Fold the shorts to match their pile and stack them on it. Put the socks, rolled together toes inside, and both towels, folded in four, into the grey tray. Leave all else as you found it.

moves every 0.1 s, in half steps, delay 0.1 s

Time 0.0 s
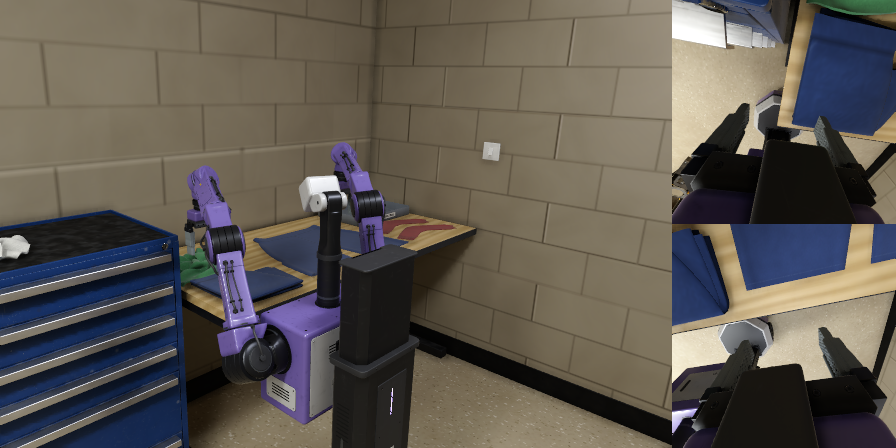C515 R508615709500600500568500573094e525586632 L402627638500600500568500573094e433598564

hold
R500496500 L500496500
R500488500e500488500 L500488500e500488500
R500474500e500474500 L500474500e500474500
R500460500e499458498 L500460500e502456499
R499446498e500450500 L500446500e500450500
R499436498e502446504 L500436500e498450505
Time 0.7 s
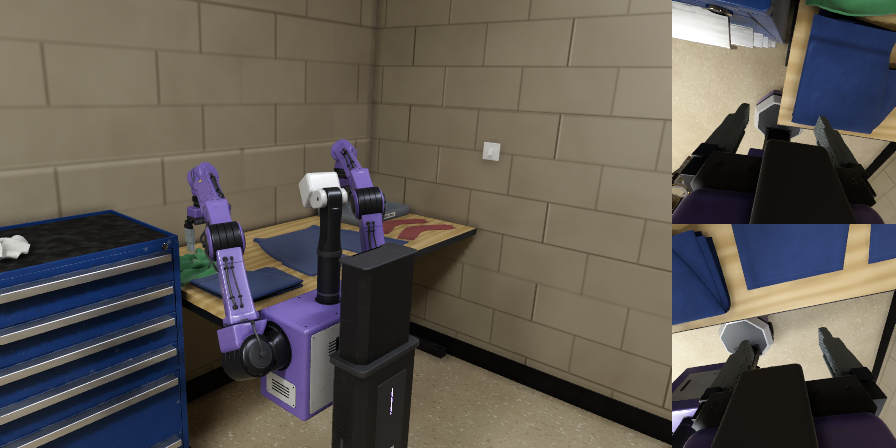C515 R508612709500600500568500573094e525583632 L402624638500600500568500573094e433595564

R500434500e502446504 L500434500e498450505
R500440500e502446504 L500440500e499448503
R500446500e501446502 L500444500e500446500
R500446500e500446500 L500446500e500446500
R500444500e500446500 L499446498e500446500
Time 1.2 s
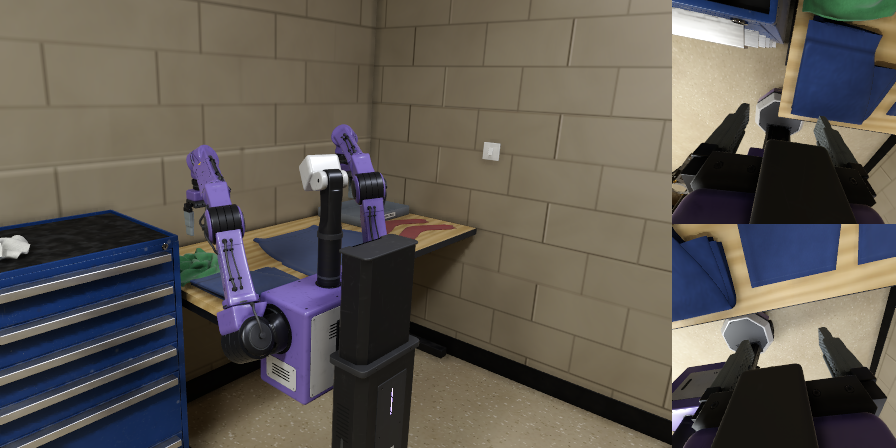C515 R508599709500600500568500573094e526572632 L402611638499600500568500573094e432584565

R500444500e500446500 L500446500e500446500
R500446500e500446500 L500446500e500446500
R500446500e500446500 L500446500e500446500
R500448500e499446498 L500448500e500446500
R500446500e500446500 L500446500e500446500
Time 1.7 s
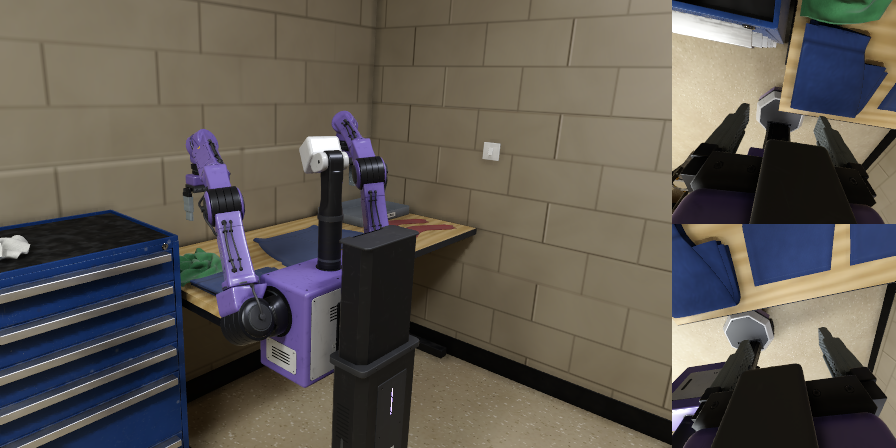C515 R508587709499600500568500573094e526560633 L402599638500600500568500573094e432572565

R500446500e499446498 L500446500e499446498
R500446500e500446500 L500446500e499446498
R500446500e500446500 L499446498e500446500
R500450500e499446498 L500450500e501444497
R500458500e498444494 L500458500e504440494
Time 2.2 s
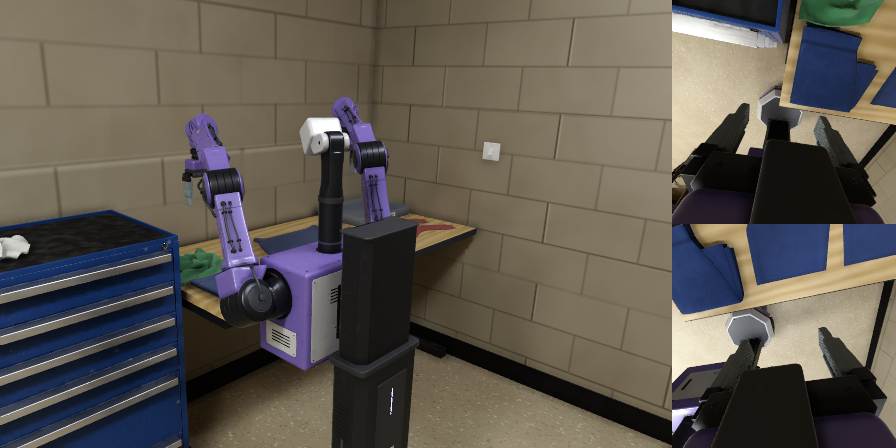C515 R508576709500600500568500573094e526549633 L402588638500600500568500573094e432561565

R502472499e498458494 L500472500e502456495
hold
R499496498
hold
hold
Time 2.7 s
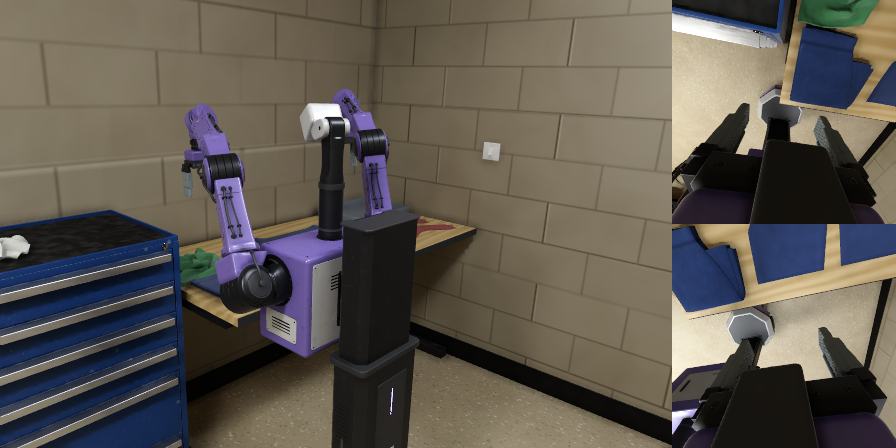C515 R508570709500600500568500573094e525541632 L402583638500600500568500573094e433553564

hold
hold
B500500497
B500500489
B500500479
R504500500 L503500501 B500500468
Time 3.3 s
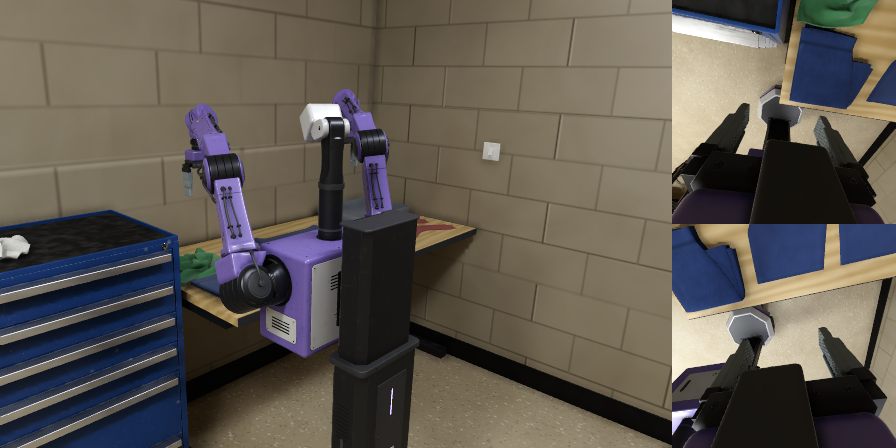C515 R509570709500600500569500573094e526541632 L403583639500600500569500572094e433553565

B500500459
B500500451
L503498501 B500500444
R502498499 B500500436
B500500430
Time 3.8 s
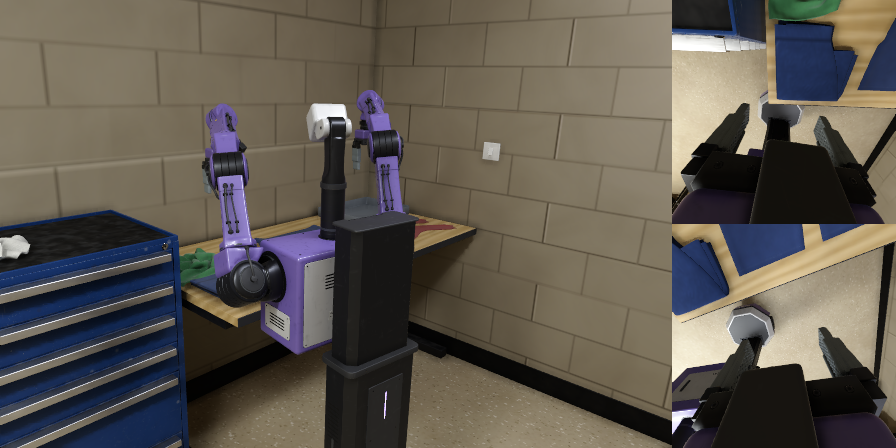C515 R532570707500600500579500562094e537541628 L416583654500600500579500561094e434553576

L503500501 B500500424
R504500498 B500500420
L502500499 B500500417
B500500415
B500500413
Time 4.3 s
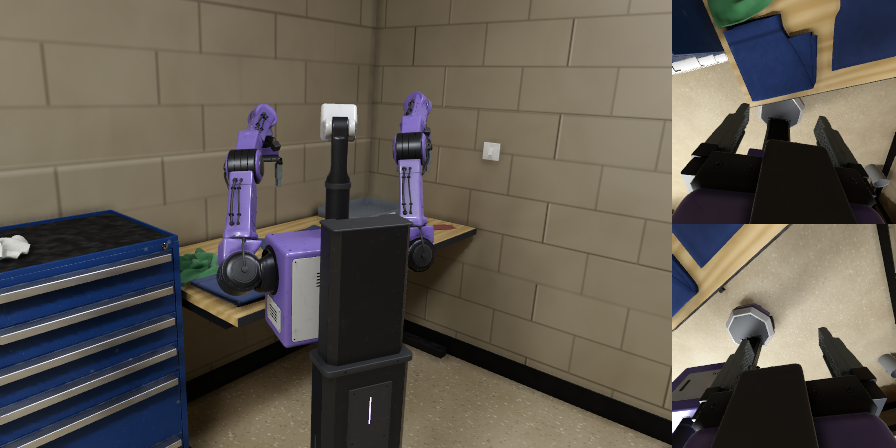C515 R572570694500600500592500538094e555541617 L445583675500600500593500538094e442553595

B500500413
B500500415
B500500417
B500500420
B500500425
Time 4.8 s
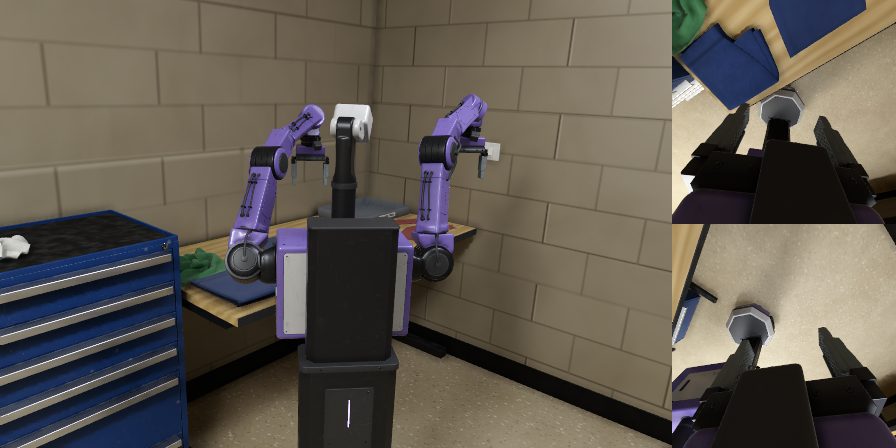C515 R610570669500600500600500509094e570541600 L483583688500600500600500508094e456553613

B500500431
B500500438
R498498501 B500500445
B500500453
R497500503 B500500461
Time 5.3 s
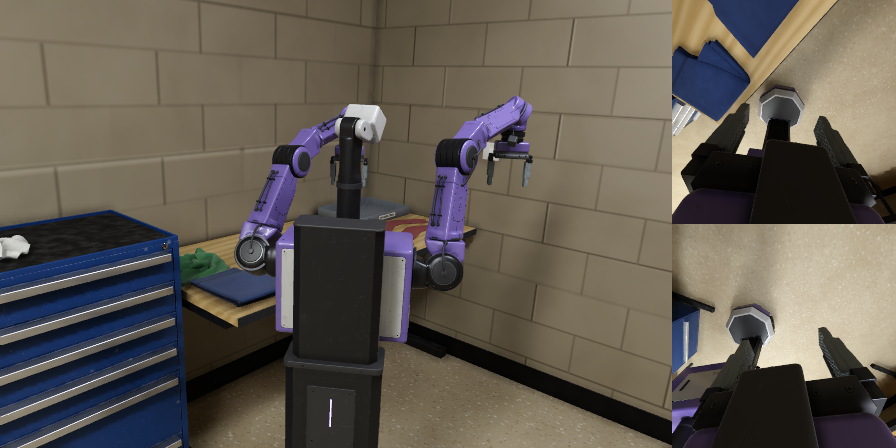C515 R633570641500600501599500485094e578541584 L515583690500600501599500484094e470553624

L496500502 B500500471
B500500481
B500500490
R497498503 L496500500 B504500499
B513500506
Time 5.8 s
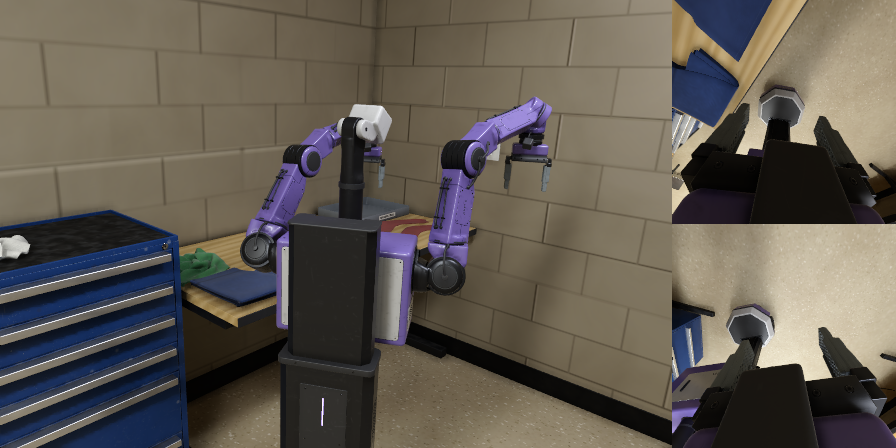C515 R640570629500600501597500475094e580541578 L527583689500600501597500474094e477553627

L499500503 B526500513
B539501518
B550501524
L499504509 B558501527
R497500503 L497502503 B564502528
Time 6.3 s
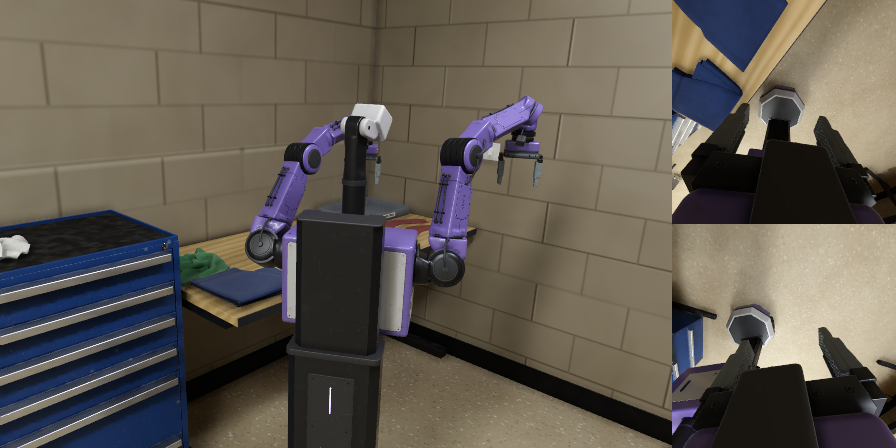C515 R640570650500600501598500480094e583541596 L524582704500600501598500479094e476553640

R498500501 B567502531
B568502531
B567502529
B563502528
B555501524
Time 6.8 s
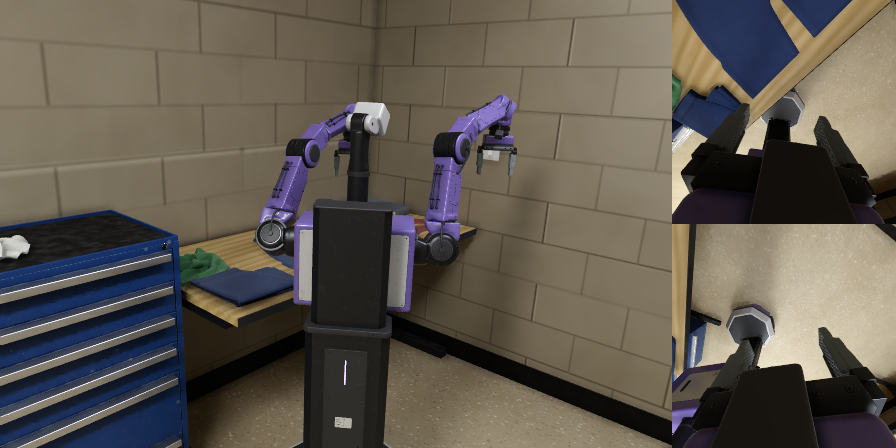C515 R635570702500600500600500491094e585541644 L514583742500600500600500491094e474553674

B546501520
B535501515
R501496491 L501496493 B522500511
B509500503
hold
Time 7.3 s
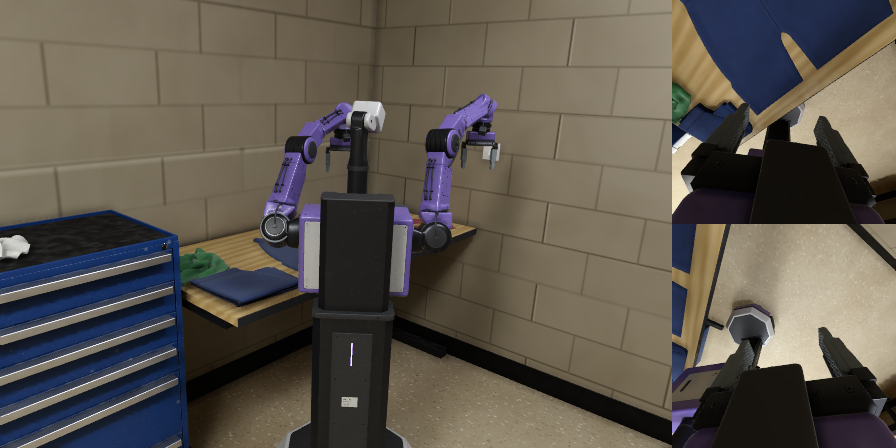C515 R631570727500600500600500497094e584541663 L507583760500600500600500497094e472553688

hold
hold
hold
hold
hold
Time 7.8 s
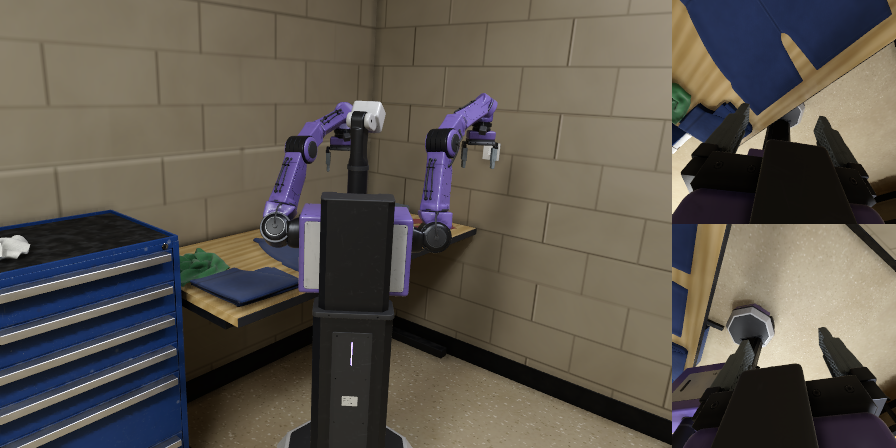C515 R631570727500600500600500497094e584541663 L507583760500600501600500497094e472553688

hold
L462514513503494501497
L425530533505488502494
L394542547507484501500
L387544550509482501497
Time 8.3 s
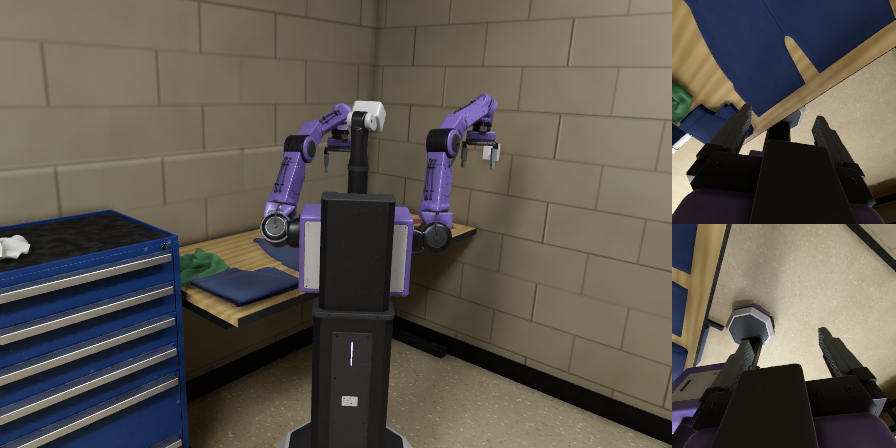C515 R631570727500600500600500497094e584541663 L503584762499600502600501499088e470552687

L388548550511482500500
L394550547512482502497
L396552547510484503500
L396554547510484503497
L398556548510482503500
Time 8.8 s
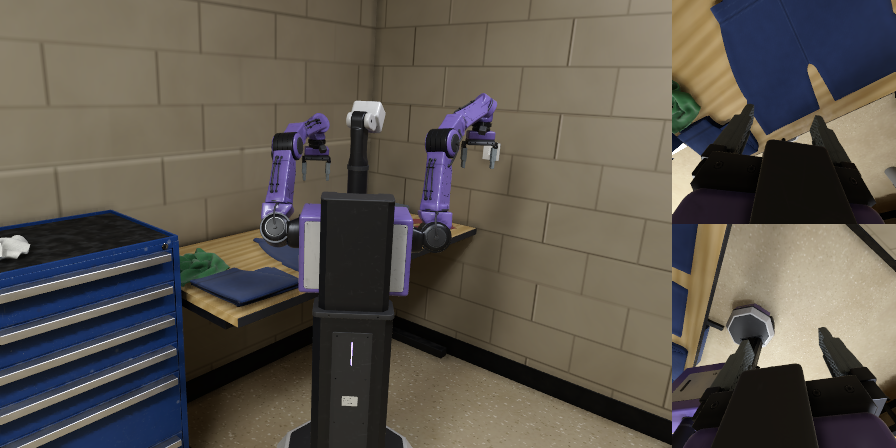C515 R631570727500600500600500497094e584541663 L478596773498600508599501513079e458551688

L403560548510482503497
L408562546510482503500
L414564543510482503497
L418566544510482503500
L422568547510482503497
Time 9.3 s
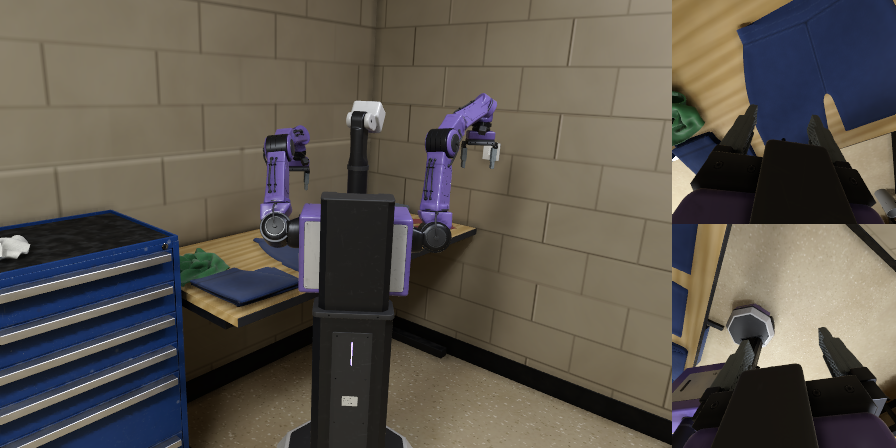C515 R631570727500600500600500497094e584541663 L459607782496599514597501525073e453553691

L426568545510482503500
L430570546510482503496
L433572542510484503500
L435574542508486503496
L440578539507488501500
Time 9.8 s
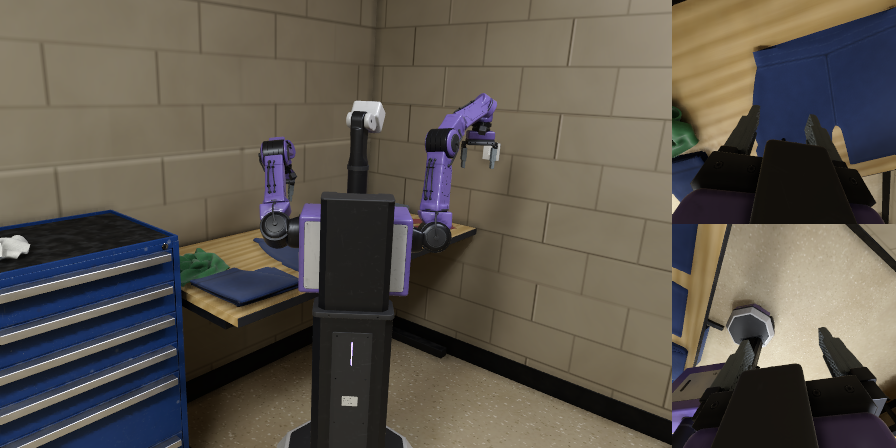C515 R631570727500600500600500497094e584541663 L444622791492598519593501537066e449559698

L445582540505488502496
L447584541505488502500
L449586540506488504496
L450588537506488504500
L452590537505488502496
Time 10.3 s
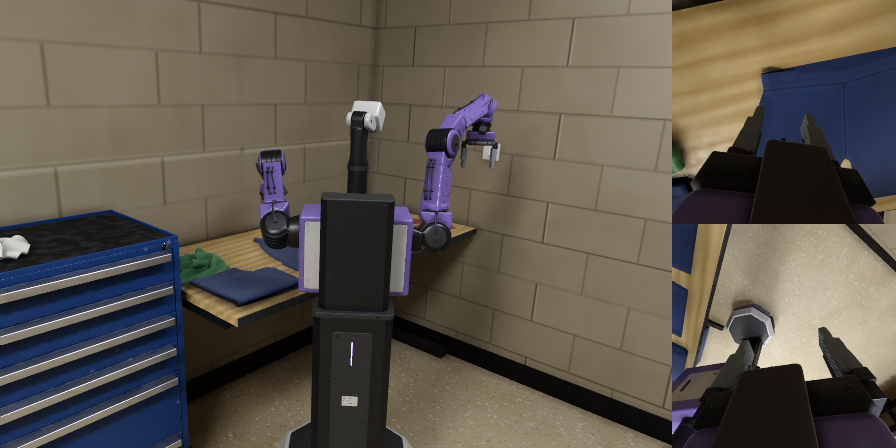C515 R631570727500600500600500497094e584541663 L432639800489597521589501545054e446569706

L454594536505488502500
L459592532505488502500
L474568521505492502500
L487536512
hold
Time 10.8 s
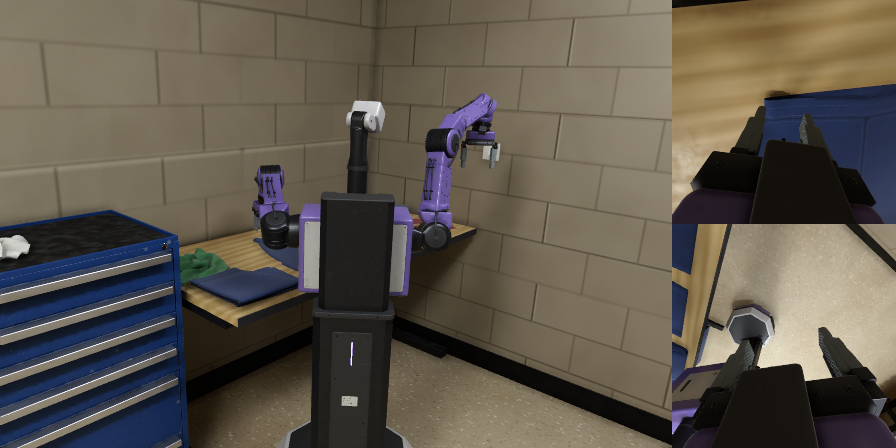C515 R631570727500600500600500497094e584541663 L422658806485596523585501553050e443583714

hold
hold
hold
hold
hold
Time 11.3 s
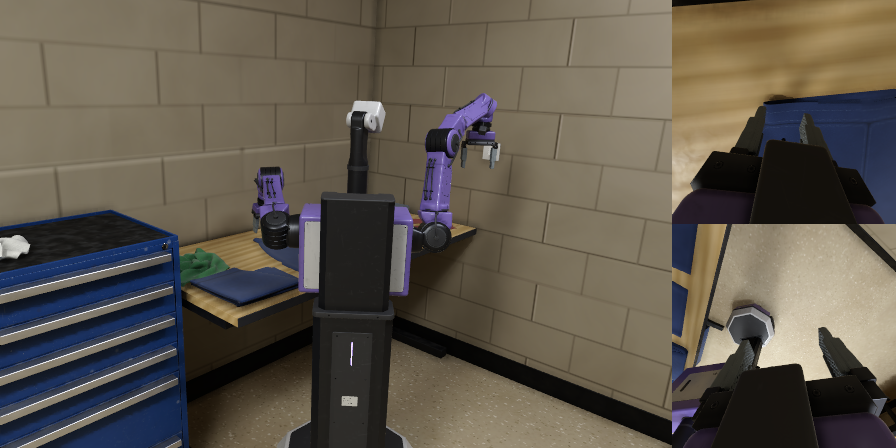C515 R631570727500600500600500497094e584541663 L422659807485596524585500553050e443584714

R499504503
R493514509496500500500
R482530520490500497500e499504513
R470548532485500495500e497506520
R459566543481500490500e498508527
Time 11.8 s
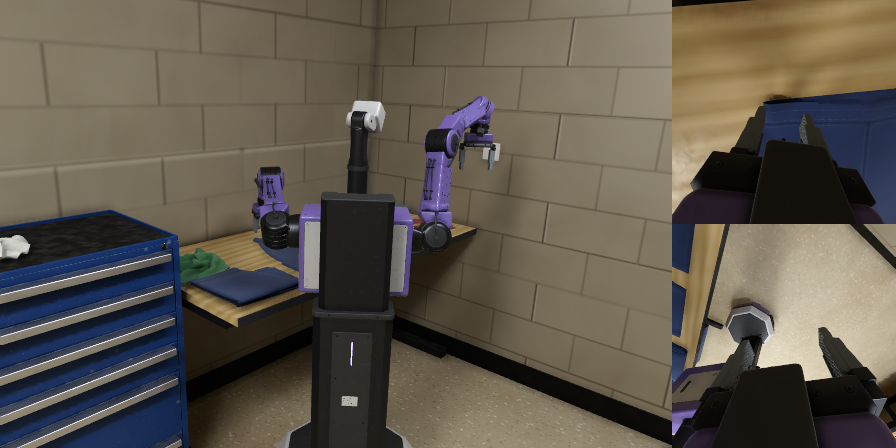C515 R629573729500600497600499497094e584542664 L422659807485596524585500553050e443584714

R447582550476500488500e495512535
R434600555474498485500e494514543
R420616558473496481500e492518549
R407632557471490477500e489522552
R392644552474486474500e488526557
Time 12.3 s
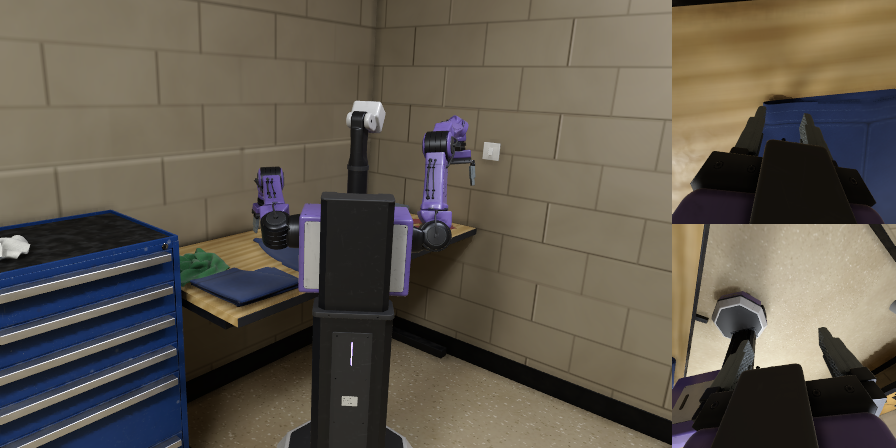C515 R614596741513596477599487500094e582545674 L422659807485596524585500553050e443584714

R378652545478480472500e487530557
R363656536484474472500e487532557
R351656526489466474500e487536557
R337654512498460479500e486538555
R322648499506456487500e487540553
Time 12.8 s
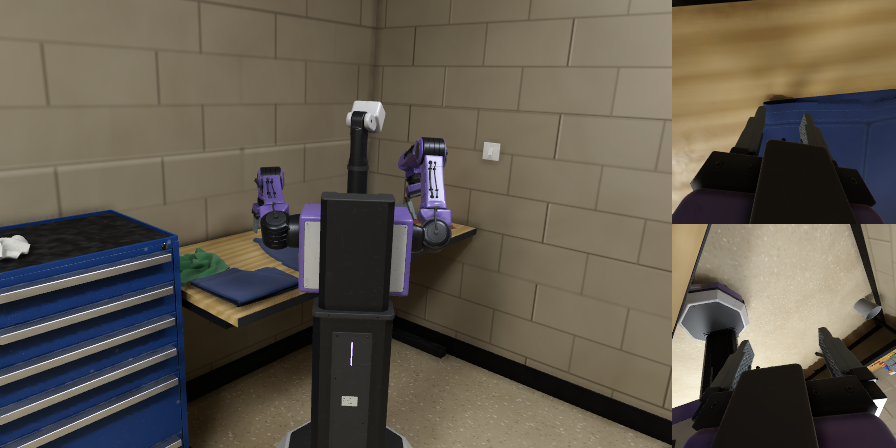C515 R589625748535589470593470519094e580551684 L422659807485596524585501553050e443584714

R310638484513452495500e488540550
R298622470517450506500e489540548
R289604454522450517500e490540545
R284584441524452527500e492540540
R285560427523454536500e495540536
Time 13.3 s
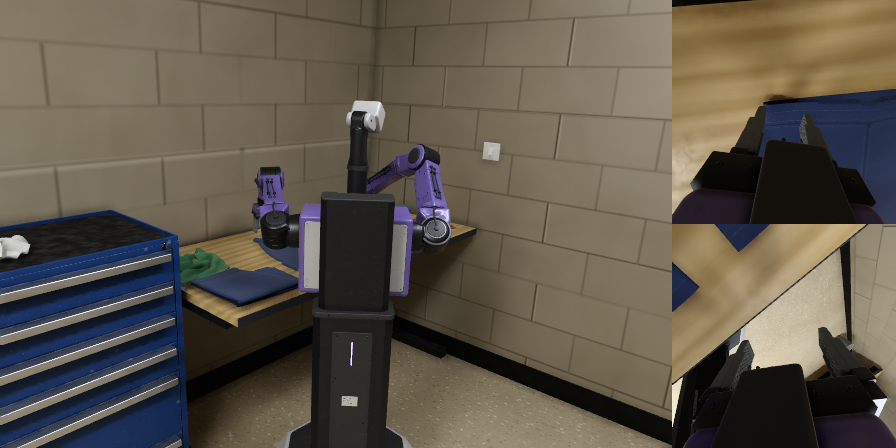C515 R549652743543590493581465547094e576559695 L422659807485596524585501553050e443584714

R289536417522458545500e498540533
R302512410518464551500e501536530
R317492406515468552500e502534525
R338478408510472552500e501530523
R361468414509476548500e502528521
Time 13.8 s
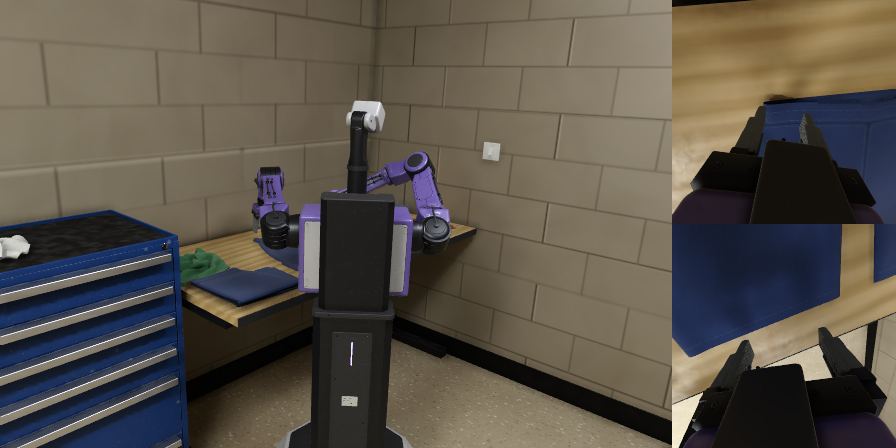C515 R506658726512598515574481565094e574567702 L422659807485596524585500553050e443584714

R386462425505482543500e503524518
R412462437503486535500e503520514
R437468452500490528500e504516509
R461478468500494517500e505510507
Re503506503
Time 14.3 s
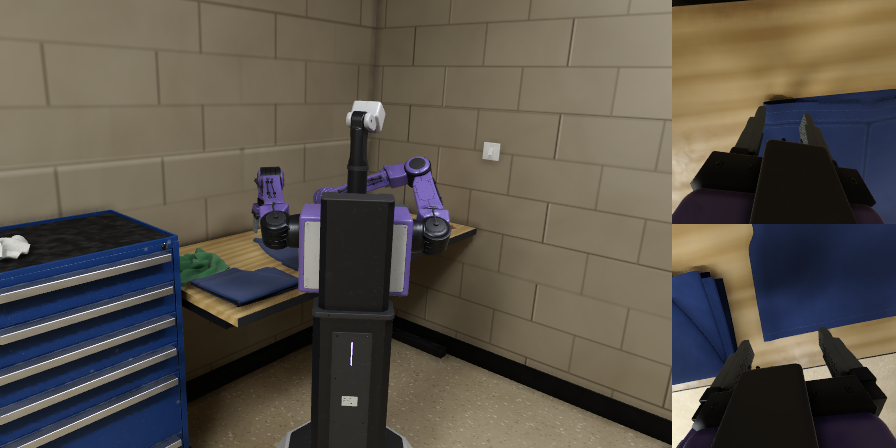C515 R485650711484597518568498573094e574572705 L422659807485596524585500553050e443584714

R493496494500498504500
hold
R500500500
hold
hold
R501522502500500500489 L503510501
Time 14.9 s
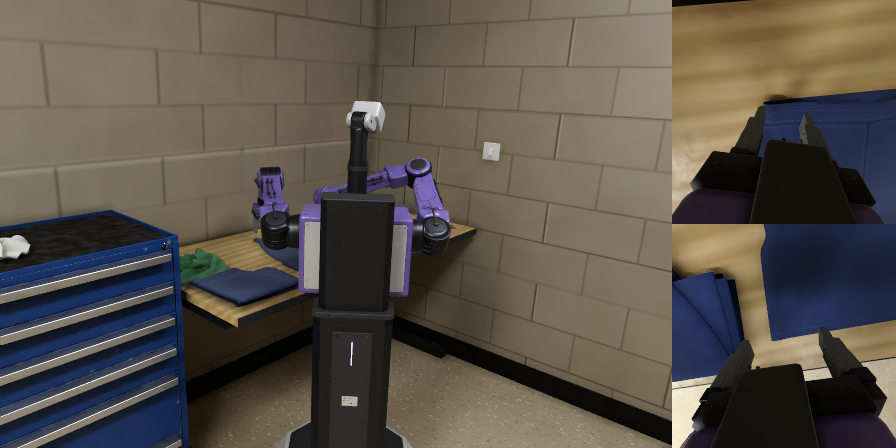C515 R483650710480596518568500574094e575573706 L422659807485596524585500553050e443584714

R502546504500500500478 L503518501
R502564504 L503526501
R501564502500502500489e484524513 L501526502
R500558500e486524512 L501524502
R500550500500502500489e487522512 L500522500
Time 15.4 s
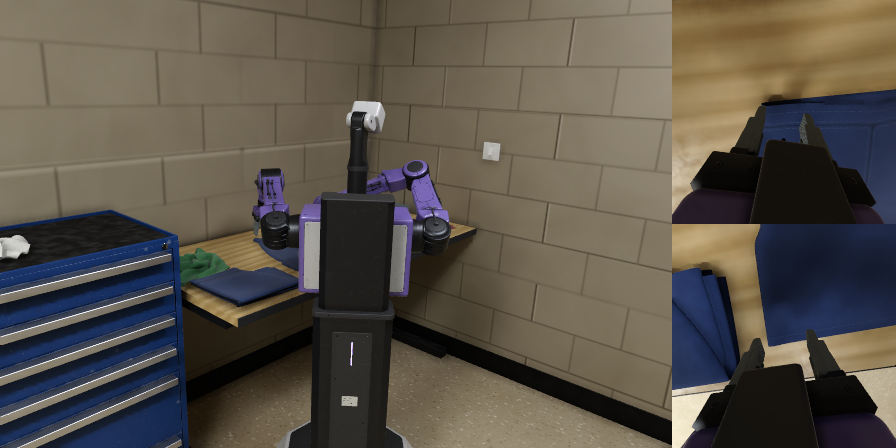C515 R483659711481597518568500573061e572577708 L422663807485596524585500553050e444586715

R500542500e489518509 L502520499
R500536500e490516506 L502518499
R500528500 L502516499
R499524498 L500516500
R498518501 L500514500
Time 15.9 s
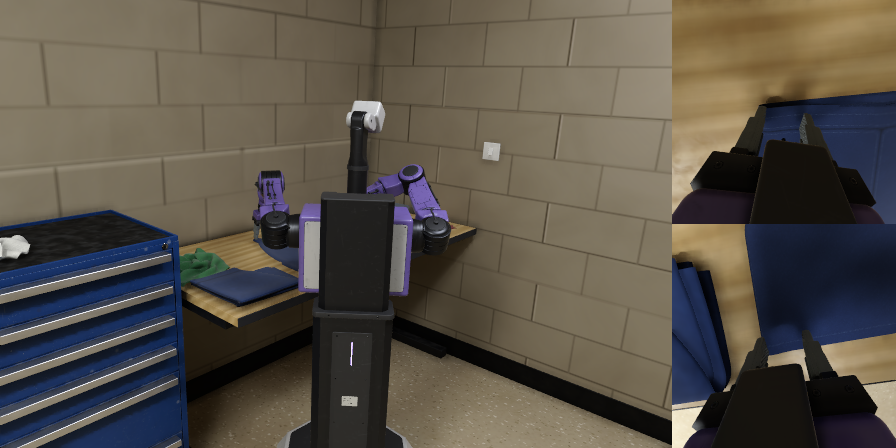C515 R483667711481597517568500573050e570580709 L422667807485596524585500553050e444588715

R497516499 L500514500
R499512498 L500512500
R499508498 L500512500
R502506499
hold
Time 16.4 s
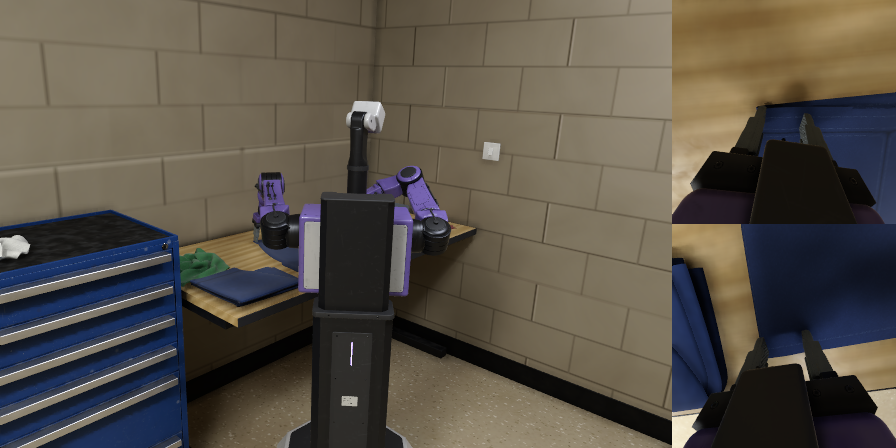C515 R483671711481597518568500573050e569581709 L422670807485596524585501553050e444589716

L500506500499500498500
hold
hold
hold
R503504503500500500494 L505504502500500500494
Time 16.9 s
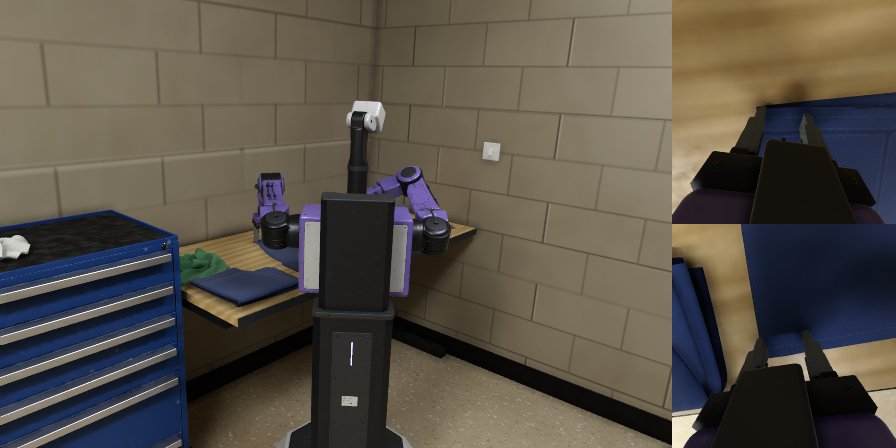C515 R483671711481596518568500573050e569581709 L422670807485596524585500553050e443590716

R507504506500500500490 L508504503500500500490
R510504509 L511504506
R510504509499500498493 L511506506500500500493
R511504511 L512506508
R508504510499500498495 L512506508500500500495
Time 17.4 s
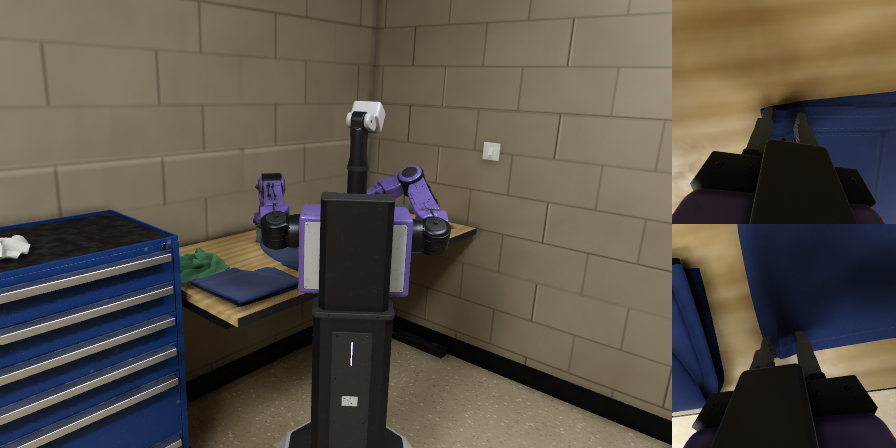C515 R484671712481596518568500573033e570581710 L424670808485596524585500553033e444590716

R508504510 L512504508
R508504510500500500494 L509504507500500500494
R510504509 L509504507
R507504508500500500495 L507504506499500498494
R507504506 L507504506
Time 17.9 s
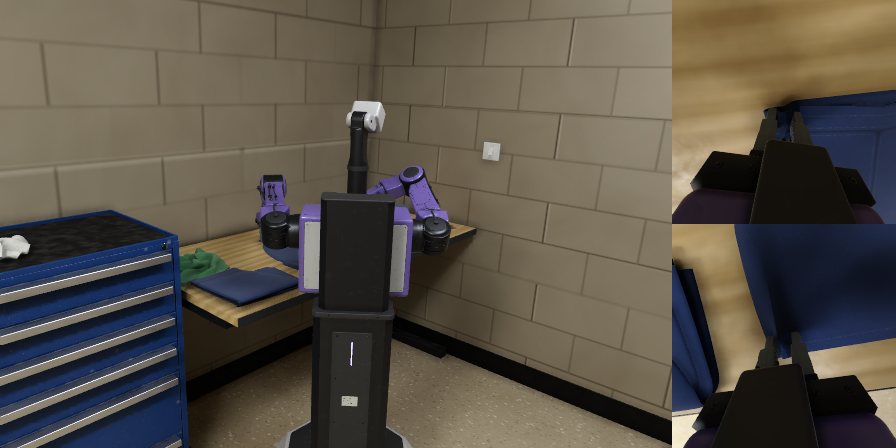C515 R486671713481596518568500573017e572581710 L426670809485596524585500553016e445592717

R504504505498500501494 L505504502499500498495
R504504505 L503504503
R504504505
hold
hold
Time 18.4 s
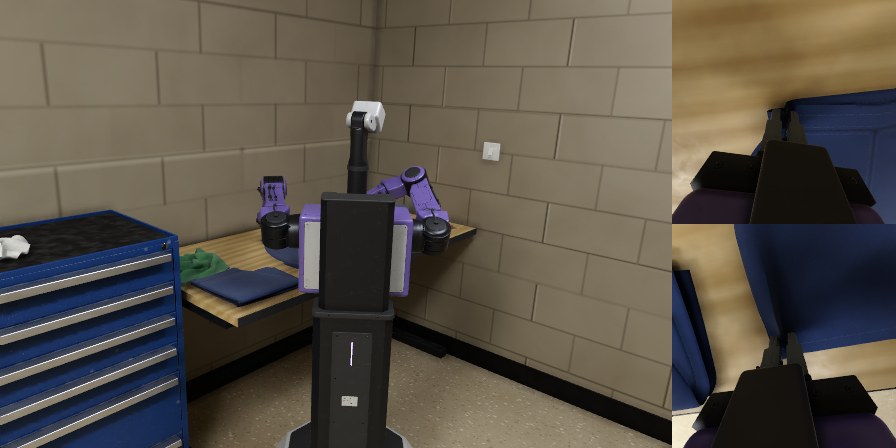C515 R486671714480596518568501573012e573581710 L427670810485596524585500552012e446593717

R503504501
R503504501499500498496 L501504502500498500496
Re502506504
hold
L501506502500500500500
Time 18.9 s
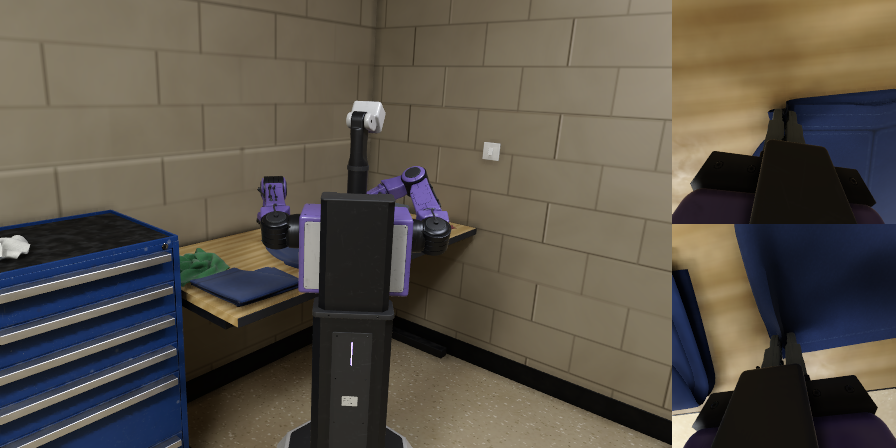C515 R487671714481597517568500573010e573581710 L427670810485596524585500553007e446593717

hold
R503504501500502500497
R503504501500502500495
hold
hold
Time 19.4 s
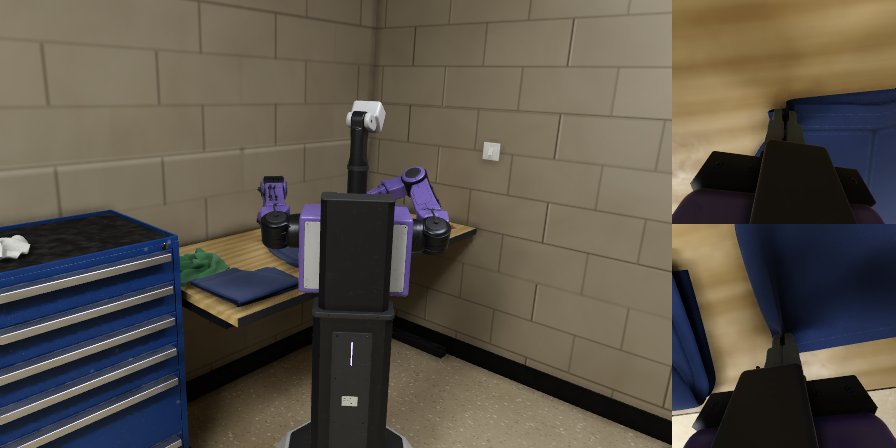C515 R487671714480596518569500573004e573582710 L427670810485596524585500553007e446593717

R501504502
hold
R501504502500500500490
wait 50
R508486510 L505492507503500501500
R518468517 L512478514504500500500
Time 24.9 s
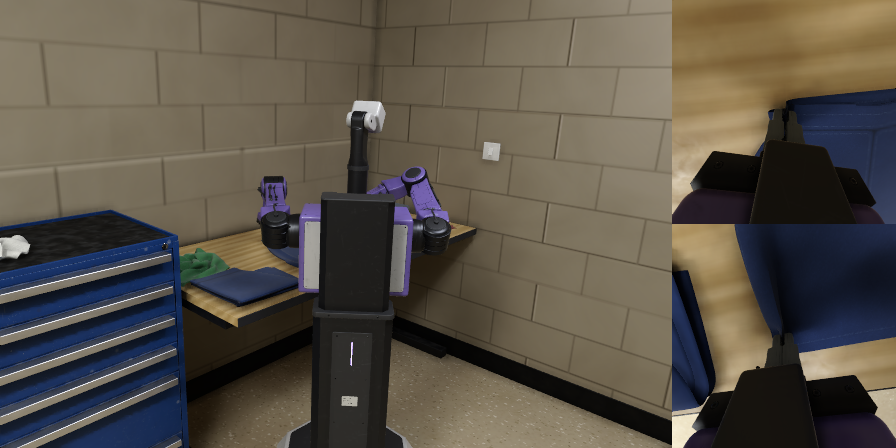C515 R487671714480596518568501573004e573582710 L427670810485596524585500553007e446593717

R522452523 L516466519506500500500
R524448523e538484493 L519462520506500500500
R526446526499500498500e536488494 L518464517507502501500
R527446530e538490493 L516470517507502501500
R529448536498500496500e538488493 L515472516507504501500
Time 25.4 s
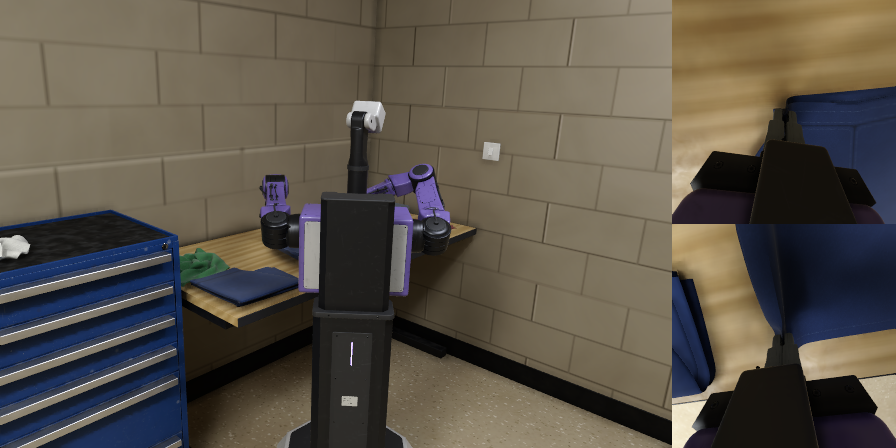C515 R491662718480596518568501573004e580579709 L430664813485595527585498553007e447591717

R531448535e536490492 L515474516509504501500
R533450534497500497500 L514474514509504501500
R533452534 L514476514509502501500
R533452534497500497500 L513480512507502501500
R534452536 L514480514507504501500
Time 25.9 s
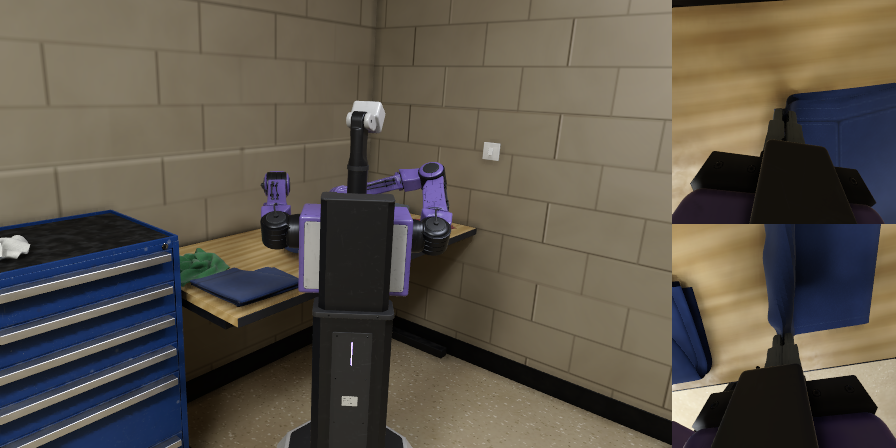C515 R497651726482597516568501573004e588576707 L433659816485593533586496550007e449589716

R535450538498500496500 L512480514506504500500
R535452538 L512478514508504499500
R537454537498500496500e527498493 L514480514509504501500
R539454538 L514480514509504501500
R540456540496502495500 L515480516509504501500
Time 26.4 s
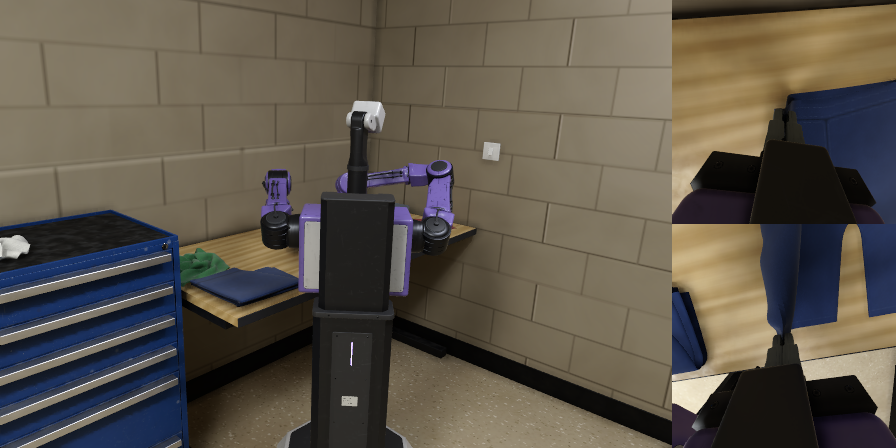C515 R505641733484597515568500573004e594574705 L436654819486591538588493548007e450587716

R538456541496504495500 L516478517509504501500
R536456541493506494500 L516478517509504501500
R539454543495506493500 L516478517509506501500
R540452546495506493500 L516480517509506501500
R540454546495506493500e498496496 L516480517509506501500
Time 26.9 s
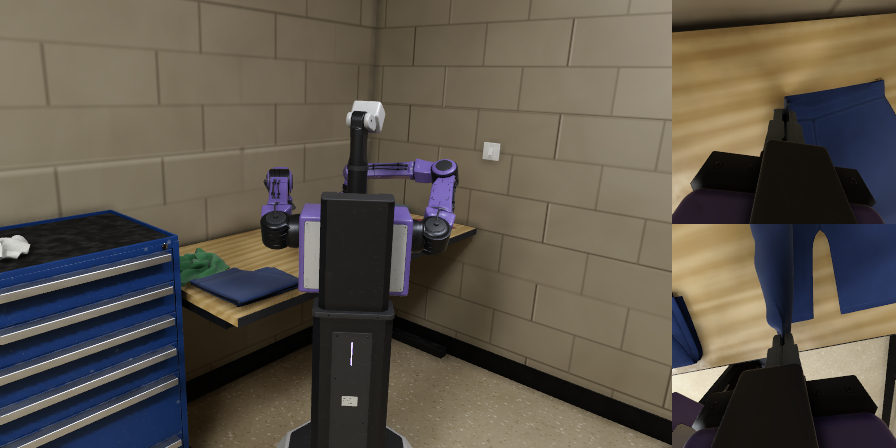C515 R513631742487598512570501571004e597573703 L439650823487589544589491545007e451586716

R540456546493506494500 L516480517509504501500
R541456548493506494500 L516482517509504501500
R544456549495506493500 L518482517509504501500
R542458545495506493500 L518482517509506501500
R532470532
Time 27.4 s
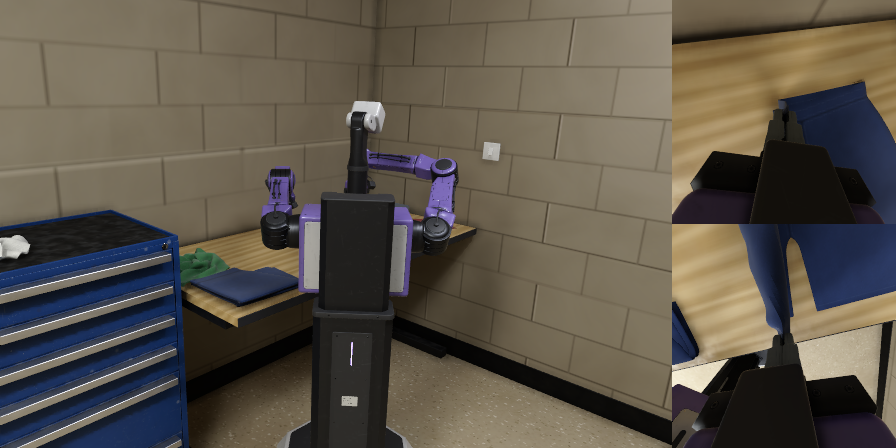C515 R522622752492599508573501568004e596572703 L443646826488586550591489541007e453586716

L507492506
hold
hold
hold
hold
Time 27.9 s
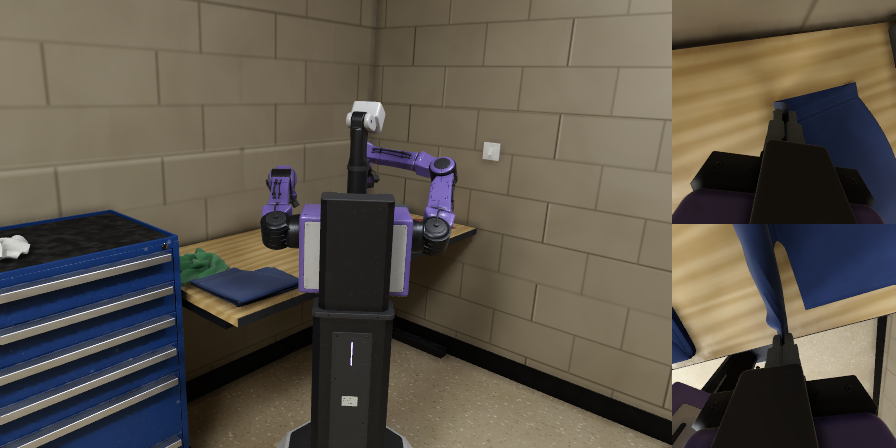C515 R526618756494600507574500567004e595571702 L444644828489584552591488539007e453586716

hold
hold
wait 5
R499500498 L497500499
R498500496 L497500497 B501500499
R498500494 L496500495 B502500498
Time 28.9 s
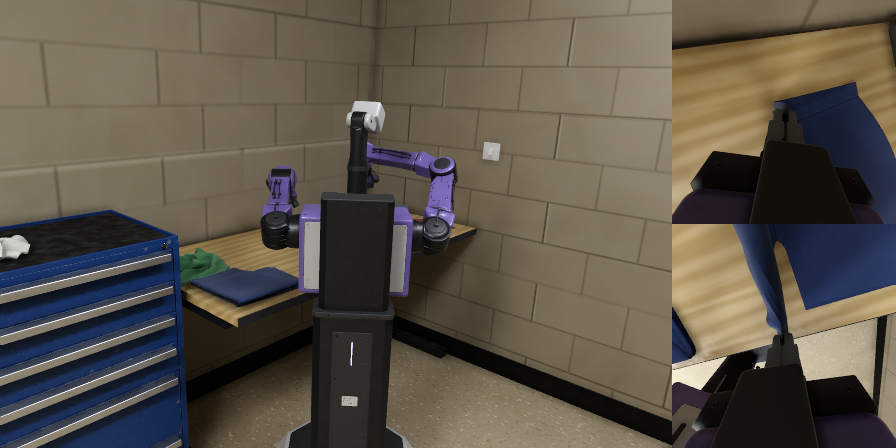C515 R526618756494600507574500567004e595571702 L444644828489584552591488539007e453586716

R497498493 L496500491 B504500497
R498498490 L495500487 B505500496
R497498486 L491500484500498500500 B506500495
R493500483500498500500 L487498479 B507500493
R490500480 L485498474 B509500493
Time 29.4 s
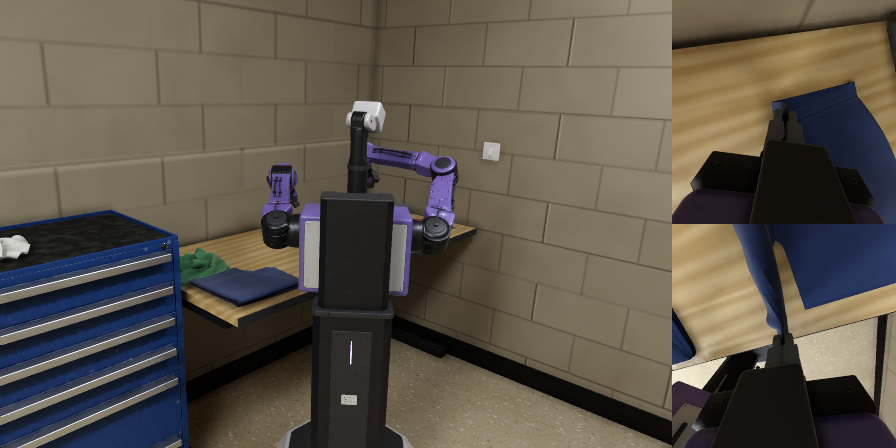C515 R526618757494600507575500566004e597571703 L445645828489584553592488538007e454582717

R488500477499496498500e502500499 L482498471500498500500 B510500492
R486498476 L476500469500496500500 B511500491
R482498473500496500500 L472500464 B512500490
R482498471500496500500 L471500460501496502500e485458474 B513500490
R479500470500496500500 L467500455501496502500 B513500489
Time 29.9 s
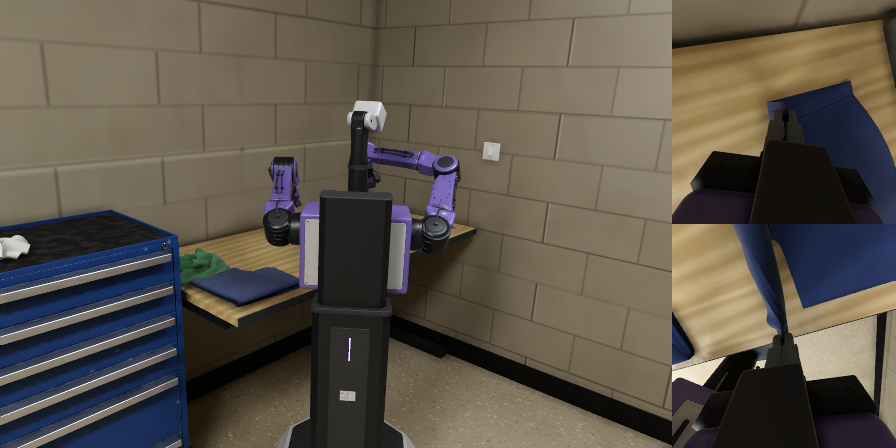C515 R528618757494600507575500566004e599570705 L447644830490584553592488537007e455574720

R478500466498496501500 L466500453500494500500 B514500488
R475500465498496501500 L463500450500494500500 B515500487
R474498463500494500500 L460500449498494501500 B516500487
R472500464500494500500 L457500448498494501500 B517500486
R472498462500494500500e493494499 L454498445498494501500 B517500486
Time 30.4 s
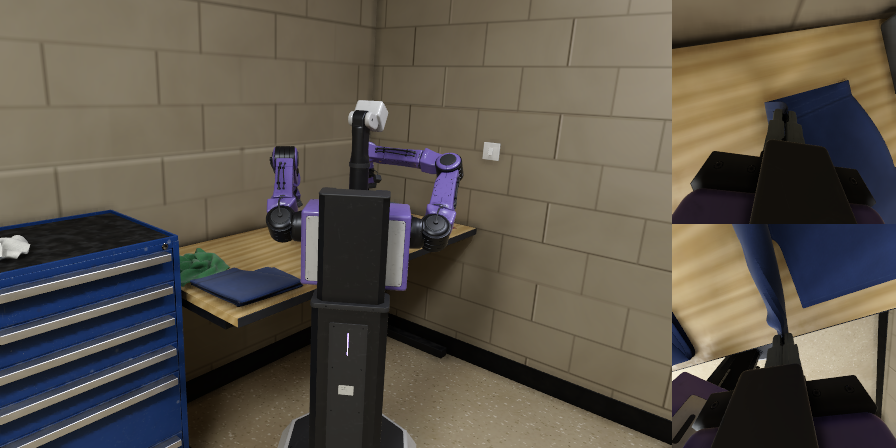C515 R528618757494600507576500565004e602568708 L449644830490584553592488537007e456565723

R471500460500494500500 L453498443500494500500 B517500485
R471500460499494498500 L453500442500494500500 B517500485
R468500459500494500500 L452500440500492500500 B518500485
R466498460500494500500 L449500439500492500500 B518500485
R466498460500492500500 L447500439500492500500 B518500485
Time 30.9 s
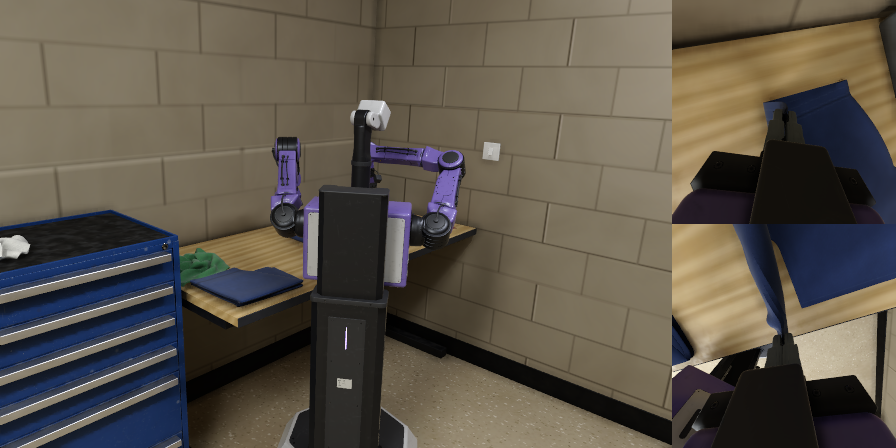C515 R529618757494600507576500565004e604566712 L449644831490584553592488536007e458558728

R468498459500492500500 L447500439500492500500 B518500485
R467500457498492501500e487496501 L447498439498492501500 B518500485
R466500460498494501500e487496501 L450500440498494501500 B518500485
R467500462498494501500e486496502 L451500442498494501500 B518500485
R468500463500494500500e484492498 L449500443500494500500 B517500486
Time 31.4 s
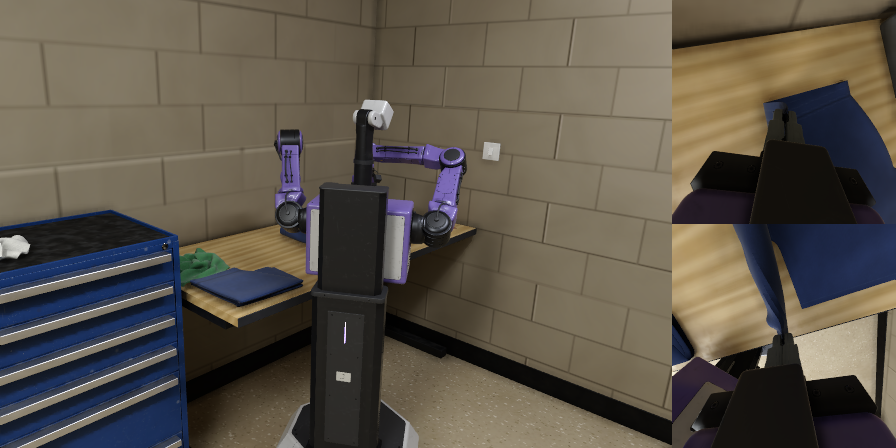C515 R528618757494600507576500565004e606564716 L449644831490584553592488536007e459551732

R470500463500492500500e484492498 L450500445500492500500 B516500486
R470498463500492500500e484490498 L451498444500492500500 B515500487
R471498464500494500500e484492498 L453498448500492500500 B515500488
R471498466500494500500e483492500 L456500449500494500500 B514500489
R472500468499494498500 L457500453501494502500 B514500489
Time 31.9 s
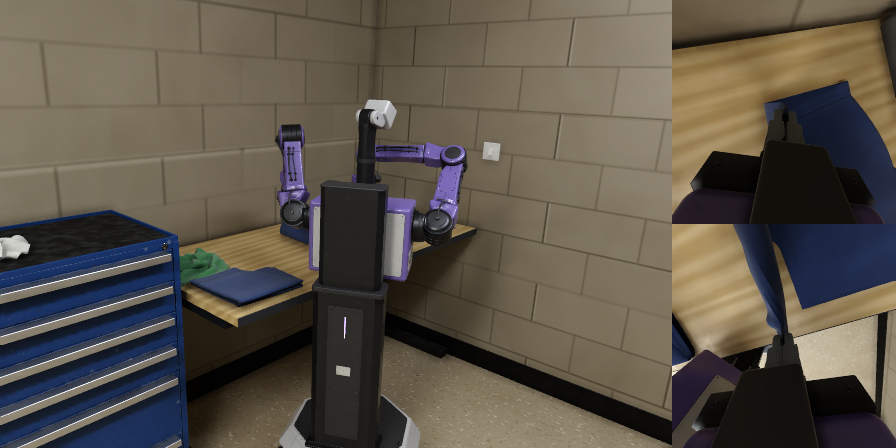C515 R528618758494600507576500565004e608562719 L448644831490584553592488537007e460547735

R473500470499494498500 L459500456501494502500 B513500489
R476500473500496500500 L462500459 B511500490
R479500476500496500500 L465500462498494501500 B510500491
R480498478500496500500 L468498463 B509500493
R481498480500494500500 L469500467498494501500 B508500494
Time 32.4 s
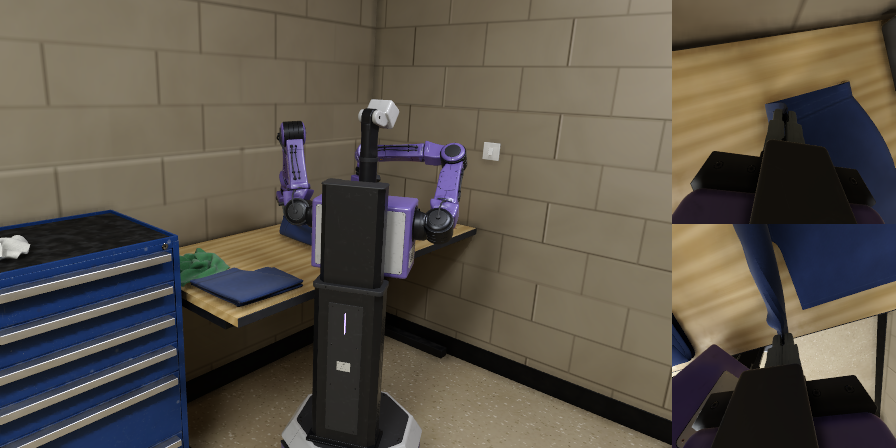C515 R527618758494600507576500565004e608560723 L447644830490584553592488537007e461544737

R483500485 L472500473e502494484 B507500495
R486500486500496500500 L475500476500496500500e513496488 B506500495
R489500489 L482498482e516496491 B505500496
R492498490500498500500 L486498486
R493498494 L487500490500498500500 B502500499
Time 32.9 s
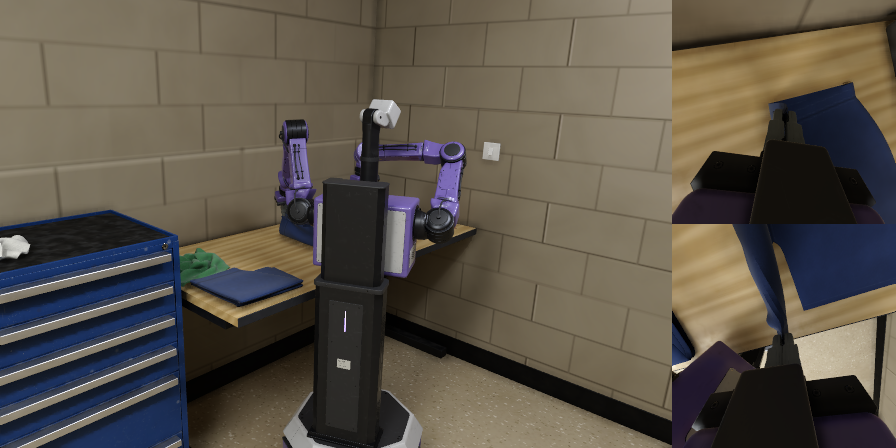C515 R526618758494600507575500566004e608560724 L446644830489584552592488538007e464543738

R494500496500498500500 L488500492
R495500498 L489500494500498500500
L495500498
hold
hold
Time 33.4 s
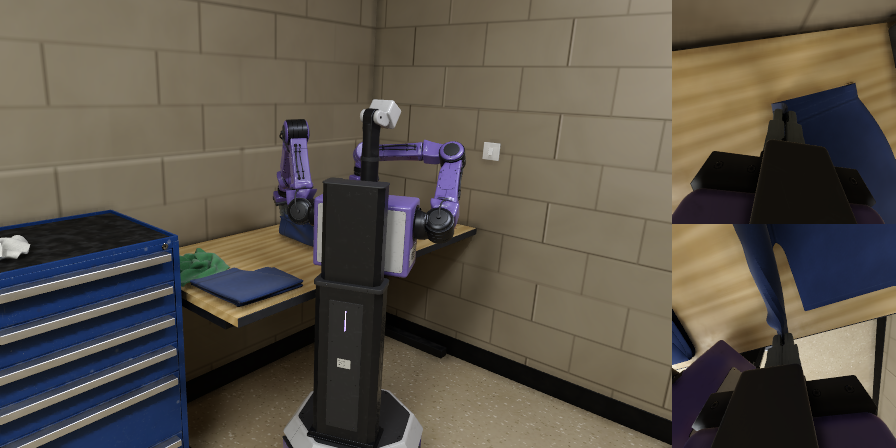C515 R526618757494600507574500567004e607560724 L444645829489585552591488539007e464543738

hold
L500500500
hold
hold
hold
hold
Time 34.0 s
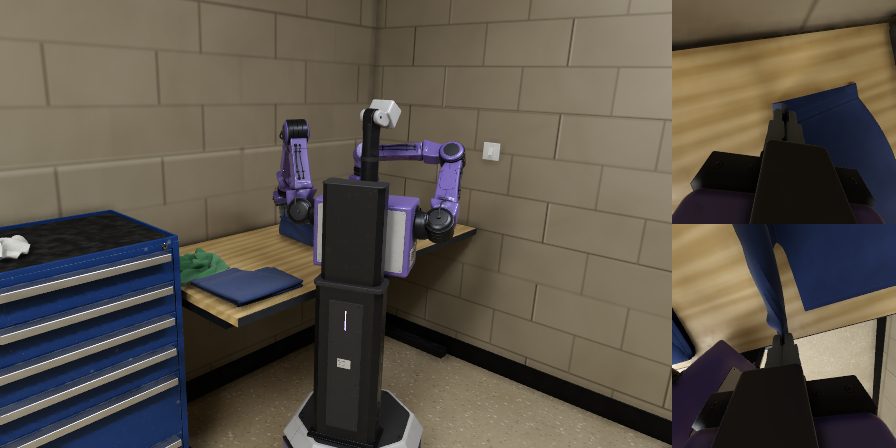C515 R525618757494600507574500567004e607560724 L444645828489585552591488539007e464543738

R518494517 L509494511497496499500
R535490533500498500500 L521488524494490496500
R547488548 L531486533491488495500
R551490551497496499500 L534488536489486494500
R549492551e523518508 L531492533489486494500
R548494550498496496500e522520511 L528494532491486493500
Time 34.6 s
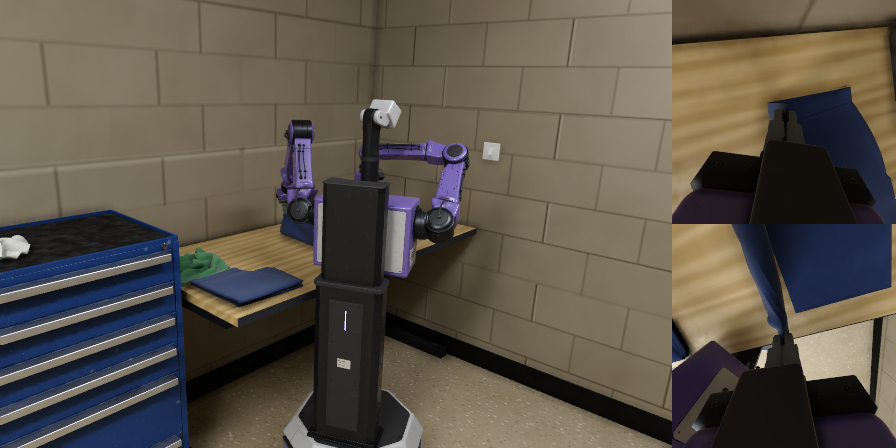C515 R532617764493600506573501568004e611561724 L448643833488587548589488545007e469544741

R548498550 L528496532491486495500
R547498548499498498500 L531496533491486495500
R547504546499498498500 L531500533492486497500
R547506546500496500500 L528502532494488496500
R547516546 L525508531494488496500
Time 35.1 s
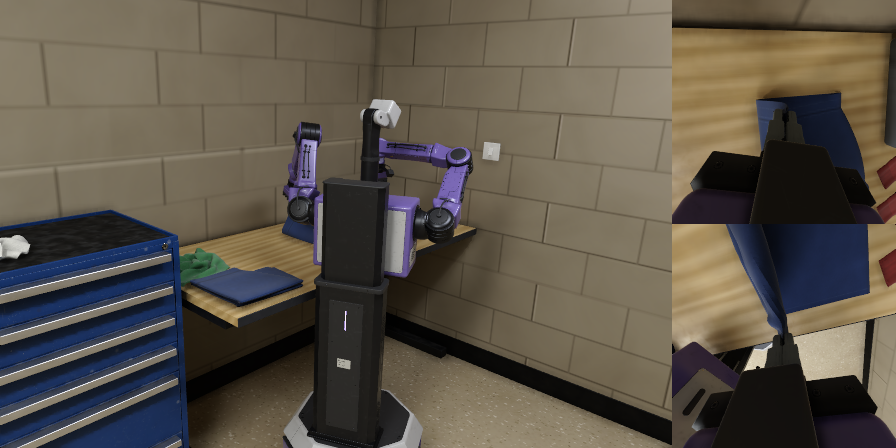C515 R542616774494600505572501570004e615565726 L454642840487591540583488555007e476547748

R545526547e523532514 L525512529494488496500
R544536545502498499500 L527518530495488498500
R544542545502496499500 L527522530495490498500
R544546545 L526524528497490497500
R543552543 L524526527497488497500
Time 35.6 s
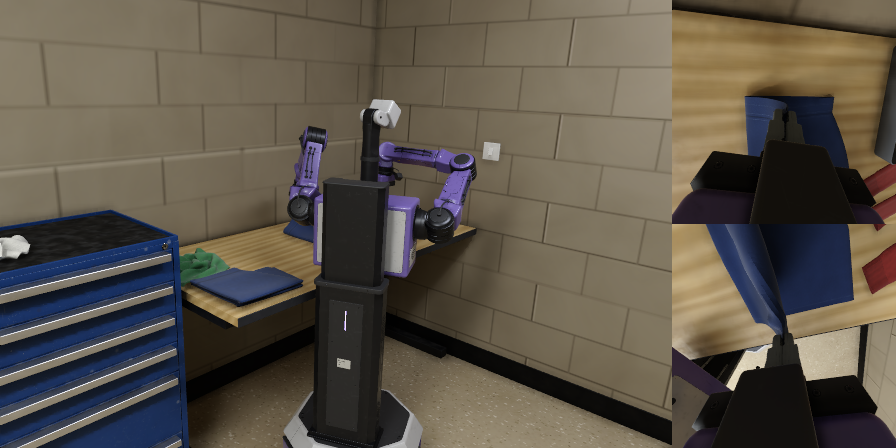C515 R551622784494600505570500571004e620571729 L460645846486593534577488562007e481552756

R541556542499498498500 L523528525497488497500
R538558541e516542517 L523528525495488498500
R537558539500496500500 L522528523495490498500
R535560538 L522528523495488498500
R534558536 L522528521497490497500
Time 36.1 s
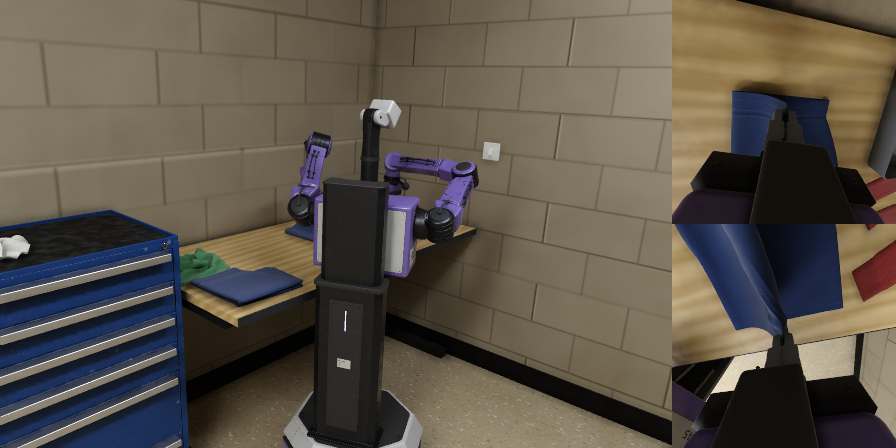C515 R560633793494600505569501573004e623579732 L465651852485594530571489569007e485558763

R533558534 L522528521497490497500
R531560533 L521528520497490497500
R529564534e507542512 L519530520497490497500
R528568532e504546516 L518532518497490499500
R527570530e505546513 L518532518496490500500
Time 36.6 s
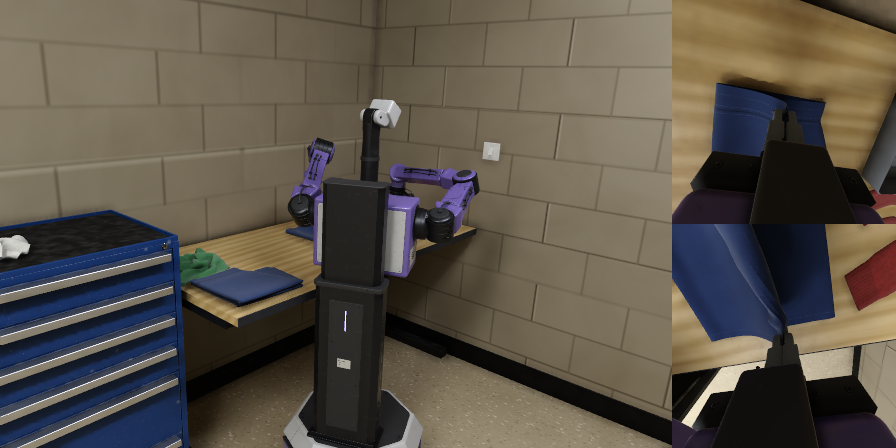C515 R566646800494600505568501573004e625587735 L469657856485596526566490575007e488565769

R526570526e503540512 L518534517496492500500
R525570524e502538510 L516534517495492498500
R522572521e502542510 L515536516497490497500
R521570520 L512534514497490497500
R514552514 L509524511
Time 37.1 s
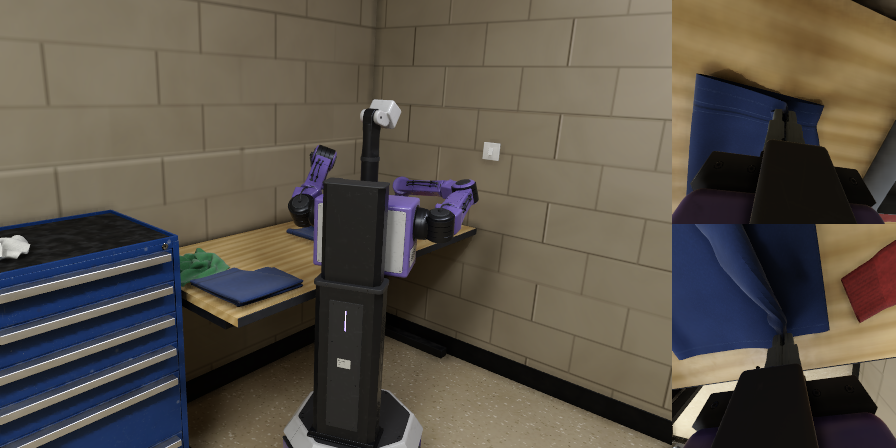C515 R572661806494600505568501573004e625596738 L473664860485597521560492579007e490572774

L505512507
R503508501
hold
hold
hold
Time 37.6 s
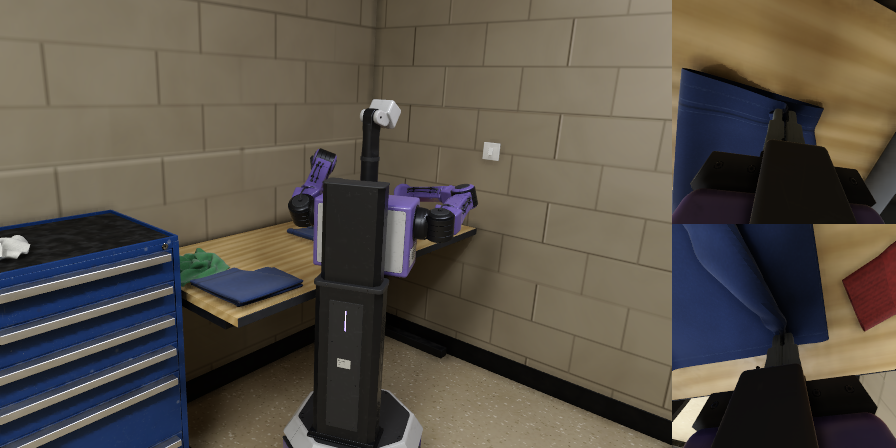C515 R573668808494600505568500573004e625600738 L474667861485597520558493581007e490575776

hold
R506500504499498498514 L502498506500500500508
R513500510499498498526 L507498512500500500523
R515500516 L512498519
R516500517500500500515 L515500520500500500515
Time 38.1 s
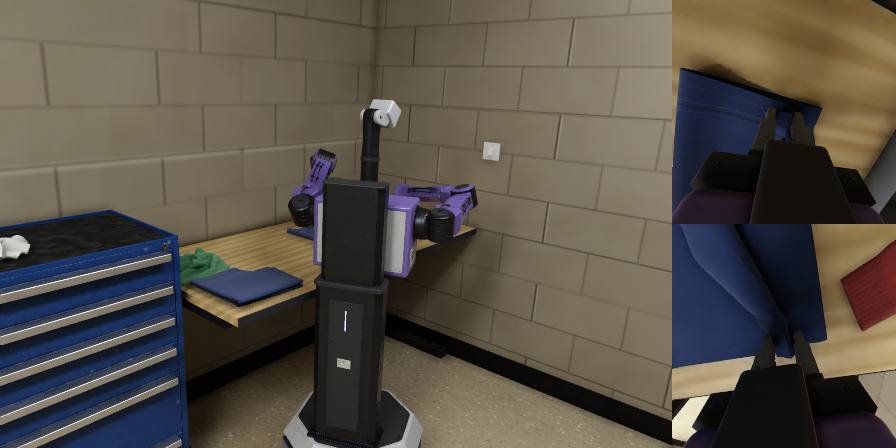C515 R574668808494600505568500574030e625600739 L474667862485597520558492581030e490576776

R516498517 L515498520
R516498517500500500515 L515498520500500500515
R516498519 L514498518
R515500520500500500515 L514498518500500500515
R516500519 L516500517
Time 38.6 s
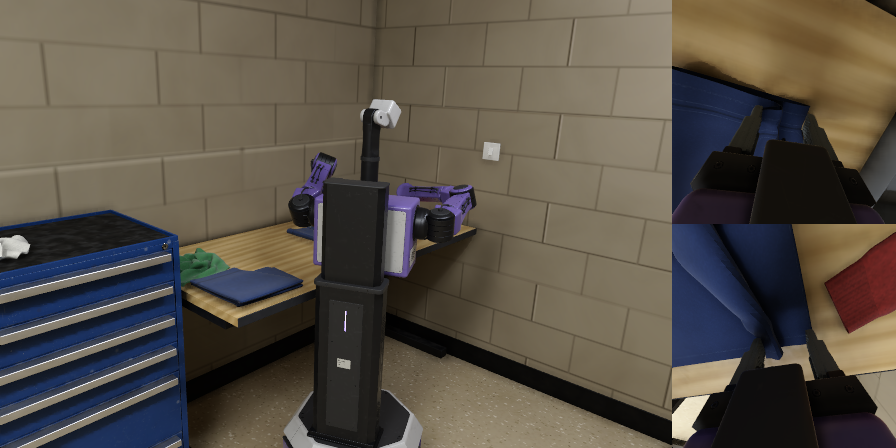C515 R578668813494600504568501574073e623601740 L478667866485597520558493581073e490581779

R515498516 L516498517
R511498511 L512498513
hold
hold
hold
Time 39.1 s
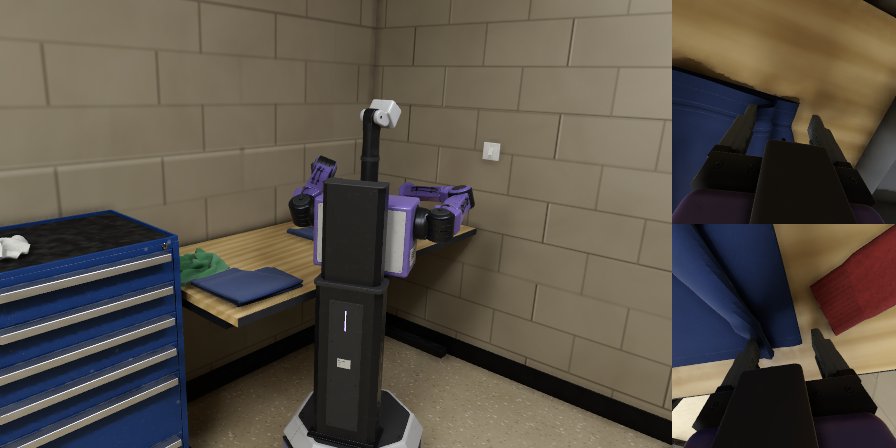C515 R580668815494600504568501574075e623602740 L480666869484597520558493581075e490583780

R498484501500498500490e500500500 L506484493498498496490
R494468500499494498480 L511470485495496493480
R487460501499492498500 L515462474493494492500
R477466501499490498469 L518468465491494493489
R463478500499488498500 L521480455491496493500
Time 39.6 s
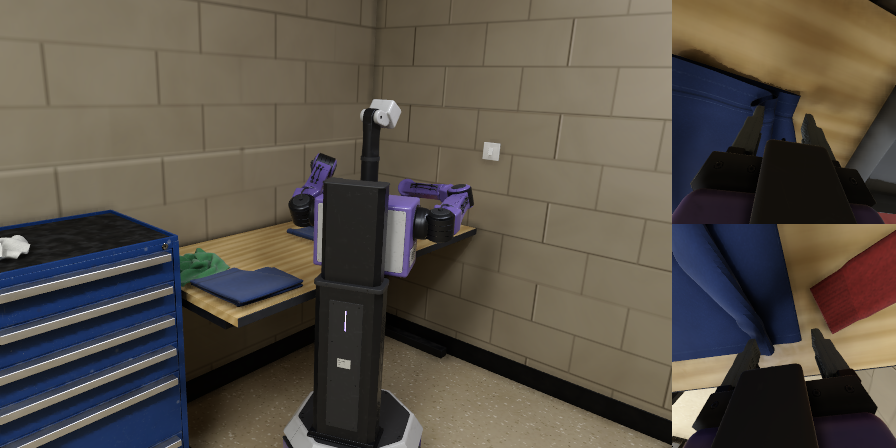C515 R579663815495600504565500576075e622600740 L482662866487598517556493583044e490580779

R447492496498486496460 L523490445491496495489
R422500488497484497479e456502518 L529498432494496496500
R403502479496484495486e448500517 L530500421494496496489
R387502472498482496500e441498520 L532502414492498497500
R385502471498482496489e436496517 L534504413491498495488
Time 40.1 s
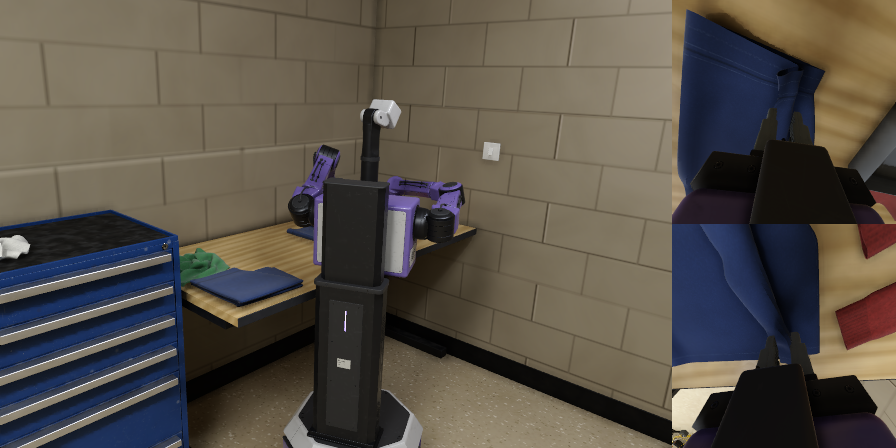C515 R565661814497600502557500582021e614599743 L487661853490599512553495584022e493571772

R394502474498482496500e436500517 L532506420492498497500
R413504477498484496500 L529508432492496497500
R437508482499488498500 L526510446
R454514488 L522514459
R467520492 L520522468497500499500
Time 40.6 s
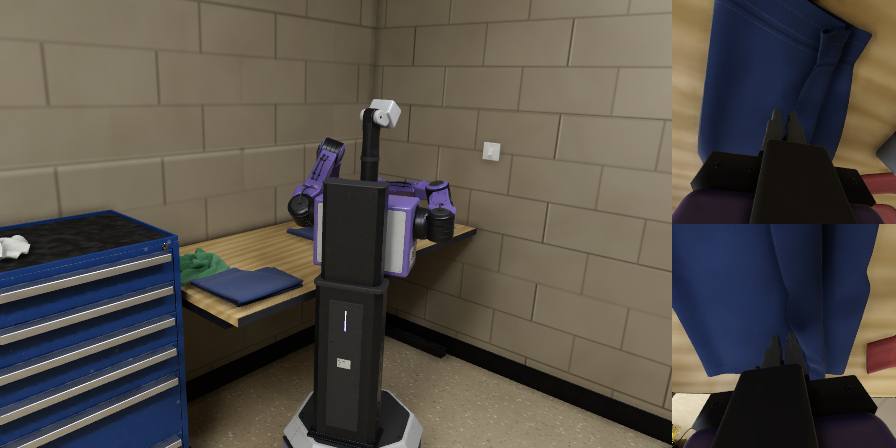C515 R546662809500600500547500588010e602599747 L493662838492599507552498586009e497563764

R471526492500500500497 L518528475499500498503
R478532494 L514532481499500498503
R485534495 L511534485500500500495
R493526499 L507524491
hold
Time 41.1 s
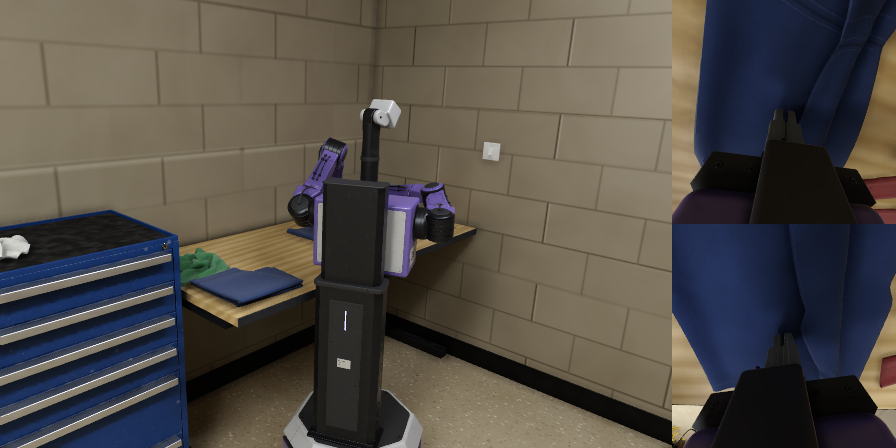C515 R541668807500600500547500588003e598601747 L497668834493600507552498586005e500563762

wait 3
L500500500
hold
hold
R516500513501502502500 L510500513
R532500526502502506500e521512498 L518500529
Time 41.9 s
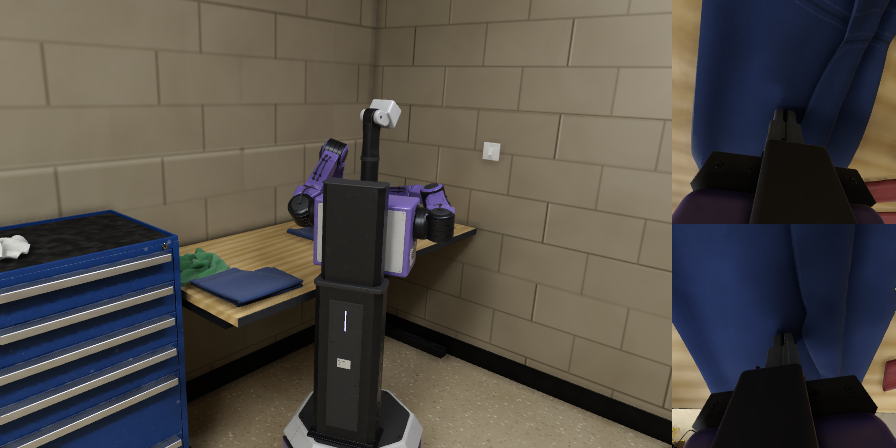C515 R541669807500600500547500588003e598602748 L497669834493600506552498586005e500564763

R547500535505504507500e528514500 L528500543
R550500538505504507500 L530500546
R547498537507504506500 L531500546501500502500
R543500537507504506500 L531500544503500501500
R543500537507504506500 L531500544
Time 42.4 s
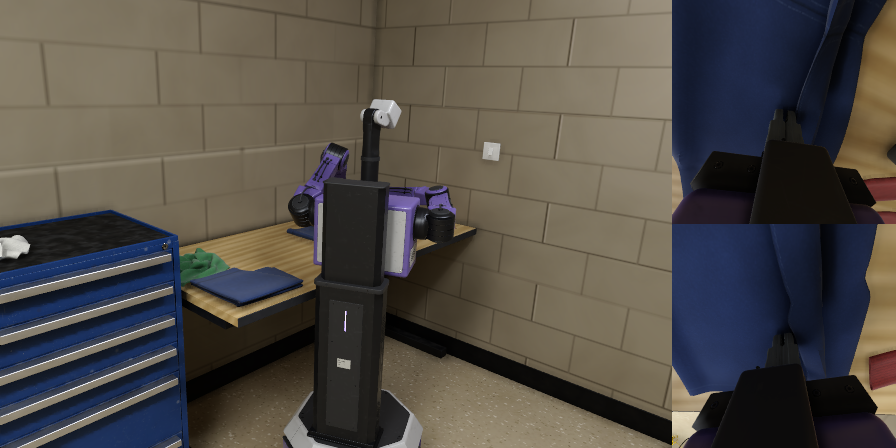C515 R549669814496600503549499587003e602604747 L502669841492600506552499586005e502569767

R543500537506504509500 L531500544
R543500537507504508500 L529500544503500501500
R541500537509504507500 L529500544
R540500535509504507500e520512496 L529500544503500503500
R540500535511504506500e519514499 L531500544503500503500
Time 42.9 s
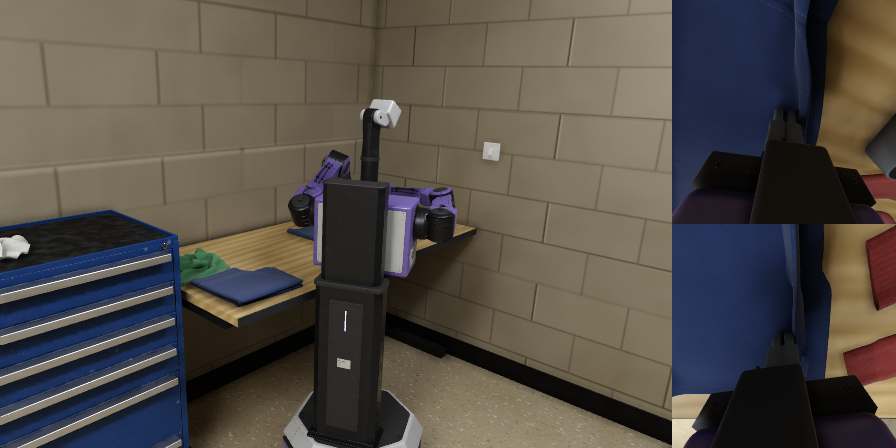C515 R558670822491599508551498586003e606605746 L508669851492599508552498586005e503577772

R540500535511504506500e520512496 L530500542504500505500
R538498536511502506500e514510498 L530500542
R537498537511502506500e512510497 L527500541503500503497
R533498534509504505500e506510498 L527502539505500502500
R525500524506504504500 L520502529503500501507
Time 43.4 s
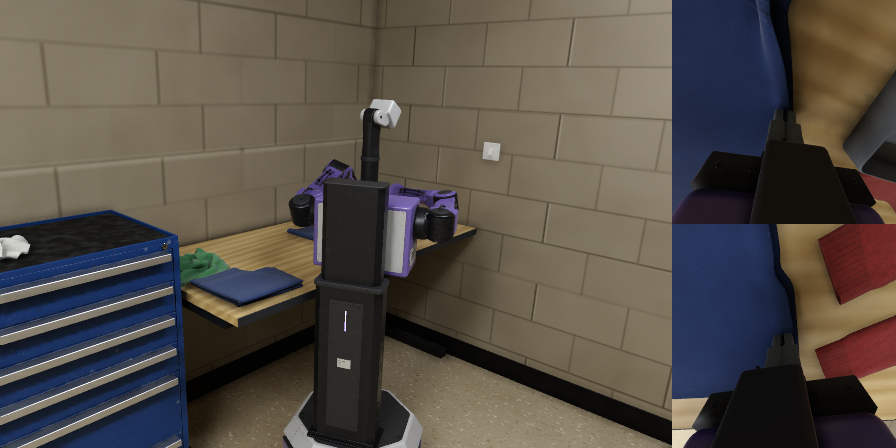C515 R566669829486598516553494584003e610608746 L515669859489599509552498586000e503588777

L512500514503500501500
R503498503503500501500
hold
L500500500
hold
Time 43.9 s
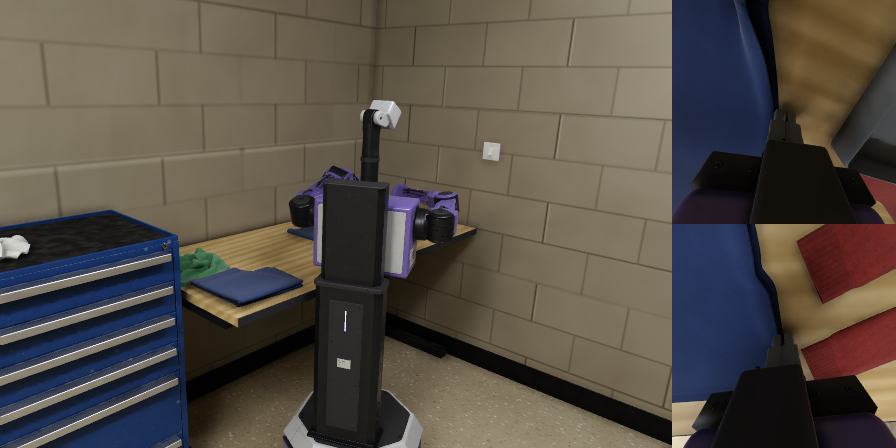C515 R569669832485597519555492583003e611609746 L517669863488599511551497586004e503593778

hold
hold
hold
R502484499499496498509 L503482492498512501508
R506468500498490496517 L508466488497524503516
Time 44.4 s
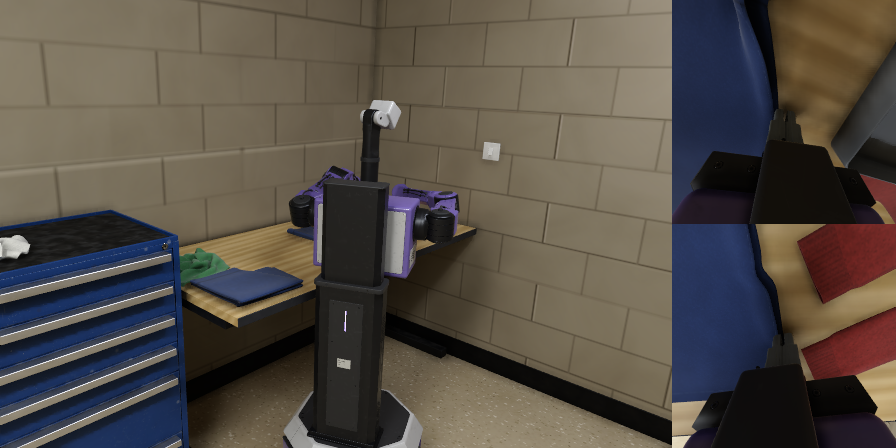C515 R569669832485597519555492583003e611609746 L517669863488599511552497586007e503593779

R508458499498486494500 L512454482497532503500
R510460498497486493520 L513458480497536503504
R512468497498484494500 L514464477496540502500
R513476499498482494525 L516472476494544502504
R514480497496480495500 L517478474494546502500
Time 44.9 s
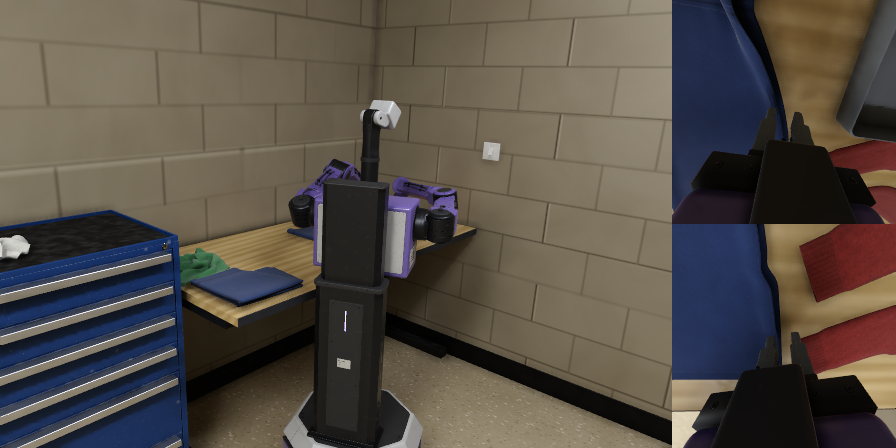C515 R571662832487598516546492589028e609606746 L520661859489599512571500570028e504586775

R516482496496478495503 L521480472494548502504
R515480494498478494500 L522482469496548500500
R515482494498478496505 L523482467496548500504
R519482492498480494500 L523482465496548502500
R520484492498480494504 L524482462494548502504
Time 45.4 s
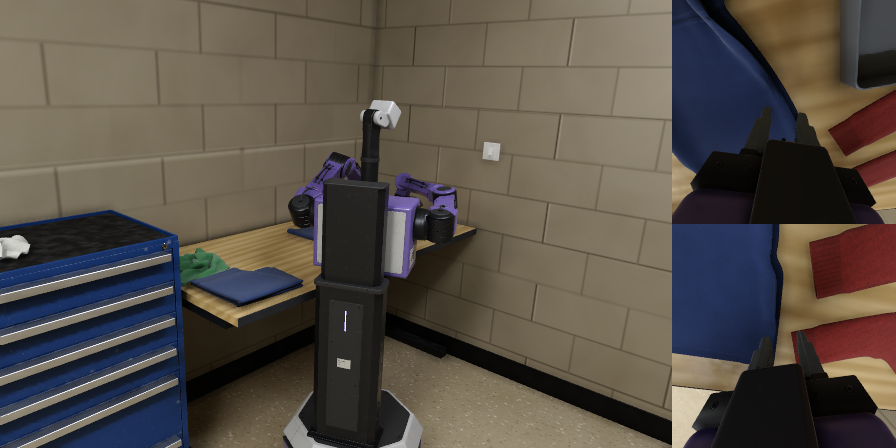C515 R574658831488598512531492595036e608604746 L524657853492599512591502541036e505578771

R520484492498480494500 L525484460494548502500
R520486492498478496503 L527486459494548500504
R522486491498478496500 L528486456496548500500
R523486488496478495505 L528486456496548500504
R525486488496480495500e510500498 L531486453496548502500
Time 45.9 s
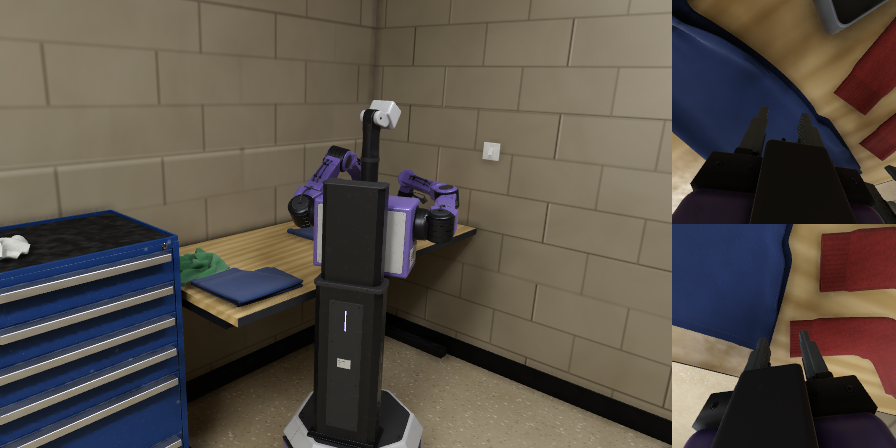C515 R579655829490599509516493598048e610603745 L530654845495599511600504507048e504571766

R525486488498480494503e516500496 L532488450494548502504
R528486489498480496500e519500494 L531490449494548502500
R530488488498480496505e520498492 L534492450494548500504
R531490485496478495500 L535492449494548500500
R531492485498478494503 L537492446494548500504
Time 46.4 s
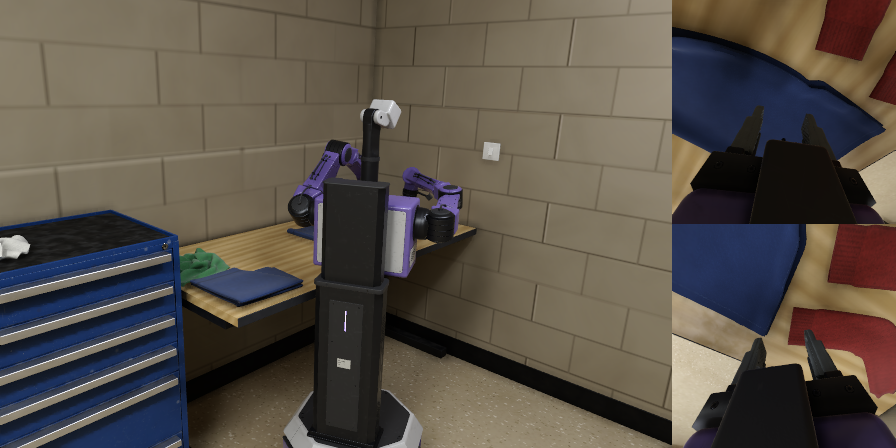C515 R585652826492600505499494600056e614602744 L537652833498600508595504468056e503563760

R533492485498478494500 L535490443496548502500
R534492484498480494505 L538492439496548502504e502478473
R536492483496480495500 L541492436496548500500e504480472
R538494482496480495503 L542494433494548500504e502482473
R538494482498478496500 L543494431494548500500
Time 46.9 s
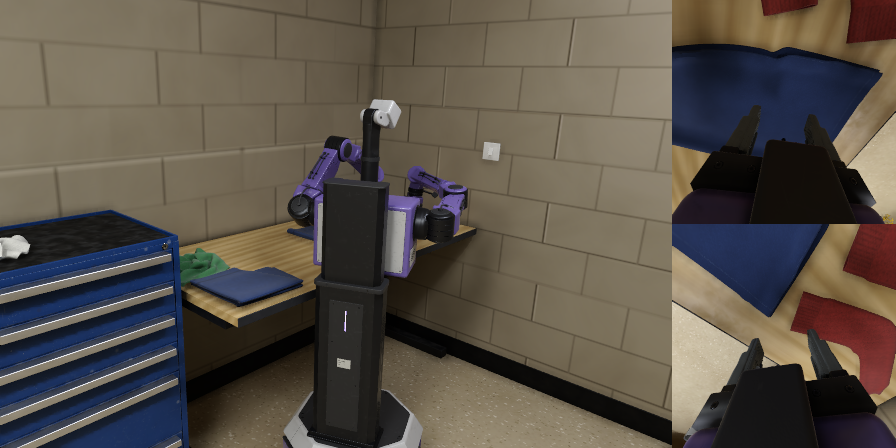C515 R593650823495600502483497599067e618602742 L545650820500600506578503437068e503559754

R540496482498478496504 L543494431494548502504
R542496481498478496500 L546496427494550502500
R546498479496480495505 L548496427494550500504e487488494
R546500481496480495500 L550498426496548500500e487490499
R544500482498480494500 L548496431496544500500
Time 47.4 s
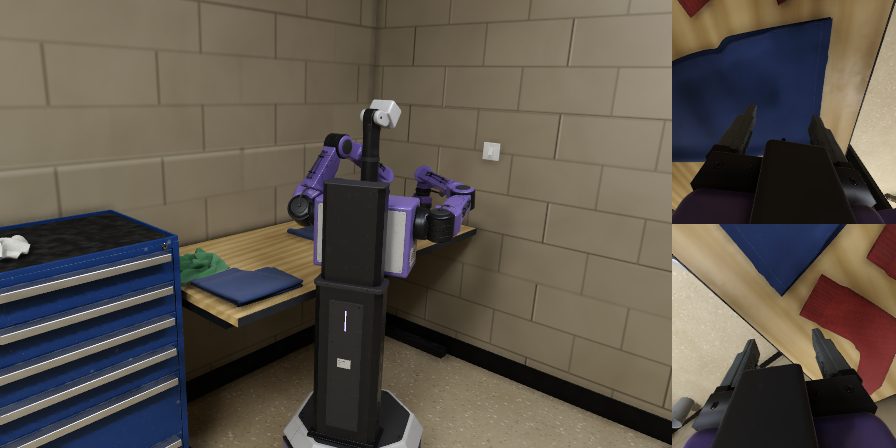C515 R602650819498600500468499595076e625601739 L555649805501600502550501413076e502556751

R531500485498486496500 L534498450498532501500
hold
hold
hold
L498500501497500499500
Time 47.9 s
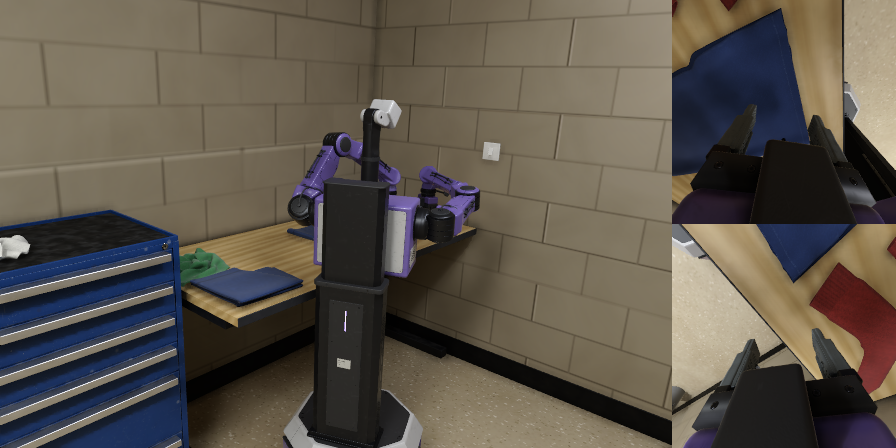C515 R606650817499600499462500593076e628601737 L560649799500600501537501407076e502555750

hold
hold
hold
B500500503
B500500515
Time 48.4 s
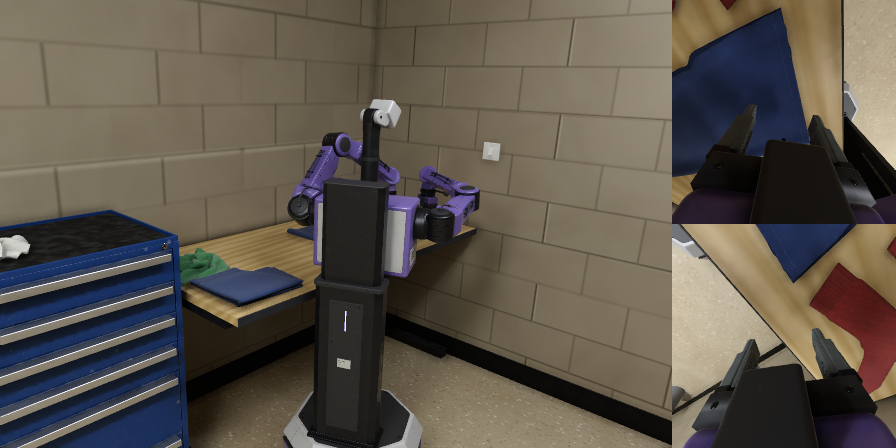C515 R606650817500600499462500593076e628601737 L559649799501600500537500407076e502555751

B500500531
R496500502 L496500502 B500500548
R494500502 B500500560
R494500502 L496500500 B500500570
R496498502 B500500574
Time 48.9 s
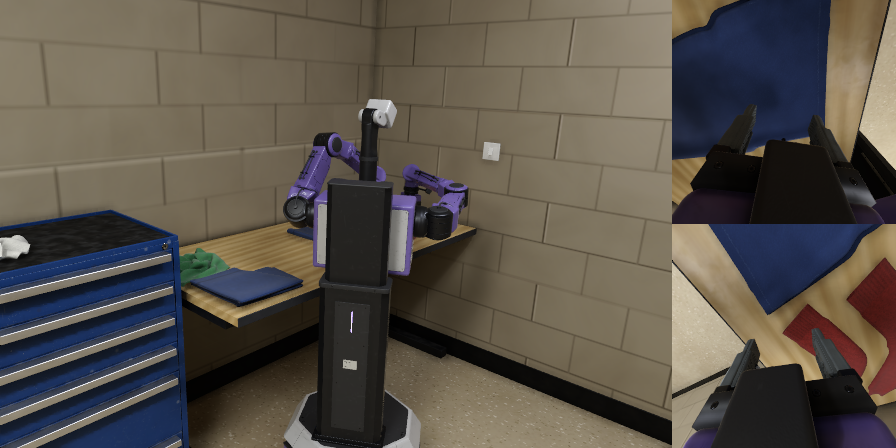C515 R584650828500600499449500586076e620601749 L541649803501600500550500414076e493555747

B500500573
B500500568
B500500560
R502500499 B500500549
B500500533
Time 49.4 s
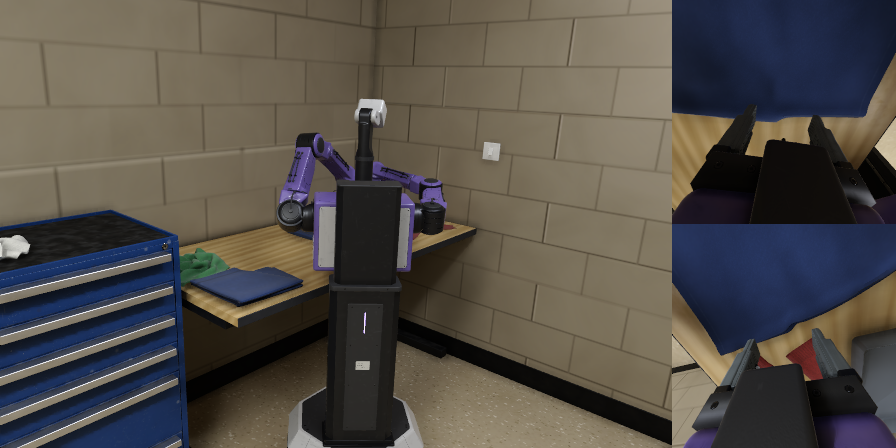C515 R547649837500600499430501571076e599601770 L511649802501600500570500428076e477555737

R504500498 B500500516
R506500500e504508500 L504500500
hold
hold
hold
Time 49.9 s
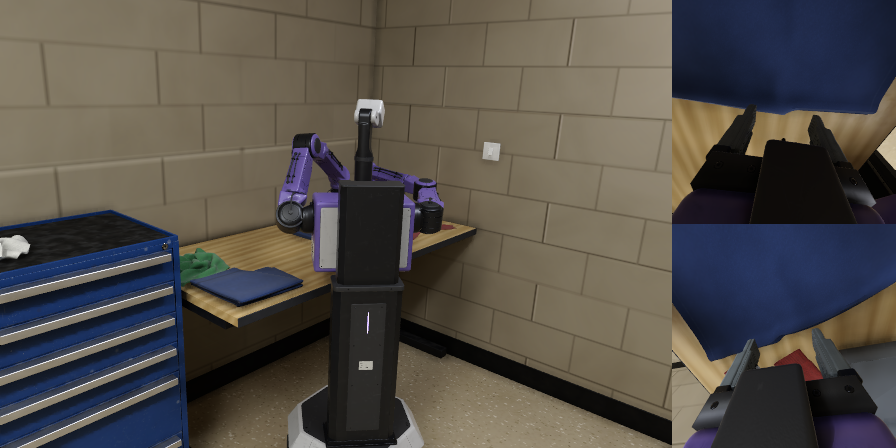C515 R540650838500600499427500568076e593602775 L506649802501600500573500431076e474555734

hold
R498528501 L496530500
R498556505 L494560500
R499578507 L490580502
R499578509 L489578505
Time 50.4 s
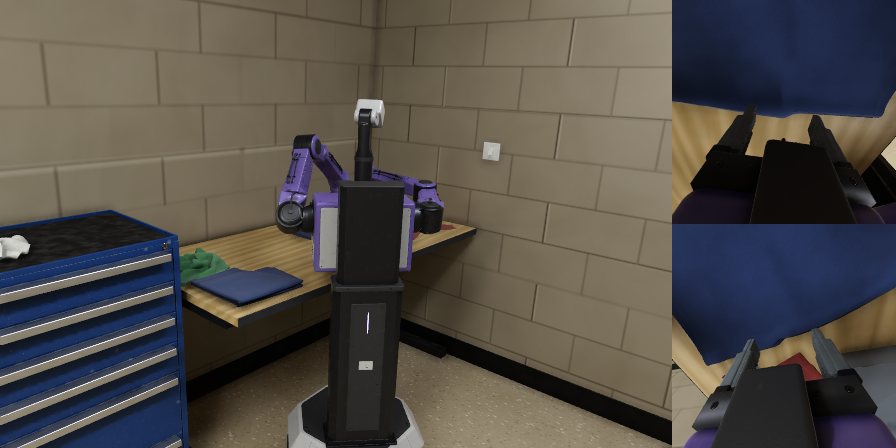C515 R540655838500600499427500568076e594604775 L506655802501600500573500431076e474557735

R500564506 L492564501
R499550503e502530499 L493552499
R500538500 L497538499
R499530498 L498530501
R499524498 L501524502
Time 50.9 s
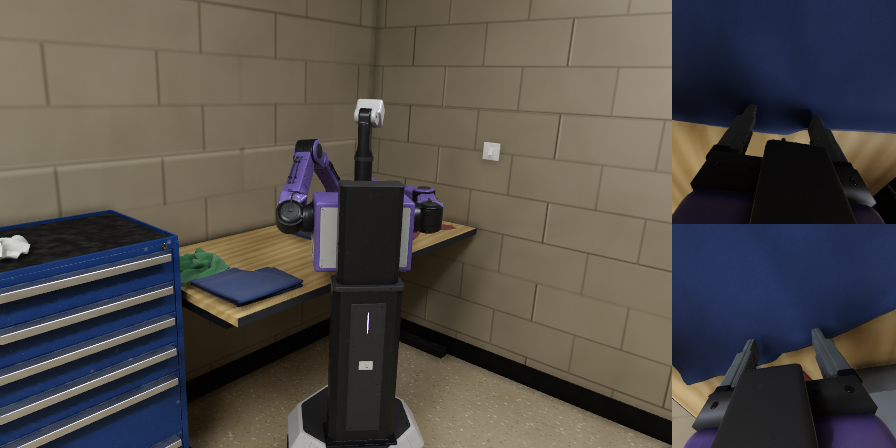C515 R540667839500600499427501568076e593610775 L504667802501600500573500431076e476561741

R497518499 L500518500
R499514498 L502512499
L501508497
R500504500 L500506500
L500504500500498500500
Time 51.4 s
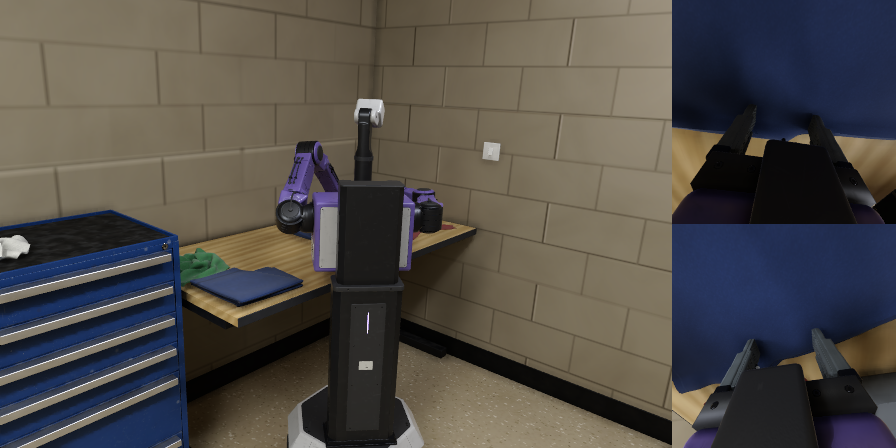C515 R540670839500600499427500568076e593612775 L504670802501600501573500431076e476563742

hold
hold
hold
R500502500500498500493 L500502500500500500493
hold
hold
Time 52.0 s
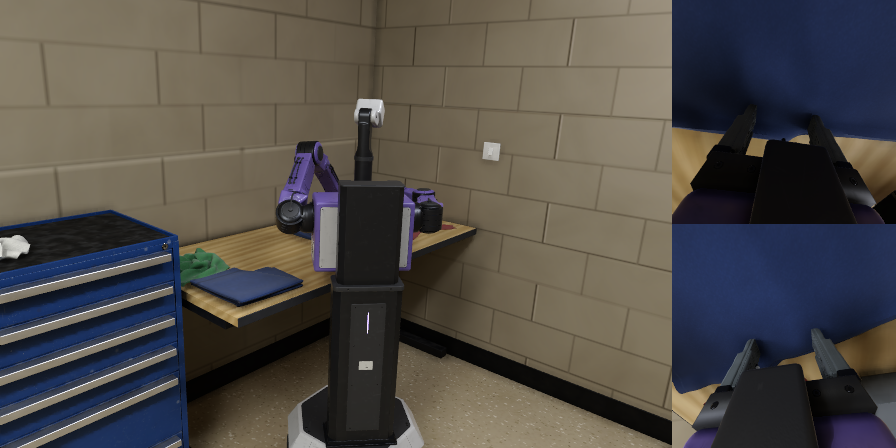C515 R540670839500600499427500568069e593612775 L504671802500600501573500432069e477563742

hold
R500500500500500500493 L500502500500500500494
hold
hold
hold
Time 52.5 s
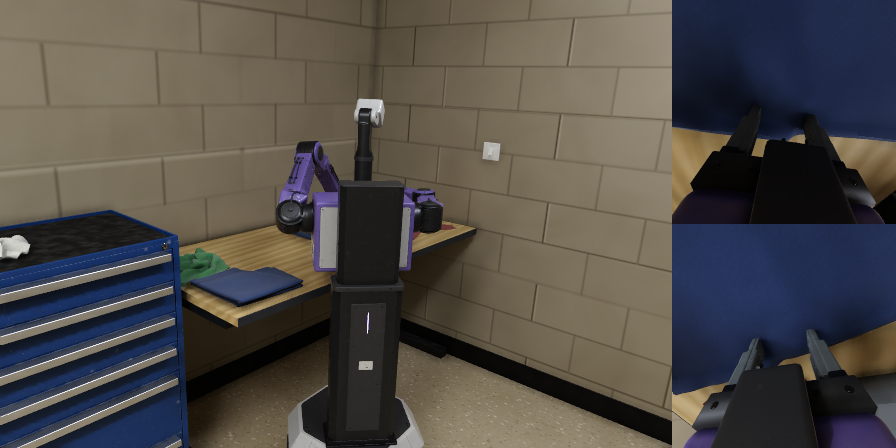C515 R540670839500600499426500568062e593612775 L504671802500600501573500432063e477563742

R500502500500500500494 L500502500500500500493
hold
hold
hold
R500500500500500500493 L500502500500500500494
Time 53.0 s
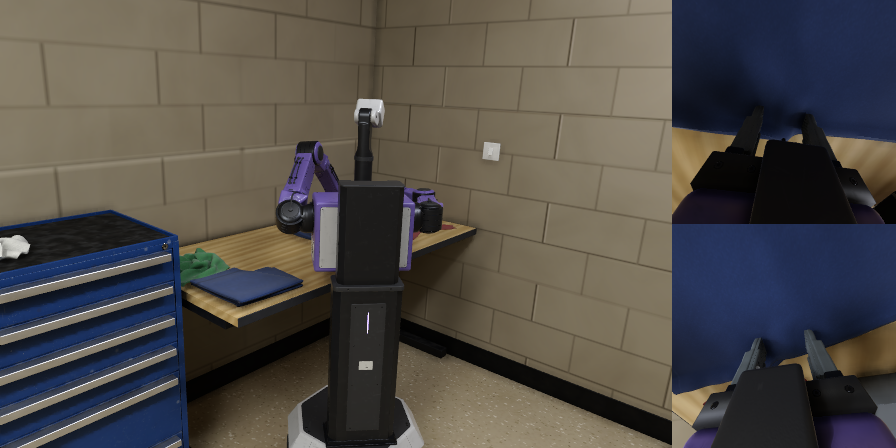C515 R540671839500600499426500568057e593612775 L504670802500600501573500432057e477563742

hold
hold
hold
R499502503500500500494 L500502500498500501493
hold
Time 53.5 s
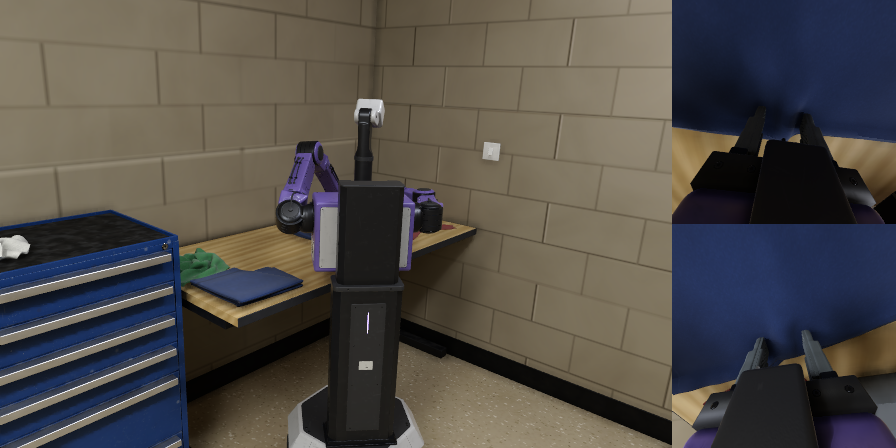C515 R540670839500600499426500568044e593612775 L504670802500600501573500432044e477563742

hold
R500500500
hold
R500500500500500500493 L500502500500500500493
hold
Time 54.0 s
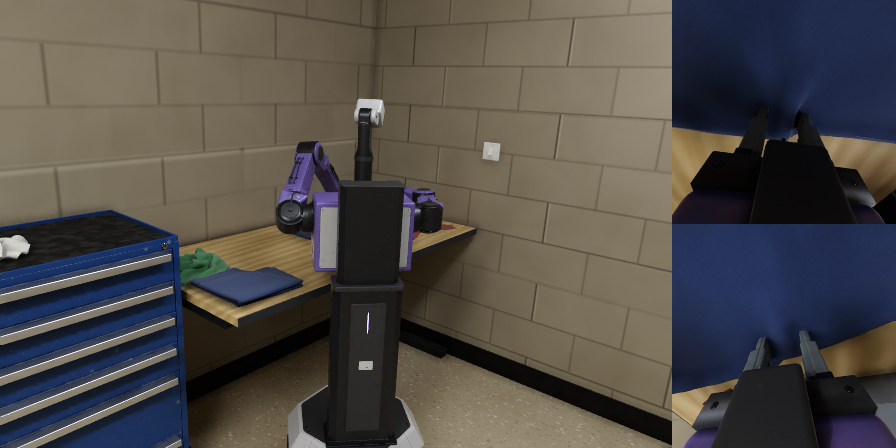C515 R540670839500600499426500568037e593612775 L504670802500600500573500432037e477563742

hold
hold
R500502500500500500494 L499502498500500500494
hold
hold
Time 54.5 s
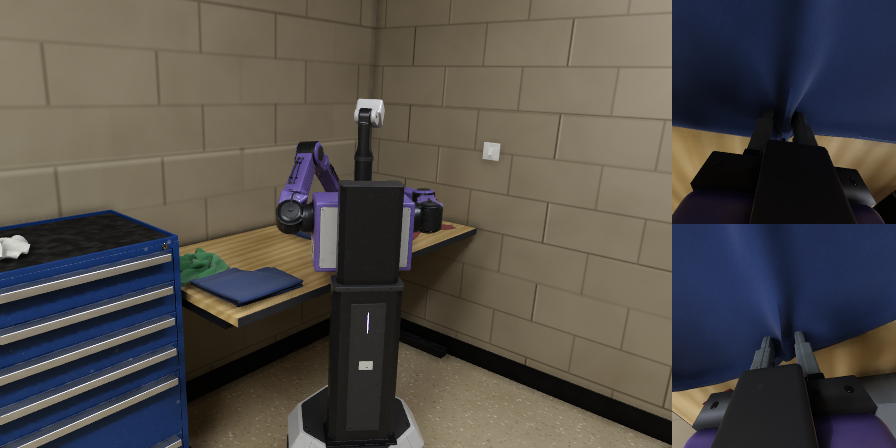C515 R540670839500600499426500568031e593612775 L504670802500600501573500432031e477563742

hold
R500500500500500500493 L500502500499500498493
hold
R500500500500500500494 L500502500500500500494
L500502500500500500500
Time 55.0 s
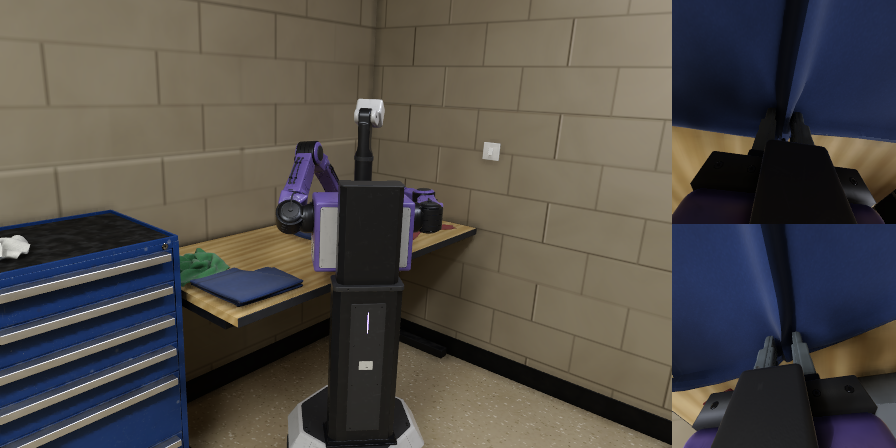C515 R540670839500600499426500568018e593612775 L504670802501600500573500432019e476563742

R500502500500500500493 L500502500500500500493
hold
hold
R500502500500500500496 L500502500500500500496
hold
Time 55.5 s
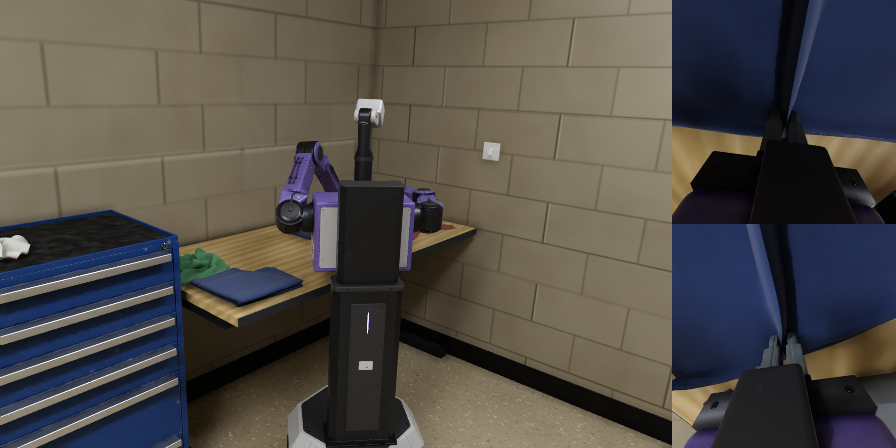C515 R540670839500600499426500568005e593612775 L504670802500600501573500431007e476563742

hold
hold
R501500502500500500495 L500502500500500500495
hold
hold
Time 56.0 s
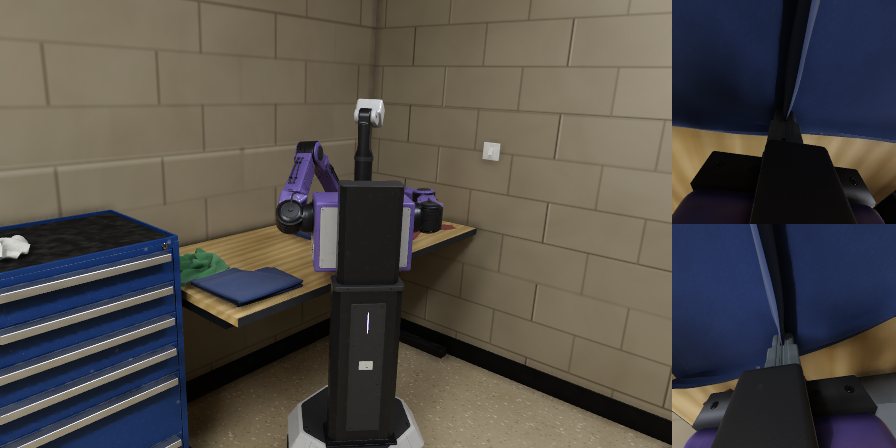C515 R540670839500600500426500568003e593612775 L504670802500600501573500431004e477563742

R500502500
hold
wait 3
R500502500500500500514 L500502500500500500514
R500502500500500500506 L500502500500500500506
hold
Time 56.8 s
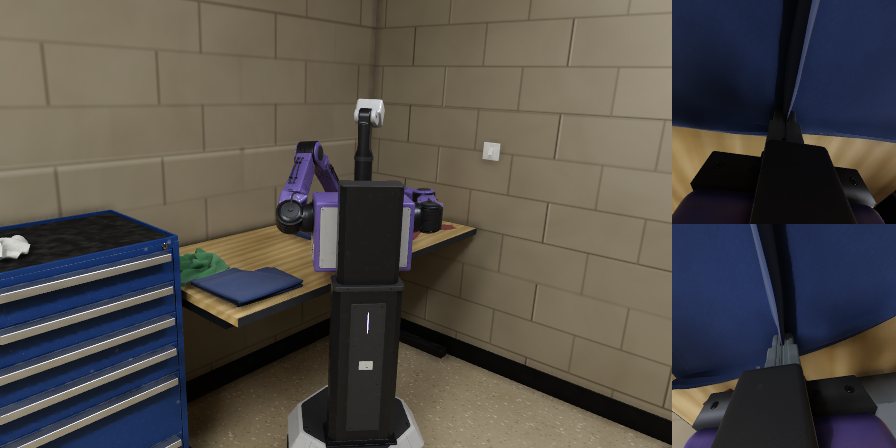C515 R540670839500600500426500568007e593612775 L504670802500600501573500431017e477563742

hold
R500500500500500500510 L500502500500498500510
hold
hold
hold
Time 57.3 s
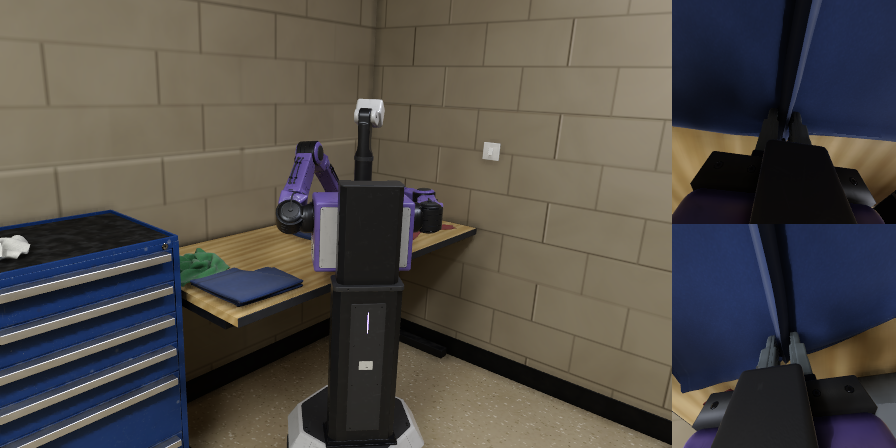C515 R540670839500600500426500568019e593612775 L504670802500600501573500432019e477563742

R499502503500500500510 L500502500500500500510
hold
hold
R500500500
R500500500500500500510 L500502500499500498510
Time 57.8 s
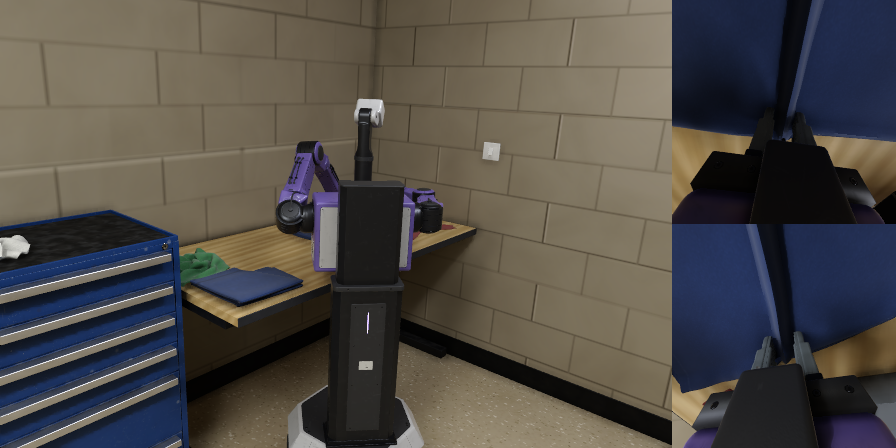C515 R540671839500600500427500568029e593612775 L504670802500600501573501432029e477563742

hold
hold
hold
R500502500500500500510 L500502500498500501510
hold
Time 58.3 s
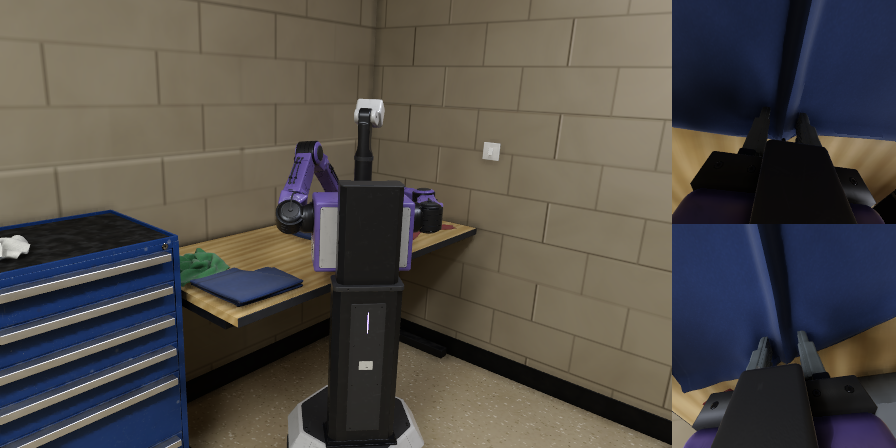C515 R540670839500600500427500568039e593612775 L504670802501600501573500432039e476563742

hold
R500500500
R500500500500500500510 L500502500500500500510
hold
hold
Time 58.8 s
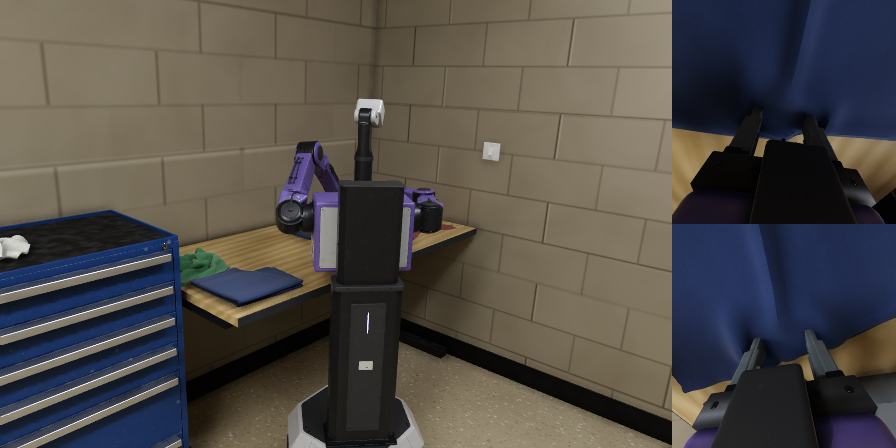C515 R540670839500600500427500568058e593612775 L504670802501600500573500432059e476563742

hold
hold
hold
hold
hold
hold
hold
hold
hold
hold
hold
hold
hold
hold
hold
hold
hold
hold
hold
hold
hold
hold
hold
hold
hold
hold
hold
hold
hold
hold
hold
hold
hold
hold
hold
hold
hold
hold
hold
hold
hold
hold
hold
hold
hold
hold
hold
R500502500500500500510 L498502501500500500510
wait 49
R500500500500500500509 L500502500500500500510
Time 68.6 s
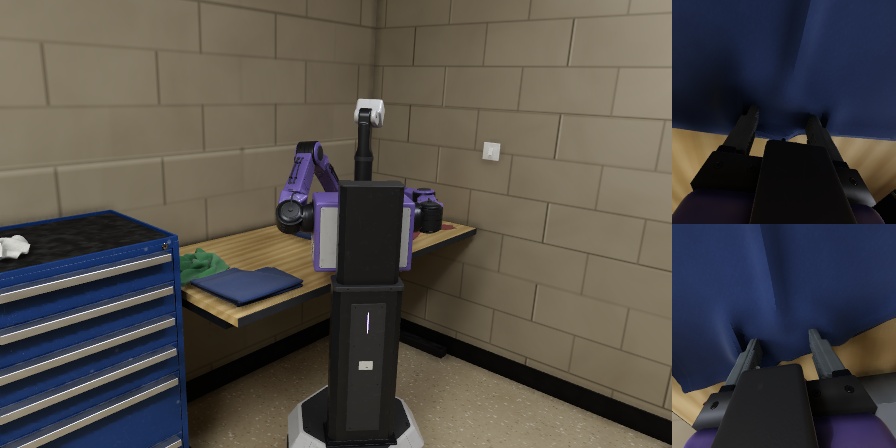C515 R540670839500600500427500568068e593612775 L504670802501600500573500432068e476563742

hold
hold
hold
R501500502498500501497 L497500499502500499497
R502498504495500504500 L497496497505500496500
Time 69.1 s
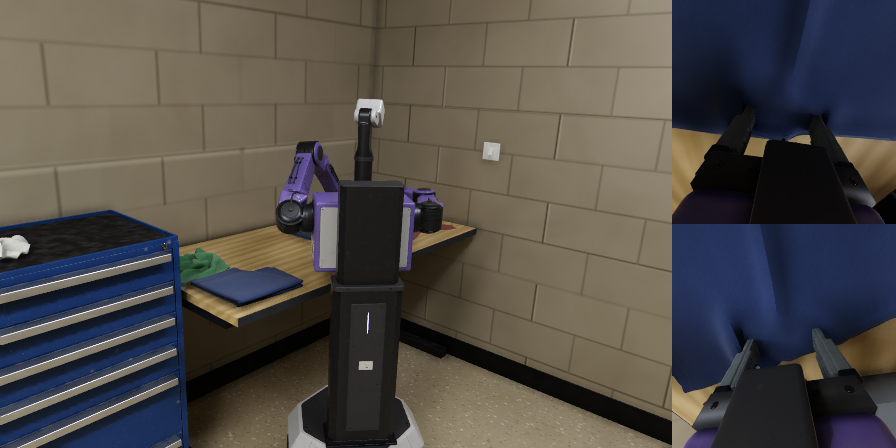C515 R540670839500600500427500568077e593612775 L504670802501600500573500432077e476563742

R503492507492500507500 L493490494506500493497
R507484512490500508497 L490484491508500493500
R510478515492500507500 L489478489508500493500
R513476516492500507500 L488476487510500492500
R512480514494500507500 L489478489
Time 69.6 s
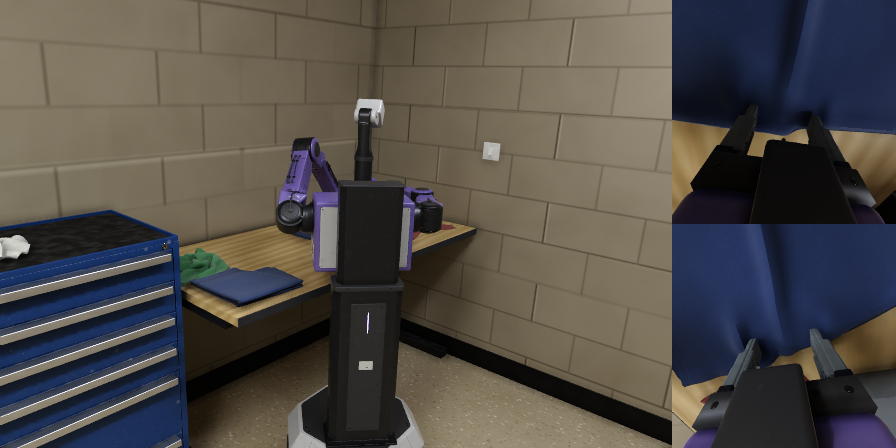C515 R541668841495600494427500568071e591611775 L503668801505600505573500432072e473560740

L493486494505500496500
R502494504
hold
hold
hold
R506514504498500501500 L497514497
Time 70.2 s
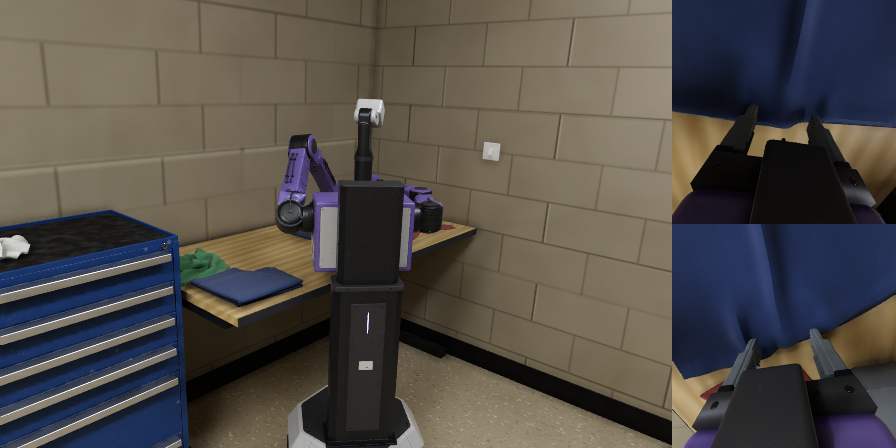C515 R542666843493599492426500568071e590611775 L502666800508599508573500432072e471557737

R510528509497500503500 L495528493
R511532511 L495532493
R505524507 L496526495
R501514502 L497516499
R497510499 L497512499
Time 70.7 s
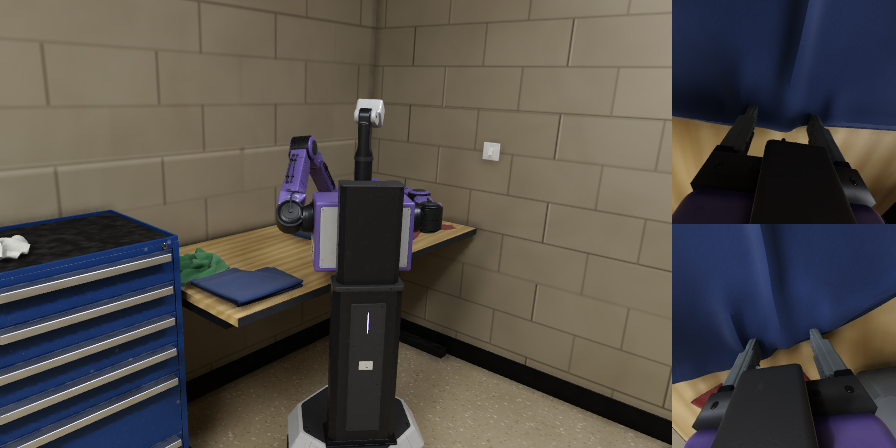C515 R544670844491599491426500568071e588613776 L501670799508599508573500432072e471558738

R499508498
R500508500 L497510499
L497510499
hold
hold
R499508503498500501494 L500510500497500499494
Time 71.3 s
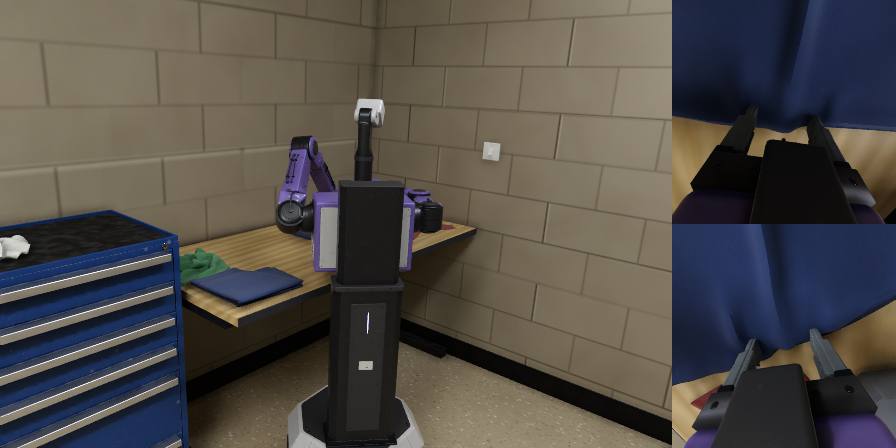C515 R544671844492599491426500568071e588613776 L501670799507599509573501431072e471558738

hold
hold
hold
R498506501
R498506501501502502494 L500510500497498497493
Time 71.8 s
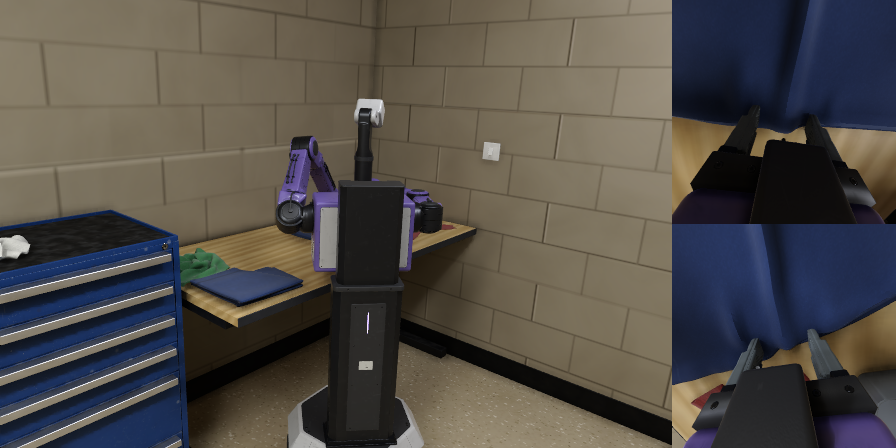C515 R544671844492599490426501568065e587613776 L501670799507599509573502431066e472558739

hold
hold
hold
hold
R497506503501500502494 L501510497497500499494
hold
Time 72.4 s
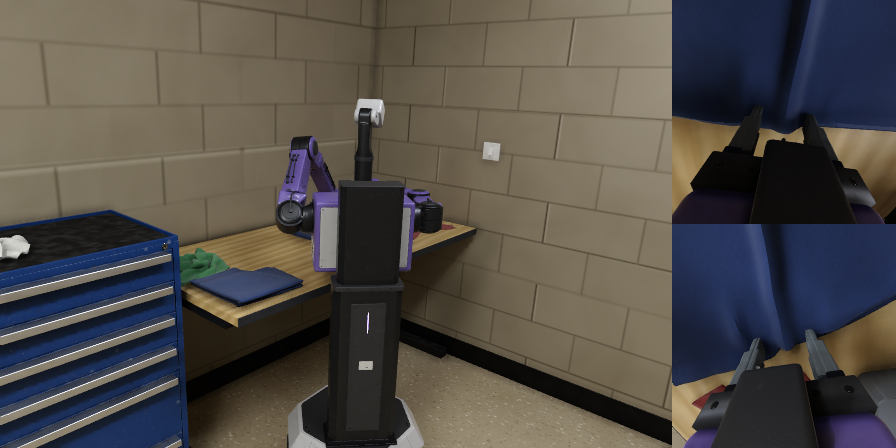C515 R544671844492599490427501568053e588613776 L501670799507599509573501432054e472558739

R499506503
hold
R498508501500500500494 L502510499497500497494
hold
hold
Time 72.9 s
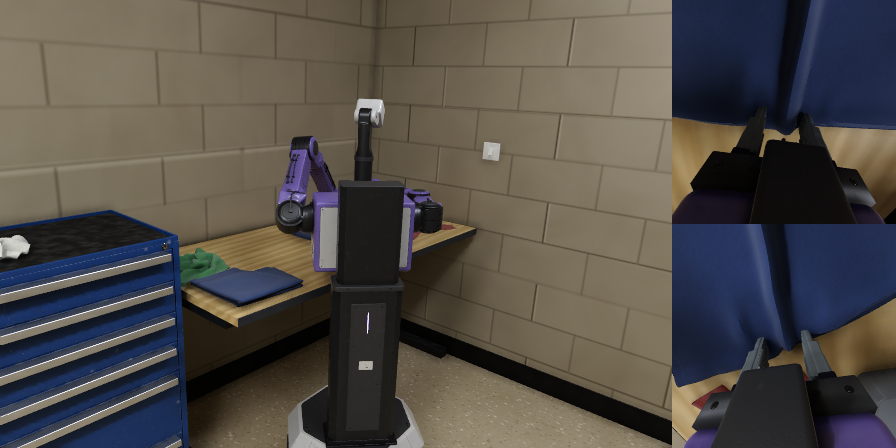C515 R544671844492599491427500568048e588613776 L501670799506599509573502432048e472558739

hold
R499506503501500502494 L502510499499500498493
hold
hold
hold
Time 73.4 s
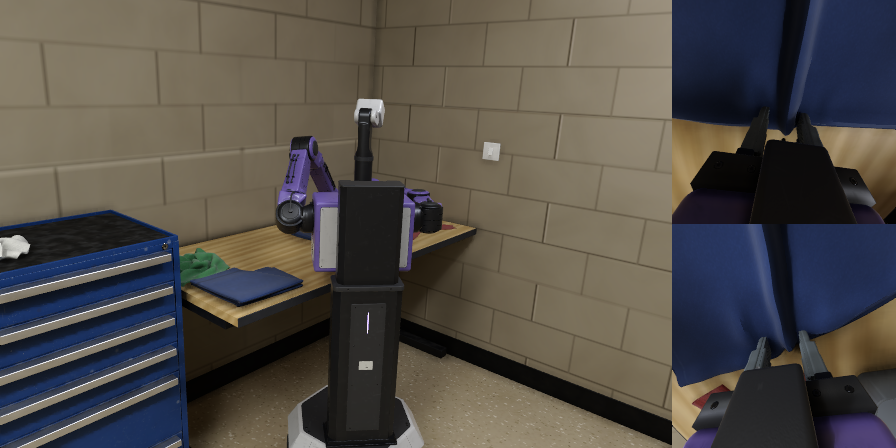C515 R544671844492599491427501568042e588613776 L501670799507599509573501432042e472558739

R499508503499500503493 L501510497497500499494
hold
R498508501 L502510499
hold
hold
hold
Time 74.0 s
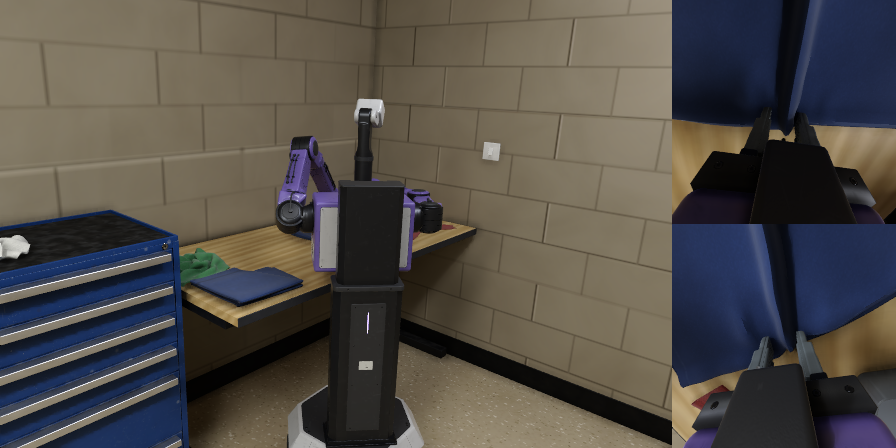C515 R544671844492599490427500568035e588613776 L501670799506599509573502432036e472558739

R498508501500500500495 L502510499497500497494
R498508501500500500490 L503510501497500497490
R497508499
L503510501499500498497
R496508500501500502494 L504510500499500498493
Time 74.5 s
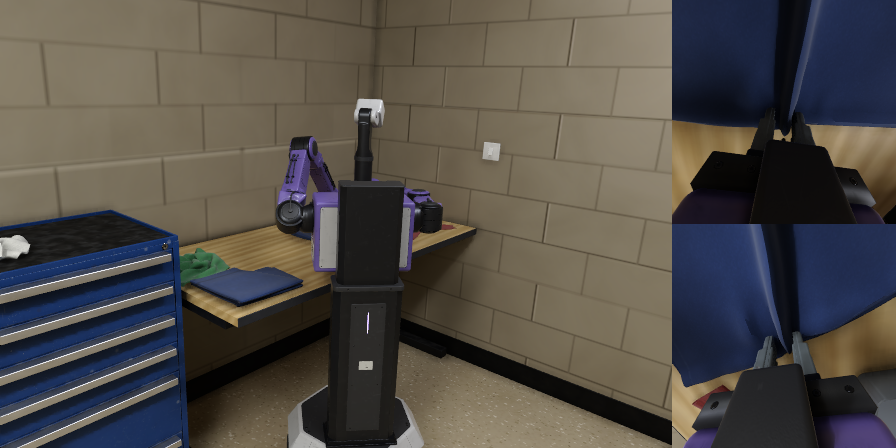C515 R544671843492599491427501568025e588613776 L501670799507599508573501432025e471559739

hold
L503510501
hold
R498508501498500501495 L503510501497500499494
R498506501
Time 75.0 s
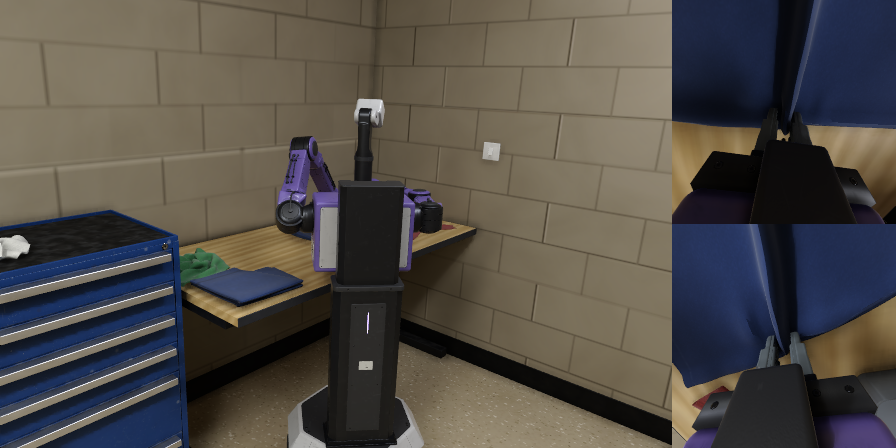C515 R543671843492599491427500568016e589613776 L501670799507599509573501432016e471559739

R498506501e501510497
hold
hold
R498506501
R498506501501500502494 L502510499499500498494
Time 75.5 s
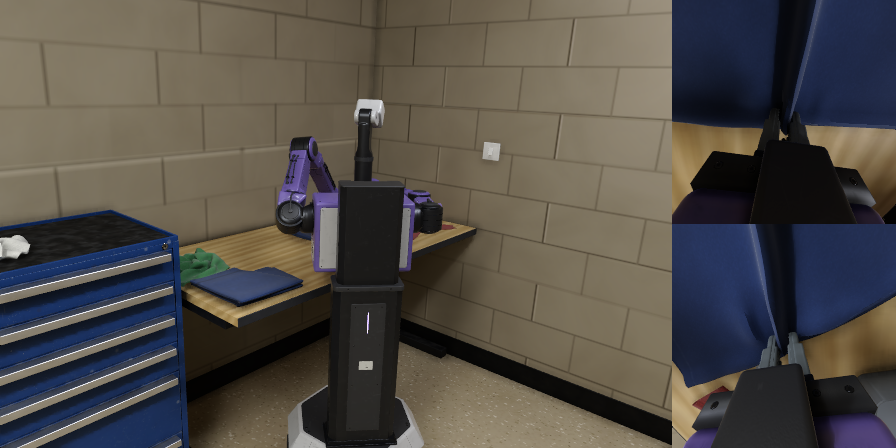C515 R543671843492599491427500568015e588614776 L501670799507599508573500432016e471559739

hold
hold
R500506500498500501500
hold
R500506500498500501497 L502510499498500501496
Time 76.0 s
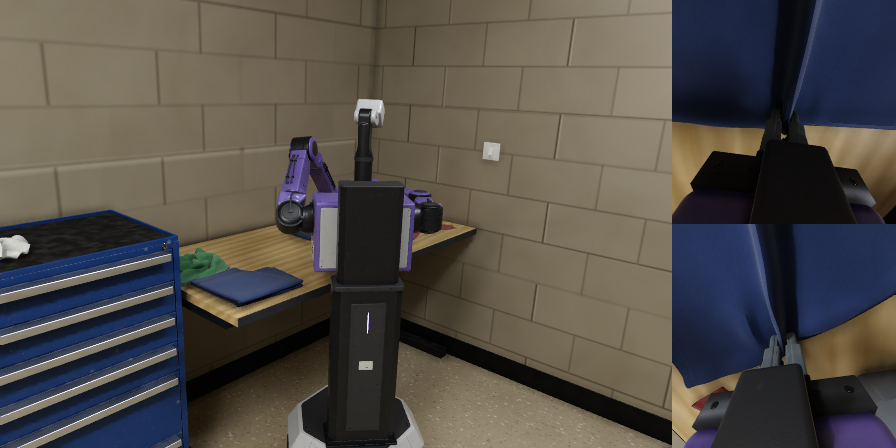C515 R543671843491599491427500568010e589614775 L501670800508599509573501432012e471559739

hold
R500506500500500500497 L502508499498500501497
hold
hold
L500506500
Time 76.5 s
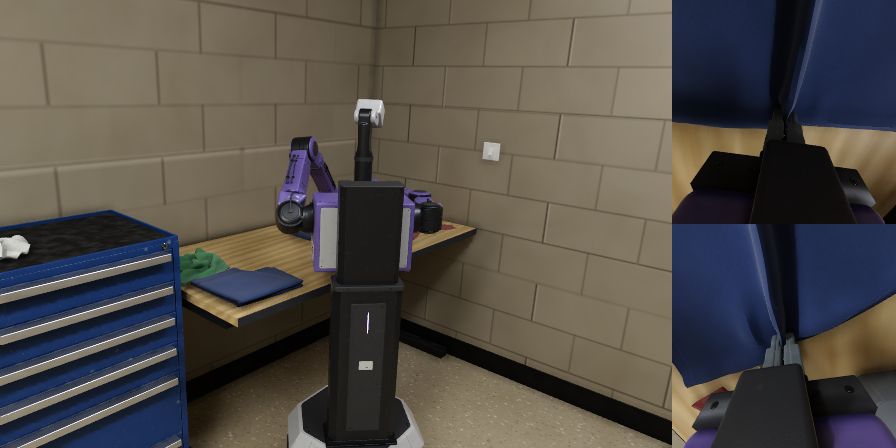C515 R543671843491599491427500568007e589614775 L501670800507599509573501432007e472559739

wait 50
R500496500 L500498500
R500486500 L500488500
R500474500 L500476500
R499464498 L500466500
R499456498 L502460499
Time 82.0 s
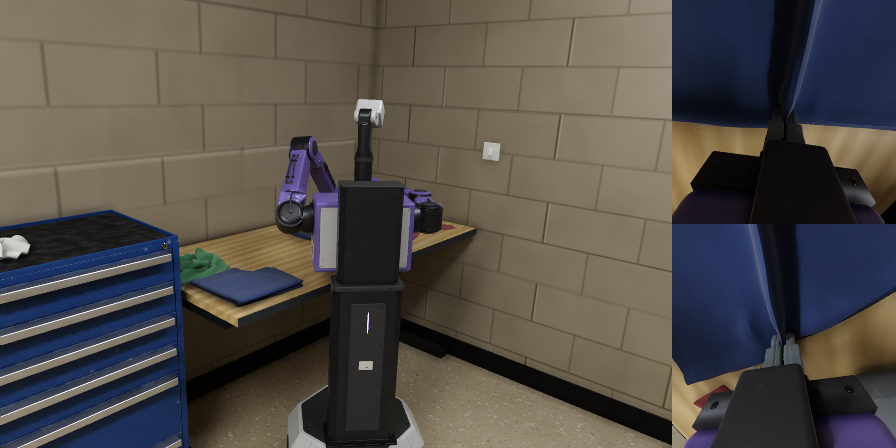C515 R543669843491599491427500568007e589613775 L501669800507599508573500432007e471558738

R499454498 L502456499
R499452498 L502452499
R501446497501500497500 L501448497498500501500
R498438496 L498440496
R498432496503500497500 L496434495496500502500
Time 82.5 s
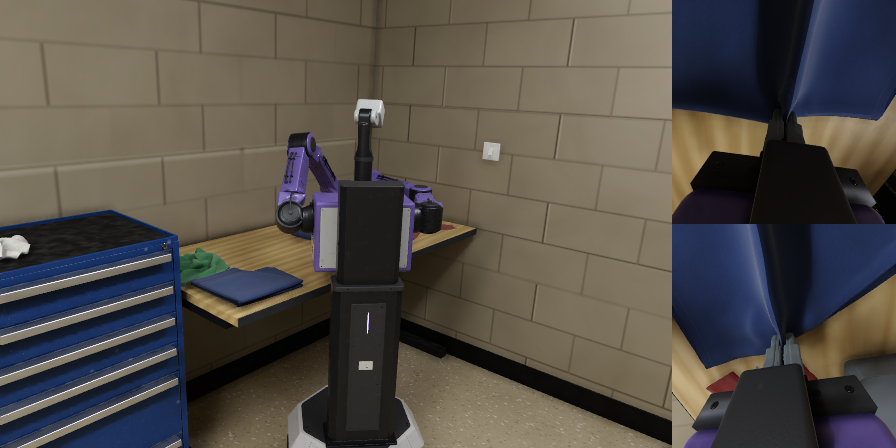C515 R543659843492599491427500568007e589608775 L502659800507599508573500432007e470554734

R498428496e498472494 L497428497
R500426496503500497500 L498426496497502503500
R502422495503500497500 L500422496
R502420495 L500420494
R501418493504500498500 L500418494498500501500
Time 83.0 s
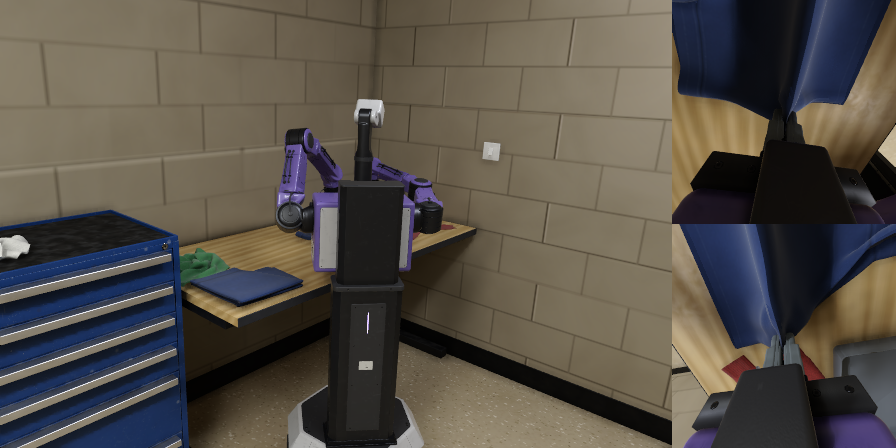C515 R543644842494600493427500568007e589601775 L501645799506600506573500431007e468550728

R499420492 L499420492496500502500
R499420492503500497500 L500420494
R501420491 L501422493497500503500
R500420489503500497500 L501422493497500503500
R499422487e478468489 L501426491
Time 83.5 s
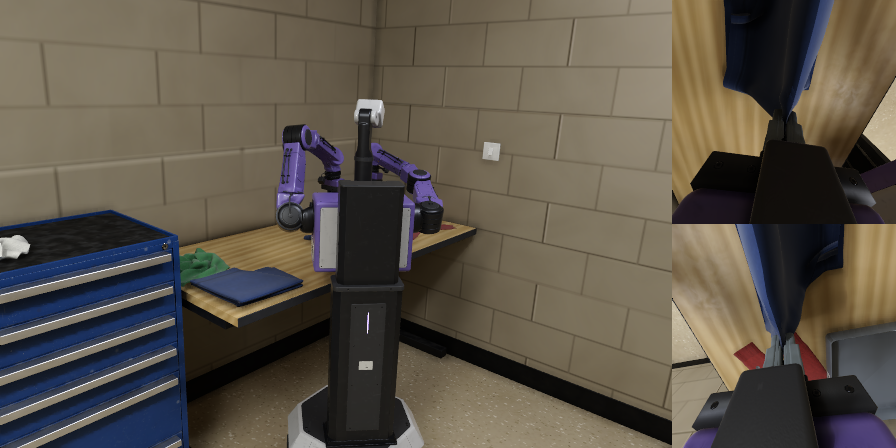C515 R543627841496600495427500568007e586592773 L501628798505600505573500432007e466547722

R499424487503500497500e476470488 L500426489496500502500
R499426487 L499428487496500502500
R498426486503500497500 L500426485
R499428481 L501426480497500503500
R500426478503500497500 L503426480497500503500
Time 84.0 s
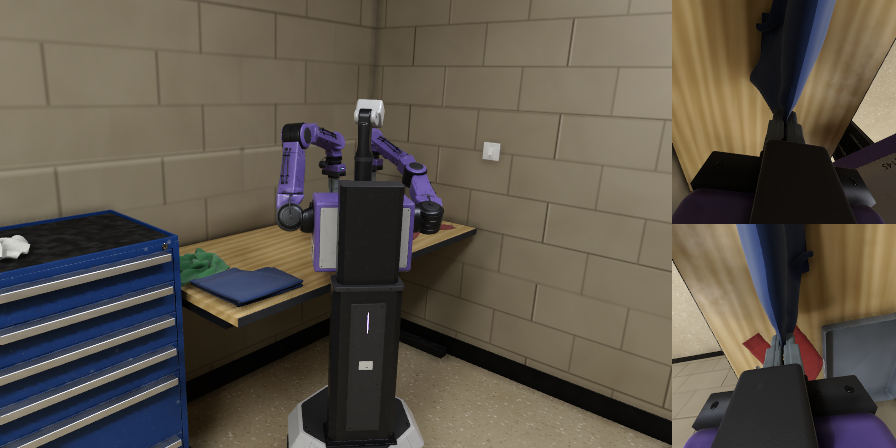C515 R543611838498600497427500568007e581585770 L501612795503600503573500432007e466545718

R502426478 L502428478497500503500
R502426478503500497500 L502428478497500503500
R500430478 L500430478e484498493
R500450485 L500448483e483500500
R501472491502500499500 L500474489498500501500
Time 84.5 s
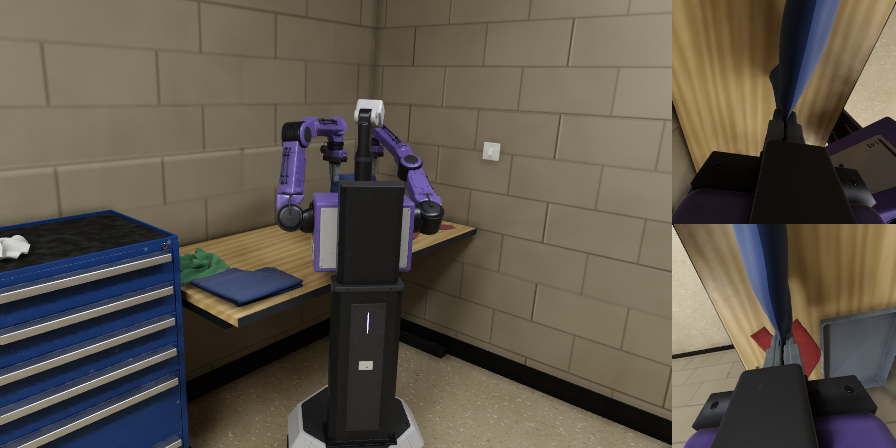C515 R543596834499600499427500568007e575577766 L501597791501600501573500432007e466543714

hold
hold
R502500499
L500498500
hold
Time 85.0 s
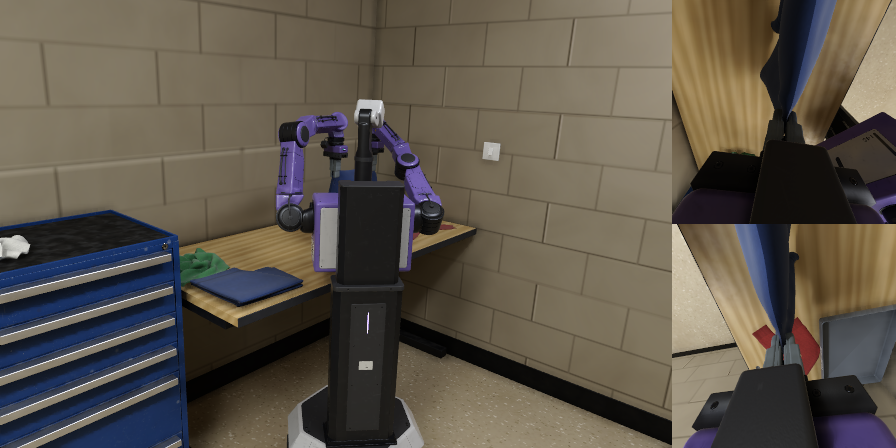C515 R543593833500600500427500568007e572576765 L501593790500600500573500432007e464544714

hold
hold
hold
hold
hold
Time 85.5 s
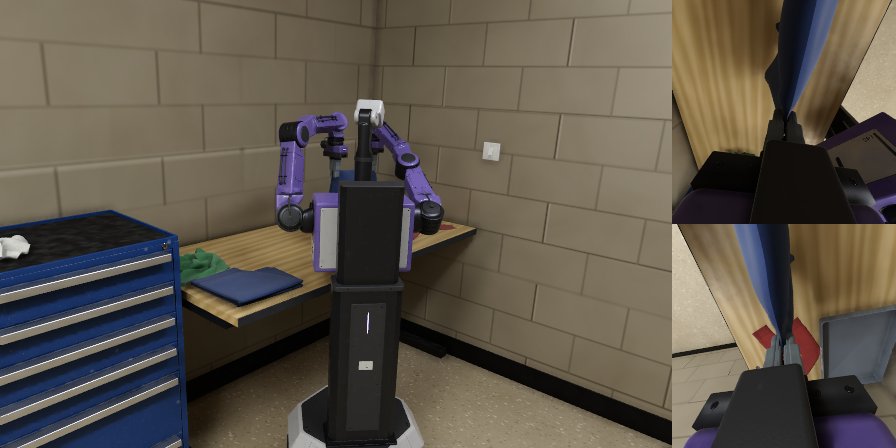C515 R543593833500600500427500568007e572576765 L501593790500600500573500432007e464544715

hold
hold
hold
hold
hold
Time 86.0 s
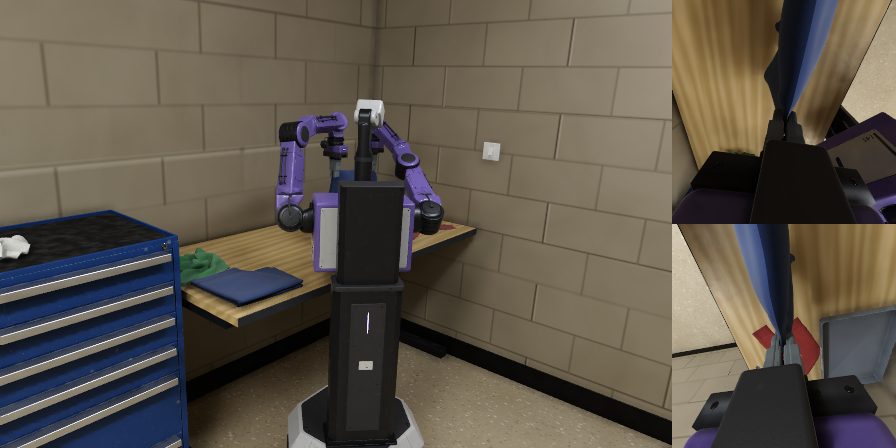C515 R543593833500600500427500568007e572576765 L501593790500600501573500432007e464544715

hold
hold
hold
hold
hold
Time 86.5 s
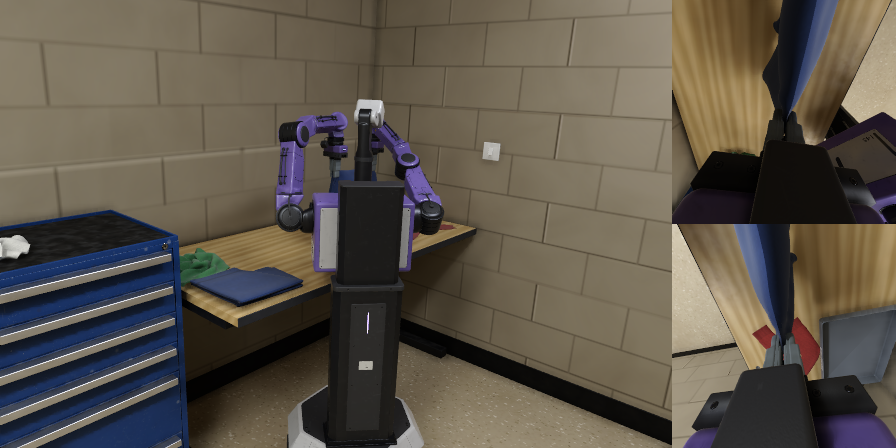C515 R543593833500600500427500568007e572576765 L501593790500600501573500432007e464544715

hold
hold
hold
hold
hold
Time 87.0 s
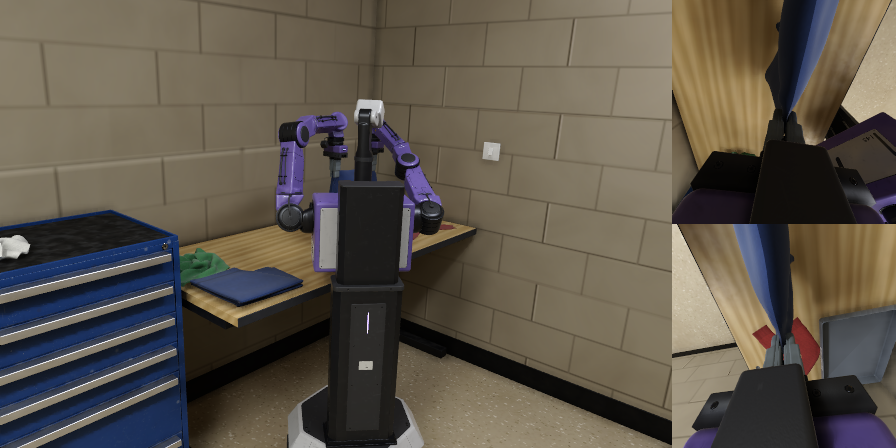C515 R543593833500600500427500568007e572576765 L501593790500600501573500432007e464544715

hold
hold
hold
hold
hold
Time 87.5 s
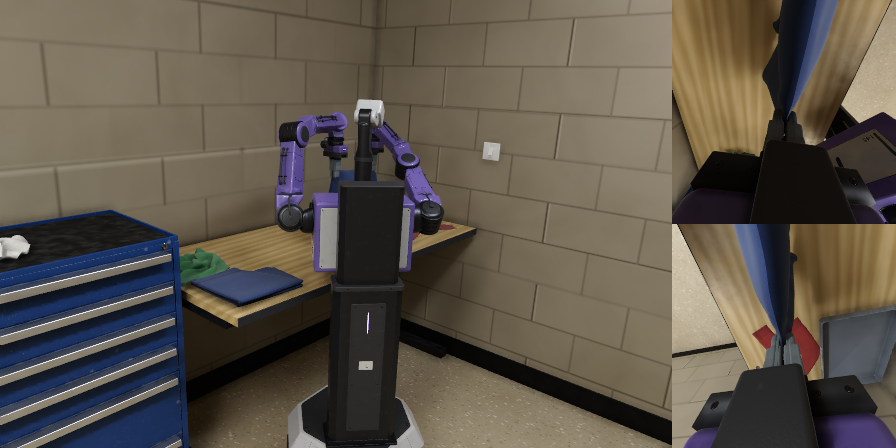C515 R543593833500600500427500568007e572576765 L501593790500600501573500432007e464544715

hold
hold
hold
hold
hold
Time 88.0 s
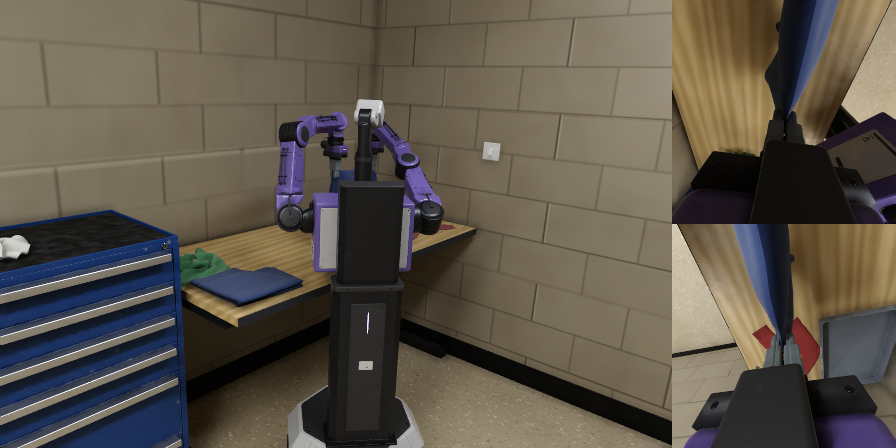C515 R543593833500600500427500568007e572576765 L501593790500600501573500432007e464544715

hold
hold
hold
hold
hold
B496500500
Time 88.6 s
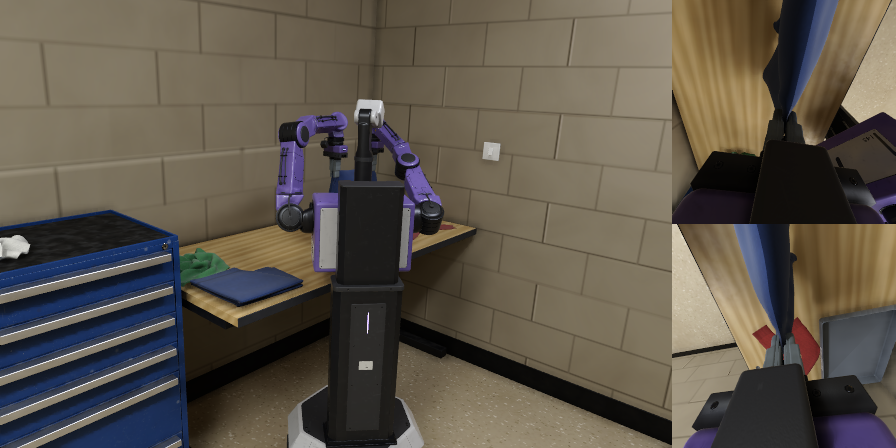C515 R543593833500600500427500568007e572576765 L501593790500600501573500432007e464544715

B485500500
L500498496 B471500500
B457500500
B446500499
B439500499
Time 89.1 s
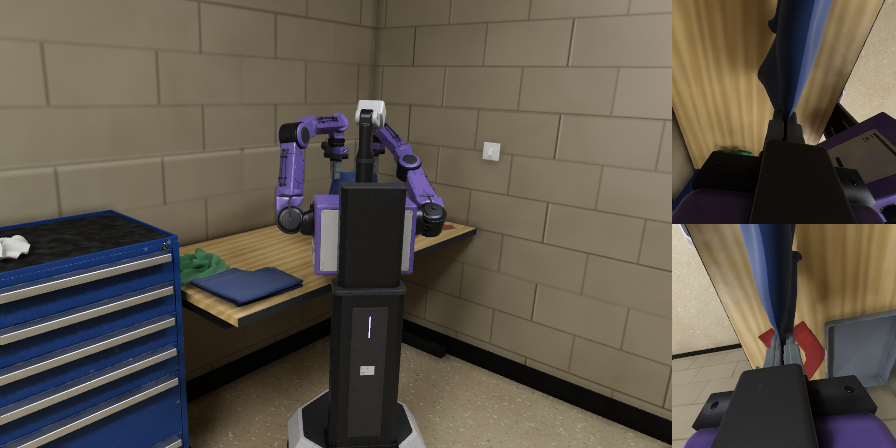C515 R544593823500600499427501568007e573576755 L502594780500600500573500432007e465544704

B437500499
B439500499
B444500499
B453500500
B466500500
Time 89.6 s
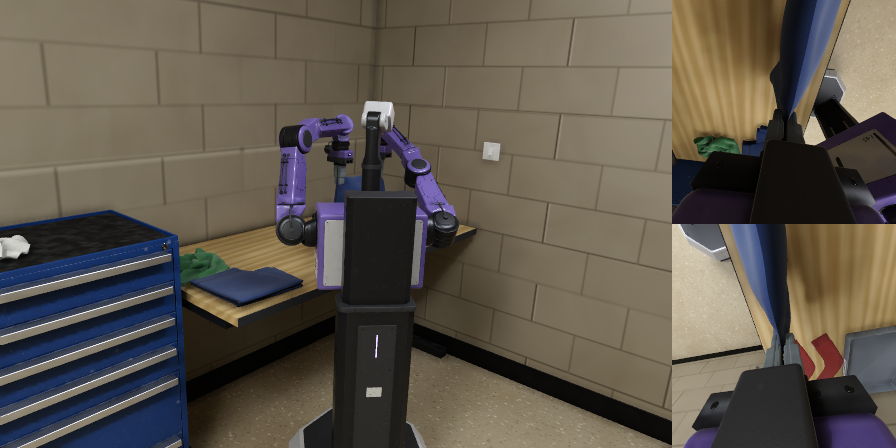C515 R548592792500600500427500568007e577576724 L506593749500600501573500432007e468544674

B481500500
B494500502
B500500510
B501500521
B500500533
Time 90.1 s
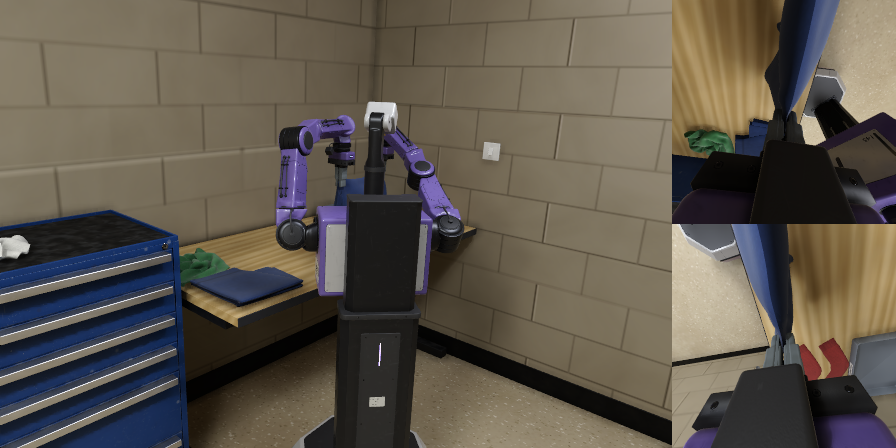C515 R548593783500600500426500568007e577576715 L506593740500600501574500432007e469544664

R495496493 L495496493 B500500544
B500500553
R496500502 B500500562
R496500502 B500500569
B500500575
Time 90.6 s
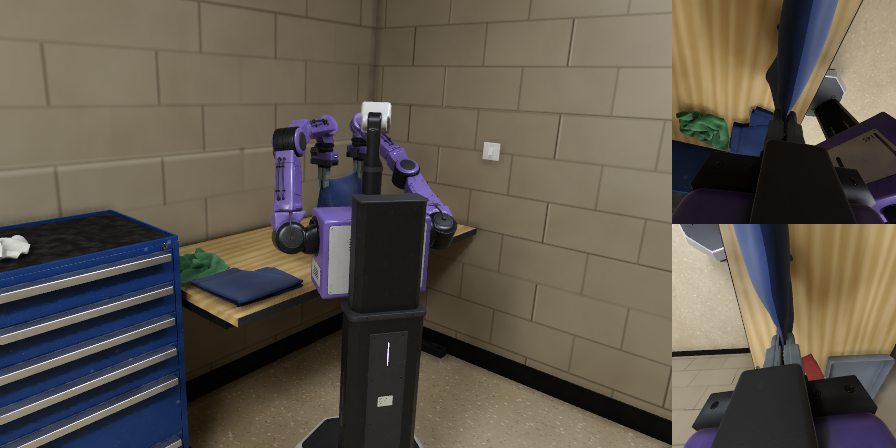C515 R522593783500600500416500555007e563576721 L488593734500600501583500445007e464544653

L498498496 B500500579
R498498496500498500500 L498498496 B500500583
B500500584
B500500584
R499498498 B500500582
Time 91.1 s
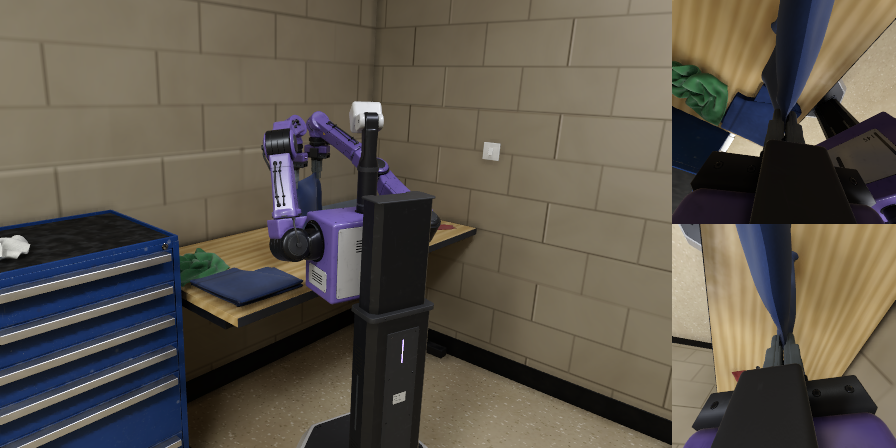C515 R479593774500600499404500529007e534576725 L460593717500600501596500470007e460544633

B500500579
B500500574
B500500568
R503498501 B500500560
L503498501 B500500551
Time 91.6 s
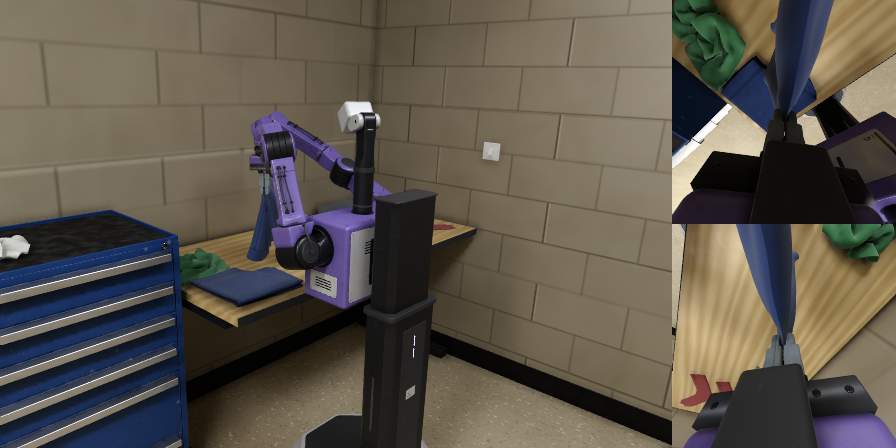C515 R441593754500600499400500502007e508576722 L439593695500600501600500497007e461544614

B500500541
R503498503 B500500531
B500500520
L503500503
R505500502
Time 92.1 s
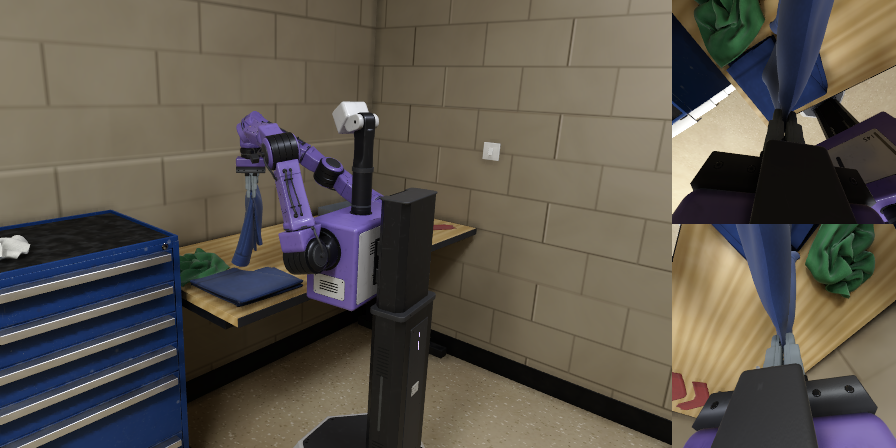C515 R425593741500600500401500488007e495576718 L431593681500600501599500511007e464544604

hold
L501498502
hold
R499498498 L499498498
hold
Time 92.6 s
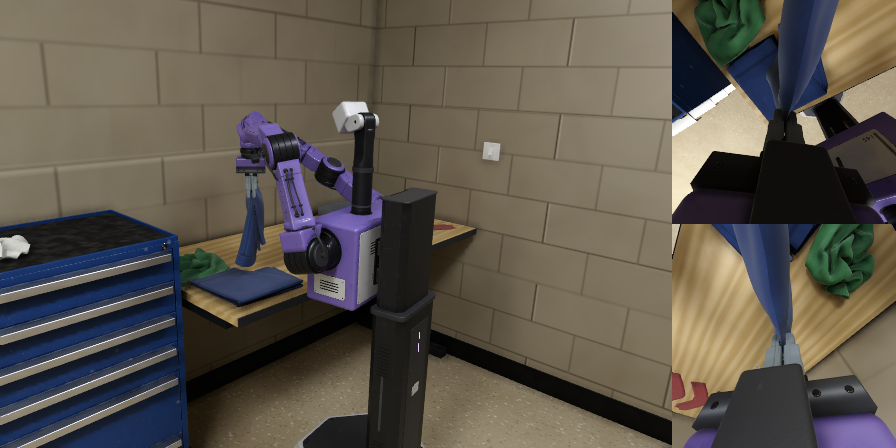C515 R425593741500600499401500488007e496576720 L431593682500600501599500511007e464544604

hold
hold
hold
hold
hold
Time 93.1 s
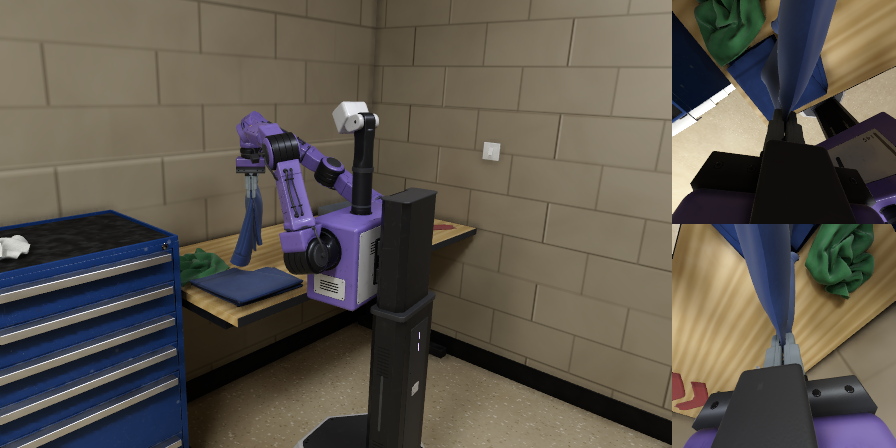C515 R425593741500600499401500488007e496576719 L431593682500600501599500511007e464544604

hold
hold
hold
hold
hold
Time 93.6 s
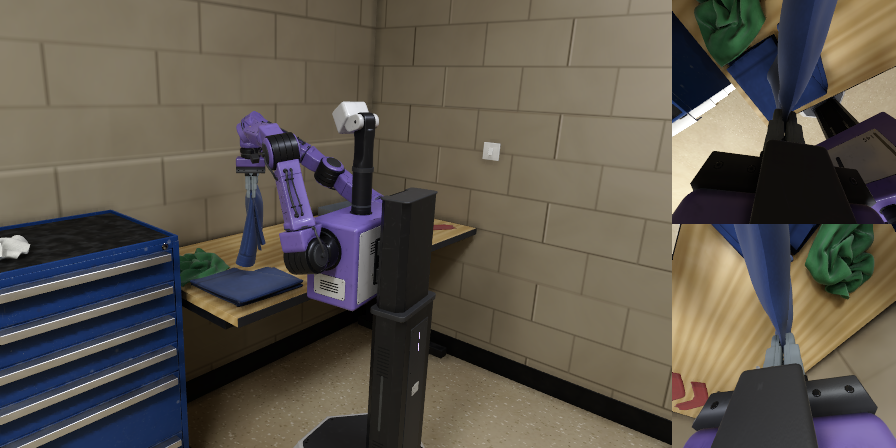C515 R425593741500600499401500488007e496576719 L431593682500600501599500511007e464544604

hold
hold
hold
hold
hold
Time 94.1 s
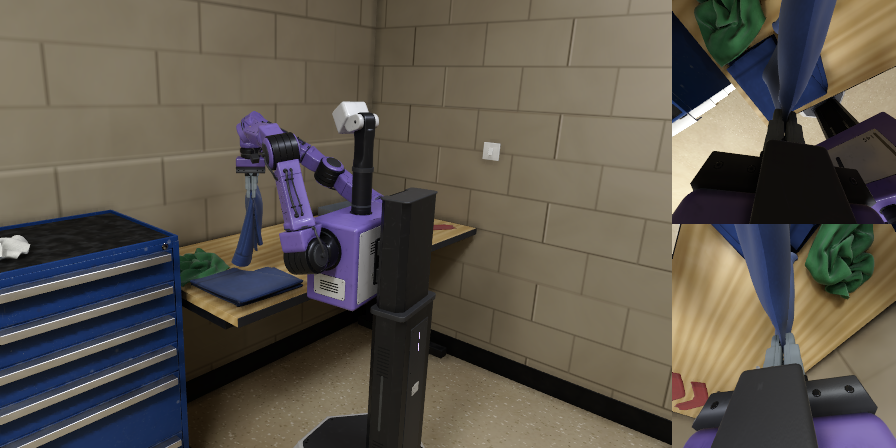C515 R425593741500600499401500488007e496576719 L431593682500600501599500511007e464544604

hold
hold
hold
hold
hold
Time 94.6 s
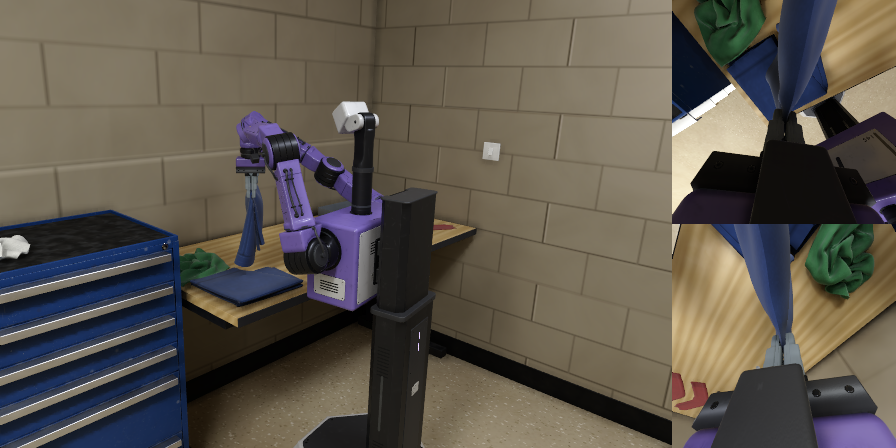C515 R425593741500600499401500488007e496576719 L431593682500600501599500511007e464544604

hold
hold
hold
hold
hold
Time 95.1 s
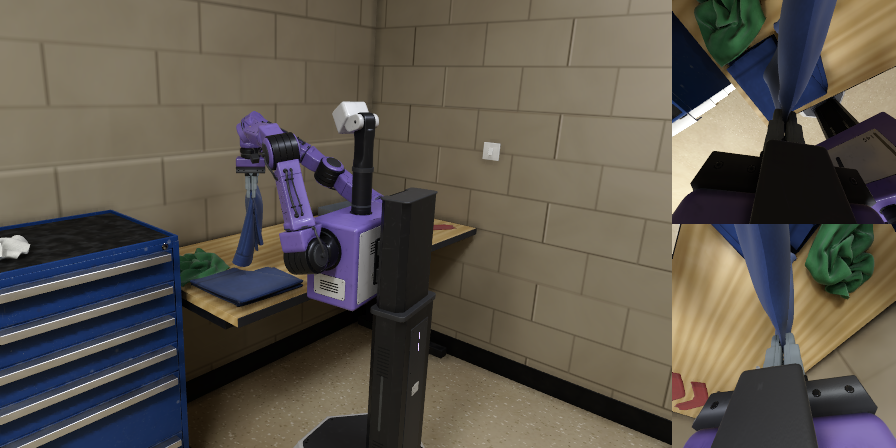C515 R425593741500600499401500488007e496576719 L431593682500600501599500511007e464544604

hold
hold
R498500496501512502500 L472500496501512502500
R498502494502524506500 L446502494502524504500
R496502491505534507500 L423502492504534505500
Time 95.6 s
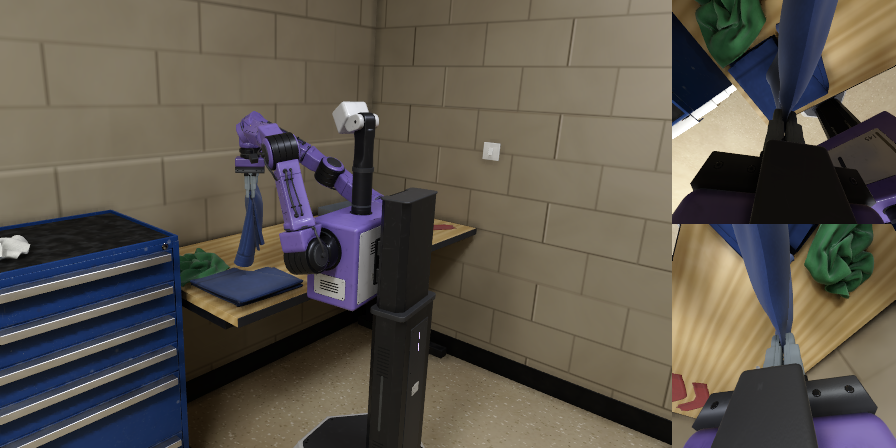C515 R425593741500600500400500491007e496576719 L429593681499600501600501508007e464544604

R494504490503536507500 L419504492505536507500
R495504489502536506500 L420504494505536507500
R497504488502536506500 L422504495503536507500
R497506486505536507500 L426504498503536507500
R497508486503536507500 L428504499504536509500
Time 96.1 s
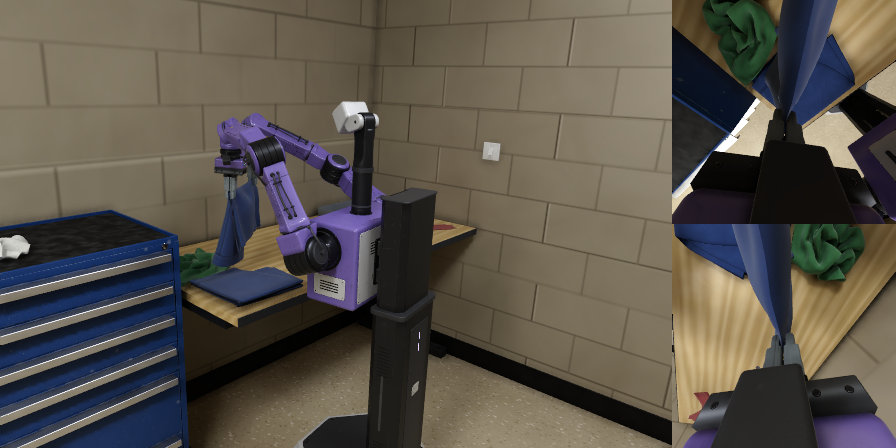C515 R424594739496600503402495517007e501574725 L412594680496600504598504482007e454547604

R495508483503534507500 L428506503504534509500
R494506481500532506500 L427506506503532507500
R491506478500530506500 L427506510501530508500
R488508477500530506500 L425508511501530508500
R488510475501530508500 L427510510501530508500
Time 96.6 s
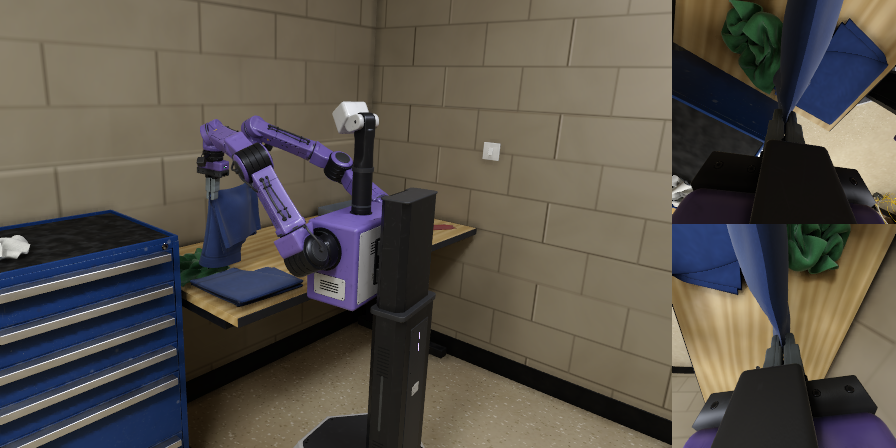C515 R422596735492599507409490540007e504572727 L397596681492599507591510459007e445553606

R489510474501530508500 L428512510501528508500
R491512473501530508500 L435512509503528507500
R496514474500528506500 L443514508503528507500
R499516477500528506500 L457516507503530507500
R505518481500528506500 L471518503501528508500
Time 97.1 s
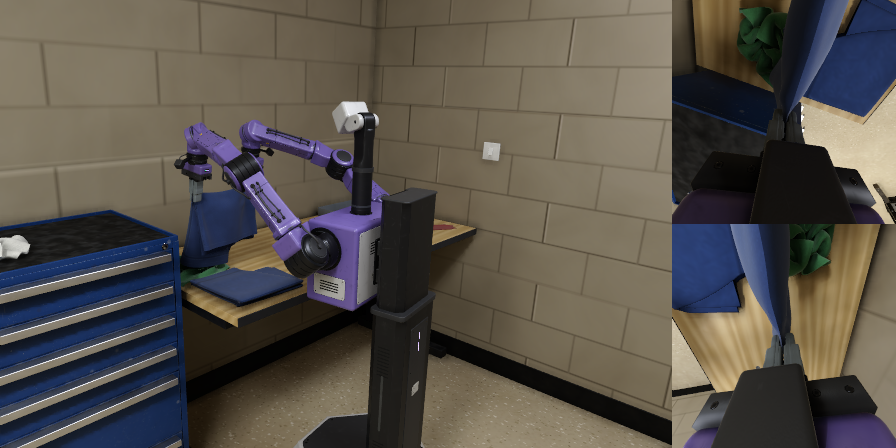C515 R420599729488599510420485558006e506570727 L382599683490599510580514441007e437560611

R510518483500520504500 L487520501500520506500
R517520482 L498522496
R520526481 L509526490
R523530478 L516528485
R528534474499500498500 L523532478499500498500
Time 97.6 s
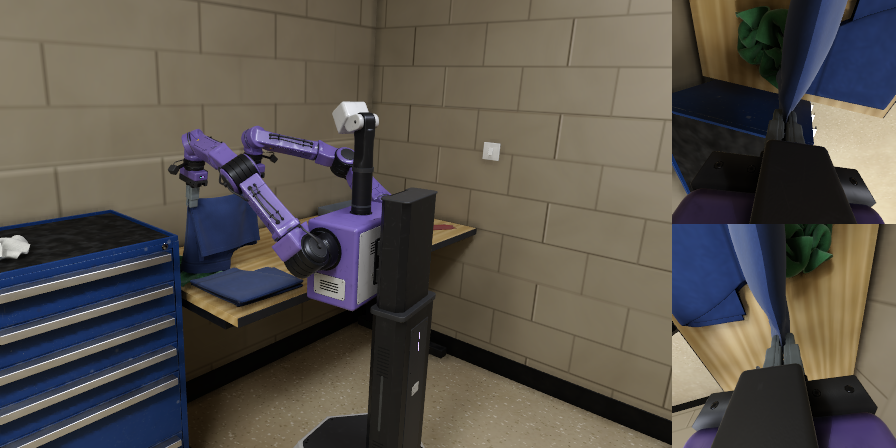C515 R423604725487599511427483567006e509569730 L380604683488599512572517433007e435561609

R532536472 L532534472
R534540471 L537540463e503482443
R532540472497500499500 L541540462
R522528480 L531530470
R513514488
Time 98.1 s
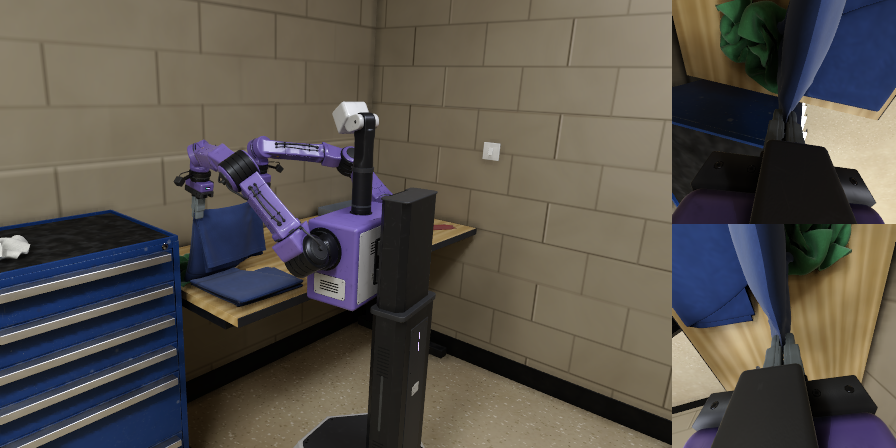C515 R429612720488599511427484566006e515568735 L387612676488599512572516433007e436557599

hold
hold
hold
R500498500500502500500
hold
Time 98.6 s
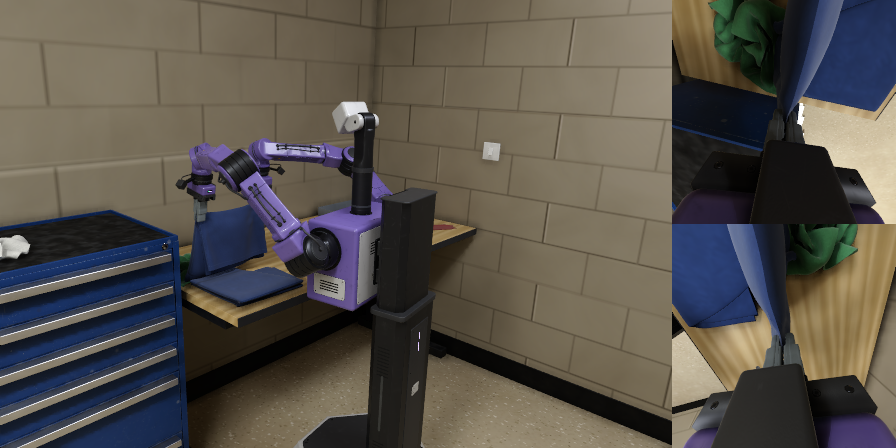C515 R430613719488599510427485567006e516568735 L388613675489599511572516433007e436556596

hold
hold
hold
hold
hold
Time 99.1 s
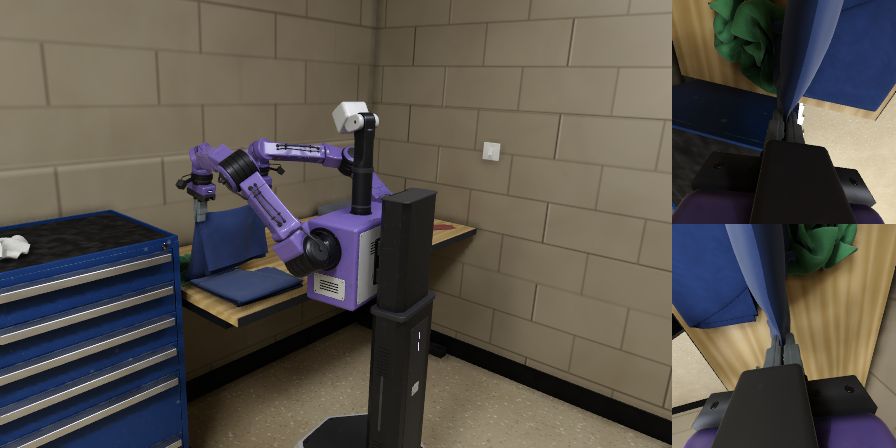C515 R430613719488599510427485567006e516568735 L388613675489599511572516433007e436556596

hold
hold
hold
hold
R510506492 L510504492
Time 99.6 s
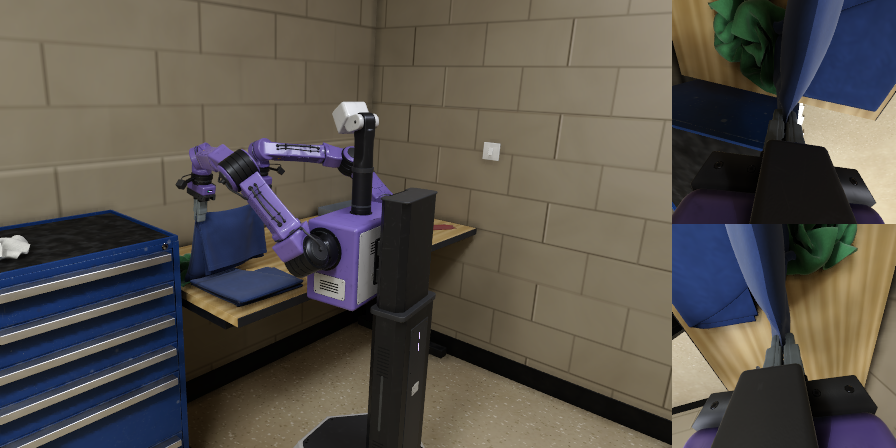C515 R430613719488599510427484567006e516568735 L388613675489599511572516433007e436556596

R519514484 L519512484497502499500
R525520477499500498500 L527518476
R526522474 L529520475
R526524474 L529522475
R526526474 L529526475499500498500
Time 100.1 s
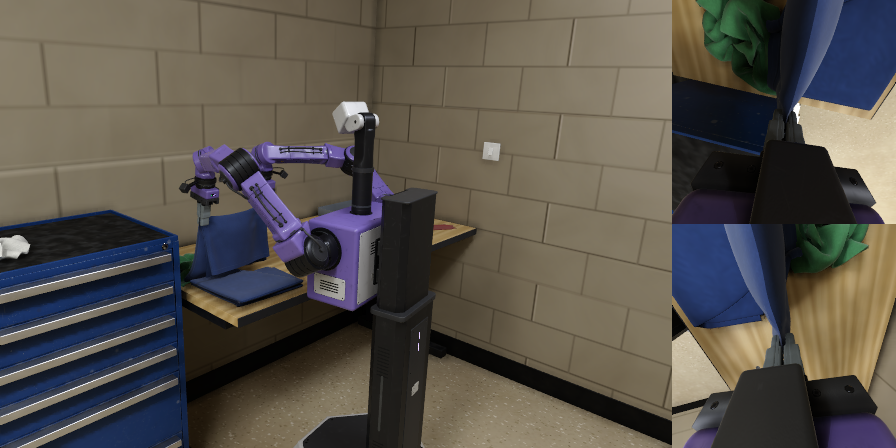C515 R434617714489599510427485567006e519568737 L393617671489599510572515432007e438555591

R529526475497502499500 L528526474
R531526475 L530526473
R531528475497500499500e512506514 L529526475499500498500
R530528473 L529528475
R528530474497500499500 L528532474497500497500
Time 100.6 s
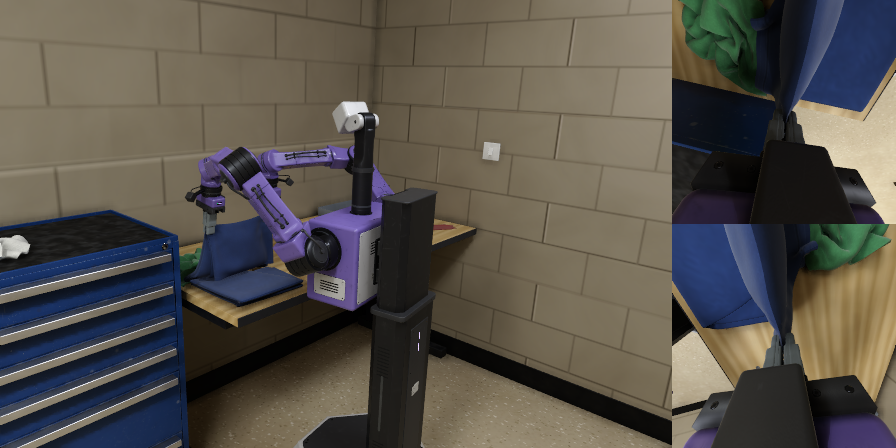C515 R440623709489599509427486567006e522568739 L399623666490599510572514432007e439553585

R528534474498500496500 L528534474
R528536474 L527536472
R530536473498500496500 L527538472499500498500
R530536473 L527538472e497506476
R531536475 L528538474497500497500
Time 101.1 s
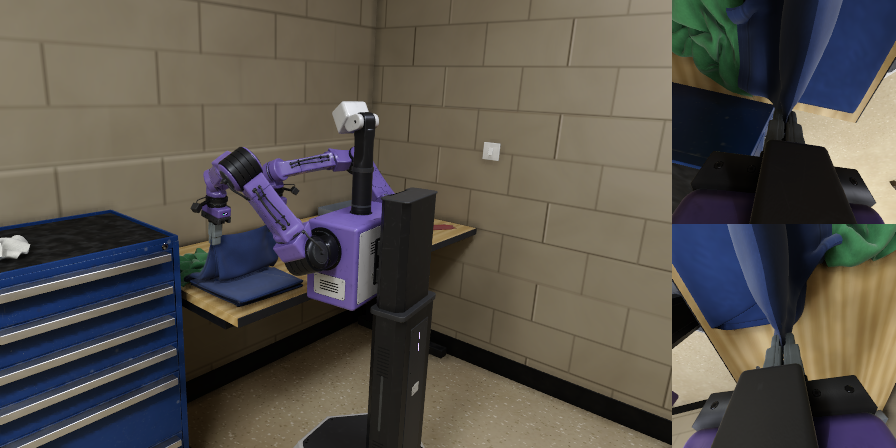C515 R446630704491599508427488567006e523568740 L404630661491599509573513432007e440553581

R527536476497500499500 L527536476
R527536476e502512510 L527536476
R527536476497500497500 L527536476499502498500
R528536474 L528534474
R528534474 L527532476499500498500
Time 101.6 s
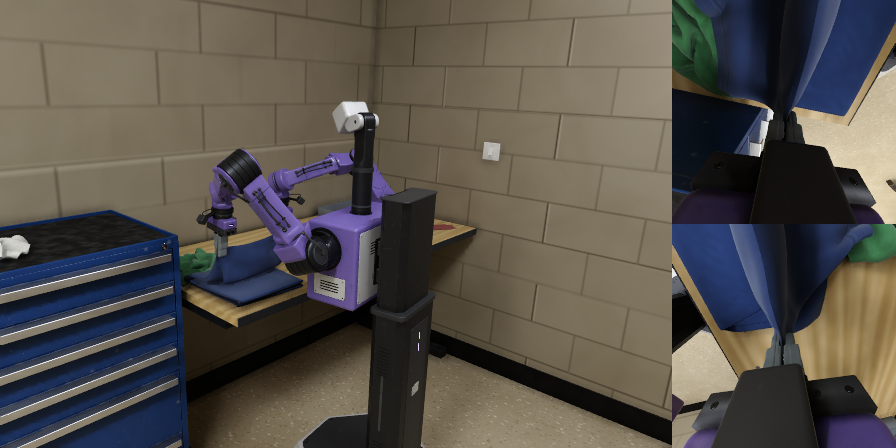C515 R452638698492599506427490567006e524570742 L411638655492599508572511432007e440554576

R527534476 L527530476
R527532476 L527530476497500499500
R525532477 L527530476
R525530477497502499500 L527532476
R524532475 L527532476499500498500
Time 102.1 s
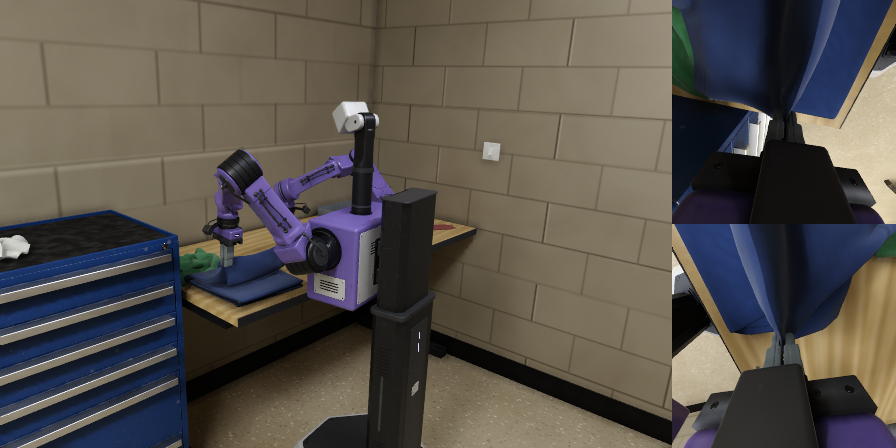C515 R457645694492600506427490567006e524570742 L416644650493600507573510432007e441554574

R526530474e493508503 L527532476
R528532474499500498500 L527532476499500498500
R526530474 L526532474
R527530476 L528532474
R529530475 L530528473
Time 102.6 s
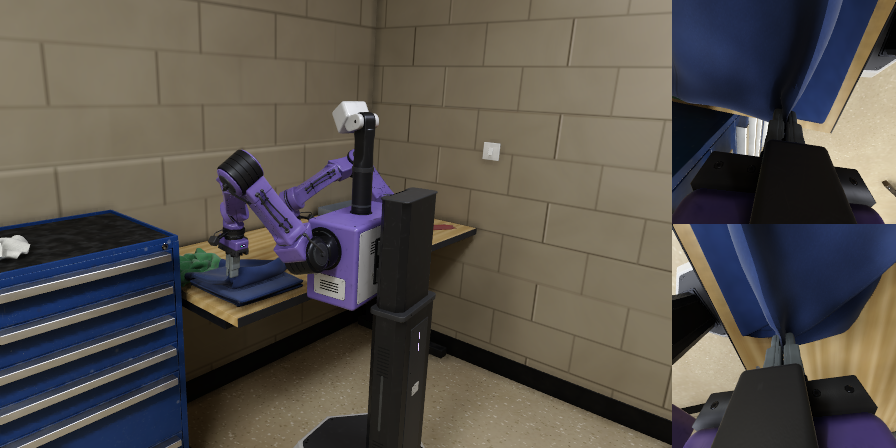C515 R462651688493600506427491568006e522571742 L421651645494600506573509432007e442554572

R531528475 L531528470e506504483
R532528472 L531526470
R534526471 L530528468
R531526470 L530528468
R530524473 L531526470
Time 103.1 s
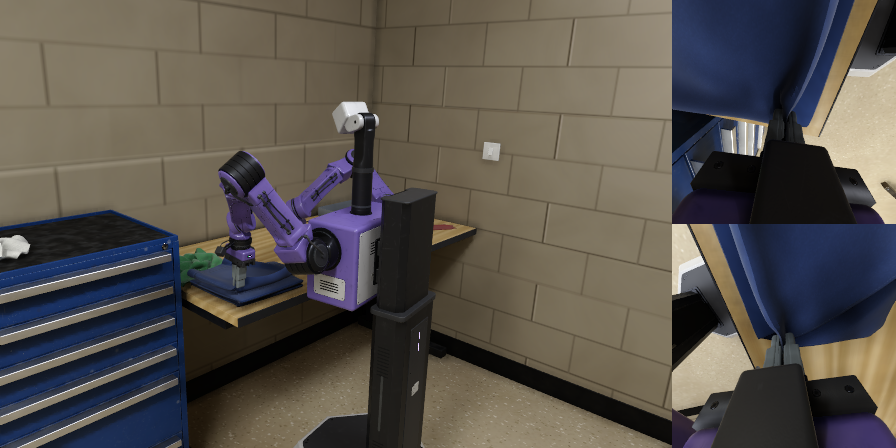C515 R469657683493600506427491568006e520571741 L427657639494600507573509432007e443554568

R522516480 L524518479
hold
hold
R502502499 L501504497
hold
hold
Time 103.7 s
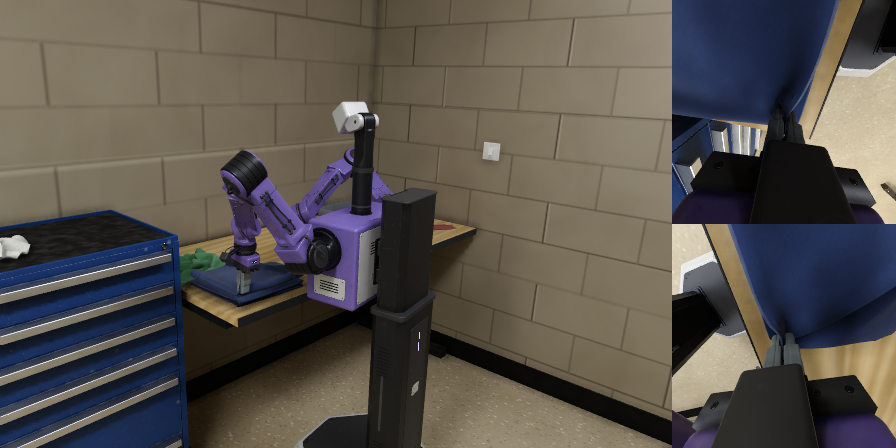C515 R472660680493600506427491568007e519570739 L431660636493600507573510432007e445553567

R500500496497500497500e496510506 L502502495497500497500
R501500493e496510506 L502502495496500495500
R503500492496500495500 L505502491493500494500
R505502491496500495506 L507502491493500494505
R509500490496500495500 L511500489493500494500
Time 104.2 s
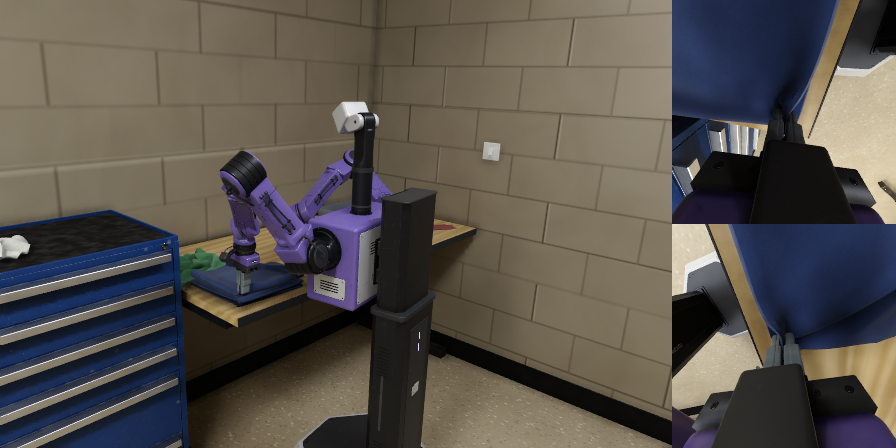C515 R472660679495600504427494568007e519571740 L431660635495600505573507432007e444554567

R511500489495500493512 L513500488493500492515
R512498487493500494500 L513498488492500490500
R514498486493500494512 L514500486492500490512
R516498485493500494500 L516500485492500490500
R517498484495500493513 L517500484492500490513
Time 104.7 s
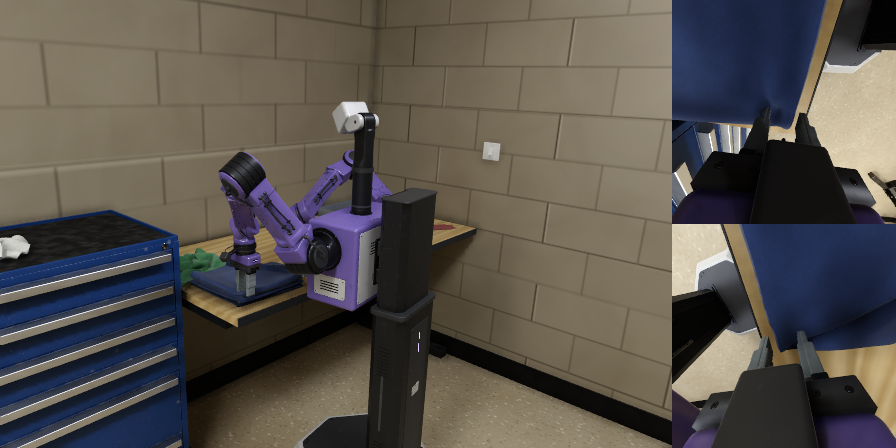C515 R475660676499600500427499568037e518572740 L434660633501600500573499432037e444554567

R516500487494500491500 L516498487492500490500
R513498488495500493500 L513496490493500492500
R510488492496500495500 L508486493493500492500
R509476494497500499505 L507474495493500494505e503502490
R507460497 L505460496e504508477
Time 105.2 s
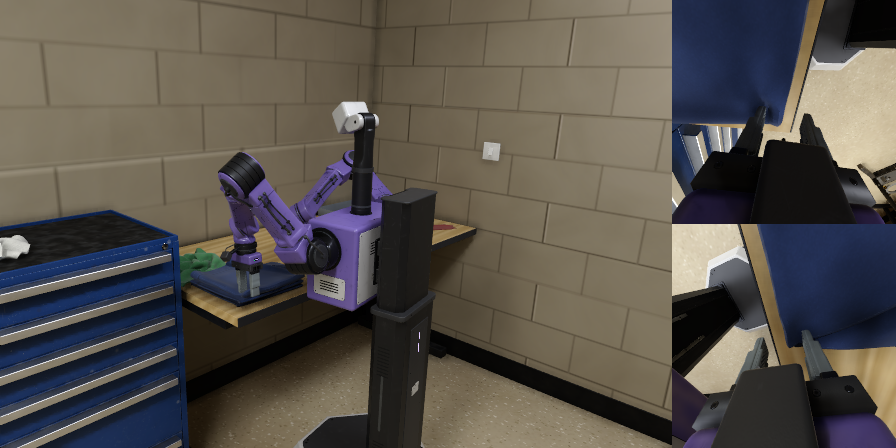C515 R478658674503600496427505568055e519572740 L437658630508600494573490432055e444554566

R506450498 L504450498497500497500e500514468
R504446505500504500500 L502448504499496498500e496518463
R503446512502508499500 L497448510501492502500e490524465
R502448525503510501500 L495450519502490506500e490518476
R499448535503510501503 L492450527505488507506e495510489
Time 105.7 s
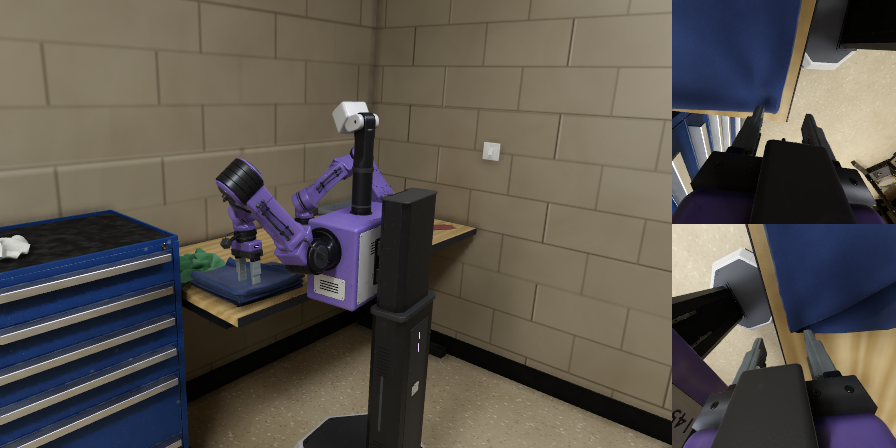C515 R479648675503600496429505570055e524569741 L437648631508599494574490434055e443557560

R496448549503512503500 L489448537505488507500e490506502
R496448560503512503500 L483448544505488507500e482510509
R494448571503512503500 L475448551505488507500e471514518
R494448580503512501500 L469448556505488507500e466514527
R491448590503512501500 L464446564505488507500e465512536
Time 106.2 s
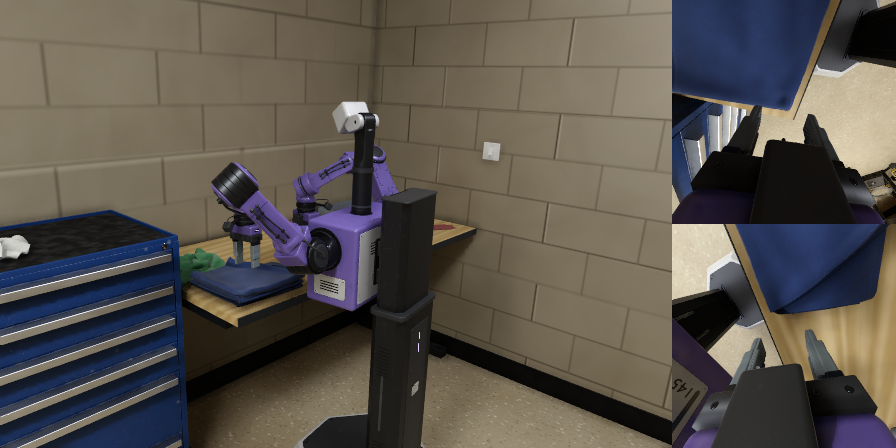C515 R478637686500600498435502576058e535567744 L433637639503600498580496440061e440559560

R490450593503512501505 L464448566504490505500e472504544
R493464568 L475464549504492505503
R496480538503504501497 L487480527
L497494508503498501495
hold
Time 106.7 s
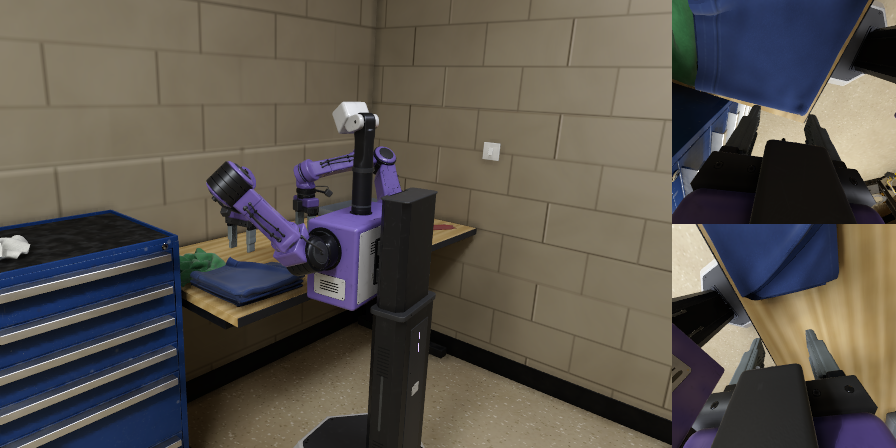C515 R477630700499600499439501580060e545569748 L428629650500600500584500446063e436560567

hold
hold
hold
hold
hold
L481500527503488503500
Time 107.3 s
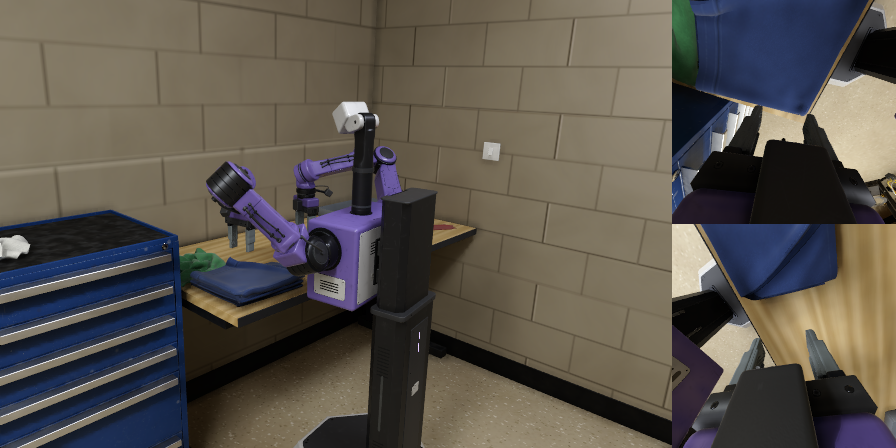C515 R476629700499600500440500580060e545569747 L428629650500600501584500446060e436560567

L462500554509474505500
L447500577511462506500
L442500582514458507500
L444500579514458507500e494492565
L443500577514458507500e494494565
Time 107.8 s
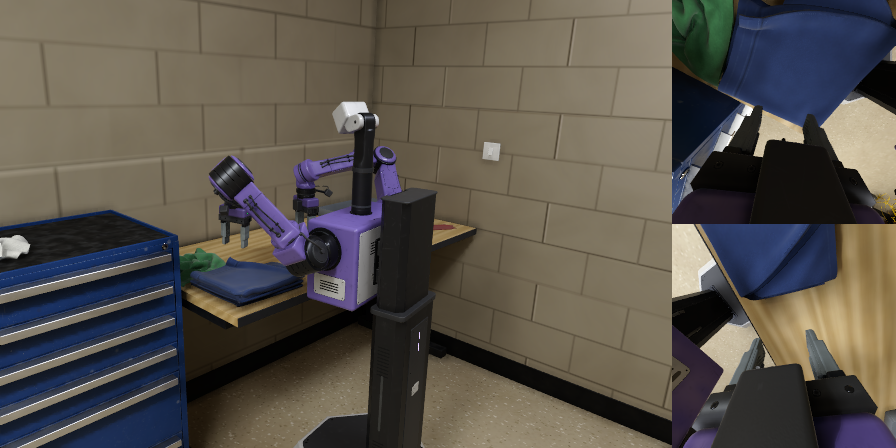C515 R476629700499600500440500580060e545569747 L419629662496600506593506464060e435558576

L445500576514458507500e496496564
L446498576514458507500e501496566
L446498574515458509500e505498565
L443500573515460509500e505502565
L442502571516462507500e500508563
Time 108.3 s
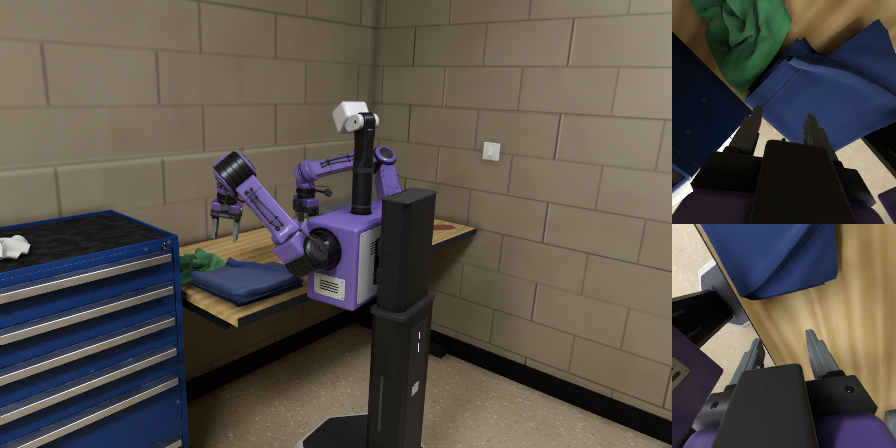C515 R476629700499600500440500580060e545569747 L408629677488598513599513495060e435557590

L443504573517464504500e494514561
L444508570518466501500
L445510567520466501500
L445512567519468499500
L443514568519468499500
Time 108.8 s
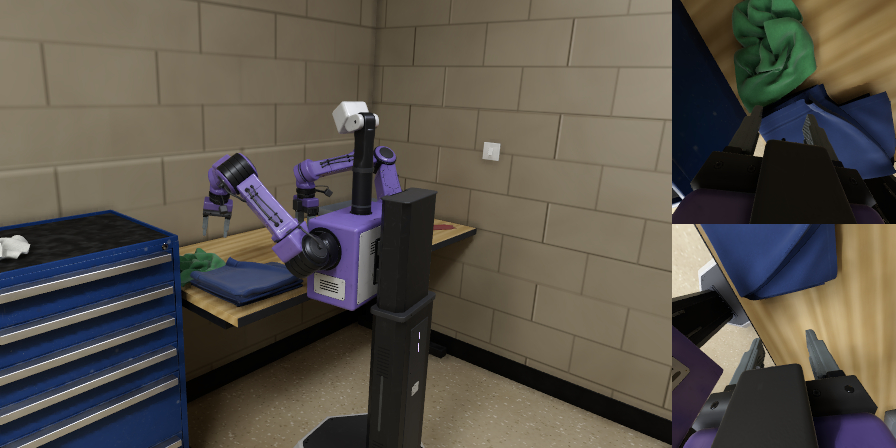C515 R476629700499600500440500580060e545569747 L396630692482596520597513522060e434560603

L443518568519468499500
L443520566520466501500
L443524562520466501500
L442528560520466501500
L443530562520468501500
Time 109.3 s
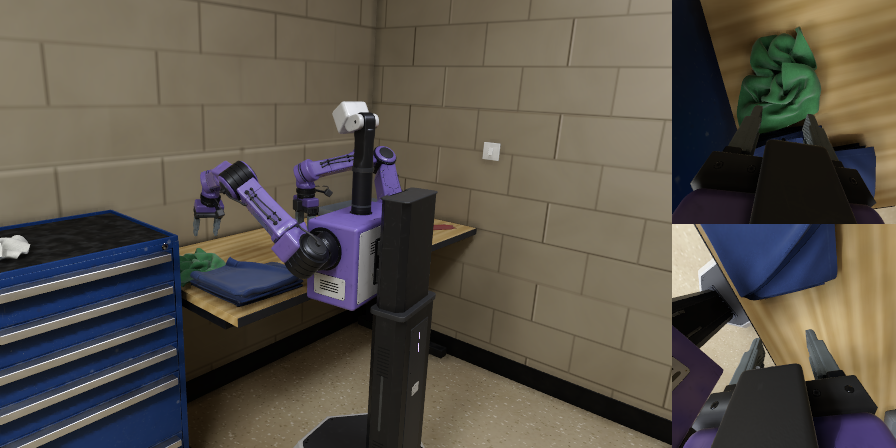C515 R476629700499600500440500580060e545569748 L384634706478593528589508546060e432567615

L446530559518470501500
L462520544513478501500
hold
L494502507
hold
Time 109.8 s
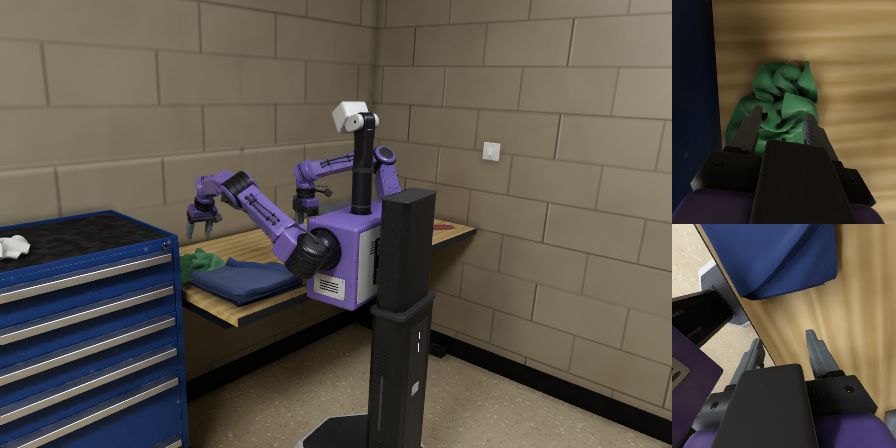C515 R476629700499600500440500580060e545569748 L376639715473591532580503560060e432576625

hold
hold
R522498528499506498500 L505526513502500499504
R542496556499512498500e564530524 L510550524504500500500
R560494579500518500500e589544529 L512568536504500500500
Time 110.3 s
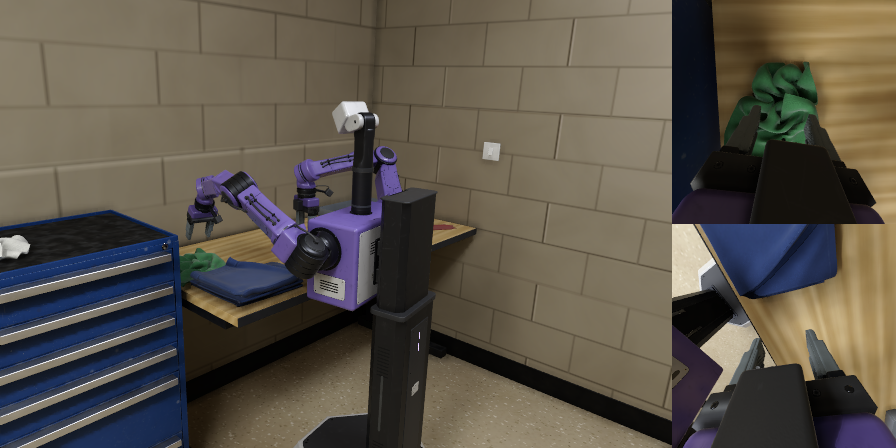C515 R478629702500600499441500581060e546569748 L376641716473590533580502560064e432576625

R564496584500520500500e592550525 L511566539505500502500
R563494580502520499500e587550519 L509560533504500500500
R559494576501520497500 L505556522504500500500
R556496568501518497500 L502552516504500500503
R553496567501516497500 L498550516
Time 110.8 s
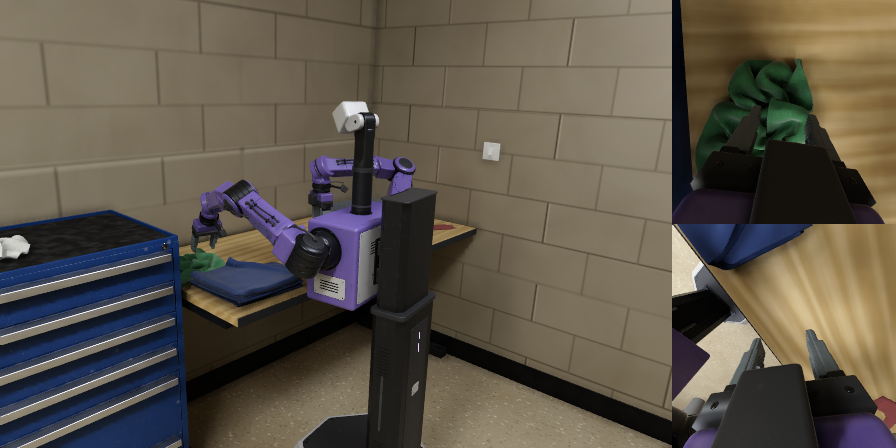C515 R491628719499600499453500588060e565579753 L378654723472589536580500560064e432583631

R550496564501516497500 L495548515503500501495
R549494562501516497500e550562506 L494544513
R546494561502516499500e547566505 L495536509500500500500
R548496560502516499500e542568502 L495526504500500500490
R552498563502516499500e540570499 L496514502500500500490
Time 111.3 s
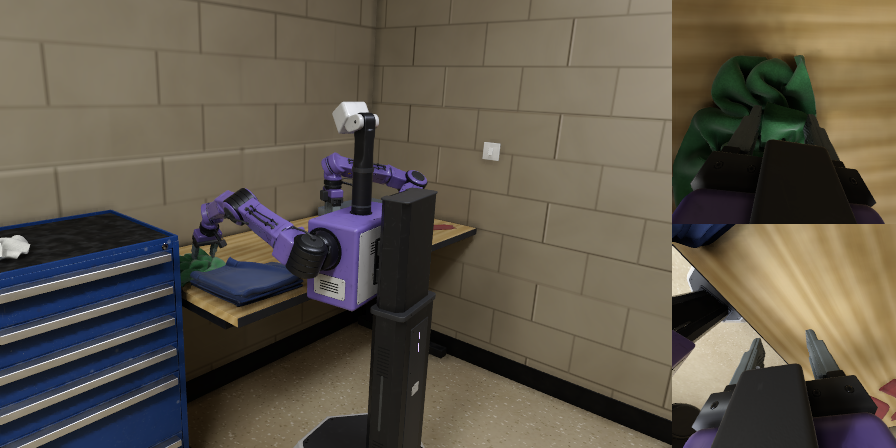C515 R501627732500600499463501593060e578592754 L377664725472589537580500560052e431590634

R557498565501518497500 L500508500500500500490
R560500568501518497500 L500502500500500500490
R560500568502518499500 L500500500500500500490
R552502559500516500500 L500500500500500500490
R543502547500512500500 L500500500500500500490
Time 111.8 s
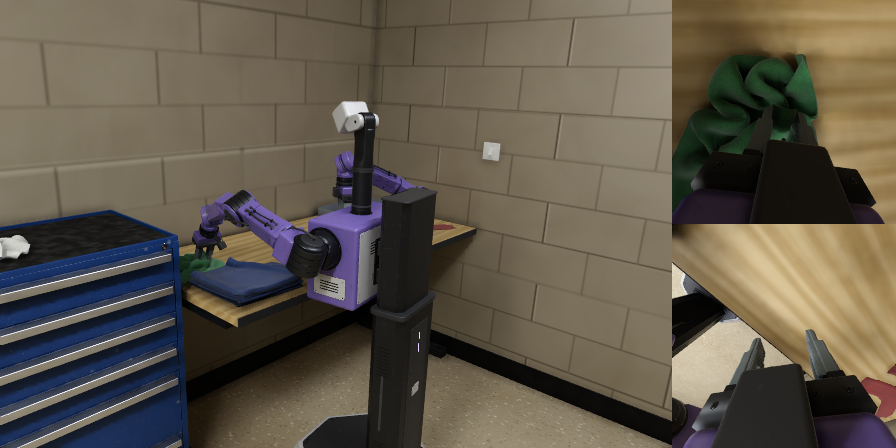C515 R513627746499600499475501597060e587607753 L377665725472589537580500560032e431592635

R535502538501510497500
R532502537501512497500 L500500500500500500490
R535500540501514497500 L500500500500500500490
R535498540502514499500 L500498500500500500490
R532496537502512499500 L500498500500500500493
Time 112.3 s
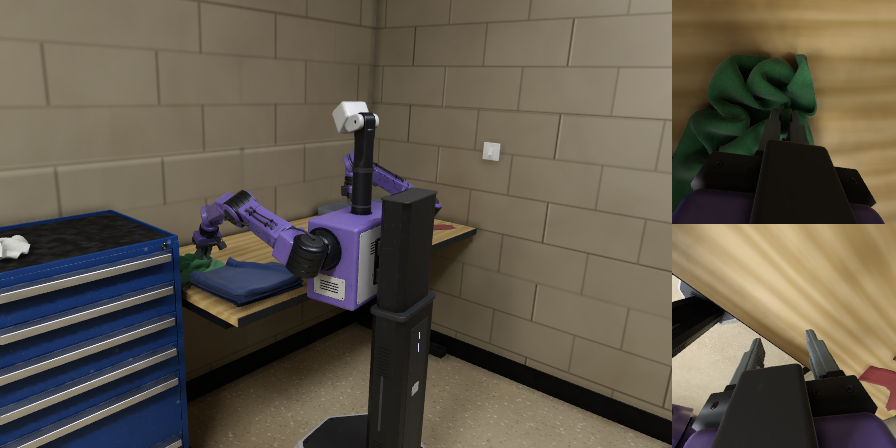C515 R522627755500600499485501599060e594613749 L377665726472589537580500560015e431592635

R527496530502510499500 L500498500500500500493
R521498524 L498498501500500500494
R515498516500504500500 L498498501500500500494
L500500500500500500494
R503500503500502500500
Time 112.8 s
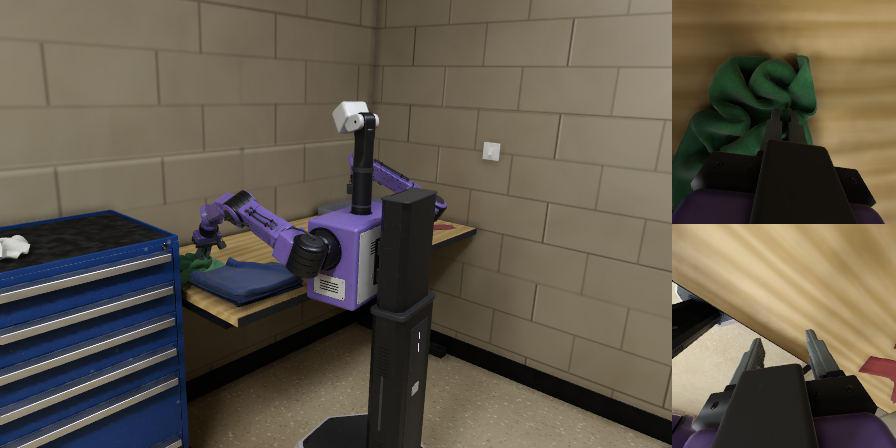C515 R526627760500600500490500600060e597613746 L376665726472589537580500560011e431592635

hold
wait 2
L501474502503500503500e498484490
L501446502504500505500e498470486
L502422504507500506500
R502498499 L503418501506498504500
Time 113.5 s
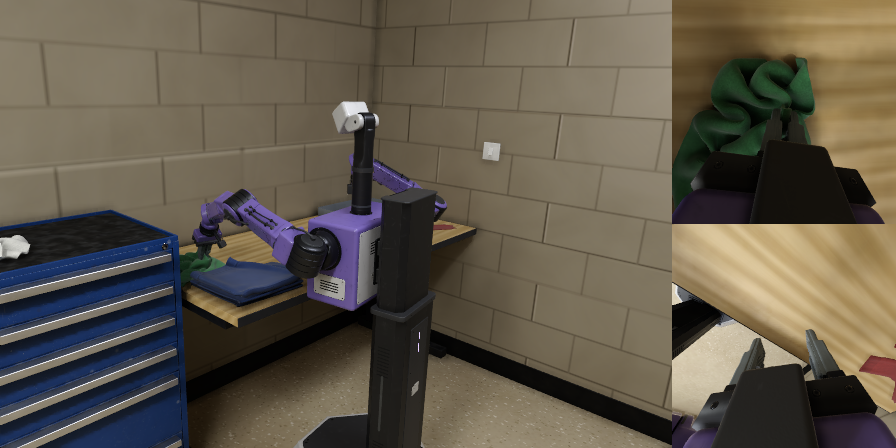C515 R526627760500600500491500600060e597613746 L377661726471588538580500560011e431590634

L505416502508498503500
L508416503507500506500
L509414505507500506500
L509414505507500506500
L509412505509500505500
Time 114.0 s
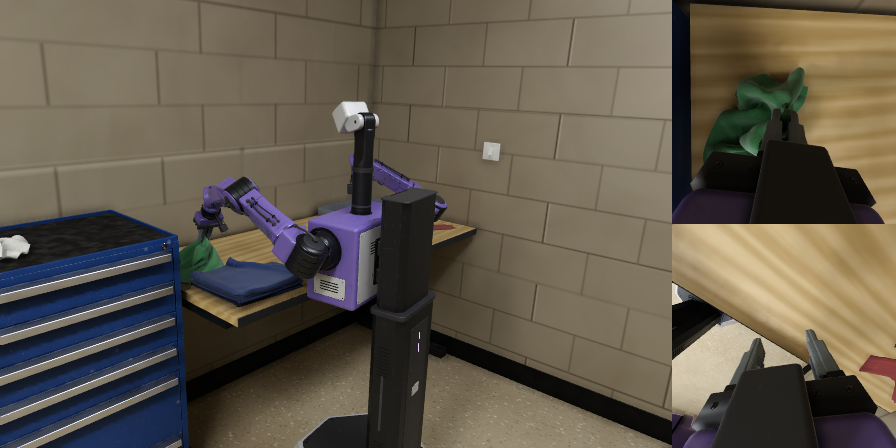C515 R526627760500600500491500600060e597613746 L378644727468585542580501560011e433580630

L508412503511502506500
L509410505512504508500
L510406509512504508500
L514406514512504508500
L518404517512504508500
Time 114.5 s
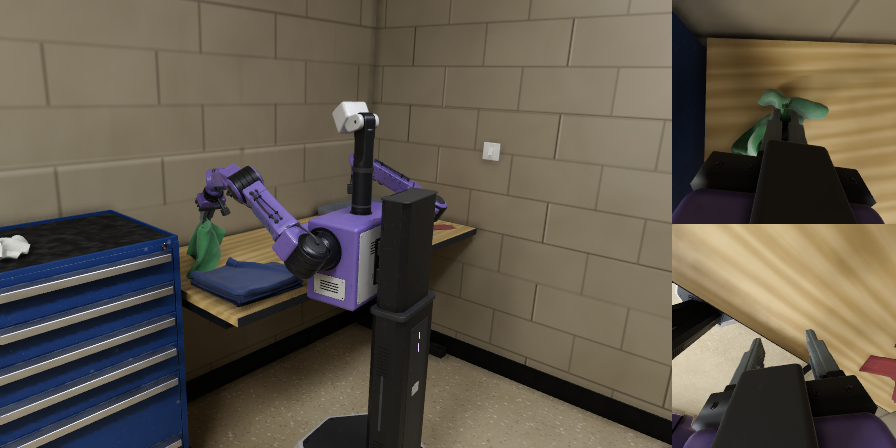C515 R526627760500600500491500600060e597613746 L380625728465580549581500559011e436571626

L519406516513504510500
L521406515513504510500e516472487
L523410514513504510500e514476488
L524414516512504508500
L525418518512504508500
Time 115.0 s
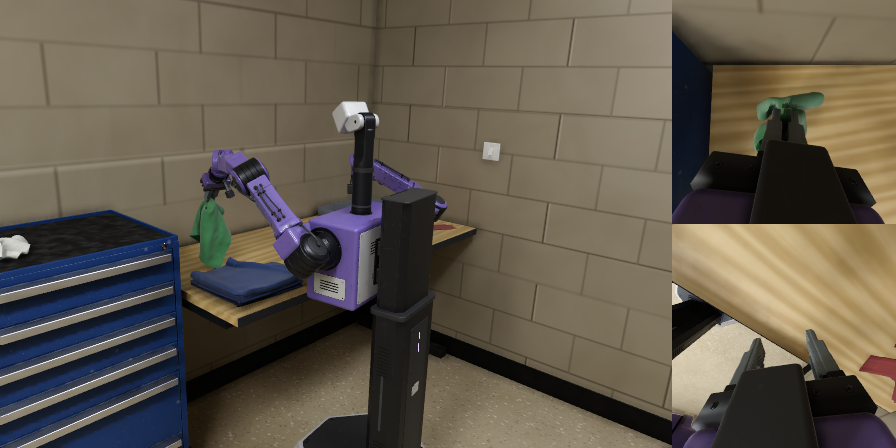C515 R526627760500600500491500600060e597613746 L384605731461573556582500557011e440565624

L525422520512504508500
L530426520514506507500
L532426521513506506500
L535430523510508504500
L538432524510508503500
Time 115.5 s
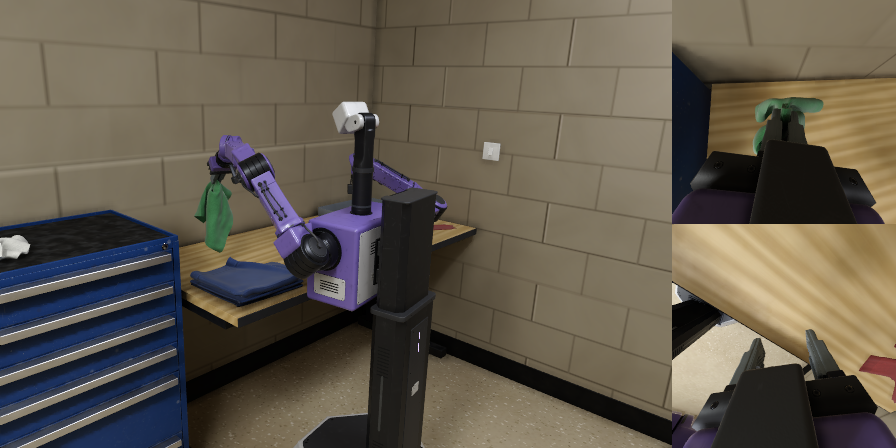C515 R526627760500600500491500600060e597613746 L389589735459565564584500554011e444561623

L541436527510508503500
L546436529510508504500
L547438531510508504500
L548438532510508504500
L548442534510508503500
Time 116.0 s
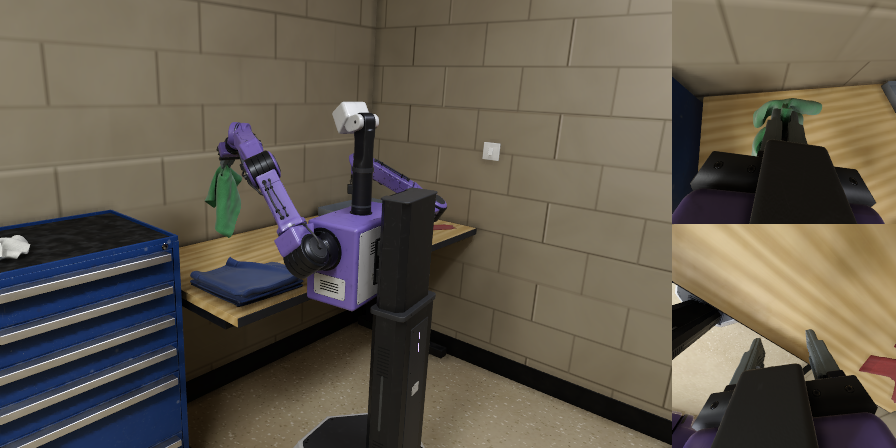C515 R526627760500600500491500600060e597613746 L398575741460559570587499550011e449560625

L551446535510508503500
L554450537510508503500
L553452535510508504500
L538466524
hold
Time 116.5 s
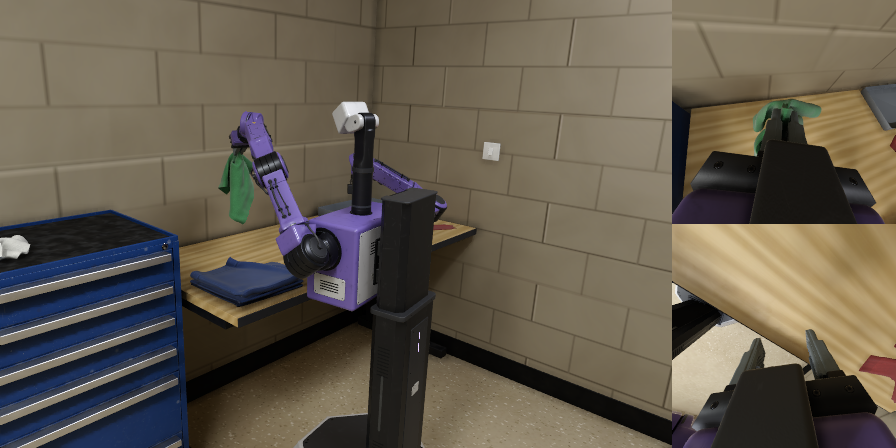C515 R526627760500600500491500600060e597613746 L409564748463554575589498546011e454561631

L506494504
L500498500502502499500
hold
hold
hold
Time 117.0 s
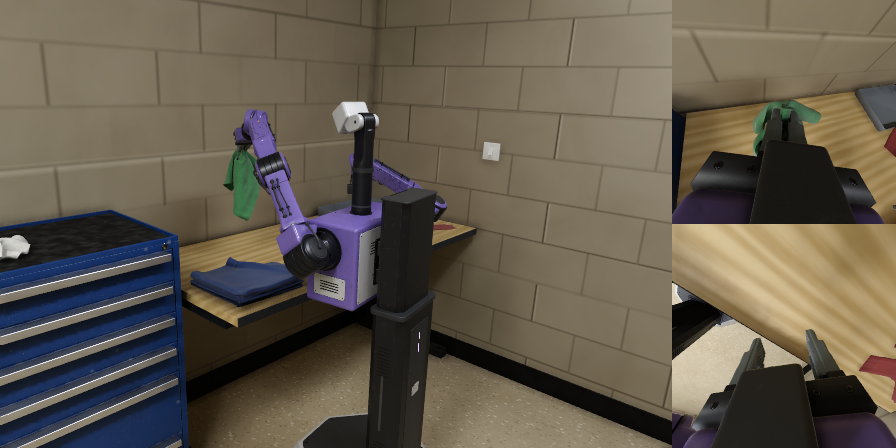C515 R526627760500600500491500600060e597613746 L411561750463552577590498545011e455561632

hold
hold
hold
hold
hold
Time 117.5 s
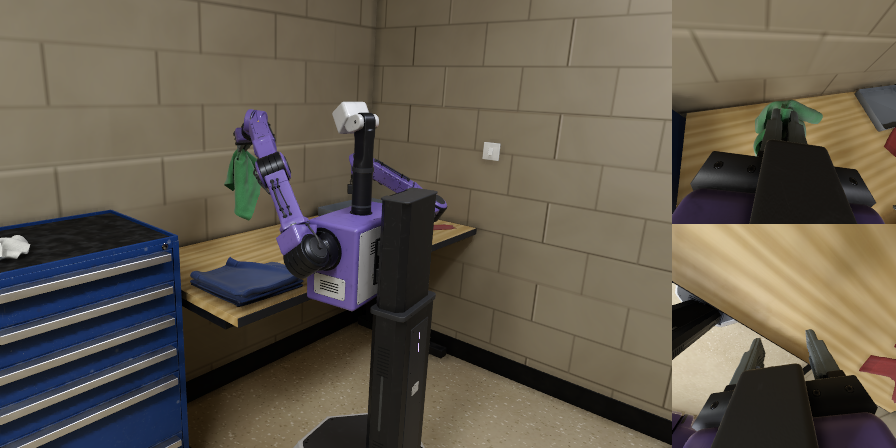C515 R526627760500600500491500600060e597613746 L411561750463552577589498545011e455561632

hold
hold
hold
hold
hold
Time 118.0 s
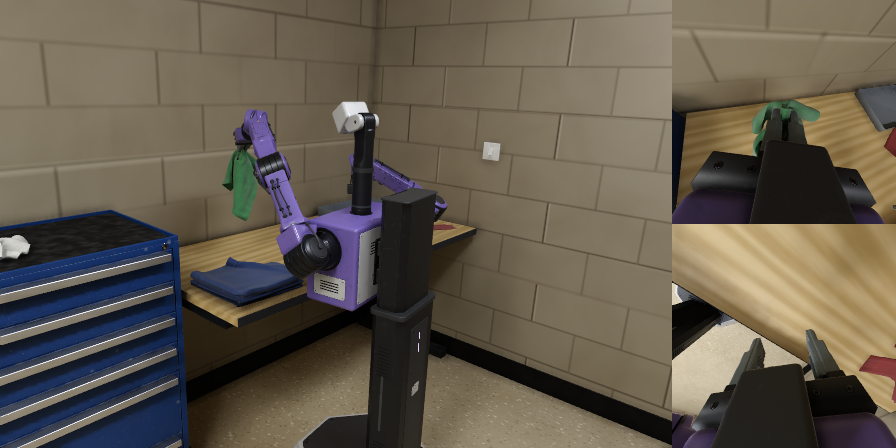C515 R526627760500600500491500600060e597613746 L411561750463552577589498545011e455561632

hold
hold
hold
hold
hold
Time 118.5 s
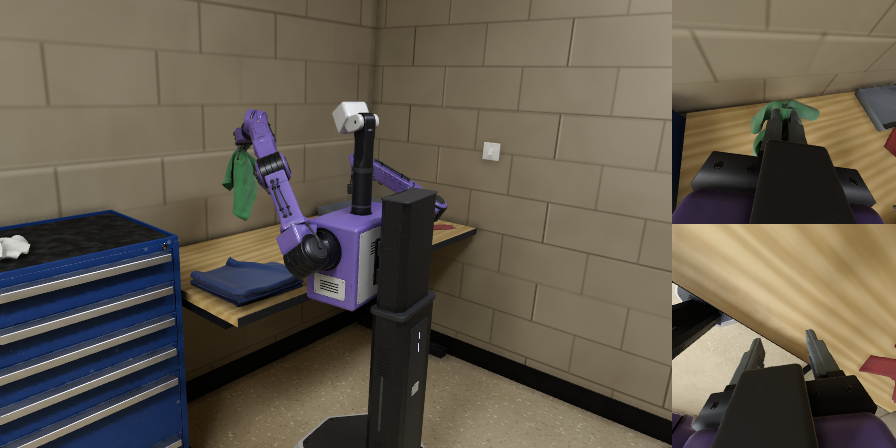C515 R526627760500600500491500600060e597613746 L411561750463552577589498545011e455561632

hold
hold
hold
hold
hold
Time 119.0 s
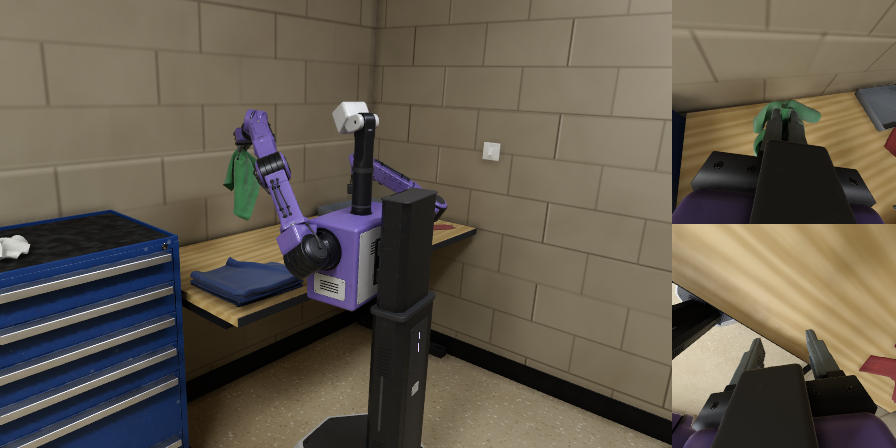C515 R526627760500600500491500600060e597613746 L411561750463552577589498545011e455561632

hold
hold
hold
R471484497499500513503e490494508
R439468494498500527497e480490515
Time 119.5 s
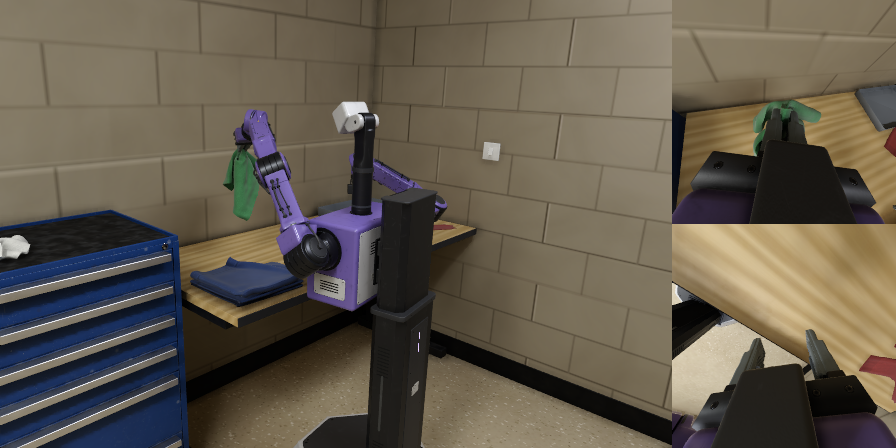C515 R526627760500600500491500600060e597613746 L411561750463552577589498545011e455561632

R415454493498500538500
R408450492497500540500
R408448492496500543500
R410446491496500543497
R407446490496500543507
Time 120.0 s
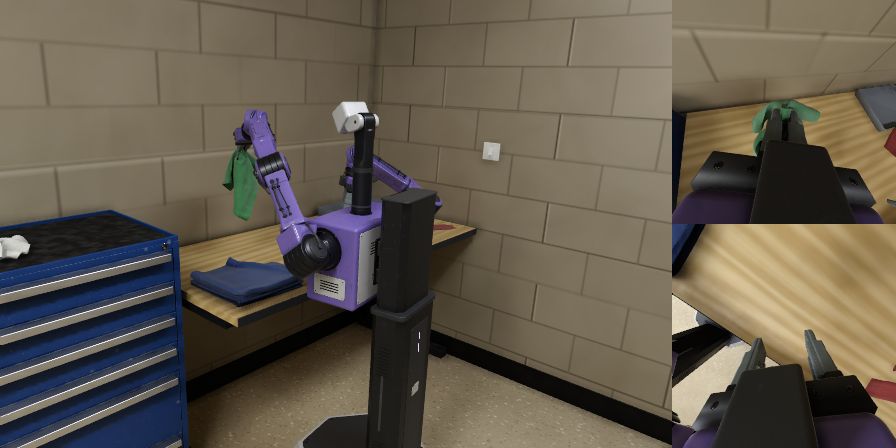C515 R511619759478597497491500600057e592610750 L411561750463552577589498545011e455561632

R407446490498500542500
R407448488498500542500
R407448488496500545497
R409448489496500545500
R409448489496500543500
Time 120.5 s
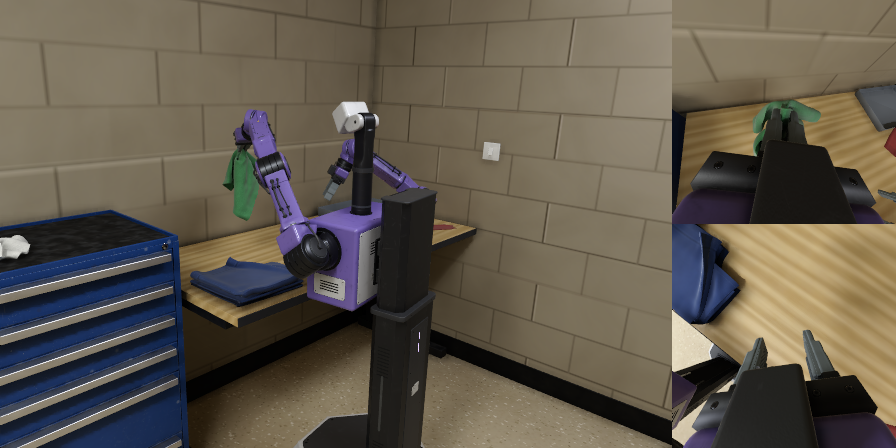C515 R491608757450587495491500600051e587607753 L411561750463552577589498545011e455561632

R409448489496500543500
R413452488497500540500
R439466492498500531500
R468482496499500518503
hold
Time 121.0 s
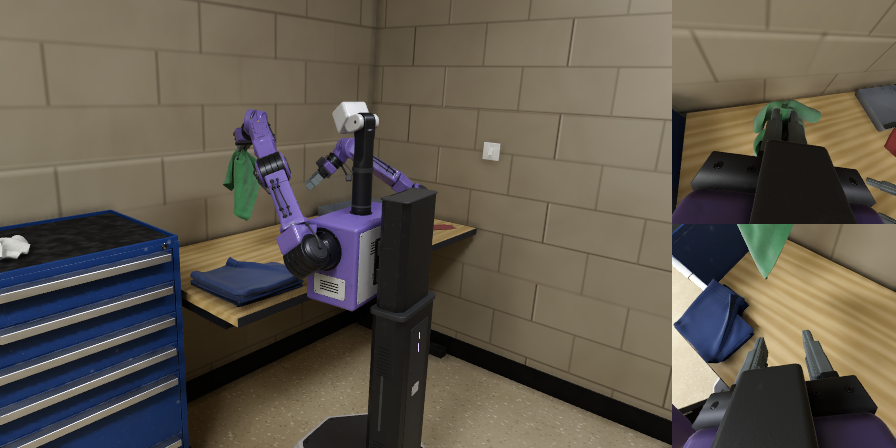C515 R473598755428569493490500600051e583605755 L411561750463552577589498545011e455561632

R497498499501502502497
hold
R499498498500500500500
hold
hold
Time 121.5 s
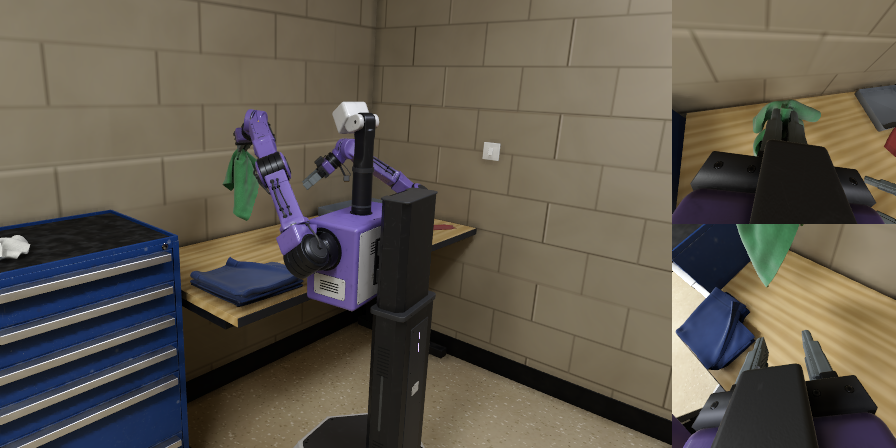C515 R472597754426567493491500600050e583605755 L411561750463552577589498545011e455561632

hold
R500500500
hold
hold
hold
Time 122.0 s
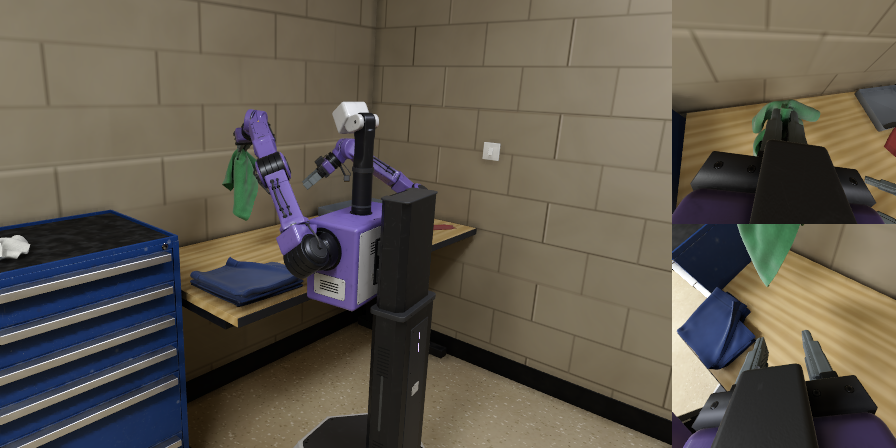C515 R472597754426567493491500600050e583605755 L411561750463552577589498545011e455561632

hold
hold
hold
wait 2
R478524472500508494495
R454546445499516487490
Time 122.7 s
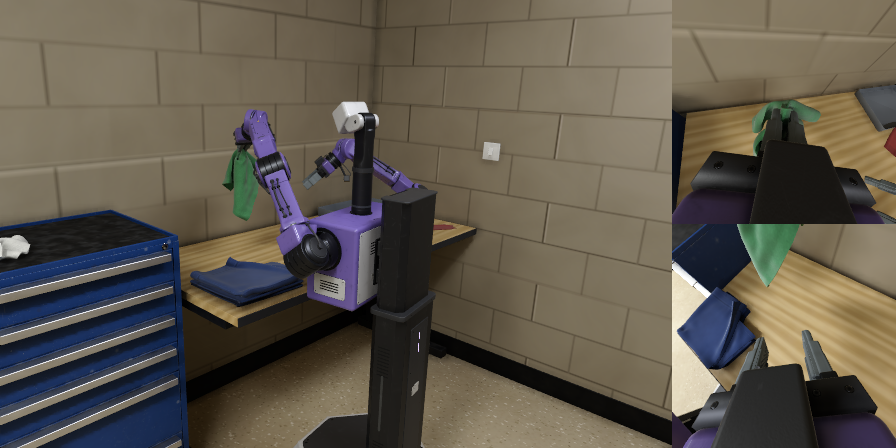C515 R472597754426567493491500600050e583605755 L411561750463552577589498545011e455561632

R434566423499520481500
R429572416499522481495
R433572419499522481500
R434570423499522481495e404468518
R435566425497522482500
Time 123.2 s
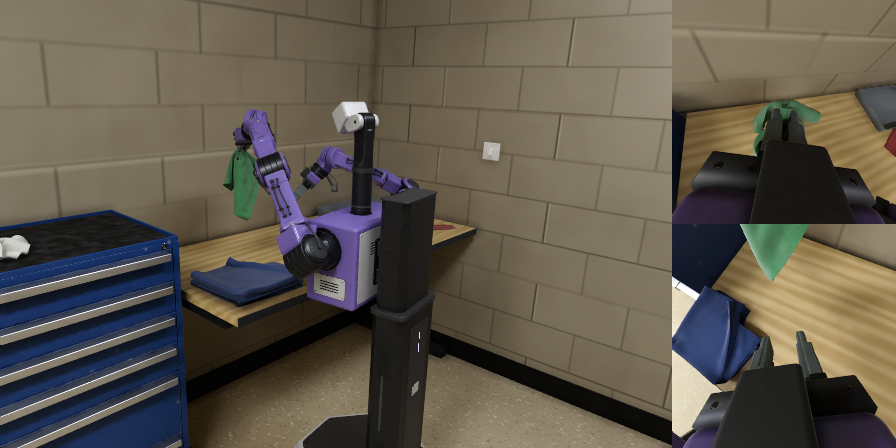C515 R460609741434575502504502600035e572600758 L411561750463552577589498545011e455561632

R434564423496522480495
R432560422497522482500
R432556422498524479495
R432554422499522481500e370456473
R432552422499522481497e368464463
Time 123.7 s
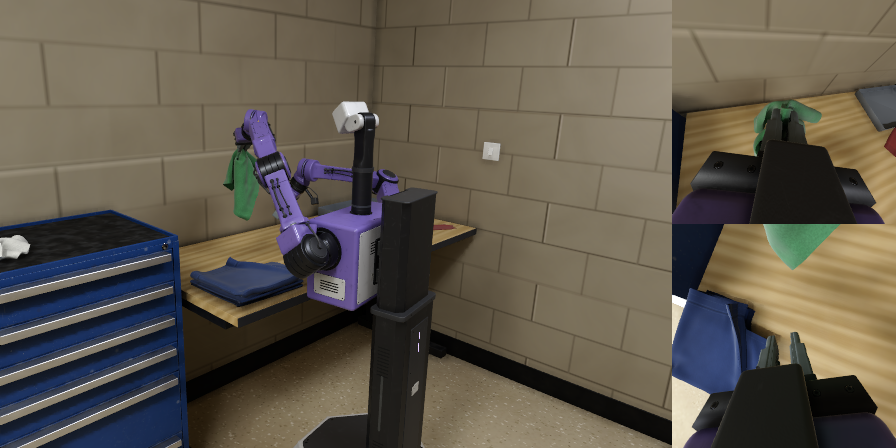C515 R446623725447584510521502598020e548591759 L411561750463552577589498545011e455561632

R430552423497520482500e372474455
R425550422492520481496e374478445
R422546424491518482500e379484437
R417540423489518483497e383492429
R416538426489516483500e389502424
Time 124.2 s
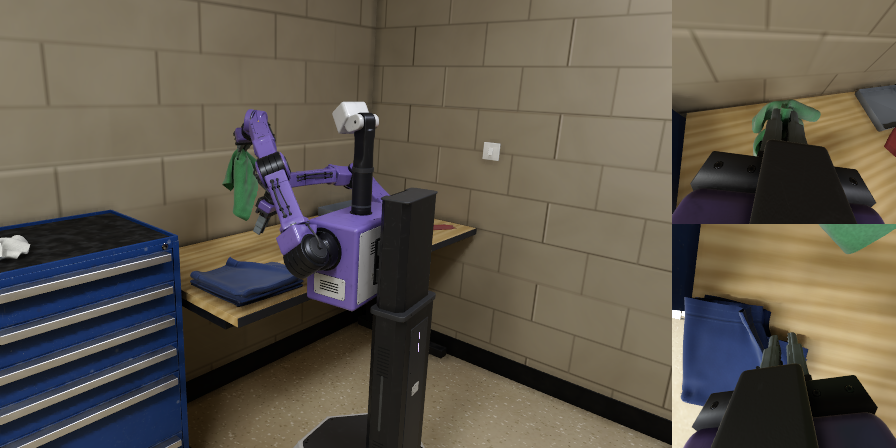C515 R430634709461591514536501593013e520585749 L411561750463552577589498545011e455561632

R415534429489516483500e393510418
R420534435489516483500e403516414
R427536441489516483497e413522414
R437538452491518482500e426530420
R448542463489516483500
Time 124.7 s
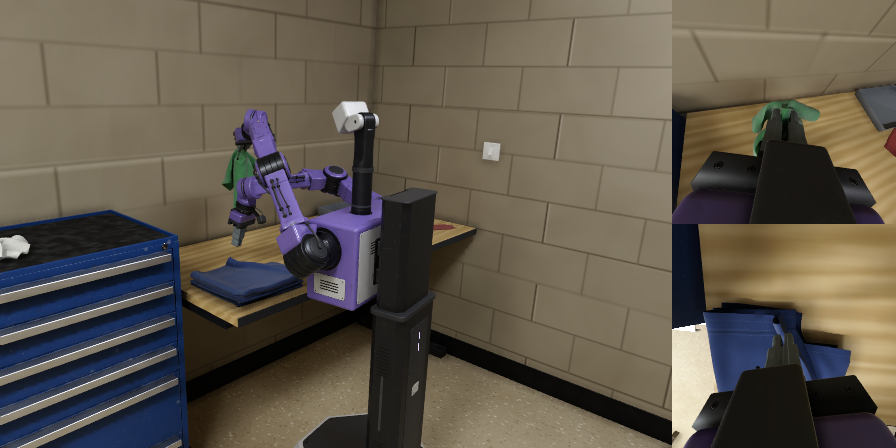C515 R413642694476596511547502588003e498587732 L411561750463552577589498545011e455561632

R461550473493512488500
R471558482
R478566487
R482566492
R487558494e489536494
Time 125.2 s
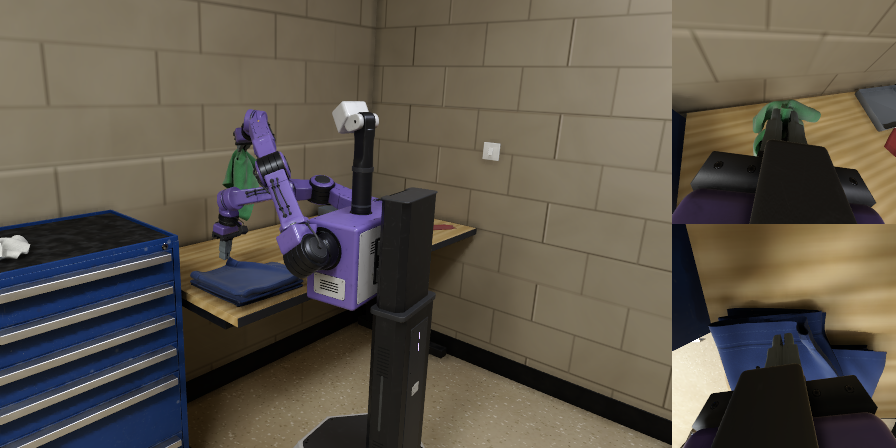C515 R405653688485599509555501584003e488594720 L411561750463552577589498545011e455561632

R490546497
R498528501
R505514507
R512506514500500500497
R520504522500500500500
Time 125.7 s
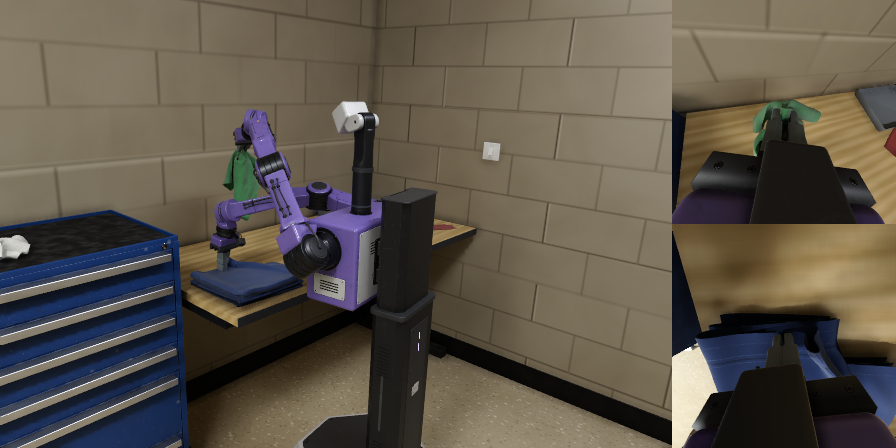C515 R403662688485598508554501584003e487599720 L411561750463552577590498545011e455561632

R522504528500500500505
R525502531
R525502529
R524504527
R520506522
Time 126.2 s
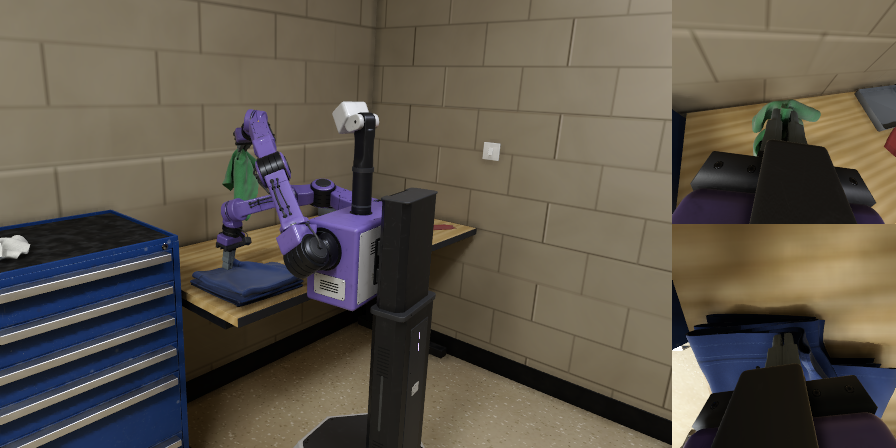C515 R407662693484598508554502584003e491597726 L411561750463552577590498545011e455561632

R517506521e513504523
R516508517
R515510516
R515510516
R512512514
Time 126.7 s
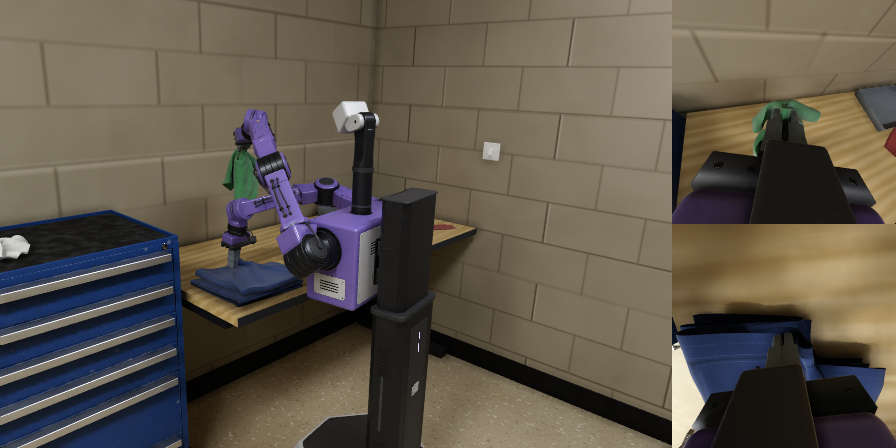C515 R411662696484598508554502584003e494597730 L411561749463552577589498545011e455561632

R509512511
hold
R503512507
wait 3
R500510504
R499506503
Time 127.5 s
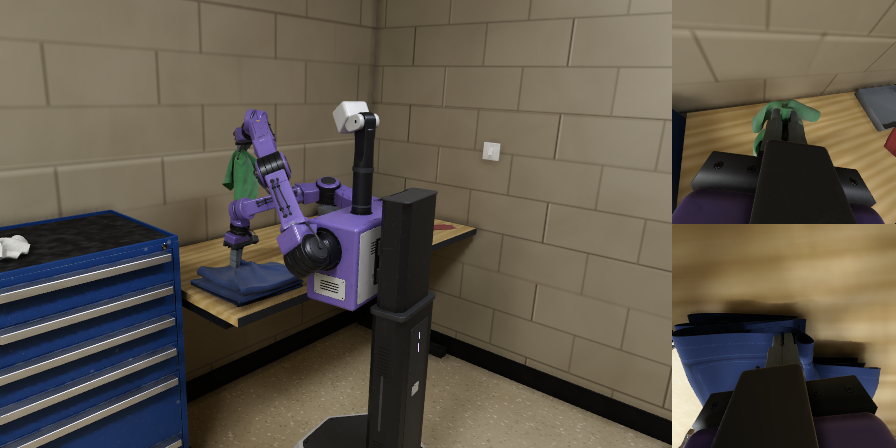C515 R412662697484598508554502584003e495596732 L412561749463552577589498545011e455561632

R496506500
R491506495
R487506490
R482506483 L498500501
R481506480
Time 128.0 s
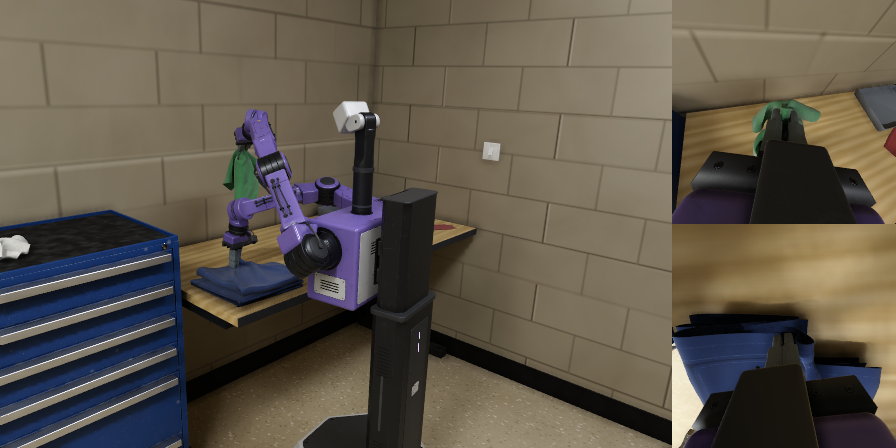C515 R411662697485598508554502584003e494596730 L412561750463552577590498544011e455561632

R481506480
R484506483
R486506486
R489502489
R493498494e497508497
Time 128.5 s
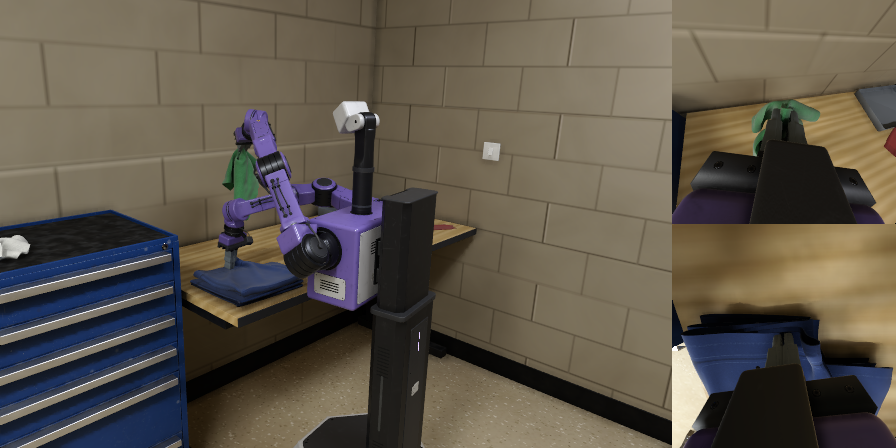C515 R408662693485598509554501584003e491597726 L412561750463552577590498545011e455561632

R496492495
R497488497
R497488499
hold
hold
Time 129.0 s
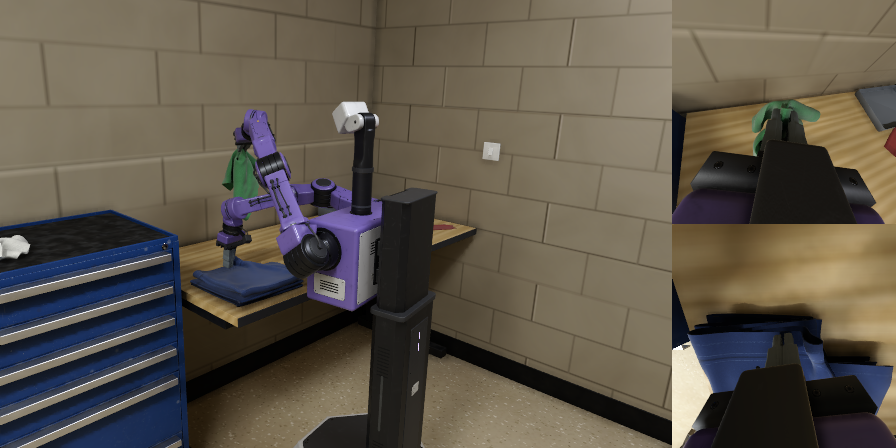C515 R407660693485598508554501584003e490597725 L411561750463552577589498545011e455561632

hold
hold
hold
hold
hold
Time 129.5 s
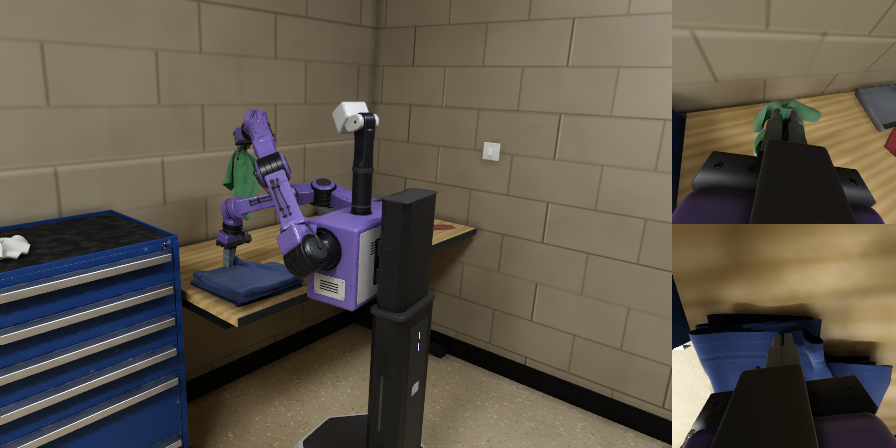C515 R407660693485598508554501584003e490597725 L411561750463552577589498545011e455561632

hold
hold
R502496499500500500505
R504474498
R507448497500500500503
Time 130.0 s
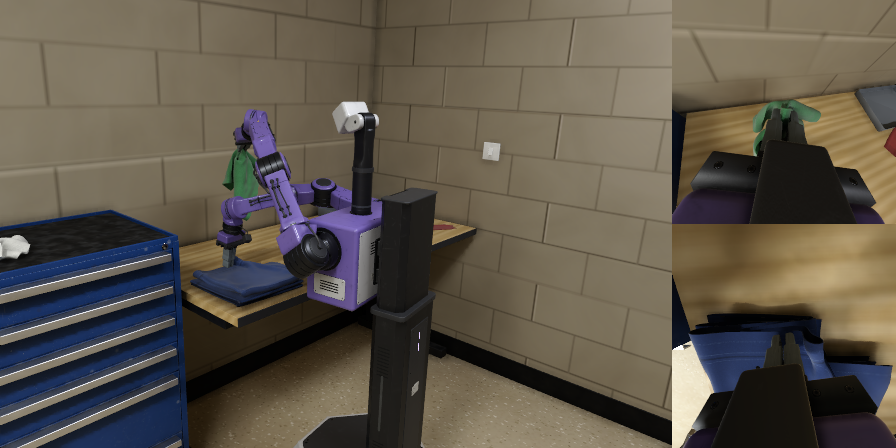C515 R407660693485598508554501584006e490597725 L411561750463552577590498545011e455561632

R511430495
R517428493500500500506e515466505
R526432496
R536436503499500498505
R552440511
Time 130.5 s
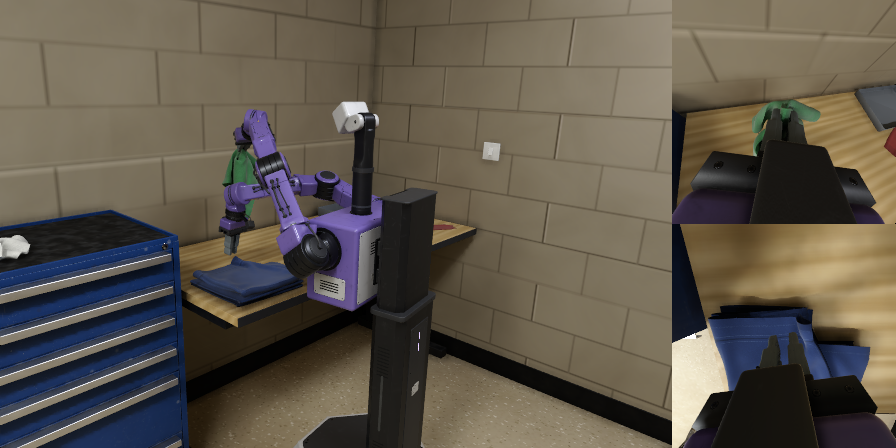C515 R411646692484598508554502584020e493590726 L411561750463552577590498545011e455561632

R569442522498500496505e550462544
R585446535e566464557
R597450547498500496505e578468564
R607454556e592470566
R613456560500500496505e602474566
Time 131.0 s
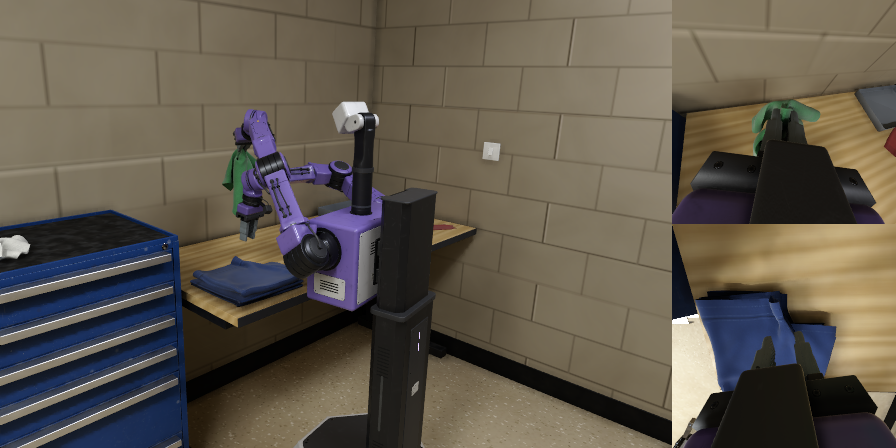C515 R426634698485599508554502584030e505582736 L411561750463552577590498544011e455561632

R617460565e608482564
R618462569500500496505e612490558
R614468573e614500553
R605472574500500496503e610506544
R597476575500498496500e606514537
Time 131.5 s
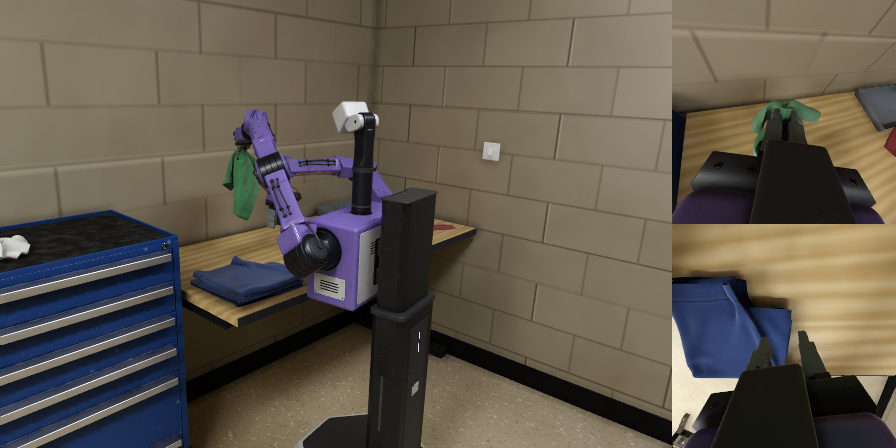C515 R453626713486599508554501584043e532579751 L411561750463552577590498544011e455561632

R588476574500494496503e601520530
R586478573498492496500e599524525
R586478573498490496504e597530521
R586478573499490498500e597534515
R588480574501490497503e594538509
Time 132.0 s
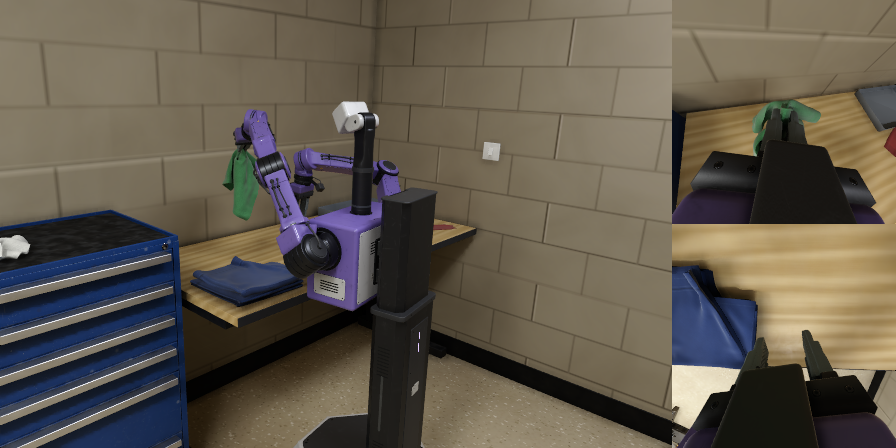C515 R471621729487599506549501587050e554584757 L411561750463552577590498545011e455561632

R586482573501492497500e590540504
R586484573501492497503e587544501
R585486576501490497500
R584488580501490497504
R584492585499490498500
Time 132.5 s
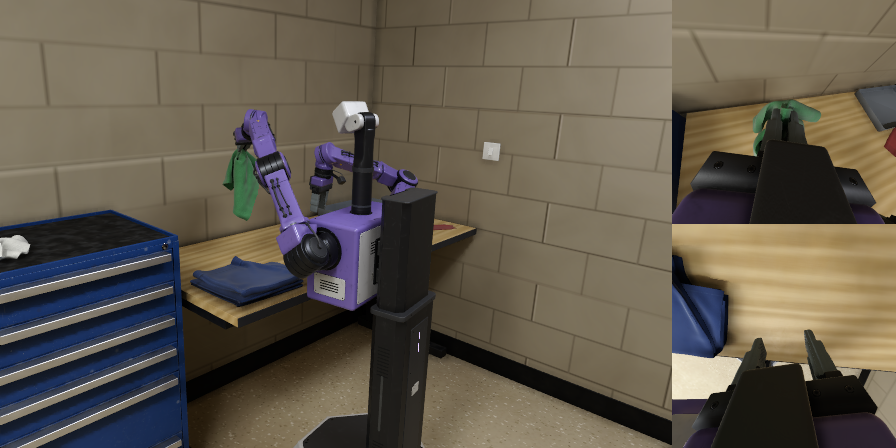C515 R487617743487599506544501590060e569592757 L411561750463552577589498545011e455561632

R578494581499490498500
R554496560
hold
R508500510
hold
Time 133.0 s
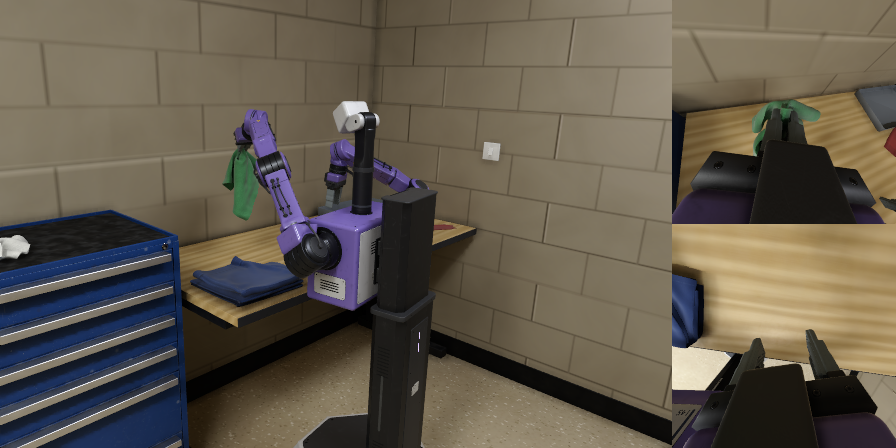C515 R500616755486599505539501592060e581600755 L412561750463552577590498545011e455561632

hold
hold
hold
R500500500
R500500500
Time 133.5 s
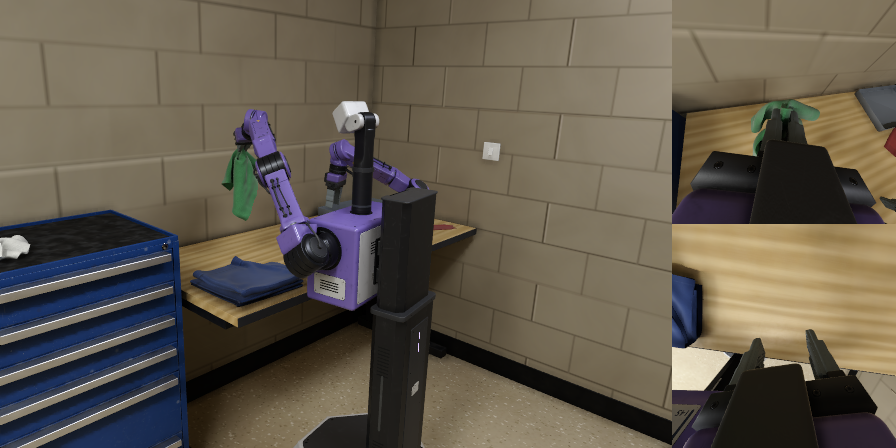C515 R500616755487599505539500592060e581600755 L411561750463552577589498545011e455561632

hold
hold
hold
hold
B500500494
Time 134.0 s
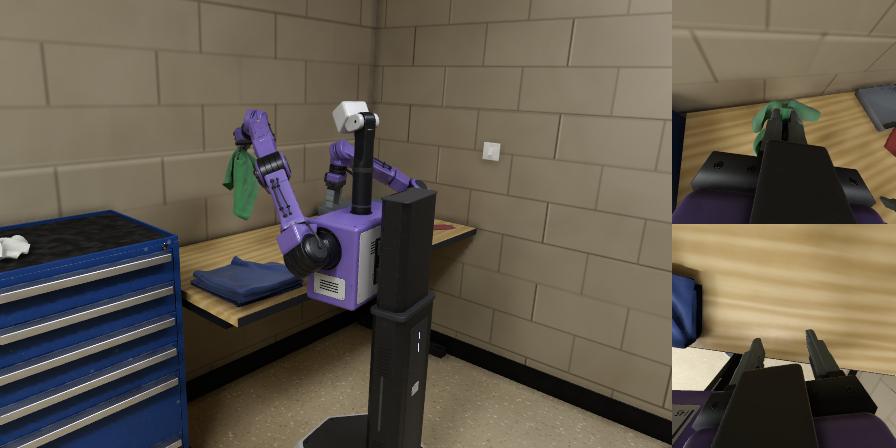C515 R500616756487599505539500592060e581600755 L411561750463552577589498545011e455561632

B500500483
B500500468
R504500500 L505500502 B500500455
L506500504500502500500 B500500444
R504500500 B500500435
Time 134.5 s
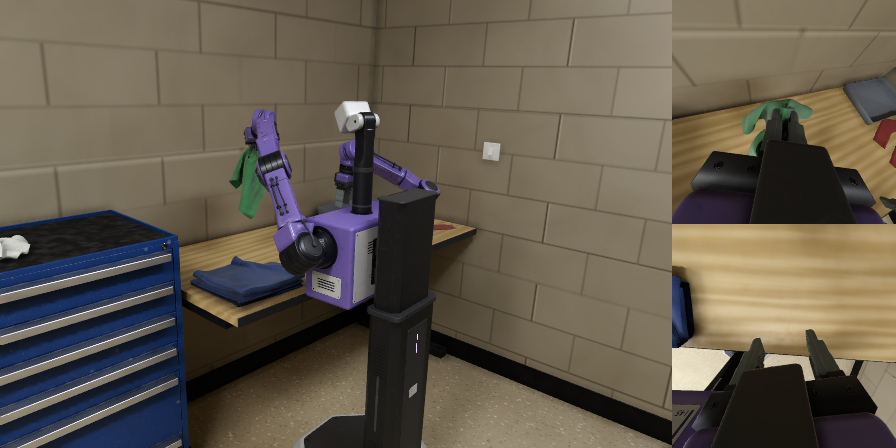C515 R512616758488599506548500588060e590600751 L424561761471552580593497536011e455561638

L503498501 B500500427
B500500422
B500500420
L502498499 B500500421
B500500423
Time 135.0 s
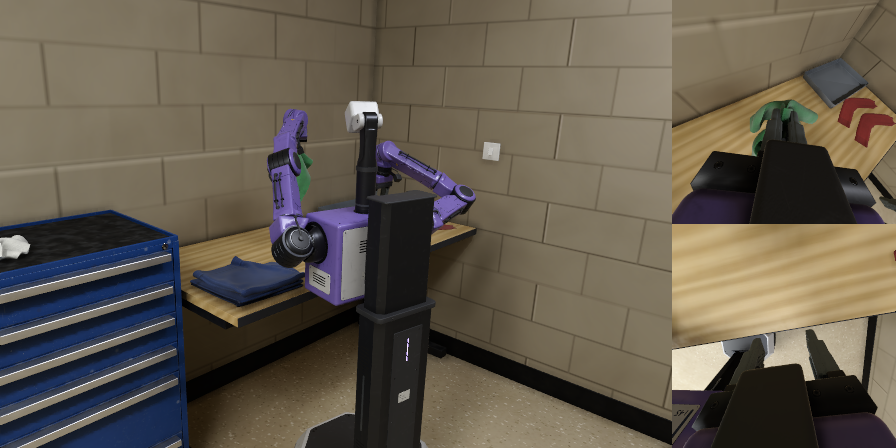C515 R548617759490599509569500572060e620601732 L463561785493552585600498509011e461561657

B500500429
B500500436
B500500446
B500500458
B500500471
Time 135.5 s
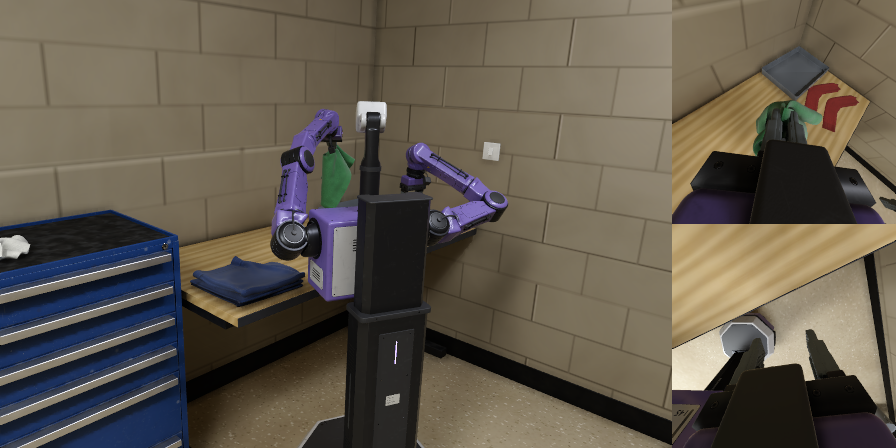C515 R577616751492599511584501555060e642601707 L501561797513552584599498487011e470561674

L495500498 B500500485
R494500502 L493500499
hold
hold
hold
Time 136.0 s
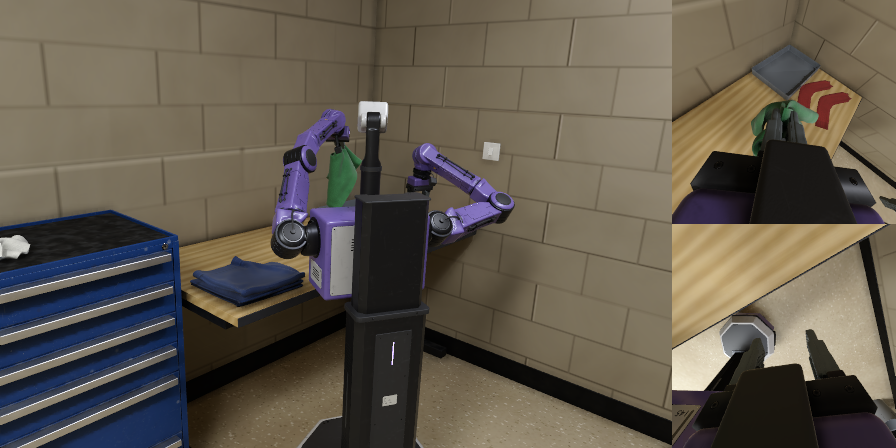C515 R581616750493599512586500551060e646600701 L507561797516552584598497483011e472561677

R502500499
hold
hold
hold
hold
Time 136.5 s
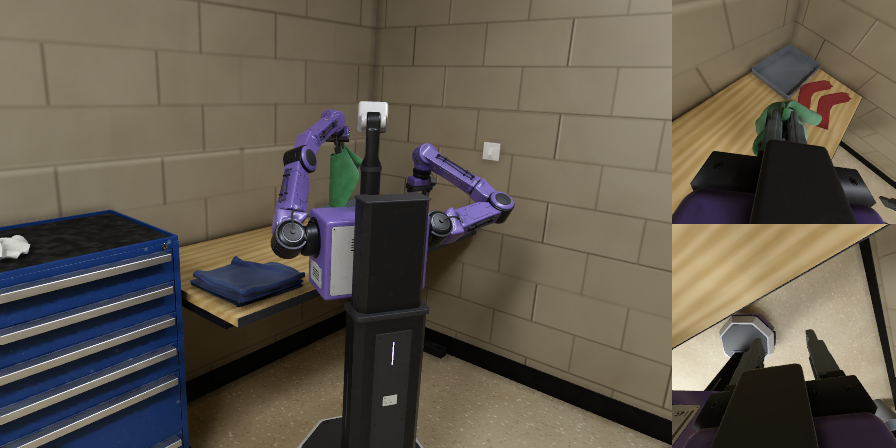C515 R581617750493599512586500551060e646600701 L507561797516552584598497483011e472561677

hold
hold
hold
hold
hold
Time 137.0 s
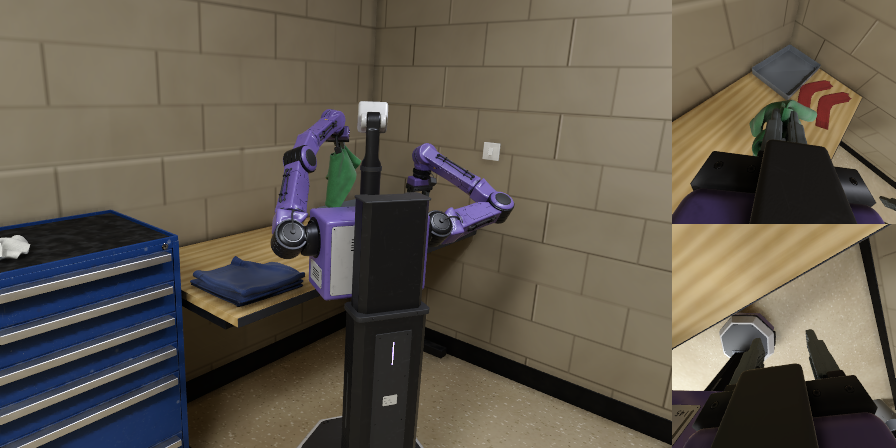C515 R581617750493599512586500551060e646600701 L507561797516552584598498483011e472561677

hold
hold
hold
L498504496
L488534481493496499500
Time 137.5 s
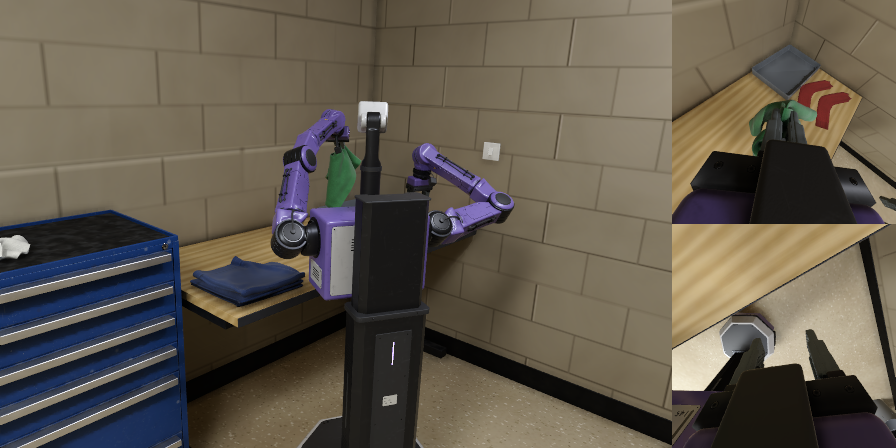C515 R581617750493599512586500551060e646600701 L507561797516552584598498483011e472561677

L474566463484490498500
L464590450477486496500
L459596447474484495500
L460594454472484496500
L461592457472482496500
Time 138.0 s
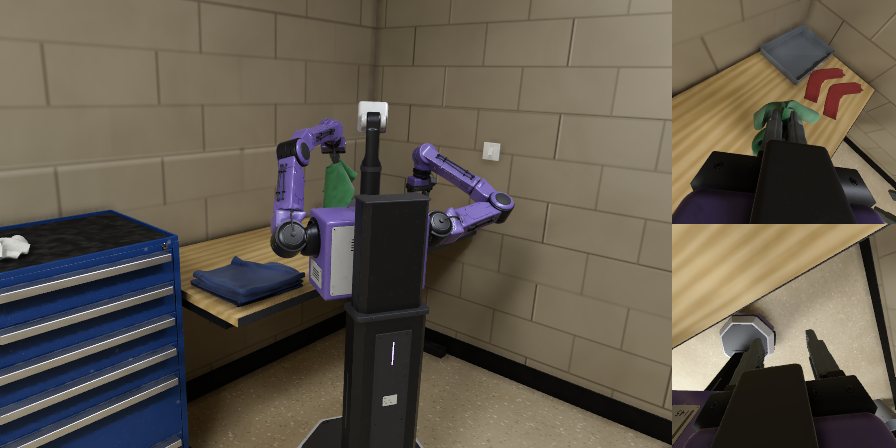C515 R581616750493599512586500551060e646600701 L501576790511561578599494491011e467554669

L465588460472482496500
L467584462475482497500
L468580468480486497500
L464576476485488500500e488500498
L458572487487490499500e483504505
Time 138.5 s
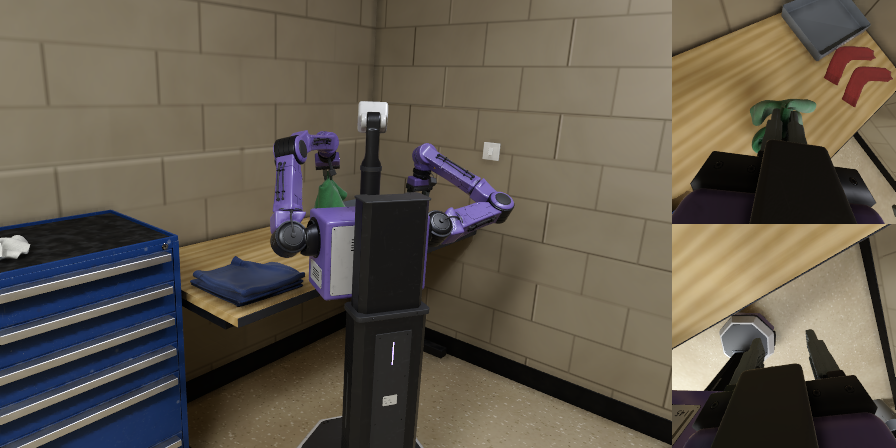C515 R581617750493599512586500551060e646600701 L494594782504574567600492504011e465552666

L451570496487492501500e481510512
L444566505489492500500e482514518
L441566509489492500500e479518522
L440564511489492500500e479520523
L440562511490492502500e480522525
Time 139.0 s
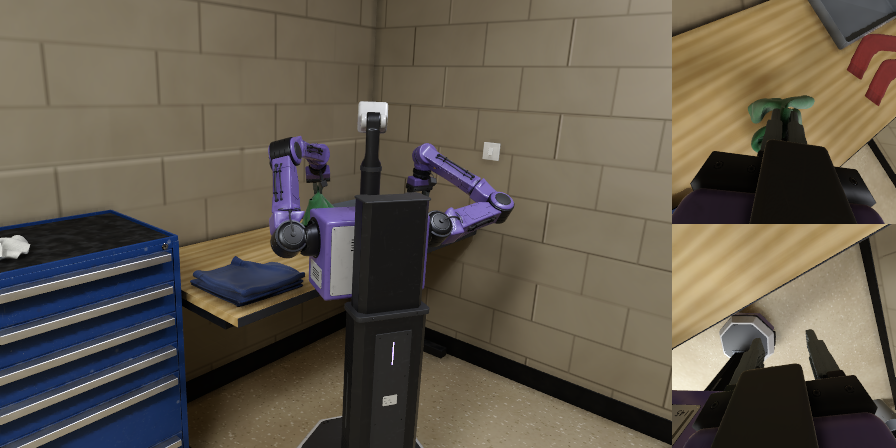C515 R581617750493599512586500551060e646600701 L483609782500579561599492510011e461554668

L439558510490492502500e481522523
L438556508492490501500e480520521
L439554505492490501500e479520517
L437552504494490500500
L437552504491490499500
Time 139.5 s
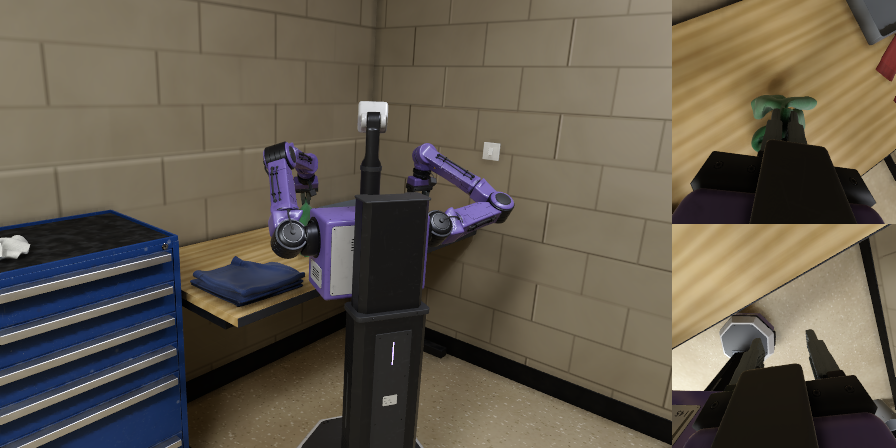C515 R581616750493599512586500551060e646600701 L470622784496583555599494515011e456558673

L435550505491490499500
L434550503491488499500
L434550501494488500500
L434548501494488500500
L434548503492490501500
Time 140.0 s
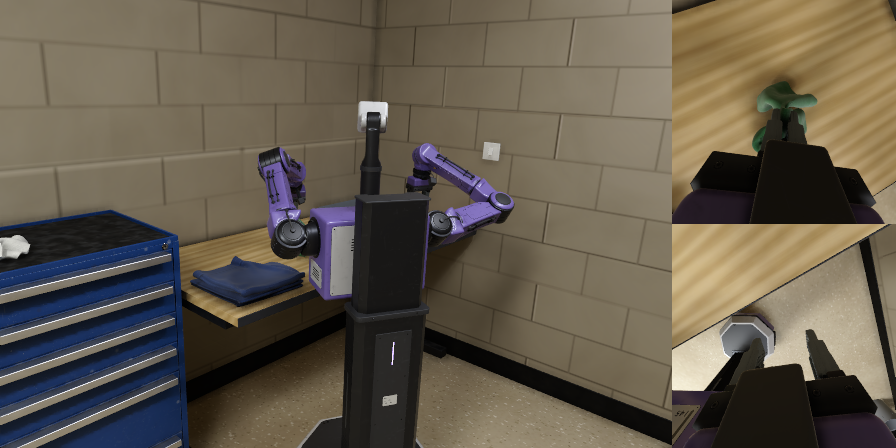C515 R581617750493599512586500551060e646600701 L455633785493587550597495523011e450564677

L435548505492490501500
L438548506492490501500
L438548508494492500500
L438550506494492500500
L435554505
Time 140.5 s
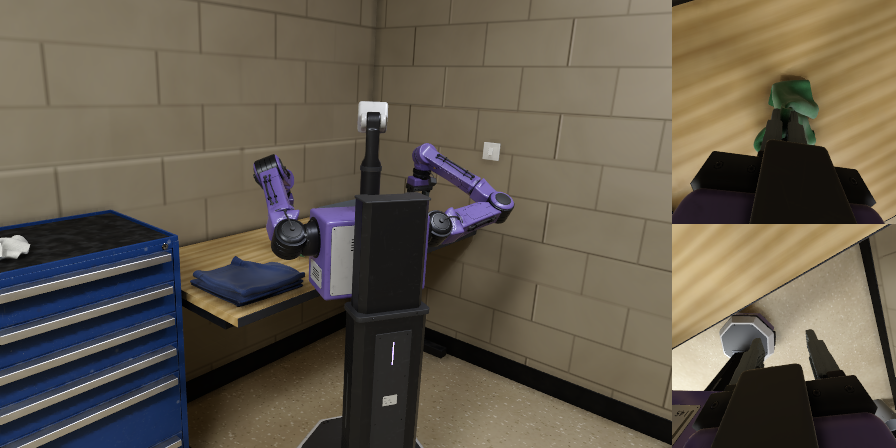C515 R581617750493599512586500551060e646600701 L442644786490589544596497529011e445572681

L435558505496494500500
L434560503496492500500
L434560503494492502500
L434558503494492502500
L437552504494494502500
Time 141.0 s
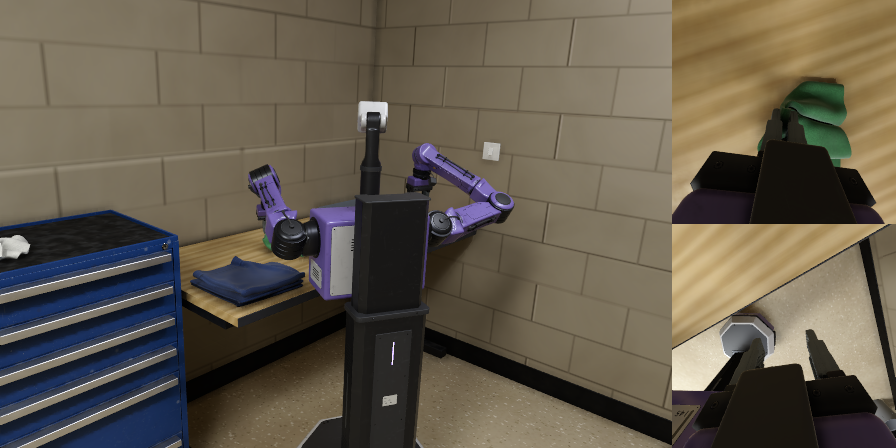C515 R581616750493599512586500551060e646600701 L429655787488591540595498532011e441579684

L442546502496494500500
L449540501496494502500
L461532501496492502500
L472522500494494502515
L481512501496496502509
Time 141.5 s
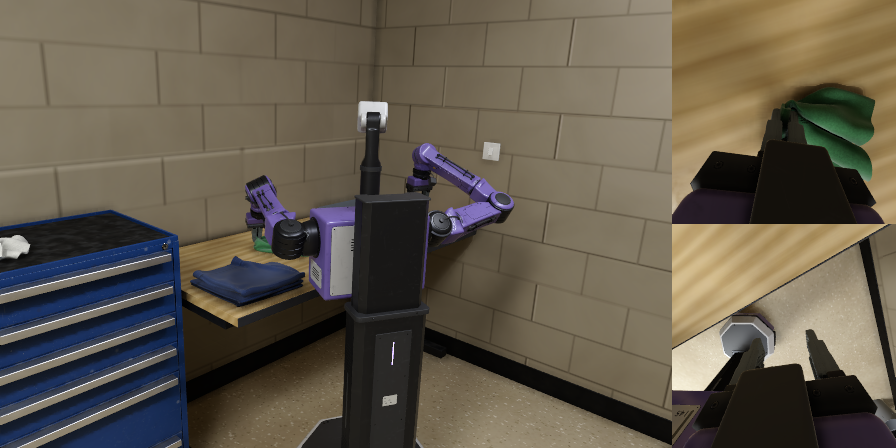C515 R581616750493599512586500551060e646600701 L418664787486592537593499536018e438589687

L488506503498498501514
L492504501
L494502500500498500525
L494500500
L496498500
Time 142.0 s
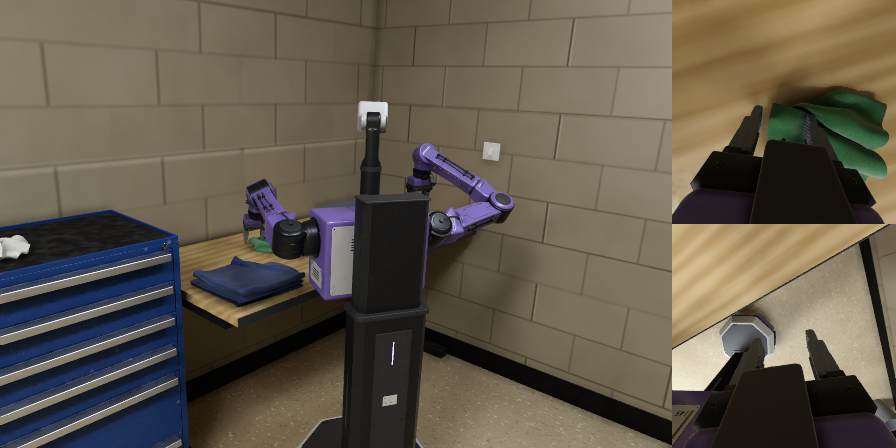C515 R581616750493599512586500551060e646600701 L416665788485592535593500537060e438593688

L498488494497500499500
L499472487
L502448478495500498500
L503424471495500498500
L507406465495500498500e486436467
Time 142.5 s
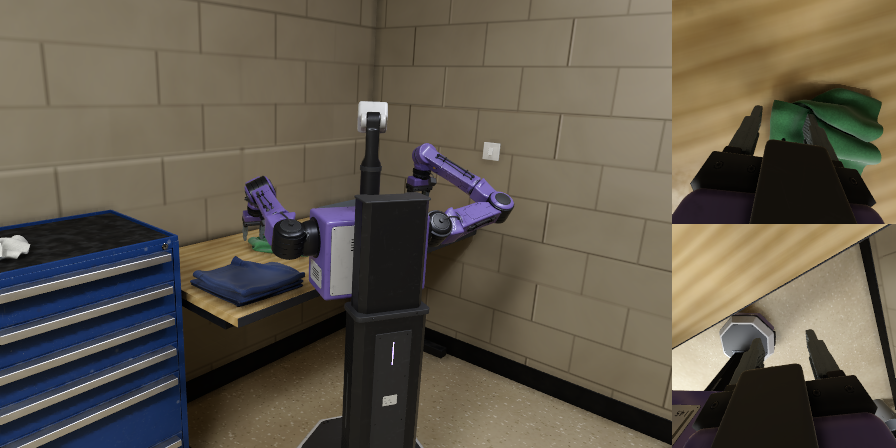C515 R581617750493599512586500551060e646600701 L416658785486593533593500538060e438587686

L509396464495500498500
L515396464495500498500
L519400462492500497500
L528410463
L536418462495500498500
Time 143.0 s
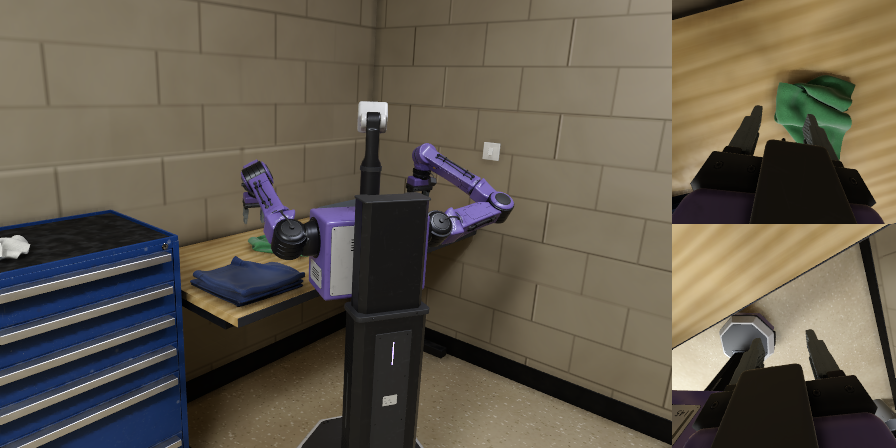C515 R581617750493599512586500551060e646600701 L418639778488595530593500538060e436576680

L545428458495500498500
L553434455
L564438450495500498500
L571440447
L579440444495500498500e521446451
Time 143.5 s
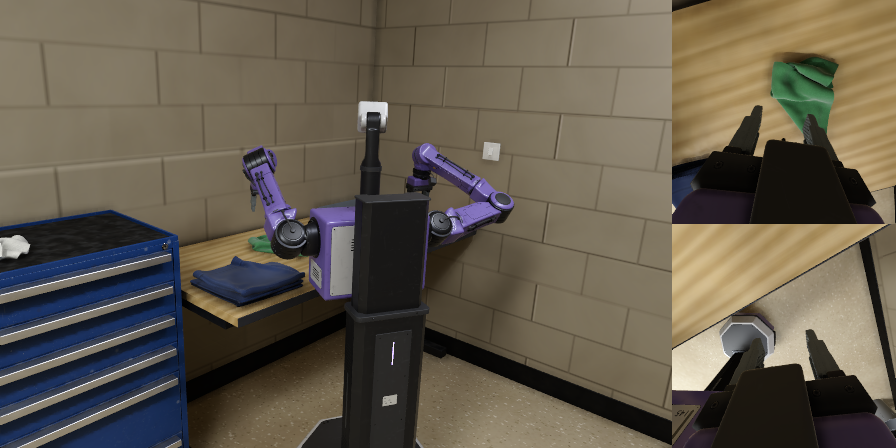C515 R581617750493599512586500551060e646600701 L429624769489595528593500538060e439564671

L584440442e523450450
L592444439495500498500
L594452440
L571468456
hold
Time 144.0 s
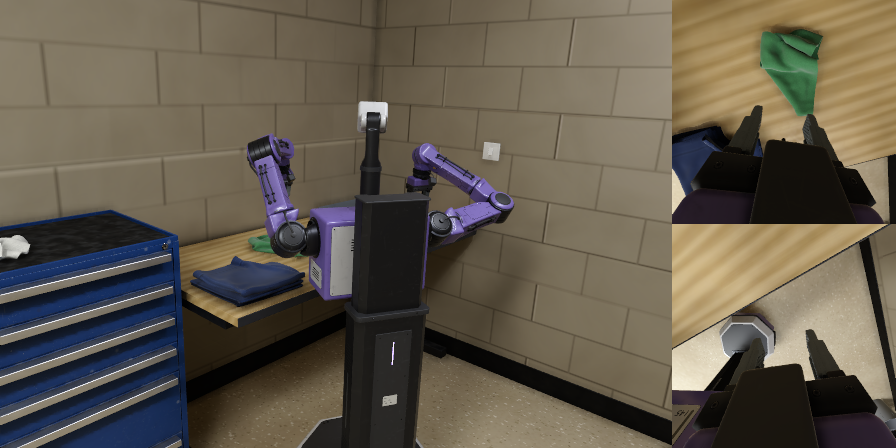C515 R581617750493599512586500551060e646600701 L447613757489596526593500537060e445553660

L512496493497500499500
hold
hold
hold
hold
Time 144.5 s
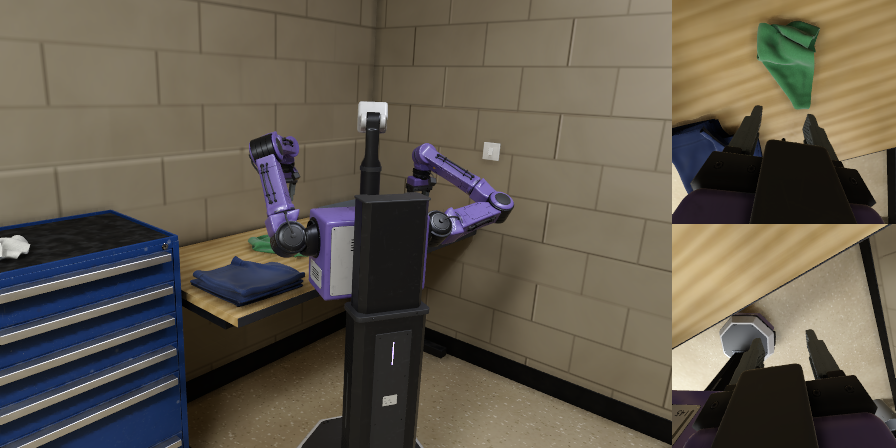C515 R581617750493599512586500551060e646600701 L450612755490596525593500538060e447551658

R479502502500502500500 L482508482496514502503
R457506507500504500500 L463518463494528500496
R440508507500506500500 L447526448492538501500
R434506507500506500500 L440530442492540501496
R434504507500506500500 L440530442490540502500
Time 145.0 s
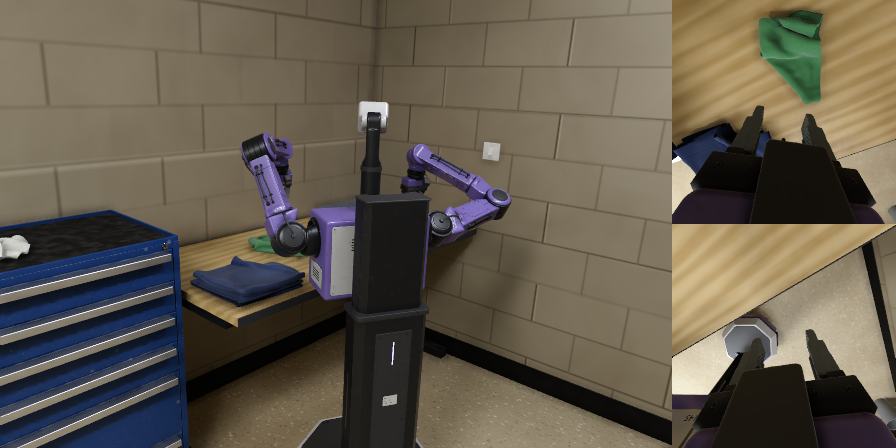C515 R574617751493599512587500549060e644598704 L444615749493597523597502523054e441551655

R435504509501508502500 L444528443490540502500e433520458
R435506509501508502500 L447530444490540502500e434524460
R433506510 L446530442490540502496
R435506509502506499500 L444530443490540502500
R439506510500506500500 L444530443490540502500
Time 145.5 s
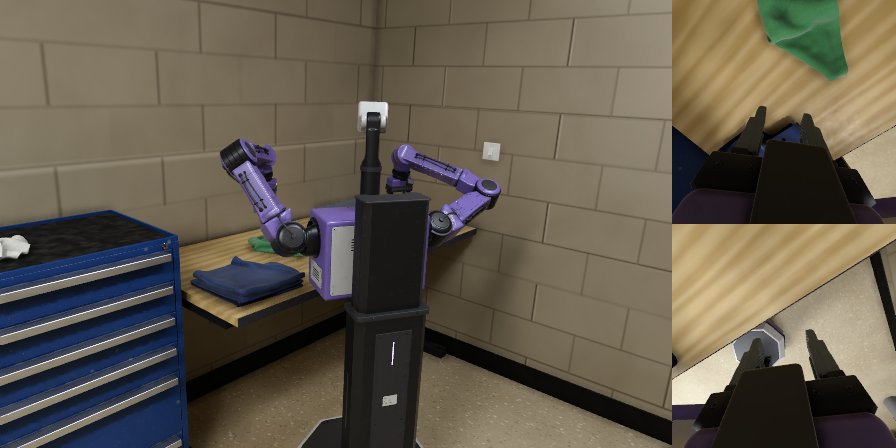C515 R561619753494599512589500545060e637591711 L432621737498598518600504493050e427555645

R442506511501508502500 L446530442488540503500
R440506511501508502500e458482530 L446530442489540505496
R438506508e456484531 L446528442491540504500
R436506507503506501500e454484530 L446530442490540502500
R438506506501506502500 L444530443490540502500
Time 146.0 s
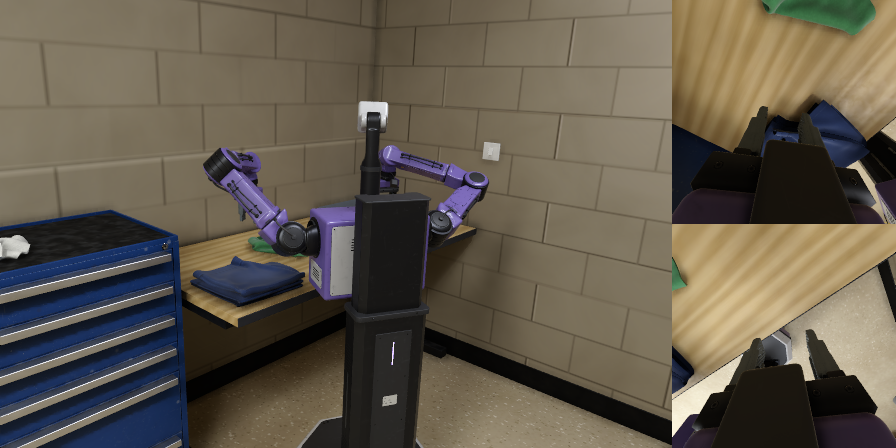C515 R548620755494599513592500540060e627585717 L421627725500599512593504464046e417561637

R438506506501508502500 L444530443490540502496
R438506508500506500500 L447530444490540502500e461544462
R437506508500506500500 L447530444490540502500
R437506508500506500500 L445528445490540502500
R441506509501506502500 L447526448491538504500
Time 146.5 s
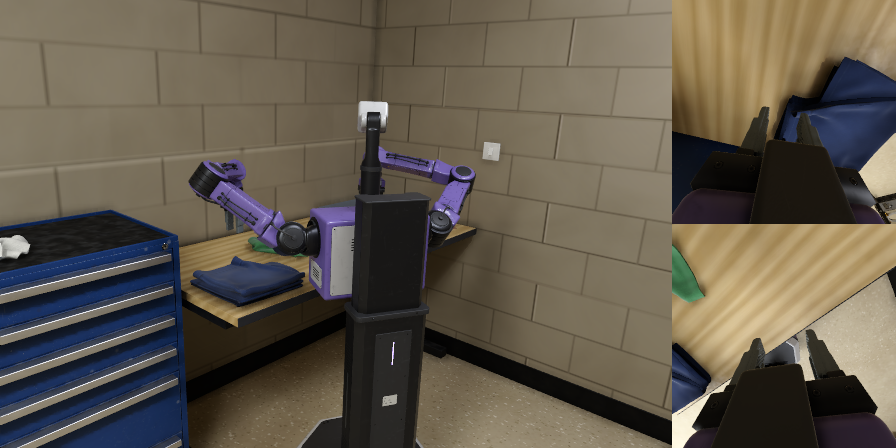C515 R534621757495599513593500536060e617581723 L409634713501600505578502438042e408570628

R459504506 L462518464493528503500
Re482502509 L481510480494516502503
L495502493
L502500499498500501495
hold
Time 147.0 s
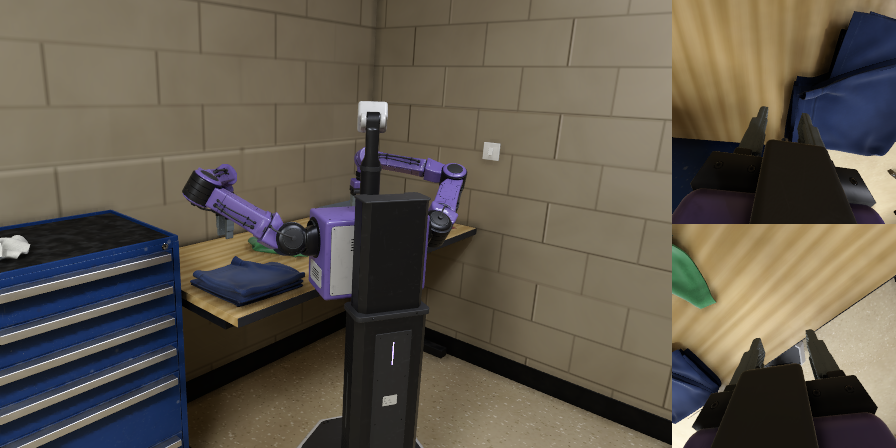C515 R528622758495599513594501533060e610580725 L403637707500600500568500426045e405575623

R500500500 L500500500
hold
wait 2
B500500498
B500500492
B500500483
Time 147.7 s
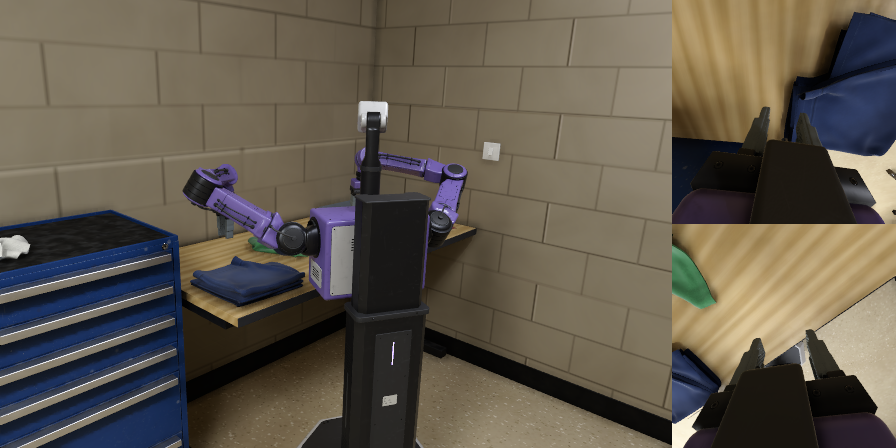C515 R528622758494599513594501533060e610580725 L403637707500600500568500427040e405575624

B500500473
R503500501500502500500 L503498501 B500500464
B500500456
R502500499 B500500449
R502500499 L501500502 B500500441
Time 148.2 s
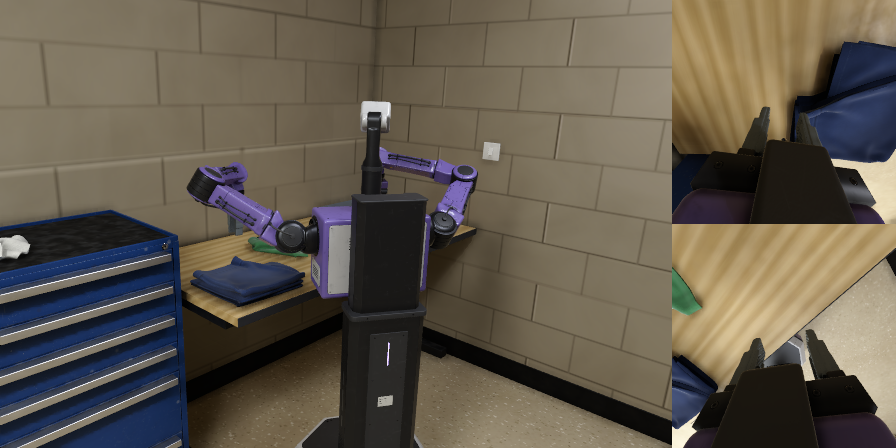C515 R541622757496599514597501523060e619580717 L412636720500600500560500420040e405575636

B500500434
L503500503 B500500429
B500500424
R502500499 B500500420
B500500416
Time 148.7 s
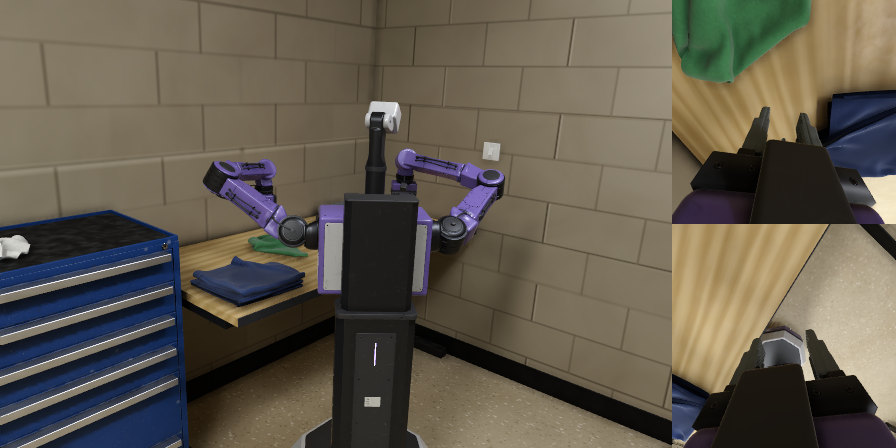C515 R571622752499599514600501499060e638580694 L437637746500600500540500408040e411574666

B500500414
B500500413
B500500413
B500500413
B500500415
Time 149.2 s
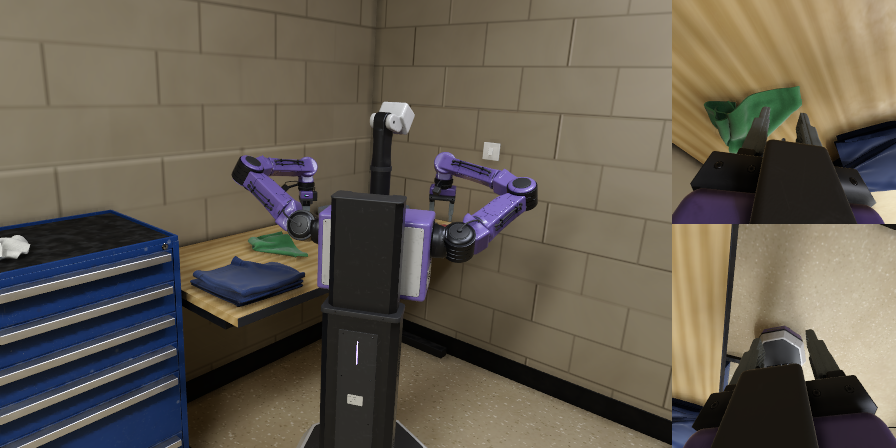C515 R607622734504599514595501469060e653580659 L477637769500600500510500401040e428574701

B500500418
B500500422
B500500426
B500500432
B500500438
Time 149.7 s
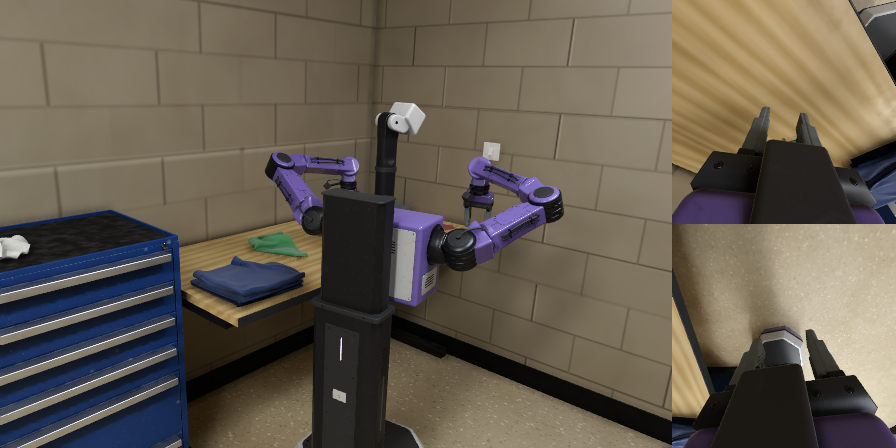C515 R634622708507599512582501443060e656580623 L519637778500600500482500402040e453574727

B500500445
L497500499 B500500453
R498500501 B500500462
B500500470
L496500502 B500500479
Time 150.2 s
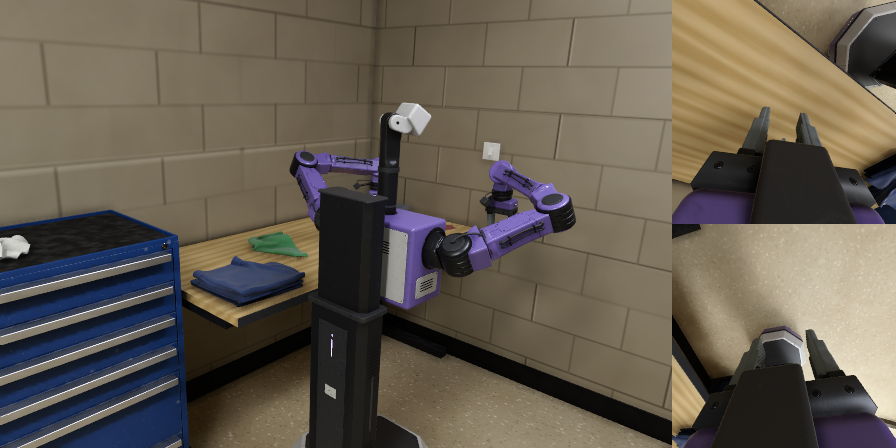C515 R647622688510599511570501429060e653580600 L547636778500600500464500407040e472574740

B500500488
R499498503 L496500502 B502500496
B507500500
B515500501
B524500501
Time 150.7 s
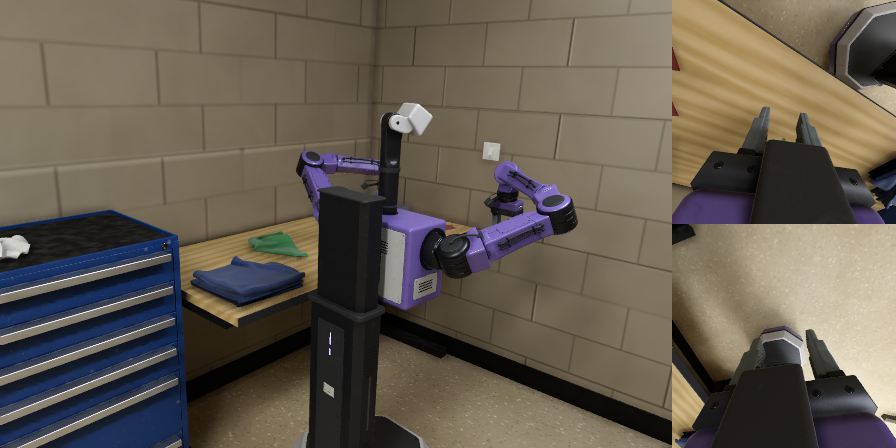C515 R649622683510599510567501426060e652580596 L553636778501600500460500408040e478575743

R503504503 L505502502500500500500 B533500500
B541500500
B548500501
L501500502 B554500501
B560500501
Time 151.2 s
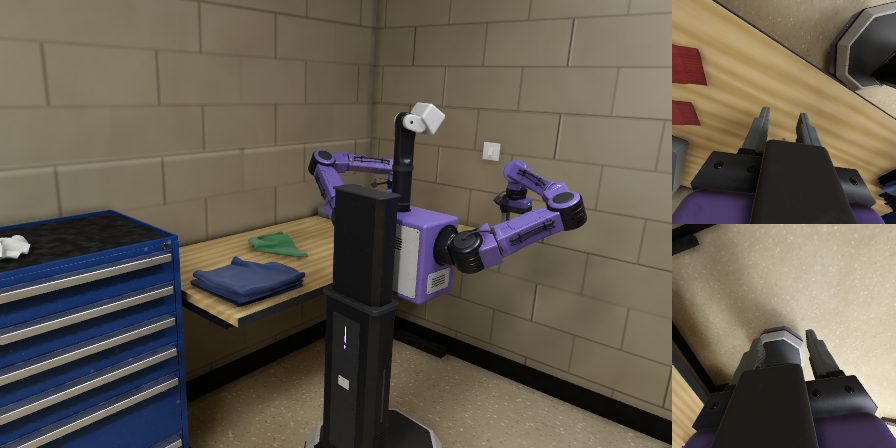C515 R662622696510599510568501426060e665580608 L566636790501600500460500408040e490575755

B566500500
B570500501
B573500501
B574500501
B575500500
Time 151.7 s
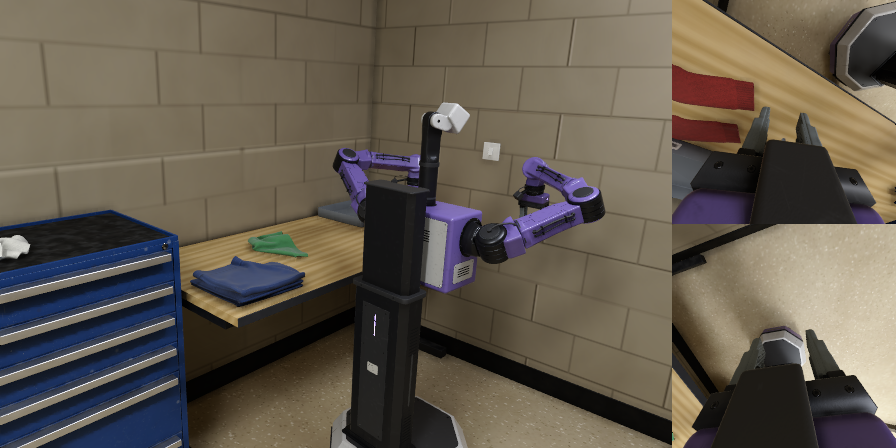C515 R690622722510599510568501426060e696580636 L594636816501600500460500408040e520575783

B574500500
B573500500
B571500501
B567500501
B562500501
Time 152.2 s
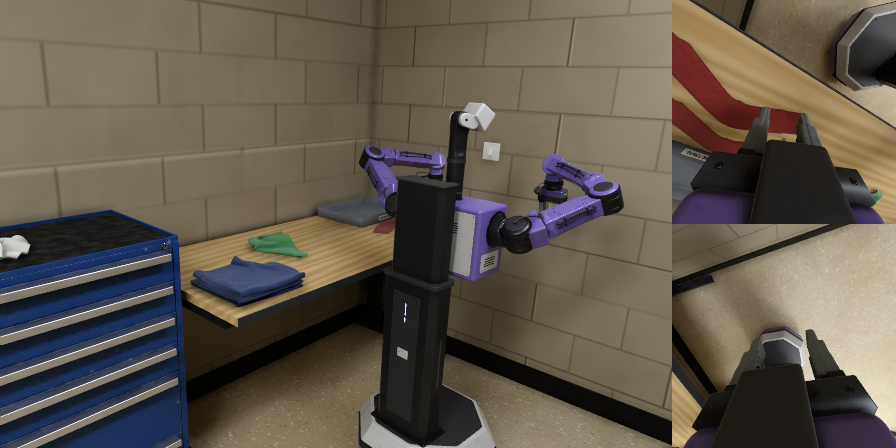C515 R715622745510599510568501426060e718580657 L619636839501600500460500408040e542575804

B557500500
B551500500
B543500500
B535500500
B527500500
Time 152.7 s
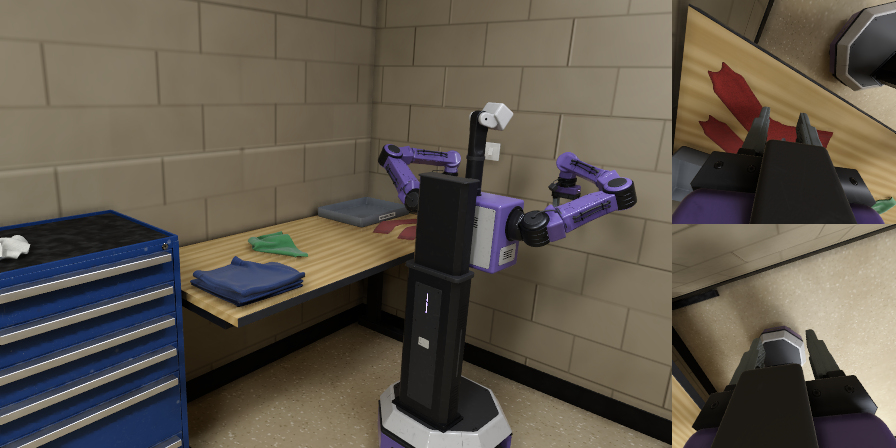C515 R735622765510599510568501427060e738580676 L639637859500600500460500408040e563575823

B519500500
B510500500
B503500502
B501500507
B502500514
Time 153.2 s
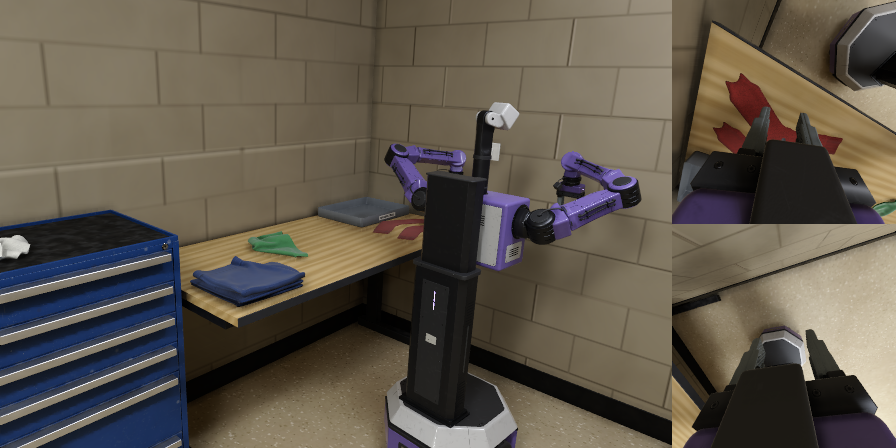C515 R742622771510599510568501427060e745580682 L645637864500600500460500408040e569575829

B504500521
B505500528
R499500503 L498500501 B506500534
B507500541
B508500547
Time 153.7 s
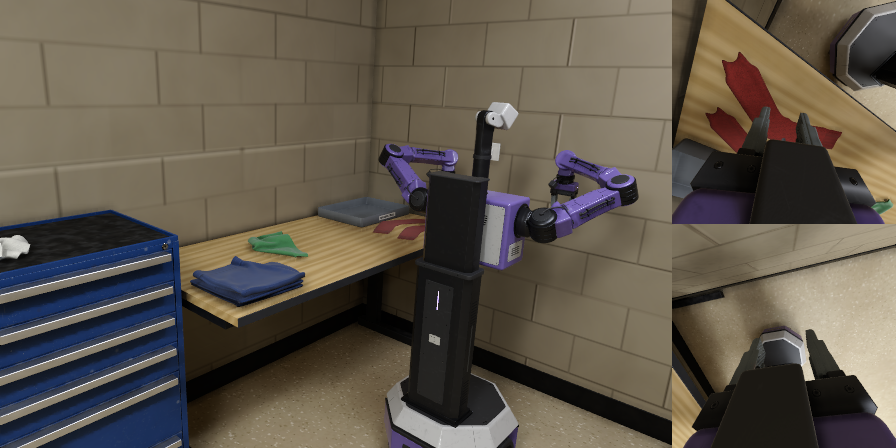C515 R737622783509599511575501433060e749580698 L633636867501600500469500405040e558575824

L498502501 B509500553
R501500502500498500500 L498502501 B510501559
B511501564
R498500501 B512501569
R498500501 B513501572
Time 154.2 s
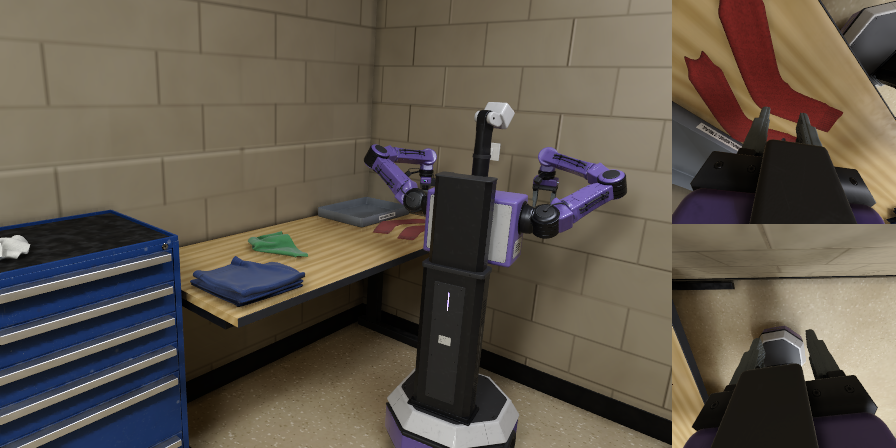C515 R726622806507599513586501449060e753580722 L608637869501600500487500401040e544575814

B513501577
L498500501 B514501580
B515501583
B515501586
B515501588
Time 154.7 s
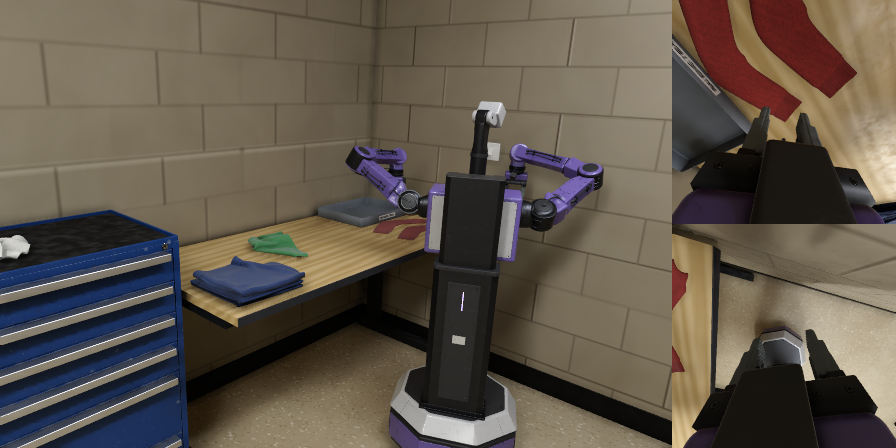C515 R702622835503599514597501474060e751580762 L570636864501600500514500401040e524575794

B515501589
R497498499 B516502590
B516502591
B516502590
B515502587
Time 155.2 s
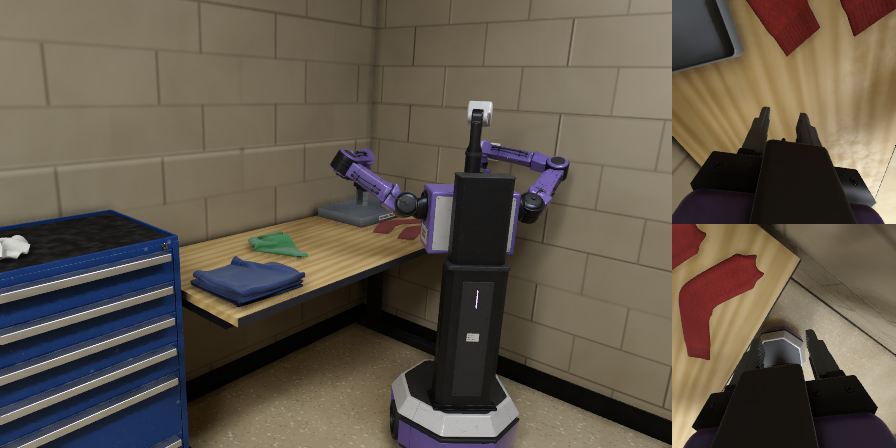C515 R660622862498599514600501509060e729580814 L527637843501600500548500412040e507575758

B515502586
B515501585
B515501582
B514501580
B513501577
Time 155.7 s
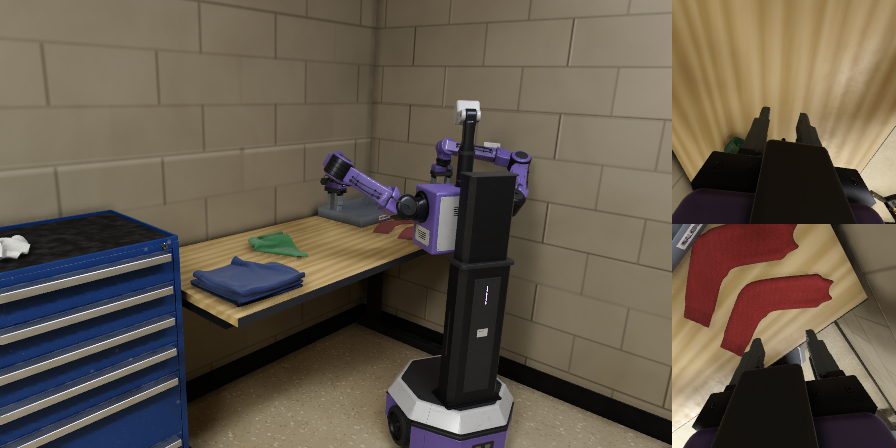C515 R623622871494599513593501536060e706580841 L500637817500600501570500428040e504575733

R502500499 B512501573
B512501567
B511501562
B510501557
B509501552
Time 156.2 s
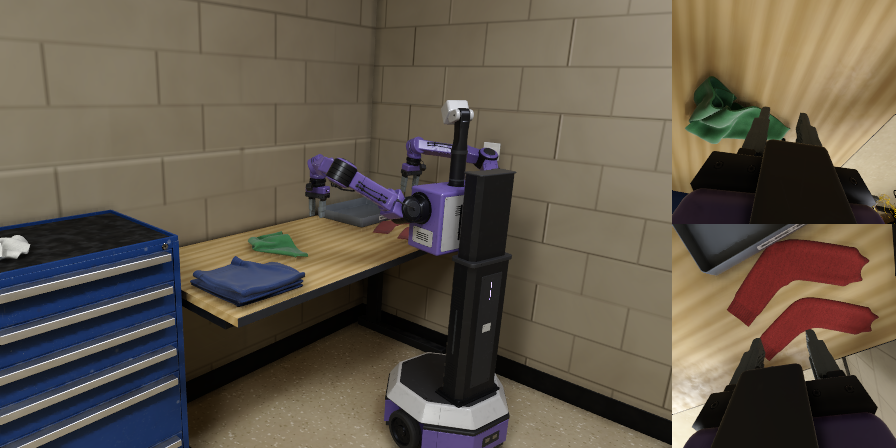C515 R588622871491599511581501558060e676580863 L483637788500600501586500448040e508575707

R502498499 L503498501 B508501546
B507501540
B505501533
R503500501 B504501526
B503501519
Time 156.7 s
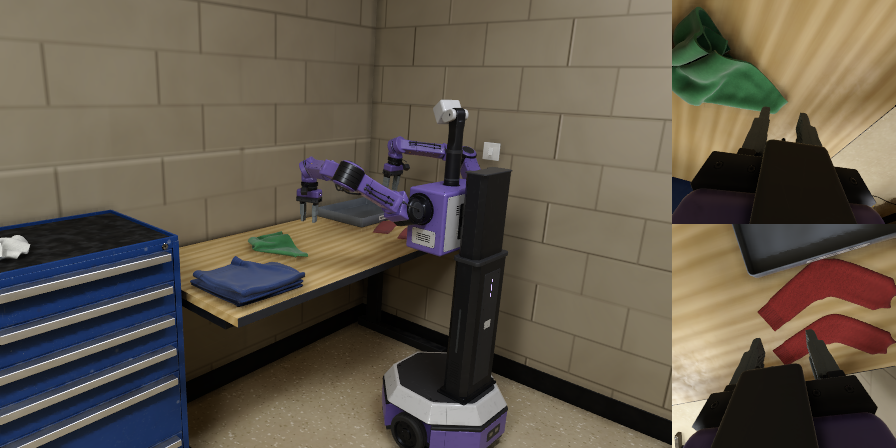C515 R566622866490599510571501570060e655580872 L476636767500600501593500463040e513575692

L501500502 B502501513
R503500501
hold
hold
hold
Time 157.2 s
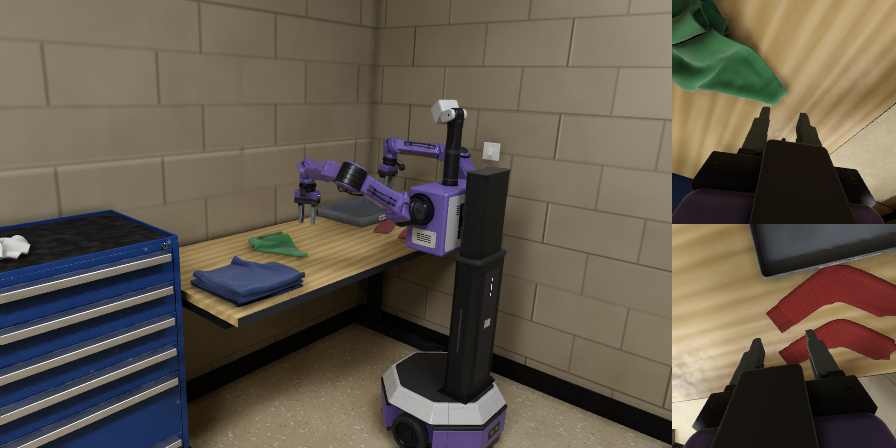C515 R562622864489599509568501573060e650580874 L475637762500600501594500466040e515575689

hold
L491544499500498500500 B500500500
L482584499500496500503
L477616496500494500500
L474616495500494500494e473540509
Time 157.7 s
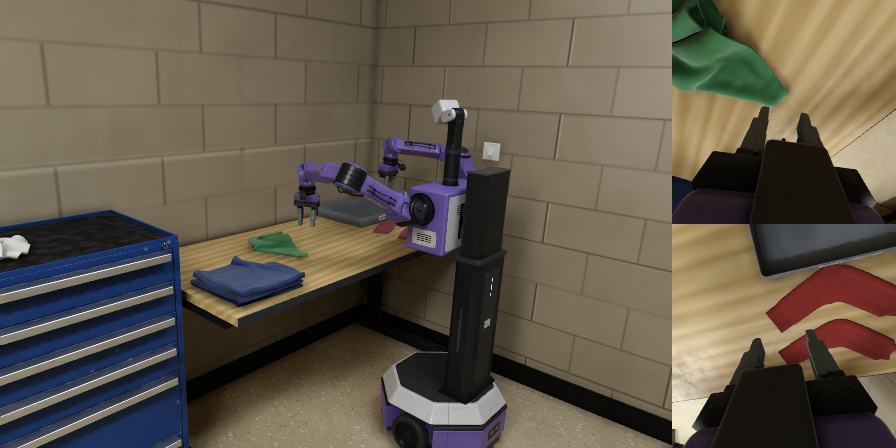C515 R562622864489599509568501573060e650580874 L473644762500600500595500468043e512578690

L479604496500492500500e475538508
L484590498
L488572498503492501500
L493558499
L497544499503494501500
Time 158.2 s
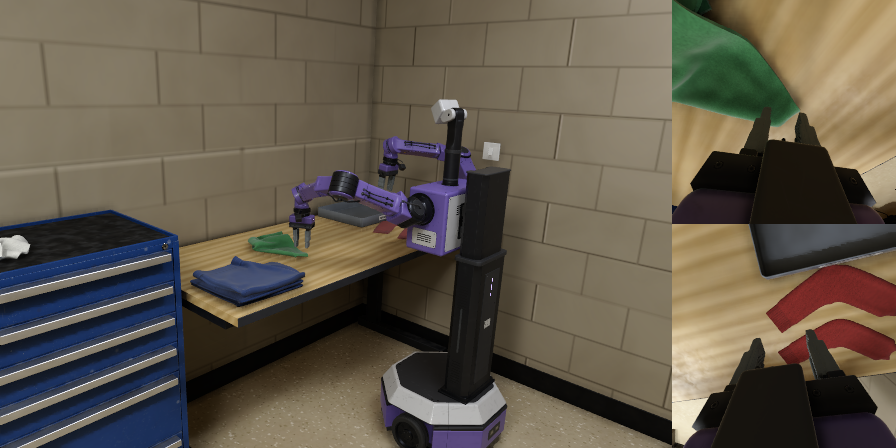C515 R562622864489599509568501573060e650580874 L469663762501600500596500472037e508583692

L500534500
L500526500
L500520500500500500497
L500516500500500500509
L500514500
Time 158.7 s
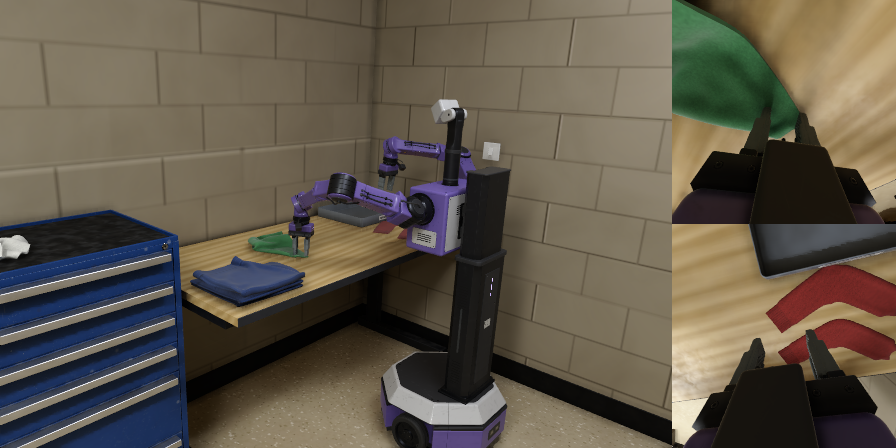C515 R562622865489599509568501573060e650580874 L469671762500600501597500474034e507585693

L500514500499500498495
hold
hold
hold
L501512497499500498494
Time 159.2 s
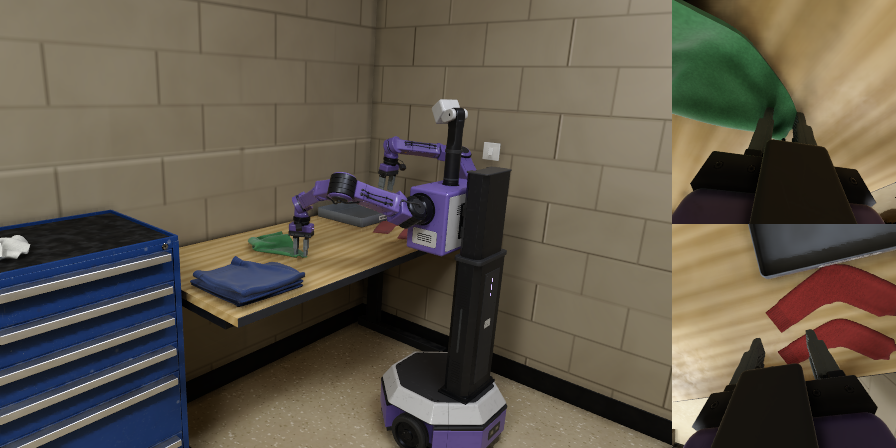C515 R562622864489599509568501573060e650580874 L469671762499600501597501474030e507585693

hold
L501512497500500496494
L502512499500500496500
L502512499500500496493
hold
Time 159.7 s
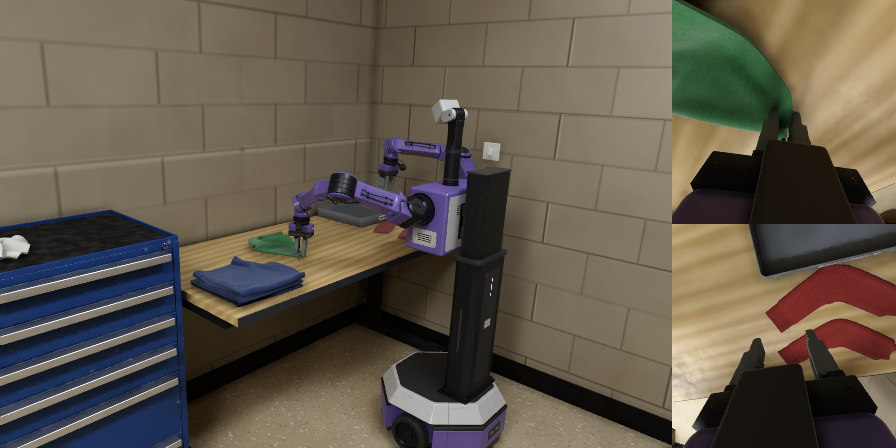C515 R562622865489599509568501573060e650580874 L468671762499600501597501474018e507585693

L501512497499500498496
hold
L501512497499500498497
hold
L502512499
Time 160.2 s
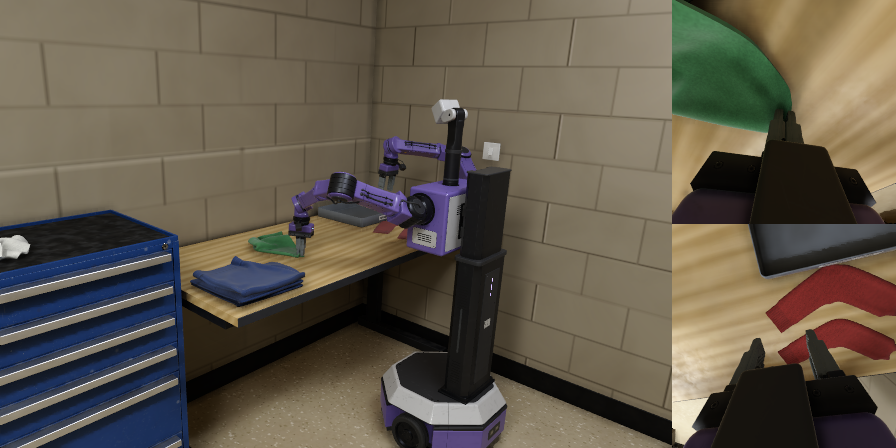C515 R562622865489599509568501573060e650580874 L468671762499600501597502474005e507585693

L502510499
L501510497
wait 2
L491488504506500498500
L480466508510500498500
L470446512514500498500e506506483
L468434513515500500500
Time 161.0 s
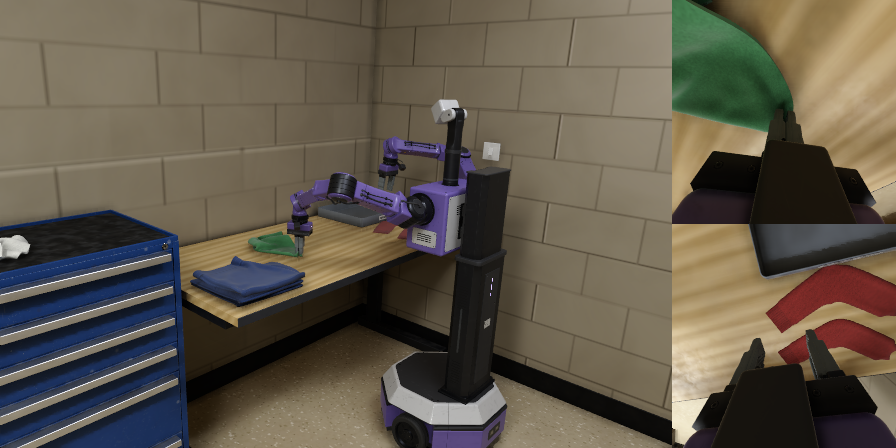C515 R562622865489599509568501573060e650580874 L466668763499600504597502474005e507585693

L472430516516500502500
L471428518516500502500
L470428523517500504500
L469428525517500506500
L469428530518498508500
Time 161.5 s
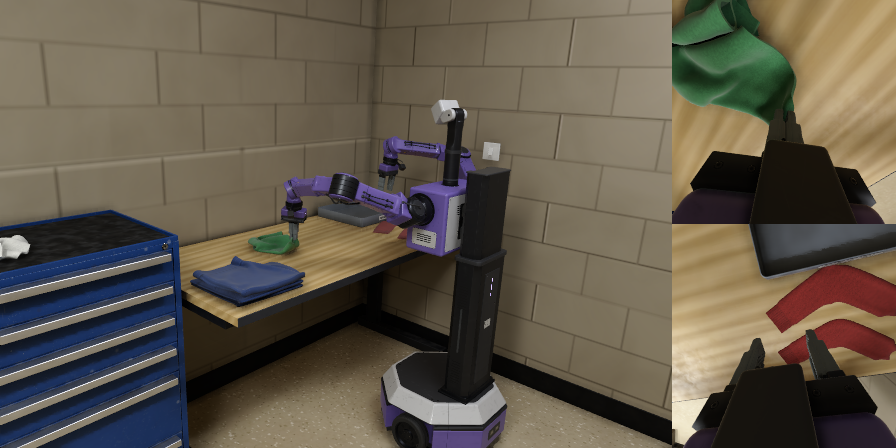C515 R562622865489599509568501573060e650580874 L460653766498599516597506475005e509584690

L467428531519498510500
L464428534519498510500
L462426535519498510500e499492509
L464424534519498510500e498492512
L466422533519498510500e500490511
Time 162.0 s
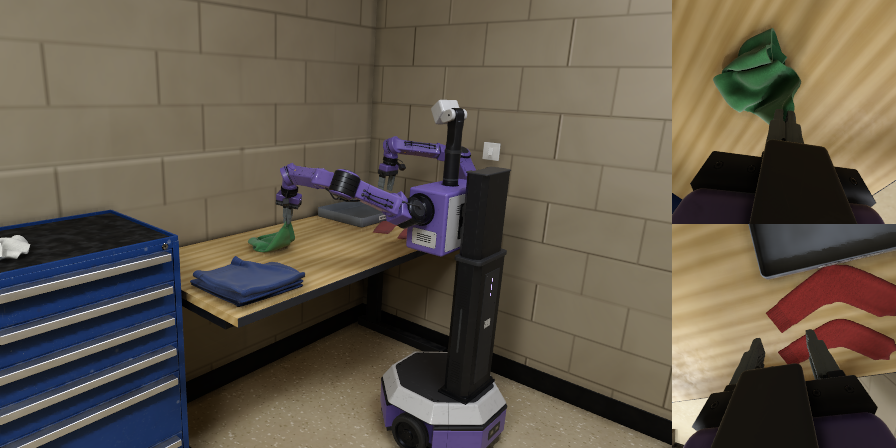C515 R562622864489599509568501573060e650580874 L453638773492595529596515477005e509582691

L470422532519496510500e502488510
L471420529519498510500
L474422526519498510500
L476420521520498511500
L482420514520496511500
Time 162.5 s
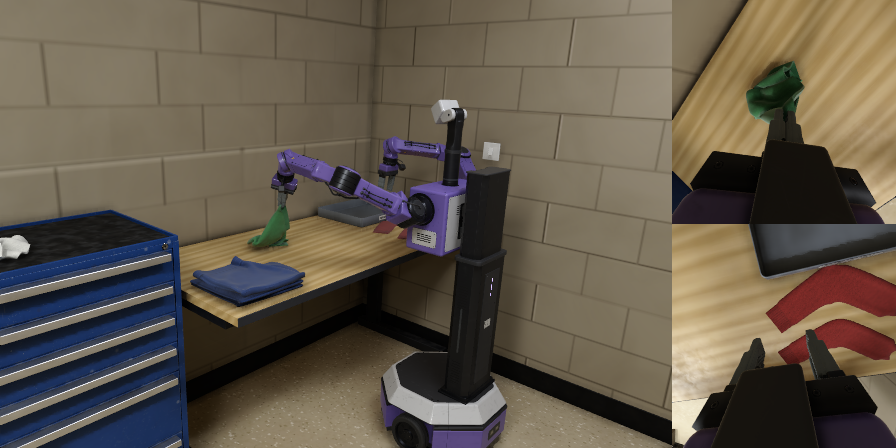C515 R562622865489599509568501573060e650580874 L446621780486590541595524481005e509579694

L489418509519498510500
L496418506517498506500
L504420505517500504500
L511418506517500504500
L516416508516500502500
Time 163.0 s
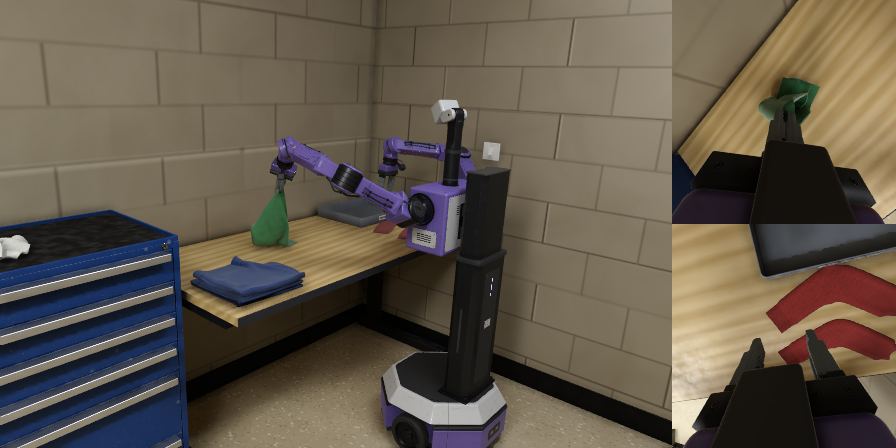C515 R562622865489599509568501573060e650580874 L445604782480583552594531486005e511577693

L521414509516500502500
L526414511516502502500e509490494
L529416512516502502500
L531416513516502502500
L533420512516502502500
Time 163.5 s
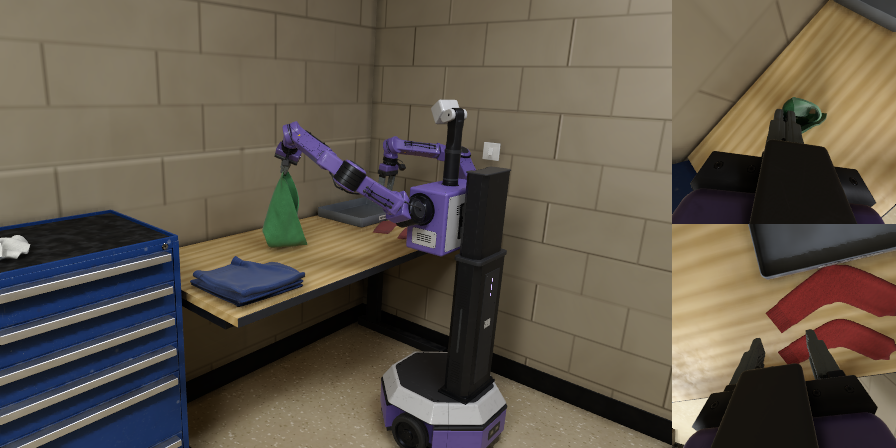C515 R562622865489599509568501573060e650580874 L450586784480576562593534489004e514574691

L532422511516502502500e503498497
L533424508513502499500e502498499
L535428505510502498500e500498504
L539430501507502497500e502494506
L543432500507502497500e504492505
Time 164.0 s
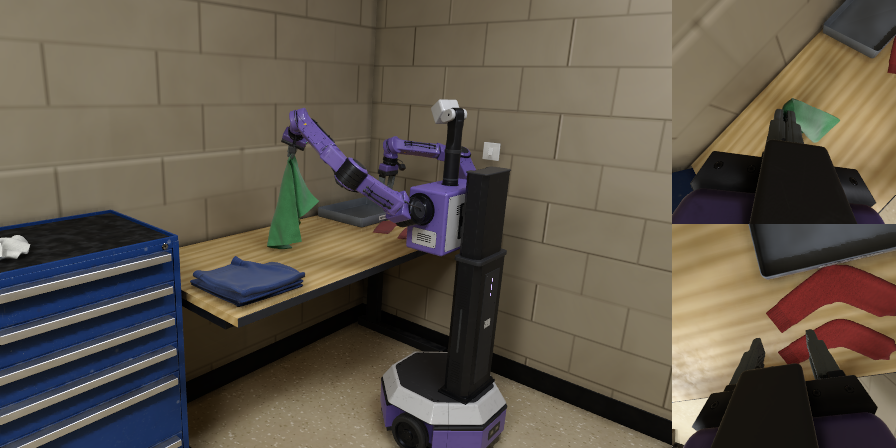C515 R562622864489599509568501573060e650580874 L457570785481570569593535491004e515573691

L549434498507502495500e503494503
L550438497e503494503
L552442494505502496500e501498502
L549448493505502496500e502498499
L536462494
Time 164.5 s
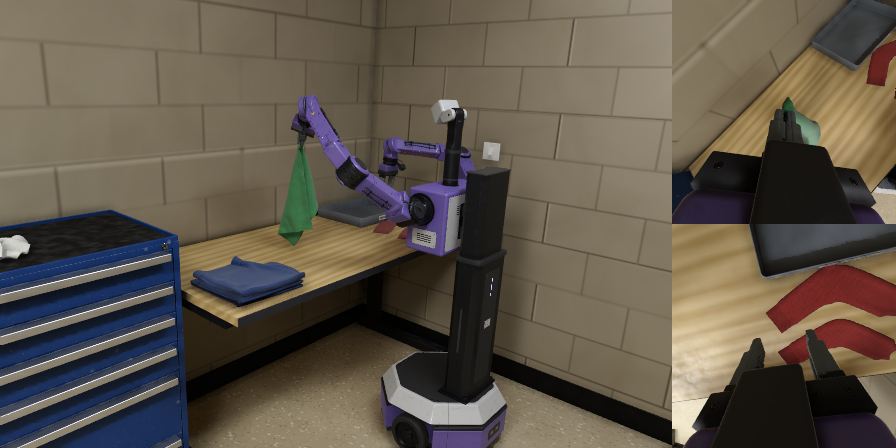C515 R562622864489599509568501573060e650580874 L467557785483567572594533491004e515571692

hold
L506494500502500499500
hold
hold
L500500500
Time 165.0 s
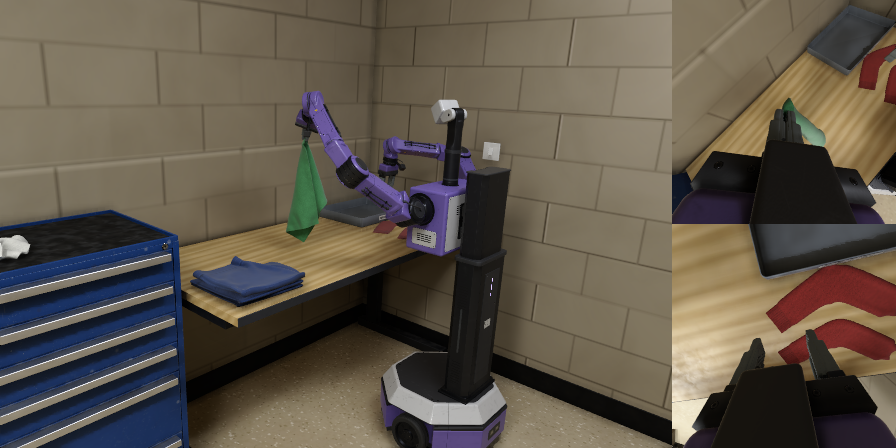C515 R562622865489599509568501573060e650580874 L470553784485566573594532491004e516571692

hold
hold
hold
hold
hold
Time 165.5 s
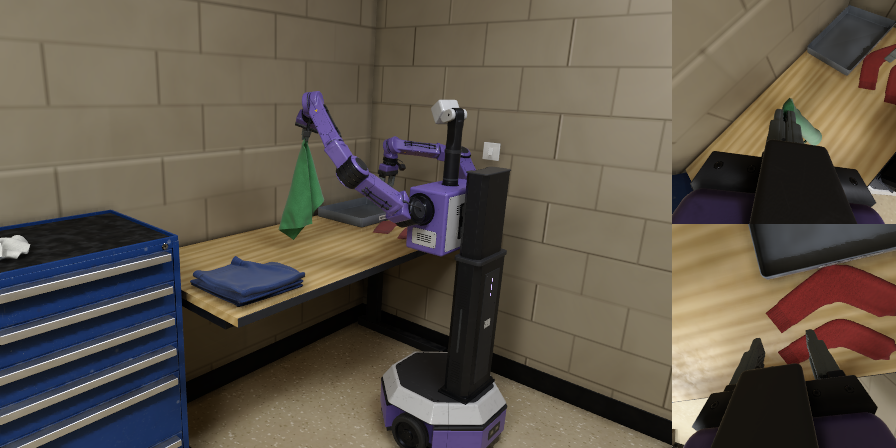C515 R562622865489599509568501573060e650580874 L470553784485566573594532491004e516571692

hold
hold
hold
hold
hold
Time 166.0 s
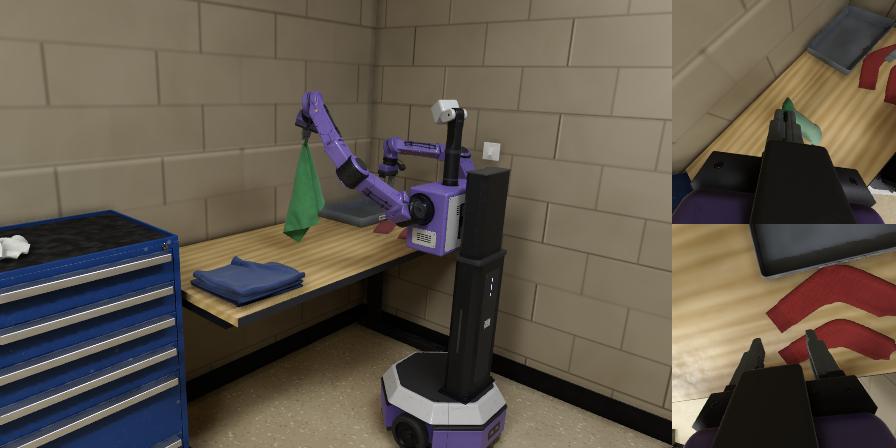C515 R562622865489599509568501573060e650580874 L470553784485566573594532491004e516571692

hold
hold
R487496484501488508500
R474492467502476514500
R462488455502468521500
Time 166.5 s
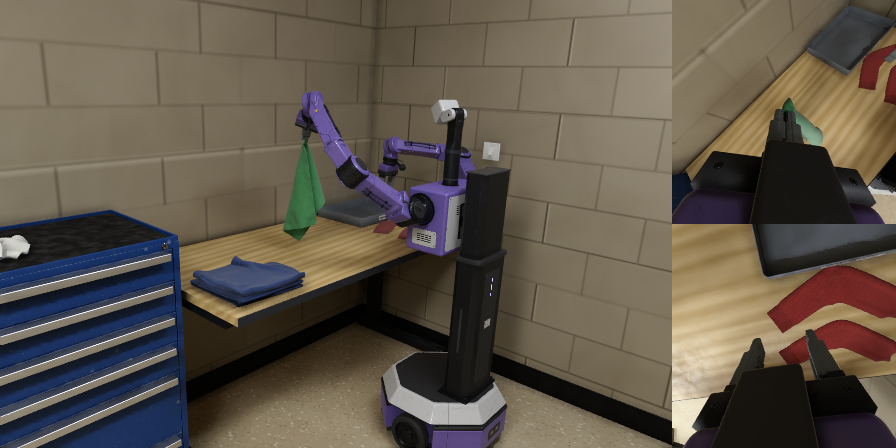C515 R561622863487599509566502575060e650580874 L470553784485566573594532491004e516571692

R461486451502466521500
R462486453503464523500e492518507
R462486453503464523500e493522509
R462486455501464523500e491524510
R462486453501464523500e490522508
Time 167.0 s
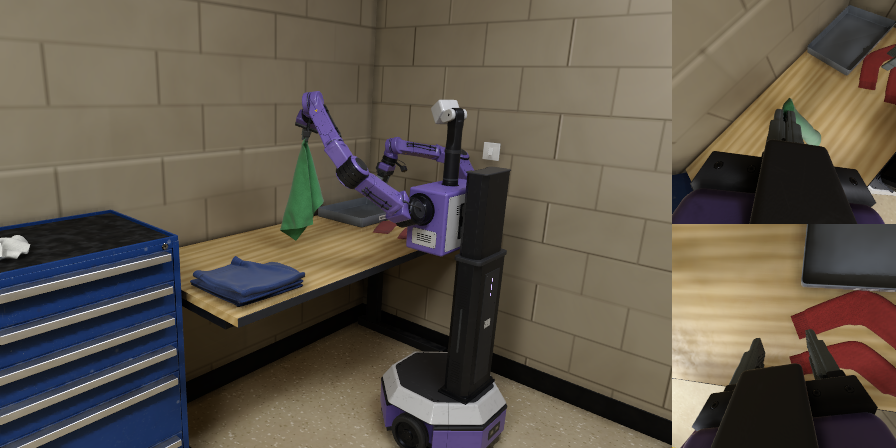C515 R553619853470595506544509589060e648582875 L470553784485566573594532491004e516571692

R462488453501464523500
R462488453503464523500
R462488453503466523500
R462486453503466523500
R462486455501466523500e483526507
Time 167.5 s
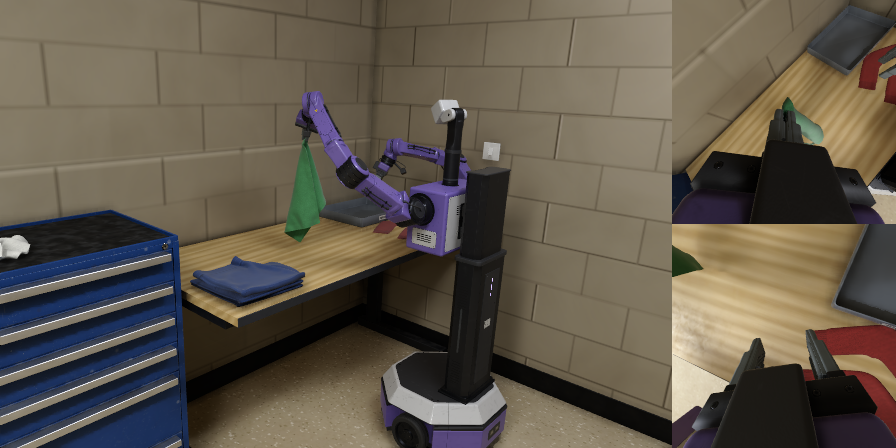C515 R545616844454589497518512598060e646586876 L470553784485566573594532491004e516571692

R462486455501464523500
R462488455501464523500
R463488452503464523500
R463488452503464523500
R463488450503464523500e473530502
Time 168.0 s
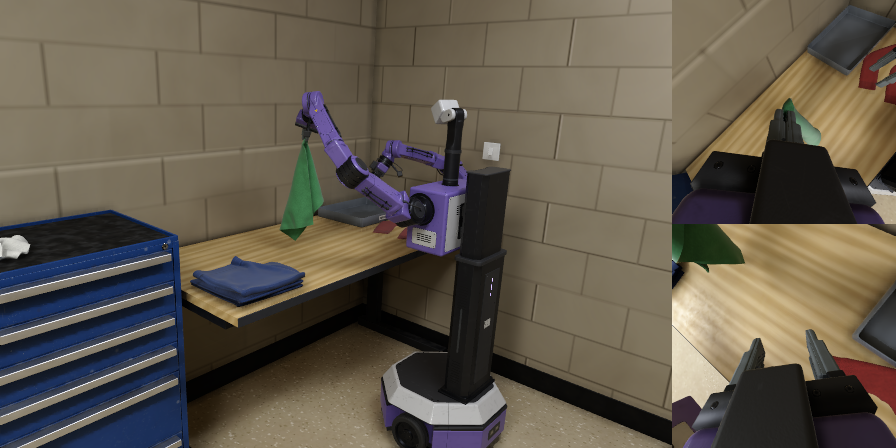C515 R537614834443581485490511599060e641591877 L470553784485566573594532491004e516571692

R462488453501466523500e470532501
R462486453501466523500e468534500
R460486454501466523500
R460486454503464523500
R460486454503464523500
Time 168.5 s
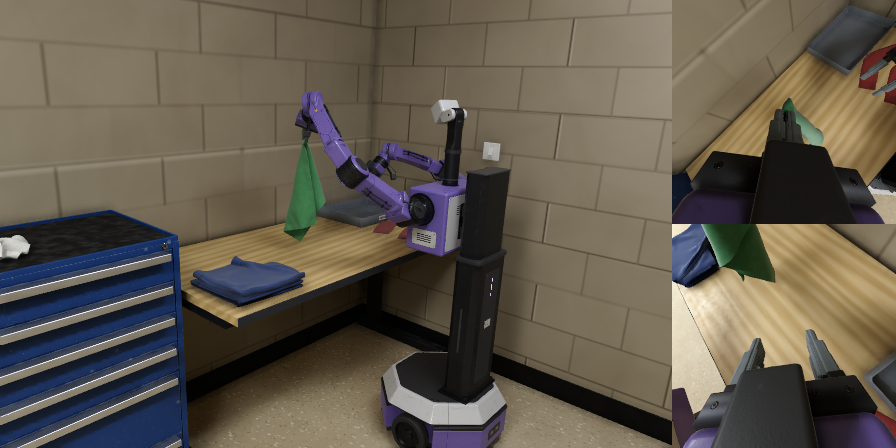C515 R528611824436571470463506593060e635597877 L470553784485566573594532491004e516571692

R463486457502466521500
R474490467500476515500
R487496484499488509500
hold
hold
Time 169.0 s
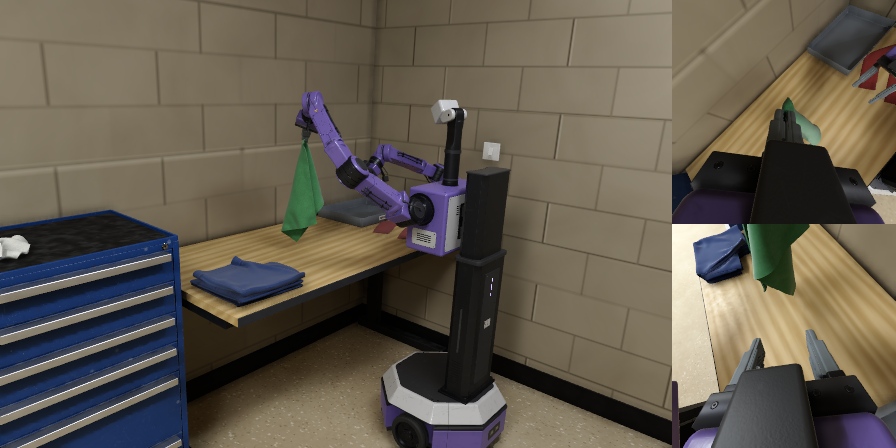C515 R522609817435564459446500584060e628601876 L470553784485566573594532491004e516571692

hold
hold
hold
hold
hold
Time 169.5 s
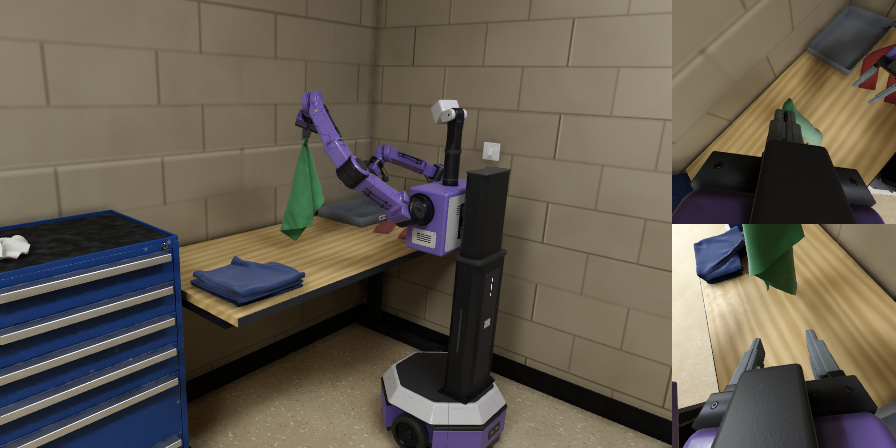C515 R522609817435564459446500584060e628601876 L470553784485566573594532491004e516571692

hold
hold
hold
hold
hold
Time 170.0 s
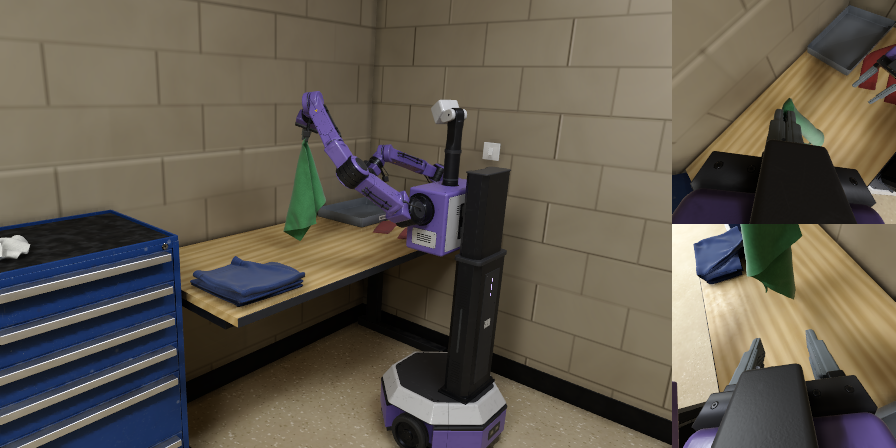C515 R522609817435564459447500585060e628601876 L470553784485566573594532491004e516571692

hold
hold
hold
hold
hold
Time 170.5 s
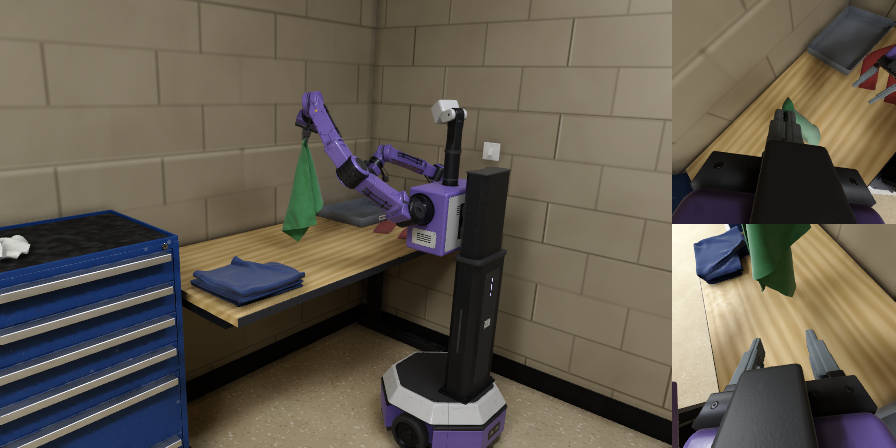C515 R522609817435564459447500585060e628601876 L470553784485566573594532491004e516571692

hold
hold
hold
hold
hold
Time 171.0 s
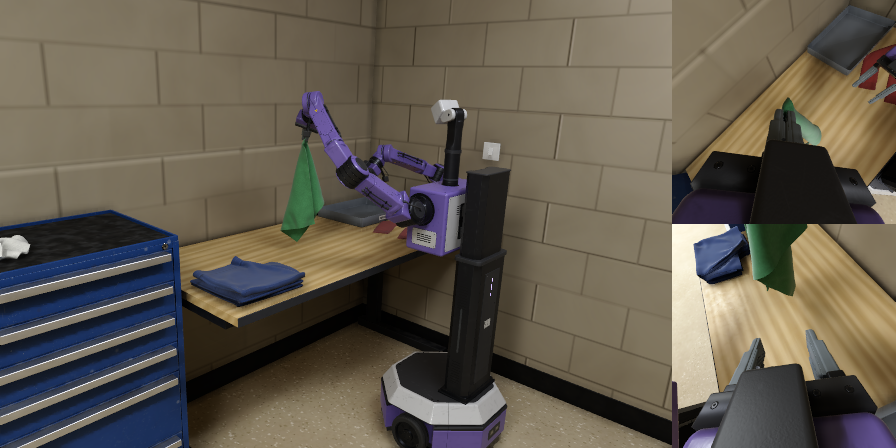C515 R522609817435564459447500585060e628601876 L470553784485566573594532491004e516571692

hold
hold
hold
hold
hold
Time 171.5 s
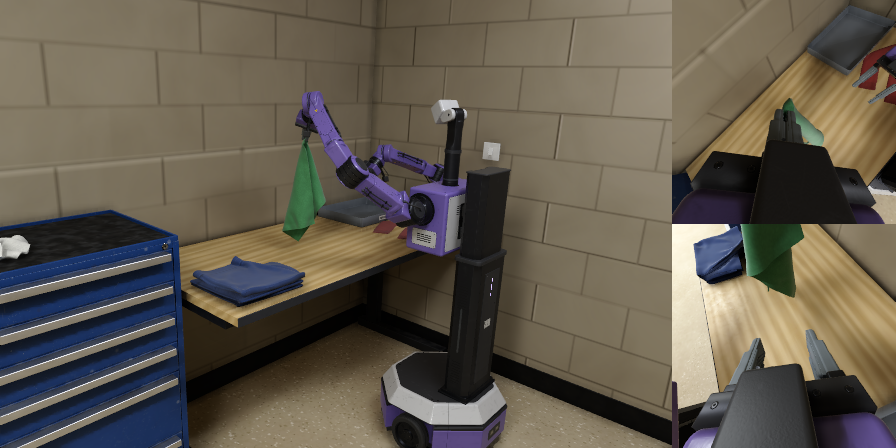C515 R522609817435564459447500585060e628601876 L470553784485566573594532491004e516571692

hold
hold
hold
hold
hold
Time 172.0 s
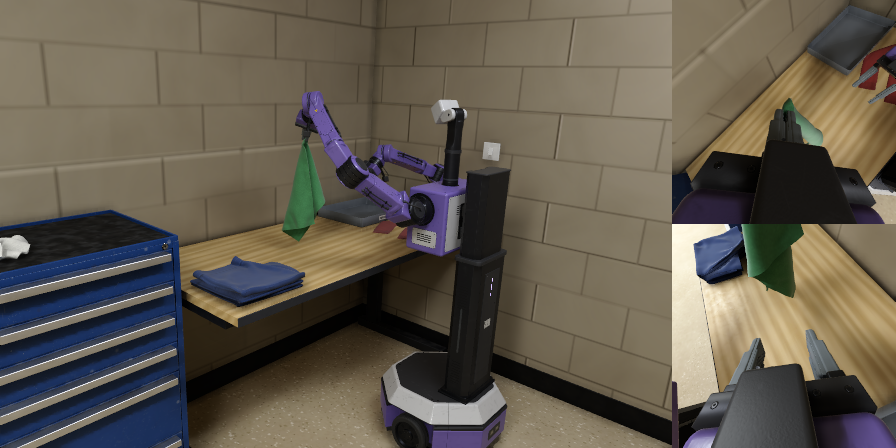C515 R522609817435564459447500585060e628601876 L470553784485566573594532491004e516571692

hold
hold
hold
hold
hold
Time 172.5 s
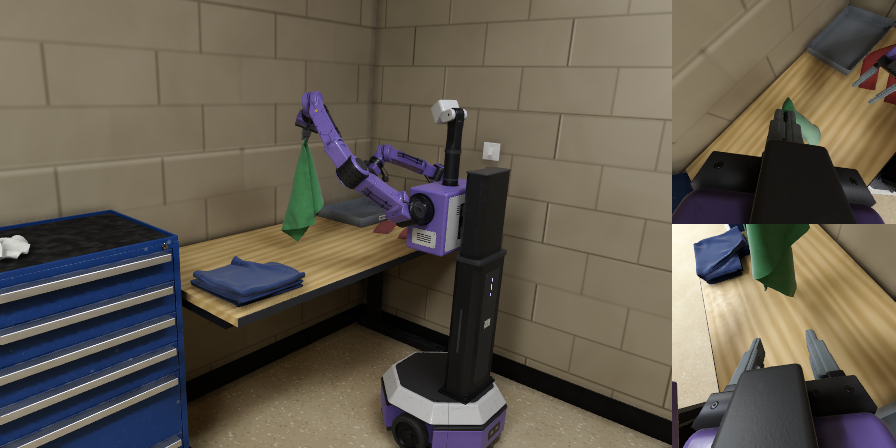C515 R522609817435564459447500585060e628601876 L470553784485566573594532491004e516571692

hold
hold
hold
hold
hold
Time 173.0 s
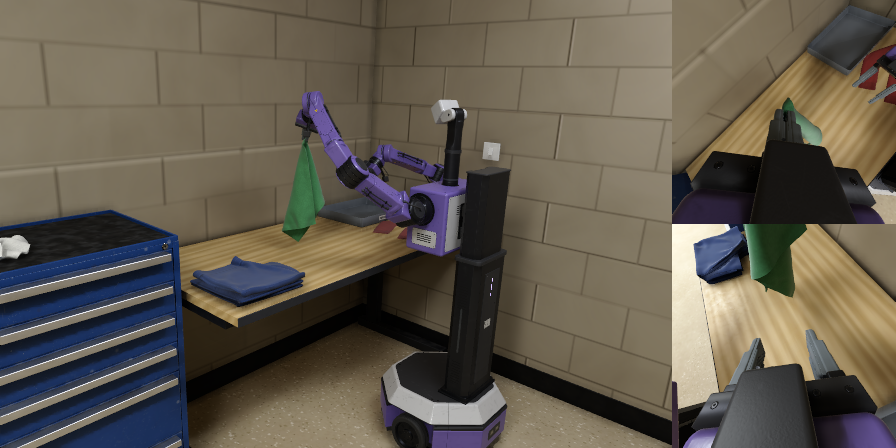C515 R522609817435564459447500585060e628601876 L470553784485566573594532491004e516571692

hold
hold
hold
hold
hold
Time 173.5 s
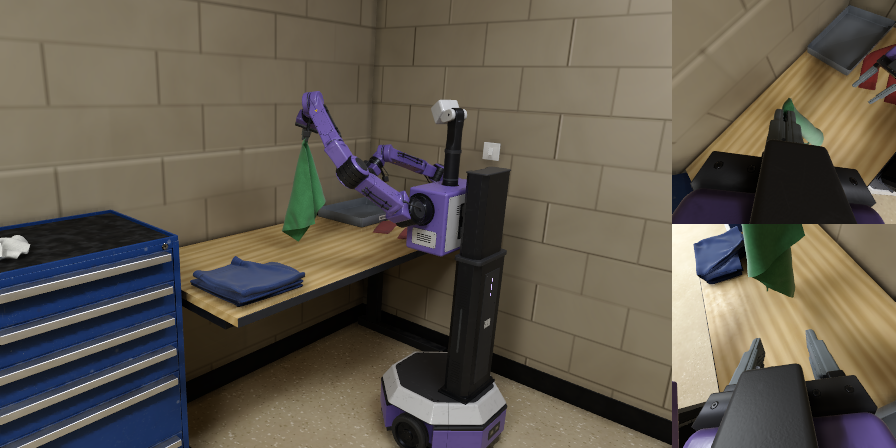C515 R522609817435564459447500585060e628601876 L470553784485566573594532491004e516571692

hold
hold
hold
hold
hold
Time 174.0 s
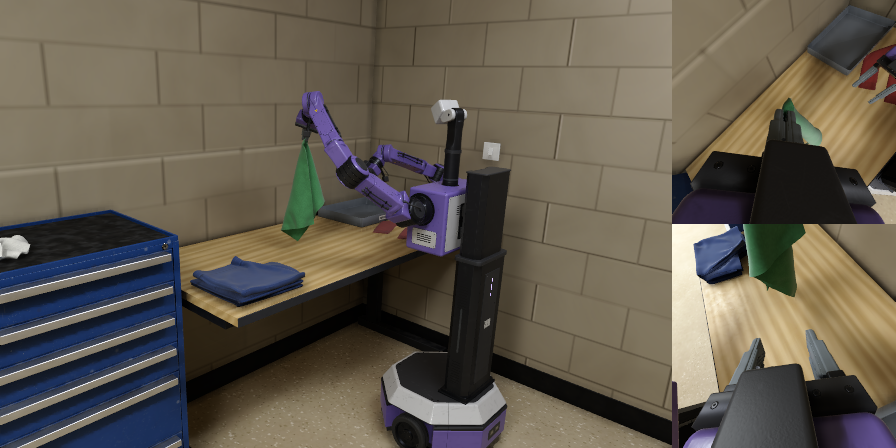C515 R522609817435564459447500585060e628601876 L470553784485566573594532491004e516571692

hold
hold
hold
hold
hold
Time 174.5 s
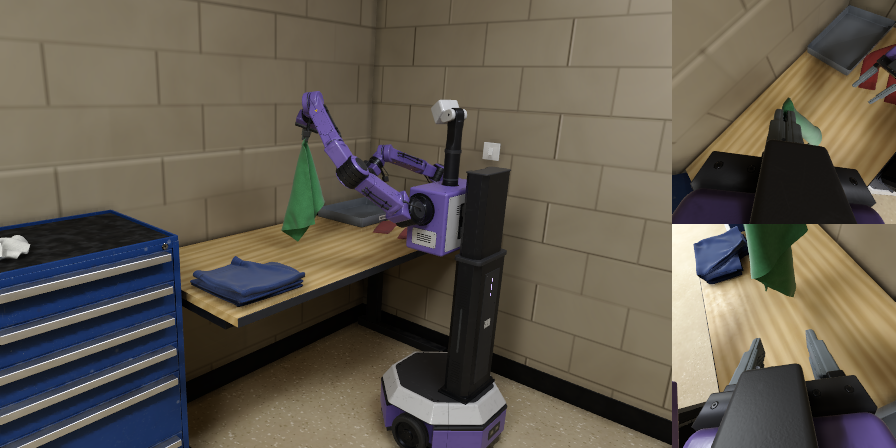C515 R522609817435564459447500585060e628601876 L470553784485566573594532491004e516571692

hold
hold
hold
hold
hold
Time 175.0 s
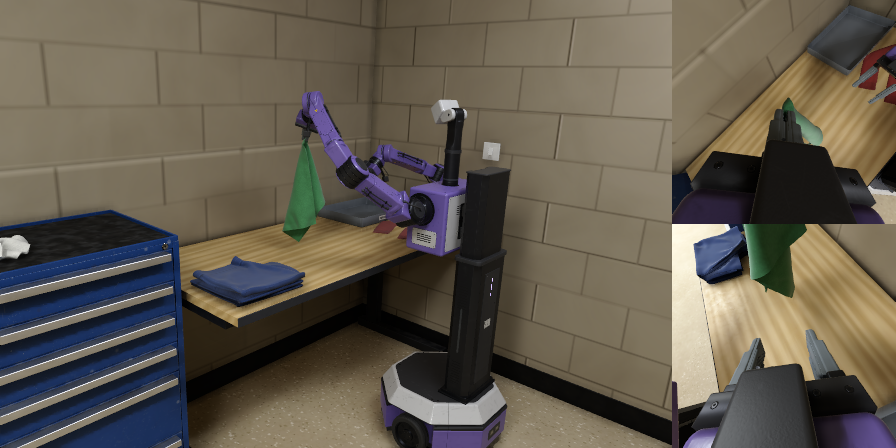C515 R522609817435564459447500585060e628601876 L470553784485566573594532491004e516571692

hold
hold
hold
hold
hold
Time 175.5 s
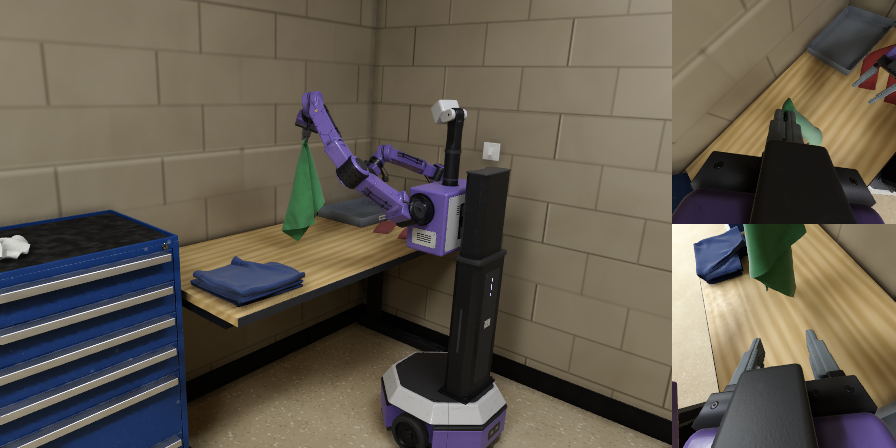C515 R522609817435564459447500585060e628601876 L470553784485566573594532491004e516571692

hold
hold
hold
hold
hold
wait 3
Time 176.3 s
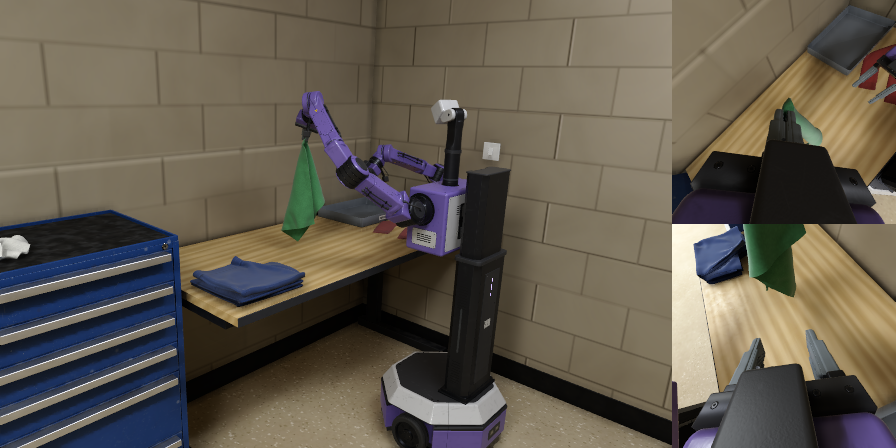C515 R522609817435564459447500585060e628601876 L470553784485566573594532491004e516571692

hold
hold
hold
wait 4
R493520483495498509497e496526502
R484542466491496515495e495552504
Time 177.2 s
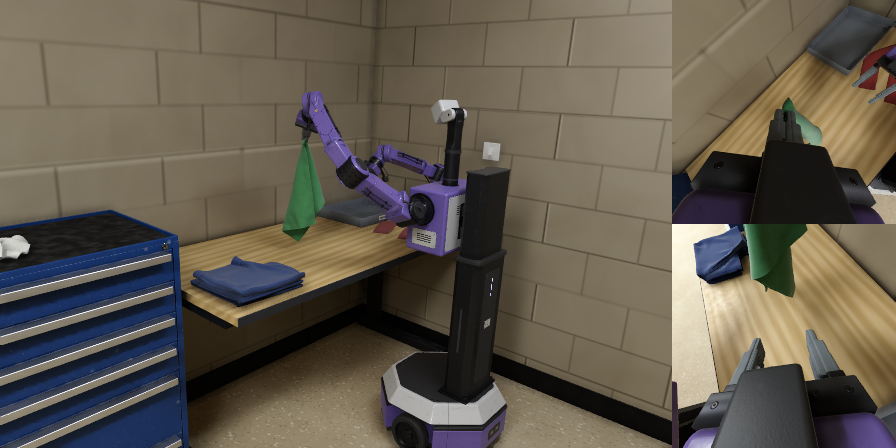C515 R522609817435564459447500585059e628601876 L470553784485566573594532491004e516571692

R475562454487496520500
R470566452485496521497
R469564450486496523500
R466558449486496523500e483570490
R463552450486496523500e479570485
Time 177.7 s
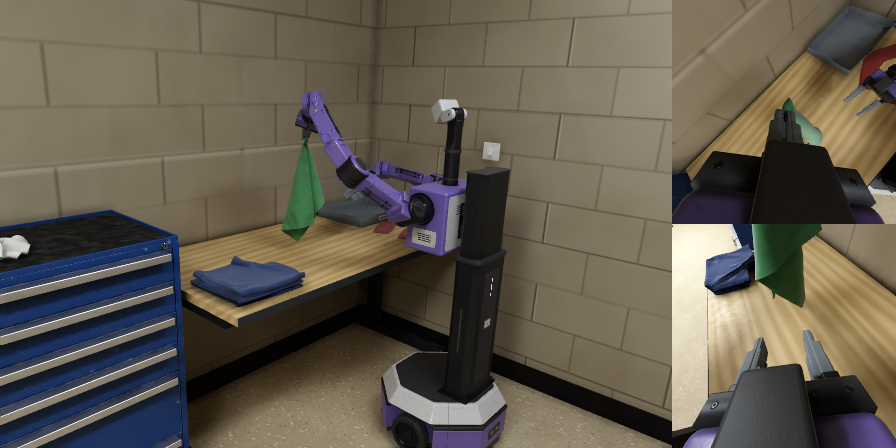C515 R517621808428550452444500583052e627613876 L470553784485566573594532491004e516571692

R457550453483496522494e474574478
R453548454485496521500e472570474
R453548454485496521497
R452544457487496520500
R450540458485496521497
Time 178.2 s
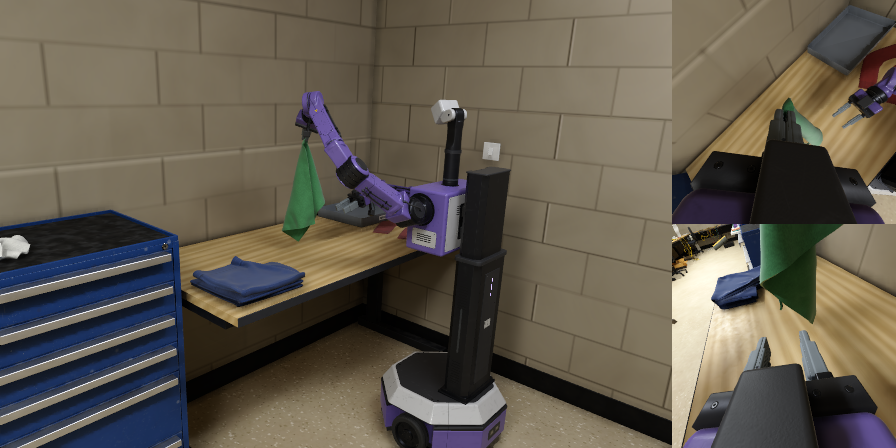C515 R507632798423533445441500581043e621627871 L470553784485566573594532491004e516571692

R445534460485496521500e465556456
R443528461486496519500e461552451
R458518472490498513500e472536464
hold
hold
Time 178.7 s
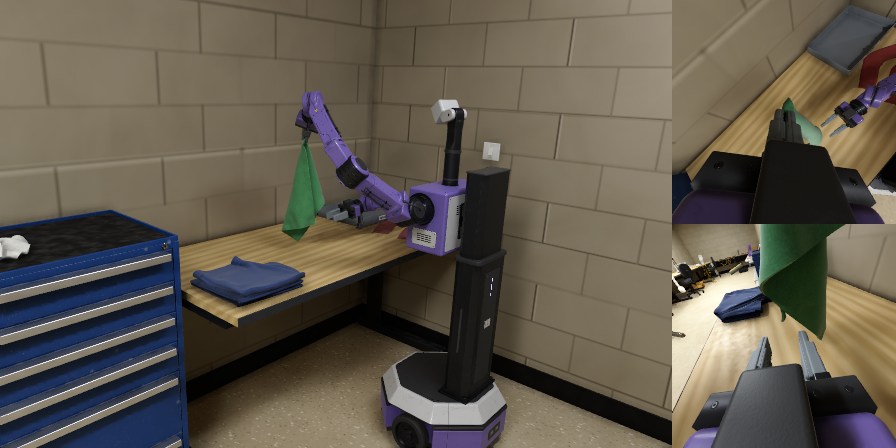C515 R497638790422518440439500579040e614638863 L470553784485566573594532491004e516571692

hold
hold
hold
hold
hold
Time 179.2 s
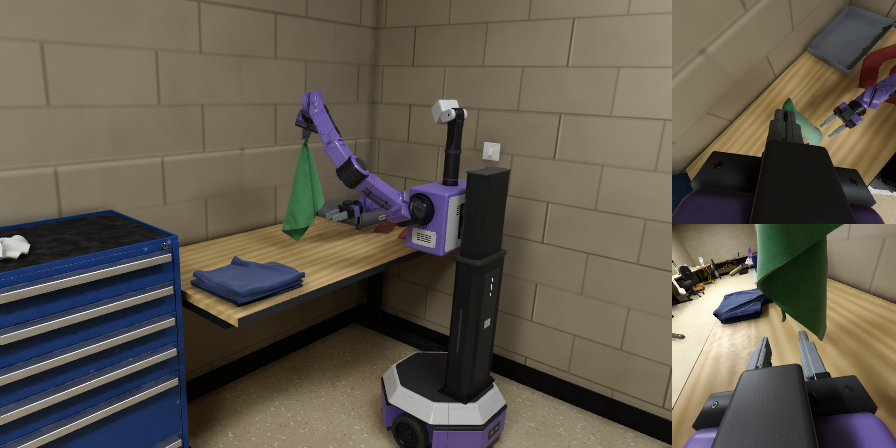C515 R496638790422517440439500579040e613639862 L470553784485566573594532491004e516571692

hold
R500500500
hold
R498508494500506500496e500512494
R495524483501516502500e503546475
R492536471499526503492
R486540467498532505500
R481534469498536505496
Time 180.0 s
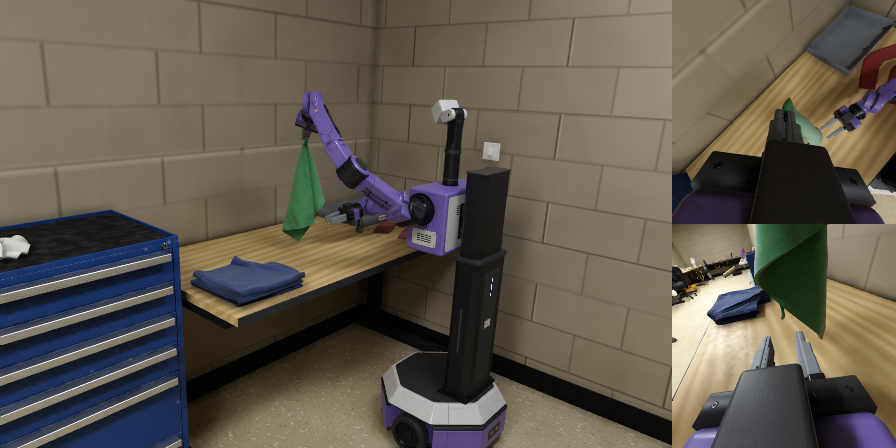C515 R496641787418517445445499583032e613645859 L470553784485566573594532491004e516571692

R475526469498538505500
R468518470497534503500
R500504504502500499500
R501502502500500500500
hold
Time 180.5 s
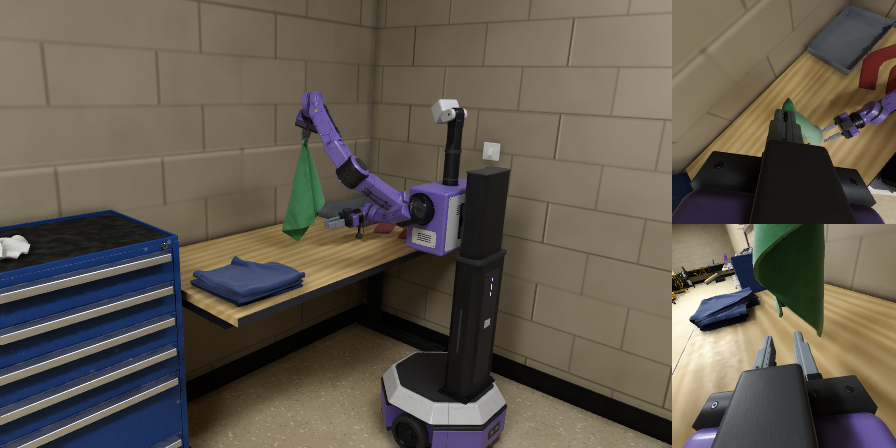C515 R494644784412515455454498589028e614656850 L470553784485566573594532491004e516571692

hold
hold
R501500502500500500500
Re497490508
hold
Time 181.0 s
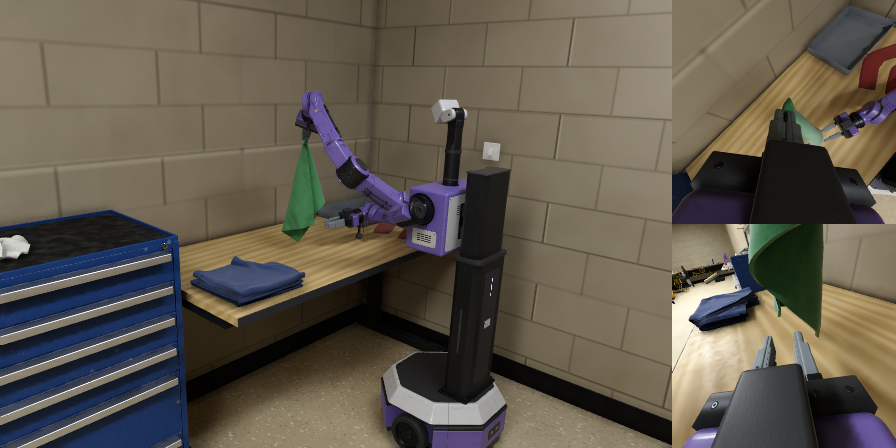C515 R494644784412515455454498589028e614656850 L471553784485566573594532491004e516571692

R500500504e497482514
hold
hold
hold
hold
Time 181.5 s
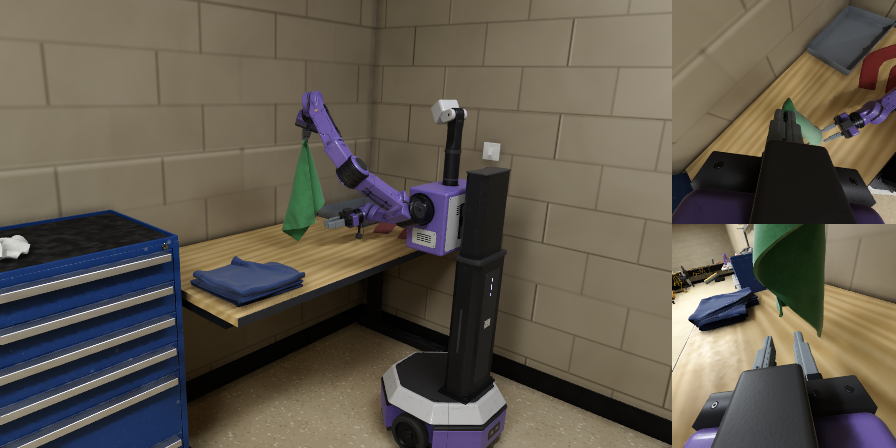C515 R494645785412515455454498589028e613653852 L471553784485566573594532491004e516571692

hold
hold
hold
Re499492507
Re494468522
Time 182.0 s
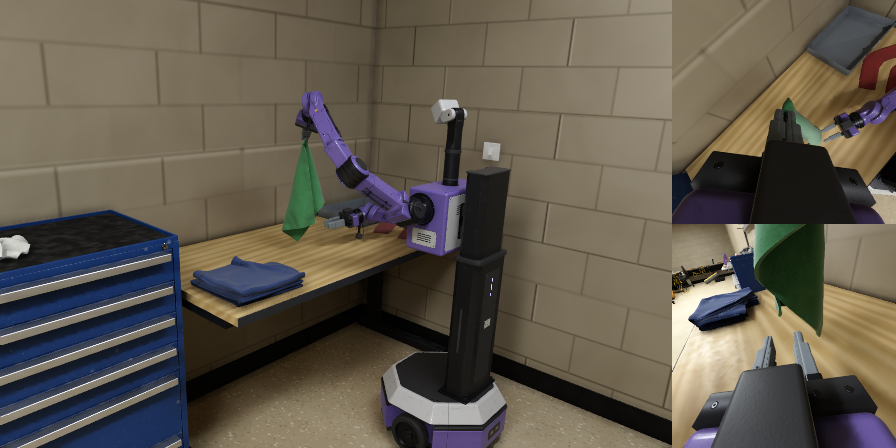C515 R494645785412515455454498589028e613653852 L470553784485566573594532491004e516571692

Re488446535
R500498500e486432540
Re485430536
Re486432529
Re486434525
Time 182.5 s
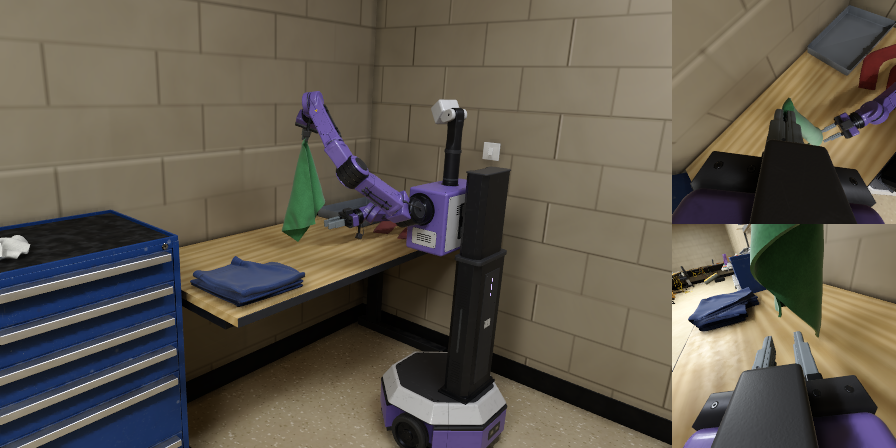C515 R494644785412515455454498589028e611644858 L470553784485566573594532491004e516571692

Re488442518
hold
hold
hold
hold
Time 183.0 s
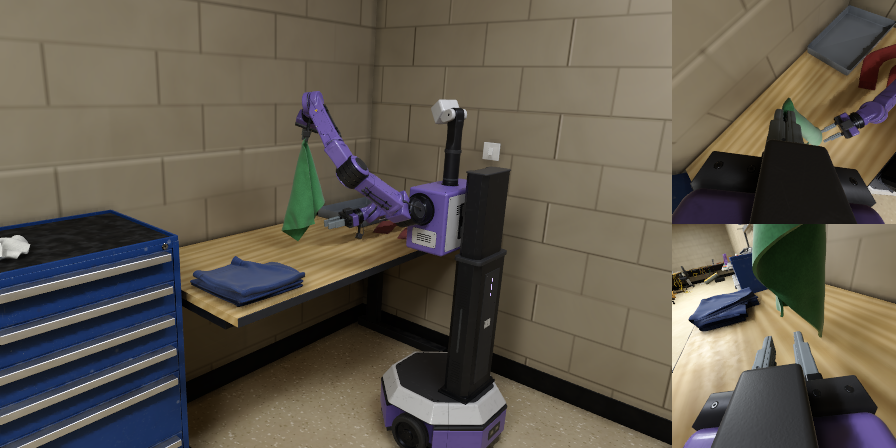C515 R494644785412515455454498589028e609634861 L470553784485566573594532491004e516571692

hold
hold
hold
R500490500500502500500 L500486500
R499478498 L500474500
R498468496499504498500 L501462502
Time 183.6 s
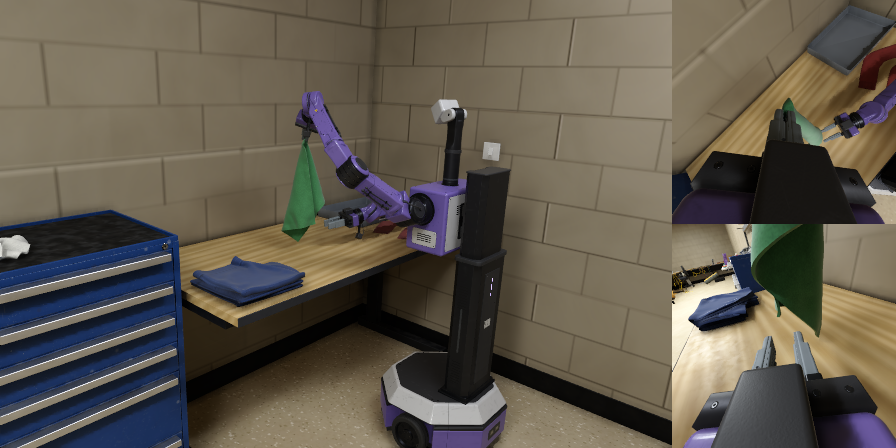C515 R494644785412515455454498589028e609633861 L470553784485566573594532491004e516571692

R500466496e493488499 L501460502
R498464494499504498500e492492497 L501460502
R498464494499504498500e494496496 L501460502
R498466494499504498500e491494495 L501458502
R498466496499504498500e494494496 L502458499
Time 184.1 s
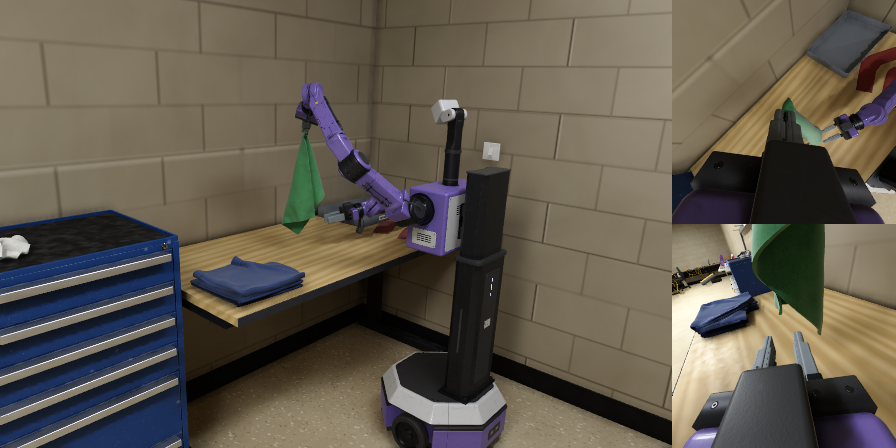C515 R493637784411516457457499590028e607631861 L470545784485566573594532491004e517566697

R498466496499504498500 L502458499
R498464496 L502460499
R498464496499504498500 L500460500
R497468497 L501462502
R497478499 L501472502
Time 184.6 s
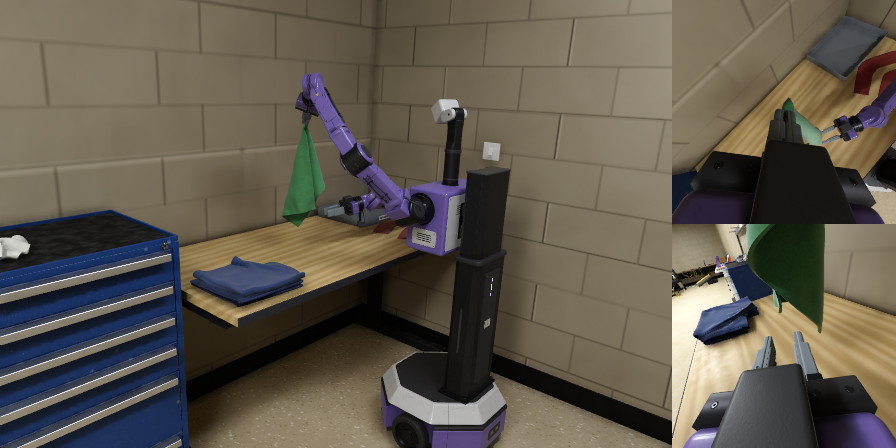C515 R493630783410517460459500591028e606628860 L470536784485566573594532491004e520561703

R500488500500502500500
R500496500
hold
hold
hold
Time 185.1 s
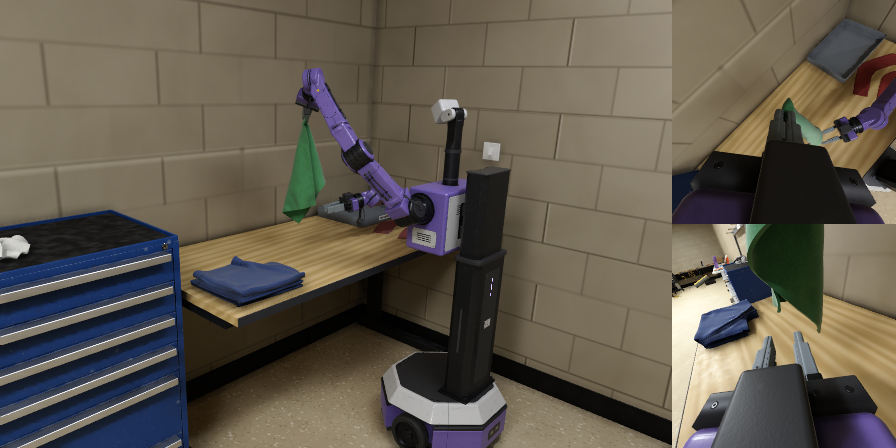C515 R492627783410517461460500592028e605627860 L470533784485566573594532491004e521559707

hold
hold
hold
hold
hold
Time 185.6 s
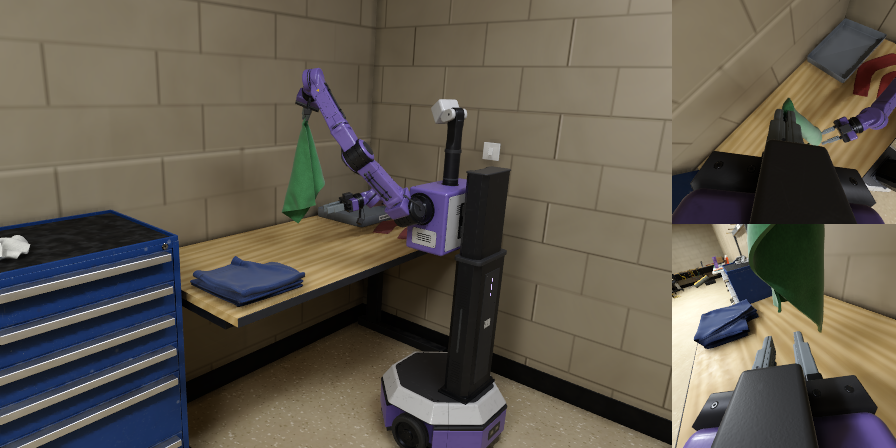C515 R492627783410517461460500592028e605627860 L470533784485566573594532491004e521559707

hold
hold
hold
hold
hold
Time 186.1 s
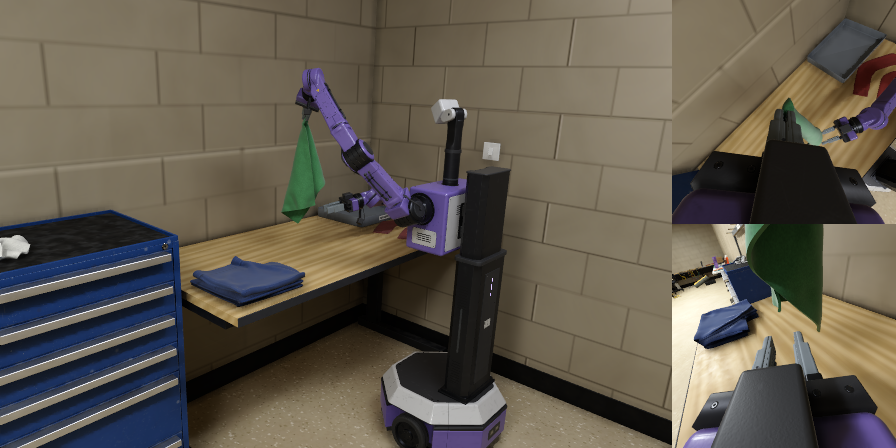C515 R492627783410517461460500592028e605627860 L470533784485566573594532491004e521559707

hold
hold
hold
hold
hold
R477500486
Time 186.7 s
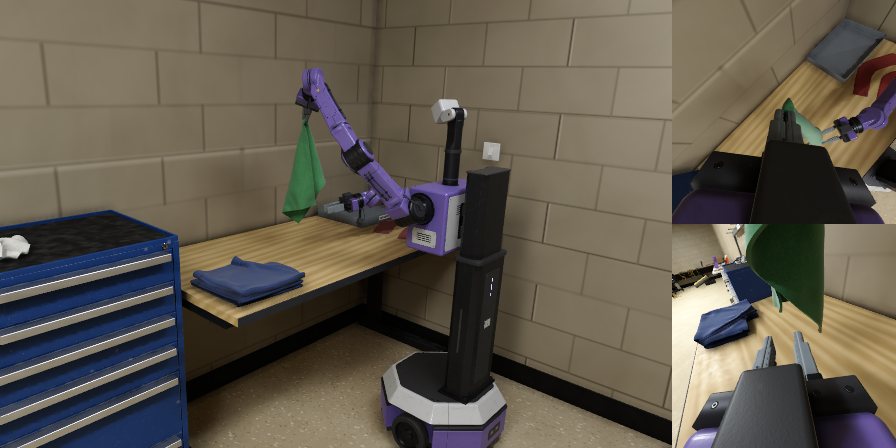C515 R492627783410517461460500592028e605627860 L470533784485566573594532491004e521559707

R455500473
R439500462
R439500462
R446500468
R455500475
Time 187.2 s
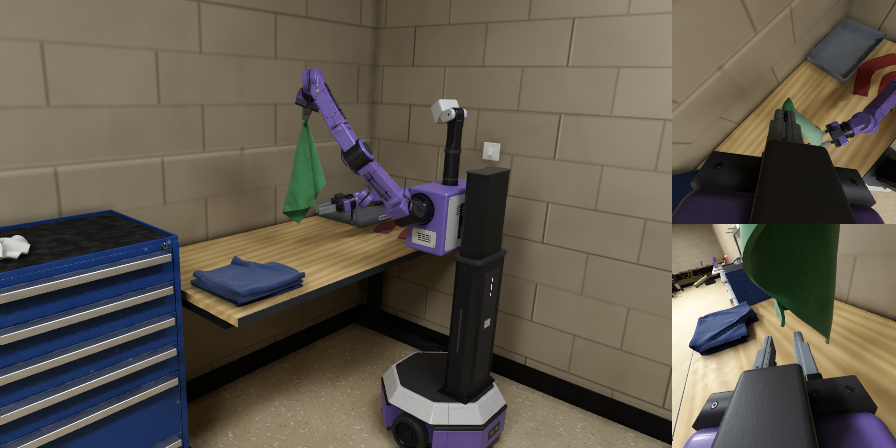C515 R483627777410517461460500592028e598625853 L470533784485566573594532491004e521559707

R467500483
R478500489
R487496494
R495492498
R500486500
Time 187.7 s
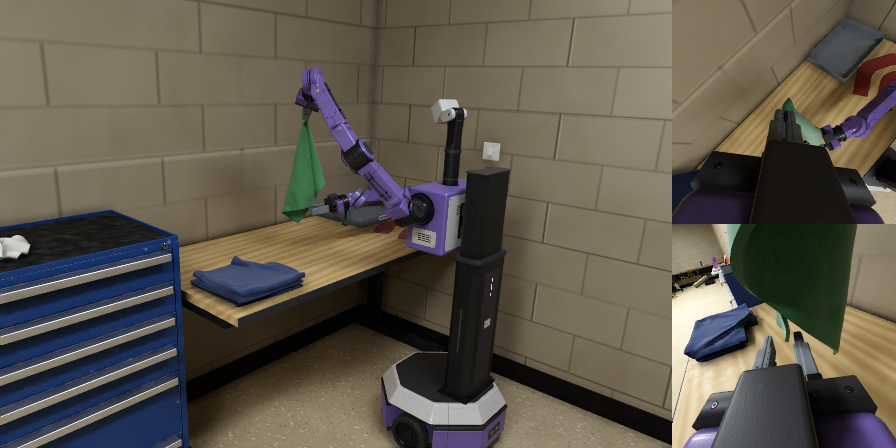C515 R477627774410517461460500592028e593623847 L470533784485566573594532491004e521559707

R503480501
R503476501
R502472499
R500470500
R500468500
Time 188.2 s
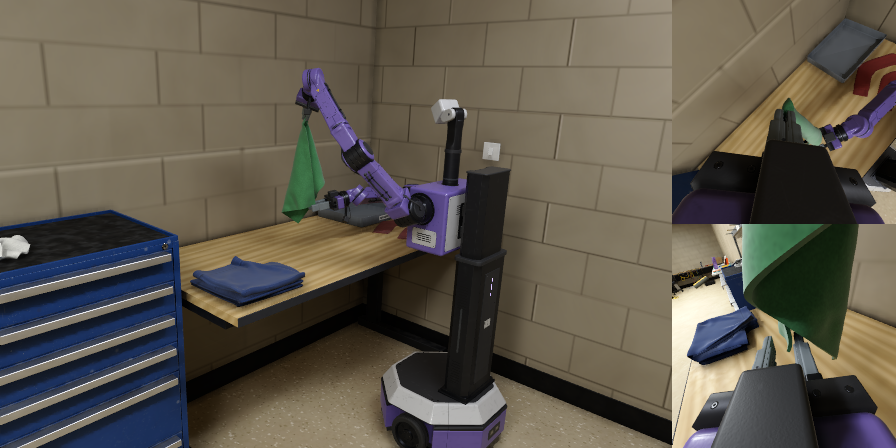C515 R477623774410517461460500592028e593620847 L470533784485566573594532491004e521559707

hold
R500488500
hold
hold
hold
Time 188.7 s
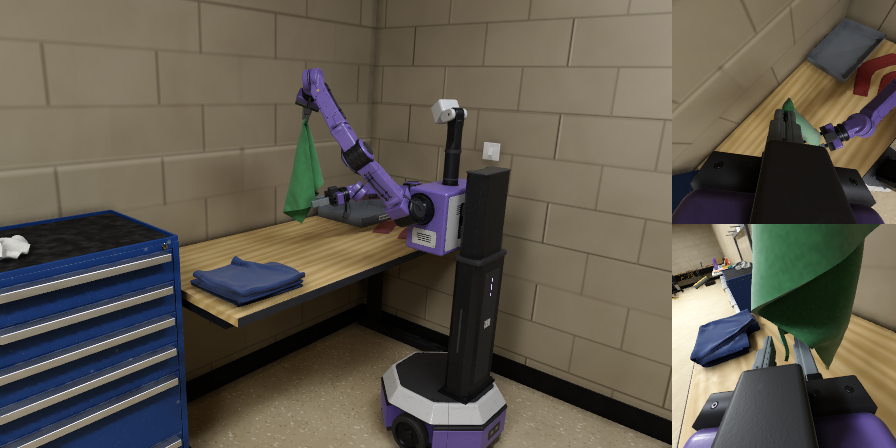C515 R477619774410517461460500592028e593617847 L470533784485566573594532491004e521559707

hold
hold
hold
hold
hold
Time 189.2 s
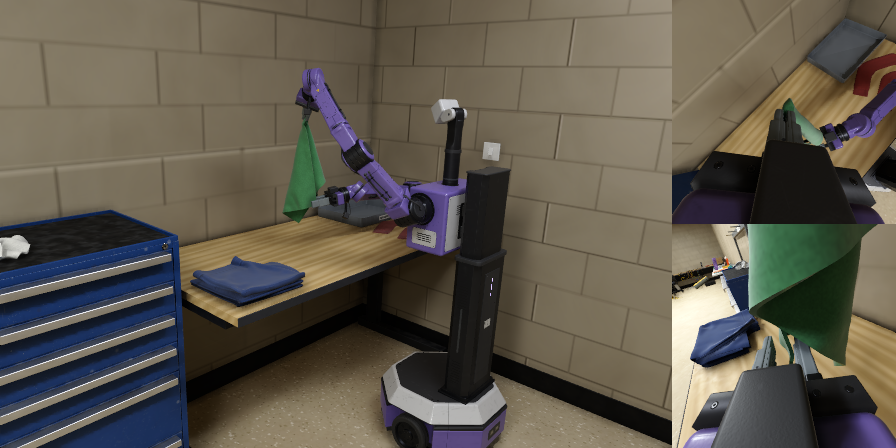C515 R477619774410517461460500592028e593617847 L470533784485566573594532491004e521559707

hold
hold
hold
hold
hold
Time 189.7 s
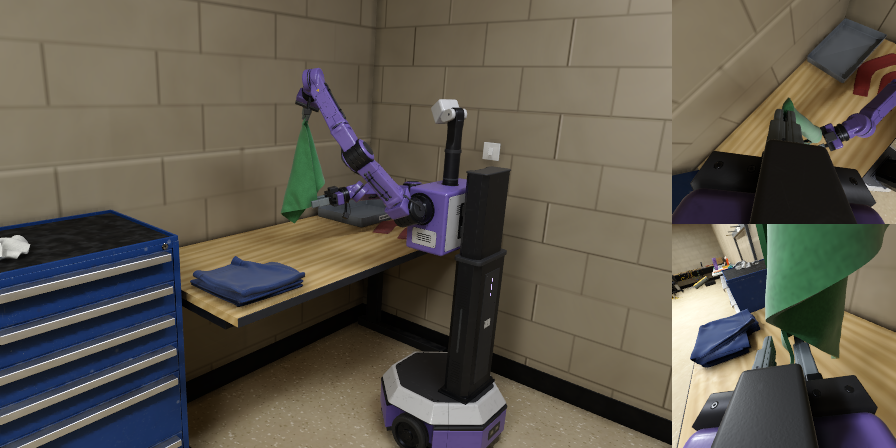C515 R477619774410517461460500592028e593617847 L470533784485566573594532491004e521559707

hold
hold
R500500500500500500490
hold
R502498499500500500492
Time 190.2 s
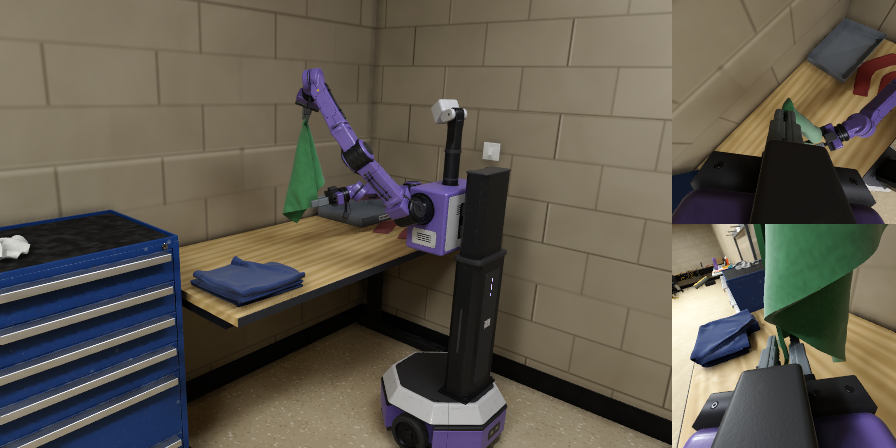C515 R477619774410517461460500592018e593617847 L470533784485566573594532491004e521559707

hold
R503496501500500500497
hold
hold
hold
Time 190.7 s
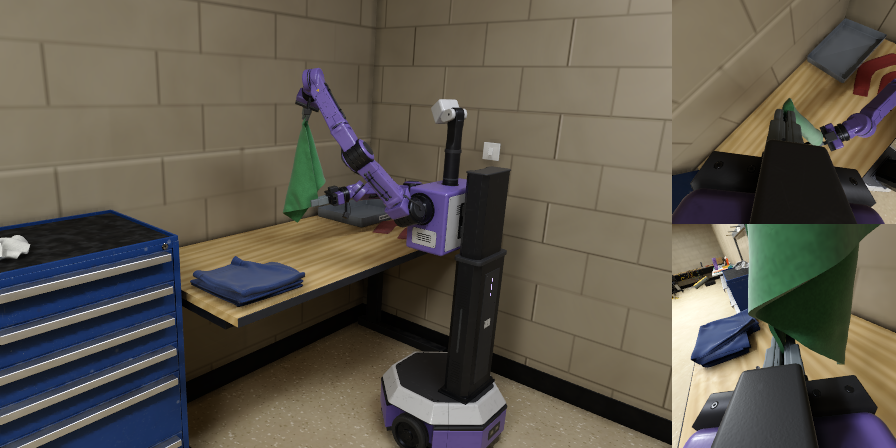C515 R477619774410517461460500592007e593617847 L470533784485566573594532491004e521559707

hold
R500498500
hold
hold
hold
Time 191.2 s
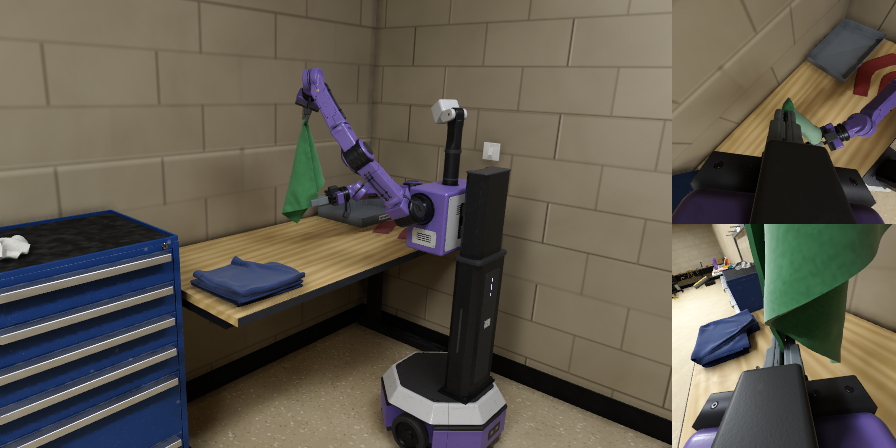C515 R477619774410517461460500592007e593617847 L470533784485566573594532491004e521559707

hold
hold
hold
hold
hold
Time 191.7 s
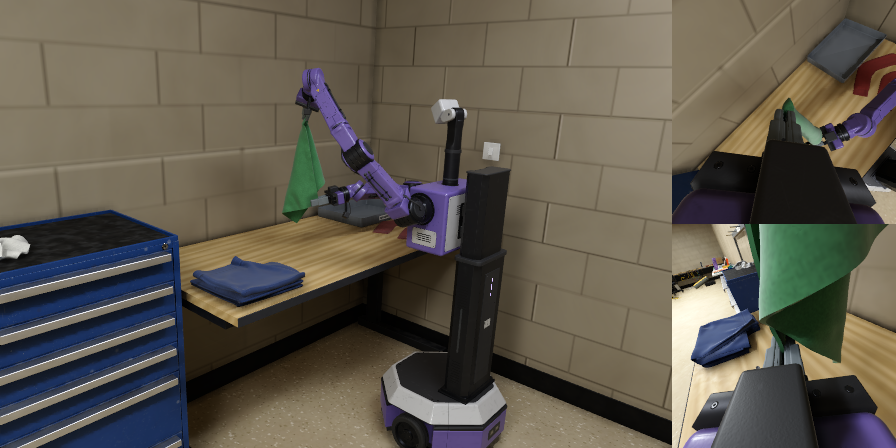C515 R477619774410517461460500592007e593617847 L470533784485566573594532491004e521559707

hold
hold
hold
hold
hold
hold
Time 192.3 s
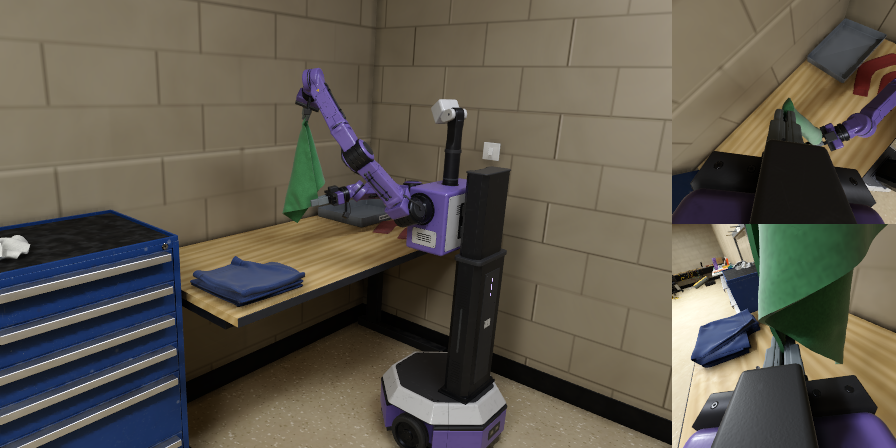C515 R477619774410517461460500592007e593617847 L470533784485566573594532491004e521559707

hold
hold
hold
hold
hold
hold
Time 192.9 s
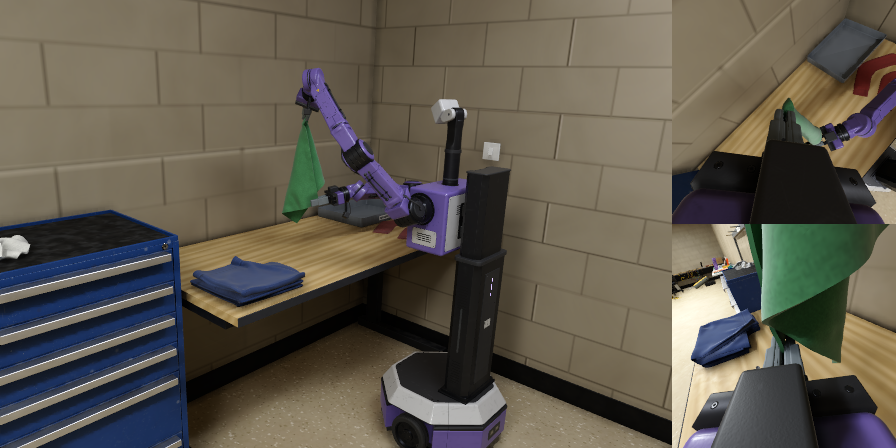C515 R477619774410517461460500592007e593617847 L470533784485566573594532491004e521559707

hold
hold
hold
hold
hold
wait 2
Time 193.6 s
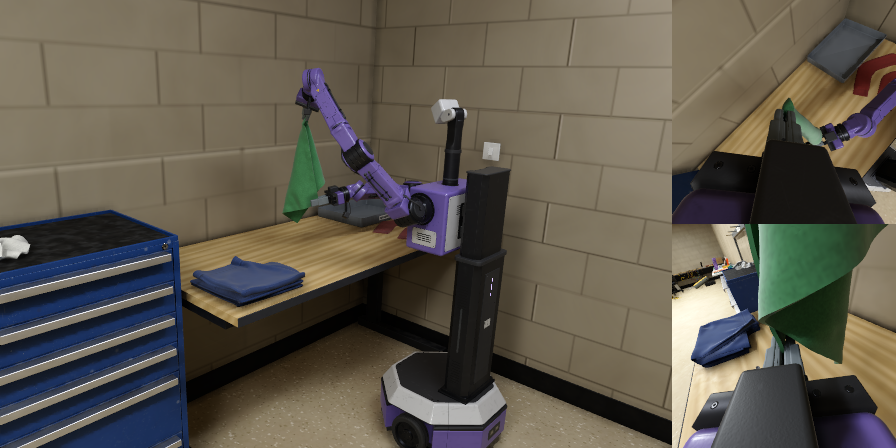C515 R477619774410517461460500592007e593617847 L470533784485566573594532491004e521559707

hold
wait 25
R513498516502498495500 L497502493502490488500
R527498530506494489500 L495506487502482478500
R537496543510492483500 L491508482502474469500
R540496546510490481500 L491510482502472467500
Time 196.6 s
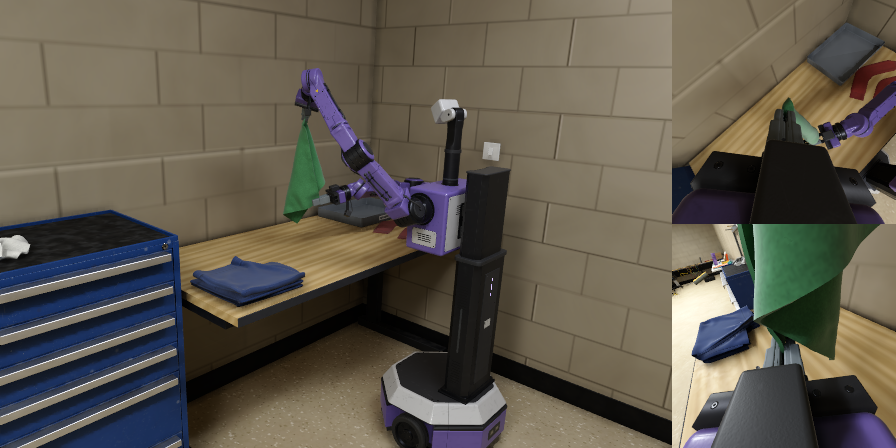C515 R479619777411521460459500591007e594614850 L470534783485567573597525497004e521559706

R539494549511492480500 L491512484504472466500
R540492551510492481500 L491514484504472466500
R542492550511492480500 L491514484504472466500
R540490551510492481500 L492514486504472466500
R539492549510490481500 L494516490504472466500
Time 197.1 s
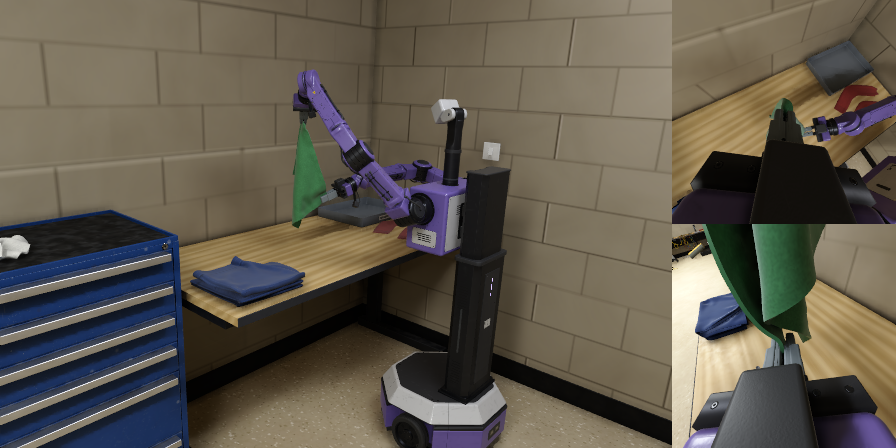C515 R488618787417536457453499589007e602595857 L468536780487569572598500518004e521559705

R538492547510490481500 L494516491504472466500
R538492547511490480500 L495516493504472466500
R538492547511490480500 L496516495504472466500
R538492545511490480500 L497518497504472466500
R538494545510490481500 L498518496504472466500
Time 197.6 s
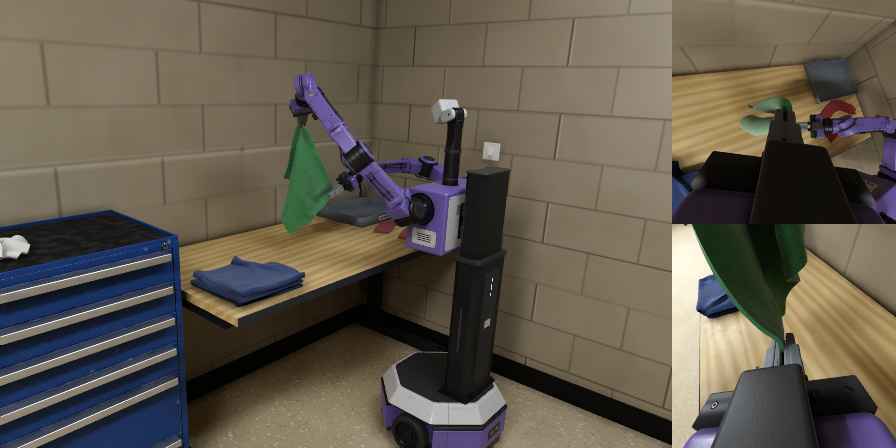C515 R496616798426550455448499585007e610591862 L466540778489570571590476537004e521559704

R536490546510492481500e517506515 L497518499501472465500
R534490547510492483500e518500512 L498518501497474467500
R532486547512494482500e516494508 L500520504497474467500
R533486549513494484500 L501522508495474467500
R533484549511494485500 L501524508497474467500
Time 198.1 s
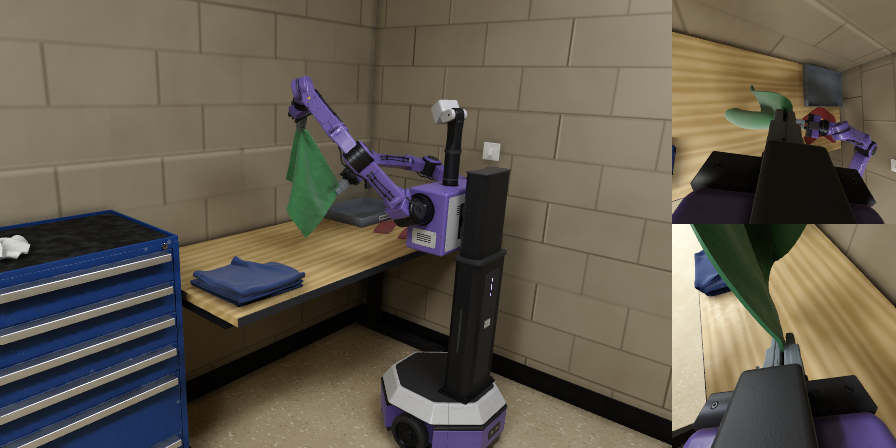C515 R503614807436562456443500582007e614591866 L466544778493572569572456553004e521560704

R532486547511494485500 L499526509497474467500
R529484551511494485500 L498528512497474467500
R527484552511494485500 L499528513495474467500
R525482552511494485500 L500528515495474467500e492506507
R525482550511494485500 L502528514495474467500
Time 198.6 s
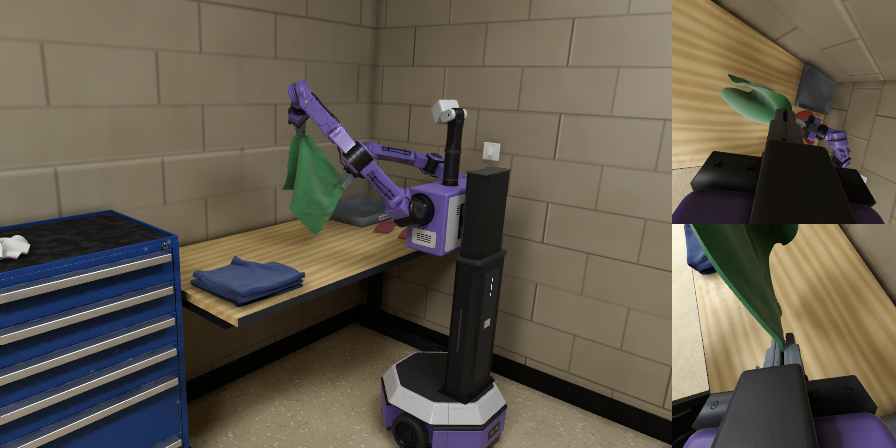C515 R510610818445572459440500580007e618588867 L466550780498575566548443566004e521560705

R523482551513494484500 L502528516497474467500
R522482549513494484500e497488493 L500530517497474467500
R522482549513494484500 L500532517497474467500
R522480549511494485500 L500534517497474467500
R520480550511494485500 L501536519497474467500
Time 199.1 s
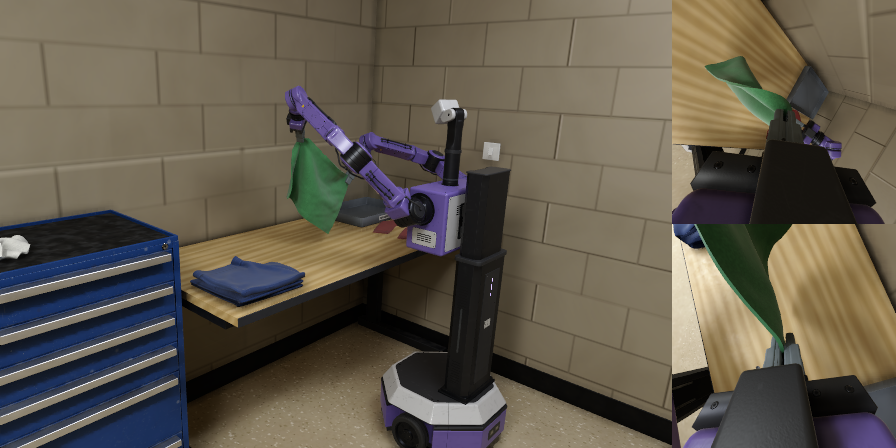C515 R515607829455581463436500577007e618584866 L466556784504577564520436575004e519561706

R520482548511494485500 L499536520497474467500
R519484546512494487500 L499538518495474467500
R518484544512494487500 L499540518491474467500
R516482545514494486500 L501542519488472466500
R515482543514496486500 L503544518488472466500
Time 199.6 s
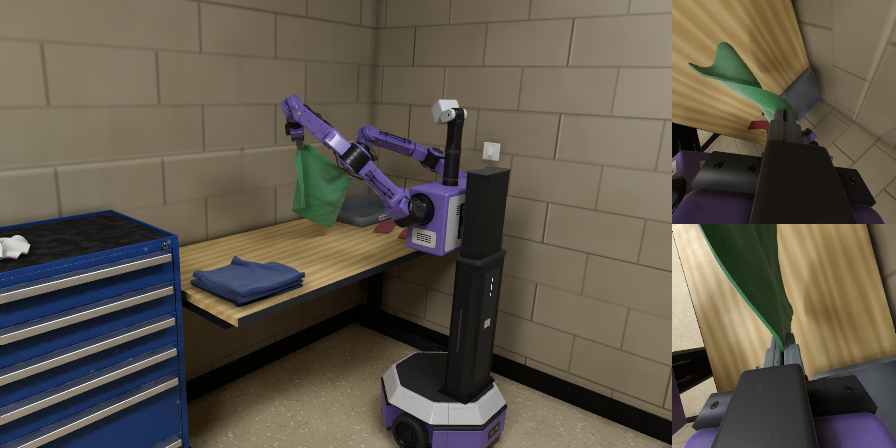C515 R519603839465588468433500574007e617581863 L466565788511577562490438578004e518562707

R515482543514496486500 L504546520488472466500
R517482541514496488500 L503548518489474468500
R514482540514494488500 L504550520489474468500
R514482540514494488500 L504552520491474467500
R512484540514494486500 L504550520490472465500
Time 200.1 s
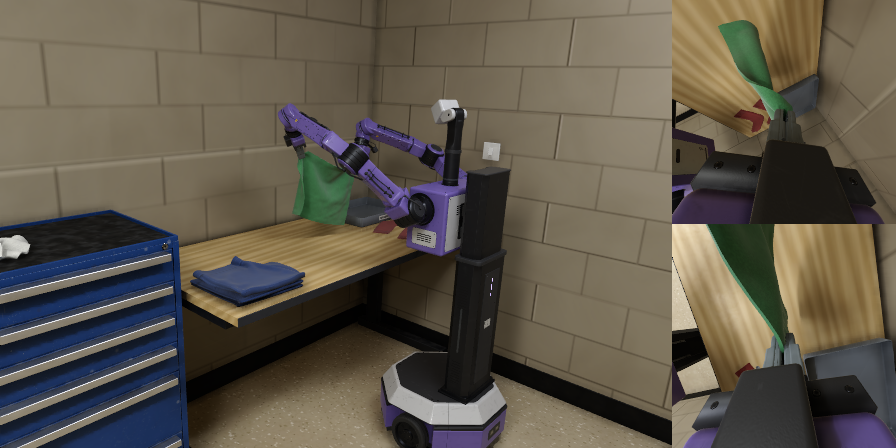C515 R522599848475594476430500572007e614577859 L466575792518579559461451578004e517562710

R511482539514496486500 L503552518490472465500
R509482537514496486500 L502554521488474466500
R509482537514496486500 L502558521489474468500
R506484536514494486500 L502560521488474466500
R505486535513494488500 L501558519489474468500e485518506
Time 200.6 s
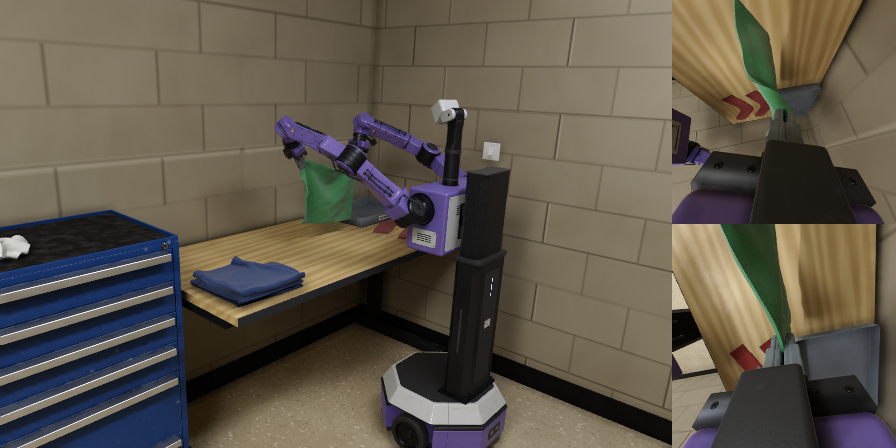C515 R524595856486598485428500569007e608575851 L467586796526578557436470571004e515564712

R503490524510496492500 L501542513493482477500
hold
R502498504
hold
hold
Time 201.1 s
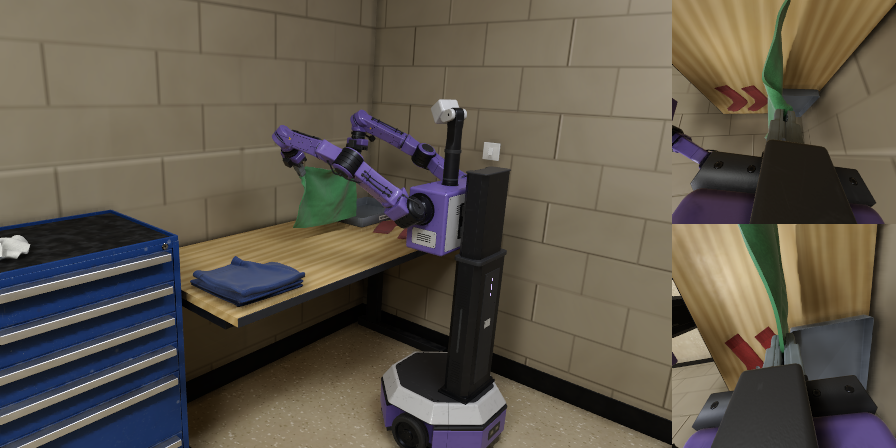C515 R525594860490599489426500568007e602575844 L467593799530577556426481565004e513567713

hold
hold
hold
hold
hold
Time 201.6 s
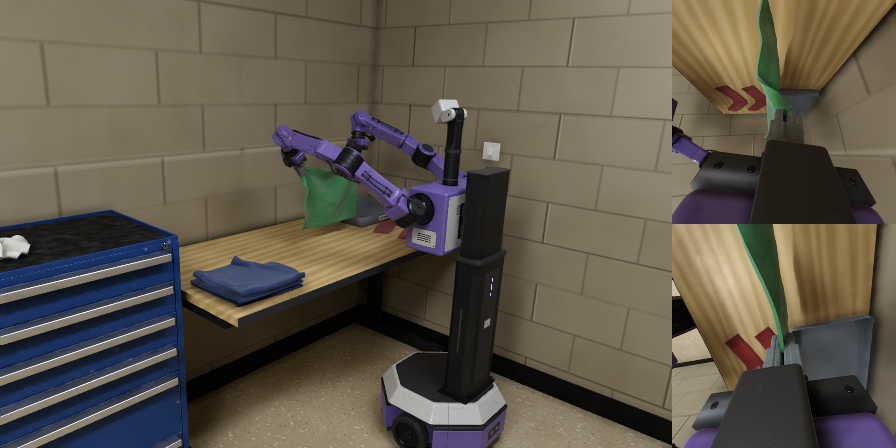C515 R525594860490599489426500568007e602575844 L467593798530577556427481565004e513567713

hold
hold
hold
hold
hold
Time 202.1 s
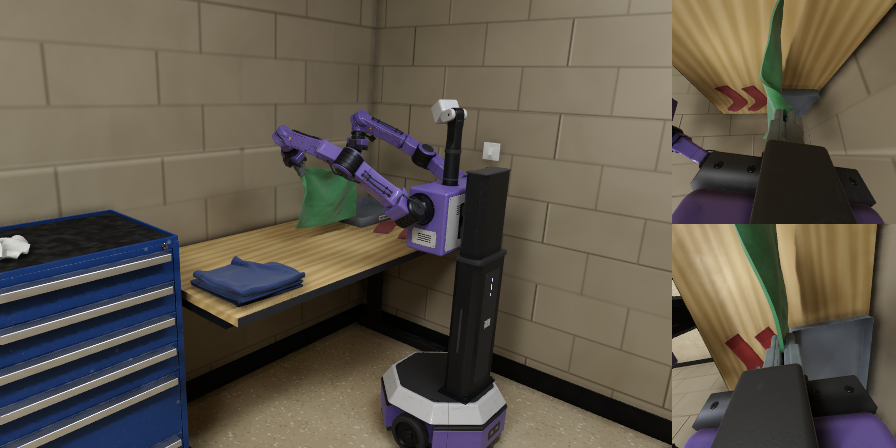C515 R525594860490599489426500568007e602575844 L467593798530577556427481565004e513567713

hold
hold
hold
hold
hold
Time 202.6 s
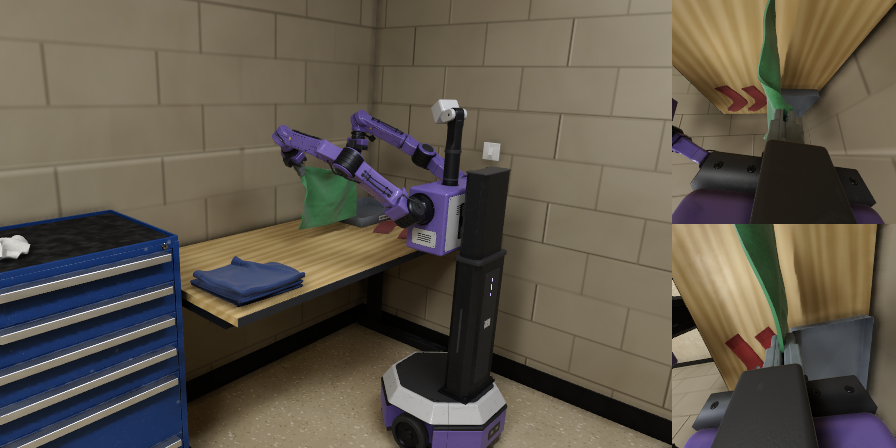C515 R525594860490599489426500568007e602575844 L467593798530577556427481565004e513567713

hold
hold
hold
hold
hold
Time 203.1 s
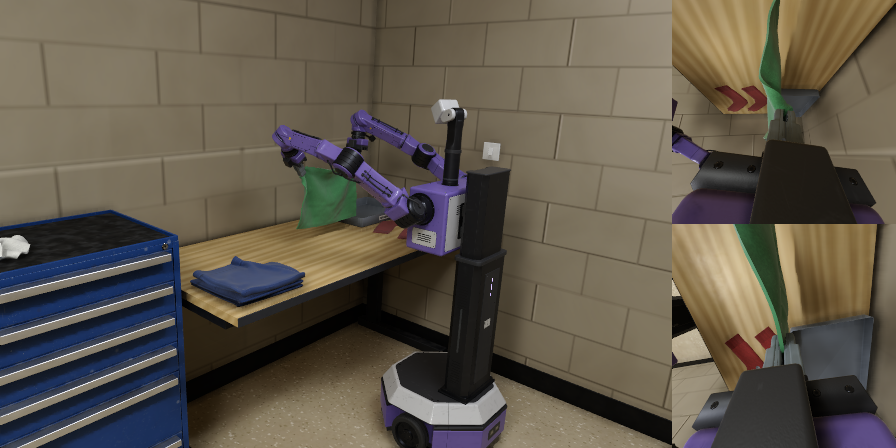C515 R525594860490599489426500568007e602575844 L467593798530577556427481565004e513567713

hold
hold
hold
hold
hold
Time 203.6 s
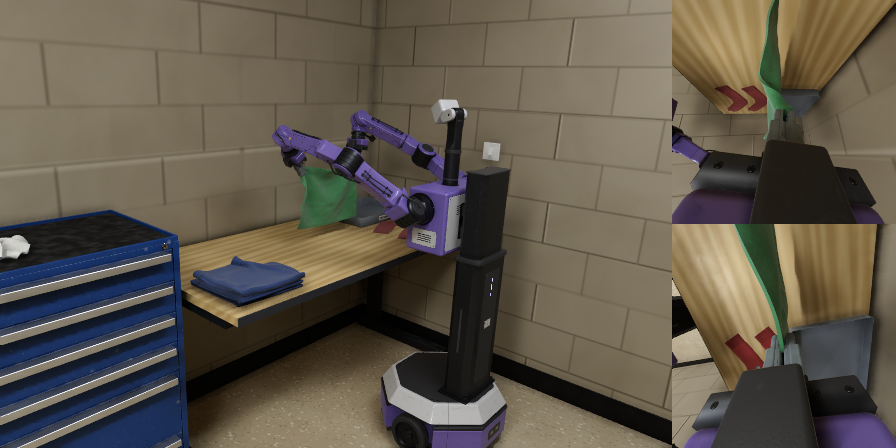C515 R525594860490599489426500568007e602575844 L467593798530577556427481565004e513567713

hold
hold
hold
hold
hold
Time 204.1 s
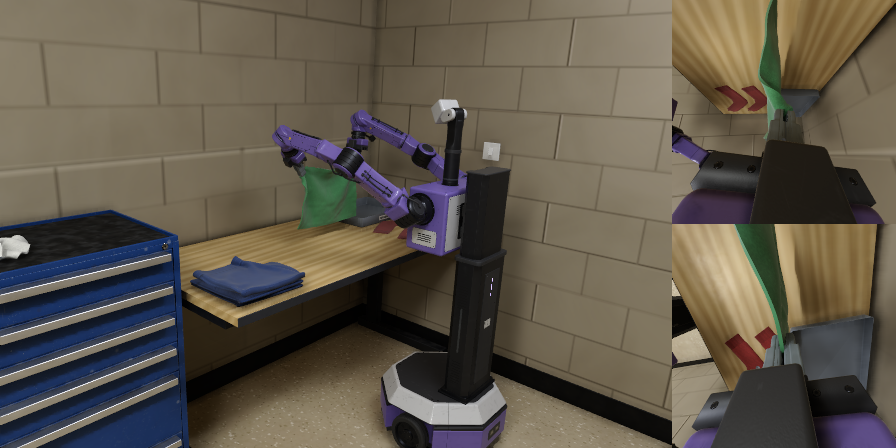C515 R525594860490599489426500568007e602575844 L467593798530577556427481565004e513567713

hold
R503518501504500500500 L499518498497500497500
R503536503510500503500e536504552 L500538494494502496500
R506552504512500504500 L500554494493502494500
R508554503512500504500 L500556494493502494500
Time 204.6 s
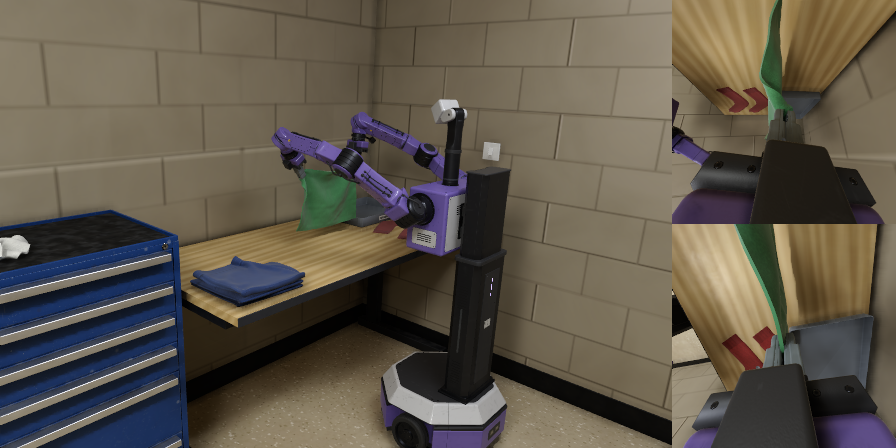C515 R525599860490599494427497568007e607575850 L467598798532578554427484566004e512568713

R508550499512500504500 L501552493493502492500
R510546494512500504500 L505548491493504492500
R511542491510500503500 L508542488
R513538490504500500500 L510536487497502497500
R518534486 L516532485497500499500
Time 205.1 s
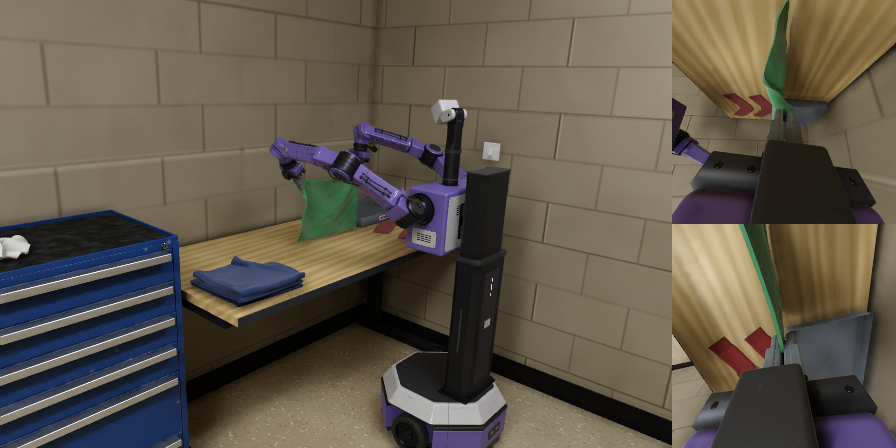C515 R527608860488599501427490567007e613576857 L468607796536578551428489568004e510570713

R522530480499500498500 L520528481497500499500
R525528477 L525530477
R525528477497500499500e520510522 L527530476497500497500
R527530476497500497500 L529532475
R529534475496500495500 L529534475496500495500
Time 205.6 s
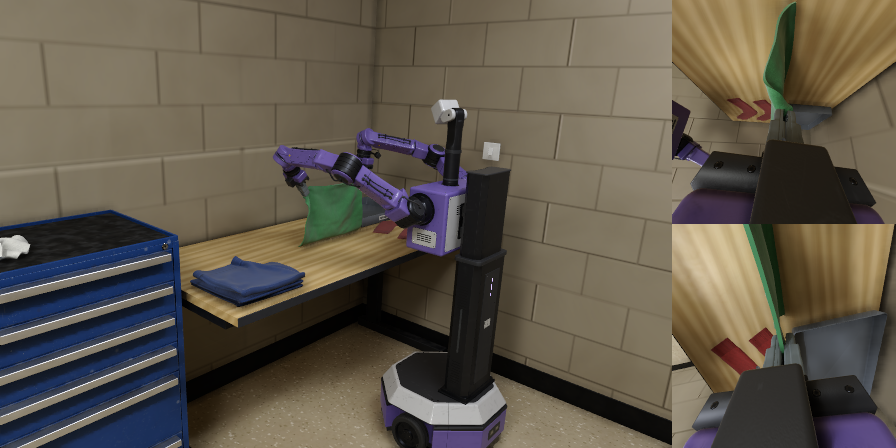C515 R531614856488599501427491568007e618577862 L472614792537579550427491568004e511570706

R531536475496500495500 L531536475496500495500
R533538474496500495500 L532538472496500495500
R532538472496500495500 L533536469496500495500
R533540469496500495500 L534538467496500495500e504516457
R535538469494500496500 L536538466494500496500e504518457
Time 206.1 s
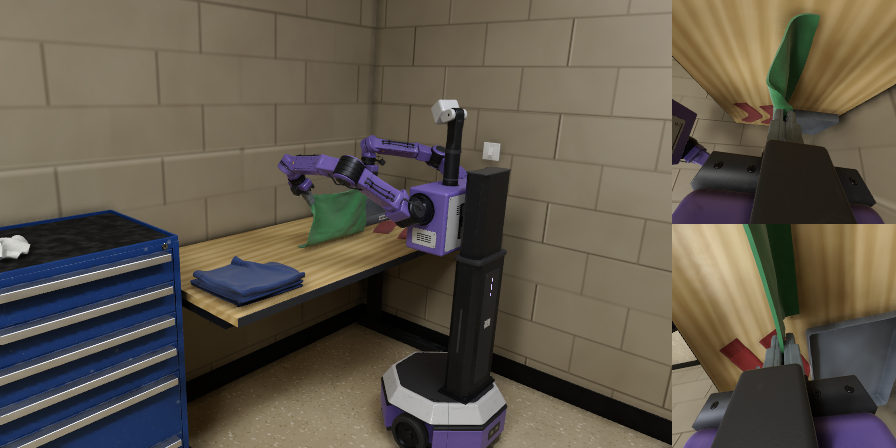C515 R538622850492600498427495568007e623579866 L478622786539579548427495568004e513571698

R535538469494500496500 L536540466493500494500
R535538469496500495500 L536538466
R535538469496498495500e514514514 L535538469495500493500
R535536469495500493500e514516514 L533536469495500493500
R535534469493500492500 L533536469493502494500
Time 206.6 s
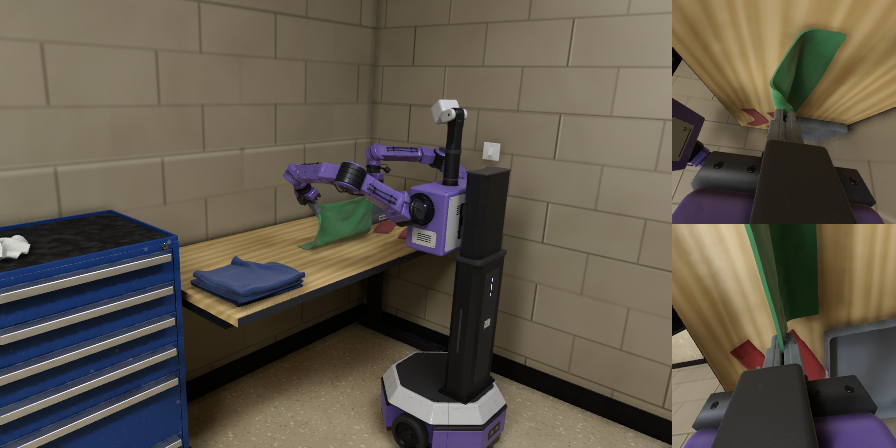C515 R545630843494600495427499568007e627581869 L486630779541579545427499568004e514575689

R534534471493500492500 L531534470493502492500
R534532473493500492500 L531532470493500492500
R534532471493500492500 L532530472493500492500
R535532469493500492500 L534530471493500492500e505524470
R535532469493500492500 L535530469493502492500e495568455
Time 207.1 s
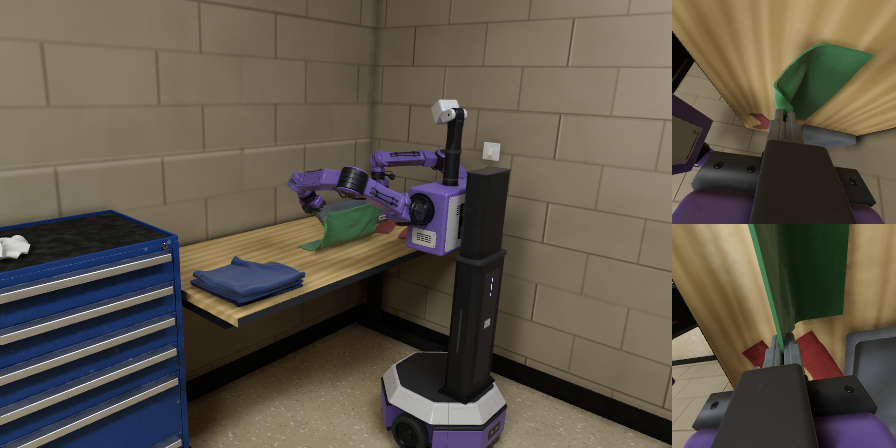C515 R552637837500600490427507568007e630584871 L492637773545579542427506568004e516578684

R534530471493500494500 L535530469493500492500e487608447
R533530469494500491500 L533528469493500492500e489628446
R531528470495500493500 L529528471493500492500e494620459
R524520479 L520518479
R513510490497498497500 L511510489
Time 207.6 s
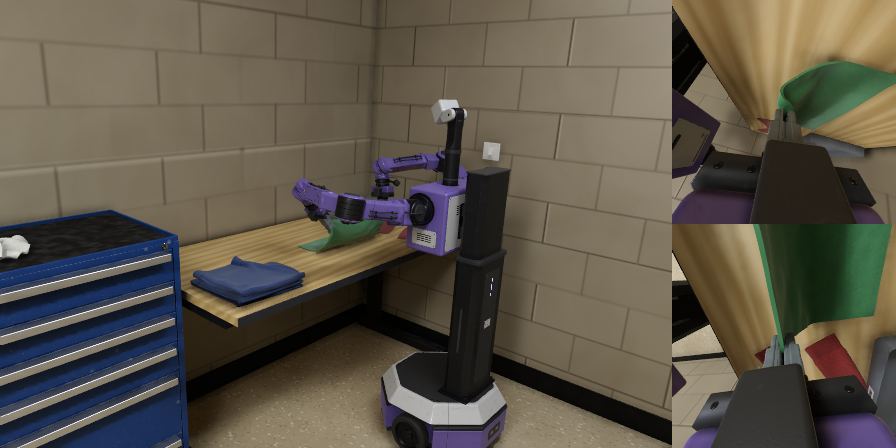C515 R559644830505599486427513568007e632585873 L499643767549578538428513568004e514598674

hold
hold
hold
hold
hold
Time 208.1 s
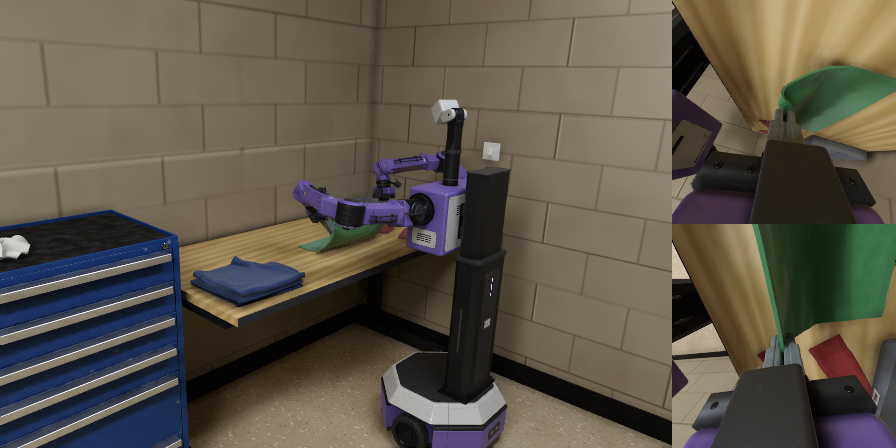C515 R560645830506599485427514567007e632586873 L500644766550578537428514568004e514603673

hold
hold
hold
hold
hold
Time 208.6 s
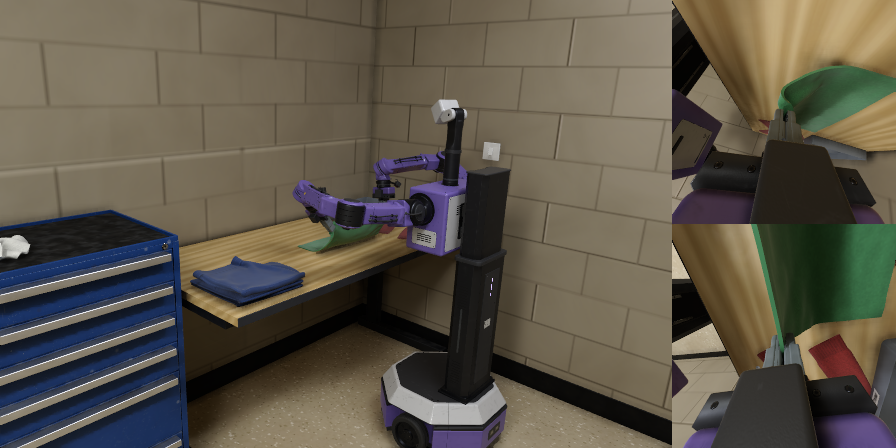C515 R560645830506599485427514567007e632586873 L500644766550578537428514568004e514603673

hold
R499500503 L498500501
R490500513496500495500 L491502510496500495500
R482502525492500490500 L484504524492500490500
R476506536488500486500 L477508535488500486500
R473512539486502486500e471522497 L475510540486500486500
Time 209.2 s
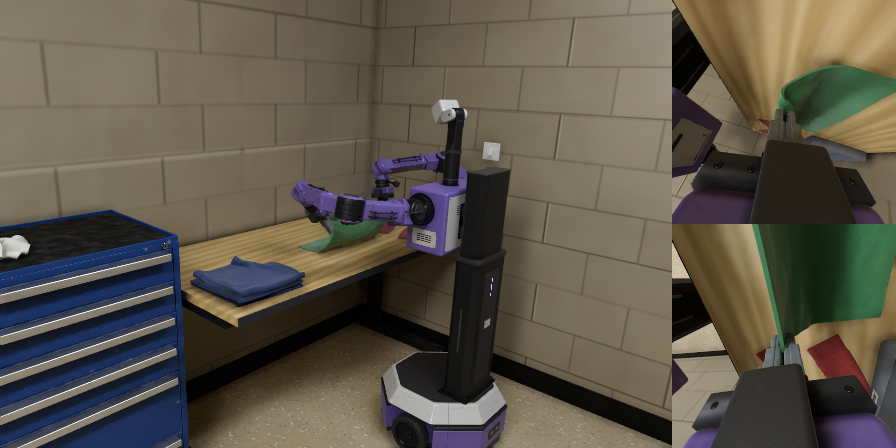C515 R559644831508598483427517566007e631586873 L499644767552578535428517568004e513596676

R474512537486502486500e468524496 L472510537486498486500
R472512533486500486500 L471510535488498486500
R471512529488500487500 L470514534490498487500
R468516528491500489500 L470518532491500489500
R468522528492500490500 L468522532492500490500
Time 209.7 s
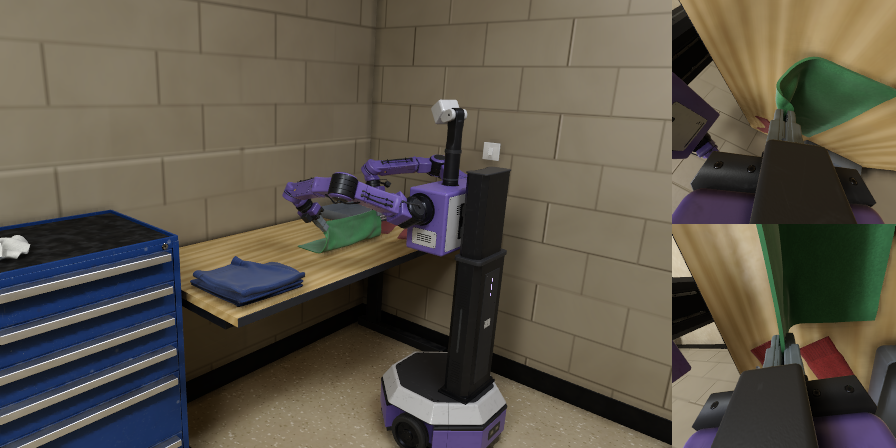C515 R552647839519594473430532564007e623591871 L493647776560575528431532565004e506583696

R470524527492500490500 L469524530492500490500
R472528526492500490500 L471528529490500491500
R473528528492500490500 L472530526490500491500
R472530526492500490500 L474530526490500491500
R472532526492500490500 L473530524492498490500
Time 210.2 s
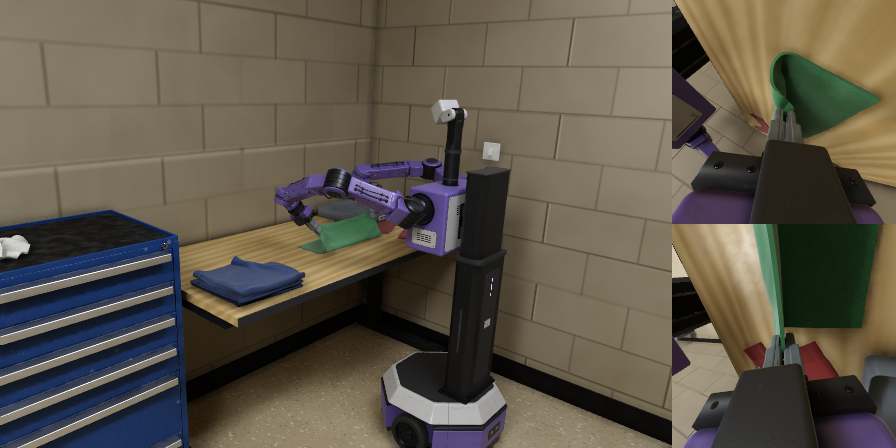C515 R547652845525591467433541562007e616595868 L487652781565572523434540563004e503584709

R473534524493500492500 L476530525493498492500
R475534523493500494500 L477530522
R477534522494500496500 L479530522497500497500
R476532521496500495500 L479530522497500497500
R479534522496500495500 L480532521497500497500
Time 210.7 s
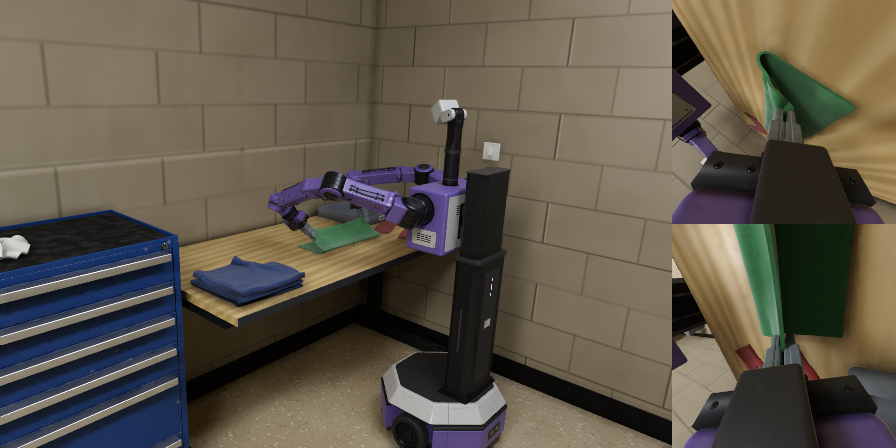C515 R541659850530587462435548559007e607601863 L481658786569570520435547561004e500590721

R477538522496500495500 L480534519497500497500
R479540522496500495500 L481536516497500497500
R482540518496500495500 L483532516497500497500
R487528510 L487522512
L494512507499500498500
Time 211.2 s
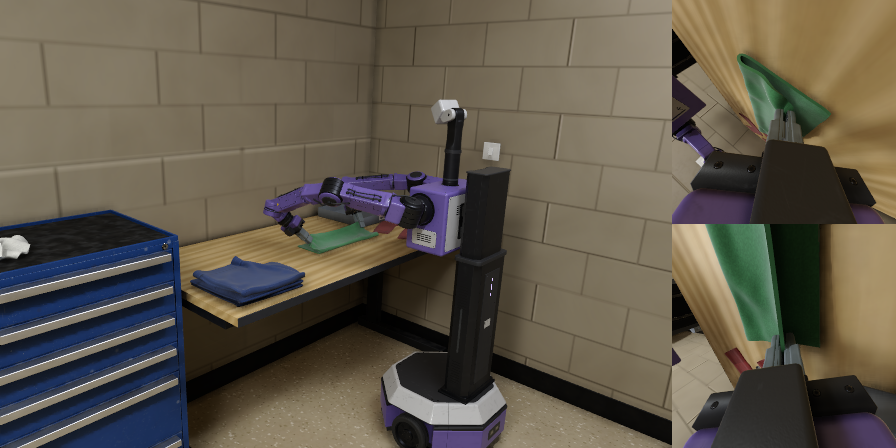C515 R536666855534585459437553557007e597610854 L477665790570569518437549559004e499598731

hold
hold
hold
hold
hold
R498494505504500505506 L496494502503500503514
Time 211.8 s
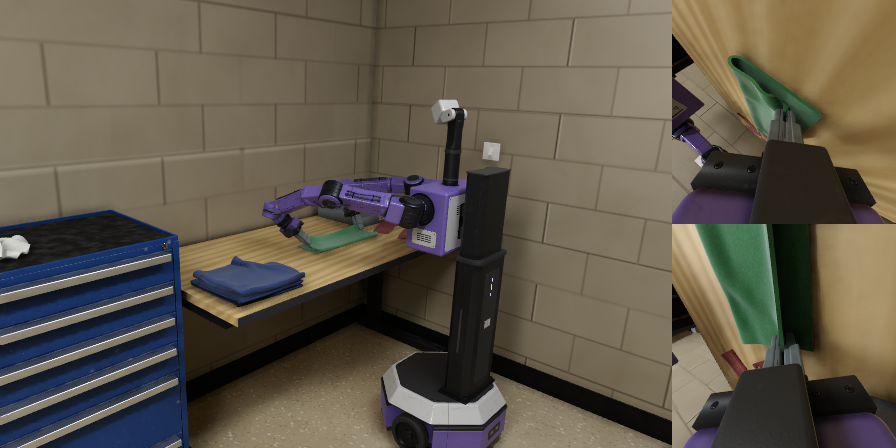C515 R535668855534584459438553557007e595612850 L476667791571568518437550559004e499600733

R493490509508500510520 L491490506507500508522
R488486513512500513500 L487486510509500511500
R484490513514500514513 L484488513512500513514
R482490514515500516500e515484522 L480490515512500513500
R479492517515500516500 L478492515512500513500
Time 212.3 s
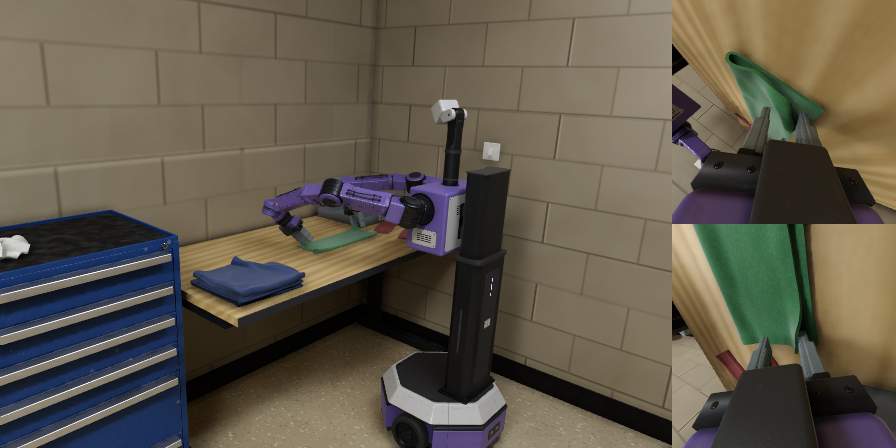C515 R534667857529588463435546560040e597609854 L474665793567571521435544562040e500598732

R476494521516500517500 L476492521512500514500
R473498524516500519500 L474494526516500517500
R472500526517500521500 L468496528518500518500
R470500527517500521504 L464498528519500520504
R474498526519500520500 L467498524519500520500e499500492
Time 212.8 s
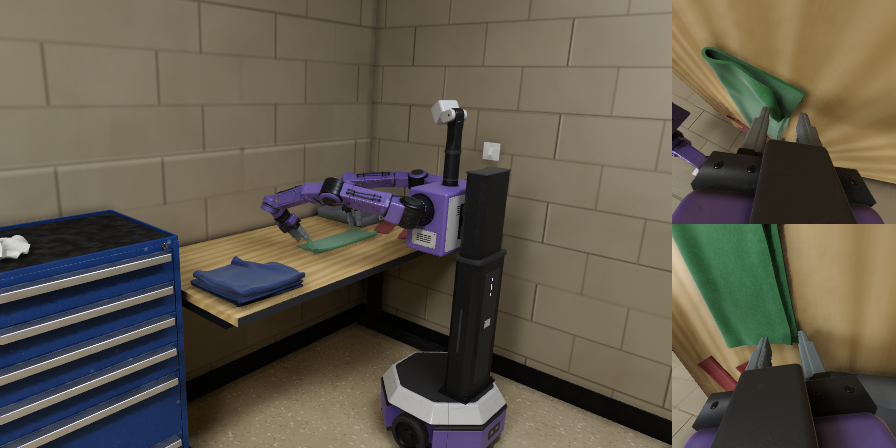C515 R528666862516596475429528565040e600605857 L468664798558576529430528566040e500597732

R479496522519500520500 L473496519517500521500e499492481
R487488512516500517500 L481488508513504523500
R496476500512500514500 L488478496508508525500
R504458490509500511500 L491460489502512527500
R510440481508500510500 L491444484500512528500
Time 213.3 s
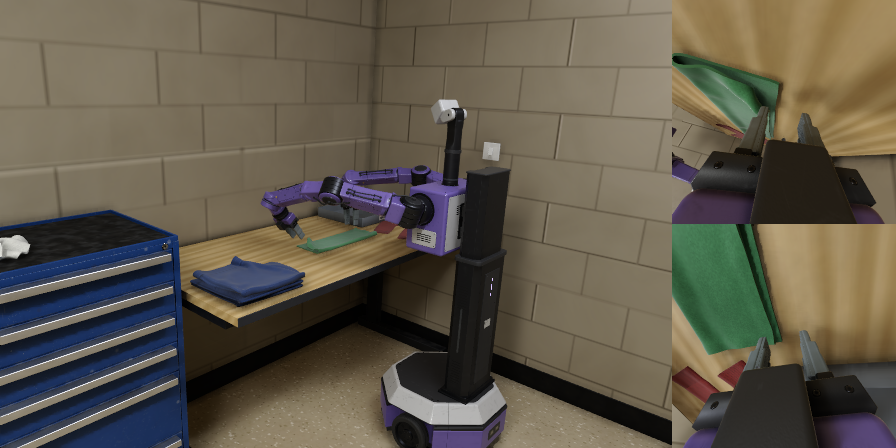C515 R524664865505599486427513567044e604601860 L464662800548580536429511570044e500595729

R515420472507500508500e539448517 L492426480500514526500
R519404462507500508500e538442513 L492414475500514526500
R525388455507500508500e545436510 L492402471500514526500
R530384451507500508500 L496400469500514526500
R524414464 L499424477499510518500
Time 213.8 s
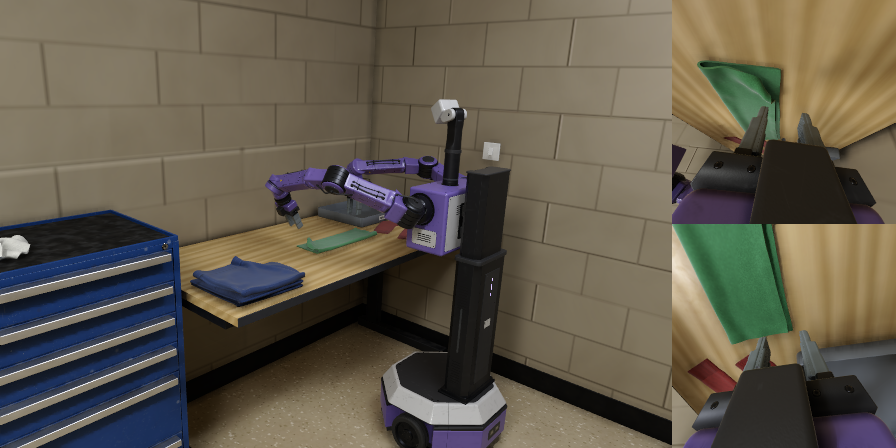C515 R527648859498600492426503568044e612590864 L462647796534588532435497576044e503583722

R514452481
hold
R498500501
L498502501500500500500
L502498499
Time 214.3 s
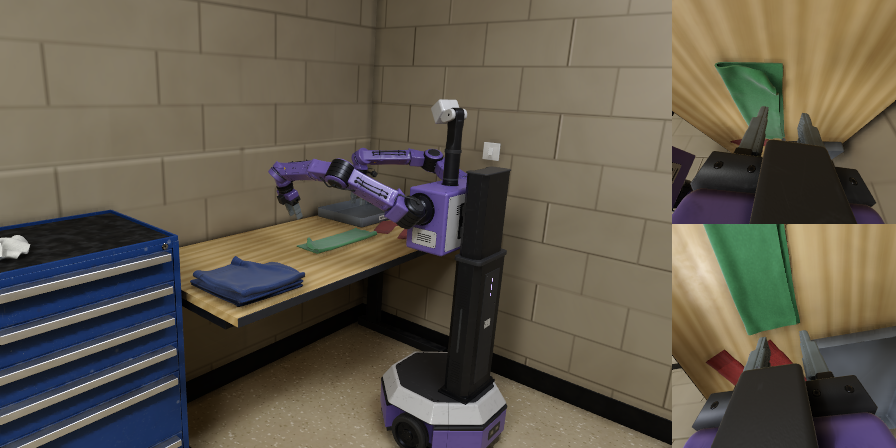C515 R530637855495600495426500568044e616583863 L461638793529591530439493579044e505577718

hold
hold
B500500497
B500500488
B500500475
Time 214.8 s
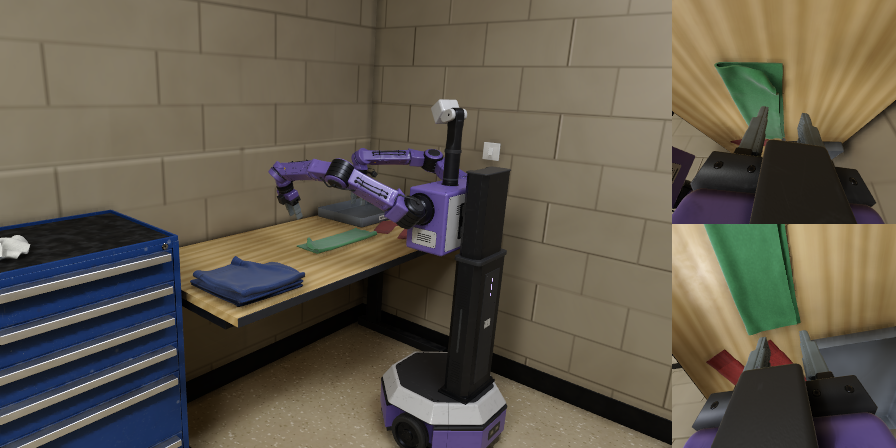C515 R531637855496600495427501568044e617583864 L461638794529591530439493579044e505577719

R503500503 L502498504 B500500461
B500500449
L502500506 B500500439
B500500431
R503498501 B500500425
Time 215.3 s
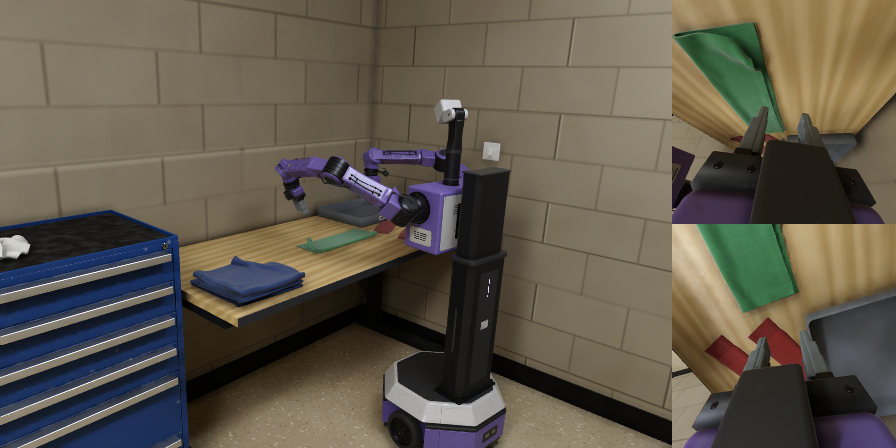C515 R546637867495600495437501578044e632583864 L469638816533591526451493587044e502577736

R503498501500502500500 B500500421
B500500419
B500500420
B500500424
B500500430
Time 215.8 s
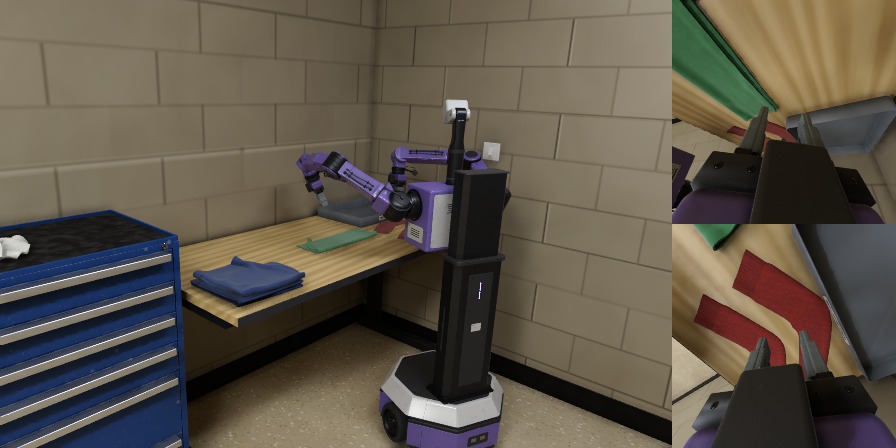C515 R585637886494600497464501593044e669583855 L496638861539591515480493598044e504577777

B500500438
B500500448
B500500460
R497500499 B500500473
L497500497 B500500486
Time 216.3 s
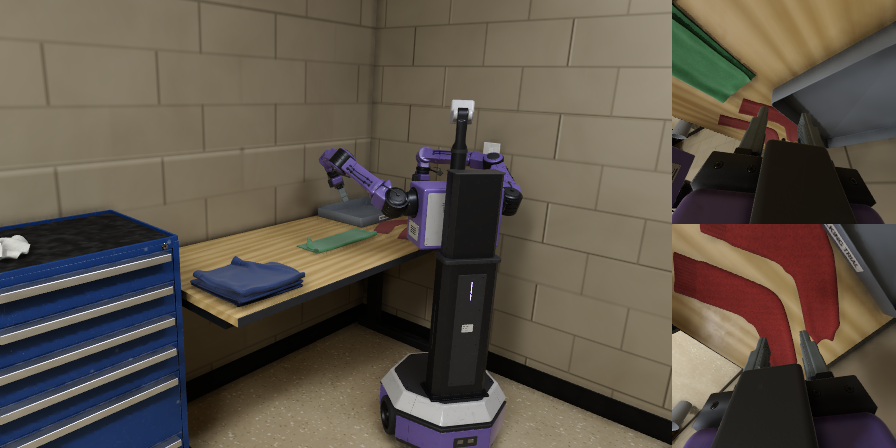C515 R610637890493600498482501598044e684583847 L518638882541591507498493600044e509577796

R495500498500498500500
L495500498
hold
hold
hold
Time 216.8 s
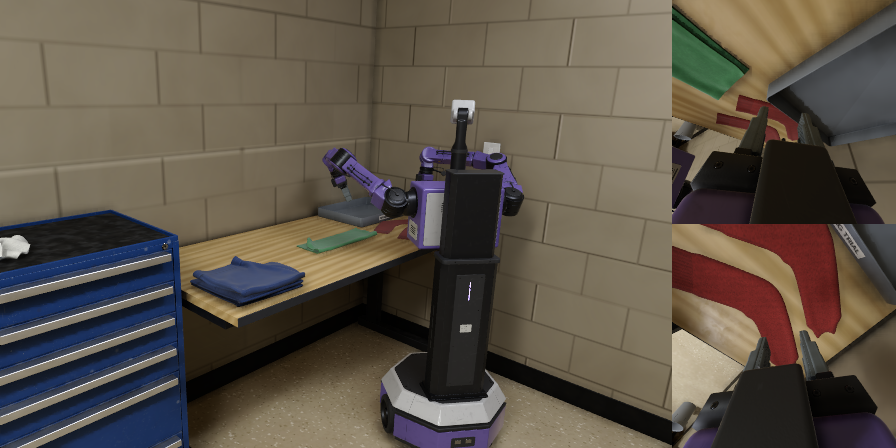C515 R613637890493600498483501599044e686583845 L521638884541591507500493600044e510577798

R499504507500514500500 L517502493502504506503
R498508516499528498503 L531506485504506509500
R498512522499540498500 L544510482505508513495
R499514524499544498495 L546512481505508513500
R499514524499544498500 L548512480506510515500
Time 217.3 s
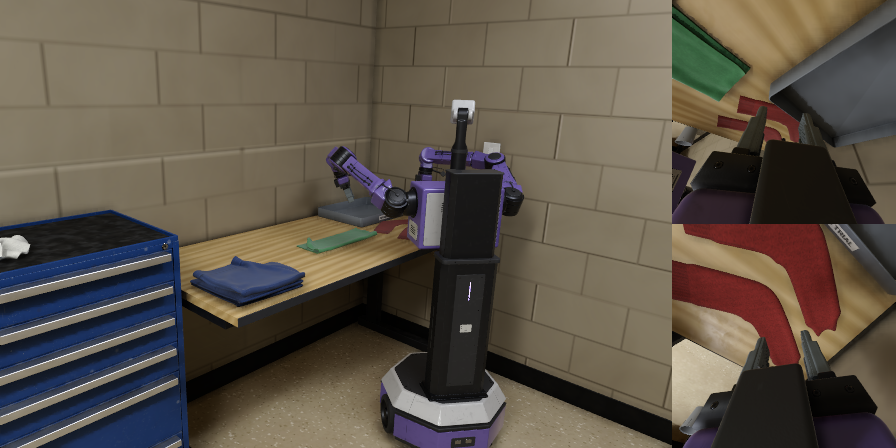C515 R613638893494600499495501600047e684583845 L525639883538592507503491600042e510575796

R499514524499544498500 L548512480506510515500
R499512524499544498500 L548514480506510515500
R500512522499544498500e482506503 L546514481505510513500
R501512523499544498500 L547512483503510514503e510482492
R499514524499544498503 L549512482503510514500
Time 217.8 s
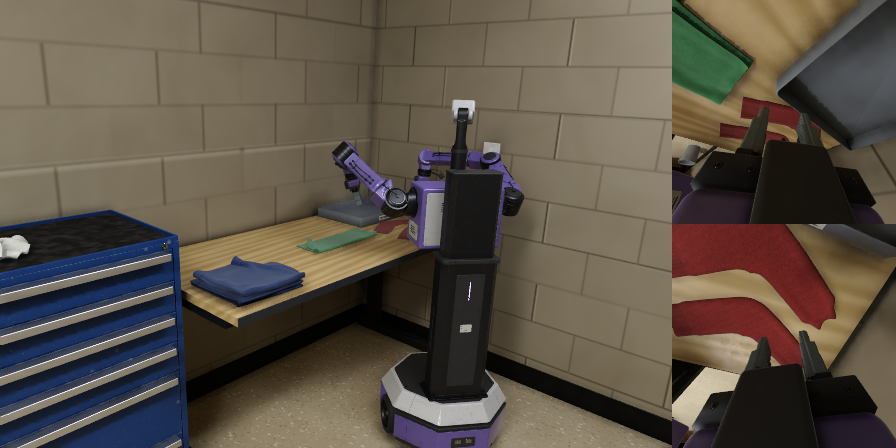C515 R612641897495600499528502596042e680583845 L535642879528596509511487599042e512569792

R499514524499544498500 L548512480505510513495
R499514524499544498495 L547512479506510515500
R499512524501542497500 L546512479506508515500
R497512525501542497500 L548512480506508515500
R497512525499542498500 L548512480505508513500
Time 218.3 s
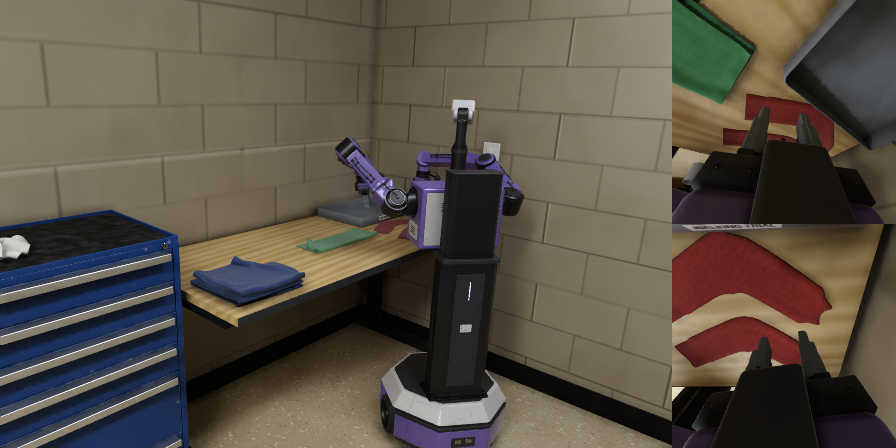C515 R612644902496600500557502582040e675584846 L544644875518598511520485597040e515565791

R497514525499544498500 L548512480505510513500
R496514523499544498500 L546512481505510513500
R496514523499544498503 L547512483505510513503e530480505
R497514525499544498500 L547512483506510515500e533480506
R497514525499544498494 L549514482506510515494
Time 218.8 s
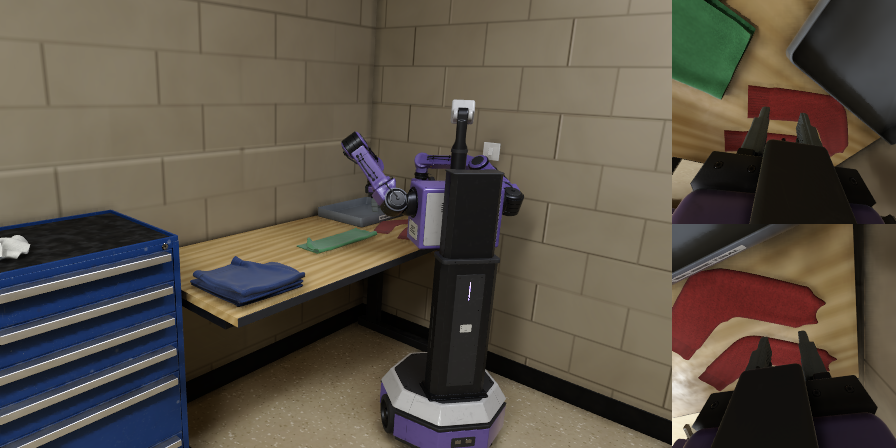C515 R611647908498600500580501560043e668587846 L554647871509599514527484595044e521559791

R499514524501544497500 L548512480506510515500
R497512520501540497500 L544510482505508513500
R499508513502528499500 L531506485504506509505
R499504507
R499500503500506500500
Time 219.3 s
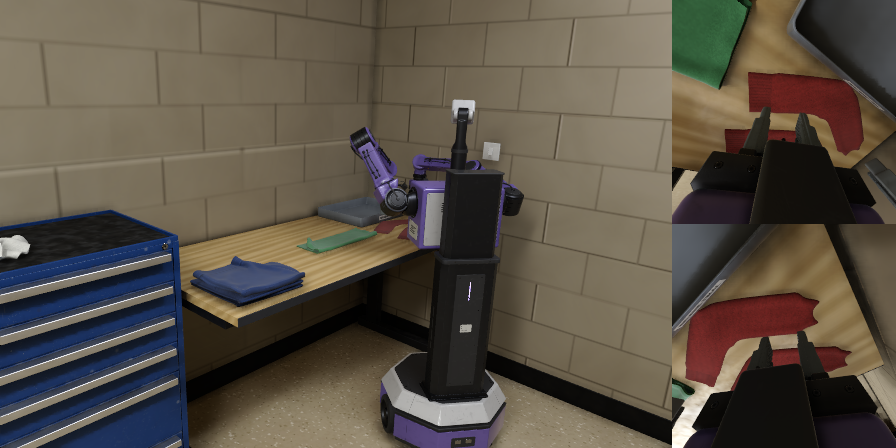C515 R610650912500600500594500534037e660593845 L564649867500598518535483592038e530555792

hold
R500500500500500500500
hold
hold
hold
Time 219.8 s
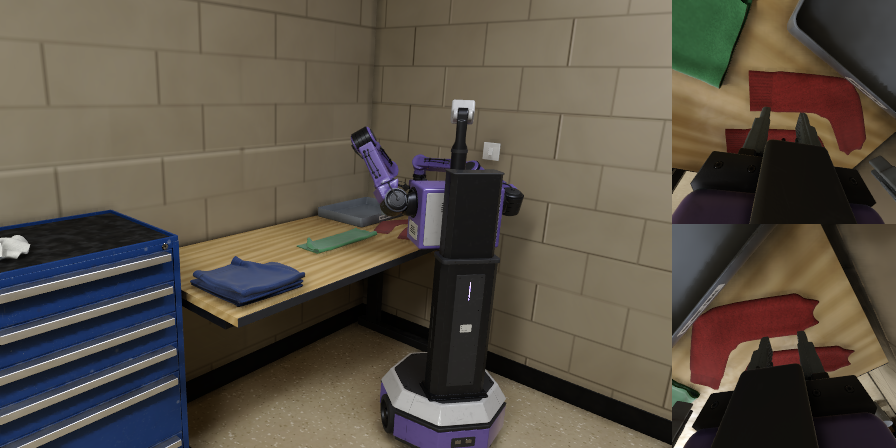C515 R610650913500600500595500531037e660593845 L564650867500598518536483592038e530554792

hold
R500530500 L500528500494500500503
R499558498500502500503 L500558500485500500500
R502580499 L500580500480498499495e507536560
R503578501498502501495 L498580501478498500500e505542561
R503566501500502500500 L500568500481498501500e507540553
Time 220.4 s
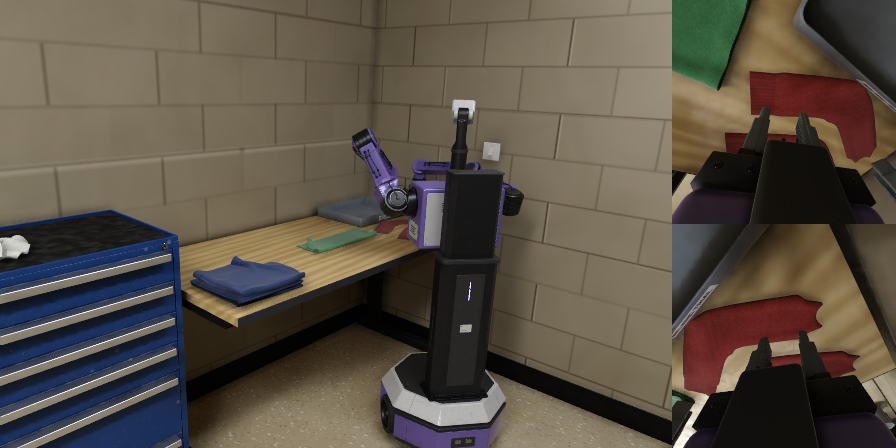C515 R610659913500600500595500531040e661596846 L564659867500600510535491593036e531559800

R499552498500502500500 L499554498481498501500
R498538496 L502542499
R497530497 L499534498
R497524499 L500526500
R498520501 L500518500
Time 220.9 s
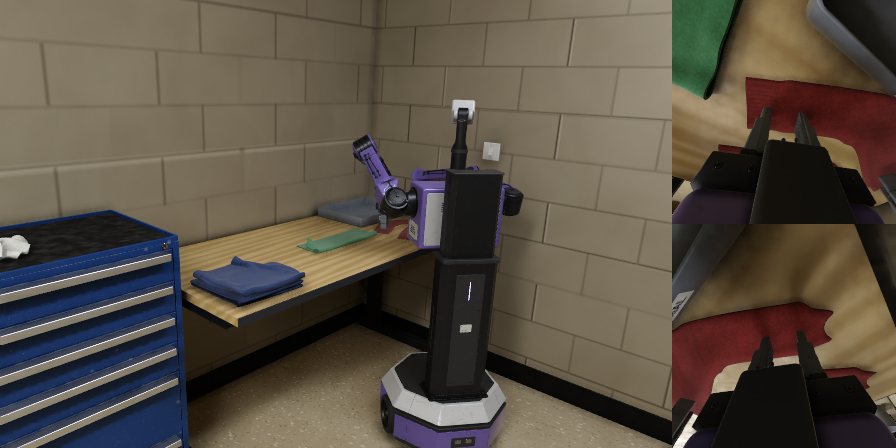C515 R610668912500600500595500530035e661600847 L564669867499600500534501594036e533564807

R500516500 L499514498
L499510498
R502506499e506506504
hold
hold
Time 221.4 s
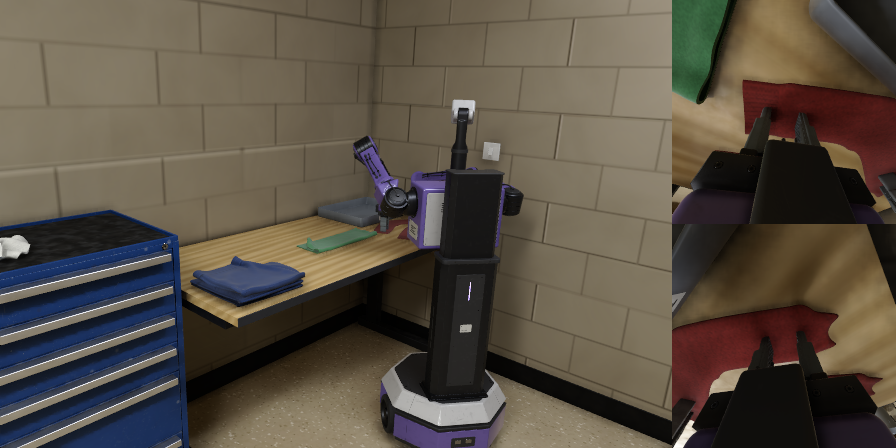C515 R610671912500600500595500530035e661601847 L564671867499600500534500594036e533565808

R500502500500500500494 L499504498498500501493
hold
hold
hold
R498502501500500500494 L500504500500500500494
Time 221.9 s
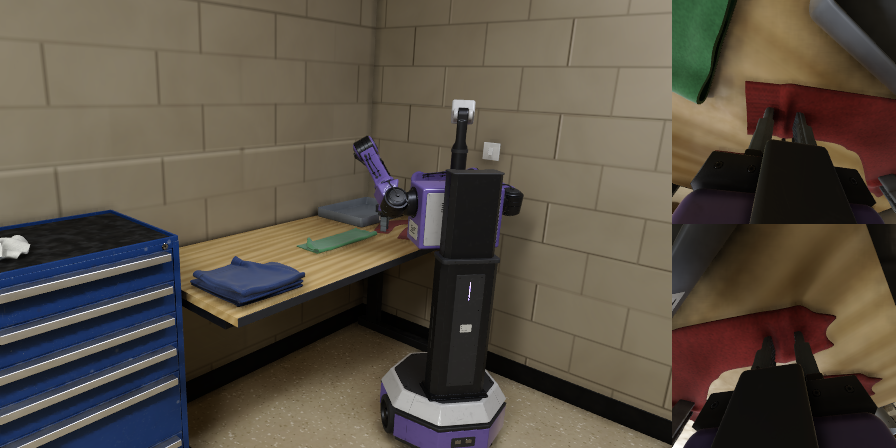C515 R610671912500600500595500530029e661602847 L564671867499600500534500594030e533565808

hold
R500502500500500500494 L500504500500500500494
hold
R501502502500500500494 L499504498498500501494
hold
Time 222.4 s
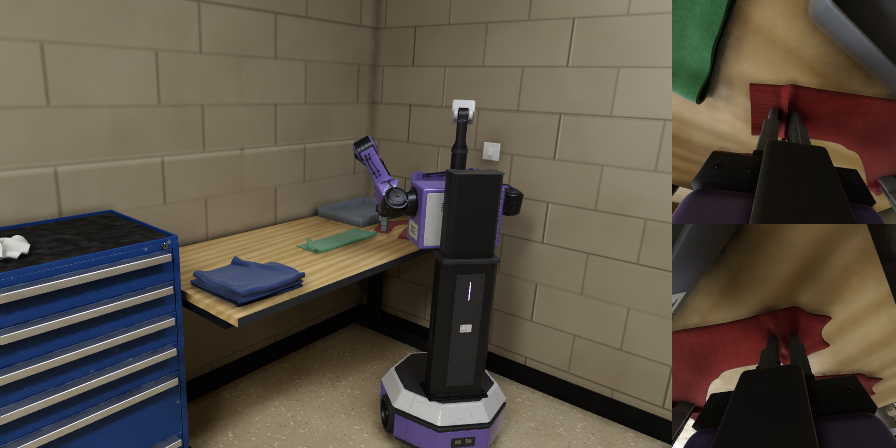C515 R610671912499600500595500530018e661602847 L564671867499600500534500594018e533565808

R501502502500500500496 L499504498498500501495
hold
R501504502500500500497
hold
R500504500499500498503 L499504498500500500497
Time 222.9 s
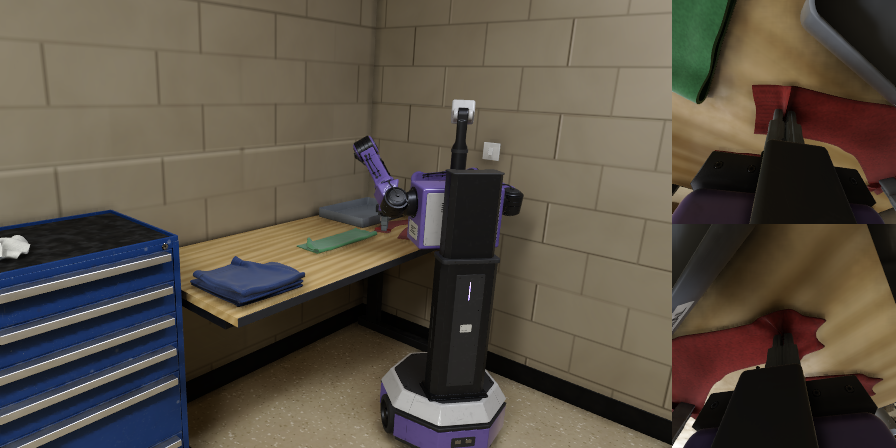C515 R610671912499600500595501530003e661602847 L564671867499600500534500594006e533565808

R501502502
hold
R501502502500500500496
hold
hold
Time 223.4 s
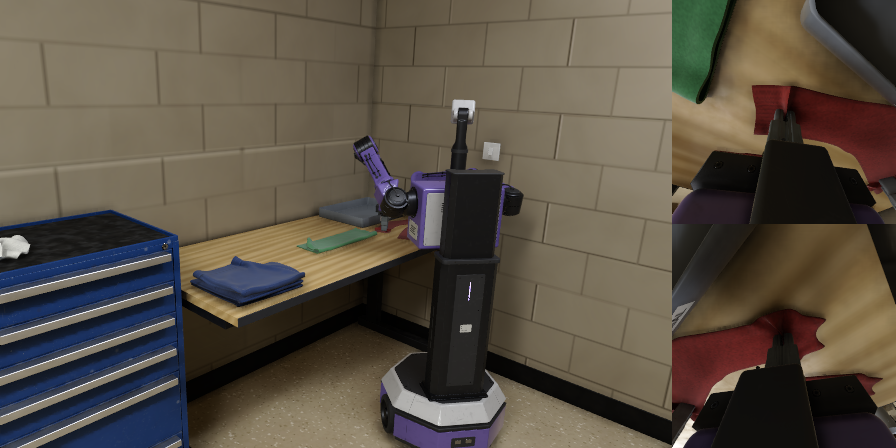C515 R610671912500600500595500530002e661602847 L564671867499600500534500594004e533565808

R503502501 L499502498
hold
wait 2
R503482501 L499482498
R503462501 L499464498
R504444500 L501448497e490484476
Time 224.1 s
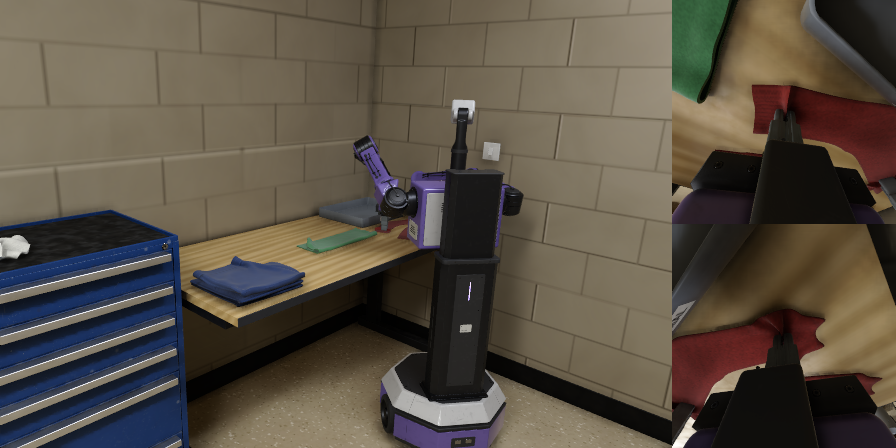C515 R610670912499600500595501530002e661602847 L564670867499600500534500594004e533565808

R506440498 L503444497e490484476
R509444494500502500500 L507444495
R512448493 L509446494
R519450488 L515450490498502501500
R523452482500502500500 L519452484
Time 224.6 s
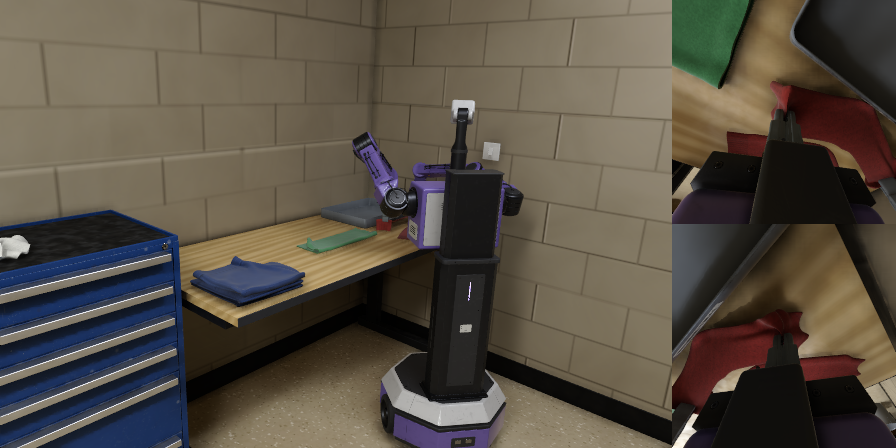C515 R612658911499600500596501529002e664593847 L566658866499600500534500594004e532560802

R528454478 L524456479
R531458475500504500500 L525460477
R532468472 L525470477
R532476472e550466495 L527480476
R533484474 L527488476
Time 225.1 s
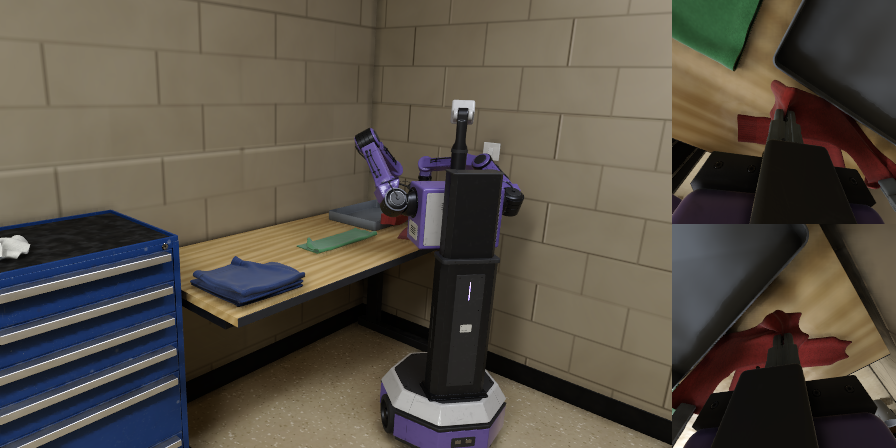C515 R618650906499600500596501527002e674583845 L571650861499600500535501594004e535555797

R531490476 L528494478
R533496476 L527498476e503494492
R534500471 L528500474e504494494
R535502469 L529502471
R537502468 L533502469
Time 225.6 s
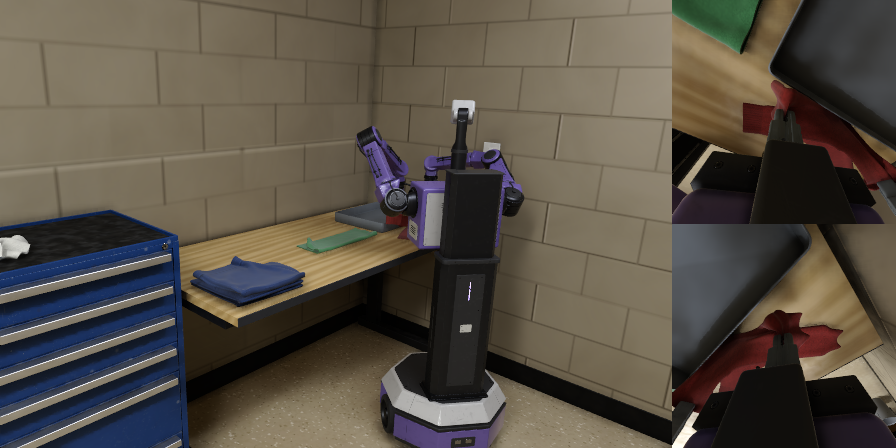C515 R623649901499600500596501527002e682579844 L576649857499600500535501594004e536554796

R541504468 L535504469
R540506471 L533506469
R530506479 L523506478
hold
hold
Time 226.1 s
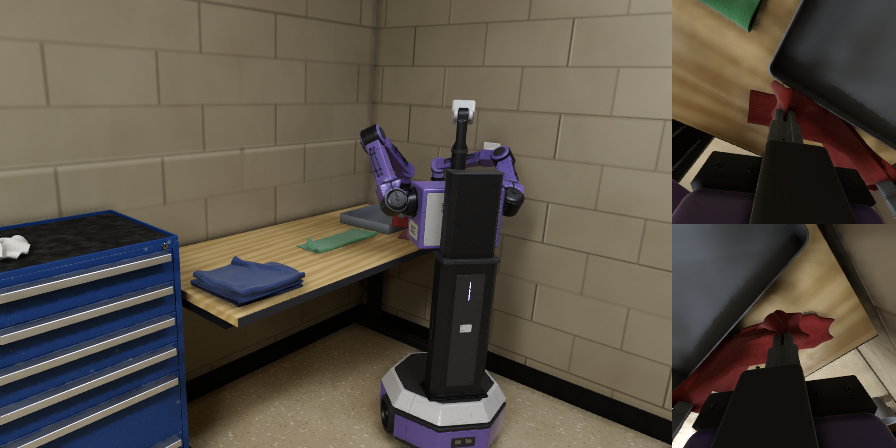C515 R630650895499600500596501527002e691575841 L583650851499600500535501594004e539552794

hold
R500498500
hold
hold
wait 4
R513508490500502500500 L508510488
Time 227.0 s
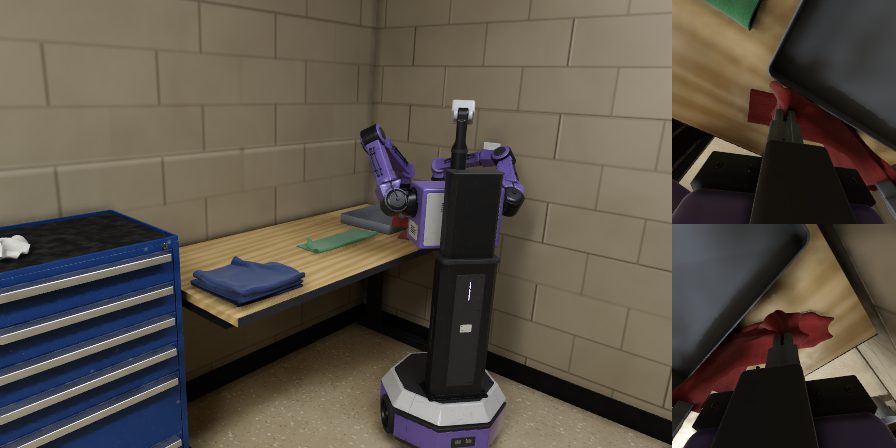C515 R631650895499600500596501527002e692575841 L583651851499600500535501594004e540552795

R524518479 L518520475
R532526472499502498500 L526528468500502500500
R531528470499502498500e534500493 L528528469
R527528472e530502494 L526530472
R521528477500504500500e526504496 L521530477501500497500
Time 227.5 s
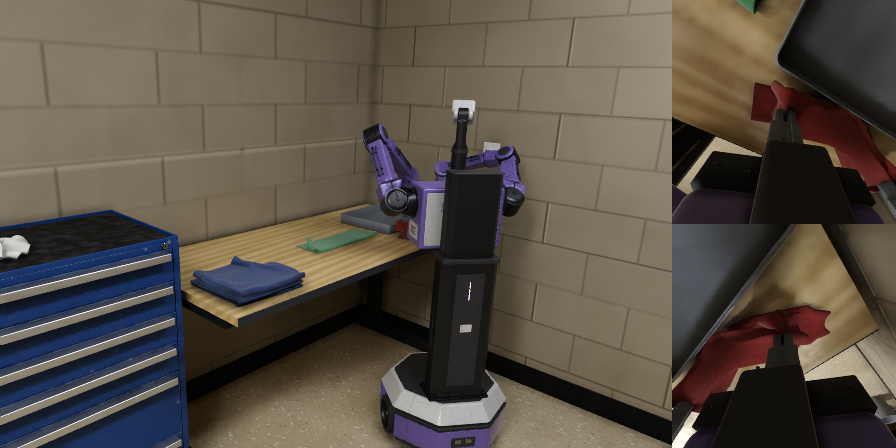C515 R635654891500600500596500526002e696574840 L587655847499600500536501593004e542551795

R516528481e518504497 L516530481
R511526485e511504500 L514526486
R504526488501502497500e503506503 L512526493500502500500
R499526487e498506505 L513524499
R493526488e495506504 L513524506
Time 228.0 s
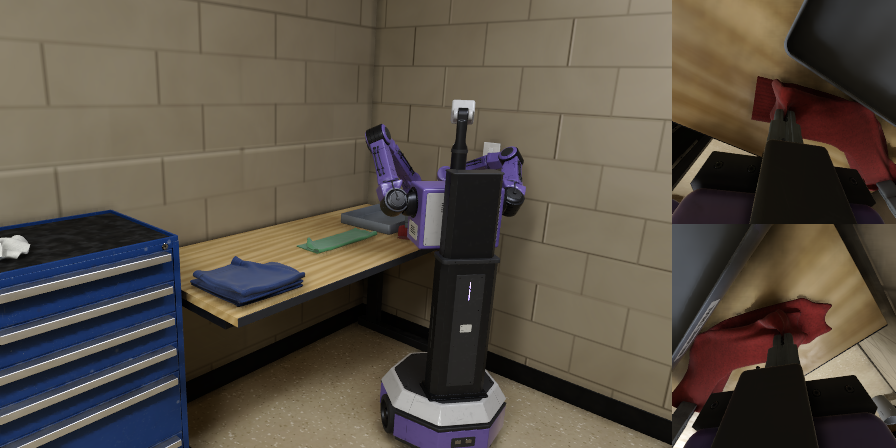C515 R638660887500600500597500524002e700575839 L590661844500600500536500593004e545551797

R490526487500500500500e493504505 L514522507
R490526487 L514522507
R492524490 L512522508
R498524494 L507522506
R503522497 L503522501e503510514
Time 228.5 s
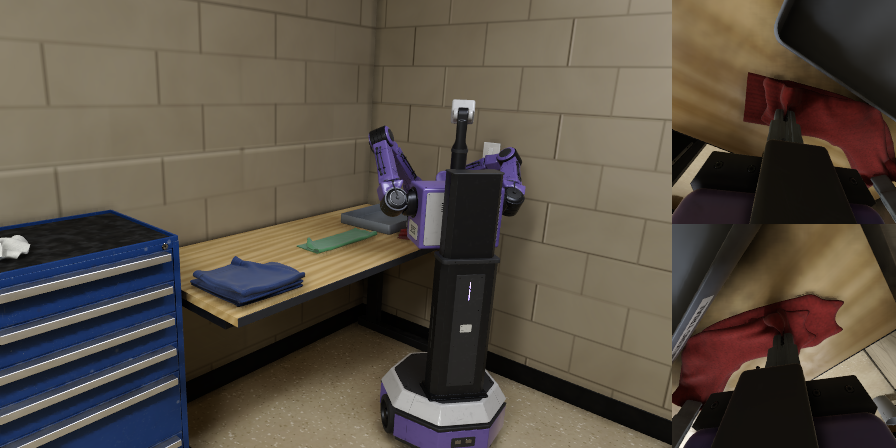C515 R636666885500600500597499524002e699576840 L593666845500600500536500593004e549553801

R509520501 L499518498
R510514503500500500514 L498514496500500500514
R512508504500500500507 L498508494500500500506
R514504503500500500514 L496504491500500500505
R515502505 L495500489
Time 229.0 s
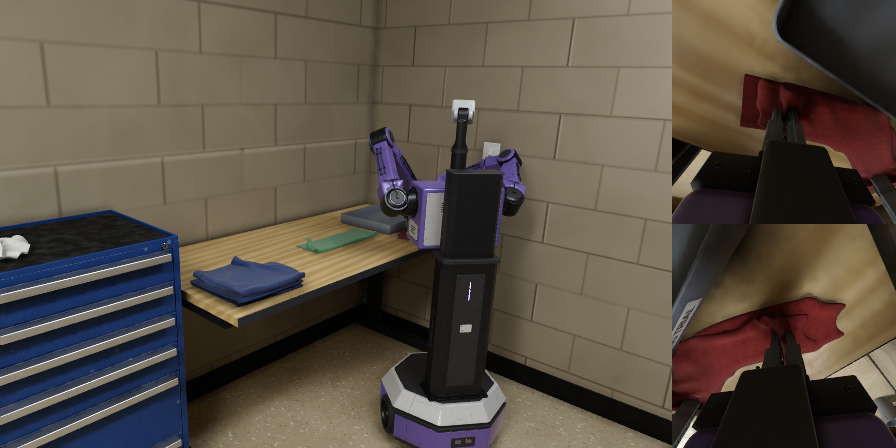C515 R638669885500600500597500524009e699578841 L593669845500600500536500593009e550555804

R517500504500500500512 L495498487502500499521
R515500505 L494500485
R516500502500500500510 L493500483500500500510
R512498502 L494500485
R509496501 L495498487
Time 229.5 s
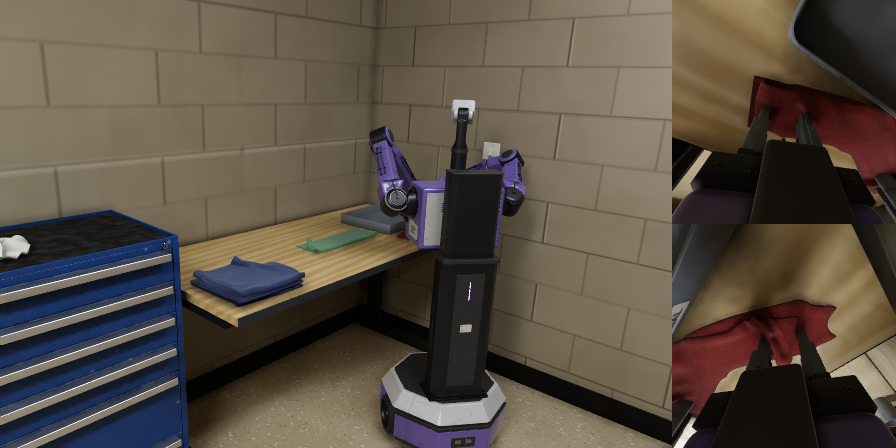C515 R641669886500600500597500524040e701578841 L591669842500600500536500593040e549554802

R504486500 L494490491
R502474499 L493474494
R496452500e506484489 L492450497e474486467
R492430497e507478484 L489428500e465482456
R490410496 L488410503e459482447
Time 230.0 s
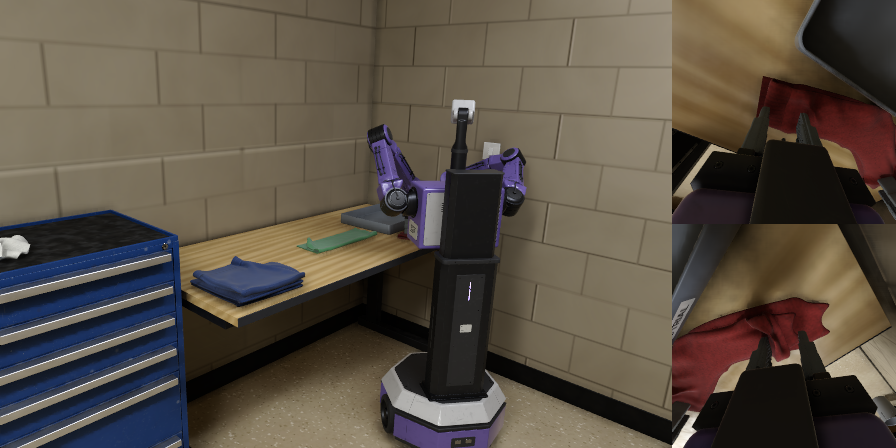C515 R641664886500600500597500524040e703576839 L590664840500600500536500593040e547552798

R490404496 L489404505e464482448
R492430497 L493428503
R496462500 L496460502
R498490501 L499488503
hold
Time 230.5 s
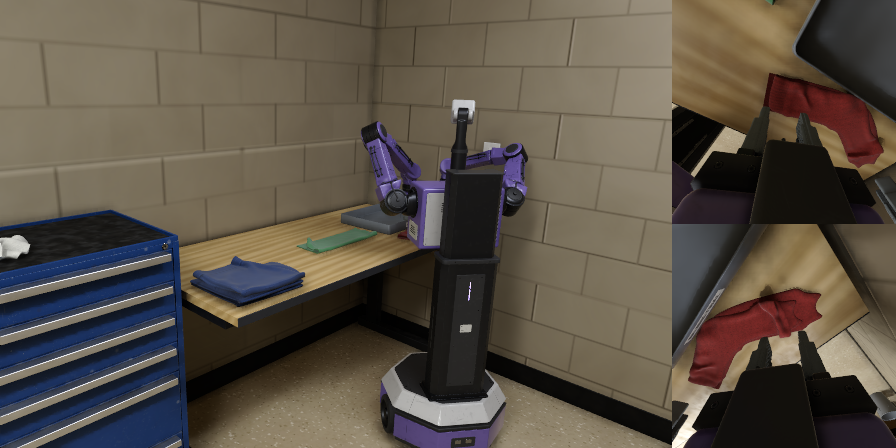C515 R640649885500600500597500524040e703571835 L588649841500600500536500593040e540548789

hold
hold
R495500498 L496500506500514500500
R488500496500498500500 L492498512500528500500
R483502496 L488498518500540500500
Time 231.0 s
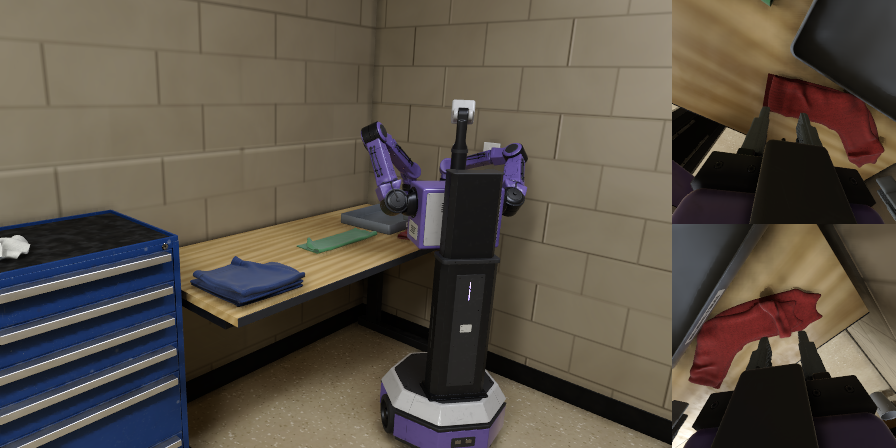C515 R639650885500600500597500524040e702571836 L588649842500600500542500591040e539549790

R481502495500496500503 L487498520500544500500
R481502495500496500500 L487498520500544500500e468524517
R481502495500496500497 L488498518500544500500e468524517
R479502496 L488500518500544500500e470524516
R479502496500496500500 L488500518502544499500e474520515
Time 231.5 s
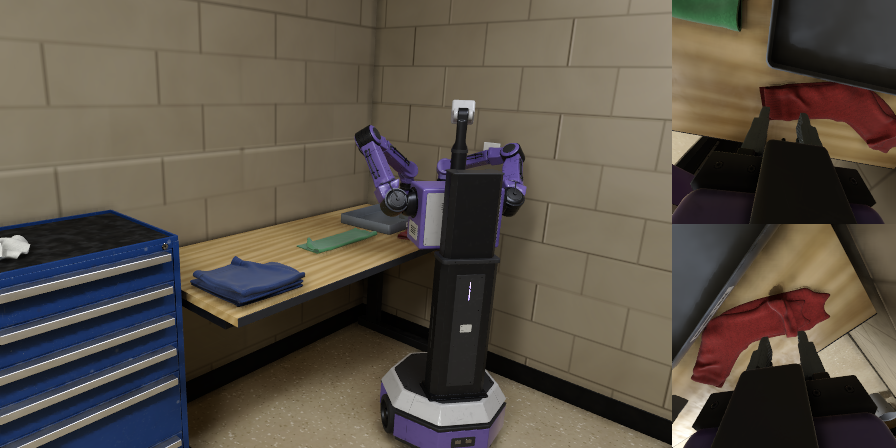C515 R636650884500600500596500527038e700571836 L585649846500600500566500575040e534553793

R479502496 L488500518500544500500e476522514
R481504497500496500500 L490500517500544500500e477522513
R481504497 L492500516500544500500e477522513
R481506497500496500503 L491500515502544499500e479522513
R479506496 L491500515502544499500e479522513
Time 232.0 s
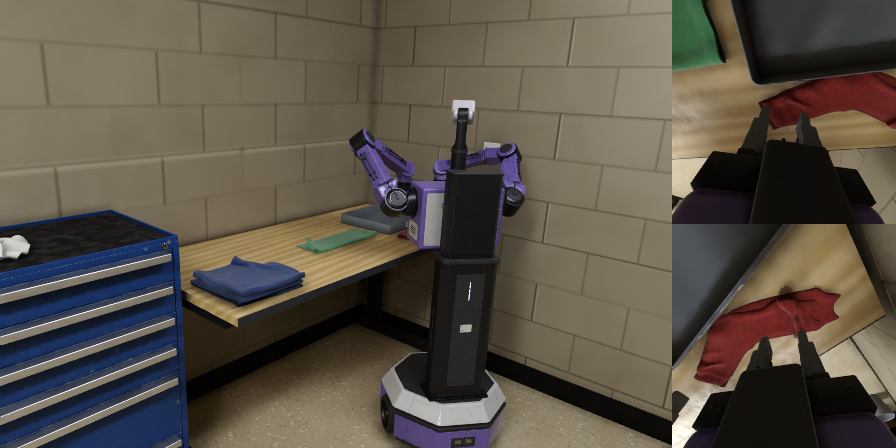C515 R631651883501600500596499529038e697571837 L583649849500600500587500549040e529557796

R481506495500496500496 L493500514500544500500e482522514
R481506495 L493500516501542502500e484522513
R481506495501496502500 L493500516501542502500
R479508496 L495500515500544500500
R479508496500496500500 L494500513500544500500
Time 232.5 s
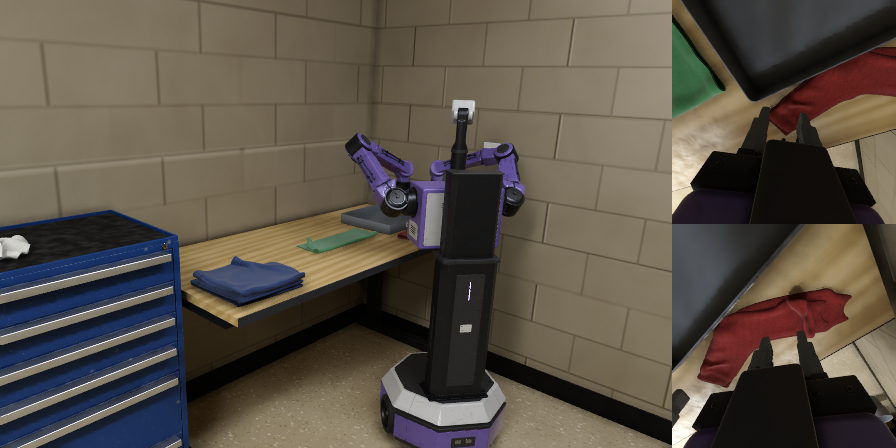C515 R627652883500600500595500531036e694571838 L582649853500600501598500520040e525562799

R478510494 L494500513500544500500
R475514493500496500503 L494502513500542500500
R475518493 L494502513500542500500
R474520493500496500496 L496504512500542500500e484524513
R474522493 L494506513502542499500
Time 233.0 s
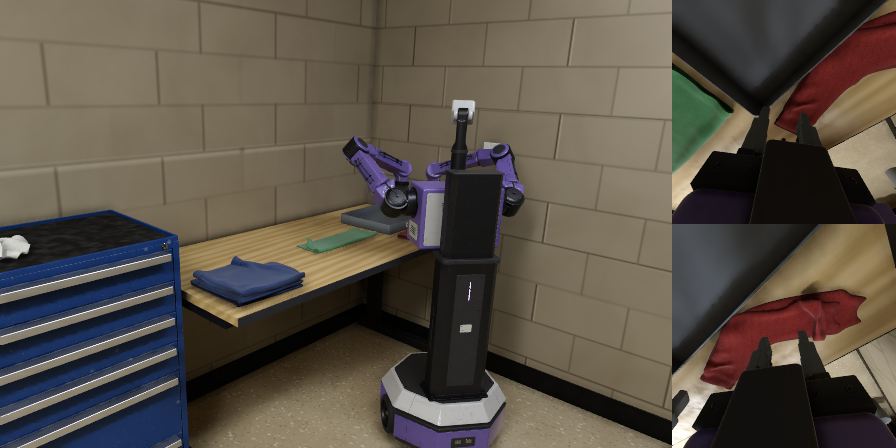C515 R622655881500600500594500534039e690572839 L581649855500600500599500488040e523566801

R474522493 L494508513500542500500
R473526492500498500500 L496508512500542500500
R475526493501496502500 L498508512500542500500
R478528494e485518510 L500508511502542499500
R481528497501496502503e487520512 L499510509502542499500
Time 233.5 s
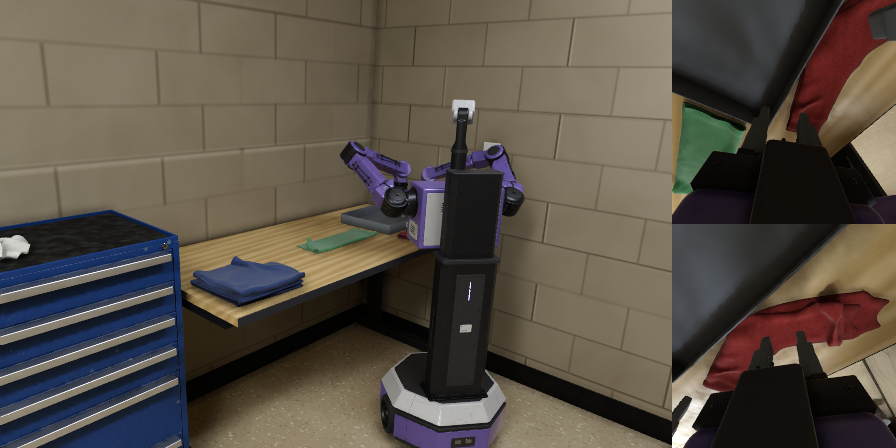C515 R616661880500600500593500536035e684575841 L580651858501600500589499455040e520571804

R486528497 L499512507500542500500
R489526500500498500496 L500514504500540500500
R495526498 L501520502500528500500e494522511
R497526499 L500526500e493520509
R499526498 L500536500e496520512
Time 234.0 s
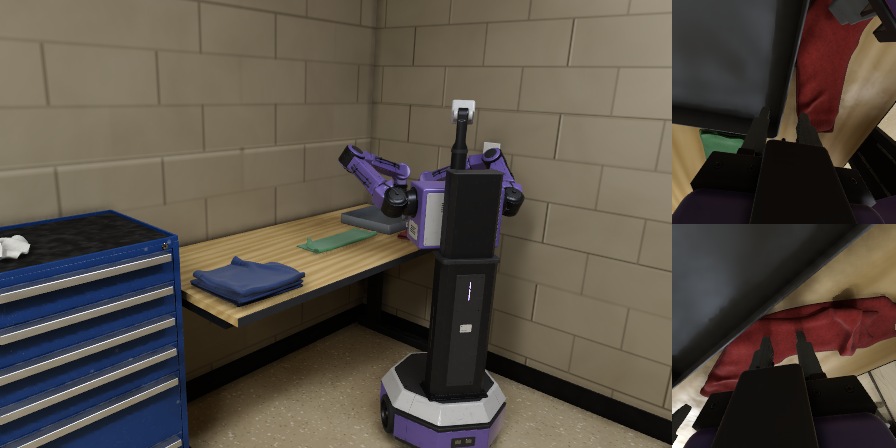C515 R614666879500600500593500537034e682578843 L580654859501600500576500435040e519575806

R499526498 L500544500e499518513
R499524498 L500552500e502522516
R499522498 L500554500e502522514
R500516500 L499540498e500518511
hold
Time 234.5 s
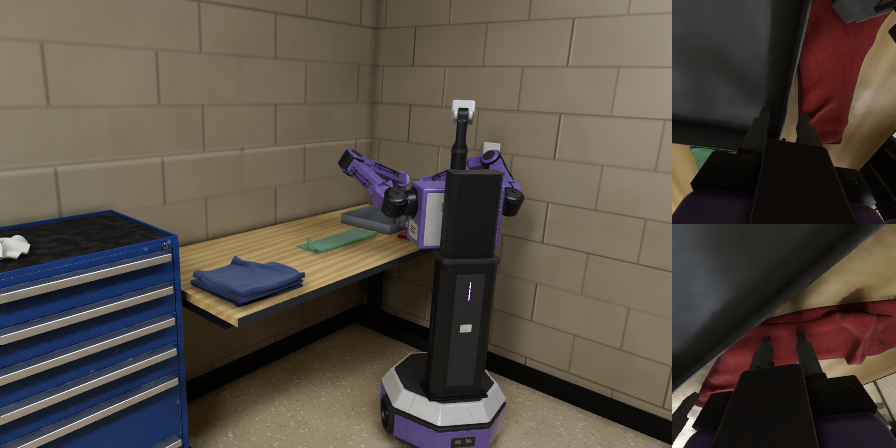C515 R614671879500600500593500537034e681580844 L580664859501600500576499434040e518579809

hold
hold
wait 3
L500500504
hold
hold
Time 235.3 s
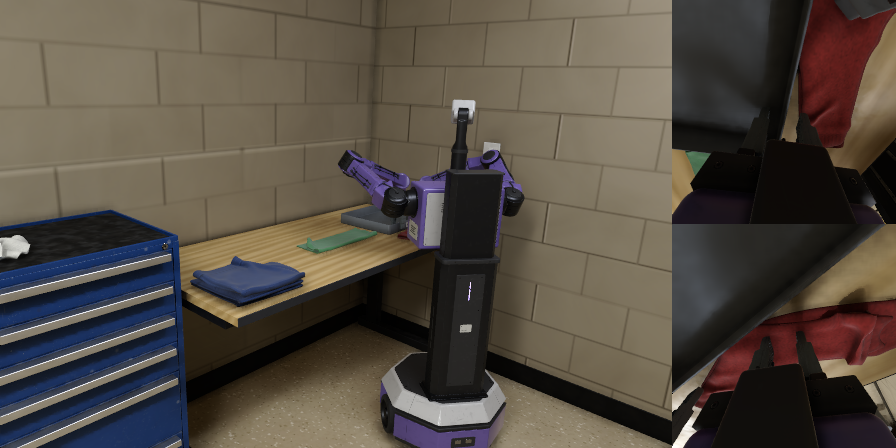C515 R614671879500600500593500537034e681580844 L580665859501600501576500435040e518581809

hold
L500502500500500500489
hold
L500500500
hold
L501500502500500500489
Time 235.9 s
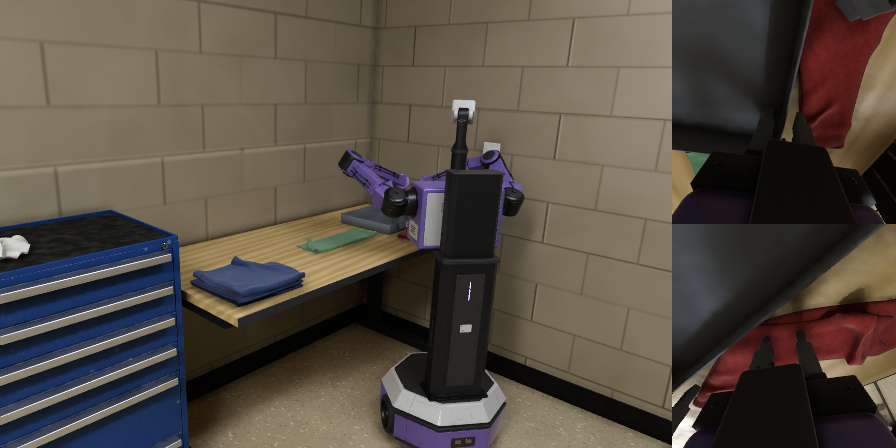C515 R614671879500600500593500537034e681580844 L580665859501600501576500434029e518581809

hold
L501500502500500500491
hold
hold
hold
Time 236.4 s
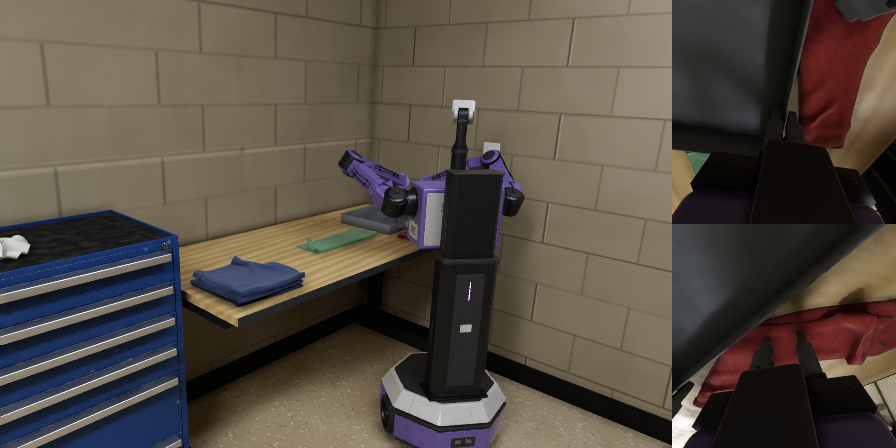C515 R614671879500600500593500537034e681580844 L580665859501600501576500434009e519580809

hold
hold
L500502500500500500503
L500502500500500500503
L500502500500500500495
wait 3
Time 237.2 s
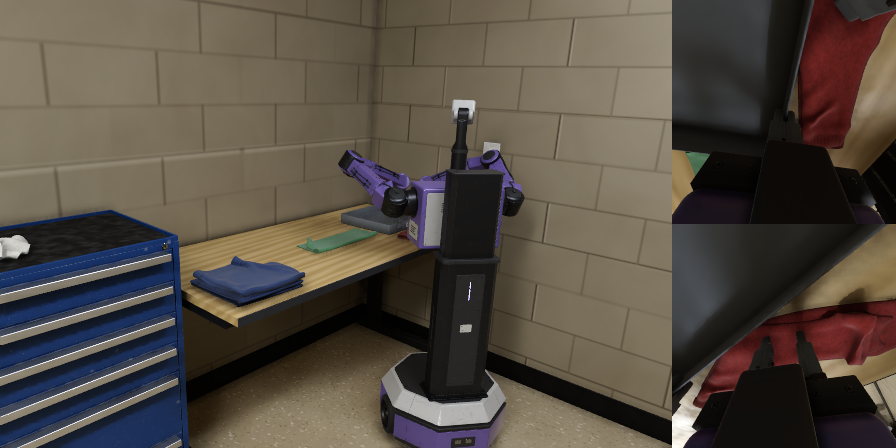C515 R614671879500600500593500537034e681580844 L580665859501600501576500435004e519580809

L499500503500500500495
hold
hold
L501498502
L500494500
L499490503
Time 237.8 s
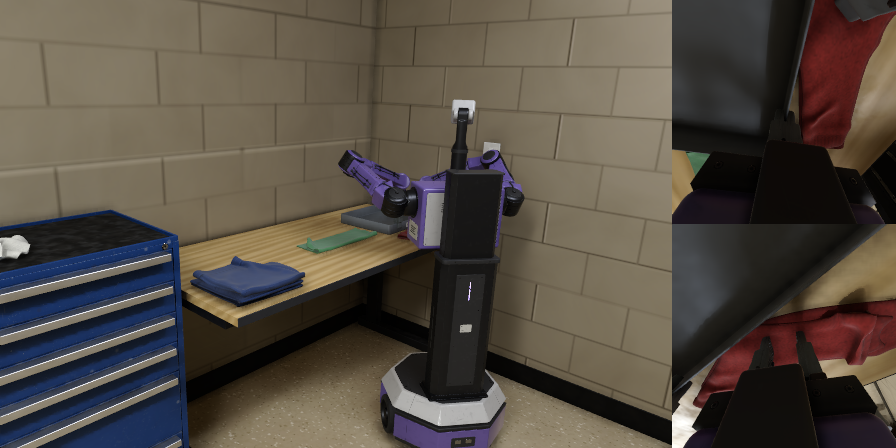C515 R614671879500600500593500537034e681580844 L580665859501600501576500435003e519580809

L497490503
L493492505501502502500
L490496508
L487496512
L483498518
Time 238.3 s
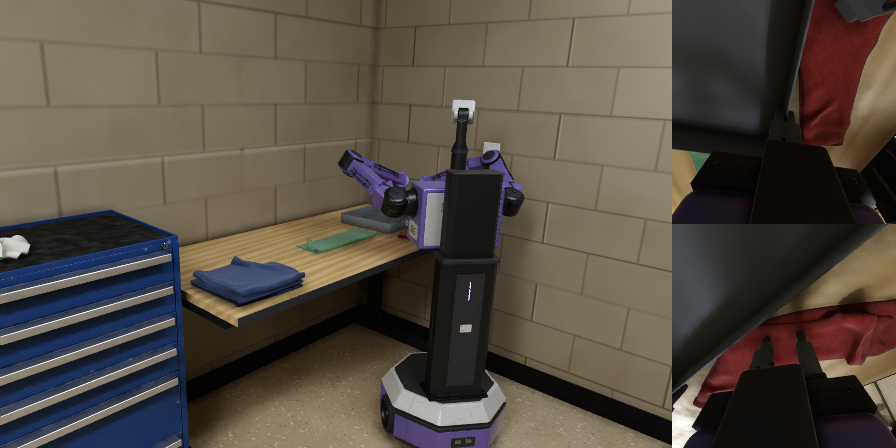C515 R614671879500600500593500537034e681580844 L579664860501600500575499434003e518580809

L480498521
L475498523
R502506499499498498497 L470498527
R502508499499498498509 L468498528
L475500523
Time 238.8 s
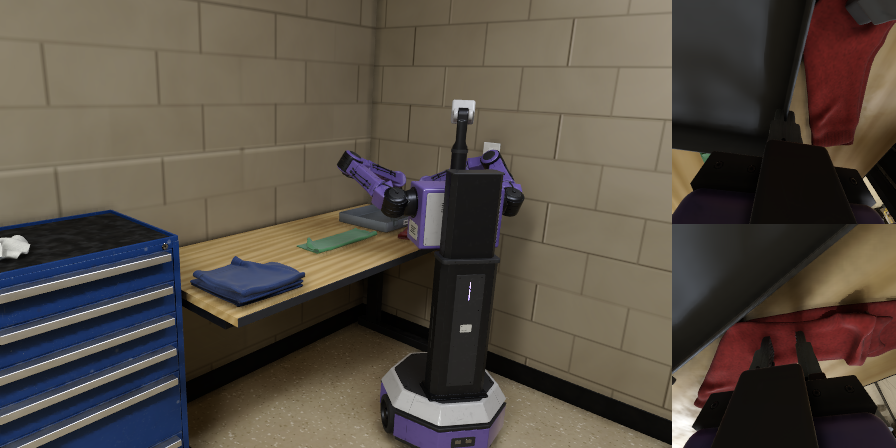C515 R614671879500600500593500537032e681580844 L576663863502600500573498432003e517581809

hold
L490498508502494504500
hold
L495498504
hold
hold
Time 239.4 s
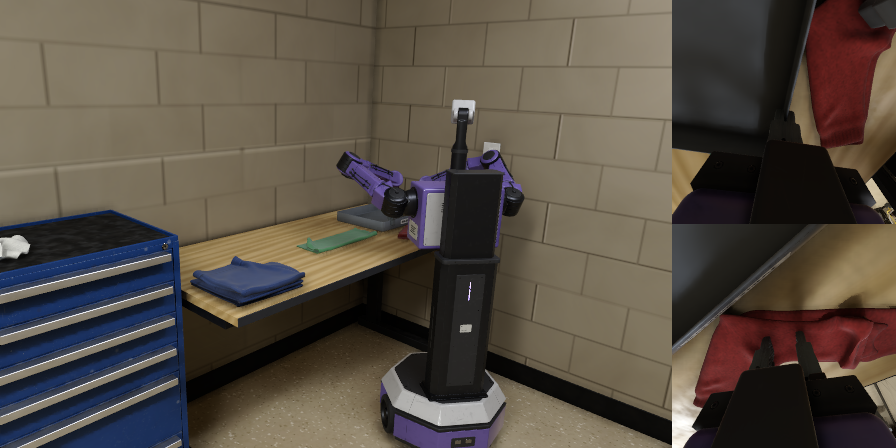C515 R613671879499600501593500538033e681580844 L573664866502600500573498432003e517582809

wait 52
R504504498
R504494498 L498498501
R504482498499498498500 L500498500
R501472502 L501498497
R497466503500496500504 L505498496
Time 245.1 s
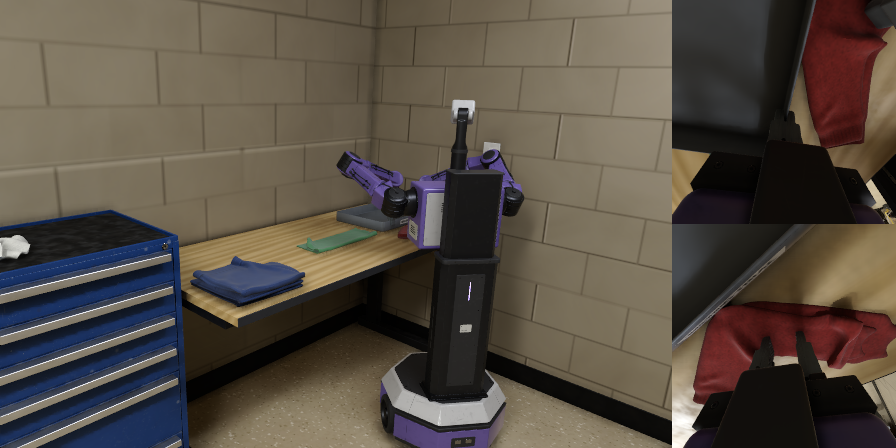C515 R614669879500600500592500538033e681579844 L573664866501600500574499433003e517582809

R493468503500488500500
R486474503500478500500 L503498497
R476478505500472500500e491512506 L501498497
R468482506500468500500 L501498497
R458486508500468500500
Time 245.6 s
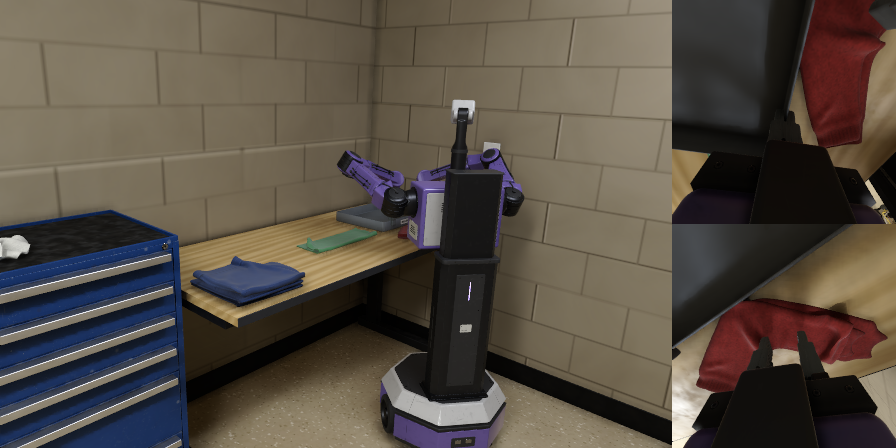C515 R611664880500600500587500549037e681578843 L573664865501600500575499434003e517581809

R455488512500470500503 L502498499
R466494507500480500500
R482496503
R496498500500496500495
R500500500
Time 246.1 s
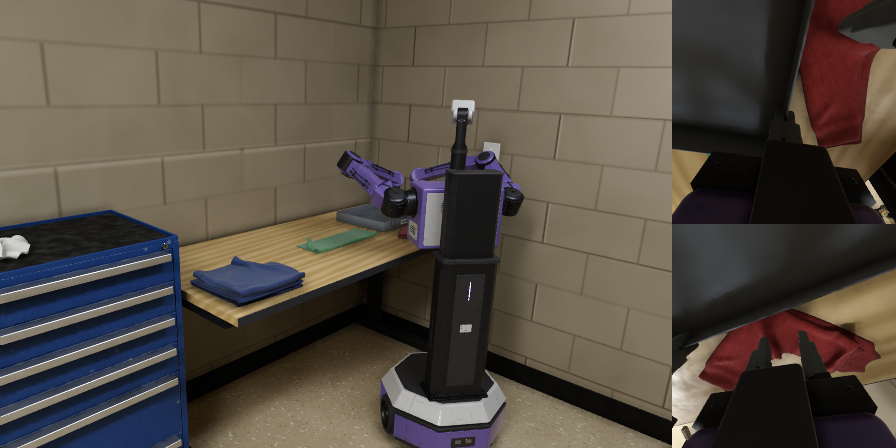C515 R604662882500600500578500563039e675582845 L573664865501600500575499434003e517581809

hold
R500500500
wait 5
R502500499
hold
hold
hold
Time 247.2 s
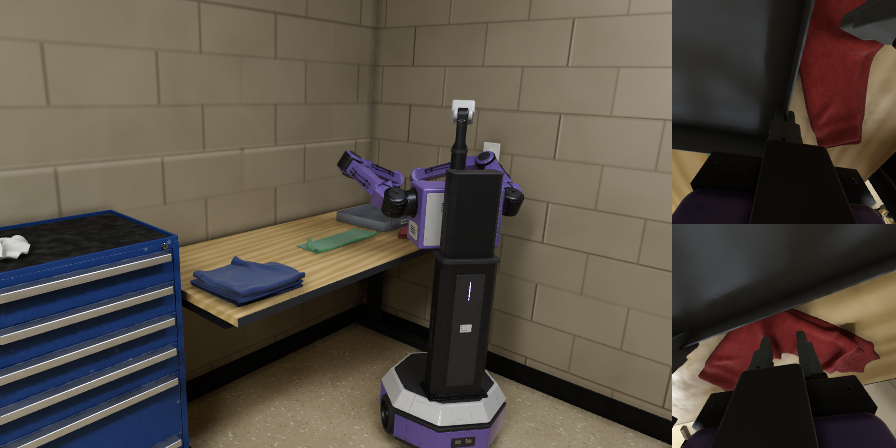C515 R604662882500600500578500563035e675582845 L574664865501600500575499434003e517581809

R500500500500500500506 L500492500e495504498
R500500500500500500511 L499486498
R497500499 L499480498
R497500497500500500505 L499478498
L500478500
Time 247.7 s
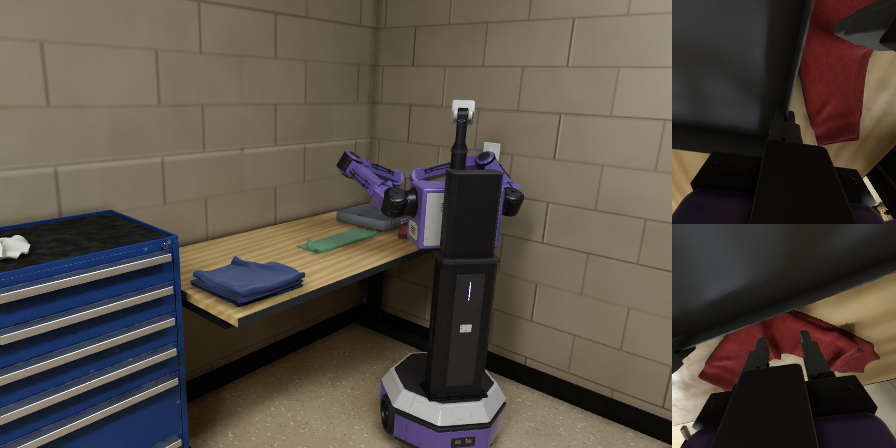C515 R604662882500600500578500563052e675582845 L573662865501600498575498434003e517581809

L500478500506500500500
R499500498 L501484502509500501500
L501488502511500500500
hold
L501496502509500501500
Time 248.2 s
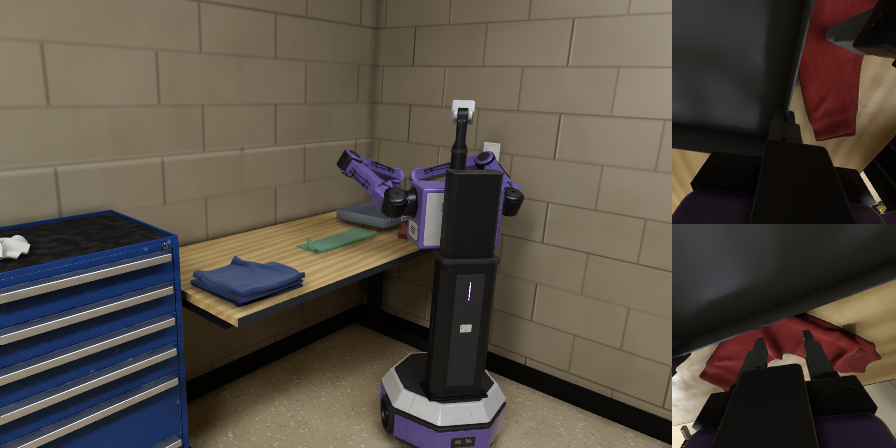C515 R604662882500600500578500563051e674582845 L573659865501600499575499434003e517580808

hold
hold
L500496500507500501500
hold
hold
R492502501500496500505
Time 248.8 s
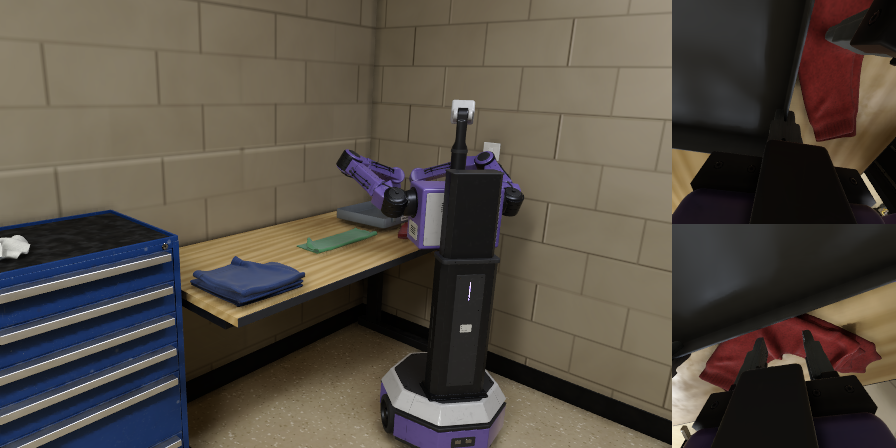C515 R604662882500600500578500563051e674582845 L574659865501600500575499433003e517580807

R482506503500490500500
R477512503500486500500 L499496503
R480514504501486502500
R487518501501490502500
R494522502501494502500
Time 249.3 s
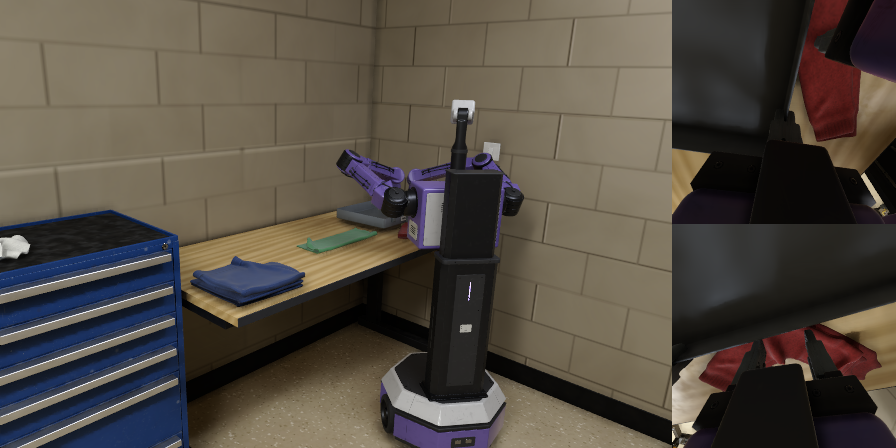C515 R601664882500600500573500568056e671584845 L573659865501600500575500433003e517580807

R496526502500496500500
R496526502
R497522499500498500500
R497518499
R500510500502498499497
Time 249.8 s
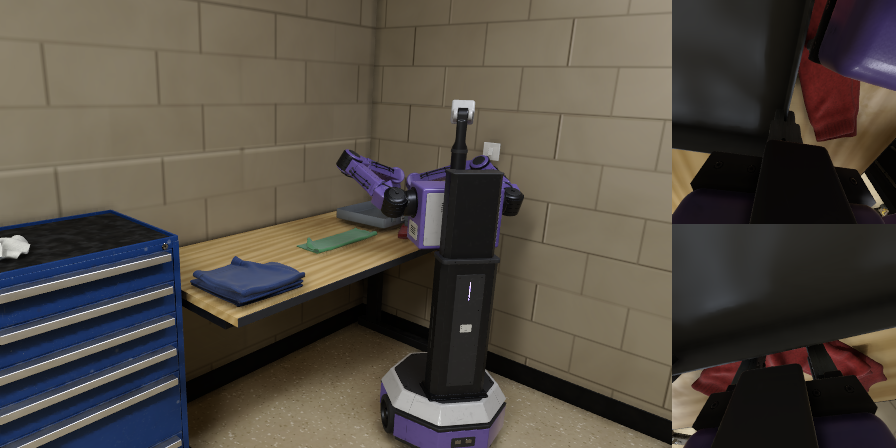C515 R600669883500600499571500570056e670587846 L573659865501600500575499433003e517580807

hold
hold
R500498500500500500495
hold
hold
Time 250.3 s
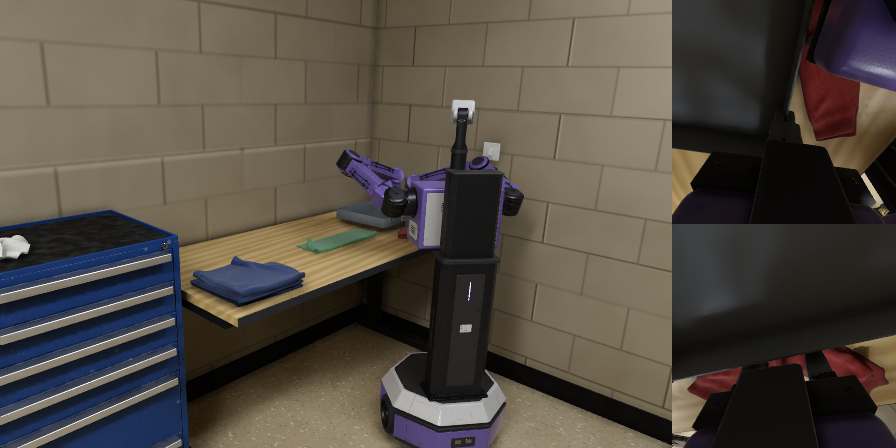C515 R599670883500600500570500571048e669588846 L573659865501600500575499433003e517580807

hold
R501500497500500500492
hold
R501500497500500500493
hold
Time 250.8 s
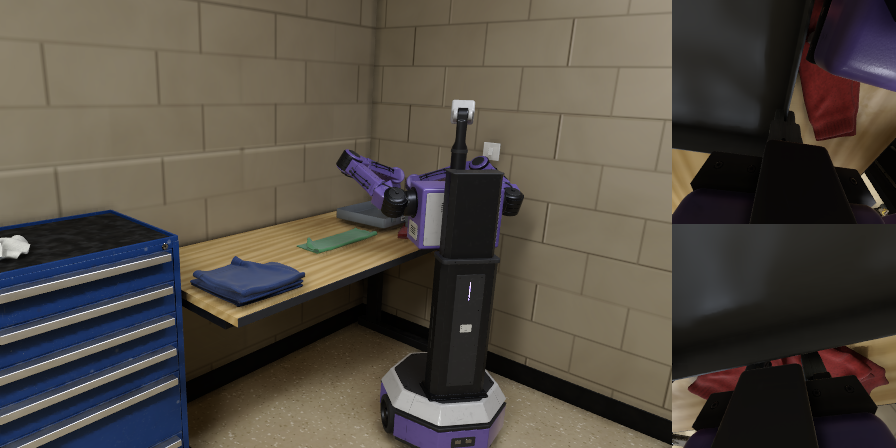C515 R600670883500600500570500571033e669588846 L573659865501600500575499433003e517580807

R500500500500500500492
hold
R500500500500500500493
hold
R502500499501500502492
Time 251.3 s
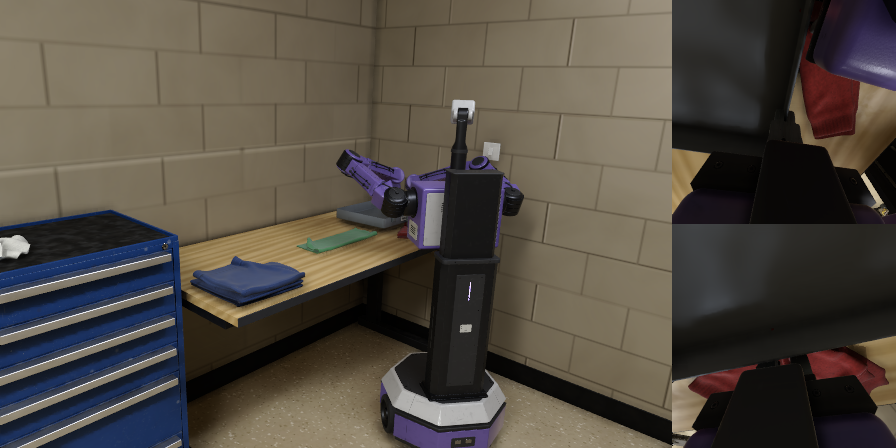C515 R599670883500600500570500571019e669588846 L573659865501600500575499433003e517580807

hold
hold
hold
hold
R499500498500500500496
Re501504502
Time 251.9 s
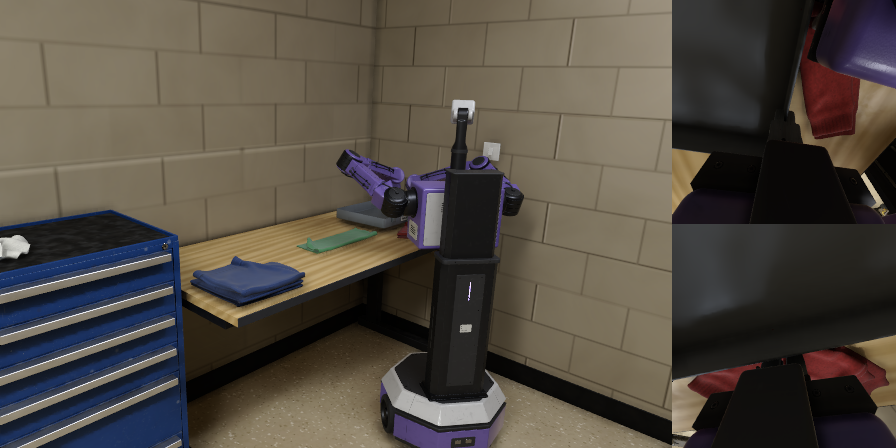C515 R600670883500600500570500571011e670588846 L573659865501600500575499433003e517580807

hold
hold
hold
hold
R500500500500500500497
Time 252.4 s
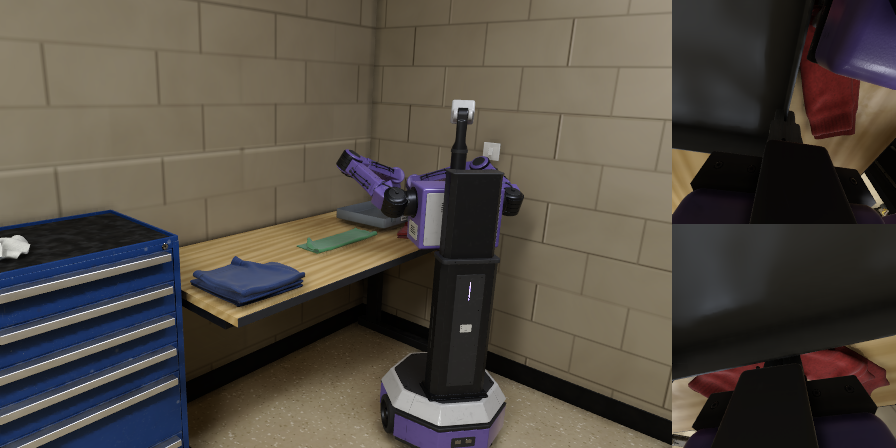C515 R600670883500600500570500571005e670588846 L573659865501600500575499433003e517580807

hold
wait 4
R501498497
hold
hold
R500500500
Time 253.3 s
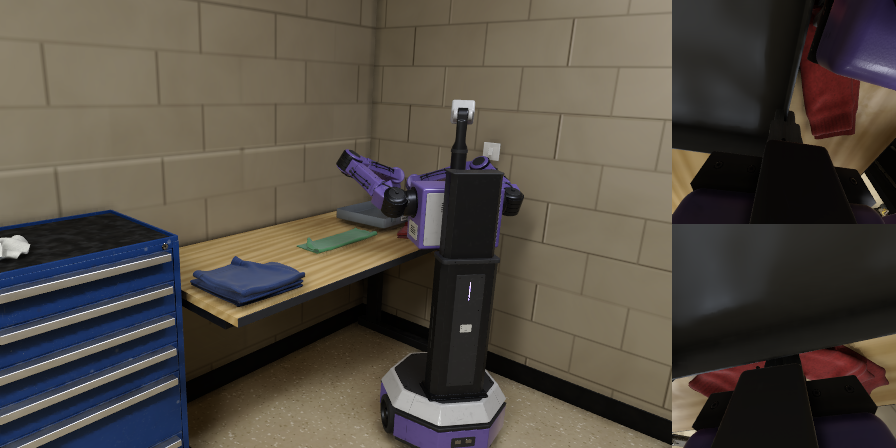C515 R600670883500600500570500571004e670588846 L573659865501600500575500433003e517580807

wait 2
R499494498 L501504502
R497488499 L501512502
R498482501 L501518502
R497480503 L501518502
R497476503 L500516500
R496476502 L500512500
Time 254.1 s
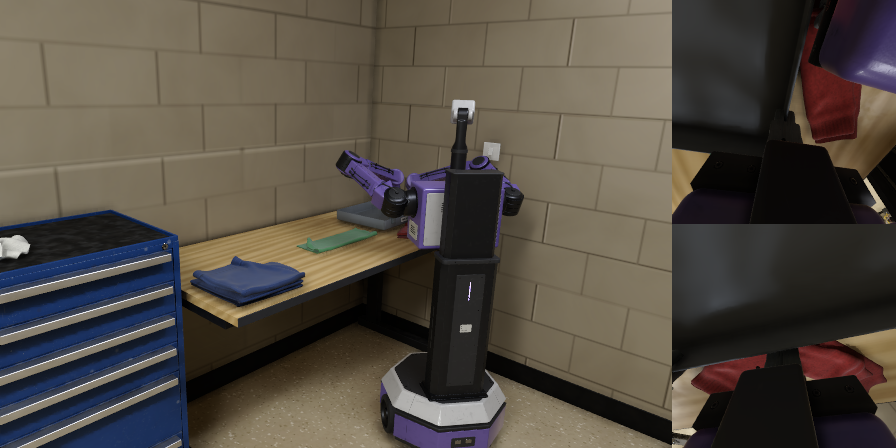C515 R599669883500600499570500571004e670587846 L574661865502600502575500434003e516581807

R498476501
R498478501
R499474503
R499474503
R499474503
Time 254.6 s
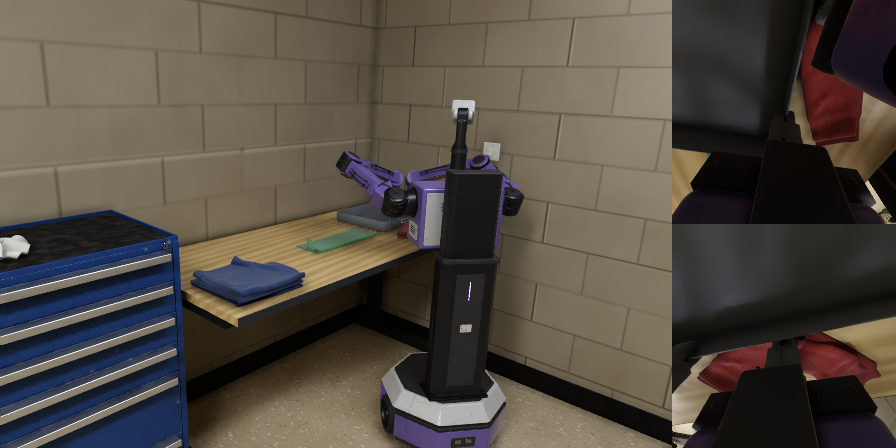C515 R599665883500600500570500571004e669586845 L574663865503600502575499433003e516581808

R498476501e502496499
R497476499e502496499
R499478498e503498501
R499482498
hold
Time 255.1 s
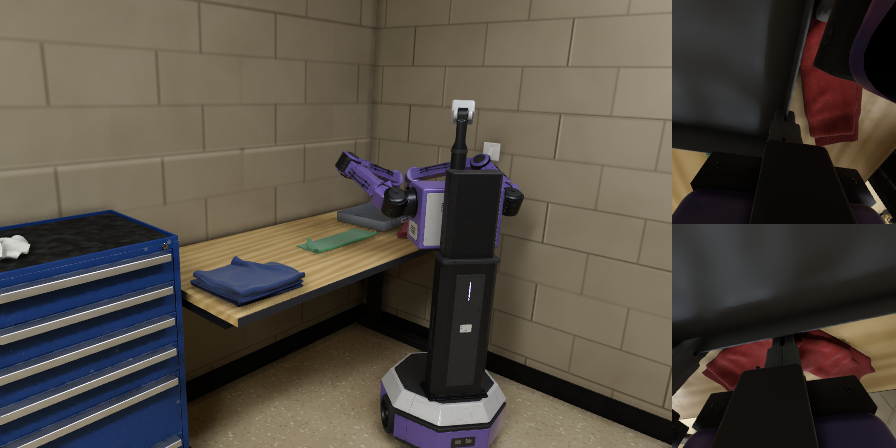C515 R598661884500600500570500571004e670585845 L574663865503600502574499433003e516582807

hold
hold
hold
hold
R502482499
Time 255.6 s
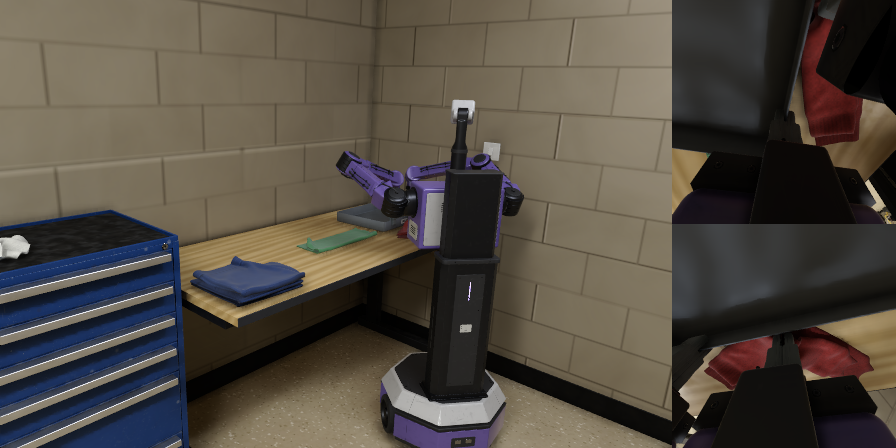C515 R598660884500600500570500571004e670585845 L574663865502600501574499433003e516581808

R501470502
R499458503
R498456501
R497458499
R499460498
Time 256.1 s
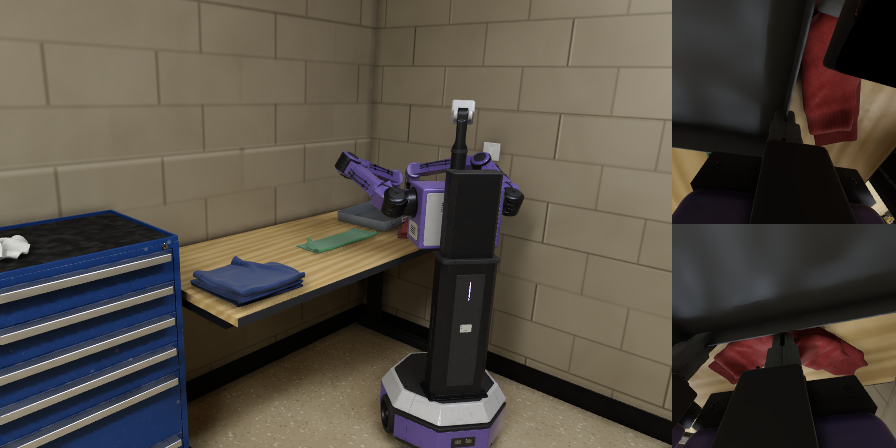C515 R598655884500600500570500571004e670583844 L574662865504600504574499433003e515582807

R501472497
R503486497
R501490497 L497496503
R501492497 L493496505
R503496497 L489498511
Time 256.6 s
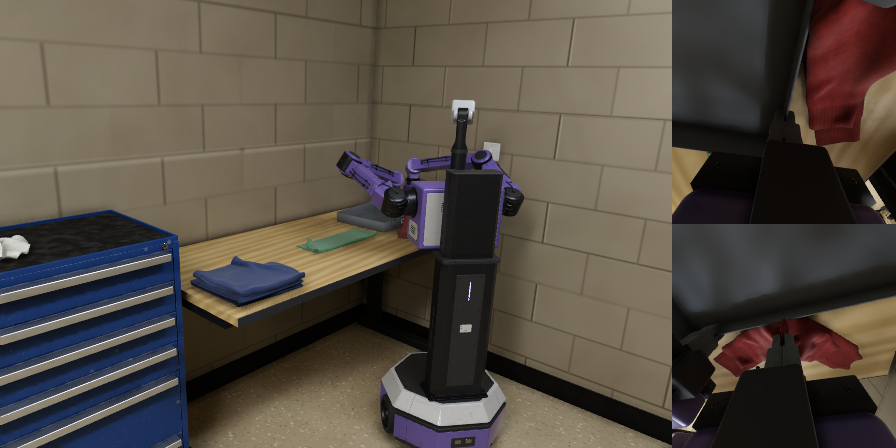C515 R598650884500600500570500571004e670580843 L573663865501600501574499433003e517581808

R505496496 L484498515
R506498493 L480498519
R506498493 L480498519
hold
R503498497 L492496507
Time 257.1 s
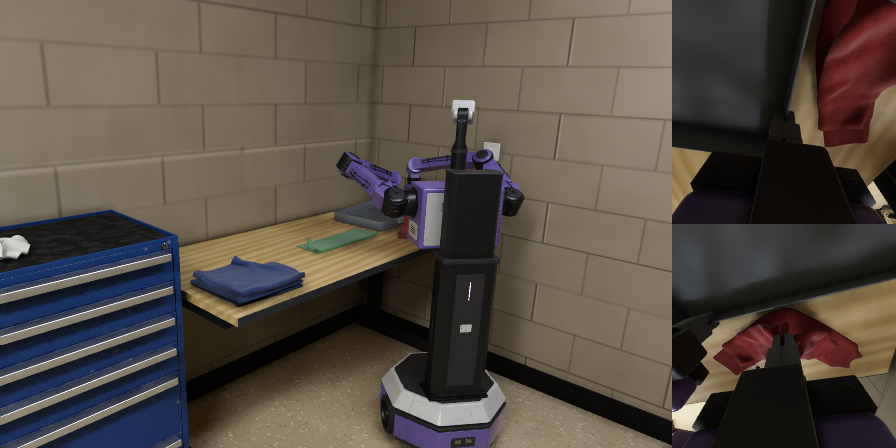C515 R599649883500600500570500571004e671579843 L570664868501600500575500433003e517582809

hold
hold
R502502499
hold
hold
hold
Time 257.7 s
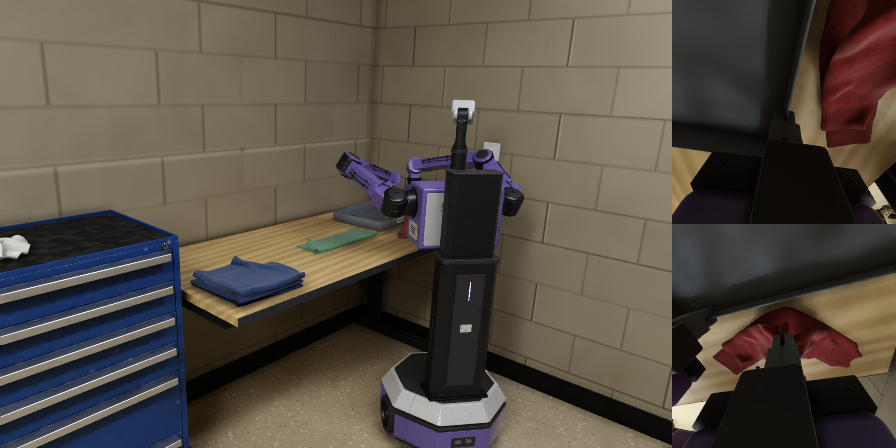C515 R599650883500600500570500571004e671579843 L569664869501600500575500433003e516582809

hold
R499498498
L503496501
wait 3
R501504497 L488494513506502500500
R501510497 L477494524e494514502
R504516498 L468494532
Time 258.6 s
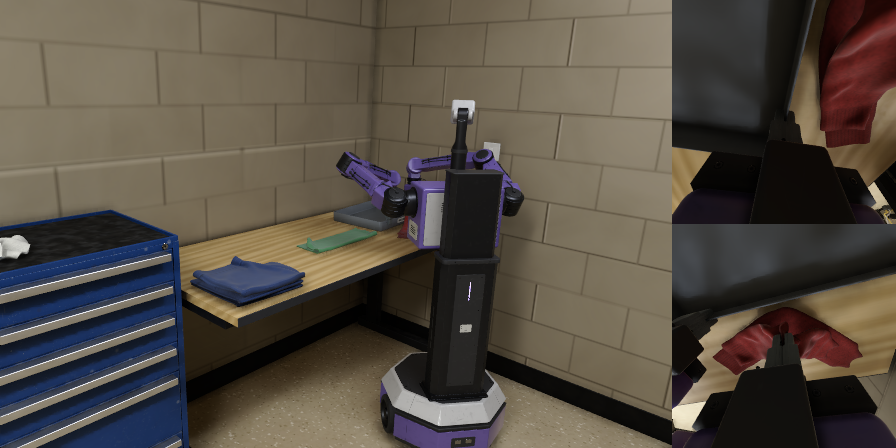C515 R599650883500600500570500571004e671579843 L569663869501600500574499433003e516583809

R504518498 L466498533
R504518498 L466496533
R504516498 L467496531
R504516498 L469496530507500501500
R504516498 L469496530
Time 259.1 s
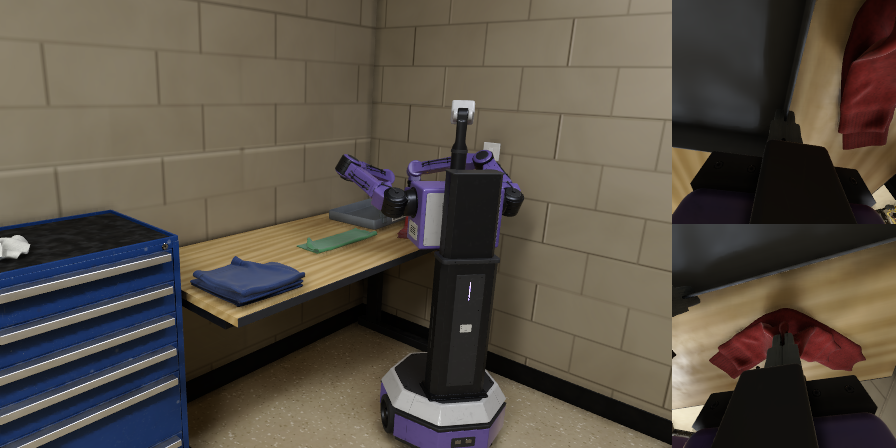C515 R600653883500600500570500571004e672580843 L563663875501600500574499433003e515585809

R506518498e505510507 L472496531
R505520496e505510507 L472496531
R505524496e505512507 L472496531507500501500
R505526496e502510506 L471496529
R506528498e502512506 L472496526507502501500
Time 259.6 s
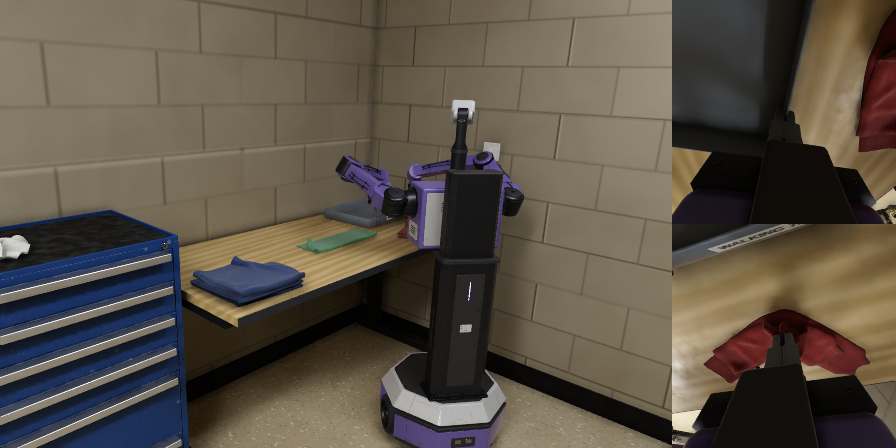C515 R601658883500600500570500571004e672582844 L556663881501600500574499432003e516587811

R506526498e502510506 L474496526
R506526498e502510506 L477498522
R506524498e502510506 L480498521
R505522496 L485498517
R505520496 L488500513
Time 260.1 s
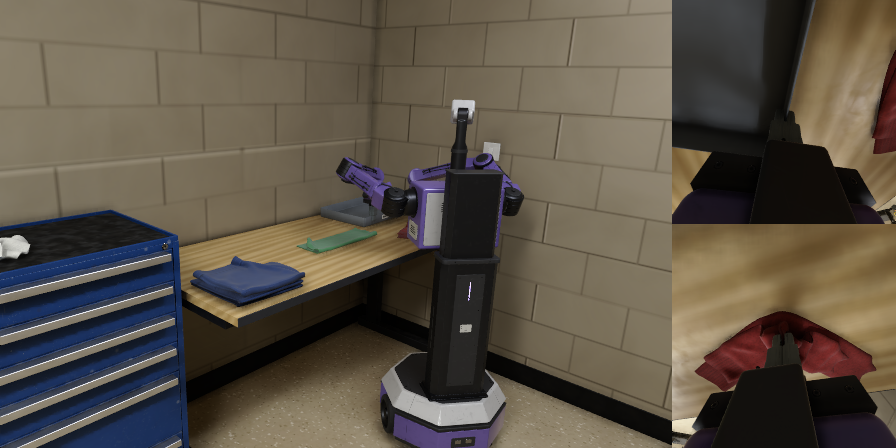C515 R602663882500600500570500571004e673584845 L551664886501600500573500432003e516589812

R504518498 L491502510
R504516498 L492504507
R502512499 L496502506
L499500503506500498500
L501498502
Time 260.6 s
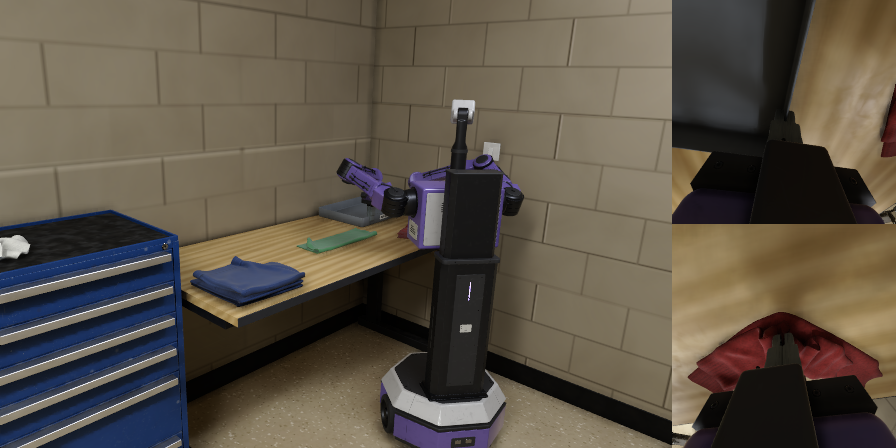C515 R602667882500600500570500571004e673586846 L549665888500600501573501432003e517590813

hold
hold
R500500500500500500514 L501502502499500498514
R500500500500500500506 L501500502499500498506
hold
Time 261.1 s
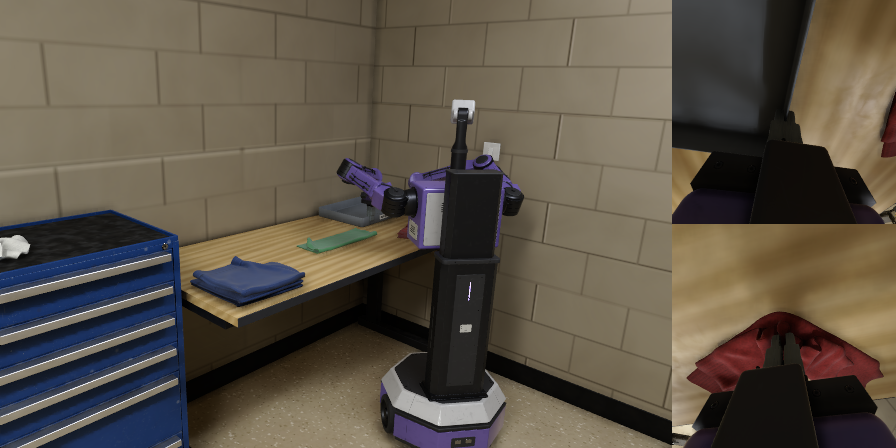C515 R602668882500600500570500571018e673586846 L549665889500600500573500432008e517590813

hold
L500500500
hold
hold
hold
hold
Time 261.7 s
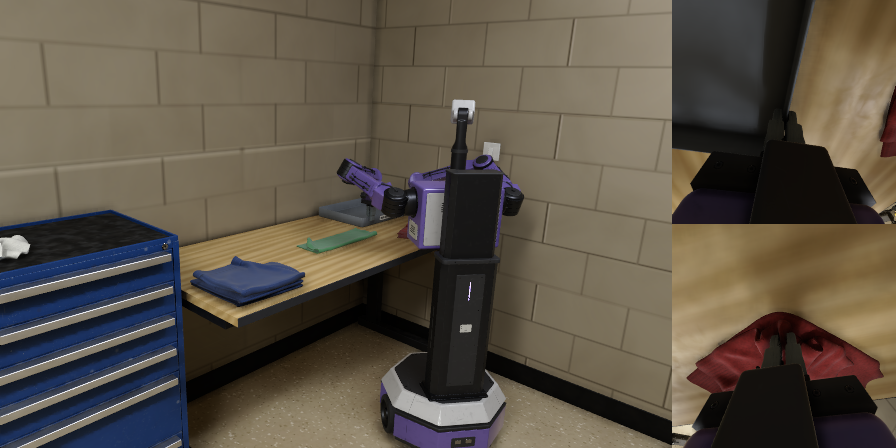C515 R602668882500600500570500571010e673586846 L549665889501600500573500432007e517590813

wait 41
R502500499500500500510 L500500500500500500509
L500498500
hold
hold
R500498500500500500510 L500498500500500500508
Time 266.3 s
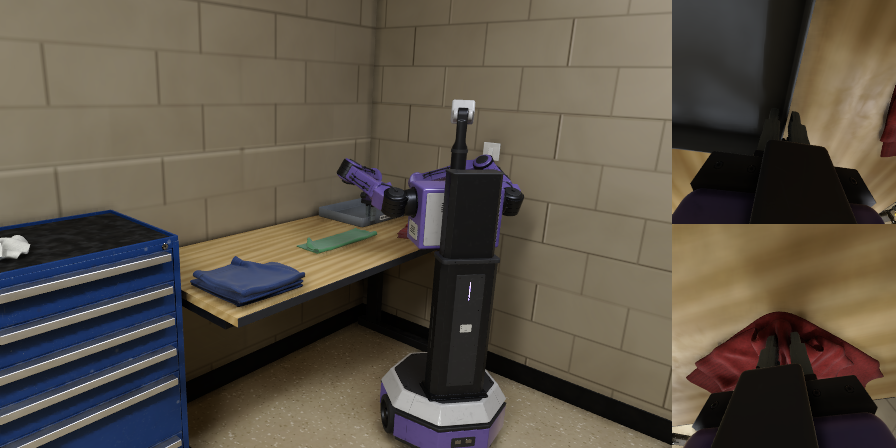C515 R603668882500600500570500571020e673586846 L549665889501600500573500432016e517590813

hold
R502490499500502500507 L502490499500498500506
R504478498500504500500 L501474497500494500500e498492494
R508456499500506500507 L503450497500488500506e499482492
R511434500 L501426497500486500500e502472488
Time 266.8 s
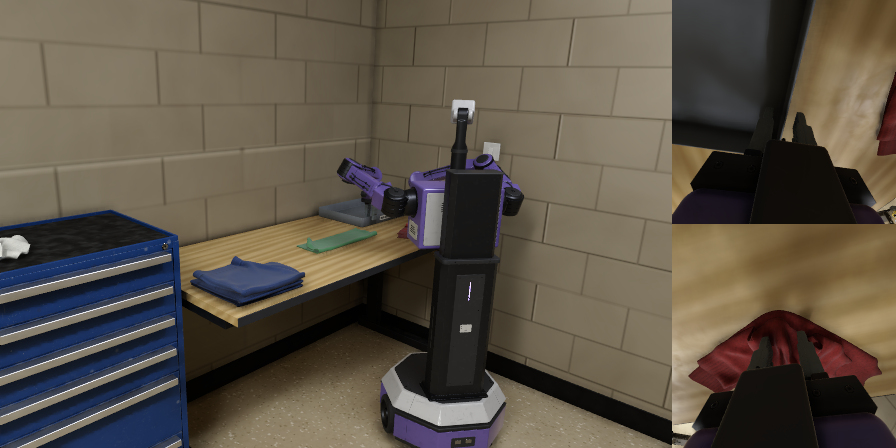C515 R603666882500600500571500570044e674585846 L549662889501600500574500433036e517589813

R511432500500504500500 L502426499500488500500
R506454500 L503450501
hold
hold
L500500500
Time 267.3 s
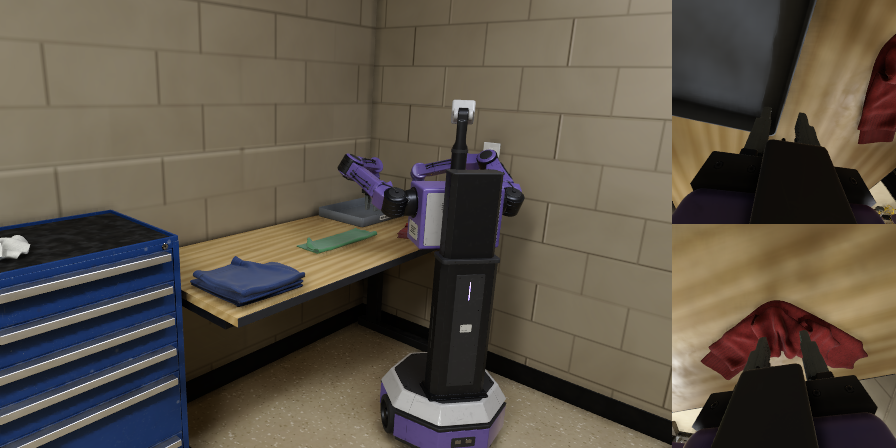C515 R604656882500600500573500568044e676580844 L549652889501600500578500438036e518585811

hold
R502498499 L503498497500496500500
R509492501500502500500 L514494486500484500500
R517484504500504500505 L526492472500470500500
R523476504500506500500 L534490462500460500500
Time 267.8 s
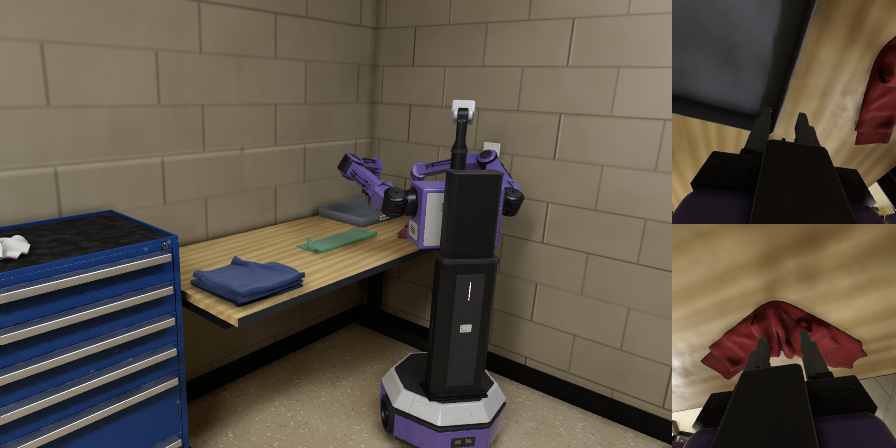C515 R605655882500600500573500568044e676580844 L550651888501600500581500442036e518584811

R525472503500508500497 L539490458500454500500
R525472503500508500500 L541492462500454500500e503474486
R524474505499508498500 L539494463500454500500
R524476505499506498500 L540496465498454501500
R524476505500506500500e522492495 L540498465498454501500
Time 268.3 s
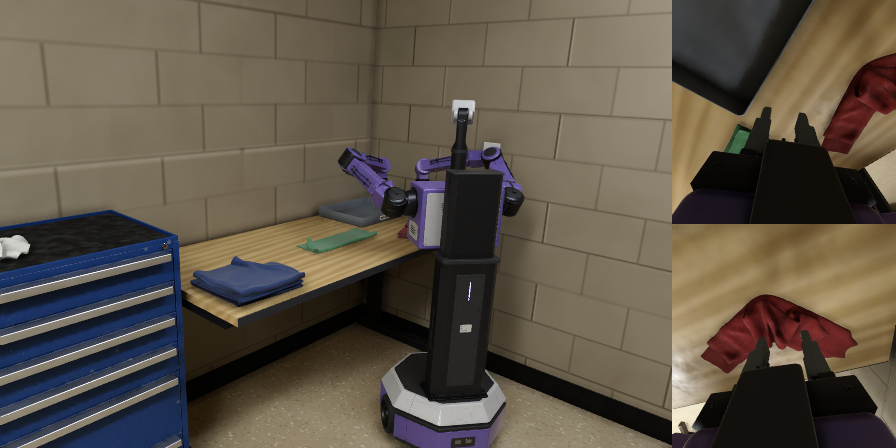C515 R610650883500600500577500564046e680576842 L558650879500600501596500471036e518578807

R526478505500506500500e524492497 L540498465499454498500
R528478506500506500503e524492497 L539498463499454498500
R526478505500506500500e521490494 L536496466500454500500
R525478503500508500500 L534498467500452500500
R525478503500508500500 L535498469500452500500
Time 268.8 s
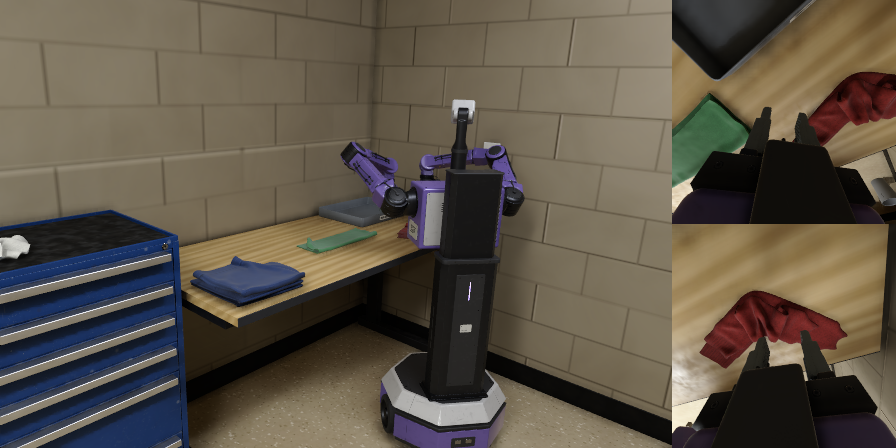C515 R615645884500600500580500561046e685574841 L566649872500600501600500505036e521571805

R525478503500508500505 L535498469499454498500e518474491
R525478503500506500500 L533500469499456498500e516476491
R522480502500506500500 L533502469500456500500e519478492
R523480499499506498500 L533504469498456501500
R524480501499506498503 L535506469498456501500
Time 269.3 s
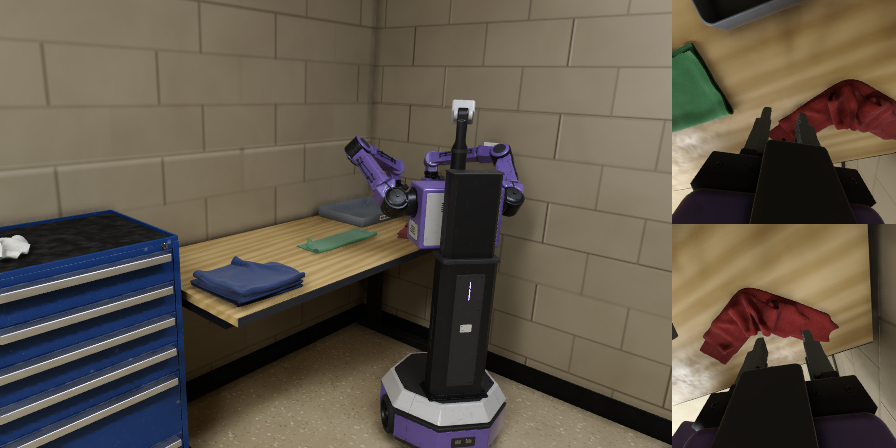C515 R620641885500600500583500556051e689572839 L573649865500600501592500538036e525566803

R526480500500506500500 L533508469500456500500
R524482501500508500500 L530510468500456500500
R524482501500508500500 L531510470499456498500
R522484500500506500503 L531508470499456498500e527478493
R524486501500506500500 L532512472500456500500e528480495
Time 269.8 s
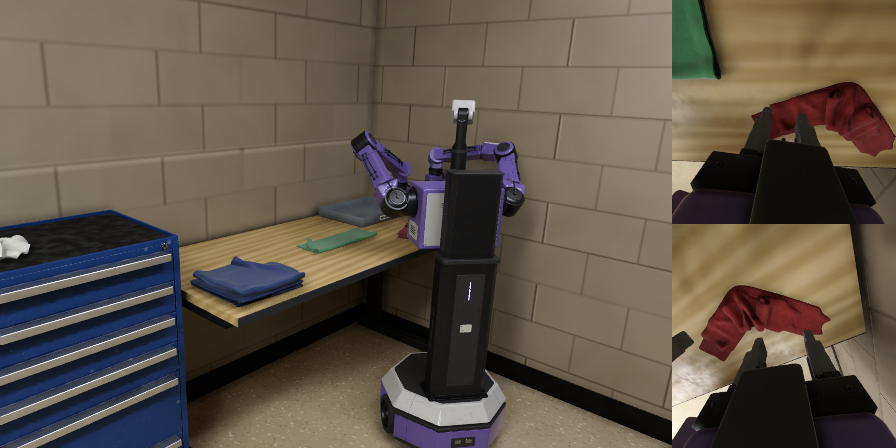C515 R625637885500600500585500552057e693570837 L580651859500600500575500566036e531560801

R524486501500506500500 L532514472500456500500
R524484501500508500500 L532516472500458500500
R522484500 L530516473500458500500
R522484500500506500500 L531516475500456500500
R522486500499506498506 L528516478500458500500
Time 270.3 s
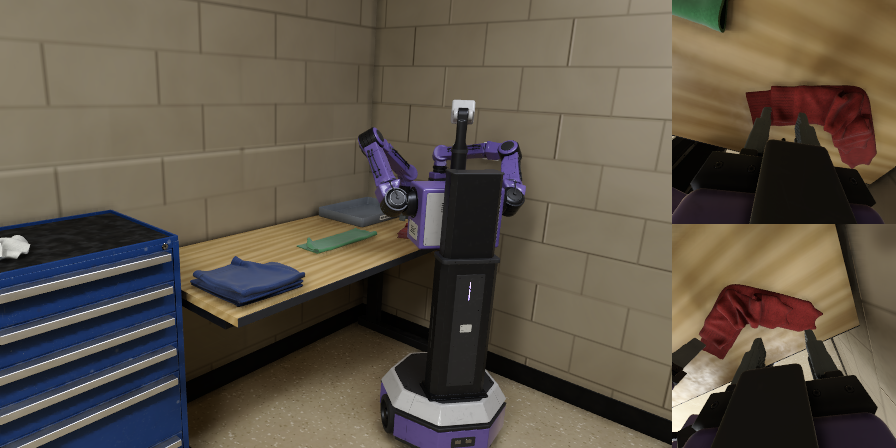C515 R630634885500600500588500548057e696568835 L587654853500600500551500586036e538555800

R517490500 L522512485500470500500
hold
R502498499500502500497
hold
hold
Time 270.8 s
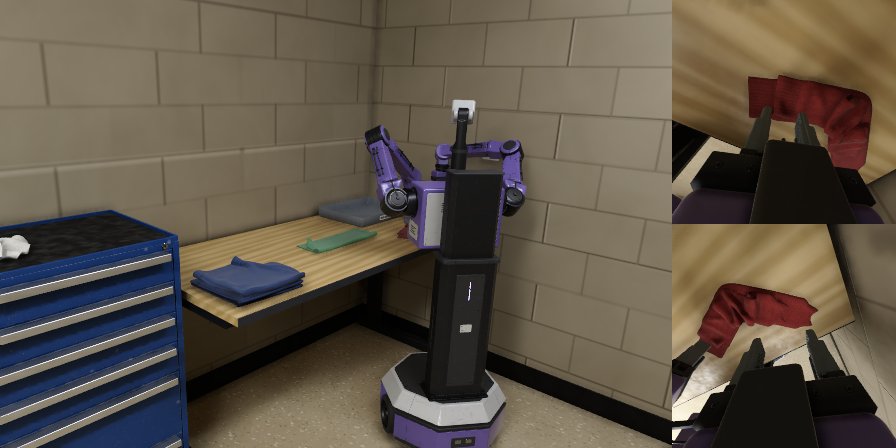C515 R633632885500600500589500546060e698567834 L590656851499600500536500593036e544553799

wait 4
L499500498
hold
L499500498
hold
hold
L497522510500500500503e497514519
L497540520500498500506
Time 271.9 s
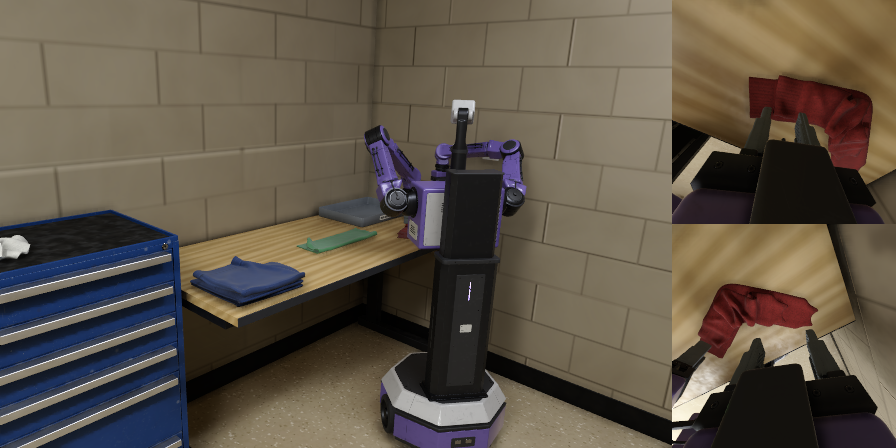C515 R633632885500600500589500545060e698567834 L590656850499600500536500593036e544553799

L495554526
L496550523500496500500
L498542516
L501534508
L502528504502500499500
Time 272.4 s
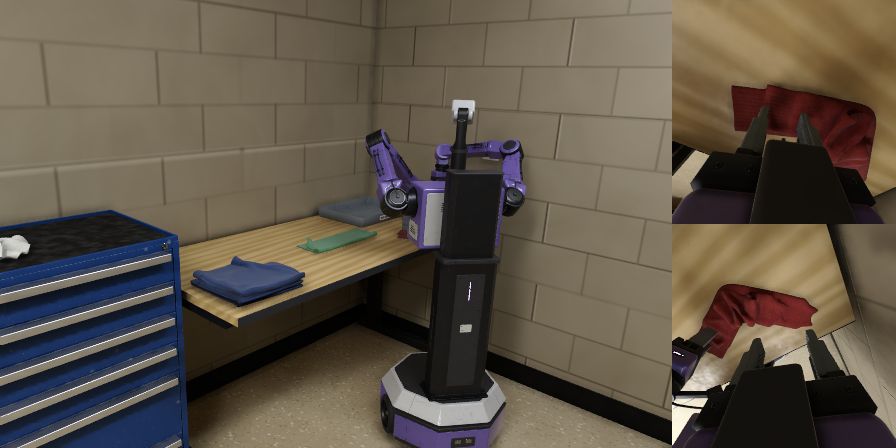C515 R633632885500600500589500545060e698567834 L589666855499600500534500594042e546557806

L501524502
L501518502
L500512500
L501506497
L500504496
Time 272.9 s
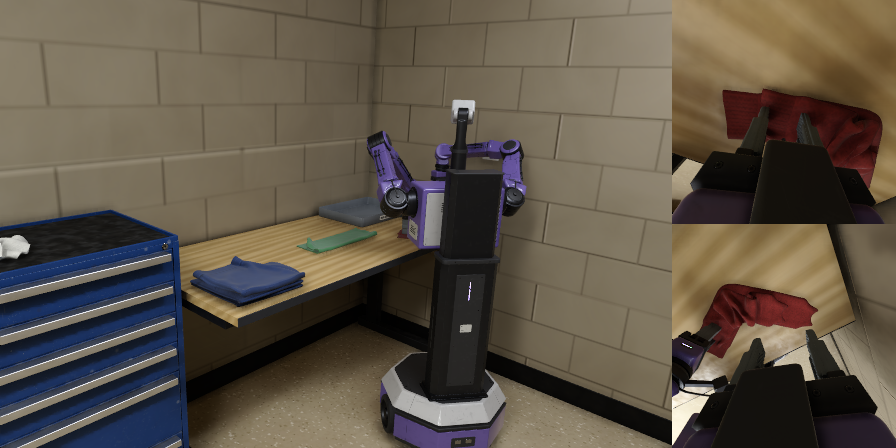C515 R633632885500600500589500545060e698567834 L589670855500600500534500594042e548559808

L501502493
L500500489
L500500485
L501502480
L500502478
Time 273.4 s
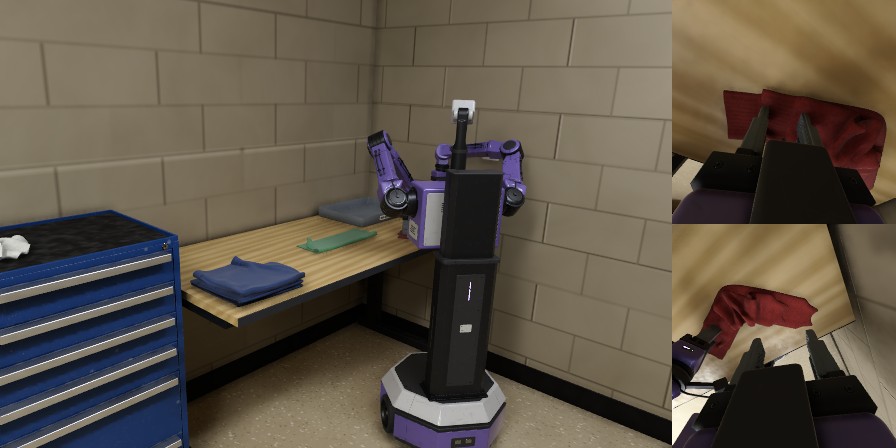C515 R633632885500600500589500545060e698567834 L589670853500600500534500594042e548559807

L501502476e493494492
Re503506503 L500500472
L501500470
L500498468
L502498467
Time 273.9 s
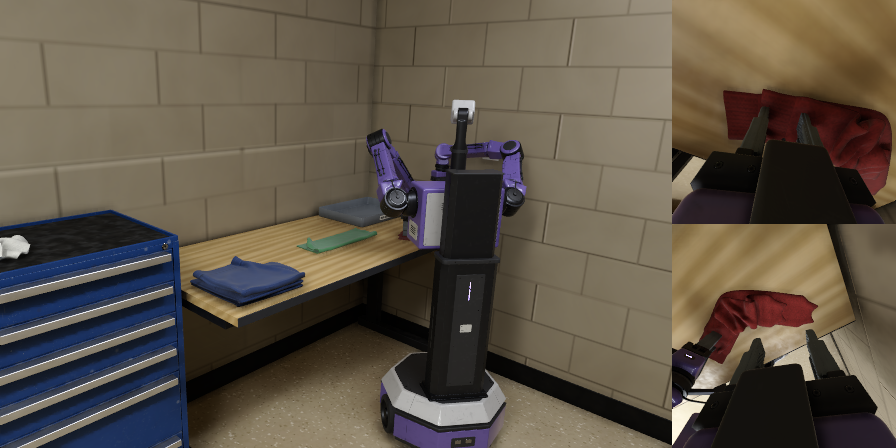C515 R633632885500600500589500545060e698567834 L589670848500600500534500594042e547557805

L500500474
hold
hold
L500500500
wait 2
L500500500500500500497
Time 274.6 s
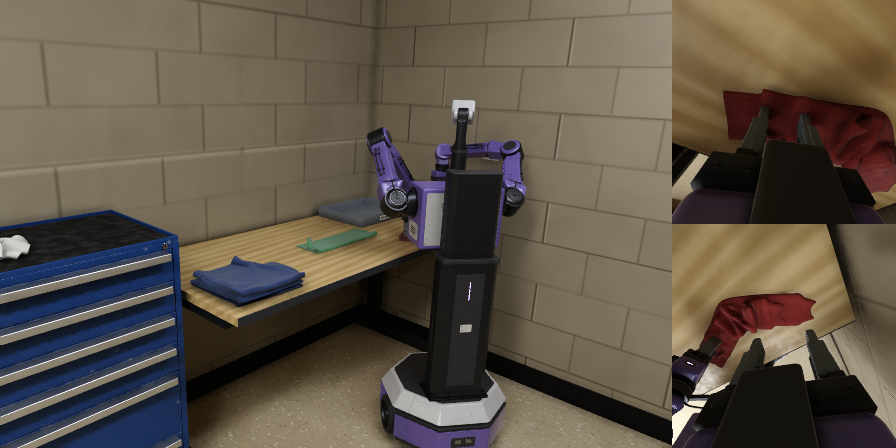C515 R633632885500600500589500545060e699568834 L590670844500600500534500594042e547555803

L500498500500500500492
hold
L500500500500500500495
hold
hold
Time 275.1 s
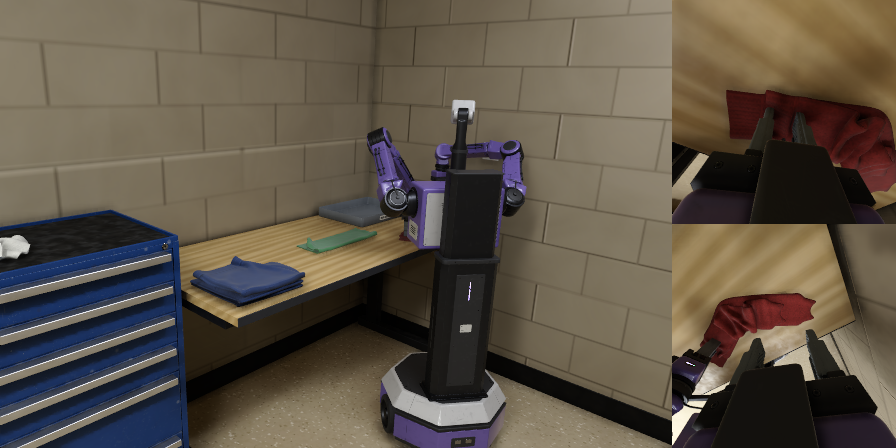C515 R633632885500600500589500545060e699568834 L590670844500600500534500594029e547555803

hold
L500500500500500500495
hold
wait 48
L500500500500500500494
hold
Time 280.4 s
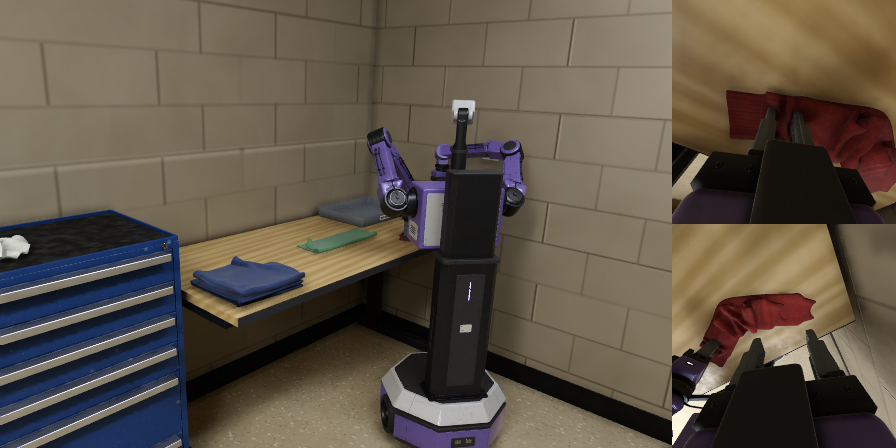C515 R633632885500600500589500545060e699568834 L590670844500600500534500594024e547555803

hold
hold
L500500500500500500495
hold
L500500500500500500496
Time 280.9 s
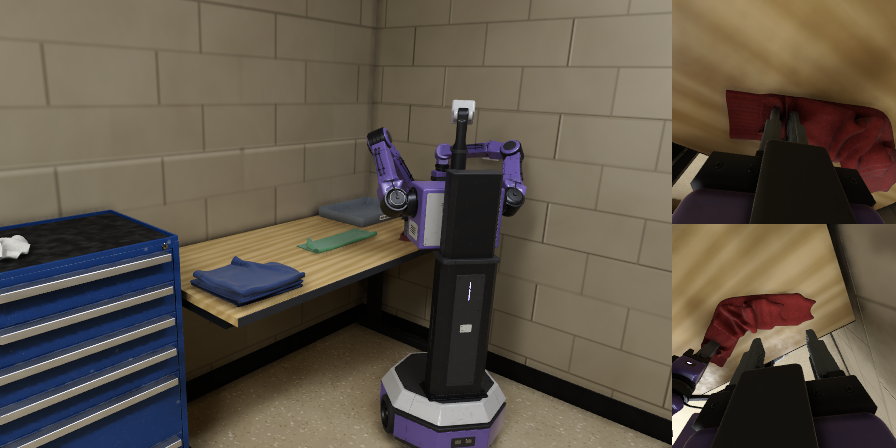C515 R633632885500600500589500545060e699568834 L590670844500600500534500594014e547555803

hold
L500500500500500500497
hold
L500500500500500500506
hold
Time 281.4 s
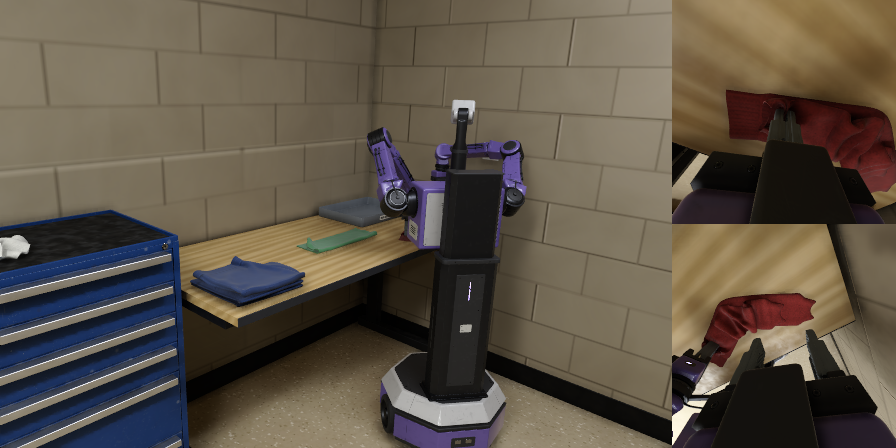C515 R633632885500600500589500545060e699568834 L590670844500600500534500594008e547555803

L500500500500500500497
hold
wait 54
L499498498
hold
hold
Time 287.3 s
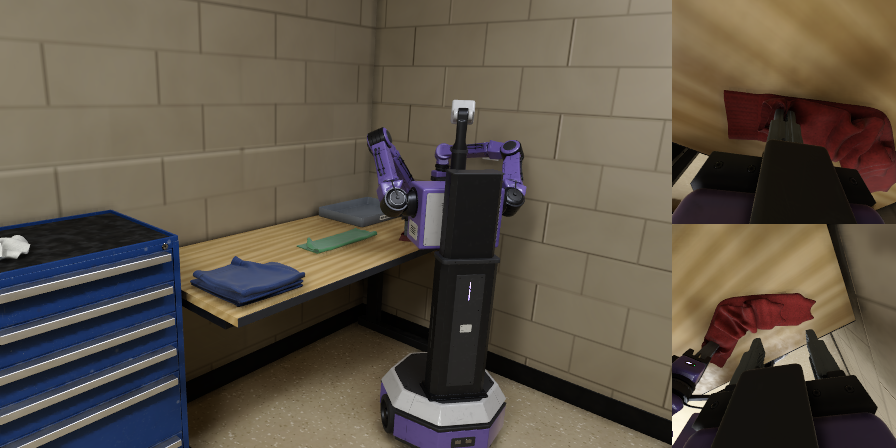C515 R633632885500600500589500545060e699568834 L590670844500600500534500594004e547555803

hold
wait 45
L502496499
L502490499
L503482497
L500478496
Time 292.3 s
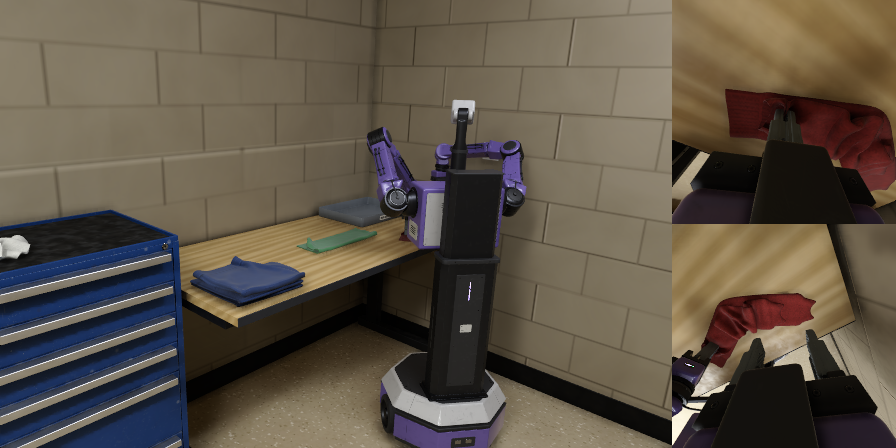C515 R633632885500600500589500545060e699568834 L590669844500600500534500594004e547555802

L500482496
hold
hold
hold
L506502487
L512504476
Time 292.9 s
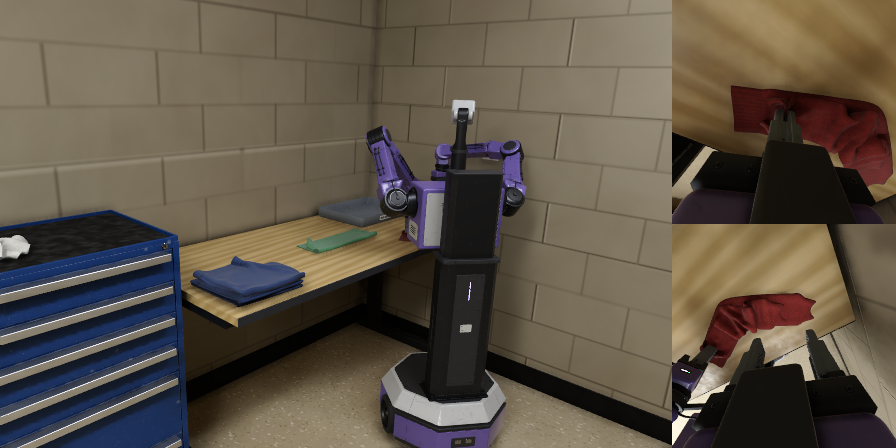C515 R633632885500600500589500545060e699568834 L590666843500600500534500594004e546553800

L516506470
L514506477
L509510485
L504516494
L501518497
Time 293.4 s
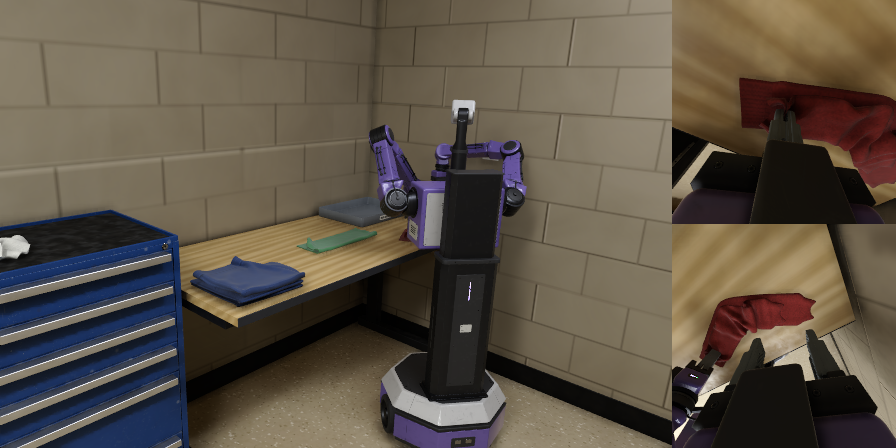C515 R633632885500600500589500545060e699568834 L592668839499600500534500594004e549552799

L501518497500500500503e501508513
L501512497e497506510
L501506497500500500506e496504506
L498502496e498500501
L498502496500500500505e499500498
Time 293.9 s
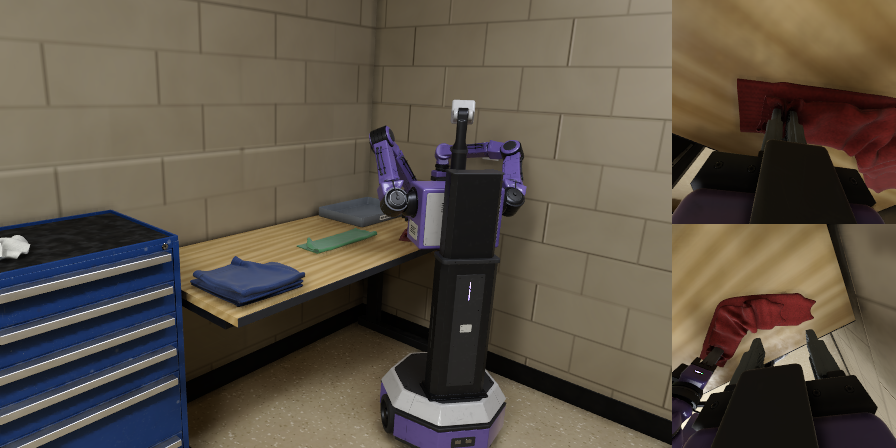C515 R633632885500600500589500545060e699567834 L593670838500600500534500594010e549553801

L498502496e499498498
L498500494500500500506e499498498
L498500494e499498498
L497502493500500500505e498498496
L497502493e498498496
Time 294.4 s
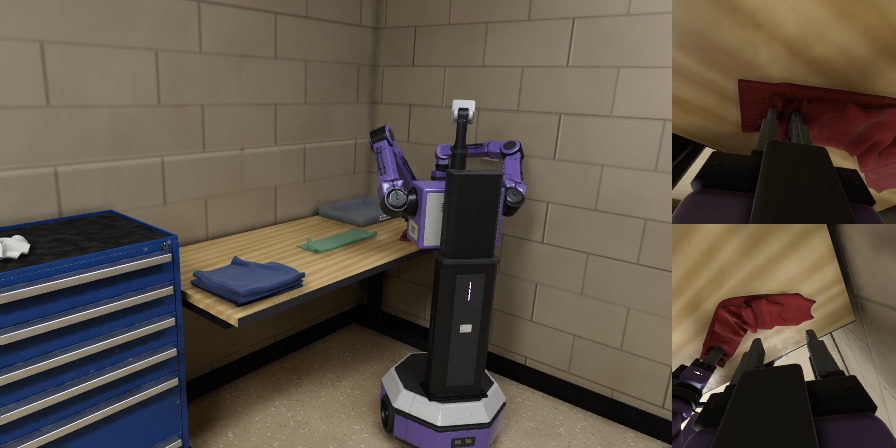C515 R633632885500600500589500545060e699567834 L592670837500600500534500594021e549553801

L497502493500500500506e498498496
L496500491e498498496
L496500491500500500505e498496496
L496500491e500496494
L497500488500500500506e500496496
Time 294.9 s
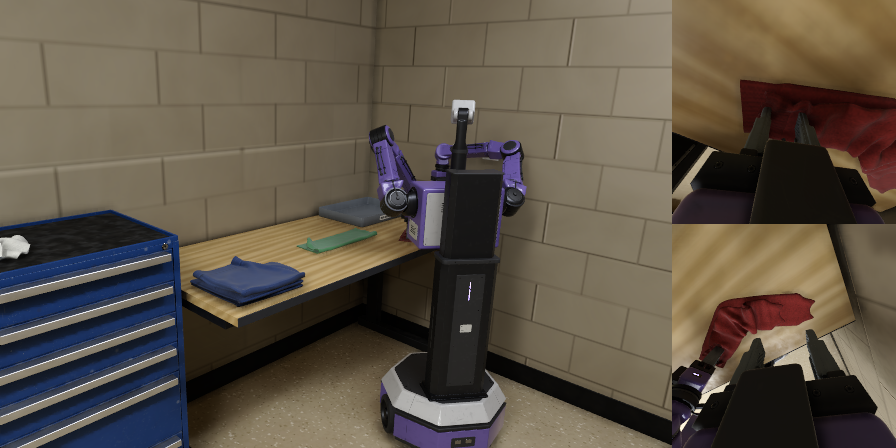C515 R633632885500600500589500545060e699567834 L592670836500600501534500594036e549552800

L497502488e500498494
L497502488e498498494
L496502491e498498496
Le499498498
hold
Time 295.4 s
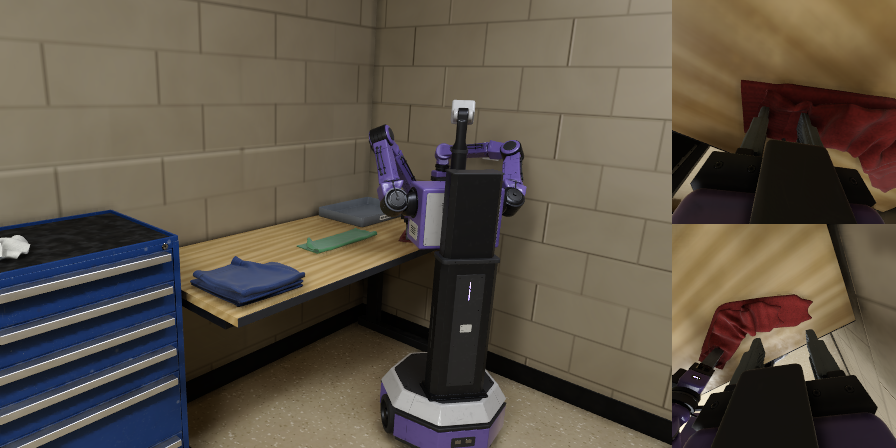C515 R633632885500600500589500545060e699568834 L591671834500600501534499594042e549552799

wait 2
L499504498
L499506498
L498508496
L498508496
hold
L498508496497500499494
hold
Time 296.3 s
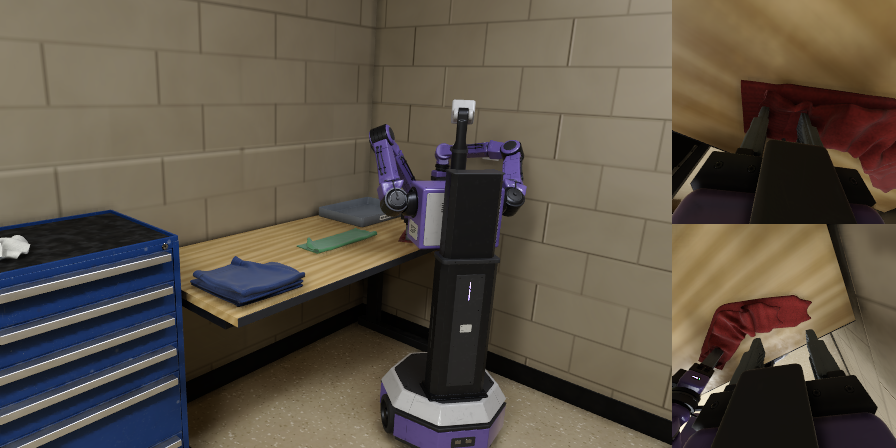C515 R633632885500600500589500545060e699567834 L591671833500600501534499594042e549551799

hold
L499508498500500500500
L499508498500500500495
hold
hold
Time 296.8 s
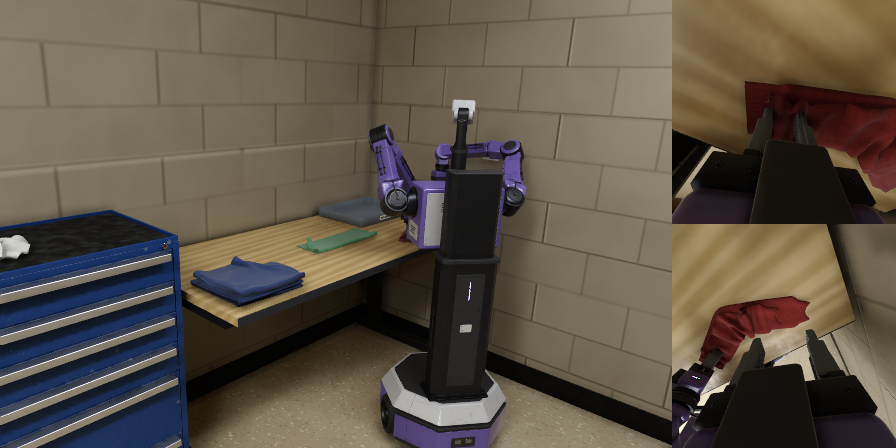C515 R633632885500600500589500545060e699567834 L591671833500600500534500594031e548552799

hold
L500508500500500500495
hold
L498508501500500500497
hold
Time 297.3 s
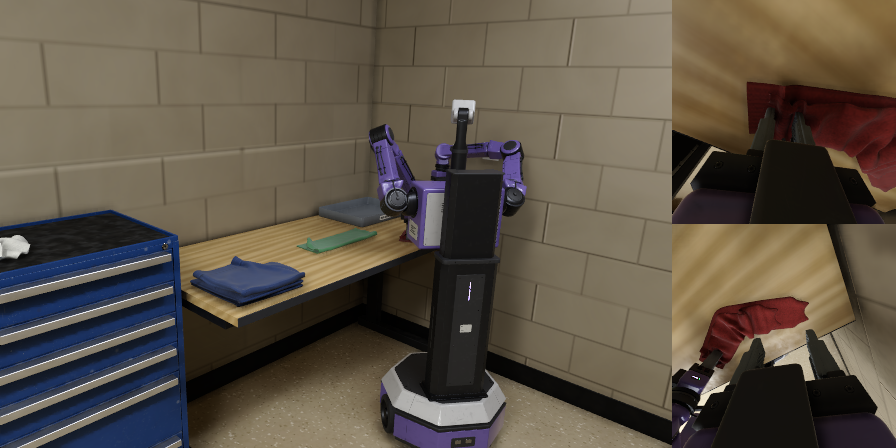C515 R633632885500600500589500545060e699567834 L591671833500600500534500594024e549551799

L498508501500500500497
hold
hold
hold
L500508500500500500494
hold
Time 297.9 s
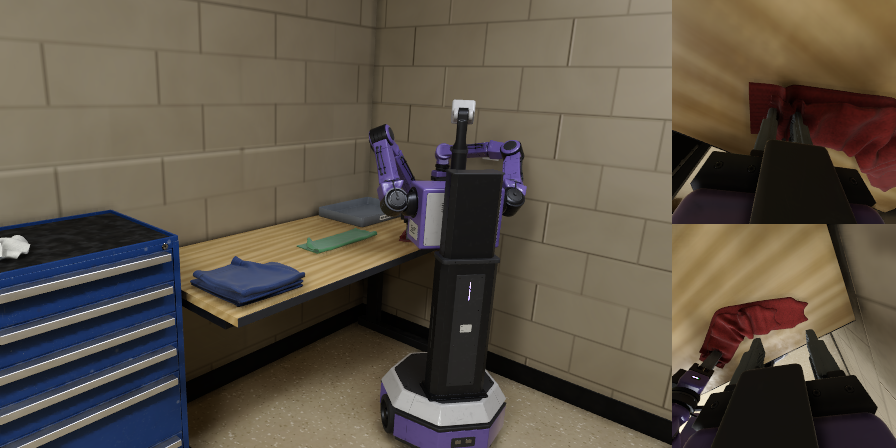C515 R633632885500600500589500545060e699567834 L591671833500600501534500594022e549551798

hold
hold
L498508501500500500494
hold
hold
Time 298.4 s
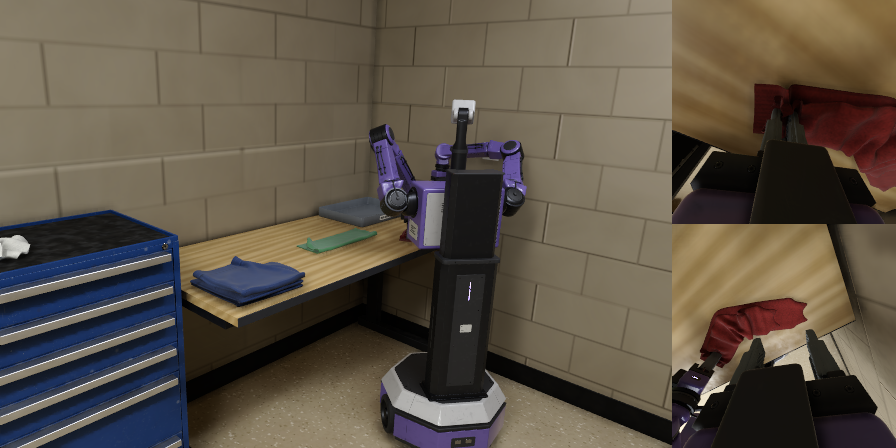C515 R633632885500600500589500545060e699567834 L591671833500600501534499594011e549551798

hold
L498508501498500501496
hold
hold
hold
L500508500500500500497
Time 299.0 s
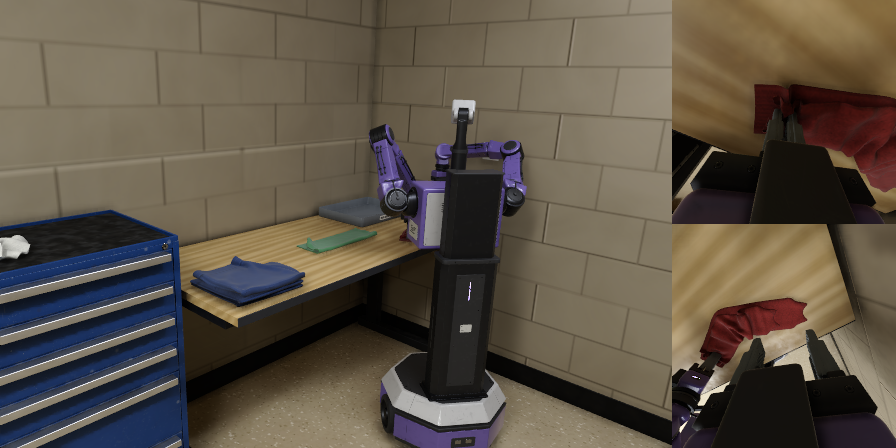C515 R633632885500600500589500545060e699567834 L591671833499600500534500594008e549551799

L500506500
L498506501
hold
L499502503
L500496504
L500486506
L501476508
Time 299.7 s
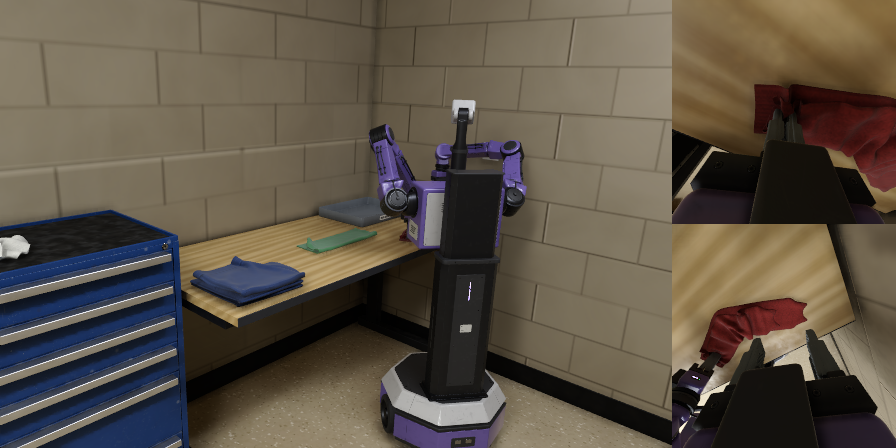C515 R633632885500600500589500545060e699567834 L591670833499600500534500594007e548551798

L504462509
L505454513
R500500500 L505456511
L504472509
L502488504
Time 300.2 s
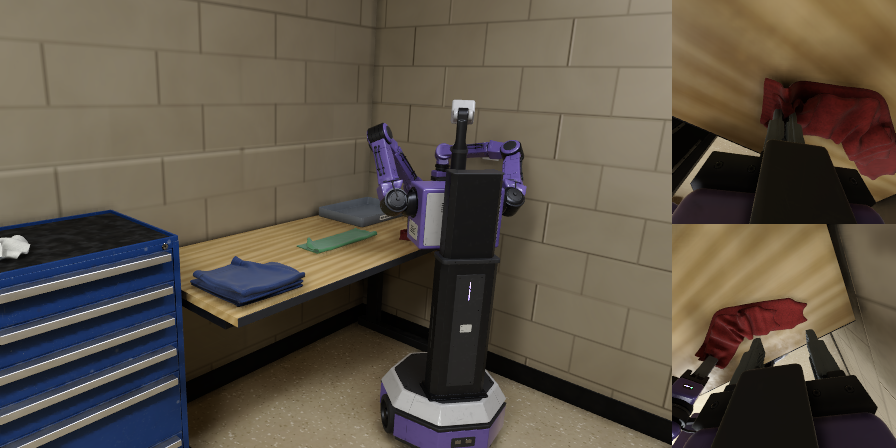C515 R633632885500600500589500545060e699567834 L591663835499600500534500594007e546550795

hold
hold
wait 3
L502476510506500498500
L506450521511500495500e477490470
L509428529517500493500
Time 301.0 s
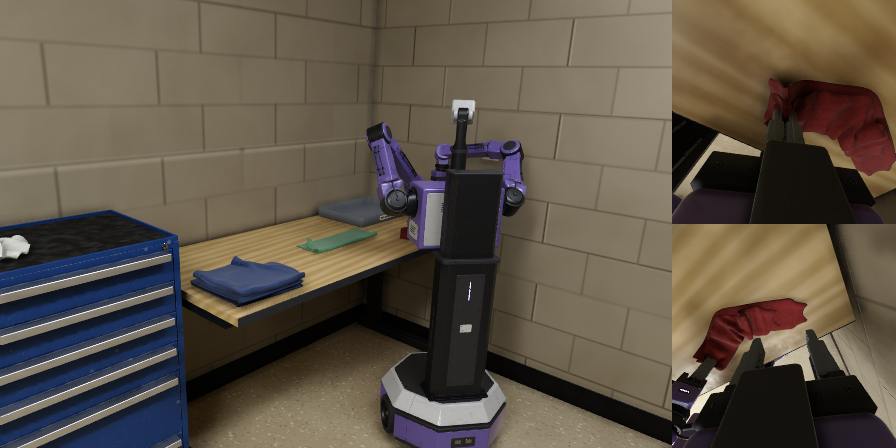C515 R633632885500600500589500545060e699567834 L592661836500600501534500594007e546549794

L509422529517500493500
L508424529517500493500
L509424529517500493500
L511426528517500493500e476496467
L513424527516500496500e467504477
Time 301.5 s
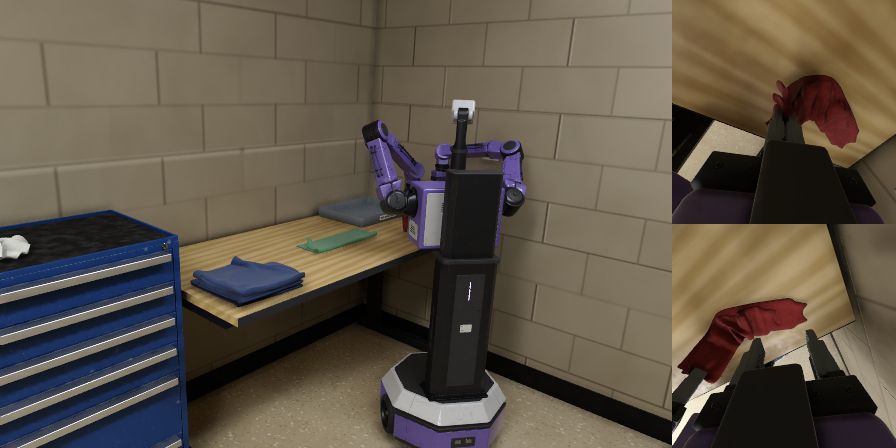C515 R633632885500600500589500545060e699567834 L594644842505599514534485593007e540546783

L511424526516500496500e461510483
L509422529517500495500e458512487
L509424527519500492500e460512486
L509422527520500492500e459514489
L509422527520500492500e469510487
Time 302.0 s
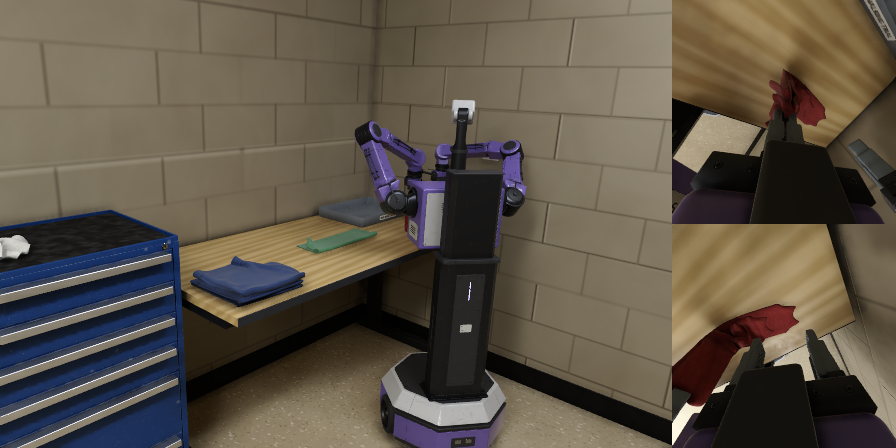C515 R633632885500600500589500545060e699568834 L596628848509596526533473590007e531548780

L510420530521500494500e473512492
L511420532523498493500e476512495
L512420530523500493500e480508493
L509418529522500491500e484506492
L509416527522500491500e483508496
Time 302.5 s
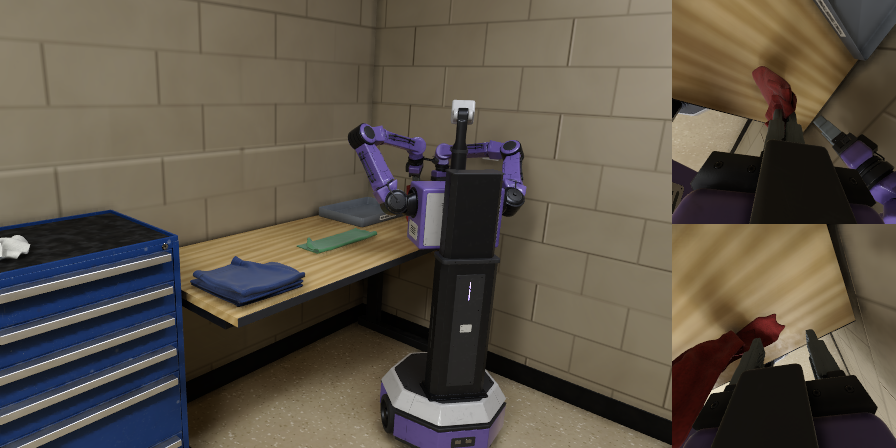C515 R633632885500600500589500545060e699568834 L598612854514591539531459585006e527550778

L510418524520500492500e485508495
L509420522520500492500e491504493
L508424520523500493500e495500489
L509426518523500493500e493502492
L510430515521500494500e491506504
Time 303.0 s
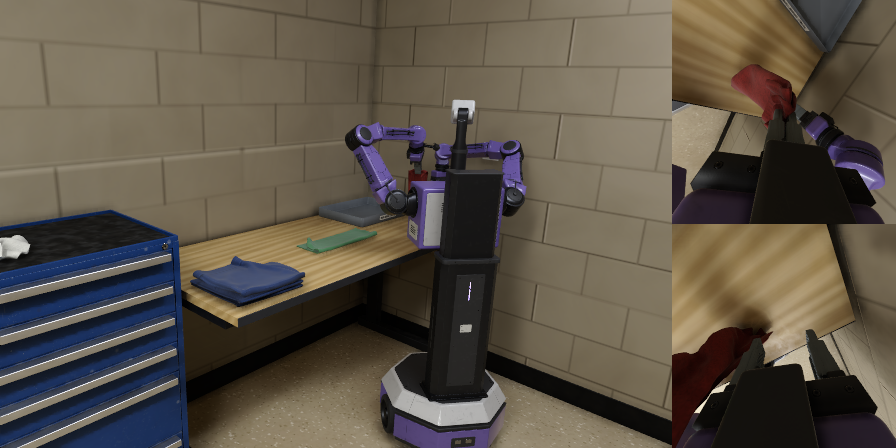C515 R633632885500600500589500545060e699567834 L600595859519583552529444578006e524551777

L510432515517500493500e496506506
L509434516515500494500e501500502
L509434516515500494500e505496496
L508436514515500494500e507494495
L509436511515500494500e509494494
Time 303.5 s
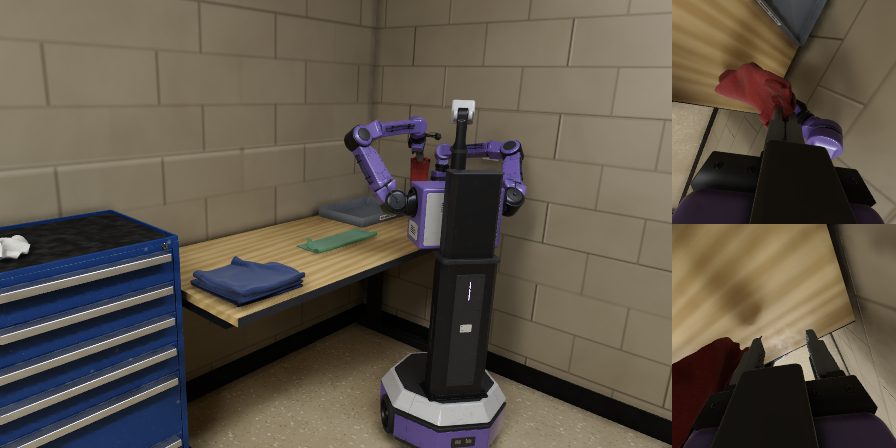C515 R633632885500600500589500545060e699567834 L602581862522575562526434570006e524552777

L509438511513500495500e509494496
L509438511514500497500e509494496
L508440510514500497500e504498505
L507440508516500496500e497504510
L507444506515500494500e497504510
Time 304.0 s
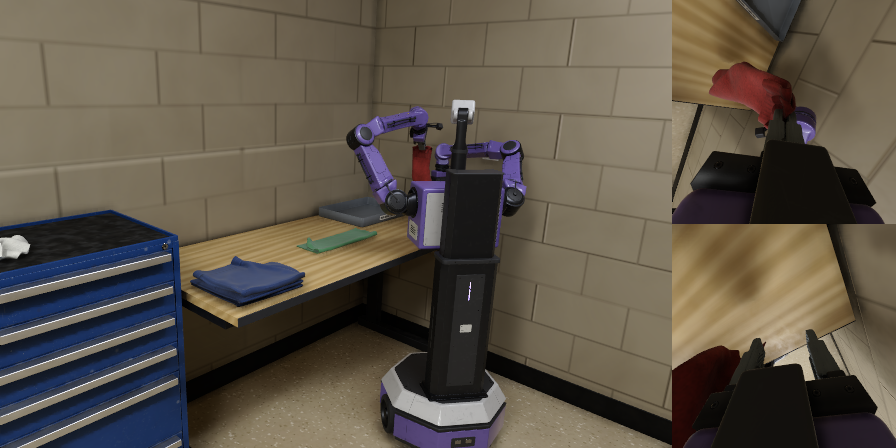C515 R633632885500600500589500545060e699567834 L604566865525567570524426563006e525550777

L505446507515500494500e500502504
L505450507515500494500
L505452507513500495500
L504466505509500496500
hold
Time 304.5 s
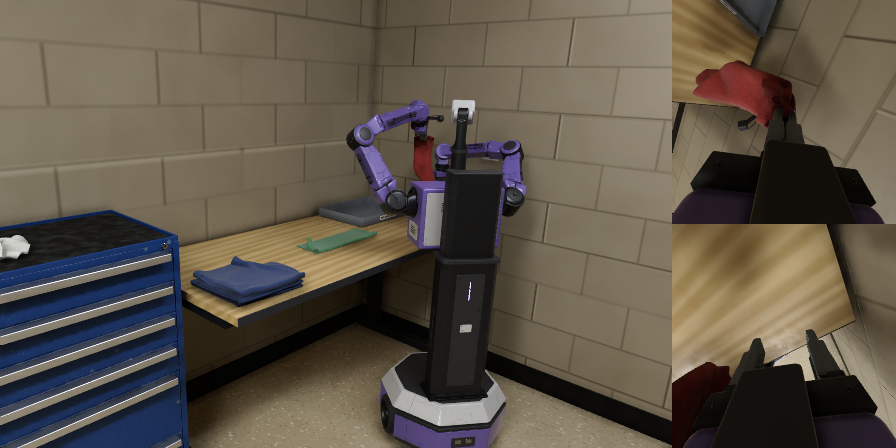C515 R633632885500600500589500545060e699568834 L605556866527559576521420556006e526551777

hold
L500500500502500499500
hold
hold
hold
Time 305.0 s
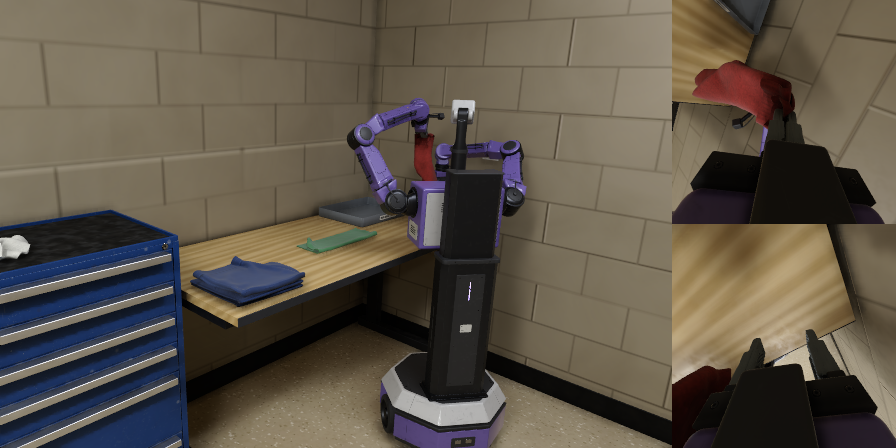C515 R633632885500600500589500545060e699568834 L605554867528558577520418554006e526550777

L500498500
hold
hold
hold
hold
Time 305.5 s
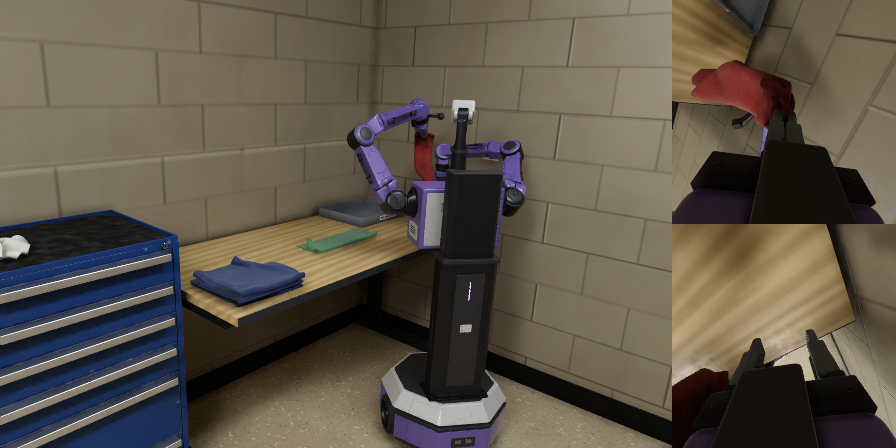C515 R633632885500600500589500545060e699568834 L605554867528557577520418554006e526550777

hold
hold
hold
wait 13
R502500499498508505500 L483496500500506500500
R502500499494518511500 L467494503500512500500
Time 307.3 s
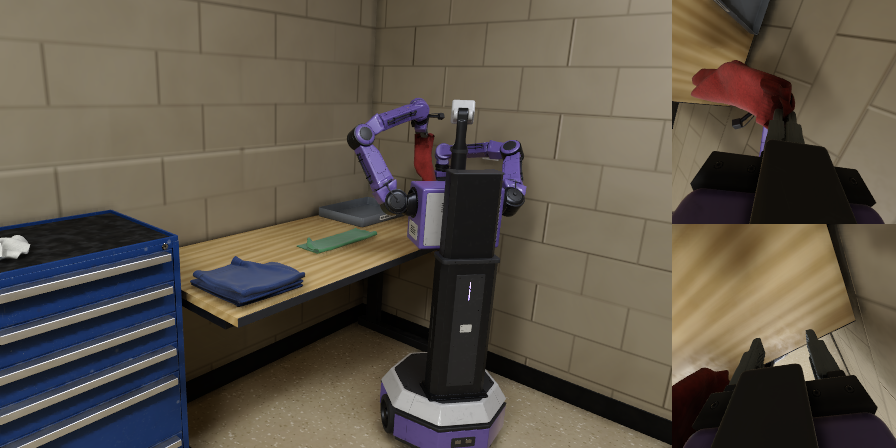C515 R633632885500600500589500545060e699568834 L605554867528557577520418554006e526550777

R502500499491526515500 L452492504502516499500
R499500498489528515500 L450492503502518499500
R499500498489528515500 L452490504500518500500e457536511
R501500497489528515500 L455490507501520502500
R501502497489528515500 L459492510501520502500
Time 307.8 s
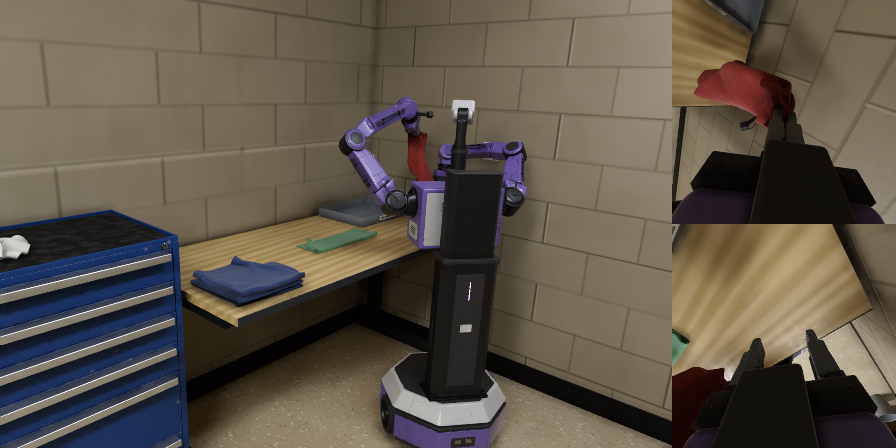C515 R633632885489599494595512528060e702568834 L596552867537557573526418551006e518556777

R500502500490530517500 L461494511500518500500
R499504498488532518500 L464492512500518500500
R497502497487536520500e533514497 L470492512500516500500
R495504493485538521500 L473494513500516500500
R490504491484540524500 L475494512500516500500
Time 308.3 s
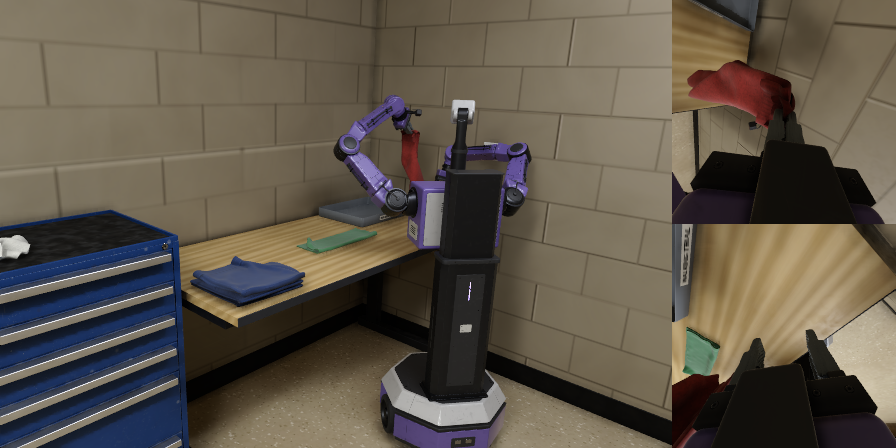C515 R632632884475596490597526503060e707570833 L588551870546557568533418547006e513562780

R487504488484540524500 L475494512500516500500
R481504486484542524500 L474496511500516500500
R478504483486540523500 L474496511500514500500
R477506481486540523500 L476496510500514500500
R475506482486540523500 L479494511502514499500
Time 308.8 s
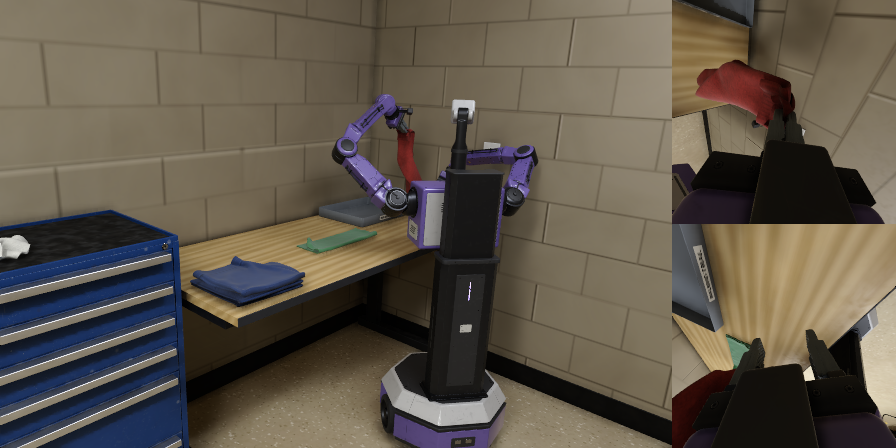C515 R628634882454588490586541469060e715572831 L582550873554557562538418543006e510565784

R475506480486540523500e532512487 L479496513502516499500
R473506481483540522500 L479496513500516500500
R473506481483540522500 L479496513500516500500
R473506481484540524500 L481496512500516500500
R475506480486540523500 L482498509500516500500
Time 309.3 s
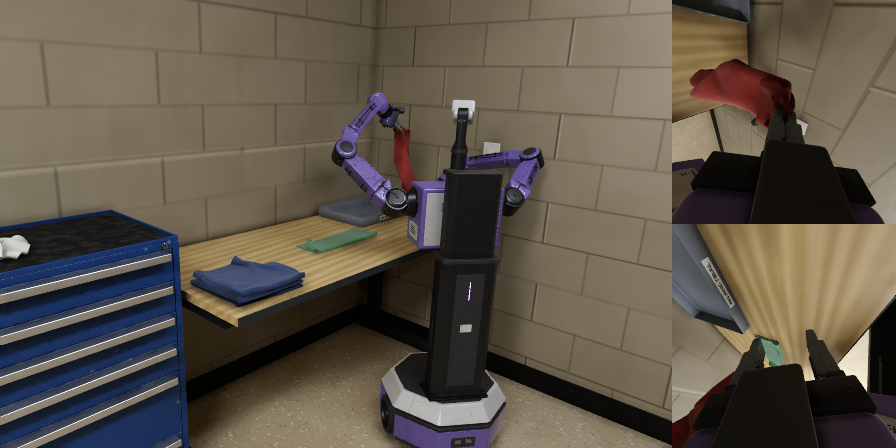C515 R623635878440580496567548443060e720574828 L578549875560557556542418538006e510567786

R475506480487538522500 L482496509500514500500
R473506481487536520500 L483496507501512502500
R472506479487534520500 L482498509500510500500
R469506476486534519500 L484498509500510500500
R467504477488534518500 L482498509500510500500
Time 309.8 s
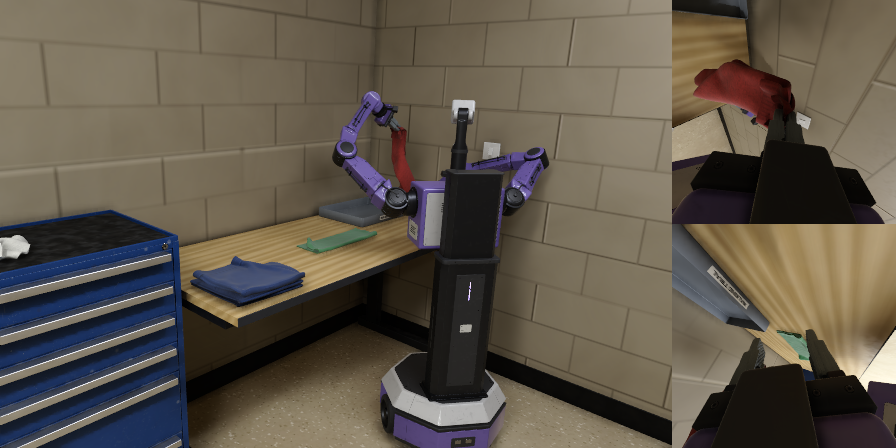C515 R617636874428569507541550424060e723573825 L574548877565557550546418534006e511568789

R464504476488534518500 L484498509502510499500
R464504476489534520500 L483498507503512501500
R465504473489534520500 L485498506500512500500
R465502473489534520500 L486498508500512500500
R466504475488532518500 L489498509500510500500
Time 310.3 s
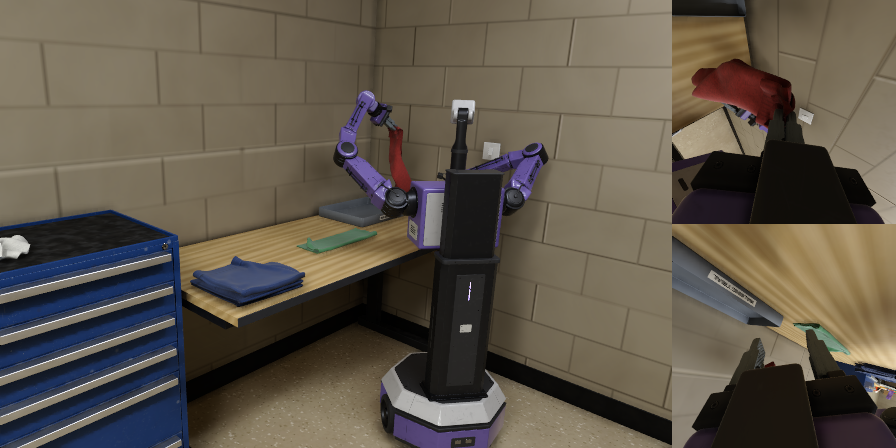C515 R610637869423560520513546412060e721568823 L571548879569557545549418530006e512569792

R475502482490522513500
R487502490494512507500
L500500500
hold
hold
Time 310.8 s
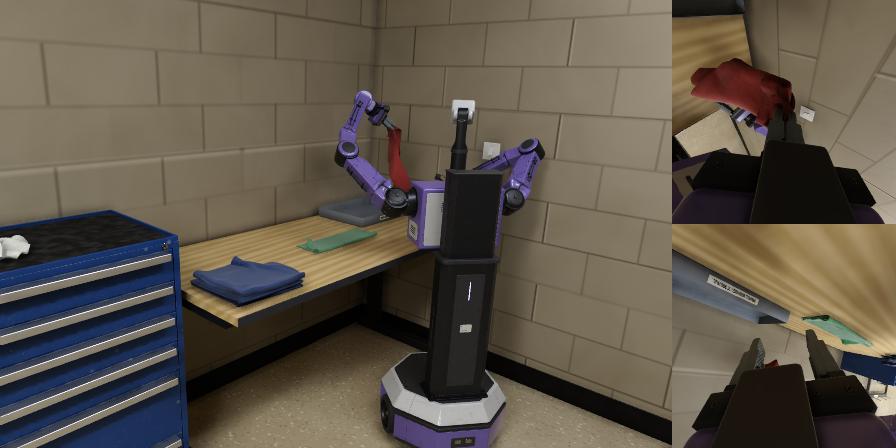C515 R606637867421556527499542409060e716564822 L570548880570557542550418529006e513569794

hold
hold
hold
hold
hold
hold
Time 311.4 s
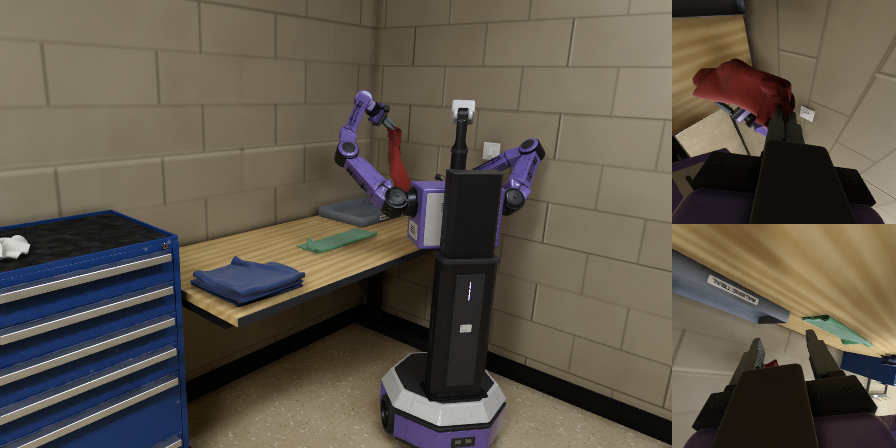C515 R606637867421556526499542409060e716564822 L570548880570557542550418529006e513569794

hold
R500500500466526512503
R500500500430550524507
R500500500401570533500
R500500500391576535504
R500500500389578536500
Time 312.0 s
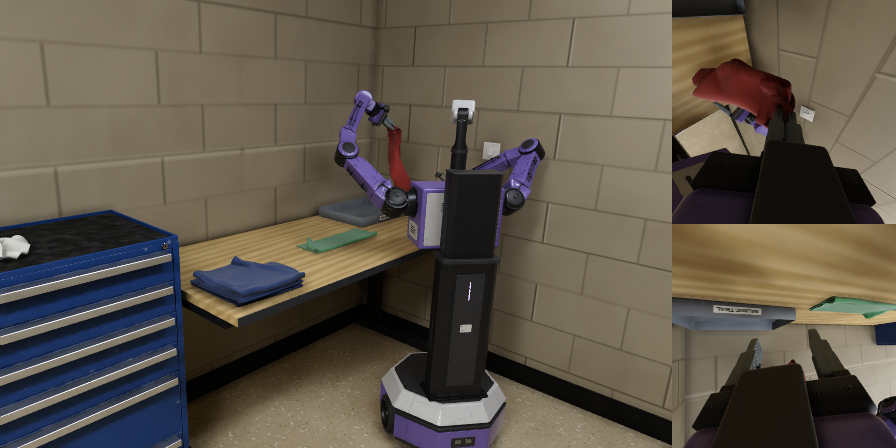C515 R606637867421556527470503405071e716564822 L570548880570557542550418529006e513569794

R500500500391576535504
R500500500391576535500
R502500499391576535503
R500500500391576535500
R500500500391576535504
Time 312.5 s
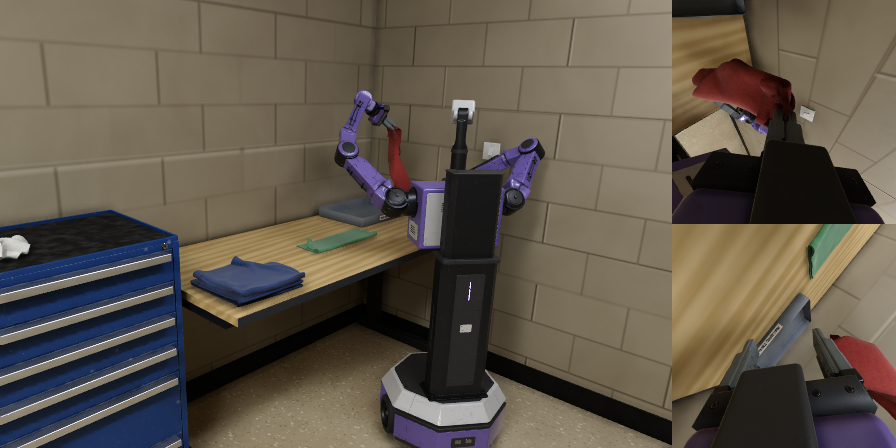C515 R607638867421556526438430463078e716564822 L570548880570557542550418529006e513569794

R500500500391576535500
R500500500391578535504
R500500500391578535500
R500500500392576537504e491490495
R500498500396574536500e514516507
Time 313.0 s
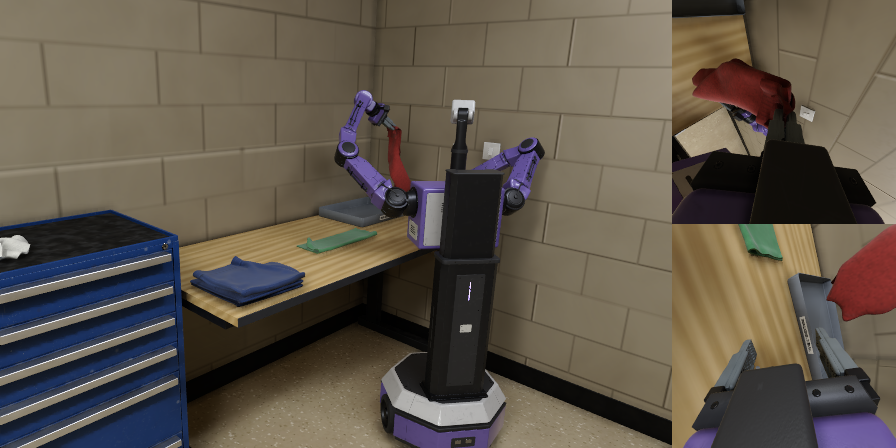C515 R607638866421556526466425557090e715563822 L570548880570557542550418529006e513569794

R500498500398572535504e516520508
R502500499397572533500
R502500499397572533500
R499500498422554525500
R497500499455532516500
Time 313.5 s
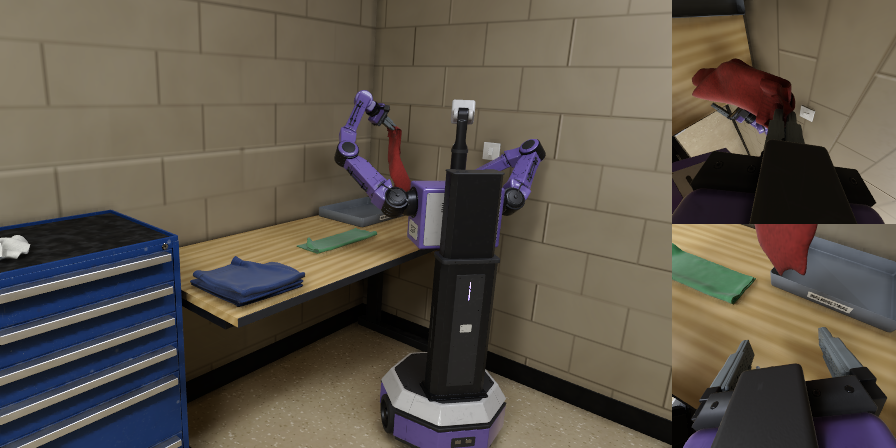C515 R607638866421555526522486596094e717564823 L570548880570557542550418529006e513569794

hold
hold
hold
hold
L509502501500504500500
L518504501e505506511
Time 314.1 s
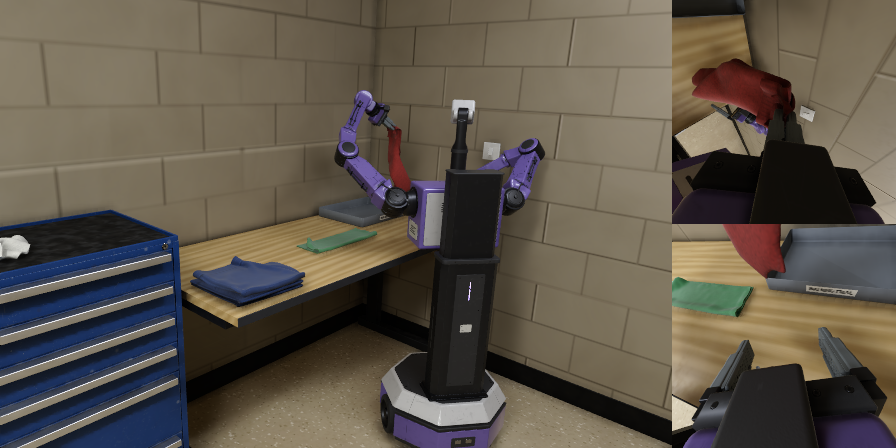C515 R606638866421555526531500595094e716564822 L570548880570557542550418529006e513569794

L528508500500506500500
R503500501 L530508499500506500500
L529508497500506500500
L526510496500506500500
L526514496500506500500
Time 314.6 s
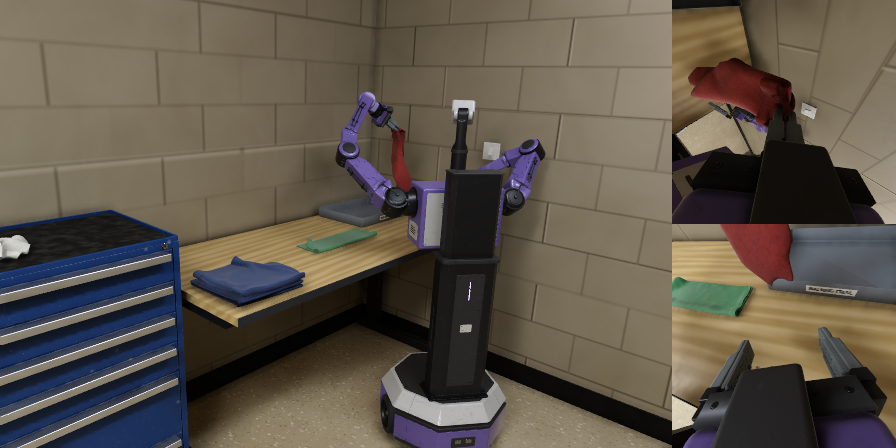C515 R606638866421555526531500595094e716564822 L575550879572557539551418527006e514570796

L526518496
L528520495500504500500
L529522492502504499500
L529524491502506499500
L528526489
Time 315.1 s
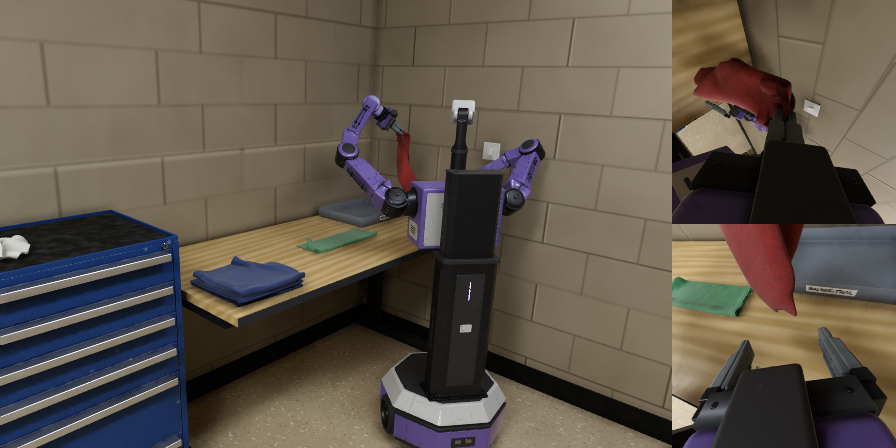C515 R606638866421555526531500595094e716564822 L581554878573557537551418525006e513571796

L527526491500504500500
L527528491500504500500
L525526492500506500500
L522526491
L519524492500504500500
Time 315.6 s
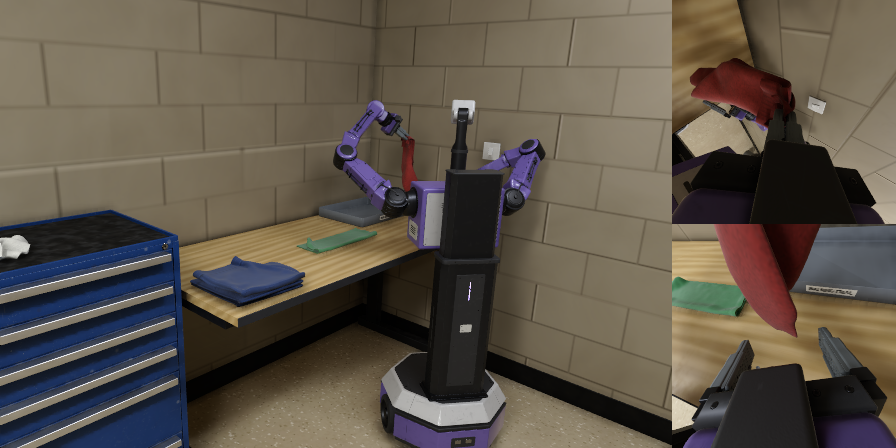C515 R607638866421555526531500595094e716564822 L587559877574557535552418523006e511573795

L515520494500504500500
L513516495
L511512495500504500500
L510510498
L508508499e499508507
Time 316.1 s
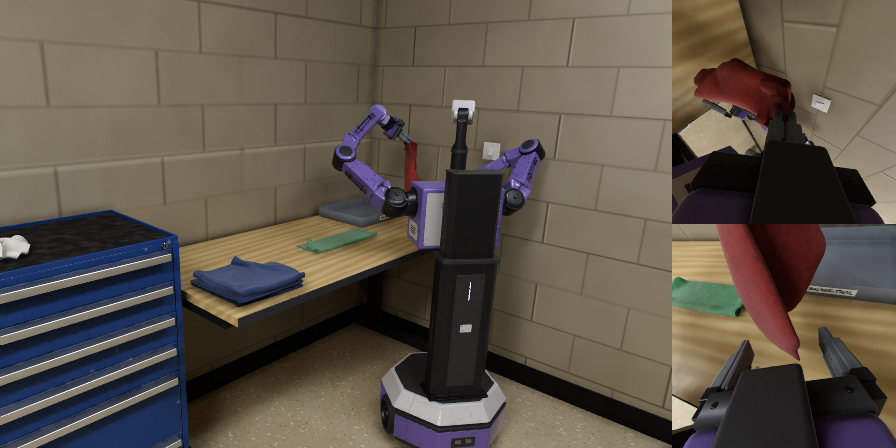C515 R606638866421555526531500595094e716564822 L590563875575557533553418522006e510574796

L508508499500502500500
L506508498
L504506498
hold
hold
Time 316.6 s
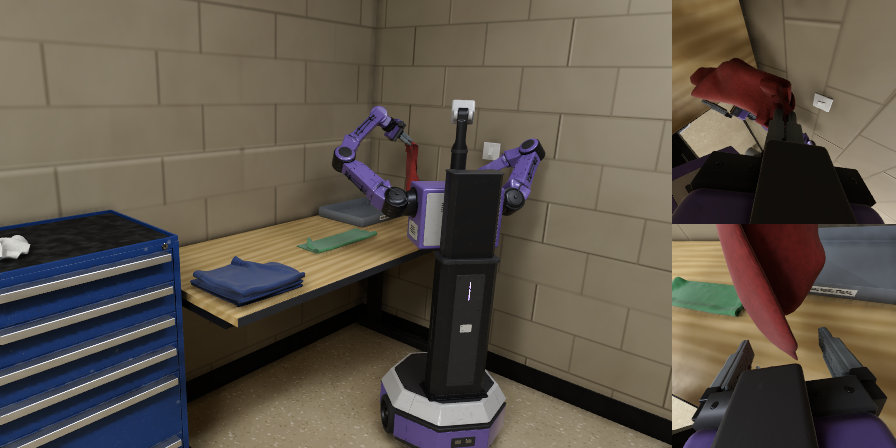C515 R606638866421555526531500595094e716564822 L591565875576557532553418522006e510575796

hold
hold
hold
hold
hold
hold
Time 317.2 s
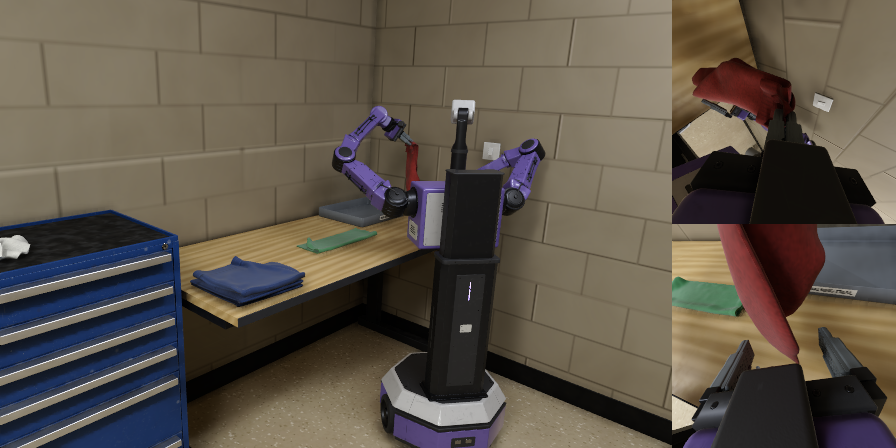C515 R606638866421555526531500595094e716564822 L591565875576557532553418522006e510575796

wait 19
L512516497
L524534495
L533550491501498502500
L533552491
L531548492
L529542491500498500500
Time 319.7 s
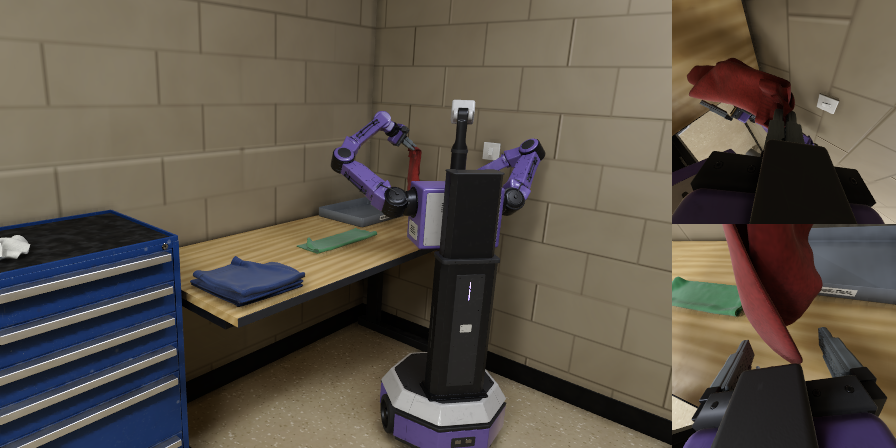C515 R606638866421555526531500595094e716564823 L596573874575558533553418522006e509577796

L529540491
L527538491500498500500
L525536492500498500500e494512502
L521534494
L520532492500498500500
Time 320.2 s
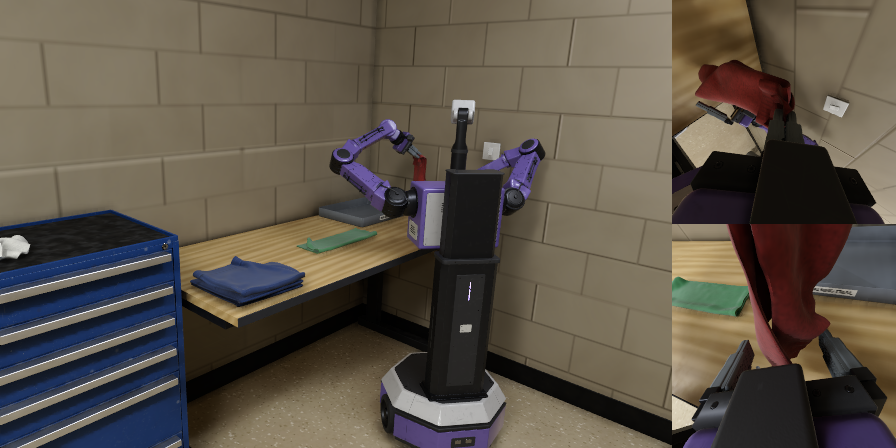C515 R606638866421555526531500595094e716564823 L602580872574558534553418523006e508578795

L519528492502498499500
L518526491
R500500500500500500492 L516524491500496500500
L513522490500486500500
R500500500500500500492 L511520489500476500500
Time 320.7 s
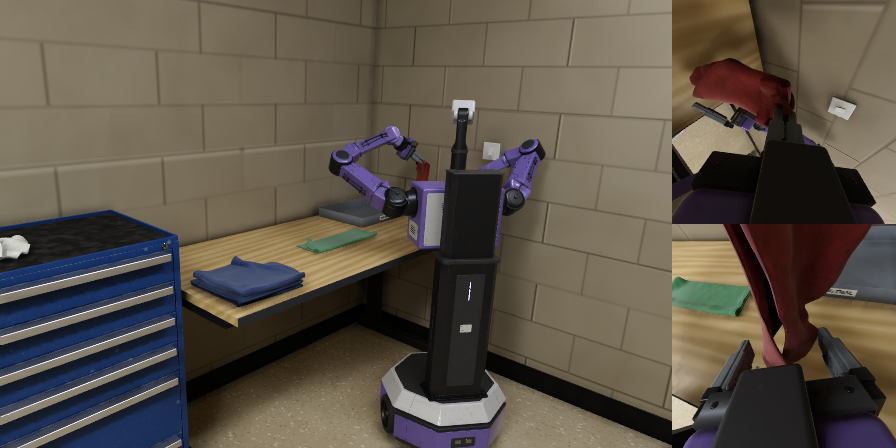C515 R606638866421555526531500595086e716564822 L605586871574557535552418524006e507579795

L510518487502470499500
R501500497500500500492 L510516487500468500500
L506514489500468500500e506466472
R500502500500500500493 L505510491500468500500e510464472
L502506495500472500500e510468477
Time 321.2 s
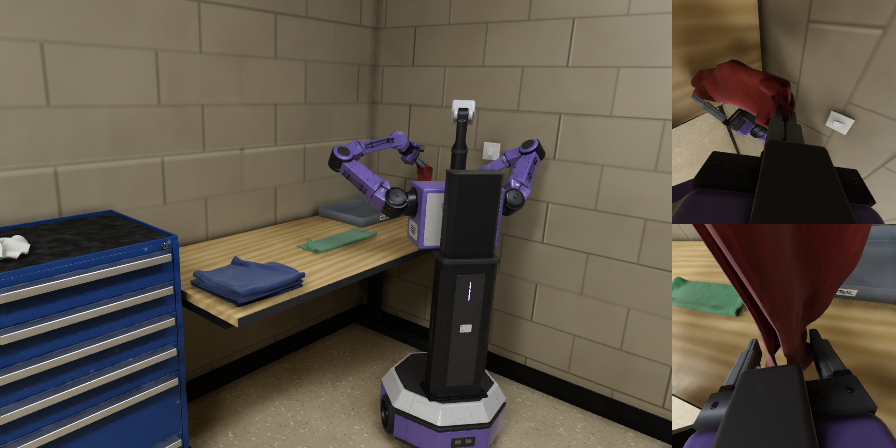C515 R606638866421555526531500595070e716564823 L608590869566557549546418534006e507574790

R500500500500500500492 L500502496500476500500
L500500496500480500500
R500500500500500500492 L498500496501482502500
L499500498501484502500
R500500500500500500493 L499498498500484500500
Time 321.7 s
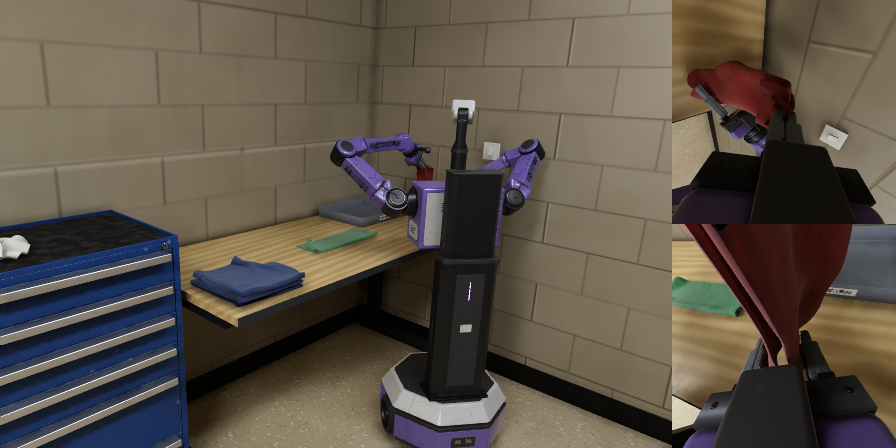C515 R606638866421555526531500595047e716564823 L608591868555557561539418542006e510566785

L498500496500484500500
R500498500500500500492 L498498496500482500500
L498498496500482500500
R501498497500500500492 L498498496500482500500
L498500496500484500500
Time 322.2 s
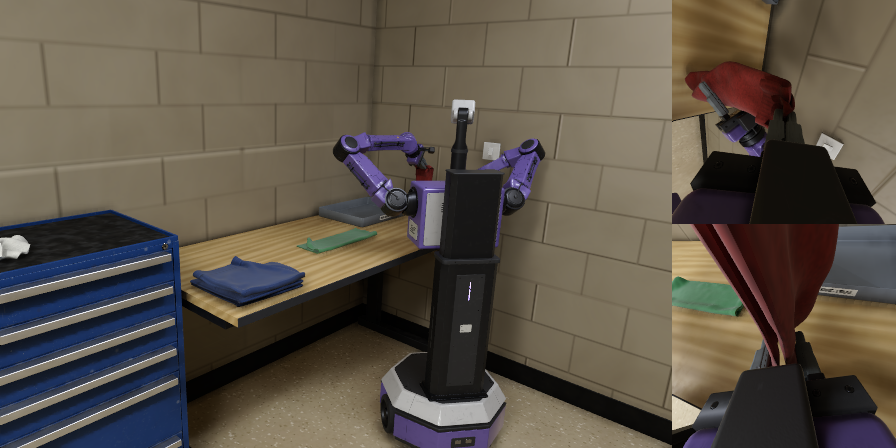C515 R606638866421555526531500595032e716564823 L607591867548557566534418546006e513562782

L498500496500484500500e515482490
R500500500 L499500498500488500500
hold
hold
hold
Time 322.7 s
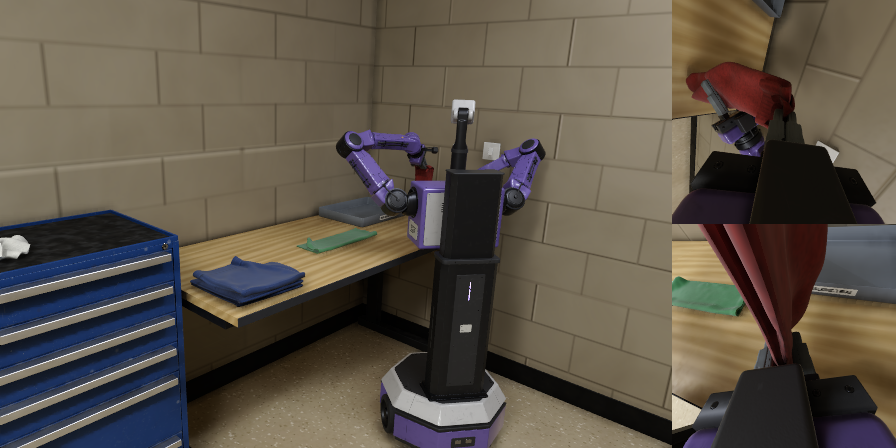C515 R607638866421555526531500595024e716564823 L607591867541558571530418549006e516558780

hold
hold
R500500500500500500496
R500500500500500500491 L498498501500498500500
L496496500
L494494500500496500500
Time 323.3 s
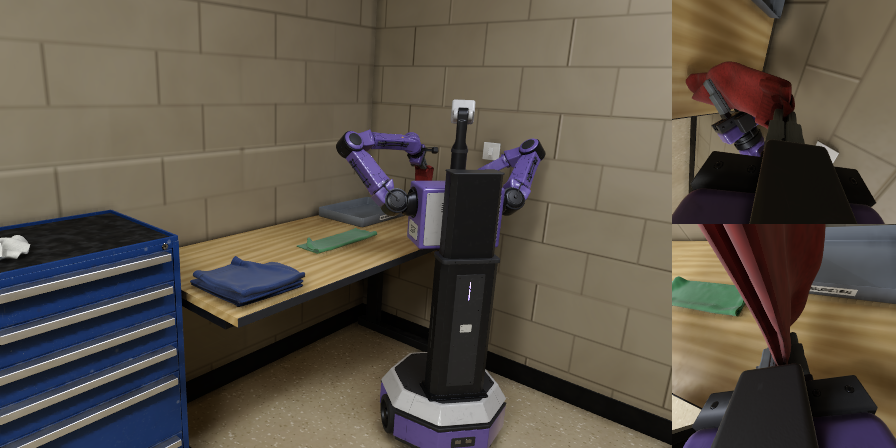C515 R607638866421555526531500595015e716564823 L607591867541558571530418549006e516558780

L494494500
L493492503
L491490504
L489488505499498498500
L486486503
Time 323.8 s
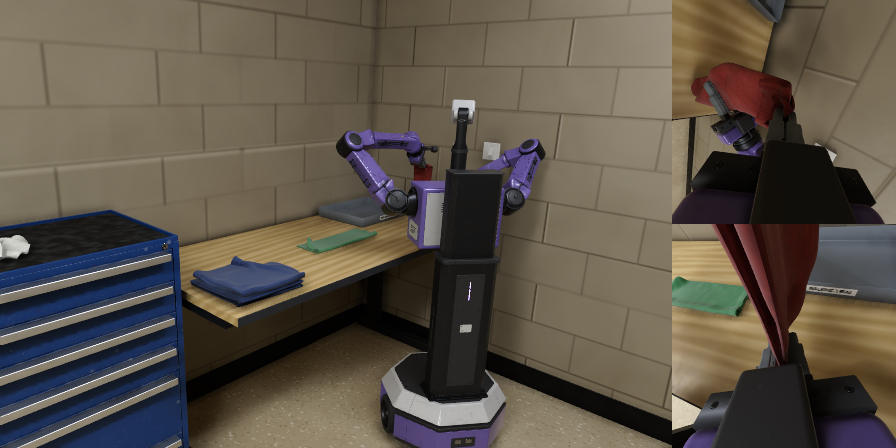C515 R607638866421555526531500595015e716564823 L606590867540558572529418550006e515558779

L484484504500498500500
L483480505500498500500
L481478506
L477476507500498500500
L475474508500498500500
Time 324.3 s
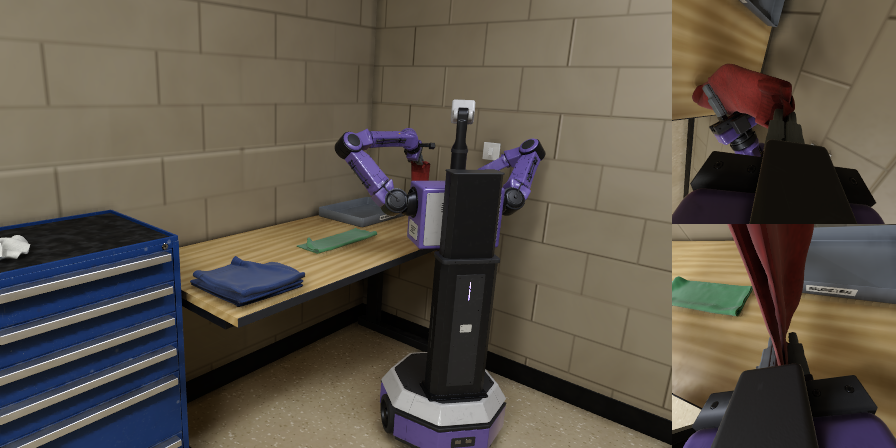C515 R607638866421555526531500595015e716564823 L602586868539558572528418550006e514559778

L473472509
L471470509500498500500
L471470509500498500500
L471470509
L479478506500498500500
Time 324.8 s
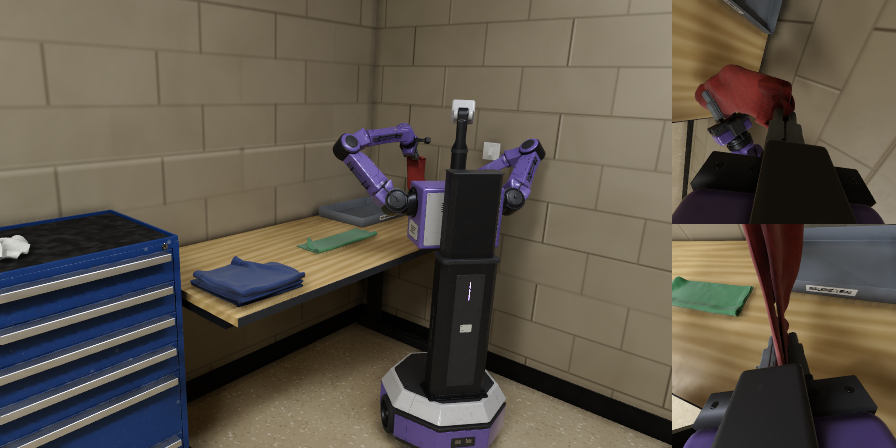C515 R607638866421555526531500595015e716564823 L597581870538558572527418551006e512561777

hold
hold
hold
hold
hold
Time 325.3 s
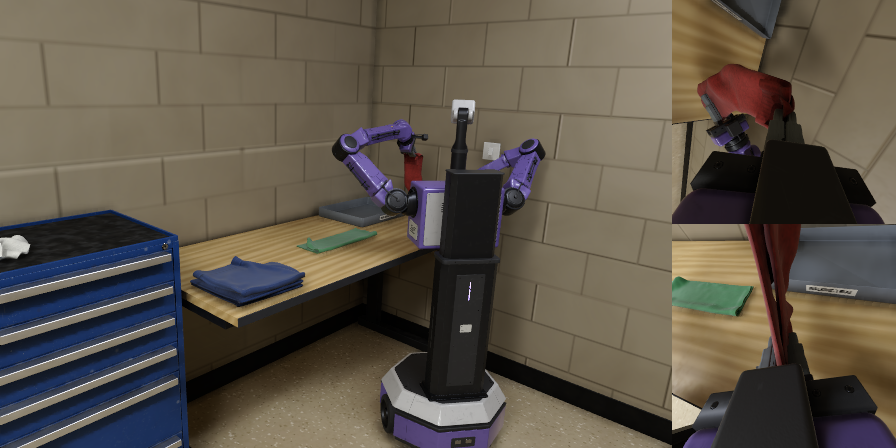C515 R607638866421555526531500595015e716564823 L594578871537558573527418551006e511561776

hold
hold
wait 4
L493496503
L483492507500498500500e491512504
L477488507500496500500e486516508
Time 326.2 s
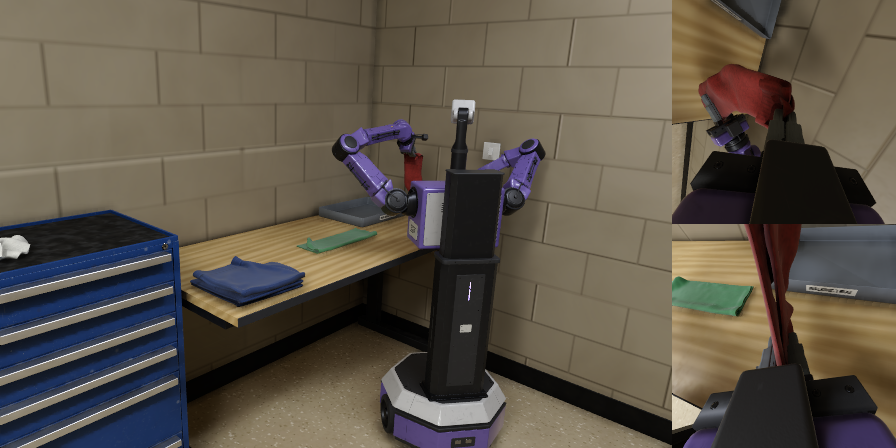C515 R607638866421555526531500595015e716564823 L594578871537558573527418551006e511561776

L473486509e486518508
L473484509502496499500e488514503
R500500500 L473486509
L475486508500496500500
L474486506500496500500
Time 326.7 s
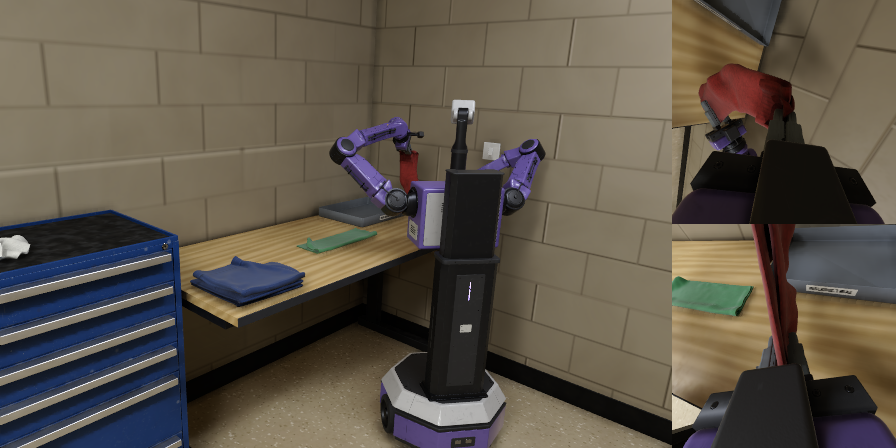C515 R607638866421555526531500595015e716564823 L588575873536557574526418551006e509564777

L475486508
L475486508500496500500
L475488508
L477490507499496498500
L483492505
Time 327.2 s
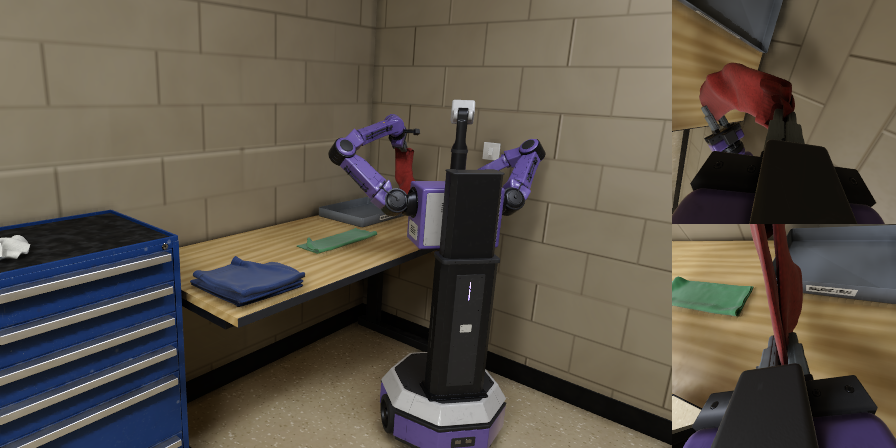C515 R607638866421555526531500595015e717564823 L583572874534558574525418552006e508565776

hold
hold
hold
hold
hold
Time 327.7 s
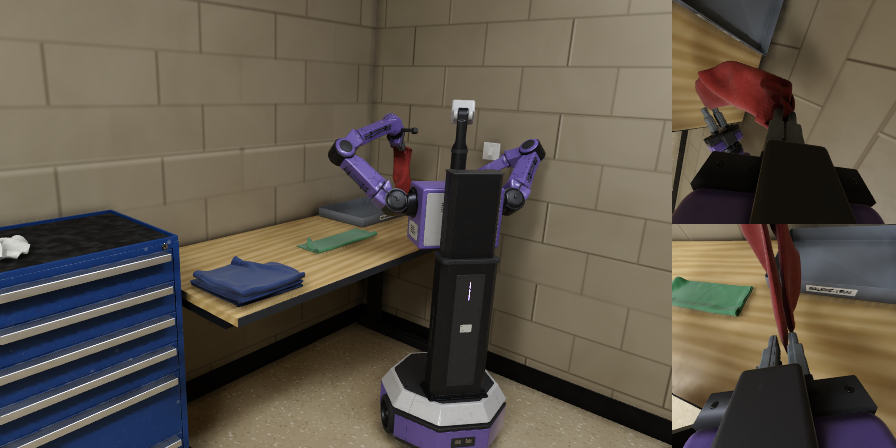C515 R607638866421555526531500595015e717564823 L581571875534557575524418552006e507565776

hold
hold
hold
hold
hold
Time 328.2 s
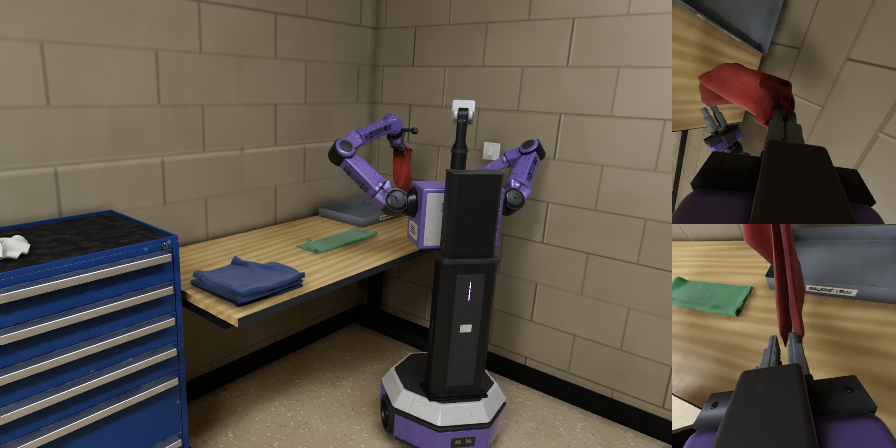C515 R607638866421555526531500595015e717564823 L581571875534557575524418552006e507565776

hold
hold
hold
hold
hold
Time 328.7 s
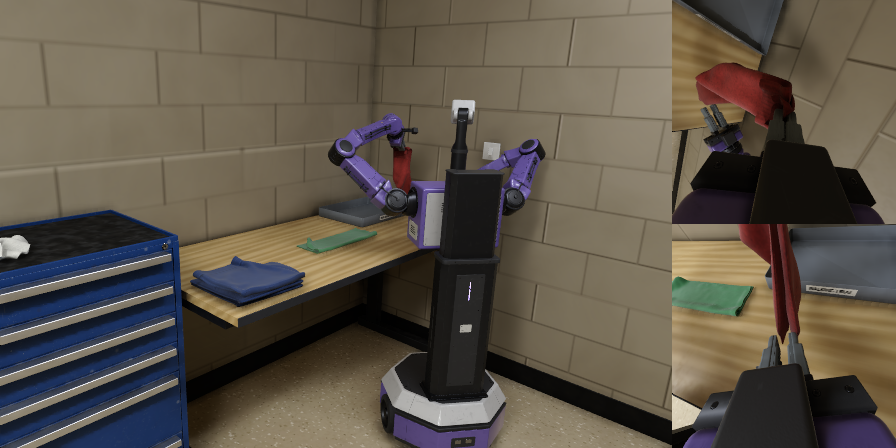C515 R607638866421555526531500595015e717564823 L581571875534557575524418552006e507565776

hold
hold
hold
hold
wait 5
R500500500500500500519
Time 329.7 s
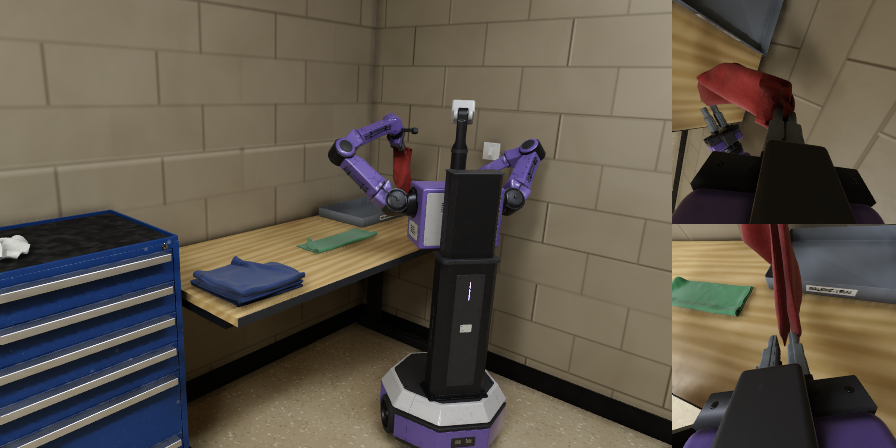C515 R607638866421555526531500595015e717564823 L581571875534557575524418552006e507565776

hold
hold
L500498500
R500500500500500500518
L502498499
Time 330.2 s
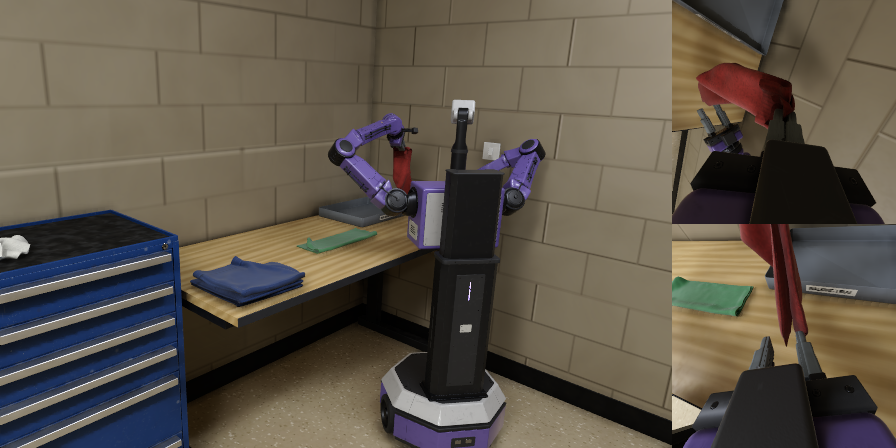C515 R607638866421555526531500595048e716564823 L581571875534557575524418552006e507565776

R500500500500500500518 L504498498
L503496497
L503494497
L505492496
L509490496500498500500
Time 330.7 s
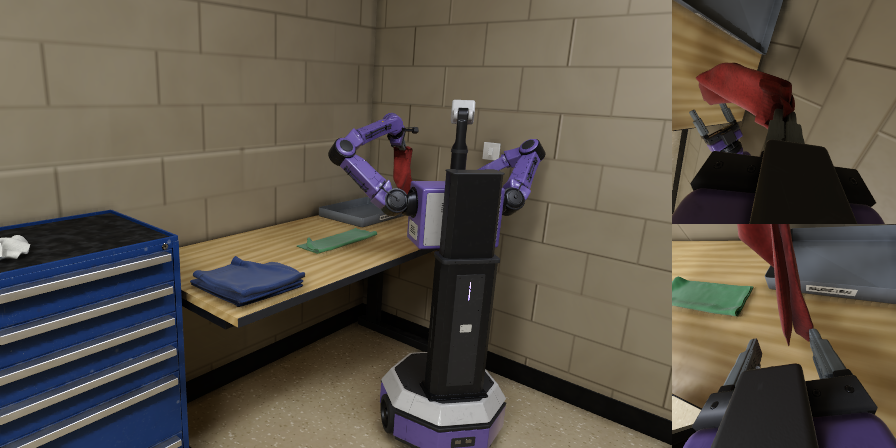C515 R607638866421555526531500595070e716564823 L582570875534557575524418552006e508565776

L515488494
L519484492
L520480492500498500500
L522478491500496500500
L524478490
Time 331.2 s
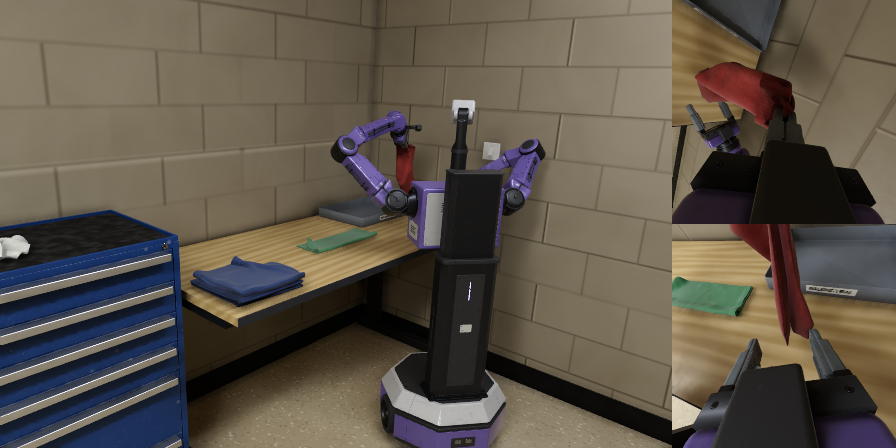C515 R606638866421555526531500595070e716564823 L585567873532558575523418553006e511562776

L523480488
L520482490500498500500
R500500500500500500497 L514486492e508492503
L510490494
R500500500500500500497 L509494494
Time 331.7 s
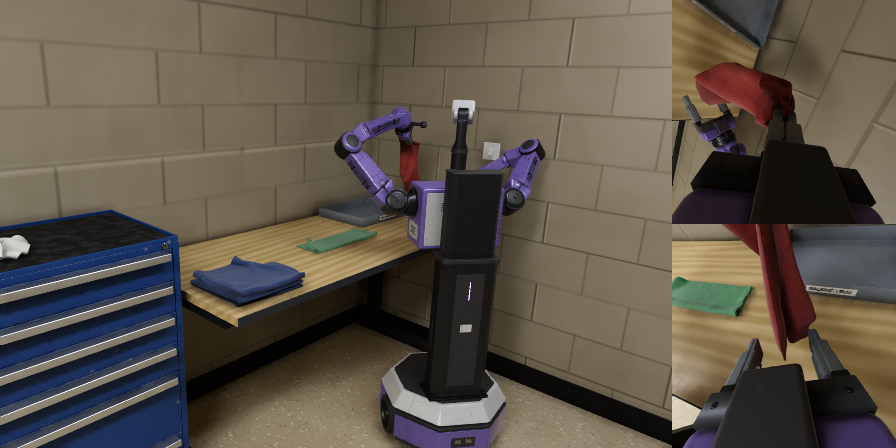C515 R607638866421555526531500595067e716564823 L589564871531558576523418553006e514559776

L507494497
L506496498
L504496498
hold
R500500500500500500496
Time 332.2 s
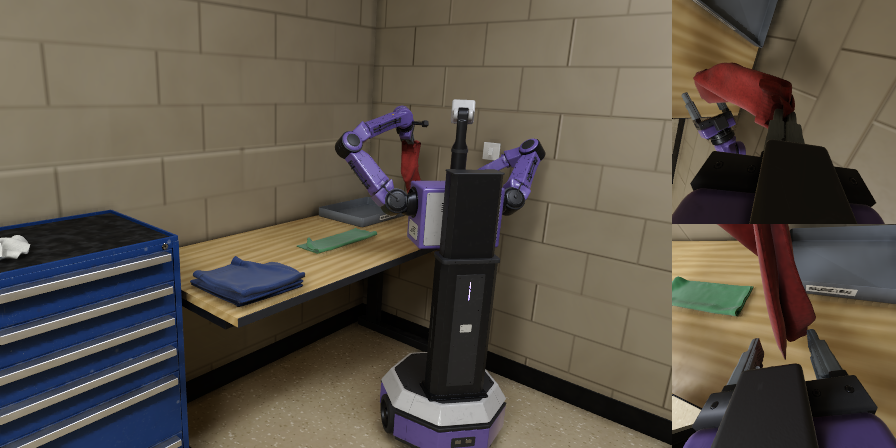C515 R607638866421555526531500595064e716564823 L591563871531558576523418553006e514558776

hold
hold
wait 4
R500500500500500500506 L503500497
R500500500500500500512 L506500493500502500500e494508507
L510502492500504500500
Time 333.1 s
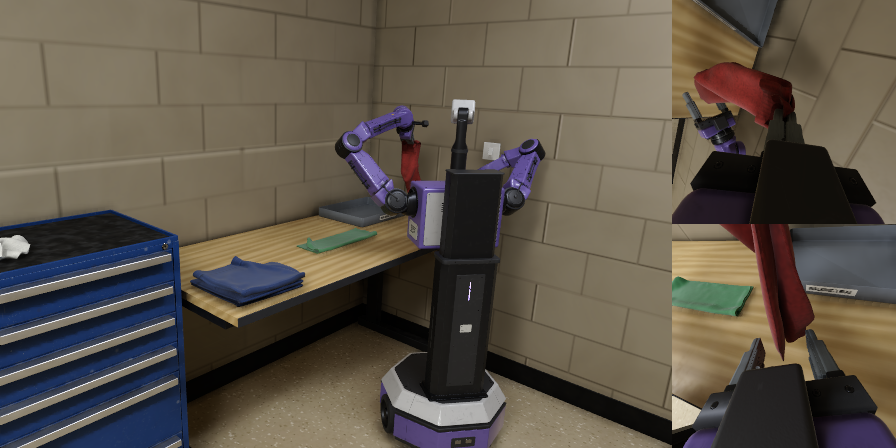C515 R607638866421555526531500595066e716564823 L591563871531558576523418553006e514558776

R500500500500500500506 L510502492500506500500
L507502495499506498500
L505500496499506498500
hold
hold
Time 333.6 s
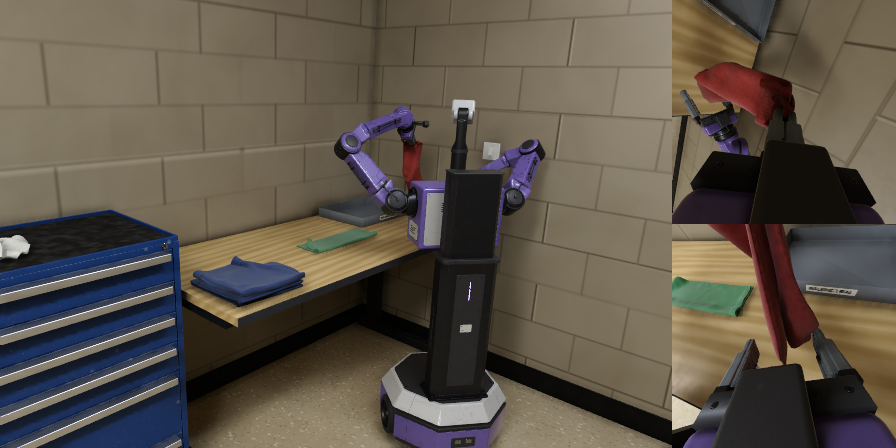C515 R607638866421555526531500595078e716564823 L592563869534558574524418552006e513560777

hold
R500498500500500500497
L502500499
R500498500500500500494 L504500498
hold
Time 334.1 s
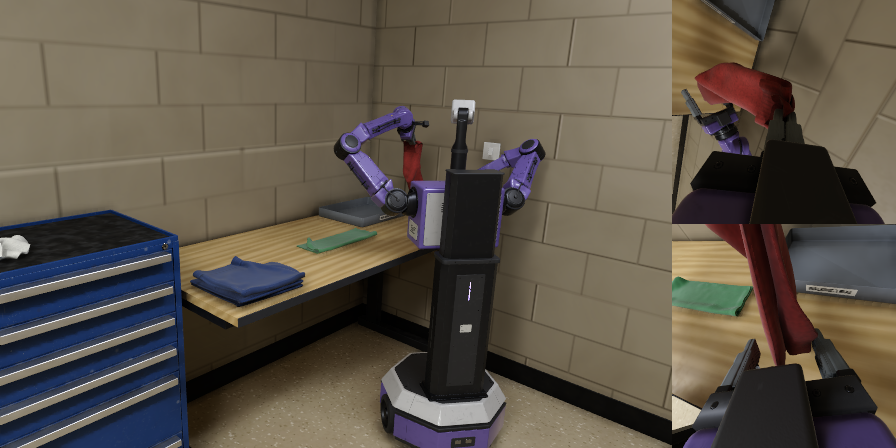C515 R607638866421555526531500595075e717564823 L592563869535558574525418552006e513560777

L504500498
hold
R499500498500500500492
hold
hold
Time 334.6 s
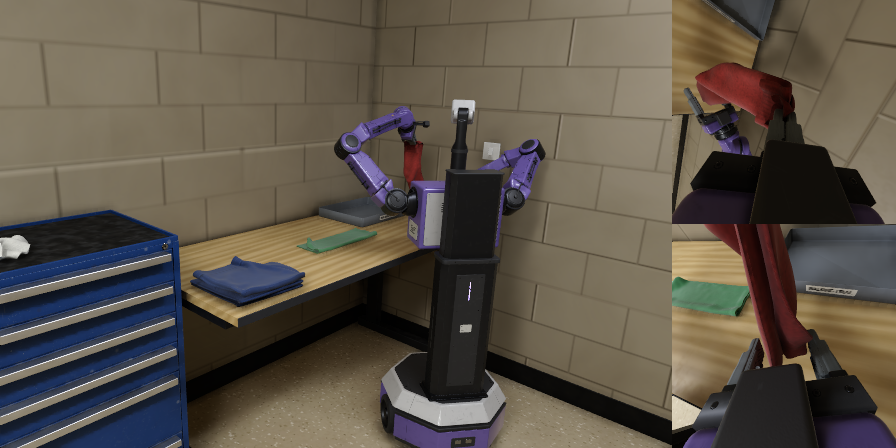C515 R607638866421555526531500595064e717564823 L593563869535558574525418552006e513560777

R500500500
R500500500500500500491
hold
R500500500500500500492 L501500502
hold
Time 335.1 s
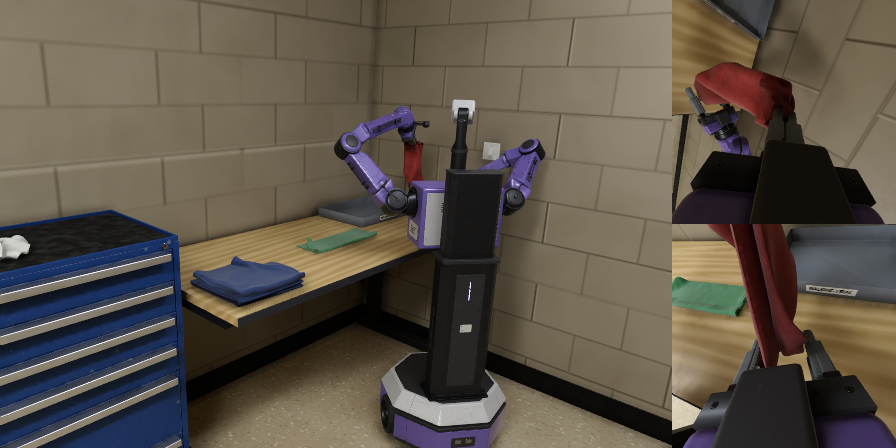C515 R606638866421555526531500595055e716564823 L593563869535558574525418552006e513560777

R500500500500500500491
L501500502
R500500500500500500492
L501500502
hold
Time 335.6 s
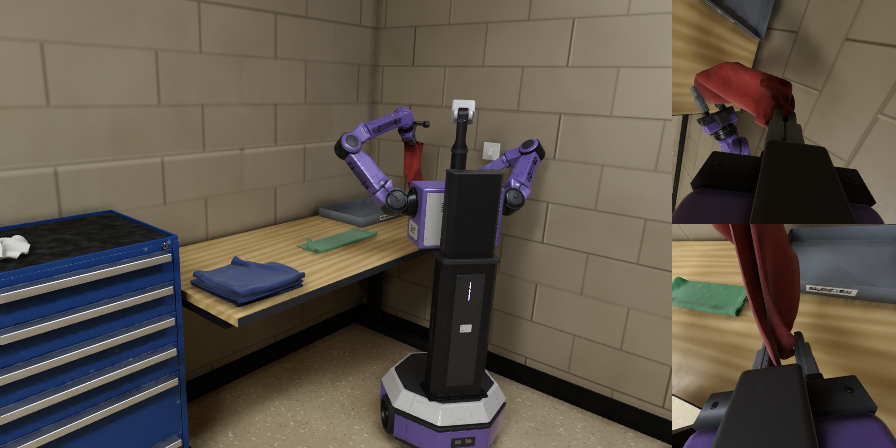C515 R606638866421555526531500595030e716564823 L593563869535558574525418552006e513559777

R500500500500500500491
hold
L500500500
hold
R500500500500500500492
L501500502
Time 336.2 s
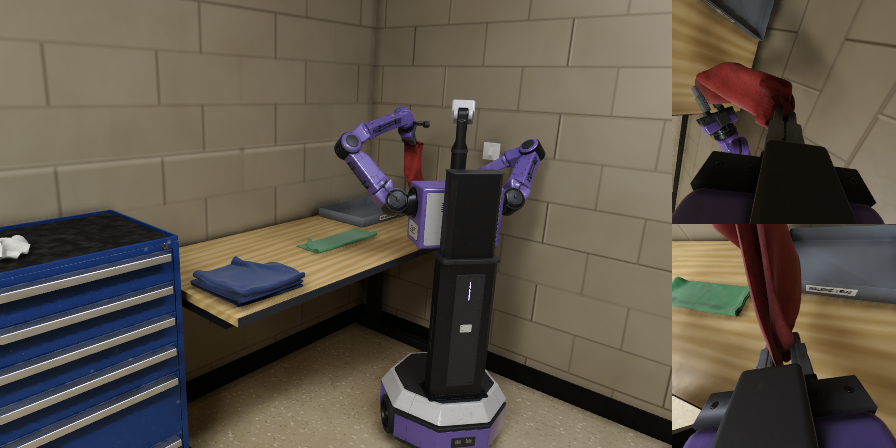C515 R606638866421555526531500595021e716564823 L593563870535558574525418552006e513559778

hold
hold
hold
R500500500500500500494
hold
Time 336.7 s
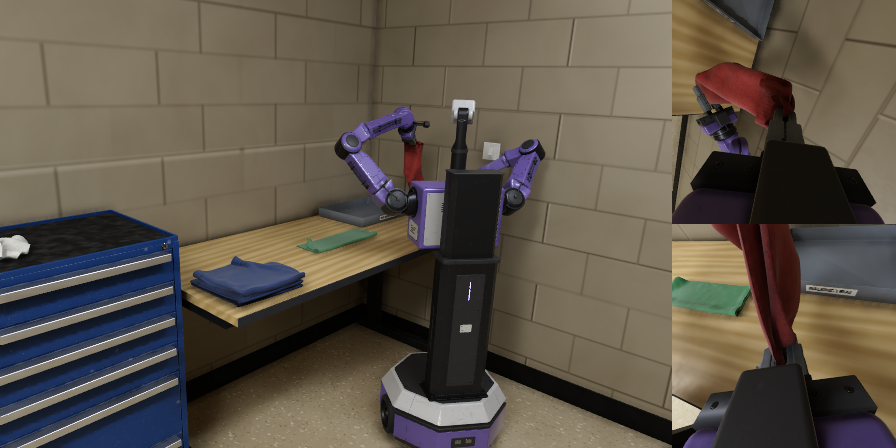C515 R606638866421555526531500595013e716564823 L593564870535558574525418552006e514559778

hold
hold
R500500500500500500497 L501498502
hold
hold
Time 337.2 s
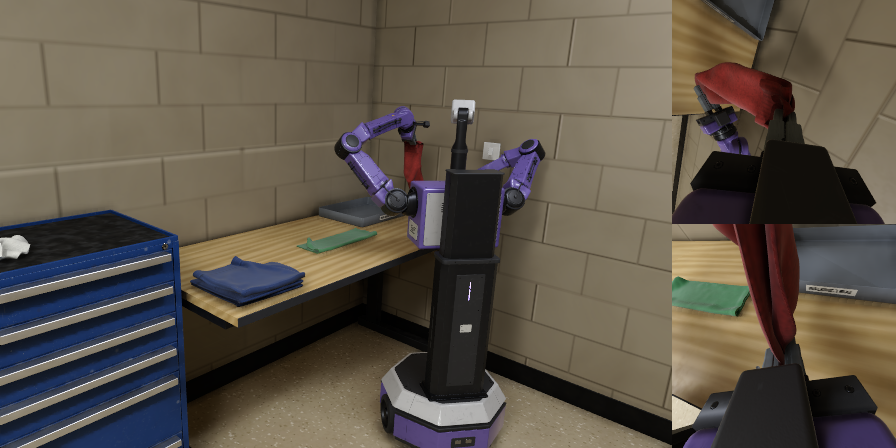C515 R606638866421555526531500595008e716564823 L593563870535558574525418552006e514559778

L501500502
hold
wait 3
L486508503498498494500
L473516507493494488500
L461524511489490483500
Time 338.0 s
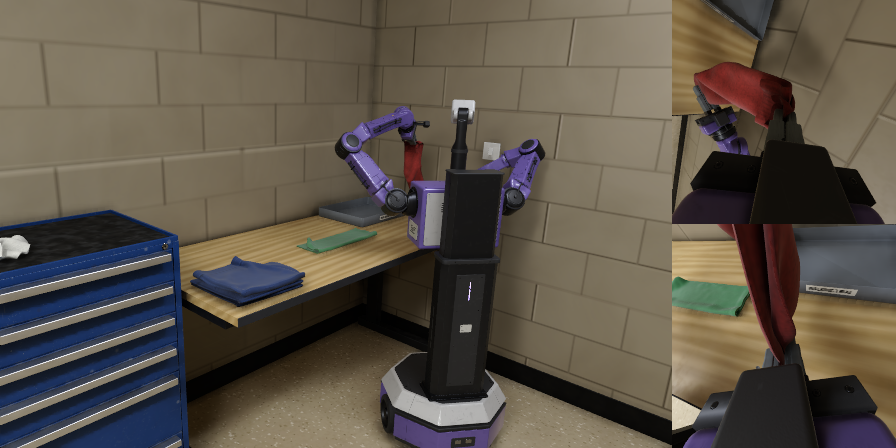C515 R607638866421555526531500595008e716564823 L593564870535558574524418552006e514559778

L457526511488490481500
L458526513487490479500
L460524512487490479500
L460524512485490480500
L460524512487490484500
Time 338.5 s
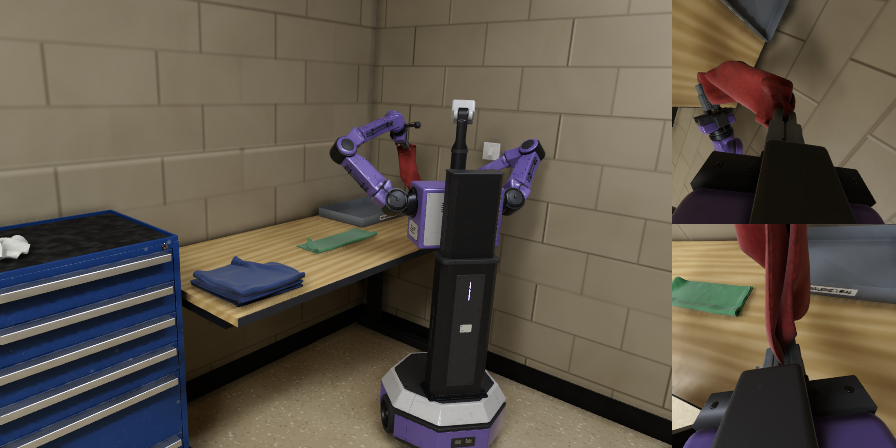C515 R606638866421555526531500595008e716564823 L585569873538559571510421560006e508564777

L471516508491492489500
hold
hold
L500500500
hold
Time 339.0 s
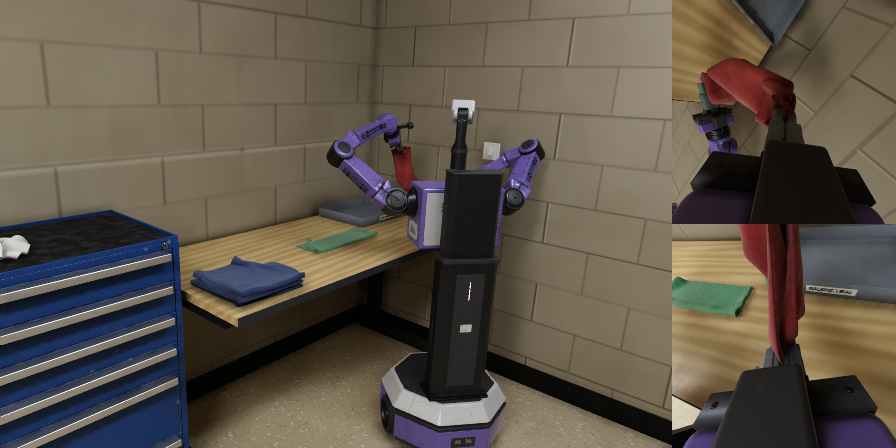C515 R606638866421555526531500595008e716564823 L579572874539560570500424565006e506567776

hold
hold
hold
hold
hold
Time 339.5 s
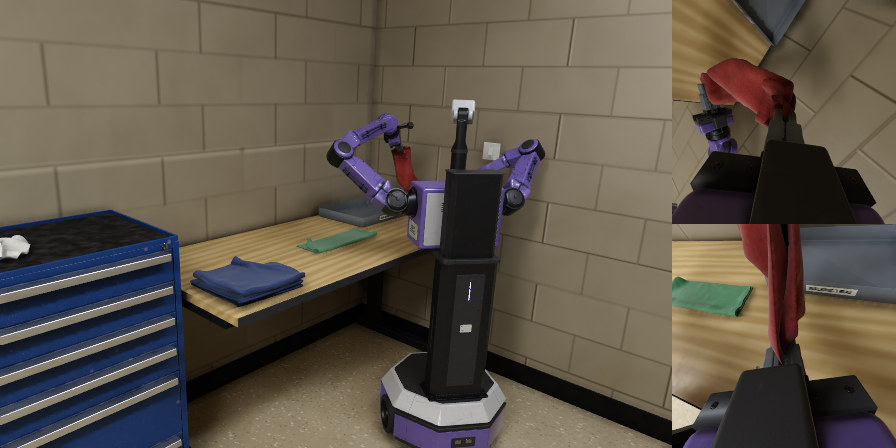C515 R606638866421555526531500595008e716564823 L579572875539560570500424565006e506567776

hold
hold
hold
hold
hold
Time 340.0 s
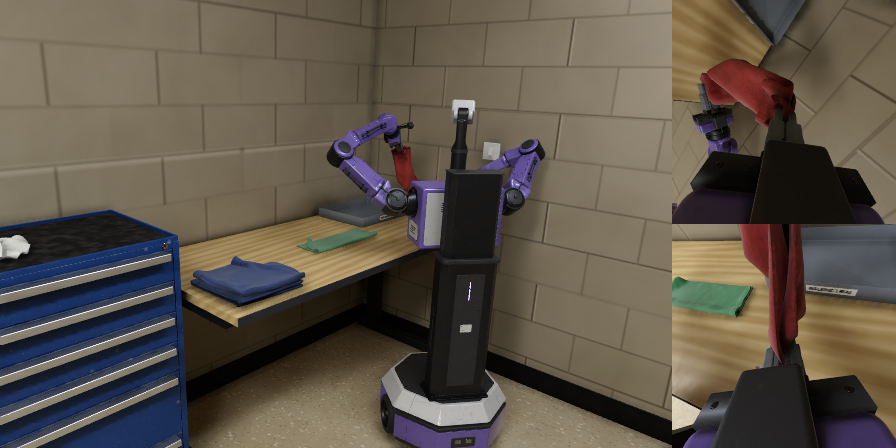C515 R606638866421555526531500595008e716564823 L579572875539560570500424565006e506567776

hold
hold
hold
R500500500529480491500 L499500498499500498500
R500500500555462482500 L498500494
R500500500578446473500 L498502494498500496500
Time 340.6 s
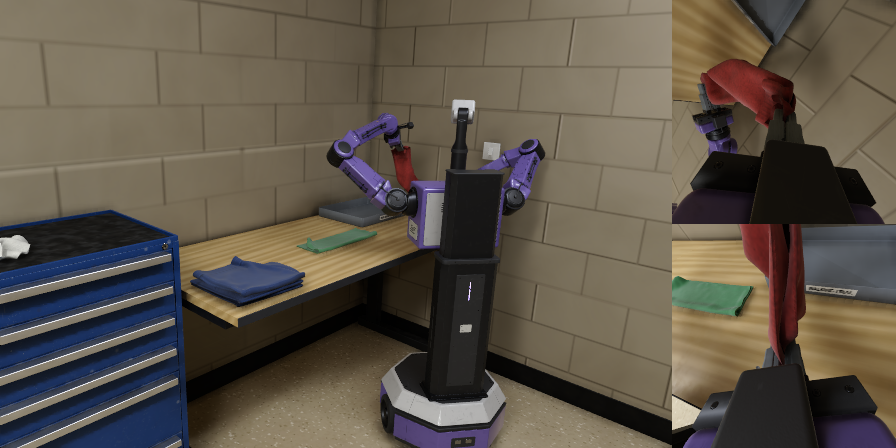C515 R606638866421555526529497596008e716564823 L579572874539560570500424565006e506567776

R500500500584442473500 L497504493498500496500
R500498500586440472500 L498504494497500497500
R500500500584440473500 L498504494497500497500
R500500500584440473500e503502501 L500504494497500497500e494512502
R502500499584442473500 L500504494497500497500e492512501
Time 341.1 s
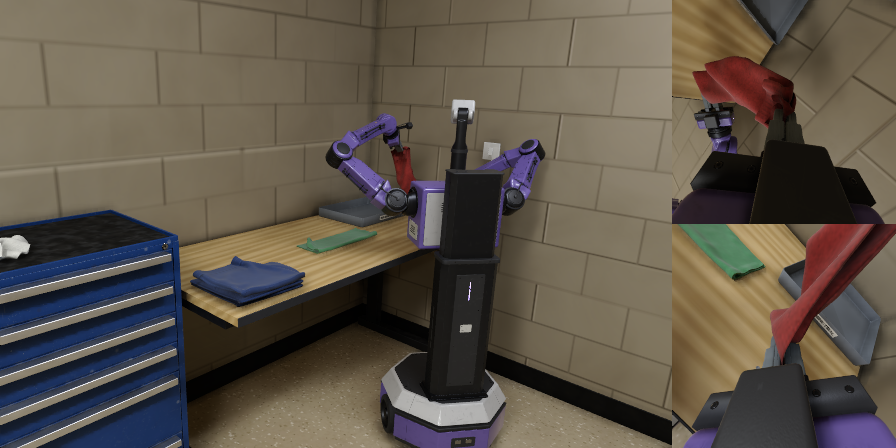C515 R607638866421555526485441579008e717565823 L579573873541560569499425566006e505568775

R499498498584442473500 L499504492497500497500e494510500
R499498498586442472500e485482491 L499506492498500496500e494506496
R500500500584442473500 L505510491498500496500
R503500501586440472500e484482493 L510516492498500496500
R500500500583440471500 L510518492497500497500
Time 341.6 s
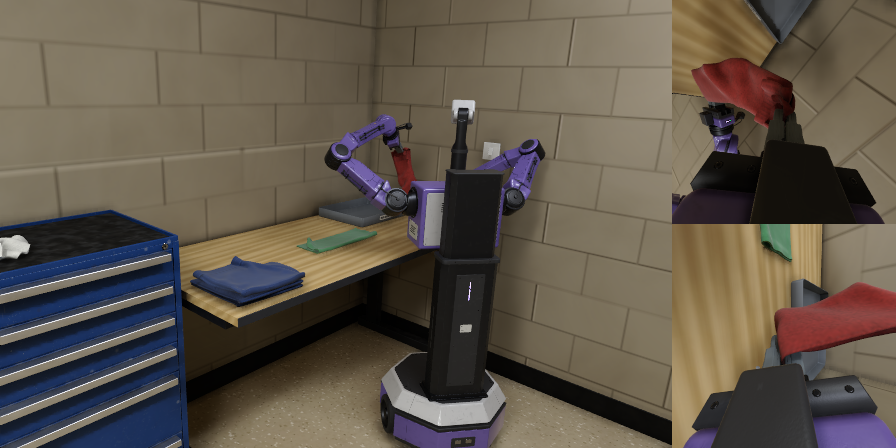C515 R607638867421555526447417517008e716563822 L579574872542561568498426567006e504570775

R500500500583442471500 L511520495497502497500
R500500500584442473500 L513520495497502497500
R500498500584442473500 L513520495
R503500501584440473500 L512520493497500497500
R502498499584440473500 L510520494497500497500
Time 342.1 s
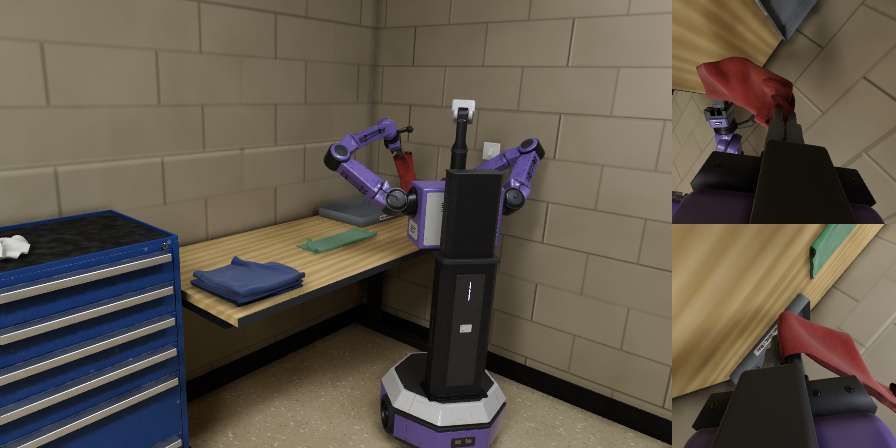C515 R607638867421556526440441445008e716564823 L581578870544561566497428569006e503570775

R499500498584440473500 L510520492496500495500
R500500500584442473500 L510520494
R500500500584442473500 L512520493498500496500
R500500500584442473500 L513520495498500496500
R500498500584440473500 L511518495498500496500
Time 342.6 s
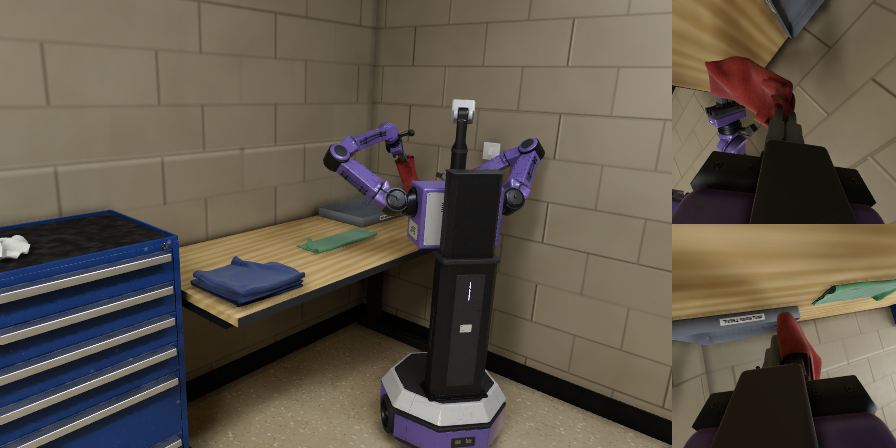C515 R607638867421556527468500405008e716564822 L584583869545561565495429570006e502571775

R498500501584440473500 L510520494497500497500
R500500500584440473500 L511520495497500497500
R500500500584442473500 L513520495497500497500
R502498499584442473500 L512520493497502497500
R500498500584442473500 L512520493498502496500
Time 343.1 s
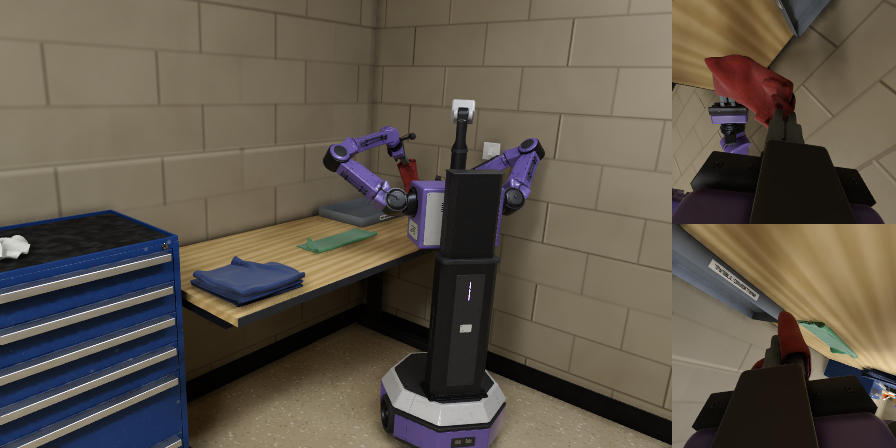C515 R606637867421556527519563425008e716564823 L586587868547562563494431572006e502571775

R500500500584440473500 L510520494498500494500
R500500500580444474500 L510520494e495510504
R500500500557460481500 L507514495497500497500
hold
R500500500509494496500
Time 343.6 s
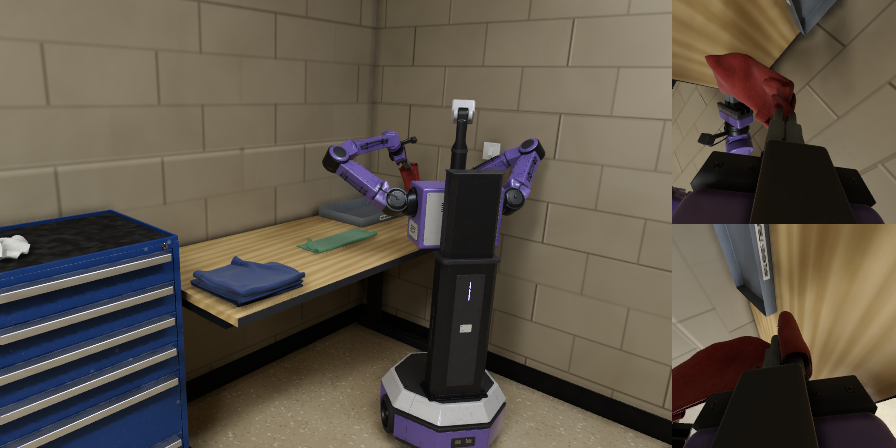C515 R606637866421555527551583478008e716564823 L588591867548561562492432573006e502573775

L500500500500500500500
hold
hold
hold
R500500500527480491500 L504506498
R500500500555462482500 L507512497497500499500
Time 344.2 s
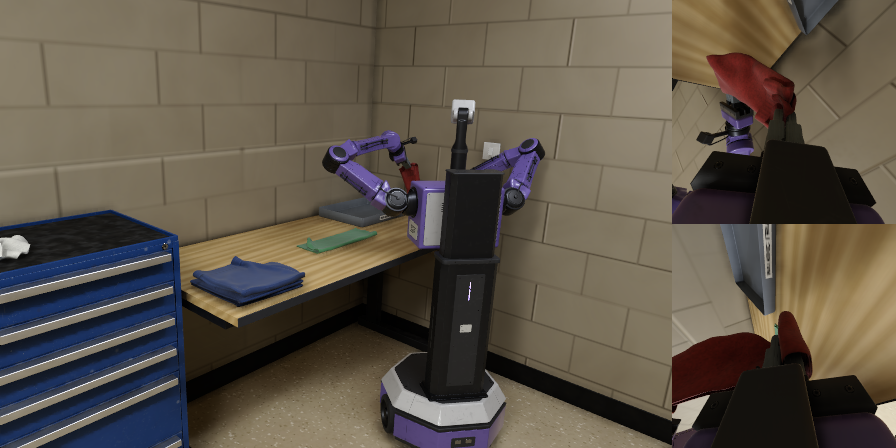C515 R606637866421555527553583483008e716564822 L588591867549562562493432573006e502573776

R500500500578446475500 L509516496495502498500
R502500499584442473500 L509516496495502498500
R502500499584440473500 L509516494495502498490
R500500500584440473500 L509518494495502498500
R500500500584440473500 L510518494494502496500
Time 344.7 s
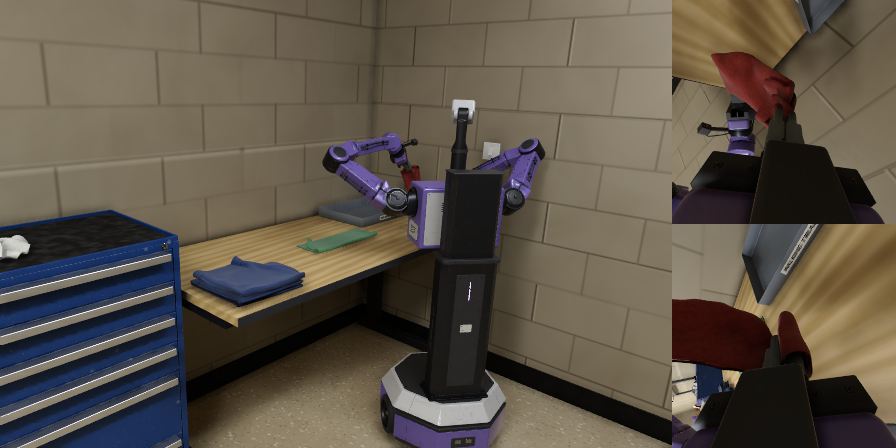C515 R606638866421555527561567542008e716564823 L590594866550563560493434575005e502573776

R500500500586442472500 L509518494494502496500
R500500500586442472500 L509518494494502496500
R499500498586442472500 L509518494495502498500
R499500498583442471500 L509520494495502498500
R500500500583442471500 L509522496495502498500
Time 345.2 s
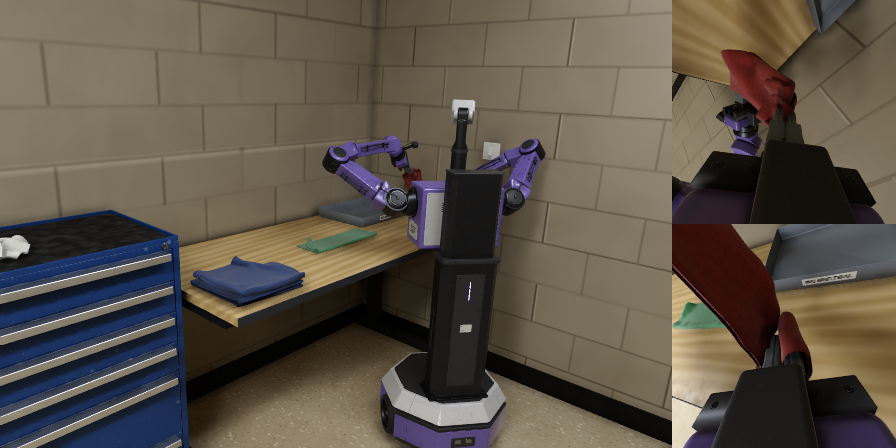C515 R607638866421555527539513591008e716564823 L592598865552564556493437578005e502573777

R500500500583440471500 L507524495495502498500
R500500500584440473500 L507526495495502498500
R500500500584440473500 L507526495495502498500
R500500500584442473500 L507526497495502498500
R500500500584442473500 L506526498495502498500
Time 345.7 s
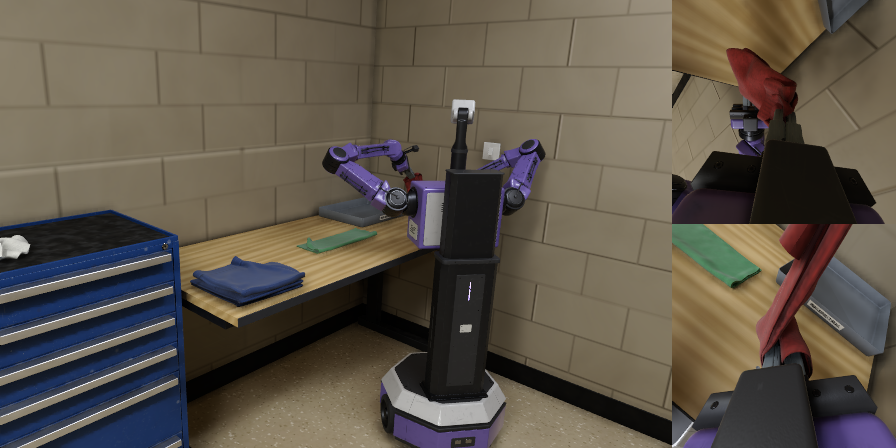C515 R607638866421555526489446583008e717565823 L594604864554565553494441580005e502574779

R500500500584442473500 L506526498494502496500e497510510
R500500500584440473500 L505528496494502496500e496514510
R500500500580444474500 L505526496495502498500e497512510
R500500500557460481500 L503518497496500500500
hold
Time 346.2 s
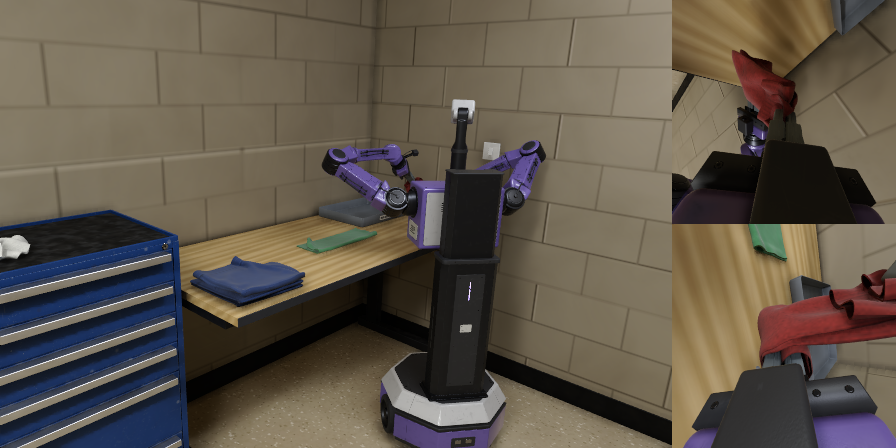C515 R607638867421556526453418533008e718567824 L595609863556566550494443582005e501576780

hold
L500500500
hold
hold
hold
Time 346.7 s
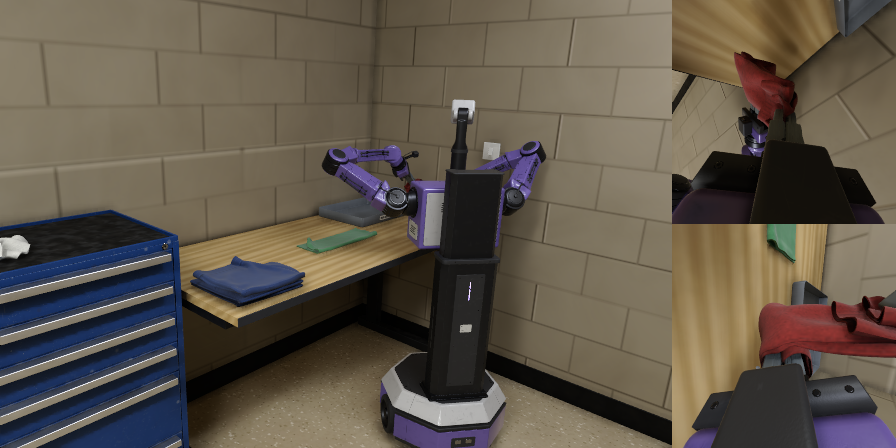C515 R607638867421556526447417517008e718567824 L595610863556567549494444583005e501576781

hold
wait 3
L503500518494504500500
L506502536487508501500
L511506549481510501500
L516510550479512502500
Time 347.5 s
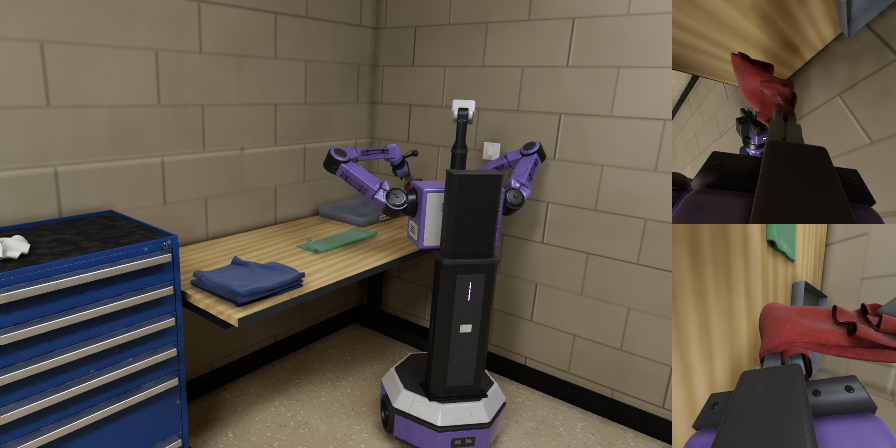C515 R607638867421556526447417518008e718567824 L596611868557570543497449586005e504575786

L520512544481512501500
L519514537484510502500
L521516535486510502500
L522518532486510502500
L520520529484510502500
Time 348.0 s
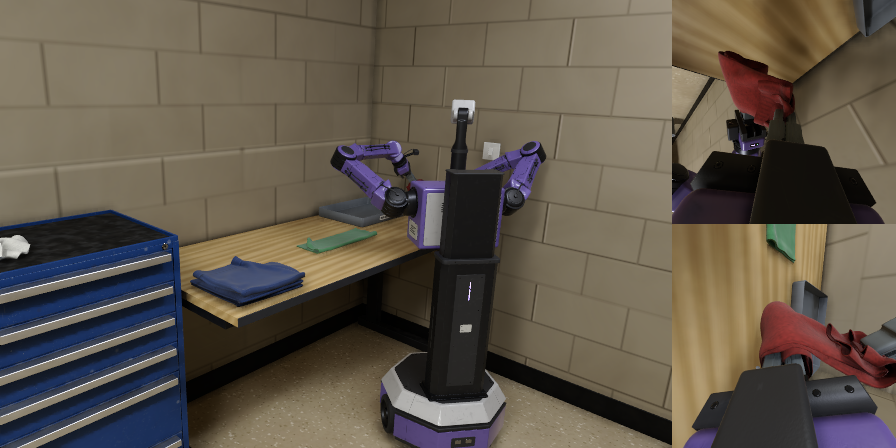C515 R607638867421556526447417518008e718567824 L600614875558575530505460591005e510575796

L519522527484508502500
L518522523484508502500e531514546
L518524518484510502500
L519526514484510502500
L520528511484510502500
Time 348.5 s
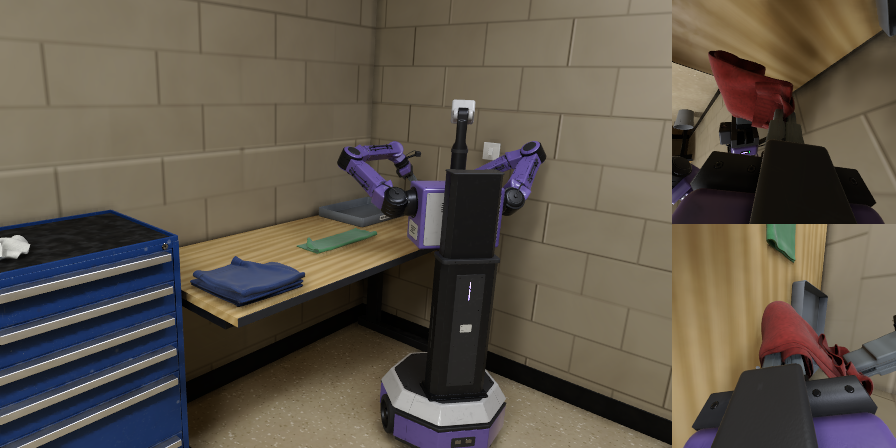C515 R607638867421556526447417518008e718567824 L604619880559579516512471595005e517577806

L521528509486510502500
L523530508484510504500
L522534506483512505500
L521536504481514506500
L522540500479514506500
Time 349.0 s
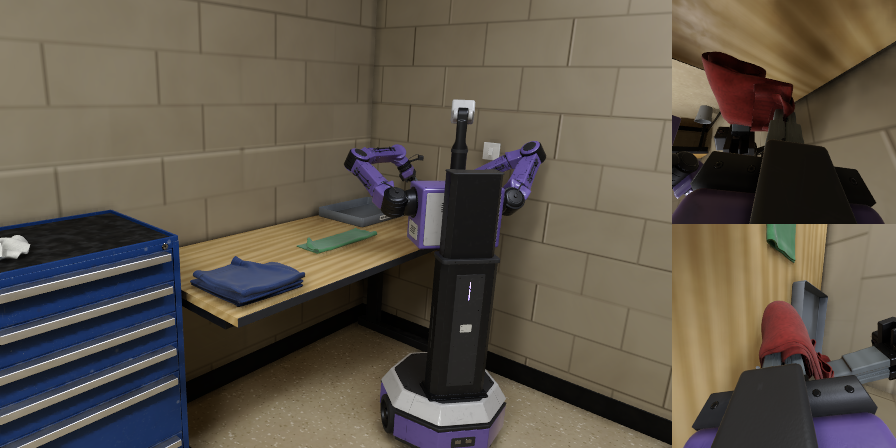C515 R607638867421556526447417518008e718567824 L608625882557582502521483596005e525579813

L520538496479514506500
L518536491485510506500
L514532488
L511528485e498512505
L507526484
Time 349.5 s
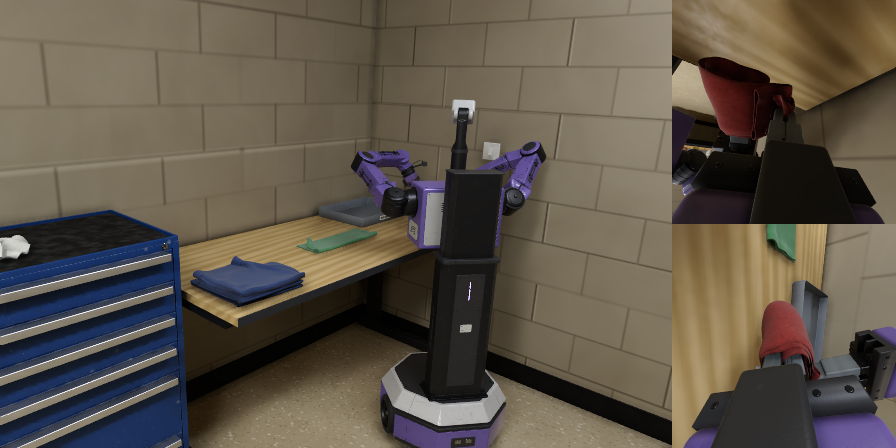C515 R607638867421556526447417518008e718567824 L612633880554583488529495596005e532583820

L504518488
hold
hold
R500496500
hold
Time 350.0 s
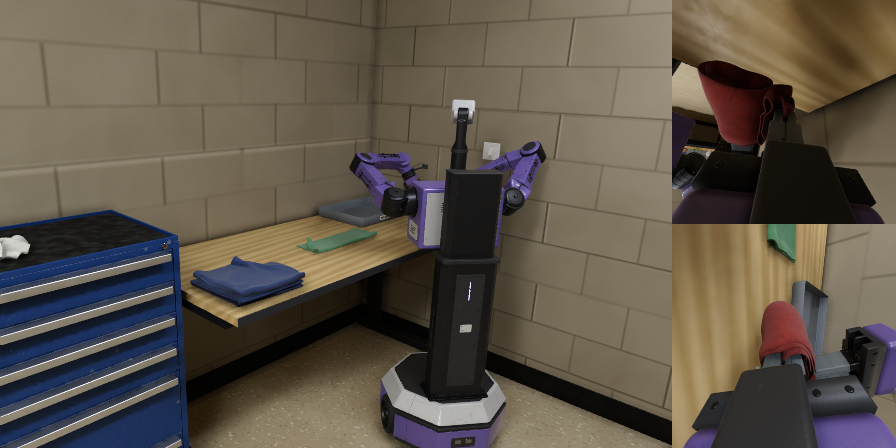C515 R607639867421556526447417518008e718567824 L613635879554583488529495596005e531584819

hold
hold
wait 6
L502502499500500500515
L501504502500500500504
L502504504
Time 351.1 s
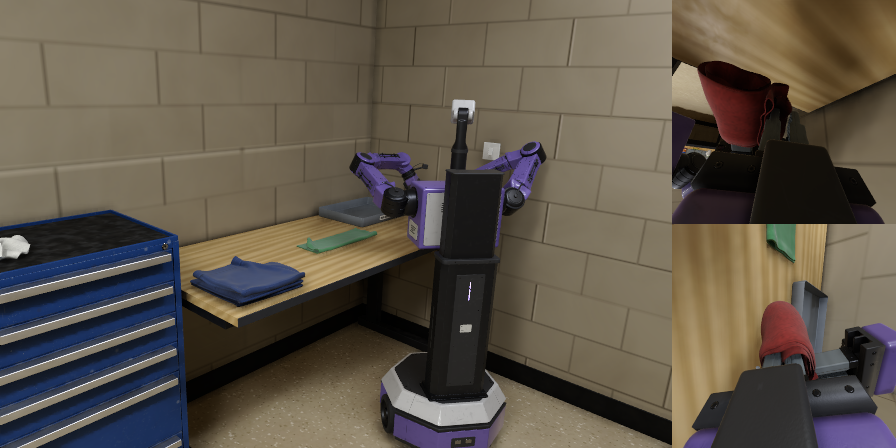C515 R607638867421556526447417518008e719567824 L613635879554583488529495596020e531584819

L502502506
L503500507500500500516
L505500507
L505502507500500500516
L508508503
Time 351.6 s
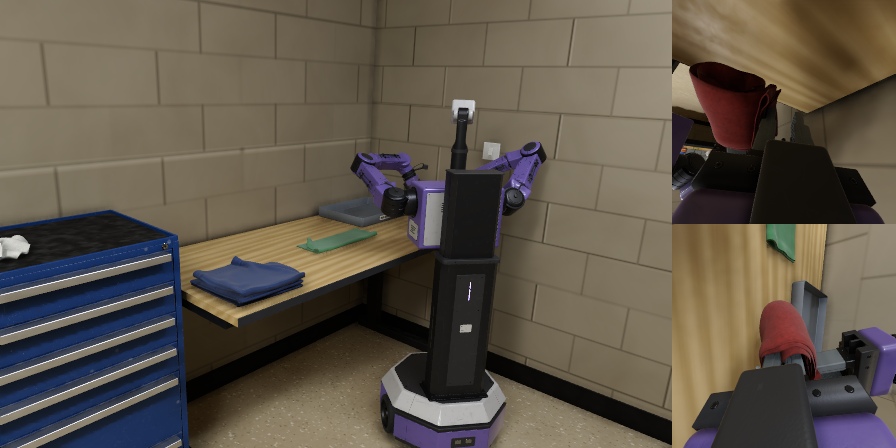C515 R607638867421556526447417518008e719567824 L613636880554583488529495596026e532585820

L511514500
L516524496
L519530494500500500504
L519530494
L519524499
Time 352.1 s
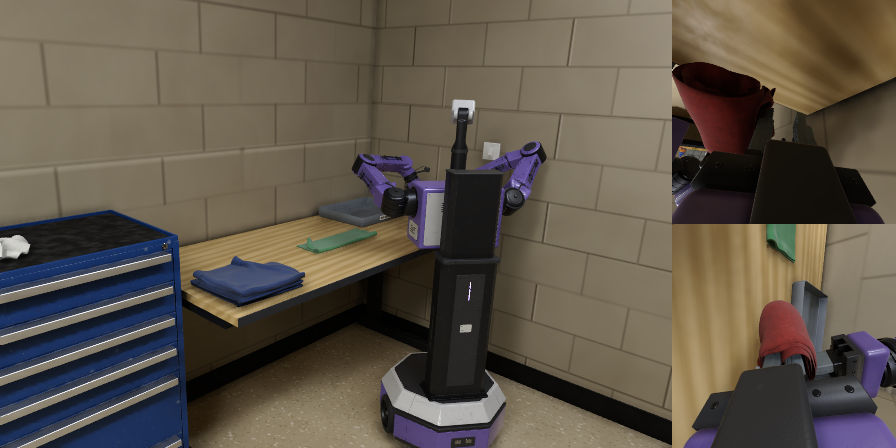C515 R607638867421556526447417518008e719567824 L616640880554583488529496596030e533586821

L516516507
L513508516500500500504
L511502526
L508498536
L507494543
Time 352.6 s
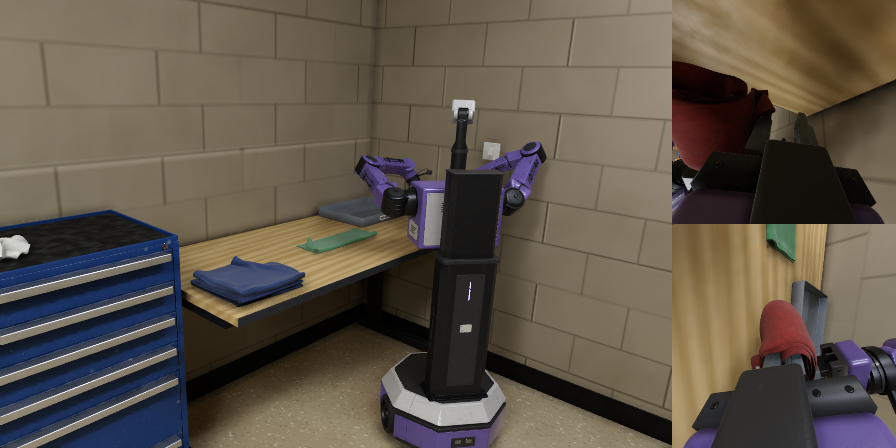C515 R607638867421556526447417517008e719567824 L619642883554583487529496596034e537587823

L506492547e540520518
Re494492496 L503494535e529518514
L501498519500500500505
L500498506
L500498500500500500497
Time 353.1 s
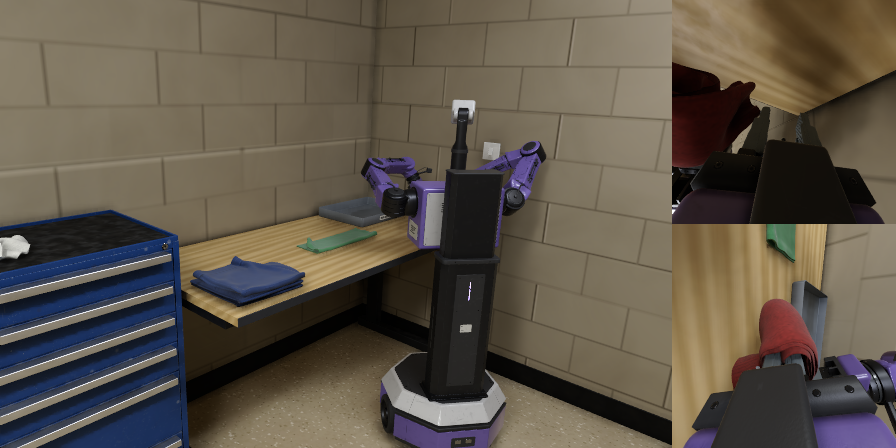C515 R607638867421556526447417517008e718567824 L620641890554583487529496596039e544590827

hold
hold
hold
hold
hold
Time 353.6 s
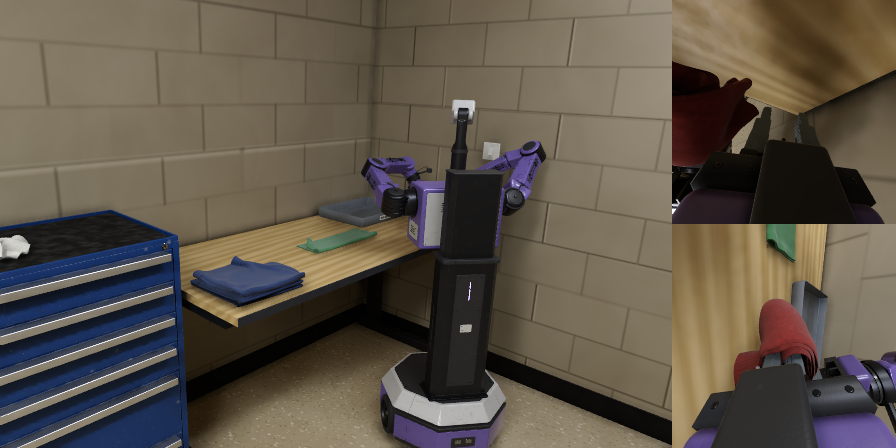C515 R607638867421556526447417517008e718566823 L620641890554583487529496596036e544591827

hold
hold
hold
hold
hold
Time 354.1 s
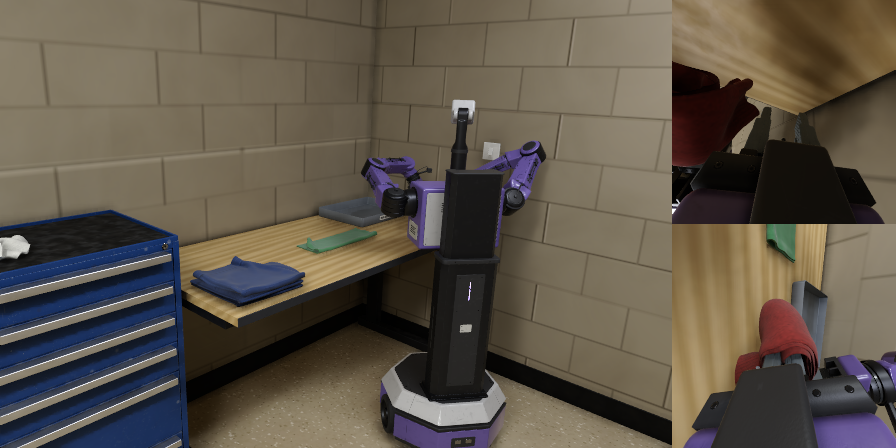C515 R607638867421556526447417517008e718566823 L620641890554583487529496596036e544591827

hold
hold
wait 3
R500500500517488495500e511514506 L484494509500500500508
R500500500532478489500 L467486515498502501516
R500500500546468486500e515520509 L454480519496502502500
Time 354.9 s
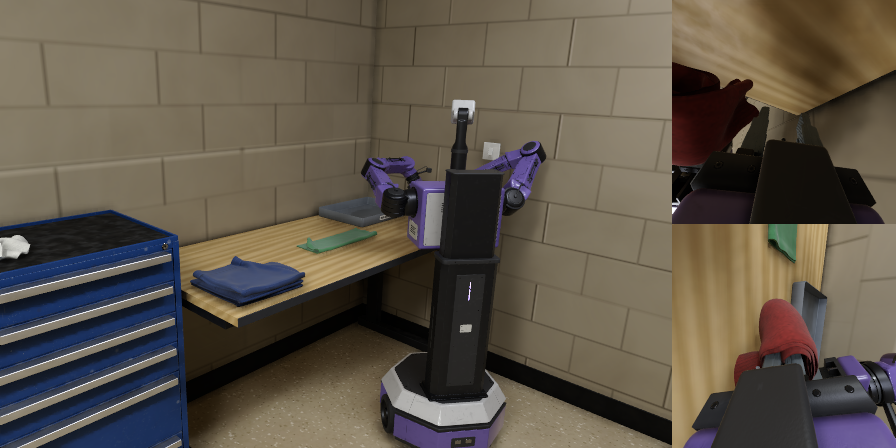C515 R607638867421556526445417512008e718567824 L619641890554583487529496596052e544591827

R498500501550466484500 L452476515494504502508
R500500500550464484500e509514505 L453474506
R499500498550466484500e506512504 L457470500496504502508
R499500498549466482500e508512503 L458466487
R499500498550466484500 L459460478498502501508
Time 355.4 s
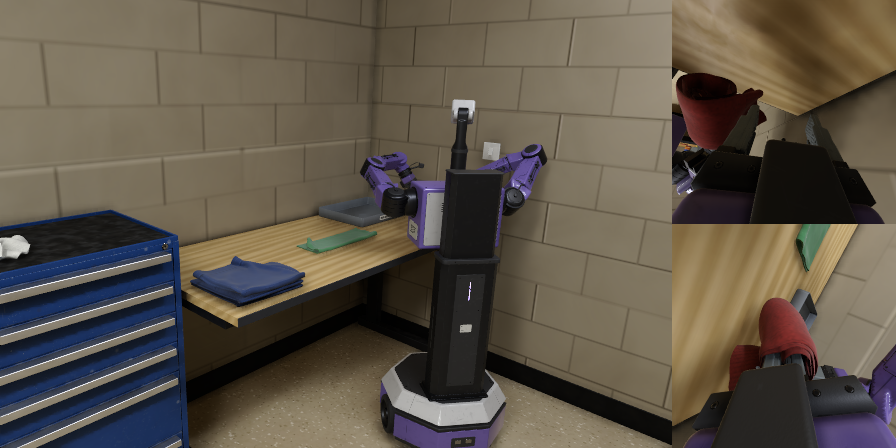C515 R607638867421556526439427469008e720570825 L609636892553583483531499595068e543590826

R500500500550466484500e505506502 L454456467
R502500499550464484500e505506502 L452456461498500501509
R502500499549464482500 L453460459
R500500500549466482500 L457466457498500501503
R500500500550466484500e503506501 L460478456
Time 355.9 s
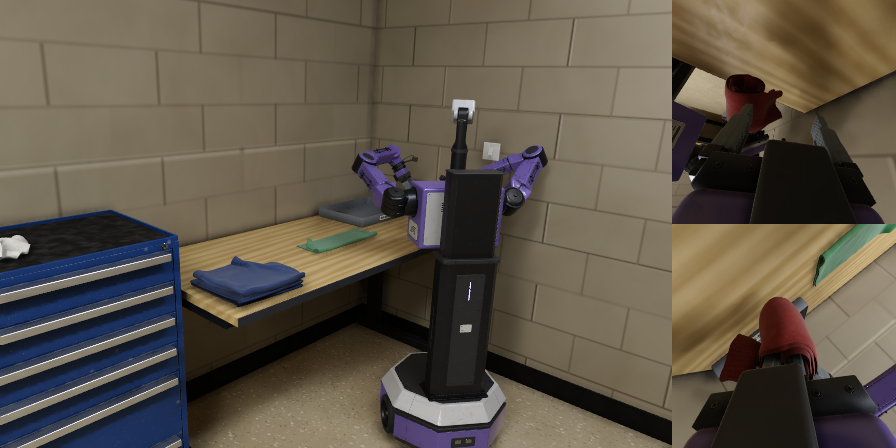C515 R607638867421556526444453432007e722571825 L600627885552584483531500595088e533585821

R500500500550466484500 L467486455500500500503
R499500498550464484500e505508502 L472494453e450496466
R499498498550464484500 L480496450500502500503e454496467
R500500500550466484500 L485496448e457498468
R500500500547468483500e503504501 L490498448
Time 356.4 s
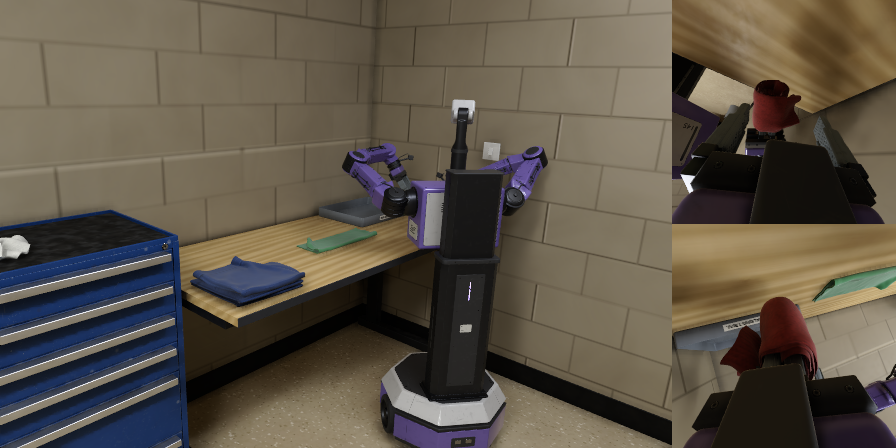C515 R606638867421556526461489408008e722572826 L593624876552584483532499595094e522582813

R500500500534476488500 L493498462
L496500480
hold
hold
hold
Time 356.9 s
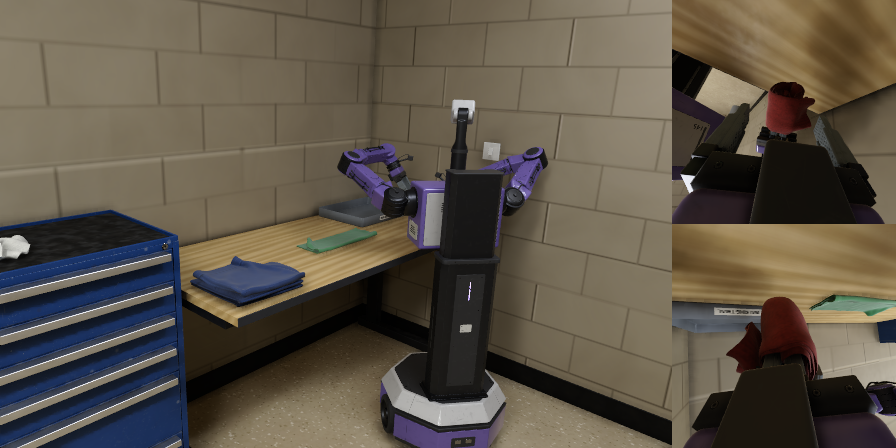C515 R606638867421556527473508404008e722573826 L592624870552584483532500595094e517582809

hold
hold
Le505486496
Le513468490
Le523450487
Le530442484
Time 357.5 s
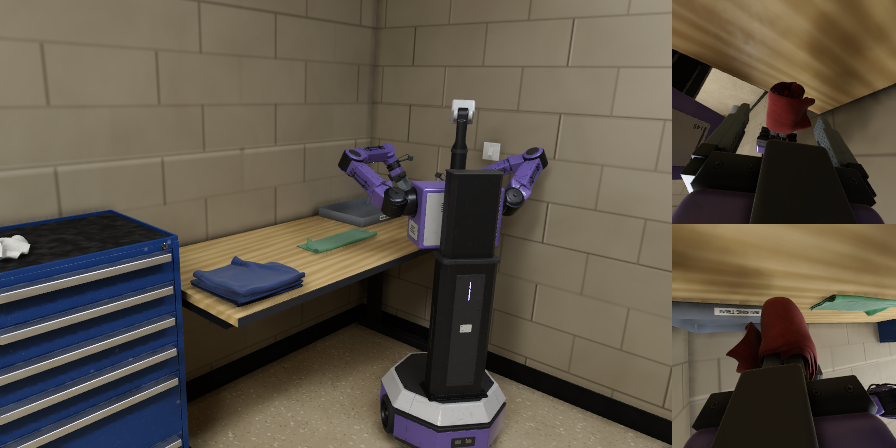C515 R606638867421556527473508404008e722573826 L592624870552584482532500595094e519577808

Le534440484
L500500500e541442483
L499500498502498499500e537446479
L500502494509492496500e510458466
L499504487519486494500
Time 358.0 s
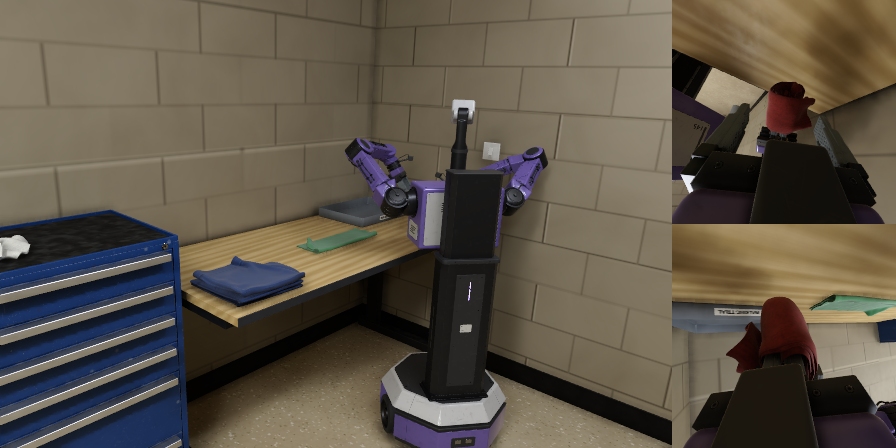C515 R606638867421556526473508404008e722573826 L592624870552583483532499595094e525568805

L499506481527480491500
L500506478530480490500
L503506480530480490500
L503508481529480491500
L504510483529478491500
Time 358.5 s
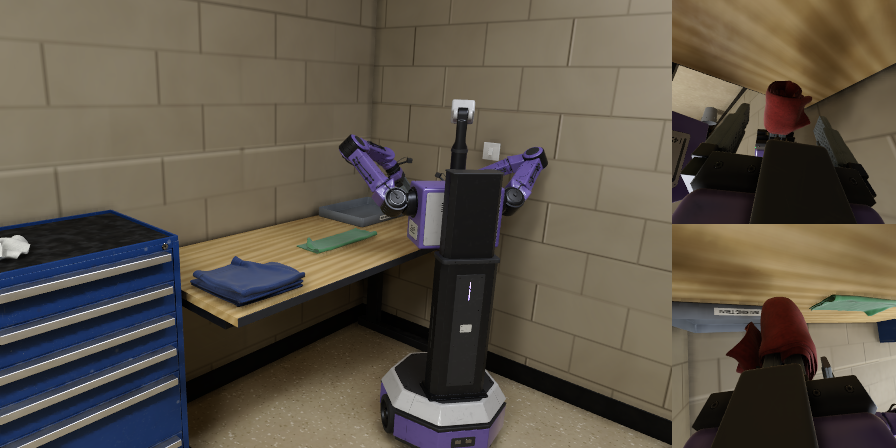C515 R606638867421556526473508404008e722573826 L592626866558581507518479596094e519563793

L503512481529478491500
L506512483529480491500
L508512482529480491500
L507512484529480491500
L505514485529480491500
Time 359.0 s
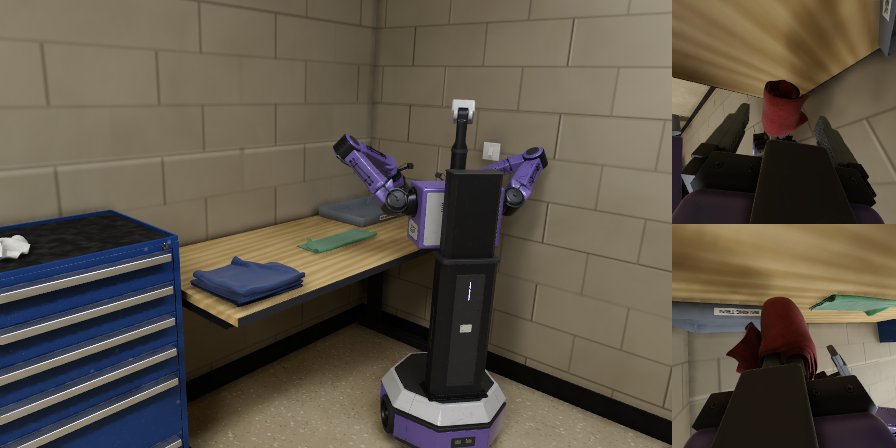C515 R606638867421556526473508404008e722573826 L594628863561573532501459591094e513562782

L505514485530480490500
L505514485531480492500
L507514486530480490500
L508514488527480491500
L505510491519486492500
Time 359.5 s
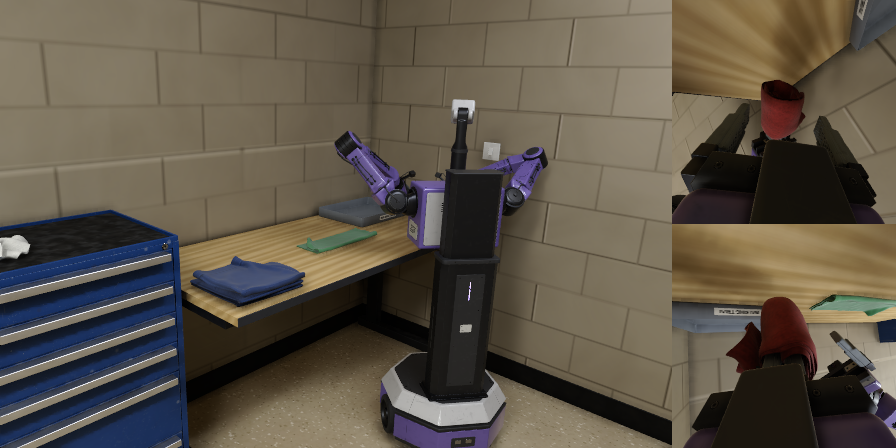C515 R606638867421556526473508404008e722573826 L595631860559559556485440579094e514558774

hold
hold
hold
hold
L503502501
L514510514
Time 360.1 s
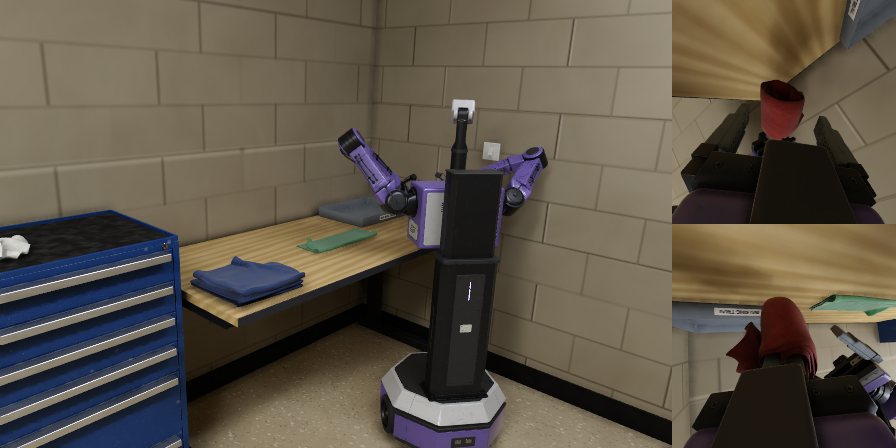C515 R606638867421556527473508404008e722573826 L595632859558554562480436574094e517555774

L526522528
L535532538
L537536539
L537536537
L533532534500500500500e546502559
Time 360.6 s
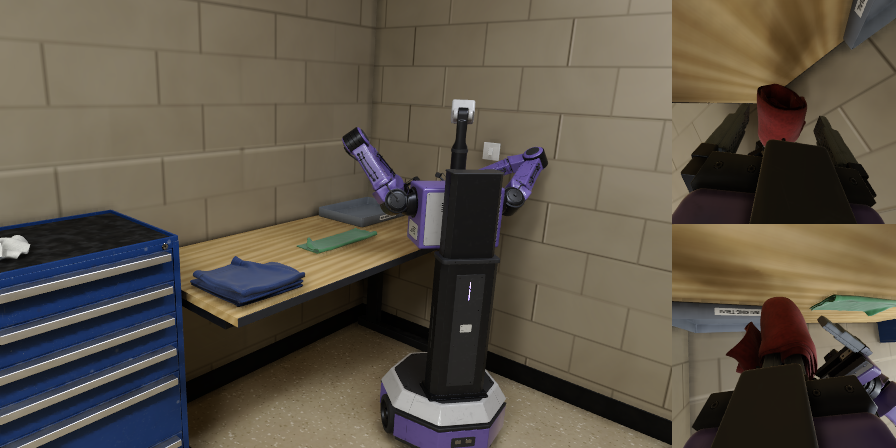C515 R606638867421556527473508404008e722573826 L600637864558554561480436574094e522555783

L527526530e541502548
L523520525e533502538
L518514518e523504530
L514510514e515504522
L507506508e509502511
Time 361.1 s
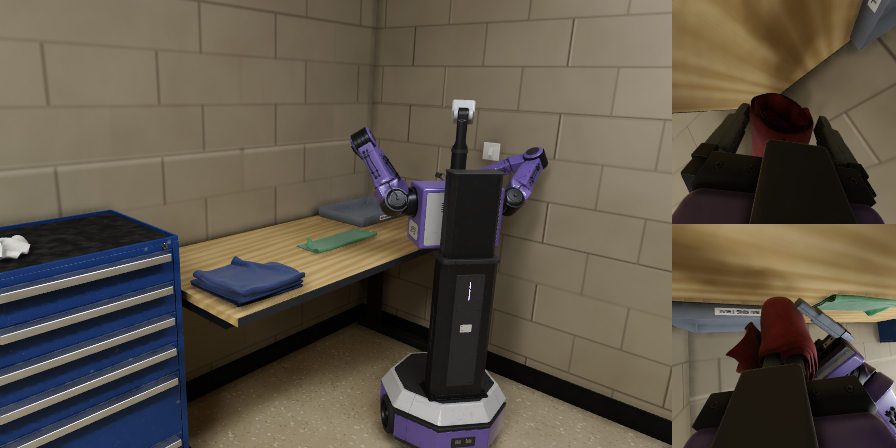C515 R606637867421556527473508404008e722573826 L606642870558554561480436575094e530555794

Le504502505
hold
L500500500500500500496
hold
L502502499500500500496
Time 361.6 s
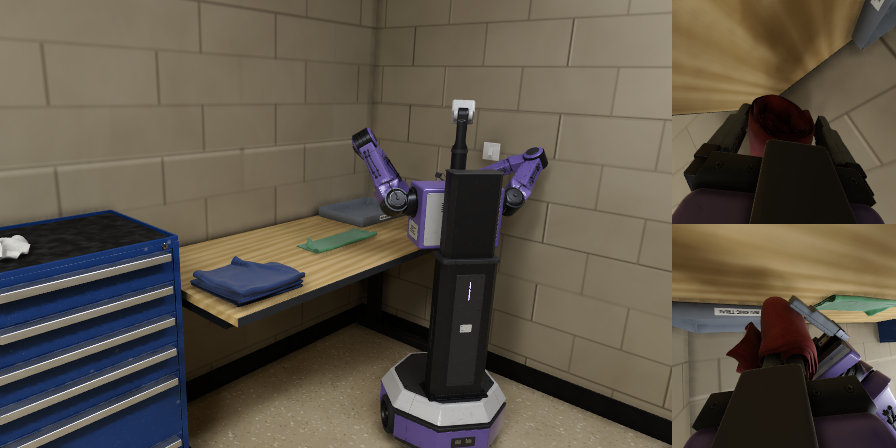C515 R606638867421556527473508404008e722573826 L607643871558554561480436574090e531556795

hold
L500500500500500500496
L500500500
L500500500500500500496
hold
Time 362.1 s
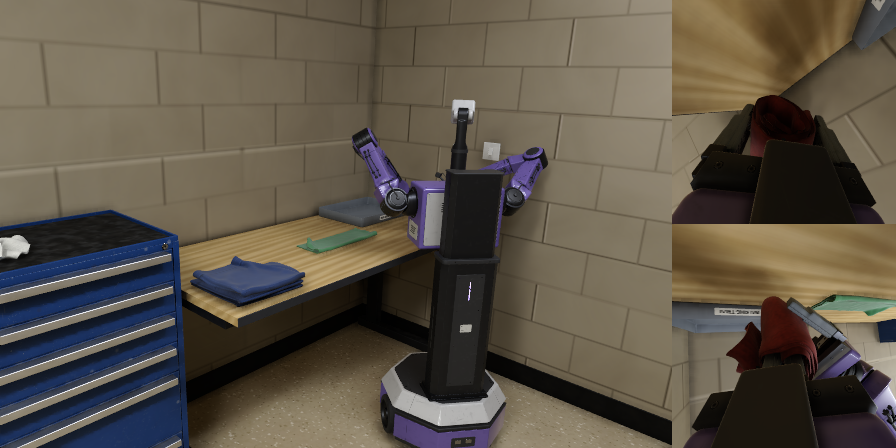C515 R606638867421556527473508404008e722573826 L607643872558554561480436574082e531556795

L500500500500500500497
hold
L500500500500500500496
hold
L500500500500500500496
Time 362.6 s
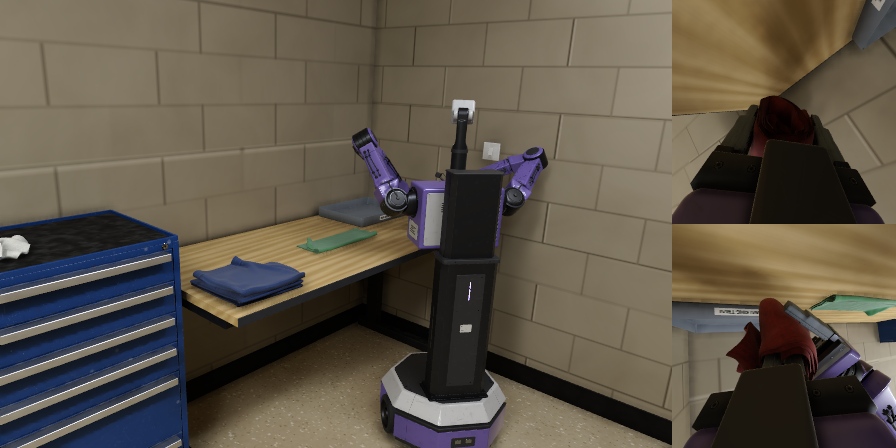C515 R606638867421556527473508404008e722573826 L607643872558554561480436575071e531556796

hold
L500500500500500500497
hold
L500498500500500500496
L500500500
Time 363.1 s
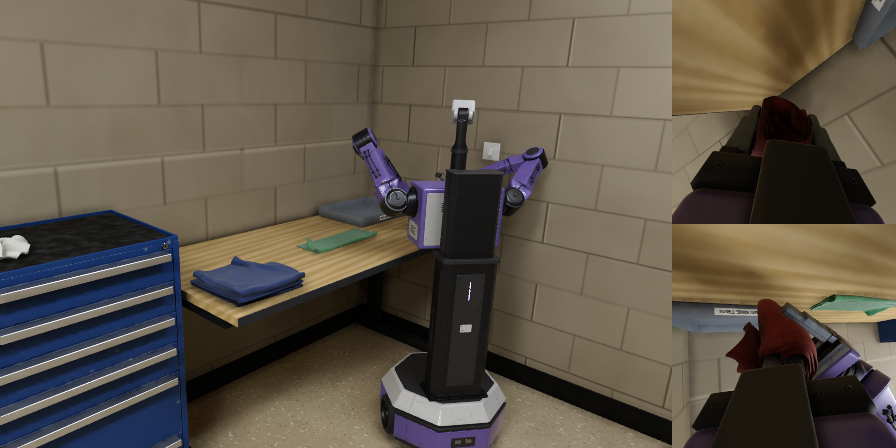C515 R606638867421556527473508404008e722573826 L607644872558554561480436575064e531556796

L500500500500500500497
hold
hold
L500500500500500500496
hold
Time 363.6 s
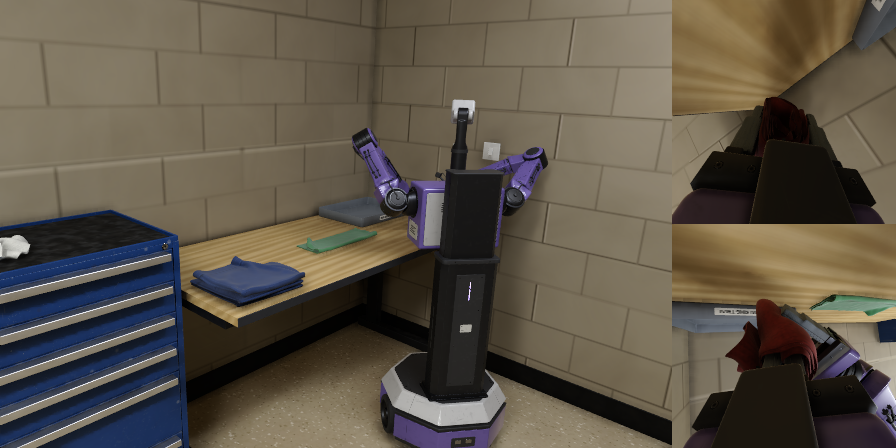C515 R606637867421556527473508404008e722573826 L607644872558554561480436575058e531556796

L500500500500500500496
hold
L502498499500500500496
hold
L502498499500500500496
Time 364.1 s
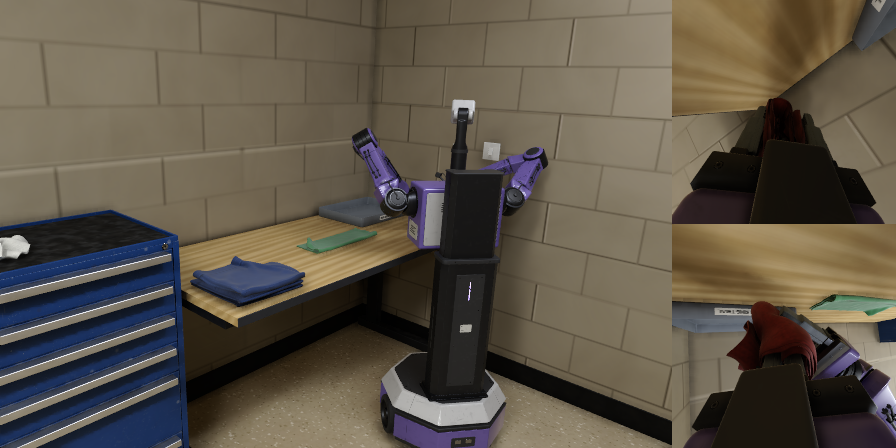C515 R606637867421556527473508404007e723573826 L607644872557554561480436575050e531556796

hold
L502500499500500500496
hold
L504498498500500500496
hold
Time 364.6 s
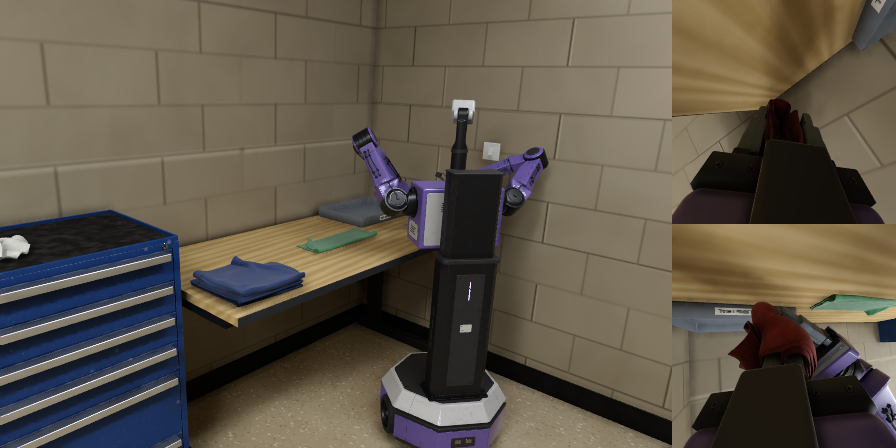C515 R607637867421556527473508404007e723573826 L607644872557554562480436575045e532556796

L504498500500500500496
hold
L503498501502502499496
hold
L504496498500502500496
hold
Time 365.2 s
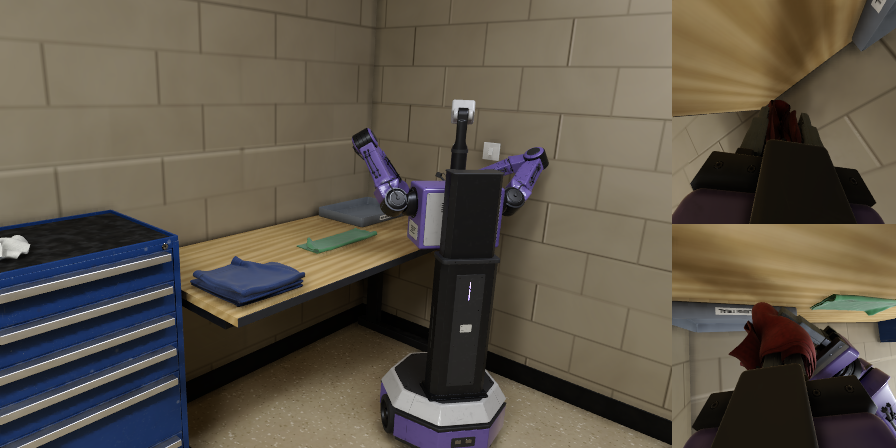C515 R607637867421556527473508404007e723573826 L607644872557554562480436574042e531556796

L504496500500500500496
hold
L504496500502500499496
hold
L504496498501500502496
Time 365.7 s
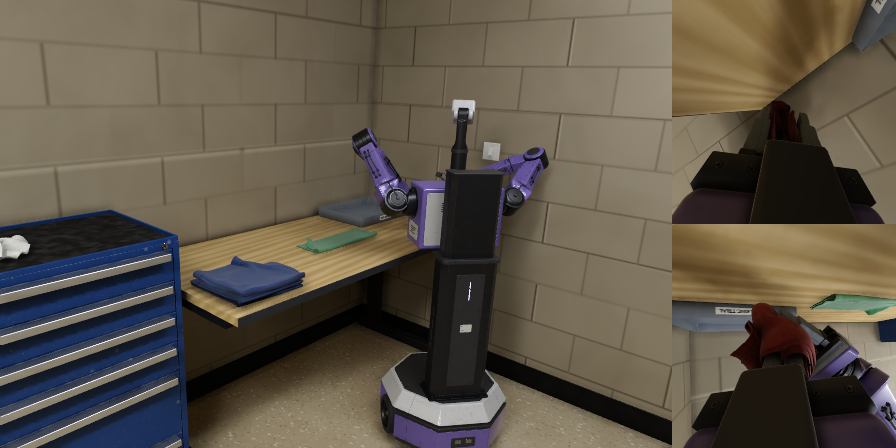C515 R607637867421555527473508404007e723573826 L607644872557554562480437575038e531556796

hold
L504496500500502500496
hold
L504496500502502499496
hold
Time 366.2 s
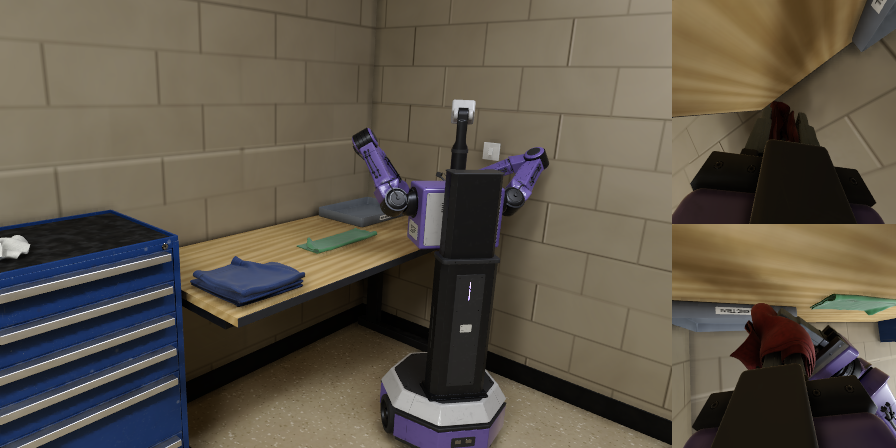C515 R607637867421555527473508404007e723573825 L607644872557554561480437575034e531556796

L506496500502500499496
hold
L504496500500500500496
hold
L504494500500500500496
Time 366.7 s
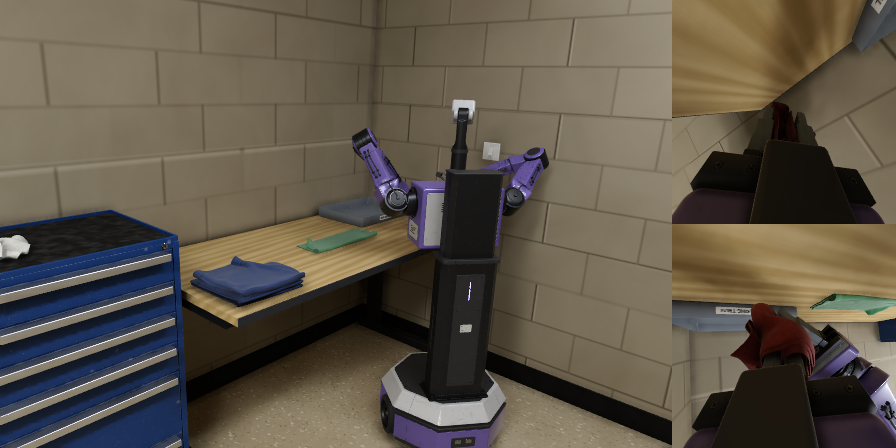C515 R607637867421555527473508404007e723573825 L607644872557554562480436575031e531556796

hold
L506494500502500499496
hold
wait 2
L504494500500502500496
hold
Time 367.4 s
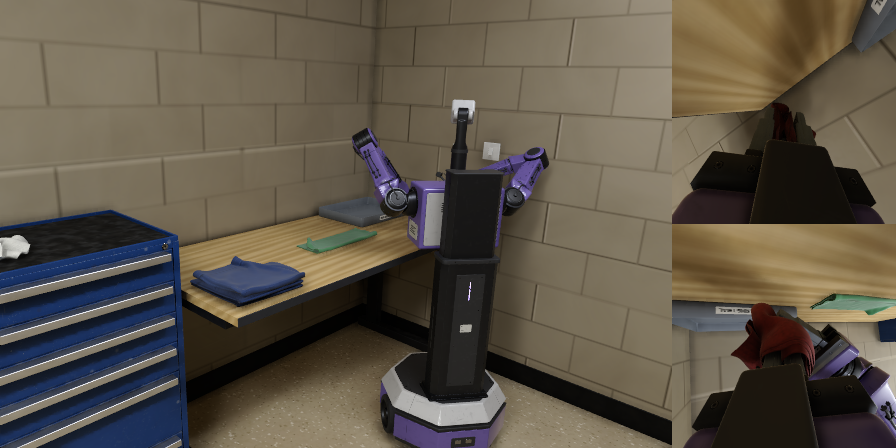C515 R607637867421555527473508404007e723573825 L607644872557554562480436575028e531556796

L504494500502500499505
L504494500502500499500
L506494500502500499505
hold
L507494501502500499505
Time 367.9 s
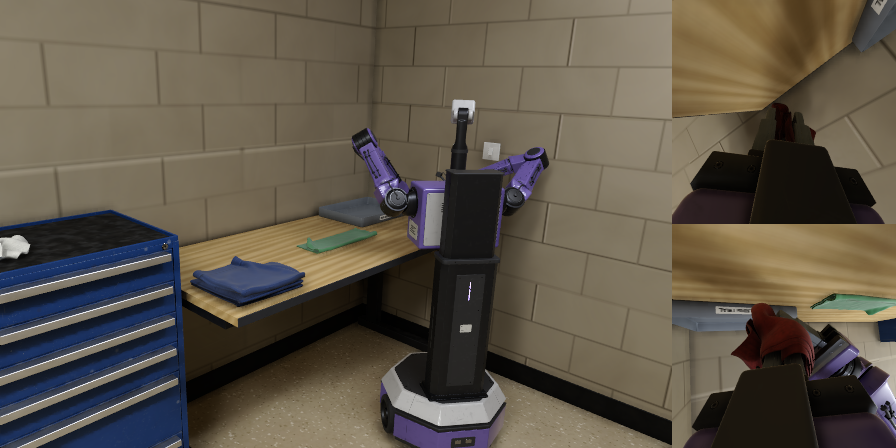C515 R607637867421555527473508404007e723573825 L607644872557554561480436575024e531556796

hold
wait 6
R495506498497500499505
R495504498 L504494500
L504494500500500500505
R497504499 L503494501
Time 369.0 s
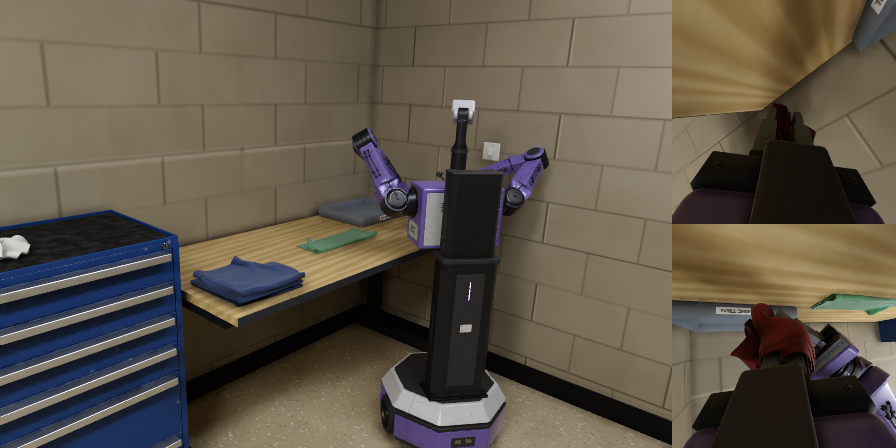C515 R607637867421556527473508404010e723573825 L607644872557554562480436574023e531556796

R497504499 L502496504
R499502498 L500498504
R501502497 L497498503502500499505
R503500497 L495500504
R505498496 L493502503500500500505
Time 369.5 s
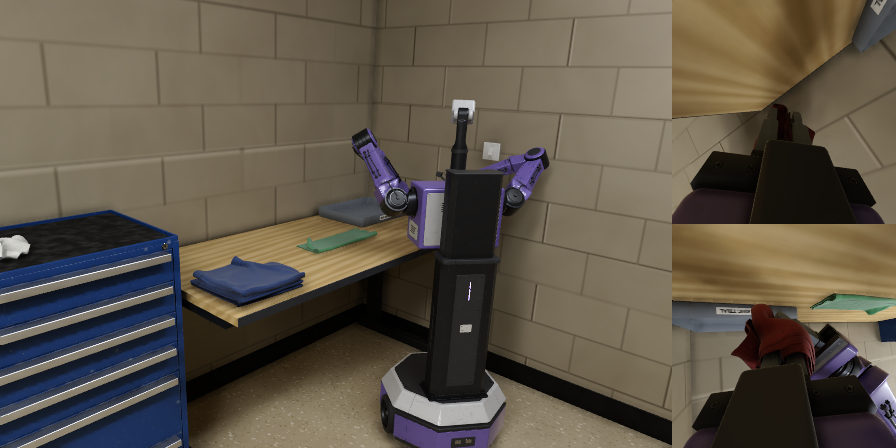C515 R607637867421556527473508404011e724573825 L606645872557554561480436575020e531556796

R509498494 L489506505
R509496494 L489508505500500500505
L491506504
L493504503
L494502502500500500505
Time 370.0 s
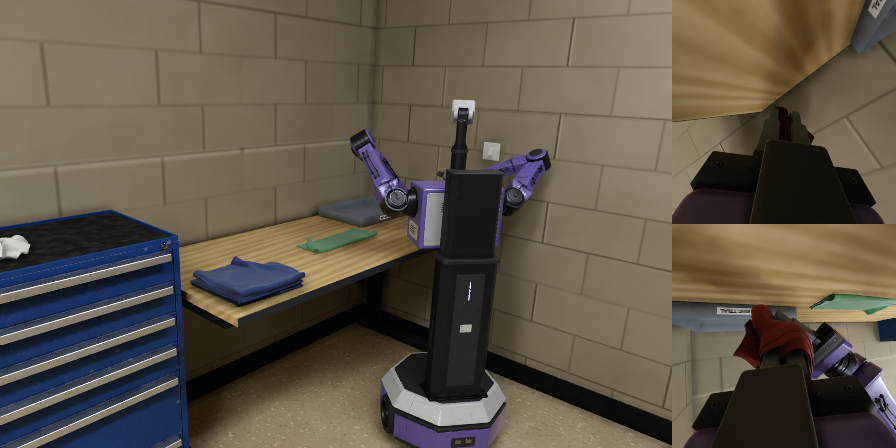C515 R609636866421556527473508404011e726575824 L605645873557554562481436574017e529558797

hold
hold
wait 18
R503498497500500500503
R501498497494504502497 L498500501
R501500497489508505500 L500498500
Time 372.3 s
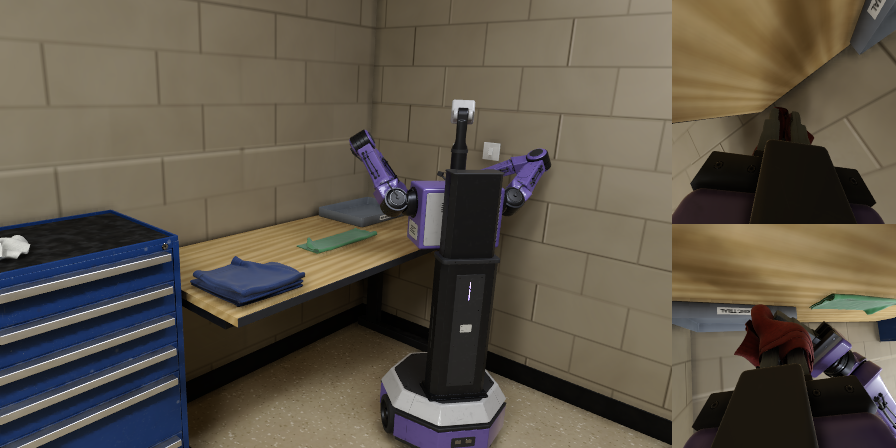C515 R609636866421556527473508404013e726575824 L605646873557554561481436574017e529558797

R501500497483510505500
R502500499481512506500
R500500500477516507500
R500500500473520509500
R499500498470522510500
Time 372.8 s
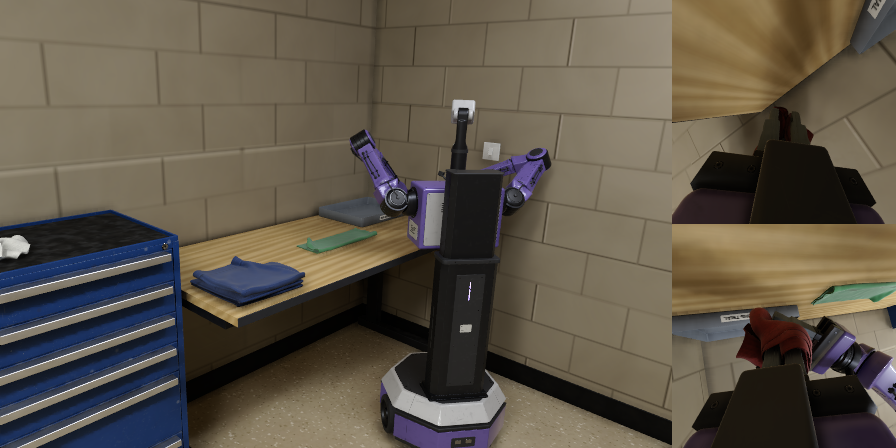C515 R609636866421555527464494407009e725574824 L605645873557554561481436574016e529558797

R499498498468522511500
R499500498467522509500
R500500500467522509500
R500500500468522511500
R502500499468522511500 L500500500
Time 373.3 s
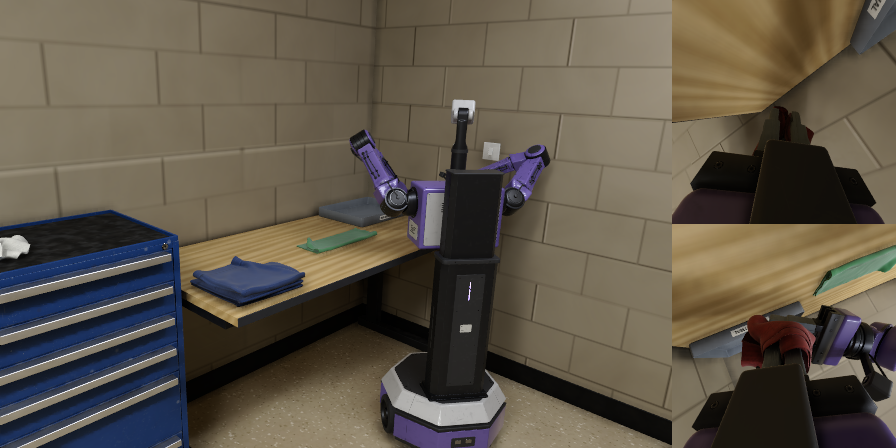C515 R609636866421556526450468420009e723570823 L605645873557554561481436574016e529558797

R501500497468522511500
R501500497470522510500
R499500498479516506500
hold
hold
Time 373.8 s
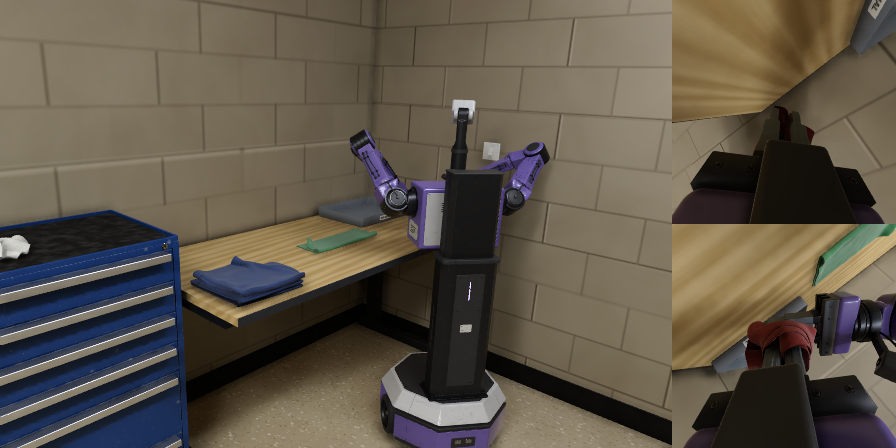C515 R609636866421556527443451434009e721567822 L605645873557554561481436574016e529558797

hold
R502500499
hold
hold
hold
R499500498496502502505
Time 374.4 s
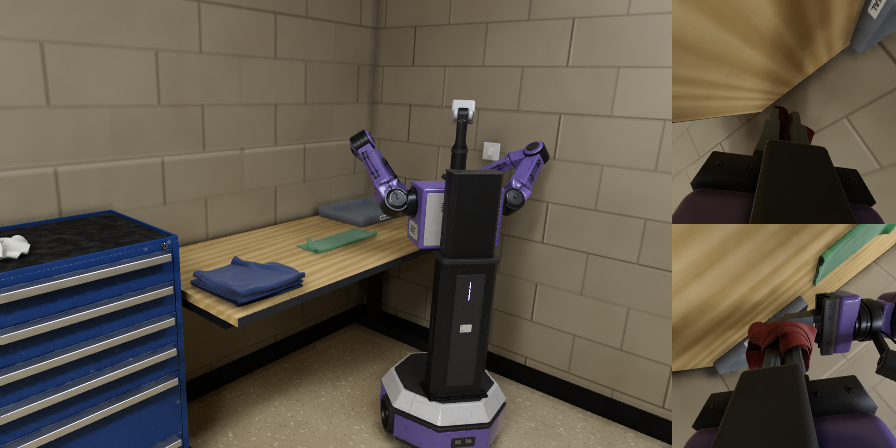C515 R609636866422556527443451434009e721567821 L605645873557554561481436574016e529558797

R499500498493504503504 L498500501
R501498497491506504500
R502498499491506504500
R504498498491506504500 L498502501
R504498498492506501500
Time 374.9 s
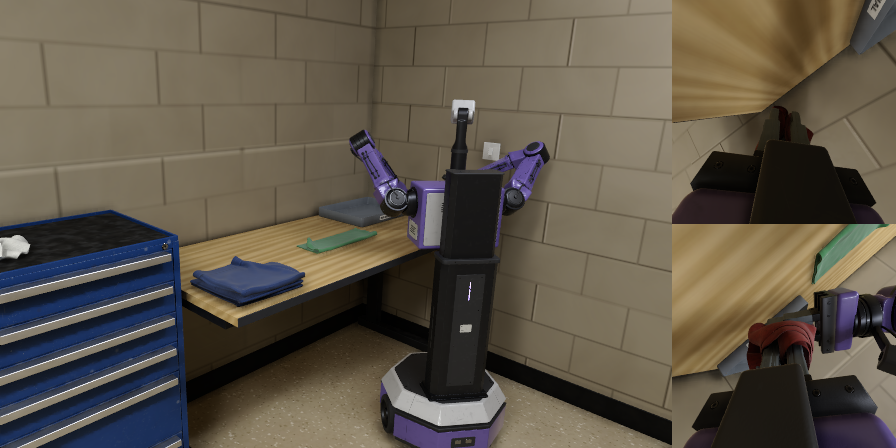C515 R609636866421556527442447439012e721567821 L605645873557554561481436574016e529558797

R506498498492506501500 L496502502
R506496498493504503500 L496502502
R506496498493504503500 L496502500
R506494498493504503500 L496502500
R507494497493506503500 L496502500
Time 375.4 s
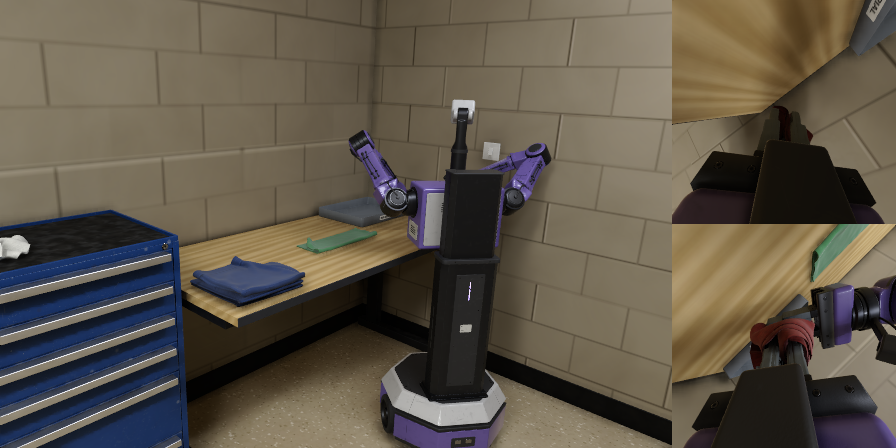C515 R610636866421556526441442444013e723568821 L604646873557554562481436574016e528558797

R509492496493506503500 L496502500
R509492496493506503500 L496502500
R509492496492504501500 L496502502
hold
R504498498 L498502501
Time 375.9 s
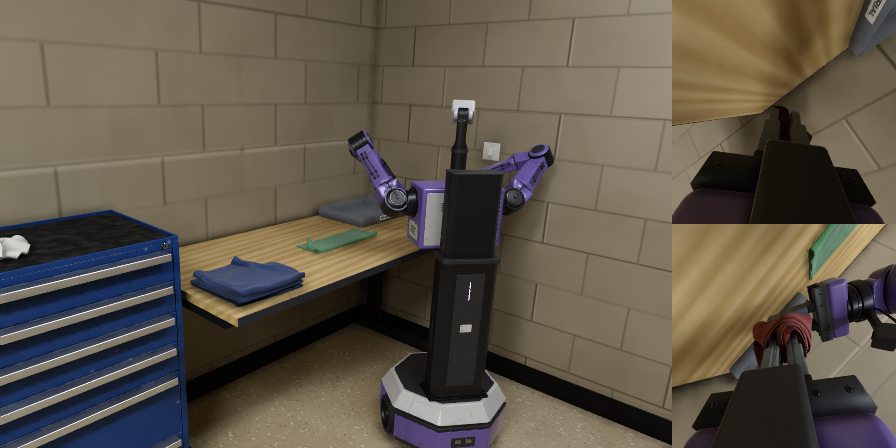C515 R612634865421556526439438450013e727570820 L603646873557554562481436574016e527559797

hold
hold
hold
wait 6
R504496498 L496500502
R507492497 L493502503
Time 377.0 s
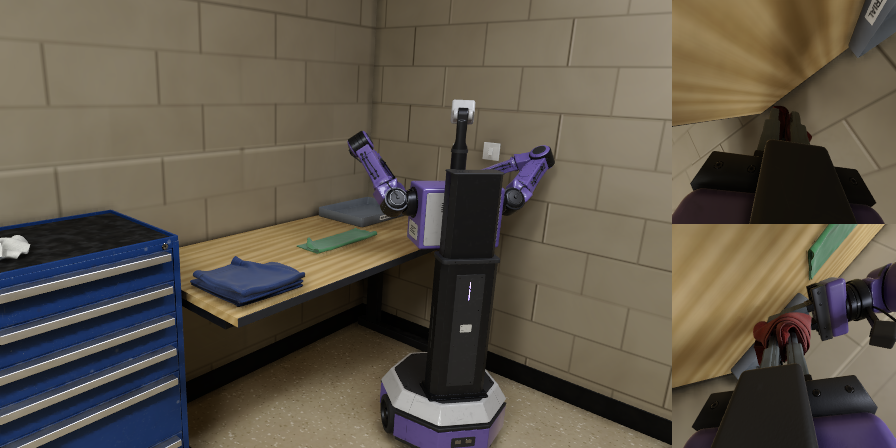C515 R612634865421556526439438450013e727571820 L603647873557554562481436574016e527559797

R509486496 L491502504
R511484495 L491504504
R511486495 L490502502
R511488495 L488502503
R511490495 L488500503
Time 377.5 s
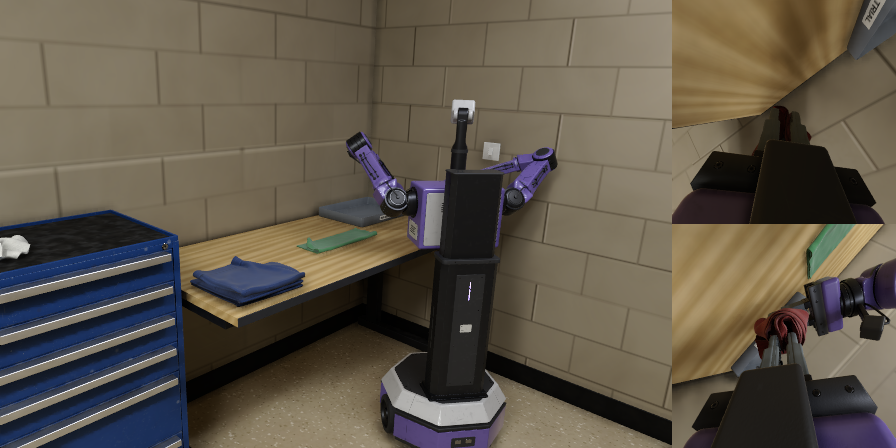C515 R614632864421556526439438450013e730573818 L601647874557554562481436574016e525560797

R510488498 L491500504
R510486498 L491500504
R510486498 L493502503
R511486495 L492502501
R511486495 L492502501
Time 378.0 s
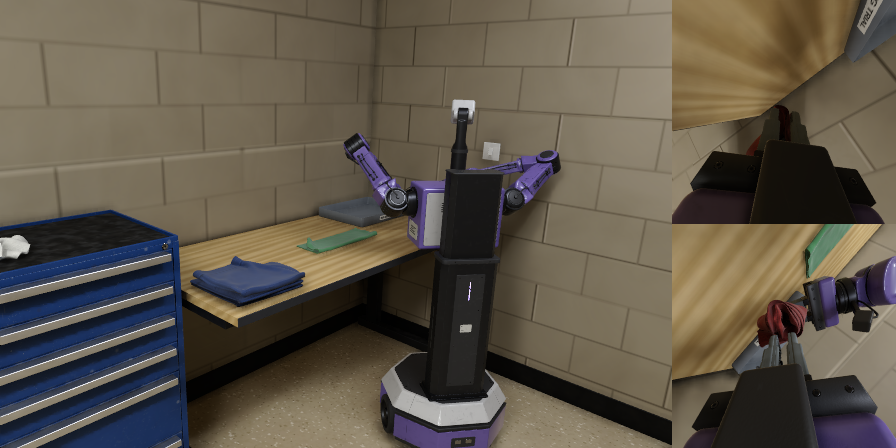C515 R616629864421556526439438450013e734575816 L599647874557554562481436574016e523562796

R513486495 L491502504
R510488494 L491502504
hold
hold
hold
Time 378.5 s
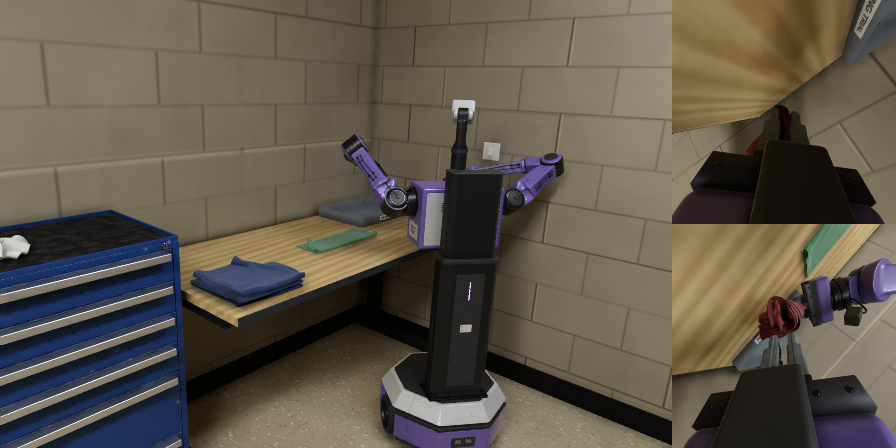C515 R619626863421556526439438450013e737577814 L597648875557554562481436574016e521563796

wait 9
R504498500489510505504 L495494504496510506500
R506498500478518509500 L488488507492522512500
R507498501468524511500 L483482511490530517500
R507498501466524512500 L477482512489534520500
R507498501464524512500 L477484512489534520500
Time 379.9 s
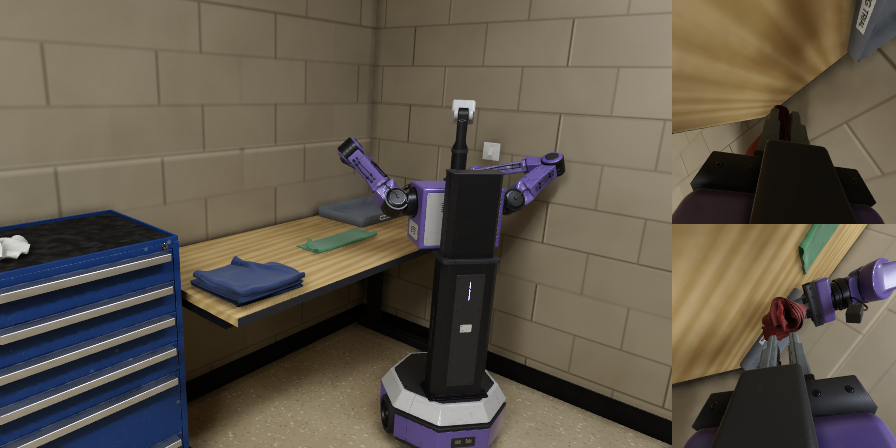C515 R620626863421556526439431462017e737577812 L596646876560559554491438578016e516567795

R507498501464524512500 L477484512489534520500
R507498501464524512500 L477484512489534520500
R507498501465524510505 L476486514489534520500
R507500501465524510500 L474486515489534520500
R505500502465524510500 L476488514489534520500
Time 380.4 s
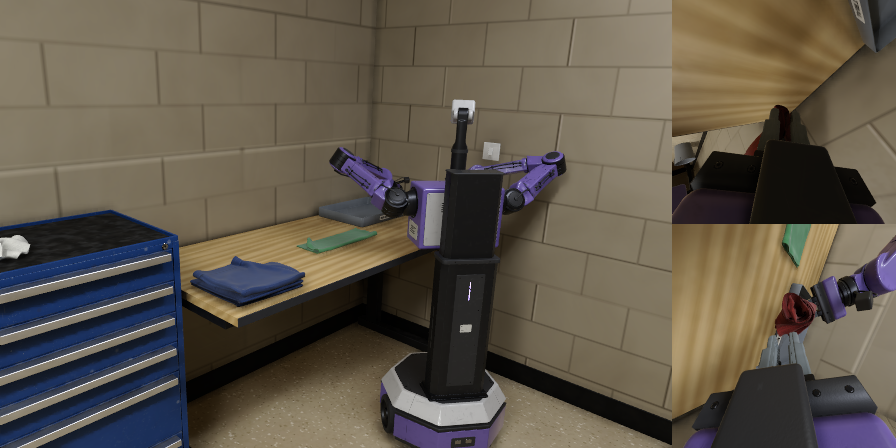C515 R621626863421555526441420492021e737575811 L591643879561571534519445581016e509577797

R505500502466524512500 L474490515489536520500
R505500502466526512500 L474492515489536520500
R508500503466526512500 L472492516492536523500e528508538
R506498504466524512500 L470492516496536523500
R508498503464524512500 L469490519499536524500
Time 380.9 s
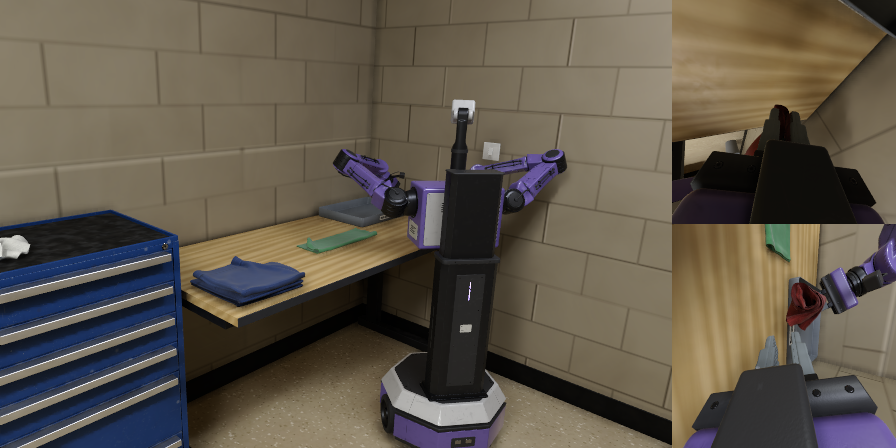C515 R622626863421556526449417523022e736573809 L586641882556582513547456576016e513579804

R507500501466524512505 L466490522499536524500
R507500501465524510500 L464492523499536524500
R505502502465524510500 L460492525501536523500
R506502504464524512500 L459494525501536523500
R506502504464524512500 L457494526501534523500
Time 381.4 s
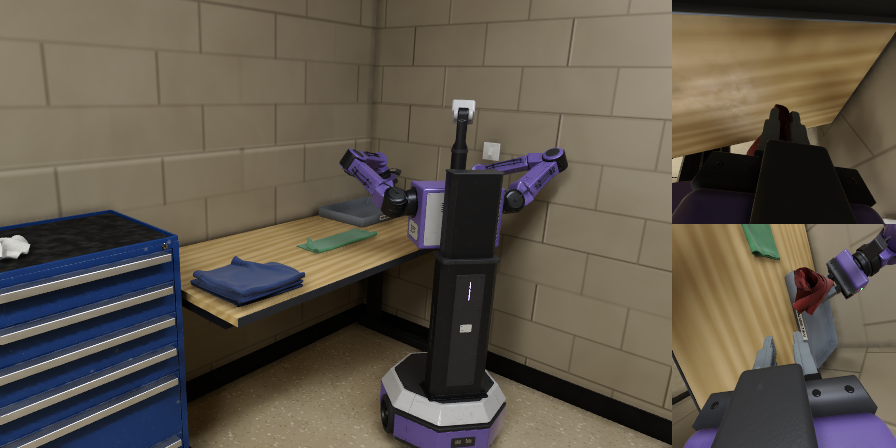C515 R624626864421556526463423552027e736571807 L578639887543590499572466561016e521579811

R507502506466524512500 L457494528500534526500
R507502506466524512500 L458492530500536526505
R506502504466526512500 L456494531500536526500
R506502504466526512505 L454496531501536523500
R506502504465524510500 L454496531501536523500
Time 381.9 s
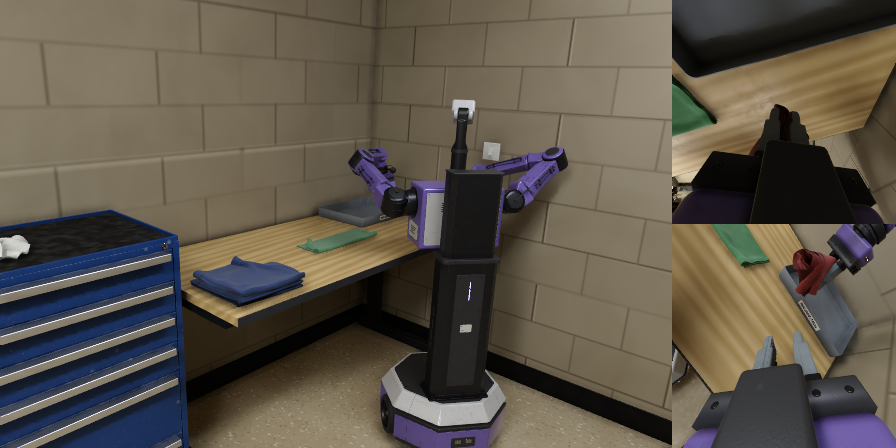C515 R625627864421555526481437576027e736570807 L569638893525596490590480539015e531581818

R506502504463524511500 L453498532501536523500
R506502504464524512500 L453498534502536525500
R506502504466526512500 L453500534502536525500
R506502504469530504500 L453500534503534524500
R506502504472532494504 L452500535508532525500
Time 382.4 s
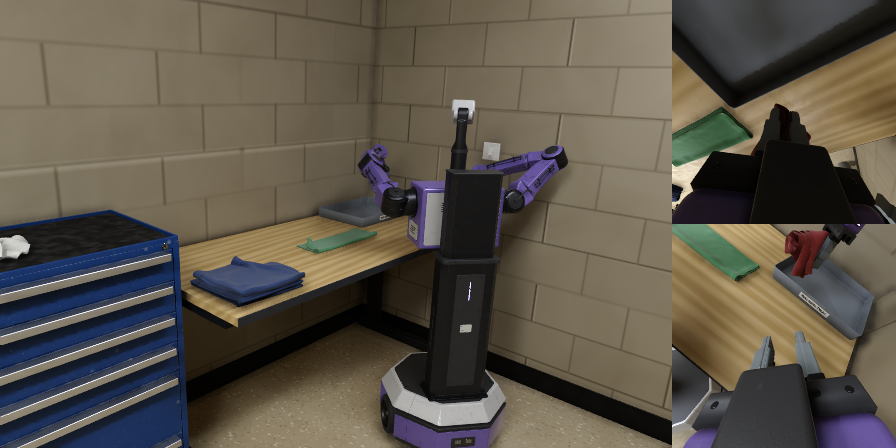C515 R626627865421555526501458591032e735568806 L559637900506599487599496514015e542585824

R506504504472534485500e453442480 L448500536512532523500
R506504504474536483500e463460489 L446500537513532523500
R507504506474538483500e470472495 L445502540513532523500
R510506509474540485500e467472498 L446504543512532525500
R507506508474540485500e461468499 L444506544514532524500
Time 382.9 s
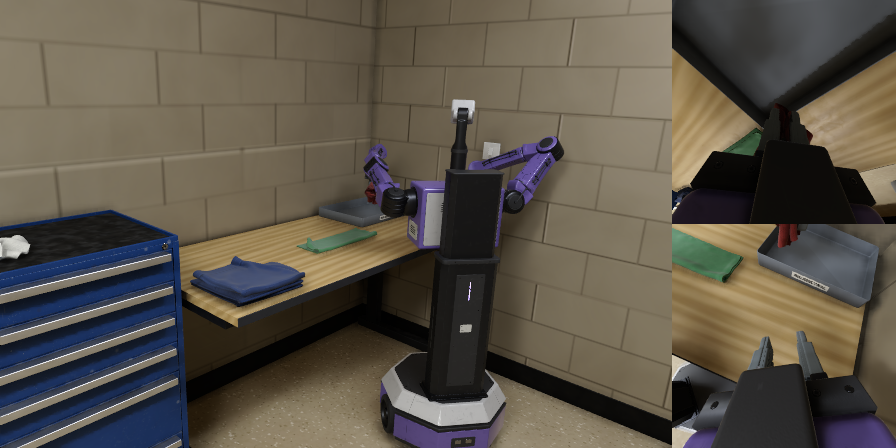C515 R628628866435568533524478594036e726558802 L548637908486599495598513489015e548590828

R507506506474538485504e456466498 L442506543514532524500
R506506504474538483500e449466497 L440506544513532523500
R508506503474538483500 L442506543513532523500
R509508505474538483500 L444508542513532523500
R509508505474538485500 L446510541514532524500
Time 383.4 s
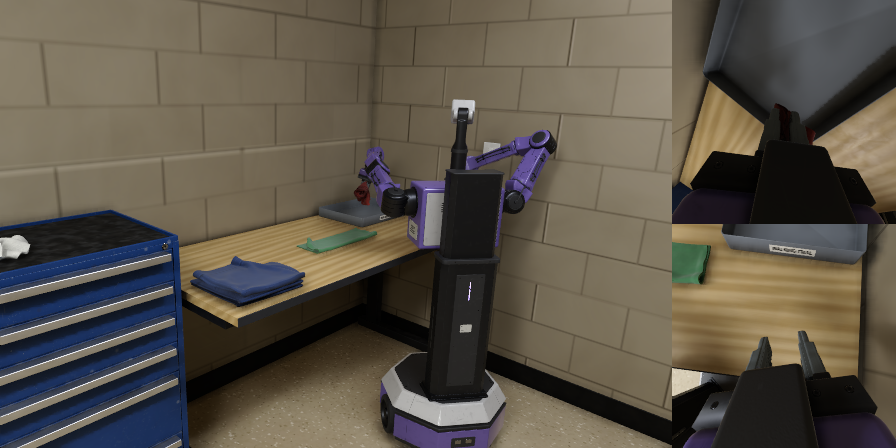C515 R629629867451580534546490588040e718552802 L537638916472596507591529471015e549593828

R506508504474536485500 L448510543513532523500
R507508501474536485504 L452510541513532523500
R508508503474536485500 L456512540513526521500
R508508503474536485500 L457516537512522519500
R507510501474536485500 L459520536512516514500
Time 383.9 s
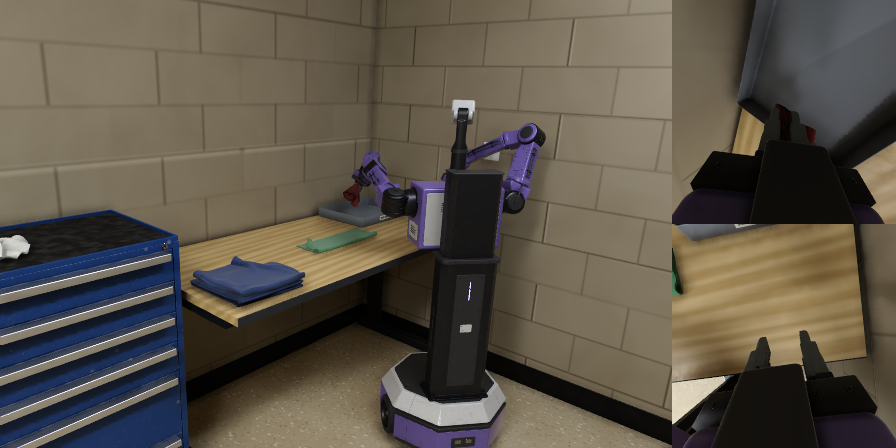C515 R631631868470591529568499574044e704546802 L526641924460589523577546455015e546593828

R507510501476534484500 L459526536512516514500
R509512501476534484500 L460530535512514513500
R509512501477534486500 L462532535512516514500
R508512499475534486500 L464536534510514515500
R508512499475534486500 L464538534512514514500
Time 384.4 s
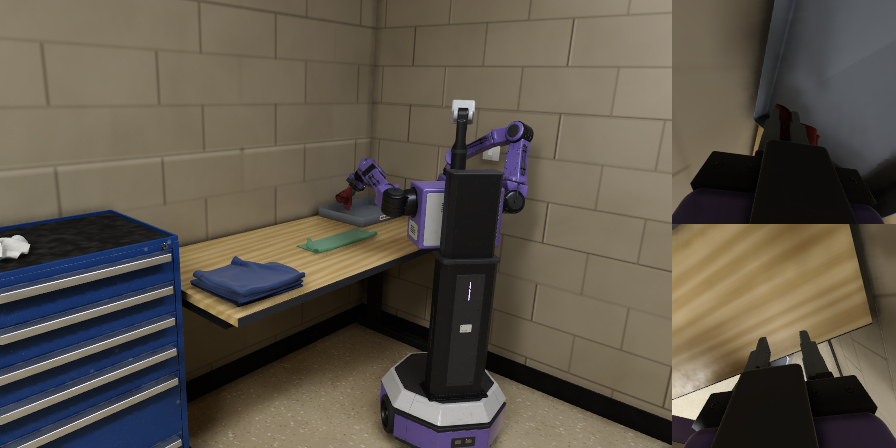C515 R632633868487598517584502554044e692544804 L518646932455582534566557451015e545598829

R508512499474534485500e457506526 L466544533512514513500
R508512499477534486500e459508527 L470544532512514513500
R506508498485524489500 L479532522508512510500
L490516513
hold
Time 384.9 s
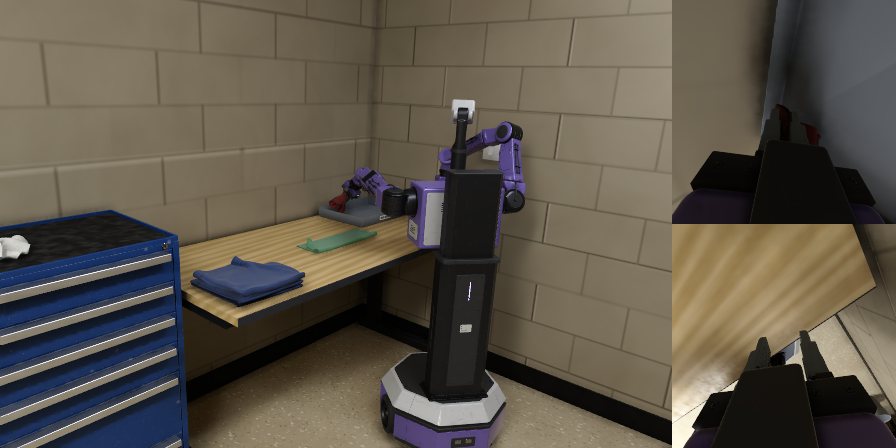C515 R634636868499600502595500531044e684545809 L511655938452575545556566449015e545606830

R502500499
hold
hold
hold
hold
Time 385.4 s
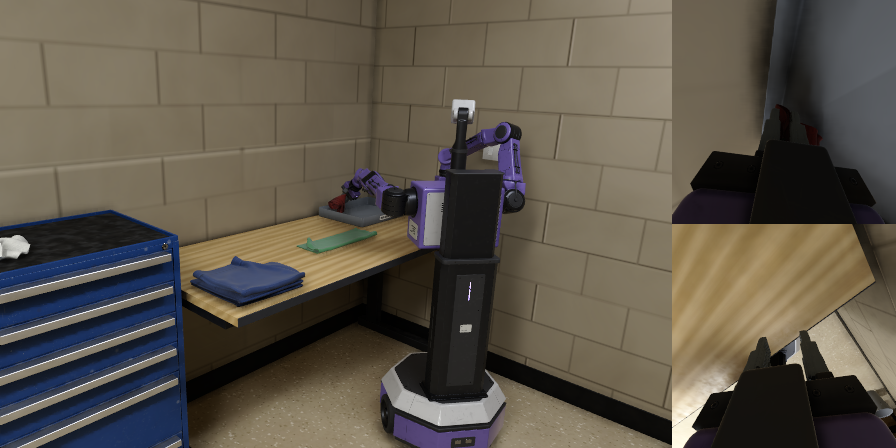C515 R634636868500600501595500530044e683545809 L511655939451574546554567449015e545606830

L500500504501500502500
L497502508
hold
L497502503501500502500
L501500502
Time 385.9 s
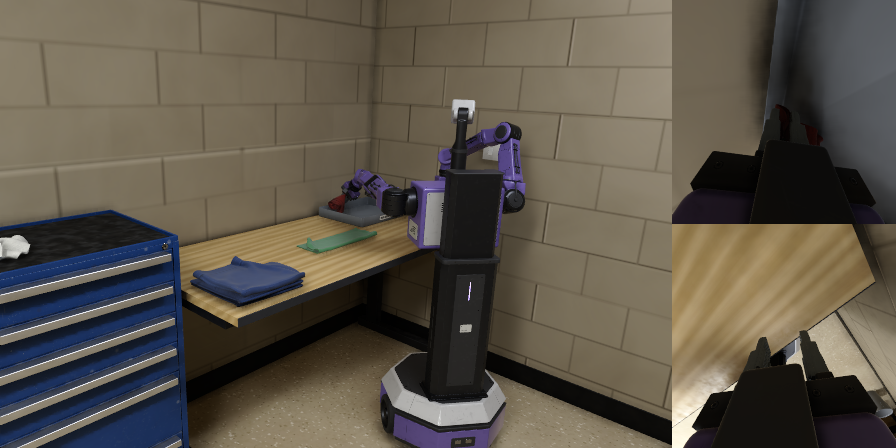C515 R634636868500600501595500530044e683545809 L510656939451574546554567449015e548610831

hold
hold
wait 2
L504502500501500502500
L509506496503500503500
L513510495504500505500
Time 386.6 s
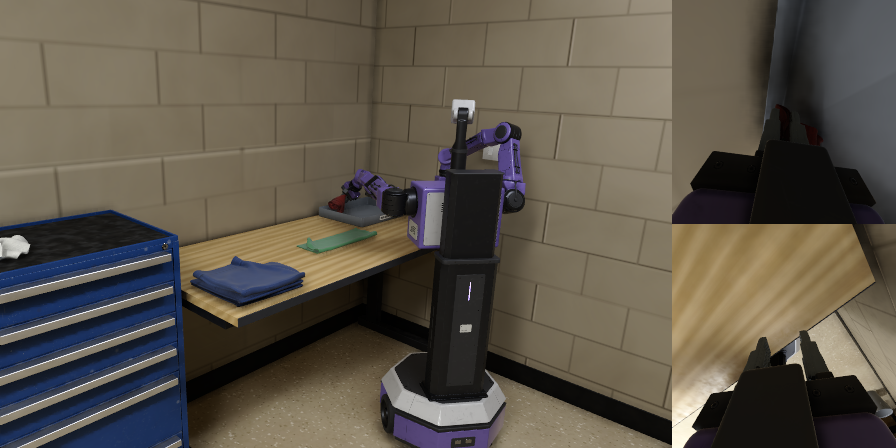C515 R634636868500600501595500530044e683545809 L511656940451574546554568450015e549611831

L512510493e466466490
L512514493e483486494
L511512495503500501500
L509514496
R500500500 L509514496
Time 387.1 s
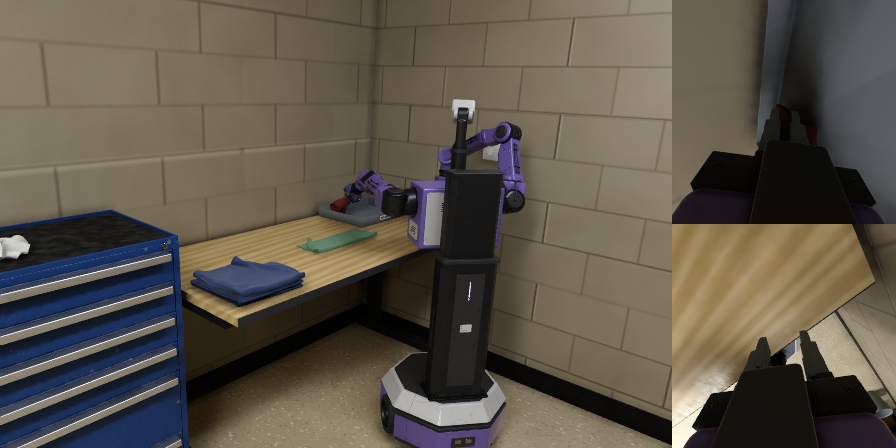C515 R634636868500600501595500530044e683545809 L513658939449572548552570451015e543605829

L509514496501500502500
L509512496
L511512495
L510510494500500500500
L511510491499500498500
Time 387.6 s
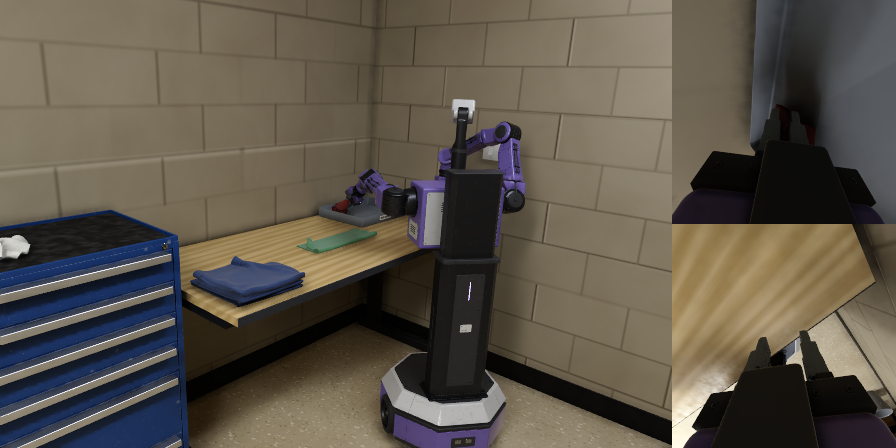C515 R634636868500600501595500530044e683545809 L515661938448571548552571452015e543603829

L511510491497500497500
L513510490
L511510491497500497500
L511508491
L510508492497500497500
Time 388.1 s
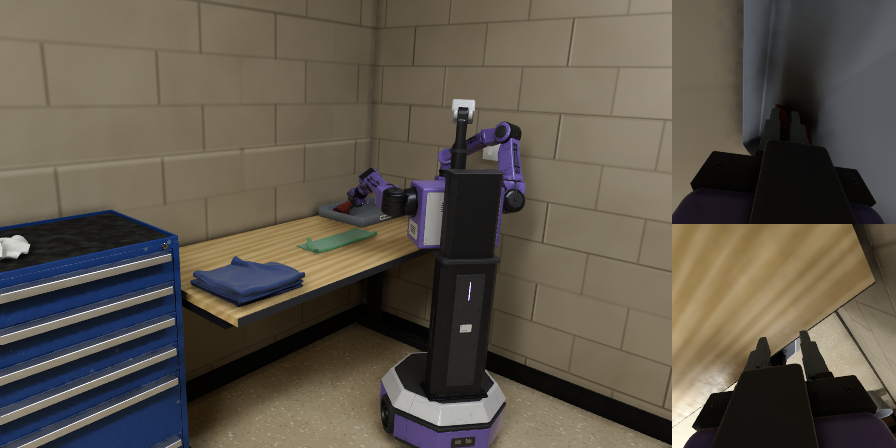C515 R634636868500600501595500530044e683545809 L518664936450573547553569451015e542602829

L508506493
L508506493
L504504494
hold
hold
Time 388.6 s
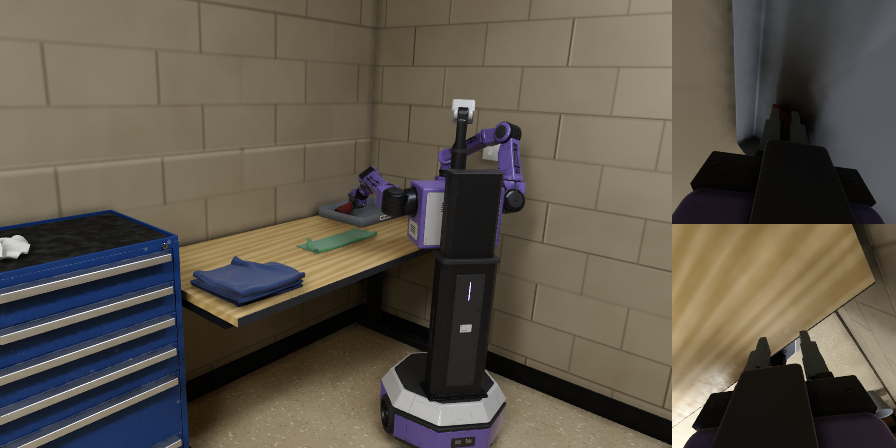C515 R634636868500600501595500530044e683545809 L519665935451574546554568450015e542601829

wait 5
L502500499500500500504
hold
L500498500500500500514
L500498500500500500505
L501498502500500500503
hold
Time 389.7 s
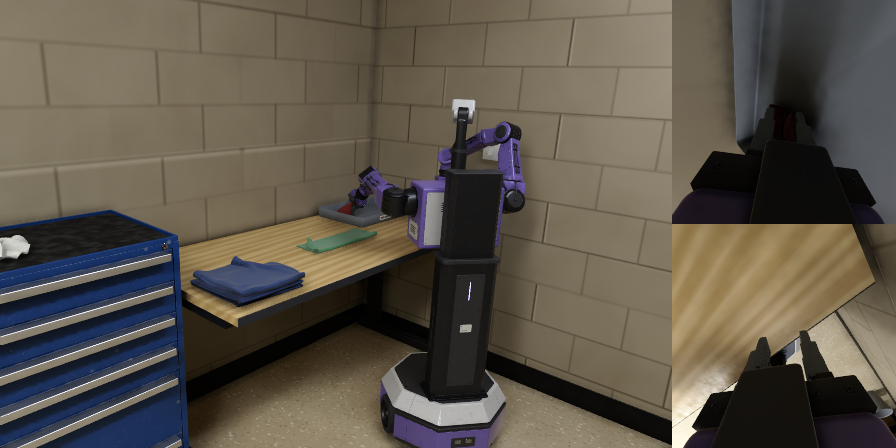C515 R634636868500600501595500530044e683545809 L519665934451574546554567450020e541600828

L503498501
hold
hold
hold
hold
hold
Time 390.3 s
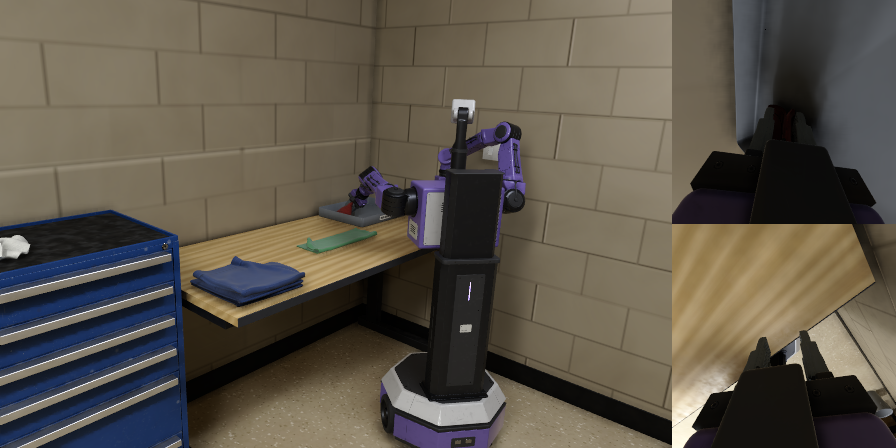C515 R634636868500600501595500530044e683545809 L520664934451574546554567450029e542601829

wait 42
L500500500500500500509
hold
hold
L503498503
L507498506
L511498511
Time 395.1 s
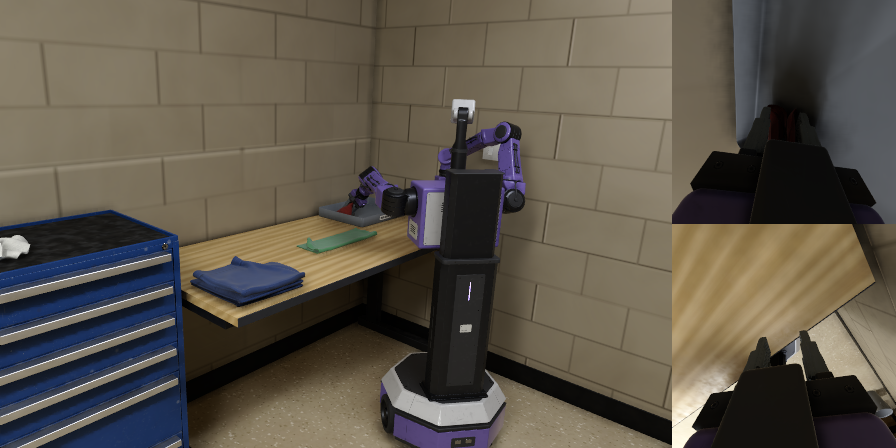C515 R634636868500600501595500530044e683545809 L520664935451574546554567450038e542601829

L516498513500500500503
L521498515
L523498514
L522498513
L521496509
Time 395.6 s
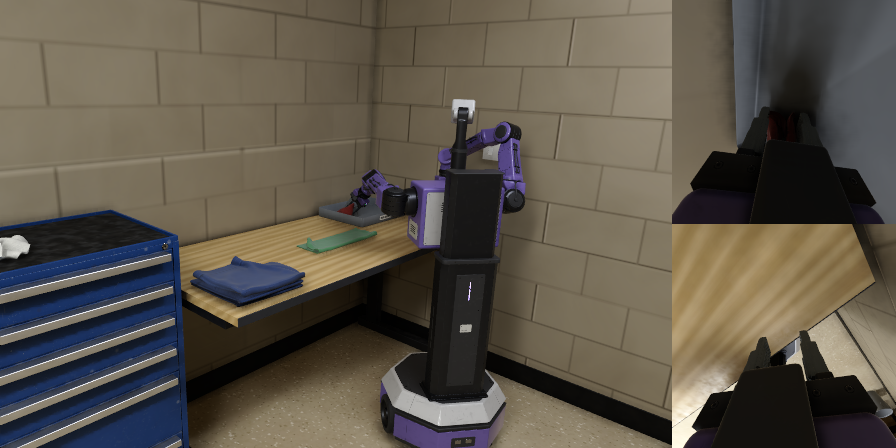C515 R634636868500600501595500530044e683545809 L523664937451574546554567450041e546605830

L520488503499498498500
L522476495498494496504
L524458490496492495500
L528444484495490493500
L530436479495490493500
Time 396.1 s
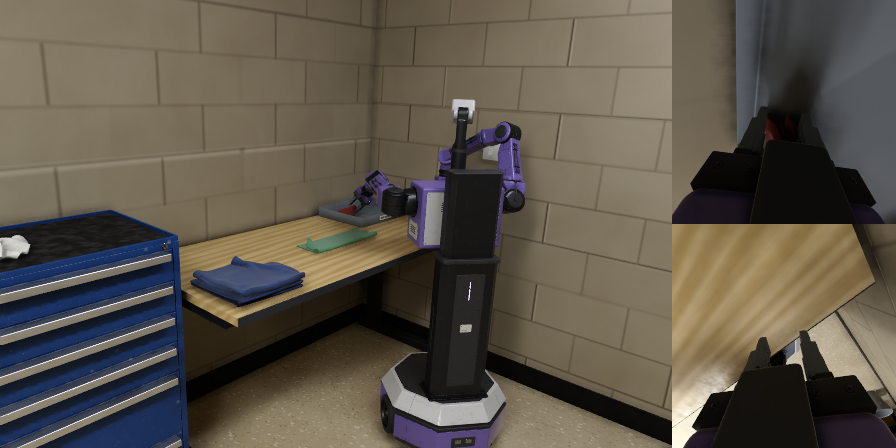C515 R634636868500600501595500530044e683545809 L528661938451575544557566450045e550605831

L532434472495488493500
L531438466492482490500
L532442461491474484503
L533444454489466479500
L531448449489464479500
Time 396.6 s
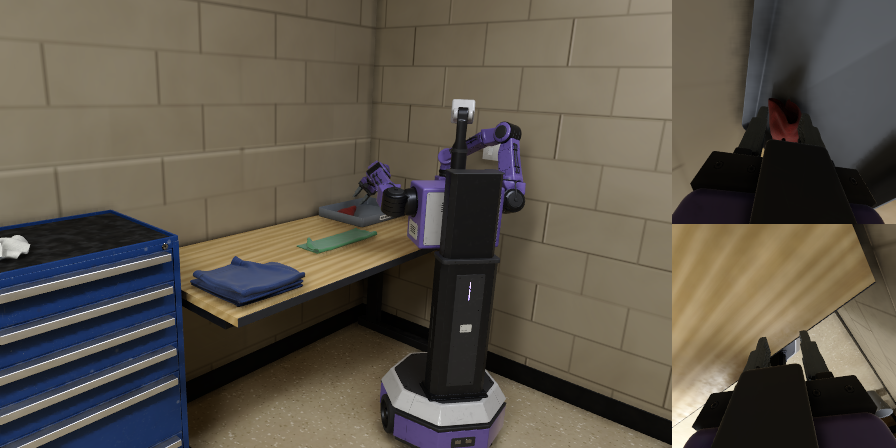C515 R634636868500600501595500530044e683545809 L534648932452580535566560454048e551595830

L528448441488462477500
L523448435489462479500e487466488
L520448427488462477500
L519452423489464479505
L515464440491474484500
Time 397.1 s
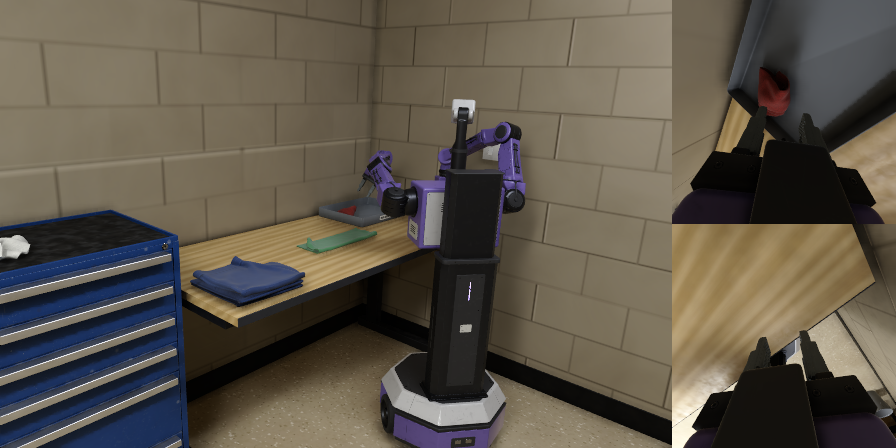C515 R634636868500600501595500530044e683545809 L540637920458589517584545471048e550588827

L507480465494484491497
hold
hold
L500502500
hold
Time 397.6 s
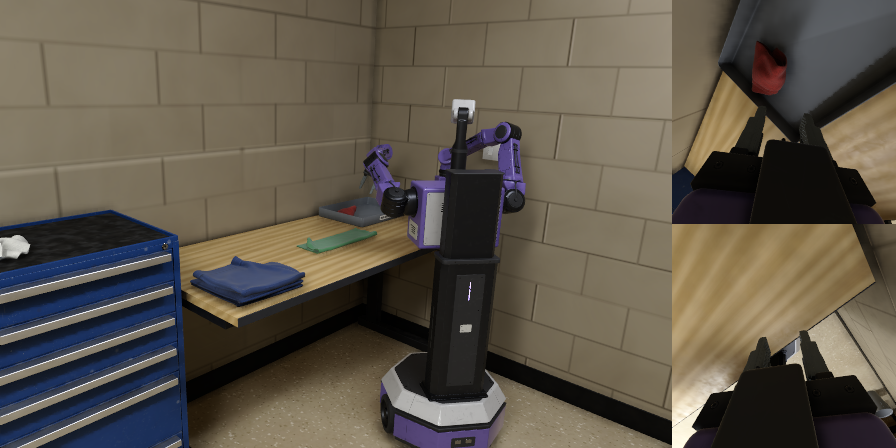C515 R634636868500600501595500530044e683545809 L542632912463593509590538480050e547583825

hold
hold
L492496471500492496500
L487492441500482489500
L480488413501474487500
L481488404500470485500e420446435
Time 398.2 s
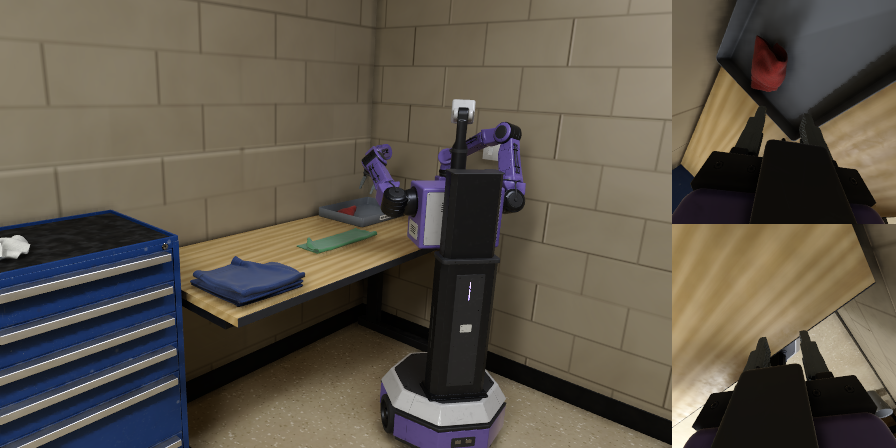C515 R634636868500600501595500530044e683545809 L541632909464593508592536483050e543580822

L479490401498470486500
L477494401498470484500
L475496400498470484500
L475496400498468484500
L471496397498468484500e433480419
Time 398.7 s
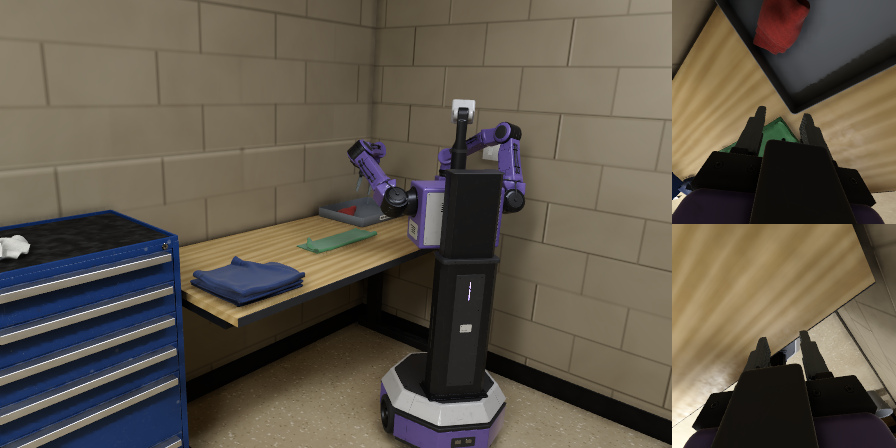C515 R634636868500600501595500530044e683545809 L536630889474596502596526503050e526569808

L469498396498468486500e433488415
L466500395499468487500e433496410
L467502397502468488500
L465504398502466488500
L463506398503466490500
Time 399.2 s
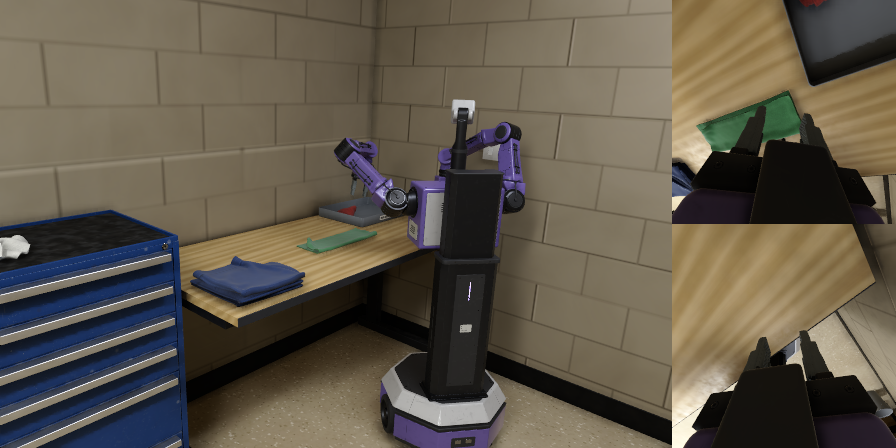C515 R634636868500600501595500530044e683545809 L530630867483599498595517526050e512566789

L461510397503464490500e440530399
L458512396503464490500e430562397
L456514392503464490500e419604397
L455514389503464490500e419646401
L455516389503466490500e428692413
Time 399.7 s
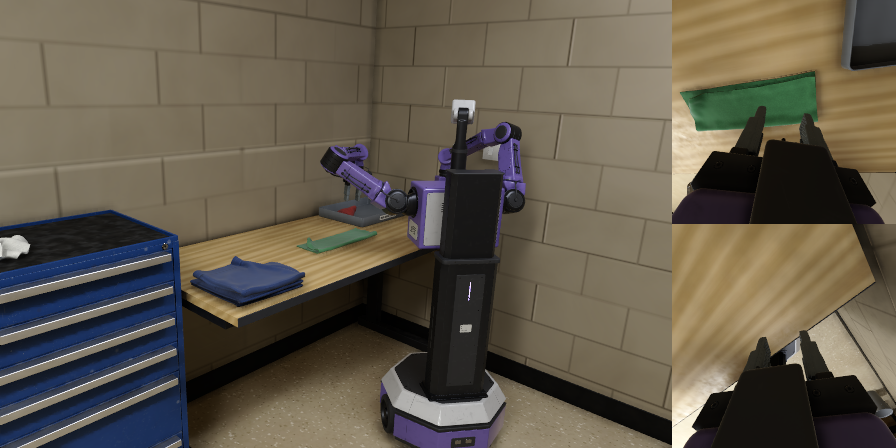C515 R634636868500600501595500530044e683545809 L521631846491600498587508549050e498575767

L456518392503466492500
L461520408501470493500
L462518423502474495500e501648459
L465516434500478496500e510588451
L473512448499482498500e510542451
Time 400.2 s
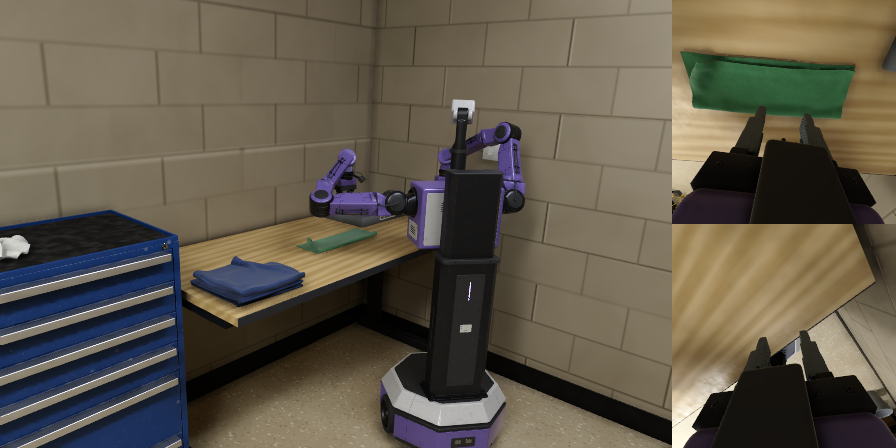C515 R634636868500600501595500530044e683545809 L512635825499600501573501568050e489616753

L483506468
hold
hold
hold
L500500500500500500500
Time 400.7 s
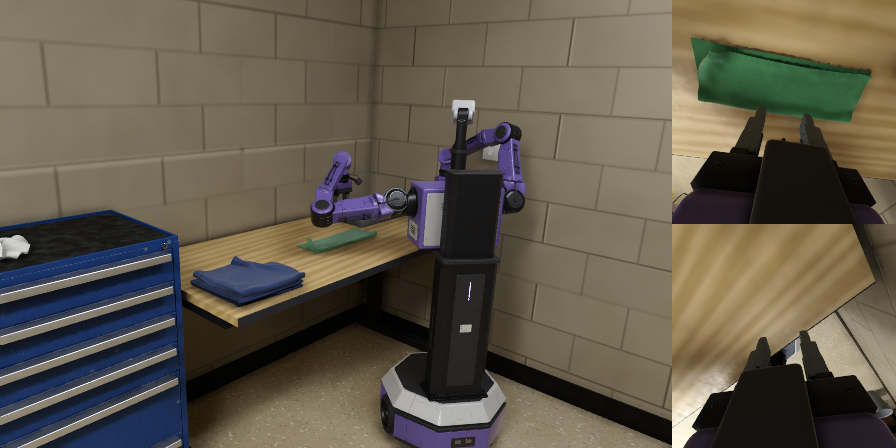C515 R634636868500600501595500530044e683545809 L509636818499600501568500573050e490621747

hold
hold
B500500501
B503500508
B507500520
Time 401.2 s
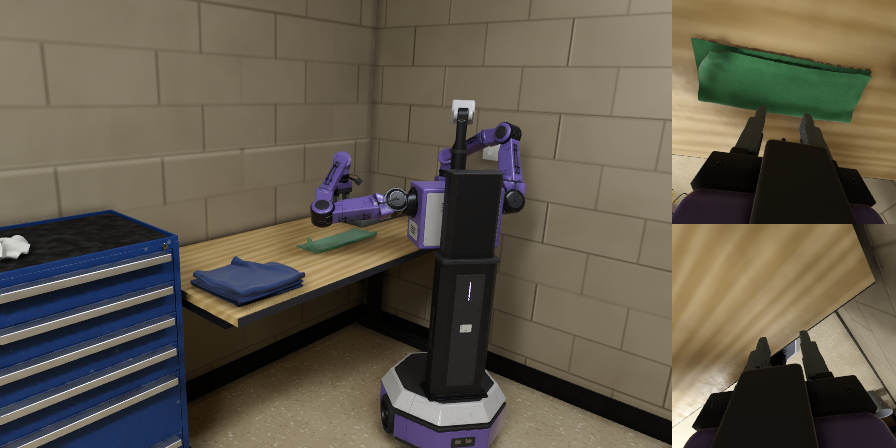C515 R634636868500600501595500530044e683545809 L509636818499600501568500573050e490621747

R498500501 L498500501 B511500535
B514501547
R496500500 L497500499 B518501558
B521501567
L499500498 B523502573
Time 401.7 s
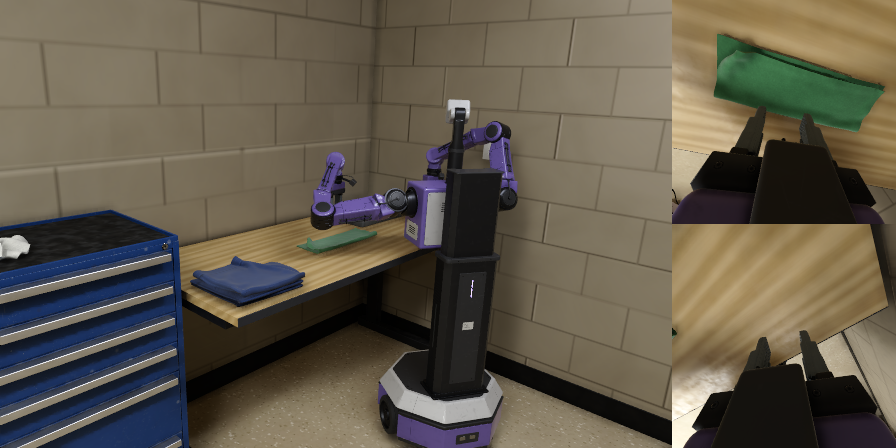C515 R614636875500600501590500544044e670545826 L498636806499600501556500583050e491621731

B524502579
B525502580
B525502579
R500500500 B524502577
B523502573
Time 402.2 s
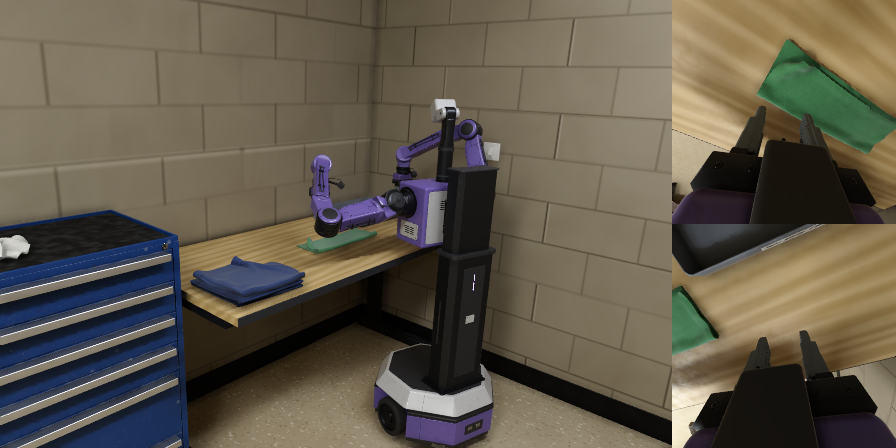C515 R580636879499600501576500565044e649545844 L486636783499600501533500594050e497622710

B521501566
B518501556
B514501546
B510501534
L503498501 B506501521
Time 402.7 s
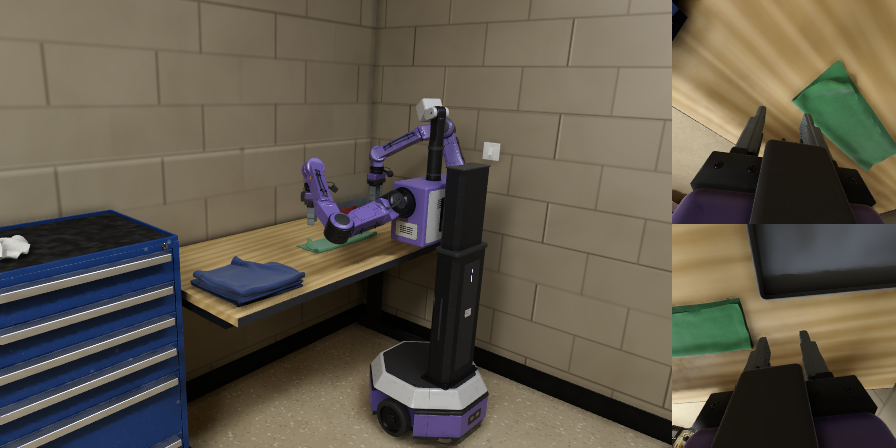C515 R549636875499600501558500581044e622546858 L479636760499600500510500599050e508622691

R503500501
R505500502 L502498504
hold
hold
hold
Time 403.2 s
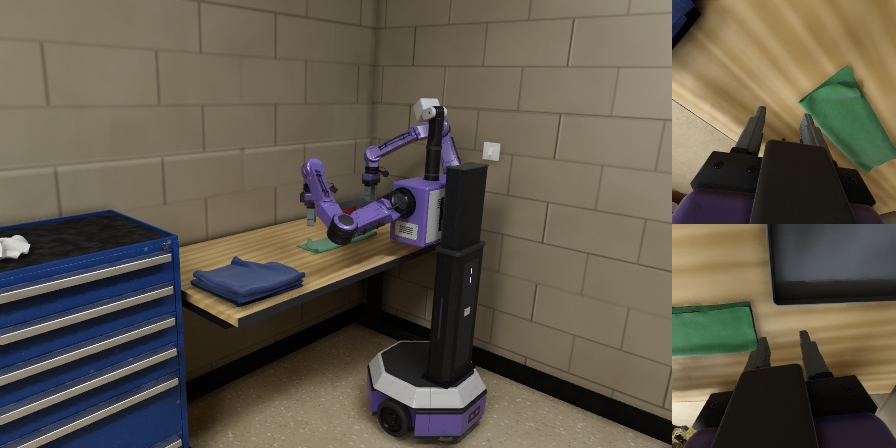C515 R546636875499600501556500583044e621545859 L479636758499600500508500600050e508621690

B500500500
Re508508525
Re518520560
Re525536589
Re527548599
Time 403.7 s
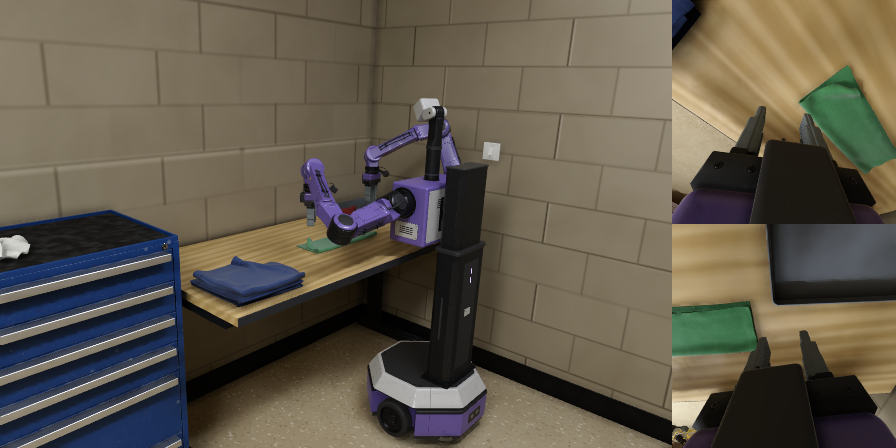C515 R546636875499600501556500583044e622547862 L479636758499600500508500600050e508621690

Re523558601
R500500500e519566596
Re515572591
Re510578584
Re506582578
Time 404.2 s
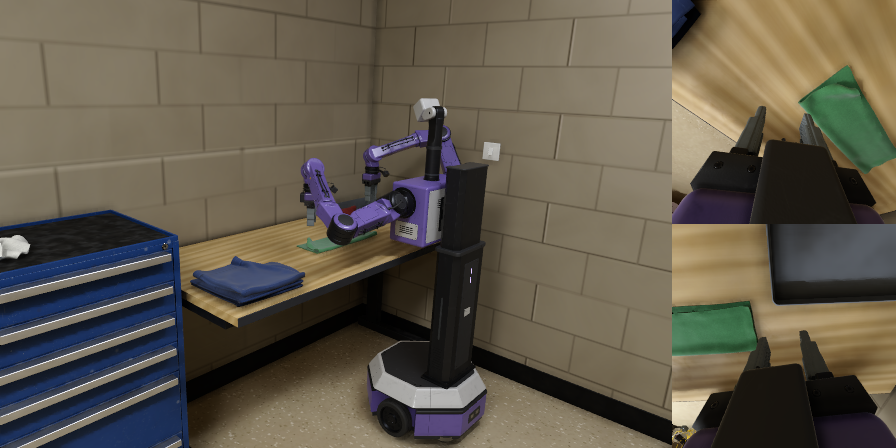C515 R546636875499600501556500583044e627558883 L479636758499600500508500600050e508621690

Re500586569
Re497590562
Re493590552
R489500483e477570533
R469502450500504500500e450534505
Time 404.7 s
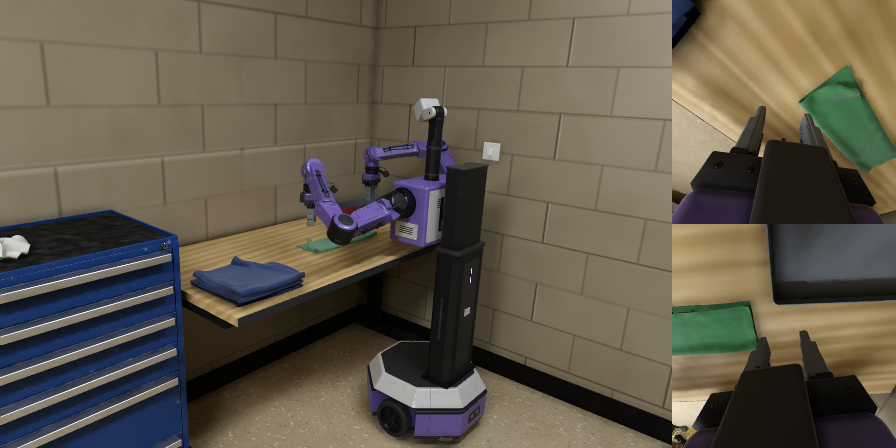C515 R546636875499600501556500583044e627580899 L479636758499600500508500600050e508621690

R450504419e428502482
R442508400500506500500e417486465
R441512397500506500500e416484458
R445514401498506501500e422488456
R447518407498506501500e424494455
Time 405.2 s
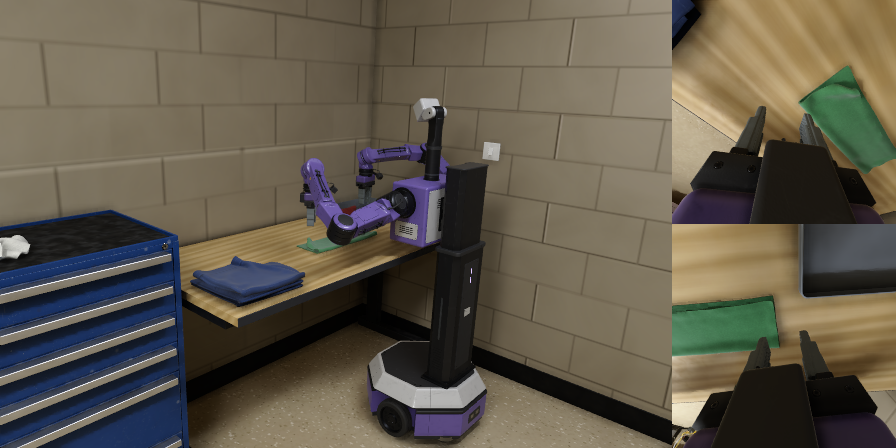C515 R537637860500600501559499581044e614579894 L479636758499600500508500600050e508621690

R449522413498506501500e427498454
R449526417498506501500e428502451
R448530420498506501500e432506450
R449532421498506501500e433512447
R450536423499506503500e437512446
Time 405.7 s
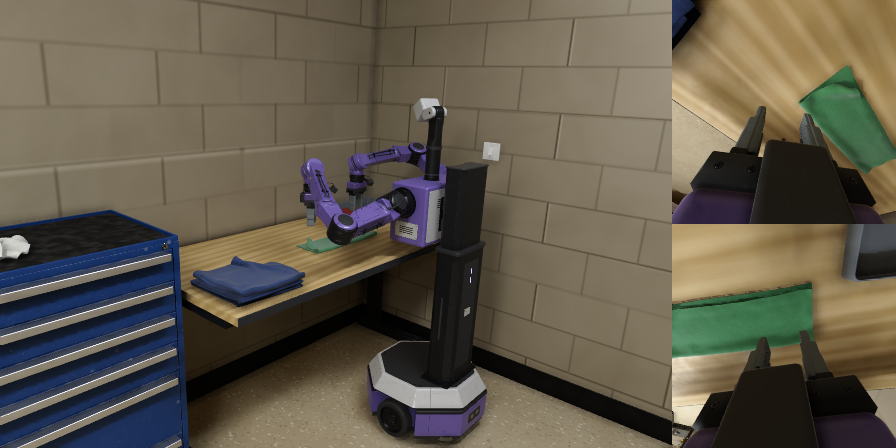C515 R526642841500600500562500578044e598579884 L479636758499600500508500600050e508621690

R450540425499506503500e439518445
R452548424e440522442
R453556426500504500500e440534442
R455568427e442542442
R461574436e449550449
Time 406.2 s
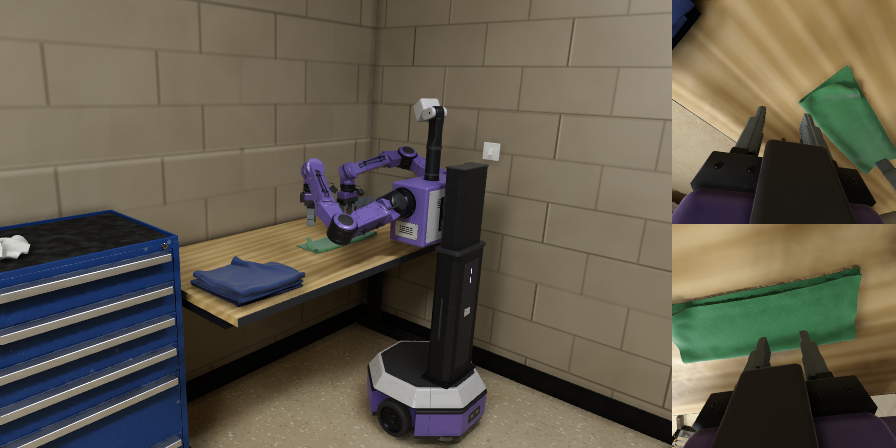C515 R516650825500600500565500576044e584583872 L479636758499600500508500600050e508621690

R469572450499502503500e462550464
R478564466e472544474
R489554483e485532489
R495546493e489526494
R497542499e493522499
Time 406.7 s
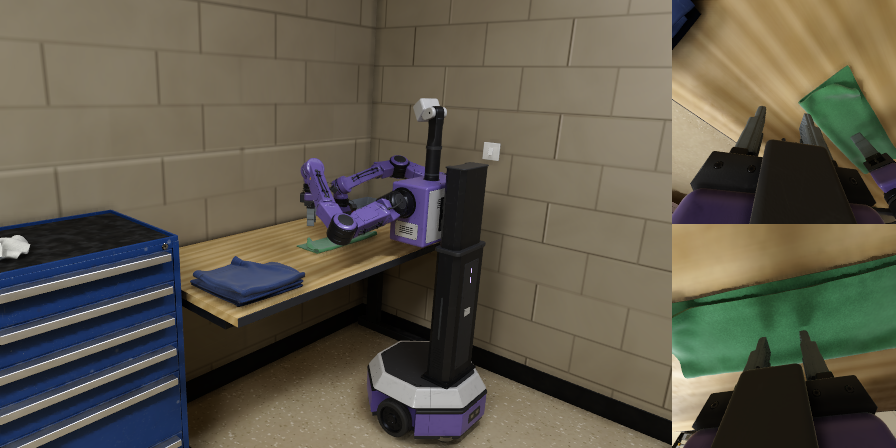C515 R509664815500600500567500575044e576593864 L479636758499600500508500600050e508621690

R500534500e493518499
R500526500e496514500
R501516502
hold
R501510502500500500494
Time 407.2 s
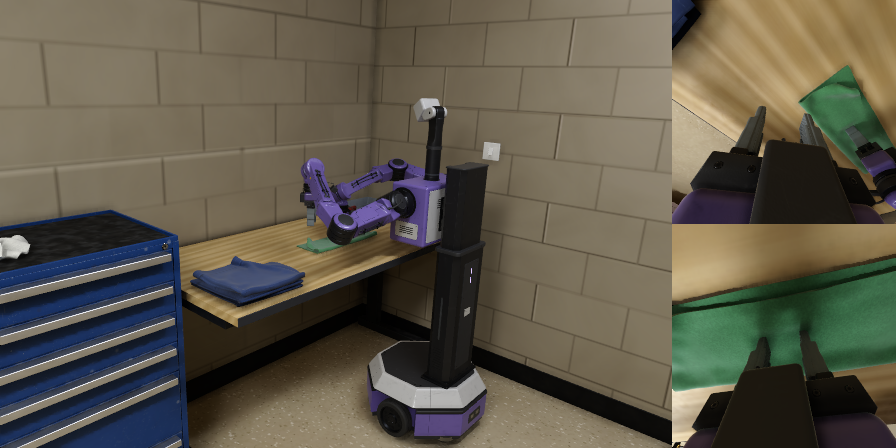C515 R509670815499600500567501575044e575596864 L479636758499600500508500600050e508621690

hold
hold
hold
R500510500502500499495
hold
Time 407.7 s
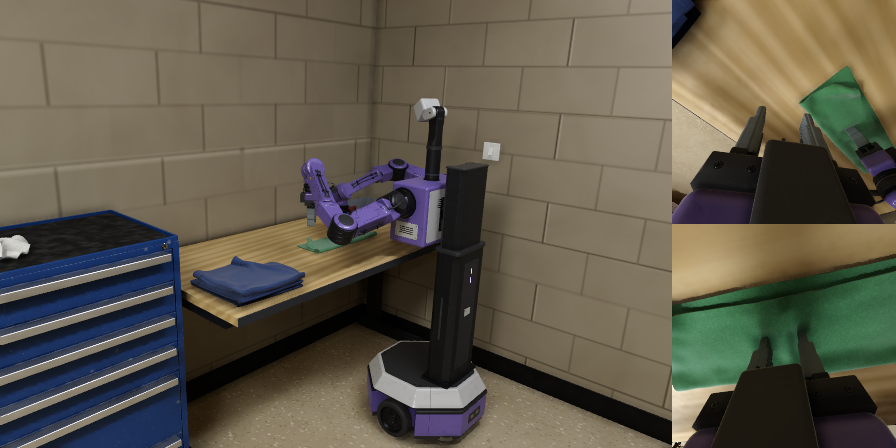C515 R509670815499600500567501575038e575596864 L479636758499600500508500600050e508621690

R500510500500500500494
hold
R501510502499500498494
hold
R501510502499500498494
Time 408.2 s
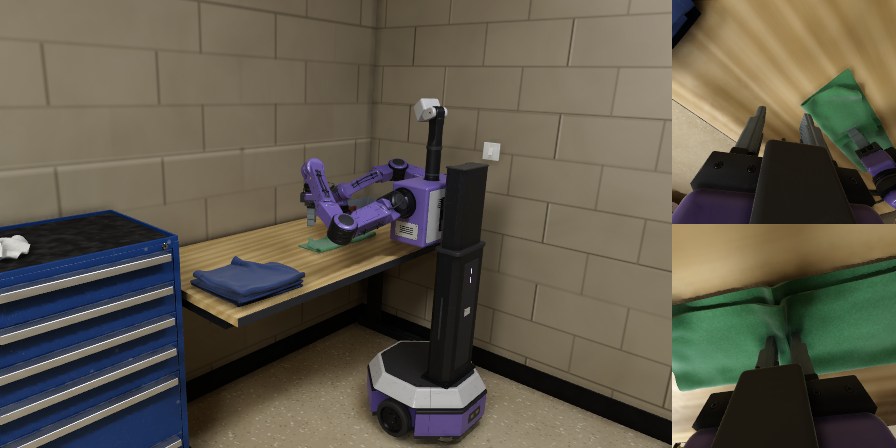C515 R509670815499600500567501574022e575596864 L479636758499600500508500600050e508621690

hold
R501510502500500500494
hold
R500510500502498499495
hold
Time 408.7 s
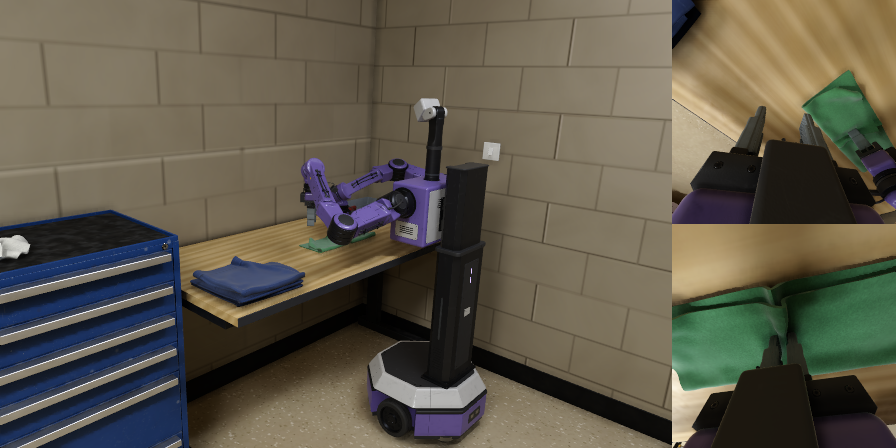C515 R509670815499600499567501574013e575596864 L479636758499600500508500600050e508621690

R500510500500500500497
R500510500500500500500
R500510500500500500495
R498508501
R498506501
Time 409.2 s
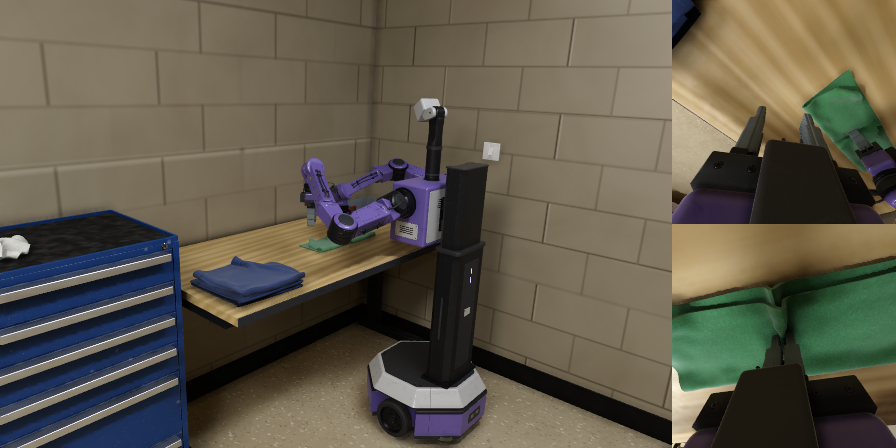C515 R509671815499600500567501574007e575596864 L479636758499600500508500600050e508621690

R498502501
R500494500
R498484501
R498472501
R500458500
R502452499e508480503
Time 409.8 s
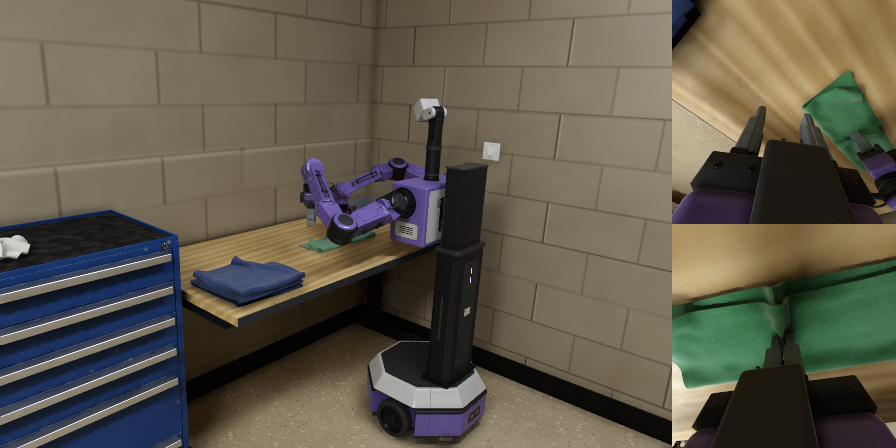C515 R509668815499600500567501575007e575594863 L479636758499600500508500600050e508621690

R502462499
hold
R501494502
hold
hold
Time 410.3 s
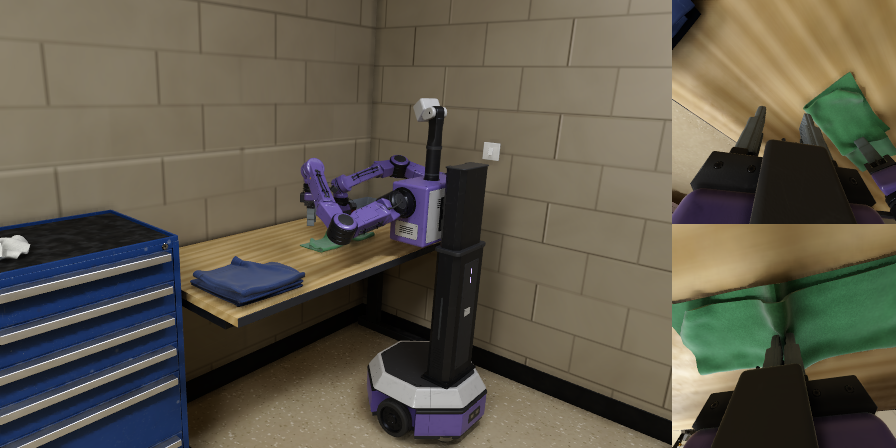C515 R509662815499600500567500575007e576591864 L479636758499600500508500600050e508621690

R500480500
R501460502
R501444502
R501440502e508476499
R503440501
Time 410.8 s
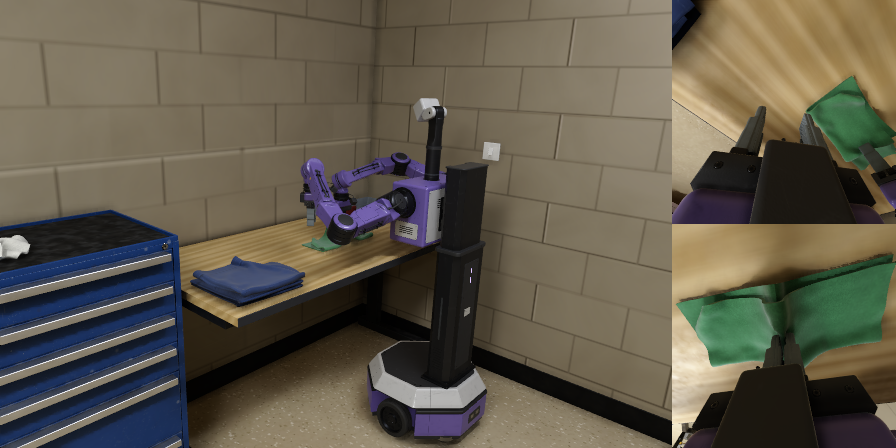C515 R509654815499600500567501575007e578587863 L479636758499600500508500600050e508621690

R501442502
R502442499
R502442499
R501442497e507478491
R500442500e505480491
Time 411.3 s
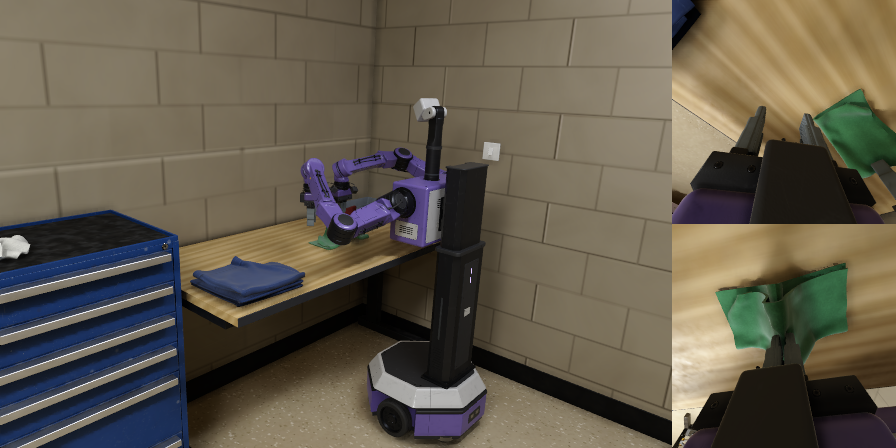C515 R509643815499600500567501575007e579583862 L479636758499600500508500600050e508621690

R500442500e505482491
R499442503500502500500
R499442503
R499440503500504500500
R501440502
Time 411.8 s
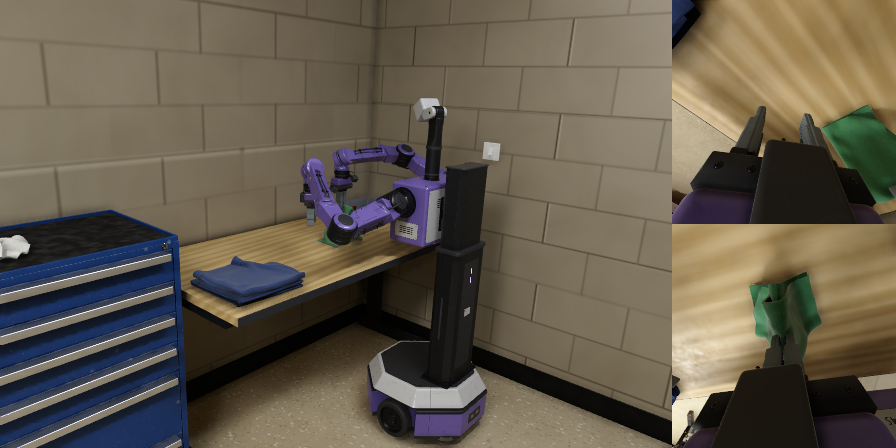C515 R509631815499600500567501574007e581578861 L479636758499600500508500600050e508621690

R501440502500504500500
R503440501500504500500e505482485
R504440500
R505440502500504500500
R503444503
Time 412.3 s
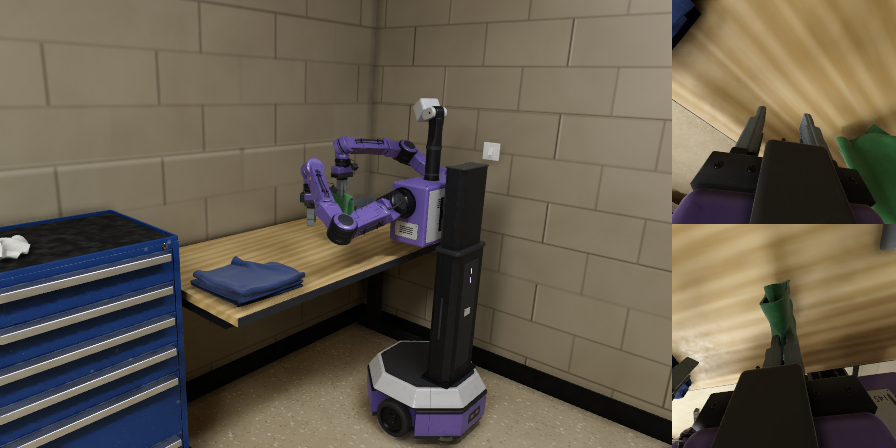C515 R509618816499600500569501572007e582573857 L479636758499600500508500600050e508621690

R502460504
hold
hold
hold
R500500500500502500500
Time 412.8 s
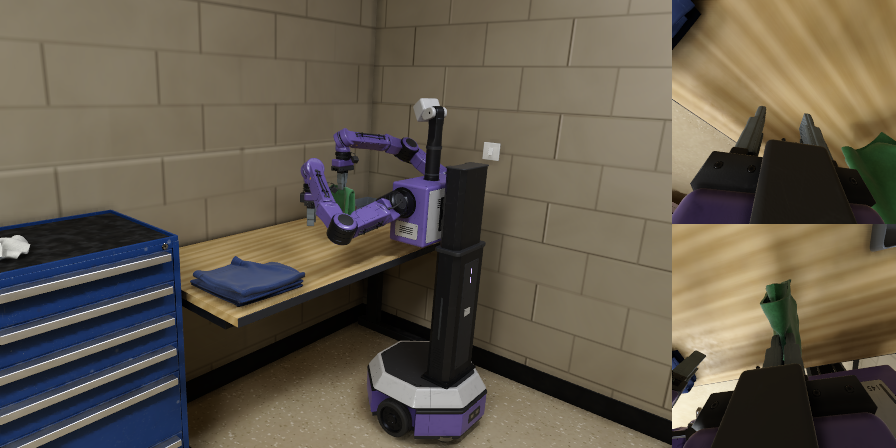C515 R509612816499600500570500572007e583570855 L479636758499600500508500600050e508621690

hold
hold
hold
hold
hold
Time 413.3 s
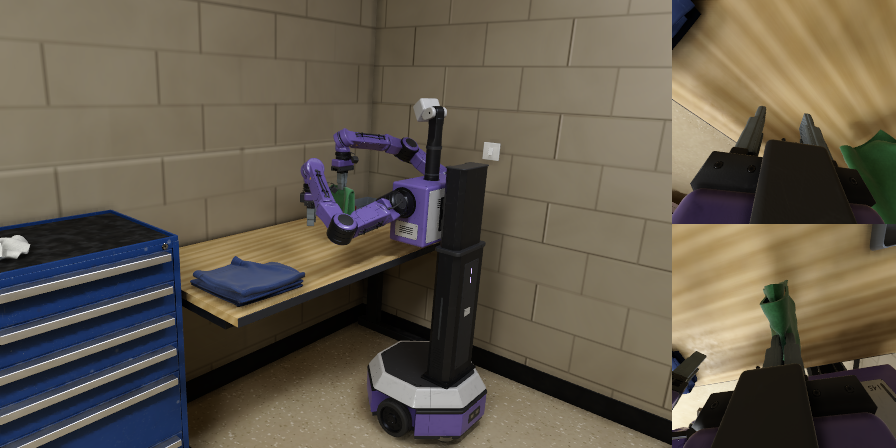C515 R509612816499600500570500571007e583570855 L479636758499600500508500600050e508621690

hold
hold
hold
hold
hold
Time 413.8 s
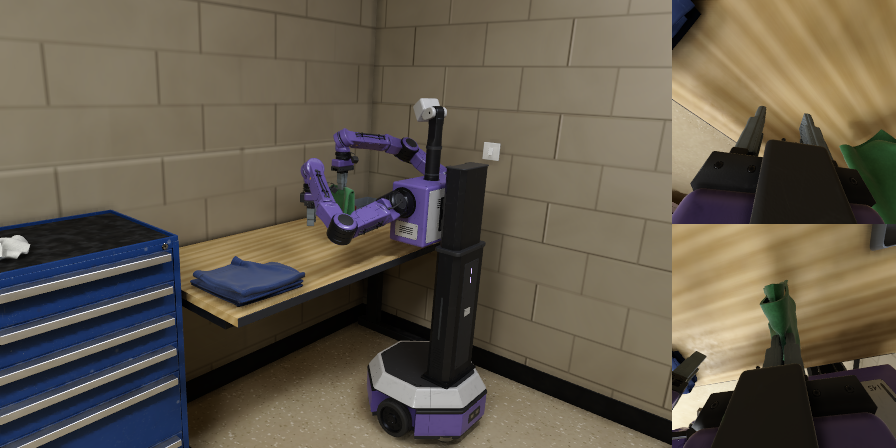C515 R509612816499600500570500571007e583570855 L479636758499600500508500600050e508621690

hold
hold
hold
hold
hold
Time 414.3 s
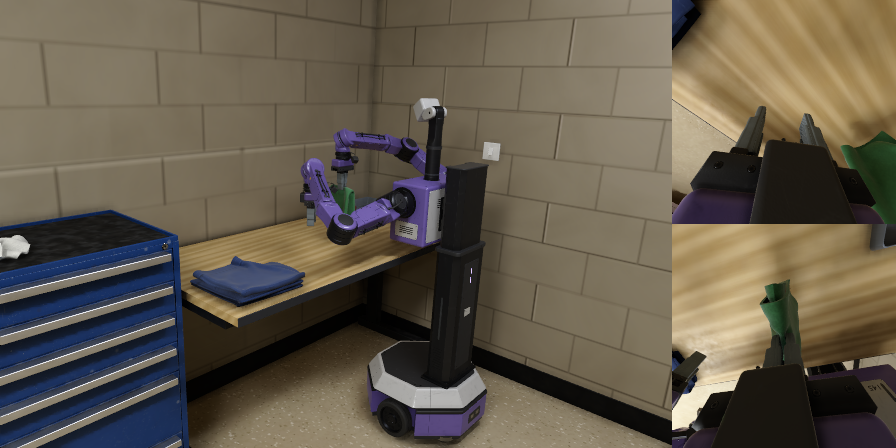C515 R509612816499600500570500571007e583570855 L479636758499600500508500600050e508621690

hold
hold
hold
hold
hold
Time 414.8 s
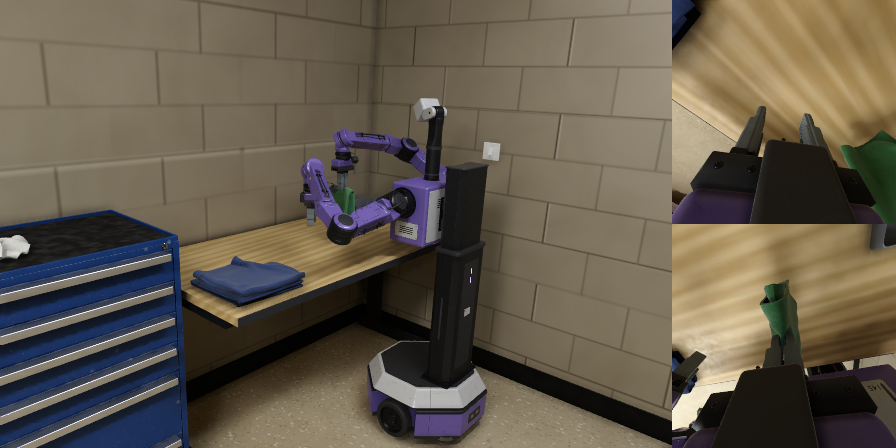C515 R509612816499600500570500571007e583570855 L479636758499600500508500600050e508621690

hold
hold
hold
hold
hold
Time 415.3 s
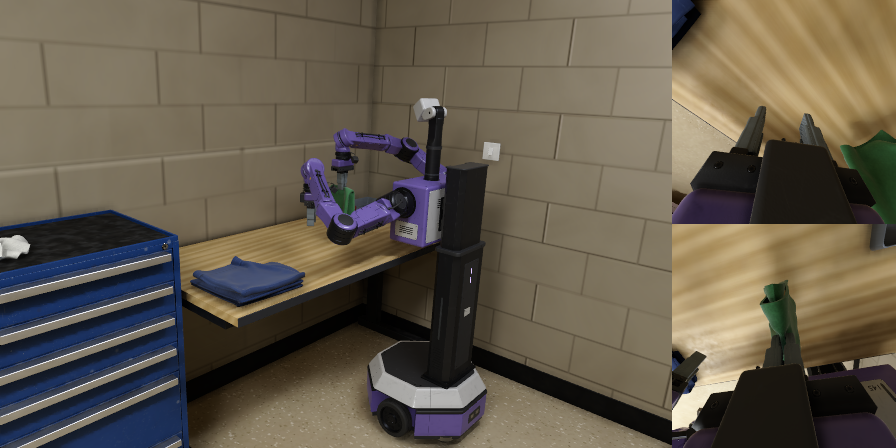C515 R509612816499600500570500571007e583570855 L479636758499600500508500600050e508621690

hold
hold
hold
R518492534501508502500
R536484567501516502500e542482561
R550478596502524504500e559476582
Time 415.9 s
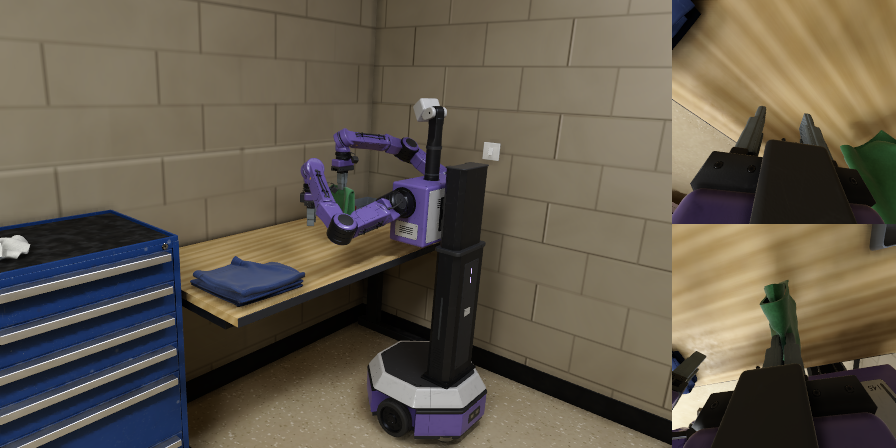C515 R510612817499600500571500571007e584570855 L479636758499600500508500600050e508621690

R554478606502526504500e565480580
R551480605503528503500e568480572
R548480603503526503500e567484564
R546484602503526503500e567488559
R545488605502526504500e566494555
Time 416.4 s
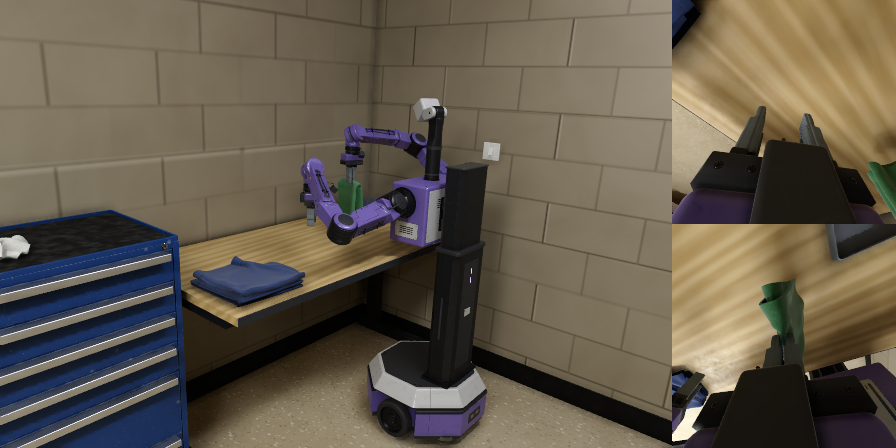C515 R520607838496600502582502557007e598565872 L479636758499600500508500600050e508621690

R544490608502528504500e563498550
R543490606502528504500e562500546
R540492605503526503500e560502541
R540494605503526503500e558504537
R539496607504528505500e560508536
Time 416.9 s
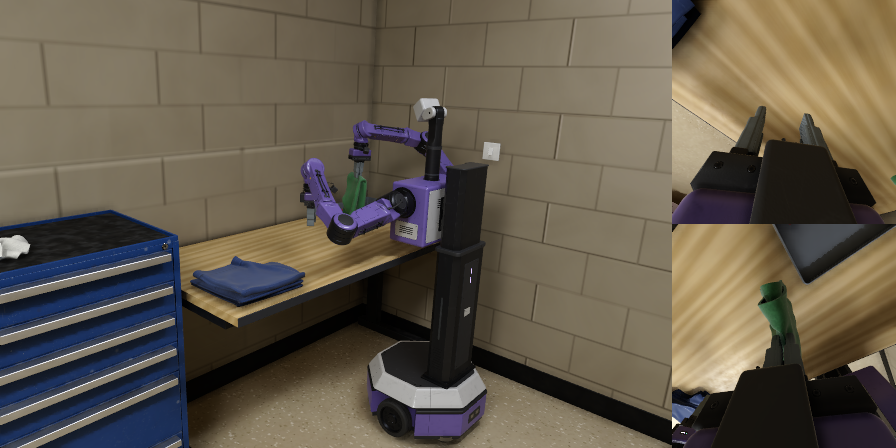C515 R530605862493600505592504539007e614565884 L479636758499600500508500600050e508621690

R538498605504530509500e564512536
R538498605503532512500e566514536
R540498605503532514500e566516534
R536496606503532514500e560520530
R531498608503532514500e554522526
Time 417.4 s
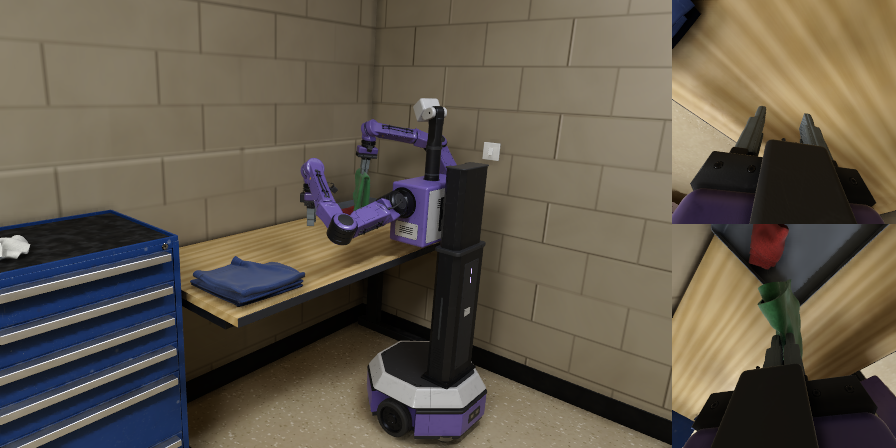C515 R537605882488599508597510520007e625568891 L479636758499600500508500600050e508621690

R529498609503532514500e548522524
R530498611503532514500e545520521
R534498609505532513500e544522519
R533498608505532513500e539522517
R530498606505532513500e534522514
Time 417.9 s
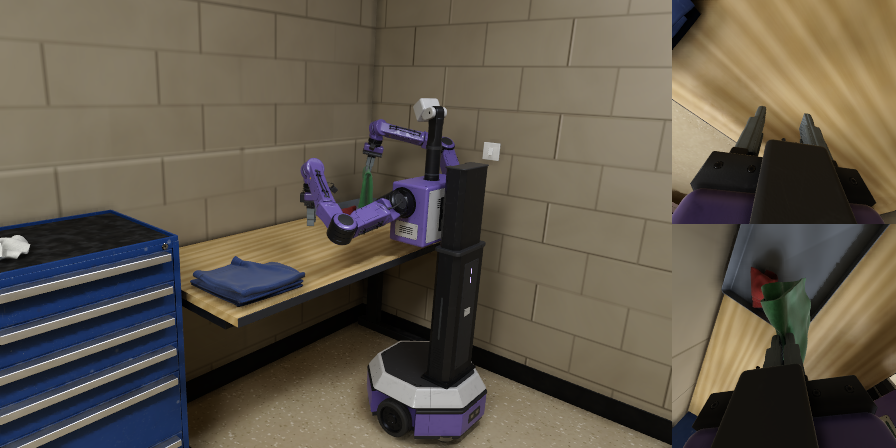C515 R543604905481597514598520498007e636572896 L479636758499600500508500600050e508621690

R526498608503532514500
R525498611503530514500
R524498607503530514500
R517498575504522509500
R509498539
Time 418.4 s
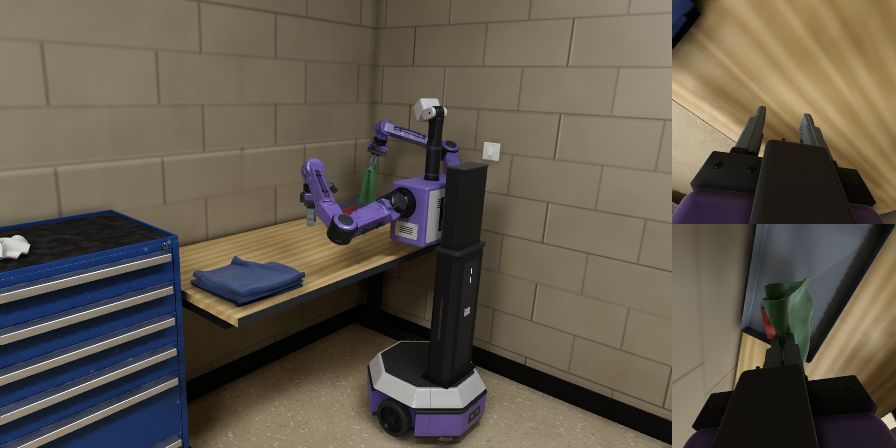C515 R549604928476595521593529478007e641576898 L479636758499600500508500600050e508621690

hold
R500498500
hold
hold
hold
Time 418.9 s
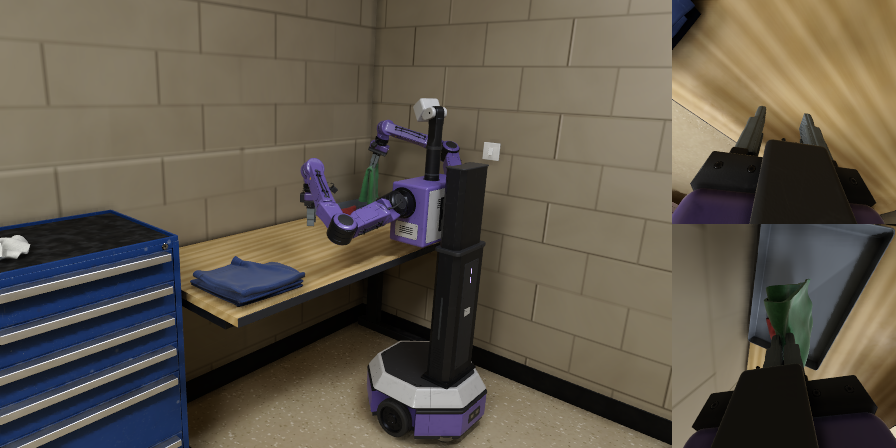C515 R550604933475594524591531473007e642577899 L479636758499600500508500600050e508621690

hold
hold
R499500498
hold
hold
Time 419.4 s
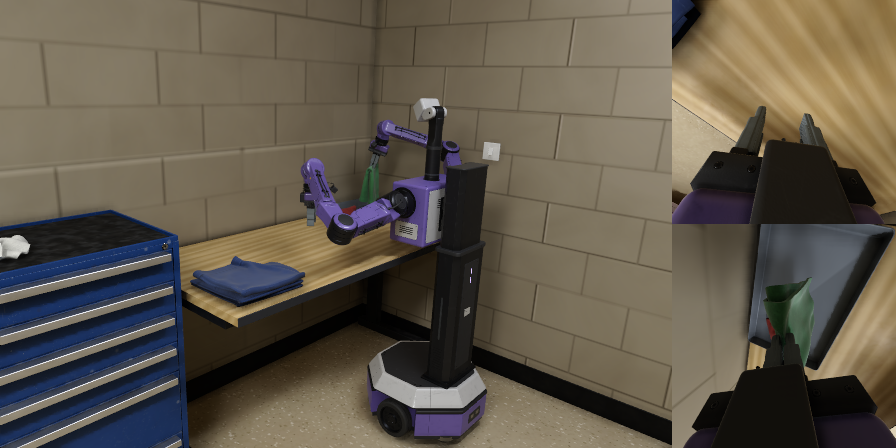C515 R550604933475594524591531473007e642577898 L479636758499600500508500600050e508621690

hold
hold
Re504478488
Re505456474
R499498498e504440462
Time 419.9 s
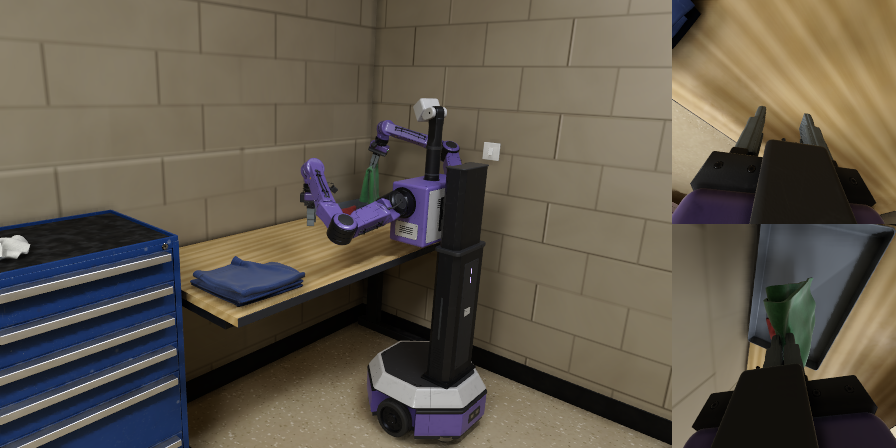C515 R550604933475594524591531473007e642576898 L479636758499600500508500600050e508621690

Re500438457
R500498500e496438452
Re492438447
Re486438443
Re480442441
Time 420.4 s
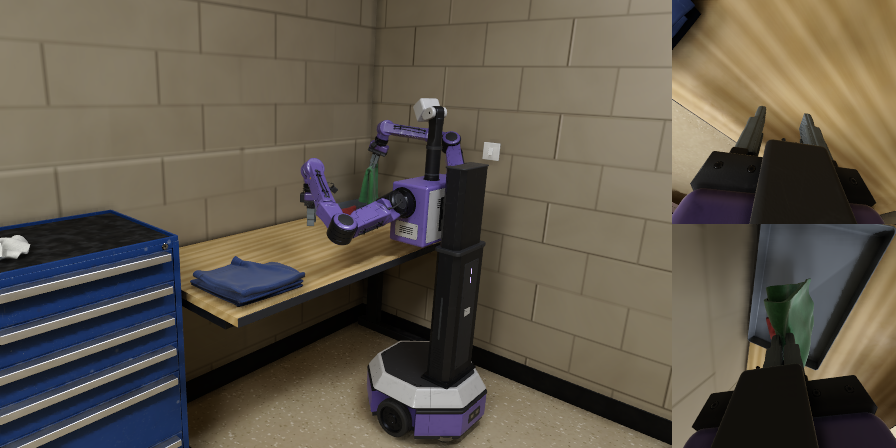C515 R550604933475594524591531474007e642563889 L479636758499600500508500600050e508621690

Re475446439
Re469450435
Re466456438
hold
hold
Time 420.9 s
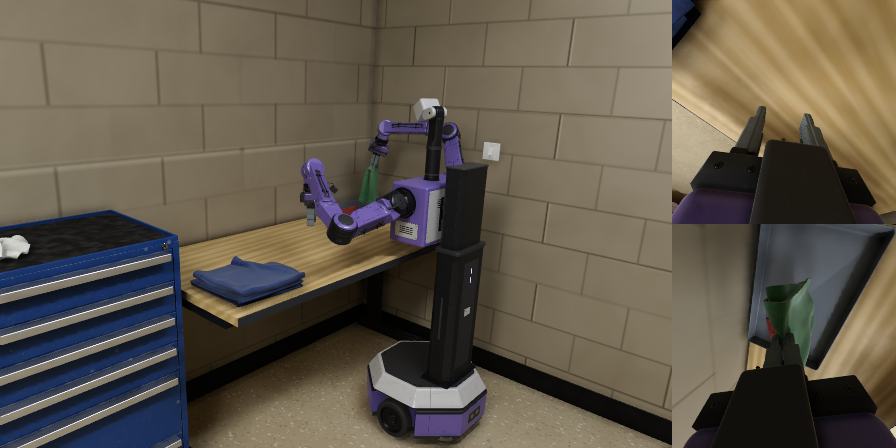C515 R550604933475594523591531473007e636552876 L479636758499600500508500600050e508621690

hold
hold
hold
hold
hold
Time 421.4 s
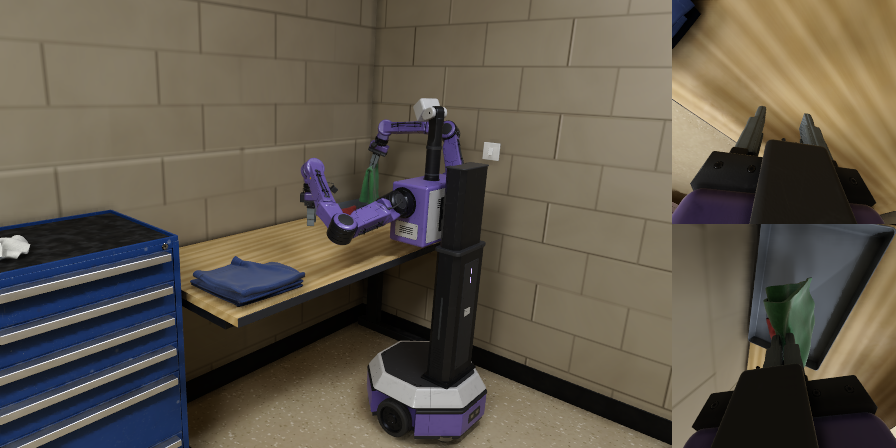C515 R550604933475594524591531473007e635551874 L479636758499600500508500600050e508621690

hold
hold
hold
hold
hold
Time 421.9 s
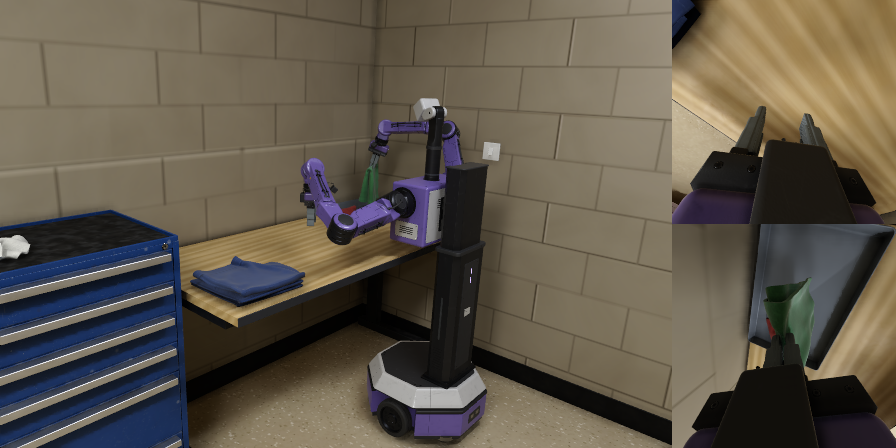C515 R550604933475594524591531473007e635551874 L479636758499600500508500600050e508621690

hold
hold
hold
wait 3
R504498531500508506500
R507498560500514511500
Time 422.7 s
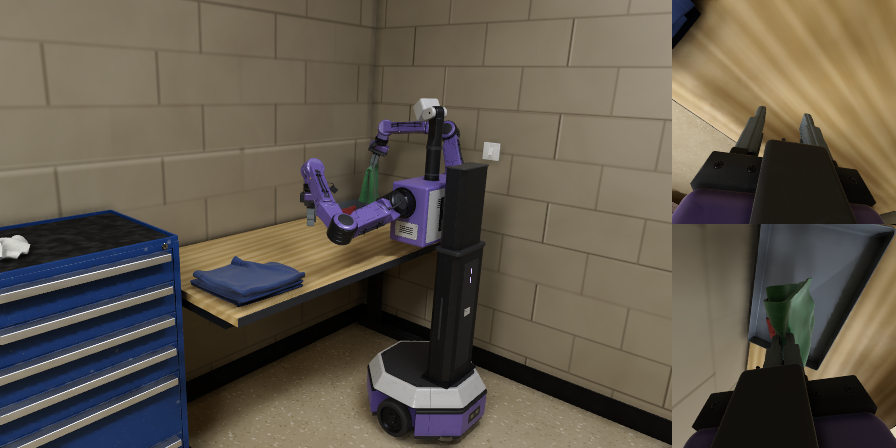C515 R550604933475594524591531473007e635551874 L479636758499600500508500600050e508621690

R509500585500520515500
R508504589500522515500
R504504585502522516500
R502502579502522516500
R500502574502522516500
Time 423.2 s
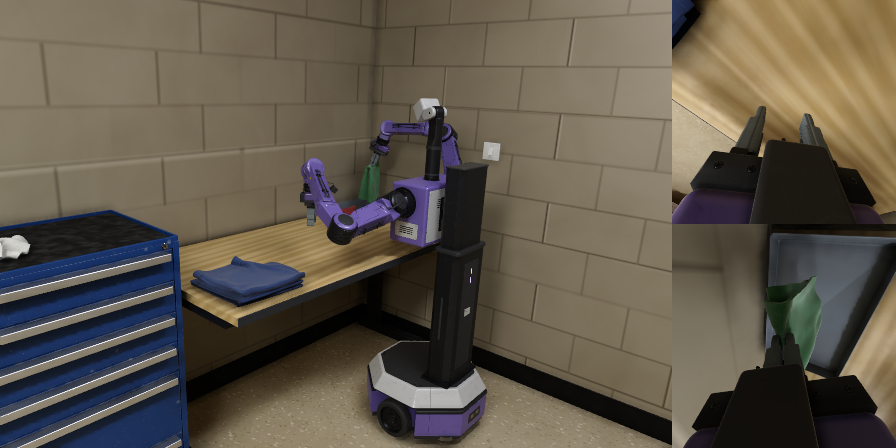C515 R552604950469591527583540462007e633555879 L479636758499600500508500600050e508621690

R498504570502522516500
R493506563502522516500
R493506557502522516500
R489506552502518514500
R488506550501514513500
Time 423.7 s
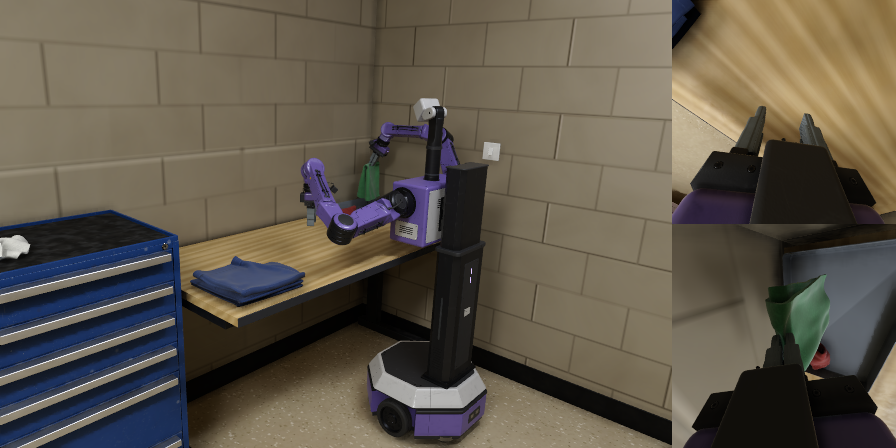C515 R551605964464587533572549450007e629559884 L479636758499600500508500600050e508621690

R486508546500512511500
R486512545500512511500
R488516535499512509500
R489518526501510508500
R491522515500508506500
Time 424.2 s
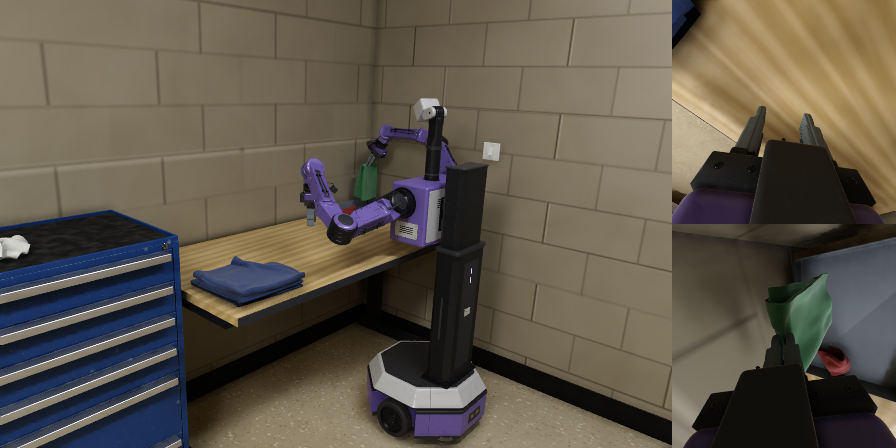C515 R548608973461585536564553444007e624565889 L479636758499600500508500600050e508621690

R495526509
R497534503
R500538500
R503542497501500502500
R508544493
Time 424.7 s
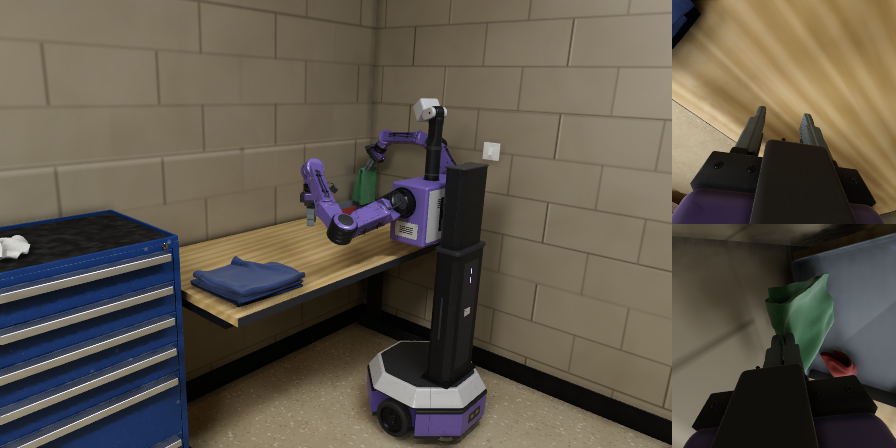C515 R547615974460584537561554443007e624567890 L479636758499600500508500600050e508621690

R513546490
R518548486
R523552482
R523554478497502499500
R528556474496502495500e524494501
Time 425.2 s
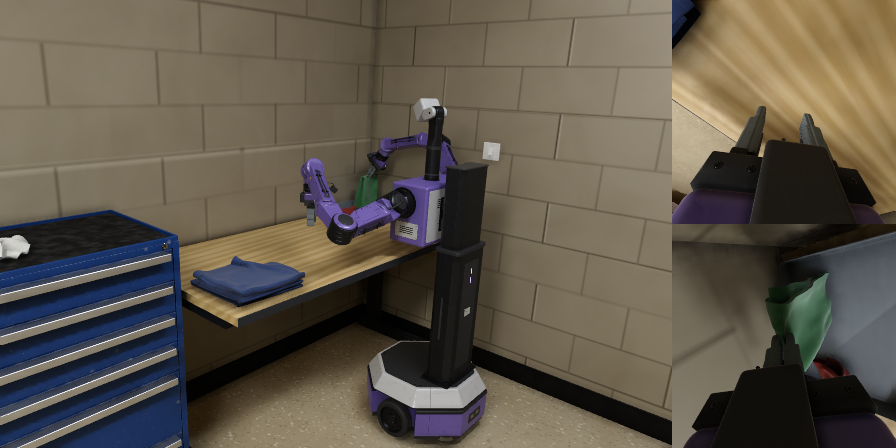C515 R550625972460584537561555443007e627565889 L479636758499600500508500600050e508621690

R529556471494500496500e524494501
R533558469494500496500e525494498
R535556469e522490495
R533554469496500495500e519492494
R533550469
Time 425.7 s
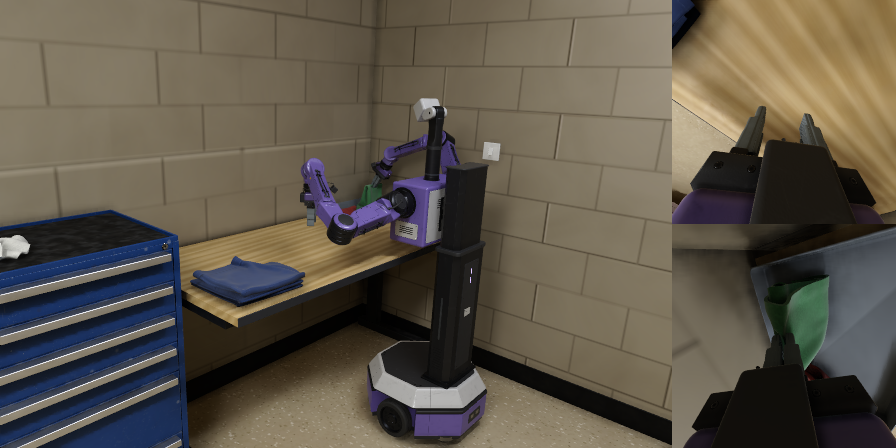C515 R557637966462586535563551441007e632564889 L479636758499600500508500600050e508621690

R531550470496502495500
R533548469496502495500
R531544470494502496500
R533542469
R533540469495500498500
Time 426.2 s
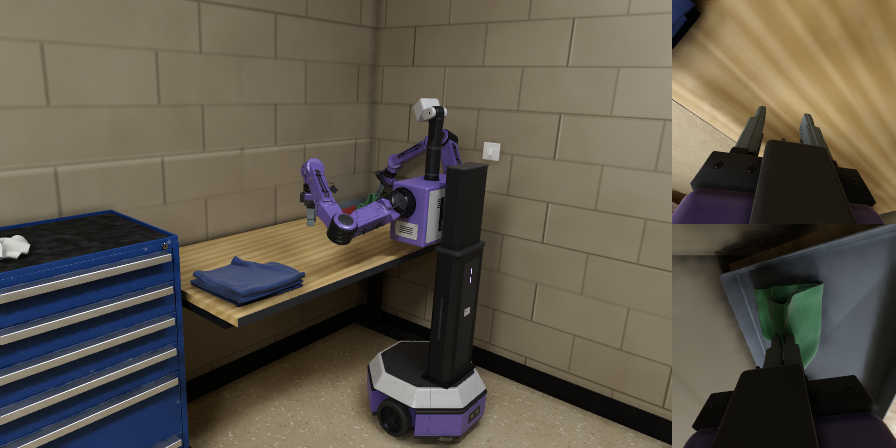C515 R563647959465588533564548440007e635562887 L479636758499600500508500600050e508621690

R536540471496500495500
R536540471495500493500
R535540469495500493500
R532538468493500494500
R532538468493500494500
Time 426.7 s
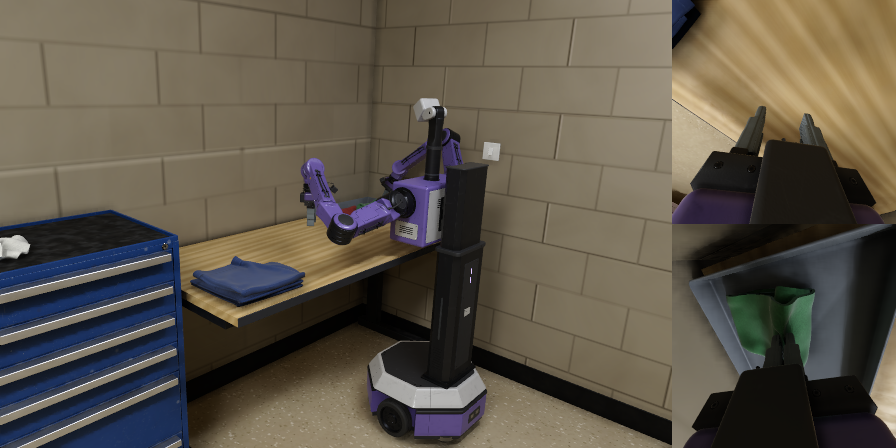C515 R570656953468590530566544439007e638560886 L479636758499600500508500600050e508621690

R531536470493500494500
R530536473493500494500e506500500
R526530474495500493500e506500500
R523526478
R520520481496500495500
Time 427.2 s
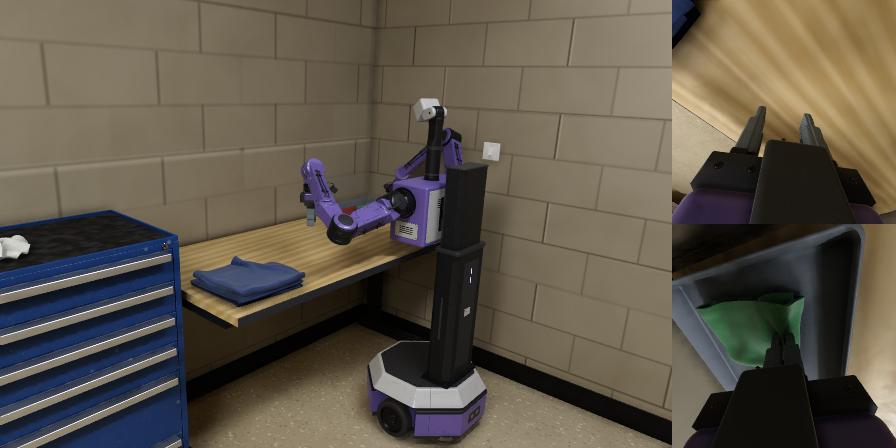C515 R577663947471592527568539438007e639560886 L479636758499600500508500600050e508621690

R518516486
R511510491
R507506495
R504502498500500500500
hold
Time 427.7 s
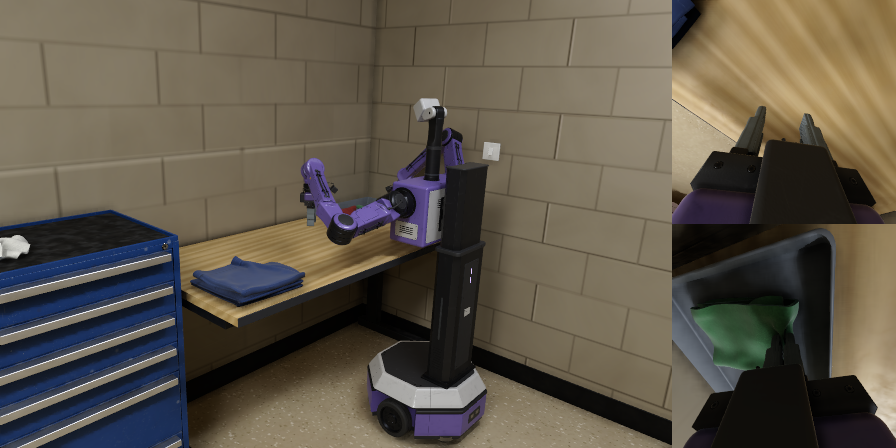C515 R579665945472593526568538437007e640560886 L479636758499600500508500600050e508621690

hold
hold
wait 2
R500500500499500498506
hold
R502500499499500498507
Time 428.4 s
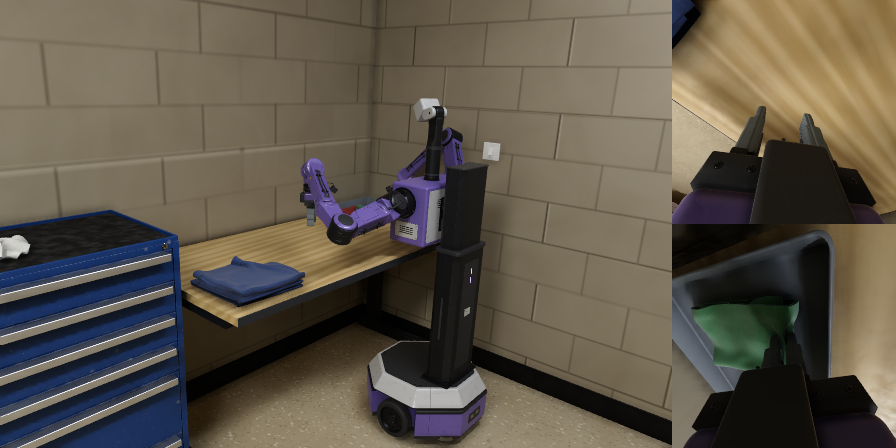C515 R579665945472592526568538437013e640559885 L479636758499600500508500600050e508621690

R501498497
R501498497500500500509
hold
R501492497
R502482499
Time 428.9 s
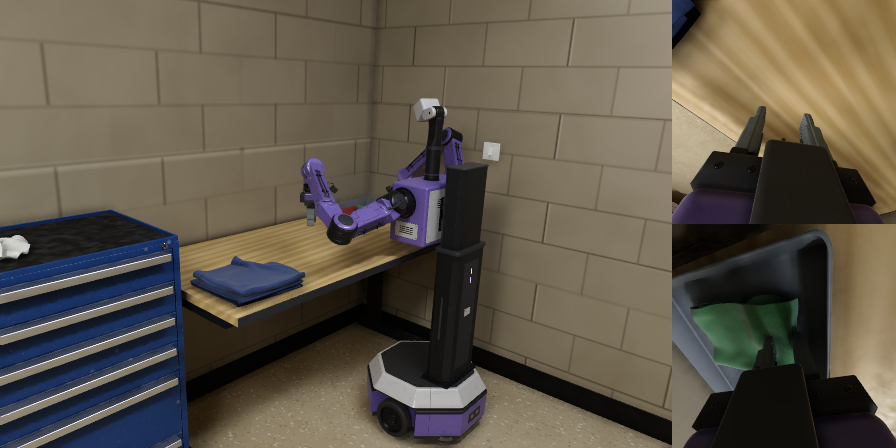C515 R580665944472593526568538437026e640559885 L479636758499600500508500600050e508621690

R502468499500500500504
R500452500
R500442500
R500438500
R497440503499502498508
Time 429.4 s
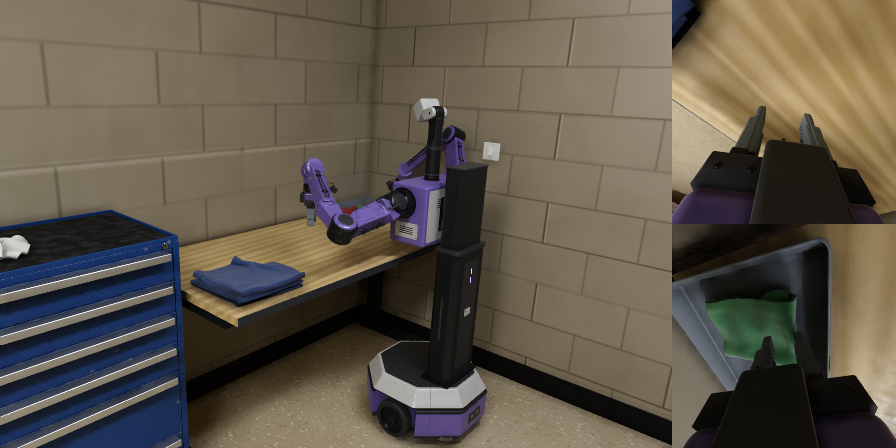C515 R580657944472593526568538437030e643557882 L479636758499600500508500600050e508621690

R491444510497500497500
R479448522496500495506e496504506
R465452536494500496500
R454454551493500494506
R446454563493500494500
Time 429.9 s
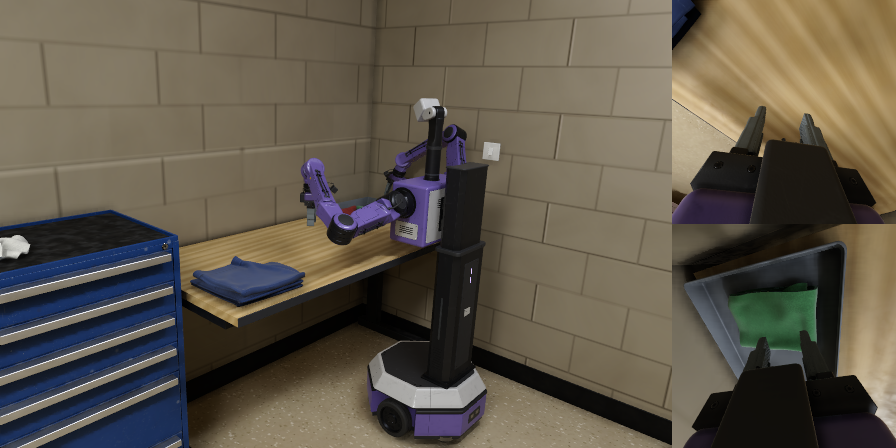C515 R576645948475594524569535436050e643555881 L479636758499600500508500600050e508621690

R452460556
R467476535
R486490514
hold
hold
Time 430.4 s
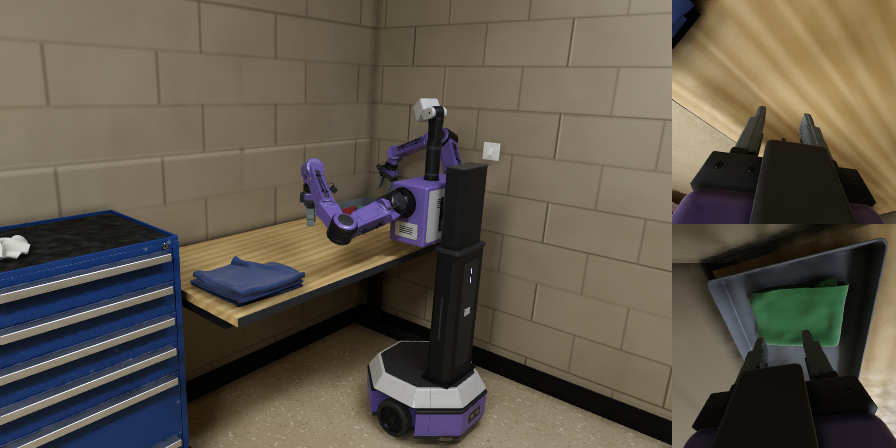C515 R569640957477595521570531435050e635560886 L479636758499600500508500600050e508621690

hold
R491512521500510506505
R482522542502518514500
R476532559503526518500
R474534564504526520500
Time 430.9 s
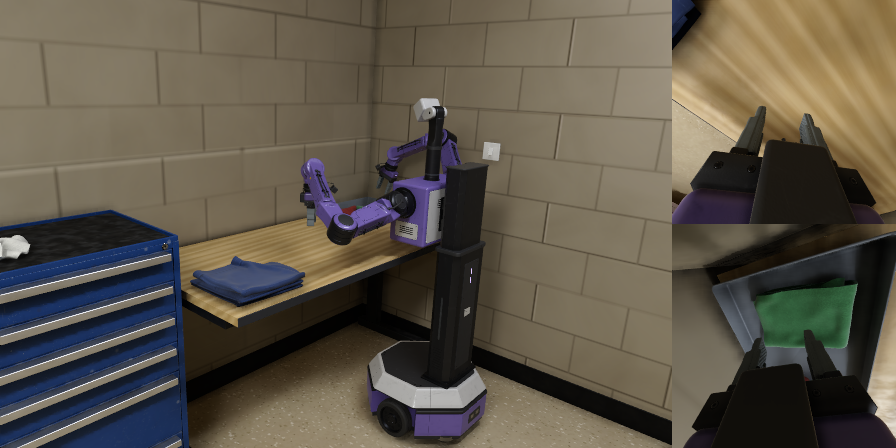C515 R567641960474594523564534431055e634562887 L479636758499600500508500600050e508621690

R472534563505528522500
R470532564505528522505
R472532563505528522500
R475530562504526520500
R483522544502518516500
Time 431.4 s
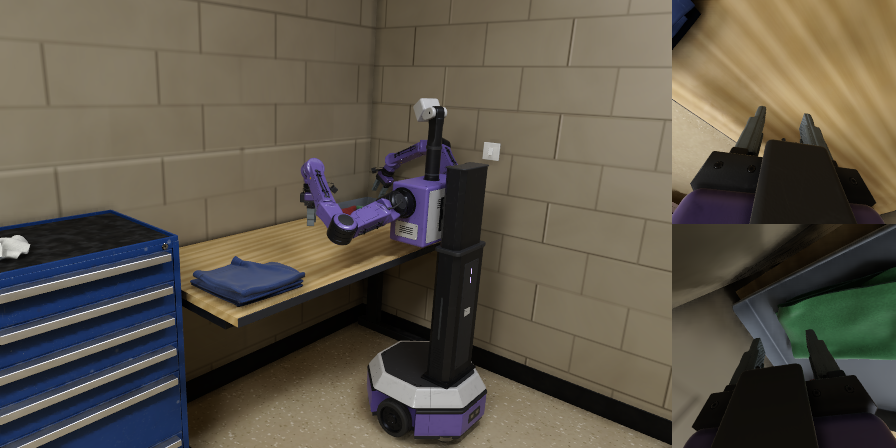C515 R561648974466589531544544422060e628570893 L479636758499600500508500600050e508621690

hold
hold
hold
hold
hold
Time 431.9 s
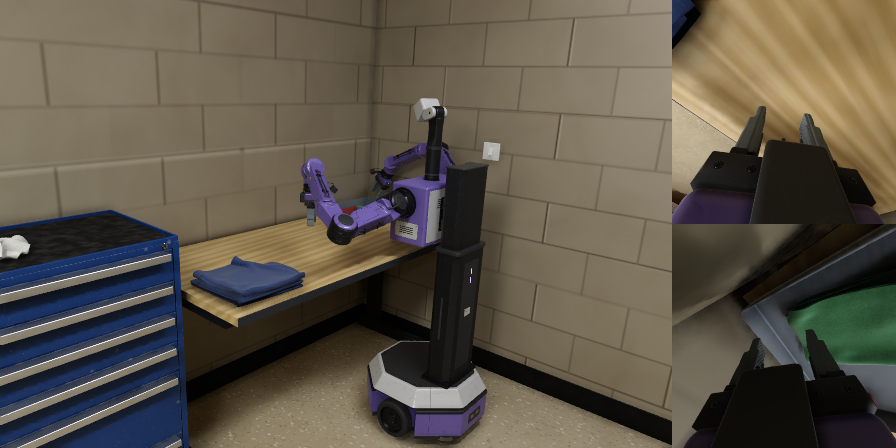C515 R560650978463587534536547420060e626574895 L479636758499600500508500600050e508621690

R501498502 L500498500
R500490500e503492503 L500490500e500490500
R500476500e503480503 L500478500e500478500
R500464500e503464501 L500464500e500464500
R500452500e500454500 L502450499e500452500
R500440500e499446498 L502440499e498442501
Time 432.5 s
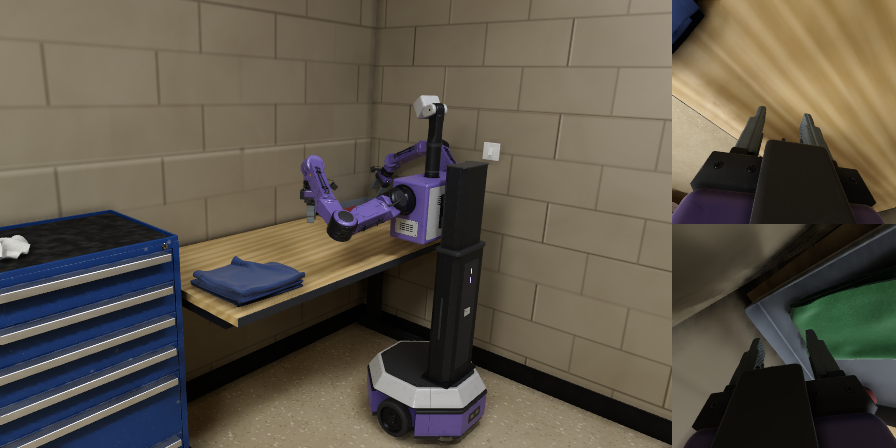C515 R560646978463587534536547419060e627571896 L479632758499600500508500600050e508618690

R500434500e501442497 L500436500e498438501
R500438500e501442497 L500440500e498440501
R500442500e500444500 L500440500e500442500
R500444500e500444500 L500442500e500444500
R500444500e500444500 L500444500e500444500
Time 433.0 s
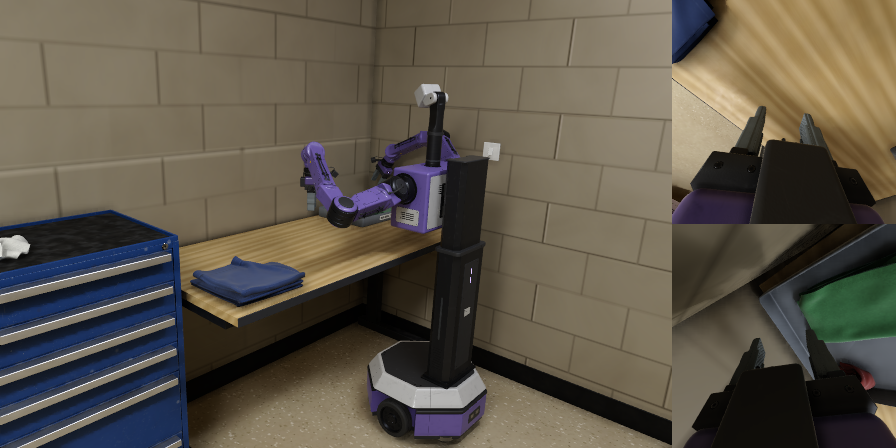C515 R560633978463587534536547420060e627559895 L479619758499600500508500600050e508606690

R500444500e500444500 L500444500e500444500
R500444500e500444500 L500444500e500444500
R500444500e500444500 L500444500e500444500
R500446500e500444500 L500444500e500444500
R500446500e500444500 L500446500e502446499
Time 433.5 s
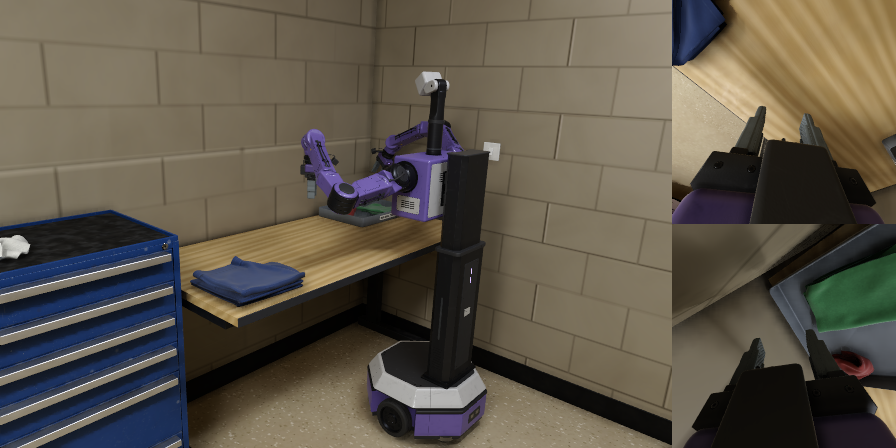C515 R559621978463587534536547420060e627547895 L479607758499600500508500600050e508594690

R500444500e500444500 L500444500e502444499
R500444500e500444500 L500444500e502444499
R500442500e500444500 L502442499e500444500
R500444500e500444500 L502444499e500446500
R500446500e500444500 L500446500e500446500
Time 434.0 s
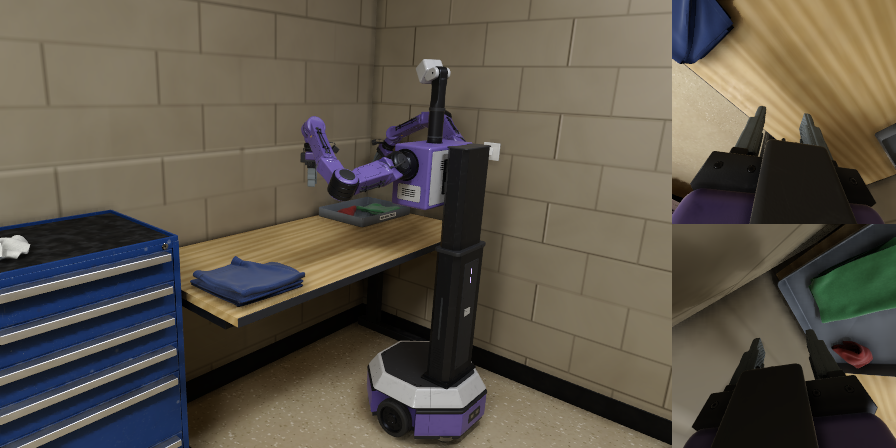C515 R559610978463587534536547420060e627536895 L479595758499600500508500600050e508582690

R500450500e500446500 L499450498e502448499
R500460500e499450503 L500460500e504456498
R502472499e501464502 L500472500
Re500480500
R500494500 L500494500
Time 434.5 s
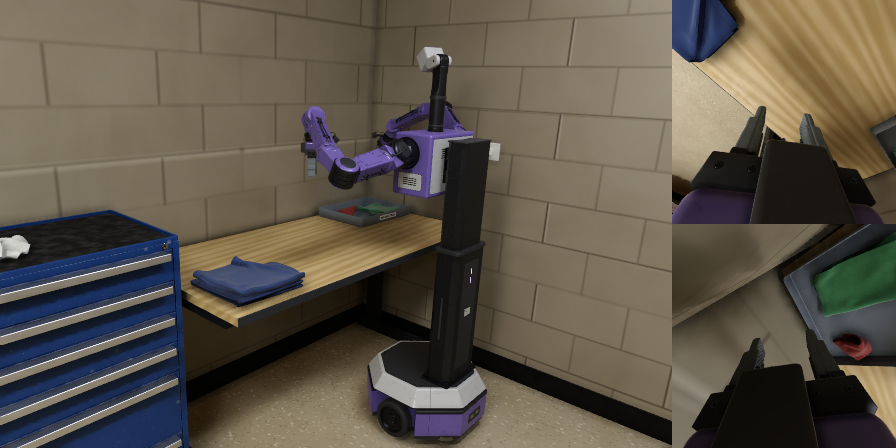C515 R560601978463587534536547420060e627525896 L479587758499600500508500600050e508572690

hold
hold
hold
R502496495501498497503
R518488475500490494500
R534478452498480486493
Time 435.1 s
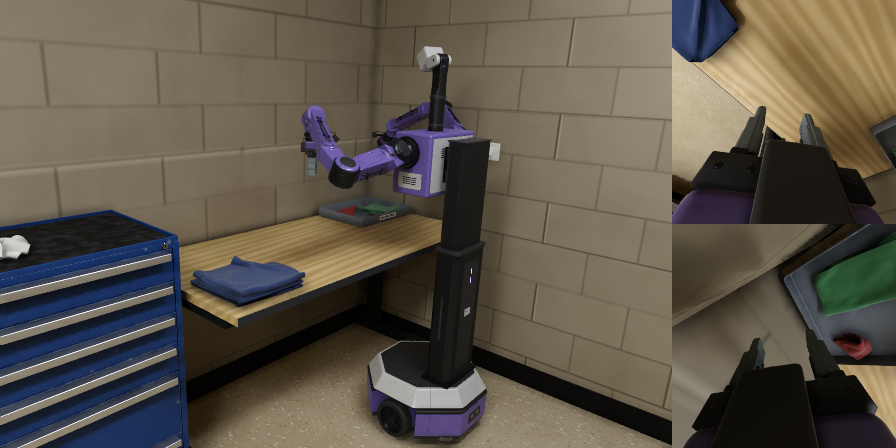C515 R560600978463587534537547420063e627524896 L479586758499600500508500600050e508571690

R549470435499472481500
R552466427498468479500e553452470
R554466426497468477500e554456469
R551468428495466478497
R550468426495466478500
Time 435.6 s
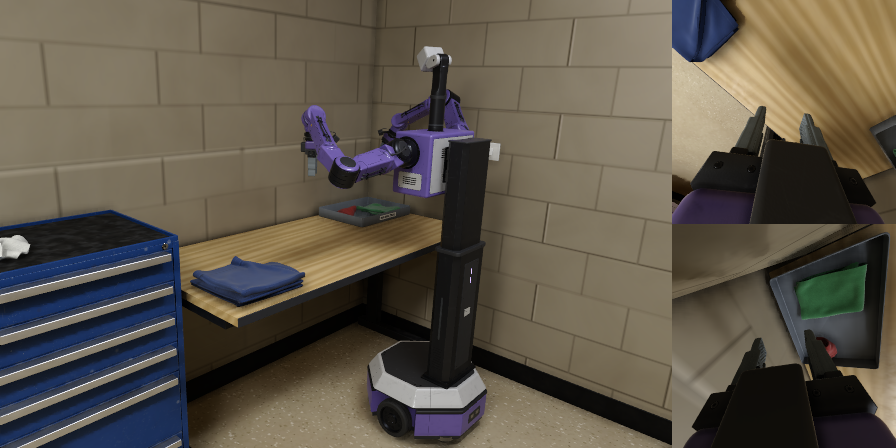C515 R568595966468591527556541428056e636515890 L479586758499600500508500600050e508571690

R550468426495466478500
R549466424497468477500
R548466427497468476496
R549466428497468476500
R547468434495468478500e538476465
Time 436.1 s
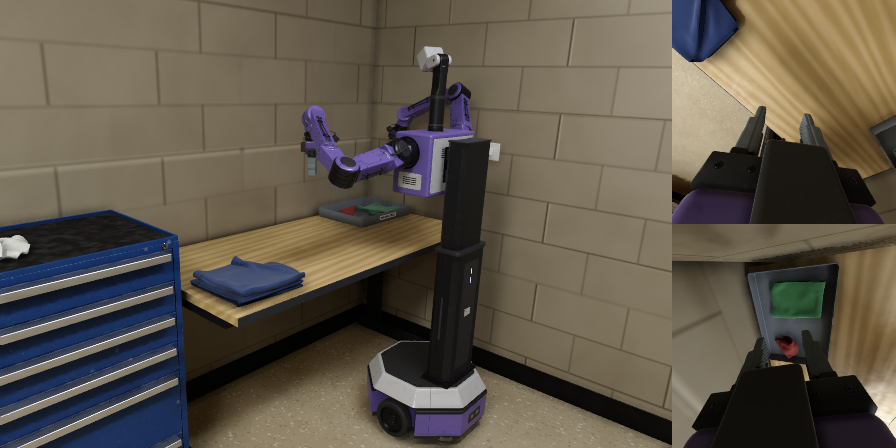C515 R578588950477595519577530443049e645507882 L479586758499600500508500600050e508571690

R535478453496478484500e531486475
R520488475
R507498491498496496500
hold
hold
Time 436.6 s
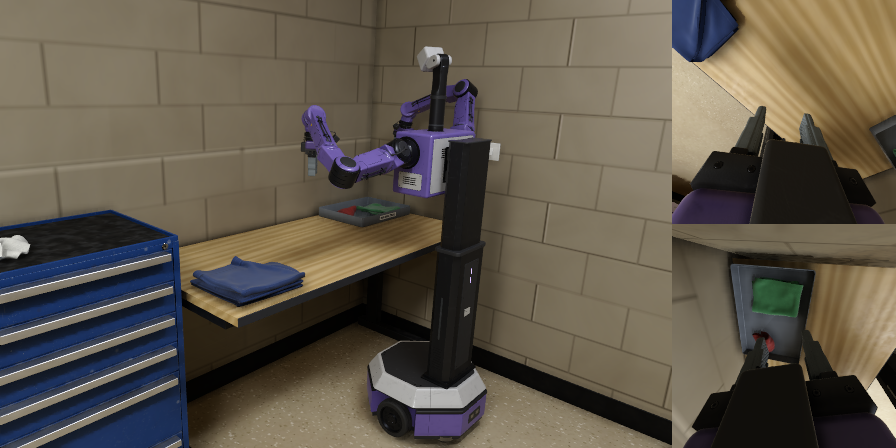C515 R585584941485598515587521455049e650503877 L479586758499600500508500600050e508571690

hold
B500500501
B499500506
B497500513
B495500521
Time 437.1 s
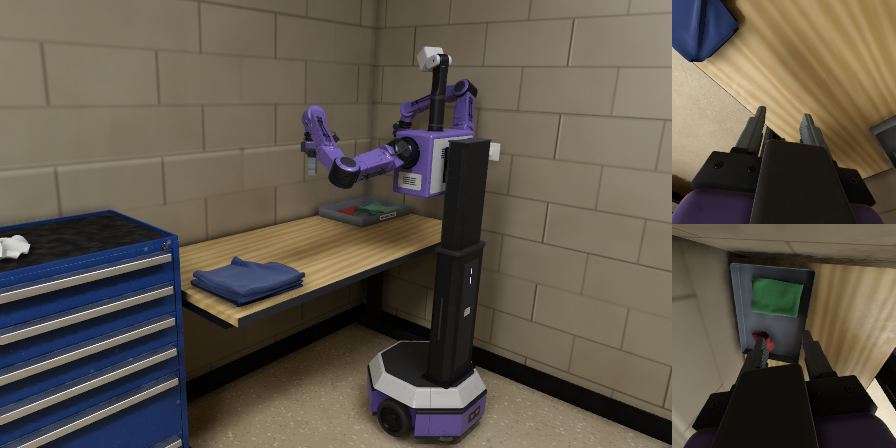C515 R584584941485598515587520456049e650503877 L479586757499600500508500600050e509571690

B494500528
L500500496 B493500535
R499498498 B491500541
B490500547
B489499553
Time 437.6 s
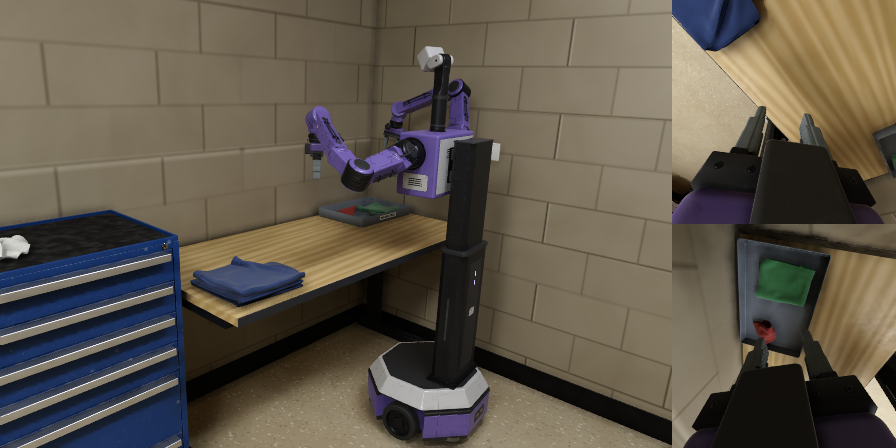C515 R570584935483598513591520465049e642503879 L484586742499600500497500600050e521571677

R499500498 B487499559
R497500499 L501500497 B486499564
B485499568
B484499573
B483499577
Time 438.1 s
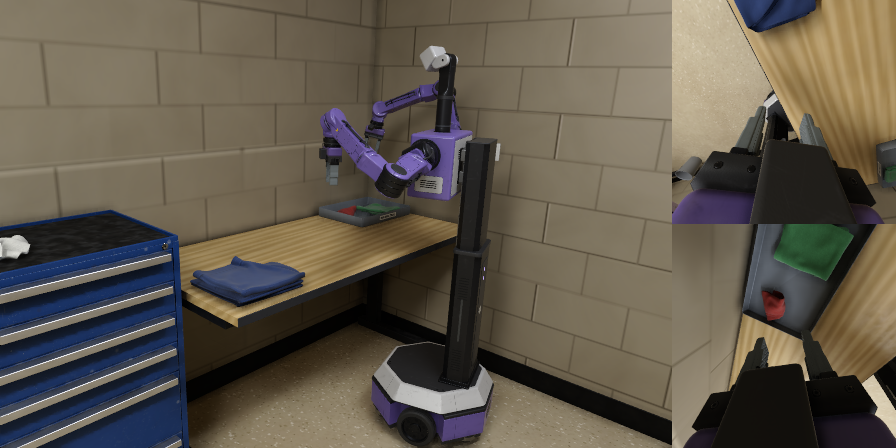C515 R539584916481598509597520488049e620503878 L503586708499600500473500596050e558572652

B482499580
B482499583
B481498586
L502498499 B481498589
R499500498 B481498589
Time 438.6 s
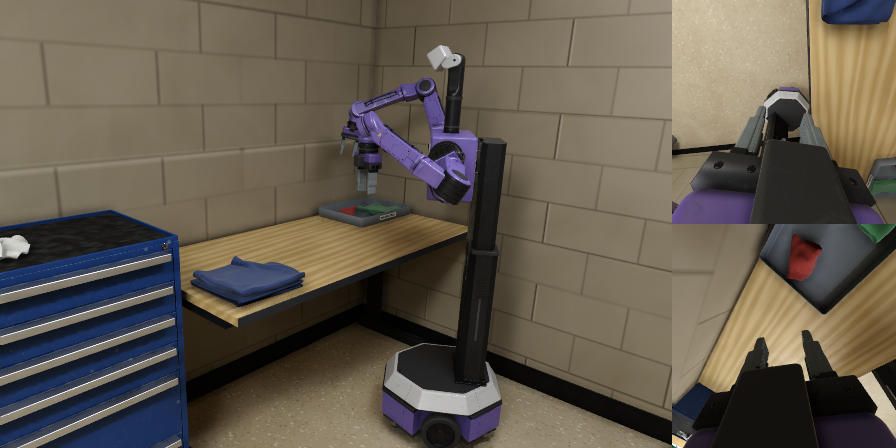C515 R512584888479598503597520513049e602503873 L531586677499600500449500586050e594572639

B481498589
R500500500 B480498589
L501500502 B480498589
B481498588
B481498587
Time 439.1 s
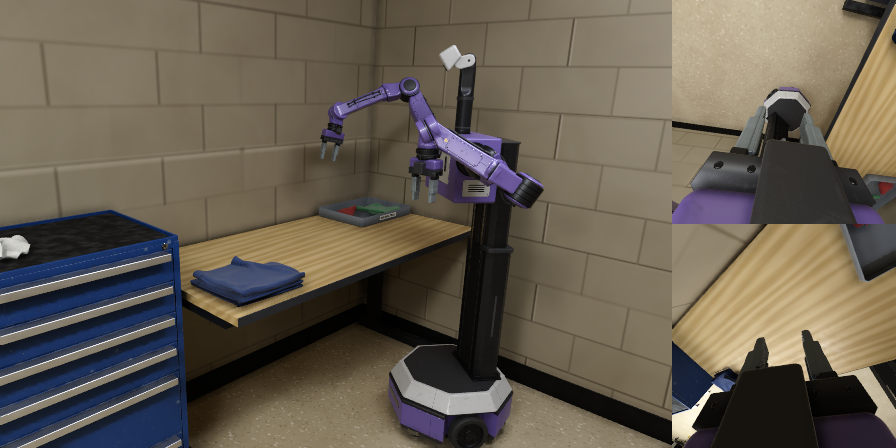C515 R490584845479598497588520543049e581503860 L576586651499600500425500566050e648572635

B482498584
B482498581
B483498578
B484498574
B485499570
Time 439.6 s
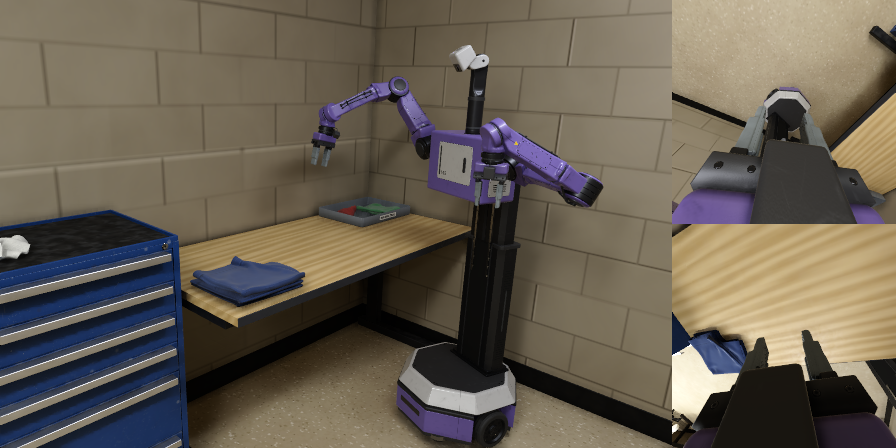C515 R484584797481598490569520569049e563503838 L627586641499600499407500538050e704572651

R499500503 B486499566
R499500503 B487499561
L498500501 B488499556
B489499550
B490499544
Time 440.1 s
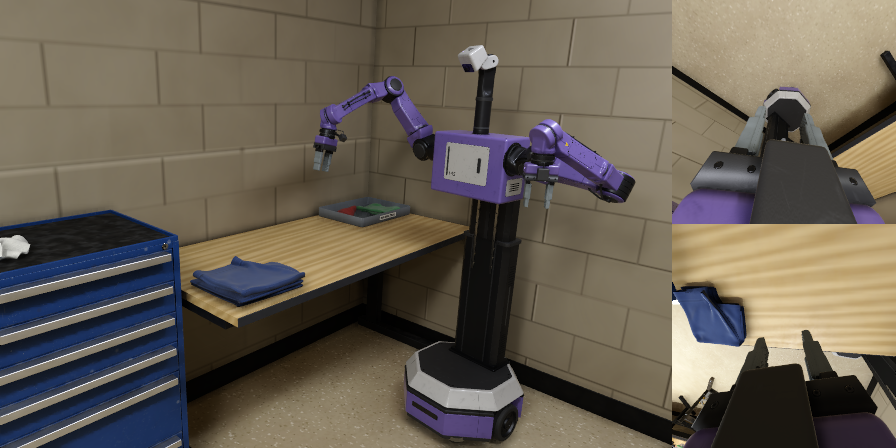C515 R487584767484598486554520582049e558503826 L659586643500600499402500518050e729572666

R499500503 B492499538
B494499531
B495499524
L496500500 B496499517
R499500503 B498499510
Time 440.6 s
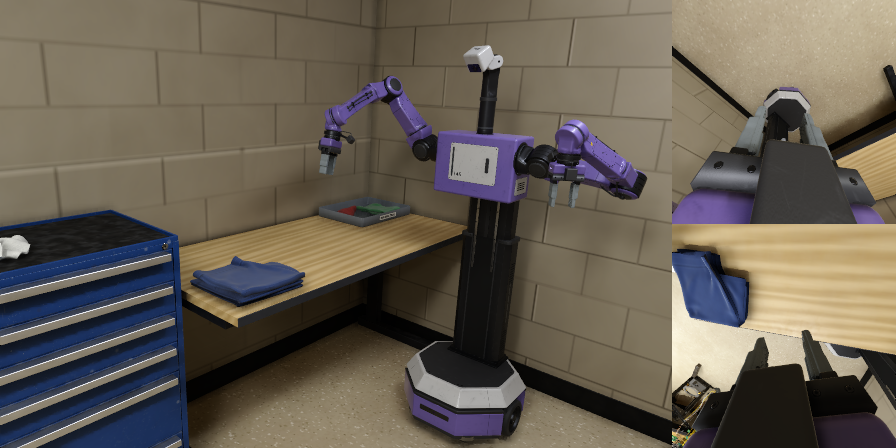C515 R493584749485598484543520588049e555503816 L679586648500600499400500506050e746572680

hold
B503499501
B507499501
L497500499 B511499501
B515499502
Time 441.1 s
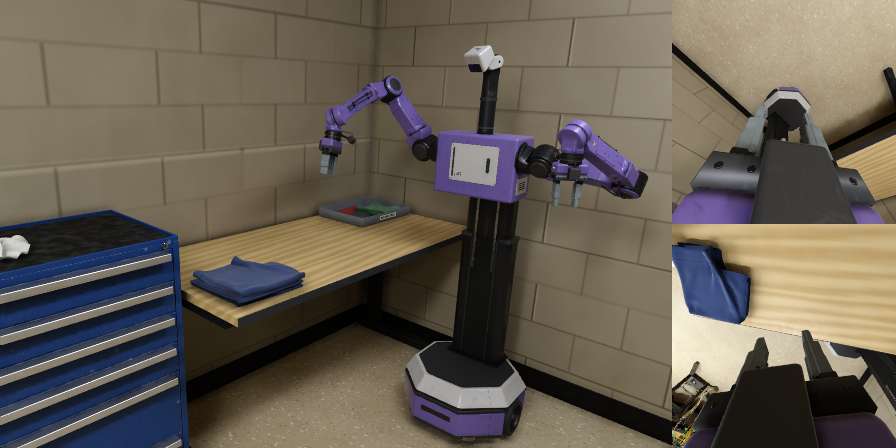C515 R493584747486598484542521589049e554503814 L680586648500600499400500504050e746571679

B519499503
B523500504
B527500505
L499500498 B531500505
B535500505
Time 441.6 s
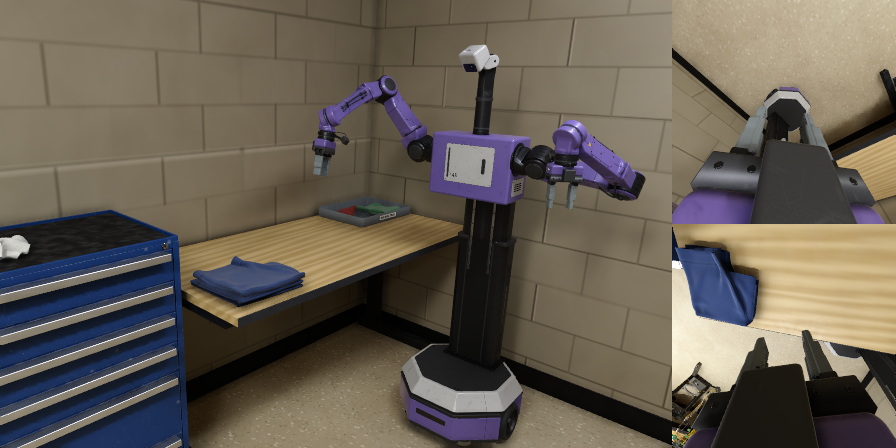C515 R486584740486598484542521588049e548503808 L673586640500600499400500505050e739571672

B538500506
B542500506
B545501505
B549501505
B552501504
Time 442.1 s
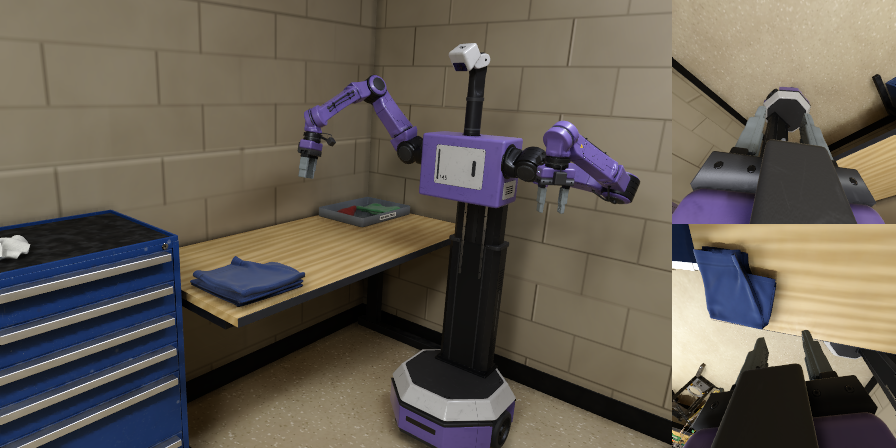C515 R473584725486598484542521588049e535503792 L659586625500600499400500505050e726571657

B555501503
B558501502
B561501501
B564501500
B566501500
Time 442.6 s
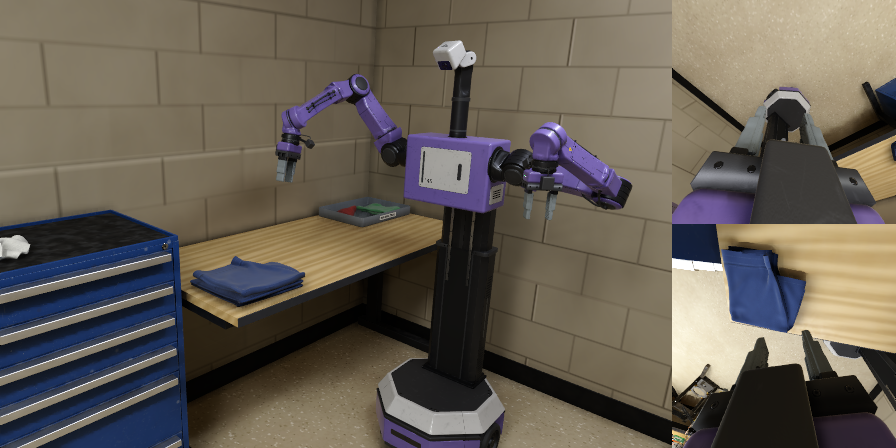C515 R454584702486598484542521589049e516503770 L641586603500600499400500504050e708571635

B569501499
B571501498
B572501498
B574500498
B576500497
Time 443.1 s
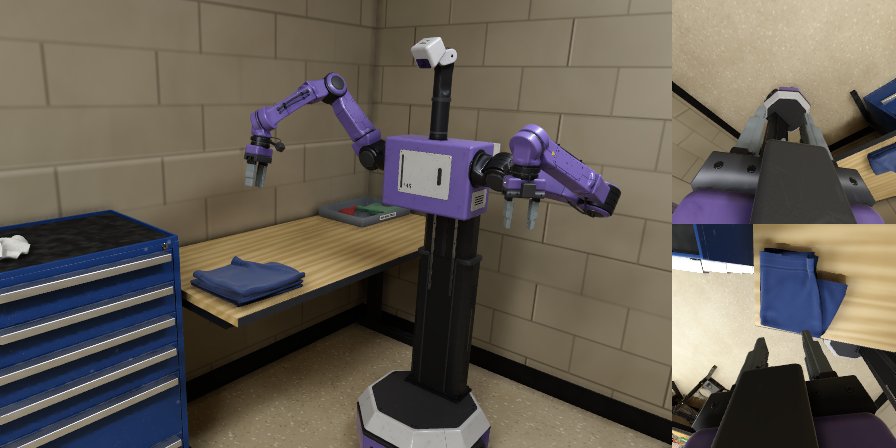C515 R429584672486598484541520589049e488503737 L616586574500600499400500504050e680571603

B577500498
B578500499
B579500499
B580500499
B580500499
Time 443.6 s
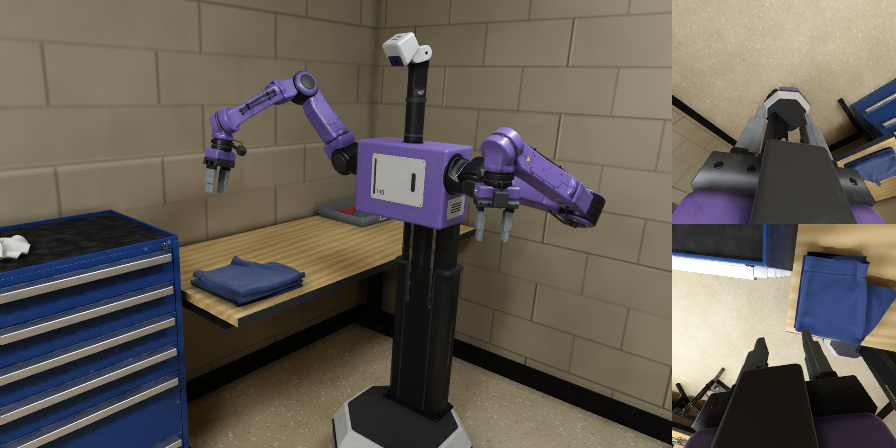C515 R405584646486598484542520588049e467503713 L592586546500600499400500505050e658571578

B581500499
B581500499
B581500499
B580500499
B580500499
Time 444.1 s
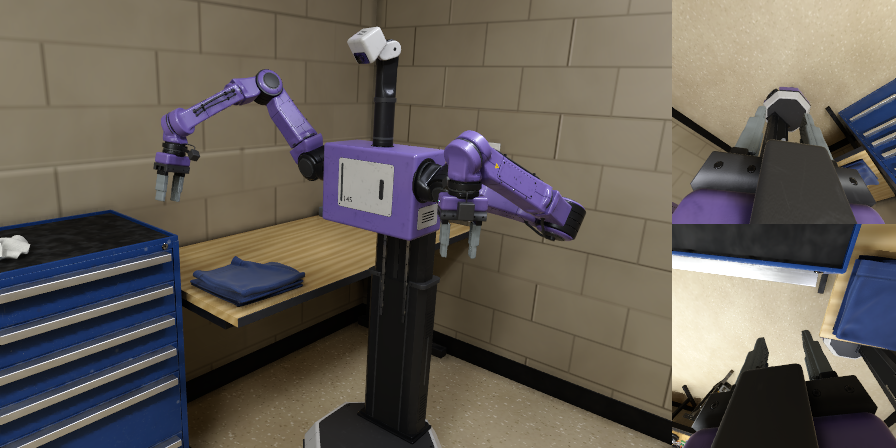C515 R378584615486598484542520588049e440503682 L564586515500600499400500505050e631571546

B579500499
B579500499
B577500499
B576500499
B574500499
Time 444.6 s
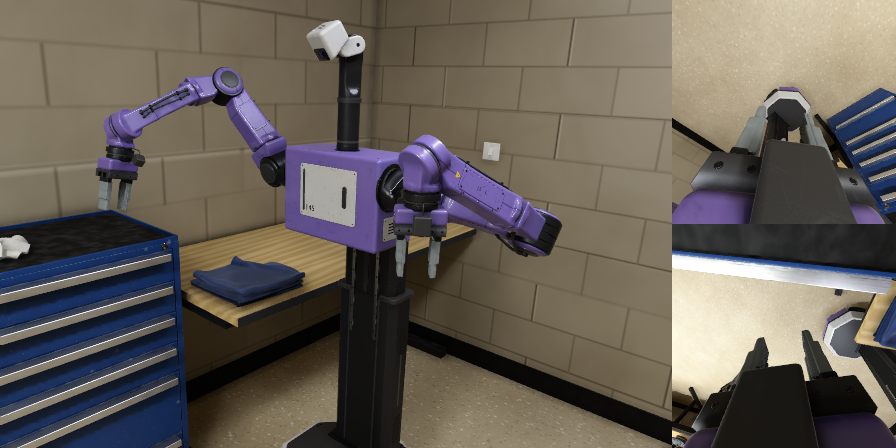C515 R351584585486598484542520588049e414503652 L537586484500600499400500505050e604571515

B573500499
B571500499
B568500499
B566500499
B564500499
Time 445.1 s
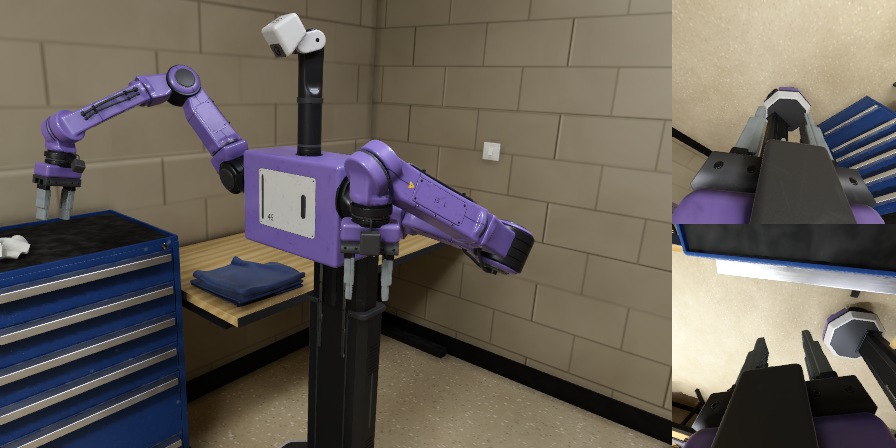C515 R326584557486598484543520588049e389503624 L512586456500600499400500506050e579571487

B561500499
B558500500
B555500500
B552500500
B549500499
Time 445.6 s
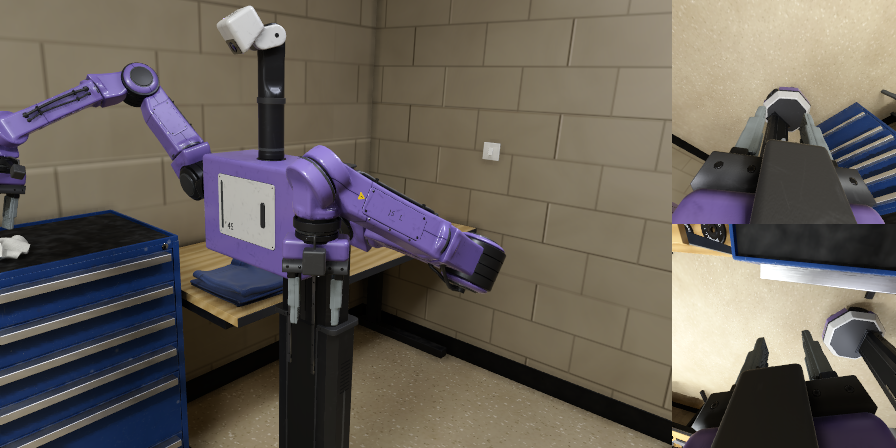C515 R306584534486598484543520588049e369503601 L491586433500600499400500506050e559571464

B546500499
B542500499
B538500500
B535500500
B531500500
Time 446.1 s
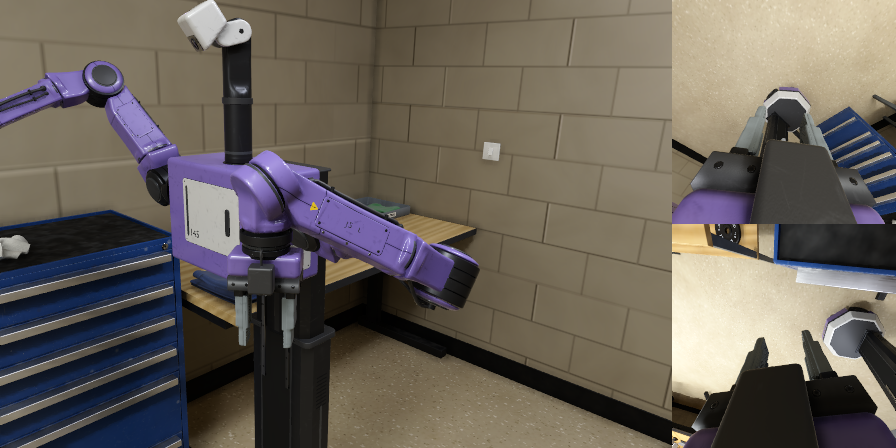C515 R291584517486598485543520588049e354503584 L476586415500600499400500506050e543571446

B527500499
B523500500
B519500500
B515500500
B511500500
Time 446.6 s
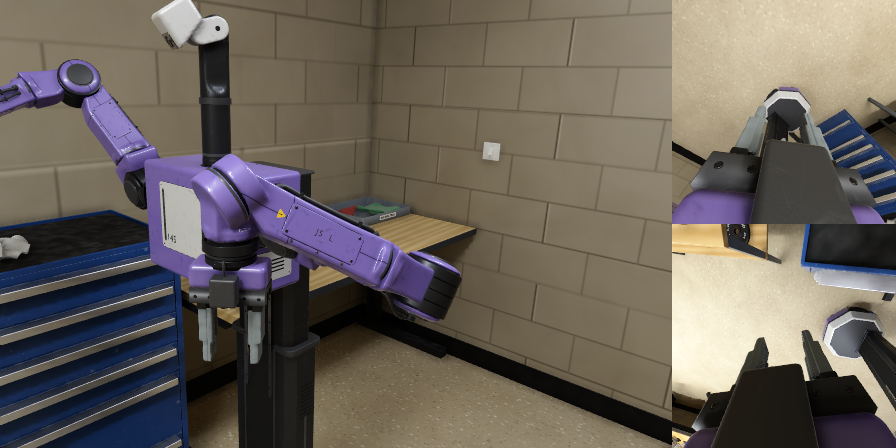C515 R282584507486598484543520588049e345503574 L467586405500600499400500506050e534571436

B507500500
hold
hold
hold
hold
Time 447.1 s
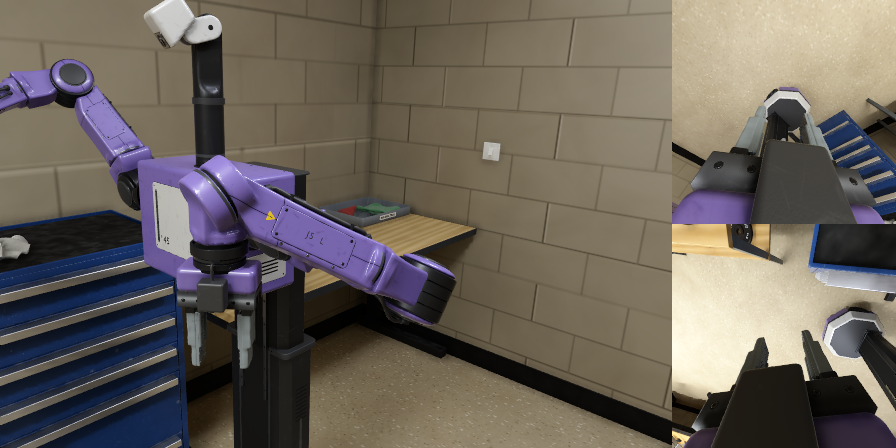C515 R280584505486598484543520588049e343503572 L465586403500600499400500506050e532571434

hold
hold
R493500535504502500505
R487502570506502500504e534476493
R480502601509504501500e553462472
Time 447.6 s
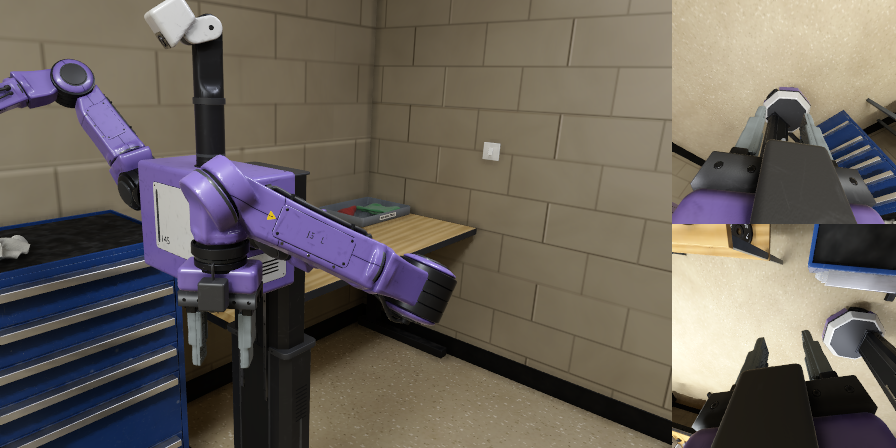C515 R280584506485598485543520588051e343503572 L465586403500600499400500506050e532571434

R476502611509504501500e557460455
R474500612509506501500e546470460
R476500611511506500504e534480471
R479504612511504500500e524486479
R481506613511504500500e515492490
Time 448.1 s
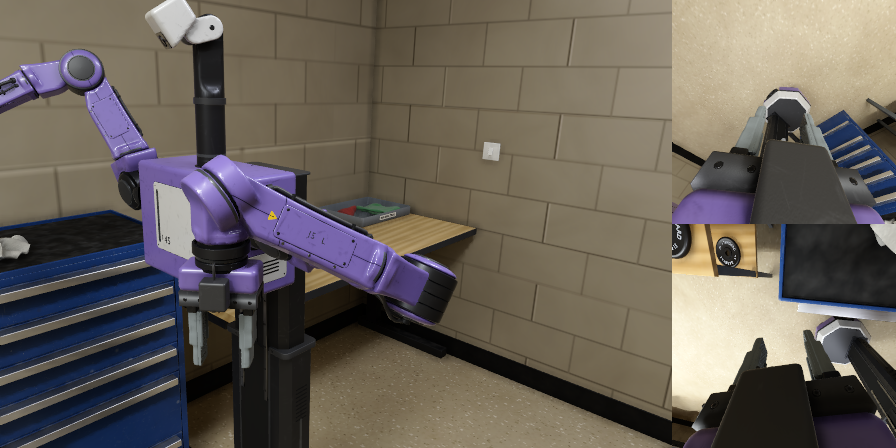C515 R275585528485598491546515587058e353497567 L465586403500600499400500506050e532571434

R479506614511504500500e507496497
R479504612511506500504e501500502
R478502610511504500500e496502495
R478502610511504500500e492502486
R478504610512504502500e489504479
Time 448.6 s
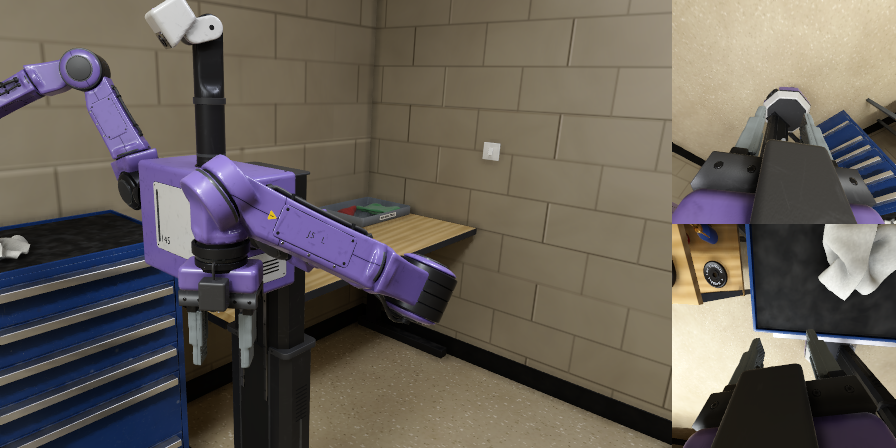C515 R271586552485599499549509587061e354496566 L465586403500600499400500506050e532571434

R477504609512506502504e483508474
R477504609512506502500e479512474
R477500609511506500500e473516476
R478498610511504500500e468518480
R478500610511504500504e464522486
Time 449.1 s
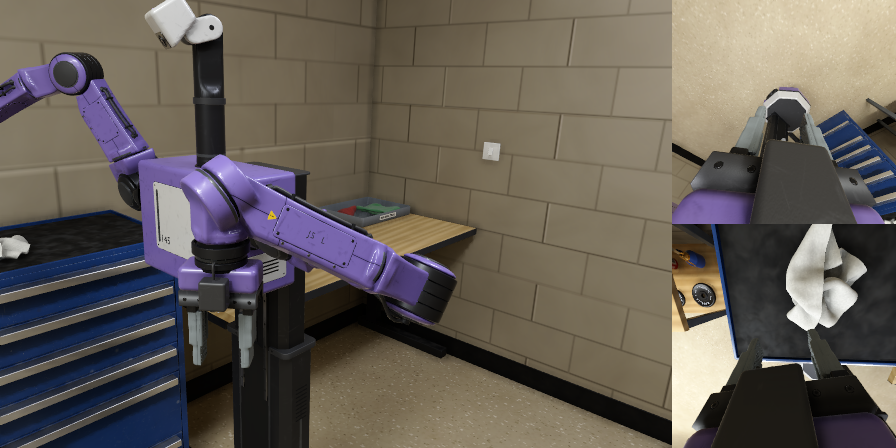C515 R266586575484599506552503585065e350498562 L465586403500600499400500506050e532571434

R478500610512504502500e464522502
R480504605510504503500e464524508
R485502575507504501500
R492502540504502500500
hold
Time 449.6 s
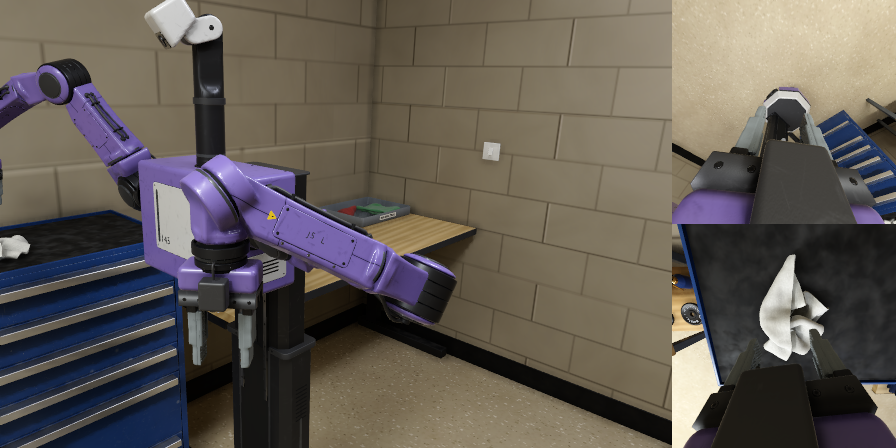C515 R262587597484598513554497584069e343503562 L465586403500600499400500506050e532571434

hold
hold
R502500499
R507510491497502499495
R517524474495508498500
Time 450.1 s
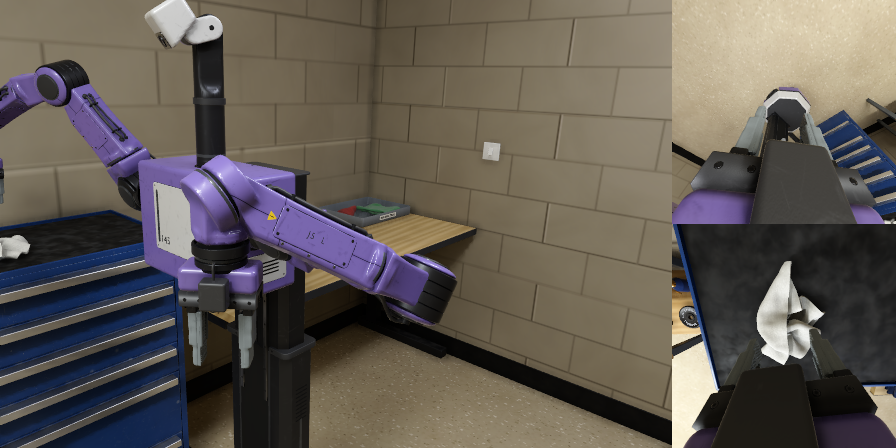C515 R261586599484598514555496584069e342503562 L465586403500600499400500506050e532571434

R530538456494512496495
R535546447493514494500
R538548444491514493495
R537550446491514493500
R537550446491514493495
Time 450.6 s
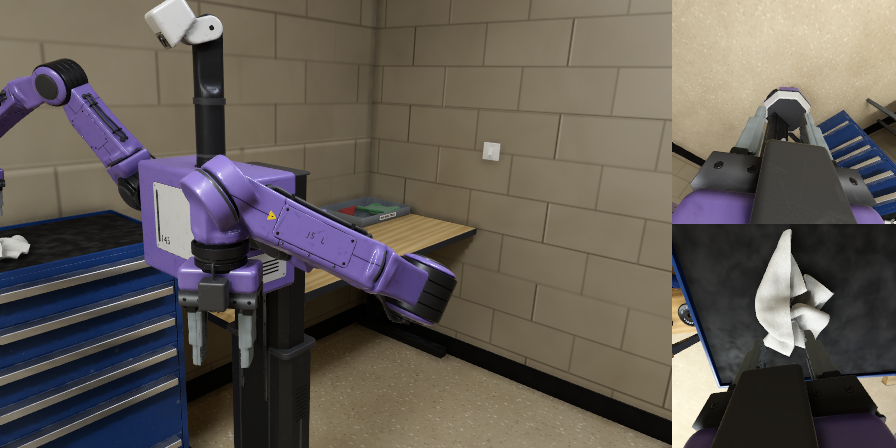C515 R267595589489599511561498579054e343502557 L465586403500600499400500506050e532571434

R537550448491514493500
R530540456491512495500
R519524473
R508510488497504499500
R501502497
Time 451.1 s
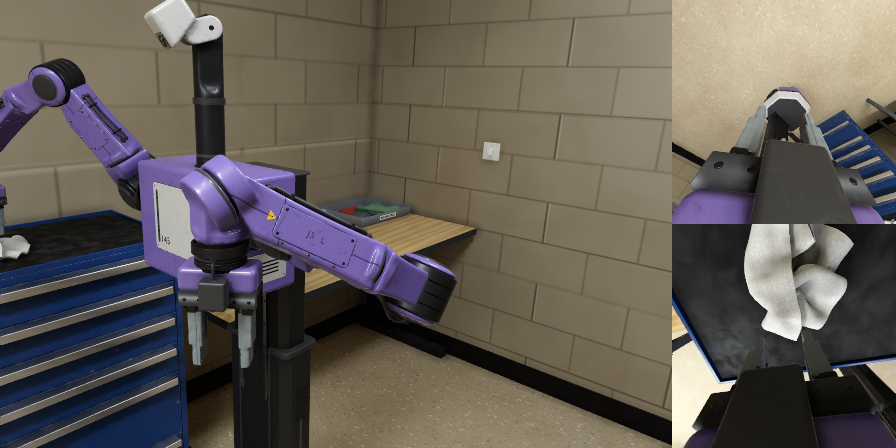C515 R273603581493600506568500574049e344503554 L465586403500600499400500506050e532571434

hold
hold
R509510501500488500504
R520520501499476498500
R527528502499466498500
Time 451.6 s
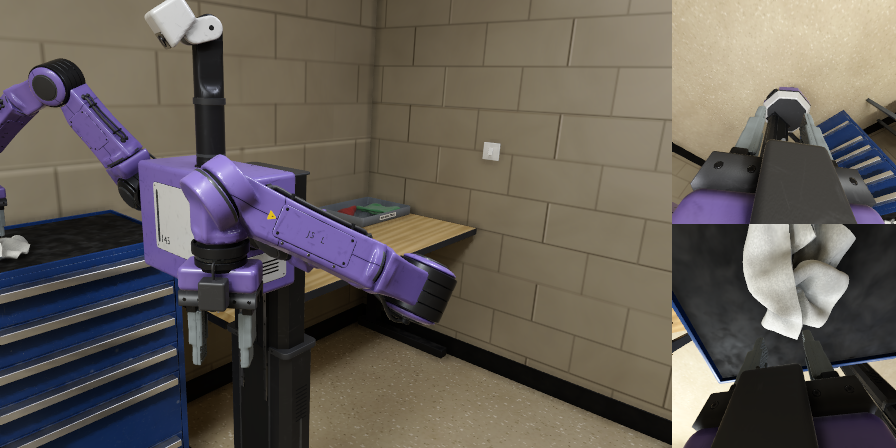C515 R273604580493600506567500574053e344503554 L465586403500600499400500506050e532571434

R525528503499464498500
R520530503499464498500
R513530501499466498500
R508528499499476498503
R504528498500486500500
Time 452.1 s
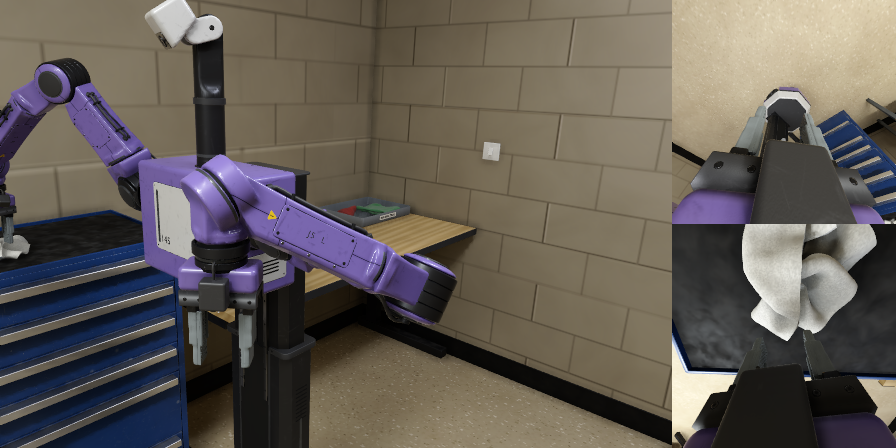C515 R278610581493600504547500588053e344502559 L465586403500600499400500506050e532571434

R502528499500496500497
R500528500
R500526500
R500526500
hold
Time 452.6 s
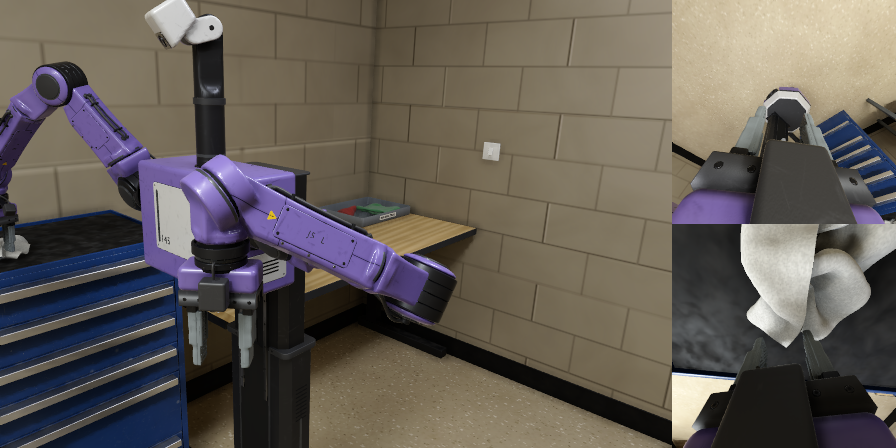C515 R279616580493600503542500591052e341504561 L465586403500600499400500506050e532571434

hold
R500502500
hold
hold
R500500500500500500497
hold
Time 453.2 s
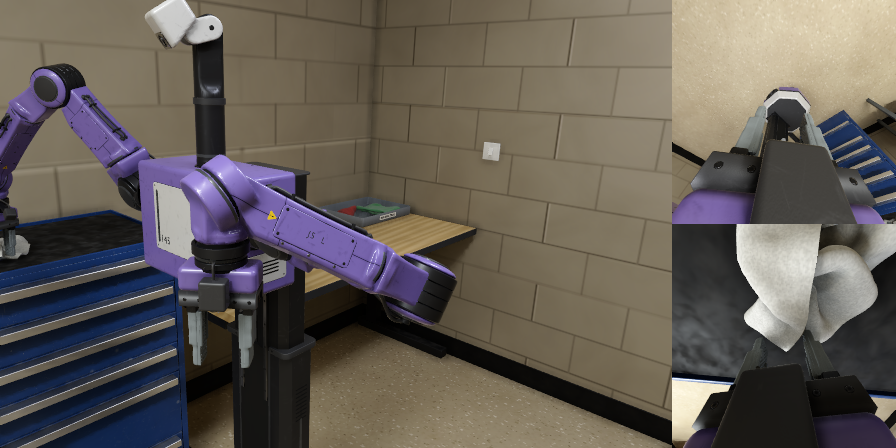C515 R279618580493600503542500591052e340505561 L465586403500600499400500506050e532571434

R500500500500500500497
hold
R500500500500500500497
hold
hold
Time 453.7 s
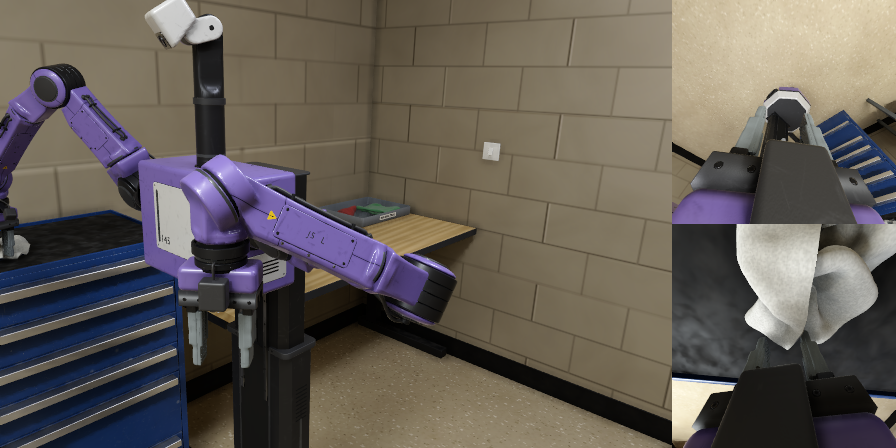C515 R279618580493600503542500591044e340505561 L465586403500600499400500506050e532571434

hold
R500500500500500500497
hold
R500500500500500500497
hold
hold
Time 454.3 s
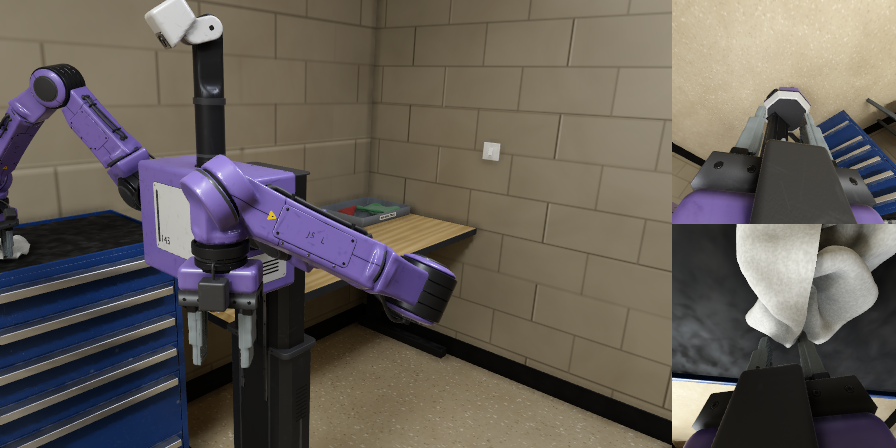C515 R279618580493600503542500591038e340505561 L465586403500600499400500506050e532571434

hold
R500500500500500500497
hold
R500500500500500500497
hold
hold
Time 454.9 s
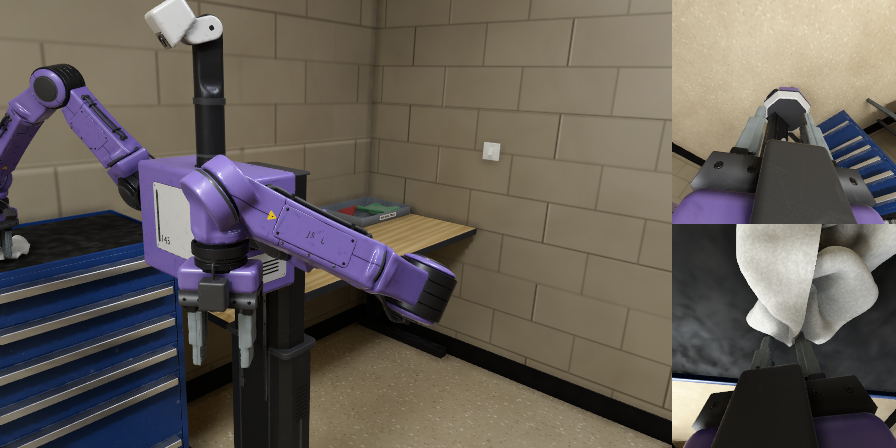C515 R279618580493600503542500591033e340505561 L465586403500600499400500506050e532571434

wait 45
R500498500500500500497
hold
R500500500500500500497
hold
R500500500500500500497
hold
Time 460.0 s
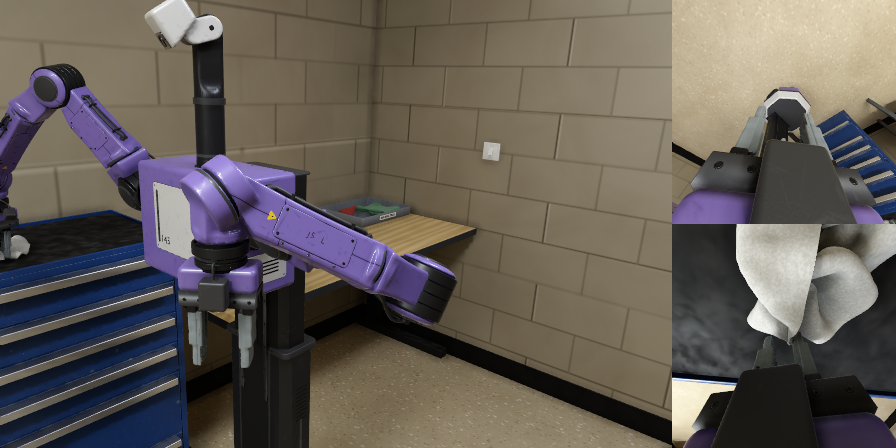C515 R279618580493600503542500591023e340505561 L465586403500600499400500506050e532571434

hold
hold
R500500500500500500497
hold
R500500500500500500497
hold
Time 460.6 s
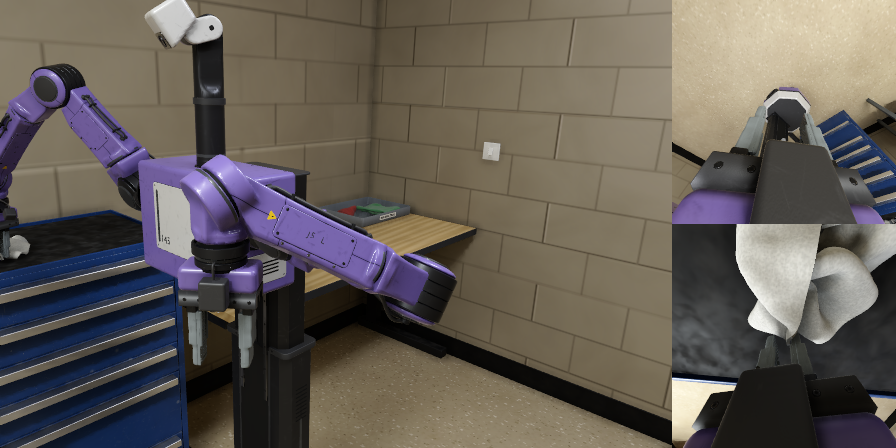C515 R279618580493600503542500591020e340505561 L465586403500600499400500506050e532571434

hold
hold
R500500500500500500497
hold
R500500500500500500497
hold
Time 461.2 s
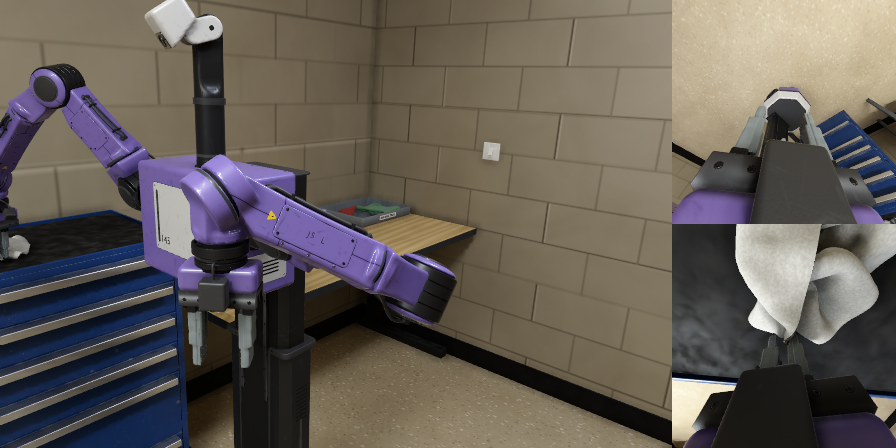C515 R279618580493600503542500591014e340505561 L465586403500600499400500506050e532571434

hold
hold
R500500500500500500497
R500500500500500500507
R500500500500500500497
R500500500500500500497
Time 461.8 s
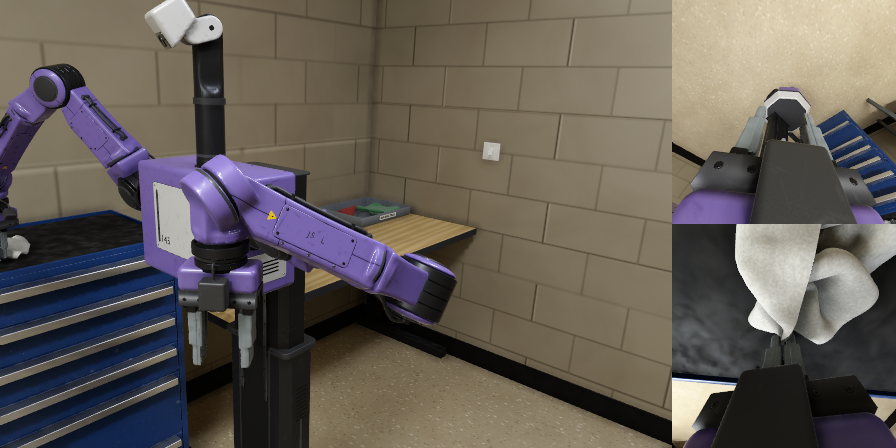C515 R279618580493600503542500591008e340505561 L465586403500600499400500506050e532571434

R500500500500500500504
hold
R500500500500500500497
hold
hold
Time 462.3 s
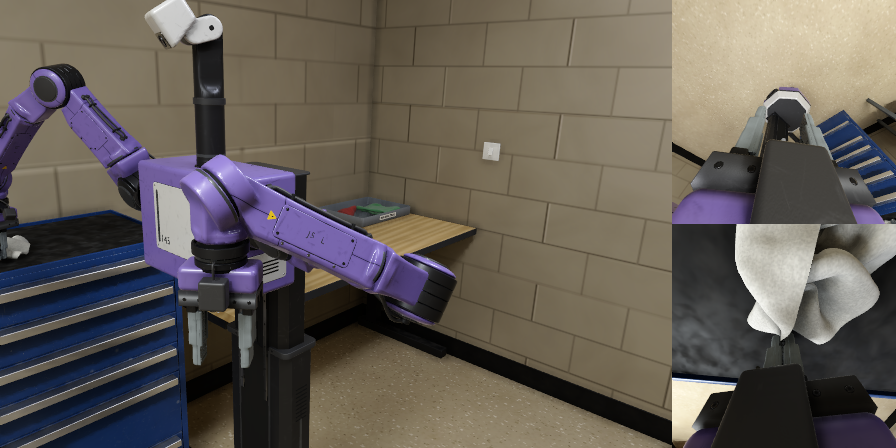C515 R279618580493600503542500591003e340505561 L465586403500600499400500506050e532571434

hold
hold
R500500500500500500507
hold
R500500500500500500507
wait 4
R500496500500500500490
R499490503
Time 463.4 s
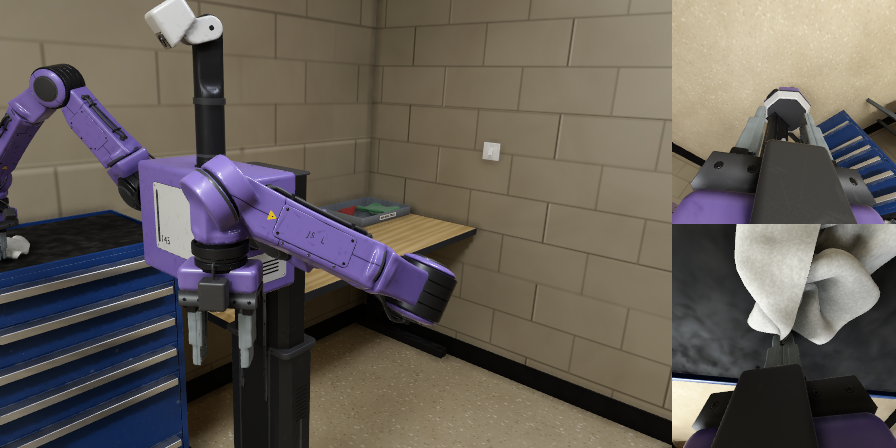C515 R279618580493600503542500591004e340505561 L465586403500600499400500506050e532571434

R497482503
R495474504
R493464503
R491454504
R491442504
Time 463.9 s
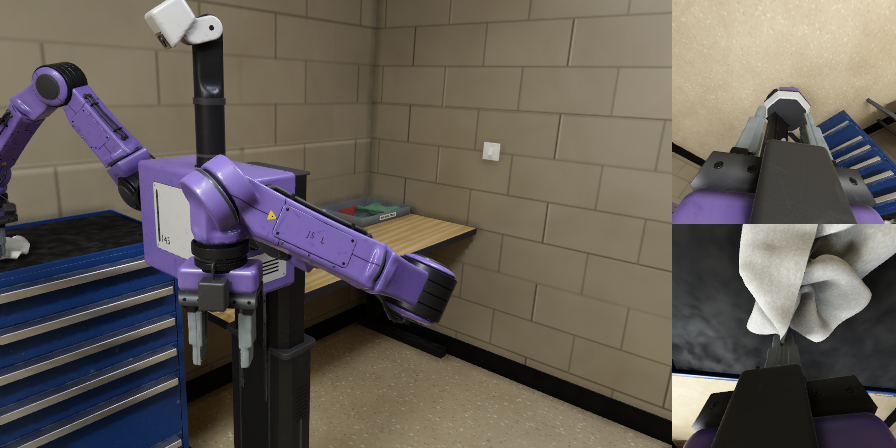C515 R278614581493600503541500591003e342503561 L465586403500600499400500506050e532571434

R491434506e524484486
R491426506e524484475
R491422506e521488466
R488422507499496498500e516492470
R487424510498494496500e509498475
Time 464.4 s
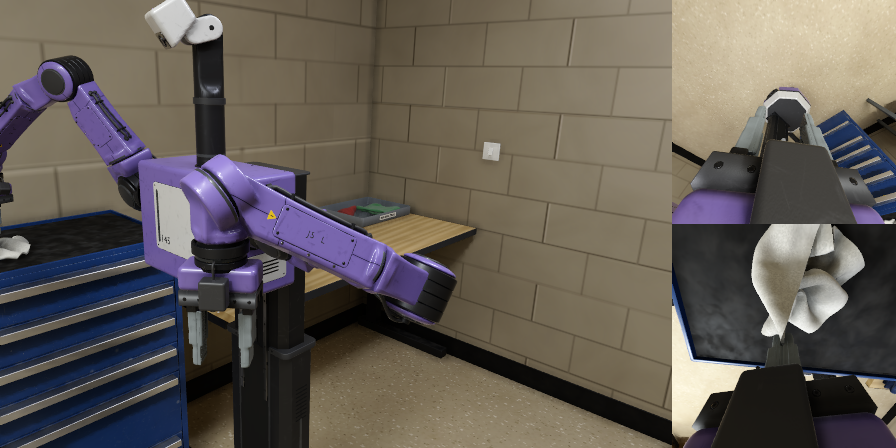C515 R276600582493600503542500591003e347500558 L465586403500600499400500506050e532571434

R485424510498492494500e503500481
R484424513498490494500e502500495
R484420513498490494500e499500503
R484418515498490494500e496502502
R483418518498490494500e491504506
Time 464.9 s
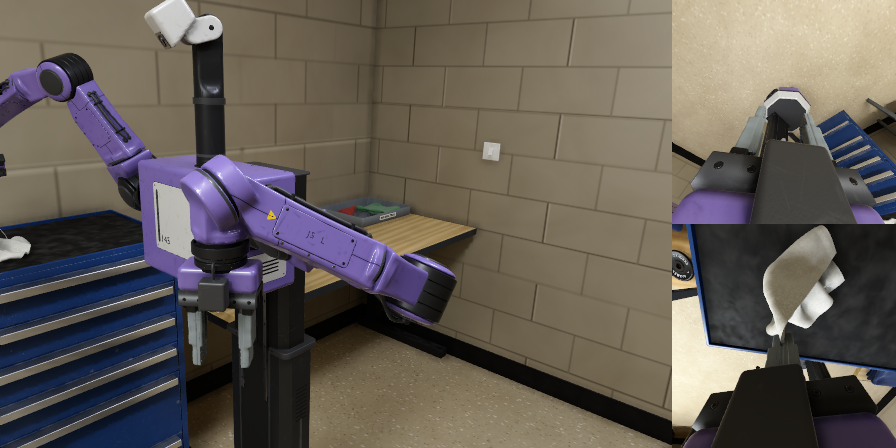C515 R273582584496600501536500593003e348500555 L465586403500600499400500506050e532571434

R482422518500490494500
R486446514
hold
R497492503
hold
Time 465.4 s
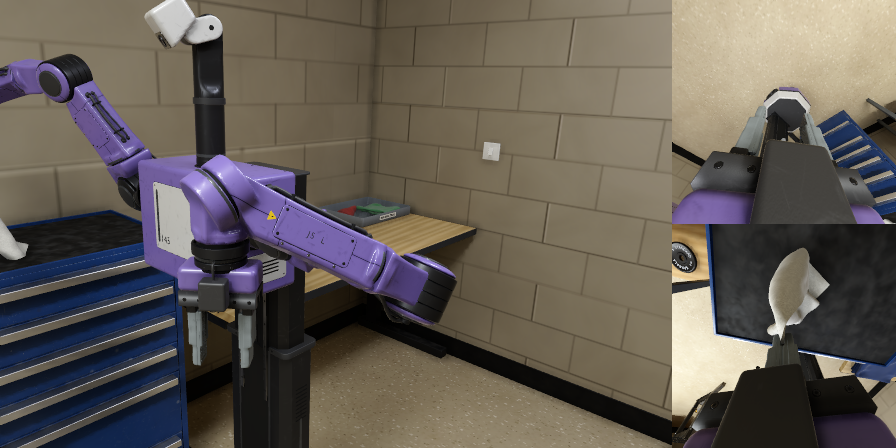C515 R270570587500600500531500595003e347500557 L465586403500600499400500506050e532571434

hold
hold
hold
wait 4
R498456496502492506500e510494483
R497414493503484512500e524488479
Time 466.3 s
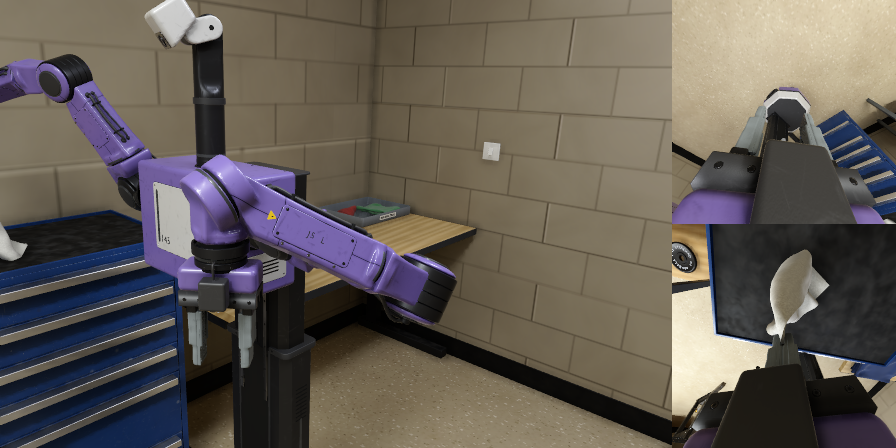C515 R270570587500600501531500595003e347500557 L465586403500600499400500506050e532571434

R493380488505478517500e532484472
R494376485508478519500e531488475
R491382482508478519500e527488482
R487390479508476519500
R484394476508474519500e522490495
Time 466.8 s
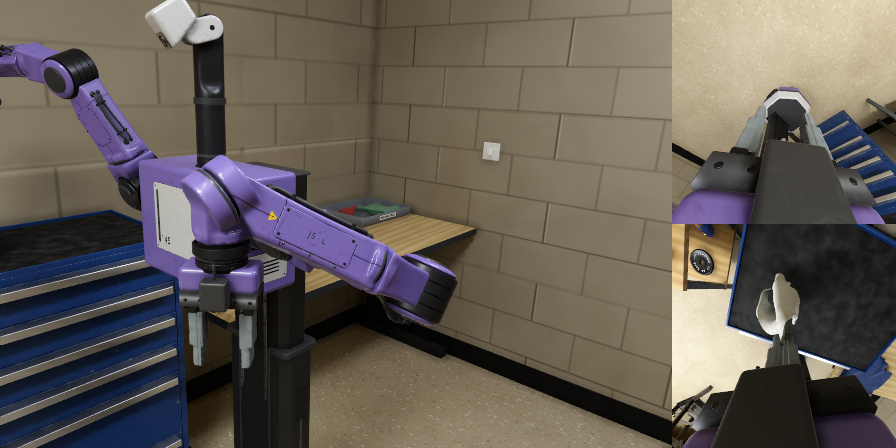C515 R268544584486599504515498599003e353497552 L465586403500600499400500506050e532571434

R485396474508472519500e519494488
R489394463508472520500e519494484
R494394453508472520500e524492486
R496400443509470522500e528492489
R498412441509470522500e529492486
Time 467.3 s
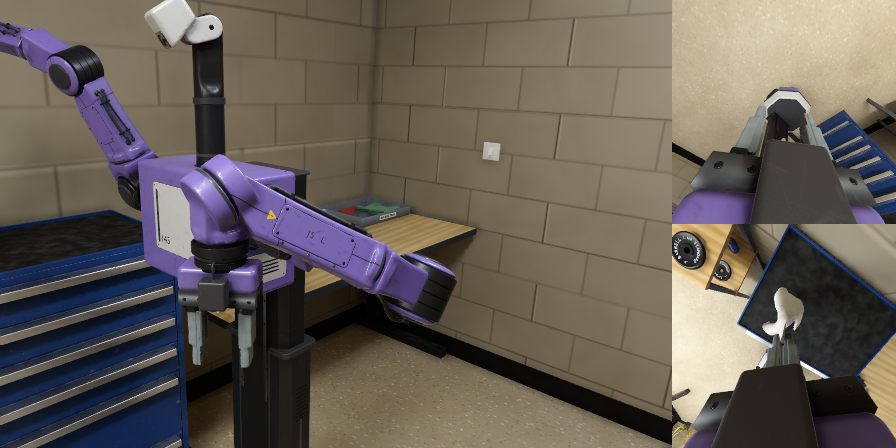C515 R266522576470595506496493600003e358495549 L465586403500600499400500506050e532571434

R497434434509470522500e532492478
R497452430508470520500
R497472424508466514500
R496486415509462507500
R497496406508458503500
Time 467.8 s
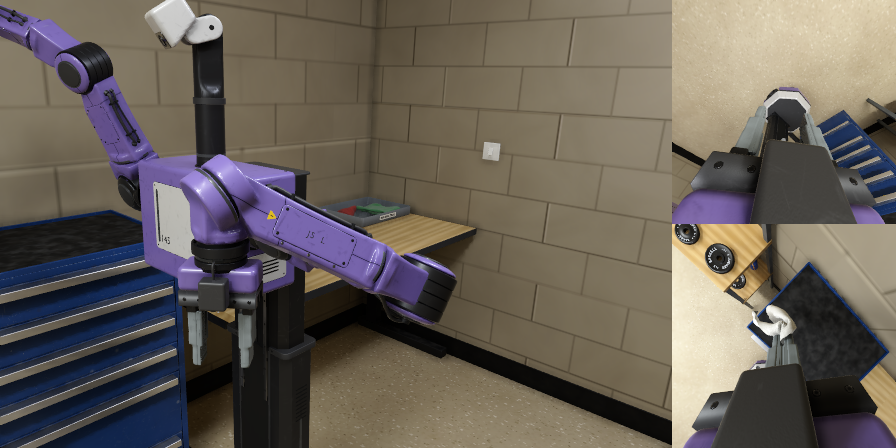C515 R265512563458591504477485596003e363494545 L465586403500600499400500506050e532571434

R495498396509456501500
R498498389507456501500
R500498383509456501500
R503500380507458501500e500510472
R505502379507458501500e495512472
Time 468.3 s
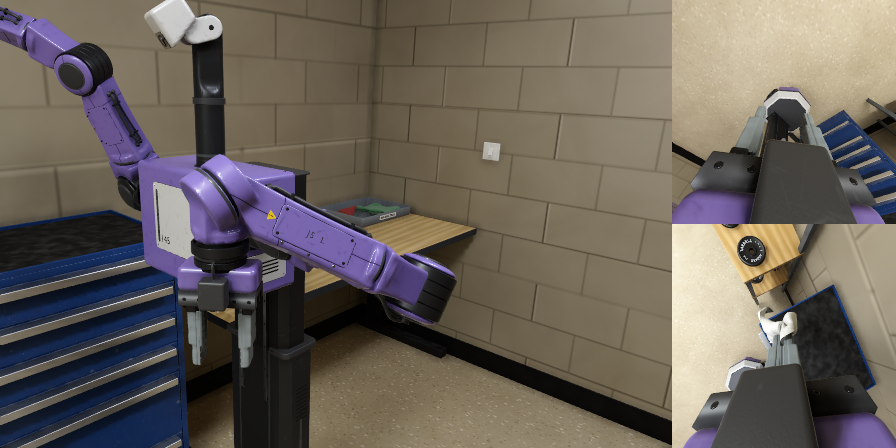C515 R265512540457590497449479583003e365495541 L465586403500600499400500506050e532571434

R509502378506456500500e493512473
R511500379508456499500
R521500386509456501500
R529500396507458501500
R538502403507458501500
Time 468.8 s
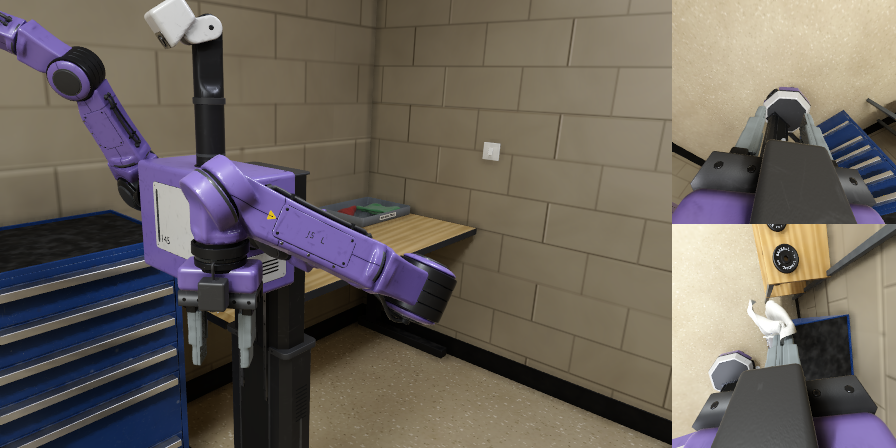C515 R267512515459591489426474562003e364498536 L465586403500600499400500506050e532571434

R543504409505458502500
R548506411506458504500
R551510412506458504500
R553510412506458504500
R555514413505458502500
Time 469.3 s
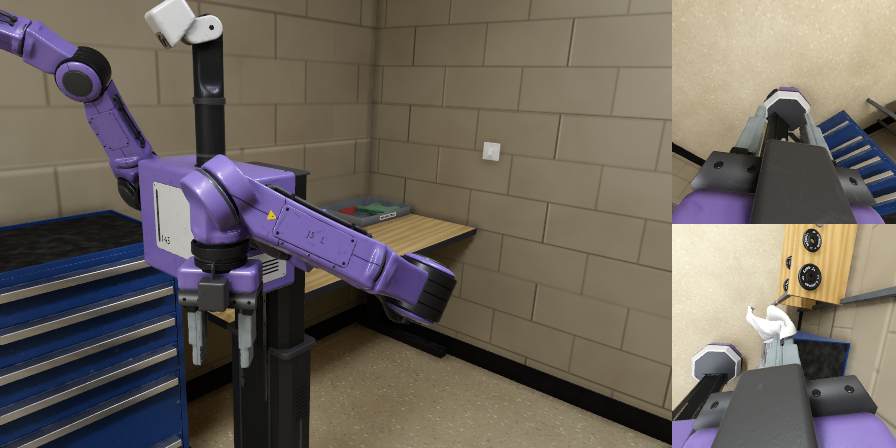C515 R277513496461590482412469536003e369498532 L465586403500600499400500506050e532571434

R555518413505458502500
R557522412506458504500
R558522414506458504500
R561522415506458504500
R564520418505460502500
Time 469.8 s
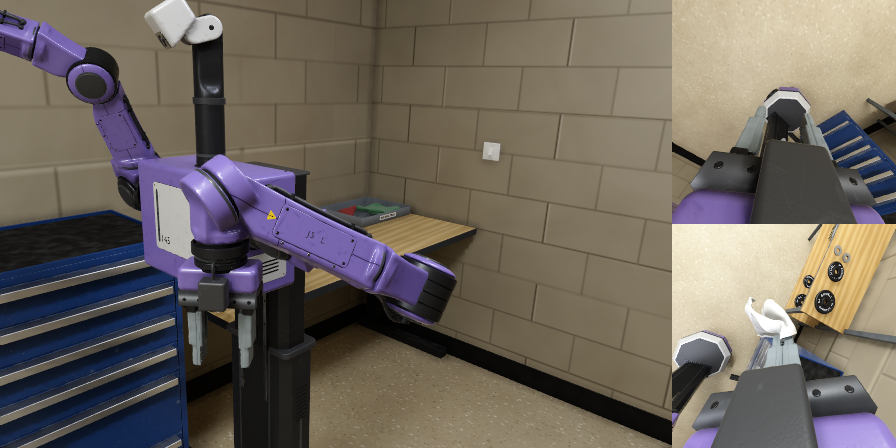C515 R288517478465590474406466507003e376498528 L465586403500600499400500506050e532571434

R567522421505460502500e522498500
R569520427506458504500e516494508
R568520429506458504500e509490518
R569518431504458505500e506490519
R570520433504458505500e501490519
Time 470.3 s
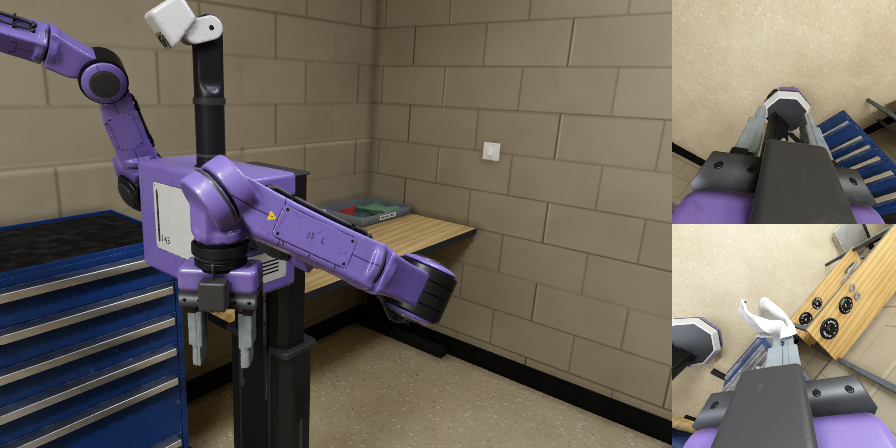C515 R302522461471591469410464477003e380498528 L465586403500600499400500506050e532571434

R573520436502458506500e502490521
R577520441502458506500e500490522
R580518446502458506500e497488525
R581516450502458506500e493490525
R581518454505458507500e489490522
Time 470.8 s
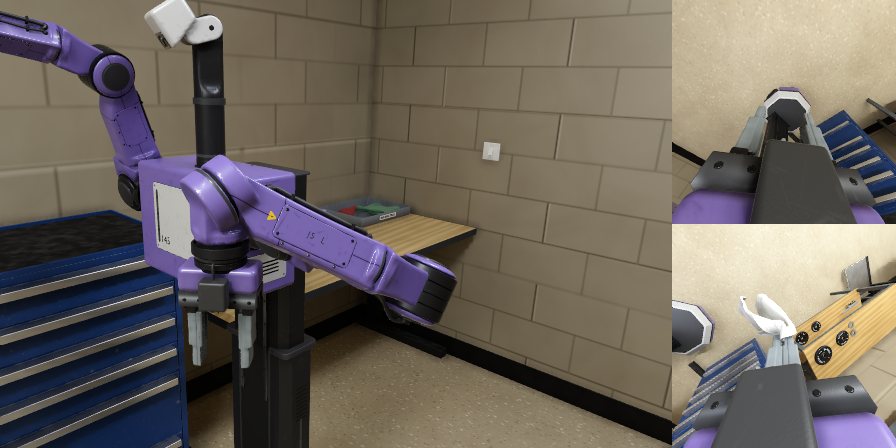C515 R318526448478590464422461451003e380496532 L465586403500600499400500506050e532571434

R582518456503458507500e493494516
R583520460502460506500e498494512
R586522461502460506500e497496510
R587522465504458505500e492498507
R588524467504458505500e486498508
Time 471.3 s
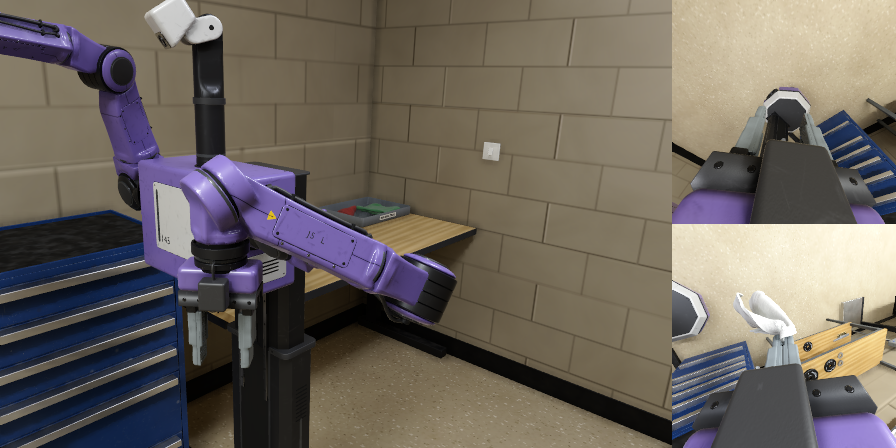C515 R336530439484590460442459430003e380494535 L465586403500600499400500506050e532571434

R587522469502458506500e491500504
R583522471502460506500e492500501
R559514480502472504500e494502500
hold
R510502498
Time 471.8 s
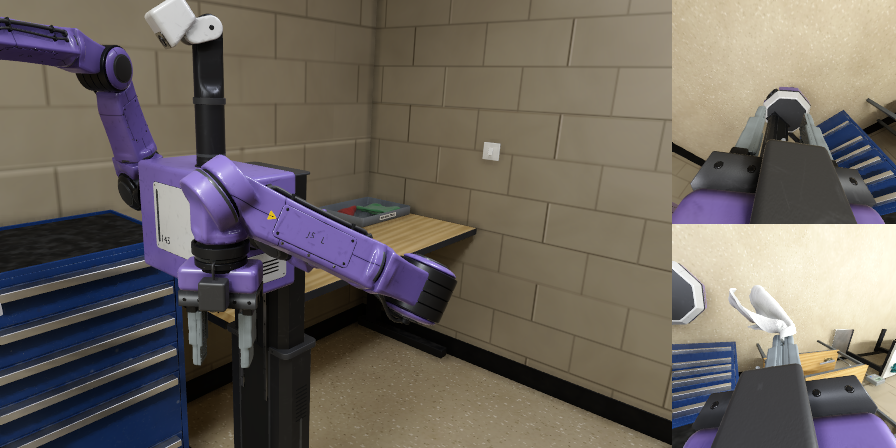C515 R352535433492591459464459416003e378494536 L465586403500600499400500506050e532571434

R501500502500498500500
hold
hold
hold
hold
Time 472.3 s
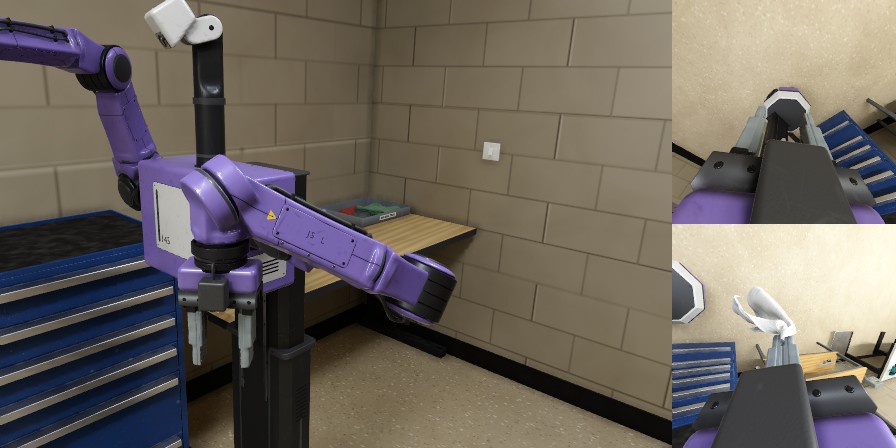C515 R352535433492591459465459416003e378494536 L465586403500600499400500506050e532571434

hold
hold
hold
hold
hold
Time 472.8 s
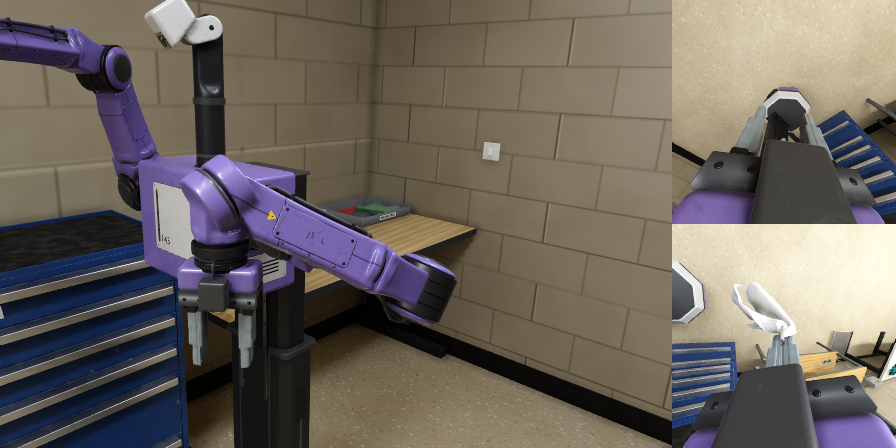C515 R352535433492591459465459416003e378494536 L465586403500600499400500506050e532571434

B498500500
B494500500
B489500500
B485500500
B480500501
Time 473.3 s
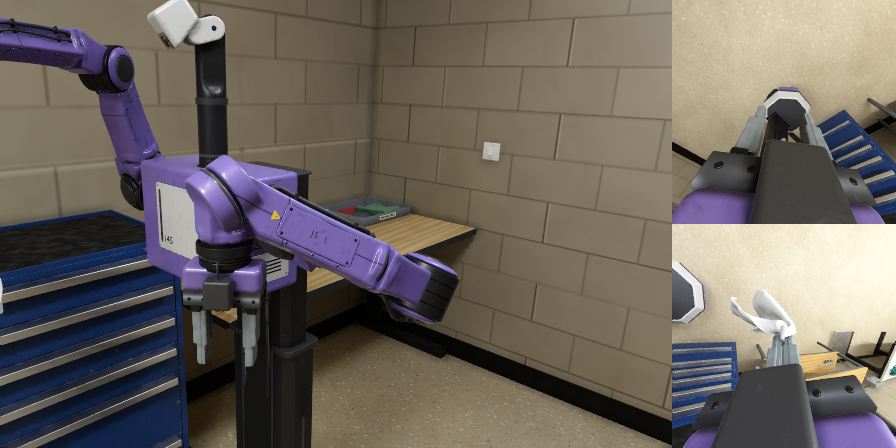C515 R354535435492591459465459416003e379494538 L467586405500600499400500506050e534571435

B476500501
B471500501
B467500501
B463500501
B459500502
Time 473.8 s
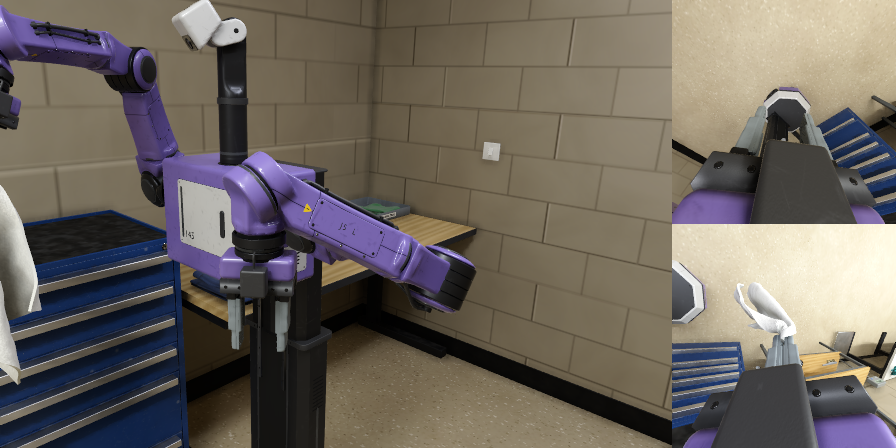C515 R363535445492591459465459416003e388494547 L477586416500600499400500506050e542571445

B455500502
B451500502
B448500501
B444500502
B441500502
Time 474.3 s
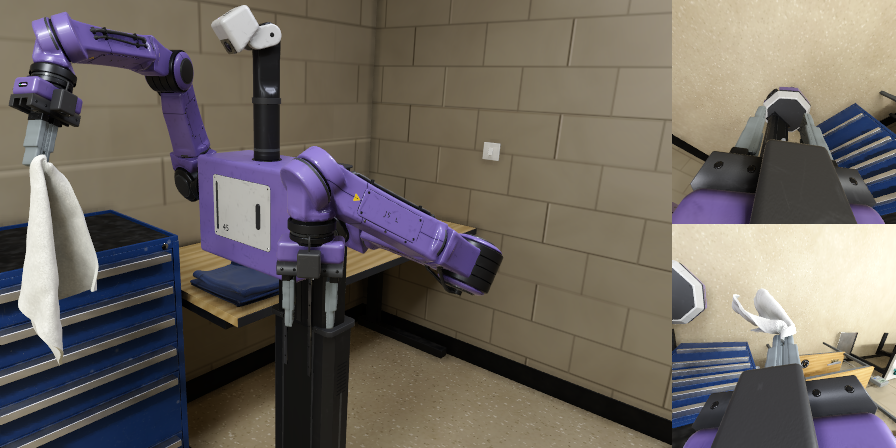C515 R380535463492591459465459416003e403494565 L493586434500600499400500505050e559571464

B438500502
B435500502
B432500502
B430500502
B428500502
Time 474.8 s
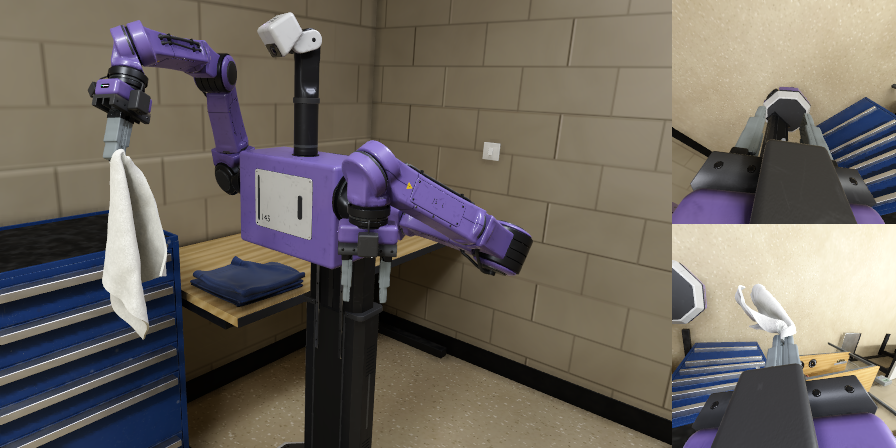C515 R403535488493591459466459415003e424494589 L516586459500600499400500505050e580571488

B426500503
B424500503
B423500503
B422500503
B421500503
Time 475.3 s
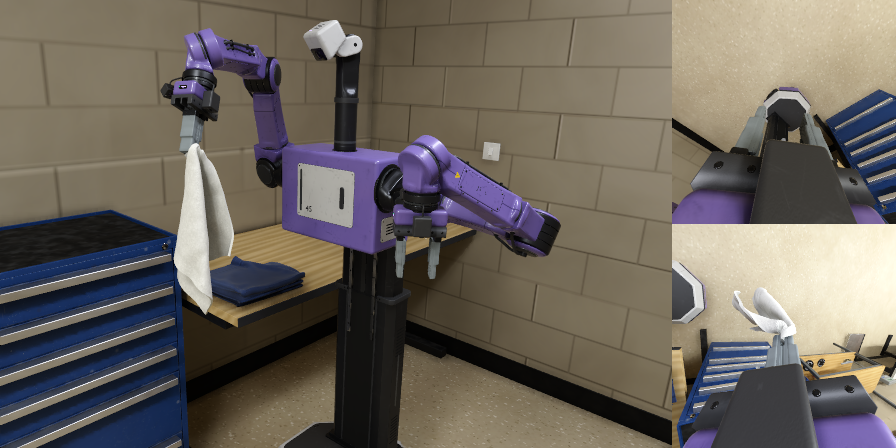C515 R429535516493591459467459415003e449494617 L542586489500600499400500504050e606571518

B420500502
B420500502
B420500503
B420499503
B420499503
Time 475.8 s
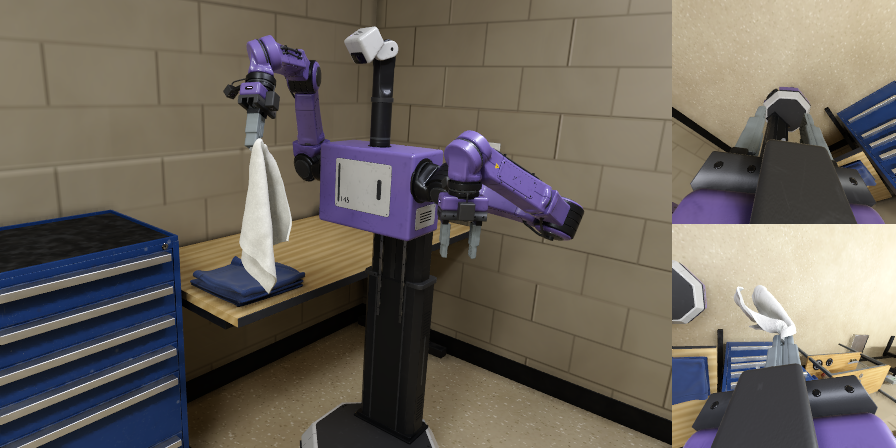C515 R456535547493591459468459415003e476494648 L570586521500600499400500503050e633571550

B421500501
B422500500
B423500502
B424500503
B426500502
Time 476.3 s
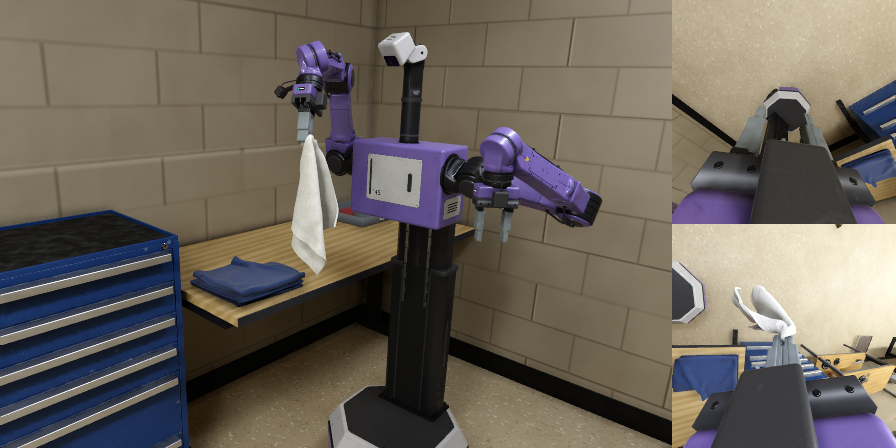C515 R482535578494591458468459415003e501494679 L596586552500600499400500502050e660571582

B428500502
B431500503
B433500502
B436500502
B438500502
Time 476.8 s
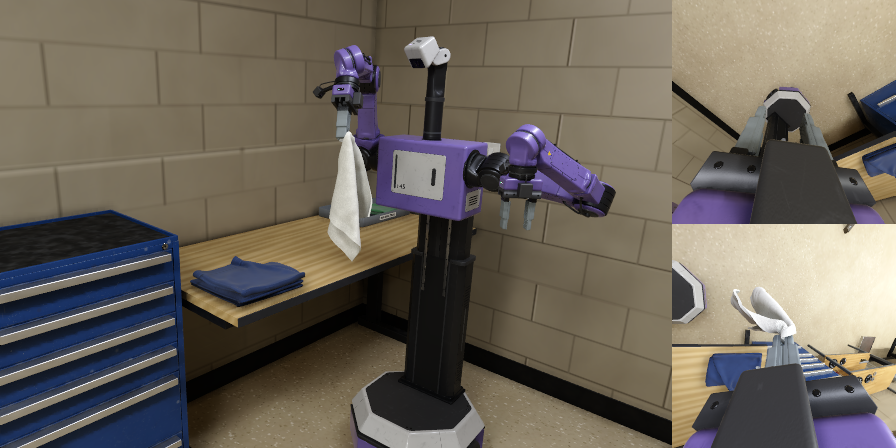C515 R506535605494591458469459414003e525494706 L620586580500600499400500501050e684571611

B442499502
B445499502
B448500501
B451500499
B456500500
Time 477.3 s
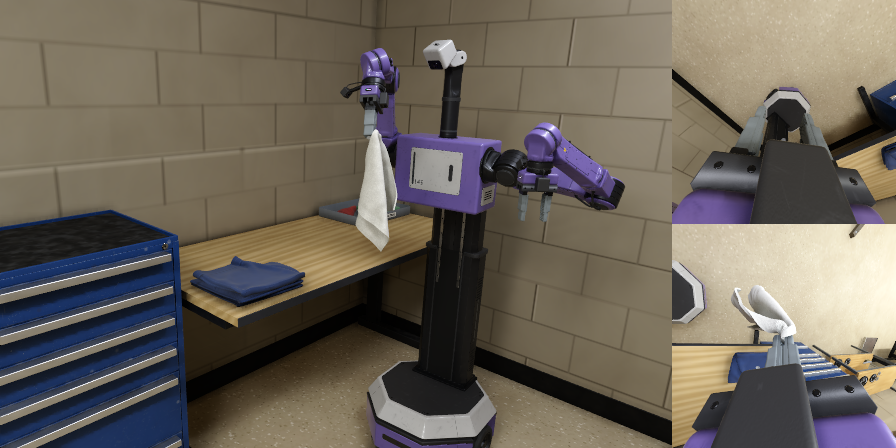C515 R526535629494591458469459414003e546494733 L641586605500600499400500501050e706571639

B460500502
B464500501
B467500501
B472500501
B476500501
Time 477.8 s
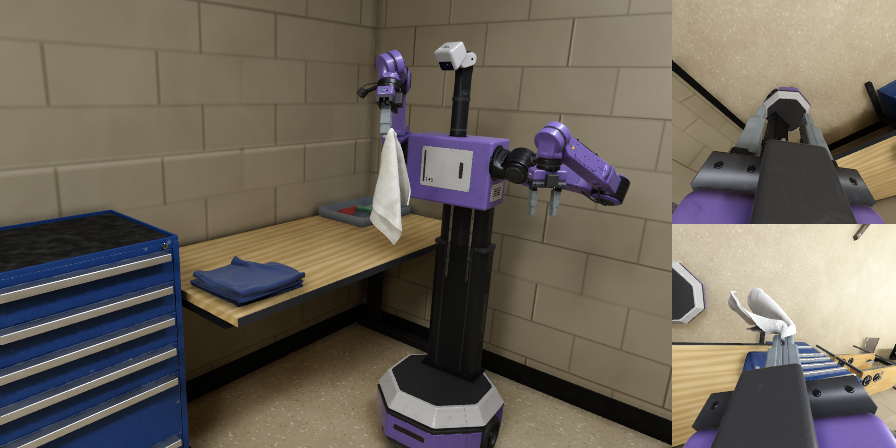C515 R537535642494591458470459414003e556494745 L652586618500600499400500500050e716571651

B481500501
B485500500
B490500500
hold
B499500499
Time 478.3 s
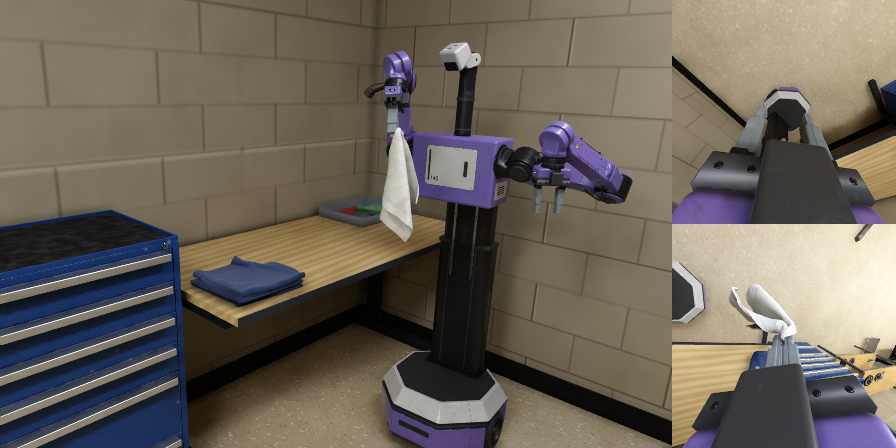C515 R543535648494591458470459414003e562494752 L657586625500600499400500500050e722571659

B501500494
B503500487
B505500479
B506500473
L496500500 B507499466
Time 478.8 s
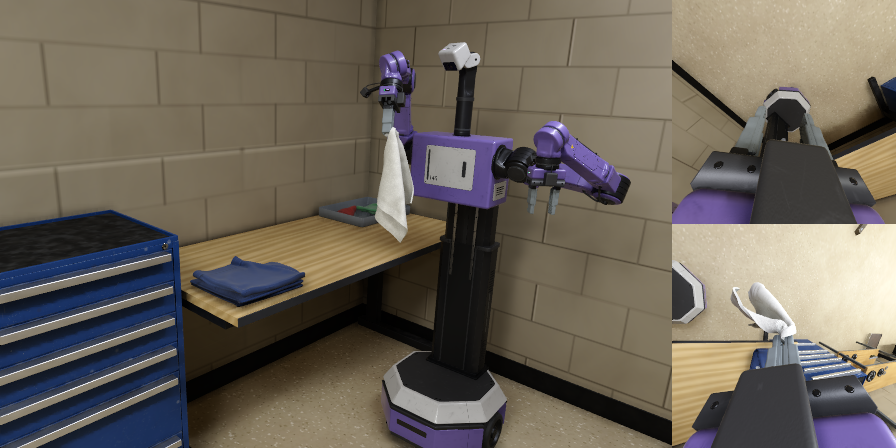C515 R536535651492591459465459416003e561494754 L649586622500600499400500505050e716571653

R496500502 B508499460
B510499454
B511499448
B512499442
B513499437
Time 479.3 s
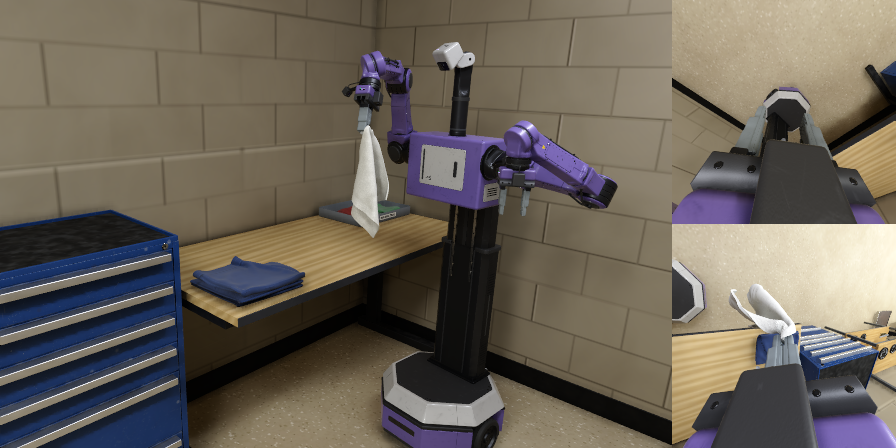C515 R518535663486591460454459422003e558494760 L626586617500600499402500520050e699571639

R499500503500502500500 B515499433
L498498501 B516499428
B516499424
R496500502 B517498420
L499500503 B518498417
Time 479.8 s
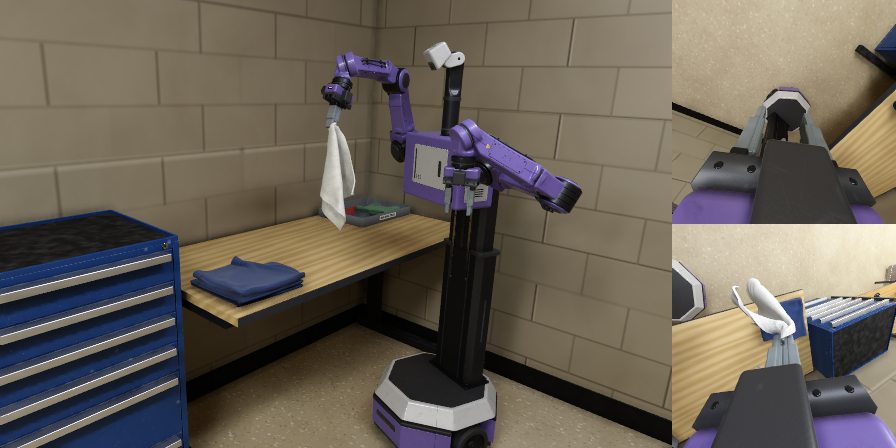C515 R493535687476591466435459436003e557494771 L585586616500600499410500544050e663571620

B518498415
R499500503 B518498414
B519498412
L501498502 B519498412
B519498411
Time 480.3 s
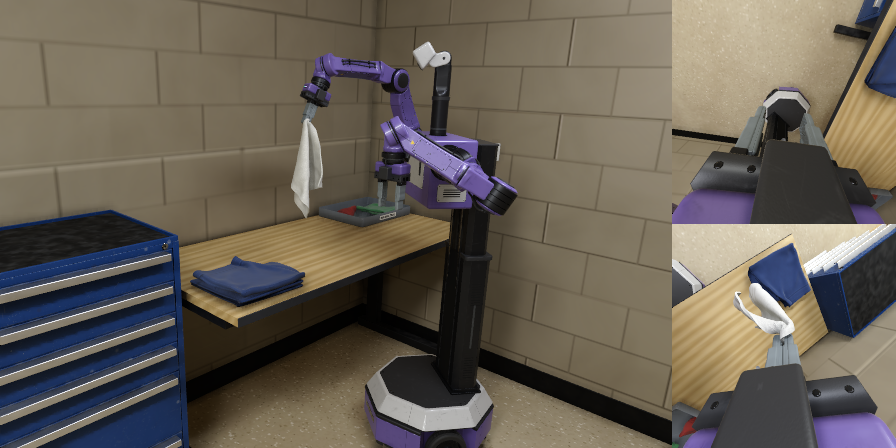C515 R472535726467591474418459459003e558494786 L537586629499600500428500570050e614571609

B519498411
B519498412
B518498414
B518498415
B517498417
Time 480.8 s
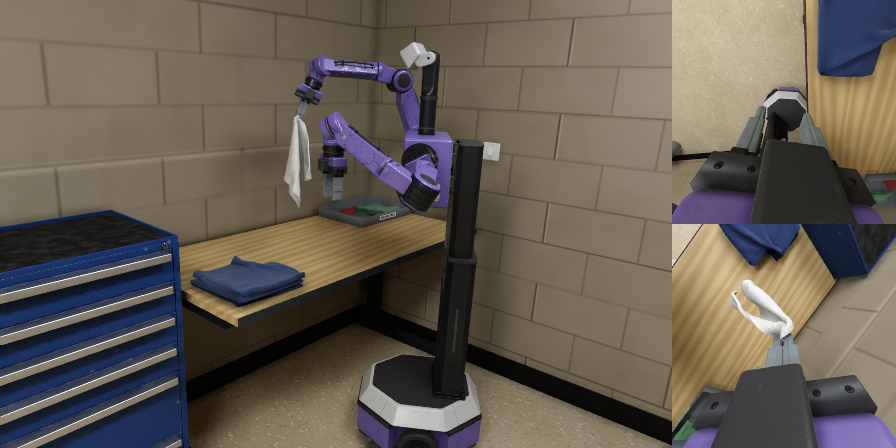C515 R463535769461591486410459487003e564494799 L495586657499600500454500589050e561571614

B517498420
B516498424
B515498428
L502500499 B514498433
B513498437
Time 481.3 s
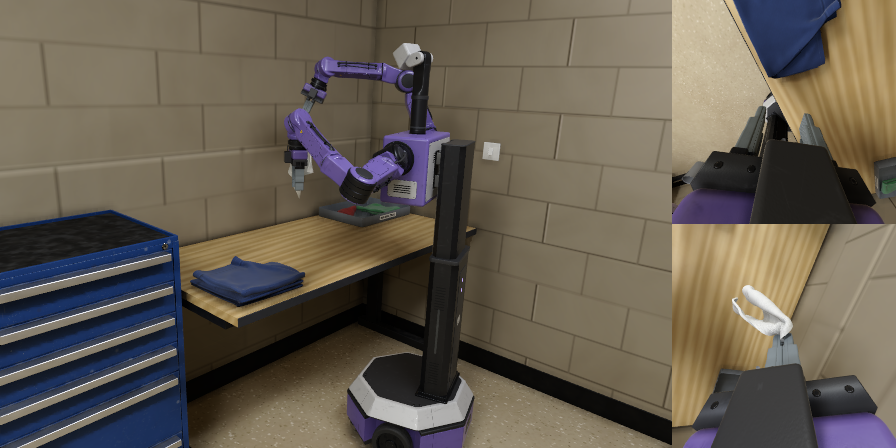C515 R467535808458591497410459512003e573494809 L467586691499600500480500598050e518571632

B512498443
B511498448
B509498454
R501500497 B508498460
B507498466
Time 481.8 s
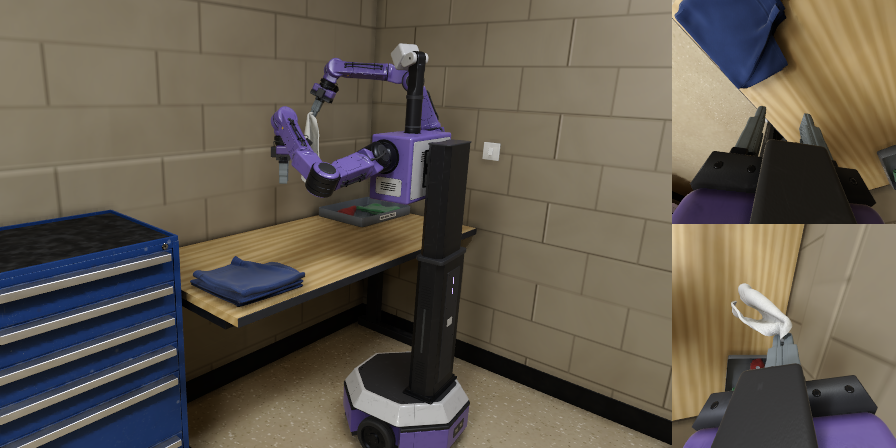C515 R476535833459591505414459529003e580494814 L454586718499600500499500600050e491571652

R500498496 L503498497 B506498472
B504499480
L501500497 B502499486
L500500496
hold
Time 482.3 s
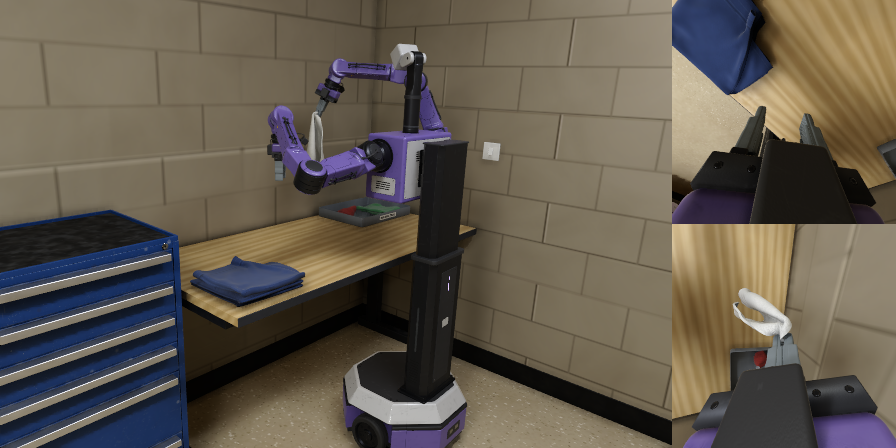C515 R481535842459591508416459536003e584494816 L450586729499600500506500600050e481571662

R501498497
hold
hold
hold
hold
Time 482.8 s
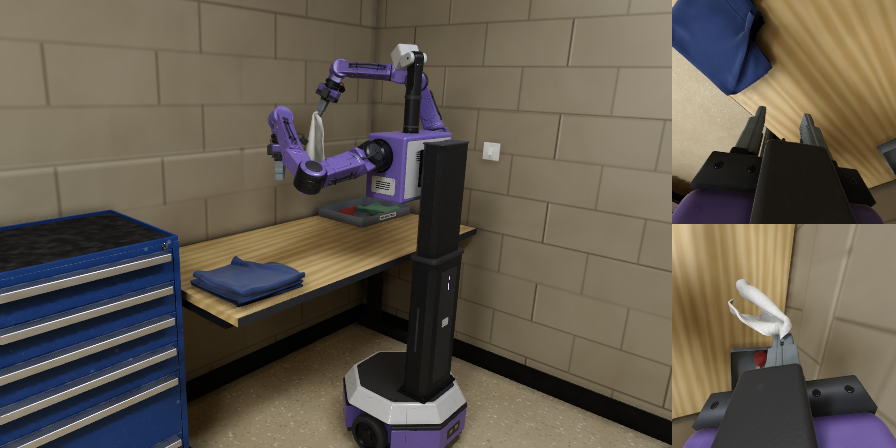C515 R481535842459591509416459536003e584494816 L450586729499600500507500600050e481571662

hold
B500500500
hold
hold
hold
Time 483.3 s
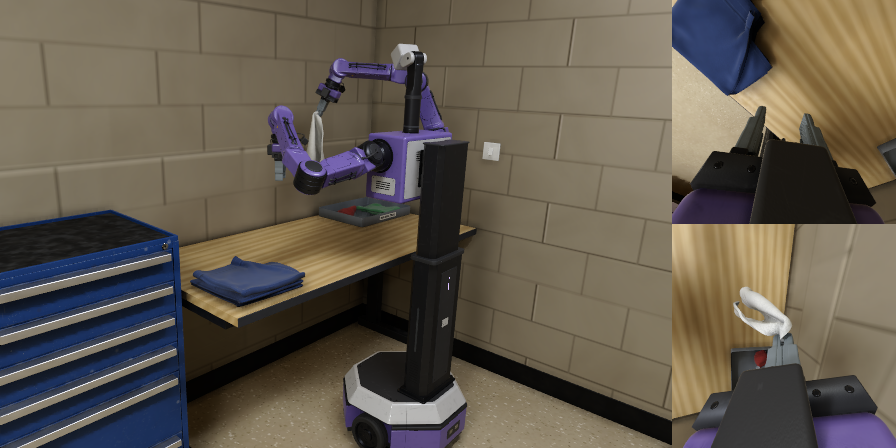C515 R481535842459591509416459536003e584494816 L450586729499600500507500600050e481571662

hold
hold
hold
hold
hold
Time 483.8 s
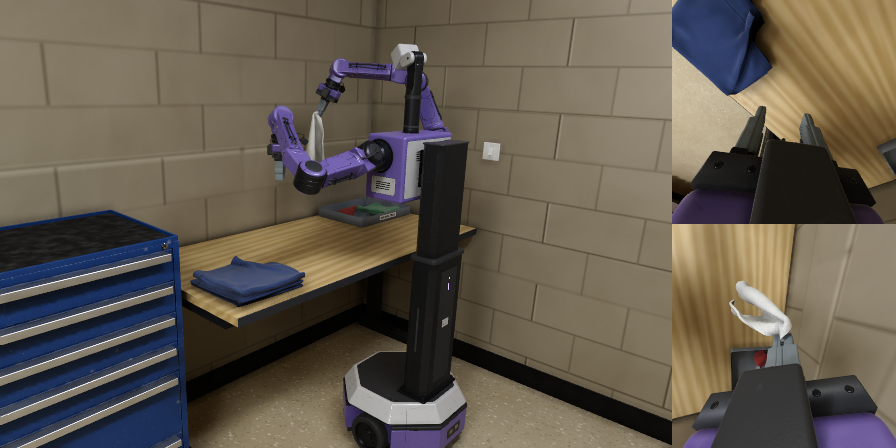C515 R481535842459591509416459536003e584494816 L450586729499600500507500600050e481571662

hold
hold
hold
hold
hold
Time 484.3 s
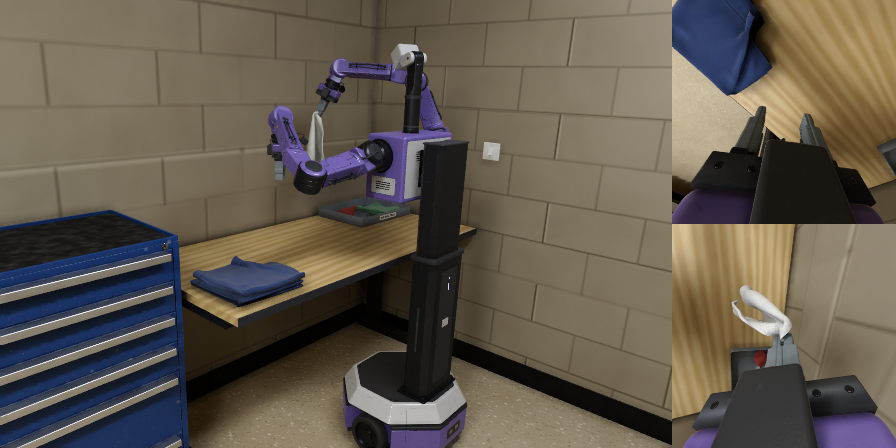C515 R481535842459591509416459536003e584494816 L450586729499600500507500600050e481571662

hold
hold
hold
hold
hold
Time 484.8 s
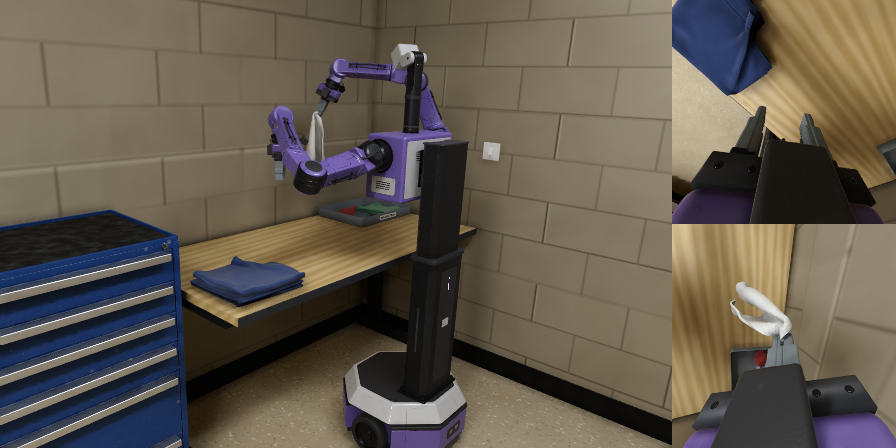C515 R481535842459591509416459536003e584494816 L450586729499600500507500600050e481571662

hold
hold
hold
hold
hold
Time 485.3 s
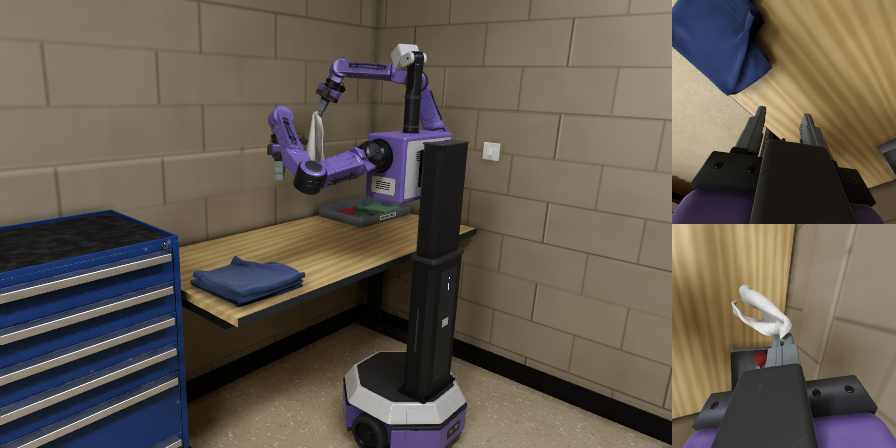C515 R481535842459591509416459536003e584494816 L450586729499600500507500600050e481571662

hold
hold
hold
hold
hold
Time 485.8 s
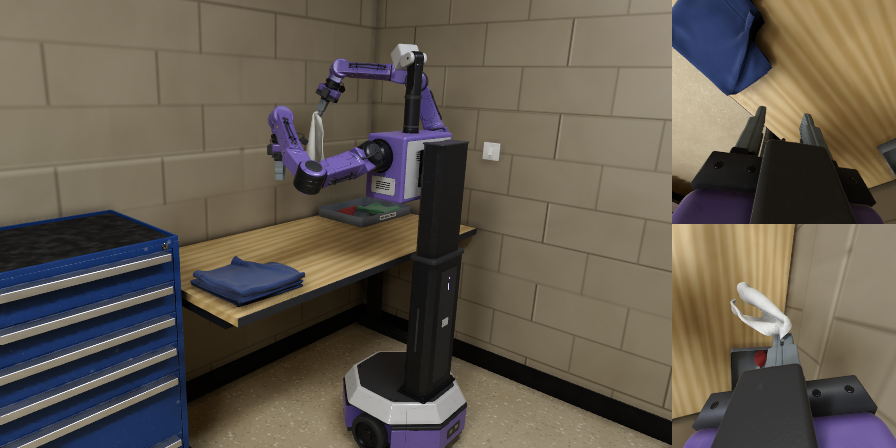C515 R481535842459591509416459536003e584494816 L450586729499600500507500600050e481571662

hold
hold
hold
hold
hold
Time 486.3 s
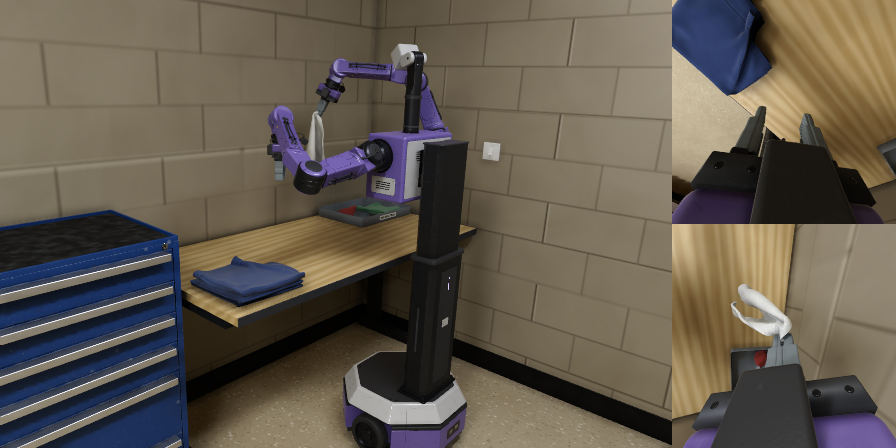C515 R481535842459591509416459536003e584494816 L450586729499600500507500600050e481571662

hold
hold
hold
hold
hold
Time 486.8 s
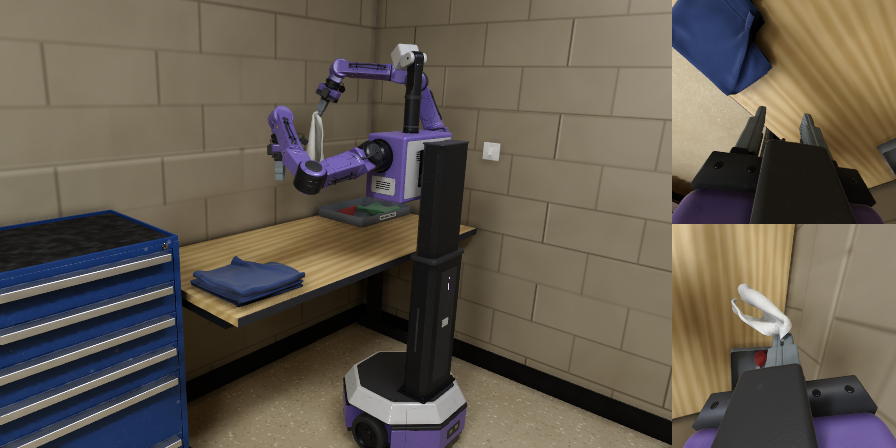C515 R481535842459591509416459536003e584494816 L450586729499600500507500600050e481571662

hold
hold
hold
hold
hold
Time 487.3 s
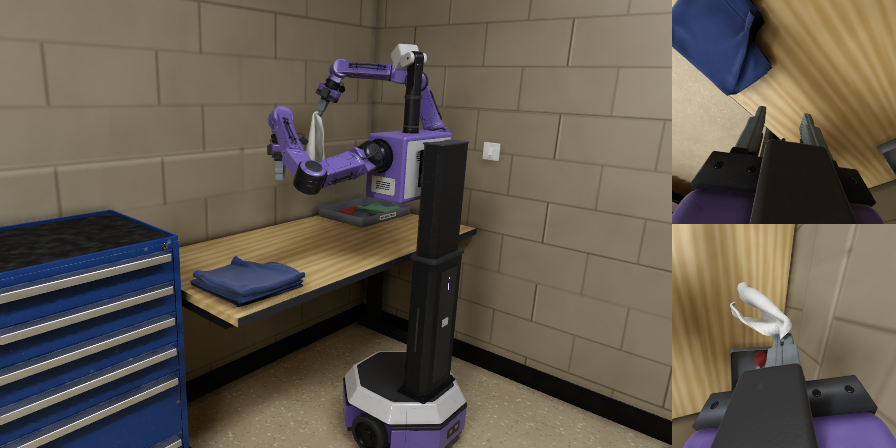C515 R481535842459591509416459536003e584494816 L450586729499600500507500600050e481571662

hold
hold
hold
hold
L502502514506512504500
L505504528514524507504e499518507
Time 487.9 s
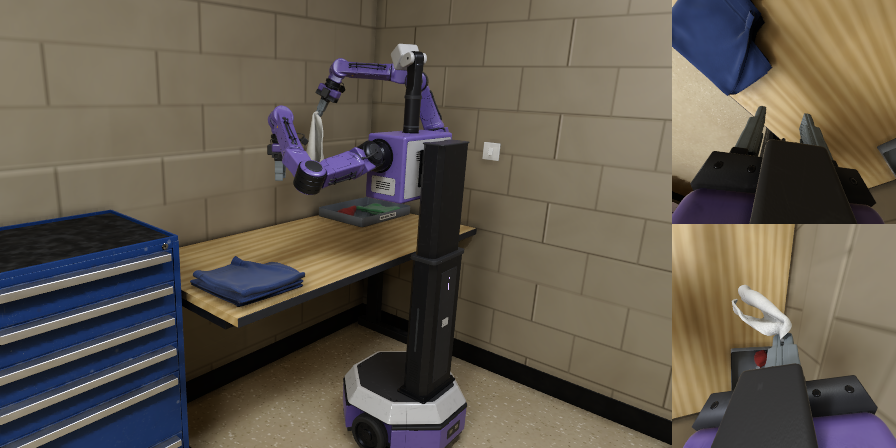C515 R481535842459591509416459536003e584494816 L450586729499600500507500600050e481572662

L507506543517534510500e501524502
L506508547520536511500e502522504
L504506548520536511500e503520501
L504506548522536511500e504520500
L506506547520536511500e503518501
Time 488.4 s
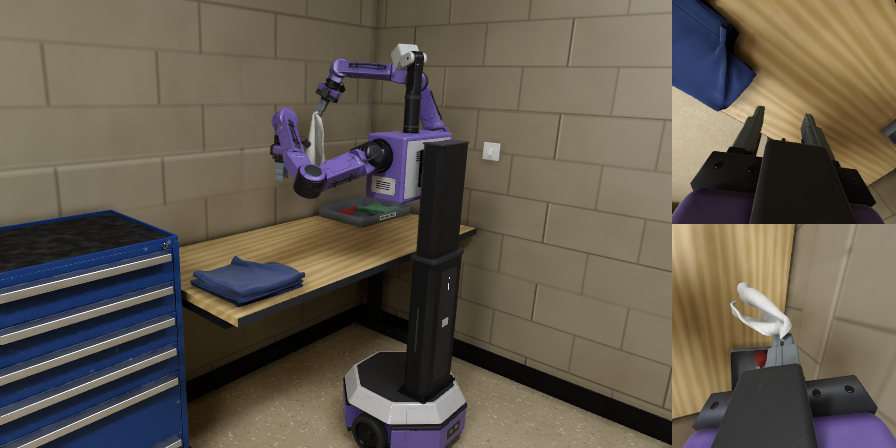C515 R481535842459591509416459536003e584494816 L451587737494599512528490596054e481575663

L506508547520536511503e504518500
L505508545520536511500e504518500
L504508546522536511496e506514500
L505508545522538511500e509512496
L504506548522538511500e506508498
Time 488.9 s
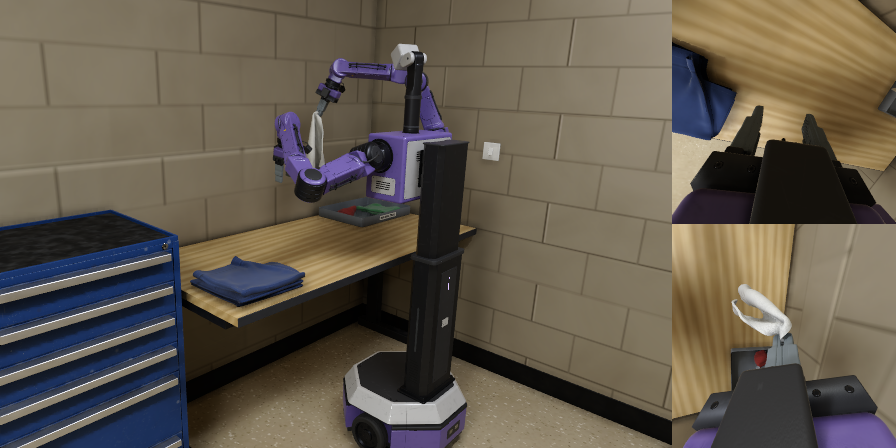C515 R481535842459591509416459536003e584495816 L452589747492596528553481583055e481578663

L506506547520536511500e504506498
L506506547520536511500e505506496
L505506545520536511500e505502496
L505506543520536511500e505498496
L505508543522536511505e505496496
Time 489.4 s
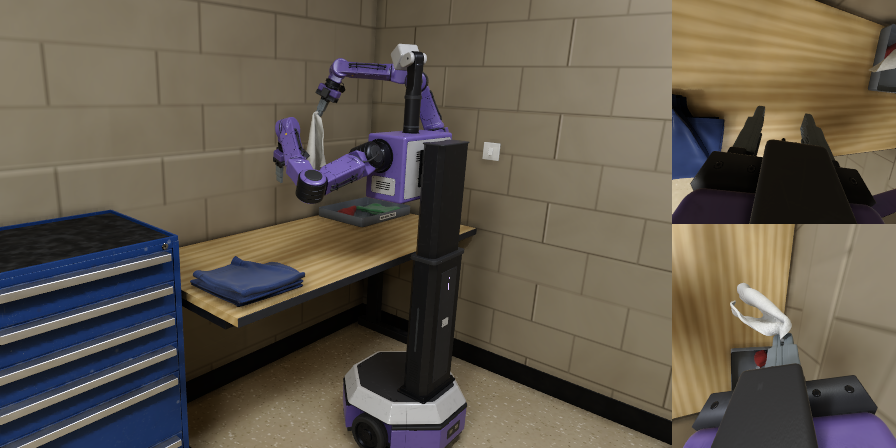C515 R481535842459591509416459536003e584494816 L453590757494590543575475562053e482579663

L505508545522536511503e504494494
L505510545522536511500e502490495
L505508545520536511500e497484497
L505508545520536511500e494484500
L505506545520536511500
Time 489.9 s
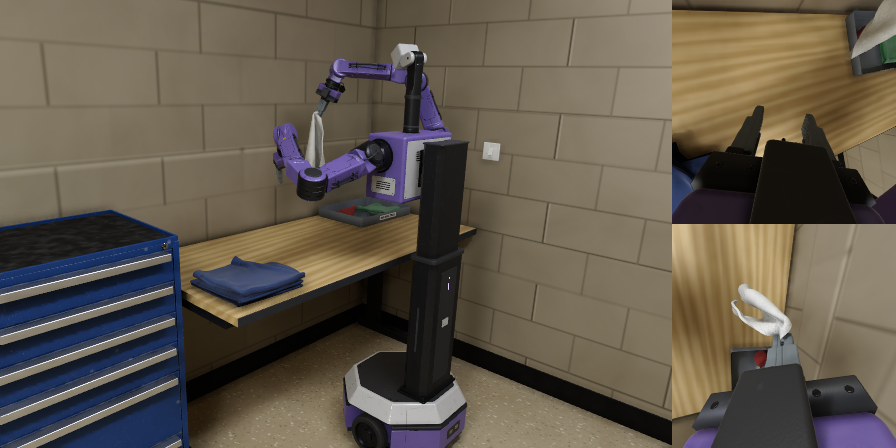C515 R481535842459591509416459536003e584494816 L454592767500582557590475536056e482576662

L505506545520536511500
L505506545520536511504
L507508545520536511500
L508506546521536509500
L508508546521536509500
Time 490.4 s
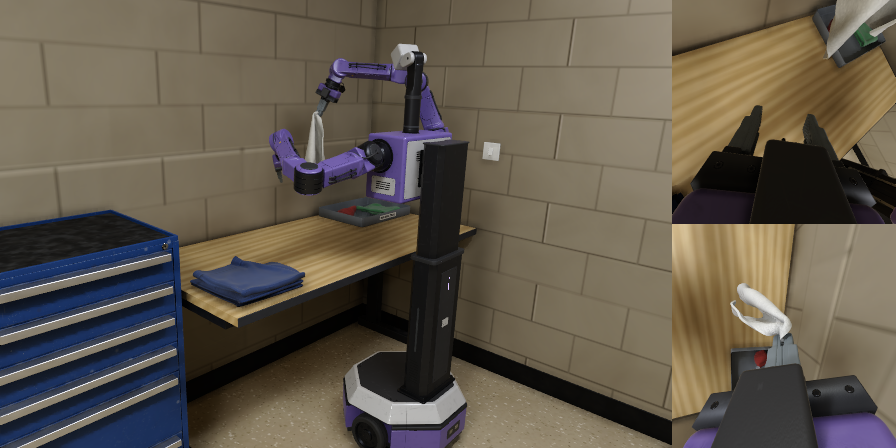C515 R481535842459591509416459536003e584494816 L456594776510574566598480507060e479572664

L506508547521536509500
L505506545520536511500
L505506545520536511500
L505506545520536511500
L504506546519536510500
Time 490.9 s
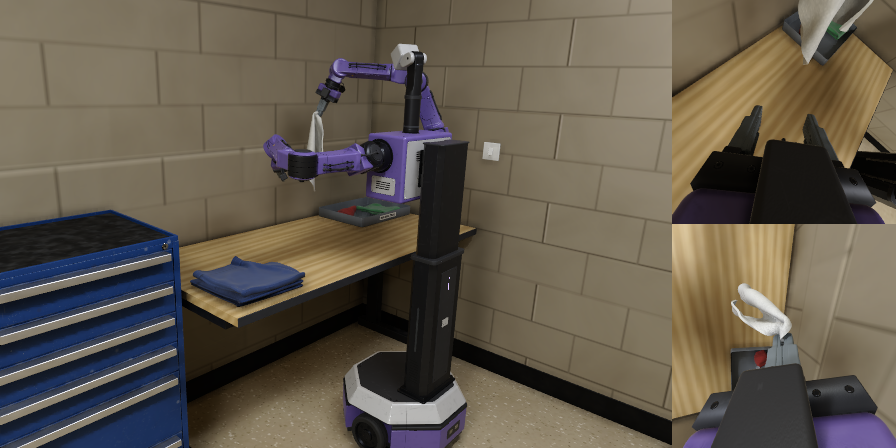C515 R481535842459591509416459536003e584494816 L457595786524565572597488478060e474561668

L504506546519536510500
L503506544519534510500
L505504533516524507500
hold
hold
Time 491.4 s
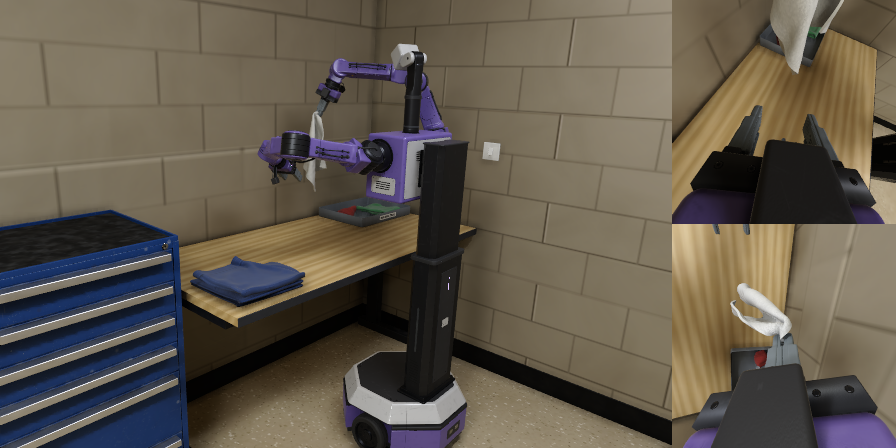C515 R481535842459591509416459536003e584494816 L458597795538558572589500454060e467548679

hold
hold
hold
hold
hold
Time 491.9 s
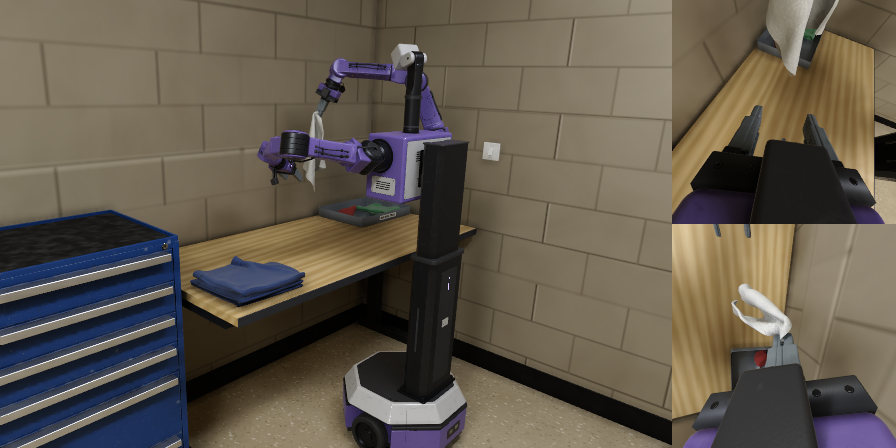C515 R481535842459591509416459536003e584494816 L458597796539557573588501453060e467548679

hold
hold
hold
hold
hold
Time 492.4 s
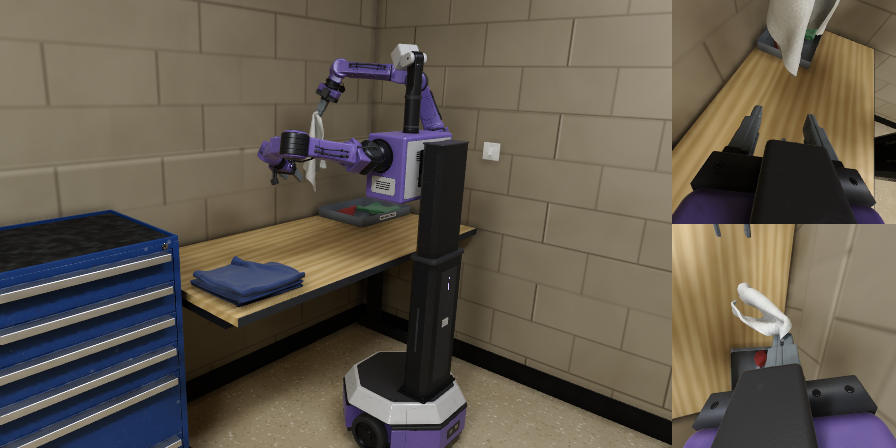C515 R481535842459591509416459536003e584494816 L458597796539557573588501453060e467548679

hold
hold
hold
hold
hold
hold
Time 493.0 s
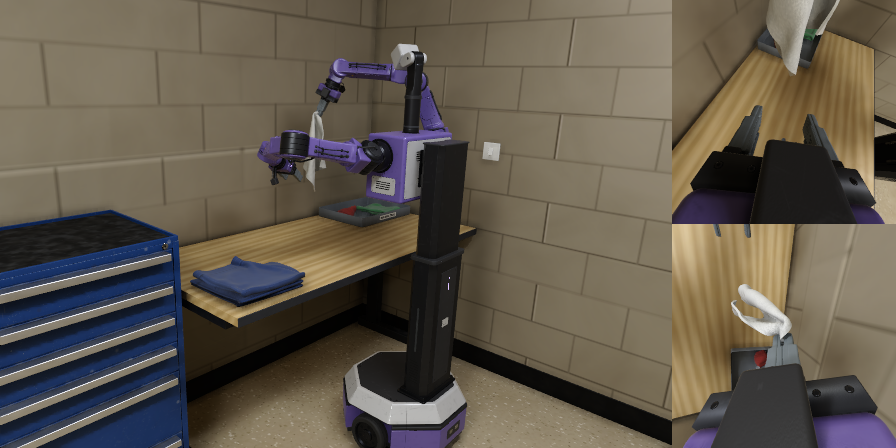C515 R481535842459591509416459536003e584494816 L458597796539557573588501453060e467548679

hold
hold
hold
hold
hold
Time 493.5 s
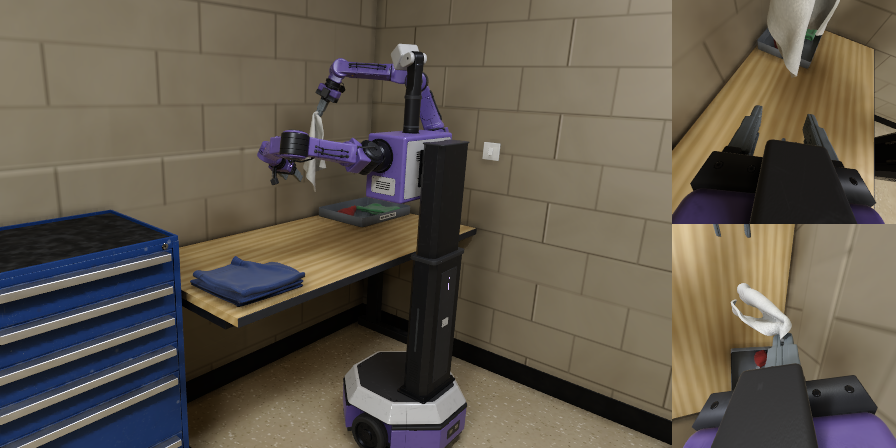C515 R481535842459591509416459536003e584494816 L458597796539557573588501453060e467548679

hold
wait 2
L516488519505506496494
L535476538509512494489
L549468551513518490500
L552466554513520490494
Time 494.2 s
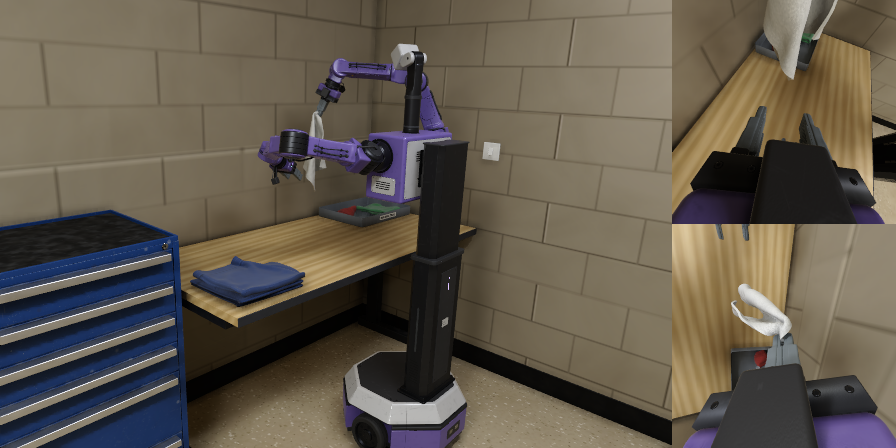C515 R481535842459591509416459536003e584494816 L460595798541555573587500450049e466547681

L554466554515520490500
L554464554515520490494
L556464553515520490500
L557464555515520490495
L555466555515520490500
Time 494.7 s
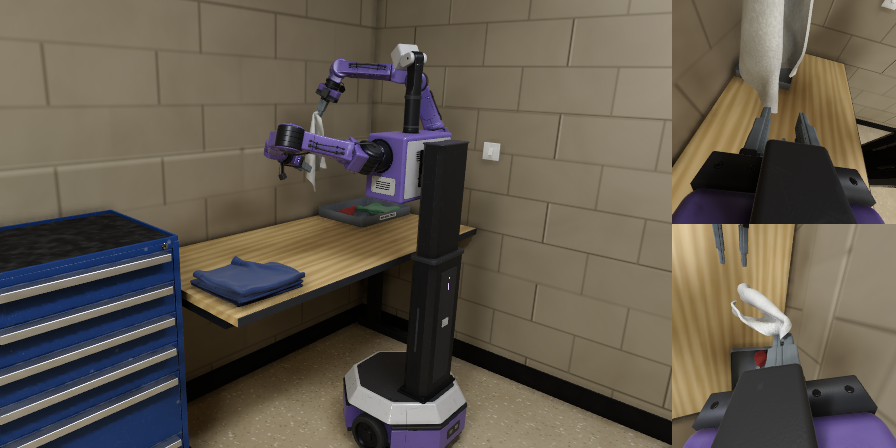C515 R481535842459591509416459536003e584494816 L473587811557543570578500437032e461544694

L551468553515518490500
L537478537511514491500
L520488518
hold
hold
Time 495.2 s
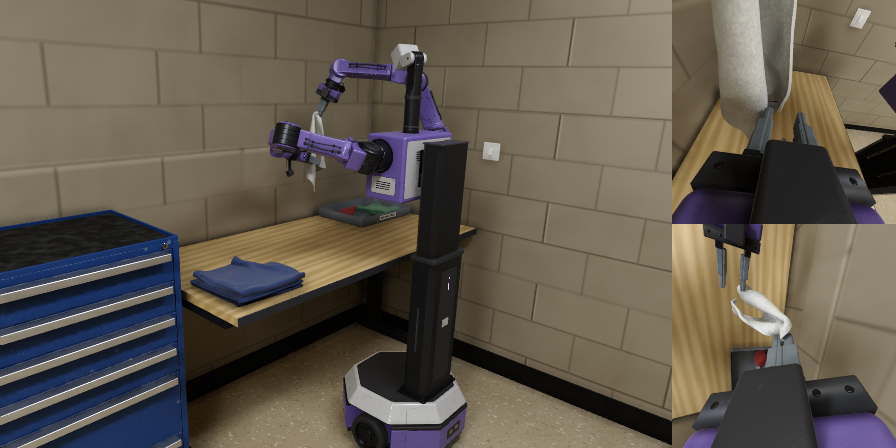C515 R481535842459591509416459536003e584494816 L481582819567534566570501429032e459544702

hold
hold
hold
hold
hold
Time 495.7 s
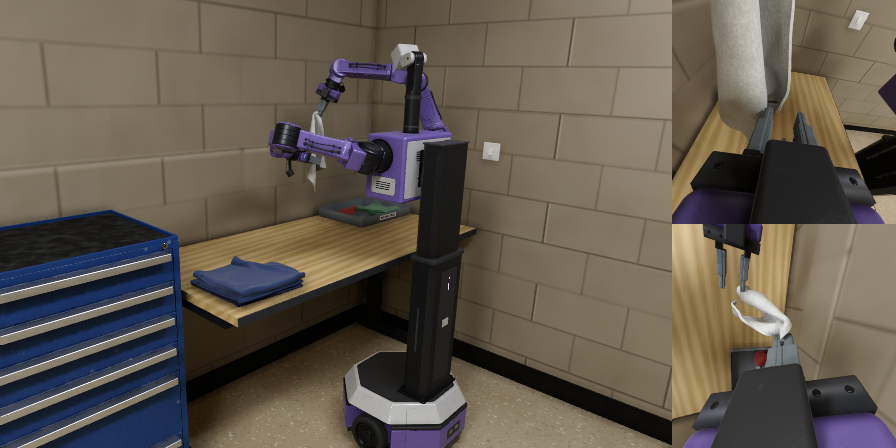C515 R481535842459591509416459536003e584494816 L481582819567533567570501429032e459544702

L500498500
hold
hold
hold
hold
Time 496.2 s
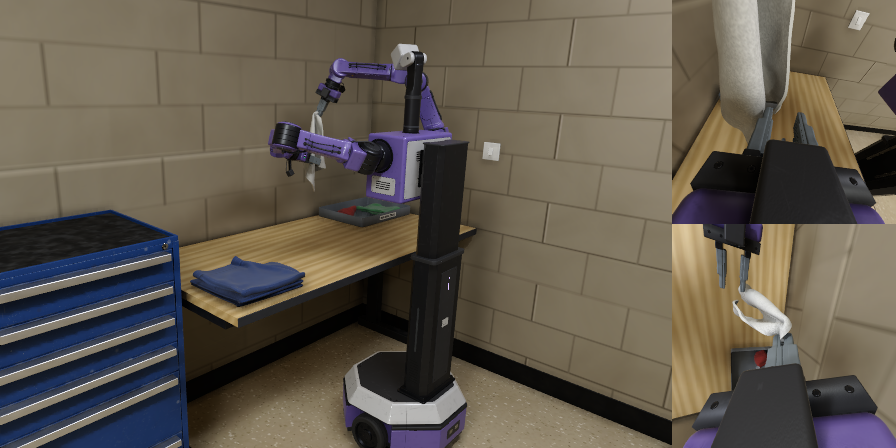C515 R481535842459591509416459536003e584494816 L481582819567533567571501429032e459544702

hold
hold
hold
hold
hold
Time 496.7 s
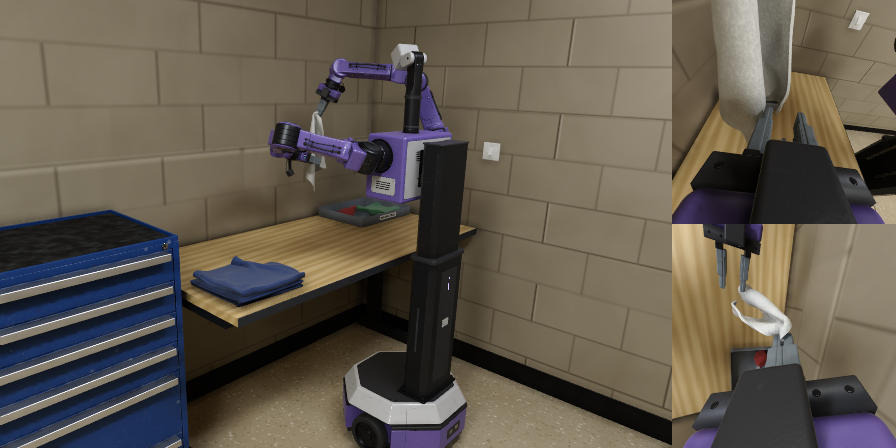C515 R481535842459591509416459536003e584494816 L481582819567533567571501429032e459544702

hold
hold
hold
hold
hold
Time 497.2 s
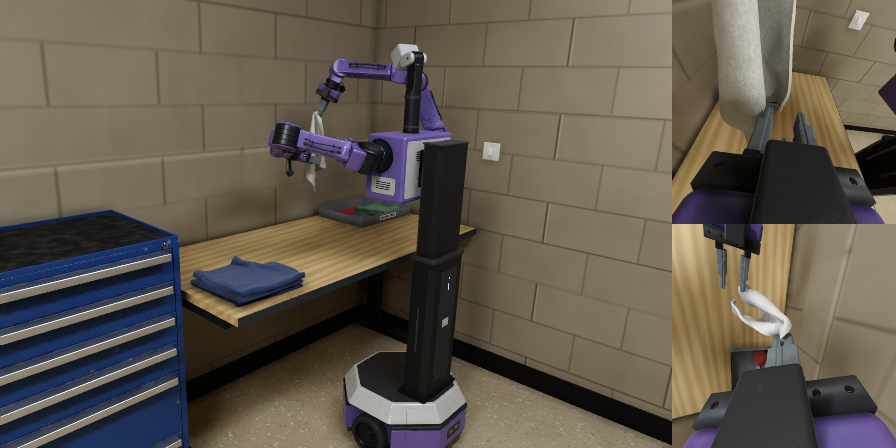C515 R481535842459591509416459536003e584494816 L481582819567533567571501429032e459544702

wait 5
L509504511
L518508523500500500505
L525512531
L525512531500500500497
L524514527
L522512523
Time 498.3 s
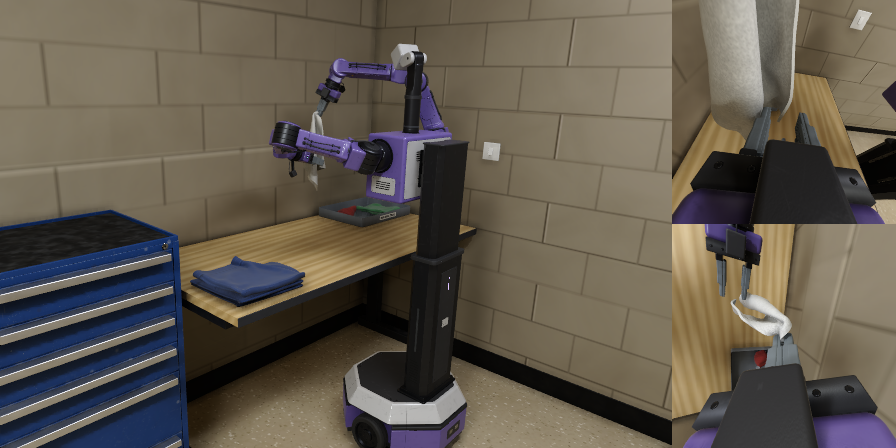C515 R481535842459591509416459536003e584494816 L485583823567533567570501429034e458544706

L519512520
L518512518
L516510517
L515508516
L511504511
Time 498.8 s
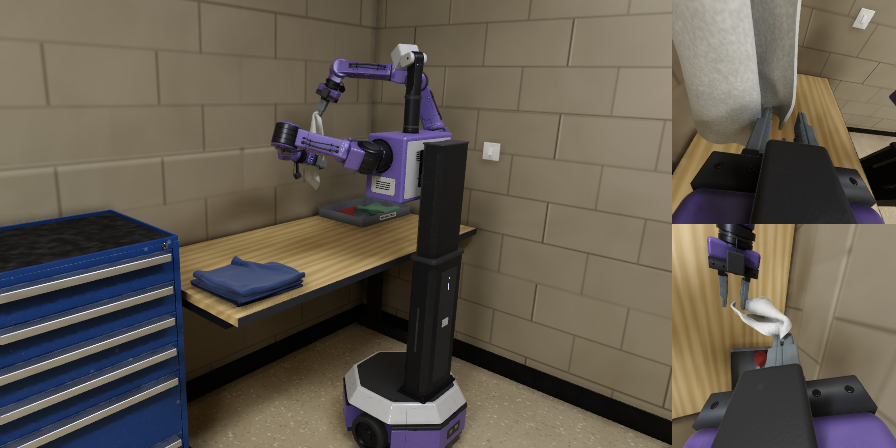C515 R481535842459591509416459536003e584494816 L489586828567533566570501429034e458544711

hold
hold
hold
hold
hold
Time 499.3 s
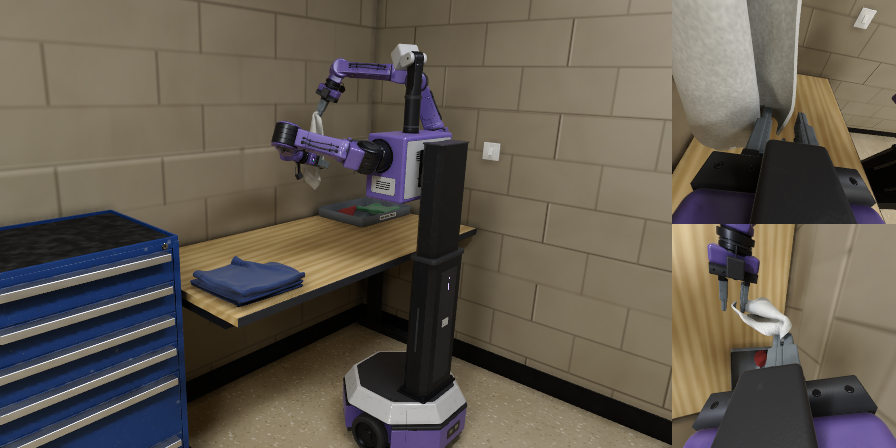C515 R481535842459591509416459536003e584494816 L490587829567533567570501429034e458544712

hold
hold
hold
hold
hold
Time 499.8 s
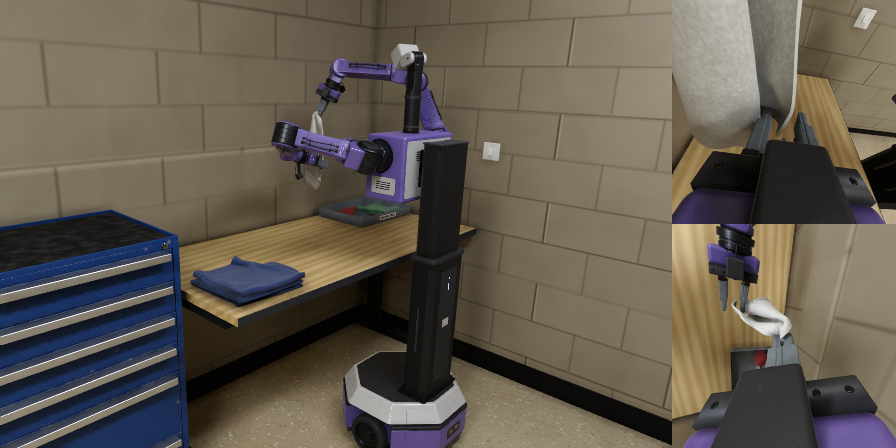C515 R481535842459591509416459536003e584494816 L490587829567533567570501429034e458544712

hold
hold
hold
hold
L500500500500500500491
hold
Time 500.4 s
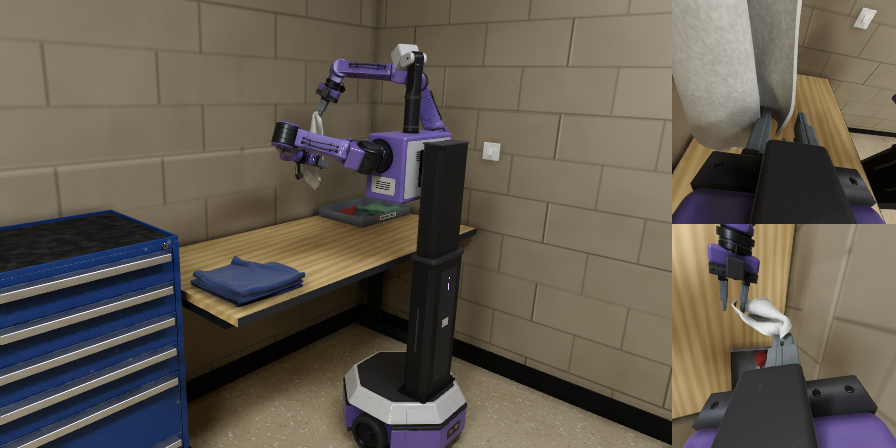C515 R481535842459591509416459536003e584494816 L490587829567533567571501429034e458544712

hold
hold
L500500500500500500490
hold
L500500500500500500493
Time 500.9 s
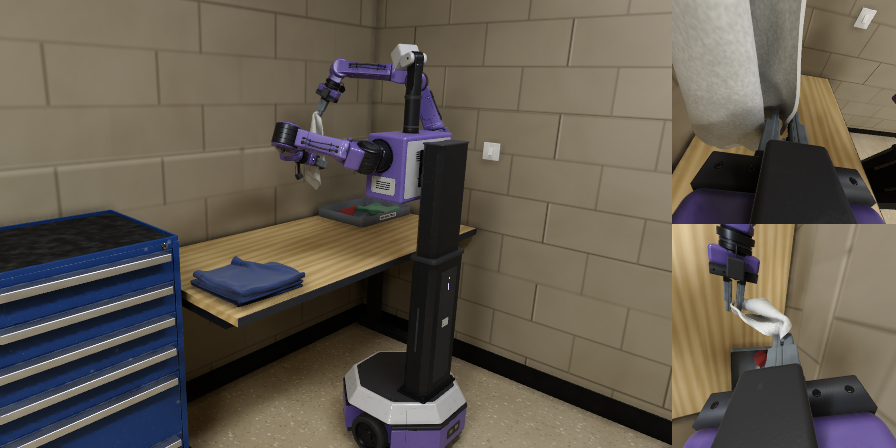C515 R481535842459591509416459536003e584494816 L490587829567533567571501429015e458544712

hold
L502500499500500500497
hold
hold
hold
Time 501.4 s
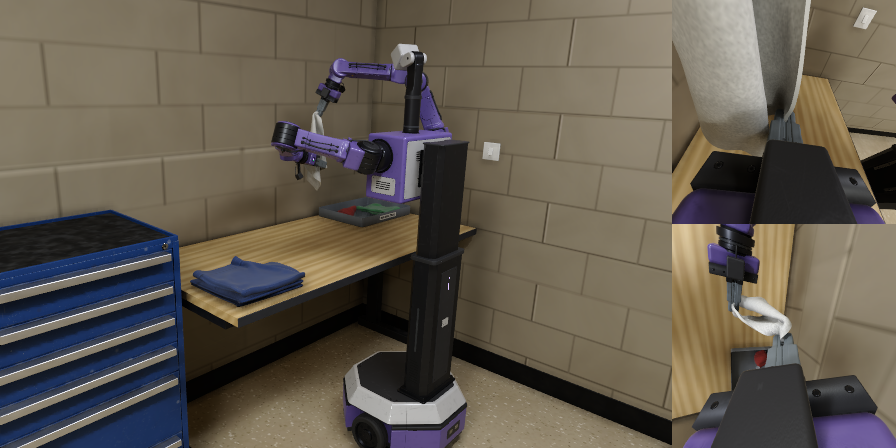C515 R481535842459591509416459536003e584494816 L490587829567533567570501429003e458544712

hold
hold
hold
hold
hold
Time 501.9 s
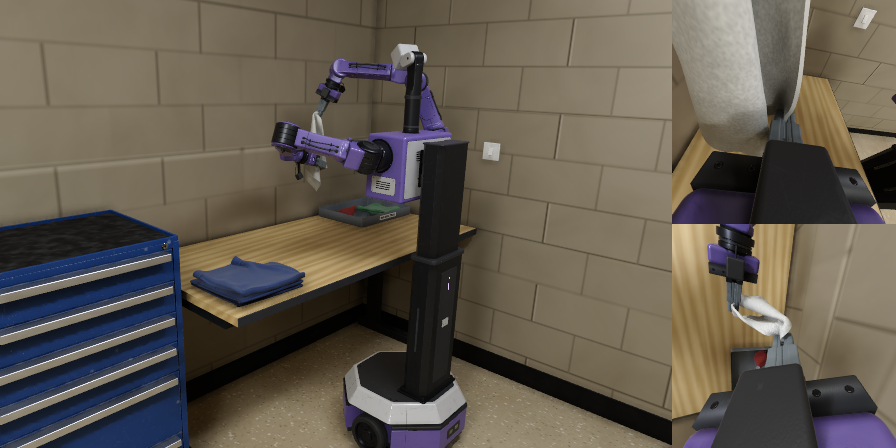C515 R481535842459591509416459536003e584494816 L490587829567533567570501429003e458544712

hold
hold
R512514502498504496500 L498508490490500508500
R523528504497506493500 L495516478483498516500
R534542504495510489500 L492522469477498522500
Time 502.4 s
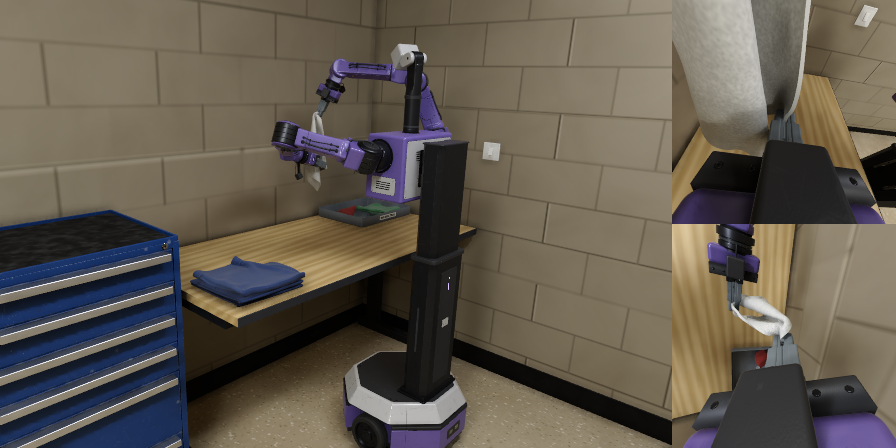C515 R482536842460591509416460537003e584494816 L490588828566536566570500429003e458544712

R538546502495510489500 L489524463476498525500
R540550503495510487500 L489524461476500525500
R540550503495510487500 L486522460474500526500
R539552506495510487500e515496505 L484520461473500524500
R539552506495510489500e516496513 L482516462473500524500
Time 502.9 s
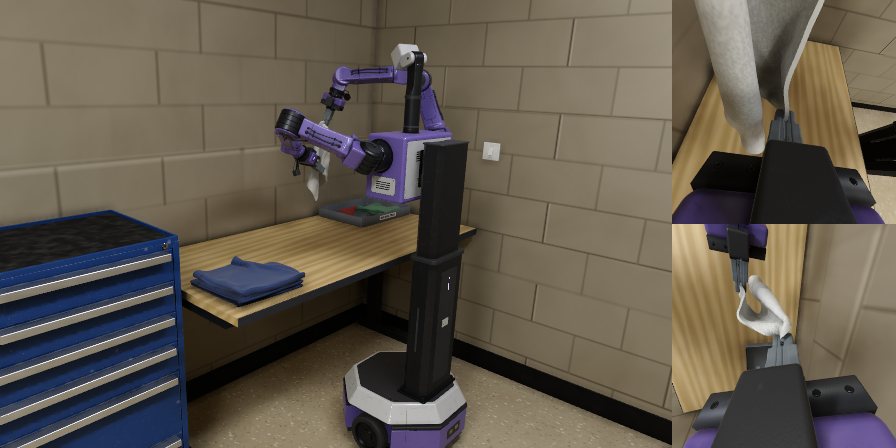C515 R490547843469595508416469545003e588493815 L487593820556560557571500430003e462531709

R536552505495510489500e515496516 L486514465477500522500
R534548504496508491500e513496510 L487508468480500519500
R531544502496508491500e510498503 L489506472482500518500
R529540503497506493500e508498499 L488504475483500516500
R529540501497508493500 L488504477483500516500
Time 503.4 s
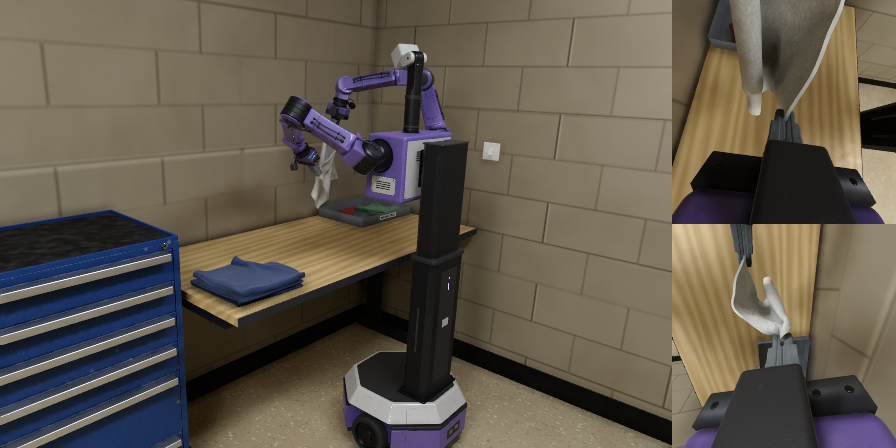C515 R497556844475597507417475550003e590492817 L484595813547574548571500430003e466524709

R526540500496506491500 L489502479483498516500
R526544500496508491500 L491502478483498518500
R526546500496506491500 L489500479483498518500
R528548500497508493500 L489500479483500518500
R527548498497506493500 L489500479483500516500
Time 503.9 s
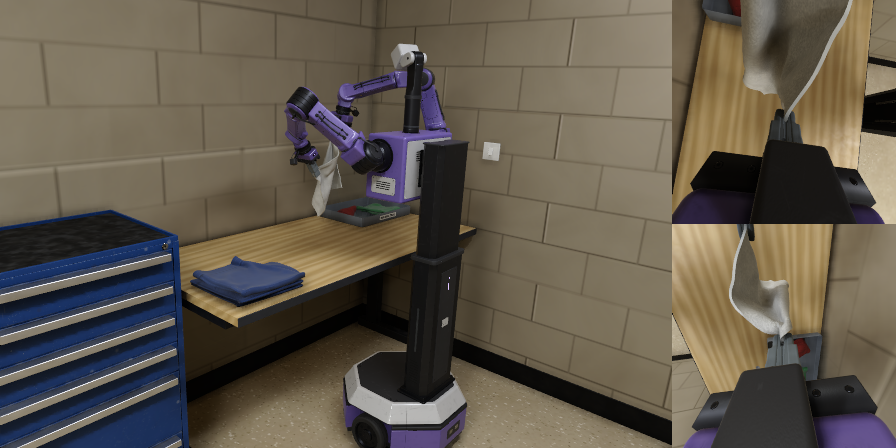C515 R503566844482598506419482555003e591492816 L482595808536585538572500431003e473515711

R527546498497506493500 L492498481483500516500
R524544497496506491500 L494498481483500516500
R524544495496508491500 L495500483483500516500
R521544494496508491500 L496502484483500516500
R520544492497508493500 L496500484483500518500
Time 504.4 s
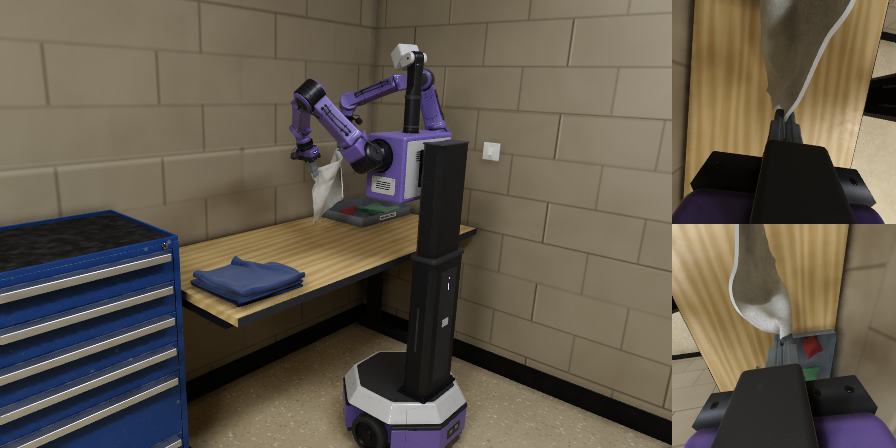C515 R508575843487599504420487559003e590492816 L480595805527592528572500431003e477510714

R520544492497506493500 L497500486483498518500
R520546490497506493500 L497498486483498518500e528478521
R521548487496506491500 L499500487483498516500e527480524
R520554485496508491500 L498500486482500518500
R522558485495510489500 L498502486478500520500
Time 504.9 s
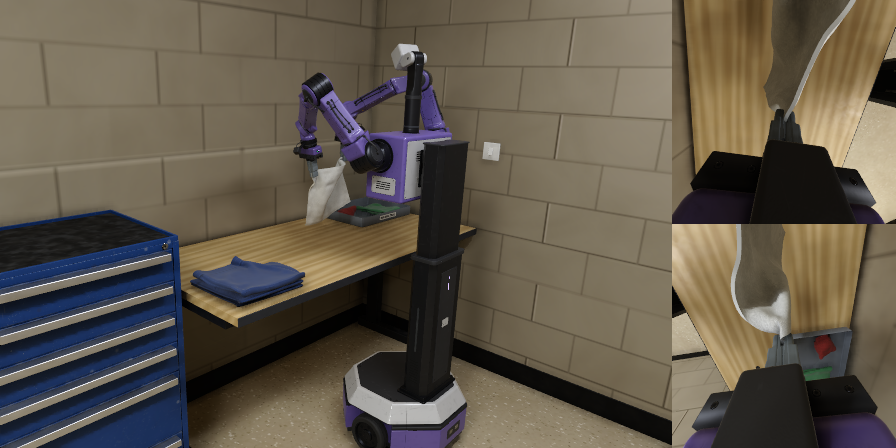C515 R512585841493600503423493563003e588493816 L480595802515597516573500431003e484504719

R524562484495510489500e481508516 L500506485475500523500
R526560483494510490500 L503508486477498522500
R521544487 L504506490483498518500
R512524493
hold
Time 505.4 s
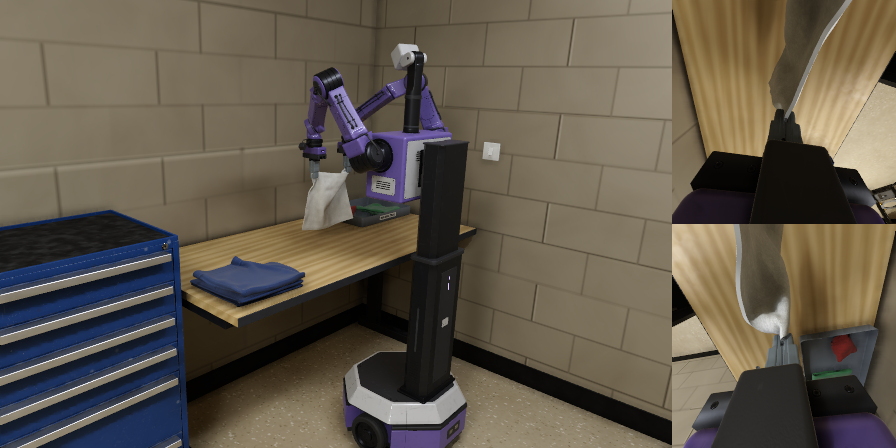C515 R517597838500600499426500568003e583495818 L480597799501600501573500432003e493499727

R498500496
hold
hold
hold
hold
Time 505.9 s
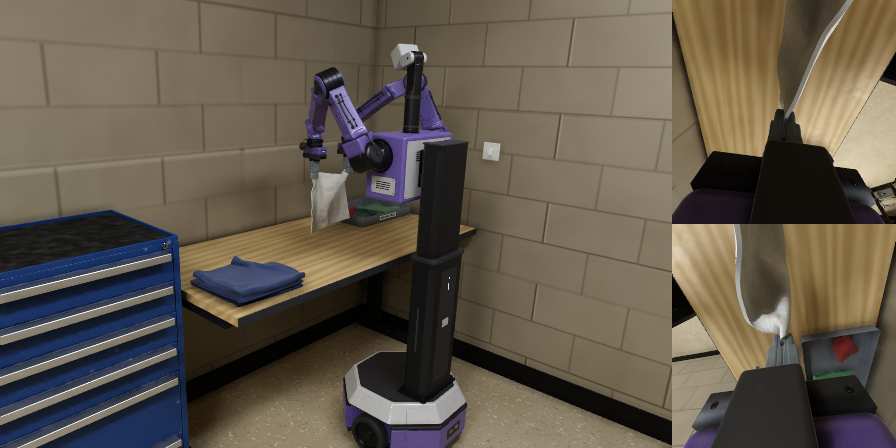C515 R517597838500600499426500568003e583495818 L480597799500600501573501432003e494499727

hold
hold
hold
hold
hold
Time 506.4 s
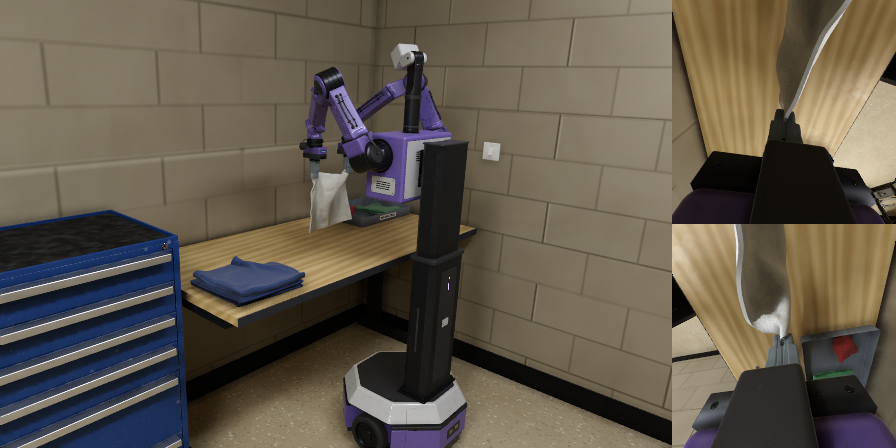C515 R517597838500600499426500568003e583495818 L480597799500600501573501432003e493499727

hold
hold
hold
hold
hold
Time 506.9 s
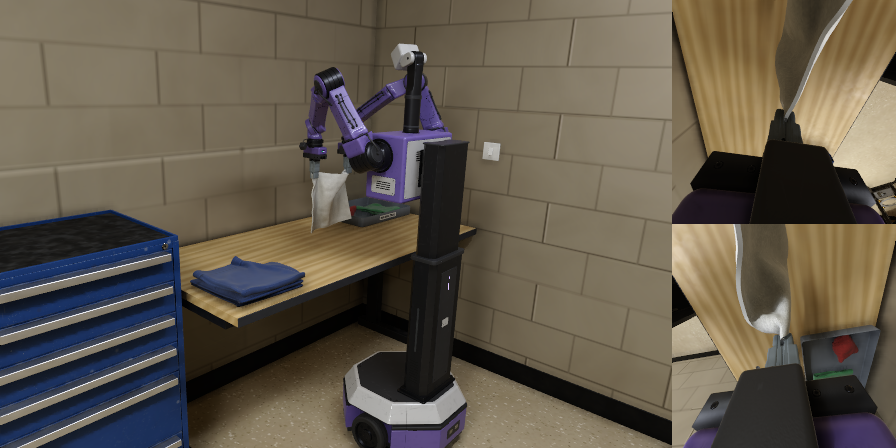C515 R517597838500600499426500568003e583495818 L480597799500600501573501432003e493499727

hold
hold
hold
hold
hold
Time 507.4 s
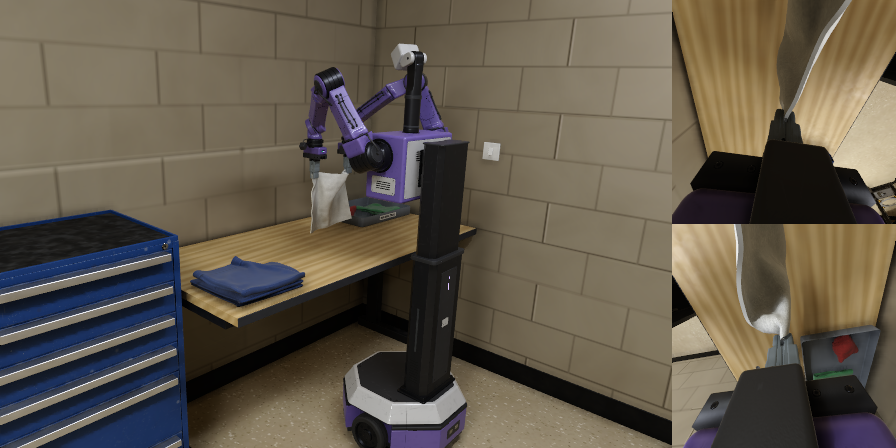C515 R517597838500600499426500568003e583495818 L480597799500600501573501432003e493499727

hold
hold
hold
hold
hold
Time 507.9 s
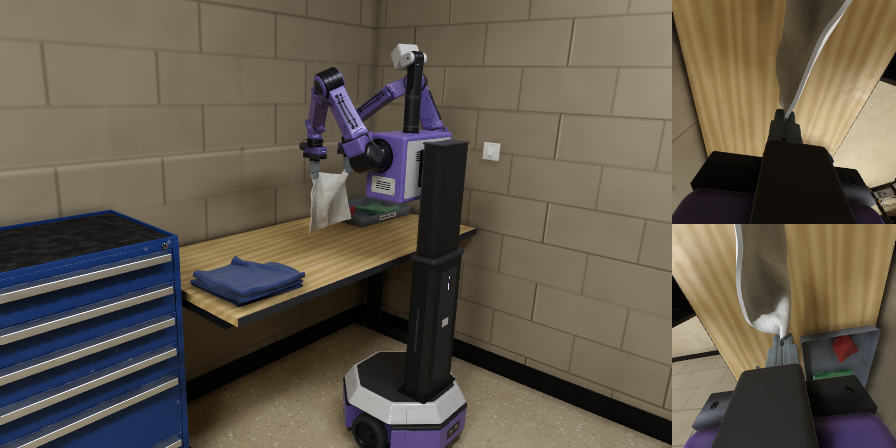C515 R517597838500600499426500568003e583495818 L480597799500600501573501432003e493499727

hold
hold
hold
hold
hold
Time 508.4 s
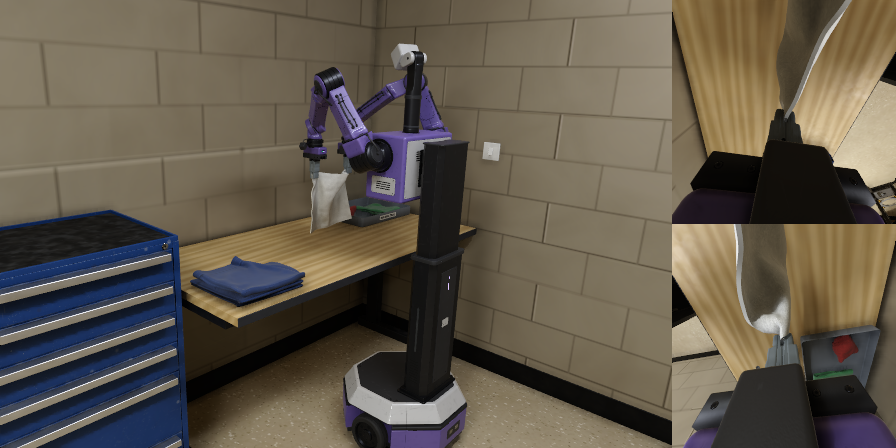C515 R517597838500600499426500568003e583495818 L480597799500600501573501432003e493499727

hold
hold
R502516504 L496516495
R506532509 L491532493
R505544513 L486544493
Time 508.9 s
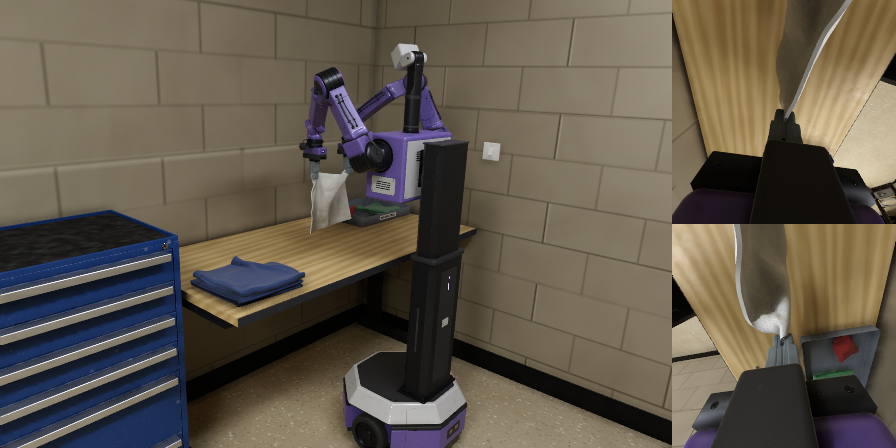C515 R517598838500600499426500568003e583495819 L480598798500600501573501432003e493499728

R504544516 L485546495
R502542514 L487544499500500500500
R501538513 L487540501
R496534512 L487534505
R490530513 L486532508
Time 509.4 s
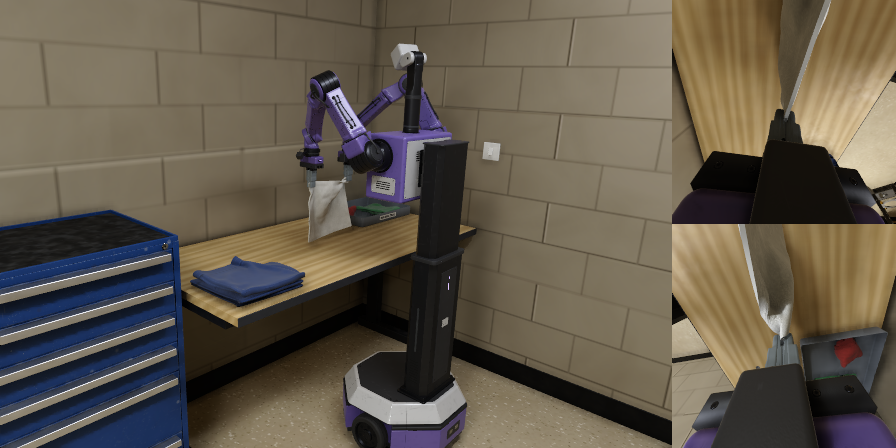C515 R517608841500600499426501568003e578498822 L476608798500600500573500432003e489502732

R485526517 L484530513
R482524518 L482528518
R479524522 L479526522
R477526522 L476526521
R473526524 L474528521
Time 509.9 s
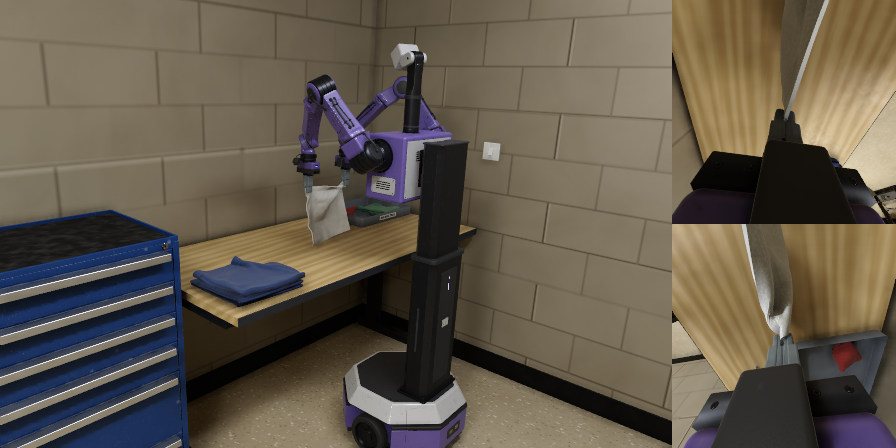C515 R514613844500600499426501568003e574501825 L473613801500600500573500432003e487505736

R471528525 L473528524
R470530527 L470528527
R468532528 L468528528
R469532530 L469530530
R470532527 L471530529
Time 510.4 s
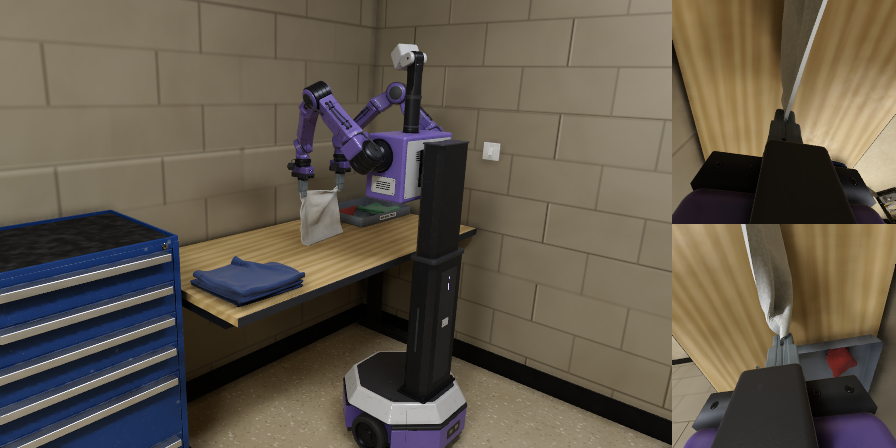C515 R508619850500600499426501568003e567507829 L467619806500600500573500432003e483511742

R472532526 L472530526
R473532524 L474532526
R475532523 L475532523
R475532523 L477534522
R475534523 L476534521
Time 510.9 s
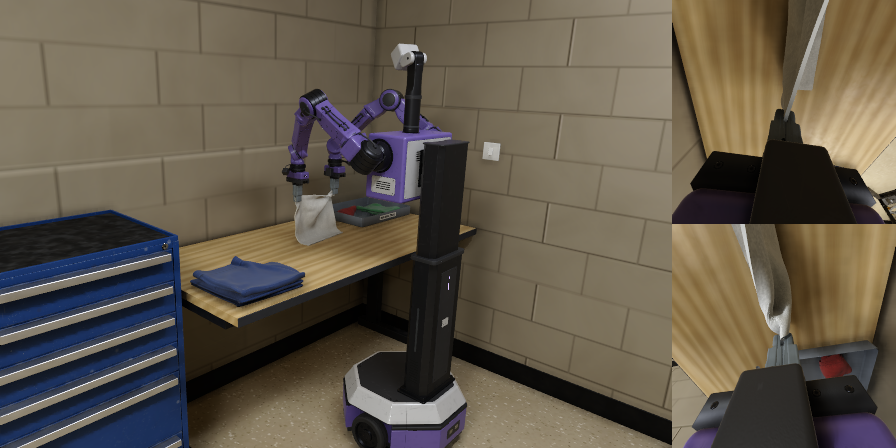C515 R502626855500600499426501568003e561515834 L461626812500600500573500432003e480518749

R476534521 L476532521
R478532520 L476530521
R480530519 L478528520
R482528518 L479528517
R483528518 L482528518
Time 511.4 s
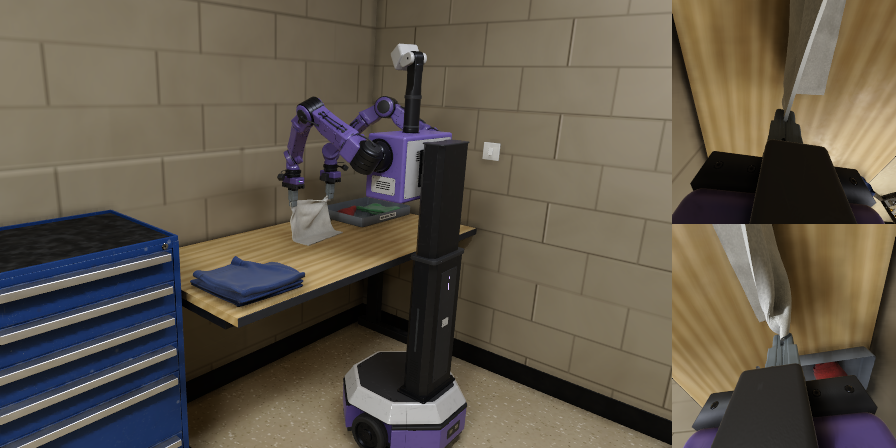C515 R497633860500600499426501568003e556523837 L456633816500600500573500432003e477525753

R485528517 L483528518
R484528515 L483528518
R484528515 L484528515
R486526512 L486526514
R490518508 L489518511
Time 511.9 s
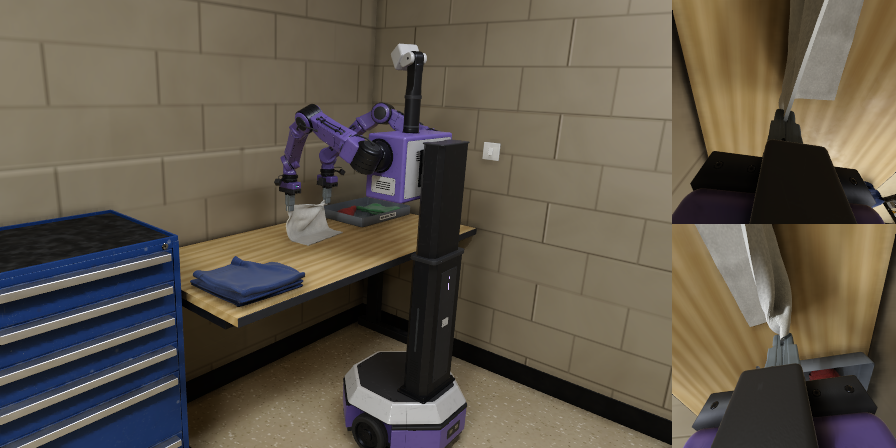C515 R493639863500600499427501568003e553530840 L452639820500600500573500432003e476532757

hold
hold
hold
hold
Le483512485
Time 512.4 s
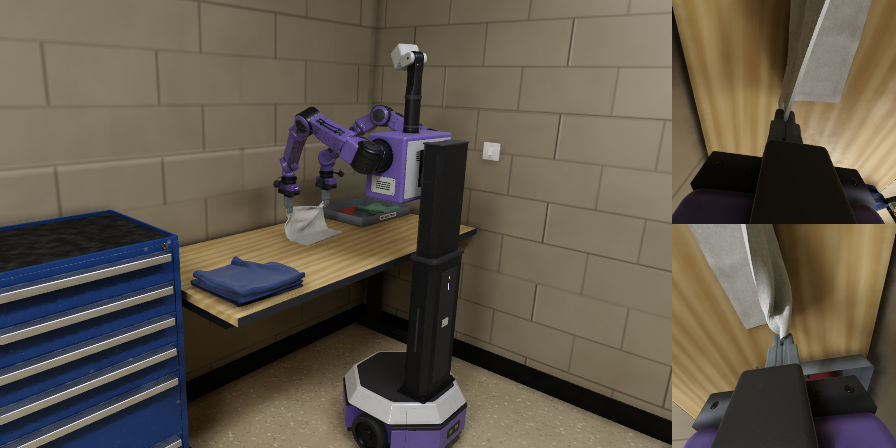C515 R492641864500600499426500568003e552532840 L451641821500600501573500432003e475535758

Le469522472
Le458534461
Le458538461
Le464538465
Re511504521
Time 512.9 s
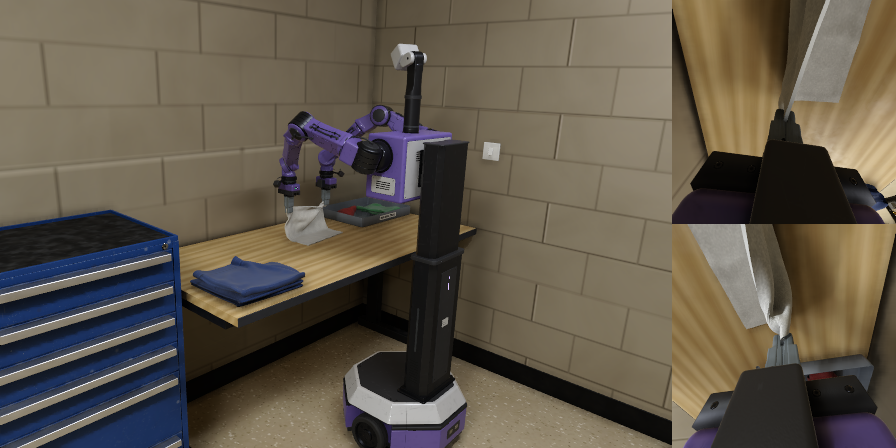C515 R492641864500600499426500568003e552532840 L451641821500600500573500432003e469539753

Re522510543
Re531516561
Re534522564
Re534528564
Re536534561
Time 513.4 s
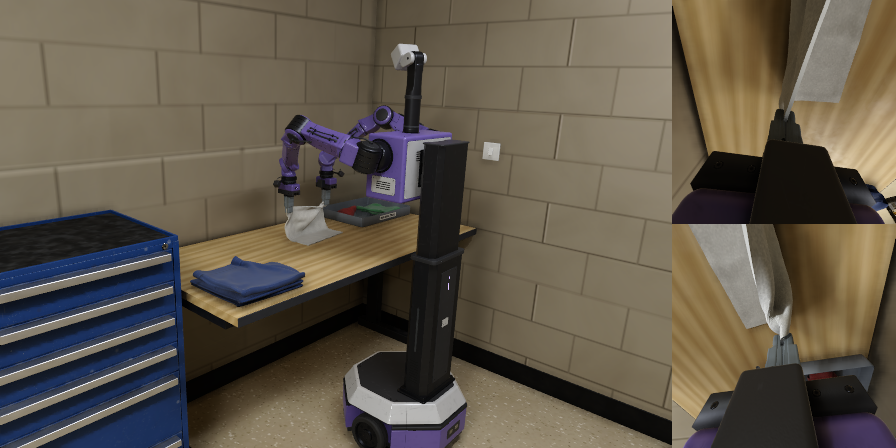C515 R492641864500600499426500568003e556534848 L451641821500600501573500432003e467542750

Re536542561
R502504499503500503500e533534549 L504502494502498504500
R506510498509498511500e528508532 L514508486507496512500
R510516494514494518500 L521514478514494518500
R513518490516492524500 L526520474518492523500
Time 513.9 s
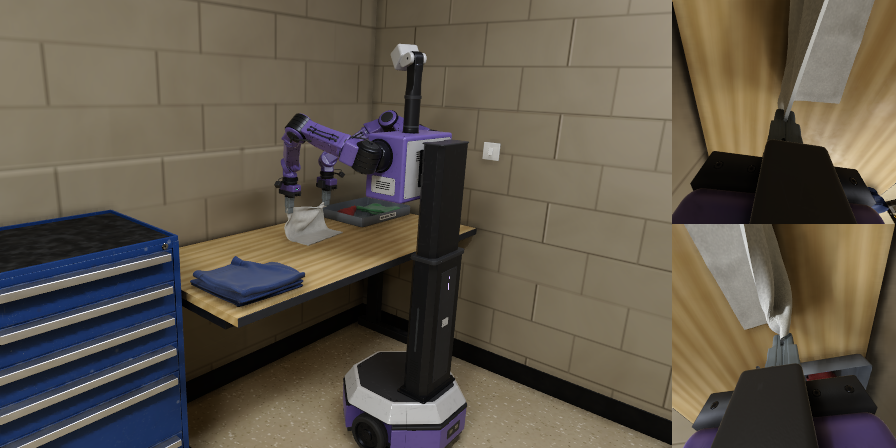C515 R493642864497600502426496567003e564540860 L452642820496600503574504433003e467541750

R515520490516492524500 L526522474518492523500
R515522490515492522500 L527524476517492521500
R518526491516492519500 L526526479516494519500e536460524
R518530491516494519500 L524526479516494519500e545462536
R520530490516494519500e471468449 L523528478515494520500e560464551
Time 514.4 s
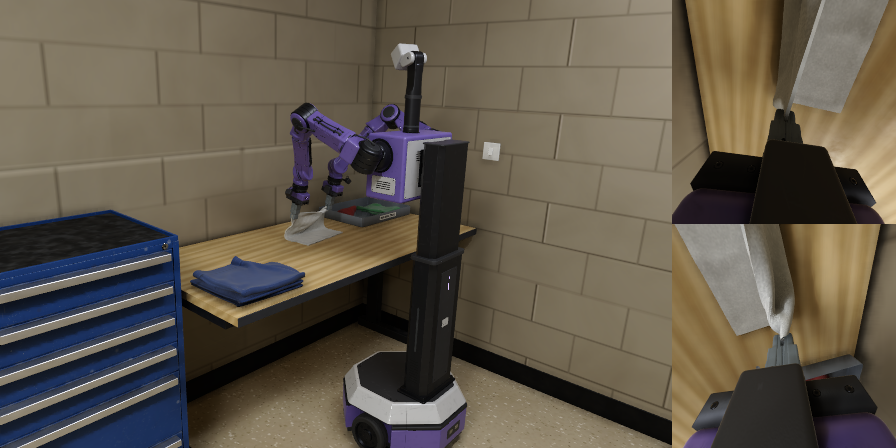C515 R496647862481597513424477561003e565534858 L458647815480597515575524438003e472531751

R519530488516494519500e459470430 L523528476514494518500e574468565
R521528489516494517500e454476424 L523528476514494518500e568482561
R525528488513496516500e466490449 L523528478513496516500e537498539
R525528488512496514500e496512506 L522528480513496516500e498516512
R522530485513496516500e519536553 L523528482513496516500
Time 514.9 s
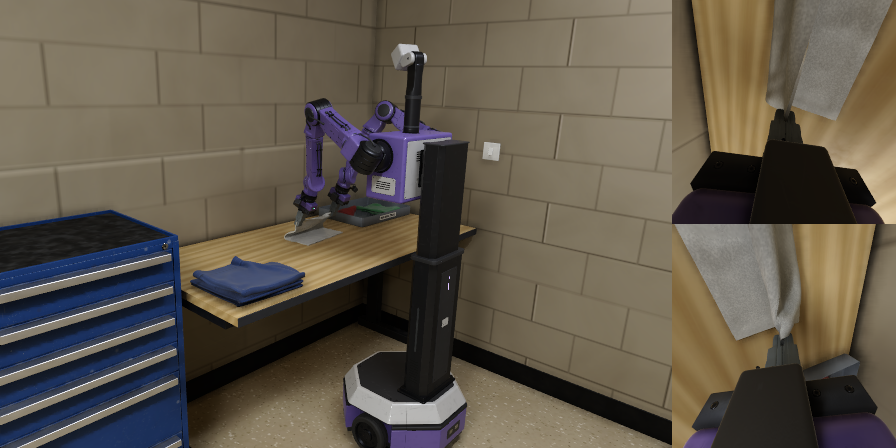C515 R500653860468592523426461555003e558528845 L462653810467592523573540444003e484526762

R517532484514496518500 L524528484516496517500
R518530486515496522500 L524528486516496519500
R520530485517498521500 L526530483517496521500
R523532487517498521500 L527532481516498519500
R524534486515500522500 L526532479516500519500
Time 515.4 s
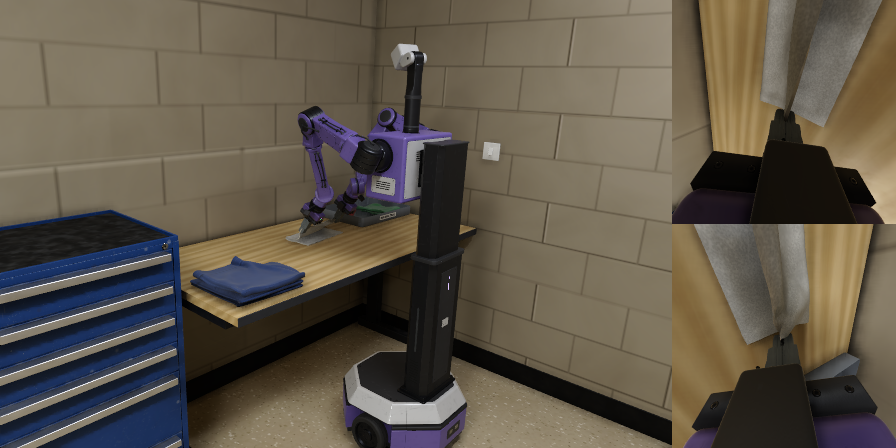C515 R505660856456584531431446548003e562537857 L467659806455584531568555451003e478534761

R524534486515500520500 L524534479515500520500e500556528
R524534486515500520500 L522534480515500520500e509556533
R521530489514500518500 L521532483514500518500e511556532
R518526491511500517500 L518526486510500515500e507548523
R511516495 L511516489506500510500e503534514
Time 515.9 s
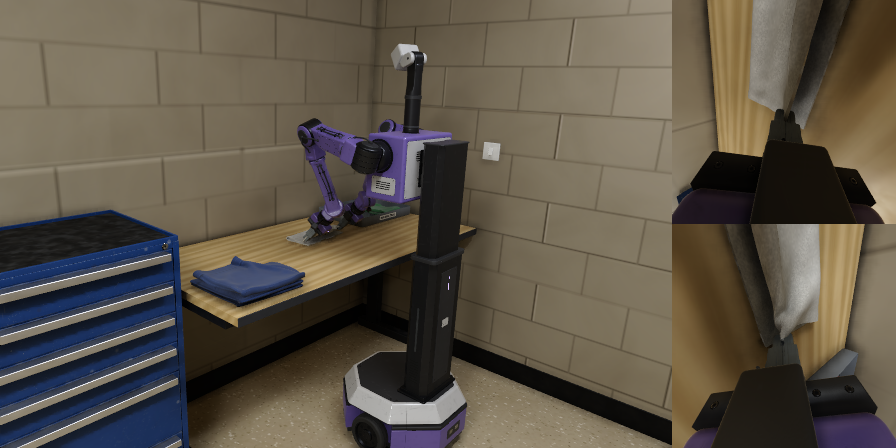C515 R509667853445574538439433542003e564551863 L472666803445573540560568458003e477546766

R506508498
hold
hold
hold
R505500507 L506500498
R506500510 L509498494
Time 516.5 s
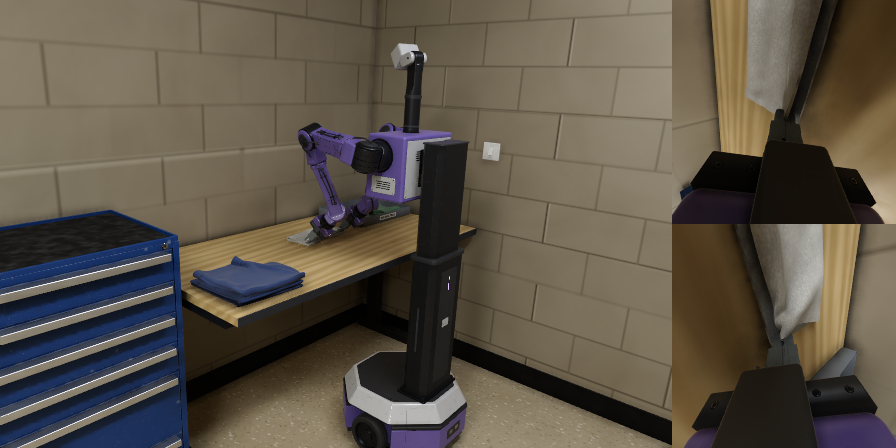C515 R510668853442571539442430541003e565555864 L473667802442571541557571459003e478550768

R510500513 L512498493
R510500515 L510498494
L507500495
hold
hold
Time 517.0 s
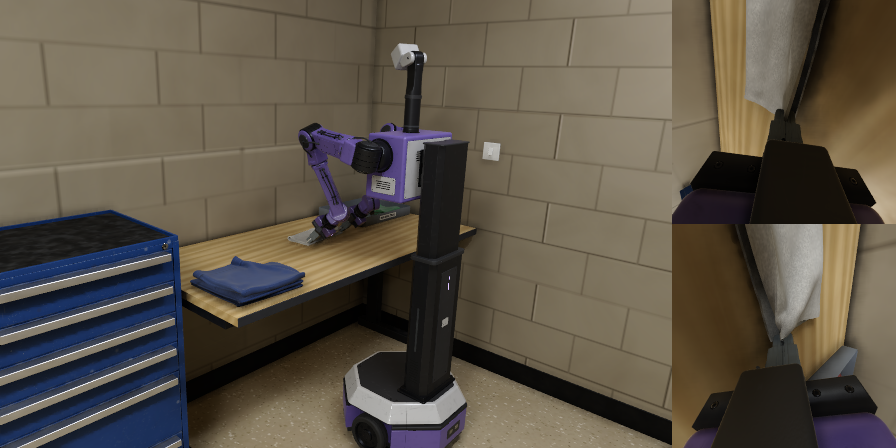C515 R512668854442571539442430541003e566555865 L476667801442571541557571459003e478550768

hold
R502500506502502499514 L498500496500498500515
R502498506502502499505 L498500496500498500505
L499500498500500500493
L500498500
R500498500502500499505
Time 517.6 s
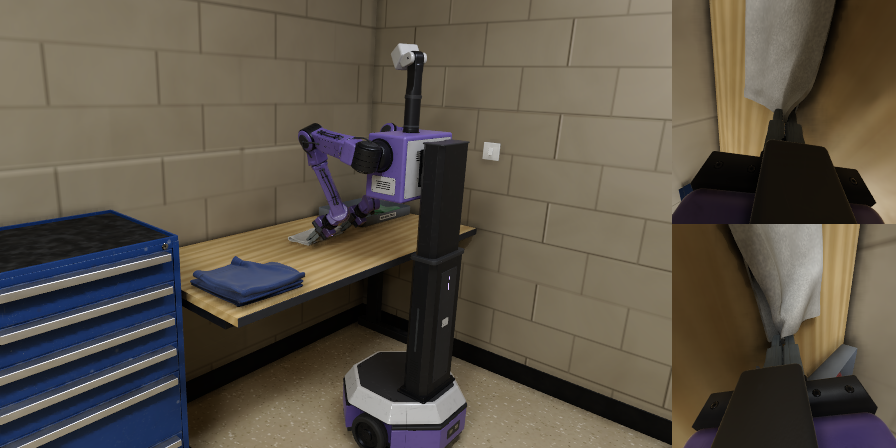C515 R512668855442571540442430541005e566555865 L476667801442571541558571460009e478550768

hold
hold
hold
R500500500500500500505 L500500500500500500506
hold
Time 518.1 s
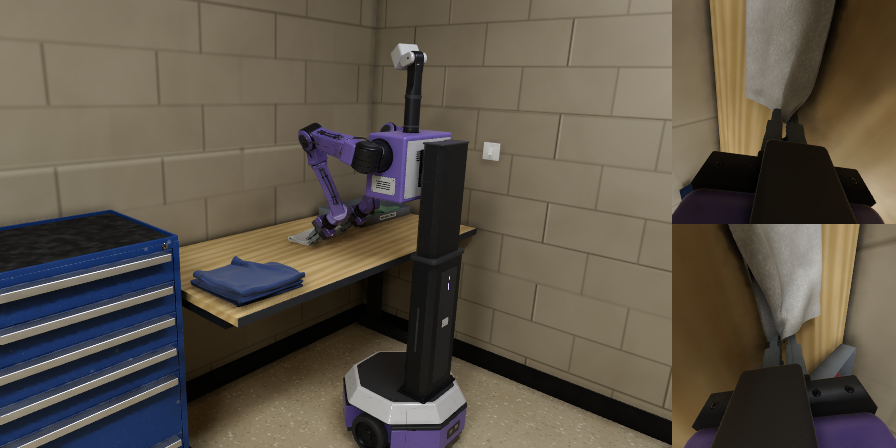C515 R512668855442571540442430540010e566555865 L476667801442571541558571459010e478550768

R502498499
R503496497 L503496497
R507494495 L507492495
R511490491 L513488490
R517486489 L518484486
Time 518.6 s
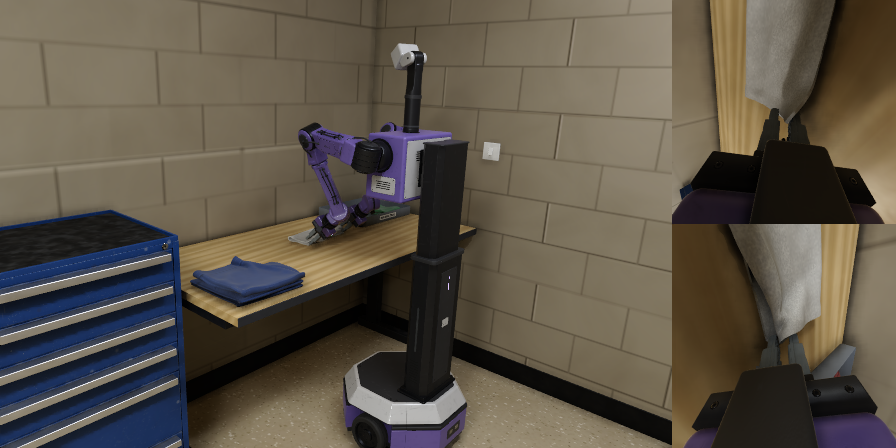C515 R512668855442571540442430540015e566554865 L476667800442571541558571459016e478550768

R521482487 L520482485
R521478487500500500508 L520478485500500500508
R521476487 L519476488
R519472488500500500508 L519472488500500500508
R516464487 L517464489
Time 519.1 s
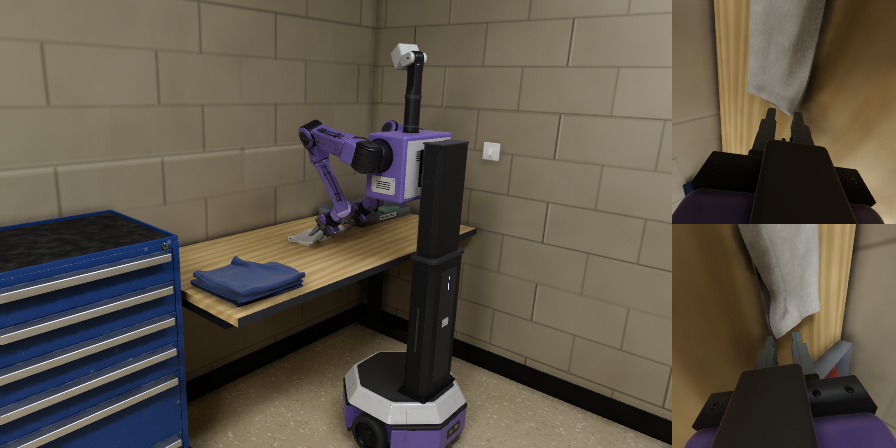C515 R517664852442571540441430540023e568551866 L480663797443571541558571459024e478547768

R514454486500500500508 L517456489500500500508
R514446486 L519450488
R514446488 L517446489
R511460491 L511460491
hold
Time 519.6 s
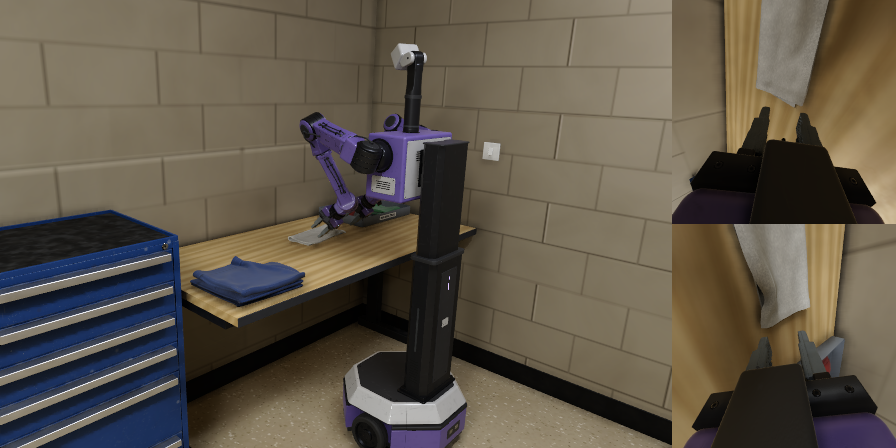C515 R520654850442571540442430540040e571543867 L484654795443571541558571459040e479539766

hold
hold
hold
L500500500
R495496498496506500500 L497494497499500498500
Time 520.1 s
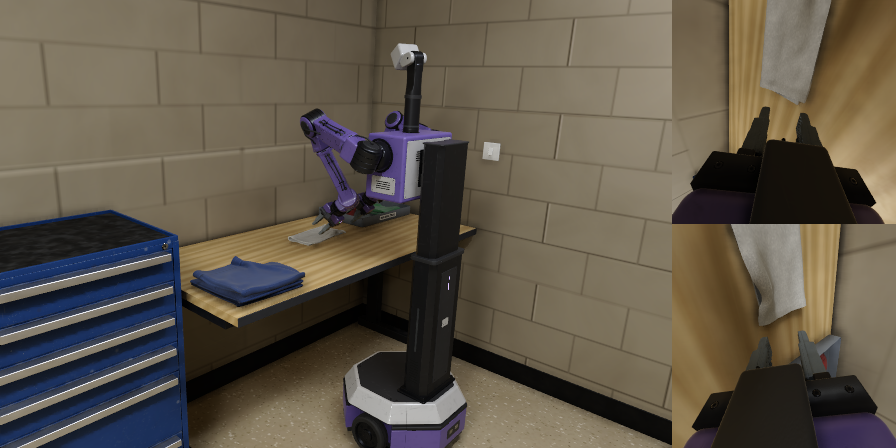C515 R520652849442571540441430540040e572541867 L484651794443571541558571459040e480536765

R483490494485516495500 L490486491495500493500
R470486490478524494500 L483480485493500488500
R464484486473530492500 L480476482491500482500
R466486486470532490500 L480474482491500482500
R466488486470532490500 L478474483491502482500
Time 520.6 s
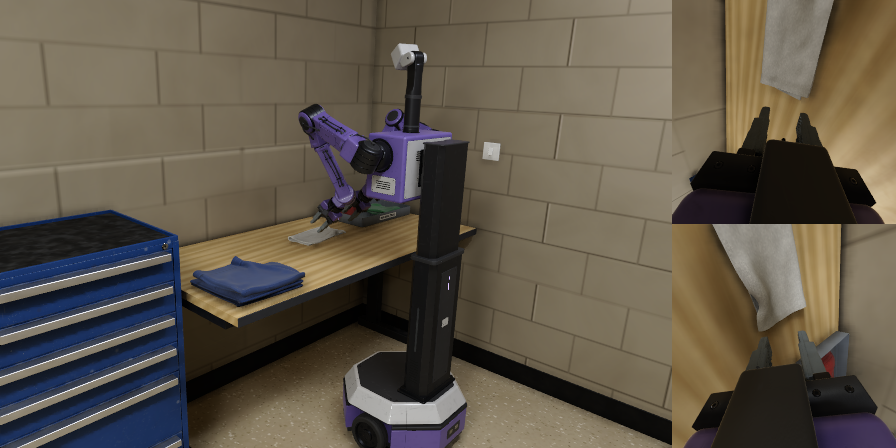C515 R517650848449577539445436554040e572538865 L482648792447575539562566457040e478531759

R467490488470532490500 L479474485491502482500
R467492488470532490500 L476474484491502482500
R466492486470532490500 L474472485491500482500
R466494486470532490500 L472474483491500482500
R466496486470530490500 L474474485491500482500
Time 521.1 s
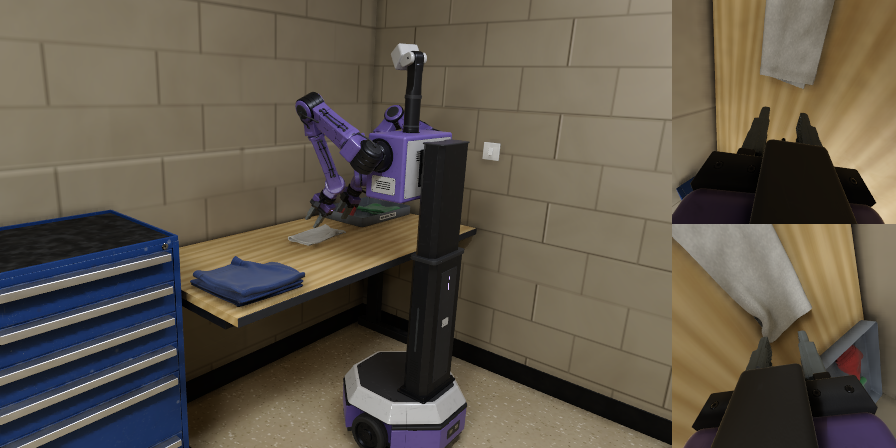C515 R510648845463588532457454578040e570534862 L477643789457584534569554452040e477520746

R467498488470530490500 L475474486491502482500
R466498486470530490500 L475472486491500482500
R468498485471532492500e493520503 L474472485491500482500
R467498483475534493505e490522502 L472472485492500481504
R471500486480536493500 L472472485494502481500
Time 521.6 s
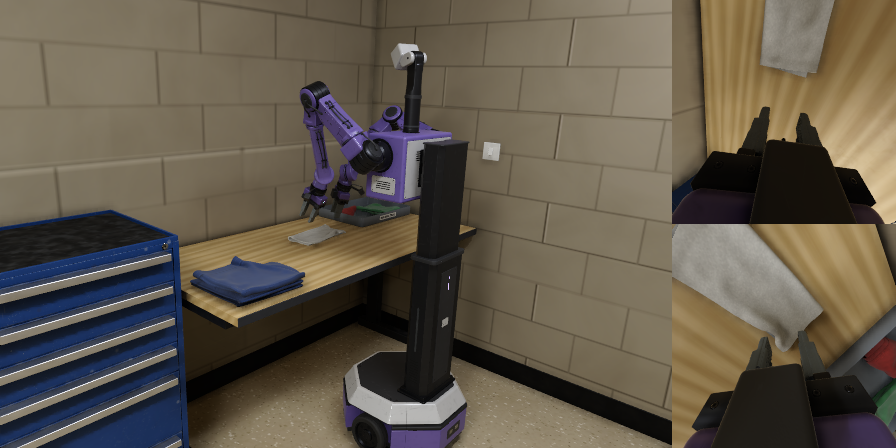C515 R502647842475595519474475593040e568536861 L472637786469591528575541448040e482510738

R471502486484538493500 L471474488496502480500
R469506489488538492500 L469474487496502480500
R469510487489538494500 L467474488498502479500
R469512487489538494500 L463468489498502479500
R471514486489540494500 L463468489498502479505
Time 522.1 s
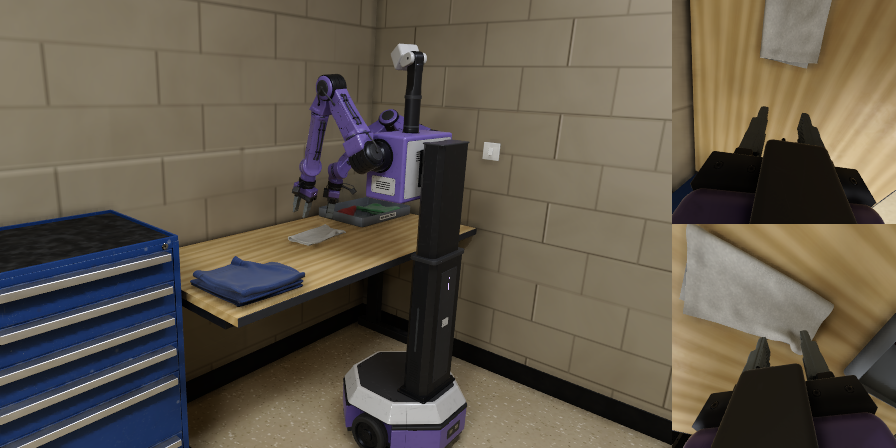C515 R496648839485598513500487599045e563540858 L465632783483595525579529446044e497502744

R468516485489540494500 L465470488498502479500
R468520485489540494505e471536482 L465472488498502479500
R467524483489540494500e471542482 L462472487497502477500
R468526485489538494504 L460472486497504477500
R469528487489538494500 L462472485498504479500
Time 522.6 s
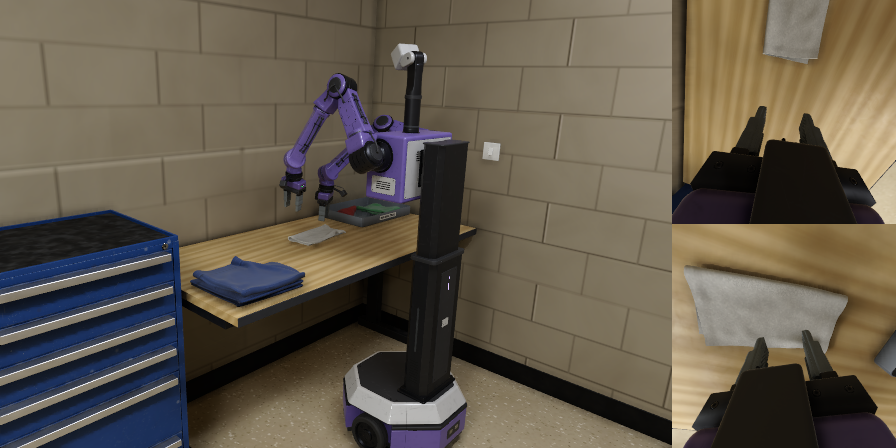C515 R488652835494600507531495595050e555548853 L457625780500597524582514444049e504503753

R469528487489538494500 L462472485496502480504
R470528484489540494500 L461470488496502480500
R477524486491534495500 L466474490498502484497
L478484494
R494506496499508498504 L490494497500500496500
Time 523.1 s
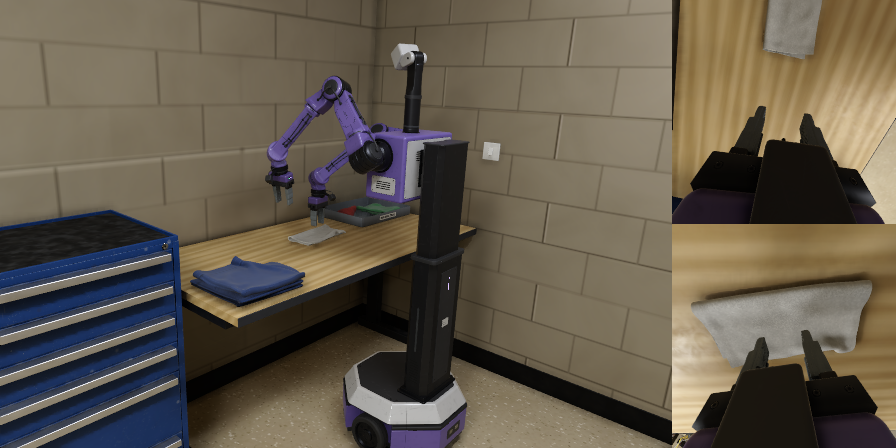C515 R483658832499600501554500584049e551555849 L449619778513597522582502443050e500505753

hold
hold
hold
R501500502500500500504 L500500500
R500500500500500500504
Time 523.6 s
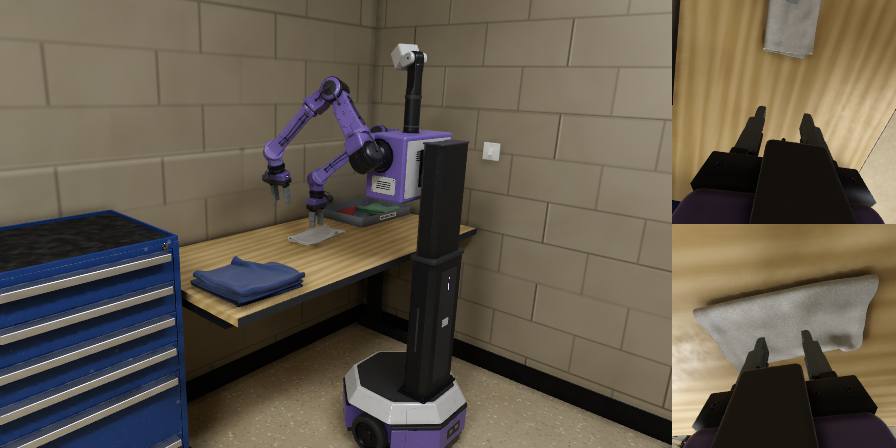C515 R482658832500600500557500582049e550556848 L448618777515596522582501443050e499506753

R500500500500500500497
hold
hold
R507516501
R512534502500502500500
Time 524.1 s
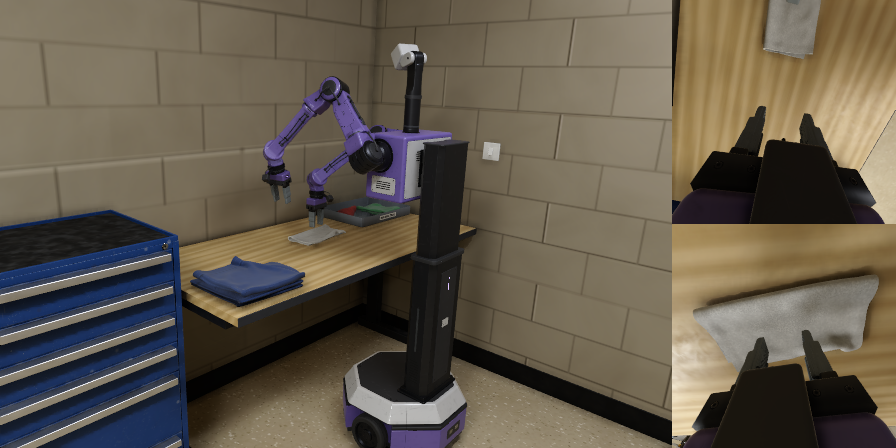C515 R482658832500600500557500582050e550557848 L448618777515596522582501443050e499506753

R515544500e502528506
R512544497e501528502
R507538497501502502500
R504532498
R500528500
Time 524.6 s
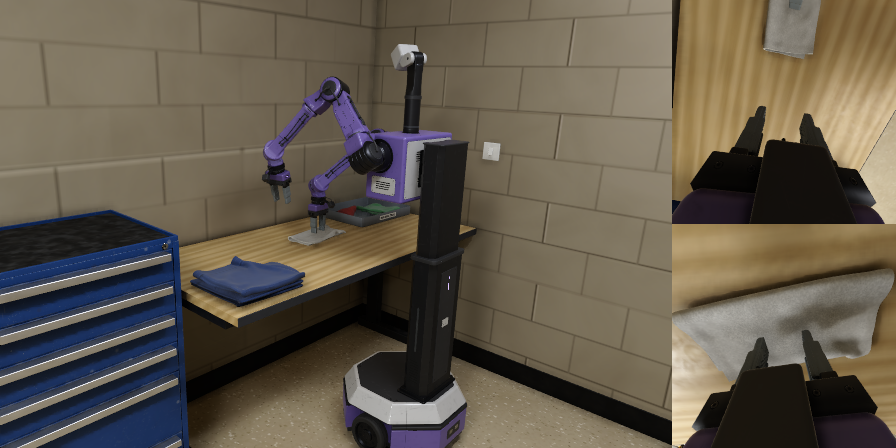C515 R484666831500600500558500581050e550561848 L448618777515596522582501443050e499506753

R500526500
R500520500
R500514500
hold
R500510500499500498493
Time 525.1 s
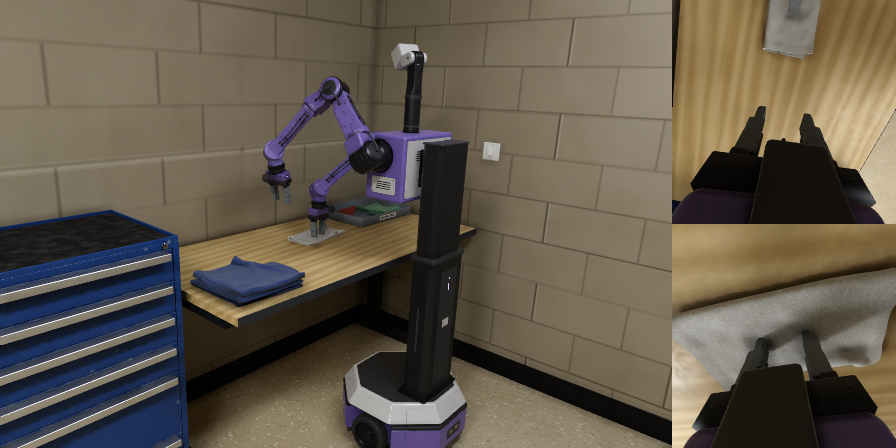C515 R484670832499600501559500581050e549564847 L448618777515596522582501443050e499506753

hold
hold
hold
R500510500500500500494
hold
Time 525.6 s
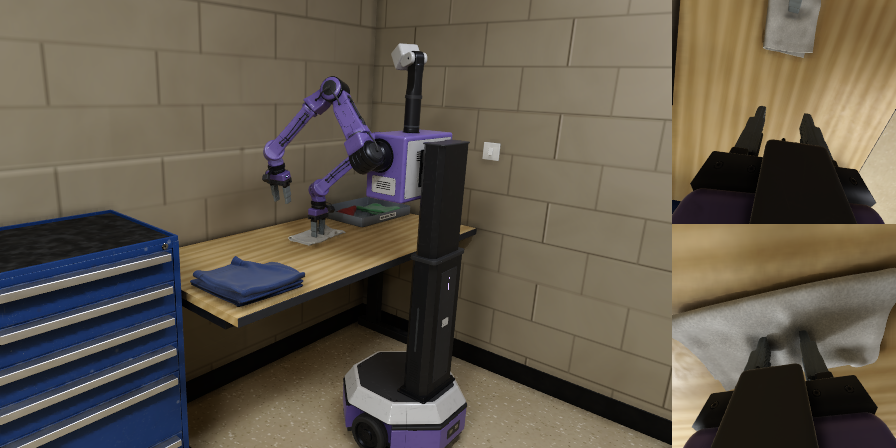C515 R484670832500600500559500581043e549564847 L449618777515596522582501443050e499506753

hold
hold
R500510500500500500493
hold
hold
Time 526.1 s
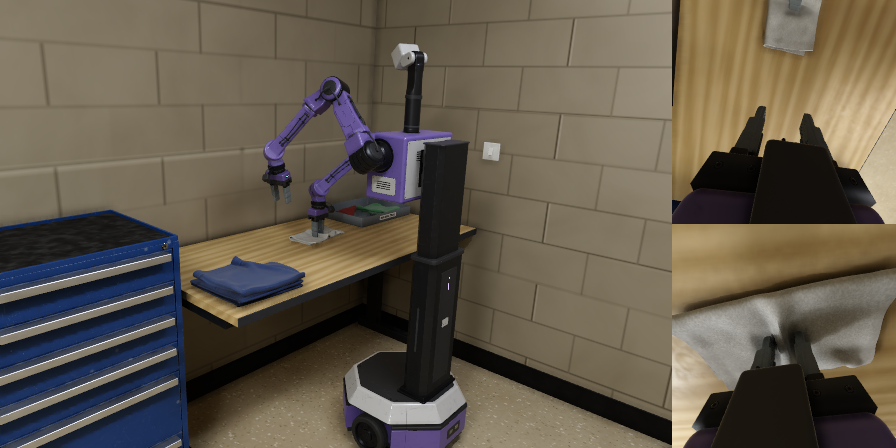C515 R484671831500600500559500581030e549564847 L449618777515596522582501443050e499506753

hold
R502510499499500498494
hold
hold
hold
R503510501500500500493
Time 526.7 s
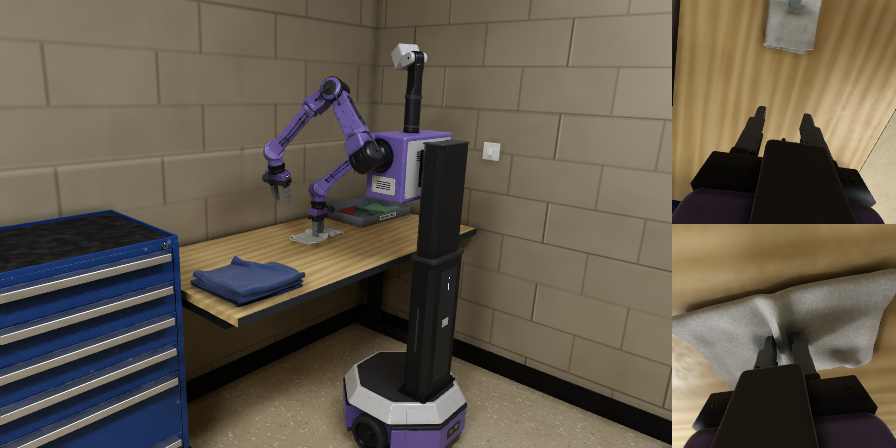C515 R484670831500600500559500581025e549564847 L448618777515596522582501443050e499506753

hold
hold
hold
R503510501499500498493
hold
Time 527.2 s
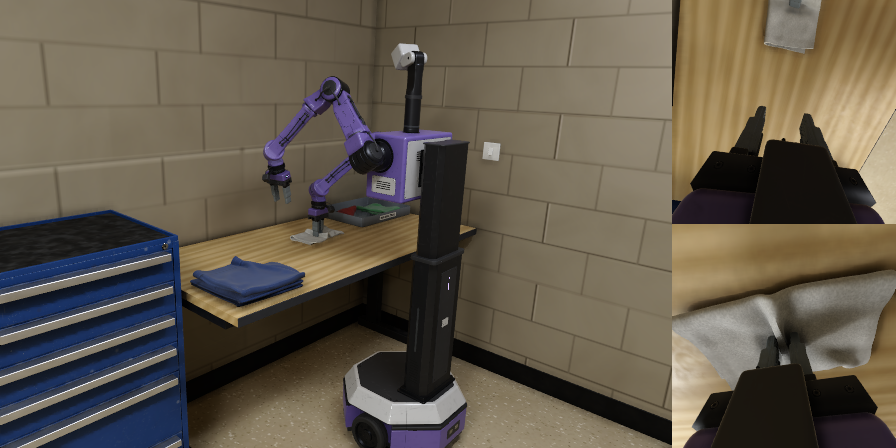C515 R484670831499600500559500581019e549564847 L448618777515596522582501443050e499506753

R502510499
hold
R502510499500498500494
hold
hold
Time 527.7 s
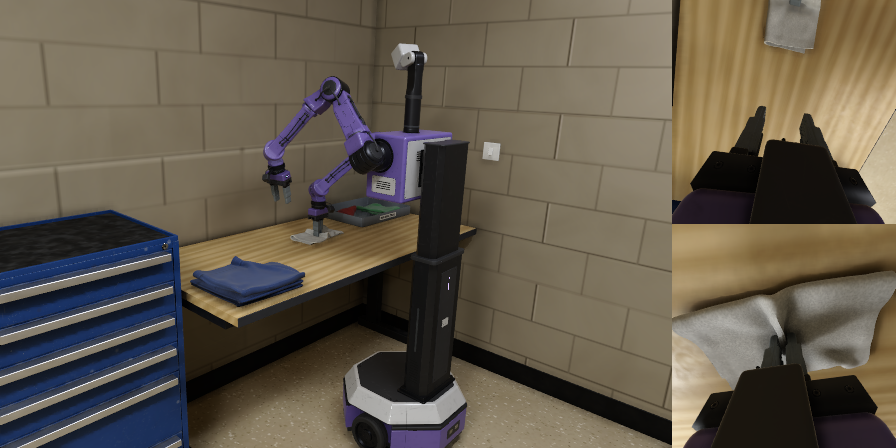C515 R484670831500600500559500581011e549564847 L448618777515596522582501443050e499506753

hold
R504510498499500498495
hold
R504510498499500498495
R504510498500500500495
R502510499500500500495
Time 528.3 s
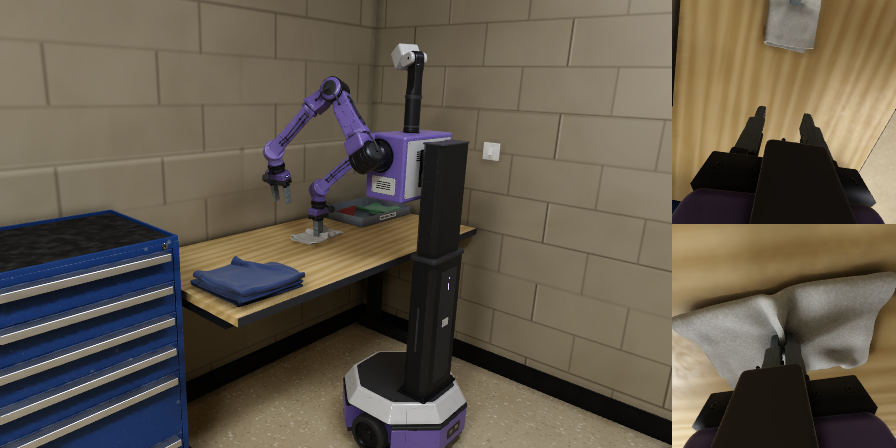C515 R484670831500600500558500581009e549564847 L448618777515596522582501443050e499506753

hold
hold
R504490498
R504472498
R504456498
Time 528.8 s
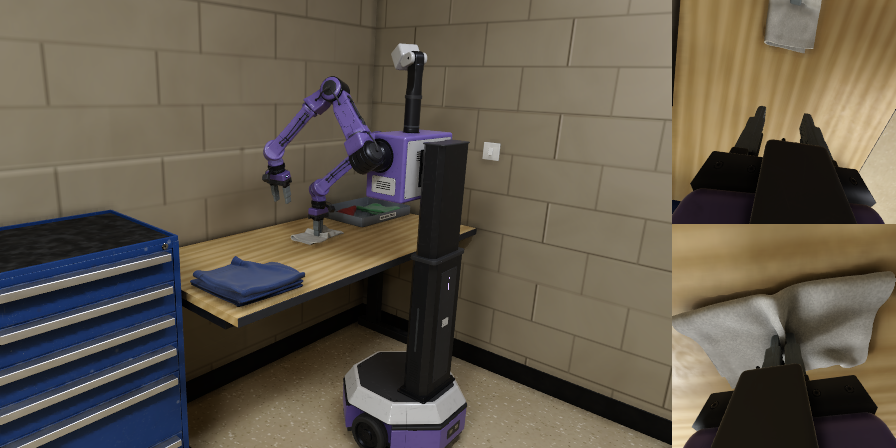C515 R484669831499600501558500581008e549564847 L448618777515596522582501443050e499506753

R501448497e510466513
R500442500
R503442501500498500500
R501442502499496498500
R499444503499496498500
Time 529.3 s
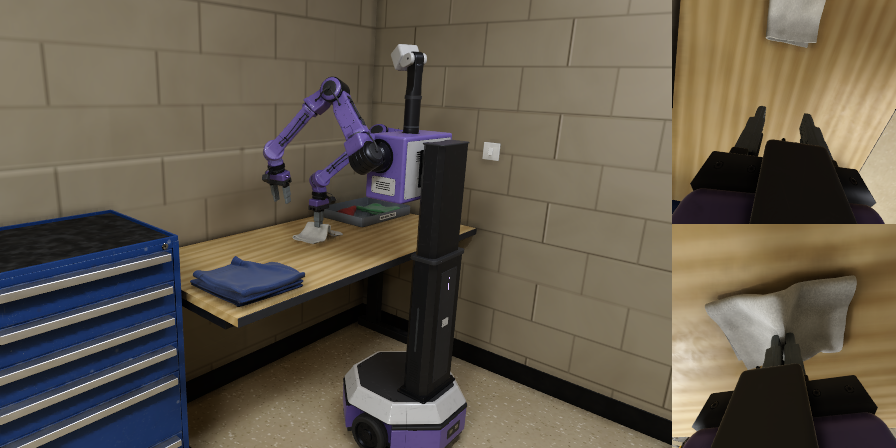C515 R485657831499600500557500582008e551554850 L448618777515596522582501443050e499506753

R499444503499496498500
R500444500500496500500
R500442500500496500500
R501444502500496500500e515470509
R502444504500496500500
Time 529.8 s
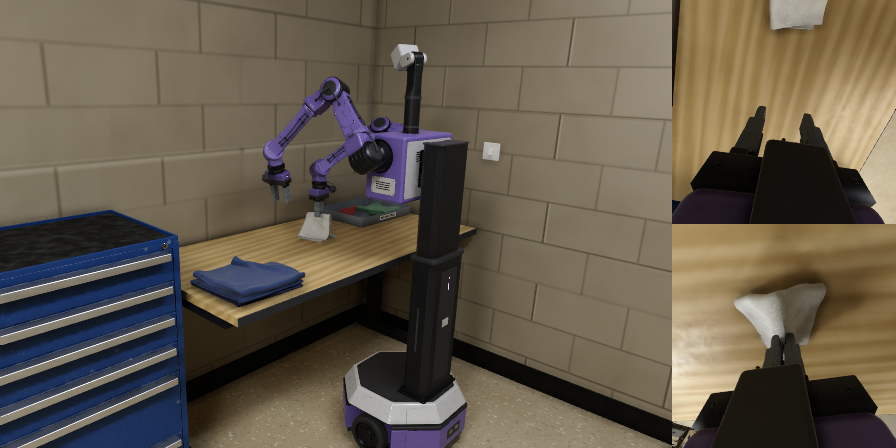C515 R484646831500600500555500583008e553547850 L448618777515596522582501443050e499506753

R502444504500496500500
R501442502500496500500
R502442504499496498500
R502442504499494498500
R503446501
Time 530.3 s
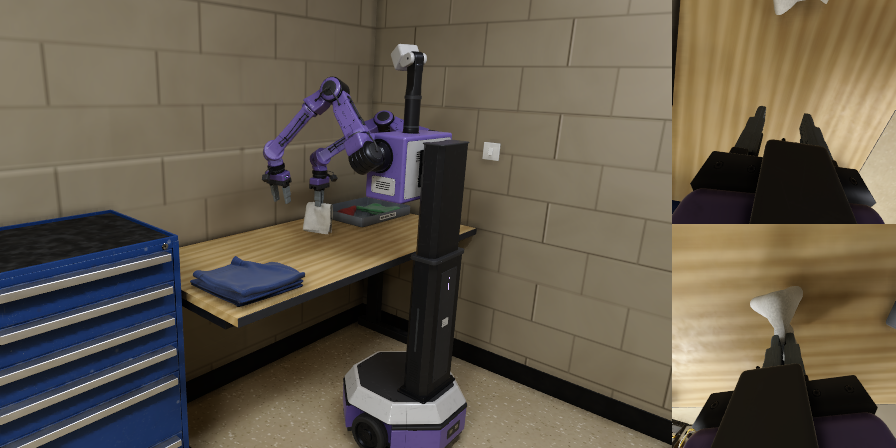C515 R485634832500600500553500585008e556541852 L448618777515596522582501443050e499506753

R503462501500496500500e511484506
hold
R501494502
hold
hold
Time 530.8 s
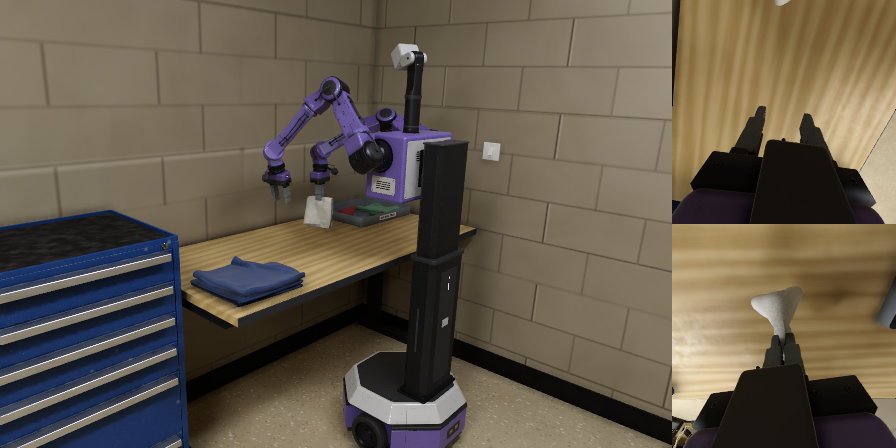C515 R485628833500600500551500586008e558537853 L448618777515596522582501443050e499506753

hold
hold
hold
hold
hold
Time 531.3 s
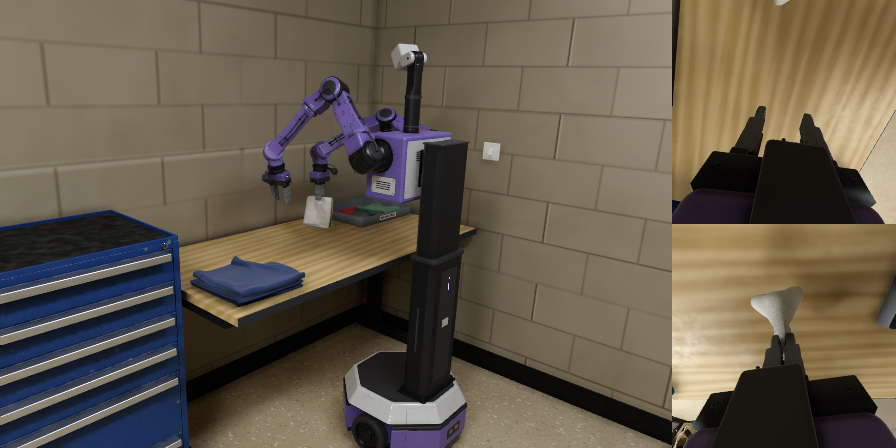C515 R485628833500600500551500586008e558537853 L448618777515596522582501443050e499506753

hold
hold
hold
hold
hold
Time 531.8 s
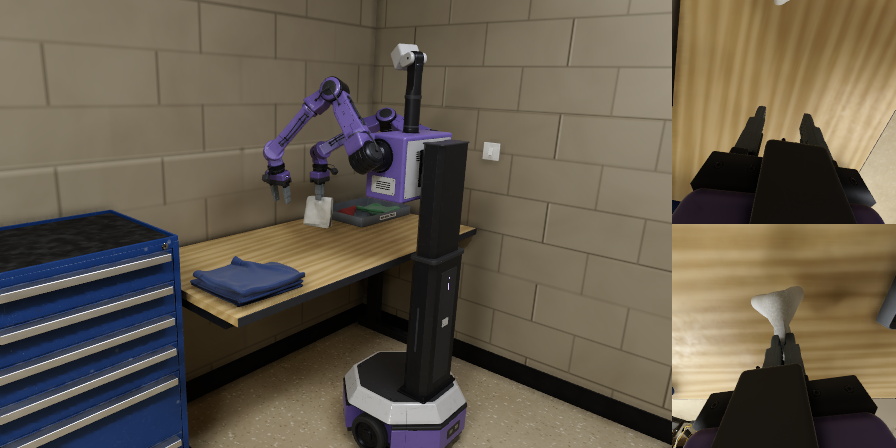C515 R485628833500600500551500586008e558537853 L448618777515596522582501443050e499506753

hold
hold
hold
hold
R516496517503488501500
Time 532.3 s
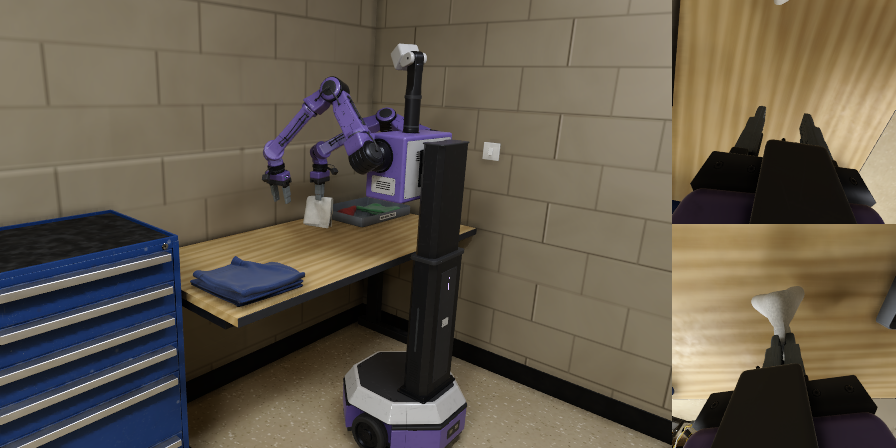C515 R485628833500600500551500586008e558537853 L448618777515596522582501443050e499506753

R530492537506478504500
R543490554509470505500
R547488558509468505500e554484543
R548488560508468503500
R548486560508466503500
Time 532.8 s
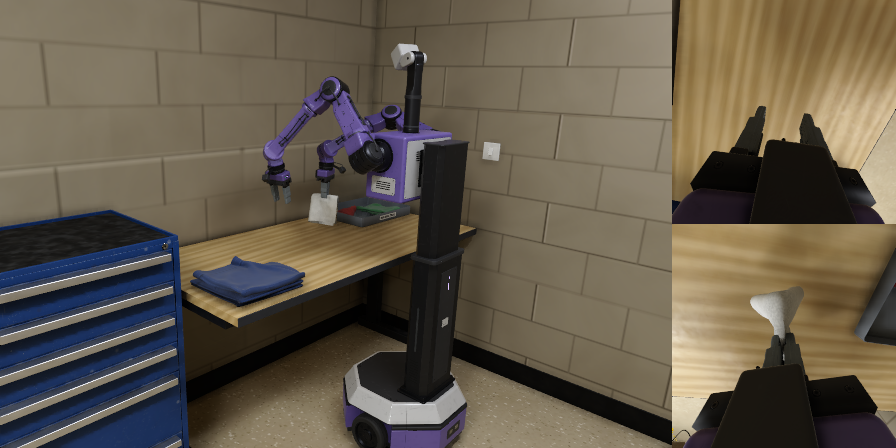C515 R492627841496600504537498593007e565534858 L448618777515596522582501443050e499506753

R546486561508466503500
R544486562509466505500
R544488562509468505500e564498536
R544490562510468504500e567504538
R546494561510468504500
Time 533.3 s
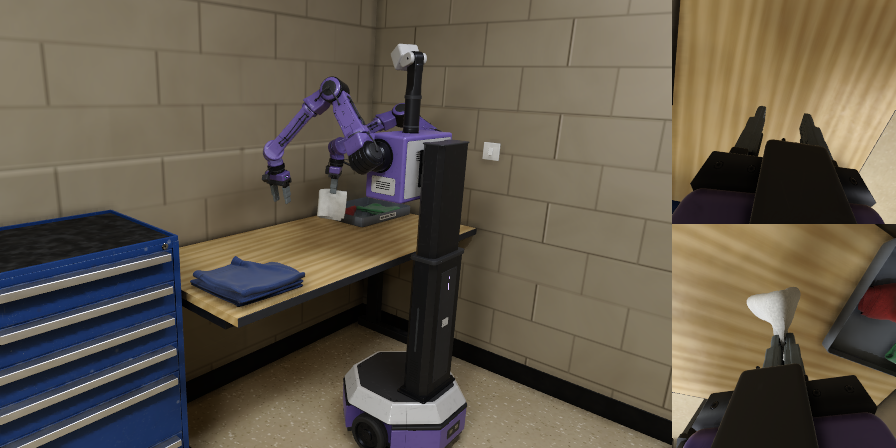C515 R501624854491599508514493599007e578532866 L448618777515596522582501443050e499506753

R546496561510468504500
R545500564512468504500
R544502566514470503500
R544502571517470504500e567514522
R542502571517470504500e569518522
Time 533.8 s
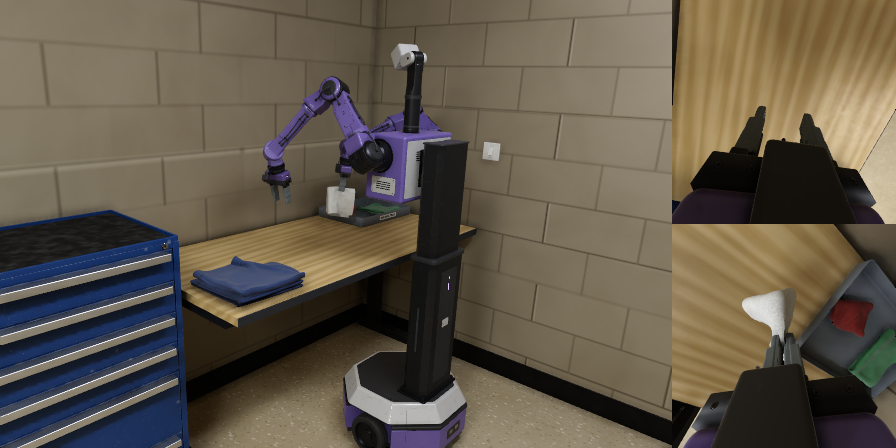C515 R511624868485598514491484598007e592534873 L448618777515596522582501443050e499506753

R543502573517470506500e571524521
R541500574517472506500e571520516
R541500574517472506500e570522513
R539500575519472503500e569526511
R538498573519472503500e568526507
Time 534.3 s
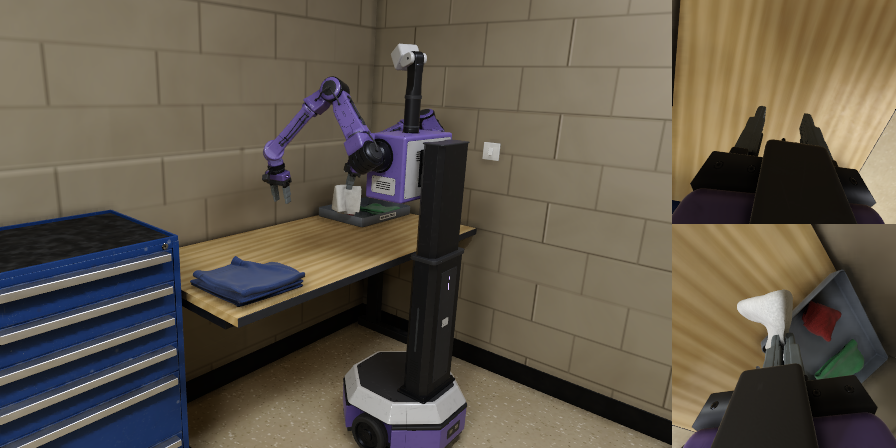C515 R520624884477595522472472592007e607538877 L448618777515596522582501443050e499506753

R536496574519472505500
R537496569517472506500
R539498569517472506500
R539500564517476504500
R537502565519480503500
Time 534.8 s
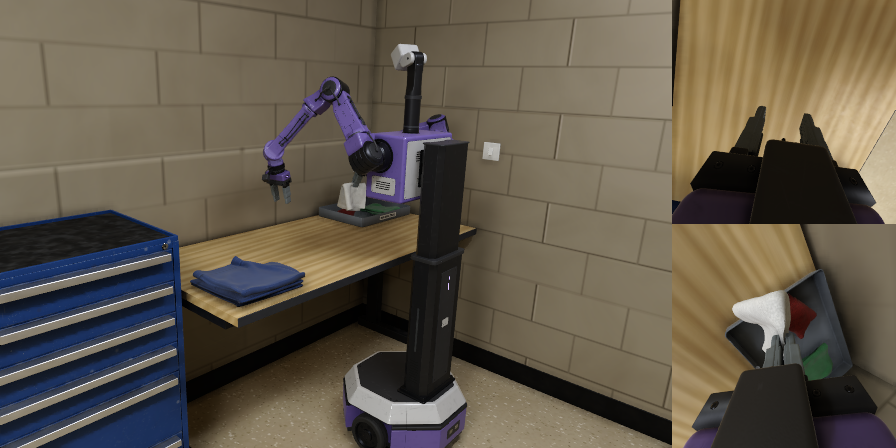C515 R528624899469591528456460580007e622543878 L448618777515596522582501443050e499506753

R535502566519482503500
R535504566519484503500
R535506566517484504500
R533510564517486504500
R534512562517486504500
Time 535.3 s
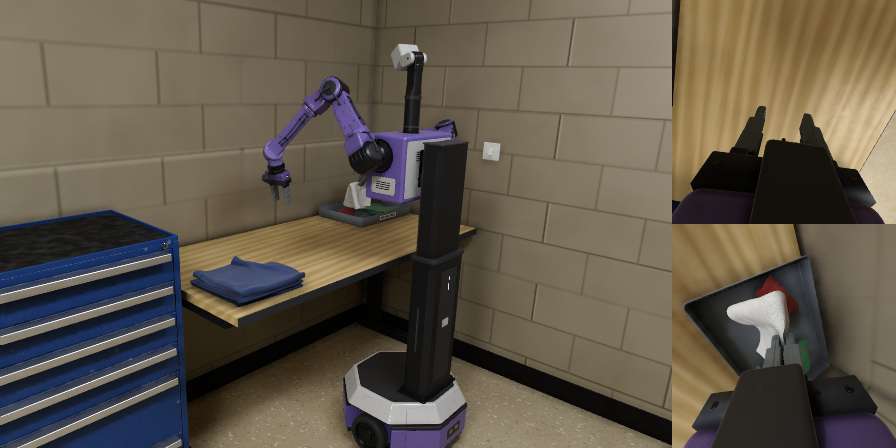C515 R535624913462586535447449568007e632549876 L448618777515596522582501443050e499506753

R536510561519484505500
R535510559519484505500
R533510556517486504500
R522508539512490502500
R513504521507494501500
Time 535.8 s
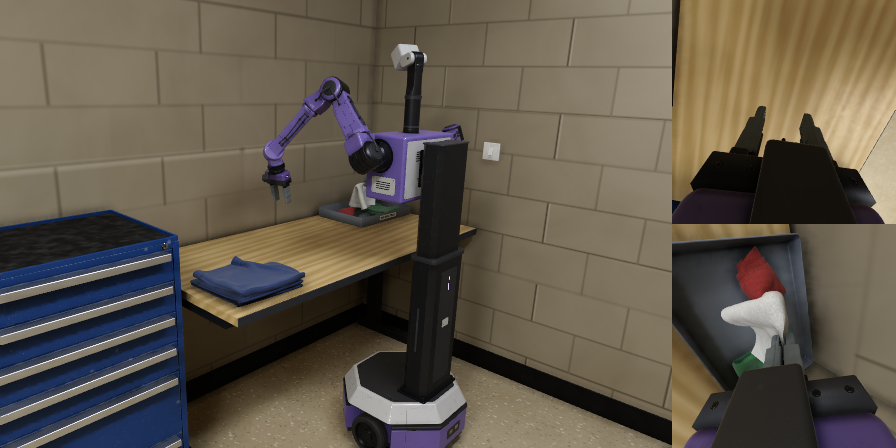C515 R543627925456580541443440556007e640554874 L448618777515596522582501443050e499506753

hold
hold
hold
hold
hold
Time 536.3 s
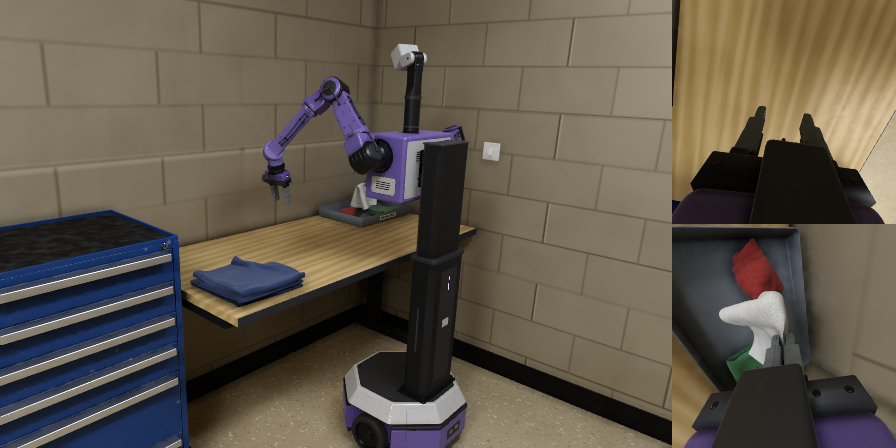C515 R544627927455579541442439554007e641555874 L448618777515596522582501443050e499506753

hold
hold
hold
hold
R491498515503502501500
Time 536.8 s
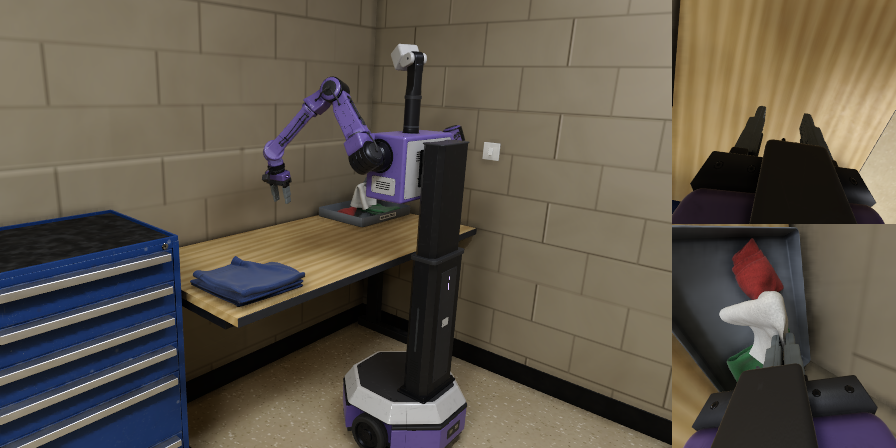C515 R544627927455579541442439554007e641555874 L448618777515596522582501443050e499506753

R482496529e472494511
R475496540503504501500
R473498541501506502500
R475498540501506502500
R475496540501506502500
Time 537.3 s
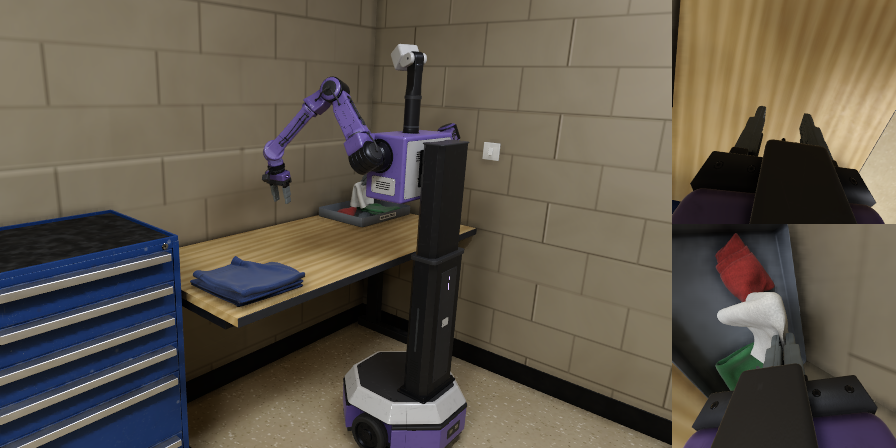C515 R539627934456579543444438555007e634553876 L448618777515596522582501443050e499506753

R476498538503506501500
R476496536
R476500536503504501500
R476502536503504501500
R475504538503506501500
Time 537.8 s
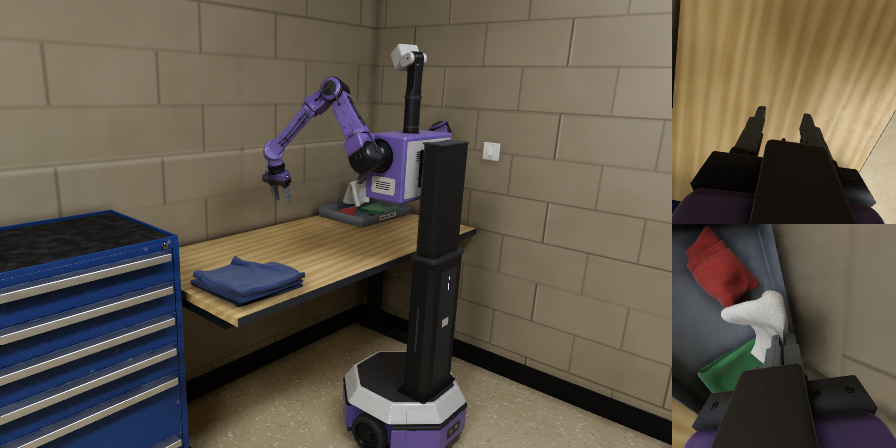C515 R534627941457578545446438557007e626551878 L448618777515596522582501443050e499506753

R476508536503506501500
R476510536
R479514532503504503500
R483514526503504503500
R489516520
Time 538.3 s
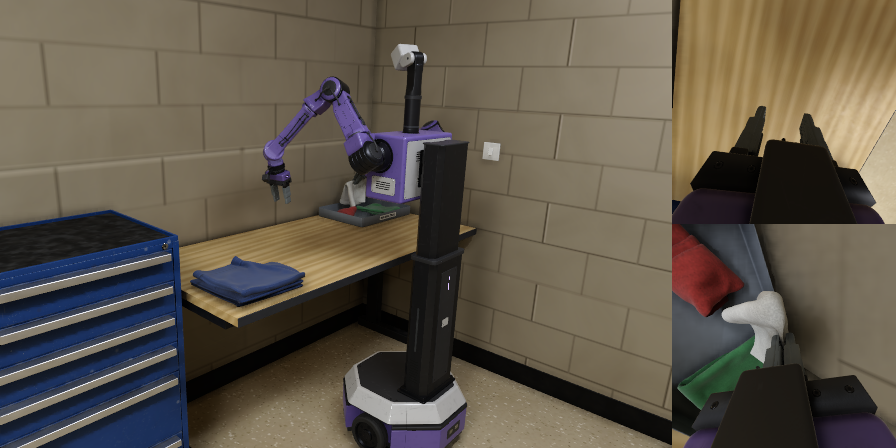C515 R529629949458577548449436558007e615551880 L448618777515596522582501443050e499506753

R492520512501504502500
R497524508
R499530503e488516503
R501534502e491522504
R498534501
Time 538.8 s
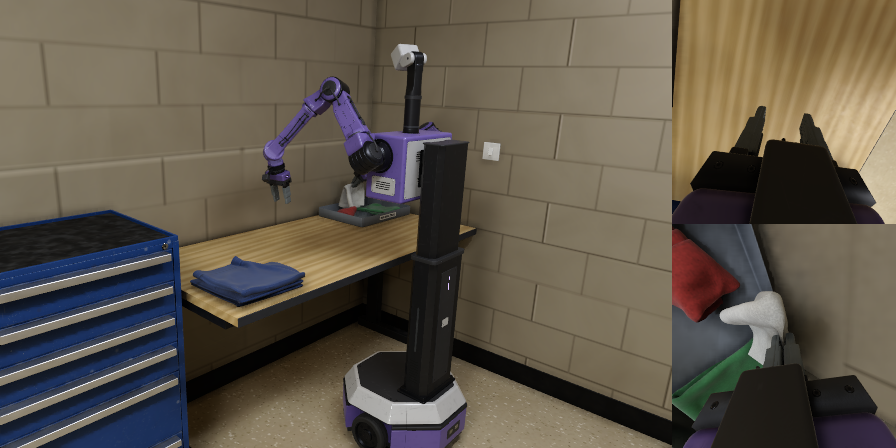C515 R528634951459577549450436559007e612553880 L448618777515596522582501443050e499506753

R500534500
R505528496500500500500
R510524487
R516518481499500498500
R522516474
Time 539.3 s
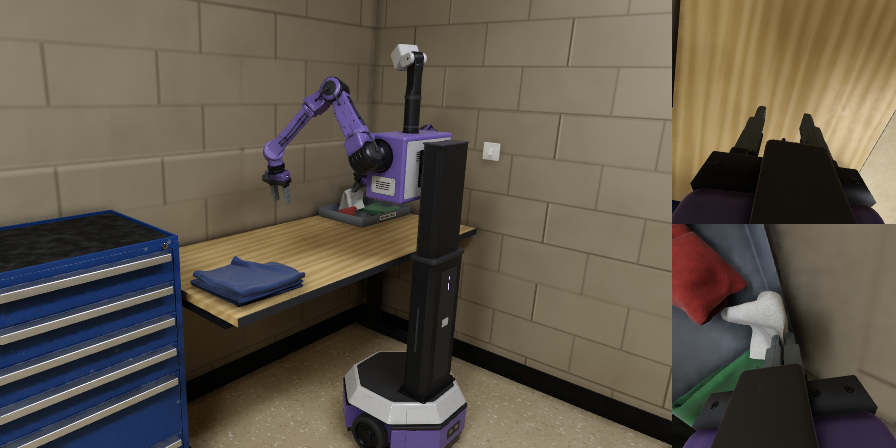C515 R529641950459577548450436559007e610556881 L448618777515596522582501443050e499506753

R524512473497502499500
R525512471497502499500
R524508469497500499500
R526508463497500497500
R528506463
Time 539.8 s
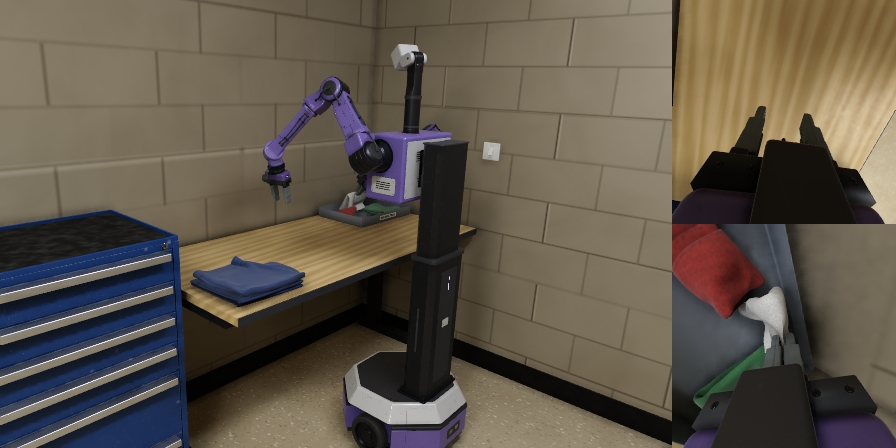C515 R534643943460579547449438560007e617555880 L448618777515596522582501443050e499506753

R531504464497500497500
R522502474497500499500
hold
hold
hold
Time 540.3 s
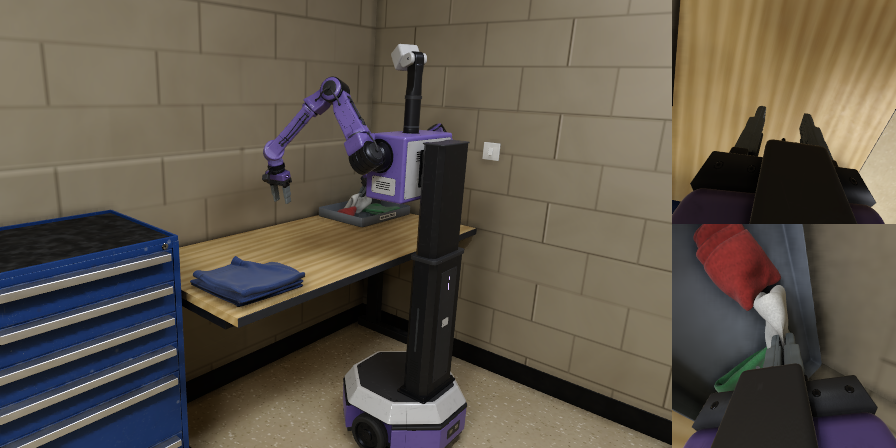C515 R538644938461580546448440561007e622555880 L448618777515596522582501443050e499506753

hold
hold
hold
R509500490497500499500
R518500480497500497500
R524500473495502498500
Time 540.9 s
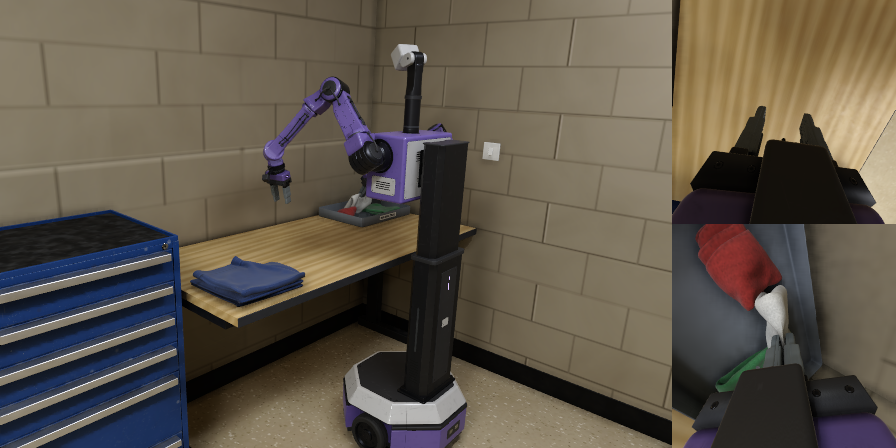C515 R539644938461580545448440561007e622555880 L448618777515596522582501443050e499506753

R525500471495502498500e530502494
R525502471494502496500e532506494
R524504469496500495500
R526508468494500496500
R526512468494500496500
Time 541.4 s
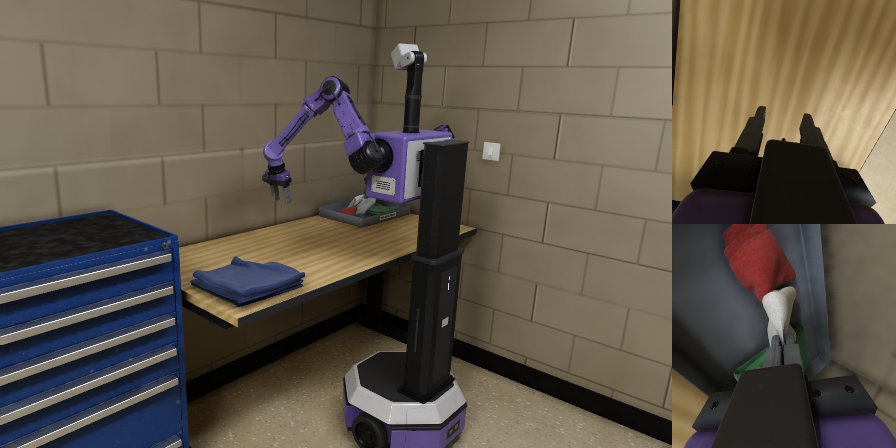C515 R544645931464583543447444563007e629555878 L448618777515596522582501443050e499506753

R526516468493500494500
R526522468493500494500
R527524470493500494500
R525524471493500494500
R522524474493500494500
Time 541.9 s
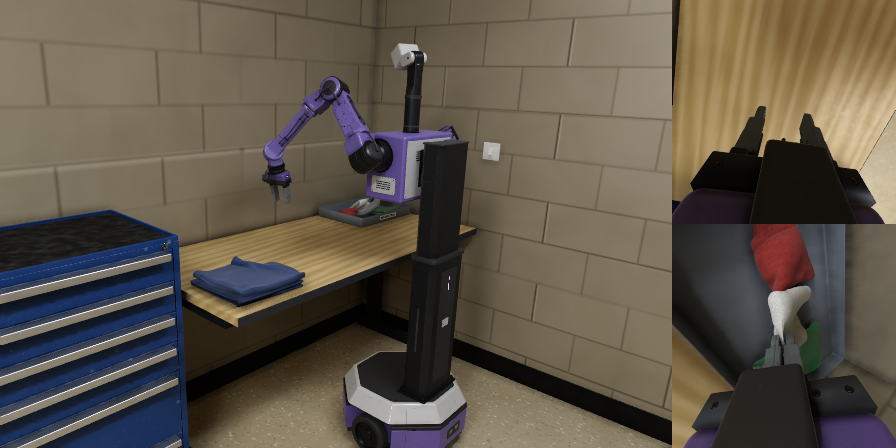C515 R550648925466586539445448565007e634556877 L448618777515596522582501443050e498506753

R520524475493500494500
R516526476491500495500
R514528477491500495500
R514530477493500494500
R515530479493500494500
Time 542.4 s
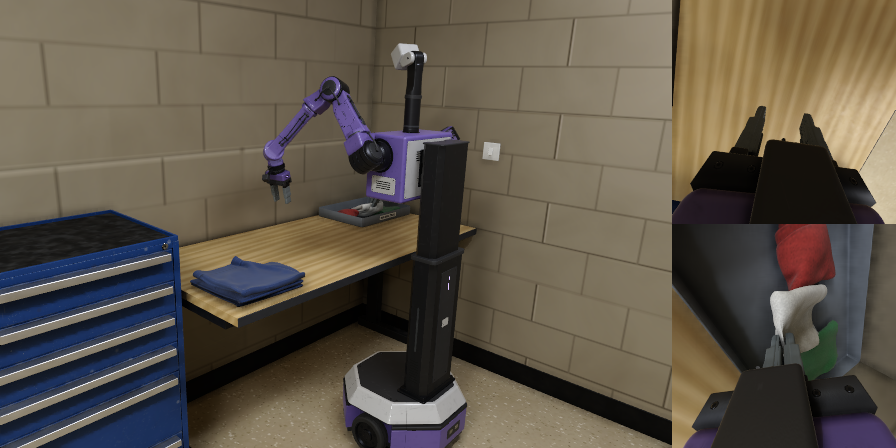C515 R554654919470589535443454568007e635557877 L448618777515596522582501443050e499506753

R514530481493500492500
R513532484493500492500
R511534485493500492500
R510534487493500494500
R507524491
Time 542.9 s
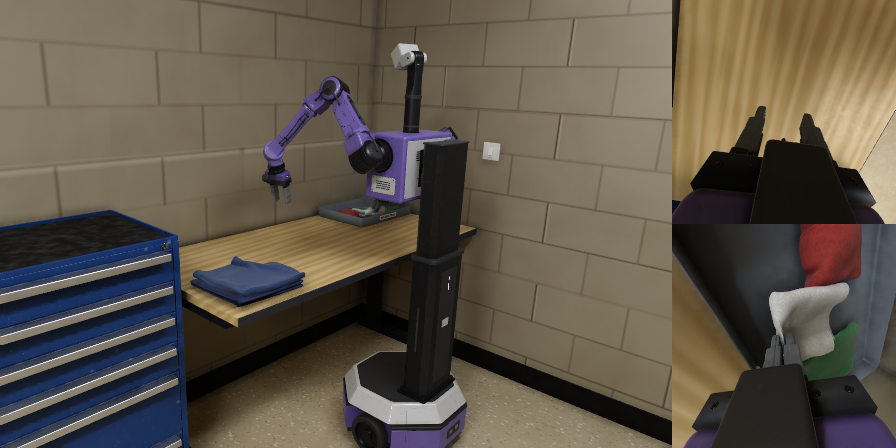C515 R556661916474592531441460570007e632558878 L448618777515596522582501443050e499506753

hold
hold
hold
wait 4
R500504500
R500508500500500500500
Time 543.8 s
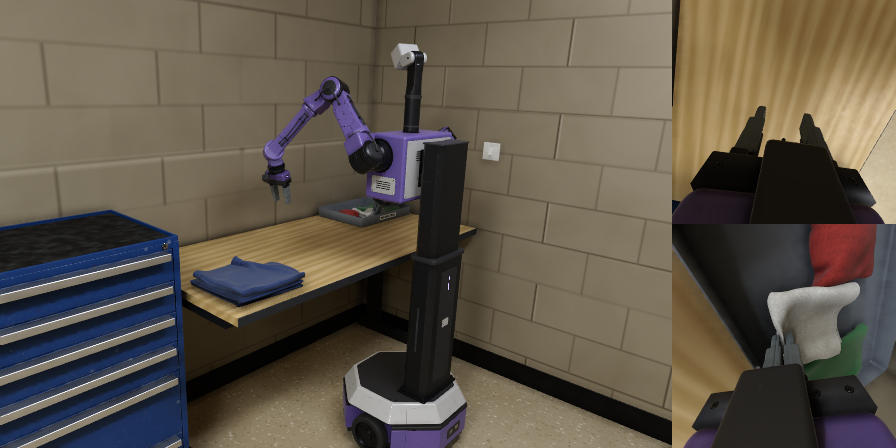C515 R557663915475592530441461570007e631558878 L448618777515596522582501443050e499506753

R502510499501500502500
R502512499503500503500
R504512498
R503512497503500501500
hold
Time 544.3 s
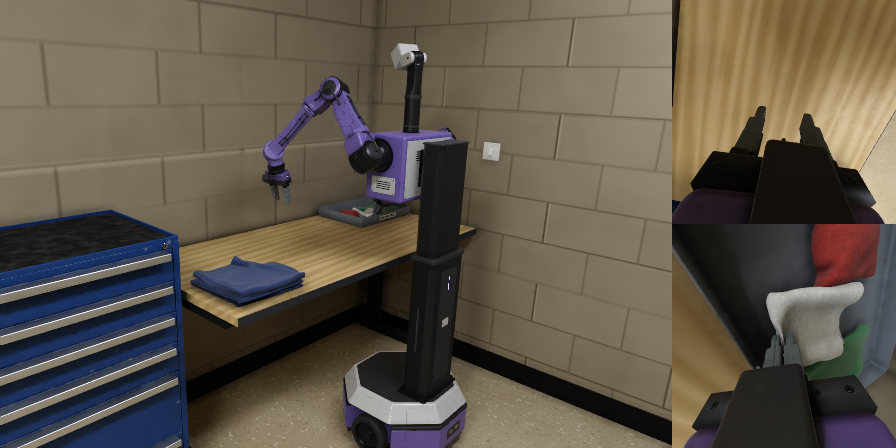C515 R557665915473591531441459570007e631559878 L448618777515596522582501443050e499506753

hold
R500500500500500500500
hold
hold
R500500500500500500505
hold
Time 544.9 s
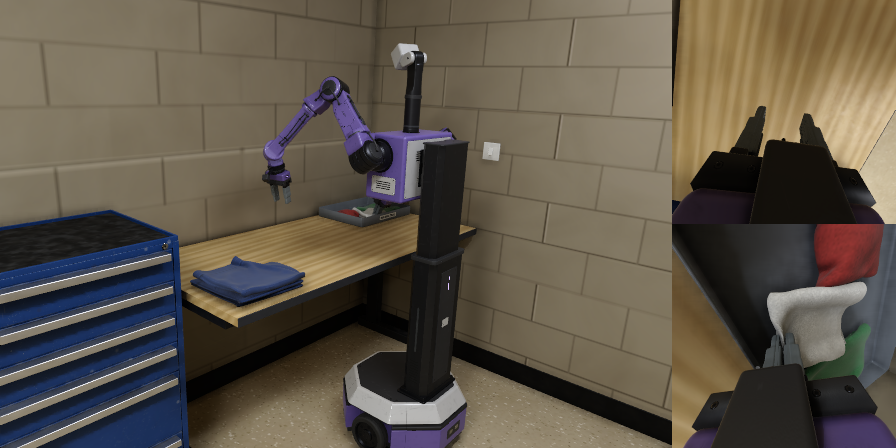C515 R557666915473591532441458569007e631559878 L448618777515596522582501443050e499506753

hold
hold
R500500500500500500509
hold
hold
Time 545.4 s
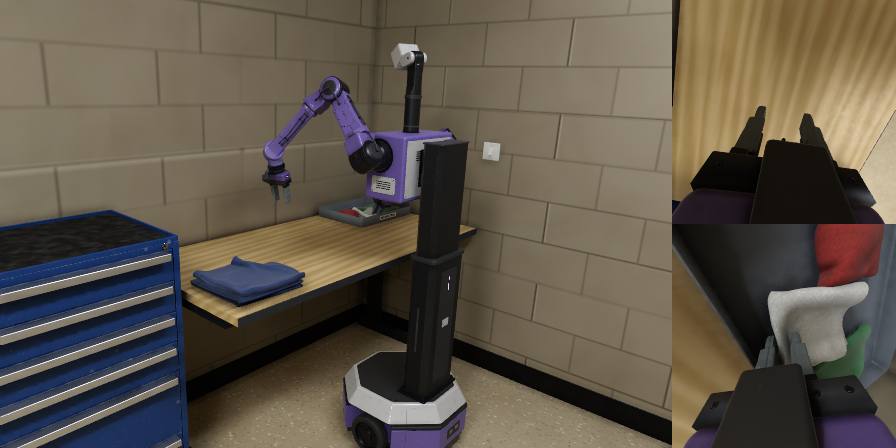C515 R557666915473591532441458569021e631559878 L448618777515596522582501443050e499506753

R503496497
R506490493
R509480490
R510472487
R510466487
R508462488500500500508e539502484
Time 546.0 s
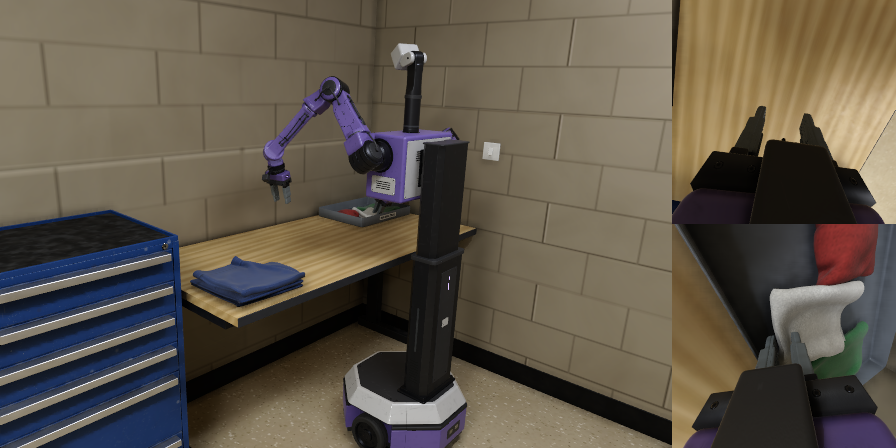C515 R559662913473591532441458569021e636559876 L448618777515596522582501443050e498506753

R505458491497500499500e533502486
R503456497494500496517e528502489
R500450500493500494500e518494491
R500448500493500492525
R498440501493500492500
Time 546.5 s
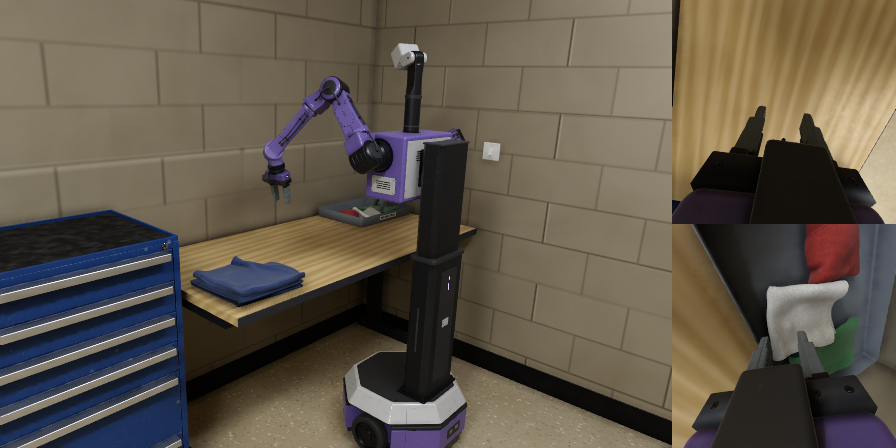C515 R560653912475592530441461570046e641559874 L448618777515596522582501443050e498506753

R498434501491500493509
R497428503491500493500
R496428502491500493500
R496446502
hold
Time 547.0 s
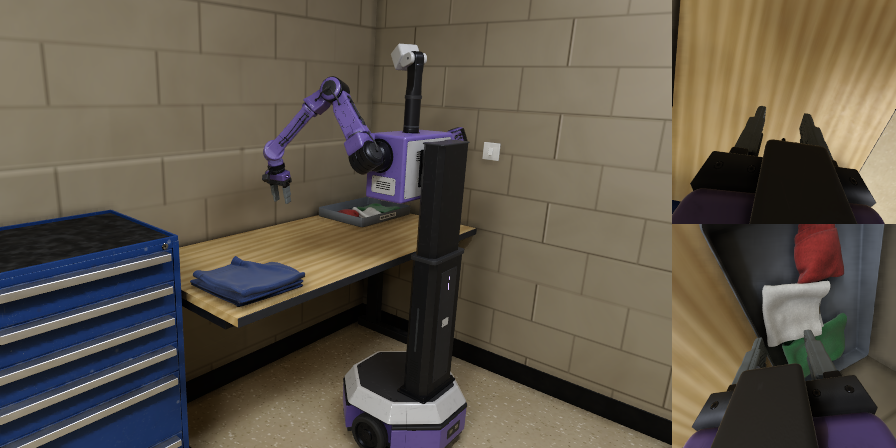C515 R559639912479595524439468573055e644557873 L448618777515596522582501443050e499506753

hold
hold
hold
R495496498498514501500
R491492495494526502500
R486488493493536503500
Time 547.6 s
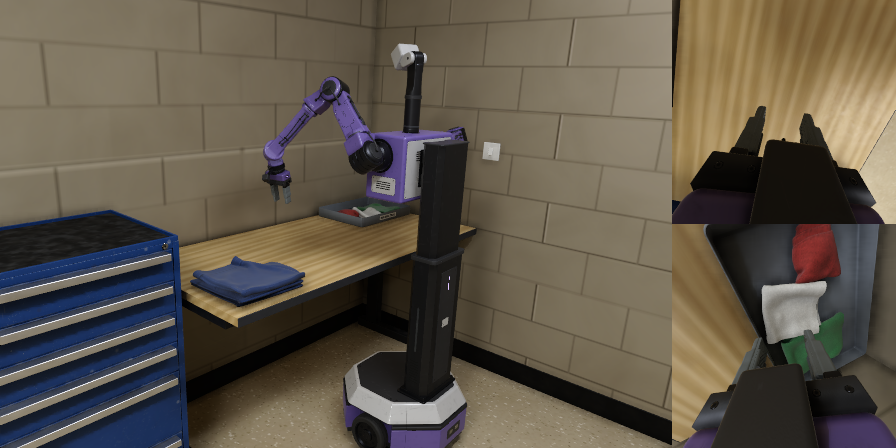C515 R559637912480595523440470574055e644556873 L448618777515596522582501443050e499506753

R485488491491540504500
R484488492491540504500
R485490491491542504500
R486490493493540505500
R485490491493540505500e479488506
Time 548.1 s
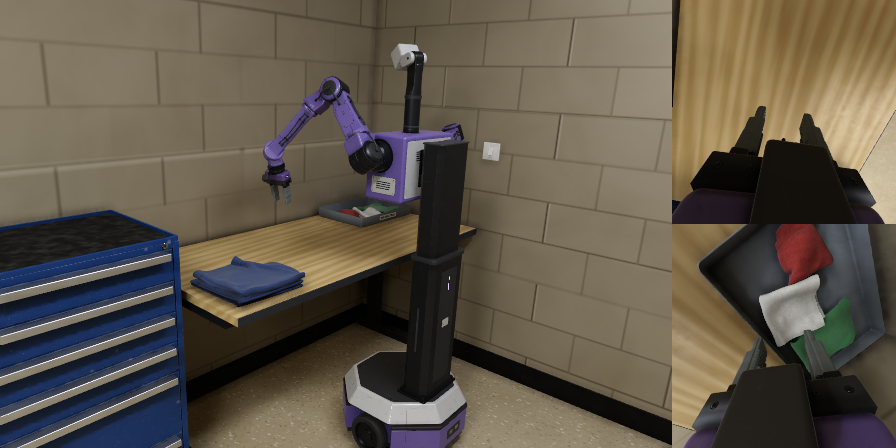C515 R556634910485596522467474591055e638552875 L448618777515596522582501443050e499506753

R485490491493540503500e479488506
R485490491491540504500e479490506
R485492491491540504500
R486492493491540504500
R486492493491540504500
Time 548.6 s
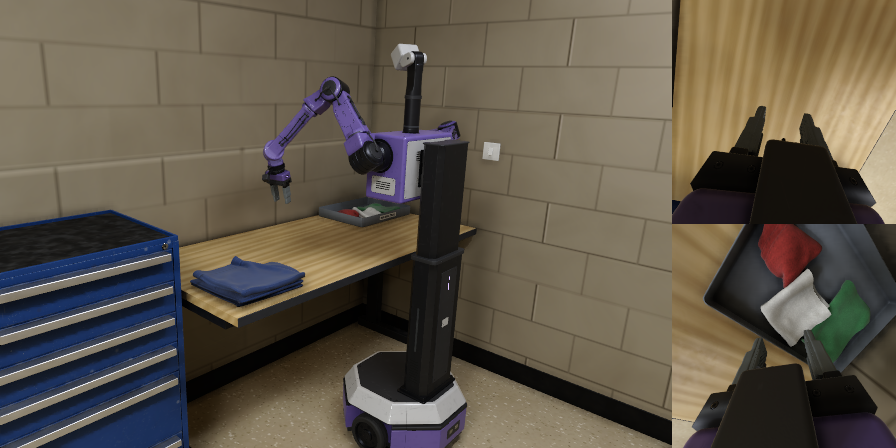C515 R553633909488597521492478597055e635550876 L448618777515596522582501443050e499506753

R486492493491540504500
R485494491491540506500
R485496491491540506500
R485496491491540504500
R486498493493540503504
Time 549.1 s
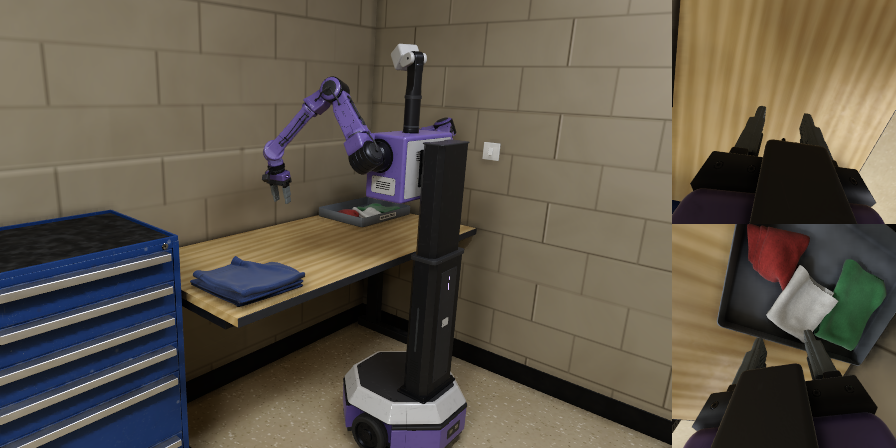C515 R550631907490598518522485596055e630546877 L448618777515596522582501443050e499506753

R486498493495542504500e482494503
R485500491498542505500e482494503
R485500491500542504500
R486500493502542504500
R486500493502542504500
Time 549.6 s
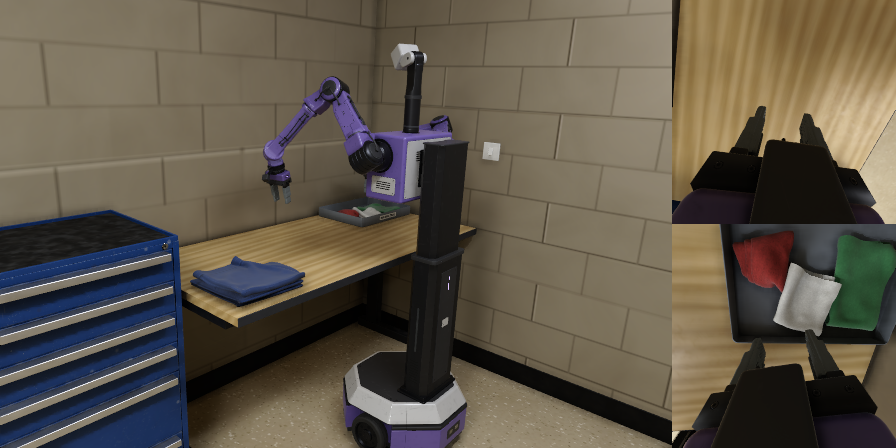C515 R546631905493598517551489586059e625544877 L448618777515596522582501443050e499506753

R484500493502542506500
R484500493502542506500
R487500494503542503505
R487502494503542503500e474490500
R486502493502542504500
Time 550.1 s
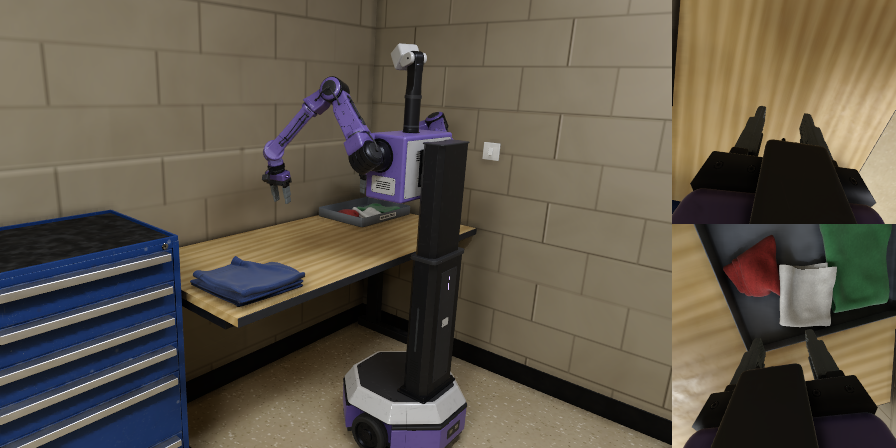C515 R543631904495598520575490566064e620540877 L448618777515596522582501443050e499506753

R485504491502544506500
R484502492502544506500
R484504493502542504500
R484504493502542504500
R484504493502542504500
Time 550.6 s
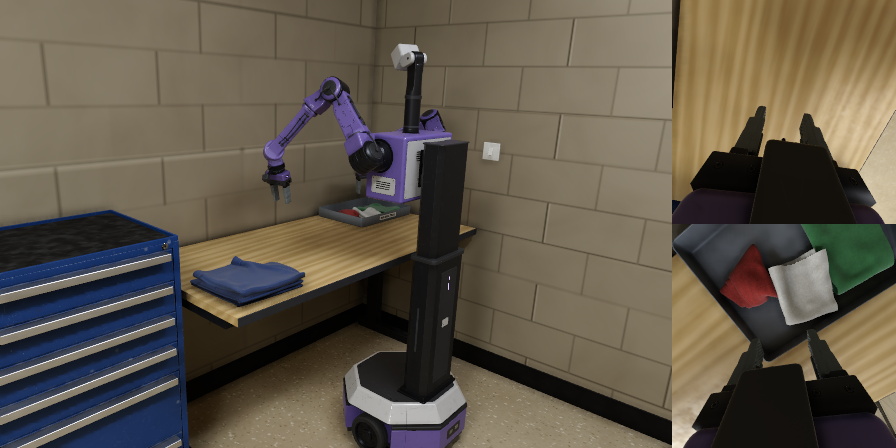C515 R540632902499597523592492538064e613538877 L448618777515596522582501443050e499506753

R484504493502542506504e466492496
R485504495502542506500e471494497
R485504495502542504500e468494496
R485504495502542504500e465494495
R485504495502542504500e463494493
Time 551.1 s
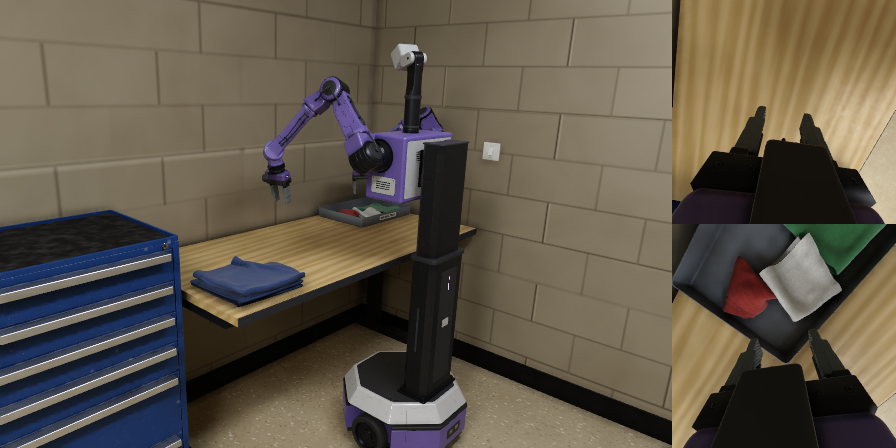C515 R536633901504597523600494505068e604535876 L448618777515596522582501443050e499506753

R484506493502542504500e465494493
R484506493504542505500e465494493
R484508493502542506500
R485508495502542506505
R485510495502542504500
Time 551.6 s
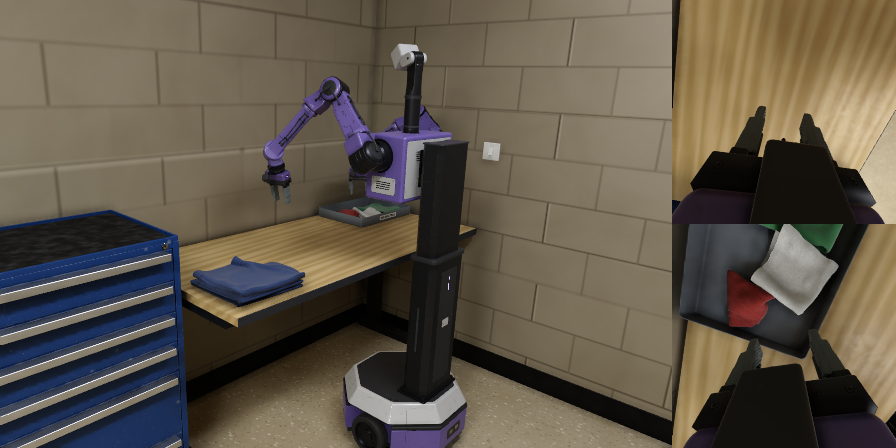C515 R533634900508597523597497477068e598534874 L448618777515596522582501443050e499506753

R485510495502540504500
R490506496501528502497
R495502498501516502500
hold
hold
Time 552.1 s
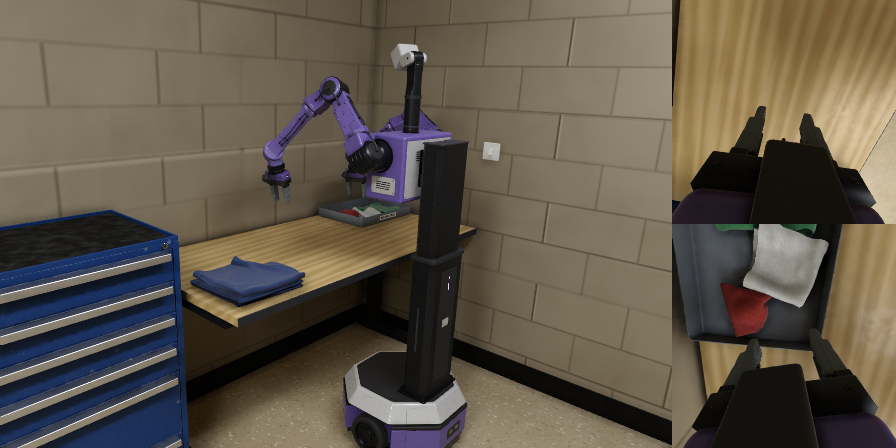C515 R530636900512597522589500454070e592534873 L448618777515596522582501443050e499506753

hold
hold
hold
hold
R502486473501498502503e513490499 L508492493500500500506
R502472447499496503507 L514486488500500500512
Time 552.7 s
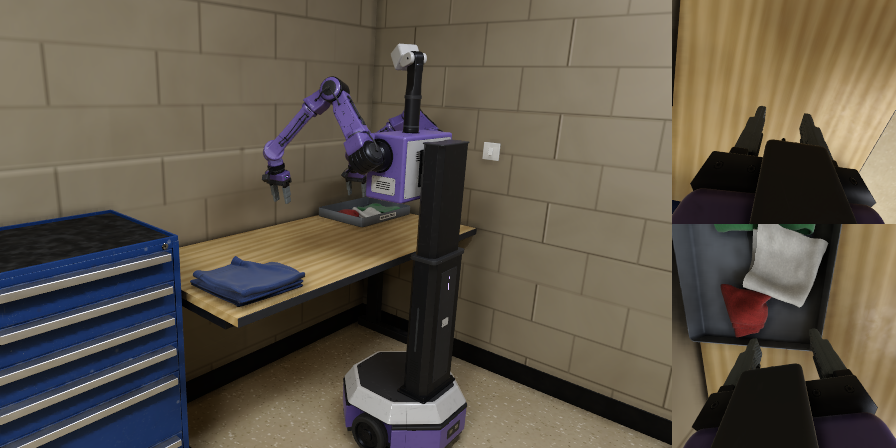C515 R530636900512597522588500453071e592534873 L448618777515596522582501443050e499506753

R500460426 L520480481
R501456422497496503503 L521478478500500500507
R502456419497496503500 L521480478
R502456419497496503504e524462484 L520482481500500500506
R502456419497494503500 L521484483
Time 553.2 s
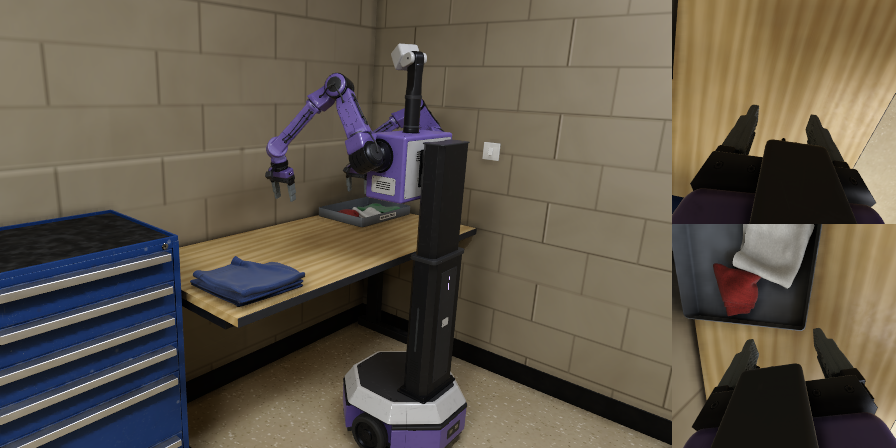C515 R531627885508597521590502456084e595527870 L452614774515596522582501443076e503503751

R502456419497494503503 L523480482500500500506
R503456421497496503500 L522480480
R503456421497496503503 L522480480499500498506
R502456419497496503500e515468479 L521480478
R501456418495496504504e513472480 L521482478499500498507
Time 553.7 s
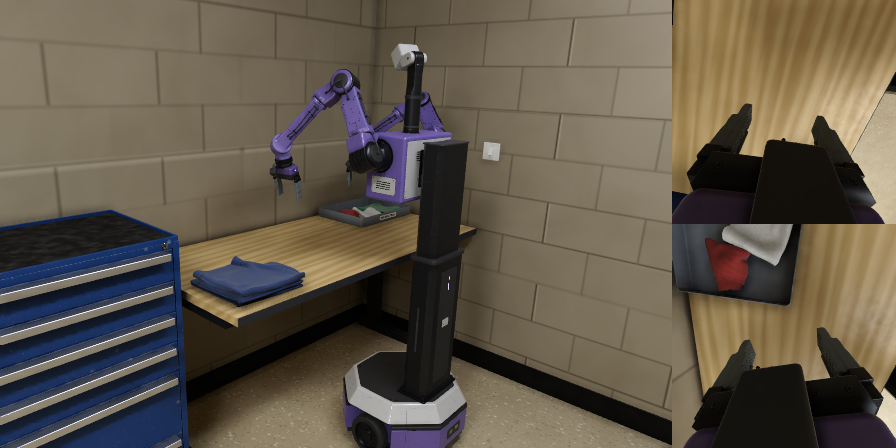C515 R531618868505598520591504459090e599519866 L457610770515596522582501443087e508499748

R502458419495496504500e511472480 L522480480
R500462425497496503500e506472478 L521482483
R500474446499496503500 L514486488
L508494493
hold
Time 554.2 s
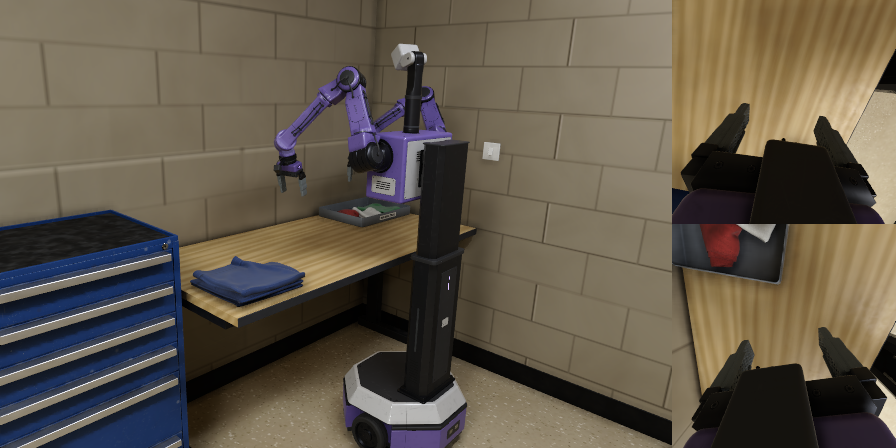C515 R531610853501598519592506462094e601513861 L461607766515596522582500443094e513497745

hold
R501500502
hold
hold
hold
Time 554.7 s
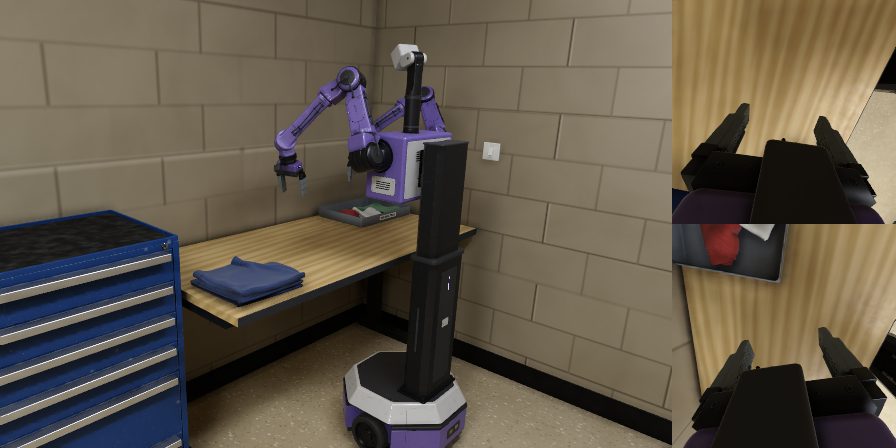C515 R531610853501598518592506462094e601513861 L461607766515596522582500443094e514497745

hold
hold
hold
hold
hold
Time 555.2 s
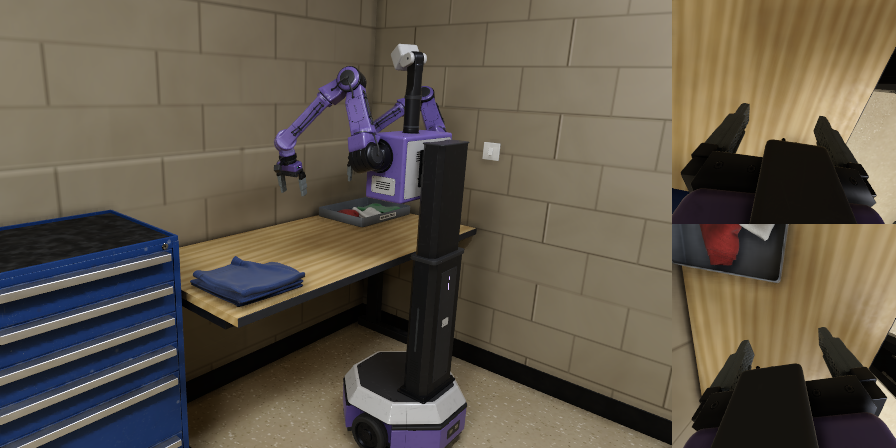C515 R531610853501598518592506462094e601513861 L461607766515596522582500443094e514497745

hold
hold
hold
hold
hold
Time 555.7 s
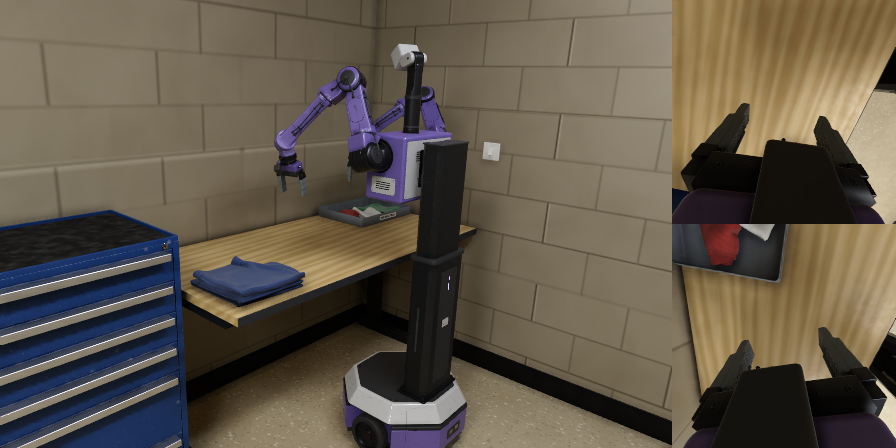C515 R531610852501598518592506462094e601513861 L461607766515596522582500443094e514497745

done
